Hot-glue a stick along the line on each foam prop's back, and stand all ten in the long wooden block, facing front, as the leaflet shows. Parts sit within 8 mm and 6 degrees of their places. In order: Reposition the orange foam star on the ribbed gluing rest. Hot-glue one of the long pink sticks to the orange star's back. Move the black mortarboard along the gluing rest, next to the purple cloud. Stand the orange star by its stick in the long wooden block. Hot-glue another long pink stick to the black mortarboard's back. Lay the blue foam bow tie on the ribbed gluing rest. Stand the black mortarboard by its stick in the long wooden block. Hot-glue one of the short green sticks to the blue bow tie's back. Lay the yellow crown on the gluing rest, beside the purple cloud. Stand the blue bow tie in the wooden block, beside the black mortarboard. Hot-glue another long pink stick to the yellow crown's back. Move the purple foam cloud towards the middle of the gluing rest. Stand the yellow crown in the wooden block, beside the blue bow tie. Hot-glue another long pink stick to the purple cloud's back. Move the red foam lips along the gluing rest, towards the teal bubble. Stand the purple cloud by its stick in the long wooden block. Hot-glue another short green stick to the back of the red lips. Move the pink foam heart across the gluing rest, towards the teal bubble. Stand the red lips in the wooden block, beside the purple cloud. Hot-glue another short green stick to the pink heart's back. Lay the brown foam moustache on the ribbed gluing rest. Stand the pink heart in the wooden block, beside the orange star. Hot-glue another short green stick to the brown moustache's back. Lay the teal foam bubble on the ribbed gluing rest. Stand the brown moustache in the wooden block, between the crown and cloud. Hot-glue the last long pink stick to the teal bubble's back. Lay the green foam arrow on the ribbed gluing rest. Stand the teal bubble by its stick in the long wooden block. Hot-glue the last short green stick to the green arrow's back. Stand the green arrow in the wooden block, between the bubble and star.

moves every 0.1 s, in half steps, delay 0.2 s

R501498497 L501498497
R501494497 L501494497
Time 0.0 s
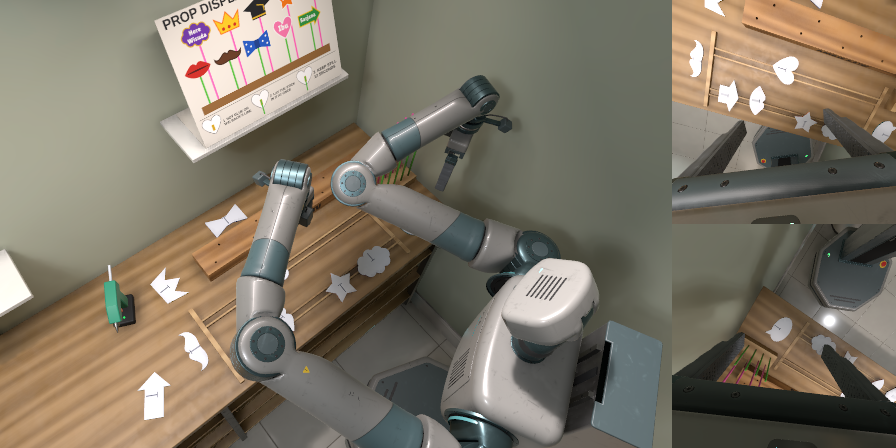C559 R593762452500600500458500409128e527731415 L491771397500600500542500591128e483712312

R501486497e498496496 L501486497e499492503
R503474496e498482496 L503474496e499480503
R503462496e498468496 L503462496e499466503
R503450496e498458496 L503450496e501456502
R501438497e498448496 L501438497e501448502
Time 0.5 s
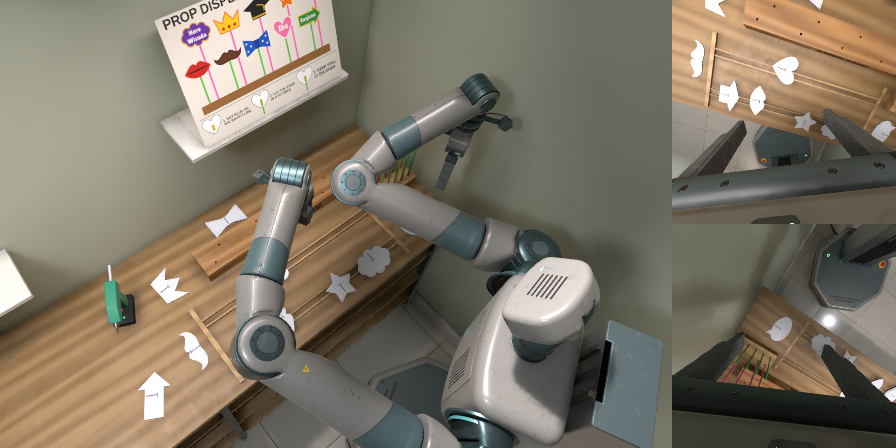C559 R592760452500600500458500409128e527729415 L491769397500600500542500591128e483710312

R501432497e498444496 L501434497e502444504
R501432497e499444498 L501434497e501444502
R501434497e499446498 L503436496e501444502
R501442497e498450496 L501442497e501448502
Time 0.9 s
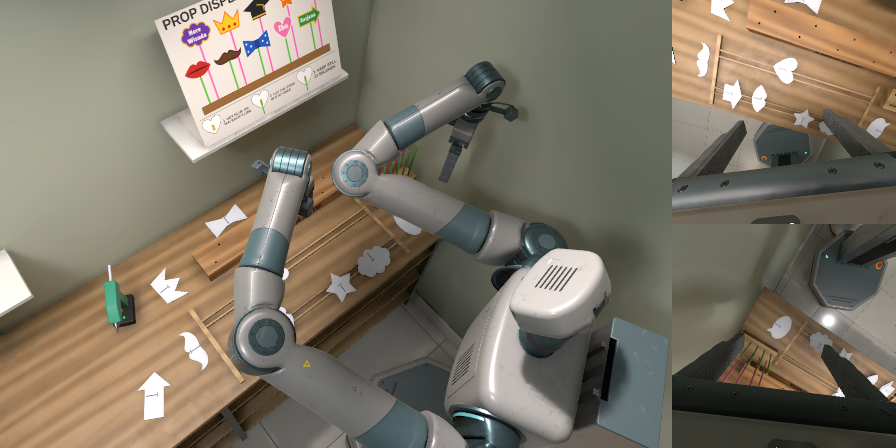C559 R593751452500600500458500409128e527720415 L491760397500600500542500591128e483702312

R503444496e498452496 L501444497e501450502
R503448496e498454496 L501446497e499452503
R503444496e498454496 L503444496e499450503
R501444497e498452496 L503444496e499448503
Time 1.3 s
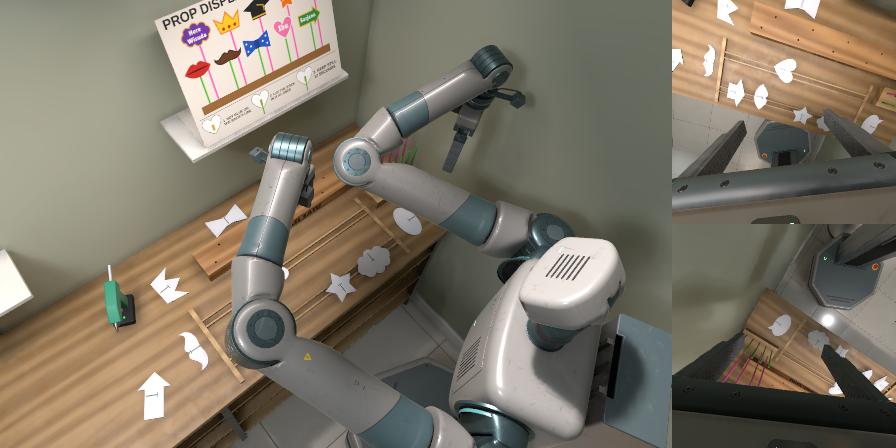C559 R593741452500600500458500409128e527710415 L491750397500600500542500591128e484692312

R501440497e498450496 L502440495e501446502
R501446497e498456496 L500446496e499452503
R503444496e498454496 L500446496e499452503
R503446496e498456496 L501448497e499452503
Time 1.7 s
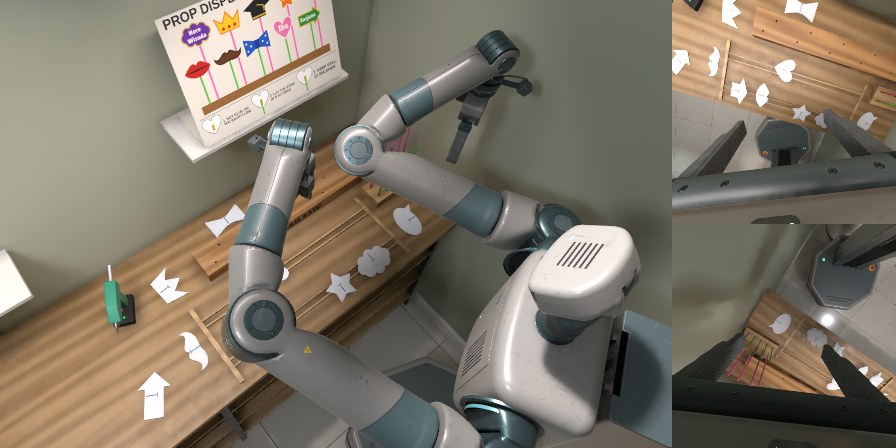C559 R593732452500600500458500409128e527701415 L491741397500600500542500591128e484683312

R503446496e498454496 L501446497e499450503
R501442497e498452496 L503442496e499448503
R501440497e498450496 L503440496e499446503
R500442496e497452495 L503444496e499448503
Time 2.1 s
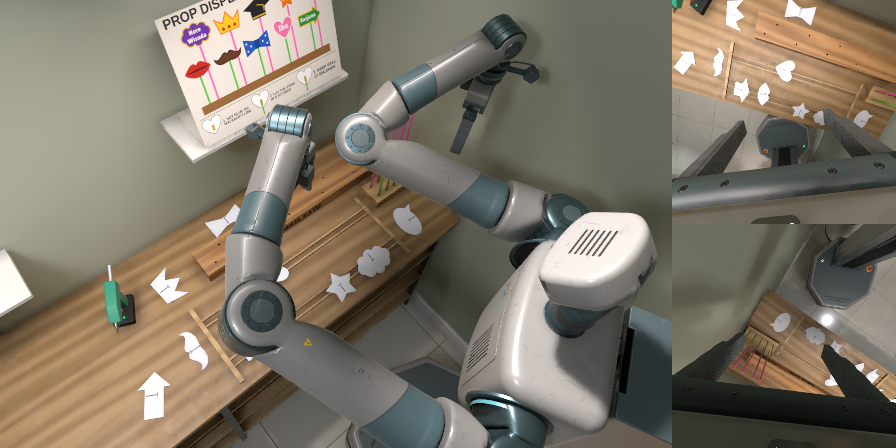C559 R593723452500600500458500409128e527692415 L491732397500600500542500591128e483674312

R502452495e495458496 L501452497e499452503
R502466495e495472496 L501466497e499466503
R501480497 L501480497
R501490497
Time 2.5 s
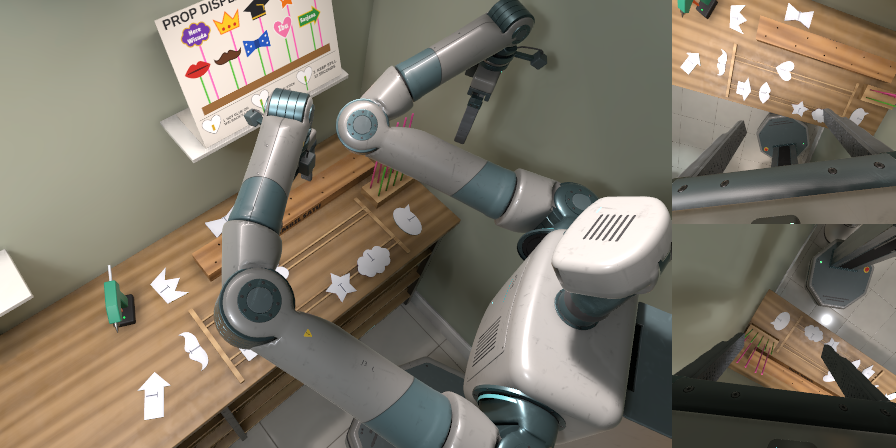C559 R593714452500600500458500409128e527683415 L491723397500600500542500591128e483665312

hold
hold
hold
R522480495503496489460e496486484 L505496488502494490472
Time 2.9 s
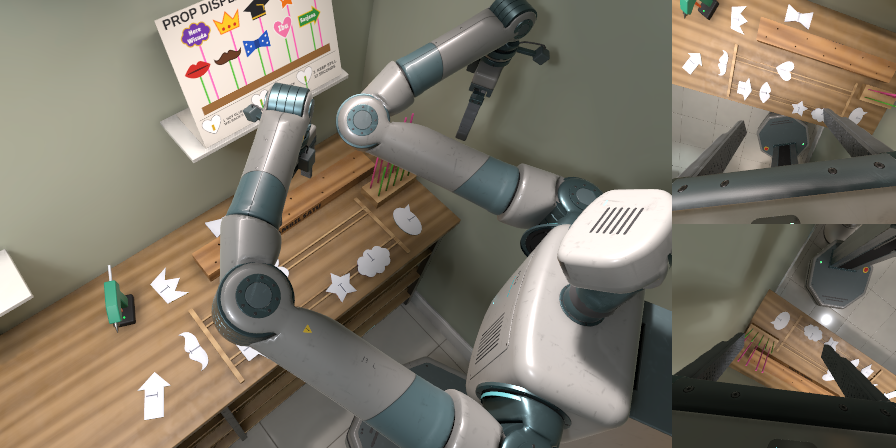C559 R592712452500600500458500409128e527681415 L491721397500600500542500591128e483662312

R546462497505494475460e493486479 L508498480502484478500
R571436495507488456460 L509504470504472464500
R590414492505486441460 L511508465505464453500
R600400489504484430460 L510510463506456445500
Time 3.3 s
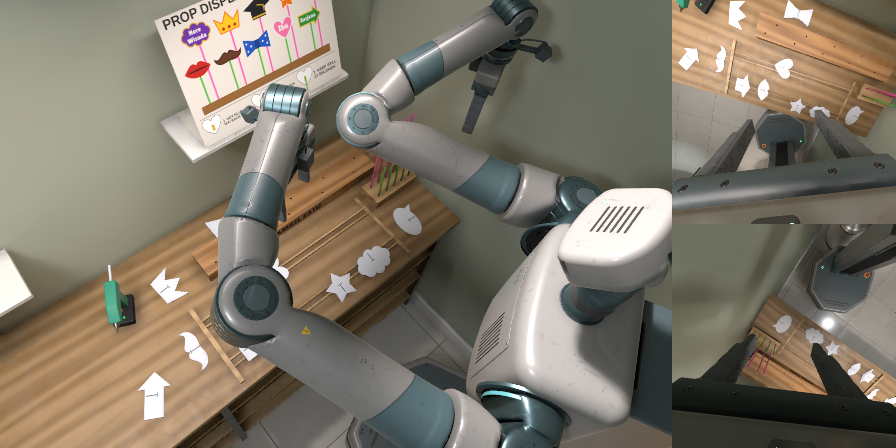C559 R596710452505600501459503409088e526678413 L492721396505600500539498592100e482663311

R602390488503482427482 L508510464504452442500
R596386486499484424500 L504510464501450441500
R589384485496484423500 L500510466500448444500
R578386485492488423500e488570486 L497510468498448445500
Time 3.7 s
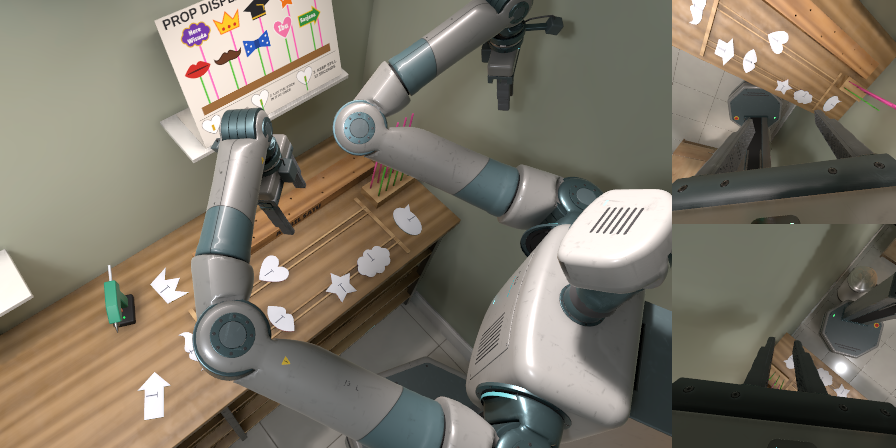C559 R611695451540592506472519406030e525680411 L493723391532594508514487598100e476673301

R568388483489490422500e489578488 L492510468497446445500
R552388480485492422500 L489512470497446445500
R538388478482496422500 L486514473497446445500
R522390473478500423500 L484518474494446445500
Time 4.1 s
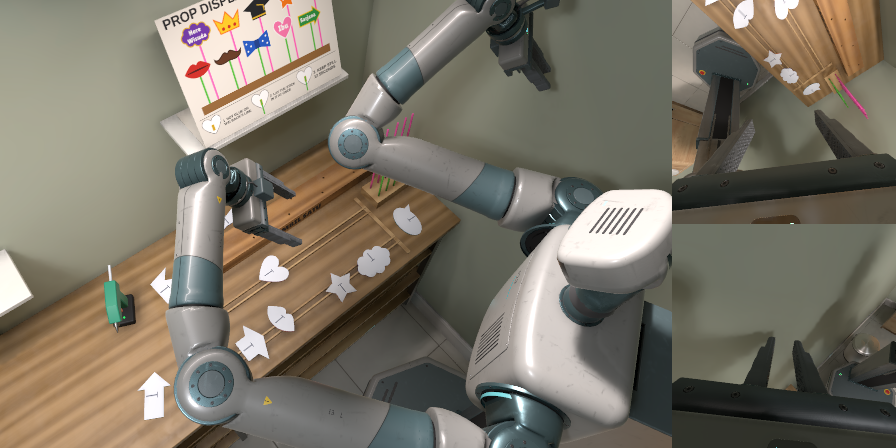C559 R624676449574567508489524404030e524688409 L492725385556580521480489597100e470685288

R509392469475504425500 L482516473492448446500e493568418
R493396465473506426500 L478518475492448446500
R480400461469510428500 L475518474492448446500
R465404459468514429500 L472520476489448445500
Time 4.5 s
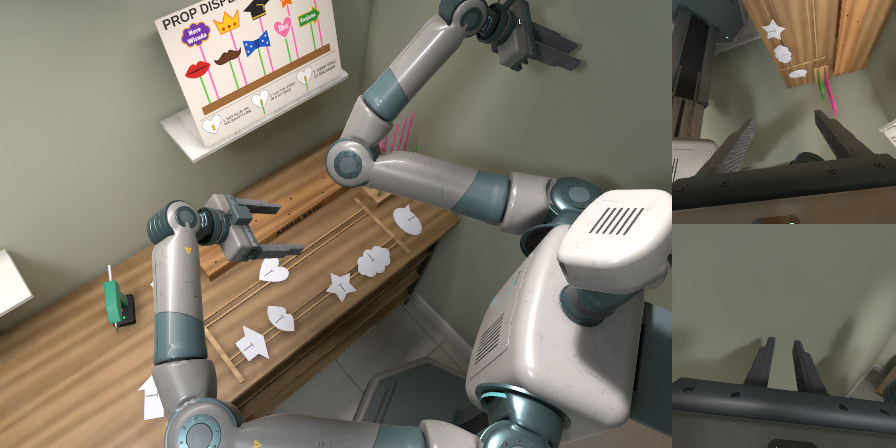C559 R629658445595530504499516401030e524702408 L489728381569561539449503586100e468697274

R452408460467520432500 L470520477489448445500
R440416461463524433500 L468522478489448445500
R428422461464528435500 L467522476489448445500
R415430458463532438500 L464524474488450443500
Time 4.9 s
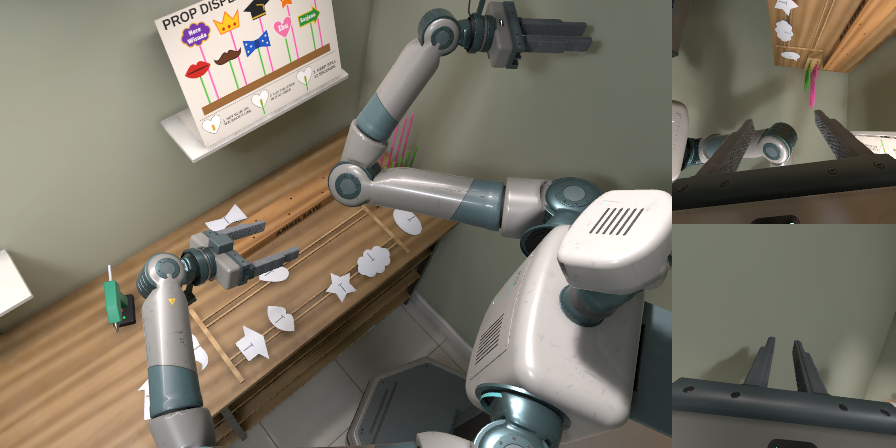C559 R624642438599491496496499400030e527719408 L485731377571541558430527566100e469708259

R405436455463534441500 L460526471488452443500
R394442456463538442500e542592490 L458528470488452441500e527544425
R385448456463542445500 L458528470489452440500e529540429
R378456460465544446500 L458530470489454440500
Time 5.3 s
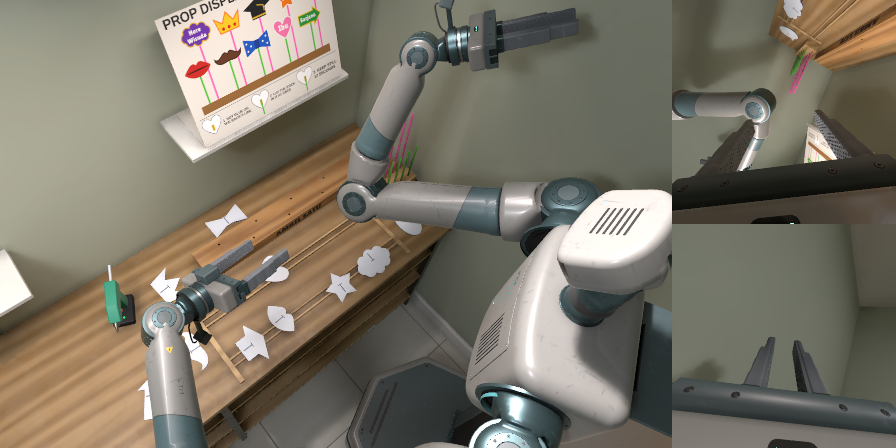C559 R610629431588454486476483404030e533736408 L478735373561523576427555542100e472717244

R373462460466548448500 L458532470489454440500
R366470459467550449500 L458534470489456440500
R360476455468552451500 L459532469488456438500
R352488453471554452500 L458534467490458438500
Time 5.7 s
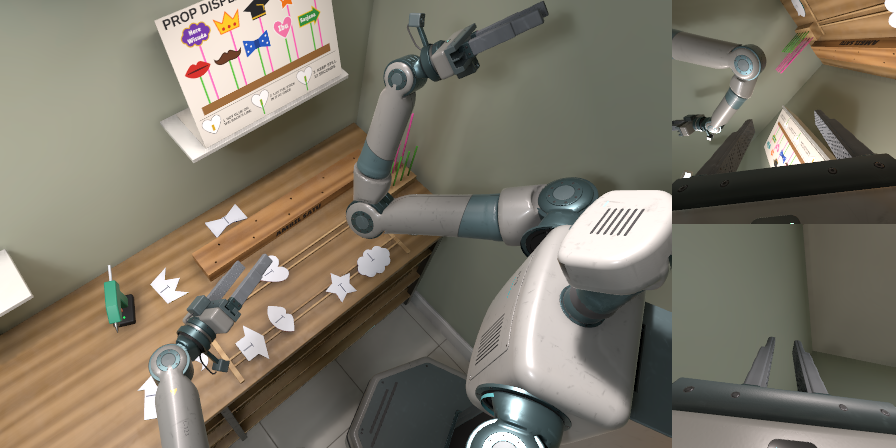C559 R589621424565426480448476418030e540749406 L471741368544510589443580519100e478723232

R346498451472554454500 L459536465490458438500
R341512449473556453500 L458540463492458437500
R337524449476558454500 L460540462492458437500
R337532451480558452500 L460540462492460437500
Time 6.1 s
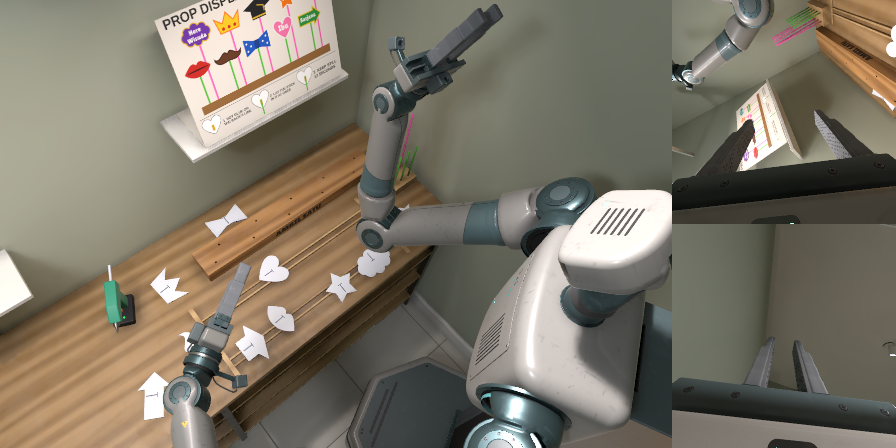C559 R564619416536409480420481443030e546760402 L463747363523503597473596503100e484728221

R339538455482558453500 L461542459492460437500
R341544458485560454500 L463542458494460436500
R343552462489560452500 L463544454494460436500
R348562459490558451500 L468544451493460434500
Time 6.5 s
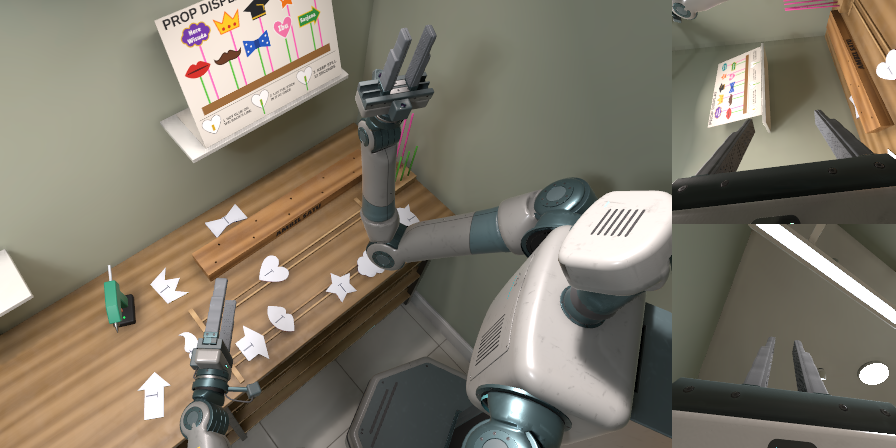C559 R537623407504401486404499474030e553769395 L456754356501503600510599497100e490732213

R355572458495558451500 L472542445493460434500
R358584456498556452500 L478542444494460436500
R359596458501556450500 L480542440494460436500
R363606458505554448500 L484542439494460436500
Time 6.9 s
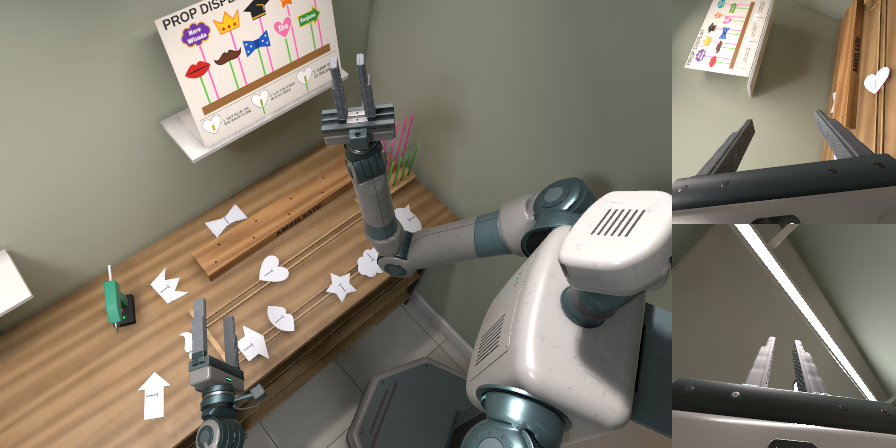C559 R510633400474403497404526506030e560776395 L450761348480511597547588500100e496734206

R369614460508552446500 L487542435494460436500
R380624459513550446500 L490544433493460438500
R390634458516548444500 L491544430493458438500
R402644458521546444500 L495542426493456438500
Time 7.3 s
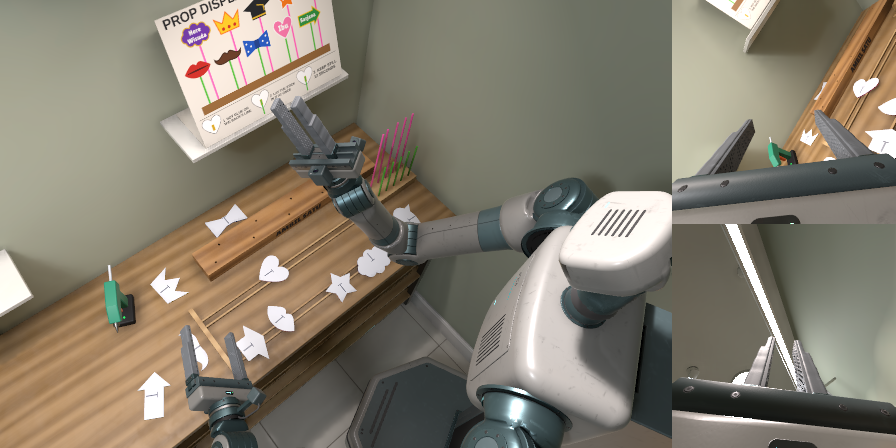C559 R487649393449415508421551535030e566777404 L446769337465524590576564512100e502735199

R414652459522542443500 L505538423491456439500
R427660463527540443500e513510504 L515536420489456440500
R441664468529536442500e517512502 L522536417488454441500
R457666473532534445500e525514505 L527534414488452441500
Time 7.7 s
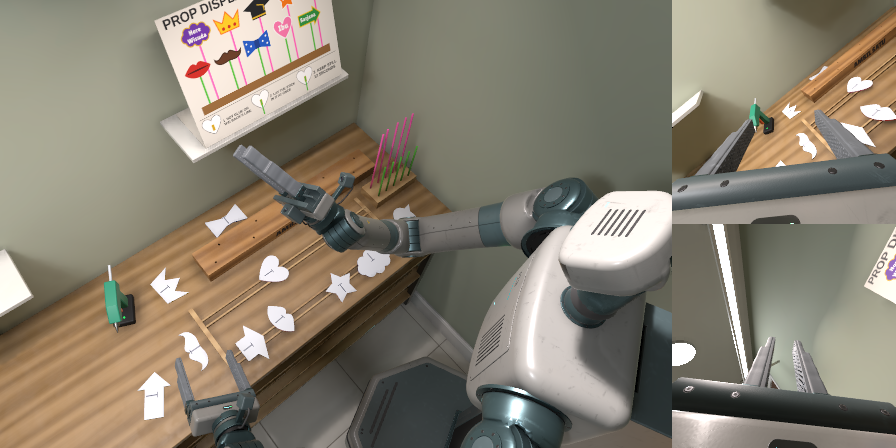C559 R469673386428433517453565559030e568778407 L445776325456542579588535531100e507734194

R472670476534530444500e530518502 L534532408486452442500
R492672475535528446500e539522502 L540534403482452444500
R504674473538524447500 L545532400481450447500
R512672476539522448500 L553528394478448448500
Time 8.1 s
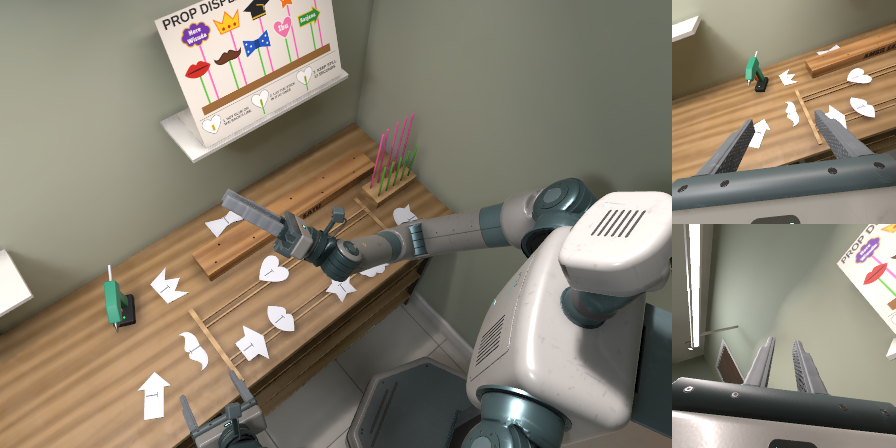C559 R460701380414455524488562577030e573780408 L449782310454563563584507554100e509729189

R518670479540518450500 L563522391476448449500
R531666482539516453500 L572516386473446453500
R543664487540512455500 L581512386473446456500
R551654489537510458500 L584508389471450461500
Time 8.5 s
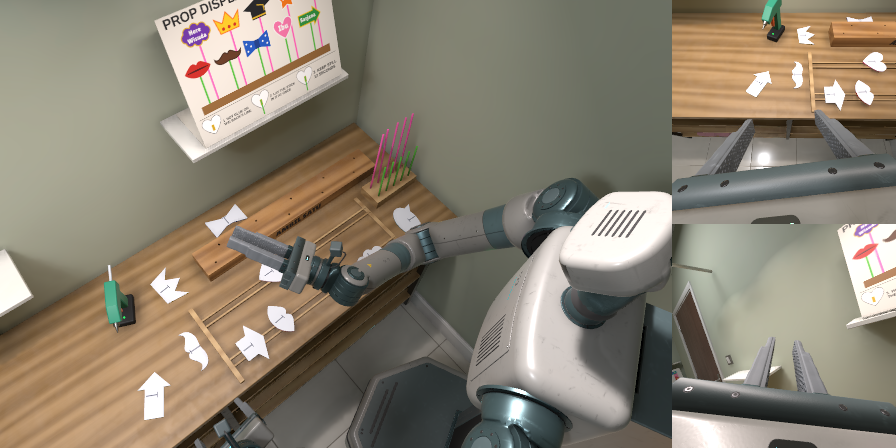C559 R461730376407476528516542589030e581785407 L457788293461582542564491576100e511722184

R552638491534508465500 L583506394471454466500
R546614492527506470500e543514505 L574504408474462471500
R537590494522504477500e530508505 L561502426479470477500
R523556497514502484500 L541500454485480485500
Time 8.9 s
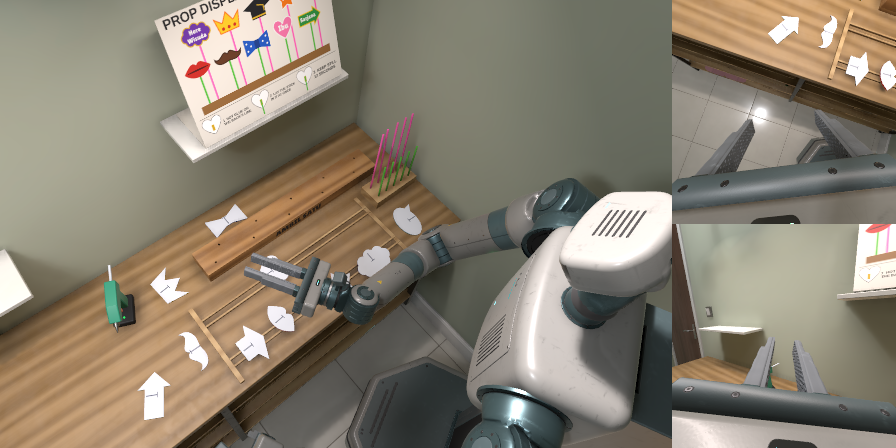C559 R468757374405492531529516594030e591789408 L470790274473594519536492593100e513716181

R513530500507502492500 L522498477
hold
hold
hold
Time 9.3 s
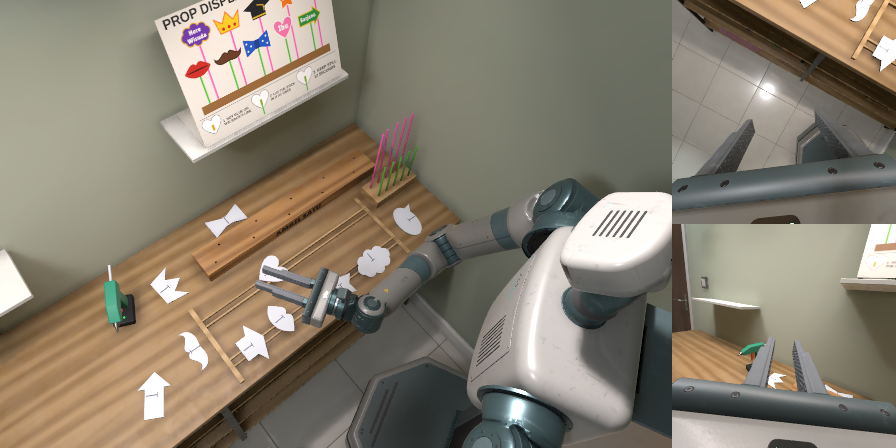C559 R472769373405499532532503595030e596790409 L478790264481598507522498597100e515713179

R503496501
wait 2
R504494503 L505496502
R505494502
hold
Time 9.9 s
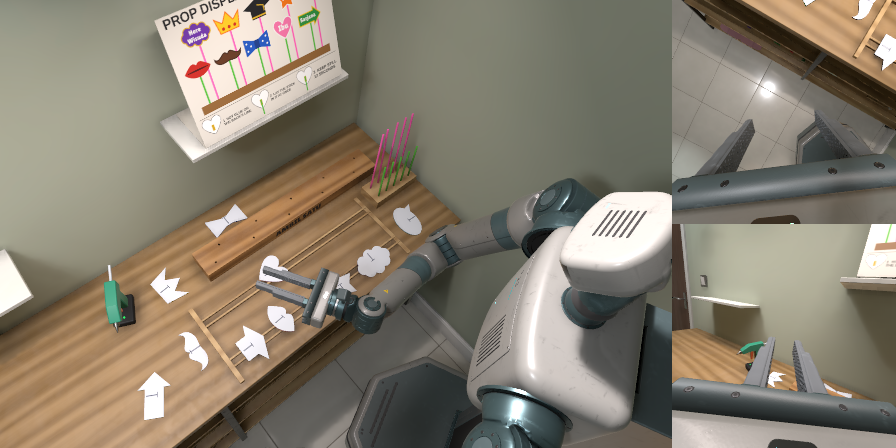C559 R472769373405499532532503595030e596790409 L478790264481598506522498598100e514713179

hold
hold
R507508501503500496500 L510498493496498497500
R513516500504500495500 L515496485495494496500
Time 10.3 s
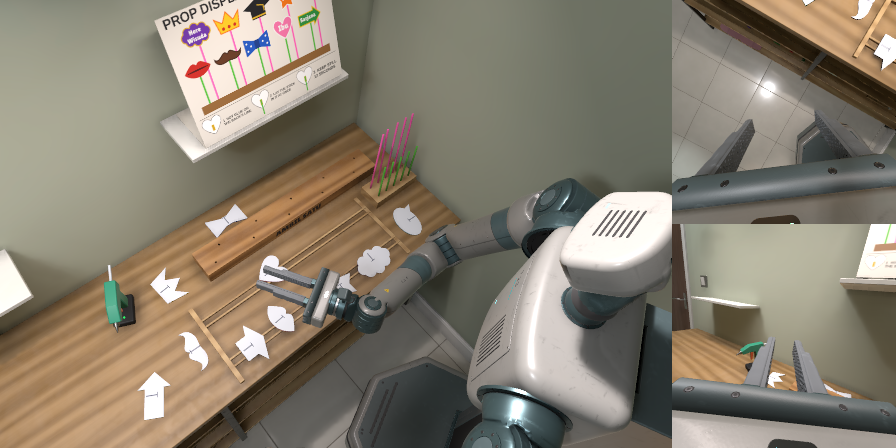C559 R473769373405499532532503595030e596790409 L479790264481598506522498598100e514713179

R513516500
L510496493
hold
hold
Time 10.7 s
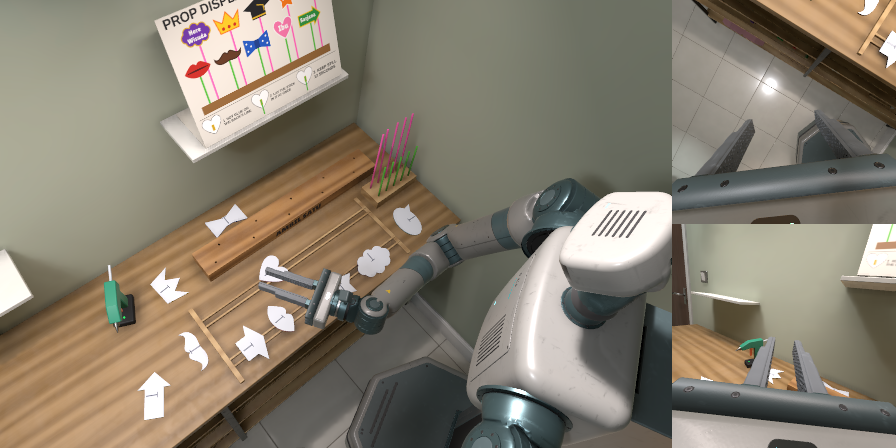C559 R474771373405500532532501595030e597790409 L480789262483598504519500598100e515712179

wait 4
R503500501
hold
hold
hold
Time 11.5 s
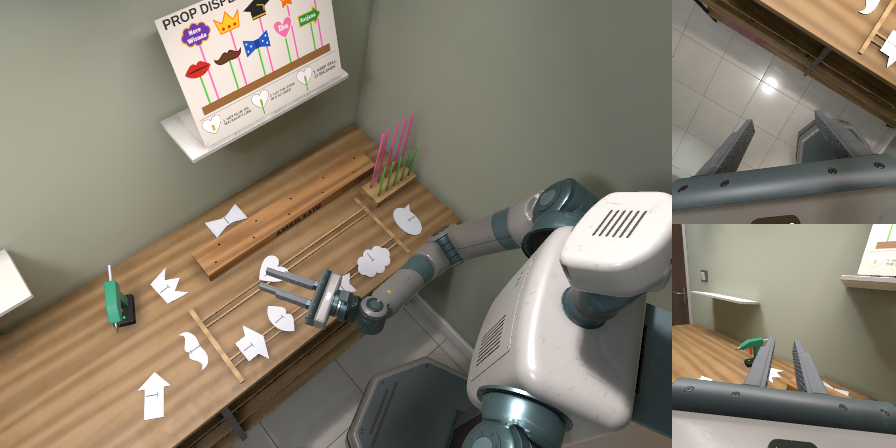C559 R474771373405500532532501595030e597790409 L480789262483599504519500598100e515712179

hold
B500501495
B501503487
B501505478
B502507469
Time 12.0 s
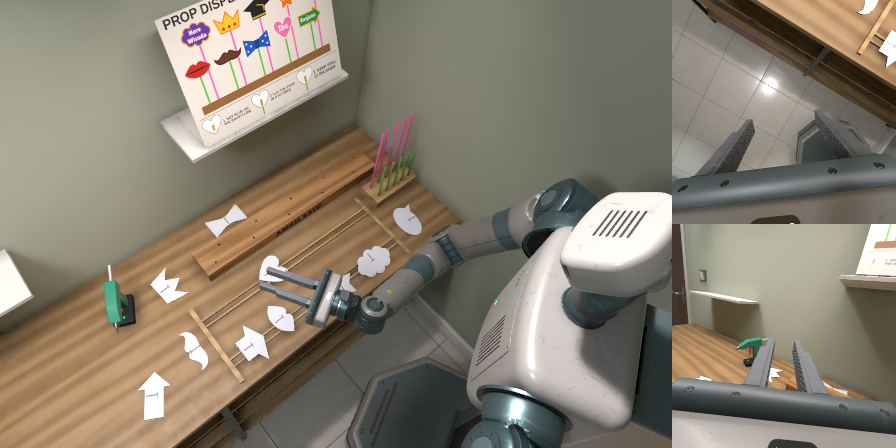C559 R475771374406500533533501594030e598790409 L480789263483599504520500598100e514712179

B502509460
B503511452
B503512445
B504513439
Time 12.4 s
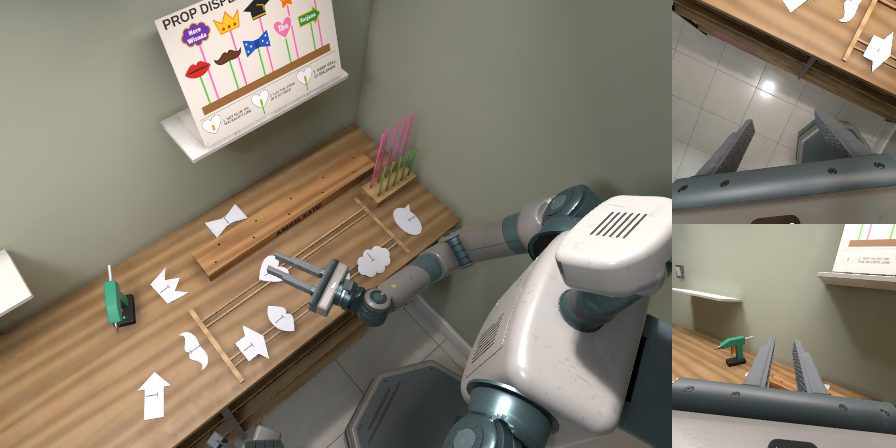C559 R479771386410500543543500590030e605790408 L473790275484599506531500595100e500712187

B504515434
B504516429
B504517424
B505517422
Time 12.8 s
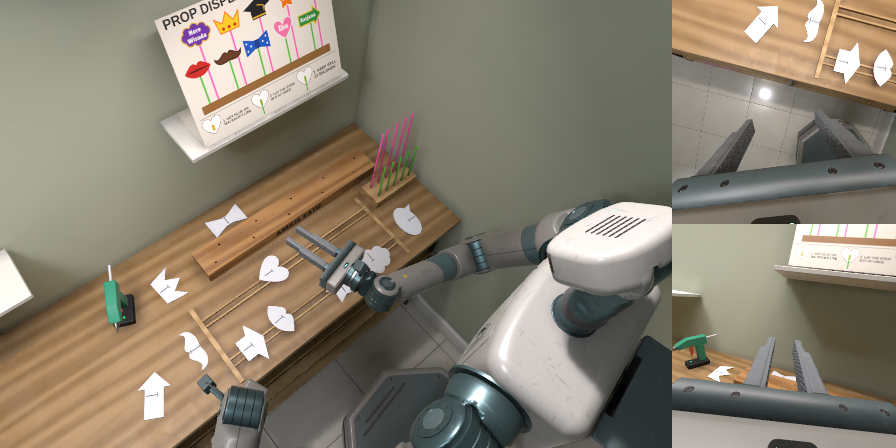C559 R492771406420500560560501580030e618790404 L464789299485599509548500588100e475712206

B505517420
B505517420
B505518421
B505518422
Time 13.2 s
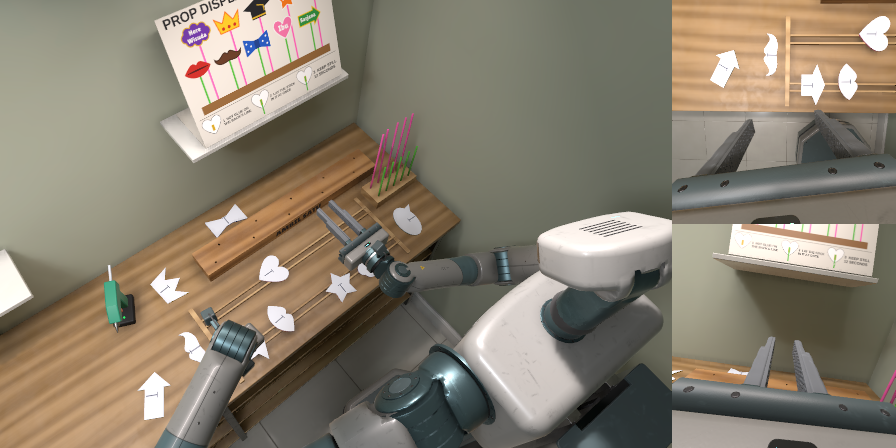C559 R513771428436500577577500564030e635790395 L460790330488599512568500573100e448712237

B505517425
B505515429
B504514434
B503513439
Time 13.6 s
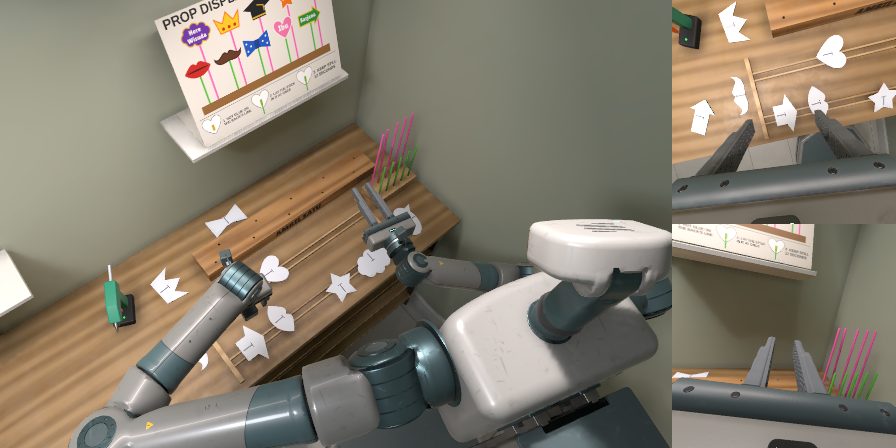C559 R537771443456500590590500544030e648790383 L462790360491599514583500555100e429712273

B503512446
B503511453
B502509461
B502507470
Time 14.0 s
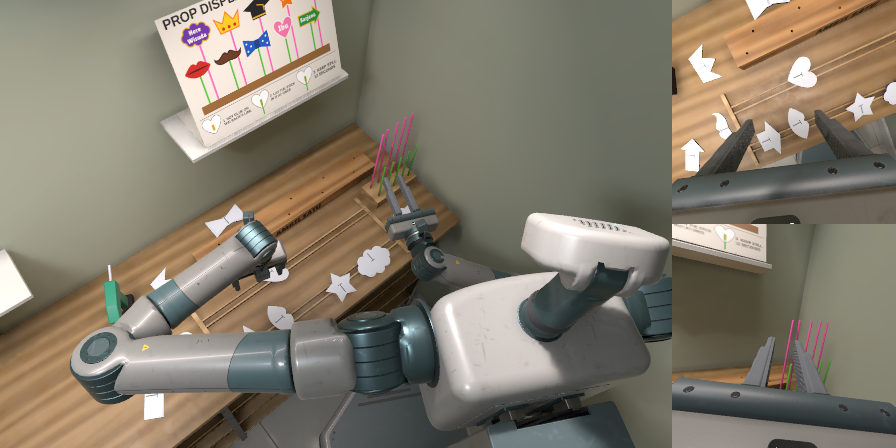C559 R556771450471500596596501529030e657790371 L469789381493599516591500541100e421712305

B501505479
B500503488
hold
hold
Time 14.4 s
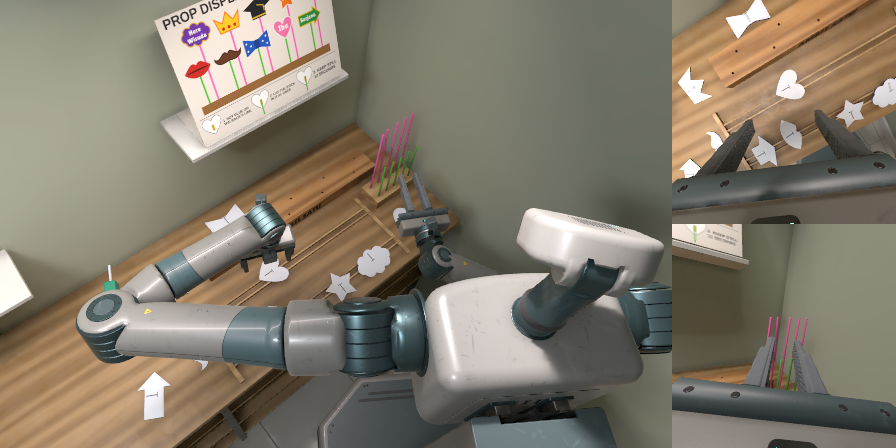C559 R568772453481500598598501519030e660790364 L474790393495599516595500532100e419712321

hold
hold
L514514511494510497503
L531534525486522494500
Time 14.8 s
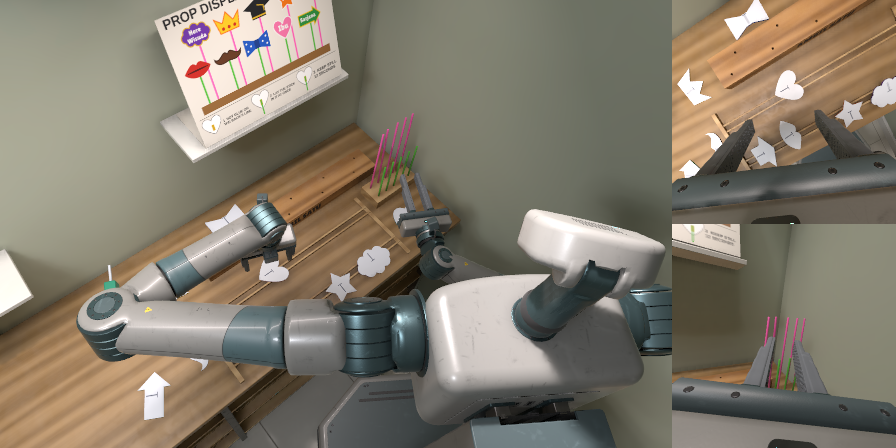C559 R568771453482500598598500518030e660790363 L475789393495599516595500531100e419712322

L564560541478540491497
L594578551475554491500
L620580544479566490500
L633574526486572494500
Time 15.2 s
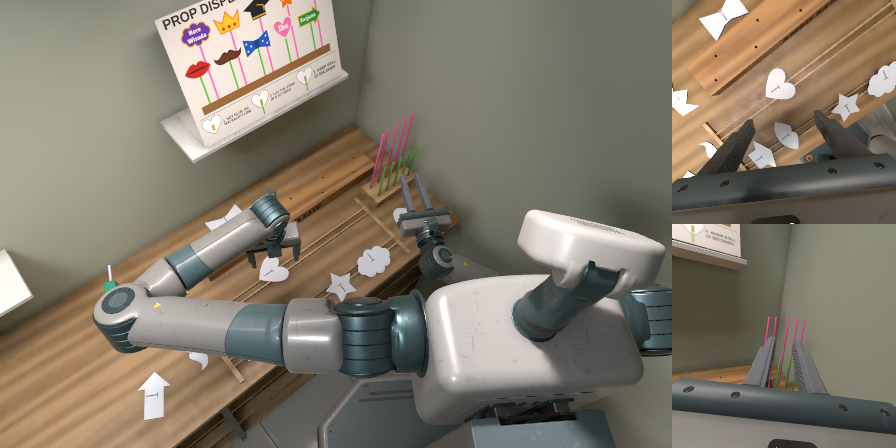C559 R568771453482500598598500518030e660790363 L480796398501600508598498517098e422720328

L633566505495576498500
L629560492501578502500
L617554487505578504500
L604550487505576506500
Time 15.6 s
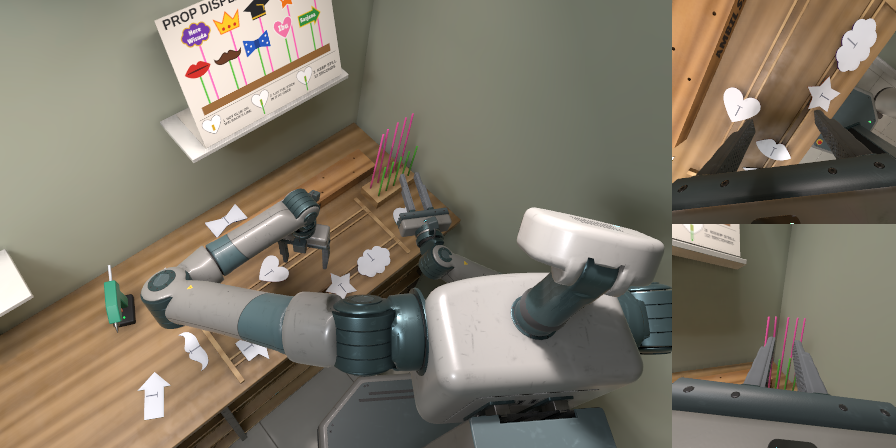C559 R568771453482500598598501518030e660791363 L502809402505600498597495476098e433739346

L587544489505570506500
L570542491505562504500
L550544492504546503500
L535546493501530502500
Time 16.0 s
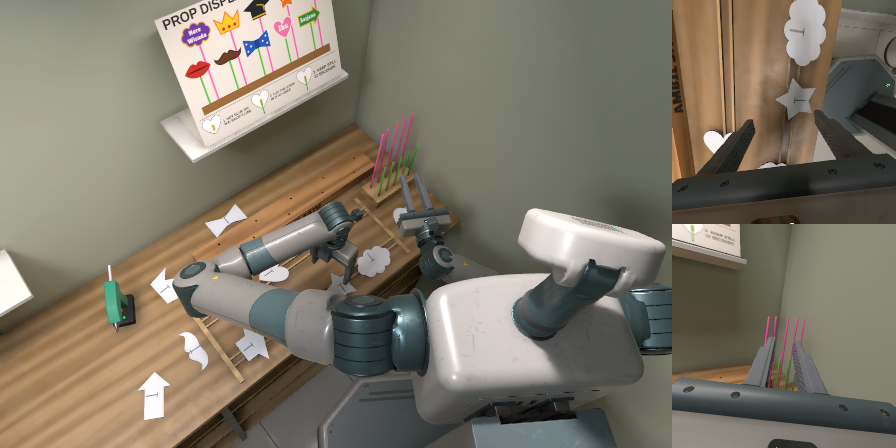C559 R568771453482500598598501518030e660791363 L518818401501600499578499437098e444750356

L522544495501516502500
L512536496
L506522499
L504510498
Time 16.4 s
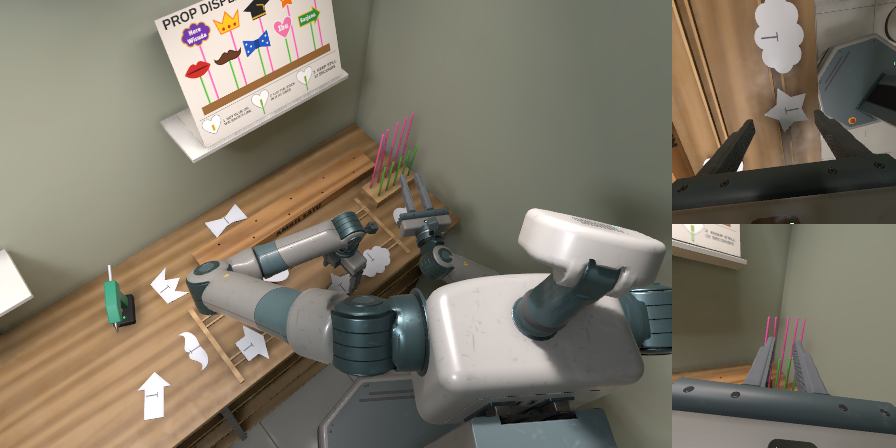C559 R568771453482500598598501518030e660791363 L524826400500600500566500425098e450755359

hold
hold
hold
hold
L500518500
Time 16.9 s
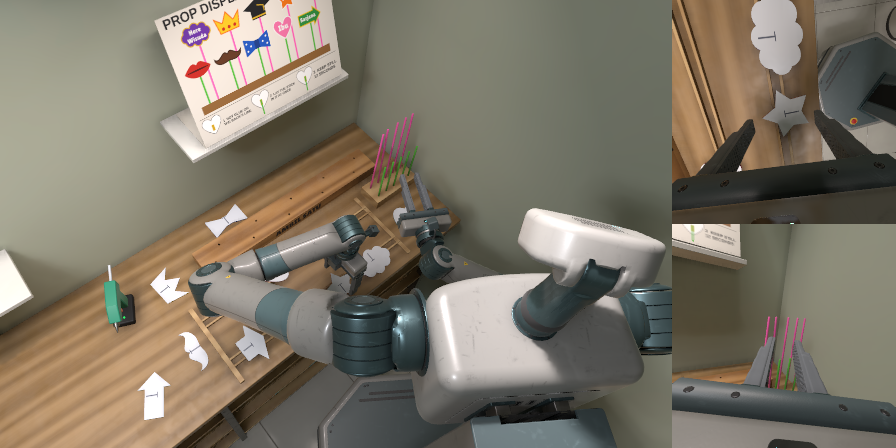C559 R568771453482500598598501518030e660791363 L524828400500600500565500424098e451756358

L500538500
L500554500
L500556500e505512493
L500550500
L500538500501502497500
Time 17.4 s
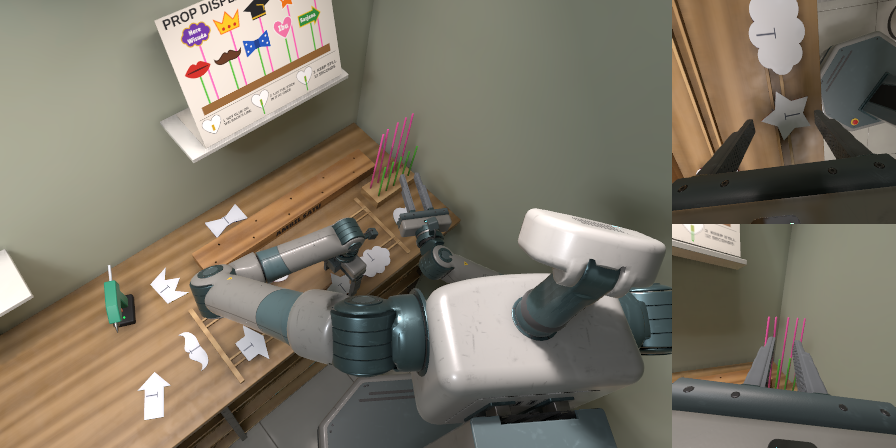C559 R568771453482500598598501518030e660791363 L524833400500600500565500424098e452758357

L502522499
hold
L502502499500500500500
hold
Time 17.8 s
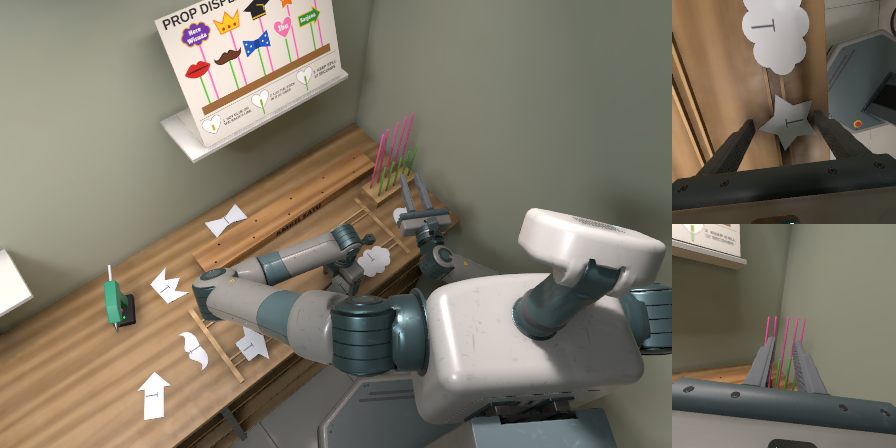C559 R568771453482500598598501518030e660790363 L524840400500600500565500424098e452759356

L501500497500500500497
hold
L501500497500500500500
hold
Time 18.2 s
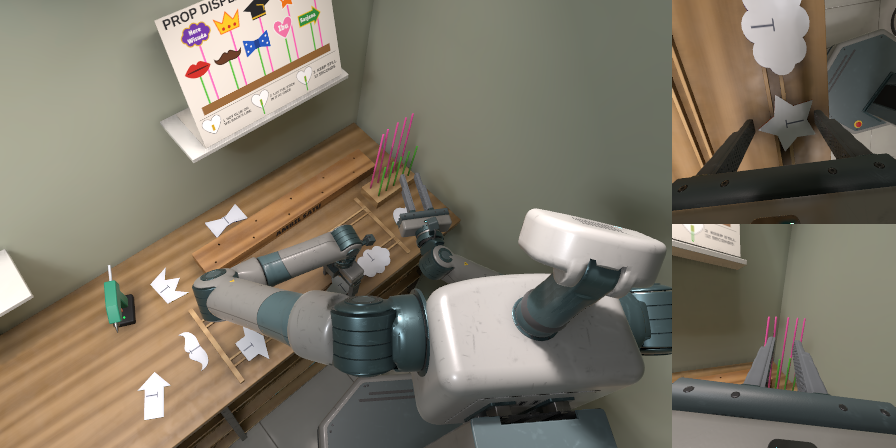C559 R568771453482500598598501518030e660790363 L524841400500600500565500424098e452759356

hold
L502500499500500500497
hold
L502500499500500500497
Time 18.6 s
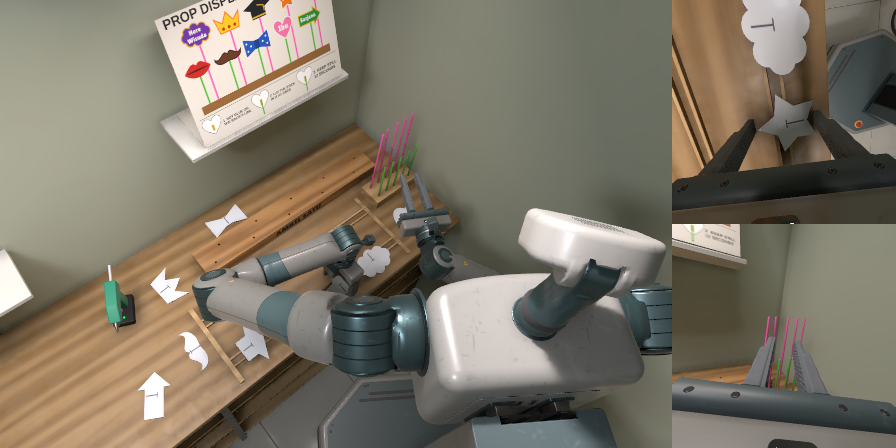C559 R568771453482500598598501518030e660790363 L524841400500600500565500424092e452759356

hold
L502500499500500500497
hold
L502500499500500500497
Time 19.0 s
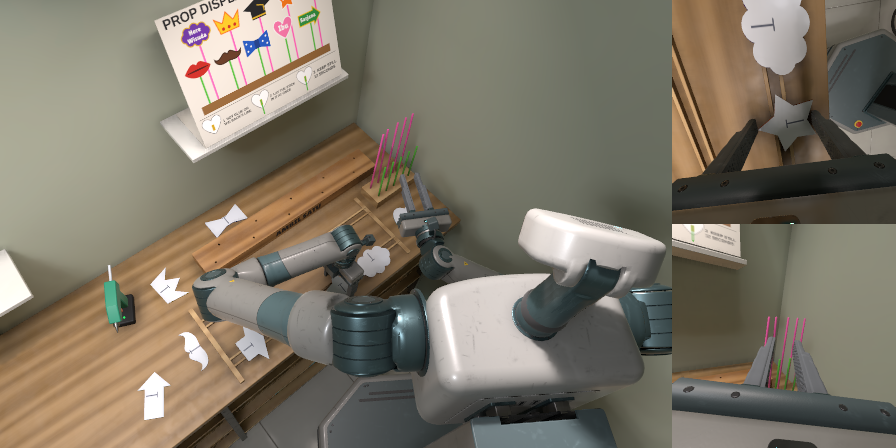C559 R568771453482500598598501518030e660790363 L524841400500600500565500424086e452759356

hold
L503500496500500500497
hold
L503500496500500500497
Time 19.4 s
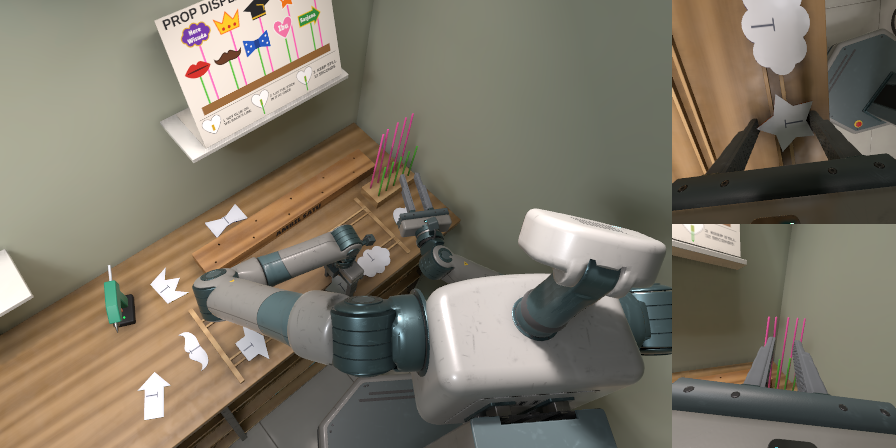C559 R568771453482500598598501518030e660790363 L524841400500600500565500424081e452760356

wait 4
L502478499
L502456499
L502426504
L501418506
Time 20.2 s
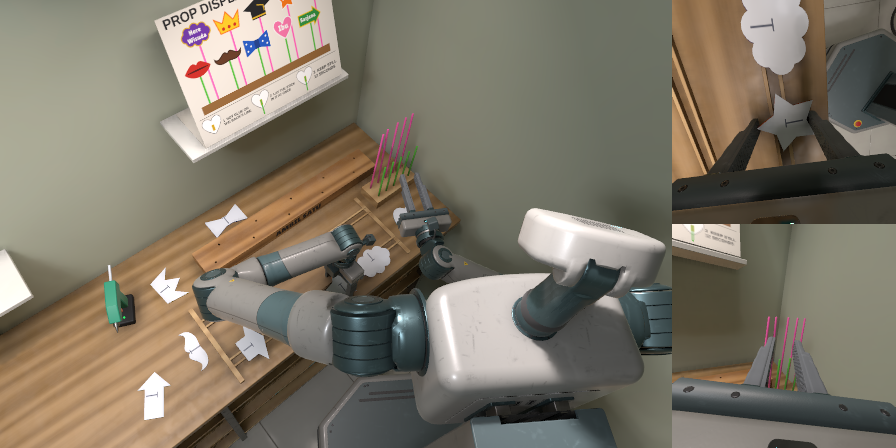C559 R568771453482500598598501518030e660791363 L524839400500600500565500424081e452759356

L499446516
L499486525
L500516522
L502524512
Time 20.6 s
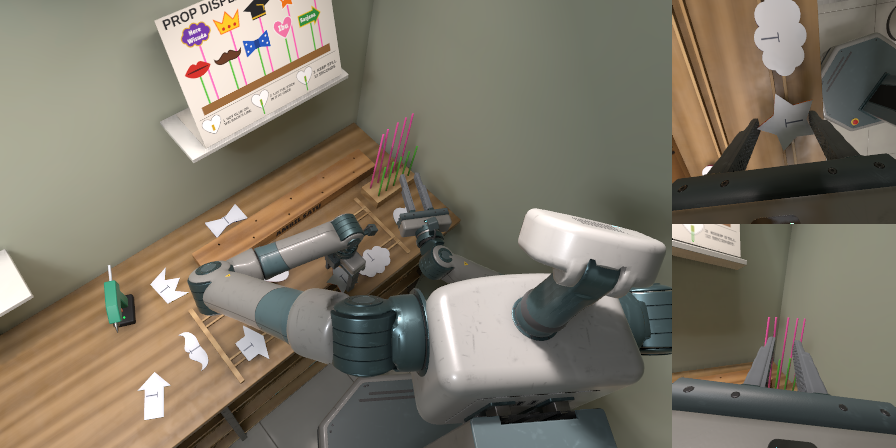C559 R568771453482500598598501518030e660790363 L524829402500600500565500424081e450756359

L500518504
L502508499
hold
hold
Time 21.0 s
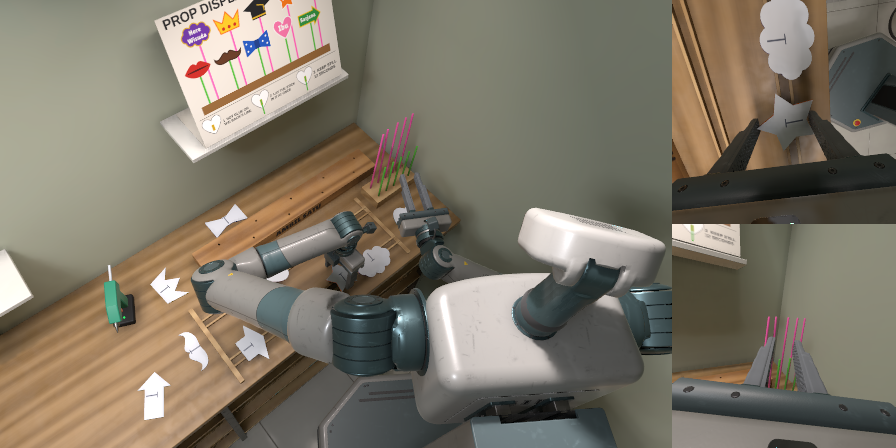C559 R568771453482500598598501518030e660790363 L523832405500600500565500424081e452756360

hold
L502510499
L504522500
L504534500499498503500
L504536500
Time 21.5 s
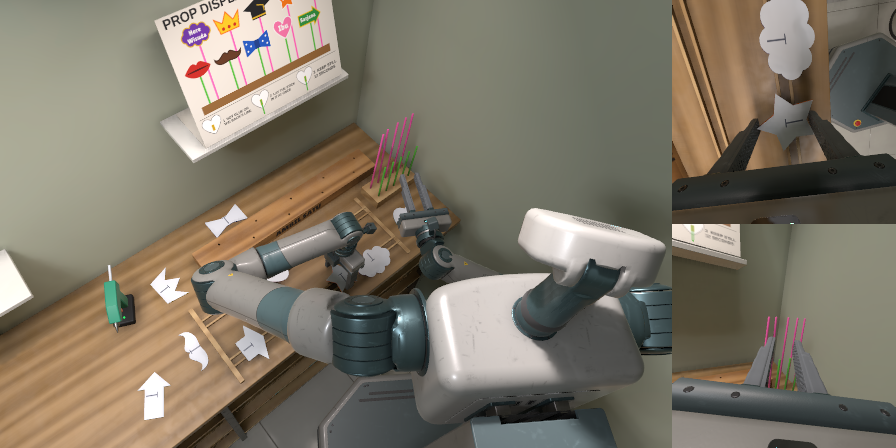C559 R568771453482500598598501518030e660790363 L524833405500600500565500424081e452757360

L504530498
L501522497
L501512497
L501506497500498500514
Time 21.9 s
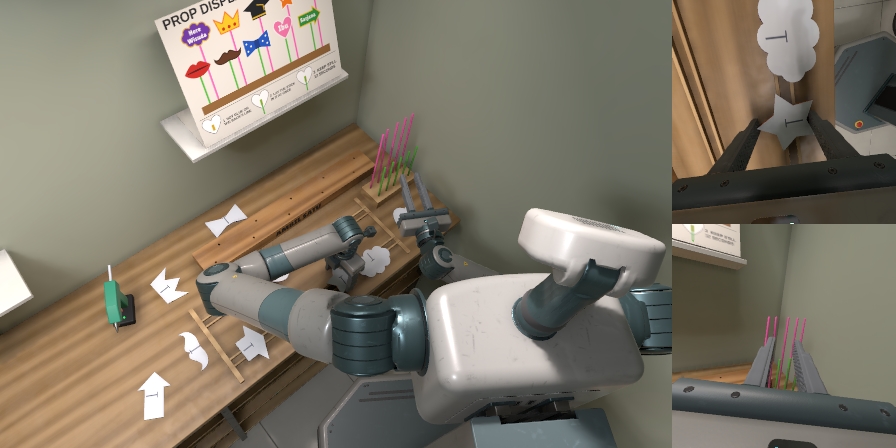C559 R568771453482500598598501518030e660790363 L524839405499600499565500424081e454759360

hold
hold
hold
hold
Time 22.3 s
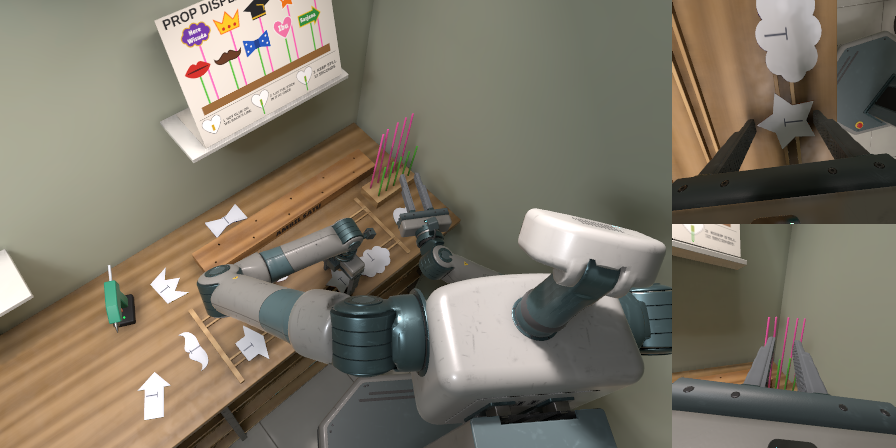C559 R568771453482500598598501518030e660790363 L524841405499600499566500425095e455760359

hold
R490512507 L502476499
R475530517500498500500 L502452499502500499500
R457548534 L492430502509496495500
R446558548500496500500 L478424505517490489497
R446554557 L454438515530478480500
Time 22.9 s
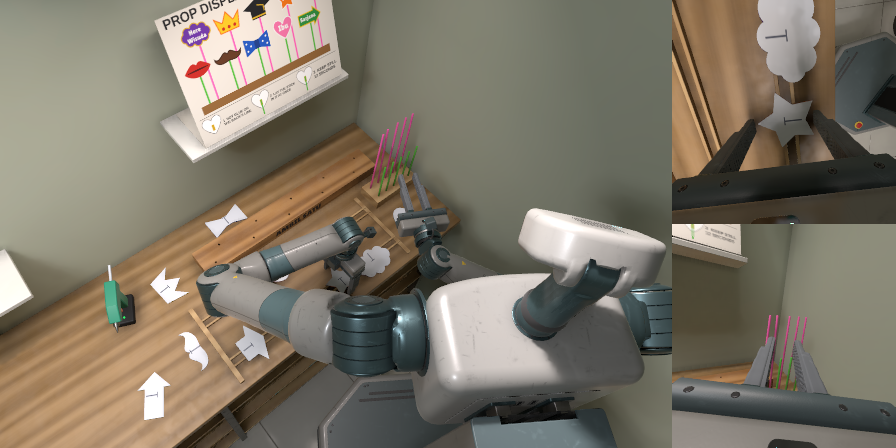C559 R566773454481500598598501519030e658791364 L524837405499600500566500425095e454759359

R453544561500496500500 L432458522542468472500
R463528560 L414468526550458470497
R474516554 L404468527553454468500
R484506542 L394468526552450471497
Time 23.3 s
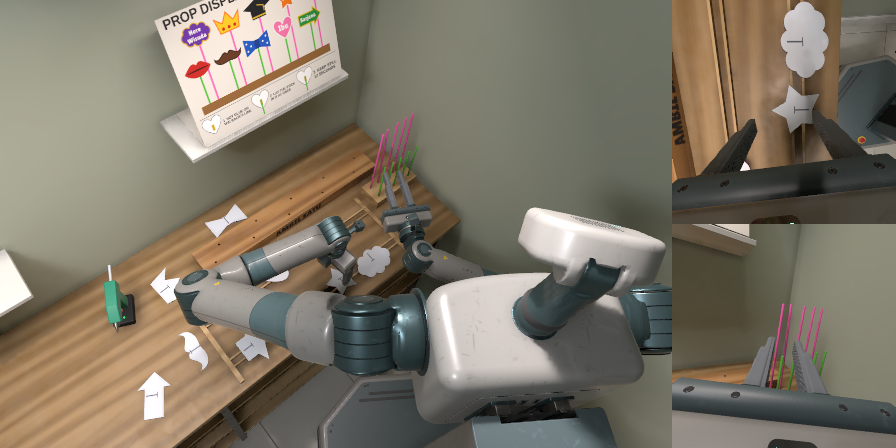C559 R557783463480500598598500520030e650790367 L518827407508599515574504433092e443752349

R493500531 L382468520552446473500
R498498517 L370470511548442480497
L361472502546440485500e464440395
R501496502500500500500 L355476494543438491497
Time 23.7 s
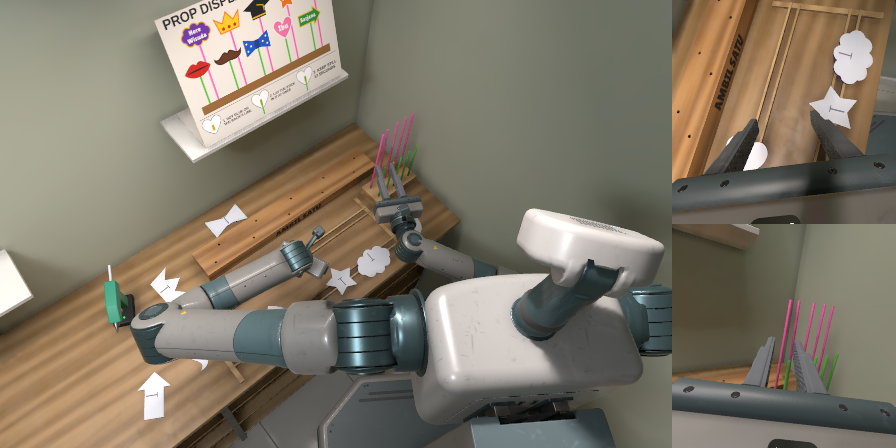C559 R554785471479500598598500521030e646788372 L500823412515588546591507459086e429741326

L351480487539434498500
L348486480537432501497
L344490473533428508500
L347494465530426509497
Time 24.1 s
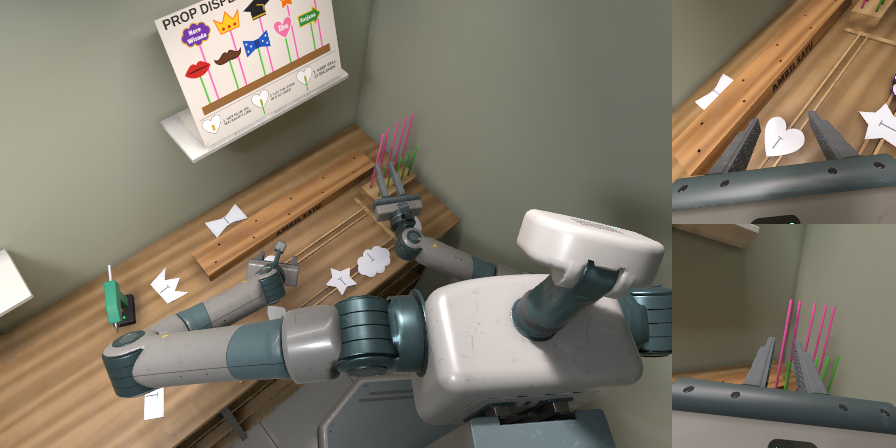C559 R553785473479500598598500521030e646788373 L476819411499573568600506495080e424733310

L352496457528424510500e524544454
L358498452527424513497e532556461
L364500446525424514500e537566467
L371502443523422513500e545578474
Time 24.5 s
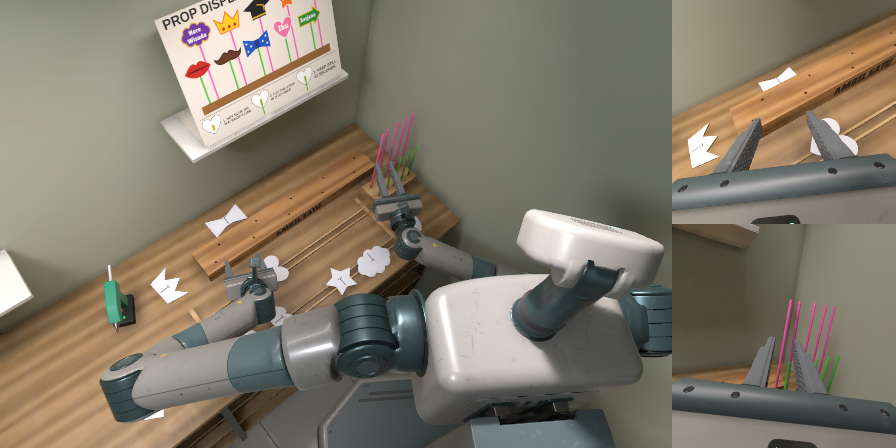C559 R553785473479500598598500521030e646788373 L451818406467560573593507536074e426735300

L376506443522422511500e552586482
L381506444522420511500e555590494
L386506449520422512500e558592508
L393508450517422511503e562592524
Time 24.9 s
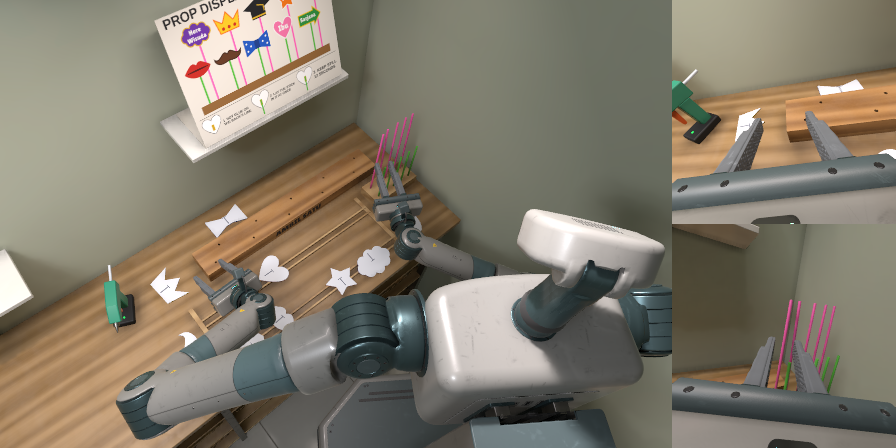C559 R553785473479500598598500521030e645787373 L428818398435548559569505572071e432746295

L398510451517422511500e562588538
L404510450516420510497e563584553
L412508451514422511500e559574566
L422506455514426509500
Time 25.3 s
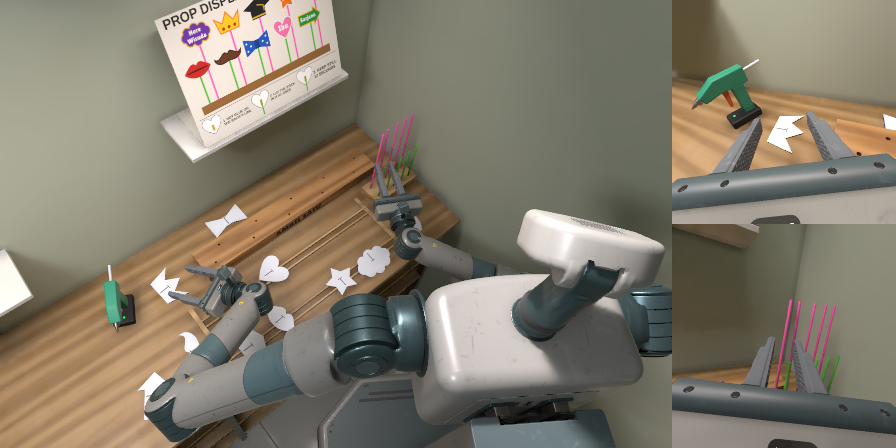C559 R553785473479500598598500521030e645787373 L409820390412538530531498595074e441760297

L433506458511434508500
L439508464507452505500
L441508472504468503500
L449504479
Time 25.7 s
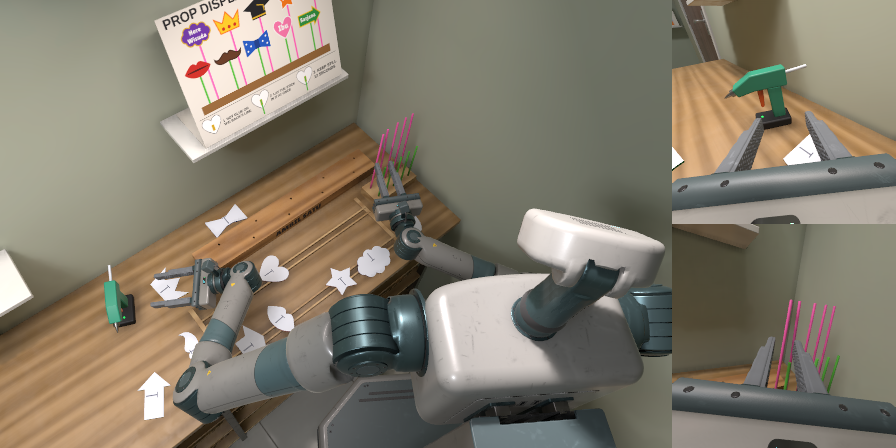C559 R553785473479500598598500521030e645787373 L395821383405532494490490599069e450770308

R503498496 L461502486
L478498491
hold
hold
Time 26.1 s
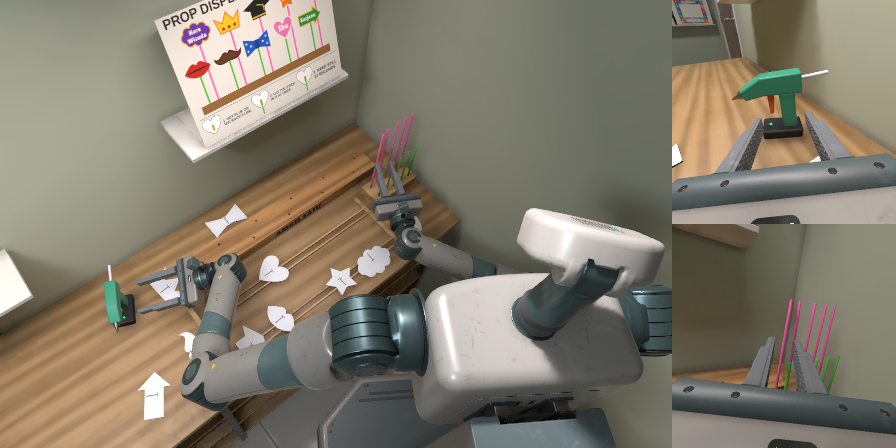C559 R553785473479500598598500521030e645787373 L385822379407531481477489597069e451771312

hold
R499496516 L484504495
R497494533 L463508490501502502500e488488502
R495492547 L442512487501504502500
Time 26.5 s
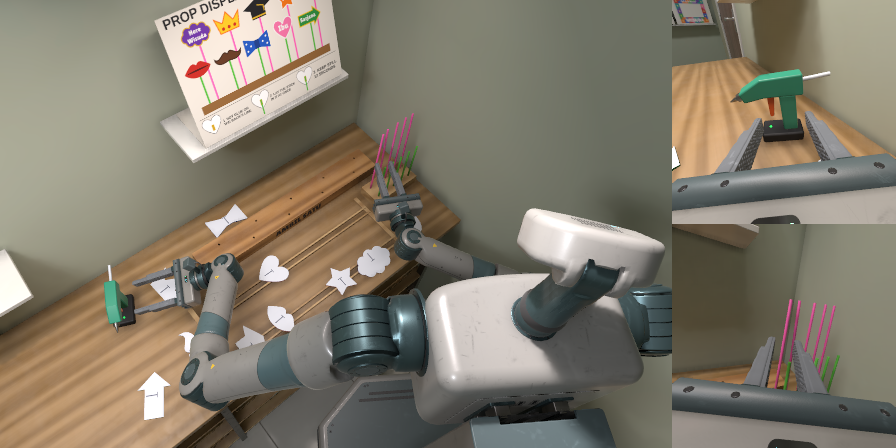C559 R553785473479500598598500521030e646787373 L384822379407531481477489597069e451771312

R497496551 L429510485
R497496551 L426506484
R496496549 L431498484
R495496539 L446494487
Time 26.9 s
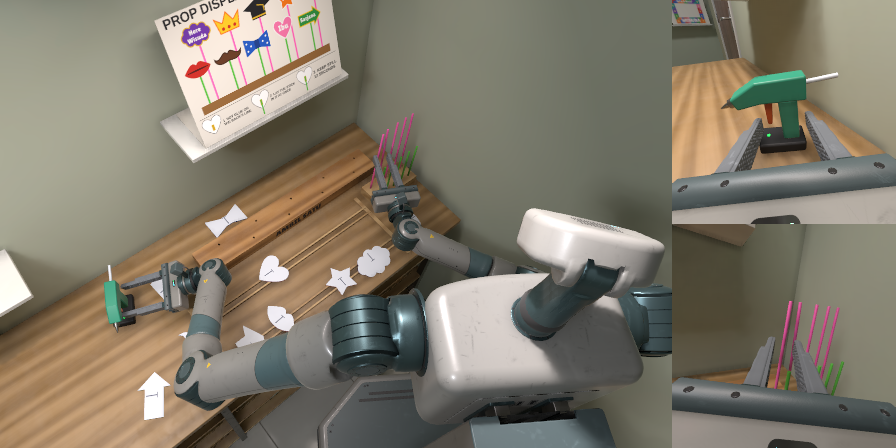C559 R552784479479500598598500521030e643785376 L376824377406530482478488597069e449769312

R495496530 L461494491
L477494494
hold
hold
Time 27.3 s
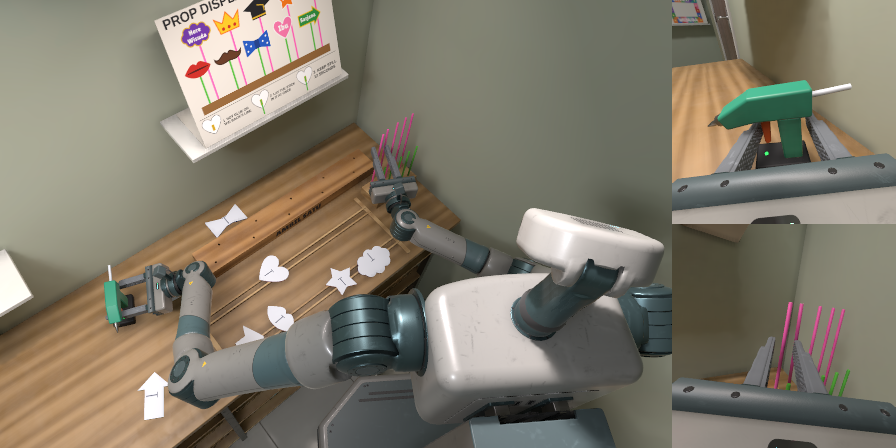C559 R551784487479500598598500521030e640783380 L365824375406530483478488597069e446767312

hold
R502498499500500500470 L504496498500500500479
hold
hold
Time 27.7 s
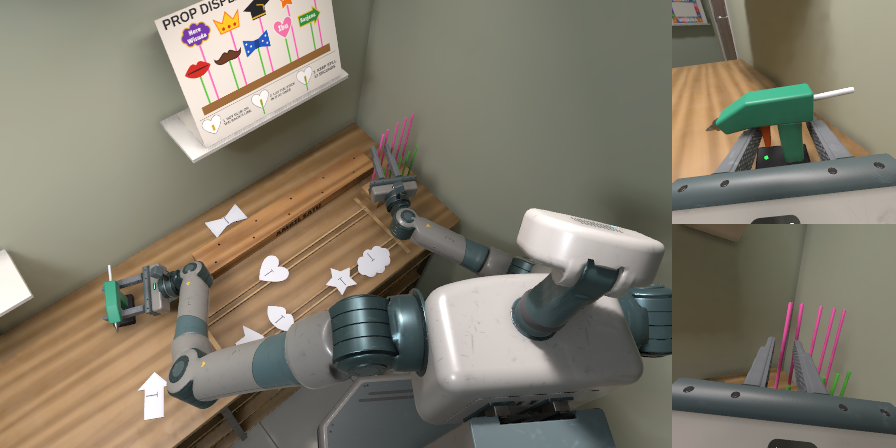C559 R551784488479500598598500521030e640782381 L364824375406530483478488597069e446766312

hold
hold
hold
hold
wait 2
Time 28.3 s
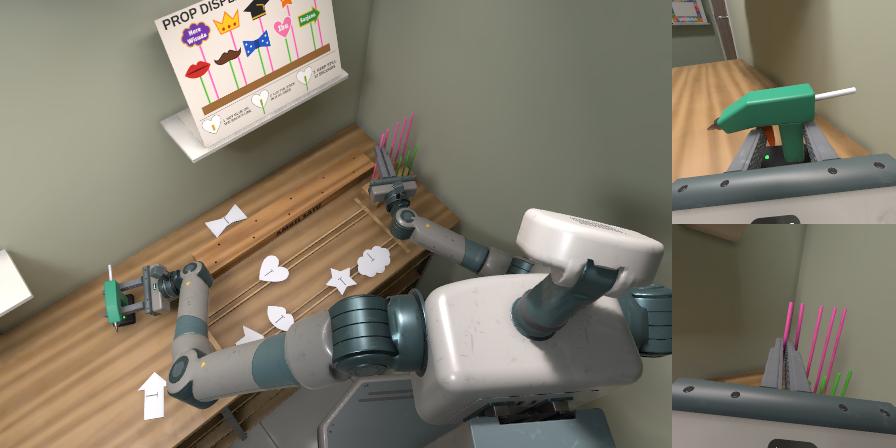C559 R551784488479500598598501521004e640782381 L364824375406531483478488597050e446766312

hold
L502496499
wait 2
R504476498 L502496499
R503452496
R500424496e506484524
R494416489499500498500
R478430466483494502500
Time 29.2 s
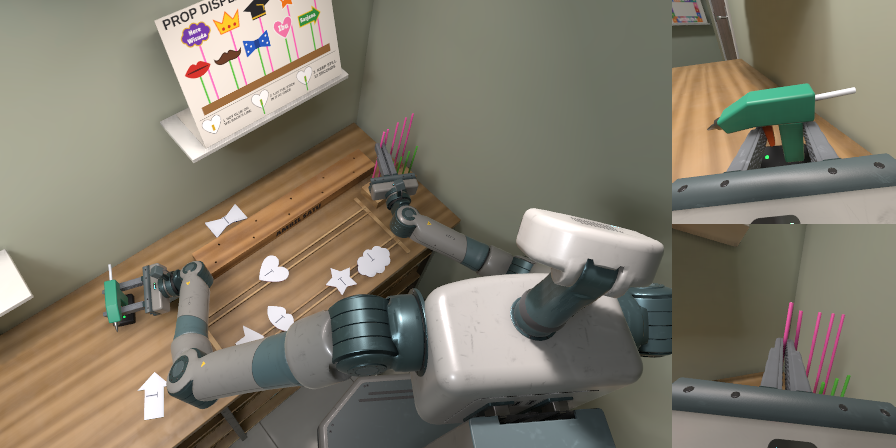C559 R551780488479500598598501521005e640782381 L364824375406531483478488597050e446766312

R456458437463484506500
R441492404447474507500
R438522379438466503500
R445550359437460496500
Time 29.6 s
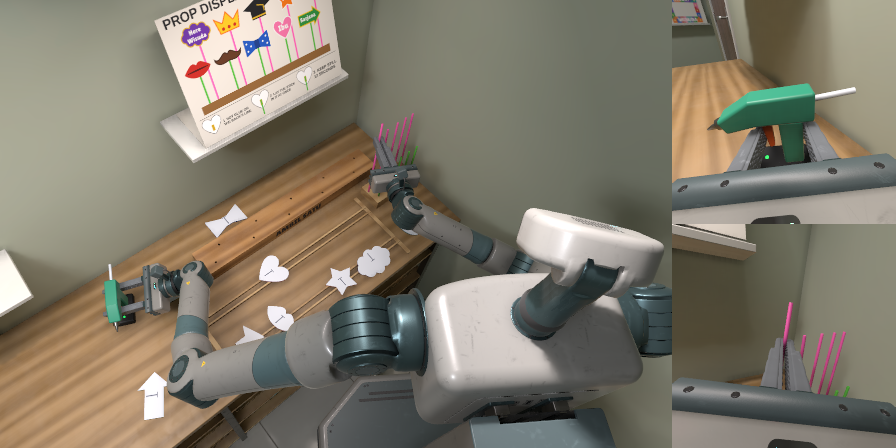C559 R546770482474512596597505525005e641780385 L364824375406531483478488597050e446766312

R459568348438456489500
R476586341442456483500
R494596341446456474500
R509604344449456468500
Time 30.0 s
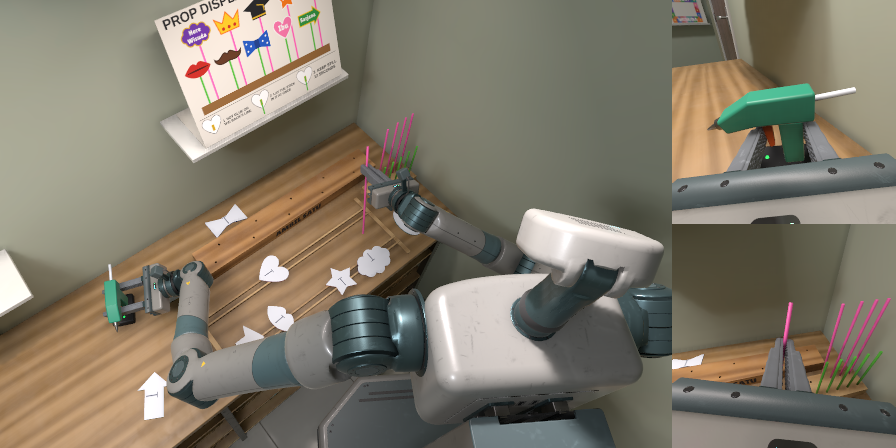C559 R538776462458540582591514540005e644779386 L364824375406531483478488597050e446766312

R526610349451458462500e531490511
R542620359451464458500e520492508
R556628370452468451500e510494506
R571630389454476445500e497492511
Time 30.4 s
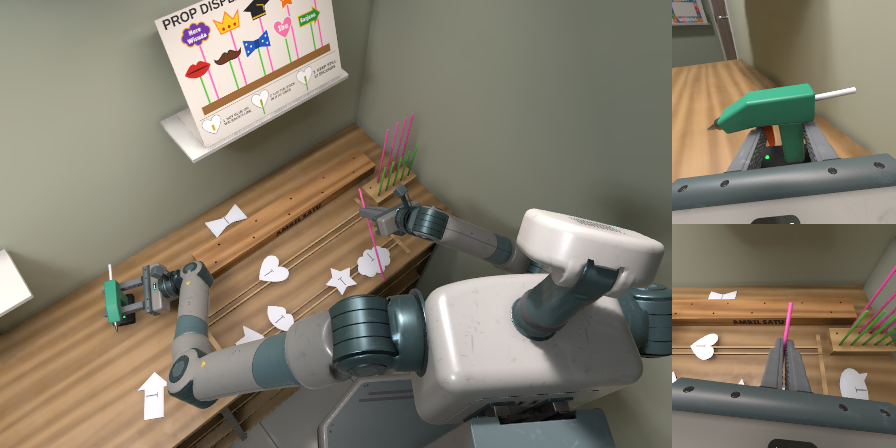C559 R539795434451571551580513559005e650778387 L364824375406531483478488597051e446766312

R582626410454482442500e487490514
R585612438455490444500e479488516
R584596463460498449500e472488516
R575576484466502457500e472490516
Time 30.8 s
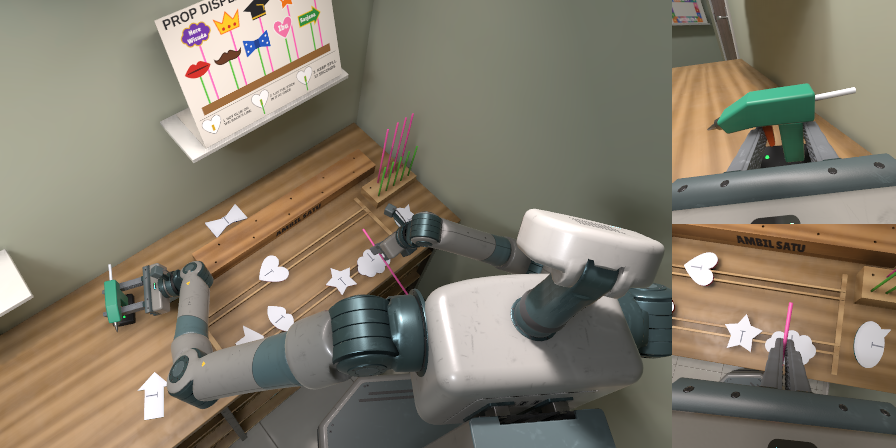C559 R550817416471593524574506567005e651777388 L364824375406531483478488597051e446766312

R565560496473506465500
R548542502480506474500
R532526501486506482500
R519514502
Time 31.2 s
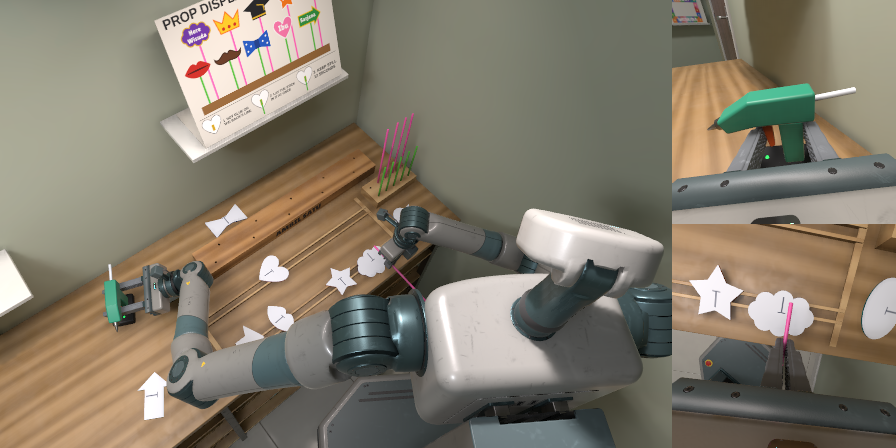C559 R562830413495600505575501566005e648775390 L364824375406531483478488597050e446766312

R509506500497502495500
hold
R504498498
hold
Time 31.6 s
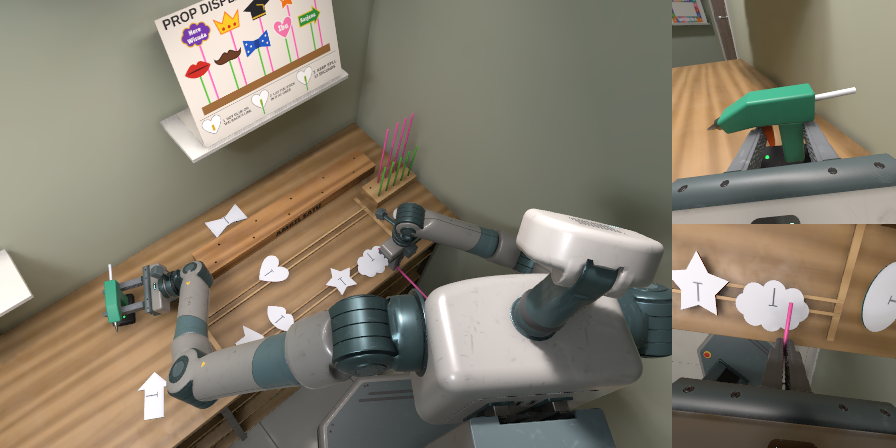C559 R565833414501600500577499564005e646775391 L364824375406531483478488597050e446766312

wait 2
L504470498
L506440503499502498500e476472488
L516406528494506497500e464456492
L533388555489512492500e460450505
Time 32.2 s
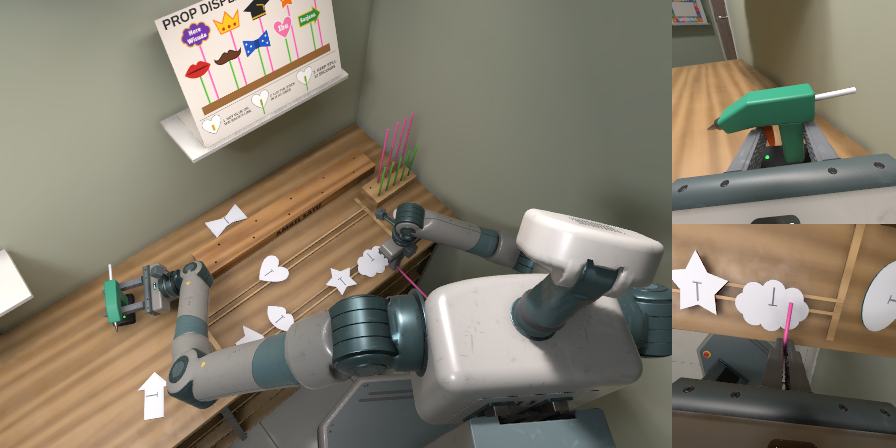C559 R565833414501600500577499564005e646775392 L364824375406531483478488597050e446766312

L550382584486518487500e464454521
L563386605486524482500e468458530
L576392616490532480500e471460535
L585398620495536478500e475464535
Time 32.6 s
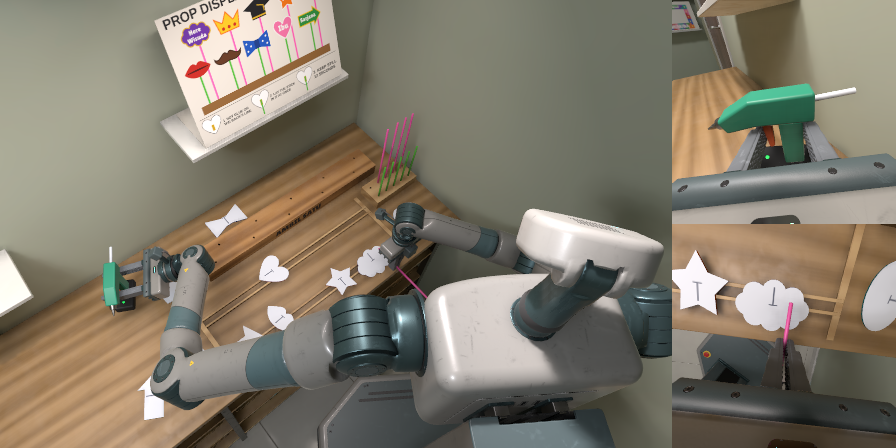C559 R565833414501600500577499564005e646774391 L367810381407533486482493598050e439758311

L591398624500544478500e476462533
L597400627506550477500e478462527
L606404623509558478500e475458513
L617412617513564477500e473456500
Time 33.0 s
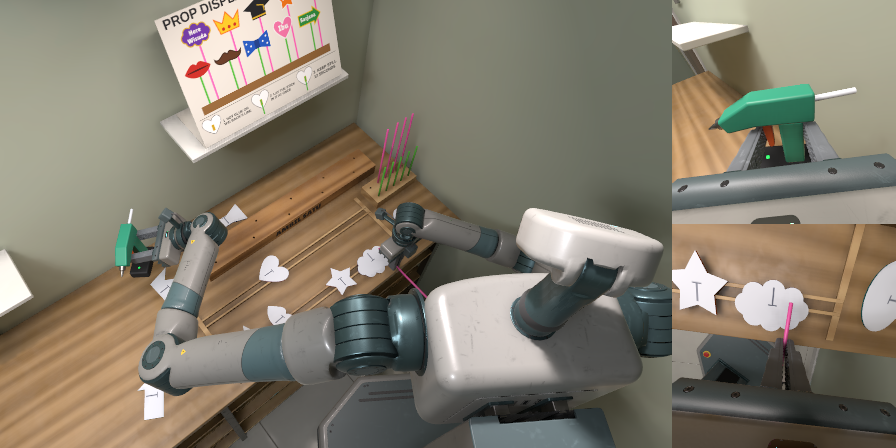C559 R565833414501600500577499564005e646775391 L381791403411545503503499600051e435752316

L625422611514570479500e474456489
L633432605515574481500e475454482
L639444595516576483500e475452477
L645454585516578487500e475452474
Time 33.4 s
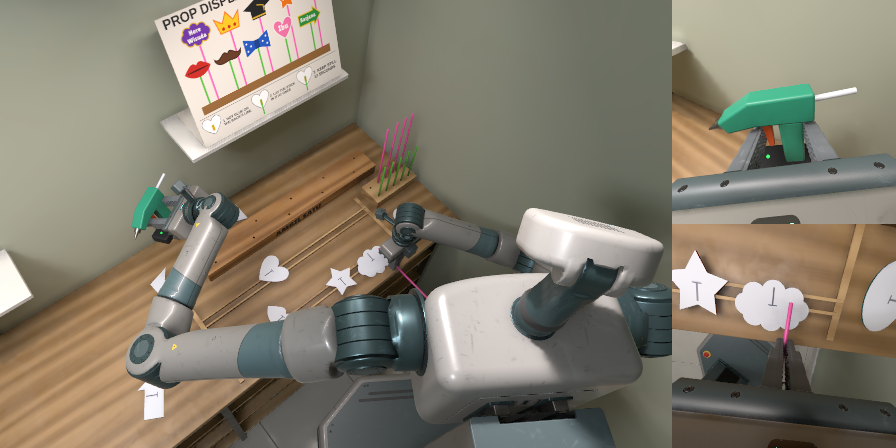C559 R565833414501600500577499564005e646775391 L399777423424555535536491593050e430745317

L655466569515580490500
L660474552513580491500
L664486534511580490500
L667498522509580491500e478440480
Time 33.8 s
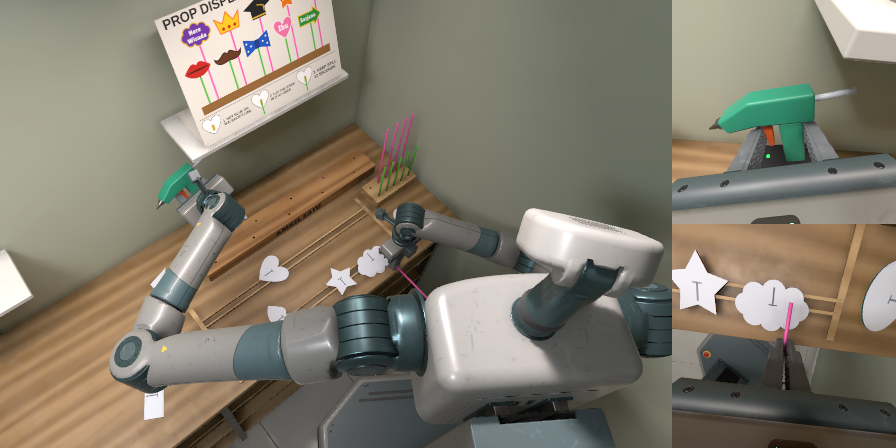C559 R565833414501600500577499564005e646775391 L422769438451555567571480568050e426737313

L673504507506580490500
L679510493501580488500
L682520473496578484500
L679530455492574480500
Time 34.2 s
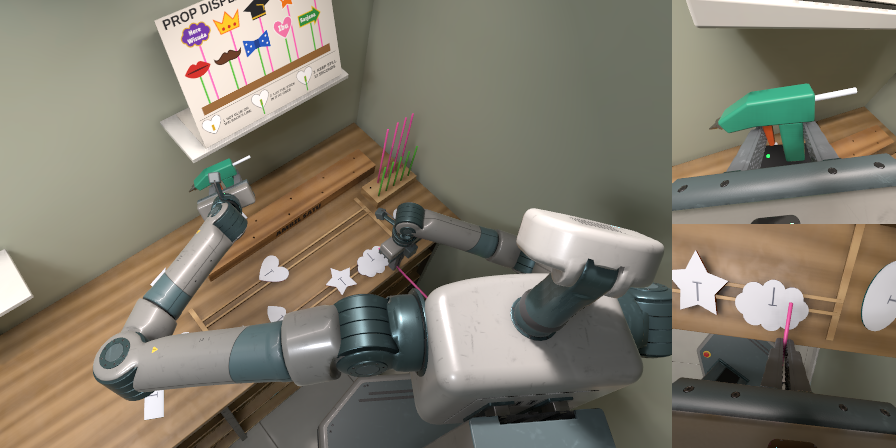C559 R565833414501600500577499564005e646774391 L448769444489553584592473529050e423728309

L672538440488566477500
L664542433484558474500
L651544431481550472500
L642548431477544469500
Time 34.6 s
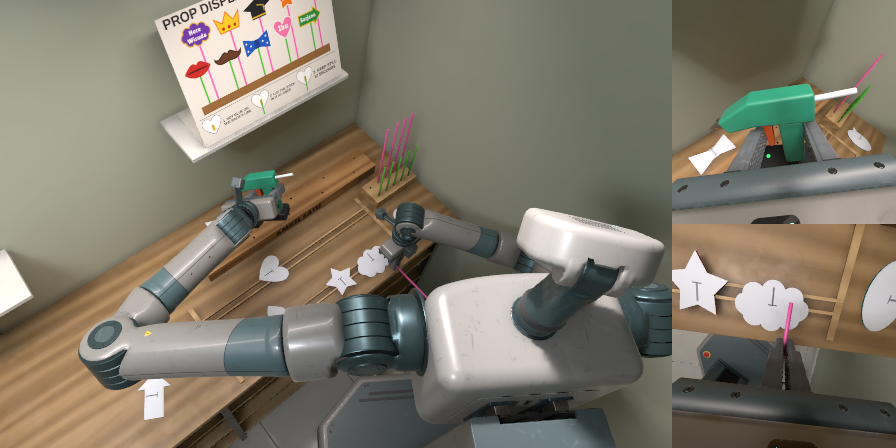C559 R565833414501600500577499564005e646774391 L478774439529555578593464490050e420718312

L636552427473538465500
L638556422470534459500
L640558410465530455500
L643560401461526450500
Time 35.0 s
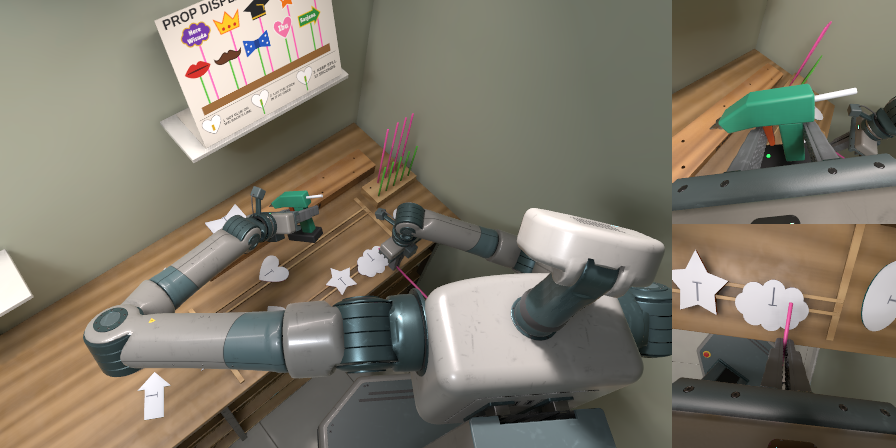C559 R565833414501600500577499564005e646774391 L502783428557557560581447473050e421720318

L640560396455522449500
L632560398453516448500
L620560406452510451500
L606562418454504454500
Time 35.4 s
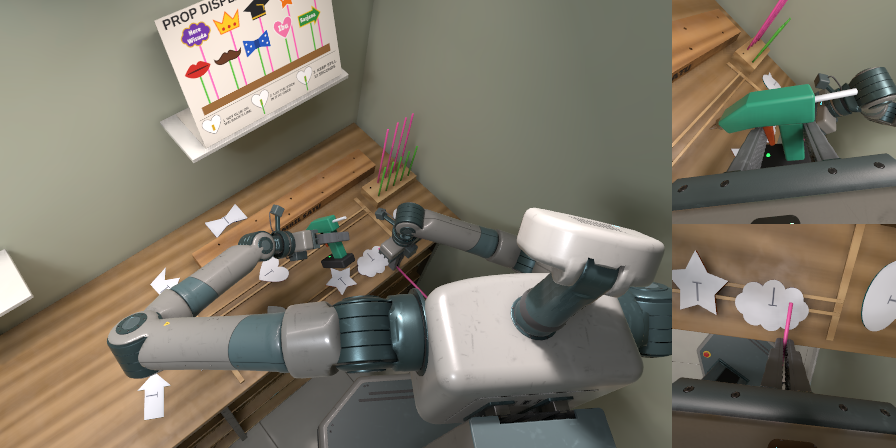C559 R565833414501600500577499564005e646774391 L525794412579548537558422476050e426736320

L581560440465502466500
L555560458477500478500
L528550476
L513542486494500497500
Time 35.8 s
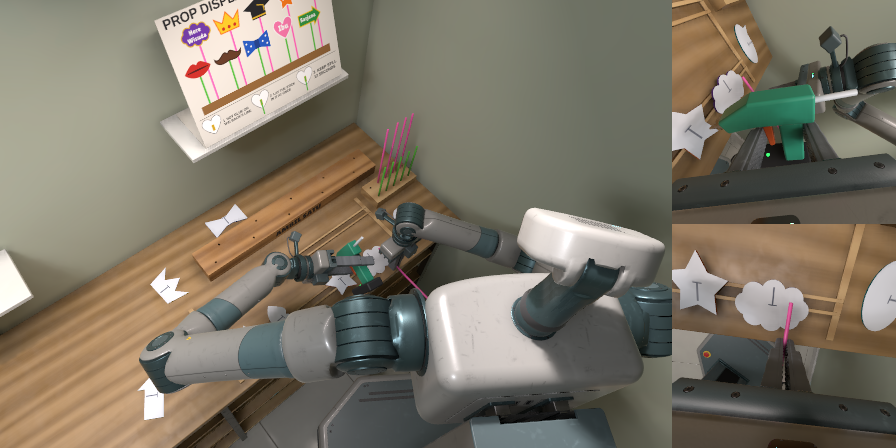C559 R565833414501600500577499564005e646774391 L543805399592533523534406497050e436754317

L504524495497500499500
hold
hold
hold
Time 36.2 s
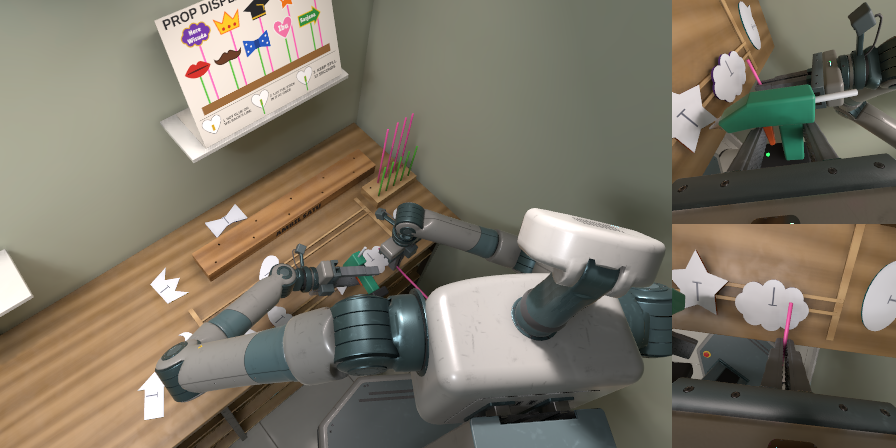C559 R565833414501600500577499564005e646774391 L547813396593529522529404501050e441761315

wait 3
L501498497
hold
hold
L505510502500500500494
L507520505
L507522505
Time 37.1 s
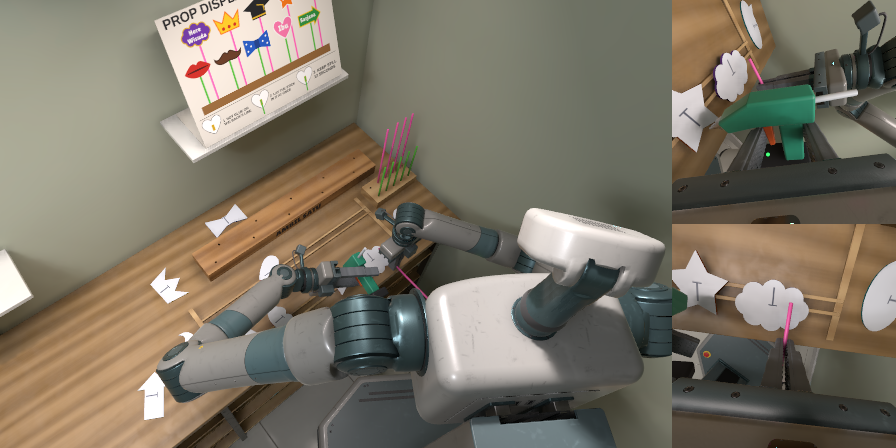C559 R565833414501600500577499564005e646774391 L546813396593529522530404502050e441761315

L505516502
L502508499500500500494
hold
hold
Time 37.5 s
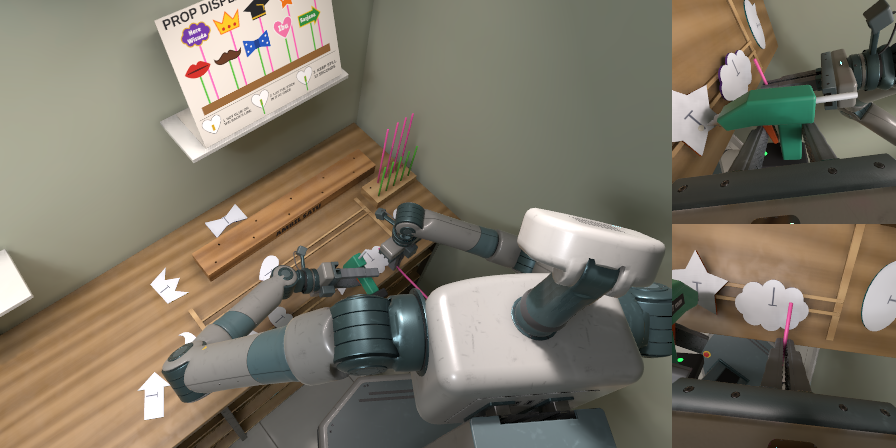C559 R565833414501600500577499564005e646774391 L547817397593529522529404501048e444764315

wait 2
L502498499
L500498500
L497498504
L497498506
L497498506
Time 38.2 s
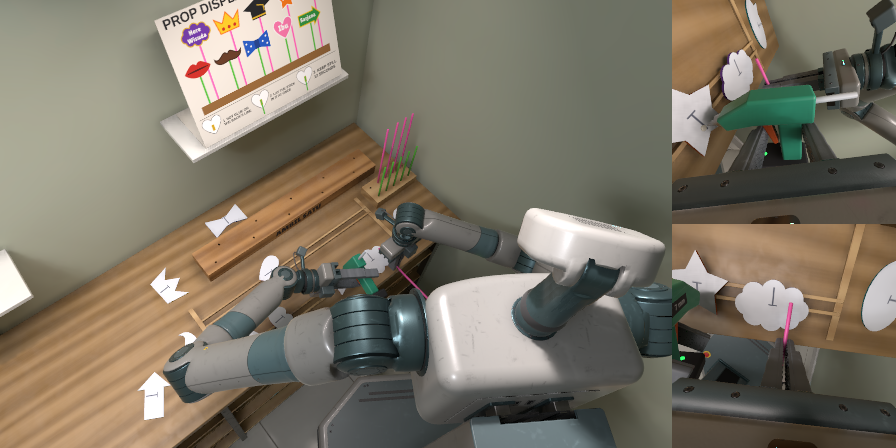C559 R565833414501600500577499564005e646774391 L547817397593529522529404501048e444764315

L496498505
L494496505
L494496505
L494496505
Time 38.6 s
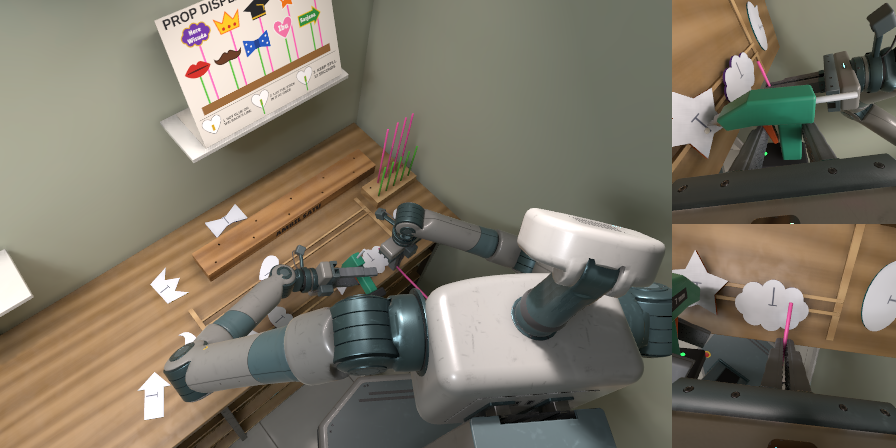C559 R565833414501600500577499564005e646774391 L546818398593529522529404501048e444764316

L496496505
L497498506
L497498506
L497498506
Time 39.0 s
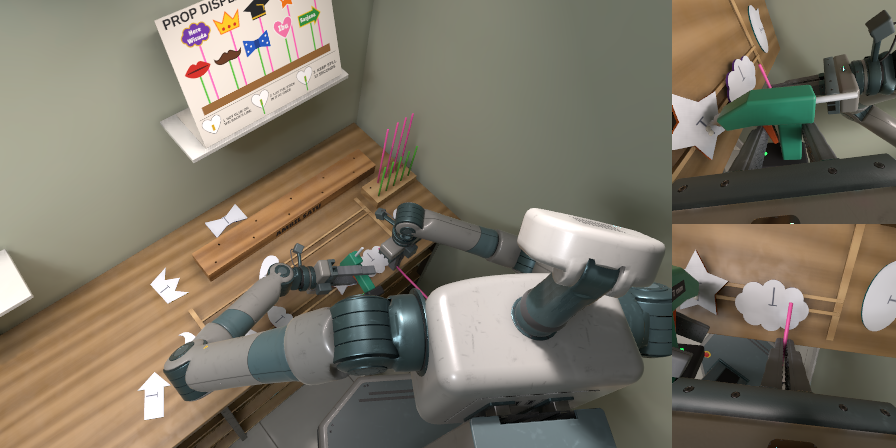C559 R565833414501600500577499564005e646774391 L545817399593529522529404501048e444764316

L497498506
L497498506
hold
hold
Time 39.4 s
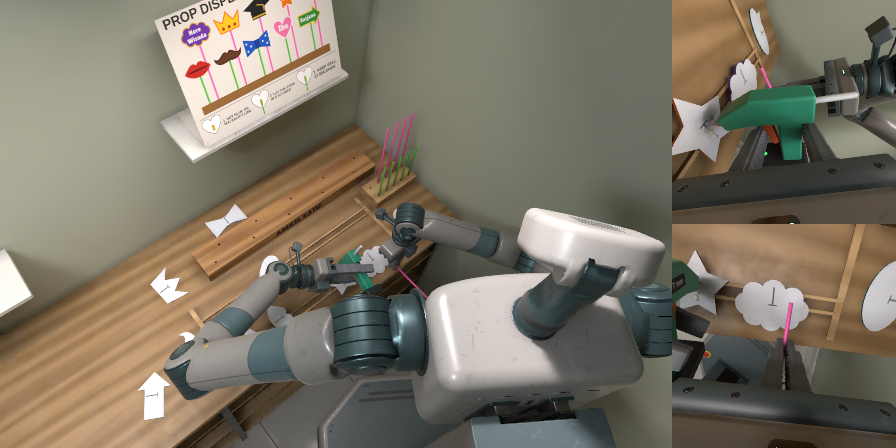C559 R565833414501600500577499564005e646774391 L544818401593529522529404501048e444764317

hold
hold
L501496497500500500509
hold
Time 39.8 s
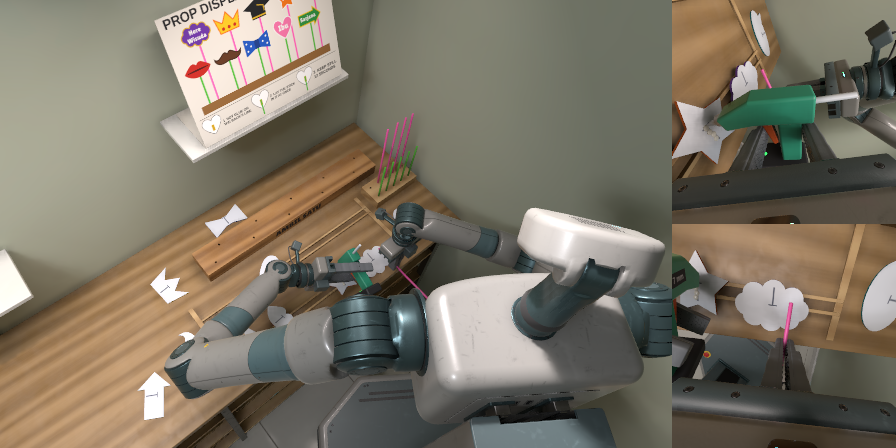C559 R565833414501600500577499564005e646774391 L543818401593529522529404501048e444764317

L502496499500500500509
L504494498
L504486498
L504476498
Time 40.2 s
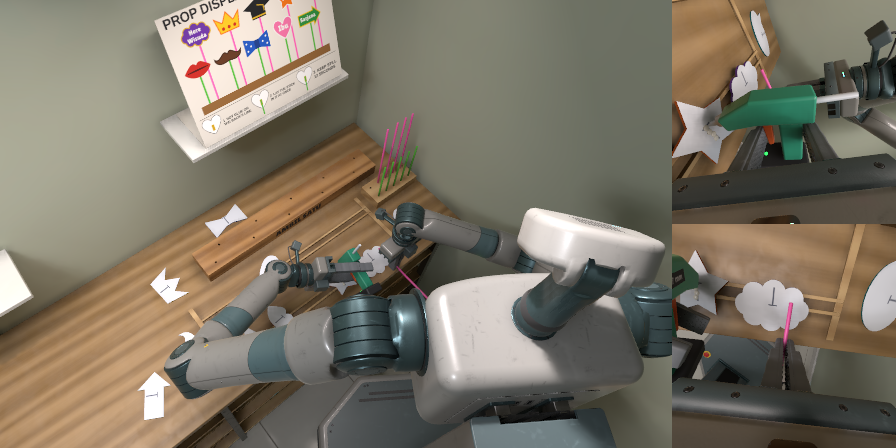C559 R565833414501600500577499564005e646774391 L543817401593529522529404501050e444764317

L502470499
L502470499
L502478499
hold
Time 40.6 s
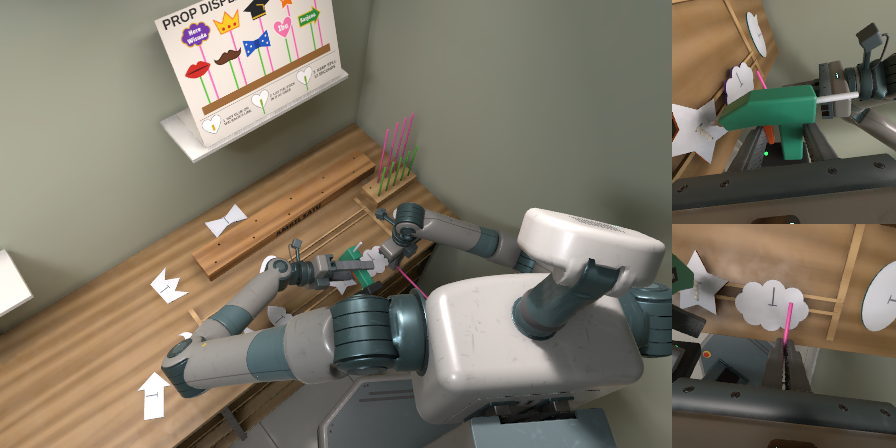C559 R565833414501600500577499564005e646774391 L544814401593529522530404501050e443763317

hold
hold
hold
L481494498504490503500
L455490501508478507500e472468458
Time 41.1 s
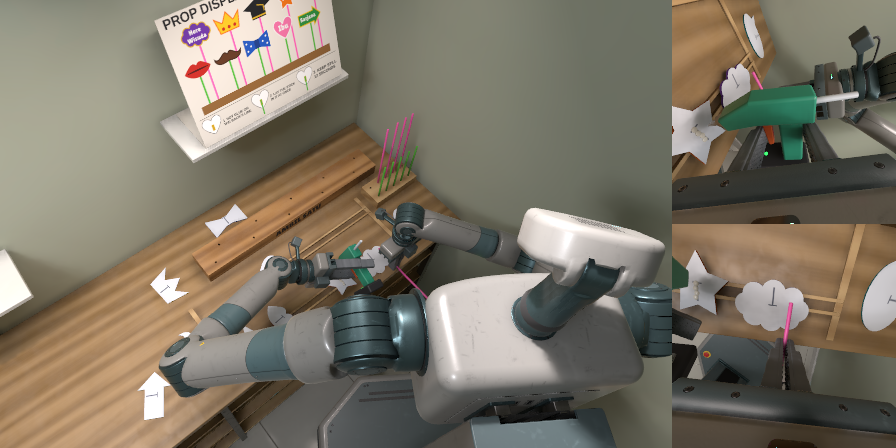C559 R565833414501600500577499564005e646774391 L544812402593529522529404501050e442762318

L422484497514462513500
R498498496501500502500 L396478495518450518500e453430400
R480500492502504508500 L382476494522444520500e464432386
R458502484503508519500 L377476496522442520500e482446379
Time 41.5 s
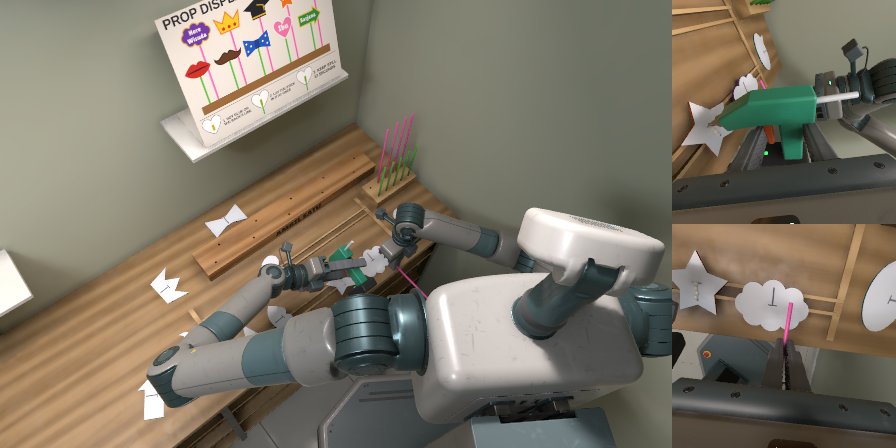C559 R565833414501600500577499564005e646774391 L535811402587532536534406501050e438757312

R423492465496506527500 L380478499520444521500
R391476442485500532500 L385478499518446522500
R382472419485494519500 L397480497515452519500
R395486406493492495500e386504480 L411484494514458518500
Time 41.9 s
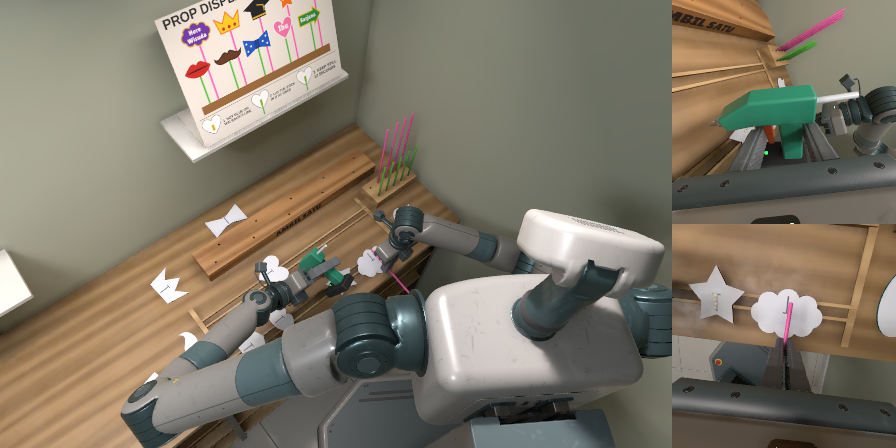C559 R557832410491600499578507562005e645777389 L515808401567535565545411503050e434747292

R424508413504496478500e383502477 L429488494512468514500
R453526434511500474500e401504475 L449490493507476510500
R476534458512502480500 L469494493505484506500
R491536478 L487494496
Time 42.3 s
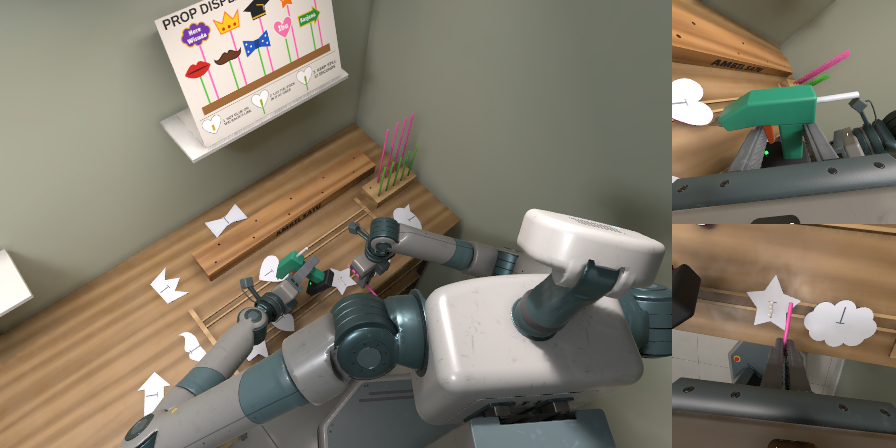C559 R540831396493600496577508564005e630778386 L500805400547536581552415507050e437744277

R498526492
R503514496 L502496499
R501504497
hold
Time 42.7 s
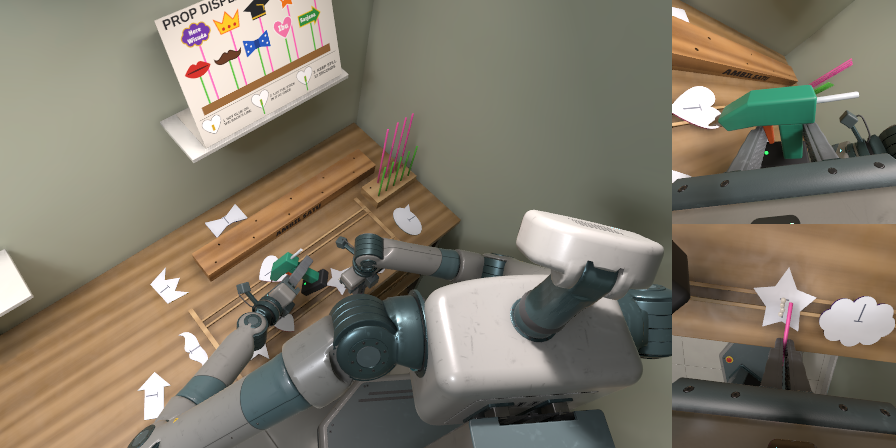C559 R538837392500600500577500563005e622779383 L497805400542535584554416509050e439745273

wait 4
L504496498
hold
L504496498
hold
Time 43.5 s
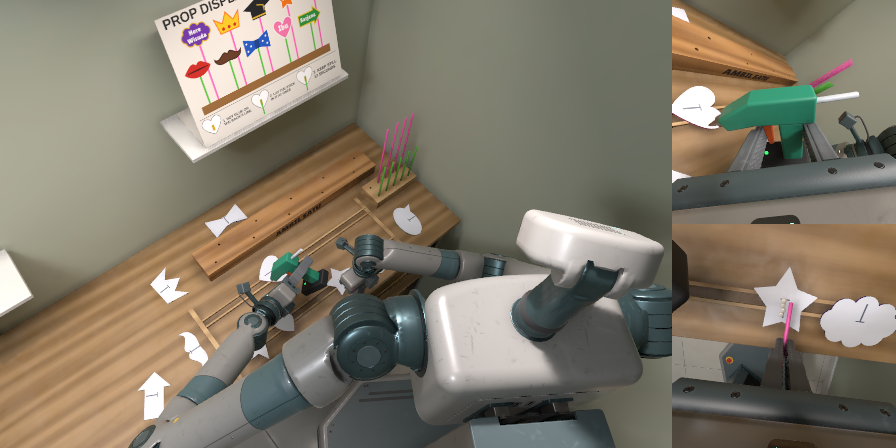C559 R538837392500600500577500563005e622779382 L498805400542535584554416509050e439745273

hold
R501498497
R493498495
R487498493
R486500491502500499500
R492502493
R495504496
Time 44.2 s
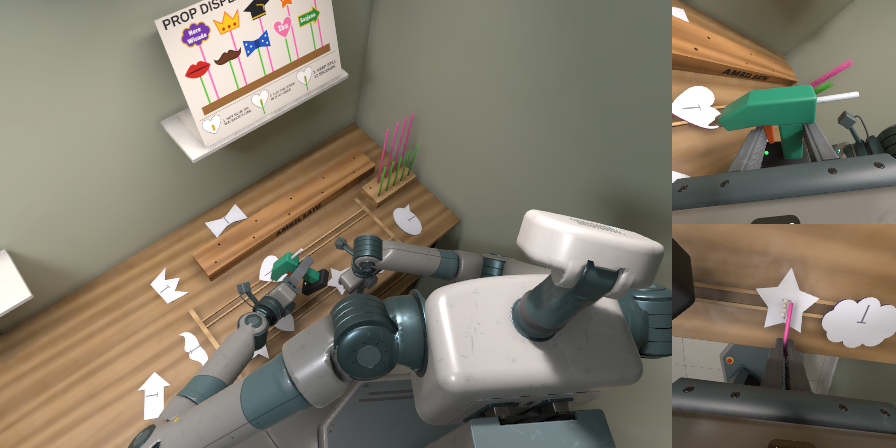C559 R537837392500600500577500563005e621779382 L498805400542535584554416509050e439745273

R501506497
R502508499
R504508498
hold
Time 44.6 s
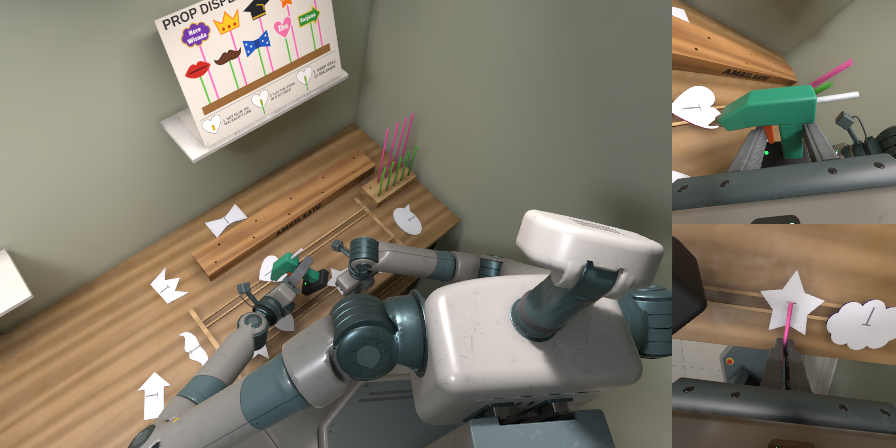C559 R535838391500600501577499563005e619779382 L498805400542535584553416509050e439745273

R501502497
R502502499
R502502499
R502502499
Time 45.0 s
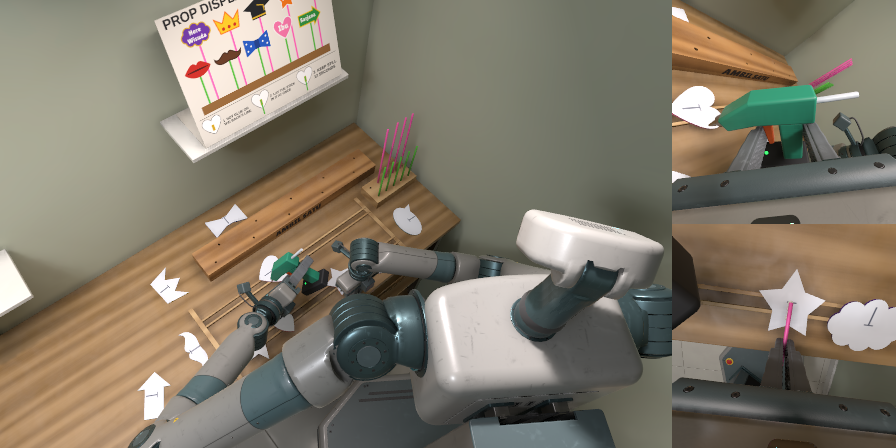C559 R535839391500600501577499563005e620779381 L498805400542535584554416509050e439745273

hold
hold
hold
hold
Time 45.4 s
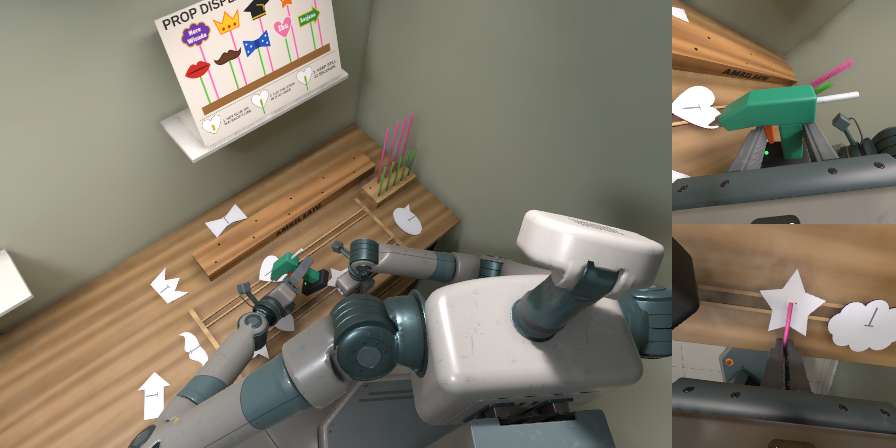C559 R535840391500600501577499563005e620779381 L498805400542535584554416509050e439745273

L479502495505492504500
L452506491512480510500
L417514482517466516500
L391520476520456521500
R503500496 L366520472520446526500
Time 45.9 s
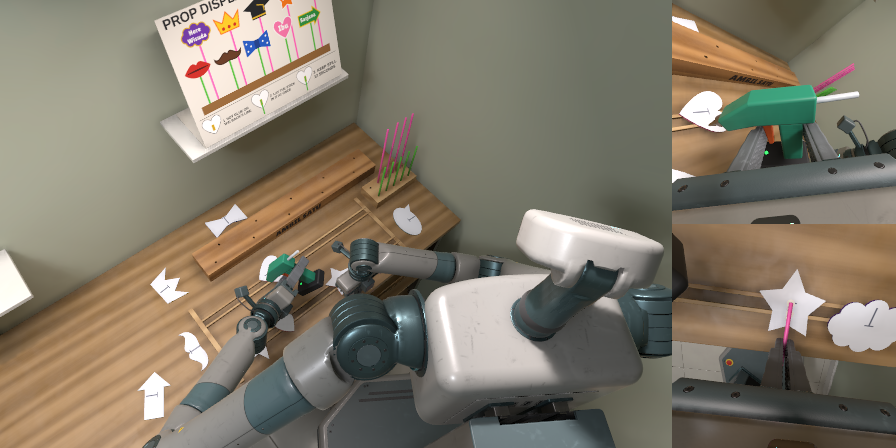C559 R535840391500600501577499563005e620779381 L493806400535533587556417509050e442747269

L350516472519440528500
L344514468514434531500e666580446
L346510463509432531500e647572471
L346506460504430529500e609556493
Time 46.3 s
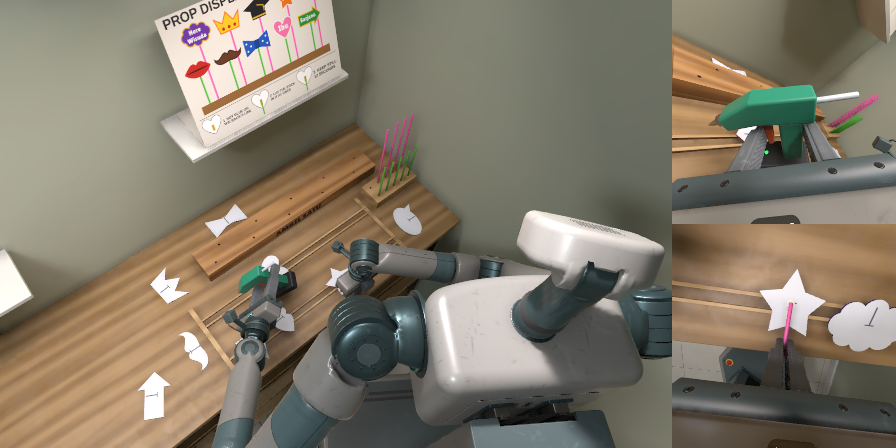C559 R535840391500600501577499563005e620779381 L471809396504526597563425518050e467761252

L346502460501430529500e571546511
L345498465496430527500e529536530
R502502499 L345494470492428524500e500534547
R502500499 L348490473487428523500e481536564
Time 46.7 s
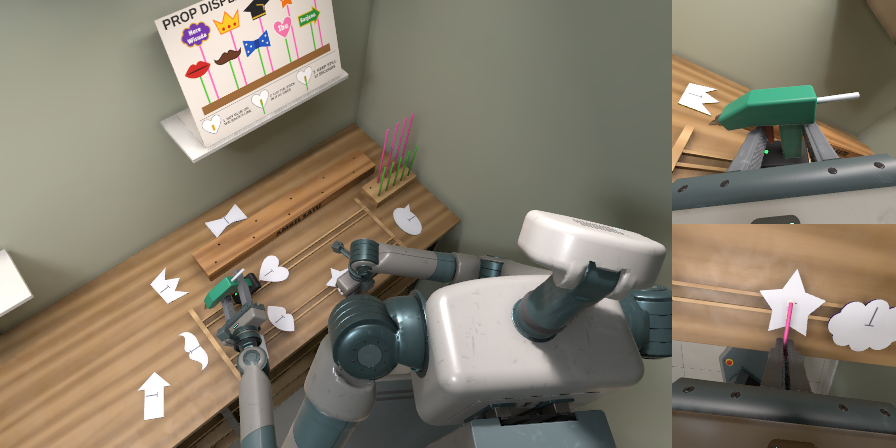C559 R535840391500600501577499563005e619779381 L445811389463521590564435541050e487771249

L351488473482428518500e475542578
L353490473478430514500
L355492472475430508500
L353496473471430506500
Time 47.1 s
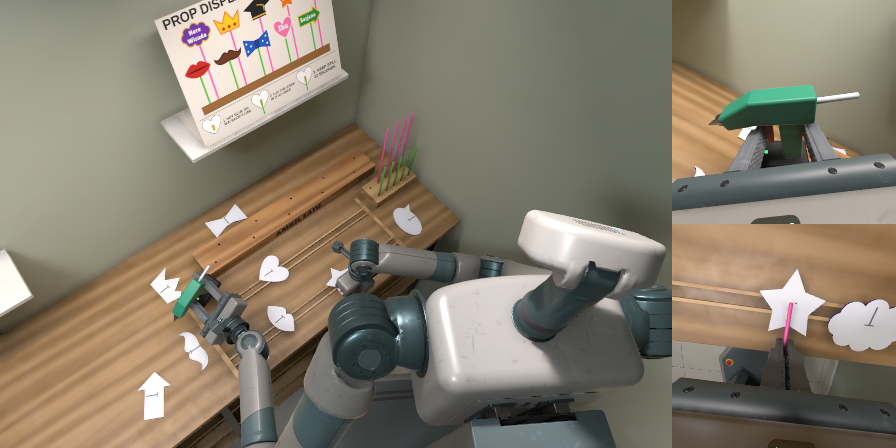C559 R535840391500600501577499563005e619779381 L419810385428520566549447569050e487777258

L351498473469432500500
L351504473467434492500
L352512475466436486500
L362518477467442483500
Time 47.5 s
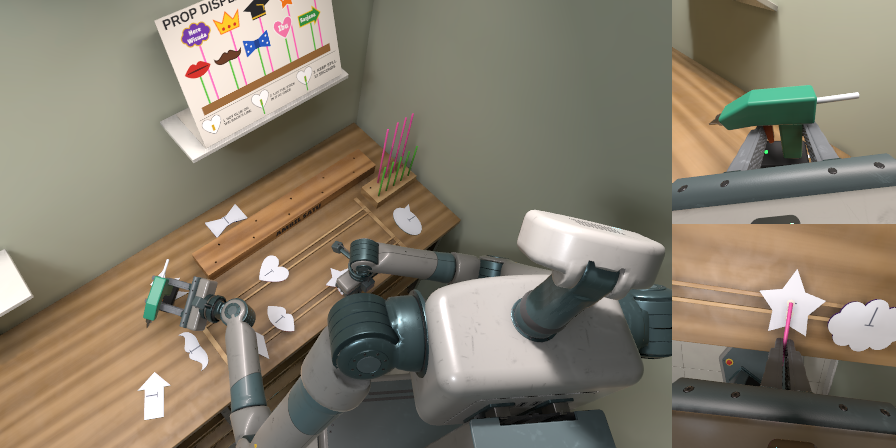C559 R535840391500600501577499563005e619779381 L394810380408525530518461590050e480784276

L379520479468448483500
L409528484476460483500
L441538490482474487500
L469542493
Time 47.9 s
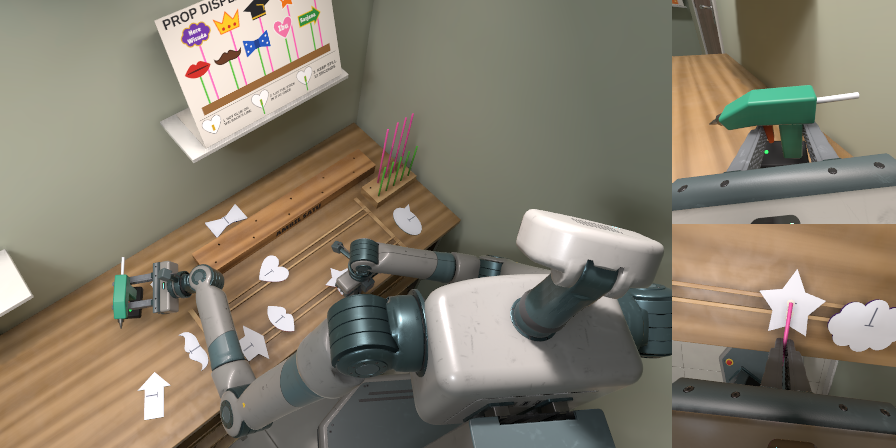C559 R535840391500600501577499563005e620779381 L371814376407535493485479597050e471785301

L487538496
L495532496499498498500
L501526497
L502516499
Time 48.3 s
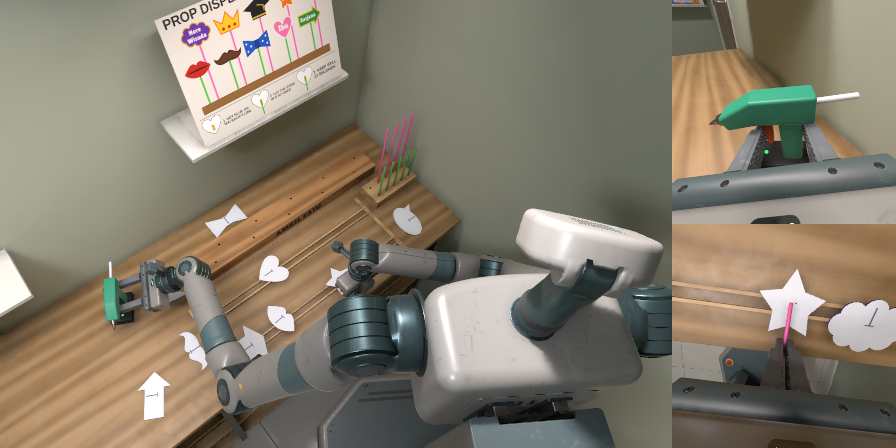C559 R535840391500600501577499563005e620779381 L365822375409539483476486596050e468784313

L502508499500500500522
hold
hold
hold
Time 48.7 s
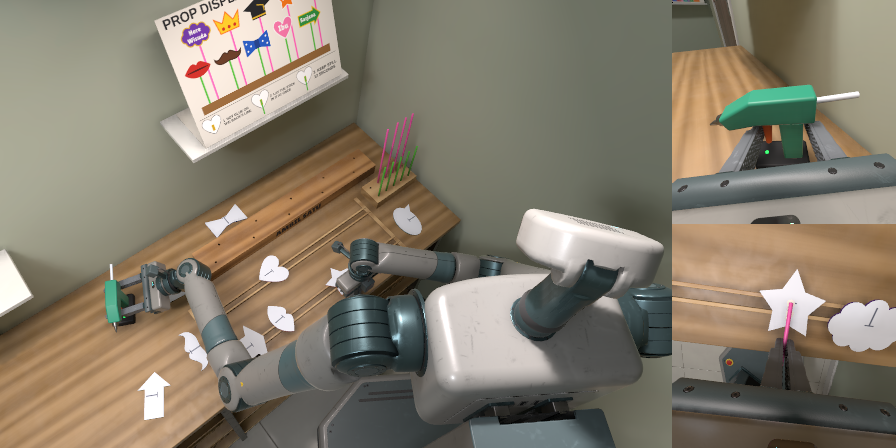C559 R535840391500600501577499563005e620779381 L365825375410539483476486596072e468784314

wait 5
L501496497
hold
hold
L502496499
hold
hold
L523498501
L547498505
L570500509
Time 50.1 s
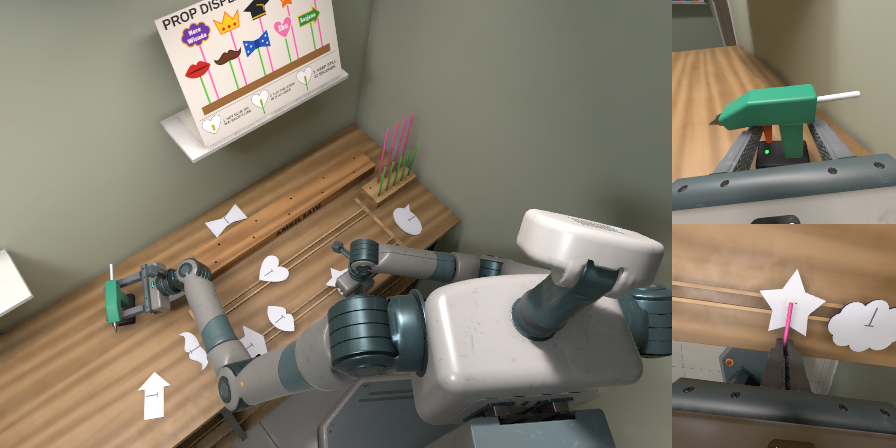C559 R535840391500600501577499563005e620779381 L365825375410539483476486596072e468784314

L579500513501502502500
L584496515498510501500
L585492517498522501530
L579486518497542499500
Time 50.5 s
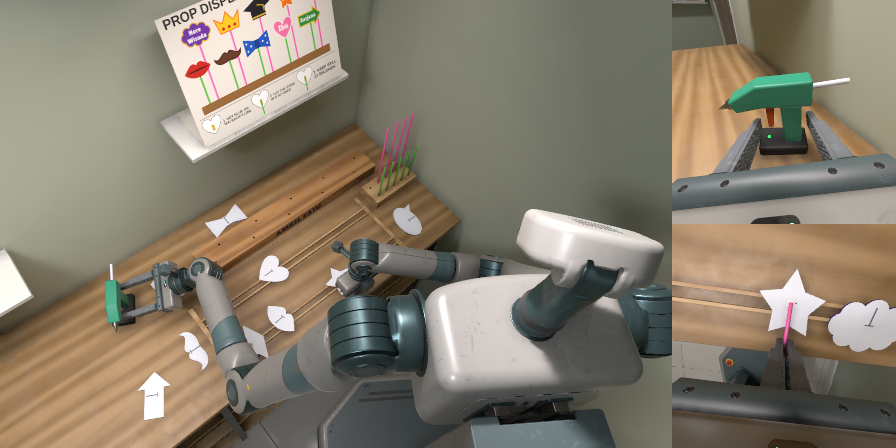C559 R535840391500600501577499563005e620779381 L374825377410539483476486596072e473787313

L571482520498558501500
L565478521500570500500
L564478523502574499500
L567474524504576500500
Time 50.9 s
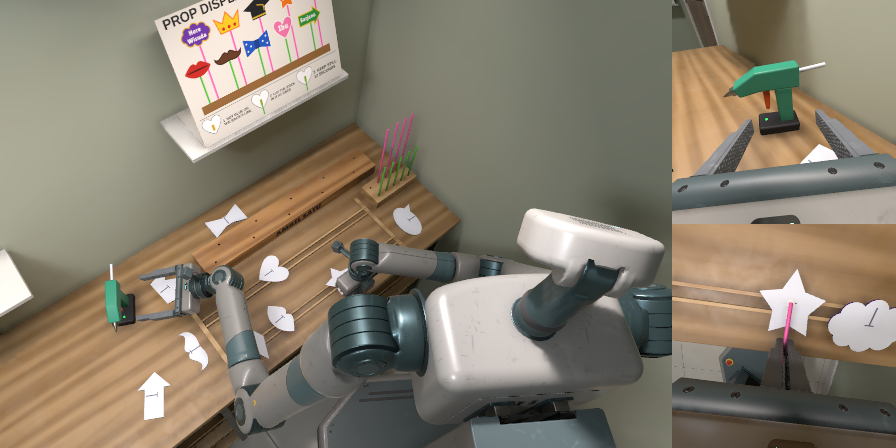C559 R535840391500600501577499563005e619779381 L387824380408539501495487599102e477789300

L571472524507578501500
L573472523509578500500
L575474522509578500500
L575476520512578501500
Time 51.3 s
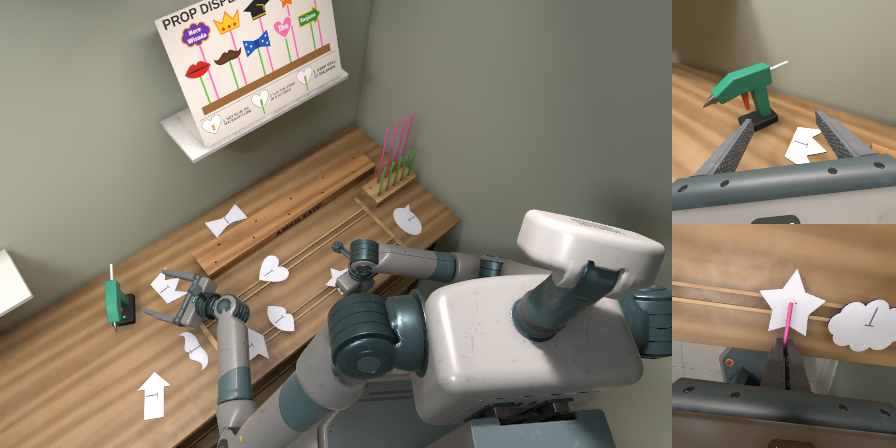C559 R535840391500600501577499563005e620779381 L398820384417538540537485592102e471778276

L577478514513578503500
L580478511514576502500
L578480507513574503500
L573482503513570503500
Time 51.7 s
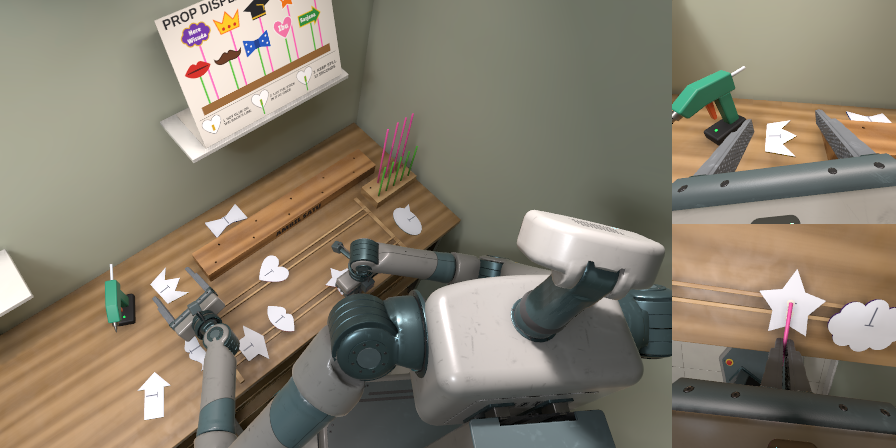C559 R535840391500600501577499563005e620779381 L408817388438535570568481570102e464764260

L572484499512568505500e559538492
L571486495513568507500e547540507
L575482493514568509500e522532520
L576482490514570511500e495520530
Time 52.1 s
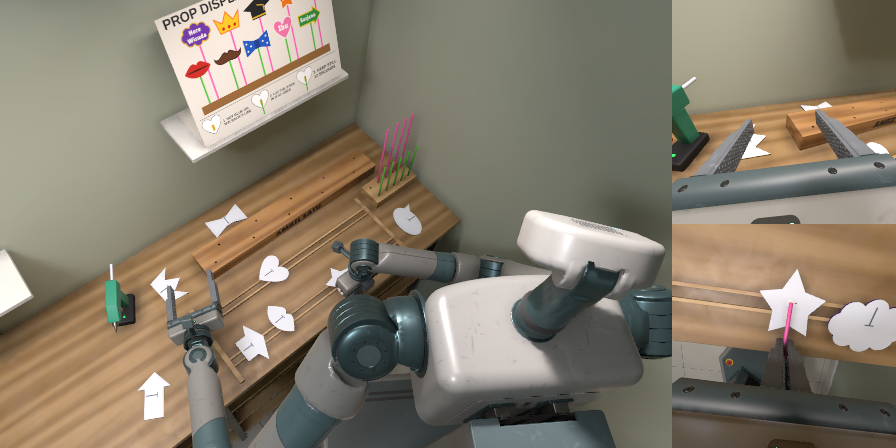C559 R535840391500600501577499563005e620779381 L422813390476528593593479531102e471765254

L577482487514572513500e470508538
L576486486514574518500e451496545
L574490482513574520500e439488552
L572494478510572524500
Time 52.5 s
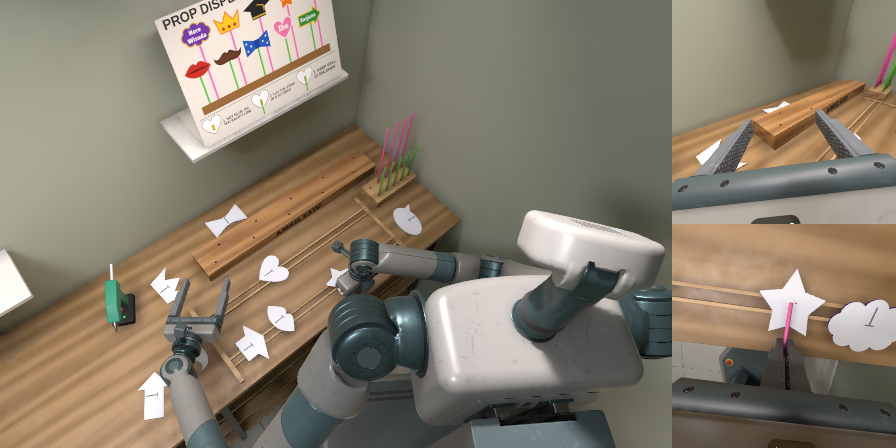C559 R535840391500600501577499563005e620779381 L433811389508521597598483496102e472769257

L569496473508572528500
L566500470504570534500
L560500469501568538500e425456541
L556504464497564542500e424446532
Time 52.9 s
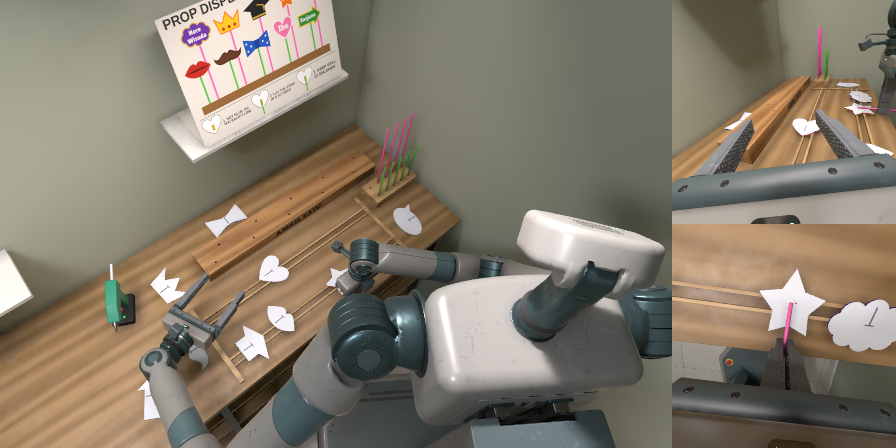C559 R535840391500600501577499563005e620779381 L447810385549519585587498451102e463767265

L552506462496562545500e428438526
L550510461494558550500
L545512461492554554500
L540516459489548557500
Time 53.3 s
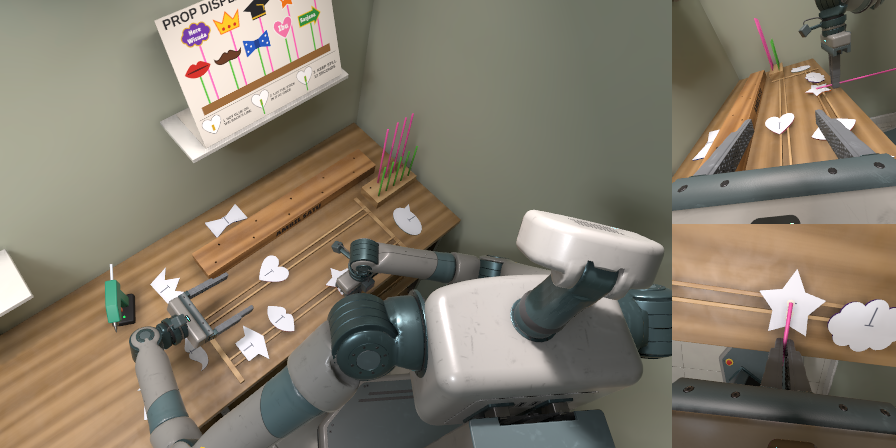C559 R535840391500600501577499563005e620779381 L455811381569531565565513425102e451759270

L534516457487544561500
L529516456483540563500
L524512454482534566500
L517514451480528566500
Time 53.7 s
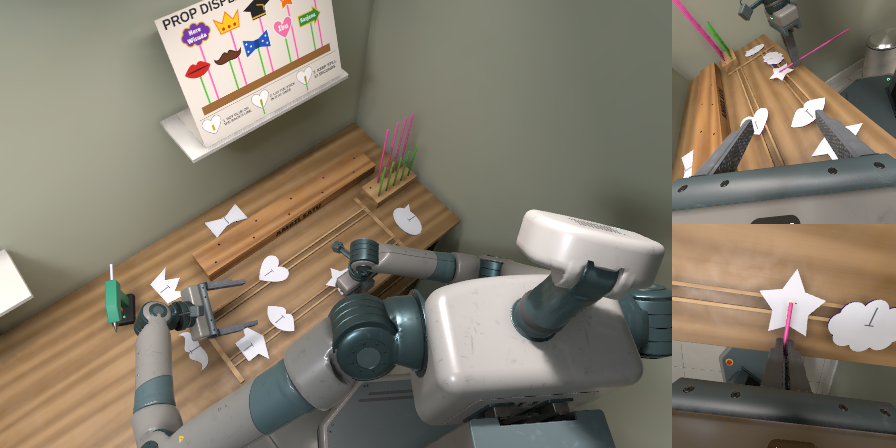C559 R535840391500600501577499563005e620779381 L463814374571560538529525407102e441747271

L512514449479524567500
L507514444479518567500
L503512445479514569500
L498512445479508565500
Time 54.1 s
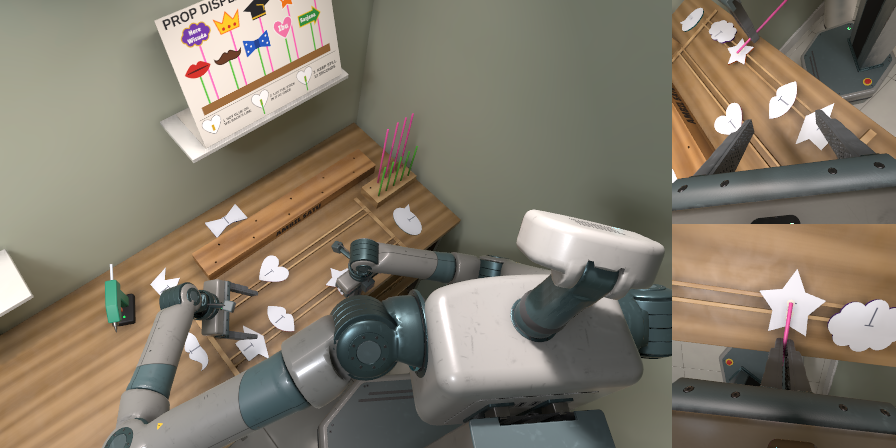C559 R535840391500600501577499563005e620779381 L466817366547586518503519402102e432731273

L495512451481504559500
L493522461487500545500
L495532469492498529500
L498538479497498515500
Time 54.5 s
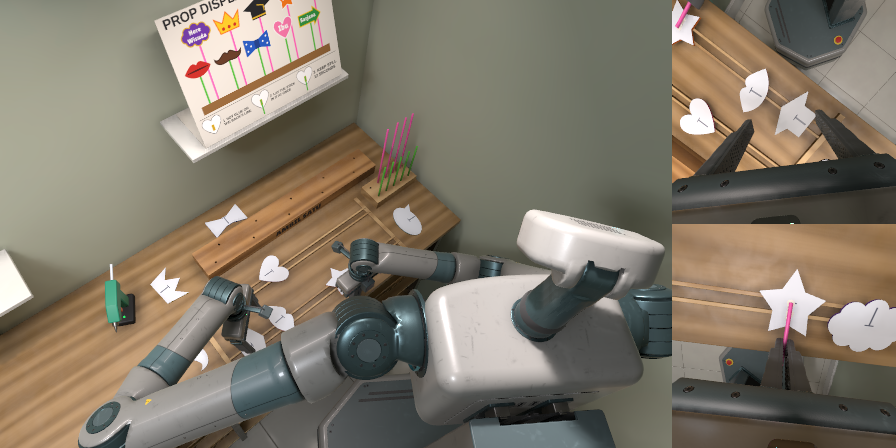C559 R535840391500600501577499563005e620779381 L466820356513599504492505400102e427724280

L500534487
L502522495
hold
hold
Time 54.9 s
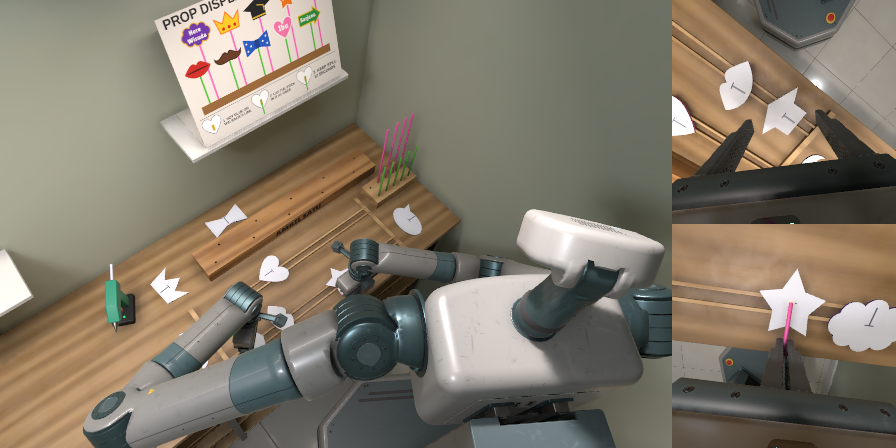C559 R535840391500600501577499563005e620779381 L465826352500600500492500400102e427728283

hold
hold
L501518497
L501536497e513530495
L503550496e519542493
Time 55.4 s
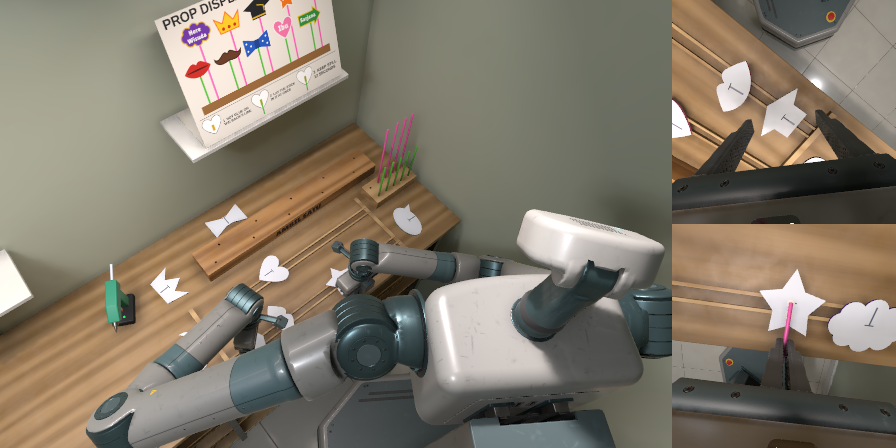C559 R535840391500600501577499563005e620779381 L465827352499600500492500400102e427729283

L503552496e521544493
L501546497500500500500e518536495
L503536496e514528497
L502520499e509518500
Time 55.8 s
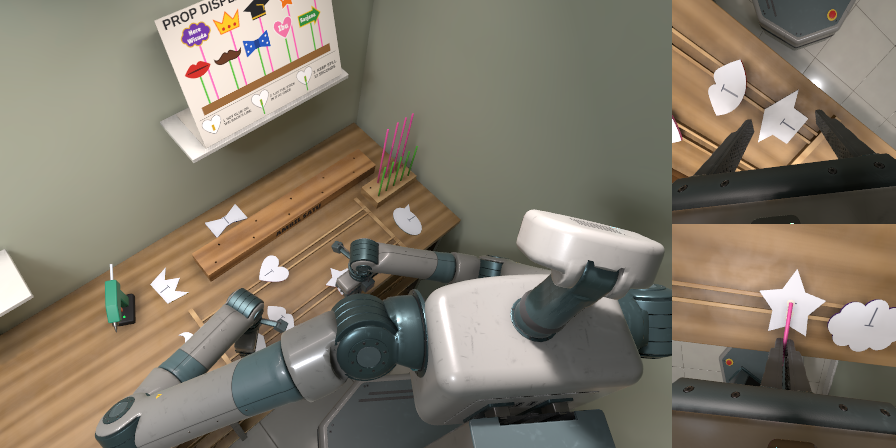C559 R535840391500600501577499563005e620779381 L465834352500600500492500400102e430734282

L502508499500500500500e504510500
L502500499
hold
hold
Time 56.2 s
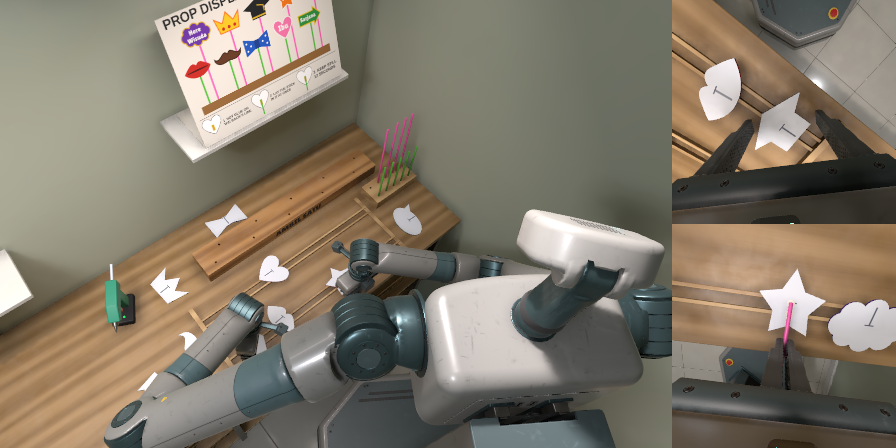C559 R535840391500600501577499563005e620779381 L465839352500600500492500400102e432738282

L502498499500500500497
hold
hold
L502498499500500500497
hold
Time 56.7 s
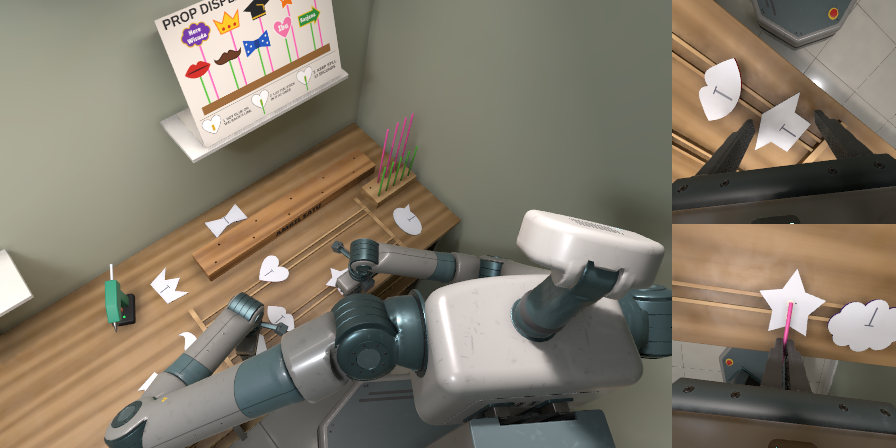C559 R535840391500600501577499563005e620779381 L465839352500600500492500400099e432738282

L502498499500500500497
hold
L502498499500500500497
hold
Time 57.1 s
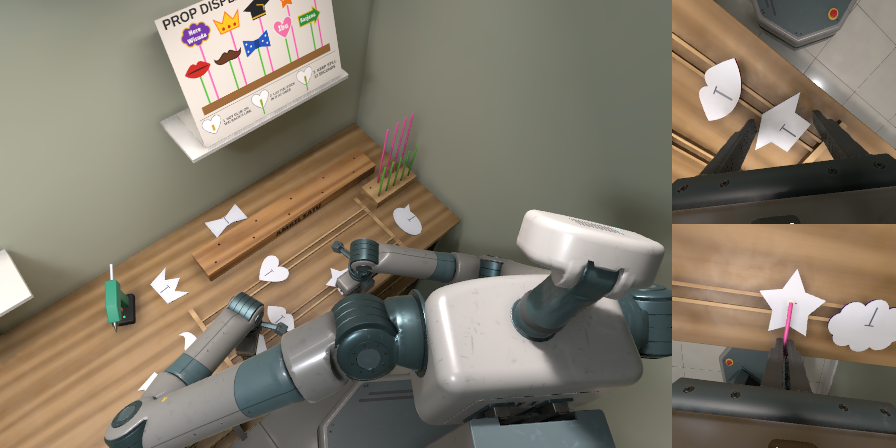C559 R535840391500600501577499563005e620779381 L465839352500600500492500400093e432738282

L502498499500500500497
hold
L501498497500500500497
hold
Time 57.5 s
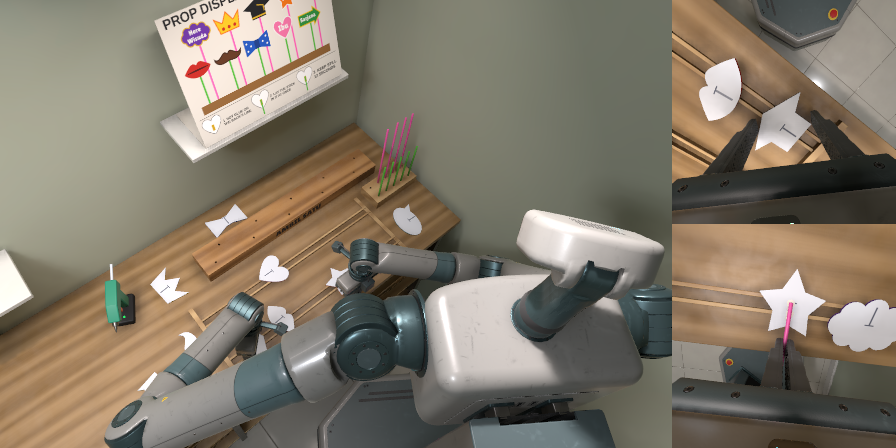C559 R535840391500600501577499563005e620779381 L465839352500600500492500400087e432738282

hold
hold
L502498499501500502497
hold
hold
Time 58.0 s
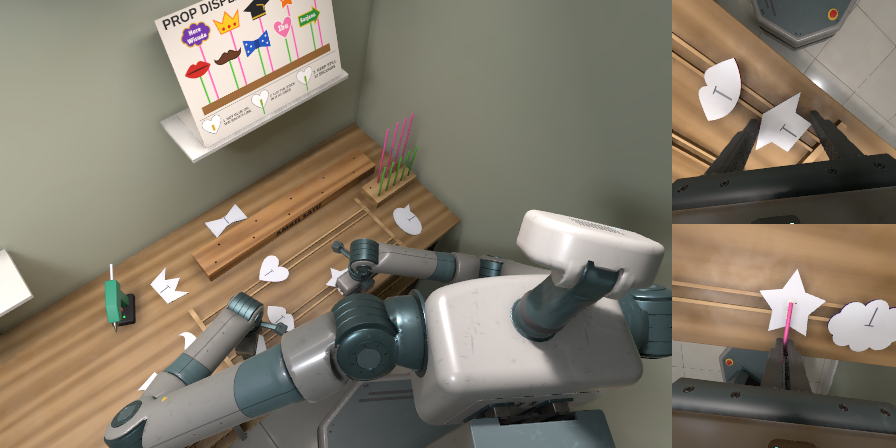C559 R535840391500600501577499563005e620779381 L465839352500600499492500400086e432738282

hold
R504484498 L504478498
R504464500 L503456501501500497500
R502440504499500503500 L505436506499494489500
R499426507498502510500 L509430513497488481500e472442512
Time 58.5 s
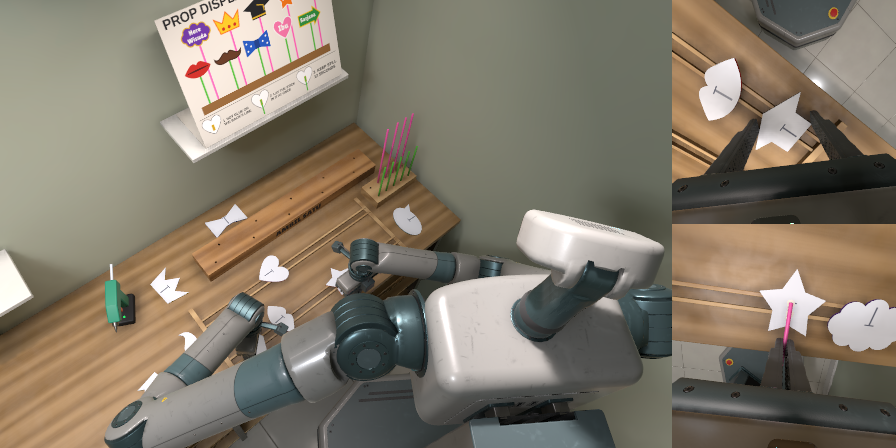C559 R535839391500600501577499563005e620779381 L465839352500600500492500400085e432738282

R495426516498502530500 L513438520494476467500e480454508
R492430524497504551500 L517448525491464457500
R497434533499506568500 L518458531487454453500
R503434541503510575500e637536465 L520464535484446456500
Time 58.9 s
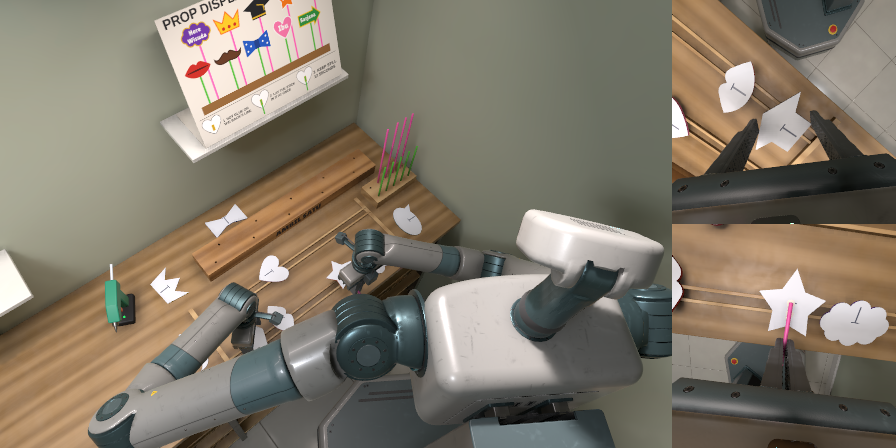C559 R535829392494600500578505563005e622778384 L466828354509600499499499400085e427729283

R515432546507514575500e646538447 L518470536482442464500
R527428552512518575500e648536430 L517478532479438473500
R546426559521524570500e651532417 L516484530476434481500
R566422567530528566500e648528403 L516488528475432491500
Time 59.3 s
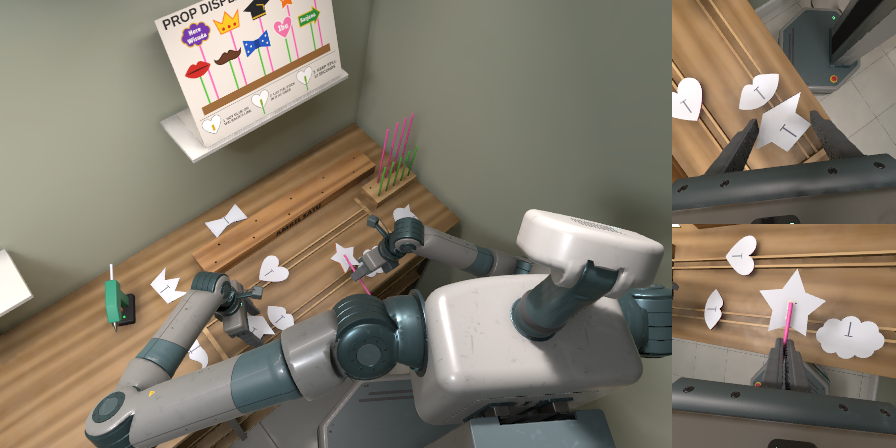C559 R535818399456590501573535559005e644783380 L469822360534594497526488404085e427729284

R587416577540532556500e636522393 L518494527475432499500
R604412584550536544500e620516388 L517498525475434508500
R617414586559536530500e600510389 L519504524477436516500
R623420585566536518500e580510393 L520506526478436523500
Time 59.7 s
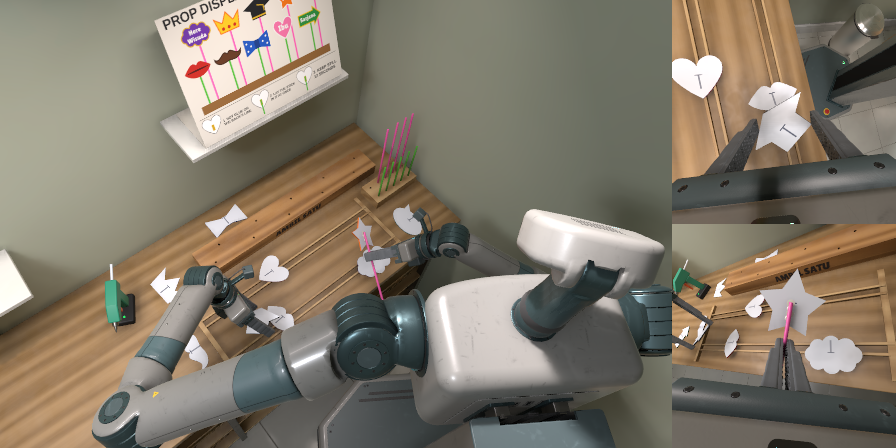C559 R544806410428566521564553555005e668788366 L471820365542591500559472424085e428732286

R621426586570534504500e559508404 L526510525481438528500
R617430586571530493500e542506420 L532512526483440532500
R608436579567526486500 L537512528488448533500
R599442570561522482500 L538512530492454536500
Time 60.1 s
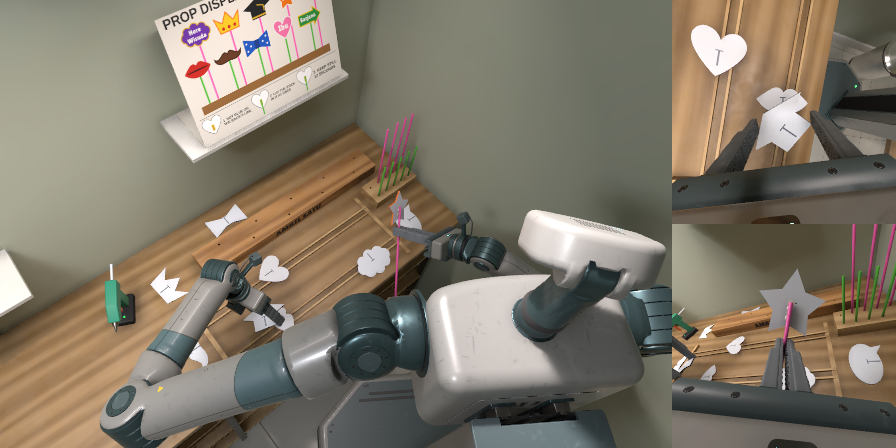C559 R560794423427546550568545558005e683789350 L474822368534594501582471451085e429737290

R582450559552516482500 L537510528494464532500
R563456548542512485500 L534506527497472529500
R543466534530508489500 L530502523499480523500
R527476522520506492500 L524500517498488517500
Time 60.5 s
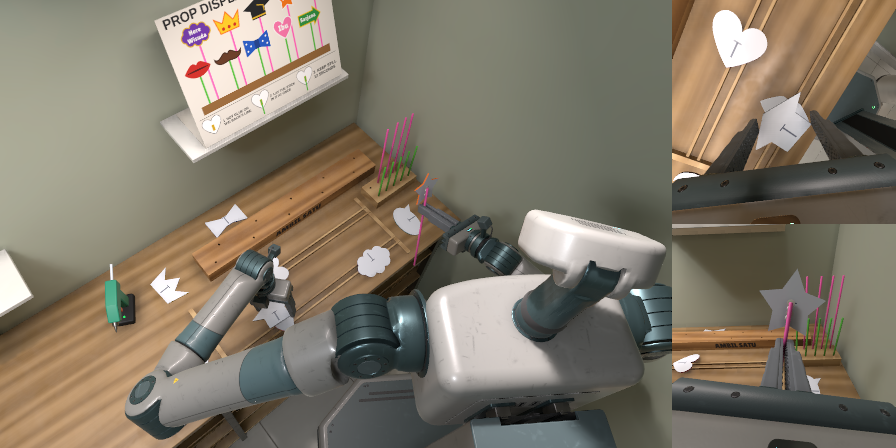C559 R579783437439526575579514559005e689788342 L481824374512599501598488482085e435750298

R516486510 L515500508498494510500
R508492503505502497500
hold
L502498499
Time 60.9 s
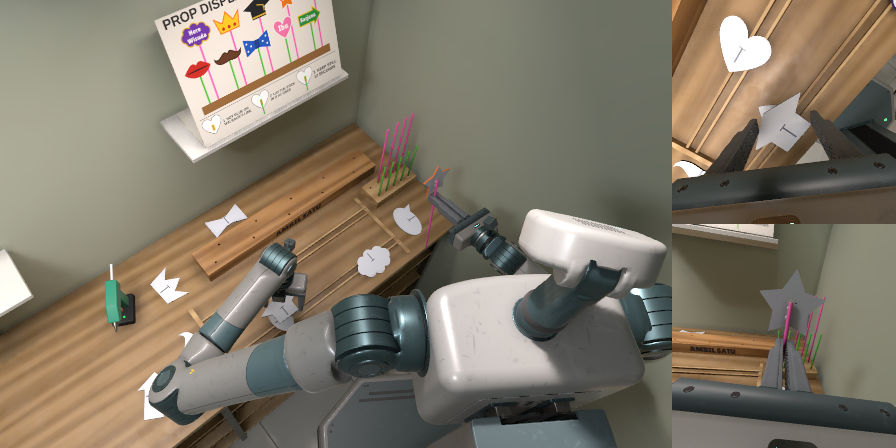C559 R585778442443519580582501557005e690788341 L485825377501600500600499491085e440759305

hold
hold
L521492518500506491500
L543486541499514480500
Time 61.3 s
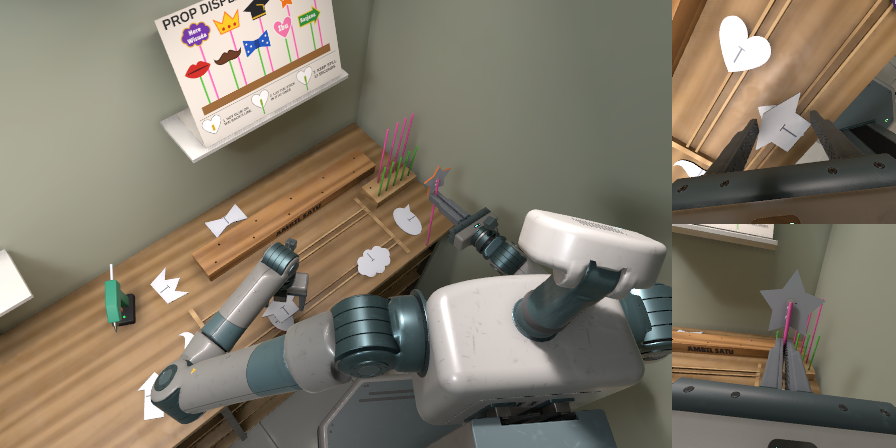C559 R585778442444518581582500557005e690788340 L485825377500600500600499491085e441760305

L579482570500518464500
R502498499 L609480588499518451500e546552575
L629480598501512450500
L637484596502506461500
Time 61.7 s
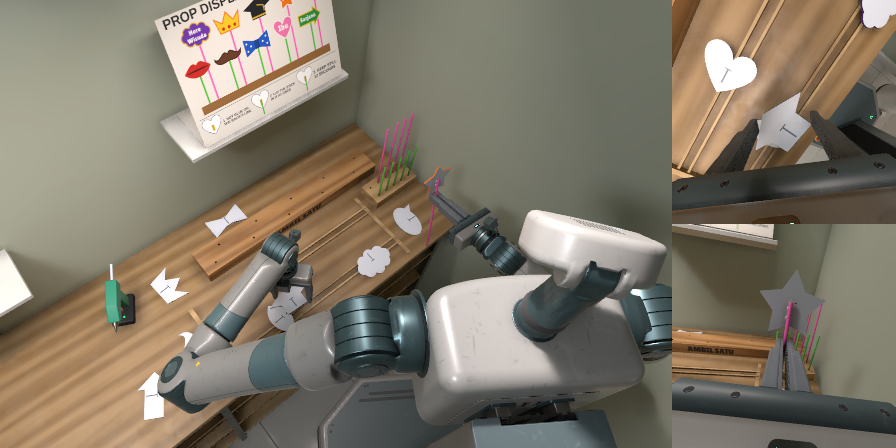C559 R585778442444518581582500557005e690788340 L491824383510599499598490485085e442762310

L634498584502496490500
L621510568501488520500
L594518546501484542500e587540611
L561520527502482551500e560512604
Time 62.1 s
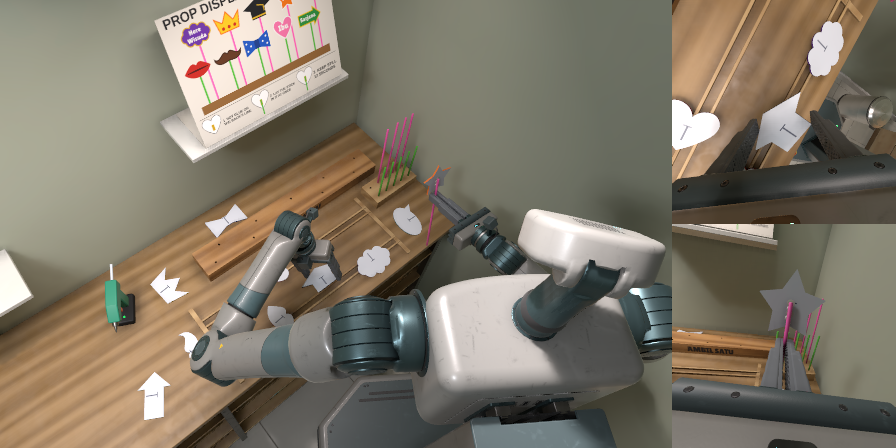C559 R585778442444518581582500557005e690788341 L515822400530595498594470482085e454773325

L533526512502486544500e532494583
L518530504502490530500e513488561
L511534499502496517500e501488538
L507530496e497490520
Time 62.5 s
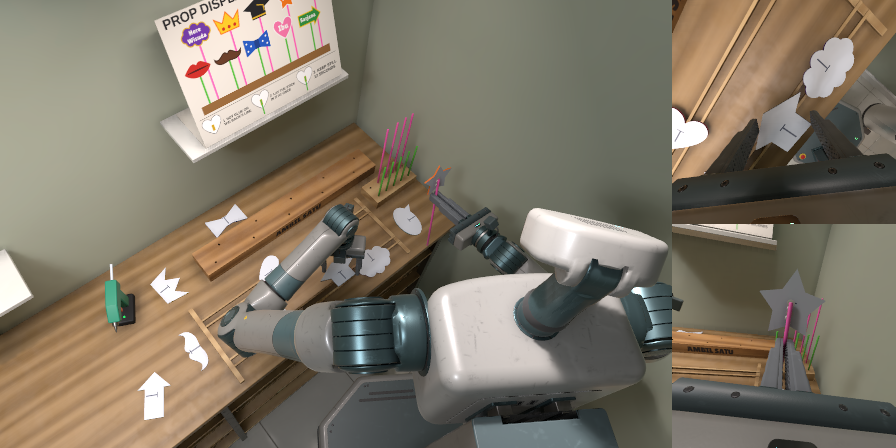C559 R585778442444518581582500557005e690788340 L525826405505600500599495491085e466777343

L503520496e495492507
hold
L501502497
hold
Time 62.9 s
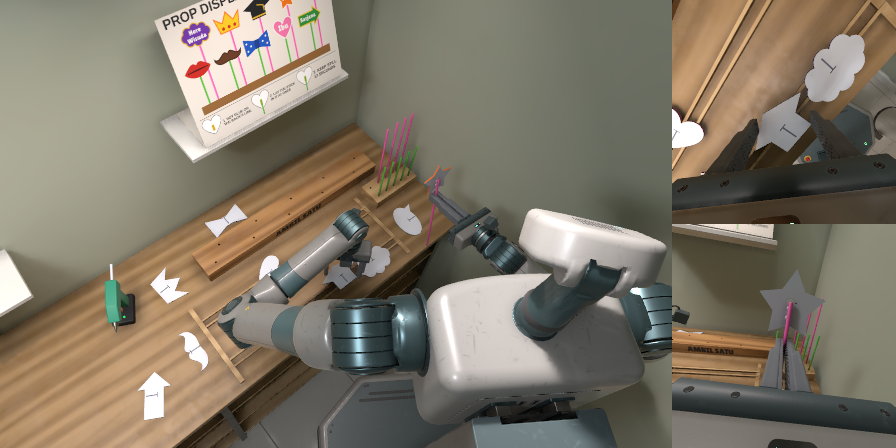C559 R585778442444518581582500557005e690788340 L526831405499600500600501492085e466776347

hold
hold
hold
L499500498
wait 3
L503516501
L505532504
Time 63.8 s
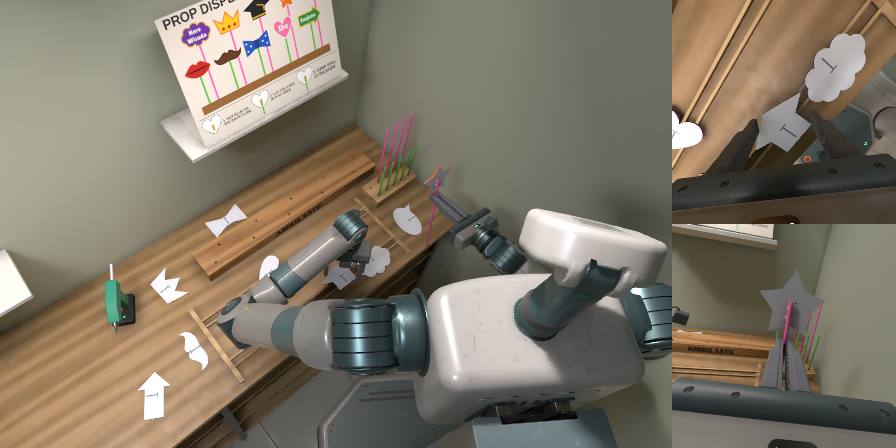C559 R585778442444518581582500557005e690788340 L526832405500600500600500492085e465776347

L505538504502500499500
L502534504
L499522503
L500510500502500499514
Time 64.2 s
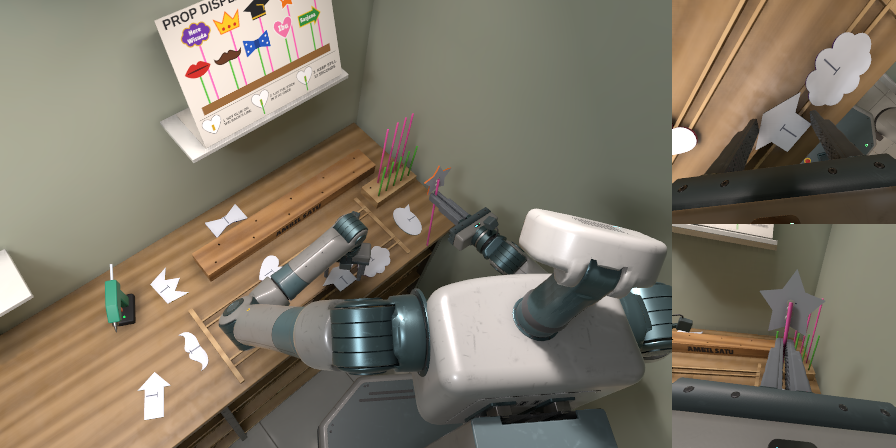C559 R585778442444518581582500557005e690788340 L526837406500600501600500492085e466777347

hold
hold
hold
hold
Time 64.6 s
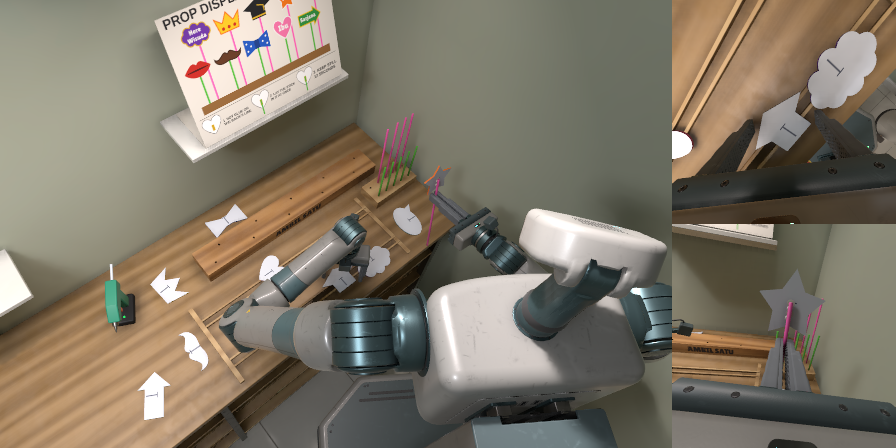C559 R585778442444518581582500557005e690788340 L526839406500600501600500492099e466777346

hold
R503480494511506499500 L499476498
R506460490523512497500 L497452499
R510430481540518495500e434540420 L496426500503504496500
R514410475553522493500 L492412502504512491497
R510398468564520494500 L481416503508528480500
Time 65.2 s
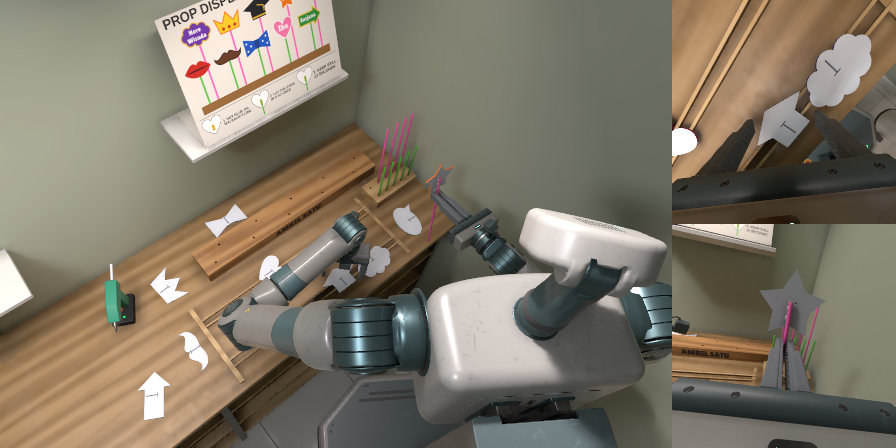C559 R586774442447513584584495554005e688789338 L526834406501600501600499491099e466776346

R504398464571516493500 L473426500511544469497
R492408459573504489500 L463434499513552460500
R480420456571494488500 L460436496513556455497
R469436453567484486500 L459436494513556451500
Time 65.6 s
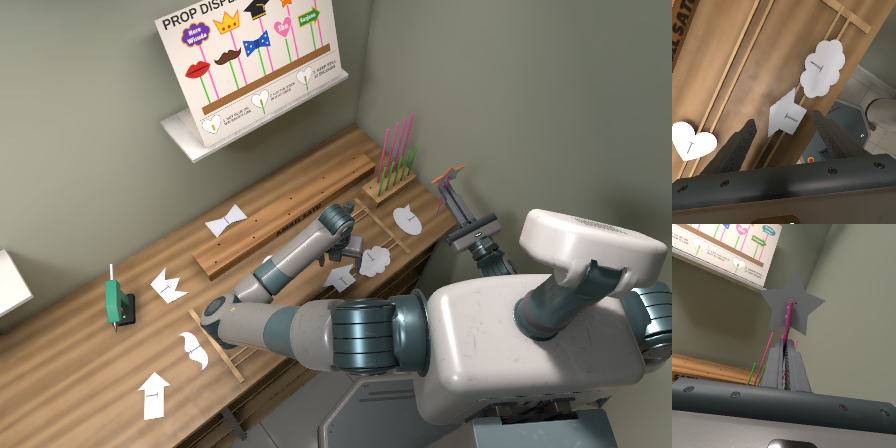C559 R587758437456483588588475540005e674796321 L523821407513599505596489474093e457770345

R459450451563474483500 L460436492515554450497
R449464450560466480500e459506512 L461440486518552448500
R441474447556458478500e506504555 L464446483523548450497
R433484445551450476500e544500590 L471456479529546451500
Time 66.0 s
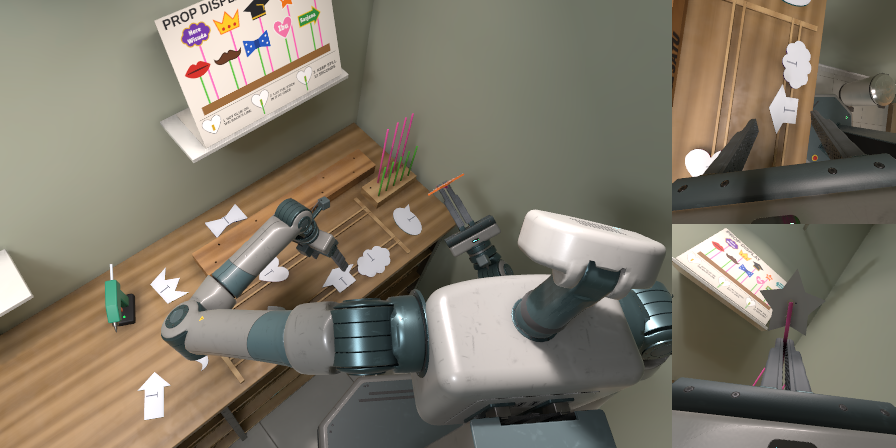C559 R581747430445456571582453534005e658799308 L516811406542591503576467444087e441757335

R423496443543446473500 L477464478535544455497
R413510441534440469500 L484472477541544458500
R404524441525438465500 L485478476546544463497
R397538441514436461500 L492482475550542465500
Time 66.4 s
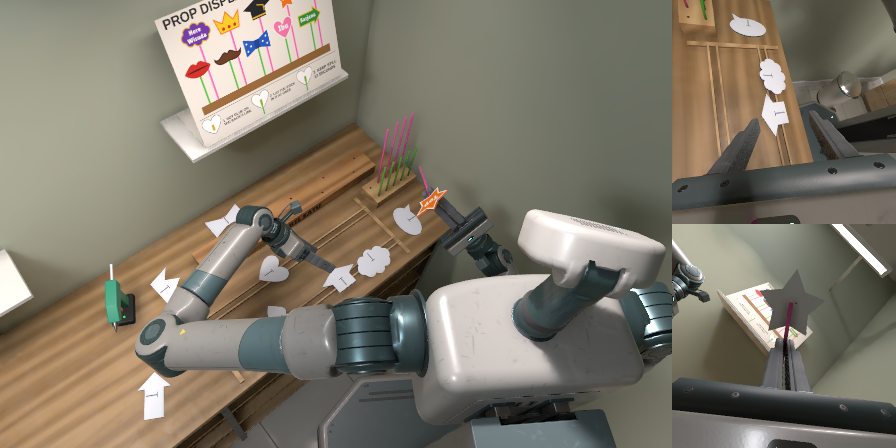C559 R569745421423449539564433538005e660799319 L511804402566575503547462421081e433748324

R395550442501438459500 L497486477551542469497
R401556443485440458500 L502488481549540472500
R406560445472446458500 L505492484544536477497
R415560449460454458500 L511498486536528482500
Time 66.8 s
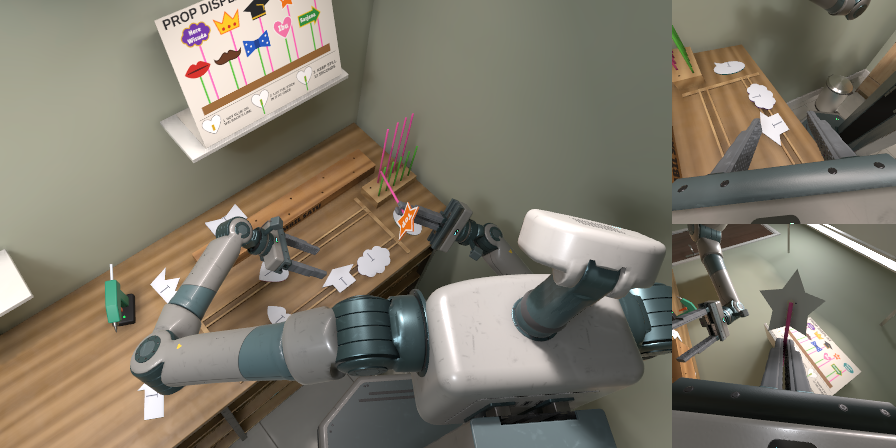C559 R552751411406465505533420551005e670795344 L509801399580560503519480404075e432748316

R421558455450460460500 L514504484525520487497
R430552460442468462500 L522508486514512493500
R436548463437476465500 L525510492508504498497
R445540468434484469500 L520508494
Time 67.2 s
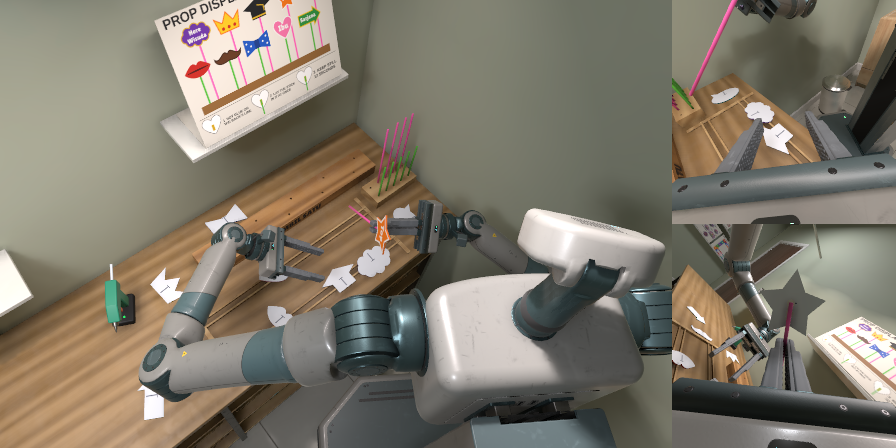C559 R539760404402483486503428570005e673787365 L510801397586551501503497400069e435753313

R450534474435490470500e486468559 L512504496500500500497
R459528478438494476500e488472551
R466522482444496479500 L504498498500500500497
R474516484453500484500
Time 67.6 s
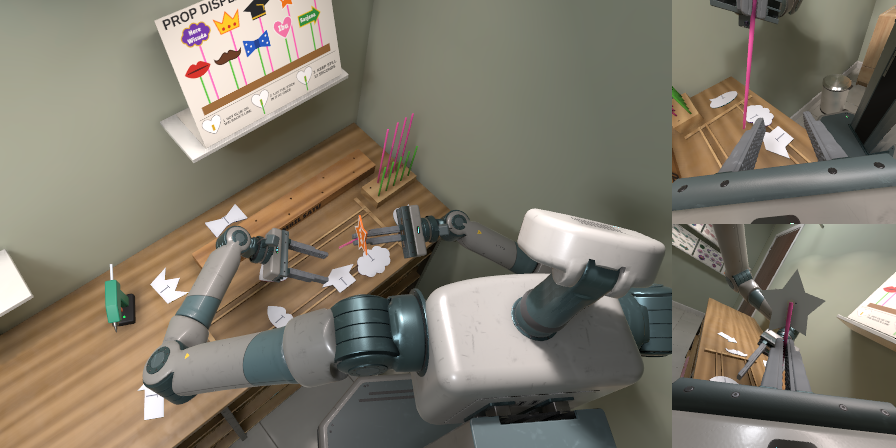C559 R527768398402496478481465592005e670781376 L513803396586550501501500400063e437755313

R479512486461500486500 L504498498501500502497
R487508489470502491500
R491506491478502493500 L503498496500500500497
hold
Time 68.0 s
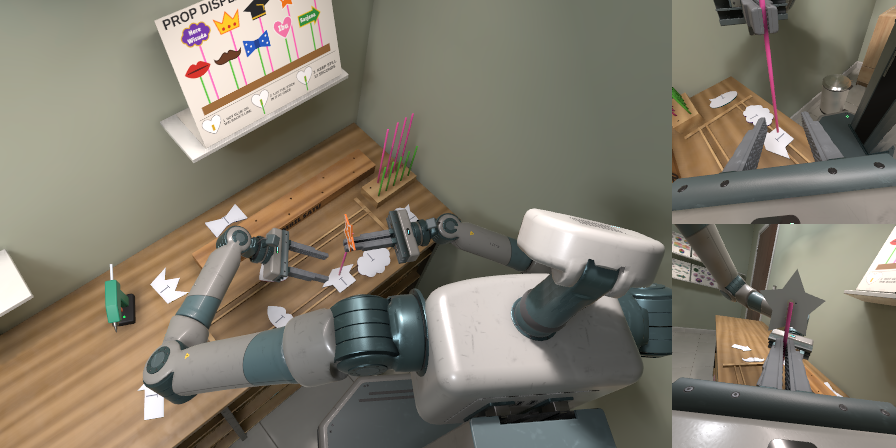C559 R522771396402499478478492597005e669778383 L513803396586551501501500400057e437755313

L502498499500500500497
L502498499
L502498499500500500497
hold
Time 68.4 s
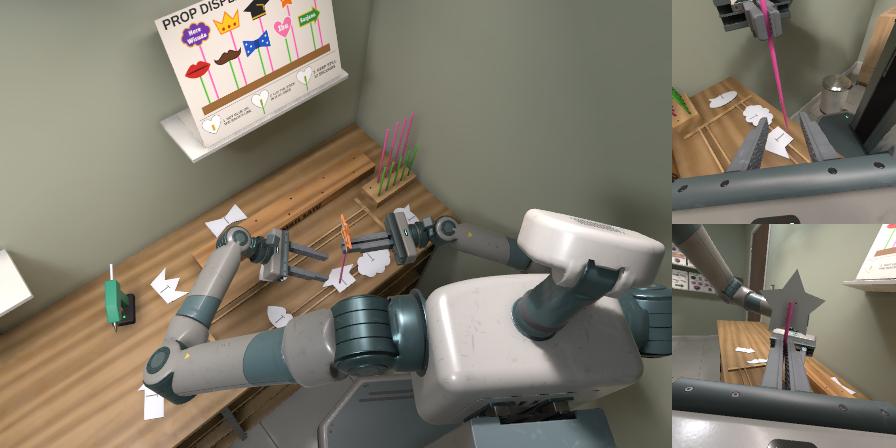C559 R521772395402500479479500598005e668777384 L513803396586551501501500400051e437755313

L502498499500500500497
hold
L502498499500500500497
hold
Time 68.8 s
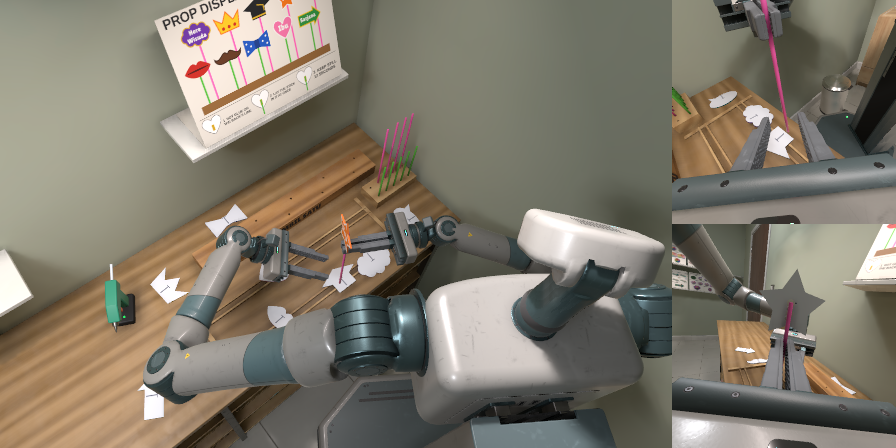C559 R521772395402500479479500598005e668777384 L513803396586550501501500400045e437755313

L503496496500500500497
hold
L508500498500500500495
L520508499
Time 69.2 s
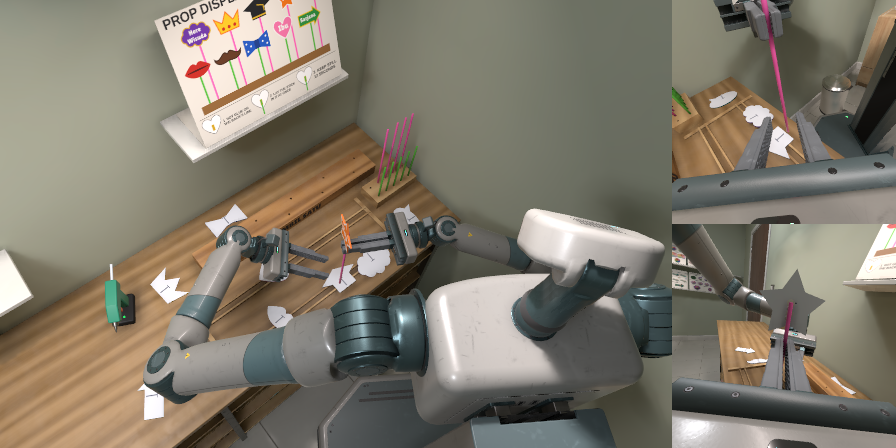C559 R521772395402500479479500598005e668777384 L513803396586550501501500400039e437755313

L536518500
L545526499501502502500
L551530498
L550532497
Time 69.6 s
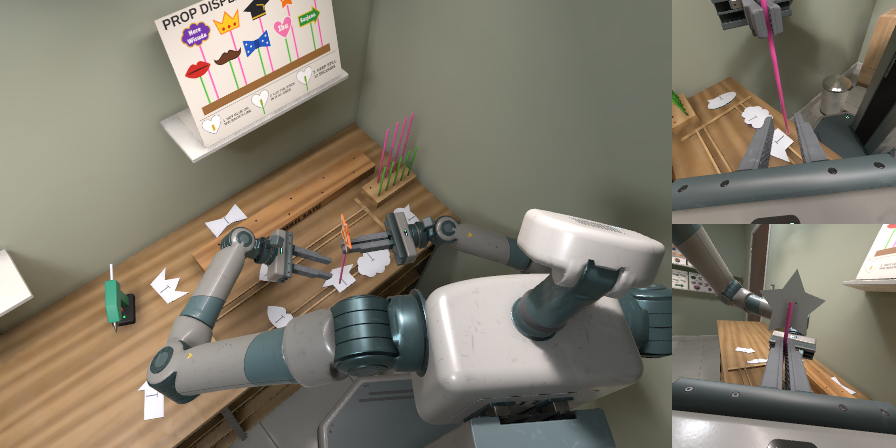C559 R521772395402500479479500598005e668777384 L517805396587550501501500400034e438757313

L546528497
L538520496
L528512497
L517506498
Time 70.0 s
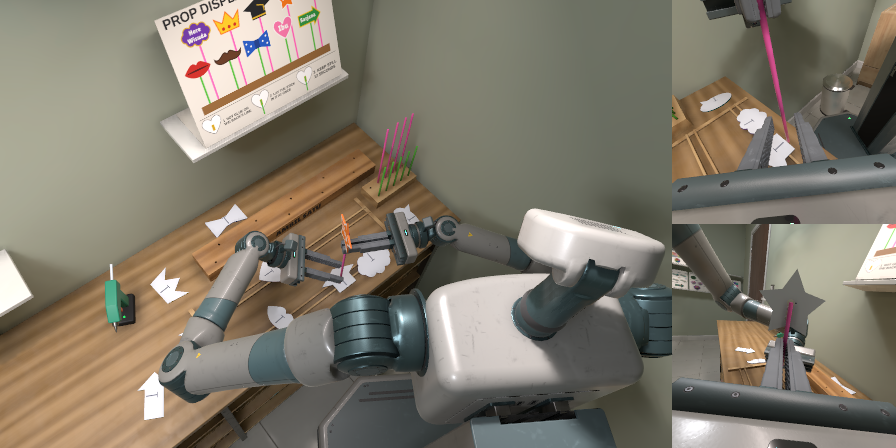C559 R521772395402500479479500598005e668777384 L525810396586551500500500400034e442762315

hold
hold
hold
L501498497500500500466
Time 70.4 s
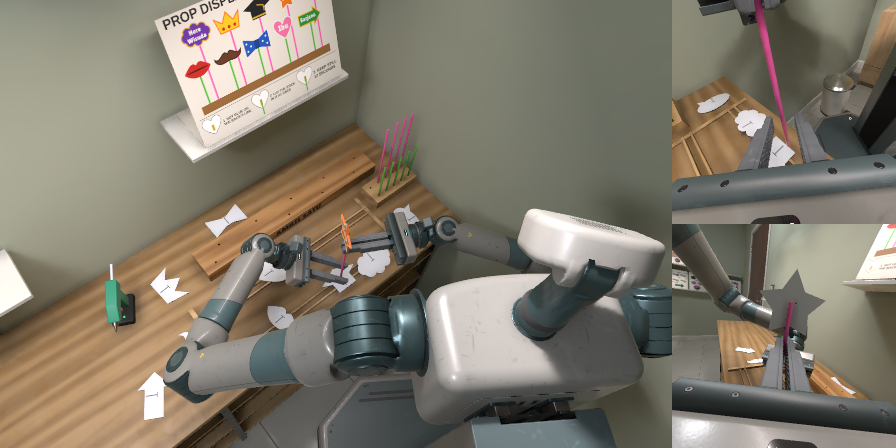C559 R521772395402500479479500598005e668777384 L527812396586551500501500400034e444764315

hold
hold
hold
hold
hold
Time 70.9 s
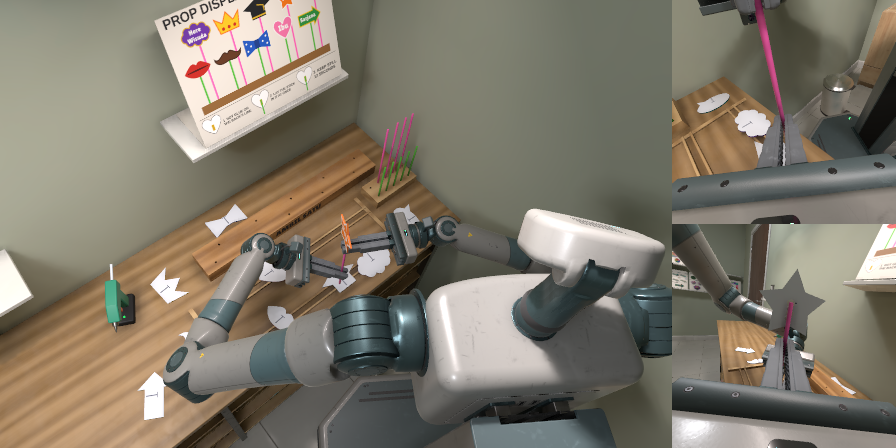C559 R521772395402500479479500598005e668777384 L527812396586551500501500400005e444764315

R504498498500500500525
hold
hold
hold
hold
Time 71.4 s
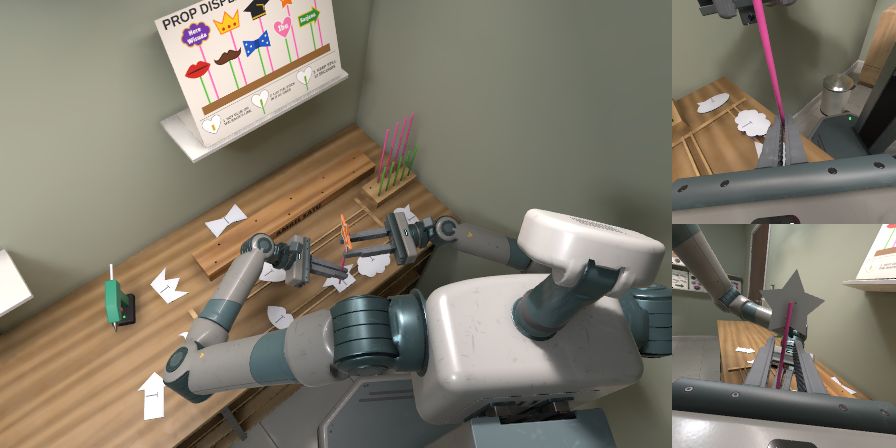C559 R521772395402500479479500598030e668777384 L527812396586551500500500400005e444764315

hold
R510498502
R533498508501500502500
R553496515497504508500 L504496507499496503500
R560494521491516522500e529548408 L506494529494488505500
R562492524485528537500e510580353 L510492554489478510500
R569492529479540547500e491594309 L508488581483462515500
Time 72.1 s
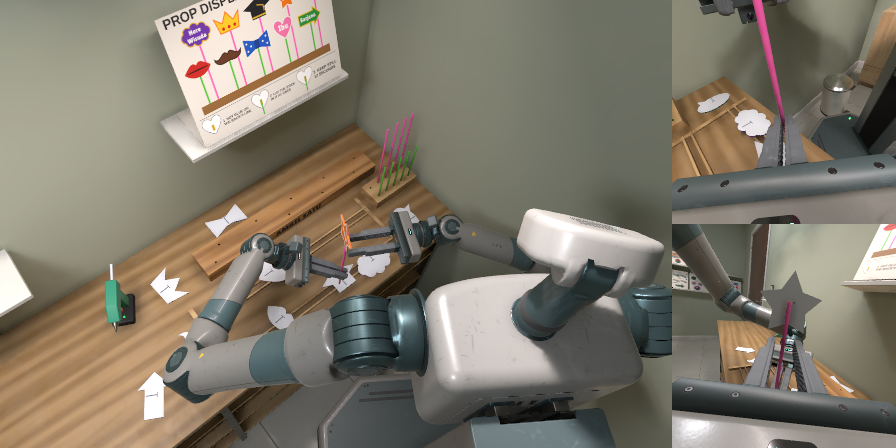C559 R525772397402499480480500598030e672777382 L527812396586551501501500400005e444764315

R586492539477550548500e479590286 L505486601479448520500
R605494547475558542500 L503484611480438522500
R625498555475564533500 L504486613482432521500
R643502559476568524500 L503488606486430521500e526522536
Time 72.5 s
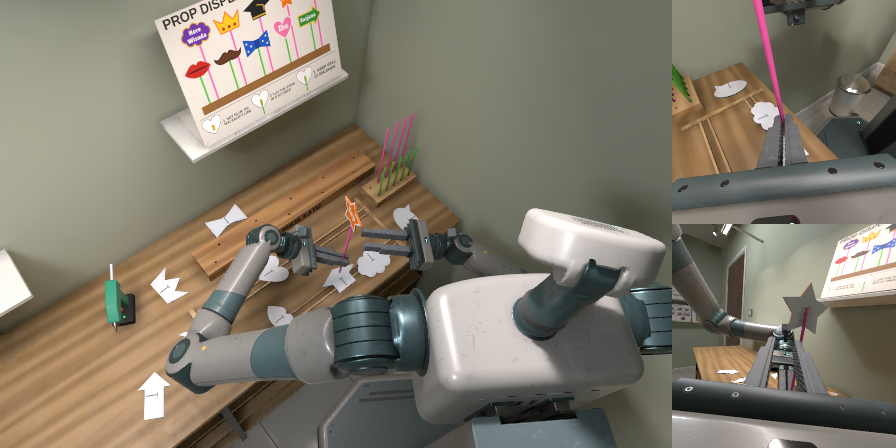C559 R536770402403476499498508600030e673791355 L528810408581558511520492402005e444764321

R656506561477572512500 L501490601490430519500e540534533
R665508563480572501500 L498494600494428519500e556548534
R672508562484572495500 L496496601498426519500e575560536
R677510564486572489500 L493496600502424517500e594570537
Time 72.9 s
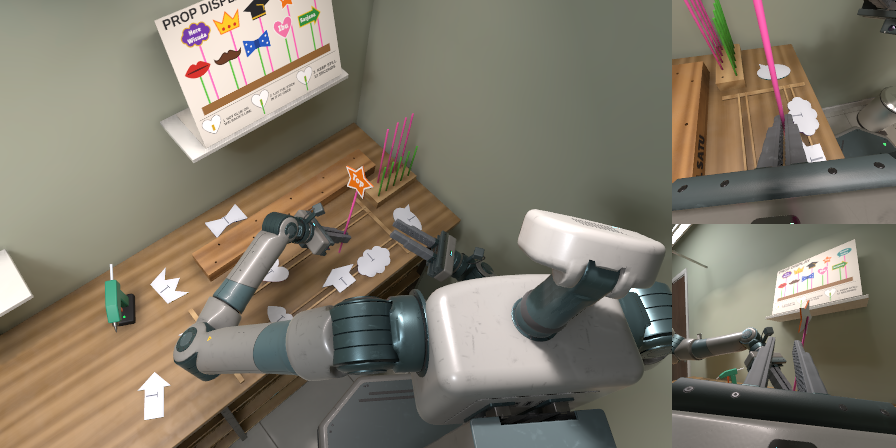C559 R558770411414465538532523592030e673796323 L528809426564569533556487418005e448767327

R680510560488572486500 L490496598505424518500e610576538
R678510552487572484500 L484494596508424516500
R673510539487572484500 L482492595513424516500
R666508529486568487500 L481494593516424514500
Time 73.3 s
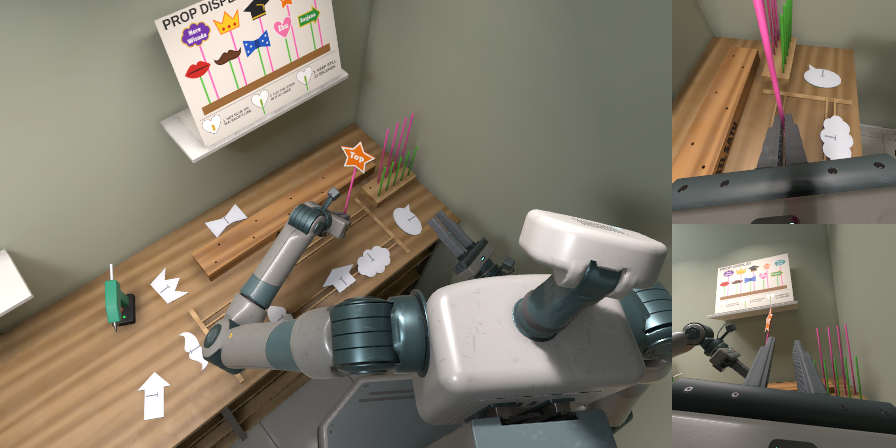C559 R586772422435474571566527570030e675794302 L527809443539575554585493449005e461777334

R653506522486562489500 L482496592520424512500
R632502515486552494500 L483496594525424509500
R607500510488542495500 L484496596529426508500
R579498504490532498500 L485498598532428506500
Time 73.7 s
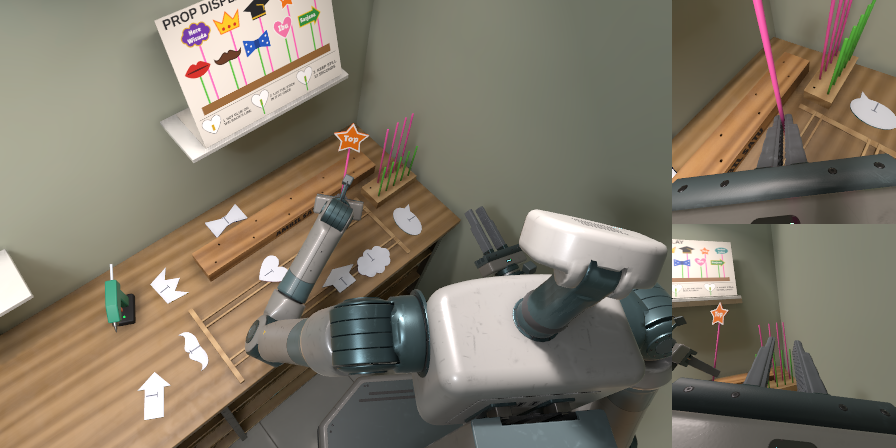C559 R613774429464485592589524538030e671791288 L524808459506571570599502489005e483788341

R552498500493522499500 L485502598531434504500e643508554
R529496499 L482504591529448503500
L474506581523462501500
L463510568
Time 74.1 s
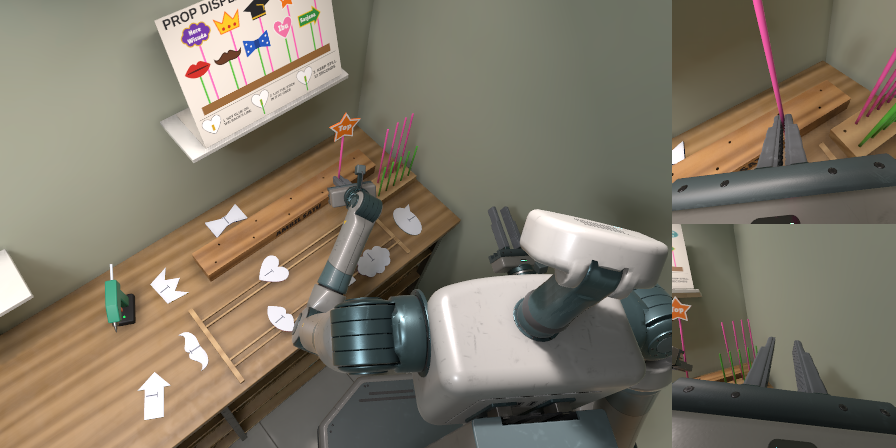C559 R628774430483492598595524518030e669790285 L521808477473558577595503531005e509793349

L459512555507490501500
L461510543
L468508530
L481504516
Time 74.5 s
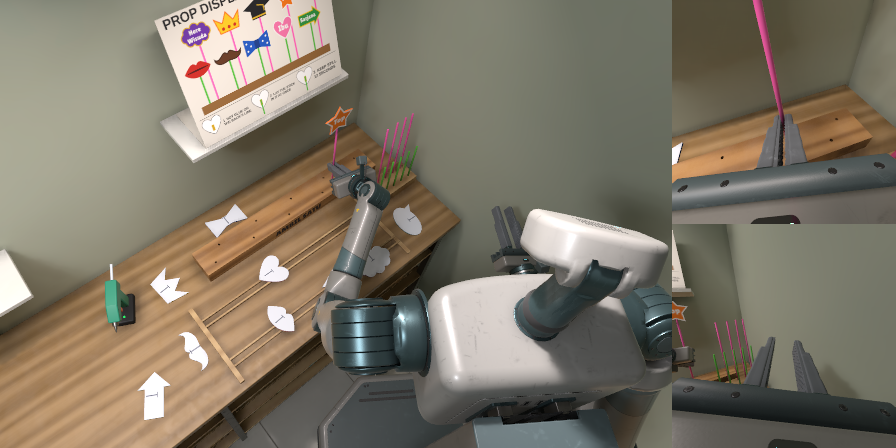C559 R630774430486492599596524516030e669790285 L515809489460550577589500546005e518790358

hold
hold
hold
hold
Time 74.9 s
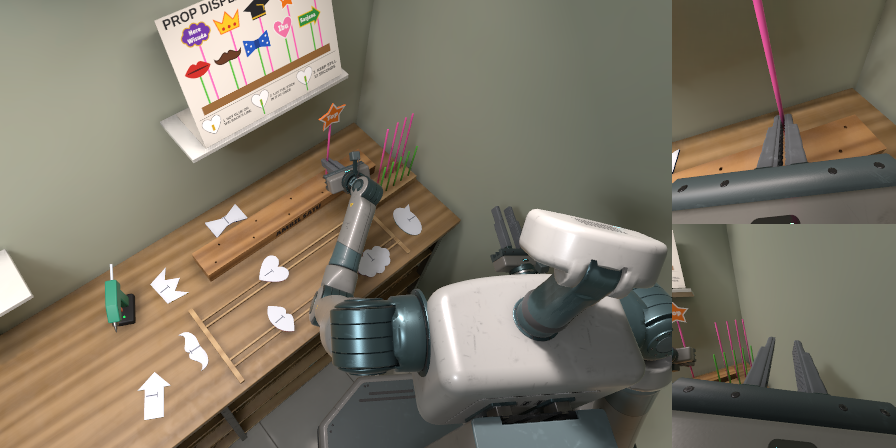C559 R630774430486492599596524516030e669790284 L511810494459550577588500547005e516789361

hold
R497500499
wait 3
L499498498
L496502497
L492506497
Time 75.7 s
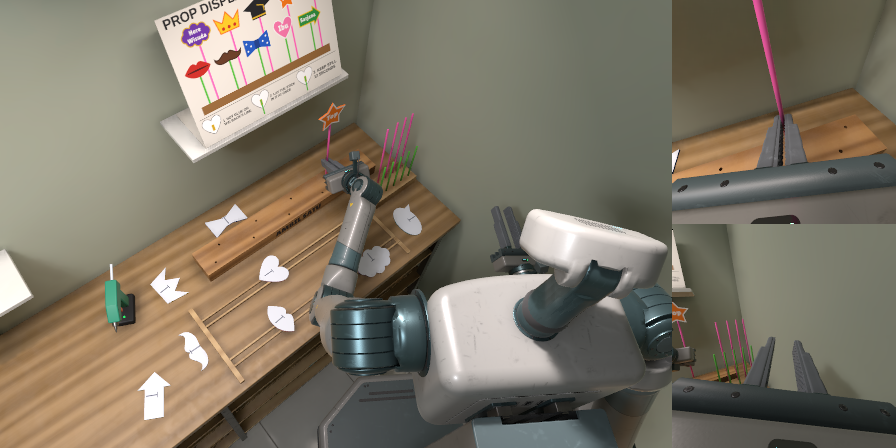C559 R630774430486492599596524516030e668791285 L511810494459550577588500547005e516789361

L489510497499500498500
L491512496
L494514497
L496512497
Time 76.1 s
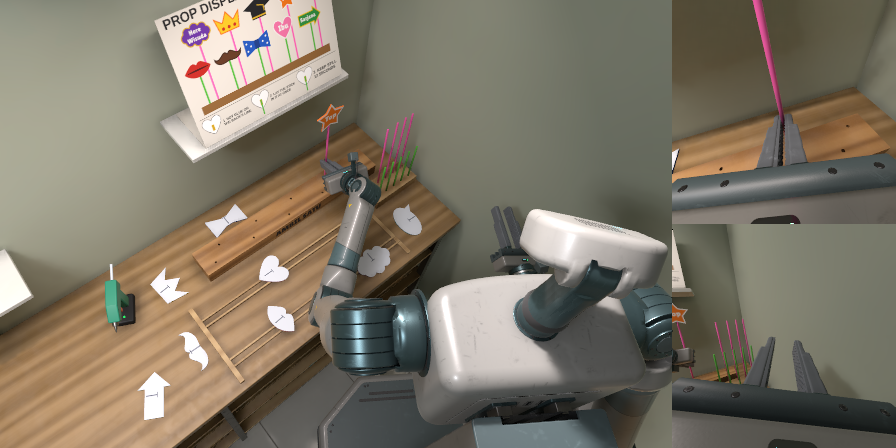C559 R630774430486492599596524516030e668791285 L510812493460550576588500547005e516789361

L499508498
L499504498
L500502500
L498502501
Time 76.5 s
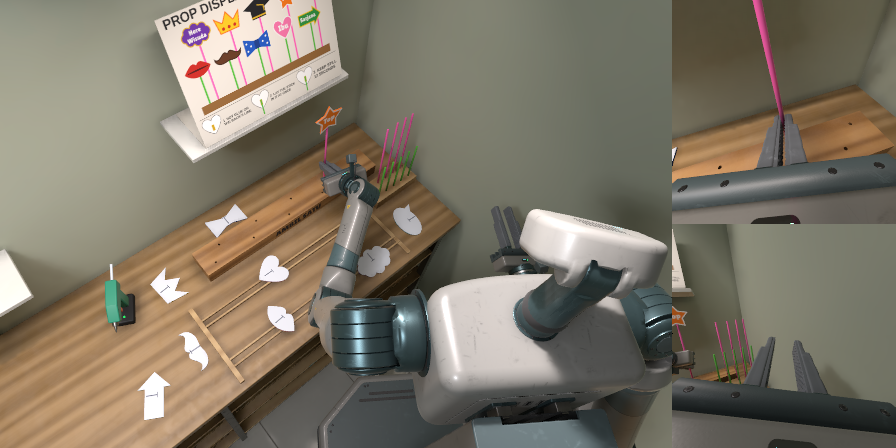C559 R630774430486492599596524516030e668791285 L510814493460551576588500547005e515789360

hold
L496500502
L497502504
hold
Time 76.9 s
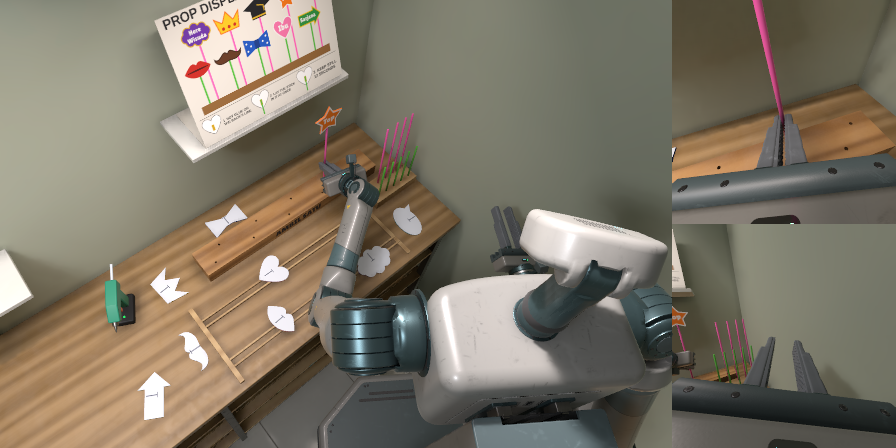C559 R630774430486492599596524516030e668791285 L510814494460551576588500547005e516789360

L499500503
L496500502
hold
L498498501
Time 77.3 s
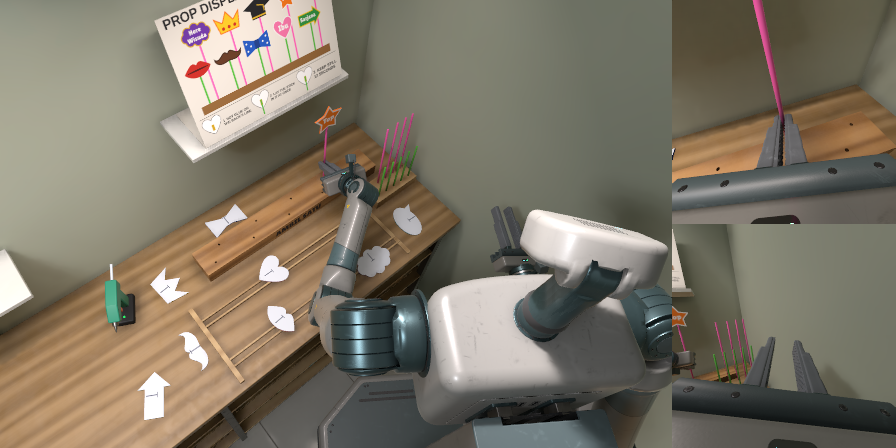C559 R630774430486492599596524516030e668791285 L509815494460551576588500547005e516788361

L500498500
hold
R499498498 L501500497
L503502496
L502502495
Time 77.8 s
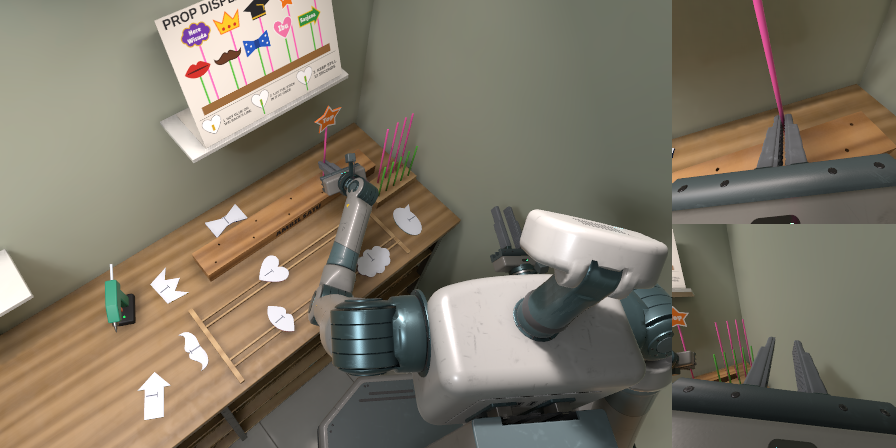C559 R630774430486492599596524516030e668791285 L509815495460551576588500547005e516788361

L502502495
L502502495
L503502492
L503502492
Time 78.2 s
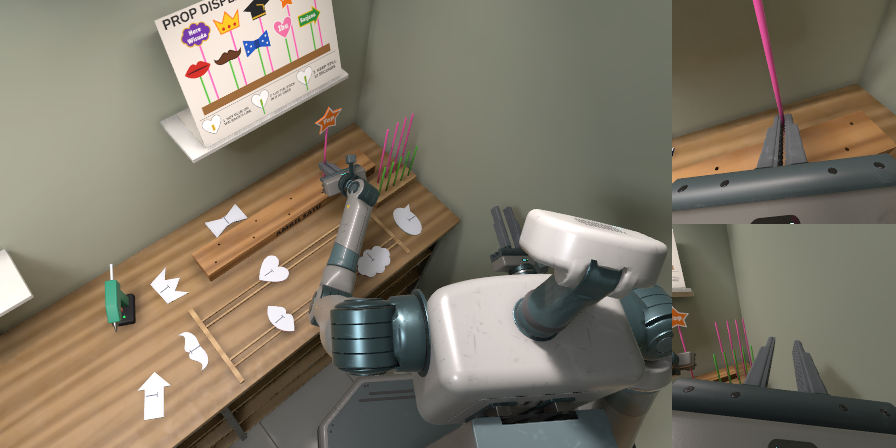C559 R630774430486492599596524516030e668791285 L510815494460550576588500547005e516789361

L503502492
L501502493
L499498498500500500500
hold
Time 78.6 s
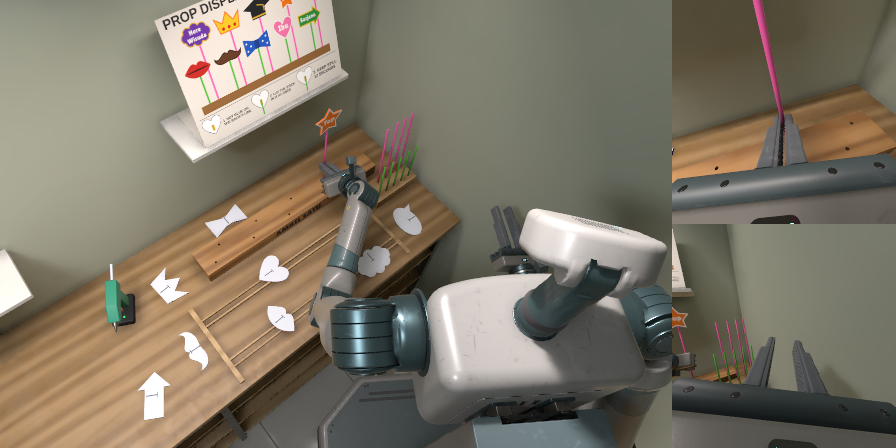C559 R630774430486492599596524516030e668791285 L510816494459549577588500547005e516789360

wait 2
L501496497
hold
L501498497
L499502498
hold
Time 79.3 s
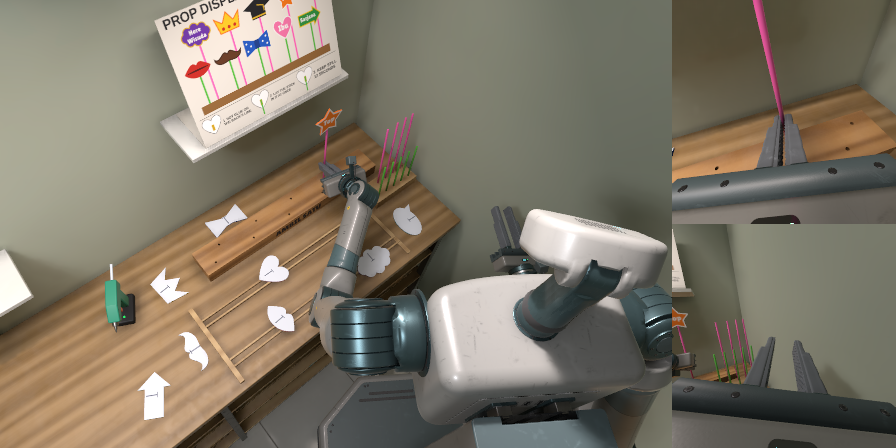C559 R630774430486492599596524516030e668791285 L510815494459549577588500547005e516789360

L499504498
hold
hold
hold
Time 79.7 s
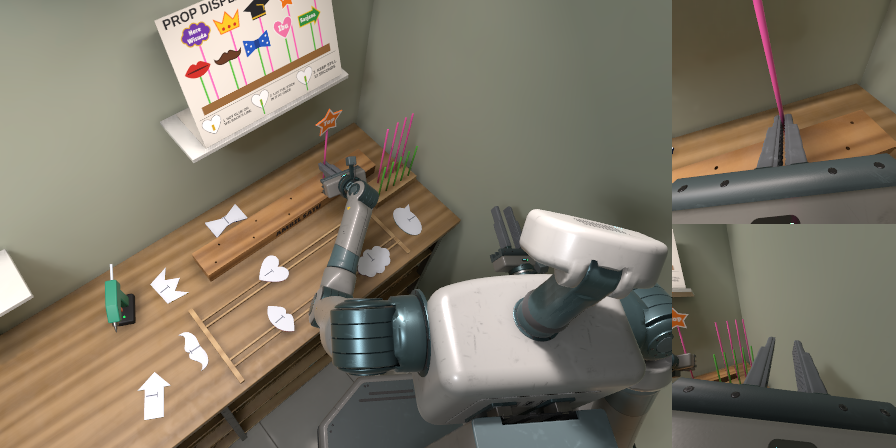C559 R630774430486492599596524516030e668791285 L510816494459549577588500547005e516789360

hold
L498500496499500498500
L498504496495500496500
L498510496494500497500
L500516496
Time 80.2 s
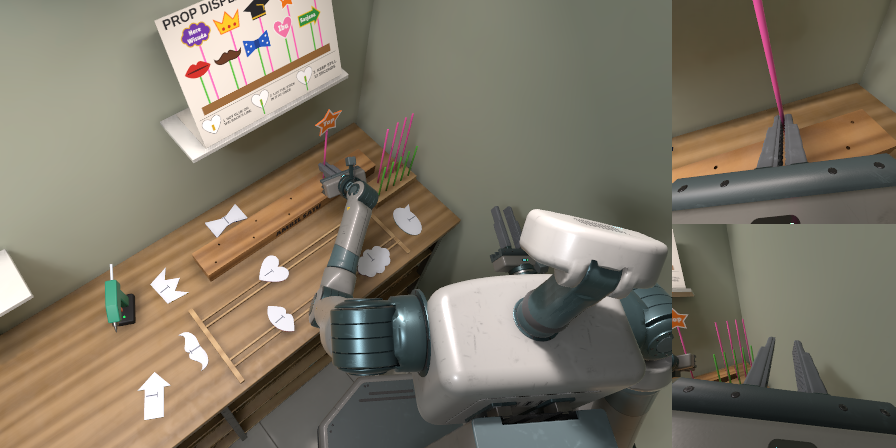C559 R630774430486492599596524516030e668791285 L509816494460550577588500547005e516789360

L501520493
L501522493
L501522493
L500520496
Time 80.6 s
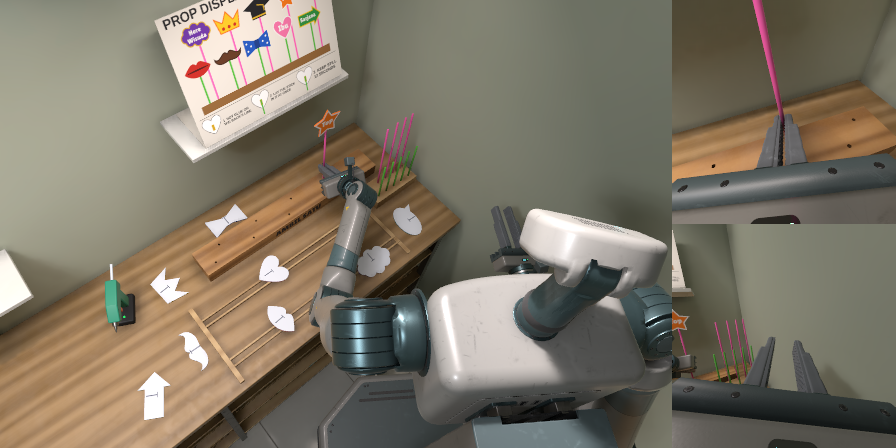C559 R630774430486492599596524516030e668791285 L509819494460551576588499547005e516789360

L500516496
L501512493
hold
L500504496497500499521
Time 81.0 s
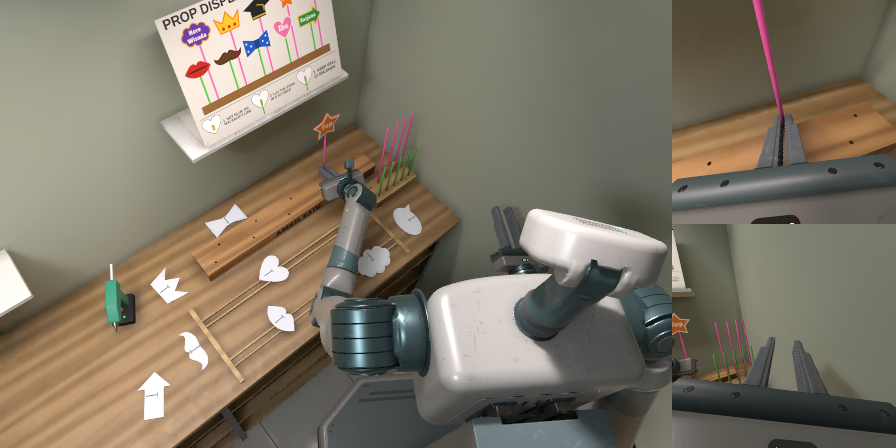C559 R630774430486492599596524516030e668791285 L509822494460551576588499547005e516789360

hold
L500502496
hold
L500498500
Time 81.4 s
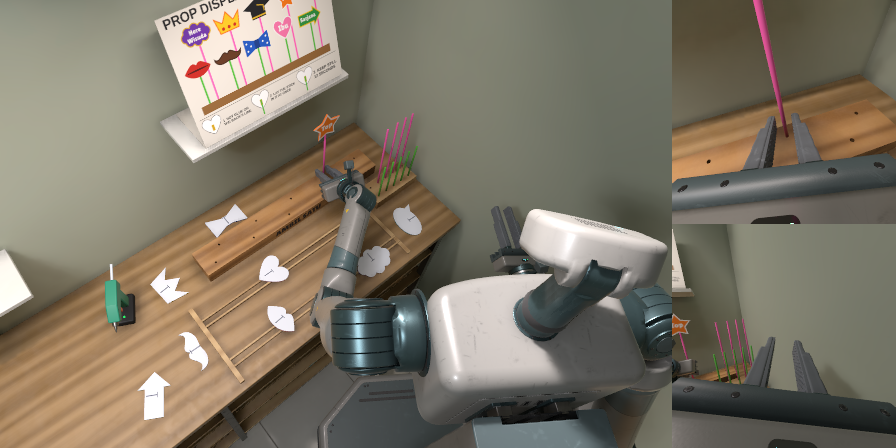C559 R630774430486492599596524516030e668791285 L509823494460552576588499547026e516789360

hold
hold
hold
R479508507505490502500 L509498478
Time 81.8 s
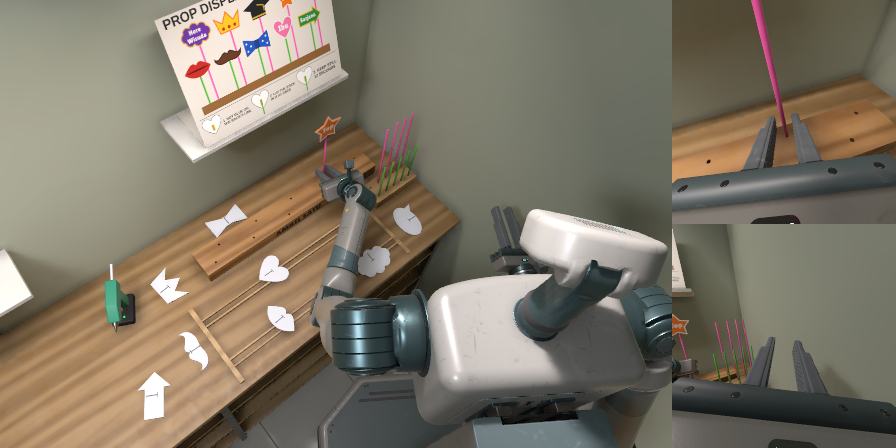C559 R630774430486492599596524516030e668791285 L509823494460552575588500547026e517789360

R455518517510480506500 L519498454
R419534531514466509500 L523496423500496500500
R389542542514456509500 L515488402500492500540
R367548551507452505500 L477480386498478501540
R355548555497454499500 L433472379496466505529e506524429
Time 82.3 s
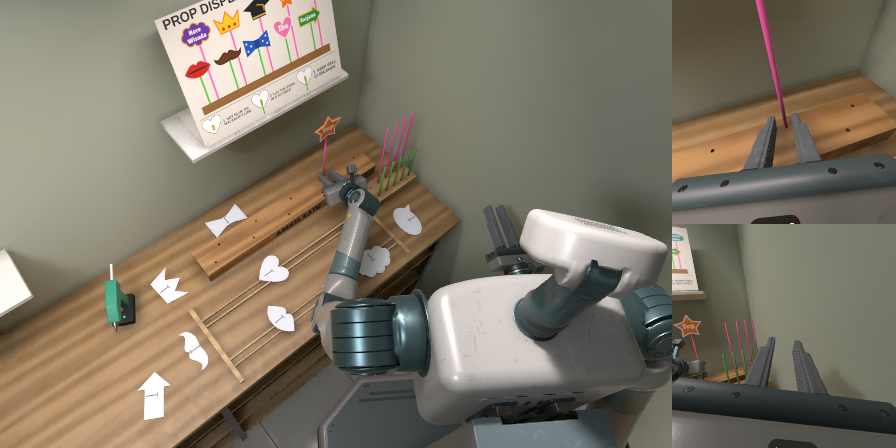C559 R623777433477487596593526526030e665792287 L512823488460553575588500547026e518791355

R354542557486462491500 L398466373494454505500e502518438
R358536556477472482500 L379464371495450507500
R368530555471484474500e616468728 L370466371497448508500
R382528554467494467500e576458733 L367470373498446510500
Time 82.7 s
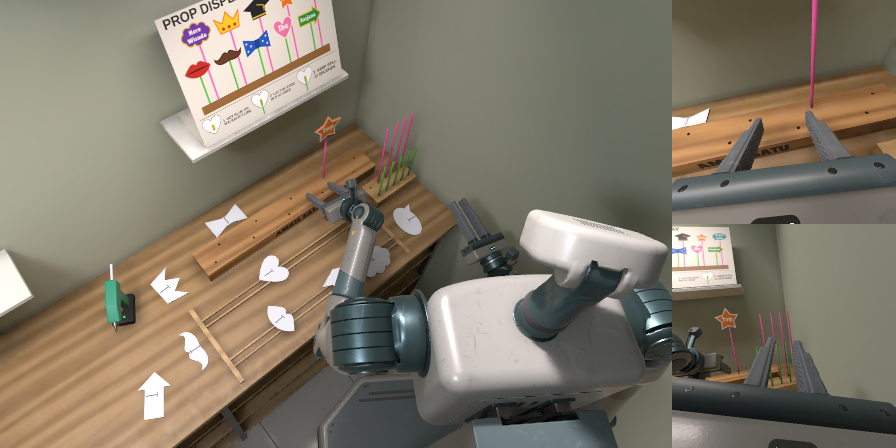C559 R600784442454486587583527549030e668796307 L505819469449554567580502560069e519796342

R388518558468508460500 L362478373499446512500
R390506561473518457500 L358484373501446511500
R397492571492530463500 L358492378502448512500e479504464
R414482578511538469500 L362496385505450513500e474502471
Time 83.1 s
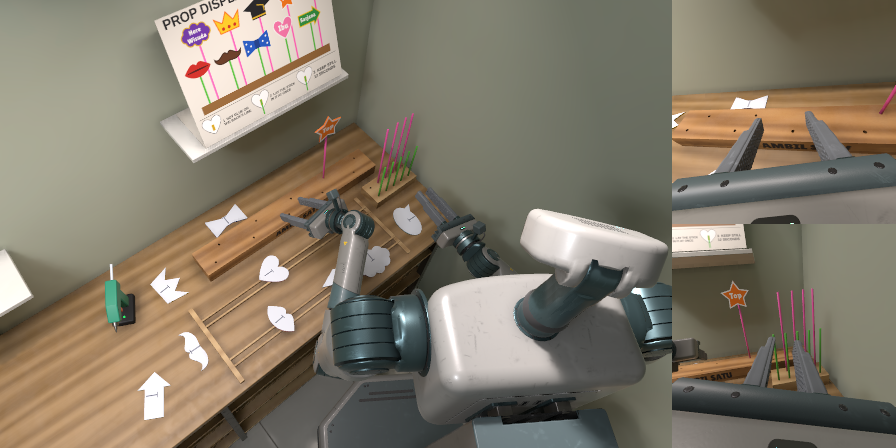C559 R579788453449506586585522548030e679792342 L484814448429552548559506580069e518798333

R439474574528538481500 L362500387506450512500e468502474
R461472563535534489500 L361502387506452512500
R475480556529522496500 L361504392508454512500
R482488552518512500500 L364506397509458513500
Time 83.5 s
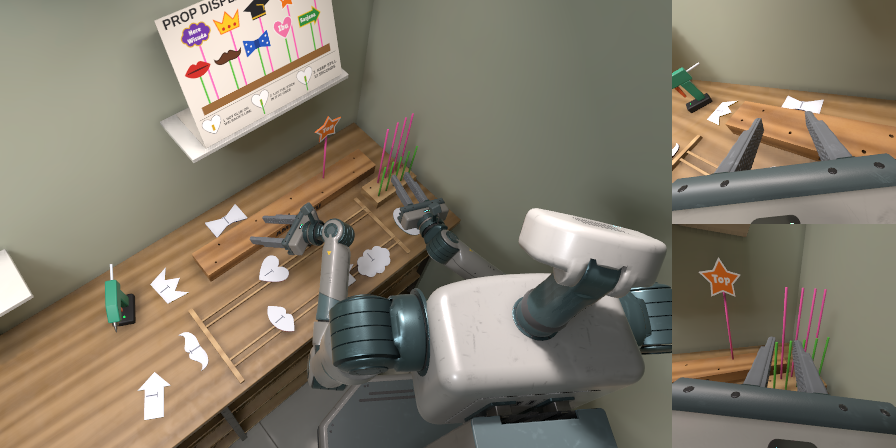C559 R564786466469512594595505531030e655794356 L460813428415546527534507594069e514799327

R487494545 L363508400511460512500e453494479
R493498535 L364510399511462512500e448494477
R497498520 L362512398512466510500e445492477
L360516399512468510500e446490478
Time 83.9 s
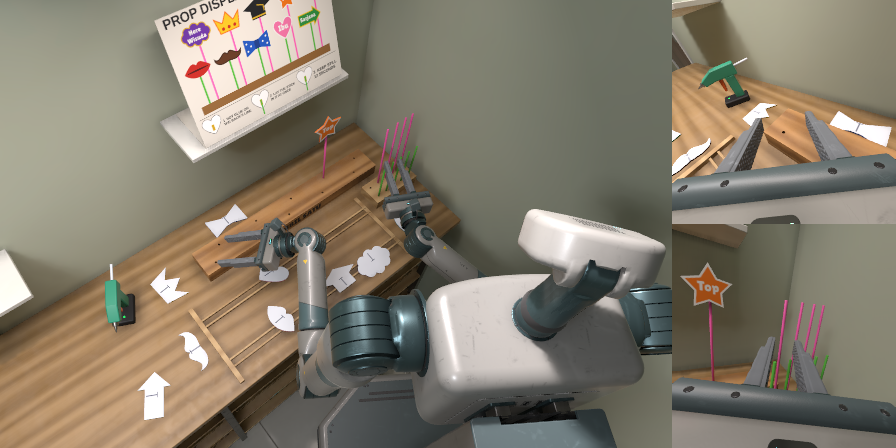C559 R560784475479500598598500521030e641794358 L437815411408539507509503600069e508799322

L361518401512470510500e444488479
L368520406512472510500e444486484
L377520415513476507500
L387516426512480505500
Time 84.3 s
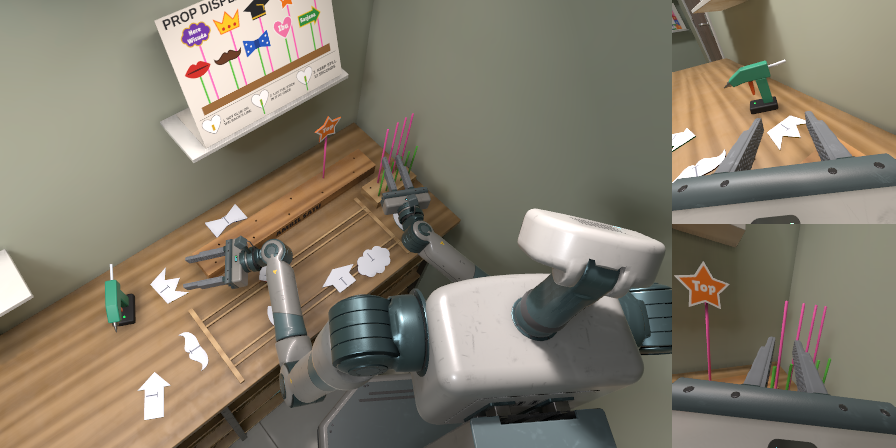C559 R559784478479500598598500521030e640793360 L416818396406535493492497600069e499797318

L403512442509486504500
L418508459
L440506475
L457502486
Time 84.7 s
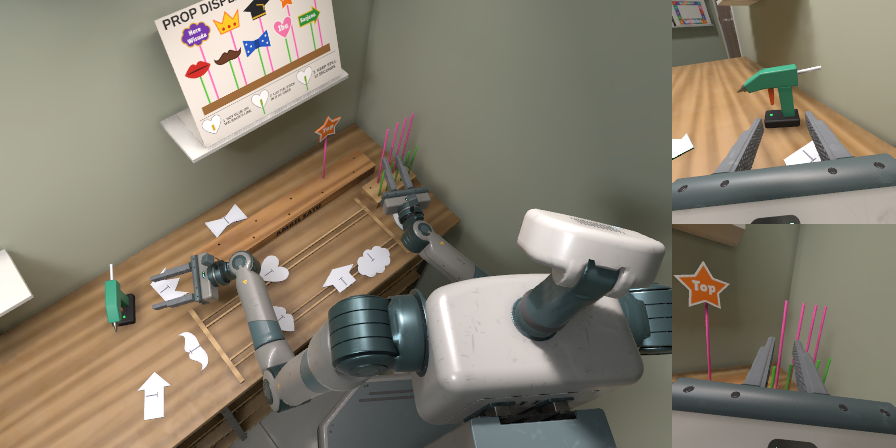C559 R559784478479500598598500521030e640793360 L393821381407531482477489597069e491795316

L476500492
hold
hold
hold
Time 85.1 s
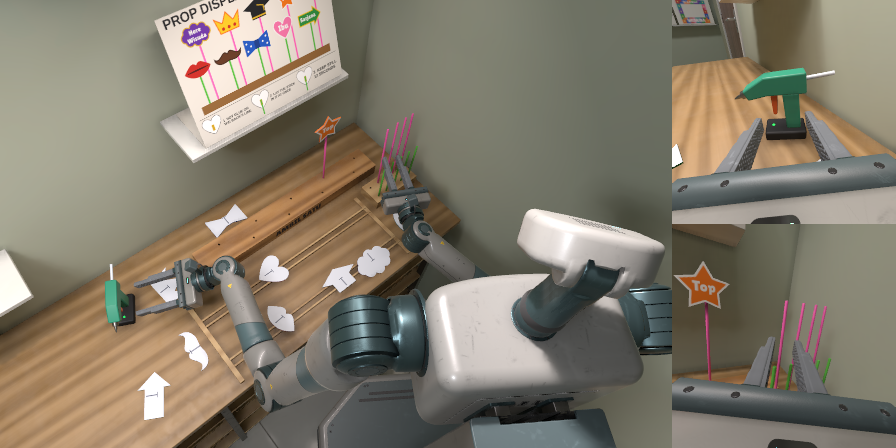C559 R559784478479500598598500521030e640793360 L385823378407531481476489596069e486793316

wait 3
R504498498 L504496498
hold
hold
R504498498
hold
hold
R498498514 L481500498500502500500
R493498531500502500500 L459502499500506500500
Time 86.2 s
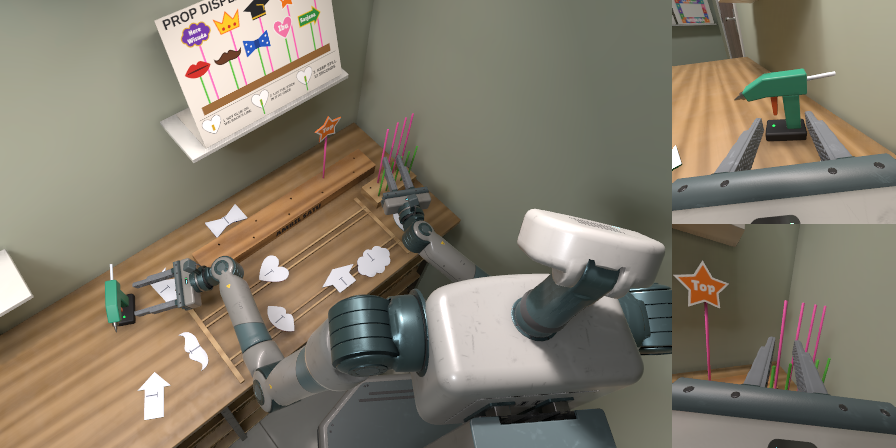C559 R559784478479500598598500521030e640793360 L384823378407531481476488596069e486793316

R487496545 L438502498500508500500e455482496
R484498551 L430502496500508500500e451478496
R485494553 L430500491
R488494551 L434500489
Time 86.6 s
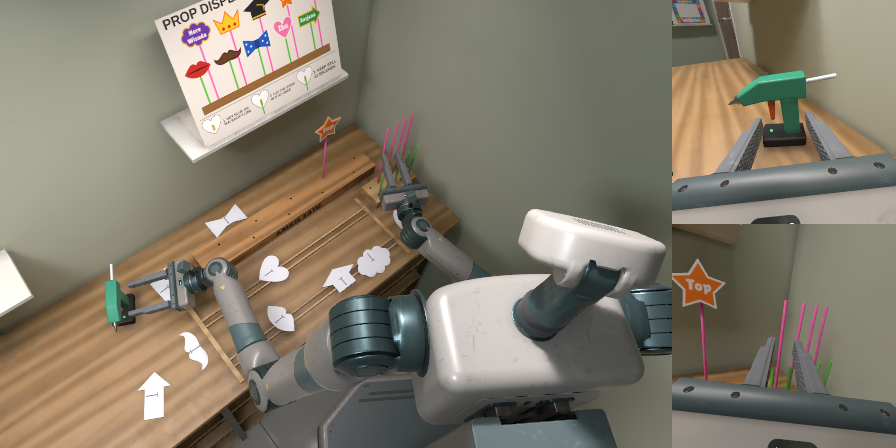C559 R558784482479500598598500521030e638792363 L379823378406531483479489597069e483792315

R494494541 L446500492
R495498530500500500500 L459498494
L478498496
hold
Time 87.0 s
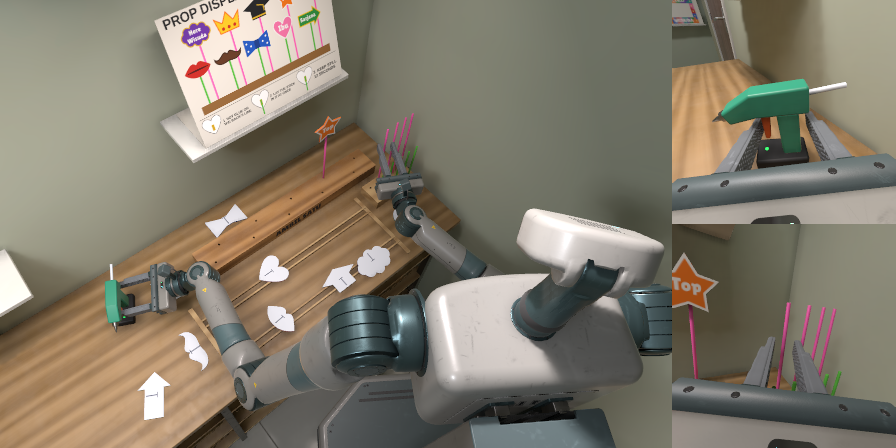C559 R556784491480500598598500520030e634789369 L367824377406531485481489597069e475788316

L498496496
hold
R504498498500500500470 L501496497500500500480
hold
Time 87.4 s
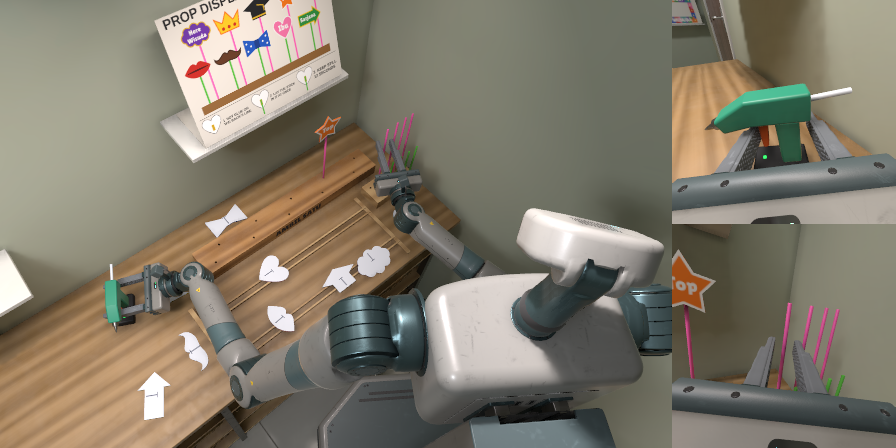C559 R555784493479500598598500521030e633788370 L364824376406531485481489597069e474788317

hold
hold
hold
hold
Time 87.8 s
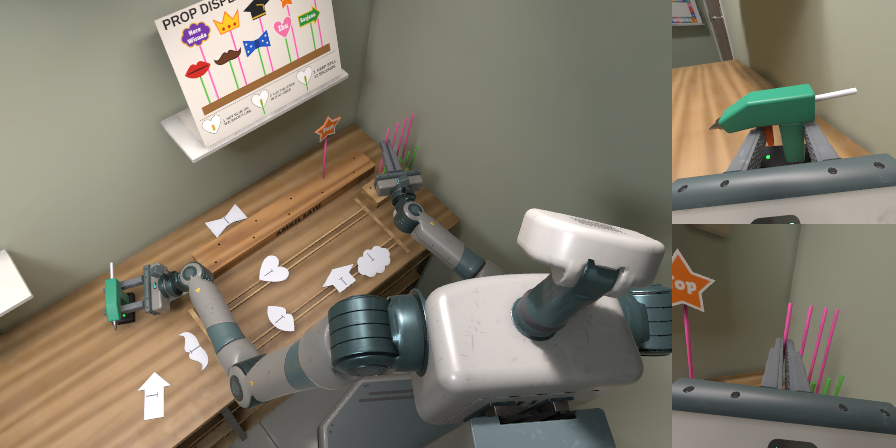C559 R555784493480500598598499520004e633788370 L364824376406531485481489597051e474788317

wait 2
R501474497
R503450496
R503420496
R503406487502498504500
R486406451506488512500
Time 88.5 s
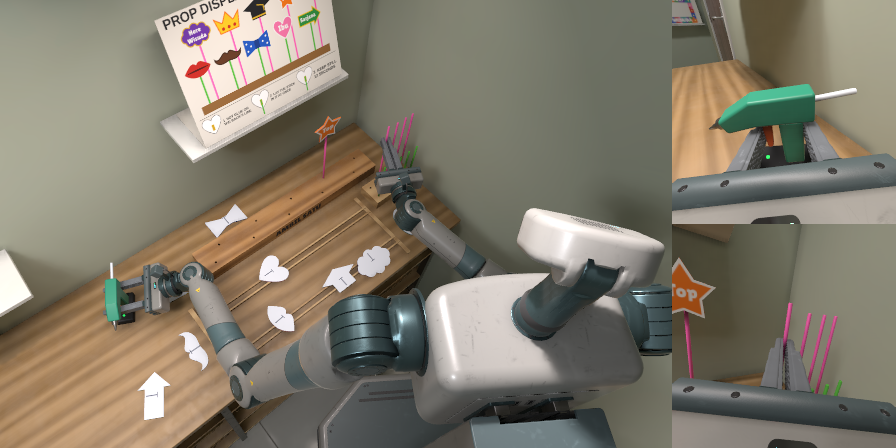C559 R555781493480500598598499520005e633788371 L364824376406531485481489597051e474788317

R469414410513476520500
R448428374515464524500
R435444358510456520500
R425472352495452503500
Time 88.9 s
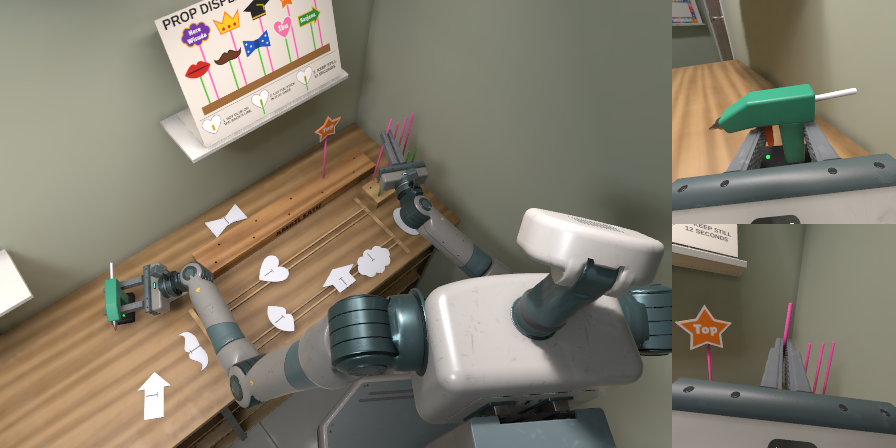C559 R552765484472495596596506528005e636788371 L364824376406531485481489597051e474787317

R423504355481452485500
R433540375467456467500
R448568396457462457500
R467588418450470447500
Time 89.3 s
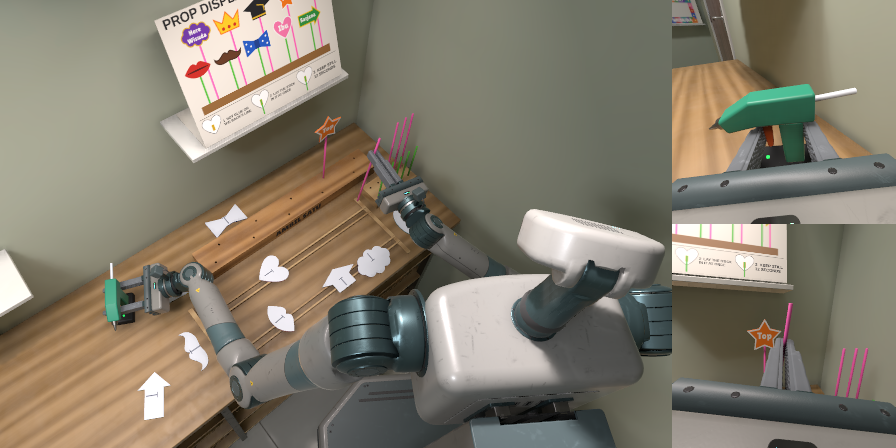C559 R540761460449498586585508551005e647790368 L364824376406531485481489597051e474787317

R482600430446476444500
R497606438445482441500
R512612444445486441500
R525616444443490442500e463456560
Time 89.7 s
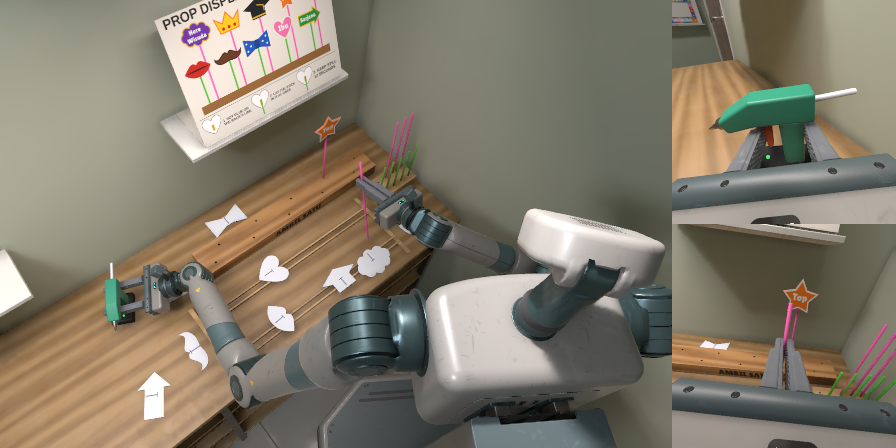C559 R534775447440535572577502564005e653781383 L364824376406531485481489597051e474787317

R537620440441494443500e457466543
R549622434440496445500e458478528
R563622427440500445500e462486518
R579626421442502449500e473498505
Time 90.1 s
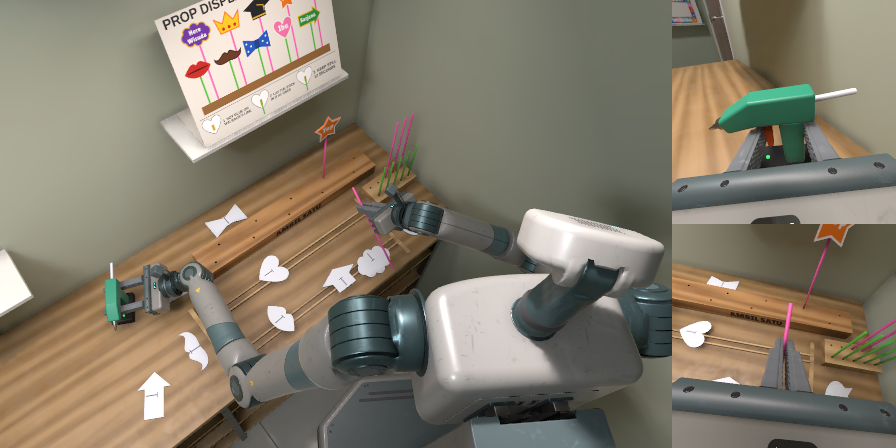C559 R537795438455573551573498568005e649773393 L364824376406531485481489597051e474788317

R588628418443504451500e481506494
R589620420448506457500e492514484
R582606424457506464500e496518479
R572584434466506473500e502518478
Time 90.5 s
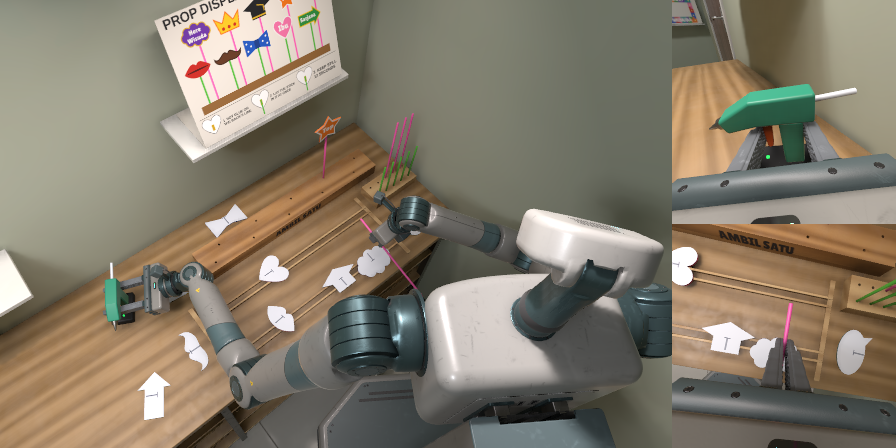C559 R550816425480595523574499568005e644772394 L364824376406531485481489597051e474788317

R560566446474506480500
R546544463482504487500
R535528475488504490500e512498501
R522514486e508494507
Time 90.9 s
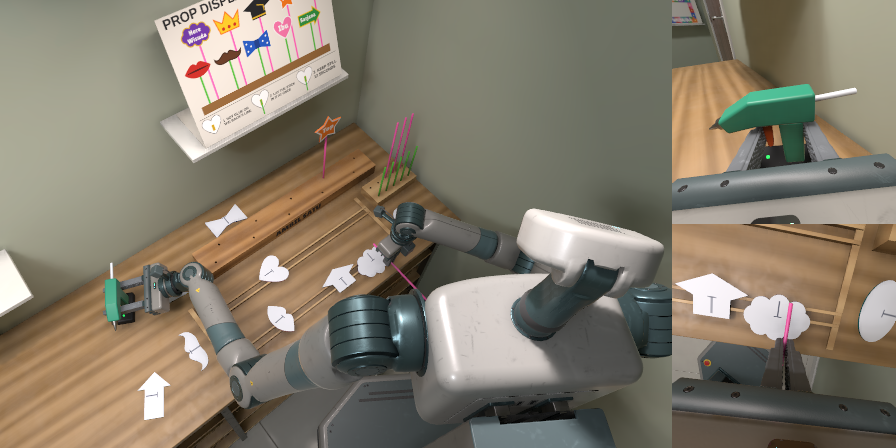C559 R561831415496600504576500565005e645776390 L364824376406531485481489597051e474788317

hold
hold
hold
hold
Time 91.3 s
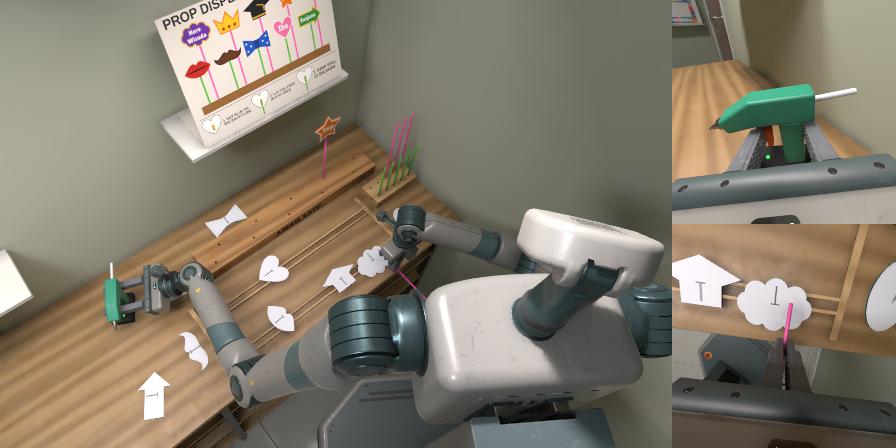C559 R565834413500600500577500564005e647775390 L364824376406531485481489597051e474788317

L504472500
L506446503502502499500
L511414512509506495500e491494478
L521392523517510489500e487492471
L538376543529518483500e488492468
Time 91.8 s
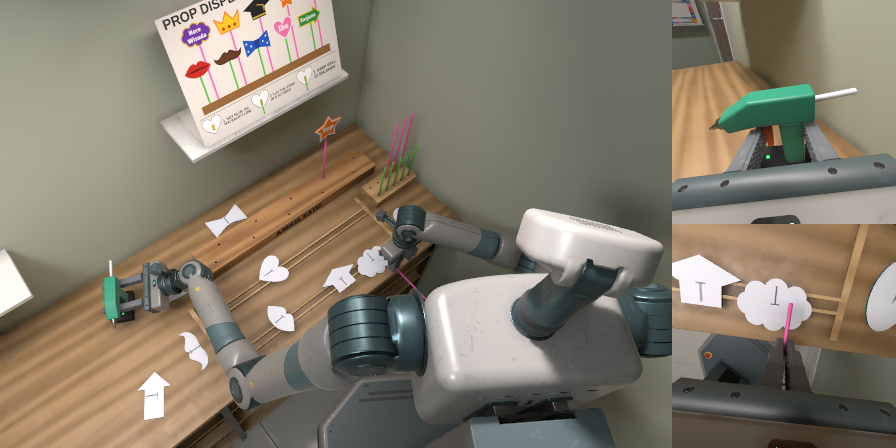C559 R565834413500600500577500564005e647775391 L364820377406531486481488598051e474788316

L554368560538526478500e489494470
L570364570543534475500e487492471
L581362570545540474500e485490467
L595368570548544475500e485490463
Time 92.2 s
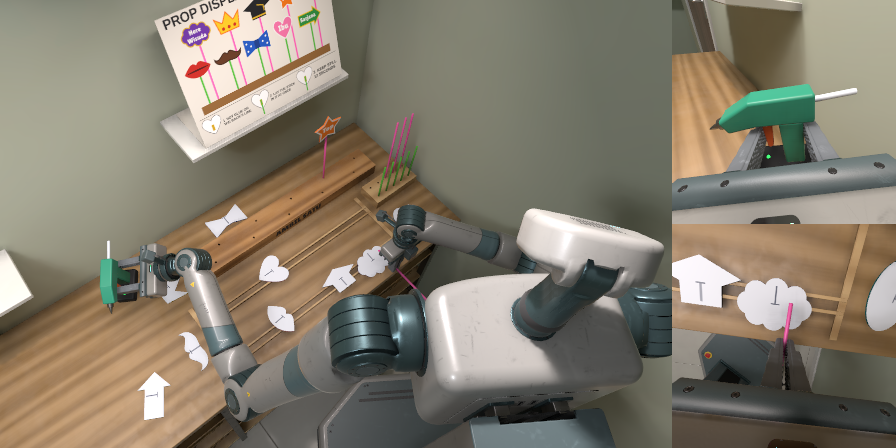C559 R565834413500600500577500564005e647775391 L370800384409542502490473596051e472787310

L606378567548550475500
L619394560547554478500
L629408553545558479500e499490433
L638426545543560478500e503488422
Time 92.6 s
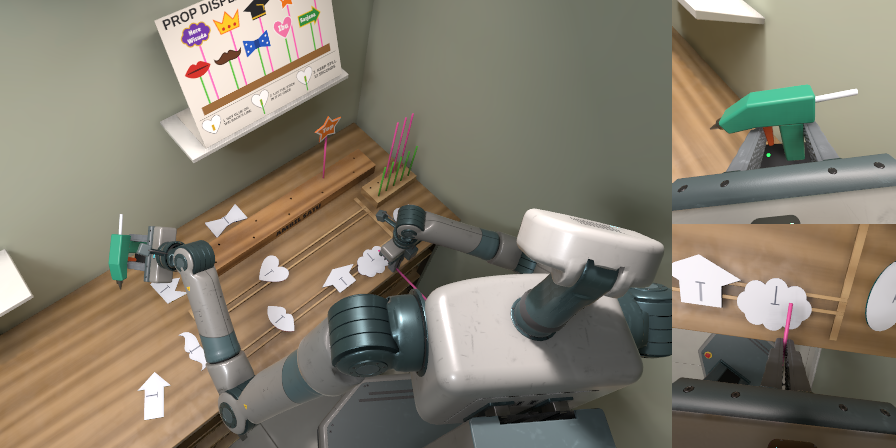C559 R565834413500600500577500564005e647775391 L386780396422550537507449586051e470785304

L646440539538562478500e502482413
L653454527534564478500e502474400
L659466517532568479500
L662480508527570479500
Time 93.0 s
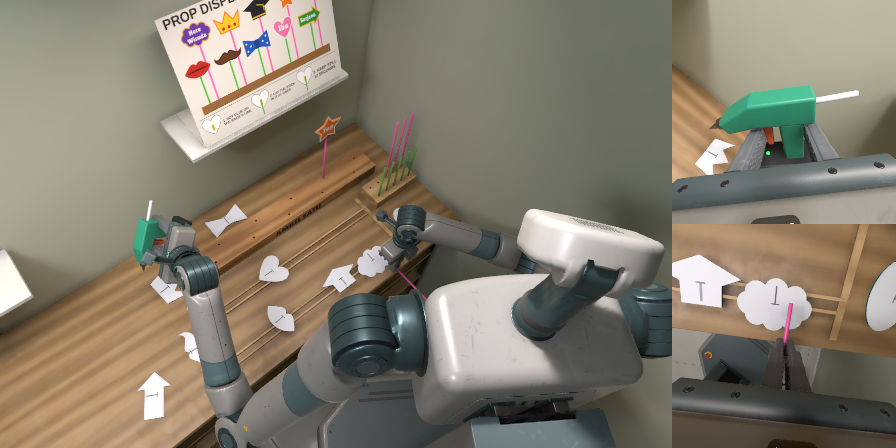C559 R565833413500600500577500564005e647775391 L408768404446546571526429565051e470783291

L664494503522570477500
L665508498518570477500
L669520491515572477500e459426420
L671530486510572477500e454432442
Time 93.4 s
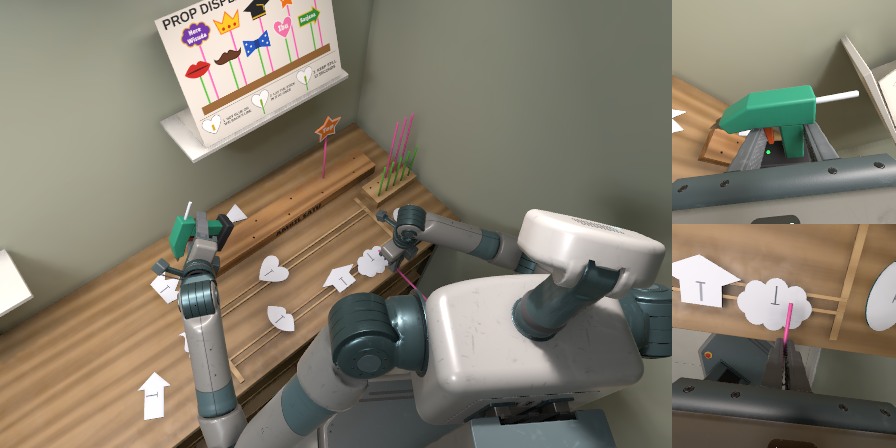C559 R565833413500600500577500564005e647775391 L435766406484538591538417541051e470777273

L671536482506572477500e459452474
L671542477501572477500e470476502
L673548473497570477500
L674554471495568478500
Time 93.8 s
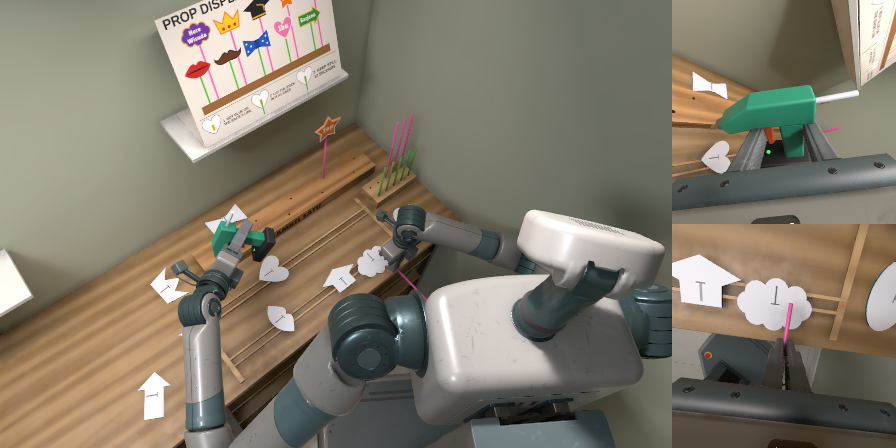C559 R565834413500600500577500564005e647775391 L464772405527533590540411520051e464766262

L675558468493566481500
L670564471491564482500
L662566473487562484500
L654570476486558487500
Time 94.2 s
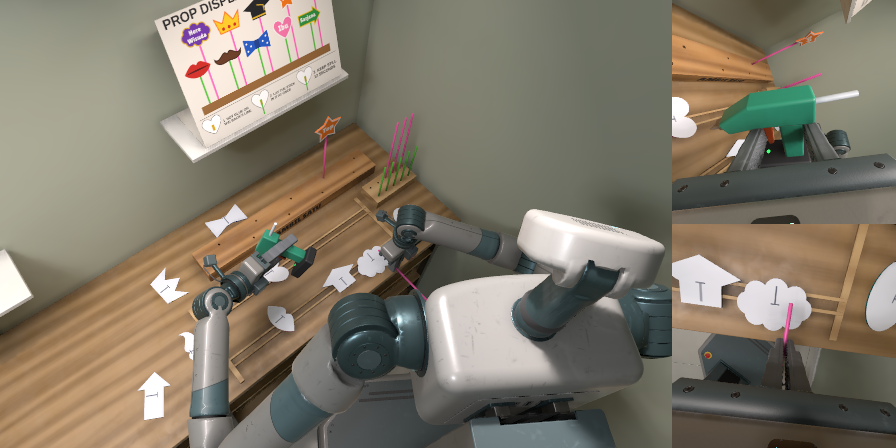C559 R565834413500600500577500564005e647775391 L492781401563530572535407508051e461767267

L651572478486554489500
L649574484487550493500
L648572491489544497500
L644568495491538500500
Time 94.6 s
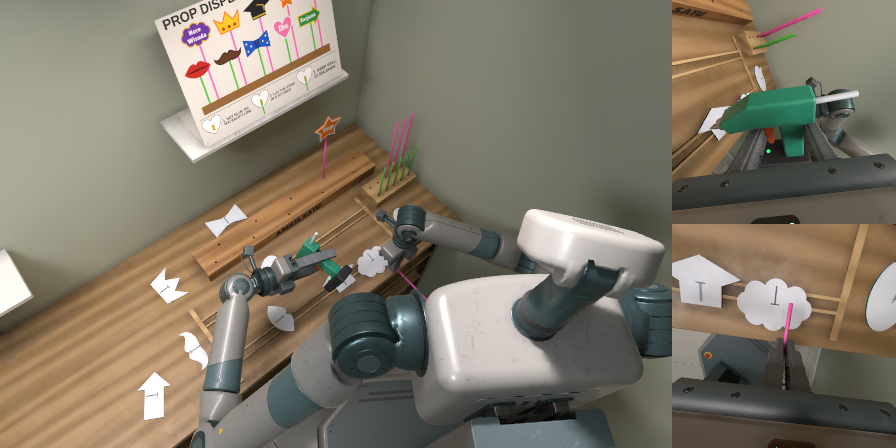C559 R565834413500600500577500564005e647775391 L518793398584528546529405504051e460773280

L632562499494530501500
L602560497496520502500
L568562496499512503500
L536554495
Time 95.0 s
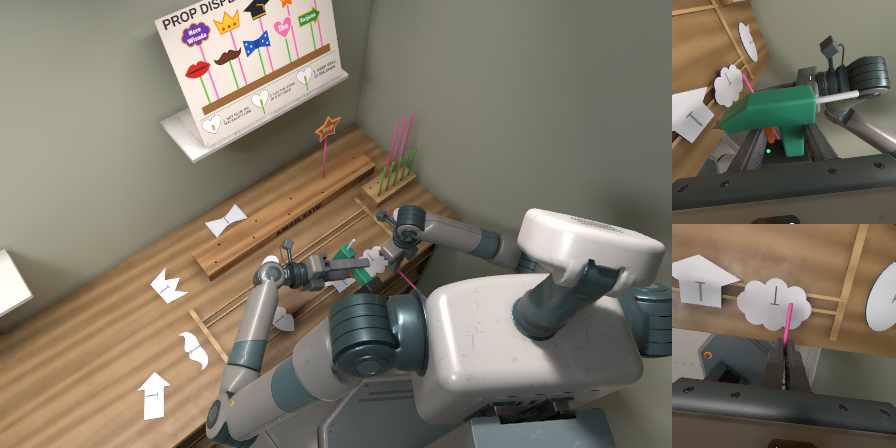C559 R565834413500600500577500564005e647775391 L541804397592529526529404502051e465781294

L513540495
L504522498
hold
L502502499
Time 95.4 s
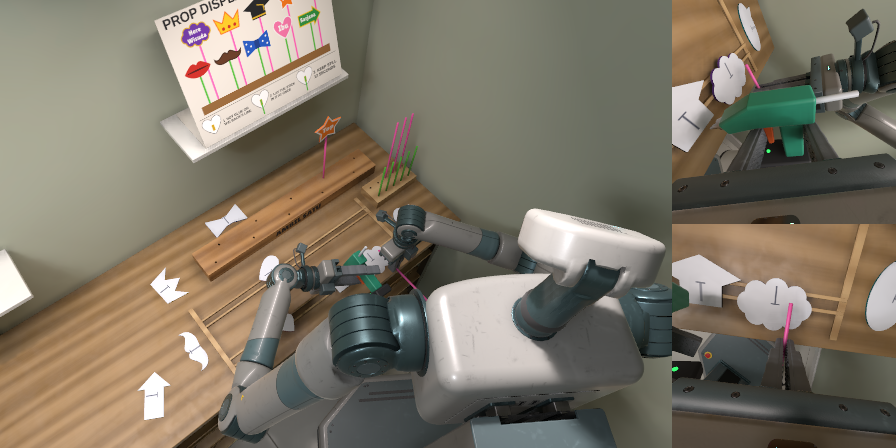C559 R565833413500600500577500564005e647775391 L547813397593529522530405501051e470784298

hold
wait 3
L505508497500500500494
L510516497
L510518497
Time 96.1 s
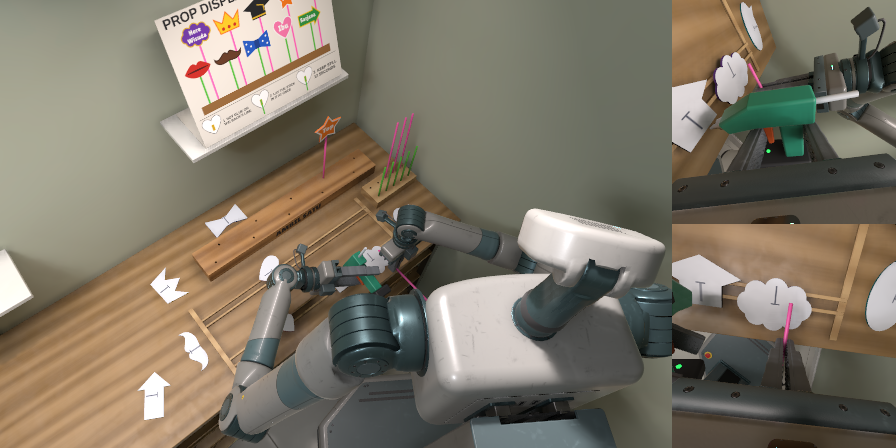C559 R565834413500600500577500564005e647775391 L547814397593530522530405501051e470785298

L505512497499500498494e515508503
L502506499
hold
hold
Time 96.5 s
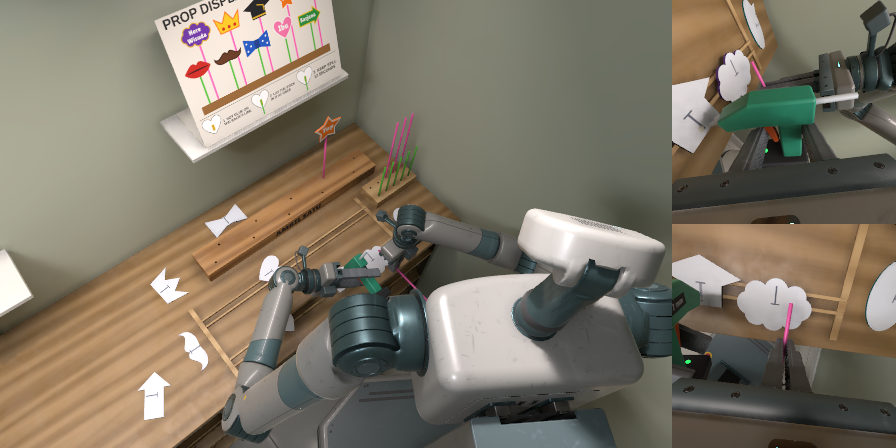C559 R565834413500600500577500564005e647775391 L548817397593529522530405501048e472786298

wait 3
L500498500
L498498501
L497500504
L496500505
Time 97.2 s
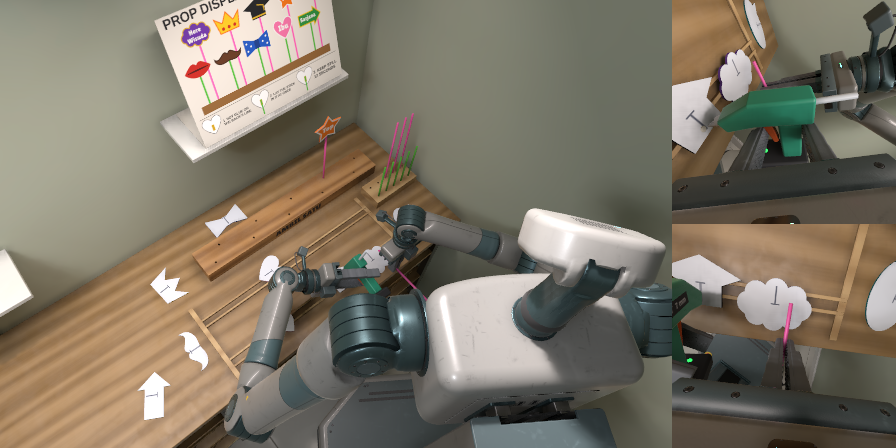C559 R565834413500600500577500564005e647775391 L548817397593529522530404501048e473786298

L497498506
L497498506
L497498506
L497498506
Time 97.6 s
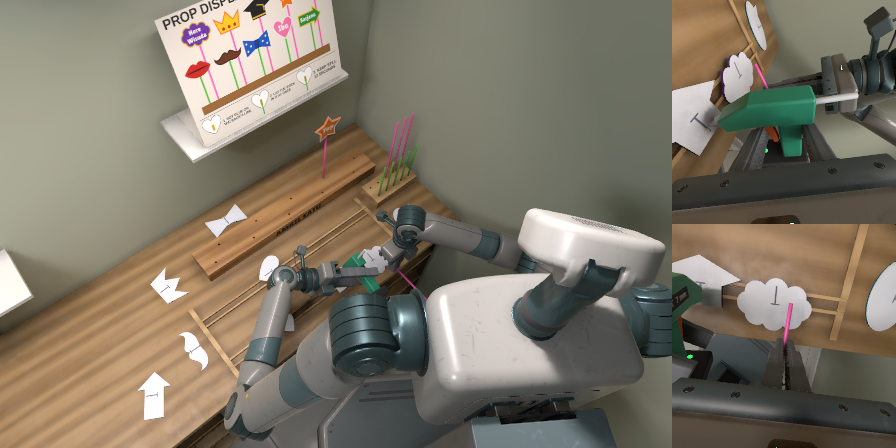C559 R565834413500600500577500564005e647775391 L547817398593529522529404501048e473786299

L497496506
L497496506
L495496507
L494496505
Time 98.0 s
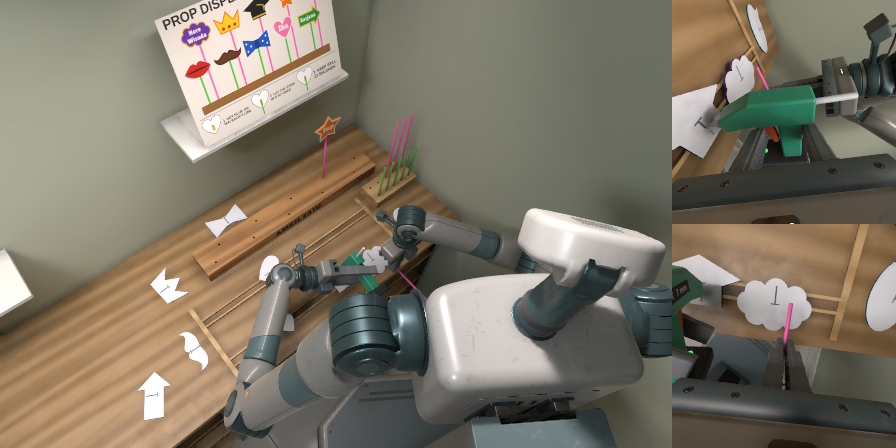C559 R565834413500600500577500564005e647775391 L546817399593529522530404501048e473786301

L494496505
L496498505
L496498502
hold
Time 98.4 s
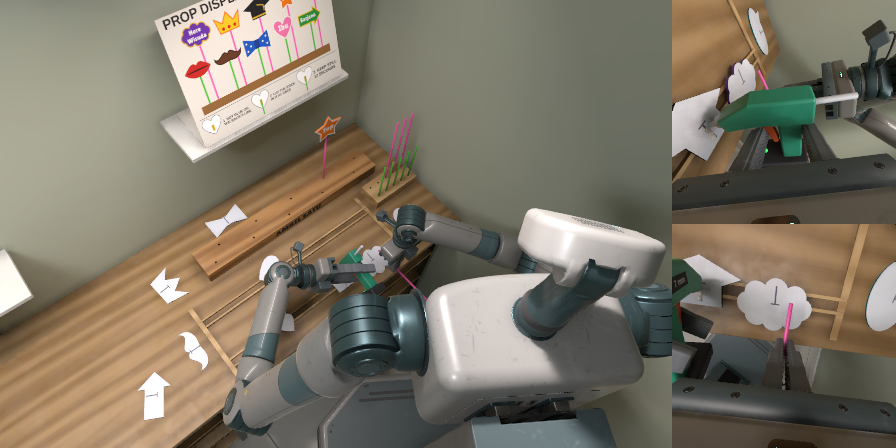C559 R565834413500600500577500564005e647775391 L545817401593529522530404501048e472786302

hold
hold
L502498499500500500509
L502496499
hold
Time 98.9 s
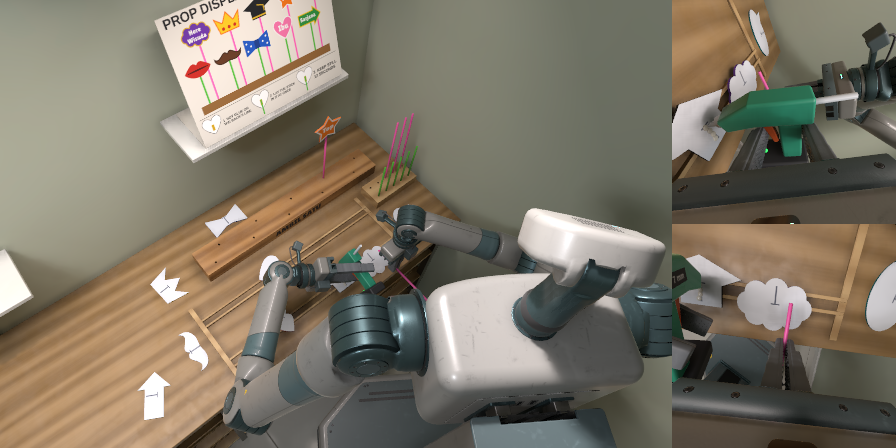C559 R565834413500600500577500564005e647775391 L544817401593529522530404501048e472786302

L502492499500500500509
L501484497
L499476498
L501472497
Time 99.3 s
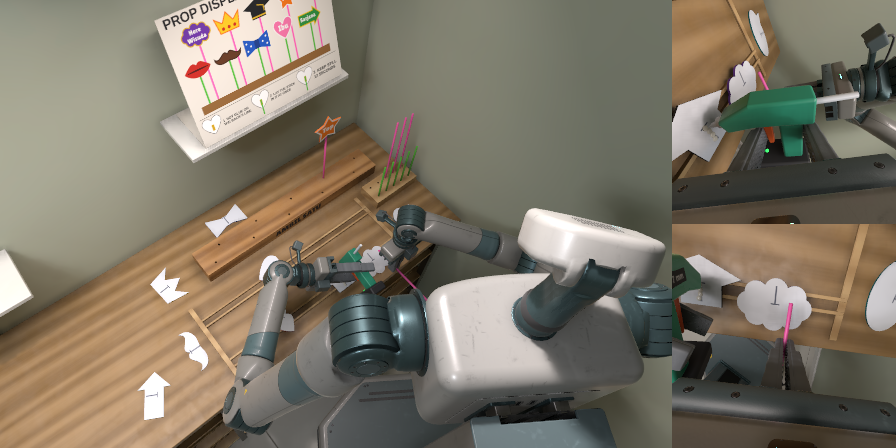C559 R565834413500600500577500564005e647775391 L544817401593529522530405501050e472786302

L503470496
L504478498
hold
hold
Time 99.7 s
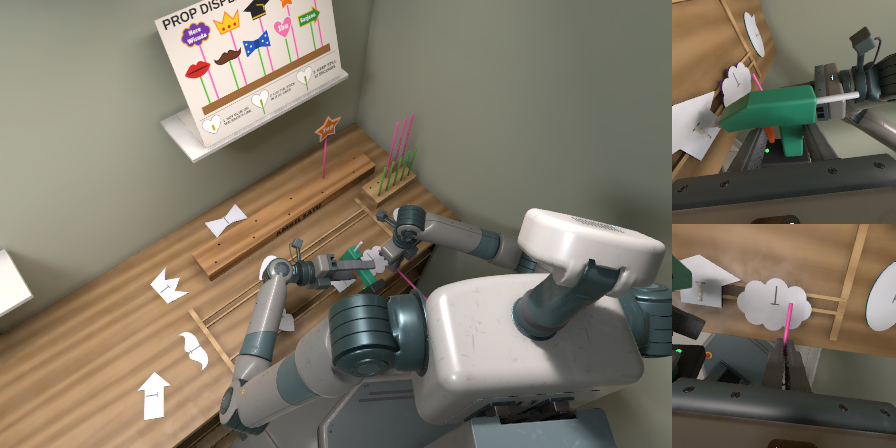C559 R565834413500600500577500564005e647775391 L544813401593529522530405501050e470785302

hold
hold
L479492499503490505500
L454488502506478511500
L419484499511462517500
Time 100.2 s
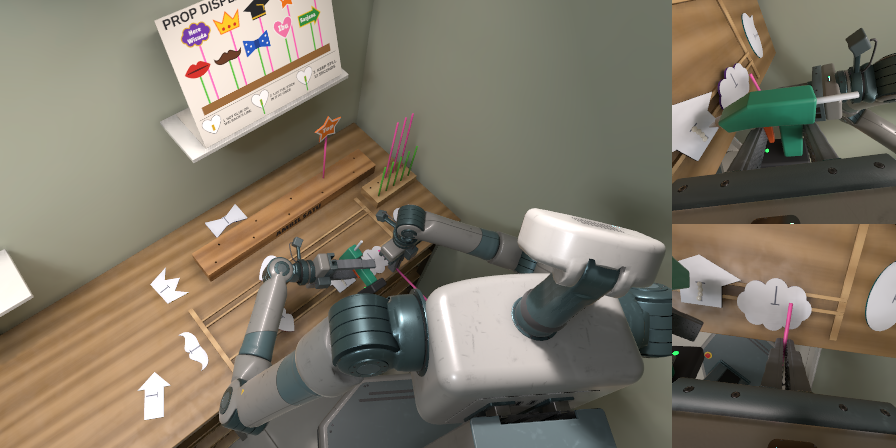C559 R565834413500600500577500564005e647775391 L544812401593529522530405501050e470785302

R497498495499500503500 L393480497517450520500
R481494485499500512500 L374478495521442523500e507466366
R458490470499498523500 L364478498524438524500e526470367
R423480452492494529500 L370478497523440522500
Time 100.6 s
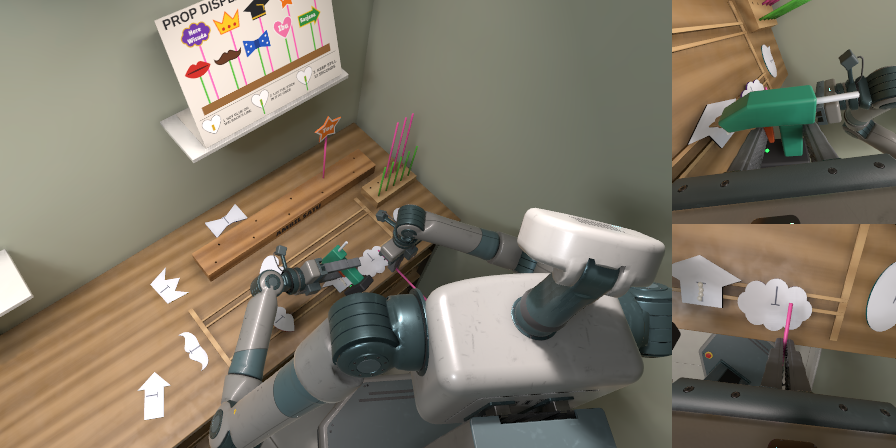C559 R564834412499600500577501564005e647775390 L530810401582536544539408502050e467781290

R398472433486490525500 L381478496520446521500
R391478424489494506500 L401480495516454519500
R404494419499500485500 L419482497513462516500
R430514435509504473500 L442486496508472512500
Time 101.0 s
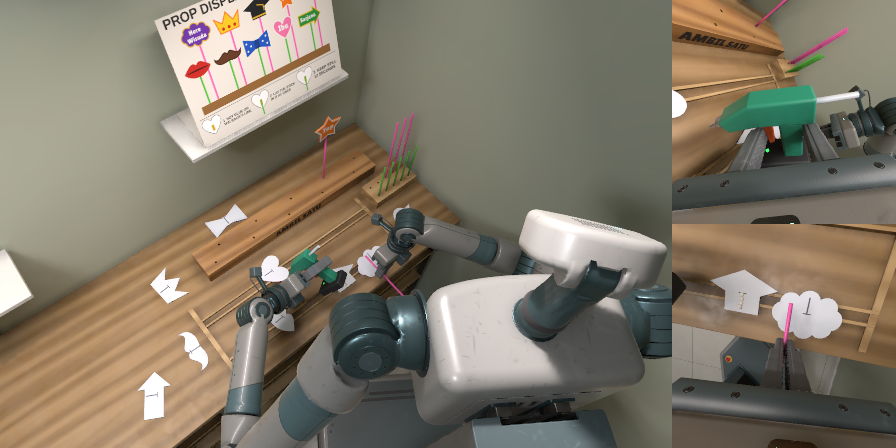C559 R552830404485599495573514566005e644777388 L509807401558538572550413506050e472776269

R456526455512506476500e407504476 L461488495506482508500
R478532475 L479490495503490505500
R492530488
L499496498501498502500
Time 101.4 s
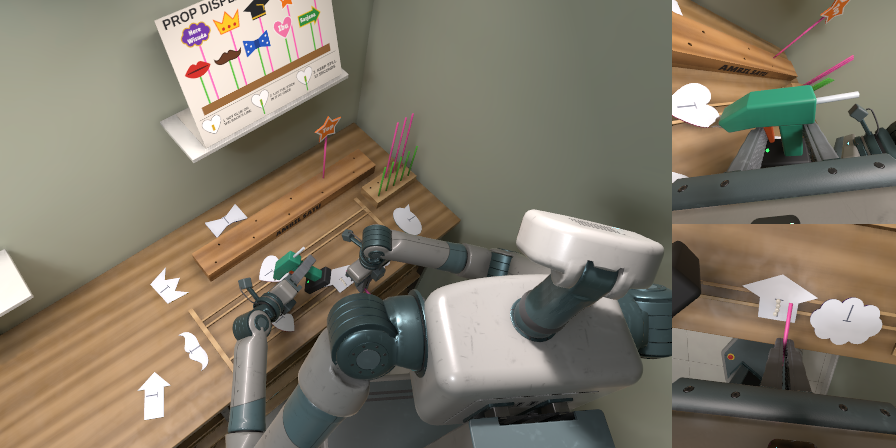C559 R540833394498600498576503565005e626778385 L499805400544538582554416510050e477775261

R500508500502500499500
R499502498
hold
hold
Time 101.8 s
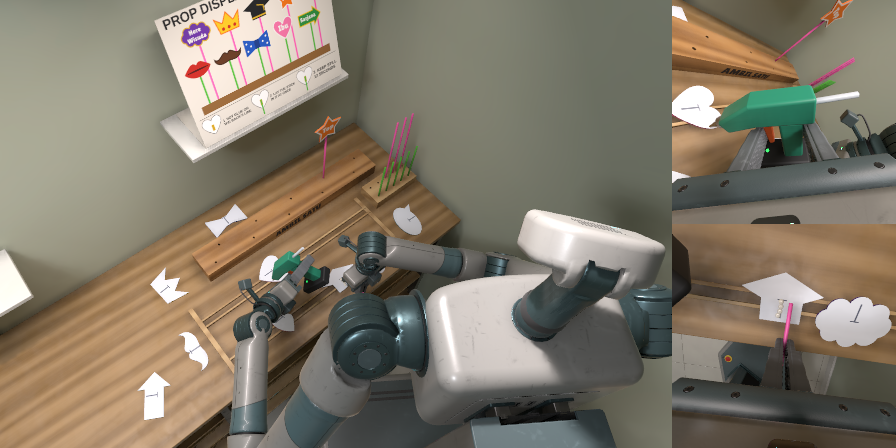C559 R539836393499600499576501565005e623779383 L498804400542538582555417510050e478775260

hold
R500498496
R491498491
R486498487
R487500489
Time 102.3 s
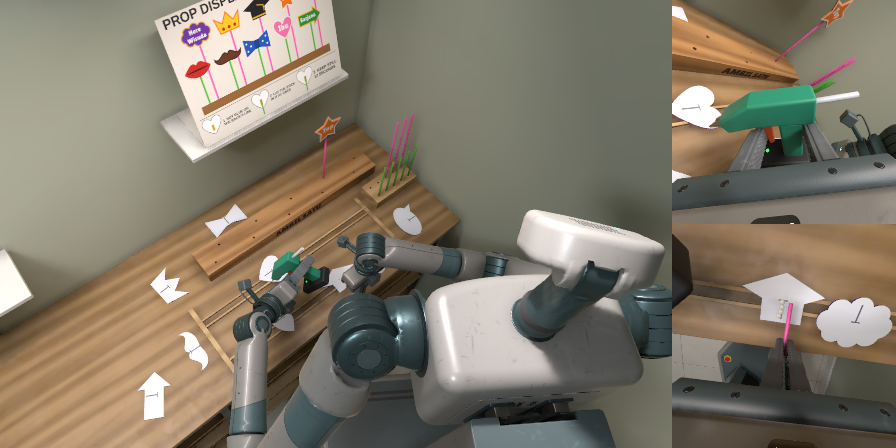C559 R539837393500600500576500565005e623779383 L498805400542538582555417510050e478775260

R491504491
R497508495
R501512497
R502512499
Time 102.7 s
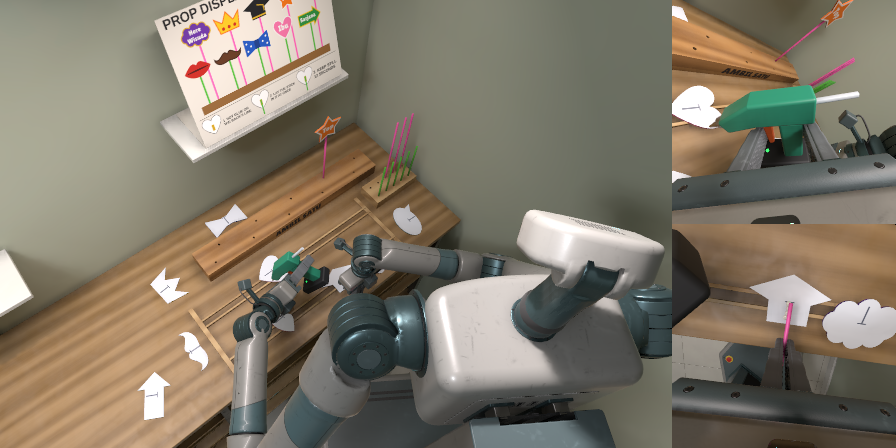C559 R536837392500600500576500565005e621779382 L498805400542538582555417510050e478775260

R502512499
hold
R501504497
R501502497
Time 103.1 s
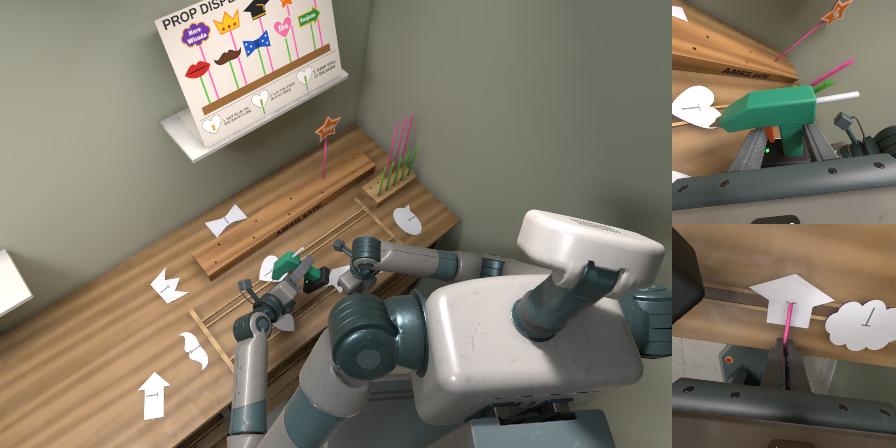C559 R536839392500600500576500565005e621779382 L498805400542538582555417510050e478775260

hold
hold
hold
hold
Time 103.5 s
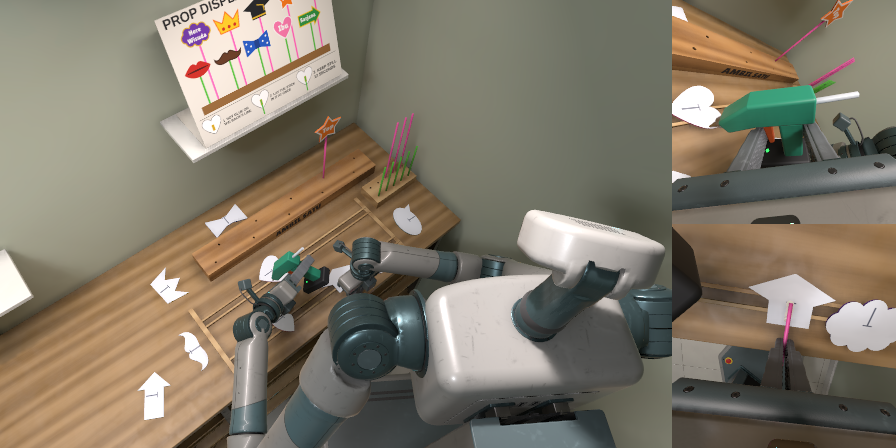C559 R536840392499600500576500565005e621779382 L498805400542538582555417510050e478775260

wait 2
L476490501502496504500
L443482503502492508500
L399470505502486512500
L367464504503478514500e474478493
L342462503499468516500e483484493
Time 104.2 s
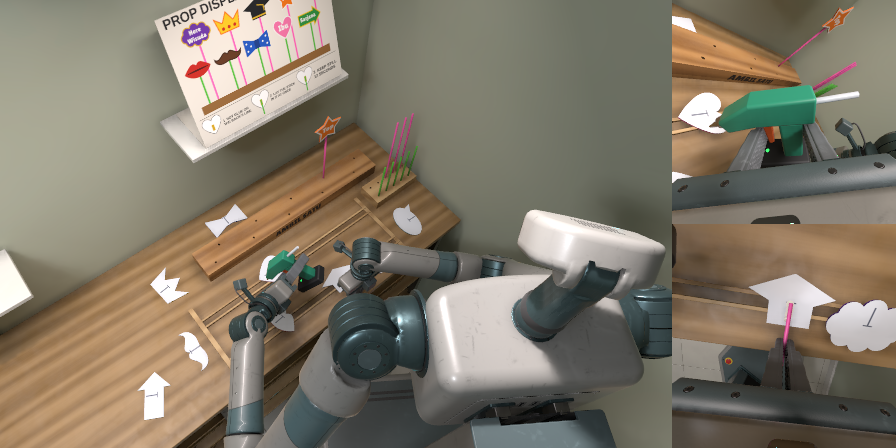C559 R536840392499600500576500565005e621779382 L493803401539538584557418511050e477774260

L330466502498460517500e498496496
R504500498 L322472495491450518500e513512504
L320482487487444518500e531530516
L321490480482438518500e547550534
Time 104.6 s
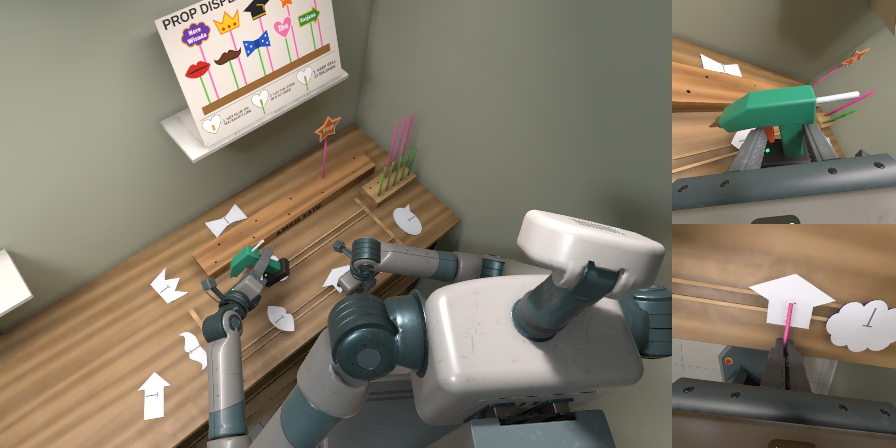C559 R536840392499600500576500565005e621779382 L466798401520542589561424522050e473771259

L325498476478434518500
L333504469473430518500
R504500498500502500500 L342506465470430520500
L350512458468430521500
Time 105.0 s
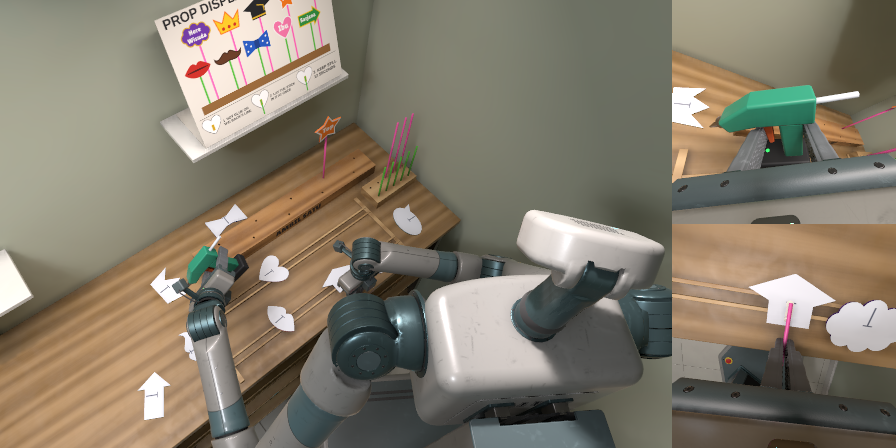C559 R536840392499600500576500565005e621779382 L436797399486552584556434550050e478776263

L357518455465432520500
L362524452465432520500
L369528451466434522500
R501500497 L370532450465434525500
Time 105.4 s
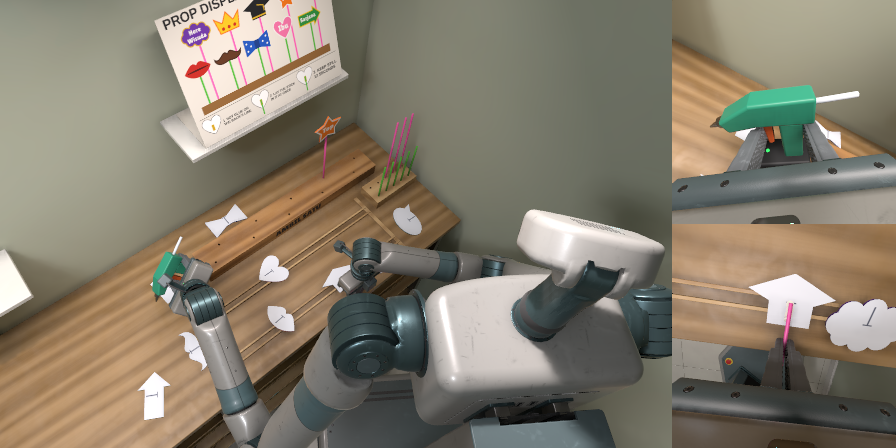C559 R536840392499600501577500564005e621779382 L411800392451562561538452579051e483786279

L374536448466436526500e501522619
L375538450467436528500e496514619
L378538451471438531500e491504617
L389540456475442531500e490498611
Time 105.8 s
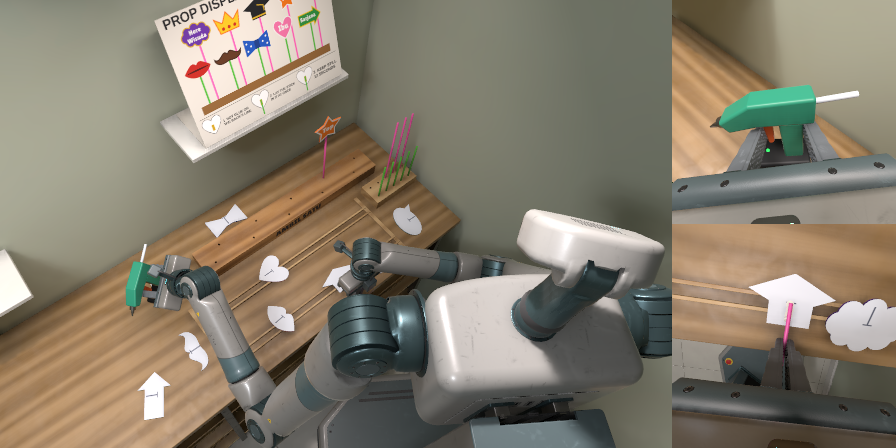C559 R536840392499600501577500564005e621779381 L389807384426562525510473596051e484792298

L407544460480450531500e489494600
L435550470485464523500e489494575
L459554481490478516500
L479550490
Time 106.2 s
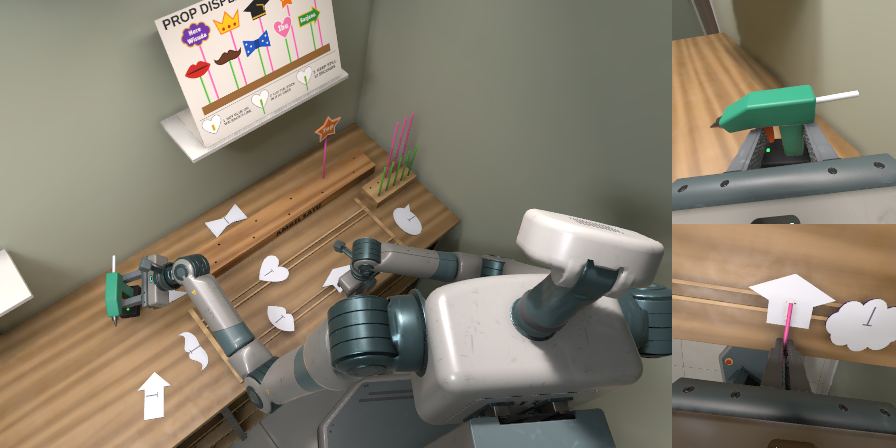C559 R536840392499600501577500564005e621779381 L370815376414550491481485597051e483792316

L493544495
L501534497
L504526500
hold
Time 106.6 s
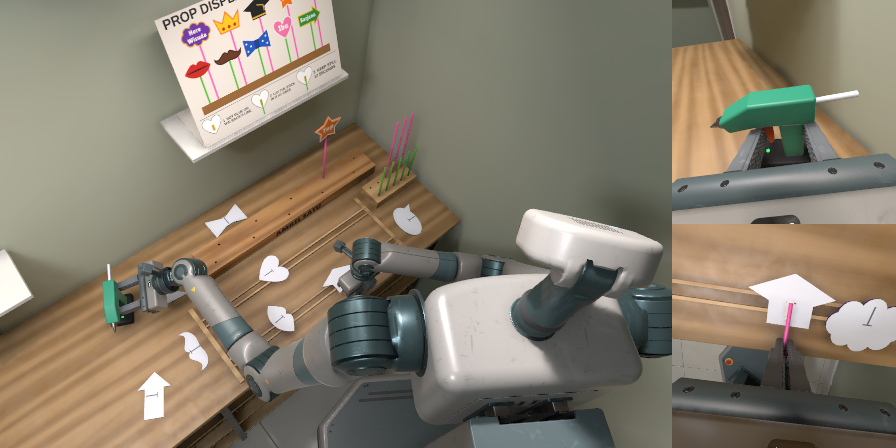C559 R536840391499600501577500564005e621779381 L366824374412545484476487596051e482791322

L504510500500500500521
hold
hold
L500498500
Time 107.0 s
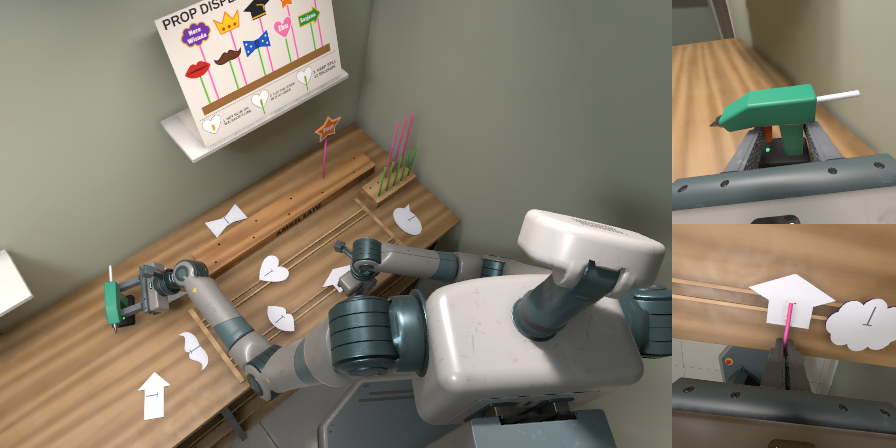C559 R536840391499600501577500564005e621779381 L366826374412545483476487596070e482791322

hold
hold
L525498505
L550500510
L575502515
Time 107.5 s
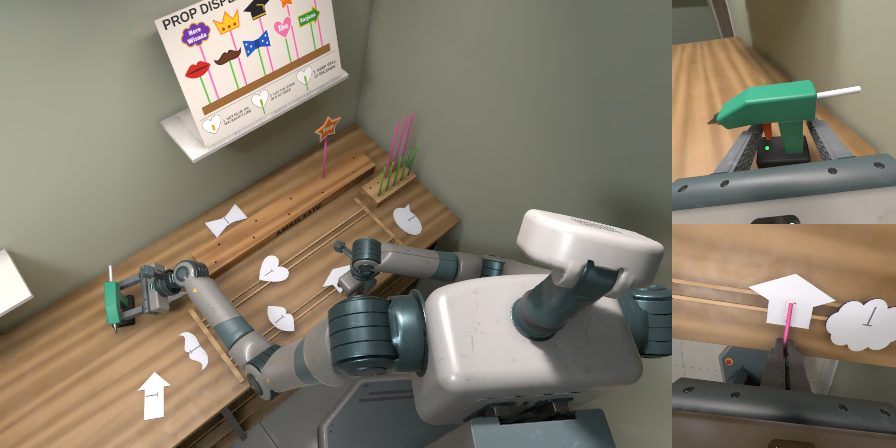C559 R536840391499600501577500564005e621779381 L366827375412545483476488596072e482791323

L585500517
L585500526493504495500e544514502
L580496537483512489481
L565490552468522478500
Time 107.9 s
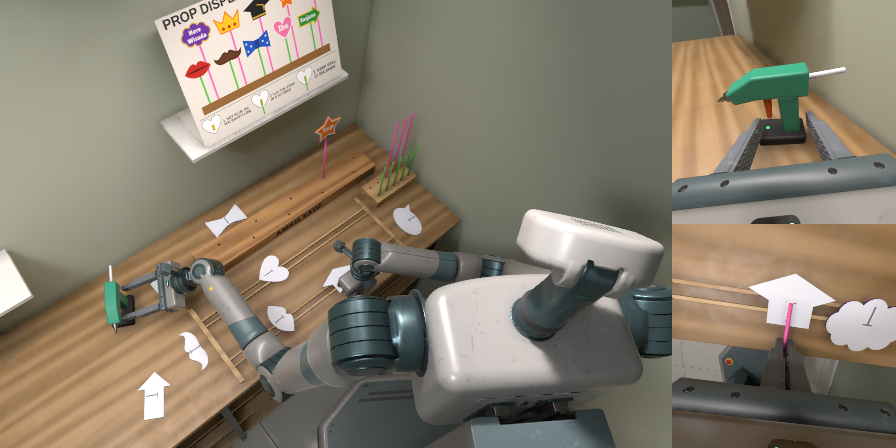C559 R536840391499600501577500564005e621779381 L376827377412545484476488596072e489794322

L552488565458532467500
L540486576455538460500
L536484583455542456500
L536484587459544451500
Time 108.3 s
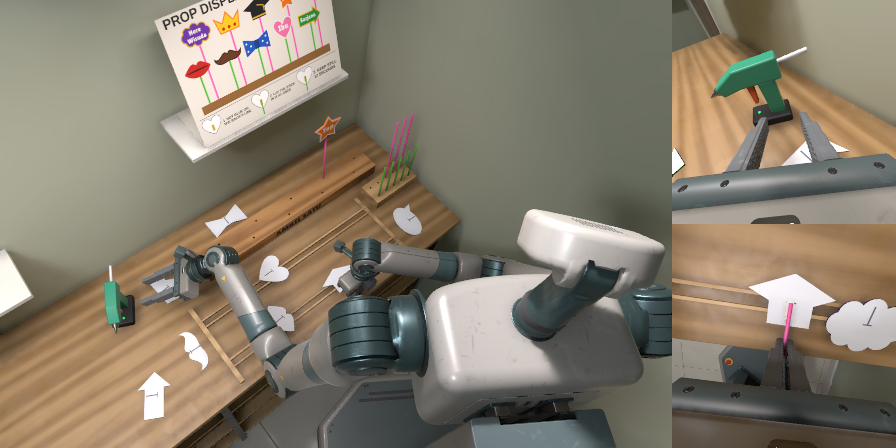C559 R536840391499600501577500564005e621779381 L388826387417554486489508599053e492795324

L540486590464546449500
L541486589472548447500e444458570
L544488590480550445500e445456567
L547488591489552445500
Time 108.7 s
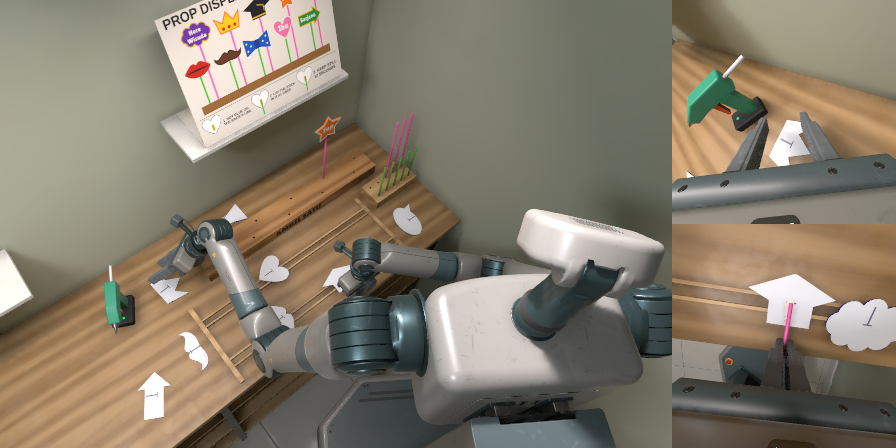C559 R536840391499600501577500564005e621779381 L394825402432572491519530593053e485790334

L550488591497554445500
L553488594506558450500
L555486593513562455500
L555488589520566465500
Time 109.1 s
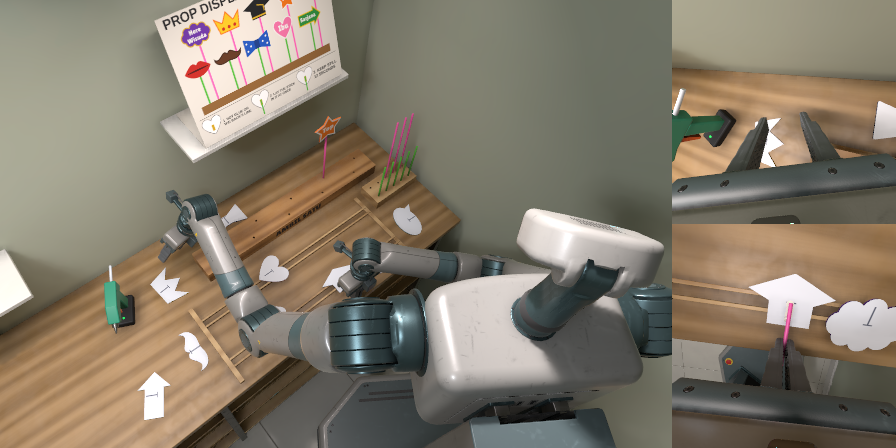C559 R536840391499600501577500564005e621779381 L401823417456590503555524580053e476784344

L551488582522568473500
L551492573522572482500
L549494565519574488500
L552498557513574495500
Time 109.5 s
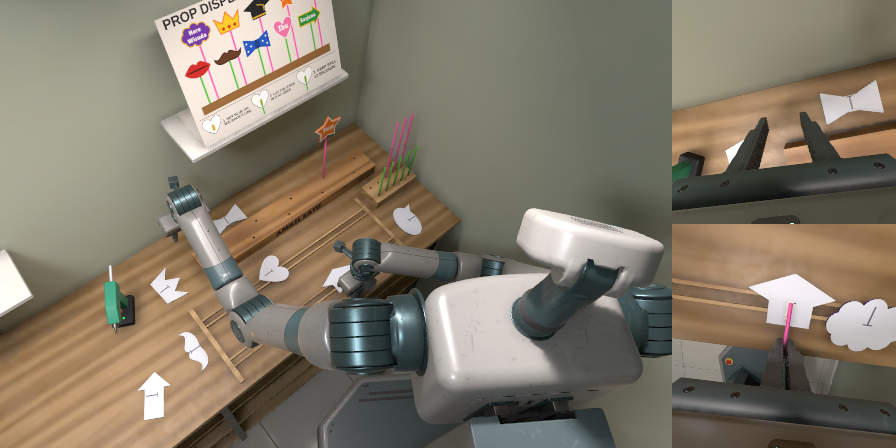C559 R536840391499600501577500564005e621779381 L410822432480595524584504554053e471779349

L552500552507576501500
L553506547501576506500
L552508543496576509500
L551514534490574512500
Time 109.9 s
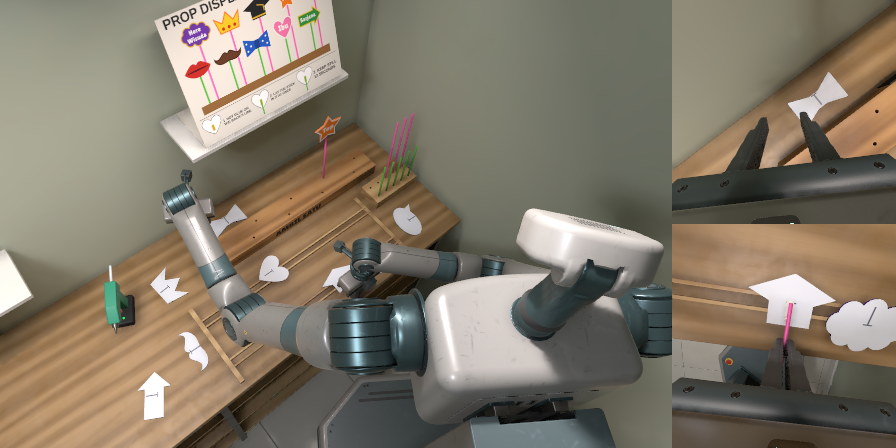C559 R536840391499600501577500564005e621779381 L418822442496594535599499514053e467777349

L548514527484572513500
L547512521478572514500
L544510520473570514500
L538508516472564515500
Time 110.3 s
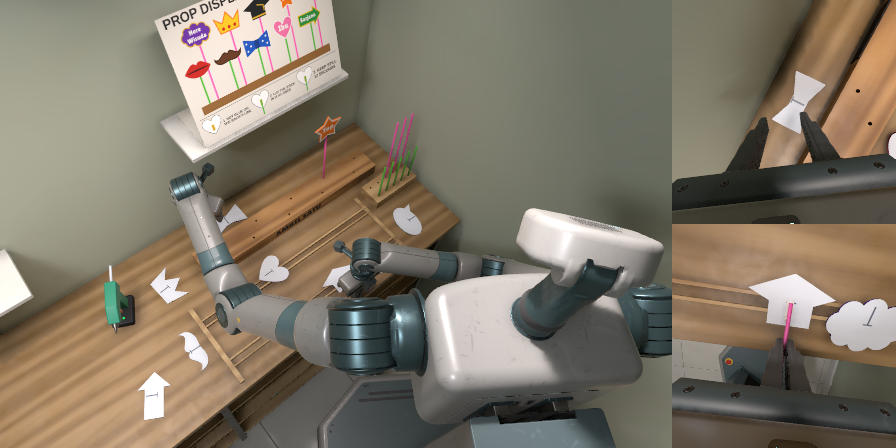C559 R536840391499600501577500564005e621779381 L426825448504596528595505471053e464772353

L533508517473556514500
L529504512474546511500
L525502509478536509500
L519500506483526506500
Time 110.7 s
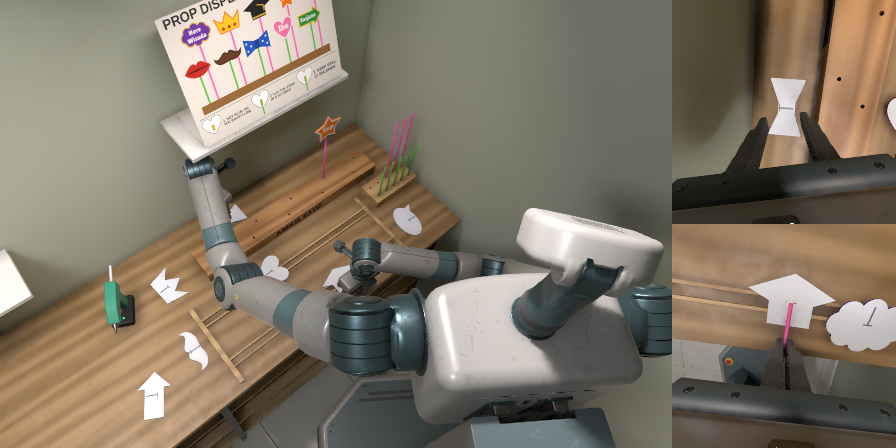C559 R536840391499600501577500564005e621779381 L433827452503599511578504437053e462764364

L513498503489518506500
L507496501495510503500
L504498498
hold
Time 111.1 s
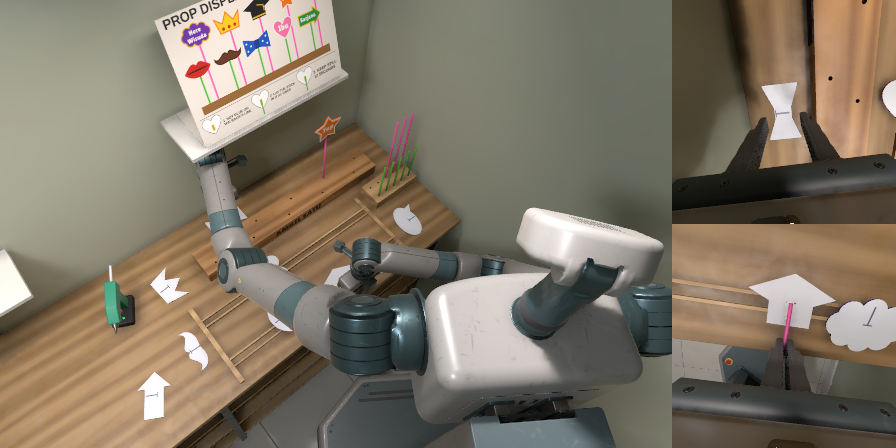C559 R536840391499600501577500564005e621779381 L435827453500600501567501426053e464759372

hold
hold
L502516499
L499536498500502500500
L497552499
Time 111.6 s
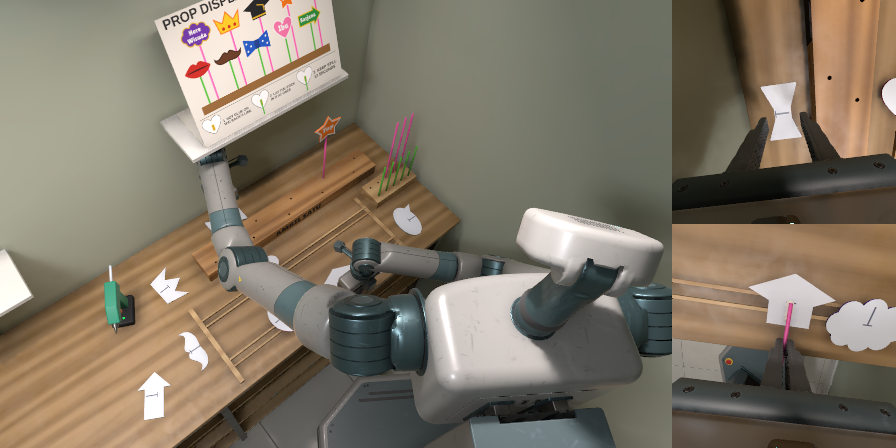C559 R536840391499600501577500564005e621779381 L435828453500600500566500425053e464759372

L497554499
L500548500500502500500
L501536497
L501520497
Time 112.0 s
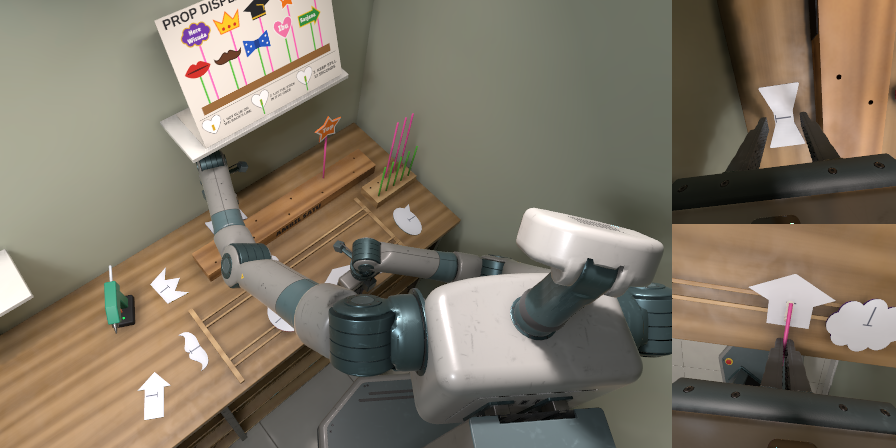C559 R536840391499600501577500564005e621779381 L435836454501600500566500425053e466759374

L501508497
hold
hold
hold
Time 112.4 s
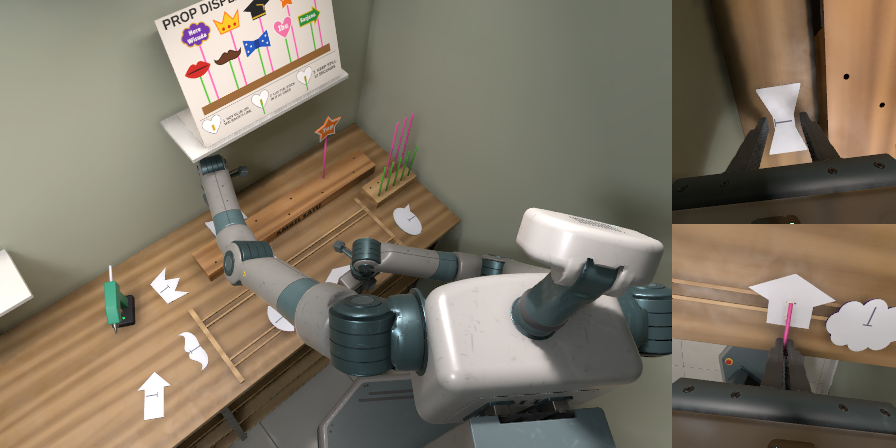C559 R536840391499600501577500564005e621779381 L435840454501600500565499424053e467758376

L501496497500500500497
hold
L501496497500500500497
hold
L504496498501500502497
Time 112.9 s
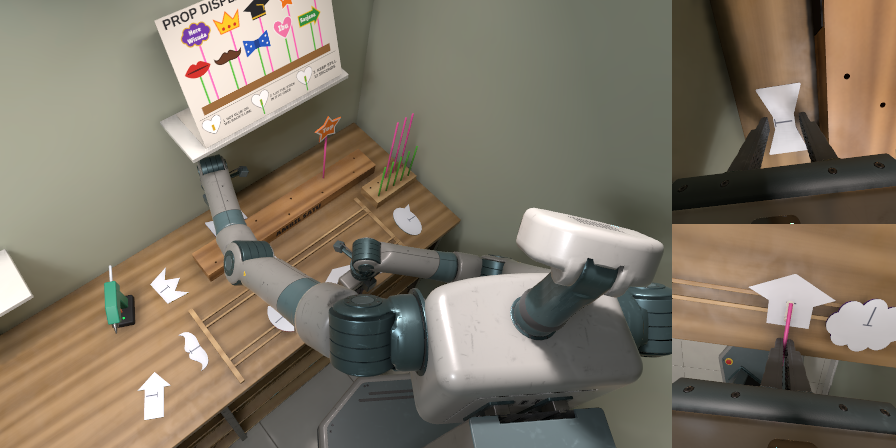C559 R536840391499600501577500564005e621779381 L434840454501600500565500424050e467758376

hold
L503496496500500500497
L501496497500500500500
L501496497500500500497
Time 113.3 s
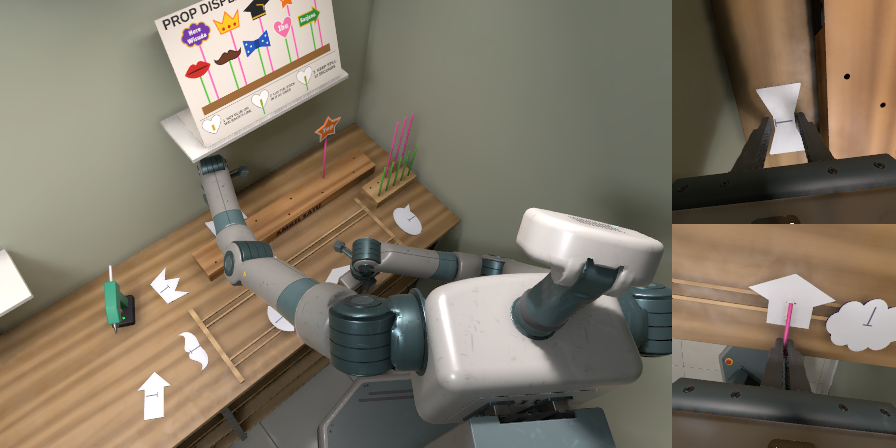C559 R536840391499600501577500564005e621779381 L434840454500600500565500424044e467759376

hold
L504498498500500500497
hold
L504496498500500500497
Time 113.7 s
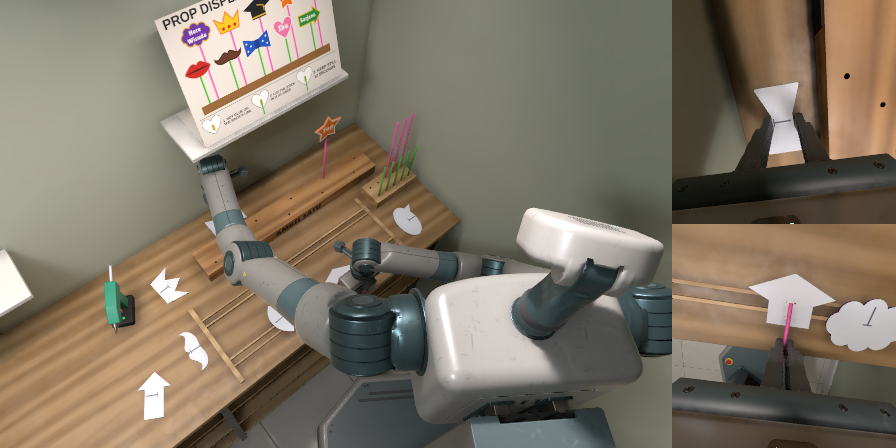C559 R536840391499600501577500564005e621779381 L434840454500600500565500424038e467758376

hold
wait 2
L504474498
L500450496502500504500
L483432489504498516500
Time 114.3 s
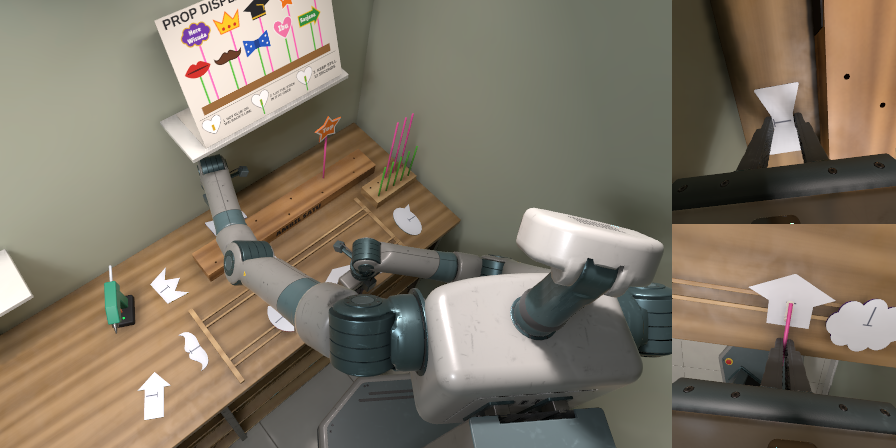C559 R536840391499600501577500564005e621779381 L435840454500600500565500424036e467758376

L461430477507496530500
L440438461514494545500e473542417
L426444448522496556500
L428444431529500557500
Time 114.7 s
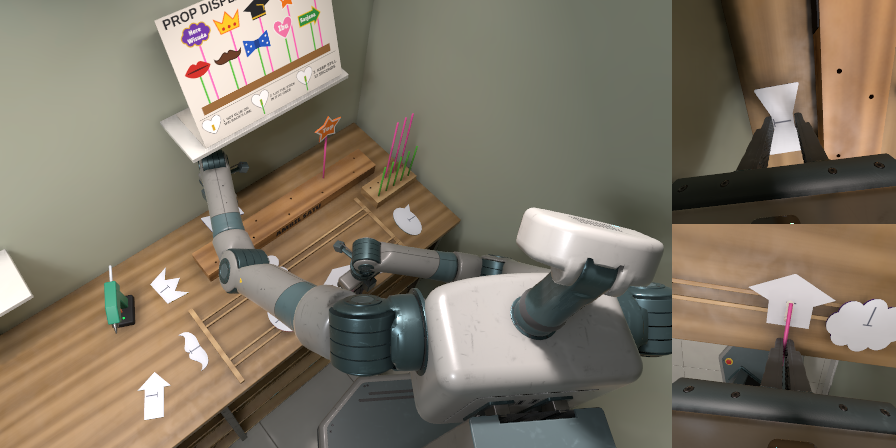C559 R536840391499600501577500564005e621779381 L432831452493600502566506425036e464761370

L435436419537508553500e423522326
L463434407538516539500e394478307
L499436399535522520500e375430306
L535442394530528502500e373390316
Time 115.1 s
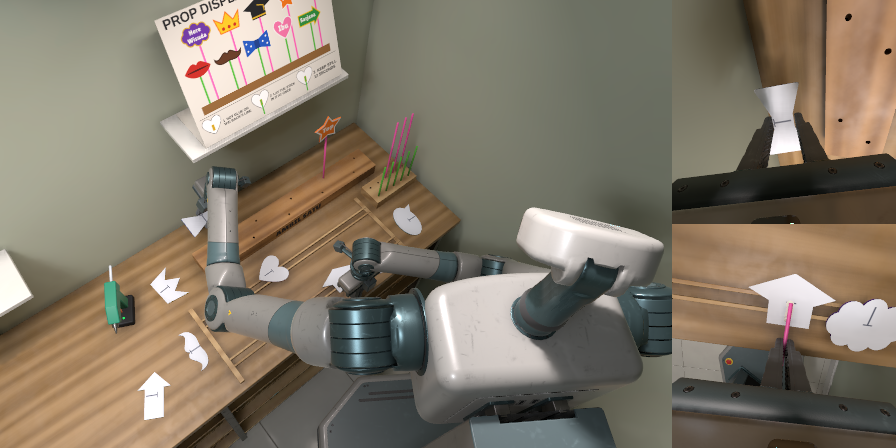C559 R536840391499600501577500564005e621779381 L420822442462591516560537429036e457769347

L575456389522530486500e395382336
L605466385514530475500e409368363
L626482383503526467500e429374393
L633494379494520463500
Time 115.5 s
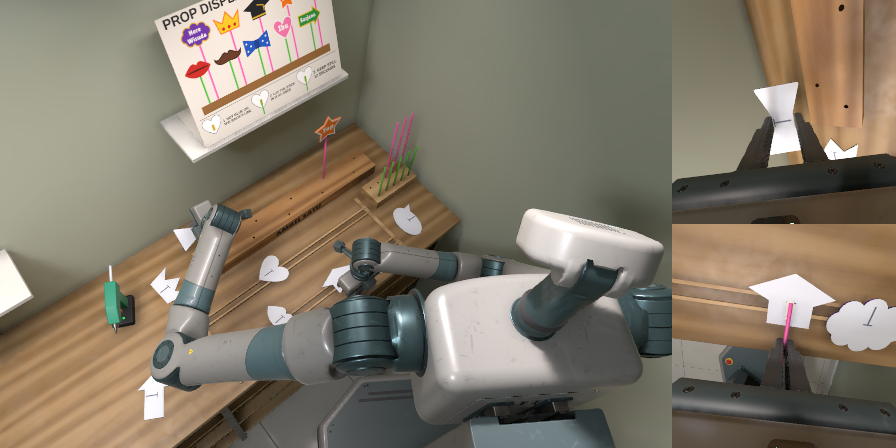C559 R536840391499600501577500564005e621779381 L422812425459583538546555431035e437755315

L638510379482512462500
L641522382477504465500
L641534384468498469500
L638542384463492472500
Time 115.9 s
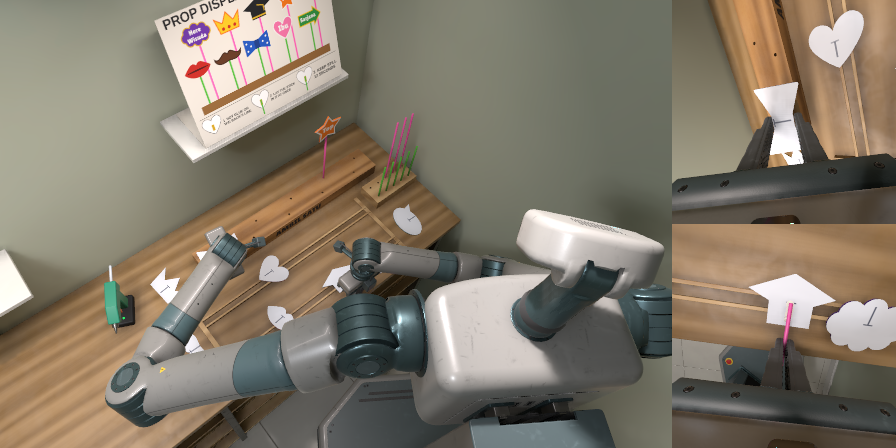C559 R536840391499600500577500564005e621779381 L443811406480589542547546425035e427737299

L628546386459488478500
L616548393460486483500e534568509
R502502499 L598544407462486488500e538572512
L580540425468486490500e537566515
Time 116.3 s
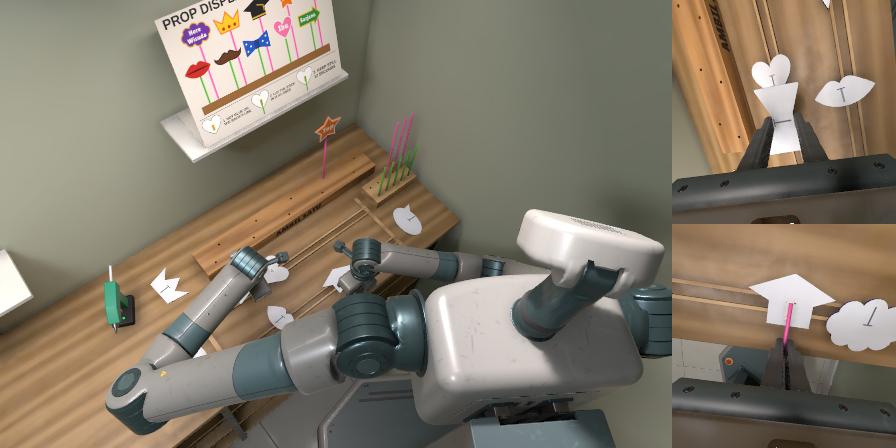C559 R536840391499600500577500564005e621779381 L465817387494597524555524420035e429740297

R502500499 L559530445474488493500e531554516
L543520462480492497500
L527510477
L514504488495498498500
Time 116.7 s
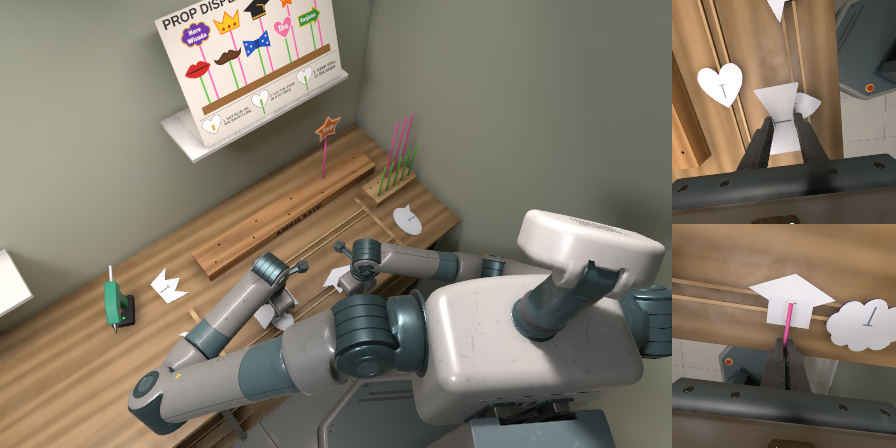C559 R536840391499600501577500564005e621779381 L479824374499600505563505422035e435751299

hold
hold
hold
L502498499
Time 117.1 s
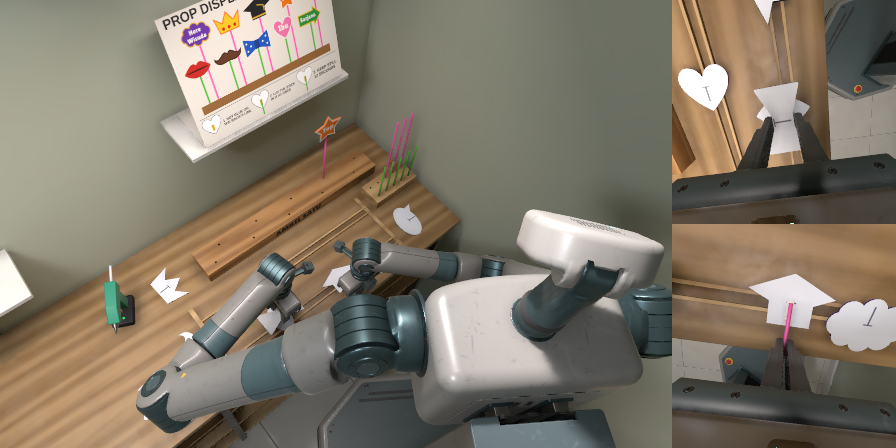C559 R536840391499600501577500564005e621779382 L483826371500600500564500423035e437754300

hold
hold
L502500499
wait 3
R502482499
R502464499
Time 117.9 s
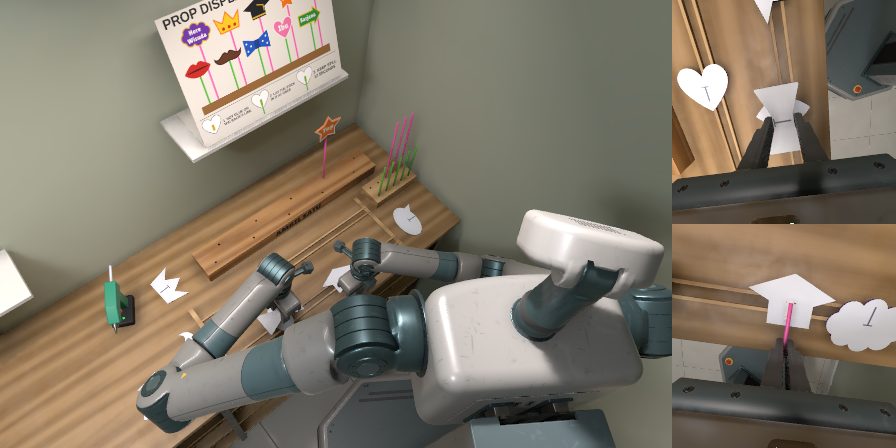C559 R536840391499600501577500564005e621779382 L482826371500600500564500423035e437754300

R500438500499500503500
R499426503498500510500
R496424505498500530500
R493432508499502550500
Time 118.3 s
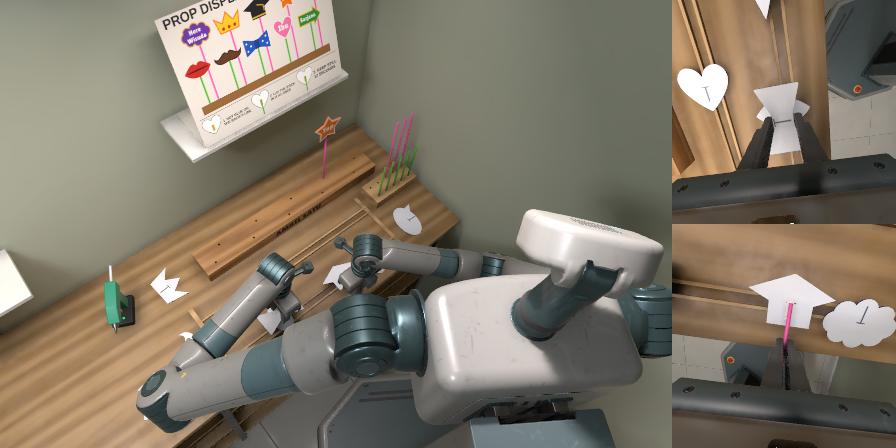C559 R536833392498600500577501564005e621778383 L482826372500600500564500423035e437754300

R496438513500504565500e620534474
R501436520504508572500e637540456 L504496500500500500500
R512432528510510576500e648540442 L514494511500500491500
R524428533514514576500e653536430 L525488523502500478500
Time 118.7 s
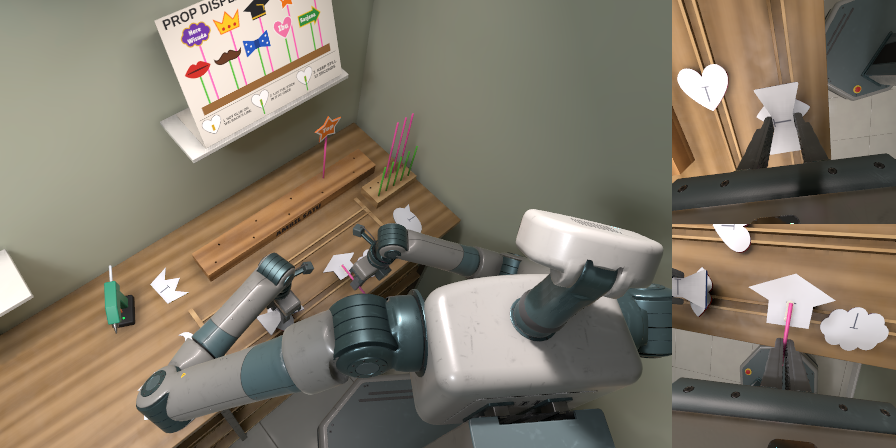C559 R535824393476597499575519563005e632780383 L482826372500600500564500423035e437754300

R542424546522518572500e657528416 L545478544502500461500
R562420558529522568500e656520406 L563464562502502447500
R581418569540524560500e651512395 L586452575501502441500
R599418579549528551500e637508386 L603446582498504445500
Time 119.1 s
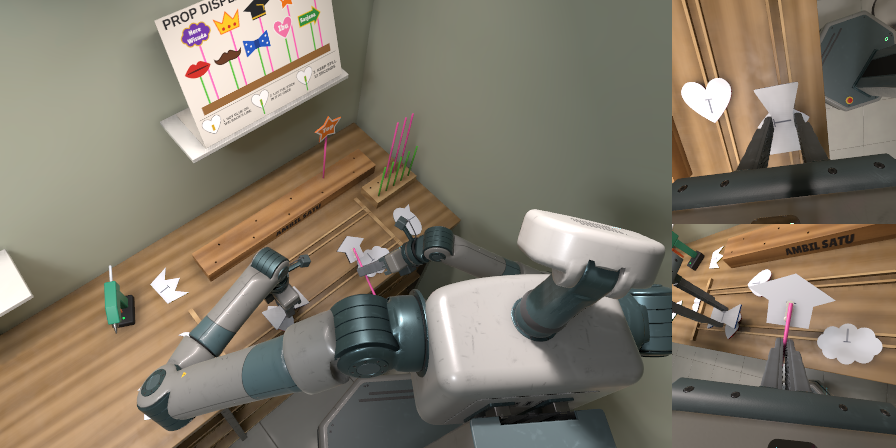C559 R539811400435575511565547560005e657786373 L487824376514599501564491423035e437754301

R612418591558532538500 L618456576495504469500
R621418599562536524500 L624476566493504499500
R626422604566536511500e564502406 L613506552495502530500
R624424605567534499500e541504418 L593528544499500550500e590566638
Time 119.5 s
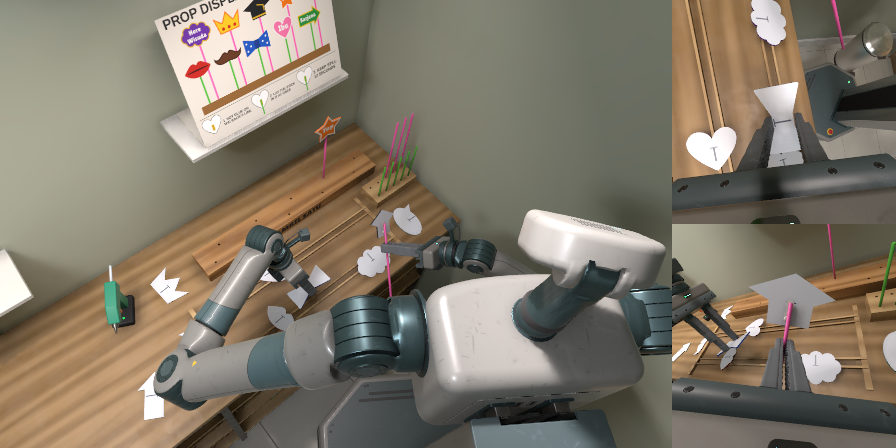C559 R554797413422549539561548563005e680788357 L504817389540592498558474422035e441760311

R611430598564532489500e519506436 L571540537504498556500e576540630
R595434588557530484500e502508456 L554542531507496553500e561520617
R576446573547524482500e496508471 L533546521507496539500e546512580
R562456558538520482500e494506480 L518548513504498525500
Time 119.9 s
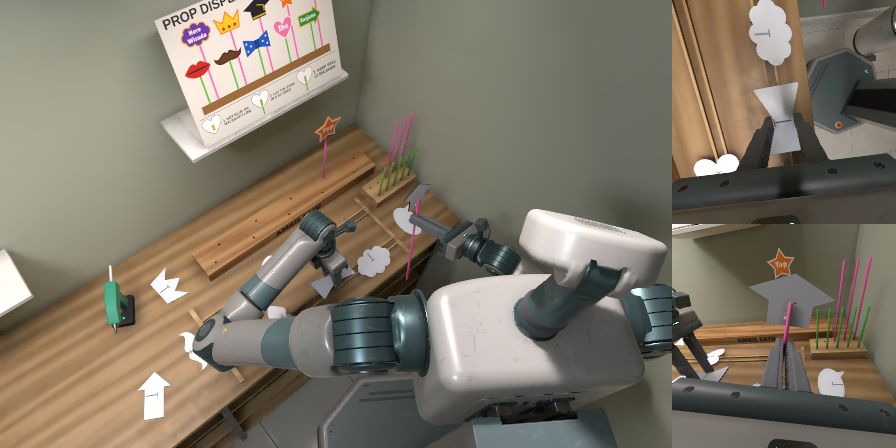C559 R573785431431529567573524564005e689788344 L519822397514599497562489423035e454772333

R545468540528514485500 L509542504
R532478526520510490500 L504532500
L504520498
hold
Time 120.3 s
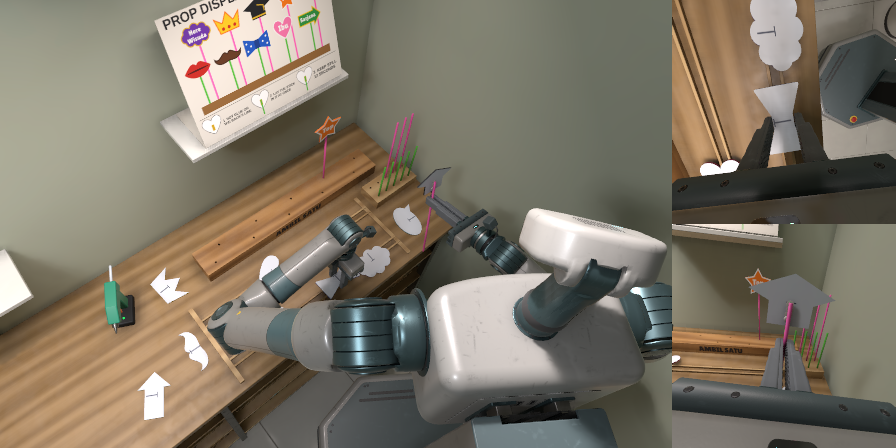C559 R583778440441520579580503559005e689788340 L523829400500600499564499423035e461774343

R503496501502502499500
hold
hold
hold
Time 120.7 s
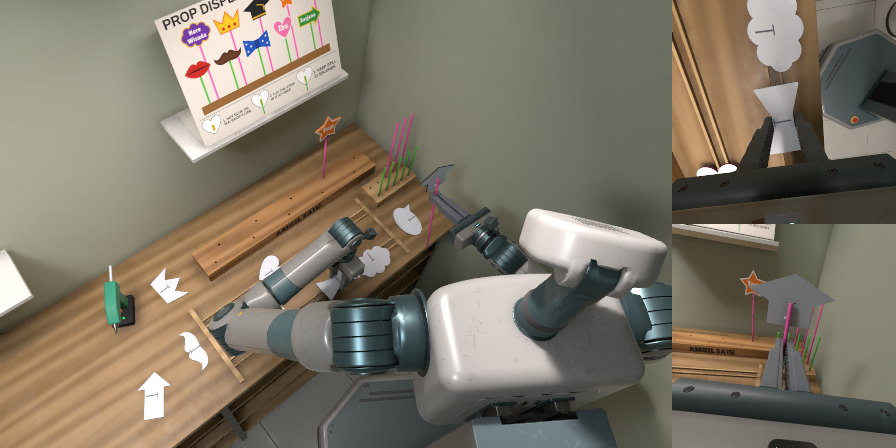C559 R585777442443518580582500558005e689788340 L523831399500600499564499423035e461774343

hold
hold
L499498498
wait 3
L501508497502500499500
L503518496504502498500
L504528495505502497500
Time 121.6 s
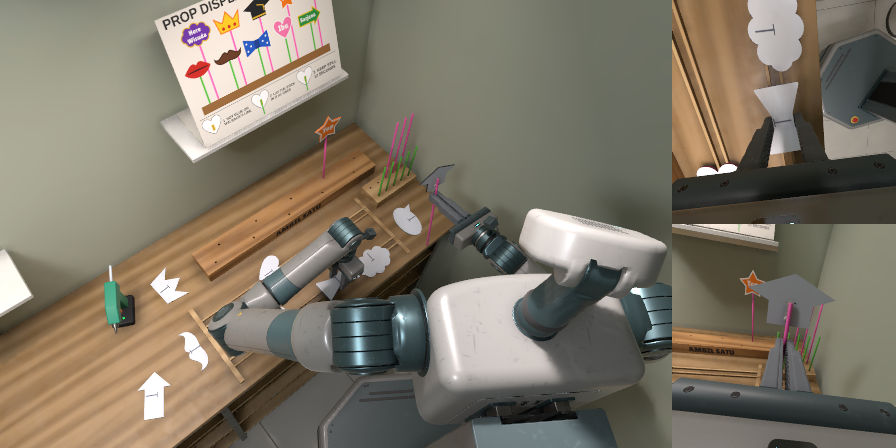C559 R585777442443518580582500558005e689789340 L523831399500600499564499423035e461774343

L506530495504502495500
L504528495503502496500
L504520498504502498500
L503512501
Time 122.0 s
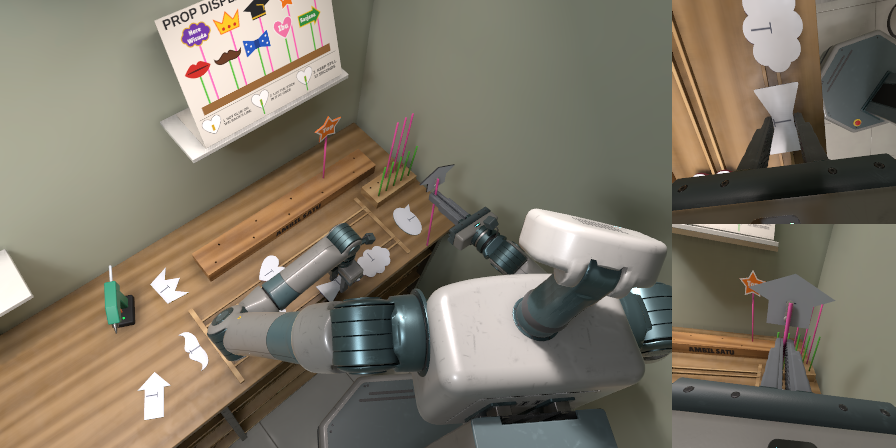C559 R585777442443518580582500558005e689789340 L523836399502600501563500423035e461775340

L502504499502500499514
hold
hold
hold
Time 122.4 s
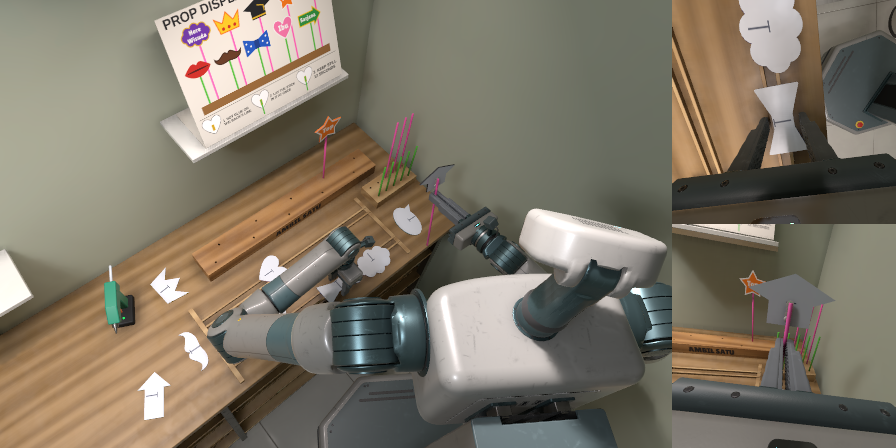C559 R585777442443518580582500558005e689789340 L524838399502600502563500422049e461775339

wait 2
R500500496509506495500 L499476498
R498500492520514490500 L497450499500502500500
R494498480534520483500 L494422501501506493500
R491494466547524478500 L486406503501510484497
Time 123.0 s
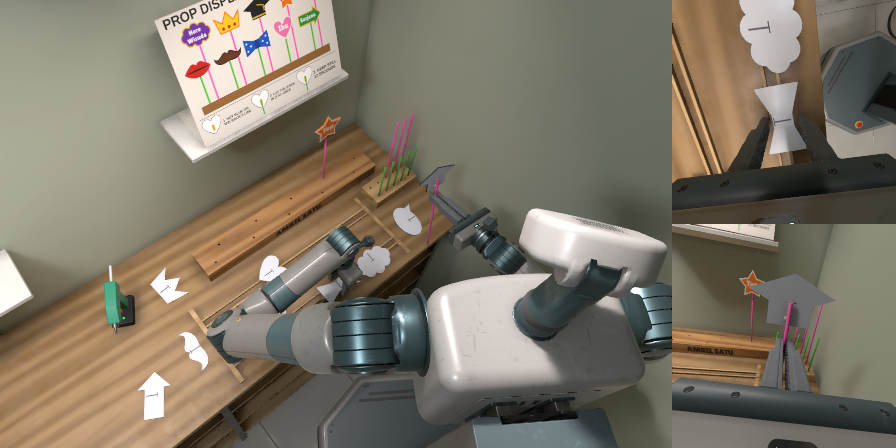C559 R585777442445517582583498556005e688789339 L524837399503600503563500422049e461775339

R491492444555520476500e401536353 L471406504501520468500
R487492423559512474500e406520335 L460412505503528453497
R484492405556498478500e414502329 L454420502507534444500
R481494393548484480500 L453426497512536440497
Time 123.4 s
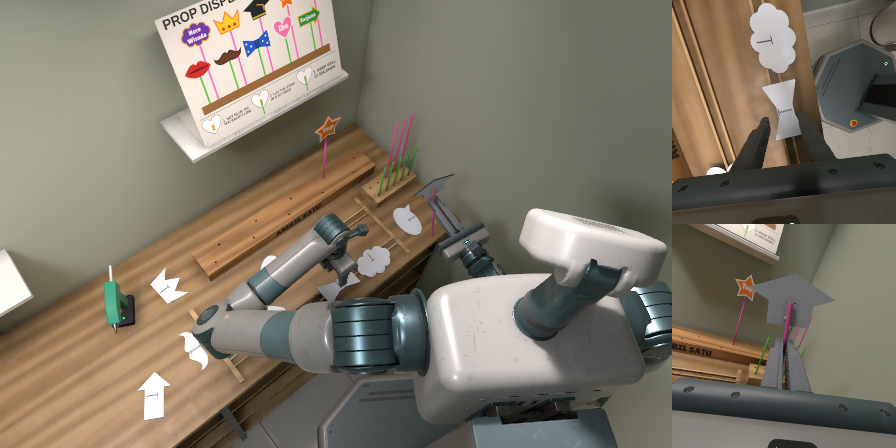C559 R584777438455503589587478545005e674796321 L522824400511599503558496419046e454769339

R479498380544470480500e415476337 L457432491516538440500
R479500371540458482500e448472369 L460436489520538438497
R478498365536446483500e513472421 L469446489522536439500e459450429
R474492363530438484500e577476476 L477454490525532440497e479478439
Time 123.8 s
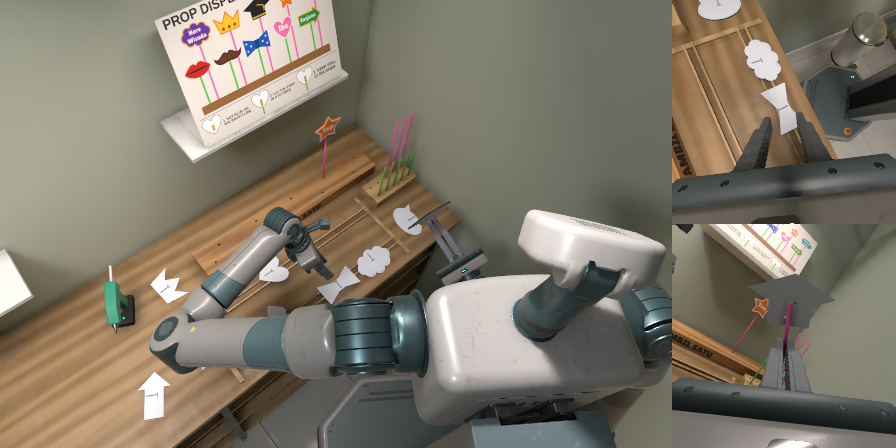C559 R581775421449483584580455539005e661795293 L514812399543590502537484408040e437754328

R468490368524432485500e625480528 L491466491527530443500
R460490374517428485500e643484572 L501474493526526446500
R451492388506426486500e644486613 L508484494524522454500
R441496400499424485500 L514492493519516463500
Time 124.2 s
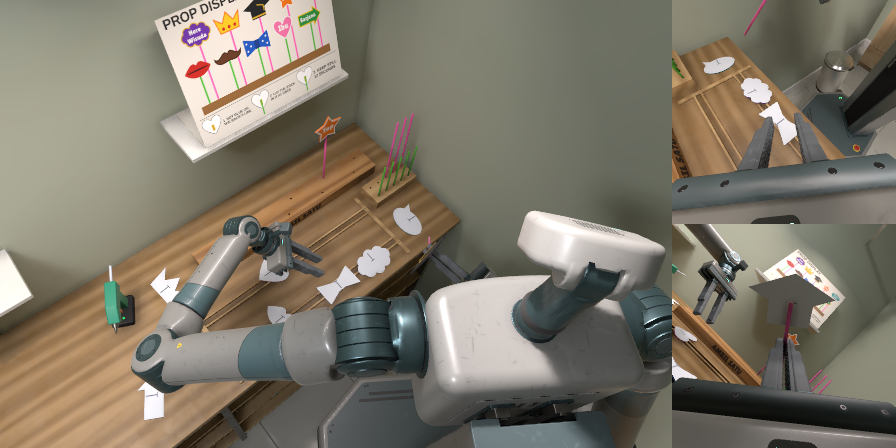C559 R575775396420476556557438555005e669790284 L509803397574567501510490401034e432748317

R432498420487426484500 L520502494512510476500
R423498438479430482500 L525508496
R414494468468436481500 L522508495
R404490493459444481500
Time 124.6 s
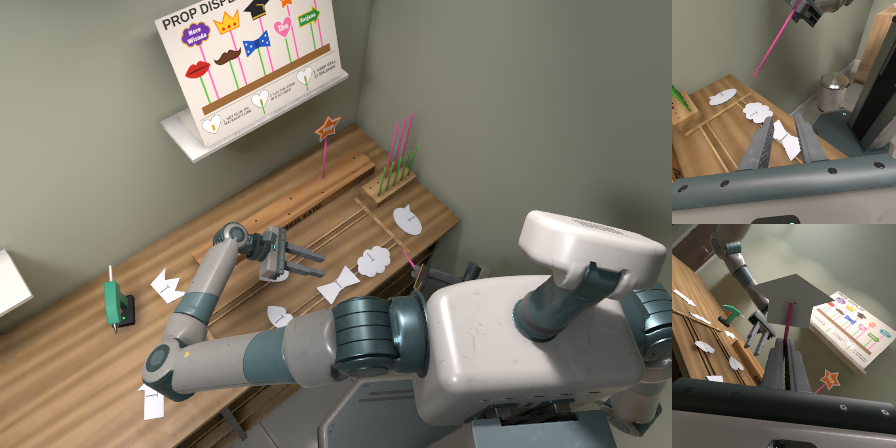C559 R564774381403483518525436573005e689789305 L511803396586551500500499400034e436755314

R392490522450452481500 L507502496
R382494545442462480500
R381492562441472481500
R391486568443482482500
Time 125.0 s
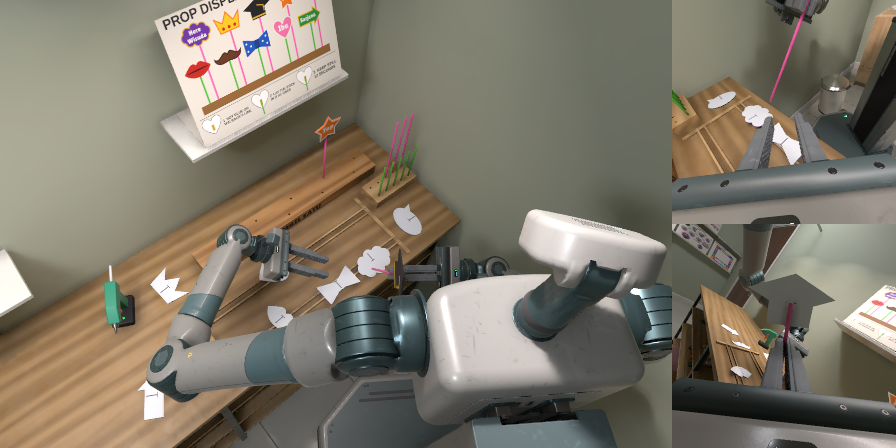C559 R548773380401494489493455589005e688790338 L513804396586550500500500400034e438757314

R409484563451490485500
R427486556460494487500
R446492544470498491500
R462496531478500493500
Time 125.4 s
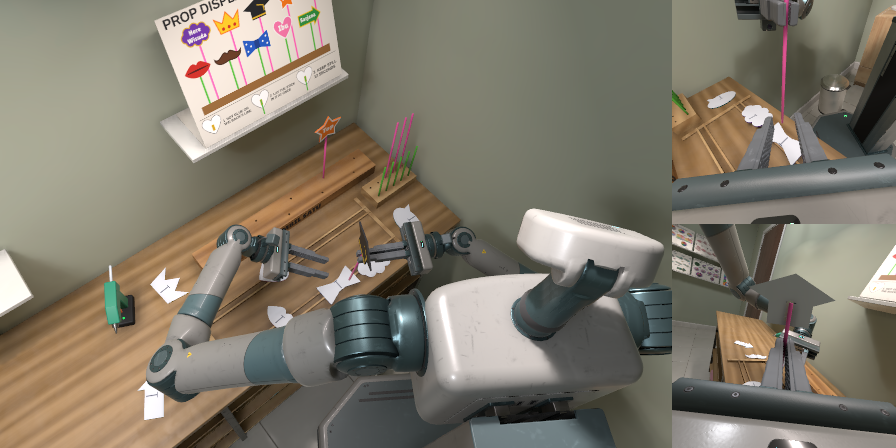C559 R529772391402498479480486597005e671789363 L513804396587550500500500400034e438757314

R476498519487500496500
hold
hold
hold
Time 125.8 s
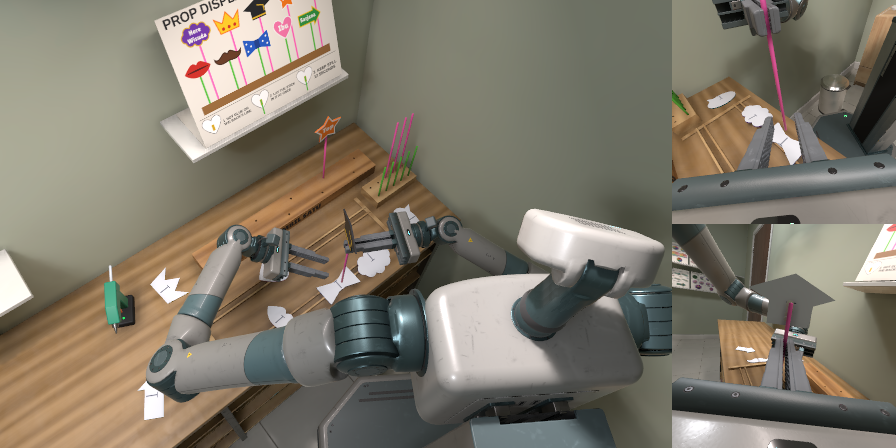C559 R523772396402500478478499598005e663787370 L513804396586550500500500400034e438757314

hold
L518506500
L534514500500498500500
L550522501
L555524501503496501500
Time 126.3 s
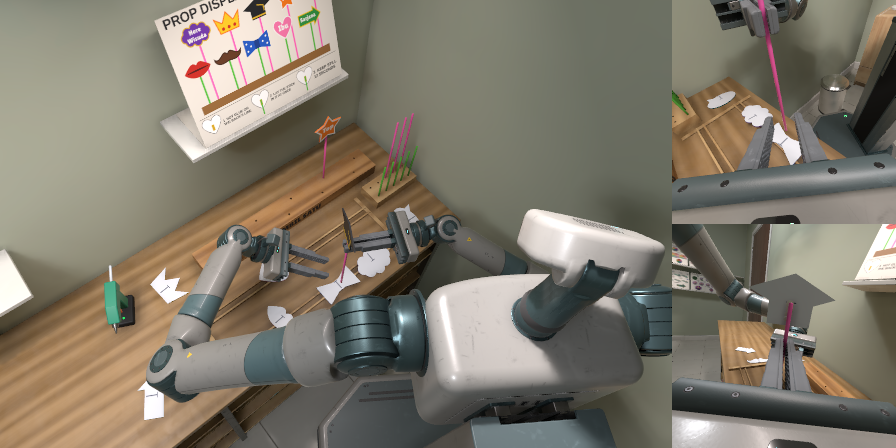C559 R522772396402500478478500598005e662787371 L514804396586550500500500400034e438757314

L557526502
L555524501501496502500
L545520499500496500500
L531514500
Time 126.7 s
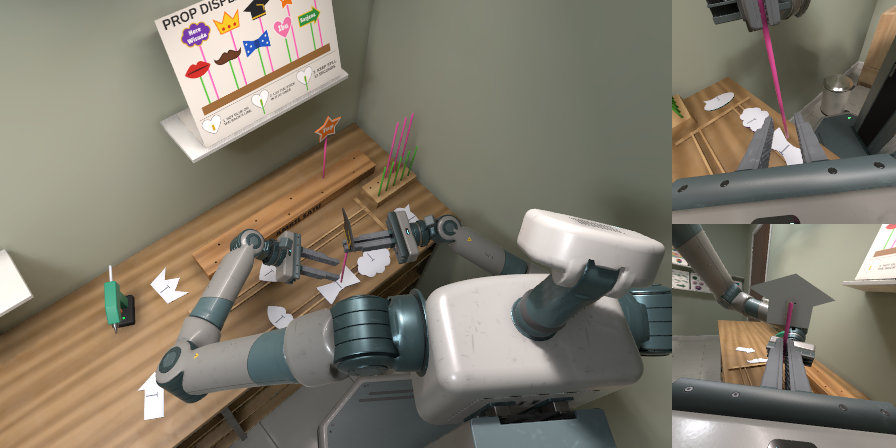C559 R522772396402500479479500598005e662787371 L522808397586550501501500400034e442762314

L518508500
hold
hold
hold
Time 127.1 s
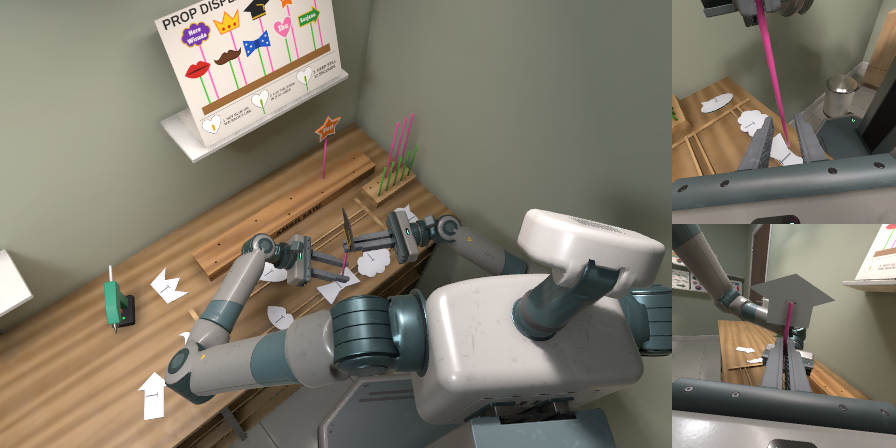C559 R522772396402500479479500598005e662787371 L528811397586550503503500400034e445765315

L504498498500500500466
hold
hold
L501498497
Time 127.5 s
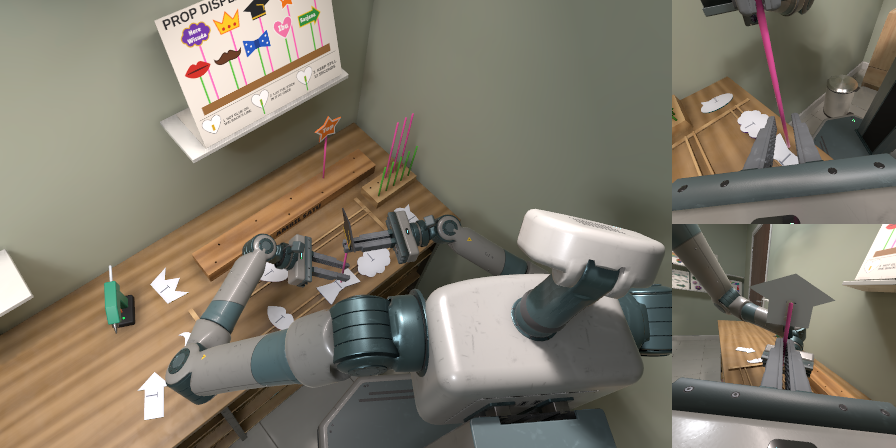C559 R522772396402500479479500598005e662787371 L528812397586550503503500400010e445765315

hold
hold
R503498496500500500525
hold
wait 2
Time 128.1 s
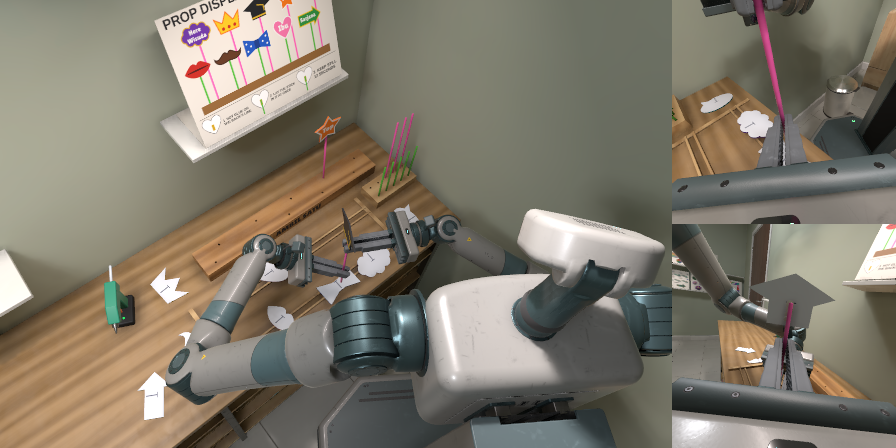C559 R522772396402500479479500598022e662787371 L528812397586550503503500400005e445765315

R502498499
hold
R514498502
R539498505
R554500513493508504500 L497494508497494504500
R555504523479524511500 L491488525492486506500
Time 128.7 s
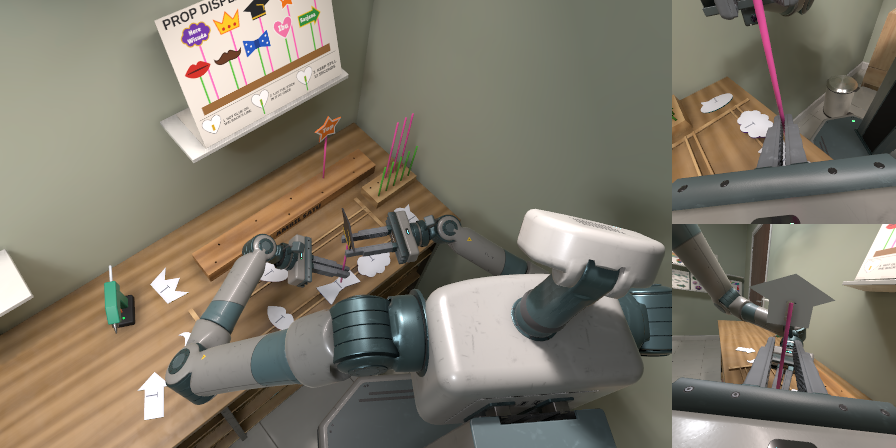C559 R523772396402500478478500598030e662787371 L528812397587550503503500400005e445765315

R548508532464538518500 L478482549486472512500
R540512538456546523500 L468476573480456517500
R537518546451552523500 L462472587478442518500
R537524553450554521500 L462470592481434519500
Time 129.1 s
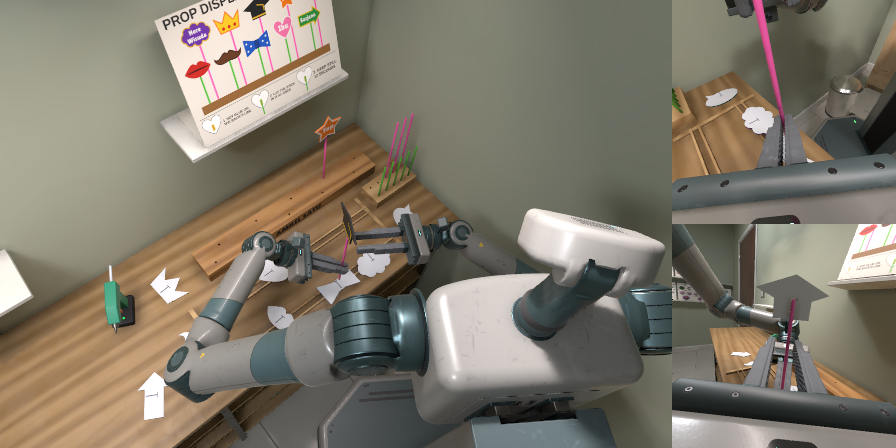C559 R531772400401494489489509599030e669789362 L527810401585553507510496401005e444764316

R539534567451556519500 L464472591486430516500
R548546583453560513500 L465474588490430516500
R551560599464562505500 L464480584496428513500
R554572614480562492500e536480549 L464484579497428513500
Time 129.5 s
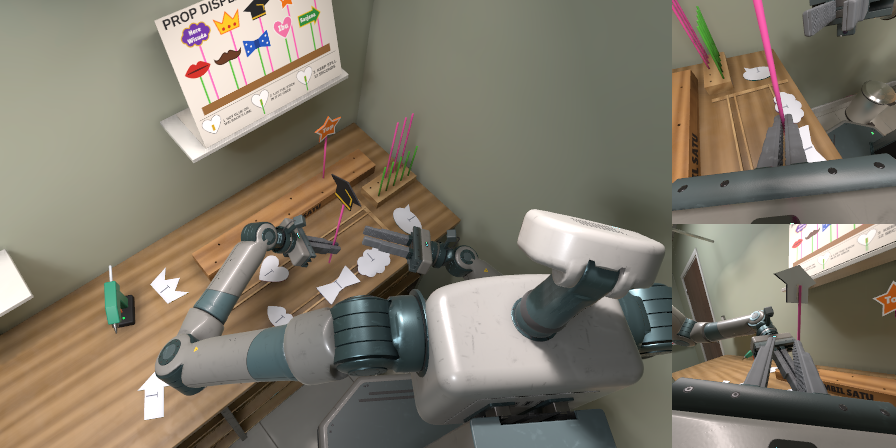C559 R537776409404484522515536592030e669795343 L520806416572564527544487411005e440759318

R554580618498560479500e538470586 L465488577501426511500
R556584617512560467500e520472586 L463488576504426512500
R555584607517562460500 L462490574506424511500e591590507
R553578594521562458500 L460490570508424512500e612600512
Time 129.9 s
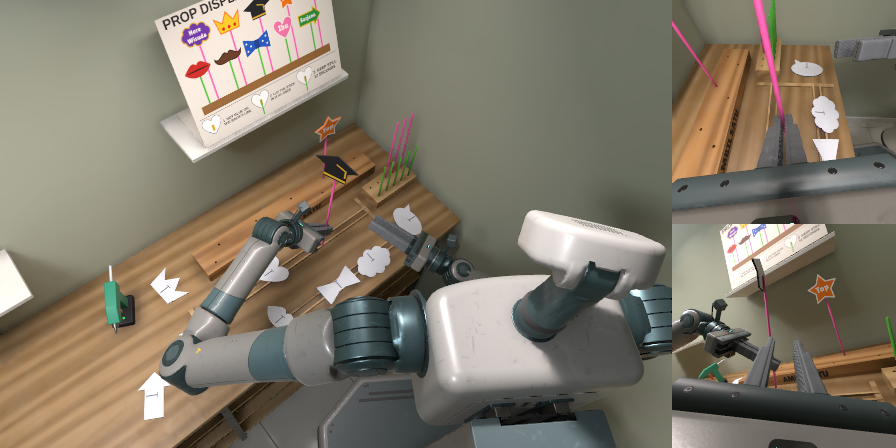C559 R544787427417490556545548575030e673794345 L514804429551570551577490437005e443763319

R550572584519564459500 L462494565512424510500
R547566577517564460500 L459498564514424509500
R542558568516564462500 L459504564516424510500
R538548561514560466500 L455510566518424509500
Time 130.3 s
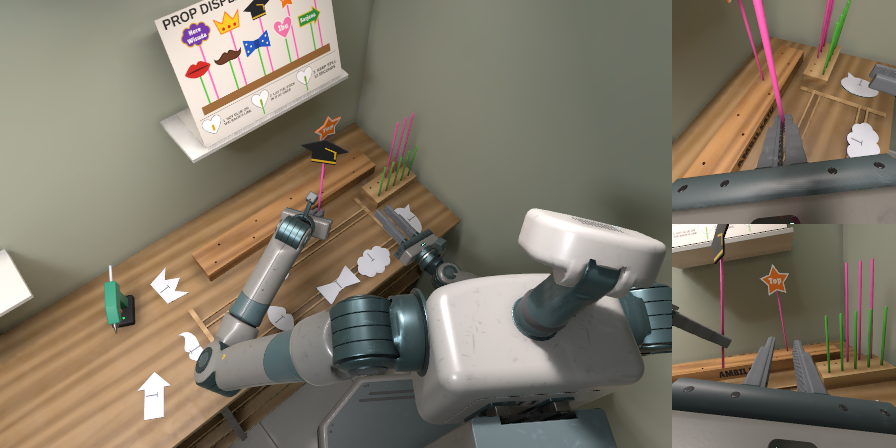C559 R553801444441499581577526557030e668793351 L507803442521569569596497474005e459778320

R528536555510548472500 L454516567522426509500
R516524557506534481500 L453520565525430509500
R505514554502520490500 L454522564524440508500
R498506544500510496500 L455522561522454507500
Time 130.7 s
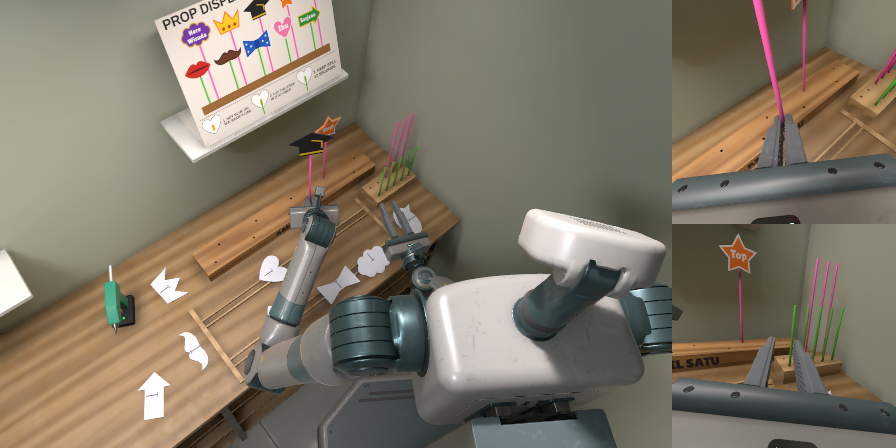C559 R559810455471500596596505529030e651797348 L499804453487562577599501516005e484791325

R497502529 L454520560516470505500
R497498515 L457516556
L462510549
L471508535e483490536
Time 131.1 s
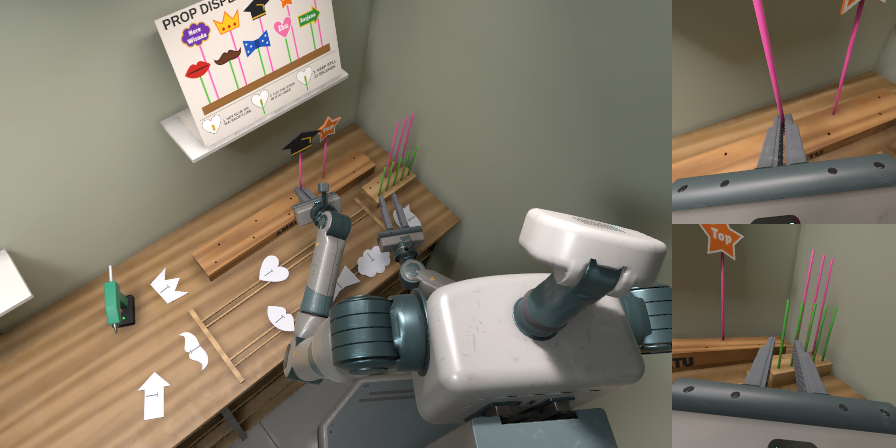C559 R560812464479500598598500521030e644796352 L491808465462551577590500544004e503796332

L481504524
hold
hold
hold
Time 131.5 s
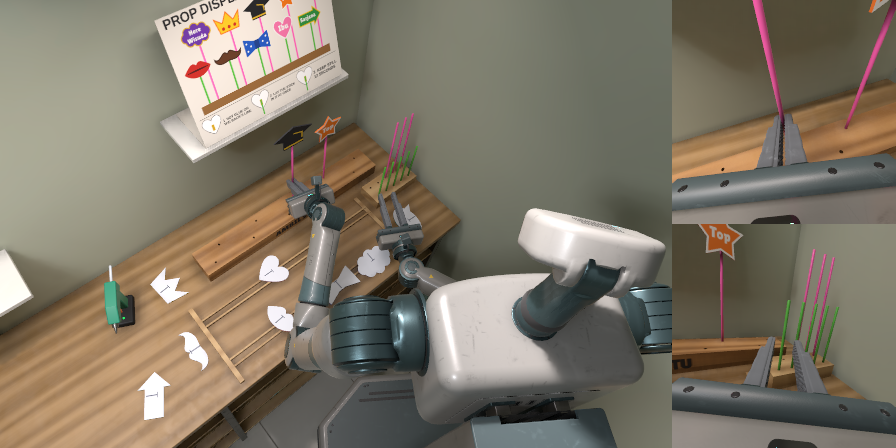C559 R559812464479500598598500521030e643796353 L485809472459549577588500547004e502795338

hold
L502502499
L499506498
L498512496
L498514496
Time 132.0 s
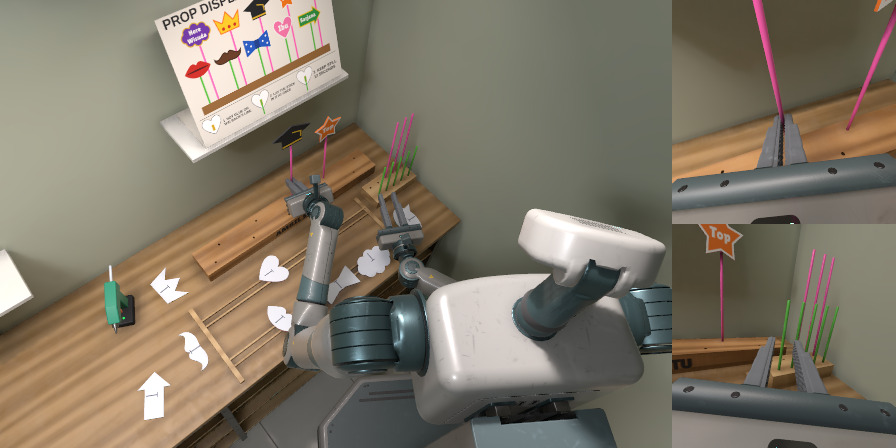C559 R559812464479500598598500521030e643796352 L484810472459549577588500547004e501795338

L500514496
L501514497
L501510497
L502506499
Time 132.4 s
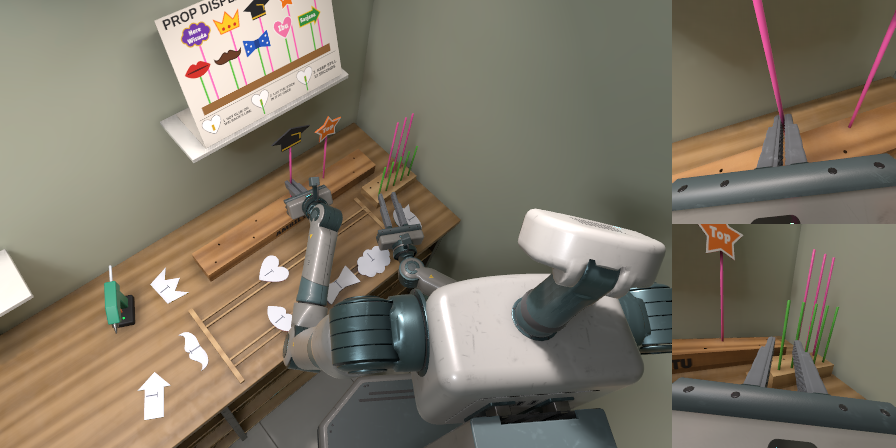C559 R559812464479500598598500521030e643796352 L484812472459549577588500547004e501795337

L502504499
L500502500499500498500
L500502500
L499502503
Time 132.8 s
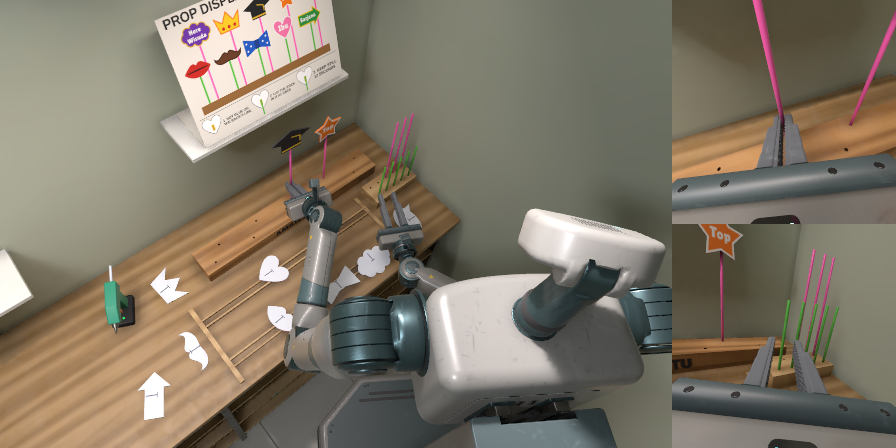C559 R559812464479500598598500521030e643796352 L484814472459549577589500547004e502795337

L499500503
L499500503
L499500503
L499500503
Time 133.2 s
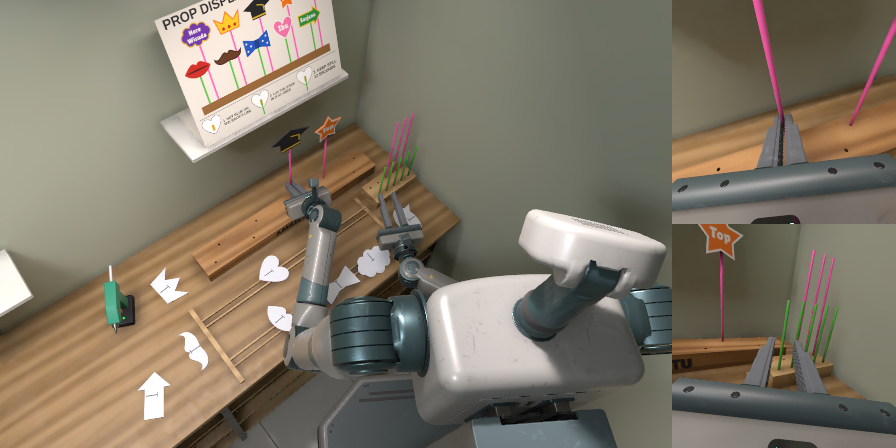C559 R559812464479500598598500521030e643796353 L484814473460550577588500547004e501795338

L499498503
R501498497 L499496503
hold
L503496501
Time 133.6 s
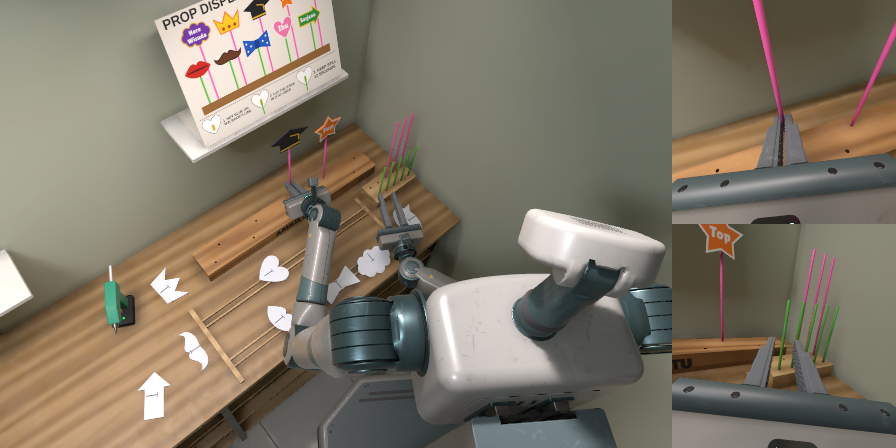C559 R559812465479500598598500521030e643796353 L483814473460550576588500547004e501795338

L502498499
L504500498
hold
L504502495
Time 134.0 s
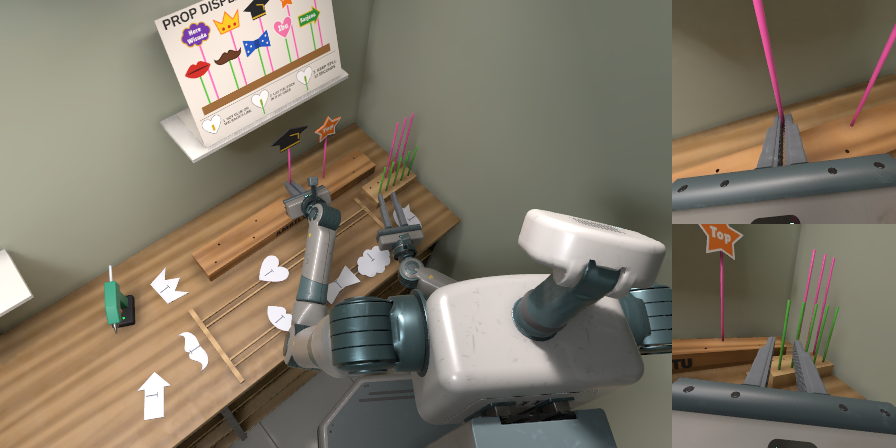C559 R559812464479500598598500521030e643796352 L483814473460551576588500547004e501795338

L504502495
L503502494
L503500494
L505500493
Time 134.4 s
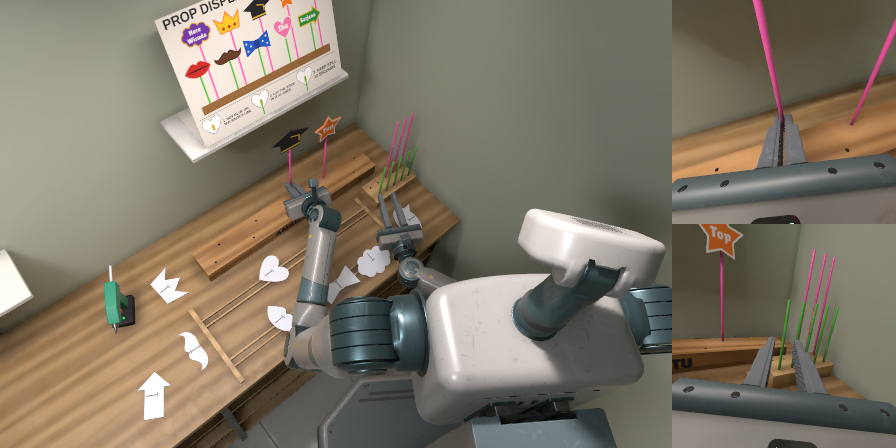C559 R559812464479500598598500521030e643796352 L484815473460550577588500547004e502795338

L503500494
L502502495
hold
L500500496
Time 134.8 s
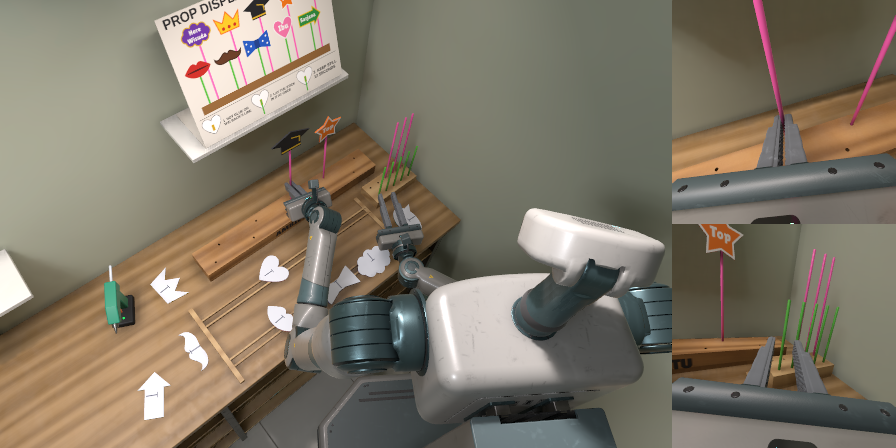C559 R559812464479500598598500521030e643796352 L484815473459549577588500547004e502795337

L501498497
L500500500
hold
L501500502
L499500503
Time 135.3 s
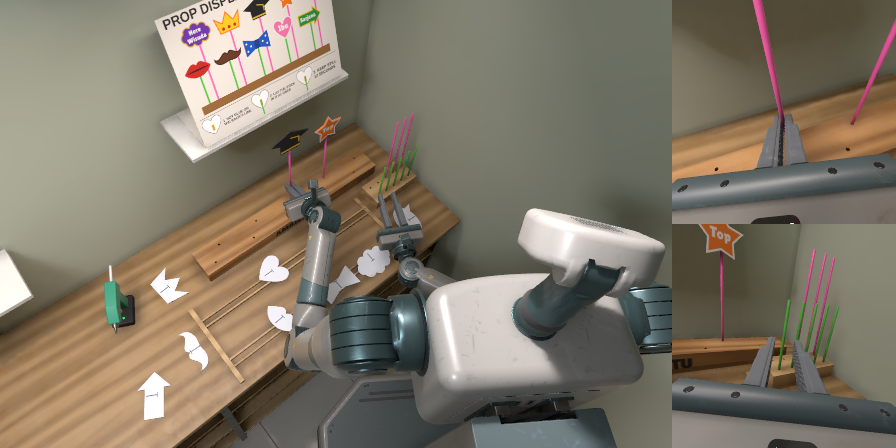C559 R559812464479500598598500521030e643796352 L483816473460550577589500547004e502795337

L499500503
L499500503
L497500504
hold
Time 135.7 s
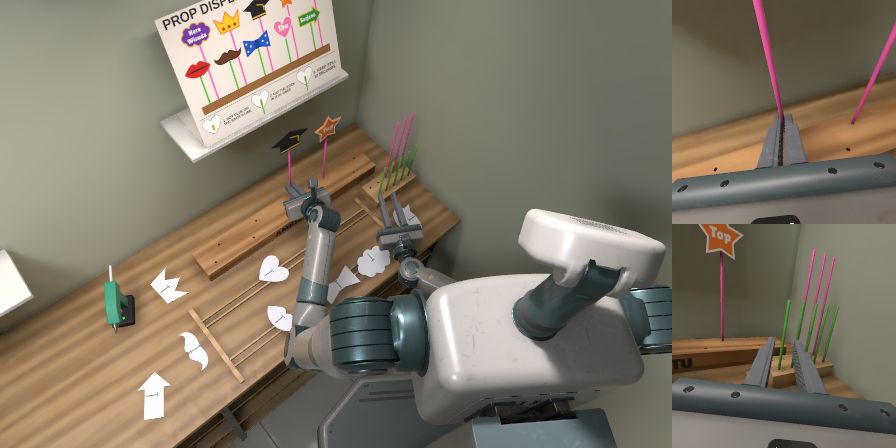C559 R559812464479500598598500521030e643796352 L483816473460550577589500547004e502795338

L497498506
L502498499500500500500
hold
hold
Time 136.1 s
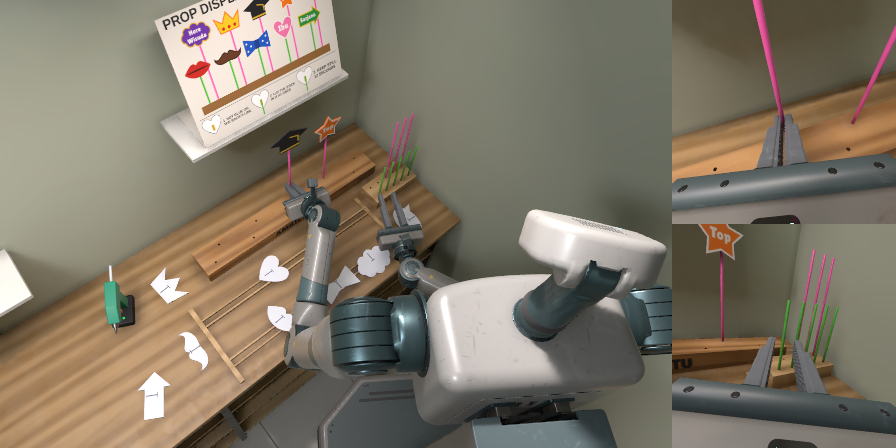C559 R559812464479500598598500521030e643796352 L483817473460551576589500547004e501795338

hold
hold
hold
L499498498
L500500500
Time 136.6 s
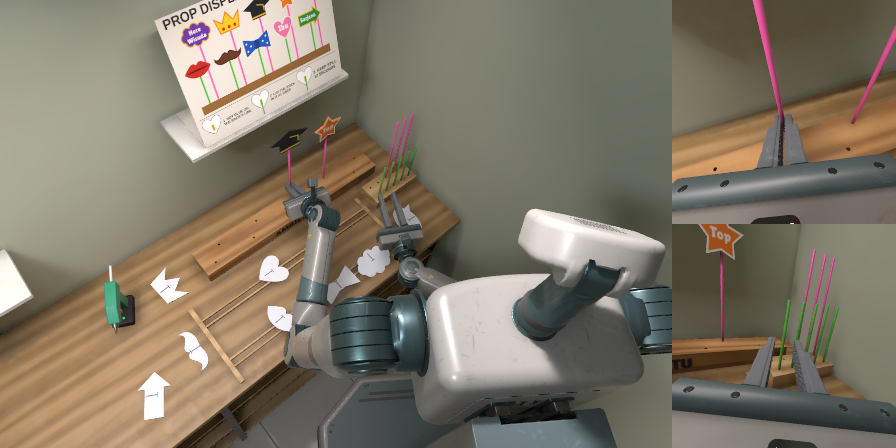C559 R559812464479500598598500521030e643796352 L483817473460551576588500547004e502795338

L502502499
hold
hold
hold
hold
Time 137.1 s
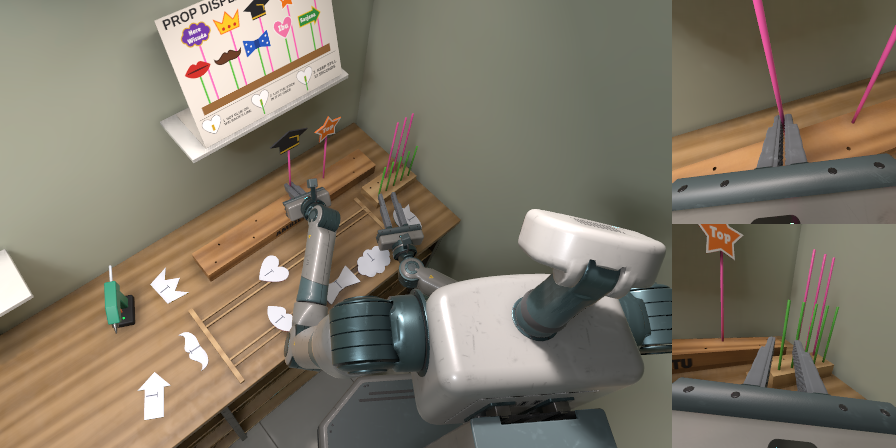C559 R559812464479500598598500521030e643796352 L483817473460551576588500547004e502795338

L501498497
L502502495
L501506493
L503512492
L503514492499500498500
L503518494
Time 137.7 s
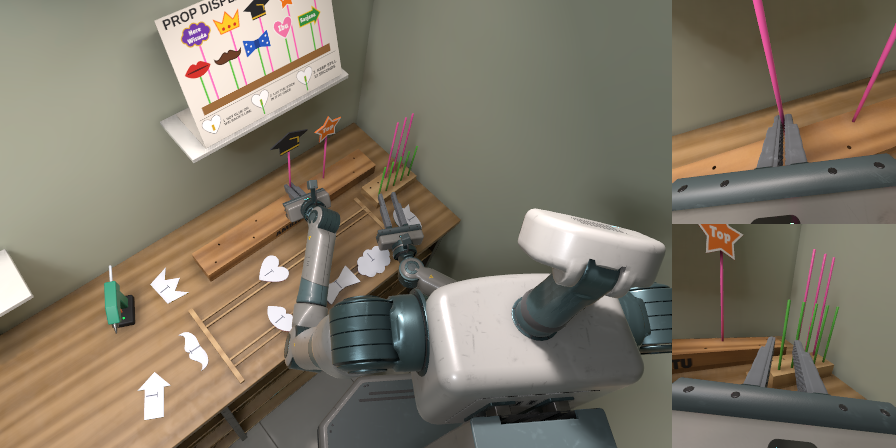C559 R559812464479500598598500521030e643796352 L483818473460551576589500546004e502795337

L502518495
L502518495
L502514495
hold
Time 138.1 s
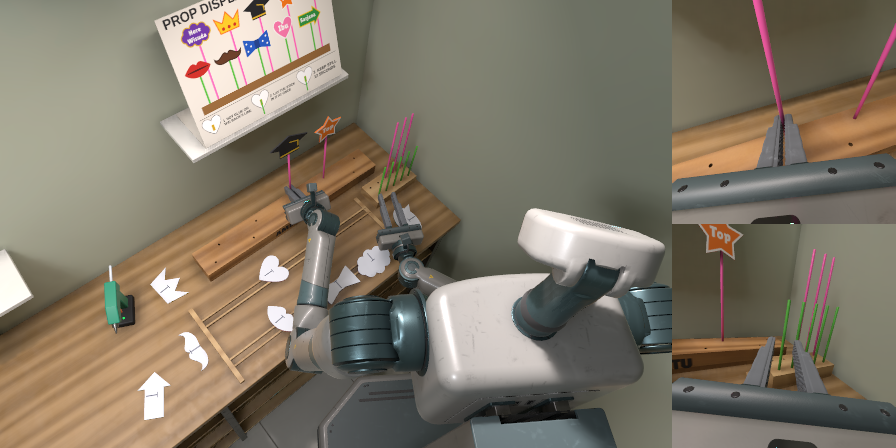C559 R559812464479500598598500521030e643796352 L483821473460550577589499546004e502795337

L503506494
hold
L502502495497500499521
L502502495
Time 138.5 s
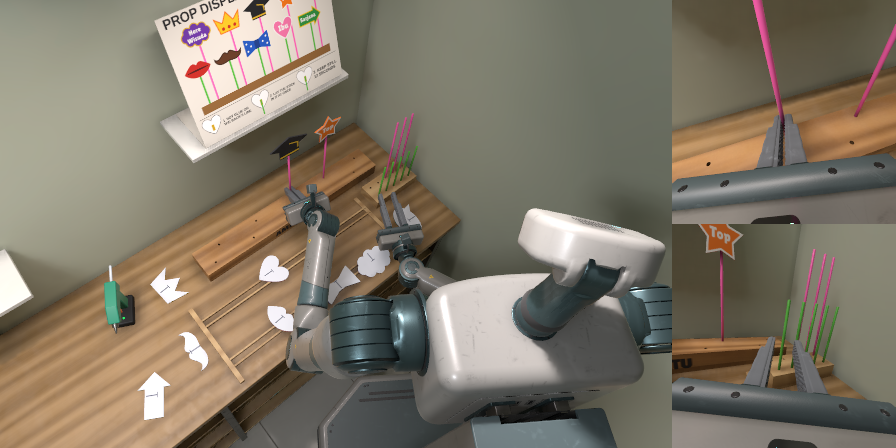C559 R559812464479500598598500521030e643796352 L483822473460550577589499546004e503795337

hold
L502498499
L501498502
hold
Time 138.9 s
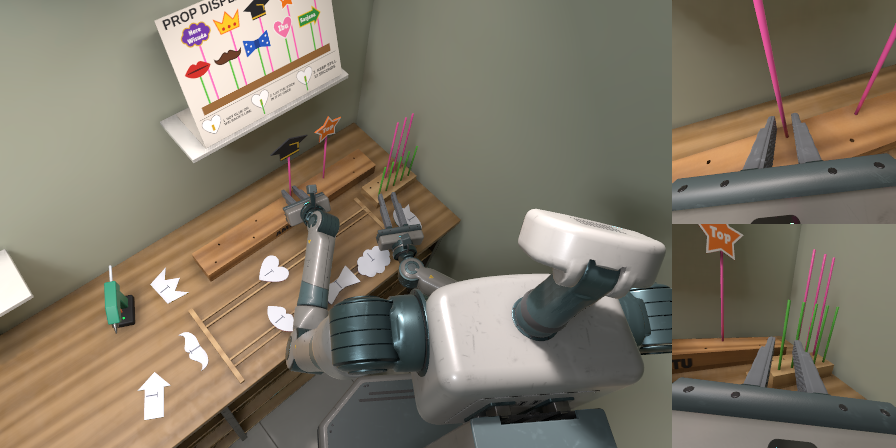C559 R559812464479500598598500521030e643796352 L483822472461551576589499546025e503796336

hold
hold
R496498513
R492498529
R490496546
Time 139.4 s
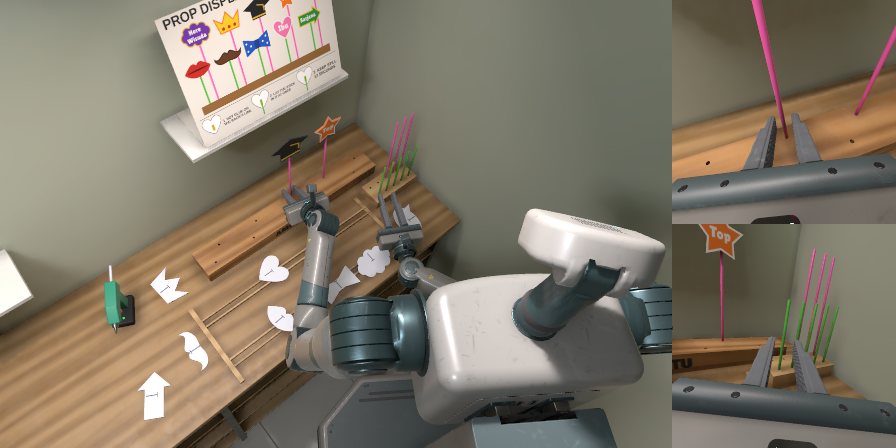C559 R559812464479500598598500521030e643796352 L483823473461552576589499546025e503795337

R490496555
R491494556
R491496552
R494496541
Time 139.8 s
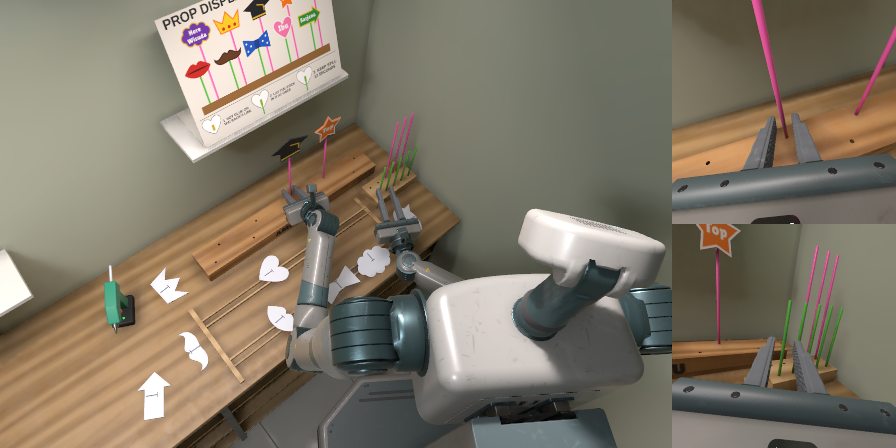C559 R557812471479500598598500521030e640794357 L483823473461552576589499546025e503795337

R495498530
R498498517
hold
hold
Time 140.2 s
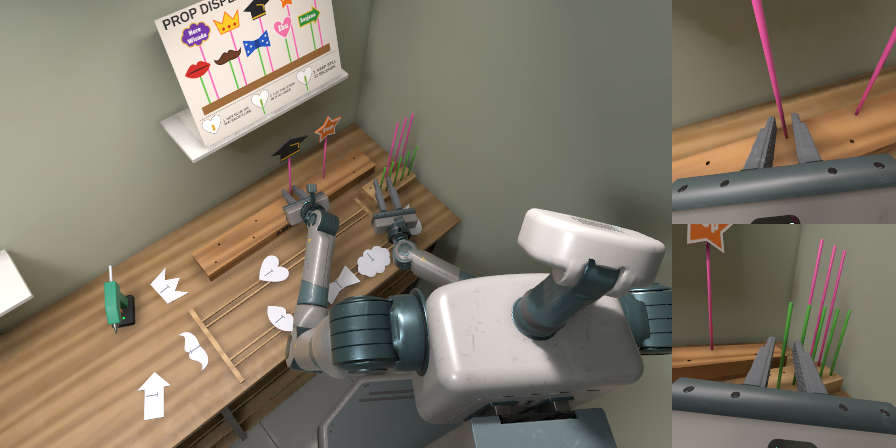C559 R556812479479500598598500521030e636792363 L483823473461552576589499546025e503795337

hold
R502498499500500500470
hold
hold
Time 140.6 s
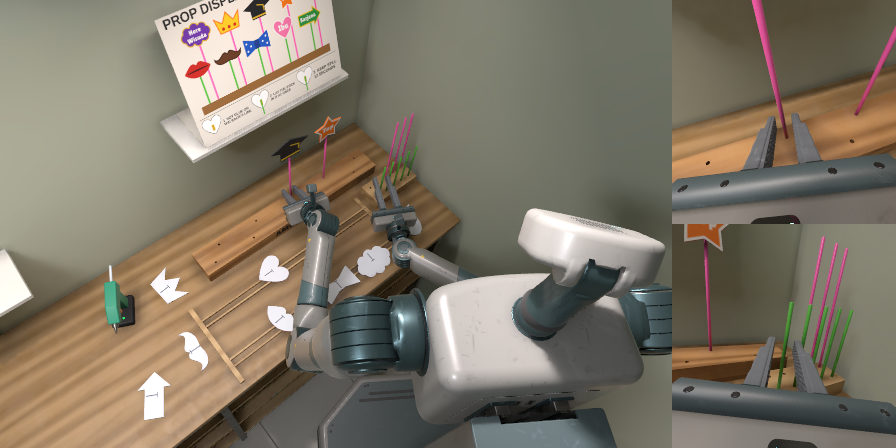C559 R556812480479500598598500521030e636791364 L483823473461552576589499546025e503795337

R501498497
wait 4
R503474496 L510496477
R503450496 L520496456
R502422495 L528494427498498501500
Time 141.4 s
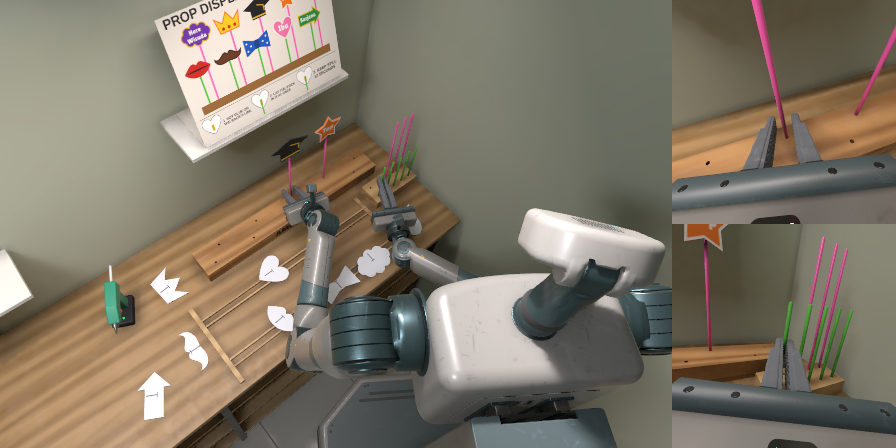C559 R556812480479500598598500521004e636791364 L483823473461552576589499546025e503795337

R502408486498496501500 L523488409496494500540
R507414453491486505500e559508483 L490480393485484501540
R513430417481472507500e602508479 L448470383476470501540
R508452385471462508500e630498489 L411468372472460503510e501502475
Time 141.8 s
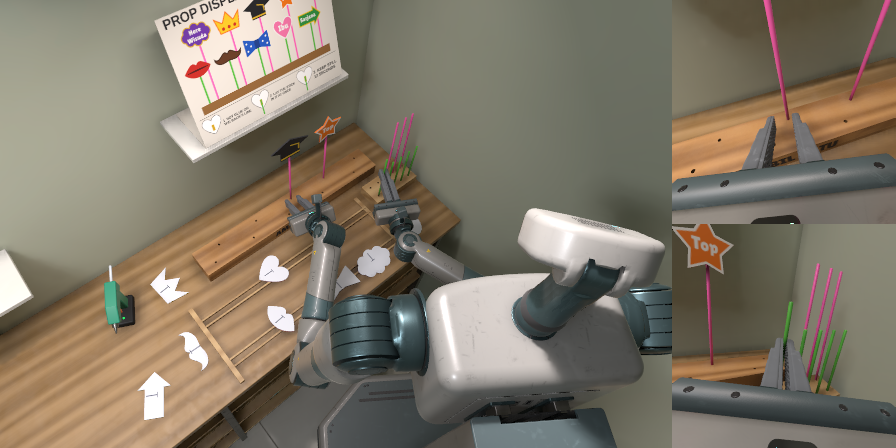C559 R556800479478501598598501522005e638792363 L487822461459553574588500548043e505798328

R494470370463456506500 L394468365472454503500e497502481
R471498366451456501500 L384472367477450507500e498502483
R454524368443456494500 L377476372480446510500e501502488
R446552382435462484500 L370486376487444514500e501500488
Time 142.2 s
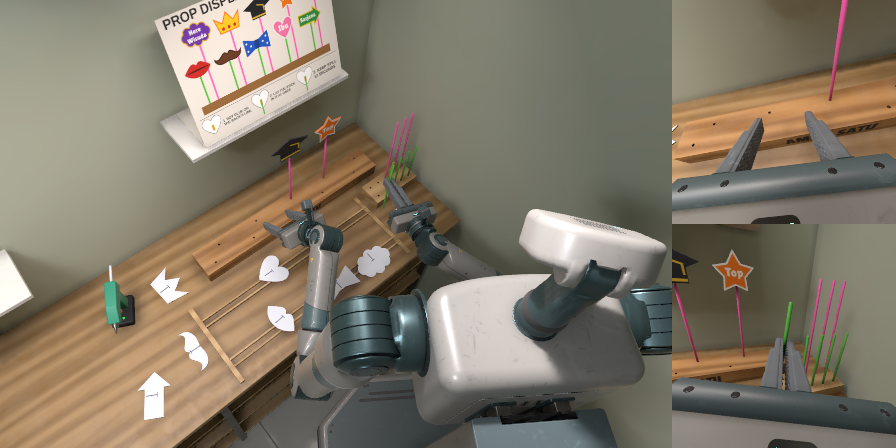C559 R557792461459516590591510540005e656792361 L473817440445562555575509565069e506798321

R448574394433466474500 L365494378490442516500e497500486
R461590408434472464500 L362498382497440520500e493498486
R479598416435476457500 L362498389502440521500e488498490
R500598421438478451500 L360500395507442523500
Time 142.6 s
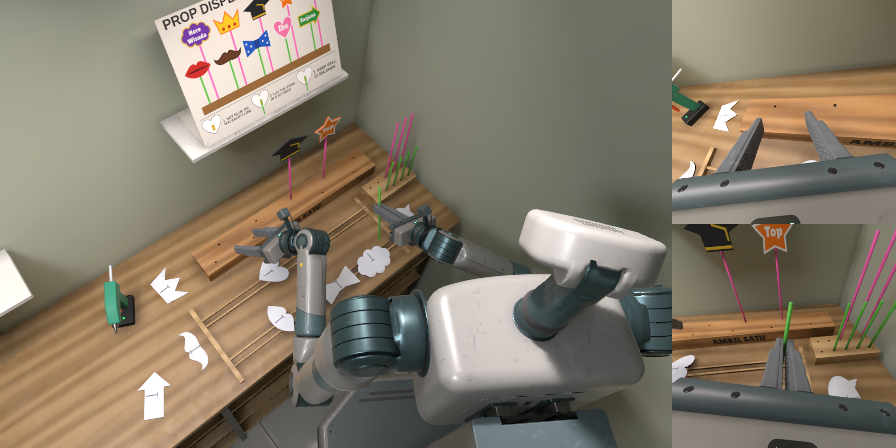C559 R548800442445549568583519553005e665786371 L452815419427561531551519584069e505799318

R515594425441480447500 L357508398512444523500
R532588423444482444500 L353514403517446525500e475496499
R546580420447484442500 L353518407523446527500e469494505
R554568422453484443500 L354518413528450528500e464492509
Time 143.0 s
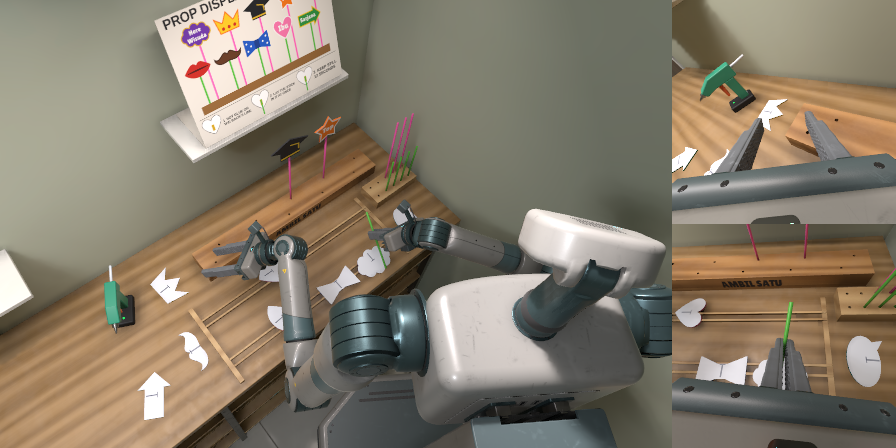C559 R547817429457581539580515557005e659779384 L429816402414550507519519596069e503798316

R558558429459486447500 L359518420532454526500e464490514
R555544440465488455500 L371518429533460525500e464488517
R550536449474492462500 L386518440534468523500
R540524464481494472500 L405514455527478518500
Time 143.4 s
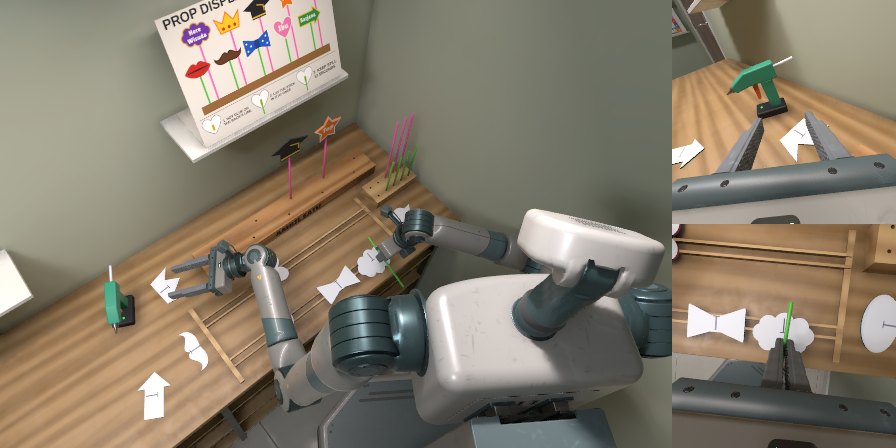C559 R554827418479597515578507562005e651775391 L407819389408539490492507599069e498797316

R529516474487496480500 L423508468
R519508484492498488500 L442502478
L459500485504498503500
L478498491
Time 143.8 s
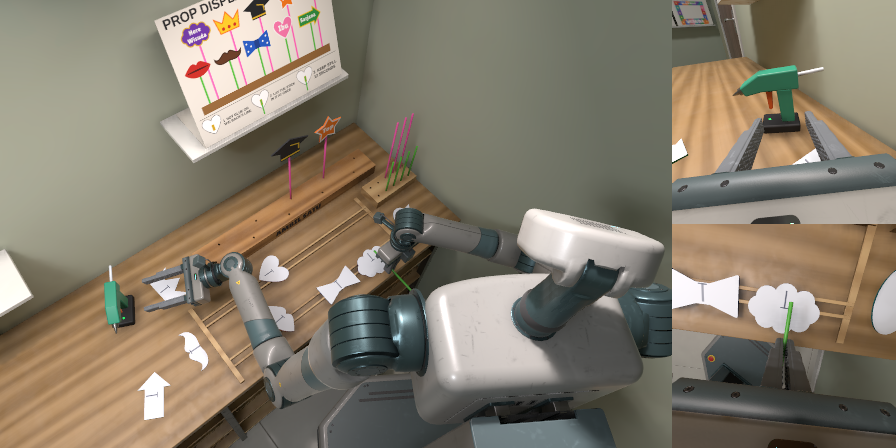C559 R562833410498600501576501565005e646774393 L389822381407531481477489597069e492795318

hold
hold
hold
hold
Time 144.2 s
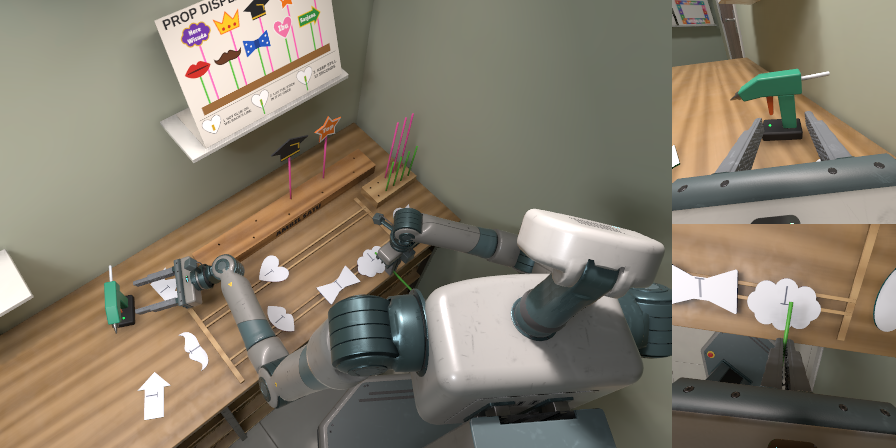C559 R562833410499600500576500565005e646774393 L384822379407530481476488596069e489794318

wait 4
L487500493500502500500
L471502488
L452504482499504498500
L445504481
L442502480499504498500
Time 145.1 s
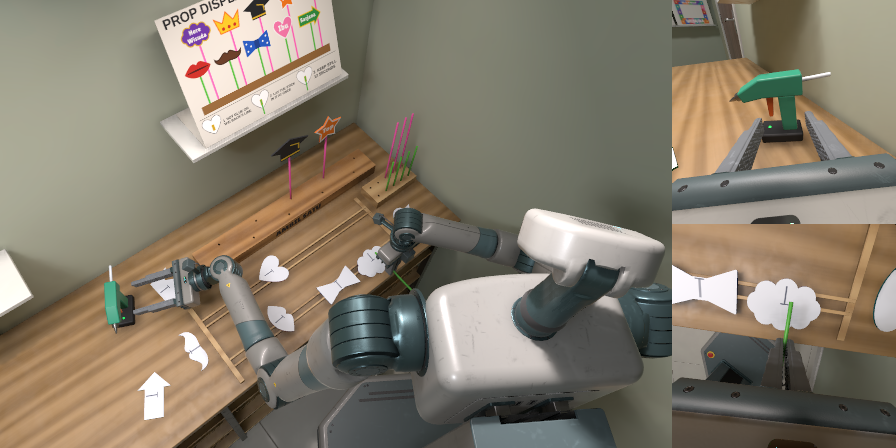C559 R562833410499600500576500565005e646774393 L382823378407530481477488597069e488794318

L443500485e459482494
L445500486502502499500
L447498489
L459498490
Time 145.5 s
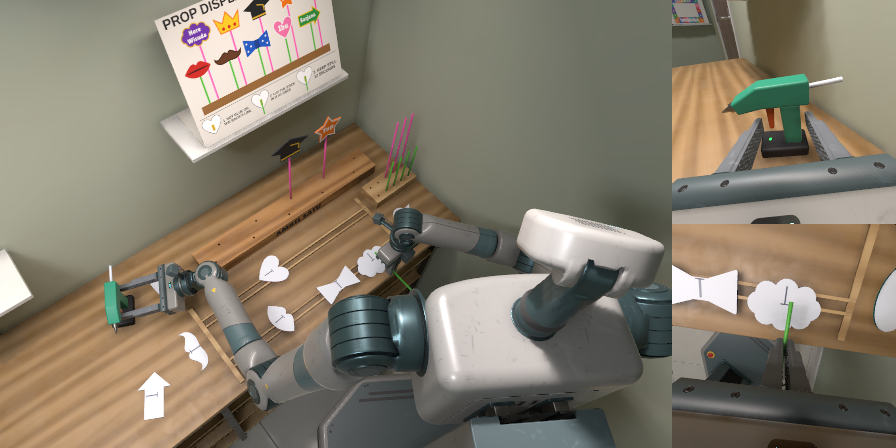C559 R562833410499600500576500565005e646774393 L373824376406531483479489597069e482792316

L469496493
L484498495
hold
L499496498
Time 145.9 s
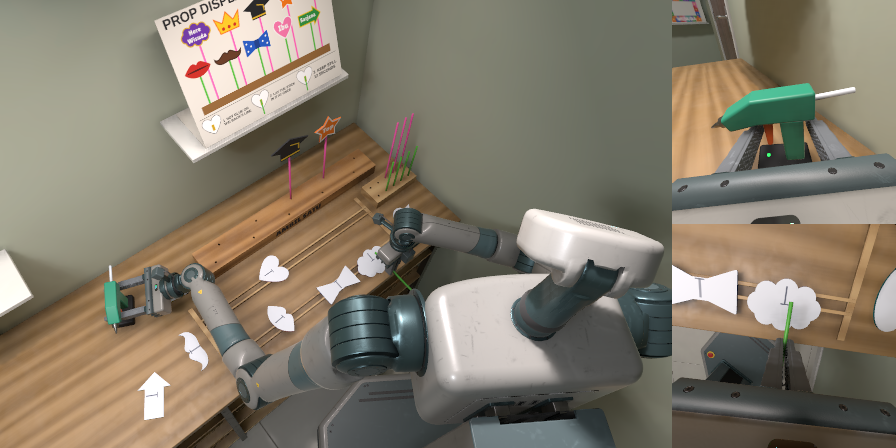C559 R562833410499600500576500565005e646774393 L365824374406531483479489597069e477789317

hold
L502496499500500500480
hold
hold
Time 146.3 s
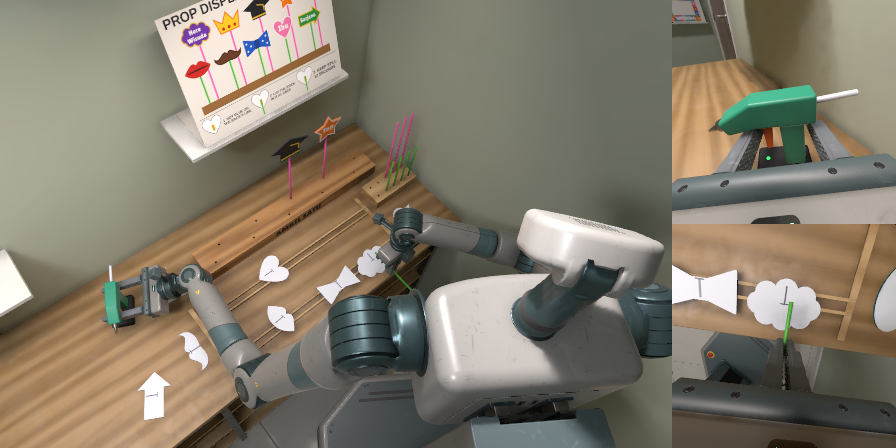C559 R562833410499600500576500565005e646774393 L364824374407531483479488597069e476789317

hold
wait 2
L502472499
L505448504500502500500
L519418524504514495500
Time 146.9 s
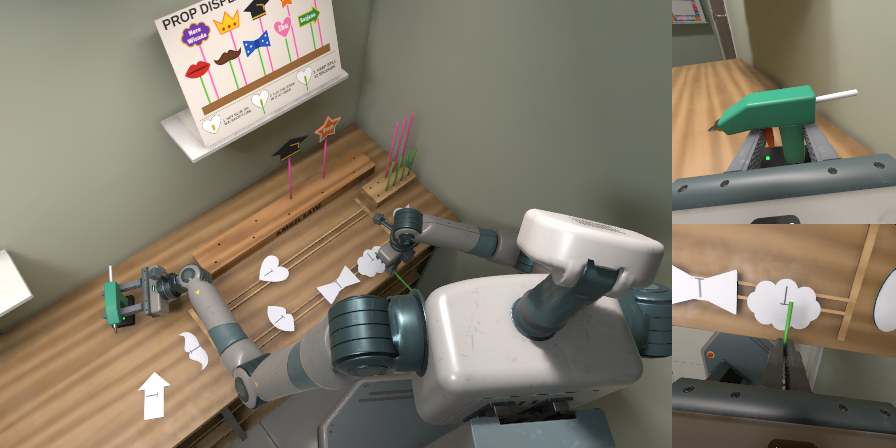C559 R562833410499600500576500565005e646774393 L364824374407532483479489597051e476789317

L542404546508528489500e494498454
L568396566515542481500e491494435
L587398581519554476500e483488423
L601402587523562475500e475480421
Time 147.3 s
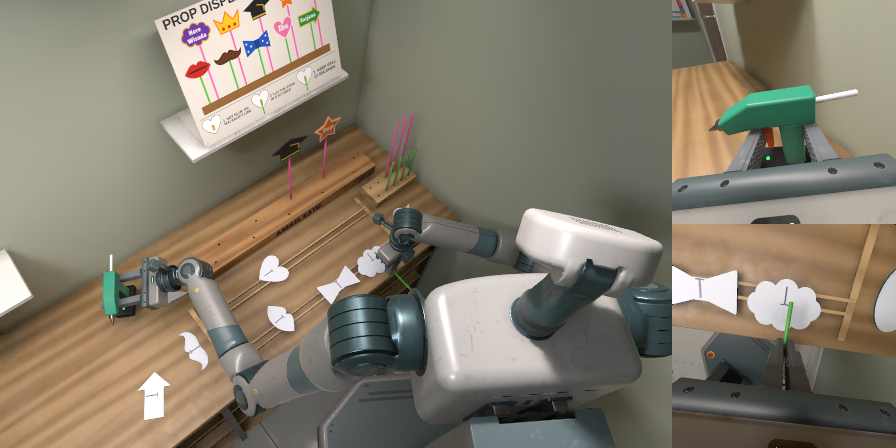C559 R562833410499600500576500565005e646774393 L367812379407536493487486598051e476789313

L611406584525564474500e468472420
L623410576526564473500e462466418
L632416567528564472500e461460416
L638424557527566470500
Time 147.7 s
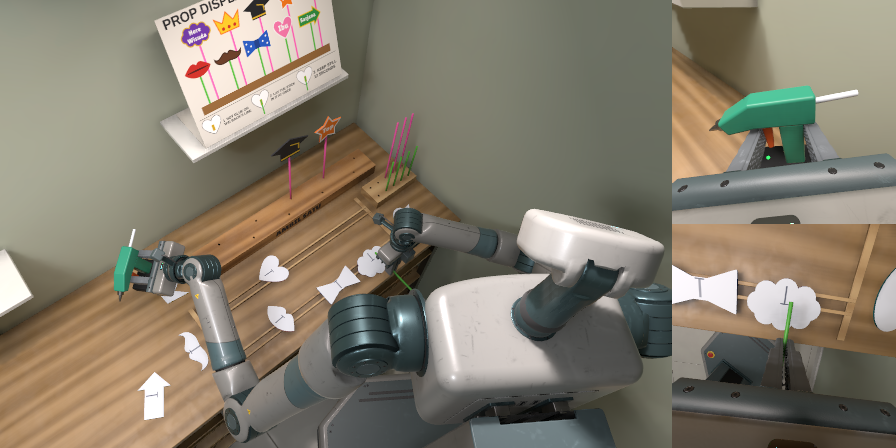C559 R562833410499600500576500565005e646774393 L383796393417548529518473595051e473786299

L643432550527566470500
L647438541527566470500
L653446535527564470500e459438416
L660450526526564468500e454428416
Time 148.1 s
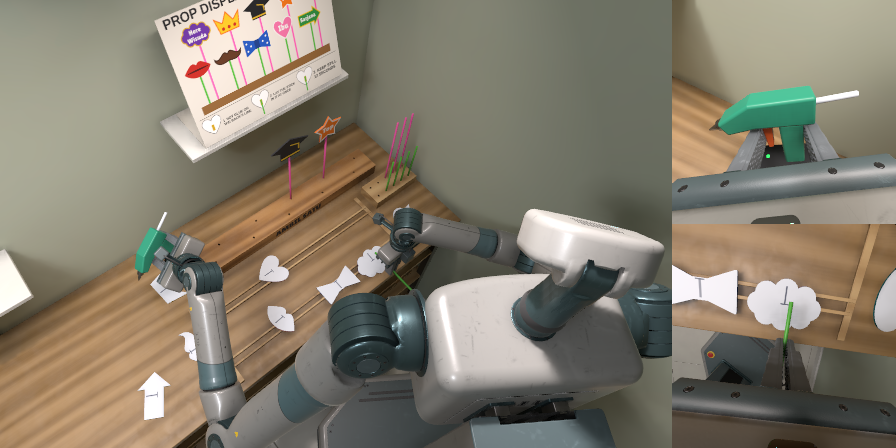C559 R562833410499600500576500565005e646773393 L406784403443552563544454577051e467779285

L664456517524566467500e450416420
L672466506519568468500e444408427
L677474498517568468500e436398441
L681486488513568469500
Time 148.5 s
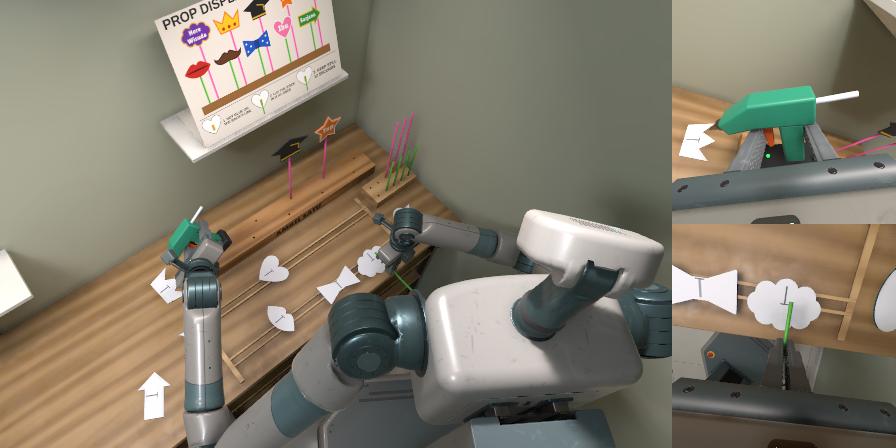C559 R562833410499600500576500565005e646774393 L432777408480549585558436550051e460769271

L680494479509566469500
L678504473505564470500e428406501
L676512470499562471500e448446525
L671524470495562473500
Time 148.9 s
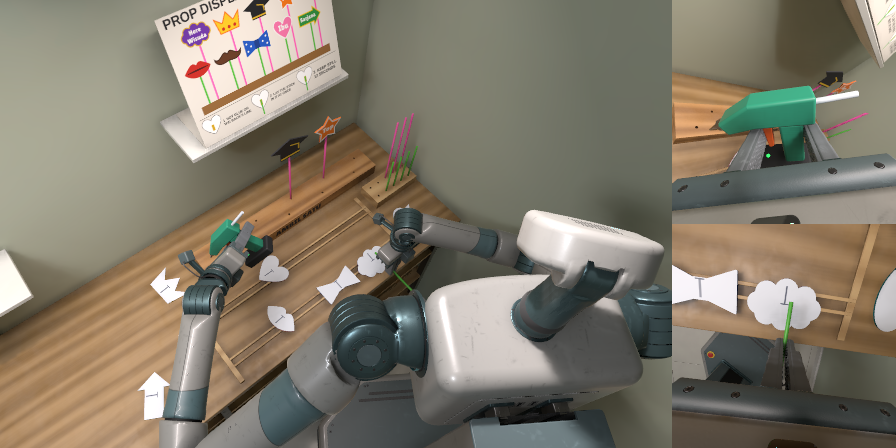C559 R562833410499600500576500565005e646774393 L462775406523542588560423522051e450752262

L669532469492560475500
L666542468490558476500
L662550466486556478500
L659560463483552480500
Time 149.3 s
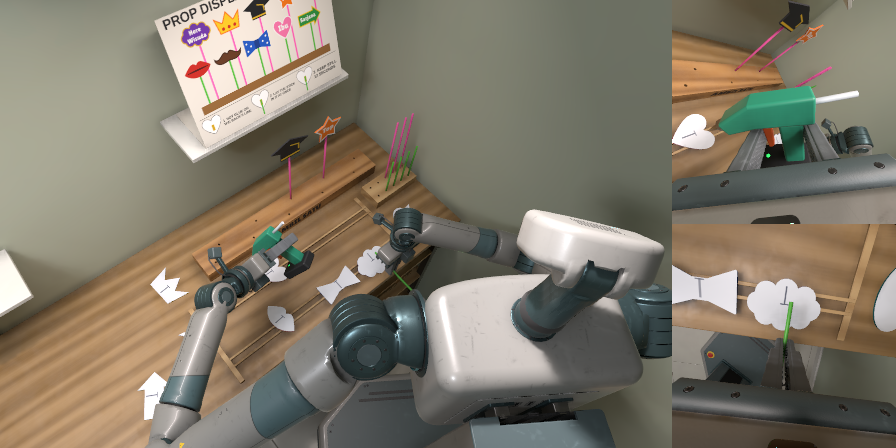C559 R562833410499600500576500565005e646774393 L491780402557539573553415504051e443747267

L658568461481550481500
L652574464478546480500
L646576465478544480500
L632576472479540482500
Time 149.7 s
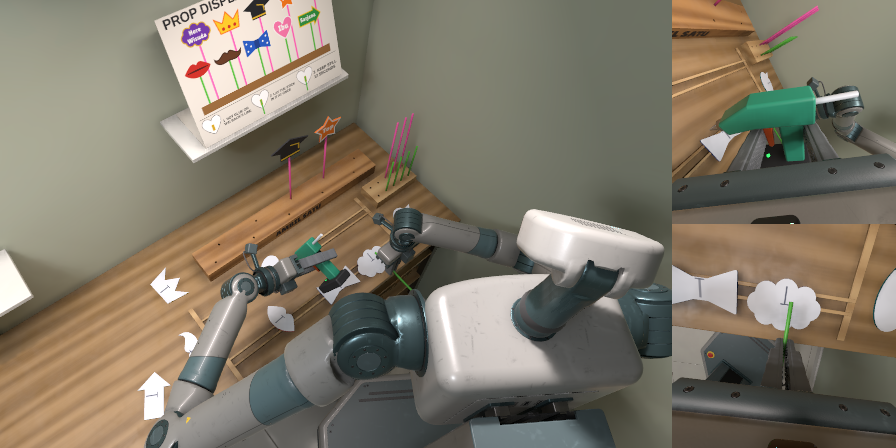C559 R562833410499600500576500565005e646774393 L518790396580536549542409498051e444756279

L613578480481534485500
L579576488486524489500
L546574494490514494500
L521560496
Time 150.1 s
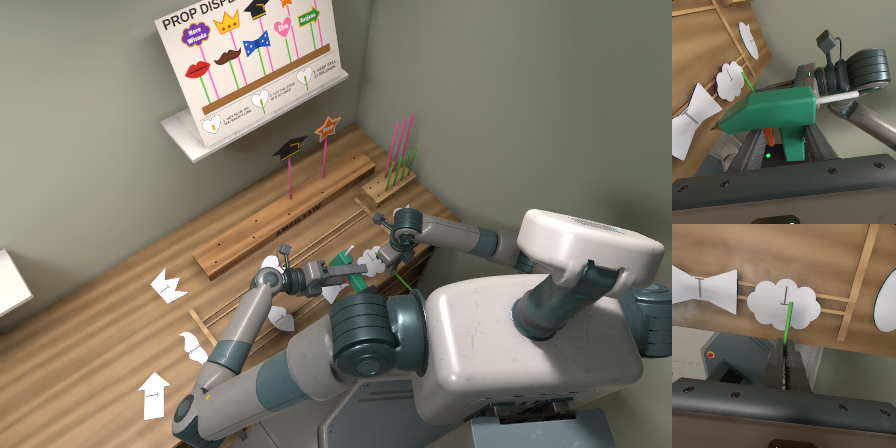C559 R562833410499600500576500565005e646774393 L539804392592530526532405500051e451769293

L510544497
L505524497
hold
L502502499
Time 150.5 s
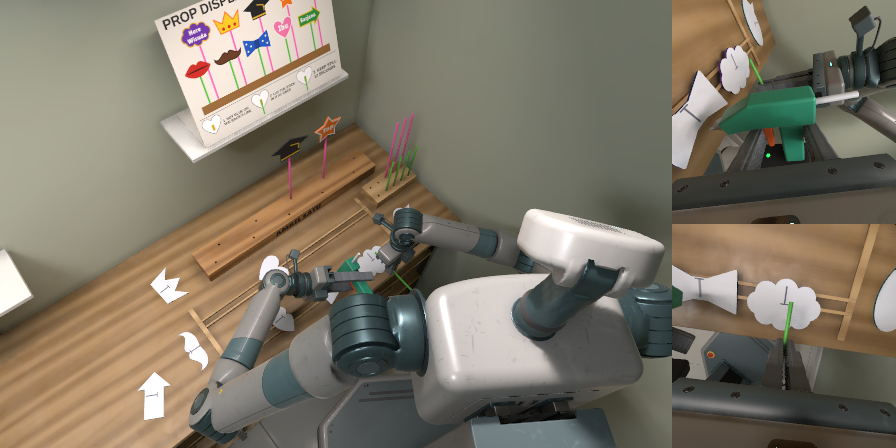C559 R562833410499600500576500565005e646774393 L542813392593529522530404501051e457775297

hold
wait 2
L505478502500504500500
L507464505497508499500
L510474511497510499500
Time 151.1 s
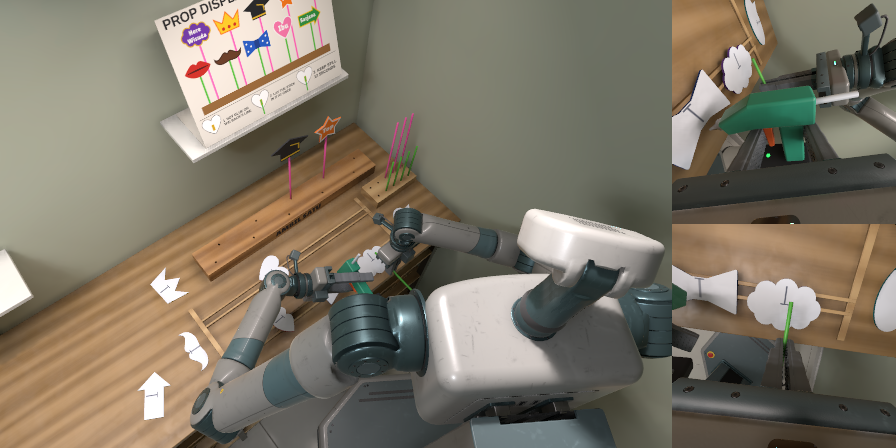C559 R562833410499600500576500565005e646774393 L543814392593530522530405501051e458776298

L513496511496508497500
L511514508
L505518504
hold
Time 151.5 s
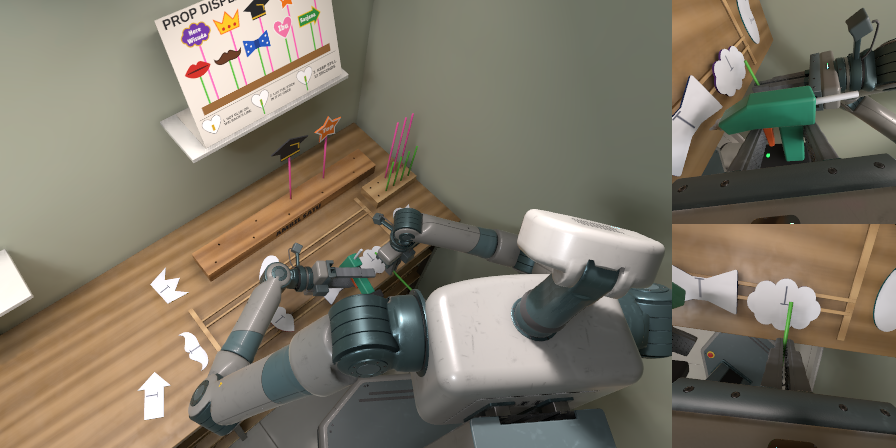C559 R562833410499600500576500565005e646774393 L544811394594529517530404501051e457776302

L501506497
hold
hold
hold
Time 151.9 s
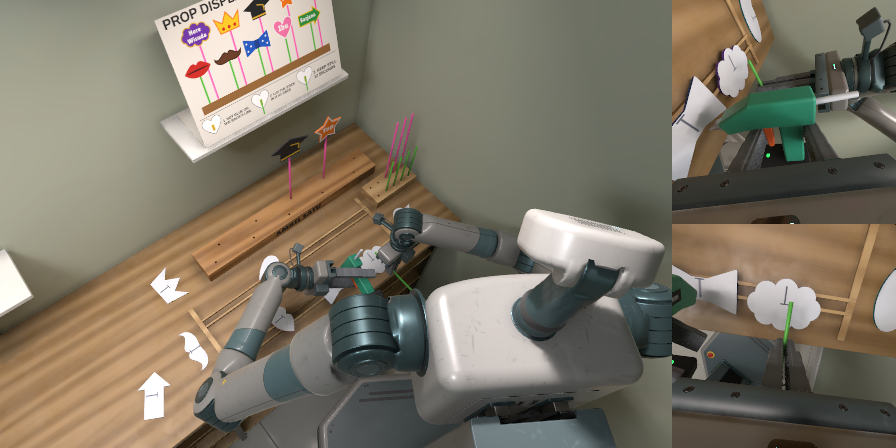C559 R562833410499600500576500565005e646774393 L544814394594528516529404501051e458777303

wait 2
L504506500500500500494
L507514501
L507518501
L504514500
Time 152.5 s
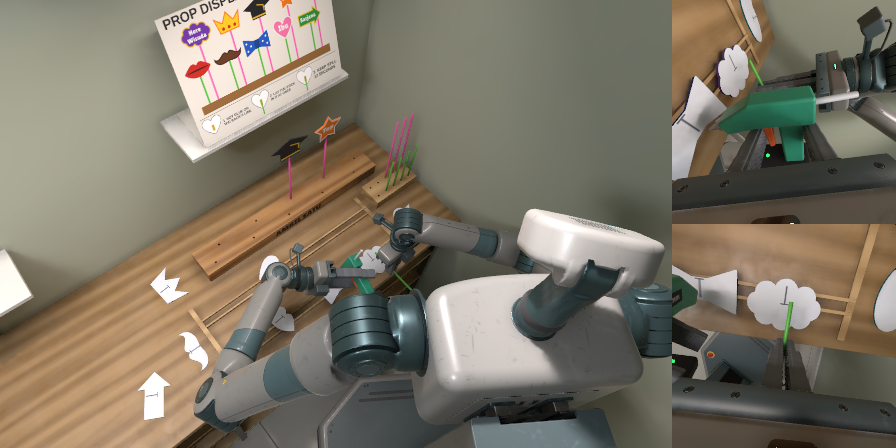C559 R562833410499600500576500565005e646774393 L544814394594529516529404501049e458777303

L502508499498500501494
hold
hold
hold
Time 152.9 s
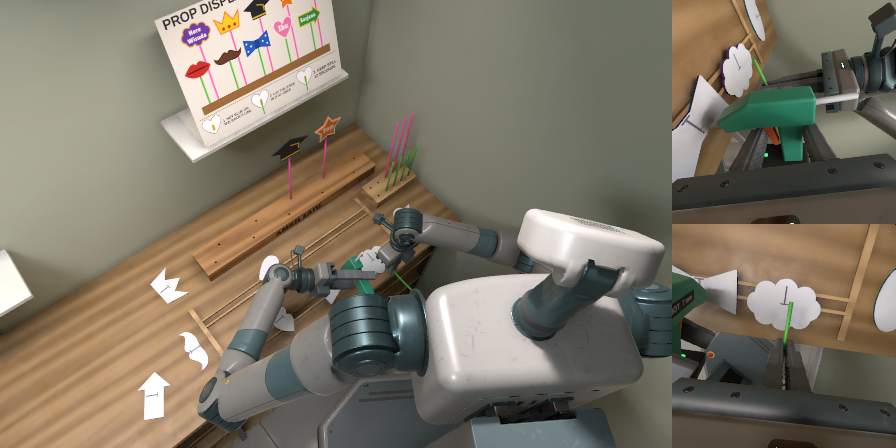C559 R562833410499600500576500565005e646774393 L545817395595529516529404501048e460779304

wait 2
L498498501
L497498504
L494498505
L495498507
L495498507
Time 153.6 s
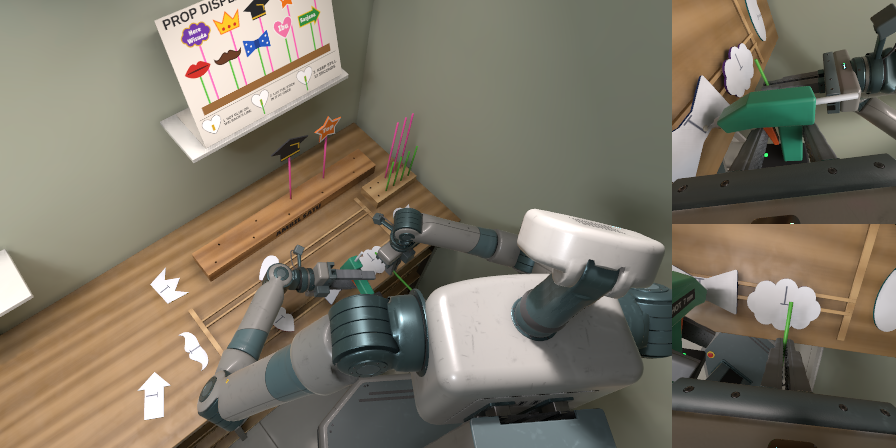C559 R562833410499600500576500565005e646774393 L545818395594529516529404502048e460779304

L496498505
L496498505
L496498505
L497498506
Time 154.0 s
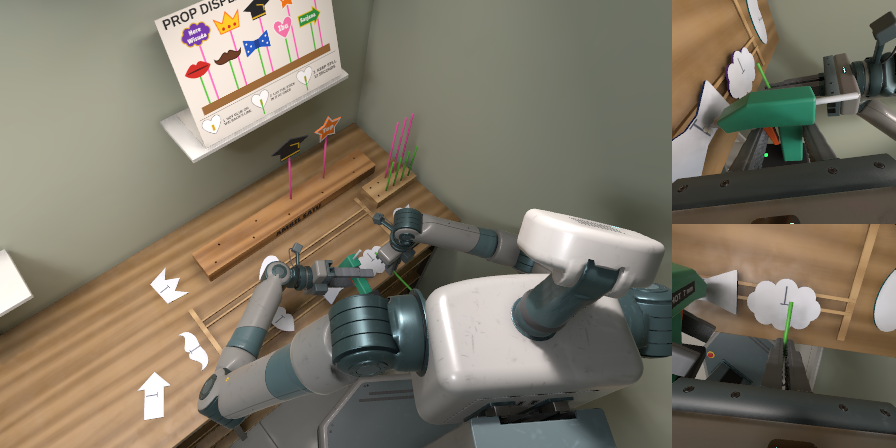C559 R562833410499600500576500565005e646774393 L543818397594529516529404502048e460779305

L497496506
L497496506
L497496506
L497498506
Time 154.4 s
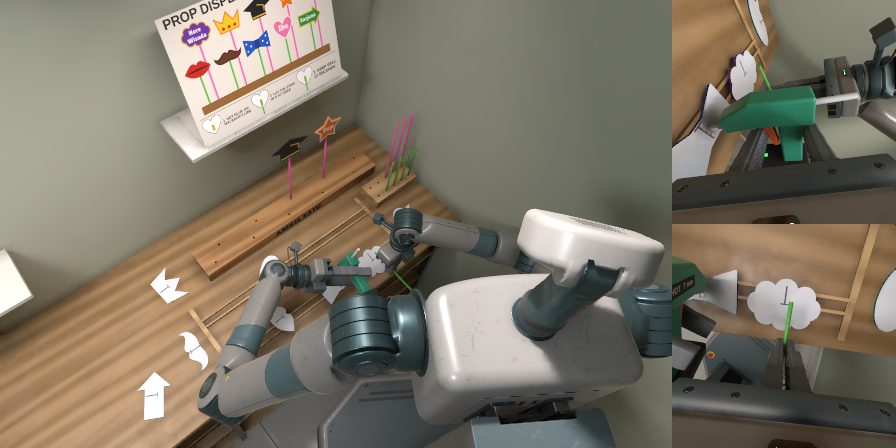C559 R562833410499600500576500565005e646774393 L543818398594529516529404502048e460779306

L497498504
L499498503
hold
hold
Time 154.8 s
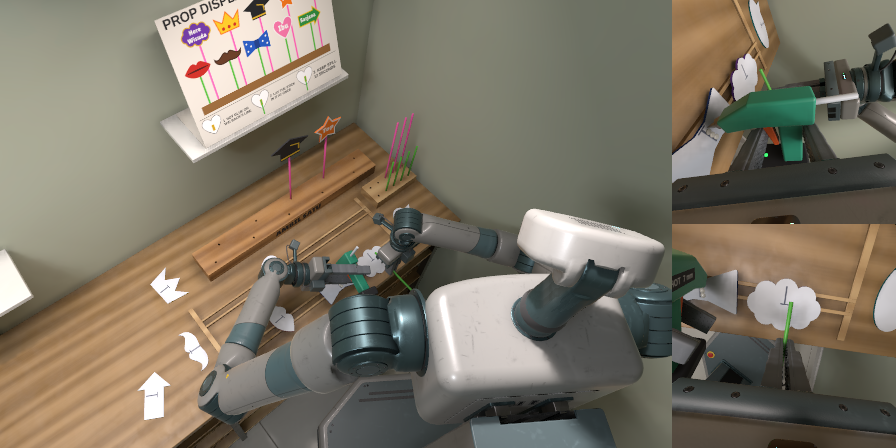C559 R562833410499600500576500565005e646774393 L542818399594529516529404502048e460779307

hold
L501496497500500500509
hold
hold
L501492497500500500509
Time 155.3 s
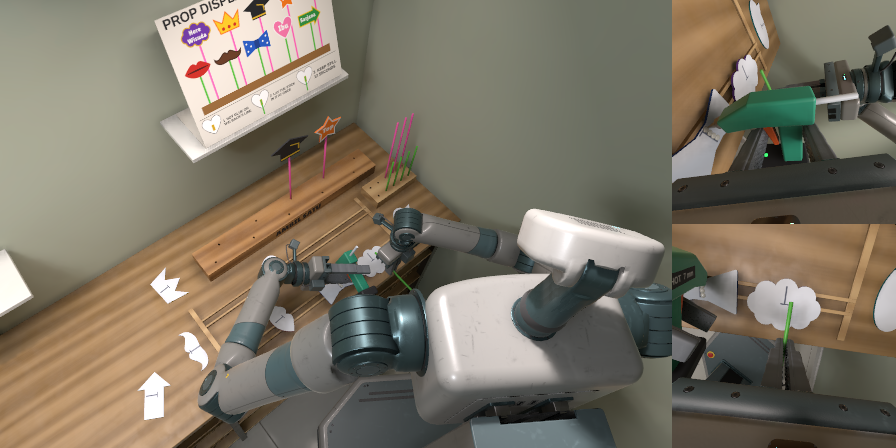C559 R562833410499600500576500565005e646774393 L541818399594529516529404502048e460779308

L501484497
L502474499
L501468497
L503468496
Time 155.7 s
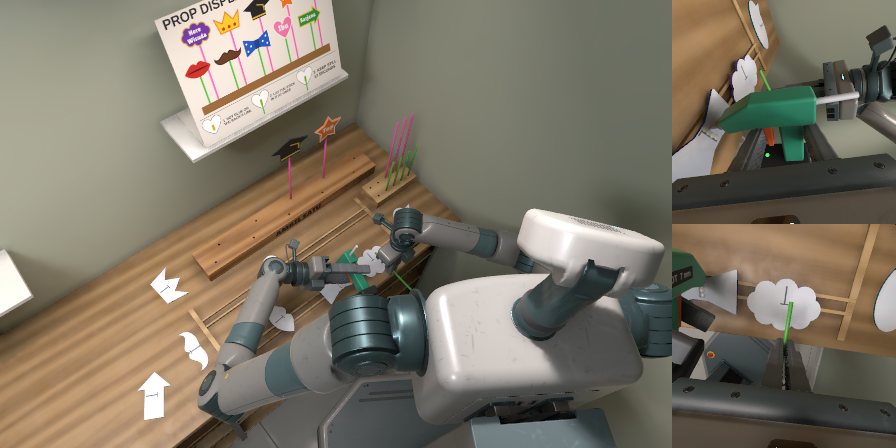C559 R562833410499600500576500565005e646774393 L541817399594529516529404502051e459778307

L503476496
hold
hold
hold
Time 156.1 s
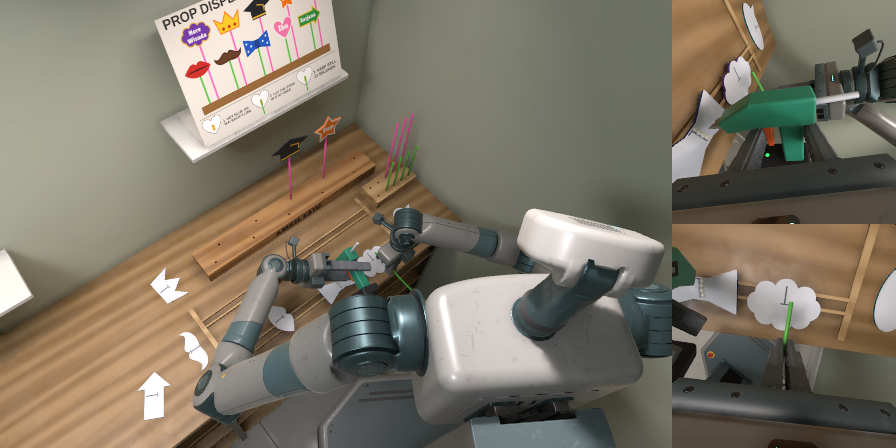C559 R562833410499600500576500565005e646774393 L541812399594529516529404502051e457777307

hold
L478494500505490504500
L451492501510478506500
L415486501515460512500
R498498496 L390480501520448517500
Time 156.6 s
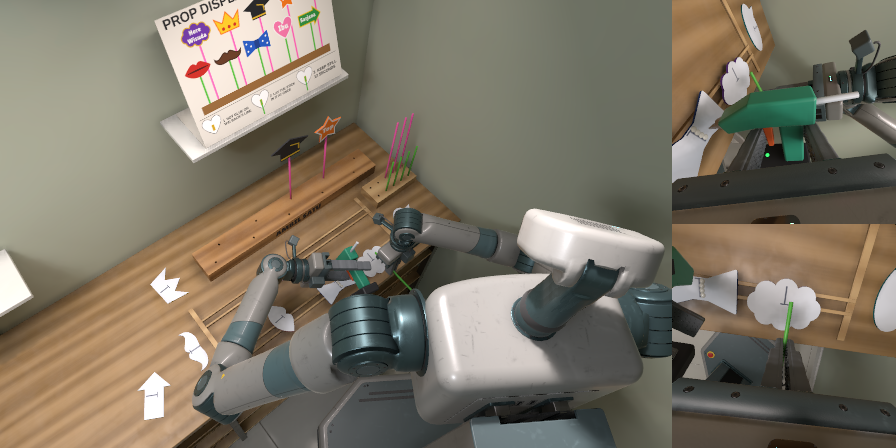C559 R562833410499600500576500565005e646774393 L541812399594529517529404501051e457776306

R483498484494500510500 L375476502523440522500
R460496471488500520500 L370474502524438524500
R423486447481498524500e467518479 L376474504523440522500
R391476428483496520500e428516479 L385474503520444521500
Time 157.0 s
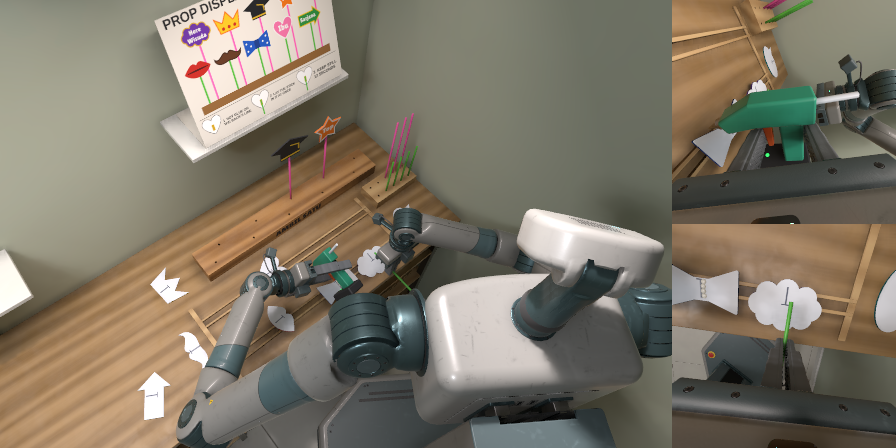C559 R561833409498600499576502565005e646774393 L524809400583534544538407501051e452769288

R384480420495496503500e391510480 L401478500516452519500
R398496424509498486500 L415482497513460516500
R427520441516500478500 L436490495511470512500
R454536459519502481500 L457492495506480508500
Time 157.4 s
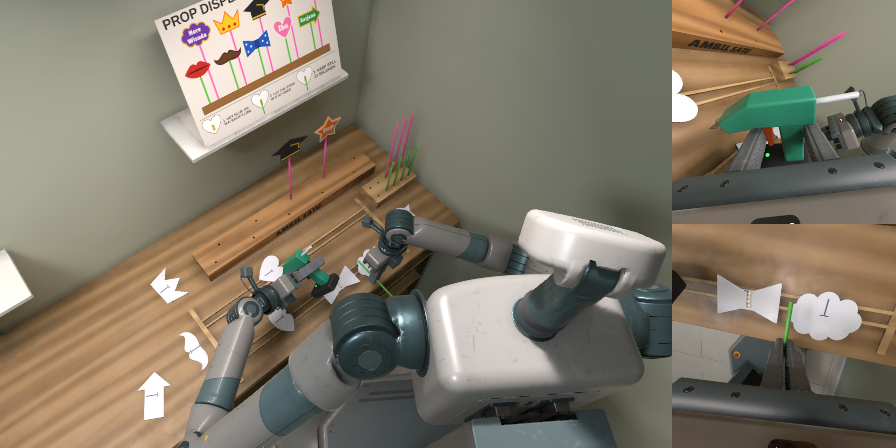C559 R546831399488599490574515565005e636776389 L504806400560537571549413504051e454762270

R477542478514502488500 L478496498505488504500
R492538488
R498524496
hold
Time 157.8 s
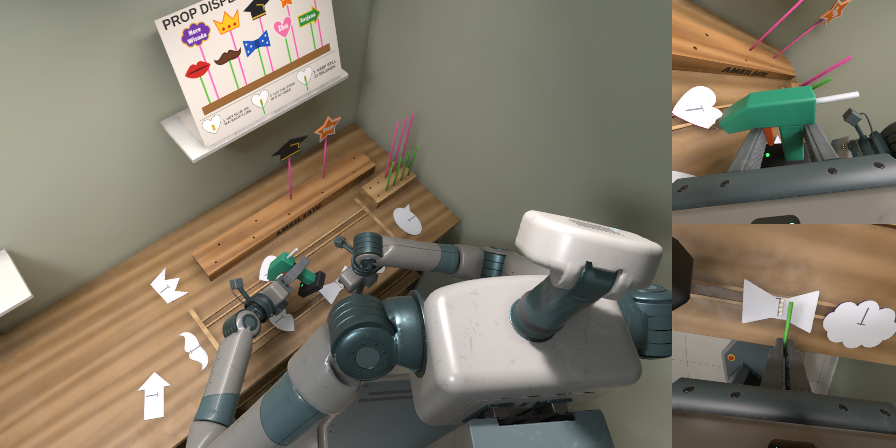C559 R536836391499600499576501565005e621777385 L495805400547536580553415507051e457760263

hold
hold
hold
hold
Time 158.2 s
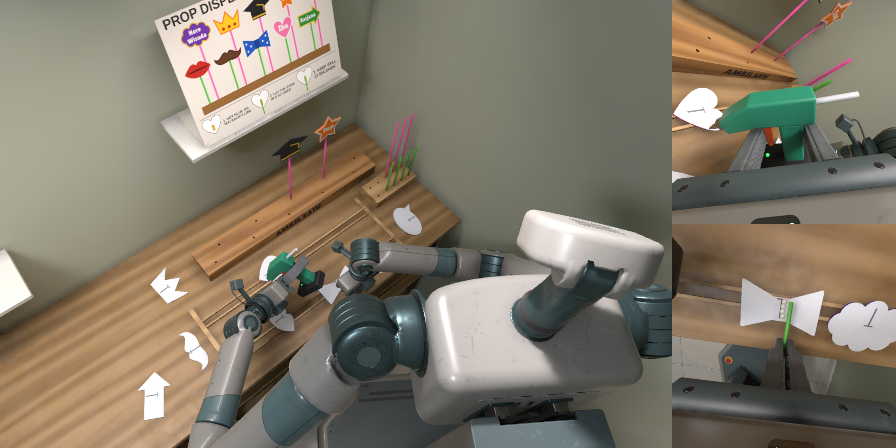C559 R535839391500600501576500565005e620777384 L495805400546536581553416507051e457761263

hold
hold
L504498498
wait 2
R497498495
R493500490498500501500
R489500488
R490500489
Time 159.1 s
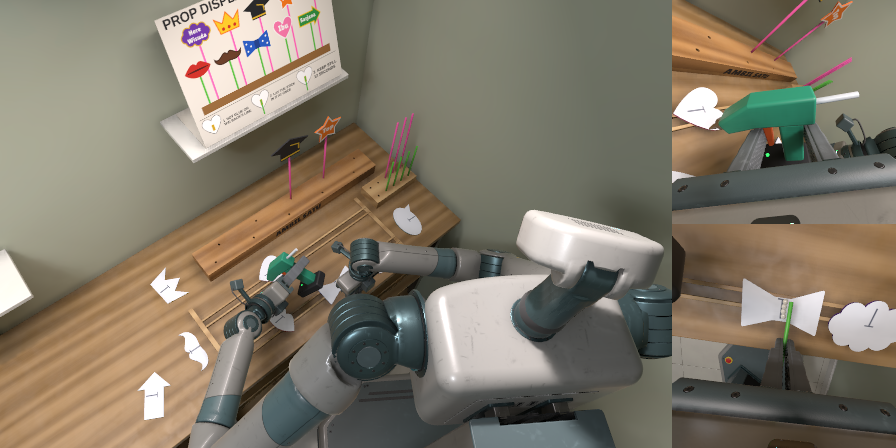C559 R535839390500600501576500565005e620777384 L495805400546536581553416508051e457761263

R495502494
R498504496
R501504497
R502504499
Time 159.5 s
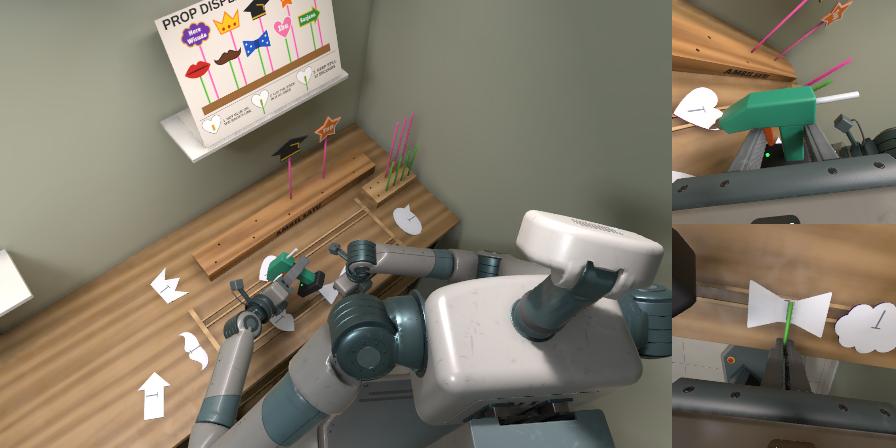C559 R533839389500600500576500565005e618777384 L495805400546536581553416507051e457761263

hold
R502502499
hold
hold
hold
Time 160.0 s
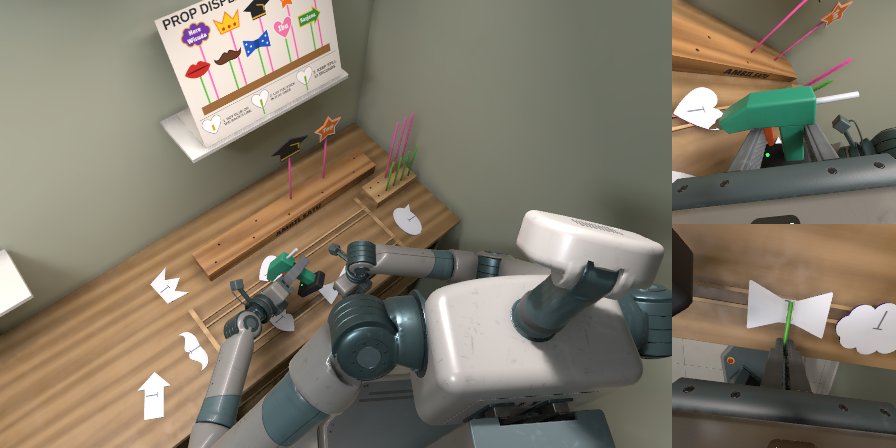C559 R533840389499600500576500565005e618777383 L495805400546536581553416507051e457761263

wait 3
L479488502500498504500
L449476506501494511500
L408458509500488518500
L379444511500480522500
L359434514499474525500e467450488
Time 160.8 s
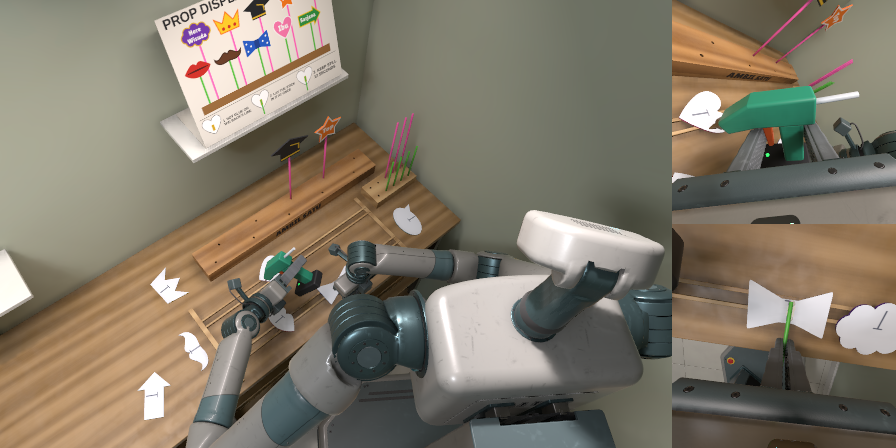C559 R533840389499600500576500565005e618777383 L492804400544537582555417508051e456759263

L347432518499468528500e494480488
L339436516494462528500e520514490
L334440509491456530500
L327448501488450529500
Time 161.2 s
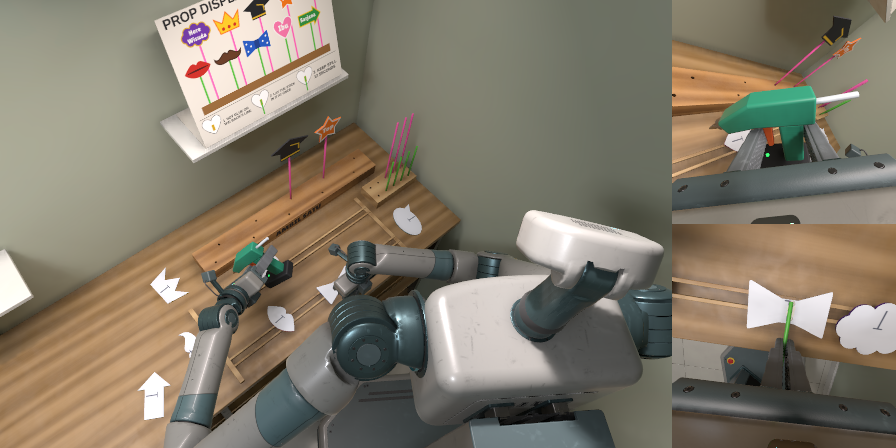C559 R533840389499600500576500565005e618777383 L470795403528543586564425516051e450751261

L324456499484444531500
L324466494482440530500
L324472490477436530500
L333480483475434531500
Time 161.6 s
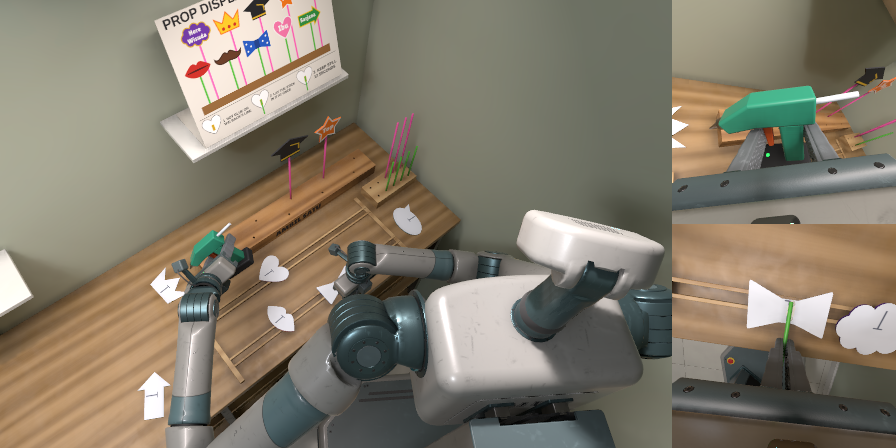C559 R533840389499600500576500565005e618777383 L442786404498551586569439538051e455757262

L343488475474432532500
L357500468473432530500
L368510462473432530500
L376522456473434530500e504538595
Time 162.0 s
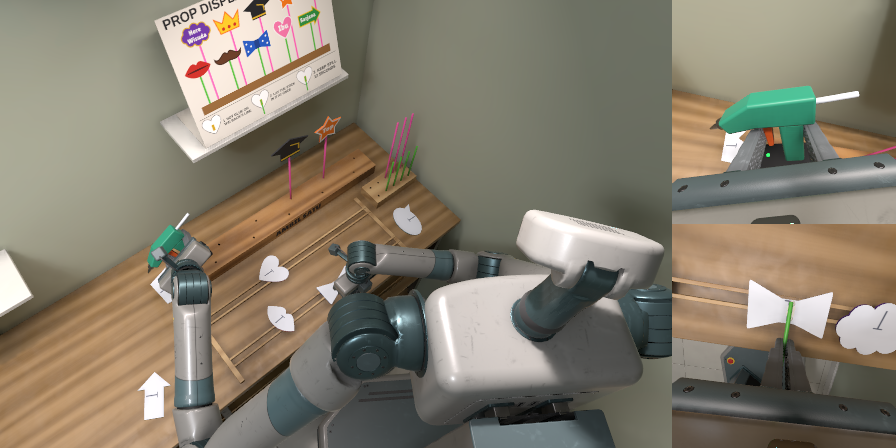C559 R533840389499600500576500565005e618777383 L413783402460558571559458568051e457767274

L381532449474434529500e508534590
L389550442476434528500e518536587
L397568436479432529500e529540586
L407586429483432529500e538544582
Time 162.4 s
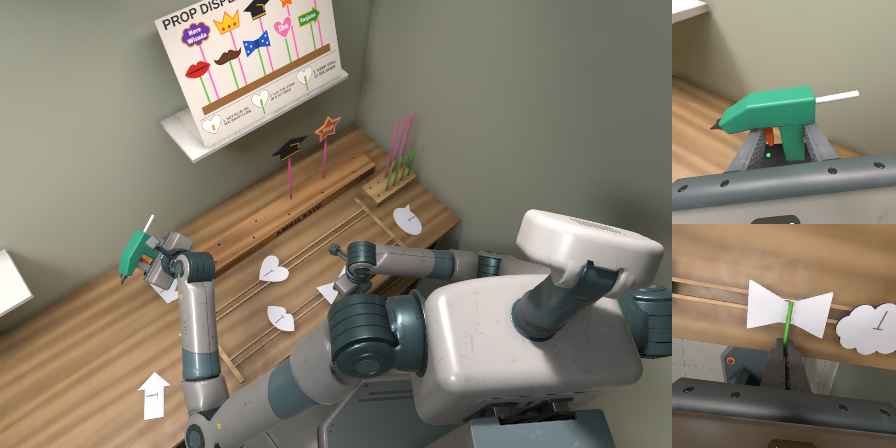C559 R533840389499600500576500565005e618777383 L391787395429558540534478592051e457774289

L416598424490436528500e541542580
L434602428495442525500e542536573
L452602437500452522500e539530567
L473594456504468516500e532522553
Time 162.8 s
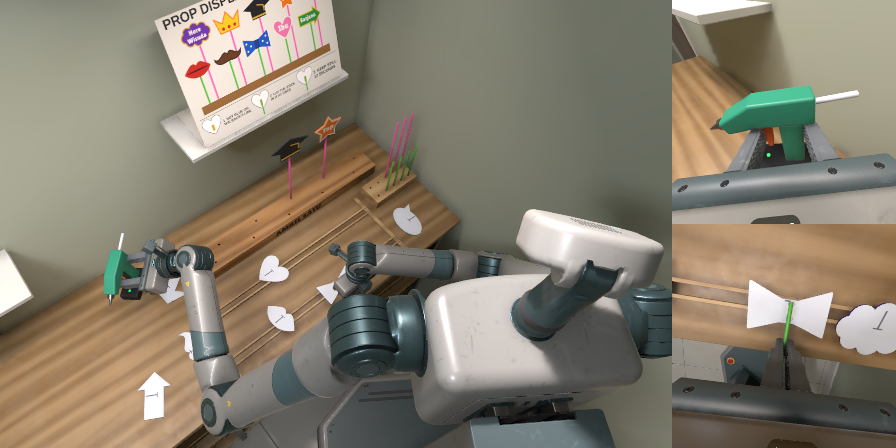C559 R533840389499600500576500565005e619777383 L373800384412547503499490600051e462780303

L487582471503482510500e524516537
L495564487502492504500e514508527
L500550496
L500536500
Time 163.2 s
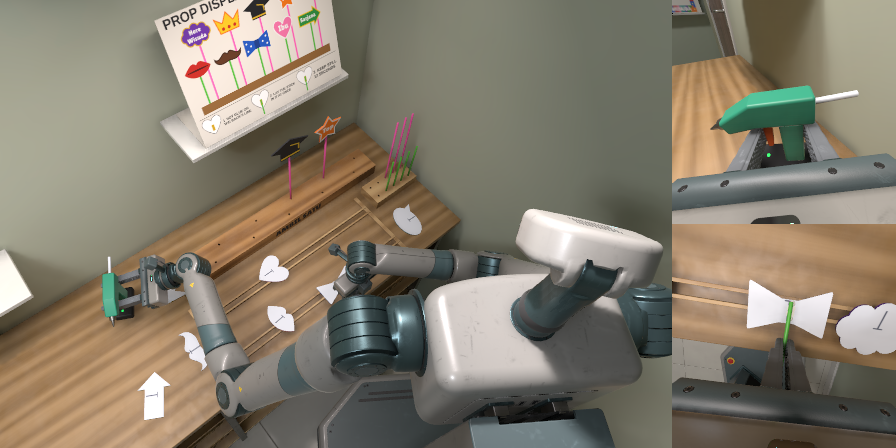C559 R533840389499600500576500565005e619777383 L366816375409537483478488597051e468784312

L502528499
L502516499
L502508499500500500521
hold
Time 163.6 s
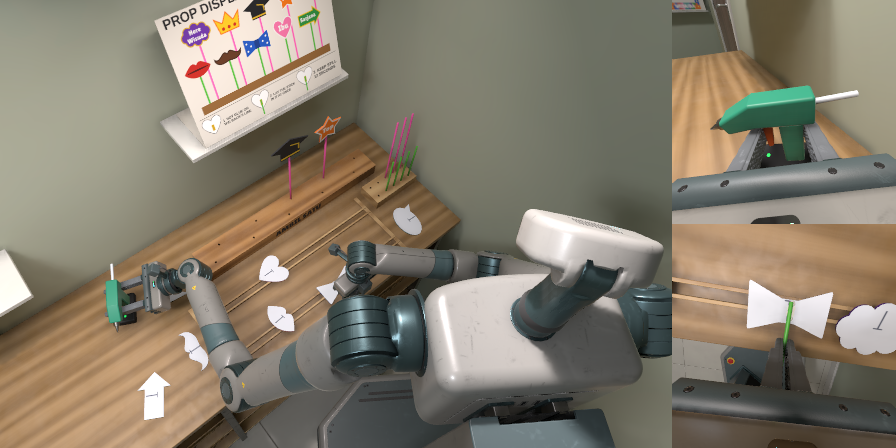C559 R533840389499600500576500565005e619777383 L366824375409537482476488596051e469785314

R503500496499500498500
hold
hold
hold
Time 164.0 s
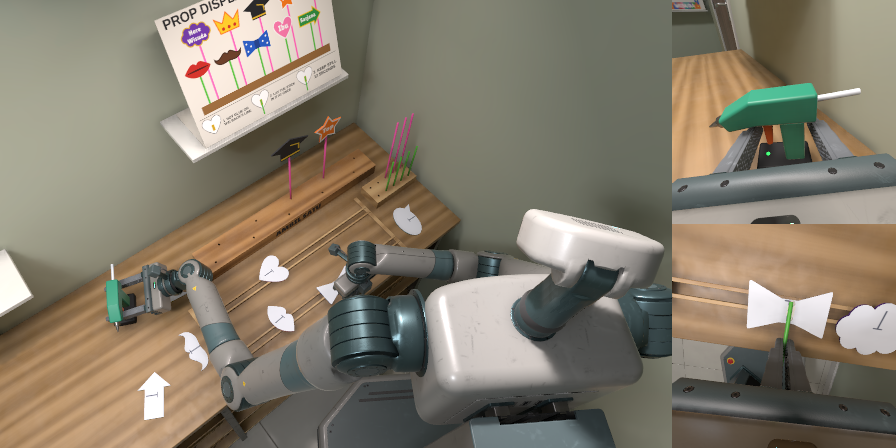C559 R533840389499600500576500565005e618777383 L365825375409537482476488596072e469785315

L523498501
L545498504
L565500509
L576500512500502500500
L583498518500508496500e533518481
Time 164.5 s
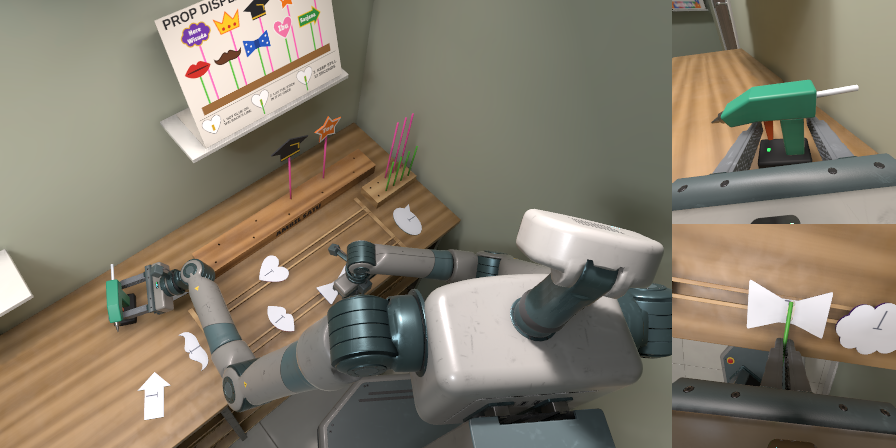C559 R533840389500600500576500565005e618777383 L368826375409537482476488596072e471786314

L583496522496518488517
L568494523493534479500
L553492524489548470500
L541486526485556463500e448464417
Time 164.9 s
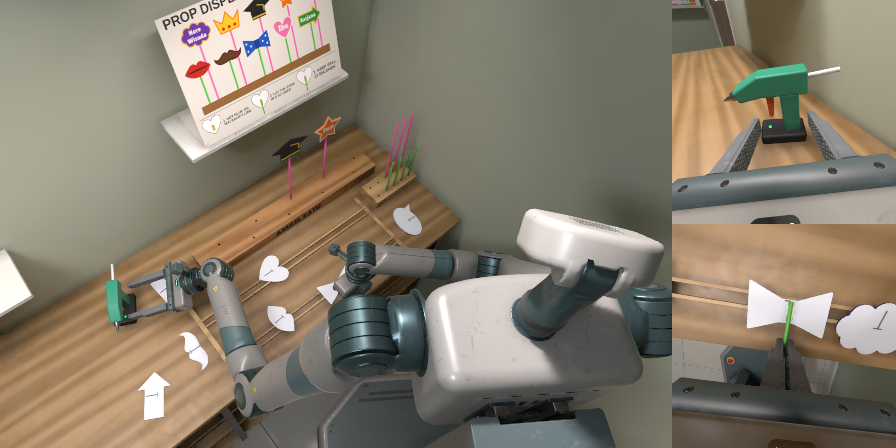C559 R533840389500600500576500565005e618777383 L381826379409540486480489597089e477789311

L535480529482558457500e426448426
L533476533481558456500e410434443
L534474536480558452500
L535474538479556450500
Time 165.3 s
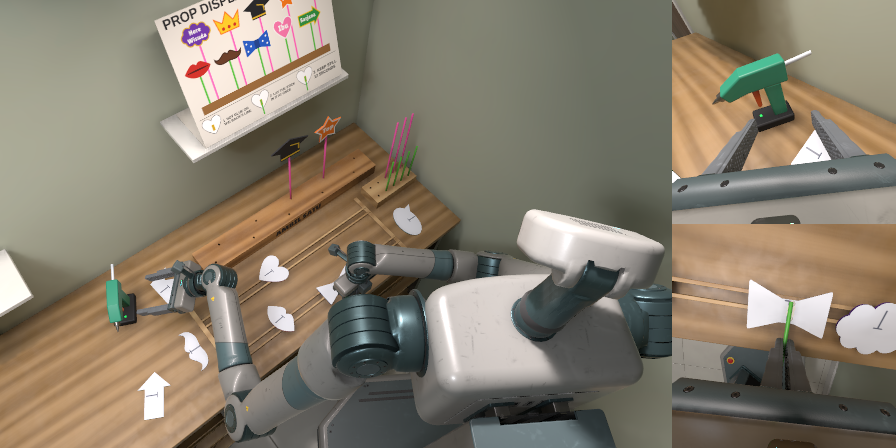C559 R533840389500600500576500565005e618777383 L389824383418557507507498600089e471785297

L533474537477552447500
L531478534476548445500
L528480533472544442500
L525488527470540441500
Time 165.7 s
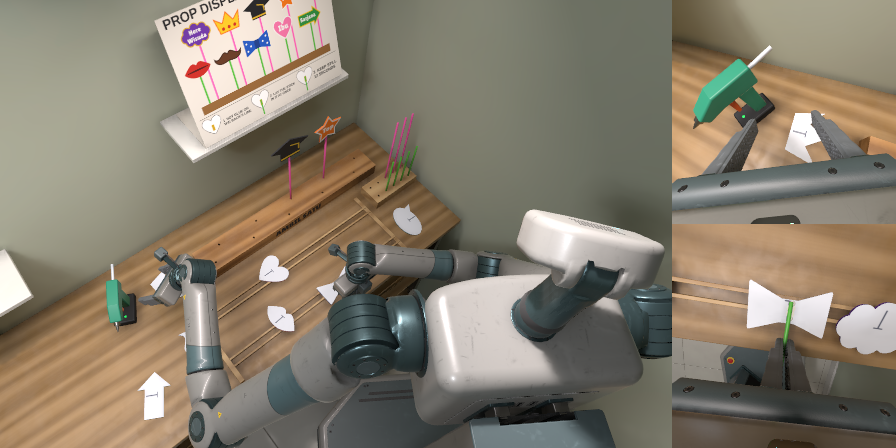C559 R533840389500600500576500565005e618777383 L394821389441578522538503592089e456773292

L523496522466536443500
L518504513465528446500
L514508506466522452500
L511516503474514464500
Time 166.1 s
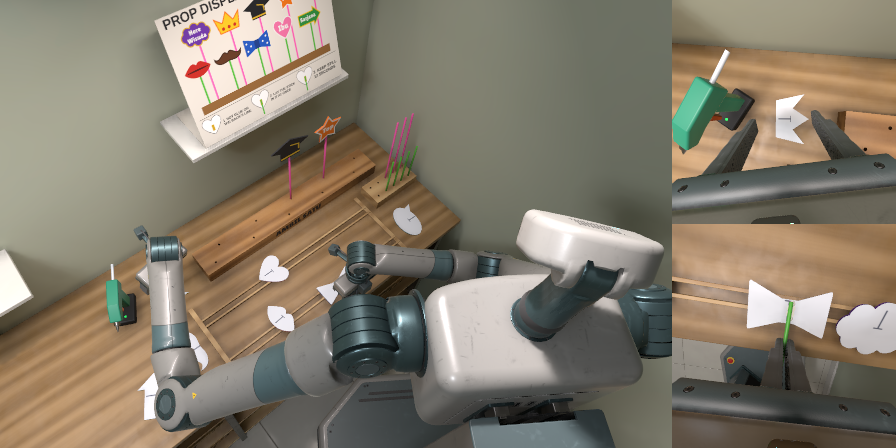C559 R533840389500600500576500565005e618777383 L399820394475595517560502580089e442761302

L509526504484508477500
L505530504492504488500
L504528503
L501518502
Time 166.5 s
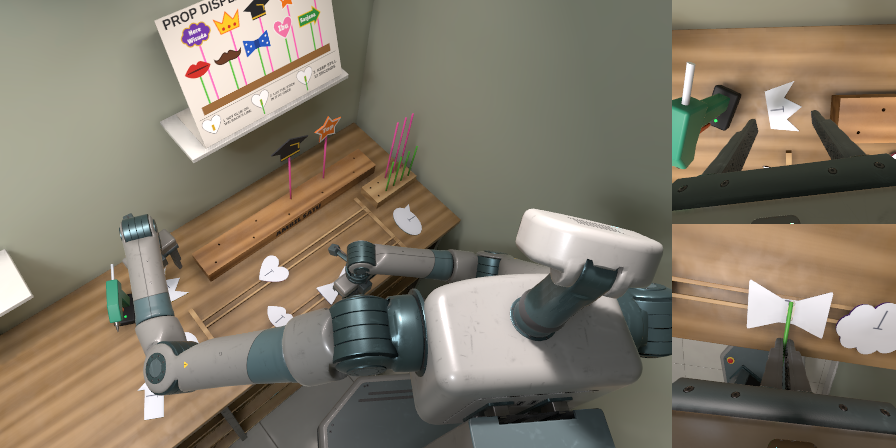C559 R533840389500600500576500565005e618777383 L400823395499600502568499573089e437755316

hold
hold
hold
hold
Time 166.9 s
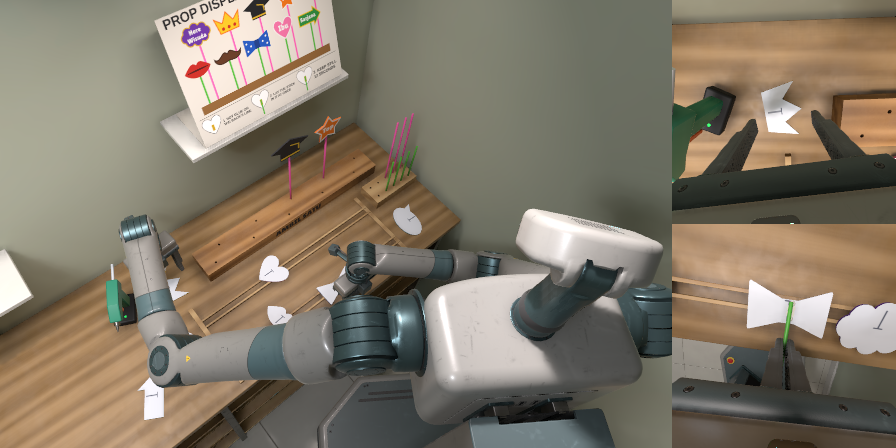C559 R533840389500600500576500565005e618777383 L400827396501600501569499573089e438756319

L504510498
L503524496498502501500
L503538496
L501542497
L499546498
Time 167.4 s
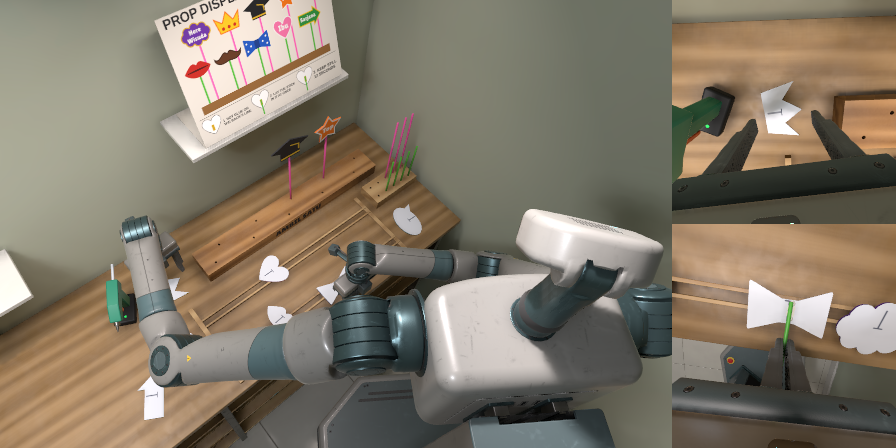C559 R533840389500600500576500565005e618777383 L401829396501600500569499573089e438757319

L499544498
L500536500501500502500
L501526497
L500514500
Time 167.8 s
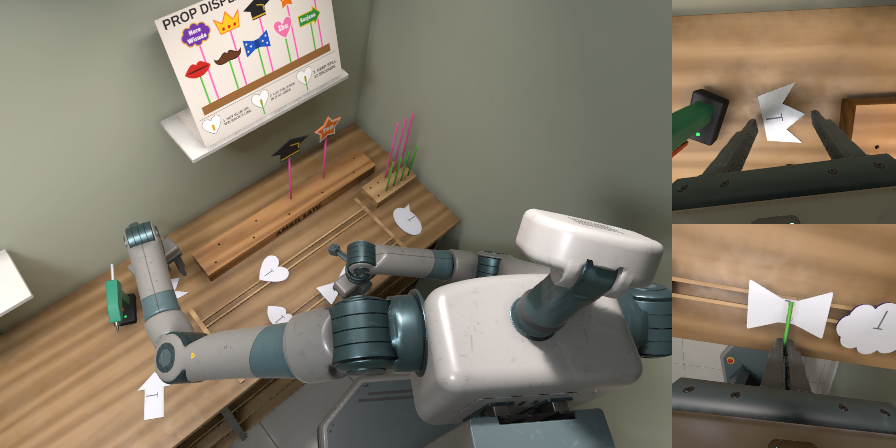C559 R533840389500600500576500565005e618777383 L400836396501600500569500572089e440759322

hold
hold
hold
R502502499
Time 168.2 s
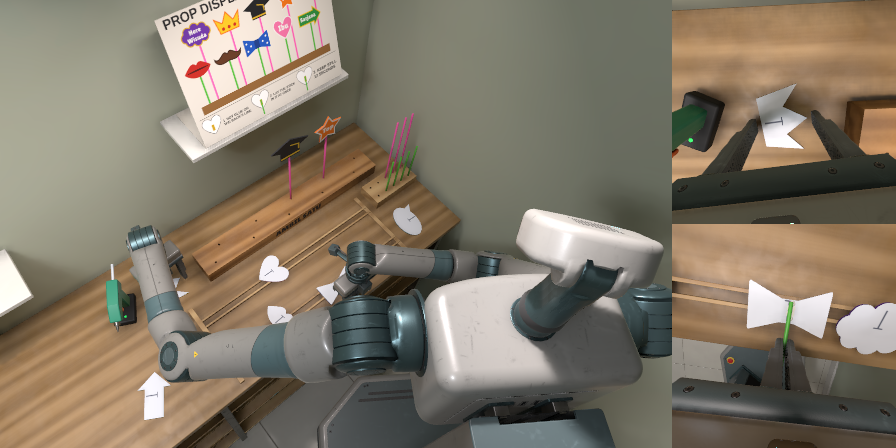C559 R533840389500600500576500565005e618777383 L400841396500600500569500572089e441760322

L501500497500500500497
R502500499
hold
L502500499499500503497
hold
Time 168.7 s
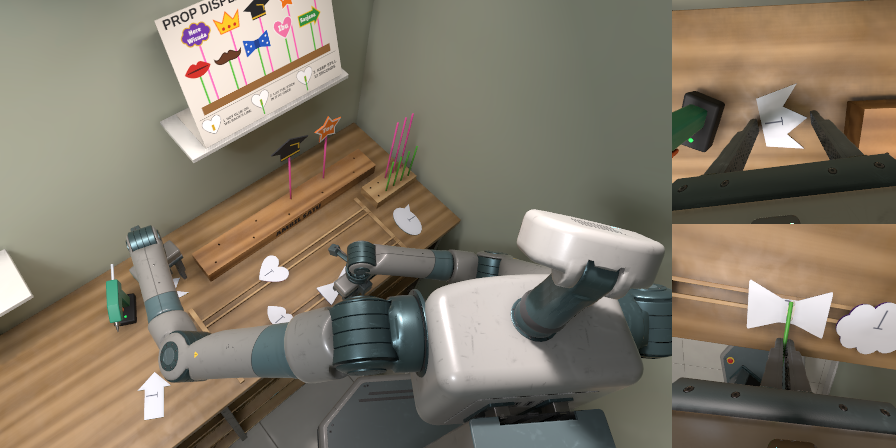C559 R533840389500600500576500565005e618777383 L400841396500600500569500572086e441760322

L502500499500500500497
L502500499500500500500
L501500497500500500497
hold
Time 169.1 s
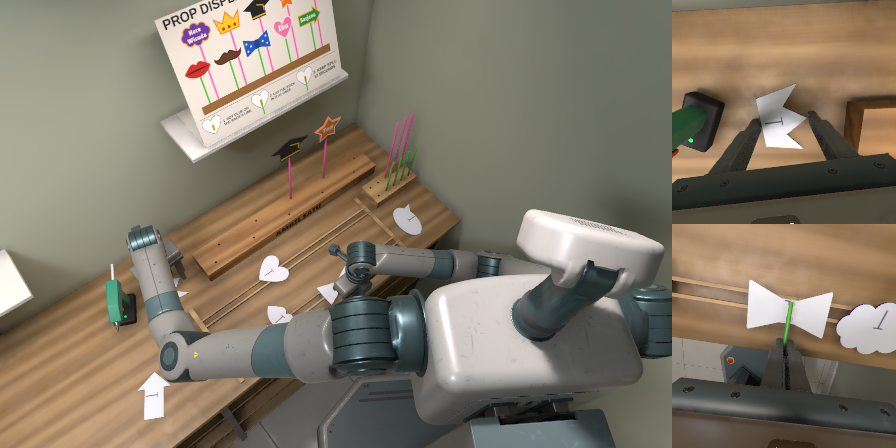C559 R533840389500600500576500565005e618777383 L400841396500600500570500572080e441760322

L501500497500500500497
hold
L502500499500500500497
hold
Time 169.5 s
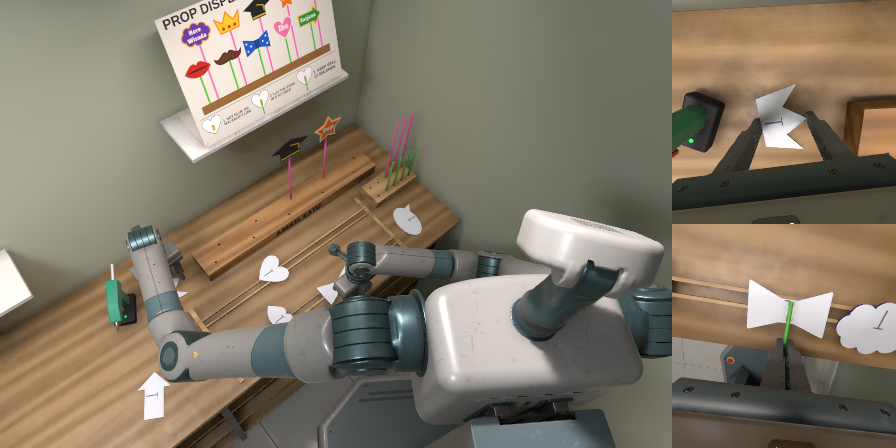C559 R533840389500600500576500565005e618777383 L400841396500600500570500572074e441760322

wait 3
L502476499
L502450504499502503500
L513420520502506512500
L527404540506514524500
L544408563504526538500
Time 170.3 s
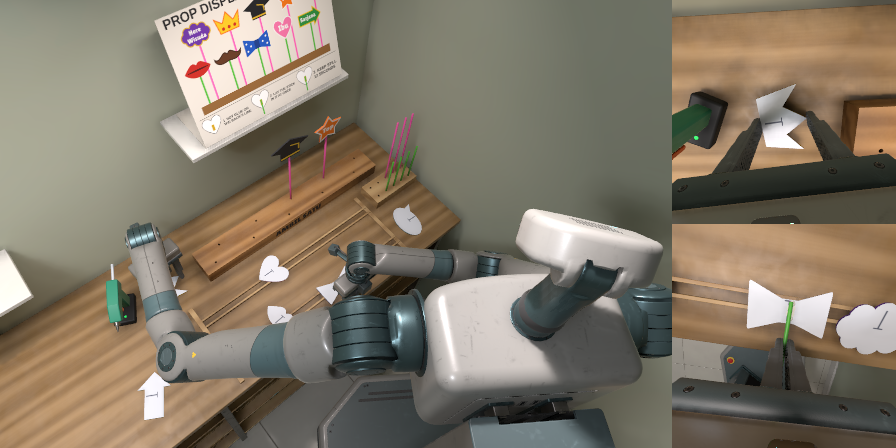C559 R533840389500600500576500565005e618777383 L400836397499600500570501572073e440759322

L554418578502538546500
L562434585494548550500
L565444581489554548500
L565454572485558544500
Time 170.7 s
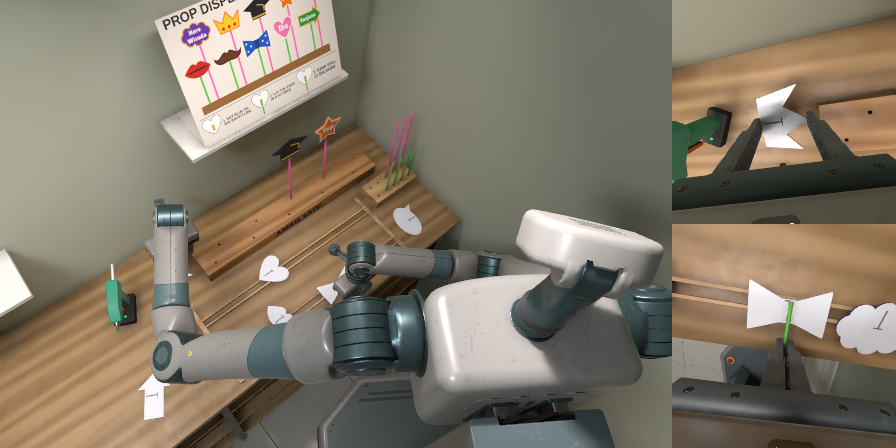C559 R533840389500600500576500565005e618777383 L406822407477597503579516560073e439757321

L563460562480560540500
L560466555475562535500
L557470549472562533500
L553474542470564529500
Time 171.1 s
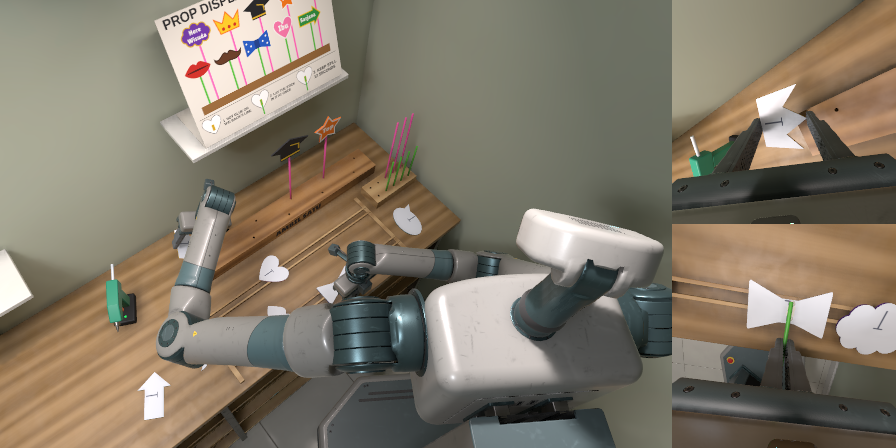C559 R533840389500600500576500565005e618777383 L417815419455589506586542528073e440757330

L551478537469564527500
L551482532466564526500
L550486531465562525500
L550488528465562523500
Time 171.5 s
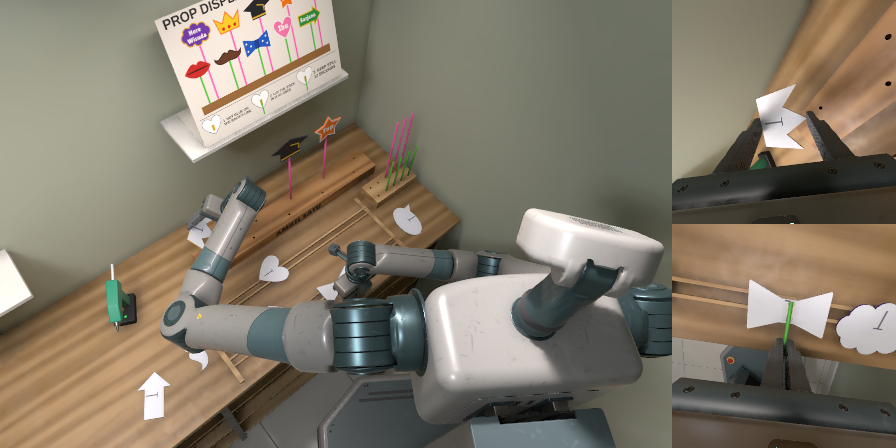C559 R533840389500600500576500565005e618777383 L425811427442581510580558488073e441755338

L548488527464562521500
L548492523464564521500
L547496521464564521500
L544500515463564519500
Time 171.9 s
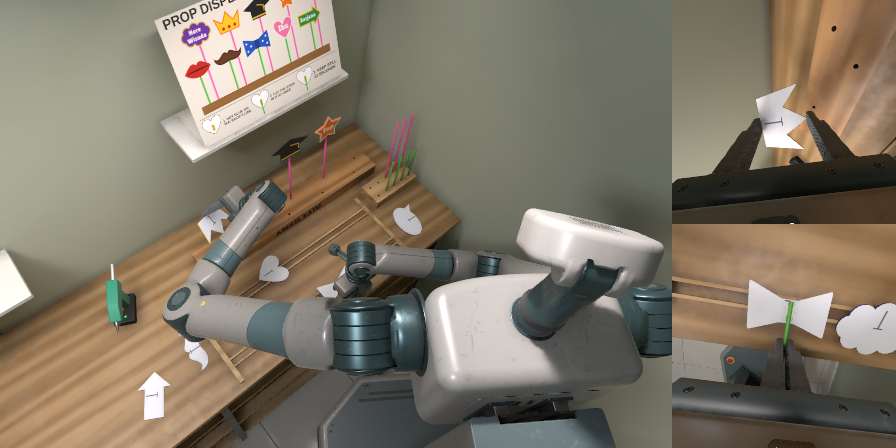C559 R533840389500600500576500565005e618777383 L433809432436576515560561449073e441754344

L543502514463562519500
L544502511461562520500
L546504510461564520500
L546506506462564518500
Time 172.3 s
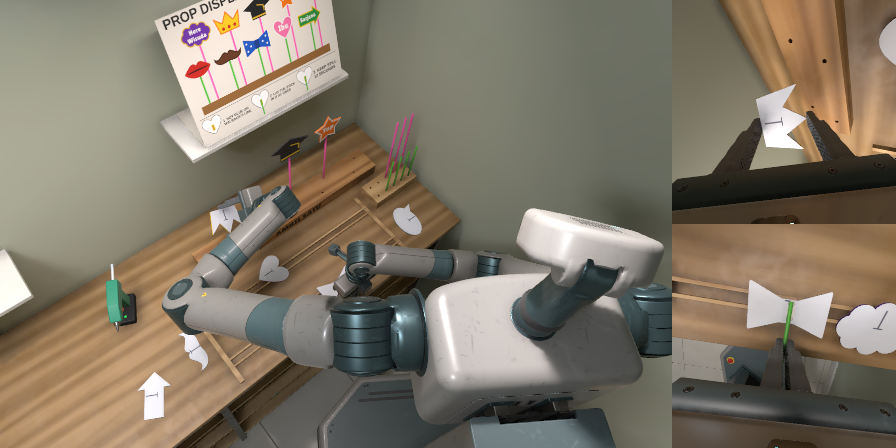C559 R533840389500600500576500565005e618777383 L441809435435572523528552419073e441751347

L546508501462564518500
L544510498462562518500
L543510496462564518500
L541510492462564518500
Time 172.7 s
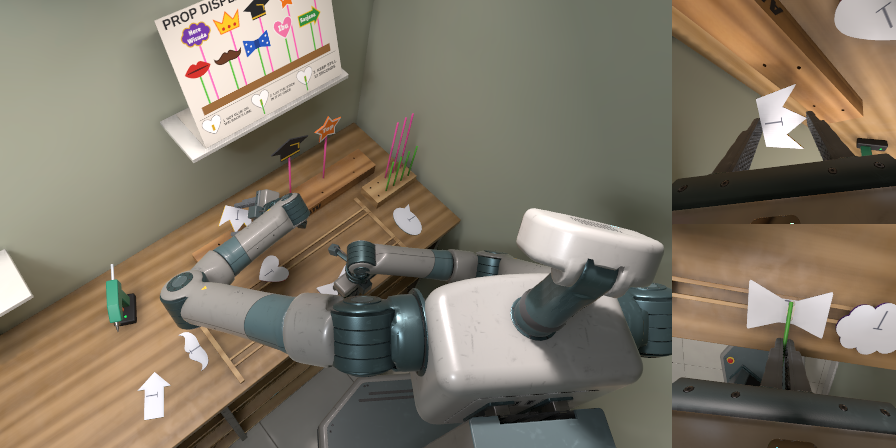C559 R533840389500600500576500565005e618777383 L448811436437571531490532406073e440749349

L542508490462564518500
L542508485462564518500
L541510483462564518500
L538512478464564517500
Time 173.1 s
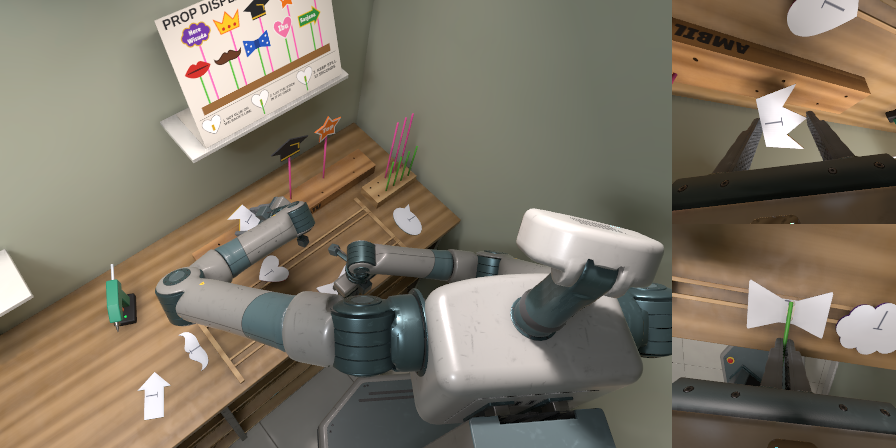C559 R533840389500600500576500565005e618777383 L455813435442573537454508412073e438745349

L541516474463564515500
L541516470463564515500
L542516467463564515500
L541516461463564515500
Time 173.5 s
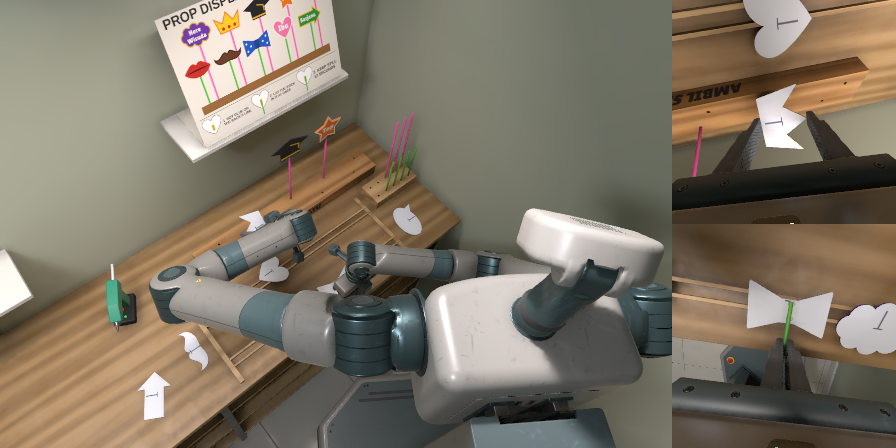C559 R533840389500600500576500565005e618777383 L461815432450576541425485436073e436741349

L541516457462564513500
L538514451462566513500
L536514448461566511500
L535516441462566509500
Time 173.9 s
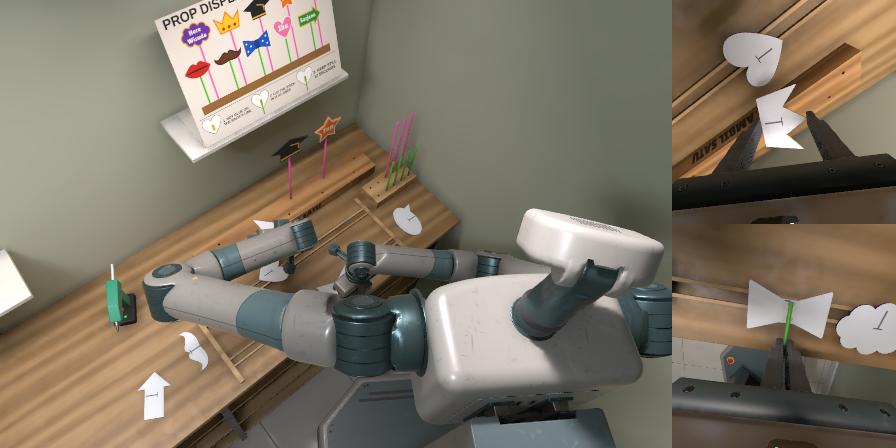C559 R533840389500600500576500565005e618777383 L468818426459581541409468473073e433738348

L534516435461564507500
L534518422459564503500
L534520413457564500500
L533522398455562496500
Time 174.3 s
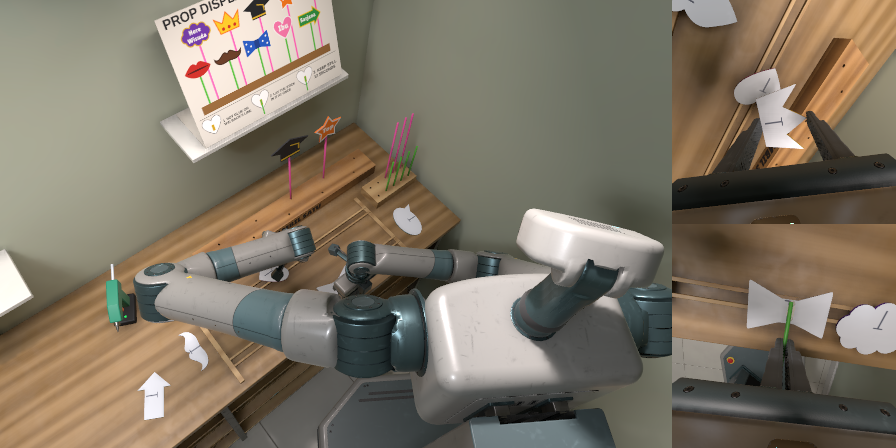C559 R533840389500600500576500565005e618777383 L474822416469588536409461517073e430733346

L530520388455560492500
L528516380457554486500
L523510380461546482500
L522504390467534479500
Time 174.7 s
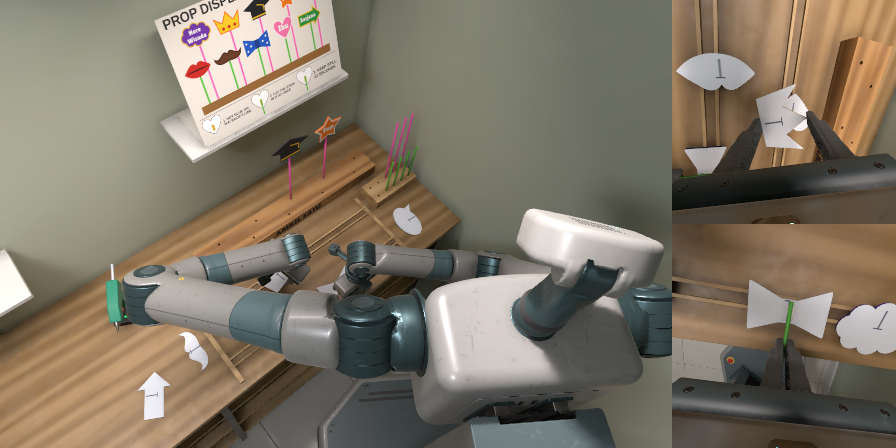C559 R533840389500600500576500565005e618777383 L479825399482596521422473556073e427728342

L519502402471526479500
L515500425477516482500
L511500447485510488500
L509500469
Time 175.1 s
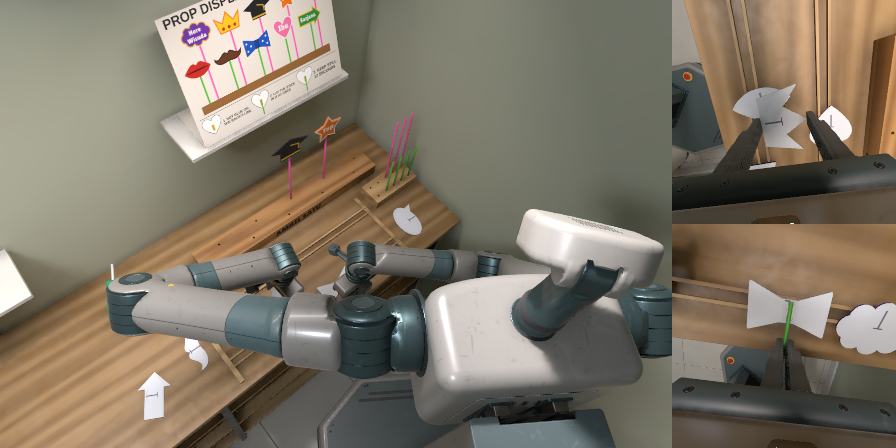C559 R533840389500600500576500565005e618777383 L482826383494600507433491573073e423722335

hold
L503498494497500499500
hold
hold
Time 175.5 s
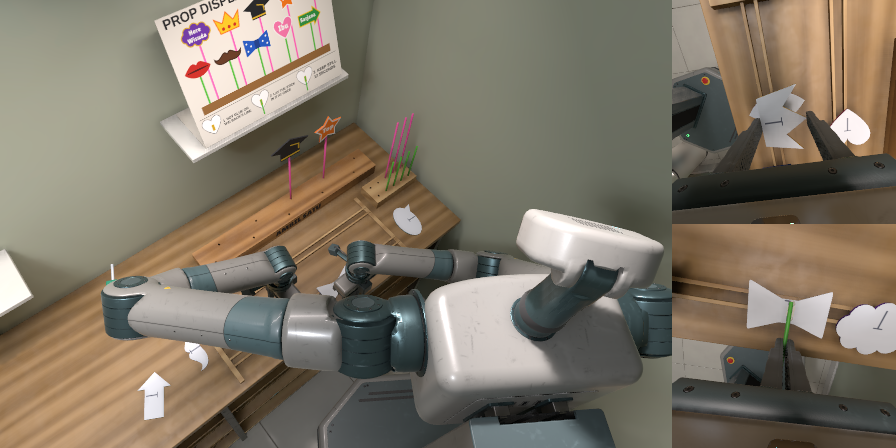C559 R533840389500600500576500565005e618777383 L483827377500600500436499577073e422720333

hold
R502484499
R502466499
R503442501501500502500
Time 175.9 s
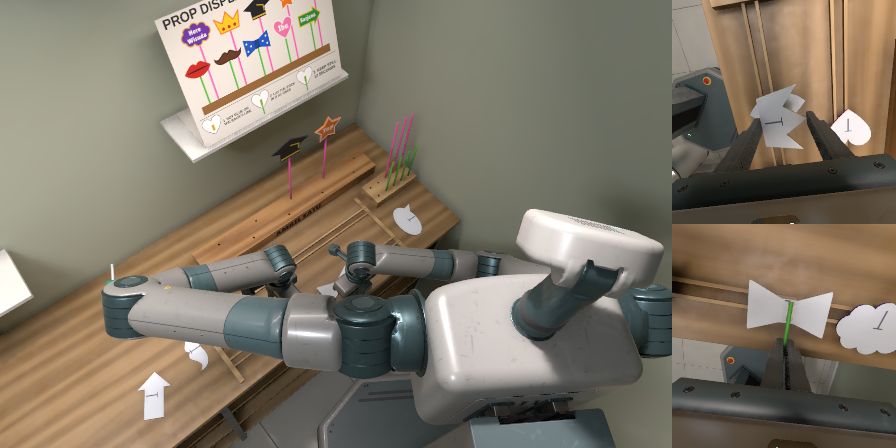C559 R533840389500600500576500565005e618777383 L483827377500600500436500576073e422720333

R505428502501500506500
R502436504499502525500
R500450504499504546500
R501460506503506562500e628542474
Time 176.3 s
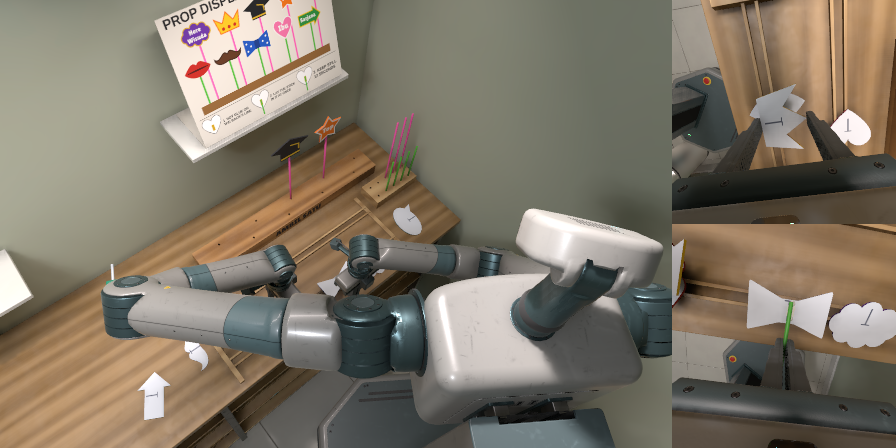C559 R533831389498600500576502565005e619776386 L483827377500600500436500576073e422720333

R506458512507510571500e644548457
R513452520514512571500e649546443
R518446531522516568500
R527440544530520563500 L499498498
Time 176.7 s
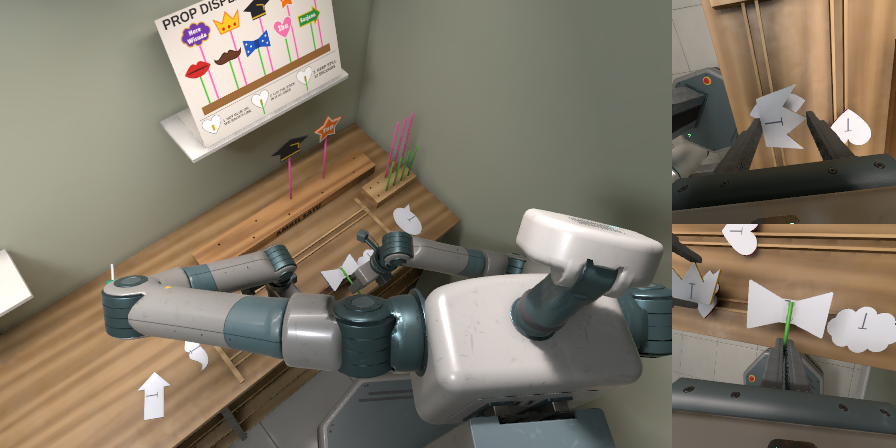C559 R534824391465594502573526563005e636781383 L483827377500600500436500576073e422720333

R538436557539524558500 L502498499501498502500
R553432567548526549500 L512500505501490502500
R564430575555528541500e601522398 L527502513501478502500
R575432588561528531500e583520399 L555504532499462503500
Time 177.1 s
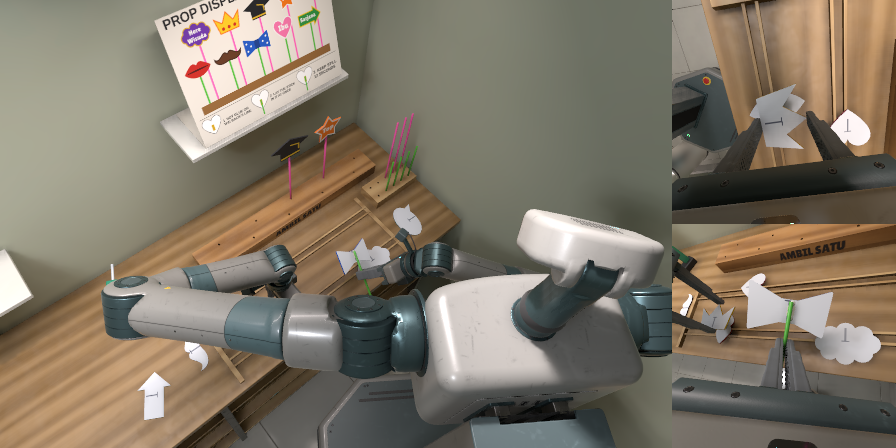C559 R538815399436574523569541560005e660786373 L483827377500600500435500576073e422720333

R584434596566528522500e568516402 L582500550499452503500e542556586
R594440602567526512500e558512412 L609490563496458502500
R600446606568524505500e551508420 L626478570494474501500
R599456600563522499500e542504433 L633472573495500498500
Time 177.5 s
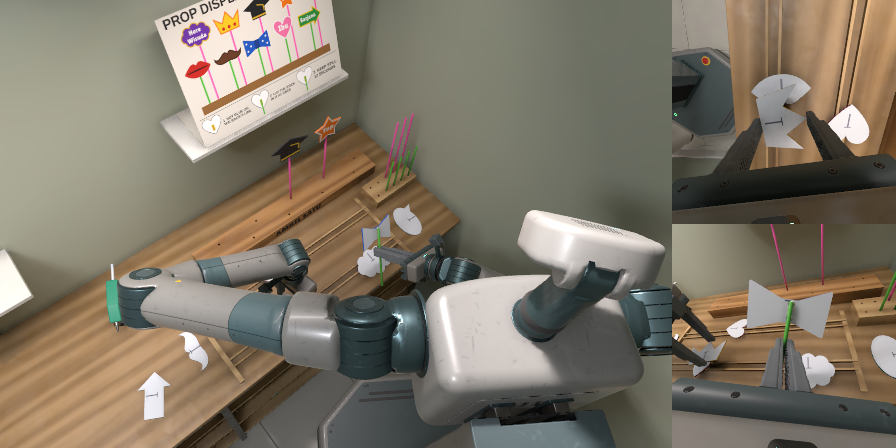C559 R550803414431549554571532562005e675789357 L492827382499600499420499561073e426726340

R594468591556518496500 L631472574495522496500
R582476577545514495500 L612484573501538497500
R572484562533512494500 L590498569505544497500
R554488544522510495500 L562518551508538498500
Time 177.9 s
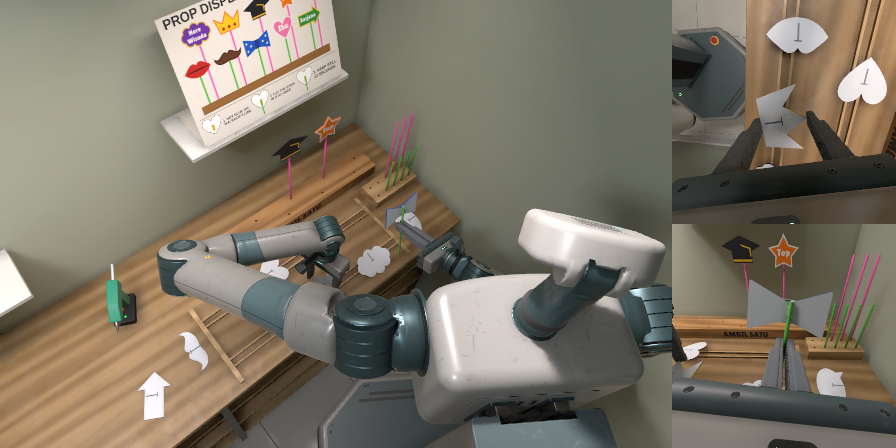C559 R566797431438527574578511561005e683790347 L514824395500600496421502561073e438735360

R536492531513506495500 L540534533506526499500
R520494517 L523538518504514500500
R508496507504502498500 L511532508
L504518503
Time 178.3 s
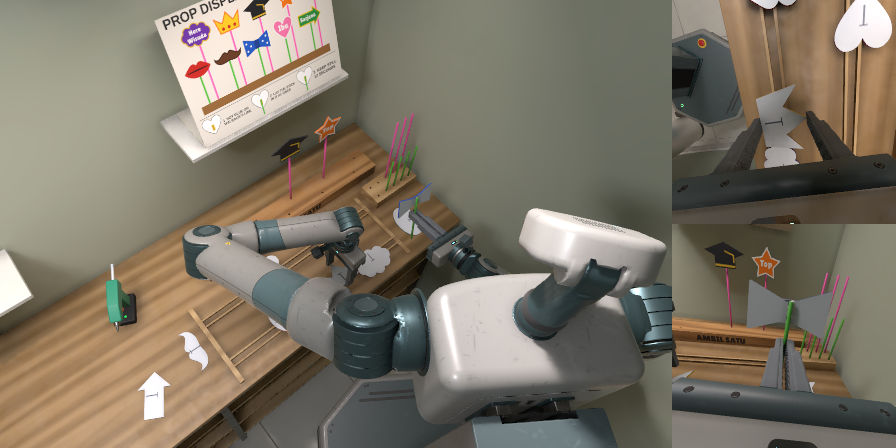C559 R574795439443518580581501558005e686789343 L524827404500600499434501575073e447739372

L502508499
hold
hold
hold
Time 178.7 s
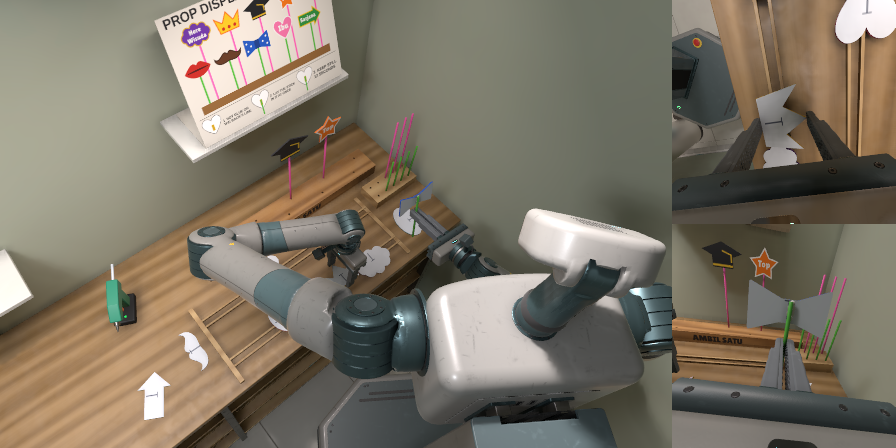C559 R575795439443518580582500558005e686789343 L525830405500600500435500576073e449741373

hold
hold
L499498498
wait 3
L499512498
L499524498
L499534498
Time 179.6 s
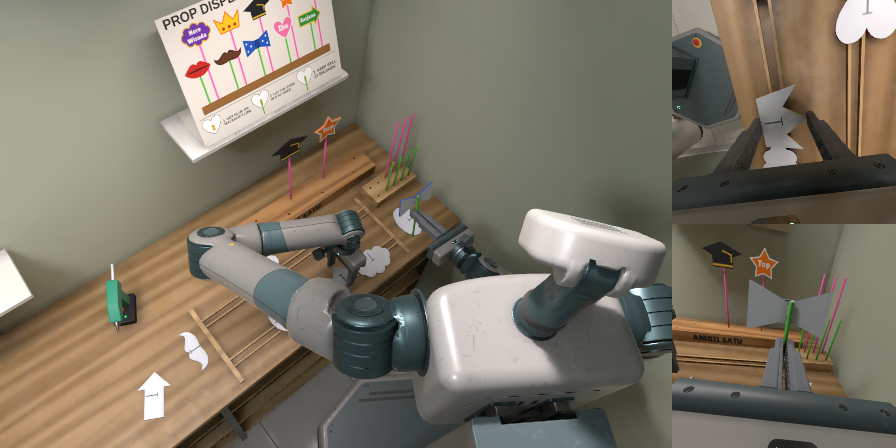C559 R575795439443518580582500558005e686789343 L524830405500600500435500576073e449741373

L499536498501502502500
L500532500
L500524500
L500514500
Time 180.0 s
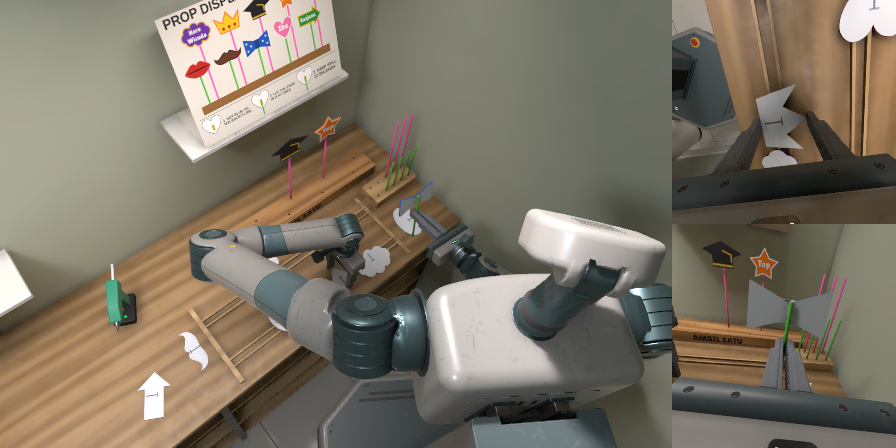C559 R575795439443518580582500558005e686789343 L524835405500600500436500577073e450743372

L500506500500500500514
hold
hold
hold
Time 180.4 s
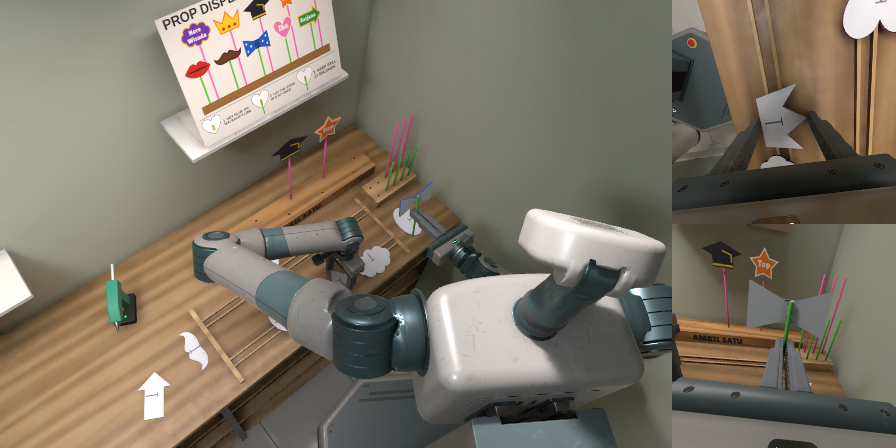C559 R575795439443518580582500558005e686789343 L524839405499600500436500577087e451745372

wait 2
L501476497
L502454499
L504432503503496501500
L507424505506490503497
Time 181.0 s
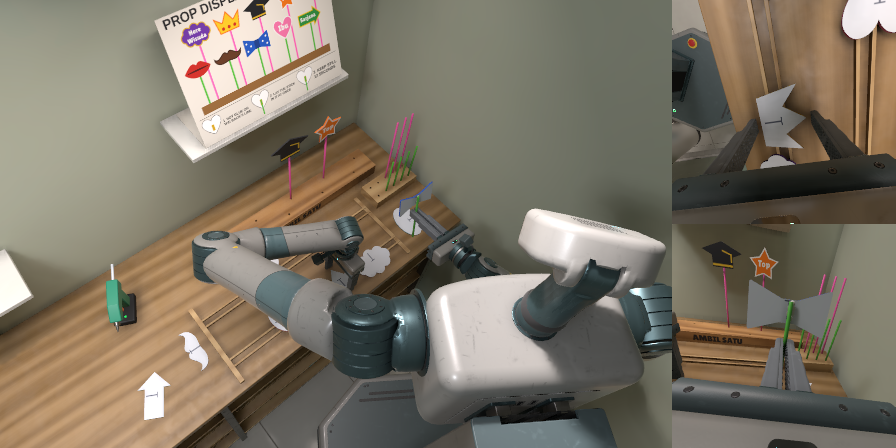C559 R575795439443518580582500558005e686789343 L524837405499600500436500577087e451744372

L514432513514472506500
L516444519523454510497
L523454522525440509500
L526456525524432508497
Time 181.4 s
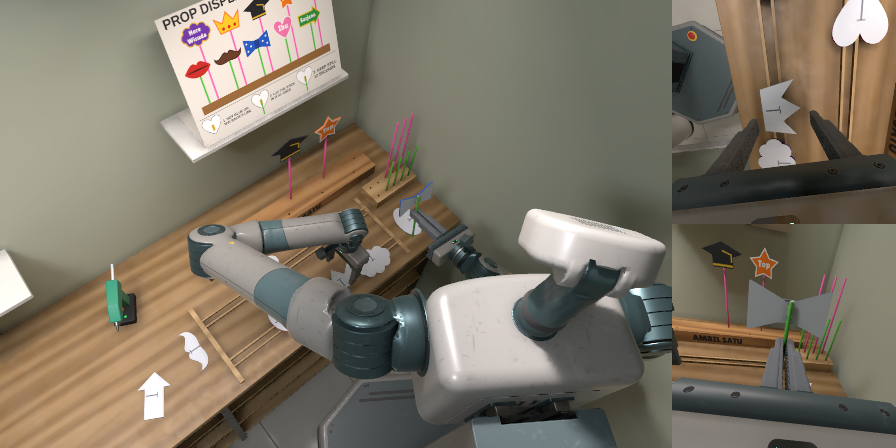C559 R575795439443518580582500558005e686789343 L525826407497600505429494570081e450740374

L531460525520428503500
L532462522517428498497
L532464519512426492500
L530462514504426487497
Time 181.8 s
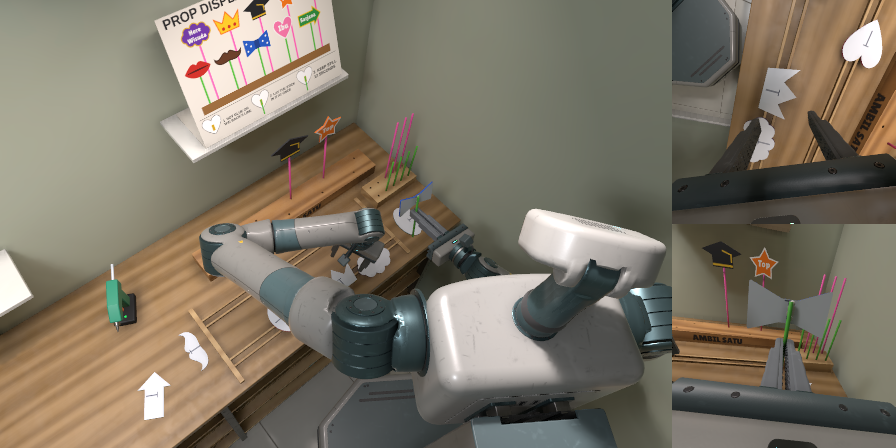C559 R575795439443518580582500558005e686789343 L530819411489598515408484537075e455744377

R501498497 L526462511497428481500
L522464509493430479497
L518466504489432474500
L516468501485432472497
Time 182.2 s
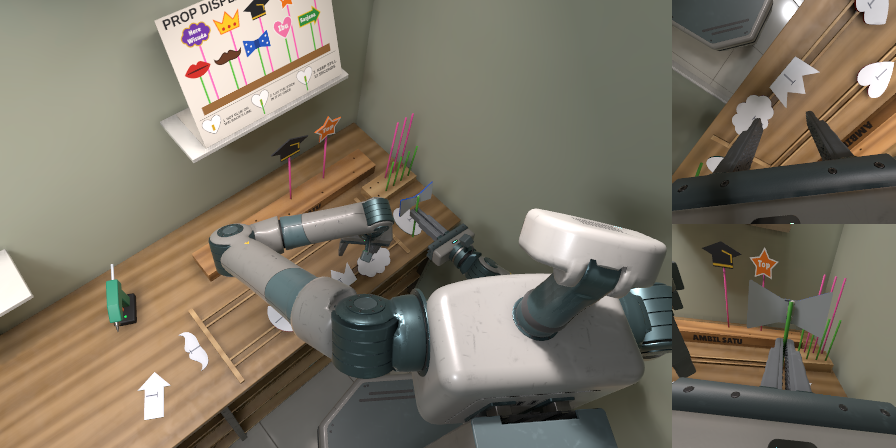C559 R575795439443518580582500558005e686789343 L534813414491599513400492495069e460748379

L510470497482434469500e480512470
R498498496503500501500 L507472496478436466497
R487494489510500506500 L498474492475438465500
R473488478520502512500 L493474490474440464497
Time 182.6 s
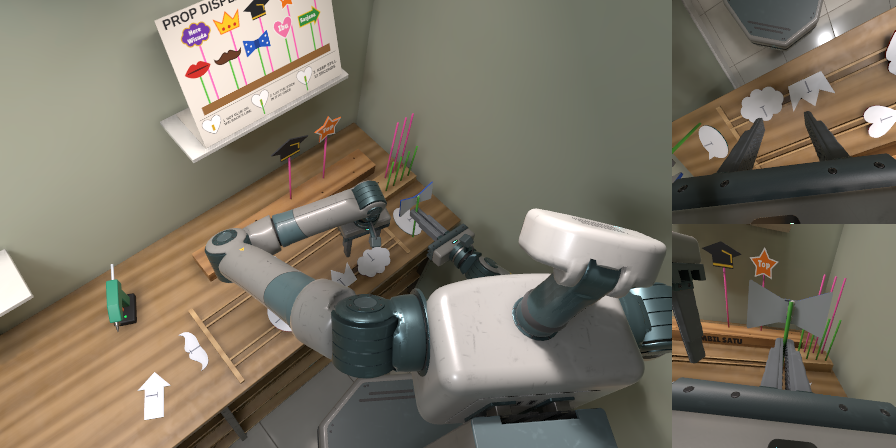C559 R575795439443518580582500558005e686789343 L537808414505600503410505457063e458749376

R455482465531498516500 L488474486473440465500
R441480452537492519500 L484474481472442463497
R434486442536482517500 L477474478471442461500
R433494436530474514500 L468474474472444458497
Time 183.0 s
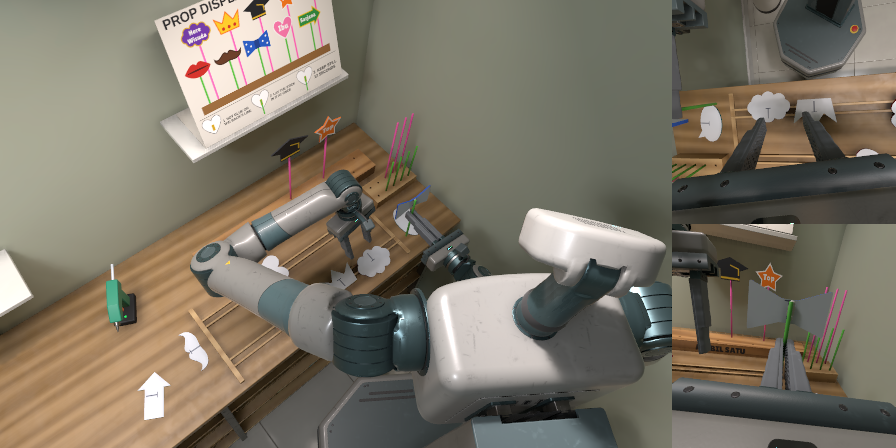C559 R570793436442504581581499558005e679794333 L536804413526596493433513427057e452750368

R424498431526460511500e388512418 L459476469471446457500
R416498429523448510500e435506484 L450476465472448454497
R408496426520438508500 L437478461472452449500
R409496423515432503500 L425478455473454448497
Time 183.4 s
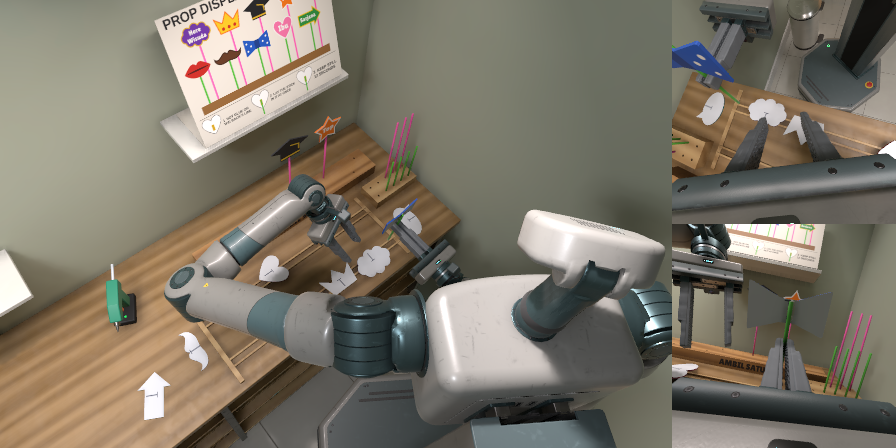C559 R557791426430485569571494570005e657799311 L530800408551585490463511408051e442748353

R411496424509428500500 L420476454478460448500
R417500422503426494500 L422478455483468450497
R422502423498426488500 L443488464490476458500
R428506427495430482500 L470500473494484467497
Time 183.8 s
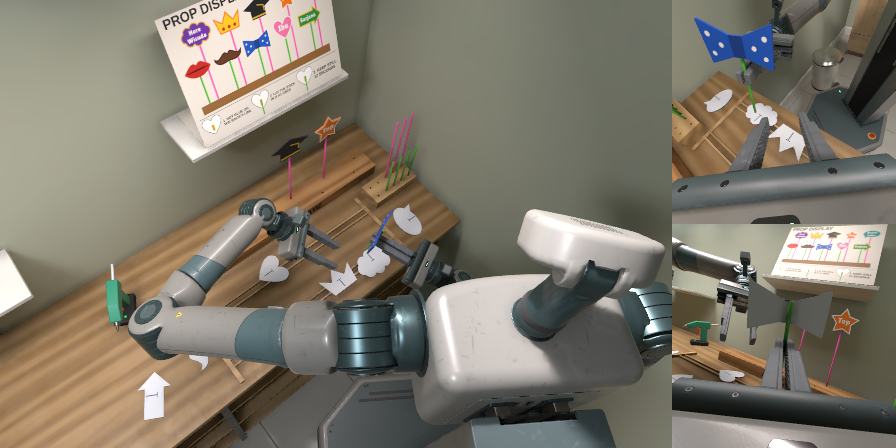C559 R541791413410479537540489591005e657800321 L517796400576565495490504401045e430741331

R436506436491436478500 L499508485
R444504444488444477500 L514512493499496489497
R454504454488456477500 L516508496
R464502465489466479500 L512504496499500498497
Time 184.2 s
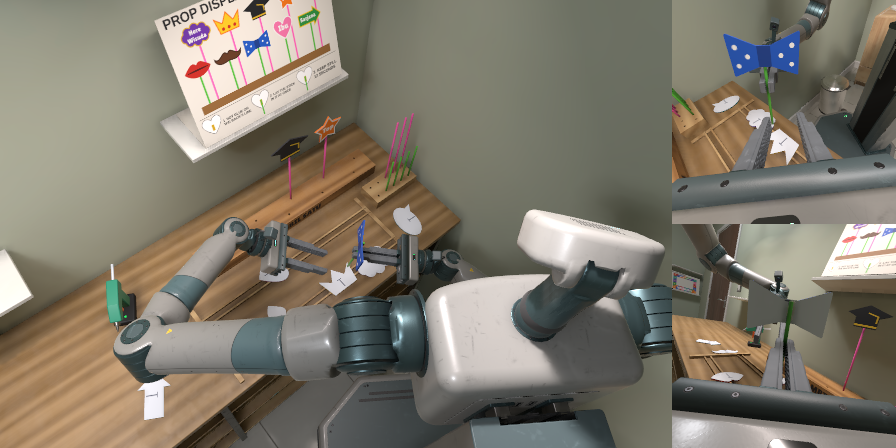C559 R529792402401488501502491600005e662796346 L512796397586551500500501400039e427738319

R475502473492476484500
R482502482494484488500
R490502489496490493500
hold
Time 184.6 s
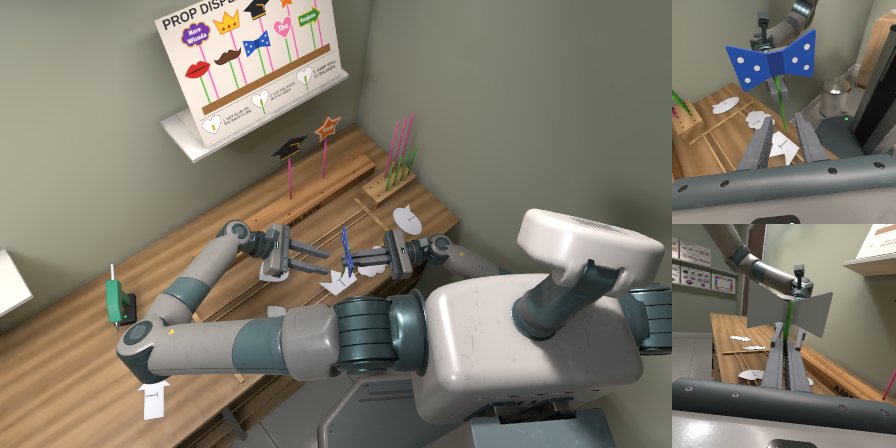C559 R522792396402498482482498598005e662790363 L514797396587549500500501400036e428740319

hold
L502498499500500500503
hold
L502498499500500500497
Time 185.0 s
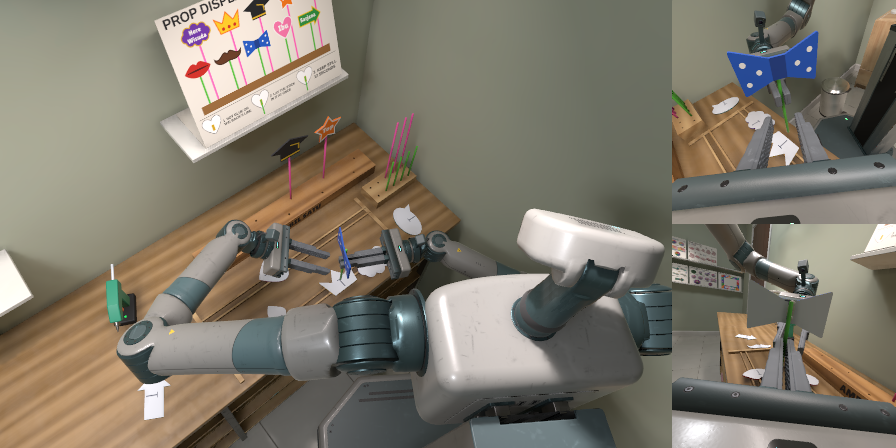C559 R521793395402500479479499598005e661789367 L514797396587549500500501400036e428740319

hold
hold
L516506496501500502500
L529512494
L542520494
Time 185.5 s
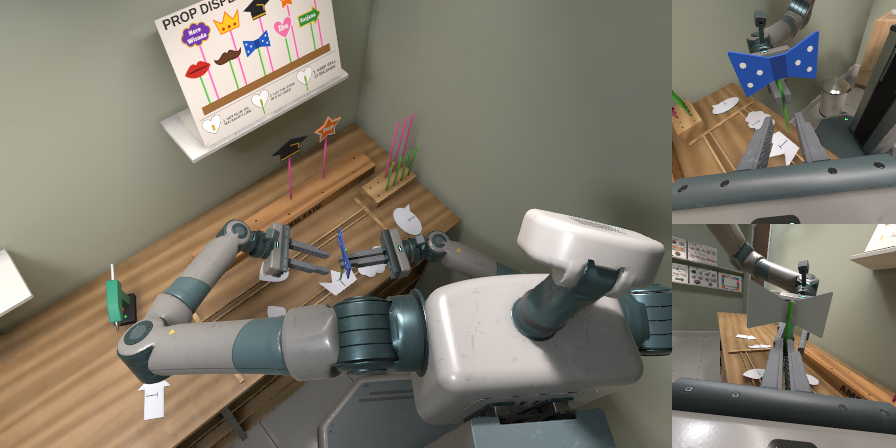C559 R521793395402500479479499598005e661789367 L514797396587549500500500400036e428740319

R504498498 L546526494501500502503
L549528495
L548526498501500502495
L541518497
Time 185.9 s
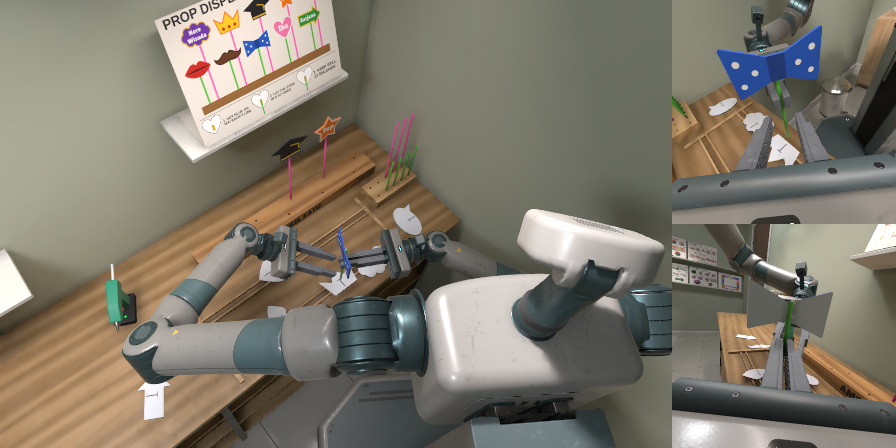C559 R521793395402500479479499598005e661789367 L519801396587550500500501400039e430743320

L530512498
L519506497
hold
hold
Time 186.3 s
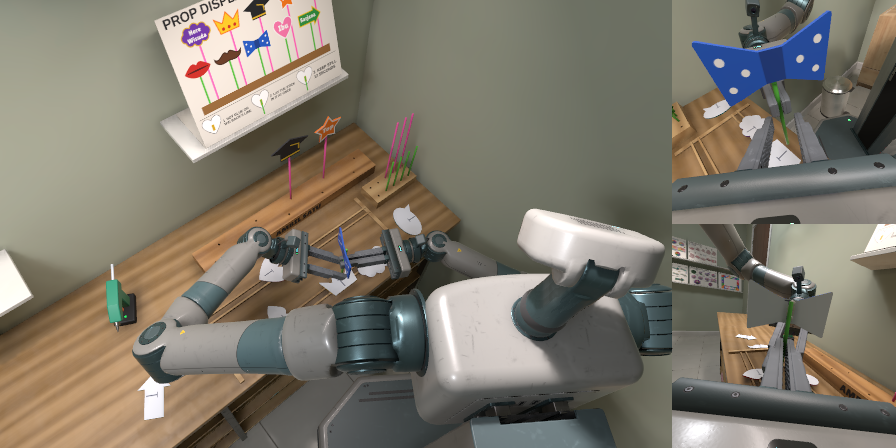C559 R521793395402500479479499598005e661789367 L526804396586550500500501400034e432748321

hold
L502498499500500500466
hold
hold
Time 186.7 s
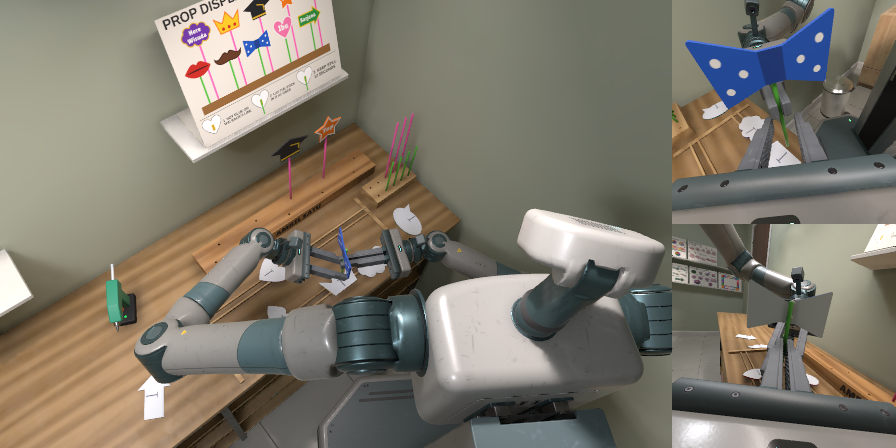C559 R521793395402500479479499598005e661789367 L527805396586550500500501400034e433749322

hold
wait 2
R502498499500500500525
hold
hold
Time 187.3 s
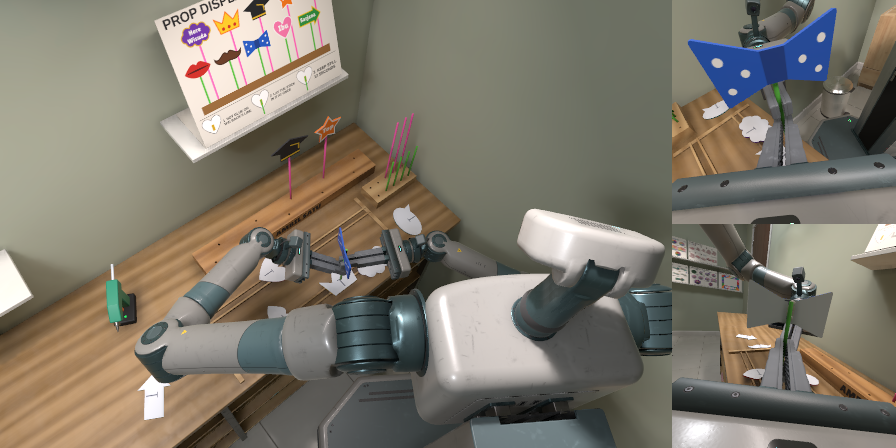C559 R521793395402500479479499598005e661789367 L527805396586550500500501400005e433749322

hold
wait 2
R514498502
R538498508
R559496526499512503500 L499498507498494505500
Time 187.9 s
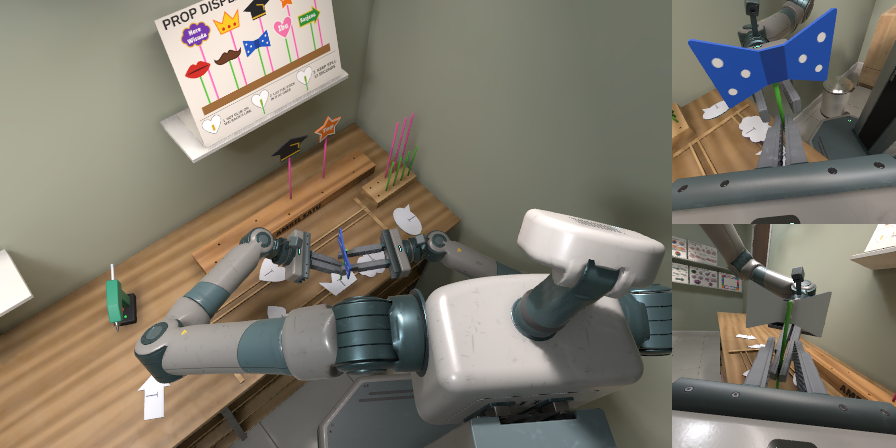C559 R521793395402500479479499598030e661789367 L527805396586550500500501400005e433749322

R569496550500530504500 L491498522493486513500
R569494572499550507500 L479500547487474523500
R564490589500564509500 L467502571484458531500
R559488600498570510500 L462504583485444532500
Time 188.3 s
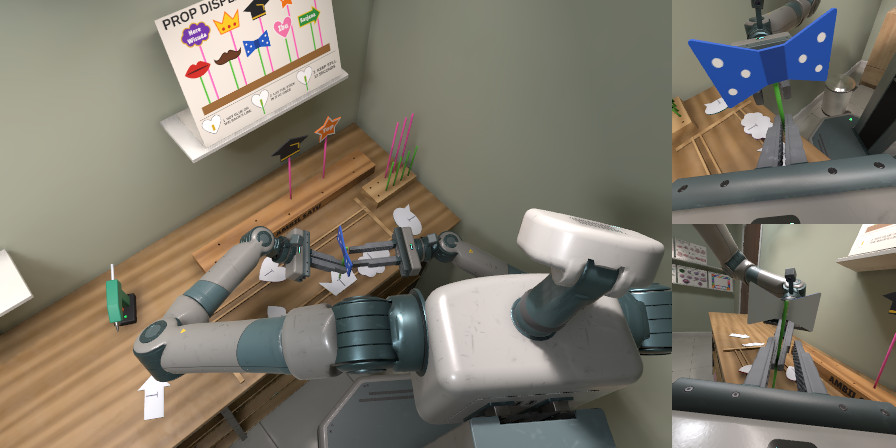C559 R530793401401499488488499599030e667789364 L526805398584554503504499400005e432748322

R558486607494574510500 L459504586491436530500
R558490612491572509500 L460504579494434523500
R558492612488570508500 L463502573498434519500
R557490610488566508500 L467504567501434515500
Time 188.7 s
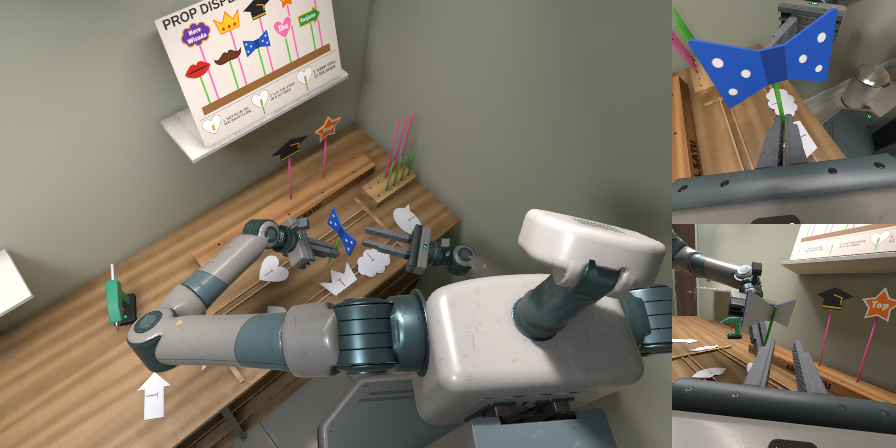C559 R539791418404494527527502596030e673792351 L519806412569569522535494407005e430743325

R561486613489566506500 L468504559504434512500
R563486618488566502500 L469504557507432510500
R565486626488570495500 L468506555509428509500
R568488631488572490500 L464506557514424509500
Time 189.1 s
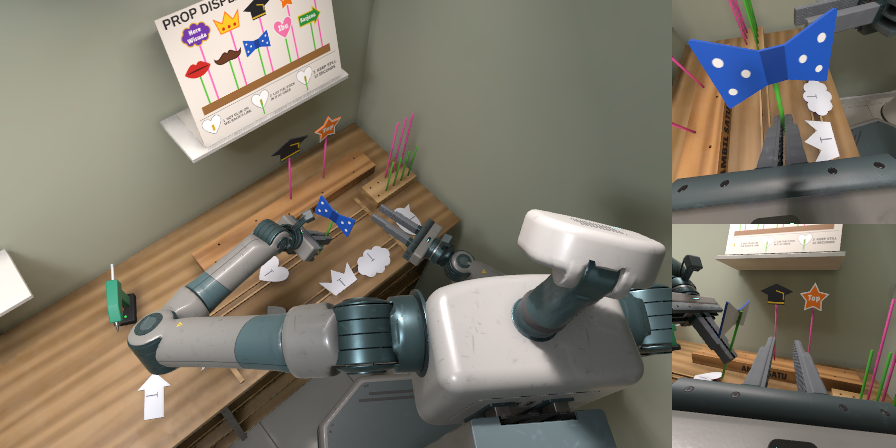C559 R549789437421494561561509579030e675791352 L513808423551574544568498426005e430744325

R568486636494572488500 L460504557515420508500
R566482632499568485500 L456502554518420504500
R562478623503564485500 L454500551520418503500
R550482609504552487500 L454498546522420502500
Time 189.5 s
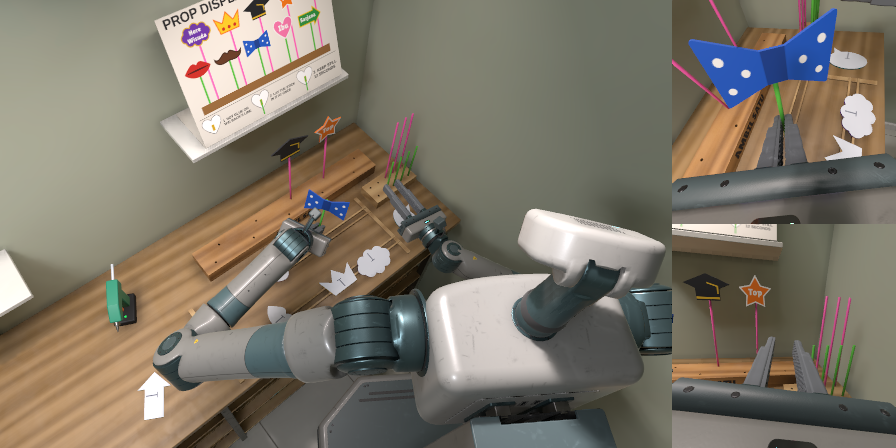C559 R559787460452500588587509548030e670789362 L507809433524572565592505460005e439758320

R530488593504534491500 L456498541523420501500
R514494574503518494500 L457498538524422499500
R501496554 L459500535528424497500
R500498534 L459500535526432498500
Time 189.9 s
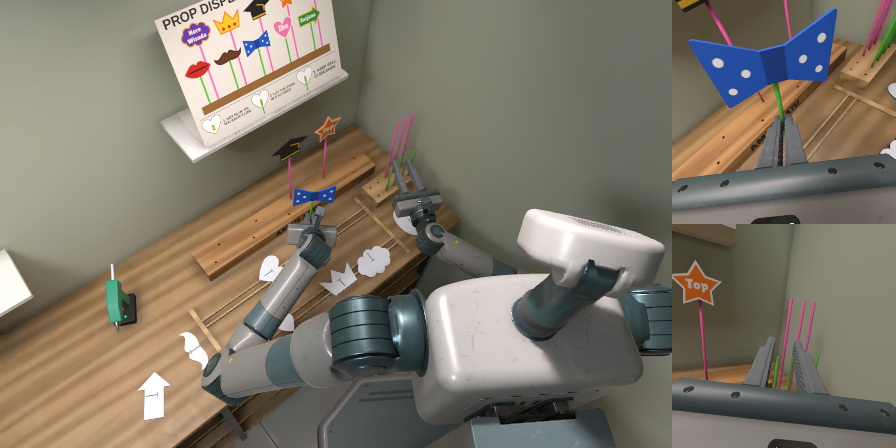C559 R566785476476501597597502524030e656789368 L501809440496564577600508499005e460779317

R498498517 L459502535523444497500
L458502540517462498500e574528534
L456508545e527508540
L457508547e499496541
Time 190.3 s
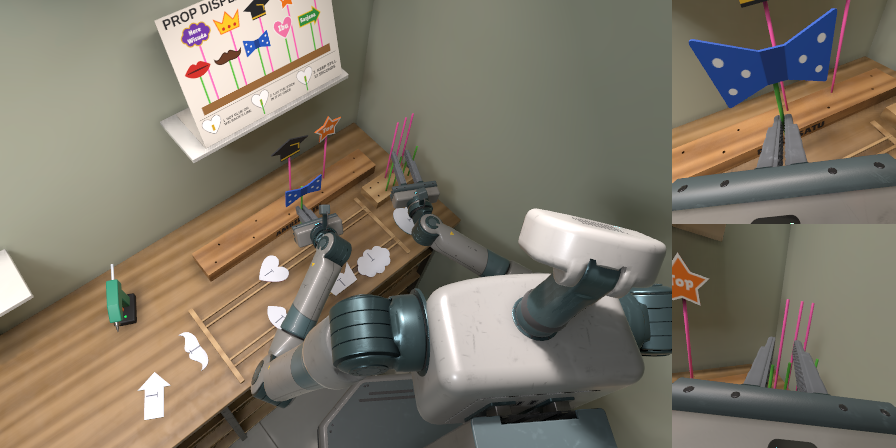C559 R566785484479500598598500521030e652787372 L493808448464552577591502541005e485793318

L465506541e490492537
L476502528500498500500e490492528
Le495496516
hold
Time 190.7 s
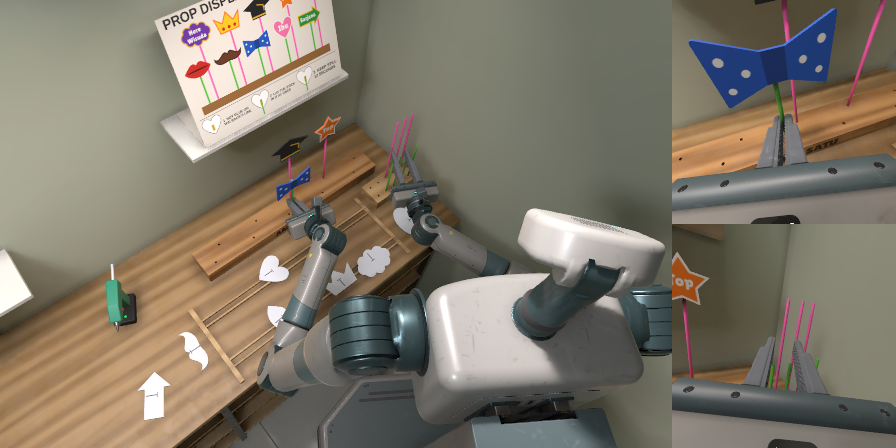C559 R566785484479500598598500521030e652787372 L486810454459550576588500547005e488793324

hold
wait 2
L499502498
L497508499
L495512498499502498500
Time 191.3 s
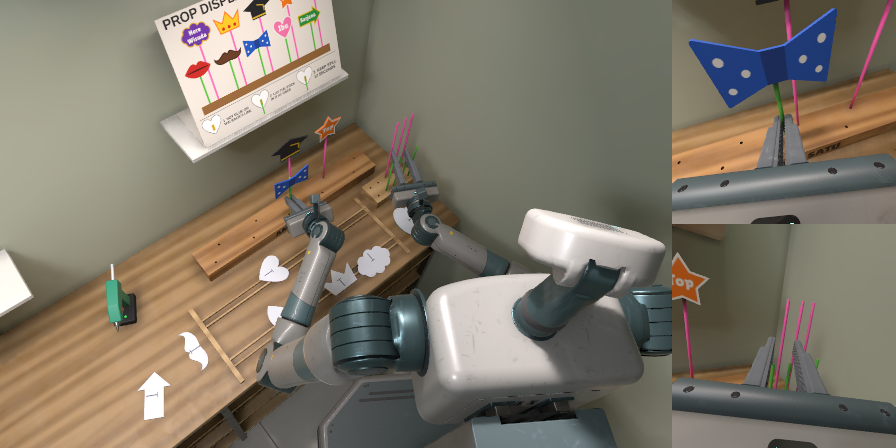C559 R566785484479500598598500521030e652787372 L485810456459550576588500547005e487793326

L495514498
L497514499
L500512500
hold
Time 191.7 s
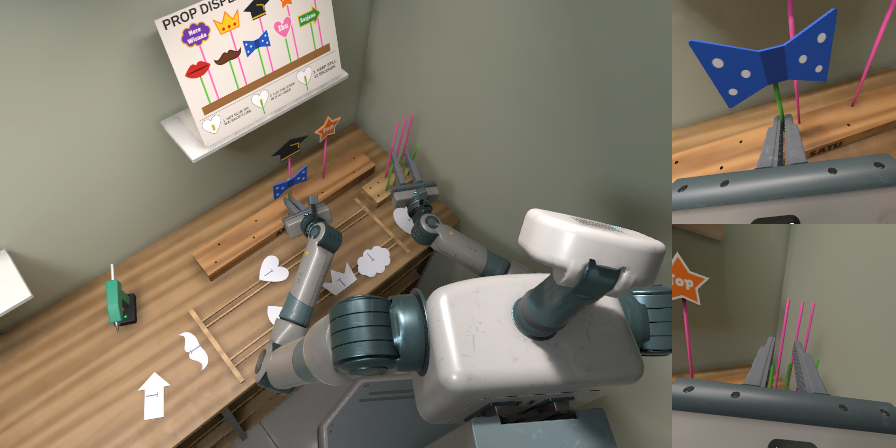C559 R566785484479500598598500521030e652787372 L484812457460551576589500547005e486793325

L502502499
L502500499
L500500500
L501500502
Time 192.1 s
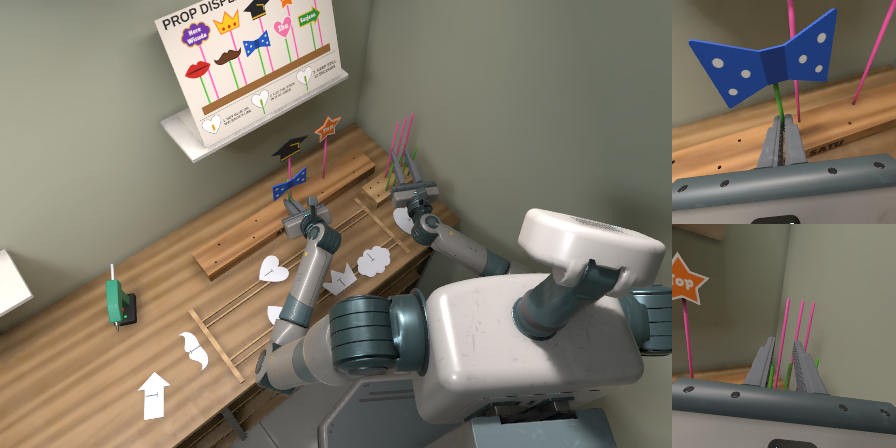C559 R566785484479500598598500521030e652787372 L484814457460551576589500546005e486793325

L501500502
L501502502
L499502503
R501498497
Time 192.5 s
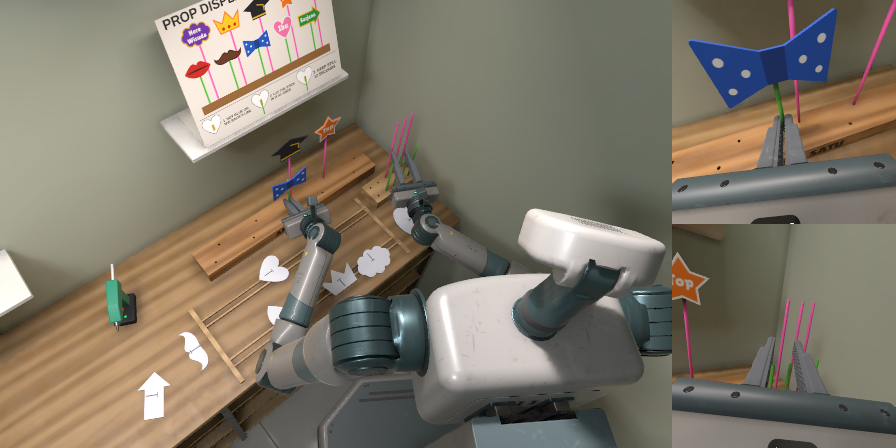C559 R566785484479500598598500521030e652787372 L483814457460551576589500546005e486793325

L499500503
L499500503
hold
hold
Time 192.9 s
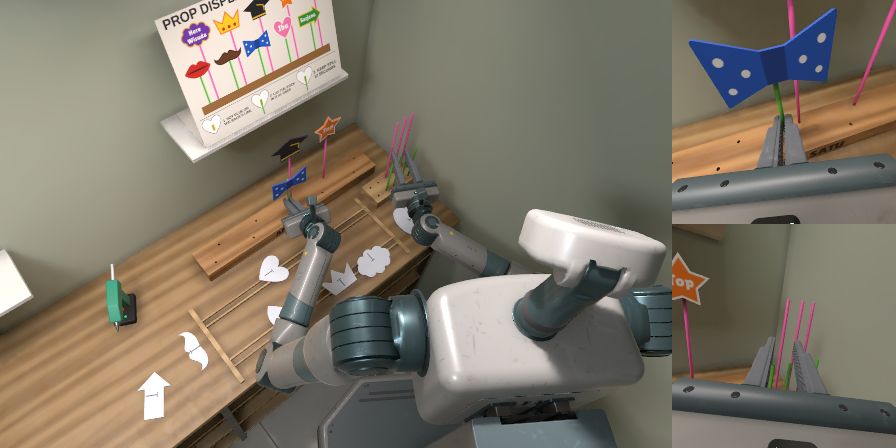C559 R566785484479500598598500521030e652787372 L483815458460551576589500546005e486793325

L504496498
L504498498
L504500495
L504502495
L503502494
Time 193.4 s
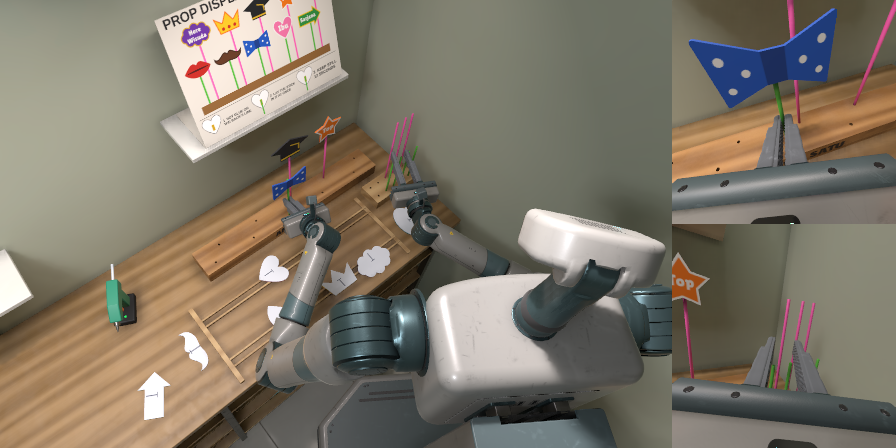C559 R566785484479500598598500521030e652787372 L483815458460551576589500547005e487793326

L503502494
L505502493500500500500
L505502493
L504502491
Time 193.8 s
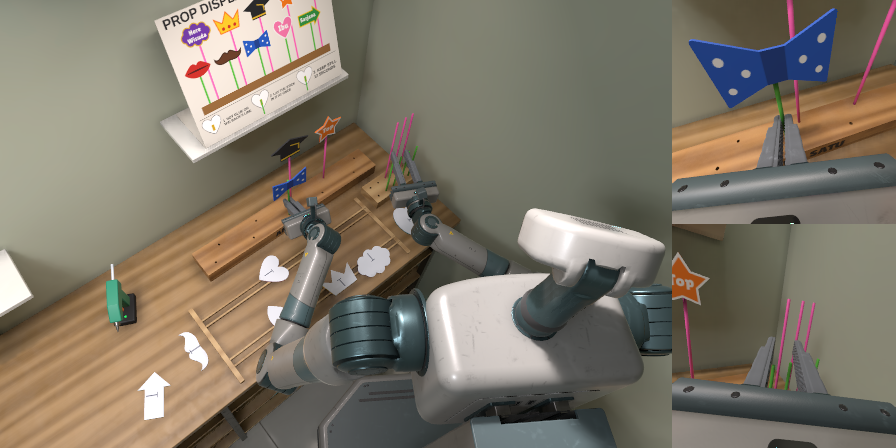C559 R566785484479500598598500521030e652787372 L483815458460550577589500546005e487793325

L503502492
L502496499500500500500
L502496499
hold
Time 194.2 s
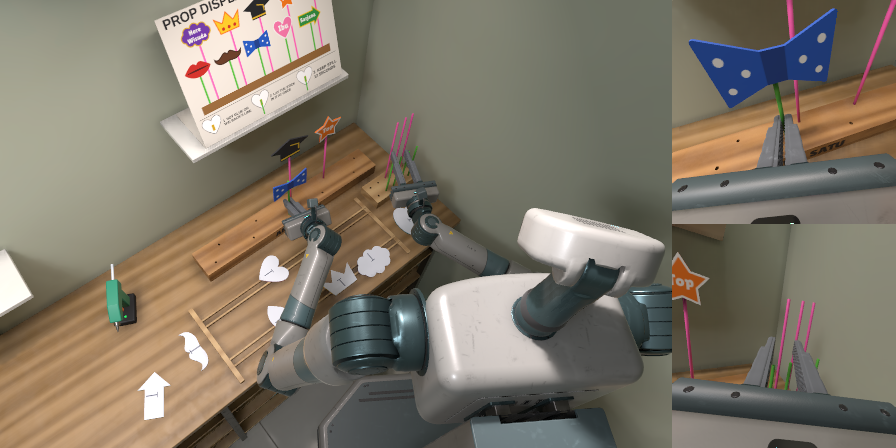C559 R566785484479500598598500521030e652787372 L483815457460549577589500546005e487793324

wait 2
L502498499
L502500499
L501502497
L501502497
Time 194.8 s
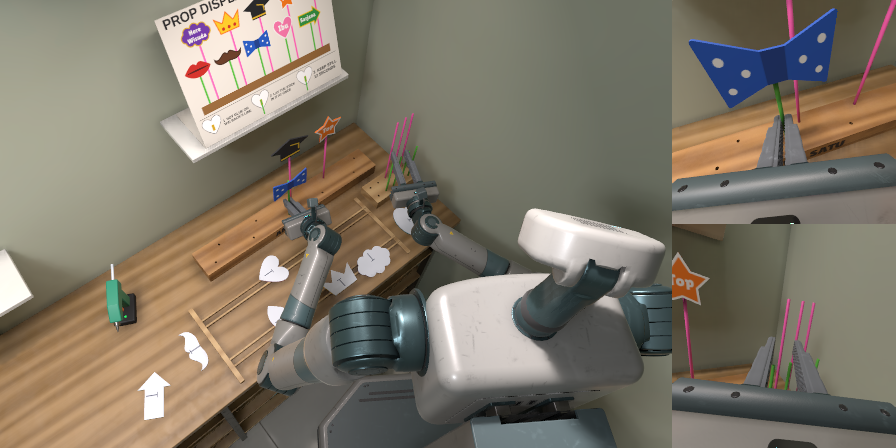C559 R566785484479500598598500521030e652787372 L483815457459549577589500547005e487793325

hold
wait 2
L504500498499500498500
L504506498495500496500
L504512498
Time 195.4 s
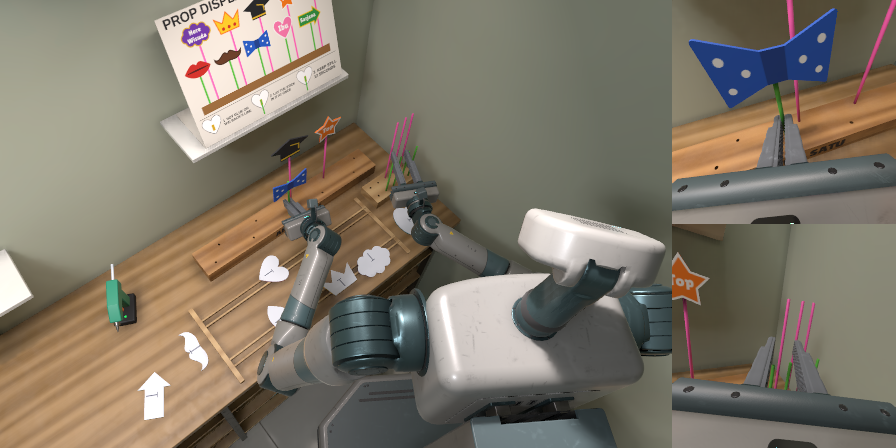C559 R566785484479500598598500521030e652787372 L483816457460549577589500547005e488793324

L505518497495500496500
L507520496
L507522496
L507522496
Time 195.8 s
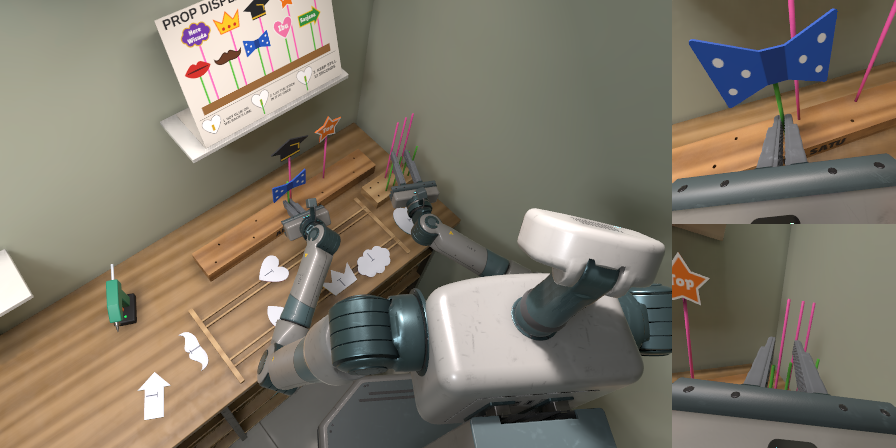C559 R566785484479500598598500521030e652787372 L483818458460551576588499547005e488793325

L507520496
L507516496
L505512497
hold
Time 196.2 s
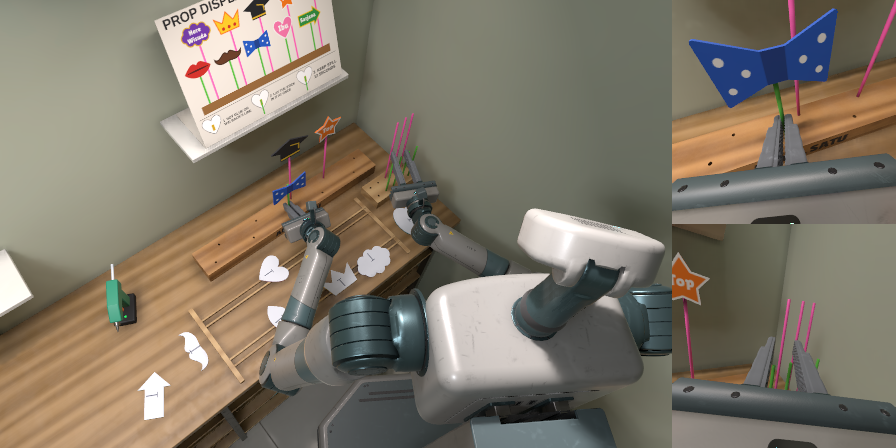C559 R566785484479500598598500521030e652787372 L483821458460551576588499547005e489794324

hold
L507500496497500499521
hold
hold
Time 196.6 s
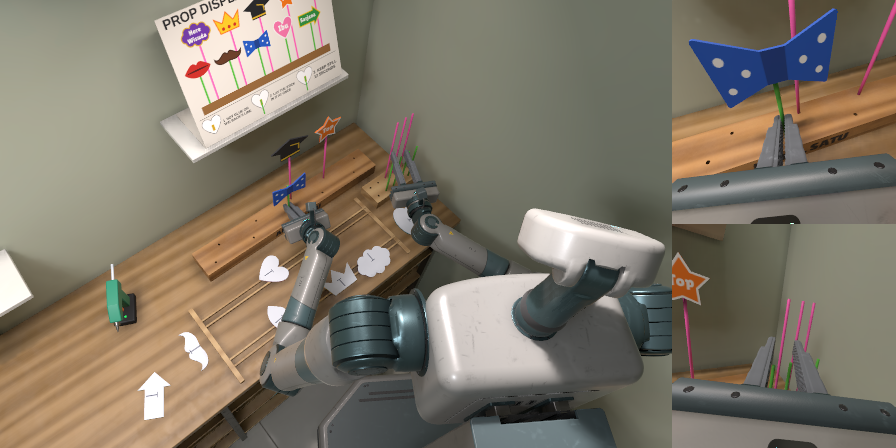C559 R566785484479500598598500521030e652787372 L483822458460552576588499547005e489794324

L499496498
hold
hold
hold
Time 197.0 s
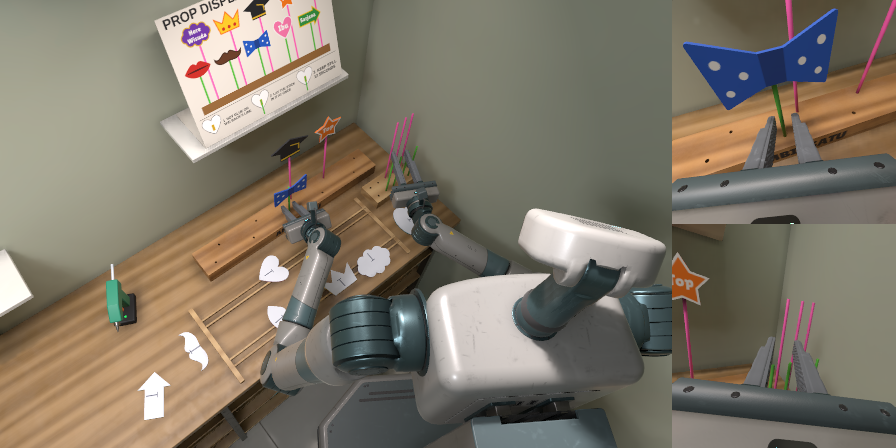C559 R566785484479500598598500521030e652787372 L484823457460552575588500547026e489794325

L502498499
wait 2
R498498514
R495498530
R491496543
R489494548
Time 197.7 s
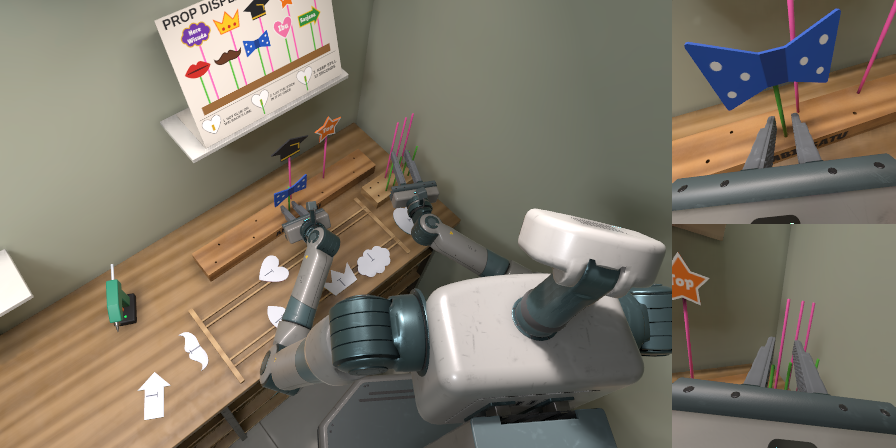C559 R566785484479500598598500521030e652787373 L484823458460553575588500547026e489794325

R489492548
R490492546
R494492537
R498496526
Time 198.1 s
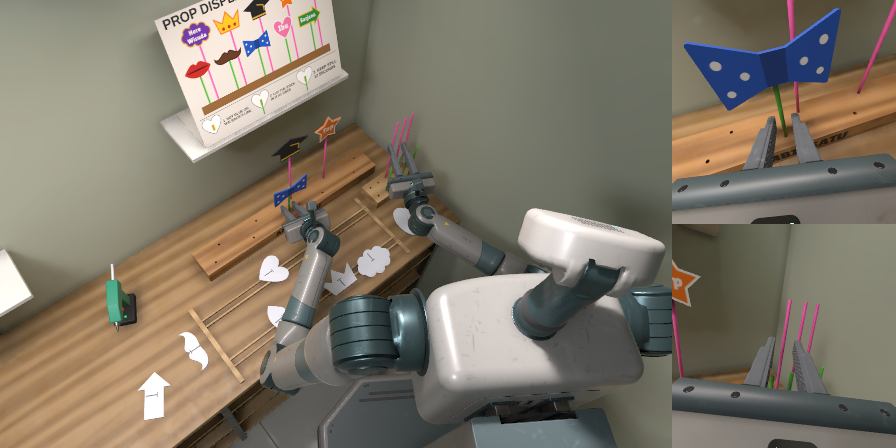C559 R564785492479500598598500521030e648785378 L483823458460553575588500547026e489794325

R498496514
R501498506
hold
hold
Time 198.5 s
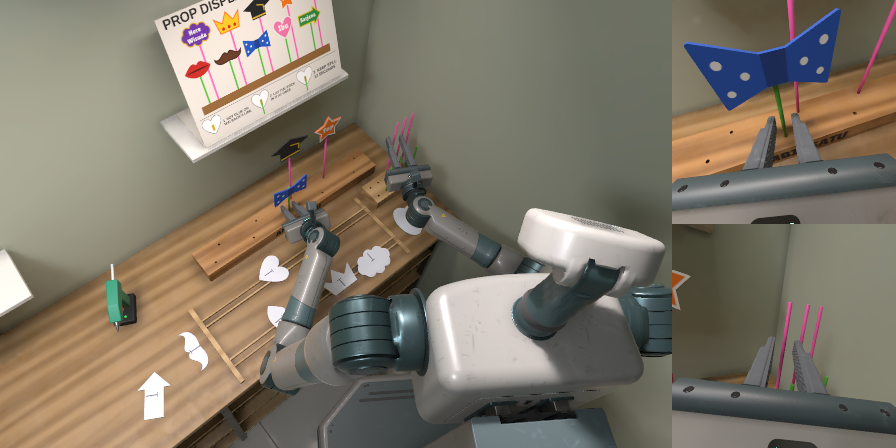C559 R563784498479500598598500521030e645783381 L484823458460553575588500547026e489794325

R504498498500500500470
hold
hold
R501498497
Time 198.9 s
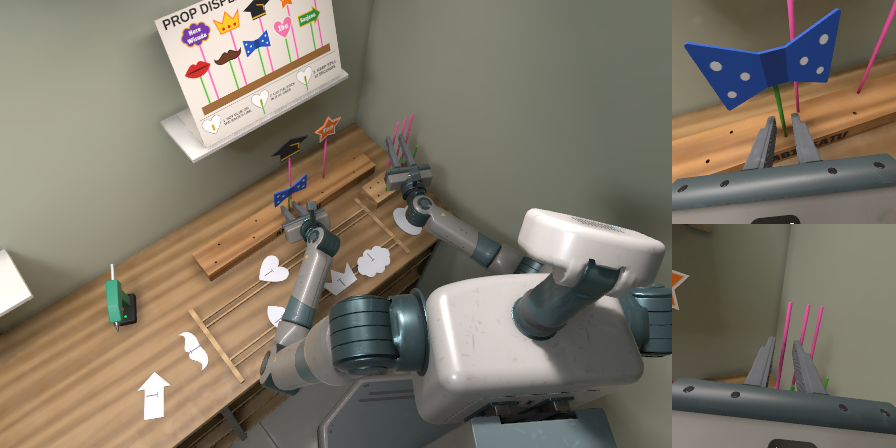C559 R563784498479500598598500521015e645782381 L484823458460553575588500547026e489794325

hold
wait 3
R502476499 L511498478
R502454499 L522498455
R503428496 L524496429497496499500
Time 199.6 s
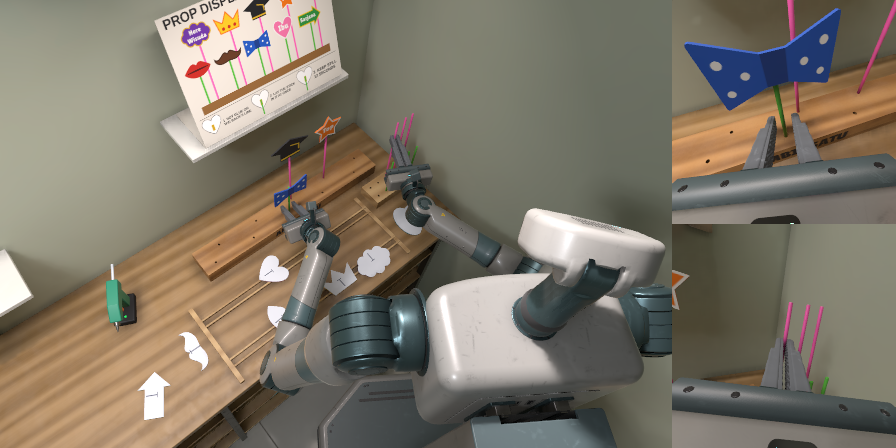C559 R563784498479500598598500521004e645782381 L484823457460553575588500547026e489794325

R498418492499502503500 L510494411494490501540
R481428481488504511500 L463490398485474501540e511506456
R458450463472506524500 L413486389475456504523e509504478
R432478434455502530500 L380476386472442508500e512504496
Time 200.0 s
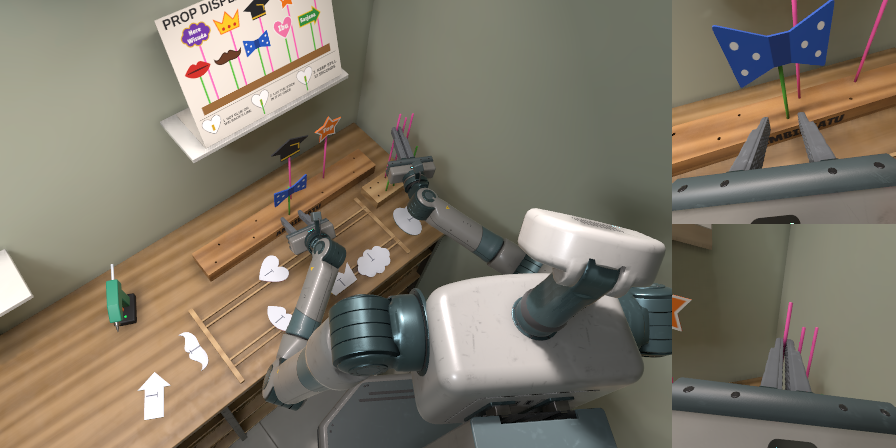C559 R562773498479501598598501521005e646781383 L486822446458554573587500550062e491795317

R416500404447494532500 L366470385479436511500e518504504
R413516376444480527500 L361472387492432515500e518506495
R420526354445466520500 L357478394506432520500e516506487
R432532342449454511500 L354490400518434522500e510504481
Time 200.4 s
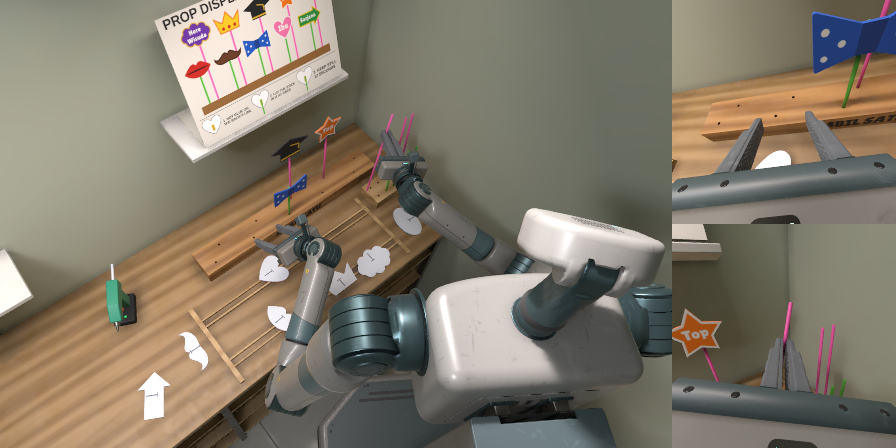C559 R551770486477521595596522518005e638781383 L467819427437560549568511573069e492796313

R443540334455446501500 L349498405523436522500e506500481
R454546332459440490500 L348504407526440520500e499498485
R466552335464438483500 L348508407525444518500e491496491
R484564344467438475500 L348512410523446518500e484496499
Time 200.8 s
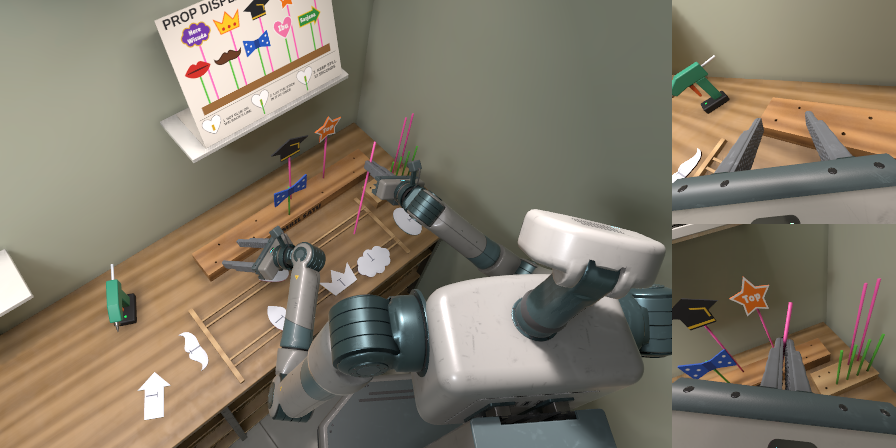C559 R540775460454544577588534533005e640783380 L443818411417549527535509593069e494796309

R499574350469438466500 L349514412520448517500e477494512
R516584357470442459500 L350514411519450515500e473492518
R529592364472448454500 L357514410516452514500e469490523
R545602378471456448500 L366514412514456513500e466488526
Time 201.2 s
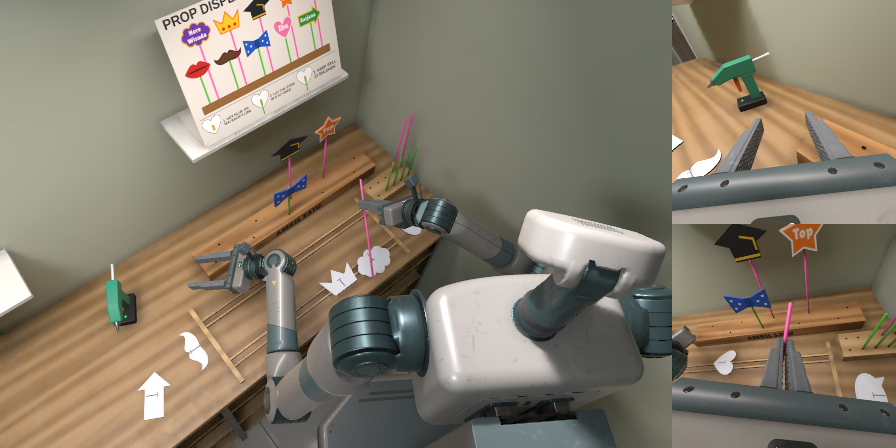C559 R537786434441564548577529556005e650781383 L417820396408539505505498600069e492795308

R556610395471462443500 L378512421511462512500
R573620419470474437500 L395508442509474509500
R584622445471484436500 L414506464505484504500
R588620470473498440500 L438502480
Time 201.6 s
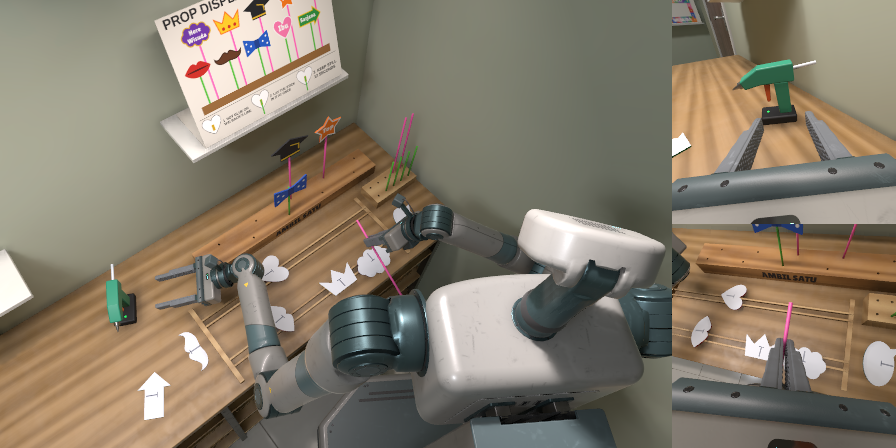C559 R543803415454586522568518571005e652777388 L395823382406532485481490598069e487794312

R585610490475506448500 L457496491
R573592503480512456500
R562574511484514465500e479502499 L491496496
R545552513490514476500
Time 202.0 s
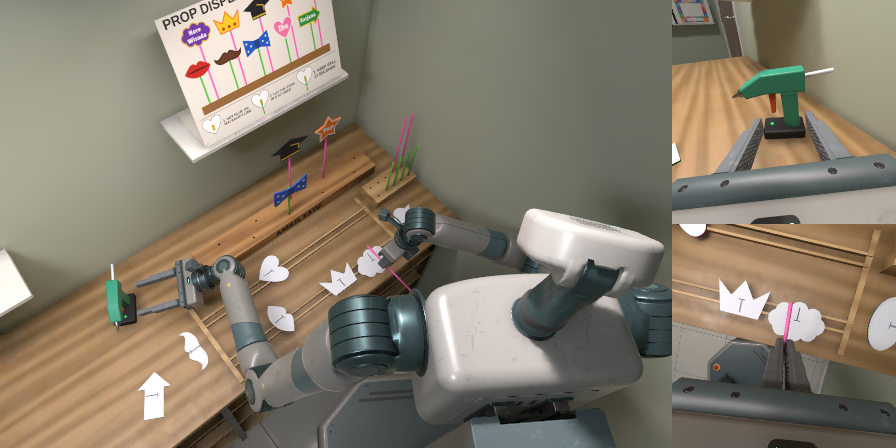C559 R557823410485599507571506570005e649775391 L385824379407531481476489596069e482792314

R530536509493510486500
R516520505496506493500
hold
hold
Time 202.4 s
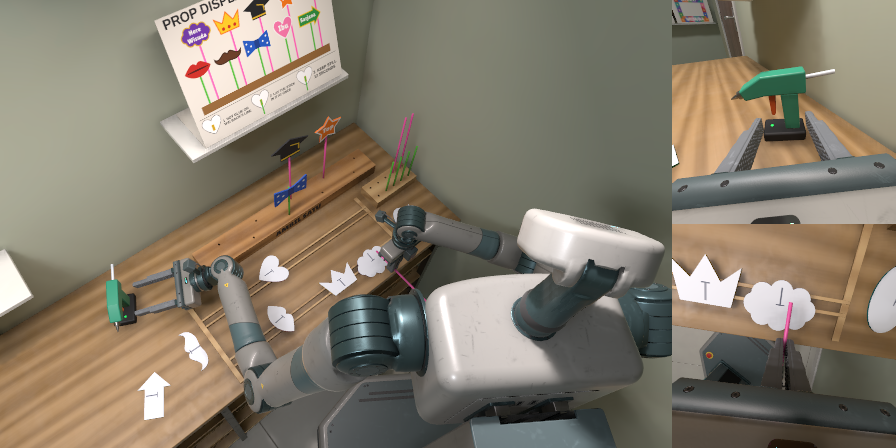C559 R563832412498600501576501565005e647775391 L384824379407531481476489596069e481791314

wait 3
L502496499
hold
hold
L483496498501502502500
L462496497501506502500
L444496493
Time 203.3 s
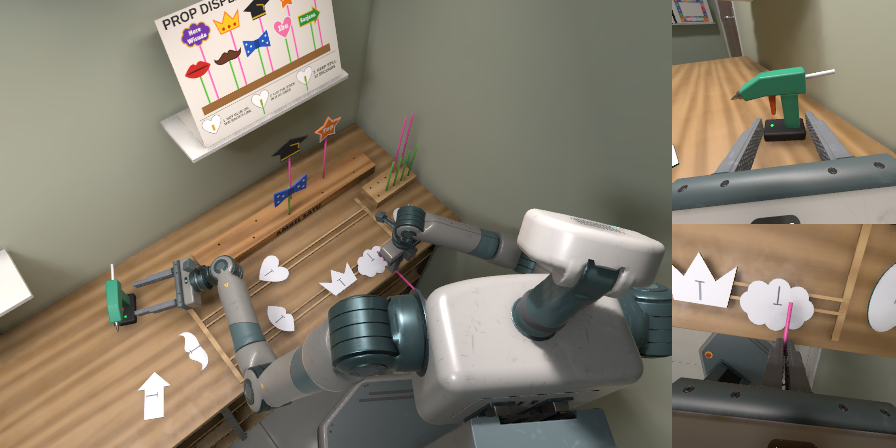C559 R564833412499600500576500565005e647775391 L384824379407531481476489597069e481791314

L439498491500506500500e460480496
L438498489
L440496488
L452496489
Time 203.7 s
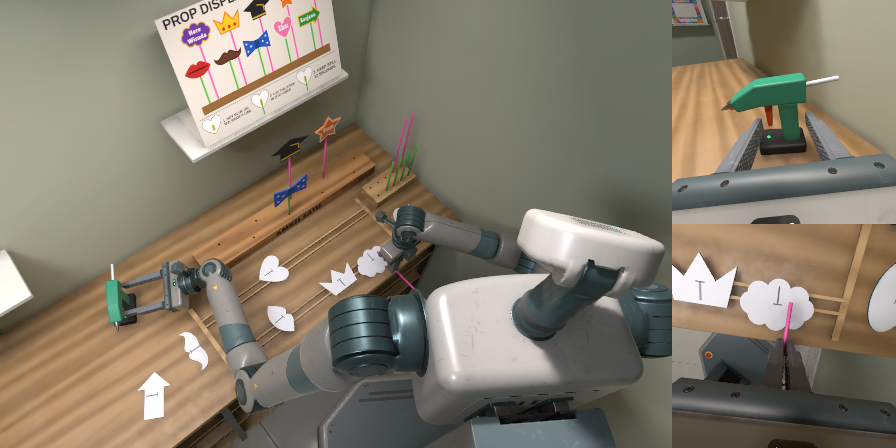C559 R564833412499600500576500565005e647775391 L375824378406530484479488597069e477789314

L465494493
L482496496
L492496497
hold
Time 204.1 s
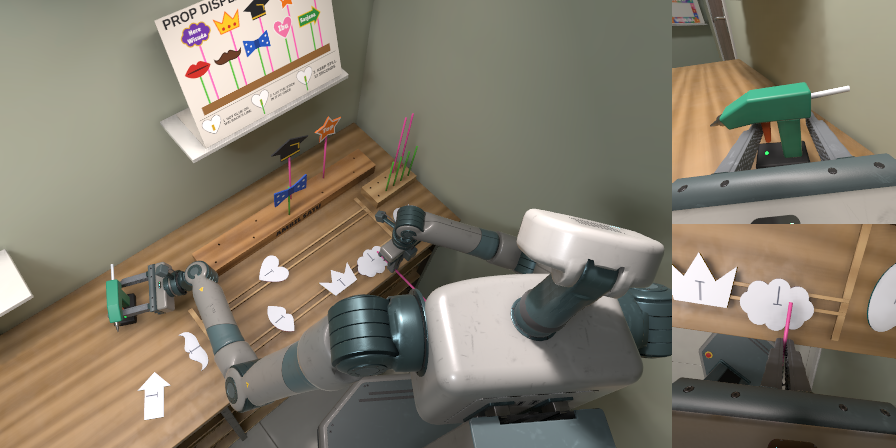C559 R564833412499600500576500565005e647775391 L367824377406531484480488597069e472787314

hold
hold
L501496497500500500479
hold
hold
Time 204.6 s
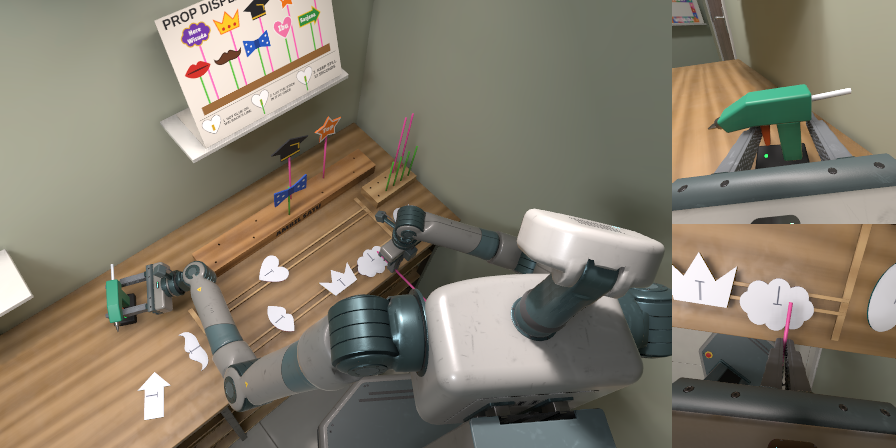C559 R564833412499600500576500565005e647775391 L366824376406531484480488597069e471786314

L504496498
hold
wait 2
L504472498
L503446501
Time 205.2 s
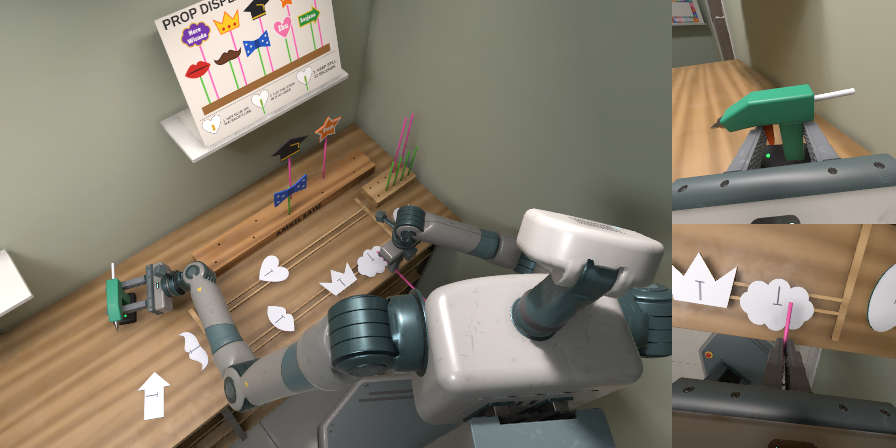C559 R564833412499600500576500565005e647775391 L366824376406531484480488597051e471786314

L507410519504508498500e480490479
L515388542506518495500e473484474
L528374567511530490500e468480469
L541374584513540486500e465476471
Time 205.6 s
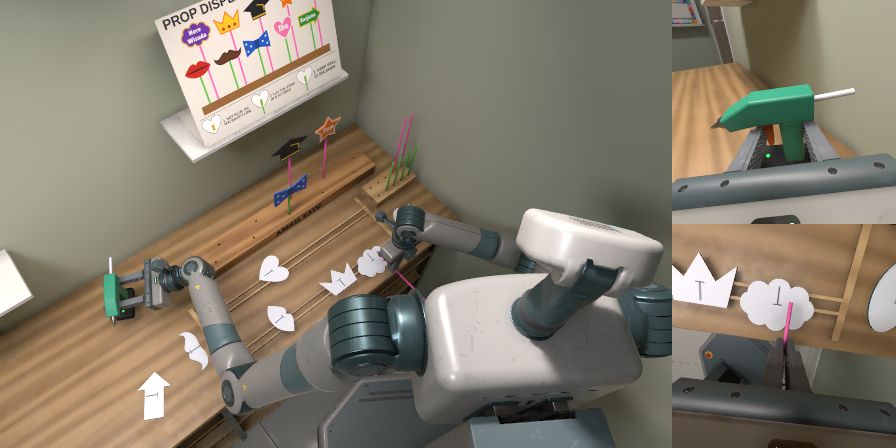C559 R564833412499600500576500565005e647775391 L366815378406532487482488598051e470786312

L557376597516548483500e462472470
L570380601521552480500e460470471
L590386600524556476500e460468467
L607394593526560473500e460468462
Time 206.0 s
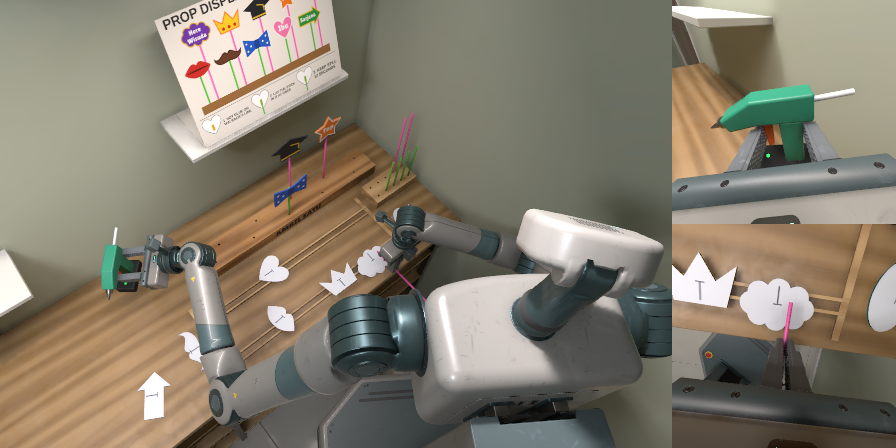C559 R564833412499600500576500565005e647775391 L373795392409540511503481598051e464782307

L620410584530562471500e466470457
L626428574531562468500e472470451
L635444565533560467500e480472448
L642452557532560466500
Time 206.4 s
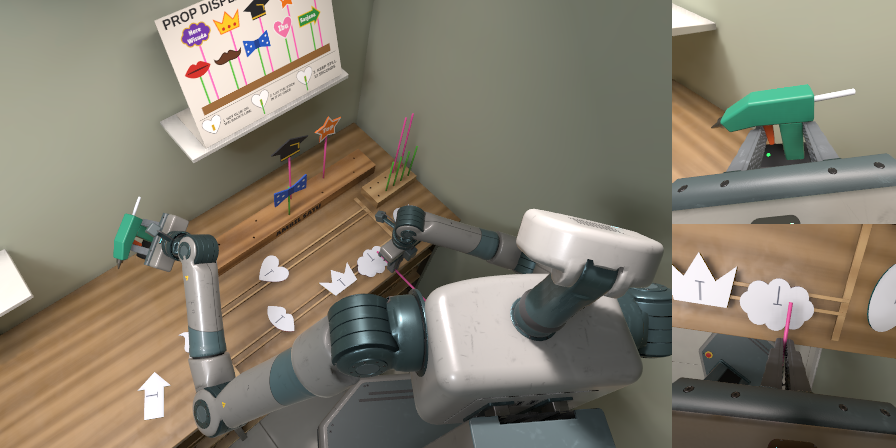C559 R564833412499600500576500565005e647775391 L387780406423548541527466590051e458777300

L652466545531560464500
L658476535529562465500
L666490525528562463500
L671498517526562464500e487462430
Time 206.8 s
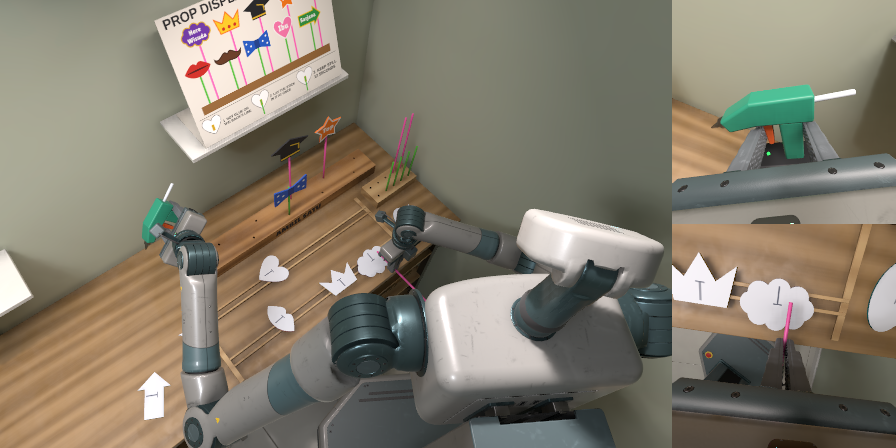C559 R564833412499600500576500565005e647775391 L413772417457550575548442566051e456773291

L676508510524562463500
L682516503522562464500
L682524491518562466500
L674530480515560468500e463446472
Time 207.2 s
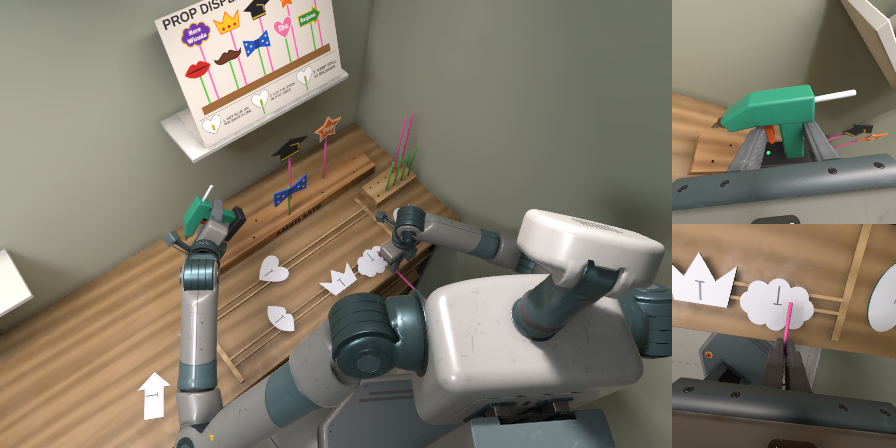C559 R564833412499600500576500565005e647775391 L442773421496543590553424538051e454768280

L663540472511556469500e481474490
L657550468509554473500e508514507
L658554466503554476500e527542522
L663554463501556477500e537556533
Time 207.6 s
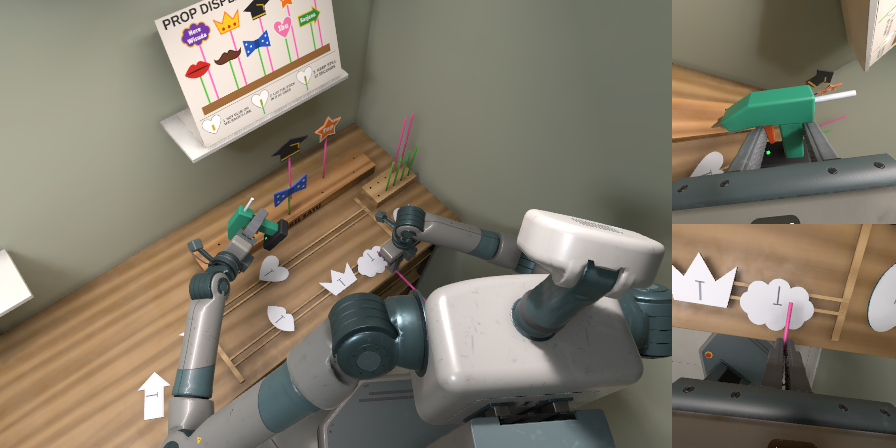C559 R564833412499600500576500565005e647775391 L471779418534533588547413514051e450760274

L667552461499556480500
L668552456495556482500
L666552450490554485500
L664554447487554489500
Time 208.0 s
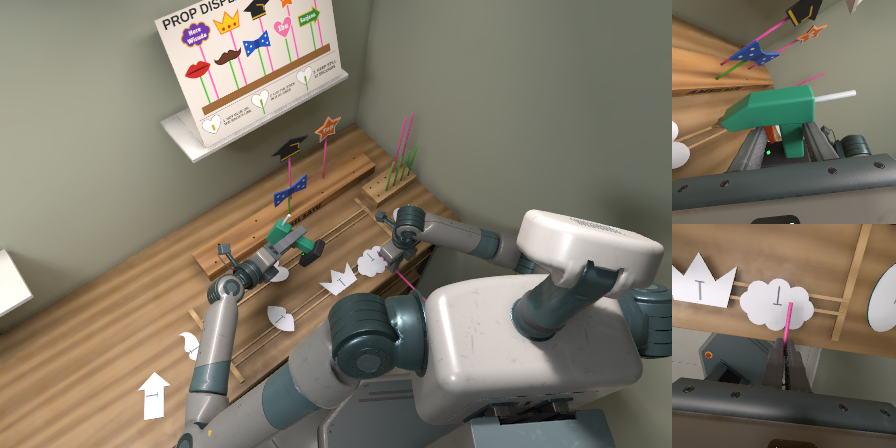C559 R564833412499600500576500565005e647775391 L498789413563526573539408500051e455767278

L659558442484552490500
L653558439480550492500
L641556443478546496500
L625552449477542499500
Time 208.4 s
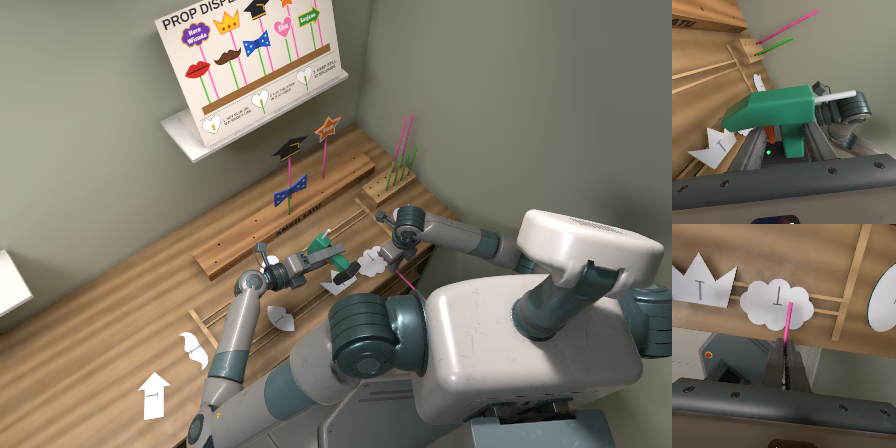C559 R564833412499600500576500565005e647775391 L525798404584526548531405496051e458773286

L592554459480532501500
L560556471487520500500
L533550481492510502500
L517538489
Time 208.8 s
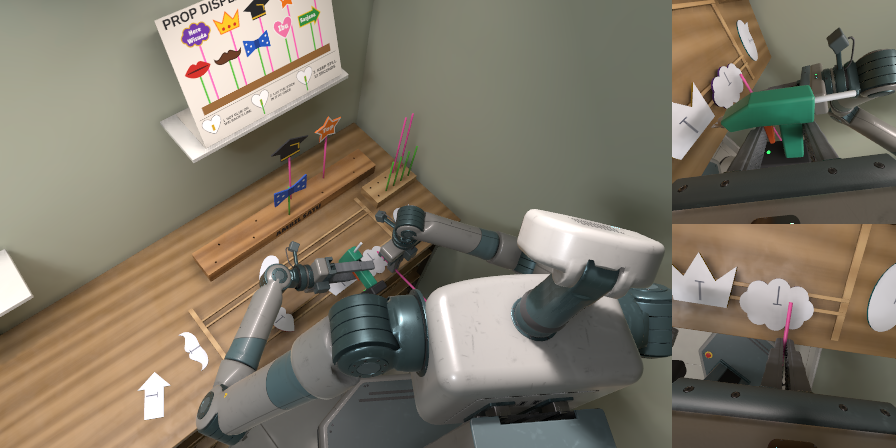C559 R564833412499600500576500565005e647775391 L544808397592529526530405500051e460778297

L506520495498502501500
L504508498
hold
hold
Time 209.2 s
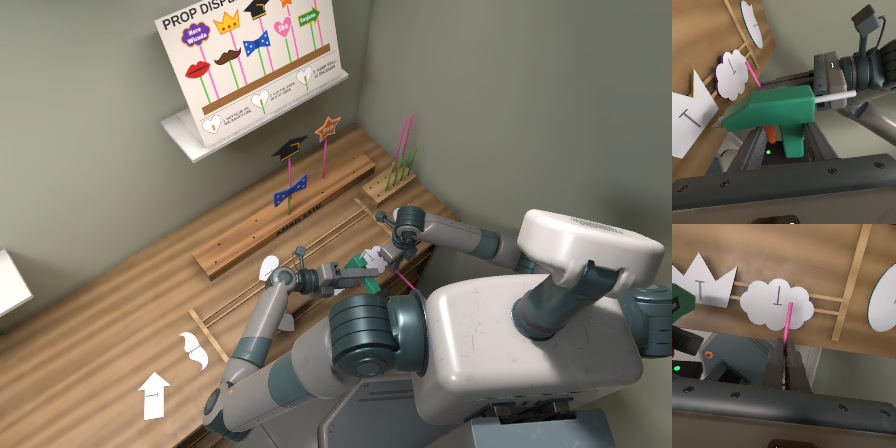C559 R564833412499600500576500565005e646775391 L546814395593529522530405501051e463780299

hold
L501504502500500500494
L503510505
L503512505
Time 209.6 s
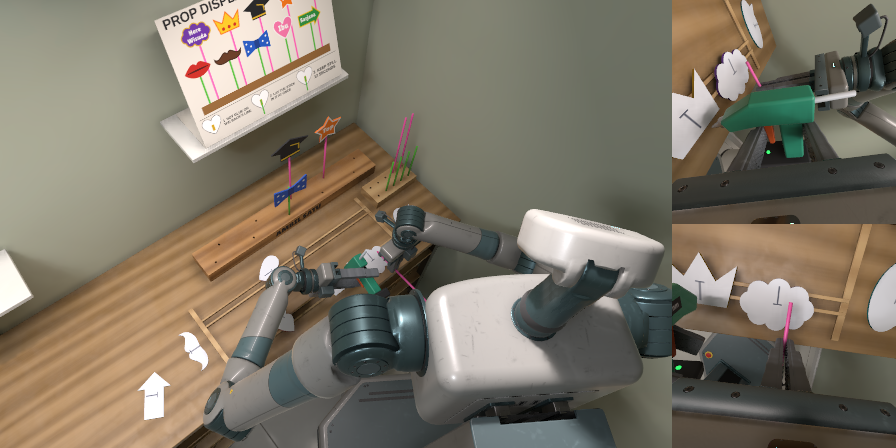C559 R564833412499600500576500565005e646775391 L546814395593529522530405501050e463780299

L504510503
L504506500500500500494
hold
hold
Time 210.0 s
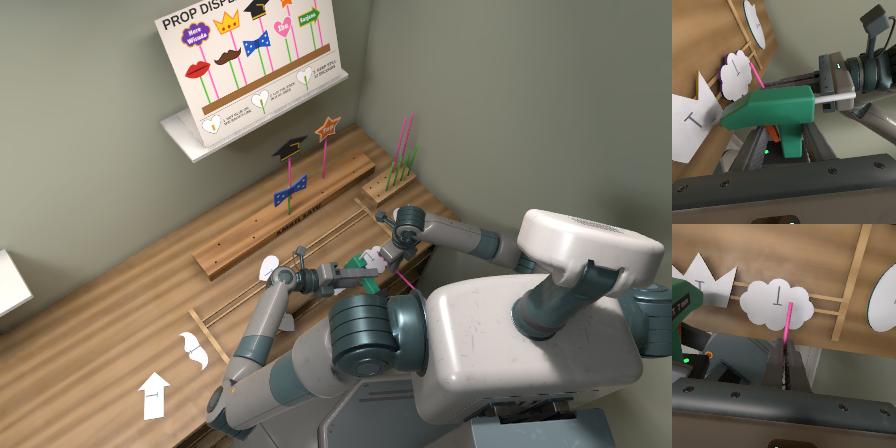C559 R564833412499600500576500565005e646775391 L547816396593529522530405501048e464781300

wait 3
L498496501
L495494503
L494496505
L494496505
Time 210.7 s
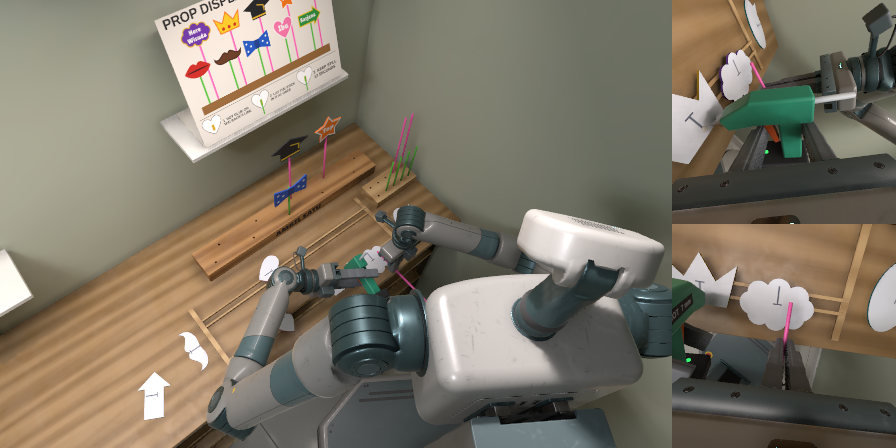C559 R564833412499600500576500565005e646775391 L547817396593529522530405501048e464782300

L496496505
L496496505
L496496505
L497498504
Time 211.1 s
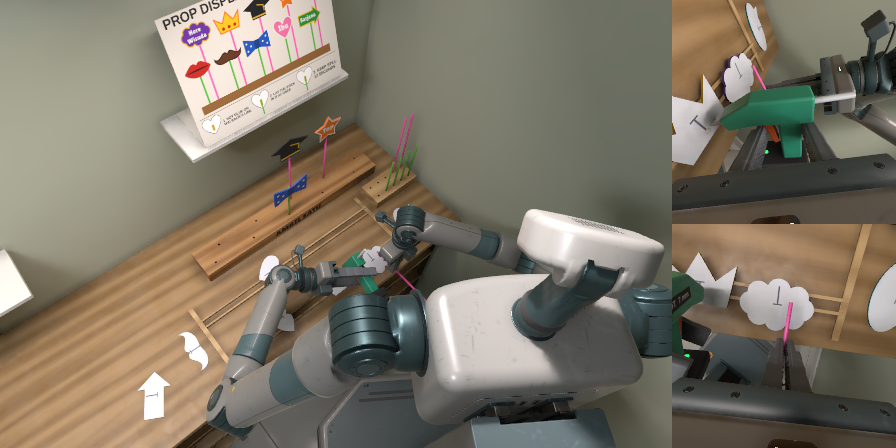C559 R564833412499600500576500565005e646775391 L545817398593529522530405501048e464781301

L497498504
L496498505
L497496506
L497496506
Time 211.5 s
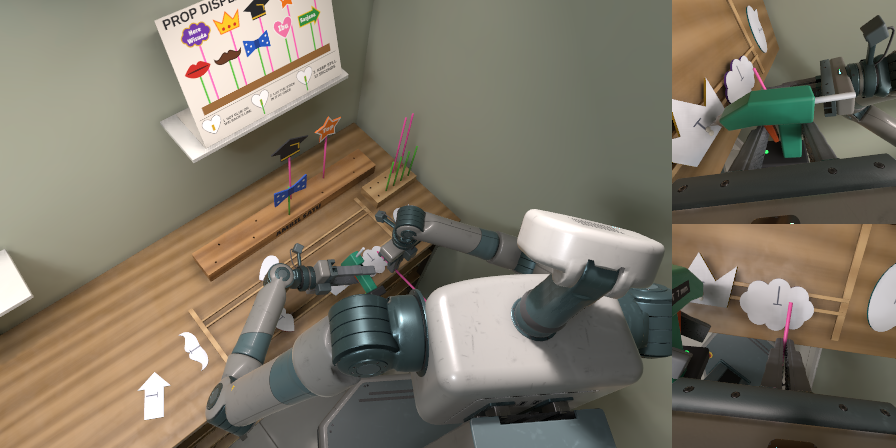C559 R564833412499600500576500565005e646775391 L545817399593529522530405501048e464781302

L497496506
L497498506
hold
hold
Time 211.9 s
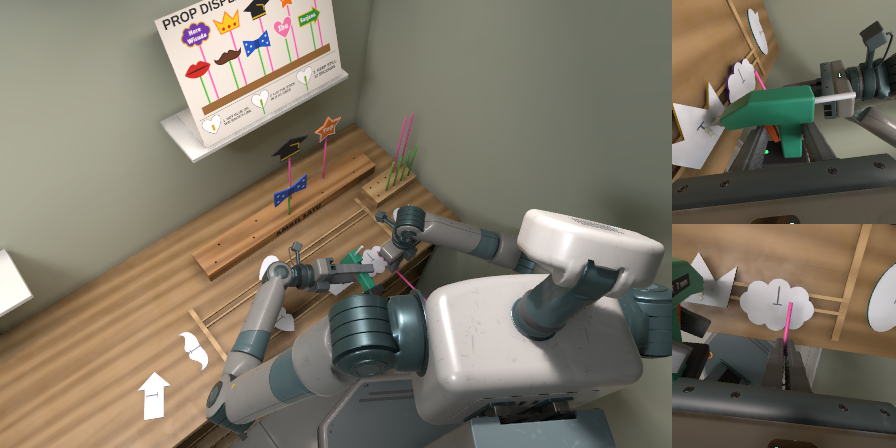C559 R564833412499600500576500565005e646775391 L544816400593529522530405501048e464781303

L502496499
hold
hold
L501498497500500500509
hold
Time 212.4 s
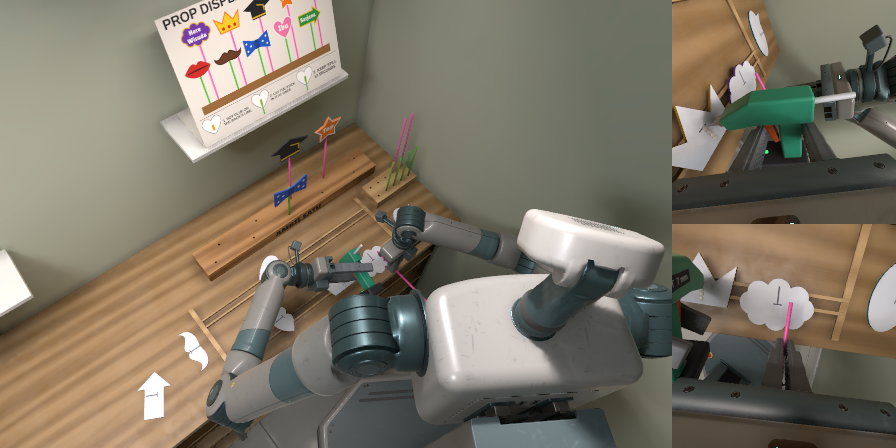C559 R564833412499600500576500565005e647775391 L543816401593529522530405501048e463781304

L502496499498500501509
L502492499
L502482499
L501474497
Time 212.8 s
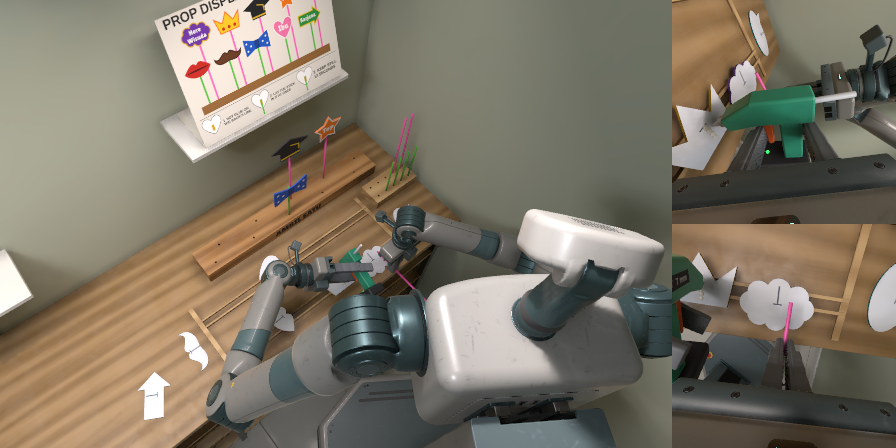C559 R564833412499600500576500565005e647775391 L543816401593529522530405501051e463781304

L501470497
L501472497
L502480499501500497500
L502488499
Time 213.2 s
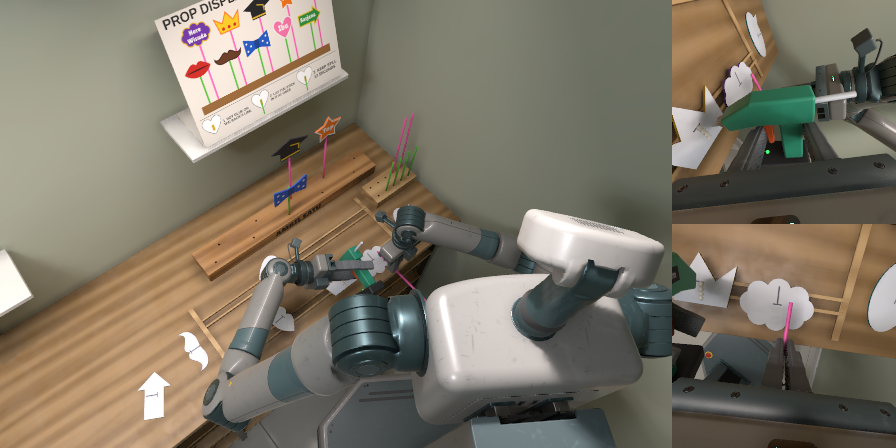C559 R564833412499600500576500565005e647775391 L543813401593530522531405501051e462780304

hold
hold
hold
L481494498503490505500
L454492499507478510500
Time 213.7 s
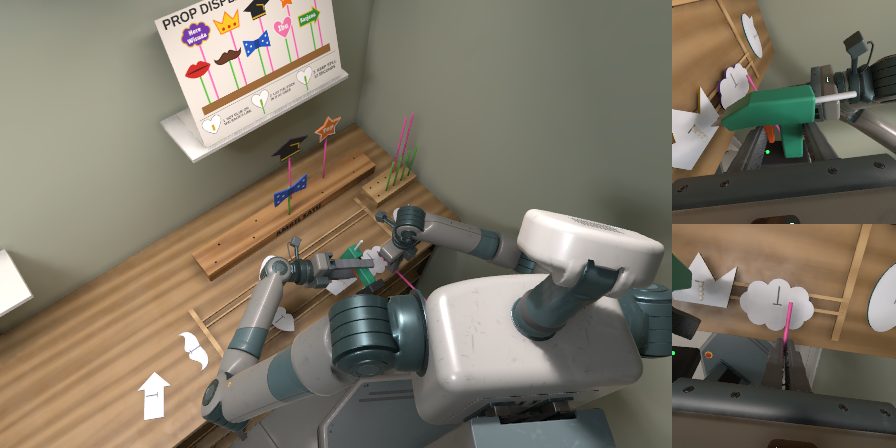C559 R564833412499600500576500565005e647775391 L543811401593529522529404501051e461780304

L420486498515460515500
R497496495 L394482499520448517500
R479496482501502511500 L375478497522440520500
R452494464500504522500 L366474497523438522500
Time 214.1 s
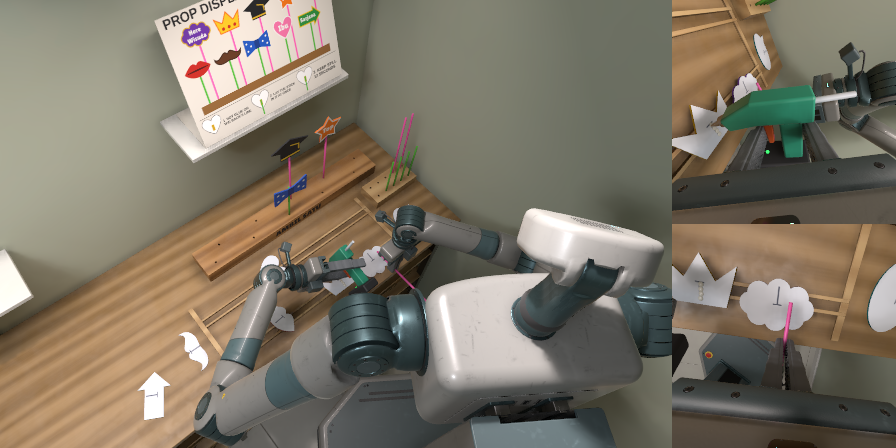C559 R564833412499600500576500565005e647775391 L534810401587533537535406501051e459777296

R416480447492500529500 L372474496523440522500
R389466434487494527500 L381476496520446521500
R388472427489494506500 L396480495516454519500e537482415
R404492428498498483500 L412482496513462516500
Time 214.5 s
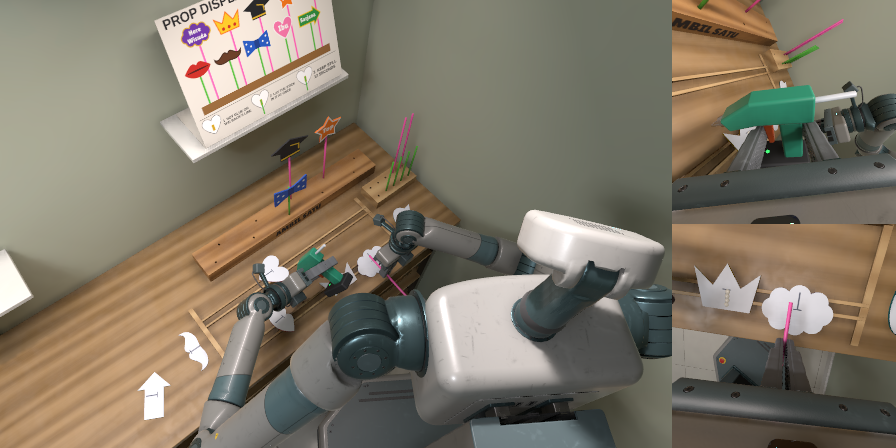C559 R555832406488599498576510564005e646777388 L513807401564536567546411503051e459769274

R434516442506502472500 L435486496509472513500
R461530459512504476500 L455490496506480511500
R485536476510504484500e451506476 L478492496503488505500
R498532488
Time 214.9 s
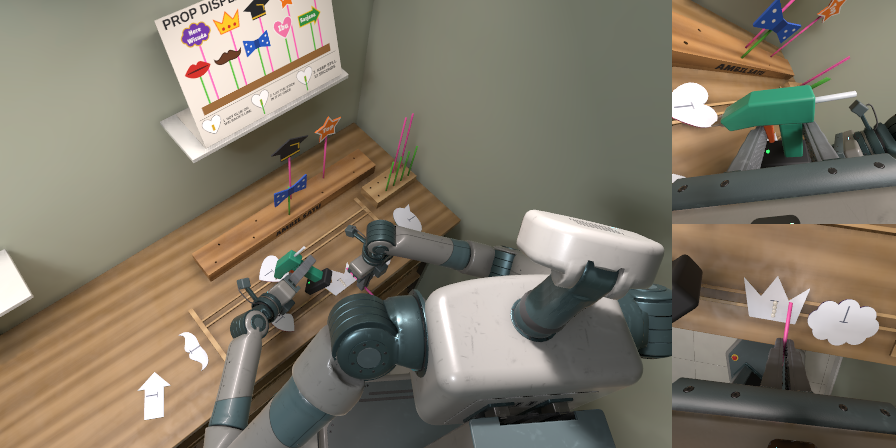C559 R539831395496600497576505565005e628777387 L498804400546536581553416508051e464766262

R502520495
hold
R501502497
R501500497
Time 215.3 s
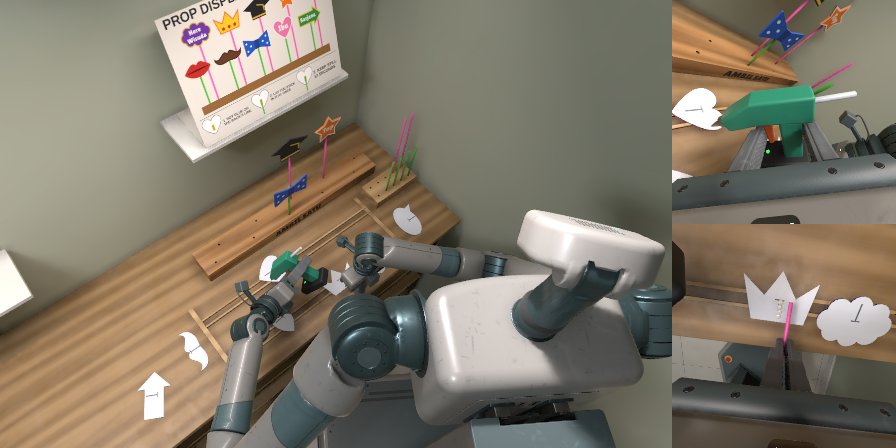C559 R538836393501600500577499564005e622778384 L496804400542536583554417509051e466766260

hold
hold
R497498495
R489498488499500503500
R485498483
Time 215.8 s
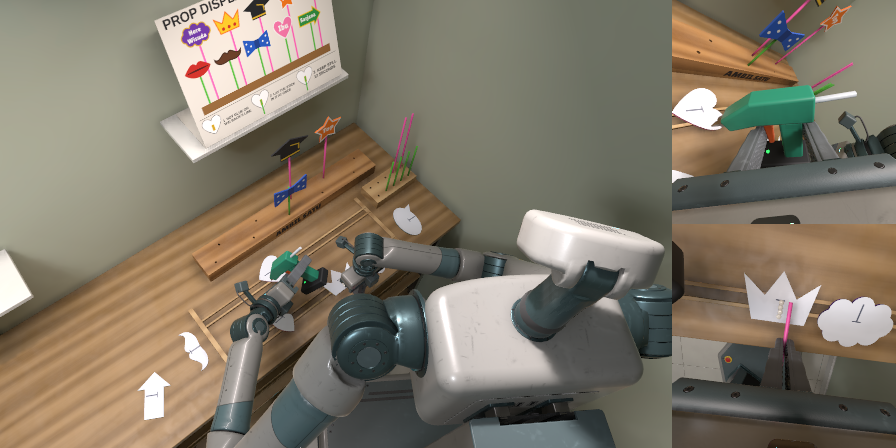C559 R538837393501600500577499564005e622778383 L496804400542536583554416509051e466766260

R486500487
R493502490501500502500
R497506495
R501510497
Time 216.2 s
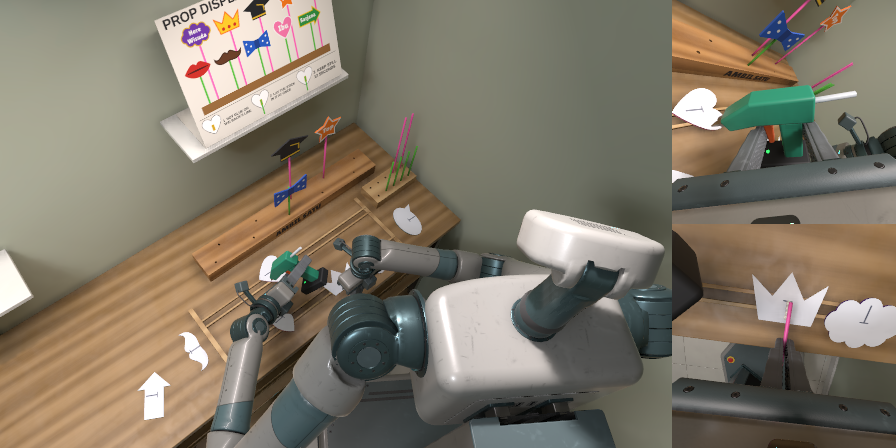C559 R536837391500600500577500564005e620778382 L496804400542536583554416509051e466766260

R502510499
R502510499
hold
hold
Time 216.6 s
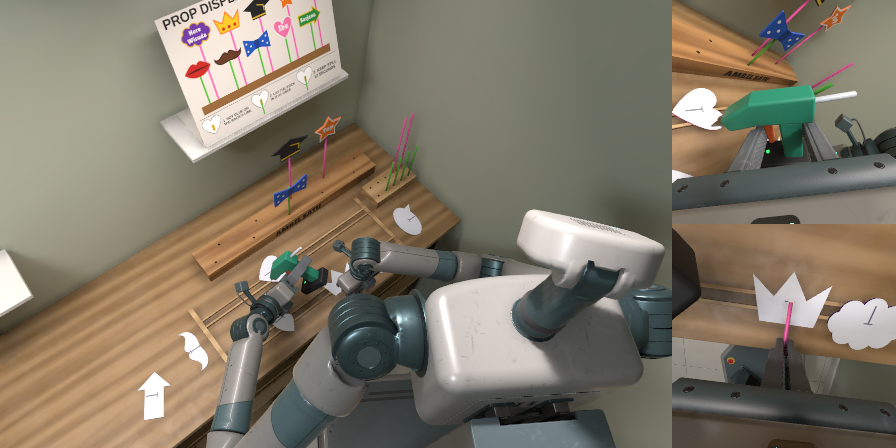C559 R535838391499600500577501564005e620779382 L496804400542536583554416509051e466766260

hold
R504500498
hold
hold
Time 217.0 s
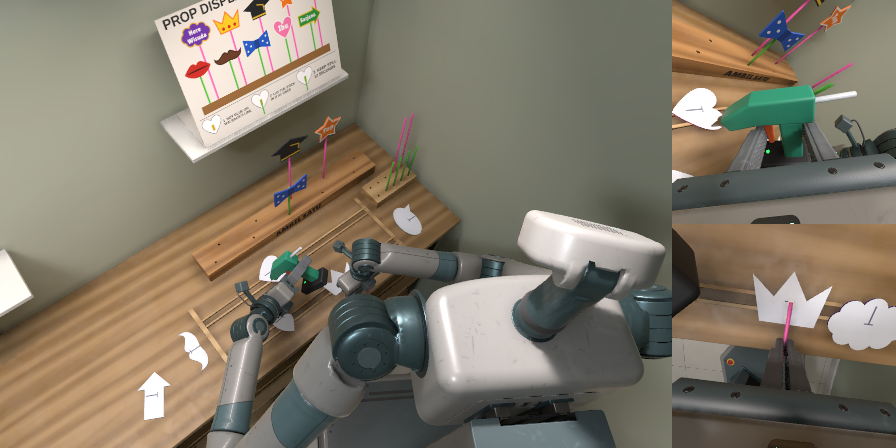C559 R535839391499600501577501564005e620779382 L496804400542536583554416509051e466766260

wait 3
L474488507499496503500
L445478515497490508500
R501500497 L403466525494482514500
L370456531493474517500e483496515
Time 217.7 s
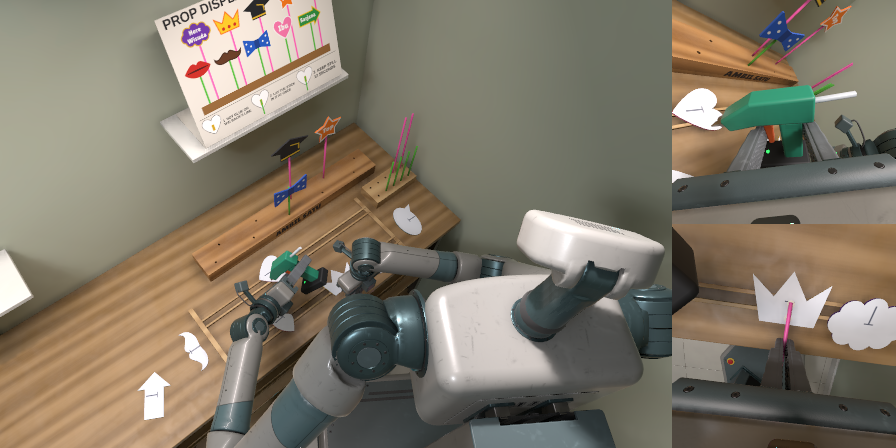C559 R536839391499600500577501564005e621779382 L495804400541537583554417510051e466766260

L348452533492468520500e492508520
L337450533491462522500e502520526
L330452525490458523500e509530531
L324452517490452523500
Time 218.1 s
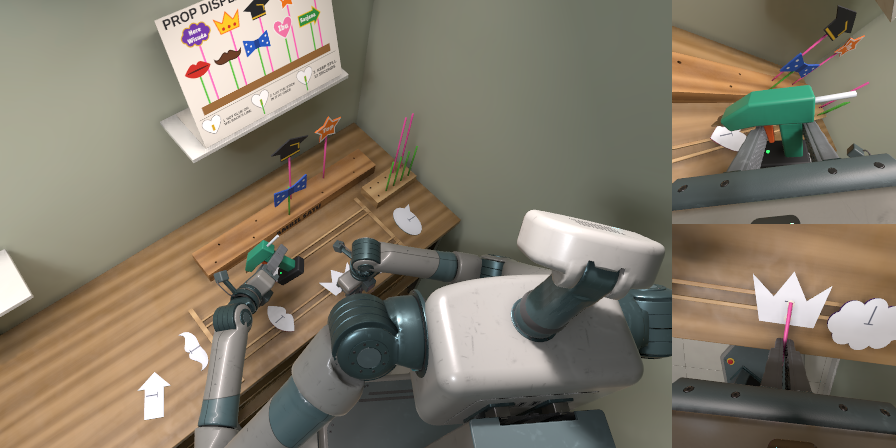C559 R536839391499600500577501564005e620779382 L476798405528543586560422520051e462765262

L318458506488446524500
L316464496485440523500
L322472486482434523500
L332480476481430524500
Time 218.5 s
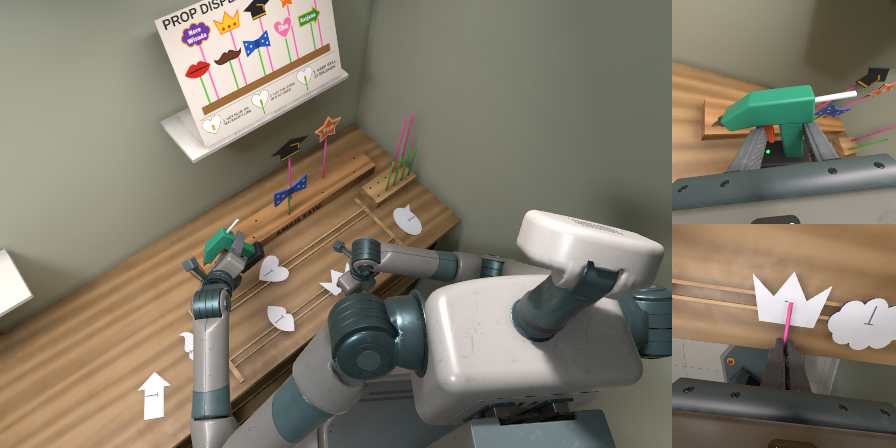C559 R536839391499600500577500564005e620779382 L447791409499551586562433540051e463769268

L347496466478428523500
L360510455475428522500
L369524446473428521500
L376536438471428522500
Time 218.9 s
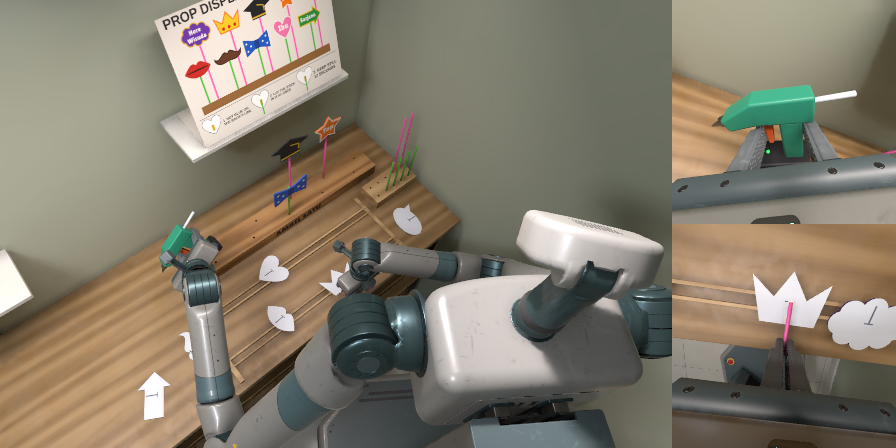C559 R535839391499600500577500564005e620779382 L418788406462557573550446568051e467778280

L382548428469430523500e523530587
L389558420468432525500e521524579
L390566413469434527500e520520573
L391576410470436529500e518518574
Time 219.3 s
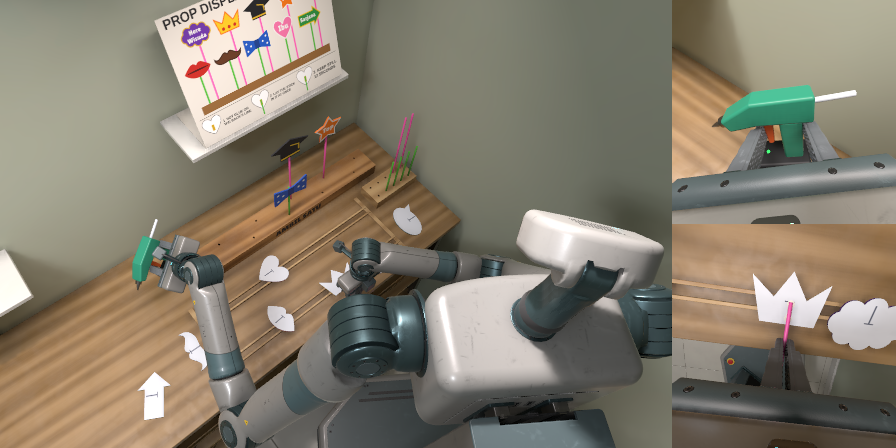C559 R535839391499600500577501564005e620779382 L396794396431560541523464590051e472785295

L397580418473442530500e512512575
L410580431477450530500e506506573
L434576451483464524500e504502563
L458572467490478516500e502500548
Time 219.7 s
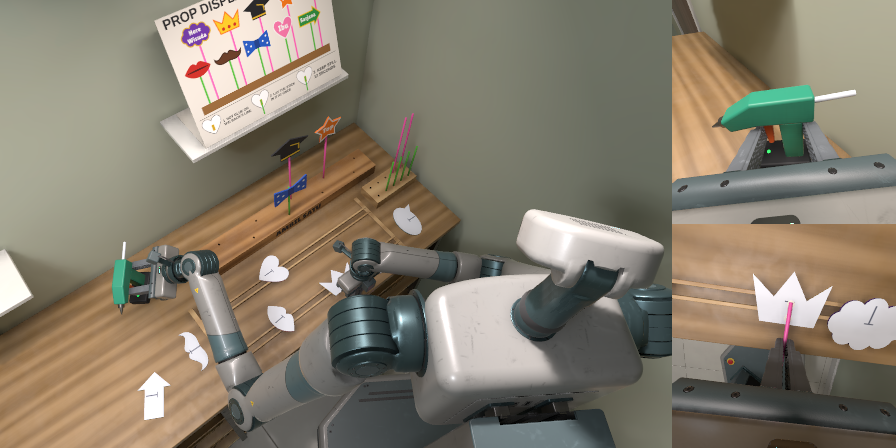C559 R535839391499600500577500564005e620779382 L377806382414551502491481598051e474788307

L480560483495488507500e503500532
L494548492497496504500
L501534497
L502526499
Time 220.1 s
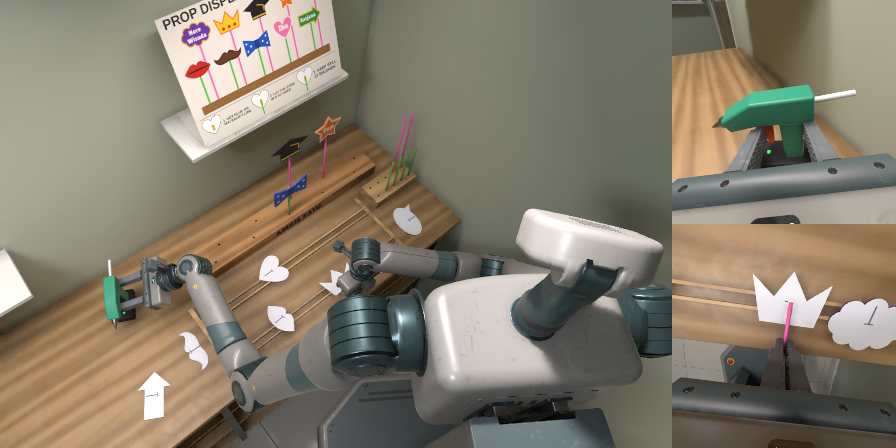C559 R535839391499600500577501564005e620779382 L367819375410541483476486596051e475788315

L504514498
L504508498500500500521
hold
hold
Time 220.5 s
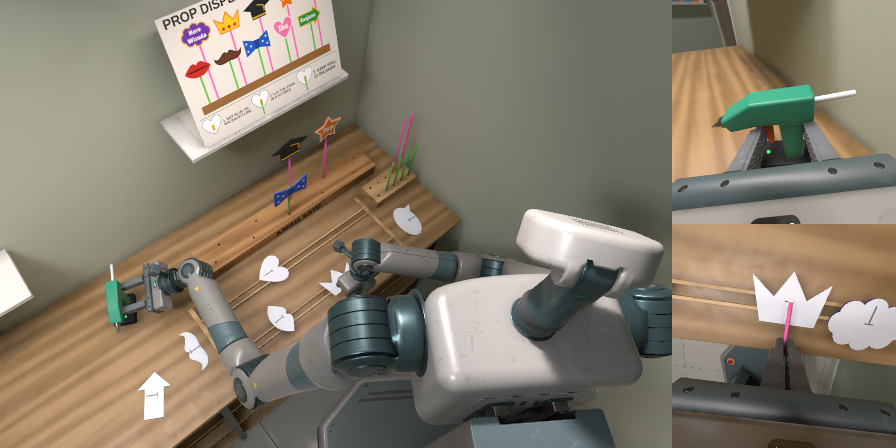C559 R535839391499600500577501564005e620779382 L367824375410540483476487596051e476789317

hold
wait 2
L523498501
L546498506
L570498509
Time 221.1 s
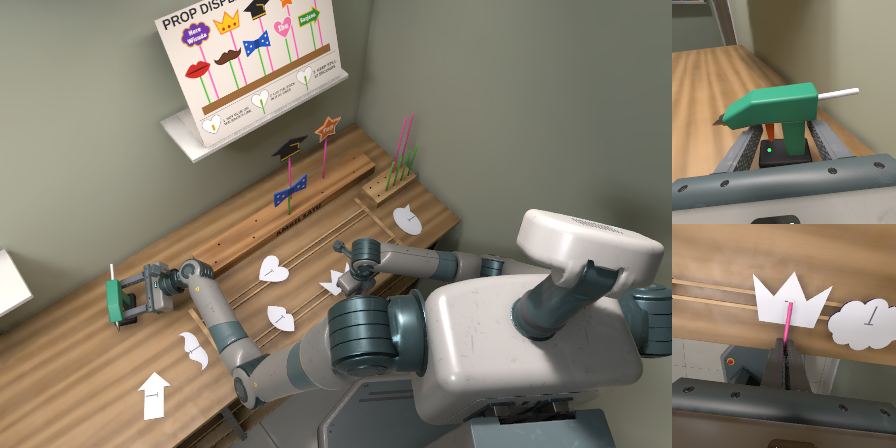C559 R535839391499600500577501564005e620779382 L367825375410540483476487596072e476789317

L582496511
L596490520502508499500e547520478
L610480533503520496531e548520462
L621462552503538494500e540514434
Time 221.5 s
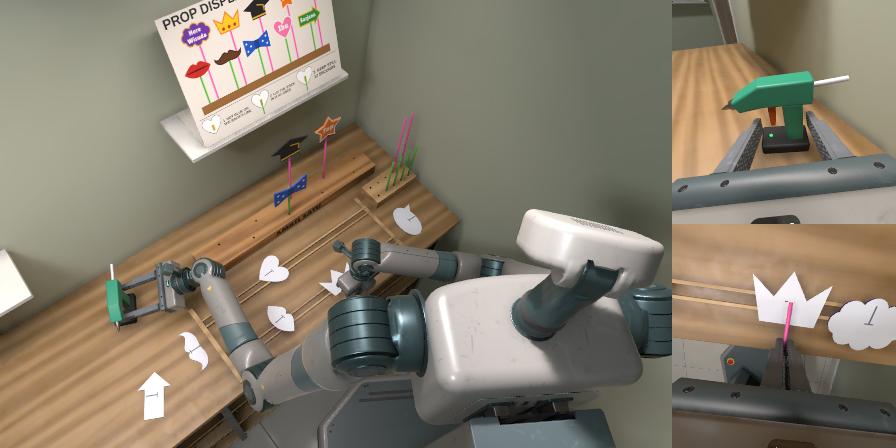C559 R535839391499600500577501564005e620779382 L377825377410540483476487596072e482792316

L631444570505554493500e529508417
L634432581503566496500e510496407
L636430585500574500500e491486408
L634432586497576506500e474478414
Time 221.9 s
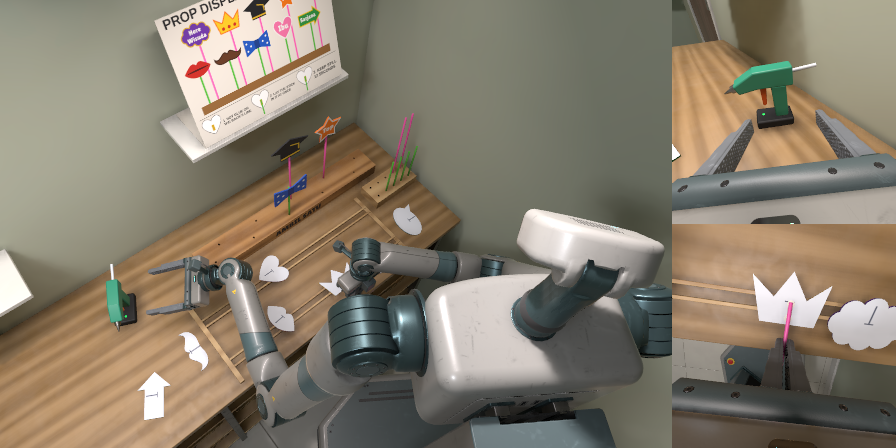C559 R535839391499600500577501564005e620779382 L396820385410543500493485599103e489794306

L633436587494576510500e460470426
L626442583492576515500e446464435
L622448579490574521500e436458445
L619452573489574526500e425452455
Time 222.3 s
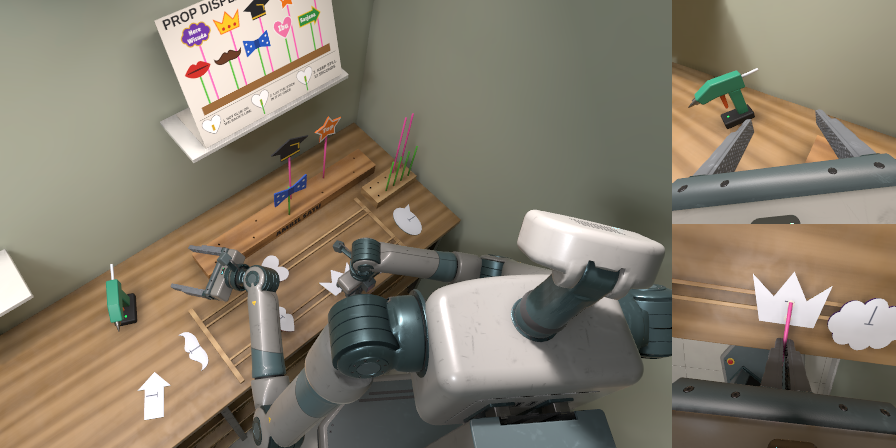C559 R535839391499600500577501564005e620779382 L418809399417542536534487593103e487792292

L615454571488572529500e417448471
L609458567488570533500e413446484
L606462565489568535500e409444498
L605466560488568538500
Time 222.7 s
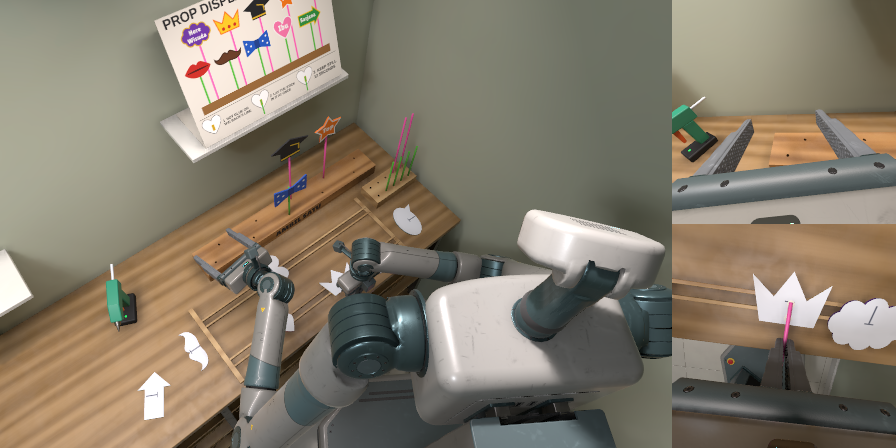C559 R535839391499600500577501564005e620779382 L437801412433535565570500571103e476784284

L608468557487566540500
L609470554487564545500
L606472553488564547500
L602474549488562547500e408430557
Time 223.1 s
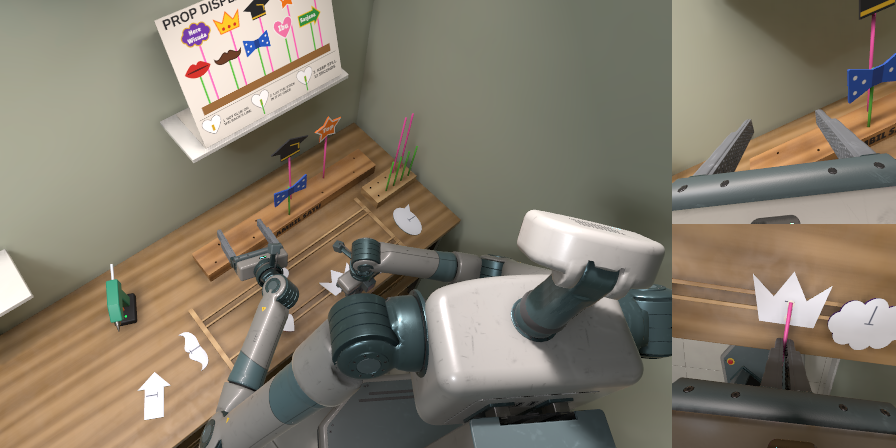C559 R535839391499600500577501564005e620779382 L455795423455529585589521540103e462776284

L596478542489560548500e408424566
L592482538488558551500e415424571
L585484535488558551500
L582486532489558553500
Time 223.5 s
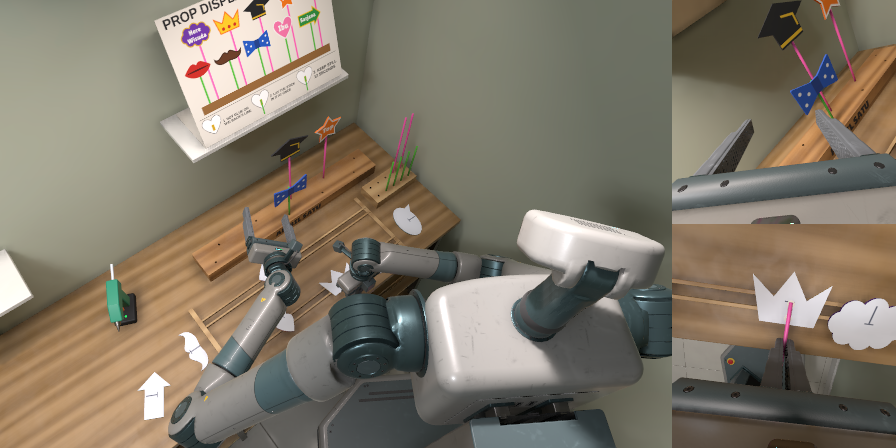C559 R535839391499600500577501564005e620779382 L472791432479527594588547506103e448766293

L581488530491558552500
L579492527492556554500
L578494525492556554500
L576496521493556556500
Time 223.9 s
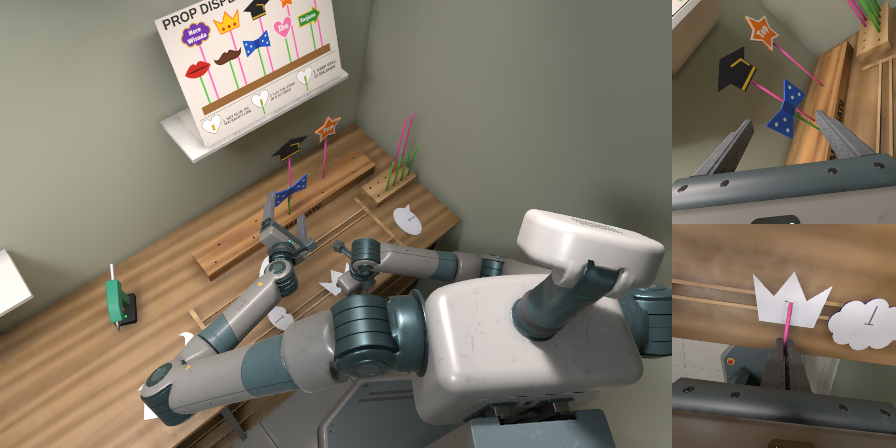C559 R535839391499600500577501564005e620779382 L486789438502530595567570476103e437754305

L574498520493556556500
L573502519494554555500
L571506520494554555500
L569508516494554555500
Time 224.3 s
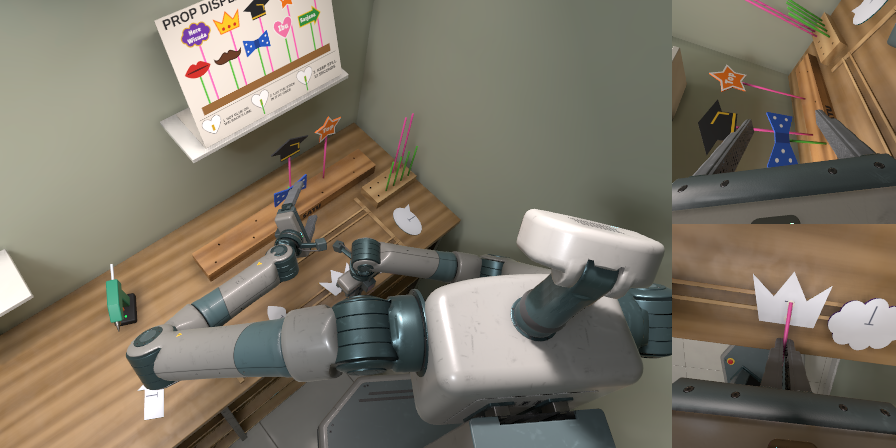C559 R535839391499600500577501564005e620779382 L500789442521538590532585457103e430744320

L570506513494556555500
L568510510494556555500
L566514506494554555500
L564518503493554556500
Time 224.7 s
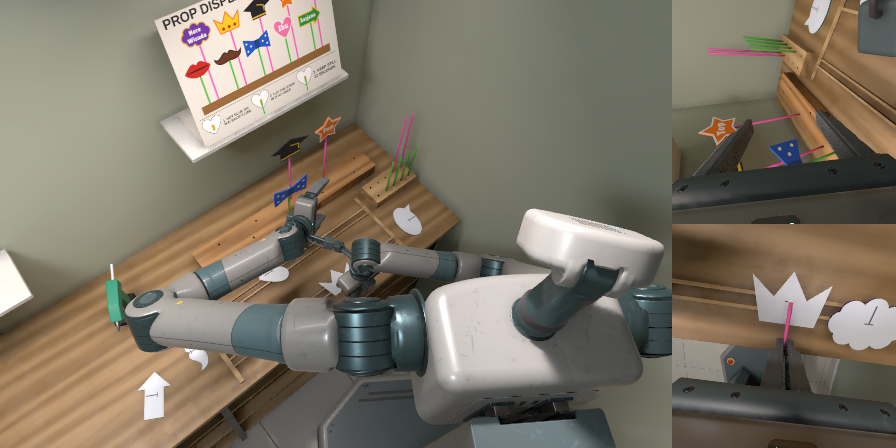C559 R535839391499600500577501564005e620779382 L511790445534549580489587451103e428736335

L564520498492556554500
L563524495492556554500
L560528489492556554500
L560532485489556553500
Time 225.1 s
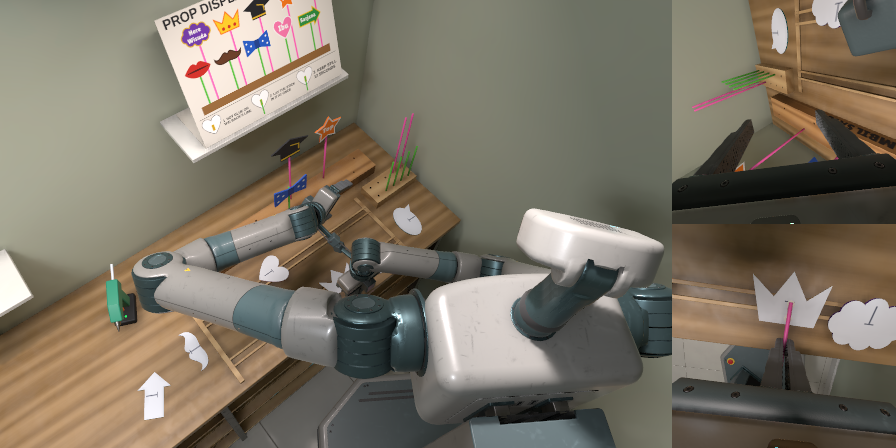C559 R535839391499600500577501564005e620779382 L522793446539564567449575458103e431728352

L560534480488556551500
L560536476486556552500
L558540472484556551500
L558542463479556551500
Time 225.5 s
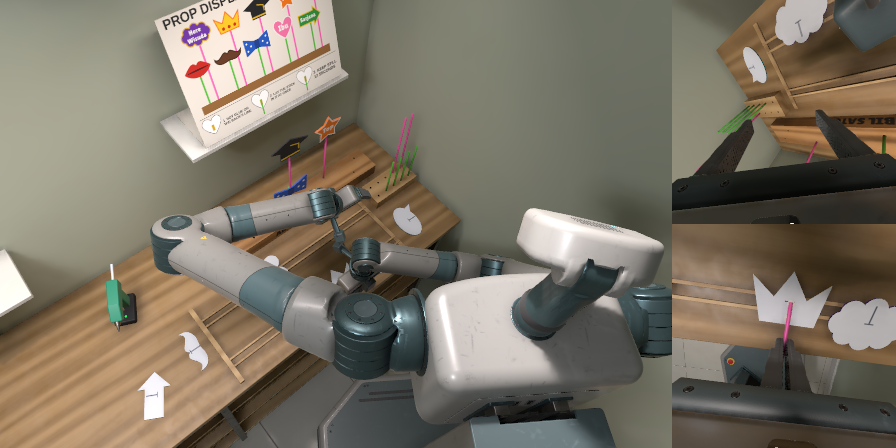C559 R535839391499600500577501564005e620779382 L532799445536578550418553476103e438721370

L554546456477554550500
L556552446473552548500
L554556438469550545500
L553558432465546541500
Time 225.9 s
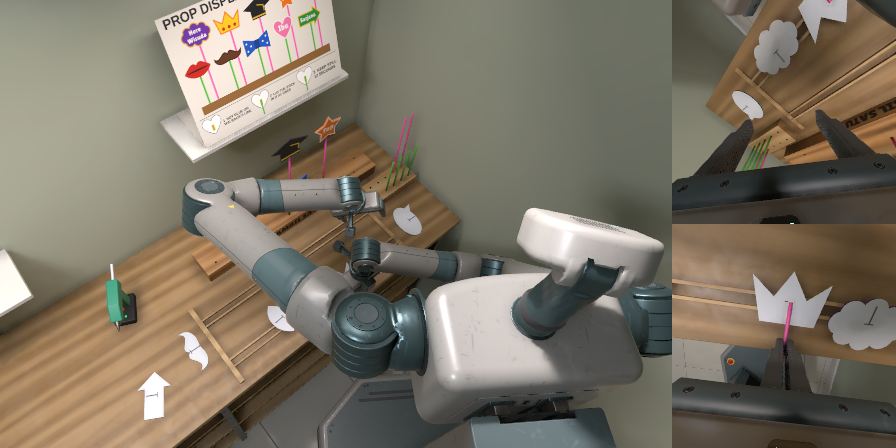C559 R535839391499600500577501564005e620779382 L542806439524592531403525502103e451716388

L548558432465538536500
L538560442473526525500
L526560455481516516500
L515552472
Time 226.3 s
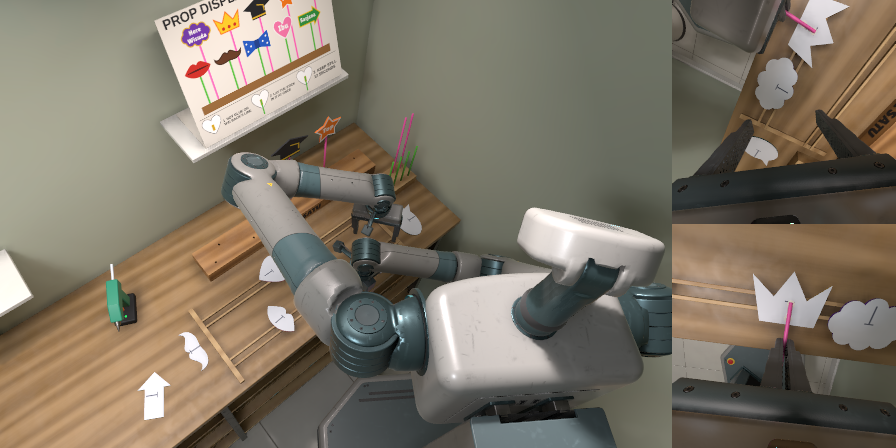C559 R535839391499600500577501564005e620779382 L550816429507599509403504526103e471715403

L508540485
L503524494
L503510496
hold
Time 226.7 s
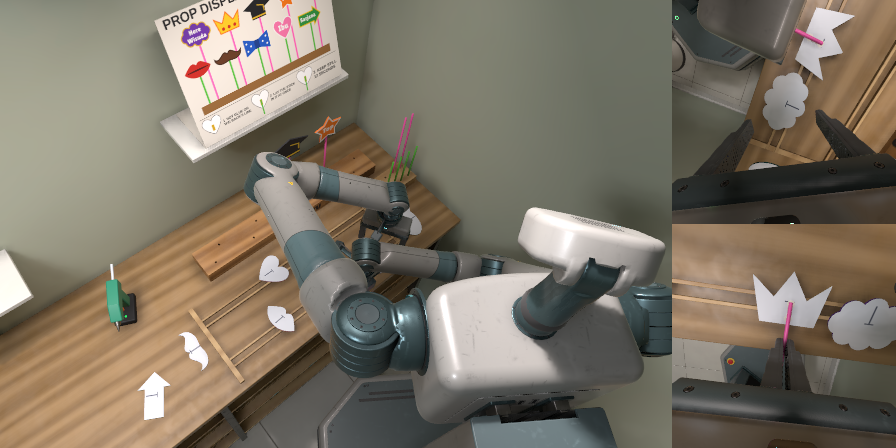C559 R535839391499600500577501564005e620779382 L553826424500600500405500532103e480720407

L504498498500500500500
hold
L502498499
L502508499
L499522498
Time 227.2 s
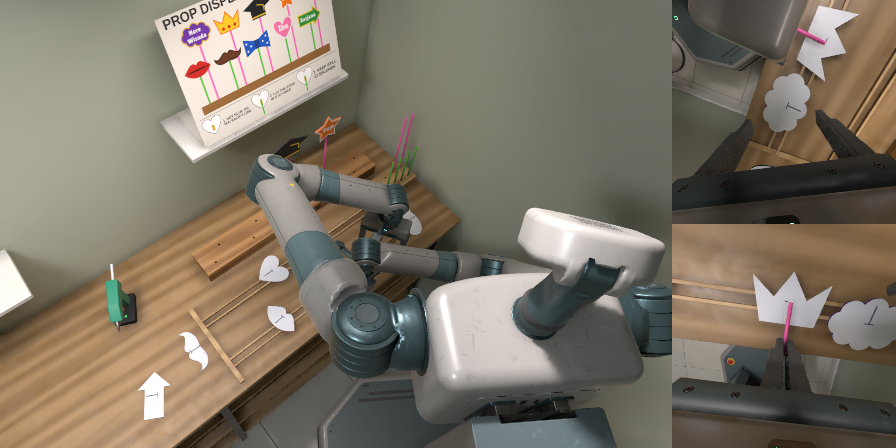C559 R535839391499600500577501564005e620779382 L554827423500600500405500532103e480721406

L500536496
L500544496
L500546496
L500546496e512526496
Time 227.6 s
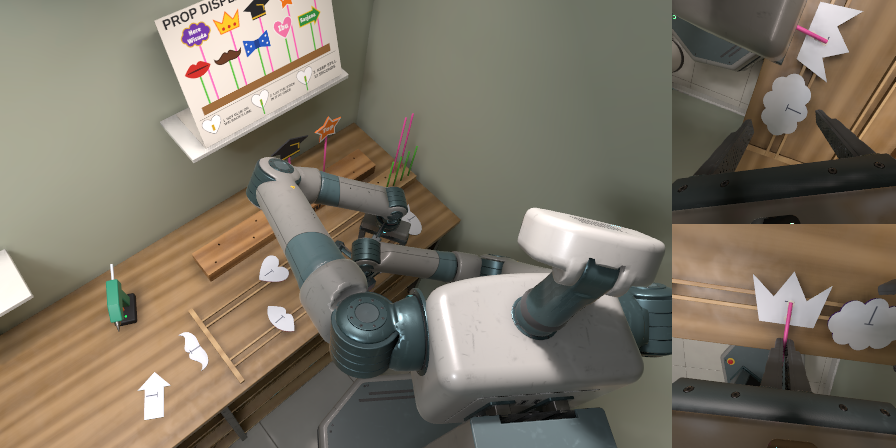C559 R535839391499600500577501564005e620779382 L553831423500600500405500532103e481723406

L501540497e512522498
L502532499
L502520499
hold
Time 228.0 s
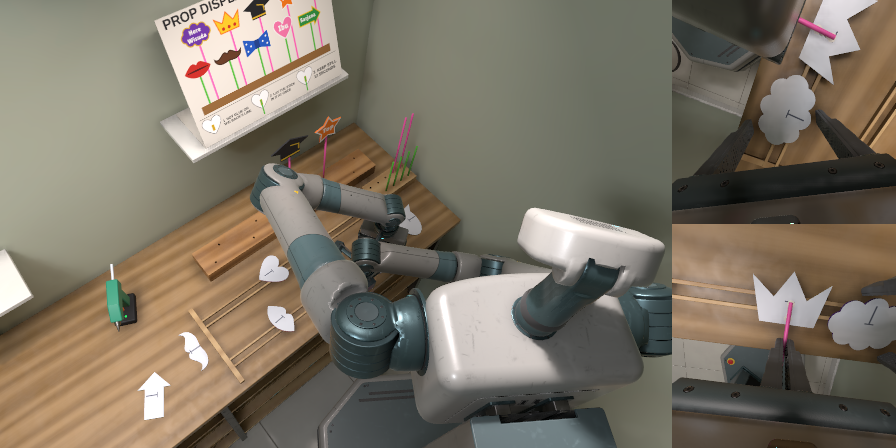C559 R535839391499600500577501564005e620779382 L553839423500600500405500532103e483727405

hold
hold
L501500497500500500497
hold
hold
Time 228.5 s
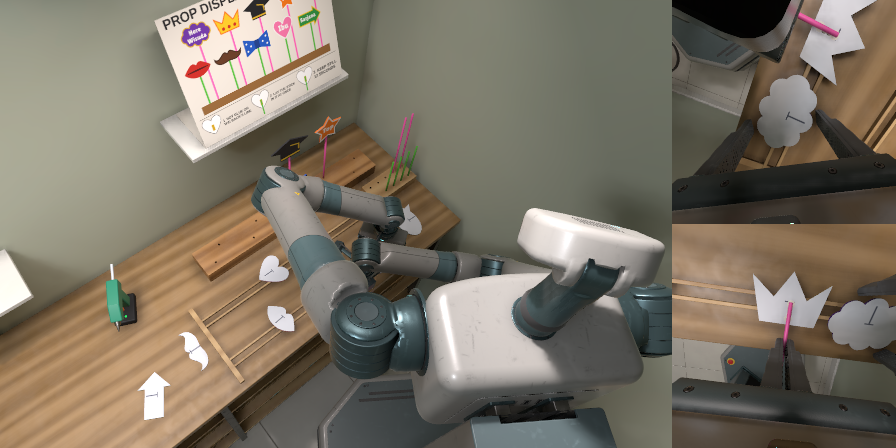C559 R535839391499600500577501564005e620779382 L553841423500600500405500532103e483729405

L501500497500500500497
hold
L502500499500500500497
hold
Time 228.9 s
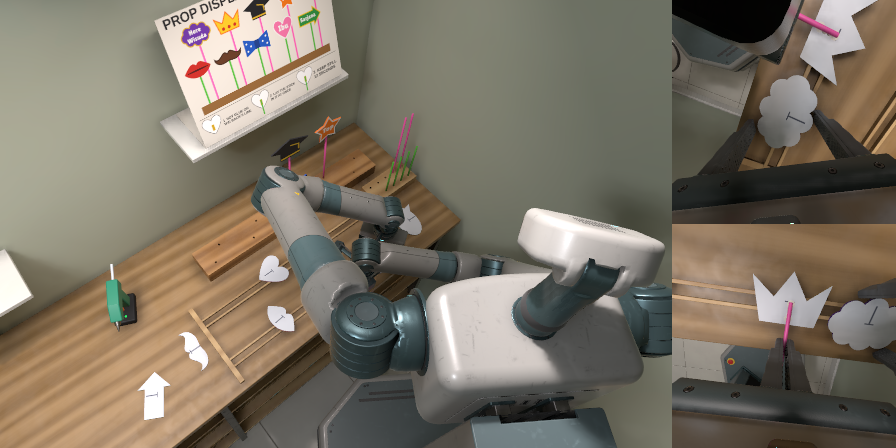C559 R535839391499600500577501564005e620779382 L553841423500600500405500533097e483729405

L502500499500500500497
hold
L502500499500500500497
hold
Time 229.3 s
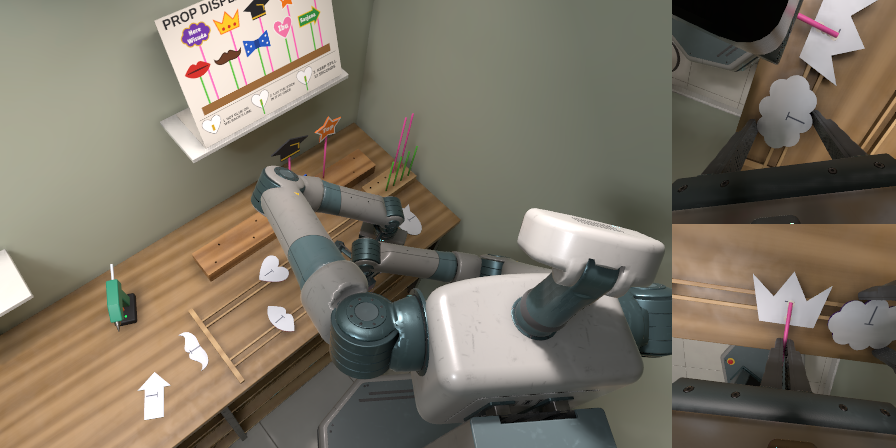C559 R535839391499600500577501564005e620779382 L553841423500600500405500532090e483729405

L502500499500500500497
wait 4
L502476499
L500452500500498500500
L488422508499486498500
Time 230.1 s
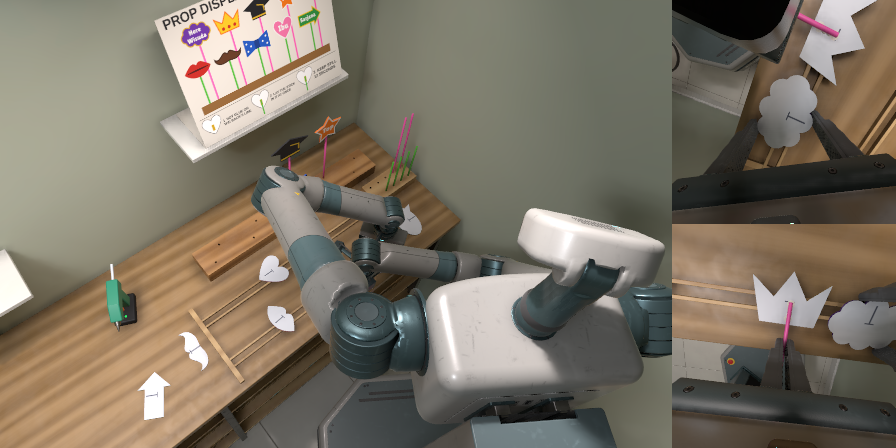C559 R535839391499600500577501564005e620779382 L553841423500600500405500532087e483729405

L474408516494472497500
L455410526491454496500
L439422529488438495500
L427438529487428497500
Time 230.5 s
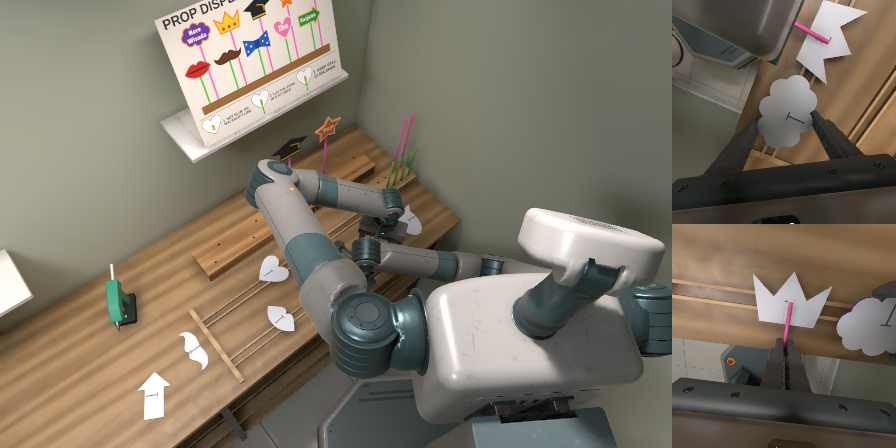C559 R535839391499600500577501564005e620779382 L551831424501600499403501526086e479723405

L421448525487424500500e441468472
L417458518487424505500
L413466507488424506500
L413478493491424509500
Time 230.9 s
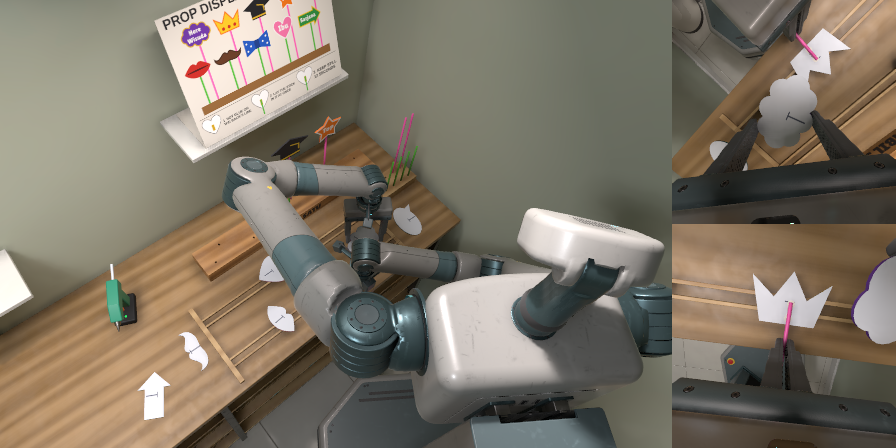C559 R535839391499600500577501564005e620779382 L540819429505600493401504488086e467716401

L412486487492424511500
L412496478493424513500
L411502472494424514500e448492457
L413508466497424515500
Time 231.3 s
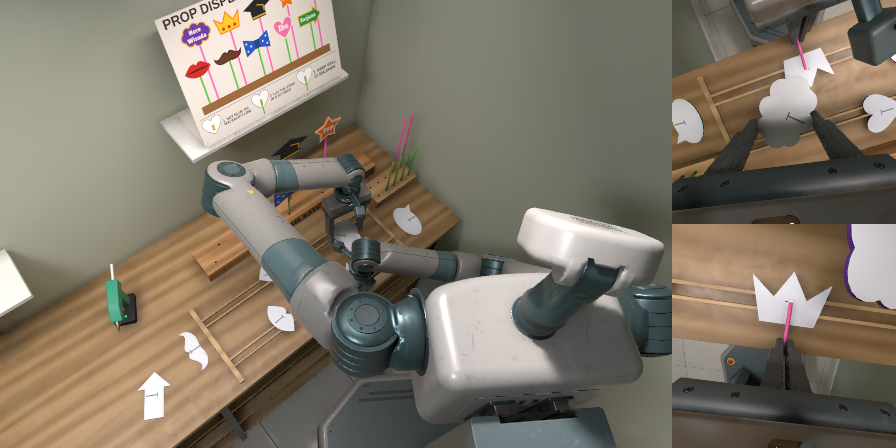C559 R535839391499600500577501564005e620779382 L525815430504599489416498446086e457713394

L411512463499424516500
L414514456499424516500
L414516452502424517500
L420518445504424516500
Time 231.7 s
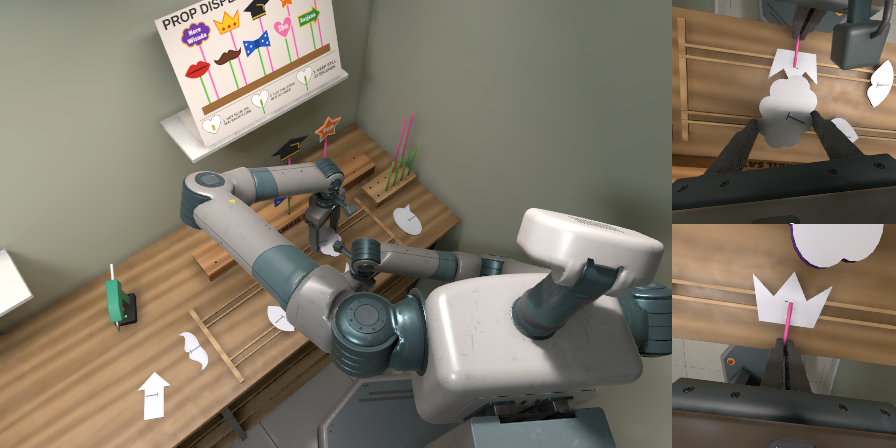C559 R535839391499600500577501564005e620779382 L510816425502599488448491415086e448712386

L423520438506424515500
L428522434506424515500e452504433
L432524429507424514500e456506433
L437524427509424513500e455506426
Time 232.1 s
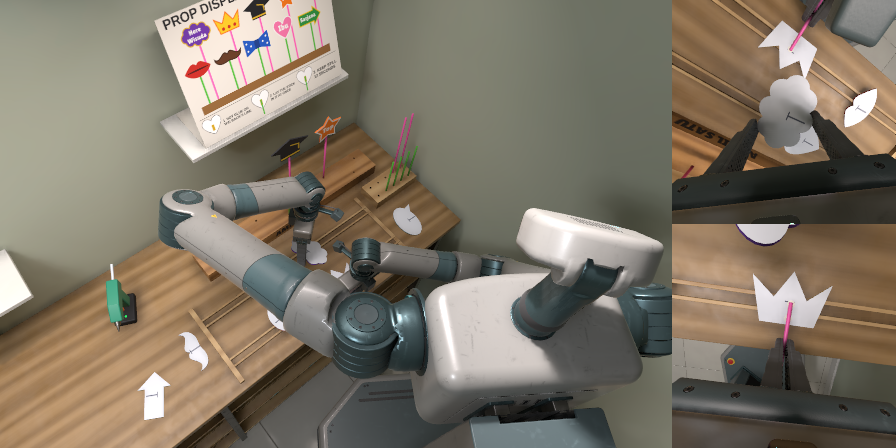C559 R535839391499600500577501564005e620779382 L496819416498599490491490401086e439713375

R504498498 L443524421512424510500e456508419
R504484498 L451522415513424507500e455504413
R504464500 L460518410515424503500
R505442502498500505500 L472512406516424501500
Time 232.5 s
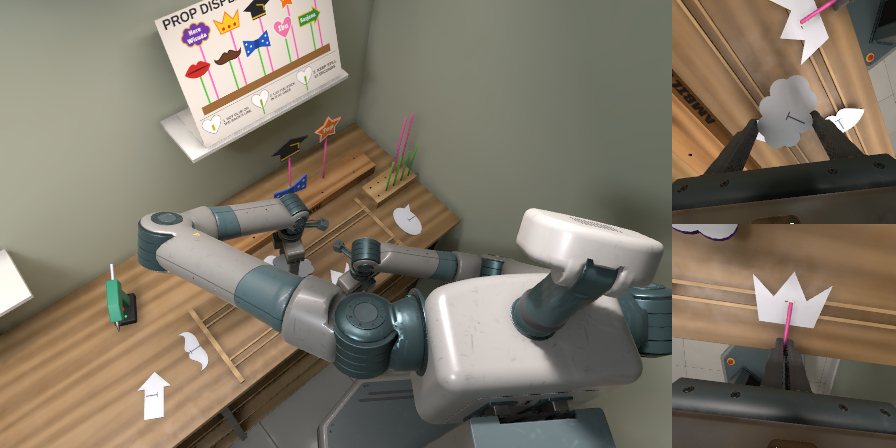C559 R535839391499600500577501564005e620779382 L485824404494600493535496406086e432714362

R507432505497502513500 L480506405516424496500
R507438510495504534500 L491500408514430493500
R511446517492508554500 L501496414514436488500
R518450522493512569500e646540465 L512494426511448487500
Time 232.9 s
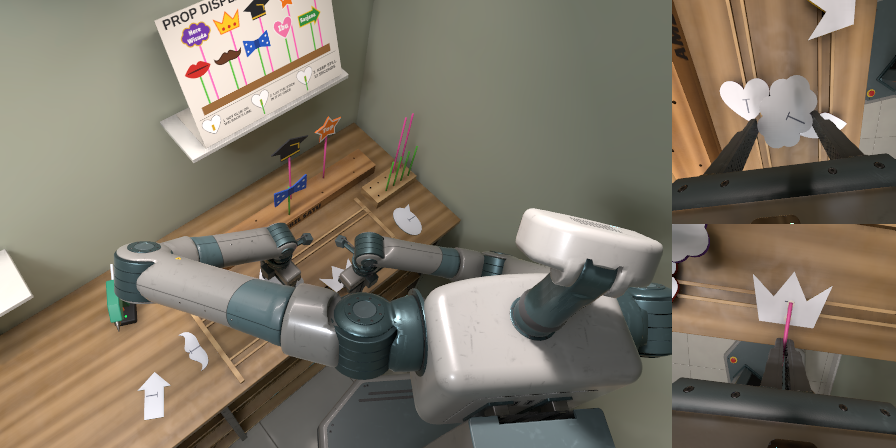C559 R536831391496600499577503563005e622778384 L479827389495600500572503431086e425715346

R525448530497516576500e660544444 L515492438510458488500
R536444535504522577500e667542423 L515494454506470490500
R549438542510526576500e668534406 L510494468504478491500
R564430555519530571500e663526393 L508496480
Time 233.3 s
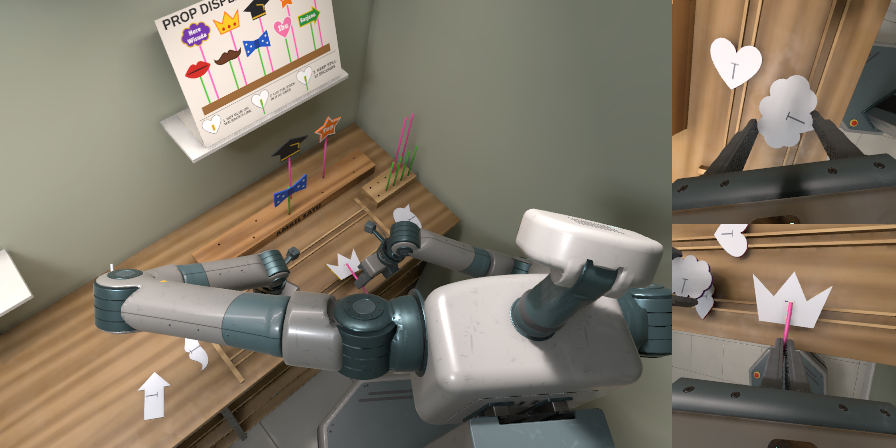C559 R538823394463593497575532558005e643783380 L479826376500600506591502458086e421713332

R580422567529534564500 L506498490501494497500
R593416580543538552500
R605414585552540540500e607508377 L501498497
R609412592563540526500
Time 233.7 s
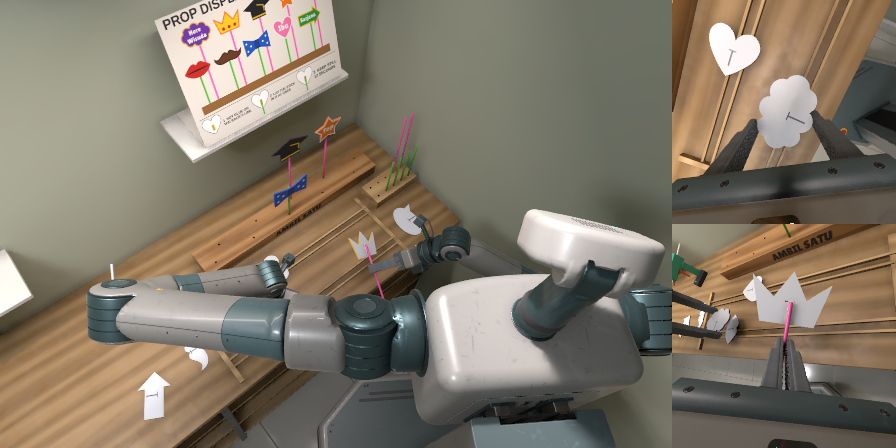C559 R547812403430570512565556550005e670788364 L481826372503600508594499467086e420711328

R610412596569538512500
R605414599573534498500
R598418598572528487500e516506440
R587426590570524482500e507504458
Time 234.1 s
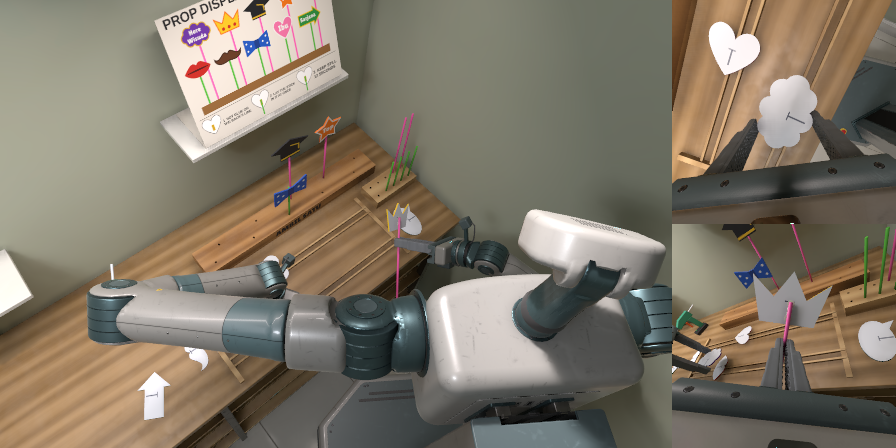C559 R564798418425547547567551554005e686789347 L481826372504600508594499467086e420711328

R574432579563518479500e503504471
R560442564554514479500e502502486
R546452550544510480500
R533464537532508483500
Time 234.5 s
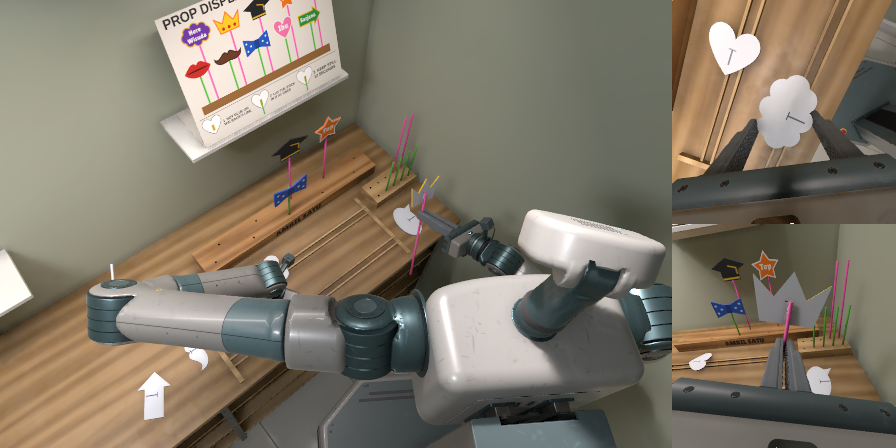C559 R579785434437529572577523559005e689789340 L481826372504600508594499467086e420711328

R522474525521504489500
R512484514512502494500
hold
hold
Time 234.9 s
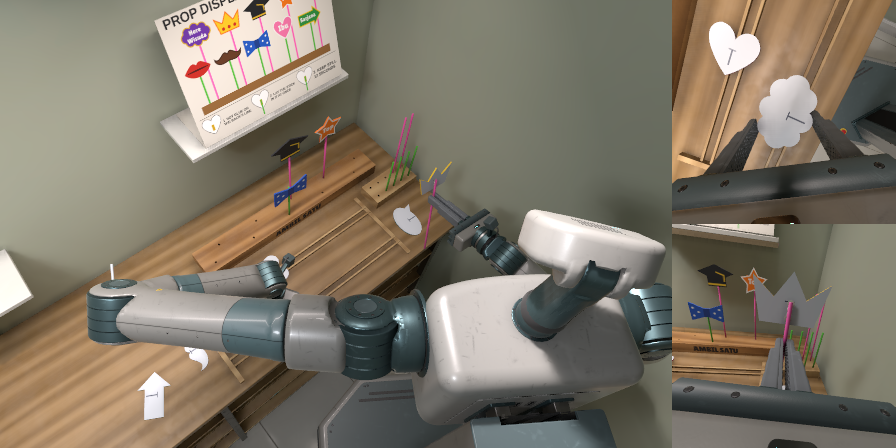C559 R584779441442520579581504558005e689789339 L481826372503600508594499467086e420711328

hold
L526500516496500493500
L554502535491500487500
L588500561488500481500e525530588
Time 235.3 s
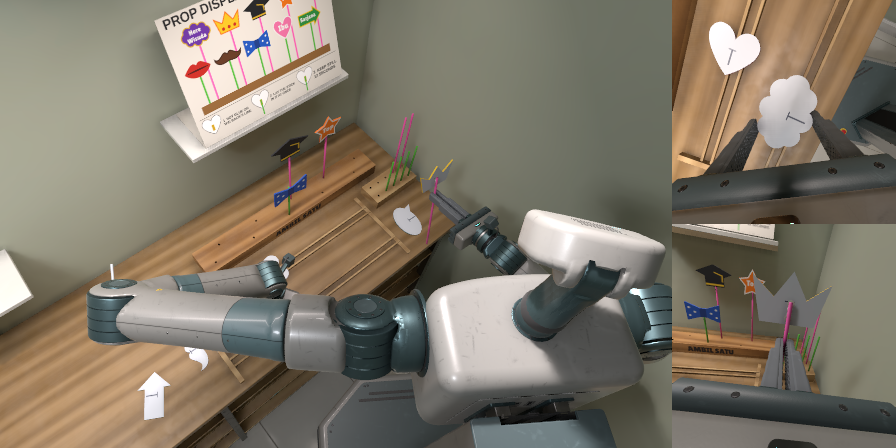C559 R585778442443518580582500558005e689789340 L481826372503600508594499467086e420711328

L609496581487500484500e538538618
L621490595492500493500e553546637
L626486599500500504500e569552647
L622488588508500512500e582556640
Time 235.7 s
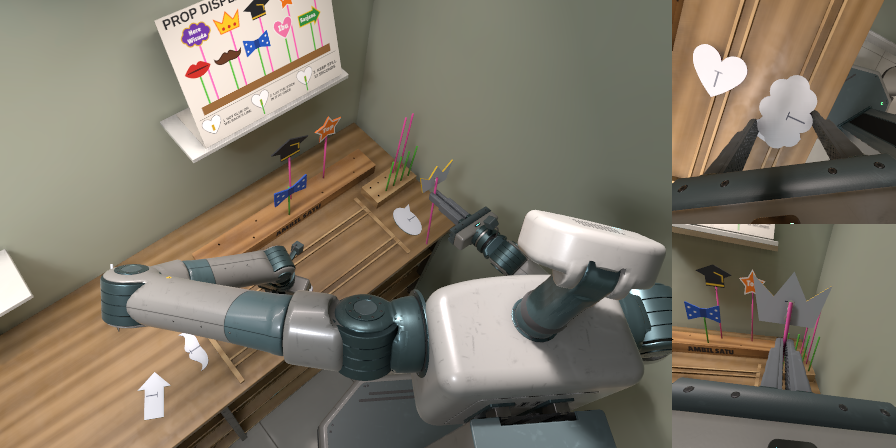C559 R585778442443518580582500558005e689788340 L492826381512599503594489468086e423716340

L615494571513498516500
L597512549514498513500
L577530532512500510500
L548536518508500507500
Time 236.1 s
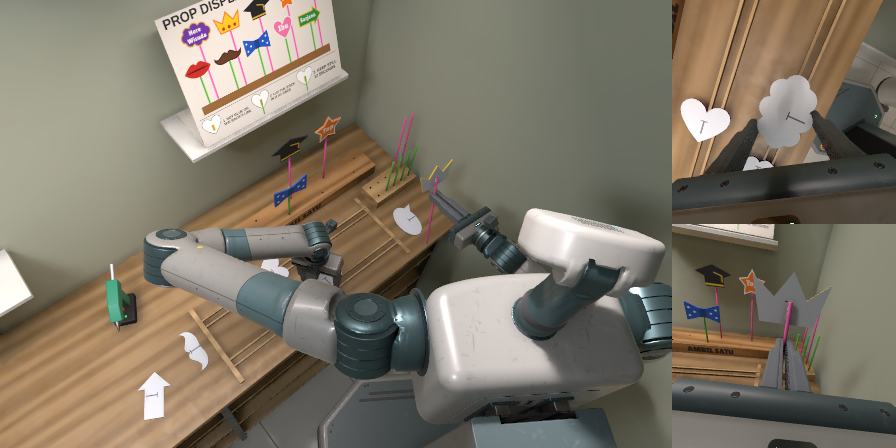C559 R585778443443518580582500558005e689789340 L512825396508600504594494468086e435725363

L523534506
hold
L504510498
hold
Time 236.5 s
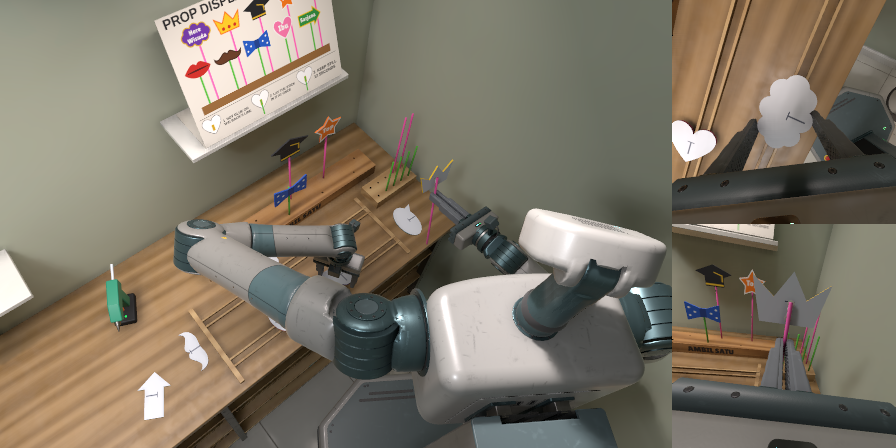C559 R585778442443518580582500558005e689789340 L522829400503600509595500468086e444733372

L502500499
hold
hold
hold
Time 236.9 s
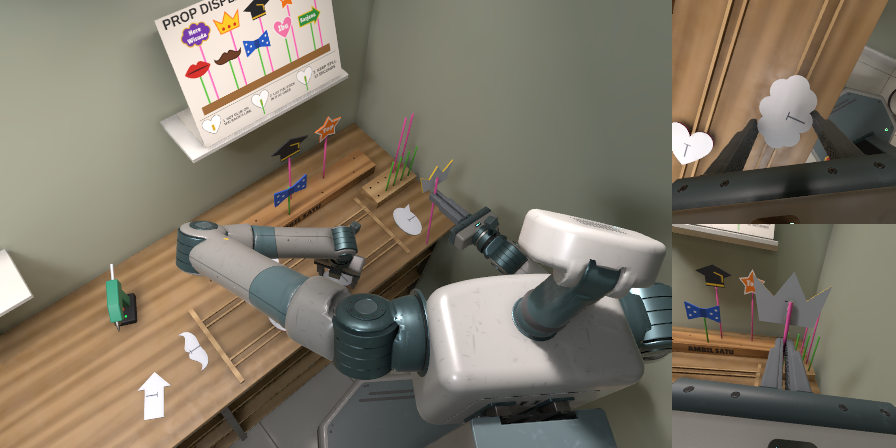C559 R585778442443518580582500558005e689789340 L522832401503600509595501468086e445734372

hold
L499498498
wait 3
L502512499
L504524498
L503534501
L501536502
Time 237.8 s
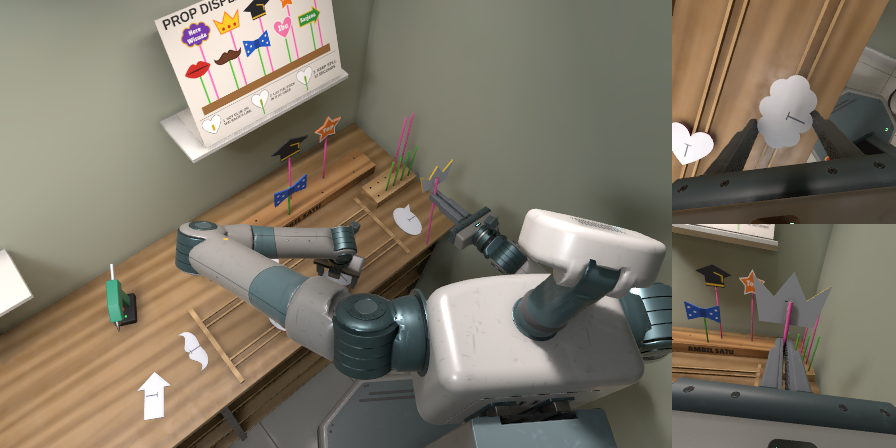C559 R585778442443518580582500558005e689789340 L522832401503600509595500468086e445734372

L501532502501500497500
L502524499
L502514499
L501506497500502500514
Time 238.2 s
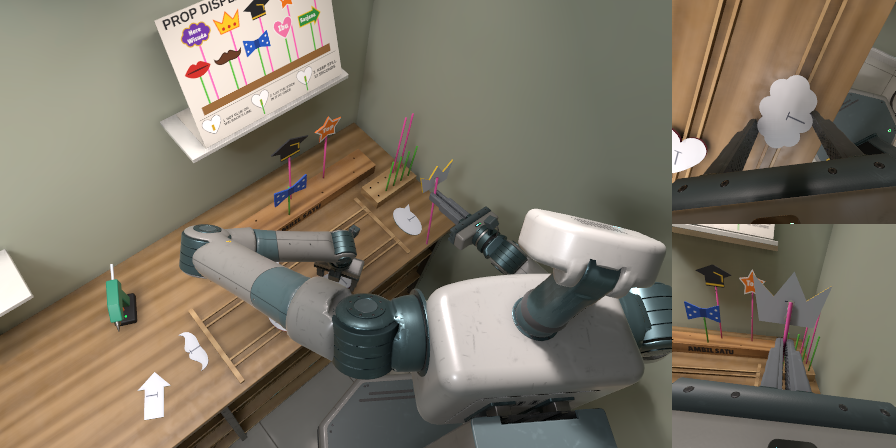C559 R585778442443518580582500558005e689789340 L522838401503600509595500468086e446737371

Le504496507
hold
L500498500
hold
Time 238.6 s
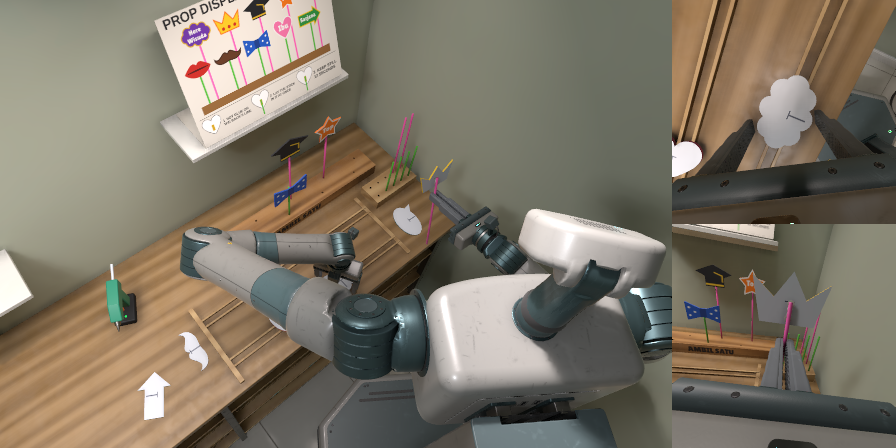C559 R585778442443518580582500558005e689789340 L522840401504600509594500467100e446738371

hold
hold
L501476497
R504496498503502501500 L504452498
R511480499510508502500 L512426505495498496500
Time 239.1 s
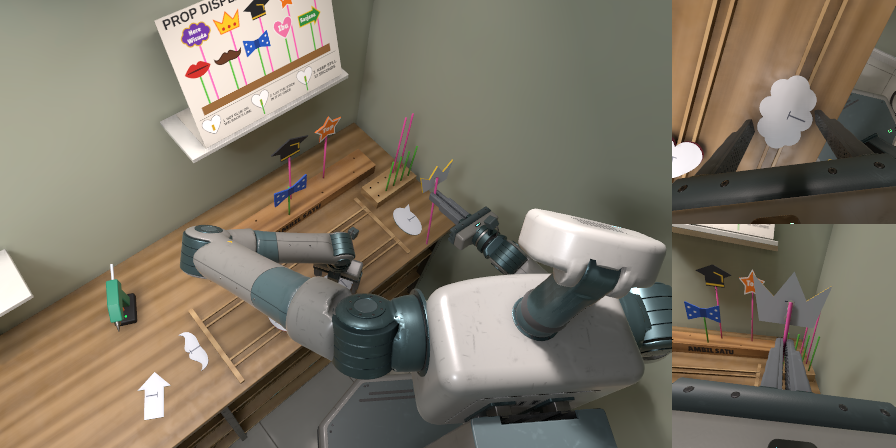C559 R585778442443518580582500558005e689788340 L522840401504600509594500467100e446737372

R520462499522516502500 L525416509489498488497
R531436495538524503500 L549416524480496470500
R540418486554528504500 L570424536472494451497
R543412475565524504500 L580430546474492437500
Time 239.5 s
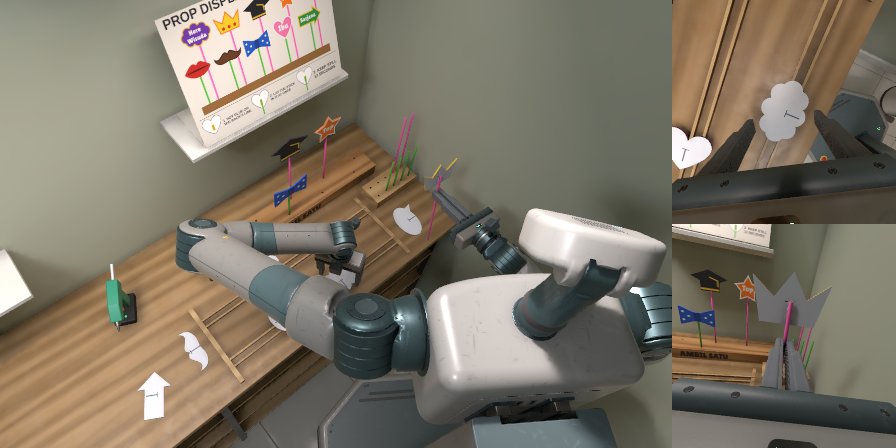C559 R587774443447512584584497553005e687790336 L525828402508600506595495468097e445733372

R539416462572514503500 L579434549481490429497e478486480
R527428452570500500500 L570440549493488425500e473502460
R515440443568488496500e399510408 L561446547503486424497
R503452436564476494500e437504452 L545454544516486426500
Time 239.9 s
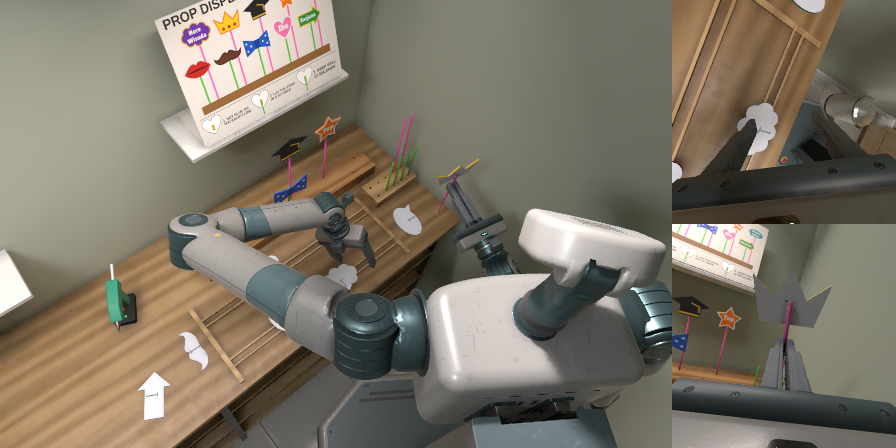C559 R593760439457479588590482540005e672796316 L537817409541591493587458475091e442728372

R492458428562466490500e480504492 L530460541525484431497
R482466422561456487500e525500527 L515466533533486438500
R473476417556450482500 L502472526537486445497
R460488415550444479500 L490476519540488455500
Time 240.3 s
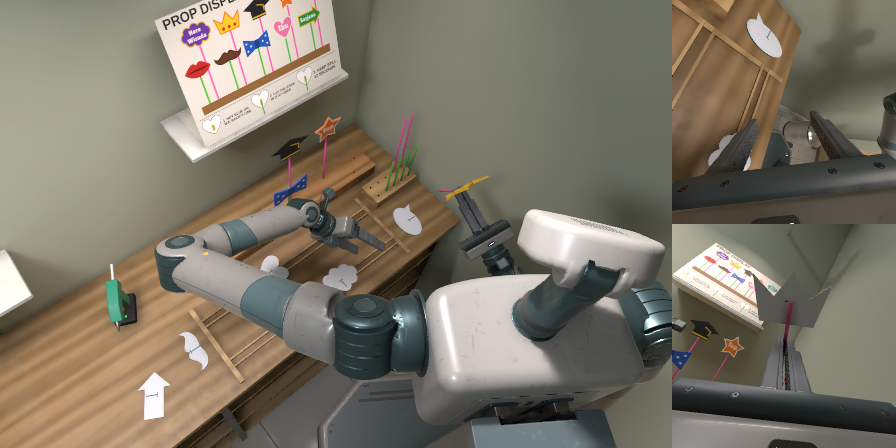C559 R593752429445452568583464542005e660798304 L545810416575566504565428475085e437732362

R447500415543440473500 L480478510543490462497
R432512416535436468500 L470480502549494468500
R421524417526434464500 L462482492554498474497
R407536420513434460500 L449484484561506479500
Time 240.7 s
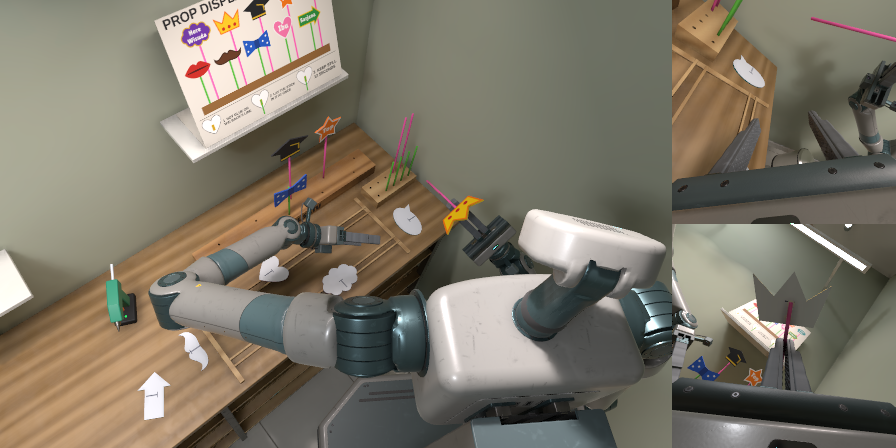C559 R586750415422446532562441552005e671797314 L543805420588542521547421461079e435743346

R393546425499436455500 L439484473568512487497
R381552435482442453500 L432486463569520498500e503526428
R371554447471448452500 L429488454569526507497e493502447
R369552460457458452500 L427490446566532518500
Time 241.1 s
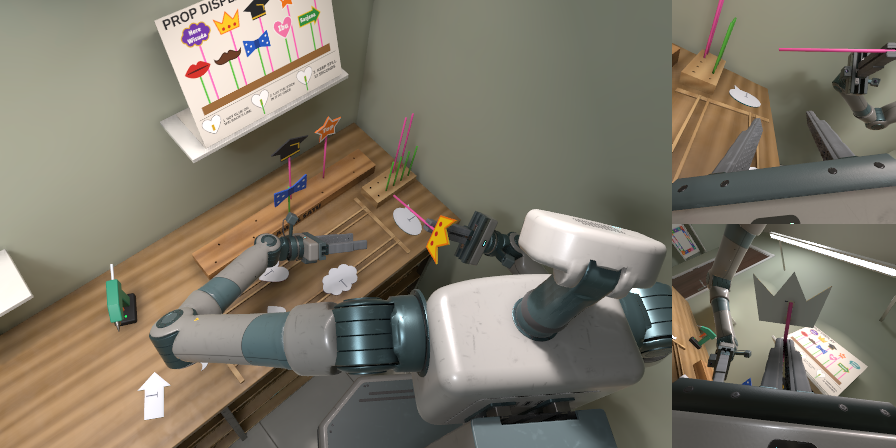C559 R572755403408460500531428563005e682792334 L536803418593526528538432437073e437753330

R371548468447468455500 L426492439560536525497
R375542477439478457500 L427492437553542533500
R382538485437484461500e454468612 L429494437546544537497
R395534493437492465500e452468599 L437496443540542538500
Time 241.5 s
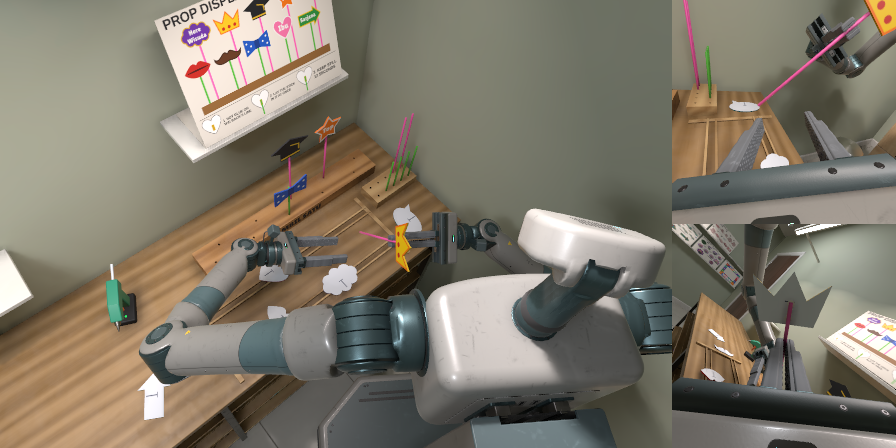C559 R547764395403484479491444583005e681787357 L522801409595525520527468409067e434751322

R408530500441496470500 L446498452533538537497
R424524506449502475500 L466502461525532532500
R438516507459504481500 L489508470517524525497
R455510505470504486500 L510512479510516515500
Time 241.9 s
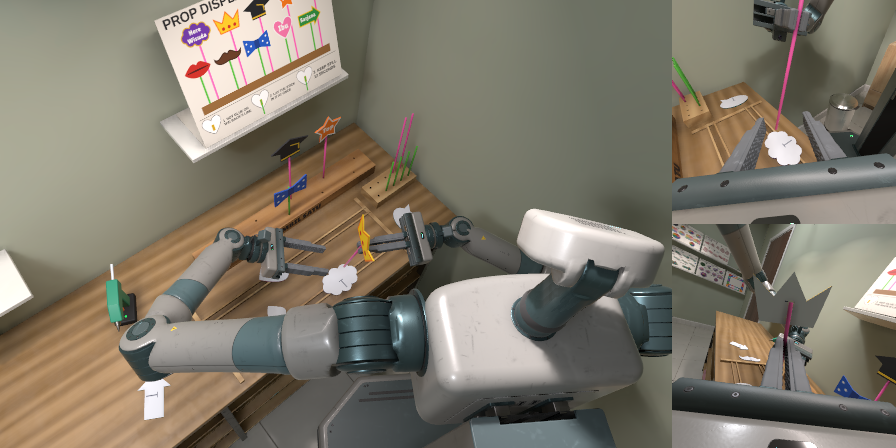C559 R530770394403495477478479595005e673783373 L511801400590543506509494401061e428740320

R471506504479502490500 L521514489504508507497
R483502502
L512504498500500500497
R500498500497500499500 L505500497
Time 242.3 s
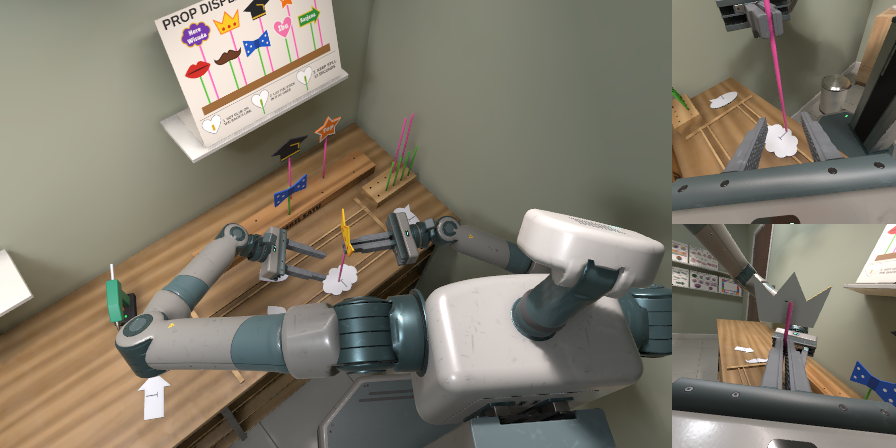C559 R522772395402499479479498598005e668780380 L512803397587550500500501400055e427738321

L503498496500500500497
hold
L502498499500500500497
L502498499
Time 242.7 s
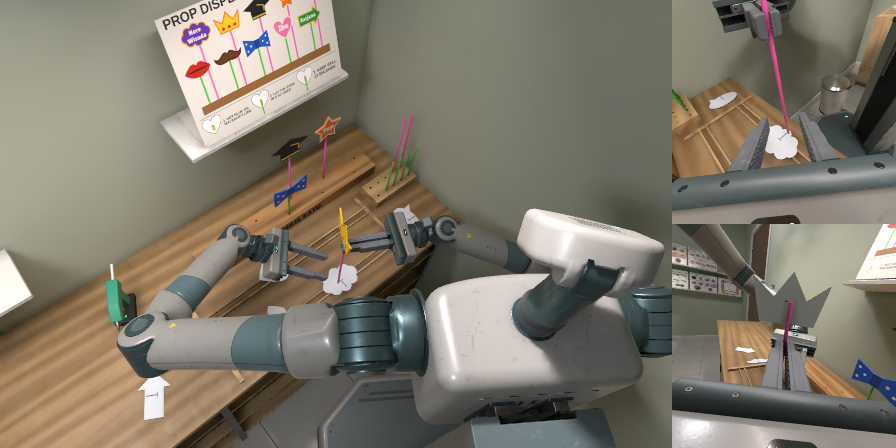C559 R521772396402500479479500598005e667779381 L513803396587550500500500400049e428739322

L502498499500500500497
hold
R503498496 L501498497501500502497
hold
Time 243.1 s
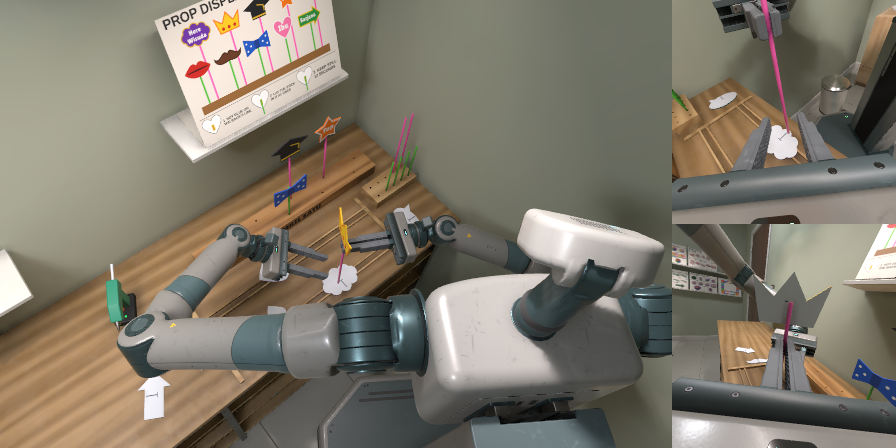C559 R521772396402500479479500598005e667779381 L513803397587550500500500400043e428739322

L503498496500500500497
L504498498
L506500499500500500496
L517510498
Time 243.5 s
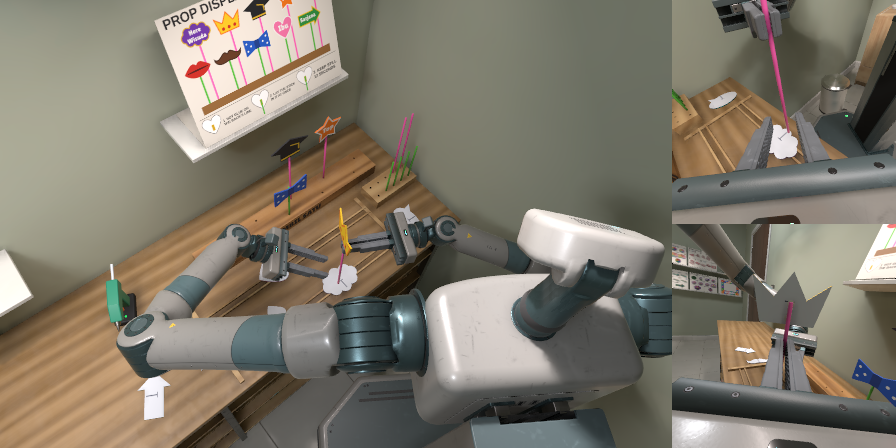C559 R521772396402500479479500598005e667779381 L513803396587550500500500400037e427738322

L532520497
L545526495e515526515
L552528496
L552530496499500503500
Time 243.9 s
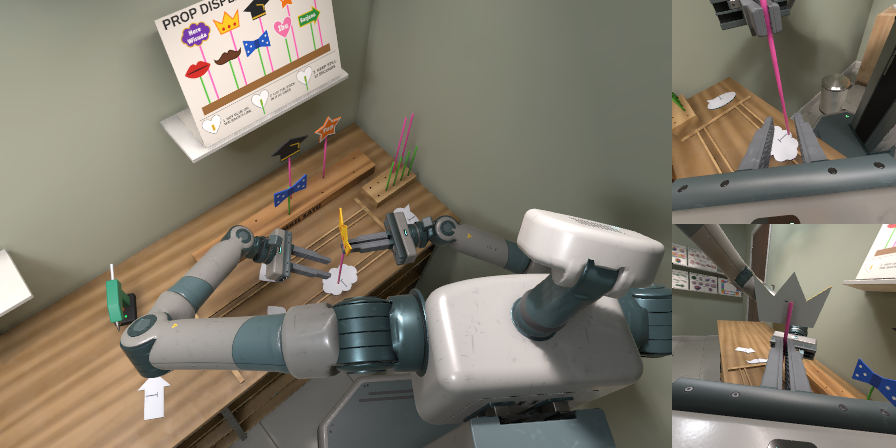C559 R521772396402500479479500598005e667779381 L516806396587550500500501400033e428740322

L546528494
L537522497
L526514498
hold
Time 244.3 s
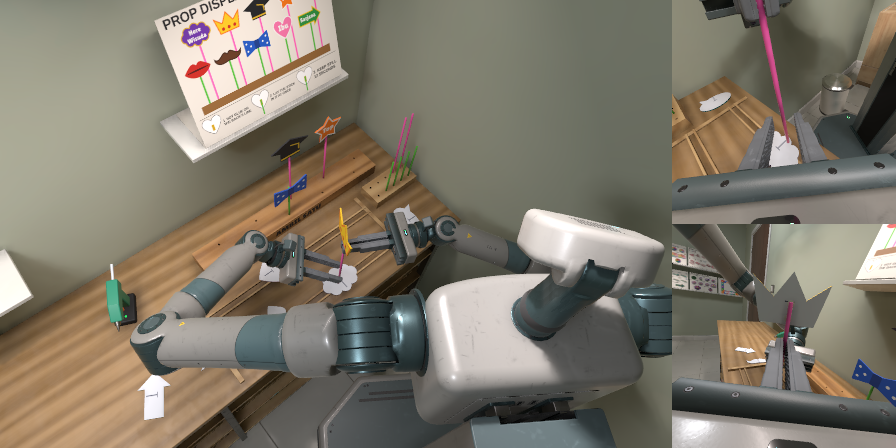C559 R521772396402500479479500598005e667779381 L524811396586551500500500400033e431745324

hold
hold
L502498499500500500466
hold
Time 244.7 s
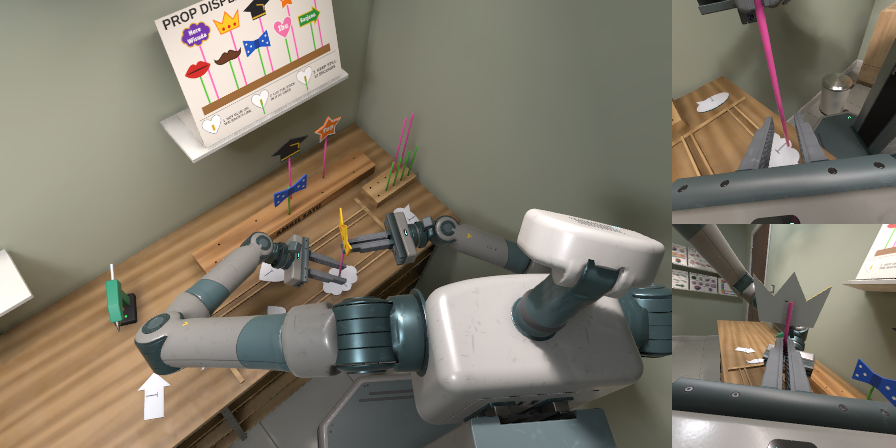C559 R521772396402500479479500598005e667779381 L526812396586551500500500400033e432747325

hold
hold
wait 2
R501498497500500500525
hold
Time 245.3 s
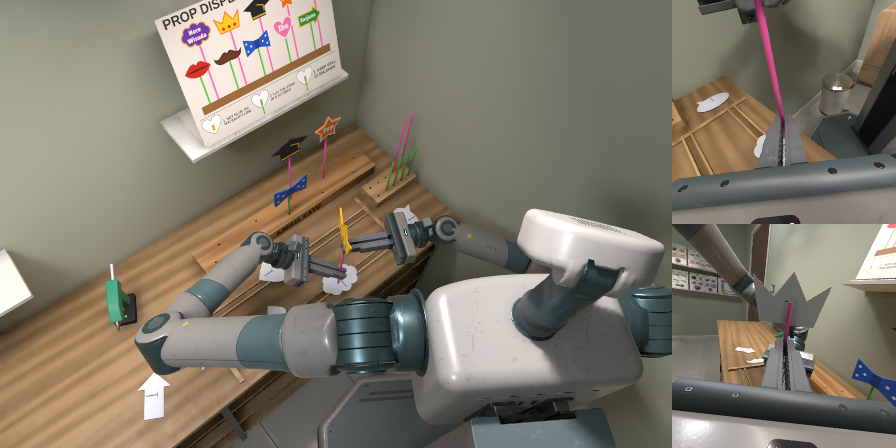C559 R521772396402500479479500598005e667779381 L526812396586551500500500400005e432747325

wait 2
R504498498
hold
R512498501
R532498506
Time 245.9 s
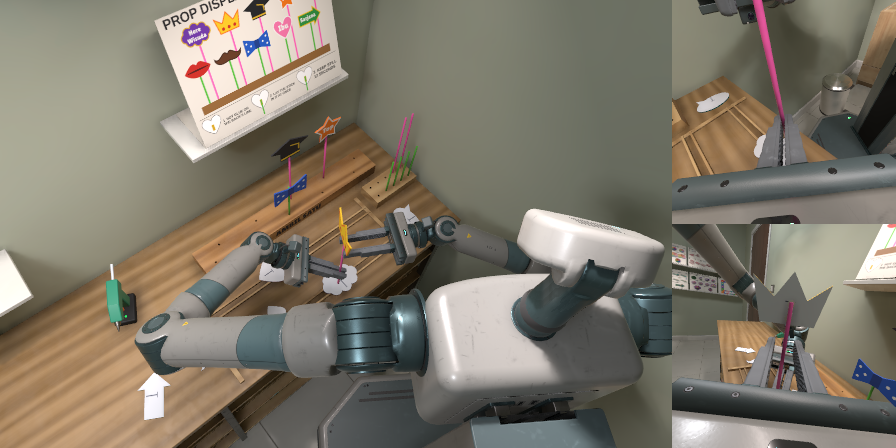C559 R521772396402500479479500598030e667779381 L526812396586551500500500400005e432747325

R553502520499506503500 L500498500499496503500
R567512546499522512500 L492500511496488509500
R573524575497540520500 L479502524491478518500
R571530598491556522500 L460502541486464525500
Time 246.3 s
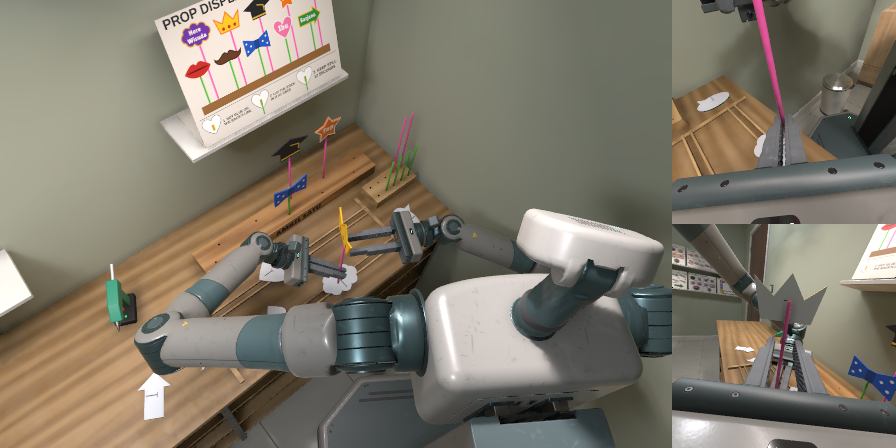C559 R526772398402499481481500598030e670779380 L526812396586551500501499400005e432747325

R568530614489566522500 L445502551484450531500
R566528623487570518500 L433498557487440531500
R566524628487572514500 L428492557491436527500
R570518635486574507500 L431488554495436521500
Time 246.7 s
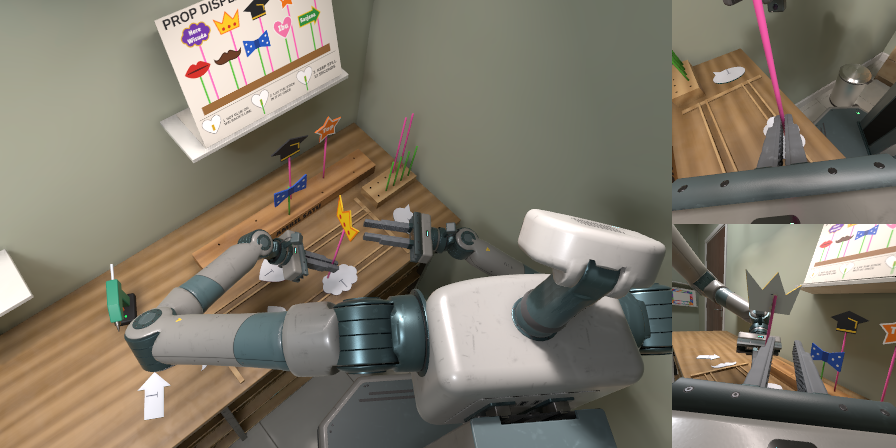C559 R537777414401487512511504599030e675788361 L519813403576564513523493403005e429741325

R572514639485574501500 L436484547498438514500
R568504636486572498500e520478548 L442482539503442510500
R568498631487572496500e523466578 L441480535505444506500
R573498629488572490500e507468582 L442482532506446503500
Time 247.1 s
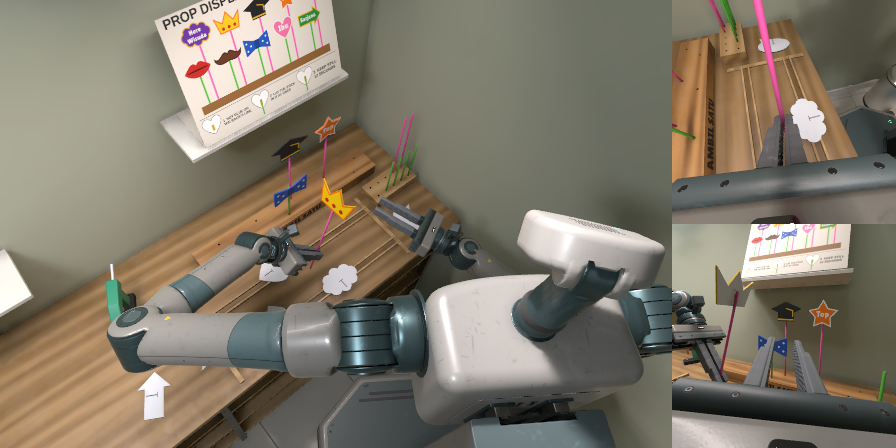C559 R548780437415487551549513586030e672793350 L507812412558573536557495418005e425732323

R580506625490572485500 L441482530507446501500
R583512626492572480500 L440484529509444500500
R581514622495570478500 L435482531509438500500
R576510616500564478500 L432482538512432498500
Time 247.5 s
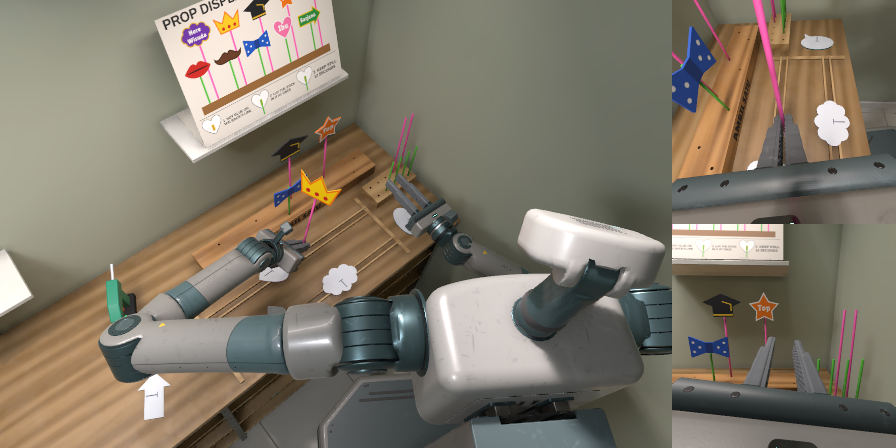C559 R560781459441495581580513559030e674788361 L497809418543573554579498439005e423729317

R563508605502554481500 L427482542515428499500
R543504592502538486500 L426486545517424498500
R525502579503524492500 L426492545518422500500
R510500558 L429496546519422502500
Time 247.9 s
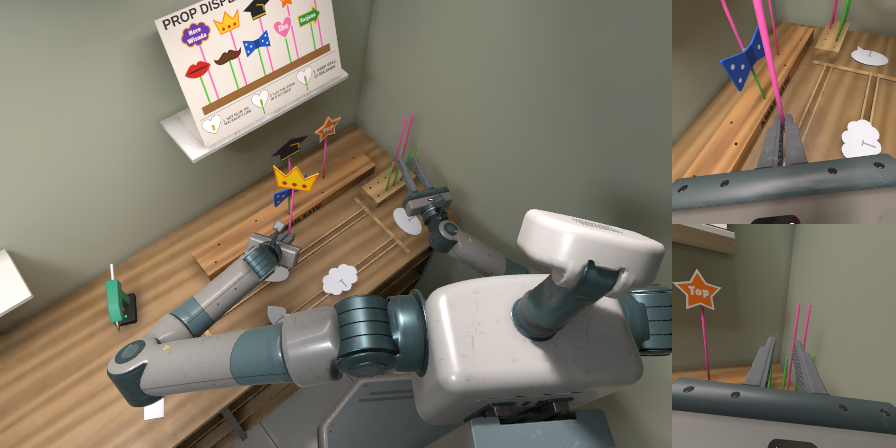C559 R571783478472500596596503528030e664788367 L486807424520568570596500472005e427737309

R501500538 L434500547522422502500
R499498521 L440506554522424504500e645660515
L446510557522430504500e650644537
L449514562519444506500
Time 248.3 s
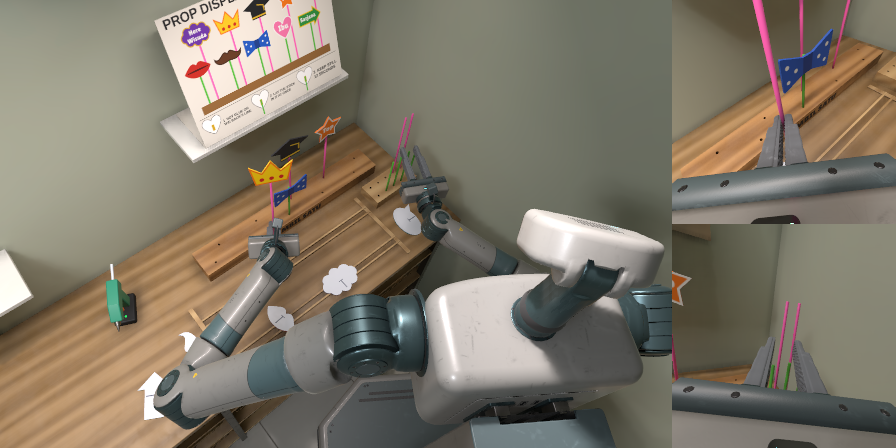C559 R573784488479500598598500521030e657787372 L474807432487560579599501515005e442762303

L453516562513460504500
L458514558509476504500
L461510552
L469506541
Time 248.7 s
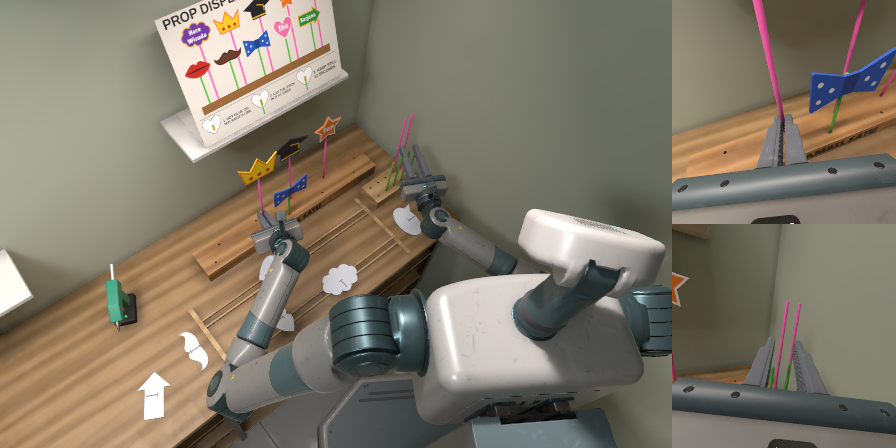C559 R573784489479500598598500521030e656787373 L464809442462551577589500545005e463781309

R503498496 L479502529500500500500
L489500514
hold
hold
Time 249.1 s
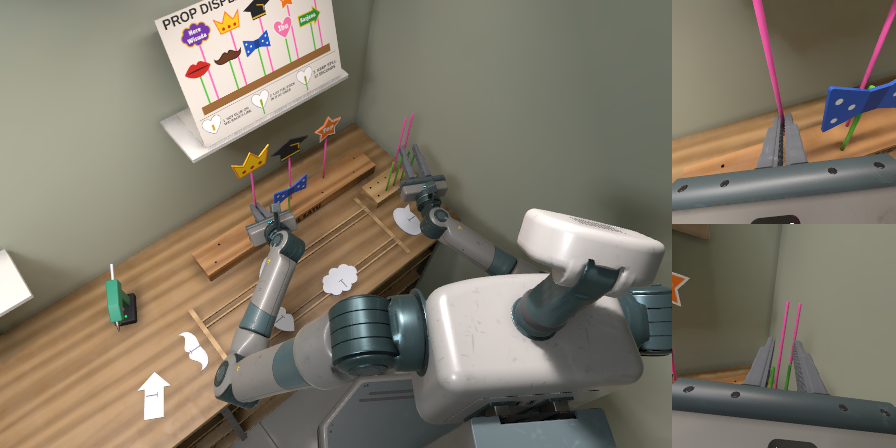C559 R572784489479500598598500521030e656787373 L459811449459550576588500548005e466783315

hold
L502498499
hold
hold
L504498498
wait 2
L502498499
L500504500
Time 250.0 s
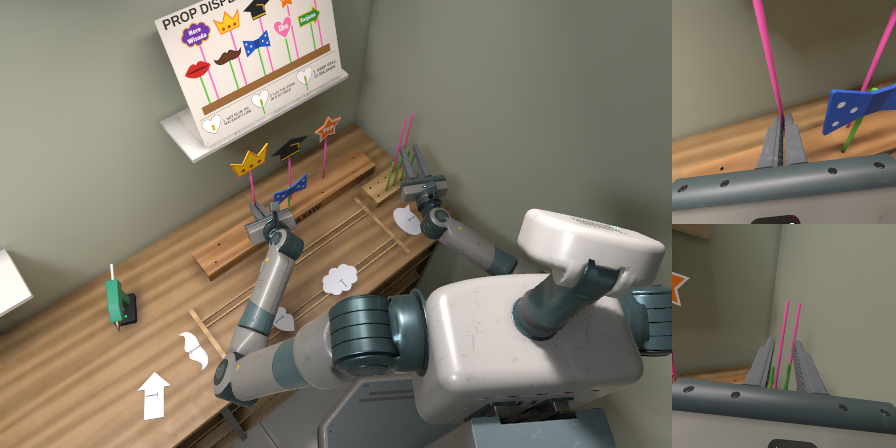C559 R573784489479500598598500521030e656787373 L459811450459550576588500547005e465783316

L497508499
L499512498
L499512498
L501510497
L502506499500502500500
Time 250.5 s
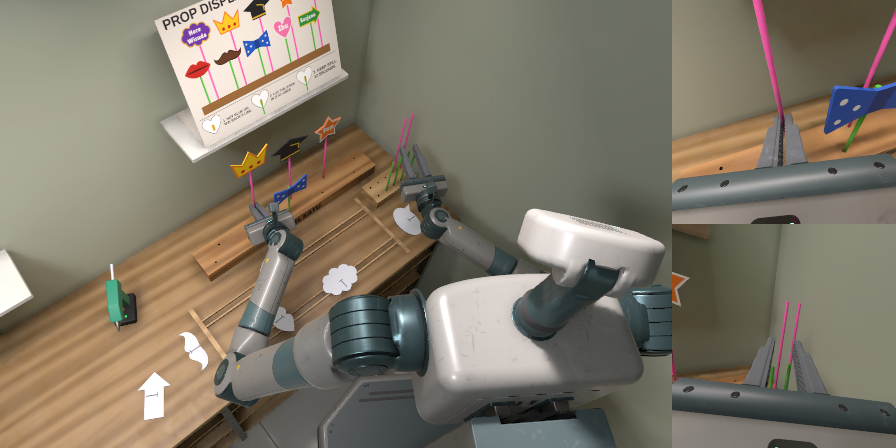C559 R573784489479500598598500521030e656787373 L458812450459550576588500547005e466783316

hold
L500500500
L500500500
L501500502
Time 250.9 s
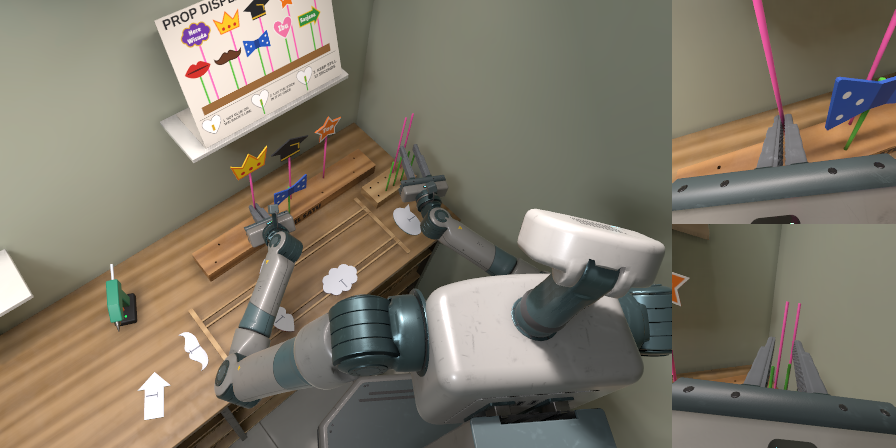C559 R573784489479500598598500521030e656787373 L458814450460550576588500547005e466783316

L501500502
L501500502
L501500502
L501502502
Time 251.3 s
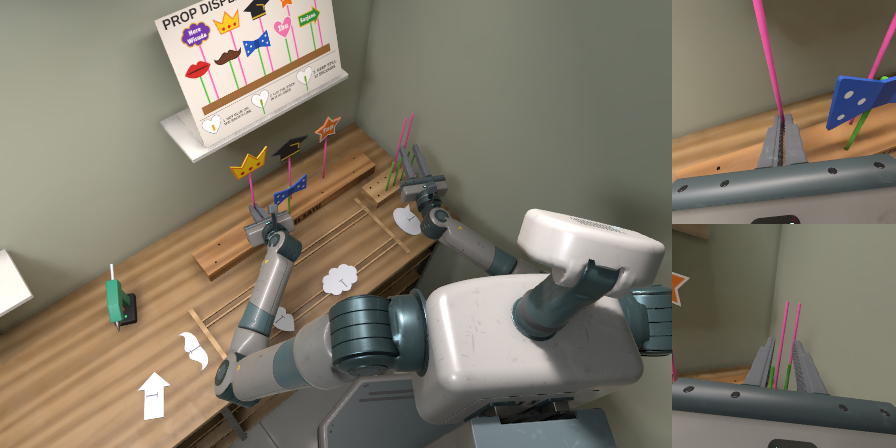C559 R573784489479500598598500521030e656787373 L458814450460550576589500547005e466783316

L499502503
hold
L501496502
L503496501
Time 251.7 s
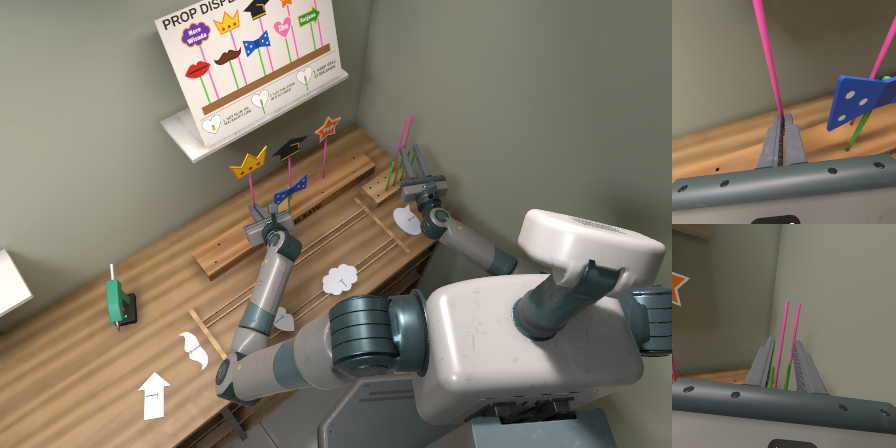C559 R573784489479500598598500521030e656787373 L458815451460550576588500547005e466783316

L504496500
L504498498
L505500497
L504500495
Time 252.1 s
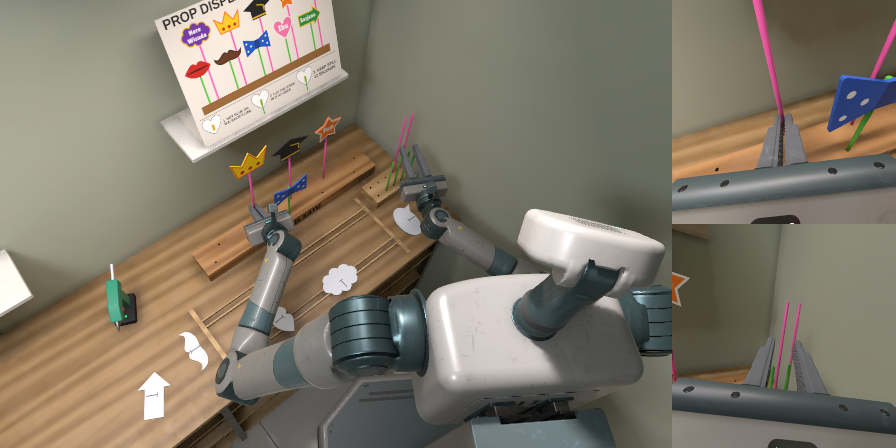C559 R573784489479500598598500521030e656787373 L458815451460551576588500547005e466783317

L506502495
L505502493
hold
L505502493
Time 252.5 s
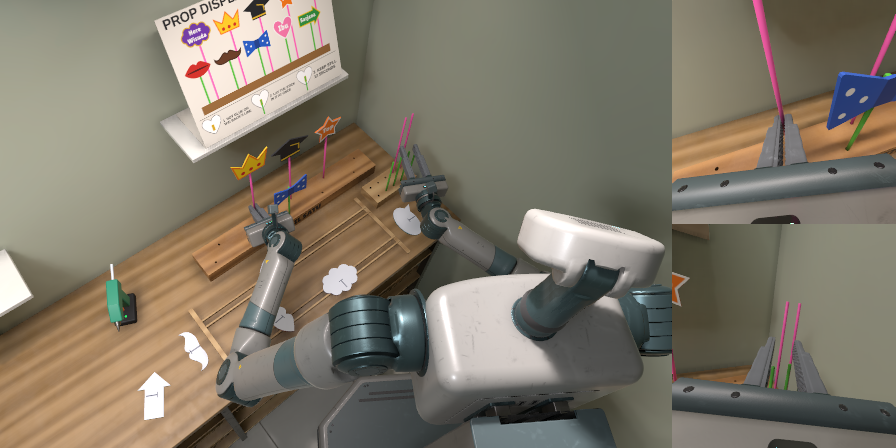C559 R573784489479500598598500521030e656787373 L458815451460550576588500547005e467784316

hold
L503500492
L502496499500500500500
hold
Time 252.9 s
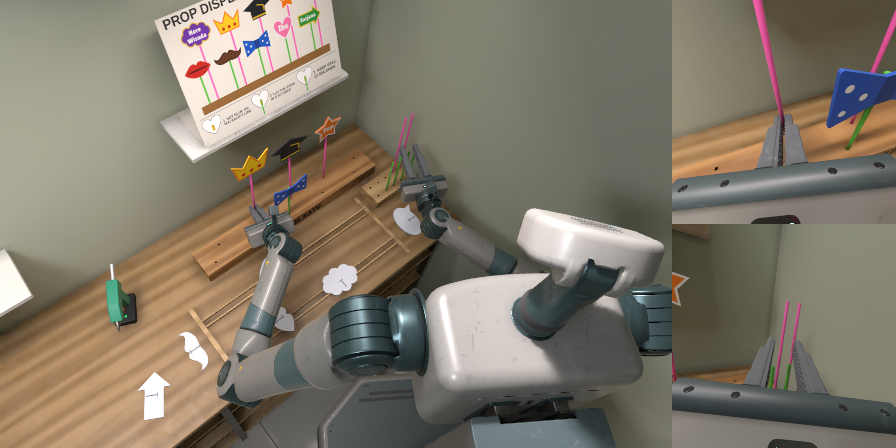C559 R573784489479500598598500521030e656787373 L458816451459549577589500546005e467784316

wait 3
L504498498
hold
L504500498
L503502496
hold
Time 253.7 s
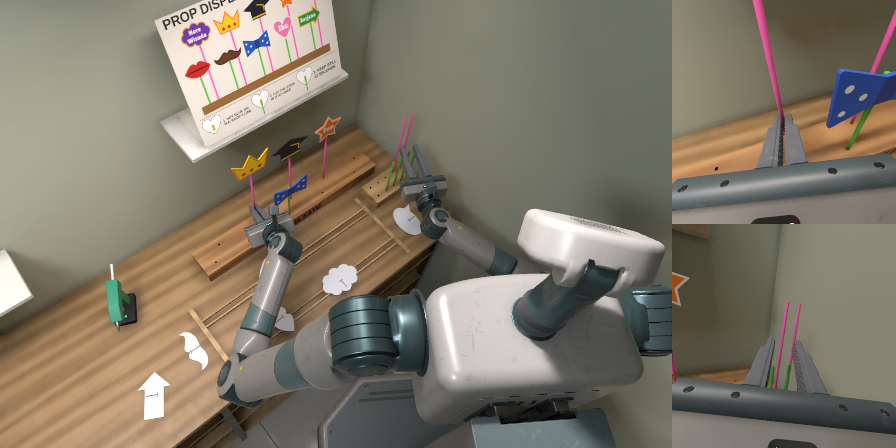C559 R573784489479500598598500521030e656787373 L458816451459549577589500547005e467784316

hold
hold
hold
L504502498496500497500
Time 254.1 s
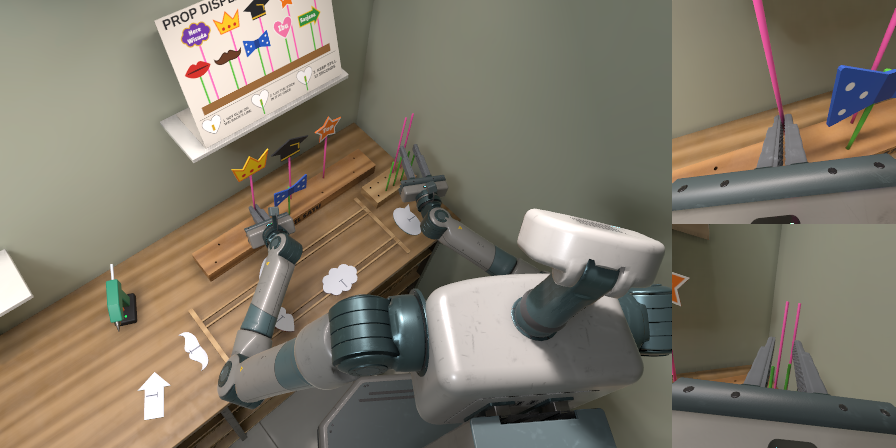C559 R573784489479500598598500521030e656787373 L458816451459549577589500546005e468784315

L503506501495500494500
L504512500492500493500
L506516499
L507520496
L507522496
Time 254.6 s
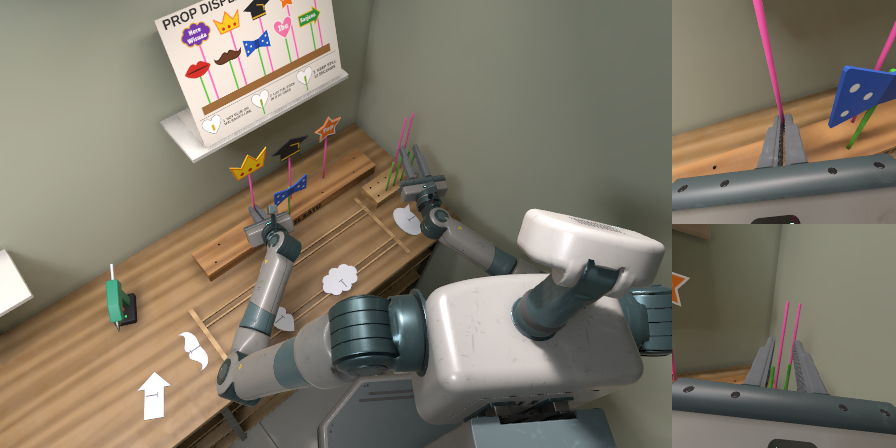C559 R573784489479500598598500521030e656787373 L458817451460552576588500547005e467784317

L507522496
L507520496
L507516496
L507512496
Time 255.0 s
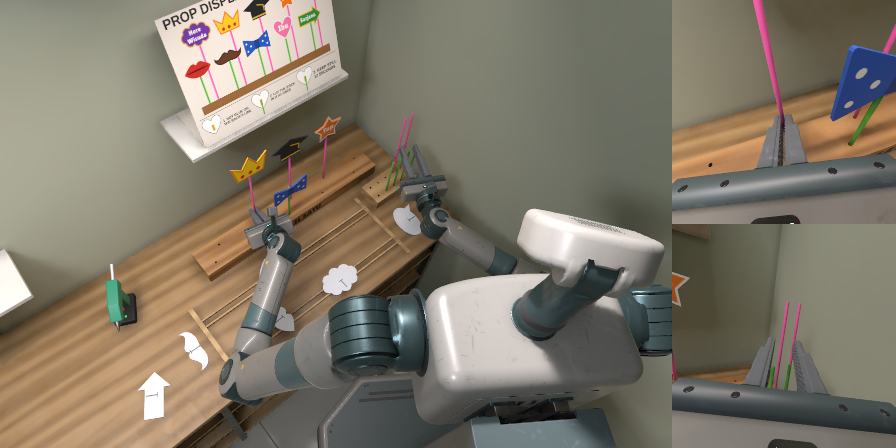C559 R573784489479500598598500521030e656787373 L458821451460552575588500547005e468785317

hold
hold
L505502497499500498521
hold
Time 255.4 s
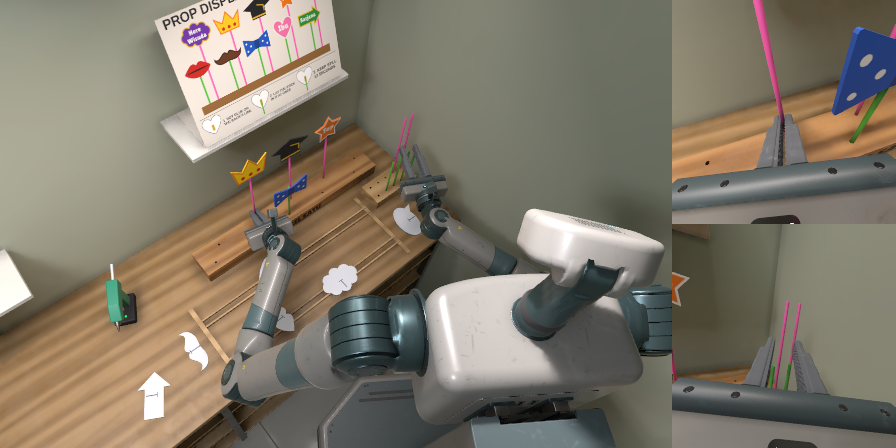C559 R573784489479500598598500521030e656787373 L458823451460552575588500547005e469785317

hold
L499496498
hold
hold
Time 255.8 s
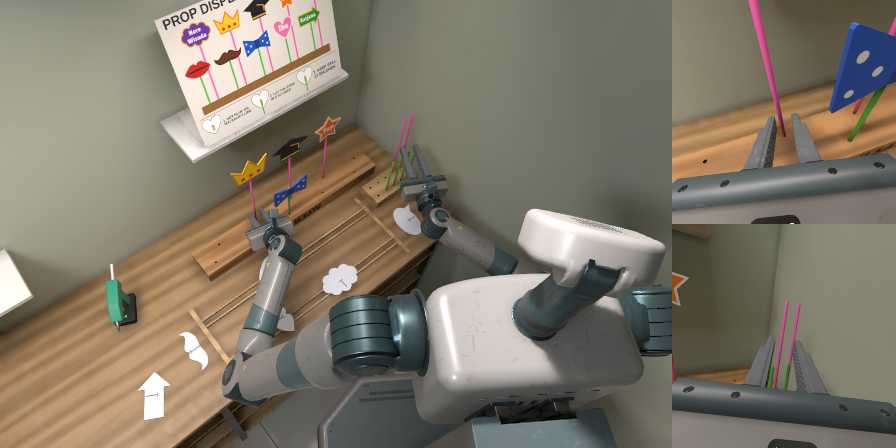C559 R573784489479500598598500521030e656787373 L459823451460553575588499547026e469785317

hold
hold
R498498514
R493498531
R489498548
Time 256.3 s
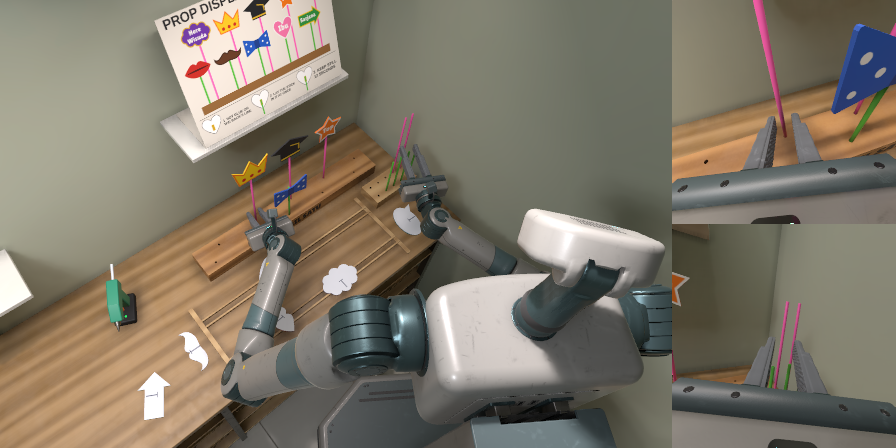C559 R573784489479500598598500521030e656787373 L458823451461553575588499547026e469785317

R488498556
R487500554
R488500547
R492500536
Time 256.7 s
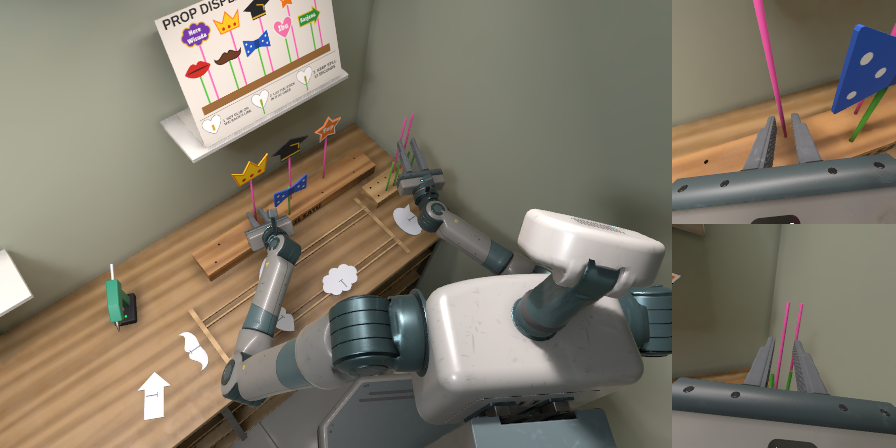C559 R571784496479499598598500521030e652785377 L458823451461553575588499547026e469785317

R493496526
hold
hold
hold
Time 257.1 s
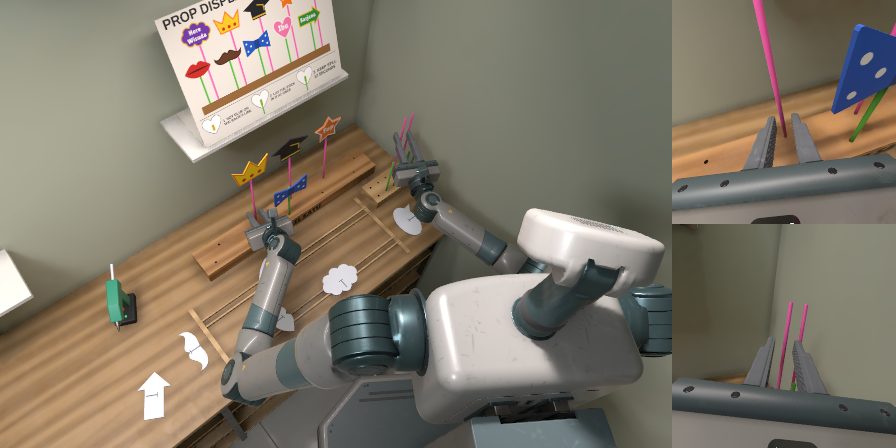C559 R569784503479499598598500521030e648782382 L458823451461553575588499547026e469785317

R502498499
R502498499500500500470
hold
hold
hold
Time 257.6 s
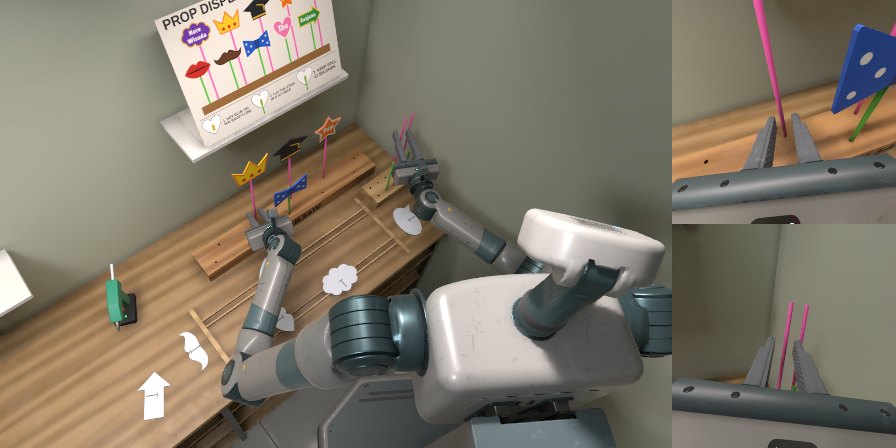C559 R568784504479500598598500521015e647782382 L458823451461553575588499547026e469785317

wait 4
R503476496 L511496478
R503450496 L520496456
R501422497 L520492425498494501500
R494408492497500504500 L504484403496484502540
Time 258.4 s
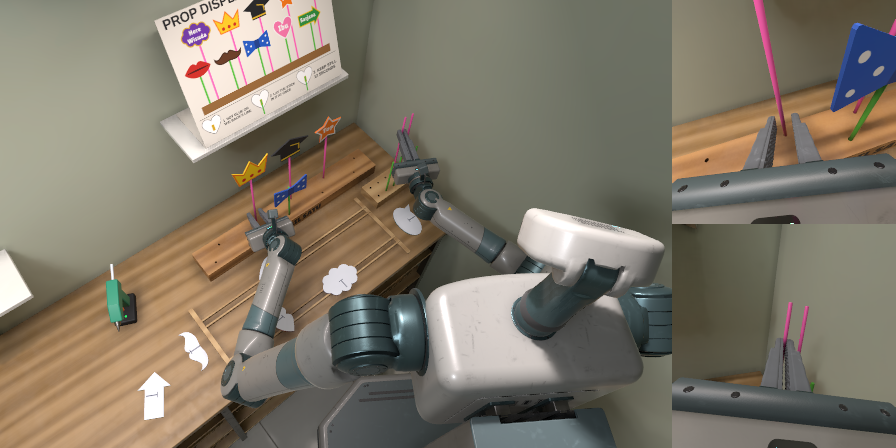C559 R568783504479500598598500521004e648782382 L459823450461553575588499547026e469785316

R458426467482500514500 L458474389496466505540e524510438
R422456437467500524500 L413468380494446510535e532514452
R398492399455492526500 L380470373495432512500e542520467
R396518369450480521500 L368476370498424514500e551524481
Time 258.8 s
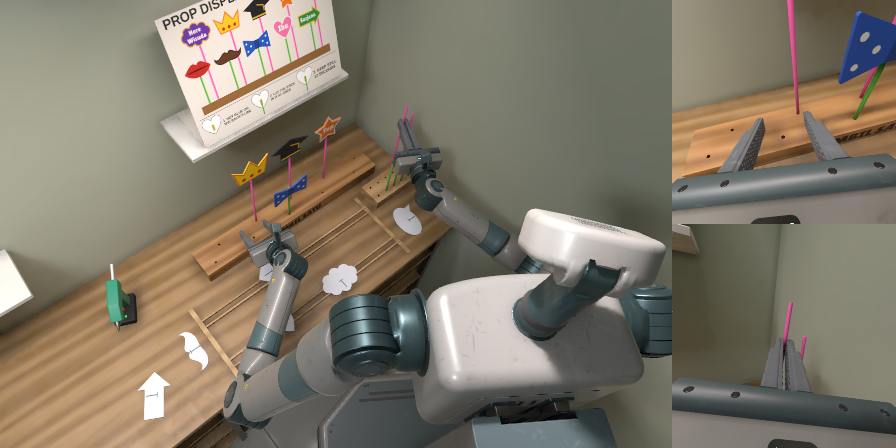C559 R565770501479504598598505521005e649779386 L457821434452554569582501557069e472786305

R412534347449468511500 L366484371501422515500e557526493
R427540337452458502500 L369488377506420517500e556526507
R441550334453452493500 L370496378509420518500e549524517
R450558334454448485500 L368504379515422519500e539520527
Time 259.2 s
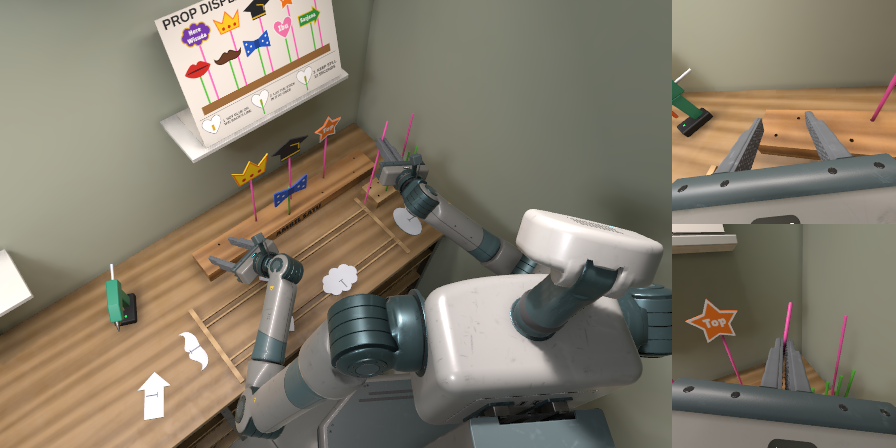C559 R549772480467528590594522527005e642781383 L435817413425550543552507585069e478789300

R463566332456444476500 L367512386517424520500e529516539
R477574329458444470500 L365518396520426521500e517512554
R494586327458444463500 L371522407521432518500e505506563
R509596331458446459500 L377520419522442516500e490498564
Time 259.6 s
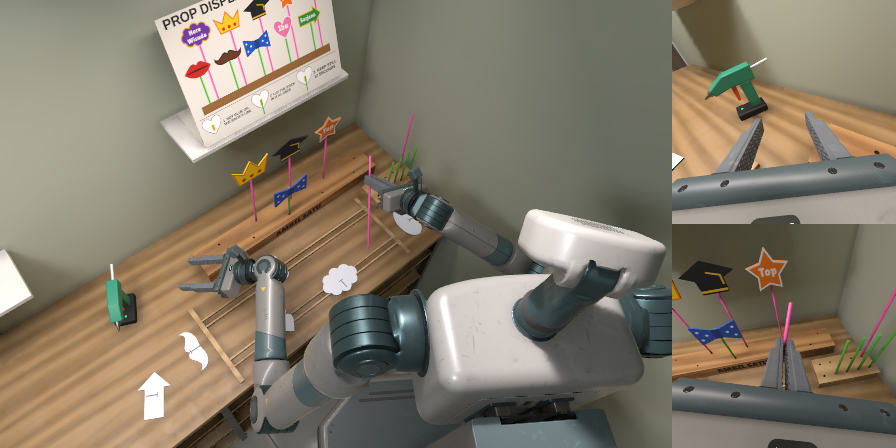C559 R540782452447552567585523548005e649781384 L413819394408539509511502599069e485793302

R527606340457450452500 L392514439517458511500e479492551
R544614354459456447500 L408508457513474507500e472488537
R561620378458466441500 L430502473507486505500e472488524
R576622402459476438500 L451500485
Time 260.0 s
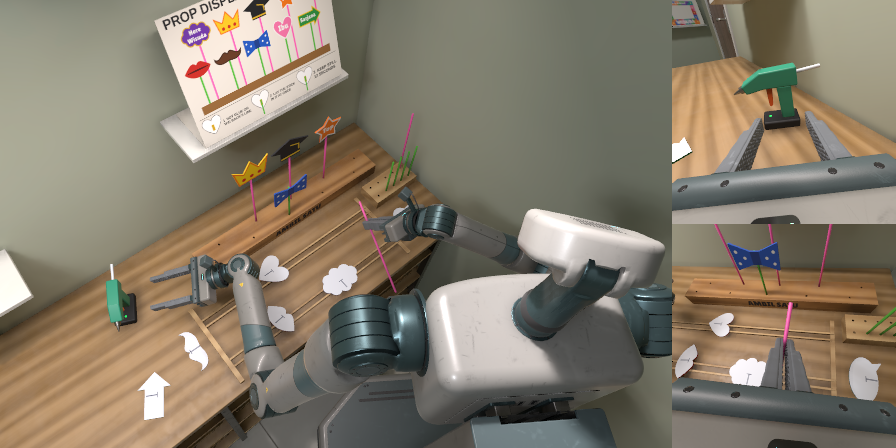C559 R542798425448577536572518567005e655777387 L393822381407532484480491598069e484793311

R587620437462490439500 L473498491
R589612467465500441500
R585596494472510451500
R575574511480516461500
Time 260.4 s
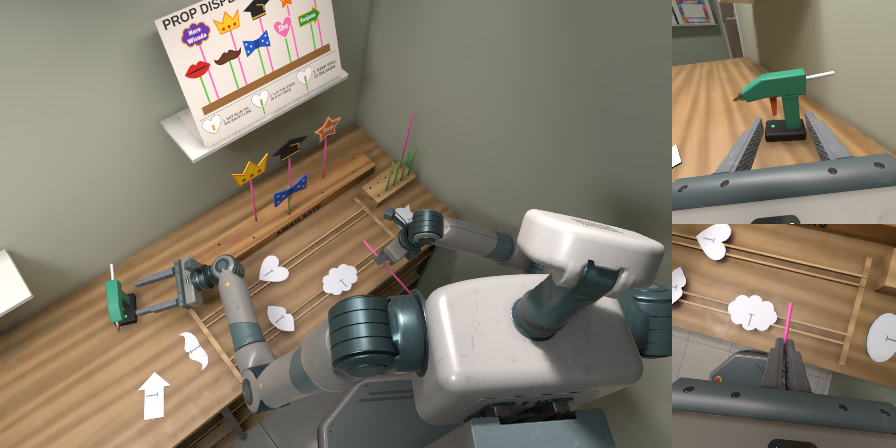C559 R553819409474596512568509573005e653775391 L384823379407531480476489596069e480791314

R557552515486516473500
R540532513493512481500
R523516506
R513506503
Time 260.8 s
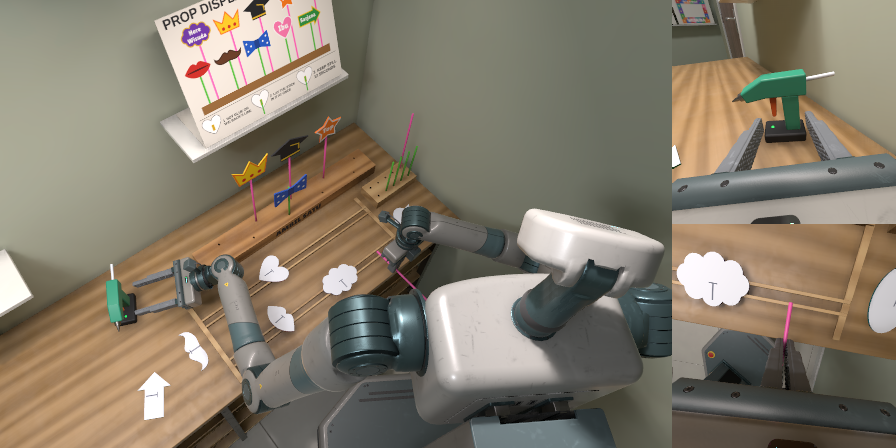C559 R565831411496600501575502566005e650774392 L384823379407531480476488596069e480791314

hold
hold
hold
hold
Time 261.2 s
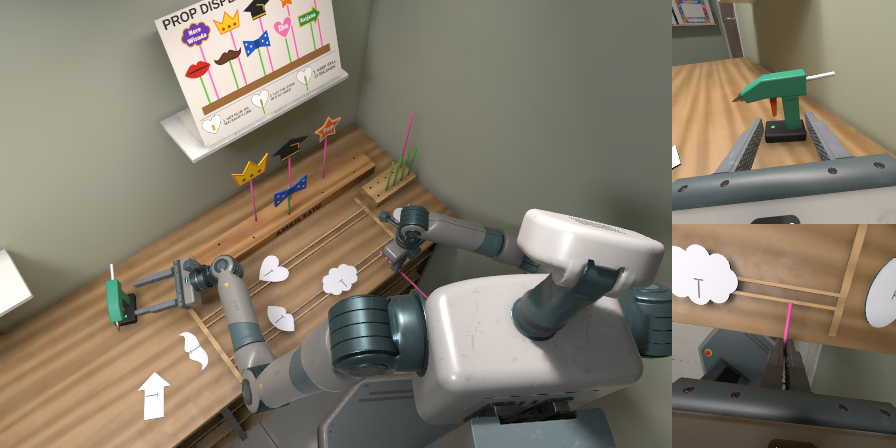C559 R567833412499600500576501565005e649774393 L384823379407531480476488596069e480791314

L483500498500504500500
L461504495500508500500
L440504493500508500500
L433504492500508500500
L430500491
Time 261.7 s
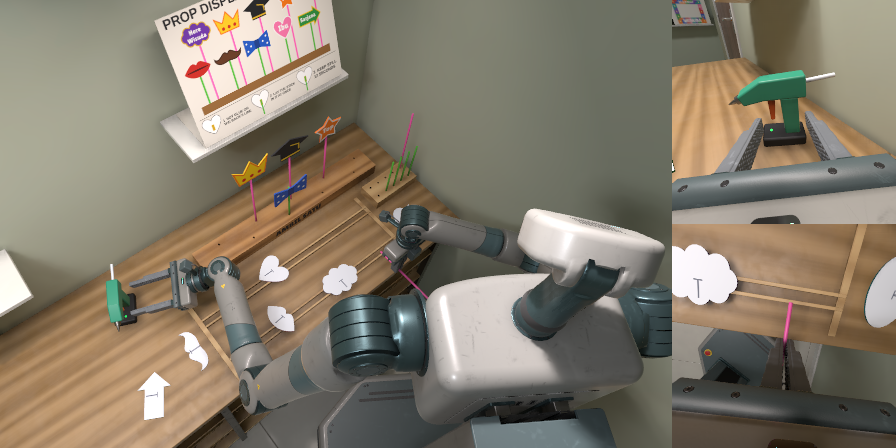C559 R567833412499600500576501565005e650774393 L380823378406531483478489597069e479790313

L435498488
L447496489
L462498492
L479498495
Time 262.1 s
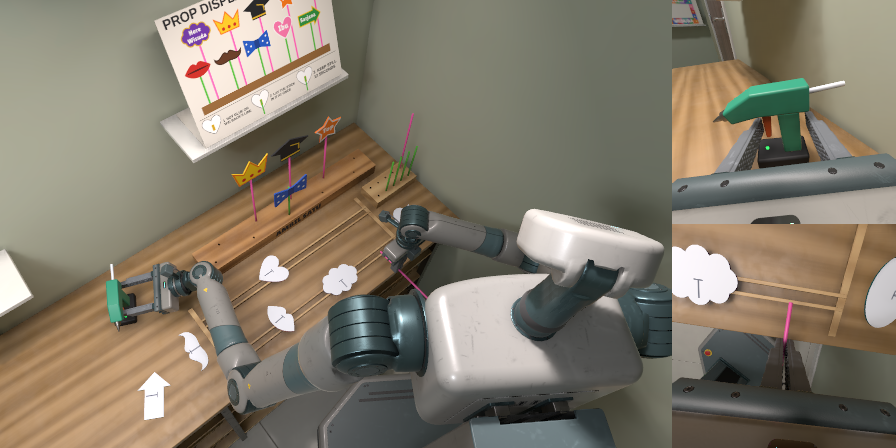C559 R567833412499600500576500565005e650774393 L369824377406530485481489598069e473787313

hold
hold
hold
L502496499500500500480
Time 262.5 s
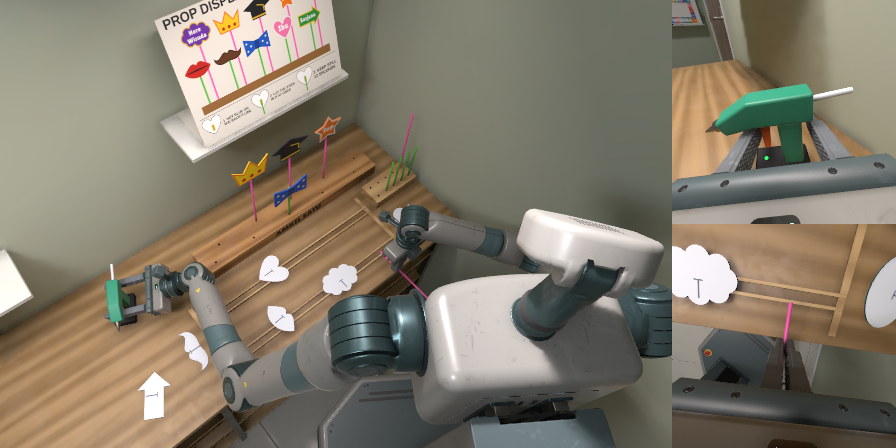C559 R567833412499600500576501565005e650774393 L365824376406531485481489598069e470786314

hold
hold
hold
hold
L502496499500500500497
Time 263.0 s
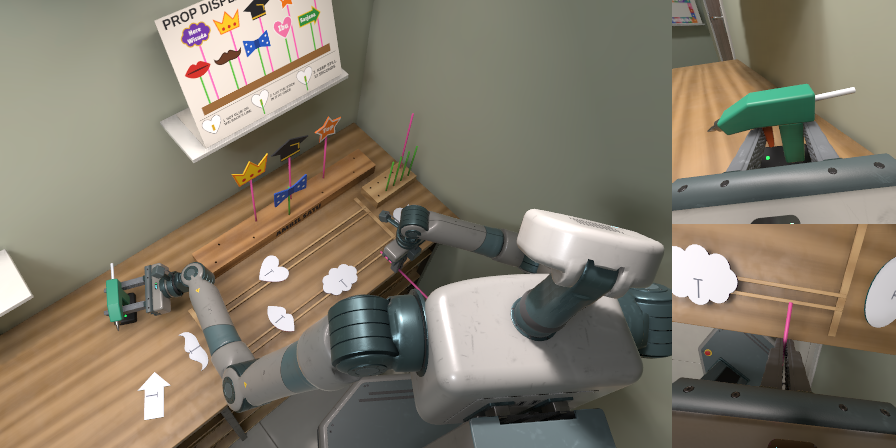C559 R567833412499600500576501565005e650774393 L365824376406531485481489598051e470786314

hold
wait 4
L501494497e493496499
hold
hold
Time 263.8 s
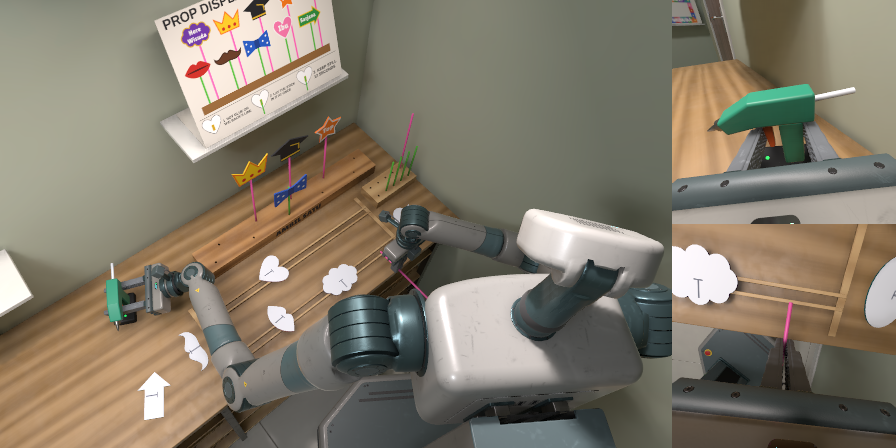C559 R567833412499600500576501565005e650774393 L365824376406531485481489598051e470786314

hold
L504472495
L506444499502502499500
L511410517503510496500
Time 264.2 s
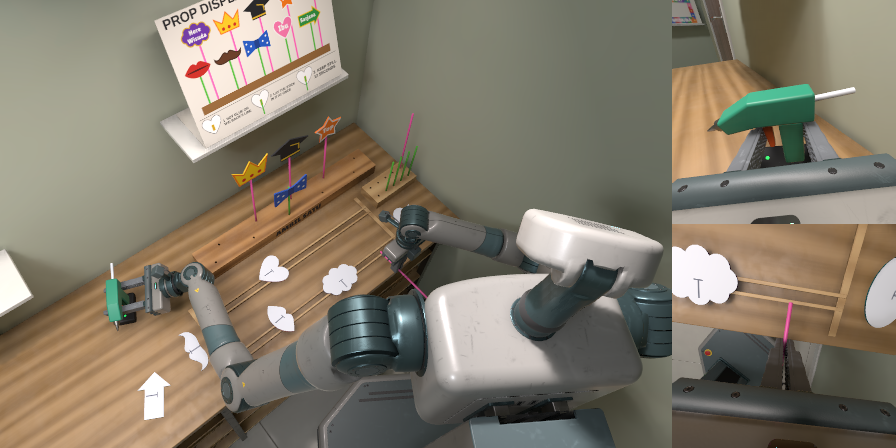C559 R567833412499600500576501565005e650774393 L364824376406531485481489598051e469785314

L520384539506522495500e474482462
L537370562509534491500e464476453
L553368581511544487500e461470450
L569372590515552481500e457466452
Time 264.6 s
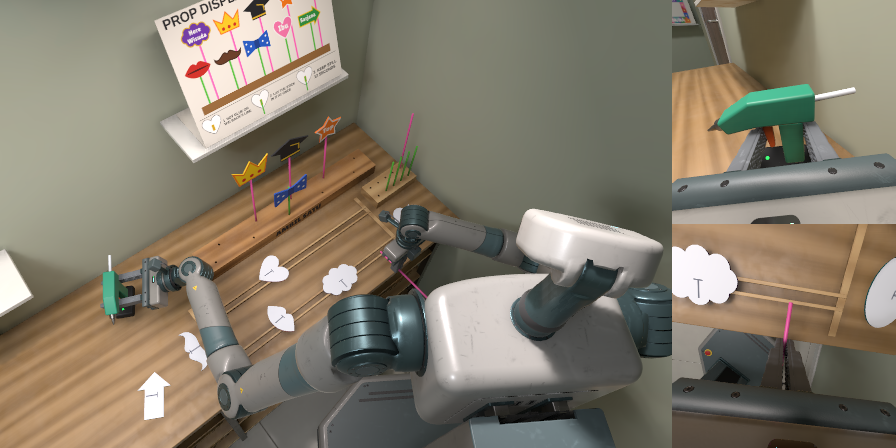C559 R567833412499600500576501565005e650774393 L366812379406533490486488598051e468784309

L583376595519556476500e454460454
L596384594525560474500e455458456
L610394592527562470500e457458459
L622408583530560466500e463462458
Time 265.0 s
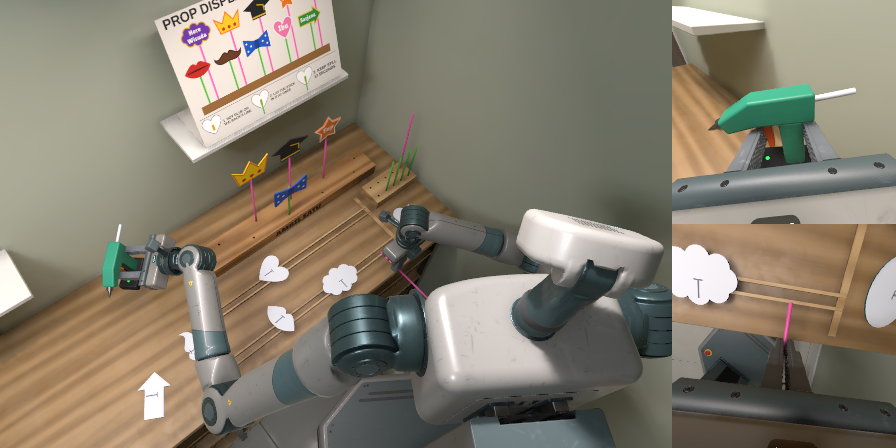C559 R567833412499600500576501565005e650774393 L376791393411542519511480597051e461779300

L633420573532560466500e470464455
L642436562533558463500e480470452
L651448552533558460500e489474447
L658462540533558460500e497478443
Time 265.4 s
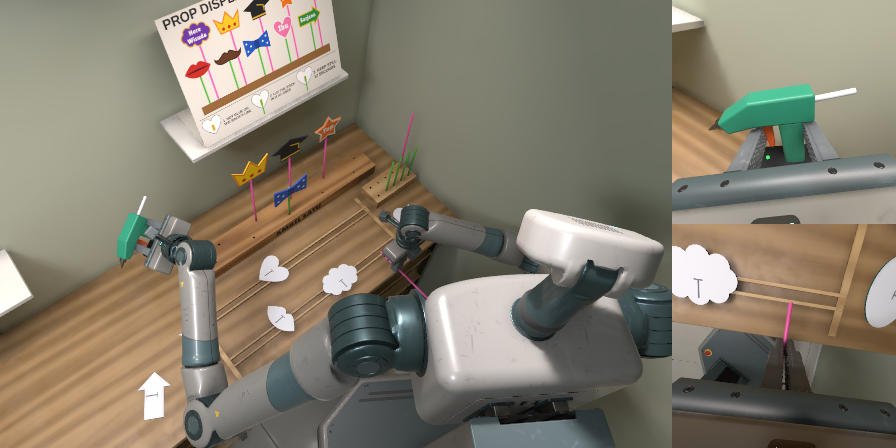C559 R567833412499600500576501565005e650774393 L394776408432550554537460584051e455773293

L662472531533558460500e502480438
L668484521531558459500e503478436
L673492516529558460500e497472438
L680502508527558461500
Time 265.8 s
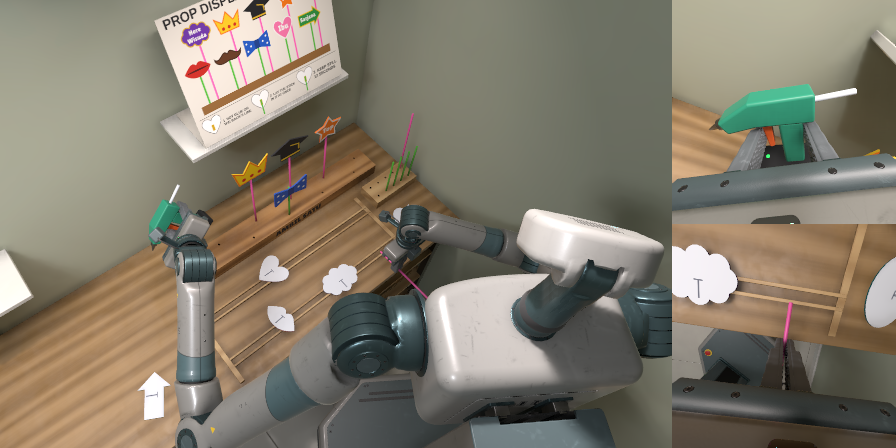C559 R567833412499600500576501565005e650774393 L420770416466549580550437560050e454769284

L682512500524558463500
L681522489520556465500
L677530481517556468500e467448475
L669538474512554471500e479472490
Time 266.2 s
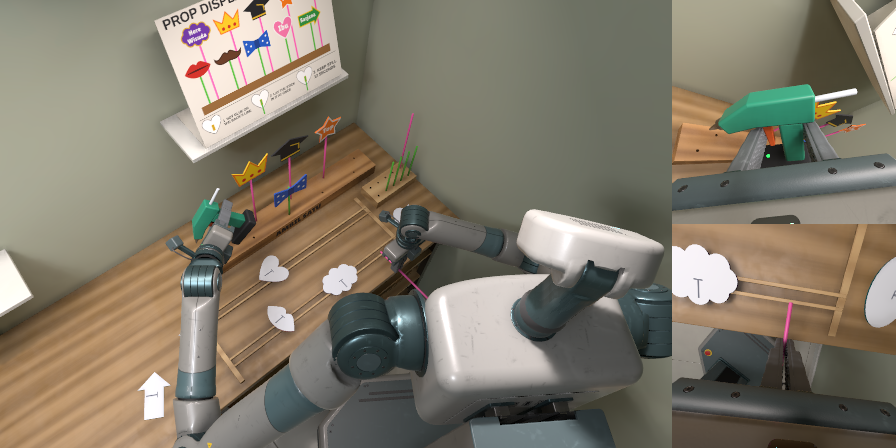C559 R567833412499600500576501565005e650774393 L449770418505539592550419532050e454764274

L662544470509552475500
L657548468506552477500
L659550467503552480500
L662554466500554482500
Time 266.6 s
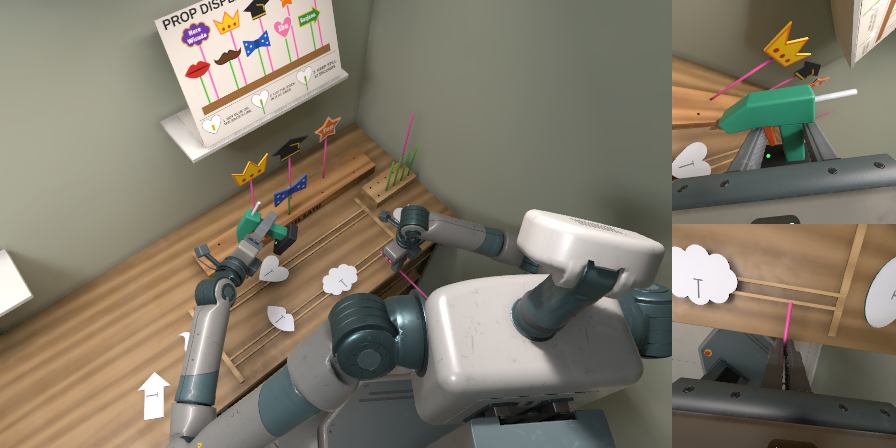C559 R567833412499600500576500565005e650773393 L478776415539528588542410510050e451759271

L665560462494554485500
L662566457492556488500
L659568451486554491500
L658568448484554495500
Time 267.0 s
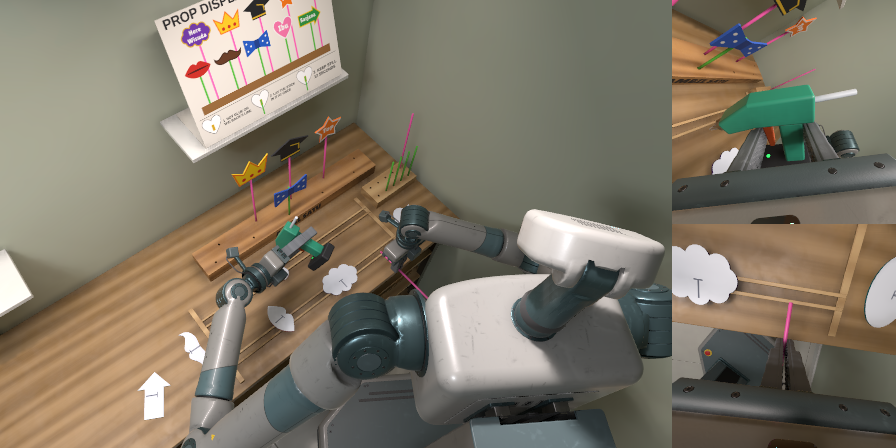C559 R567833412499600500576500565005e650774393 L504786410566522572534406498050e457769276

L655568447480554497500
L640568448478550500500
L618566450477546503500
L587566459482534505500
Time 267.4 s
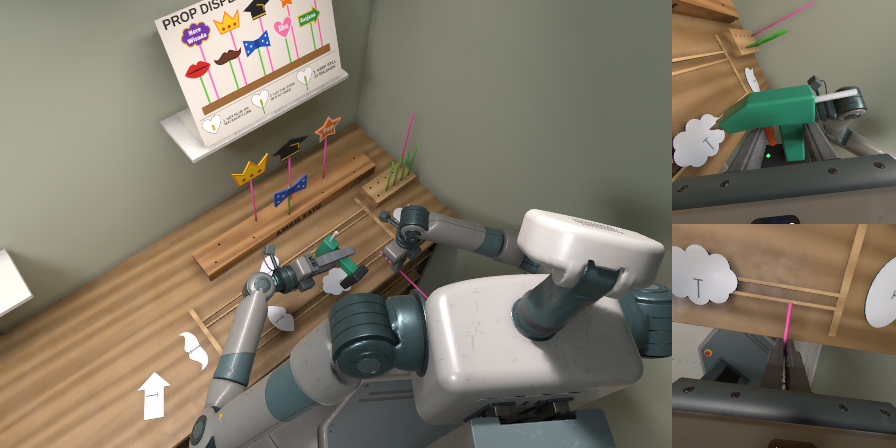C559 R567833412499600500576500565005e649774393 L531797402585523547528404495050e459775287

L557564471487522505500
R501498497 L532554483
L515540490
L507522496
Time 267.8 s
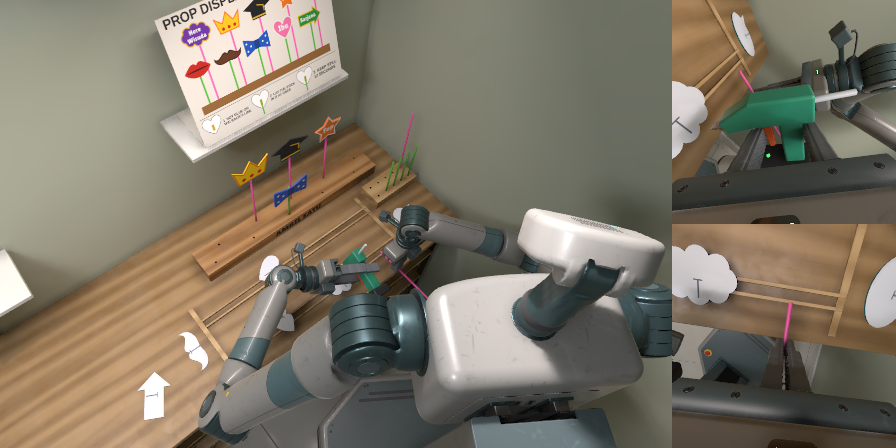C559 R567833412499600500576501565005e649774393 L547808396593528525529404499050e461779298

L502510499
hold
hold
hold
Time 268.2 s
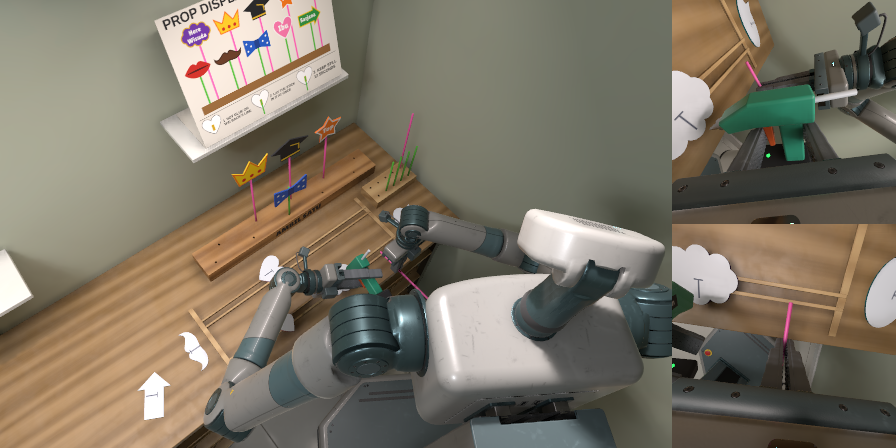C559 R567833412499600500576501565005e649774393 L549814395593529522530405500050e463780299

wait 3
L502498499
hold
hold
L502506499499500498494
L503514501
L503516501
L503514501
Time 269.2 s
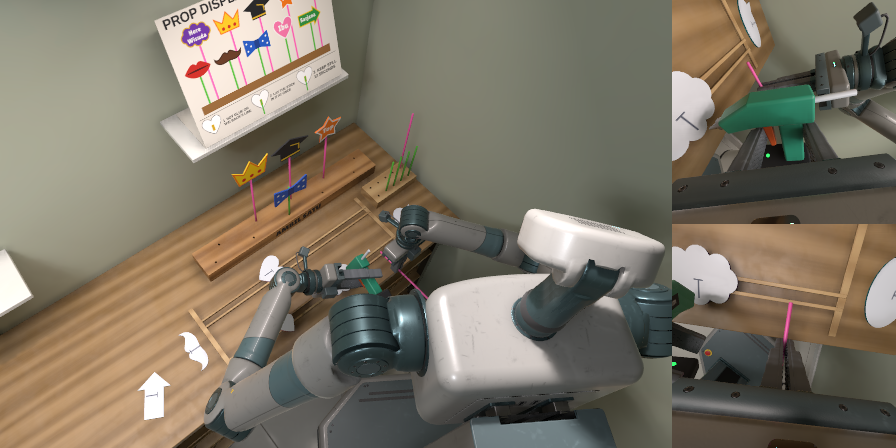C559 R567833412499600500576501565005e649774393 L549814395593529522530405500048e464781299

L502506499498500501494
hold
hold
hold
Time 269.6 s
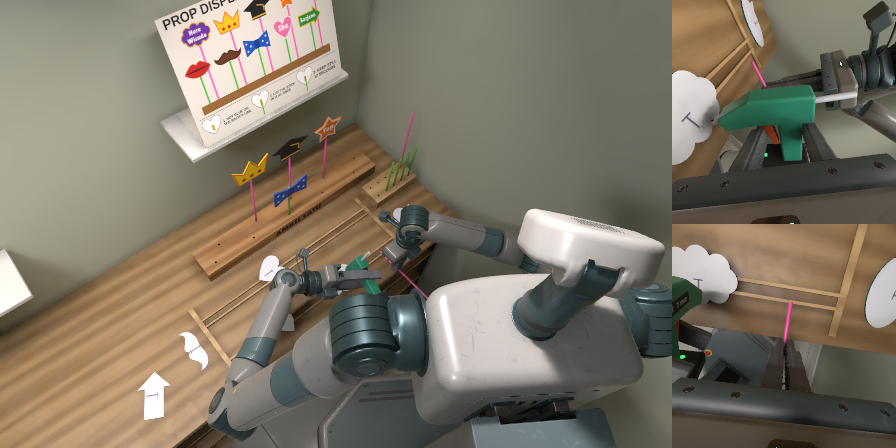C559 R567833412499600500576501565005e649774393 L549817396593529522529404500048e465782300

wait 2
L498498501
L497496504
L496496505
L496496505
L496498505
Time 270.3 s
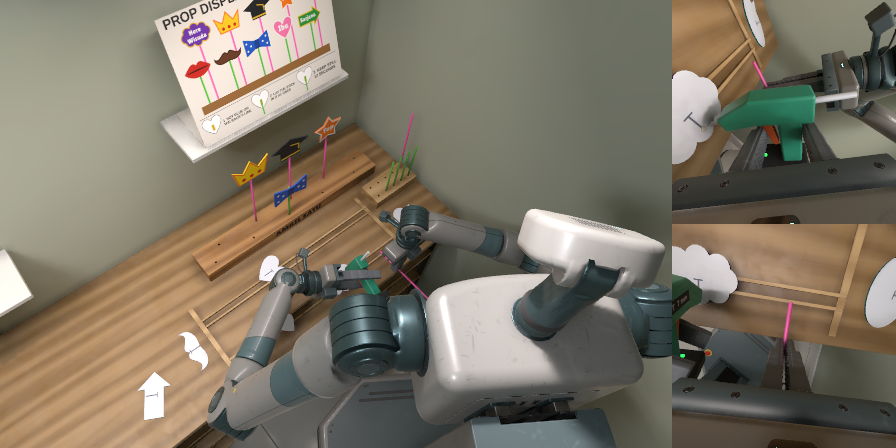C559 R567833412499600500576501565005e649774393 L548817396593529522530404501048e465782300

L494498505
L494498505
L495498507
L497498506
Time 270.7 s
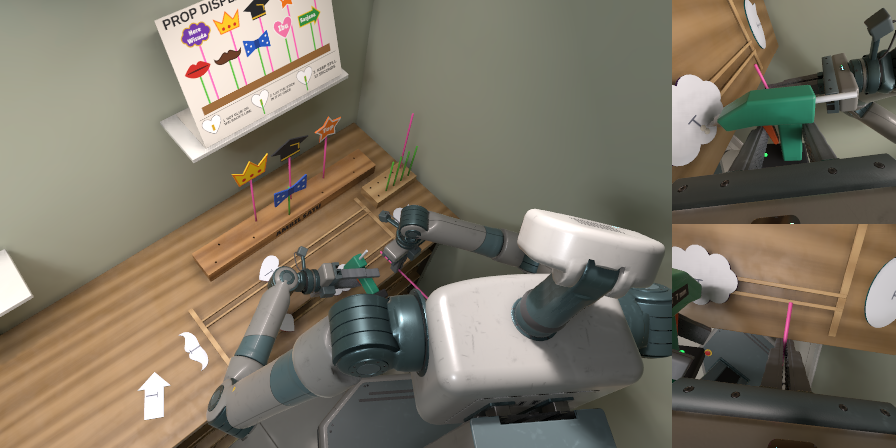C559 R567833412499600500576501565005e649774393 L548817397593529522530404501048e464781301

L497498506
L497496506
L497496506
L496496505
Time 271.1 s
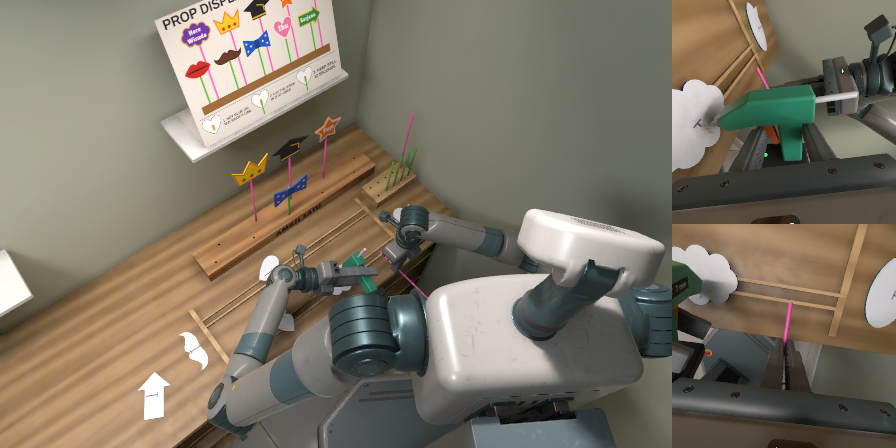C559 R567833412499600500576501565005e649774393 L546817398593529522530404501048e464781302

L496498505
hold
hold
hold
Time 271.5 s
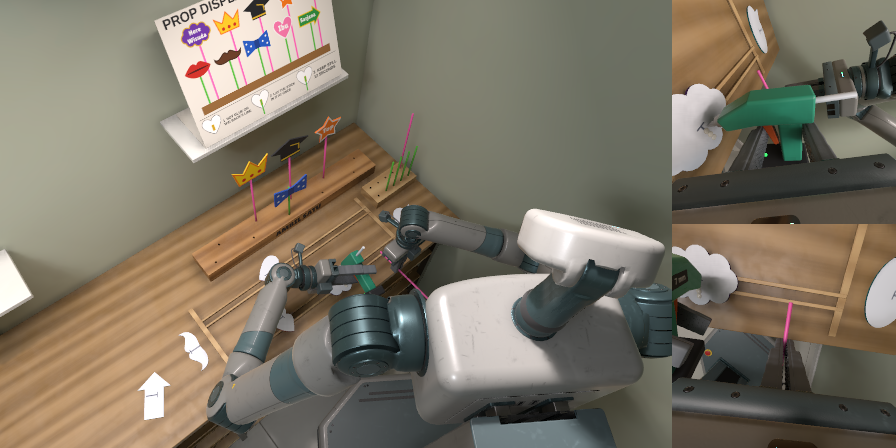C559 R567833412499600500576501565005e649774393 L545817400593529522530404501048e464781303

hold
L502496499500500500509
hold
L501494497500500500509
L501490497
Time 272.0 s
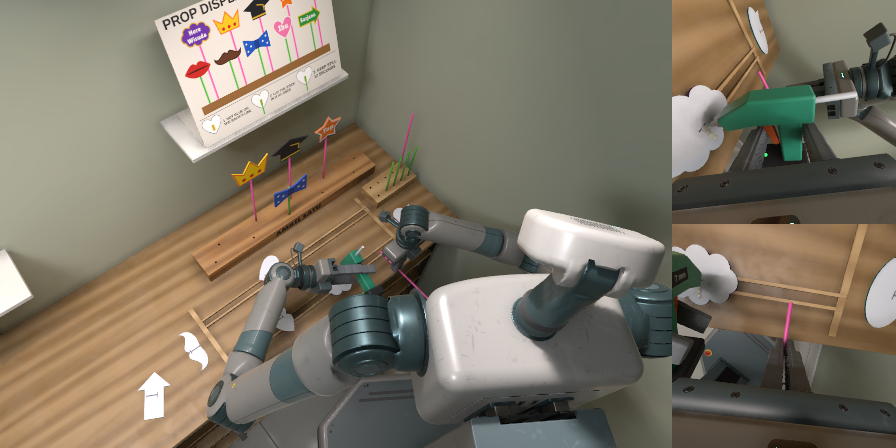C559 R567833412499600500576501565005e649774393 L545817400593529522530404501049e464781303

L501482497
L502474499
L502470499
L502470499
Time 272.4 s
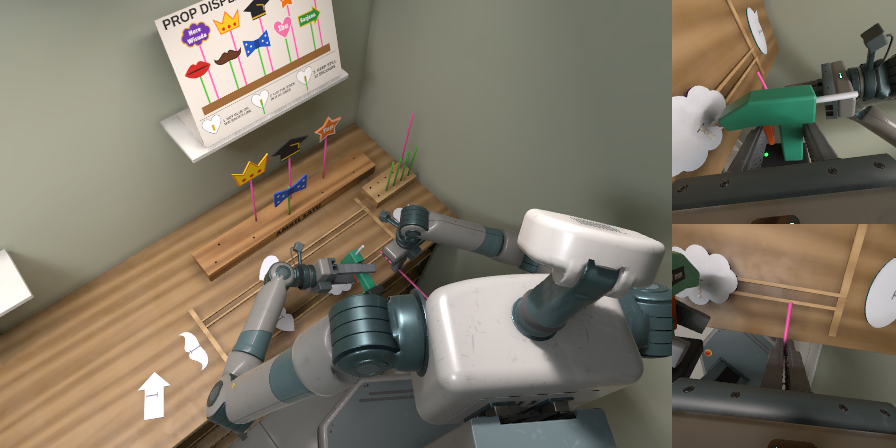C559 R567833412499600500576501565005e649774393 L545816400593529522530404501050e463781303

L501476497
hold
hold
hold
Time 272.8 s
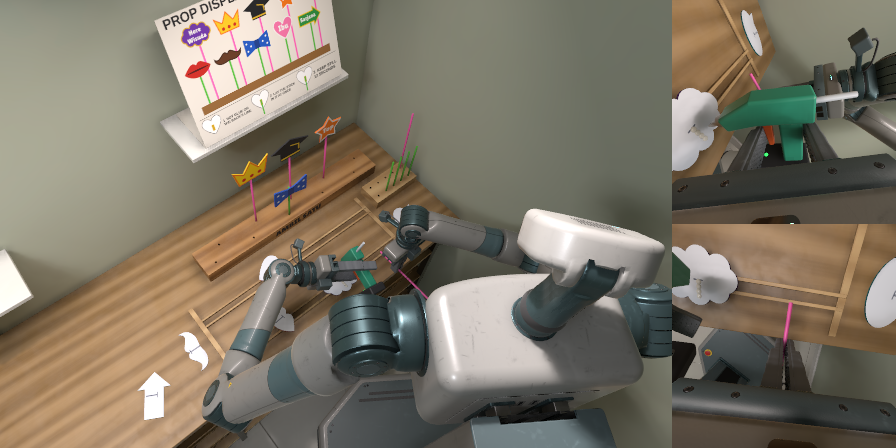C559 R567833412499600500576501565005e649774393 L545812400593529522530405501050e462780303

hold
L482494500505490504500
L459492503508478507500
L425486503515462512500
R497498495499502503500 L396480504520450517500
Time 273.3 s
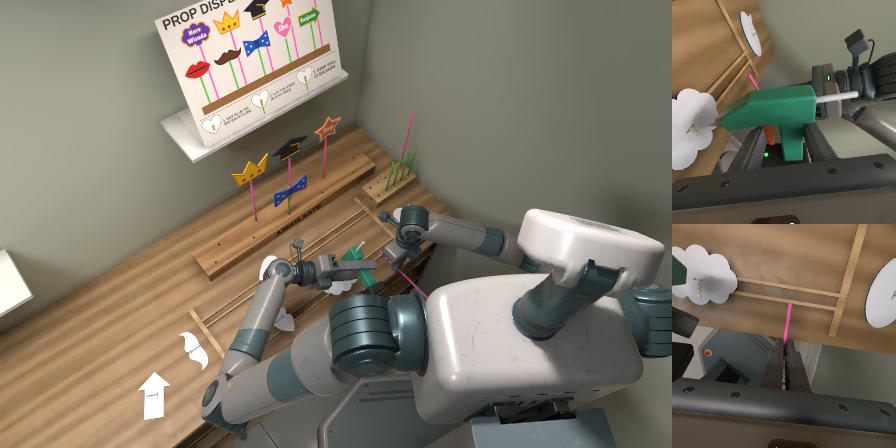C559 R567833412499600500576501565005e649774393 L544811400593529524530405501050e461779302

R478492484494502510500 L377478501524440521500
R455486469490504519500 L367476499524438524500
R421480448487500523500e463518481 L369476496522440525500
R396478430487496518500e433520479 L377476494520446521500
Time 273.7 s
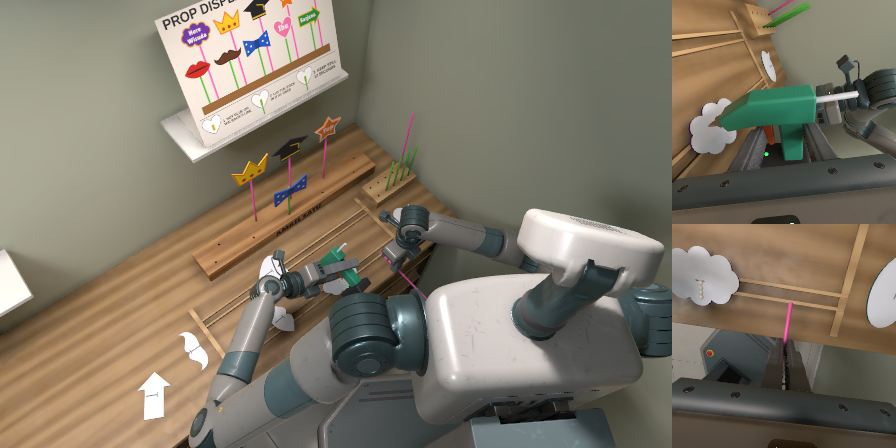C559 R566833411498600499576503564005e649774392 L529809401580534549539408500050e458773285

R392486423496496502500 L395480493516454519500
R406498423507498487500 L416484494513462516500
R428514436515502481500 L439486495508470512500
R448526452516506483500 L458490497506478508500
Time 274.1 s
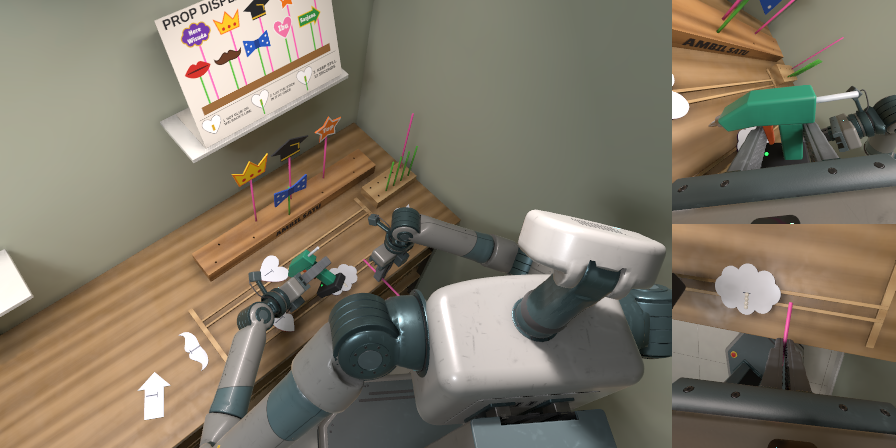C559 R551830401489599492575514565005e640777389 L508806400556536575550413504050e461767266

R471532470 L478492498
R487530484
R498522492
R501510497502500499500
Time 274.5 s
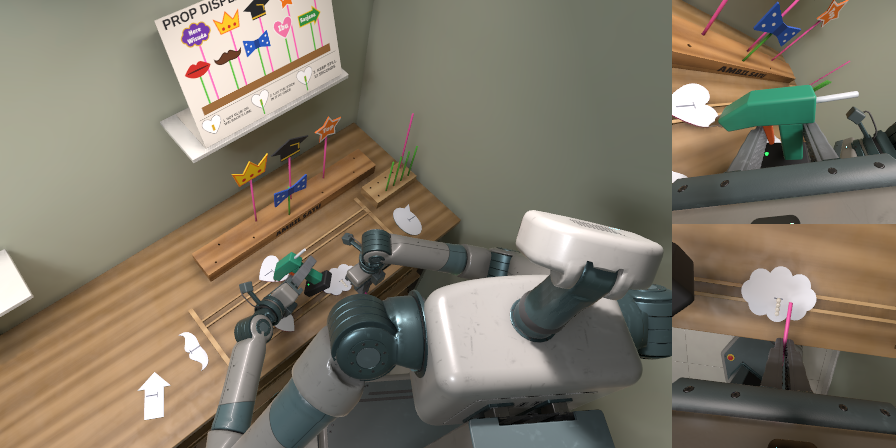C559 R540833392499600499577501564005e625778386 L499804400543535583554416508050e465766260

hold
hold
R501498497500500500500
hold
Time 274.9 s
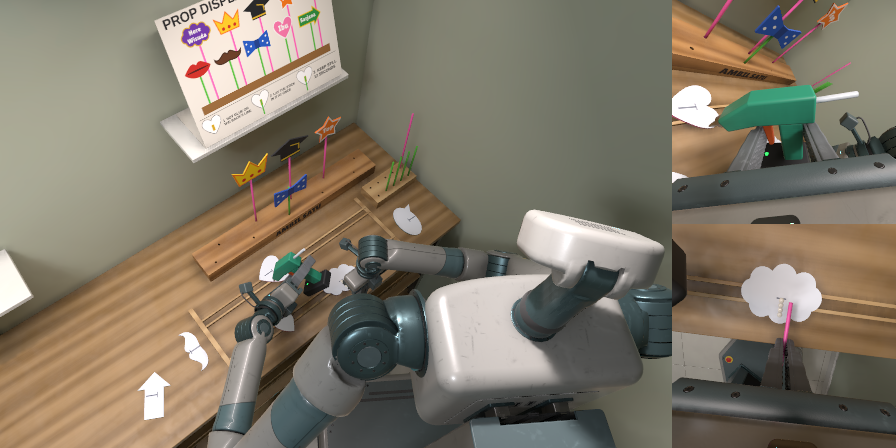C559 R540836391499600501577500563005e624778385 L499804400542535584554416508050e466766260

R495498496
R486498491501498502500
R483500489
R486500489
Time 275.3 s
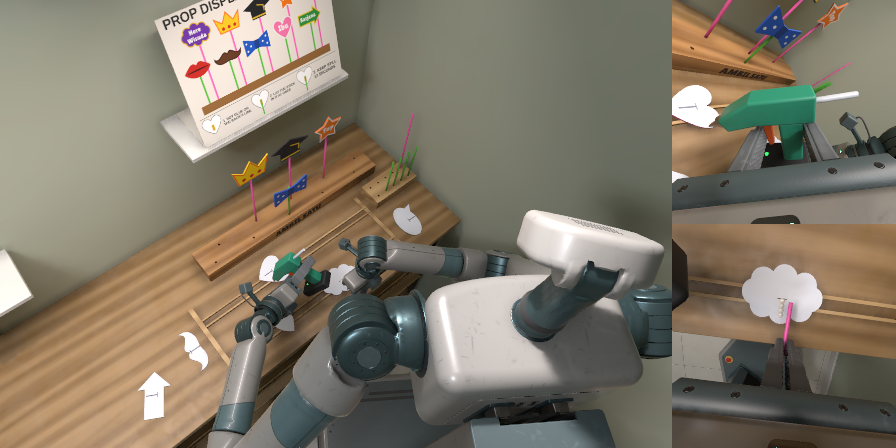C559 R539836391499600500577500563005e624778384 L499804400542535584554416508050e466766259

R492504493
R498508496
R501510497
R502510499
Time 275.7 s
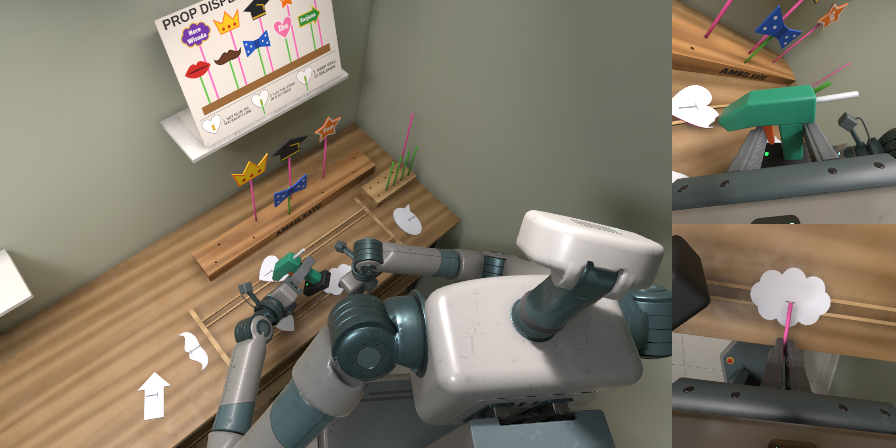C559 R536837390499600501577500564005e622778384 L499804400542535584554416508050e466766260

R502508499
R502506499
hold
hold
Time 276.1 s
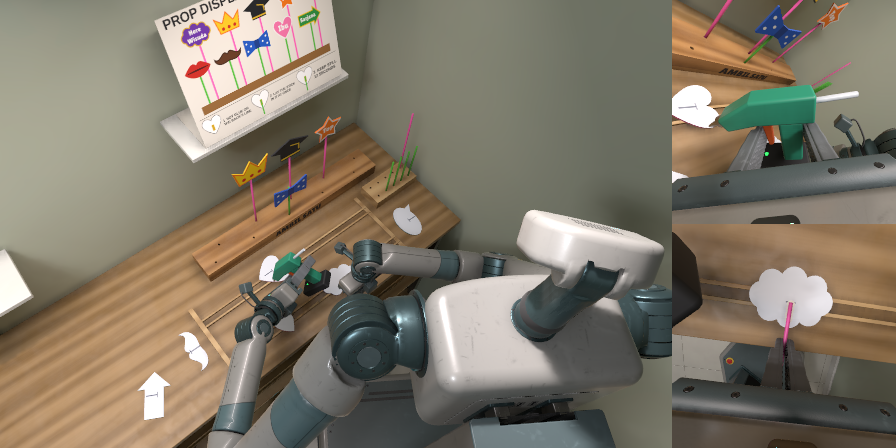C559 R536839390499600501577500564005e622778383 L499804400542535584554416508050e466766260

hold
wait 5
R502500499 L472494499499494507500
L439490500499488512500e500492491
L395486505497480520500e504492487
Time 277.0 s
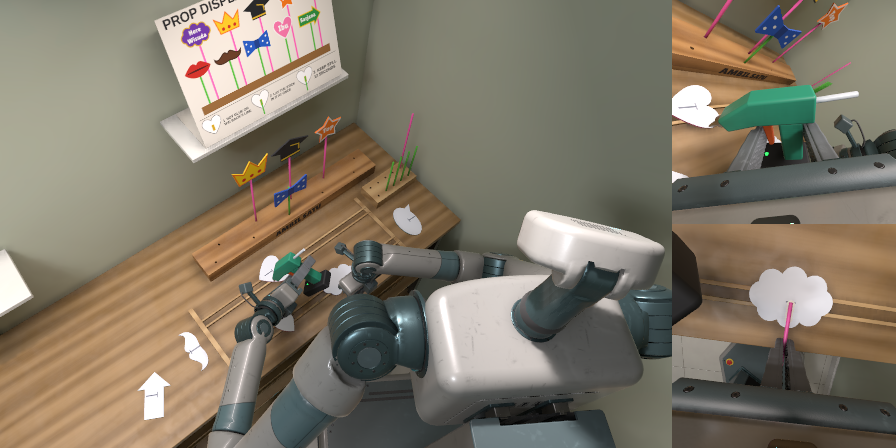C559 R536839390498600502577500564005e622779383 L499804400542535584554416508050e466766260

L361484509495472525500e515504490
L337480512493464531500
L328478512491456531500
L322476509489450531500
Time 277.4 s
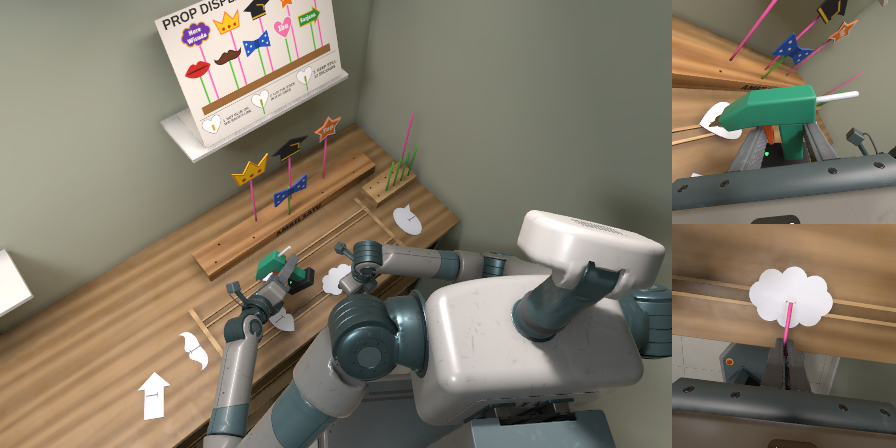C559 R536839390499600501577500564005e622778383 L484803400531540586561422515050e466765258

L319474503486446530500
L318474500483442532500
L319476499480438531500
L323480497475434531500
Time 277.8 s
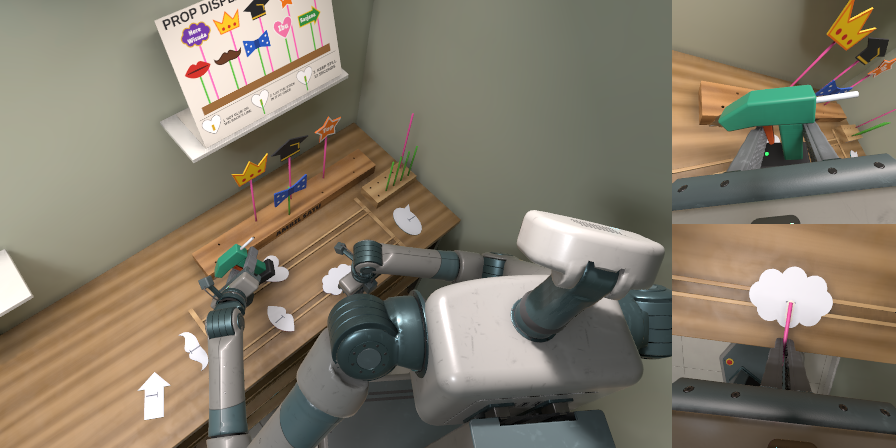C559 R536839390499600501577500564005e622778383 L455800402501548588567435535050e473772260

L329484492474432529500
L339488484472432528500
L349492477472432528500
L358502465472432528500
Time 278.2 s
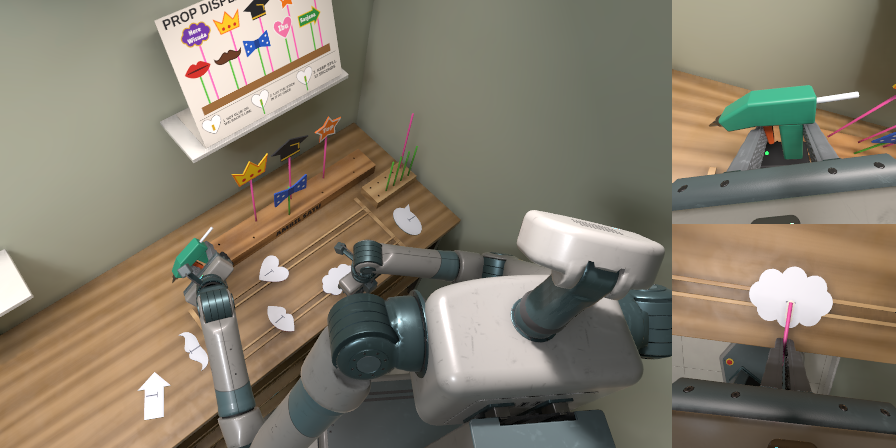C559 R536839390499600501577500564005e622778383 L425797402463556574559453565050e479783276

L365512457472432528500
L371522447474432529500
L376532438476432528500e519518607
L379544427482432530500e516512595
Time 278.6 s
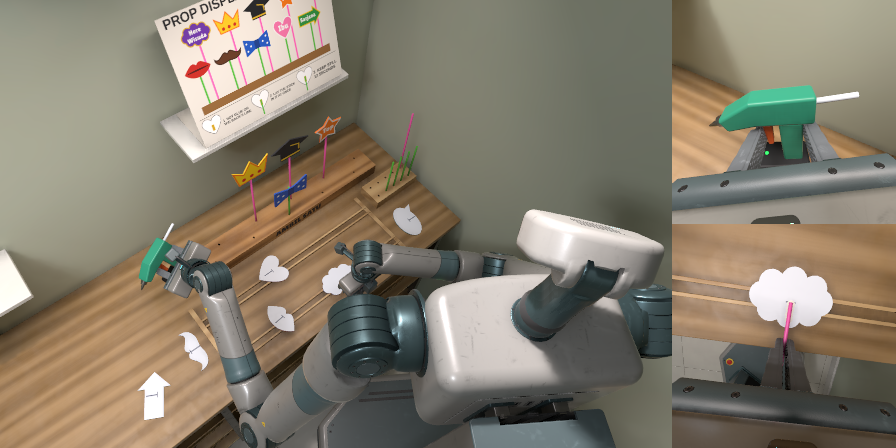C559 R536839390499600501577500564005e622778383 L400798397431557544535473590050e482791297

L383554418486434530500e510504589
L395564419492440529500e506500580
L410566427498448526500e496494574
L433568445500462518500e489492557
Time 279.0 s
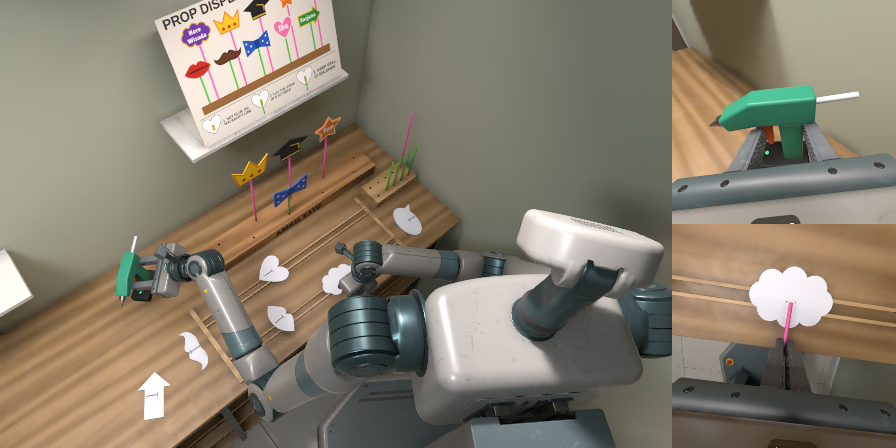C559 R536839390499600501577500564005e622778383 L379806386412548507500487599051e485793313

L457566464503476510500
L480556479503488505500
L494542489
L503530494
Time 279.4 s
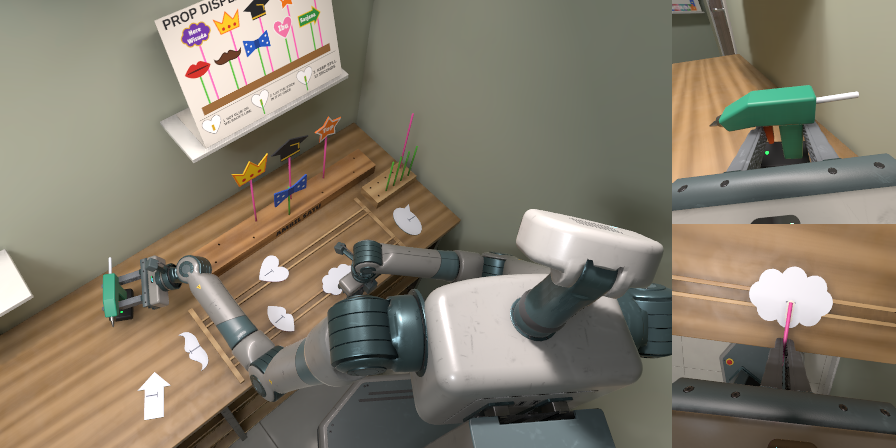C559 R536839390499600501577500564005e622778383 L365817375409537483477487596051e484792323

L506522499
L504514500
L503506501500500500521
hold
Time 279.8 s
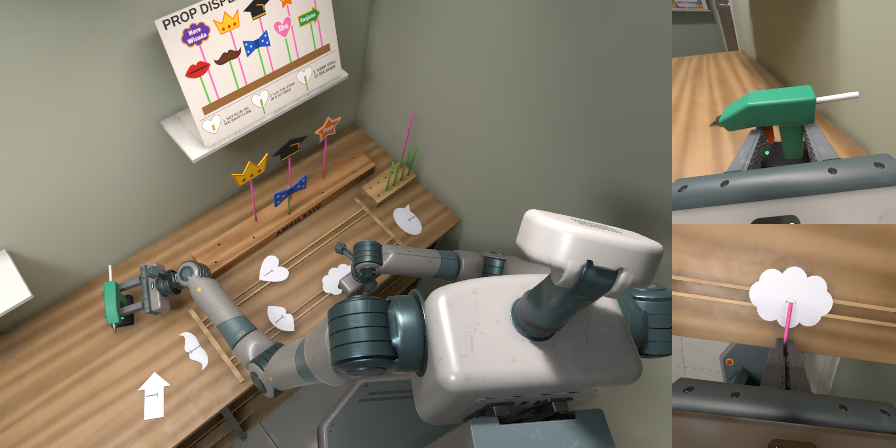C559 R536839390499600501577500564005e622778383 L365824374409536482475486596050e484792324

R501500497497500499500
hold
hold
hold
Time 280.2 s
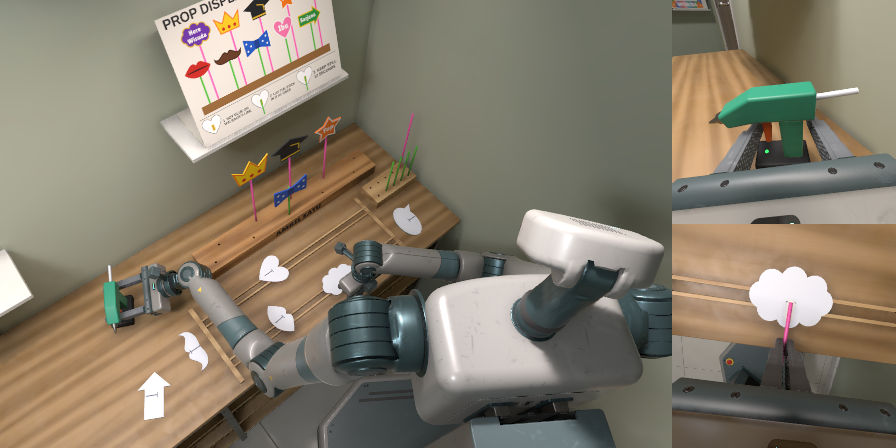C559 R536839390499600501577500564005e622778383 L365825374409536482475486596071e484792325

L526496502
L549498508
R504500498 L573502514
L586502514500502500500
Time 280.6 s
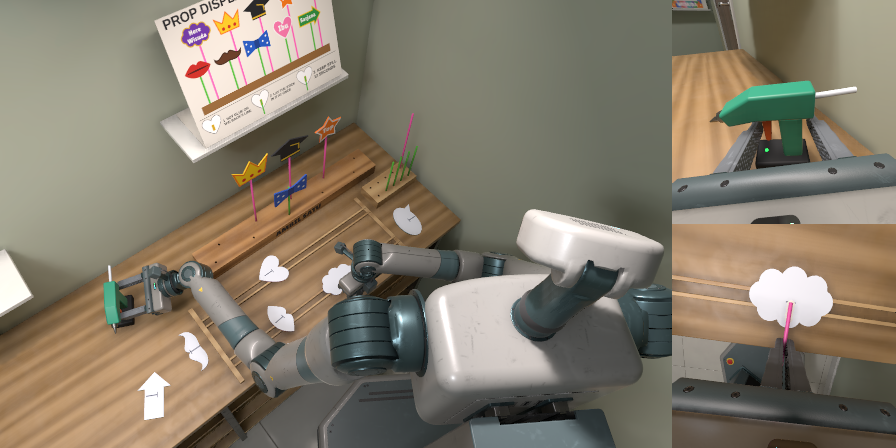C559 R536839390499600501577500564005e622778383 L367825375409536482475486596071e485792324

L605496511495510496500e565522469
L621492503492520488540e570524439
L623486497484536481540e559518404
L614484495476550476540e536508378
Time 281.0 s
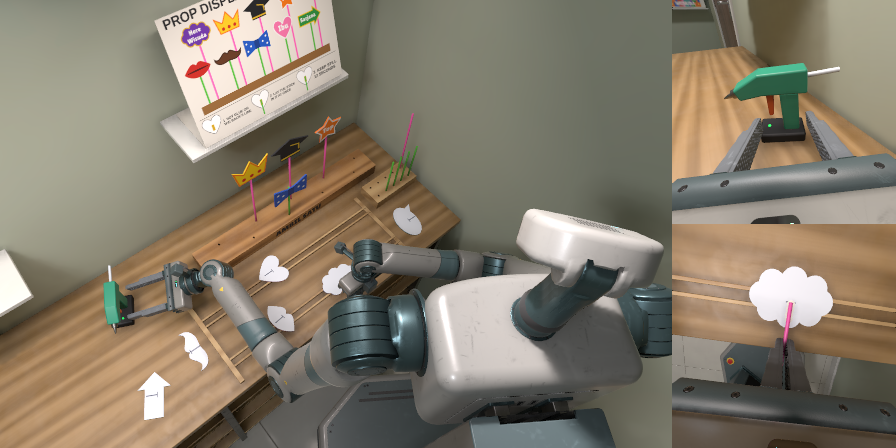C559 R536839390499600501577501564005e622778383 L379826377409537483477487596071e494796322

L599482496472562476515e504494365
L587484502468568478500e476480366
L576484508468570481500e448466374
L569486512466570482500e427454385
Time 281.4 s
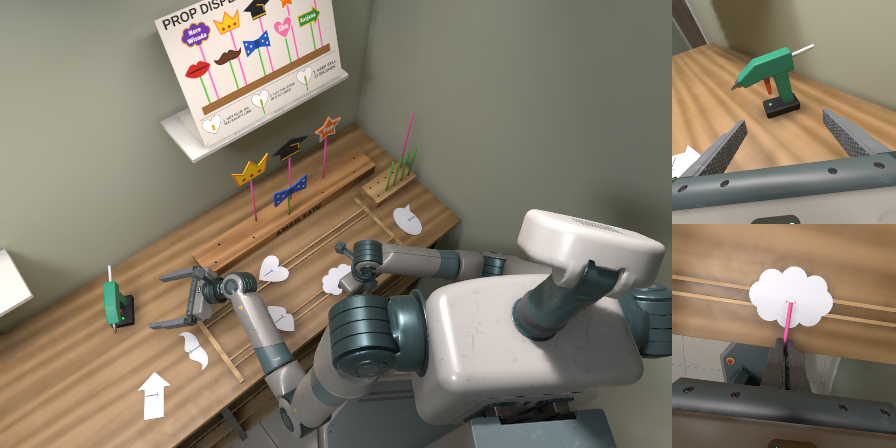C559 R536839390499600501577501564005e622778383 L400823377413549504506501600125e502798304

L564486514467570483500e408444397
L559488514465570484500e394434408
L558488513466570486500e384422420
L558490513466570486500
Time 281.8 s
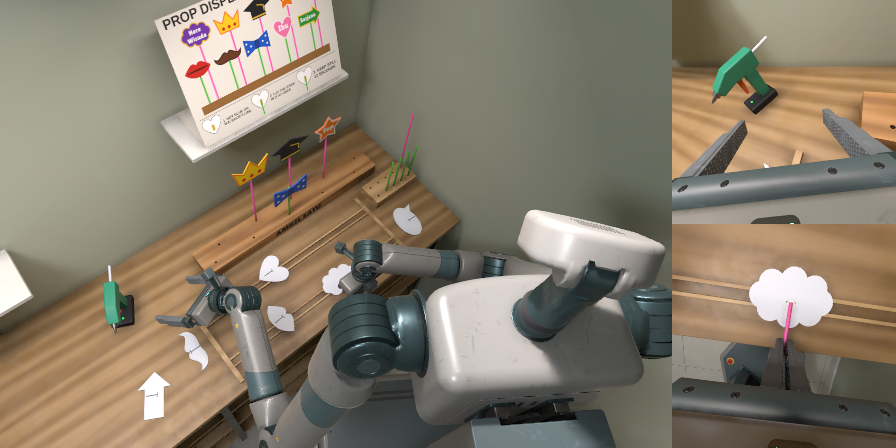C559 R536839390499600501577501564005e622778383 L411821379425560526545517588125e492791284

L559492510464570487500
L560492507464570487500
L564494505462570488500
L567494504462570488500
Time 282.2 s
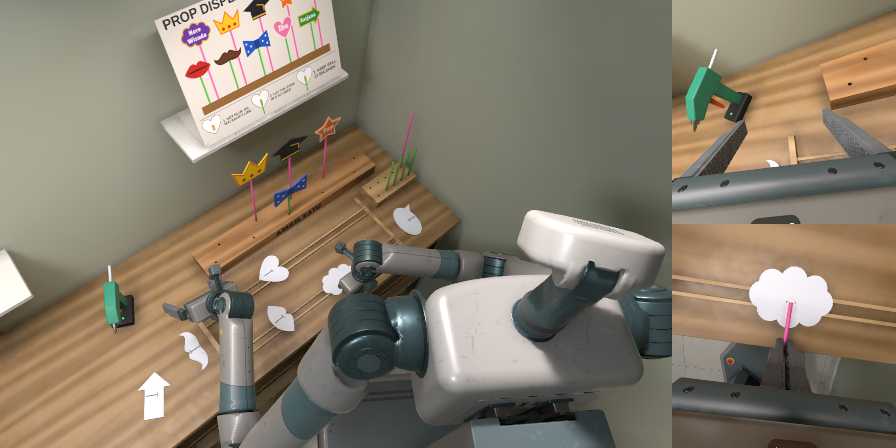C559 R536839390499600501577501564005e622778383 L420820381443572540576528559125e474778271

L571494502460570489500
L576494499460568487500
L583496495460568487500
L592498491458568488500
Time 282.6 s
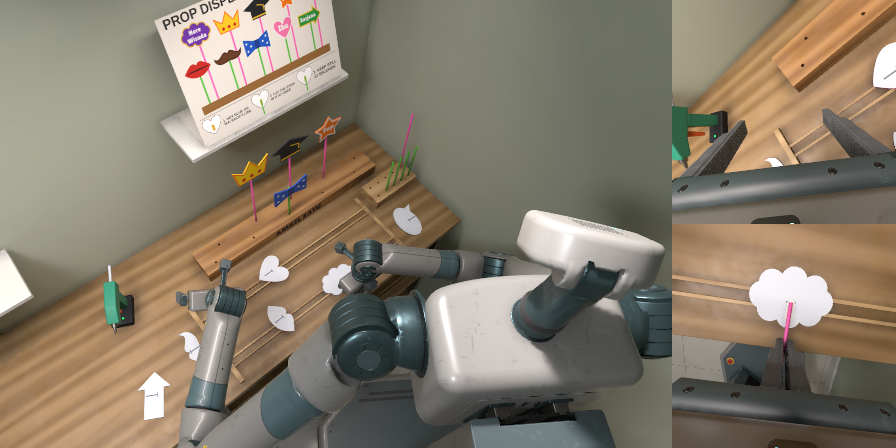C559 R536839390499600501577501564005e622778383 L432820382464584541593531518125e454761269

L603498485458568488500
L612498481456566489500
L626498473456564489500
L635498469456562489500
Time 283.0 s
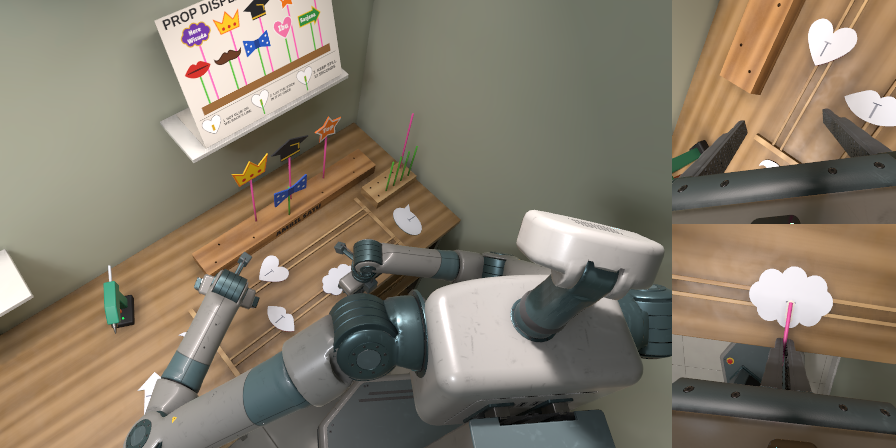C559 R536839390499600501577501564005e622778383 L447820381484594530594524474125e438746278

L637498465459554490500
L633502465466546491500e517556586
L611516472474532493500e529568561
L583532477484522495500e535566538
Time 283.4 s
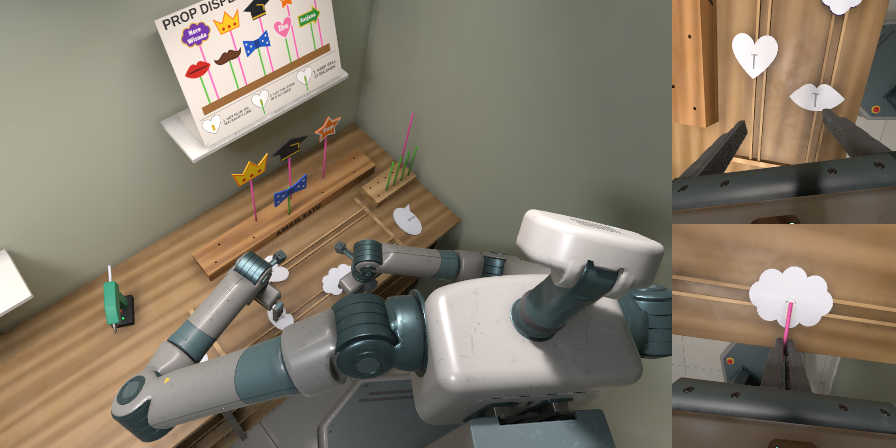C559 R536839390499600501577501564005e622778383 L469820376496599510580509440125e431742295

L549538486
L525536492495506498500
L508522498
hold
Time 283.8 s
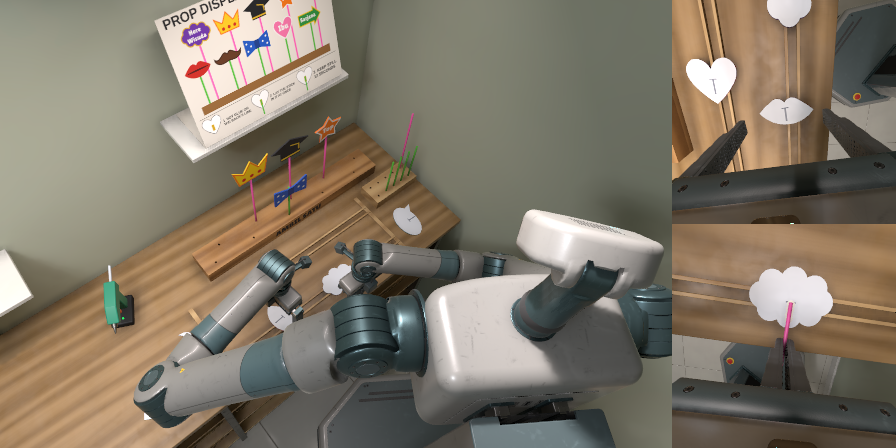C559 R536839390499600501577501564005e622778383 L482825373499600500572501430125e436753302

L502502499
hold
hold
L501512497
L501528497
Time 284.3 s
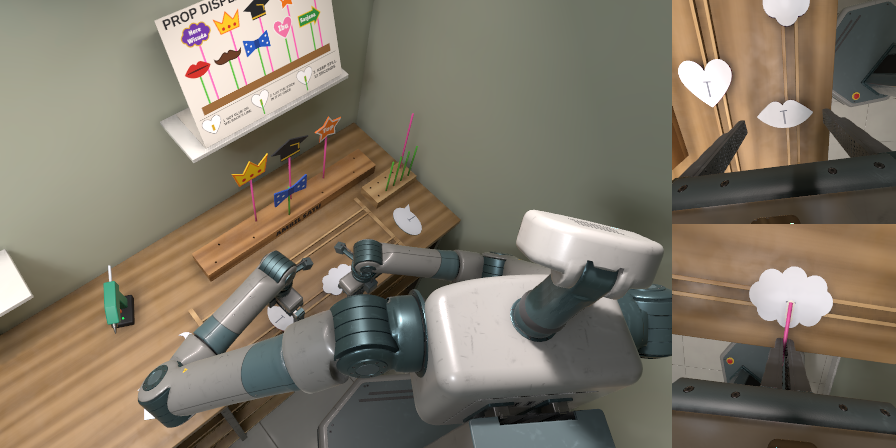C559 R536839390499600501577501564005e622779383 L483828373500600499571500430125e437755303

L502540495502500499500
L501544493
L499546494
L499546498
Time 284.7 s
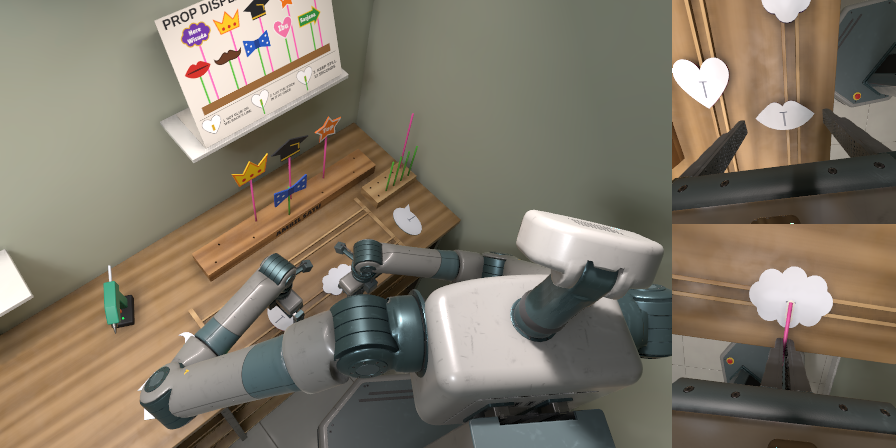C559 R536839390499600501577501564005e622779383 L483831373500600499571500430125e438756302

L500538500
L500528500
L502516499
hold
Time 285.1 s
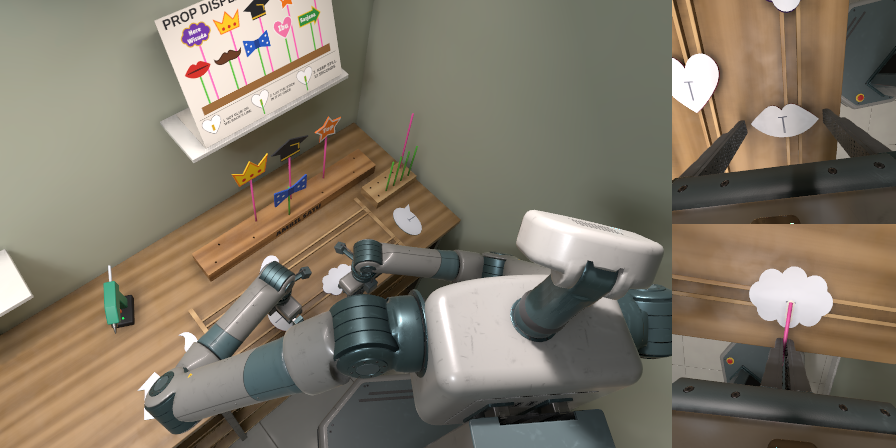C559 R536839390499600501577501564005e622779383 L482839372500600500571500430125e440758300

hold
L504504498500500500497
hold
L504504498500500500497
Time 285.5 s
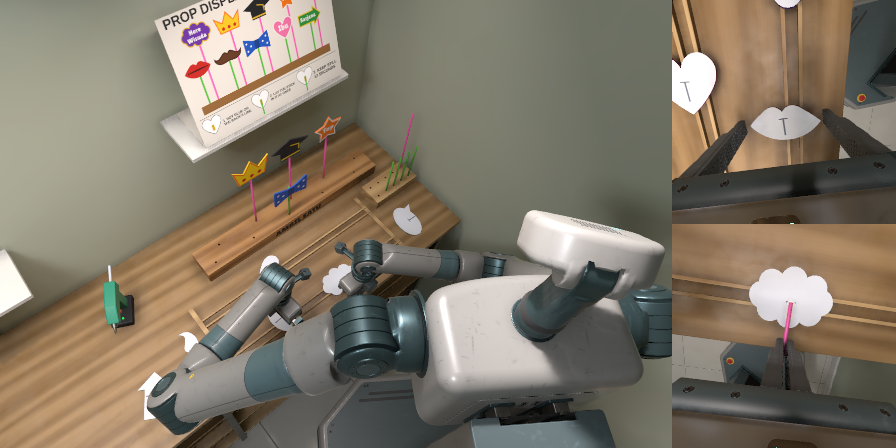C559 R536839390499600501577501564005e622778383 L482841372500600500571500430125e440759300

hold
L504504498500500500497
hold
L504504498502500499497
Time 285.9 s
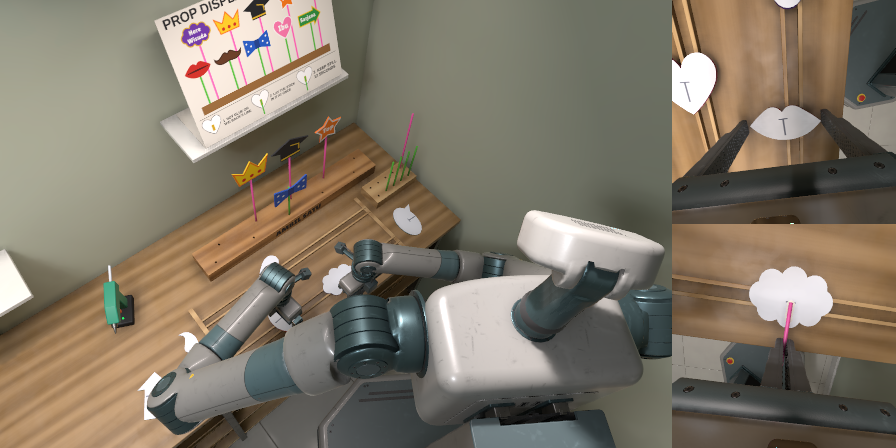C559 R536839390499600501577501564005e622778383 L482841372500600500571500430119e440759300

hold
L501504497500500500497
hold
L501504497501500502497
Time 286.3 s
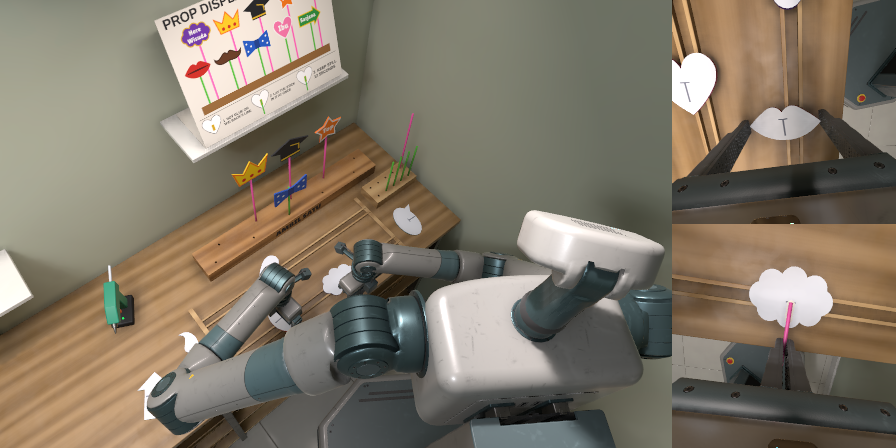C559 R536839390499600501577501564005e622778383 L482841372500600500571500430113e440759300

hold
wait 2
L501482497
L502458499502498499500
L502432504504492491500
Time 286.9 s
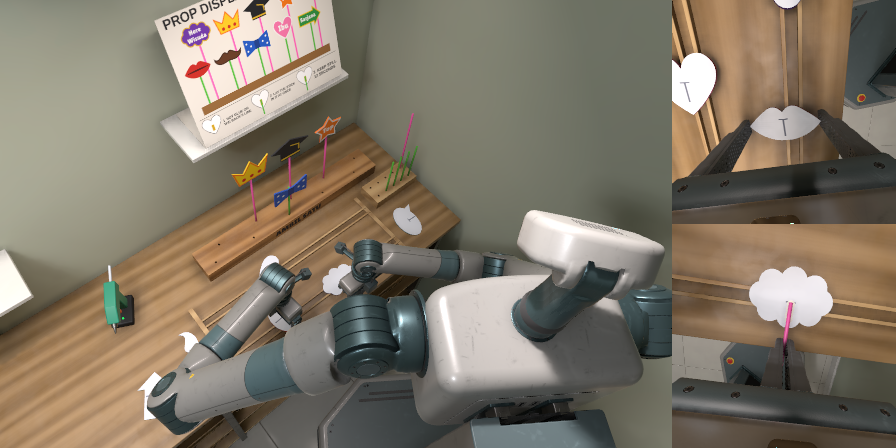C559 R536839390499600501577501564005e622778383 L482841372500600500571500430110e440759300

L502424504504484482500e471454483
L502434504503470471500
L505452504500458462500
L504468503491448462500
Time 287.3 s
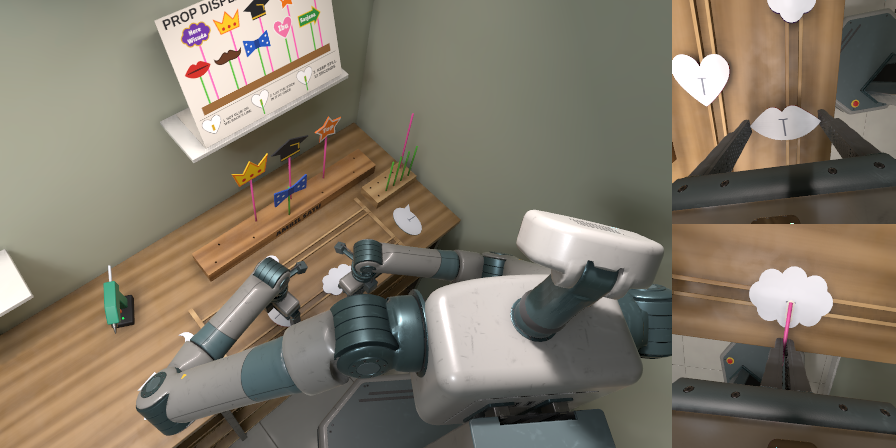C559 R536839390499600500577501564005e622778383 L482831373506600502575497434110e437754299

L504478503482442464500
L504484503475438473500
L506490499470436482500
L508494498468434494500
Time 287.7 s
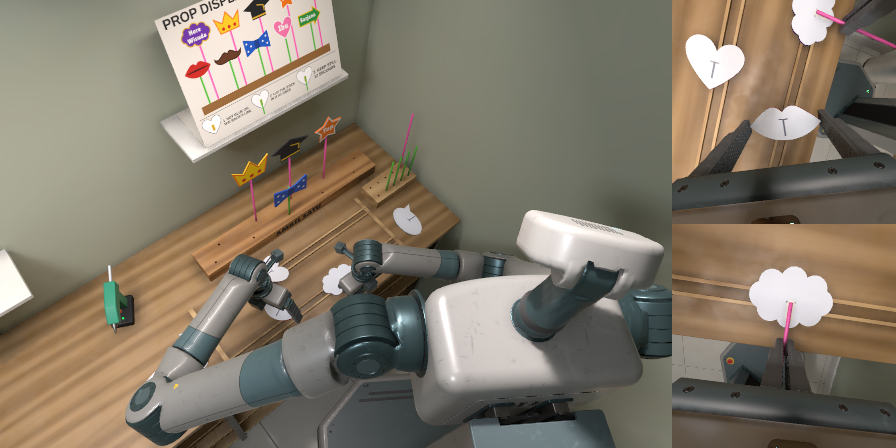C559 R536839390499600501577501564005e622778383 L483826373527596501589476460110e435749294

L507498496468434503500
L508498498471434513500e523538518
L508502498476434519500e526540516
L506502499482436525500e531542511
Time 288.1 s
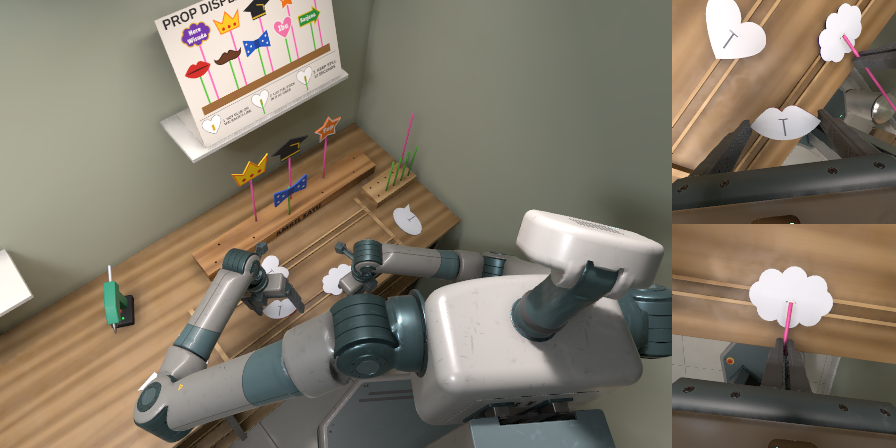C559 R536839390499600501577501564005e622778383 L483825373531595495595469501110e437753295

L506504499489438531500
L504502500494442532500
L505500502500448531500
L503498501506456529500
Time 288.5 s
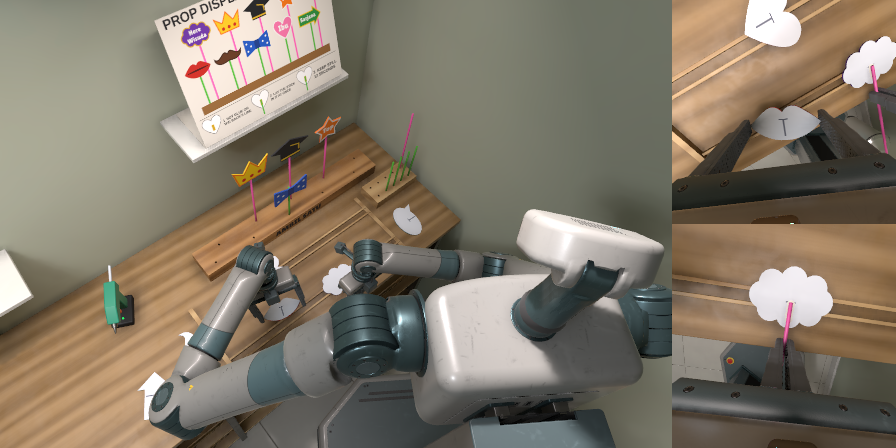C559 R536839390499600500577501564005e622778383 L484826373519598495591485539110e442760297

L503498501506466524500
L500500500506476517500
L500500500505484513500
L502500499504490507500
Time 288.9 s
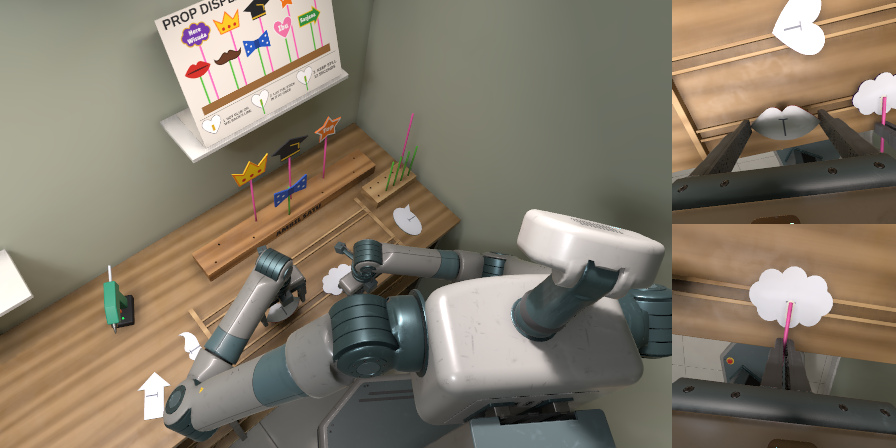C559 R536839390499600501577501564005e622778383 L485826374504600499580497560110e447766297

hold
hold
hold
R502482499
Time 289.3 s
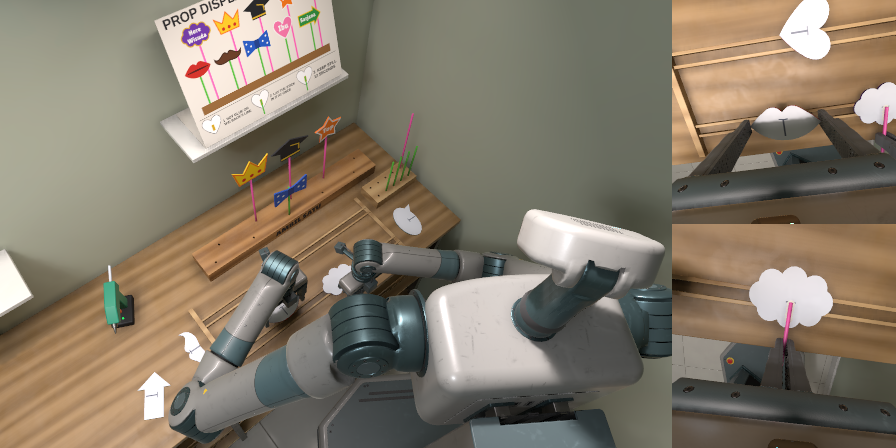C559 R536839390499600501577501564005e622778383 L484826374500600501576499565110e449768297

R502464499
R503440501500500504500
R504430503497500513500 L502496499
R501436506492500533500 L508494503503508494500
R498446510487502554500e598524490 L519490510507516483500
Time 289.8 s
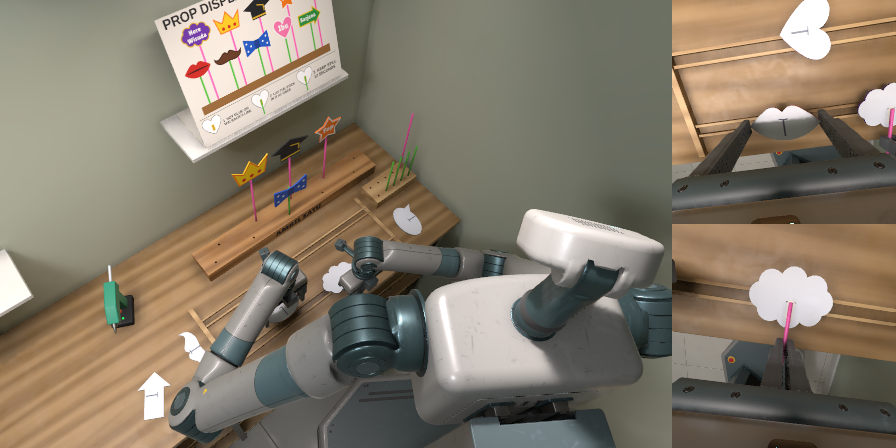C559 R536834390498600500577501564005e622777385 L484826374500600501576499565110e449768297

R502454517488506567500e633538470 L532484522512526467500
R511452521491510574500e650542450 L546478532515530454500
R525446530499516577500e661540432 L561472543513528442500
R538438539507522575500e665536415 L572468553505520436500
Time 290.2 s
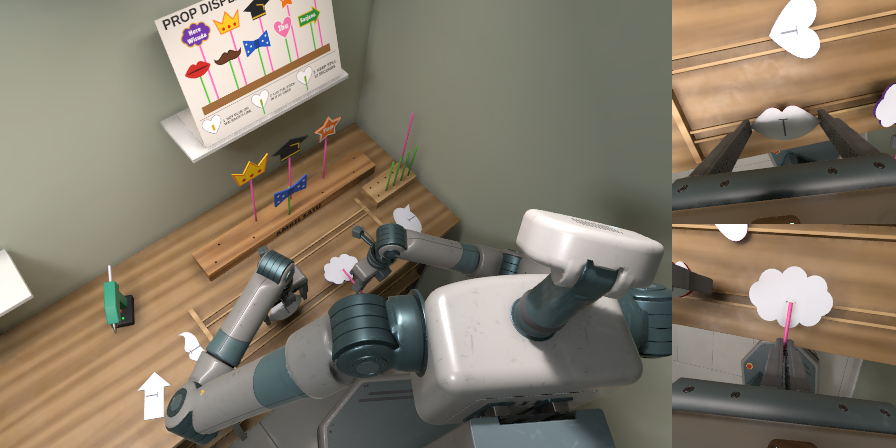C559 R536825392474596495574524562005e636780384 L487825375508600504580491559110e447766295

R559430553519530571500 L588468565490502442500
R578422563530536563500 L599470575473484457500
R597418574544540549500e638516379 L607486575465470489500
R608414579555542537500e615512373 L604500570467466519500
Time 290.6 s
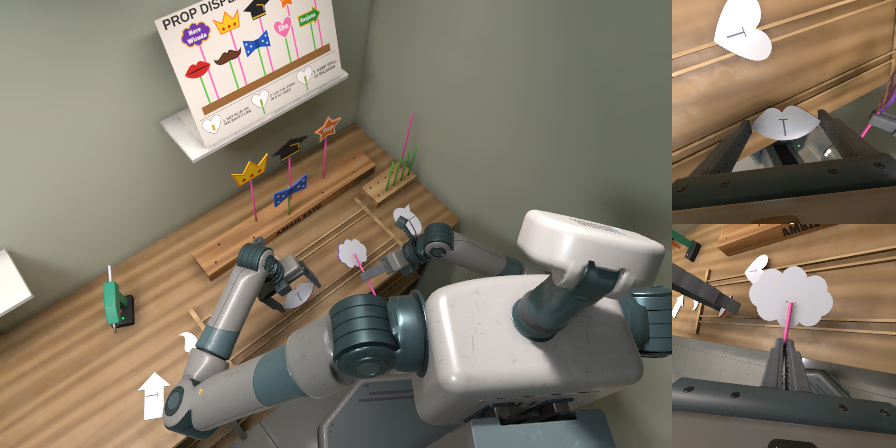C559 R541815398436577502565552555005e662786372 L498821384541591505579462548110e447766299

R614414581564540523500e587510376 L591516559479474547500e555534650
R613412583569538512500e563508386 L574522547494486562500e537506650
R610414592571534502500e543506405 L555524537506498564500e522486639
R605418599573532494500 L542522530512504557500e520480620
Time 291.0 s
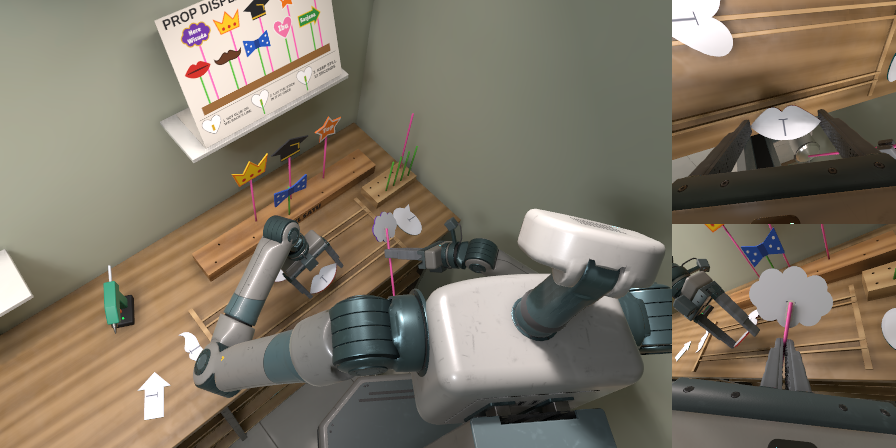C559 R558802411424555536564553556005e683788353 L515821396539592495570474567110e457776323

R595424597570526487500 L532526519513508543500e519484589
R580430589563522483500 L525532514510508528500e522494556
R565438577554516483500 L516536505e517504525
R548448563544512484500 L507532501e512506505
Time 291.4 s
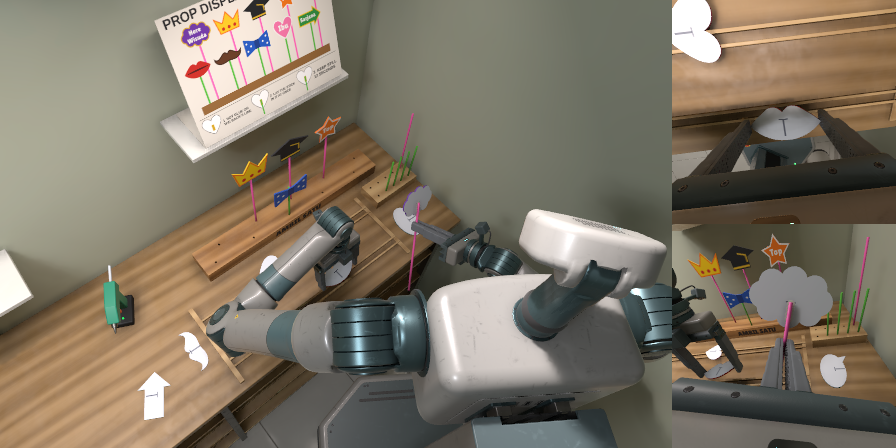C559 R575788427434535566575528560005e690788340 L523825402506600498575497566110e461774344

R534460548532508488500 L504522498
R522470534522506491500
R512482519
hold
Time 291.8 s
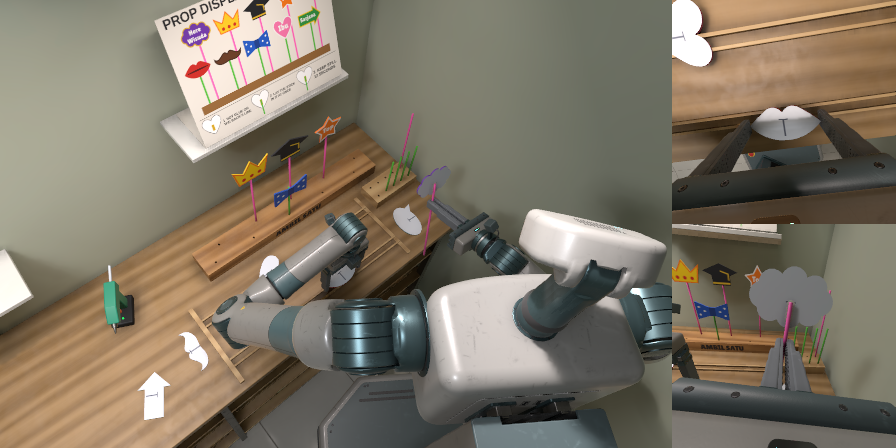C559 R584779439442521579581505559005e691788339 L525831403499600500576500565110e463774347

hold
hold
hold
hold
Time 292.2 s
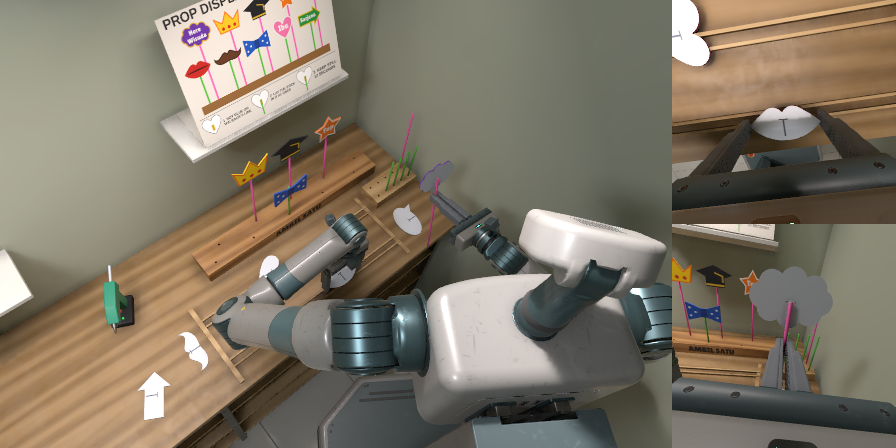C559 R585777441444518581582500557005e690788340 L525831403500600501576500565110e463774346

hold
R499500498
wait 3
L501510497
L503520496
L503530496
L505530497
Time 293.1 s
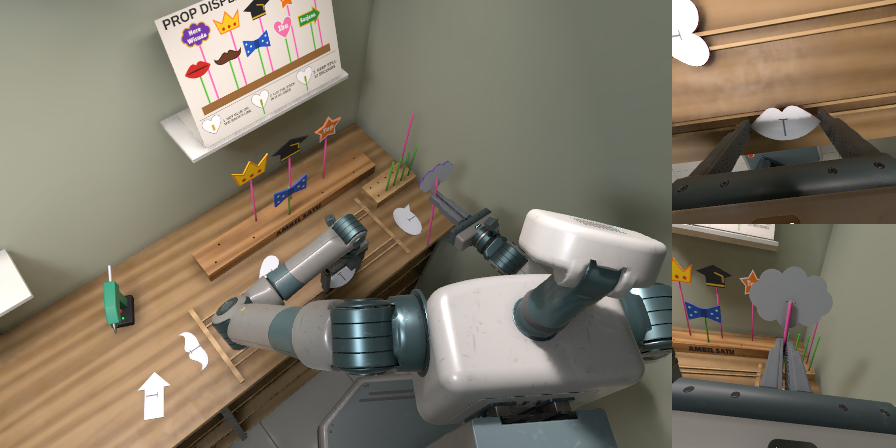C559 R585778442443518580582500557005e690788340 L525832403500600501576500565110e463774346

L504526498
L504520498
L502512499
L501506497500500500514
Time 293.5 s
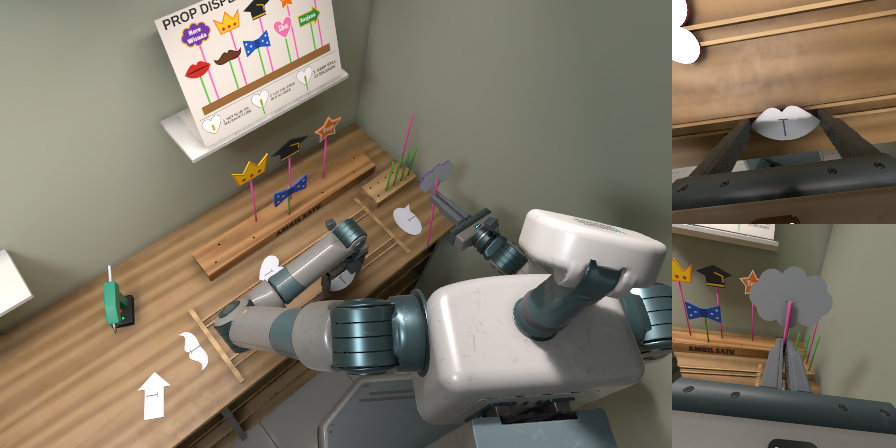C559 R585778441443518580582500557005e690788340 L526837402500600500576500565110e464776345

L501500497
hold
hold
hold
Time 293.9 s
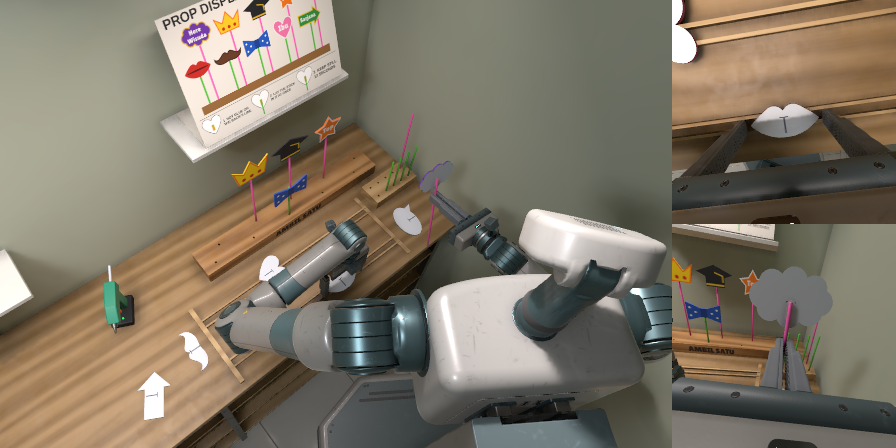C559 R585778442443518580582500557005e690788340 L526838402500600500576500565124e464776344

hold
R507486496511506499500 L497478499
R512472494523514497500 L496456497500502500500
R519452488543522496500 L496432497502506495500
R522438482556526496500 L498420496503514487497
R516430478566522493500 L501426497503528476500
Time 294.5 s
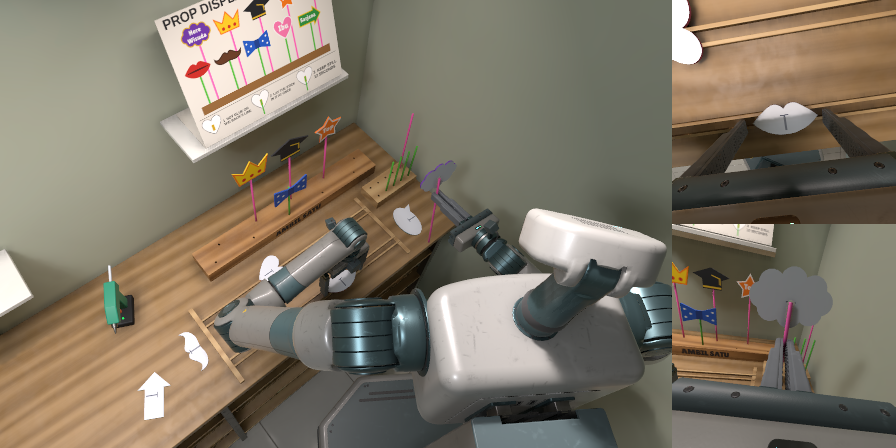C559 R586775441447512584584495554005e688790337 L526834402500600500577500564124e464776345

R504430473571514490500 L501440497507542465497
R487440471571500488500 L496450497510552459500
R474452466567486486500 L491452496514556457497
R457464461563472483500e407510467 L484448495518560457500
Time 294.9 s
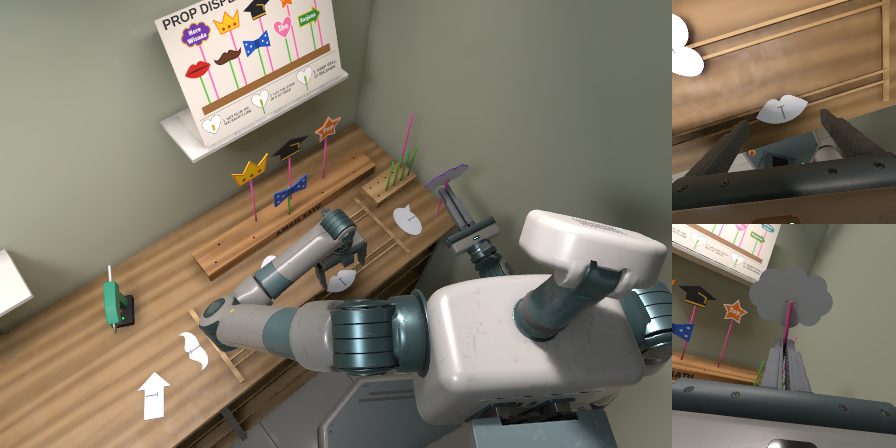C559 R588763438456481588589475539005e671797317 L525823402514599502586487550118e457770344

R446470456560462480500e460508518 L478448493522560459497
R437478456554454479500 L469450493526560464500
R428486456549446477500 L465452493530560466497
R419496456540440473500 L459454490533562472500
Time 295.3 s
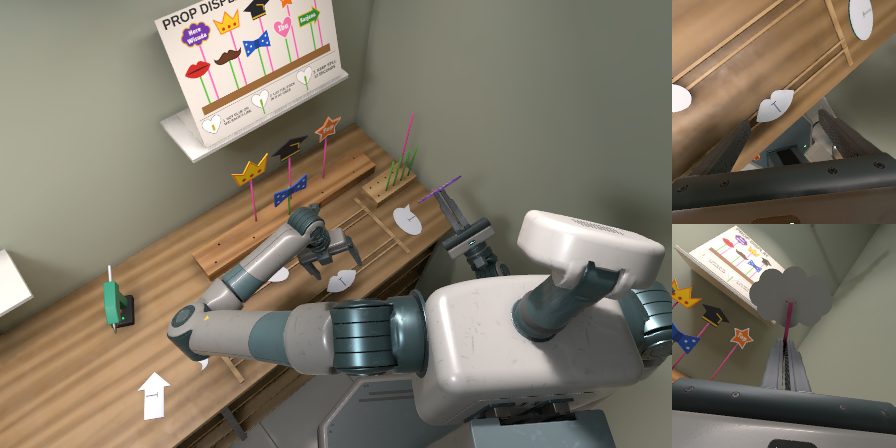C559 R581757432441458568579452539005e654799308 L522815401538592503591462516112e443760336

R411504454534436469500 L456456489536562474497
R406514449525432467500 L457460486540560477500
R404520446517430464500 L460466487543558478497
R400526441505430461500 L465470489543558478500
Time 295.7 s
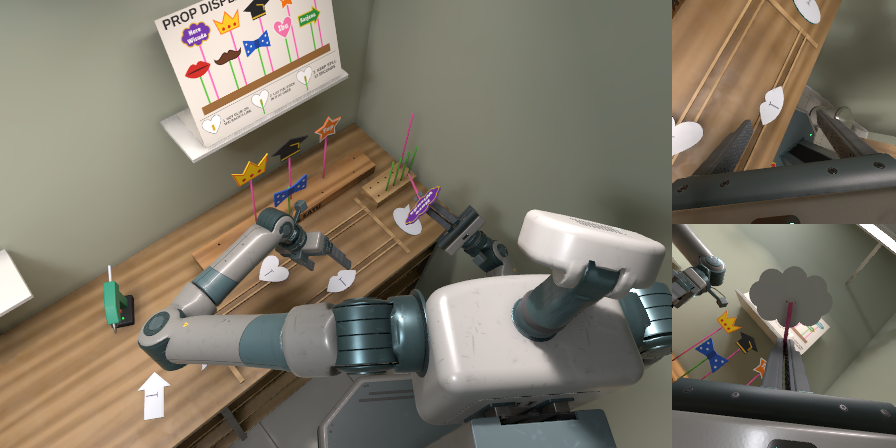C559 R566757425417456534556432548005e662799325 L515807400554584503582448475106e433748328

R396528439492434459500 L470474491545556479497
R395534437478440457500 L480482492547556478500
R398538433465446458500 L490490489549554477497
R407540433452456460500 L500494491551552476500
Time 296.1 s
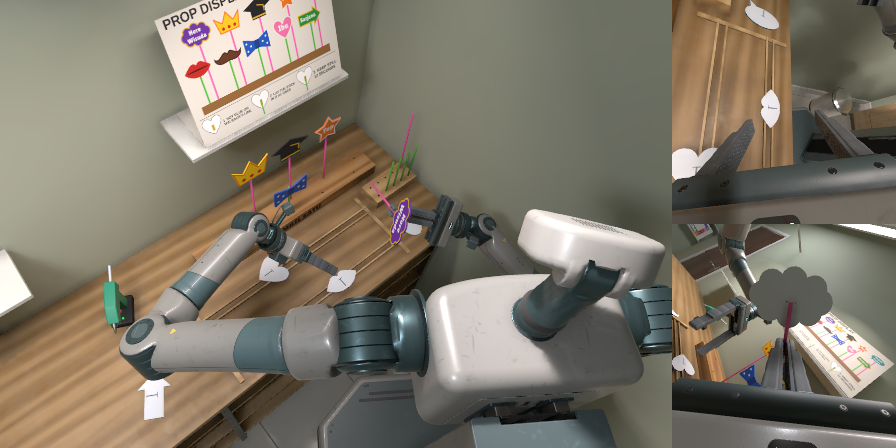C559 R549761416404474497519423561005e671793352 L509803398566575503561450438100e428741321

R418538437442466462500e486454595 L503494492553550477497
R430532444435478466500e487462574 L506494495555548476500
R440526450432486468500e486470557 L506494495554544474497
R451522458433494471500e489478540 L507492496551540476500
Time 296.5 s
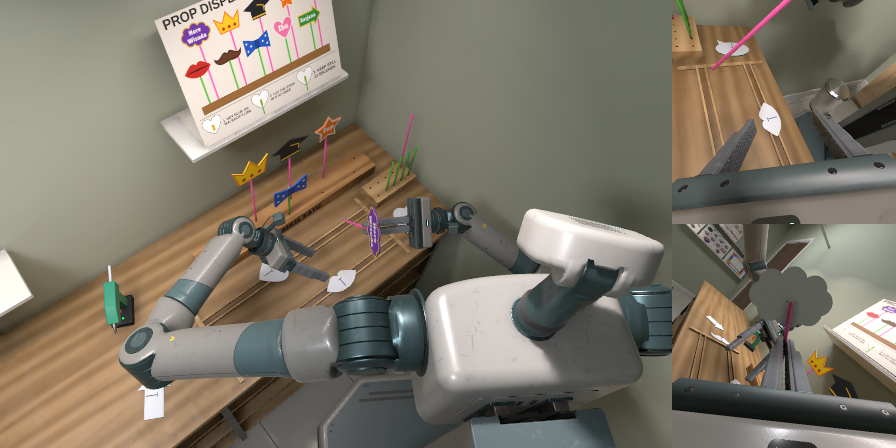C559 R535766406403490479489439578005e669785372 L508802397575566502535463414094e429742317

R459518465438500476500e492482529 L506494495545536479497
R471512470448504482500e498486522 L511500494536528483500
R478508475459506485500 L518506495528520488497
R486504482470506491500 L524510494516512492500
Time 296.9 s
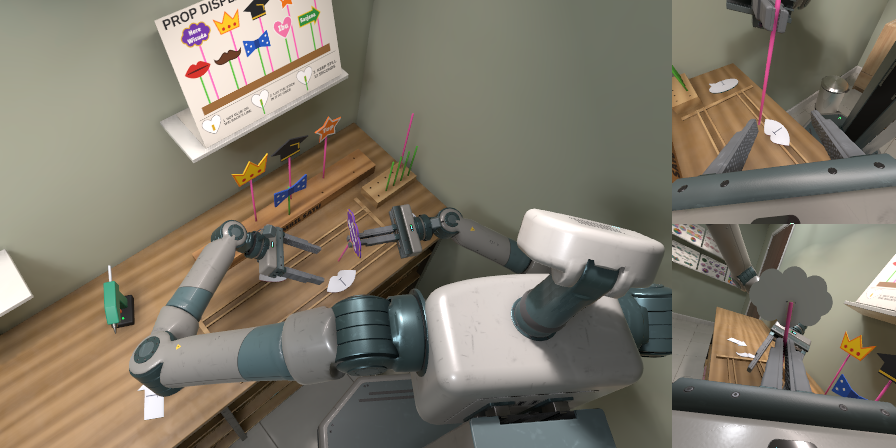C559 R524771398403498476477479595005e667781379 L509801397585553501507491401088e432748315

R491502487478504493500 L527510495507506496497
L521508496
R499500494 L512504498502500499497
hold
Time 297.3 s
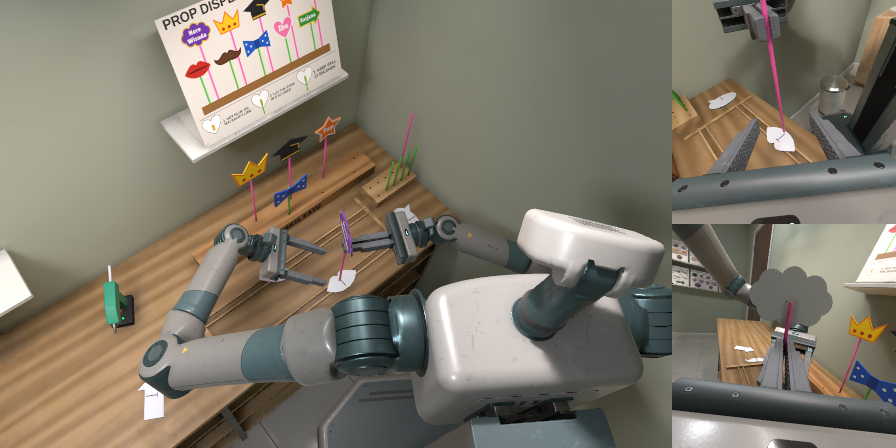C559 R522772396402500479479498598005e668779382 L513803396587549499499500400082e435753315

L502498499500500500497
L502498499
L502498499501500502497
hold
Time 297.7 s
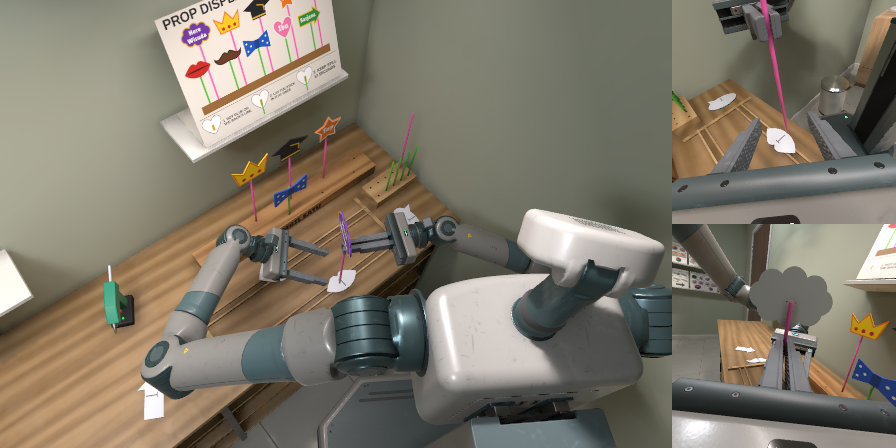C559 R521772395402500479479499598005e668779382 L513803396587549500499500400076e436754315

L503498496500500500497
hold
L501498497500500500497
R504496498 L502498499
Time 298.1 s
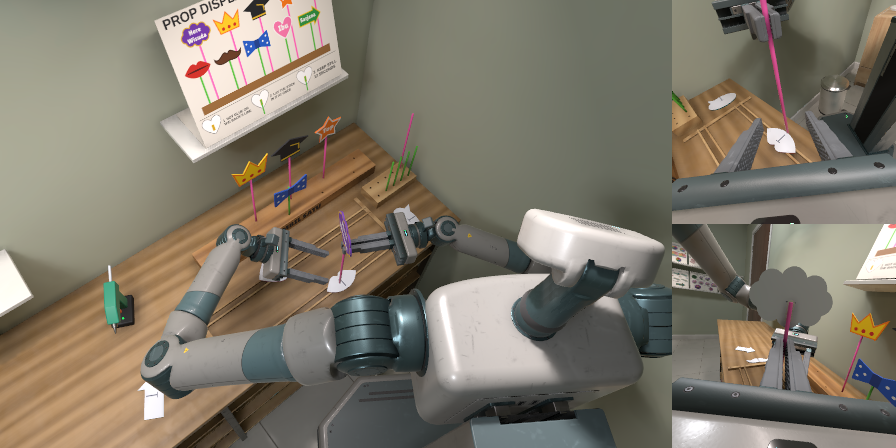C559 R521772395402500479479499598005e668779382 L513803396587549500499501400070e436754315

L502498499500500500497
hold
L504498498500500500497
hold
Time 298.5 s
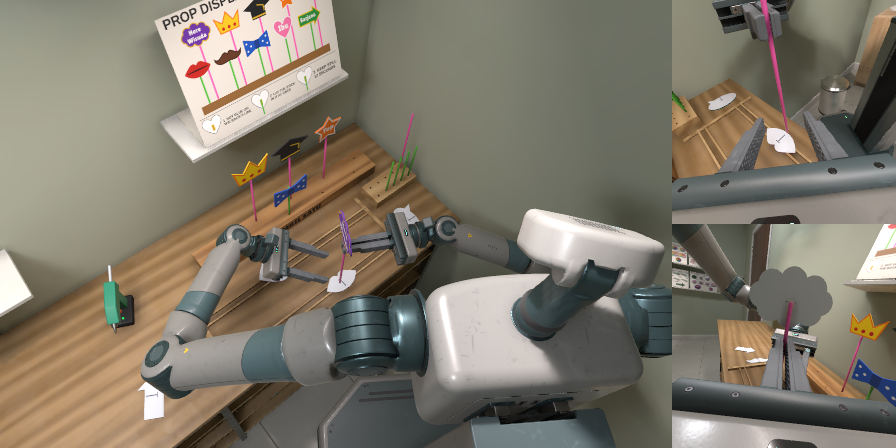C559 R522772395402500479479499598005e668779382 L513804396587549500499500400064e436754315

L501498497501500502497
L501498497
L501498497500500500497
hold
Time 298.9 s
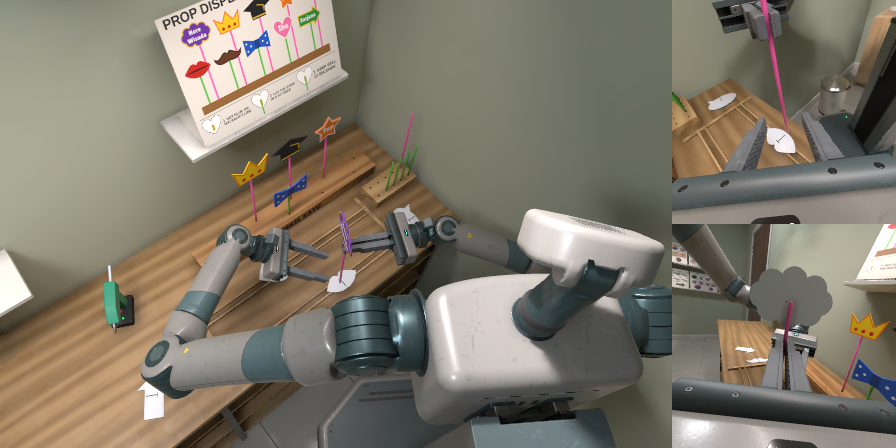C559 R522772395402500479479499598005e668779382 L513804396587549500499501400058e436754315

L502498499500500500497
hold
L502498499500500500497
hold
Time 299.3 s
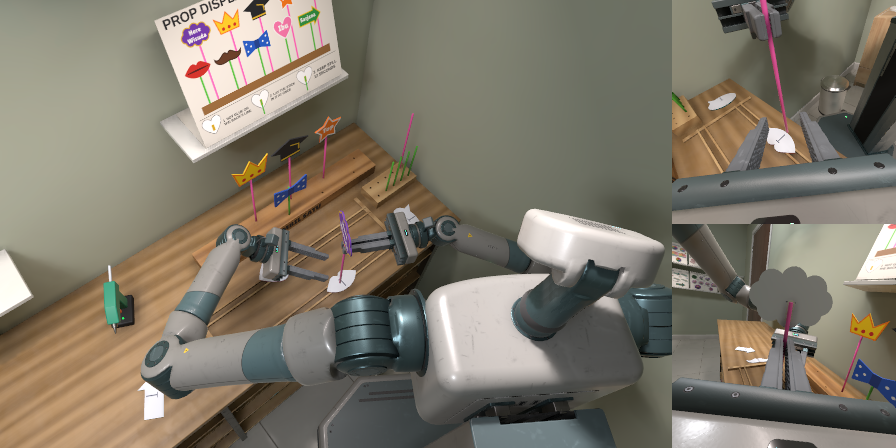C559 R522772395402500479479499598005e668779382 L513804396587549500499500400052e436754315

L504498498500500500497
L505498497500500500485
L519506497
L532516497501500502500
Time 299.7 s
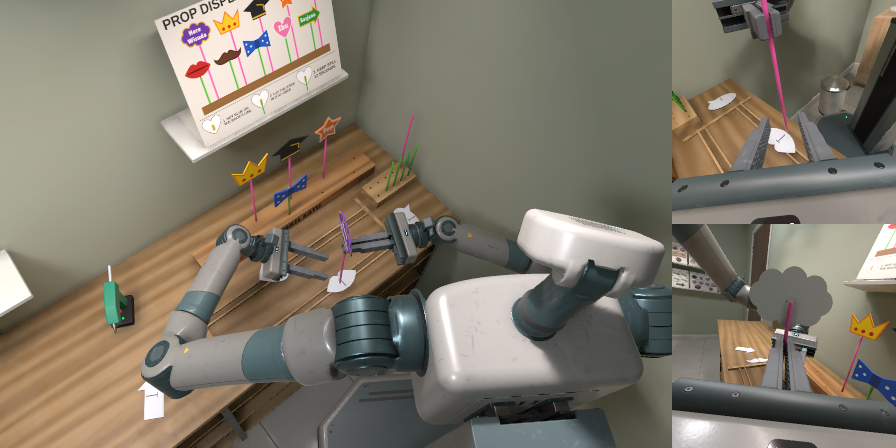C559 R522772395402500479479499598005e668779382 L513804396587549499499500400034e436754315

L546526498
L554530499
L553528502
L548524502
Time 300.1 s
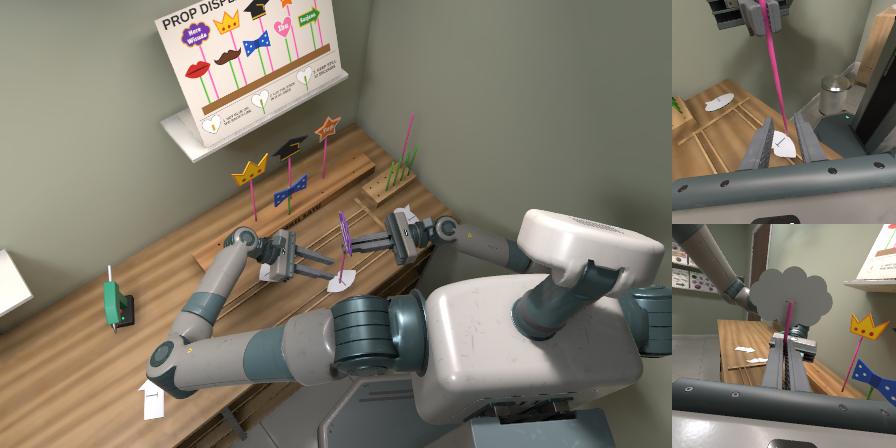C559 R522772395402500479479499598005e668779382 L518807396587550500499501400034e438756316

L538518500
L529516499501498502500
L517508498
hold
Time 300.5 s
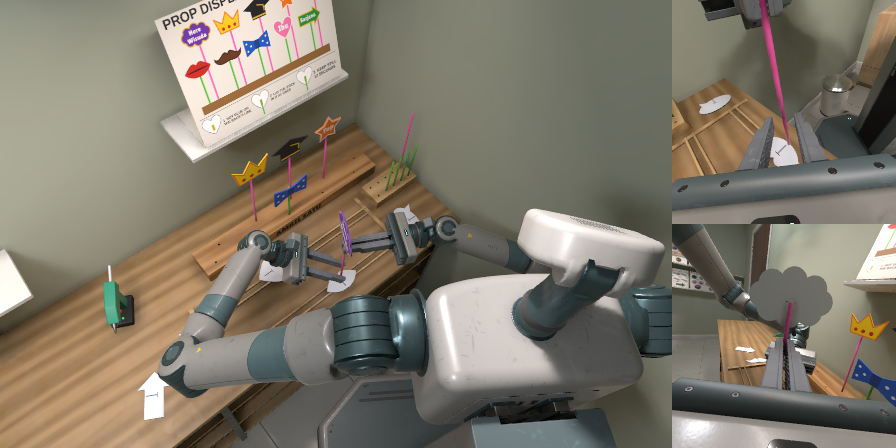C559 R522772395402500479479499598005e668779382 L526811397587550499499501400034e442761317

hold
hold
L504498498500500500466
hold
hold
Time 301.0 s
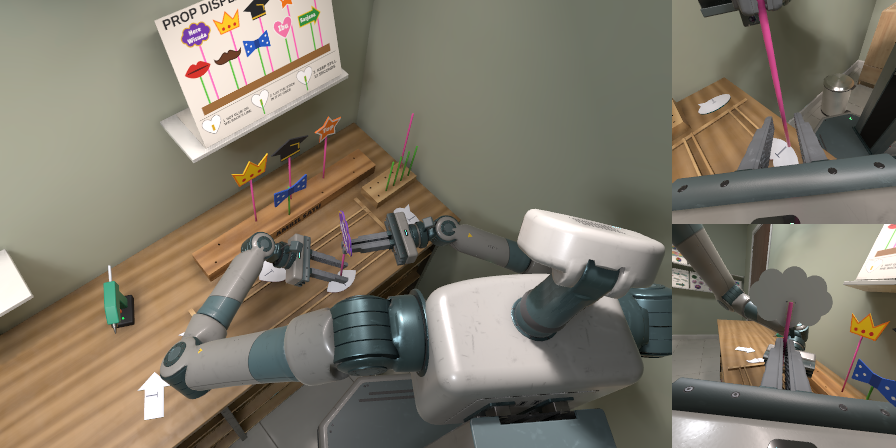C559 R522772395402500479479499598005e668779382 L527812397586550500500501400034e442762317

R503498496
hold
hold
R503498496500500500525
hold
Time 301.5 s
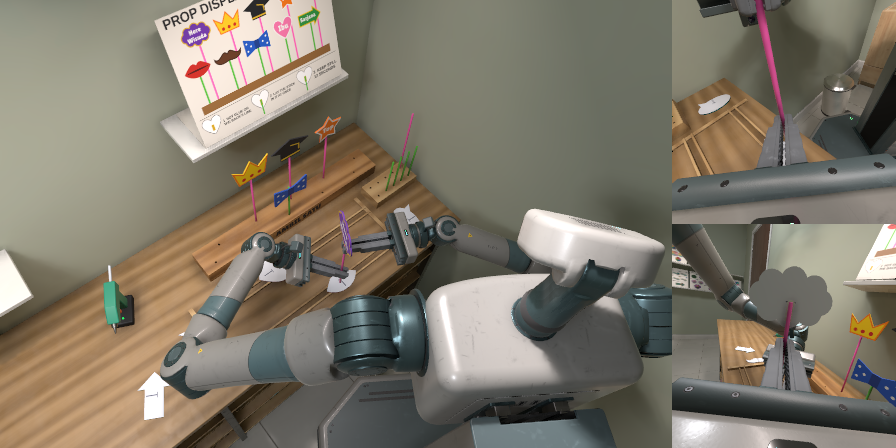C559 R522772396402500479479499598005e668779382 L527812397587550500500501400005e443763317

hold
hold
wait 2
R515500503
R540504516498502501500
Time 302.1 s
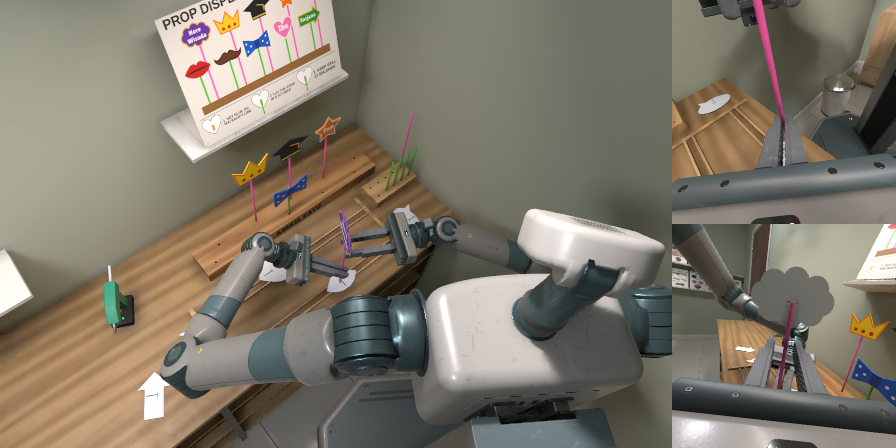C559 R522772395402500479479499598030e668778382 L527812397587550500500501400005e443763317

R558524542495512503500 L496498502499496503500
R562556576489528506500 L489500506497486511500
R558582607485542506500 L472498512491472518500
R555598629480554506500 L451496519486456525500
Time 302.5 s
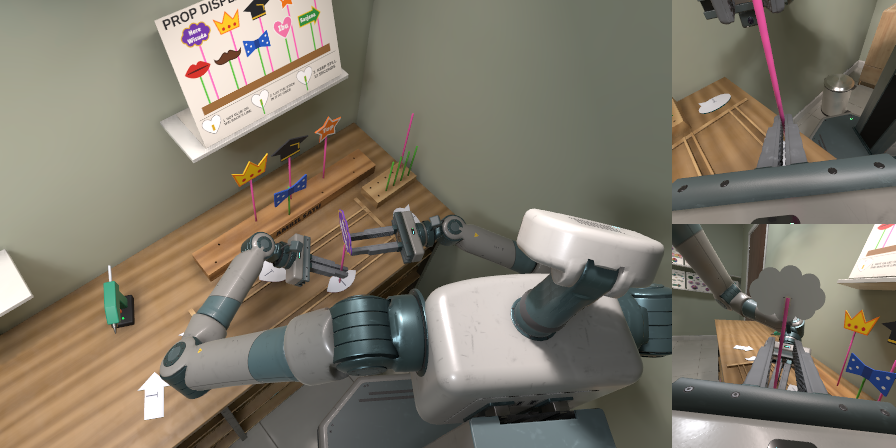C559 R528774400402499483483500598030e671779380 L527812397586551501501500400005e442762317

R555598636478564505500 L429490523482444525500
R558592634476570506500 L413486527482434523500
R563580625474574502500 L404480527482430518500
R568568614475576499500 L398478530486426512500
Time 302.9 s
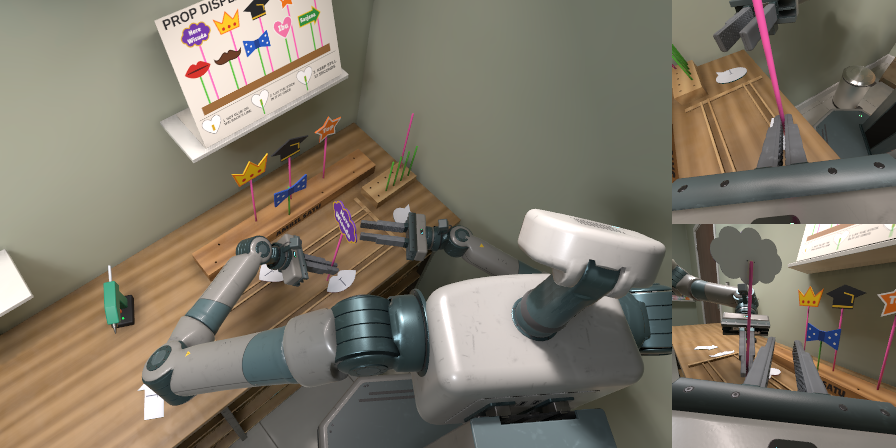C559 R536790421401496513512512599030e673787365 L518812400576563517527493404005e436755312

R567552598478576496500 L395476532488426506500
R566540583479576495500 L390478532489424506500
R566528572485576492500e508490520 L385480530493424504500
R568524566489576488500e484500513 L381482528496424505500
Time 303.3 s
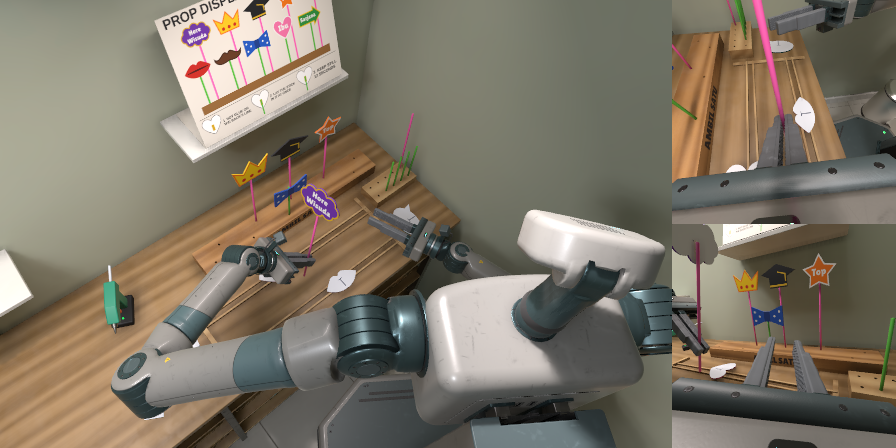C559 R546801440415501552551524583030e671792353 L500809405559570540565489424005e428741304

R570524561494576480500e453516493 L381488528500426504500e519518432
R569526559503574476500e425526476 L381492528505424504500
R566528558513568473500 L380496526508422507500
R560530559524560472500 L380498524512422510500
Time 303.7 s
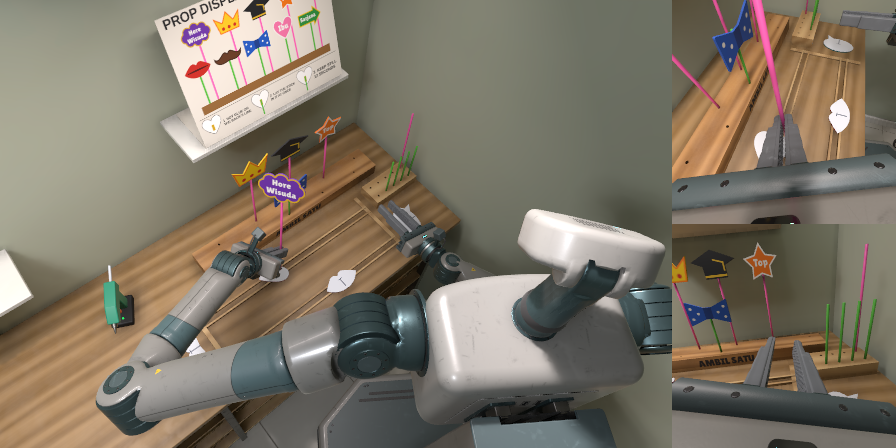C559 R557806452445510583582523552030e670792355 L481806411536573558590489458005e426733296

R545526560527546475500 L383500522515422512500
R528522562525528483500 L390502523521424514500
R514514558515516490500 L397506524523426515500
R504504547 L405512525529428517500
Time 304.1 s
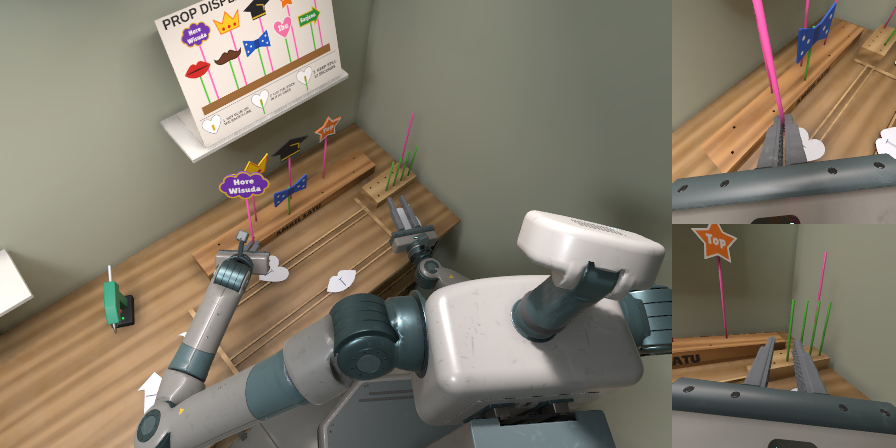C559 R566811462475505597597504525030e656796351 L461806415504569572600494500005e439752284

R500500530 L414514524528436515500
R498498514 L423516529524450512500
L433514535516466510500
L442514546
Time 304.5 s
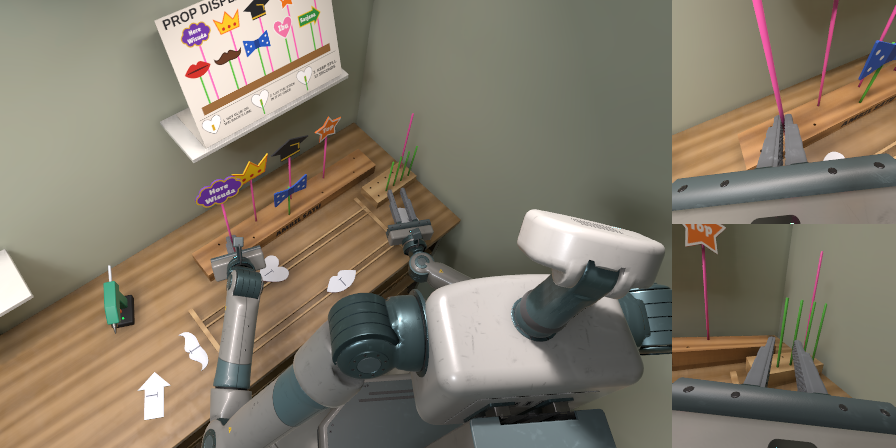C559 R567813469479501598598500521030e649795356 L444808419470556577593499537005e465777282

L456512545504492503500
L470508538
L483504524
L493498513
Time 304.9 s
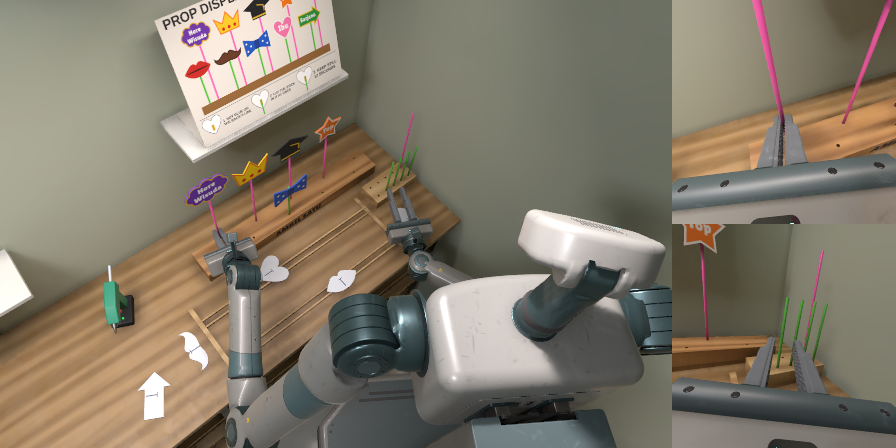C559 R567813470479501598598500521030e649795356 L434810426460551576588500547005e474785291

hold
hold
hold
L501500497
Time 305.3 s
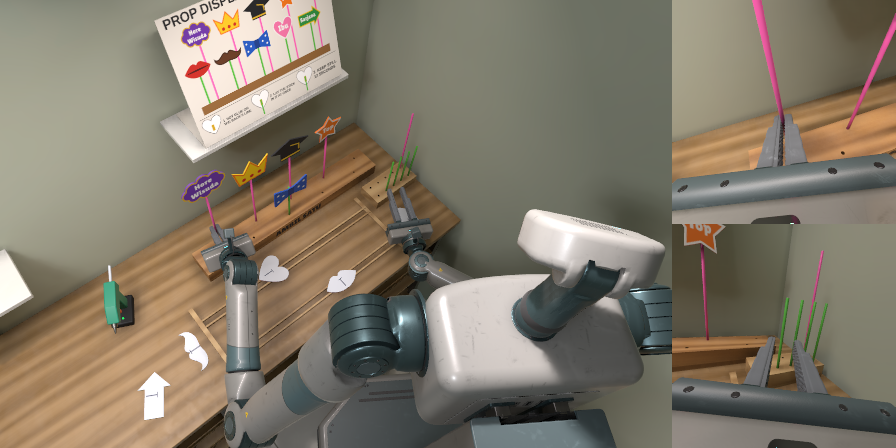C559 R567813470479501598598500521030e649795356 L433810429460551576588500547005e473786294

L500504496
L499508494
L499510494
L502512495
L503510496
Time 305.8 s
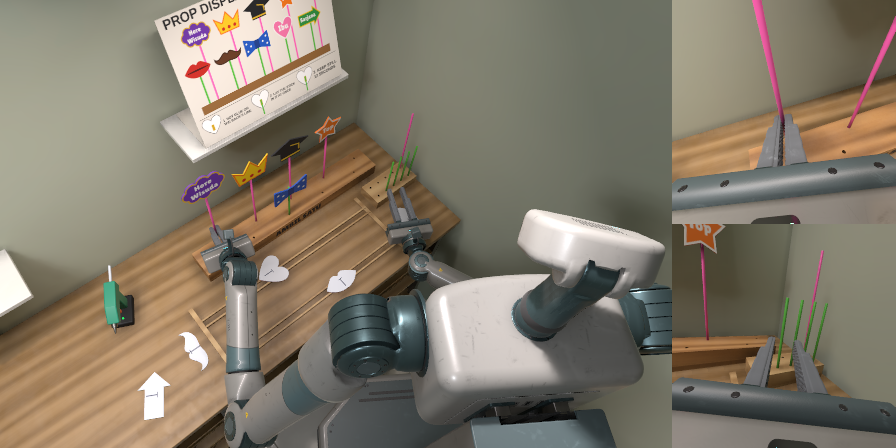C559 R567813470479501598598500521030e649795356 L432812429460551576588500547005e473786294

hold
L502502499
L500500500
L501500502
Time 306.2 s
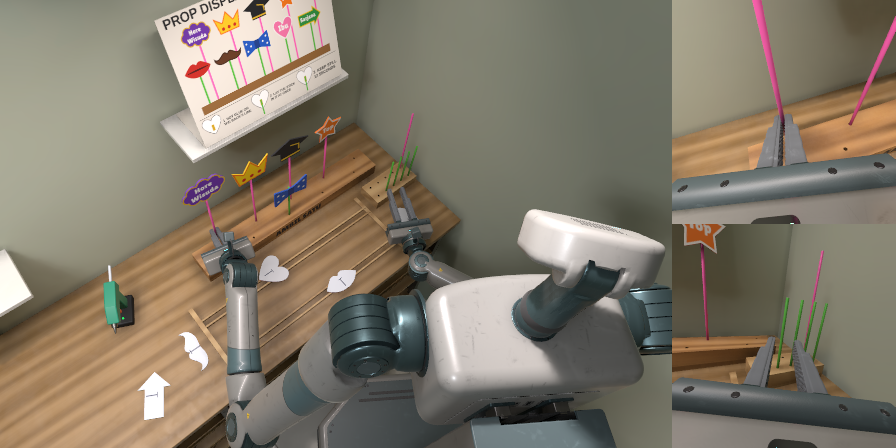C559 R567813470479501598598500521030e649795356 L432813428460551576588500547005e474786293

L501500502
L501500502
L501502502
L499502503
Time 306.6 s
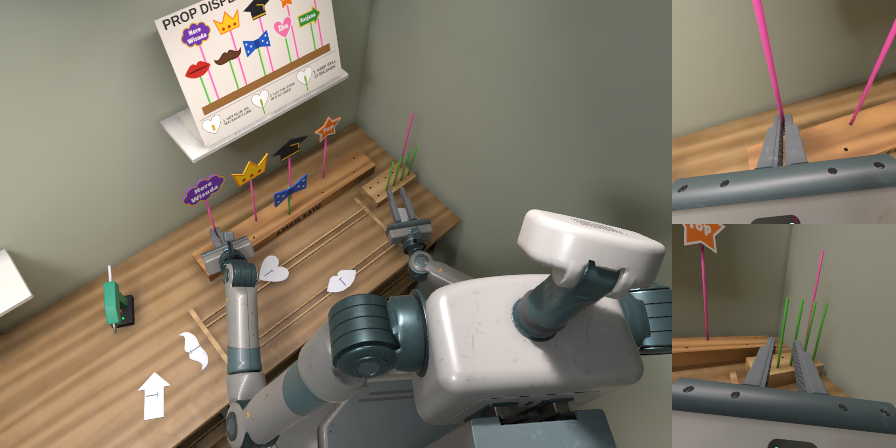C559 R567813470479501598598500521030e649795356 L432814429460551576588500547005e474786294

hold
R502498499 L499502503
L499500503
L502496499
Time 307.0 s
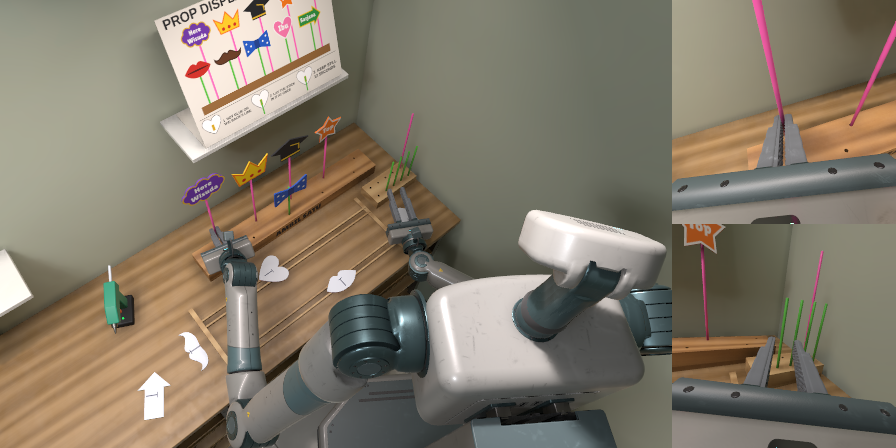C559 R567813470479501598598500521030e649795356 L432814429460551576588500547005e474786294

L503492496
hold
hold
hold
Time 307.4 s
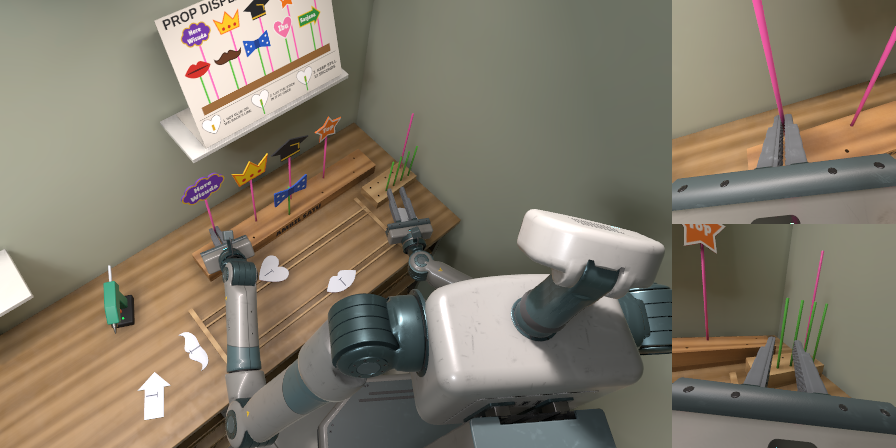C559 R567813470479501598598500521030e649795356 L432814429460551576588500547005e474786295

hold
L503500496
L503500496
L503502496
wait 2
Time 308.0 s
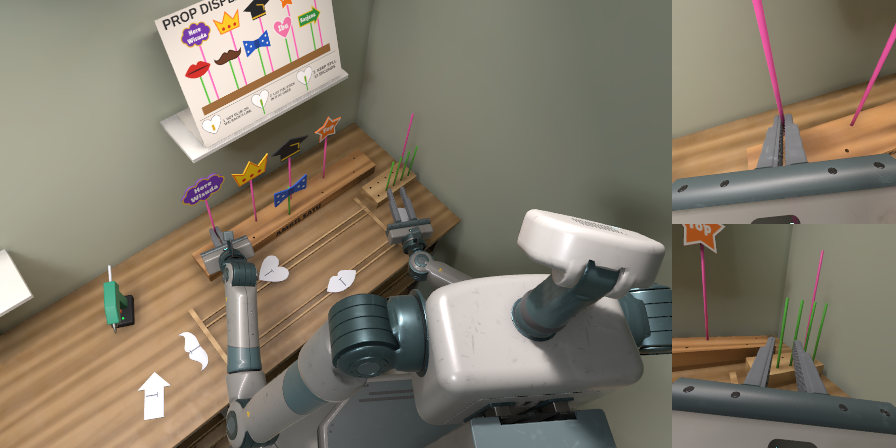C559 R567813470479501598598500521030e649795356 L432814429460551576588500547005e474786294

hold
hold
L501500497497500499500
L501504497496500497500
L501512497495500496500
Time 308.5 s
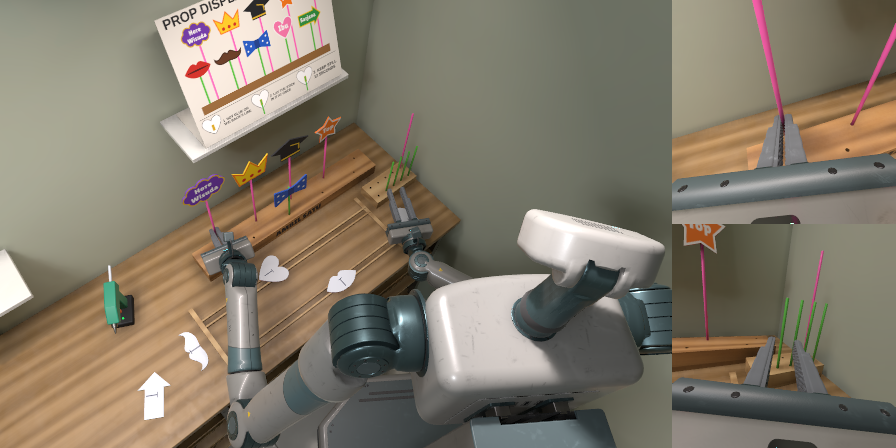C559 R567813470479501598598500521030e649795356 L432815429459550576588500547005e475786294

L502518495
L503522494
L503524494
L503524494
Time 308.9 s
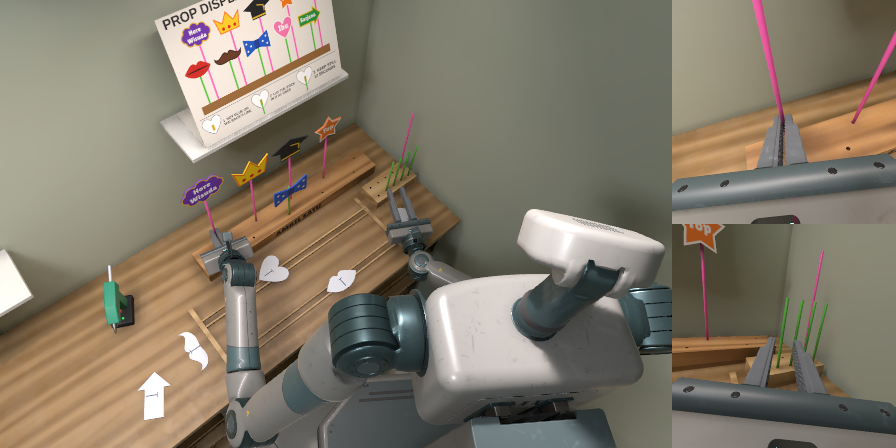C559 R567813470479501598598500521030e649795356 L432817429460552576588499547005e474786295

L504522495
L504518495
L503512494
L504506495
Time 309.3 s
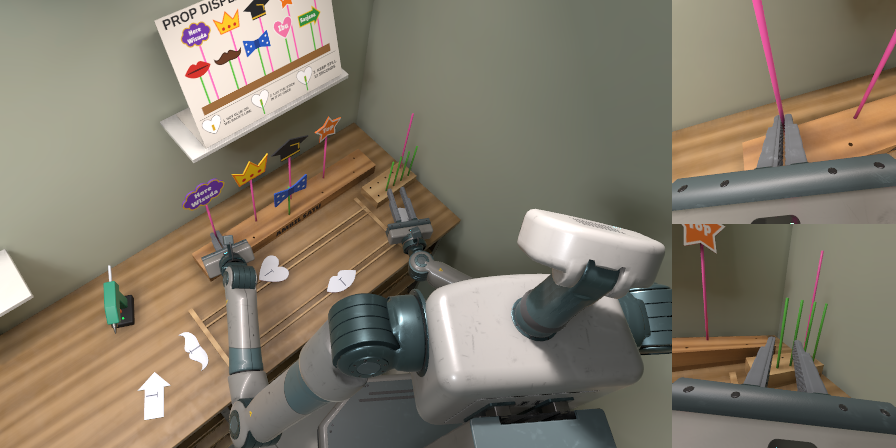C559 R567813470479501598598500521030e649795356 L432821429460552576588499547005e475787295

hold
L503502496497500499521
hold
hold
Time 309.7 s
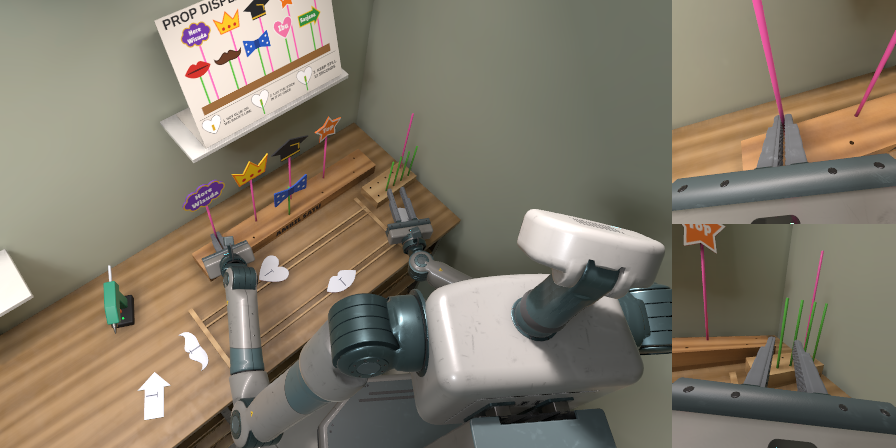C559 R567813470479501598598500521030e649795356 L432822429460552576588499547005e476787295

hold
hold
hold
hold
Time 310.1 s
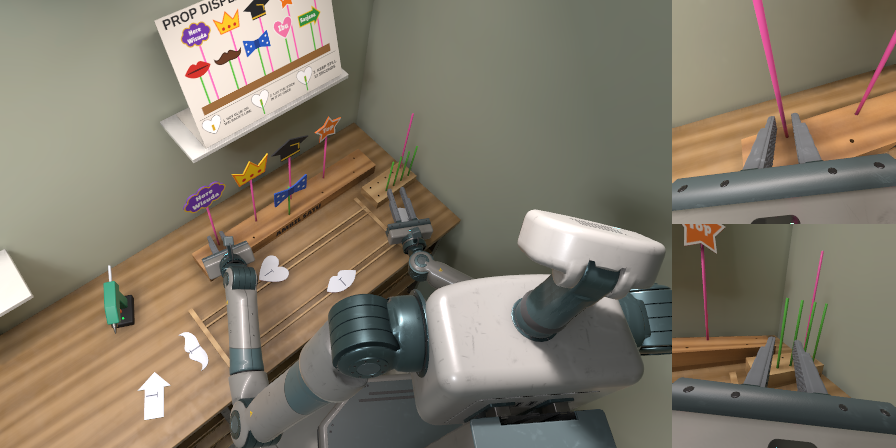C559 R567813470479501598598500521030e649795356 L432822429460553575588499547026e476787295

R496498513
R491496530
R488494547
R486494552
R488494556
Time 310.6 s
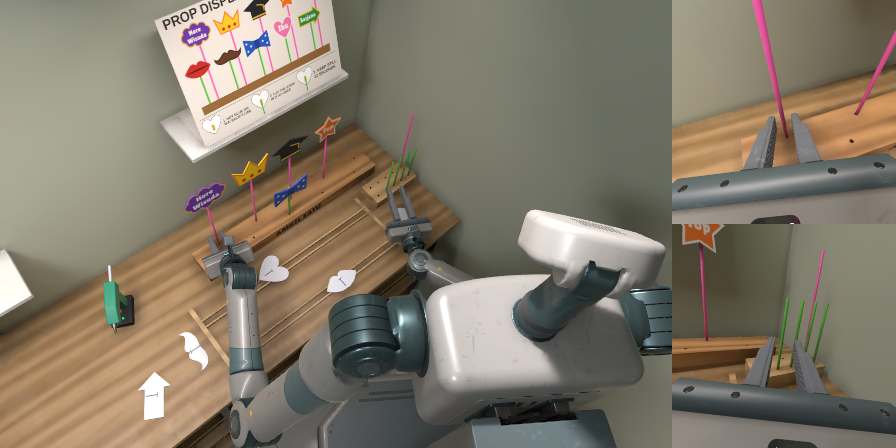C559 R566813472479501598598500521030e648794358 L432822429460553575588499547026e476787295

R488496551502500499500
R490494541
R492496529
R498496517
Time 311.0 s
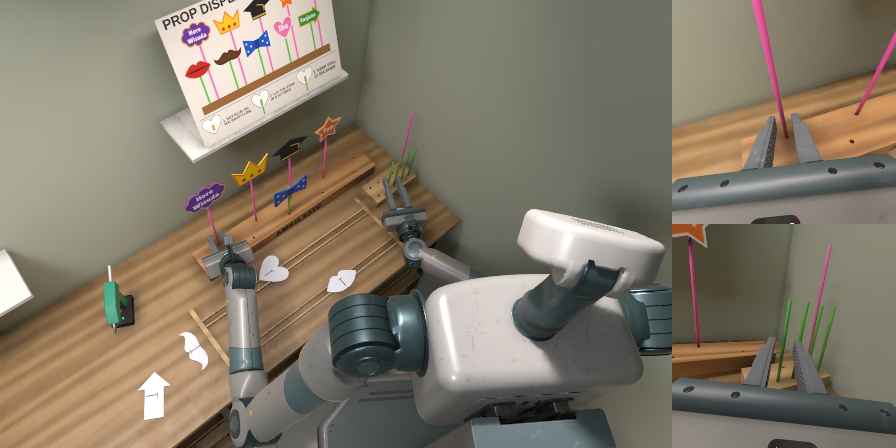C559 R563812481479500598598500521030e643792364 L432822429460553575588499547026e476787295

hold
hold
hold
R501498497500500500470
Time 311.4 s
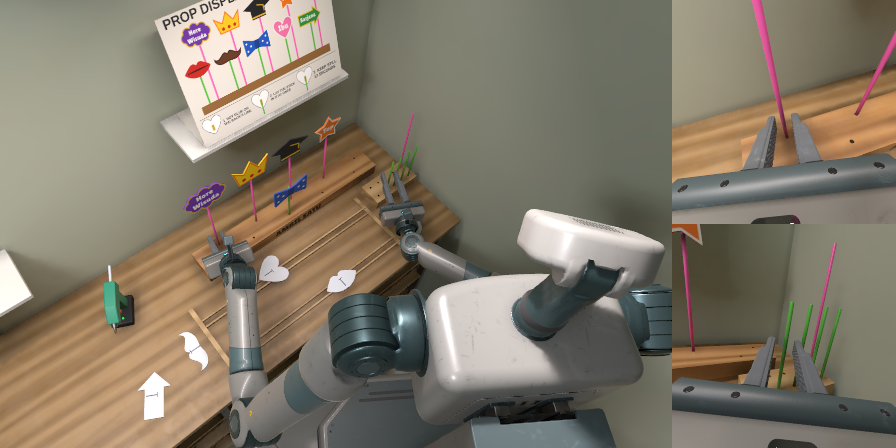C559 R562812485479500598598500521030e640790368 L432822429461553575588499547026e476787295

hold
hold
hold
hold
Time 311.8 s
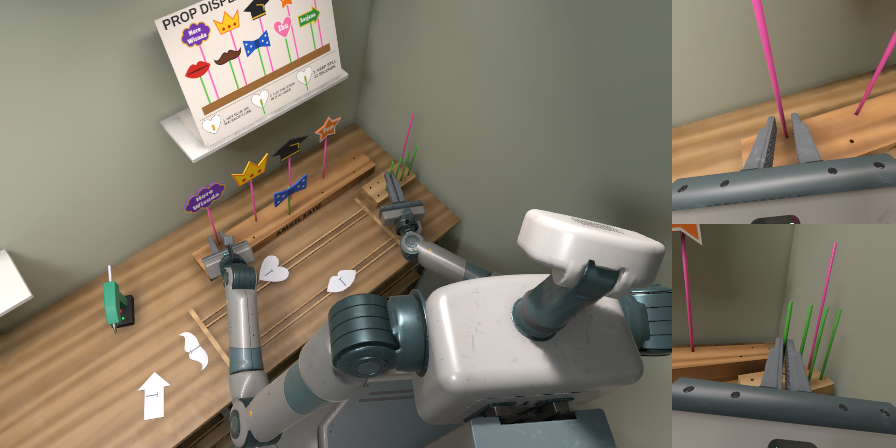C559 R562812485479500598598500521005e640790368 L432822429461553575588499547026e476787295

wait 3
R502476499 L511498478
R504452498 L521496458
R504426495 L529492433498498496500
R506414486499498503500 L527482421496494488540
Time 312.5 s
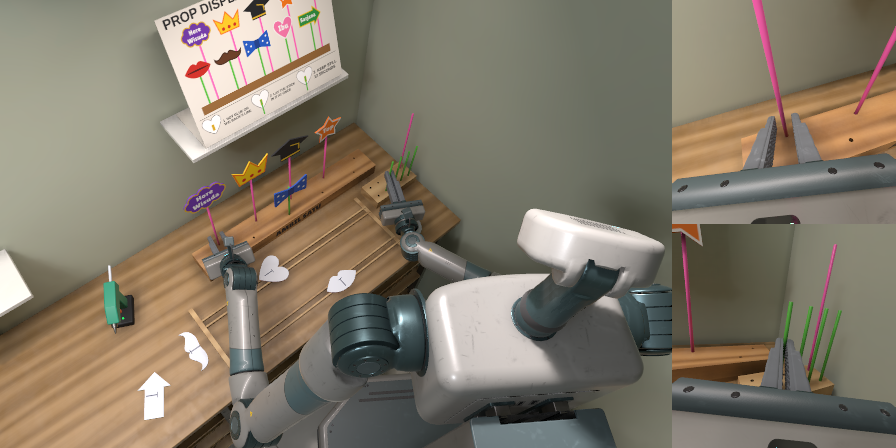C559 R562811485479500598598499521004e640790368 L432822429461553575588499547026e476787294

R510428454488494504500e544508480 L512462424489484470540
R512452419474490507500e567510468 L497442434481476456535
R504486394460484505500 L481426438474464450500
R494512384449478502500 L471424436469456453500
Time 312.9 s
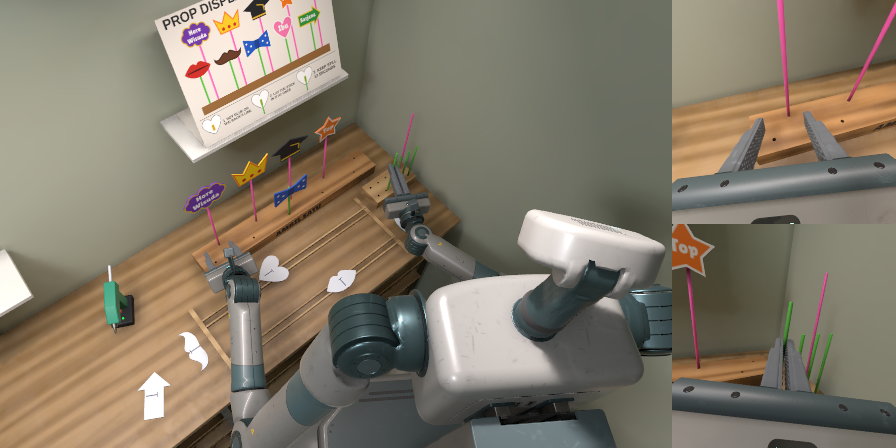C559 R563799483478502598598501522005e645791366 L436820417462557573586494550064e478786284

R483534385440474497500 L458434432468446469500e452490568
R476548389433472492500 L448450430469438487500e469498575
R472554393430470487500 L440470432475434508500e493510569
R473556395430468482500 L436488436480432526500e514518558
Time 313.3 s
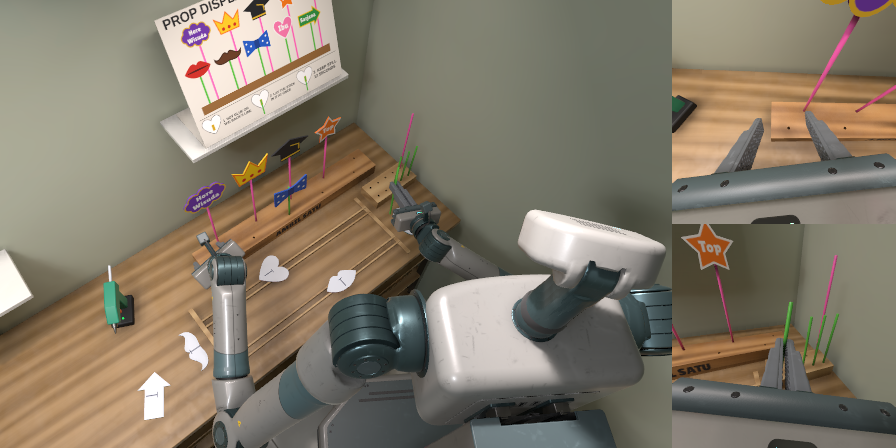C559 R562800463467531589594510531005e657791362 L430808405463578551566484573069e469782290

R476558397431468479500 L434504442488434538500e532526544
R482562399431468475500 L431516445493436547500e541528535
R488564398433468471500 L429528449500440552500e548530527
R495564399437466465500 L423536452503442555500e550530528
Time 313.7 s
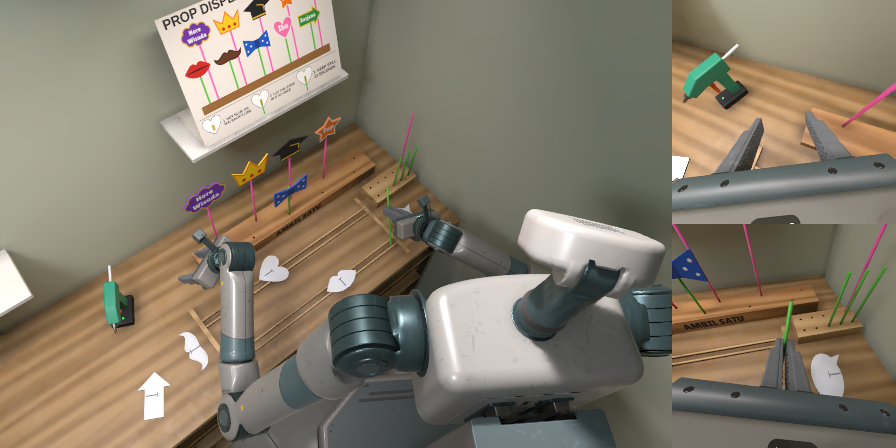C559 R558808448459561568590515541005e662786371 L421806396442577527539497592069e469784299

R505564401441468461500 L418544455511444555500e549528533
R516562404445468454500 L413548455514446553500e542524541
R528560411451472453500 L412550456515452551500e529518548
R537554420460476453500 L413546457516458544500e517510554
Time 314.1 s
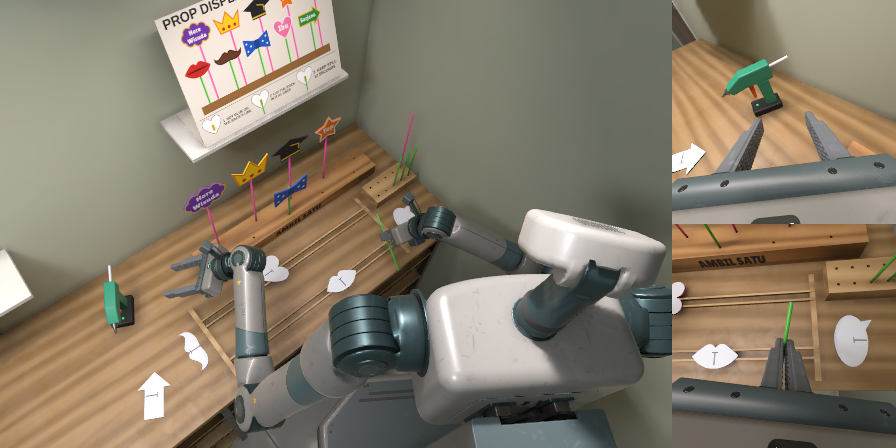C559 R557821429465589529583515553005e659781382 L406814387415553500501502600069e477789303

R541546431471482457500 L418534464514470531500e499500546
R540538443480486461500 L425518473510480520500
R533528456487490471500 L441506481506490511500
R524518467492494480500e481488516 L460500487
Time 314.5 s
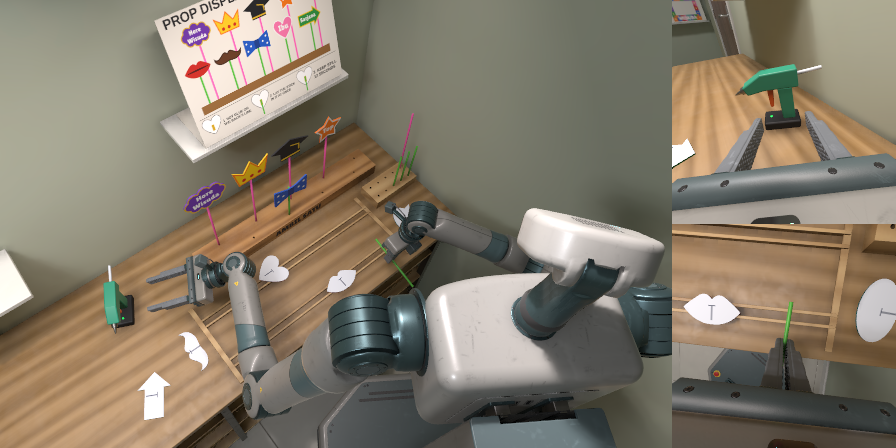C559 R561829418485599507579508561005e651777388 L393821381408535483480492598069e481791311

R515508481e490488516 L478498493
hold
R505500497499500498500
hold
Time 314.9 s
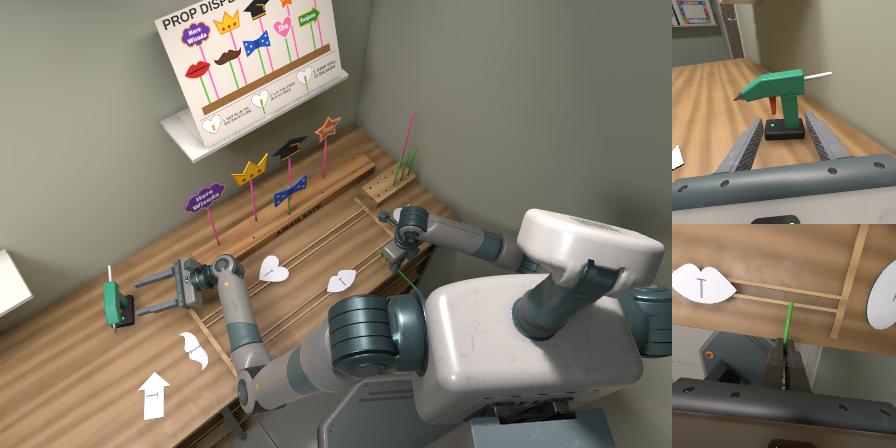C559 R565833412499600500576501565005e648776390 L385822378407531480476489596069e478790313

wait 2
L485500497500502500500
L468502494501504502500
L452506491501506502500
L446510487502508499500
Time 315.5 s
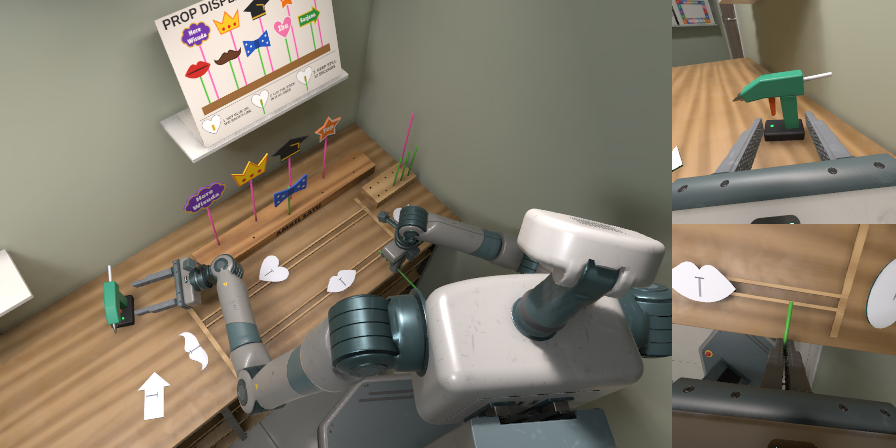C559 R566833411499600500576500565005e648775390 L384822378407531480476489596069e477790313

L444506488
L443502489
L445500490500502500500
L448500491e468482508
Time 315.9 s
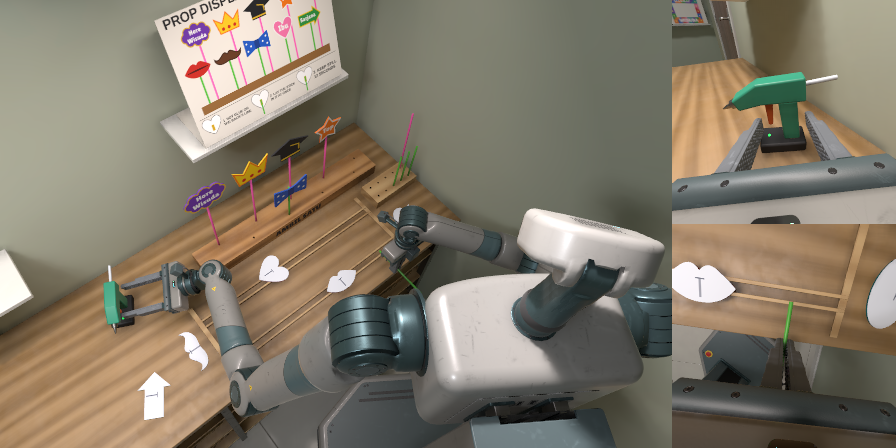C559 R566833412499600500576500565005e648775390 L375824377406531484479488597069e473787312

L457500491
L469498491
hold
L494496497
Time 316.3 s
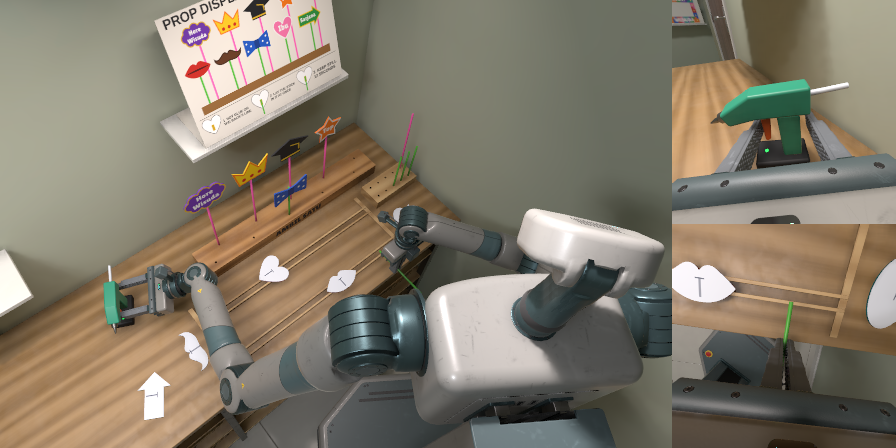C559 R566833412499600500576501565005e648775390 L366824375406531484480489597069e468785312

hold
hold
L502498499500500500480
hold
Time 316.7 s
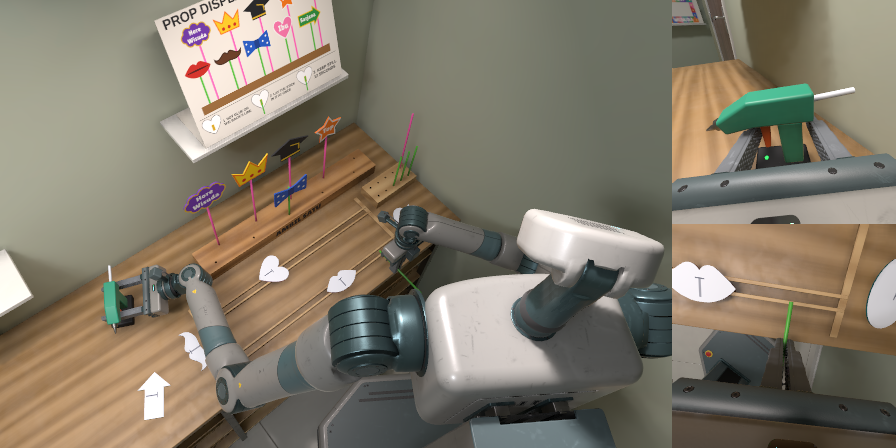C559 R566833412499600500576501565005e648775390 L363824375406531485480489597069e467784313

hold
hold
hold
hold
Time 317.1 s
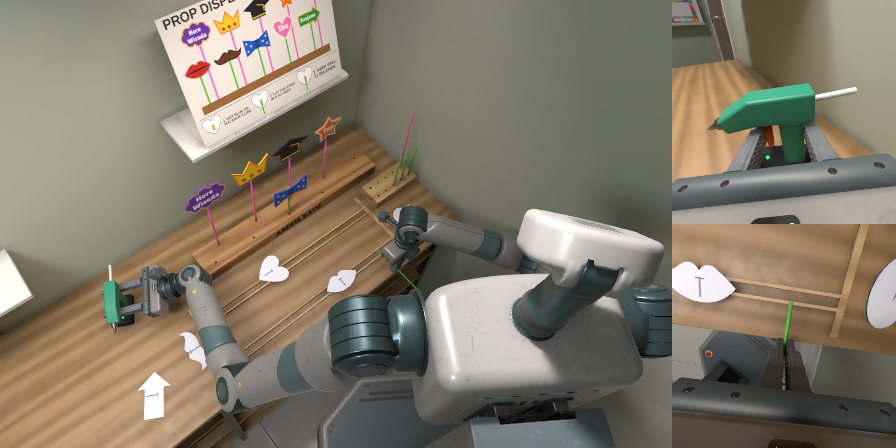C559 R566833412499600500576500565005e648775390 L363824375406531484480489597051e467784313

L504470498
L511444499500502500500
L541418510500508500500
L580412524499516498500e509502448
L617422539498526496500e520506442
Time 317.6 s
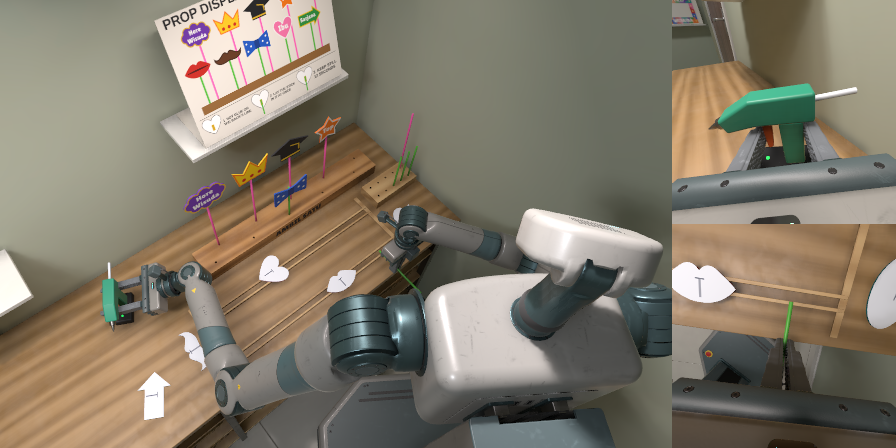C559 R566833412499600500576500565005e648776390 L364820375406531485481489598051e467784311

L638434553499534494500e522508443
L648446565501540488500e523508452
L651448575502544486500e516506462
L653454578504546482500e511502469
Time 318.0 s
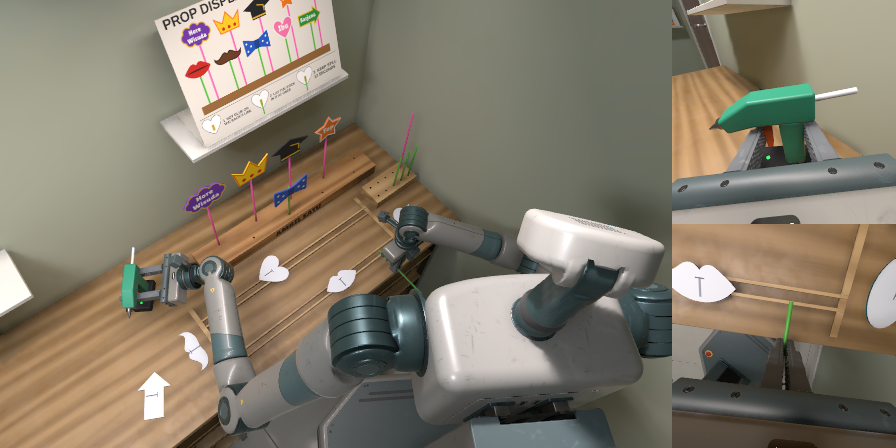C559 R566833411499600500576500565005e648775390 L383808382406534500496490599051e469785302

L657462581505550479500e507500474
L659468582504554478500e500496478
L663470585505558475500e494492483
L666474590507564474500e482486487
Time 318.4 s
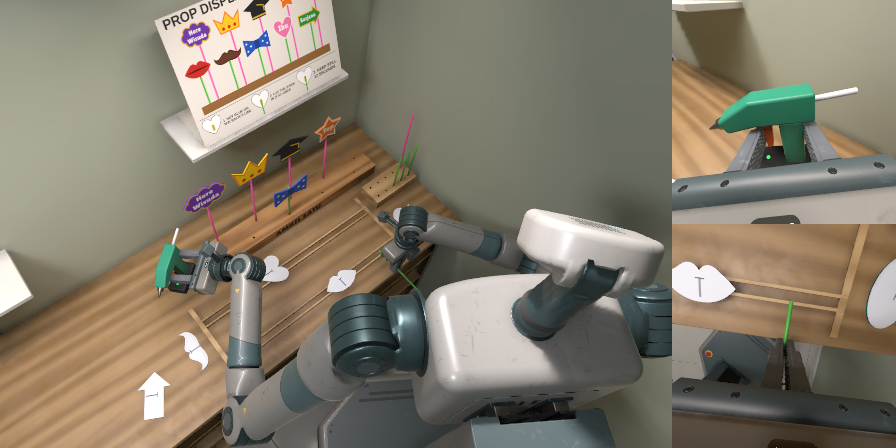C559 R566833412499600500576501565005e648775390 L408801396414544525521487597051e472785296

L667478592509566473500e473482491
L669484592509570473500e461476495
L670488590509572473500e453470500
L670492581509574473500e443462503
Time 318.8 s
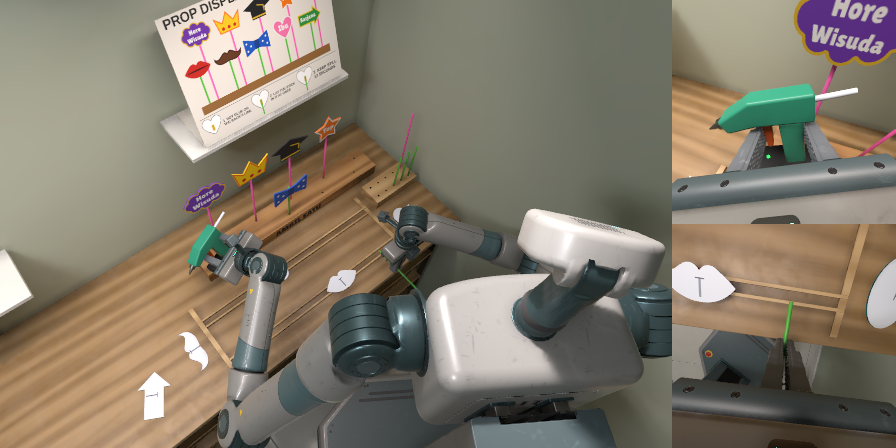C559 R566833412499600500576500565005e648775390 L435797411435554554551478583051e470784293

L671496569508576471500e435454504
L671498560508576471500e428448513
L672502550508576471500e422442523
L670502538505576470500e416432534
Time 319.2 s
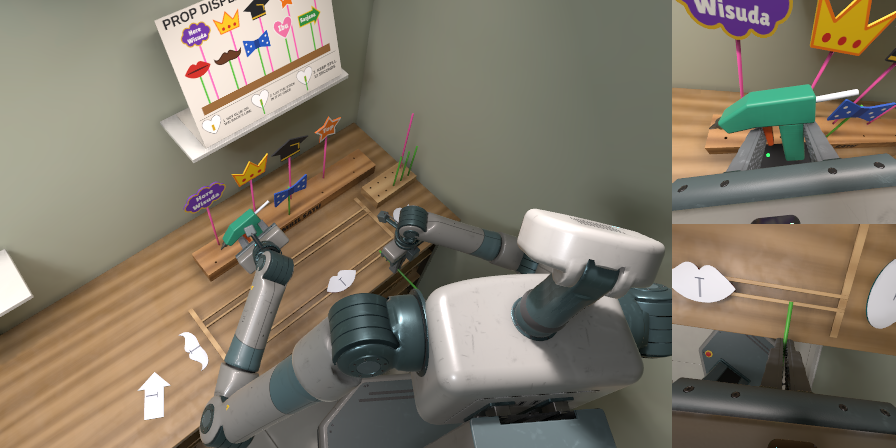C559 R566833412499600500576500565005e648775390 L459797423467558574574467559051e462778293

L667500522504576469500e409422547
L662502504500574466500e405410556
L655506487498572465500e404400572
L642508469493566465500e411396580
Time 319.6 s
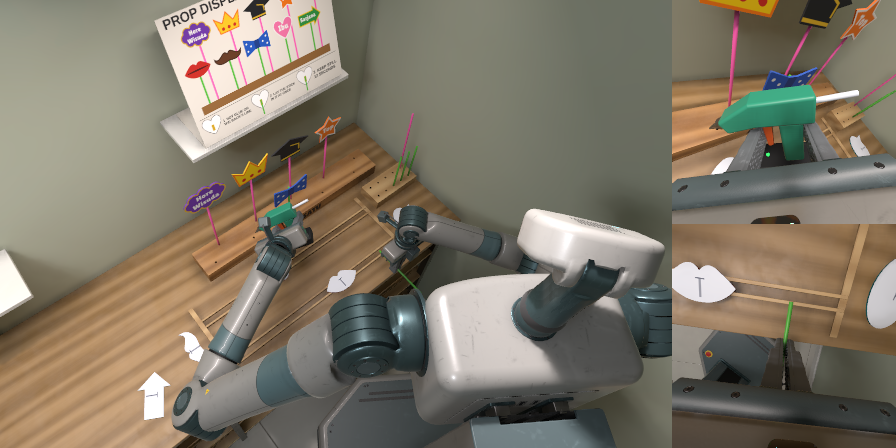C559 R566833412499600500576500565005e648775390 L491798431516557581585450518051e450769297

L625510458491558466500e423398587
L604510453488548468500e441414582
L588512452486540469500
L575512450483534471500
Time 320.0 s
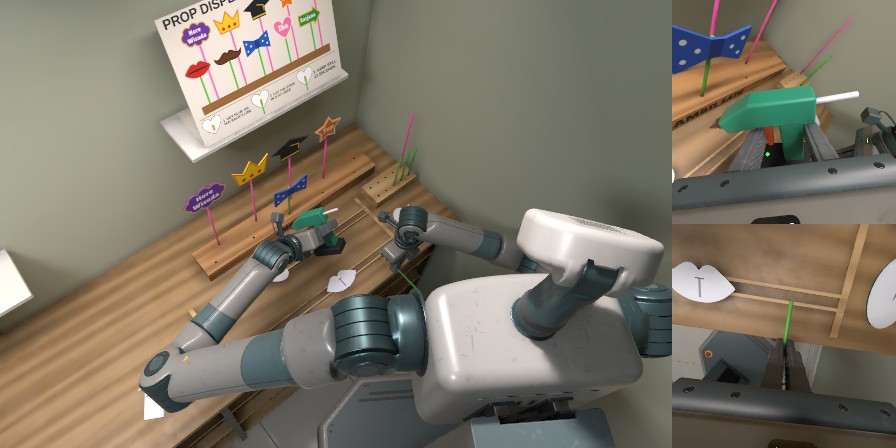C559 R566833412499600500576500565005e648775390 L515800427555552565575434489051e436754309

L572512443481530472500
L580516425474530466500
L592520403467530458500
L592520391461528455500
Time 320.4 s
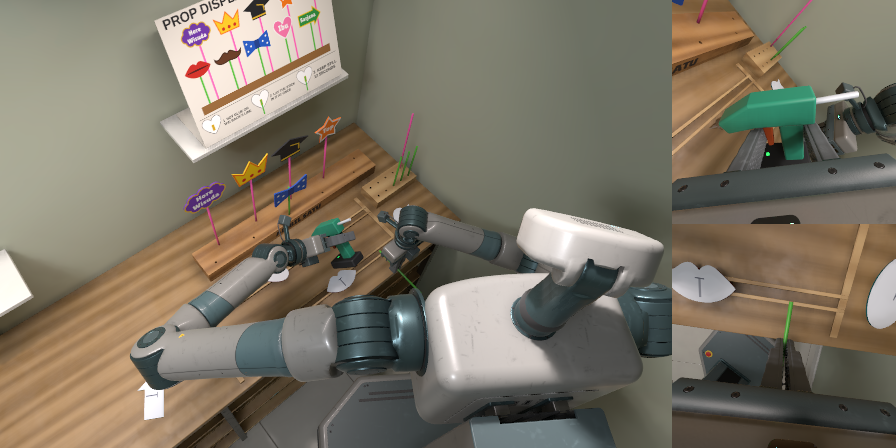C559 R566833412499600500576500565005e648775390 L528803418575546548560422483051e432747318

L584518389460522458500
L562526411467514467500
L539540437477508478500
L523542466487504489500
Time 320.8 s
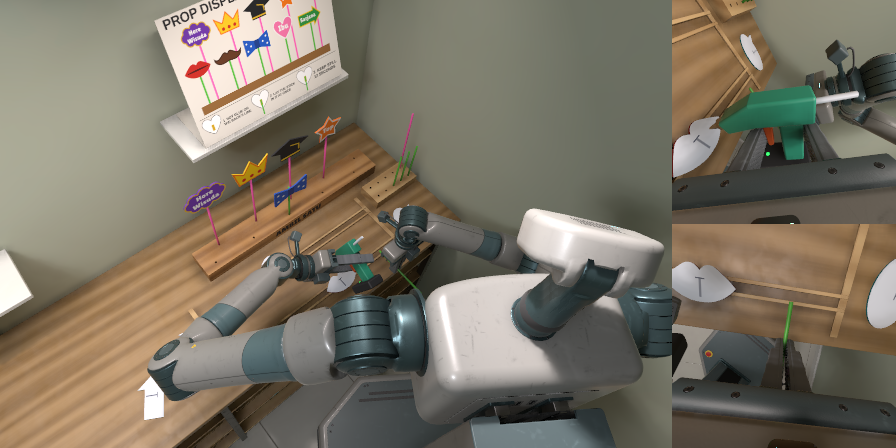C559 R566833411499600500576501565005e648776390 L543807401590534527537407494051e438757315

L514536484
L508520494
hold
L501502497
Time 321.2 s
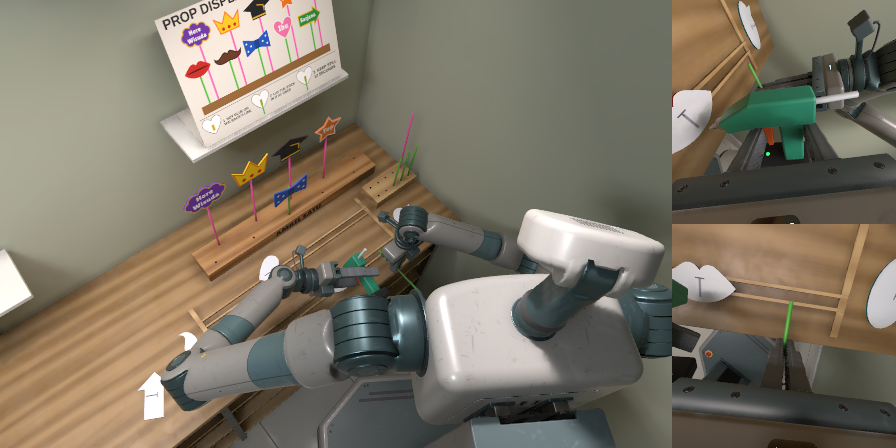C559 R566833412499600500576500565005e648775390 L547813395593529522529404500051e444764312

hold
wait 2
L504506500500500500494
L506514503
L506516503
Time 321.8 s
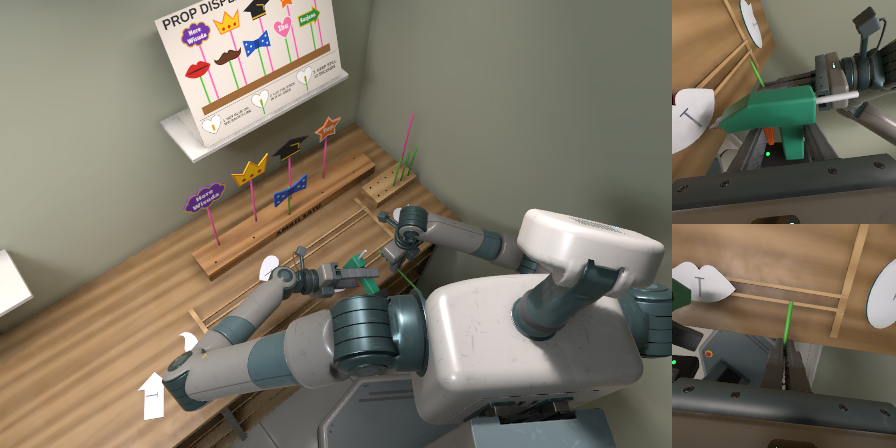C559 R566833412499600500576500565005e648775390 L547814395593529522530404501051e444765311

L505512502500500500494
hold
hold
L501500497
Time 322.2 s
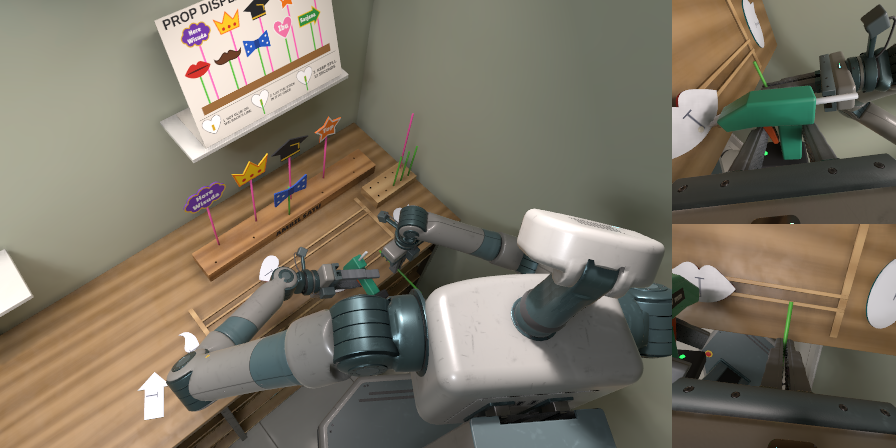C559 R566833412499600500576500565005e648775390 L547817396593529522529404500048e446766312

hold
hold
hold
L500496500
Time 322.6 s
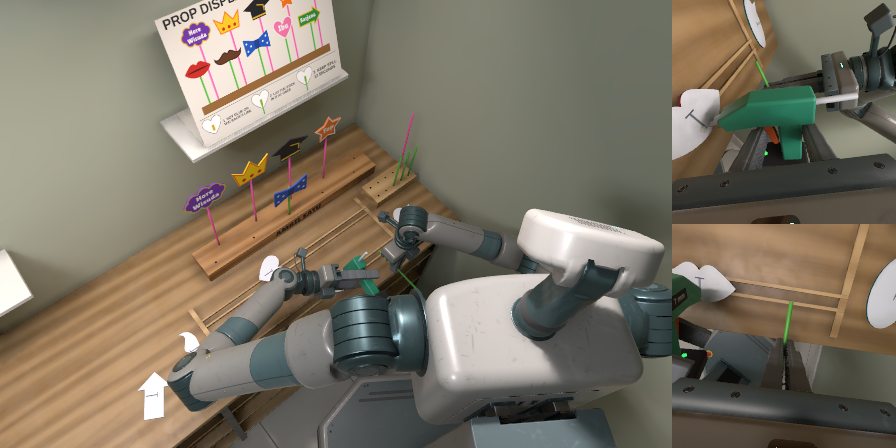C559 R566833412499600500576500565005e648775390 L547817396593529522530404500048e446767312

L497498504
L496498505
L496498505
L496496505
L496498505
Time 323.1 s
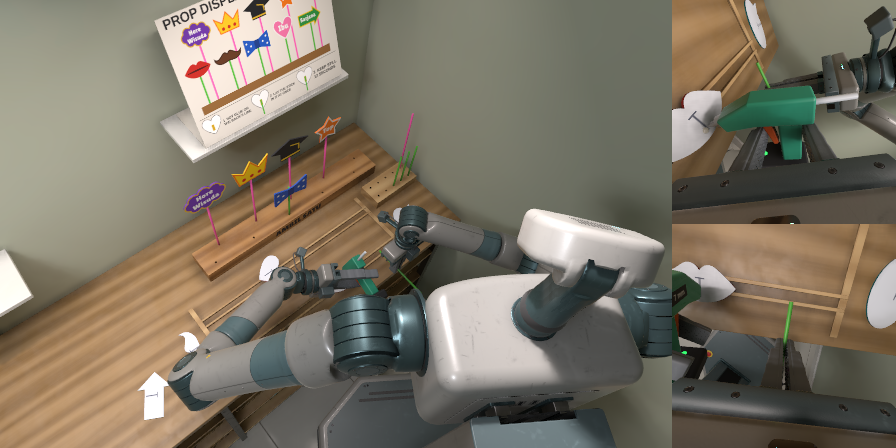C559 R566833412499600500576500565005e648775390 L547818397593529522530404500048e446767312

L496498505
L496498505
L497496506
L495496507
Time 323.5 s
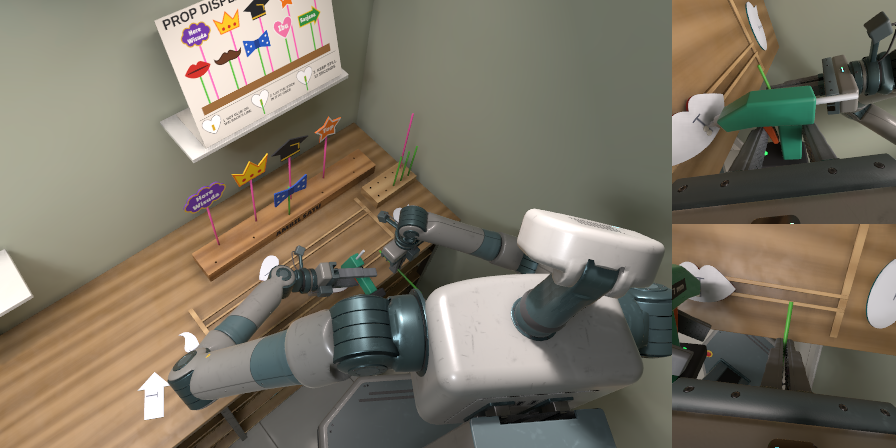C559 R566833412499600500576500565005e648775390 L546818398593529522530404500048e446767313

L495496507
L495496507
L496496505
L496498505
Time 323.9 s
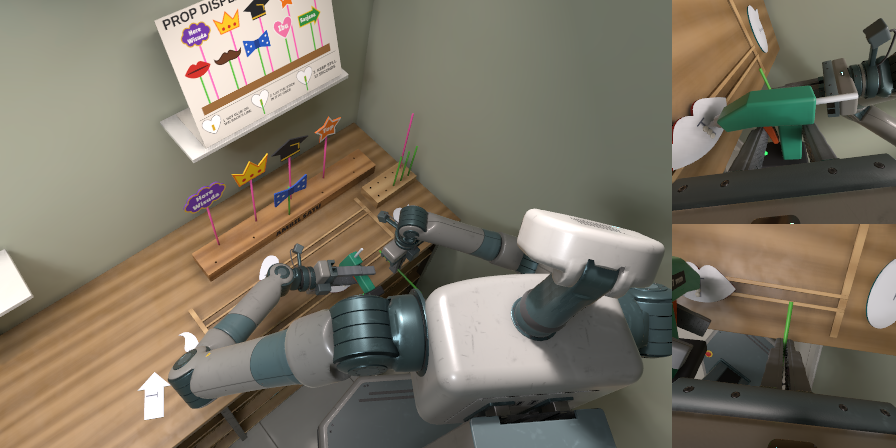C559 R566833412499600500576500565005e648775390 L545817399593529522530404500048e446767313

hold
hold
hold
hold
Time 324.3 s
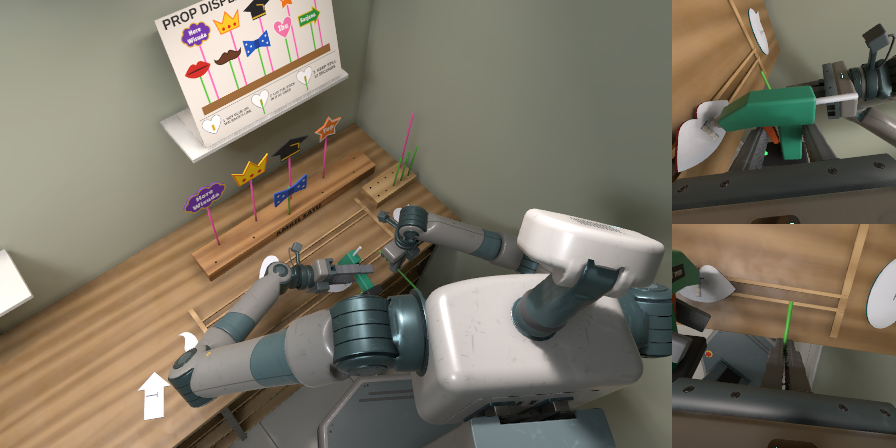C559 R566833412499600500576500565005e648775390 L544818400593529522530404500048e446767314

L502496499498500501509
hold
L502494499500500500509
L504492498
L504484498
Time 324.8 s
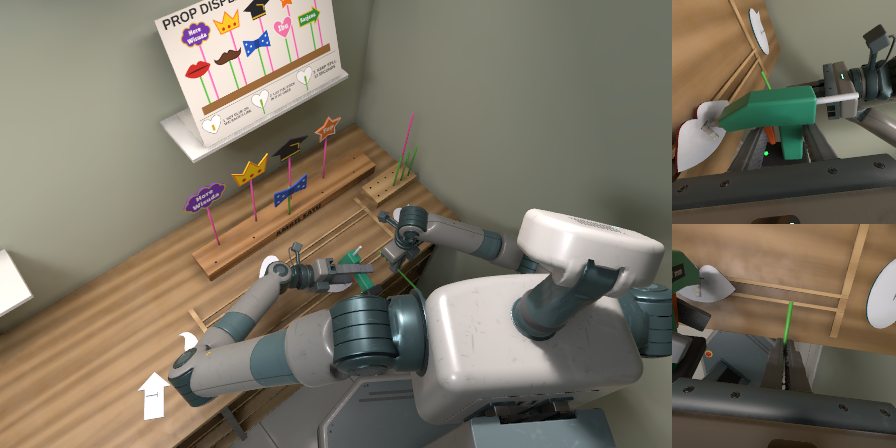C559 R566833412499600500576500565005e648775390 L544817400593529522530405501049e446767314

L504474498
L502468499
L502468499
L502476499
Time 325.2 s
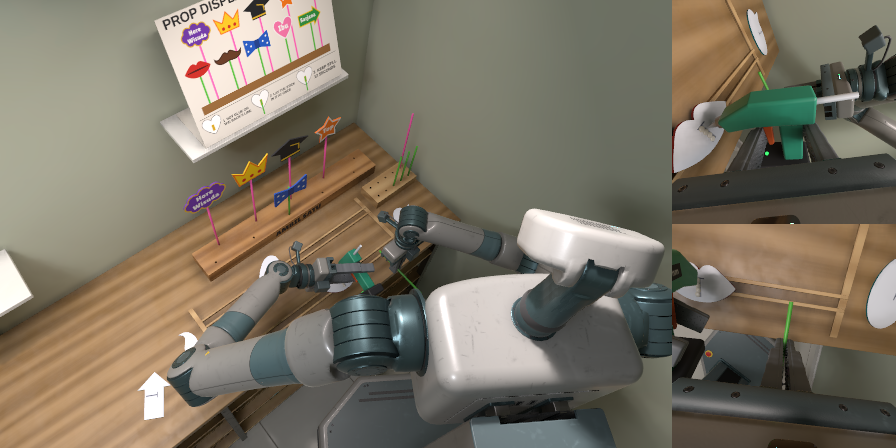C559 R566833412499600500576500565005e648775390 L544816400593529522530405500050e445766314

hold
hold
hold
hold
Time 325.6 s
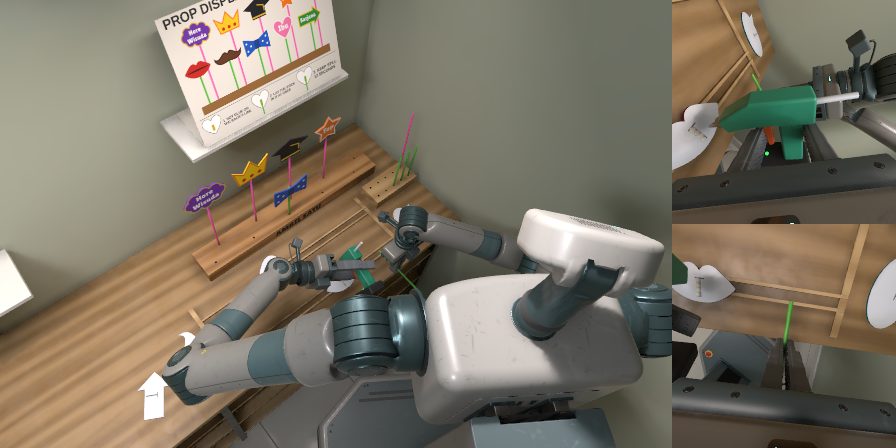C559 R566833412499600500576500565005e648775390 L544812400593529522530405500050e444764314

L478494498502490504500
L453492497506478508500e473466456
L419486497514460513500e459444420
R497498495501500502500 L394482496520448517500e458432393
R477500485501500511500 L378480495524440519500e466430382
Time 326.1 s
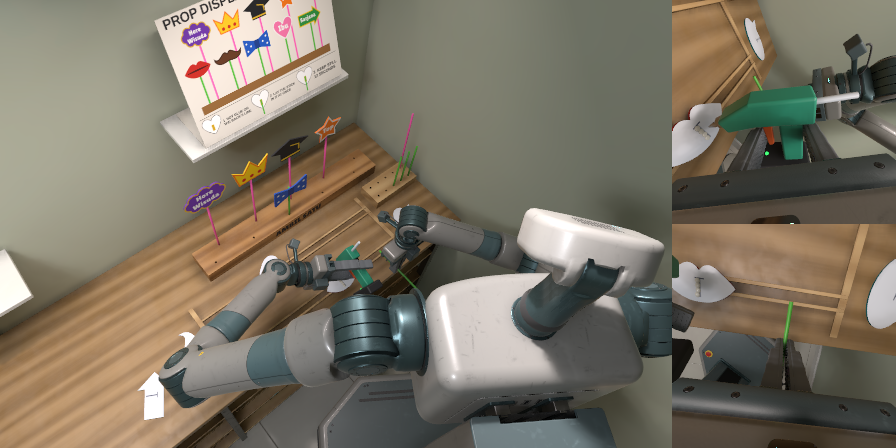C559 R566833412499600500576501565005e648775390 L541811400591531527532405501050e442762311

R453500475500500522500 L372478496522440520500
R420490454495498530500 L377478496520442521500
R391478437487496531500 L382478498518446522500
R385482422488498511500e408514480 L396480495516452521500
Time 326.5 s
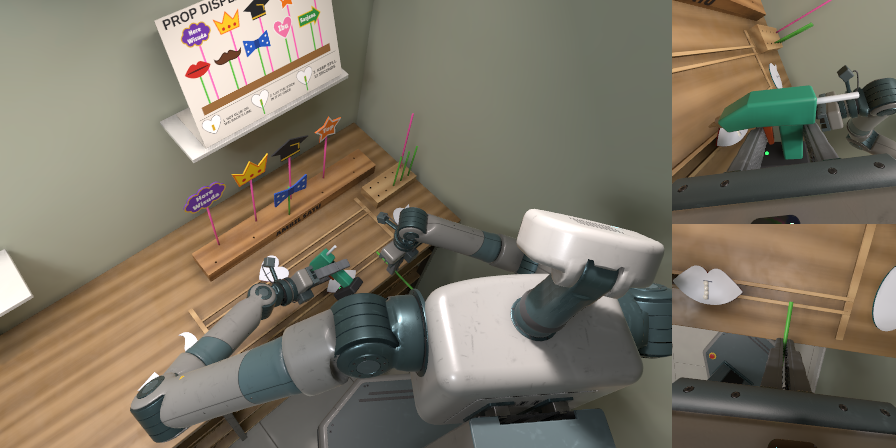C559 R562833410494600500576504565005e648777389 L522809400575534557541409501050e435750293

R400496419496500484500e369504482 L410482495514460518500
R424516431506504472500 L430486496509470513500
R448530452513506473500 L451490496507478510500
R473536474511506483500 L472492499
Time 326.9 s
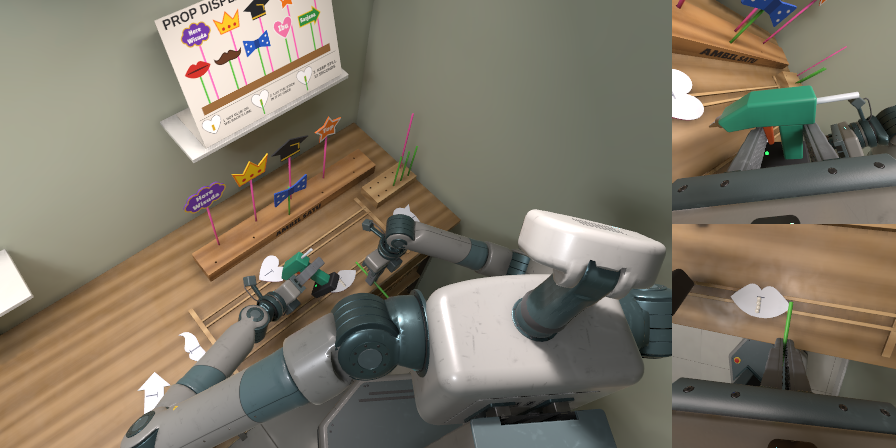C559 R545831398486599494575514565005e636779385 L504805399551536578551414506050e437745277

R488536486
R496524493
R501514497
hold
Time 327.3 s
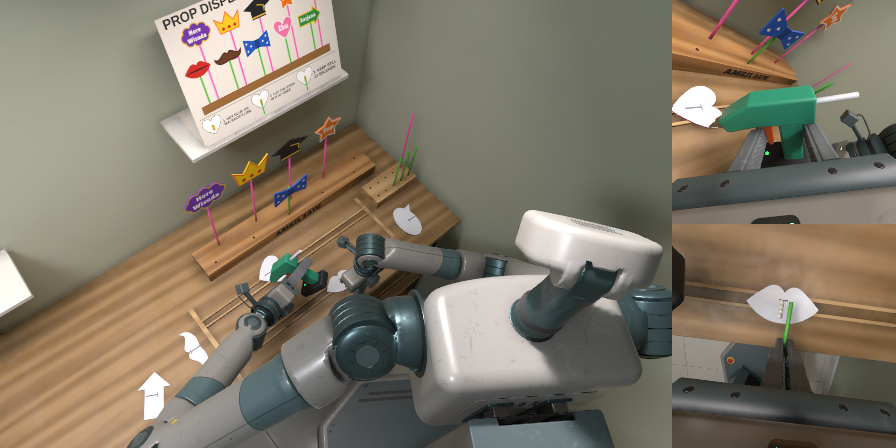C559 R538837392499600500578501563005e623779382 L497805399542536583554416509050e439744272

R501500497
hold
hold
R501498497
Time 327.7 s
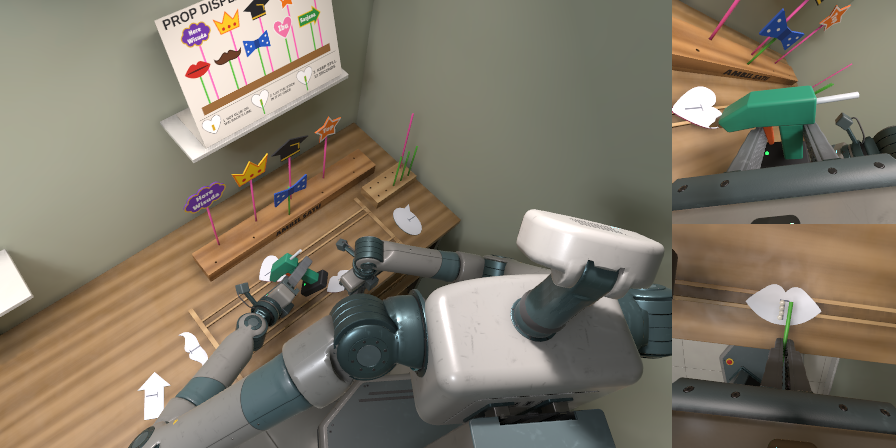C559 R537839392499600500578500563005e622780382 L497805399542536584554416509050e439744272

R494498492499498498500
R489498488
R490500489
R494500492500498500500
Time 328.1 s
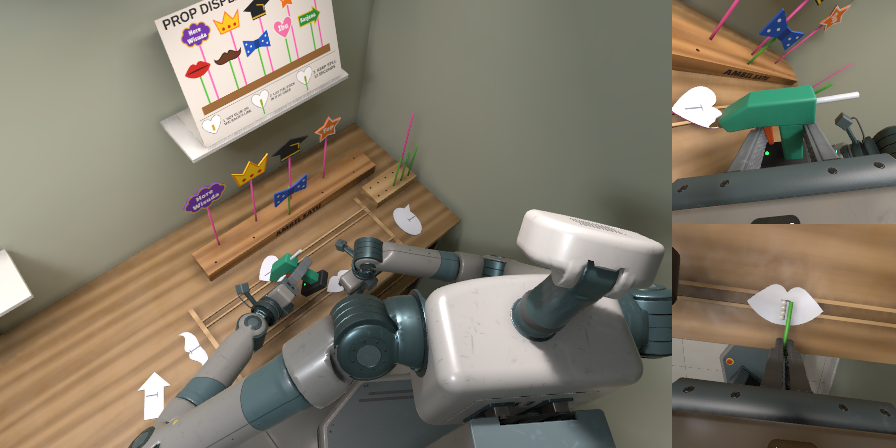C559 R537839391500600500578500563005e622779382 L497805399542536584554416509050e439744272

R497504495
R501504497
R502504499
R502504499
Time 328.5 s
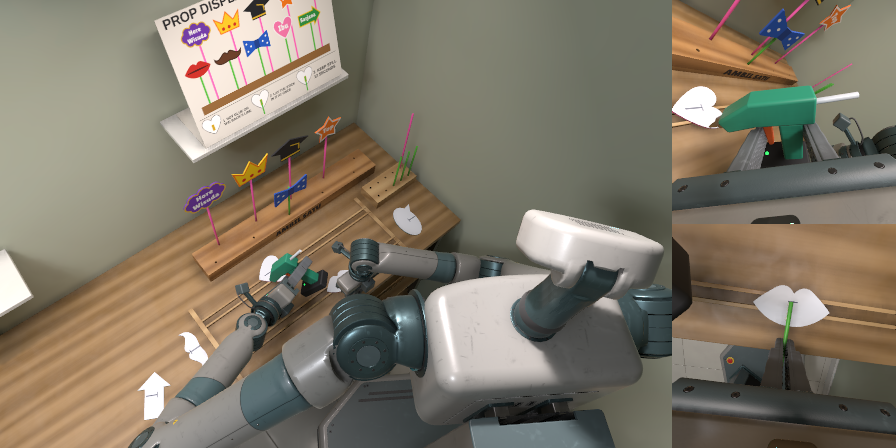C559 R535840390500600500577500564005e620779381 L497805399542536584554416509050e439744272

hold
R502502499
R502500499
hold
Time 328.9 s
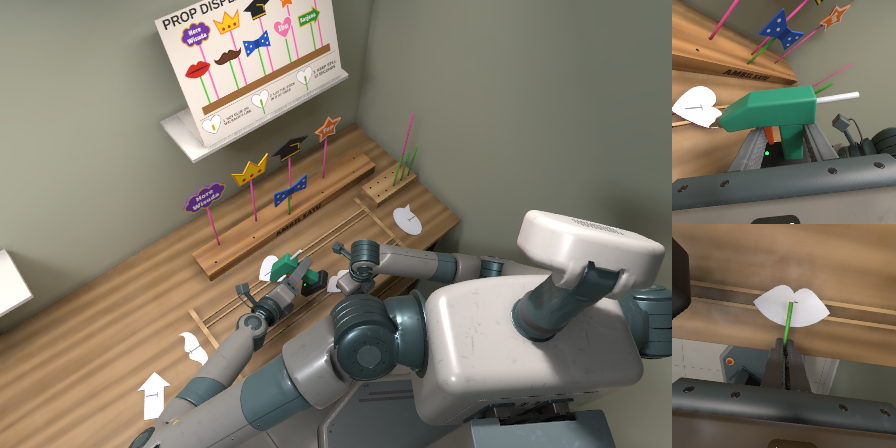C559 R535840390499600501577500564005e620779381 L497805399542536584554416509050e439744272

hold
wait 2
L484502495505490506500
L461506491513480511500
L434510485518470518500
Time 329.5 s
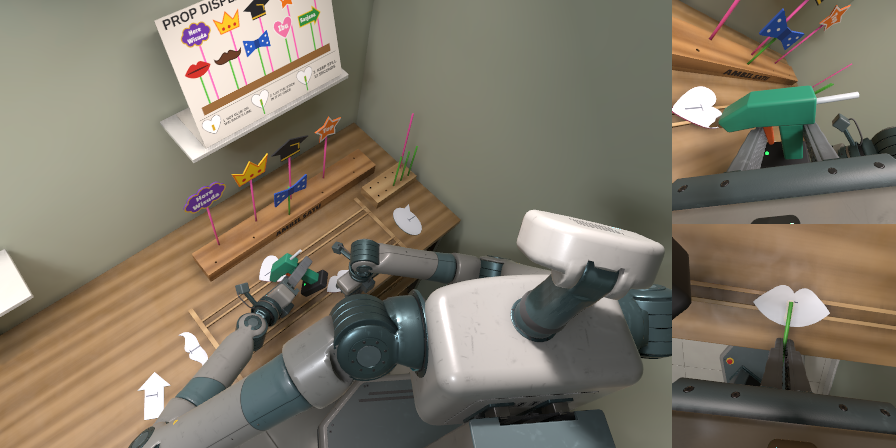C559 R535840390500600500577500564005e620779381 L497805399542536584554416509050e439744272

L414512482522462520500
L399514478522454525500
L384514477523446527500
L374510475519440528500
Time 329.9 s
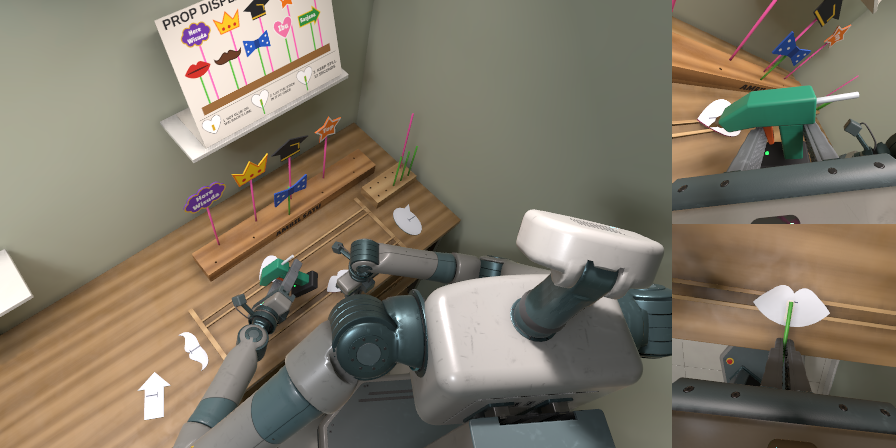C559 R535840390500600500577500564005e620779381 L488806398527531591560420509051e452753260

L362510472515434528500
L352506471510432528500e636568497
L345502465505430527500e585550512
L339496464499428525500
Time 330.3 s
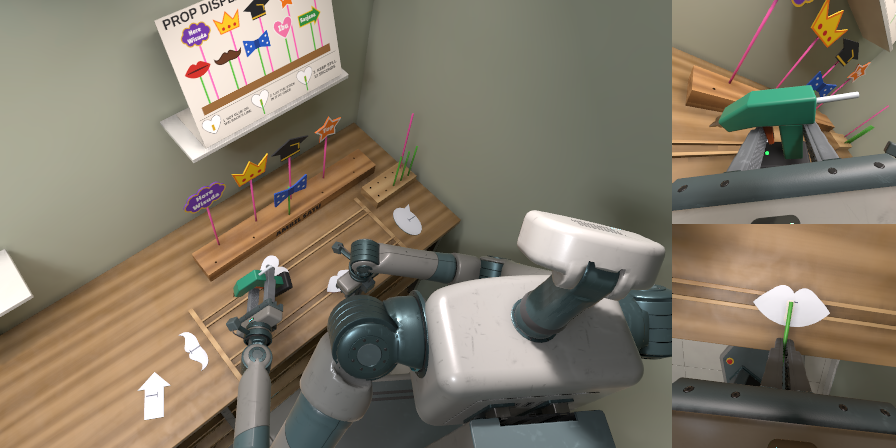C559 R535840390500600500577500564005e620779381 L467809394492522597567429521051e483768248

L338488465494426523500
L339486466490426519500e466522551
L340488470483428515500e464532570
L344494473478428514500e466540587
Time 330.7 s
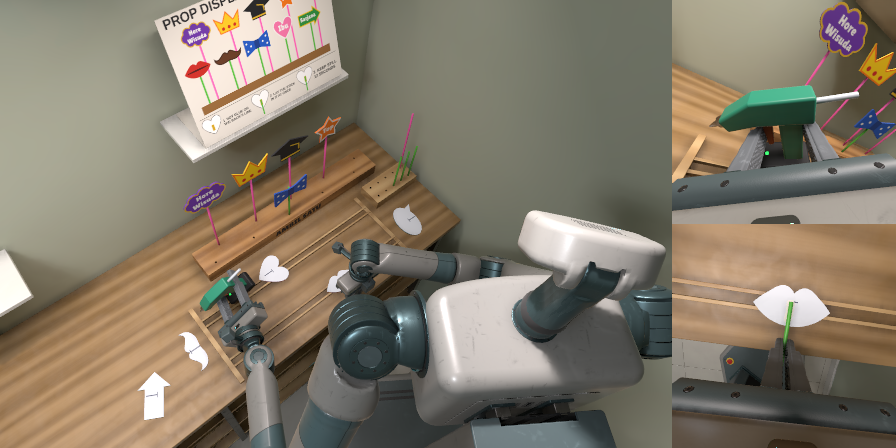C559 R535840390500600500577500564005e620779381 L441809388452516586563439547051e492775251

L345496474473430509500e462544605
L346496472471430506500e457542617
L346498467469430500500e452536629
L347502466466432495500e446530640
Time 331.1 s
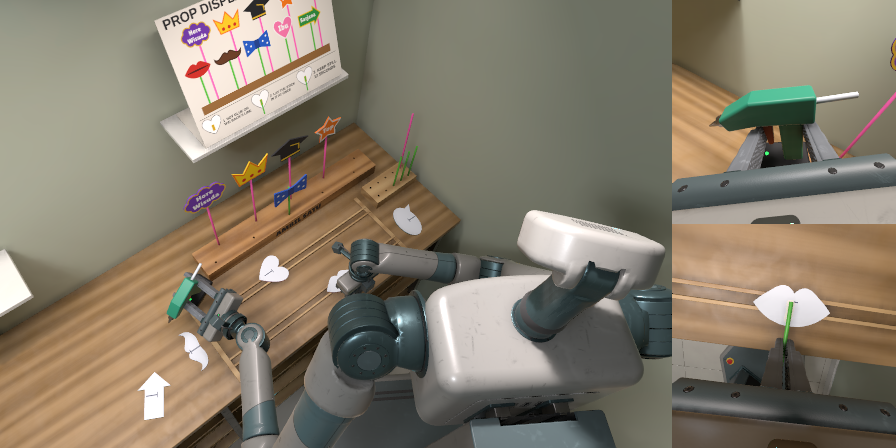C559 R535840390500600500577500564005e620779381 L414808384420518557543450576051e486781263

L350510472463434490500
L361518475465438484500
L376522478468444481500
L400530482474454480500
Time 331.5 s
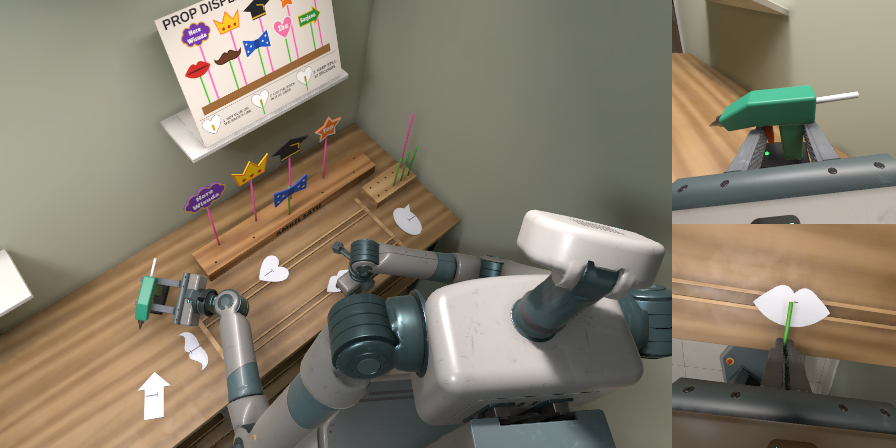C559 R535840390500600500577500564005e620779381 L388809378405527518509467594051e478786285

L428540488480468483500
L455546492489482488500
L478544498
L491538500
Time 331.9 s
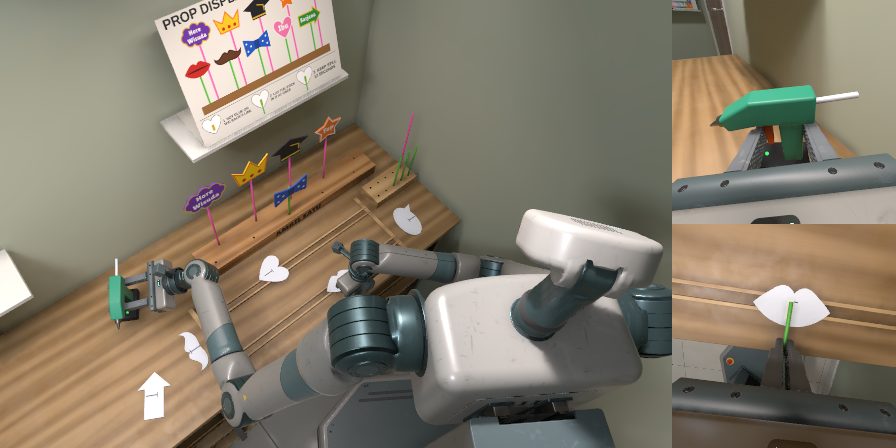C559 R535840390500600500577500564005e620779381 L369816375408537486479484596051e470786308

L496530502
L499522503500500500500
hold
L502504499500500500521
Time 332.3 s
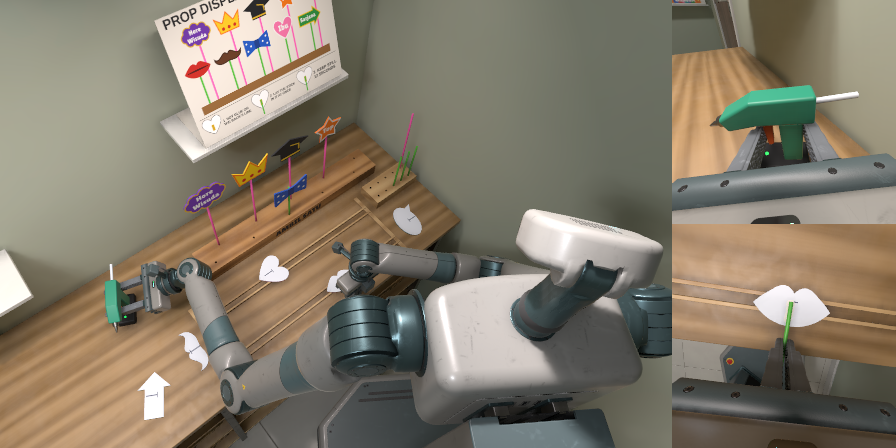C559 R535840390500600500577500564005e620779381 L366823375410539482475486596051e470785313

hold
hold
hold
hold
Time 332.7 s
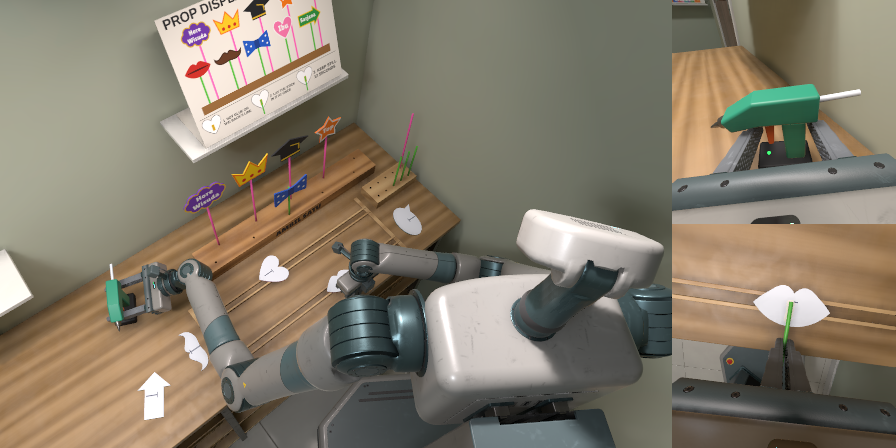C559 R535840390500600500577500564005e620779381 L366825375410539482475486596072e470786314

hold
L524498503
L547498507
L571500511
L583498513501502502500e537520490
L600492518503510501500e542520467
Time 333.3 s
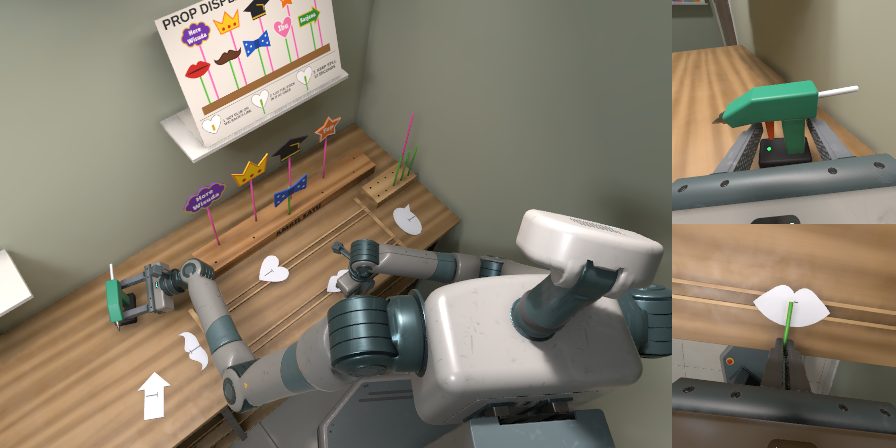C559 R535840390500600500577500564005e620779381 L369825376410539482475486596072e471787314

L612480525508524503538
L621464530513542504500
L623448533521558505500
L621442539525568505500
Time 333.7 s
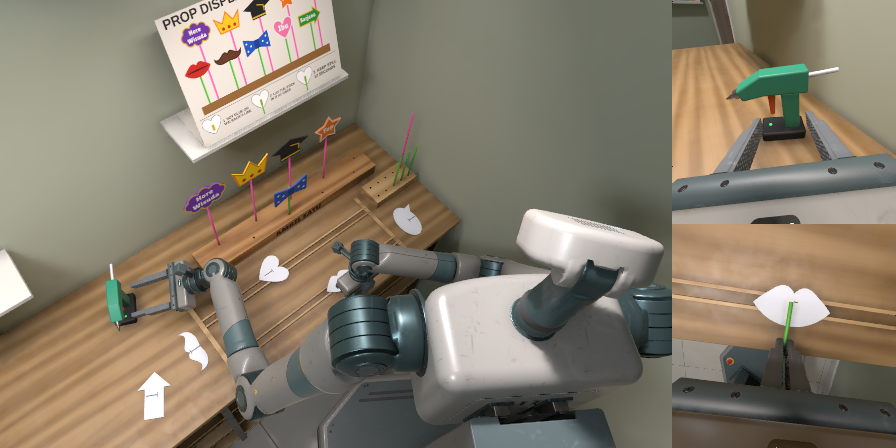C559 R535840390500600500577500564005e620779381 L384825379409539488481485597074e478790309

L617442543528572506500
L612446546528572506500
L604452545528574506500
L602456544526574507500
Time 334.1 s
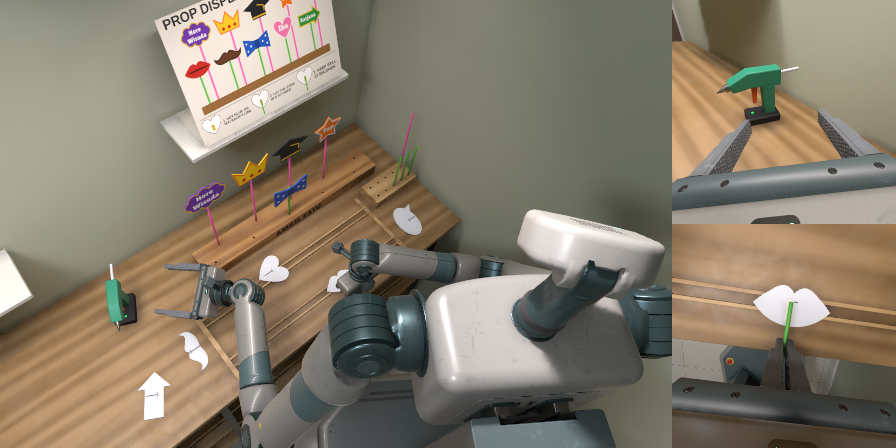C559 R535840390500600500577500564005e620779381 L404816385410536525516472595110e482788285

L599460543526576507500
L596462542523576506500
L591464541520578508500e489458440
L586470536517576507500
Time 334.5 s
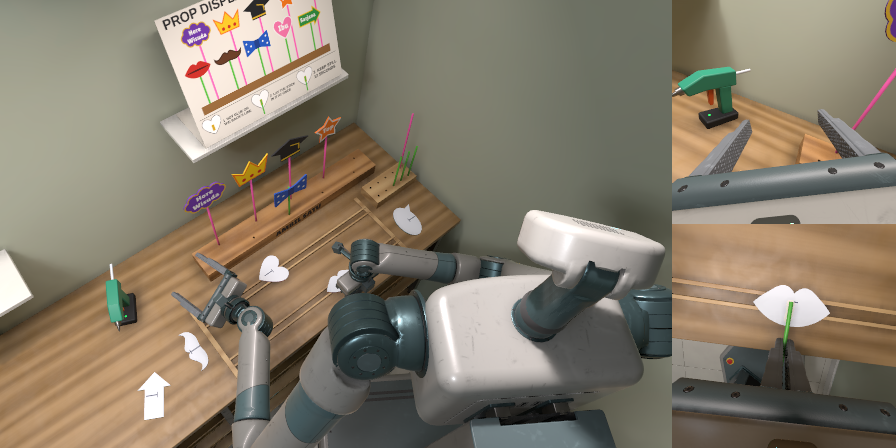C559 R535840390500600500577500564005e620779381 L419810392425527560548461579110e478778266

L581476530513572507500
L576484526509568509500
L575488522506566511500e559542519
L575492522502568512500e525532532
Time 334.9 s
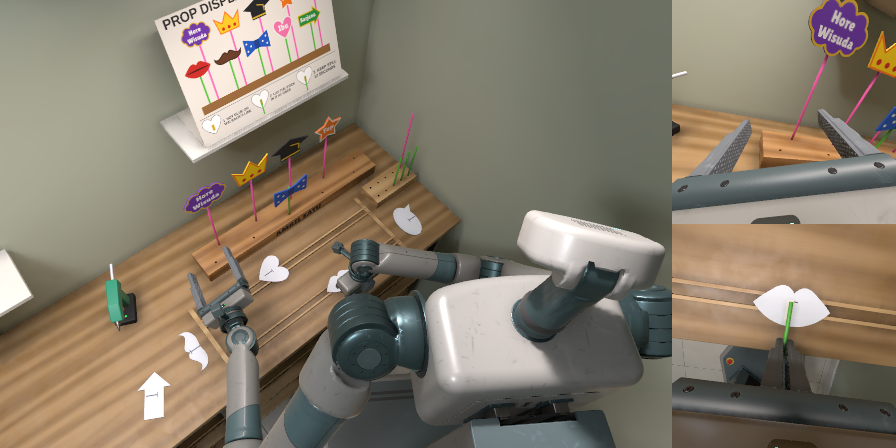C559 R535840390500600500577500564005e620779381 L435803400460515591580456542110e479774258

L574490520500572513500e475510538
L571492520497574515500
L572494517491574518500
L569498516487574523500
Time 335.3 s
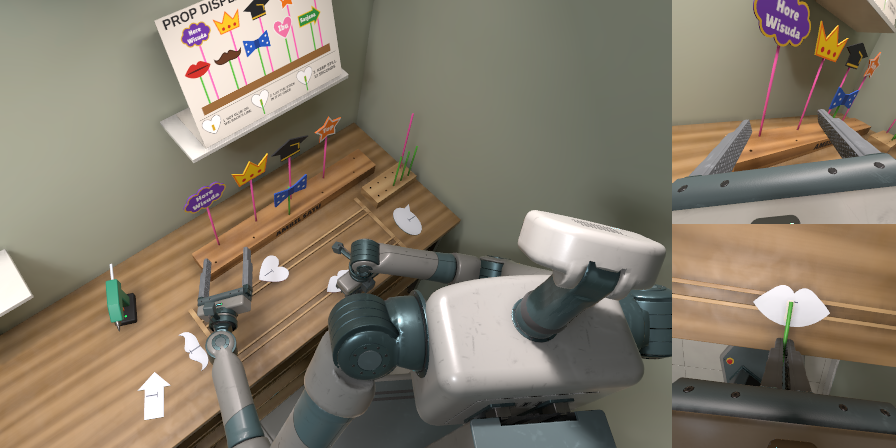C559 R535840390500600500577500564005e620779381 L446802404492512599591461512110e484779262

L566502515483572524500
L560506516479570529500
L557508514474568532500e360418582
L549512508471564535500e363406589
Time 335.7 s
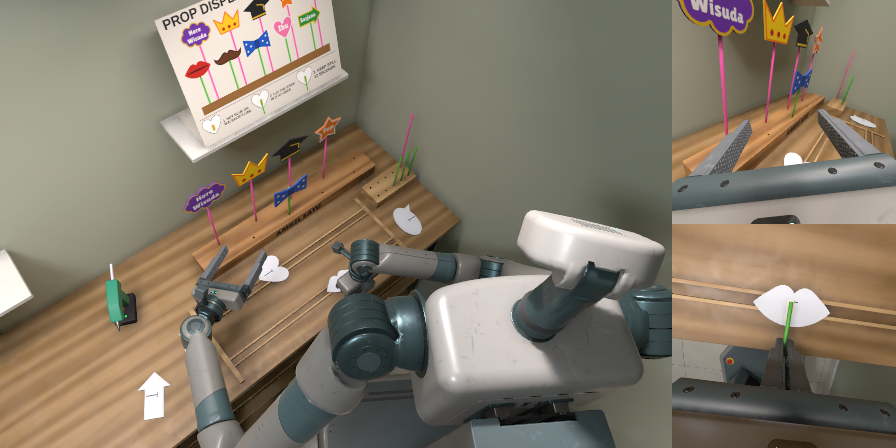C559 R535840390500600500577500564005e620779381 L459802408536520591591472470110e467773269

L545518504467560540500
L540522504465554545500
L535522502462548549500
L530524500461542552500
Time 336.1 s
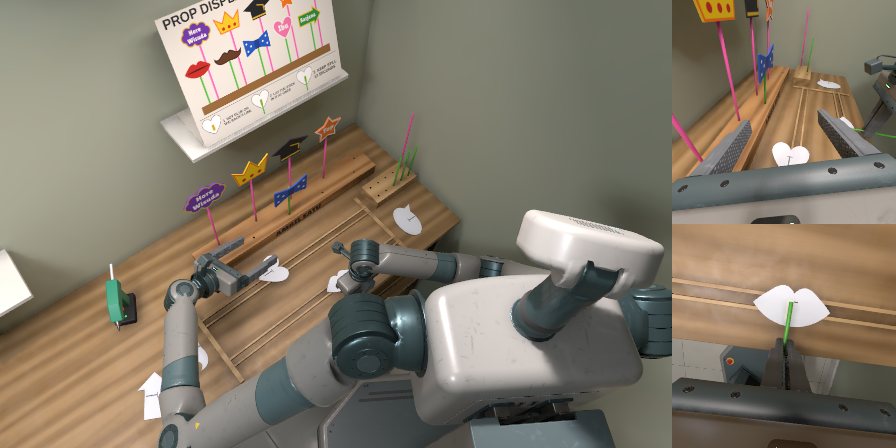C559 R535840390500600500577500564005e620779381 L468804410561542567578481441110e445759283

L523526497461536556500
L516530496461530559500
L511532494461524563500
L504532495462516565500e508514611
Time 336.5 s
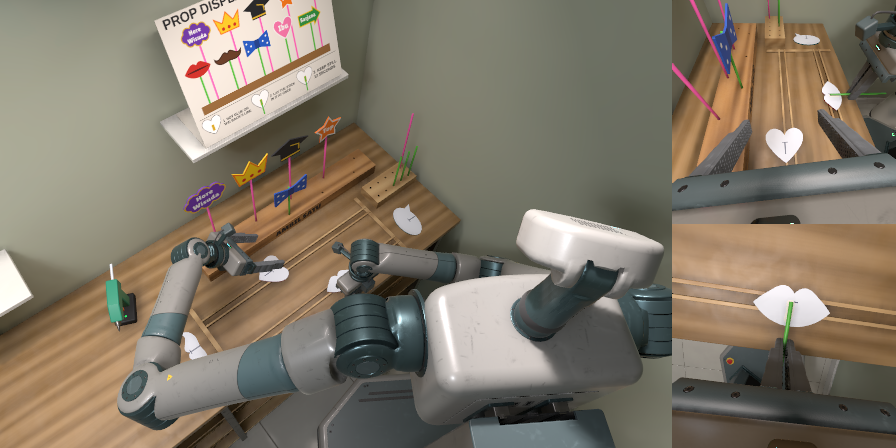C559 R535840390500600500577500564005e620779381 L473809411559571539565486425110e430743302

L501532497463508568500e527540610
L498530496467500567500
L494528497471494562500
L498534496479492547500
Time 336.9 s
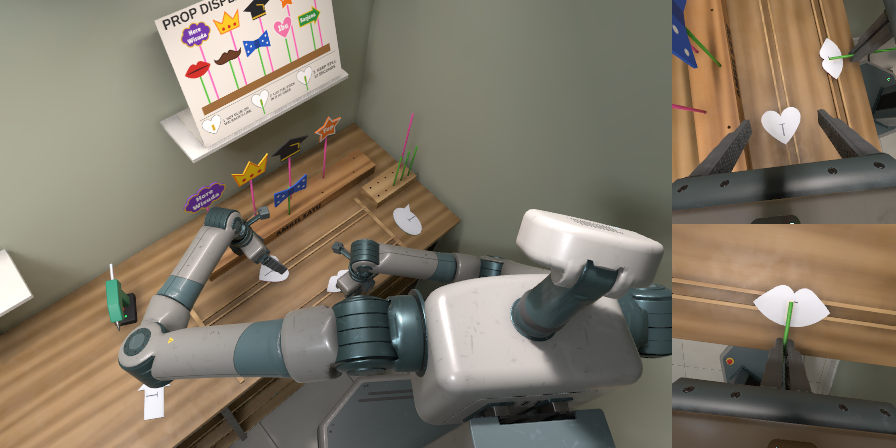C559 R535840390500600500577500564005e620779381 L475815410532594514560491421110e429743320

L504544498489494531500
L506546499495498516500
L505542497
L505528497499500503500
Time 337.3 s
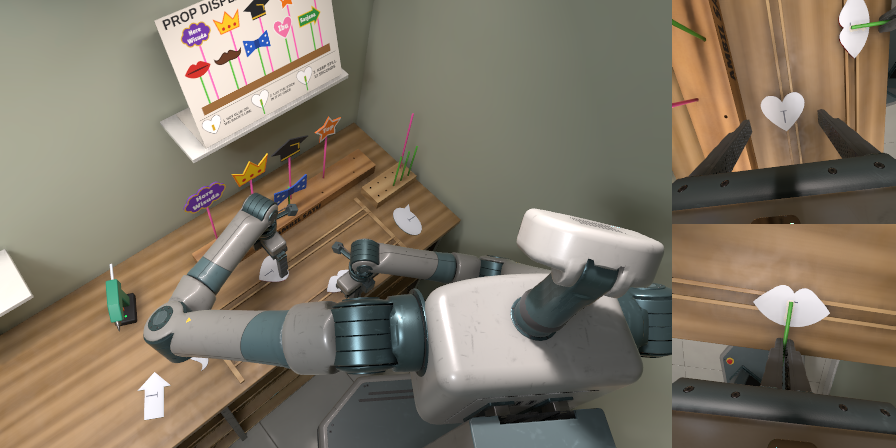C559 R535840390500600500577500564005e620779381 L474821410503600501564499424110e436750332

hold
hold
hold
hold
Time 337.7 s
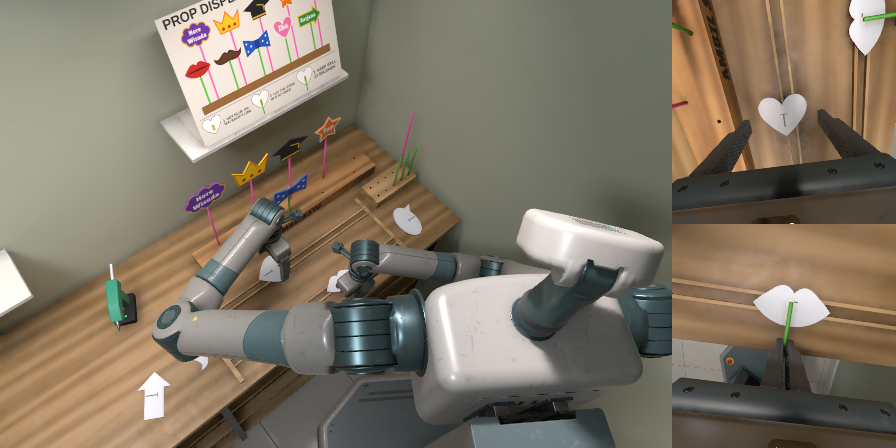C559 R535840390500600500577500564005e620779381 L474827410500600500565500424110e438754333

L502512499500500500503
L500528500
L500540500500500500497
L498544501
L497544499
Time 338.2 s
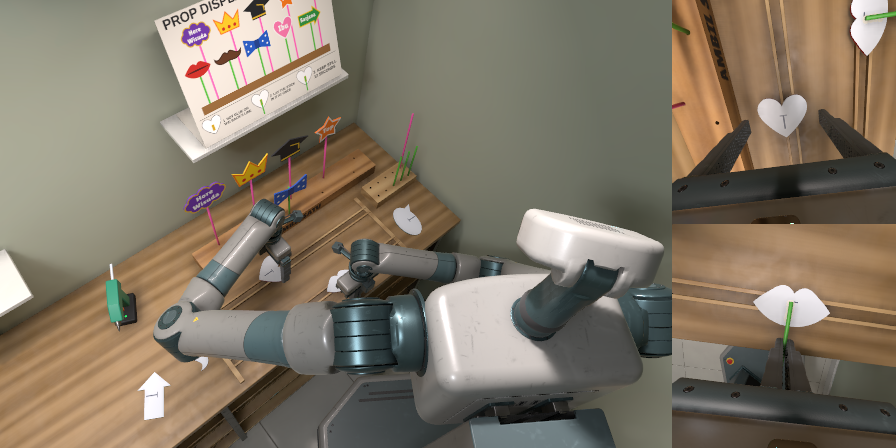C559 R535840390500600500577500564005e620779381 L475829410500600500565500424113e439754333

L499542498
L499536498
L501526497
L501516497500500500503
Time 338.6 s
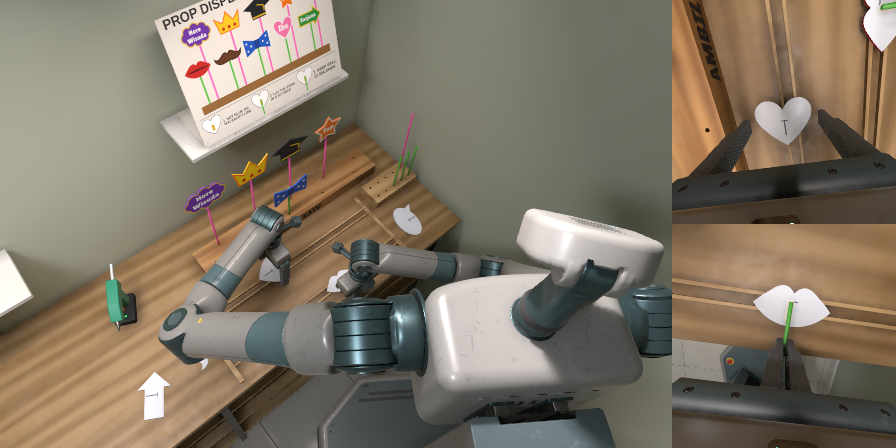C559 R535840390500600500577500564005e620779381 L474837410500600500565500424110e441757333

hold
L501500497500500500497
hold
L501500497500500500497
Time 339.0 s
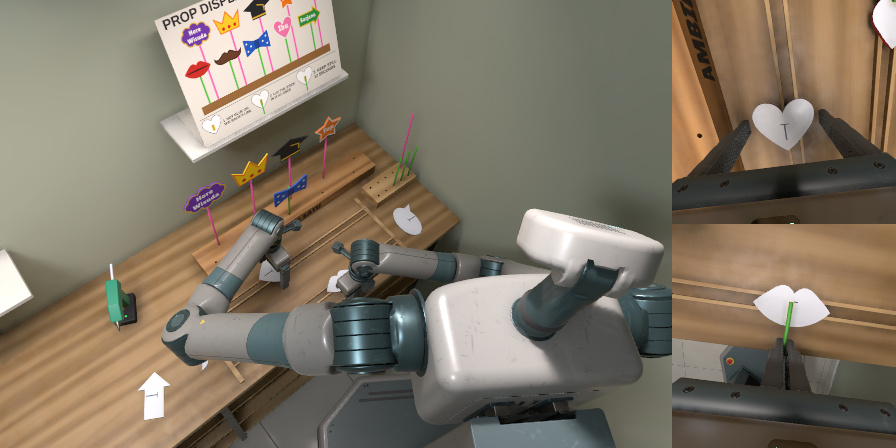C559 R535840390500600500577500564005e620779381 L474841410500600500565500424113e442758333

hold
L501500497500500500497
hold
L501500497500500500497
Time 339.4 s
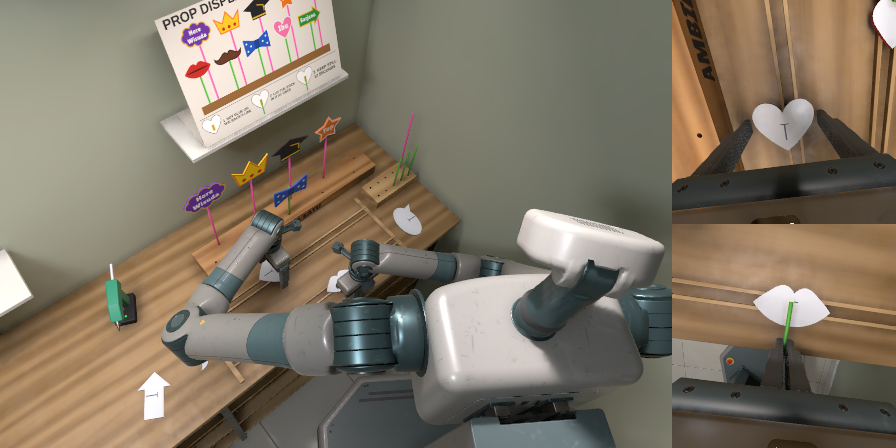C559 R535840390500600500577500564005e620779381 L474841410500600500565500424107e442758333

hold
L501500497500500500497
hold
L502500499500500500497
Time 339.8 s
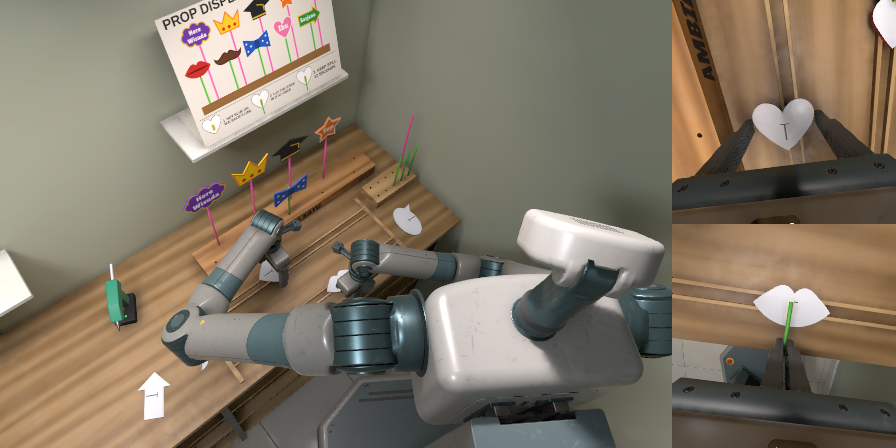C559 R535840390500600500577500564005e620779381 L474841410500600500565500424101e442758333

hold
L504500498500500500497
hold
hold
hold
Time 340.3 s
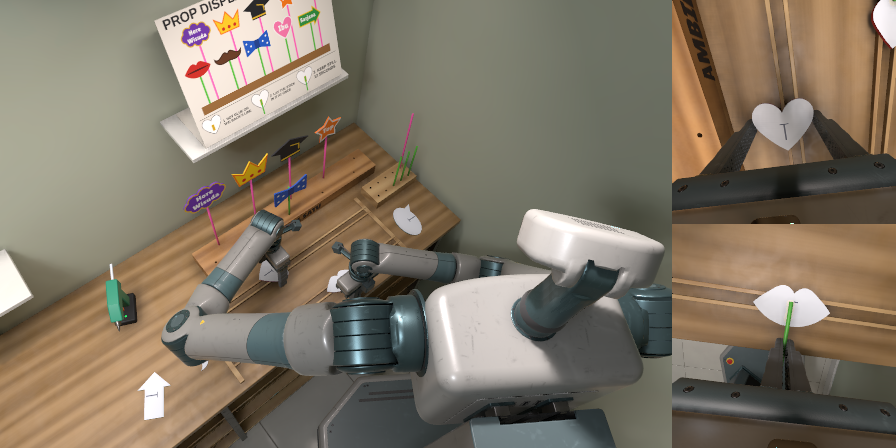C559 R535840390500600500577500564005e620779381 L474841410500600500565500424093e442758333

hold
L504476498
L503450494500498500500
L502420483500488496500
L505406466499474489500
L509414448496454484500
L513432439493440481500
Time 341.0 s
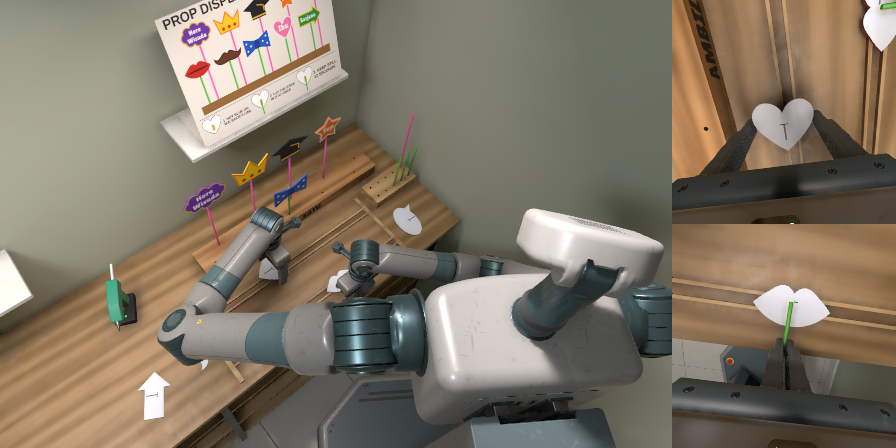C559 R535840390500600500577500564005e620779381 L474834409501600500566500425093e439756332

L515452438489430483500
L514468441486424487500
L514480443486422491500
L513490446487422496500e498502456
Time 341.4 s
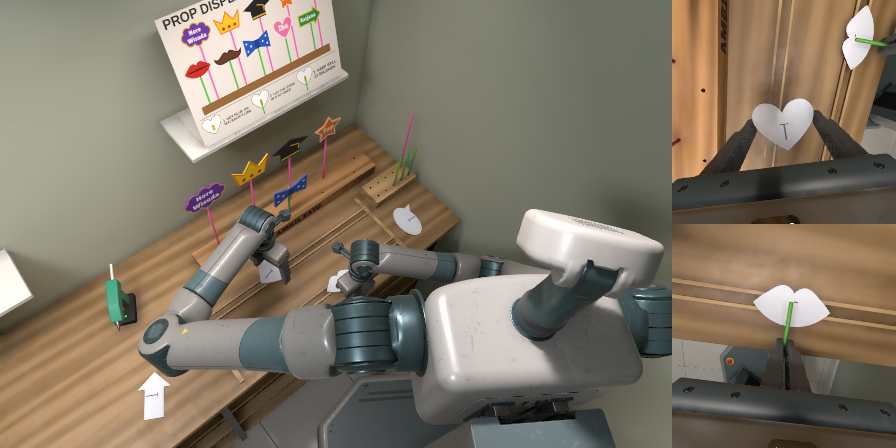C559 R535840390500600500577500564005e620779381 L476822400510599499585491449093e434749324

L514498448487424500500e503510458
L515504450488424504500
L516510449490424507500
L518514448492424511500
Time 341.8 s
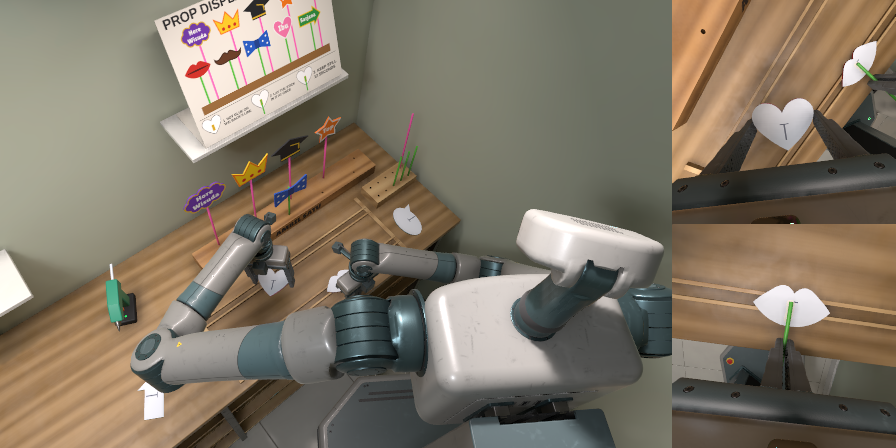C559 R535840390500600500577500564005e620779381 L477820391515599497599485492093e432749316

L517518451494428514500
L516518453497436515500
L514516457498446514500
L512512462500456513500
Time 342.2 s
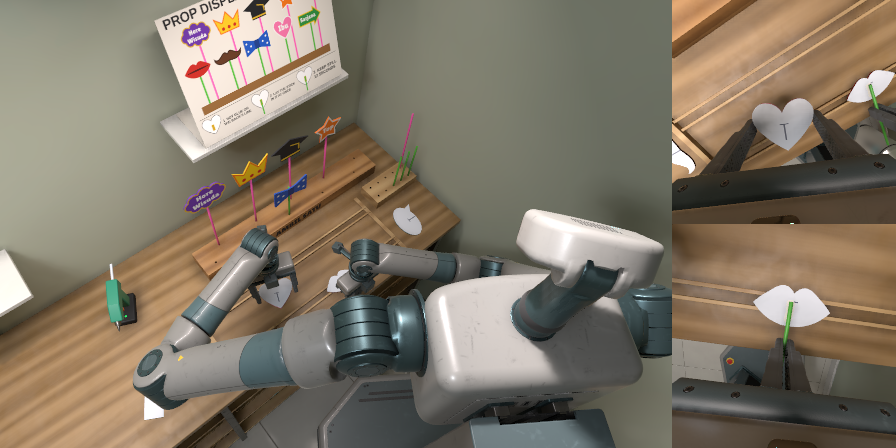C559 R535840390500600500577500564005e620779381 L480822383510599498593491536093e434752309

L509506470499468512500
L507502478500478509500
hold
hold
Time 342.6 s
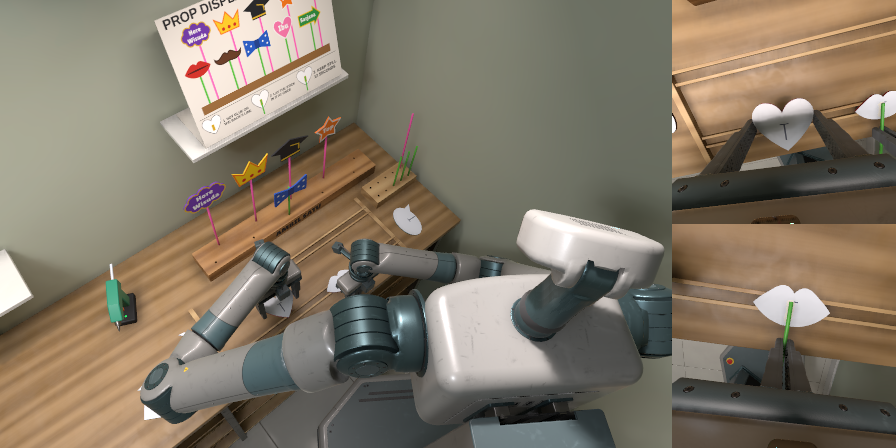C559 R535840390500600500577500564005e620779381 L482825377503600499580498560093e438756304

L501498497501498502500
hold
hold
hold
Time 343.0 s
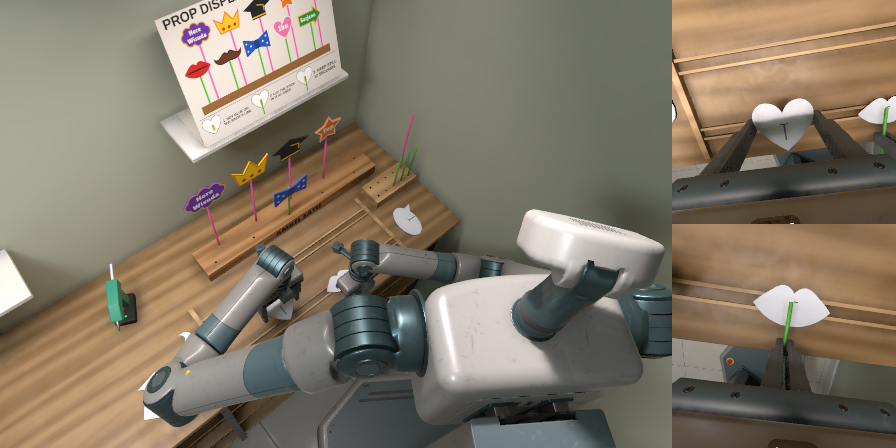C559 R535840390500600500577500564005e620779381 L482825375500600499577500564093e439757303

R503484496
R504468498
R507444501501500502500
R510430506501500506500
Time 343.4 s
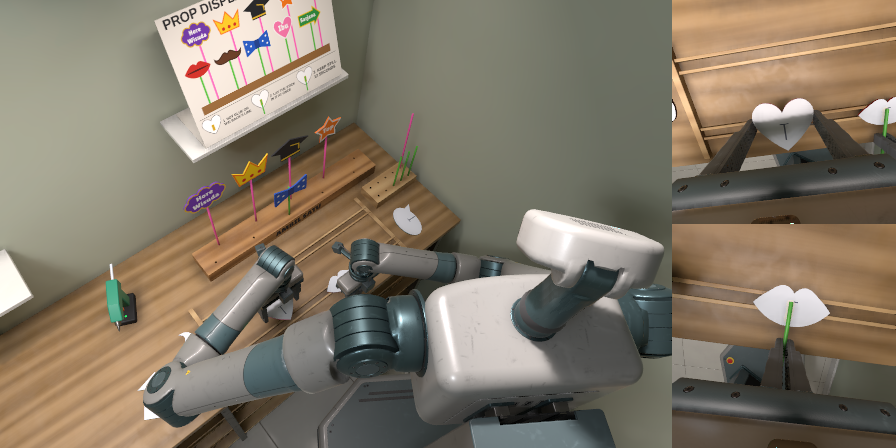C559 R535839390500600500577500564005e620779381 L482825375500600500577500564093e439757303

R514430518504502525500
R516436530510504545500 L504496500501500497500
R522442543517508559500e635528487 L514494506503502489500
R528442553524512564500e647530471 L527490513505506479500
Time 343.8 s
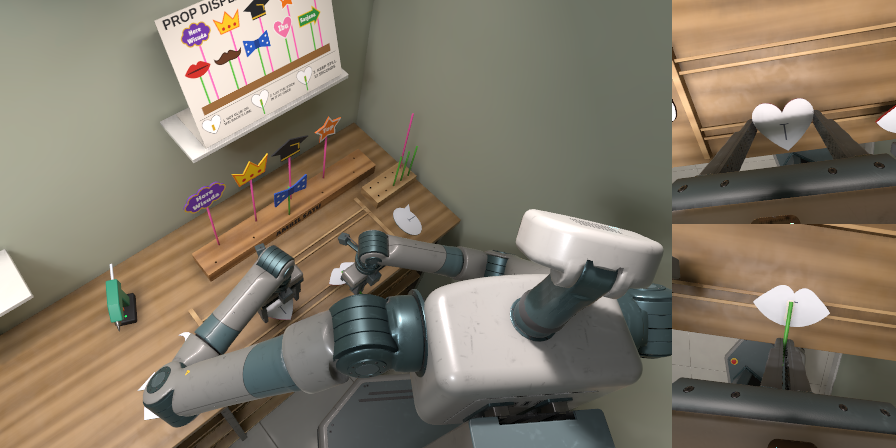C559 R536830391495600501577503564005e623778384 L482825375500600500577500564093e439757303

R534440561534514561500e647528458 L545482522508508464500
R539438567541518558500e641524447 L562474533510508450500
R545440569547520552500e631524435 L581460548508500442500
R552442570553522545500e618524423 L597454562502492443500
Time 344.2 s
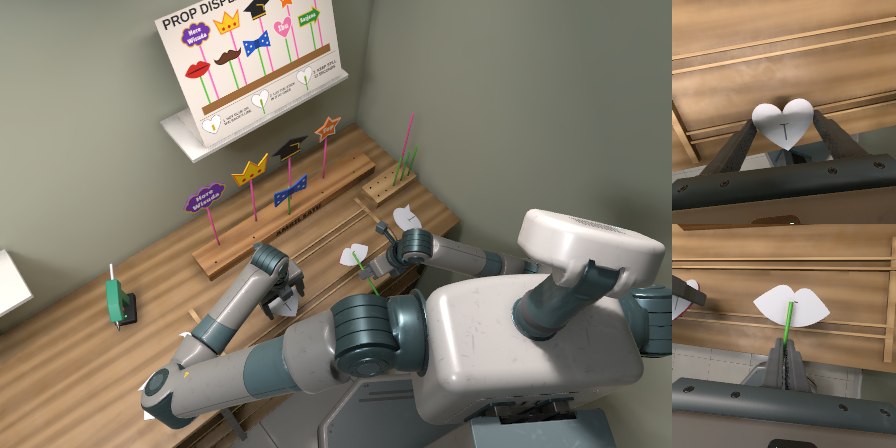C559 R541819401459590517576523561005e646783381 L487824378514599502578487562093e438756302

R557444572559522539500 L607464571492482468500
R561446574560522534500 L611482575485478497500
R564446575564520528500 L607510573483484529500e595594653
R564446575566518522500 L601530569489494548500e611586668
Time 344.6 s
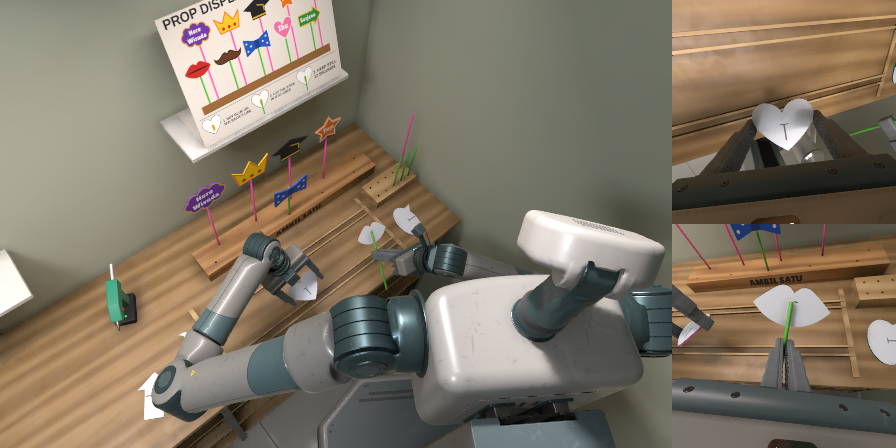C559 R549810413443568546577525558005e666786370 L503818388540592504568468566093e441760306

R559448571565514516500 L589538562497506555500e600556662
R553452563559512510500 L574534552503512553500e575522648
R544458549552508505500 L551536537505514540500e544498612
R535466538542506503500 L533540524504510525500e529496568
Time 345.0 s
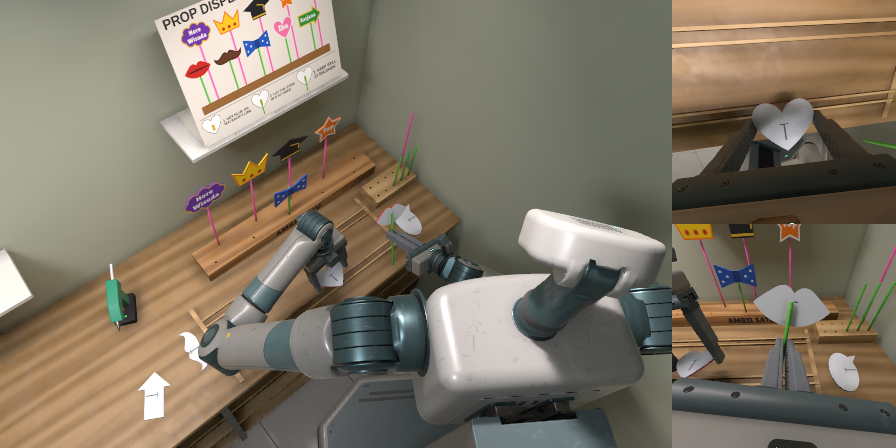C559 R559801427442540571580514558005e678789357 L519823400516599498572490569093e457775332

R527474526532502501500 L517538511502506512500
R518482518522502500500 L511530503
R510488511513500500500 L505518502
hold
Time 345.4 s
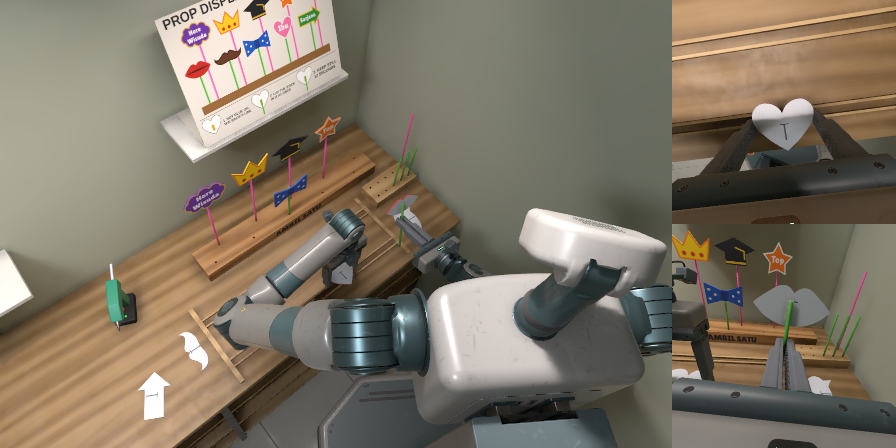C559 R565796433443521580582502558005e681790349 L524829404500600499576500565093e464775346

L502502499
hold
hold
L499510498503500501500
L499522498
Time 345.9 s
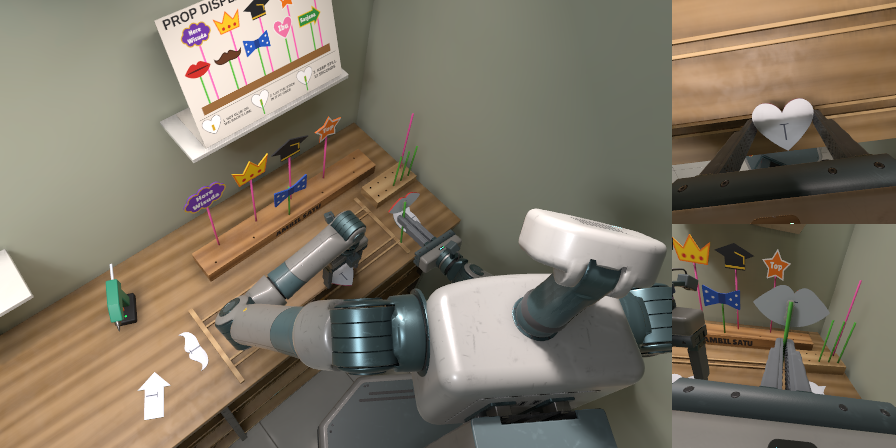C559 R565795434443518580582500558005e682790348 L525831404500600499576500565093e464775346

L498530496
L498532496503500501500
L500528496504500503500
L500520496
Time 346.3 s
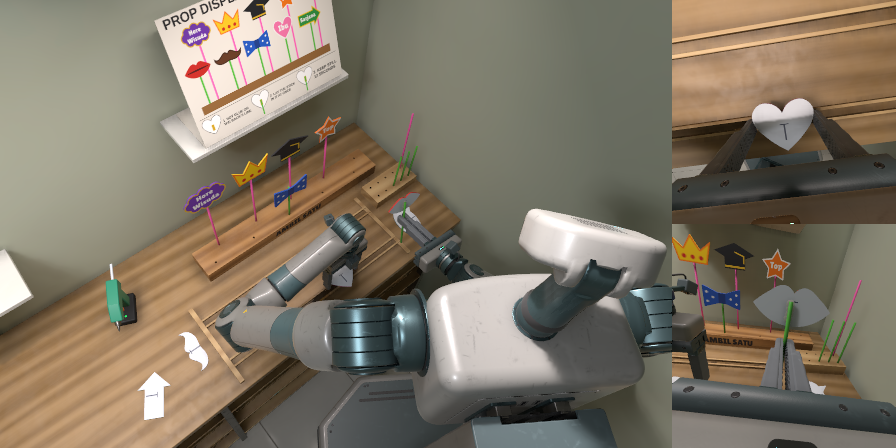C559 R565795434443518580582500558005e682790348 L525834404500600500576500565093e465776345

L501512497
L502504499500500500514
hold
hold
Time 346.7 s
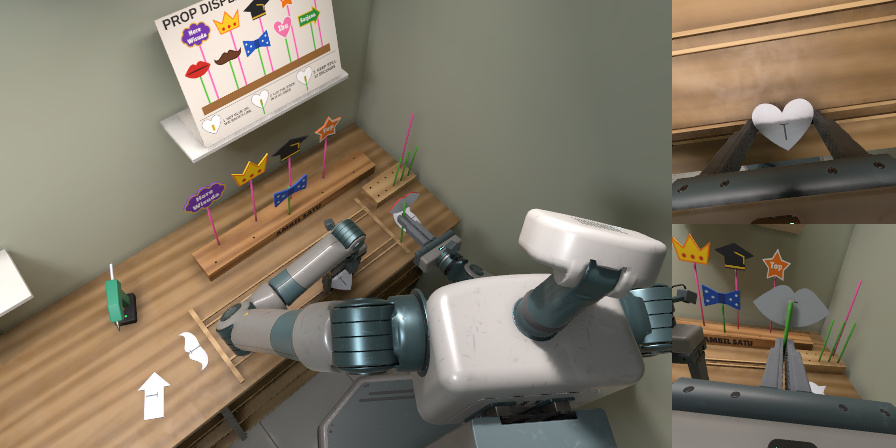C559 R565795434443518580582500558005e682790348 L524838404499600502576500565093e465777343

hold
hold
hold
hold
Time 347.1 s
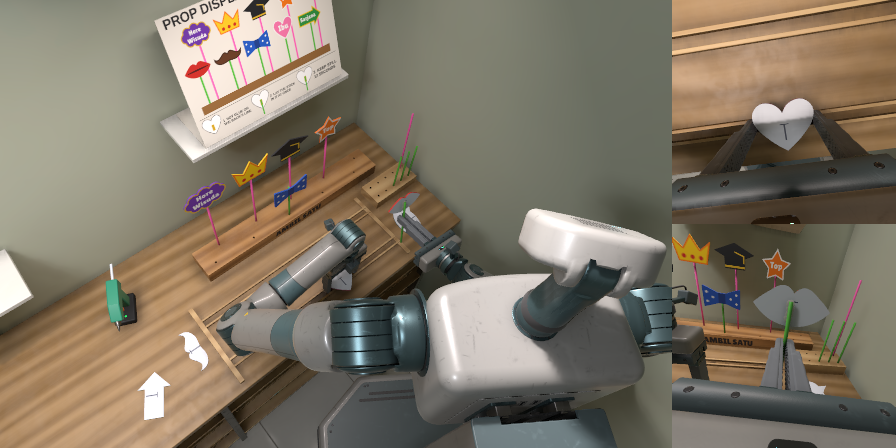C559 R565795434443518580582500558005e682790348 L525839404499600501576500565093e465777343

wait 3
L500476500
R500498496503500501500 L500454500502502499500
R488494486508498507500 L496430500503506496500
R472490472516492514500 L491422496502514490497
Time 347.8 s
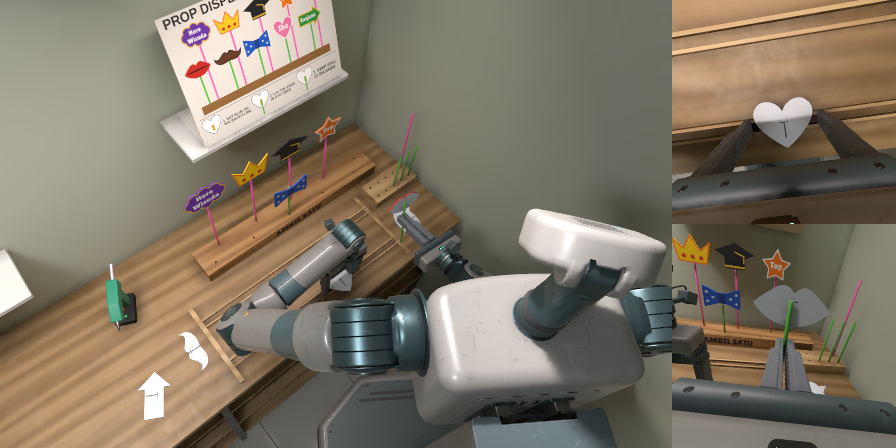C559 R565795434443518580582500558005e682790348 L525838404499600501576500565107e465777344

R448486452525482523500 L485430492502530478500
R429484437529470526500 L480444488504546469497
R423488430525460523500 L475454486509556461500
R423492430520454517500 L472458485515558459497
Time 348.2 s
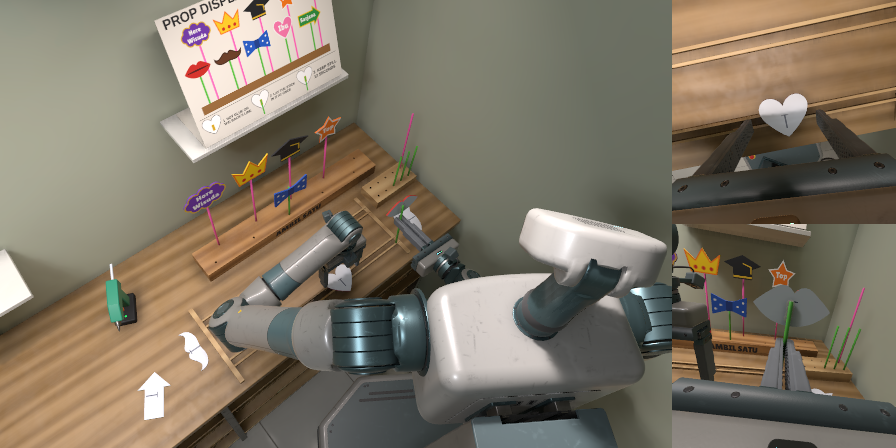C559 R561794431439508579579501561005e679793341 L523826404504600503581495558104e460773344

R424498431514448511500e426522435 L471458488520560460500
R421500430512440505500e447512489 L470456491525560462497
R419496430509434504500e483502554 L471454492529560465500
R419496427506430499500e503492602 L471454492533558467497
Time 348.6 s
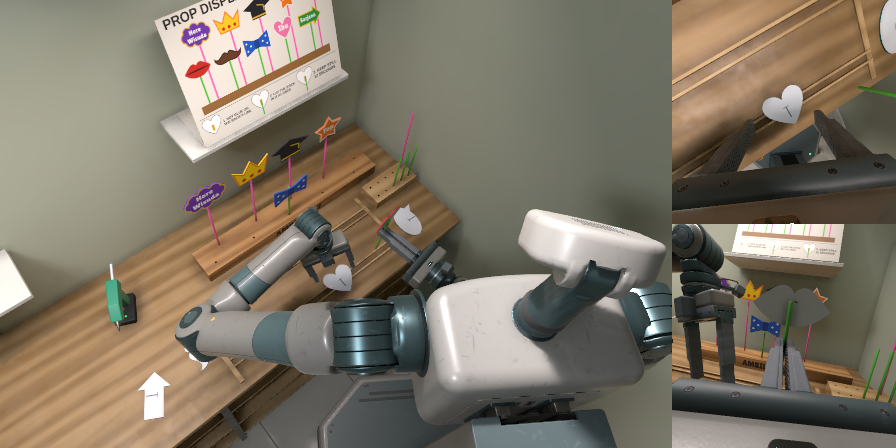C559 R548792420422491562562500578005e666798324 L519819402528596504592472528098e445762335

R422498428503428496500e512484631 L472454494535558468500
R428500431500428491500e507476645 L474456493539558471497
R438502437499434489500e498470643 L478458493540556473500
R446504444499442485500e490466633 L481460494542554476497
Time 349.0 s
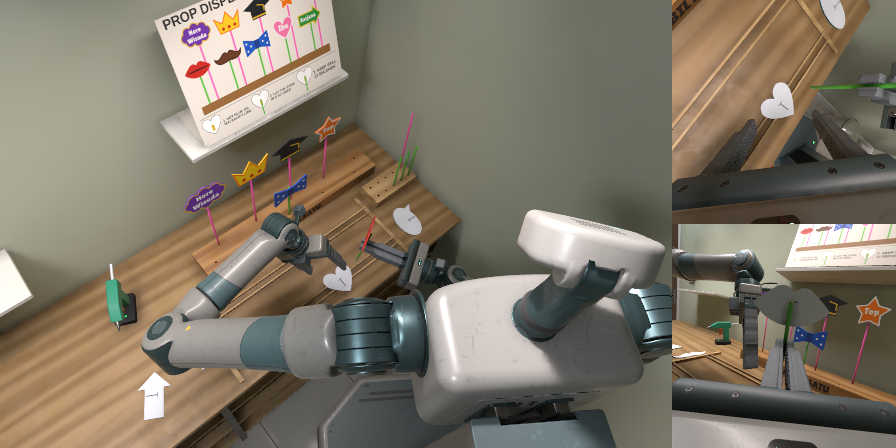C559 R534792408405488528528498596005e663798335 L514812400548587508588453489092e434749325

R459502456499452485500 L483460493543554475500
R469500466499460485500 L485462492546554476497
R479500477499470489500 L487462493549554477500
R487500484498480492500 L493466490550552479497
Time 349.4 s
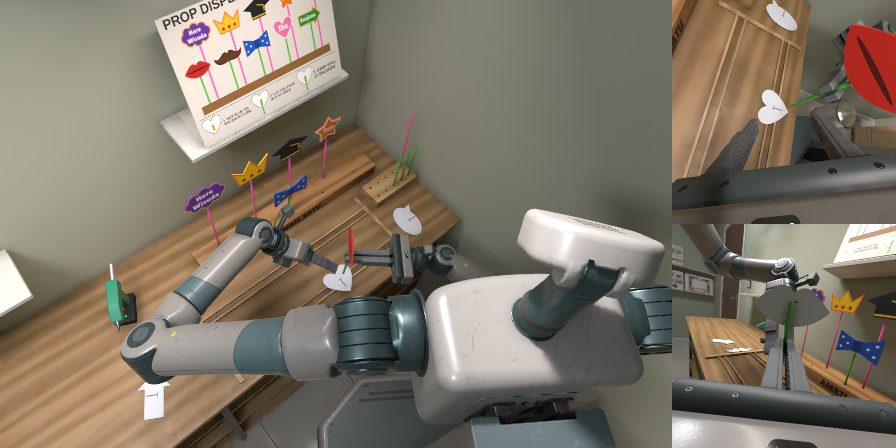C559 R524793399400494494494498600005e662793355 L510806399563577509570448452086e429741319

L499470489550552479500
L503472489551552481497
R501498497 L507476492552550480500
L509480491553548481497
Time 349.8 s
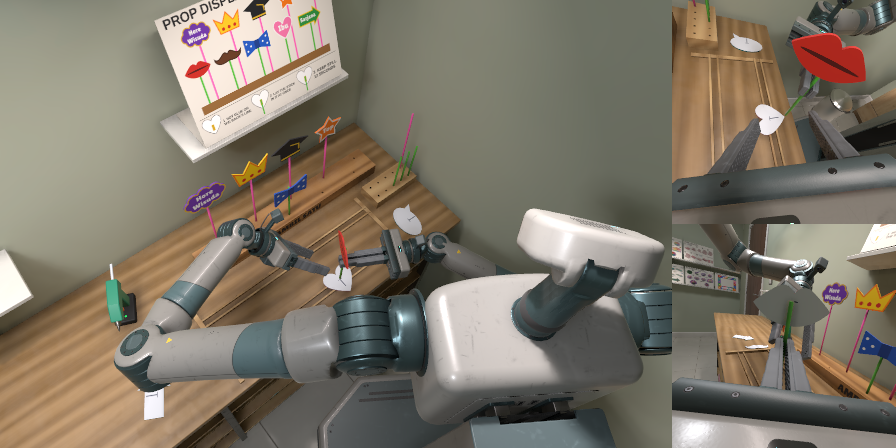C559 R521793396402500480480500598005e660790365 L508800398575566507544459420080e428740315

L509484491550544483500
L509488491546538485497
L514492493537530488500
L520498492527520491497
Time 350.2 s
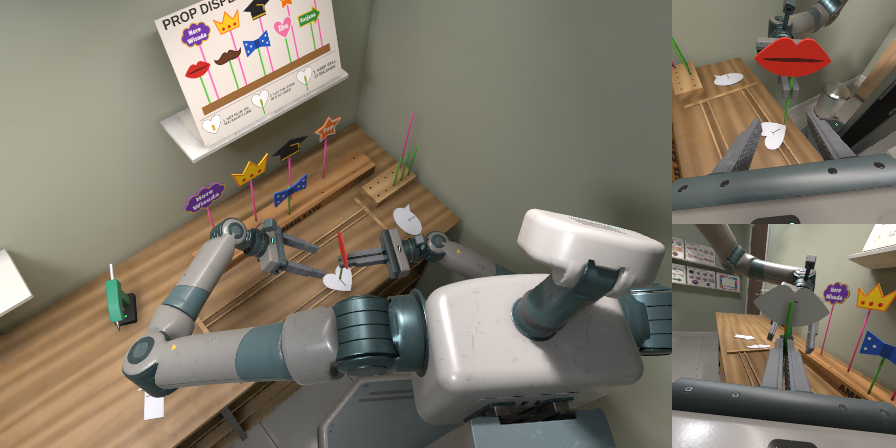C559 R521793396402500480480500598005e660790365 L509797397583555503515482403074e431745314

L526502493515512494500
L529506494508506498497
L521506496
L512502496500500500497
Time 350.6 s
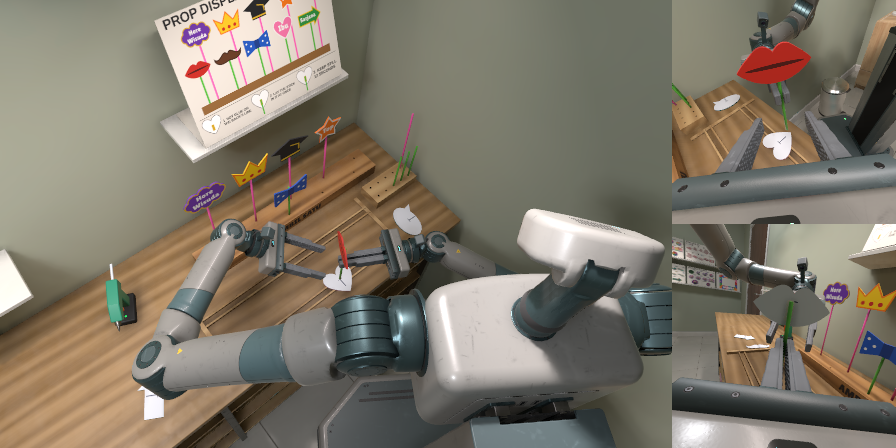C559 R521793396402500480480500598005e660790365 L511796396587550501501500400068e433750314

L505500497
L504500498500500500497
hold
L502498499500500500497
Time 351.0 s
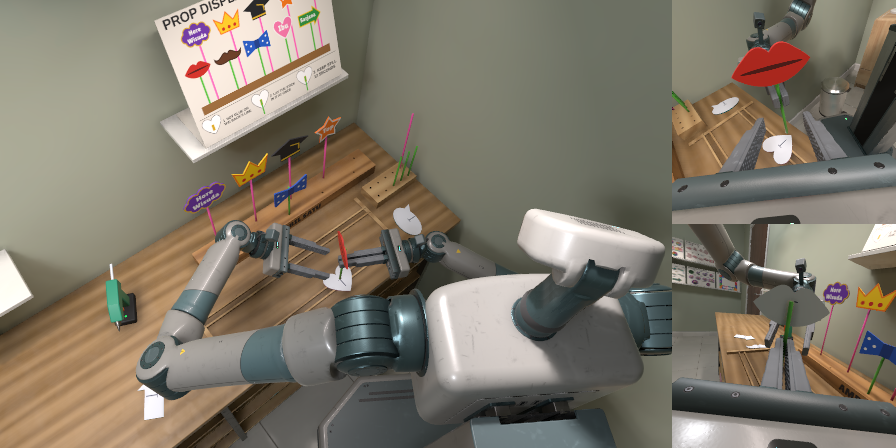C559 R521793396402500480480500598005e660790365 L514797396587550500500501400062e434752314

hold
L501498497500500500497
hold
L503498496501500502497
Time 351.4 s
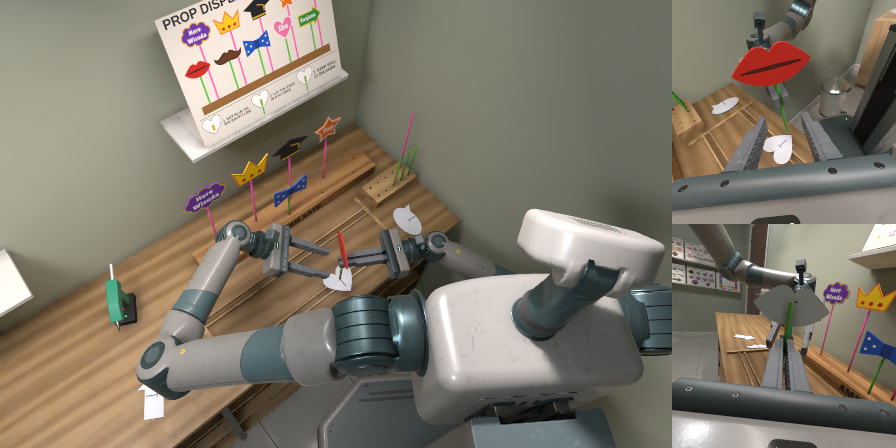C559 R521793396402500480480500598005e660790365 L514797396587549500500501400056e434752314

hold
L504498498500500500497
L502498499
L502498499500500500487
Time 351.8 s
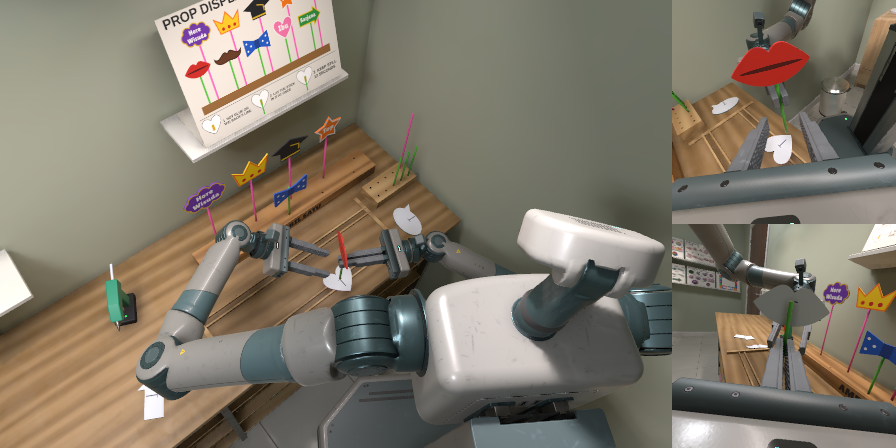C559 R521793396402500480480500598005e660790365 L514797396587550500500501400050e434752314

L512504498
L528510497
L544518498
L553524497
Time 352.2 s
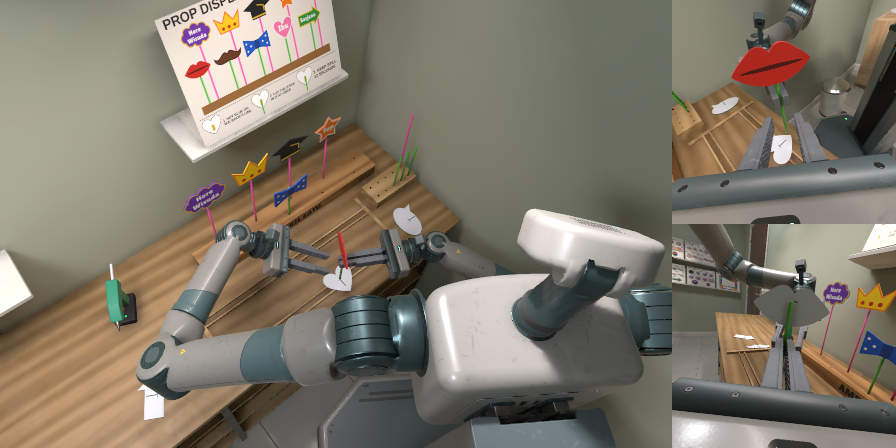C559 R521793396402500480480500598005e660790365 L514798396587550500500501400034e435752314

L552526500
L548526502500502500500
L539522502
L531516500
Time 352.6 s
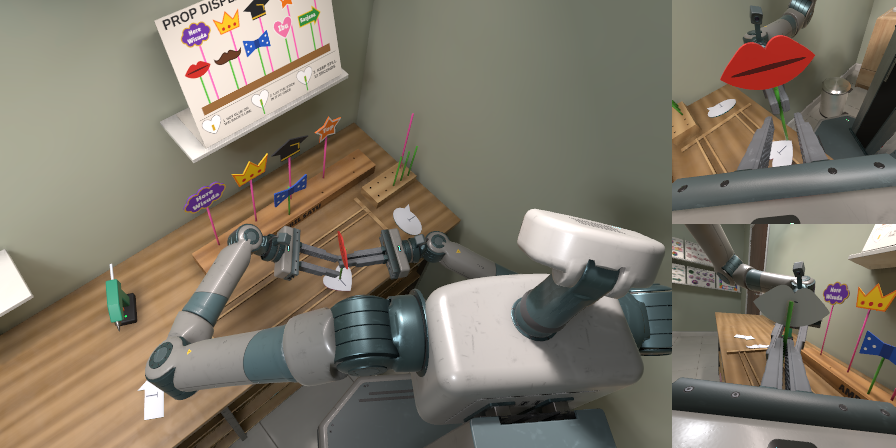C559 R521793396402500480480500598005e660790365 L522801396587550500500501400034e438757315

hold
L510502497
hold
hold
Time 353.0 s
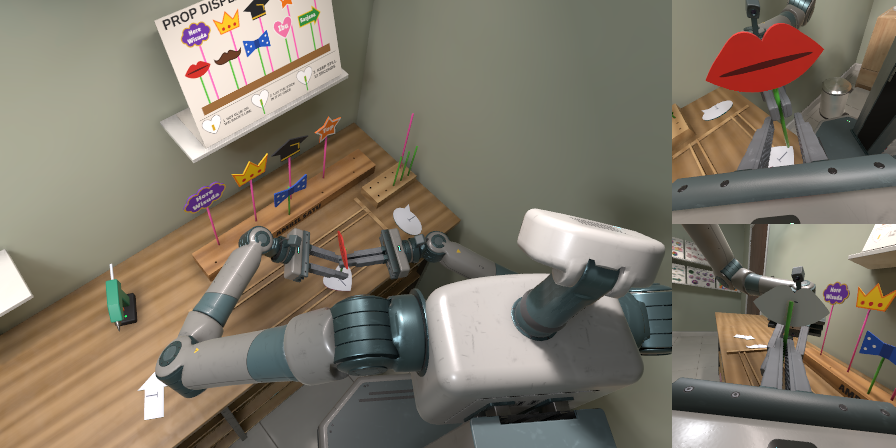C559 R521793396402500480480500598005e660790365 L527805396587550499499501400034e441760317

L502498499501500502466
hold
hold
L503498496500500500500
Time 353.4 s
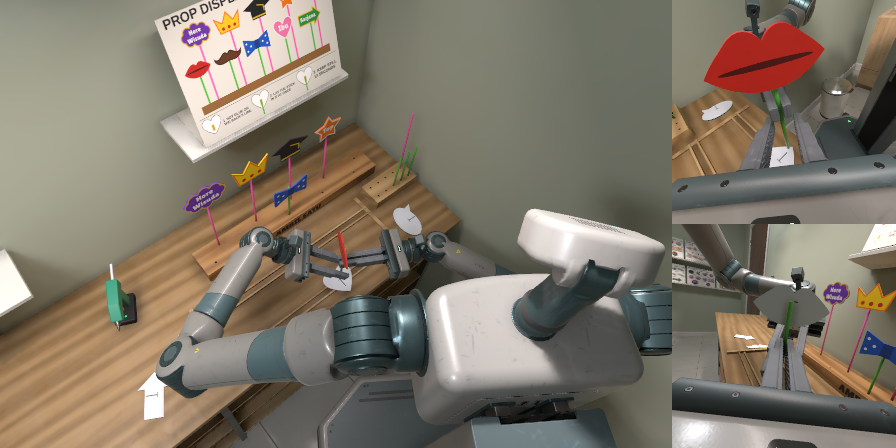C559 R521793396402500480480500598005e660790365 L527805396587550499499501400017e441761317

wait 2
R502498499500500500525
hold
R502498499
L502498499
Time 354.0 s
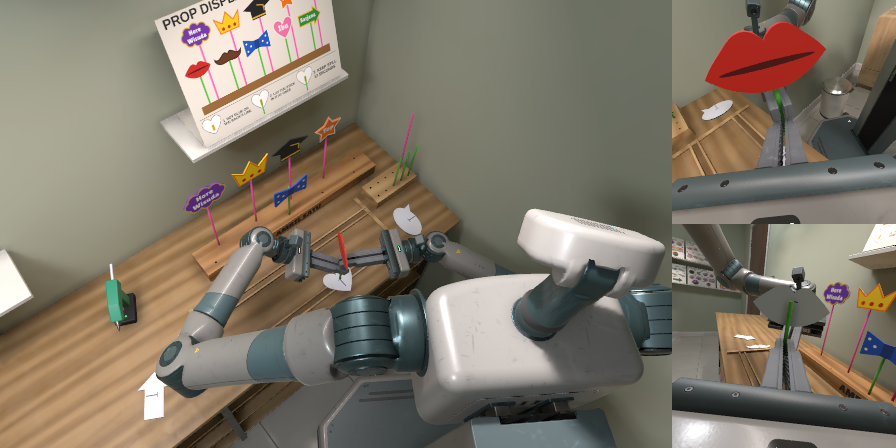C559 R521793396402500480480500598013e660790365 L527805396587550499499501400005e441760317

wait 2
R512498501
R535500507
R560504521500506500500 L497498499497496504500
R579510549498524496500 L487498505493486508500
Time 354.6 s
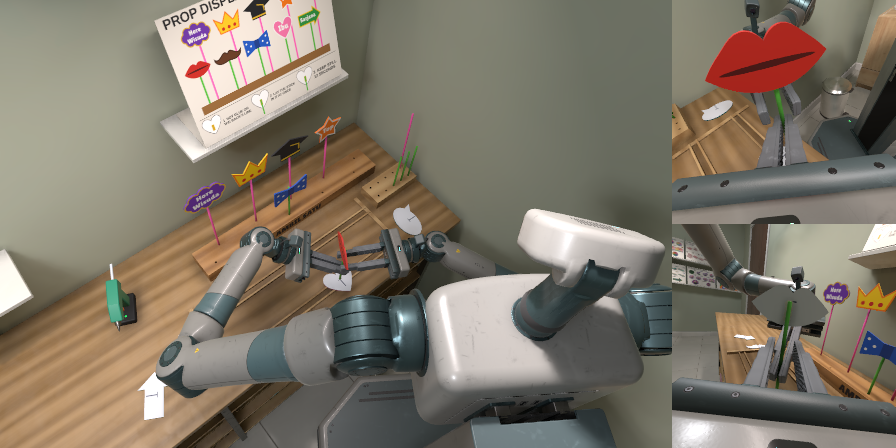C559 R521793396402500480480500598030e660790365 L527805396587550499499501400005e441760317

R586516579497542495500 L471496508489474513500
R585522603495558496500 L452496511482456518500
R580526616494568497500 L432498513478444523500
R573532620493572499500 L421500514474436525500
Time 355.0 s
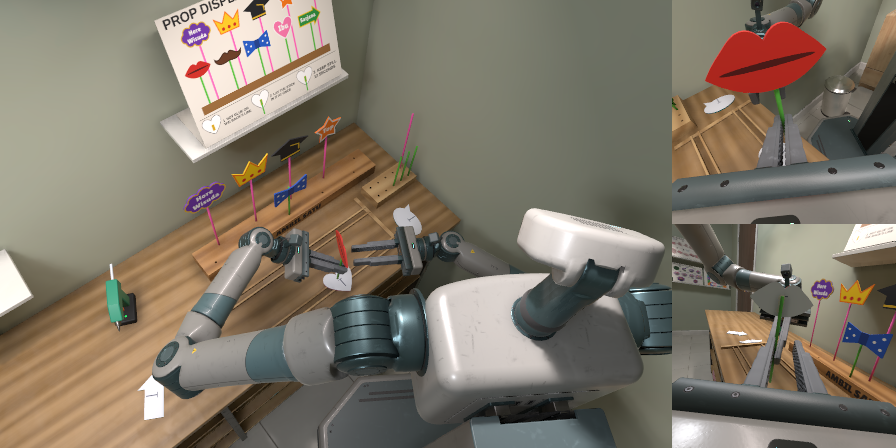C559 R532795403400502491491501600030e670789362 L525805397585553503506497400005e439758316

R570534622492574502500 L413502516475432522500
R566532619490572503500 L408504514478428518500
R564528615493570504500e518488518 L403506512481426515500
R567526607495568503500e514484536 L397510510482426514500
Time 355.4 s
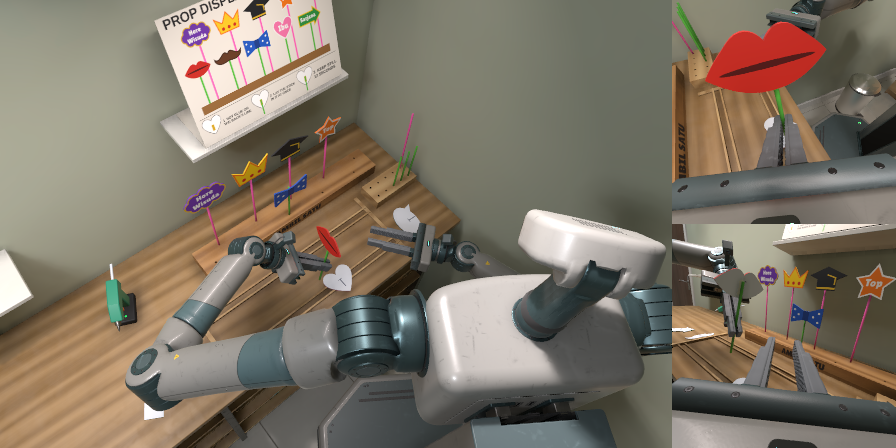C559 R544800423404503529529504596030e676791352 L513805400572565522540487409005e431745308

R568528602496568502500e495494525 L392512509486426512500
R573530602497572499500e468508508 L391512507490426512500
R573530602498574496500e439522491 L390510505497426511500
R572528600503574494500 L386510507501426511500
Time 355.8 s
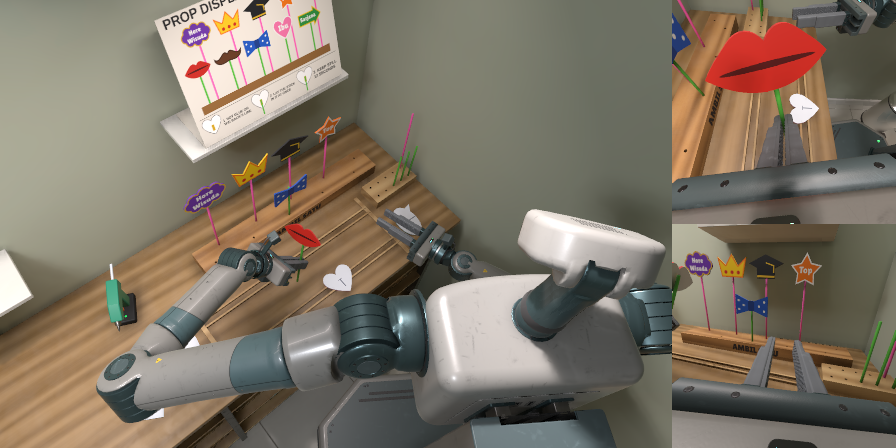C559 R554804442423503563563509577030e678789355 L495807402552574542575483436005e425732300

R571526594507570492500 L382510507508424512500
R563520582511564490500 L377506505515422515500
R552514574512554492500 L377502501520422517500
R533508568508536494500 L381498501525424518500
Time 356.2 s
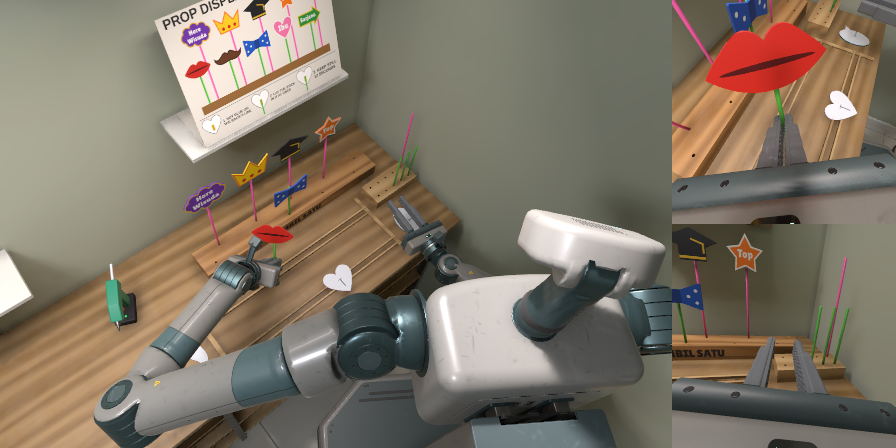C559 R566809459454504589589506545030e667793353 L477809403527577558595487472005e429735288

R516504561505520497500 L388494502531426520500
R504500552502510499500 L395490505535430520500
R499500537 L404488509536436517500
L413492516532448515500
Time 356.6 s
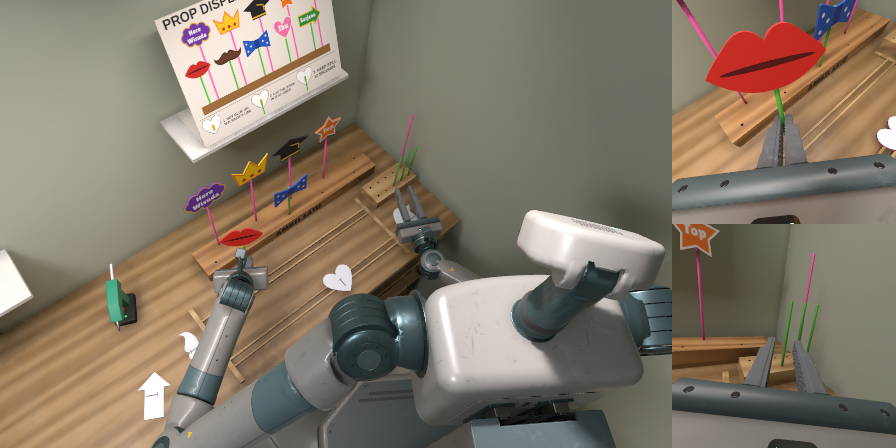C559 R573811472477500597597500523030e654795355 L456809404493569572599497513005e449758272

L425498525524462512500
L436506538
L451508544506490503500
L464506539
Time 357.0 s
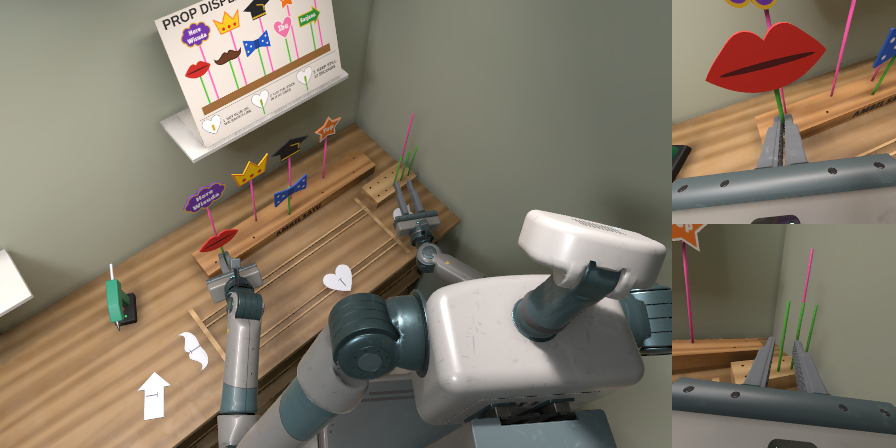C559 R572812476479500598598500521030e651794358 L441808406464553577590500543005e473778270

L476504528
L489500514
hold
hold
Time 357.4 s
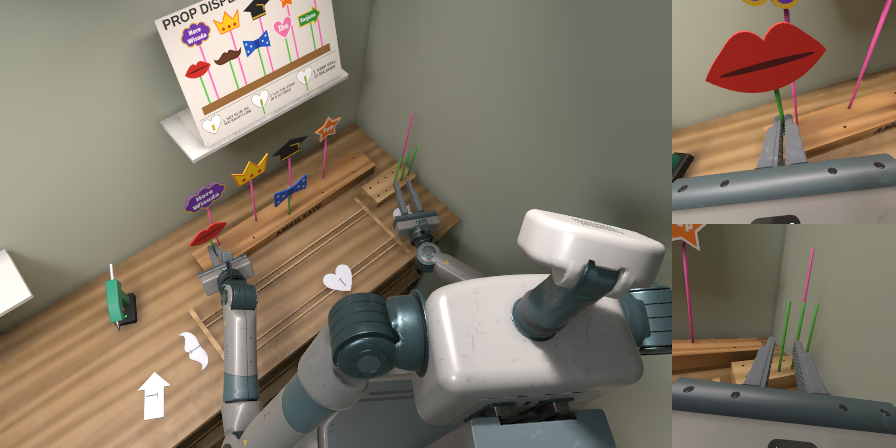C559 R572812477479500598598500521030e651794358 L433809413459550576588500547005e474781278

hold
hold
L501500497
L500504496
L499508494
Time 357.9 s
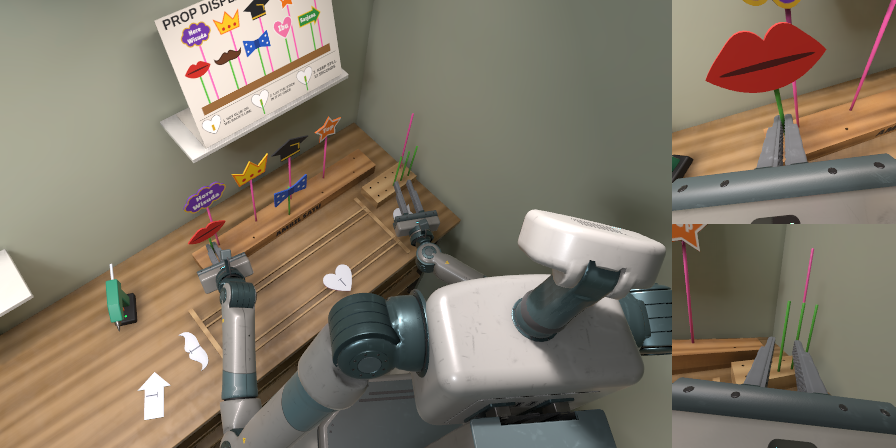C559 R572812476479500598598500521030e651794358 L433809414459550576588500547005e473781279

L497512495
L498514496
L501512497
L502508499
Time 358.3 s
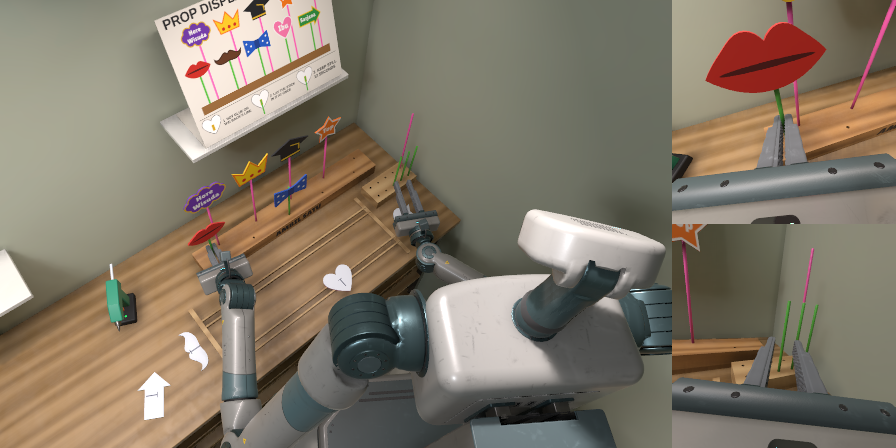C559 R572812476479500598598500521030e651794358 L432811413460550576588500547005e474781278

L502504499
hold
L500500500
L501500502
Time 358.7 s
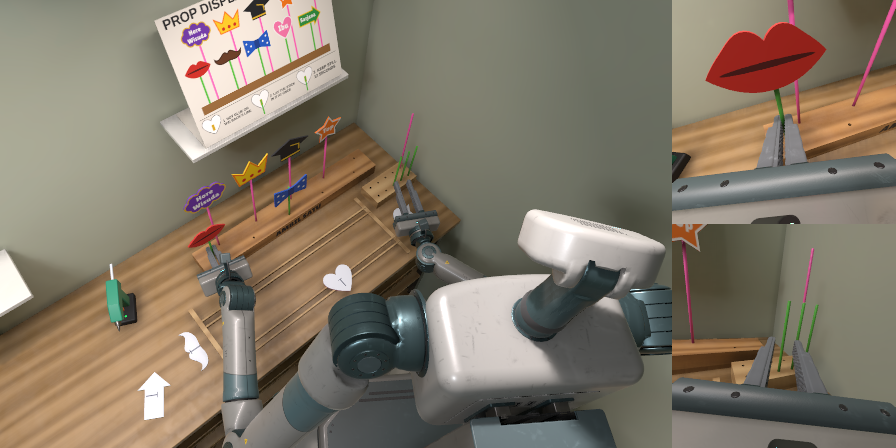C559 R572812476479500598598500521030e651794358 L432813413460550576588500547005e474782278

L501500502
L501500502
L501500502
L499500503
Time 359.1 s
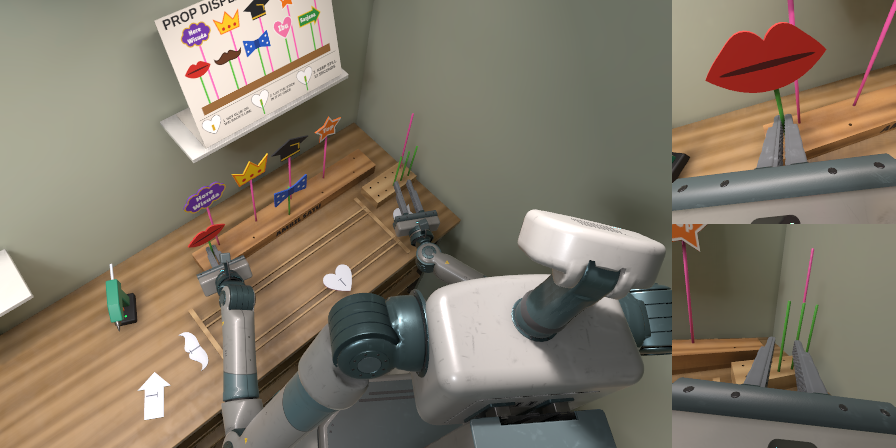C559 R572812476479500598598500521030e651794358 L432814414460550576588500547005e474782279

L499500503
L501502502
L501502502
R502498499 L502500499
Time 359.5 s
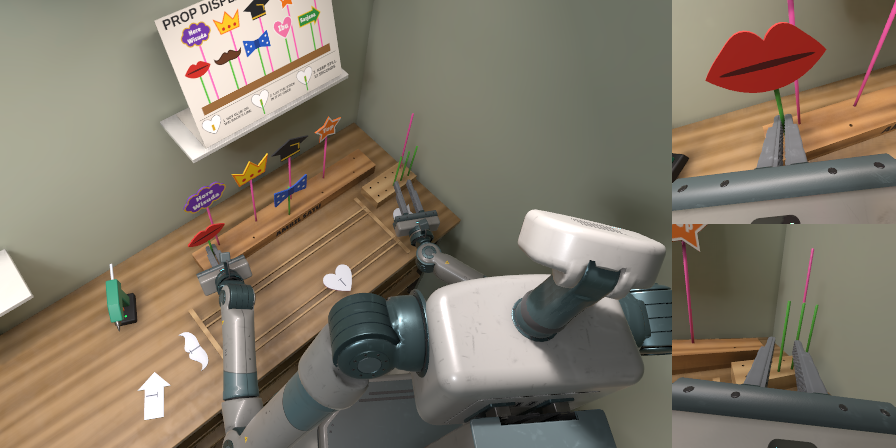C559 R572812476479500598598500521030e651794358 L431814414460550576588500547005e474782279

hold
L503500496
hold
L504498495
L505498493
L505500493
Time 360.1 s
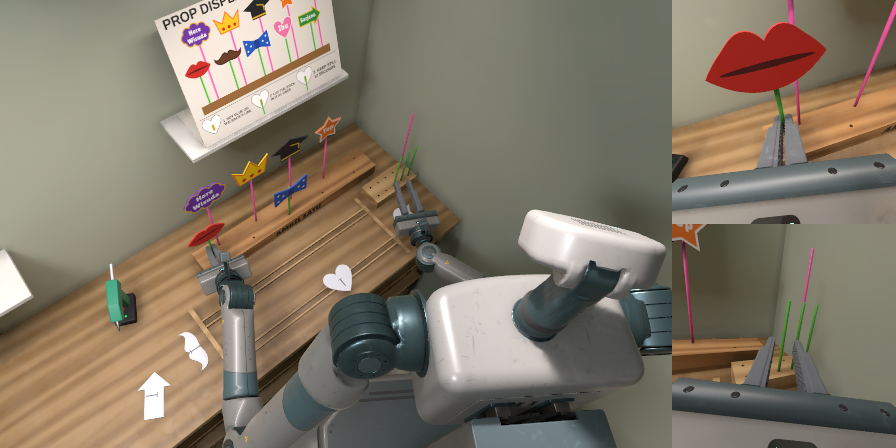C559 R572812476479500598598500521030e651794358 L431814415459550576588500547005e474782280

L505500493
L503500494
L503498494
L502500495
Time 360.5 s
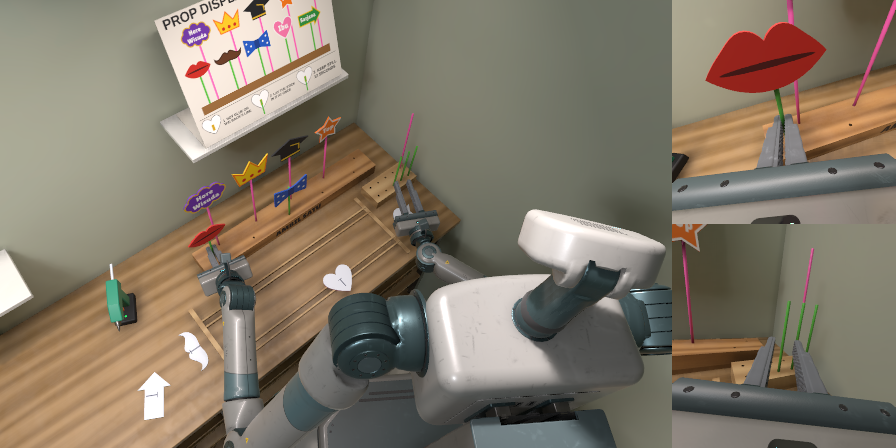C559 R572812476479500598598500521030e651794358 L432814414459550576588500547005e475782279

L498500496
hold
L498498501
hold
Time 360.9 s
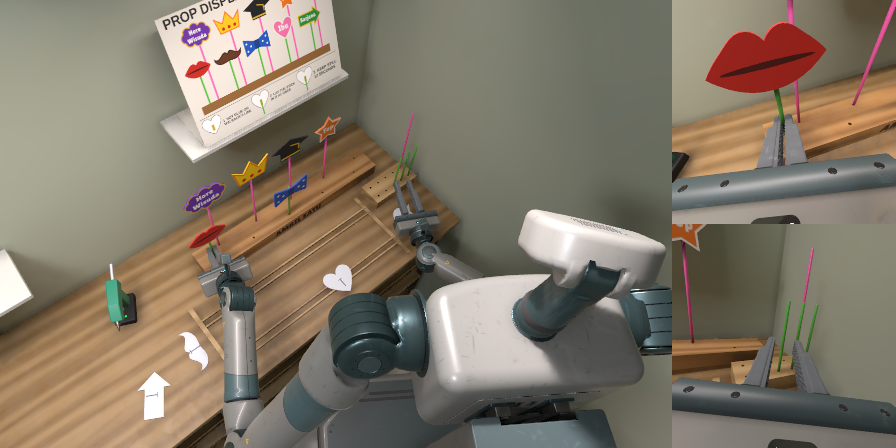C559 R572812476479500598598500521030e651794358 L432814413460550576588500547005e475782278

L499500503
L499500503
L499498503
L499498503
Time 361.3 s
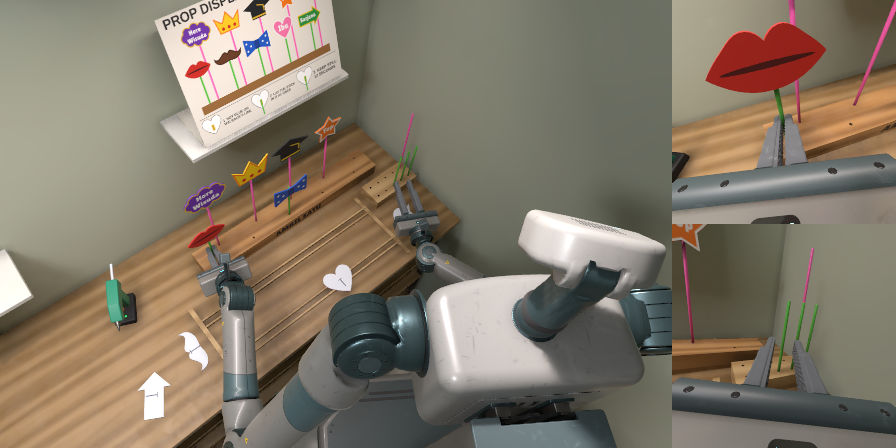C559 R572812476479500598598500521030e651794358 L432814414460551576588500547005e474782279

L498498505
hold
L500498504
hold
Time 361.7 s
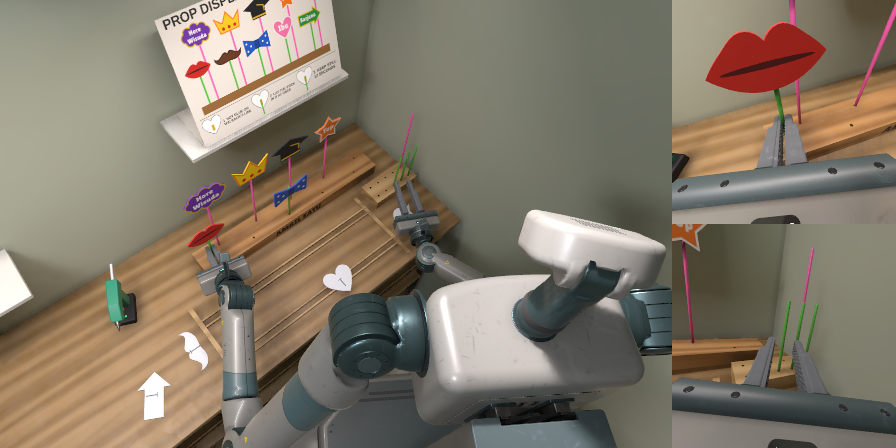C559 R572812476479500598598500521030e651794358 L431814414460551576588500547005e474782279

L501498502
L501498502
hold
L503498501
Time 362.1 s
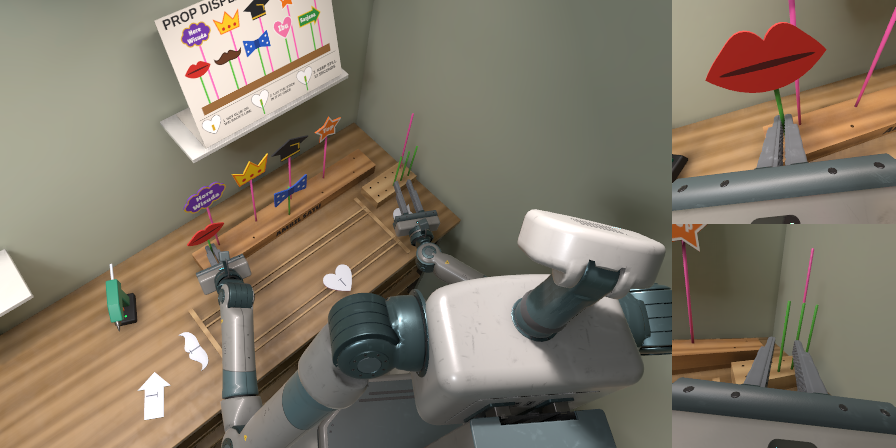C559 R572812476479500598598500521030e651794358 L431814415460551576588500547005e474782280

L502500499
L503500496
L503500496
L503500496
L504500498
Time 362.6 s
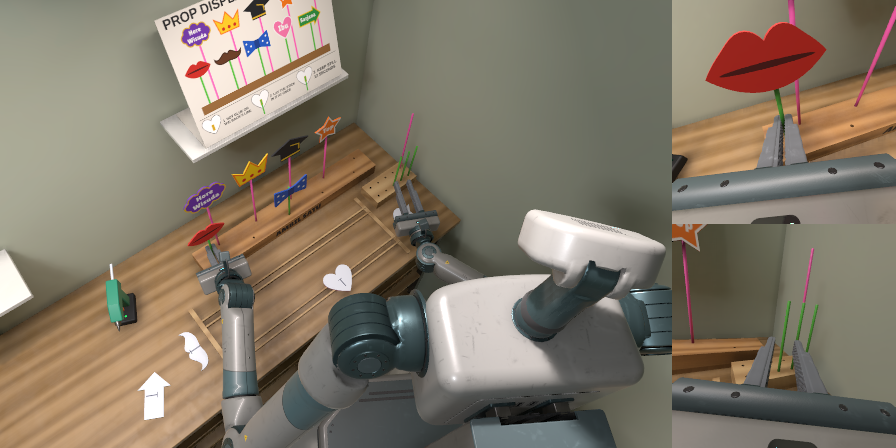C559 R572812476479500598598500521030e651794358 L431815415460551576588500547005e474782280

hold
L503500501
L501500502
L501502502
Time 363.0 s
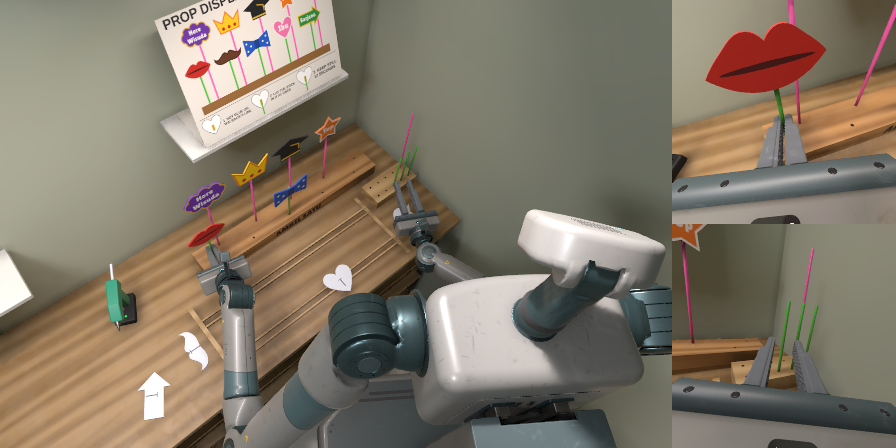C559 R572811476479500598598500521030e651794358 L431815415459550576588500547005e475782280

L501502502
L501504502
hold
hold
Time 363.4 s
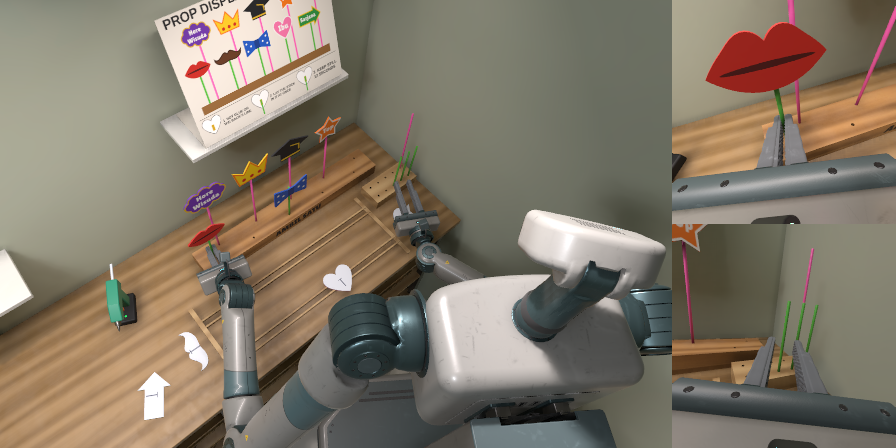C559 R572811476479500598598500521030e651794358 L431816415459551576588500547005e474783280

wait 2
L502500499
L502504495500500500500
L503508492499500498500
L503512492
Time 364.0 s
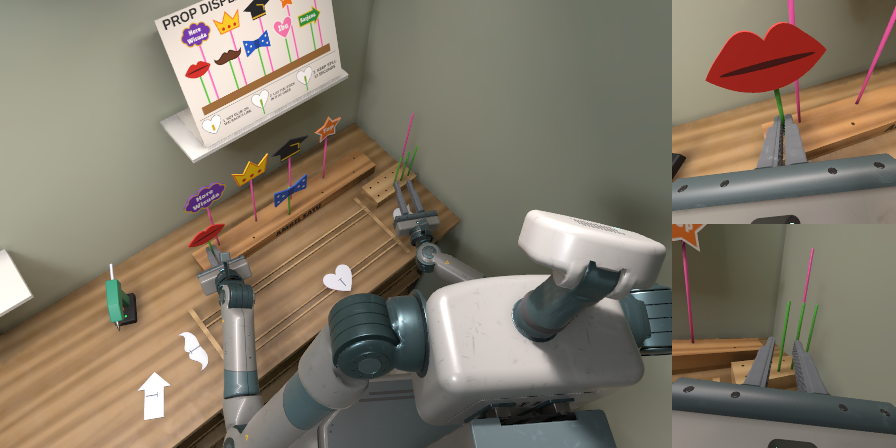C559 R572812476479500598598500521030e651794358 L431816415460551576588500547005e475783281

L503516492
L503518492
L503518494
L503516494
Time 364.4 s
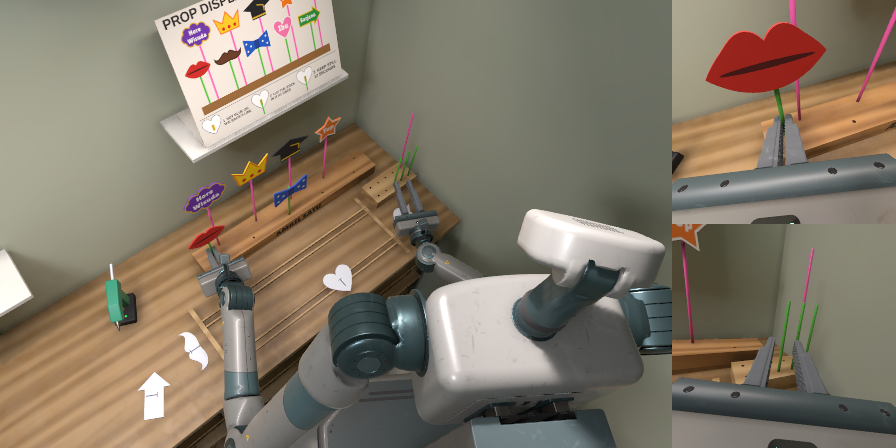C559 R572812477479500598598500521030e651794358 L431818415460551576588500547005e475783280

L503514494
L504510495
hold
L503504494497500499521
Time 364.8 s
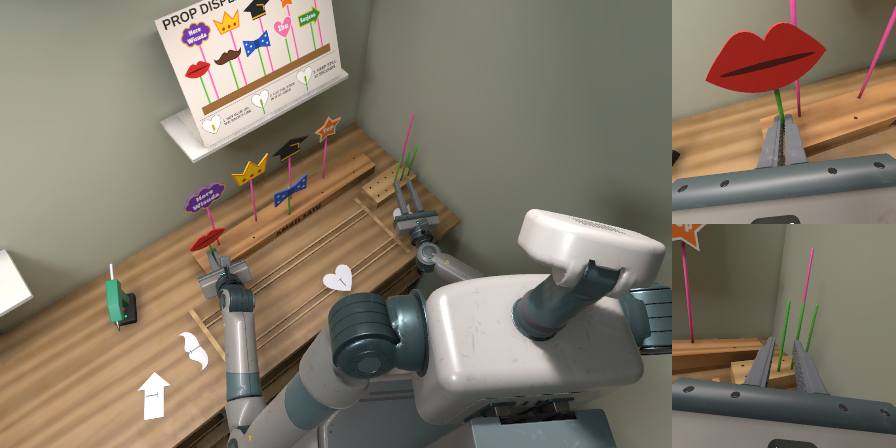C559 R572812476479500598598500521030e651794358 L431821415460550576588499547005e477784280

hold
L503500496
L501496502
L500496504
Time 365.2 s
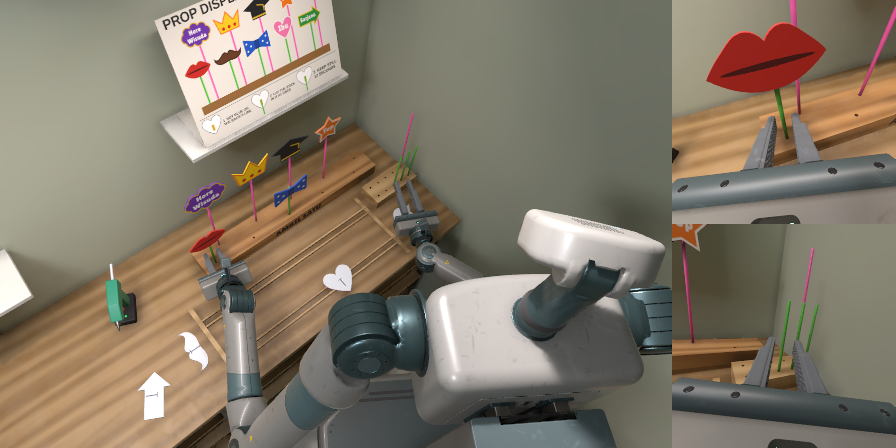C559 R572812476479500598598500521030e651794358 L431822414460551576588500547026e477784280

hold
L501498502
hold
hold
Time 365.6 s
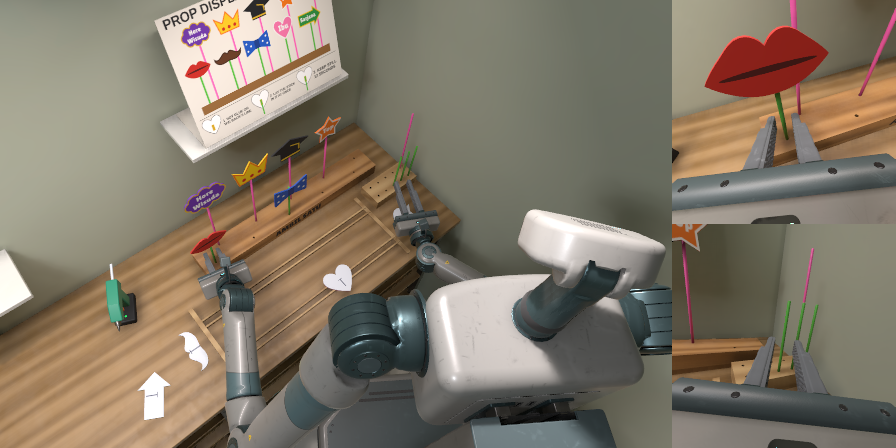C559 R572812476479500598598500521030e651794358 L431822415460552576588500547026e476784281

R498498517
R492498538502500499500
R489496557
R489496562
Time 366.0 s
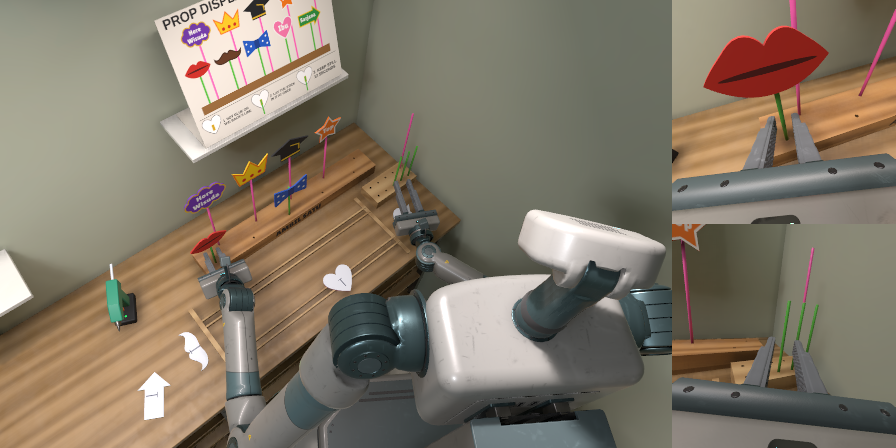C559 R572812477479500598598500521030e651794358 L431822415460552576588500547026e476784281

R490496555
R493496542
hold
R500498509
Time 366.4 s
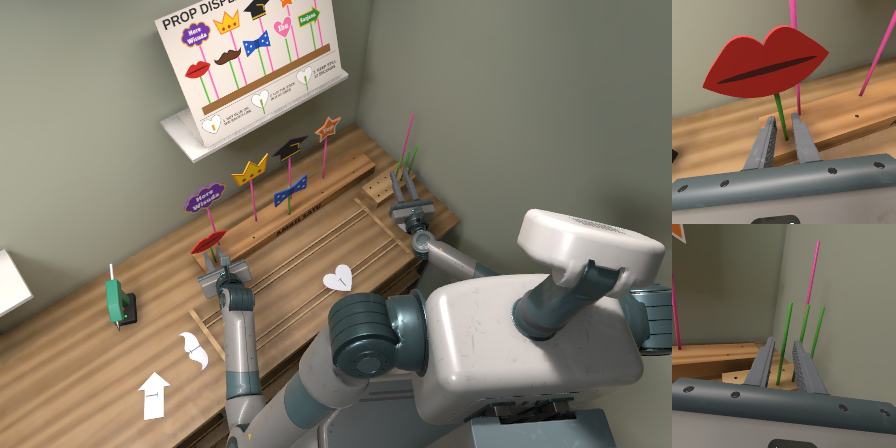C559 R569811488479499598598500521030e646791366 L431822415460552576588500547026e476784281

hold
hold
R502498499500500500470
hold
hold
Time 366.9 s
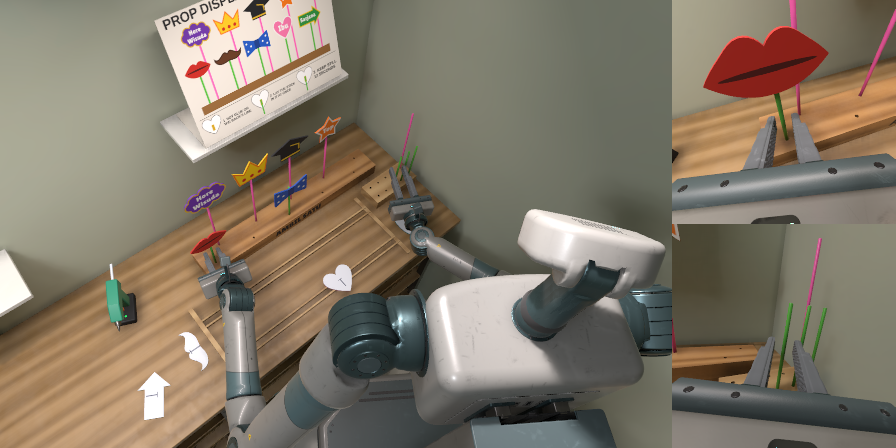C559 R569811490479499598598500521030e644790368 L431822415460552576588500547026e476784281

hold
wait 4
R504474498 L513496477
R505450497 L524494454
R504422495 L531492430498500496500
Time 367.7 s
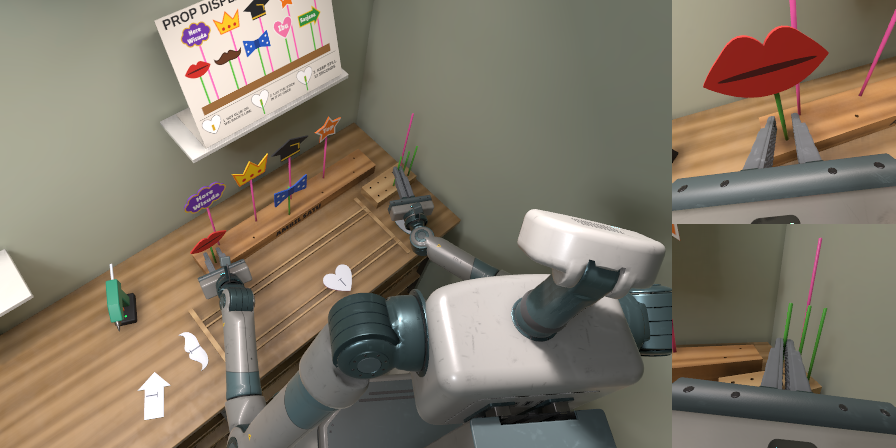C559 R569811490479500598598499521004e644790368 L431822415460552576588500547026e476784281

R503412489498500501500 L532488418494500489540
R498428474486500507500e519504493 L524490425484496472540
R490456454470500516500e521504489 L514494436471490457535
R476486423454494519500 L498492445459480451500
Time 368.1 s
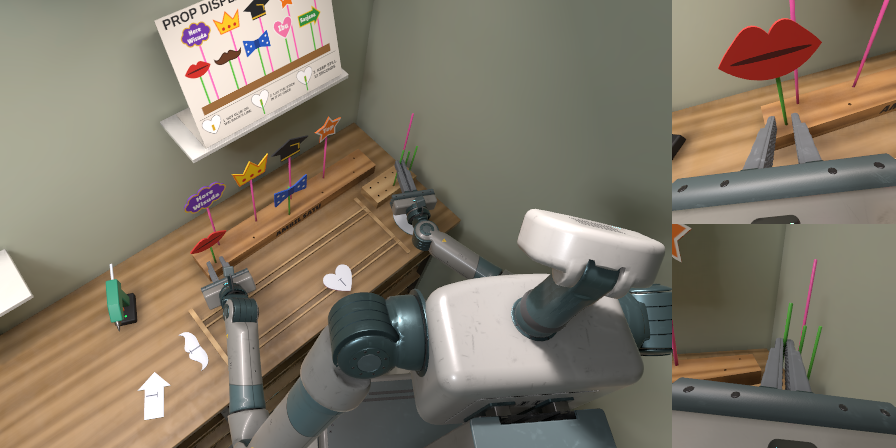C559 R569801490479500598598500521005e647790367 L435821406461553575588498547034e479781272

R463508393444484518500 L486490442453470457500
R457528365438472512500 L468488438455456474500e440484558
R452544342437464504500 L453488436458444493500
R456554329437458492500 L439490439469436514500
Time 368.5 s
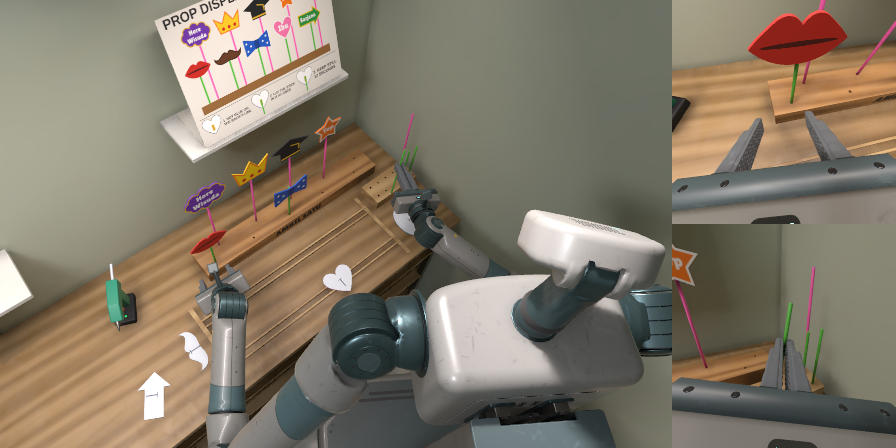C559 R566797479476520595597514522005e651791365 L435821396470575560581487557069e466773271

R462560326439454482500 L428494447479434529500
R470564333442452471500 L421496455492436540500
R480568344443452464500e523464558 L418498464500438547500
R490570363447456458500e496466563 L416498472509442552500e555548546
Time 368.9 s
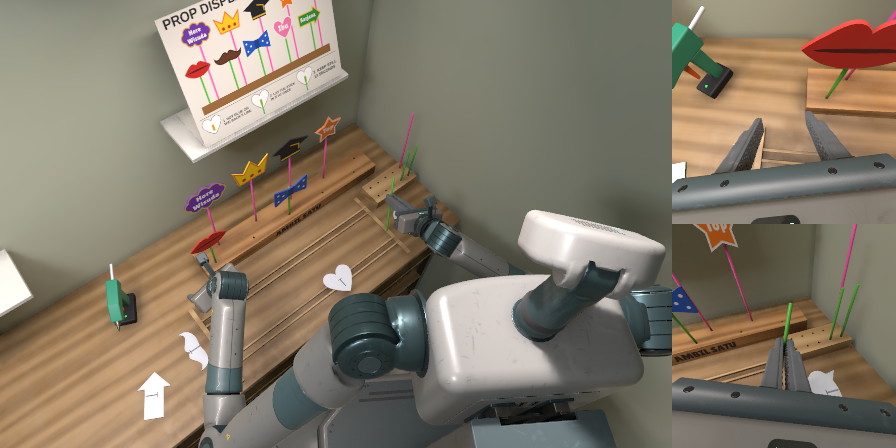C559 R559804453458550575591522536005e662789367 L426819386454583532558501581069e465776280

R501574380448460452500e473468566 L413500475517444554500e554544544
R514574396450466447500e455468566 L410500479524450555500e553540542
R523570409451470444500e441470564 L409502482528454555500e550536544
R532560427454478445500e435472556 L414506486532460553500e544530545
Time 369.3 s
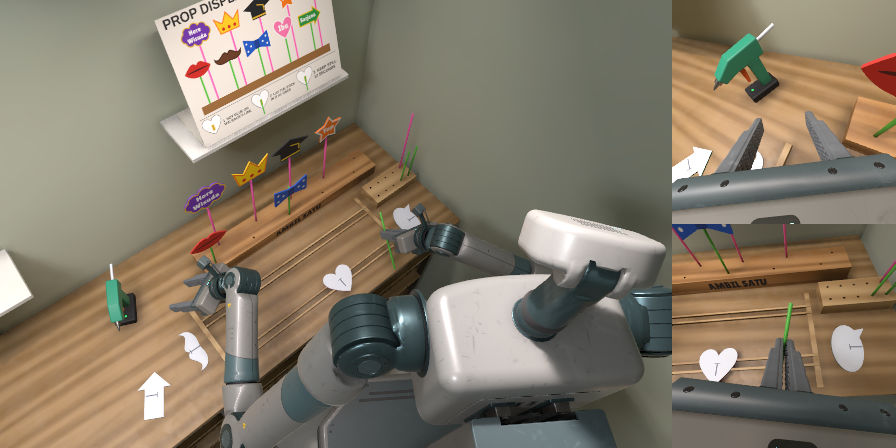C559 R556816429457579545584516553005e664784376 L412820380426566513525510596069e473784288

R540550446457484448500e434474550 L423508490533468546500
R540540464464488456500e440478540 L429508494527480535500
R536532479470492464500e449480533 L433504496518488522500
R527524486479496473500e463480528 L442500496
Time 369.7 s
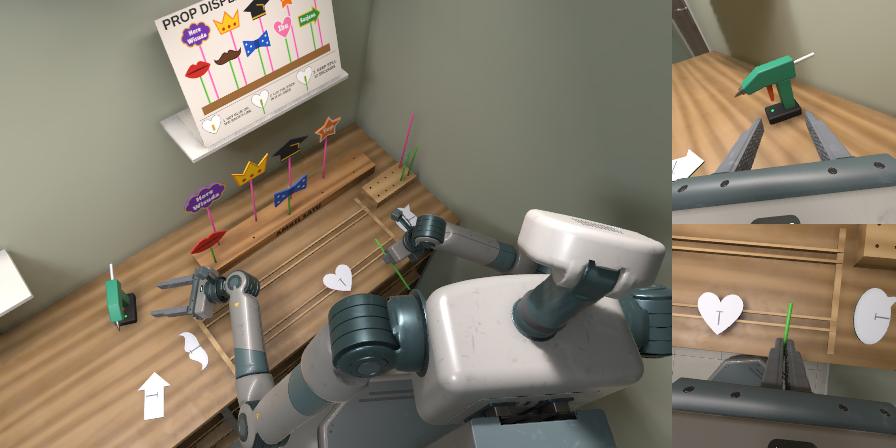C559 R560827415480597516578506562005e655779385 L397822377408540501499497600069e480789295

R519514493485498481500e474480527 L455498496505498504500
R513508495e485486519 L473496496
L489496497
R504500498499500498500
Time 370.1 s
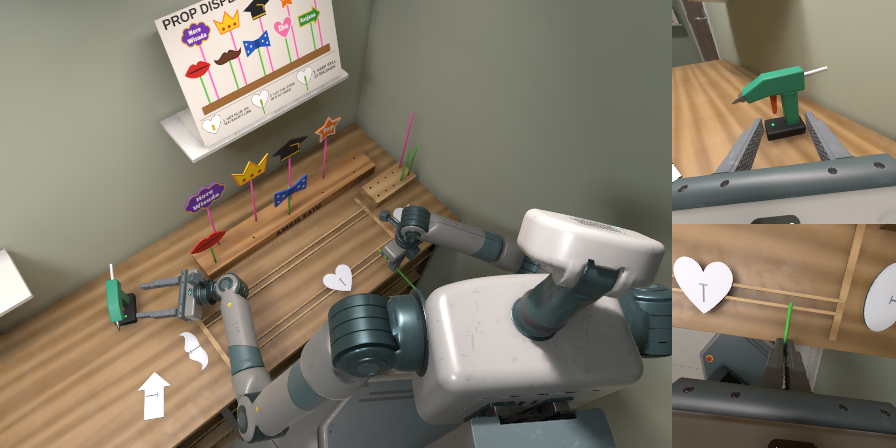C559 R565832412498600502577501564005e648776389 L387823377405531498495489599069e479789298

hold
hold
hold
hold
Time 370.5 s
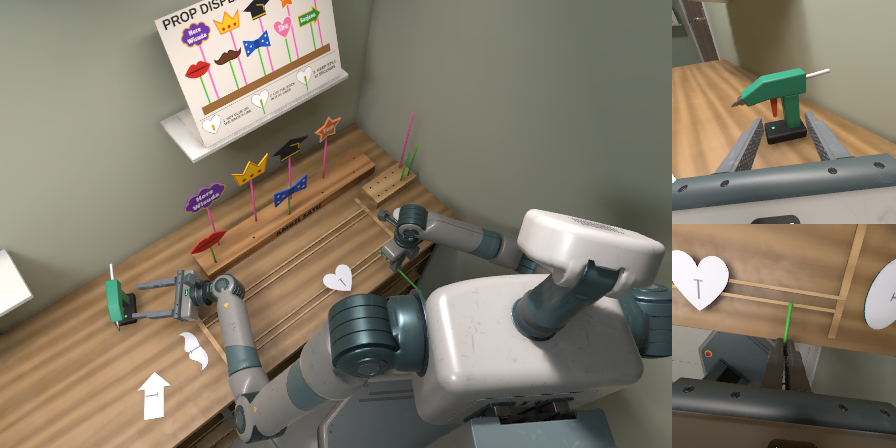C559 R566833412500600500576500565005e647775391 L385822377405531499495488599069e478789298

L482500500500496500500
L462504501500492500500
L443506503500490500500
L435506500500490500500
L429502498
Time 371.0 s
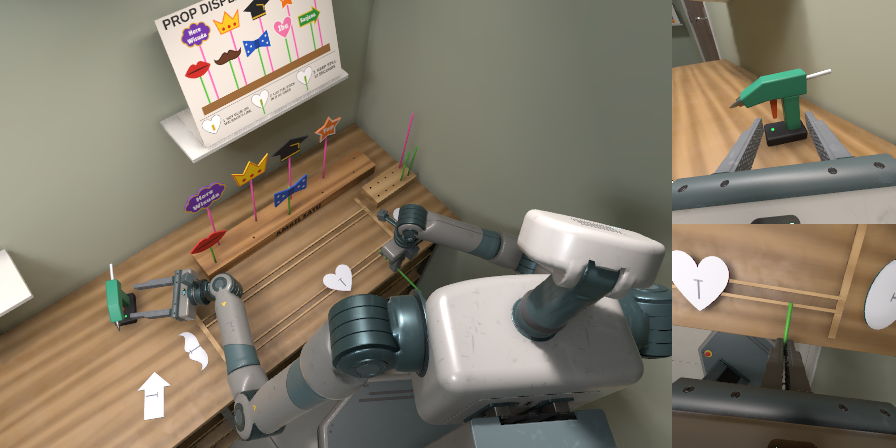C559 R566833412500600500576500565005e647775391 L382823377405531497493488599069e477789301

L433498496
L445498494
L460496496500500500500
L477496499e482488509
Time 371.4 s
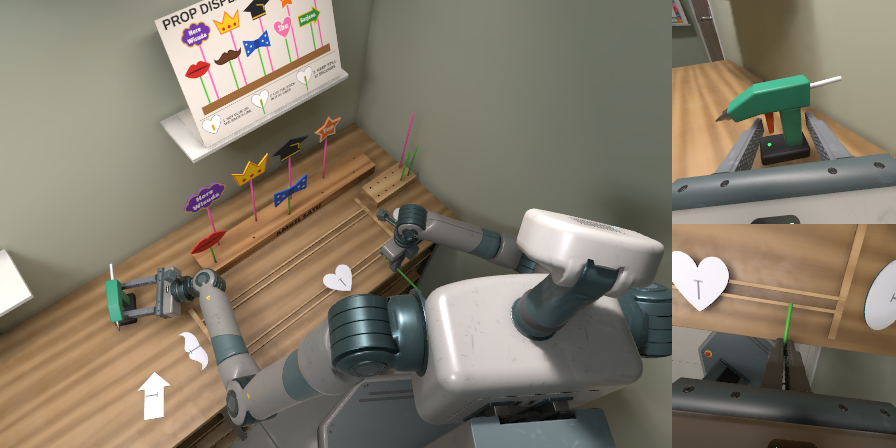C559 R565833413500600500576500565005e647775391 L371824377405531493489489599069e472787307

L490498498
hold
hold
hold
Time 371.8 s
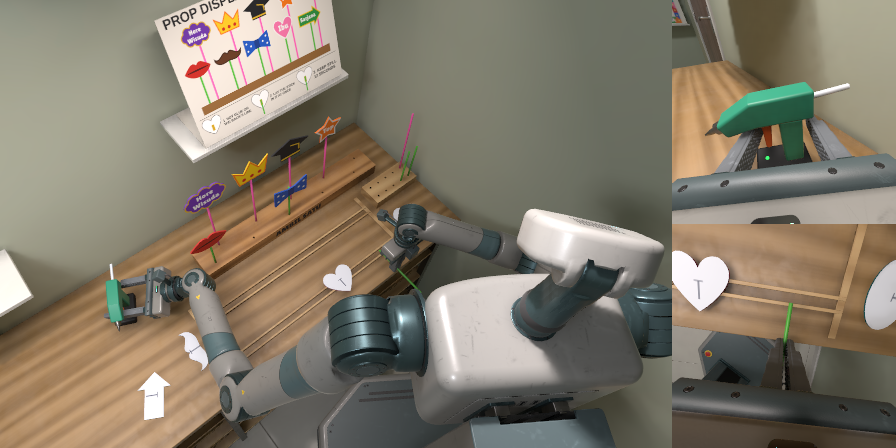C559 R566833412500600500576500564005e647775391 L365824377405531493489489599069e469785309

L503496496500500500479
hold
hold
hold
L502496499
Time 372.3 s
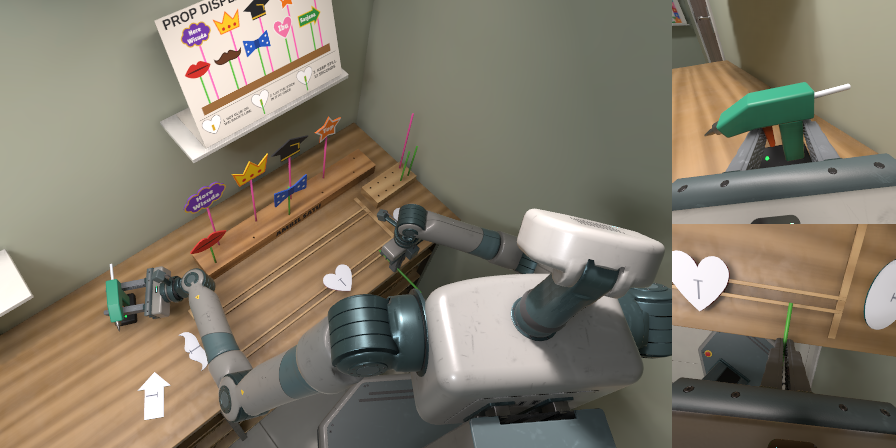C559 R566833412500600500576500564005e647775391 L365824377405531493489489599051e469785308

hold
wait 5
L502496499500500500504
hold
L502496499500500500495
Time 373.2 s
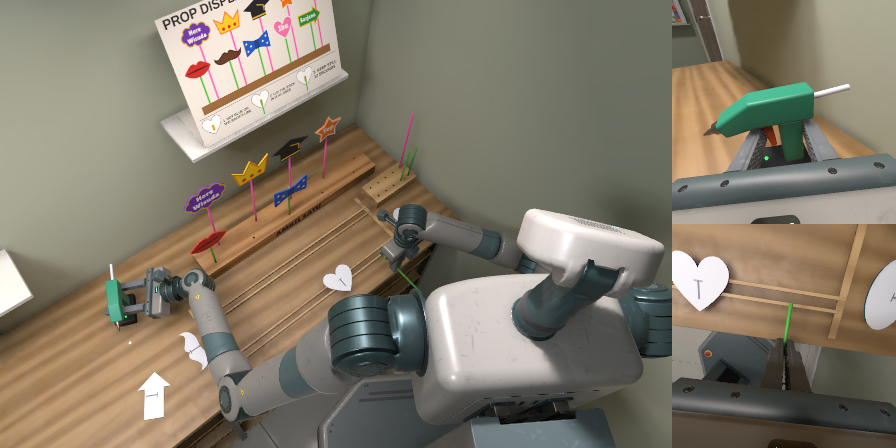C559 R566833412500600500576500565005e647775391 L365824377405531493489489599051e469785308

hold
hold
hold
hold
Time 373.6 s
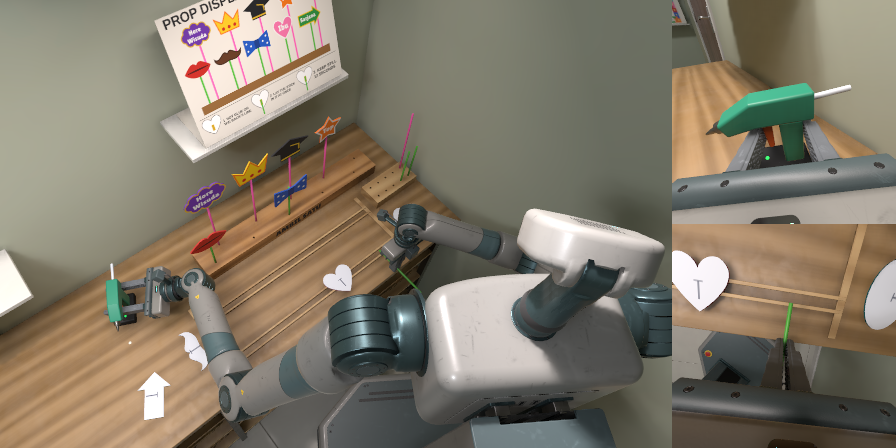C559 R566833412500600500576500565005e647775391 L365824377405531493489489599052e469785309

L503496496501500502497
hold
hold
L502496499
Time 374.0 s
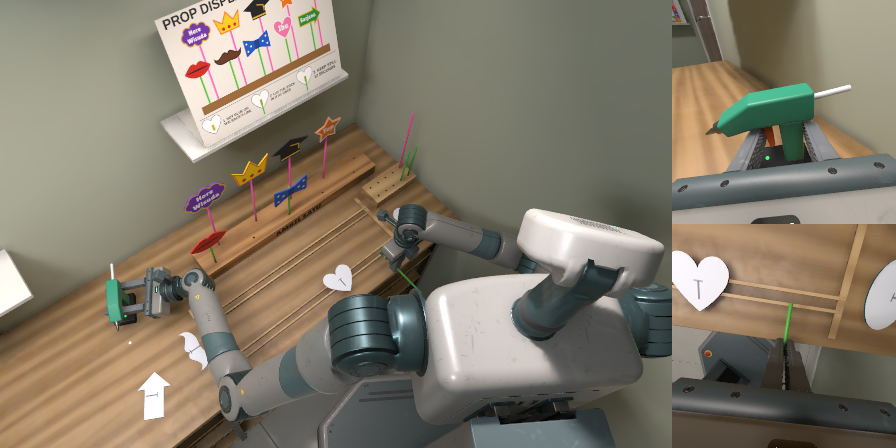C559 R566833412500600500576500565005e647775391 L365824377405531493489488599052e469785308

hold
L502492499
L502470499
L503442501500502500500
L512408510503512494500e477484460
L525386518508524489500e469474435
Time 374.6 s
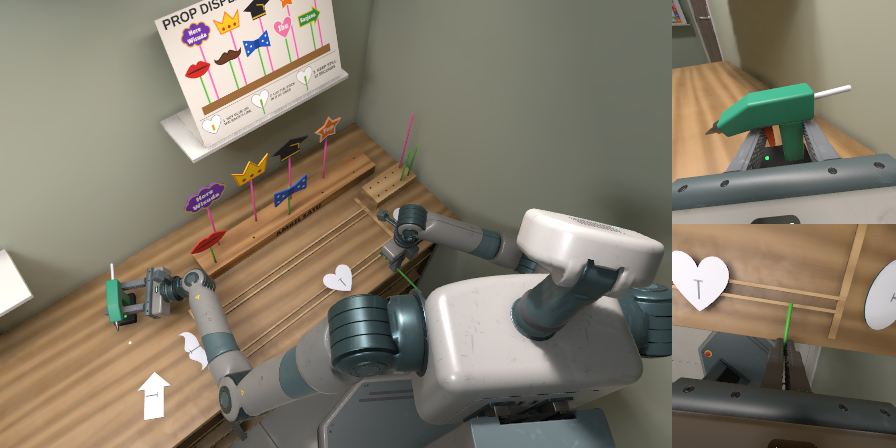C559 R565833412500600500576500565005e647775391 L365823377405531493489488599052e469785308

L547368530513538482500e459460408
L569360538519550476500e455448395
L587356545524558472500e448434392
L600360550527562470500e444422396
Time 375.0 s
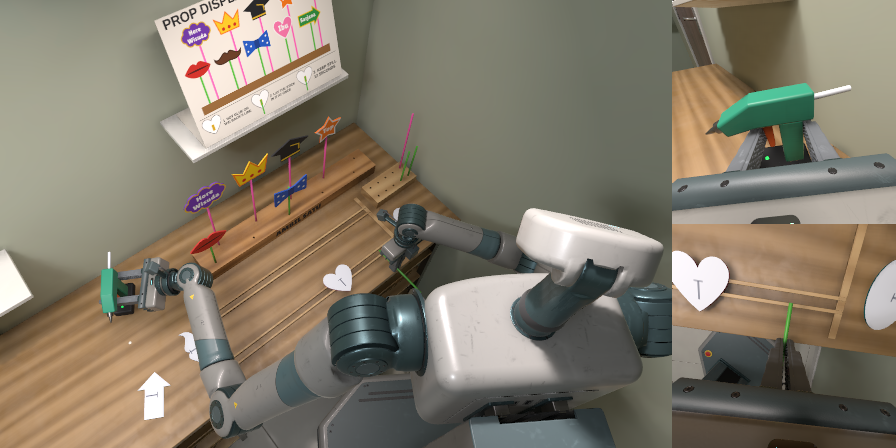C559 R566833412500600500576500565005e647775391 L368807379407536504499485599052e465781298

L607366555528564467500
L613376557530564466500
L619386556529564465500
L624394553529562465500e454412434
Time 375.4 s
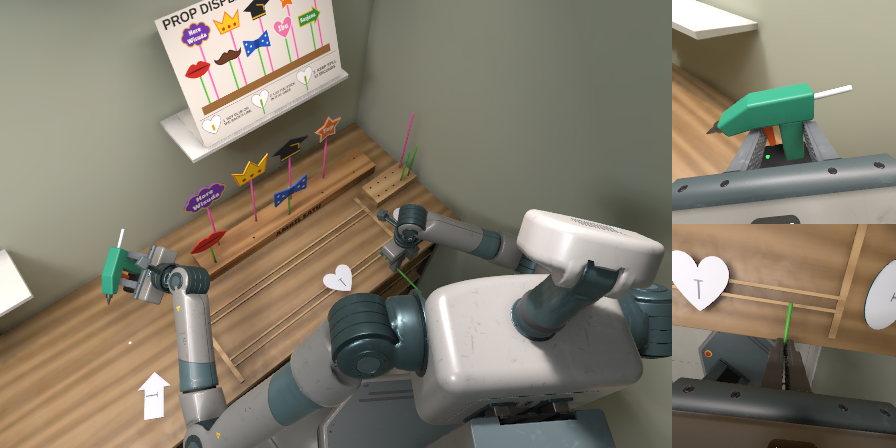C559 R566833412500600500576500564005e647775391 L383784387422548540527469591051e456770280

L631404549530562462500
L639416547530562462500
L649430544527564461500
L659442542525564462500
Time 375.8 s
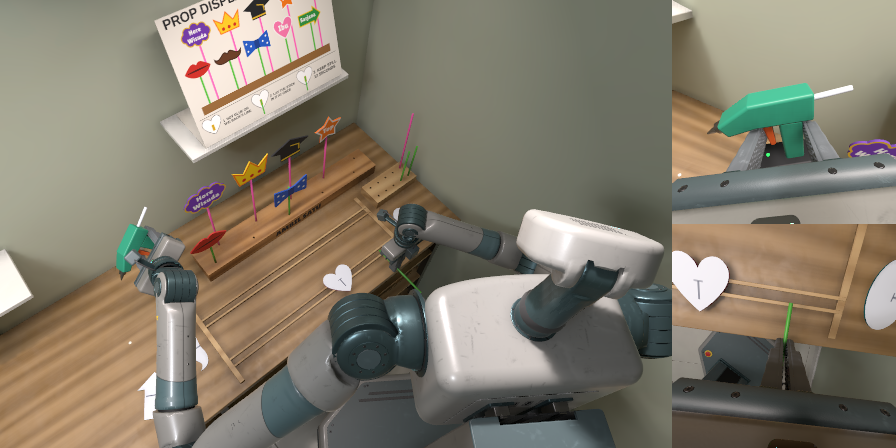C559 R566833412500600500576500564005e647775391 L402767397452552571548447570051e449756268

L669458534523564461500e466424477
L675472529521562462500e477456494
L676486522517562464500e489496514
L676498517516562465500e497526533
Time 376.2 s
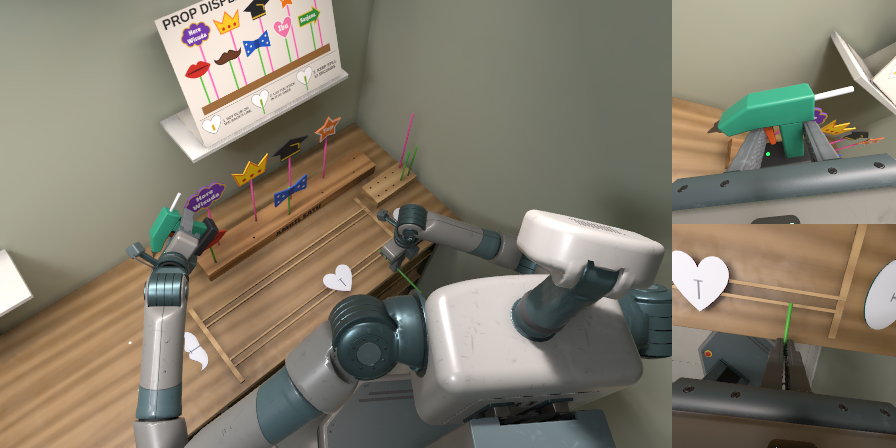C559 R566833412500600500576500564005e647775391 L428758404493546588555428542051e444744262

L676514515510562468500e500542547
L677530512507560469500e502552560
L679546506501558472500e505558567
L677558498499556476500e509560570
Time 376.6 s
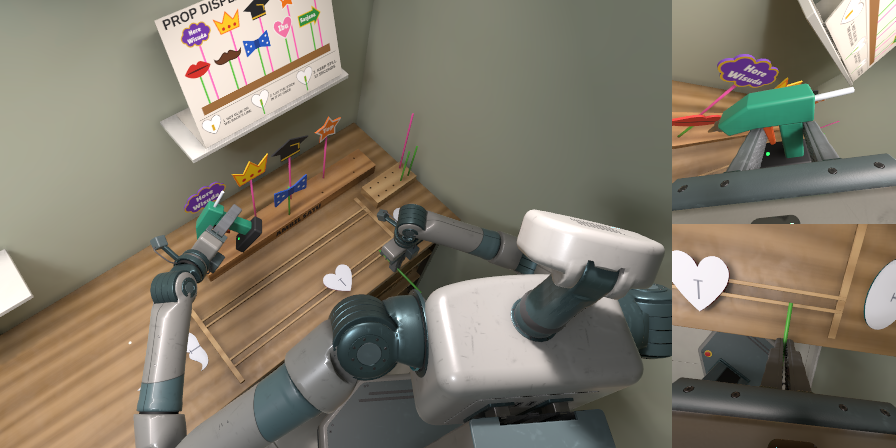C559 R566833412500600500576500565005e647775391 L457758408533536587550415517051e443745265

L672566490496552479500e511558569
L666574482494550483500
L662580477491546487500
L658586475489544488500
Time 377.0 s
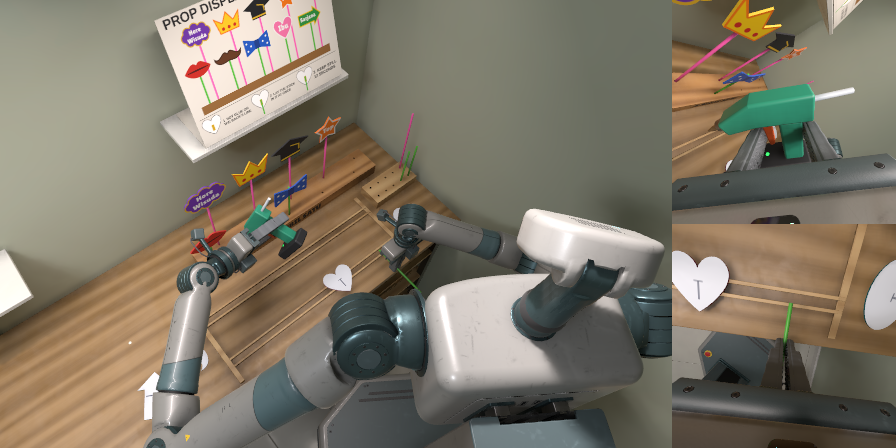C559 R566833413500600500576500565005e647775391 L486768409563529572540408502051e444754276

L652592471486542491500
L647596467485540492500
L644596461484536495500
L642594460484534495500
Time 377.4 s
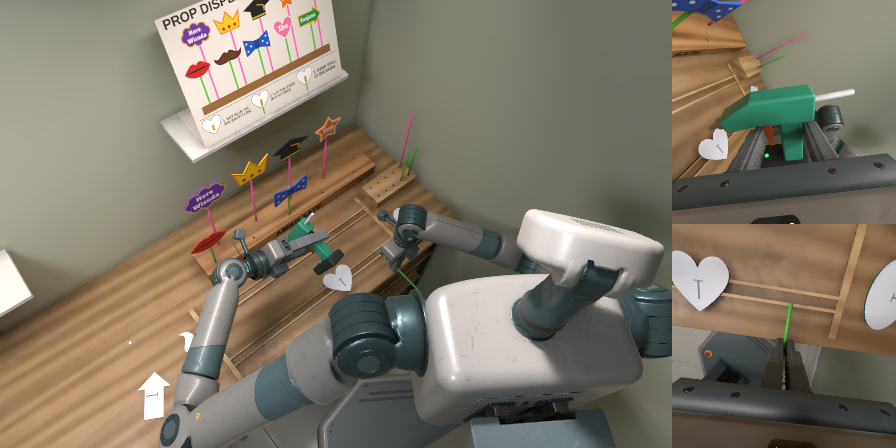C559 R566833412500600500576500565005e647775391 L513782406581527552533406497051e448764286

L631588462485530497500
L611586467486526498500
L581582474488518499500
L551576481491512500500
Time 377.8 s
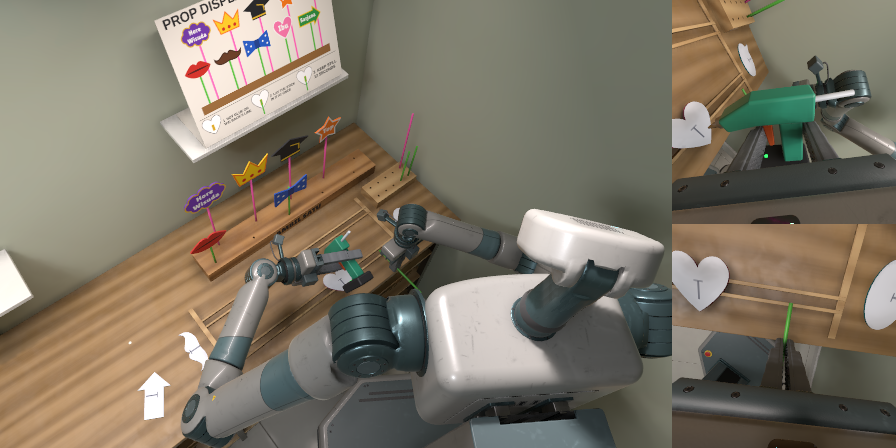C559 R566833412500600500576500565005e647775391 L536798400591528532529404499051e455773296

L527560486
L512544492
hold
L501510497
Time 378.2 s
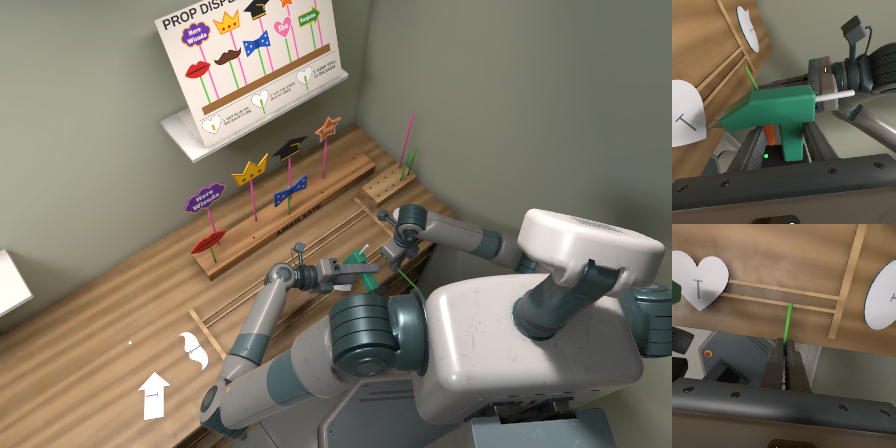C559 R566833412500600500576500565005e647775391 L546811397593528523529404502051e462779300

hold
hold
hold
hold
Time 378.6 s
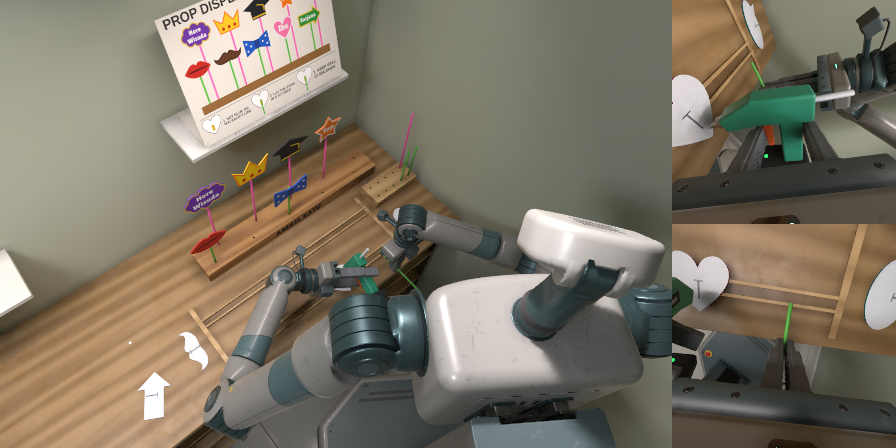C559 R566833412500600500576500565005e647775391 L547815396593529522529404502051e463780300

L505502497500500500494
L509508495
L509508495500500500494
L506506495
hold
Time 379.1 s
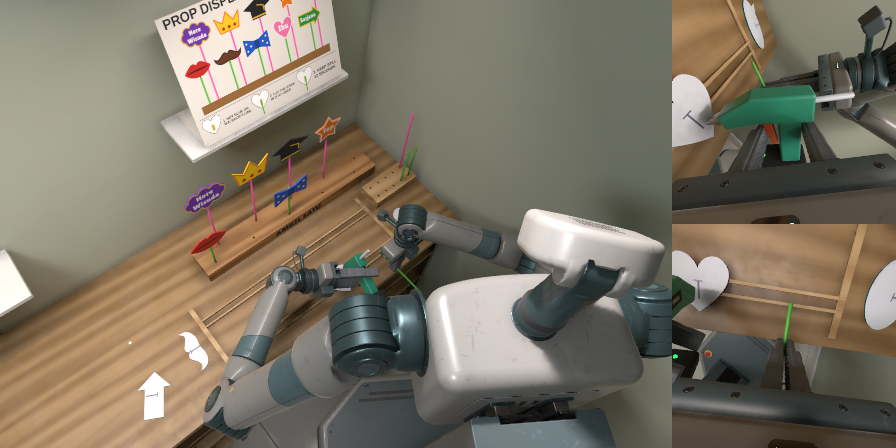C559 R566833412500600500576500565005e647775391 L547815396593529522529404502048e463781300

hold
hold
L502498499
hold
hold
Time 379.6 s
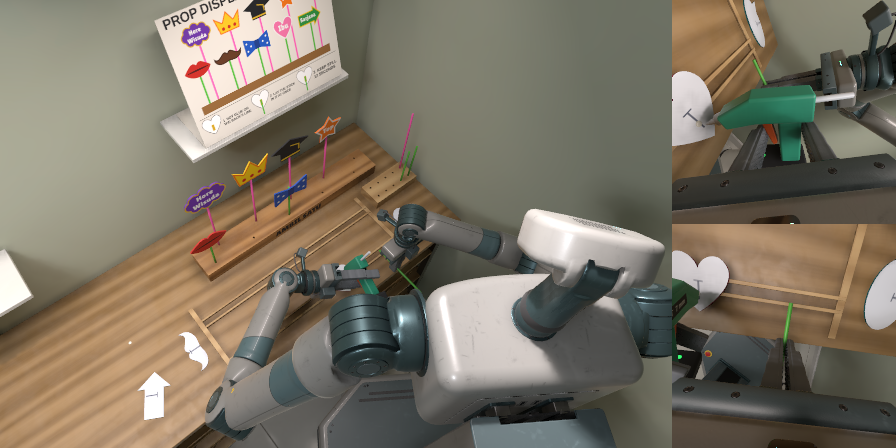C559 R566833412500600500576500565005e647775391 L547816396593529522529404502048e464781300

L498498501
L496498502
L494498505
L494498505
L495496507
L497496506
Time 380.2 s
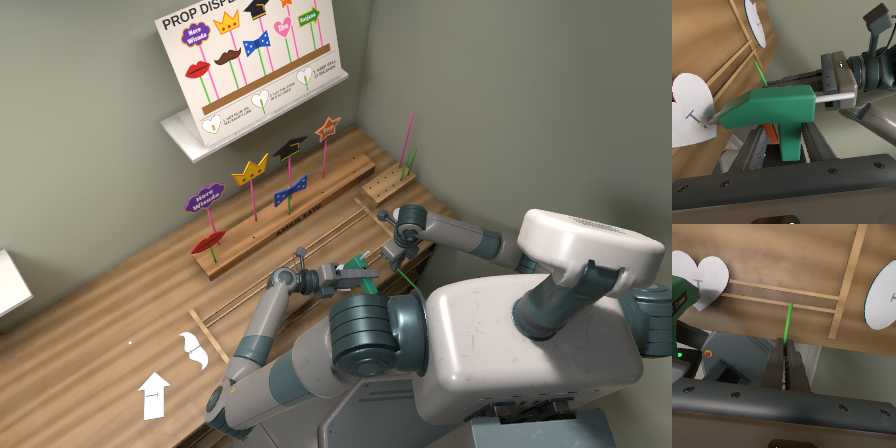C559 R566833412500600500576500565005e647775391 L547817396593529522529404502048e464781300

L497496506
L497496506
L496498505
L496498505
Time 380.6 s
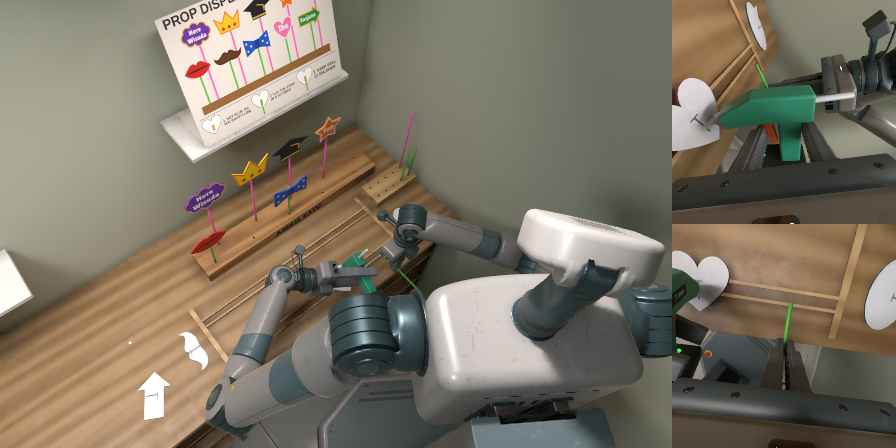C559 R566833412500600500576500565005e647775391 L546817398593529522529404502048e463781301

L496498505
L497498506
L497498506
L497498506
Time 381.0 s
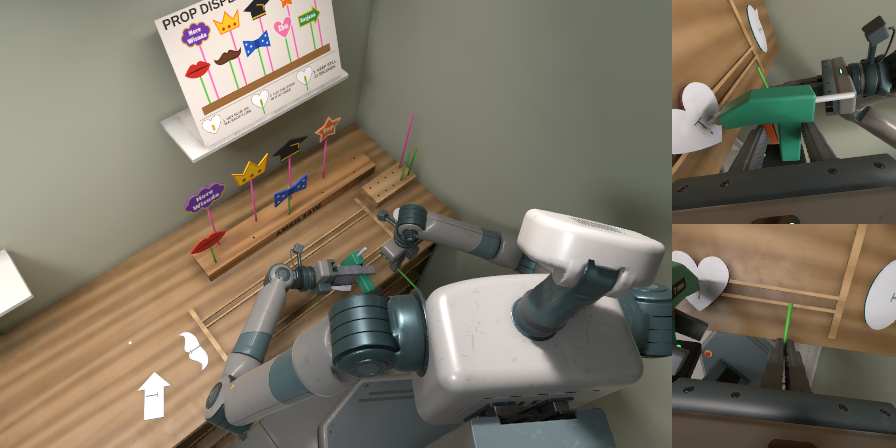C559 R566833412500600500576500565005e647775391 L545817399593529522529404502048e463781302

hold
hold
hold
hold
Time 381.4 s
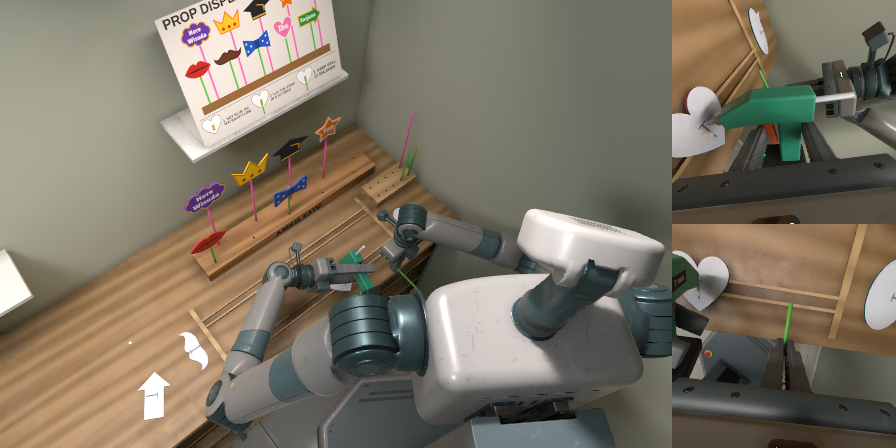C559 R566833412500600500576500565005e647775391 L544817400593529522529404502048e463781303

L502496499498500501509
hold
L501494497500500500509
L501492497
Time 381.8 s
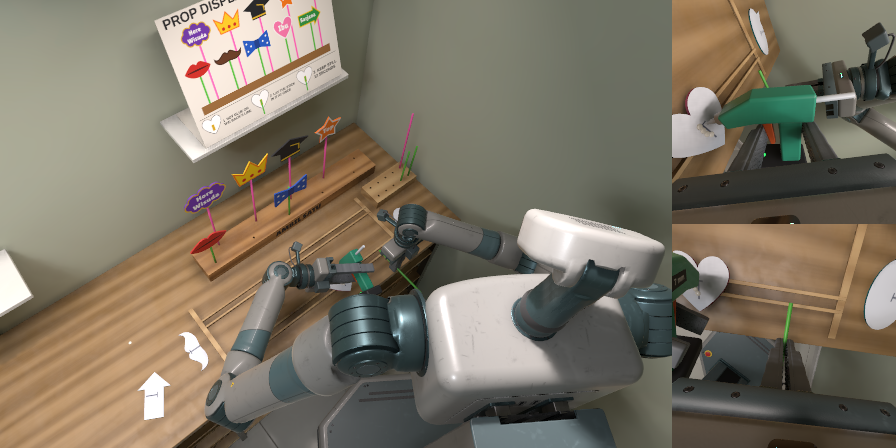C559 R566833412500600500576500565005e647775391 L544817400593529522529404502049e463781303

L501484497
L502476499
L500470500
L500468500
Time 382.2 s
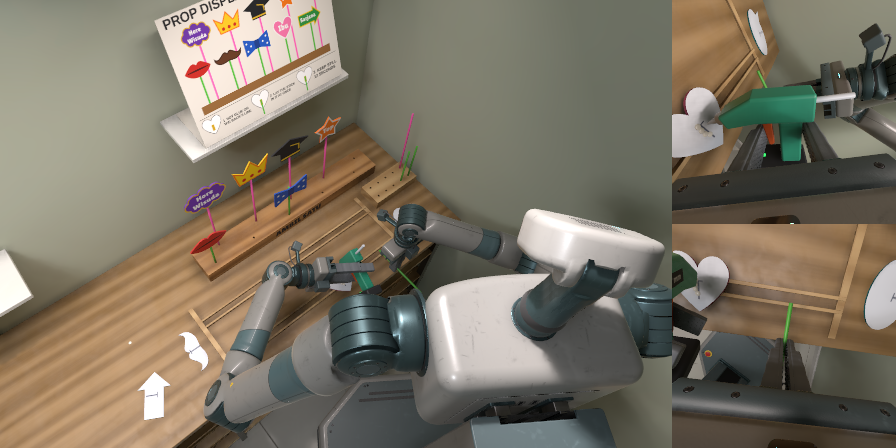C559 R566833412500600500576500565005e647775391 L544815400593529522529404502050e463781303

hold
L501486497
hold
hold
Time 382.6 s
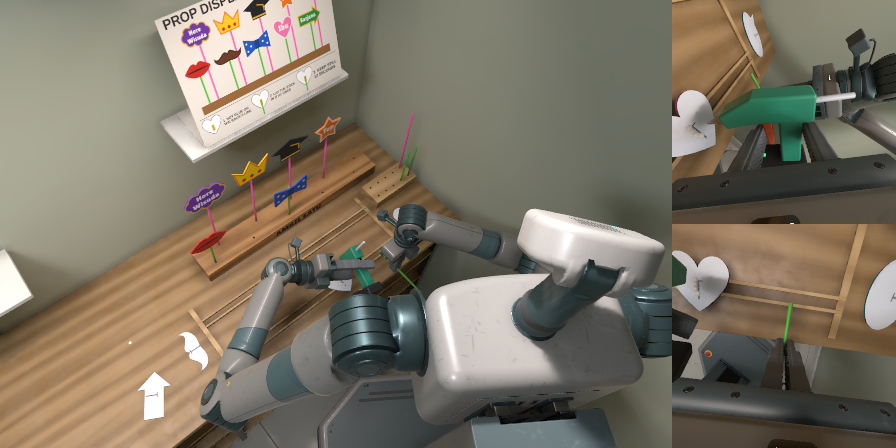C559 R566833412500600500576500565005e647775391 L543811400593529522530404502050e461779304

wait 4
L504498498
hold
hold
hold
L479494499504490503500
L455490501510480506500
L416484498517464511500
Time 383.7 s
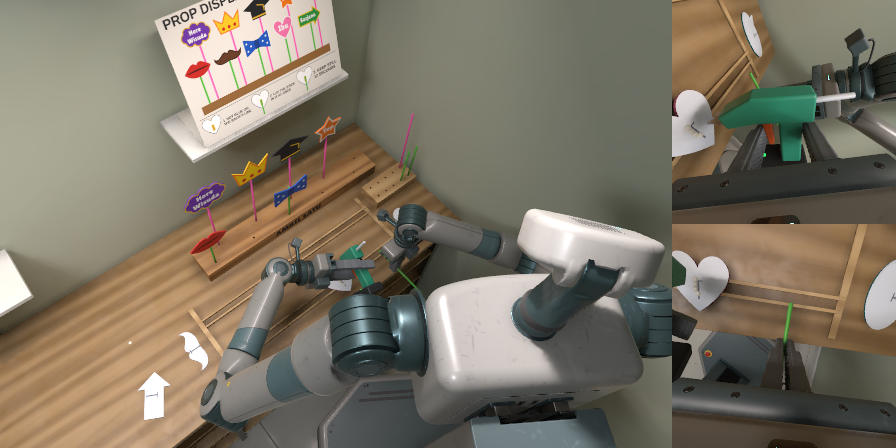C559 R566833412500600500576500565005e647775391 L544811400593529522529404502050e461779303

R497498495501502502500 L386480498523452515500
R476500483498504510500 L368478494525444518500
R447502467497508520500 L366478493526442520500
R414498443490510528500 L376478495523446522500
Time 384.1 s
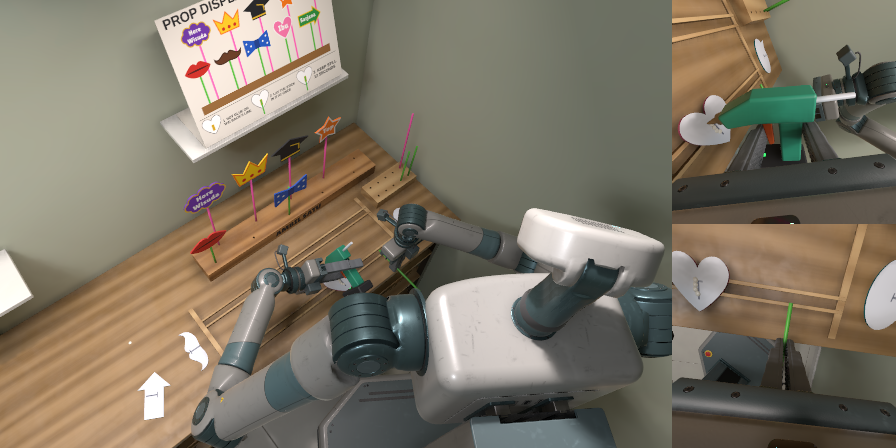C559 R565833412500600500577500564005e647775391 L532809401586532540535406500050e458775291

R392492423486508525500 L387478495520450521500
R392492417492502506500e408518471 L403480496518458518500
R405496421503494487500 L419482497515466515500
R430508439510490477500 L440486497510474511500
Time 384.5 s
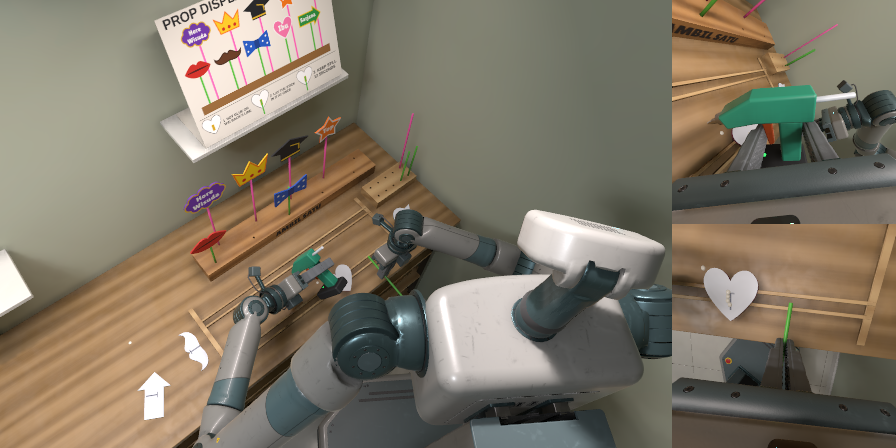C559 R556833406489599497579511561005e643779386 L513806400568533565545411499050e460768270

R455522460513492477500 L459488499508482507500
R476528481511494486500 L479492499
R491526491
R498516496
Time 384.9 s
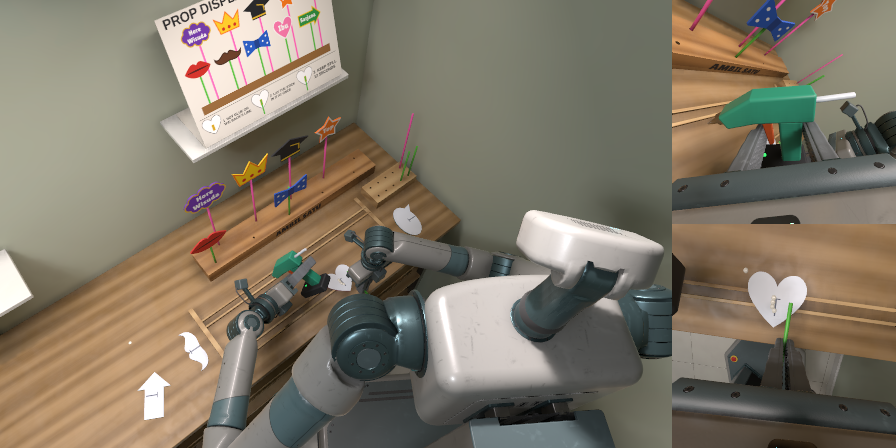C559 R540834393497600498577504563005e625779383 L499804399550533580552415502050e465767262

R501508497
hold
hold
hold
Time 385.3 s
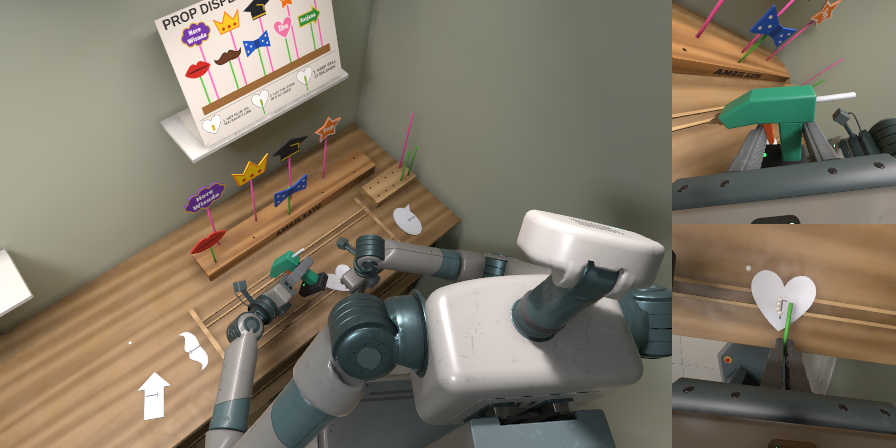C559 R538838393500600500576500565005e623779383 L498804399548532581553415502050e466767261

hold
R497498495
R487498489500502500500
R483500484
R486500487
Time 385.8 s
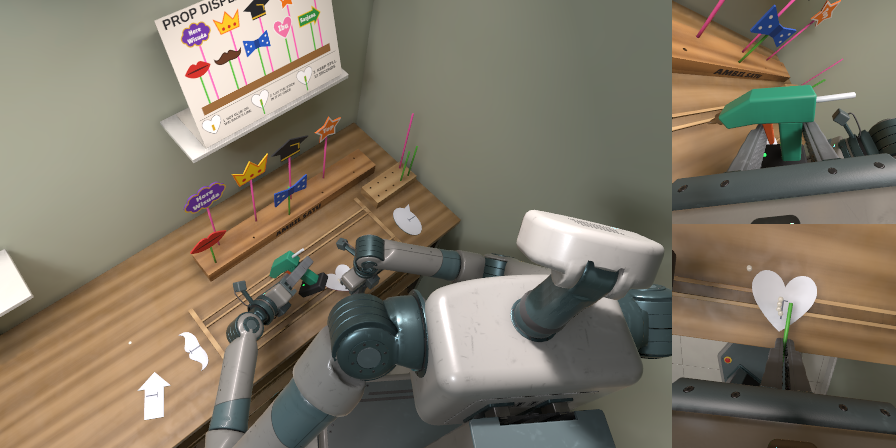C559 R538838392499600500576500565005e622779382 L498804399549532581553415502050e466767261

R491502491
R497504495
R501506497
R501504497
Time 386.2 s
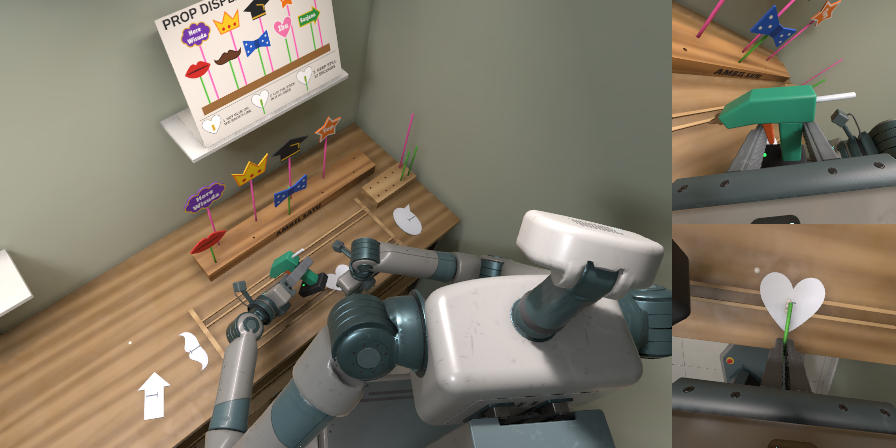C559 R535838390500600500577500564005e620779381 L498804399549532581553415502050e466767261

R502504499
R501502497
hold
hold
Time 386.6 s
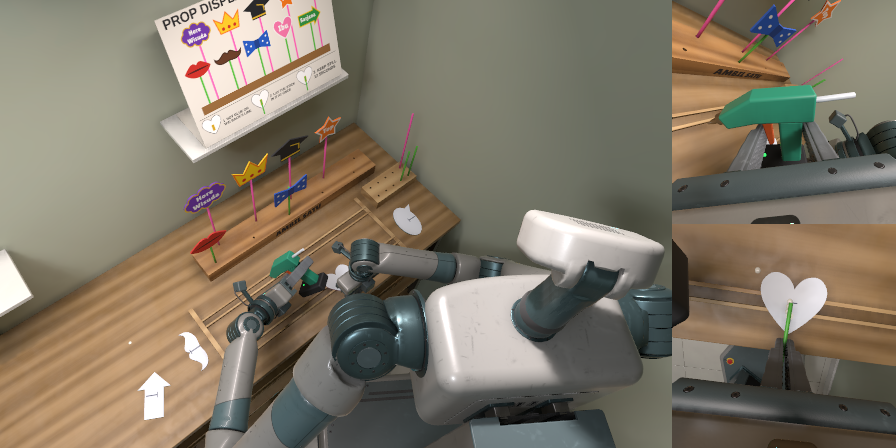C559 R535839390500600501577500564005e620779381 L498804399549532581553415502050e466767261

hold
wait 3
L477494494499494503500
L446490492498486505500
L405482486497476511500
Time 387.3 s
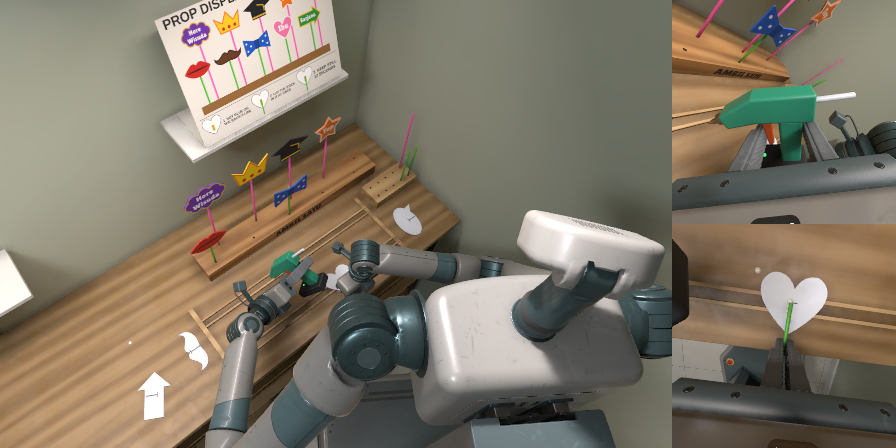C559 R535839390499600501577500564005e620779381 L498804399548532581553415502050e466767261

L371476481494466514500
L348468480493458517500e487452457
L337460476492452520500e514474457
L333458474492448520500e552512462
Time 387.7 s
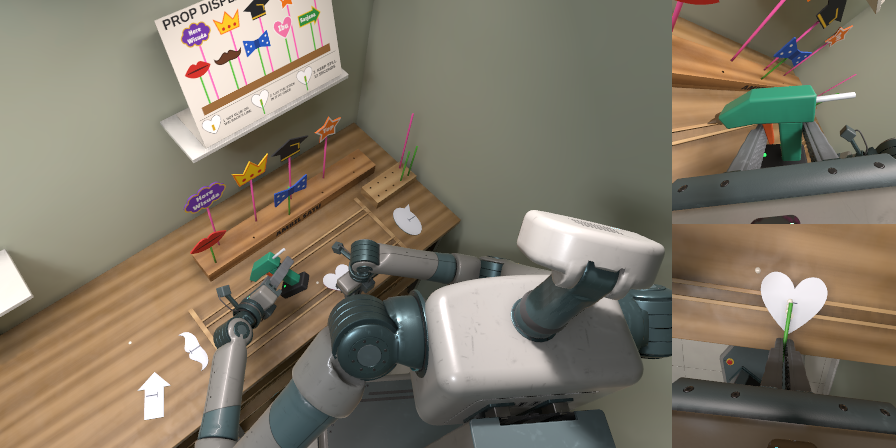C559 R535839390499600501577500564005e620779381 L481801397534537586557419512050e463761256

L330458467490444521500e582546476
L327456461488438524500e600574498
L327456457484432526500
L328462454482430525500
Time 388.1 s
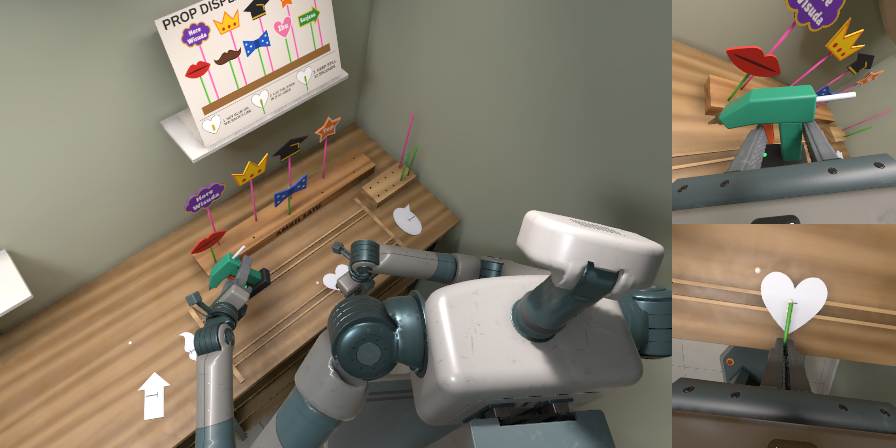C559 R535839390499600501577500564005e620779381 L453795393504544590559427533050e469760250

L329470453480428526500
R502500499497500499500 L332476454480430526500
L337484454477430525500
L340492457474430527500
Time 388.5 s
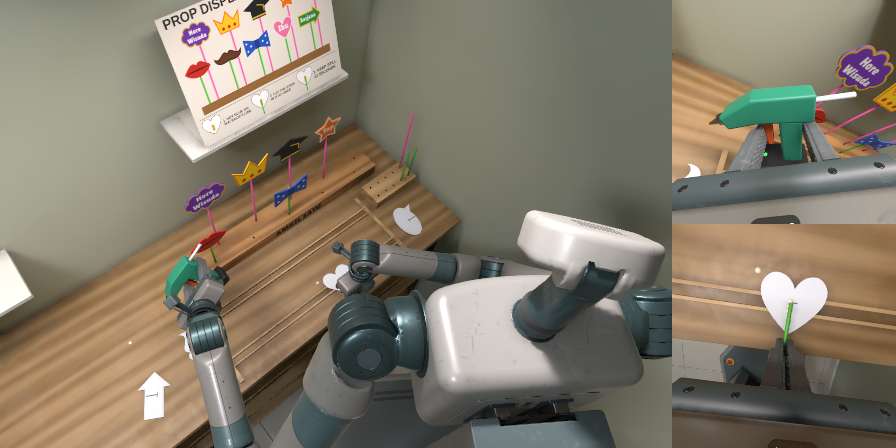C559 R535839390499600501577500564005e620779381 L425790386464551578551441562050e482774256

L344504459472432528500
L347522465471434531500
L353544468472438533500e513546642
L366570479474446536500e521538636
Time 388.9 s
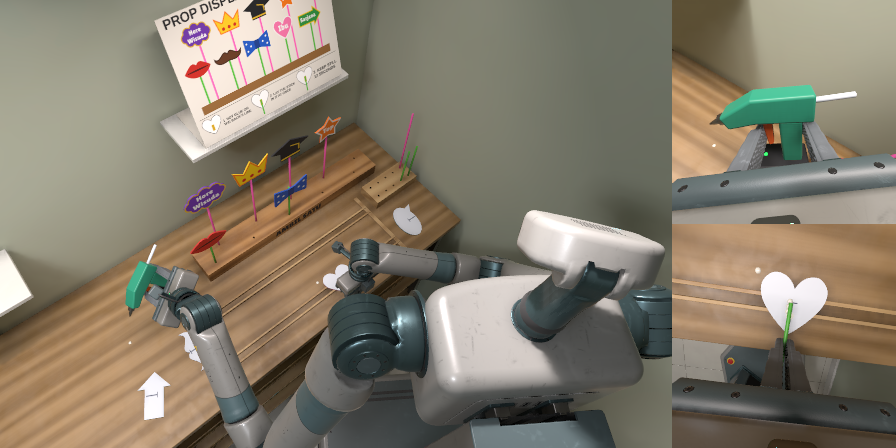C559 R535839390499600500577500564005e620779381 L397789379431552550531458586050e485786276

L383590491476454537500e526532628
L410602504479468533500
R504500498 L435604513483478529500
L463596515489490522500
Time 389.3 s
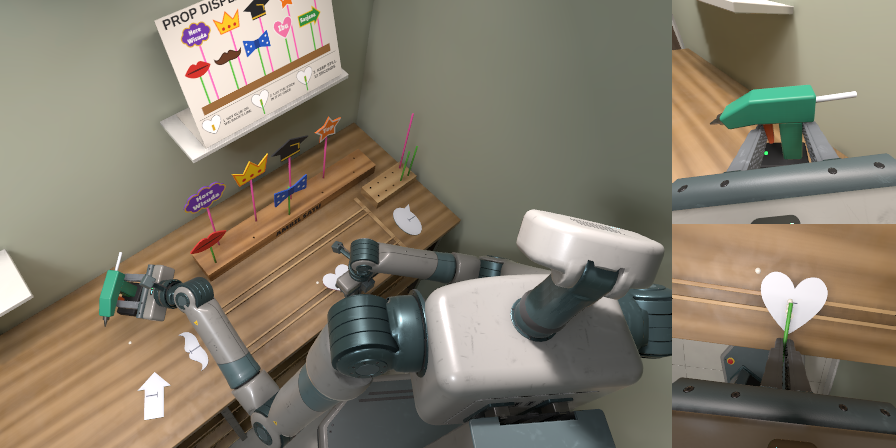C559 R535839390499600500577500564005e620779381 L374802375411541518508475597050e488793297

L481584512
L494564505498500505500
L501548502
L502534499
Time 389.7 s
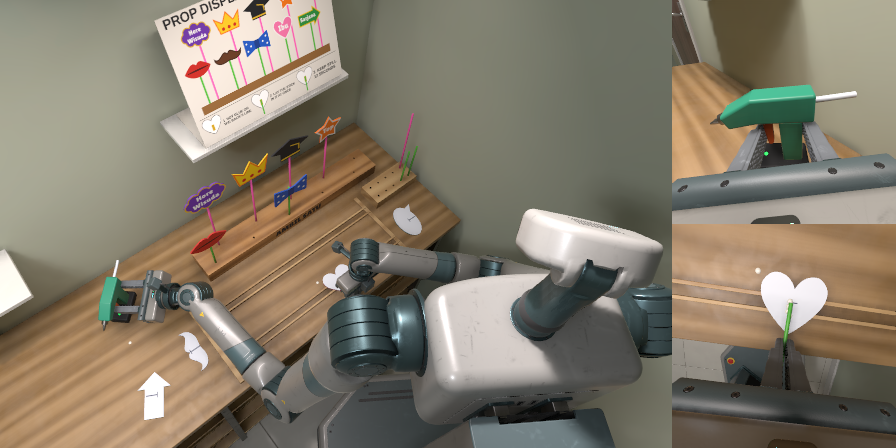C559 R535839390499600500577501564005e620779381 L366817377405531510504482598050e492796311

L502524499
L502514499
L502506499500500500522
Le496498500
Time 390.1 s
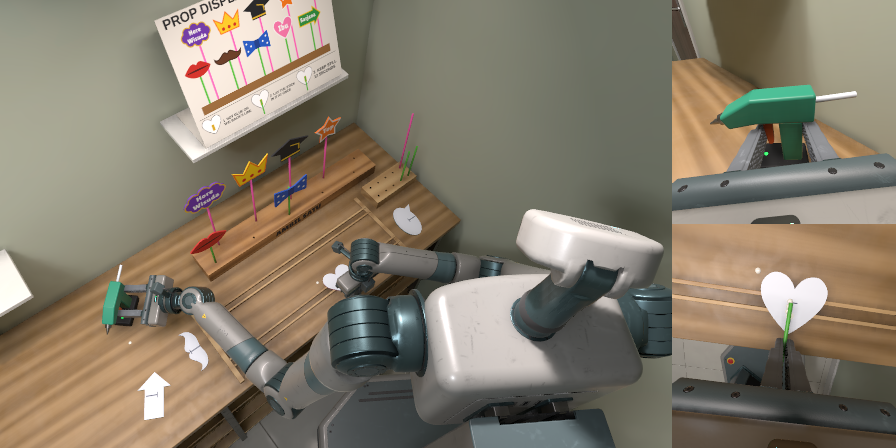C559 R535839390499600500577501564005e620779381 L366824377405531510504482598050e493796314

hold
hold
hold
hold
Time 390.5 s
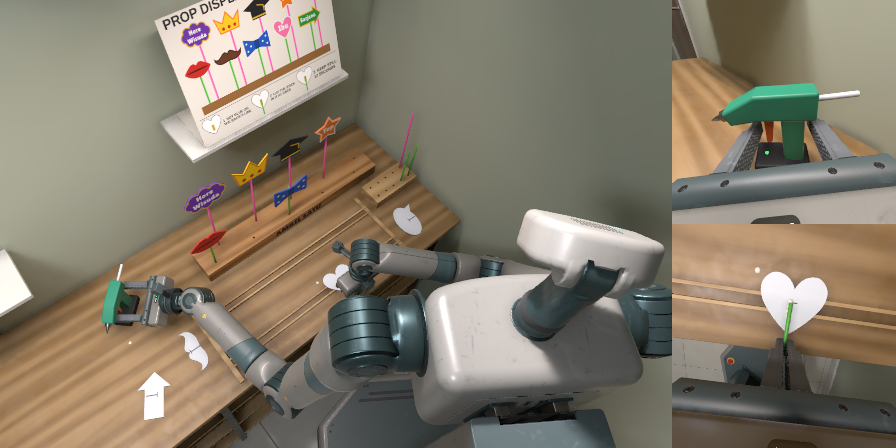C559 R535839390499600500577500564005e620779381 L366824377405531510504482598072e493796314

L522498495
L546498492
L568500492
L580498493
L592498486495506498500e560512455
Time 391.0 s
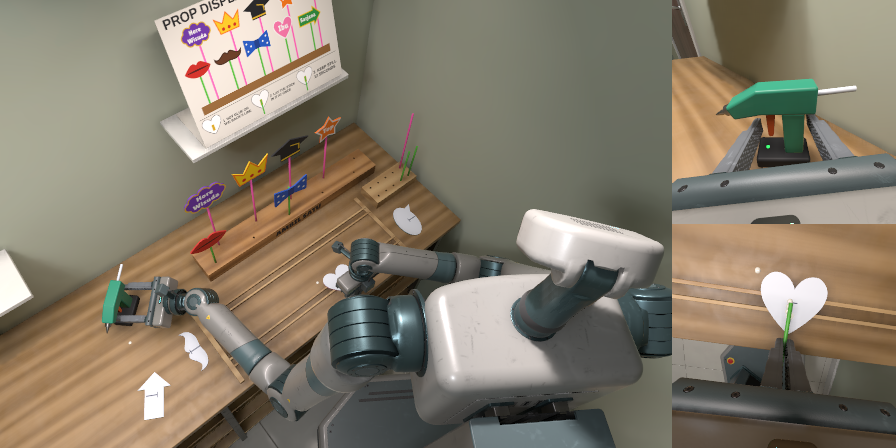C559 R535839390500600500577500564005e620779381 L369825377406531510504482598072e495796313

L599496478489514492484e549506425
L594488469482526482500e514490383
L587480464474538471500
L581478460467544463500
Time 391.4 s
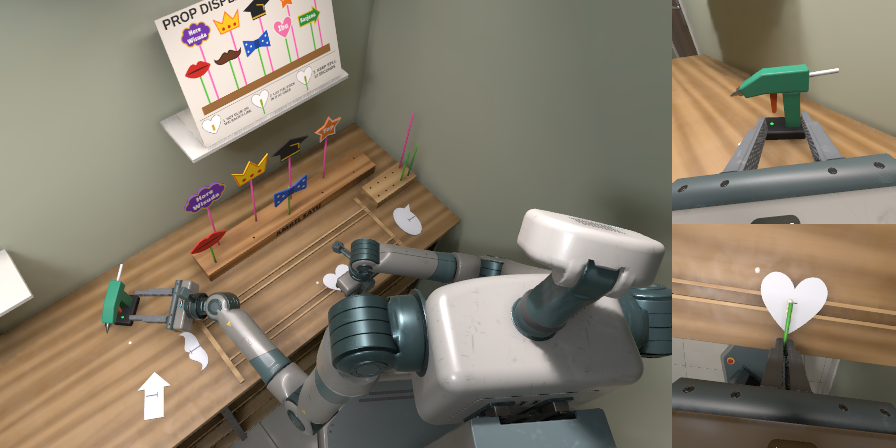C559 R535839390499600500577501564005e620779381 L385825374407534513508486599056e506799305

L582480462465548458500
L580482463463550454500
L577482462463548450500
L570484461462546448500e360400412
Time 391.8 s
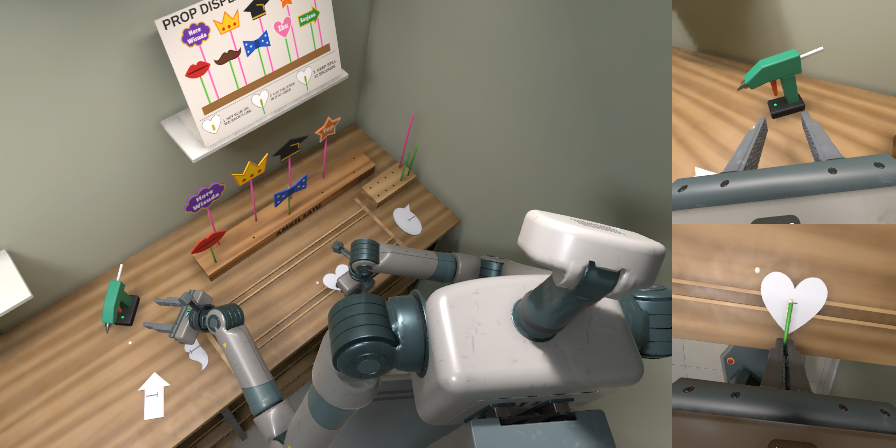C559 R535839390500600500577500564005e620779381 L399821368421556525530499595056e499792281

L567484461463544447500
L562488459463544445500
L561490457460540444500
L559496458460538444500
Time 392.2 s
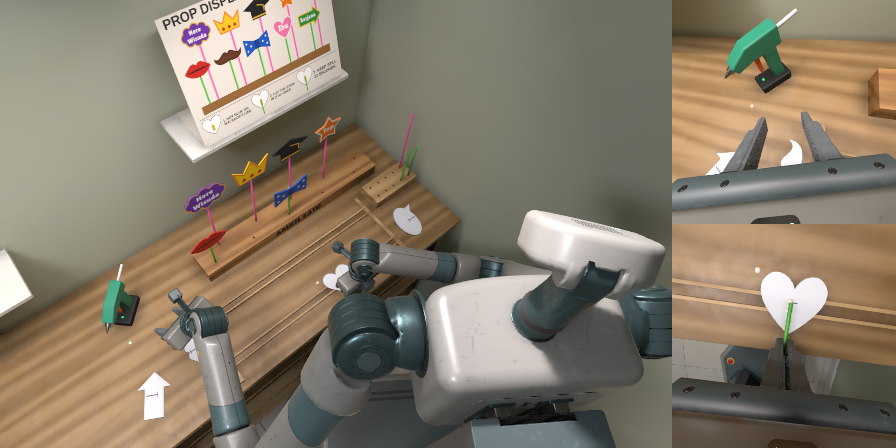C559 R535839390500600500577500564005e620779381 L410819361448580528554506584056e478777265

L558500459459536447500
L550506461460530449500
L541510465462524457500
L531524473470516468500
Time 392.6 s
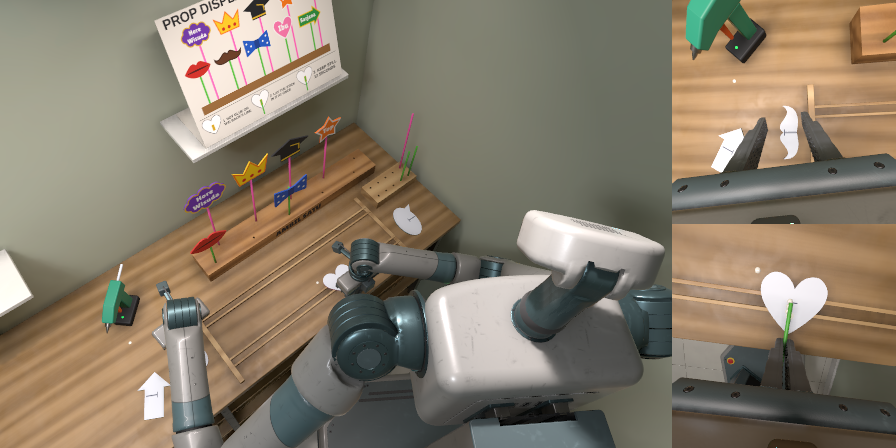C559 R535839390499600500577500564005e620779381 L420820354480597516572503569056e460763262

L525536478480510479500
L517540485
L509534491
L504520495
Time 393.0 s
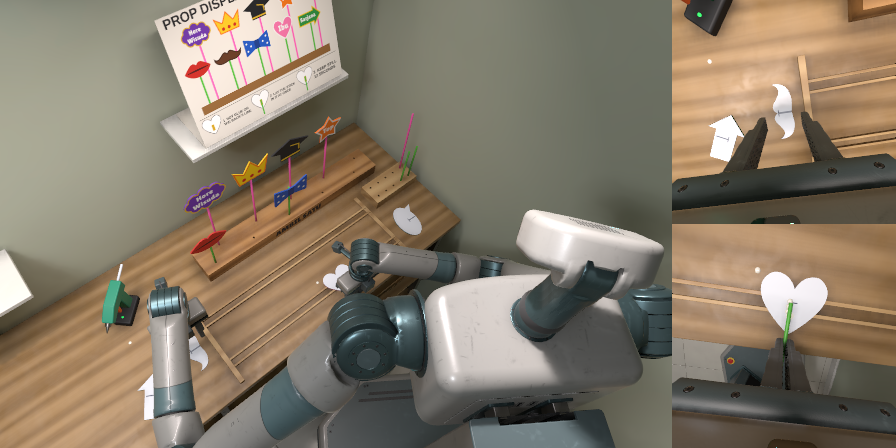C559 R535839390500600500577500564005e620779381 L425825350499600501579500562056e451757268

L501510497
hold
hold
hold
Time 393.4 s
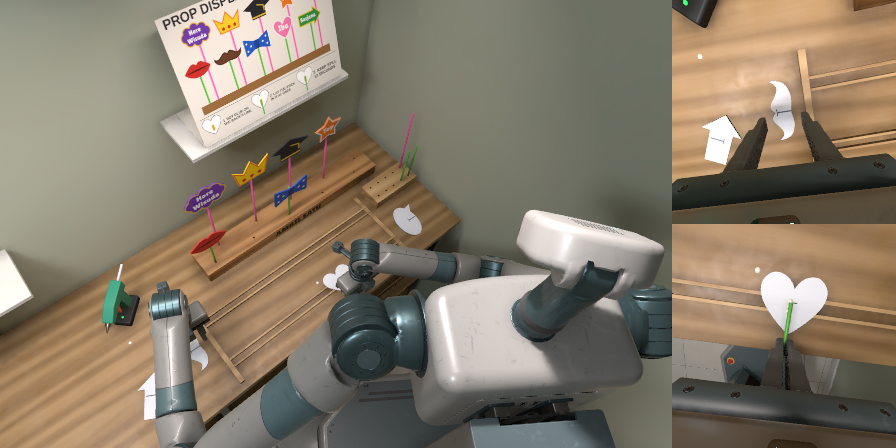C559 R535839390499600500577500564005e620779381 L425828350500600500579500561056e451758269

L500516500
L499536498
L499550498
L498552501500498500500
L497544499
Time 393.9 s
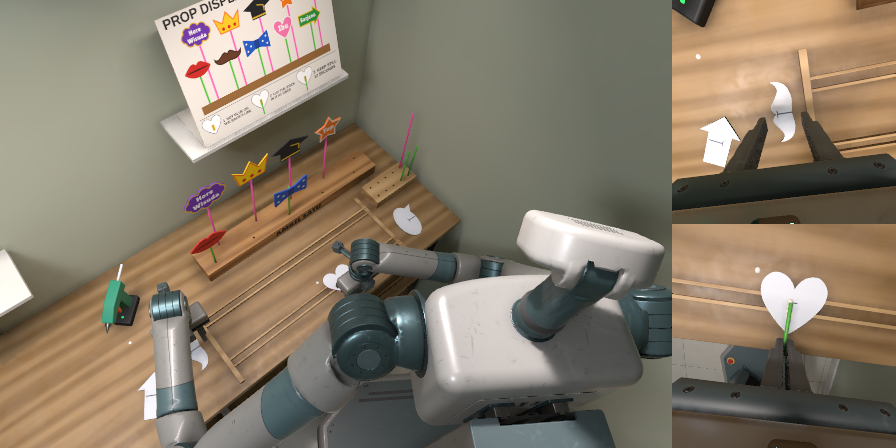C559 R535839390499600500577500564005e620779381 L425831350500600500579500561056e452759269

L498536496
L501522497
hold
hold
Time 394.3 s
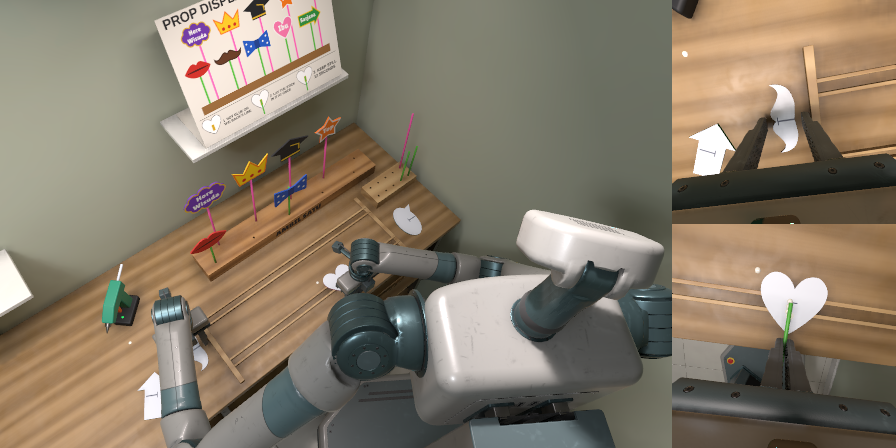C559 R535839390499600500577500564005e620779381 L424839350500600500578500562056e454762270

L502498499501500502497
hold
L502498499500500500497
hold
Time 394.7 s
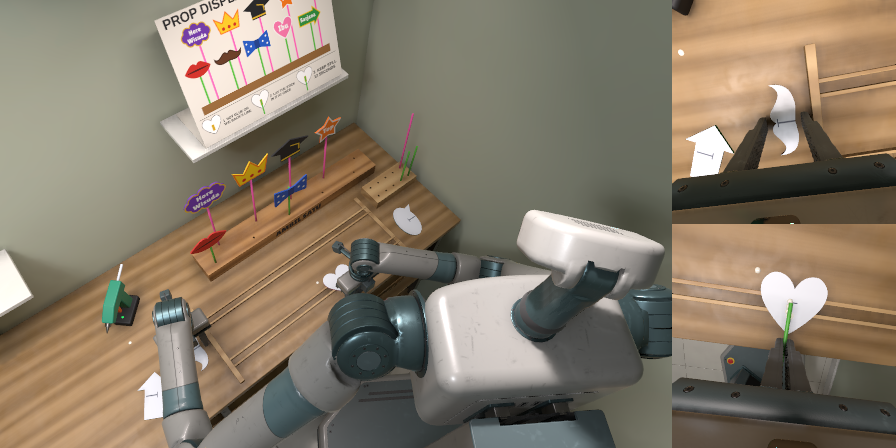C559 R535839390499600500577500564005e620779381 L424841350500600500578500562053e454763271

L502498499500500500497
hold
L501498497500500500497
hold
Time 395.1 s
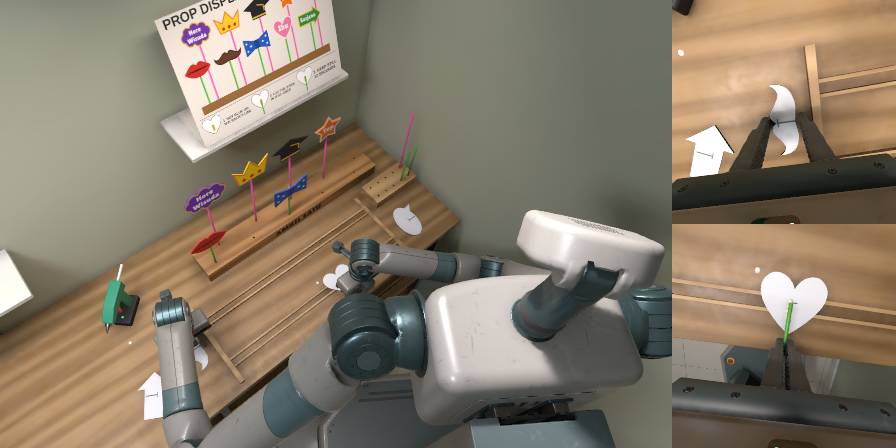C559 R535839390499600500577500564005e620779381 L424841350500600500578500562047e454763271

L501498497500500500497
hold
L502498499501500502497
hold
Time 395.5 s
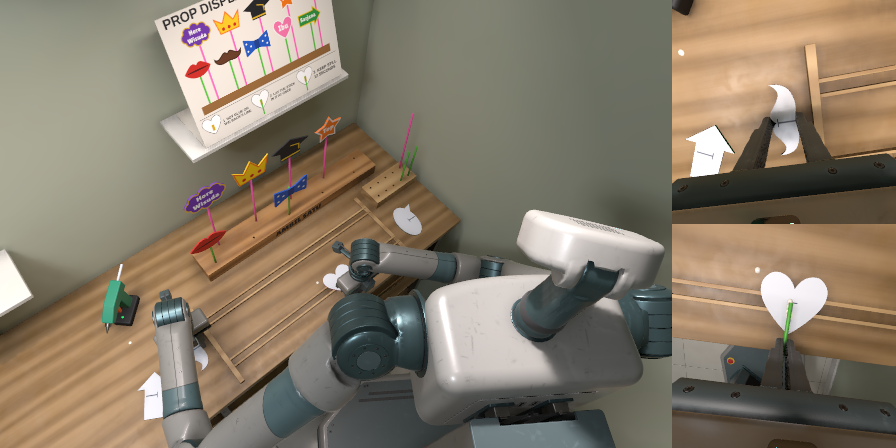C559 R535839390499600500577500564005e620779381 L424841349500600500578500562041e454762271

L502498499500500500497
hold
hold
hold
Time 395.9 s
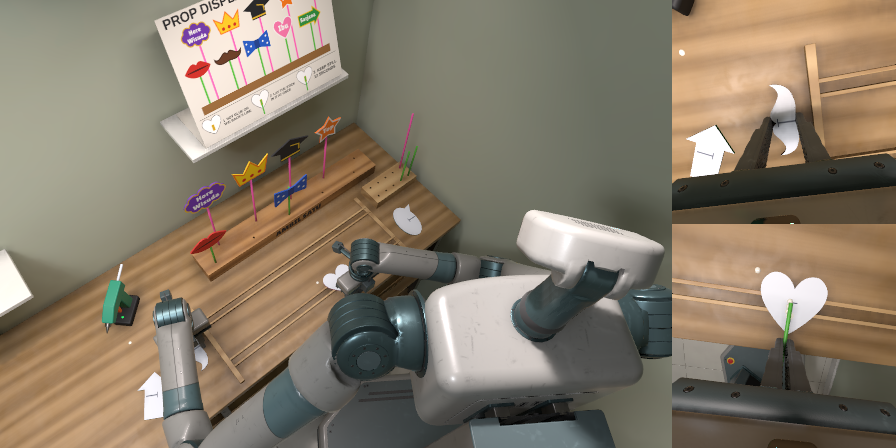C559 R535839390499600500577500564005e620779381 L424841349500600500578500562039e454763270

L502476499
L504452500500502500500
L516424510500512500500
L533412521499526498500
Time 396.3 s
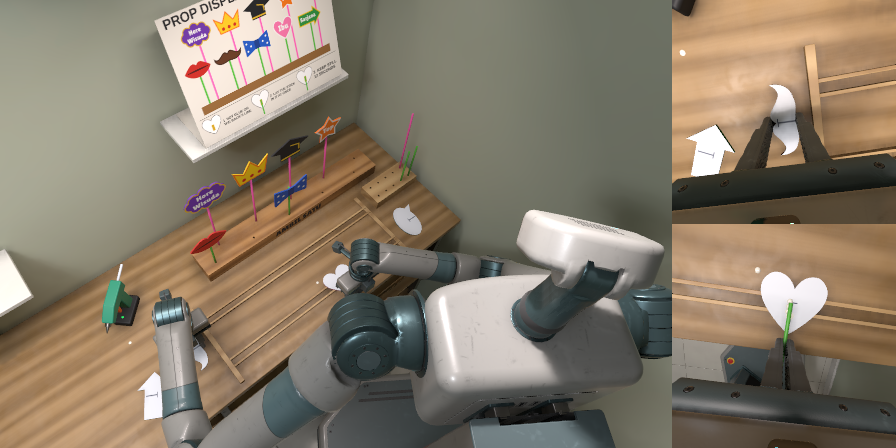C559 R535839390499600500577500564005e620779381 L424839350500600500578500562039e454762270

L560420537497546499500
L584434553496562497500
L605458560496572497500
L618474558496574497500
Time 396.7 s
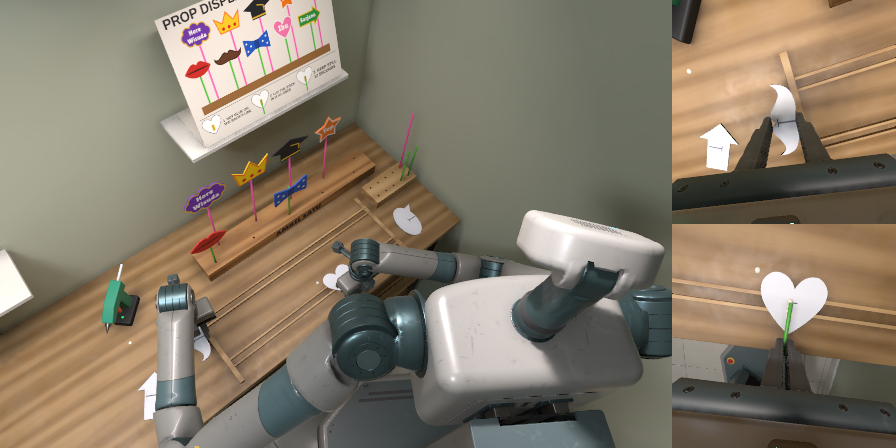C559 R535839390499600500577500564005e620779381 L430826354500600499588500548039e449757271

L623492551498576496500
L624502544499576498500
L620510539501576497500
L615512535501576497500e492516563
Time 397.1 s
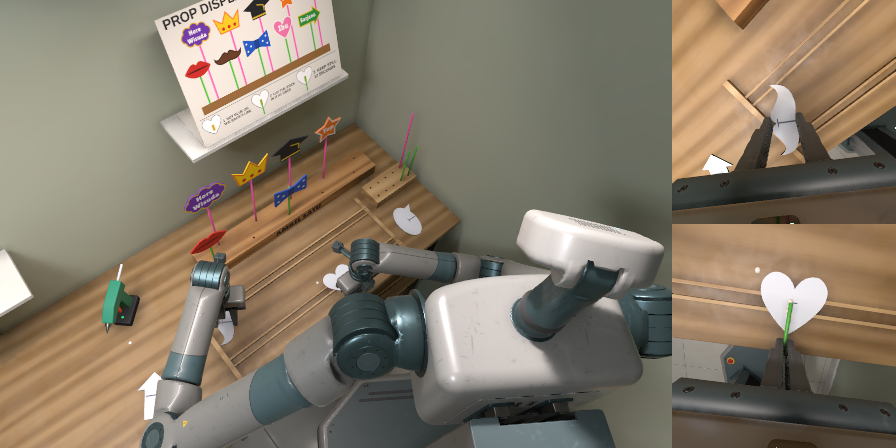C559 R535839390499600500577500564005e620779381 L449822364500600497600500506039e442754280

L608512530501576497500e497520560
L601510526503576496500e501520558
L590506521504570498500e502516551
L576502517504564498500e502512544
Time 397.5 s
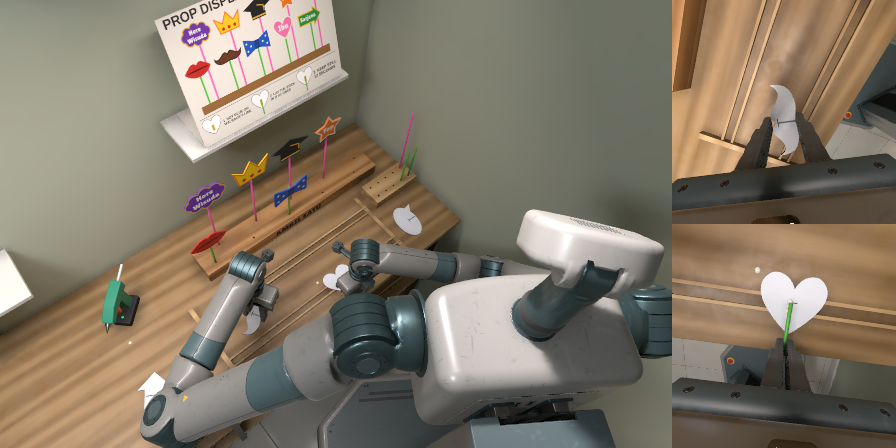C559 R535839390499600500577500564005e620779381 L468824370499600497593500463039e440756291

L563500513504554498500
L549498508504544498500
L536498504502532499500
L524498503502522499500
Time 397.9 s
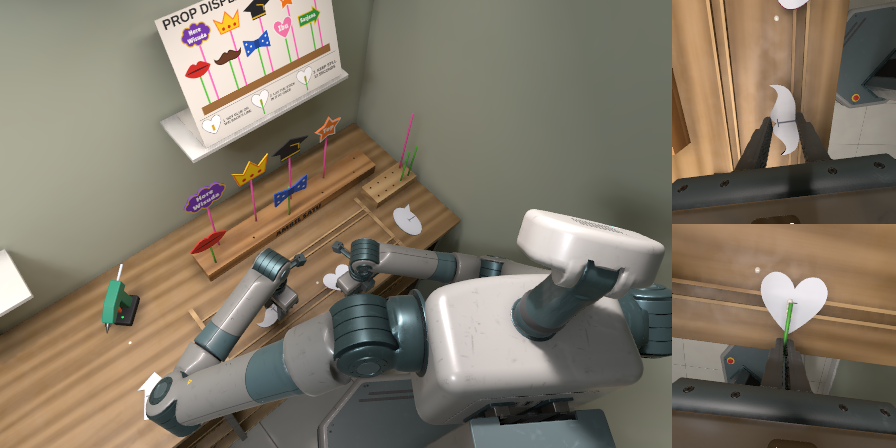C559 R535839390500600500577500564005e620779381 L480825373499600499574500432039e440758299

L514498502
hold
L504498498499502498500
hold
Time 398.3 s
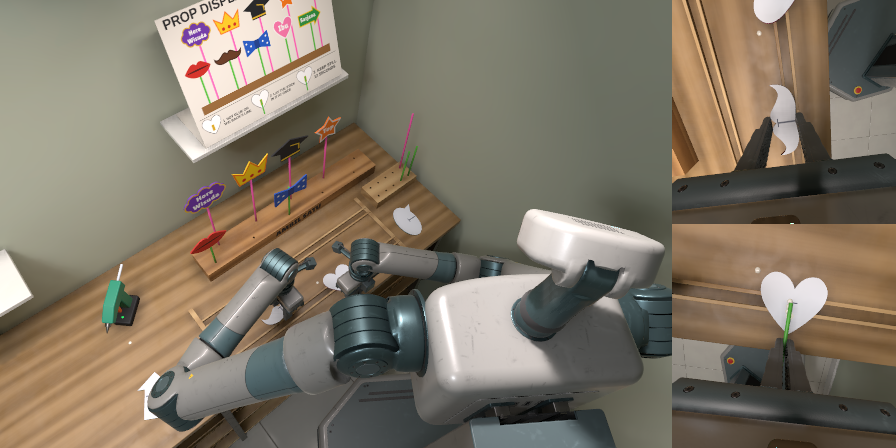C559 R535839390499600500577500564005e620779381 L484825374499600500565500424039e440759301

hold
hold
hold
hold
L502498499
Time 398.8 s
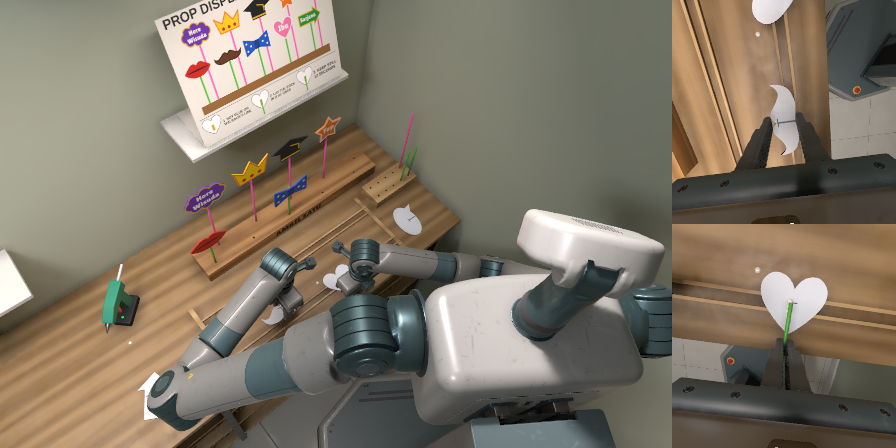C559 R535839390499600500577500564005e620779381 L484825374500600499564500423039e440759301

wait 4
R501484497
R502466499
R501440502501500502500
R503426505503502505500
R502430512507506523500
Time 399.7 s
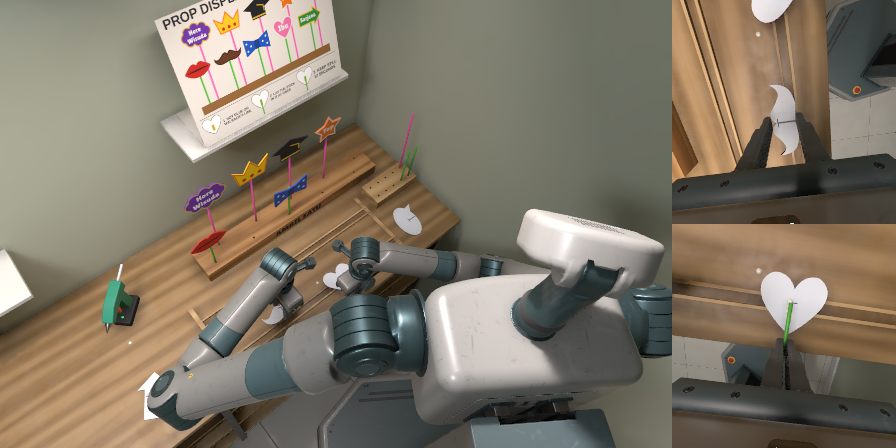C559 R535836390500600500577501564005e620779382 L484825374500600499564499423039e440759302

R501442520516510544500e584524493
R505450527521514559500e618538475
R512452532527514565500e634540462 L504496500502500499500
R518446543531516565500e639536455 L519496510503498492500
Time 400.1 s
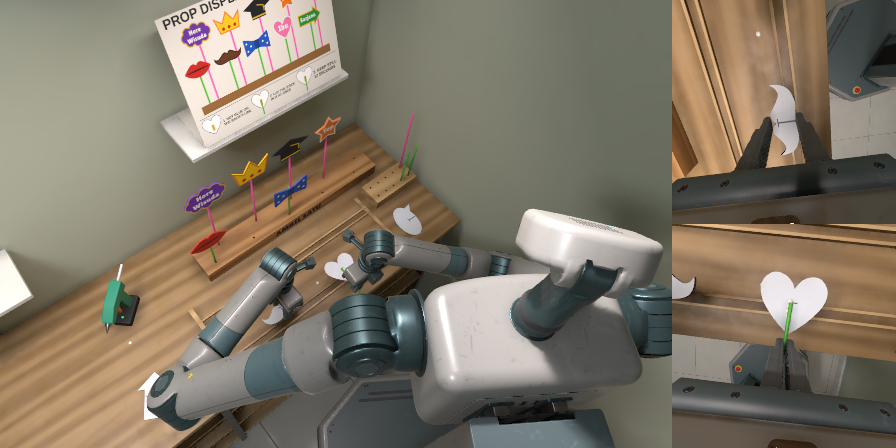C559 R535826393485599505579509561005e625779384 L484825374500600499564499423039e440759302

R524442551537516562500e639530446 L535496525505496479500
R533438564542516559500e637524438 L565494547506492463500
R545436574549516556500 L592488569506492450500
R557436583556516548500 L613484583501494454500
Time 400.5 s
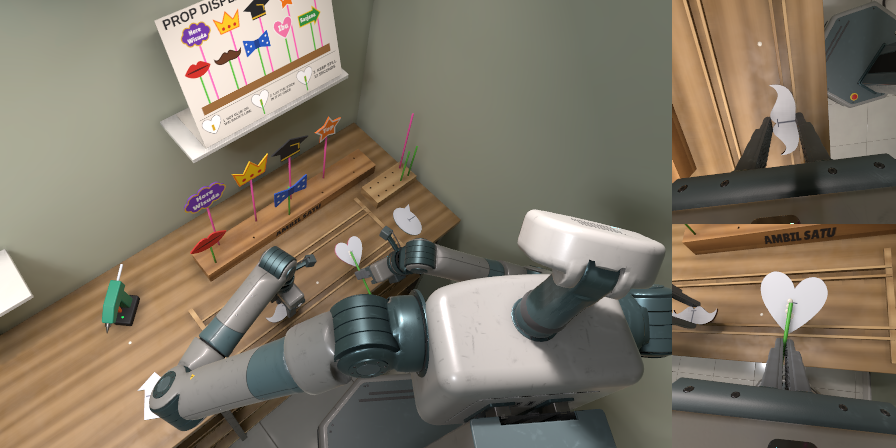C559 R538817400452584525577527557005e648785377 L487825376507600501565496424039e441760302

R567436591561516540500 L626484586498500470500e568574596
R576438594567516529500 L629494580495504498500e586580627
R582440593569516521500 L623504572497506524500
R581446582566516511500 L605510560499506541500e591550653
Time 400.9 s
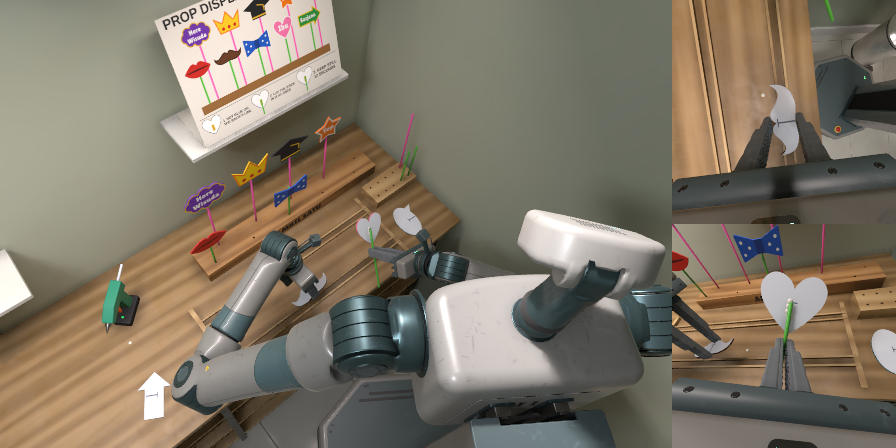C559 R547807415437558552575529559005e668787366 L505823390529596502565481426039e448768310

R573454571561514505500 L587514550502506546500e572522647
R560464555551512498500 L560522537501504538500e545500618
R547472543541510497500 L538528525502502526500e524490582
R534478530530508498500 L516530514e506488546
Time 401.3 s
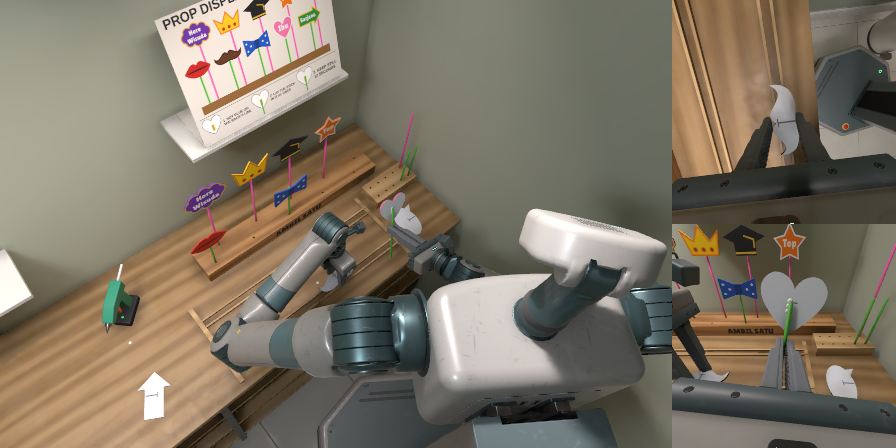C559 R559798429439531573579513560005e680788355 L523826400508600499565494424039e463778335

R524484519521506498500 L506526508e495488525
L502516504501500502500e492490511
R506494503506502499500
hold
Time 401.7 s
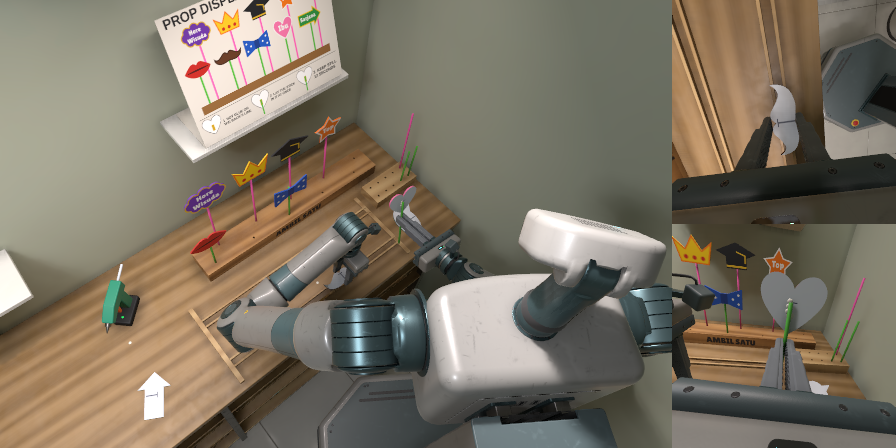C559 R565795434443519580581501558005e682790349 L526831403500600500565500424039e465777345

hold
hold
L501498497
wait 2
L499498498
hold
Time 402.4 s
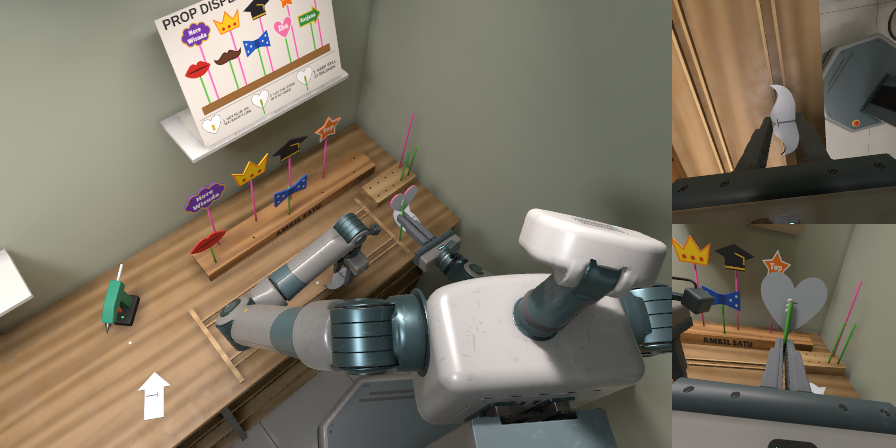C559 R565795435443518580582500558005e682790348 L526831403500600500565500424039e465776346

hold
L501498497
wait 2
L501510497
L501520497501500497500
L503528496
L501530497
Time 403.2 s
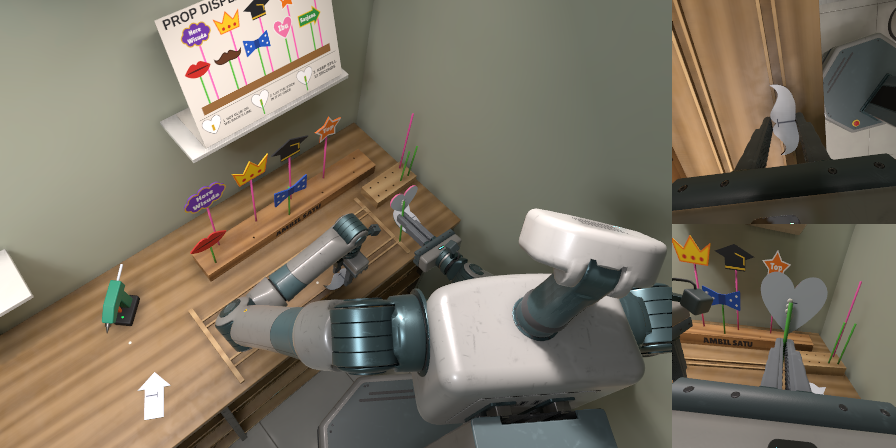C559 R565795435443518580582500558005e681790348 L526832403500600500565500424039e465776346

L503528496502500499500
L501524497
L503514496502500499500
L501506497502500499514
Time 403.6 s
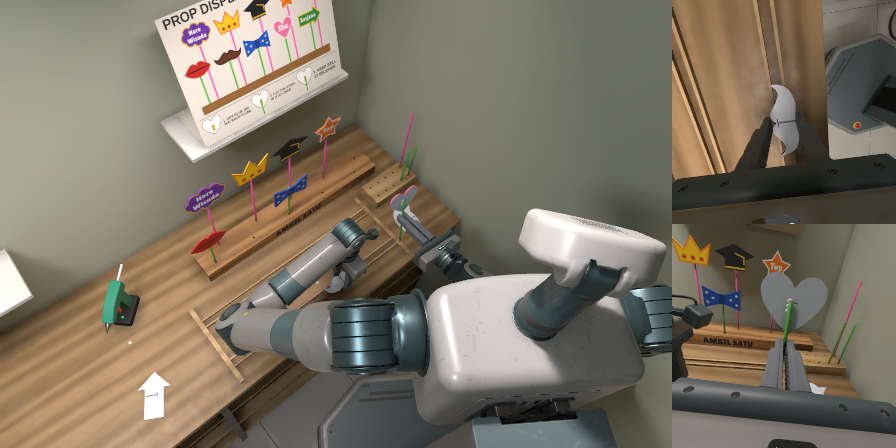C559 R565795435443518580582500558005e682790348 L526837403501600500565500424039e465777344

hold
L499500498500500500500
L501498497
hold
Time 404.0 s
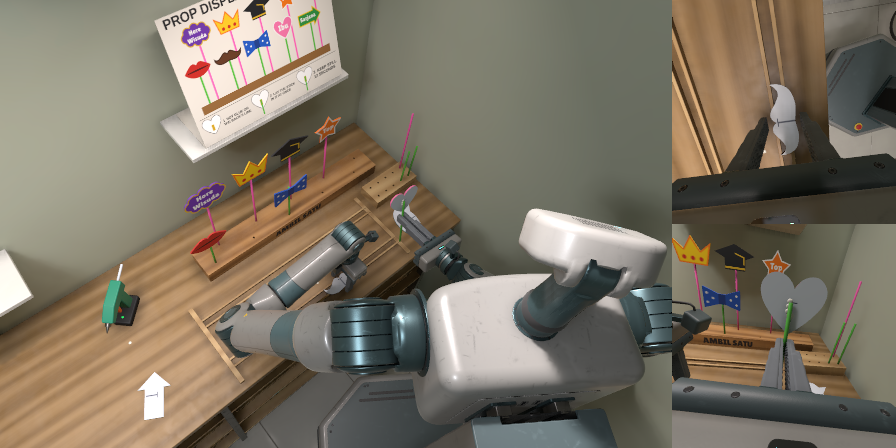C559 R565795435443518580582500558005e682790348 L526839403501600501565500424053e465777343

hold
L501476497
R498498496501500502500 L499450498
R485492488508498507500 L496424500503504492500
R467488475516496514500 L491410500504510482497
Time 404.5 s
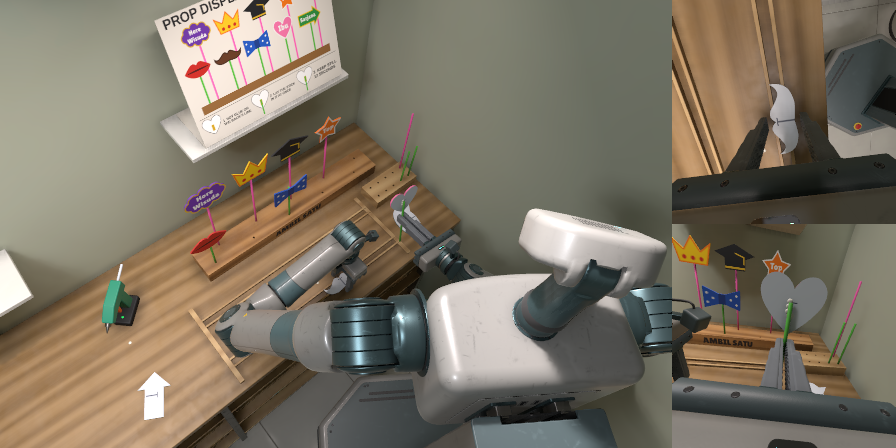C559 R565795435443517580582500558005e682790348 L526837402501600501565500424053e465777343

R439484453525486523500 L478408500507522465500
R416482433527472526500 L466412500509532452497
R403486422525458523500 L457418500513536442500
R401492421520448517500 L454420499516538435497
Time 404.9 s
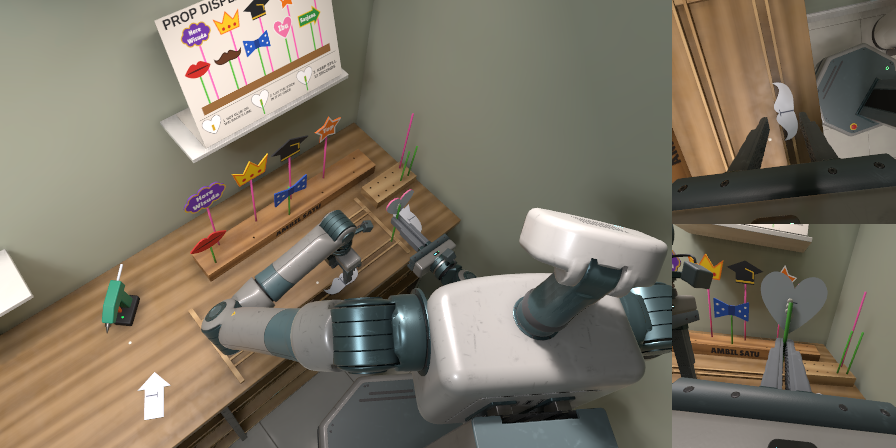C559 R559793430439504579579502561005e677793341 L524823403514599503558495419047e458772342

R409498423514440511500e442518462 L453422497517538433500e409418412
R417502426510436506500e466508509 L452422494520536434497e429428415
R427500428506432503500e496496563 L454424490522536434500e449444423
R435498430504430500500e509488599 L461428486526534437497e468464433
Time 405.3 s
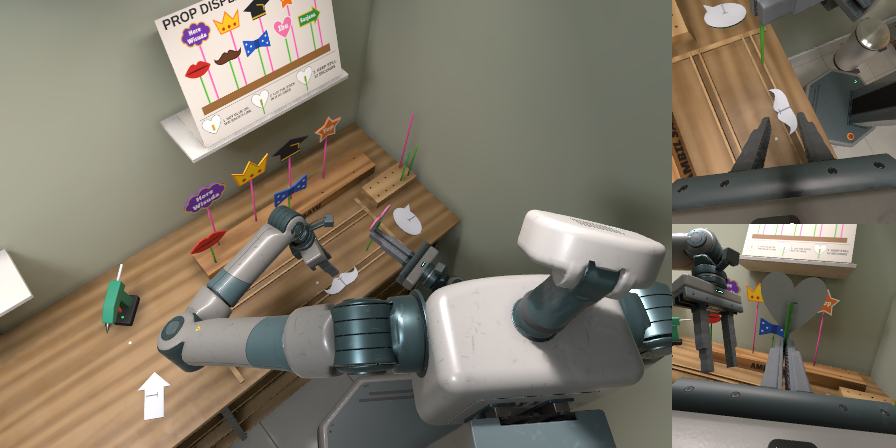C559 R542792418419490557557501582005e665798327 L516810402549587503534485407041e440757329

R437502431502428495500e512480624 L473438482528532441500
R441504434502430490500e505474635 L484448479527528448497
R450506443501436488500e496468635 L499464476524522459500
R459506451500444487500e488466625 L512480476518516470500
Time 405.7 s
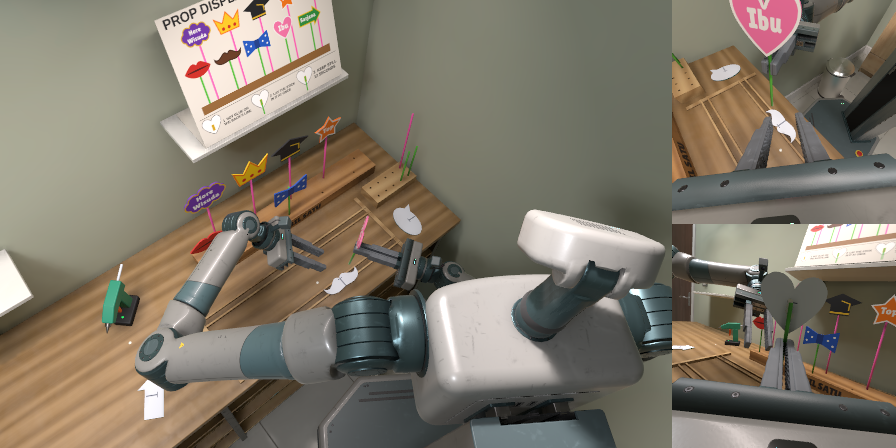C559 R530792406403489521522499598005e664797338 L510799399576565502510491401035e433750318

R470504464498452488500 L522496482510510481500
R478502471498462488500 L526504489506506490500
R487500480499472489500 L520504494
R492500484501482493500 L512502496
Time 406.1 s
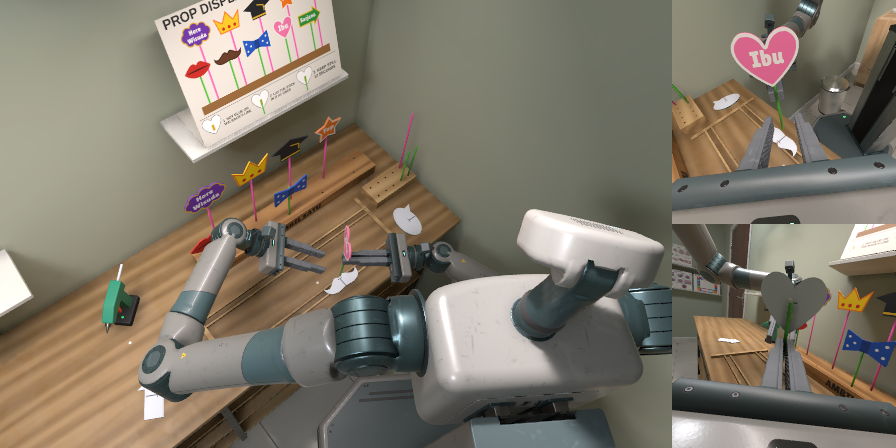C559 R523793398401496490490499599005e662792358 L511796396586551500501500400035e435753313

R496498488500488496500
hold
hold
L504498498
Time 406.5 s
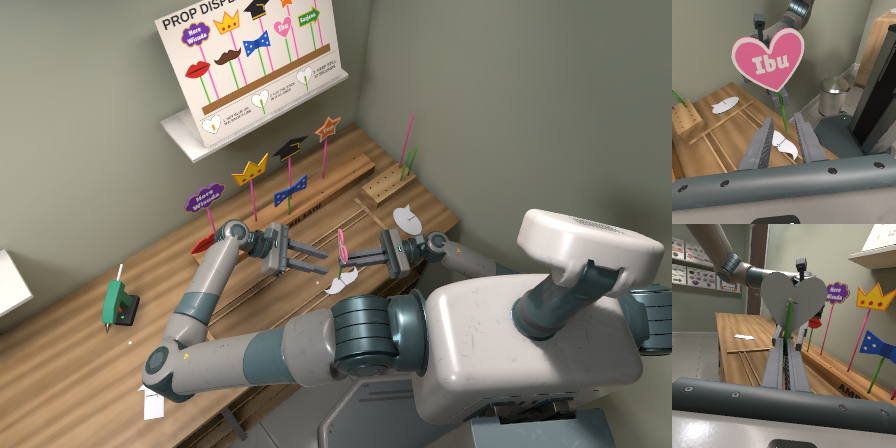C559 R521794396402500479479500598005e661789367 L513797396587550500500500400035e436755313

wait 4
L502498499
hold
hold
L518508500
L533518499
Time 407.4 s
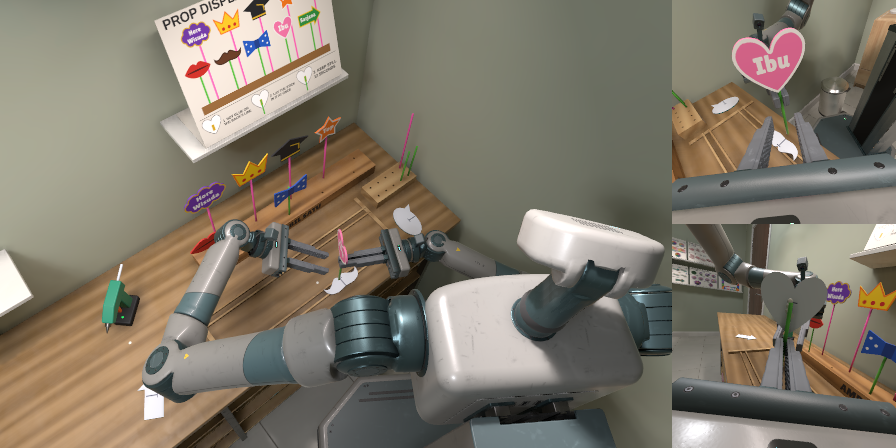C559 R521793396402500479479500598005e660789367 L513797396587550500500500400035e436755313

L546526497
L549532495
L549532495
L547530496499498503500
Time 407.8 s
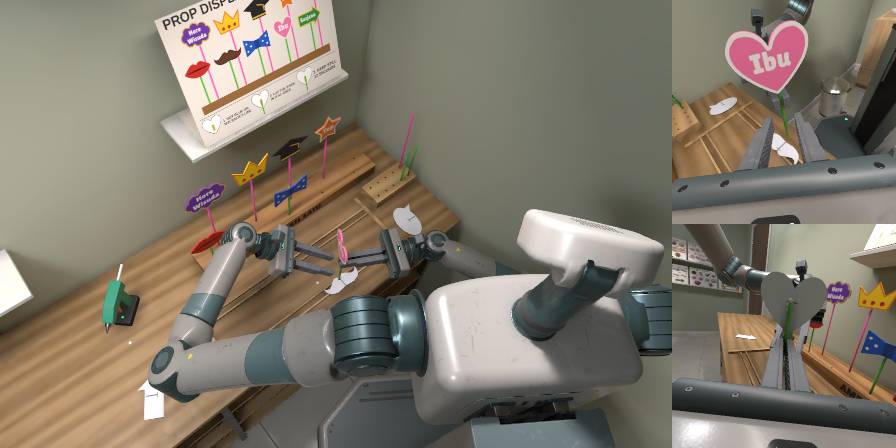C559 R521793396402500479479500598005e660789367 L517799396587550500500500400035e438758314

L539524498
L529518499
L518510500500500500500
hold
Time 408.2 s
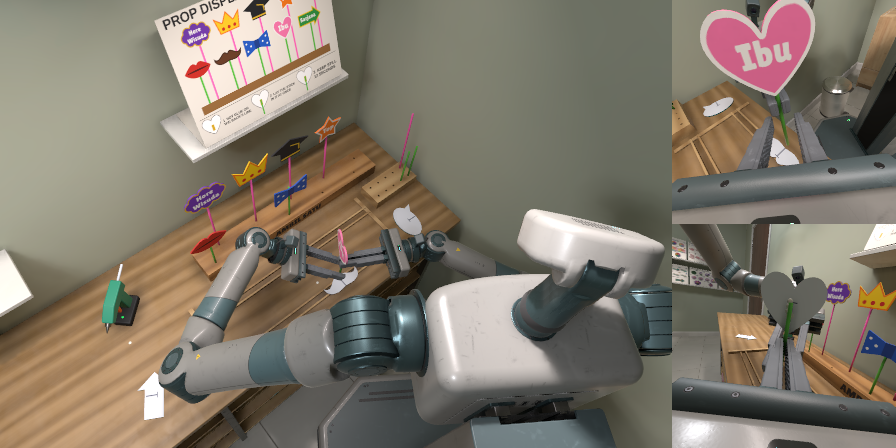C559 R521793396402500479479500598005e660789367 L525805396586551500500500400035e442762315

hold
hold
L501498497500500500465
hold
hold
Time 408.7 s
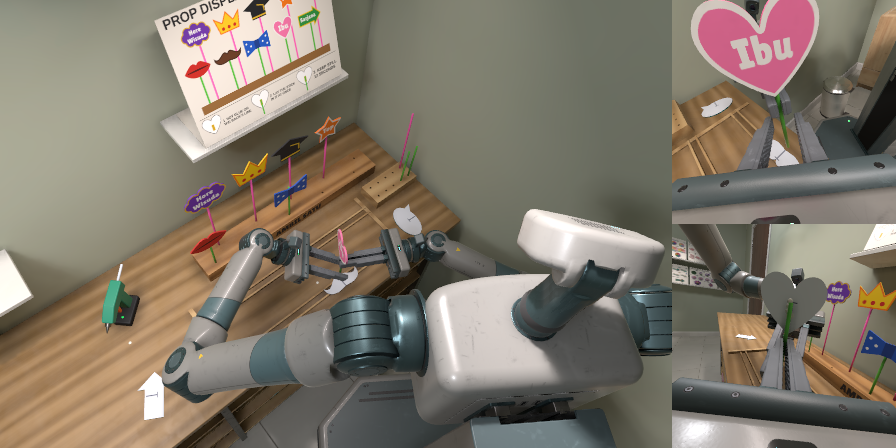C559 R521793396402500479479500598005e660789367 L527806396586550500500500400035e443764315

hold
hold
hold
R503498501500500500525
hold
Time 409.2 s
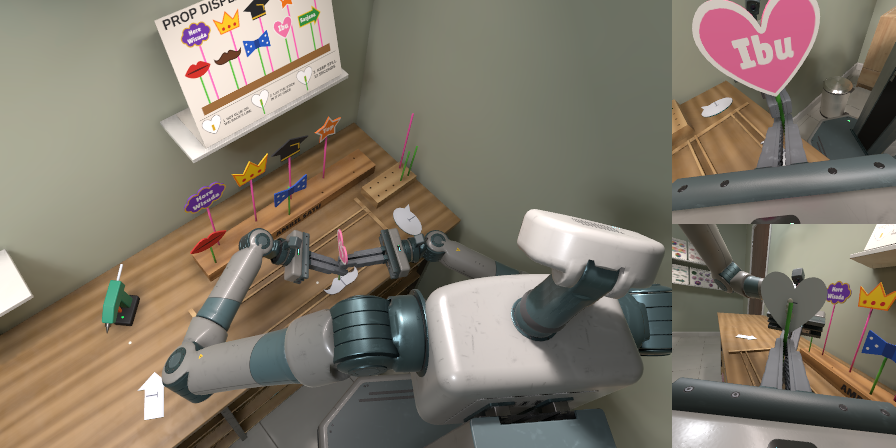C559 R521793396402500479479500598005e660789367 L526806396586550500500500400005e443764315

hold
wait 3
R515496499
R540494504
R578488516499512503500 L503500510497496504500
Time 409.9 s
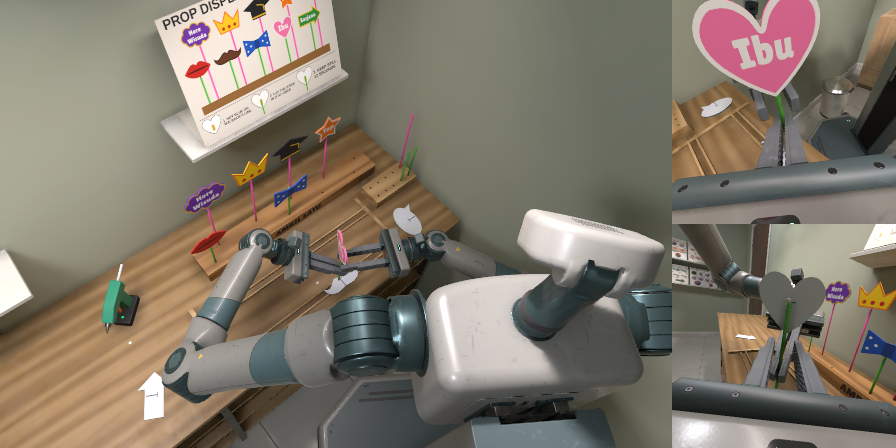C559 R521793396402500479479500598030e660789368 L526806396586550500500500400005e443764315

R613480532499532507500 L502504530494486510500
R639472547500554513500 L502506555486472516500
R656468557501566515500 L498506580481456524500
R665468561502574517500 L496508597478444527500
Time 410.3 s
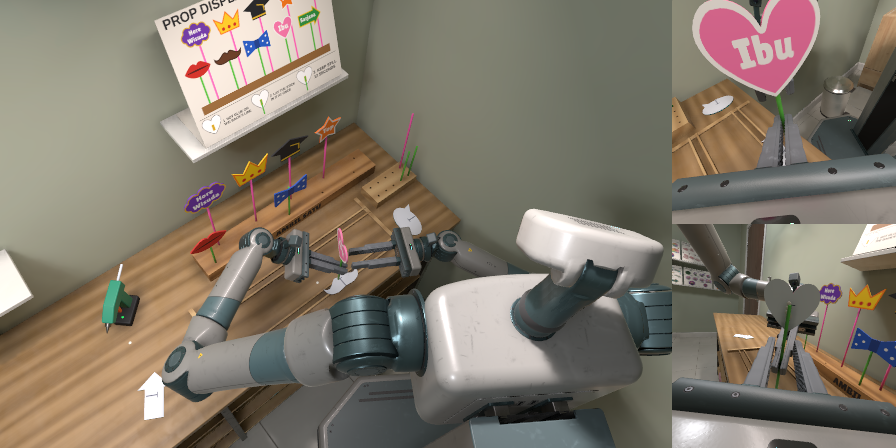C559 R528792398402500482482500598030e670789363 L526807397586551501501499400005e443764316

R671468560502576517500 L494506607480436526500
R673468561499578516500 L496506606483430524500
R676466562499578516500 L498506600487428523500
R675466560498580517500 L500508595492426520500e548544527
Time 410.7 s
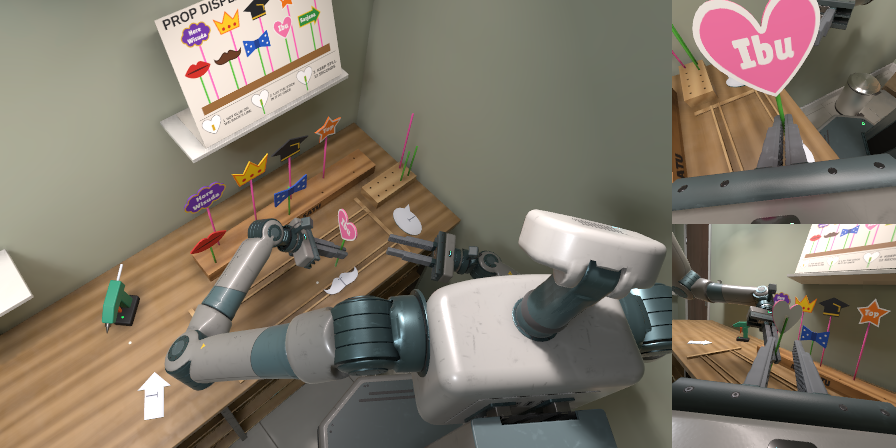C559 R557787409403490524524500597030e687790337 L526809413575564517531488406005e444764322

R677468555495580516500 L498506591496424518500e566560522
R678470548490580516500 L497506585502424517500e583572518
R679470540489578517500 L494502584506422515500e600578518
R668472533486576516500 L492500581510422515500e616582519
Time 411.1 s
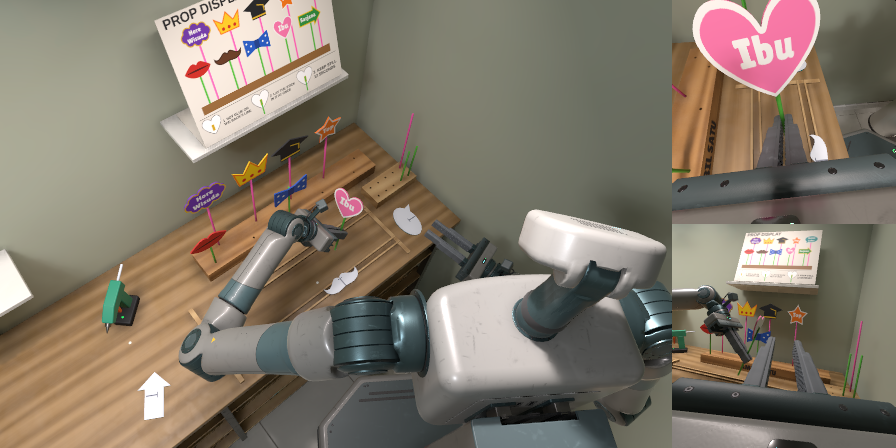C559 R585781419424484563563505578030e685791307 L525810429554574539568488428005e450769327

R652472525485570515500 L489498580512422514500e631582522
R629474519484562513500 L487498579515424512500e643580520
R607476515485552510500 L488498576519424510500e653572522
R582482510486540507500 L488498574523426510500
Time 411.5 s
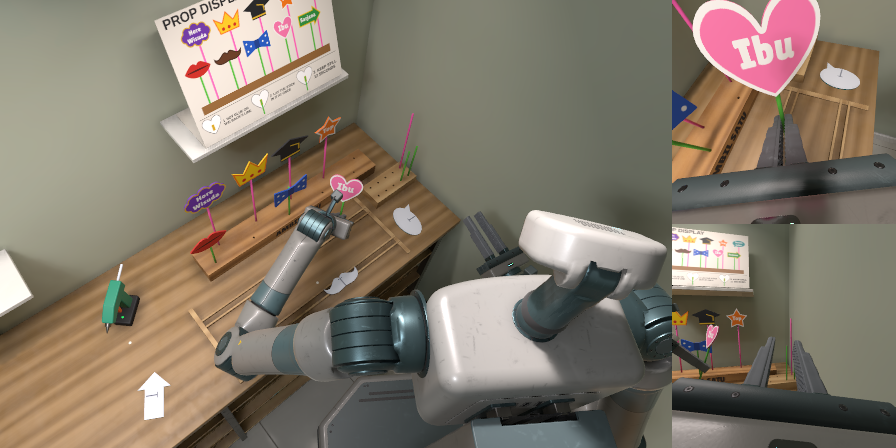C559 R613776426457485589588516545030e674790287 L524811443526575560593497463005e467782331

R559488505489530506500 L488494572527426509500
R539494502493520504500 L487492570531428507500
L484490569534430505500
L482492566532440506500
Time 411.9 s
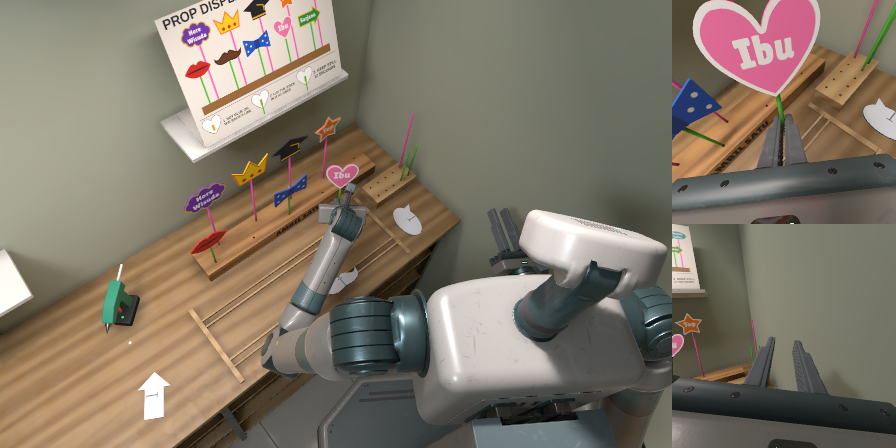C559 R627773428480491597595523522030e673789285 L522811455498569572600503500005e492793335

L479494563529452503500
L470500560520468503500
L462506558e516488544
L460508548e489488540
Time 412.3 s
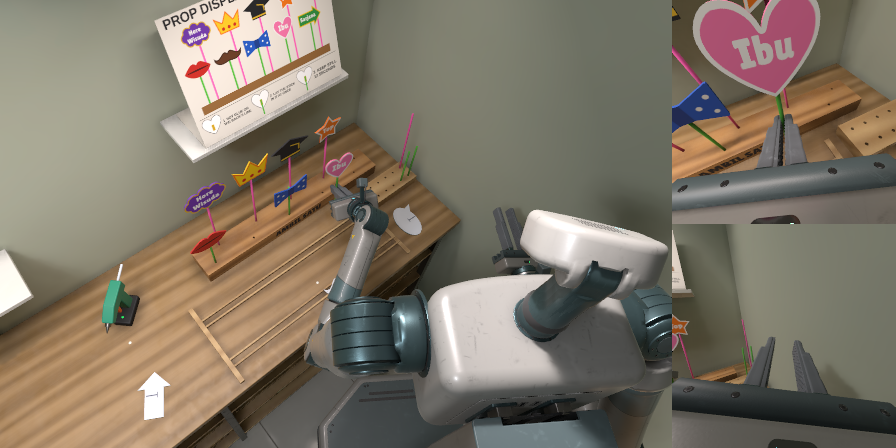C559 R630773429486493599596524515030e672790284 L518809469465554577591502540005e516796340

L466504538e481488532
L476502524502500499500
hold
hold
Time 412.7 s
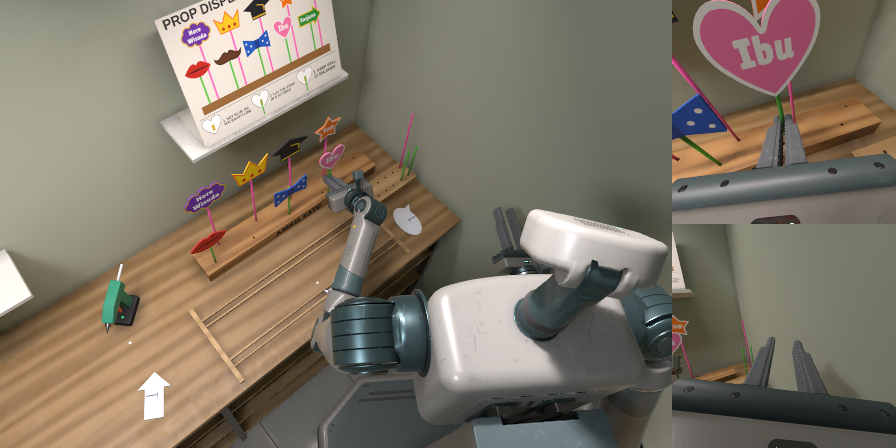C559 R630773429486493599596524515030e672790284 L512810478459550576588501547005e517795347

hold
hold
hold
hold
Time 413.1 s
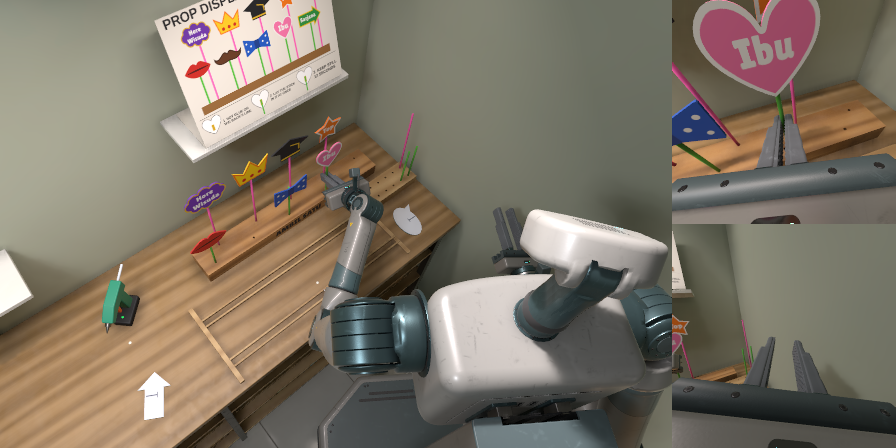C559 R630773429486493599596524515030e672790284 L511810480459549577588500547005e516794348

R497498499 L497498499
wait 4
L495502496
L493506495
L490512494497500499500
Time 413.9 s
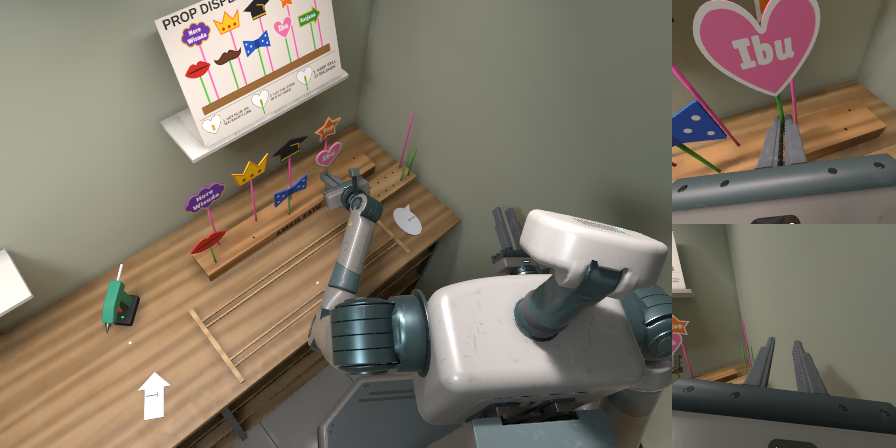C559 R630773429486493599596524515030e672790284 L511810480459549577588500547005e516794348

L490512494
L493514495
R499498498 L495512496
L498510496
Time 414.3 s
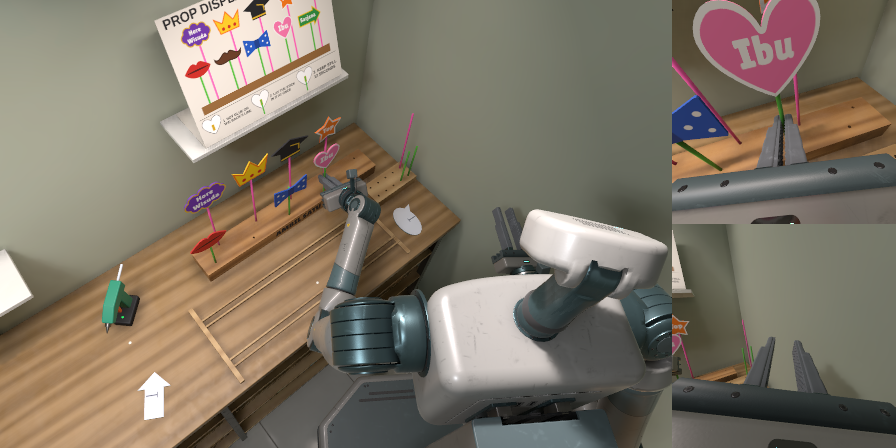C559 R630773429486493599596524515030e672790284 L509812479459550576588500547005e515794347

L499506498
hold
L498502501
hold
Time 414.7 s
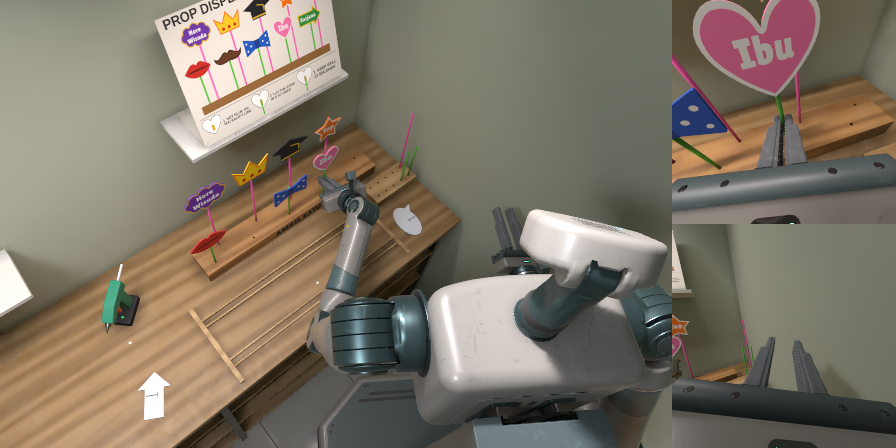C559 R630773429486493599596524515030e672790284 L509814479459550576588500547005e515794347

L497502504
hold
L496502502
R499498498 L496502502
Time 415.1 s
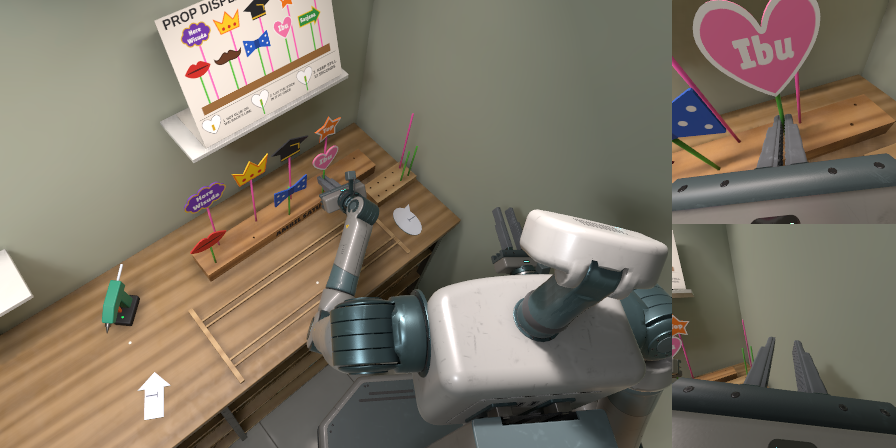C559 R630773429486492599596524515030e672790284 L509814479459550576588500547005e515794347

L497502504
L497500504
hold
L498496501
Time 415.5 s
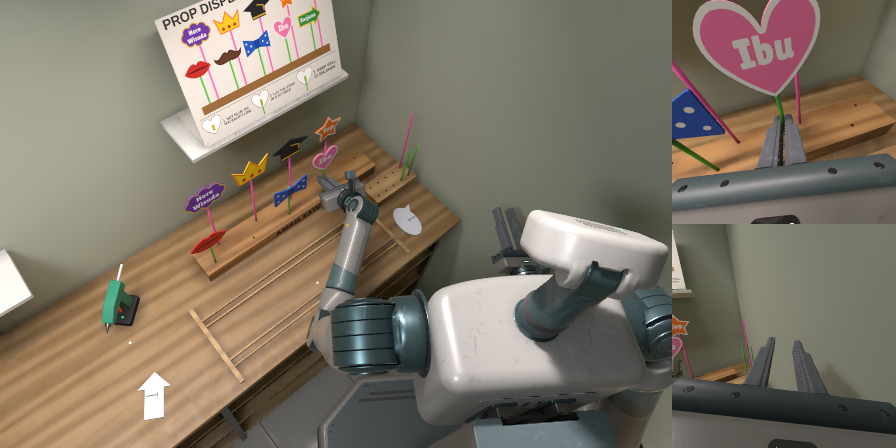C559 R630773429486493599596524515030e672790284 L509815480459551576588500547005e515794347

L500496500
L499498498
L501500497
L500502496
L502502495
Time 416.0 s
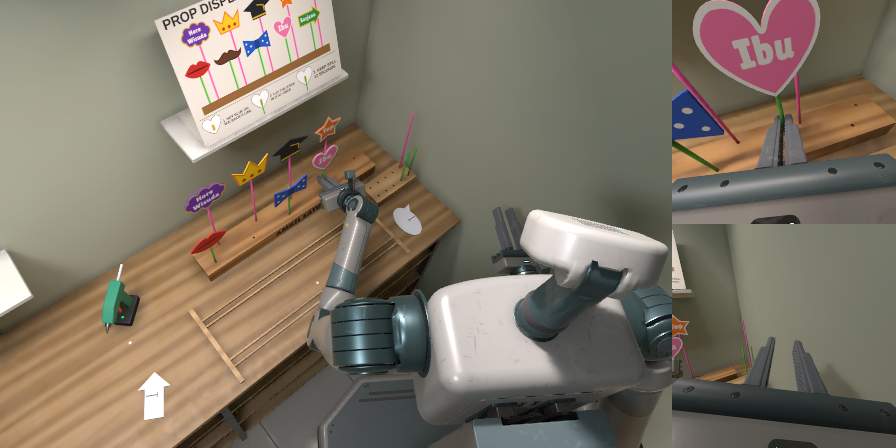C559 R630773429486492599596524515030e672790284 L509815480459551576588500547005e515794348

L501502493
L503502492
hold
L503504492
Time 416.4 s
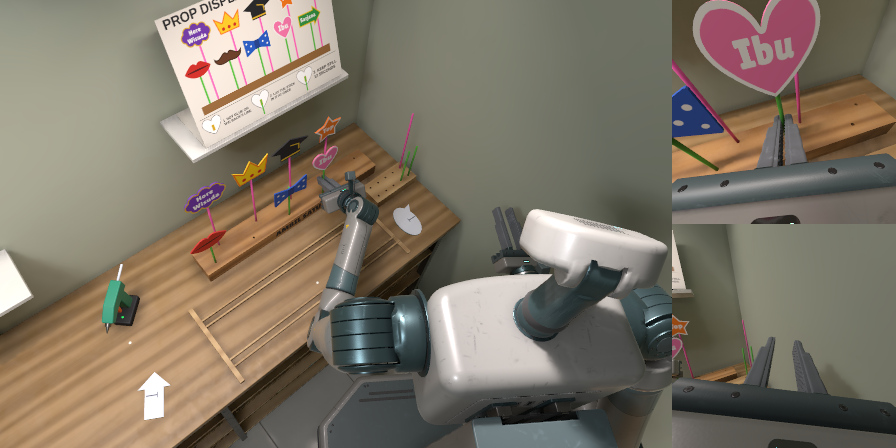C559 R630773429486493599596524515030e672790284 L509815480459550576588500547005e515794347

L501504493
hold
L499498498500500500500
hold
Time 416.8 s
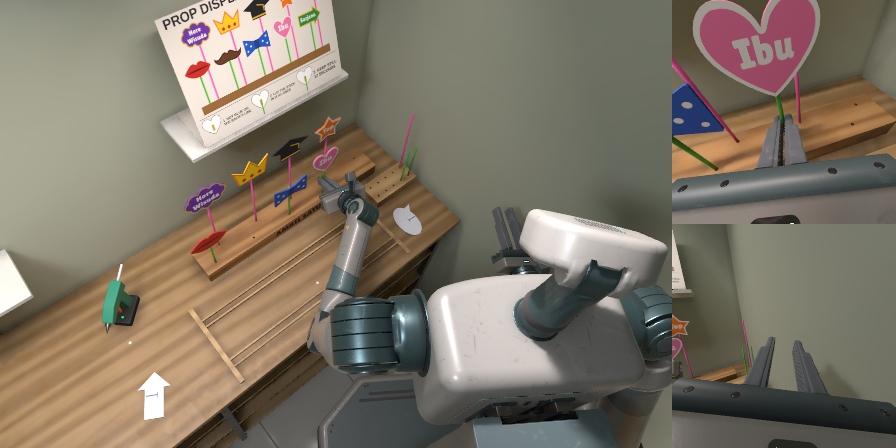C559 R630773429486493599596524515030e672790284 L509815480459549577588500547005e515795346

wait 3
L501498497
L501500497
L501502497
hold
L498502496
hold
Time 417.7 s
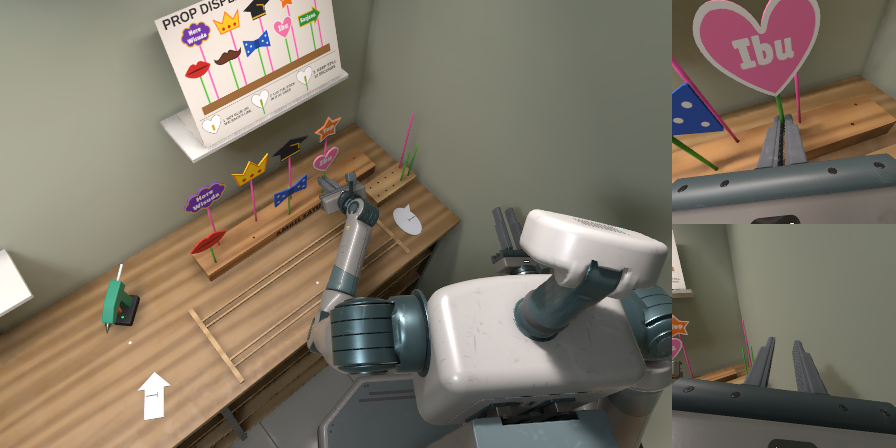C559 R630773429486493599596524515030e672790284 L509816480459549577588500547005e515795346

hold
hold
L499500498
L499504498496500497500
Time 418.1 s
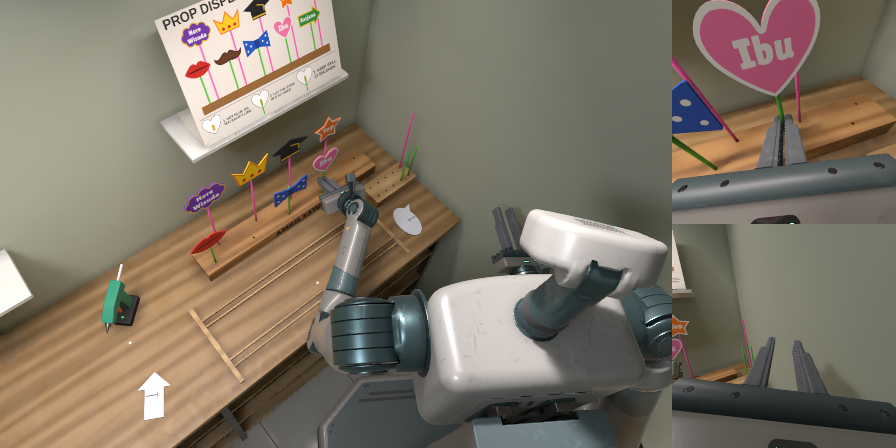C559 R630773429486493599596524515030e672790284 L509816480459549577588500547005e515795346

L499508498494500497500
L498514496494500497500
L500518496
L501522493
L501522493
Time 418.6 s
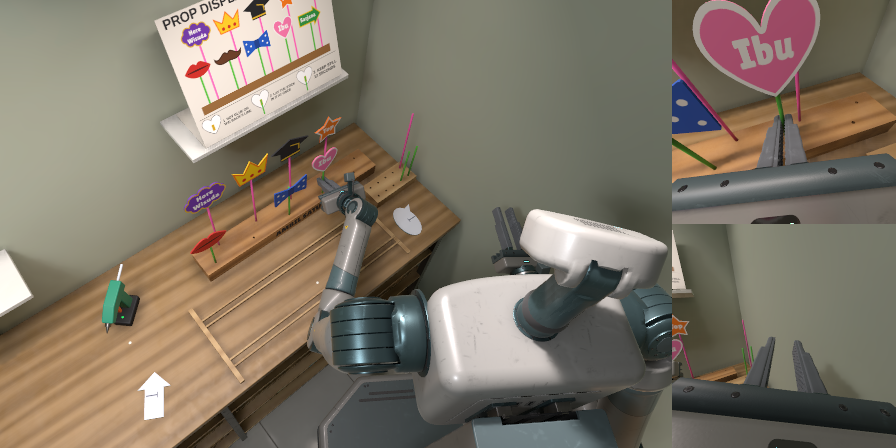C559 R630773429486493599596524515030e672790284 L508817480460551576588499547005e515794347

L501520493
L500518496
L500514496
L501510493
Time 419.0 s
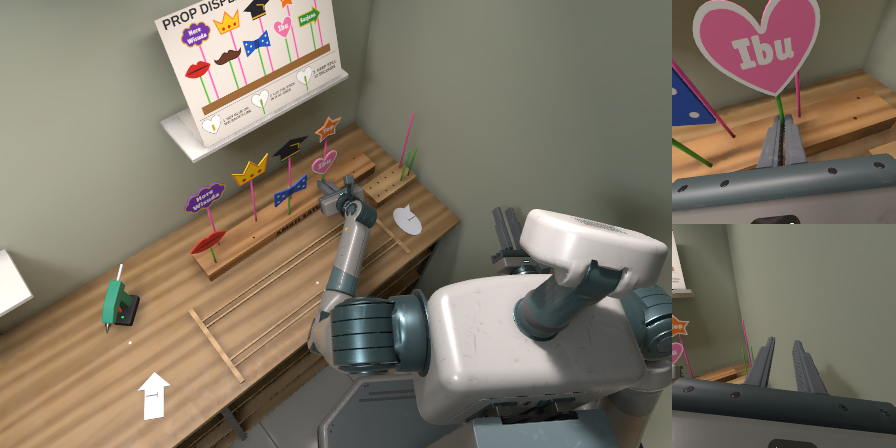C559 R630773429486493599596524515030e672790284 L509821480460551576588499547005e516795346

hold
L500504496497500499521
hold
hold
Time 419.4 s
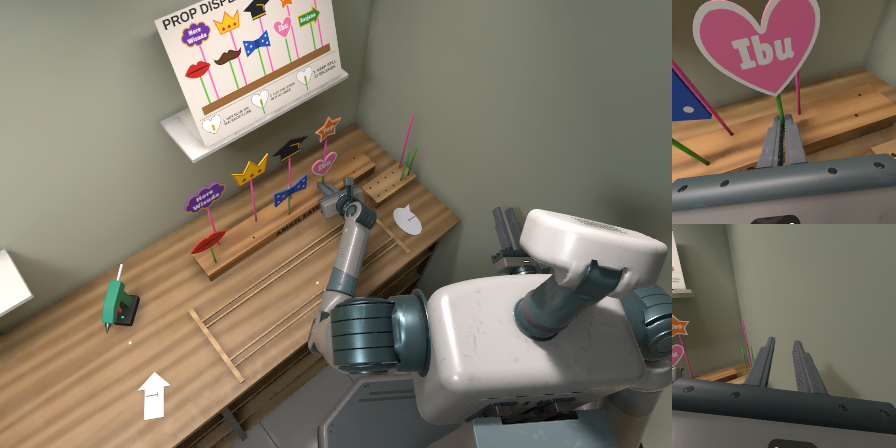C559 R630773429486493599596524515030e672790284 L509822480460551576588499547005e516795346

hold
hold
L500498500
hold
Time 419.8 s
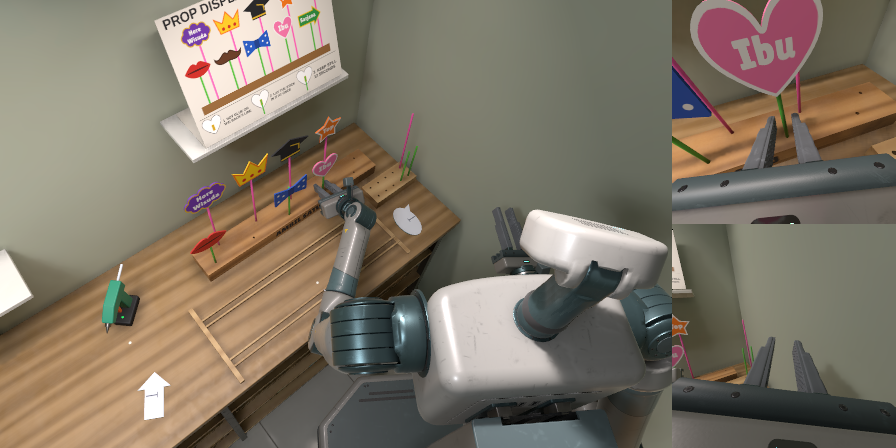C559 R630773429486492599596524515030e672790284 L508823479460552576588500547026e516795346

hold
hold
R481502515495498498500 L510498479
R459508535490498494500 L521500458500498500500
R431520558483500484500 L529498429499498503500
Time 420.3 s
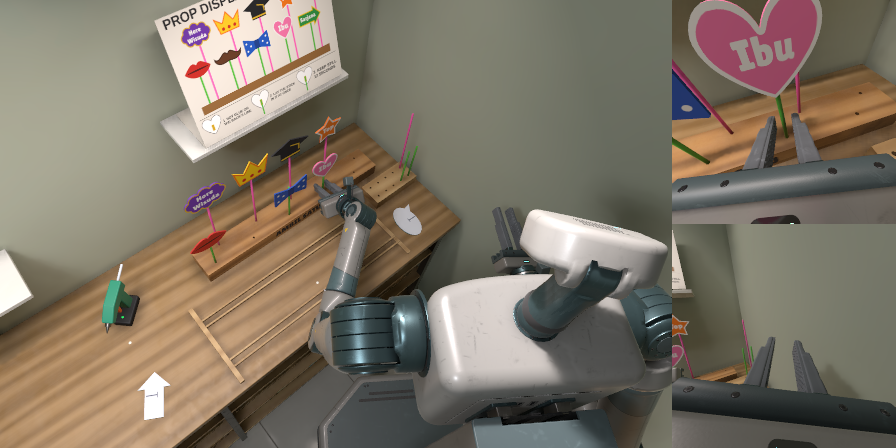C559 R630773429486493599596524515030e672790284 L509823480460552575588500547026e516795346

R411532571479504473500 L522494408498494510540
R405546574482514460500 L488484385499484523540e521520415
R407556568487522448500 L452476367500472538532e519518411
R418568563498526445500 L423472355502466544500e509514405
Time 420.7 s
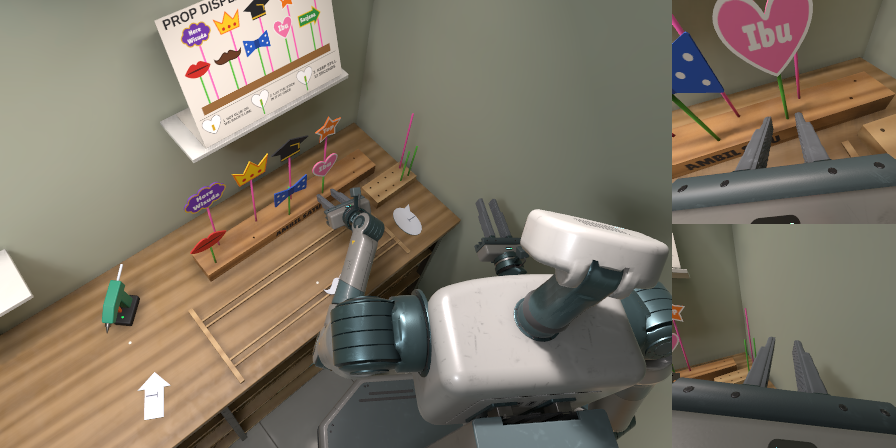C559 R619777439488503599598516512030e675794301 L513823468457552574587503549053e519797338

R425576559505524448500 L412472352507464544500e502512400
R425586564508512464500 L402474355511466535500e490506397
R423592574510498484500 L397476357517466525500e475502396
R418592585508482503500 L389480364524468512500
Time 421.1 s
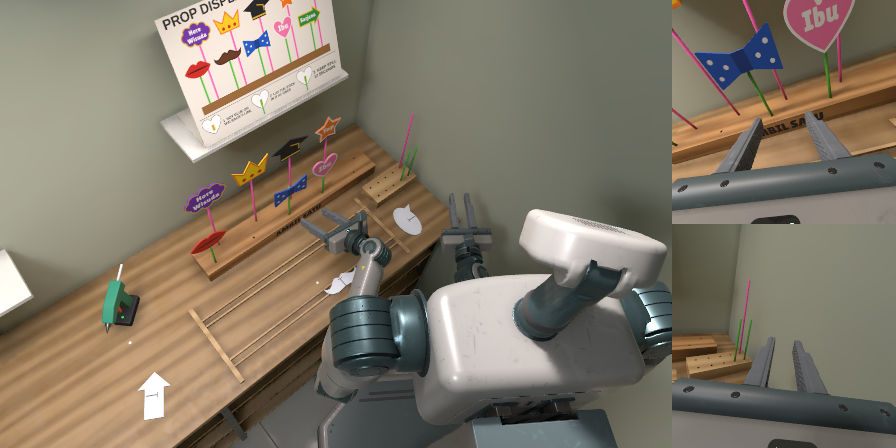C559 R605789450504505600599486497030e654800313 L501819444434538565575521563069e521800322

R414588594505470518500 L383488369529470503500
R414578594500464527500 L377494375530472493500
R420566589495464530500 L371502382531472486500e451482406
R437546578494472523500 L364506390527472479500e448478417
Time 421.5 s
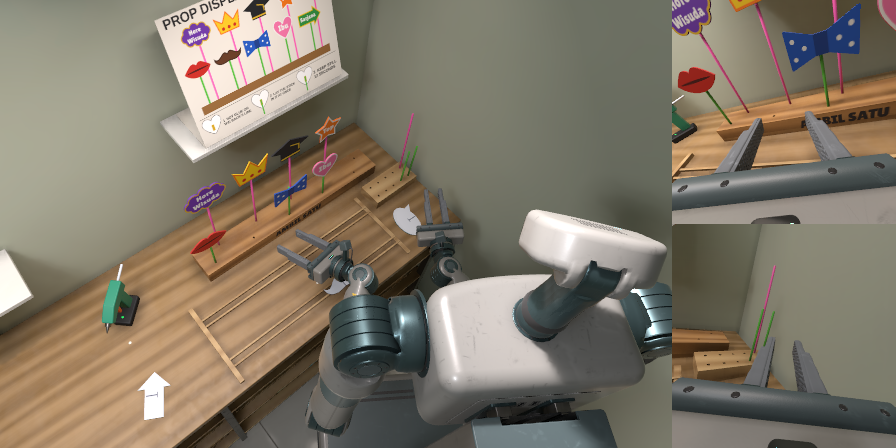C559 R591803465494499600599487505030e644800326 L482816422422526556561516578069e515800304

R456528568495482516500 L357508398525472478500e445476429
R473512552 L354508409522472477500e446476443
R486504539 L353510416518472477500e448478457
R493500522 L352510423512472480500e450480472
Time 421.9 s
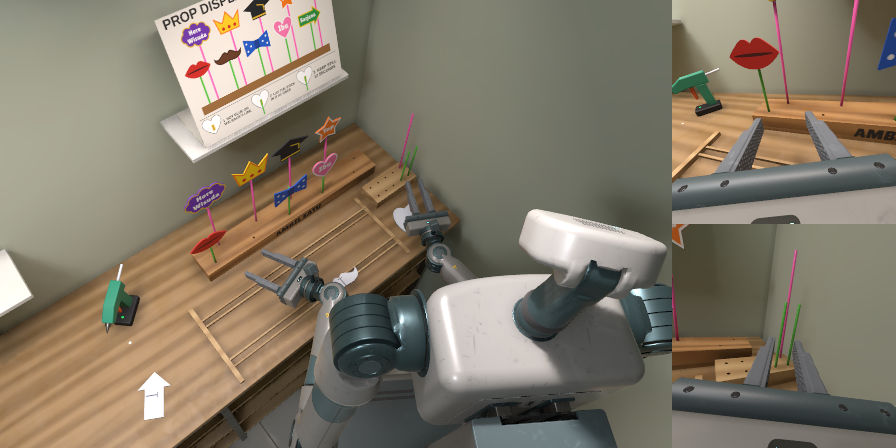C559 R580811478480499598598499520030e644798343 L460818404417528548549496587069e507796289

L352510428508470485500e451484483
L344510430506470490500e446484496
L338510431502468495500e442484505
L337508433499468498500e443486516
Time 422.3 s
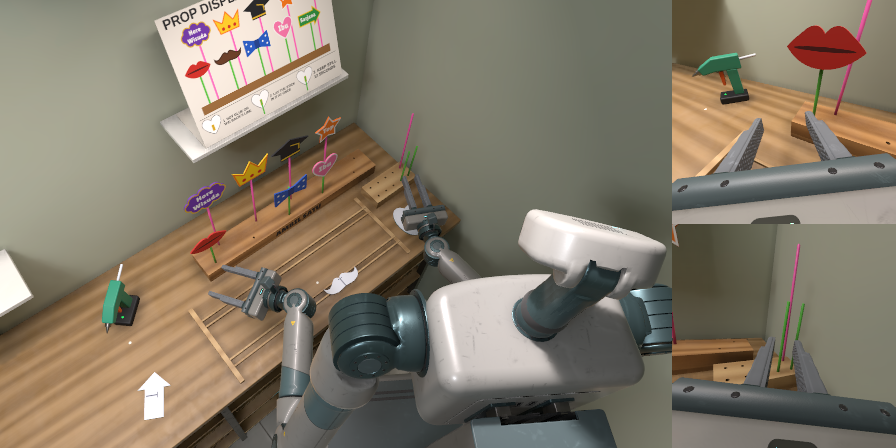C559 R579811482479500598598500521030e643797348 L434820391413534536533485593069e498792282

L342506438495468503500e447488528
L358504443494470505500e453492536
L373502451493472508500e458494537
L394500465495480507500e461494534
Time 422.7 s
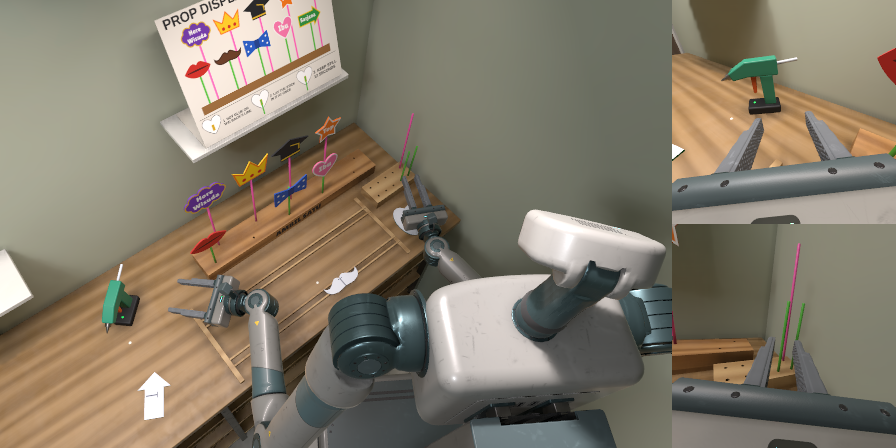C559 R579811482479500598598500521030e643797348 L410822381409534522518485597069e488790284

L412498478497488506500e463492528
L438498489e470490520
L458498497
L479498499
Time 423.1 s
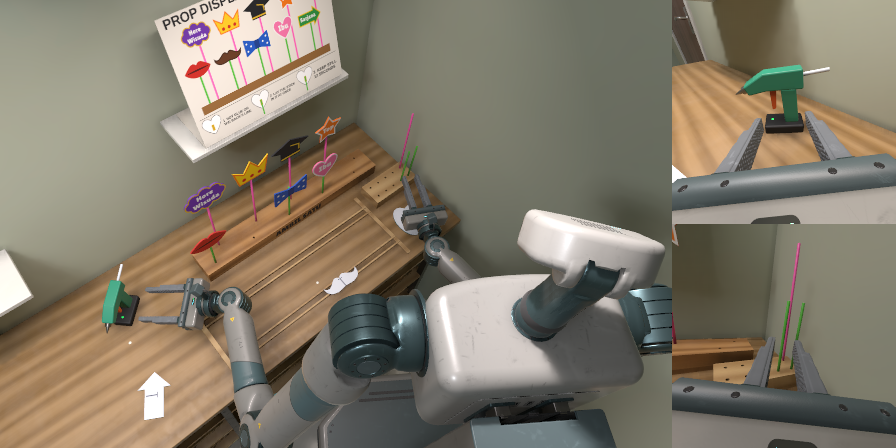C559 R579812482479500598598500521030e643797348 L389823375405531509505488599069e481789289

hold
hold
hold
hold
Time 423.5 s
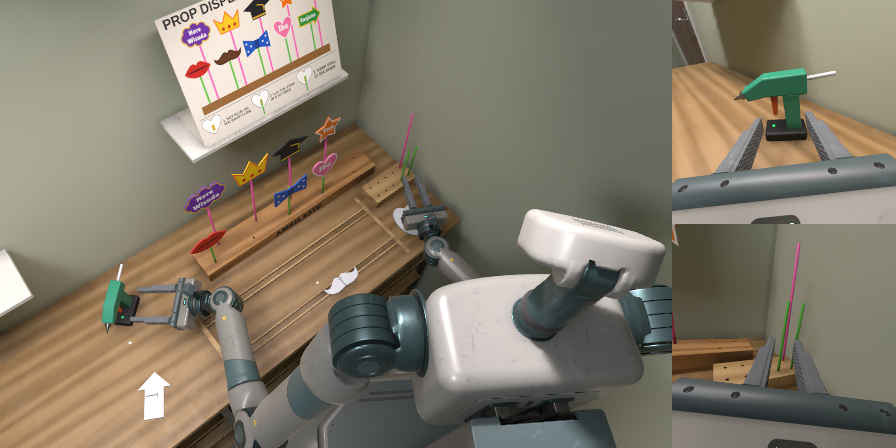C559 R579811482479500598598500521030e643797348 L385823375405531508505489599069e479788290

hold
R504498498
L504496500
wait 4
R498496514 L481500503500504500500
R493496531 L462502509500508500500
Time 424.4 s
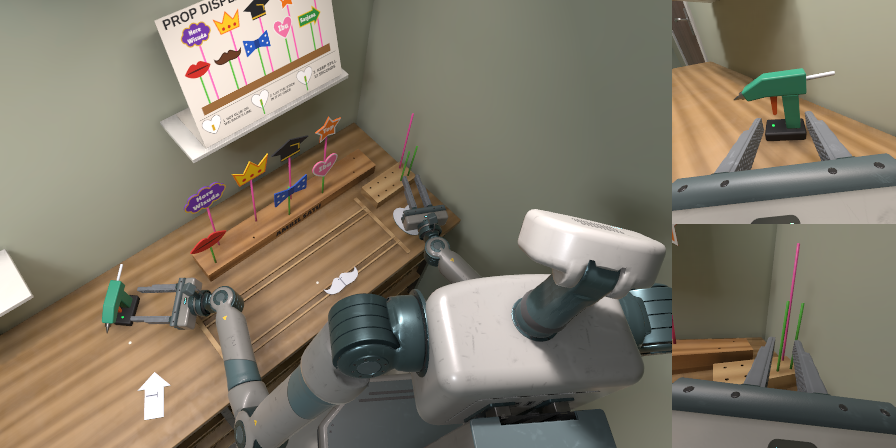C559 R579811482479500598598500521030e643797348 L385823375405531508505489599069e479788291

R490496546 L441502512500510500500
R487496549 L435504513500510500500
R487498549 L432500513e455478517
R489498544 L437498513e457480522
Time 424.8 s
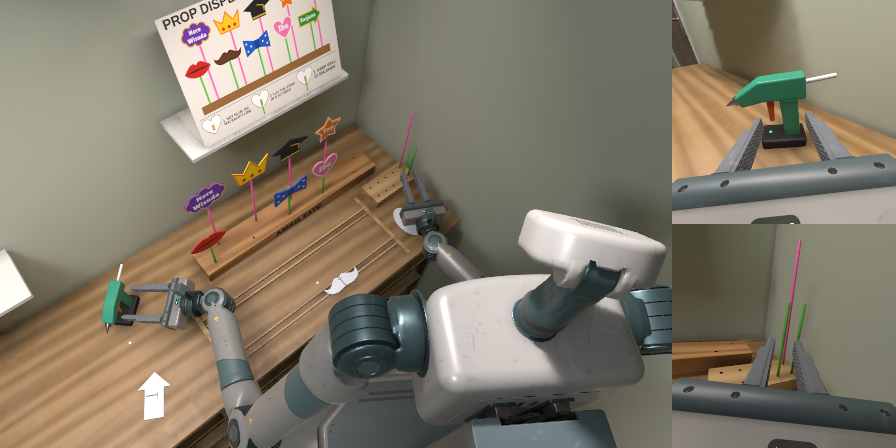C559 R578811487479500598598500521030e641796352 L378823376406531512509489599069e476786291

R493498535 L446496510
R497498524 L461496507
R500498513 L479496502
L491496500
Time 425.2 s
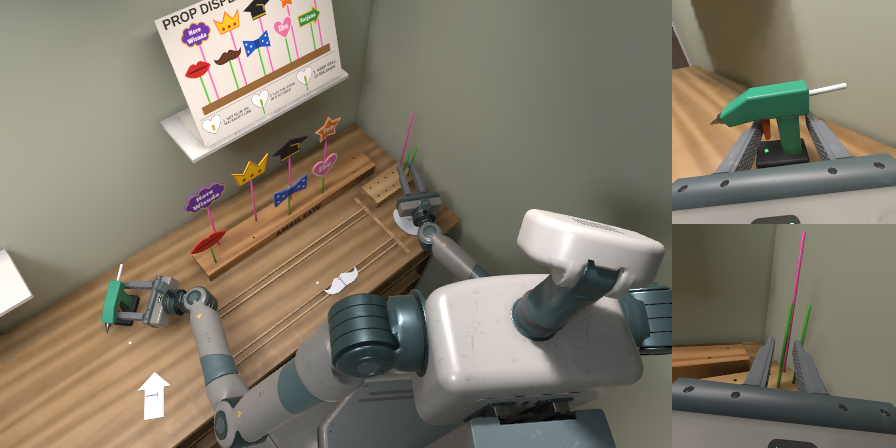C559 R576811494479500598598500521030e639793360 L368824379406530514511489599069e469783294

hold
hold
R502498499500500500470 L502496499500500500480
hold
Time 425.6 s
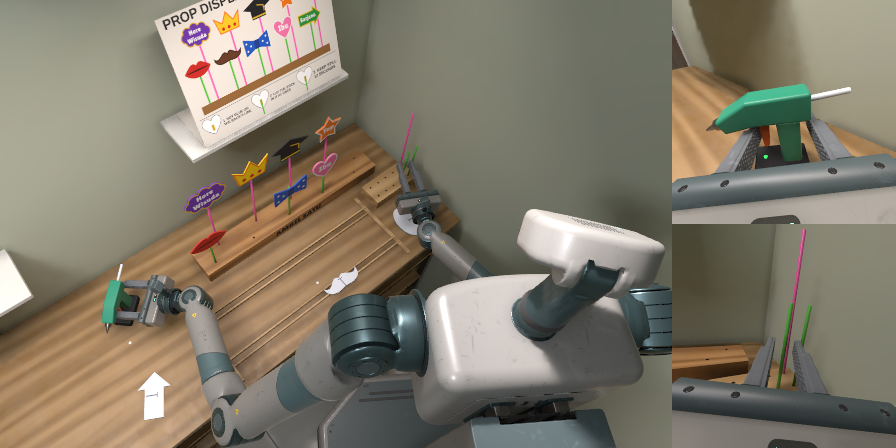C559 R575811495479500598598500521030e638792362 L366824379406531514511489599069e467782296

hold
L502496499
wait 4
R501476497
R504452498
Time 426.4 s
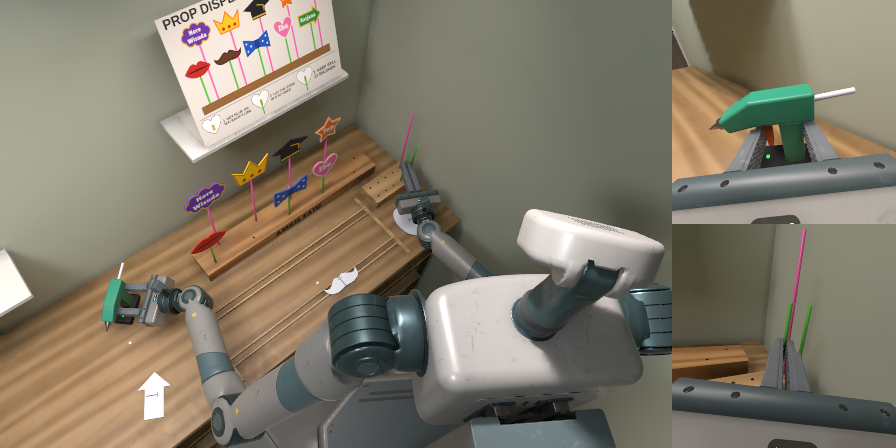C559 R575811496479500598598500521004e638792362 L366824379406531514511489599051e467782296

R503430496
R502418495501498502500
R496416484499492507500
R486420469496484513500
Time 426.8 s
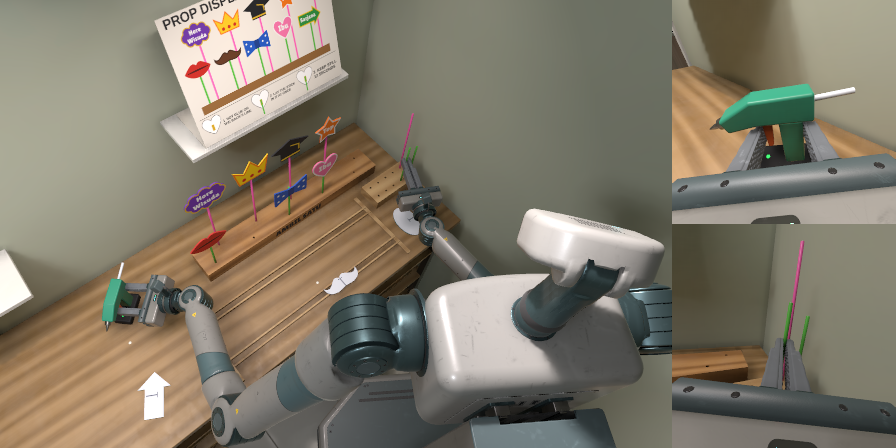C559 R575806496479501598598500521004e637793360 L366824379406531514511489599051e467782296

R468436447489476514500
R448452426482468514500
R423476403473462505500
R404500383463458494500
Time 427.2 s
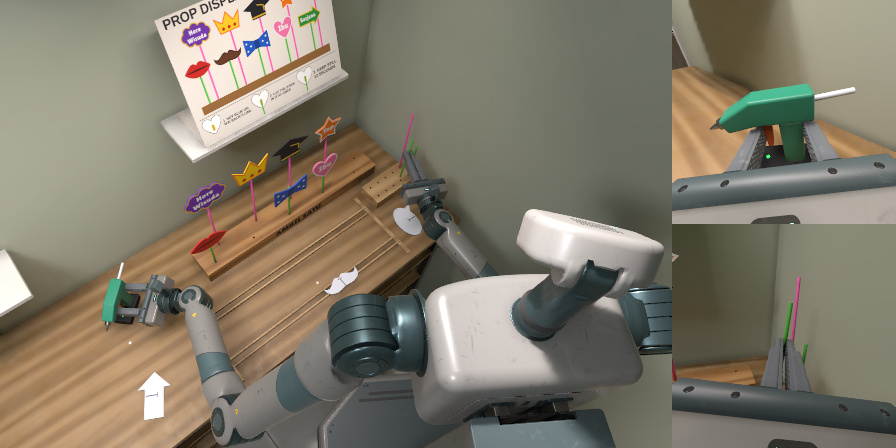C559 R574794493474501597597505526005e643794358 L366824379406531514511489599051e467782296

R397528371455460478500
R401552365449464466500
R415572366446468456500
R434582368444474452500e480456578
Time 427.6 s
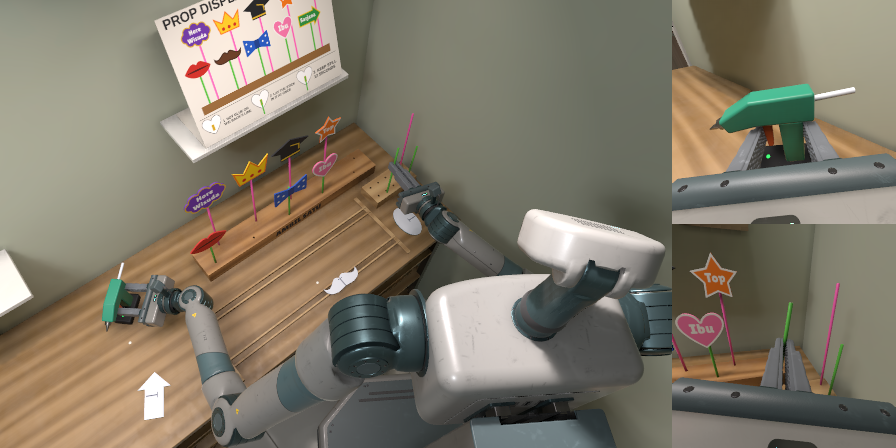C559 R561790477455515588589512543005e659789368 L366824379406531514511489599051e467782296

R458586371444478448500e462464567
R478584374444482448500e448470556
R497582382444486448500e443474550
R515582389441488447500e439478543
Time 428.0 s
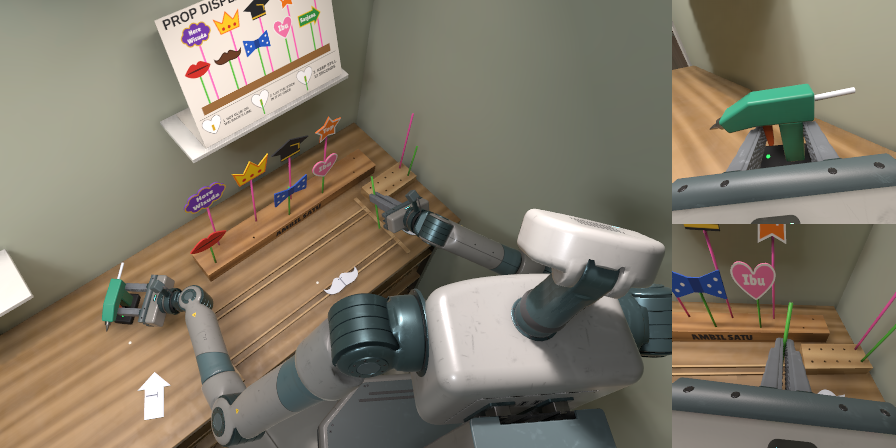C559 R546803453451555568583505556005e659782380 L366824379406531514511489599051e467782296

R533582393441490447500e442480532
R548576396442492449500e448484525
R559568402447496453500
R568558409449496459500
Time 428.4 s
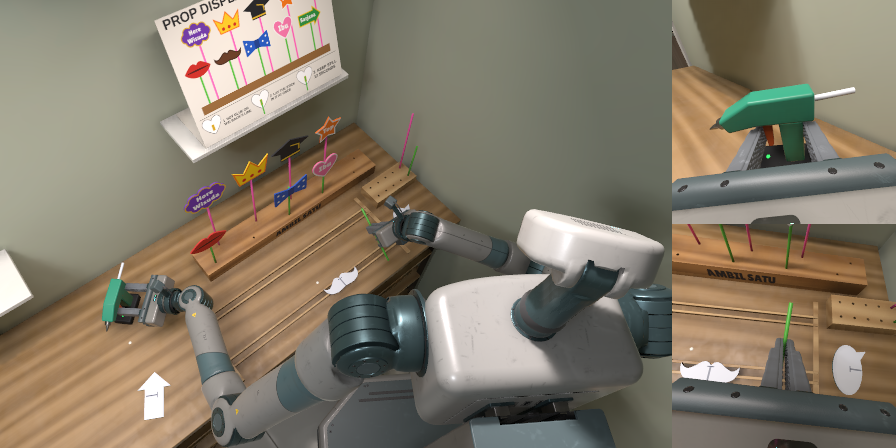C559 R547818434467585542579500562005e650778386 L366824379406531514511489599051e467782296

R569546424457498466500
R566538441463500472500e497490511
R555528458473500478500e504486516
R542520472481500485500e506484520
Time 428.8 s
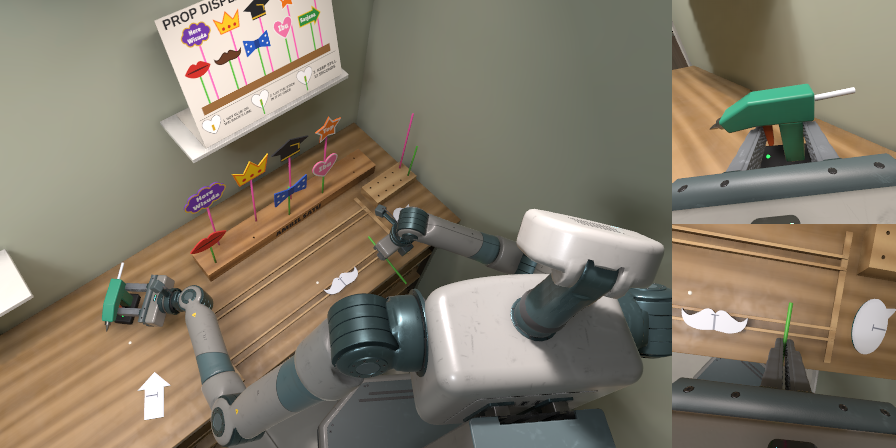C559 R557828418489598514576499564005e646777388 L366824379406531514511489599051e467782296

R525510483489500492500e504488516
hold
hold
hold
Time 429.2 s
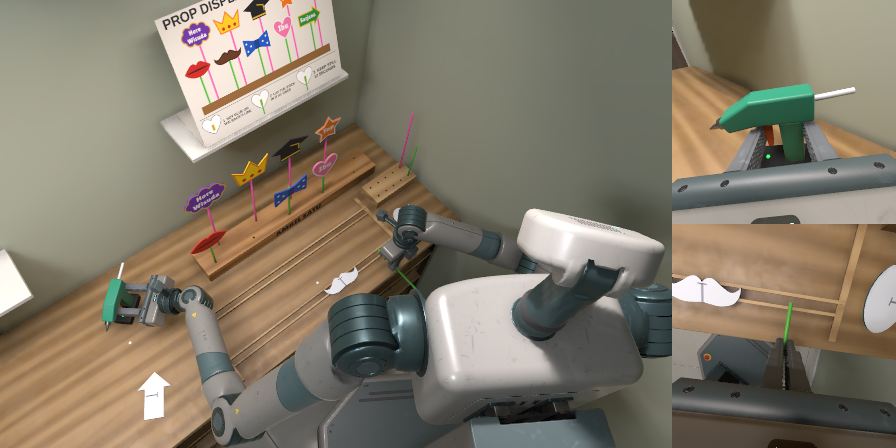C559 R565833413499600502576500565005e647775391 L366824379406531514511489599051e467782296

hold
L502472499
L503442501502502499500
R504498498500500500500 L510400506509504495500e474476471
R504498498 L519370510515506490500e465466459
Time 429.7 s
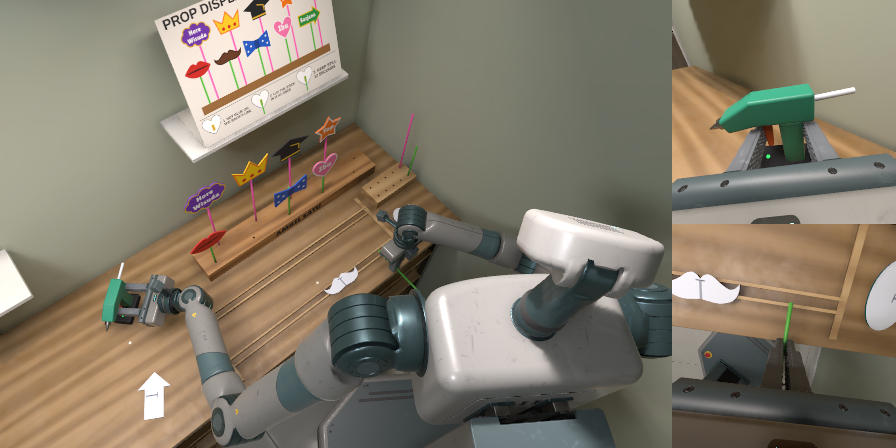C559 R565833412500600501576500565005e647775391 L366823379406531514511489599051e467782296

L528350515524510485500e460458453
L535344520530514480500e456454451
L550344526534518474500e457450452
L565344534536524470500e456448455
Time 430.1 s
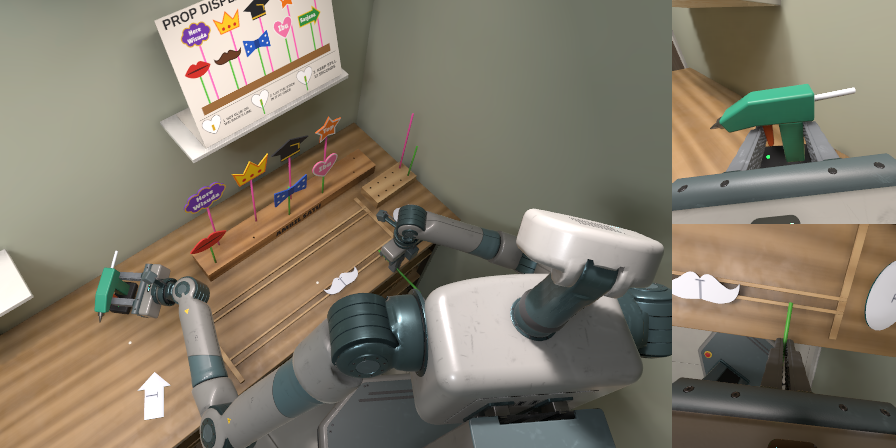C559 R565833412500600500576500565005e647775391 L368805381408534519513481597051e462777289

L578346538537530467500e456442453
L590352539537538463500e456436451
L600364545538546460500e459434447
L612382548536552461500e467434445
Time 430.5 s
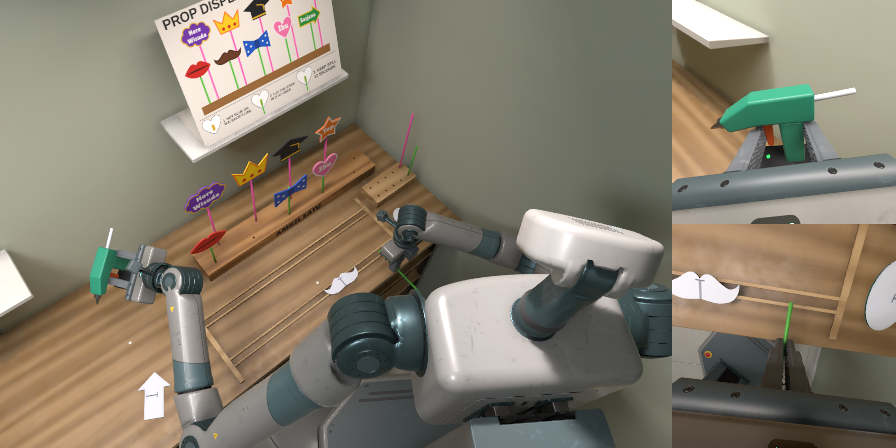C559 R565833412500600500576500565005e647775391 L377780386418543538520459589051e455769280

L624404548533560463500
L635428543530564466500
L644458538526568468500
L653484535524570472500
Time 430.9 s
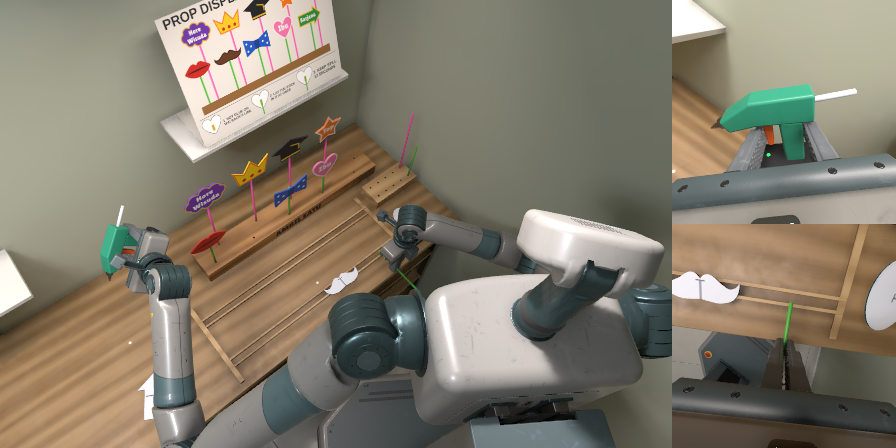C559 R565833412500600500576500565005e647775391 L394760394444548567531437571051e450758271

L663510528521572476500
L667528522518572479500
L669546518513568482500
L668560516511564486500
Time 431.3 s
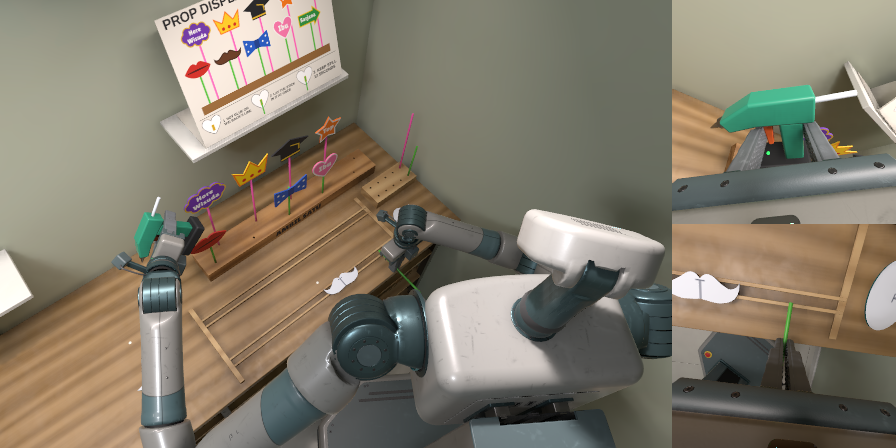C559 R565833412500600500576500565005e647775391 L419757401483544588543423547051e449749261

L670568511507562487500
L674570505505560488500
L674570498503558487500
L676570492499556489500
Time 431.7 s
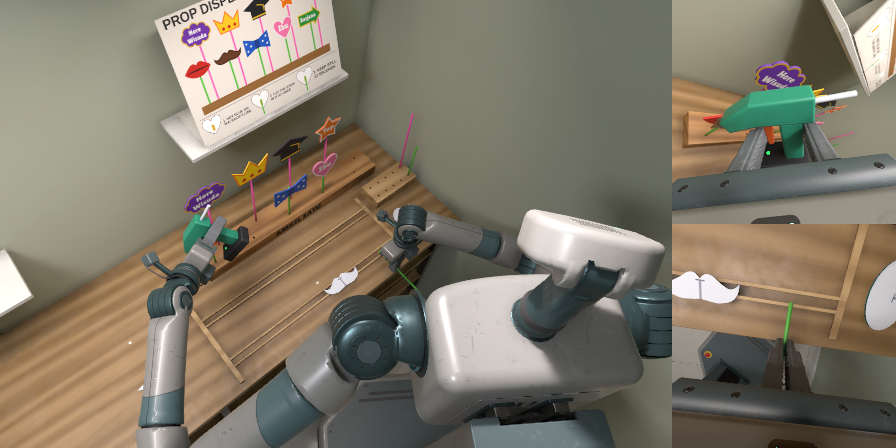C559 R565833412500600501576500565005e647775391 L444765404517539590550417526051e446744260

L674570489496554488500
L671570486494552488500
L667570483491550487500
L665568480489548488500
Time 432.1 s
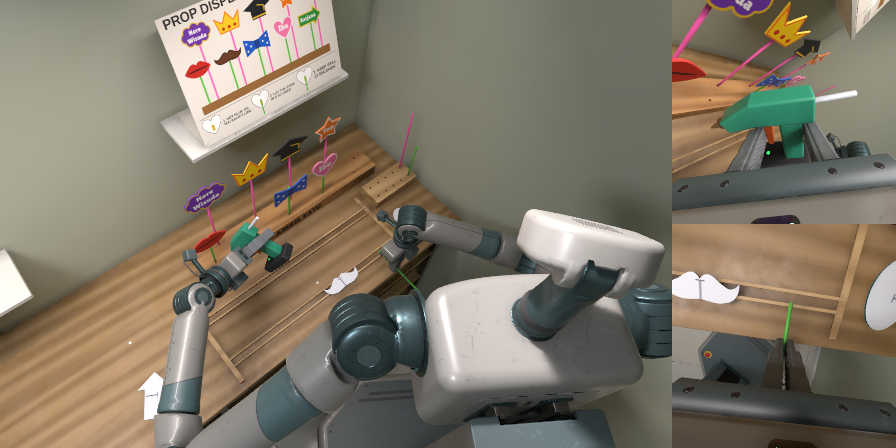C559 R565833412500600501576500565005e647775391 L476779404551536578550414507051e448753266

L665566475486546487500
L663564472486546487500
L663560472484544486500
L662558473481542485500
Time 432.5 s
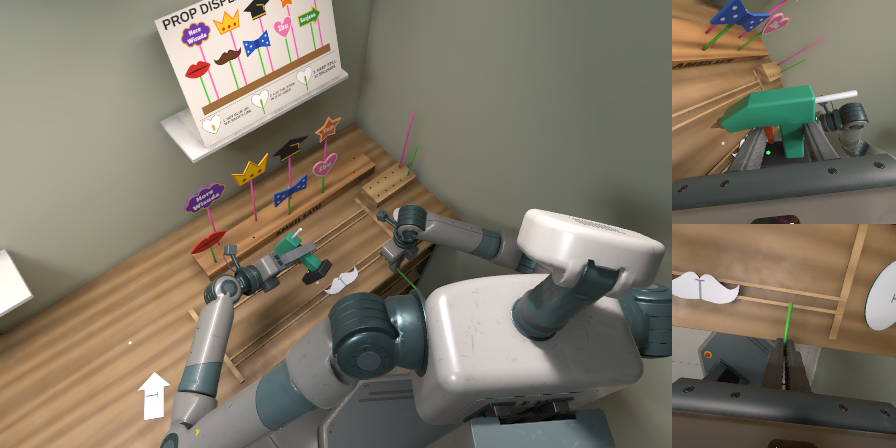C559 R565833412500600501576500565005e647775391 L501789402571535561545411499051e449761277

L654552475479538486500
L637548478480534488500
L606550483484524490500
L574554486489516492500
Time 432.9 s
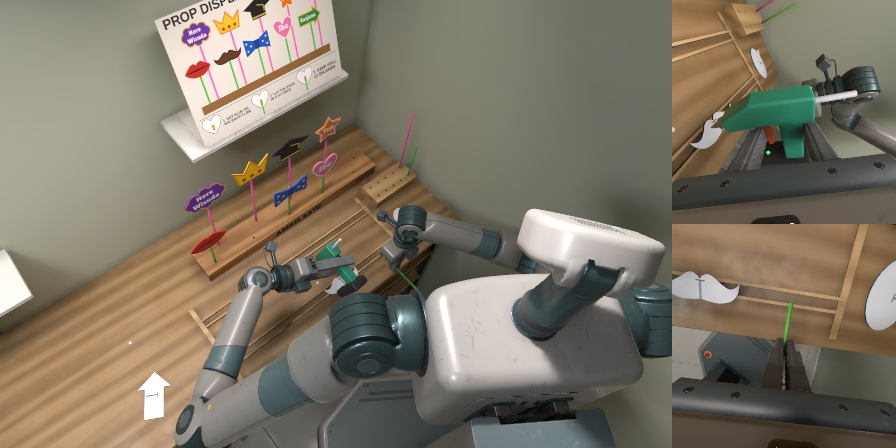C559 R565833412500600501576500565005e647775391 L530801398588532536535407498051e453770291

L542550490
L521538493
L507522496498502501500
L504510498
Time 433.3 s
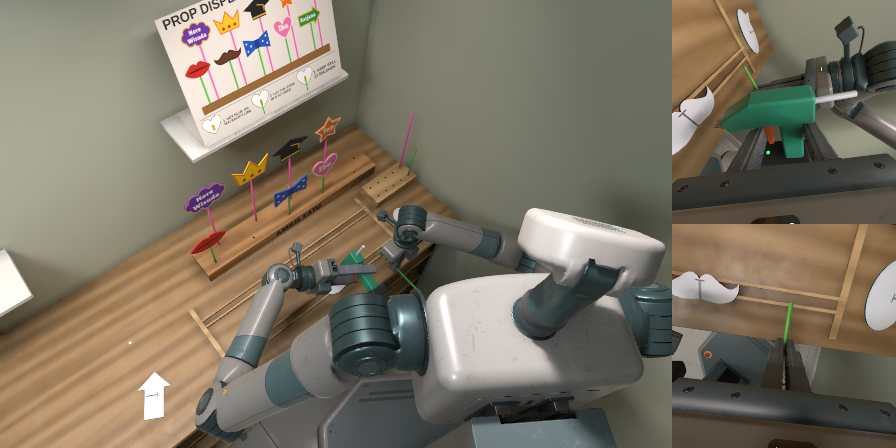C559 R565833412500600500576500565005e647775391 L545810395593530523530405500051e460778298

hold
hold
hold
L510510506500500500494
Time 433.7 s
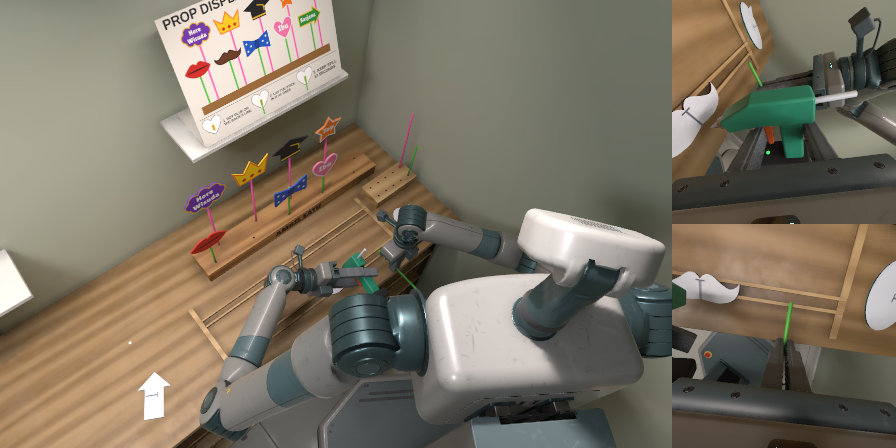C559 R565833412500600500576500565005e647775391 L545813395593530522531405500051e461779299

L517522511
L517526511
L512520505498500501494
L506510499
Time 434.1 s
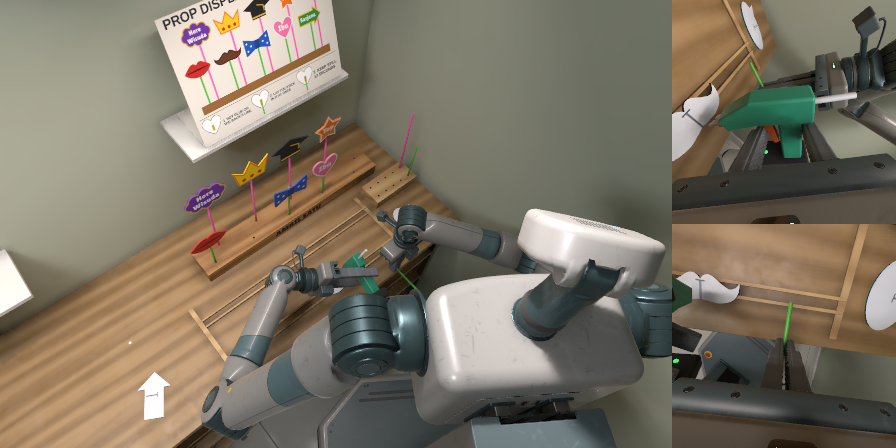C559 R565833412500600501576500565005e647775391 L547814396593530522531405500048e463780300

L503504496
hold
hold
hold
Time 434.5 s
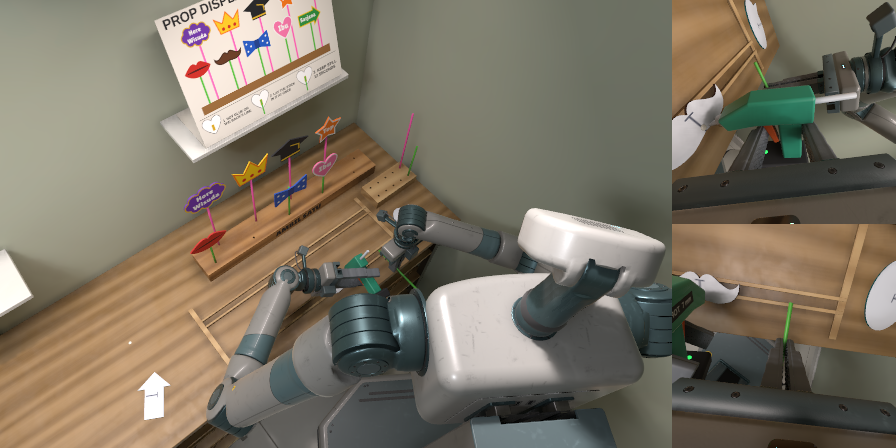C559 R565833412500600500576500565005e647775391 L548817397593530522531405501048e464781301

hold
L499496503
L497496506
L495498507
L497498506
L497498506
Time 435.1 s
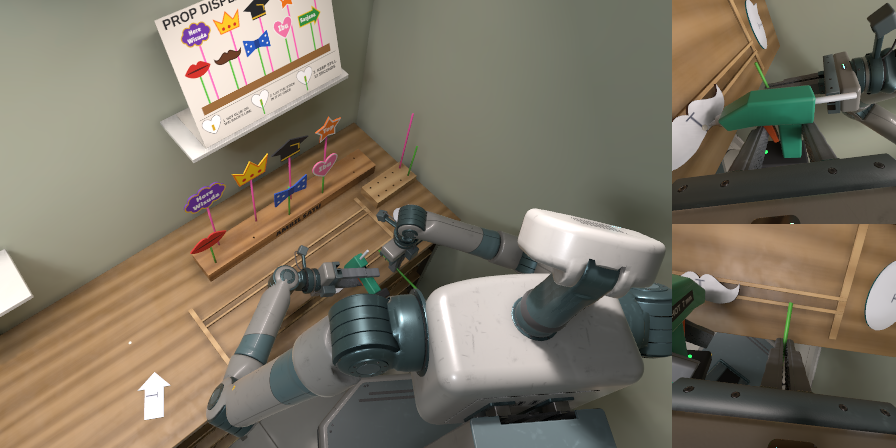C559 R565833412500600500576500565005e647775391 L547817397593530522531405501048e464781302

L497496506
L497496506
L496496505
L496496505
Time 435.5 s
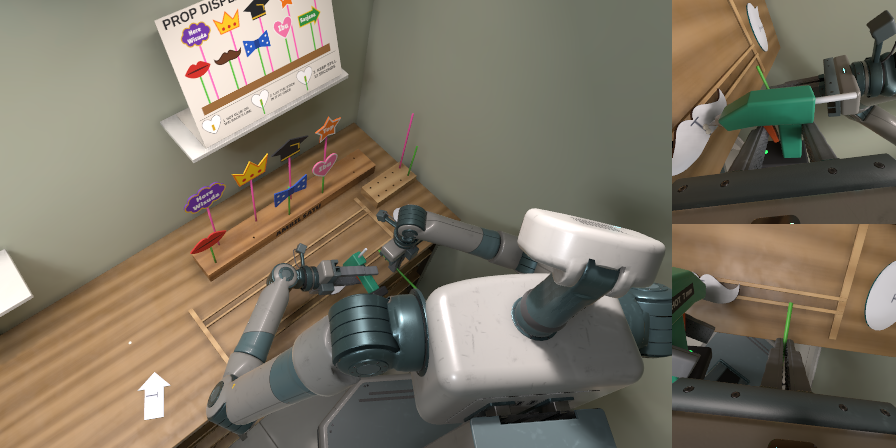C559 R565833412500600500576500565005e647775391 L546817399593530522531405501048e464781303

L497496506
L497496506
L496496505
L496496505
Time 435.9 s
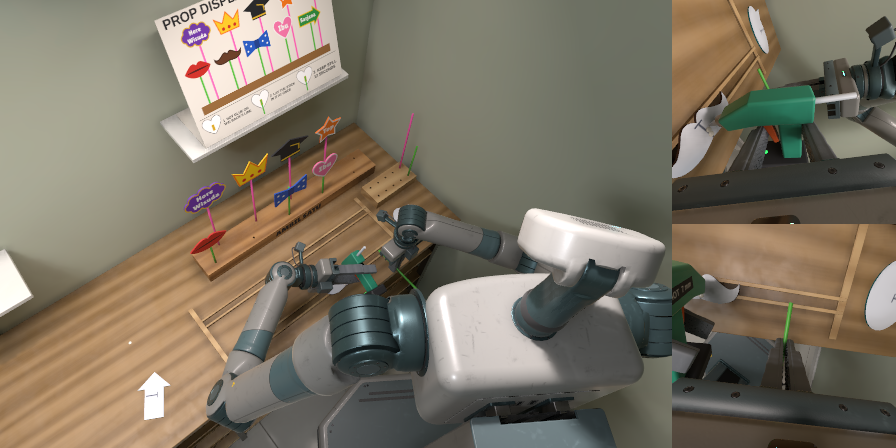C559 R565833412500600500576500565005e647775391 L545817400593530522531405501048e464781304

L496498505
L497498504
L499498503
hold
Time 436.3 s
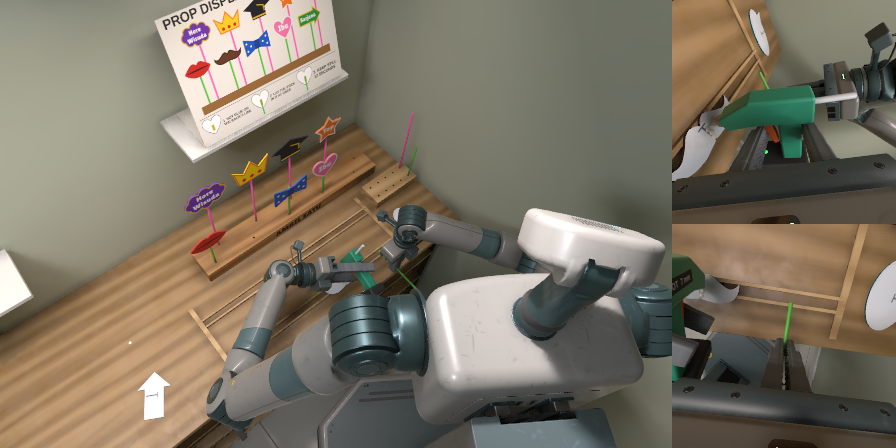C559 R565833412500600500576500565005e647775391 L544817401593530522531405501048e464781305

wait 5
L503498496
hold
hold
hold
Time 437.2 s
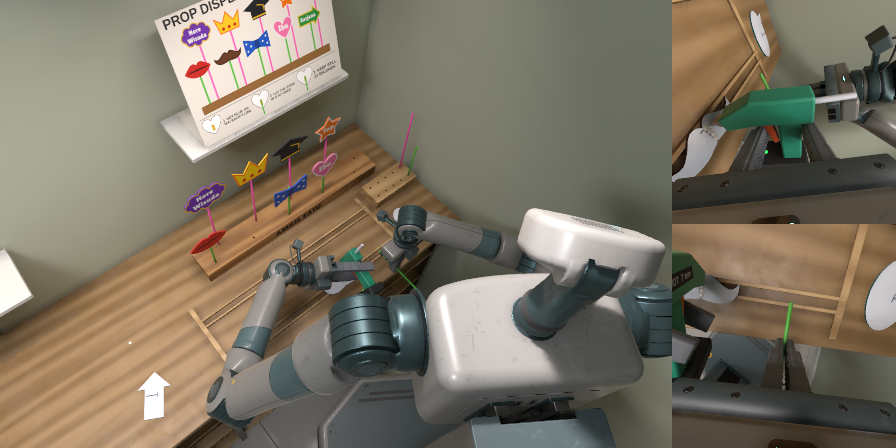C559 R565833412500600500576500565005e647775391 L544817402593530522531405501048e464781305

L501498497499500498509
hold
L500496500
L500492500500500500509
L502484499
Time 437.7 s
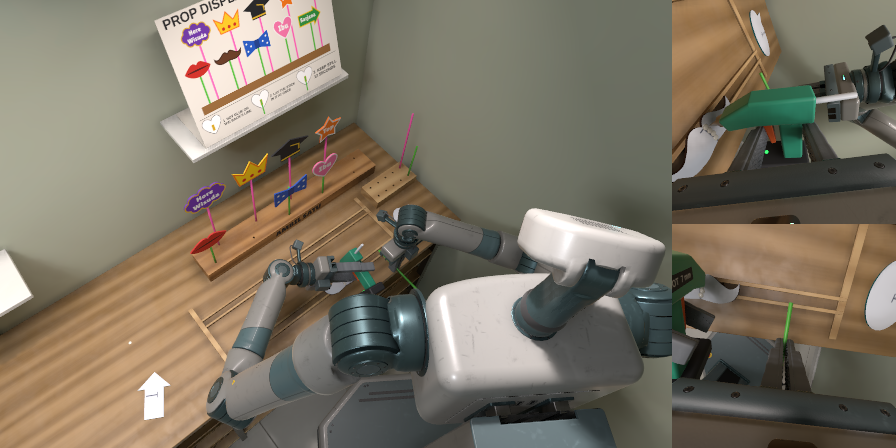C559 R565833412500600500576500565005e647775391 L544818402593530522530405501050e464781305

L503476496
L503470496
L503468496
L501476497
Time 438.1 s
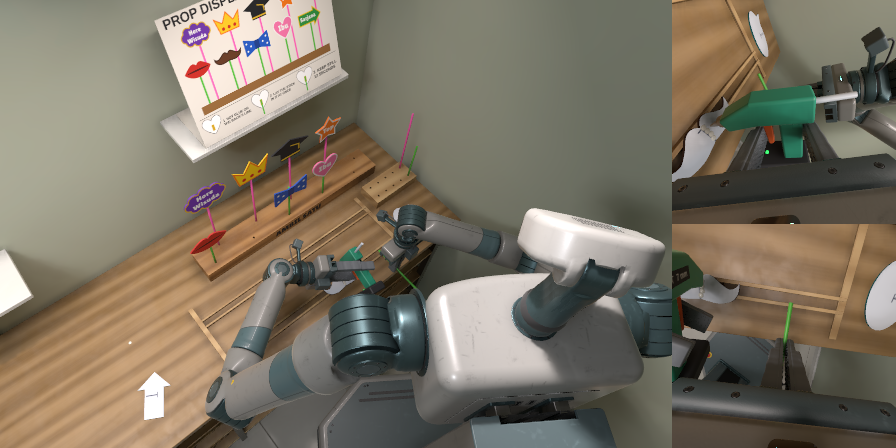C559 R565833412500600500576500565005e647775391 L544816402593530522530405501050e463781305

hold
hold
hold
hold
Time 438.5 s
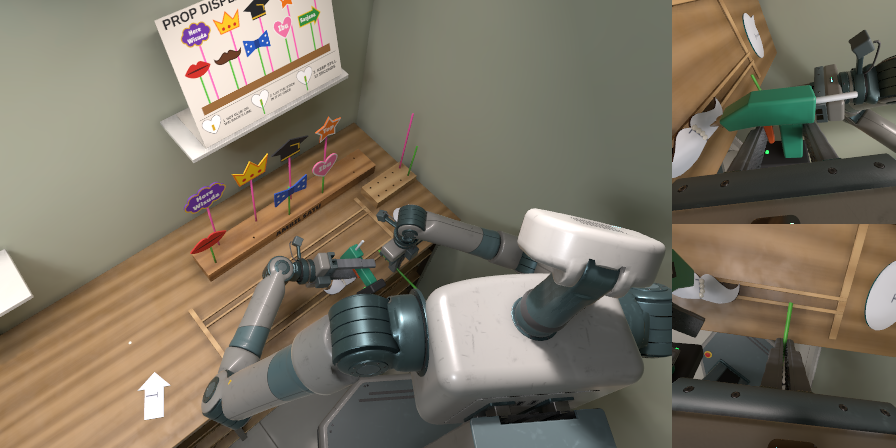C559 R565833412500600500576500565005e647775391 L544812401593530522530405501050e461780305

L481494494505498502500
R497498495501500502500 L456490489510496506500
R476498481501502511500 L422482484517492511500
R448498461499502523500 L395474480523490515500
R412488444491498530500 L379472479527488518500
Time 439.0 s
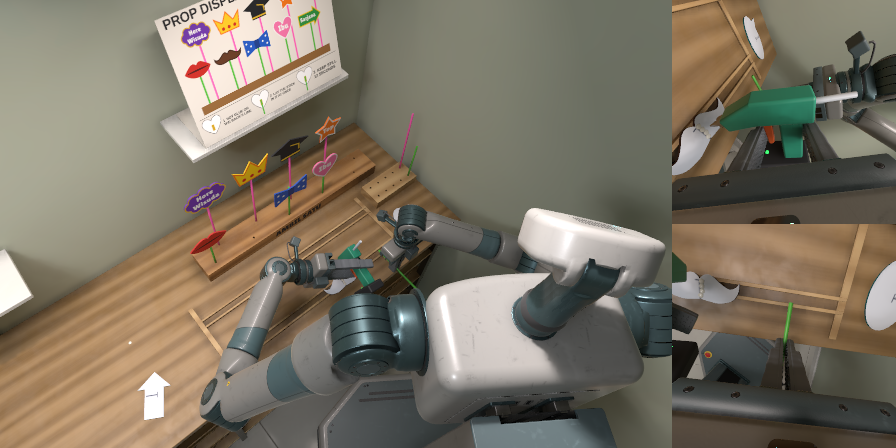C559 R565833412499600500576500565005e647775391 L541811401592530524532405499050e460778303

R386480433482492527500e440518479 L374476478529488517500
R385486431488494504500 L383480479526490516500
R402502432500498482500 L394482483523490513500
R432520443509502473500 L412484487519492510500
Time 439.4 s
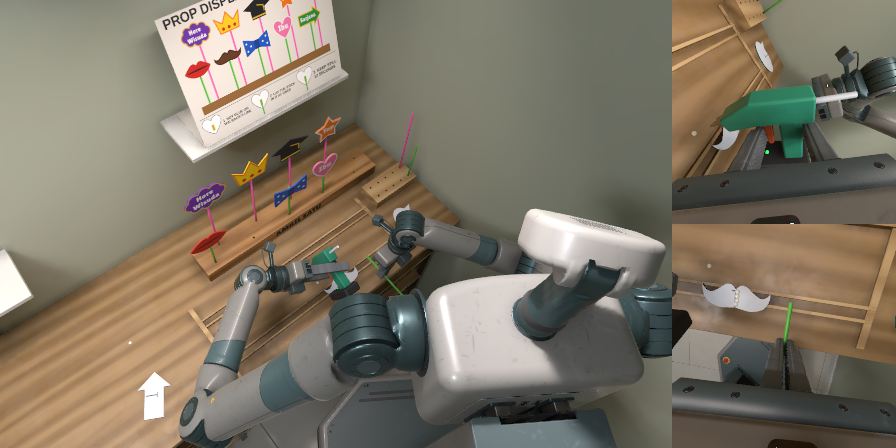C559 R553832405486599496575513565005e644778387 L522808398587535534541410488050e453770291

R458530459512506476500 L429486489516492510500
R483534475 L451490492513494507500
R495530487505504493500 L469494493
R499518494 L485496497504498503500
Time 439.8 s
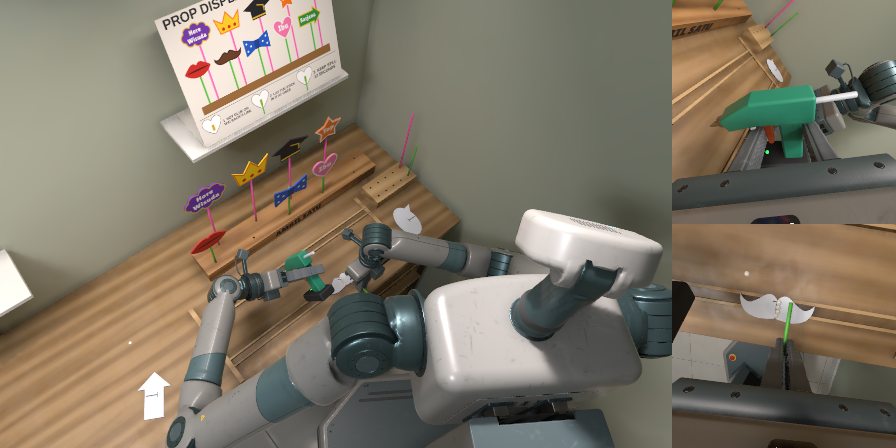C559 R539833396496600496576506565005e625778385 L507806395583536542547414480050e450765283

R501508497
hold
hold
hold
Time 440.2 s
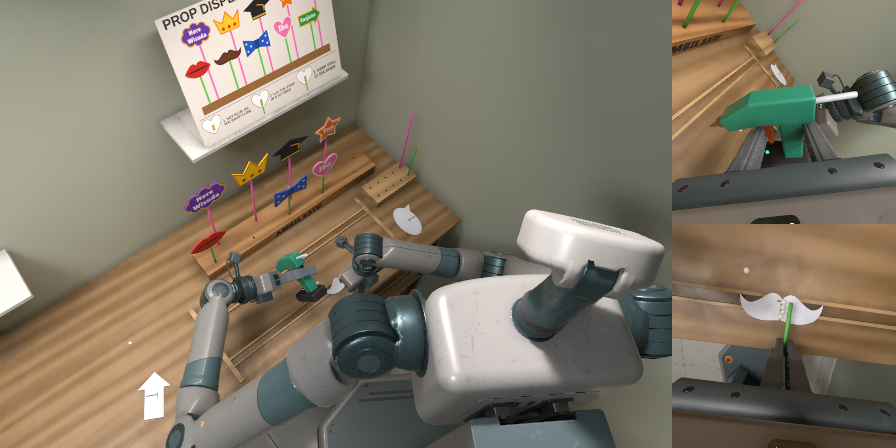C559 R538838393501600499577500564005e622778383 L502805395581537545550416478050e450764281

hold
R500498496
R494498492500498500500
R492500488
R492500488
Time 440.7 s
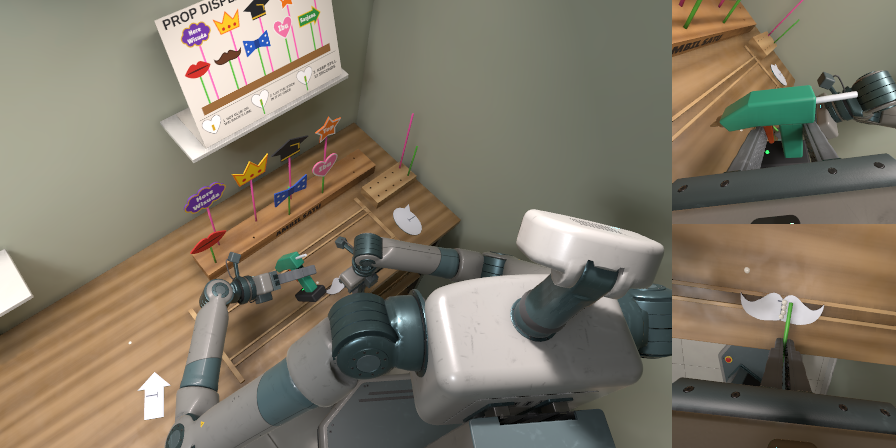C559 R538838393501600499577500564005e622778383 L501805395581537545550416478050e450764280

R495502491
R500504496501500502500
R501504497
R502504499
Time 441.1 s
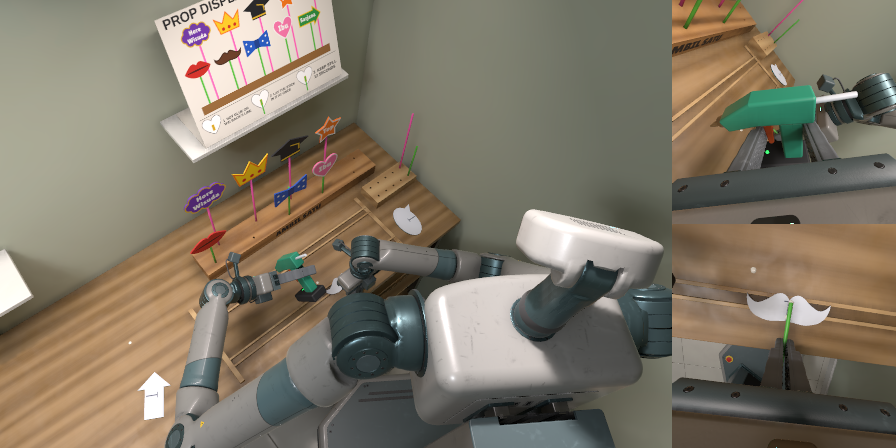C559 R536839391501600499577500564005e620778383 L501805395581537545550416478050e450764280

R502504499
hold
L501498497
hold
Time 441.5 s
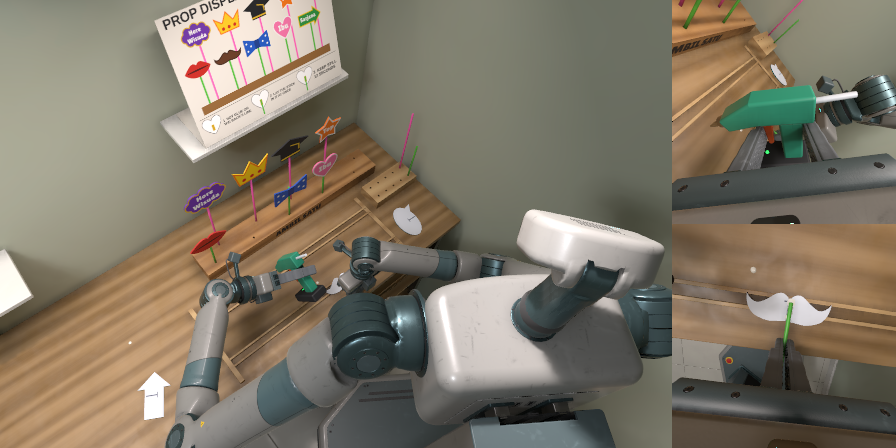C559 R536839392500600500577500564005e621779382 L501805395581537545550416478050e450764280

R502500499
hold
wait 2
L476500492506498508500
L446506487513494516500
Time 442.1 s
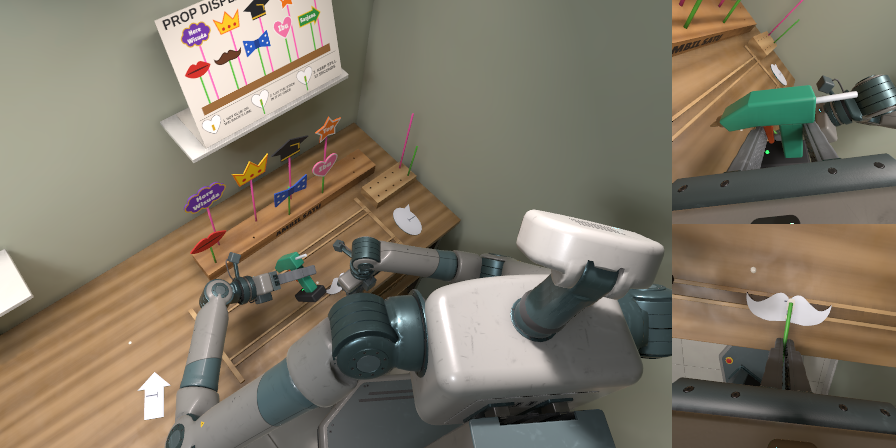C559 R536839392500600500577500564005e621779382 L501805395581537545550416478050e450764280

L403508478522490525500
L370506470527488531500
L346504467529486534500e510476441
L336500466529484534500e514482448
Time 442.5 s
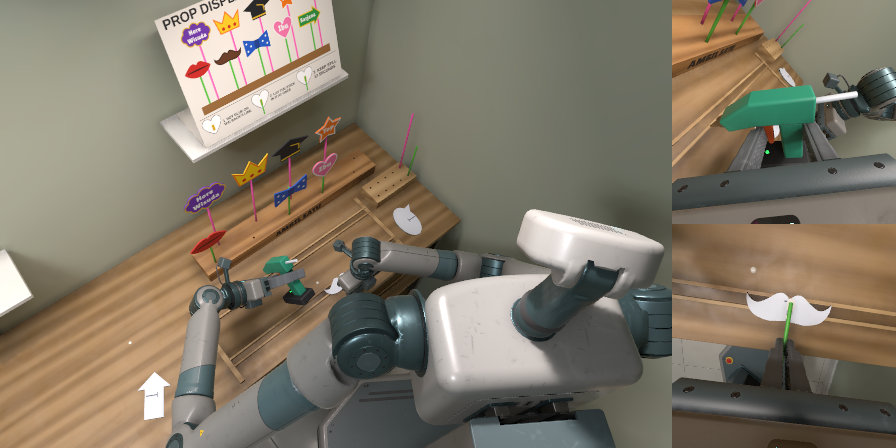C559 R536839392500600500577500564005e621779382 L491806392576540552559424473051e451762276

L331498470528482533500e515490459
L329496474527480531500e517498471
L329496474527480531500e514504484
L329498474525478530500e512508494
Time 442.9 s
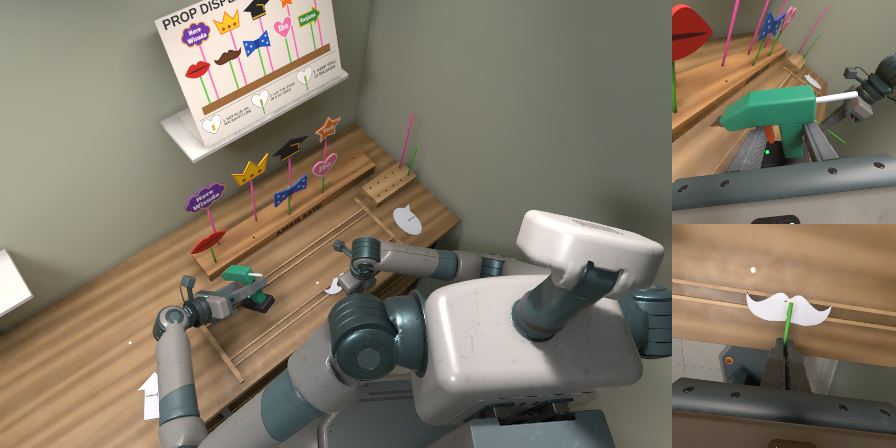C559 R536839392500600500577500564005e621779382 L463807387562544565575442468051e453759267

L329500474524478528500e507512505
L327504475522478529500e501514520
L331508477522476529500e500518530
L337514476519476528500e496520536
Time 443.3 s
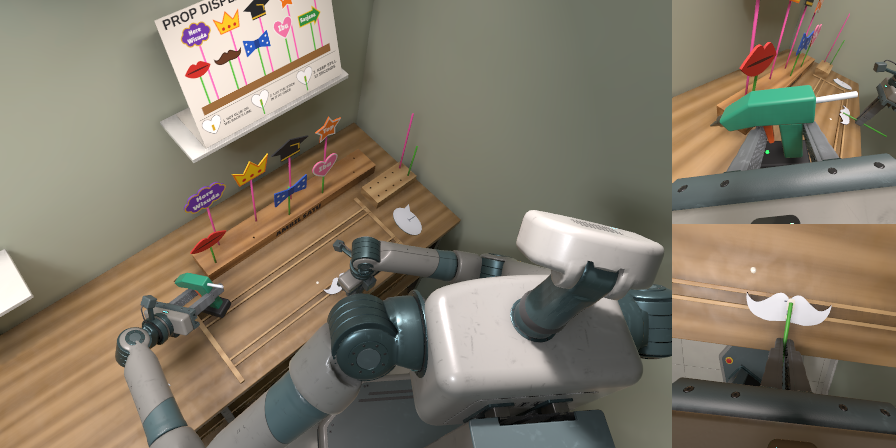C559 R536839392500600500577500564005e621779382 L434807383546543577587460470051e455760265

L351526478516476528500e495522543
L370538479516478526500e493524551
L401548486511484521500
L432556490507488514500
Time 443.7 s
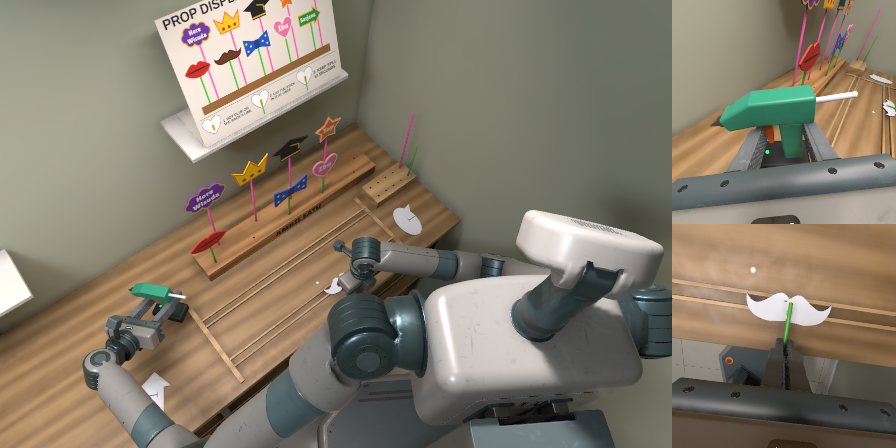C559 R536839392500600500577500564005e621779382 L407811379529540587595478478051e455763270

L463552494
L485546497
L497536499
L500528500
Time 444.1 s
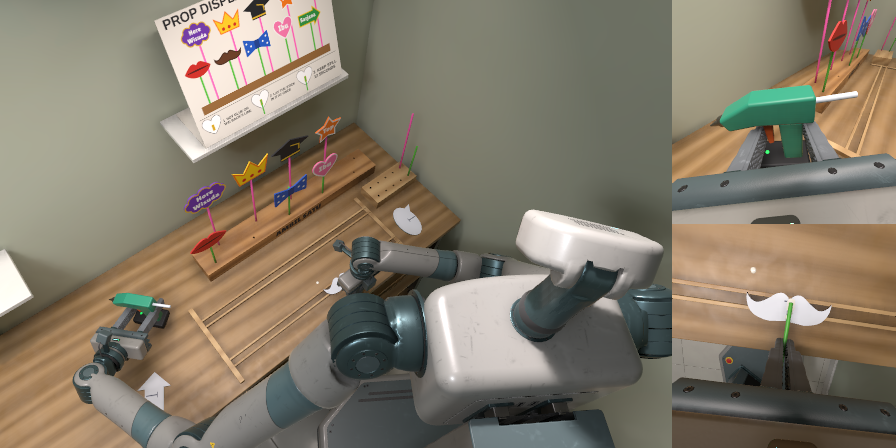C559 R536839392500600500577500564005e621779382 L396819377521538590598486483051e454767279

hold
L502506499501500502521
hold
hold
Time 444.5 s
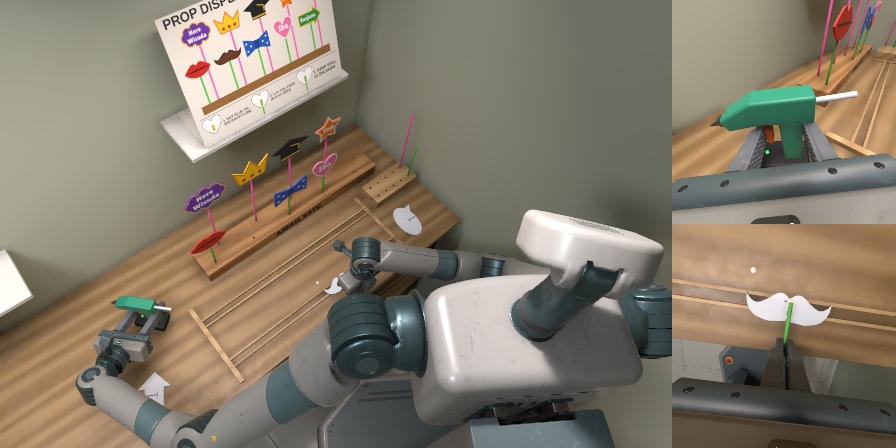C559 R536839392500600500577500564005e621779382 L395824377520538590598486484051e454768283

L502498499500500500500
hold
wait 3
L502496499
hold
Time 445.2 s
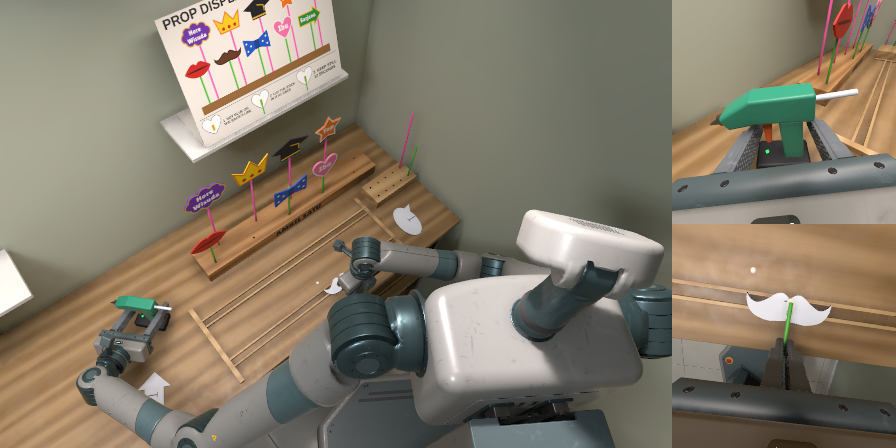C559 R536839392500600500577500564005e621779382 L395825377520538590598487483072e454769283

hold
L497496477
L491498453
L486502429
L485500420499500498500
L493482416496500488500
L507458418492498475516
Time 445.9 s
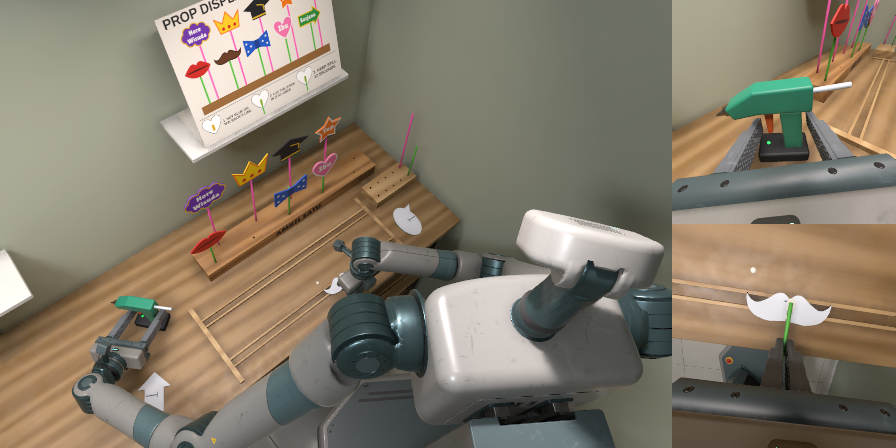C559 R536839392500600500577500564005e621779382 L394825373520538590598487483072e454768281

L527426430484498456500e490446424
L549400450479496441500e489436413
L567384472478498432500e487430419
L584380488478498428500
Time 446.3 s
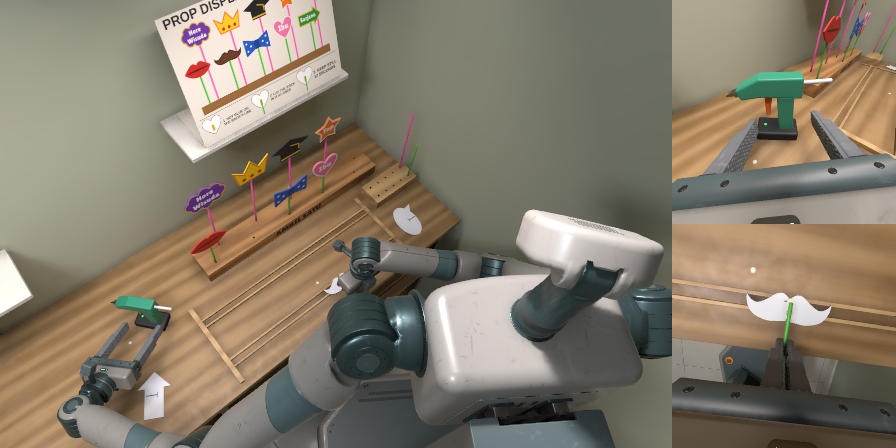C559 R536839392500600500577500564005e621779382 L394820358524539589595474485088e453763272

L598378503479500425500
L611378515478502423500
L621380525481504424500e508478467
L632384533482506426500e522510482
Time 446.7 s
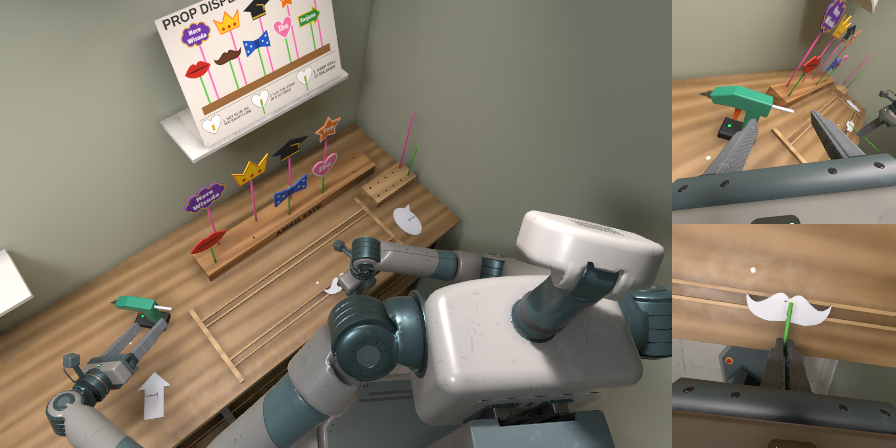C559 R536839392500600500577500564005e621779382 L406801355538538584578437493088e452751258

L640390540484508430500e527522491
L646394548486512433500e529536503
L648404561487514439500e519536515
L649414571488516446500e506530524
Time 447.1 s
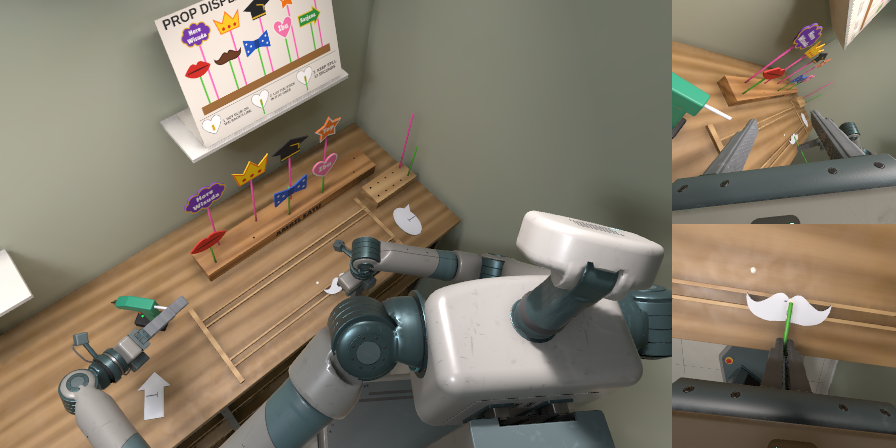C559 R536839392500600500577500564005e621779382 L427782360554528580545411501088e455749252

L646424578489518452500e491520530
L645432580490520458500e479514538
L646440582489522465500e469512550
L646448587489522470500e462510562
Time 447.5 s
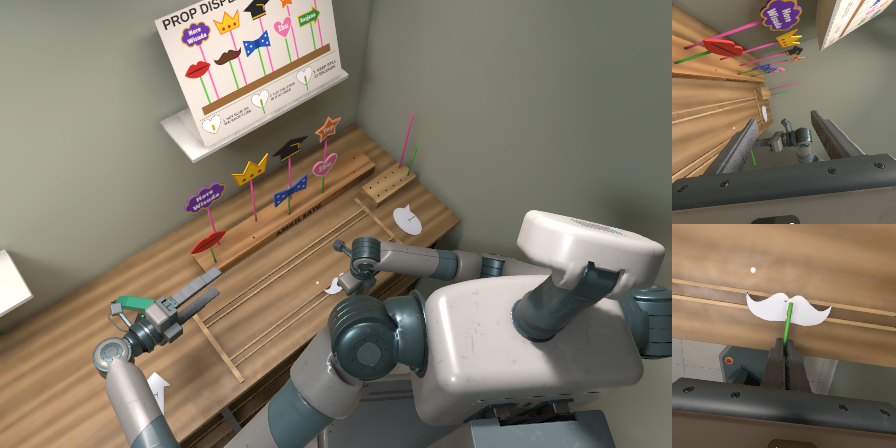C559 R536839392500600500577500564005e621778382 L448769370565516574517402506088e457753254

L648460590488522477500
L647472593486522482500
L645480594485522488500
L644484595485522492500
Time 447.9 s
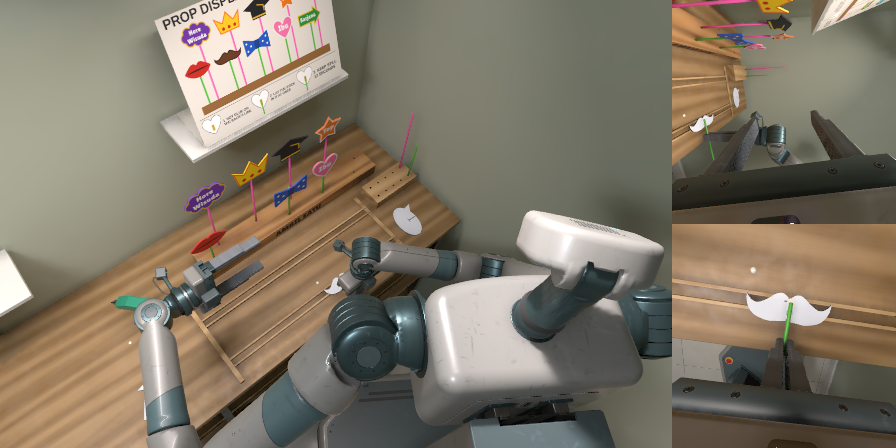C559 R536839392500600500577500564005e621779382 L472760384576507564498401512088e451755264

L641492594484522499500e438488638
L639500590482522505500
L631508583482520509500
L622512574482516514500
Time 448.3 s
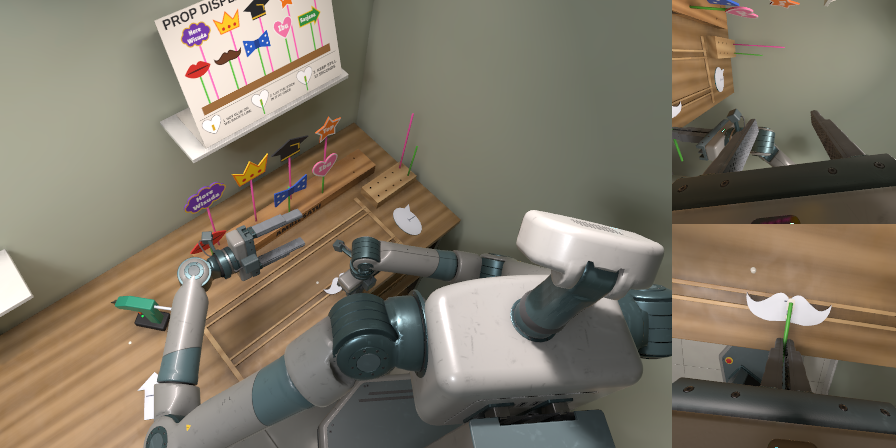C559 R536839392500600500577500564005e621779382 L499757402586506551493403523088e442756283

L616516573481514516500e496510644
L613520574481514519500e523534648
L618532581479514524500e557562662
L622546588476514533500e570554678
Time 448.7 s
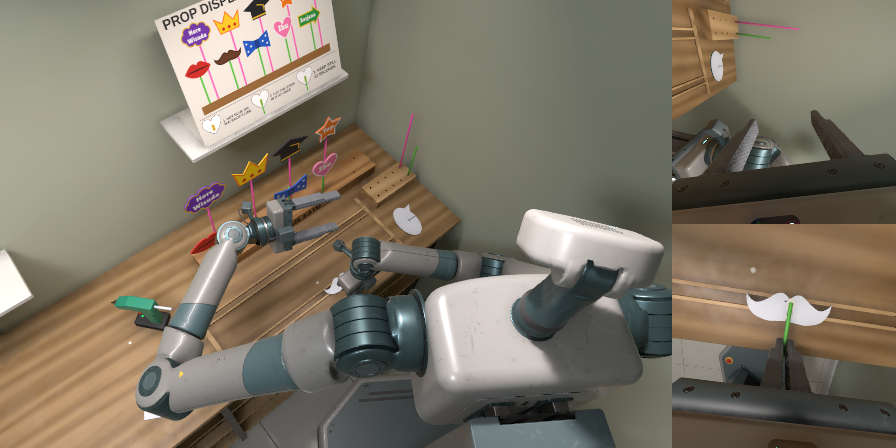C559 R536839392500600500577500564005e621779382 L518758414590514541500406533088e436754307

L623558590473512539500e572532688
L621564590471510544500e575508693
L618570590472508550500
L618576588471508558500
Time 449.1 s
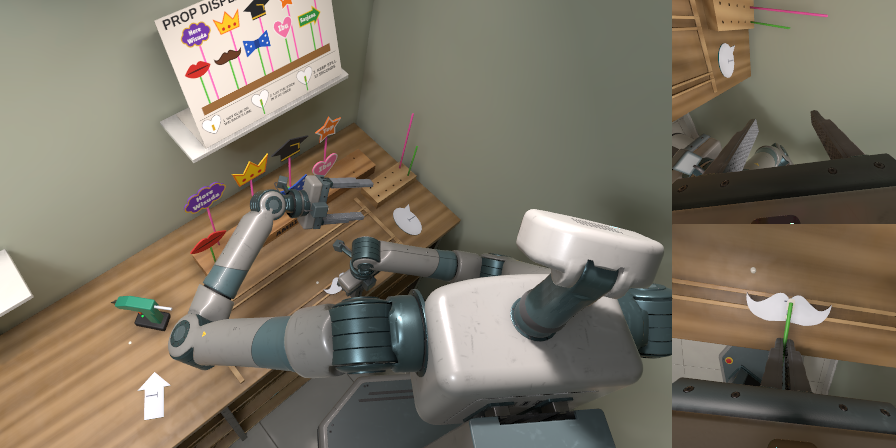C559 R536839392500600500577500564005e621779382 L540766429590534528518413546088e446763335

L612586582473506566500
L606598574473504570500
L594610564478504575500
L583618556481504577500
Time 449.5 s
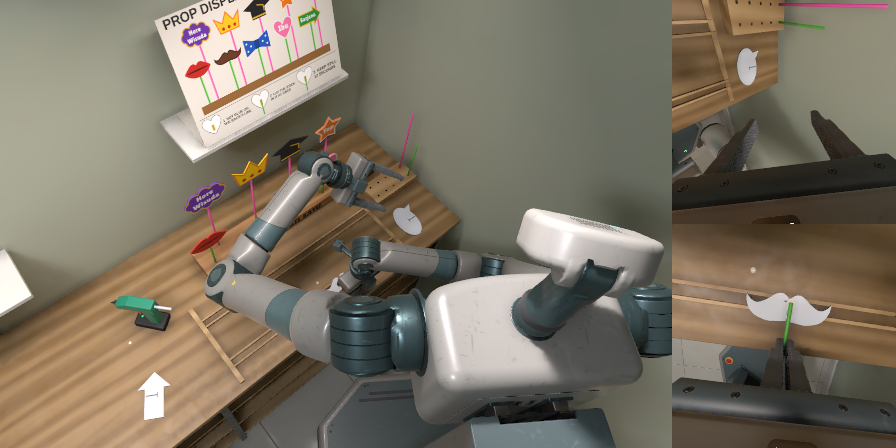C559 R536839392500600500577500564005e621779382 L559779444576563515544432558088e461761367

L571622546487506579500
L562622538491506579500
L546616528497508576500
L530604518501510567500
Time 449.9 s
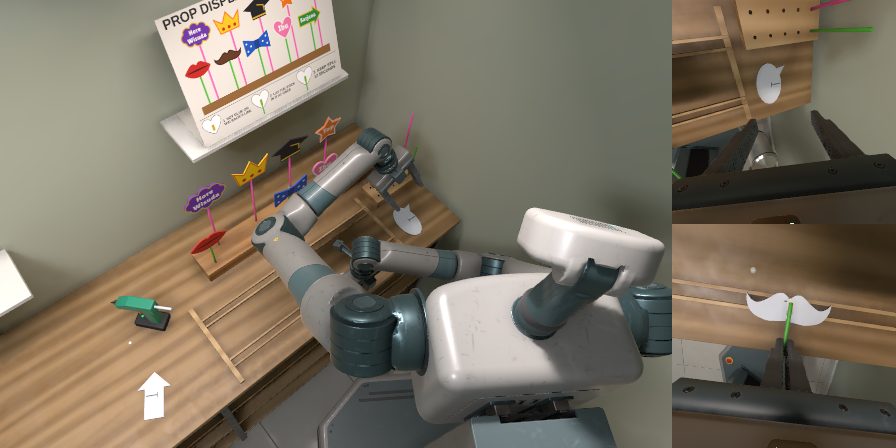C559 R536839392500600500577500564005e620779382 L574799454544590502569465564088e487755392

L515590512503508550500
L508578507505506531500
L502564504504504516500
L500548500
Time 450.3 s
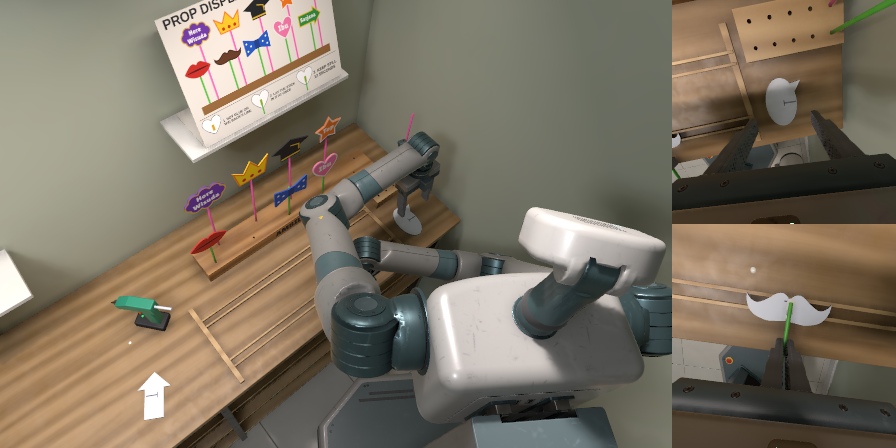C559 R536839392500600500577500564005e620779382 L581818458507600499579495560088e512750402

R501502497 L499528498
R501500497
hold
hold
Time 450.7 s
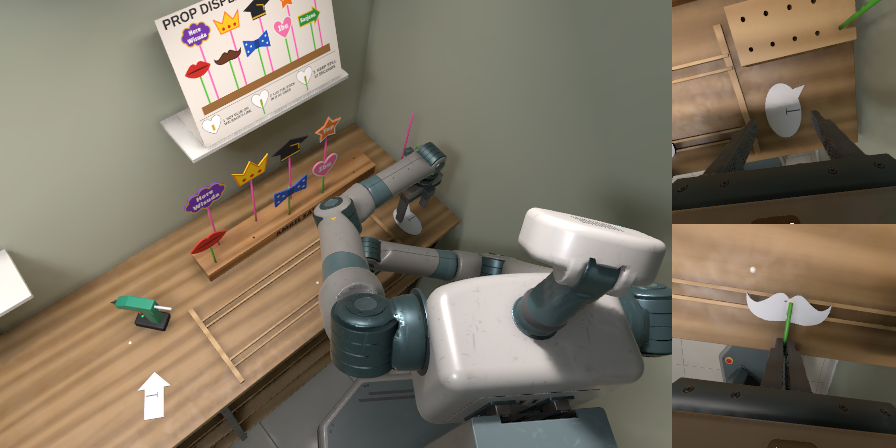C559 R536839392500600500577500564005e620779382 L581827458500600500581500559088e518752402

hold
L501518497
L501540497
L502556499500498500500e521510493
L500558500e521504498
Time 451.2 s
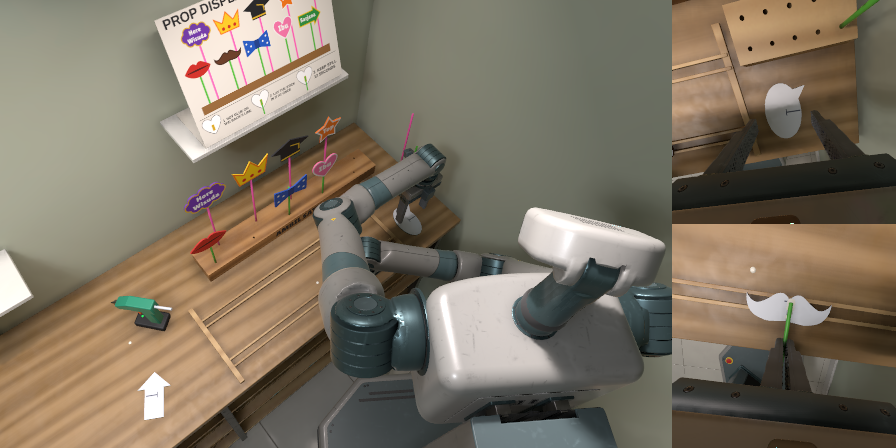C559 R536839392500600500577500564005e620779382 L581828458500600500581500559088e518753401

L499550503e517498502
L496540502e513496504
L498524501
hold
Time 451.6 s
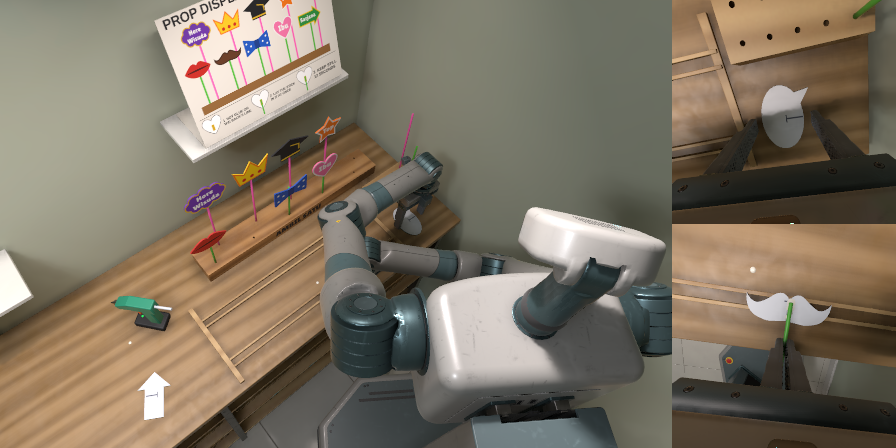C559 R536839392500600500577500564005e620779382 L581838458500600500580500560088e521754401

hold
hold
R502502499
L499504498500500500497
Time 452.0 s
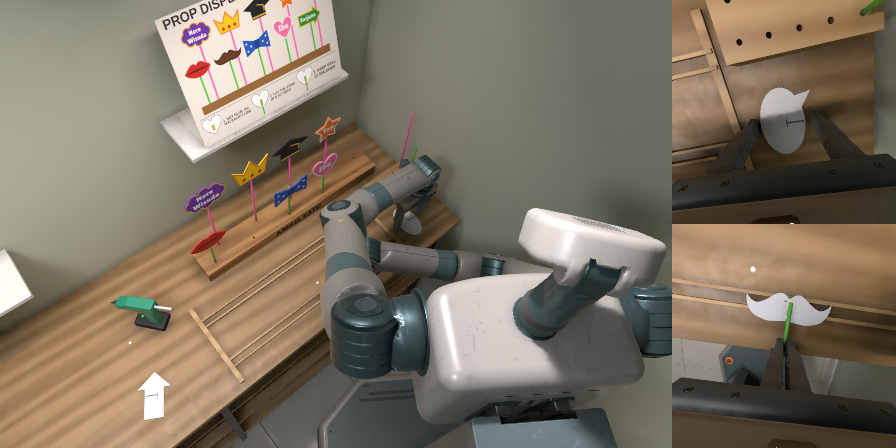C559 R536839391500600500577500564005e620779382 L580841459500600500580500560087e521754401

hold
R502500499 L501504497500500500497
hold
L500504496500500500497
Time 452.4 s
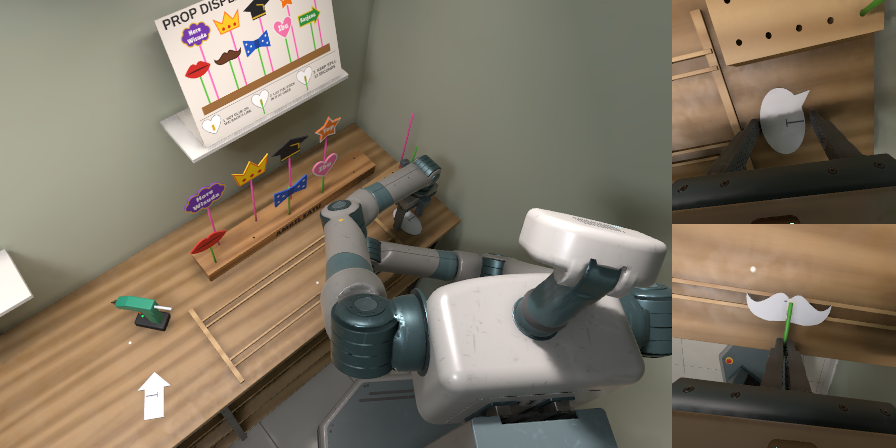C559 R536839391500600500577500564005e621779382 L580841459500600500580500560084e521754401

hold
L501504497500500500497
hold
L501504497500500500497
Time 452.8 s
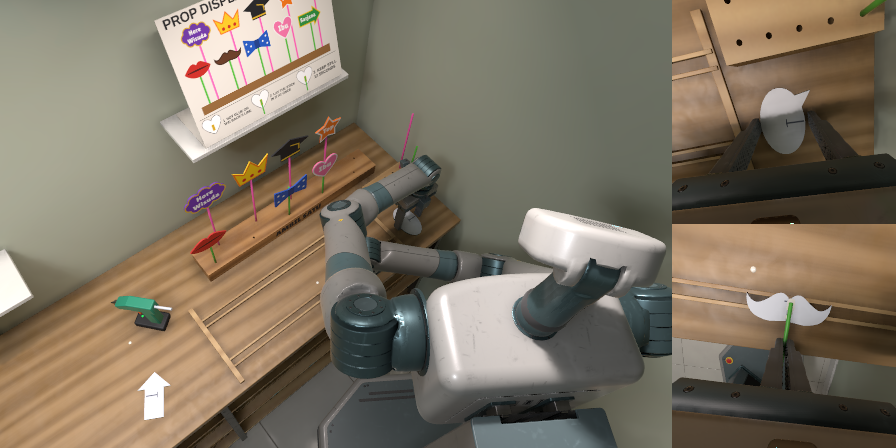C559 R536839391500600500577500564005e621779382 L580841459500600500580500560078e521754401

hold
L501504497500500500497
hold
hold
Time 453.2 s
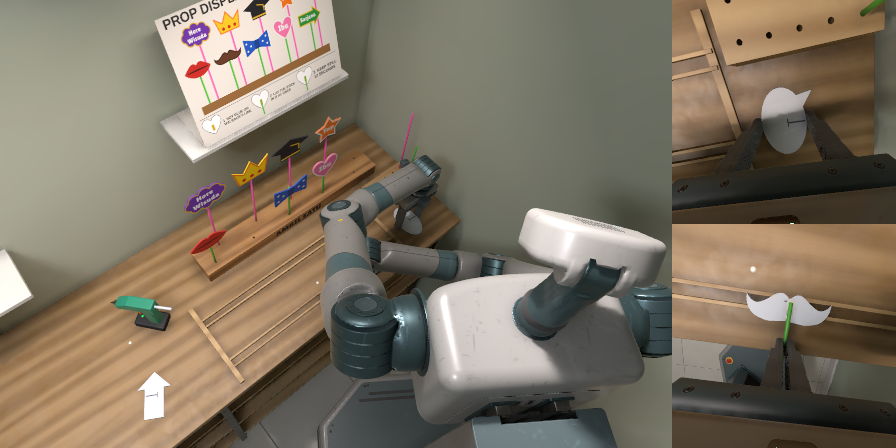C559 R536839391500600500577500564005e621779382 L580841459500600500580500560072e521754401

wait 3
L501484497
L498462496500502500500
L485434488500510496500
L461418473501522488500
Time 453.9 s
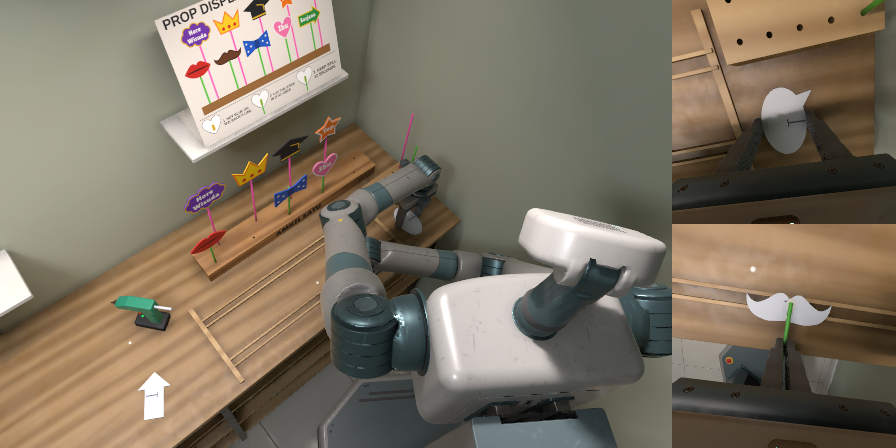C559 R536839391500600500577500564005e621779382 L580840459500600500580500560071e521754401

L426424453500538478500
L397436436498550470500e320492460
L381446427500558464500e308488442
L376450422501562463500
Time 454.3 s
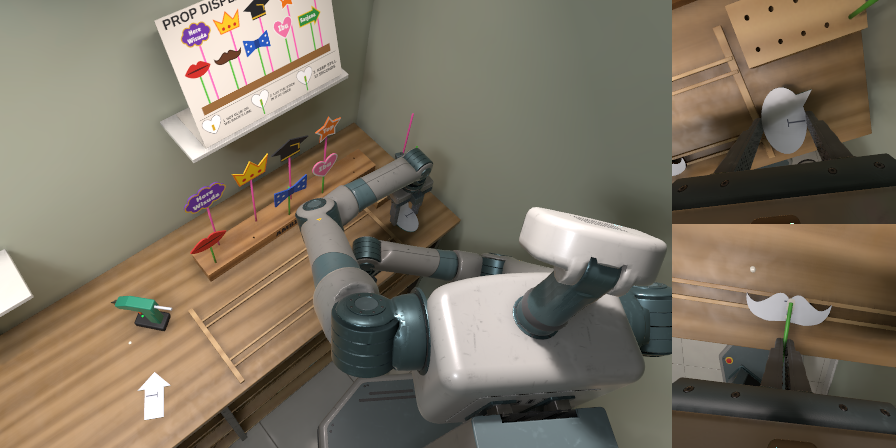C559 R537839392500600500577500564005e620779382 L573828454508600500588493548071e507752400

L375456419503562462500
L372462418506560463500
L371468416508556464500
L370472414510552468500
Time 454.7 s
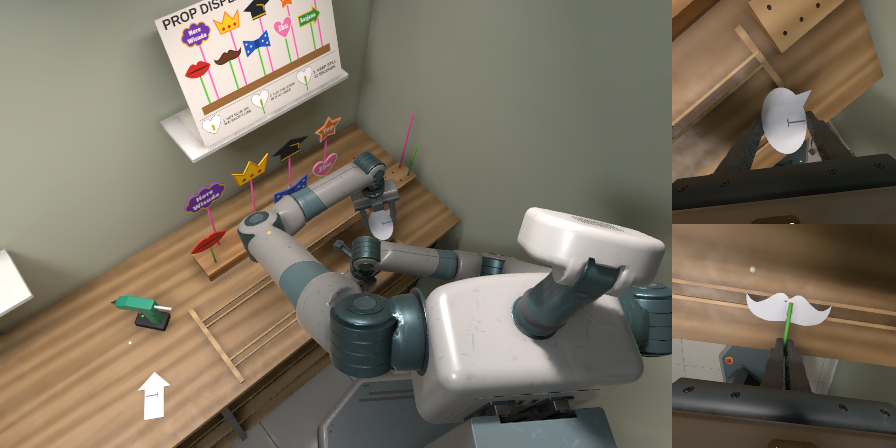C559 R536839392500600500577500564005e621778382 L552820441527596496595473515071e475750389

L370476410515550472500
L371482407518546479500
L376492400521542489500
L381504393522538500500
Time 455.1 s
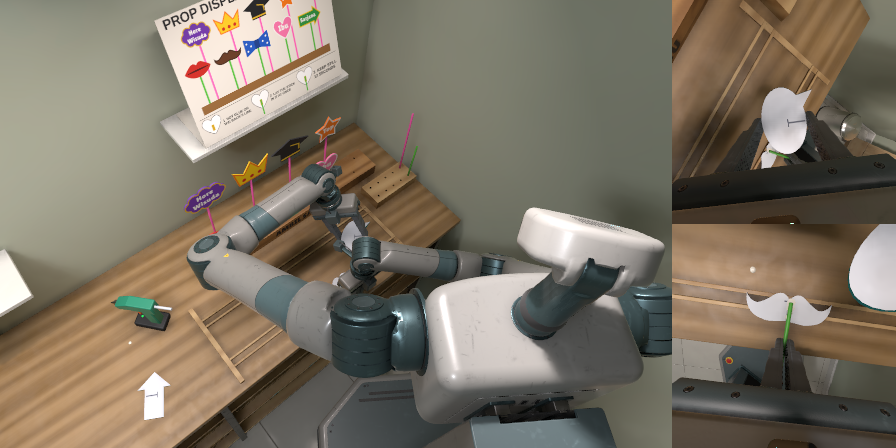C559 R536839392500600500577500564005e621778382 L530816427542590492589457484071e451746370

L389516382523538510500
L395524376523538522500
L400530372521540532500
L403534374518540540500
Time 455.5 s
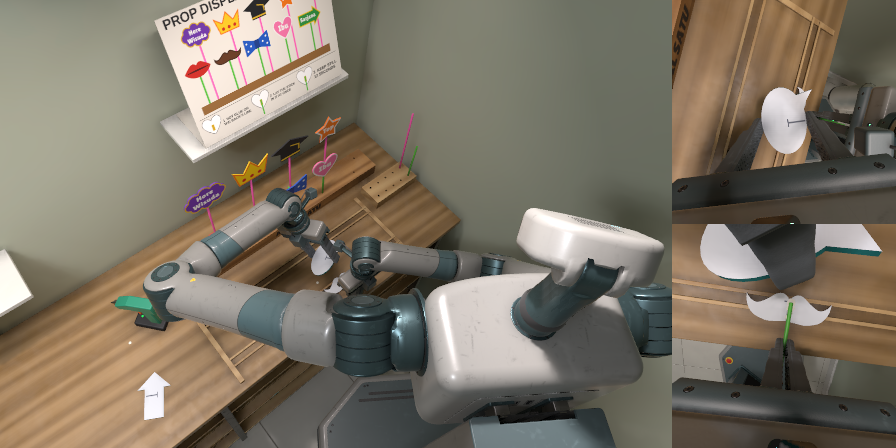C559 R536839392500600500577500564005e621778382 L510817409540591495582461459071e434738349

L414534382515540542500
L425530395511538539500
L437520413509534534500
L448514430506528529500
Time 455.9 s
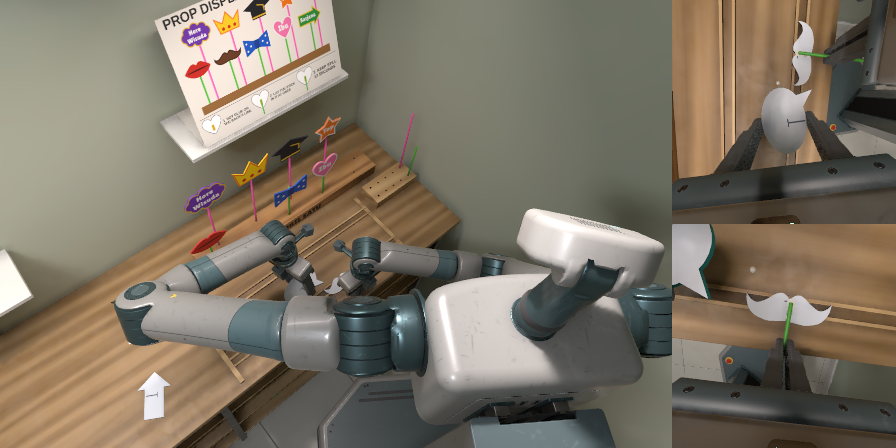C559 R536839392500600500577500564005e621778382 L496823391522598498577482439071e426730334

L462508448503520523500
L473504465501514515500
L486502478500508509500
L494500489
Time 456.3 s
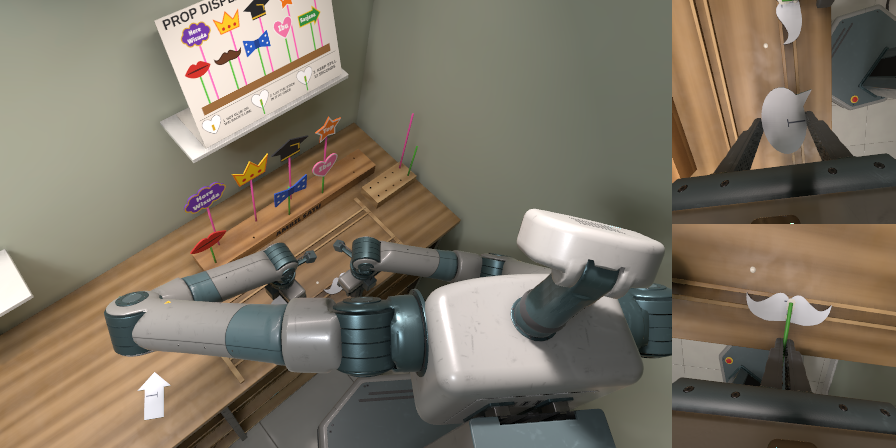C559 R536839392500600500577500564005e621778382 L486826377503600500567498426071e423726328

L500498496499502503500
hold
hold
R501500497
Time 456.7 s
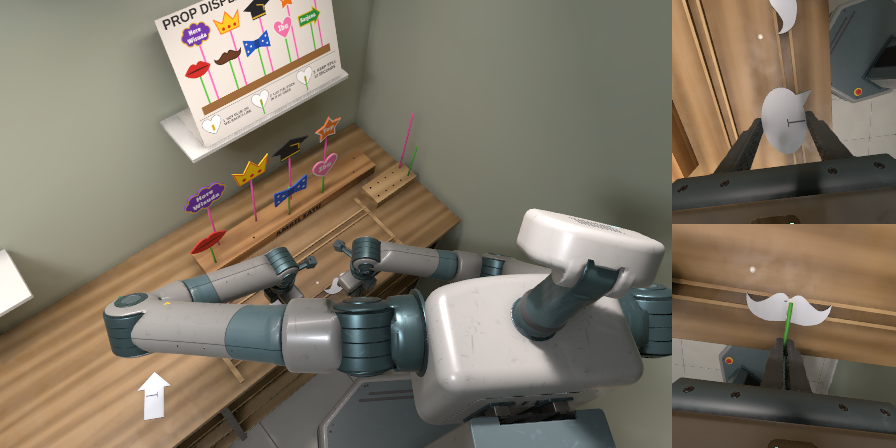C559 R536839392500600500577500564005e621778382 L484826375500600500565500424071e423726327

R501492497
R502478499
R501454502
R501434506501500502500
R502426512505502513500
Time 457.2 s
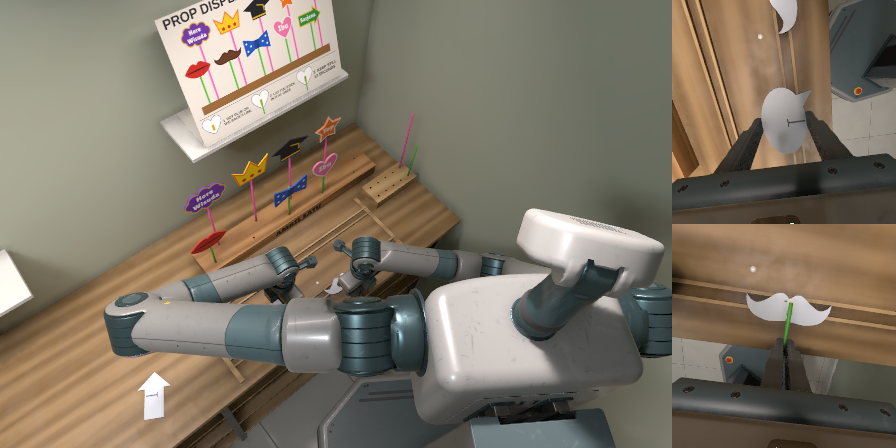C559 R536839391500600500577500564005e621778383 L484826375500600500565500424071e423726327

R505430522511504535500
R510438533519506553500e612526494
R518444543526508563500e637534478 Le498494505
R525446552531512565500e644534464 L514498506497500499500
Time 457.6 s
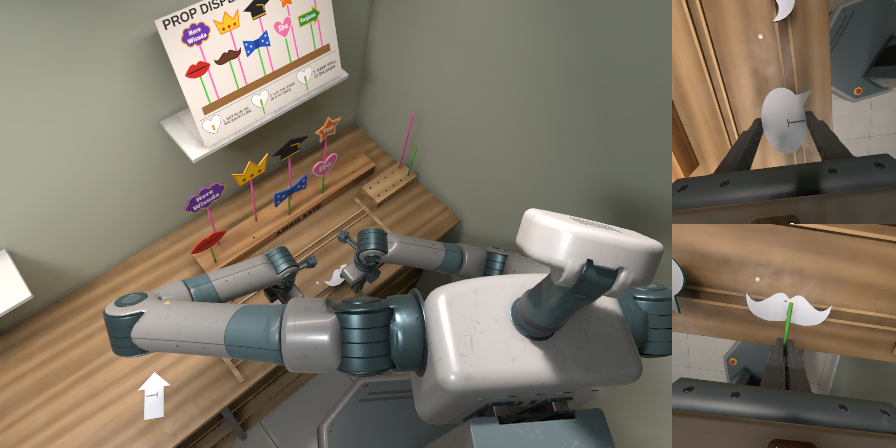C559 R536828394493600502577504564005e624777386 L484826375500600500565500424071e423726327

R529444561537516562500e642530453 L532502519494500497500
R536444569541520558500e636526441 L561502543488502495500
R542442573546522555500e627526428 L592496569489502497500
R550442575551522550500e616526415 L619488587
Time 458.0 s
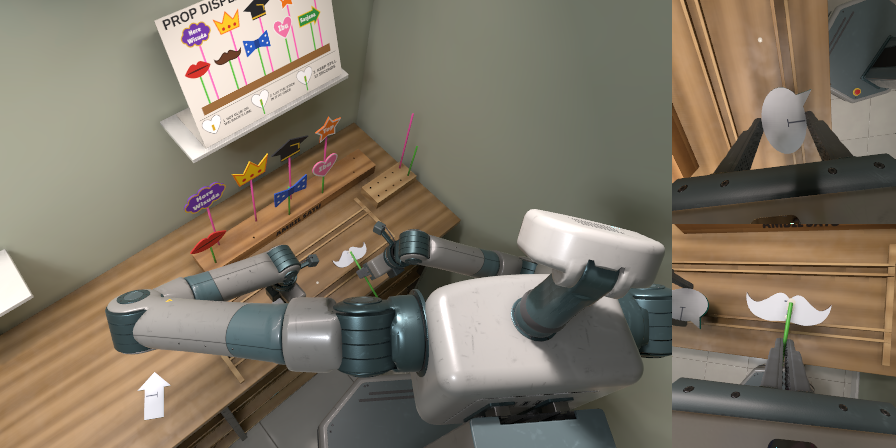C559 R539819402459589519576522561005e648782381 L486826376501600498565498424071e424727330

R557442576557524545500e602526405 L635482595501500502500
R565442577561524536500e584524400 L632482589506500503500
R568442575565522530500e566522401 L623488581509498504500
R566448572566520518500 L604502566509498504500
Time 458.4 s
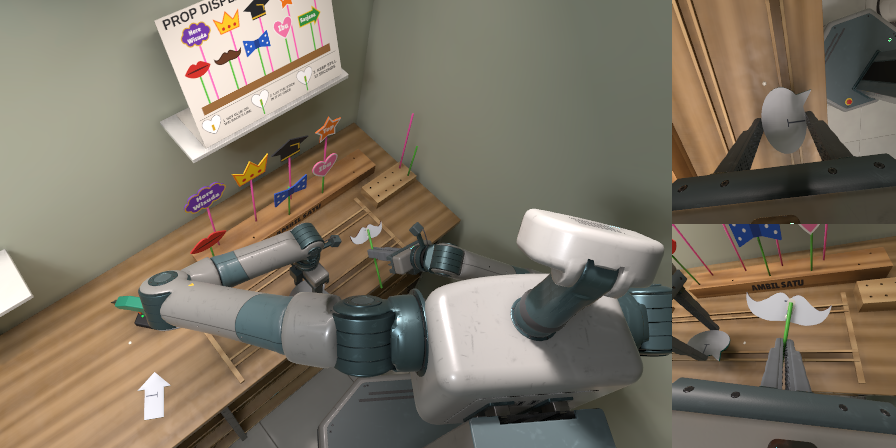C559 R546809415441566547577528558005e667786369 L503826390502600494564494423071e434740347

R563454564562514511500 L581520553508500503500
R556460552555510503500 L554532535507500501500
R548466540546506497500 L528534519
R537476528536504495500 L512528505
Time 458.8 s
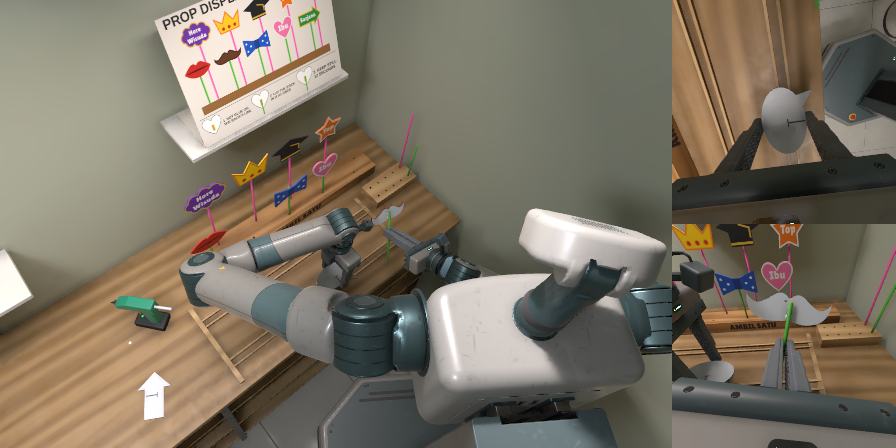C559 R557801428441537572580518557005e677790355 L522826402500600498565499424071e448750362

R528482519526502493500
R517488511516500496500
R509492504510500497500
hold
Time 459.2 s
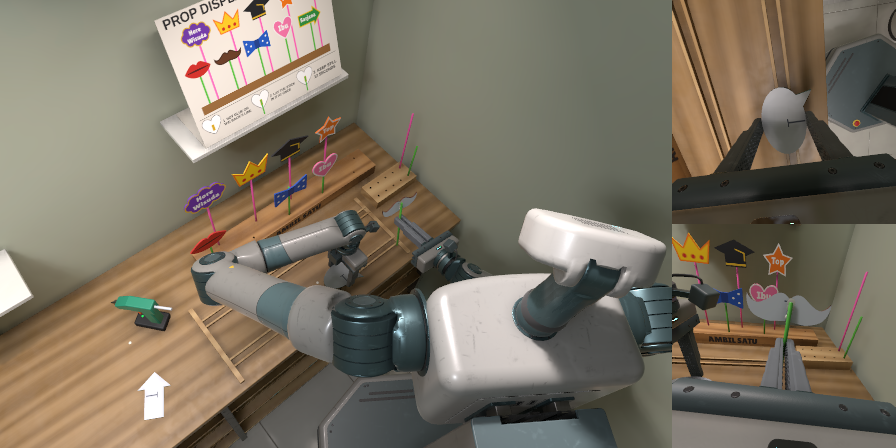C559 R564796434443521580582503558005e681790349 L525831405500600500565500424071e452753363

R502498499
hold
hold
L501510497
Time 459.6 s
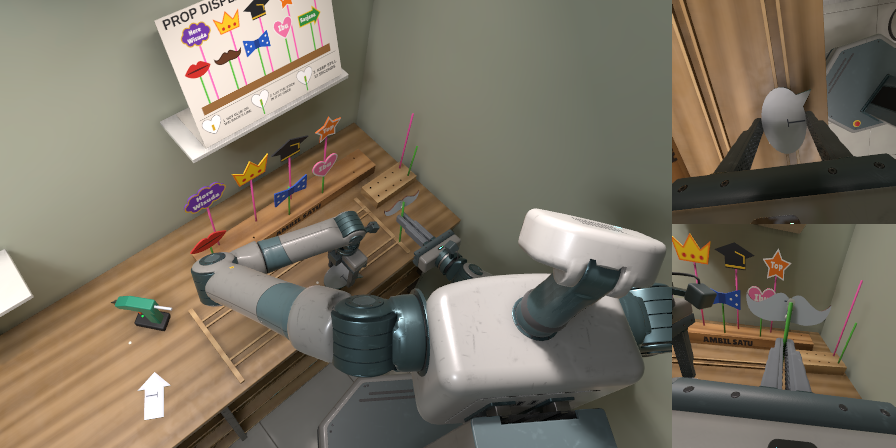C559 R565795435443518580582500558005e681790348 L525831405500600500565500424071e452754363

L501520497
L502530499498500501500
L500532500
L500530500
L502524499
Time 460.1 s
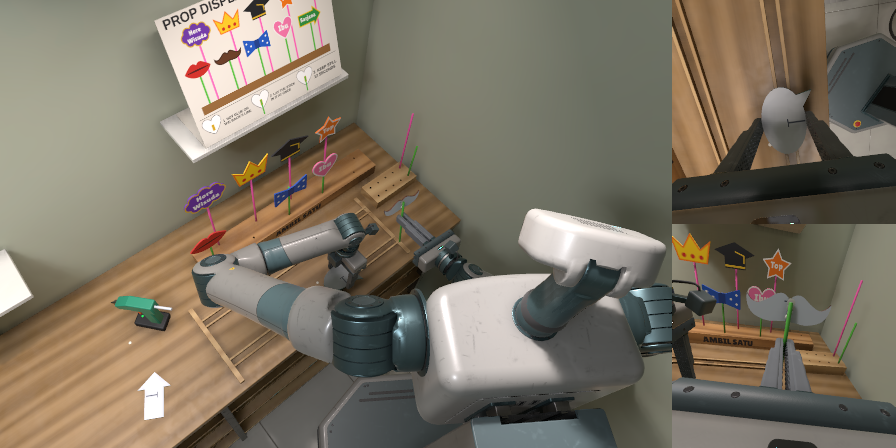C559 R565795435443518580582500558005e681790348 L525834404500600500565500424071e452755363

L502516499
L502506499500500500514
hold
hold
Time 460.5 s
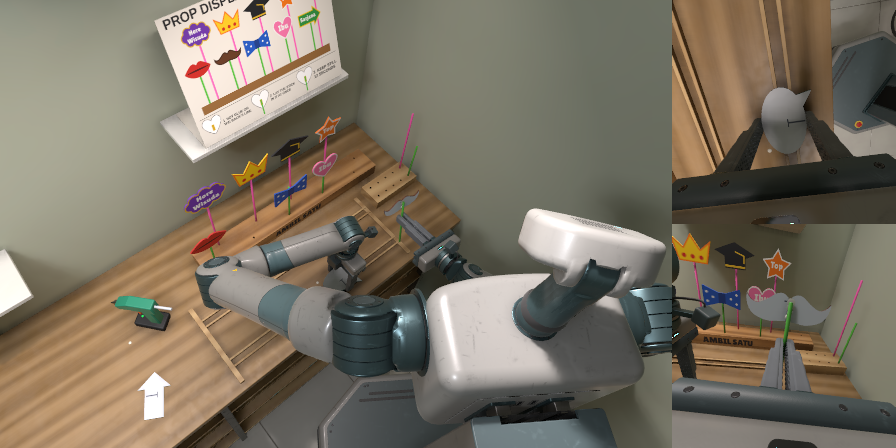C559 R565795435443518580582500558005e681790348 L525838405500600499565500424071e453756362

hold
hold
L501498497
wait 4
L499500498
hold
hold
hold
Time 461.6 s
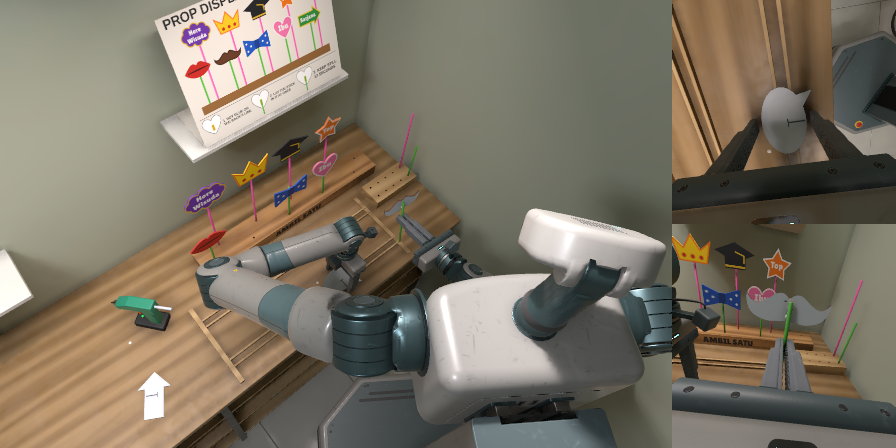C559 R565795435443518580582500558005e681790348 L525839405500600499565500424085e453757362

L501476497
R498498496501500502500 L501452497
R486494487508496507500 L499424498496498497500
R470490473516492514500 L499408498489498492497
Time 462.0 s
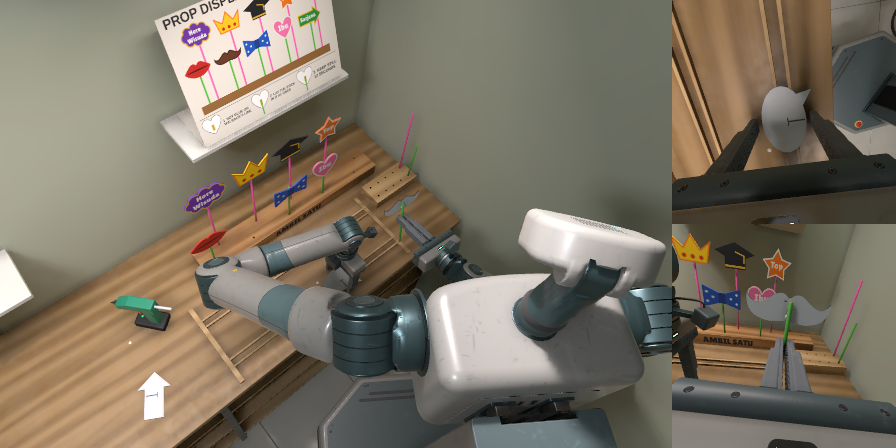C559 R565795435443518580582500558005e681790348 L525837405500600499565500424085e453756362

R448486452523482522500 L495400503478498475500
R433486436527470526500 L492400506470500459500
R425488429525460523500 L492410511472506442497
R425496429520454517500 L493424513482512435500
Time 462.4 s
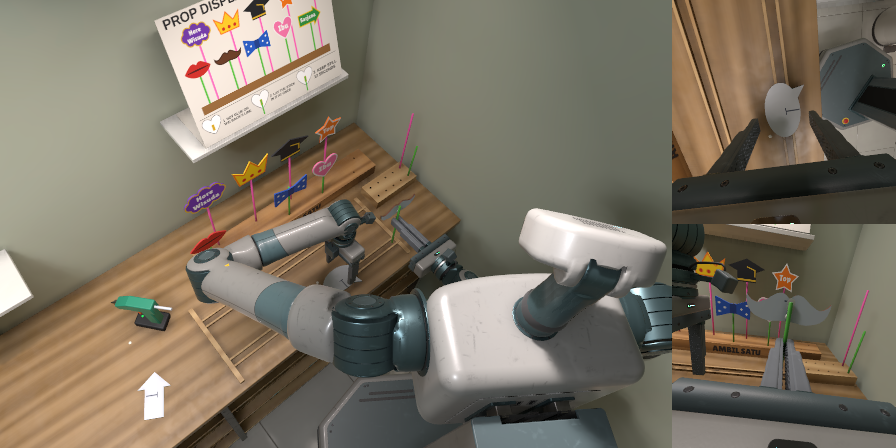C559 R559794430437505578578502563005e678793342 L524823405507599492565489425082e449750364

R425500429514448511500 L494438510497516429497
R427500428511440508500 L493450508509518430500
R426500426509434504500 L490458503519520432497
R426500426507430501500 L488464499525522435500
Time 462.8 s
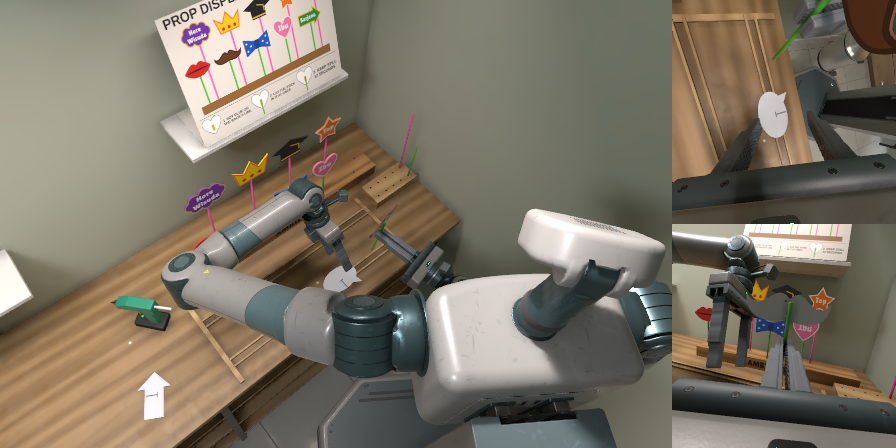C559 R546793419419490558558500581005e666798325 L523811406542589481549460423076e440743357

R427500429504428495500 L485468492534524440497
R432500434501428493500 L479468486539524444500
R440498441499434489500 L470466477545522447497
R447498449497442486500 L465462471549522455500
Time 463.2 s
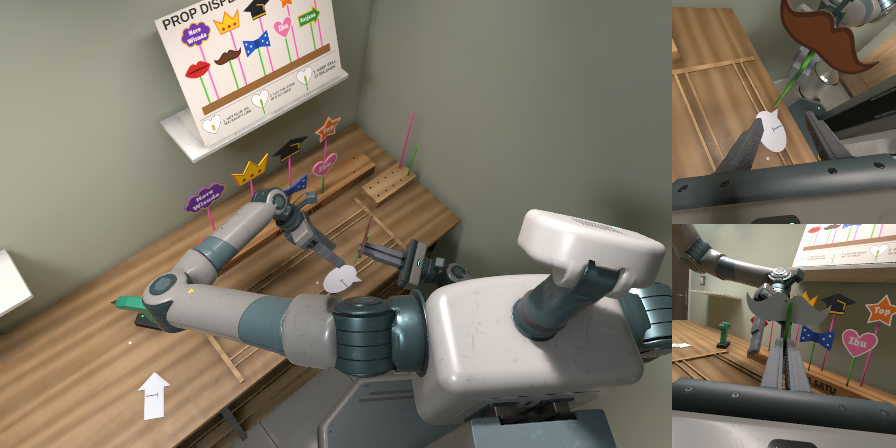C559 R535793408405488528528498596005e663798333 L521805406567573484526458413070e434741345

R457498457499452485500 L460460462551518464497
R470498464499460485500 L460460458550514474500e468460424
R482498473499470489500 L473470457542510485497e471458436
R488498481498480492500 L490484463532506492500e480466452
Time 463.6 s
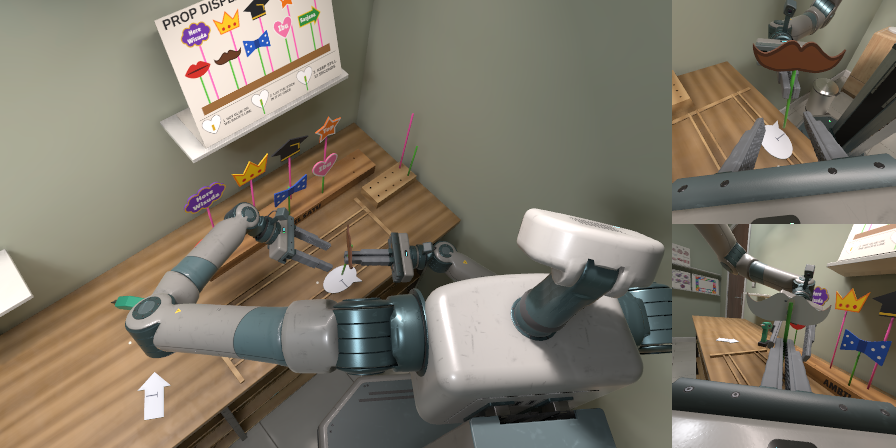C559 R524793399401495491491498600005e662794355 L514799401584554493504482402064e429739331

R494500488 L509496473521504496497
L517502485
R501500497500498500500 L517504494504500500497
R502498499 L510502497
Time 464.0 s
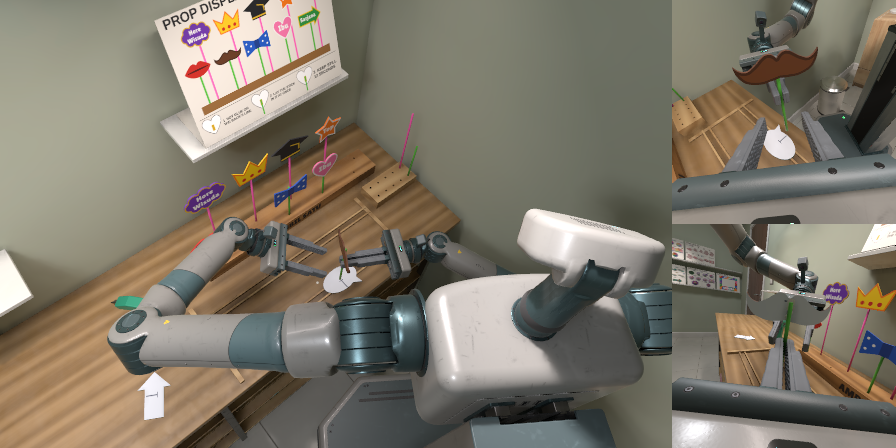C559 R522793396402500480480500598005e660790364 L512796396586551500500500400058e425733322

L504500498500500500497
hold
L502498499500500500497
L504498498
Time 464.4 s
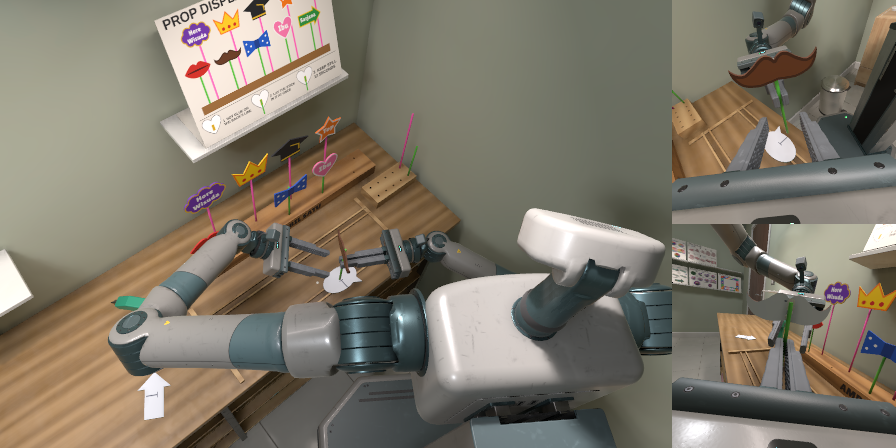C559 R521793396402500479479500598005e660790364 L514797396586551500500501400052e425733321

L504498498500500500497
hold
L501498497500500500497
hold
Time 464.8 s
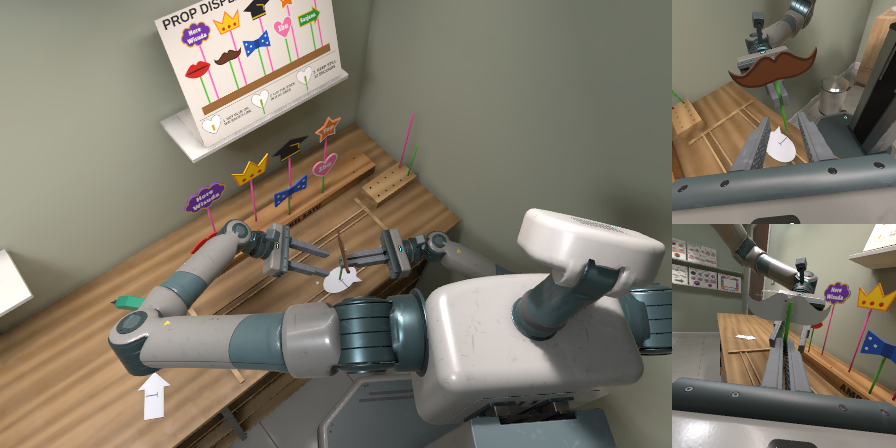C559 R521793396402500479479500598005e660790364 L514797396586551500500501400046e425734321

L502498499500500500497
hold
L509502500500500500494
L523512501
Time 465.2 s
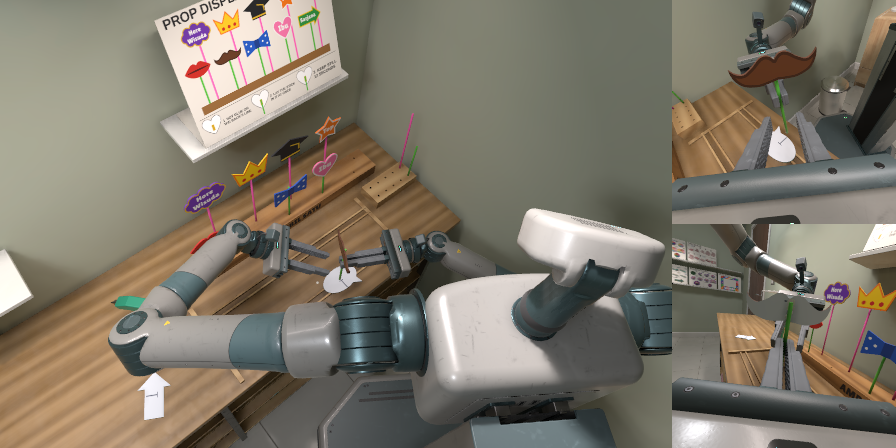C559 R521793396402500479479500598005e660790364 L513797396586551500500501400040e425734321

L537522501499500503500
L547528500
L550530501
L549530499
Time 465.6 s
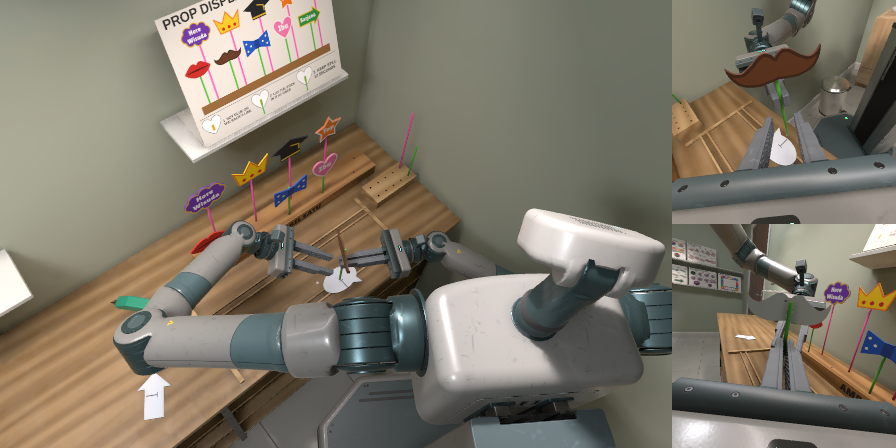C559 R521793396402500479479500598005e660790364 L517800396586551500500500400034e427736322

L544528498
L535520498
L526512498
hold
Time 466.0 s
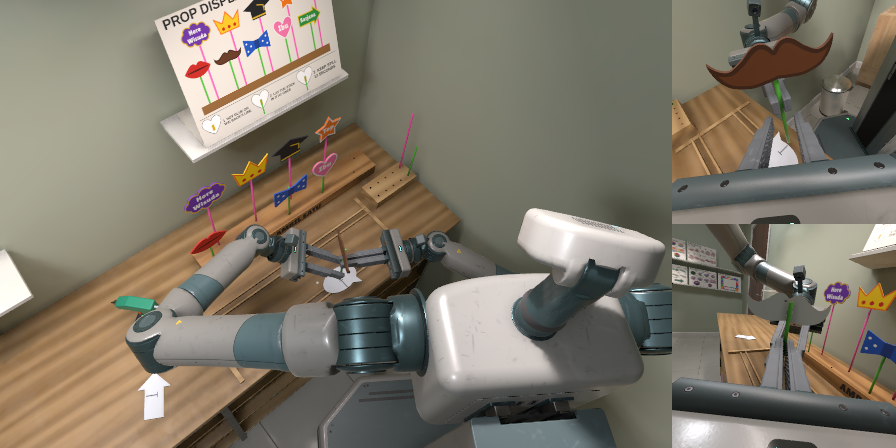C559 R522793396402500479479500598005e660790364 L525805396586551500500500400034e430742325

hold
hold
hold
L502498499498500501466
hold
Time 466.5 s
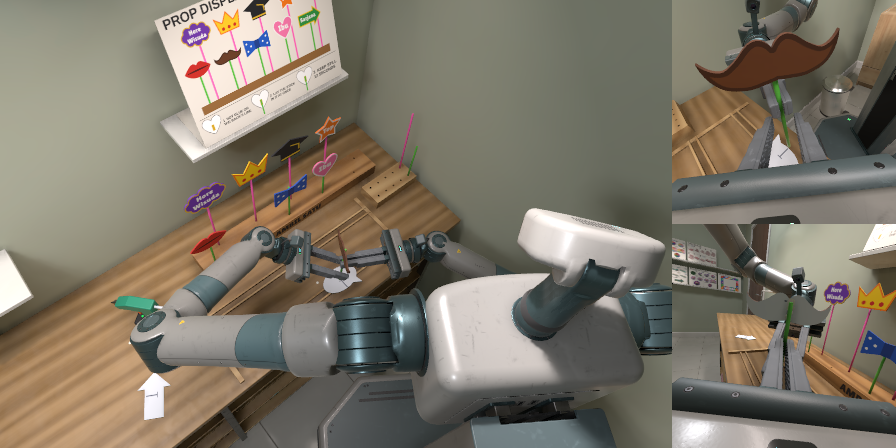C559 R521793396402500479479500598005e660790364 L527806396586551500500500400034e431744325

hold
L502498499
hold
hold
R501498497500500500525
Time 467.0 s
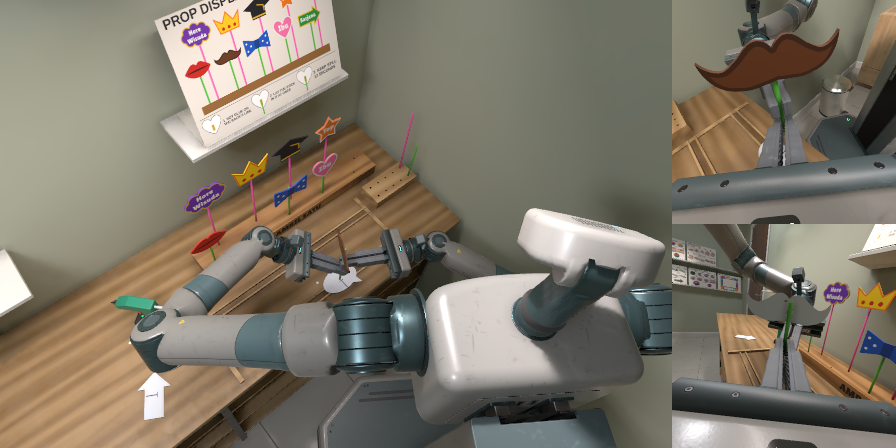C559 R521793396402500479479500598005e660790364 L527806396586552499500499400005e431744326

hold
hold
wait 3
R514496502
R537496506
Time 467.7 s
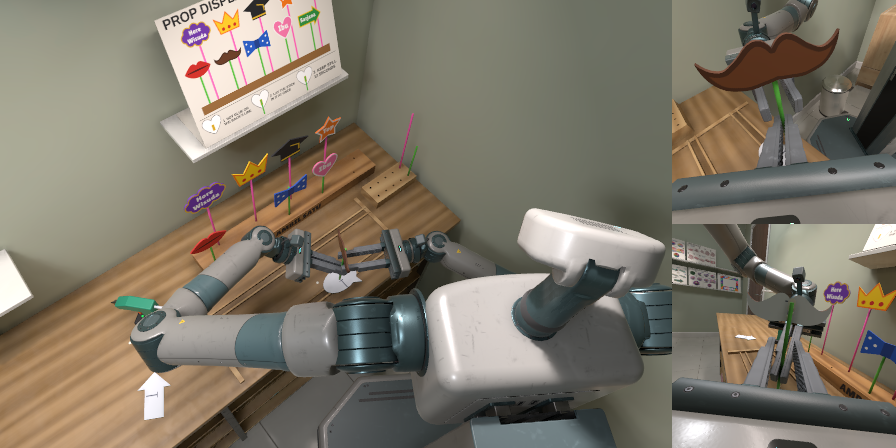C559 R521793396402500479479500598030e659790364 L527806397586552499500499400005e431744326

R560494525501508502500 L497498504500496504500
R578492554497526504500 L487500514495490512500
R584490585497544506500 L471502531490480523500
R583488608496558509500 L452504547485466532500
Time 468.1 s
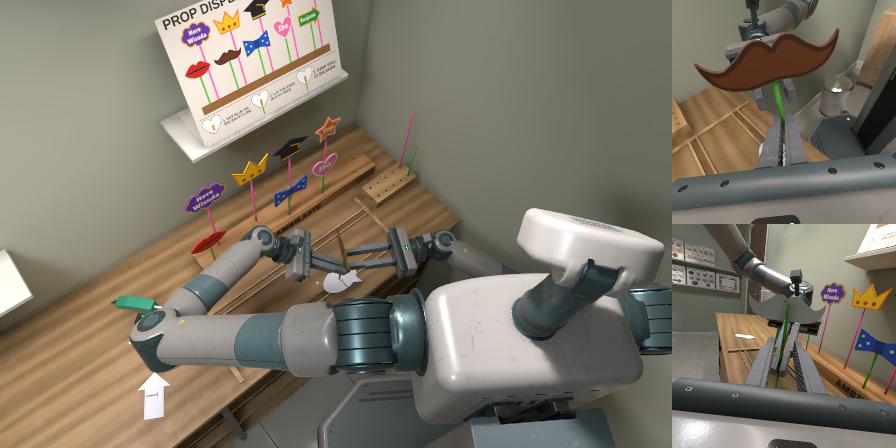C559 R527793399402499482482500598030e663790364 L527806397585553500501499400005e431744326

R580486623496568509500 L441508560486452539500
R577486631497572508500 L436510563490442537500
R577486636497574508500e508514446 L436510558498438530500
R579482635498574505500e507508469 L438508550503436523500
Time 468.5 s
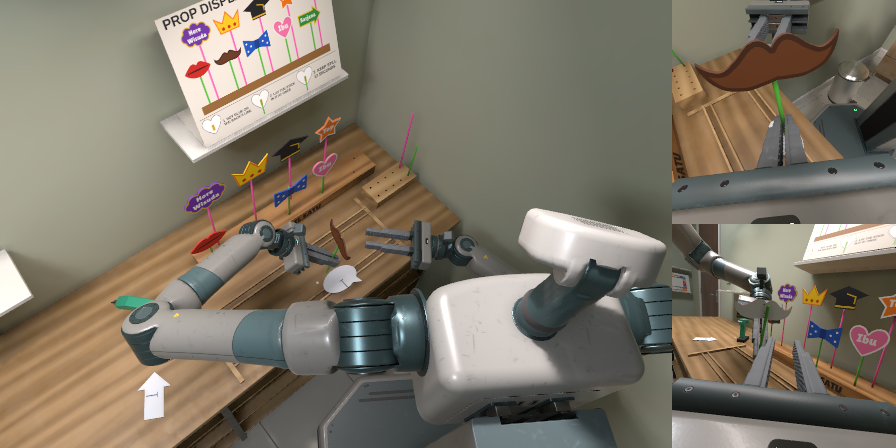C559 R540791417401495514514503599030e672791354 L519808405573568511522493403005e428738327

R579480635500574504500e514496506 L442502541506438517500
R578476633501570502500e525478548 L448500534509440513500
R581478638501570502500e522470572 L450498530512442510500
R587480646499570498500e504472577 L453498527513442507500
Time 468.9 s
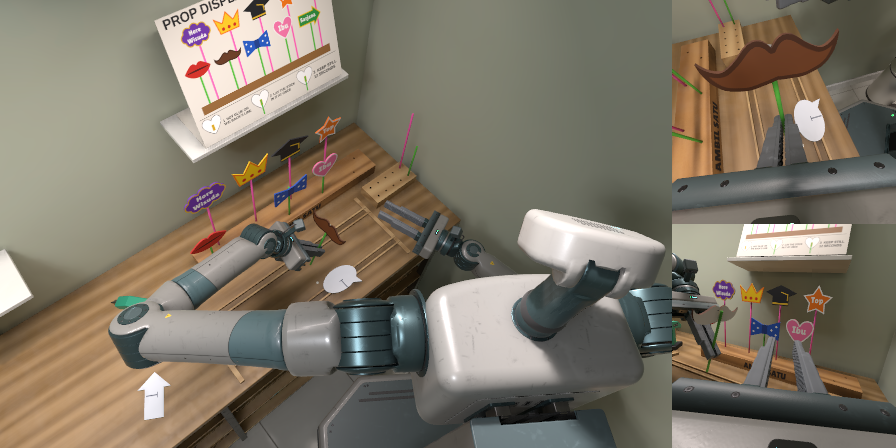C559 R551789437413493549549504587030e675792348 L509809413557576532552498415005e425732324

R592484651498572496500e477482568 L450498526515440503500
R592488651496572493500 L446496526517436502500
R586492640494570492500 L441496526519432502500
R576492625493564490500 L434494525521428501500
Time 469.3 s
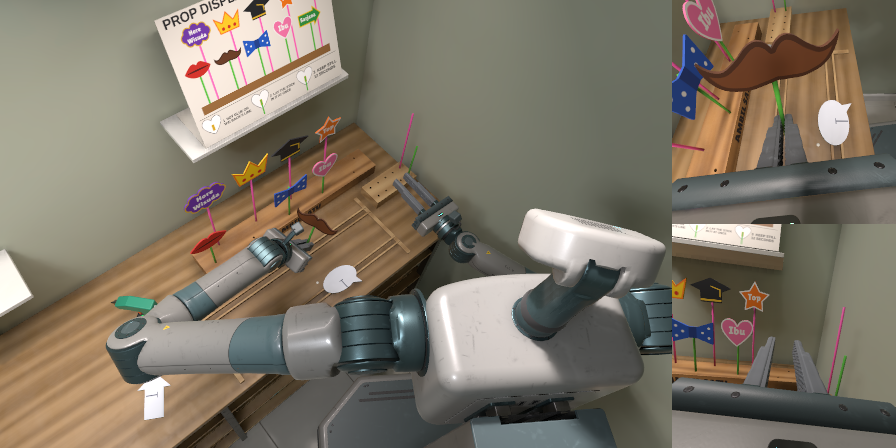C559 R567785464443494582582504558030e676788360 L500810418536575555580506440005e425733318

R558492607494552492500 L429494523521426498500
R535494590495534494500 L424494519523426497500
R515496573496518497500 L422494515525426496500
R505496554 L422496511525424496500
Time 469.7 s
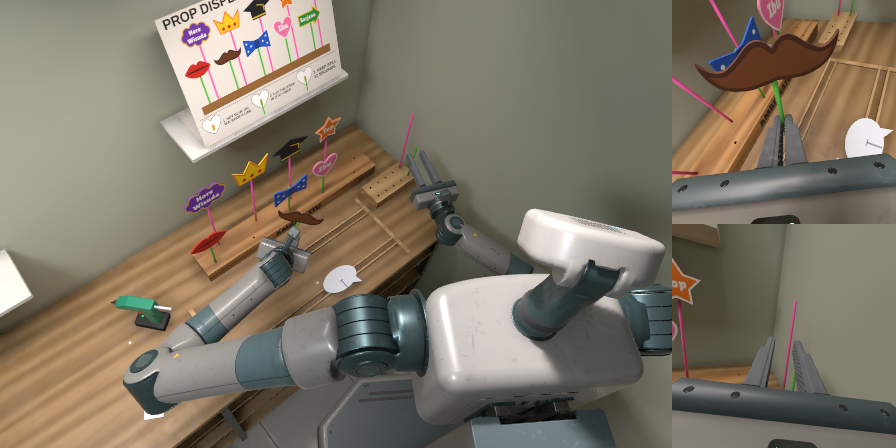C559 R578784485473498596596500527030e665787368 L489809422511568573597510476005e431746307

R500498534 L424498510524426494500e622626457
R499498516500502500500 L428498508524428494500e627618475
L431500511521436493500
L435500518518448495500
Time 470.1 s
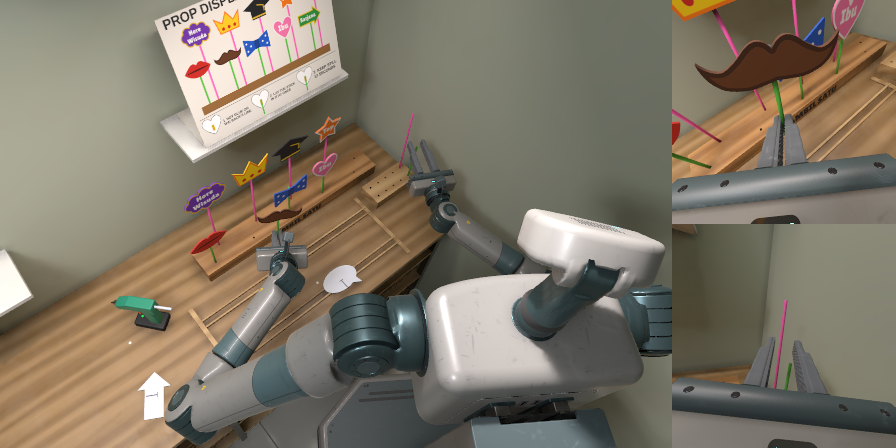C559 R579784494478500598598500522030e659786374 L476808425481557580598507519005e448766296

L439502529512464496500
L444506540
L452506543
L467504537
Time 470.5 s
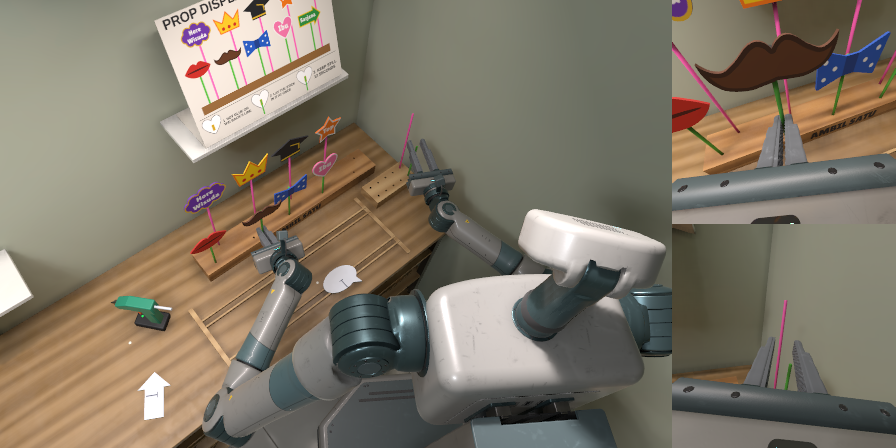C559 R579784495479500598598500521030e658786374 L465809429460551577589501545005e463780296

L480500526
hold
hold
hold
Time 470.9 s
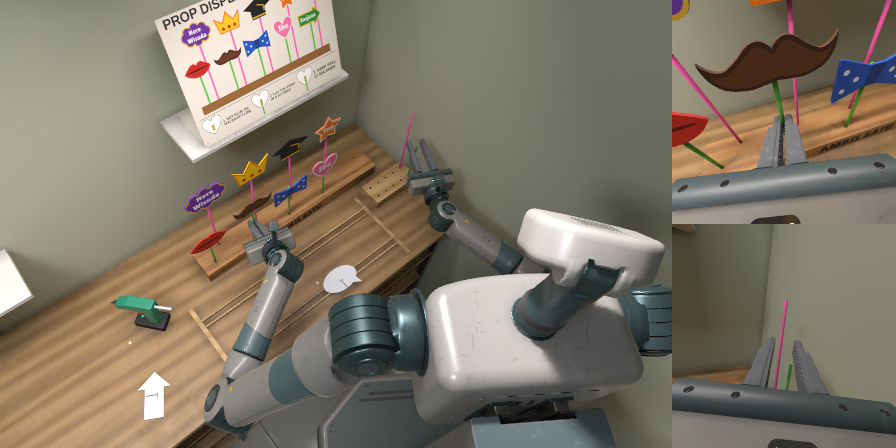C559 R579784495479500598598500521030e658786374 L459810435459550576588500547005e463780302

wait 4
L504496498
hold
hold
hold
L502500499
L499506498502498499500
L496510497
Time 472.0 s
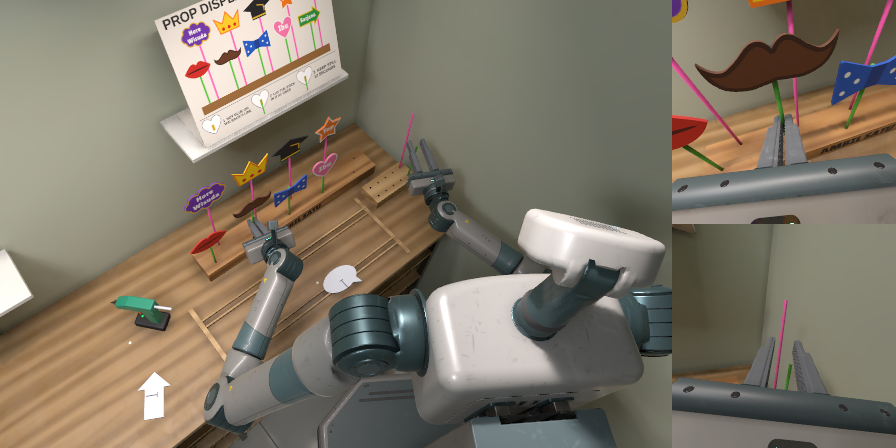C559 R579784495479500598598500521030e658786374 L459810435459550576588500547005e463780302

L496512497
L496512497
L497514499
L499512498
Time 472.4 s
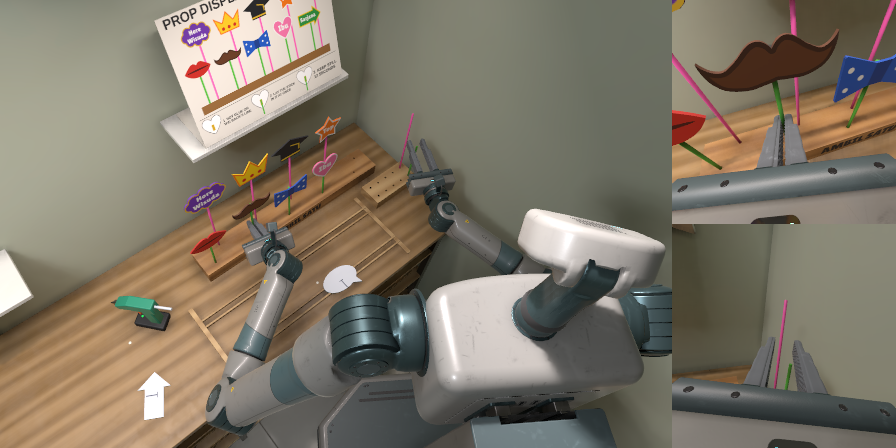C559 R579784495479500598598500521030e658786374 L458812435459550576588499548005e464781302

L502508499
hold
L502502499
L500500500
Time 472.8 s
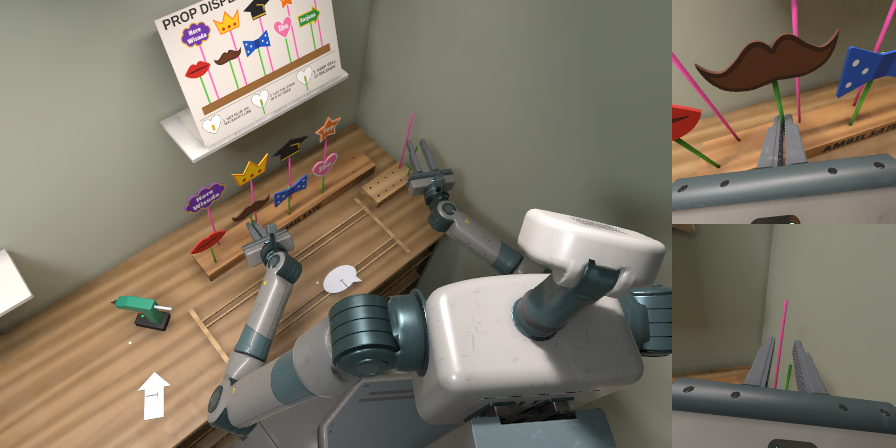C559 R579784495479500598598500521030e658786374 L458814435459550576588500548005e464781301

L499500503
L499500503
L499500503
L501502502
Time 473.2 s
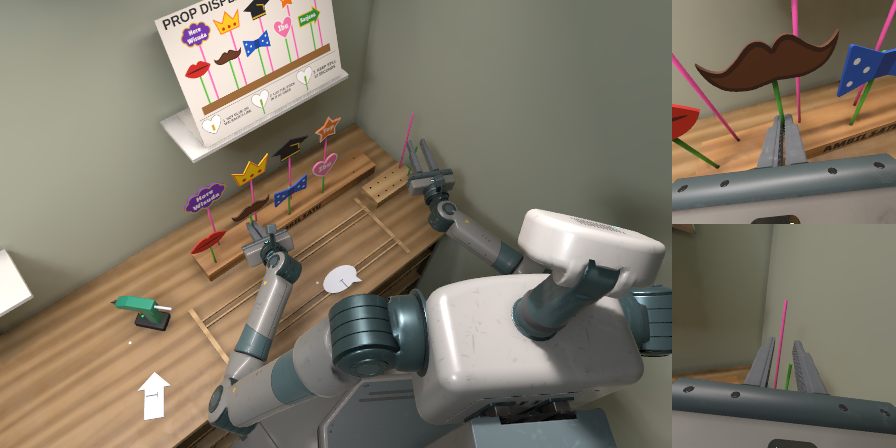C559 R579784495479500598598500521030e658786374 L458814436459550576588499548005e465782302

L501502502
L501500502
L499500503
hold
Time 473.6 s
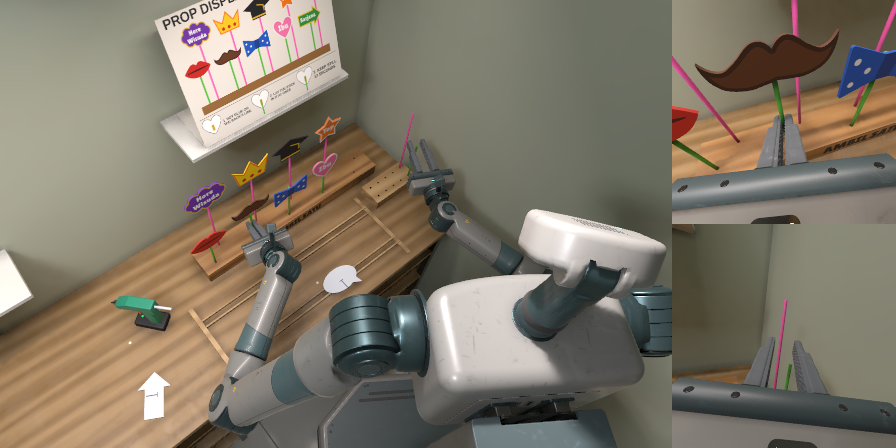C559 R579784495479500598598500521030e658785374 L457814436459550576588500548005e465782302

L503498501
hold
L505496497
L506498495
L506500495
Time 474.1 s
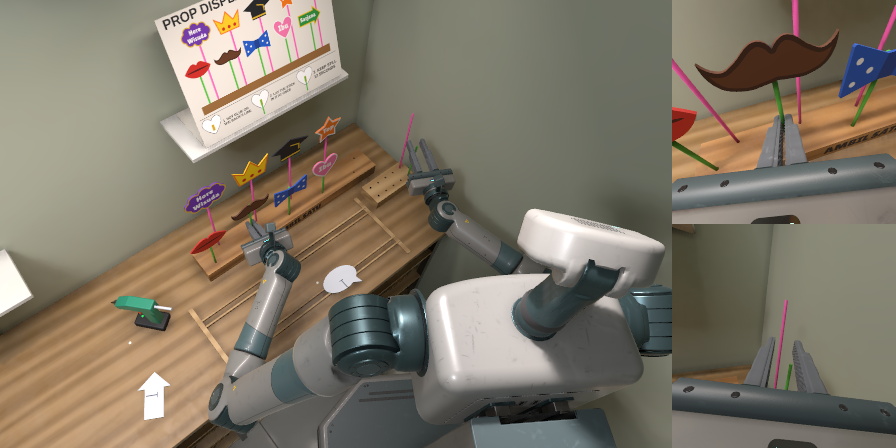C559 R579784495479500598598500521030e658786374 L457815436459550576588500548005e465782303

L506500495
L506502495
L505502493
L507502492
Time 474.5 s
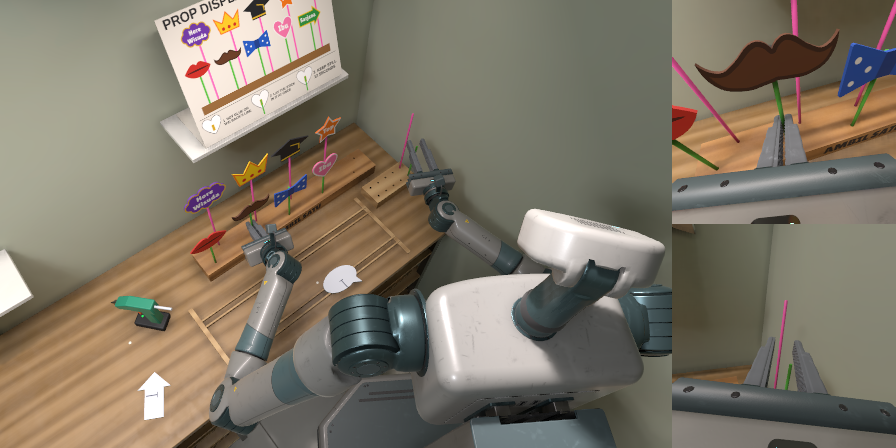C559 R579784495479500598598500521030e658786374 L457815436458549576588500548005e465782302

L507500492
L502496499500500500500
hold
hold
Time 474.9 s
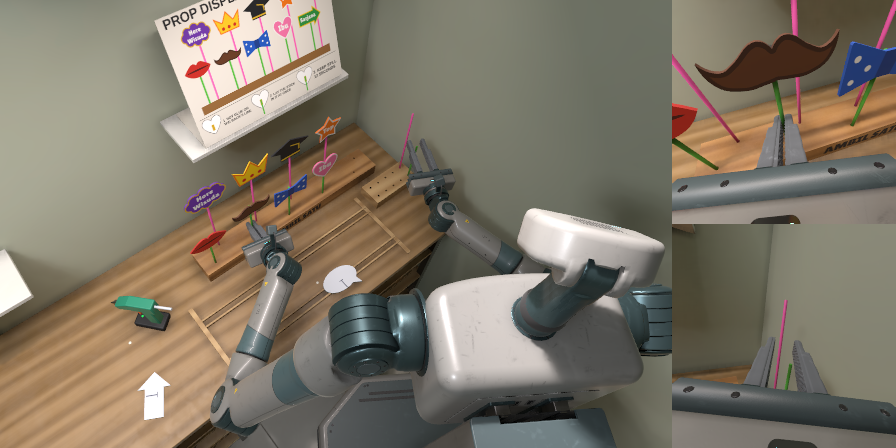C559 R579784495479500598598500521030e658786374 L457815436458549577588500548005e466782301

hold
hold
L504498498
L503500496
L501502497
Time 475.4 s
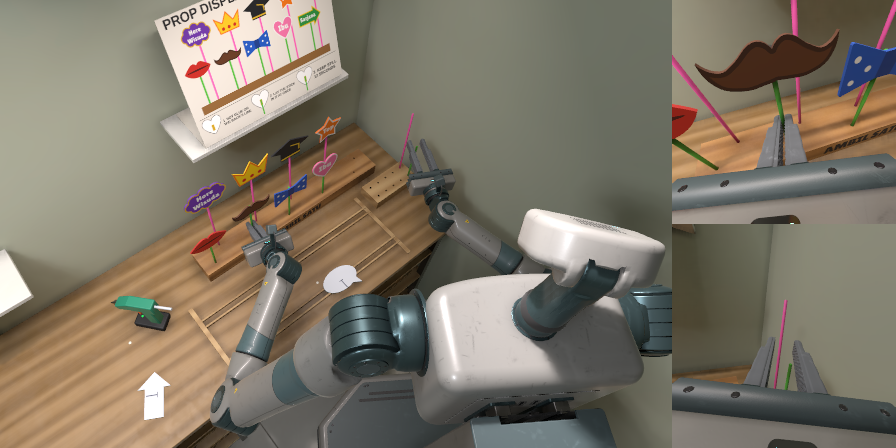C559 R579784495479500598598500521030e659786374 L457815436458549577588500548005e466782302

L501504497
hold
hold
L502498499
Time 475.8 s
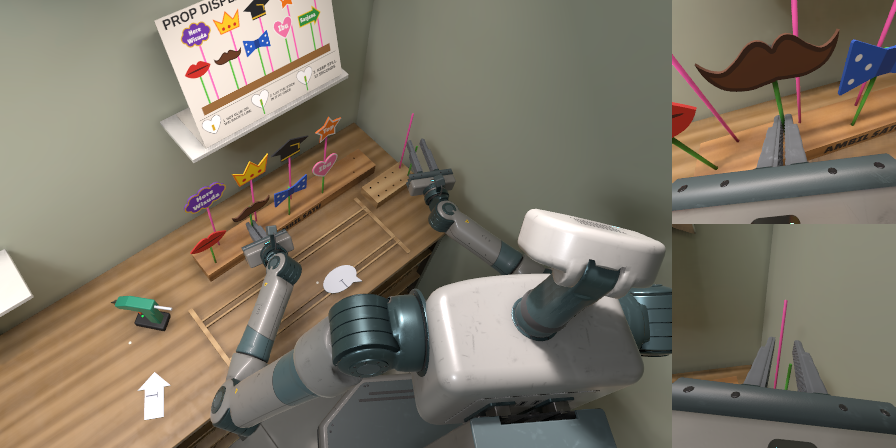C559 R579784495479500598598500521030e658786374 L457815436458549577588500548005e466783301

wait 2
L502500499497500499500
L503504501494500497500
L504510500493502495500
L506516499
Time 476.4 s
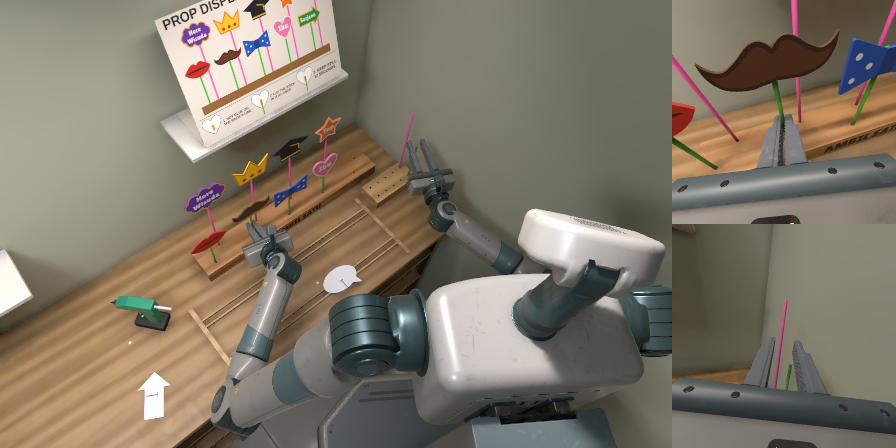C559 R579784495479500598598500521030e658786374 L457816436458549576588500548005e466783302

L507522496
L509524495
L507522496
L507520496
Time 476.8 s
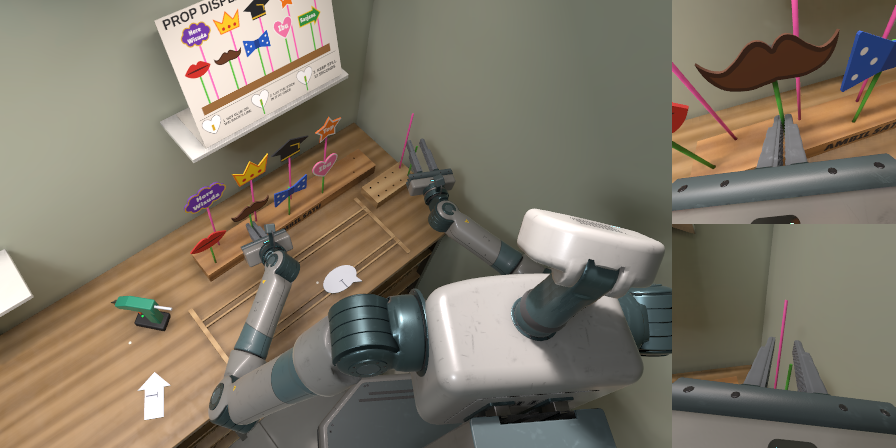C559 R579784495479500598598500521030e658786374 L457818437460552575588500547005e465782303

L507516496
L507512496499500498500
hold
hold
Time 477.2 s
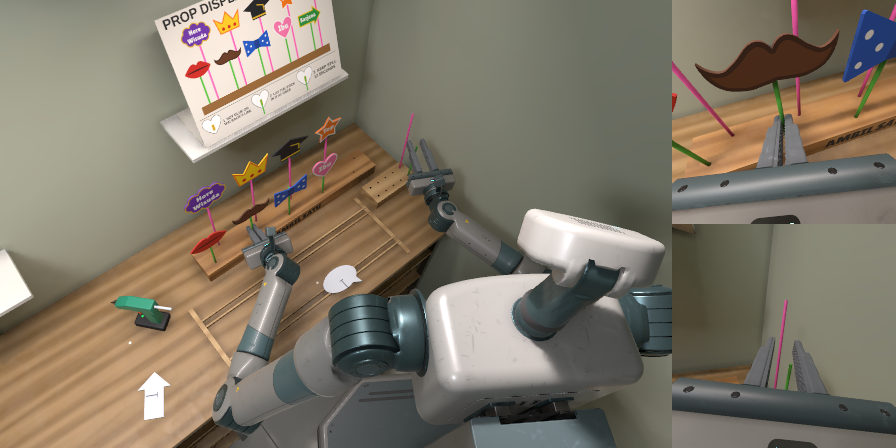C559 R579784495479500598598500521030e658786374 L457822436459552575588500547005e467783302

L505502497499500498521
hold
hold
hold
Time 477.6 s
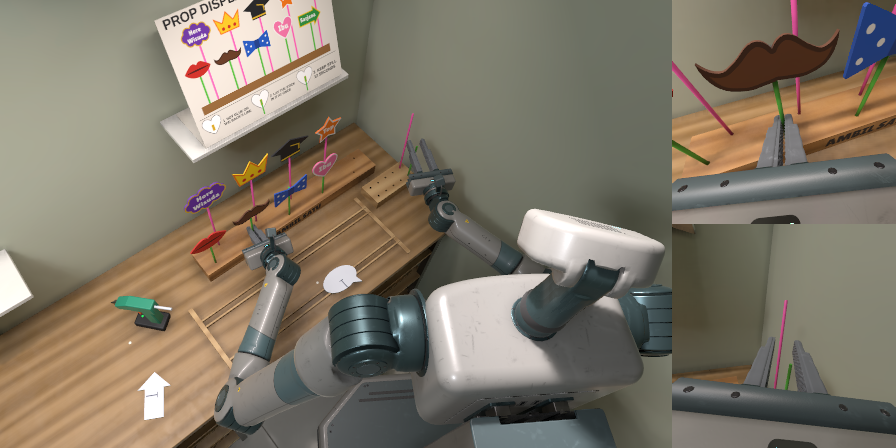C559 R579784495479500598598500521030e658786374 L457823436459552575588500548016e468784302

L499496498
hold
hold
hold
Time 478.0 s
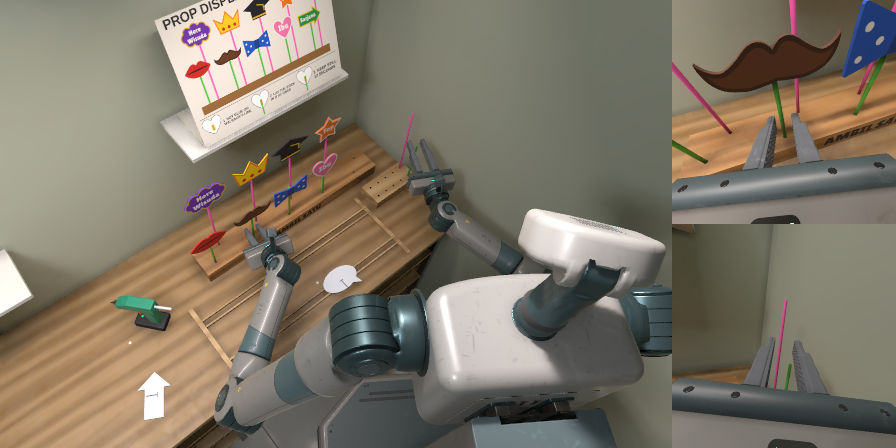C559 R579784495479500598598500521030e658786374 L458823436460552575588500548026e468784302

R497496513
R494496528
R488494542
R487496549
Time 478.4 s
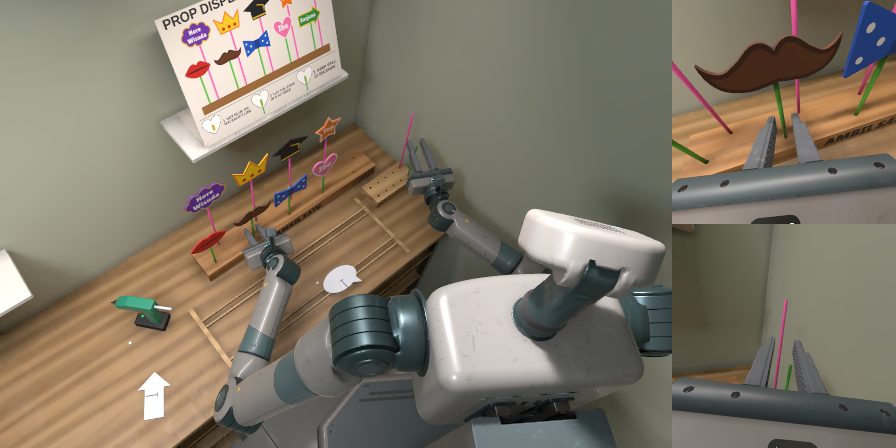C559 R578784496479500598598500521030e658785375 L458823436460552575588500548026e467784302

R485494549
R488494547
R490496537
R493496526
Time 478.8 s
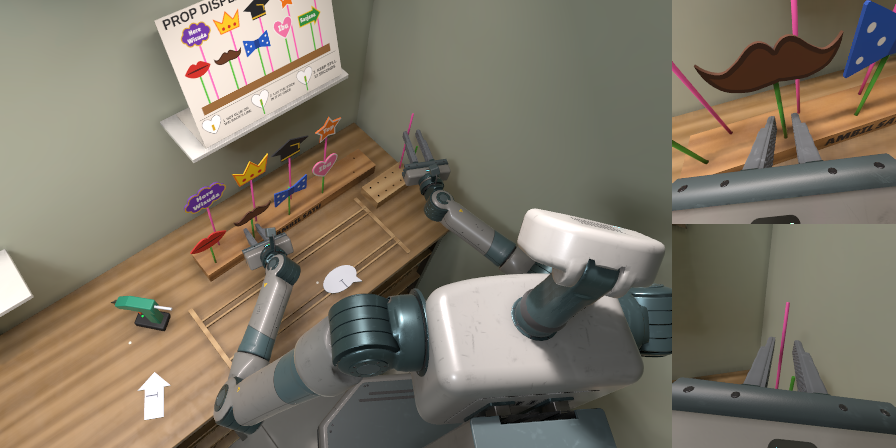C559 R576784504479499598598500521030e653783380 L457823436460552575588500548026e467784302

R497498513
hold
hold
hold
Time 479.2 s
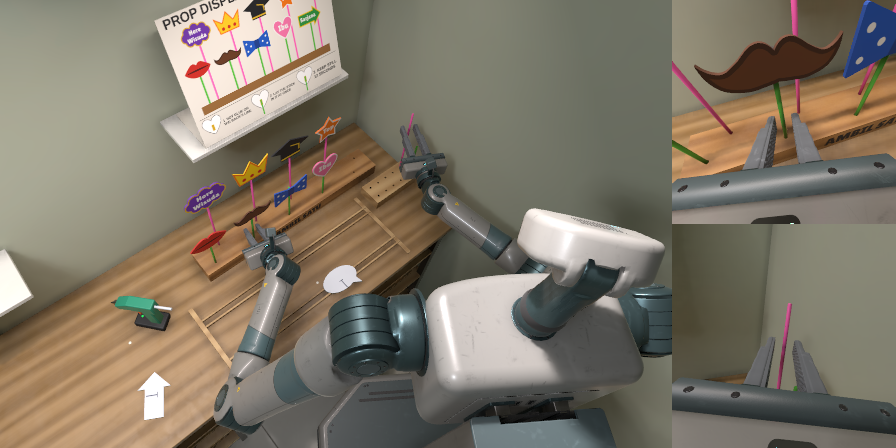C559 R574784509479499598598500521030e650781383 L457823436460552575588500548026e467784302

R502498499500500500470
hold
hold
hold
hold
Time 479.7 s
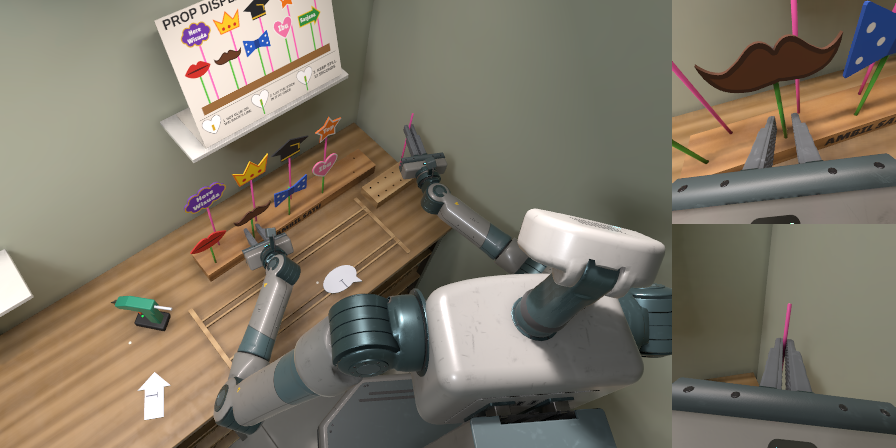C559 R574784509479500598598500521005e650781384 L457823436460552575588500548026e467784302

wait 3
R503476496 L511496478
R502452495 L522494455
R502424495 L533494429497500499500
R499416489496500505500 L535492415490500498540
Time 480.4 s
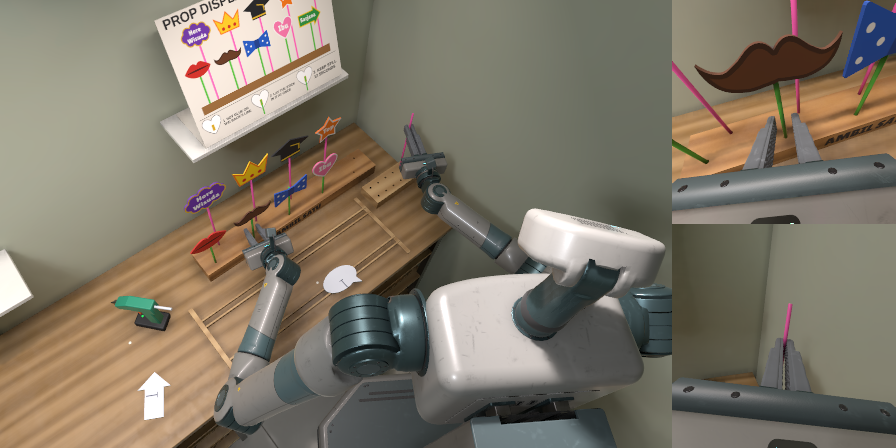C559 R574783509479500598598499521004e650780384 L458823436460552575588500548026e467784302

R481432463481500512500 L527496409470498495540e471476474
R454460429464500518500 L516500409449498493538e441462512
R430498395450494521500 L502506404435502487500
R415524371441488521500 L493510395428508479500
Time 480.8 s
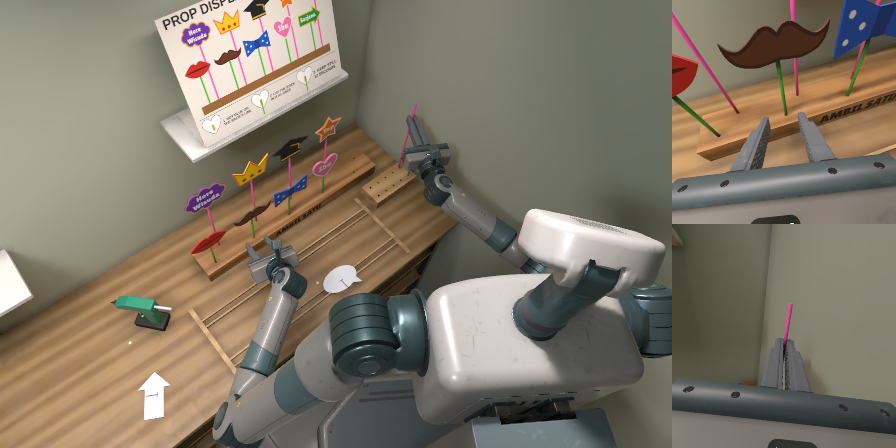C559 R574771507479502598598502521004e653778387 L463822423460557572588501548062e467782293

R413540354438480519500 L483508385431516471500
R416546343436472515500 L477504377436522463500
R427554337437466508500 L468500373448526457500
R435560335438460503500 L462498374459528451500e403358442
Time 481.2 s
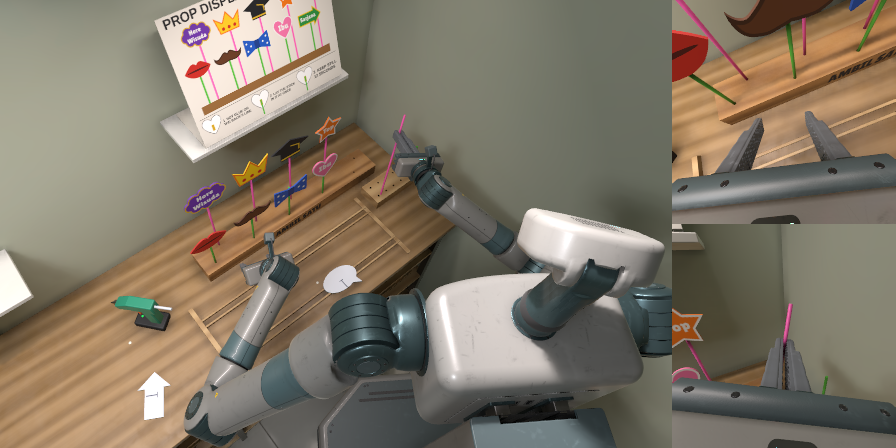C559 R561773488472528592595521522005e650779386 L462824407470583546590509543069e453771296

R449566335442456496500e519498502 L455498382476530449500e441384416
R461570338445454490500e520496503 L448496392489530449500e472410406
R475580339447452485500e522492507 L440492405503526453500e496432401
R488590342450450477500e517488511 L434490415516522460500
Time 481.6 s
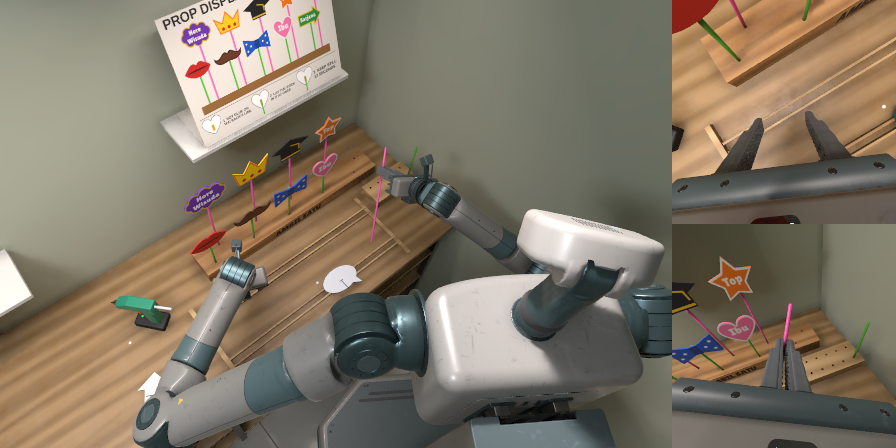C559 R549782461454556569589533532005e652779385 L456825385499597526596494527069e437750286

R508600350452452468500e513486516 L432490425524518467500
R525606361457452459500e504484521 L434492433531516473500
R542614377461458450500e494484523 L429494442536512479500
R555620393465462446500e480484522 L423498447541510483500
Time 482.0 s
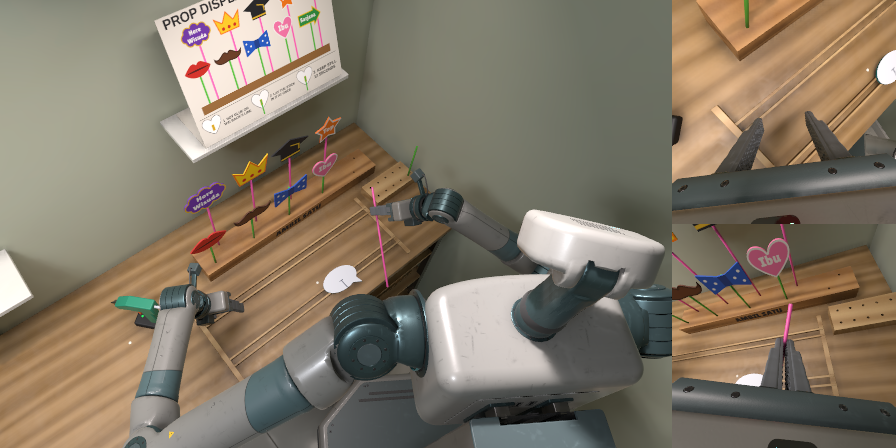C559 R546796435448577536582534546005e655778386 L446824370527592529594468512069e438741269

R562618416472470442500e472488519 L413498450548508489500
R567612438478476444500e467490515 L404498450555506494500
R564594458485484449500 L396498450561504500500
R559576474490490458500 L388496454567500508500
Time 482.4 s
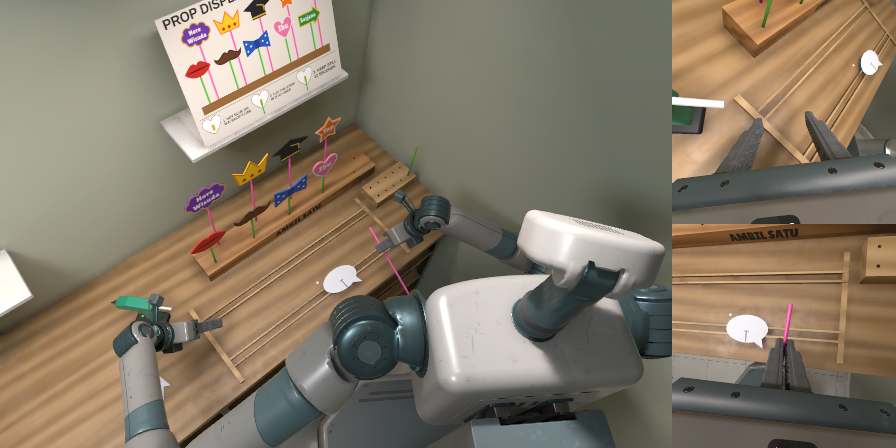C559 R553816416468594509578521559005e654776389 L433824361540579546590457497069e447745260

R545552483495494469500 L380496463568494514500
R533536490497496477500 L373496471567488521500
R521520493 L377496485560484525500
R510510497499500494500 L389496499555482528500
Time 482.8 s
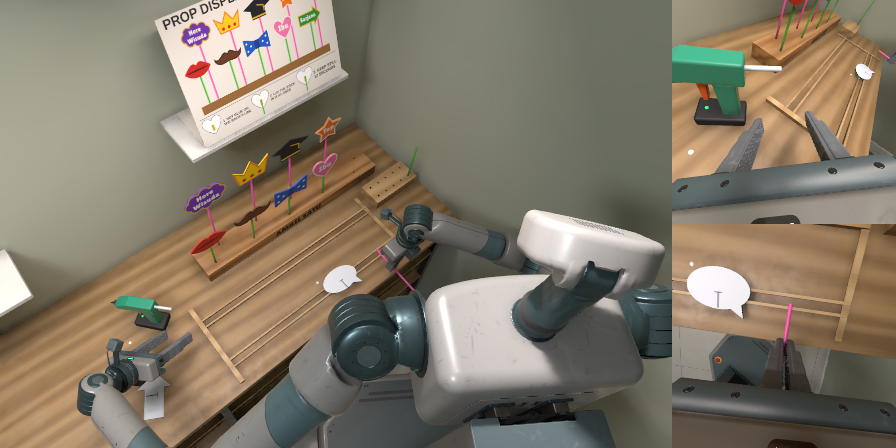C559 R563830411493600501577505564005e650775390 L414824353539558572591462481069e455757261

L417496518541484524500
L446496535527488518500
L473496543513492511500
R504498498 L492496540
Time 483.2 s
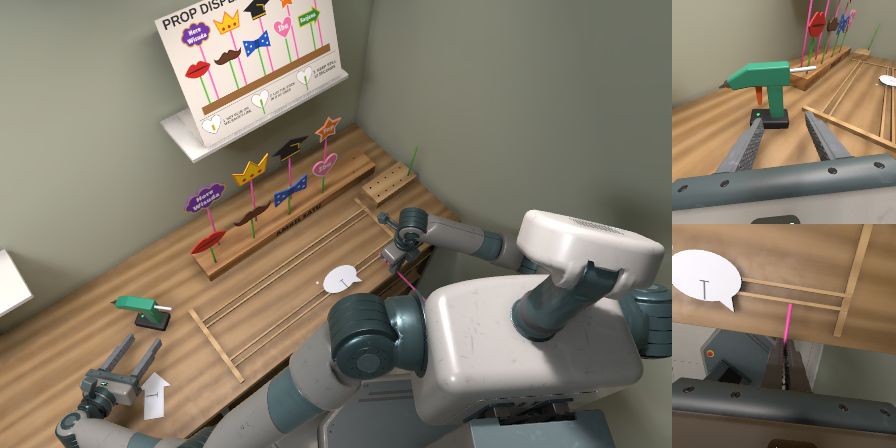C559 R565833410499600500576501565005e648775391 L394823352525535590596482480069e454765275

L500496527502498504500
hold
hold
hold
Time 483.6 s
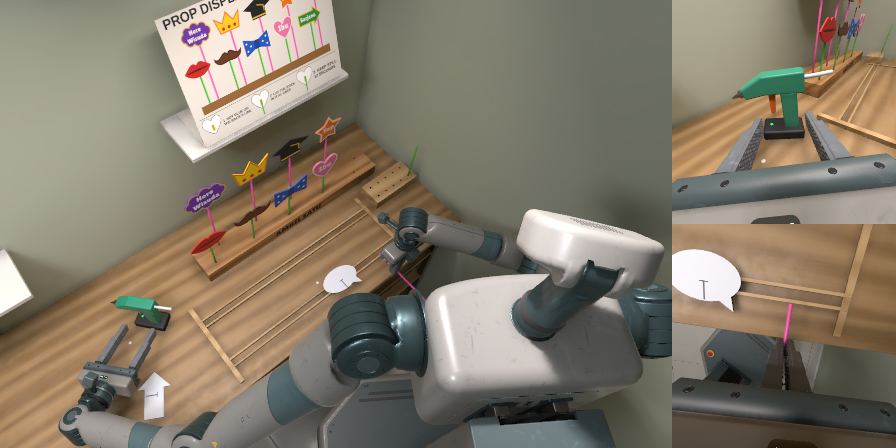C559 R565833410499600500576501564005e649775391 L391823359521531593598488482069e454767281

hold
L509498518500502500500
L516498535500506500500
L520498552500508500500
L521498563
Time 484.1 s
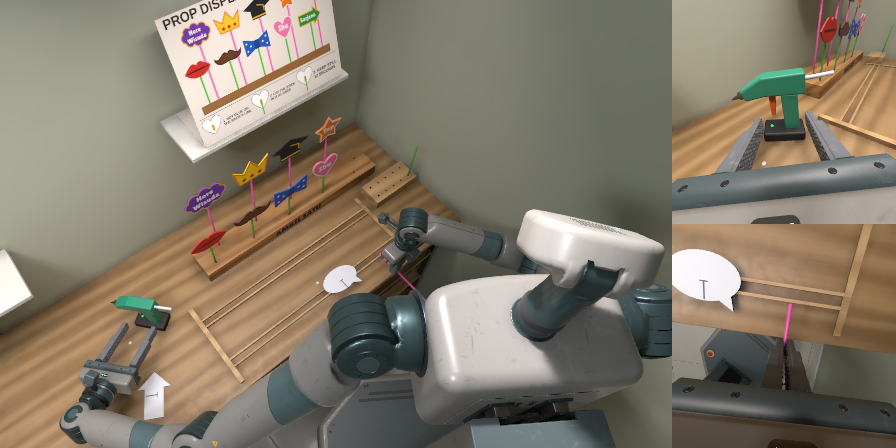C559 R565833410499600500576501564005e649775391 L391823360521531593598488482069e454768281

L521498566
L521498566501502502500e500510522
L516498553e499506521
L511498539e498504517
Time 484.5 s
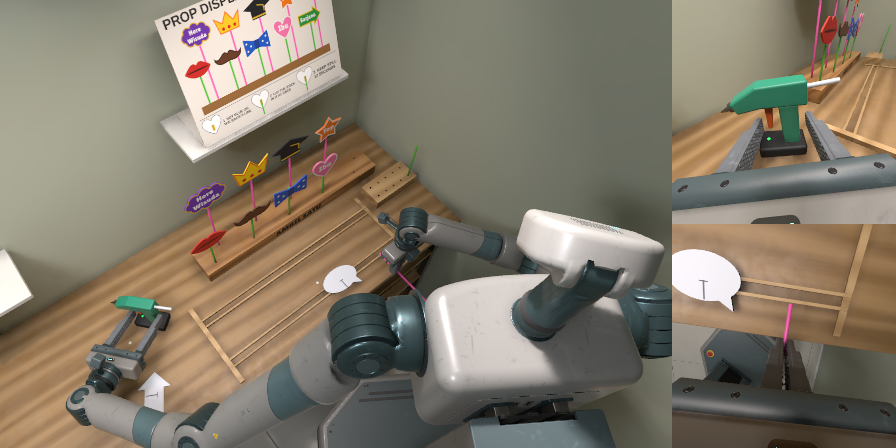C559 R565833410499600500576501564005e649775390 L394823370524531592597488479069e454769286

L507498521500500500500e498504514
hold
hold
hold
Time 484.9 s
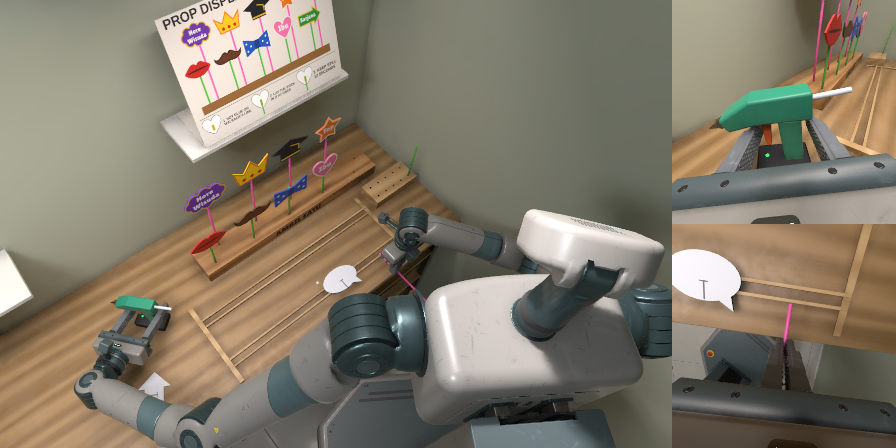C559 R565833410499600500576501564005e649775391 L396824378524530592597489478069e454770288

L502498499500500500480
hold
hold
hold
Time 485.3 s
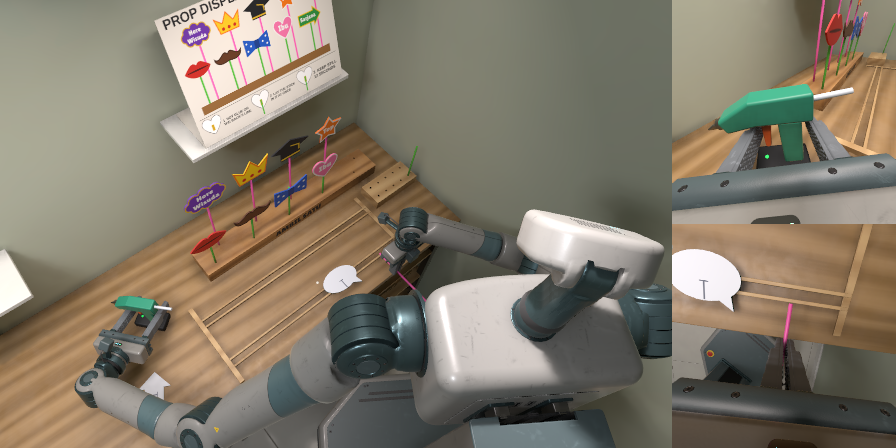C559 R565833410499600500576501564005e649775391 L396824378524531592597488478052e454771289

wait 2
L503470496
L509444495497502499500
L540422499491506491500
L581418503484512481500
L624426505477518473500e509472421
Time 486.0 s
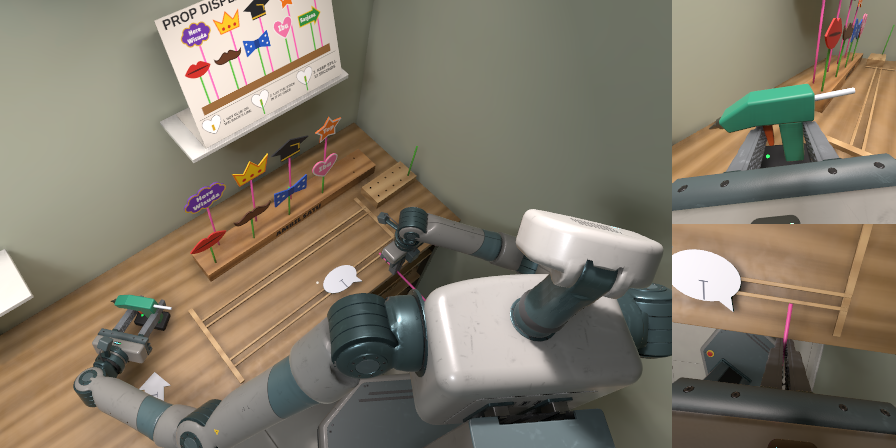C559 R565833410499600500576501564005e649775391 L396821378525531592597488478051e454770286

L650436508472520467500e504468426
L664452512471520466500e503470440
L668462516472518463500e500474457
L673468516473516465500e500478466
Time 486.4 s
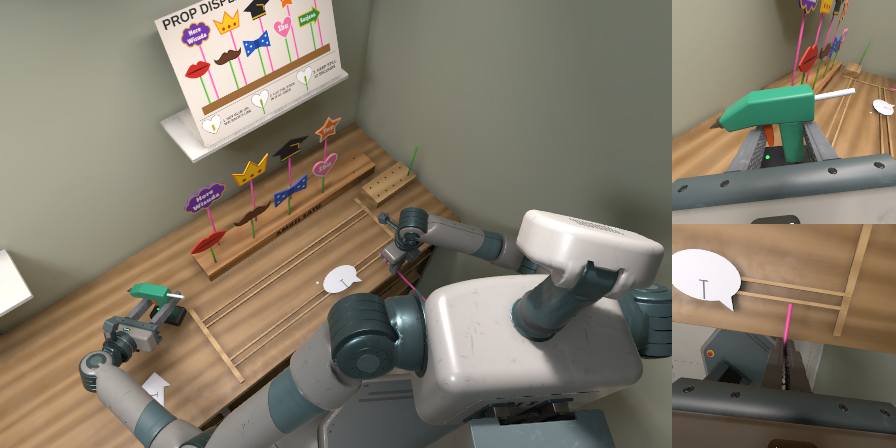C559 R565833410499600500576501564005e649775391 L413809379536538585592473473051e456766273

L676470515474516464500e501482472
L675472511475514465500
L674474509476514467500
L673478512477514469500
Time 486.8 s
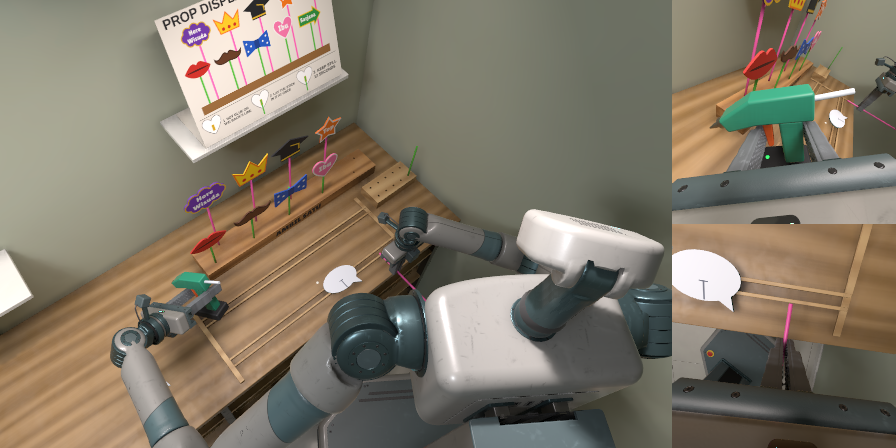C559 R565833410499600500576501564005e648775391 L441803383552543574582450472051e457762265

L674484514475514470500
L673490516475514470500e489506522
L672494519475514470500e489512535
L676500522475514470500e491522548
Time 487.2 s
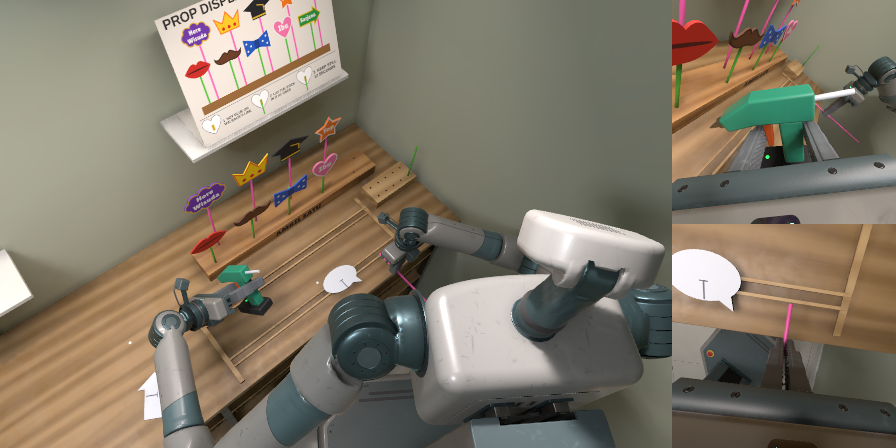C559 R565833410499600500576501564005e648775391 L470800385564542564569432474051e457761263

L677504523474516471500
L675506520472516472500
L671508517471518474500
L667512515469520475500
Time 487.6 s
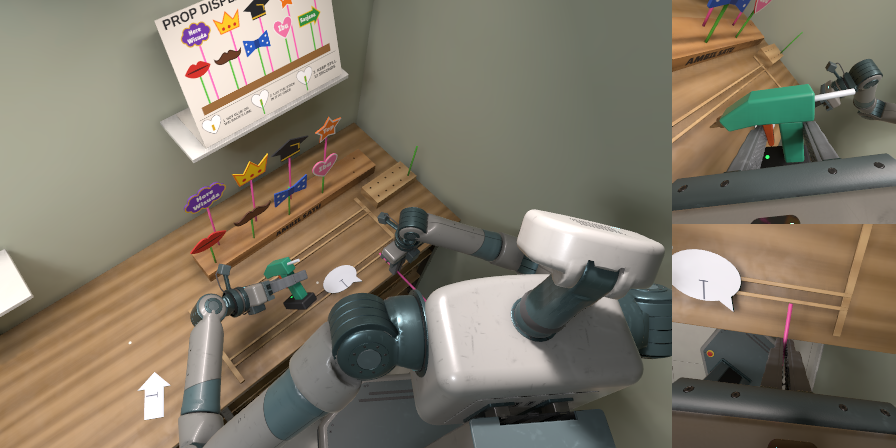C559 R565833410499600500576501564005e648775391 L499800389576538553554418480051e456764269

L665516514469520475500
L653522513468522478500
L638528514470522482500
L604542514476518488500
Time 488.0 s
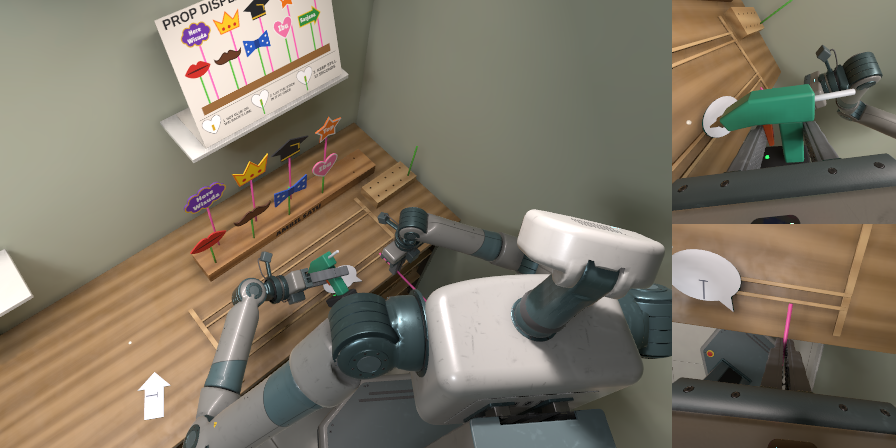C559 R565833410499600500576501564005e648775391 L523802392585534540541410489051e458772283

L571550511485512492500
L537550506491506496500
L517538502
L504522500
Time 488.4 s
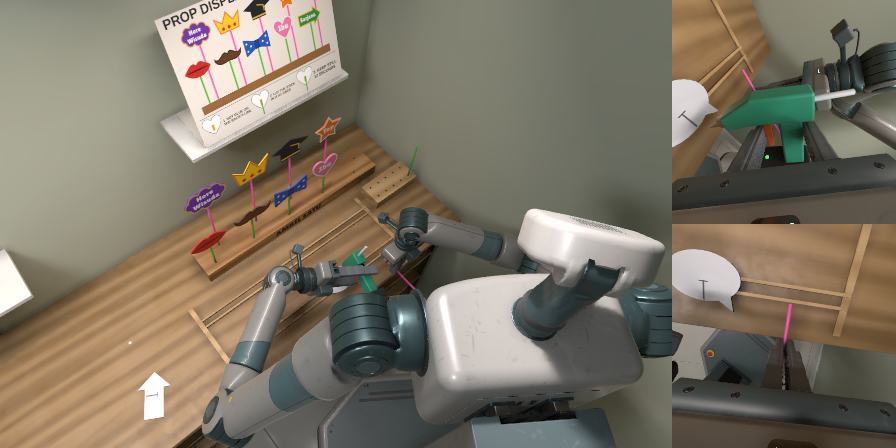C559 R565833410499600500576501564005e648775391 L546809395592529524530405500051e464780296

L502510499
hold
hold
hold
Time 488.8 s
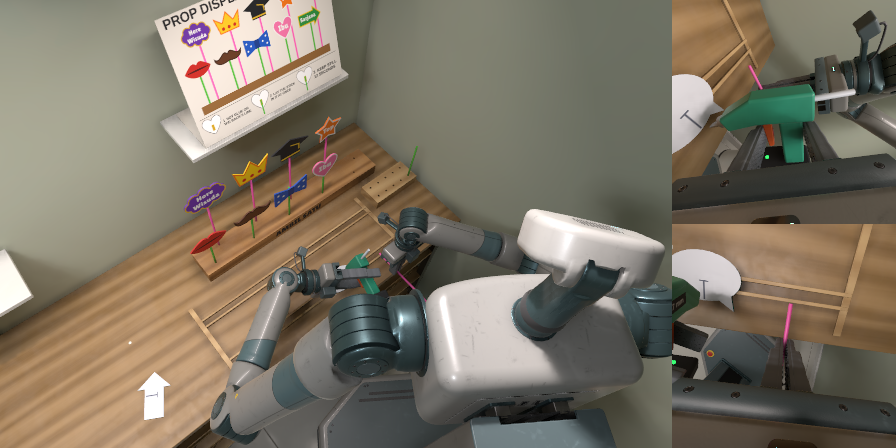C559 R565833410499600500576501564005e648775391 L548814395593529523529404501051e467782298

L501504497498500501494
L501512497
L501514497
L502512499500500500494
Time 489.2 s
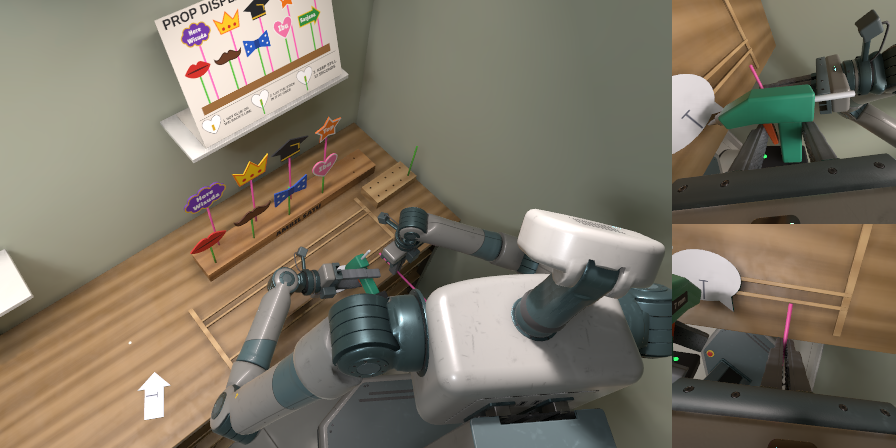C559 R565833410499600500576501564005e648775391 L548814395593529523529404502048e467782298

L502506499
hold
hold
hold
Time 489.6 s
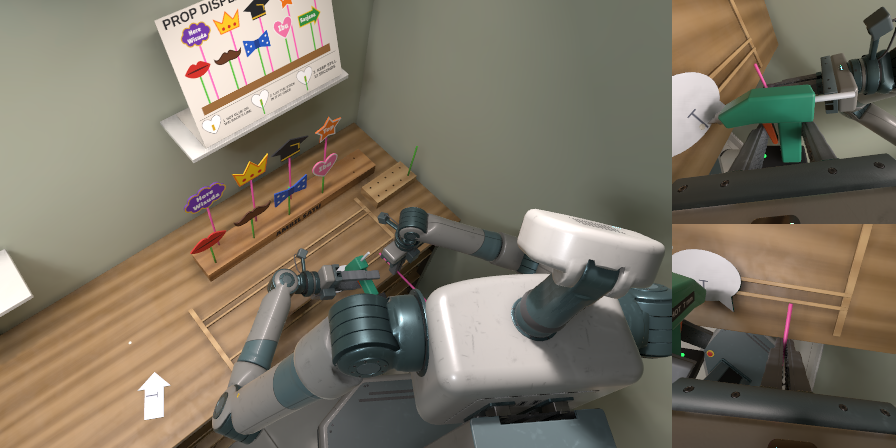C559 R565833410499600500576501564005e648775391 L548817395593529522529404502048e467783298

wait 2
L500496500
L499496503
L496496505
L496496505
L496496505
L497496506
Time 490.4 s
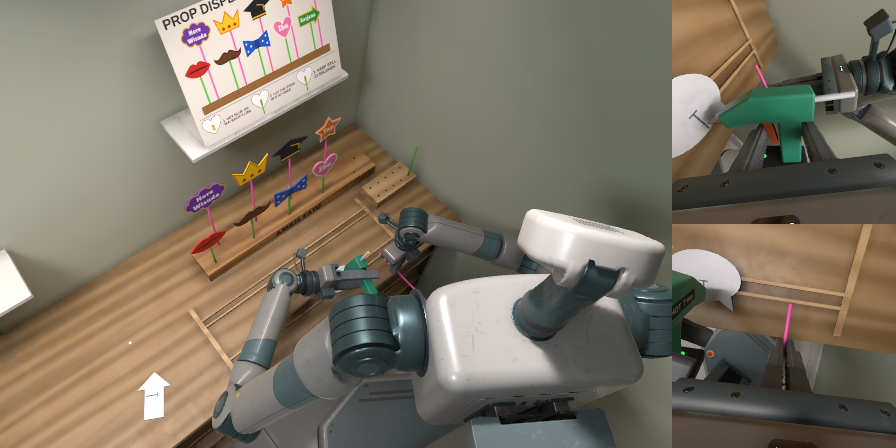C559 R565833410499600500576501564005e648775391 L547817396593529522530404502048e467783298

L497496506
L497496506
L496496505
L496496505
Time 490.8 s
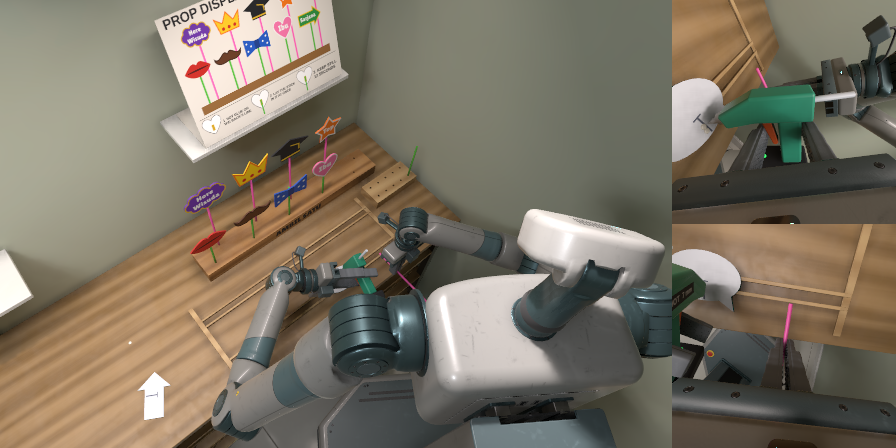C559 R565833410499600500576501564005e648775391 L546817397593529523530404502048e467783300

L496498505
L496498505
L496498505
L496498505
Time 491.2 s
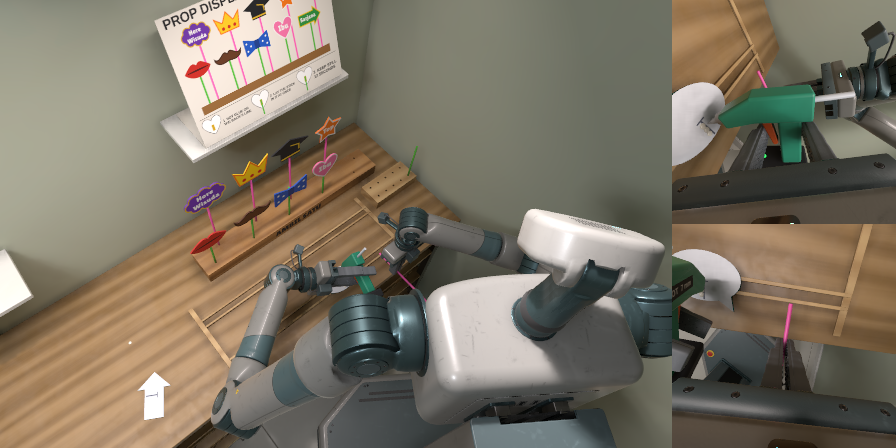C559 R565833410499600500576501564005e648775391 L545817398593529522530404502048e467783300

hold
hold
hold
hold
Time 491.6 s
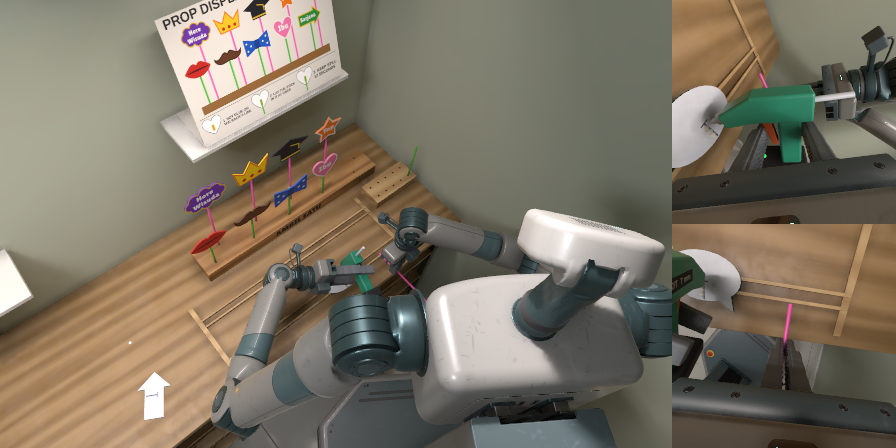C559 R565833410499600500576501564005e648775391 L544817399593529522530404502048e466783301

L502496499500500500509
hold
L501494497
L503492496500500500509
L504484498
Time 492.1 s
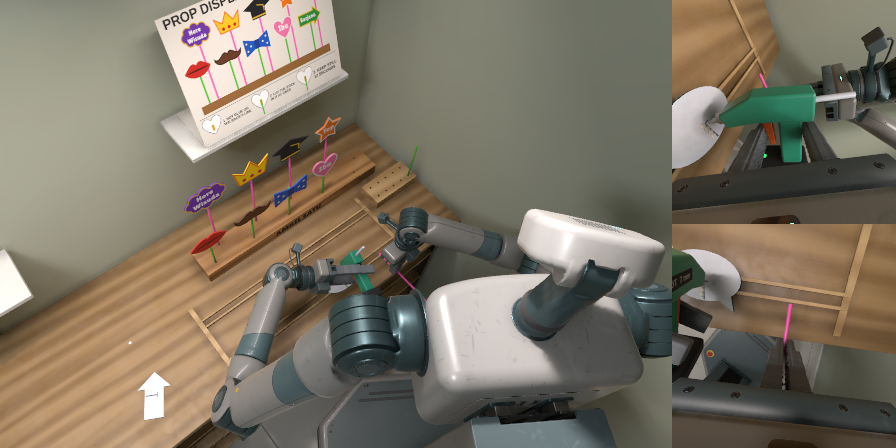C559 R565833410499600500576501564005e648775391 L544817399593529522530404502049e466783301

L502476499
L502472499
L502472499
L502480499
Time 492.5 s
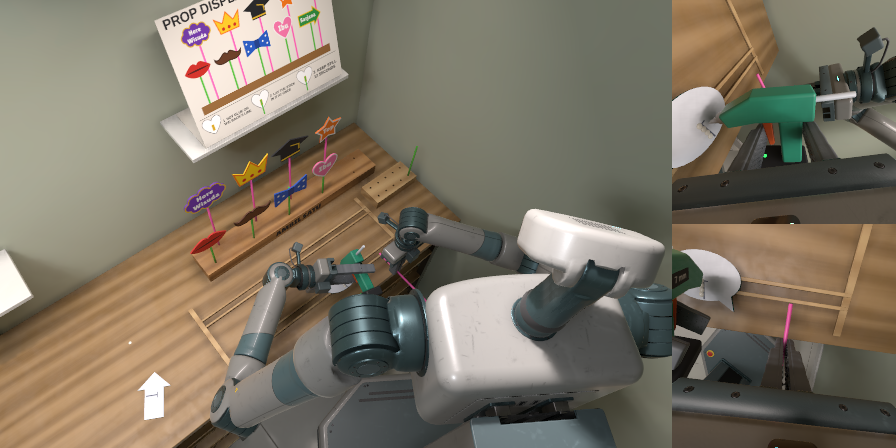C559 R565833410499600500576501564005e648775391 L544815399593529523530405502050e466782301

hold
hold
hold
hold
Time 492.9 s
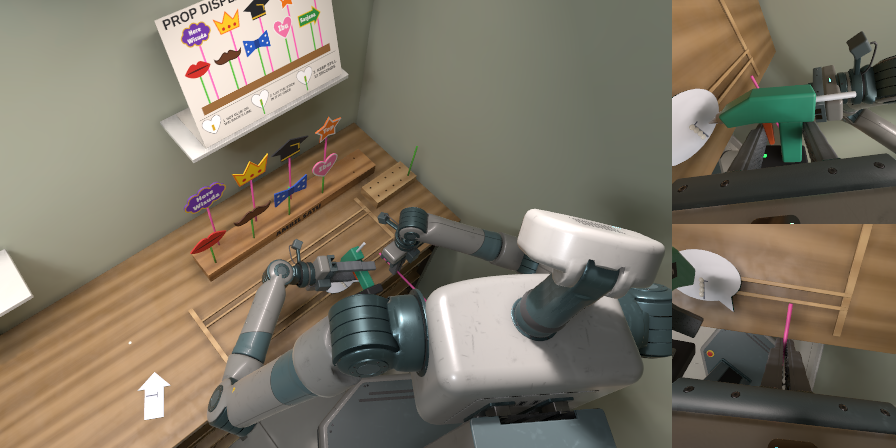C559 R565833410499600500576501564005e648775391 L544812399593529523530405502050e464782301

L481494494505498502500
R496498497501500502500 L457490491509496504500
R476496488501500511500 L422482484518492509500
R449494475500500522500 L395476480524488512500e469464435
R411482454492496529500 L377472480530486514500
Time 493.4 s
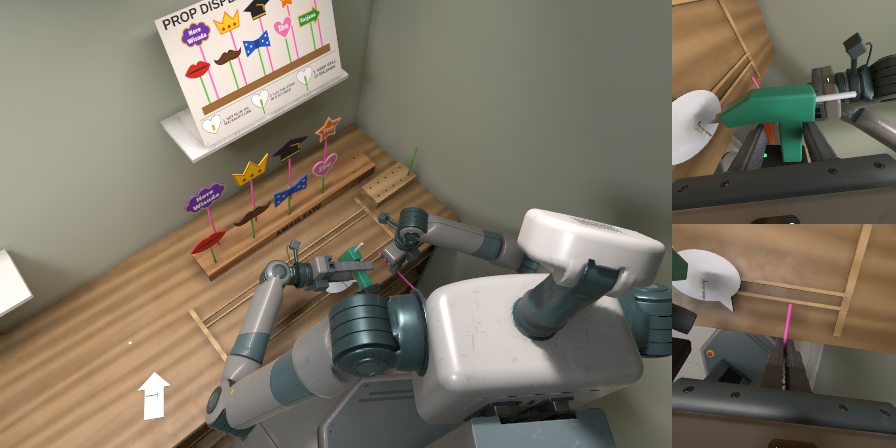C559 R565833410499600500576501564005e648775391 L543811399593529524530405500050e463780300

R386472435487494527500e438516480 L374470482530486514500
R388476427491496505500e398508485 L383474484529488512500
R410496427500500482500 L398480485524488512500
R440518441508502471500 L415484488521490510500
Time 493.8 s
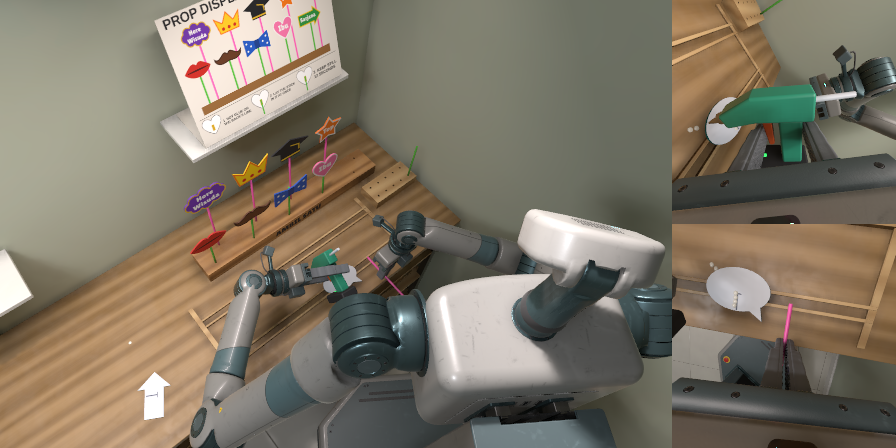C559 R553831404486599496574513565005e644778388 L522807396588532535538408488050e458774288

R463532458512504476500 L432486490518492509500
R483536475 L450488494513494507500
R493532486505502493500 L469492496509496504500
R499520494 L483494498
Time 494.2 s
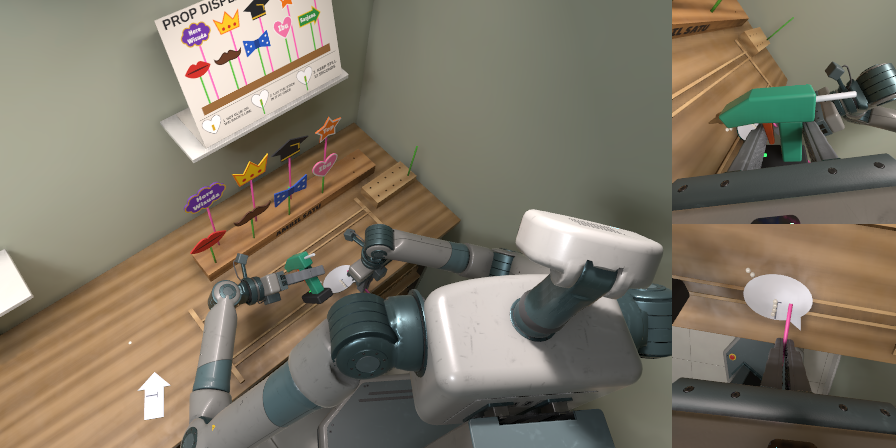C559 R540833394497600498576504565005e626778385 L506805394584532545545413478050e457770280

L492496497503498501500
hold
hold
hold
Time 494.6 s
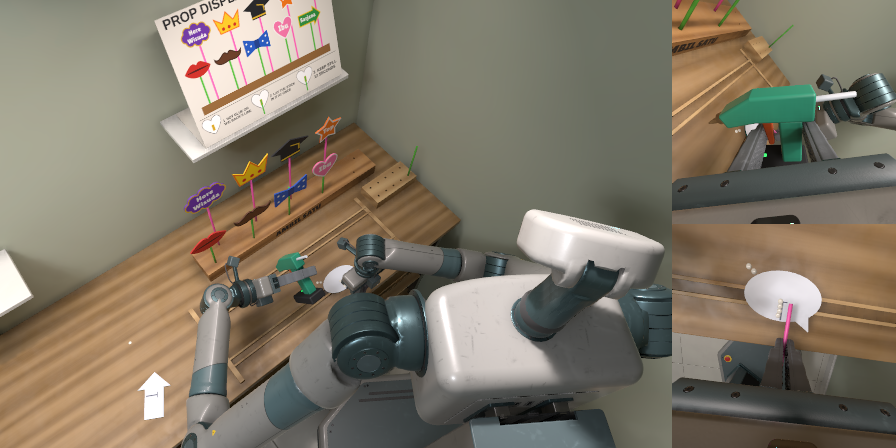C559 R539837392500600500576500565005e623778383 L502804394582532547547415476050e457769278

L504498498
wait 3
L502498499
hold
hold
R497498495
R490498489
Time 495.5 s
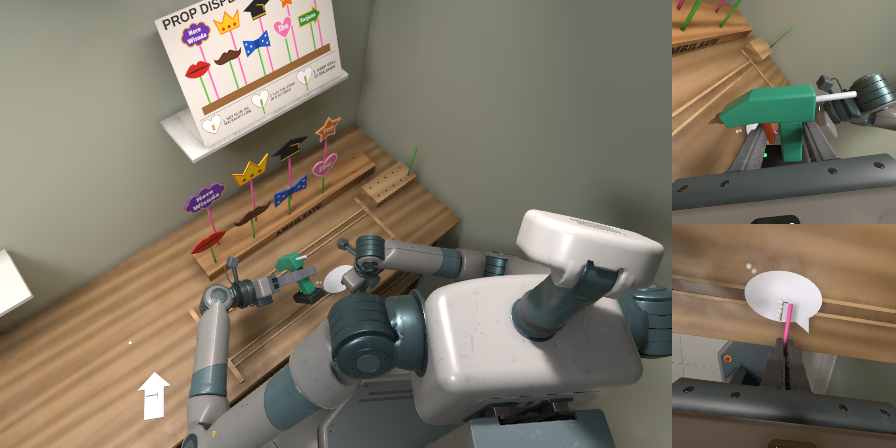C559 R539837392500600500576500565005e623778383 L502804394582532548547415476050e457769278

R485498485501502502500
R488500486
R493502490
R497506495
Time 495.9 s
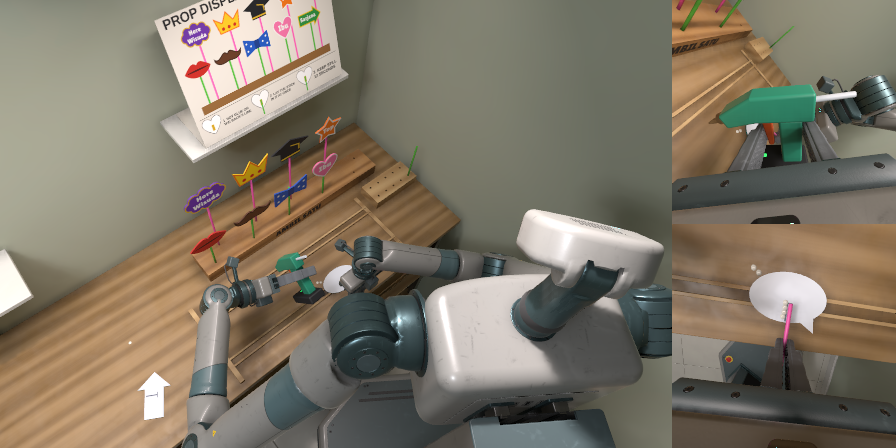C559 R537837391500600500577500564005e622779383 L502804394582532548547415476050e457769278

R499508498
R501510497
R501508497
hold
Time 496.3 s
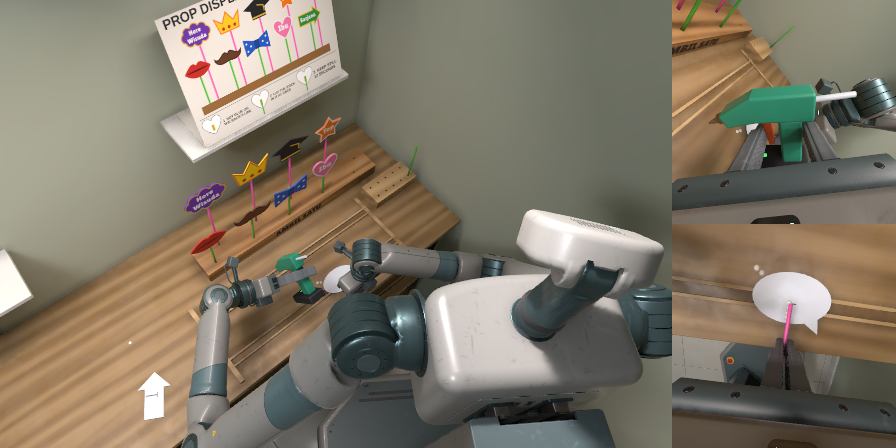C559 R536838390499600500577500564005e621779382 L502804394582532548547415476050e457769278

R502504499
hold
hold
hold
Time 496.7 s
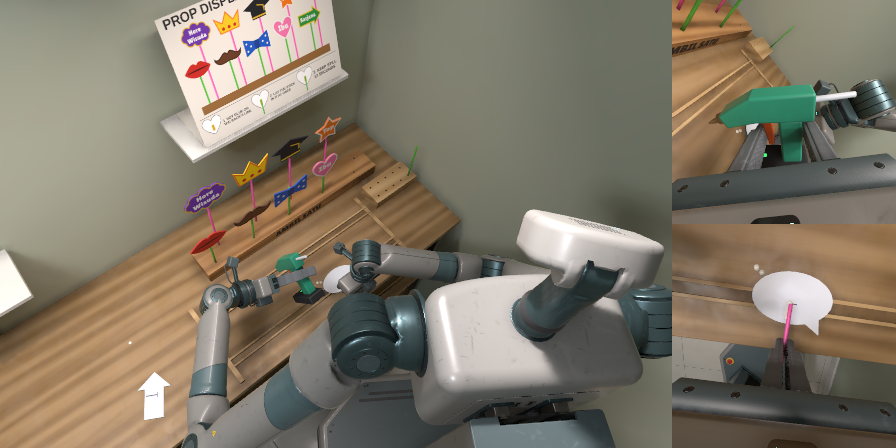C559 R536839390499600501577500564005e621779382 L502804394582532548547415476050e457769278

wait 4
L477500490505498504500
L444502484512496510500
L400504477520490517500
L367502474526488520500
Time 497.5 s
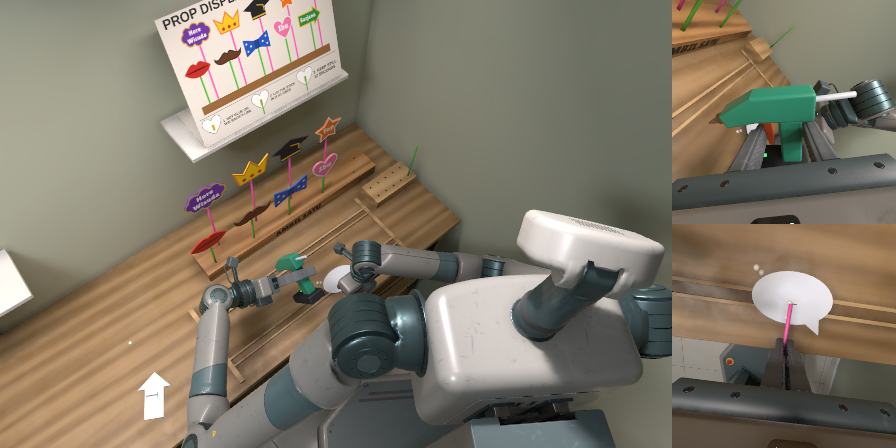C559 R536840390499600501577500564005e621779382 L501804394582532548548416475050e457769278

L348504471527484522500
L338506469528482524500
L335508468526480525500
L332506467525480527500e500492487
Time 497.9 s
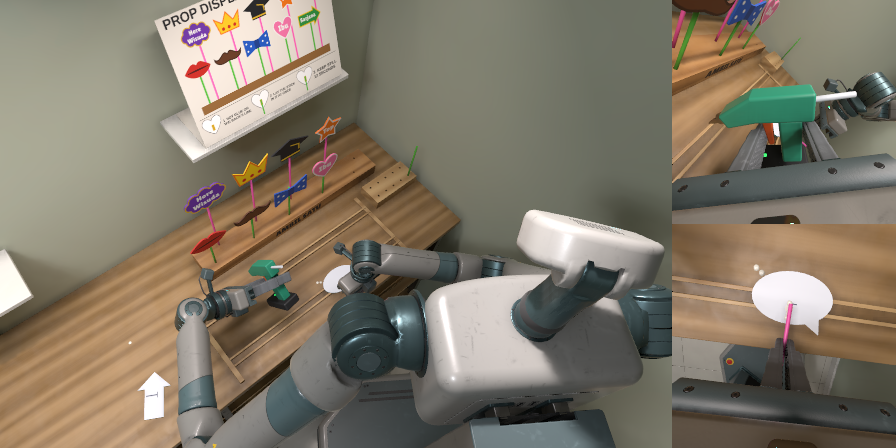C559 R536840390499600501577500564005e621779382 L481805389575533557558425468050e458767272

L330504468524478528500e495492494
L328502472524476528500e491494505
L329504478524476528500e491502518
L330506484523474531500e491506530
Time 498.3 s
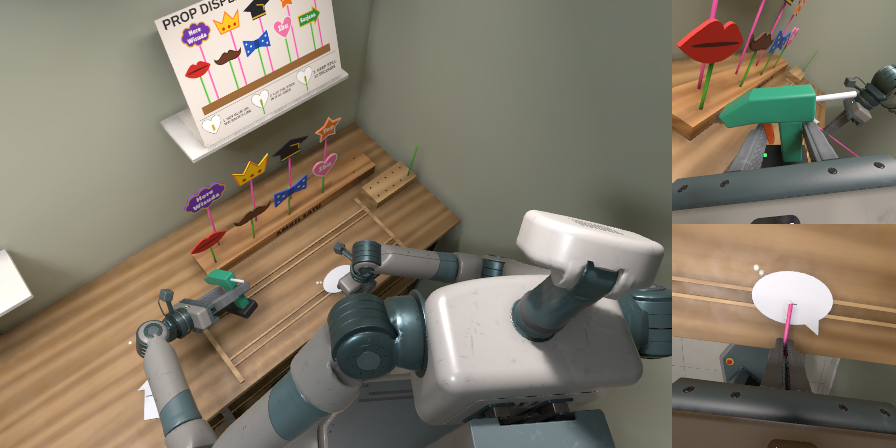C559 R536840390499600501577500564005e621779382 L453807384563534570572440465050e459766269

L329512487525472535500e491512539
L329516487526468536500e490516546
L343524484526468536500e494520550
L363532483525468535500e499524555
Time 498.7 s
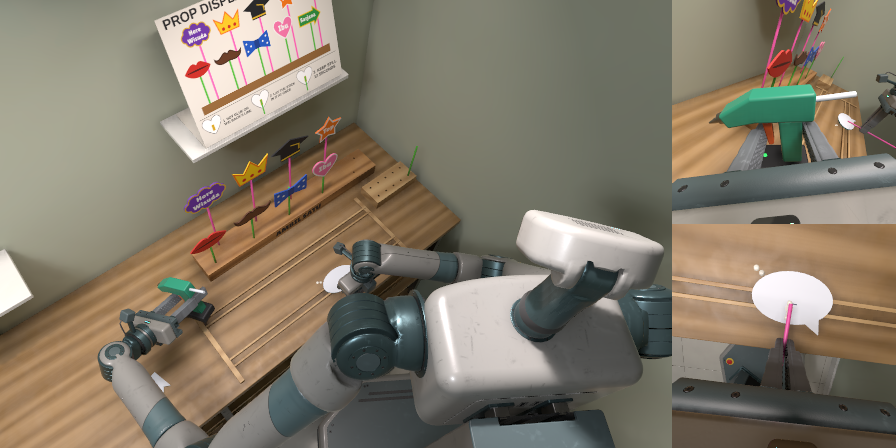C559 R536840390499600501577500564005e621779382 L424808381546533583585458469050e457767273

L401546486519476528500e500524556
L436554490513482520500e497520555
L468554494e495514547
L487546497503494505500e493508539
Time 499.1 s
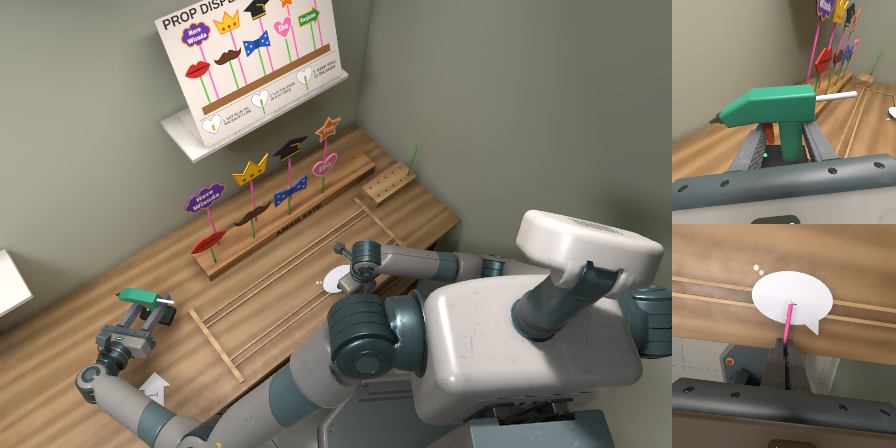C559 R536840390499600501577500564005e621779382 L400814378526527593596479480050e457770281

L497536499
L501526497
L501516497
L503510496500500500522
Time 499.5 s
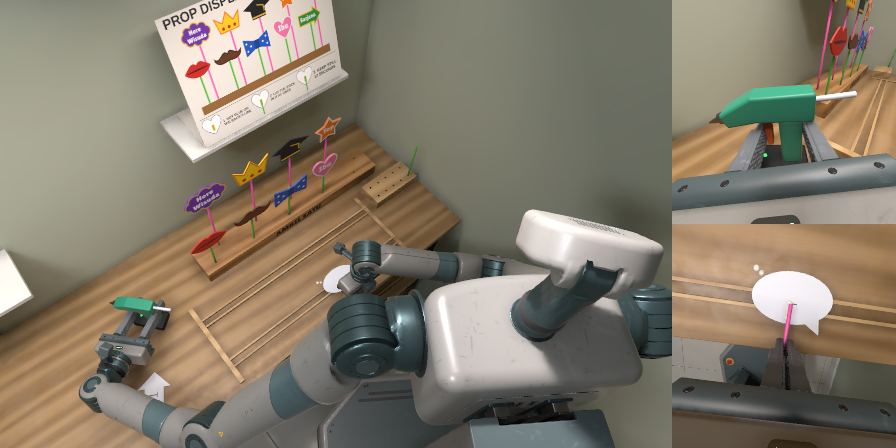C559 R536840390499600501577500564005e621779382 L396822377520525595597484484050e456772288

hold
hold
hold
hold
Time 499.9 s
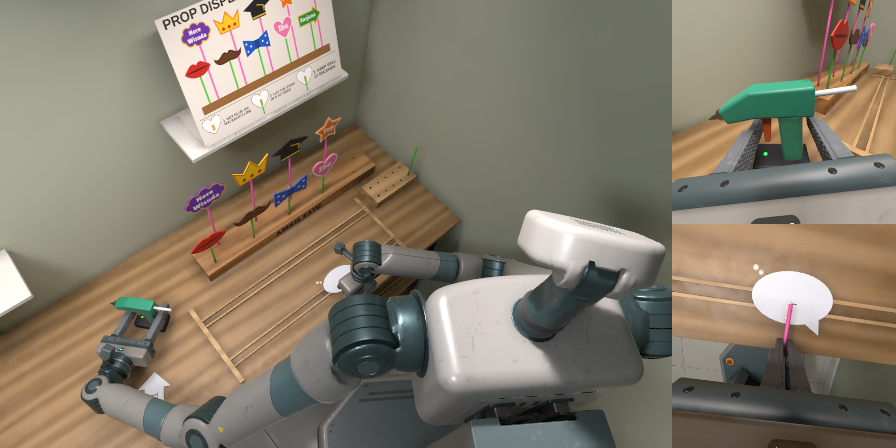C559 R536840390499600501577500564005e621779382 L395825377520525595597484484072e456772290

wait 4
L501496497
hold
hold
L497496477
L492496454
L487494432
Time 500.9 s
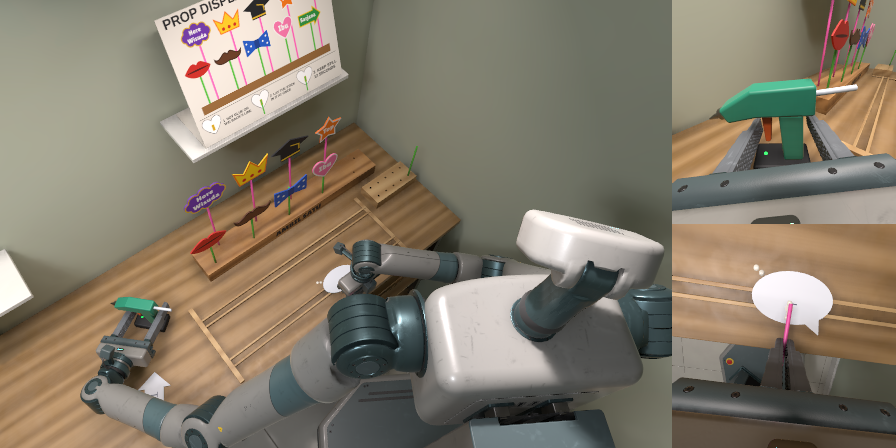C559 R536840390499600501577500564005e621779382 L395825377520524595597484484072e456772290

L487494419499502503500
L491496412497506511500
L495496412495510521492
L505498423488514538500
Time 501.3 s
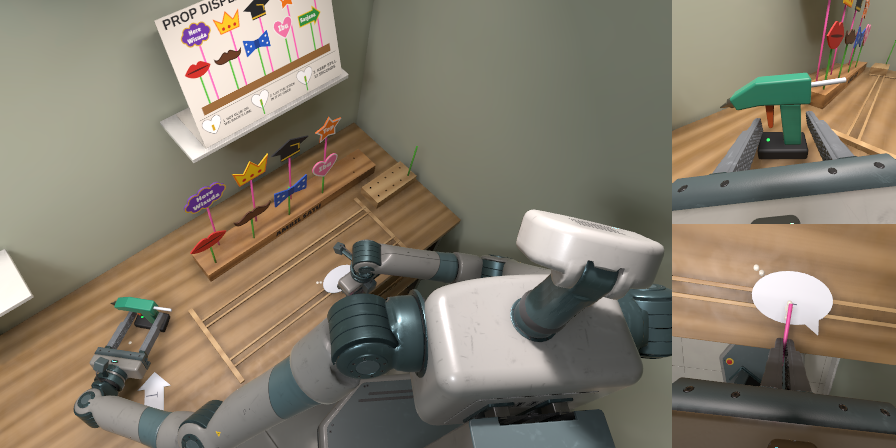C559 R536840390499600501577500564005e621779382 L393825368520525595597484484072e455770286

L516496435483516554500
L521496444477514564500e546486388
L520494447471508567500
L516492449469500566500
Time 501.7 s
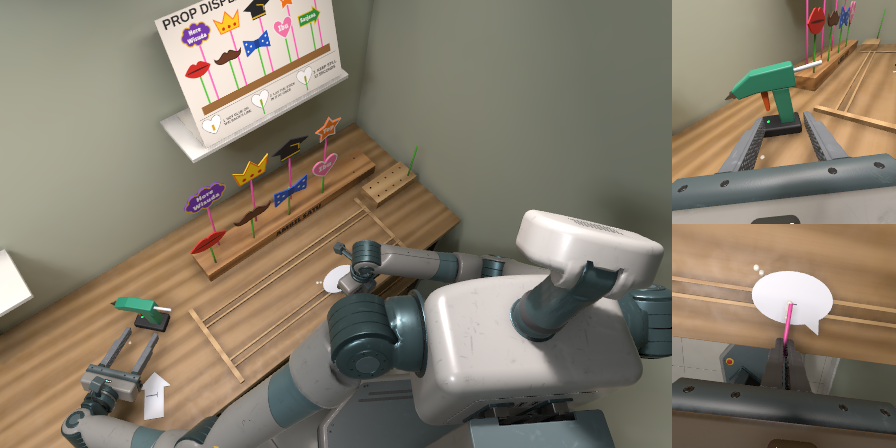C559 R536840390499600501577500564005e621779382 L393825355521534592597501477064e456767277

L513490451465490563500
L507488453462480558500
L506486454463474551500
L503484458467470540500
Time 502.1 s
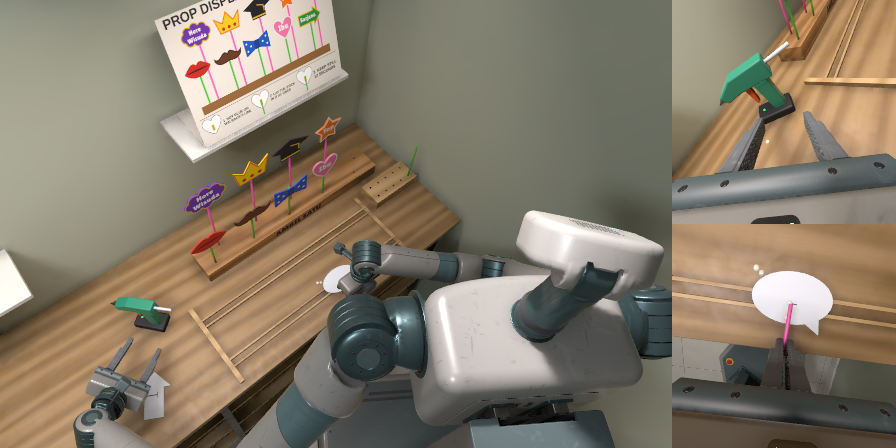C559 R536840390499600501577500564005e621779382 L396825347509554584592529472064e467764256

L502482461469468532500e538466442
L502482465470464520500e534490466
L503484462469460514500e537516490
L503486458465454502500e526532511
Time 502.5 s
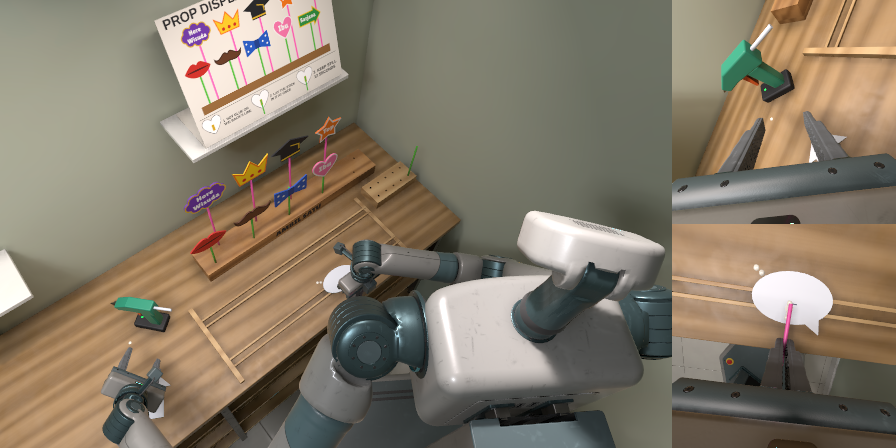C559 R536840390499600501577500564005e621779382 L396823339477571566584549477064e476757241

L503490449460448492500e508534528
L506490445458446479500e473522539
L511492447457448468500e441506546
L515494451460454458500
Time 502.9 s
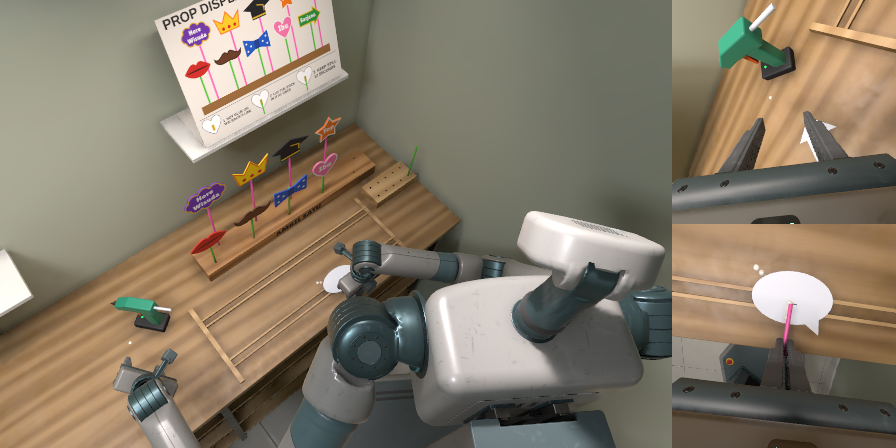C559 R536840390499600501577500564005e621779382 L397821332461581544587548488064e481760241

L520496456463458450500
L523500461470466446500
L523502470475474448500
L520512474482482457500
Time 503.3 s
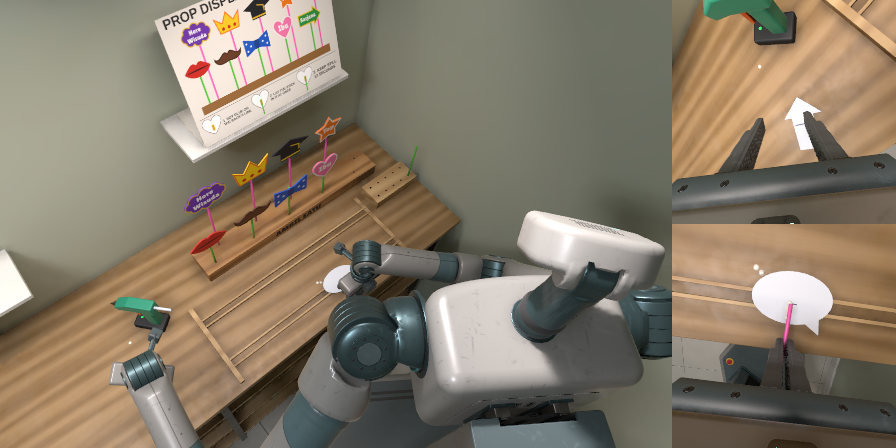C559 R536840390499600501577500564005e621779382 L399821324472595514596527505064e470760248

L516524478489490470500
L512530485494494483500
L509528491
L504518495
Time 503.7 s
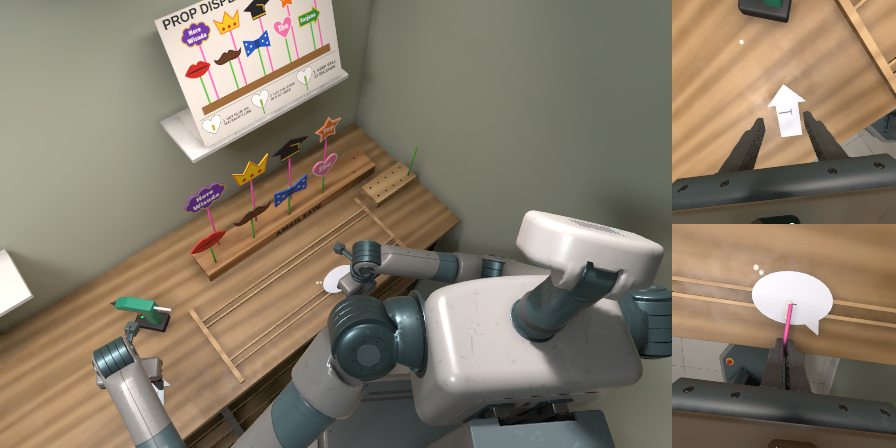C559 R536840390499600501577500564005e621779382 L402823320496600501599503516064e460757255

hold
L502502499
hold
hold
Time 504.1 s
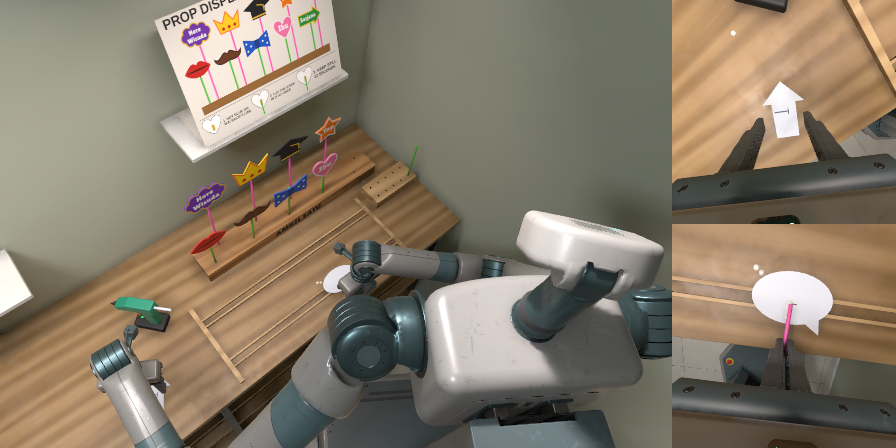C559 R536840390499600501577500564005e621779382 L403827319500600500599500517064e460758256

hold
L504512500
L505528502
L505540502
L504544500
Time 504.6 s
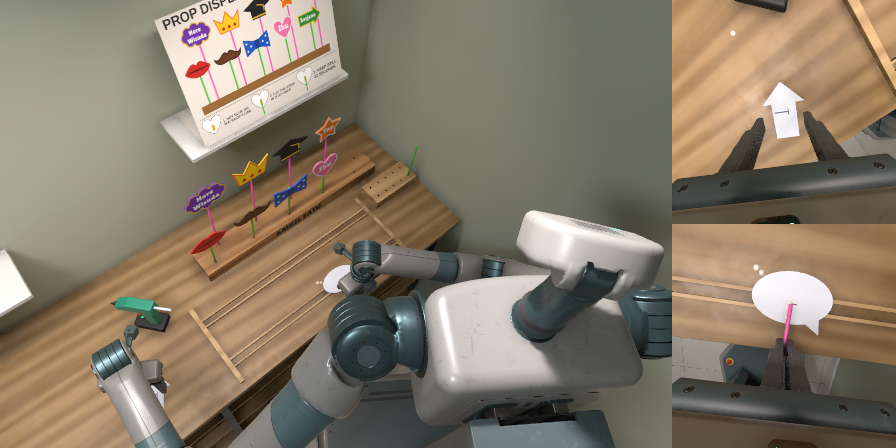C559 R536840390499600501577500564005e621779382 L403828319500600500599500517064e460758256

L502544499
L502542499
L499534498
L497526499502500499500
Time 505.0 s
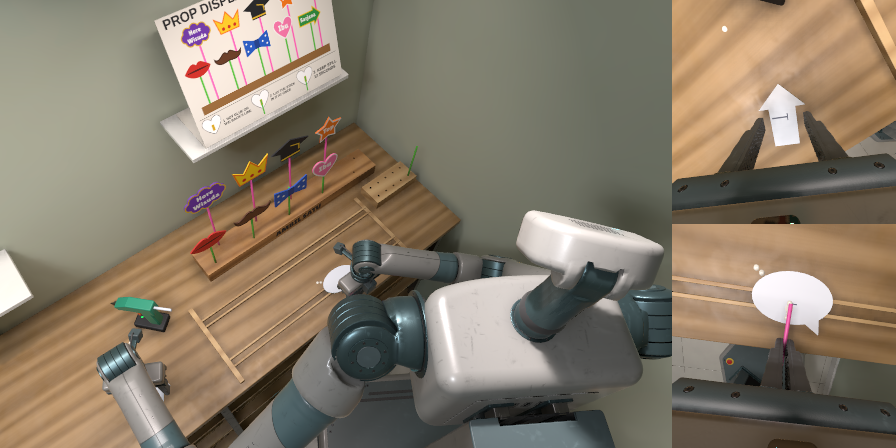C559 R536840390499600501577500564005e621779382 L403835320500600500599500517064e461760257

hold
hold
hold
L502498499
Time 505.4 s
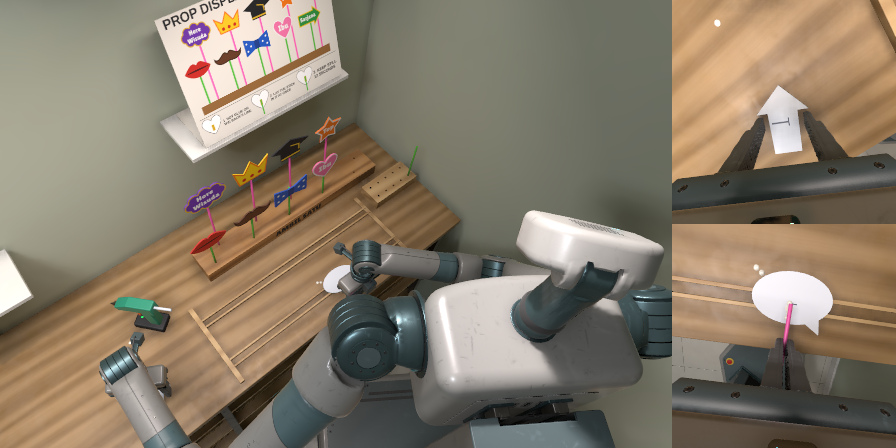C559 R536840390499600501577500564005e621779382 L403840320500600500599500517064e462762259

L502498499500500500497
hold
L502498499500500500497
hold
L502498499500500500497
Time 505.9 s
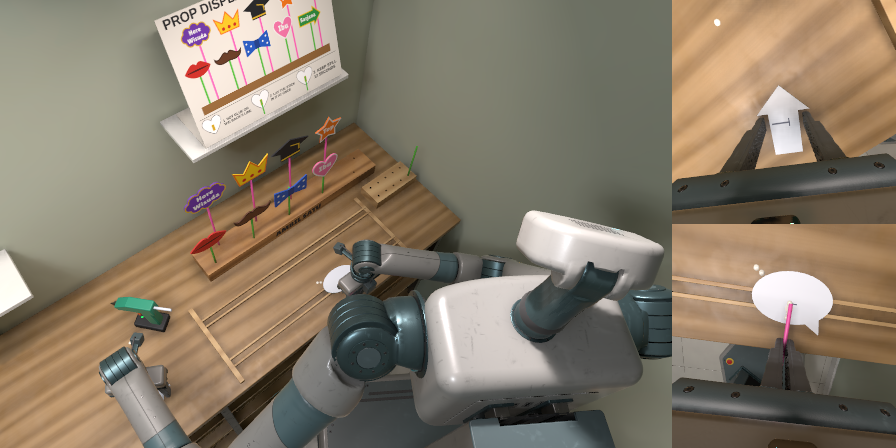C559 R536840390499600501577500564005e621779382 L403841320501600500599499517061e462762259

hold
L502498499500500500497
hold
L502498499500500500497
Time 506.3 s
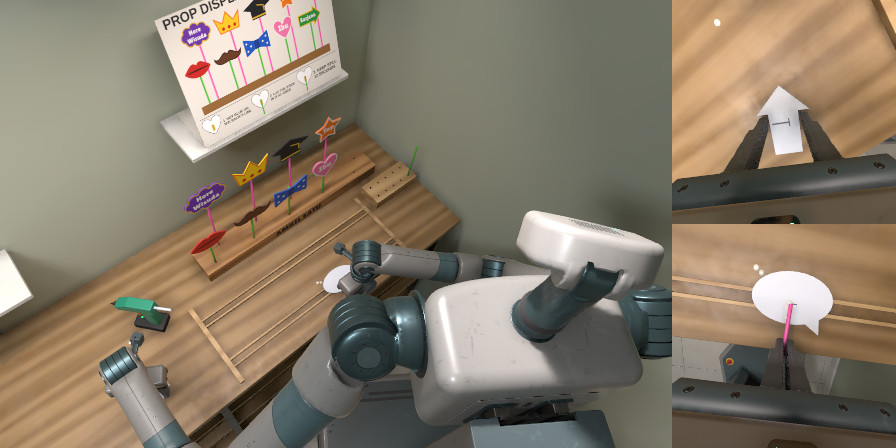C559 R536840390499600501577500564005e621779382 L403841320501600500599499517055e462762259

hold
L501498497500500500497
hold
L501498497501500502497
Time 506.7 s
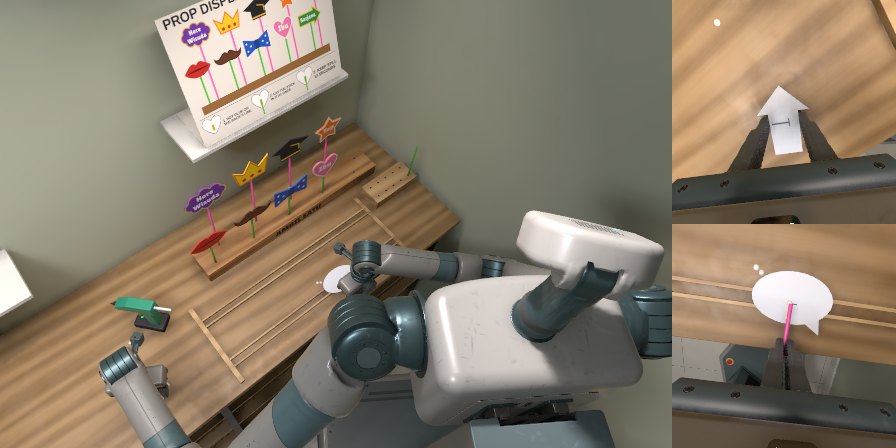C559 R536840390499600501577500564005e621779382 L403841320501600500599499517049e462762259

hold
hold
L502498499500500500500
hold
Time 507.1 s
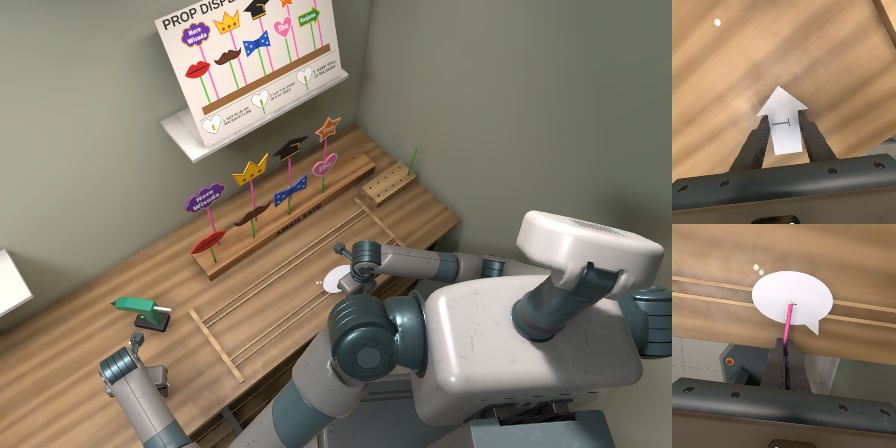C559 R536840390499600501577500564005e621779382 L403841320500600500599500517047e462762259

hold
L504474498
L504450500502502499500
L508420503512504498500
L518404509526506493500e517484464
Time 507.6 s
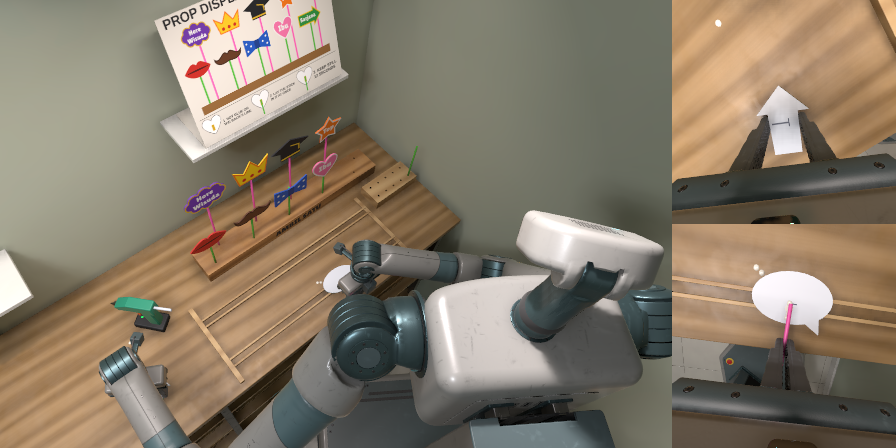C559 R536840390499600501577500564005e621779382 L403839320500600500599500517047e462762259

L528394515544508489500e536494457
L538390521558510481500
L551384530566508470500
L560378539566502462500
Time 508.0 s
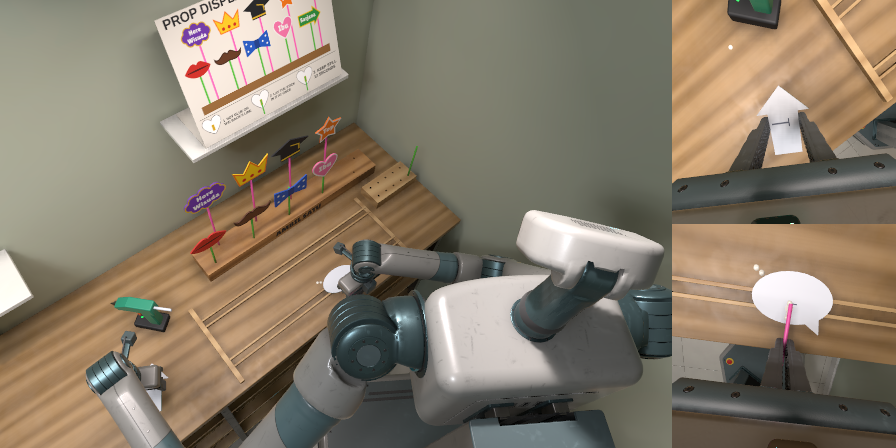C559 R536840390499600501577500564005e621779382 L405826321503599512599495514047e464759253

L572372553553490450500
L582374563535480441500
L583388570511470438500e472488512
L581408570491464439500e460468505
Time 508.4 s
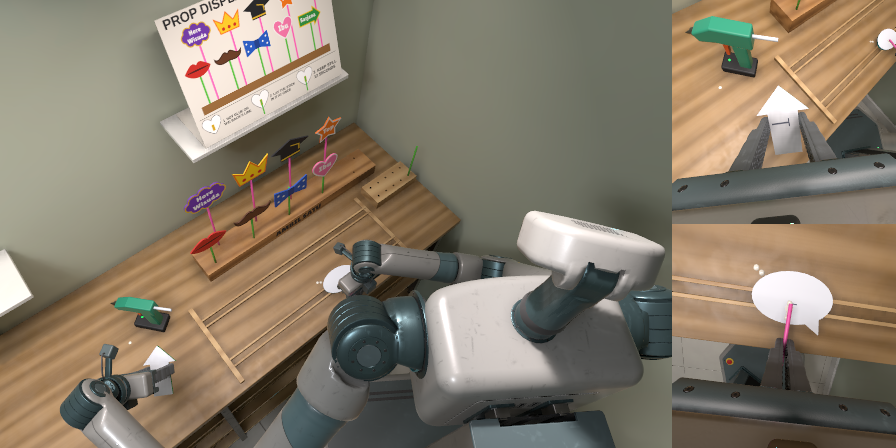C559 R536840390499600501577500564005e621779382 L416804329524584548595469508047e470760249

L576432569476458445500e455464505
L572454566465454450500
L566472563458452459500
L563482557452450464500
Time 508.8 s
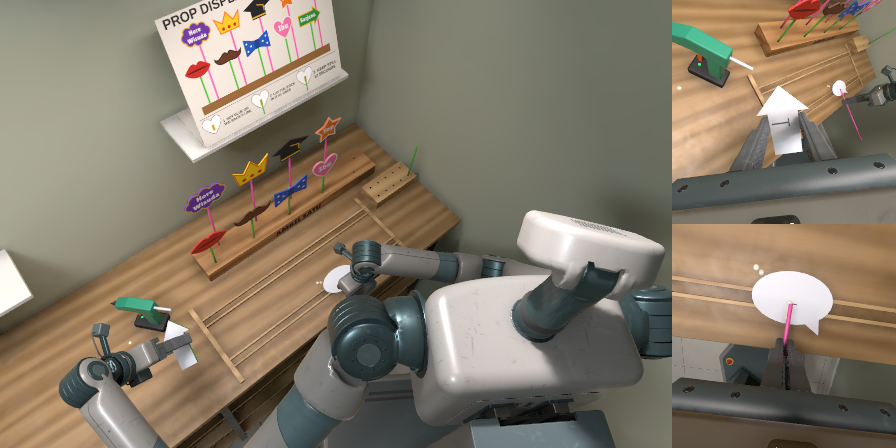C559 R536840390499600501577500564005e621779382 L428789340539577551576442530047e465757250

L562492554450450469500
L564502550449448475500
L563510548449448479500
L562516547448446482500
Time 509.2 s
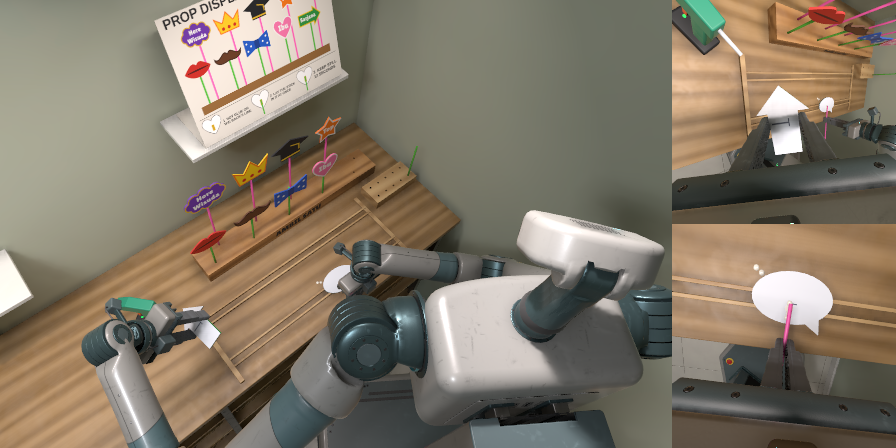C559 R536840390499600501577500564005e621779382 L439787350542581541550442564047e457753253

L561524547448444486500
L562530547448444491500
L563536544448442495500
L566542540450442499500
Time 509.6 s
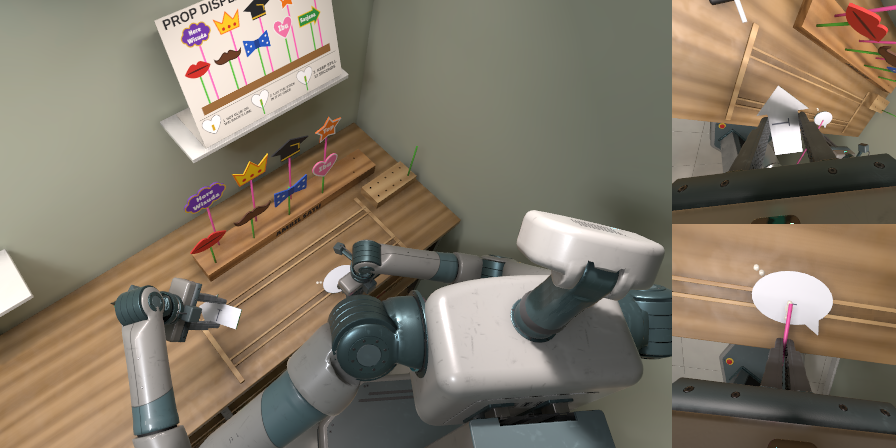C559 R536840390499600501577500564005e621779382 L448790358540587529524459588047e449749260

L568552537453440504500e463502576
L572560535455438510500e473514582
L580572533459436517500e484528587
L587580529465438523500e498546591
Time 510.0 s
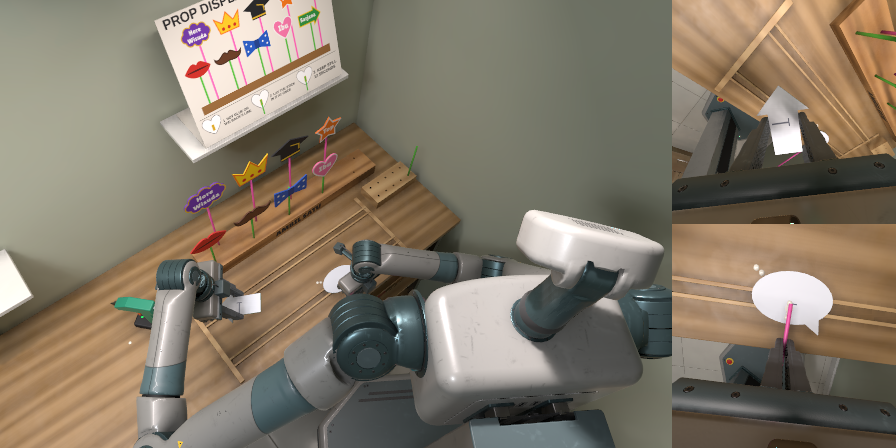C559 R536840390499600501577500564005e621779382 L460799366533594512487491599047e441747272

L587588525472442528500e520568586
L581586521482448530500
L571578515491458530500
L559568510496468527500
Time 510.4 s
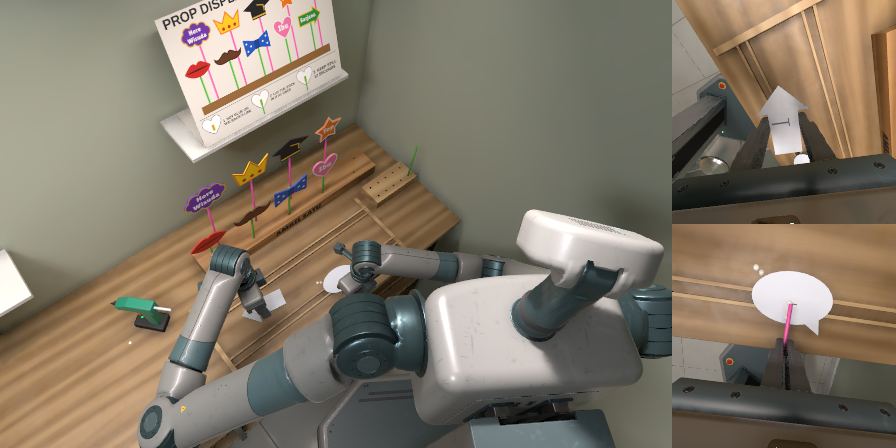C559 R536840390499600501577500564005e621779382 L473813371517598501454507588047e440754287

L546550506499478521500
L533534503501486515500
L521518501
L511508499500496504500
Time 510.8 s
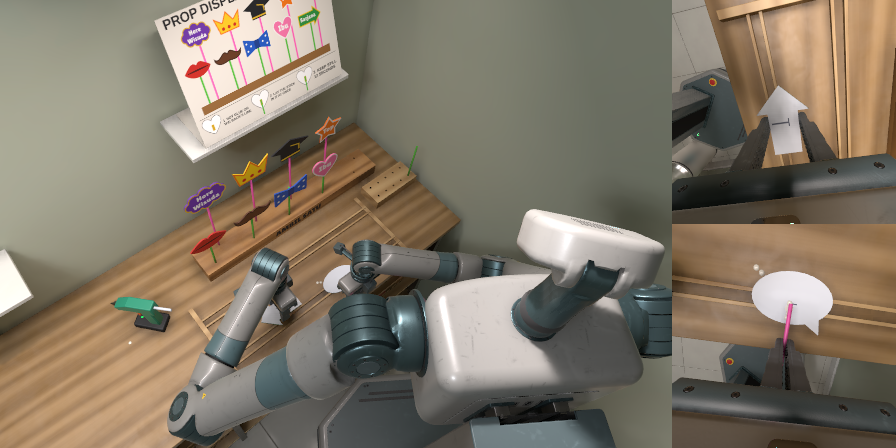C559 R536840390499600501577500564005e621779382 L483824373503600500438502578047e449767295

hold
hold
hold
R501484497
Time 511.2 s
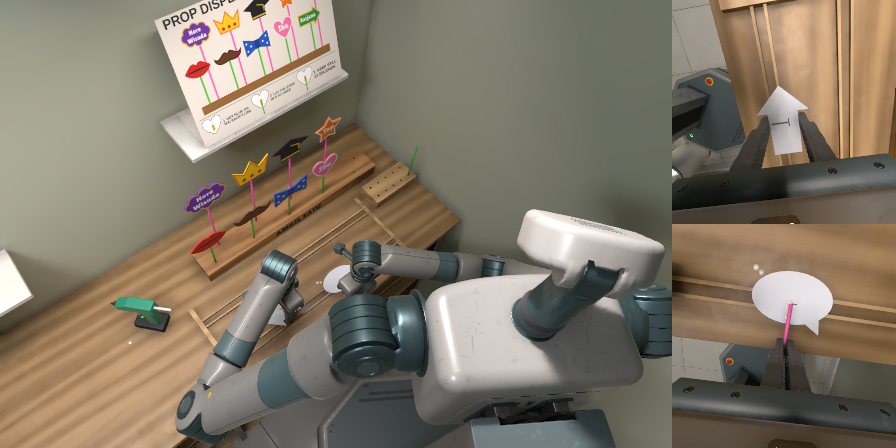C559 R536840390499600501577500564005e621779382 L484826373500600500436500577047e452770296

R501466497 L503498501500502500500
R501442497497498504500 L507498505499514498500
R504430498497498511500 L514498511499528498500
R504432498491496531500 L524498519500546496500
R504444500488496551500 L532500526499560494500
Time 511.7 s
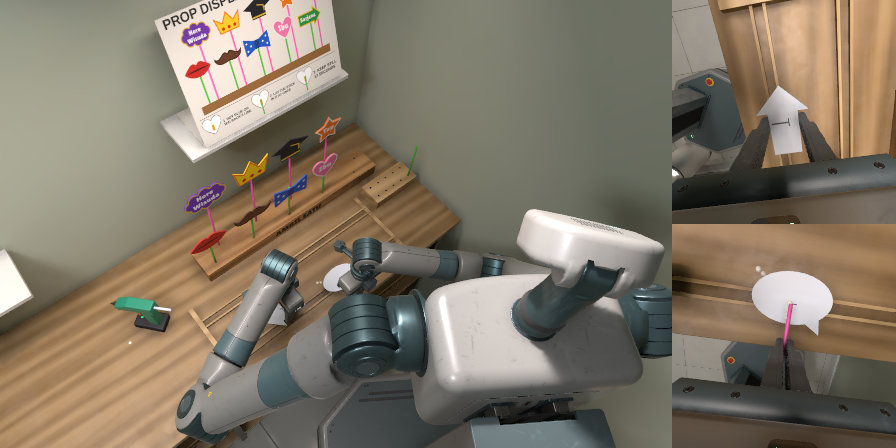C559 R536835390499600500577501564005e621778383 L484826374500600500437500578047e452770297

R509452504488498567500e638536471 L538500530501570493500
R518452513491504574500e657542450 L541500531501576493500
R533448524501512576500e669540431 L540500529503578494500
R547444534511520573500e673534413 L537500528504578495500
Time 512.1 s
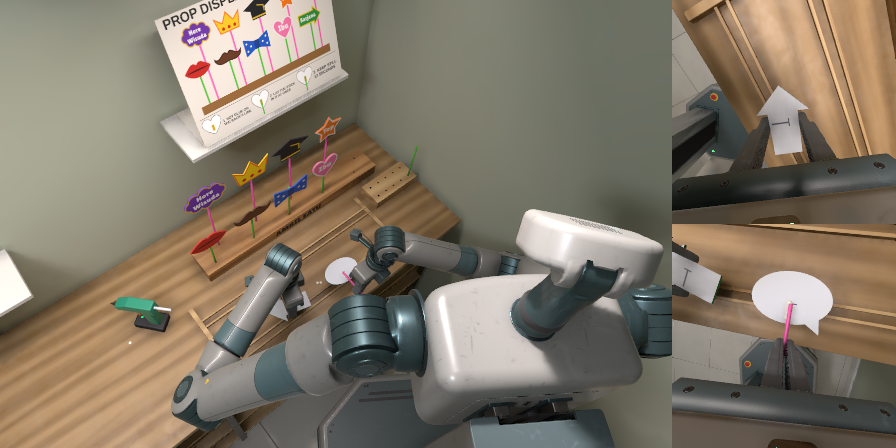C559 R536825390475597494573522565005e635781383 L489826378503600499464502593047e449769304

R563442548522528568500e669528397 L536500526504578495500
R579440561533534559500e658520382 L534500527505578497500
R594438573544538549500e639514372 L533500525506578499500
R603432582553542538500 L533498525506578499500
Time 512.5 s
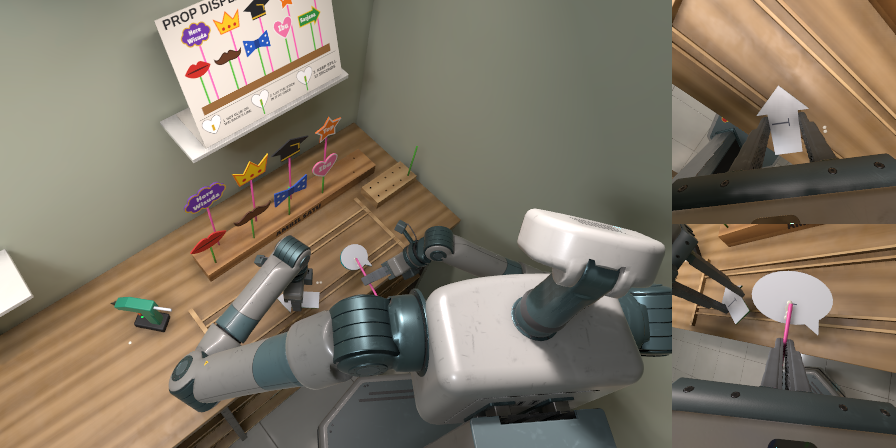C559 R543817395438579501564549560005e662787371 L495827383505600499509501600047e446767313

R608426591561542527500 L531498525506578499500
R605420599566540515500 L528496524507578501500
R603414609571536506500e535508407 L527496522506576503500
R602408614572534499500 L529496521506576503500
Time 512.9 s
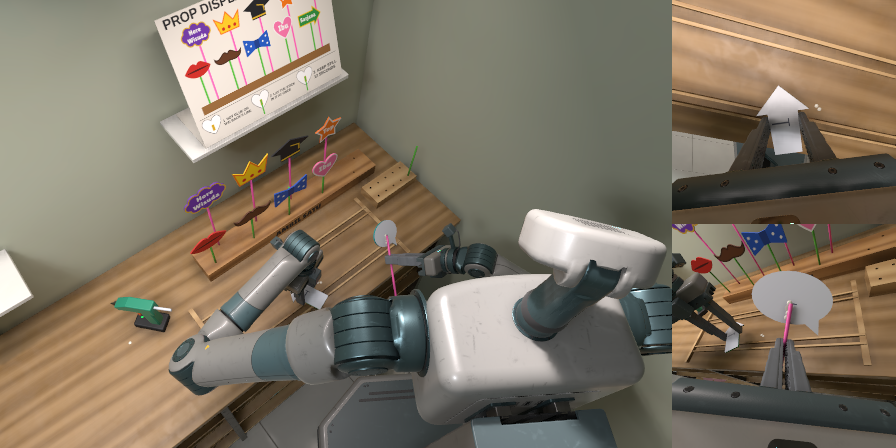C559 R556808407426560530564550559005e683788351 L500827387505600500548498588047e445765321

R596408612568528492500 L529496521506578503500
R585412603562524488500 L528496519506578503500
R566422585552516487500 L524496517505578506500
R548432567541512488500 L521496514505576506500
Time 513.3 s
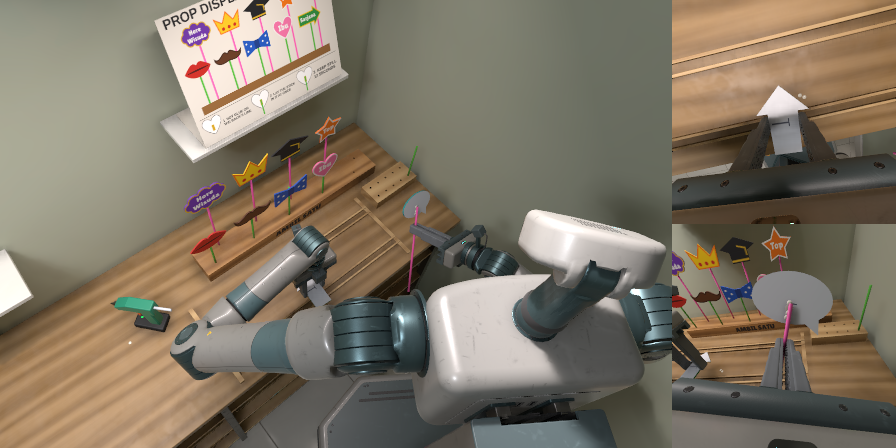C559 R573794425433538563574529561005e689789339 L504827391504600501581496558047e445764328

R534448548531508491500 L520494512504576507500
R521462532521504493500e496500505 L520494512504578507500
R513478516512502496500e496502500 L520492512505578509500
Re496502500 L520494512503578510500
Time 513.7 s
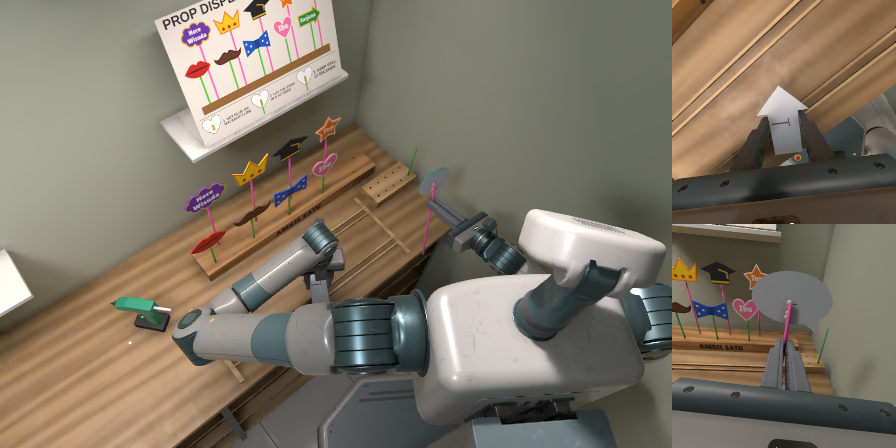C559 R583781439441522578581506559005e690788340 L508826394501600503599498517047e445762335

R502496499502502499500 L520492512503576510500
L520492512500576509500
L519490510498578510500
L518492509498578510500
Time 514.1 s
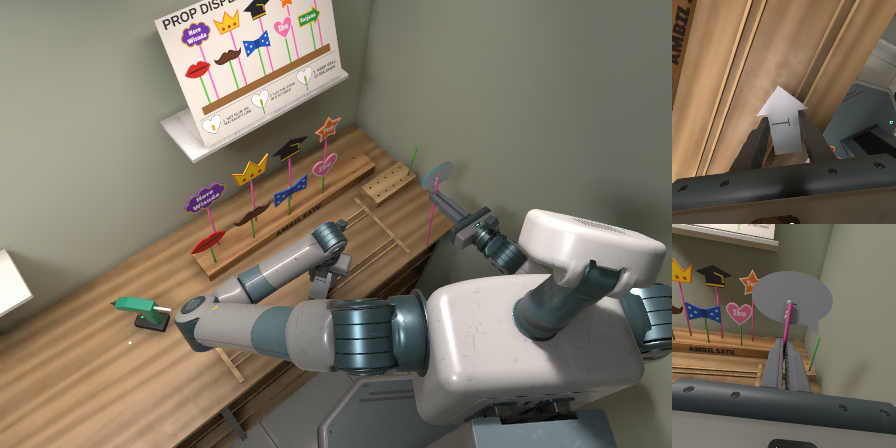C559 R585778442443518580581500558005e689788340 L512825397497600505594504466047e446761342

L515492508499578512500
L515494508498576510500
L514494506497576511500
L514494506497576511500
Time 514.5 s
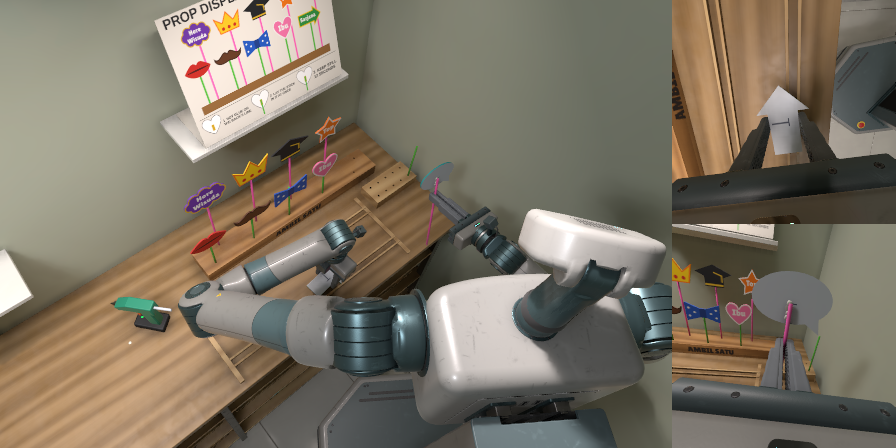C559 R585778442443518580582500558005e689789340 L514824399494600507569509428047e447758348

L513494504495578512500
L513494504494578510500
L513496503494578510500
L511496503493576508500
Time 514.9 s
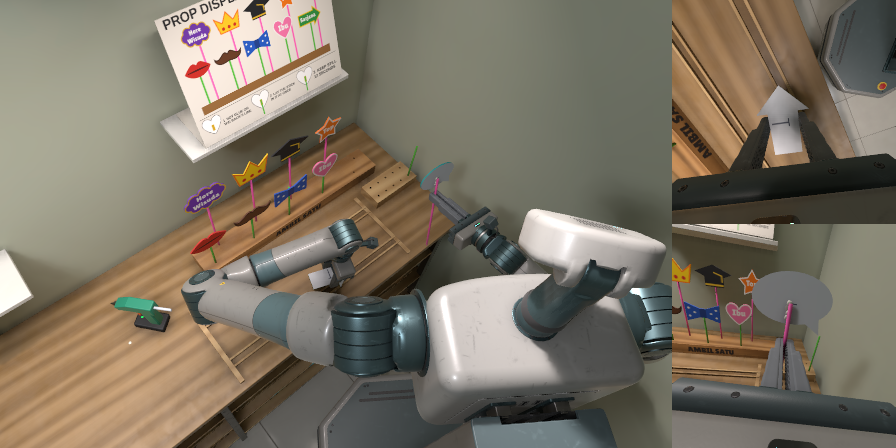C559 R585778442443518580582500558005e689789339 L517824400491599508531510405047e448756355

L511496503491576509500
L509494504491576509500
L510494502491578509500
L508494503490578507500
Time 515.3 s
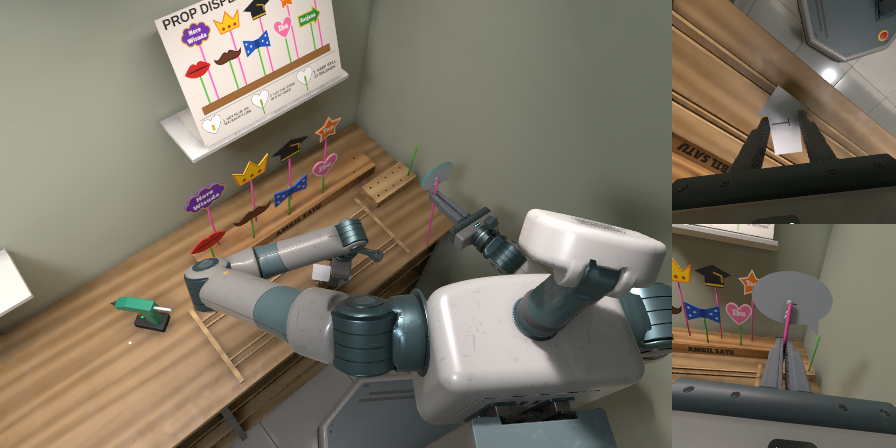C559 R585778442443518580582500558005e689789339 L519823401489599508485506401047e449753360

L510496502490578507500
L510498502489576506500
L512500501491576505500
L509500500490576503500
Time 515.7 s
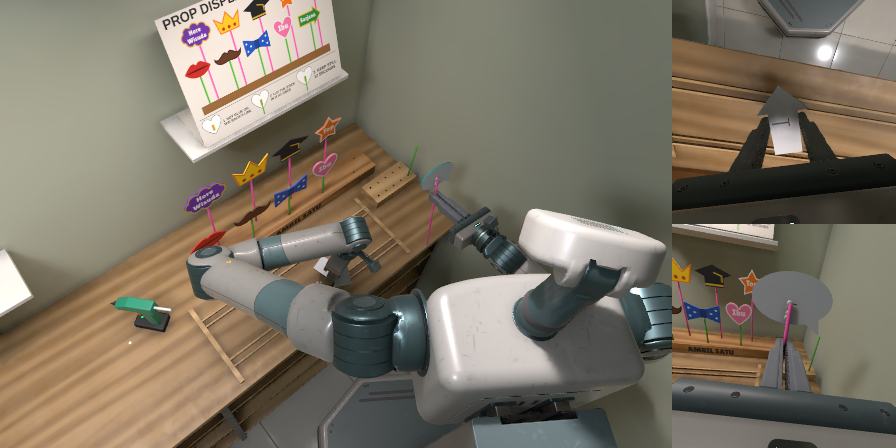C559 R585778442443518580582500558005e689789339 L520823402488599508448501415047e449749366

L508502498490578503500
L507502496490578503500
L505502497490578503500
L506502499489578501500
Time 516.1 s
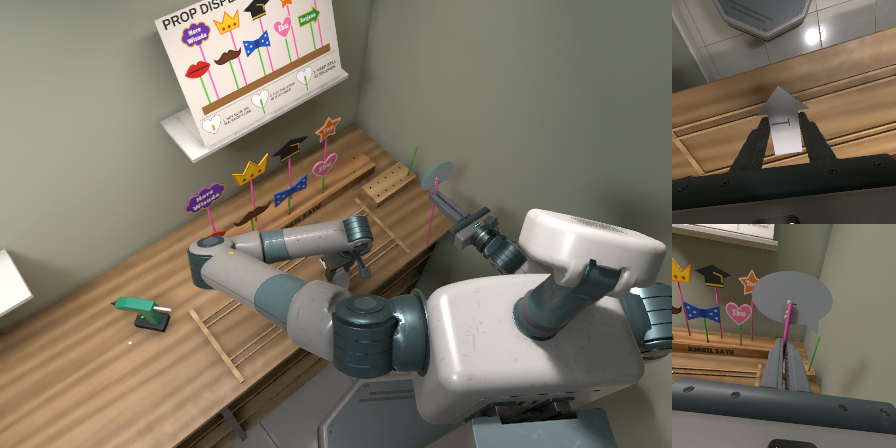C559 R585778442443518580582500558005e689789339 L522823402489599507413494451047e450745370

L506500499490578498500
R502498499 L506500499490576498500
L506500499490576498500
L506502499492578497500
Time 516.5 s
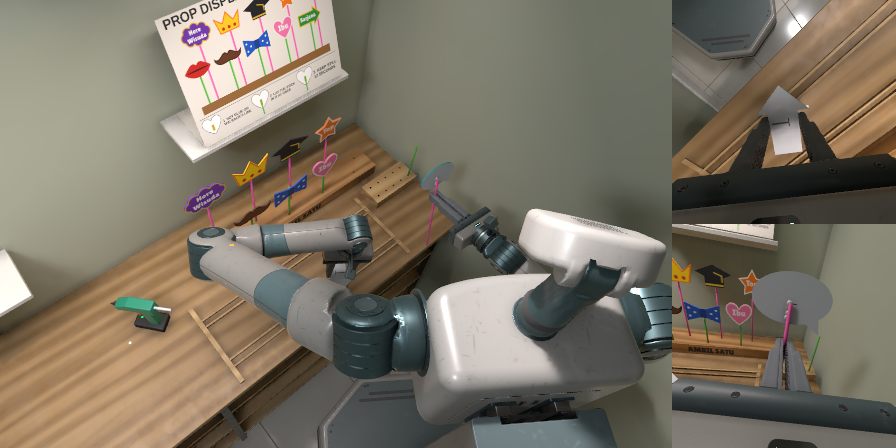C559 R585778442443518580582500558005e689789339 L523824402491599506401491494047e449741373

L506502499491578496500
L506502499493576495500
L505502497492572493500
L505504497494564492500
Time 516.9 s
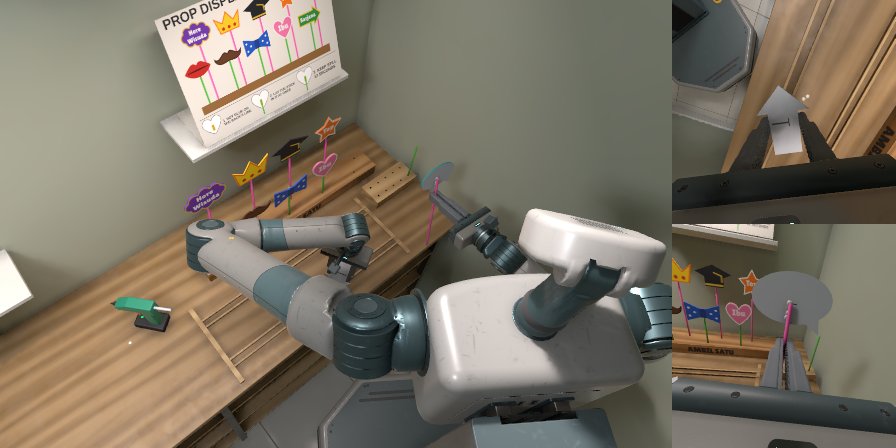C559 R585778443443518580582500558005e689789340 L523824402495600504408494539047e448736375

L508510498495550494500
R501498497 L511518499496536497500
L508516498499520498500
hold
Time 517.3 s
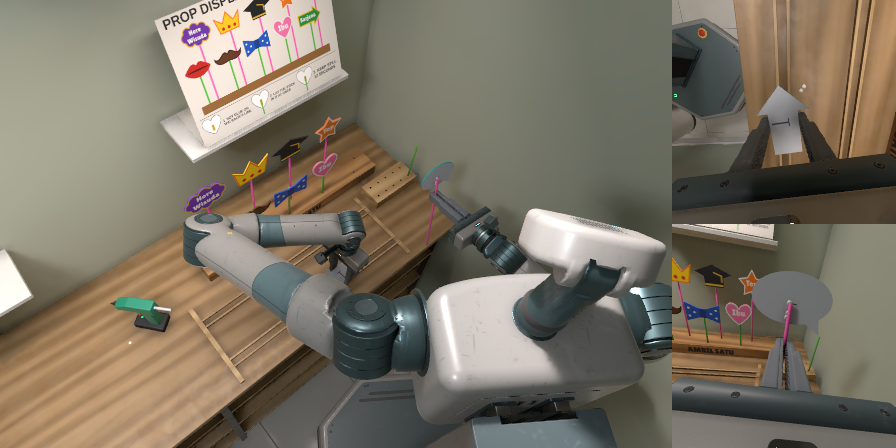C559 R585778443443518580582500558005e689789340 L524825402500600501429499570047e448733376

hold
L501498497500502500500
hold
L502498499
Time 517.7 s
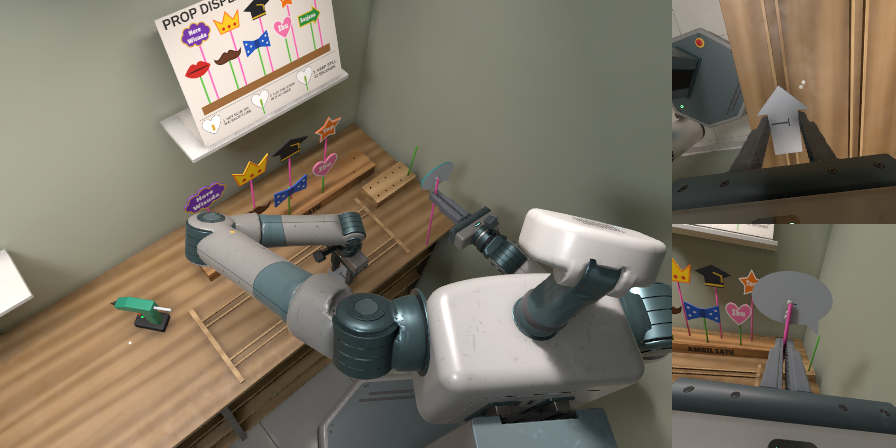C559 R585778443443518580582500558005e689789340 L525828402500600500436500576047e448733377

hold
hold
L502510499
L502518499
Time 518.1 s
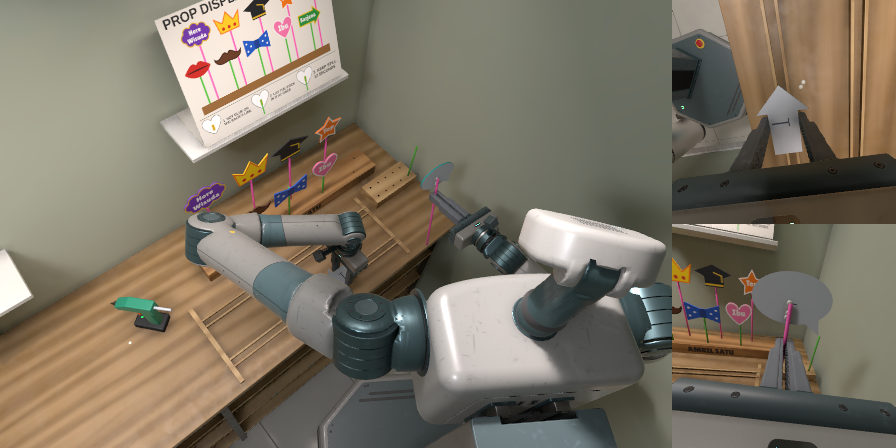C559 R585778443443518580582500558005e689789340 L525827402500600500436500577047e449733377

L502518499
hold
hold
hold
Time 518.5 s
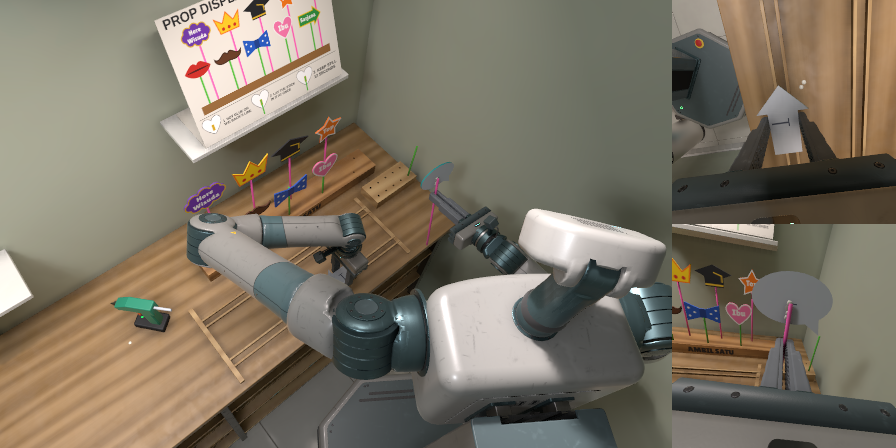C559 R585778443443518580582500558005e689789340 L526830402500600500436500577047e449735377

hold
L501512497
L501526497
L500536496501498502500
L500538496
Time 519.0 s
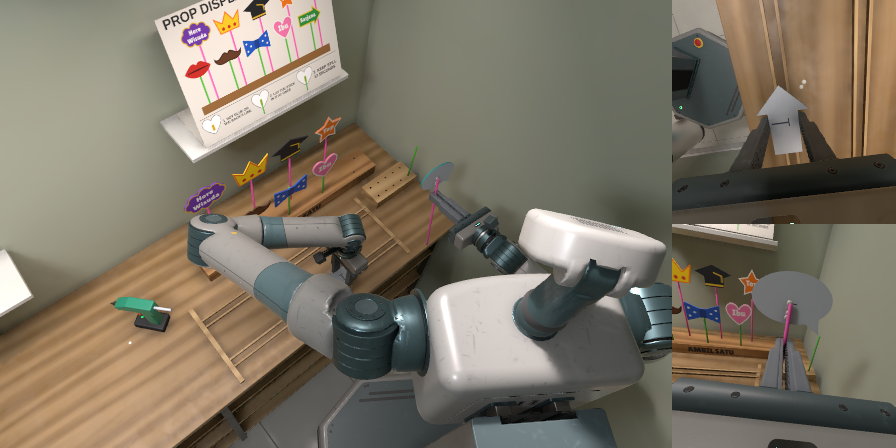C559 R585778443443518580582500558005e689789340 L526831402500600500436500577047e449735377

L501532497
L499524498
L501514497
L501506497500500500514
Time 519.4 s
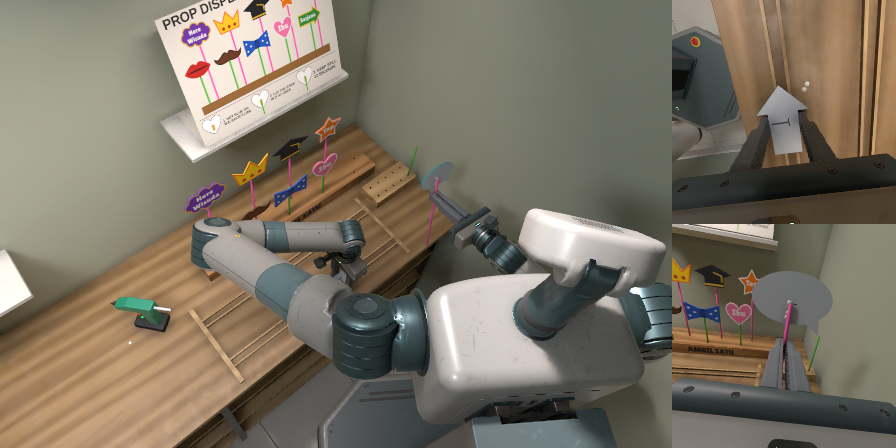C559 R585778443443518580582500558005e689789340 L526837402499600500435499576047e451738377

hold
hold
hold
hold
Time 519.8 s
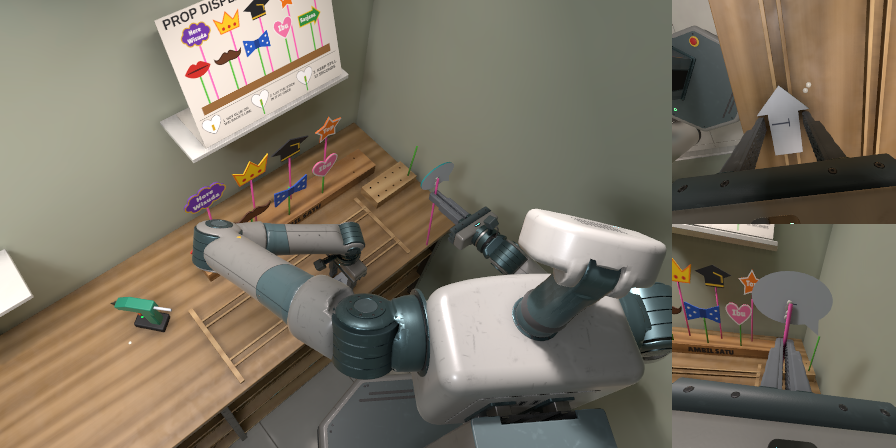C559 R585778442443518580582500558005e689789340 L526839402499600500435500576061e452739376

hold
L501474497
L502450499500498500500
L504430503504496503500
L506426508507490505497
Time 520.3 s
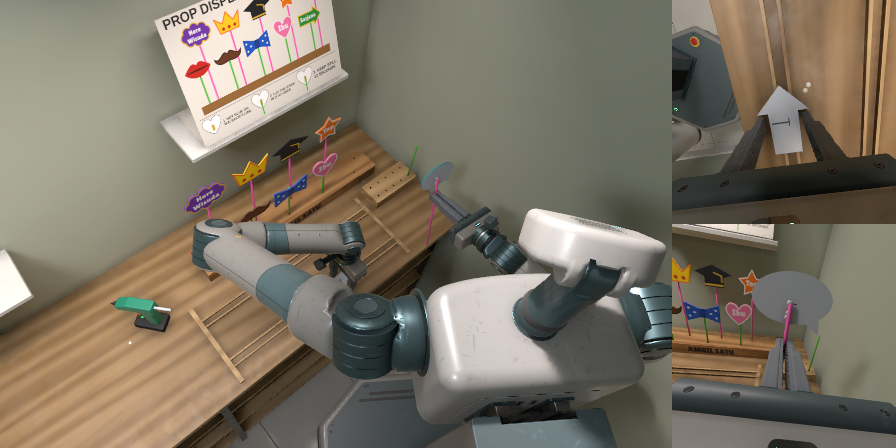C559 R585778443443518580582500558005e689789340 L526837402499600500435499576061e451739376

L507438519517474511500
L509452527527458518497
L515462533532444519500
L520462535536436517497
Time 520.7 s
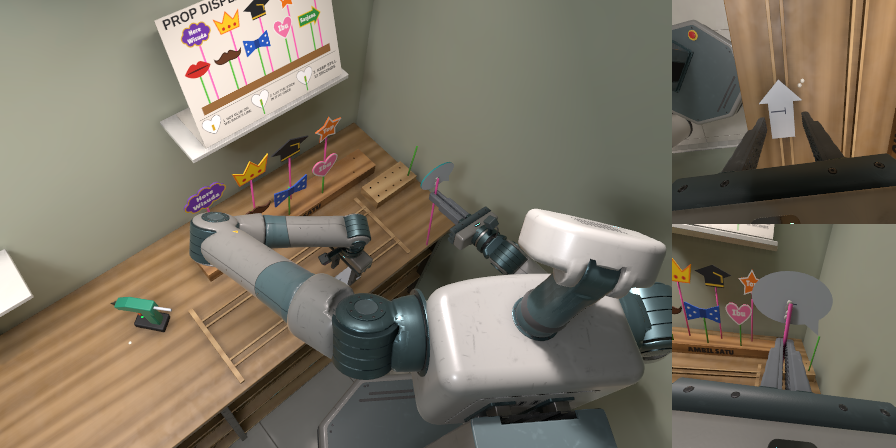C559 R585778442443518580582500558005e689789340 L526826404495600506429493570055e450735378

L528460533532430510500
R501496497503500501500 L535458529529428503497
R502482495510508502500 L542456525521426493500
R505466493522516502500 L546456519515426485497
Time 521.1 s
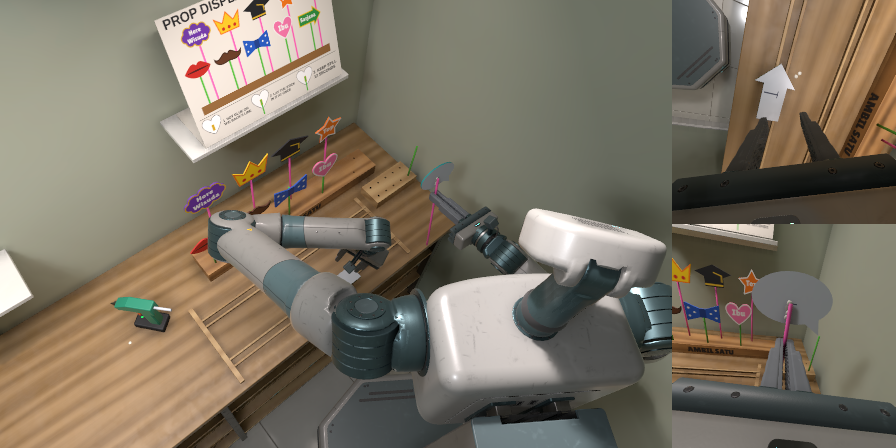C559 R585778443443518580582500558005e689789340 L530820410482596520410475536049e458740383

R507442487538524503500 L549456515506428477500
R508428480555528506500 L547458512499430471497
R505424475564522505500 L546462506491432464500
R500434469569512503500 L541464501486434460497
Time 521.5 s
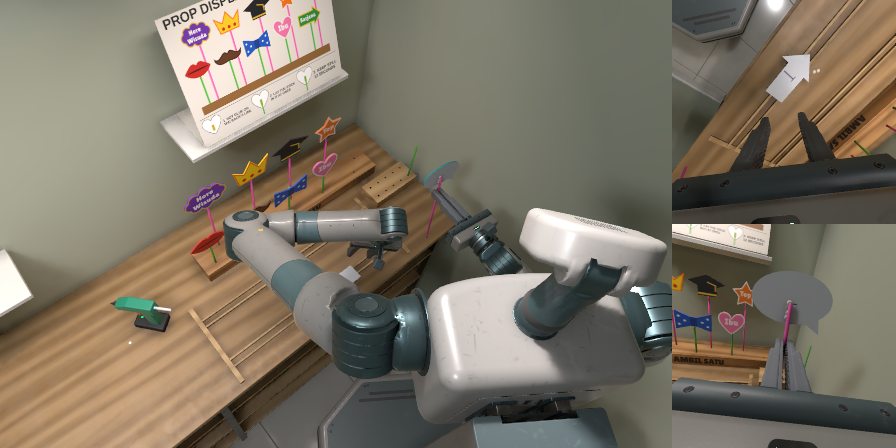C559 R586771442450506587586494550005e682793332 L538813413482596519402483494043e466745386

R489446465567498499500 L537468497481438458500
R480458461564484494500 L530472493478440457497
R469468457562472490500e430504478 L521474489474442455500
R461476455561464487500e477506525 L512476485472444454497
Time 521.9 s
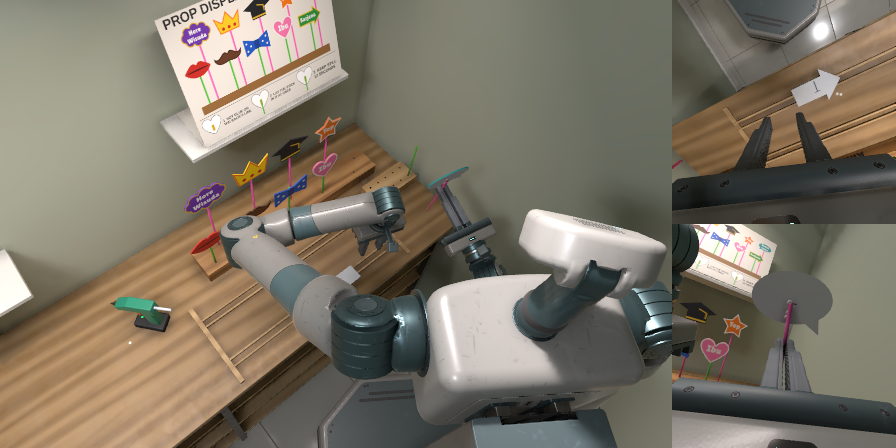C559 R585760437455471585589479540005e660799310 L544807414499600507409502458037e465748384

R453486452559456483500e518506565 L503476480469446453500
R446494452554448479500e550504596 L495476478469446453500
R438506451548444475500e571496616 L480478474467446454500
R434516446542440472500e581488631 L466480473467446454500
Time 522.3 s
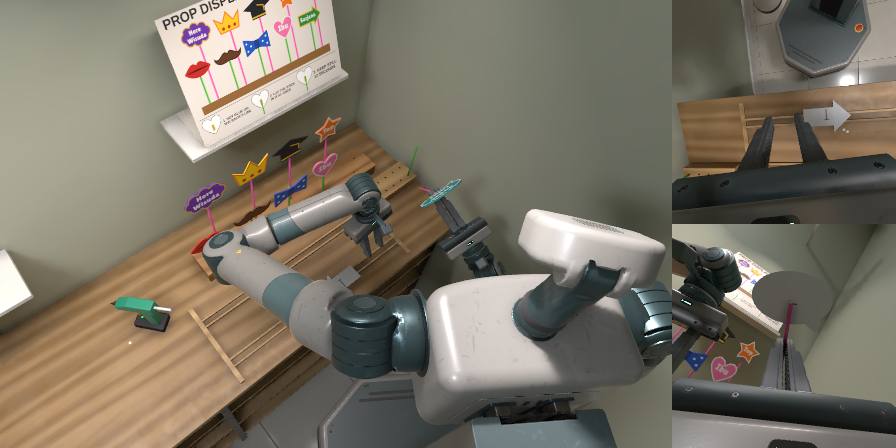C559 R578757430437450560577457546005e652799310 L546803411525597494431514429034e458749375

R425524442534438466500e583478639 L448482469466448452500
R418528437525436462500e576470647 L432484465467450449500
R411534436514434457500 L411488463469450449500
R406538436501436454500 L394492460469452449500
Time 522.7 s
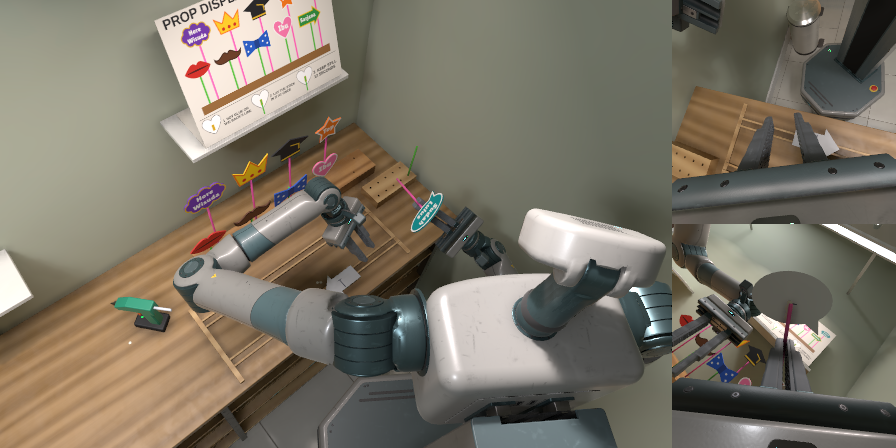C559 R566760421415452522551435556005e663798329 L540800407553584489460513409034e445749358

R402540436485442454500 L382494464475456452500
R402540436471448452500 L384498468480464456500
R405534439456458455500 L407506472486472464500
R412526444446468456500 L437516479492480472500
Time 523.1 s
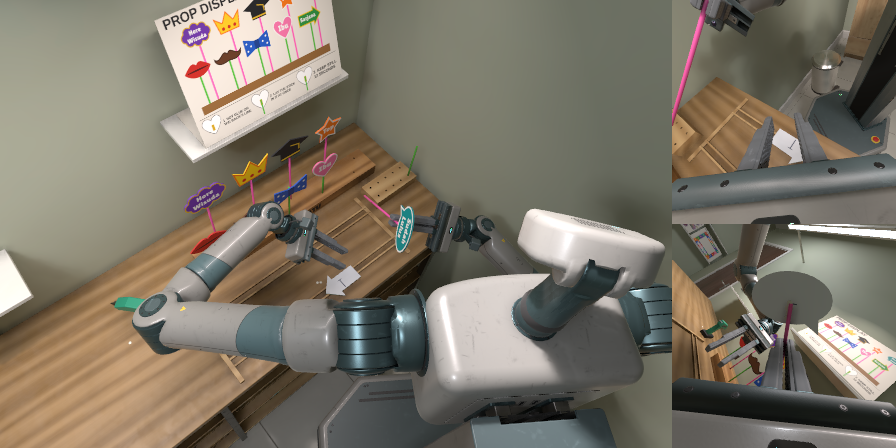C559 R550765411404474489512428568005e671792353 L522799400577563494488505401034e431742334

R420520449437478461500 L477520485495488482500
R426516453434486464500 L502520490
R434510460435494470500 L512512494
R440504466440500475500
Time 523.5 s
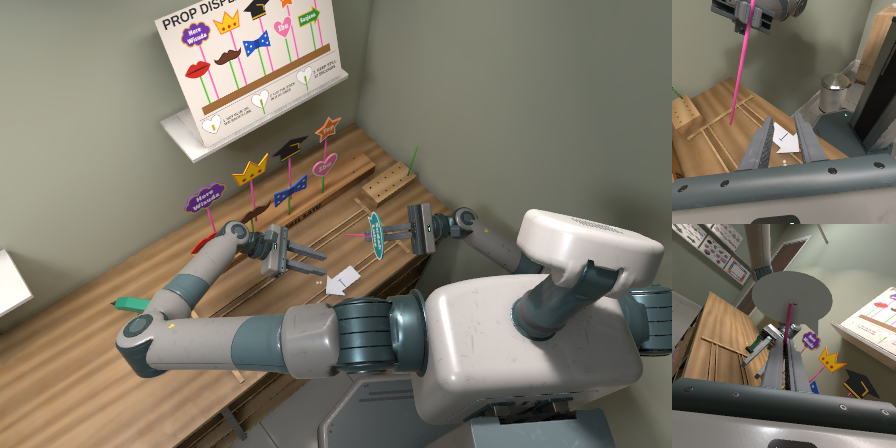C559 R535770402403492476483453586005e671785370 L512802397586550500500500400034e427738322

R450500474449502479500 L505500497
R460500480458504484500
R474500484469504489500
R484500490478502493500
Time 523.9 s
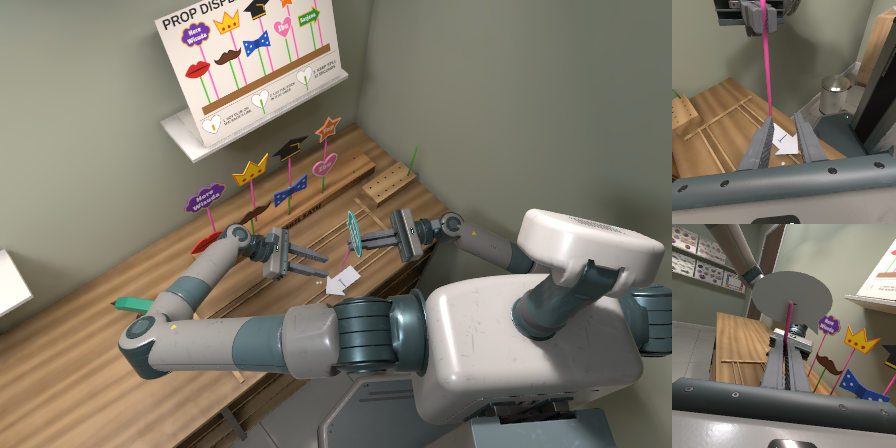C559 R525771397403498477477483596005e668781378 L513803397587550500500500400034e428740321

R492500493
R498498496
hold
hold
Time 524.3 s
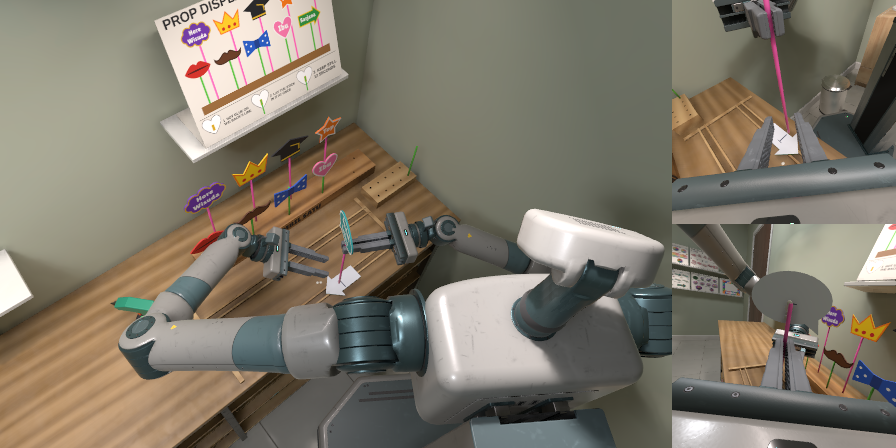C559 R521772395402500478478499598005e667780381 L513803397587550500500500400034e428740321

L514508497
L529516494e506512508
L545526495501498502500
L552530496
L552530496
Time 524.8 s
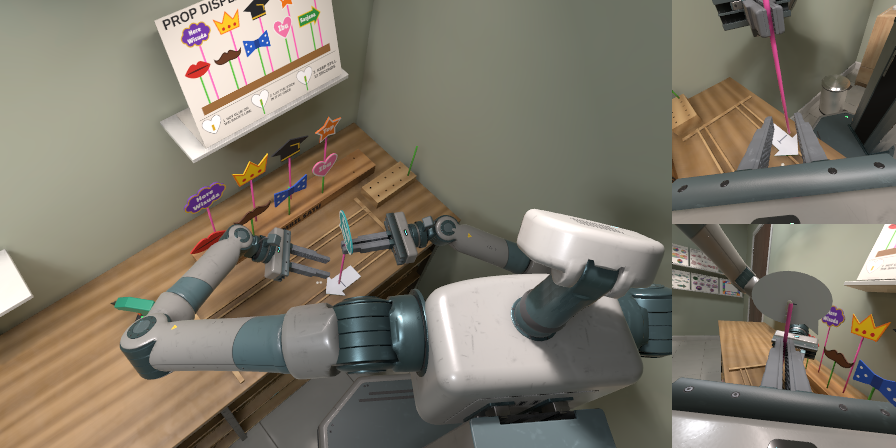C559 R521772395402500478478500598005e667780381 L515805396587550500500500400034e429741322

L547526496499500503500
L537520497
L527516495
L516510496
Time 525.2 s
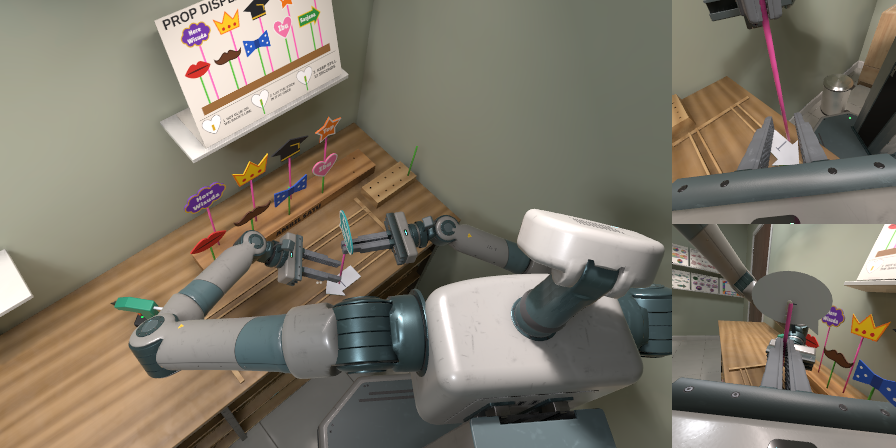C559 R521772395402500478478500598005e667780381 L523810396586551501501500400034e431746323

hold
hold
hold
L502498499501500502466
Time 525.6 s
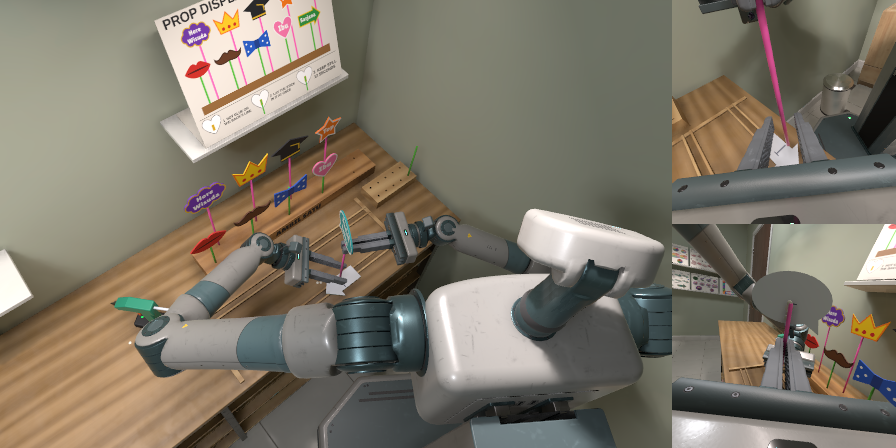C559 R521772395402500478478500598005e667780381 L526812396586551501501500400034e433748324

hold
hold
hold
hold
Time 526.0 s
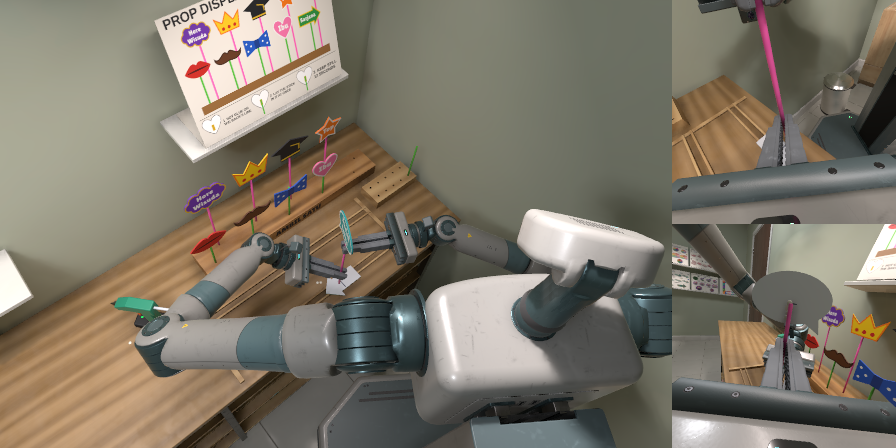C559 R521772395402500478478500598005e667780381 L526812396586552501501500400005e433748324

hold
R501498497500502500525
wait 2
R504498498500500500500
hold
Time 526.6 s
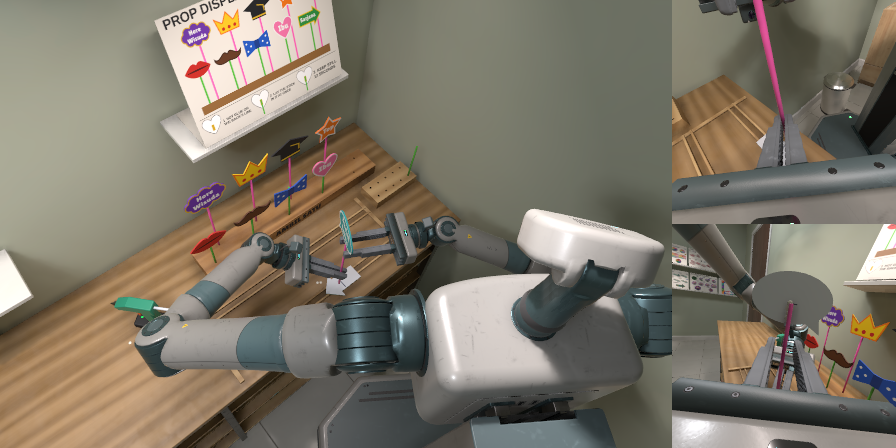C559 R521772395402500479479500598030e667780381 L526812396586552501501500400005e432748324

hold
R514498502
R538498508
R562498515497506506500 L504492512498496501500
R581494521490518521500 L510484537497488506500
R597492526485532532500 L520474573495476512500
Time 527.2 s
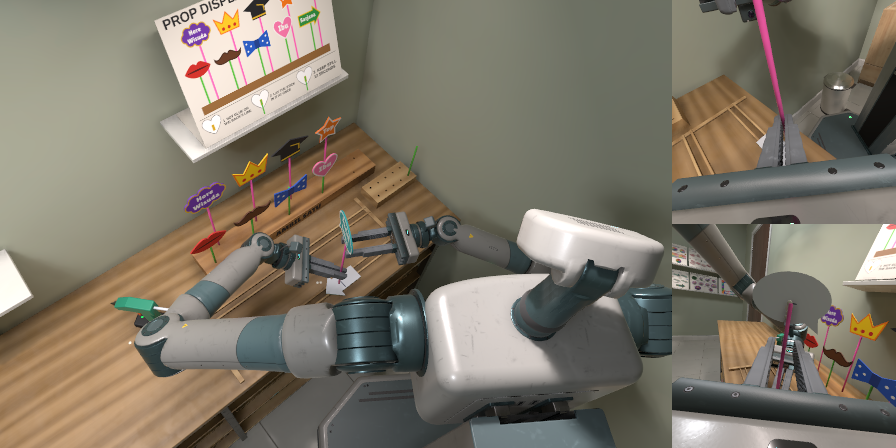C559 R523772396402500479479500598030e669779381 L526812396586552501501500400005e432748324

R608492534482546539500 L529466604493464517500
R620496544482556539500 L535462624493456517500
R630502552482564534500 L537462632495450516500
R642508557482568525500 L538468629496448513500
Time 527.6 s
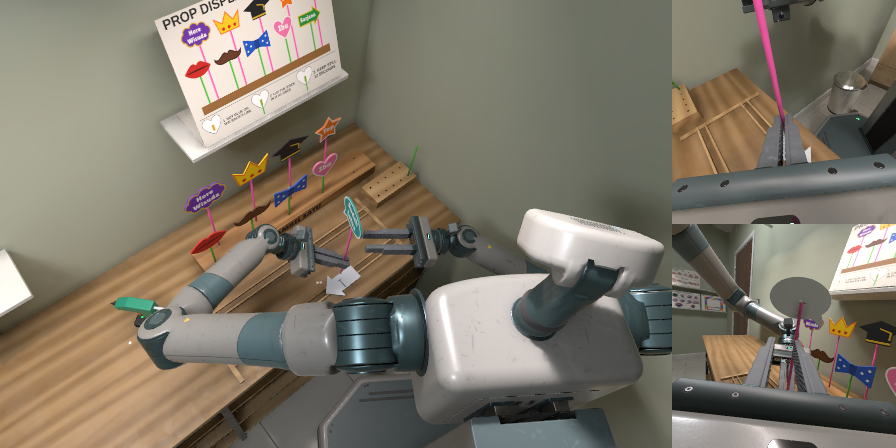C559 R538771400401485494493505600030e677787361 L529809406582556508512497401005e433748329

R652510559484572517500 L537476623497448511500
R661506559487574509500 L536478617498446510500
R664502557489576501500 L532478614499444507500
R668500555491576496500 L529482618502440508500
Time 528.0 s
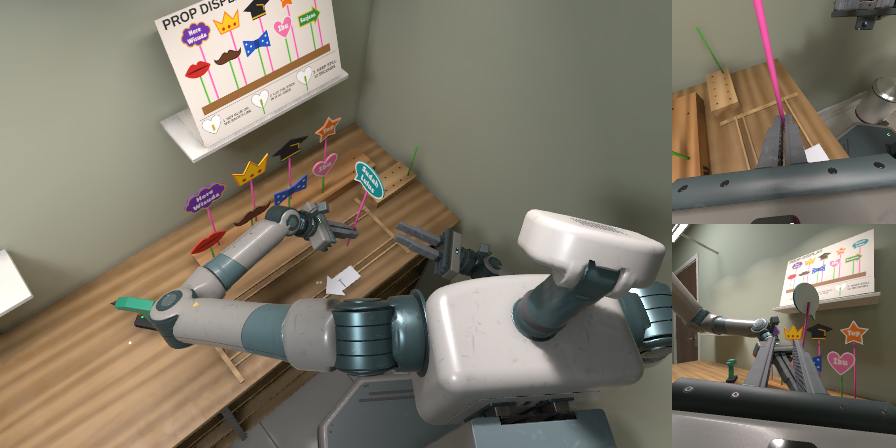C559 R560771410410471531528516595030e680794327 L534804428572564528540496408005e437749340

R671500551492576493500 L529486622504436507500
R673504548492576493500 L529494627504430507500
R673506543489574492500 L527496630505424504500
R665506536487572493500 L523500628506422503500
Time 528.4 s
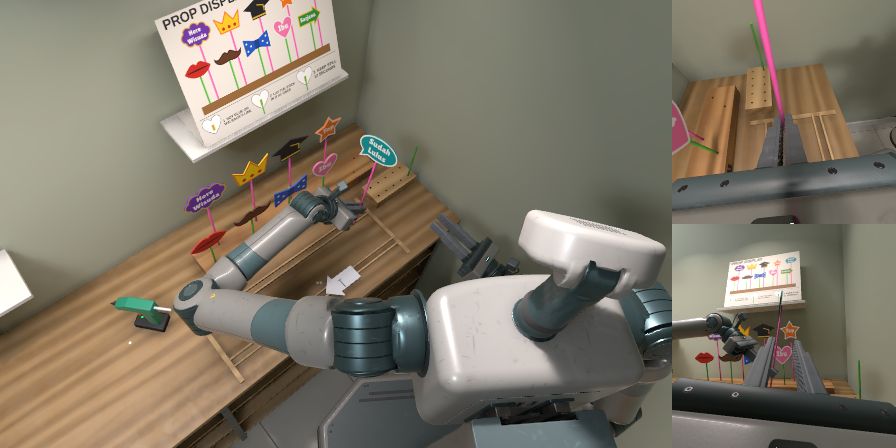C559 R587772419430475567564520574030e679793302 L539802448556567549567498426005e447758350

R648504529487566496500 L519502623507420505500
R626504521486556498500e456496455 L516506618509420504500
R602504515485546501500 L513510613511420503500
R577504510486536503500 L510514607513422503500
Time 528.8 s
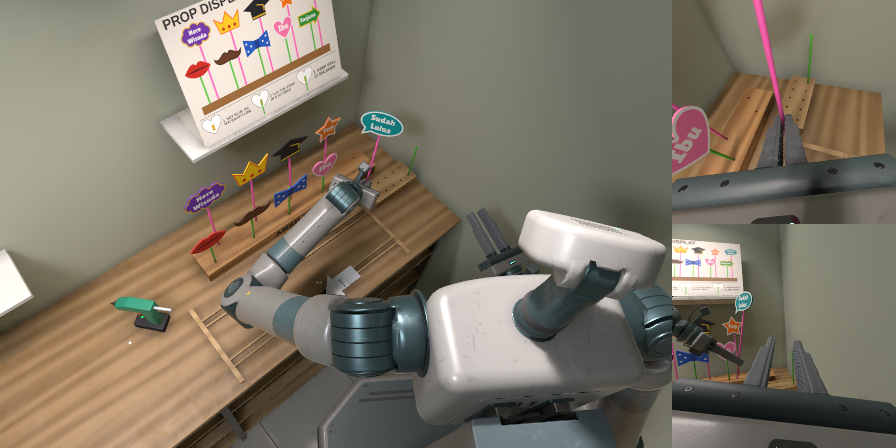C559 R614773426461483591589520542030e673791287 L544802469530566569592501460005e470773359

R555502506488526502500 L507516600515422503500
R534502500492516502500 L503520593517424502500e677504555
L500524588519426502500
L492524581519436502500
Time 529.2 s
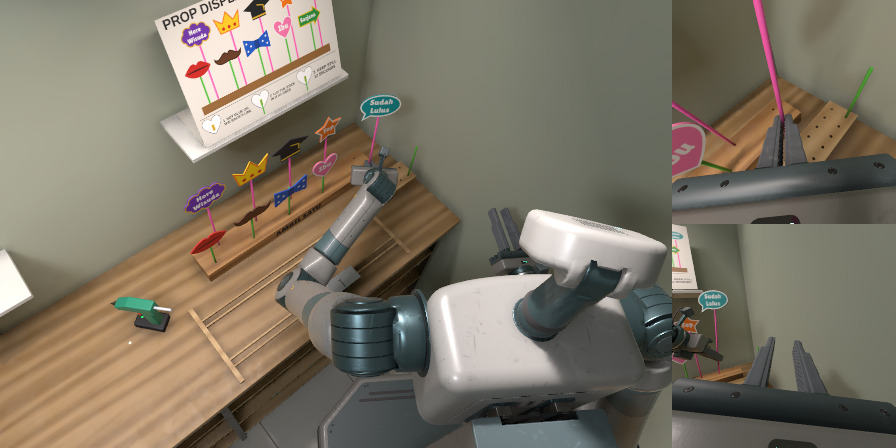C559 R628774429482491598595523519030e670790284 L545803489496562579600503504005e500782369

R499498498500502500500 L482526574517450502500
L471522567512468501500
L462518558
L460514545502494499500
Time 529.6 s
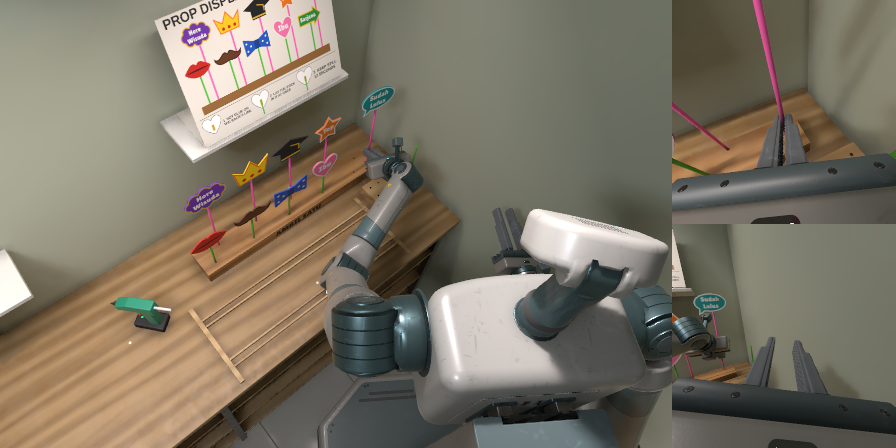C559 R631774429486493599596524515030e670790284 L544807504465553577591501541005e525778379

L464512534
L475508522
R501498497
hold
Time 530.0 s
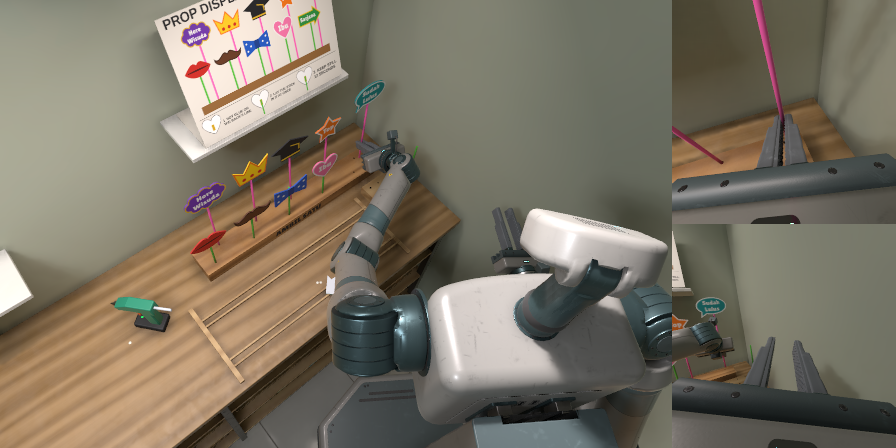C559 R630774429486493599596524515030e670790284 L538810513459551576588499547005e529772385

hold
hold
hold
hold
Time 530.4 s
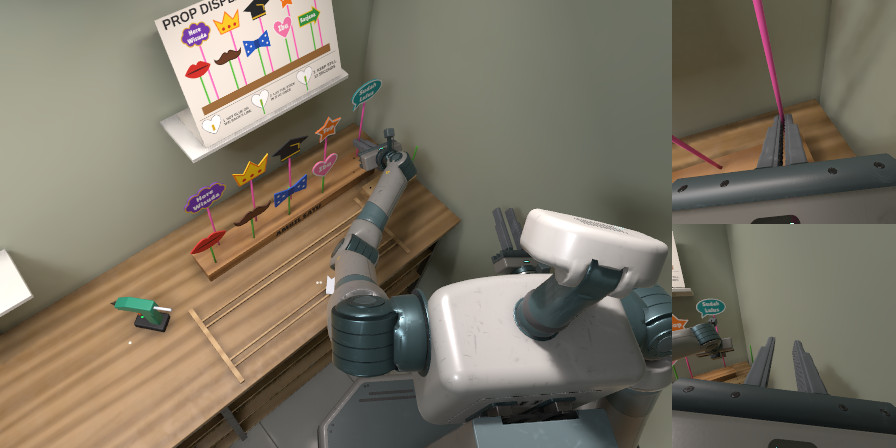C559 R631774429486493599596524515030e670790283 L537810515460551576588499547005e529771386

R497498499 L497498499
L496500497
R495498498
L496500497
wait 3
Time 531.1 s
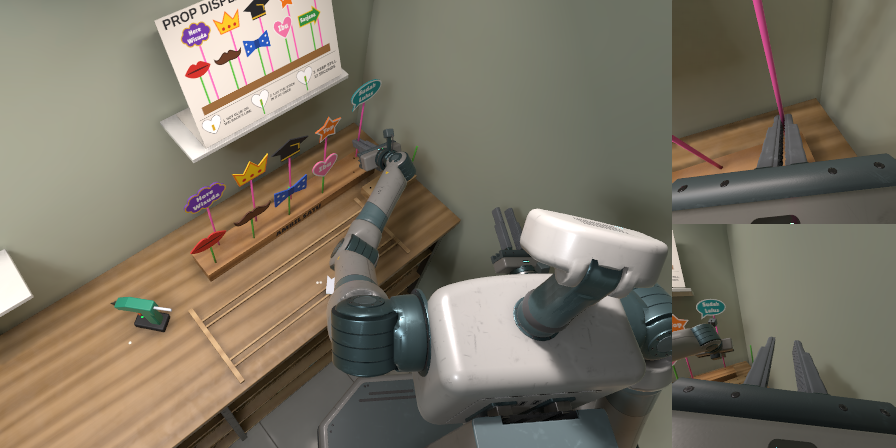C559 R630774429486493599596524515030e670790284 L537811515460551576588499547005e528771386

L497500499
L495504498
L495508498501500502500
L494512497
L496512497
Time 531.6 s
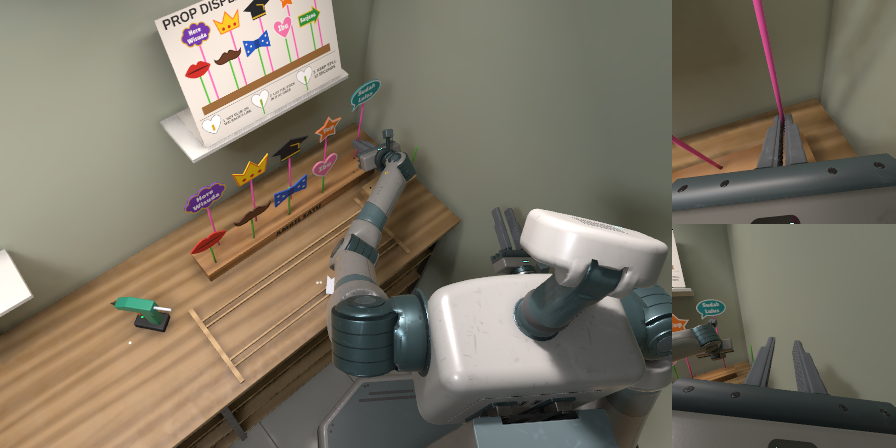C559 R630774429486493599596524515030e670790284 L536811515459551576588500547005e528771386

L498510496
hold
L499502498
L498500501
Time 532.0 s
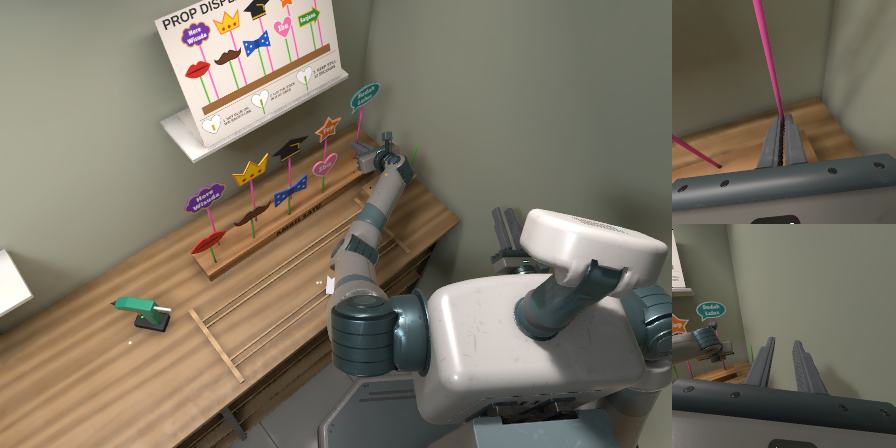C559 R630774429486493599596524515030e670790284 L536814515459550576588500547005e529771386

L496500502
L496500502
L498502501
L498502501
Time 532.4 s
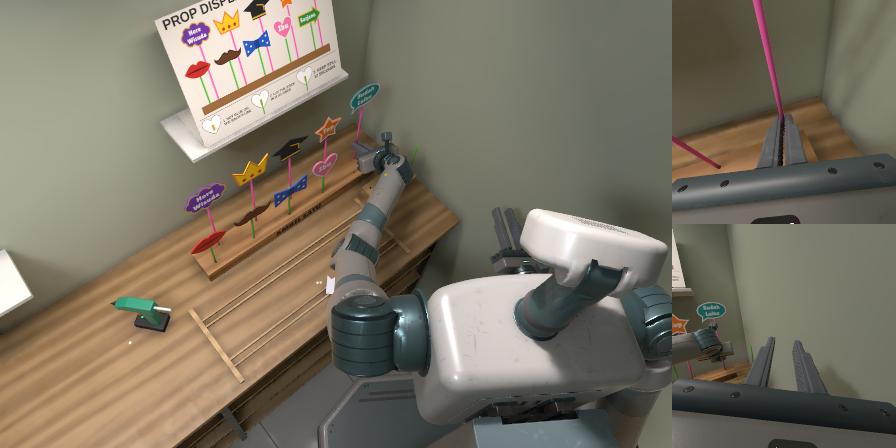C559 R630774429486493599596524515030e670790284 L536814515459550576588500547005e529771387

L498500501
L496500502
L496500502
L496500502
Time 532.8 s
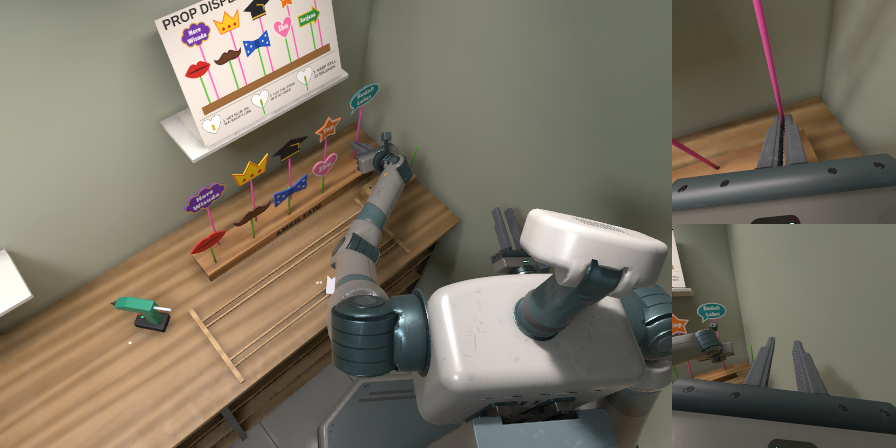C559 R630774429486493599596524515030e670790284 L535815516459550576588500547005e529770387

R499498498 L498500501500500500500
L498500501
L500500500
L499500498
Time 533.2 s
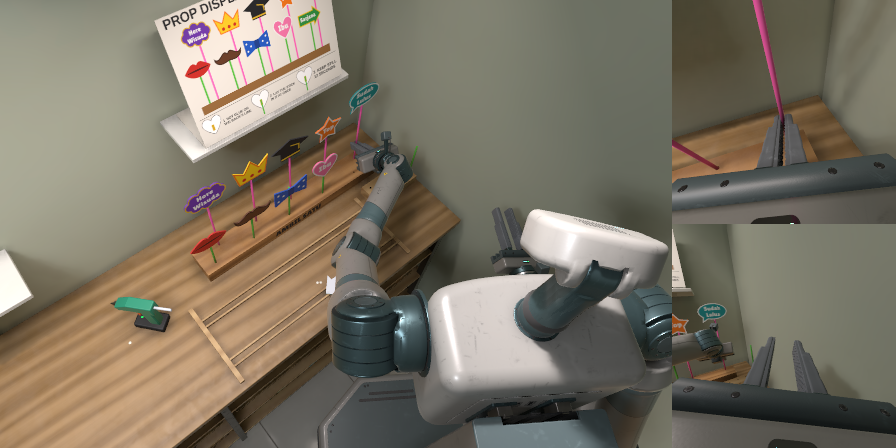C559 R630774429486493599596524515030e670790284 L535815516459551576588500547005e529770388

L500498496
hold
L501500493
hold
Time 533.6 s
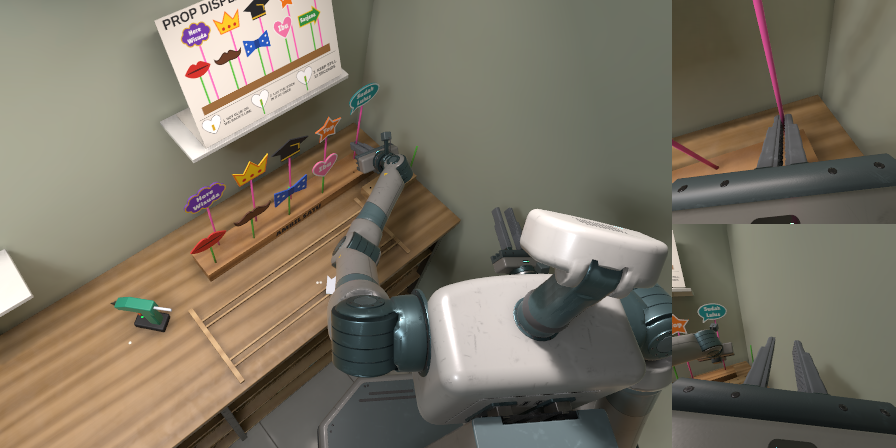C559 R630774429486493599596524515030e670790284 L535815516459551576588500547005e529770388

L501500493
L503502492
L501502493
L499502494
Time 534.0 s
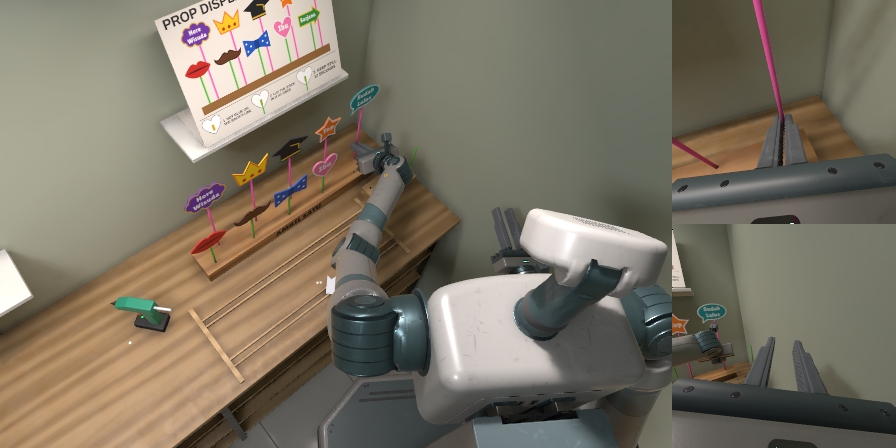C559 R630774429486493599596524515030e670790284 L536815516459550576588500547005e529770387

L497502495
L498502496
L496502497
L497500499
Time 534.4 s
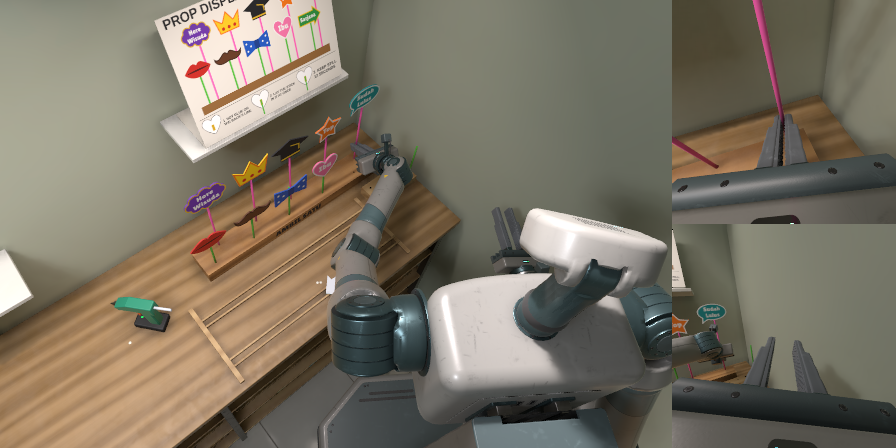C559 R630774429486493599596524515030e670790284 L535816516459550576588500547005e529771387

L497500499
L496498502
L496498502
L496500502
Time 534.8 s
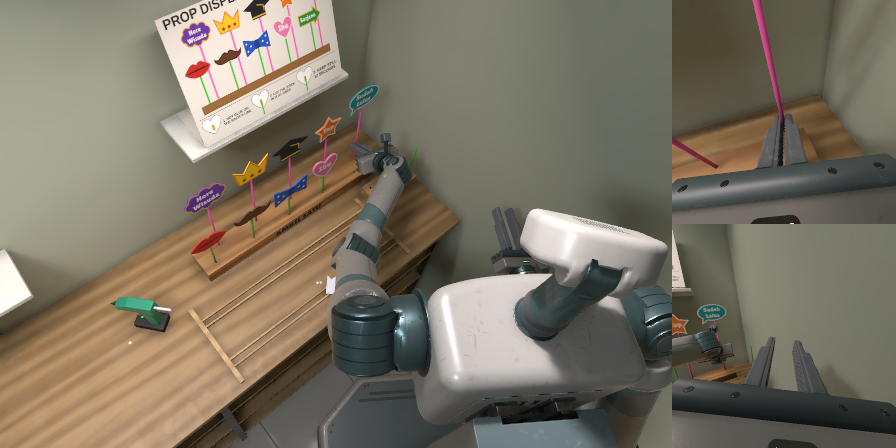C559 R630774429486493599596524515030e670790284 L535816516459551576588500547005e529770387

L496500502
L496500505
hold
L494498505
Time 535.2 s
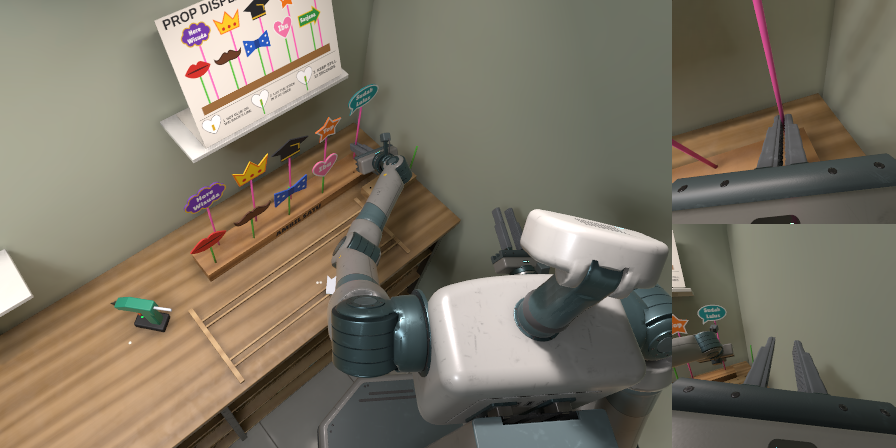C559 R630774429486493599596524515030e670790284 L535817516459551576588500547005e530770387

L499498498500500500500
hold
hold
hold
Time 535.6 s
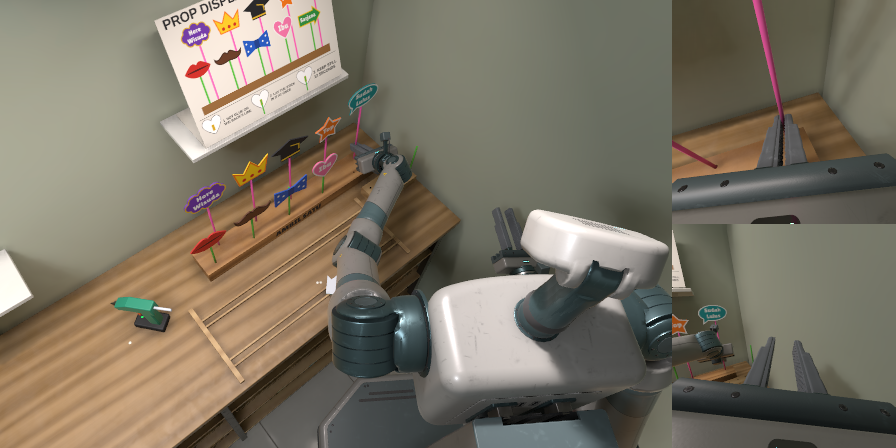C559 R630774429486493599596524515030e670790284 L535817516459552575588500547005e530769388

hold
L497498499
hold
L497500499
L497502499
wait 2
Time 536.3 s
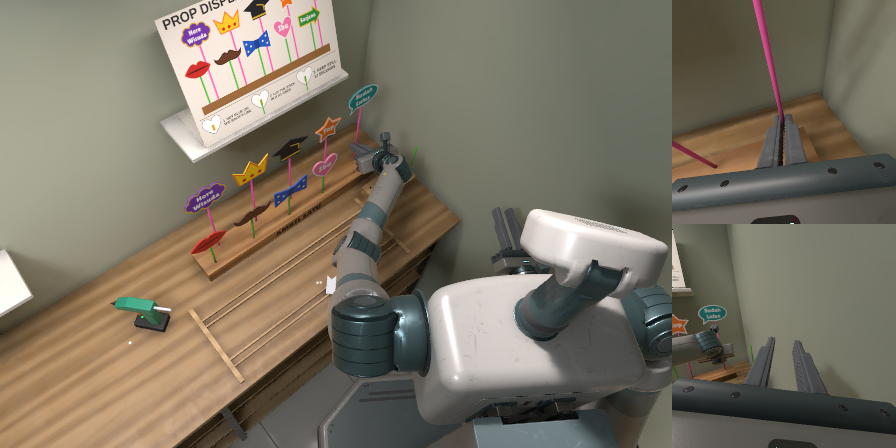C559 R630774429486493599596524515030e670790284 L535817516459552575588500547005e530769388

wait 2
L497502495502500499500
L498504492501500497500
L499510489
L500514491
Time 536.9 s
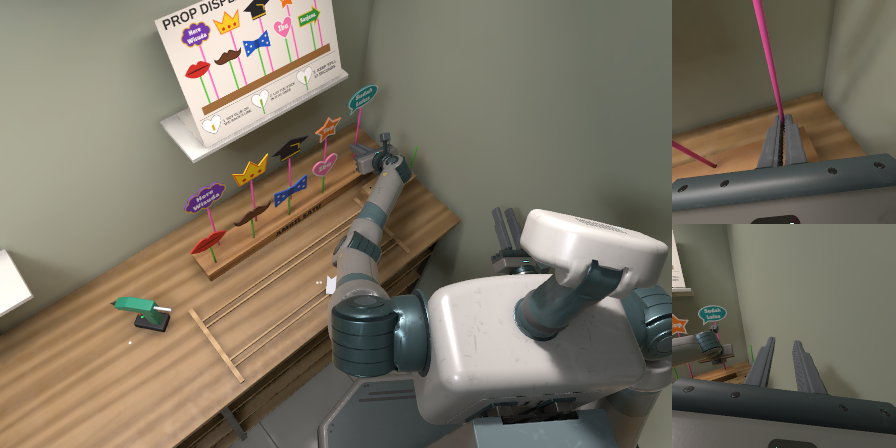C559 R630774429486493599596524515030e670790284 L535818516460552575588500547005e530769388

L500518491
L500520491
L499518494
L499516494
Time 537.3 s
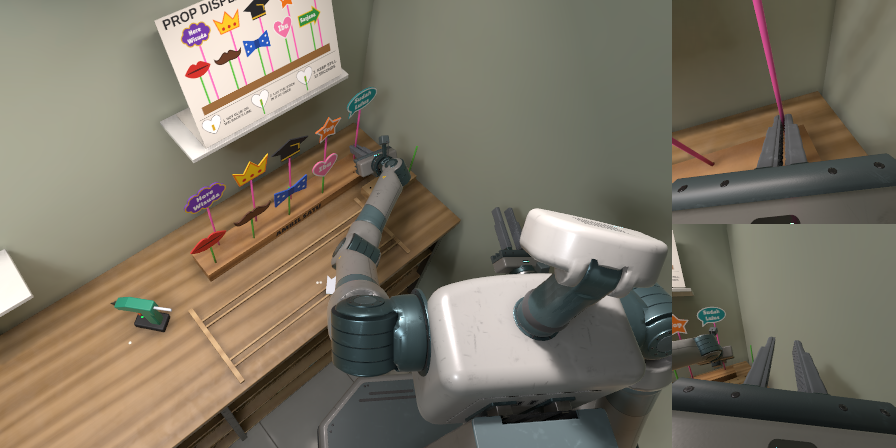C559 R630774429486493599596524515030e670790284 L535819516460551576588499547005e530770387

L499512494
L499508494
L499506494
L499504494497500499521
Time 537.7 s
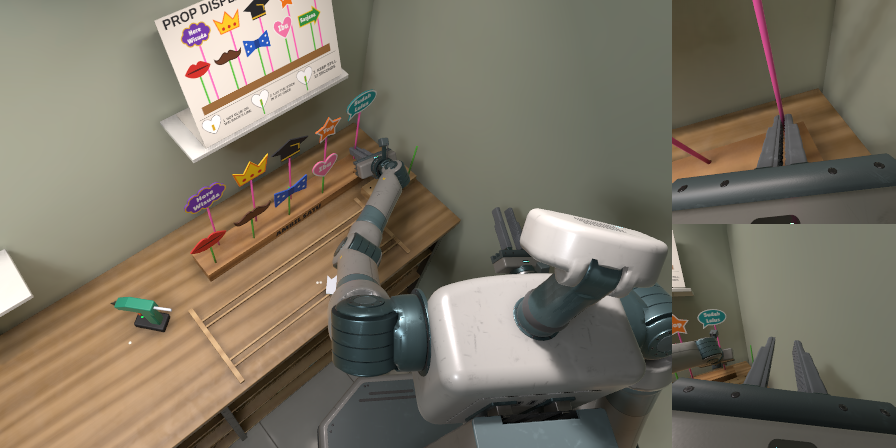C559 R630774429486493599596524515030e670790284 L535822516460551576588499547005e530770387

hold
hold
L498498501
hold
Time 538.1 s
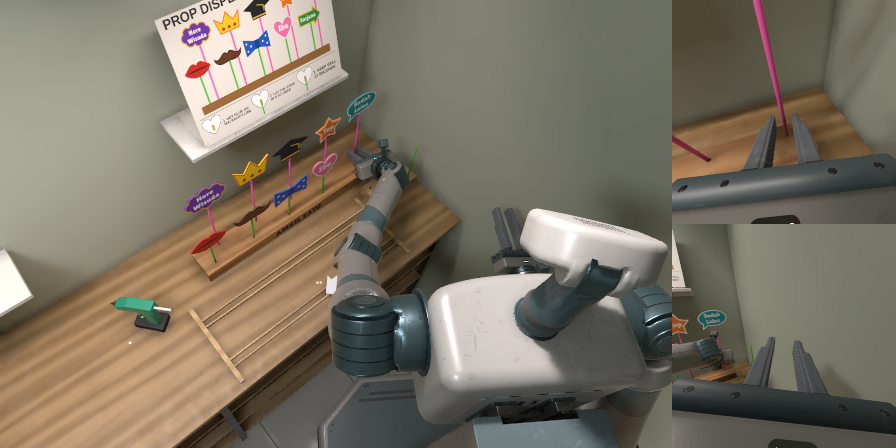C559 R630774429486493599596524515030e670790284 L535823515460552576588499547026e531770387

hold
hold
hold
L499496498500500500474
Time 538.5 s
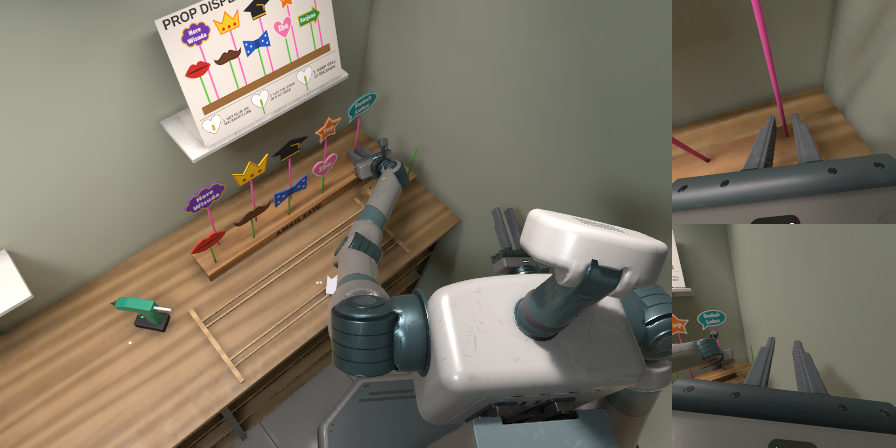C559 R630774429486493599596524515030e670790284 L535823516460552575588499547026e531770387

hold
hold
hold
hold
hold
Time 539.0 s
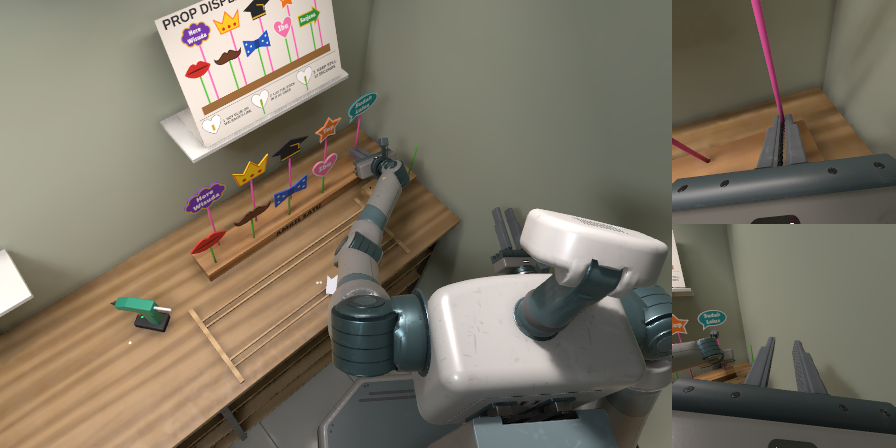C559 R630774429486493599596524515030e670790284 L535823516460553575588499547005e531770388

L498498496498500501500
L496498497495500498500
hold
L498498496
L499498494497500499500
hold
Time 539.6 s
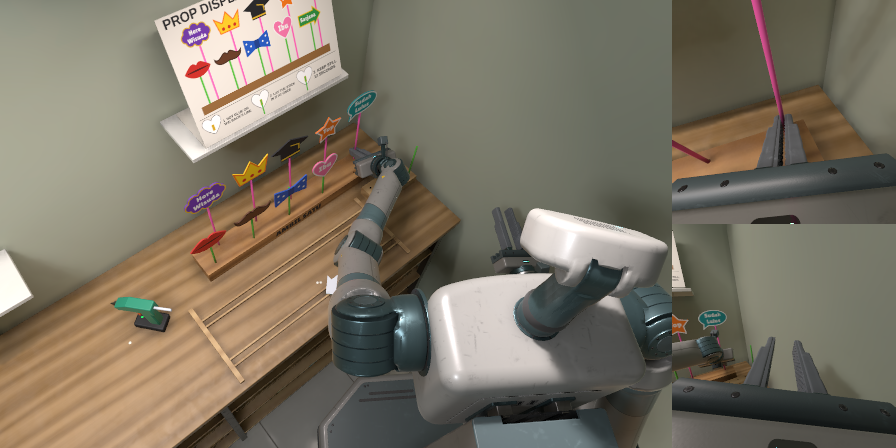C559 R630774429486493599596524515030e670790284 L535823516461554574588499547005e531769388

hold
hold
L497500495
hold
hold
L499502494
L497502495498498501521
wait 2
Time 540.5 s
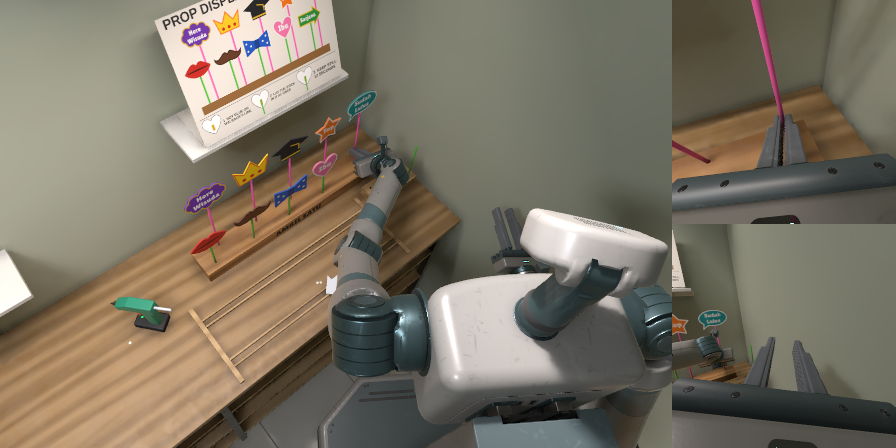C559 R630774429486493599596524515030e670790284 L535823516461554574588499547005e531769388

L500496500499500498500
hold
hold
hold
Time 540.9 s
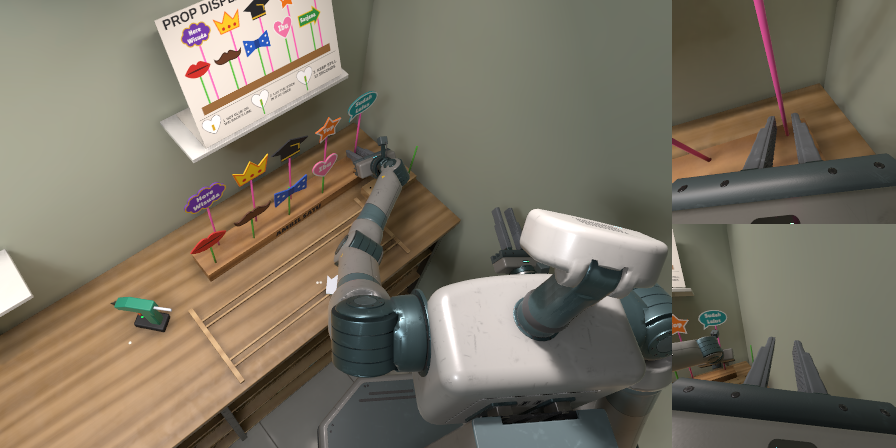C559 R630774429486493599596524515030e670790284 L535823516461555574588500547026e531769388

R486498507505490504500 L509496478
R471500522511478512500 L519496454
R450506542517464520500 L527498425
R433514557519452528500 L528496407497502499540
R418532563516444535500 L510494389487508496540
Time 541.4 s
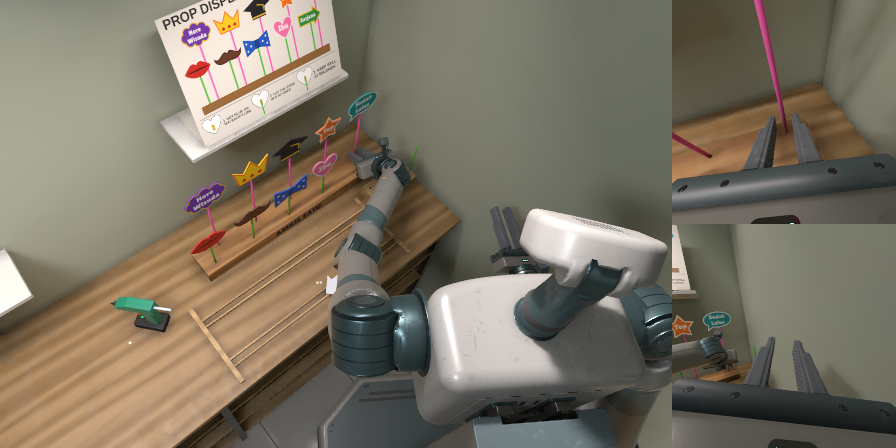C559 R629774430483491598595525518030e670791285 L536823514461555574588500547026e531771386

R410548565508442537500 L488488376478512491540e431560414
R401574560492446538500 L463484364469518487510e406552414
R393598558478450536500 L450480350464522487500e392544414
R393622551463458528500 L442480341461526486500e388534414
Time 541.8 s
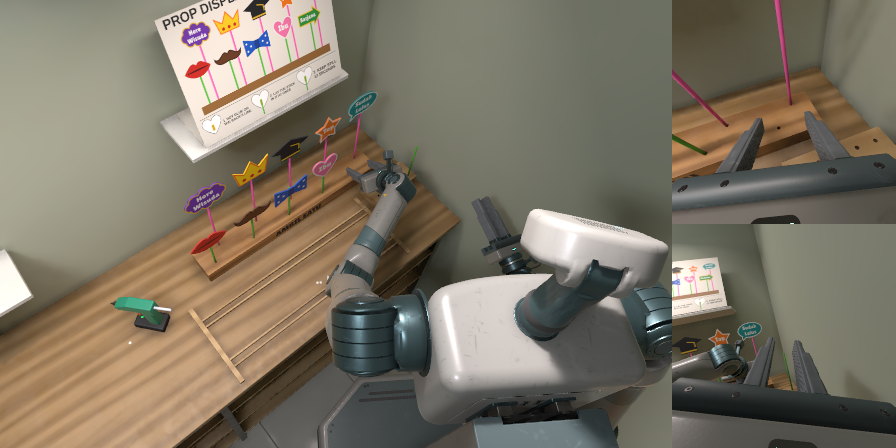C559 R616779441458476587578539549030e664796299 L539822496465561571590500544067e525782372

R402636546451466519500 L439480338463528485500e384524416
R412644543439478504500 L433484341465528484500e382512415
R418646542433490492500 L428488344468526483500e381504413
R431636545438502476500 L426492344470526482500
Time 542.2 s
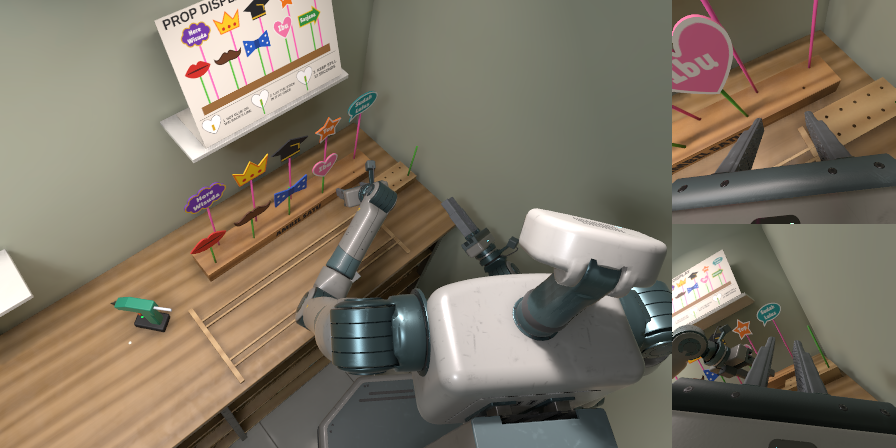C559 R598797450441479578555561558030e665798318 L530819471480576561595500532069e506789357

R443620547448514461500 L427494346474524480500
R467584549471524448500 L422494349480524479500
R486548552495530437500e498476605 L417496352485522476500
R502508555516530435500e461494563 L409500354490520476500
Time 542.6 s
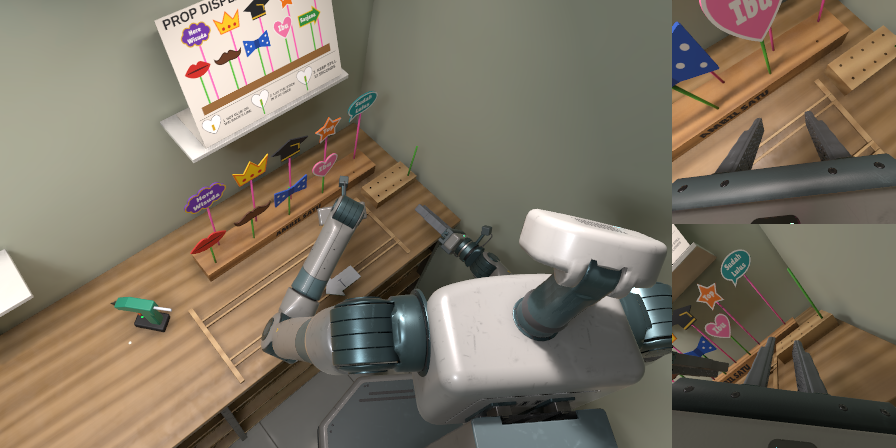C559 R585820459439511578559572536030e675794338 L519818445497587549598494517069e486790340

R507476557531528439500e438508532 L406502357496518475500
R513454556542524442500e429514512 L404502363501516477500
R516442553548522446500e429516503 L405500369508514476500e409416320
R518438547549518452500e437512504 L405498378513512477500e455428316
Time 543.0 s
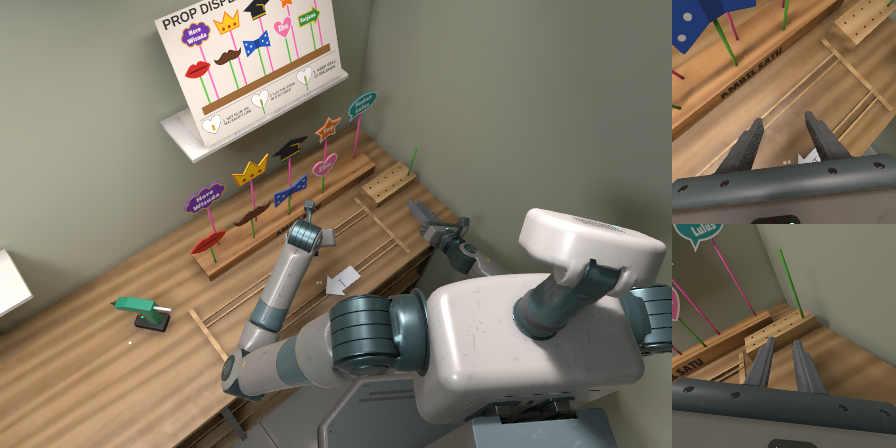C559 R583825468460526588585545525030e671793351 L504818421514589543598481506069e466783315

R519442544546516458500 L403498381518510479500e482430318
R512452545538510469500 L396500387523508484500e498428326
R505466549526506480500 L388502393528504488500e503422341
R500478547515504490500 L386502401529502492500e514428362
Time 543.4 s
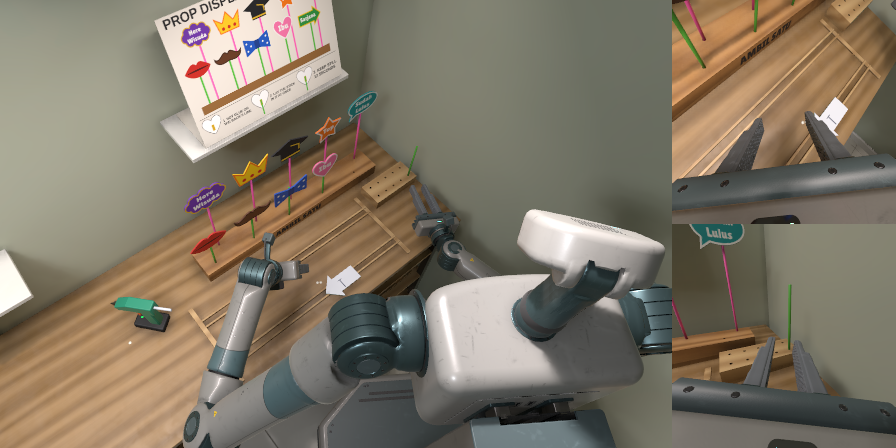C559 R586815477476509597597512523030e661794352 L488819399530583547595468497069e456771284

R496488540 L383504409530500493500e527444387
R498494526 L383502418532498497500
L384502425531496500500
L381500427533496503500
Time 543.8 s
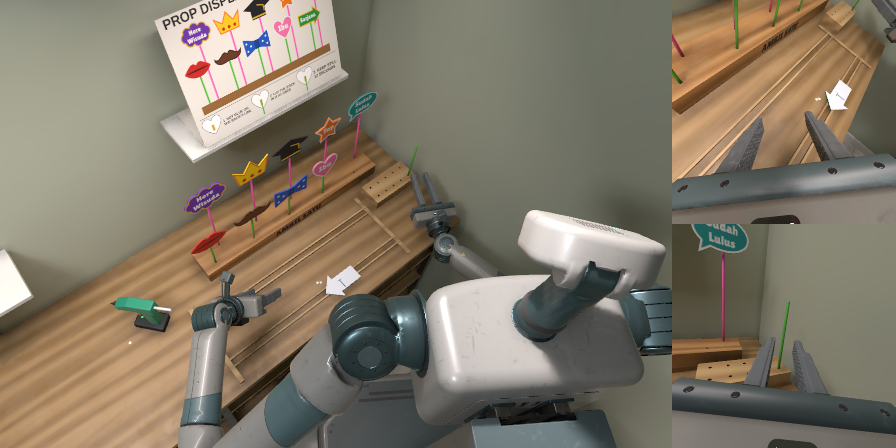C559 R586811485479500598598500521030e657793358 L470819382537572558592462488069e458759260

L374502426534496505500
L360502426536494508500
L351502429537494510500
L344502434536492513500
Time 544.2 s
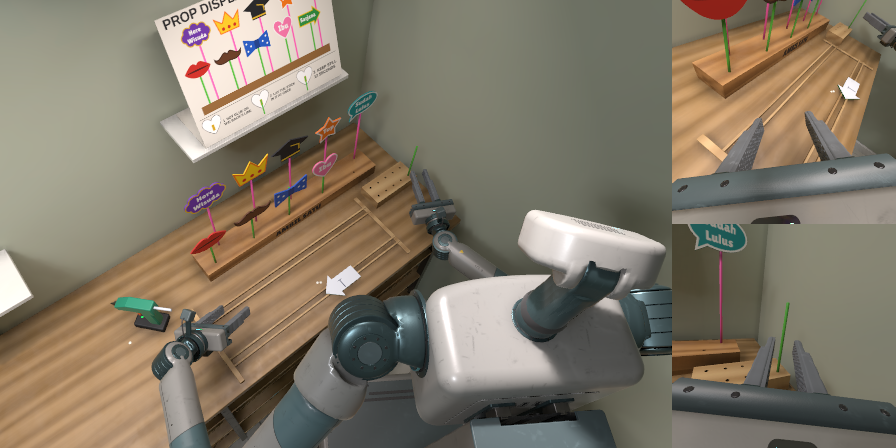C559 R586811487479500598598500521030e656793359 L449820370536560571592465483069e466758250

L340502443537492515500
L342502451532492515500
L345502461528492515500
L359504472523492513500
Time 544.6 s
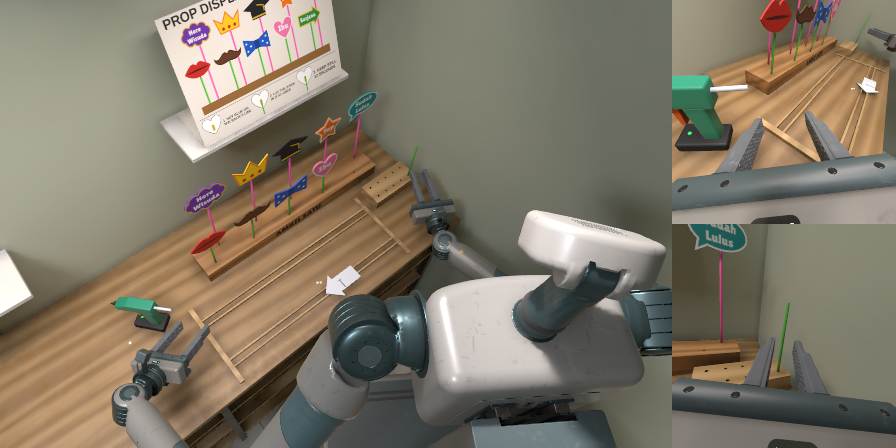C559 R586811487479500598598500521030e656793360 L423821358530546584595475480069e469764254

L376506483520492512500
L409506502514494511500
L437502526510496506500
L468500539
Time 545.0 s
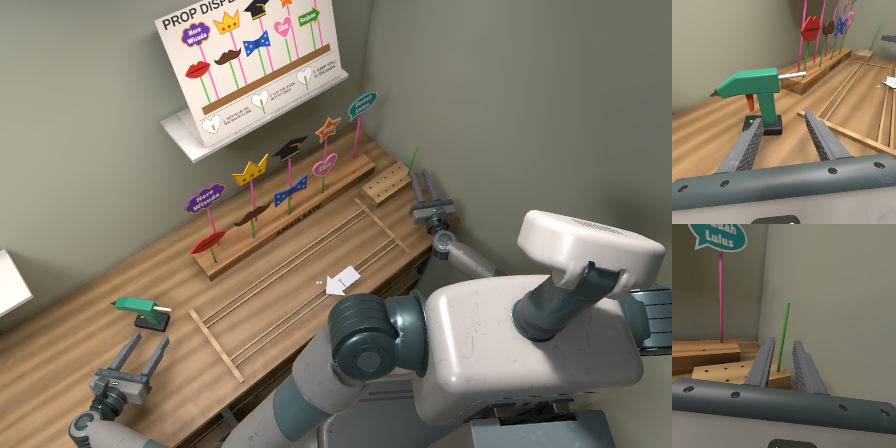C559 R585811487479500598598500521030e656793359 L399822352523534591597485481069e459767269

L489498540501500502500
L501498529
hold
hold
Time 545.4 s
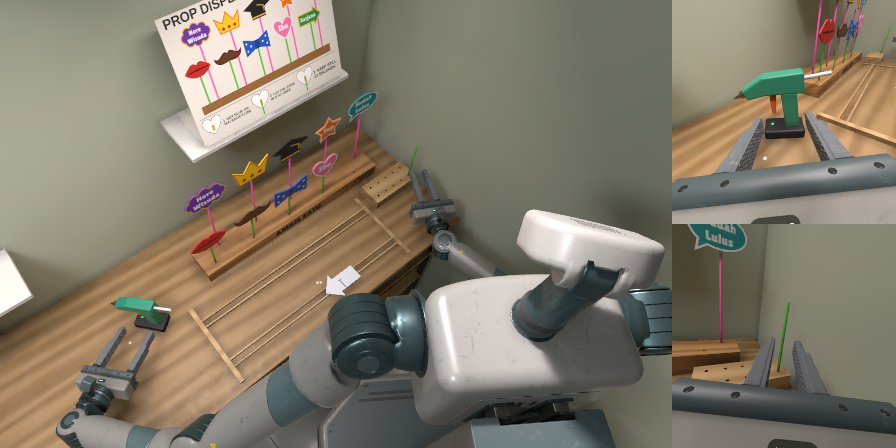C559 R585811487479500598598500521030e656793359 L390822357520530593598488482069e453766280

hold
hold
L502498499
hold
R504498498
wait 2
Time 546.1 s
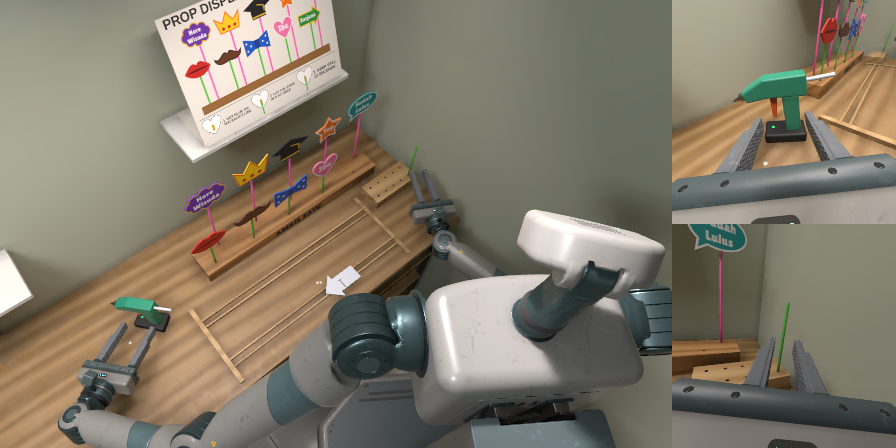C559 R586811487479500598598500521030e656793359 L390822359520531593598489482069e453767281

R504498498
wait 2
R498500514 L512502514500502500500e496500505
R496502531 L519504533500506500500
R493500547 L523504549
R491502552499498498500 L523502558500506500500
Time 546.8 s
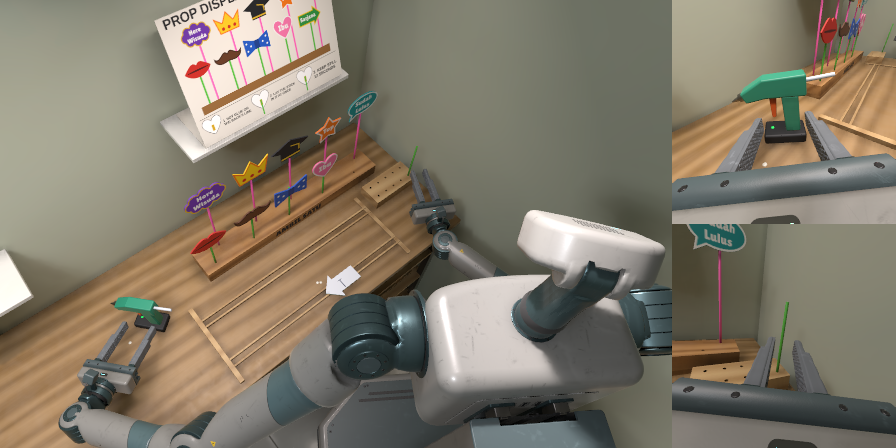C559 R586811488479500598598500521030e656793360 L391823360521531593598488482069e453767281

R489500553 L521500563
R489500548 L519498562
R489498540 L515496551
R491500527 L513496538
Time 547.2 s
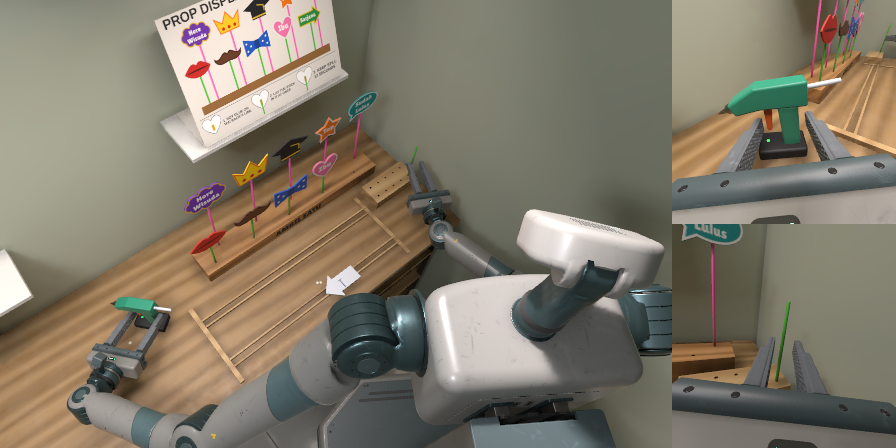C559 R584811497479500598598500521030e652790367 L394824370524531592597488479069e453768285

R497498515 L508496520
hold
L503496501501500502500
L502496499
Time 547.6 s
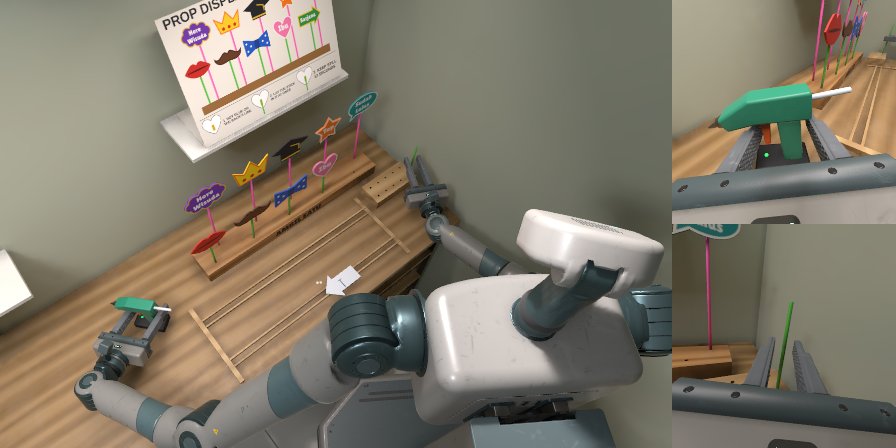C559 R582812501479500598598499521030e649788372 L396824377524531592597488479069e454770287

hold
R502498499500500500470 L502496499500500500480
hold
hold
R503498496
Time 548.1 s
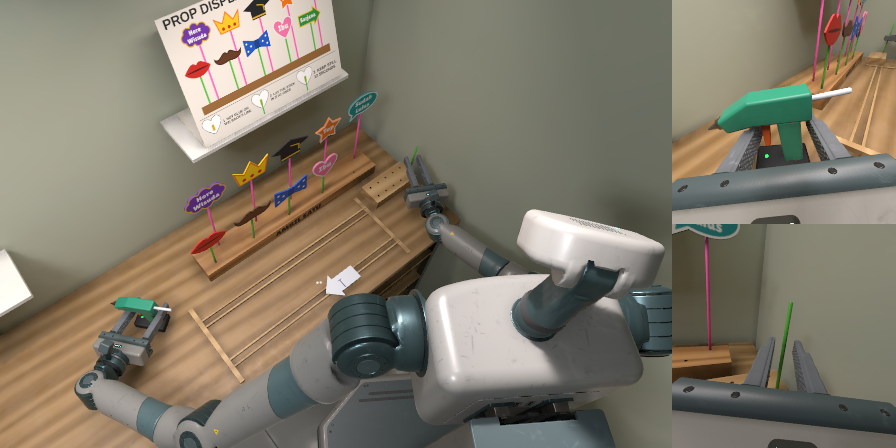C559 R582812502479500598598500521021e648788372 L396824377524531592597489479063e454770287

hold
hold
hold
hold
hold
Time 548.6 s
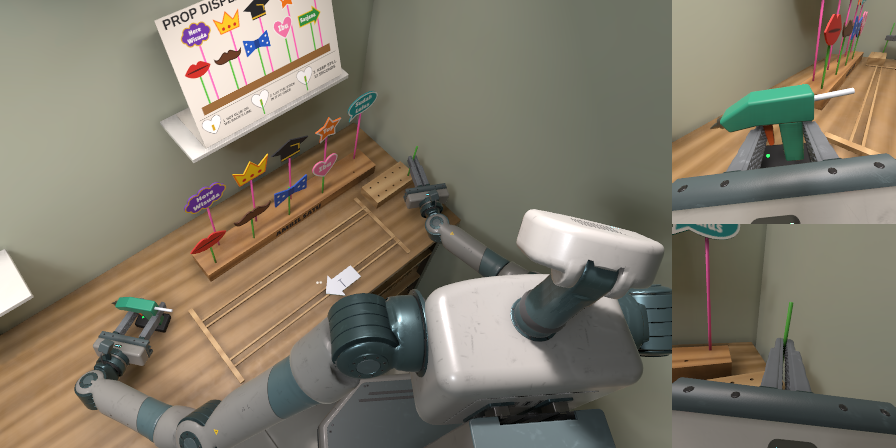C559 R582812502478500598598500522004e648788372 L396824377524531592597489479051e454770287

hold
L504494500
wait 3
R504476498
R503450496
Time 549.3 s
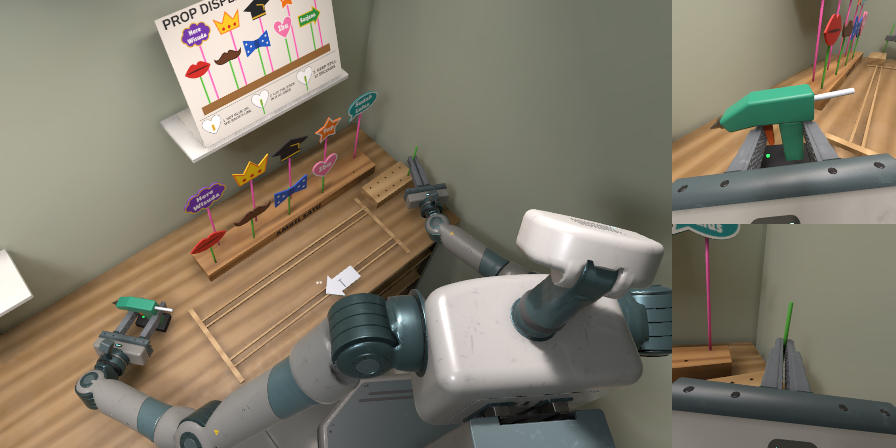C559 R582812502478500598598500522004e648788372 L396824377524531592597488479051e454770287

R500422496 L503496496
R494408492501500502500
R472412476493496508500
R445428454484490513500
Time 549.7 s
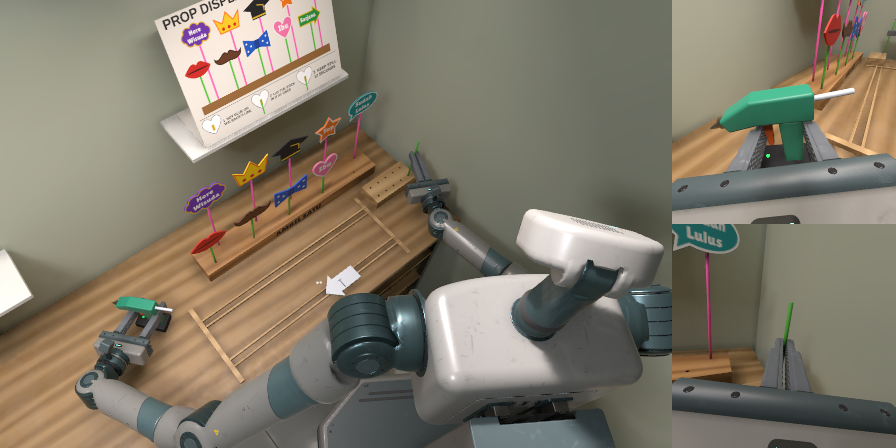C559 R582803501479501598598500521005e650788371 L396823377524531592597488479051e454770287

R423454430472484510500
R409480407463480506500
R404510385449476497500
R404534367441472490500
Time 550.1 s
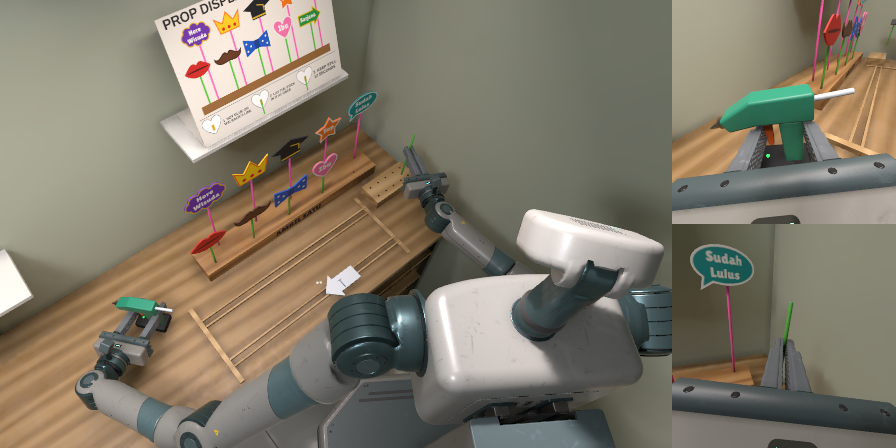C559 R573792494473509596596508526005e652789370 L396824377524531592597488479051e454770287

R411556355434470480500
R425572350431468475500
R442582348430470469500
R460584349431470466500
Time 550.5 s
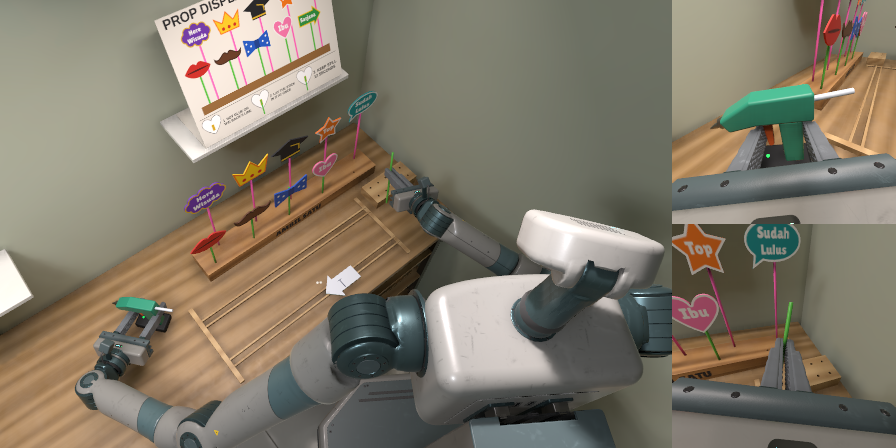C559 R557798473462541583592512536005e657785375 L396824377524531592597488479051e454770287

R479584351433472462500
R494584354436472459500e465478536
R511580357437472456500e459482530
R528576362439474453500e457484527
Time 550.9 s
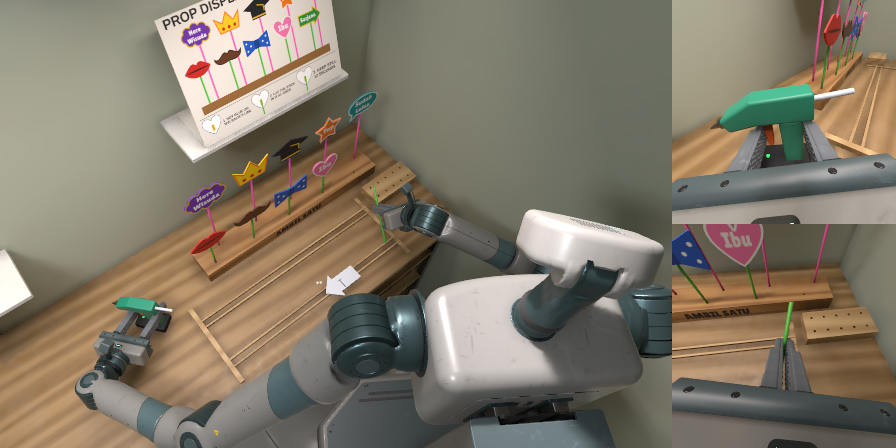C559 R551812448462575554588510547005e655780383 L396824377524531592597488479051e454770287

R544566371445476454500e462486522
R553560385450480456500e465490516
R558550403459484460500e473494509
R556542421468486465500e480498506
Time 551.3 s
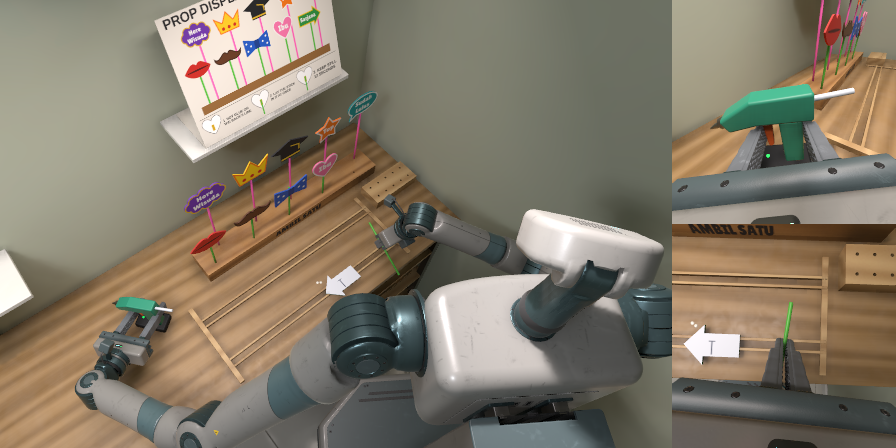C559 R555825425478595521581506558005e650778387 L396824377524531592597488479051e454770287

R547530442477490473500e487494509
R536520461485494481500e493490513
R523510479492498488500
hold
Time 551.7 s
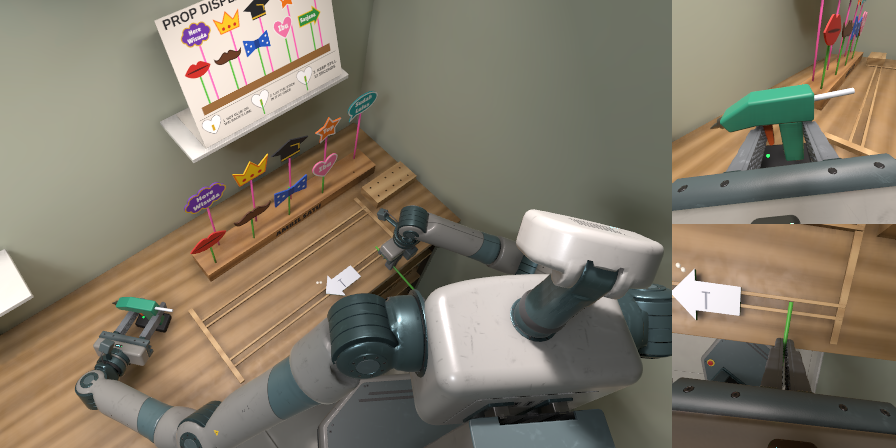C559 R563832413496600503577501563005e647778388 L396824377524531592597488479051e454770287

R507500496
hold
R504498498500500500500
hold
L504484498
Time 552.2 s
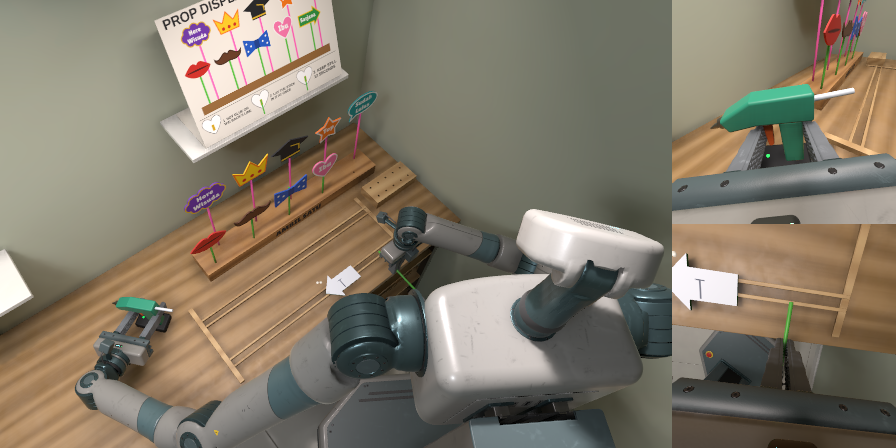C559 R565833411500600500577500564005e647776389 L396824377524531592597488479051e454770287

L504462500
L523442501498502496500
L562426506491508487500e504480435
L602424515483514475500
L637430521476520467500
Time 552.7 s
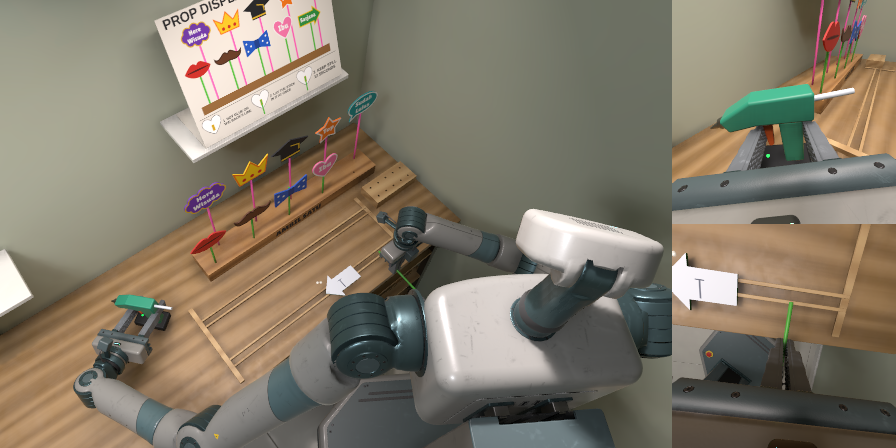C559 R565833411500600500577500564005e647776389 L397819377524531592597488479051e455770283

L659442524473522465500
L670452524473522465500e497470454
L675460520473520465500e494472463
L676464517474520466500e492476472
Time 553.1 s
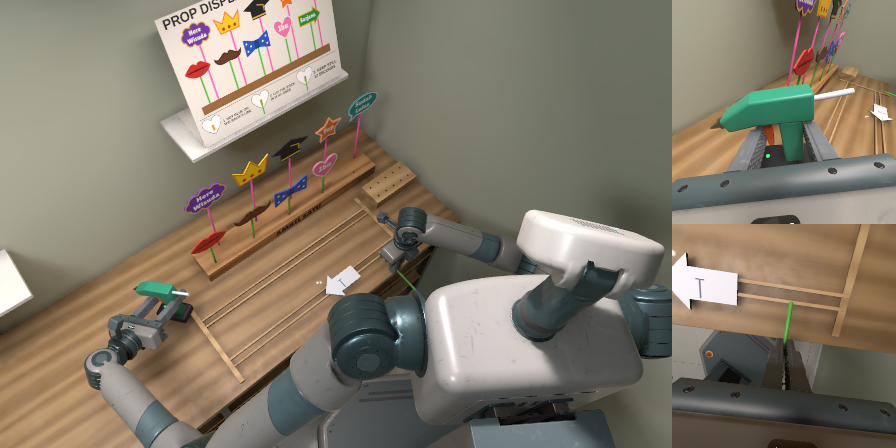C559 R565833411500600500577500564005e647776389 L416808381538537585591470473051e456765271

L676470515474518466500e493480481
L673476512475518468500e491484491
L670482511475516470500e489488501
L668484512475516473500e485492510
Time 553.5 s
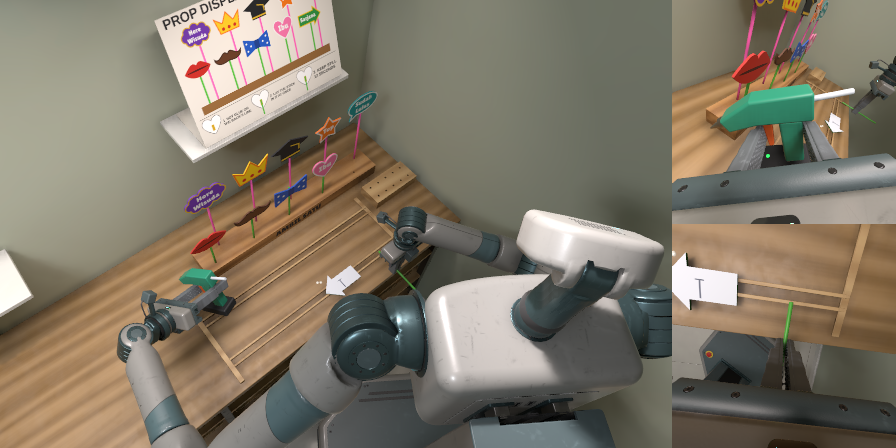C559 R565833411500600500577500564005e647777389 L445802385554541574580448470051e455760265

L667486513475516473500e482496521
L666486516475516474500
L666490516474516475500
L667490515474516475500
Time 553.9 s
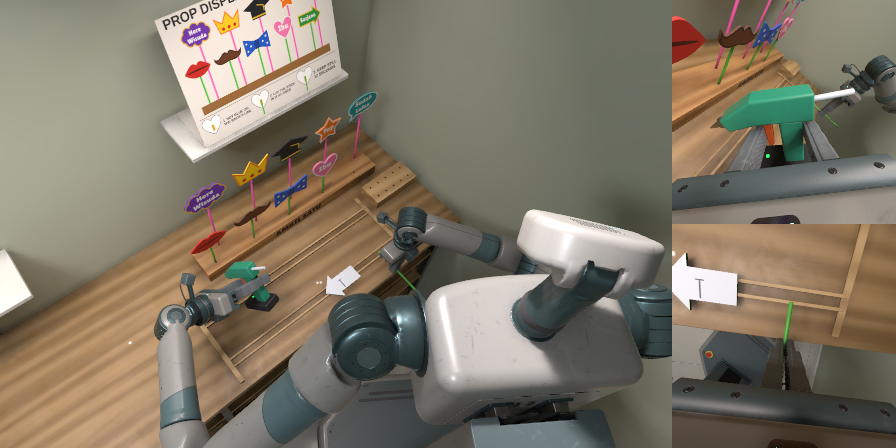C559 R565833411500600500577500564005e647777389 L473800387567541562568432472051e454759265

L669496514472516476500
L672502515472516476500
L670510516469516475500
L668520519467516476500
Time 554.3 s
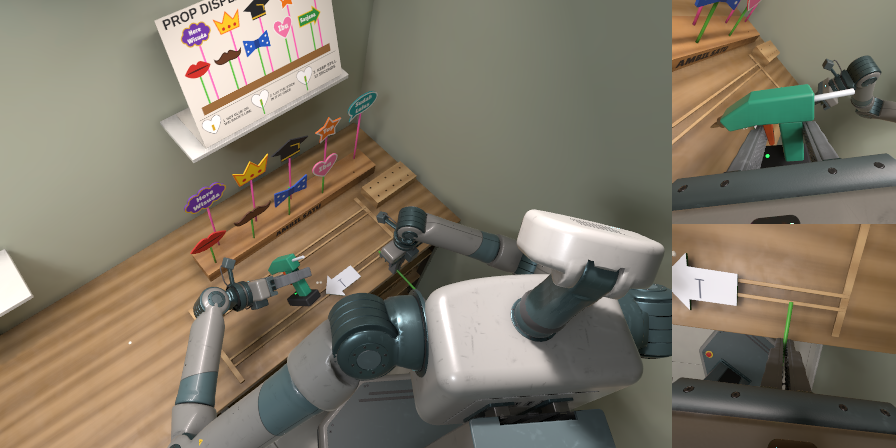C559 R565833411500600500577500564005e647777389 L501799391578539550555419478051e451761273

L659526519465518475500
L646532517466518477500
L621536512469516480500
L589546506477514485500
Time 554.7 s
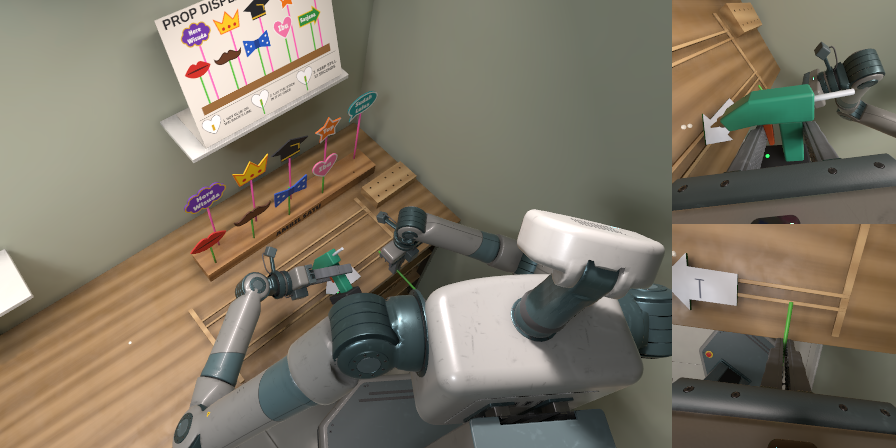C559 R565833411500600500577500564005e647777389 L529802394587535535541409490051e453770287

R501498497 L555550503
L530544500493504495500
L511532499
hold
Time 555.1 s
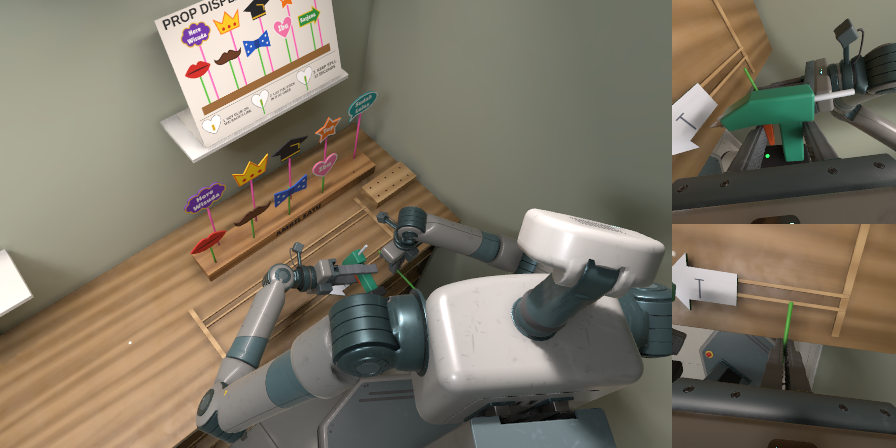C559 R565833411500600500577500564005e647777389 L545808396592530524531405500050e461778298

L502506499
hold
hold
hold
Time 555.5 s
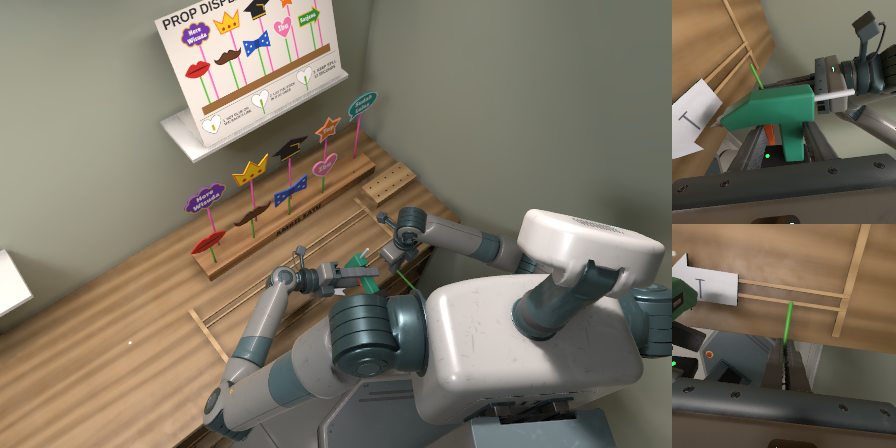C559 R565833411500600500577500564005e647777389 L547814396593529523529404501050e463780299

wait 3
L501498497
hold
hold
L501506497500500500494
L501514497
L501516497
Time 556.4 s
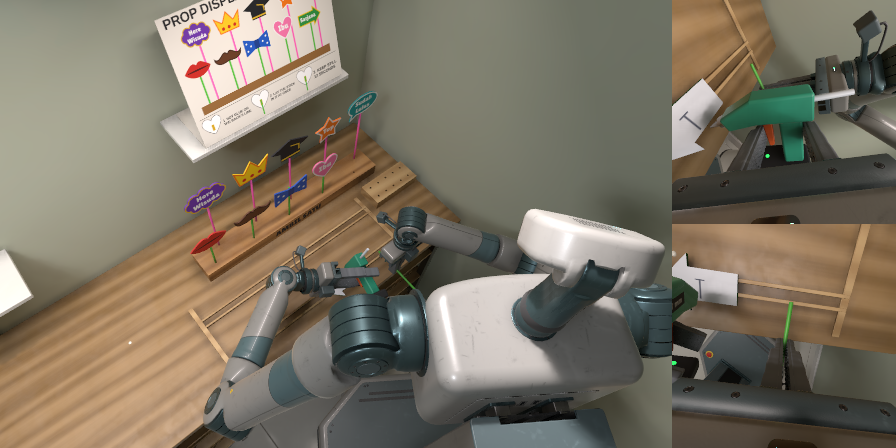C559 R565833411500600500577500564005e647777389 L547814396593529523530405501050e463780299

L504512498500500500494
L504506498
L502502499
hold
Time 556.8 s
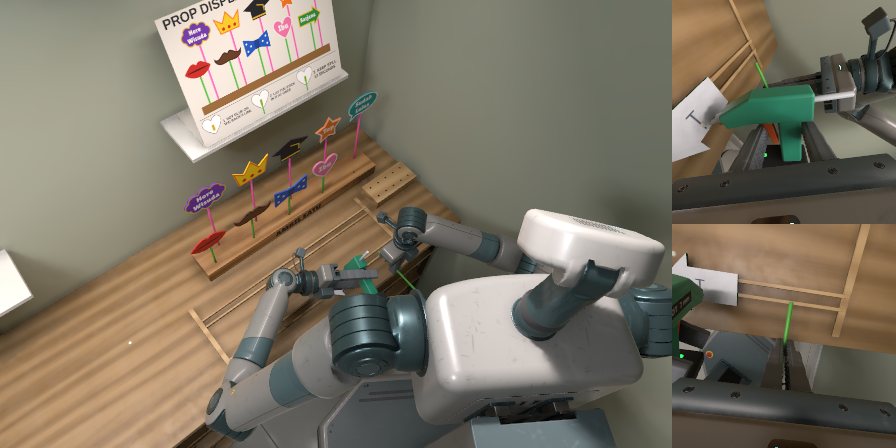C559 R565833411500600500577500564005e647777389 L547817396593529523530404501048e464781299

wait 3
L500496500
L497496504
L497496506
L497496506
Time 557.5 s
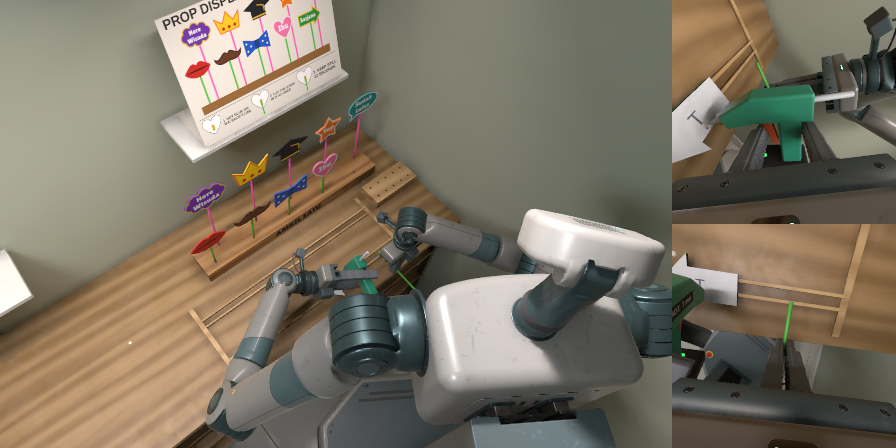C559 R565833411500600500577500564005e647777389 L547817396593529523530405501048e464781299

L497496506
L495496507
L495498507
L495498507
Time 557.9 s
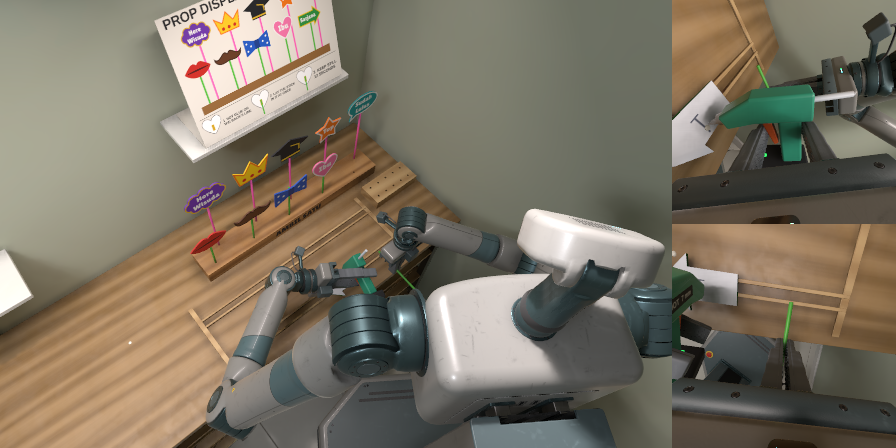C559 R565833411500600500577500564005e647777389 L546817397593529523530405501048e464781300

L495498507
L495496507
L497496506
L496496505
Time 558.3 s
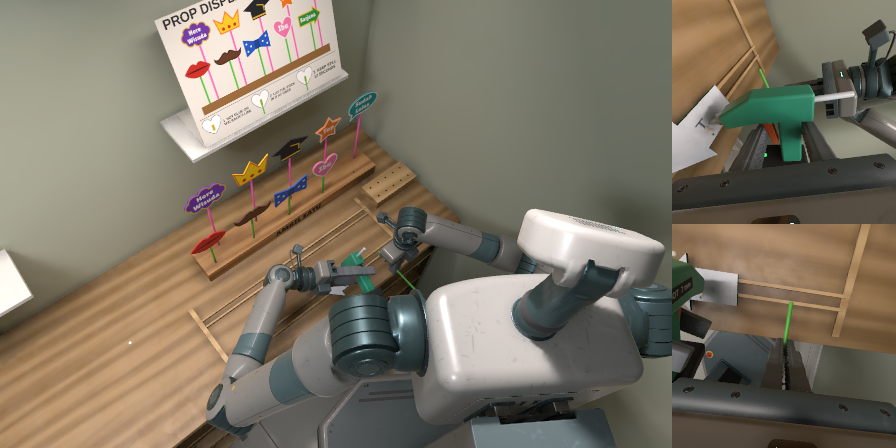C559 R565833411500600500577500564005e647777389 L544817399593529523530404501048e464781302

L496498505
L496498505
hold
hold
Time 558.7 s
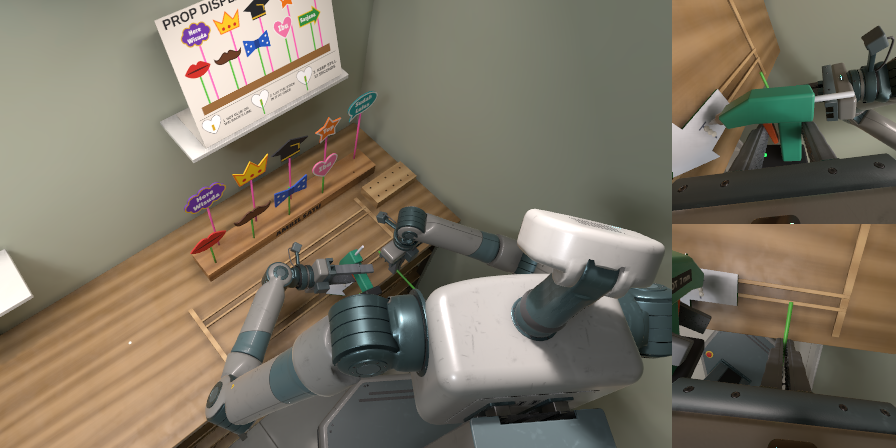C559 R565833411500600500577500564005e647777389 L543817400593529523530405501048e464781303

hold
L502496499
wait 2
L502498499498500501509
hold
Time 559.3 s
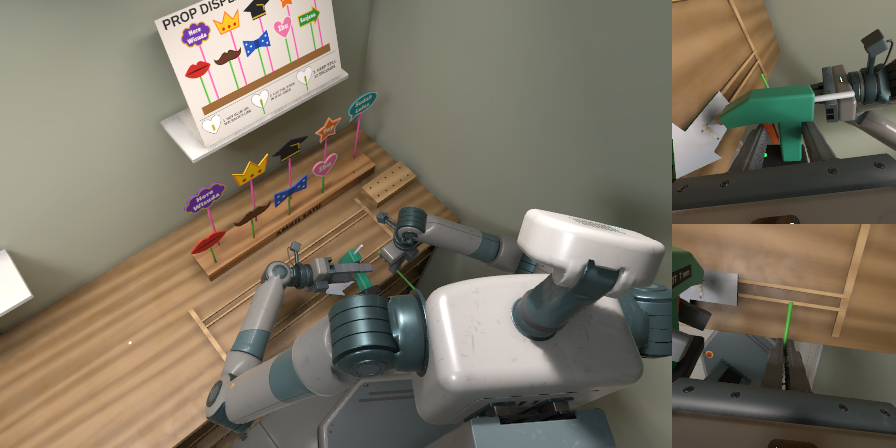C559 R565833411500600500577500564005e647777389 L543817401593529523530405501048e463781303

L501496497
L501492497500500500509
L503484496
L505476497
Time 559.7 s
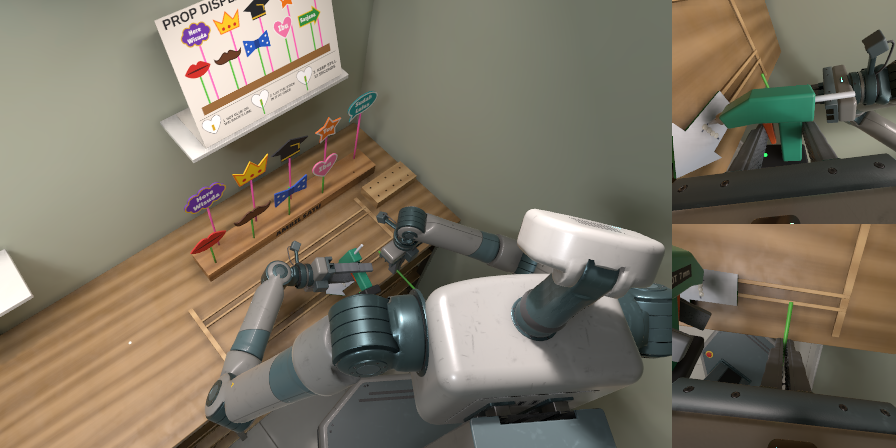C559 R565833411500600500577500564005e647777389 L543817401593530522530405502050e463781304

L504470498
L502468499
L502476499
hold
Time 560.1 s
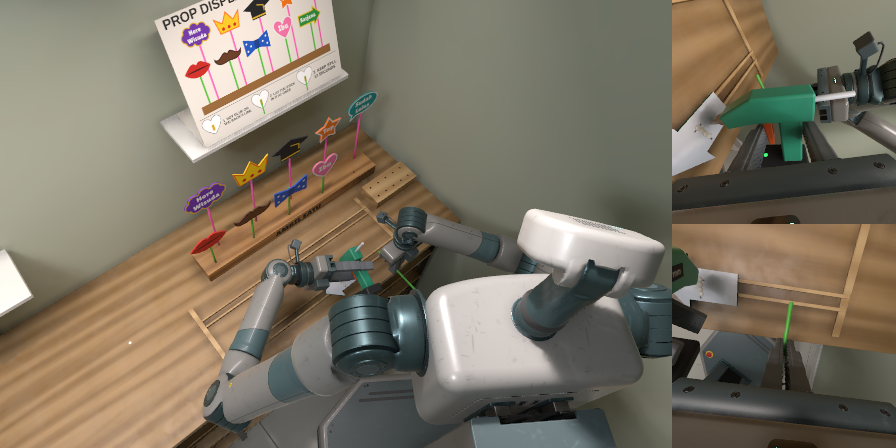C559 R565833411500600500577500564005e647777389 L543813401593530523530405502050e462780303

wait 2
L501496497
hold
L487496497503496501500
L463494499507488505500
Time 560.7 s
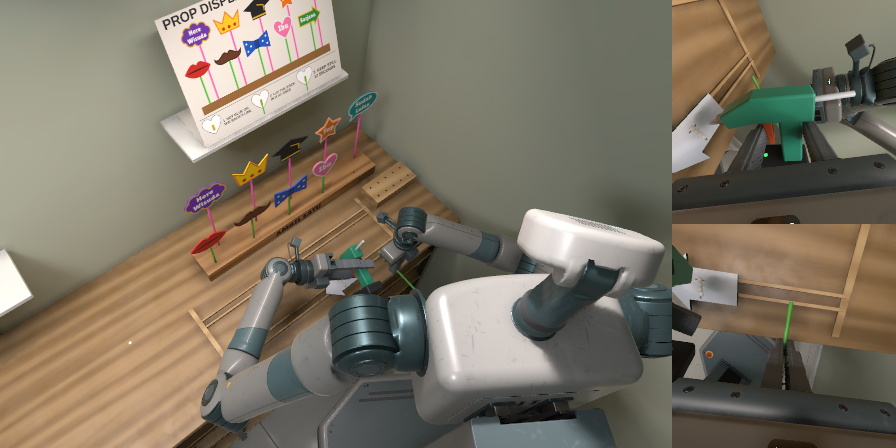C559 R565833411500600500577500564005e647777389 L543811401593529522530405502050e461779303

L429490498514474509500
L396484500521460514500
R486498491500500504500 L371480499524448519500
R461498482500500513500 L359476497524442521500
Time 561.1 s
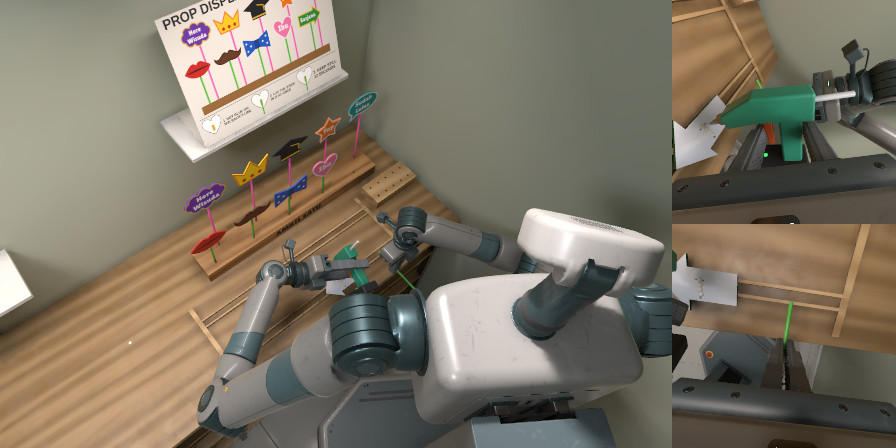C559 R565833411500600500577500564005e647777389 L538811401591531529532405500050e459778298

R425494464498496522500 L363474497524444521500
R390488449491490530500 L378476495522448520500
R380488434488488520500 L398478494518454518500
R395496424494494497500e391504480 L416482494516462514500
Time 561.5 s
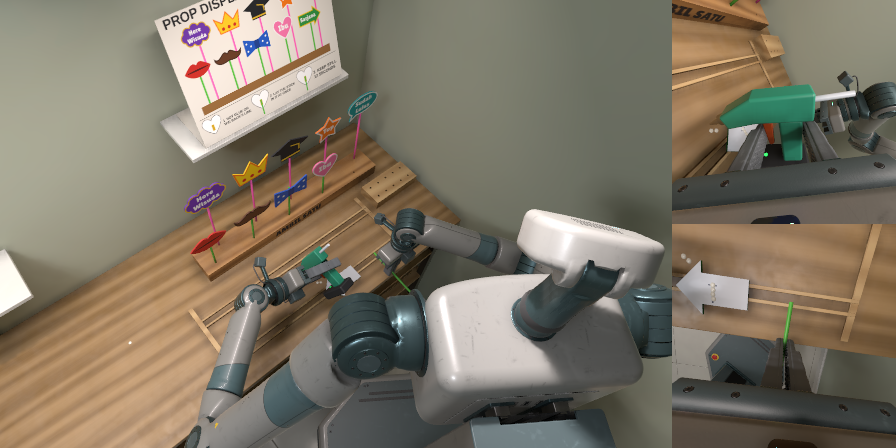C559 R559833408494600500577505564005e645778388 L515808400573534559543410499050e458770277

R422510428502502478500 L436486495513470511500
R451524444509506473500 L457488495509478509500
R473532465510508479500 L475490495505486506500
R490534480 L490492498504492503500
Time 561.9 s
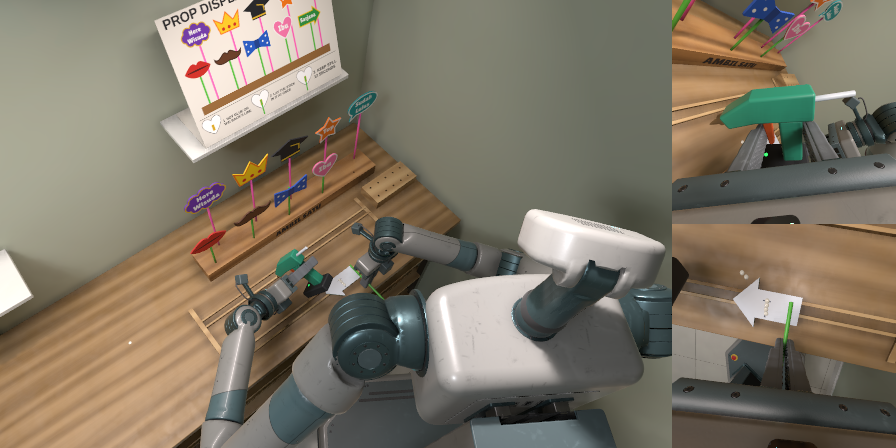C559 R541833397492600495574510567005e630779385 L500805400554534577551414501050e464767264

R497526490503502496500
hold
R501504497
hold
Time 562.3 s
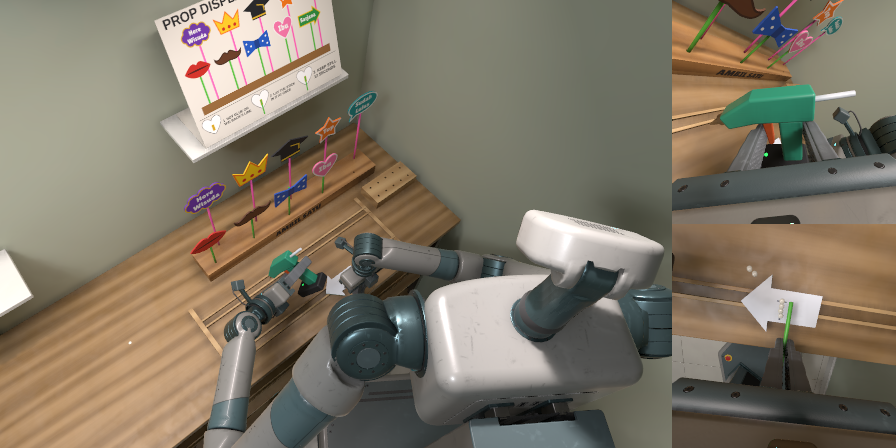C559 R538838392501600499576500565005e621779382 L497804399548533581553416503050e466767261

hold
hold
R501498497
R495498491
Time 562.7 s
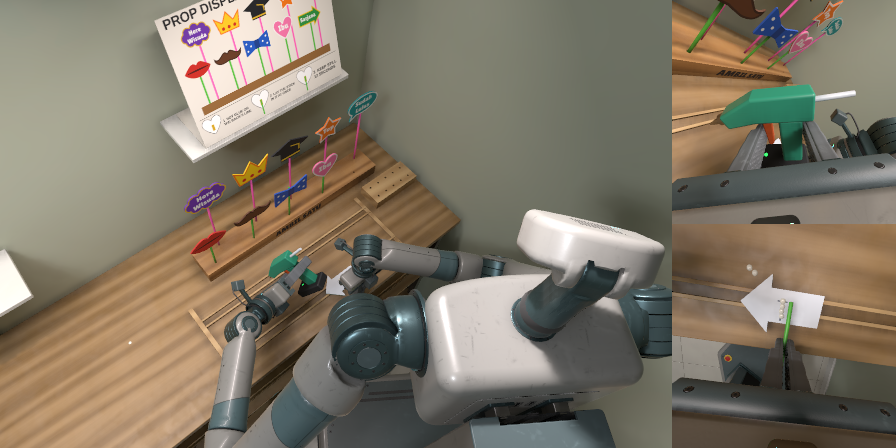C559 R538839392501600499576500565005e621779382 L496804399548533581553415503050e466767261

R488500486500502500500
R488500486
R492500488
R498502492
R500504496
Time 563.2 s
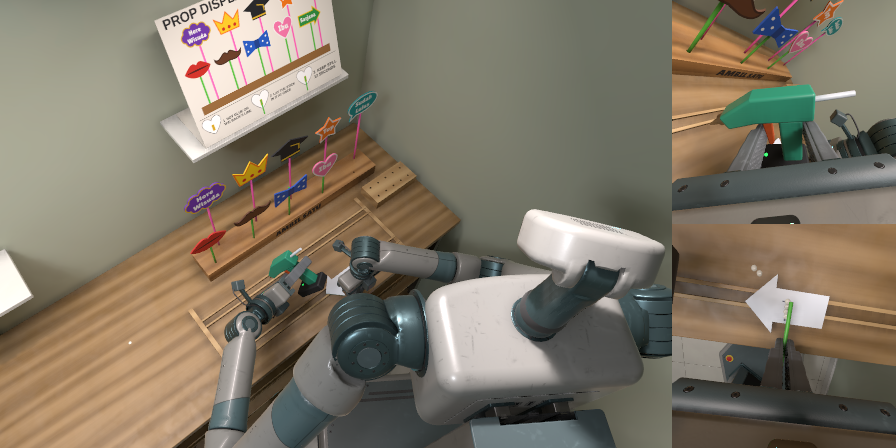C559 R536839391501600499577500564005e620779381 L497804399548533581553415503050e466767261

R501504497
R502504499
R504504498
hold
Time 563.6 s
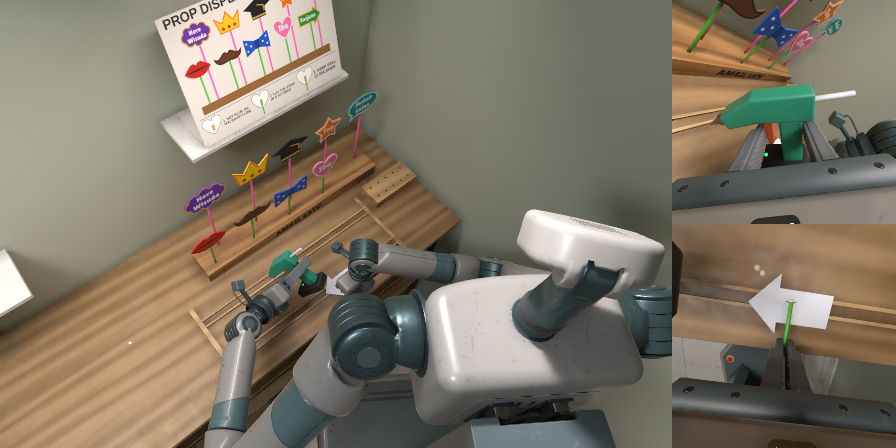C559 R536840390501600499577500564005e619780380 L497804399548533581553416503050e466767261

R504502498
R504500498
hold
hold
hold
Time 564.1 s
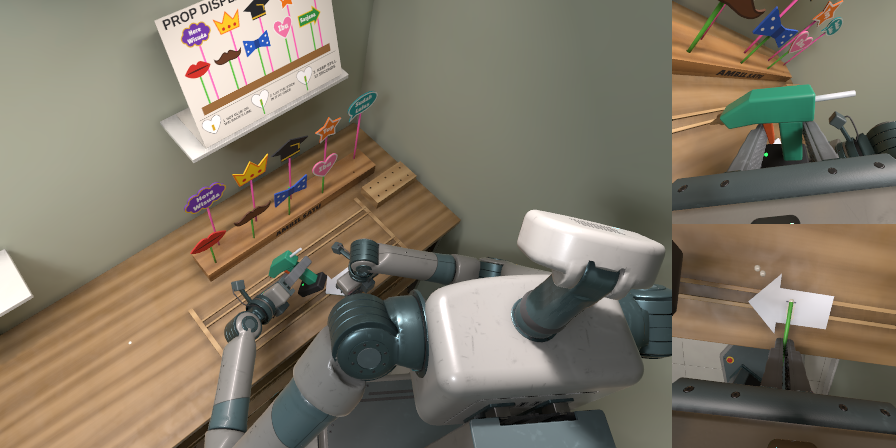C559 R535840390500600500577500564005e619780380 L497804399548533581553415503050e466767261

L474490498501492502500
L441484495501482506500
L400476489502468512500
L369468482500458518500e506468452
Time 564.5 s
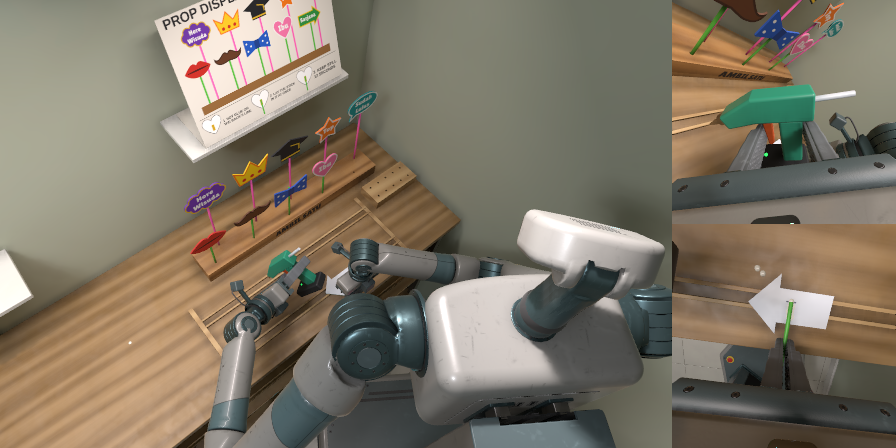C559 R535840390500600499577500564005e619780380 L494803399546533582554416504050e466767261

L353464477498450522500e531484450
L347464473492446524500e567518461
L340464470488442529500e603556481
L331468466484438531500
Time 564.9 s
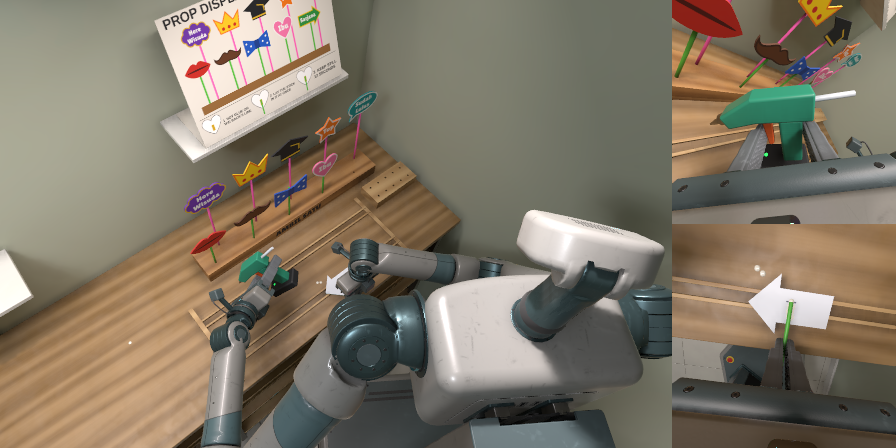C559 R535840390501600499577500564005e619780380 L473799397523538590560422518050e467762253

L325472458479434533500
L324478451477432534500
L328486450475432535500
L332494450474434536500
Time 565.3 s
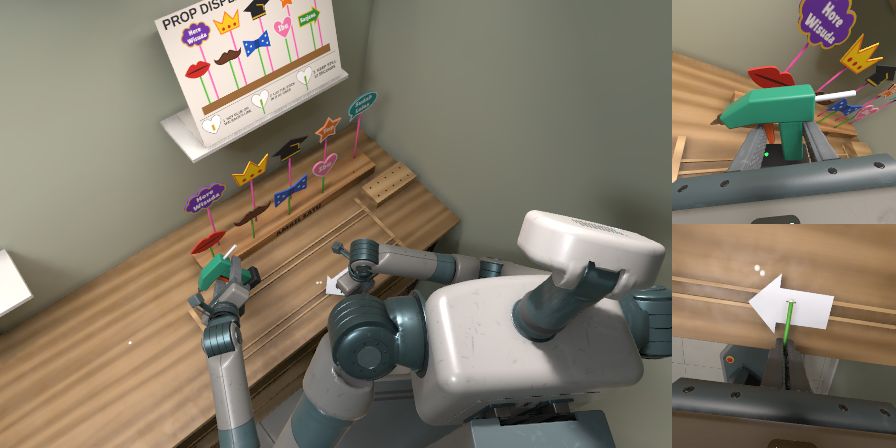C559 R536840390501600499577500564005e619780380 L445794391485547587562436545050e483772252

L335506455472436537500
L333518460473436539500
L330532464473436539500
L333544469475436538500
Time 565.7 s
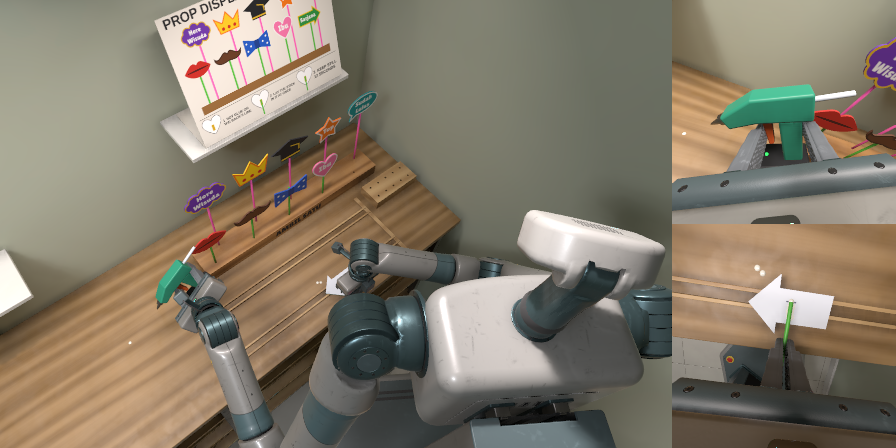C559 R536840390501600499577500564005e619780380 L417795383446551567551457575050e493785266

L335556473478438536500e535550671
L341564481482442534500e528538679
L362566486487448531500e521524676
L389566494491456527500e517510667
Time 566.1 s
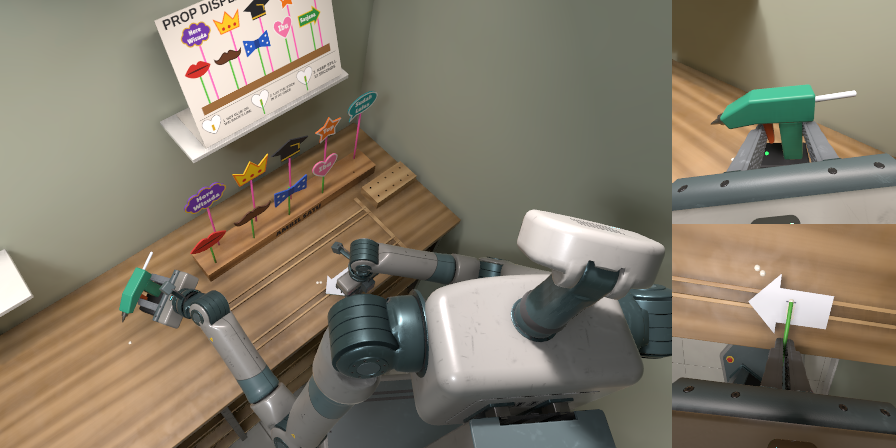C559 R536840390501600499577500564005e619780380 L388803378417544535527478593050e499795291

L425566498496468518500
L454566503499482512500
L479560504500492504500
L493550504
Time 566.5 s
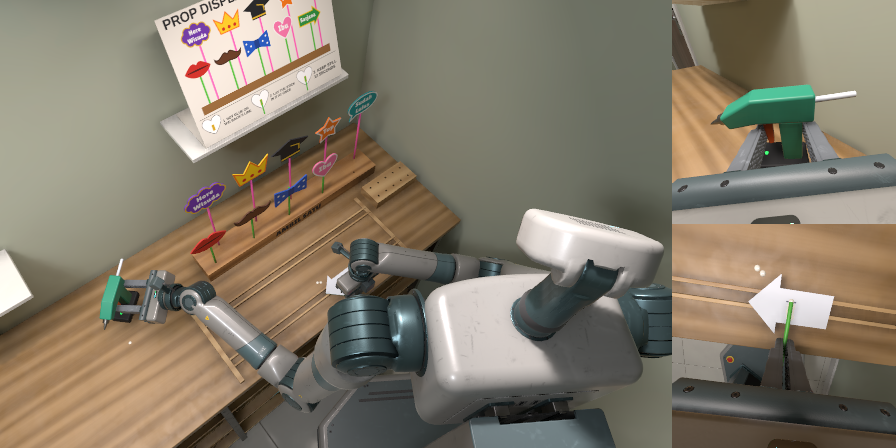C559 R536840390501600499577500564005e619780380 L369814376406532512507485599050e501798317

L502536504
L504526503
L504514503
L503506501500500500522
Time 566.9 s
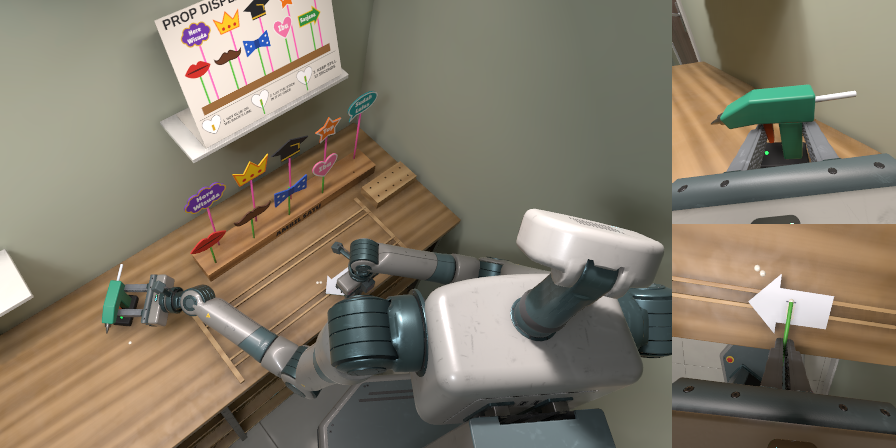C559 R536840390501600499577500564005e619780380 L367823377405531510505485599050e503797324

hold
hold
hold
hold
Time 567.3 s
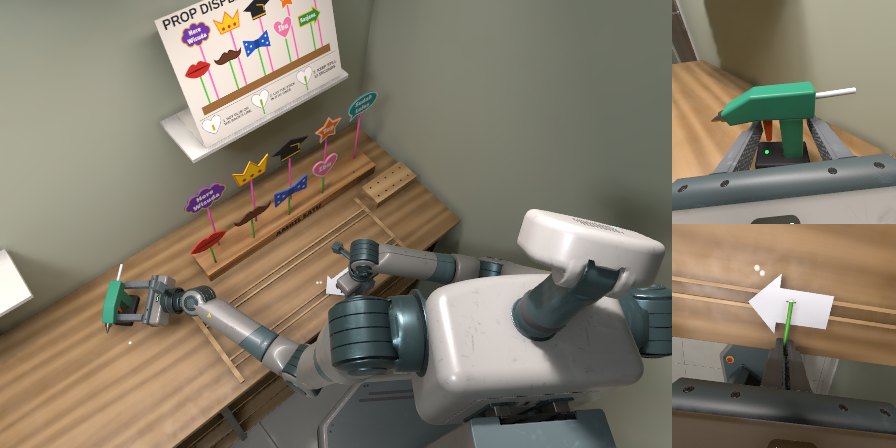C559 R536840390501600499577500564005e619780380 L367824377405531510505485599072e503797326

hold
L526498498
L552500496
L578500494
L588496493
L596496491497504495500e572512465
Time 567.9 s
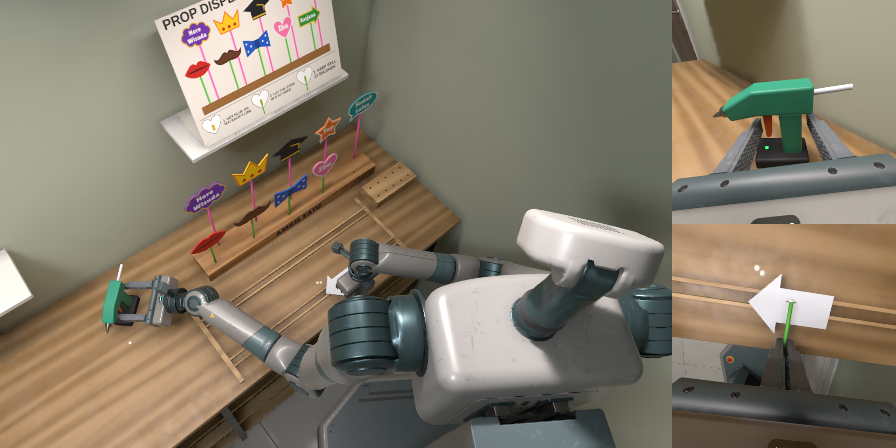C559 R536840390501600499577500564005e619780380 L370825377405531510505485599072e506798325

L596496491494510488462e556510439
L594494494490522476500e518506405
L590494501487534466500e480498378
L590494509483546459500e438486359
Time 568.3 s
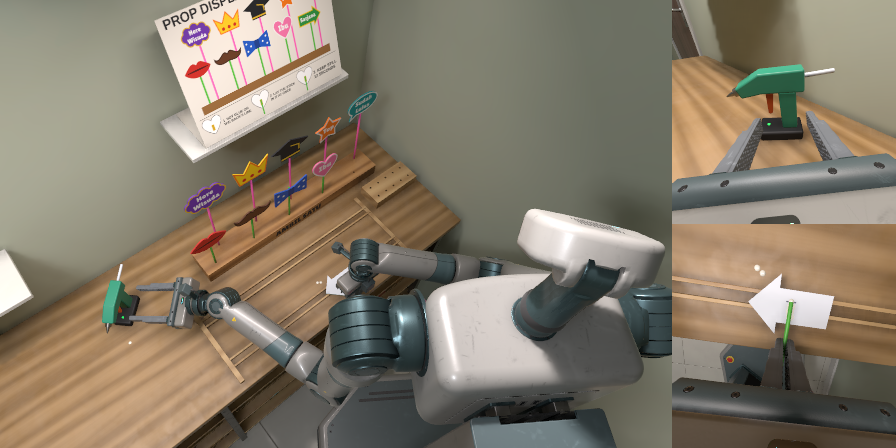C559 R536840390500600499577500564005e619780380 L386825376407534511507486599072e518800319

L591496516480558456500e408472352
L591494523481566458500e385458357
L590492526482572462500
L585490526483574466500
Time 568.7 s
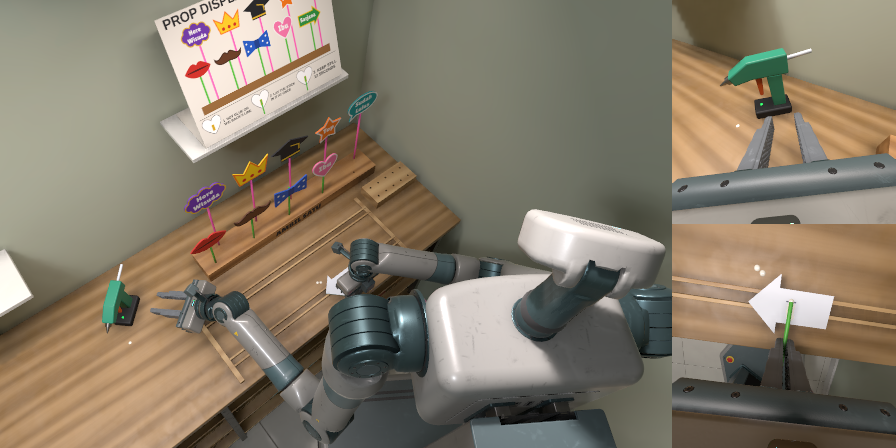C559 R536840390501600499577500564005e619780380 L400824377420553526526491596034e512799298

L583488520485576472500
L580488515488578477500
L578488511492580480500
L578488511494580485500
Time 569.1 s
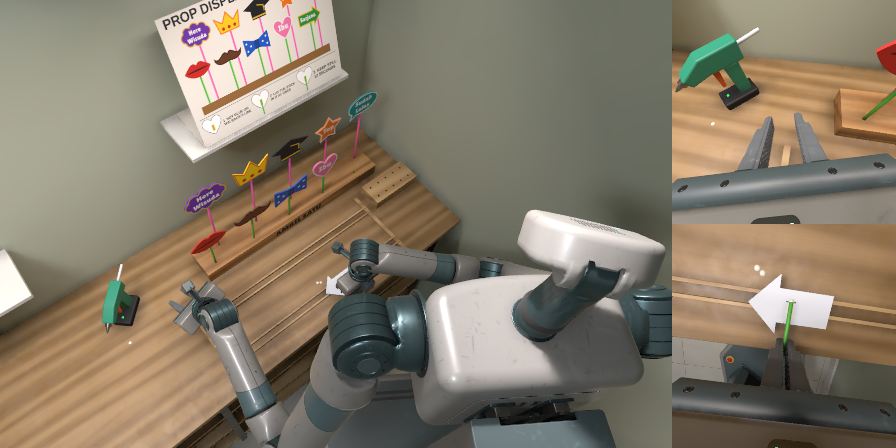C559 R536840390501600499577500564005e619780380 L414823381447570547560492579034e492789277

L575486511498580488500
L573484510500580491500
L567480508502580495500e376378478
L564480505504580495500e388388497
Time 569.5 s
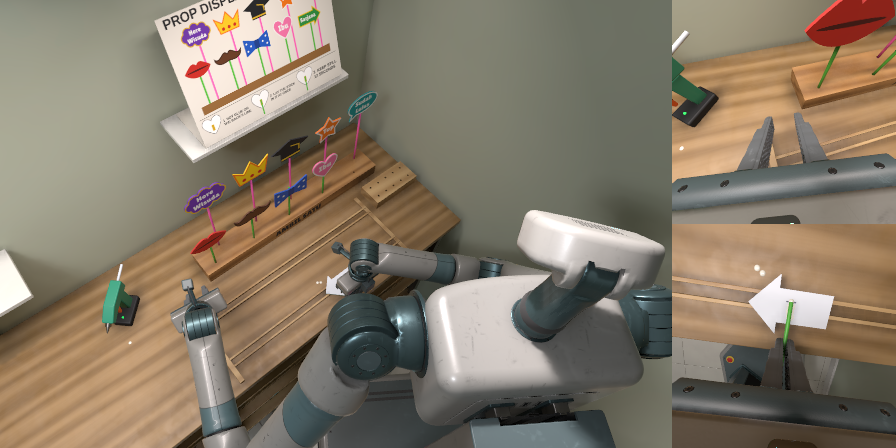C559 R536840390501600499577500564005e619780380 L426821383479576561588488546034e471772263

L563482504505580497500e404404514
L562482502509580500500e421426525
L562480502512580501500e440450536
L562480497513578500500e456474541
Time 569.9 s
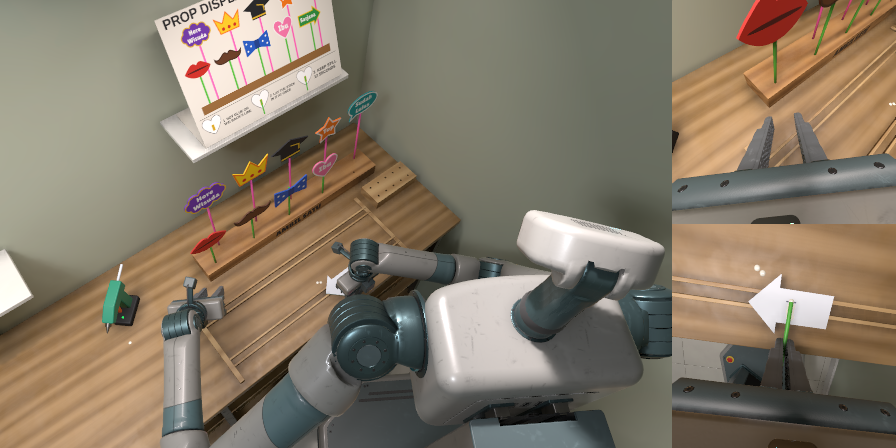C559 R536840390501600499577500564005e619780380 L438819385510576565599485502034e453753260

L563478495513578500500e466490547
L562478493515578499500
L562478493515578499500
L558478490516578496500
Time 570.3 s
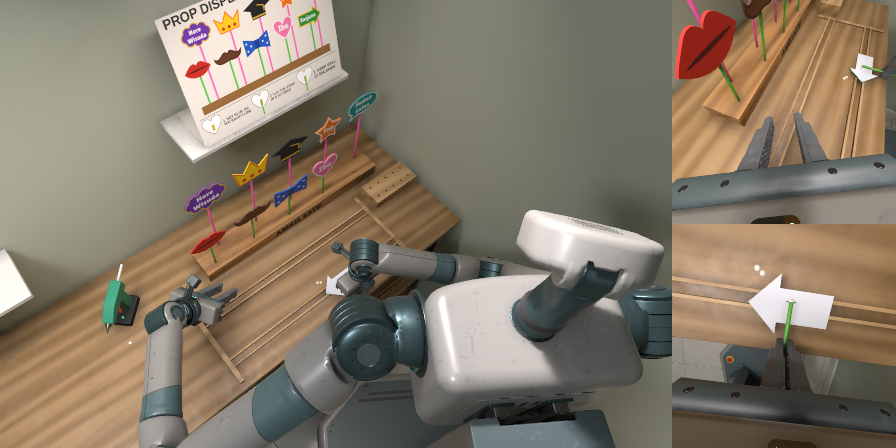C559 R536840390501600499577500564005e619780380 L448817385538572558589487457034e444747266

L557476488517578494500
L555474485518578491500
L553474481516576487500
L551472481515570485500
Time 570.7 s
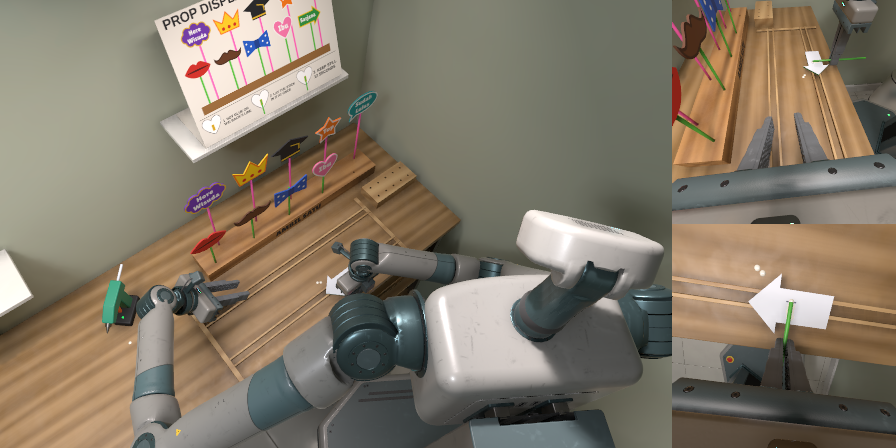C559 R536840390501600499577500564005e619780380 L458813383562566541561491421034e439748276

L546472481514562484500
L540474482512552485500
L532478483508544485500
L524484485505532488500
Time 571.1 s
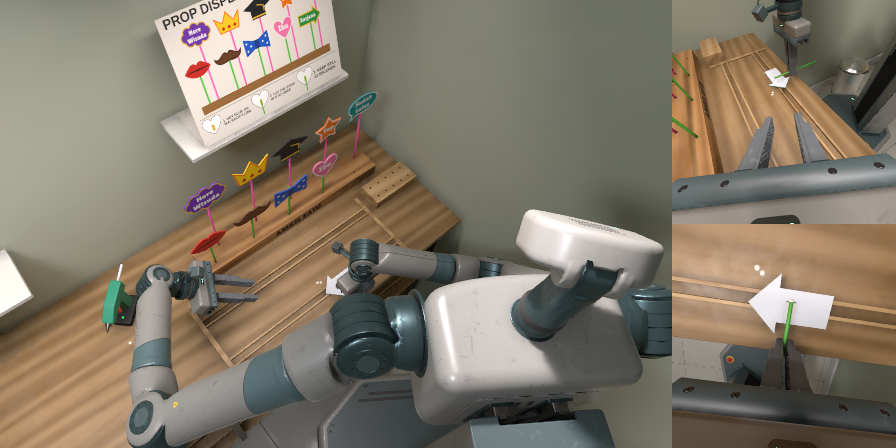C559 R536840390501600499577500564005e619780380 L466809381580558517524497403034e436750290

L517488489503522492500
L512492492502512495500
hold
L505498497
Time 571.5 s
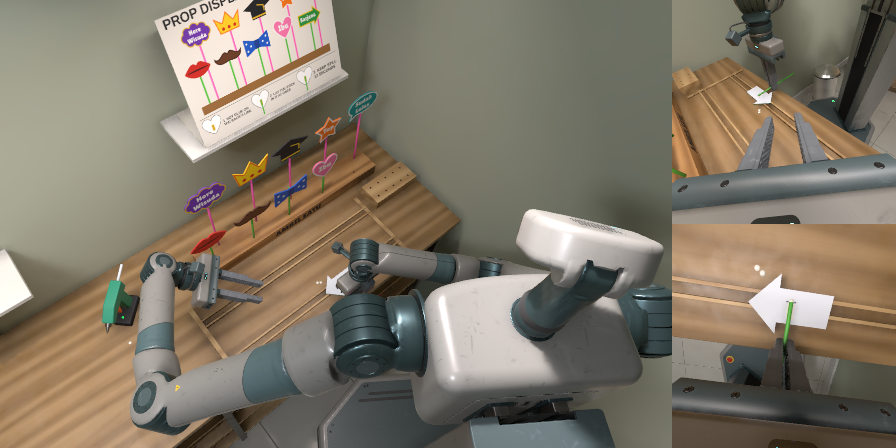C559 R536840390501600499577500564005e619780380 L470807379586552503504499400034e435751298

hold
hold
hold
hold
hold
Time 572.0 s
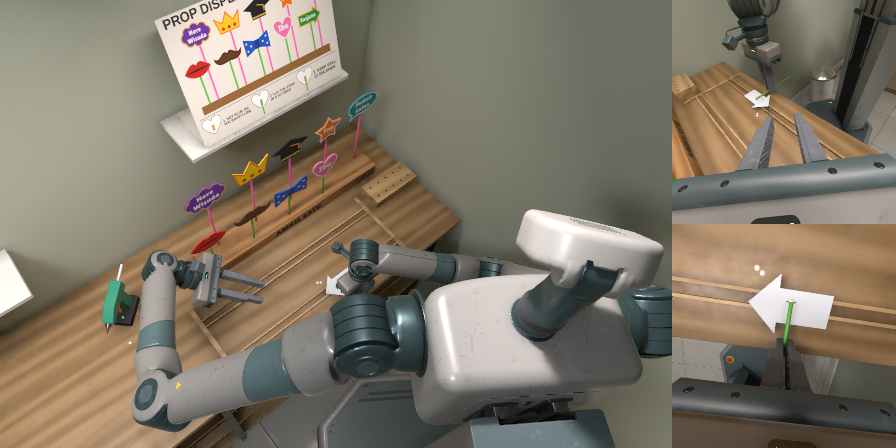C559 R536840390501600499577500564005e620780380 L471806378587550500500500400034e436752299

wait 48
R502484499
R502466499
R496442502502502504500
R492428502506504508500
R486428507518508522500
R480436513531514538500
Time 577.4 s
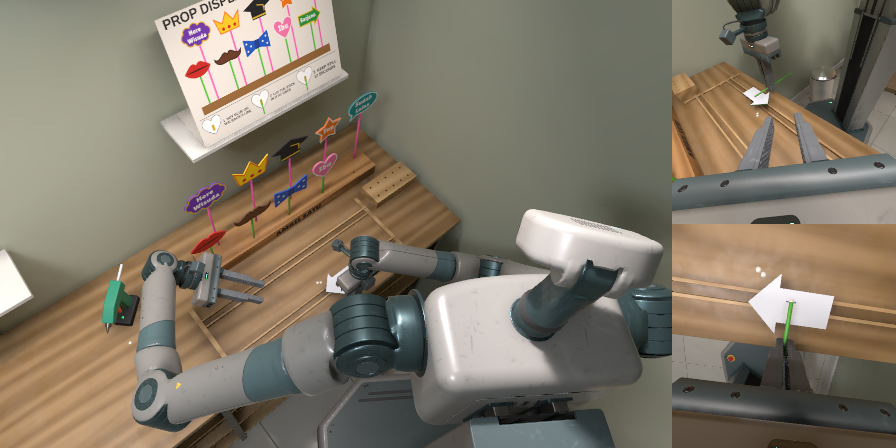C559 R535835390500600499577500564005e619779381 L471807378587550500500500400034e436752299

R473444518540518551500e570532475
R470446520544518558500e577538462
R468446521546518562500
R468444521545516565500 L504496500
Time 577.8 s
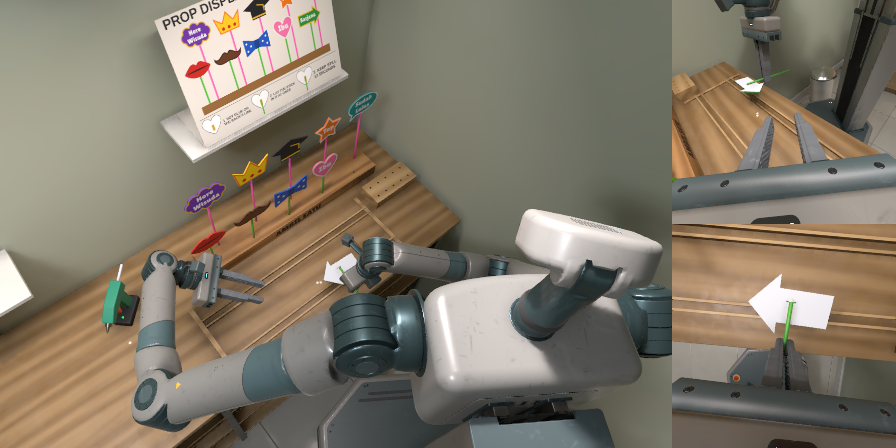C559 R532825392483598514581505559005e626781381 L471807378587550500500500400034e436752299

R469444523543514566500 L523488506
R473442523543510566500 L546476515
R477442521546508566500 L578460529e499502512
R482442521546504566500 L603448542
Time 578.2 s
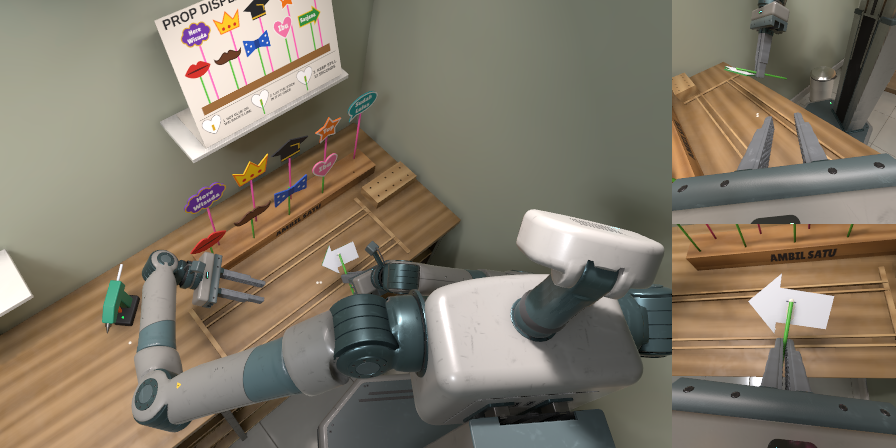C559 R527816396454579540582521554005e639787374 L472806379587550500500500400034e436752299

R484440517547500566500 L621442550499500503500
R488440515548492563500 L627446554
R491444509552482557500 L624460553
R492450502553472549500 L615476548
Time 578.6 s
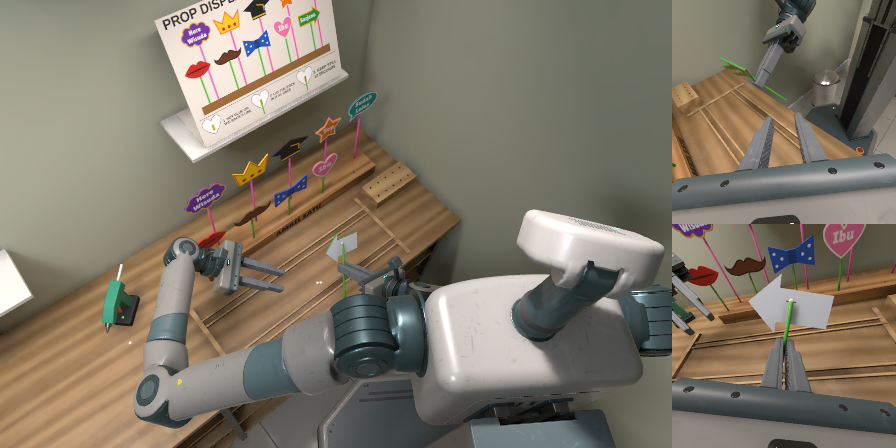C559 R523807401432545558573536558005e652792362 L487799385586551500500500400034e436753301

R495460494548462536500 L595492536502500499500
R496472488544456524500 L578504525
R499482485538452512500 L557512514
R502492483533452503500 L541514506
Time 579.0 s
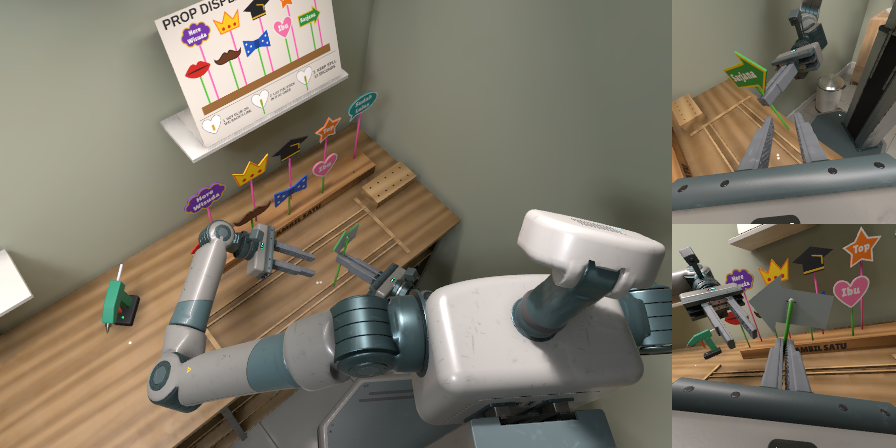C559 R521797403417506555553537576005e661795351 L506794394586551499500499400034e439759309

R505494479530446498500e492502493 L523510501
R504494478531440495500
R507492478528438492500 L504500500
R508492480524440490500
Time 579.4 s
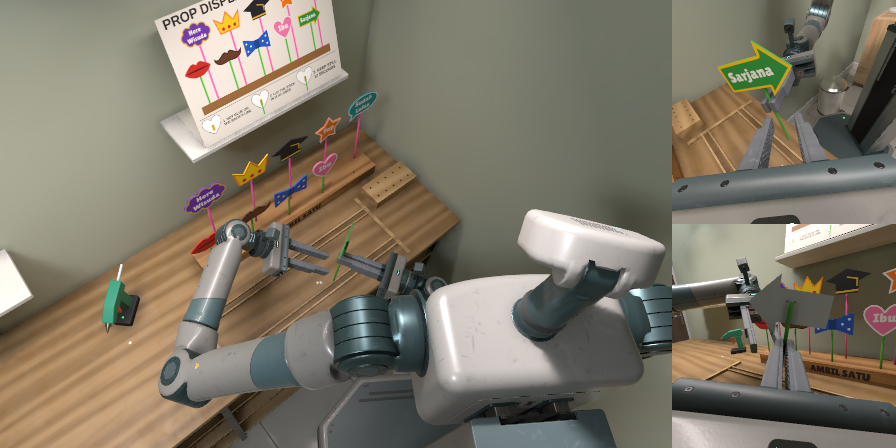C559 R520795400405493530528521594005e661797342 L514796395586551499499500400034e443763312

R509494482520448490500
R507494483517456489500
R506496486512468492500
R504496491508478494500
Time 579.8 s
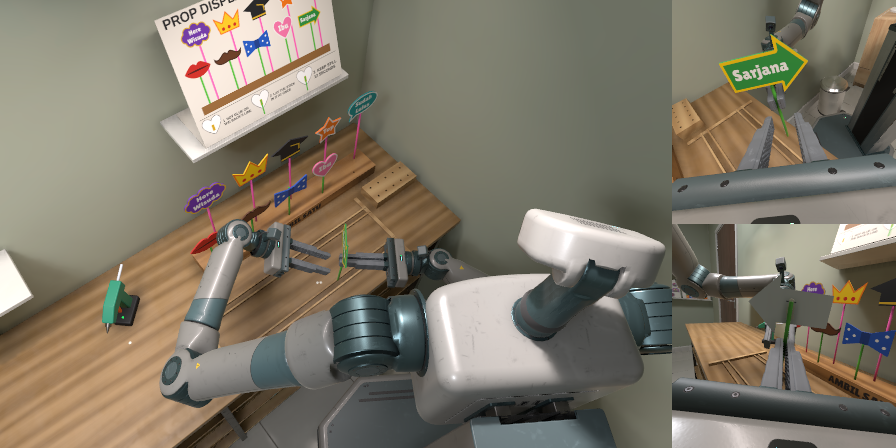C559 R521794398400495496495506600005e662792358 L514797396586551500500500400034e443763312

R503498494504486495500
hold
hold
hold
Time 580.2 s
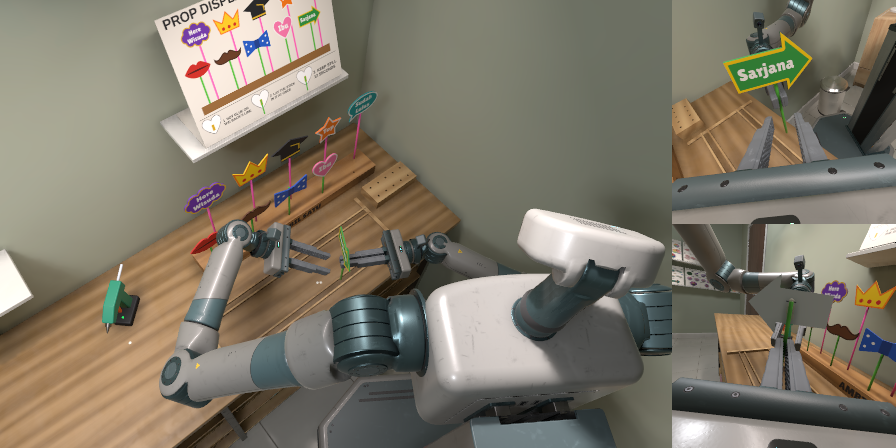C559 R522794396402500481481501598005e662789367 L514797396586551500500500400034e443763312

L516508501
L530518502
L546526501
L552528500
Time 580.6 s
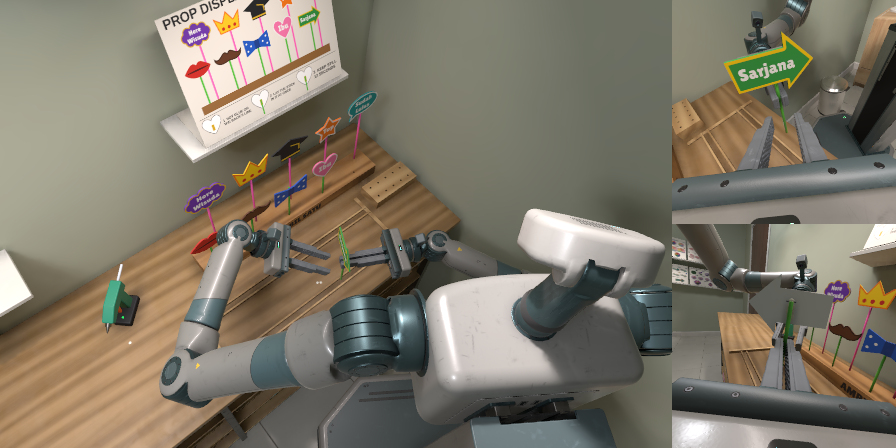C559 R522794396402501479479501598005e662788368 L514797396586551500500500400034e443763312

L554528499498498501500
L552528500
L543524500
L531518500
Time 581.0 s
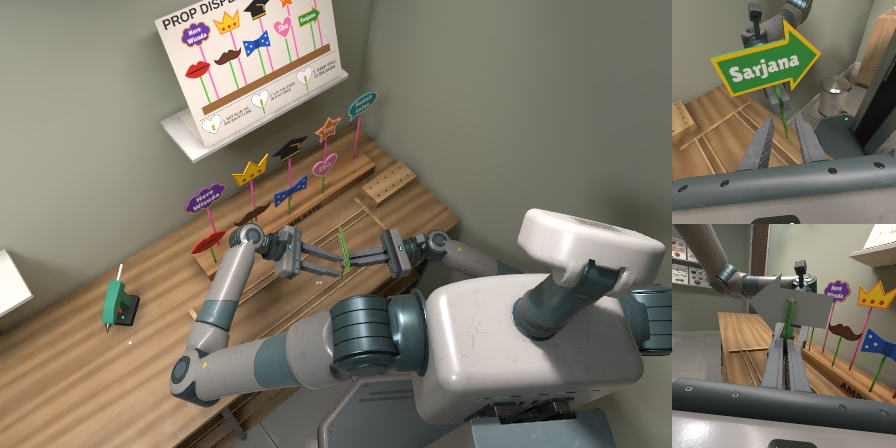C559 R522794396402501479479501598005e662788368 L522802396586551500500499400034e447768313

L521510501
hold
hold
hold
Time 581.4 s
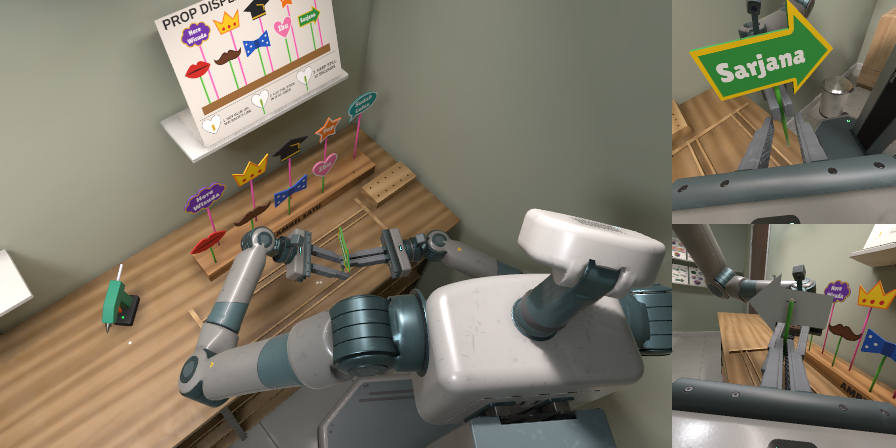C559 R522794396402501479479501598005e661788368 L528806397586551500500499400034e450771314

L501498497500500500466
hold
hold
hold
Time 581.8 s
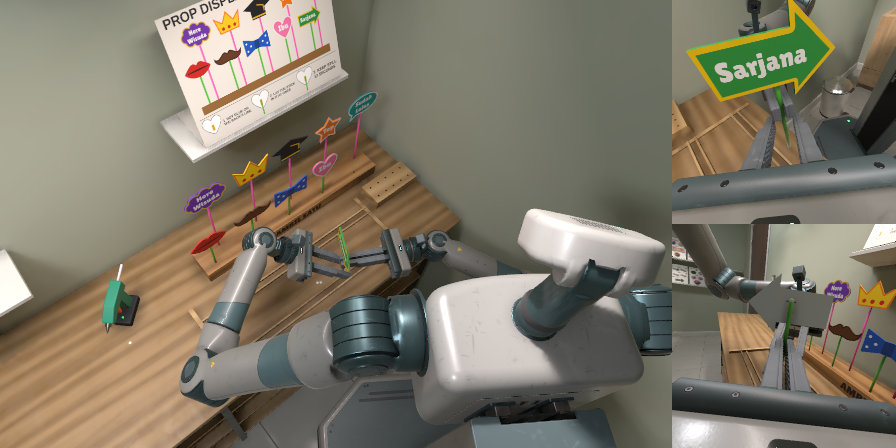C559 R522794396402501479479501598005e661788368 L528806397586551500501499400013e451771314

L502498499
hold
hold
R503496496500500500525
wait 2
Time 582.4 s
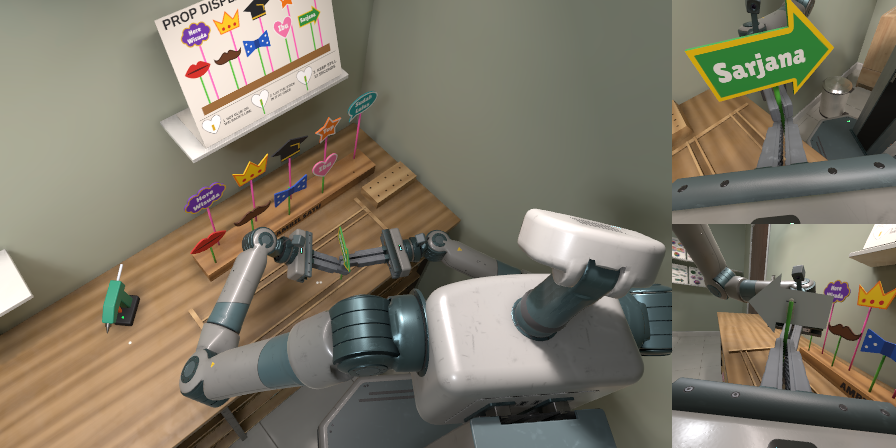C559 R522794396402501479479501598005e661788368 L528806397586551500500499400005e451771314

R502498499
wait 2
R517498502
R542498507
R575494520498512505500 L504498512499494503500
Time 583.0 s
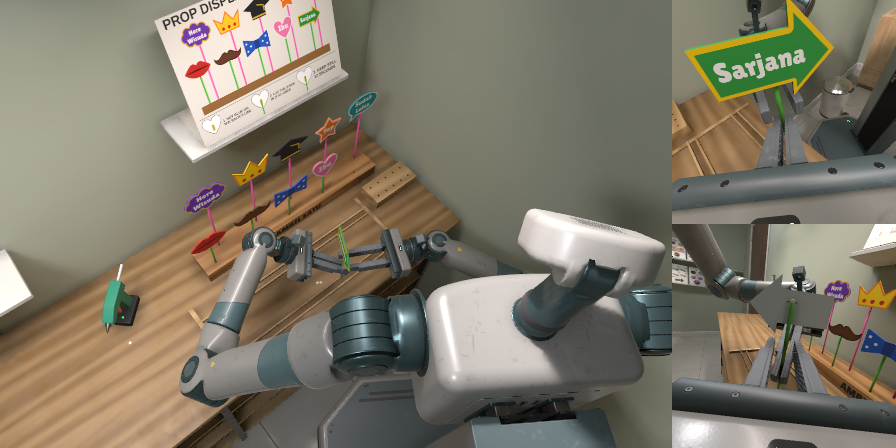C559 R522793396402501479479501598030e662788368 L528806397586551500501499400005e451771314

R604488532497530511500 L506498537495486507500
R625482546493550517500 L512496571489472513500
R638476553494564519500 L519494603481456519500
R648472559492572520500 L525494622476444524500
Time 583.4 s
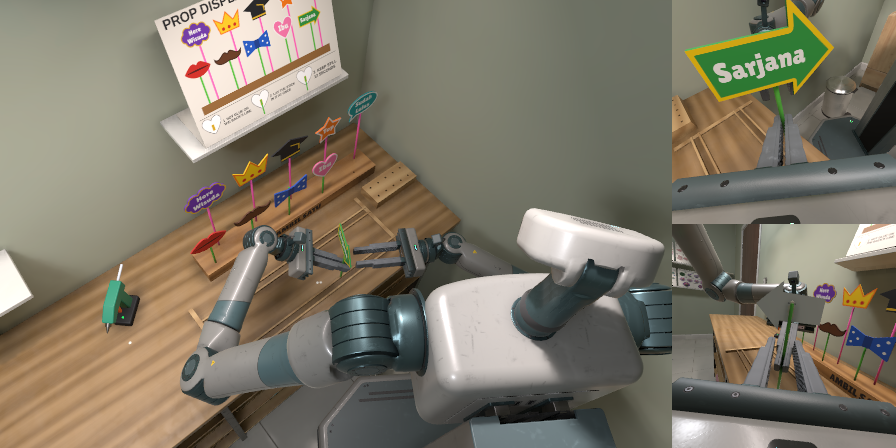C559 R534793400401498489489502599030e670788363 L528806400585553503505497400005e451771315

R655470560493576517500 L529494629474438525500
R661472559495578516500 L528494628475436526500e545522587
R665470559497578515500 L529496620477434525500e559526591
R673470555496580513500 L528498614479434529500e569528595
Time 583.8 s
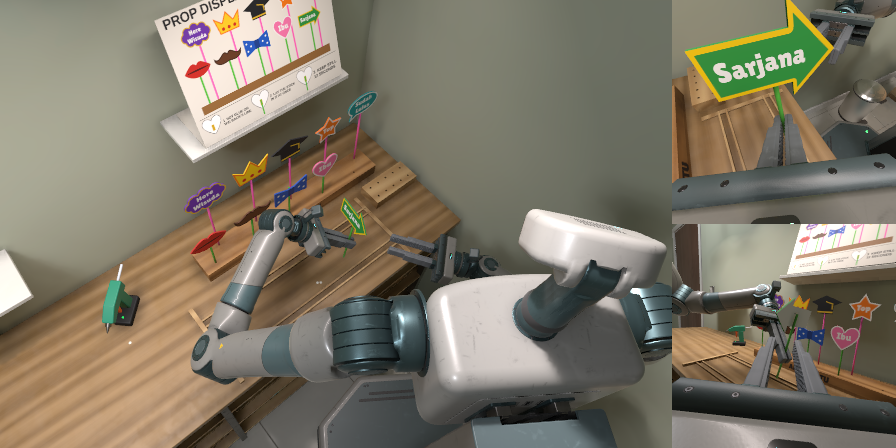C559 R558788410405488528528506596030e684791337 L532806420574565519536486408005e454773326

R677468550495580512500 L529500609482432530500
R681468546492580511500 L529500604484432531500
R685468544490580512500 L529500600489430531500
R677470541489578510500 L526502599493430531500
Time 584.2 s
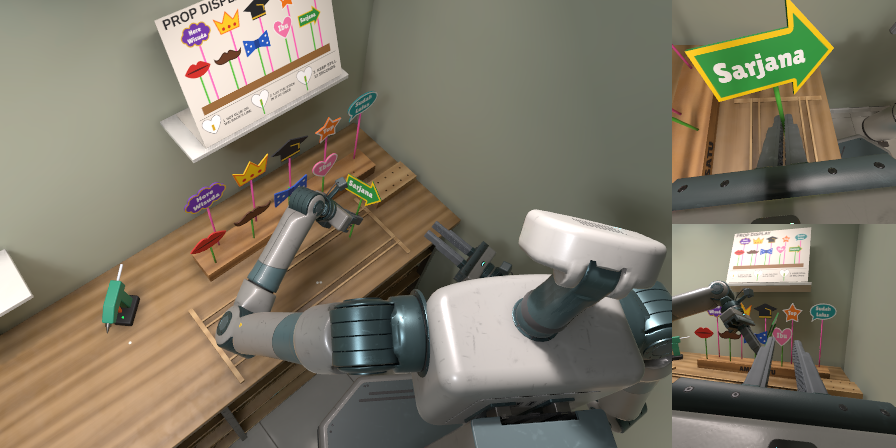C559 R582783418423484562561511578030e683792307 L536806437556577532566483426005e464777342

R661470536487572509500 L525506597500430530500
R639472529487562509500 L524506598508430528500
R618476520488552506500 L520506595516432526500
R592480513489540506500 L518504592524432524500
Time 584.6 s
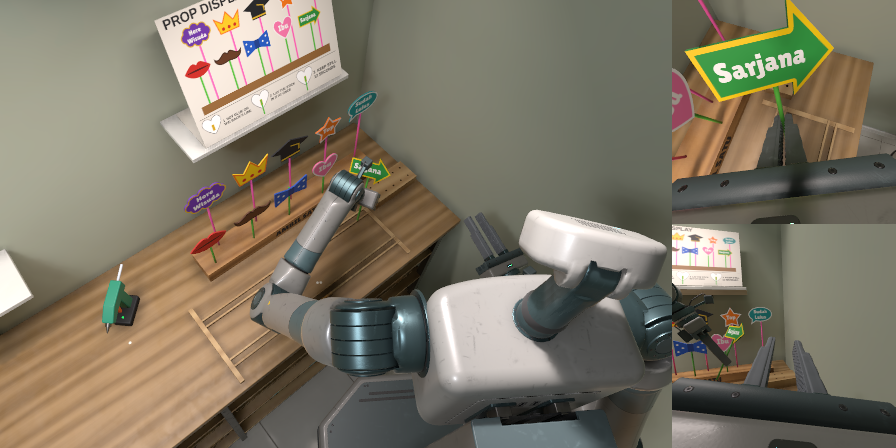C559 R614778427461486591589519541030e673791287 L541807457523586545593495463005e482781358

R566480506491530505500 L514500587532434519500
R540486504495520503500 L510498585540438516500
L505496583545440513500
R506494499 L500498579548444506500
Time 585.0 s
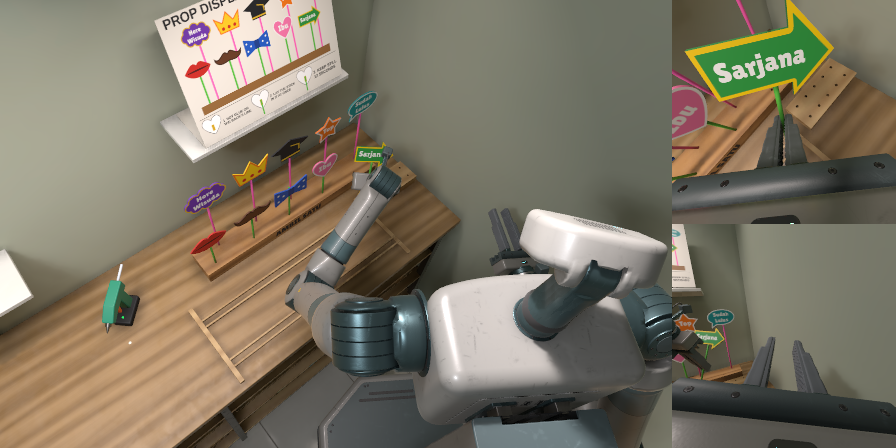C559 R629775429482492598595524519030e672790285 L544808473491580559600509502005e502783367

L497500572553448502500
L491504565549458499500
L485506562540470499500
L474508559526482498500
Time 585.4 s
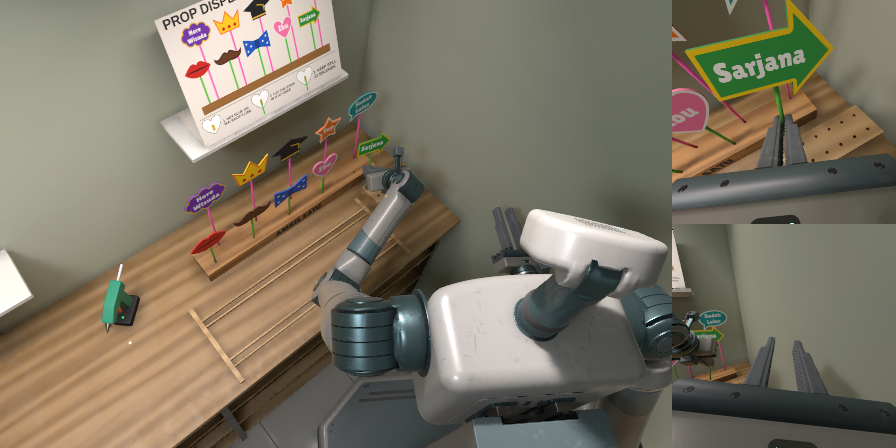C559 R631774430486492599596524516030e672790285 L544807487467561572593507537005e518784369

L465510554512490498500e502480530
Re496502500 L462510544e491480530
L466508535e488482524
L478506523500500500500e490488516
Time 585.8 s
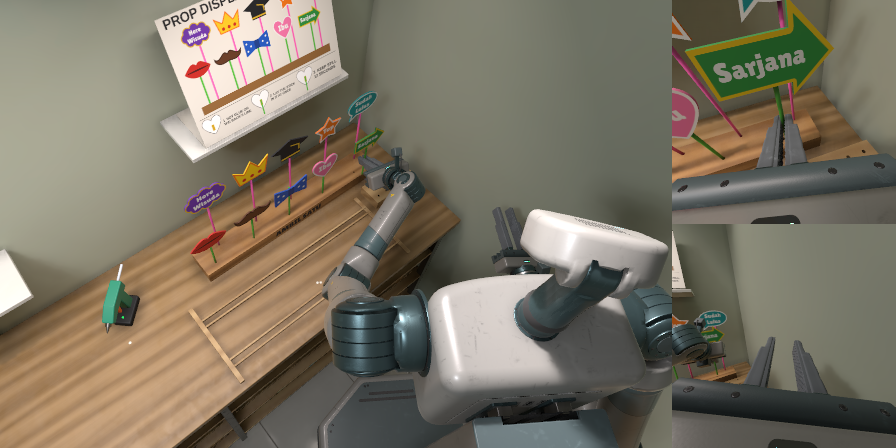C559 R631774429486492599596524516030e672790285 L540808497459551576588500548005e524782372

Le496492509
L495500503
hold
hold
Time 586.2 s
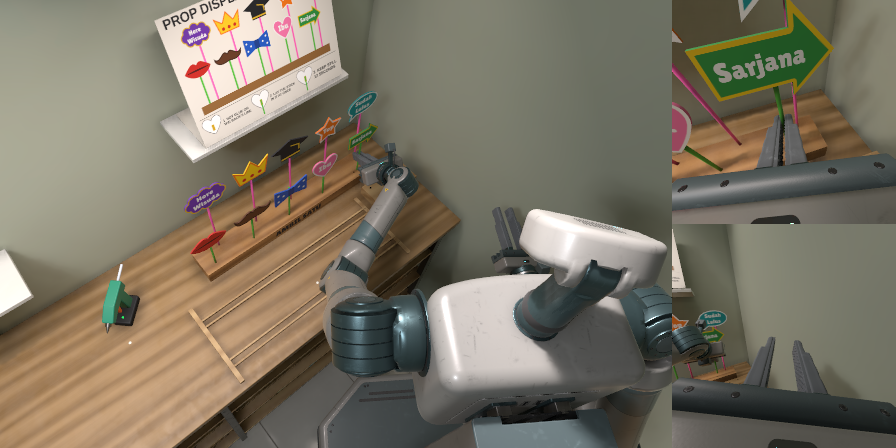C559 R630774429486492599596524516030e671790284 L536809501459550576588500548005e523780376

hold
hold
R496498497 L496498497
hold
L496498497
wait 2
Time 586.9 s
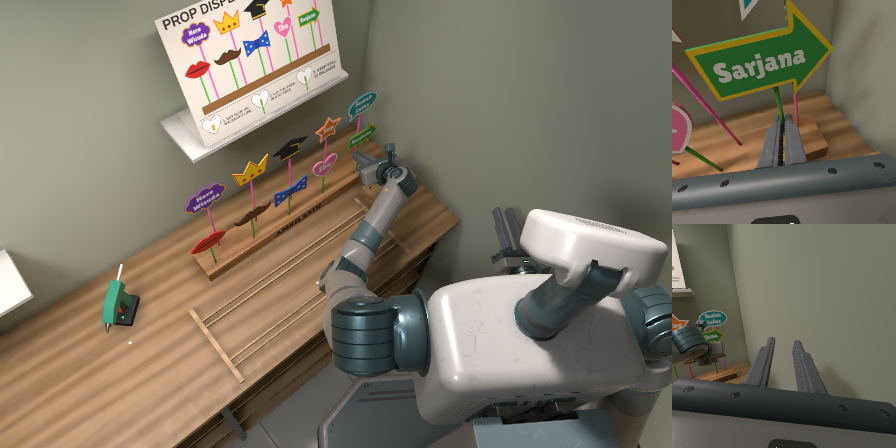C559 R630774429486492599596524516030e670790284 L536810501459551576588500548005e523780376

hold
L498502496
L495506496
L495510494
L493512495
L495514496
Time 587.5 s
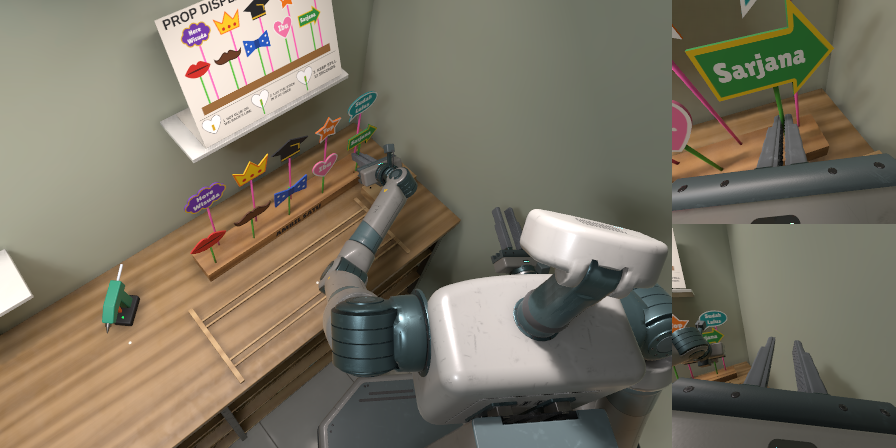C559 R630774429486492599596524516030e670790284 L536811501459551576588500548005e522780375

L496514497
L499510498
hold
L500502500
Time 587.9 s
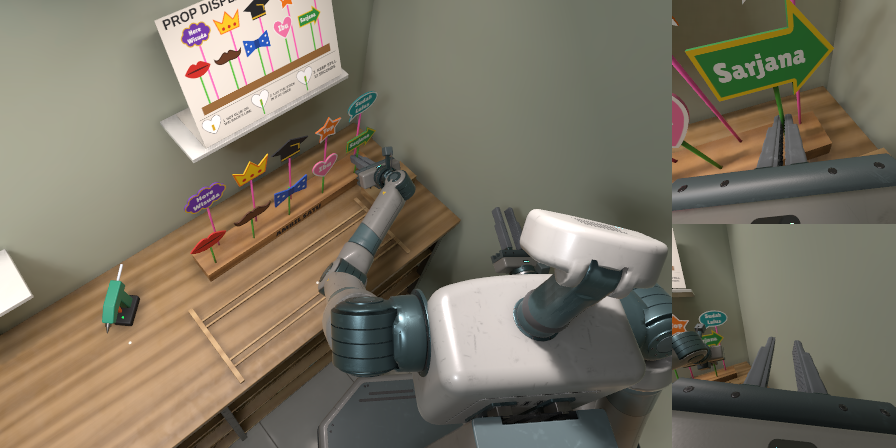C559 R630774429486492599596524516030e670790284 L535813500459550576588500548005e522781374

L498502501
hold
L496500502
L496500502
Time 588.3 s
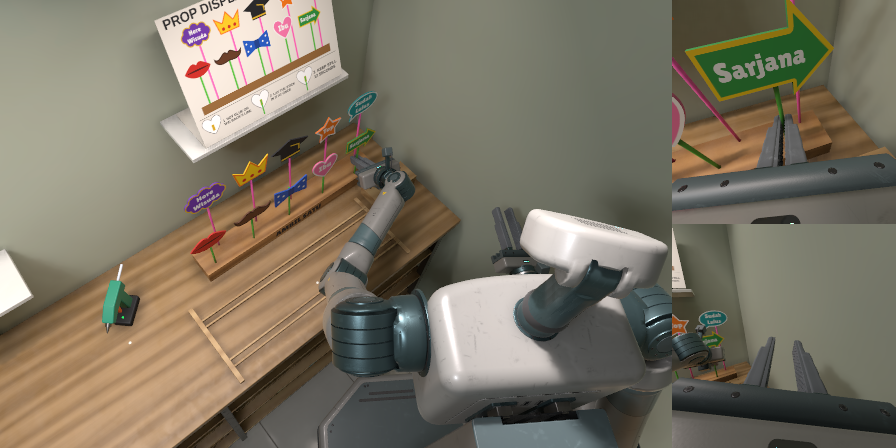C559 R630774429486492599596524516030e670790284 L535814501459551576588500548005e522781375

L496500502
L498502501
L498502501
L497502504
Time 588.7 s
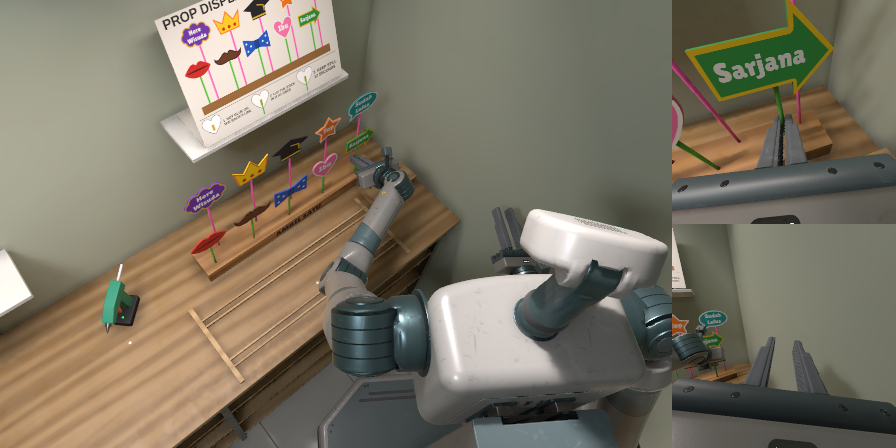C559 R630774429486492599596524516030e670790284 L535814501459551576588500548005e522780375

hold
L498500501
hold
R498498496 L502496495
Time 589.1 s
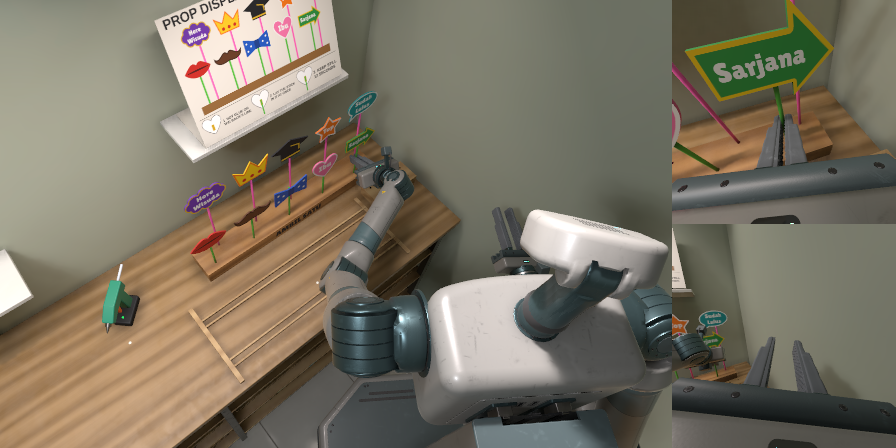C559 R630774429486492599596524516030e670790284 L534815502459551576588500548005e523780375

L502498495502500499500
L501500493
L501502493
L503504492
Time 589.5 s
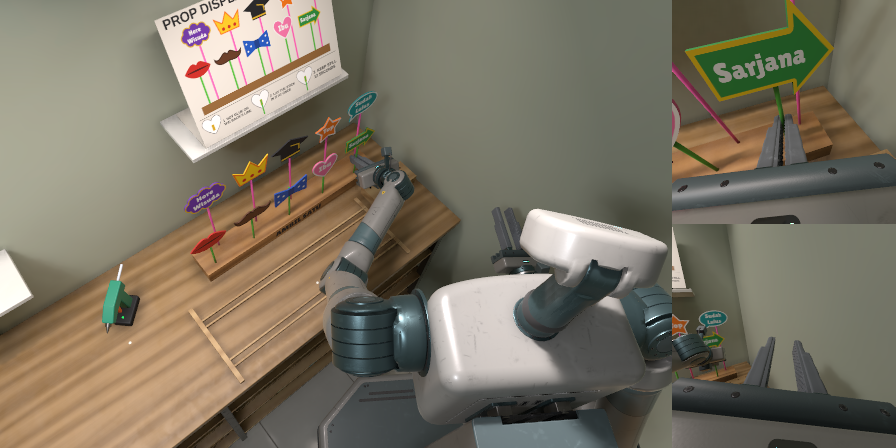C559 R630774429486492599596524516030e670790284 L535815502459550576588500548005e523780375

L503502492
L504500491
L499498498500500500500
hold
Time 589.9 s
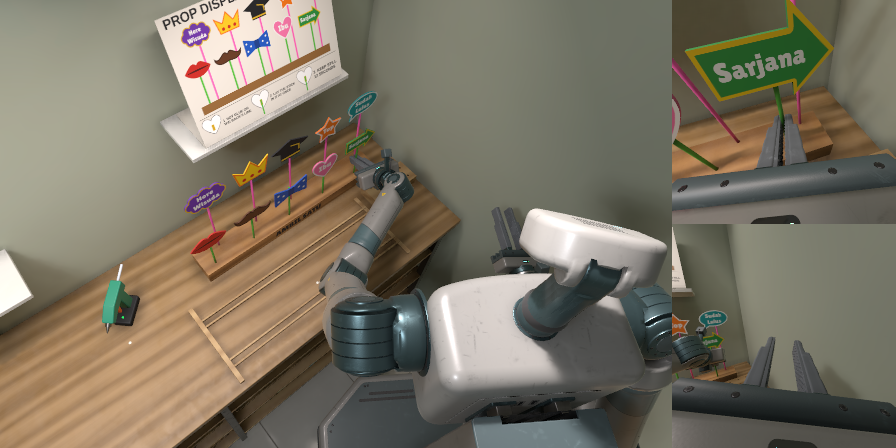C559 R630774429486492599596524516030e670790284 L534815501458549577588500548005e523781375

hold
L499496498
hold
hold
hold
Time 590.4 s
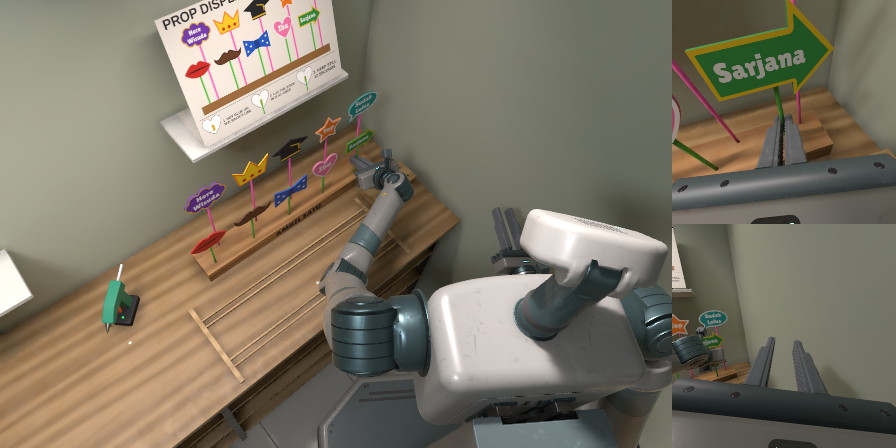C559 R630774429486492599596524516030e670790284 L535815501458549577588500548005e523781375

L498500496
L498502496
hold
L499502498
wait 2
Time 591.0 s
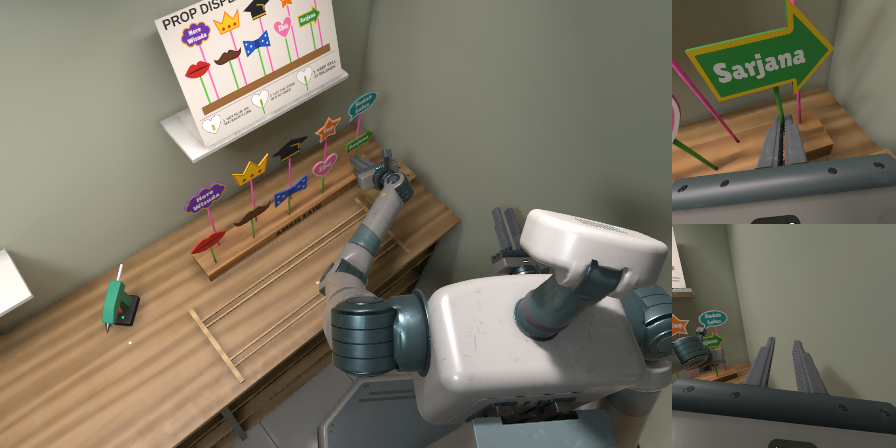C559 R630774429486492599596524516030e670790284 L534815501458549577588500548005e523781374

hold
hold
L498502496496500497500
L498508496493500495500
L498516496
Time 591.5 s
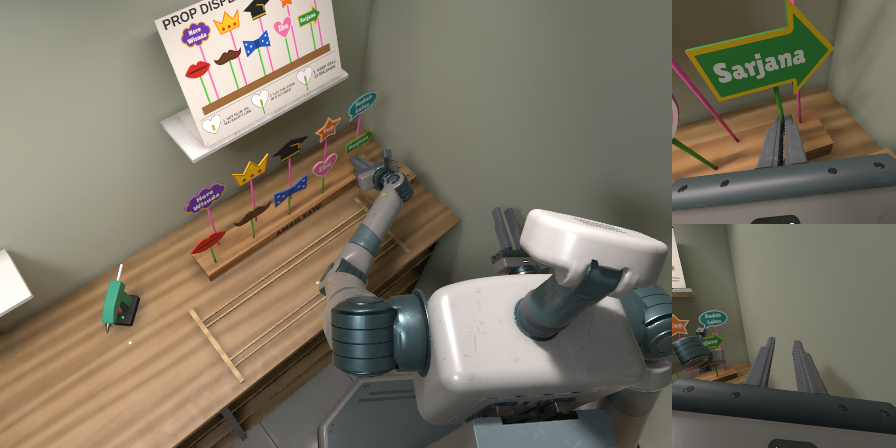C559 R630774429486492599596524516030e670790284 L534816501459549577588500548005e523781374

L499520494495500498500
L501524493
L501524493
L501522493
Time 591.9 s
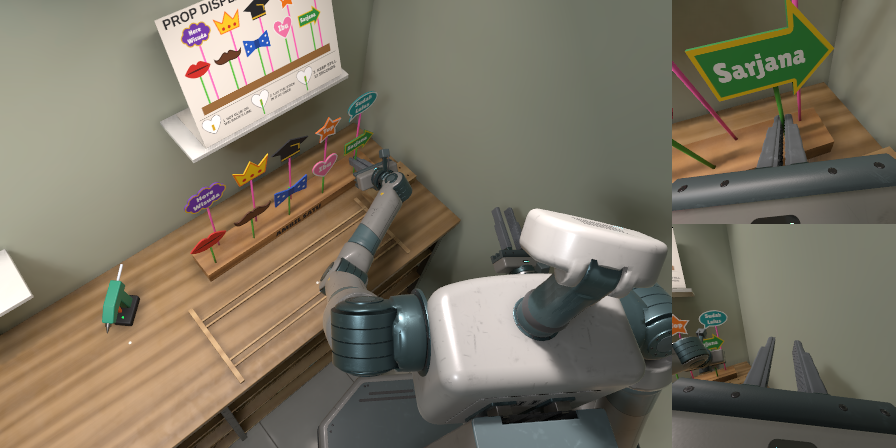C559 R630774429486492599596524516030e670790284 L534818502460551576588499548005e523780375

L501520493
L499514494
L499512494
hold
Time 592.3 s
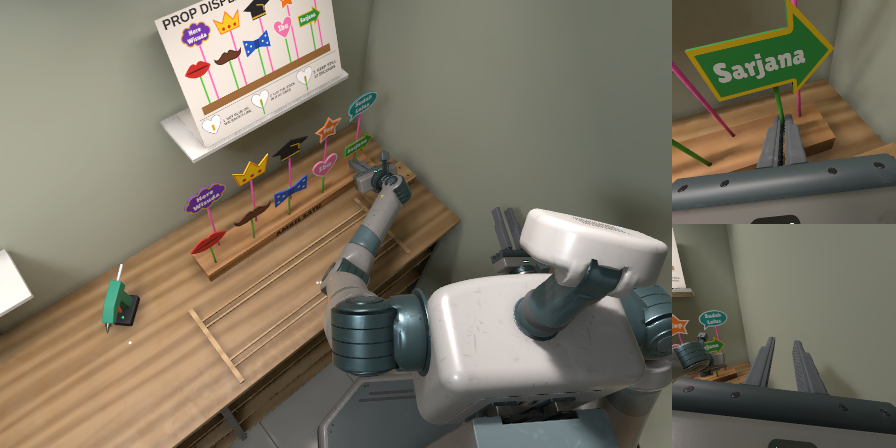C559 R630774429486492599596524516030e670790284 L534821502459551576588499548005e524781375

L499504494497500499521
hold
L500498496497500499500
L500498500
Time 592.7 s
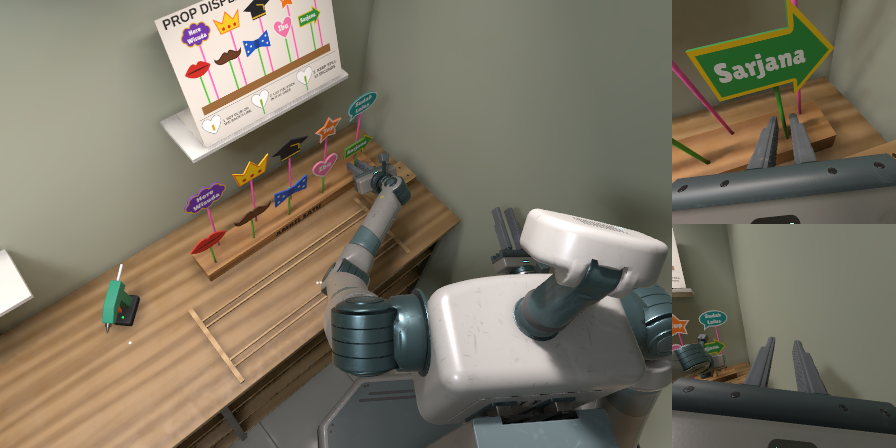C559 R630774429486492599596524516030e670790284 L534823501459552575588499548026e524781375

hold
hold
hold
hold
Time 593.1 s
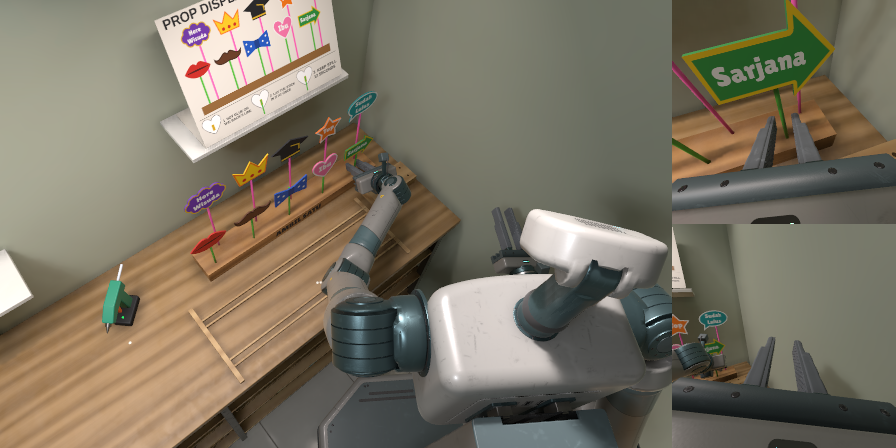C559 R630774429486492599596524516030e670790284 L534823501460553575588500548026e524780375

L509498478
L521496458
L536490434500502496500
L546476429499506489496
L558440443495516478500e478522462
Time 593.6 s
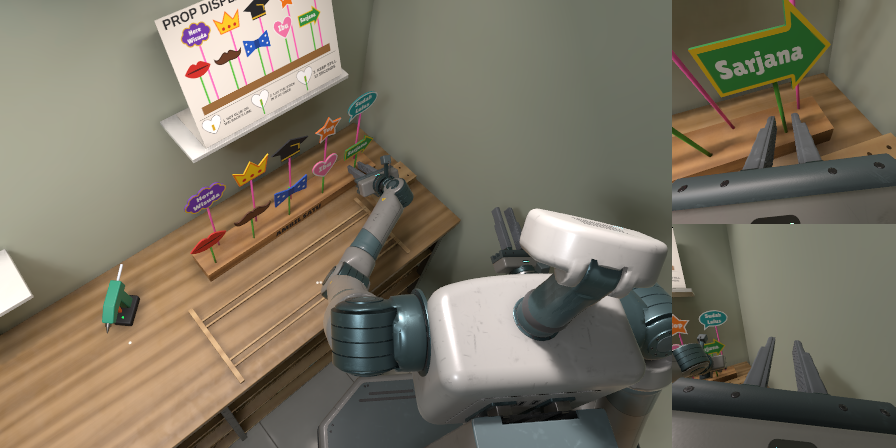C559 R630774429486492599596524516030e670790284 L537823497460553575588500548026e524782373

L566400466488524468500e471504492
L559366488480520470500e486476539
L547346503476510479500e517452577
L528338519475492495500e551426607
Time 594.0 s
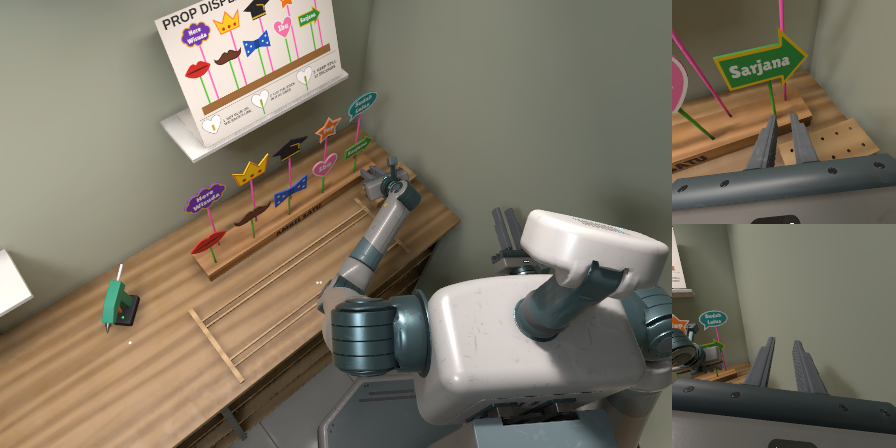C559 R630774429486492599596524516030e670790284 L546812489474560575591490540022e521786366

L512338532480474510500e571404621
L496350540490460519500
L486370543499454521500
L476414546505462518500
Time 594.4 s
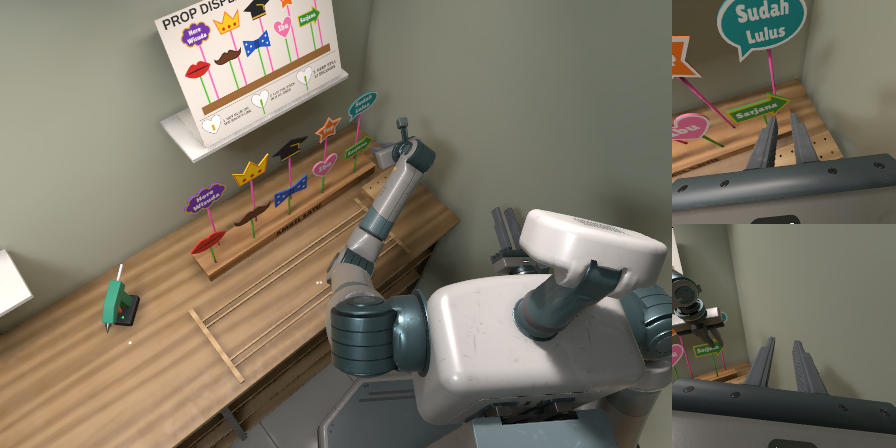C559 R630774429486492599596524516030e670790284 L550786493472570566588492546022e527776380

L471456544506474512500
L471492535
L475508526504494503500
hold
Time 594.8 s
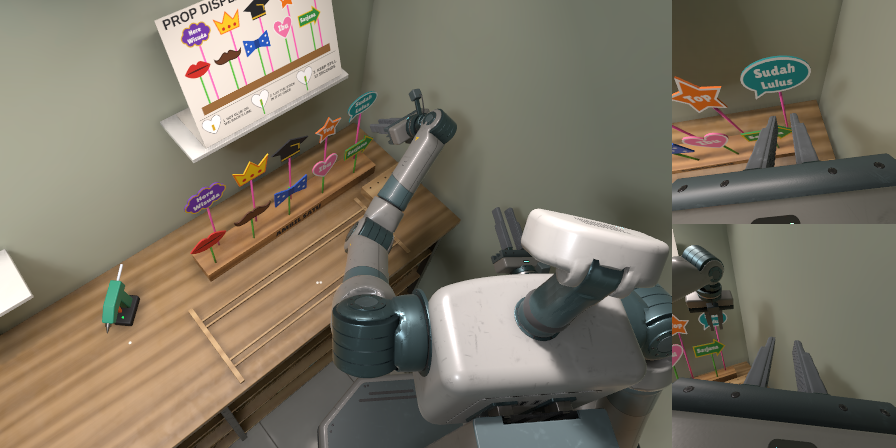C559 R630774429486492599596524516030e670790284 L547773501452565559578500563022e537762394

L492504506
hold
hold
hold
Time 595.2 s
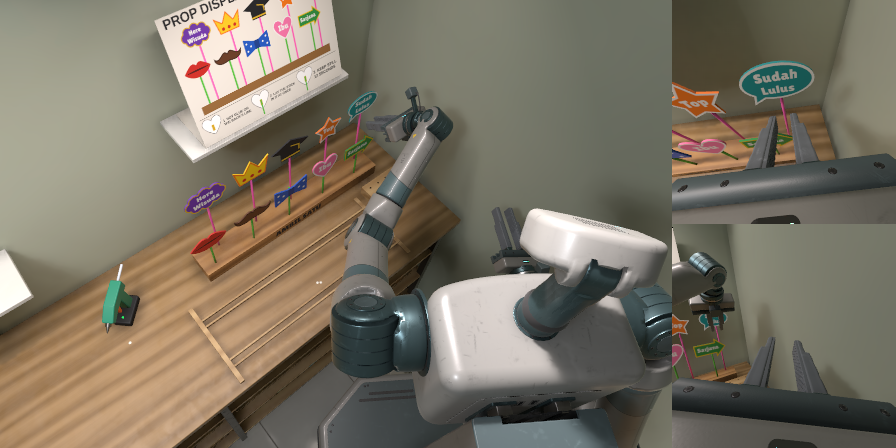C559 R630774429486492599596524516030e670790284 L545775503451564559576500564022e537760395

L490510507
L481522516
L473530525
L471534526500500500500
L472534528
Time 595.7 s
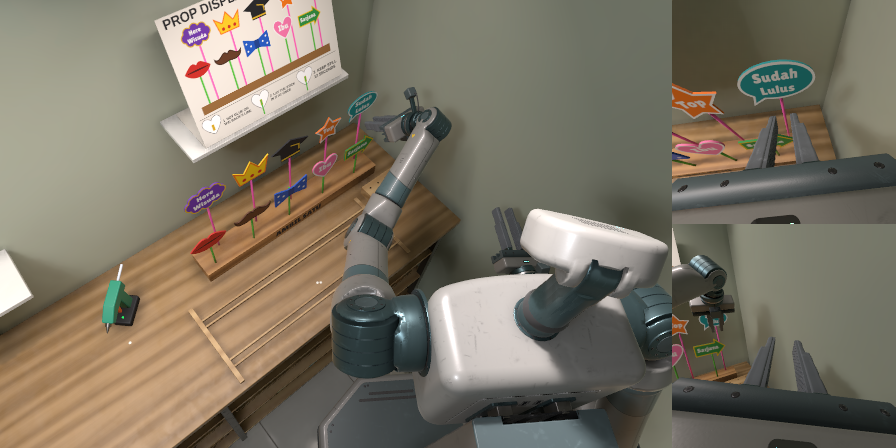C559 R630774429486492599596524516030e670790284 L544776505451564559576500564022e536760395

L474536527
L472536528
L470534529
L473528525
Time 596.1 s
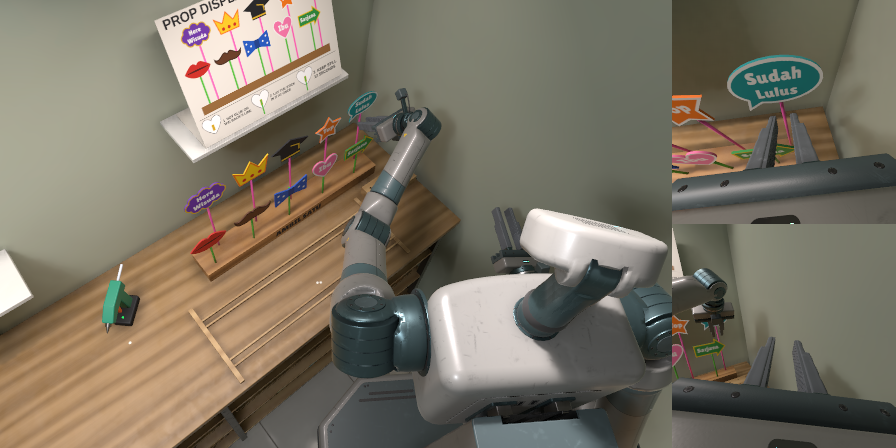C559 R630774429486492599596524516030e670790284 L539783510450564559576500565022e535759397

L479518520
L488510511
hold
hold
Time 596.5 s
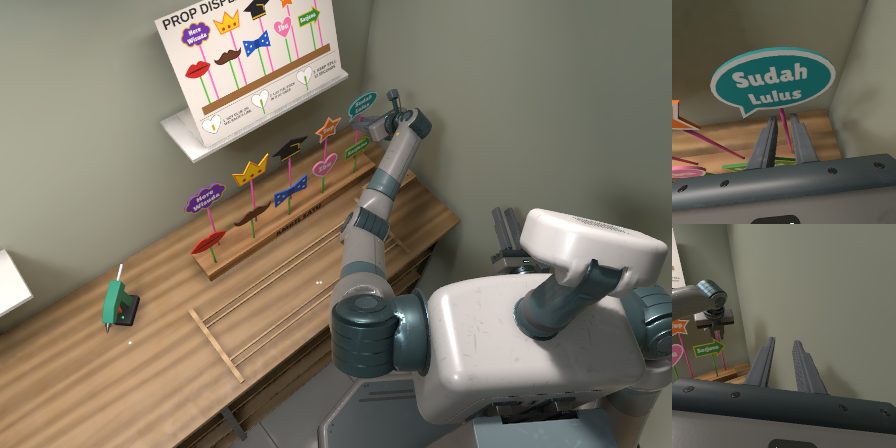C559 R630774429486492599596524516030e670790284 L535788514451564559576500565022e534757398

L499498498500500500500
L499498498500500500478
hold
hold
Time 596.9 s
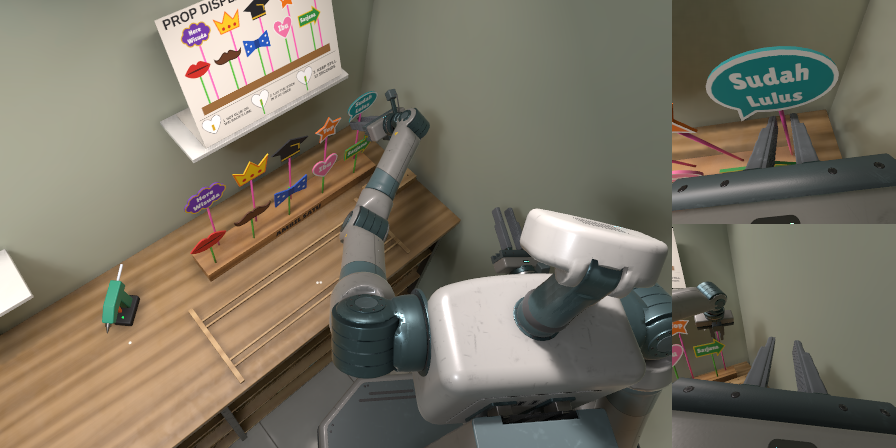C559 R630774429486492599596524516030e670790284 L534789515451564559576500564022e534757398

hold
hold
hold
L496498497498500501500
L497498499
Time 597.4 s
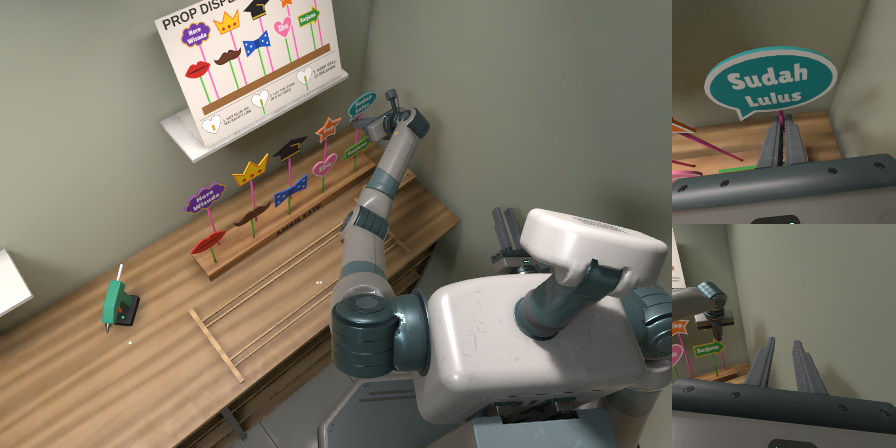C559 R630774429486492599596524516030e670790284 L534789515451564559576499564005e534757398

L498498501496500500500
L496498502
L496498502494500501500
L498496501
L500498500
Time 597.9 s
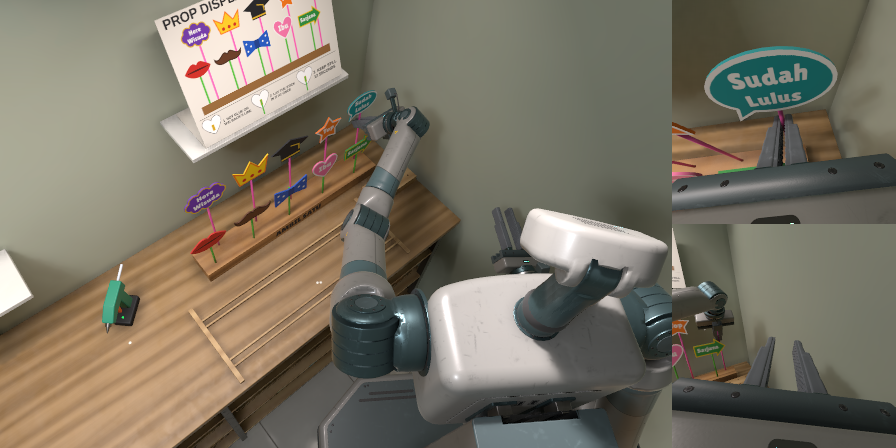C559 R630774429486492599596524516030e670790284 L534789516451565558576500564005e534756399

hold
L498500496
hold
L497500495
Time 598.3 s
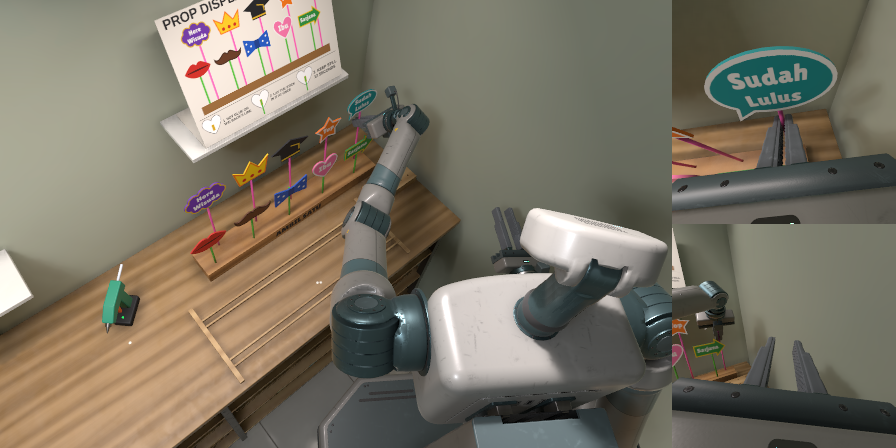C559 R630774429486492599596524516030e670790284 L534789517451566557576501564005e535754400

L499500494
L500500491
L502500490498500501517
hold
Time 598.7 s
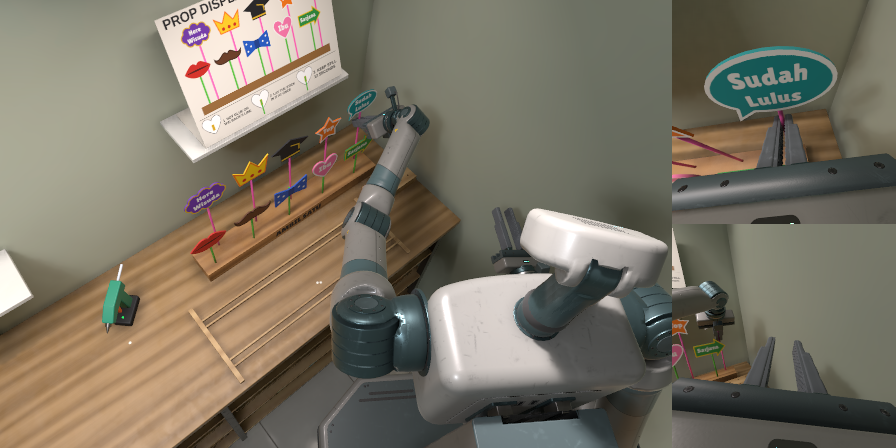C559 R630774429486492599596524516030e670790284 L534789516451566557577501564005e535755400

L501500493
hold
hold
hold
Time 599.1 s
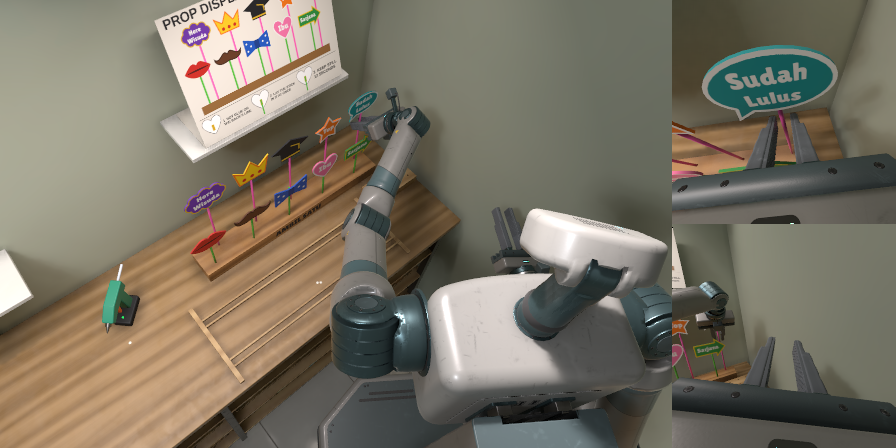C559 R630774429486492599596524516030e670790284 L535789515451566557576502564022e535756399

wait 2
L510482484
L520466469
L532452457e504512491
L537446454e507510492
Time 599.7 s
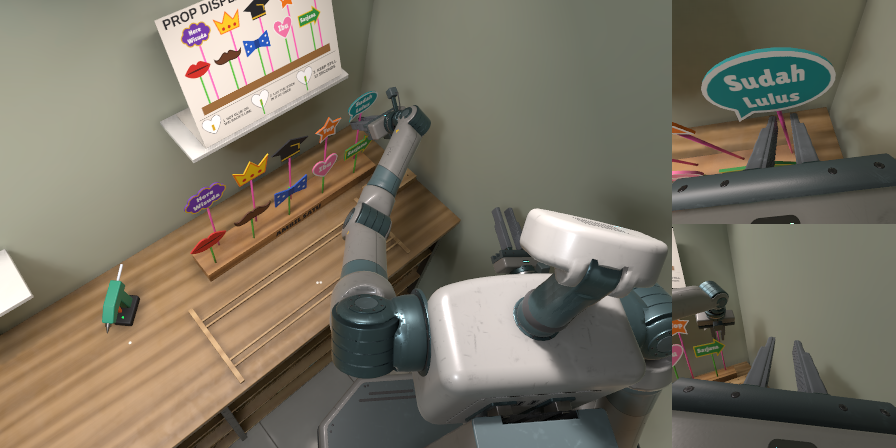C559 R630774429486492599596524516030e670790284 L535789515451566557577502564022e535755399

L541444449e512508494
L540442446501500502500
L522442434513506503500
L499442420522512504500
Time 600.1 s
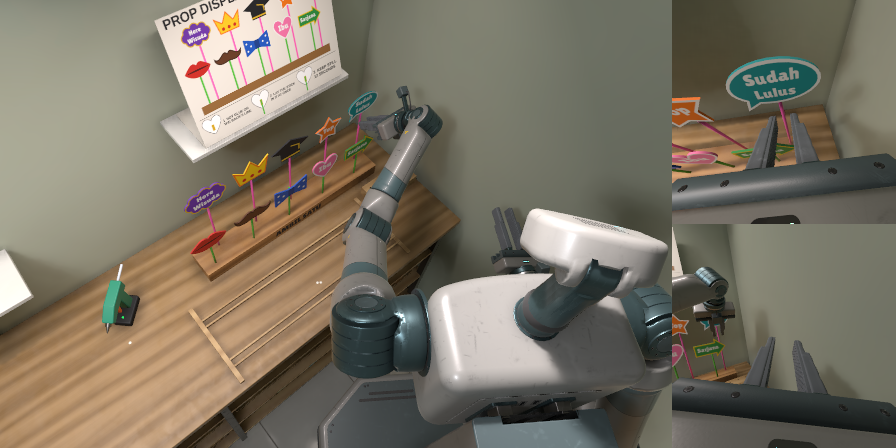C559 R630774429486492599596524516030e670790284 L541780508451566557577502564022e536758397

L459454404527512504500
L423464396525508505500e402584420
L399482397508498503500e408560435
L392498405488490499500e430532460
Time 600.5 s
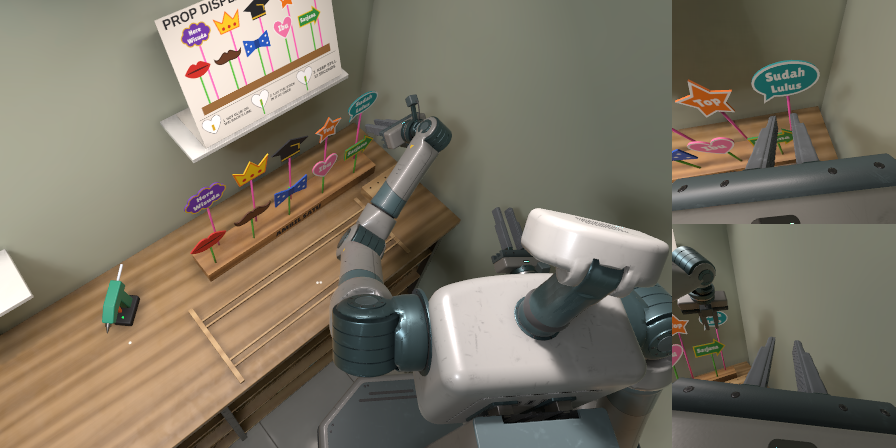C559 R630774429486492599596524516030e670790284 L543771496453559566580497560022e530768389

L404514432478486496500e453510484
L421526464478488496500
L443530494485492497500
L463526508
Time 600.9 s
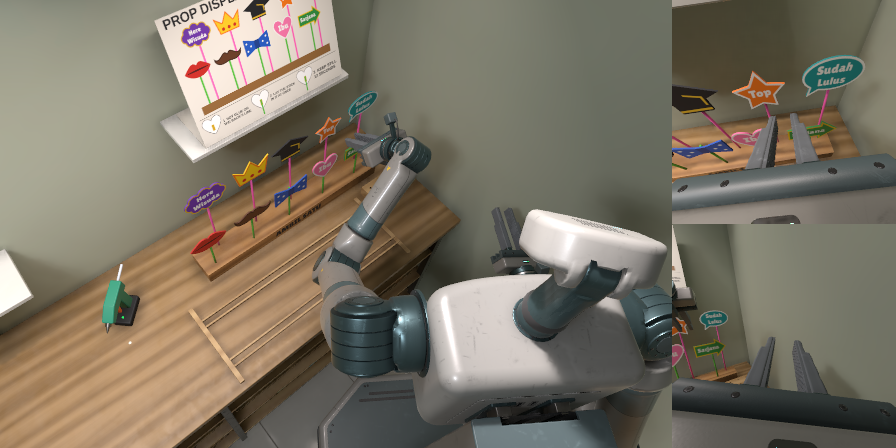C559 R630774429486492599596524516030e670790284 L527770480452560564579497561022e517776380

L478516509
L491508505
hold
L499500498
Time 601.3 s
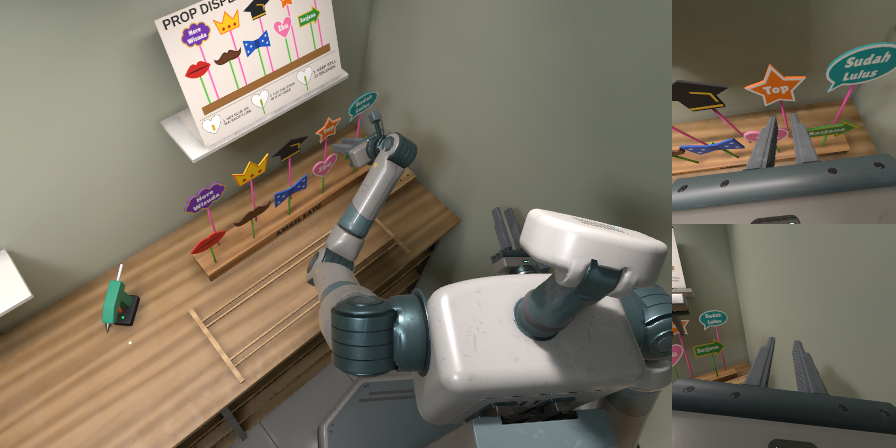C559 R630774429486492599596524516030e670790284 L520775481451565559577500564022e514776380

hold
hold
L490508507
L482518518
L475528526
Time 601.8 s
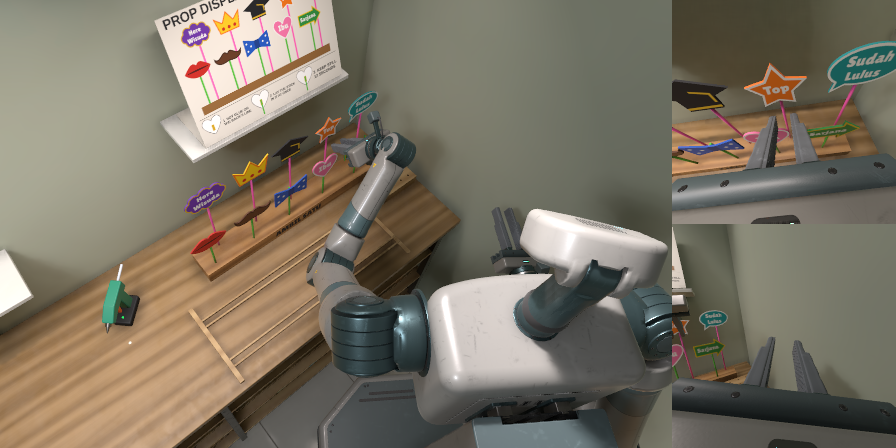C559 R630774429486492599596524516030e670790284 L519775481451565558577500564022e514776380

L473534530
L473536530
L474534527
L474532527502500499500
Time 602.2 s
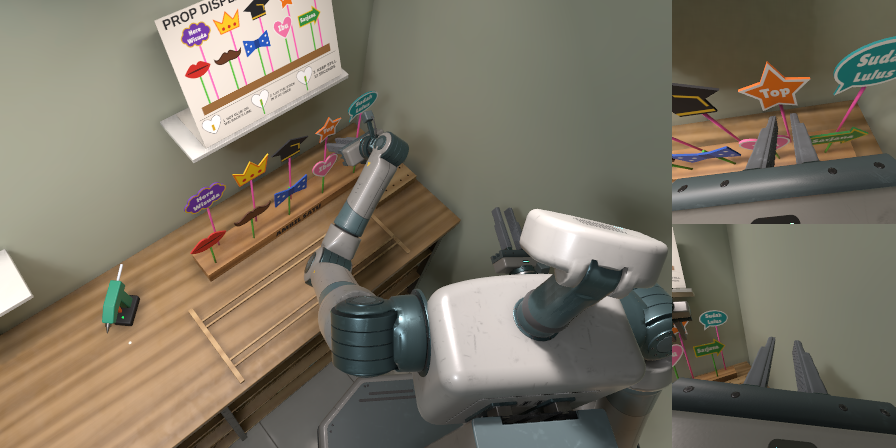C559 R630774429486492599596524516030e670790284 L515780485451565558577500564022e513776380

L474528527
L478524523
L482520518
hold
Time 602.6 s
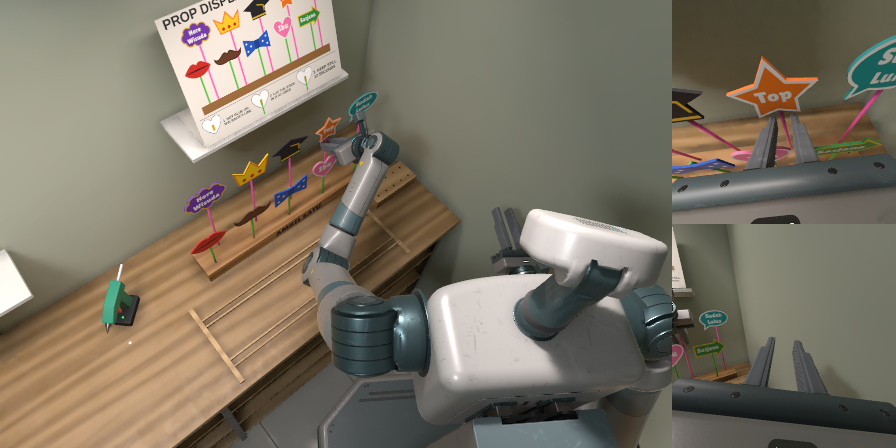C559 R630774429486492599596524516030e670790284 L511786491451565558576500565022e511775380

hold
L497500499
hold
L499500498500500500478
hold
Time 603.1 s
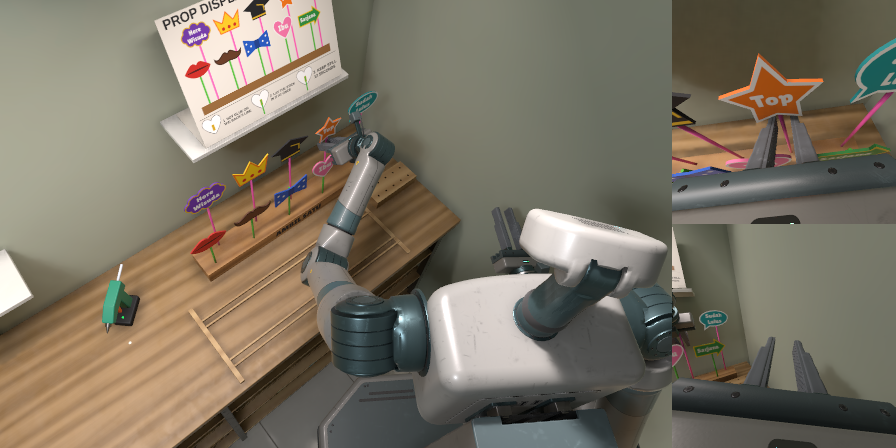C559 R630774429486492599596524516030e670790284 L509788492451564559577500564022e511775380

hold
hold
hold
hold
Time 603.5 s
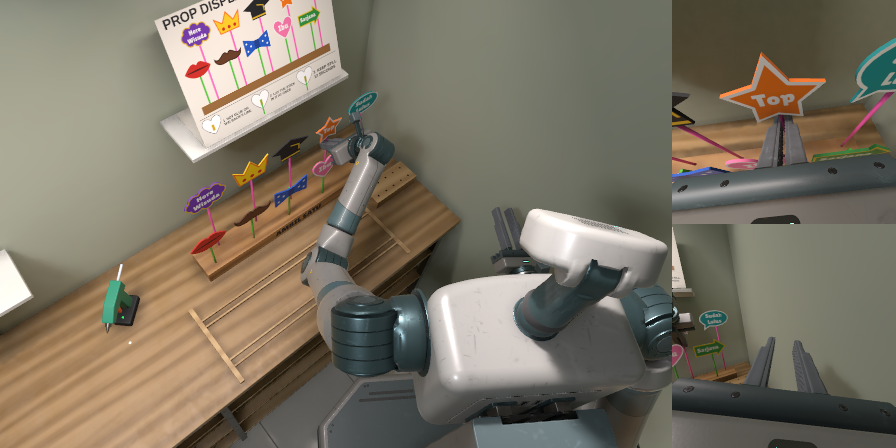C559 R630774429486492599596524516030e670790284 L509788493451564559577499564005e511775380

L497498499498500501500
L497498504496500500500
L497498506
L497498508494500501500
L497498506494500501500
L497500506
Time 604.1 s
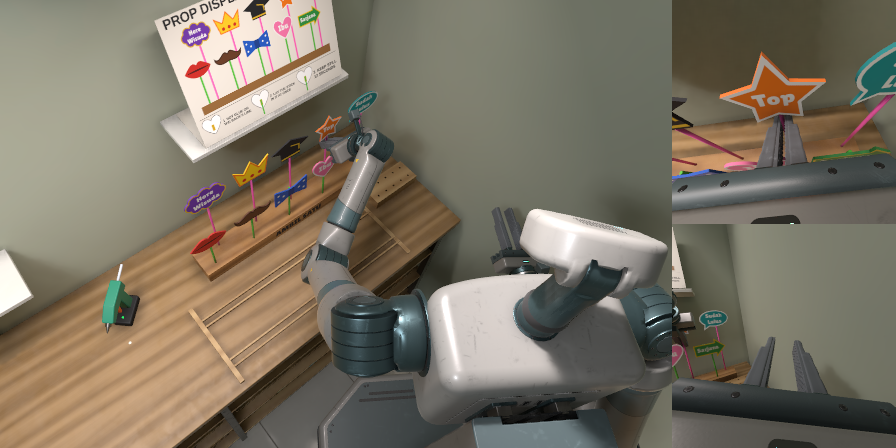C559 R630774429486492599596524516030e670790284 L509788494451566558576500564005e511774381

L496500502496500500500
hold
hold
L498502496
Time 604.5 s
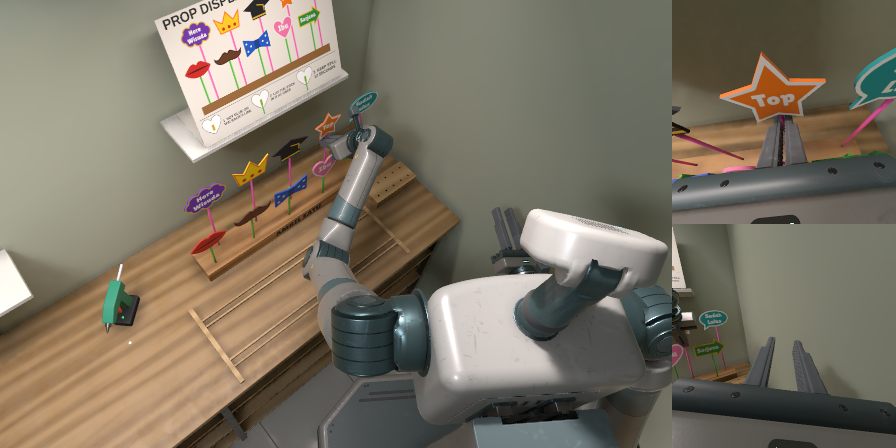C559 R630774429486492599596524516030e670790284 L509788495452567556577501564005e511773383

L500502496
L501500493
L503500492
L502502490498500501517
hold
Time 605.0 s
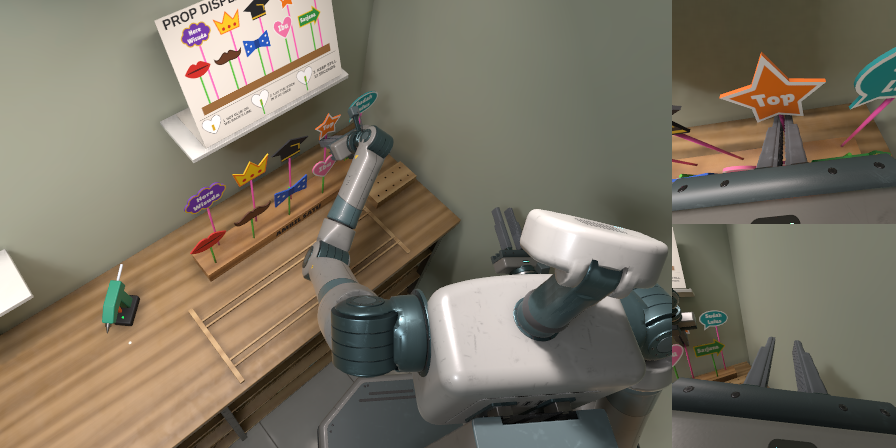C559 R630774429486492599596524516030e670790284 L509788494452567556577501564005e511773383

hold
hold
hold
hold
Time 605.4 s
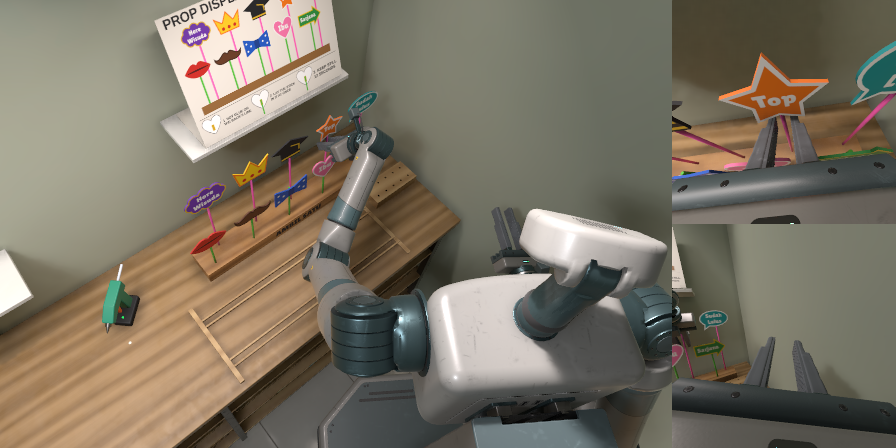C559 R630774429486492599596524516030e670790284 L509789493451567556577502564022e511773383

hold
hold
L501496497
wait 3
L511482487
L521468476e503500501
L531454459e506502499
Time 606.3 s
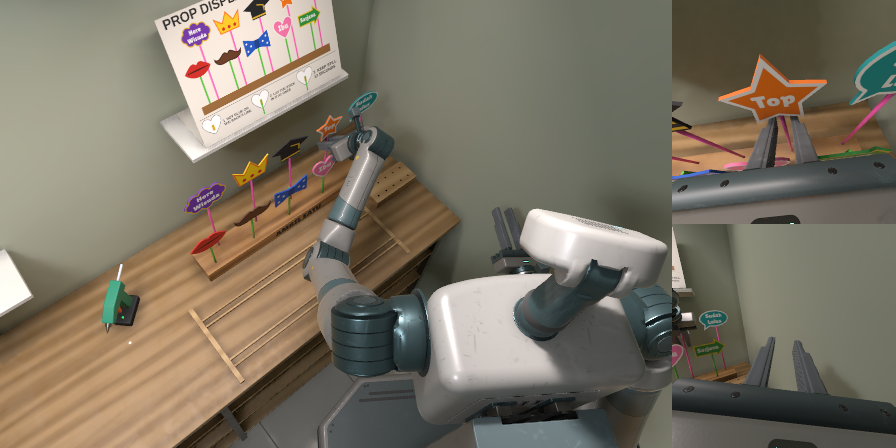C559 R630774429486492599596524516030e670790284 L509789493451568555577502564022e512773383

L533448451e508502498
L535442446e513502500
L531440443502500499500e508506494
L502448434519510497500
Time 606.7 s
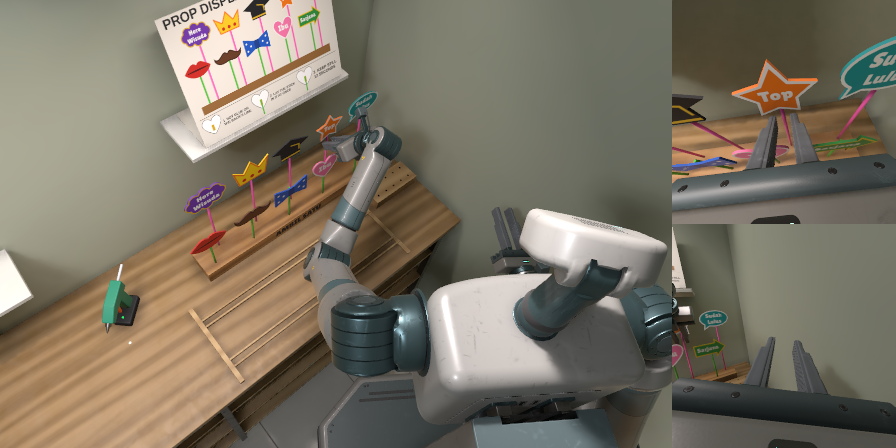C559 R630774429486492599596524516030e670790284 L514782488452567556577502564022e512774382

L468458420534518496500
L433470402539516502500
L416476390532508506500
L414488394505496506500e425526420
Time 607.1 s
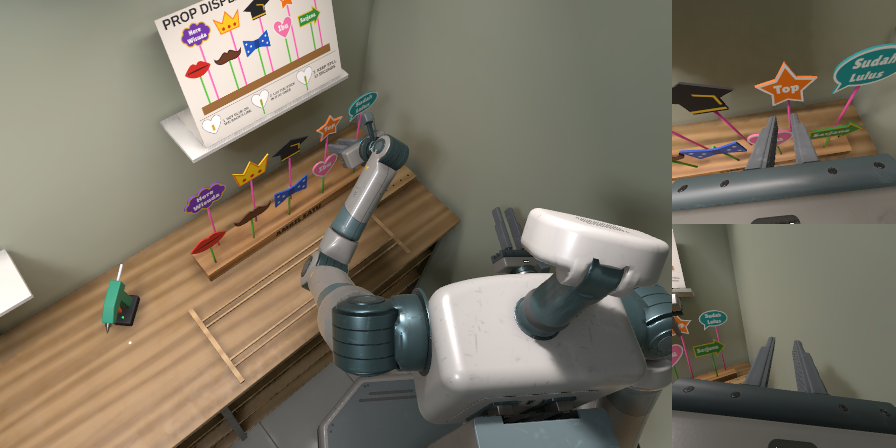C559 R630774430486492599596524516030e670790284 L516774478455563563580496560022e508778375

L419500409479484504500e456502476
L431512441471482501500
L441522472475486499500
L455524496484492499500
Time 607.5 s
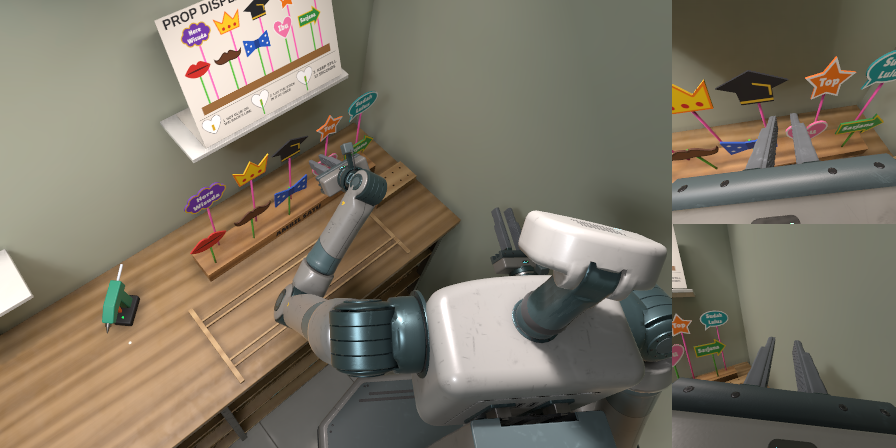C559 R630774429486492599596524516030e670790284 L504771463456555571581491558022e495785360

L470520507
L486512507
hold
hold
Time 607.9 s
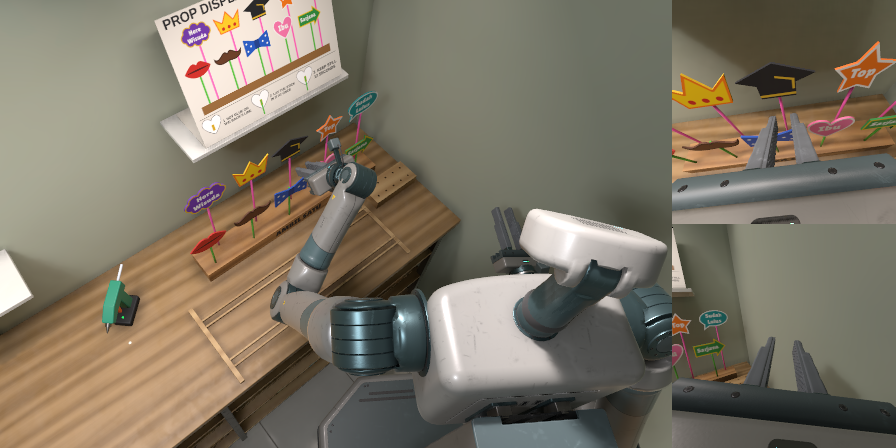C559 R630774429486492599596524516030e670790284 L494775459451564559577500564022e493783361

hold
L499498498
hold
L495502503
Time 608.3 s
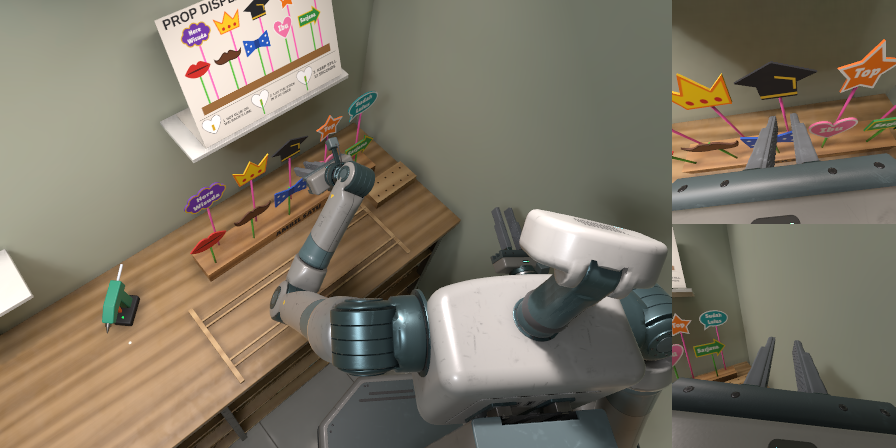C559 R630774429486492599596524516030e670790284 L494776459451564559577500564022e493783361

L489512513
L482520523
L475526526
L472528528
L472528528
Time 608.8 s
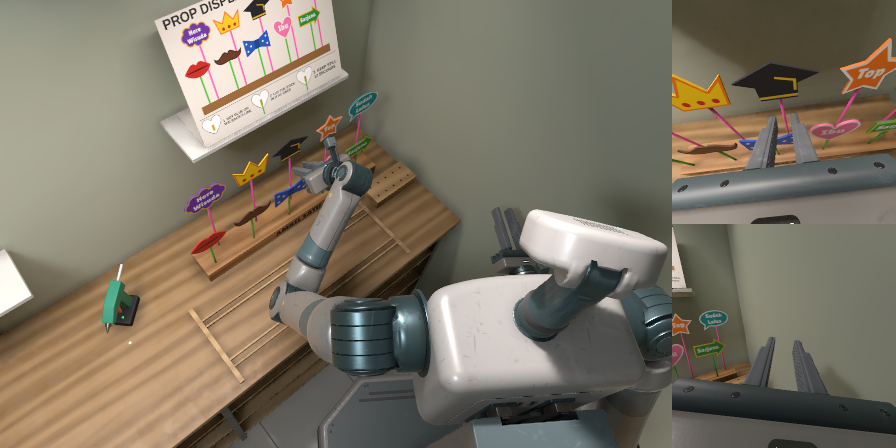C559 R630774429486492599596524516030e670790284 L492778461451564558576500564022e492783361

L474530527
L474530529
L476528528
L482522523
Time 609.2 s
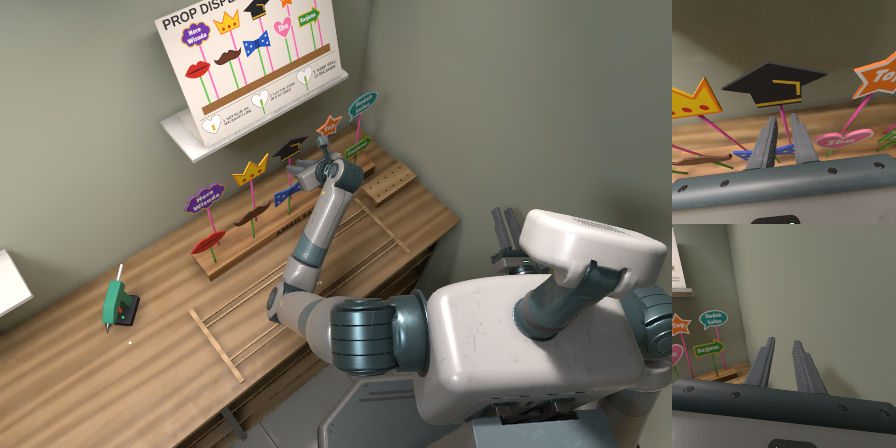C559 R630774429486492599596524516030e670790284 L487783466451564558576500565022e491783361

L489514513e492496502
Le492496502
L498500501
hold
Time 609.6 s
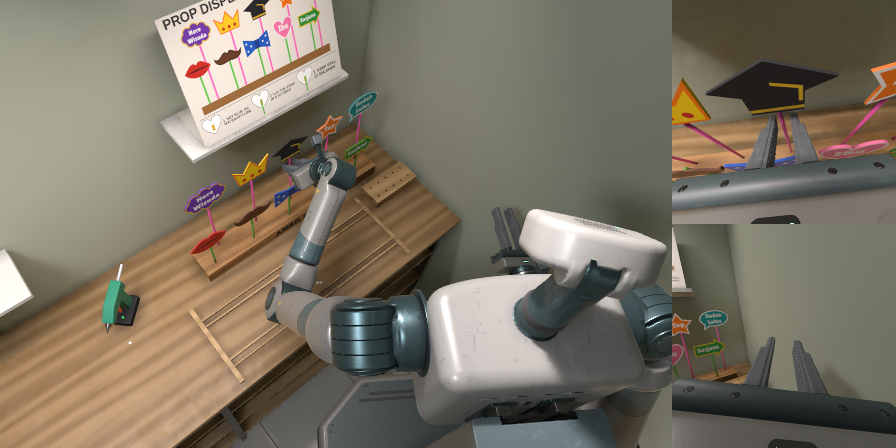C559 R630774429486492599596524516030e670790284 L484788471451564558576500565022e490782361

hold
hold
L501498497500500500478
hold
hold
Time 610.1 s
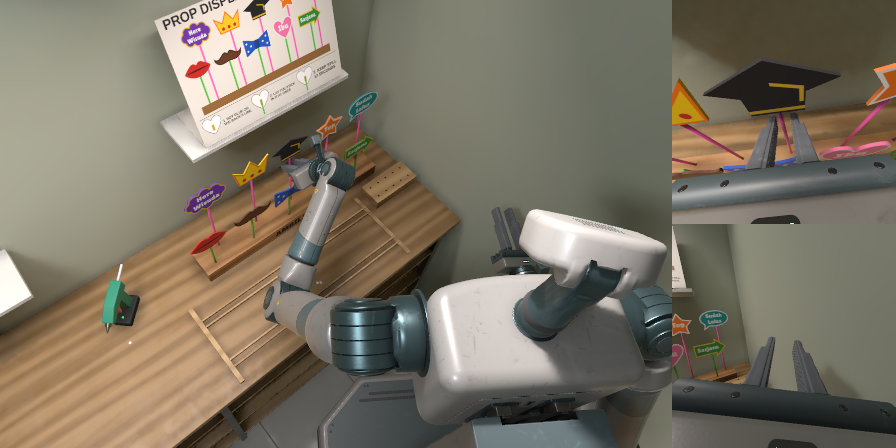C559 R630774429486492599596524516030e670790284 L484788471451564559576500564022e489782361

hold
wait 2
L500498500
L499496503497500499500
L498496505496500500500
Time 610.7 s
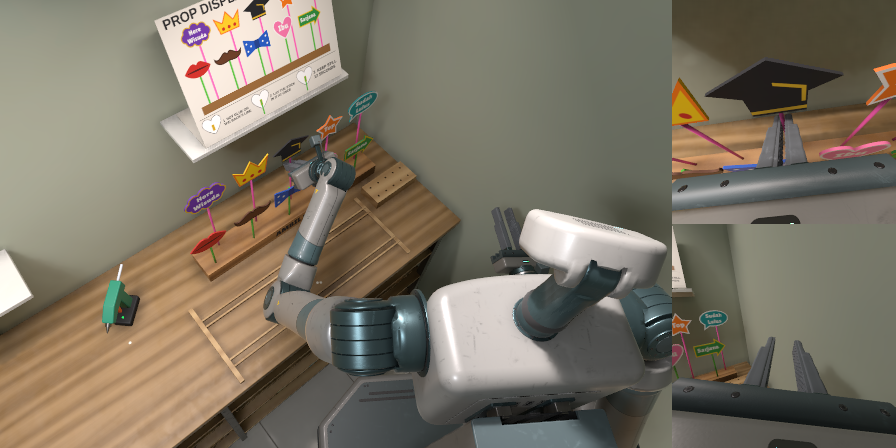C559 R630774429486492599596524516030e670790284 L484788471451564559576500564005e489782361

L499498507495500498500
L499498507495500498500
L500498504
L501498502497500499500
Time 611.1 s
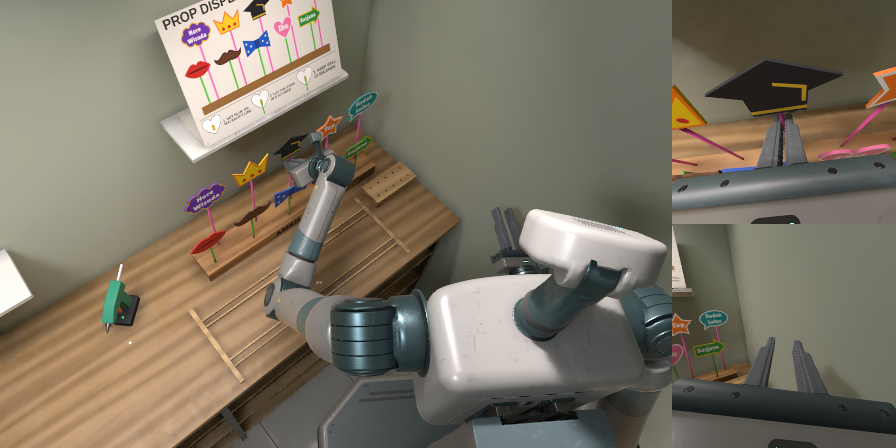C559 R630774429486492599596524516030e670790284 L484788472451566557577501564005e489781363

hold
L499500498
hold
L500500496
L502500495
L503500494
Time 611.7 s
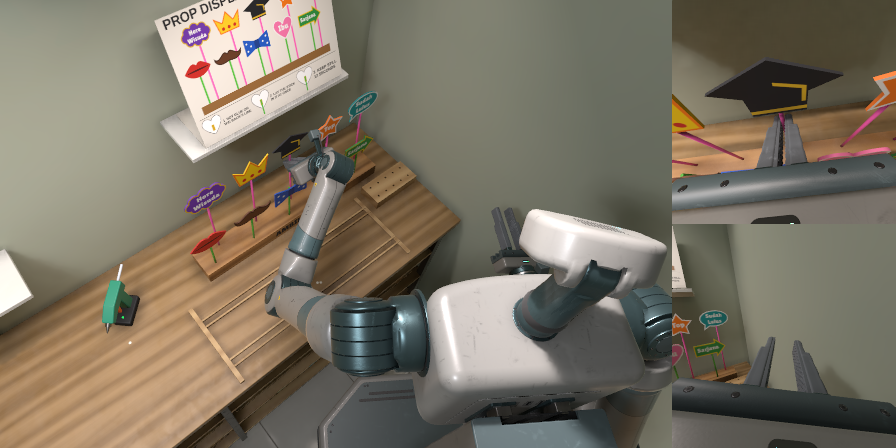C559 R630774429486492599596524516030e670790284 L483788473451567556576502564005e490781364

L504500495498500501517
hold
L503500496
hold
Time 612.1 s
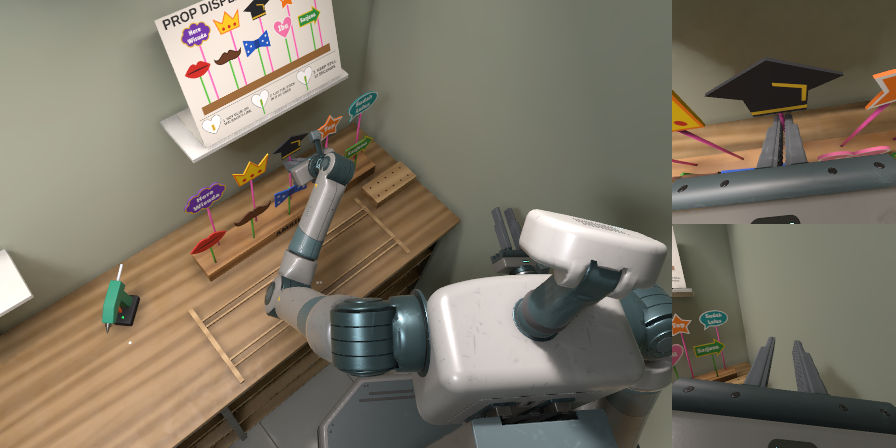C559 R630774429486492599596524516030e670790284 L484788473451566557577501564005e490781363

hold
hold
L512480485
L523464470
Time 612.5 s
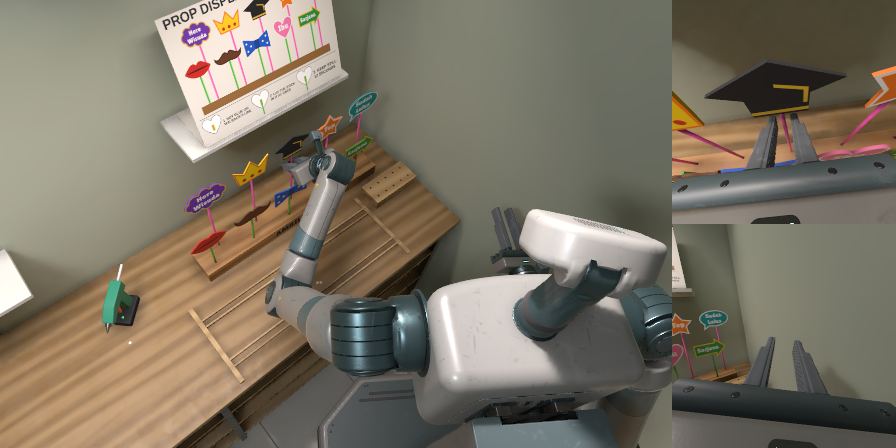C559 R630774429486492599596524516030e670790284 L484788472451567556576502564022e490781364

L534450457
L540446450
L542440447
L540440446503498501500
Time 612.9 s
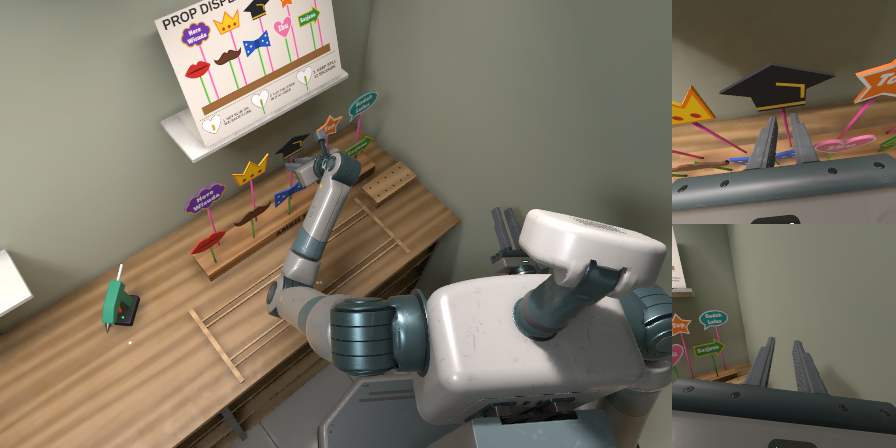C559 R630774429486492599596524516030e670790284 L488783468451567556577502564022e491781364

L525448444515494512500e500510482
L507464440530490523518e483524446
L486486433544490533500e461536399
L470504425554492540500e444540360
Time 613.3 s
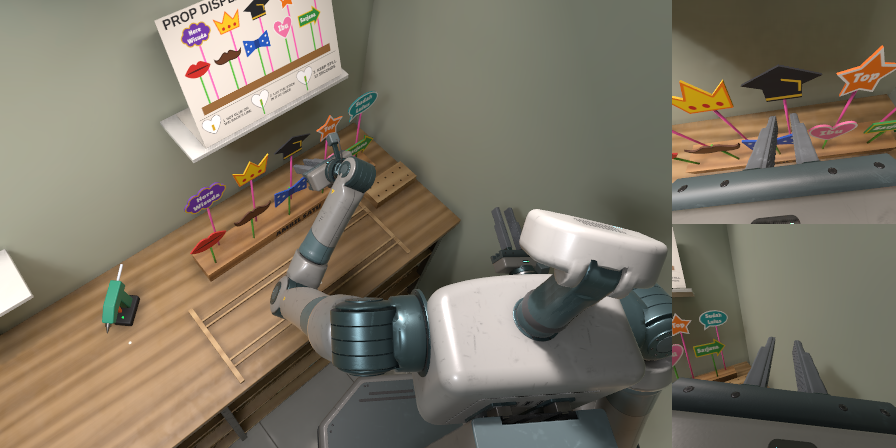C559 R630774429486492599596524516030e670790284 L494774459448563558576502566022e493782364

L462520414561502540500e421530325
L462528400563512539500e400510302
L464534386560526534500e374476286
L469538374554540531500e354436287
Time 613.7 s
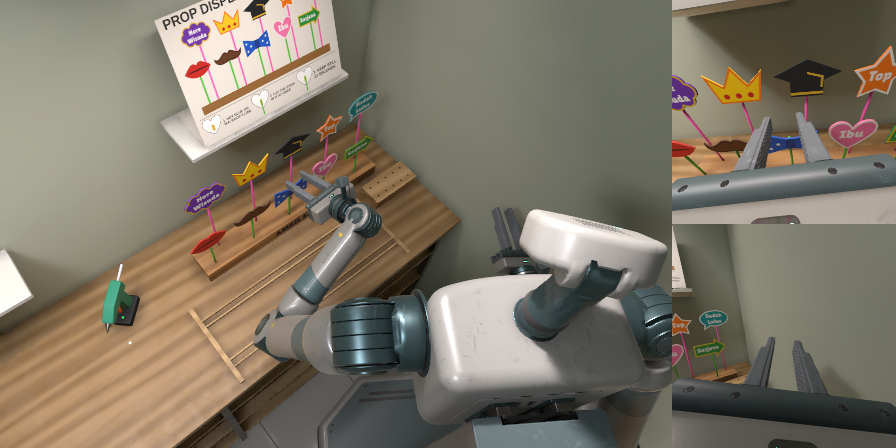C559 R630774429486492599596524516030e670790284 L489775447436530570573497568040e485788343

L475538364541556524500e334390300
L482534356528566515500e326348329
L490520359509568509500e327316371
L495506363496566505500e340292416
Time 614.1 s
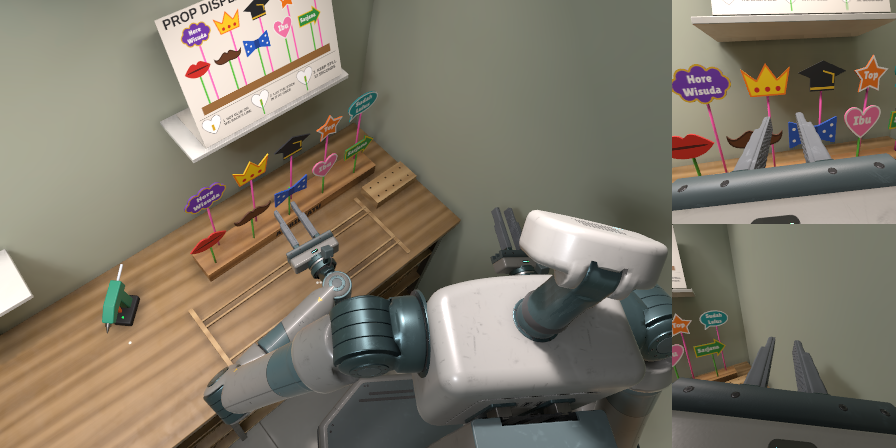C559 R630774429486492599596524516030e670790284 L483781426452497587587492548040e462780308

L497494373484558504500e356280462
L498484384475552504500
L496478401471542504500
L496474419471534506500
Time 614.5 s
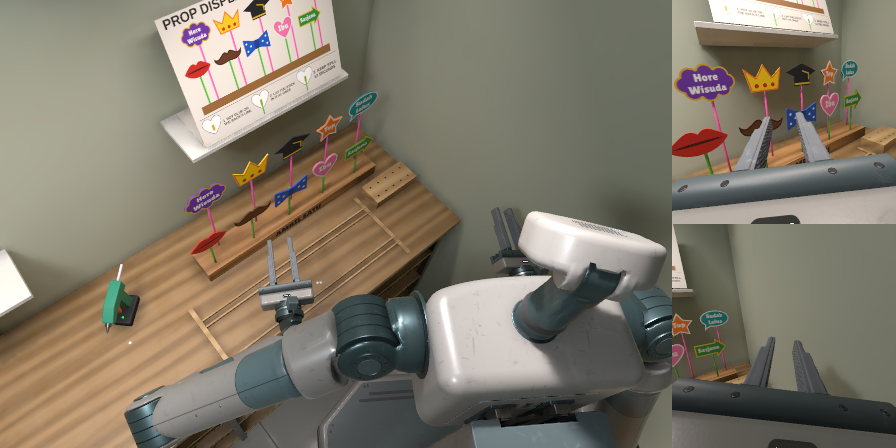C559 R630774429486492599596524516030e670790284 L481782403487499599599495513040e435748290

L497474438476524506500
L500478457480516506500
L500484473
hold
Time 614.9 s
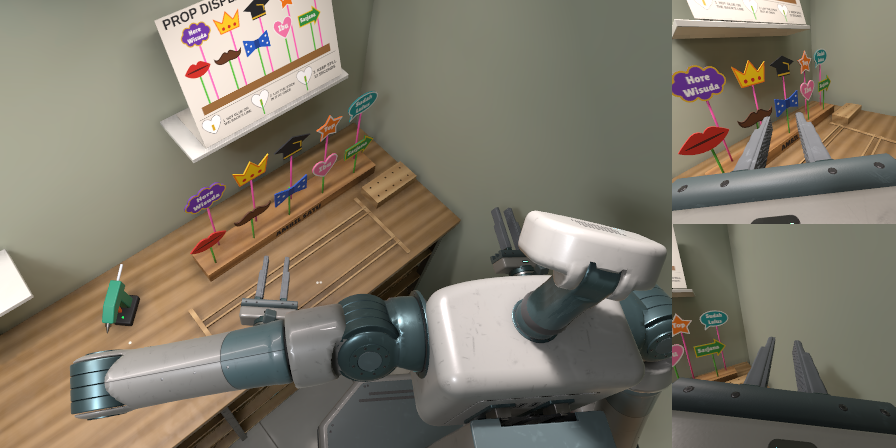C559 R630774429486492599596524516030e670790284 L481779390505513599600498495040e420714298

L502496495498500501500
hold
hold
hold
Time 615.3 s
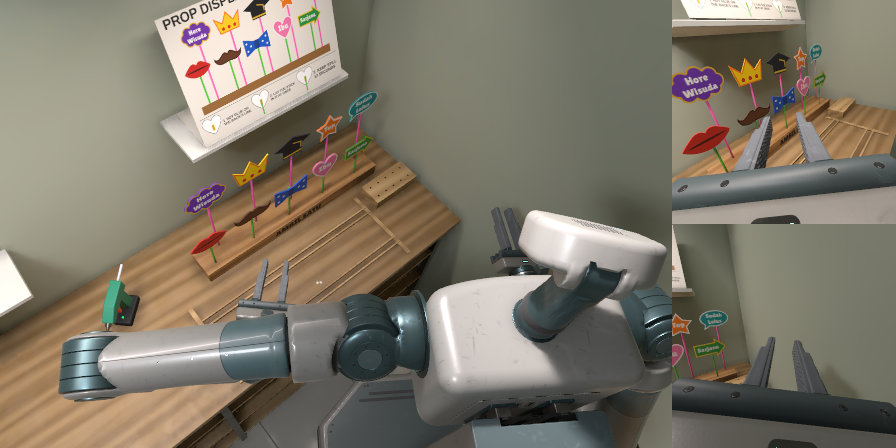C559 R630774429486492599596524516030e670790284 L481777387508519598600499492040e418705303

hold
hold
hold
hold
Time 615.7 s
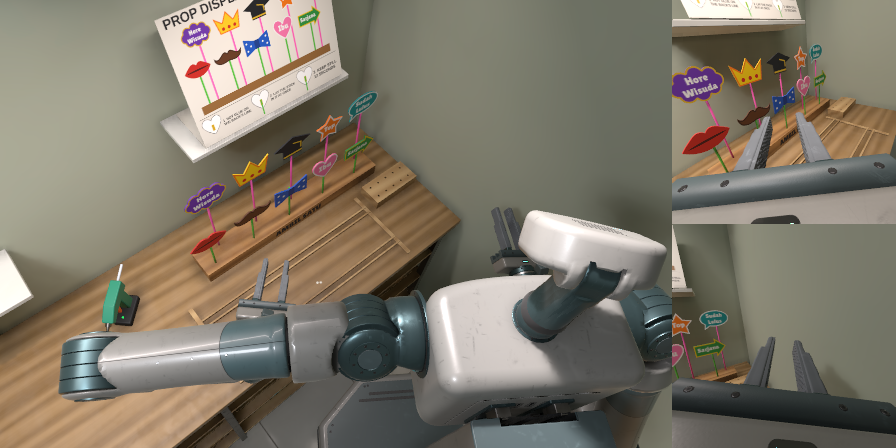C559 R630774429486492599596524516030e670790284 L481777387508519598600499492040e418705303

hold
L504498498
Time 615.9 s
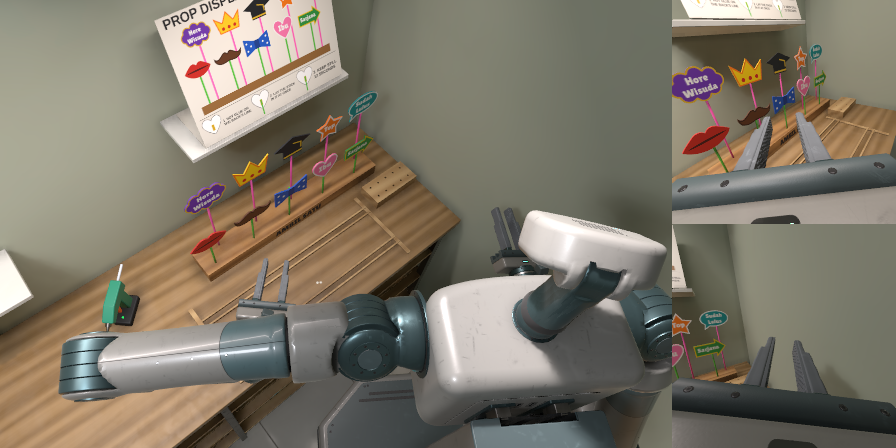C559 R630774429486492599596524516030e670790284 L481777387508519598600499492040e418705303

done
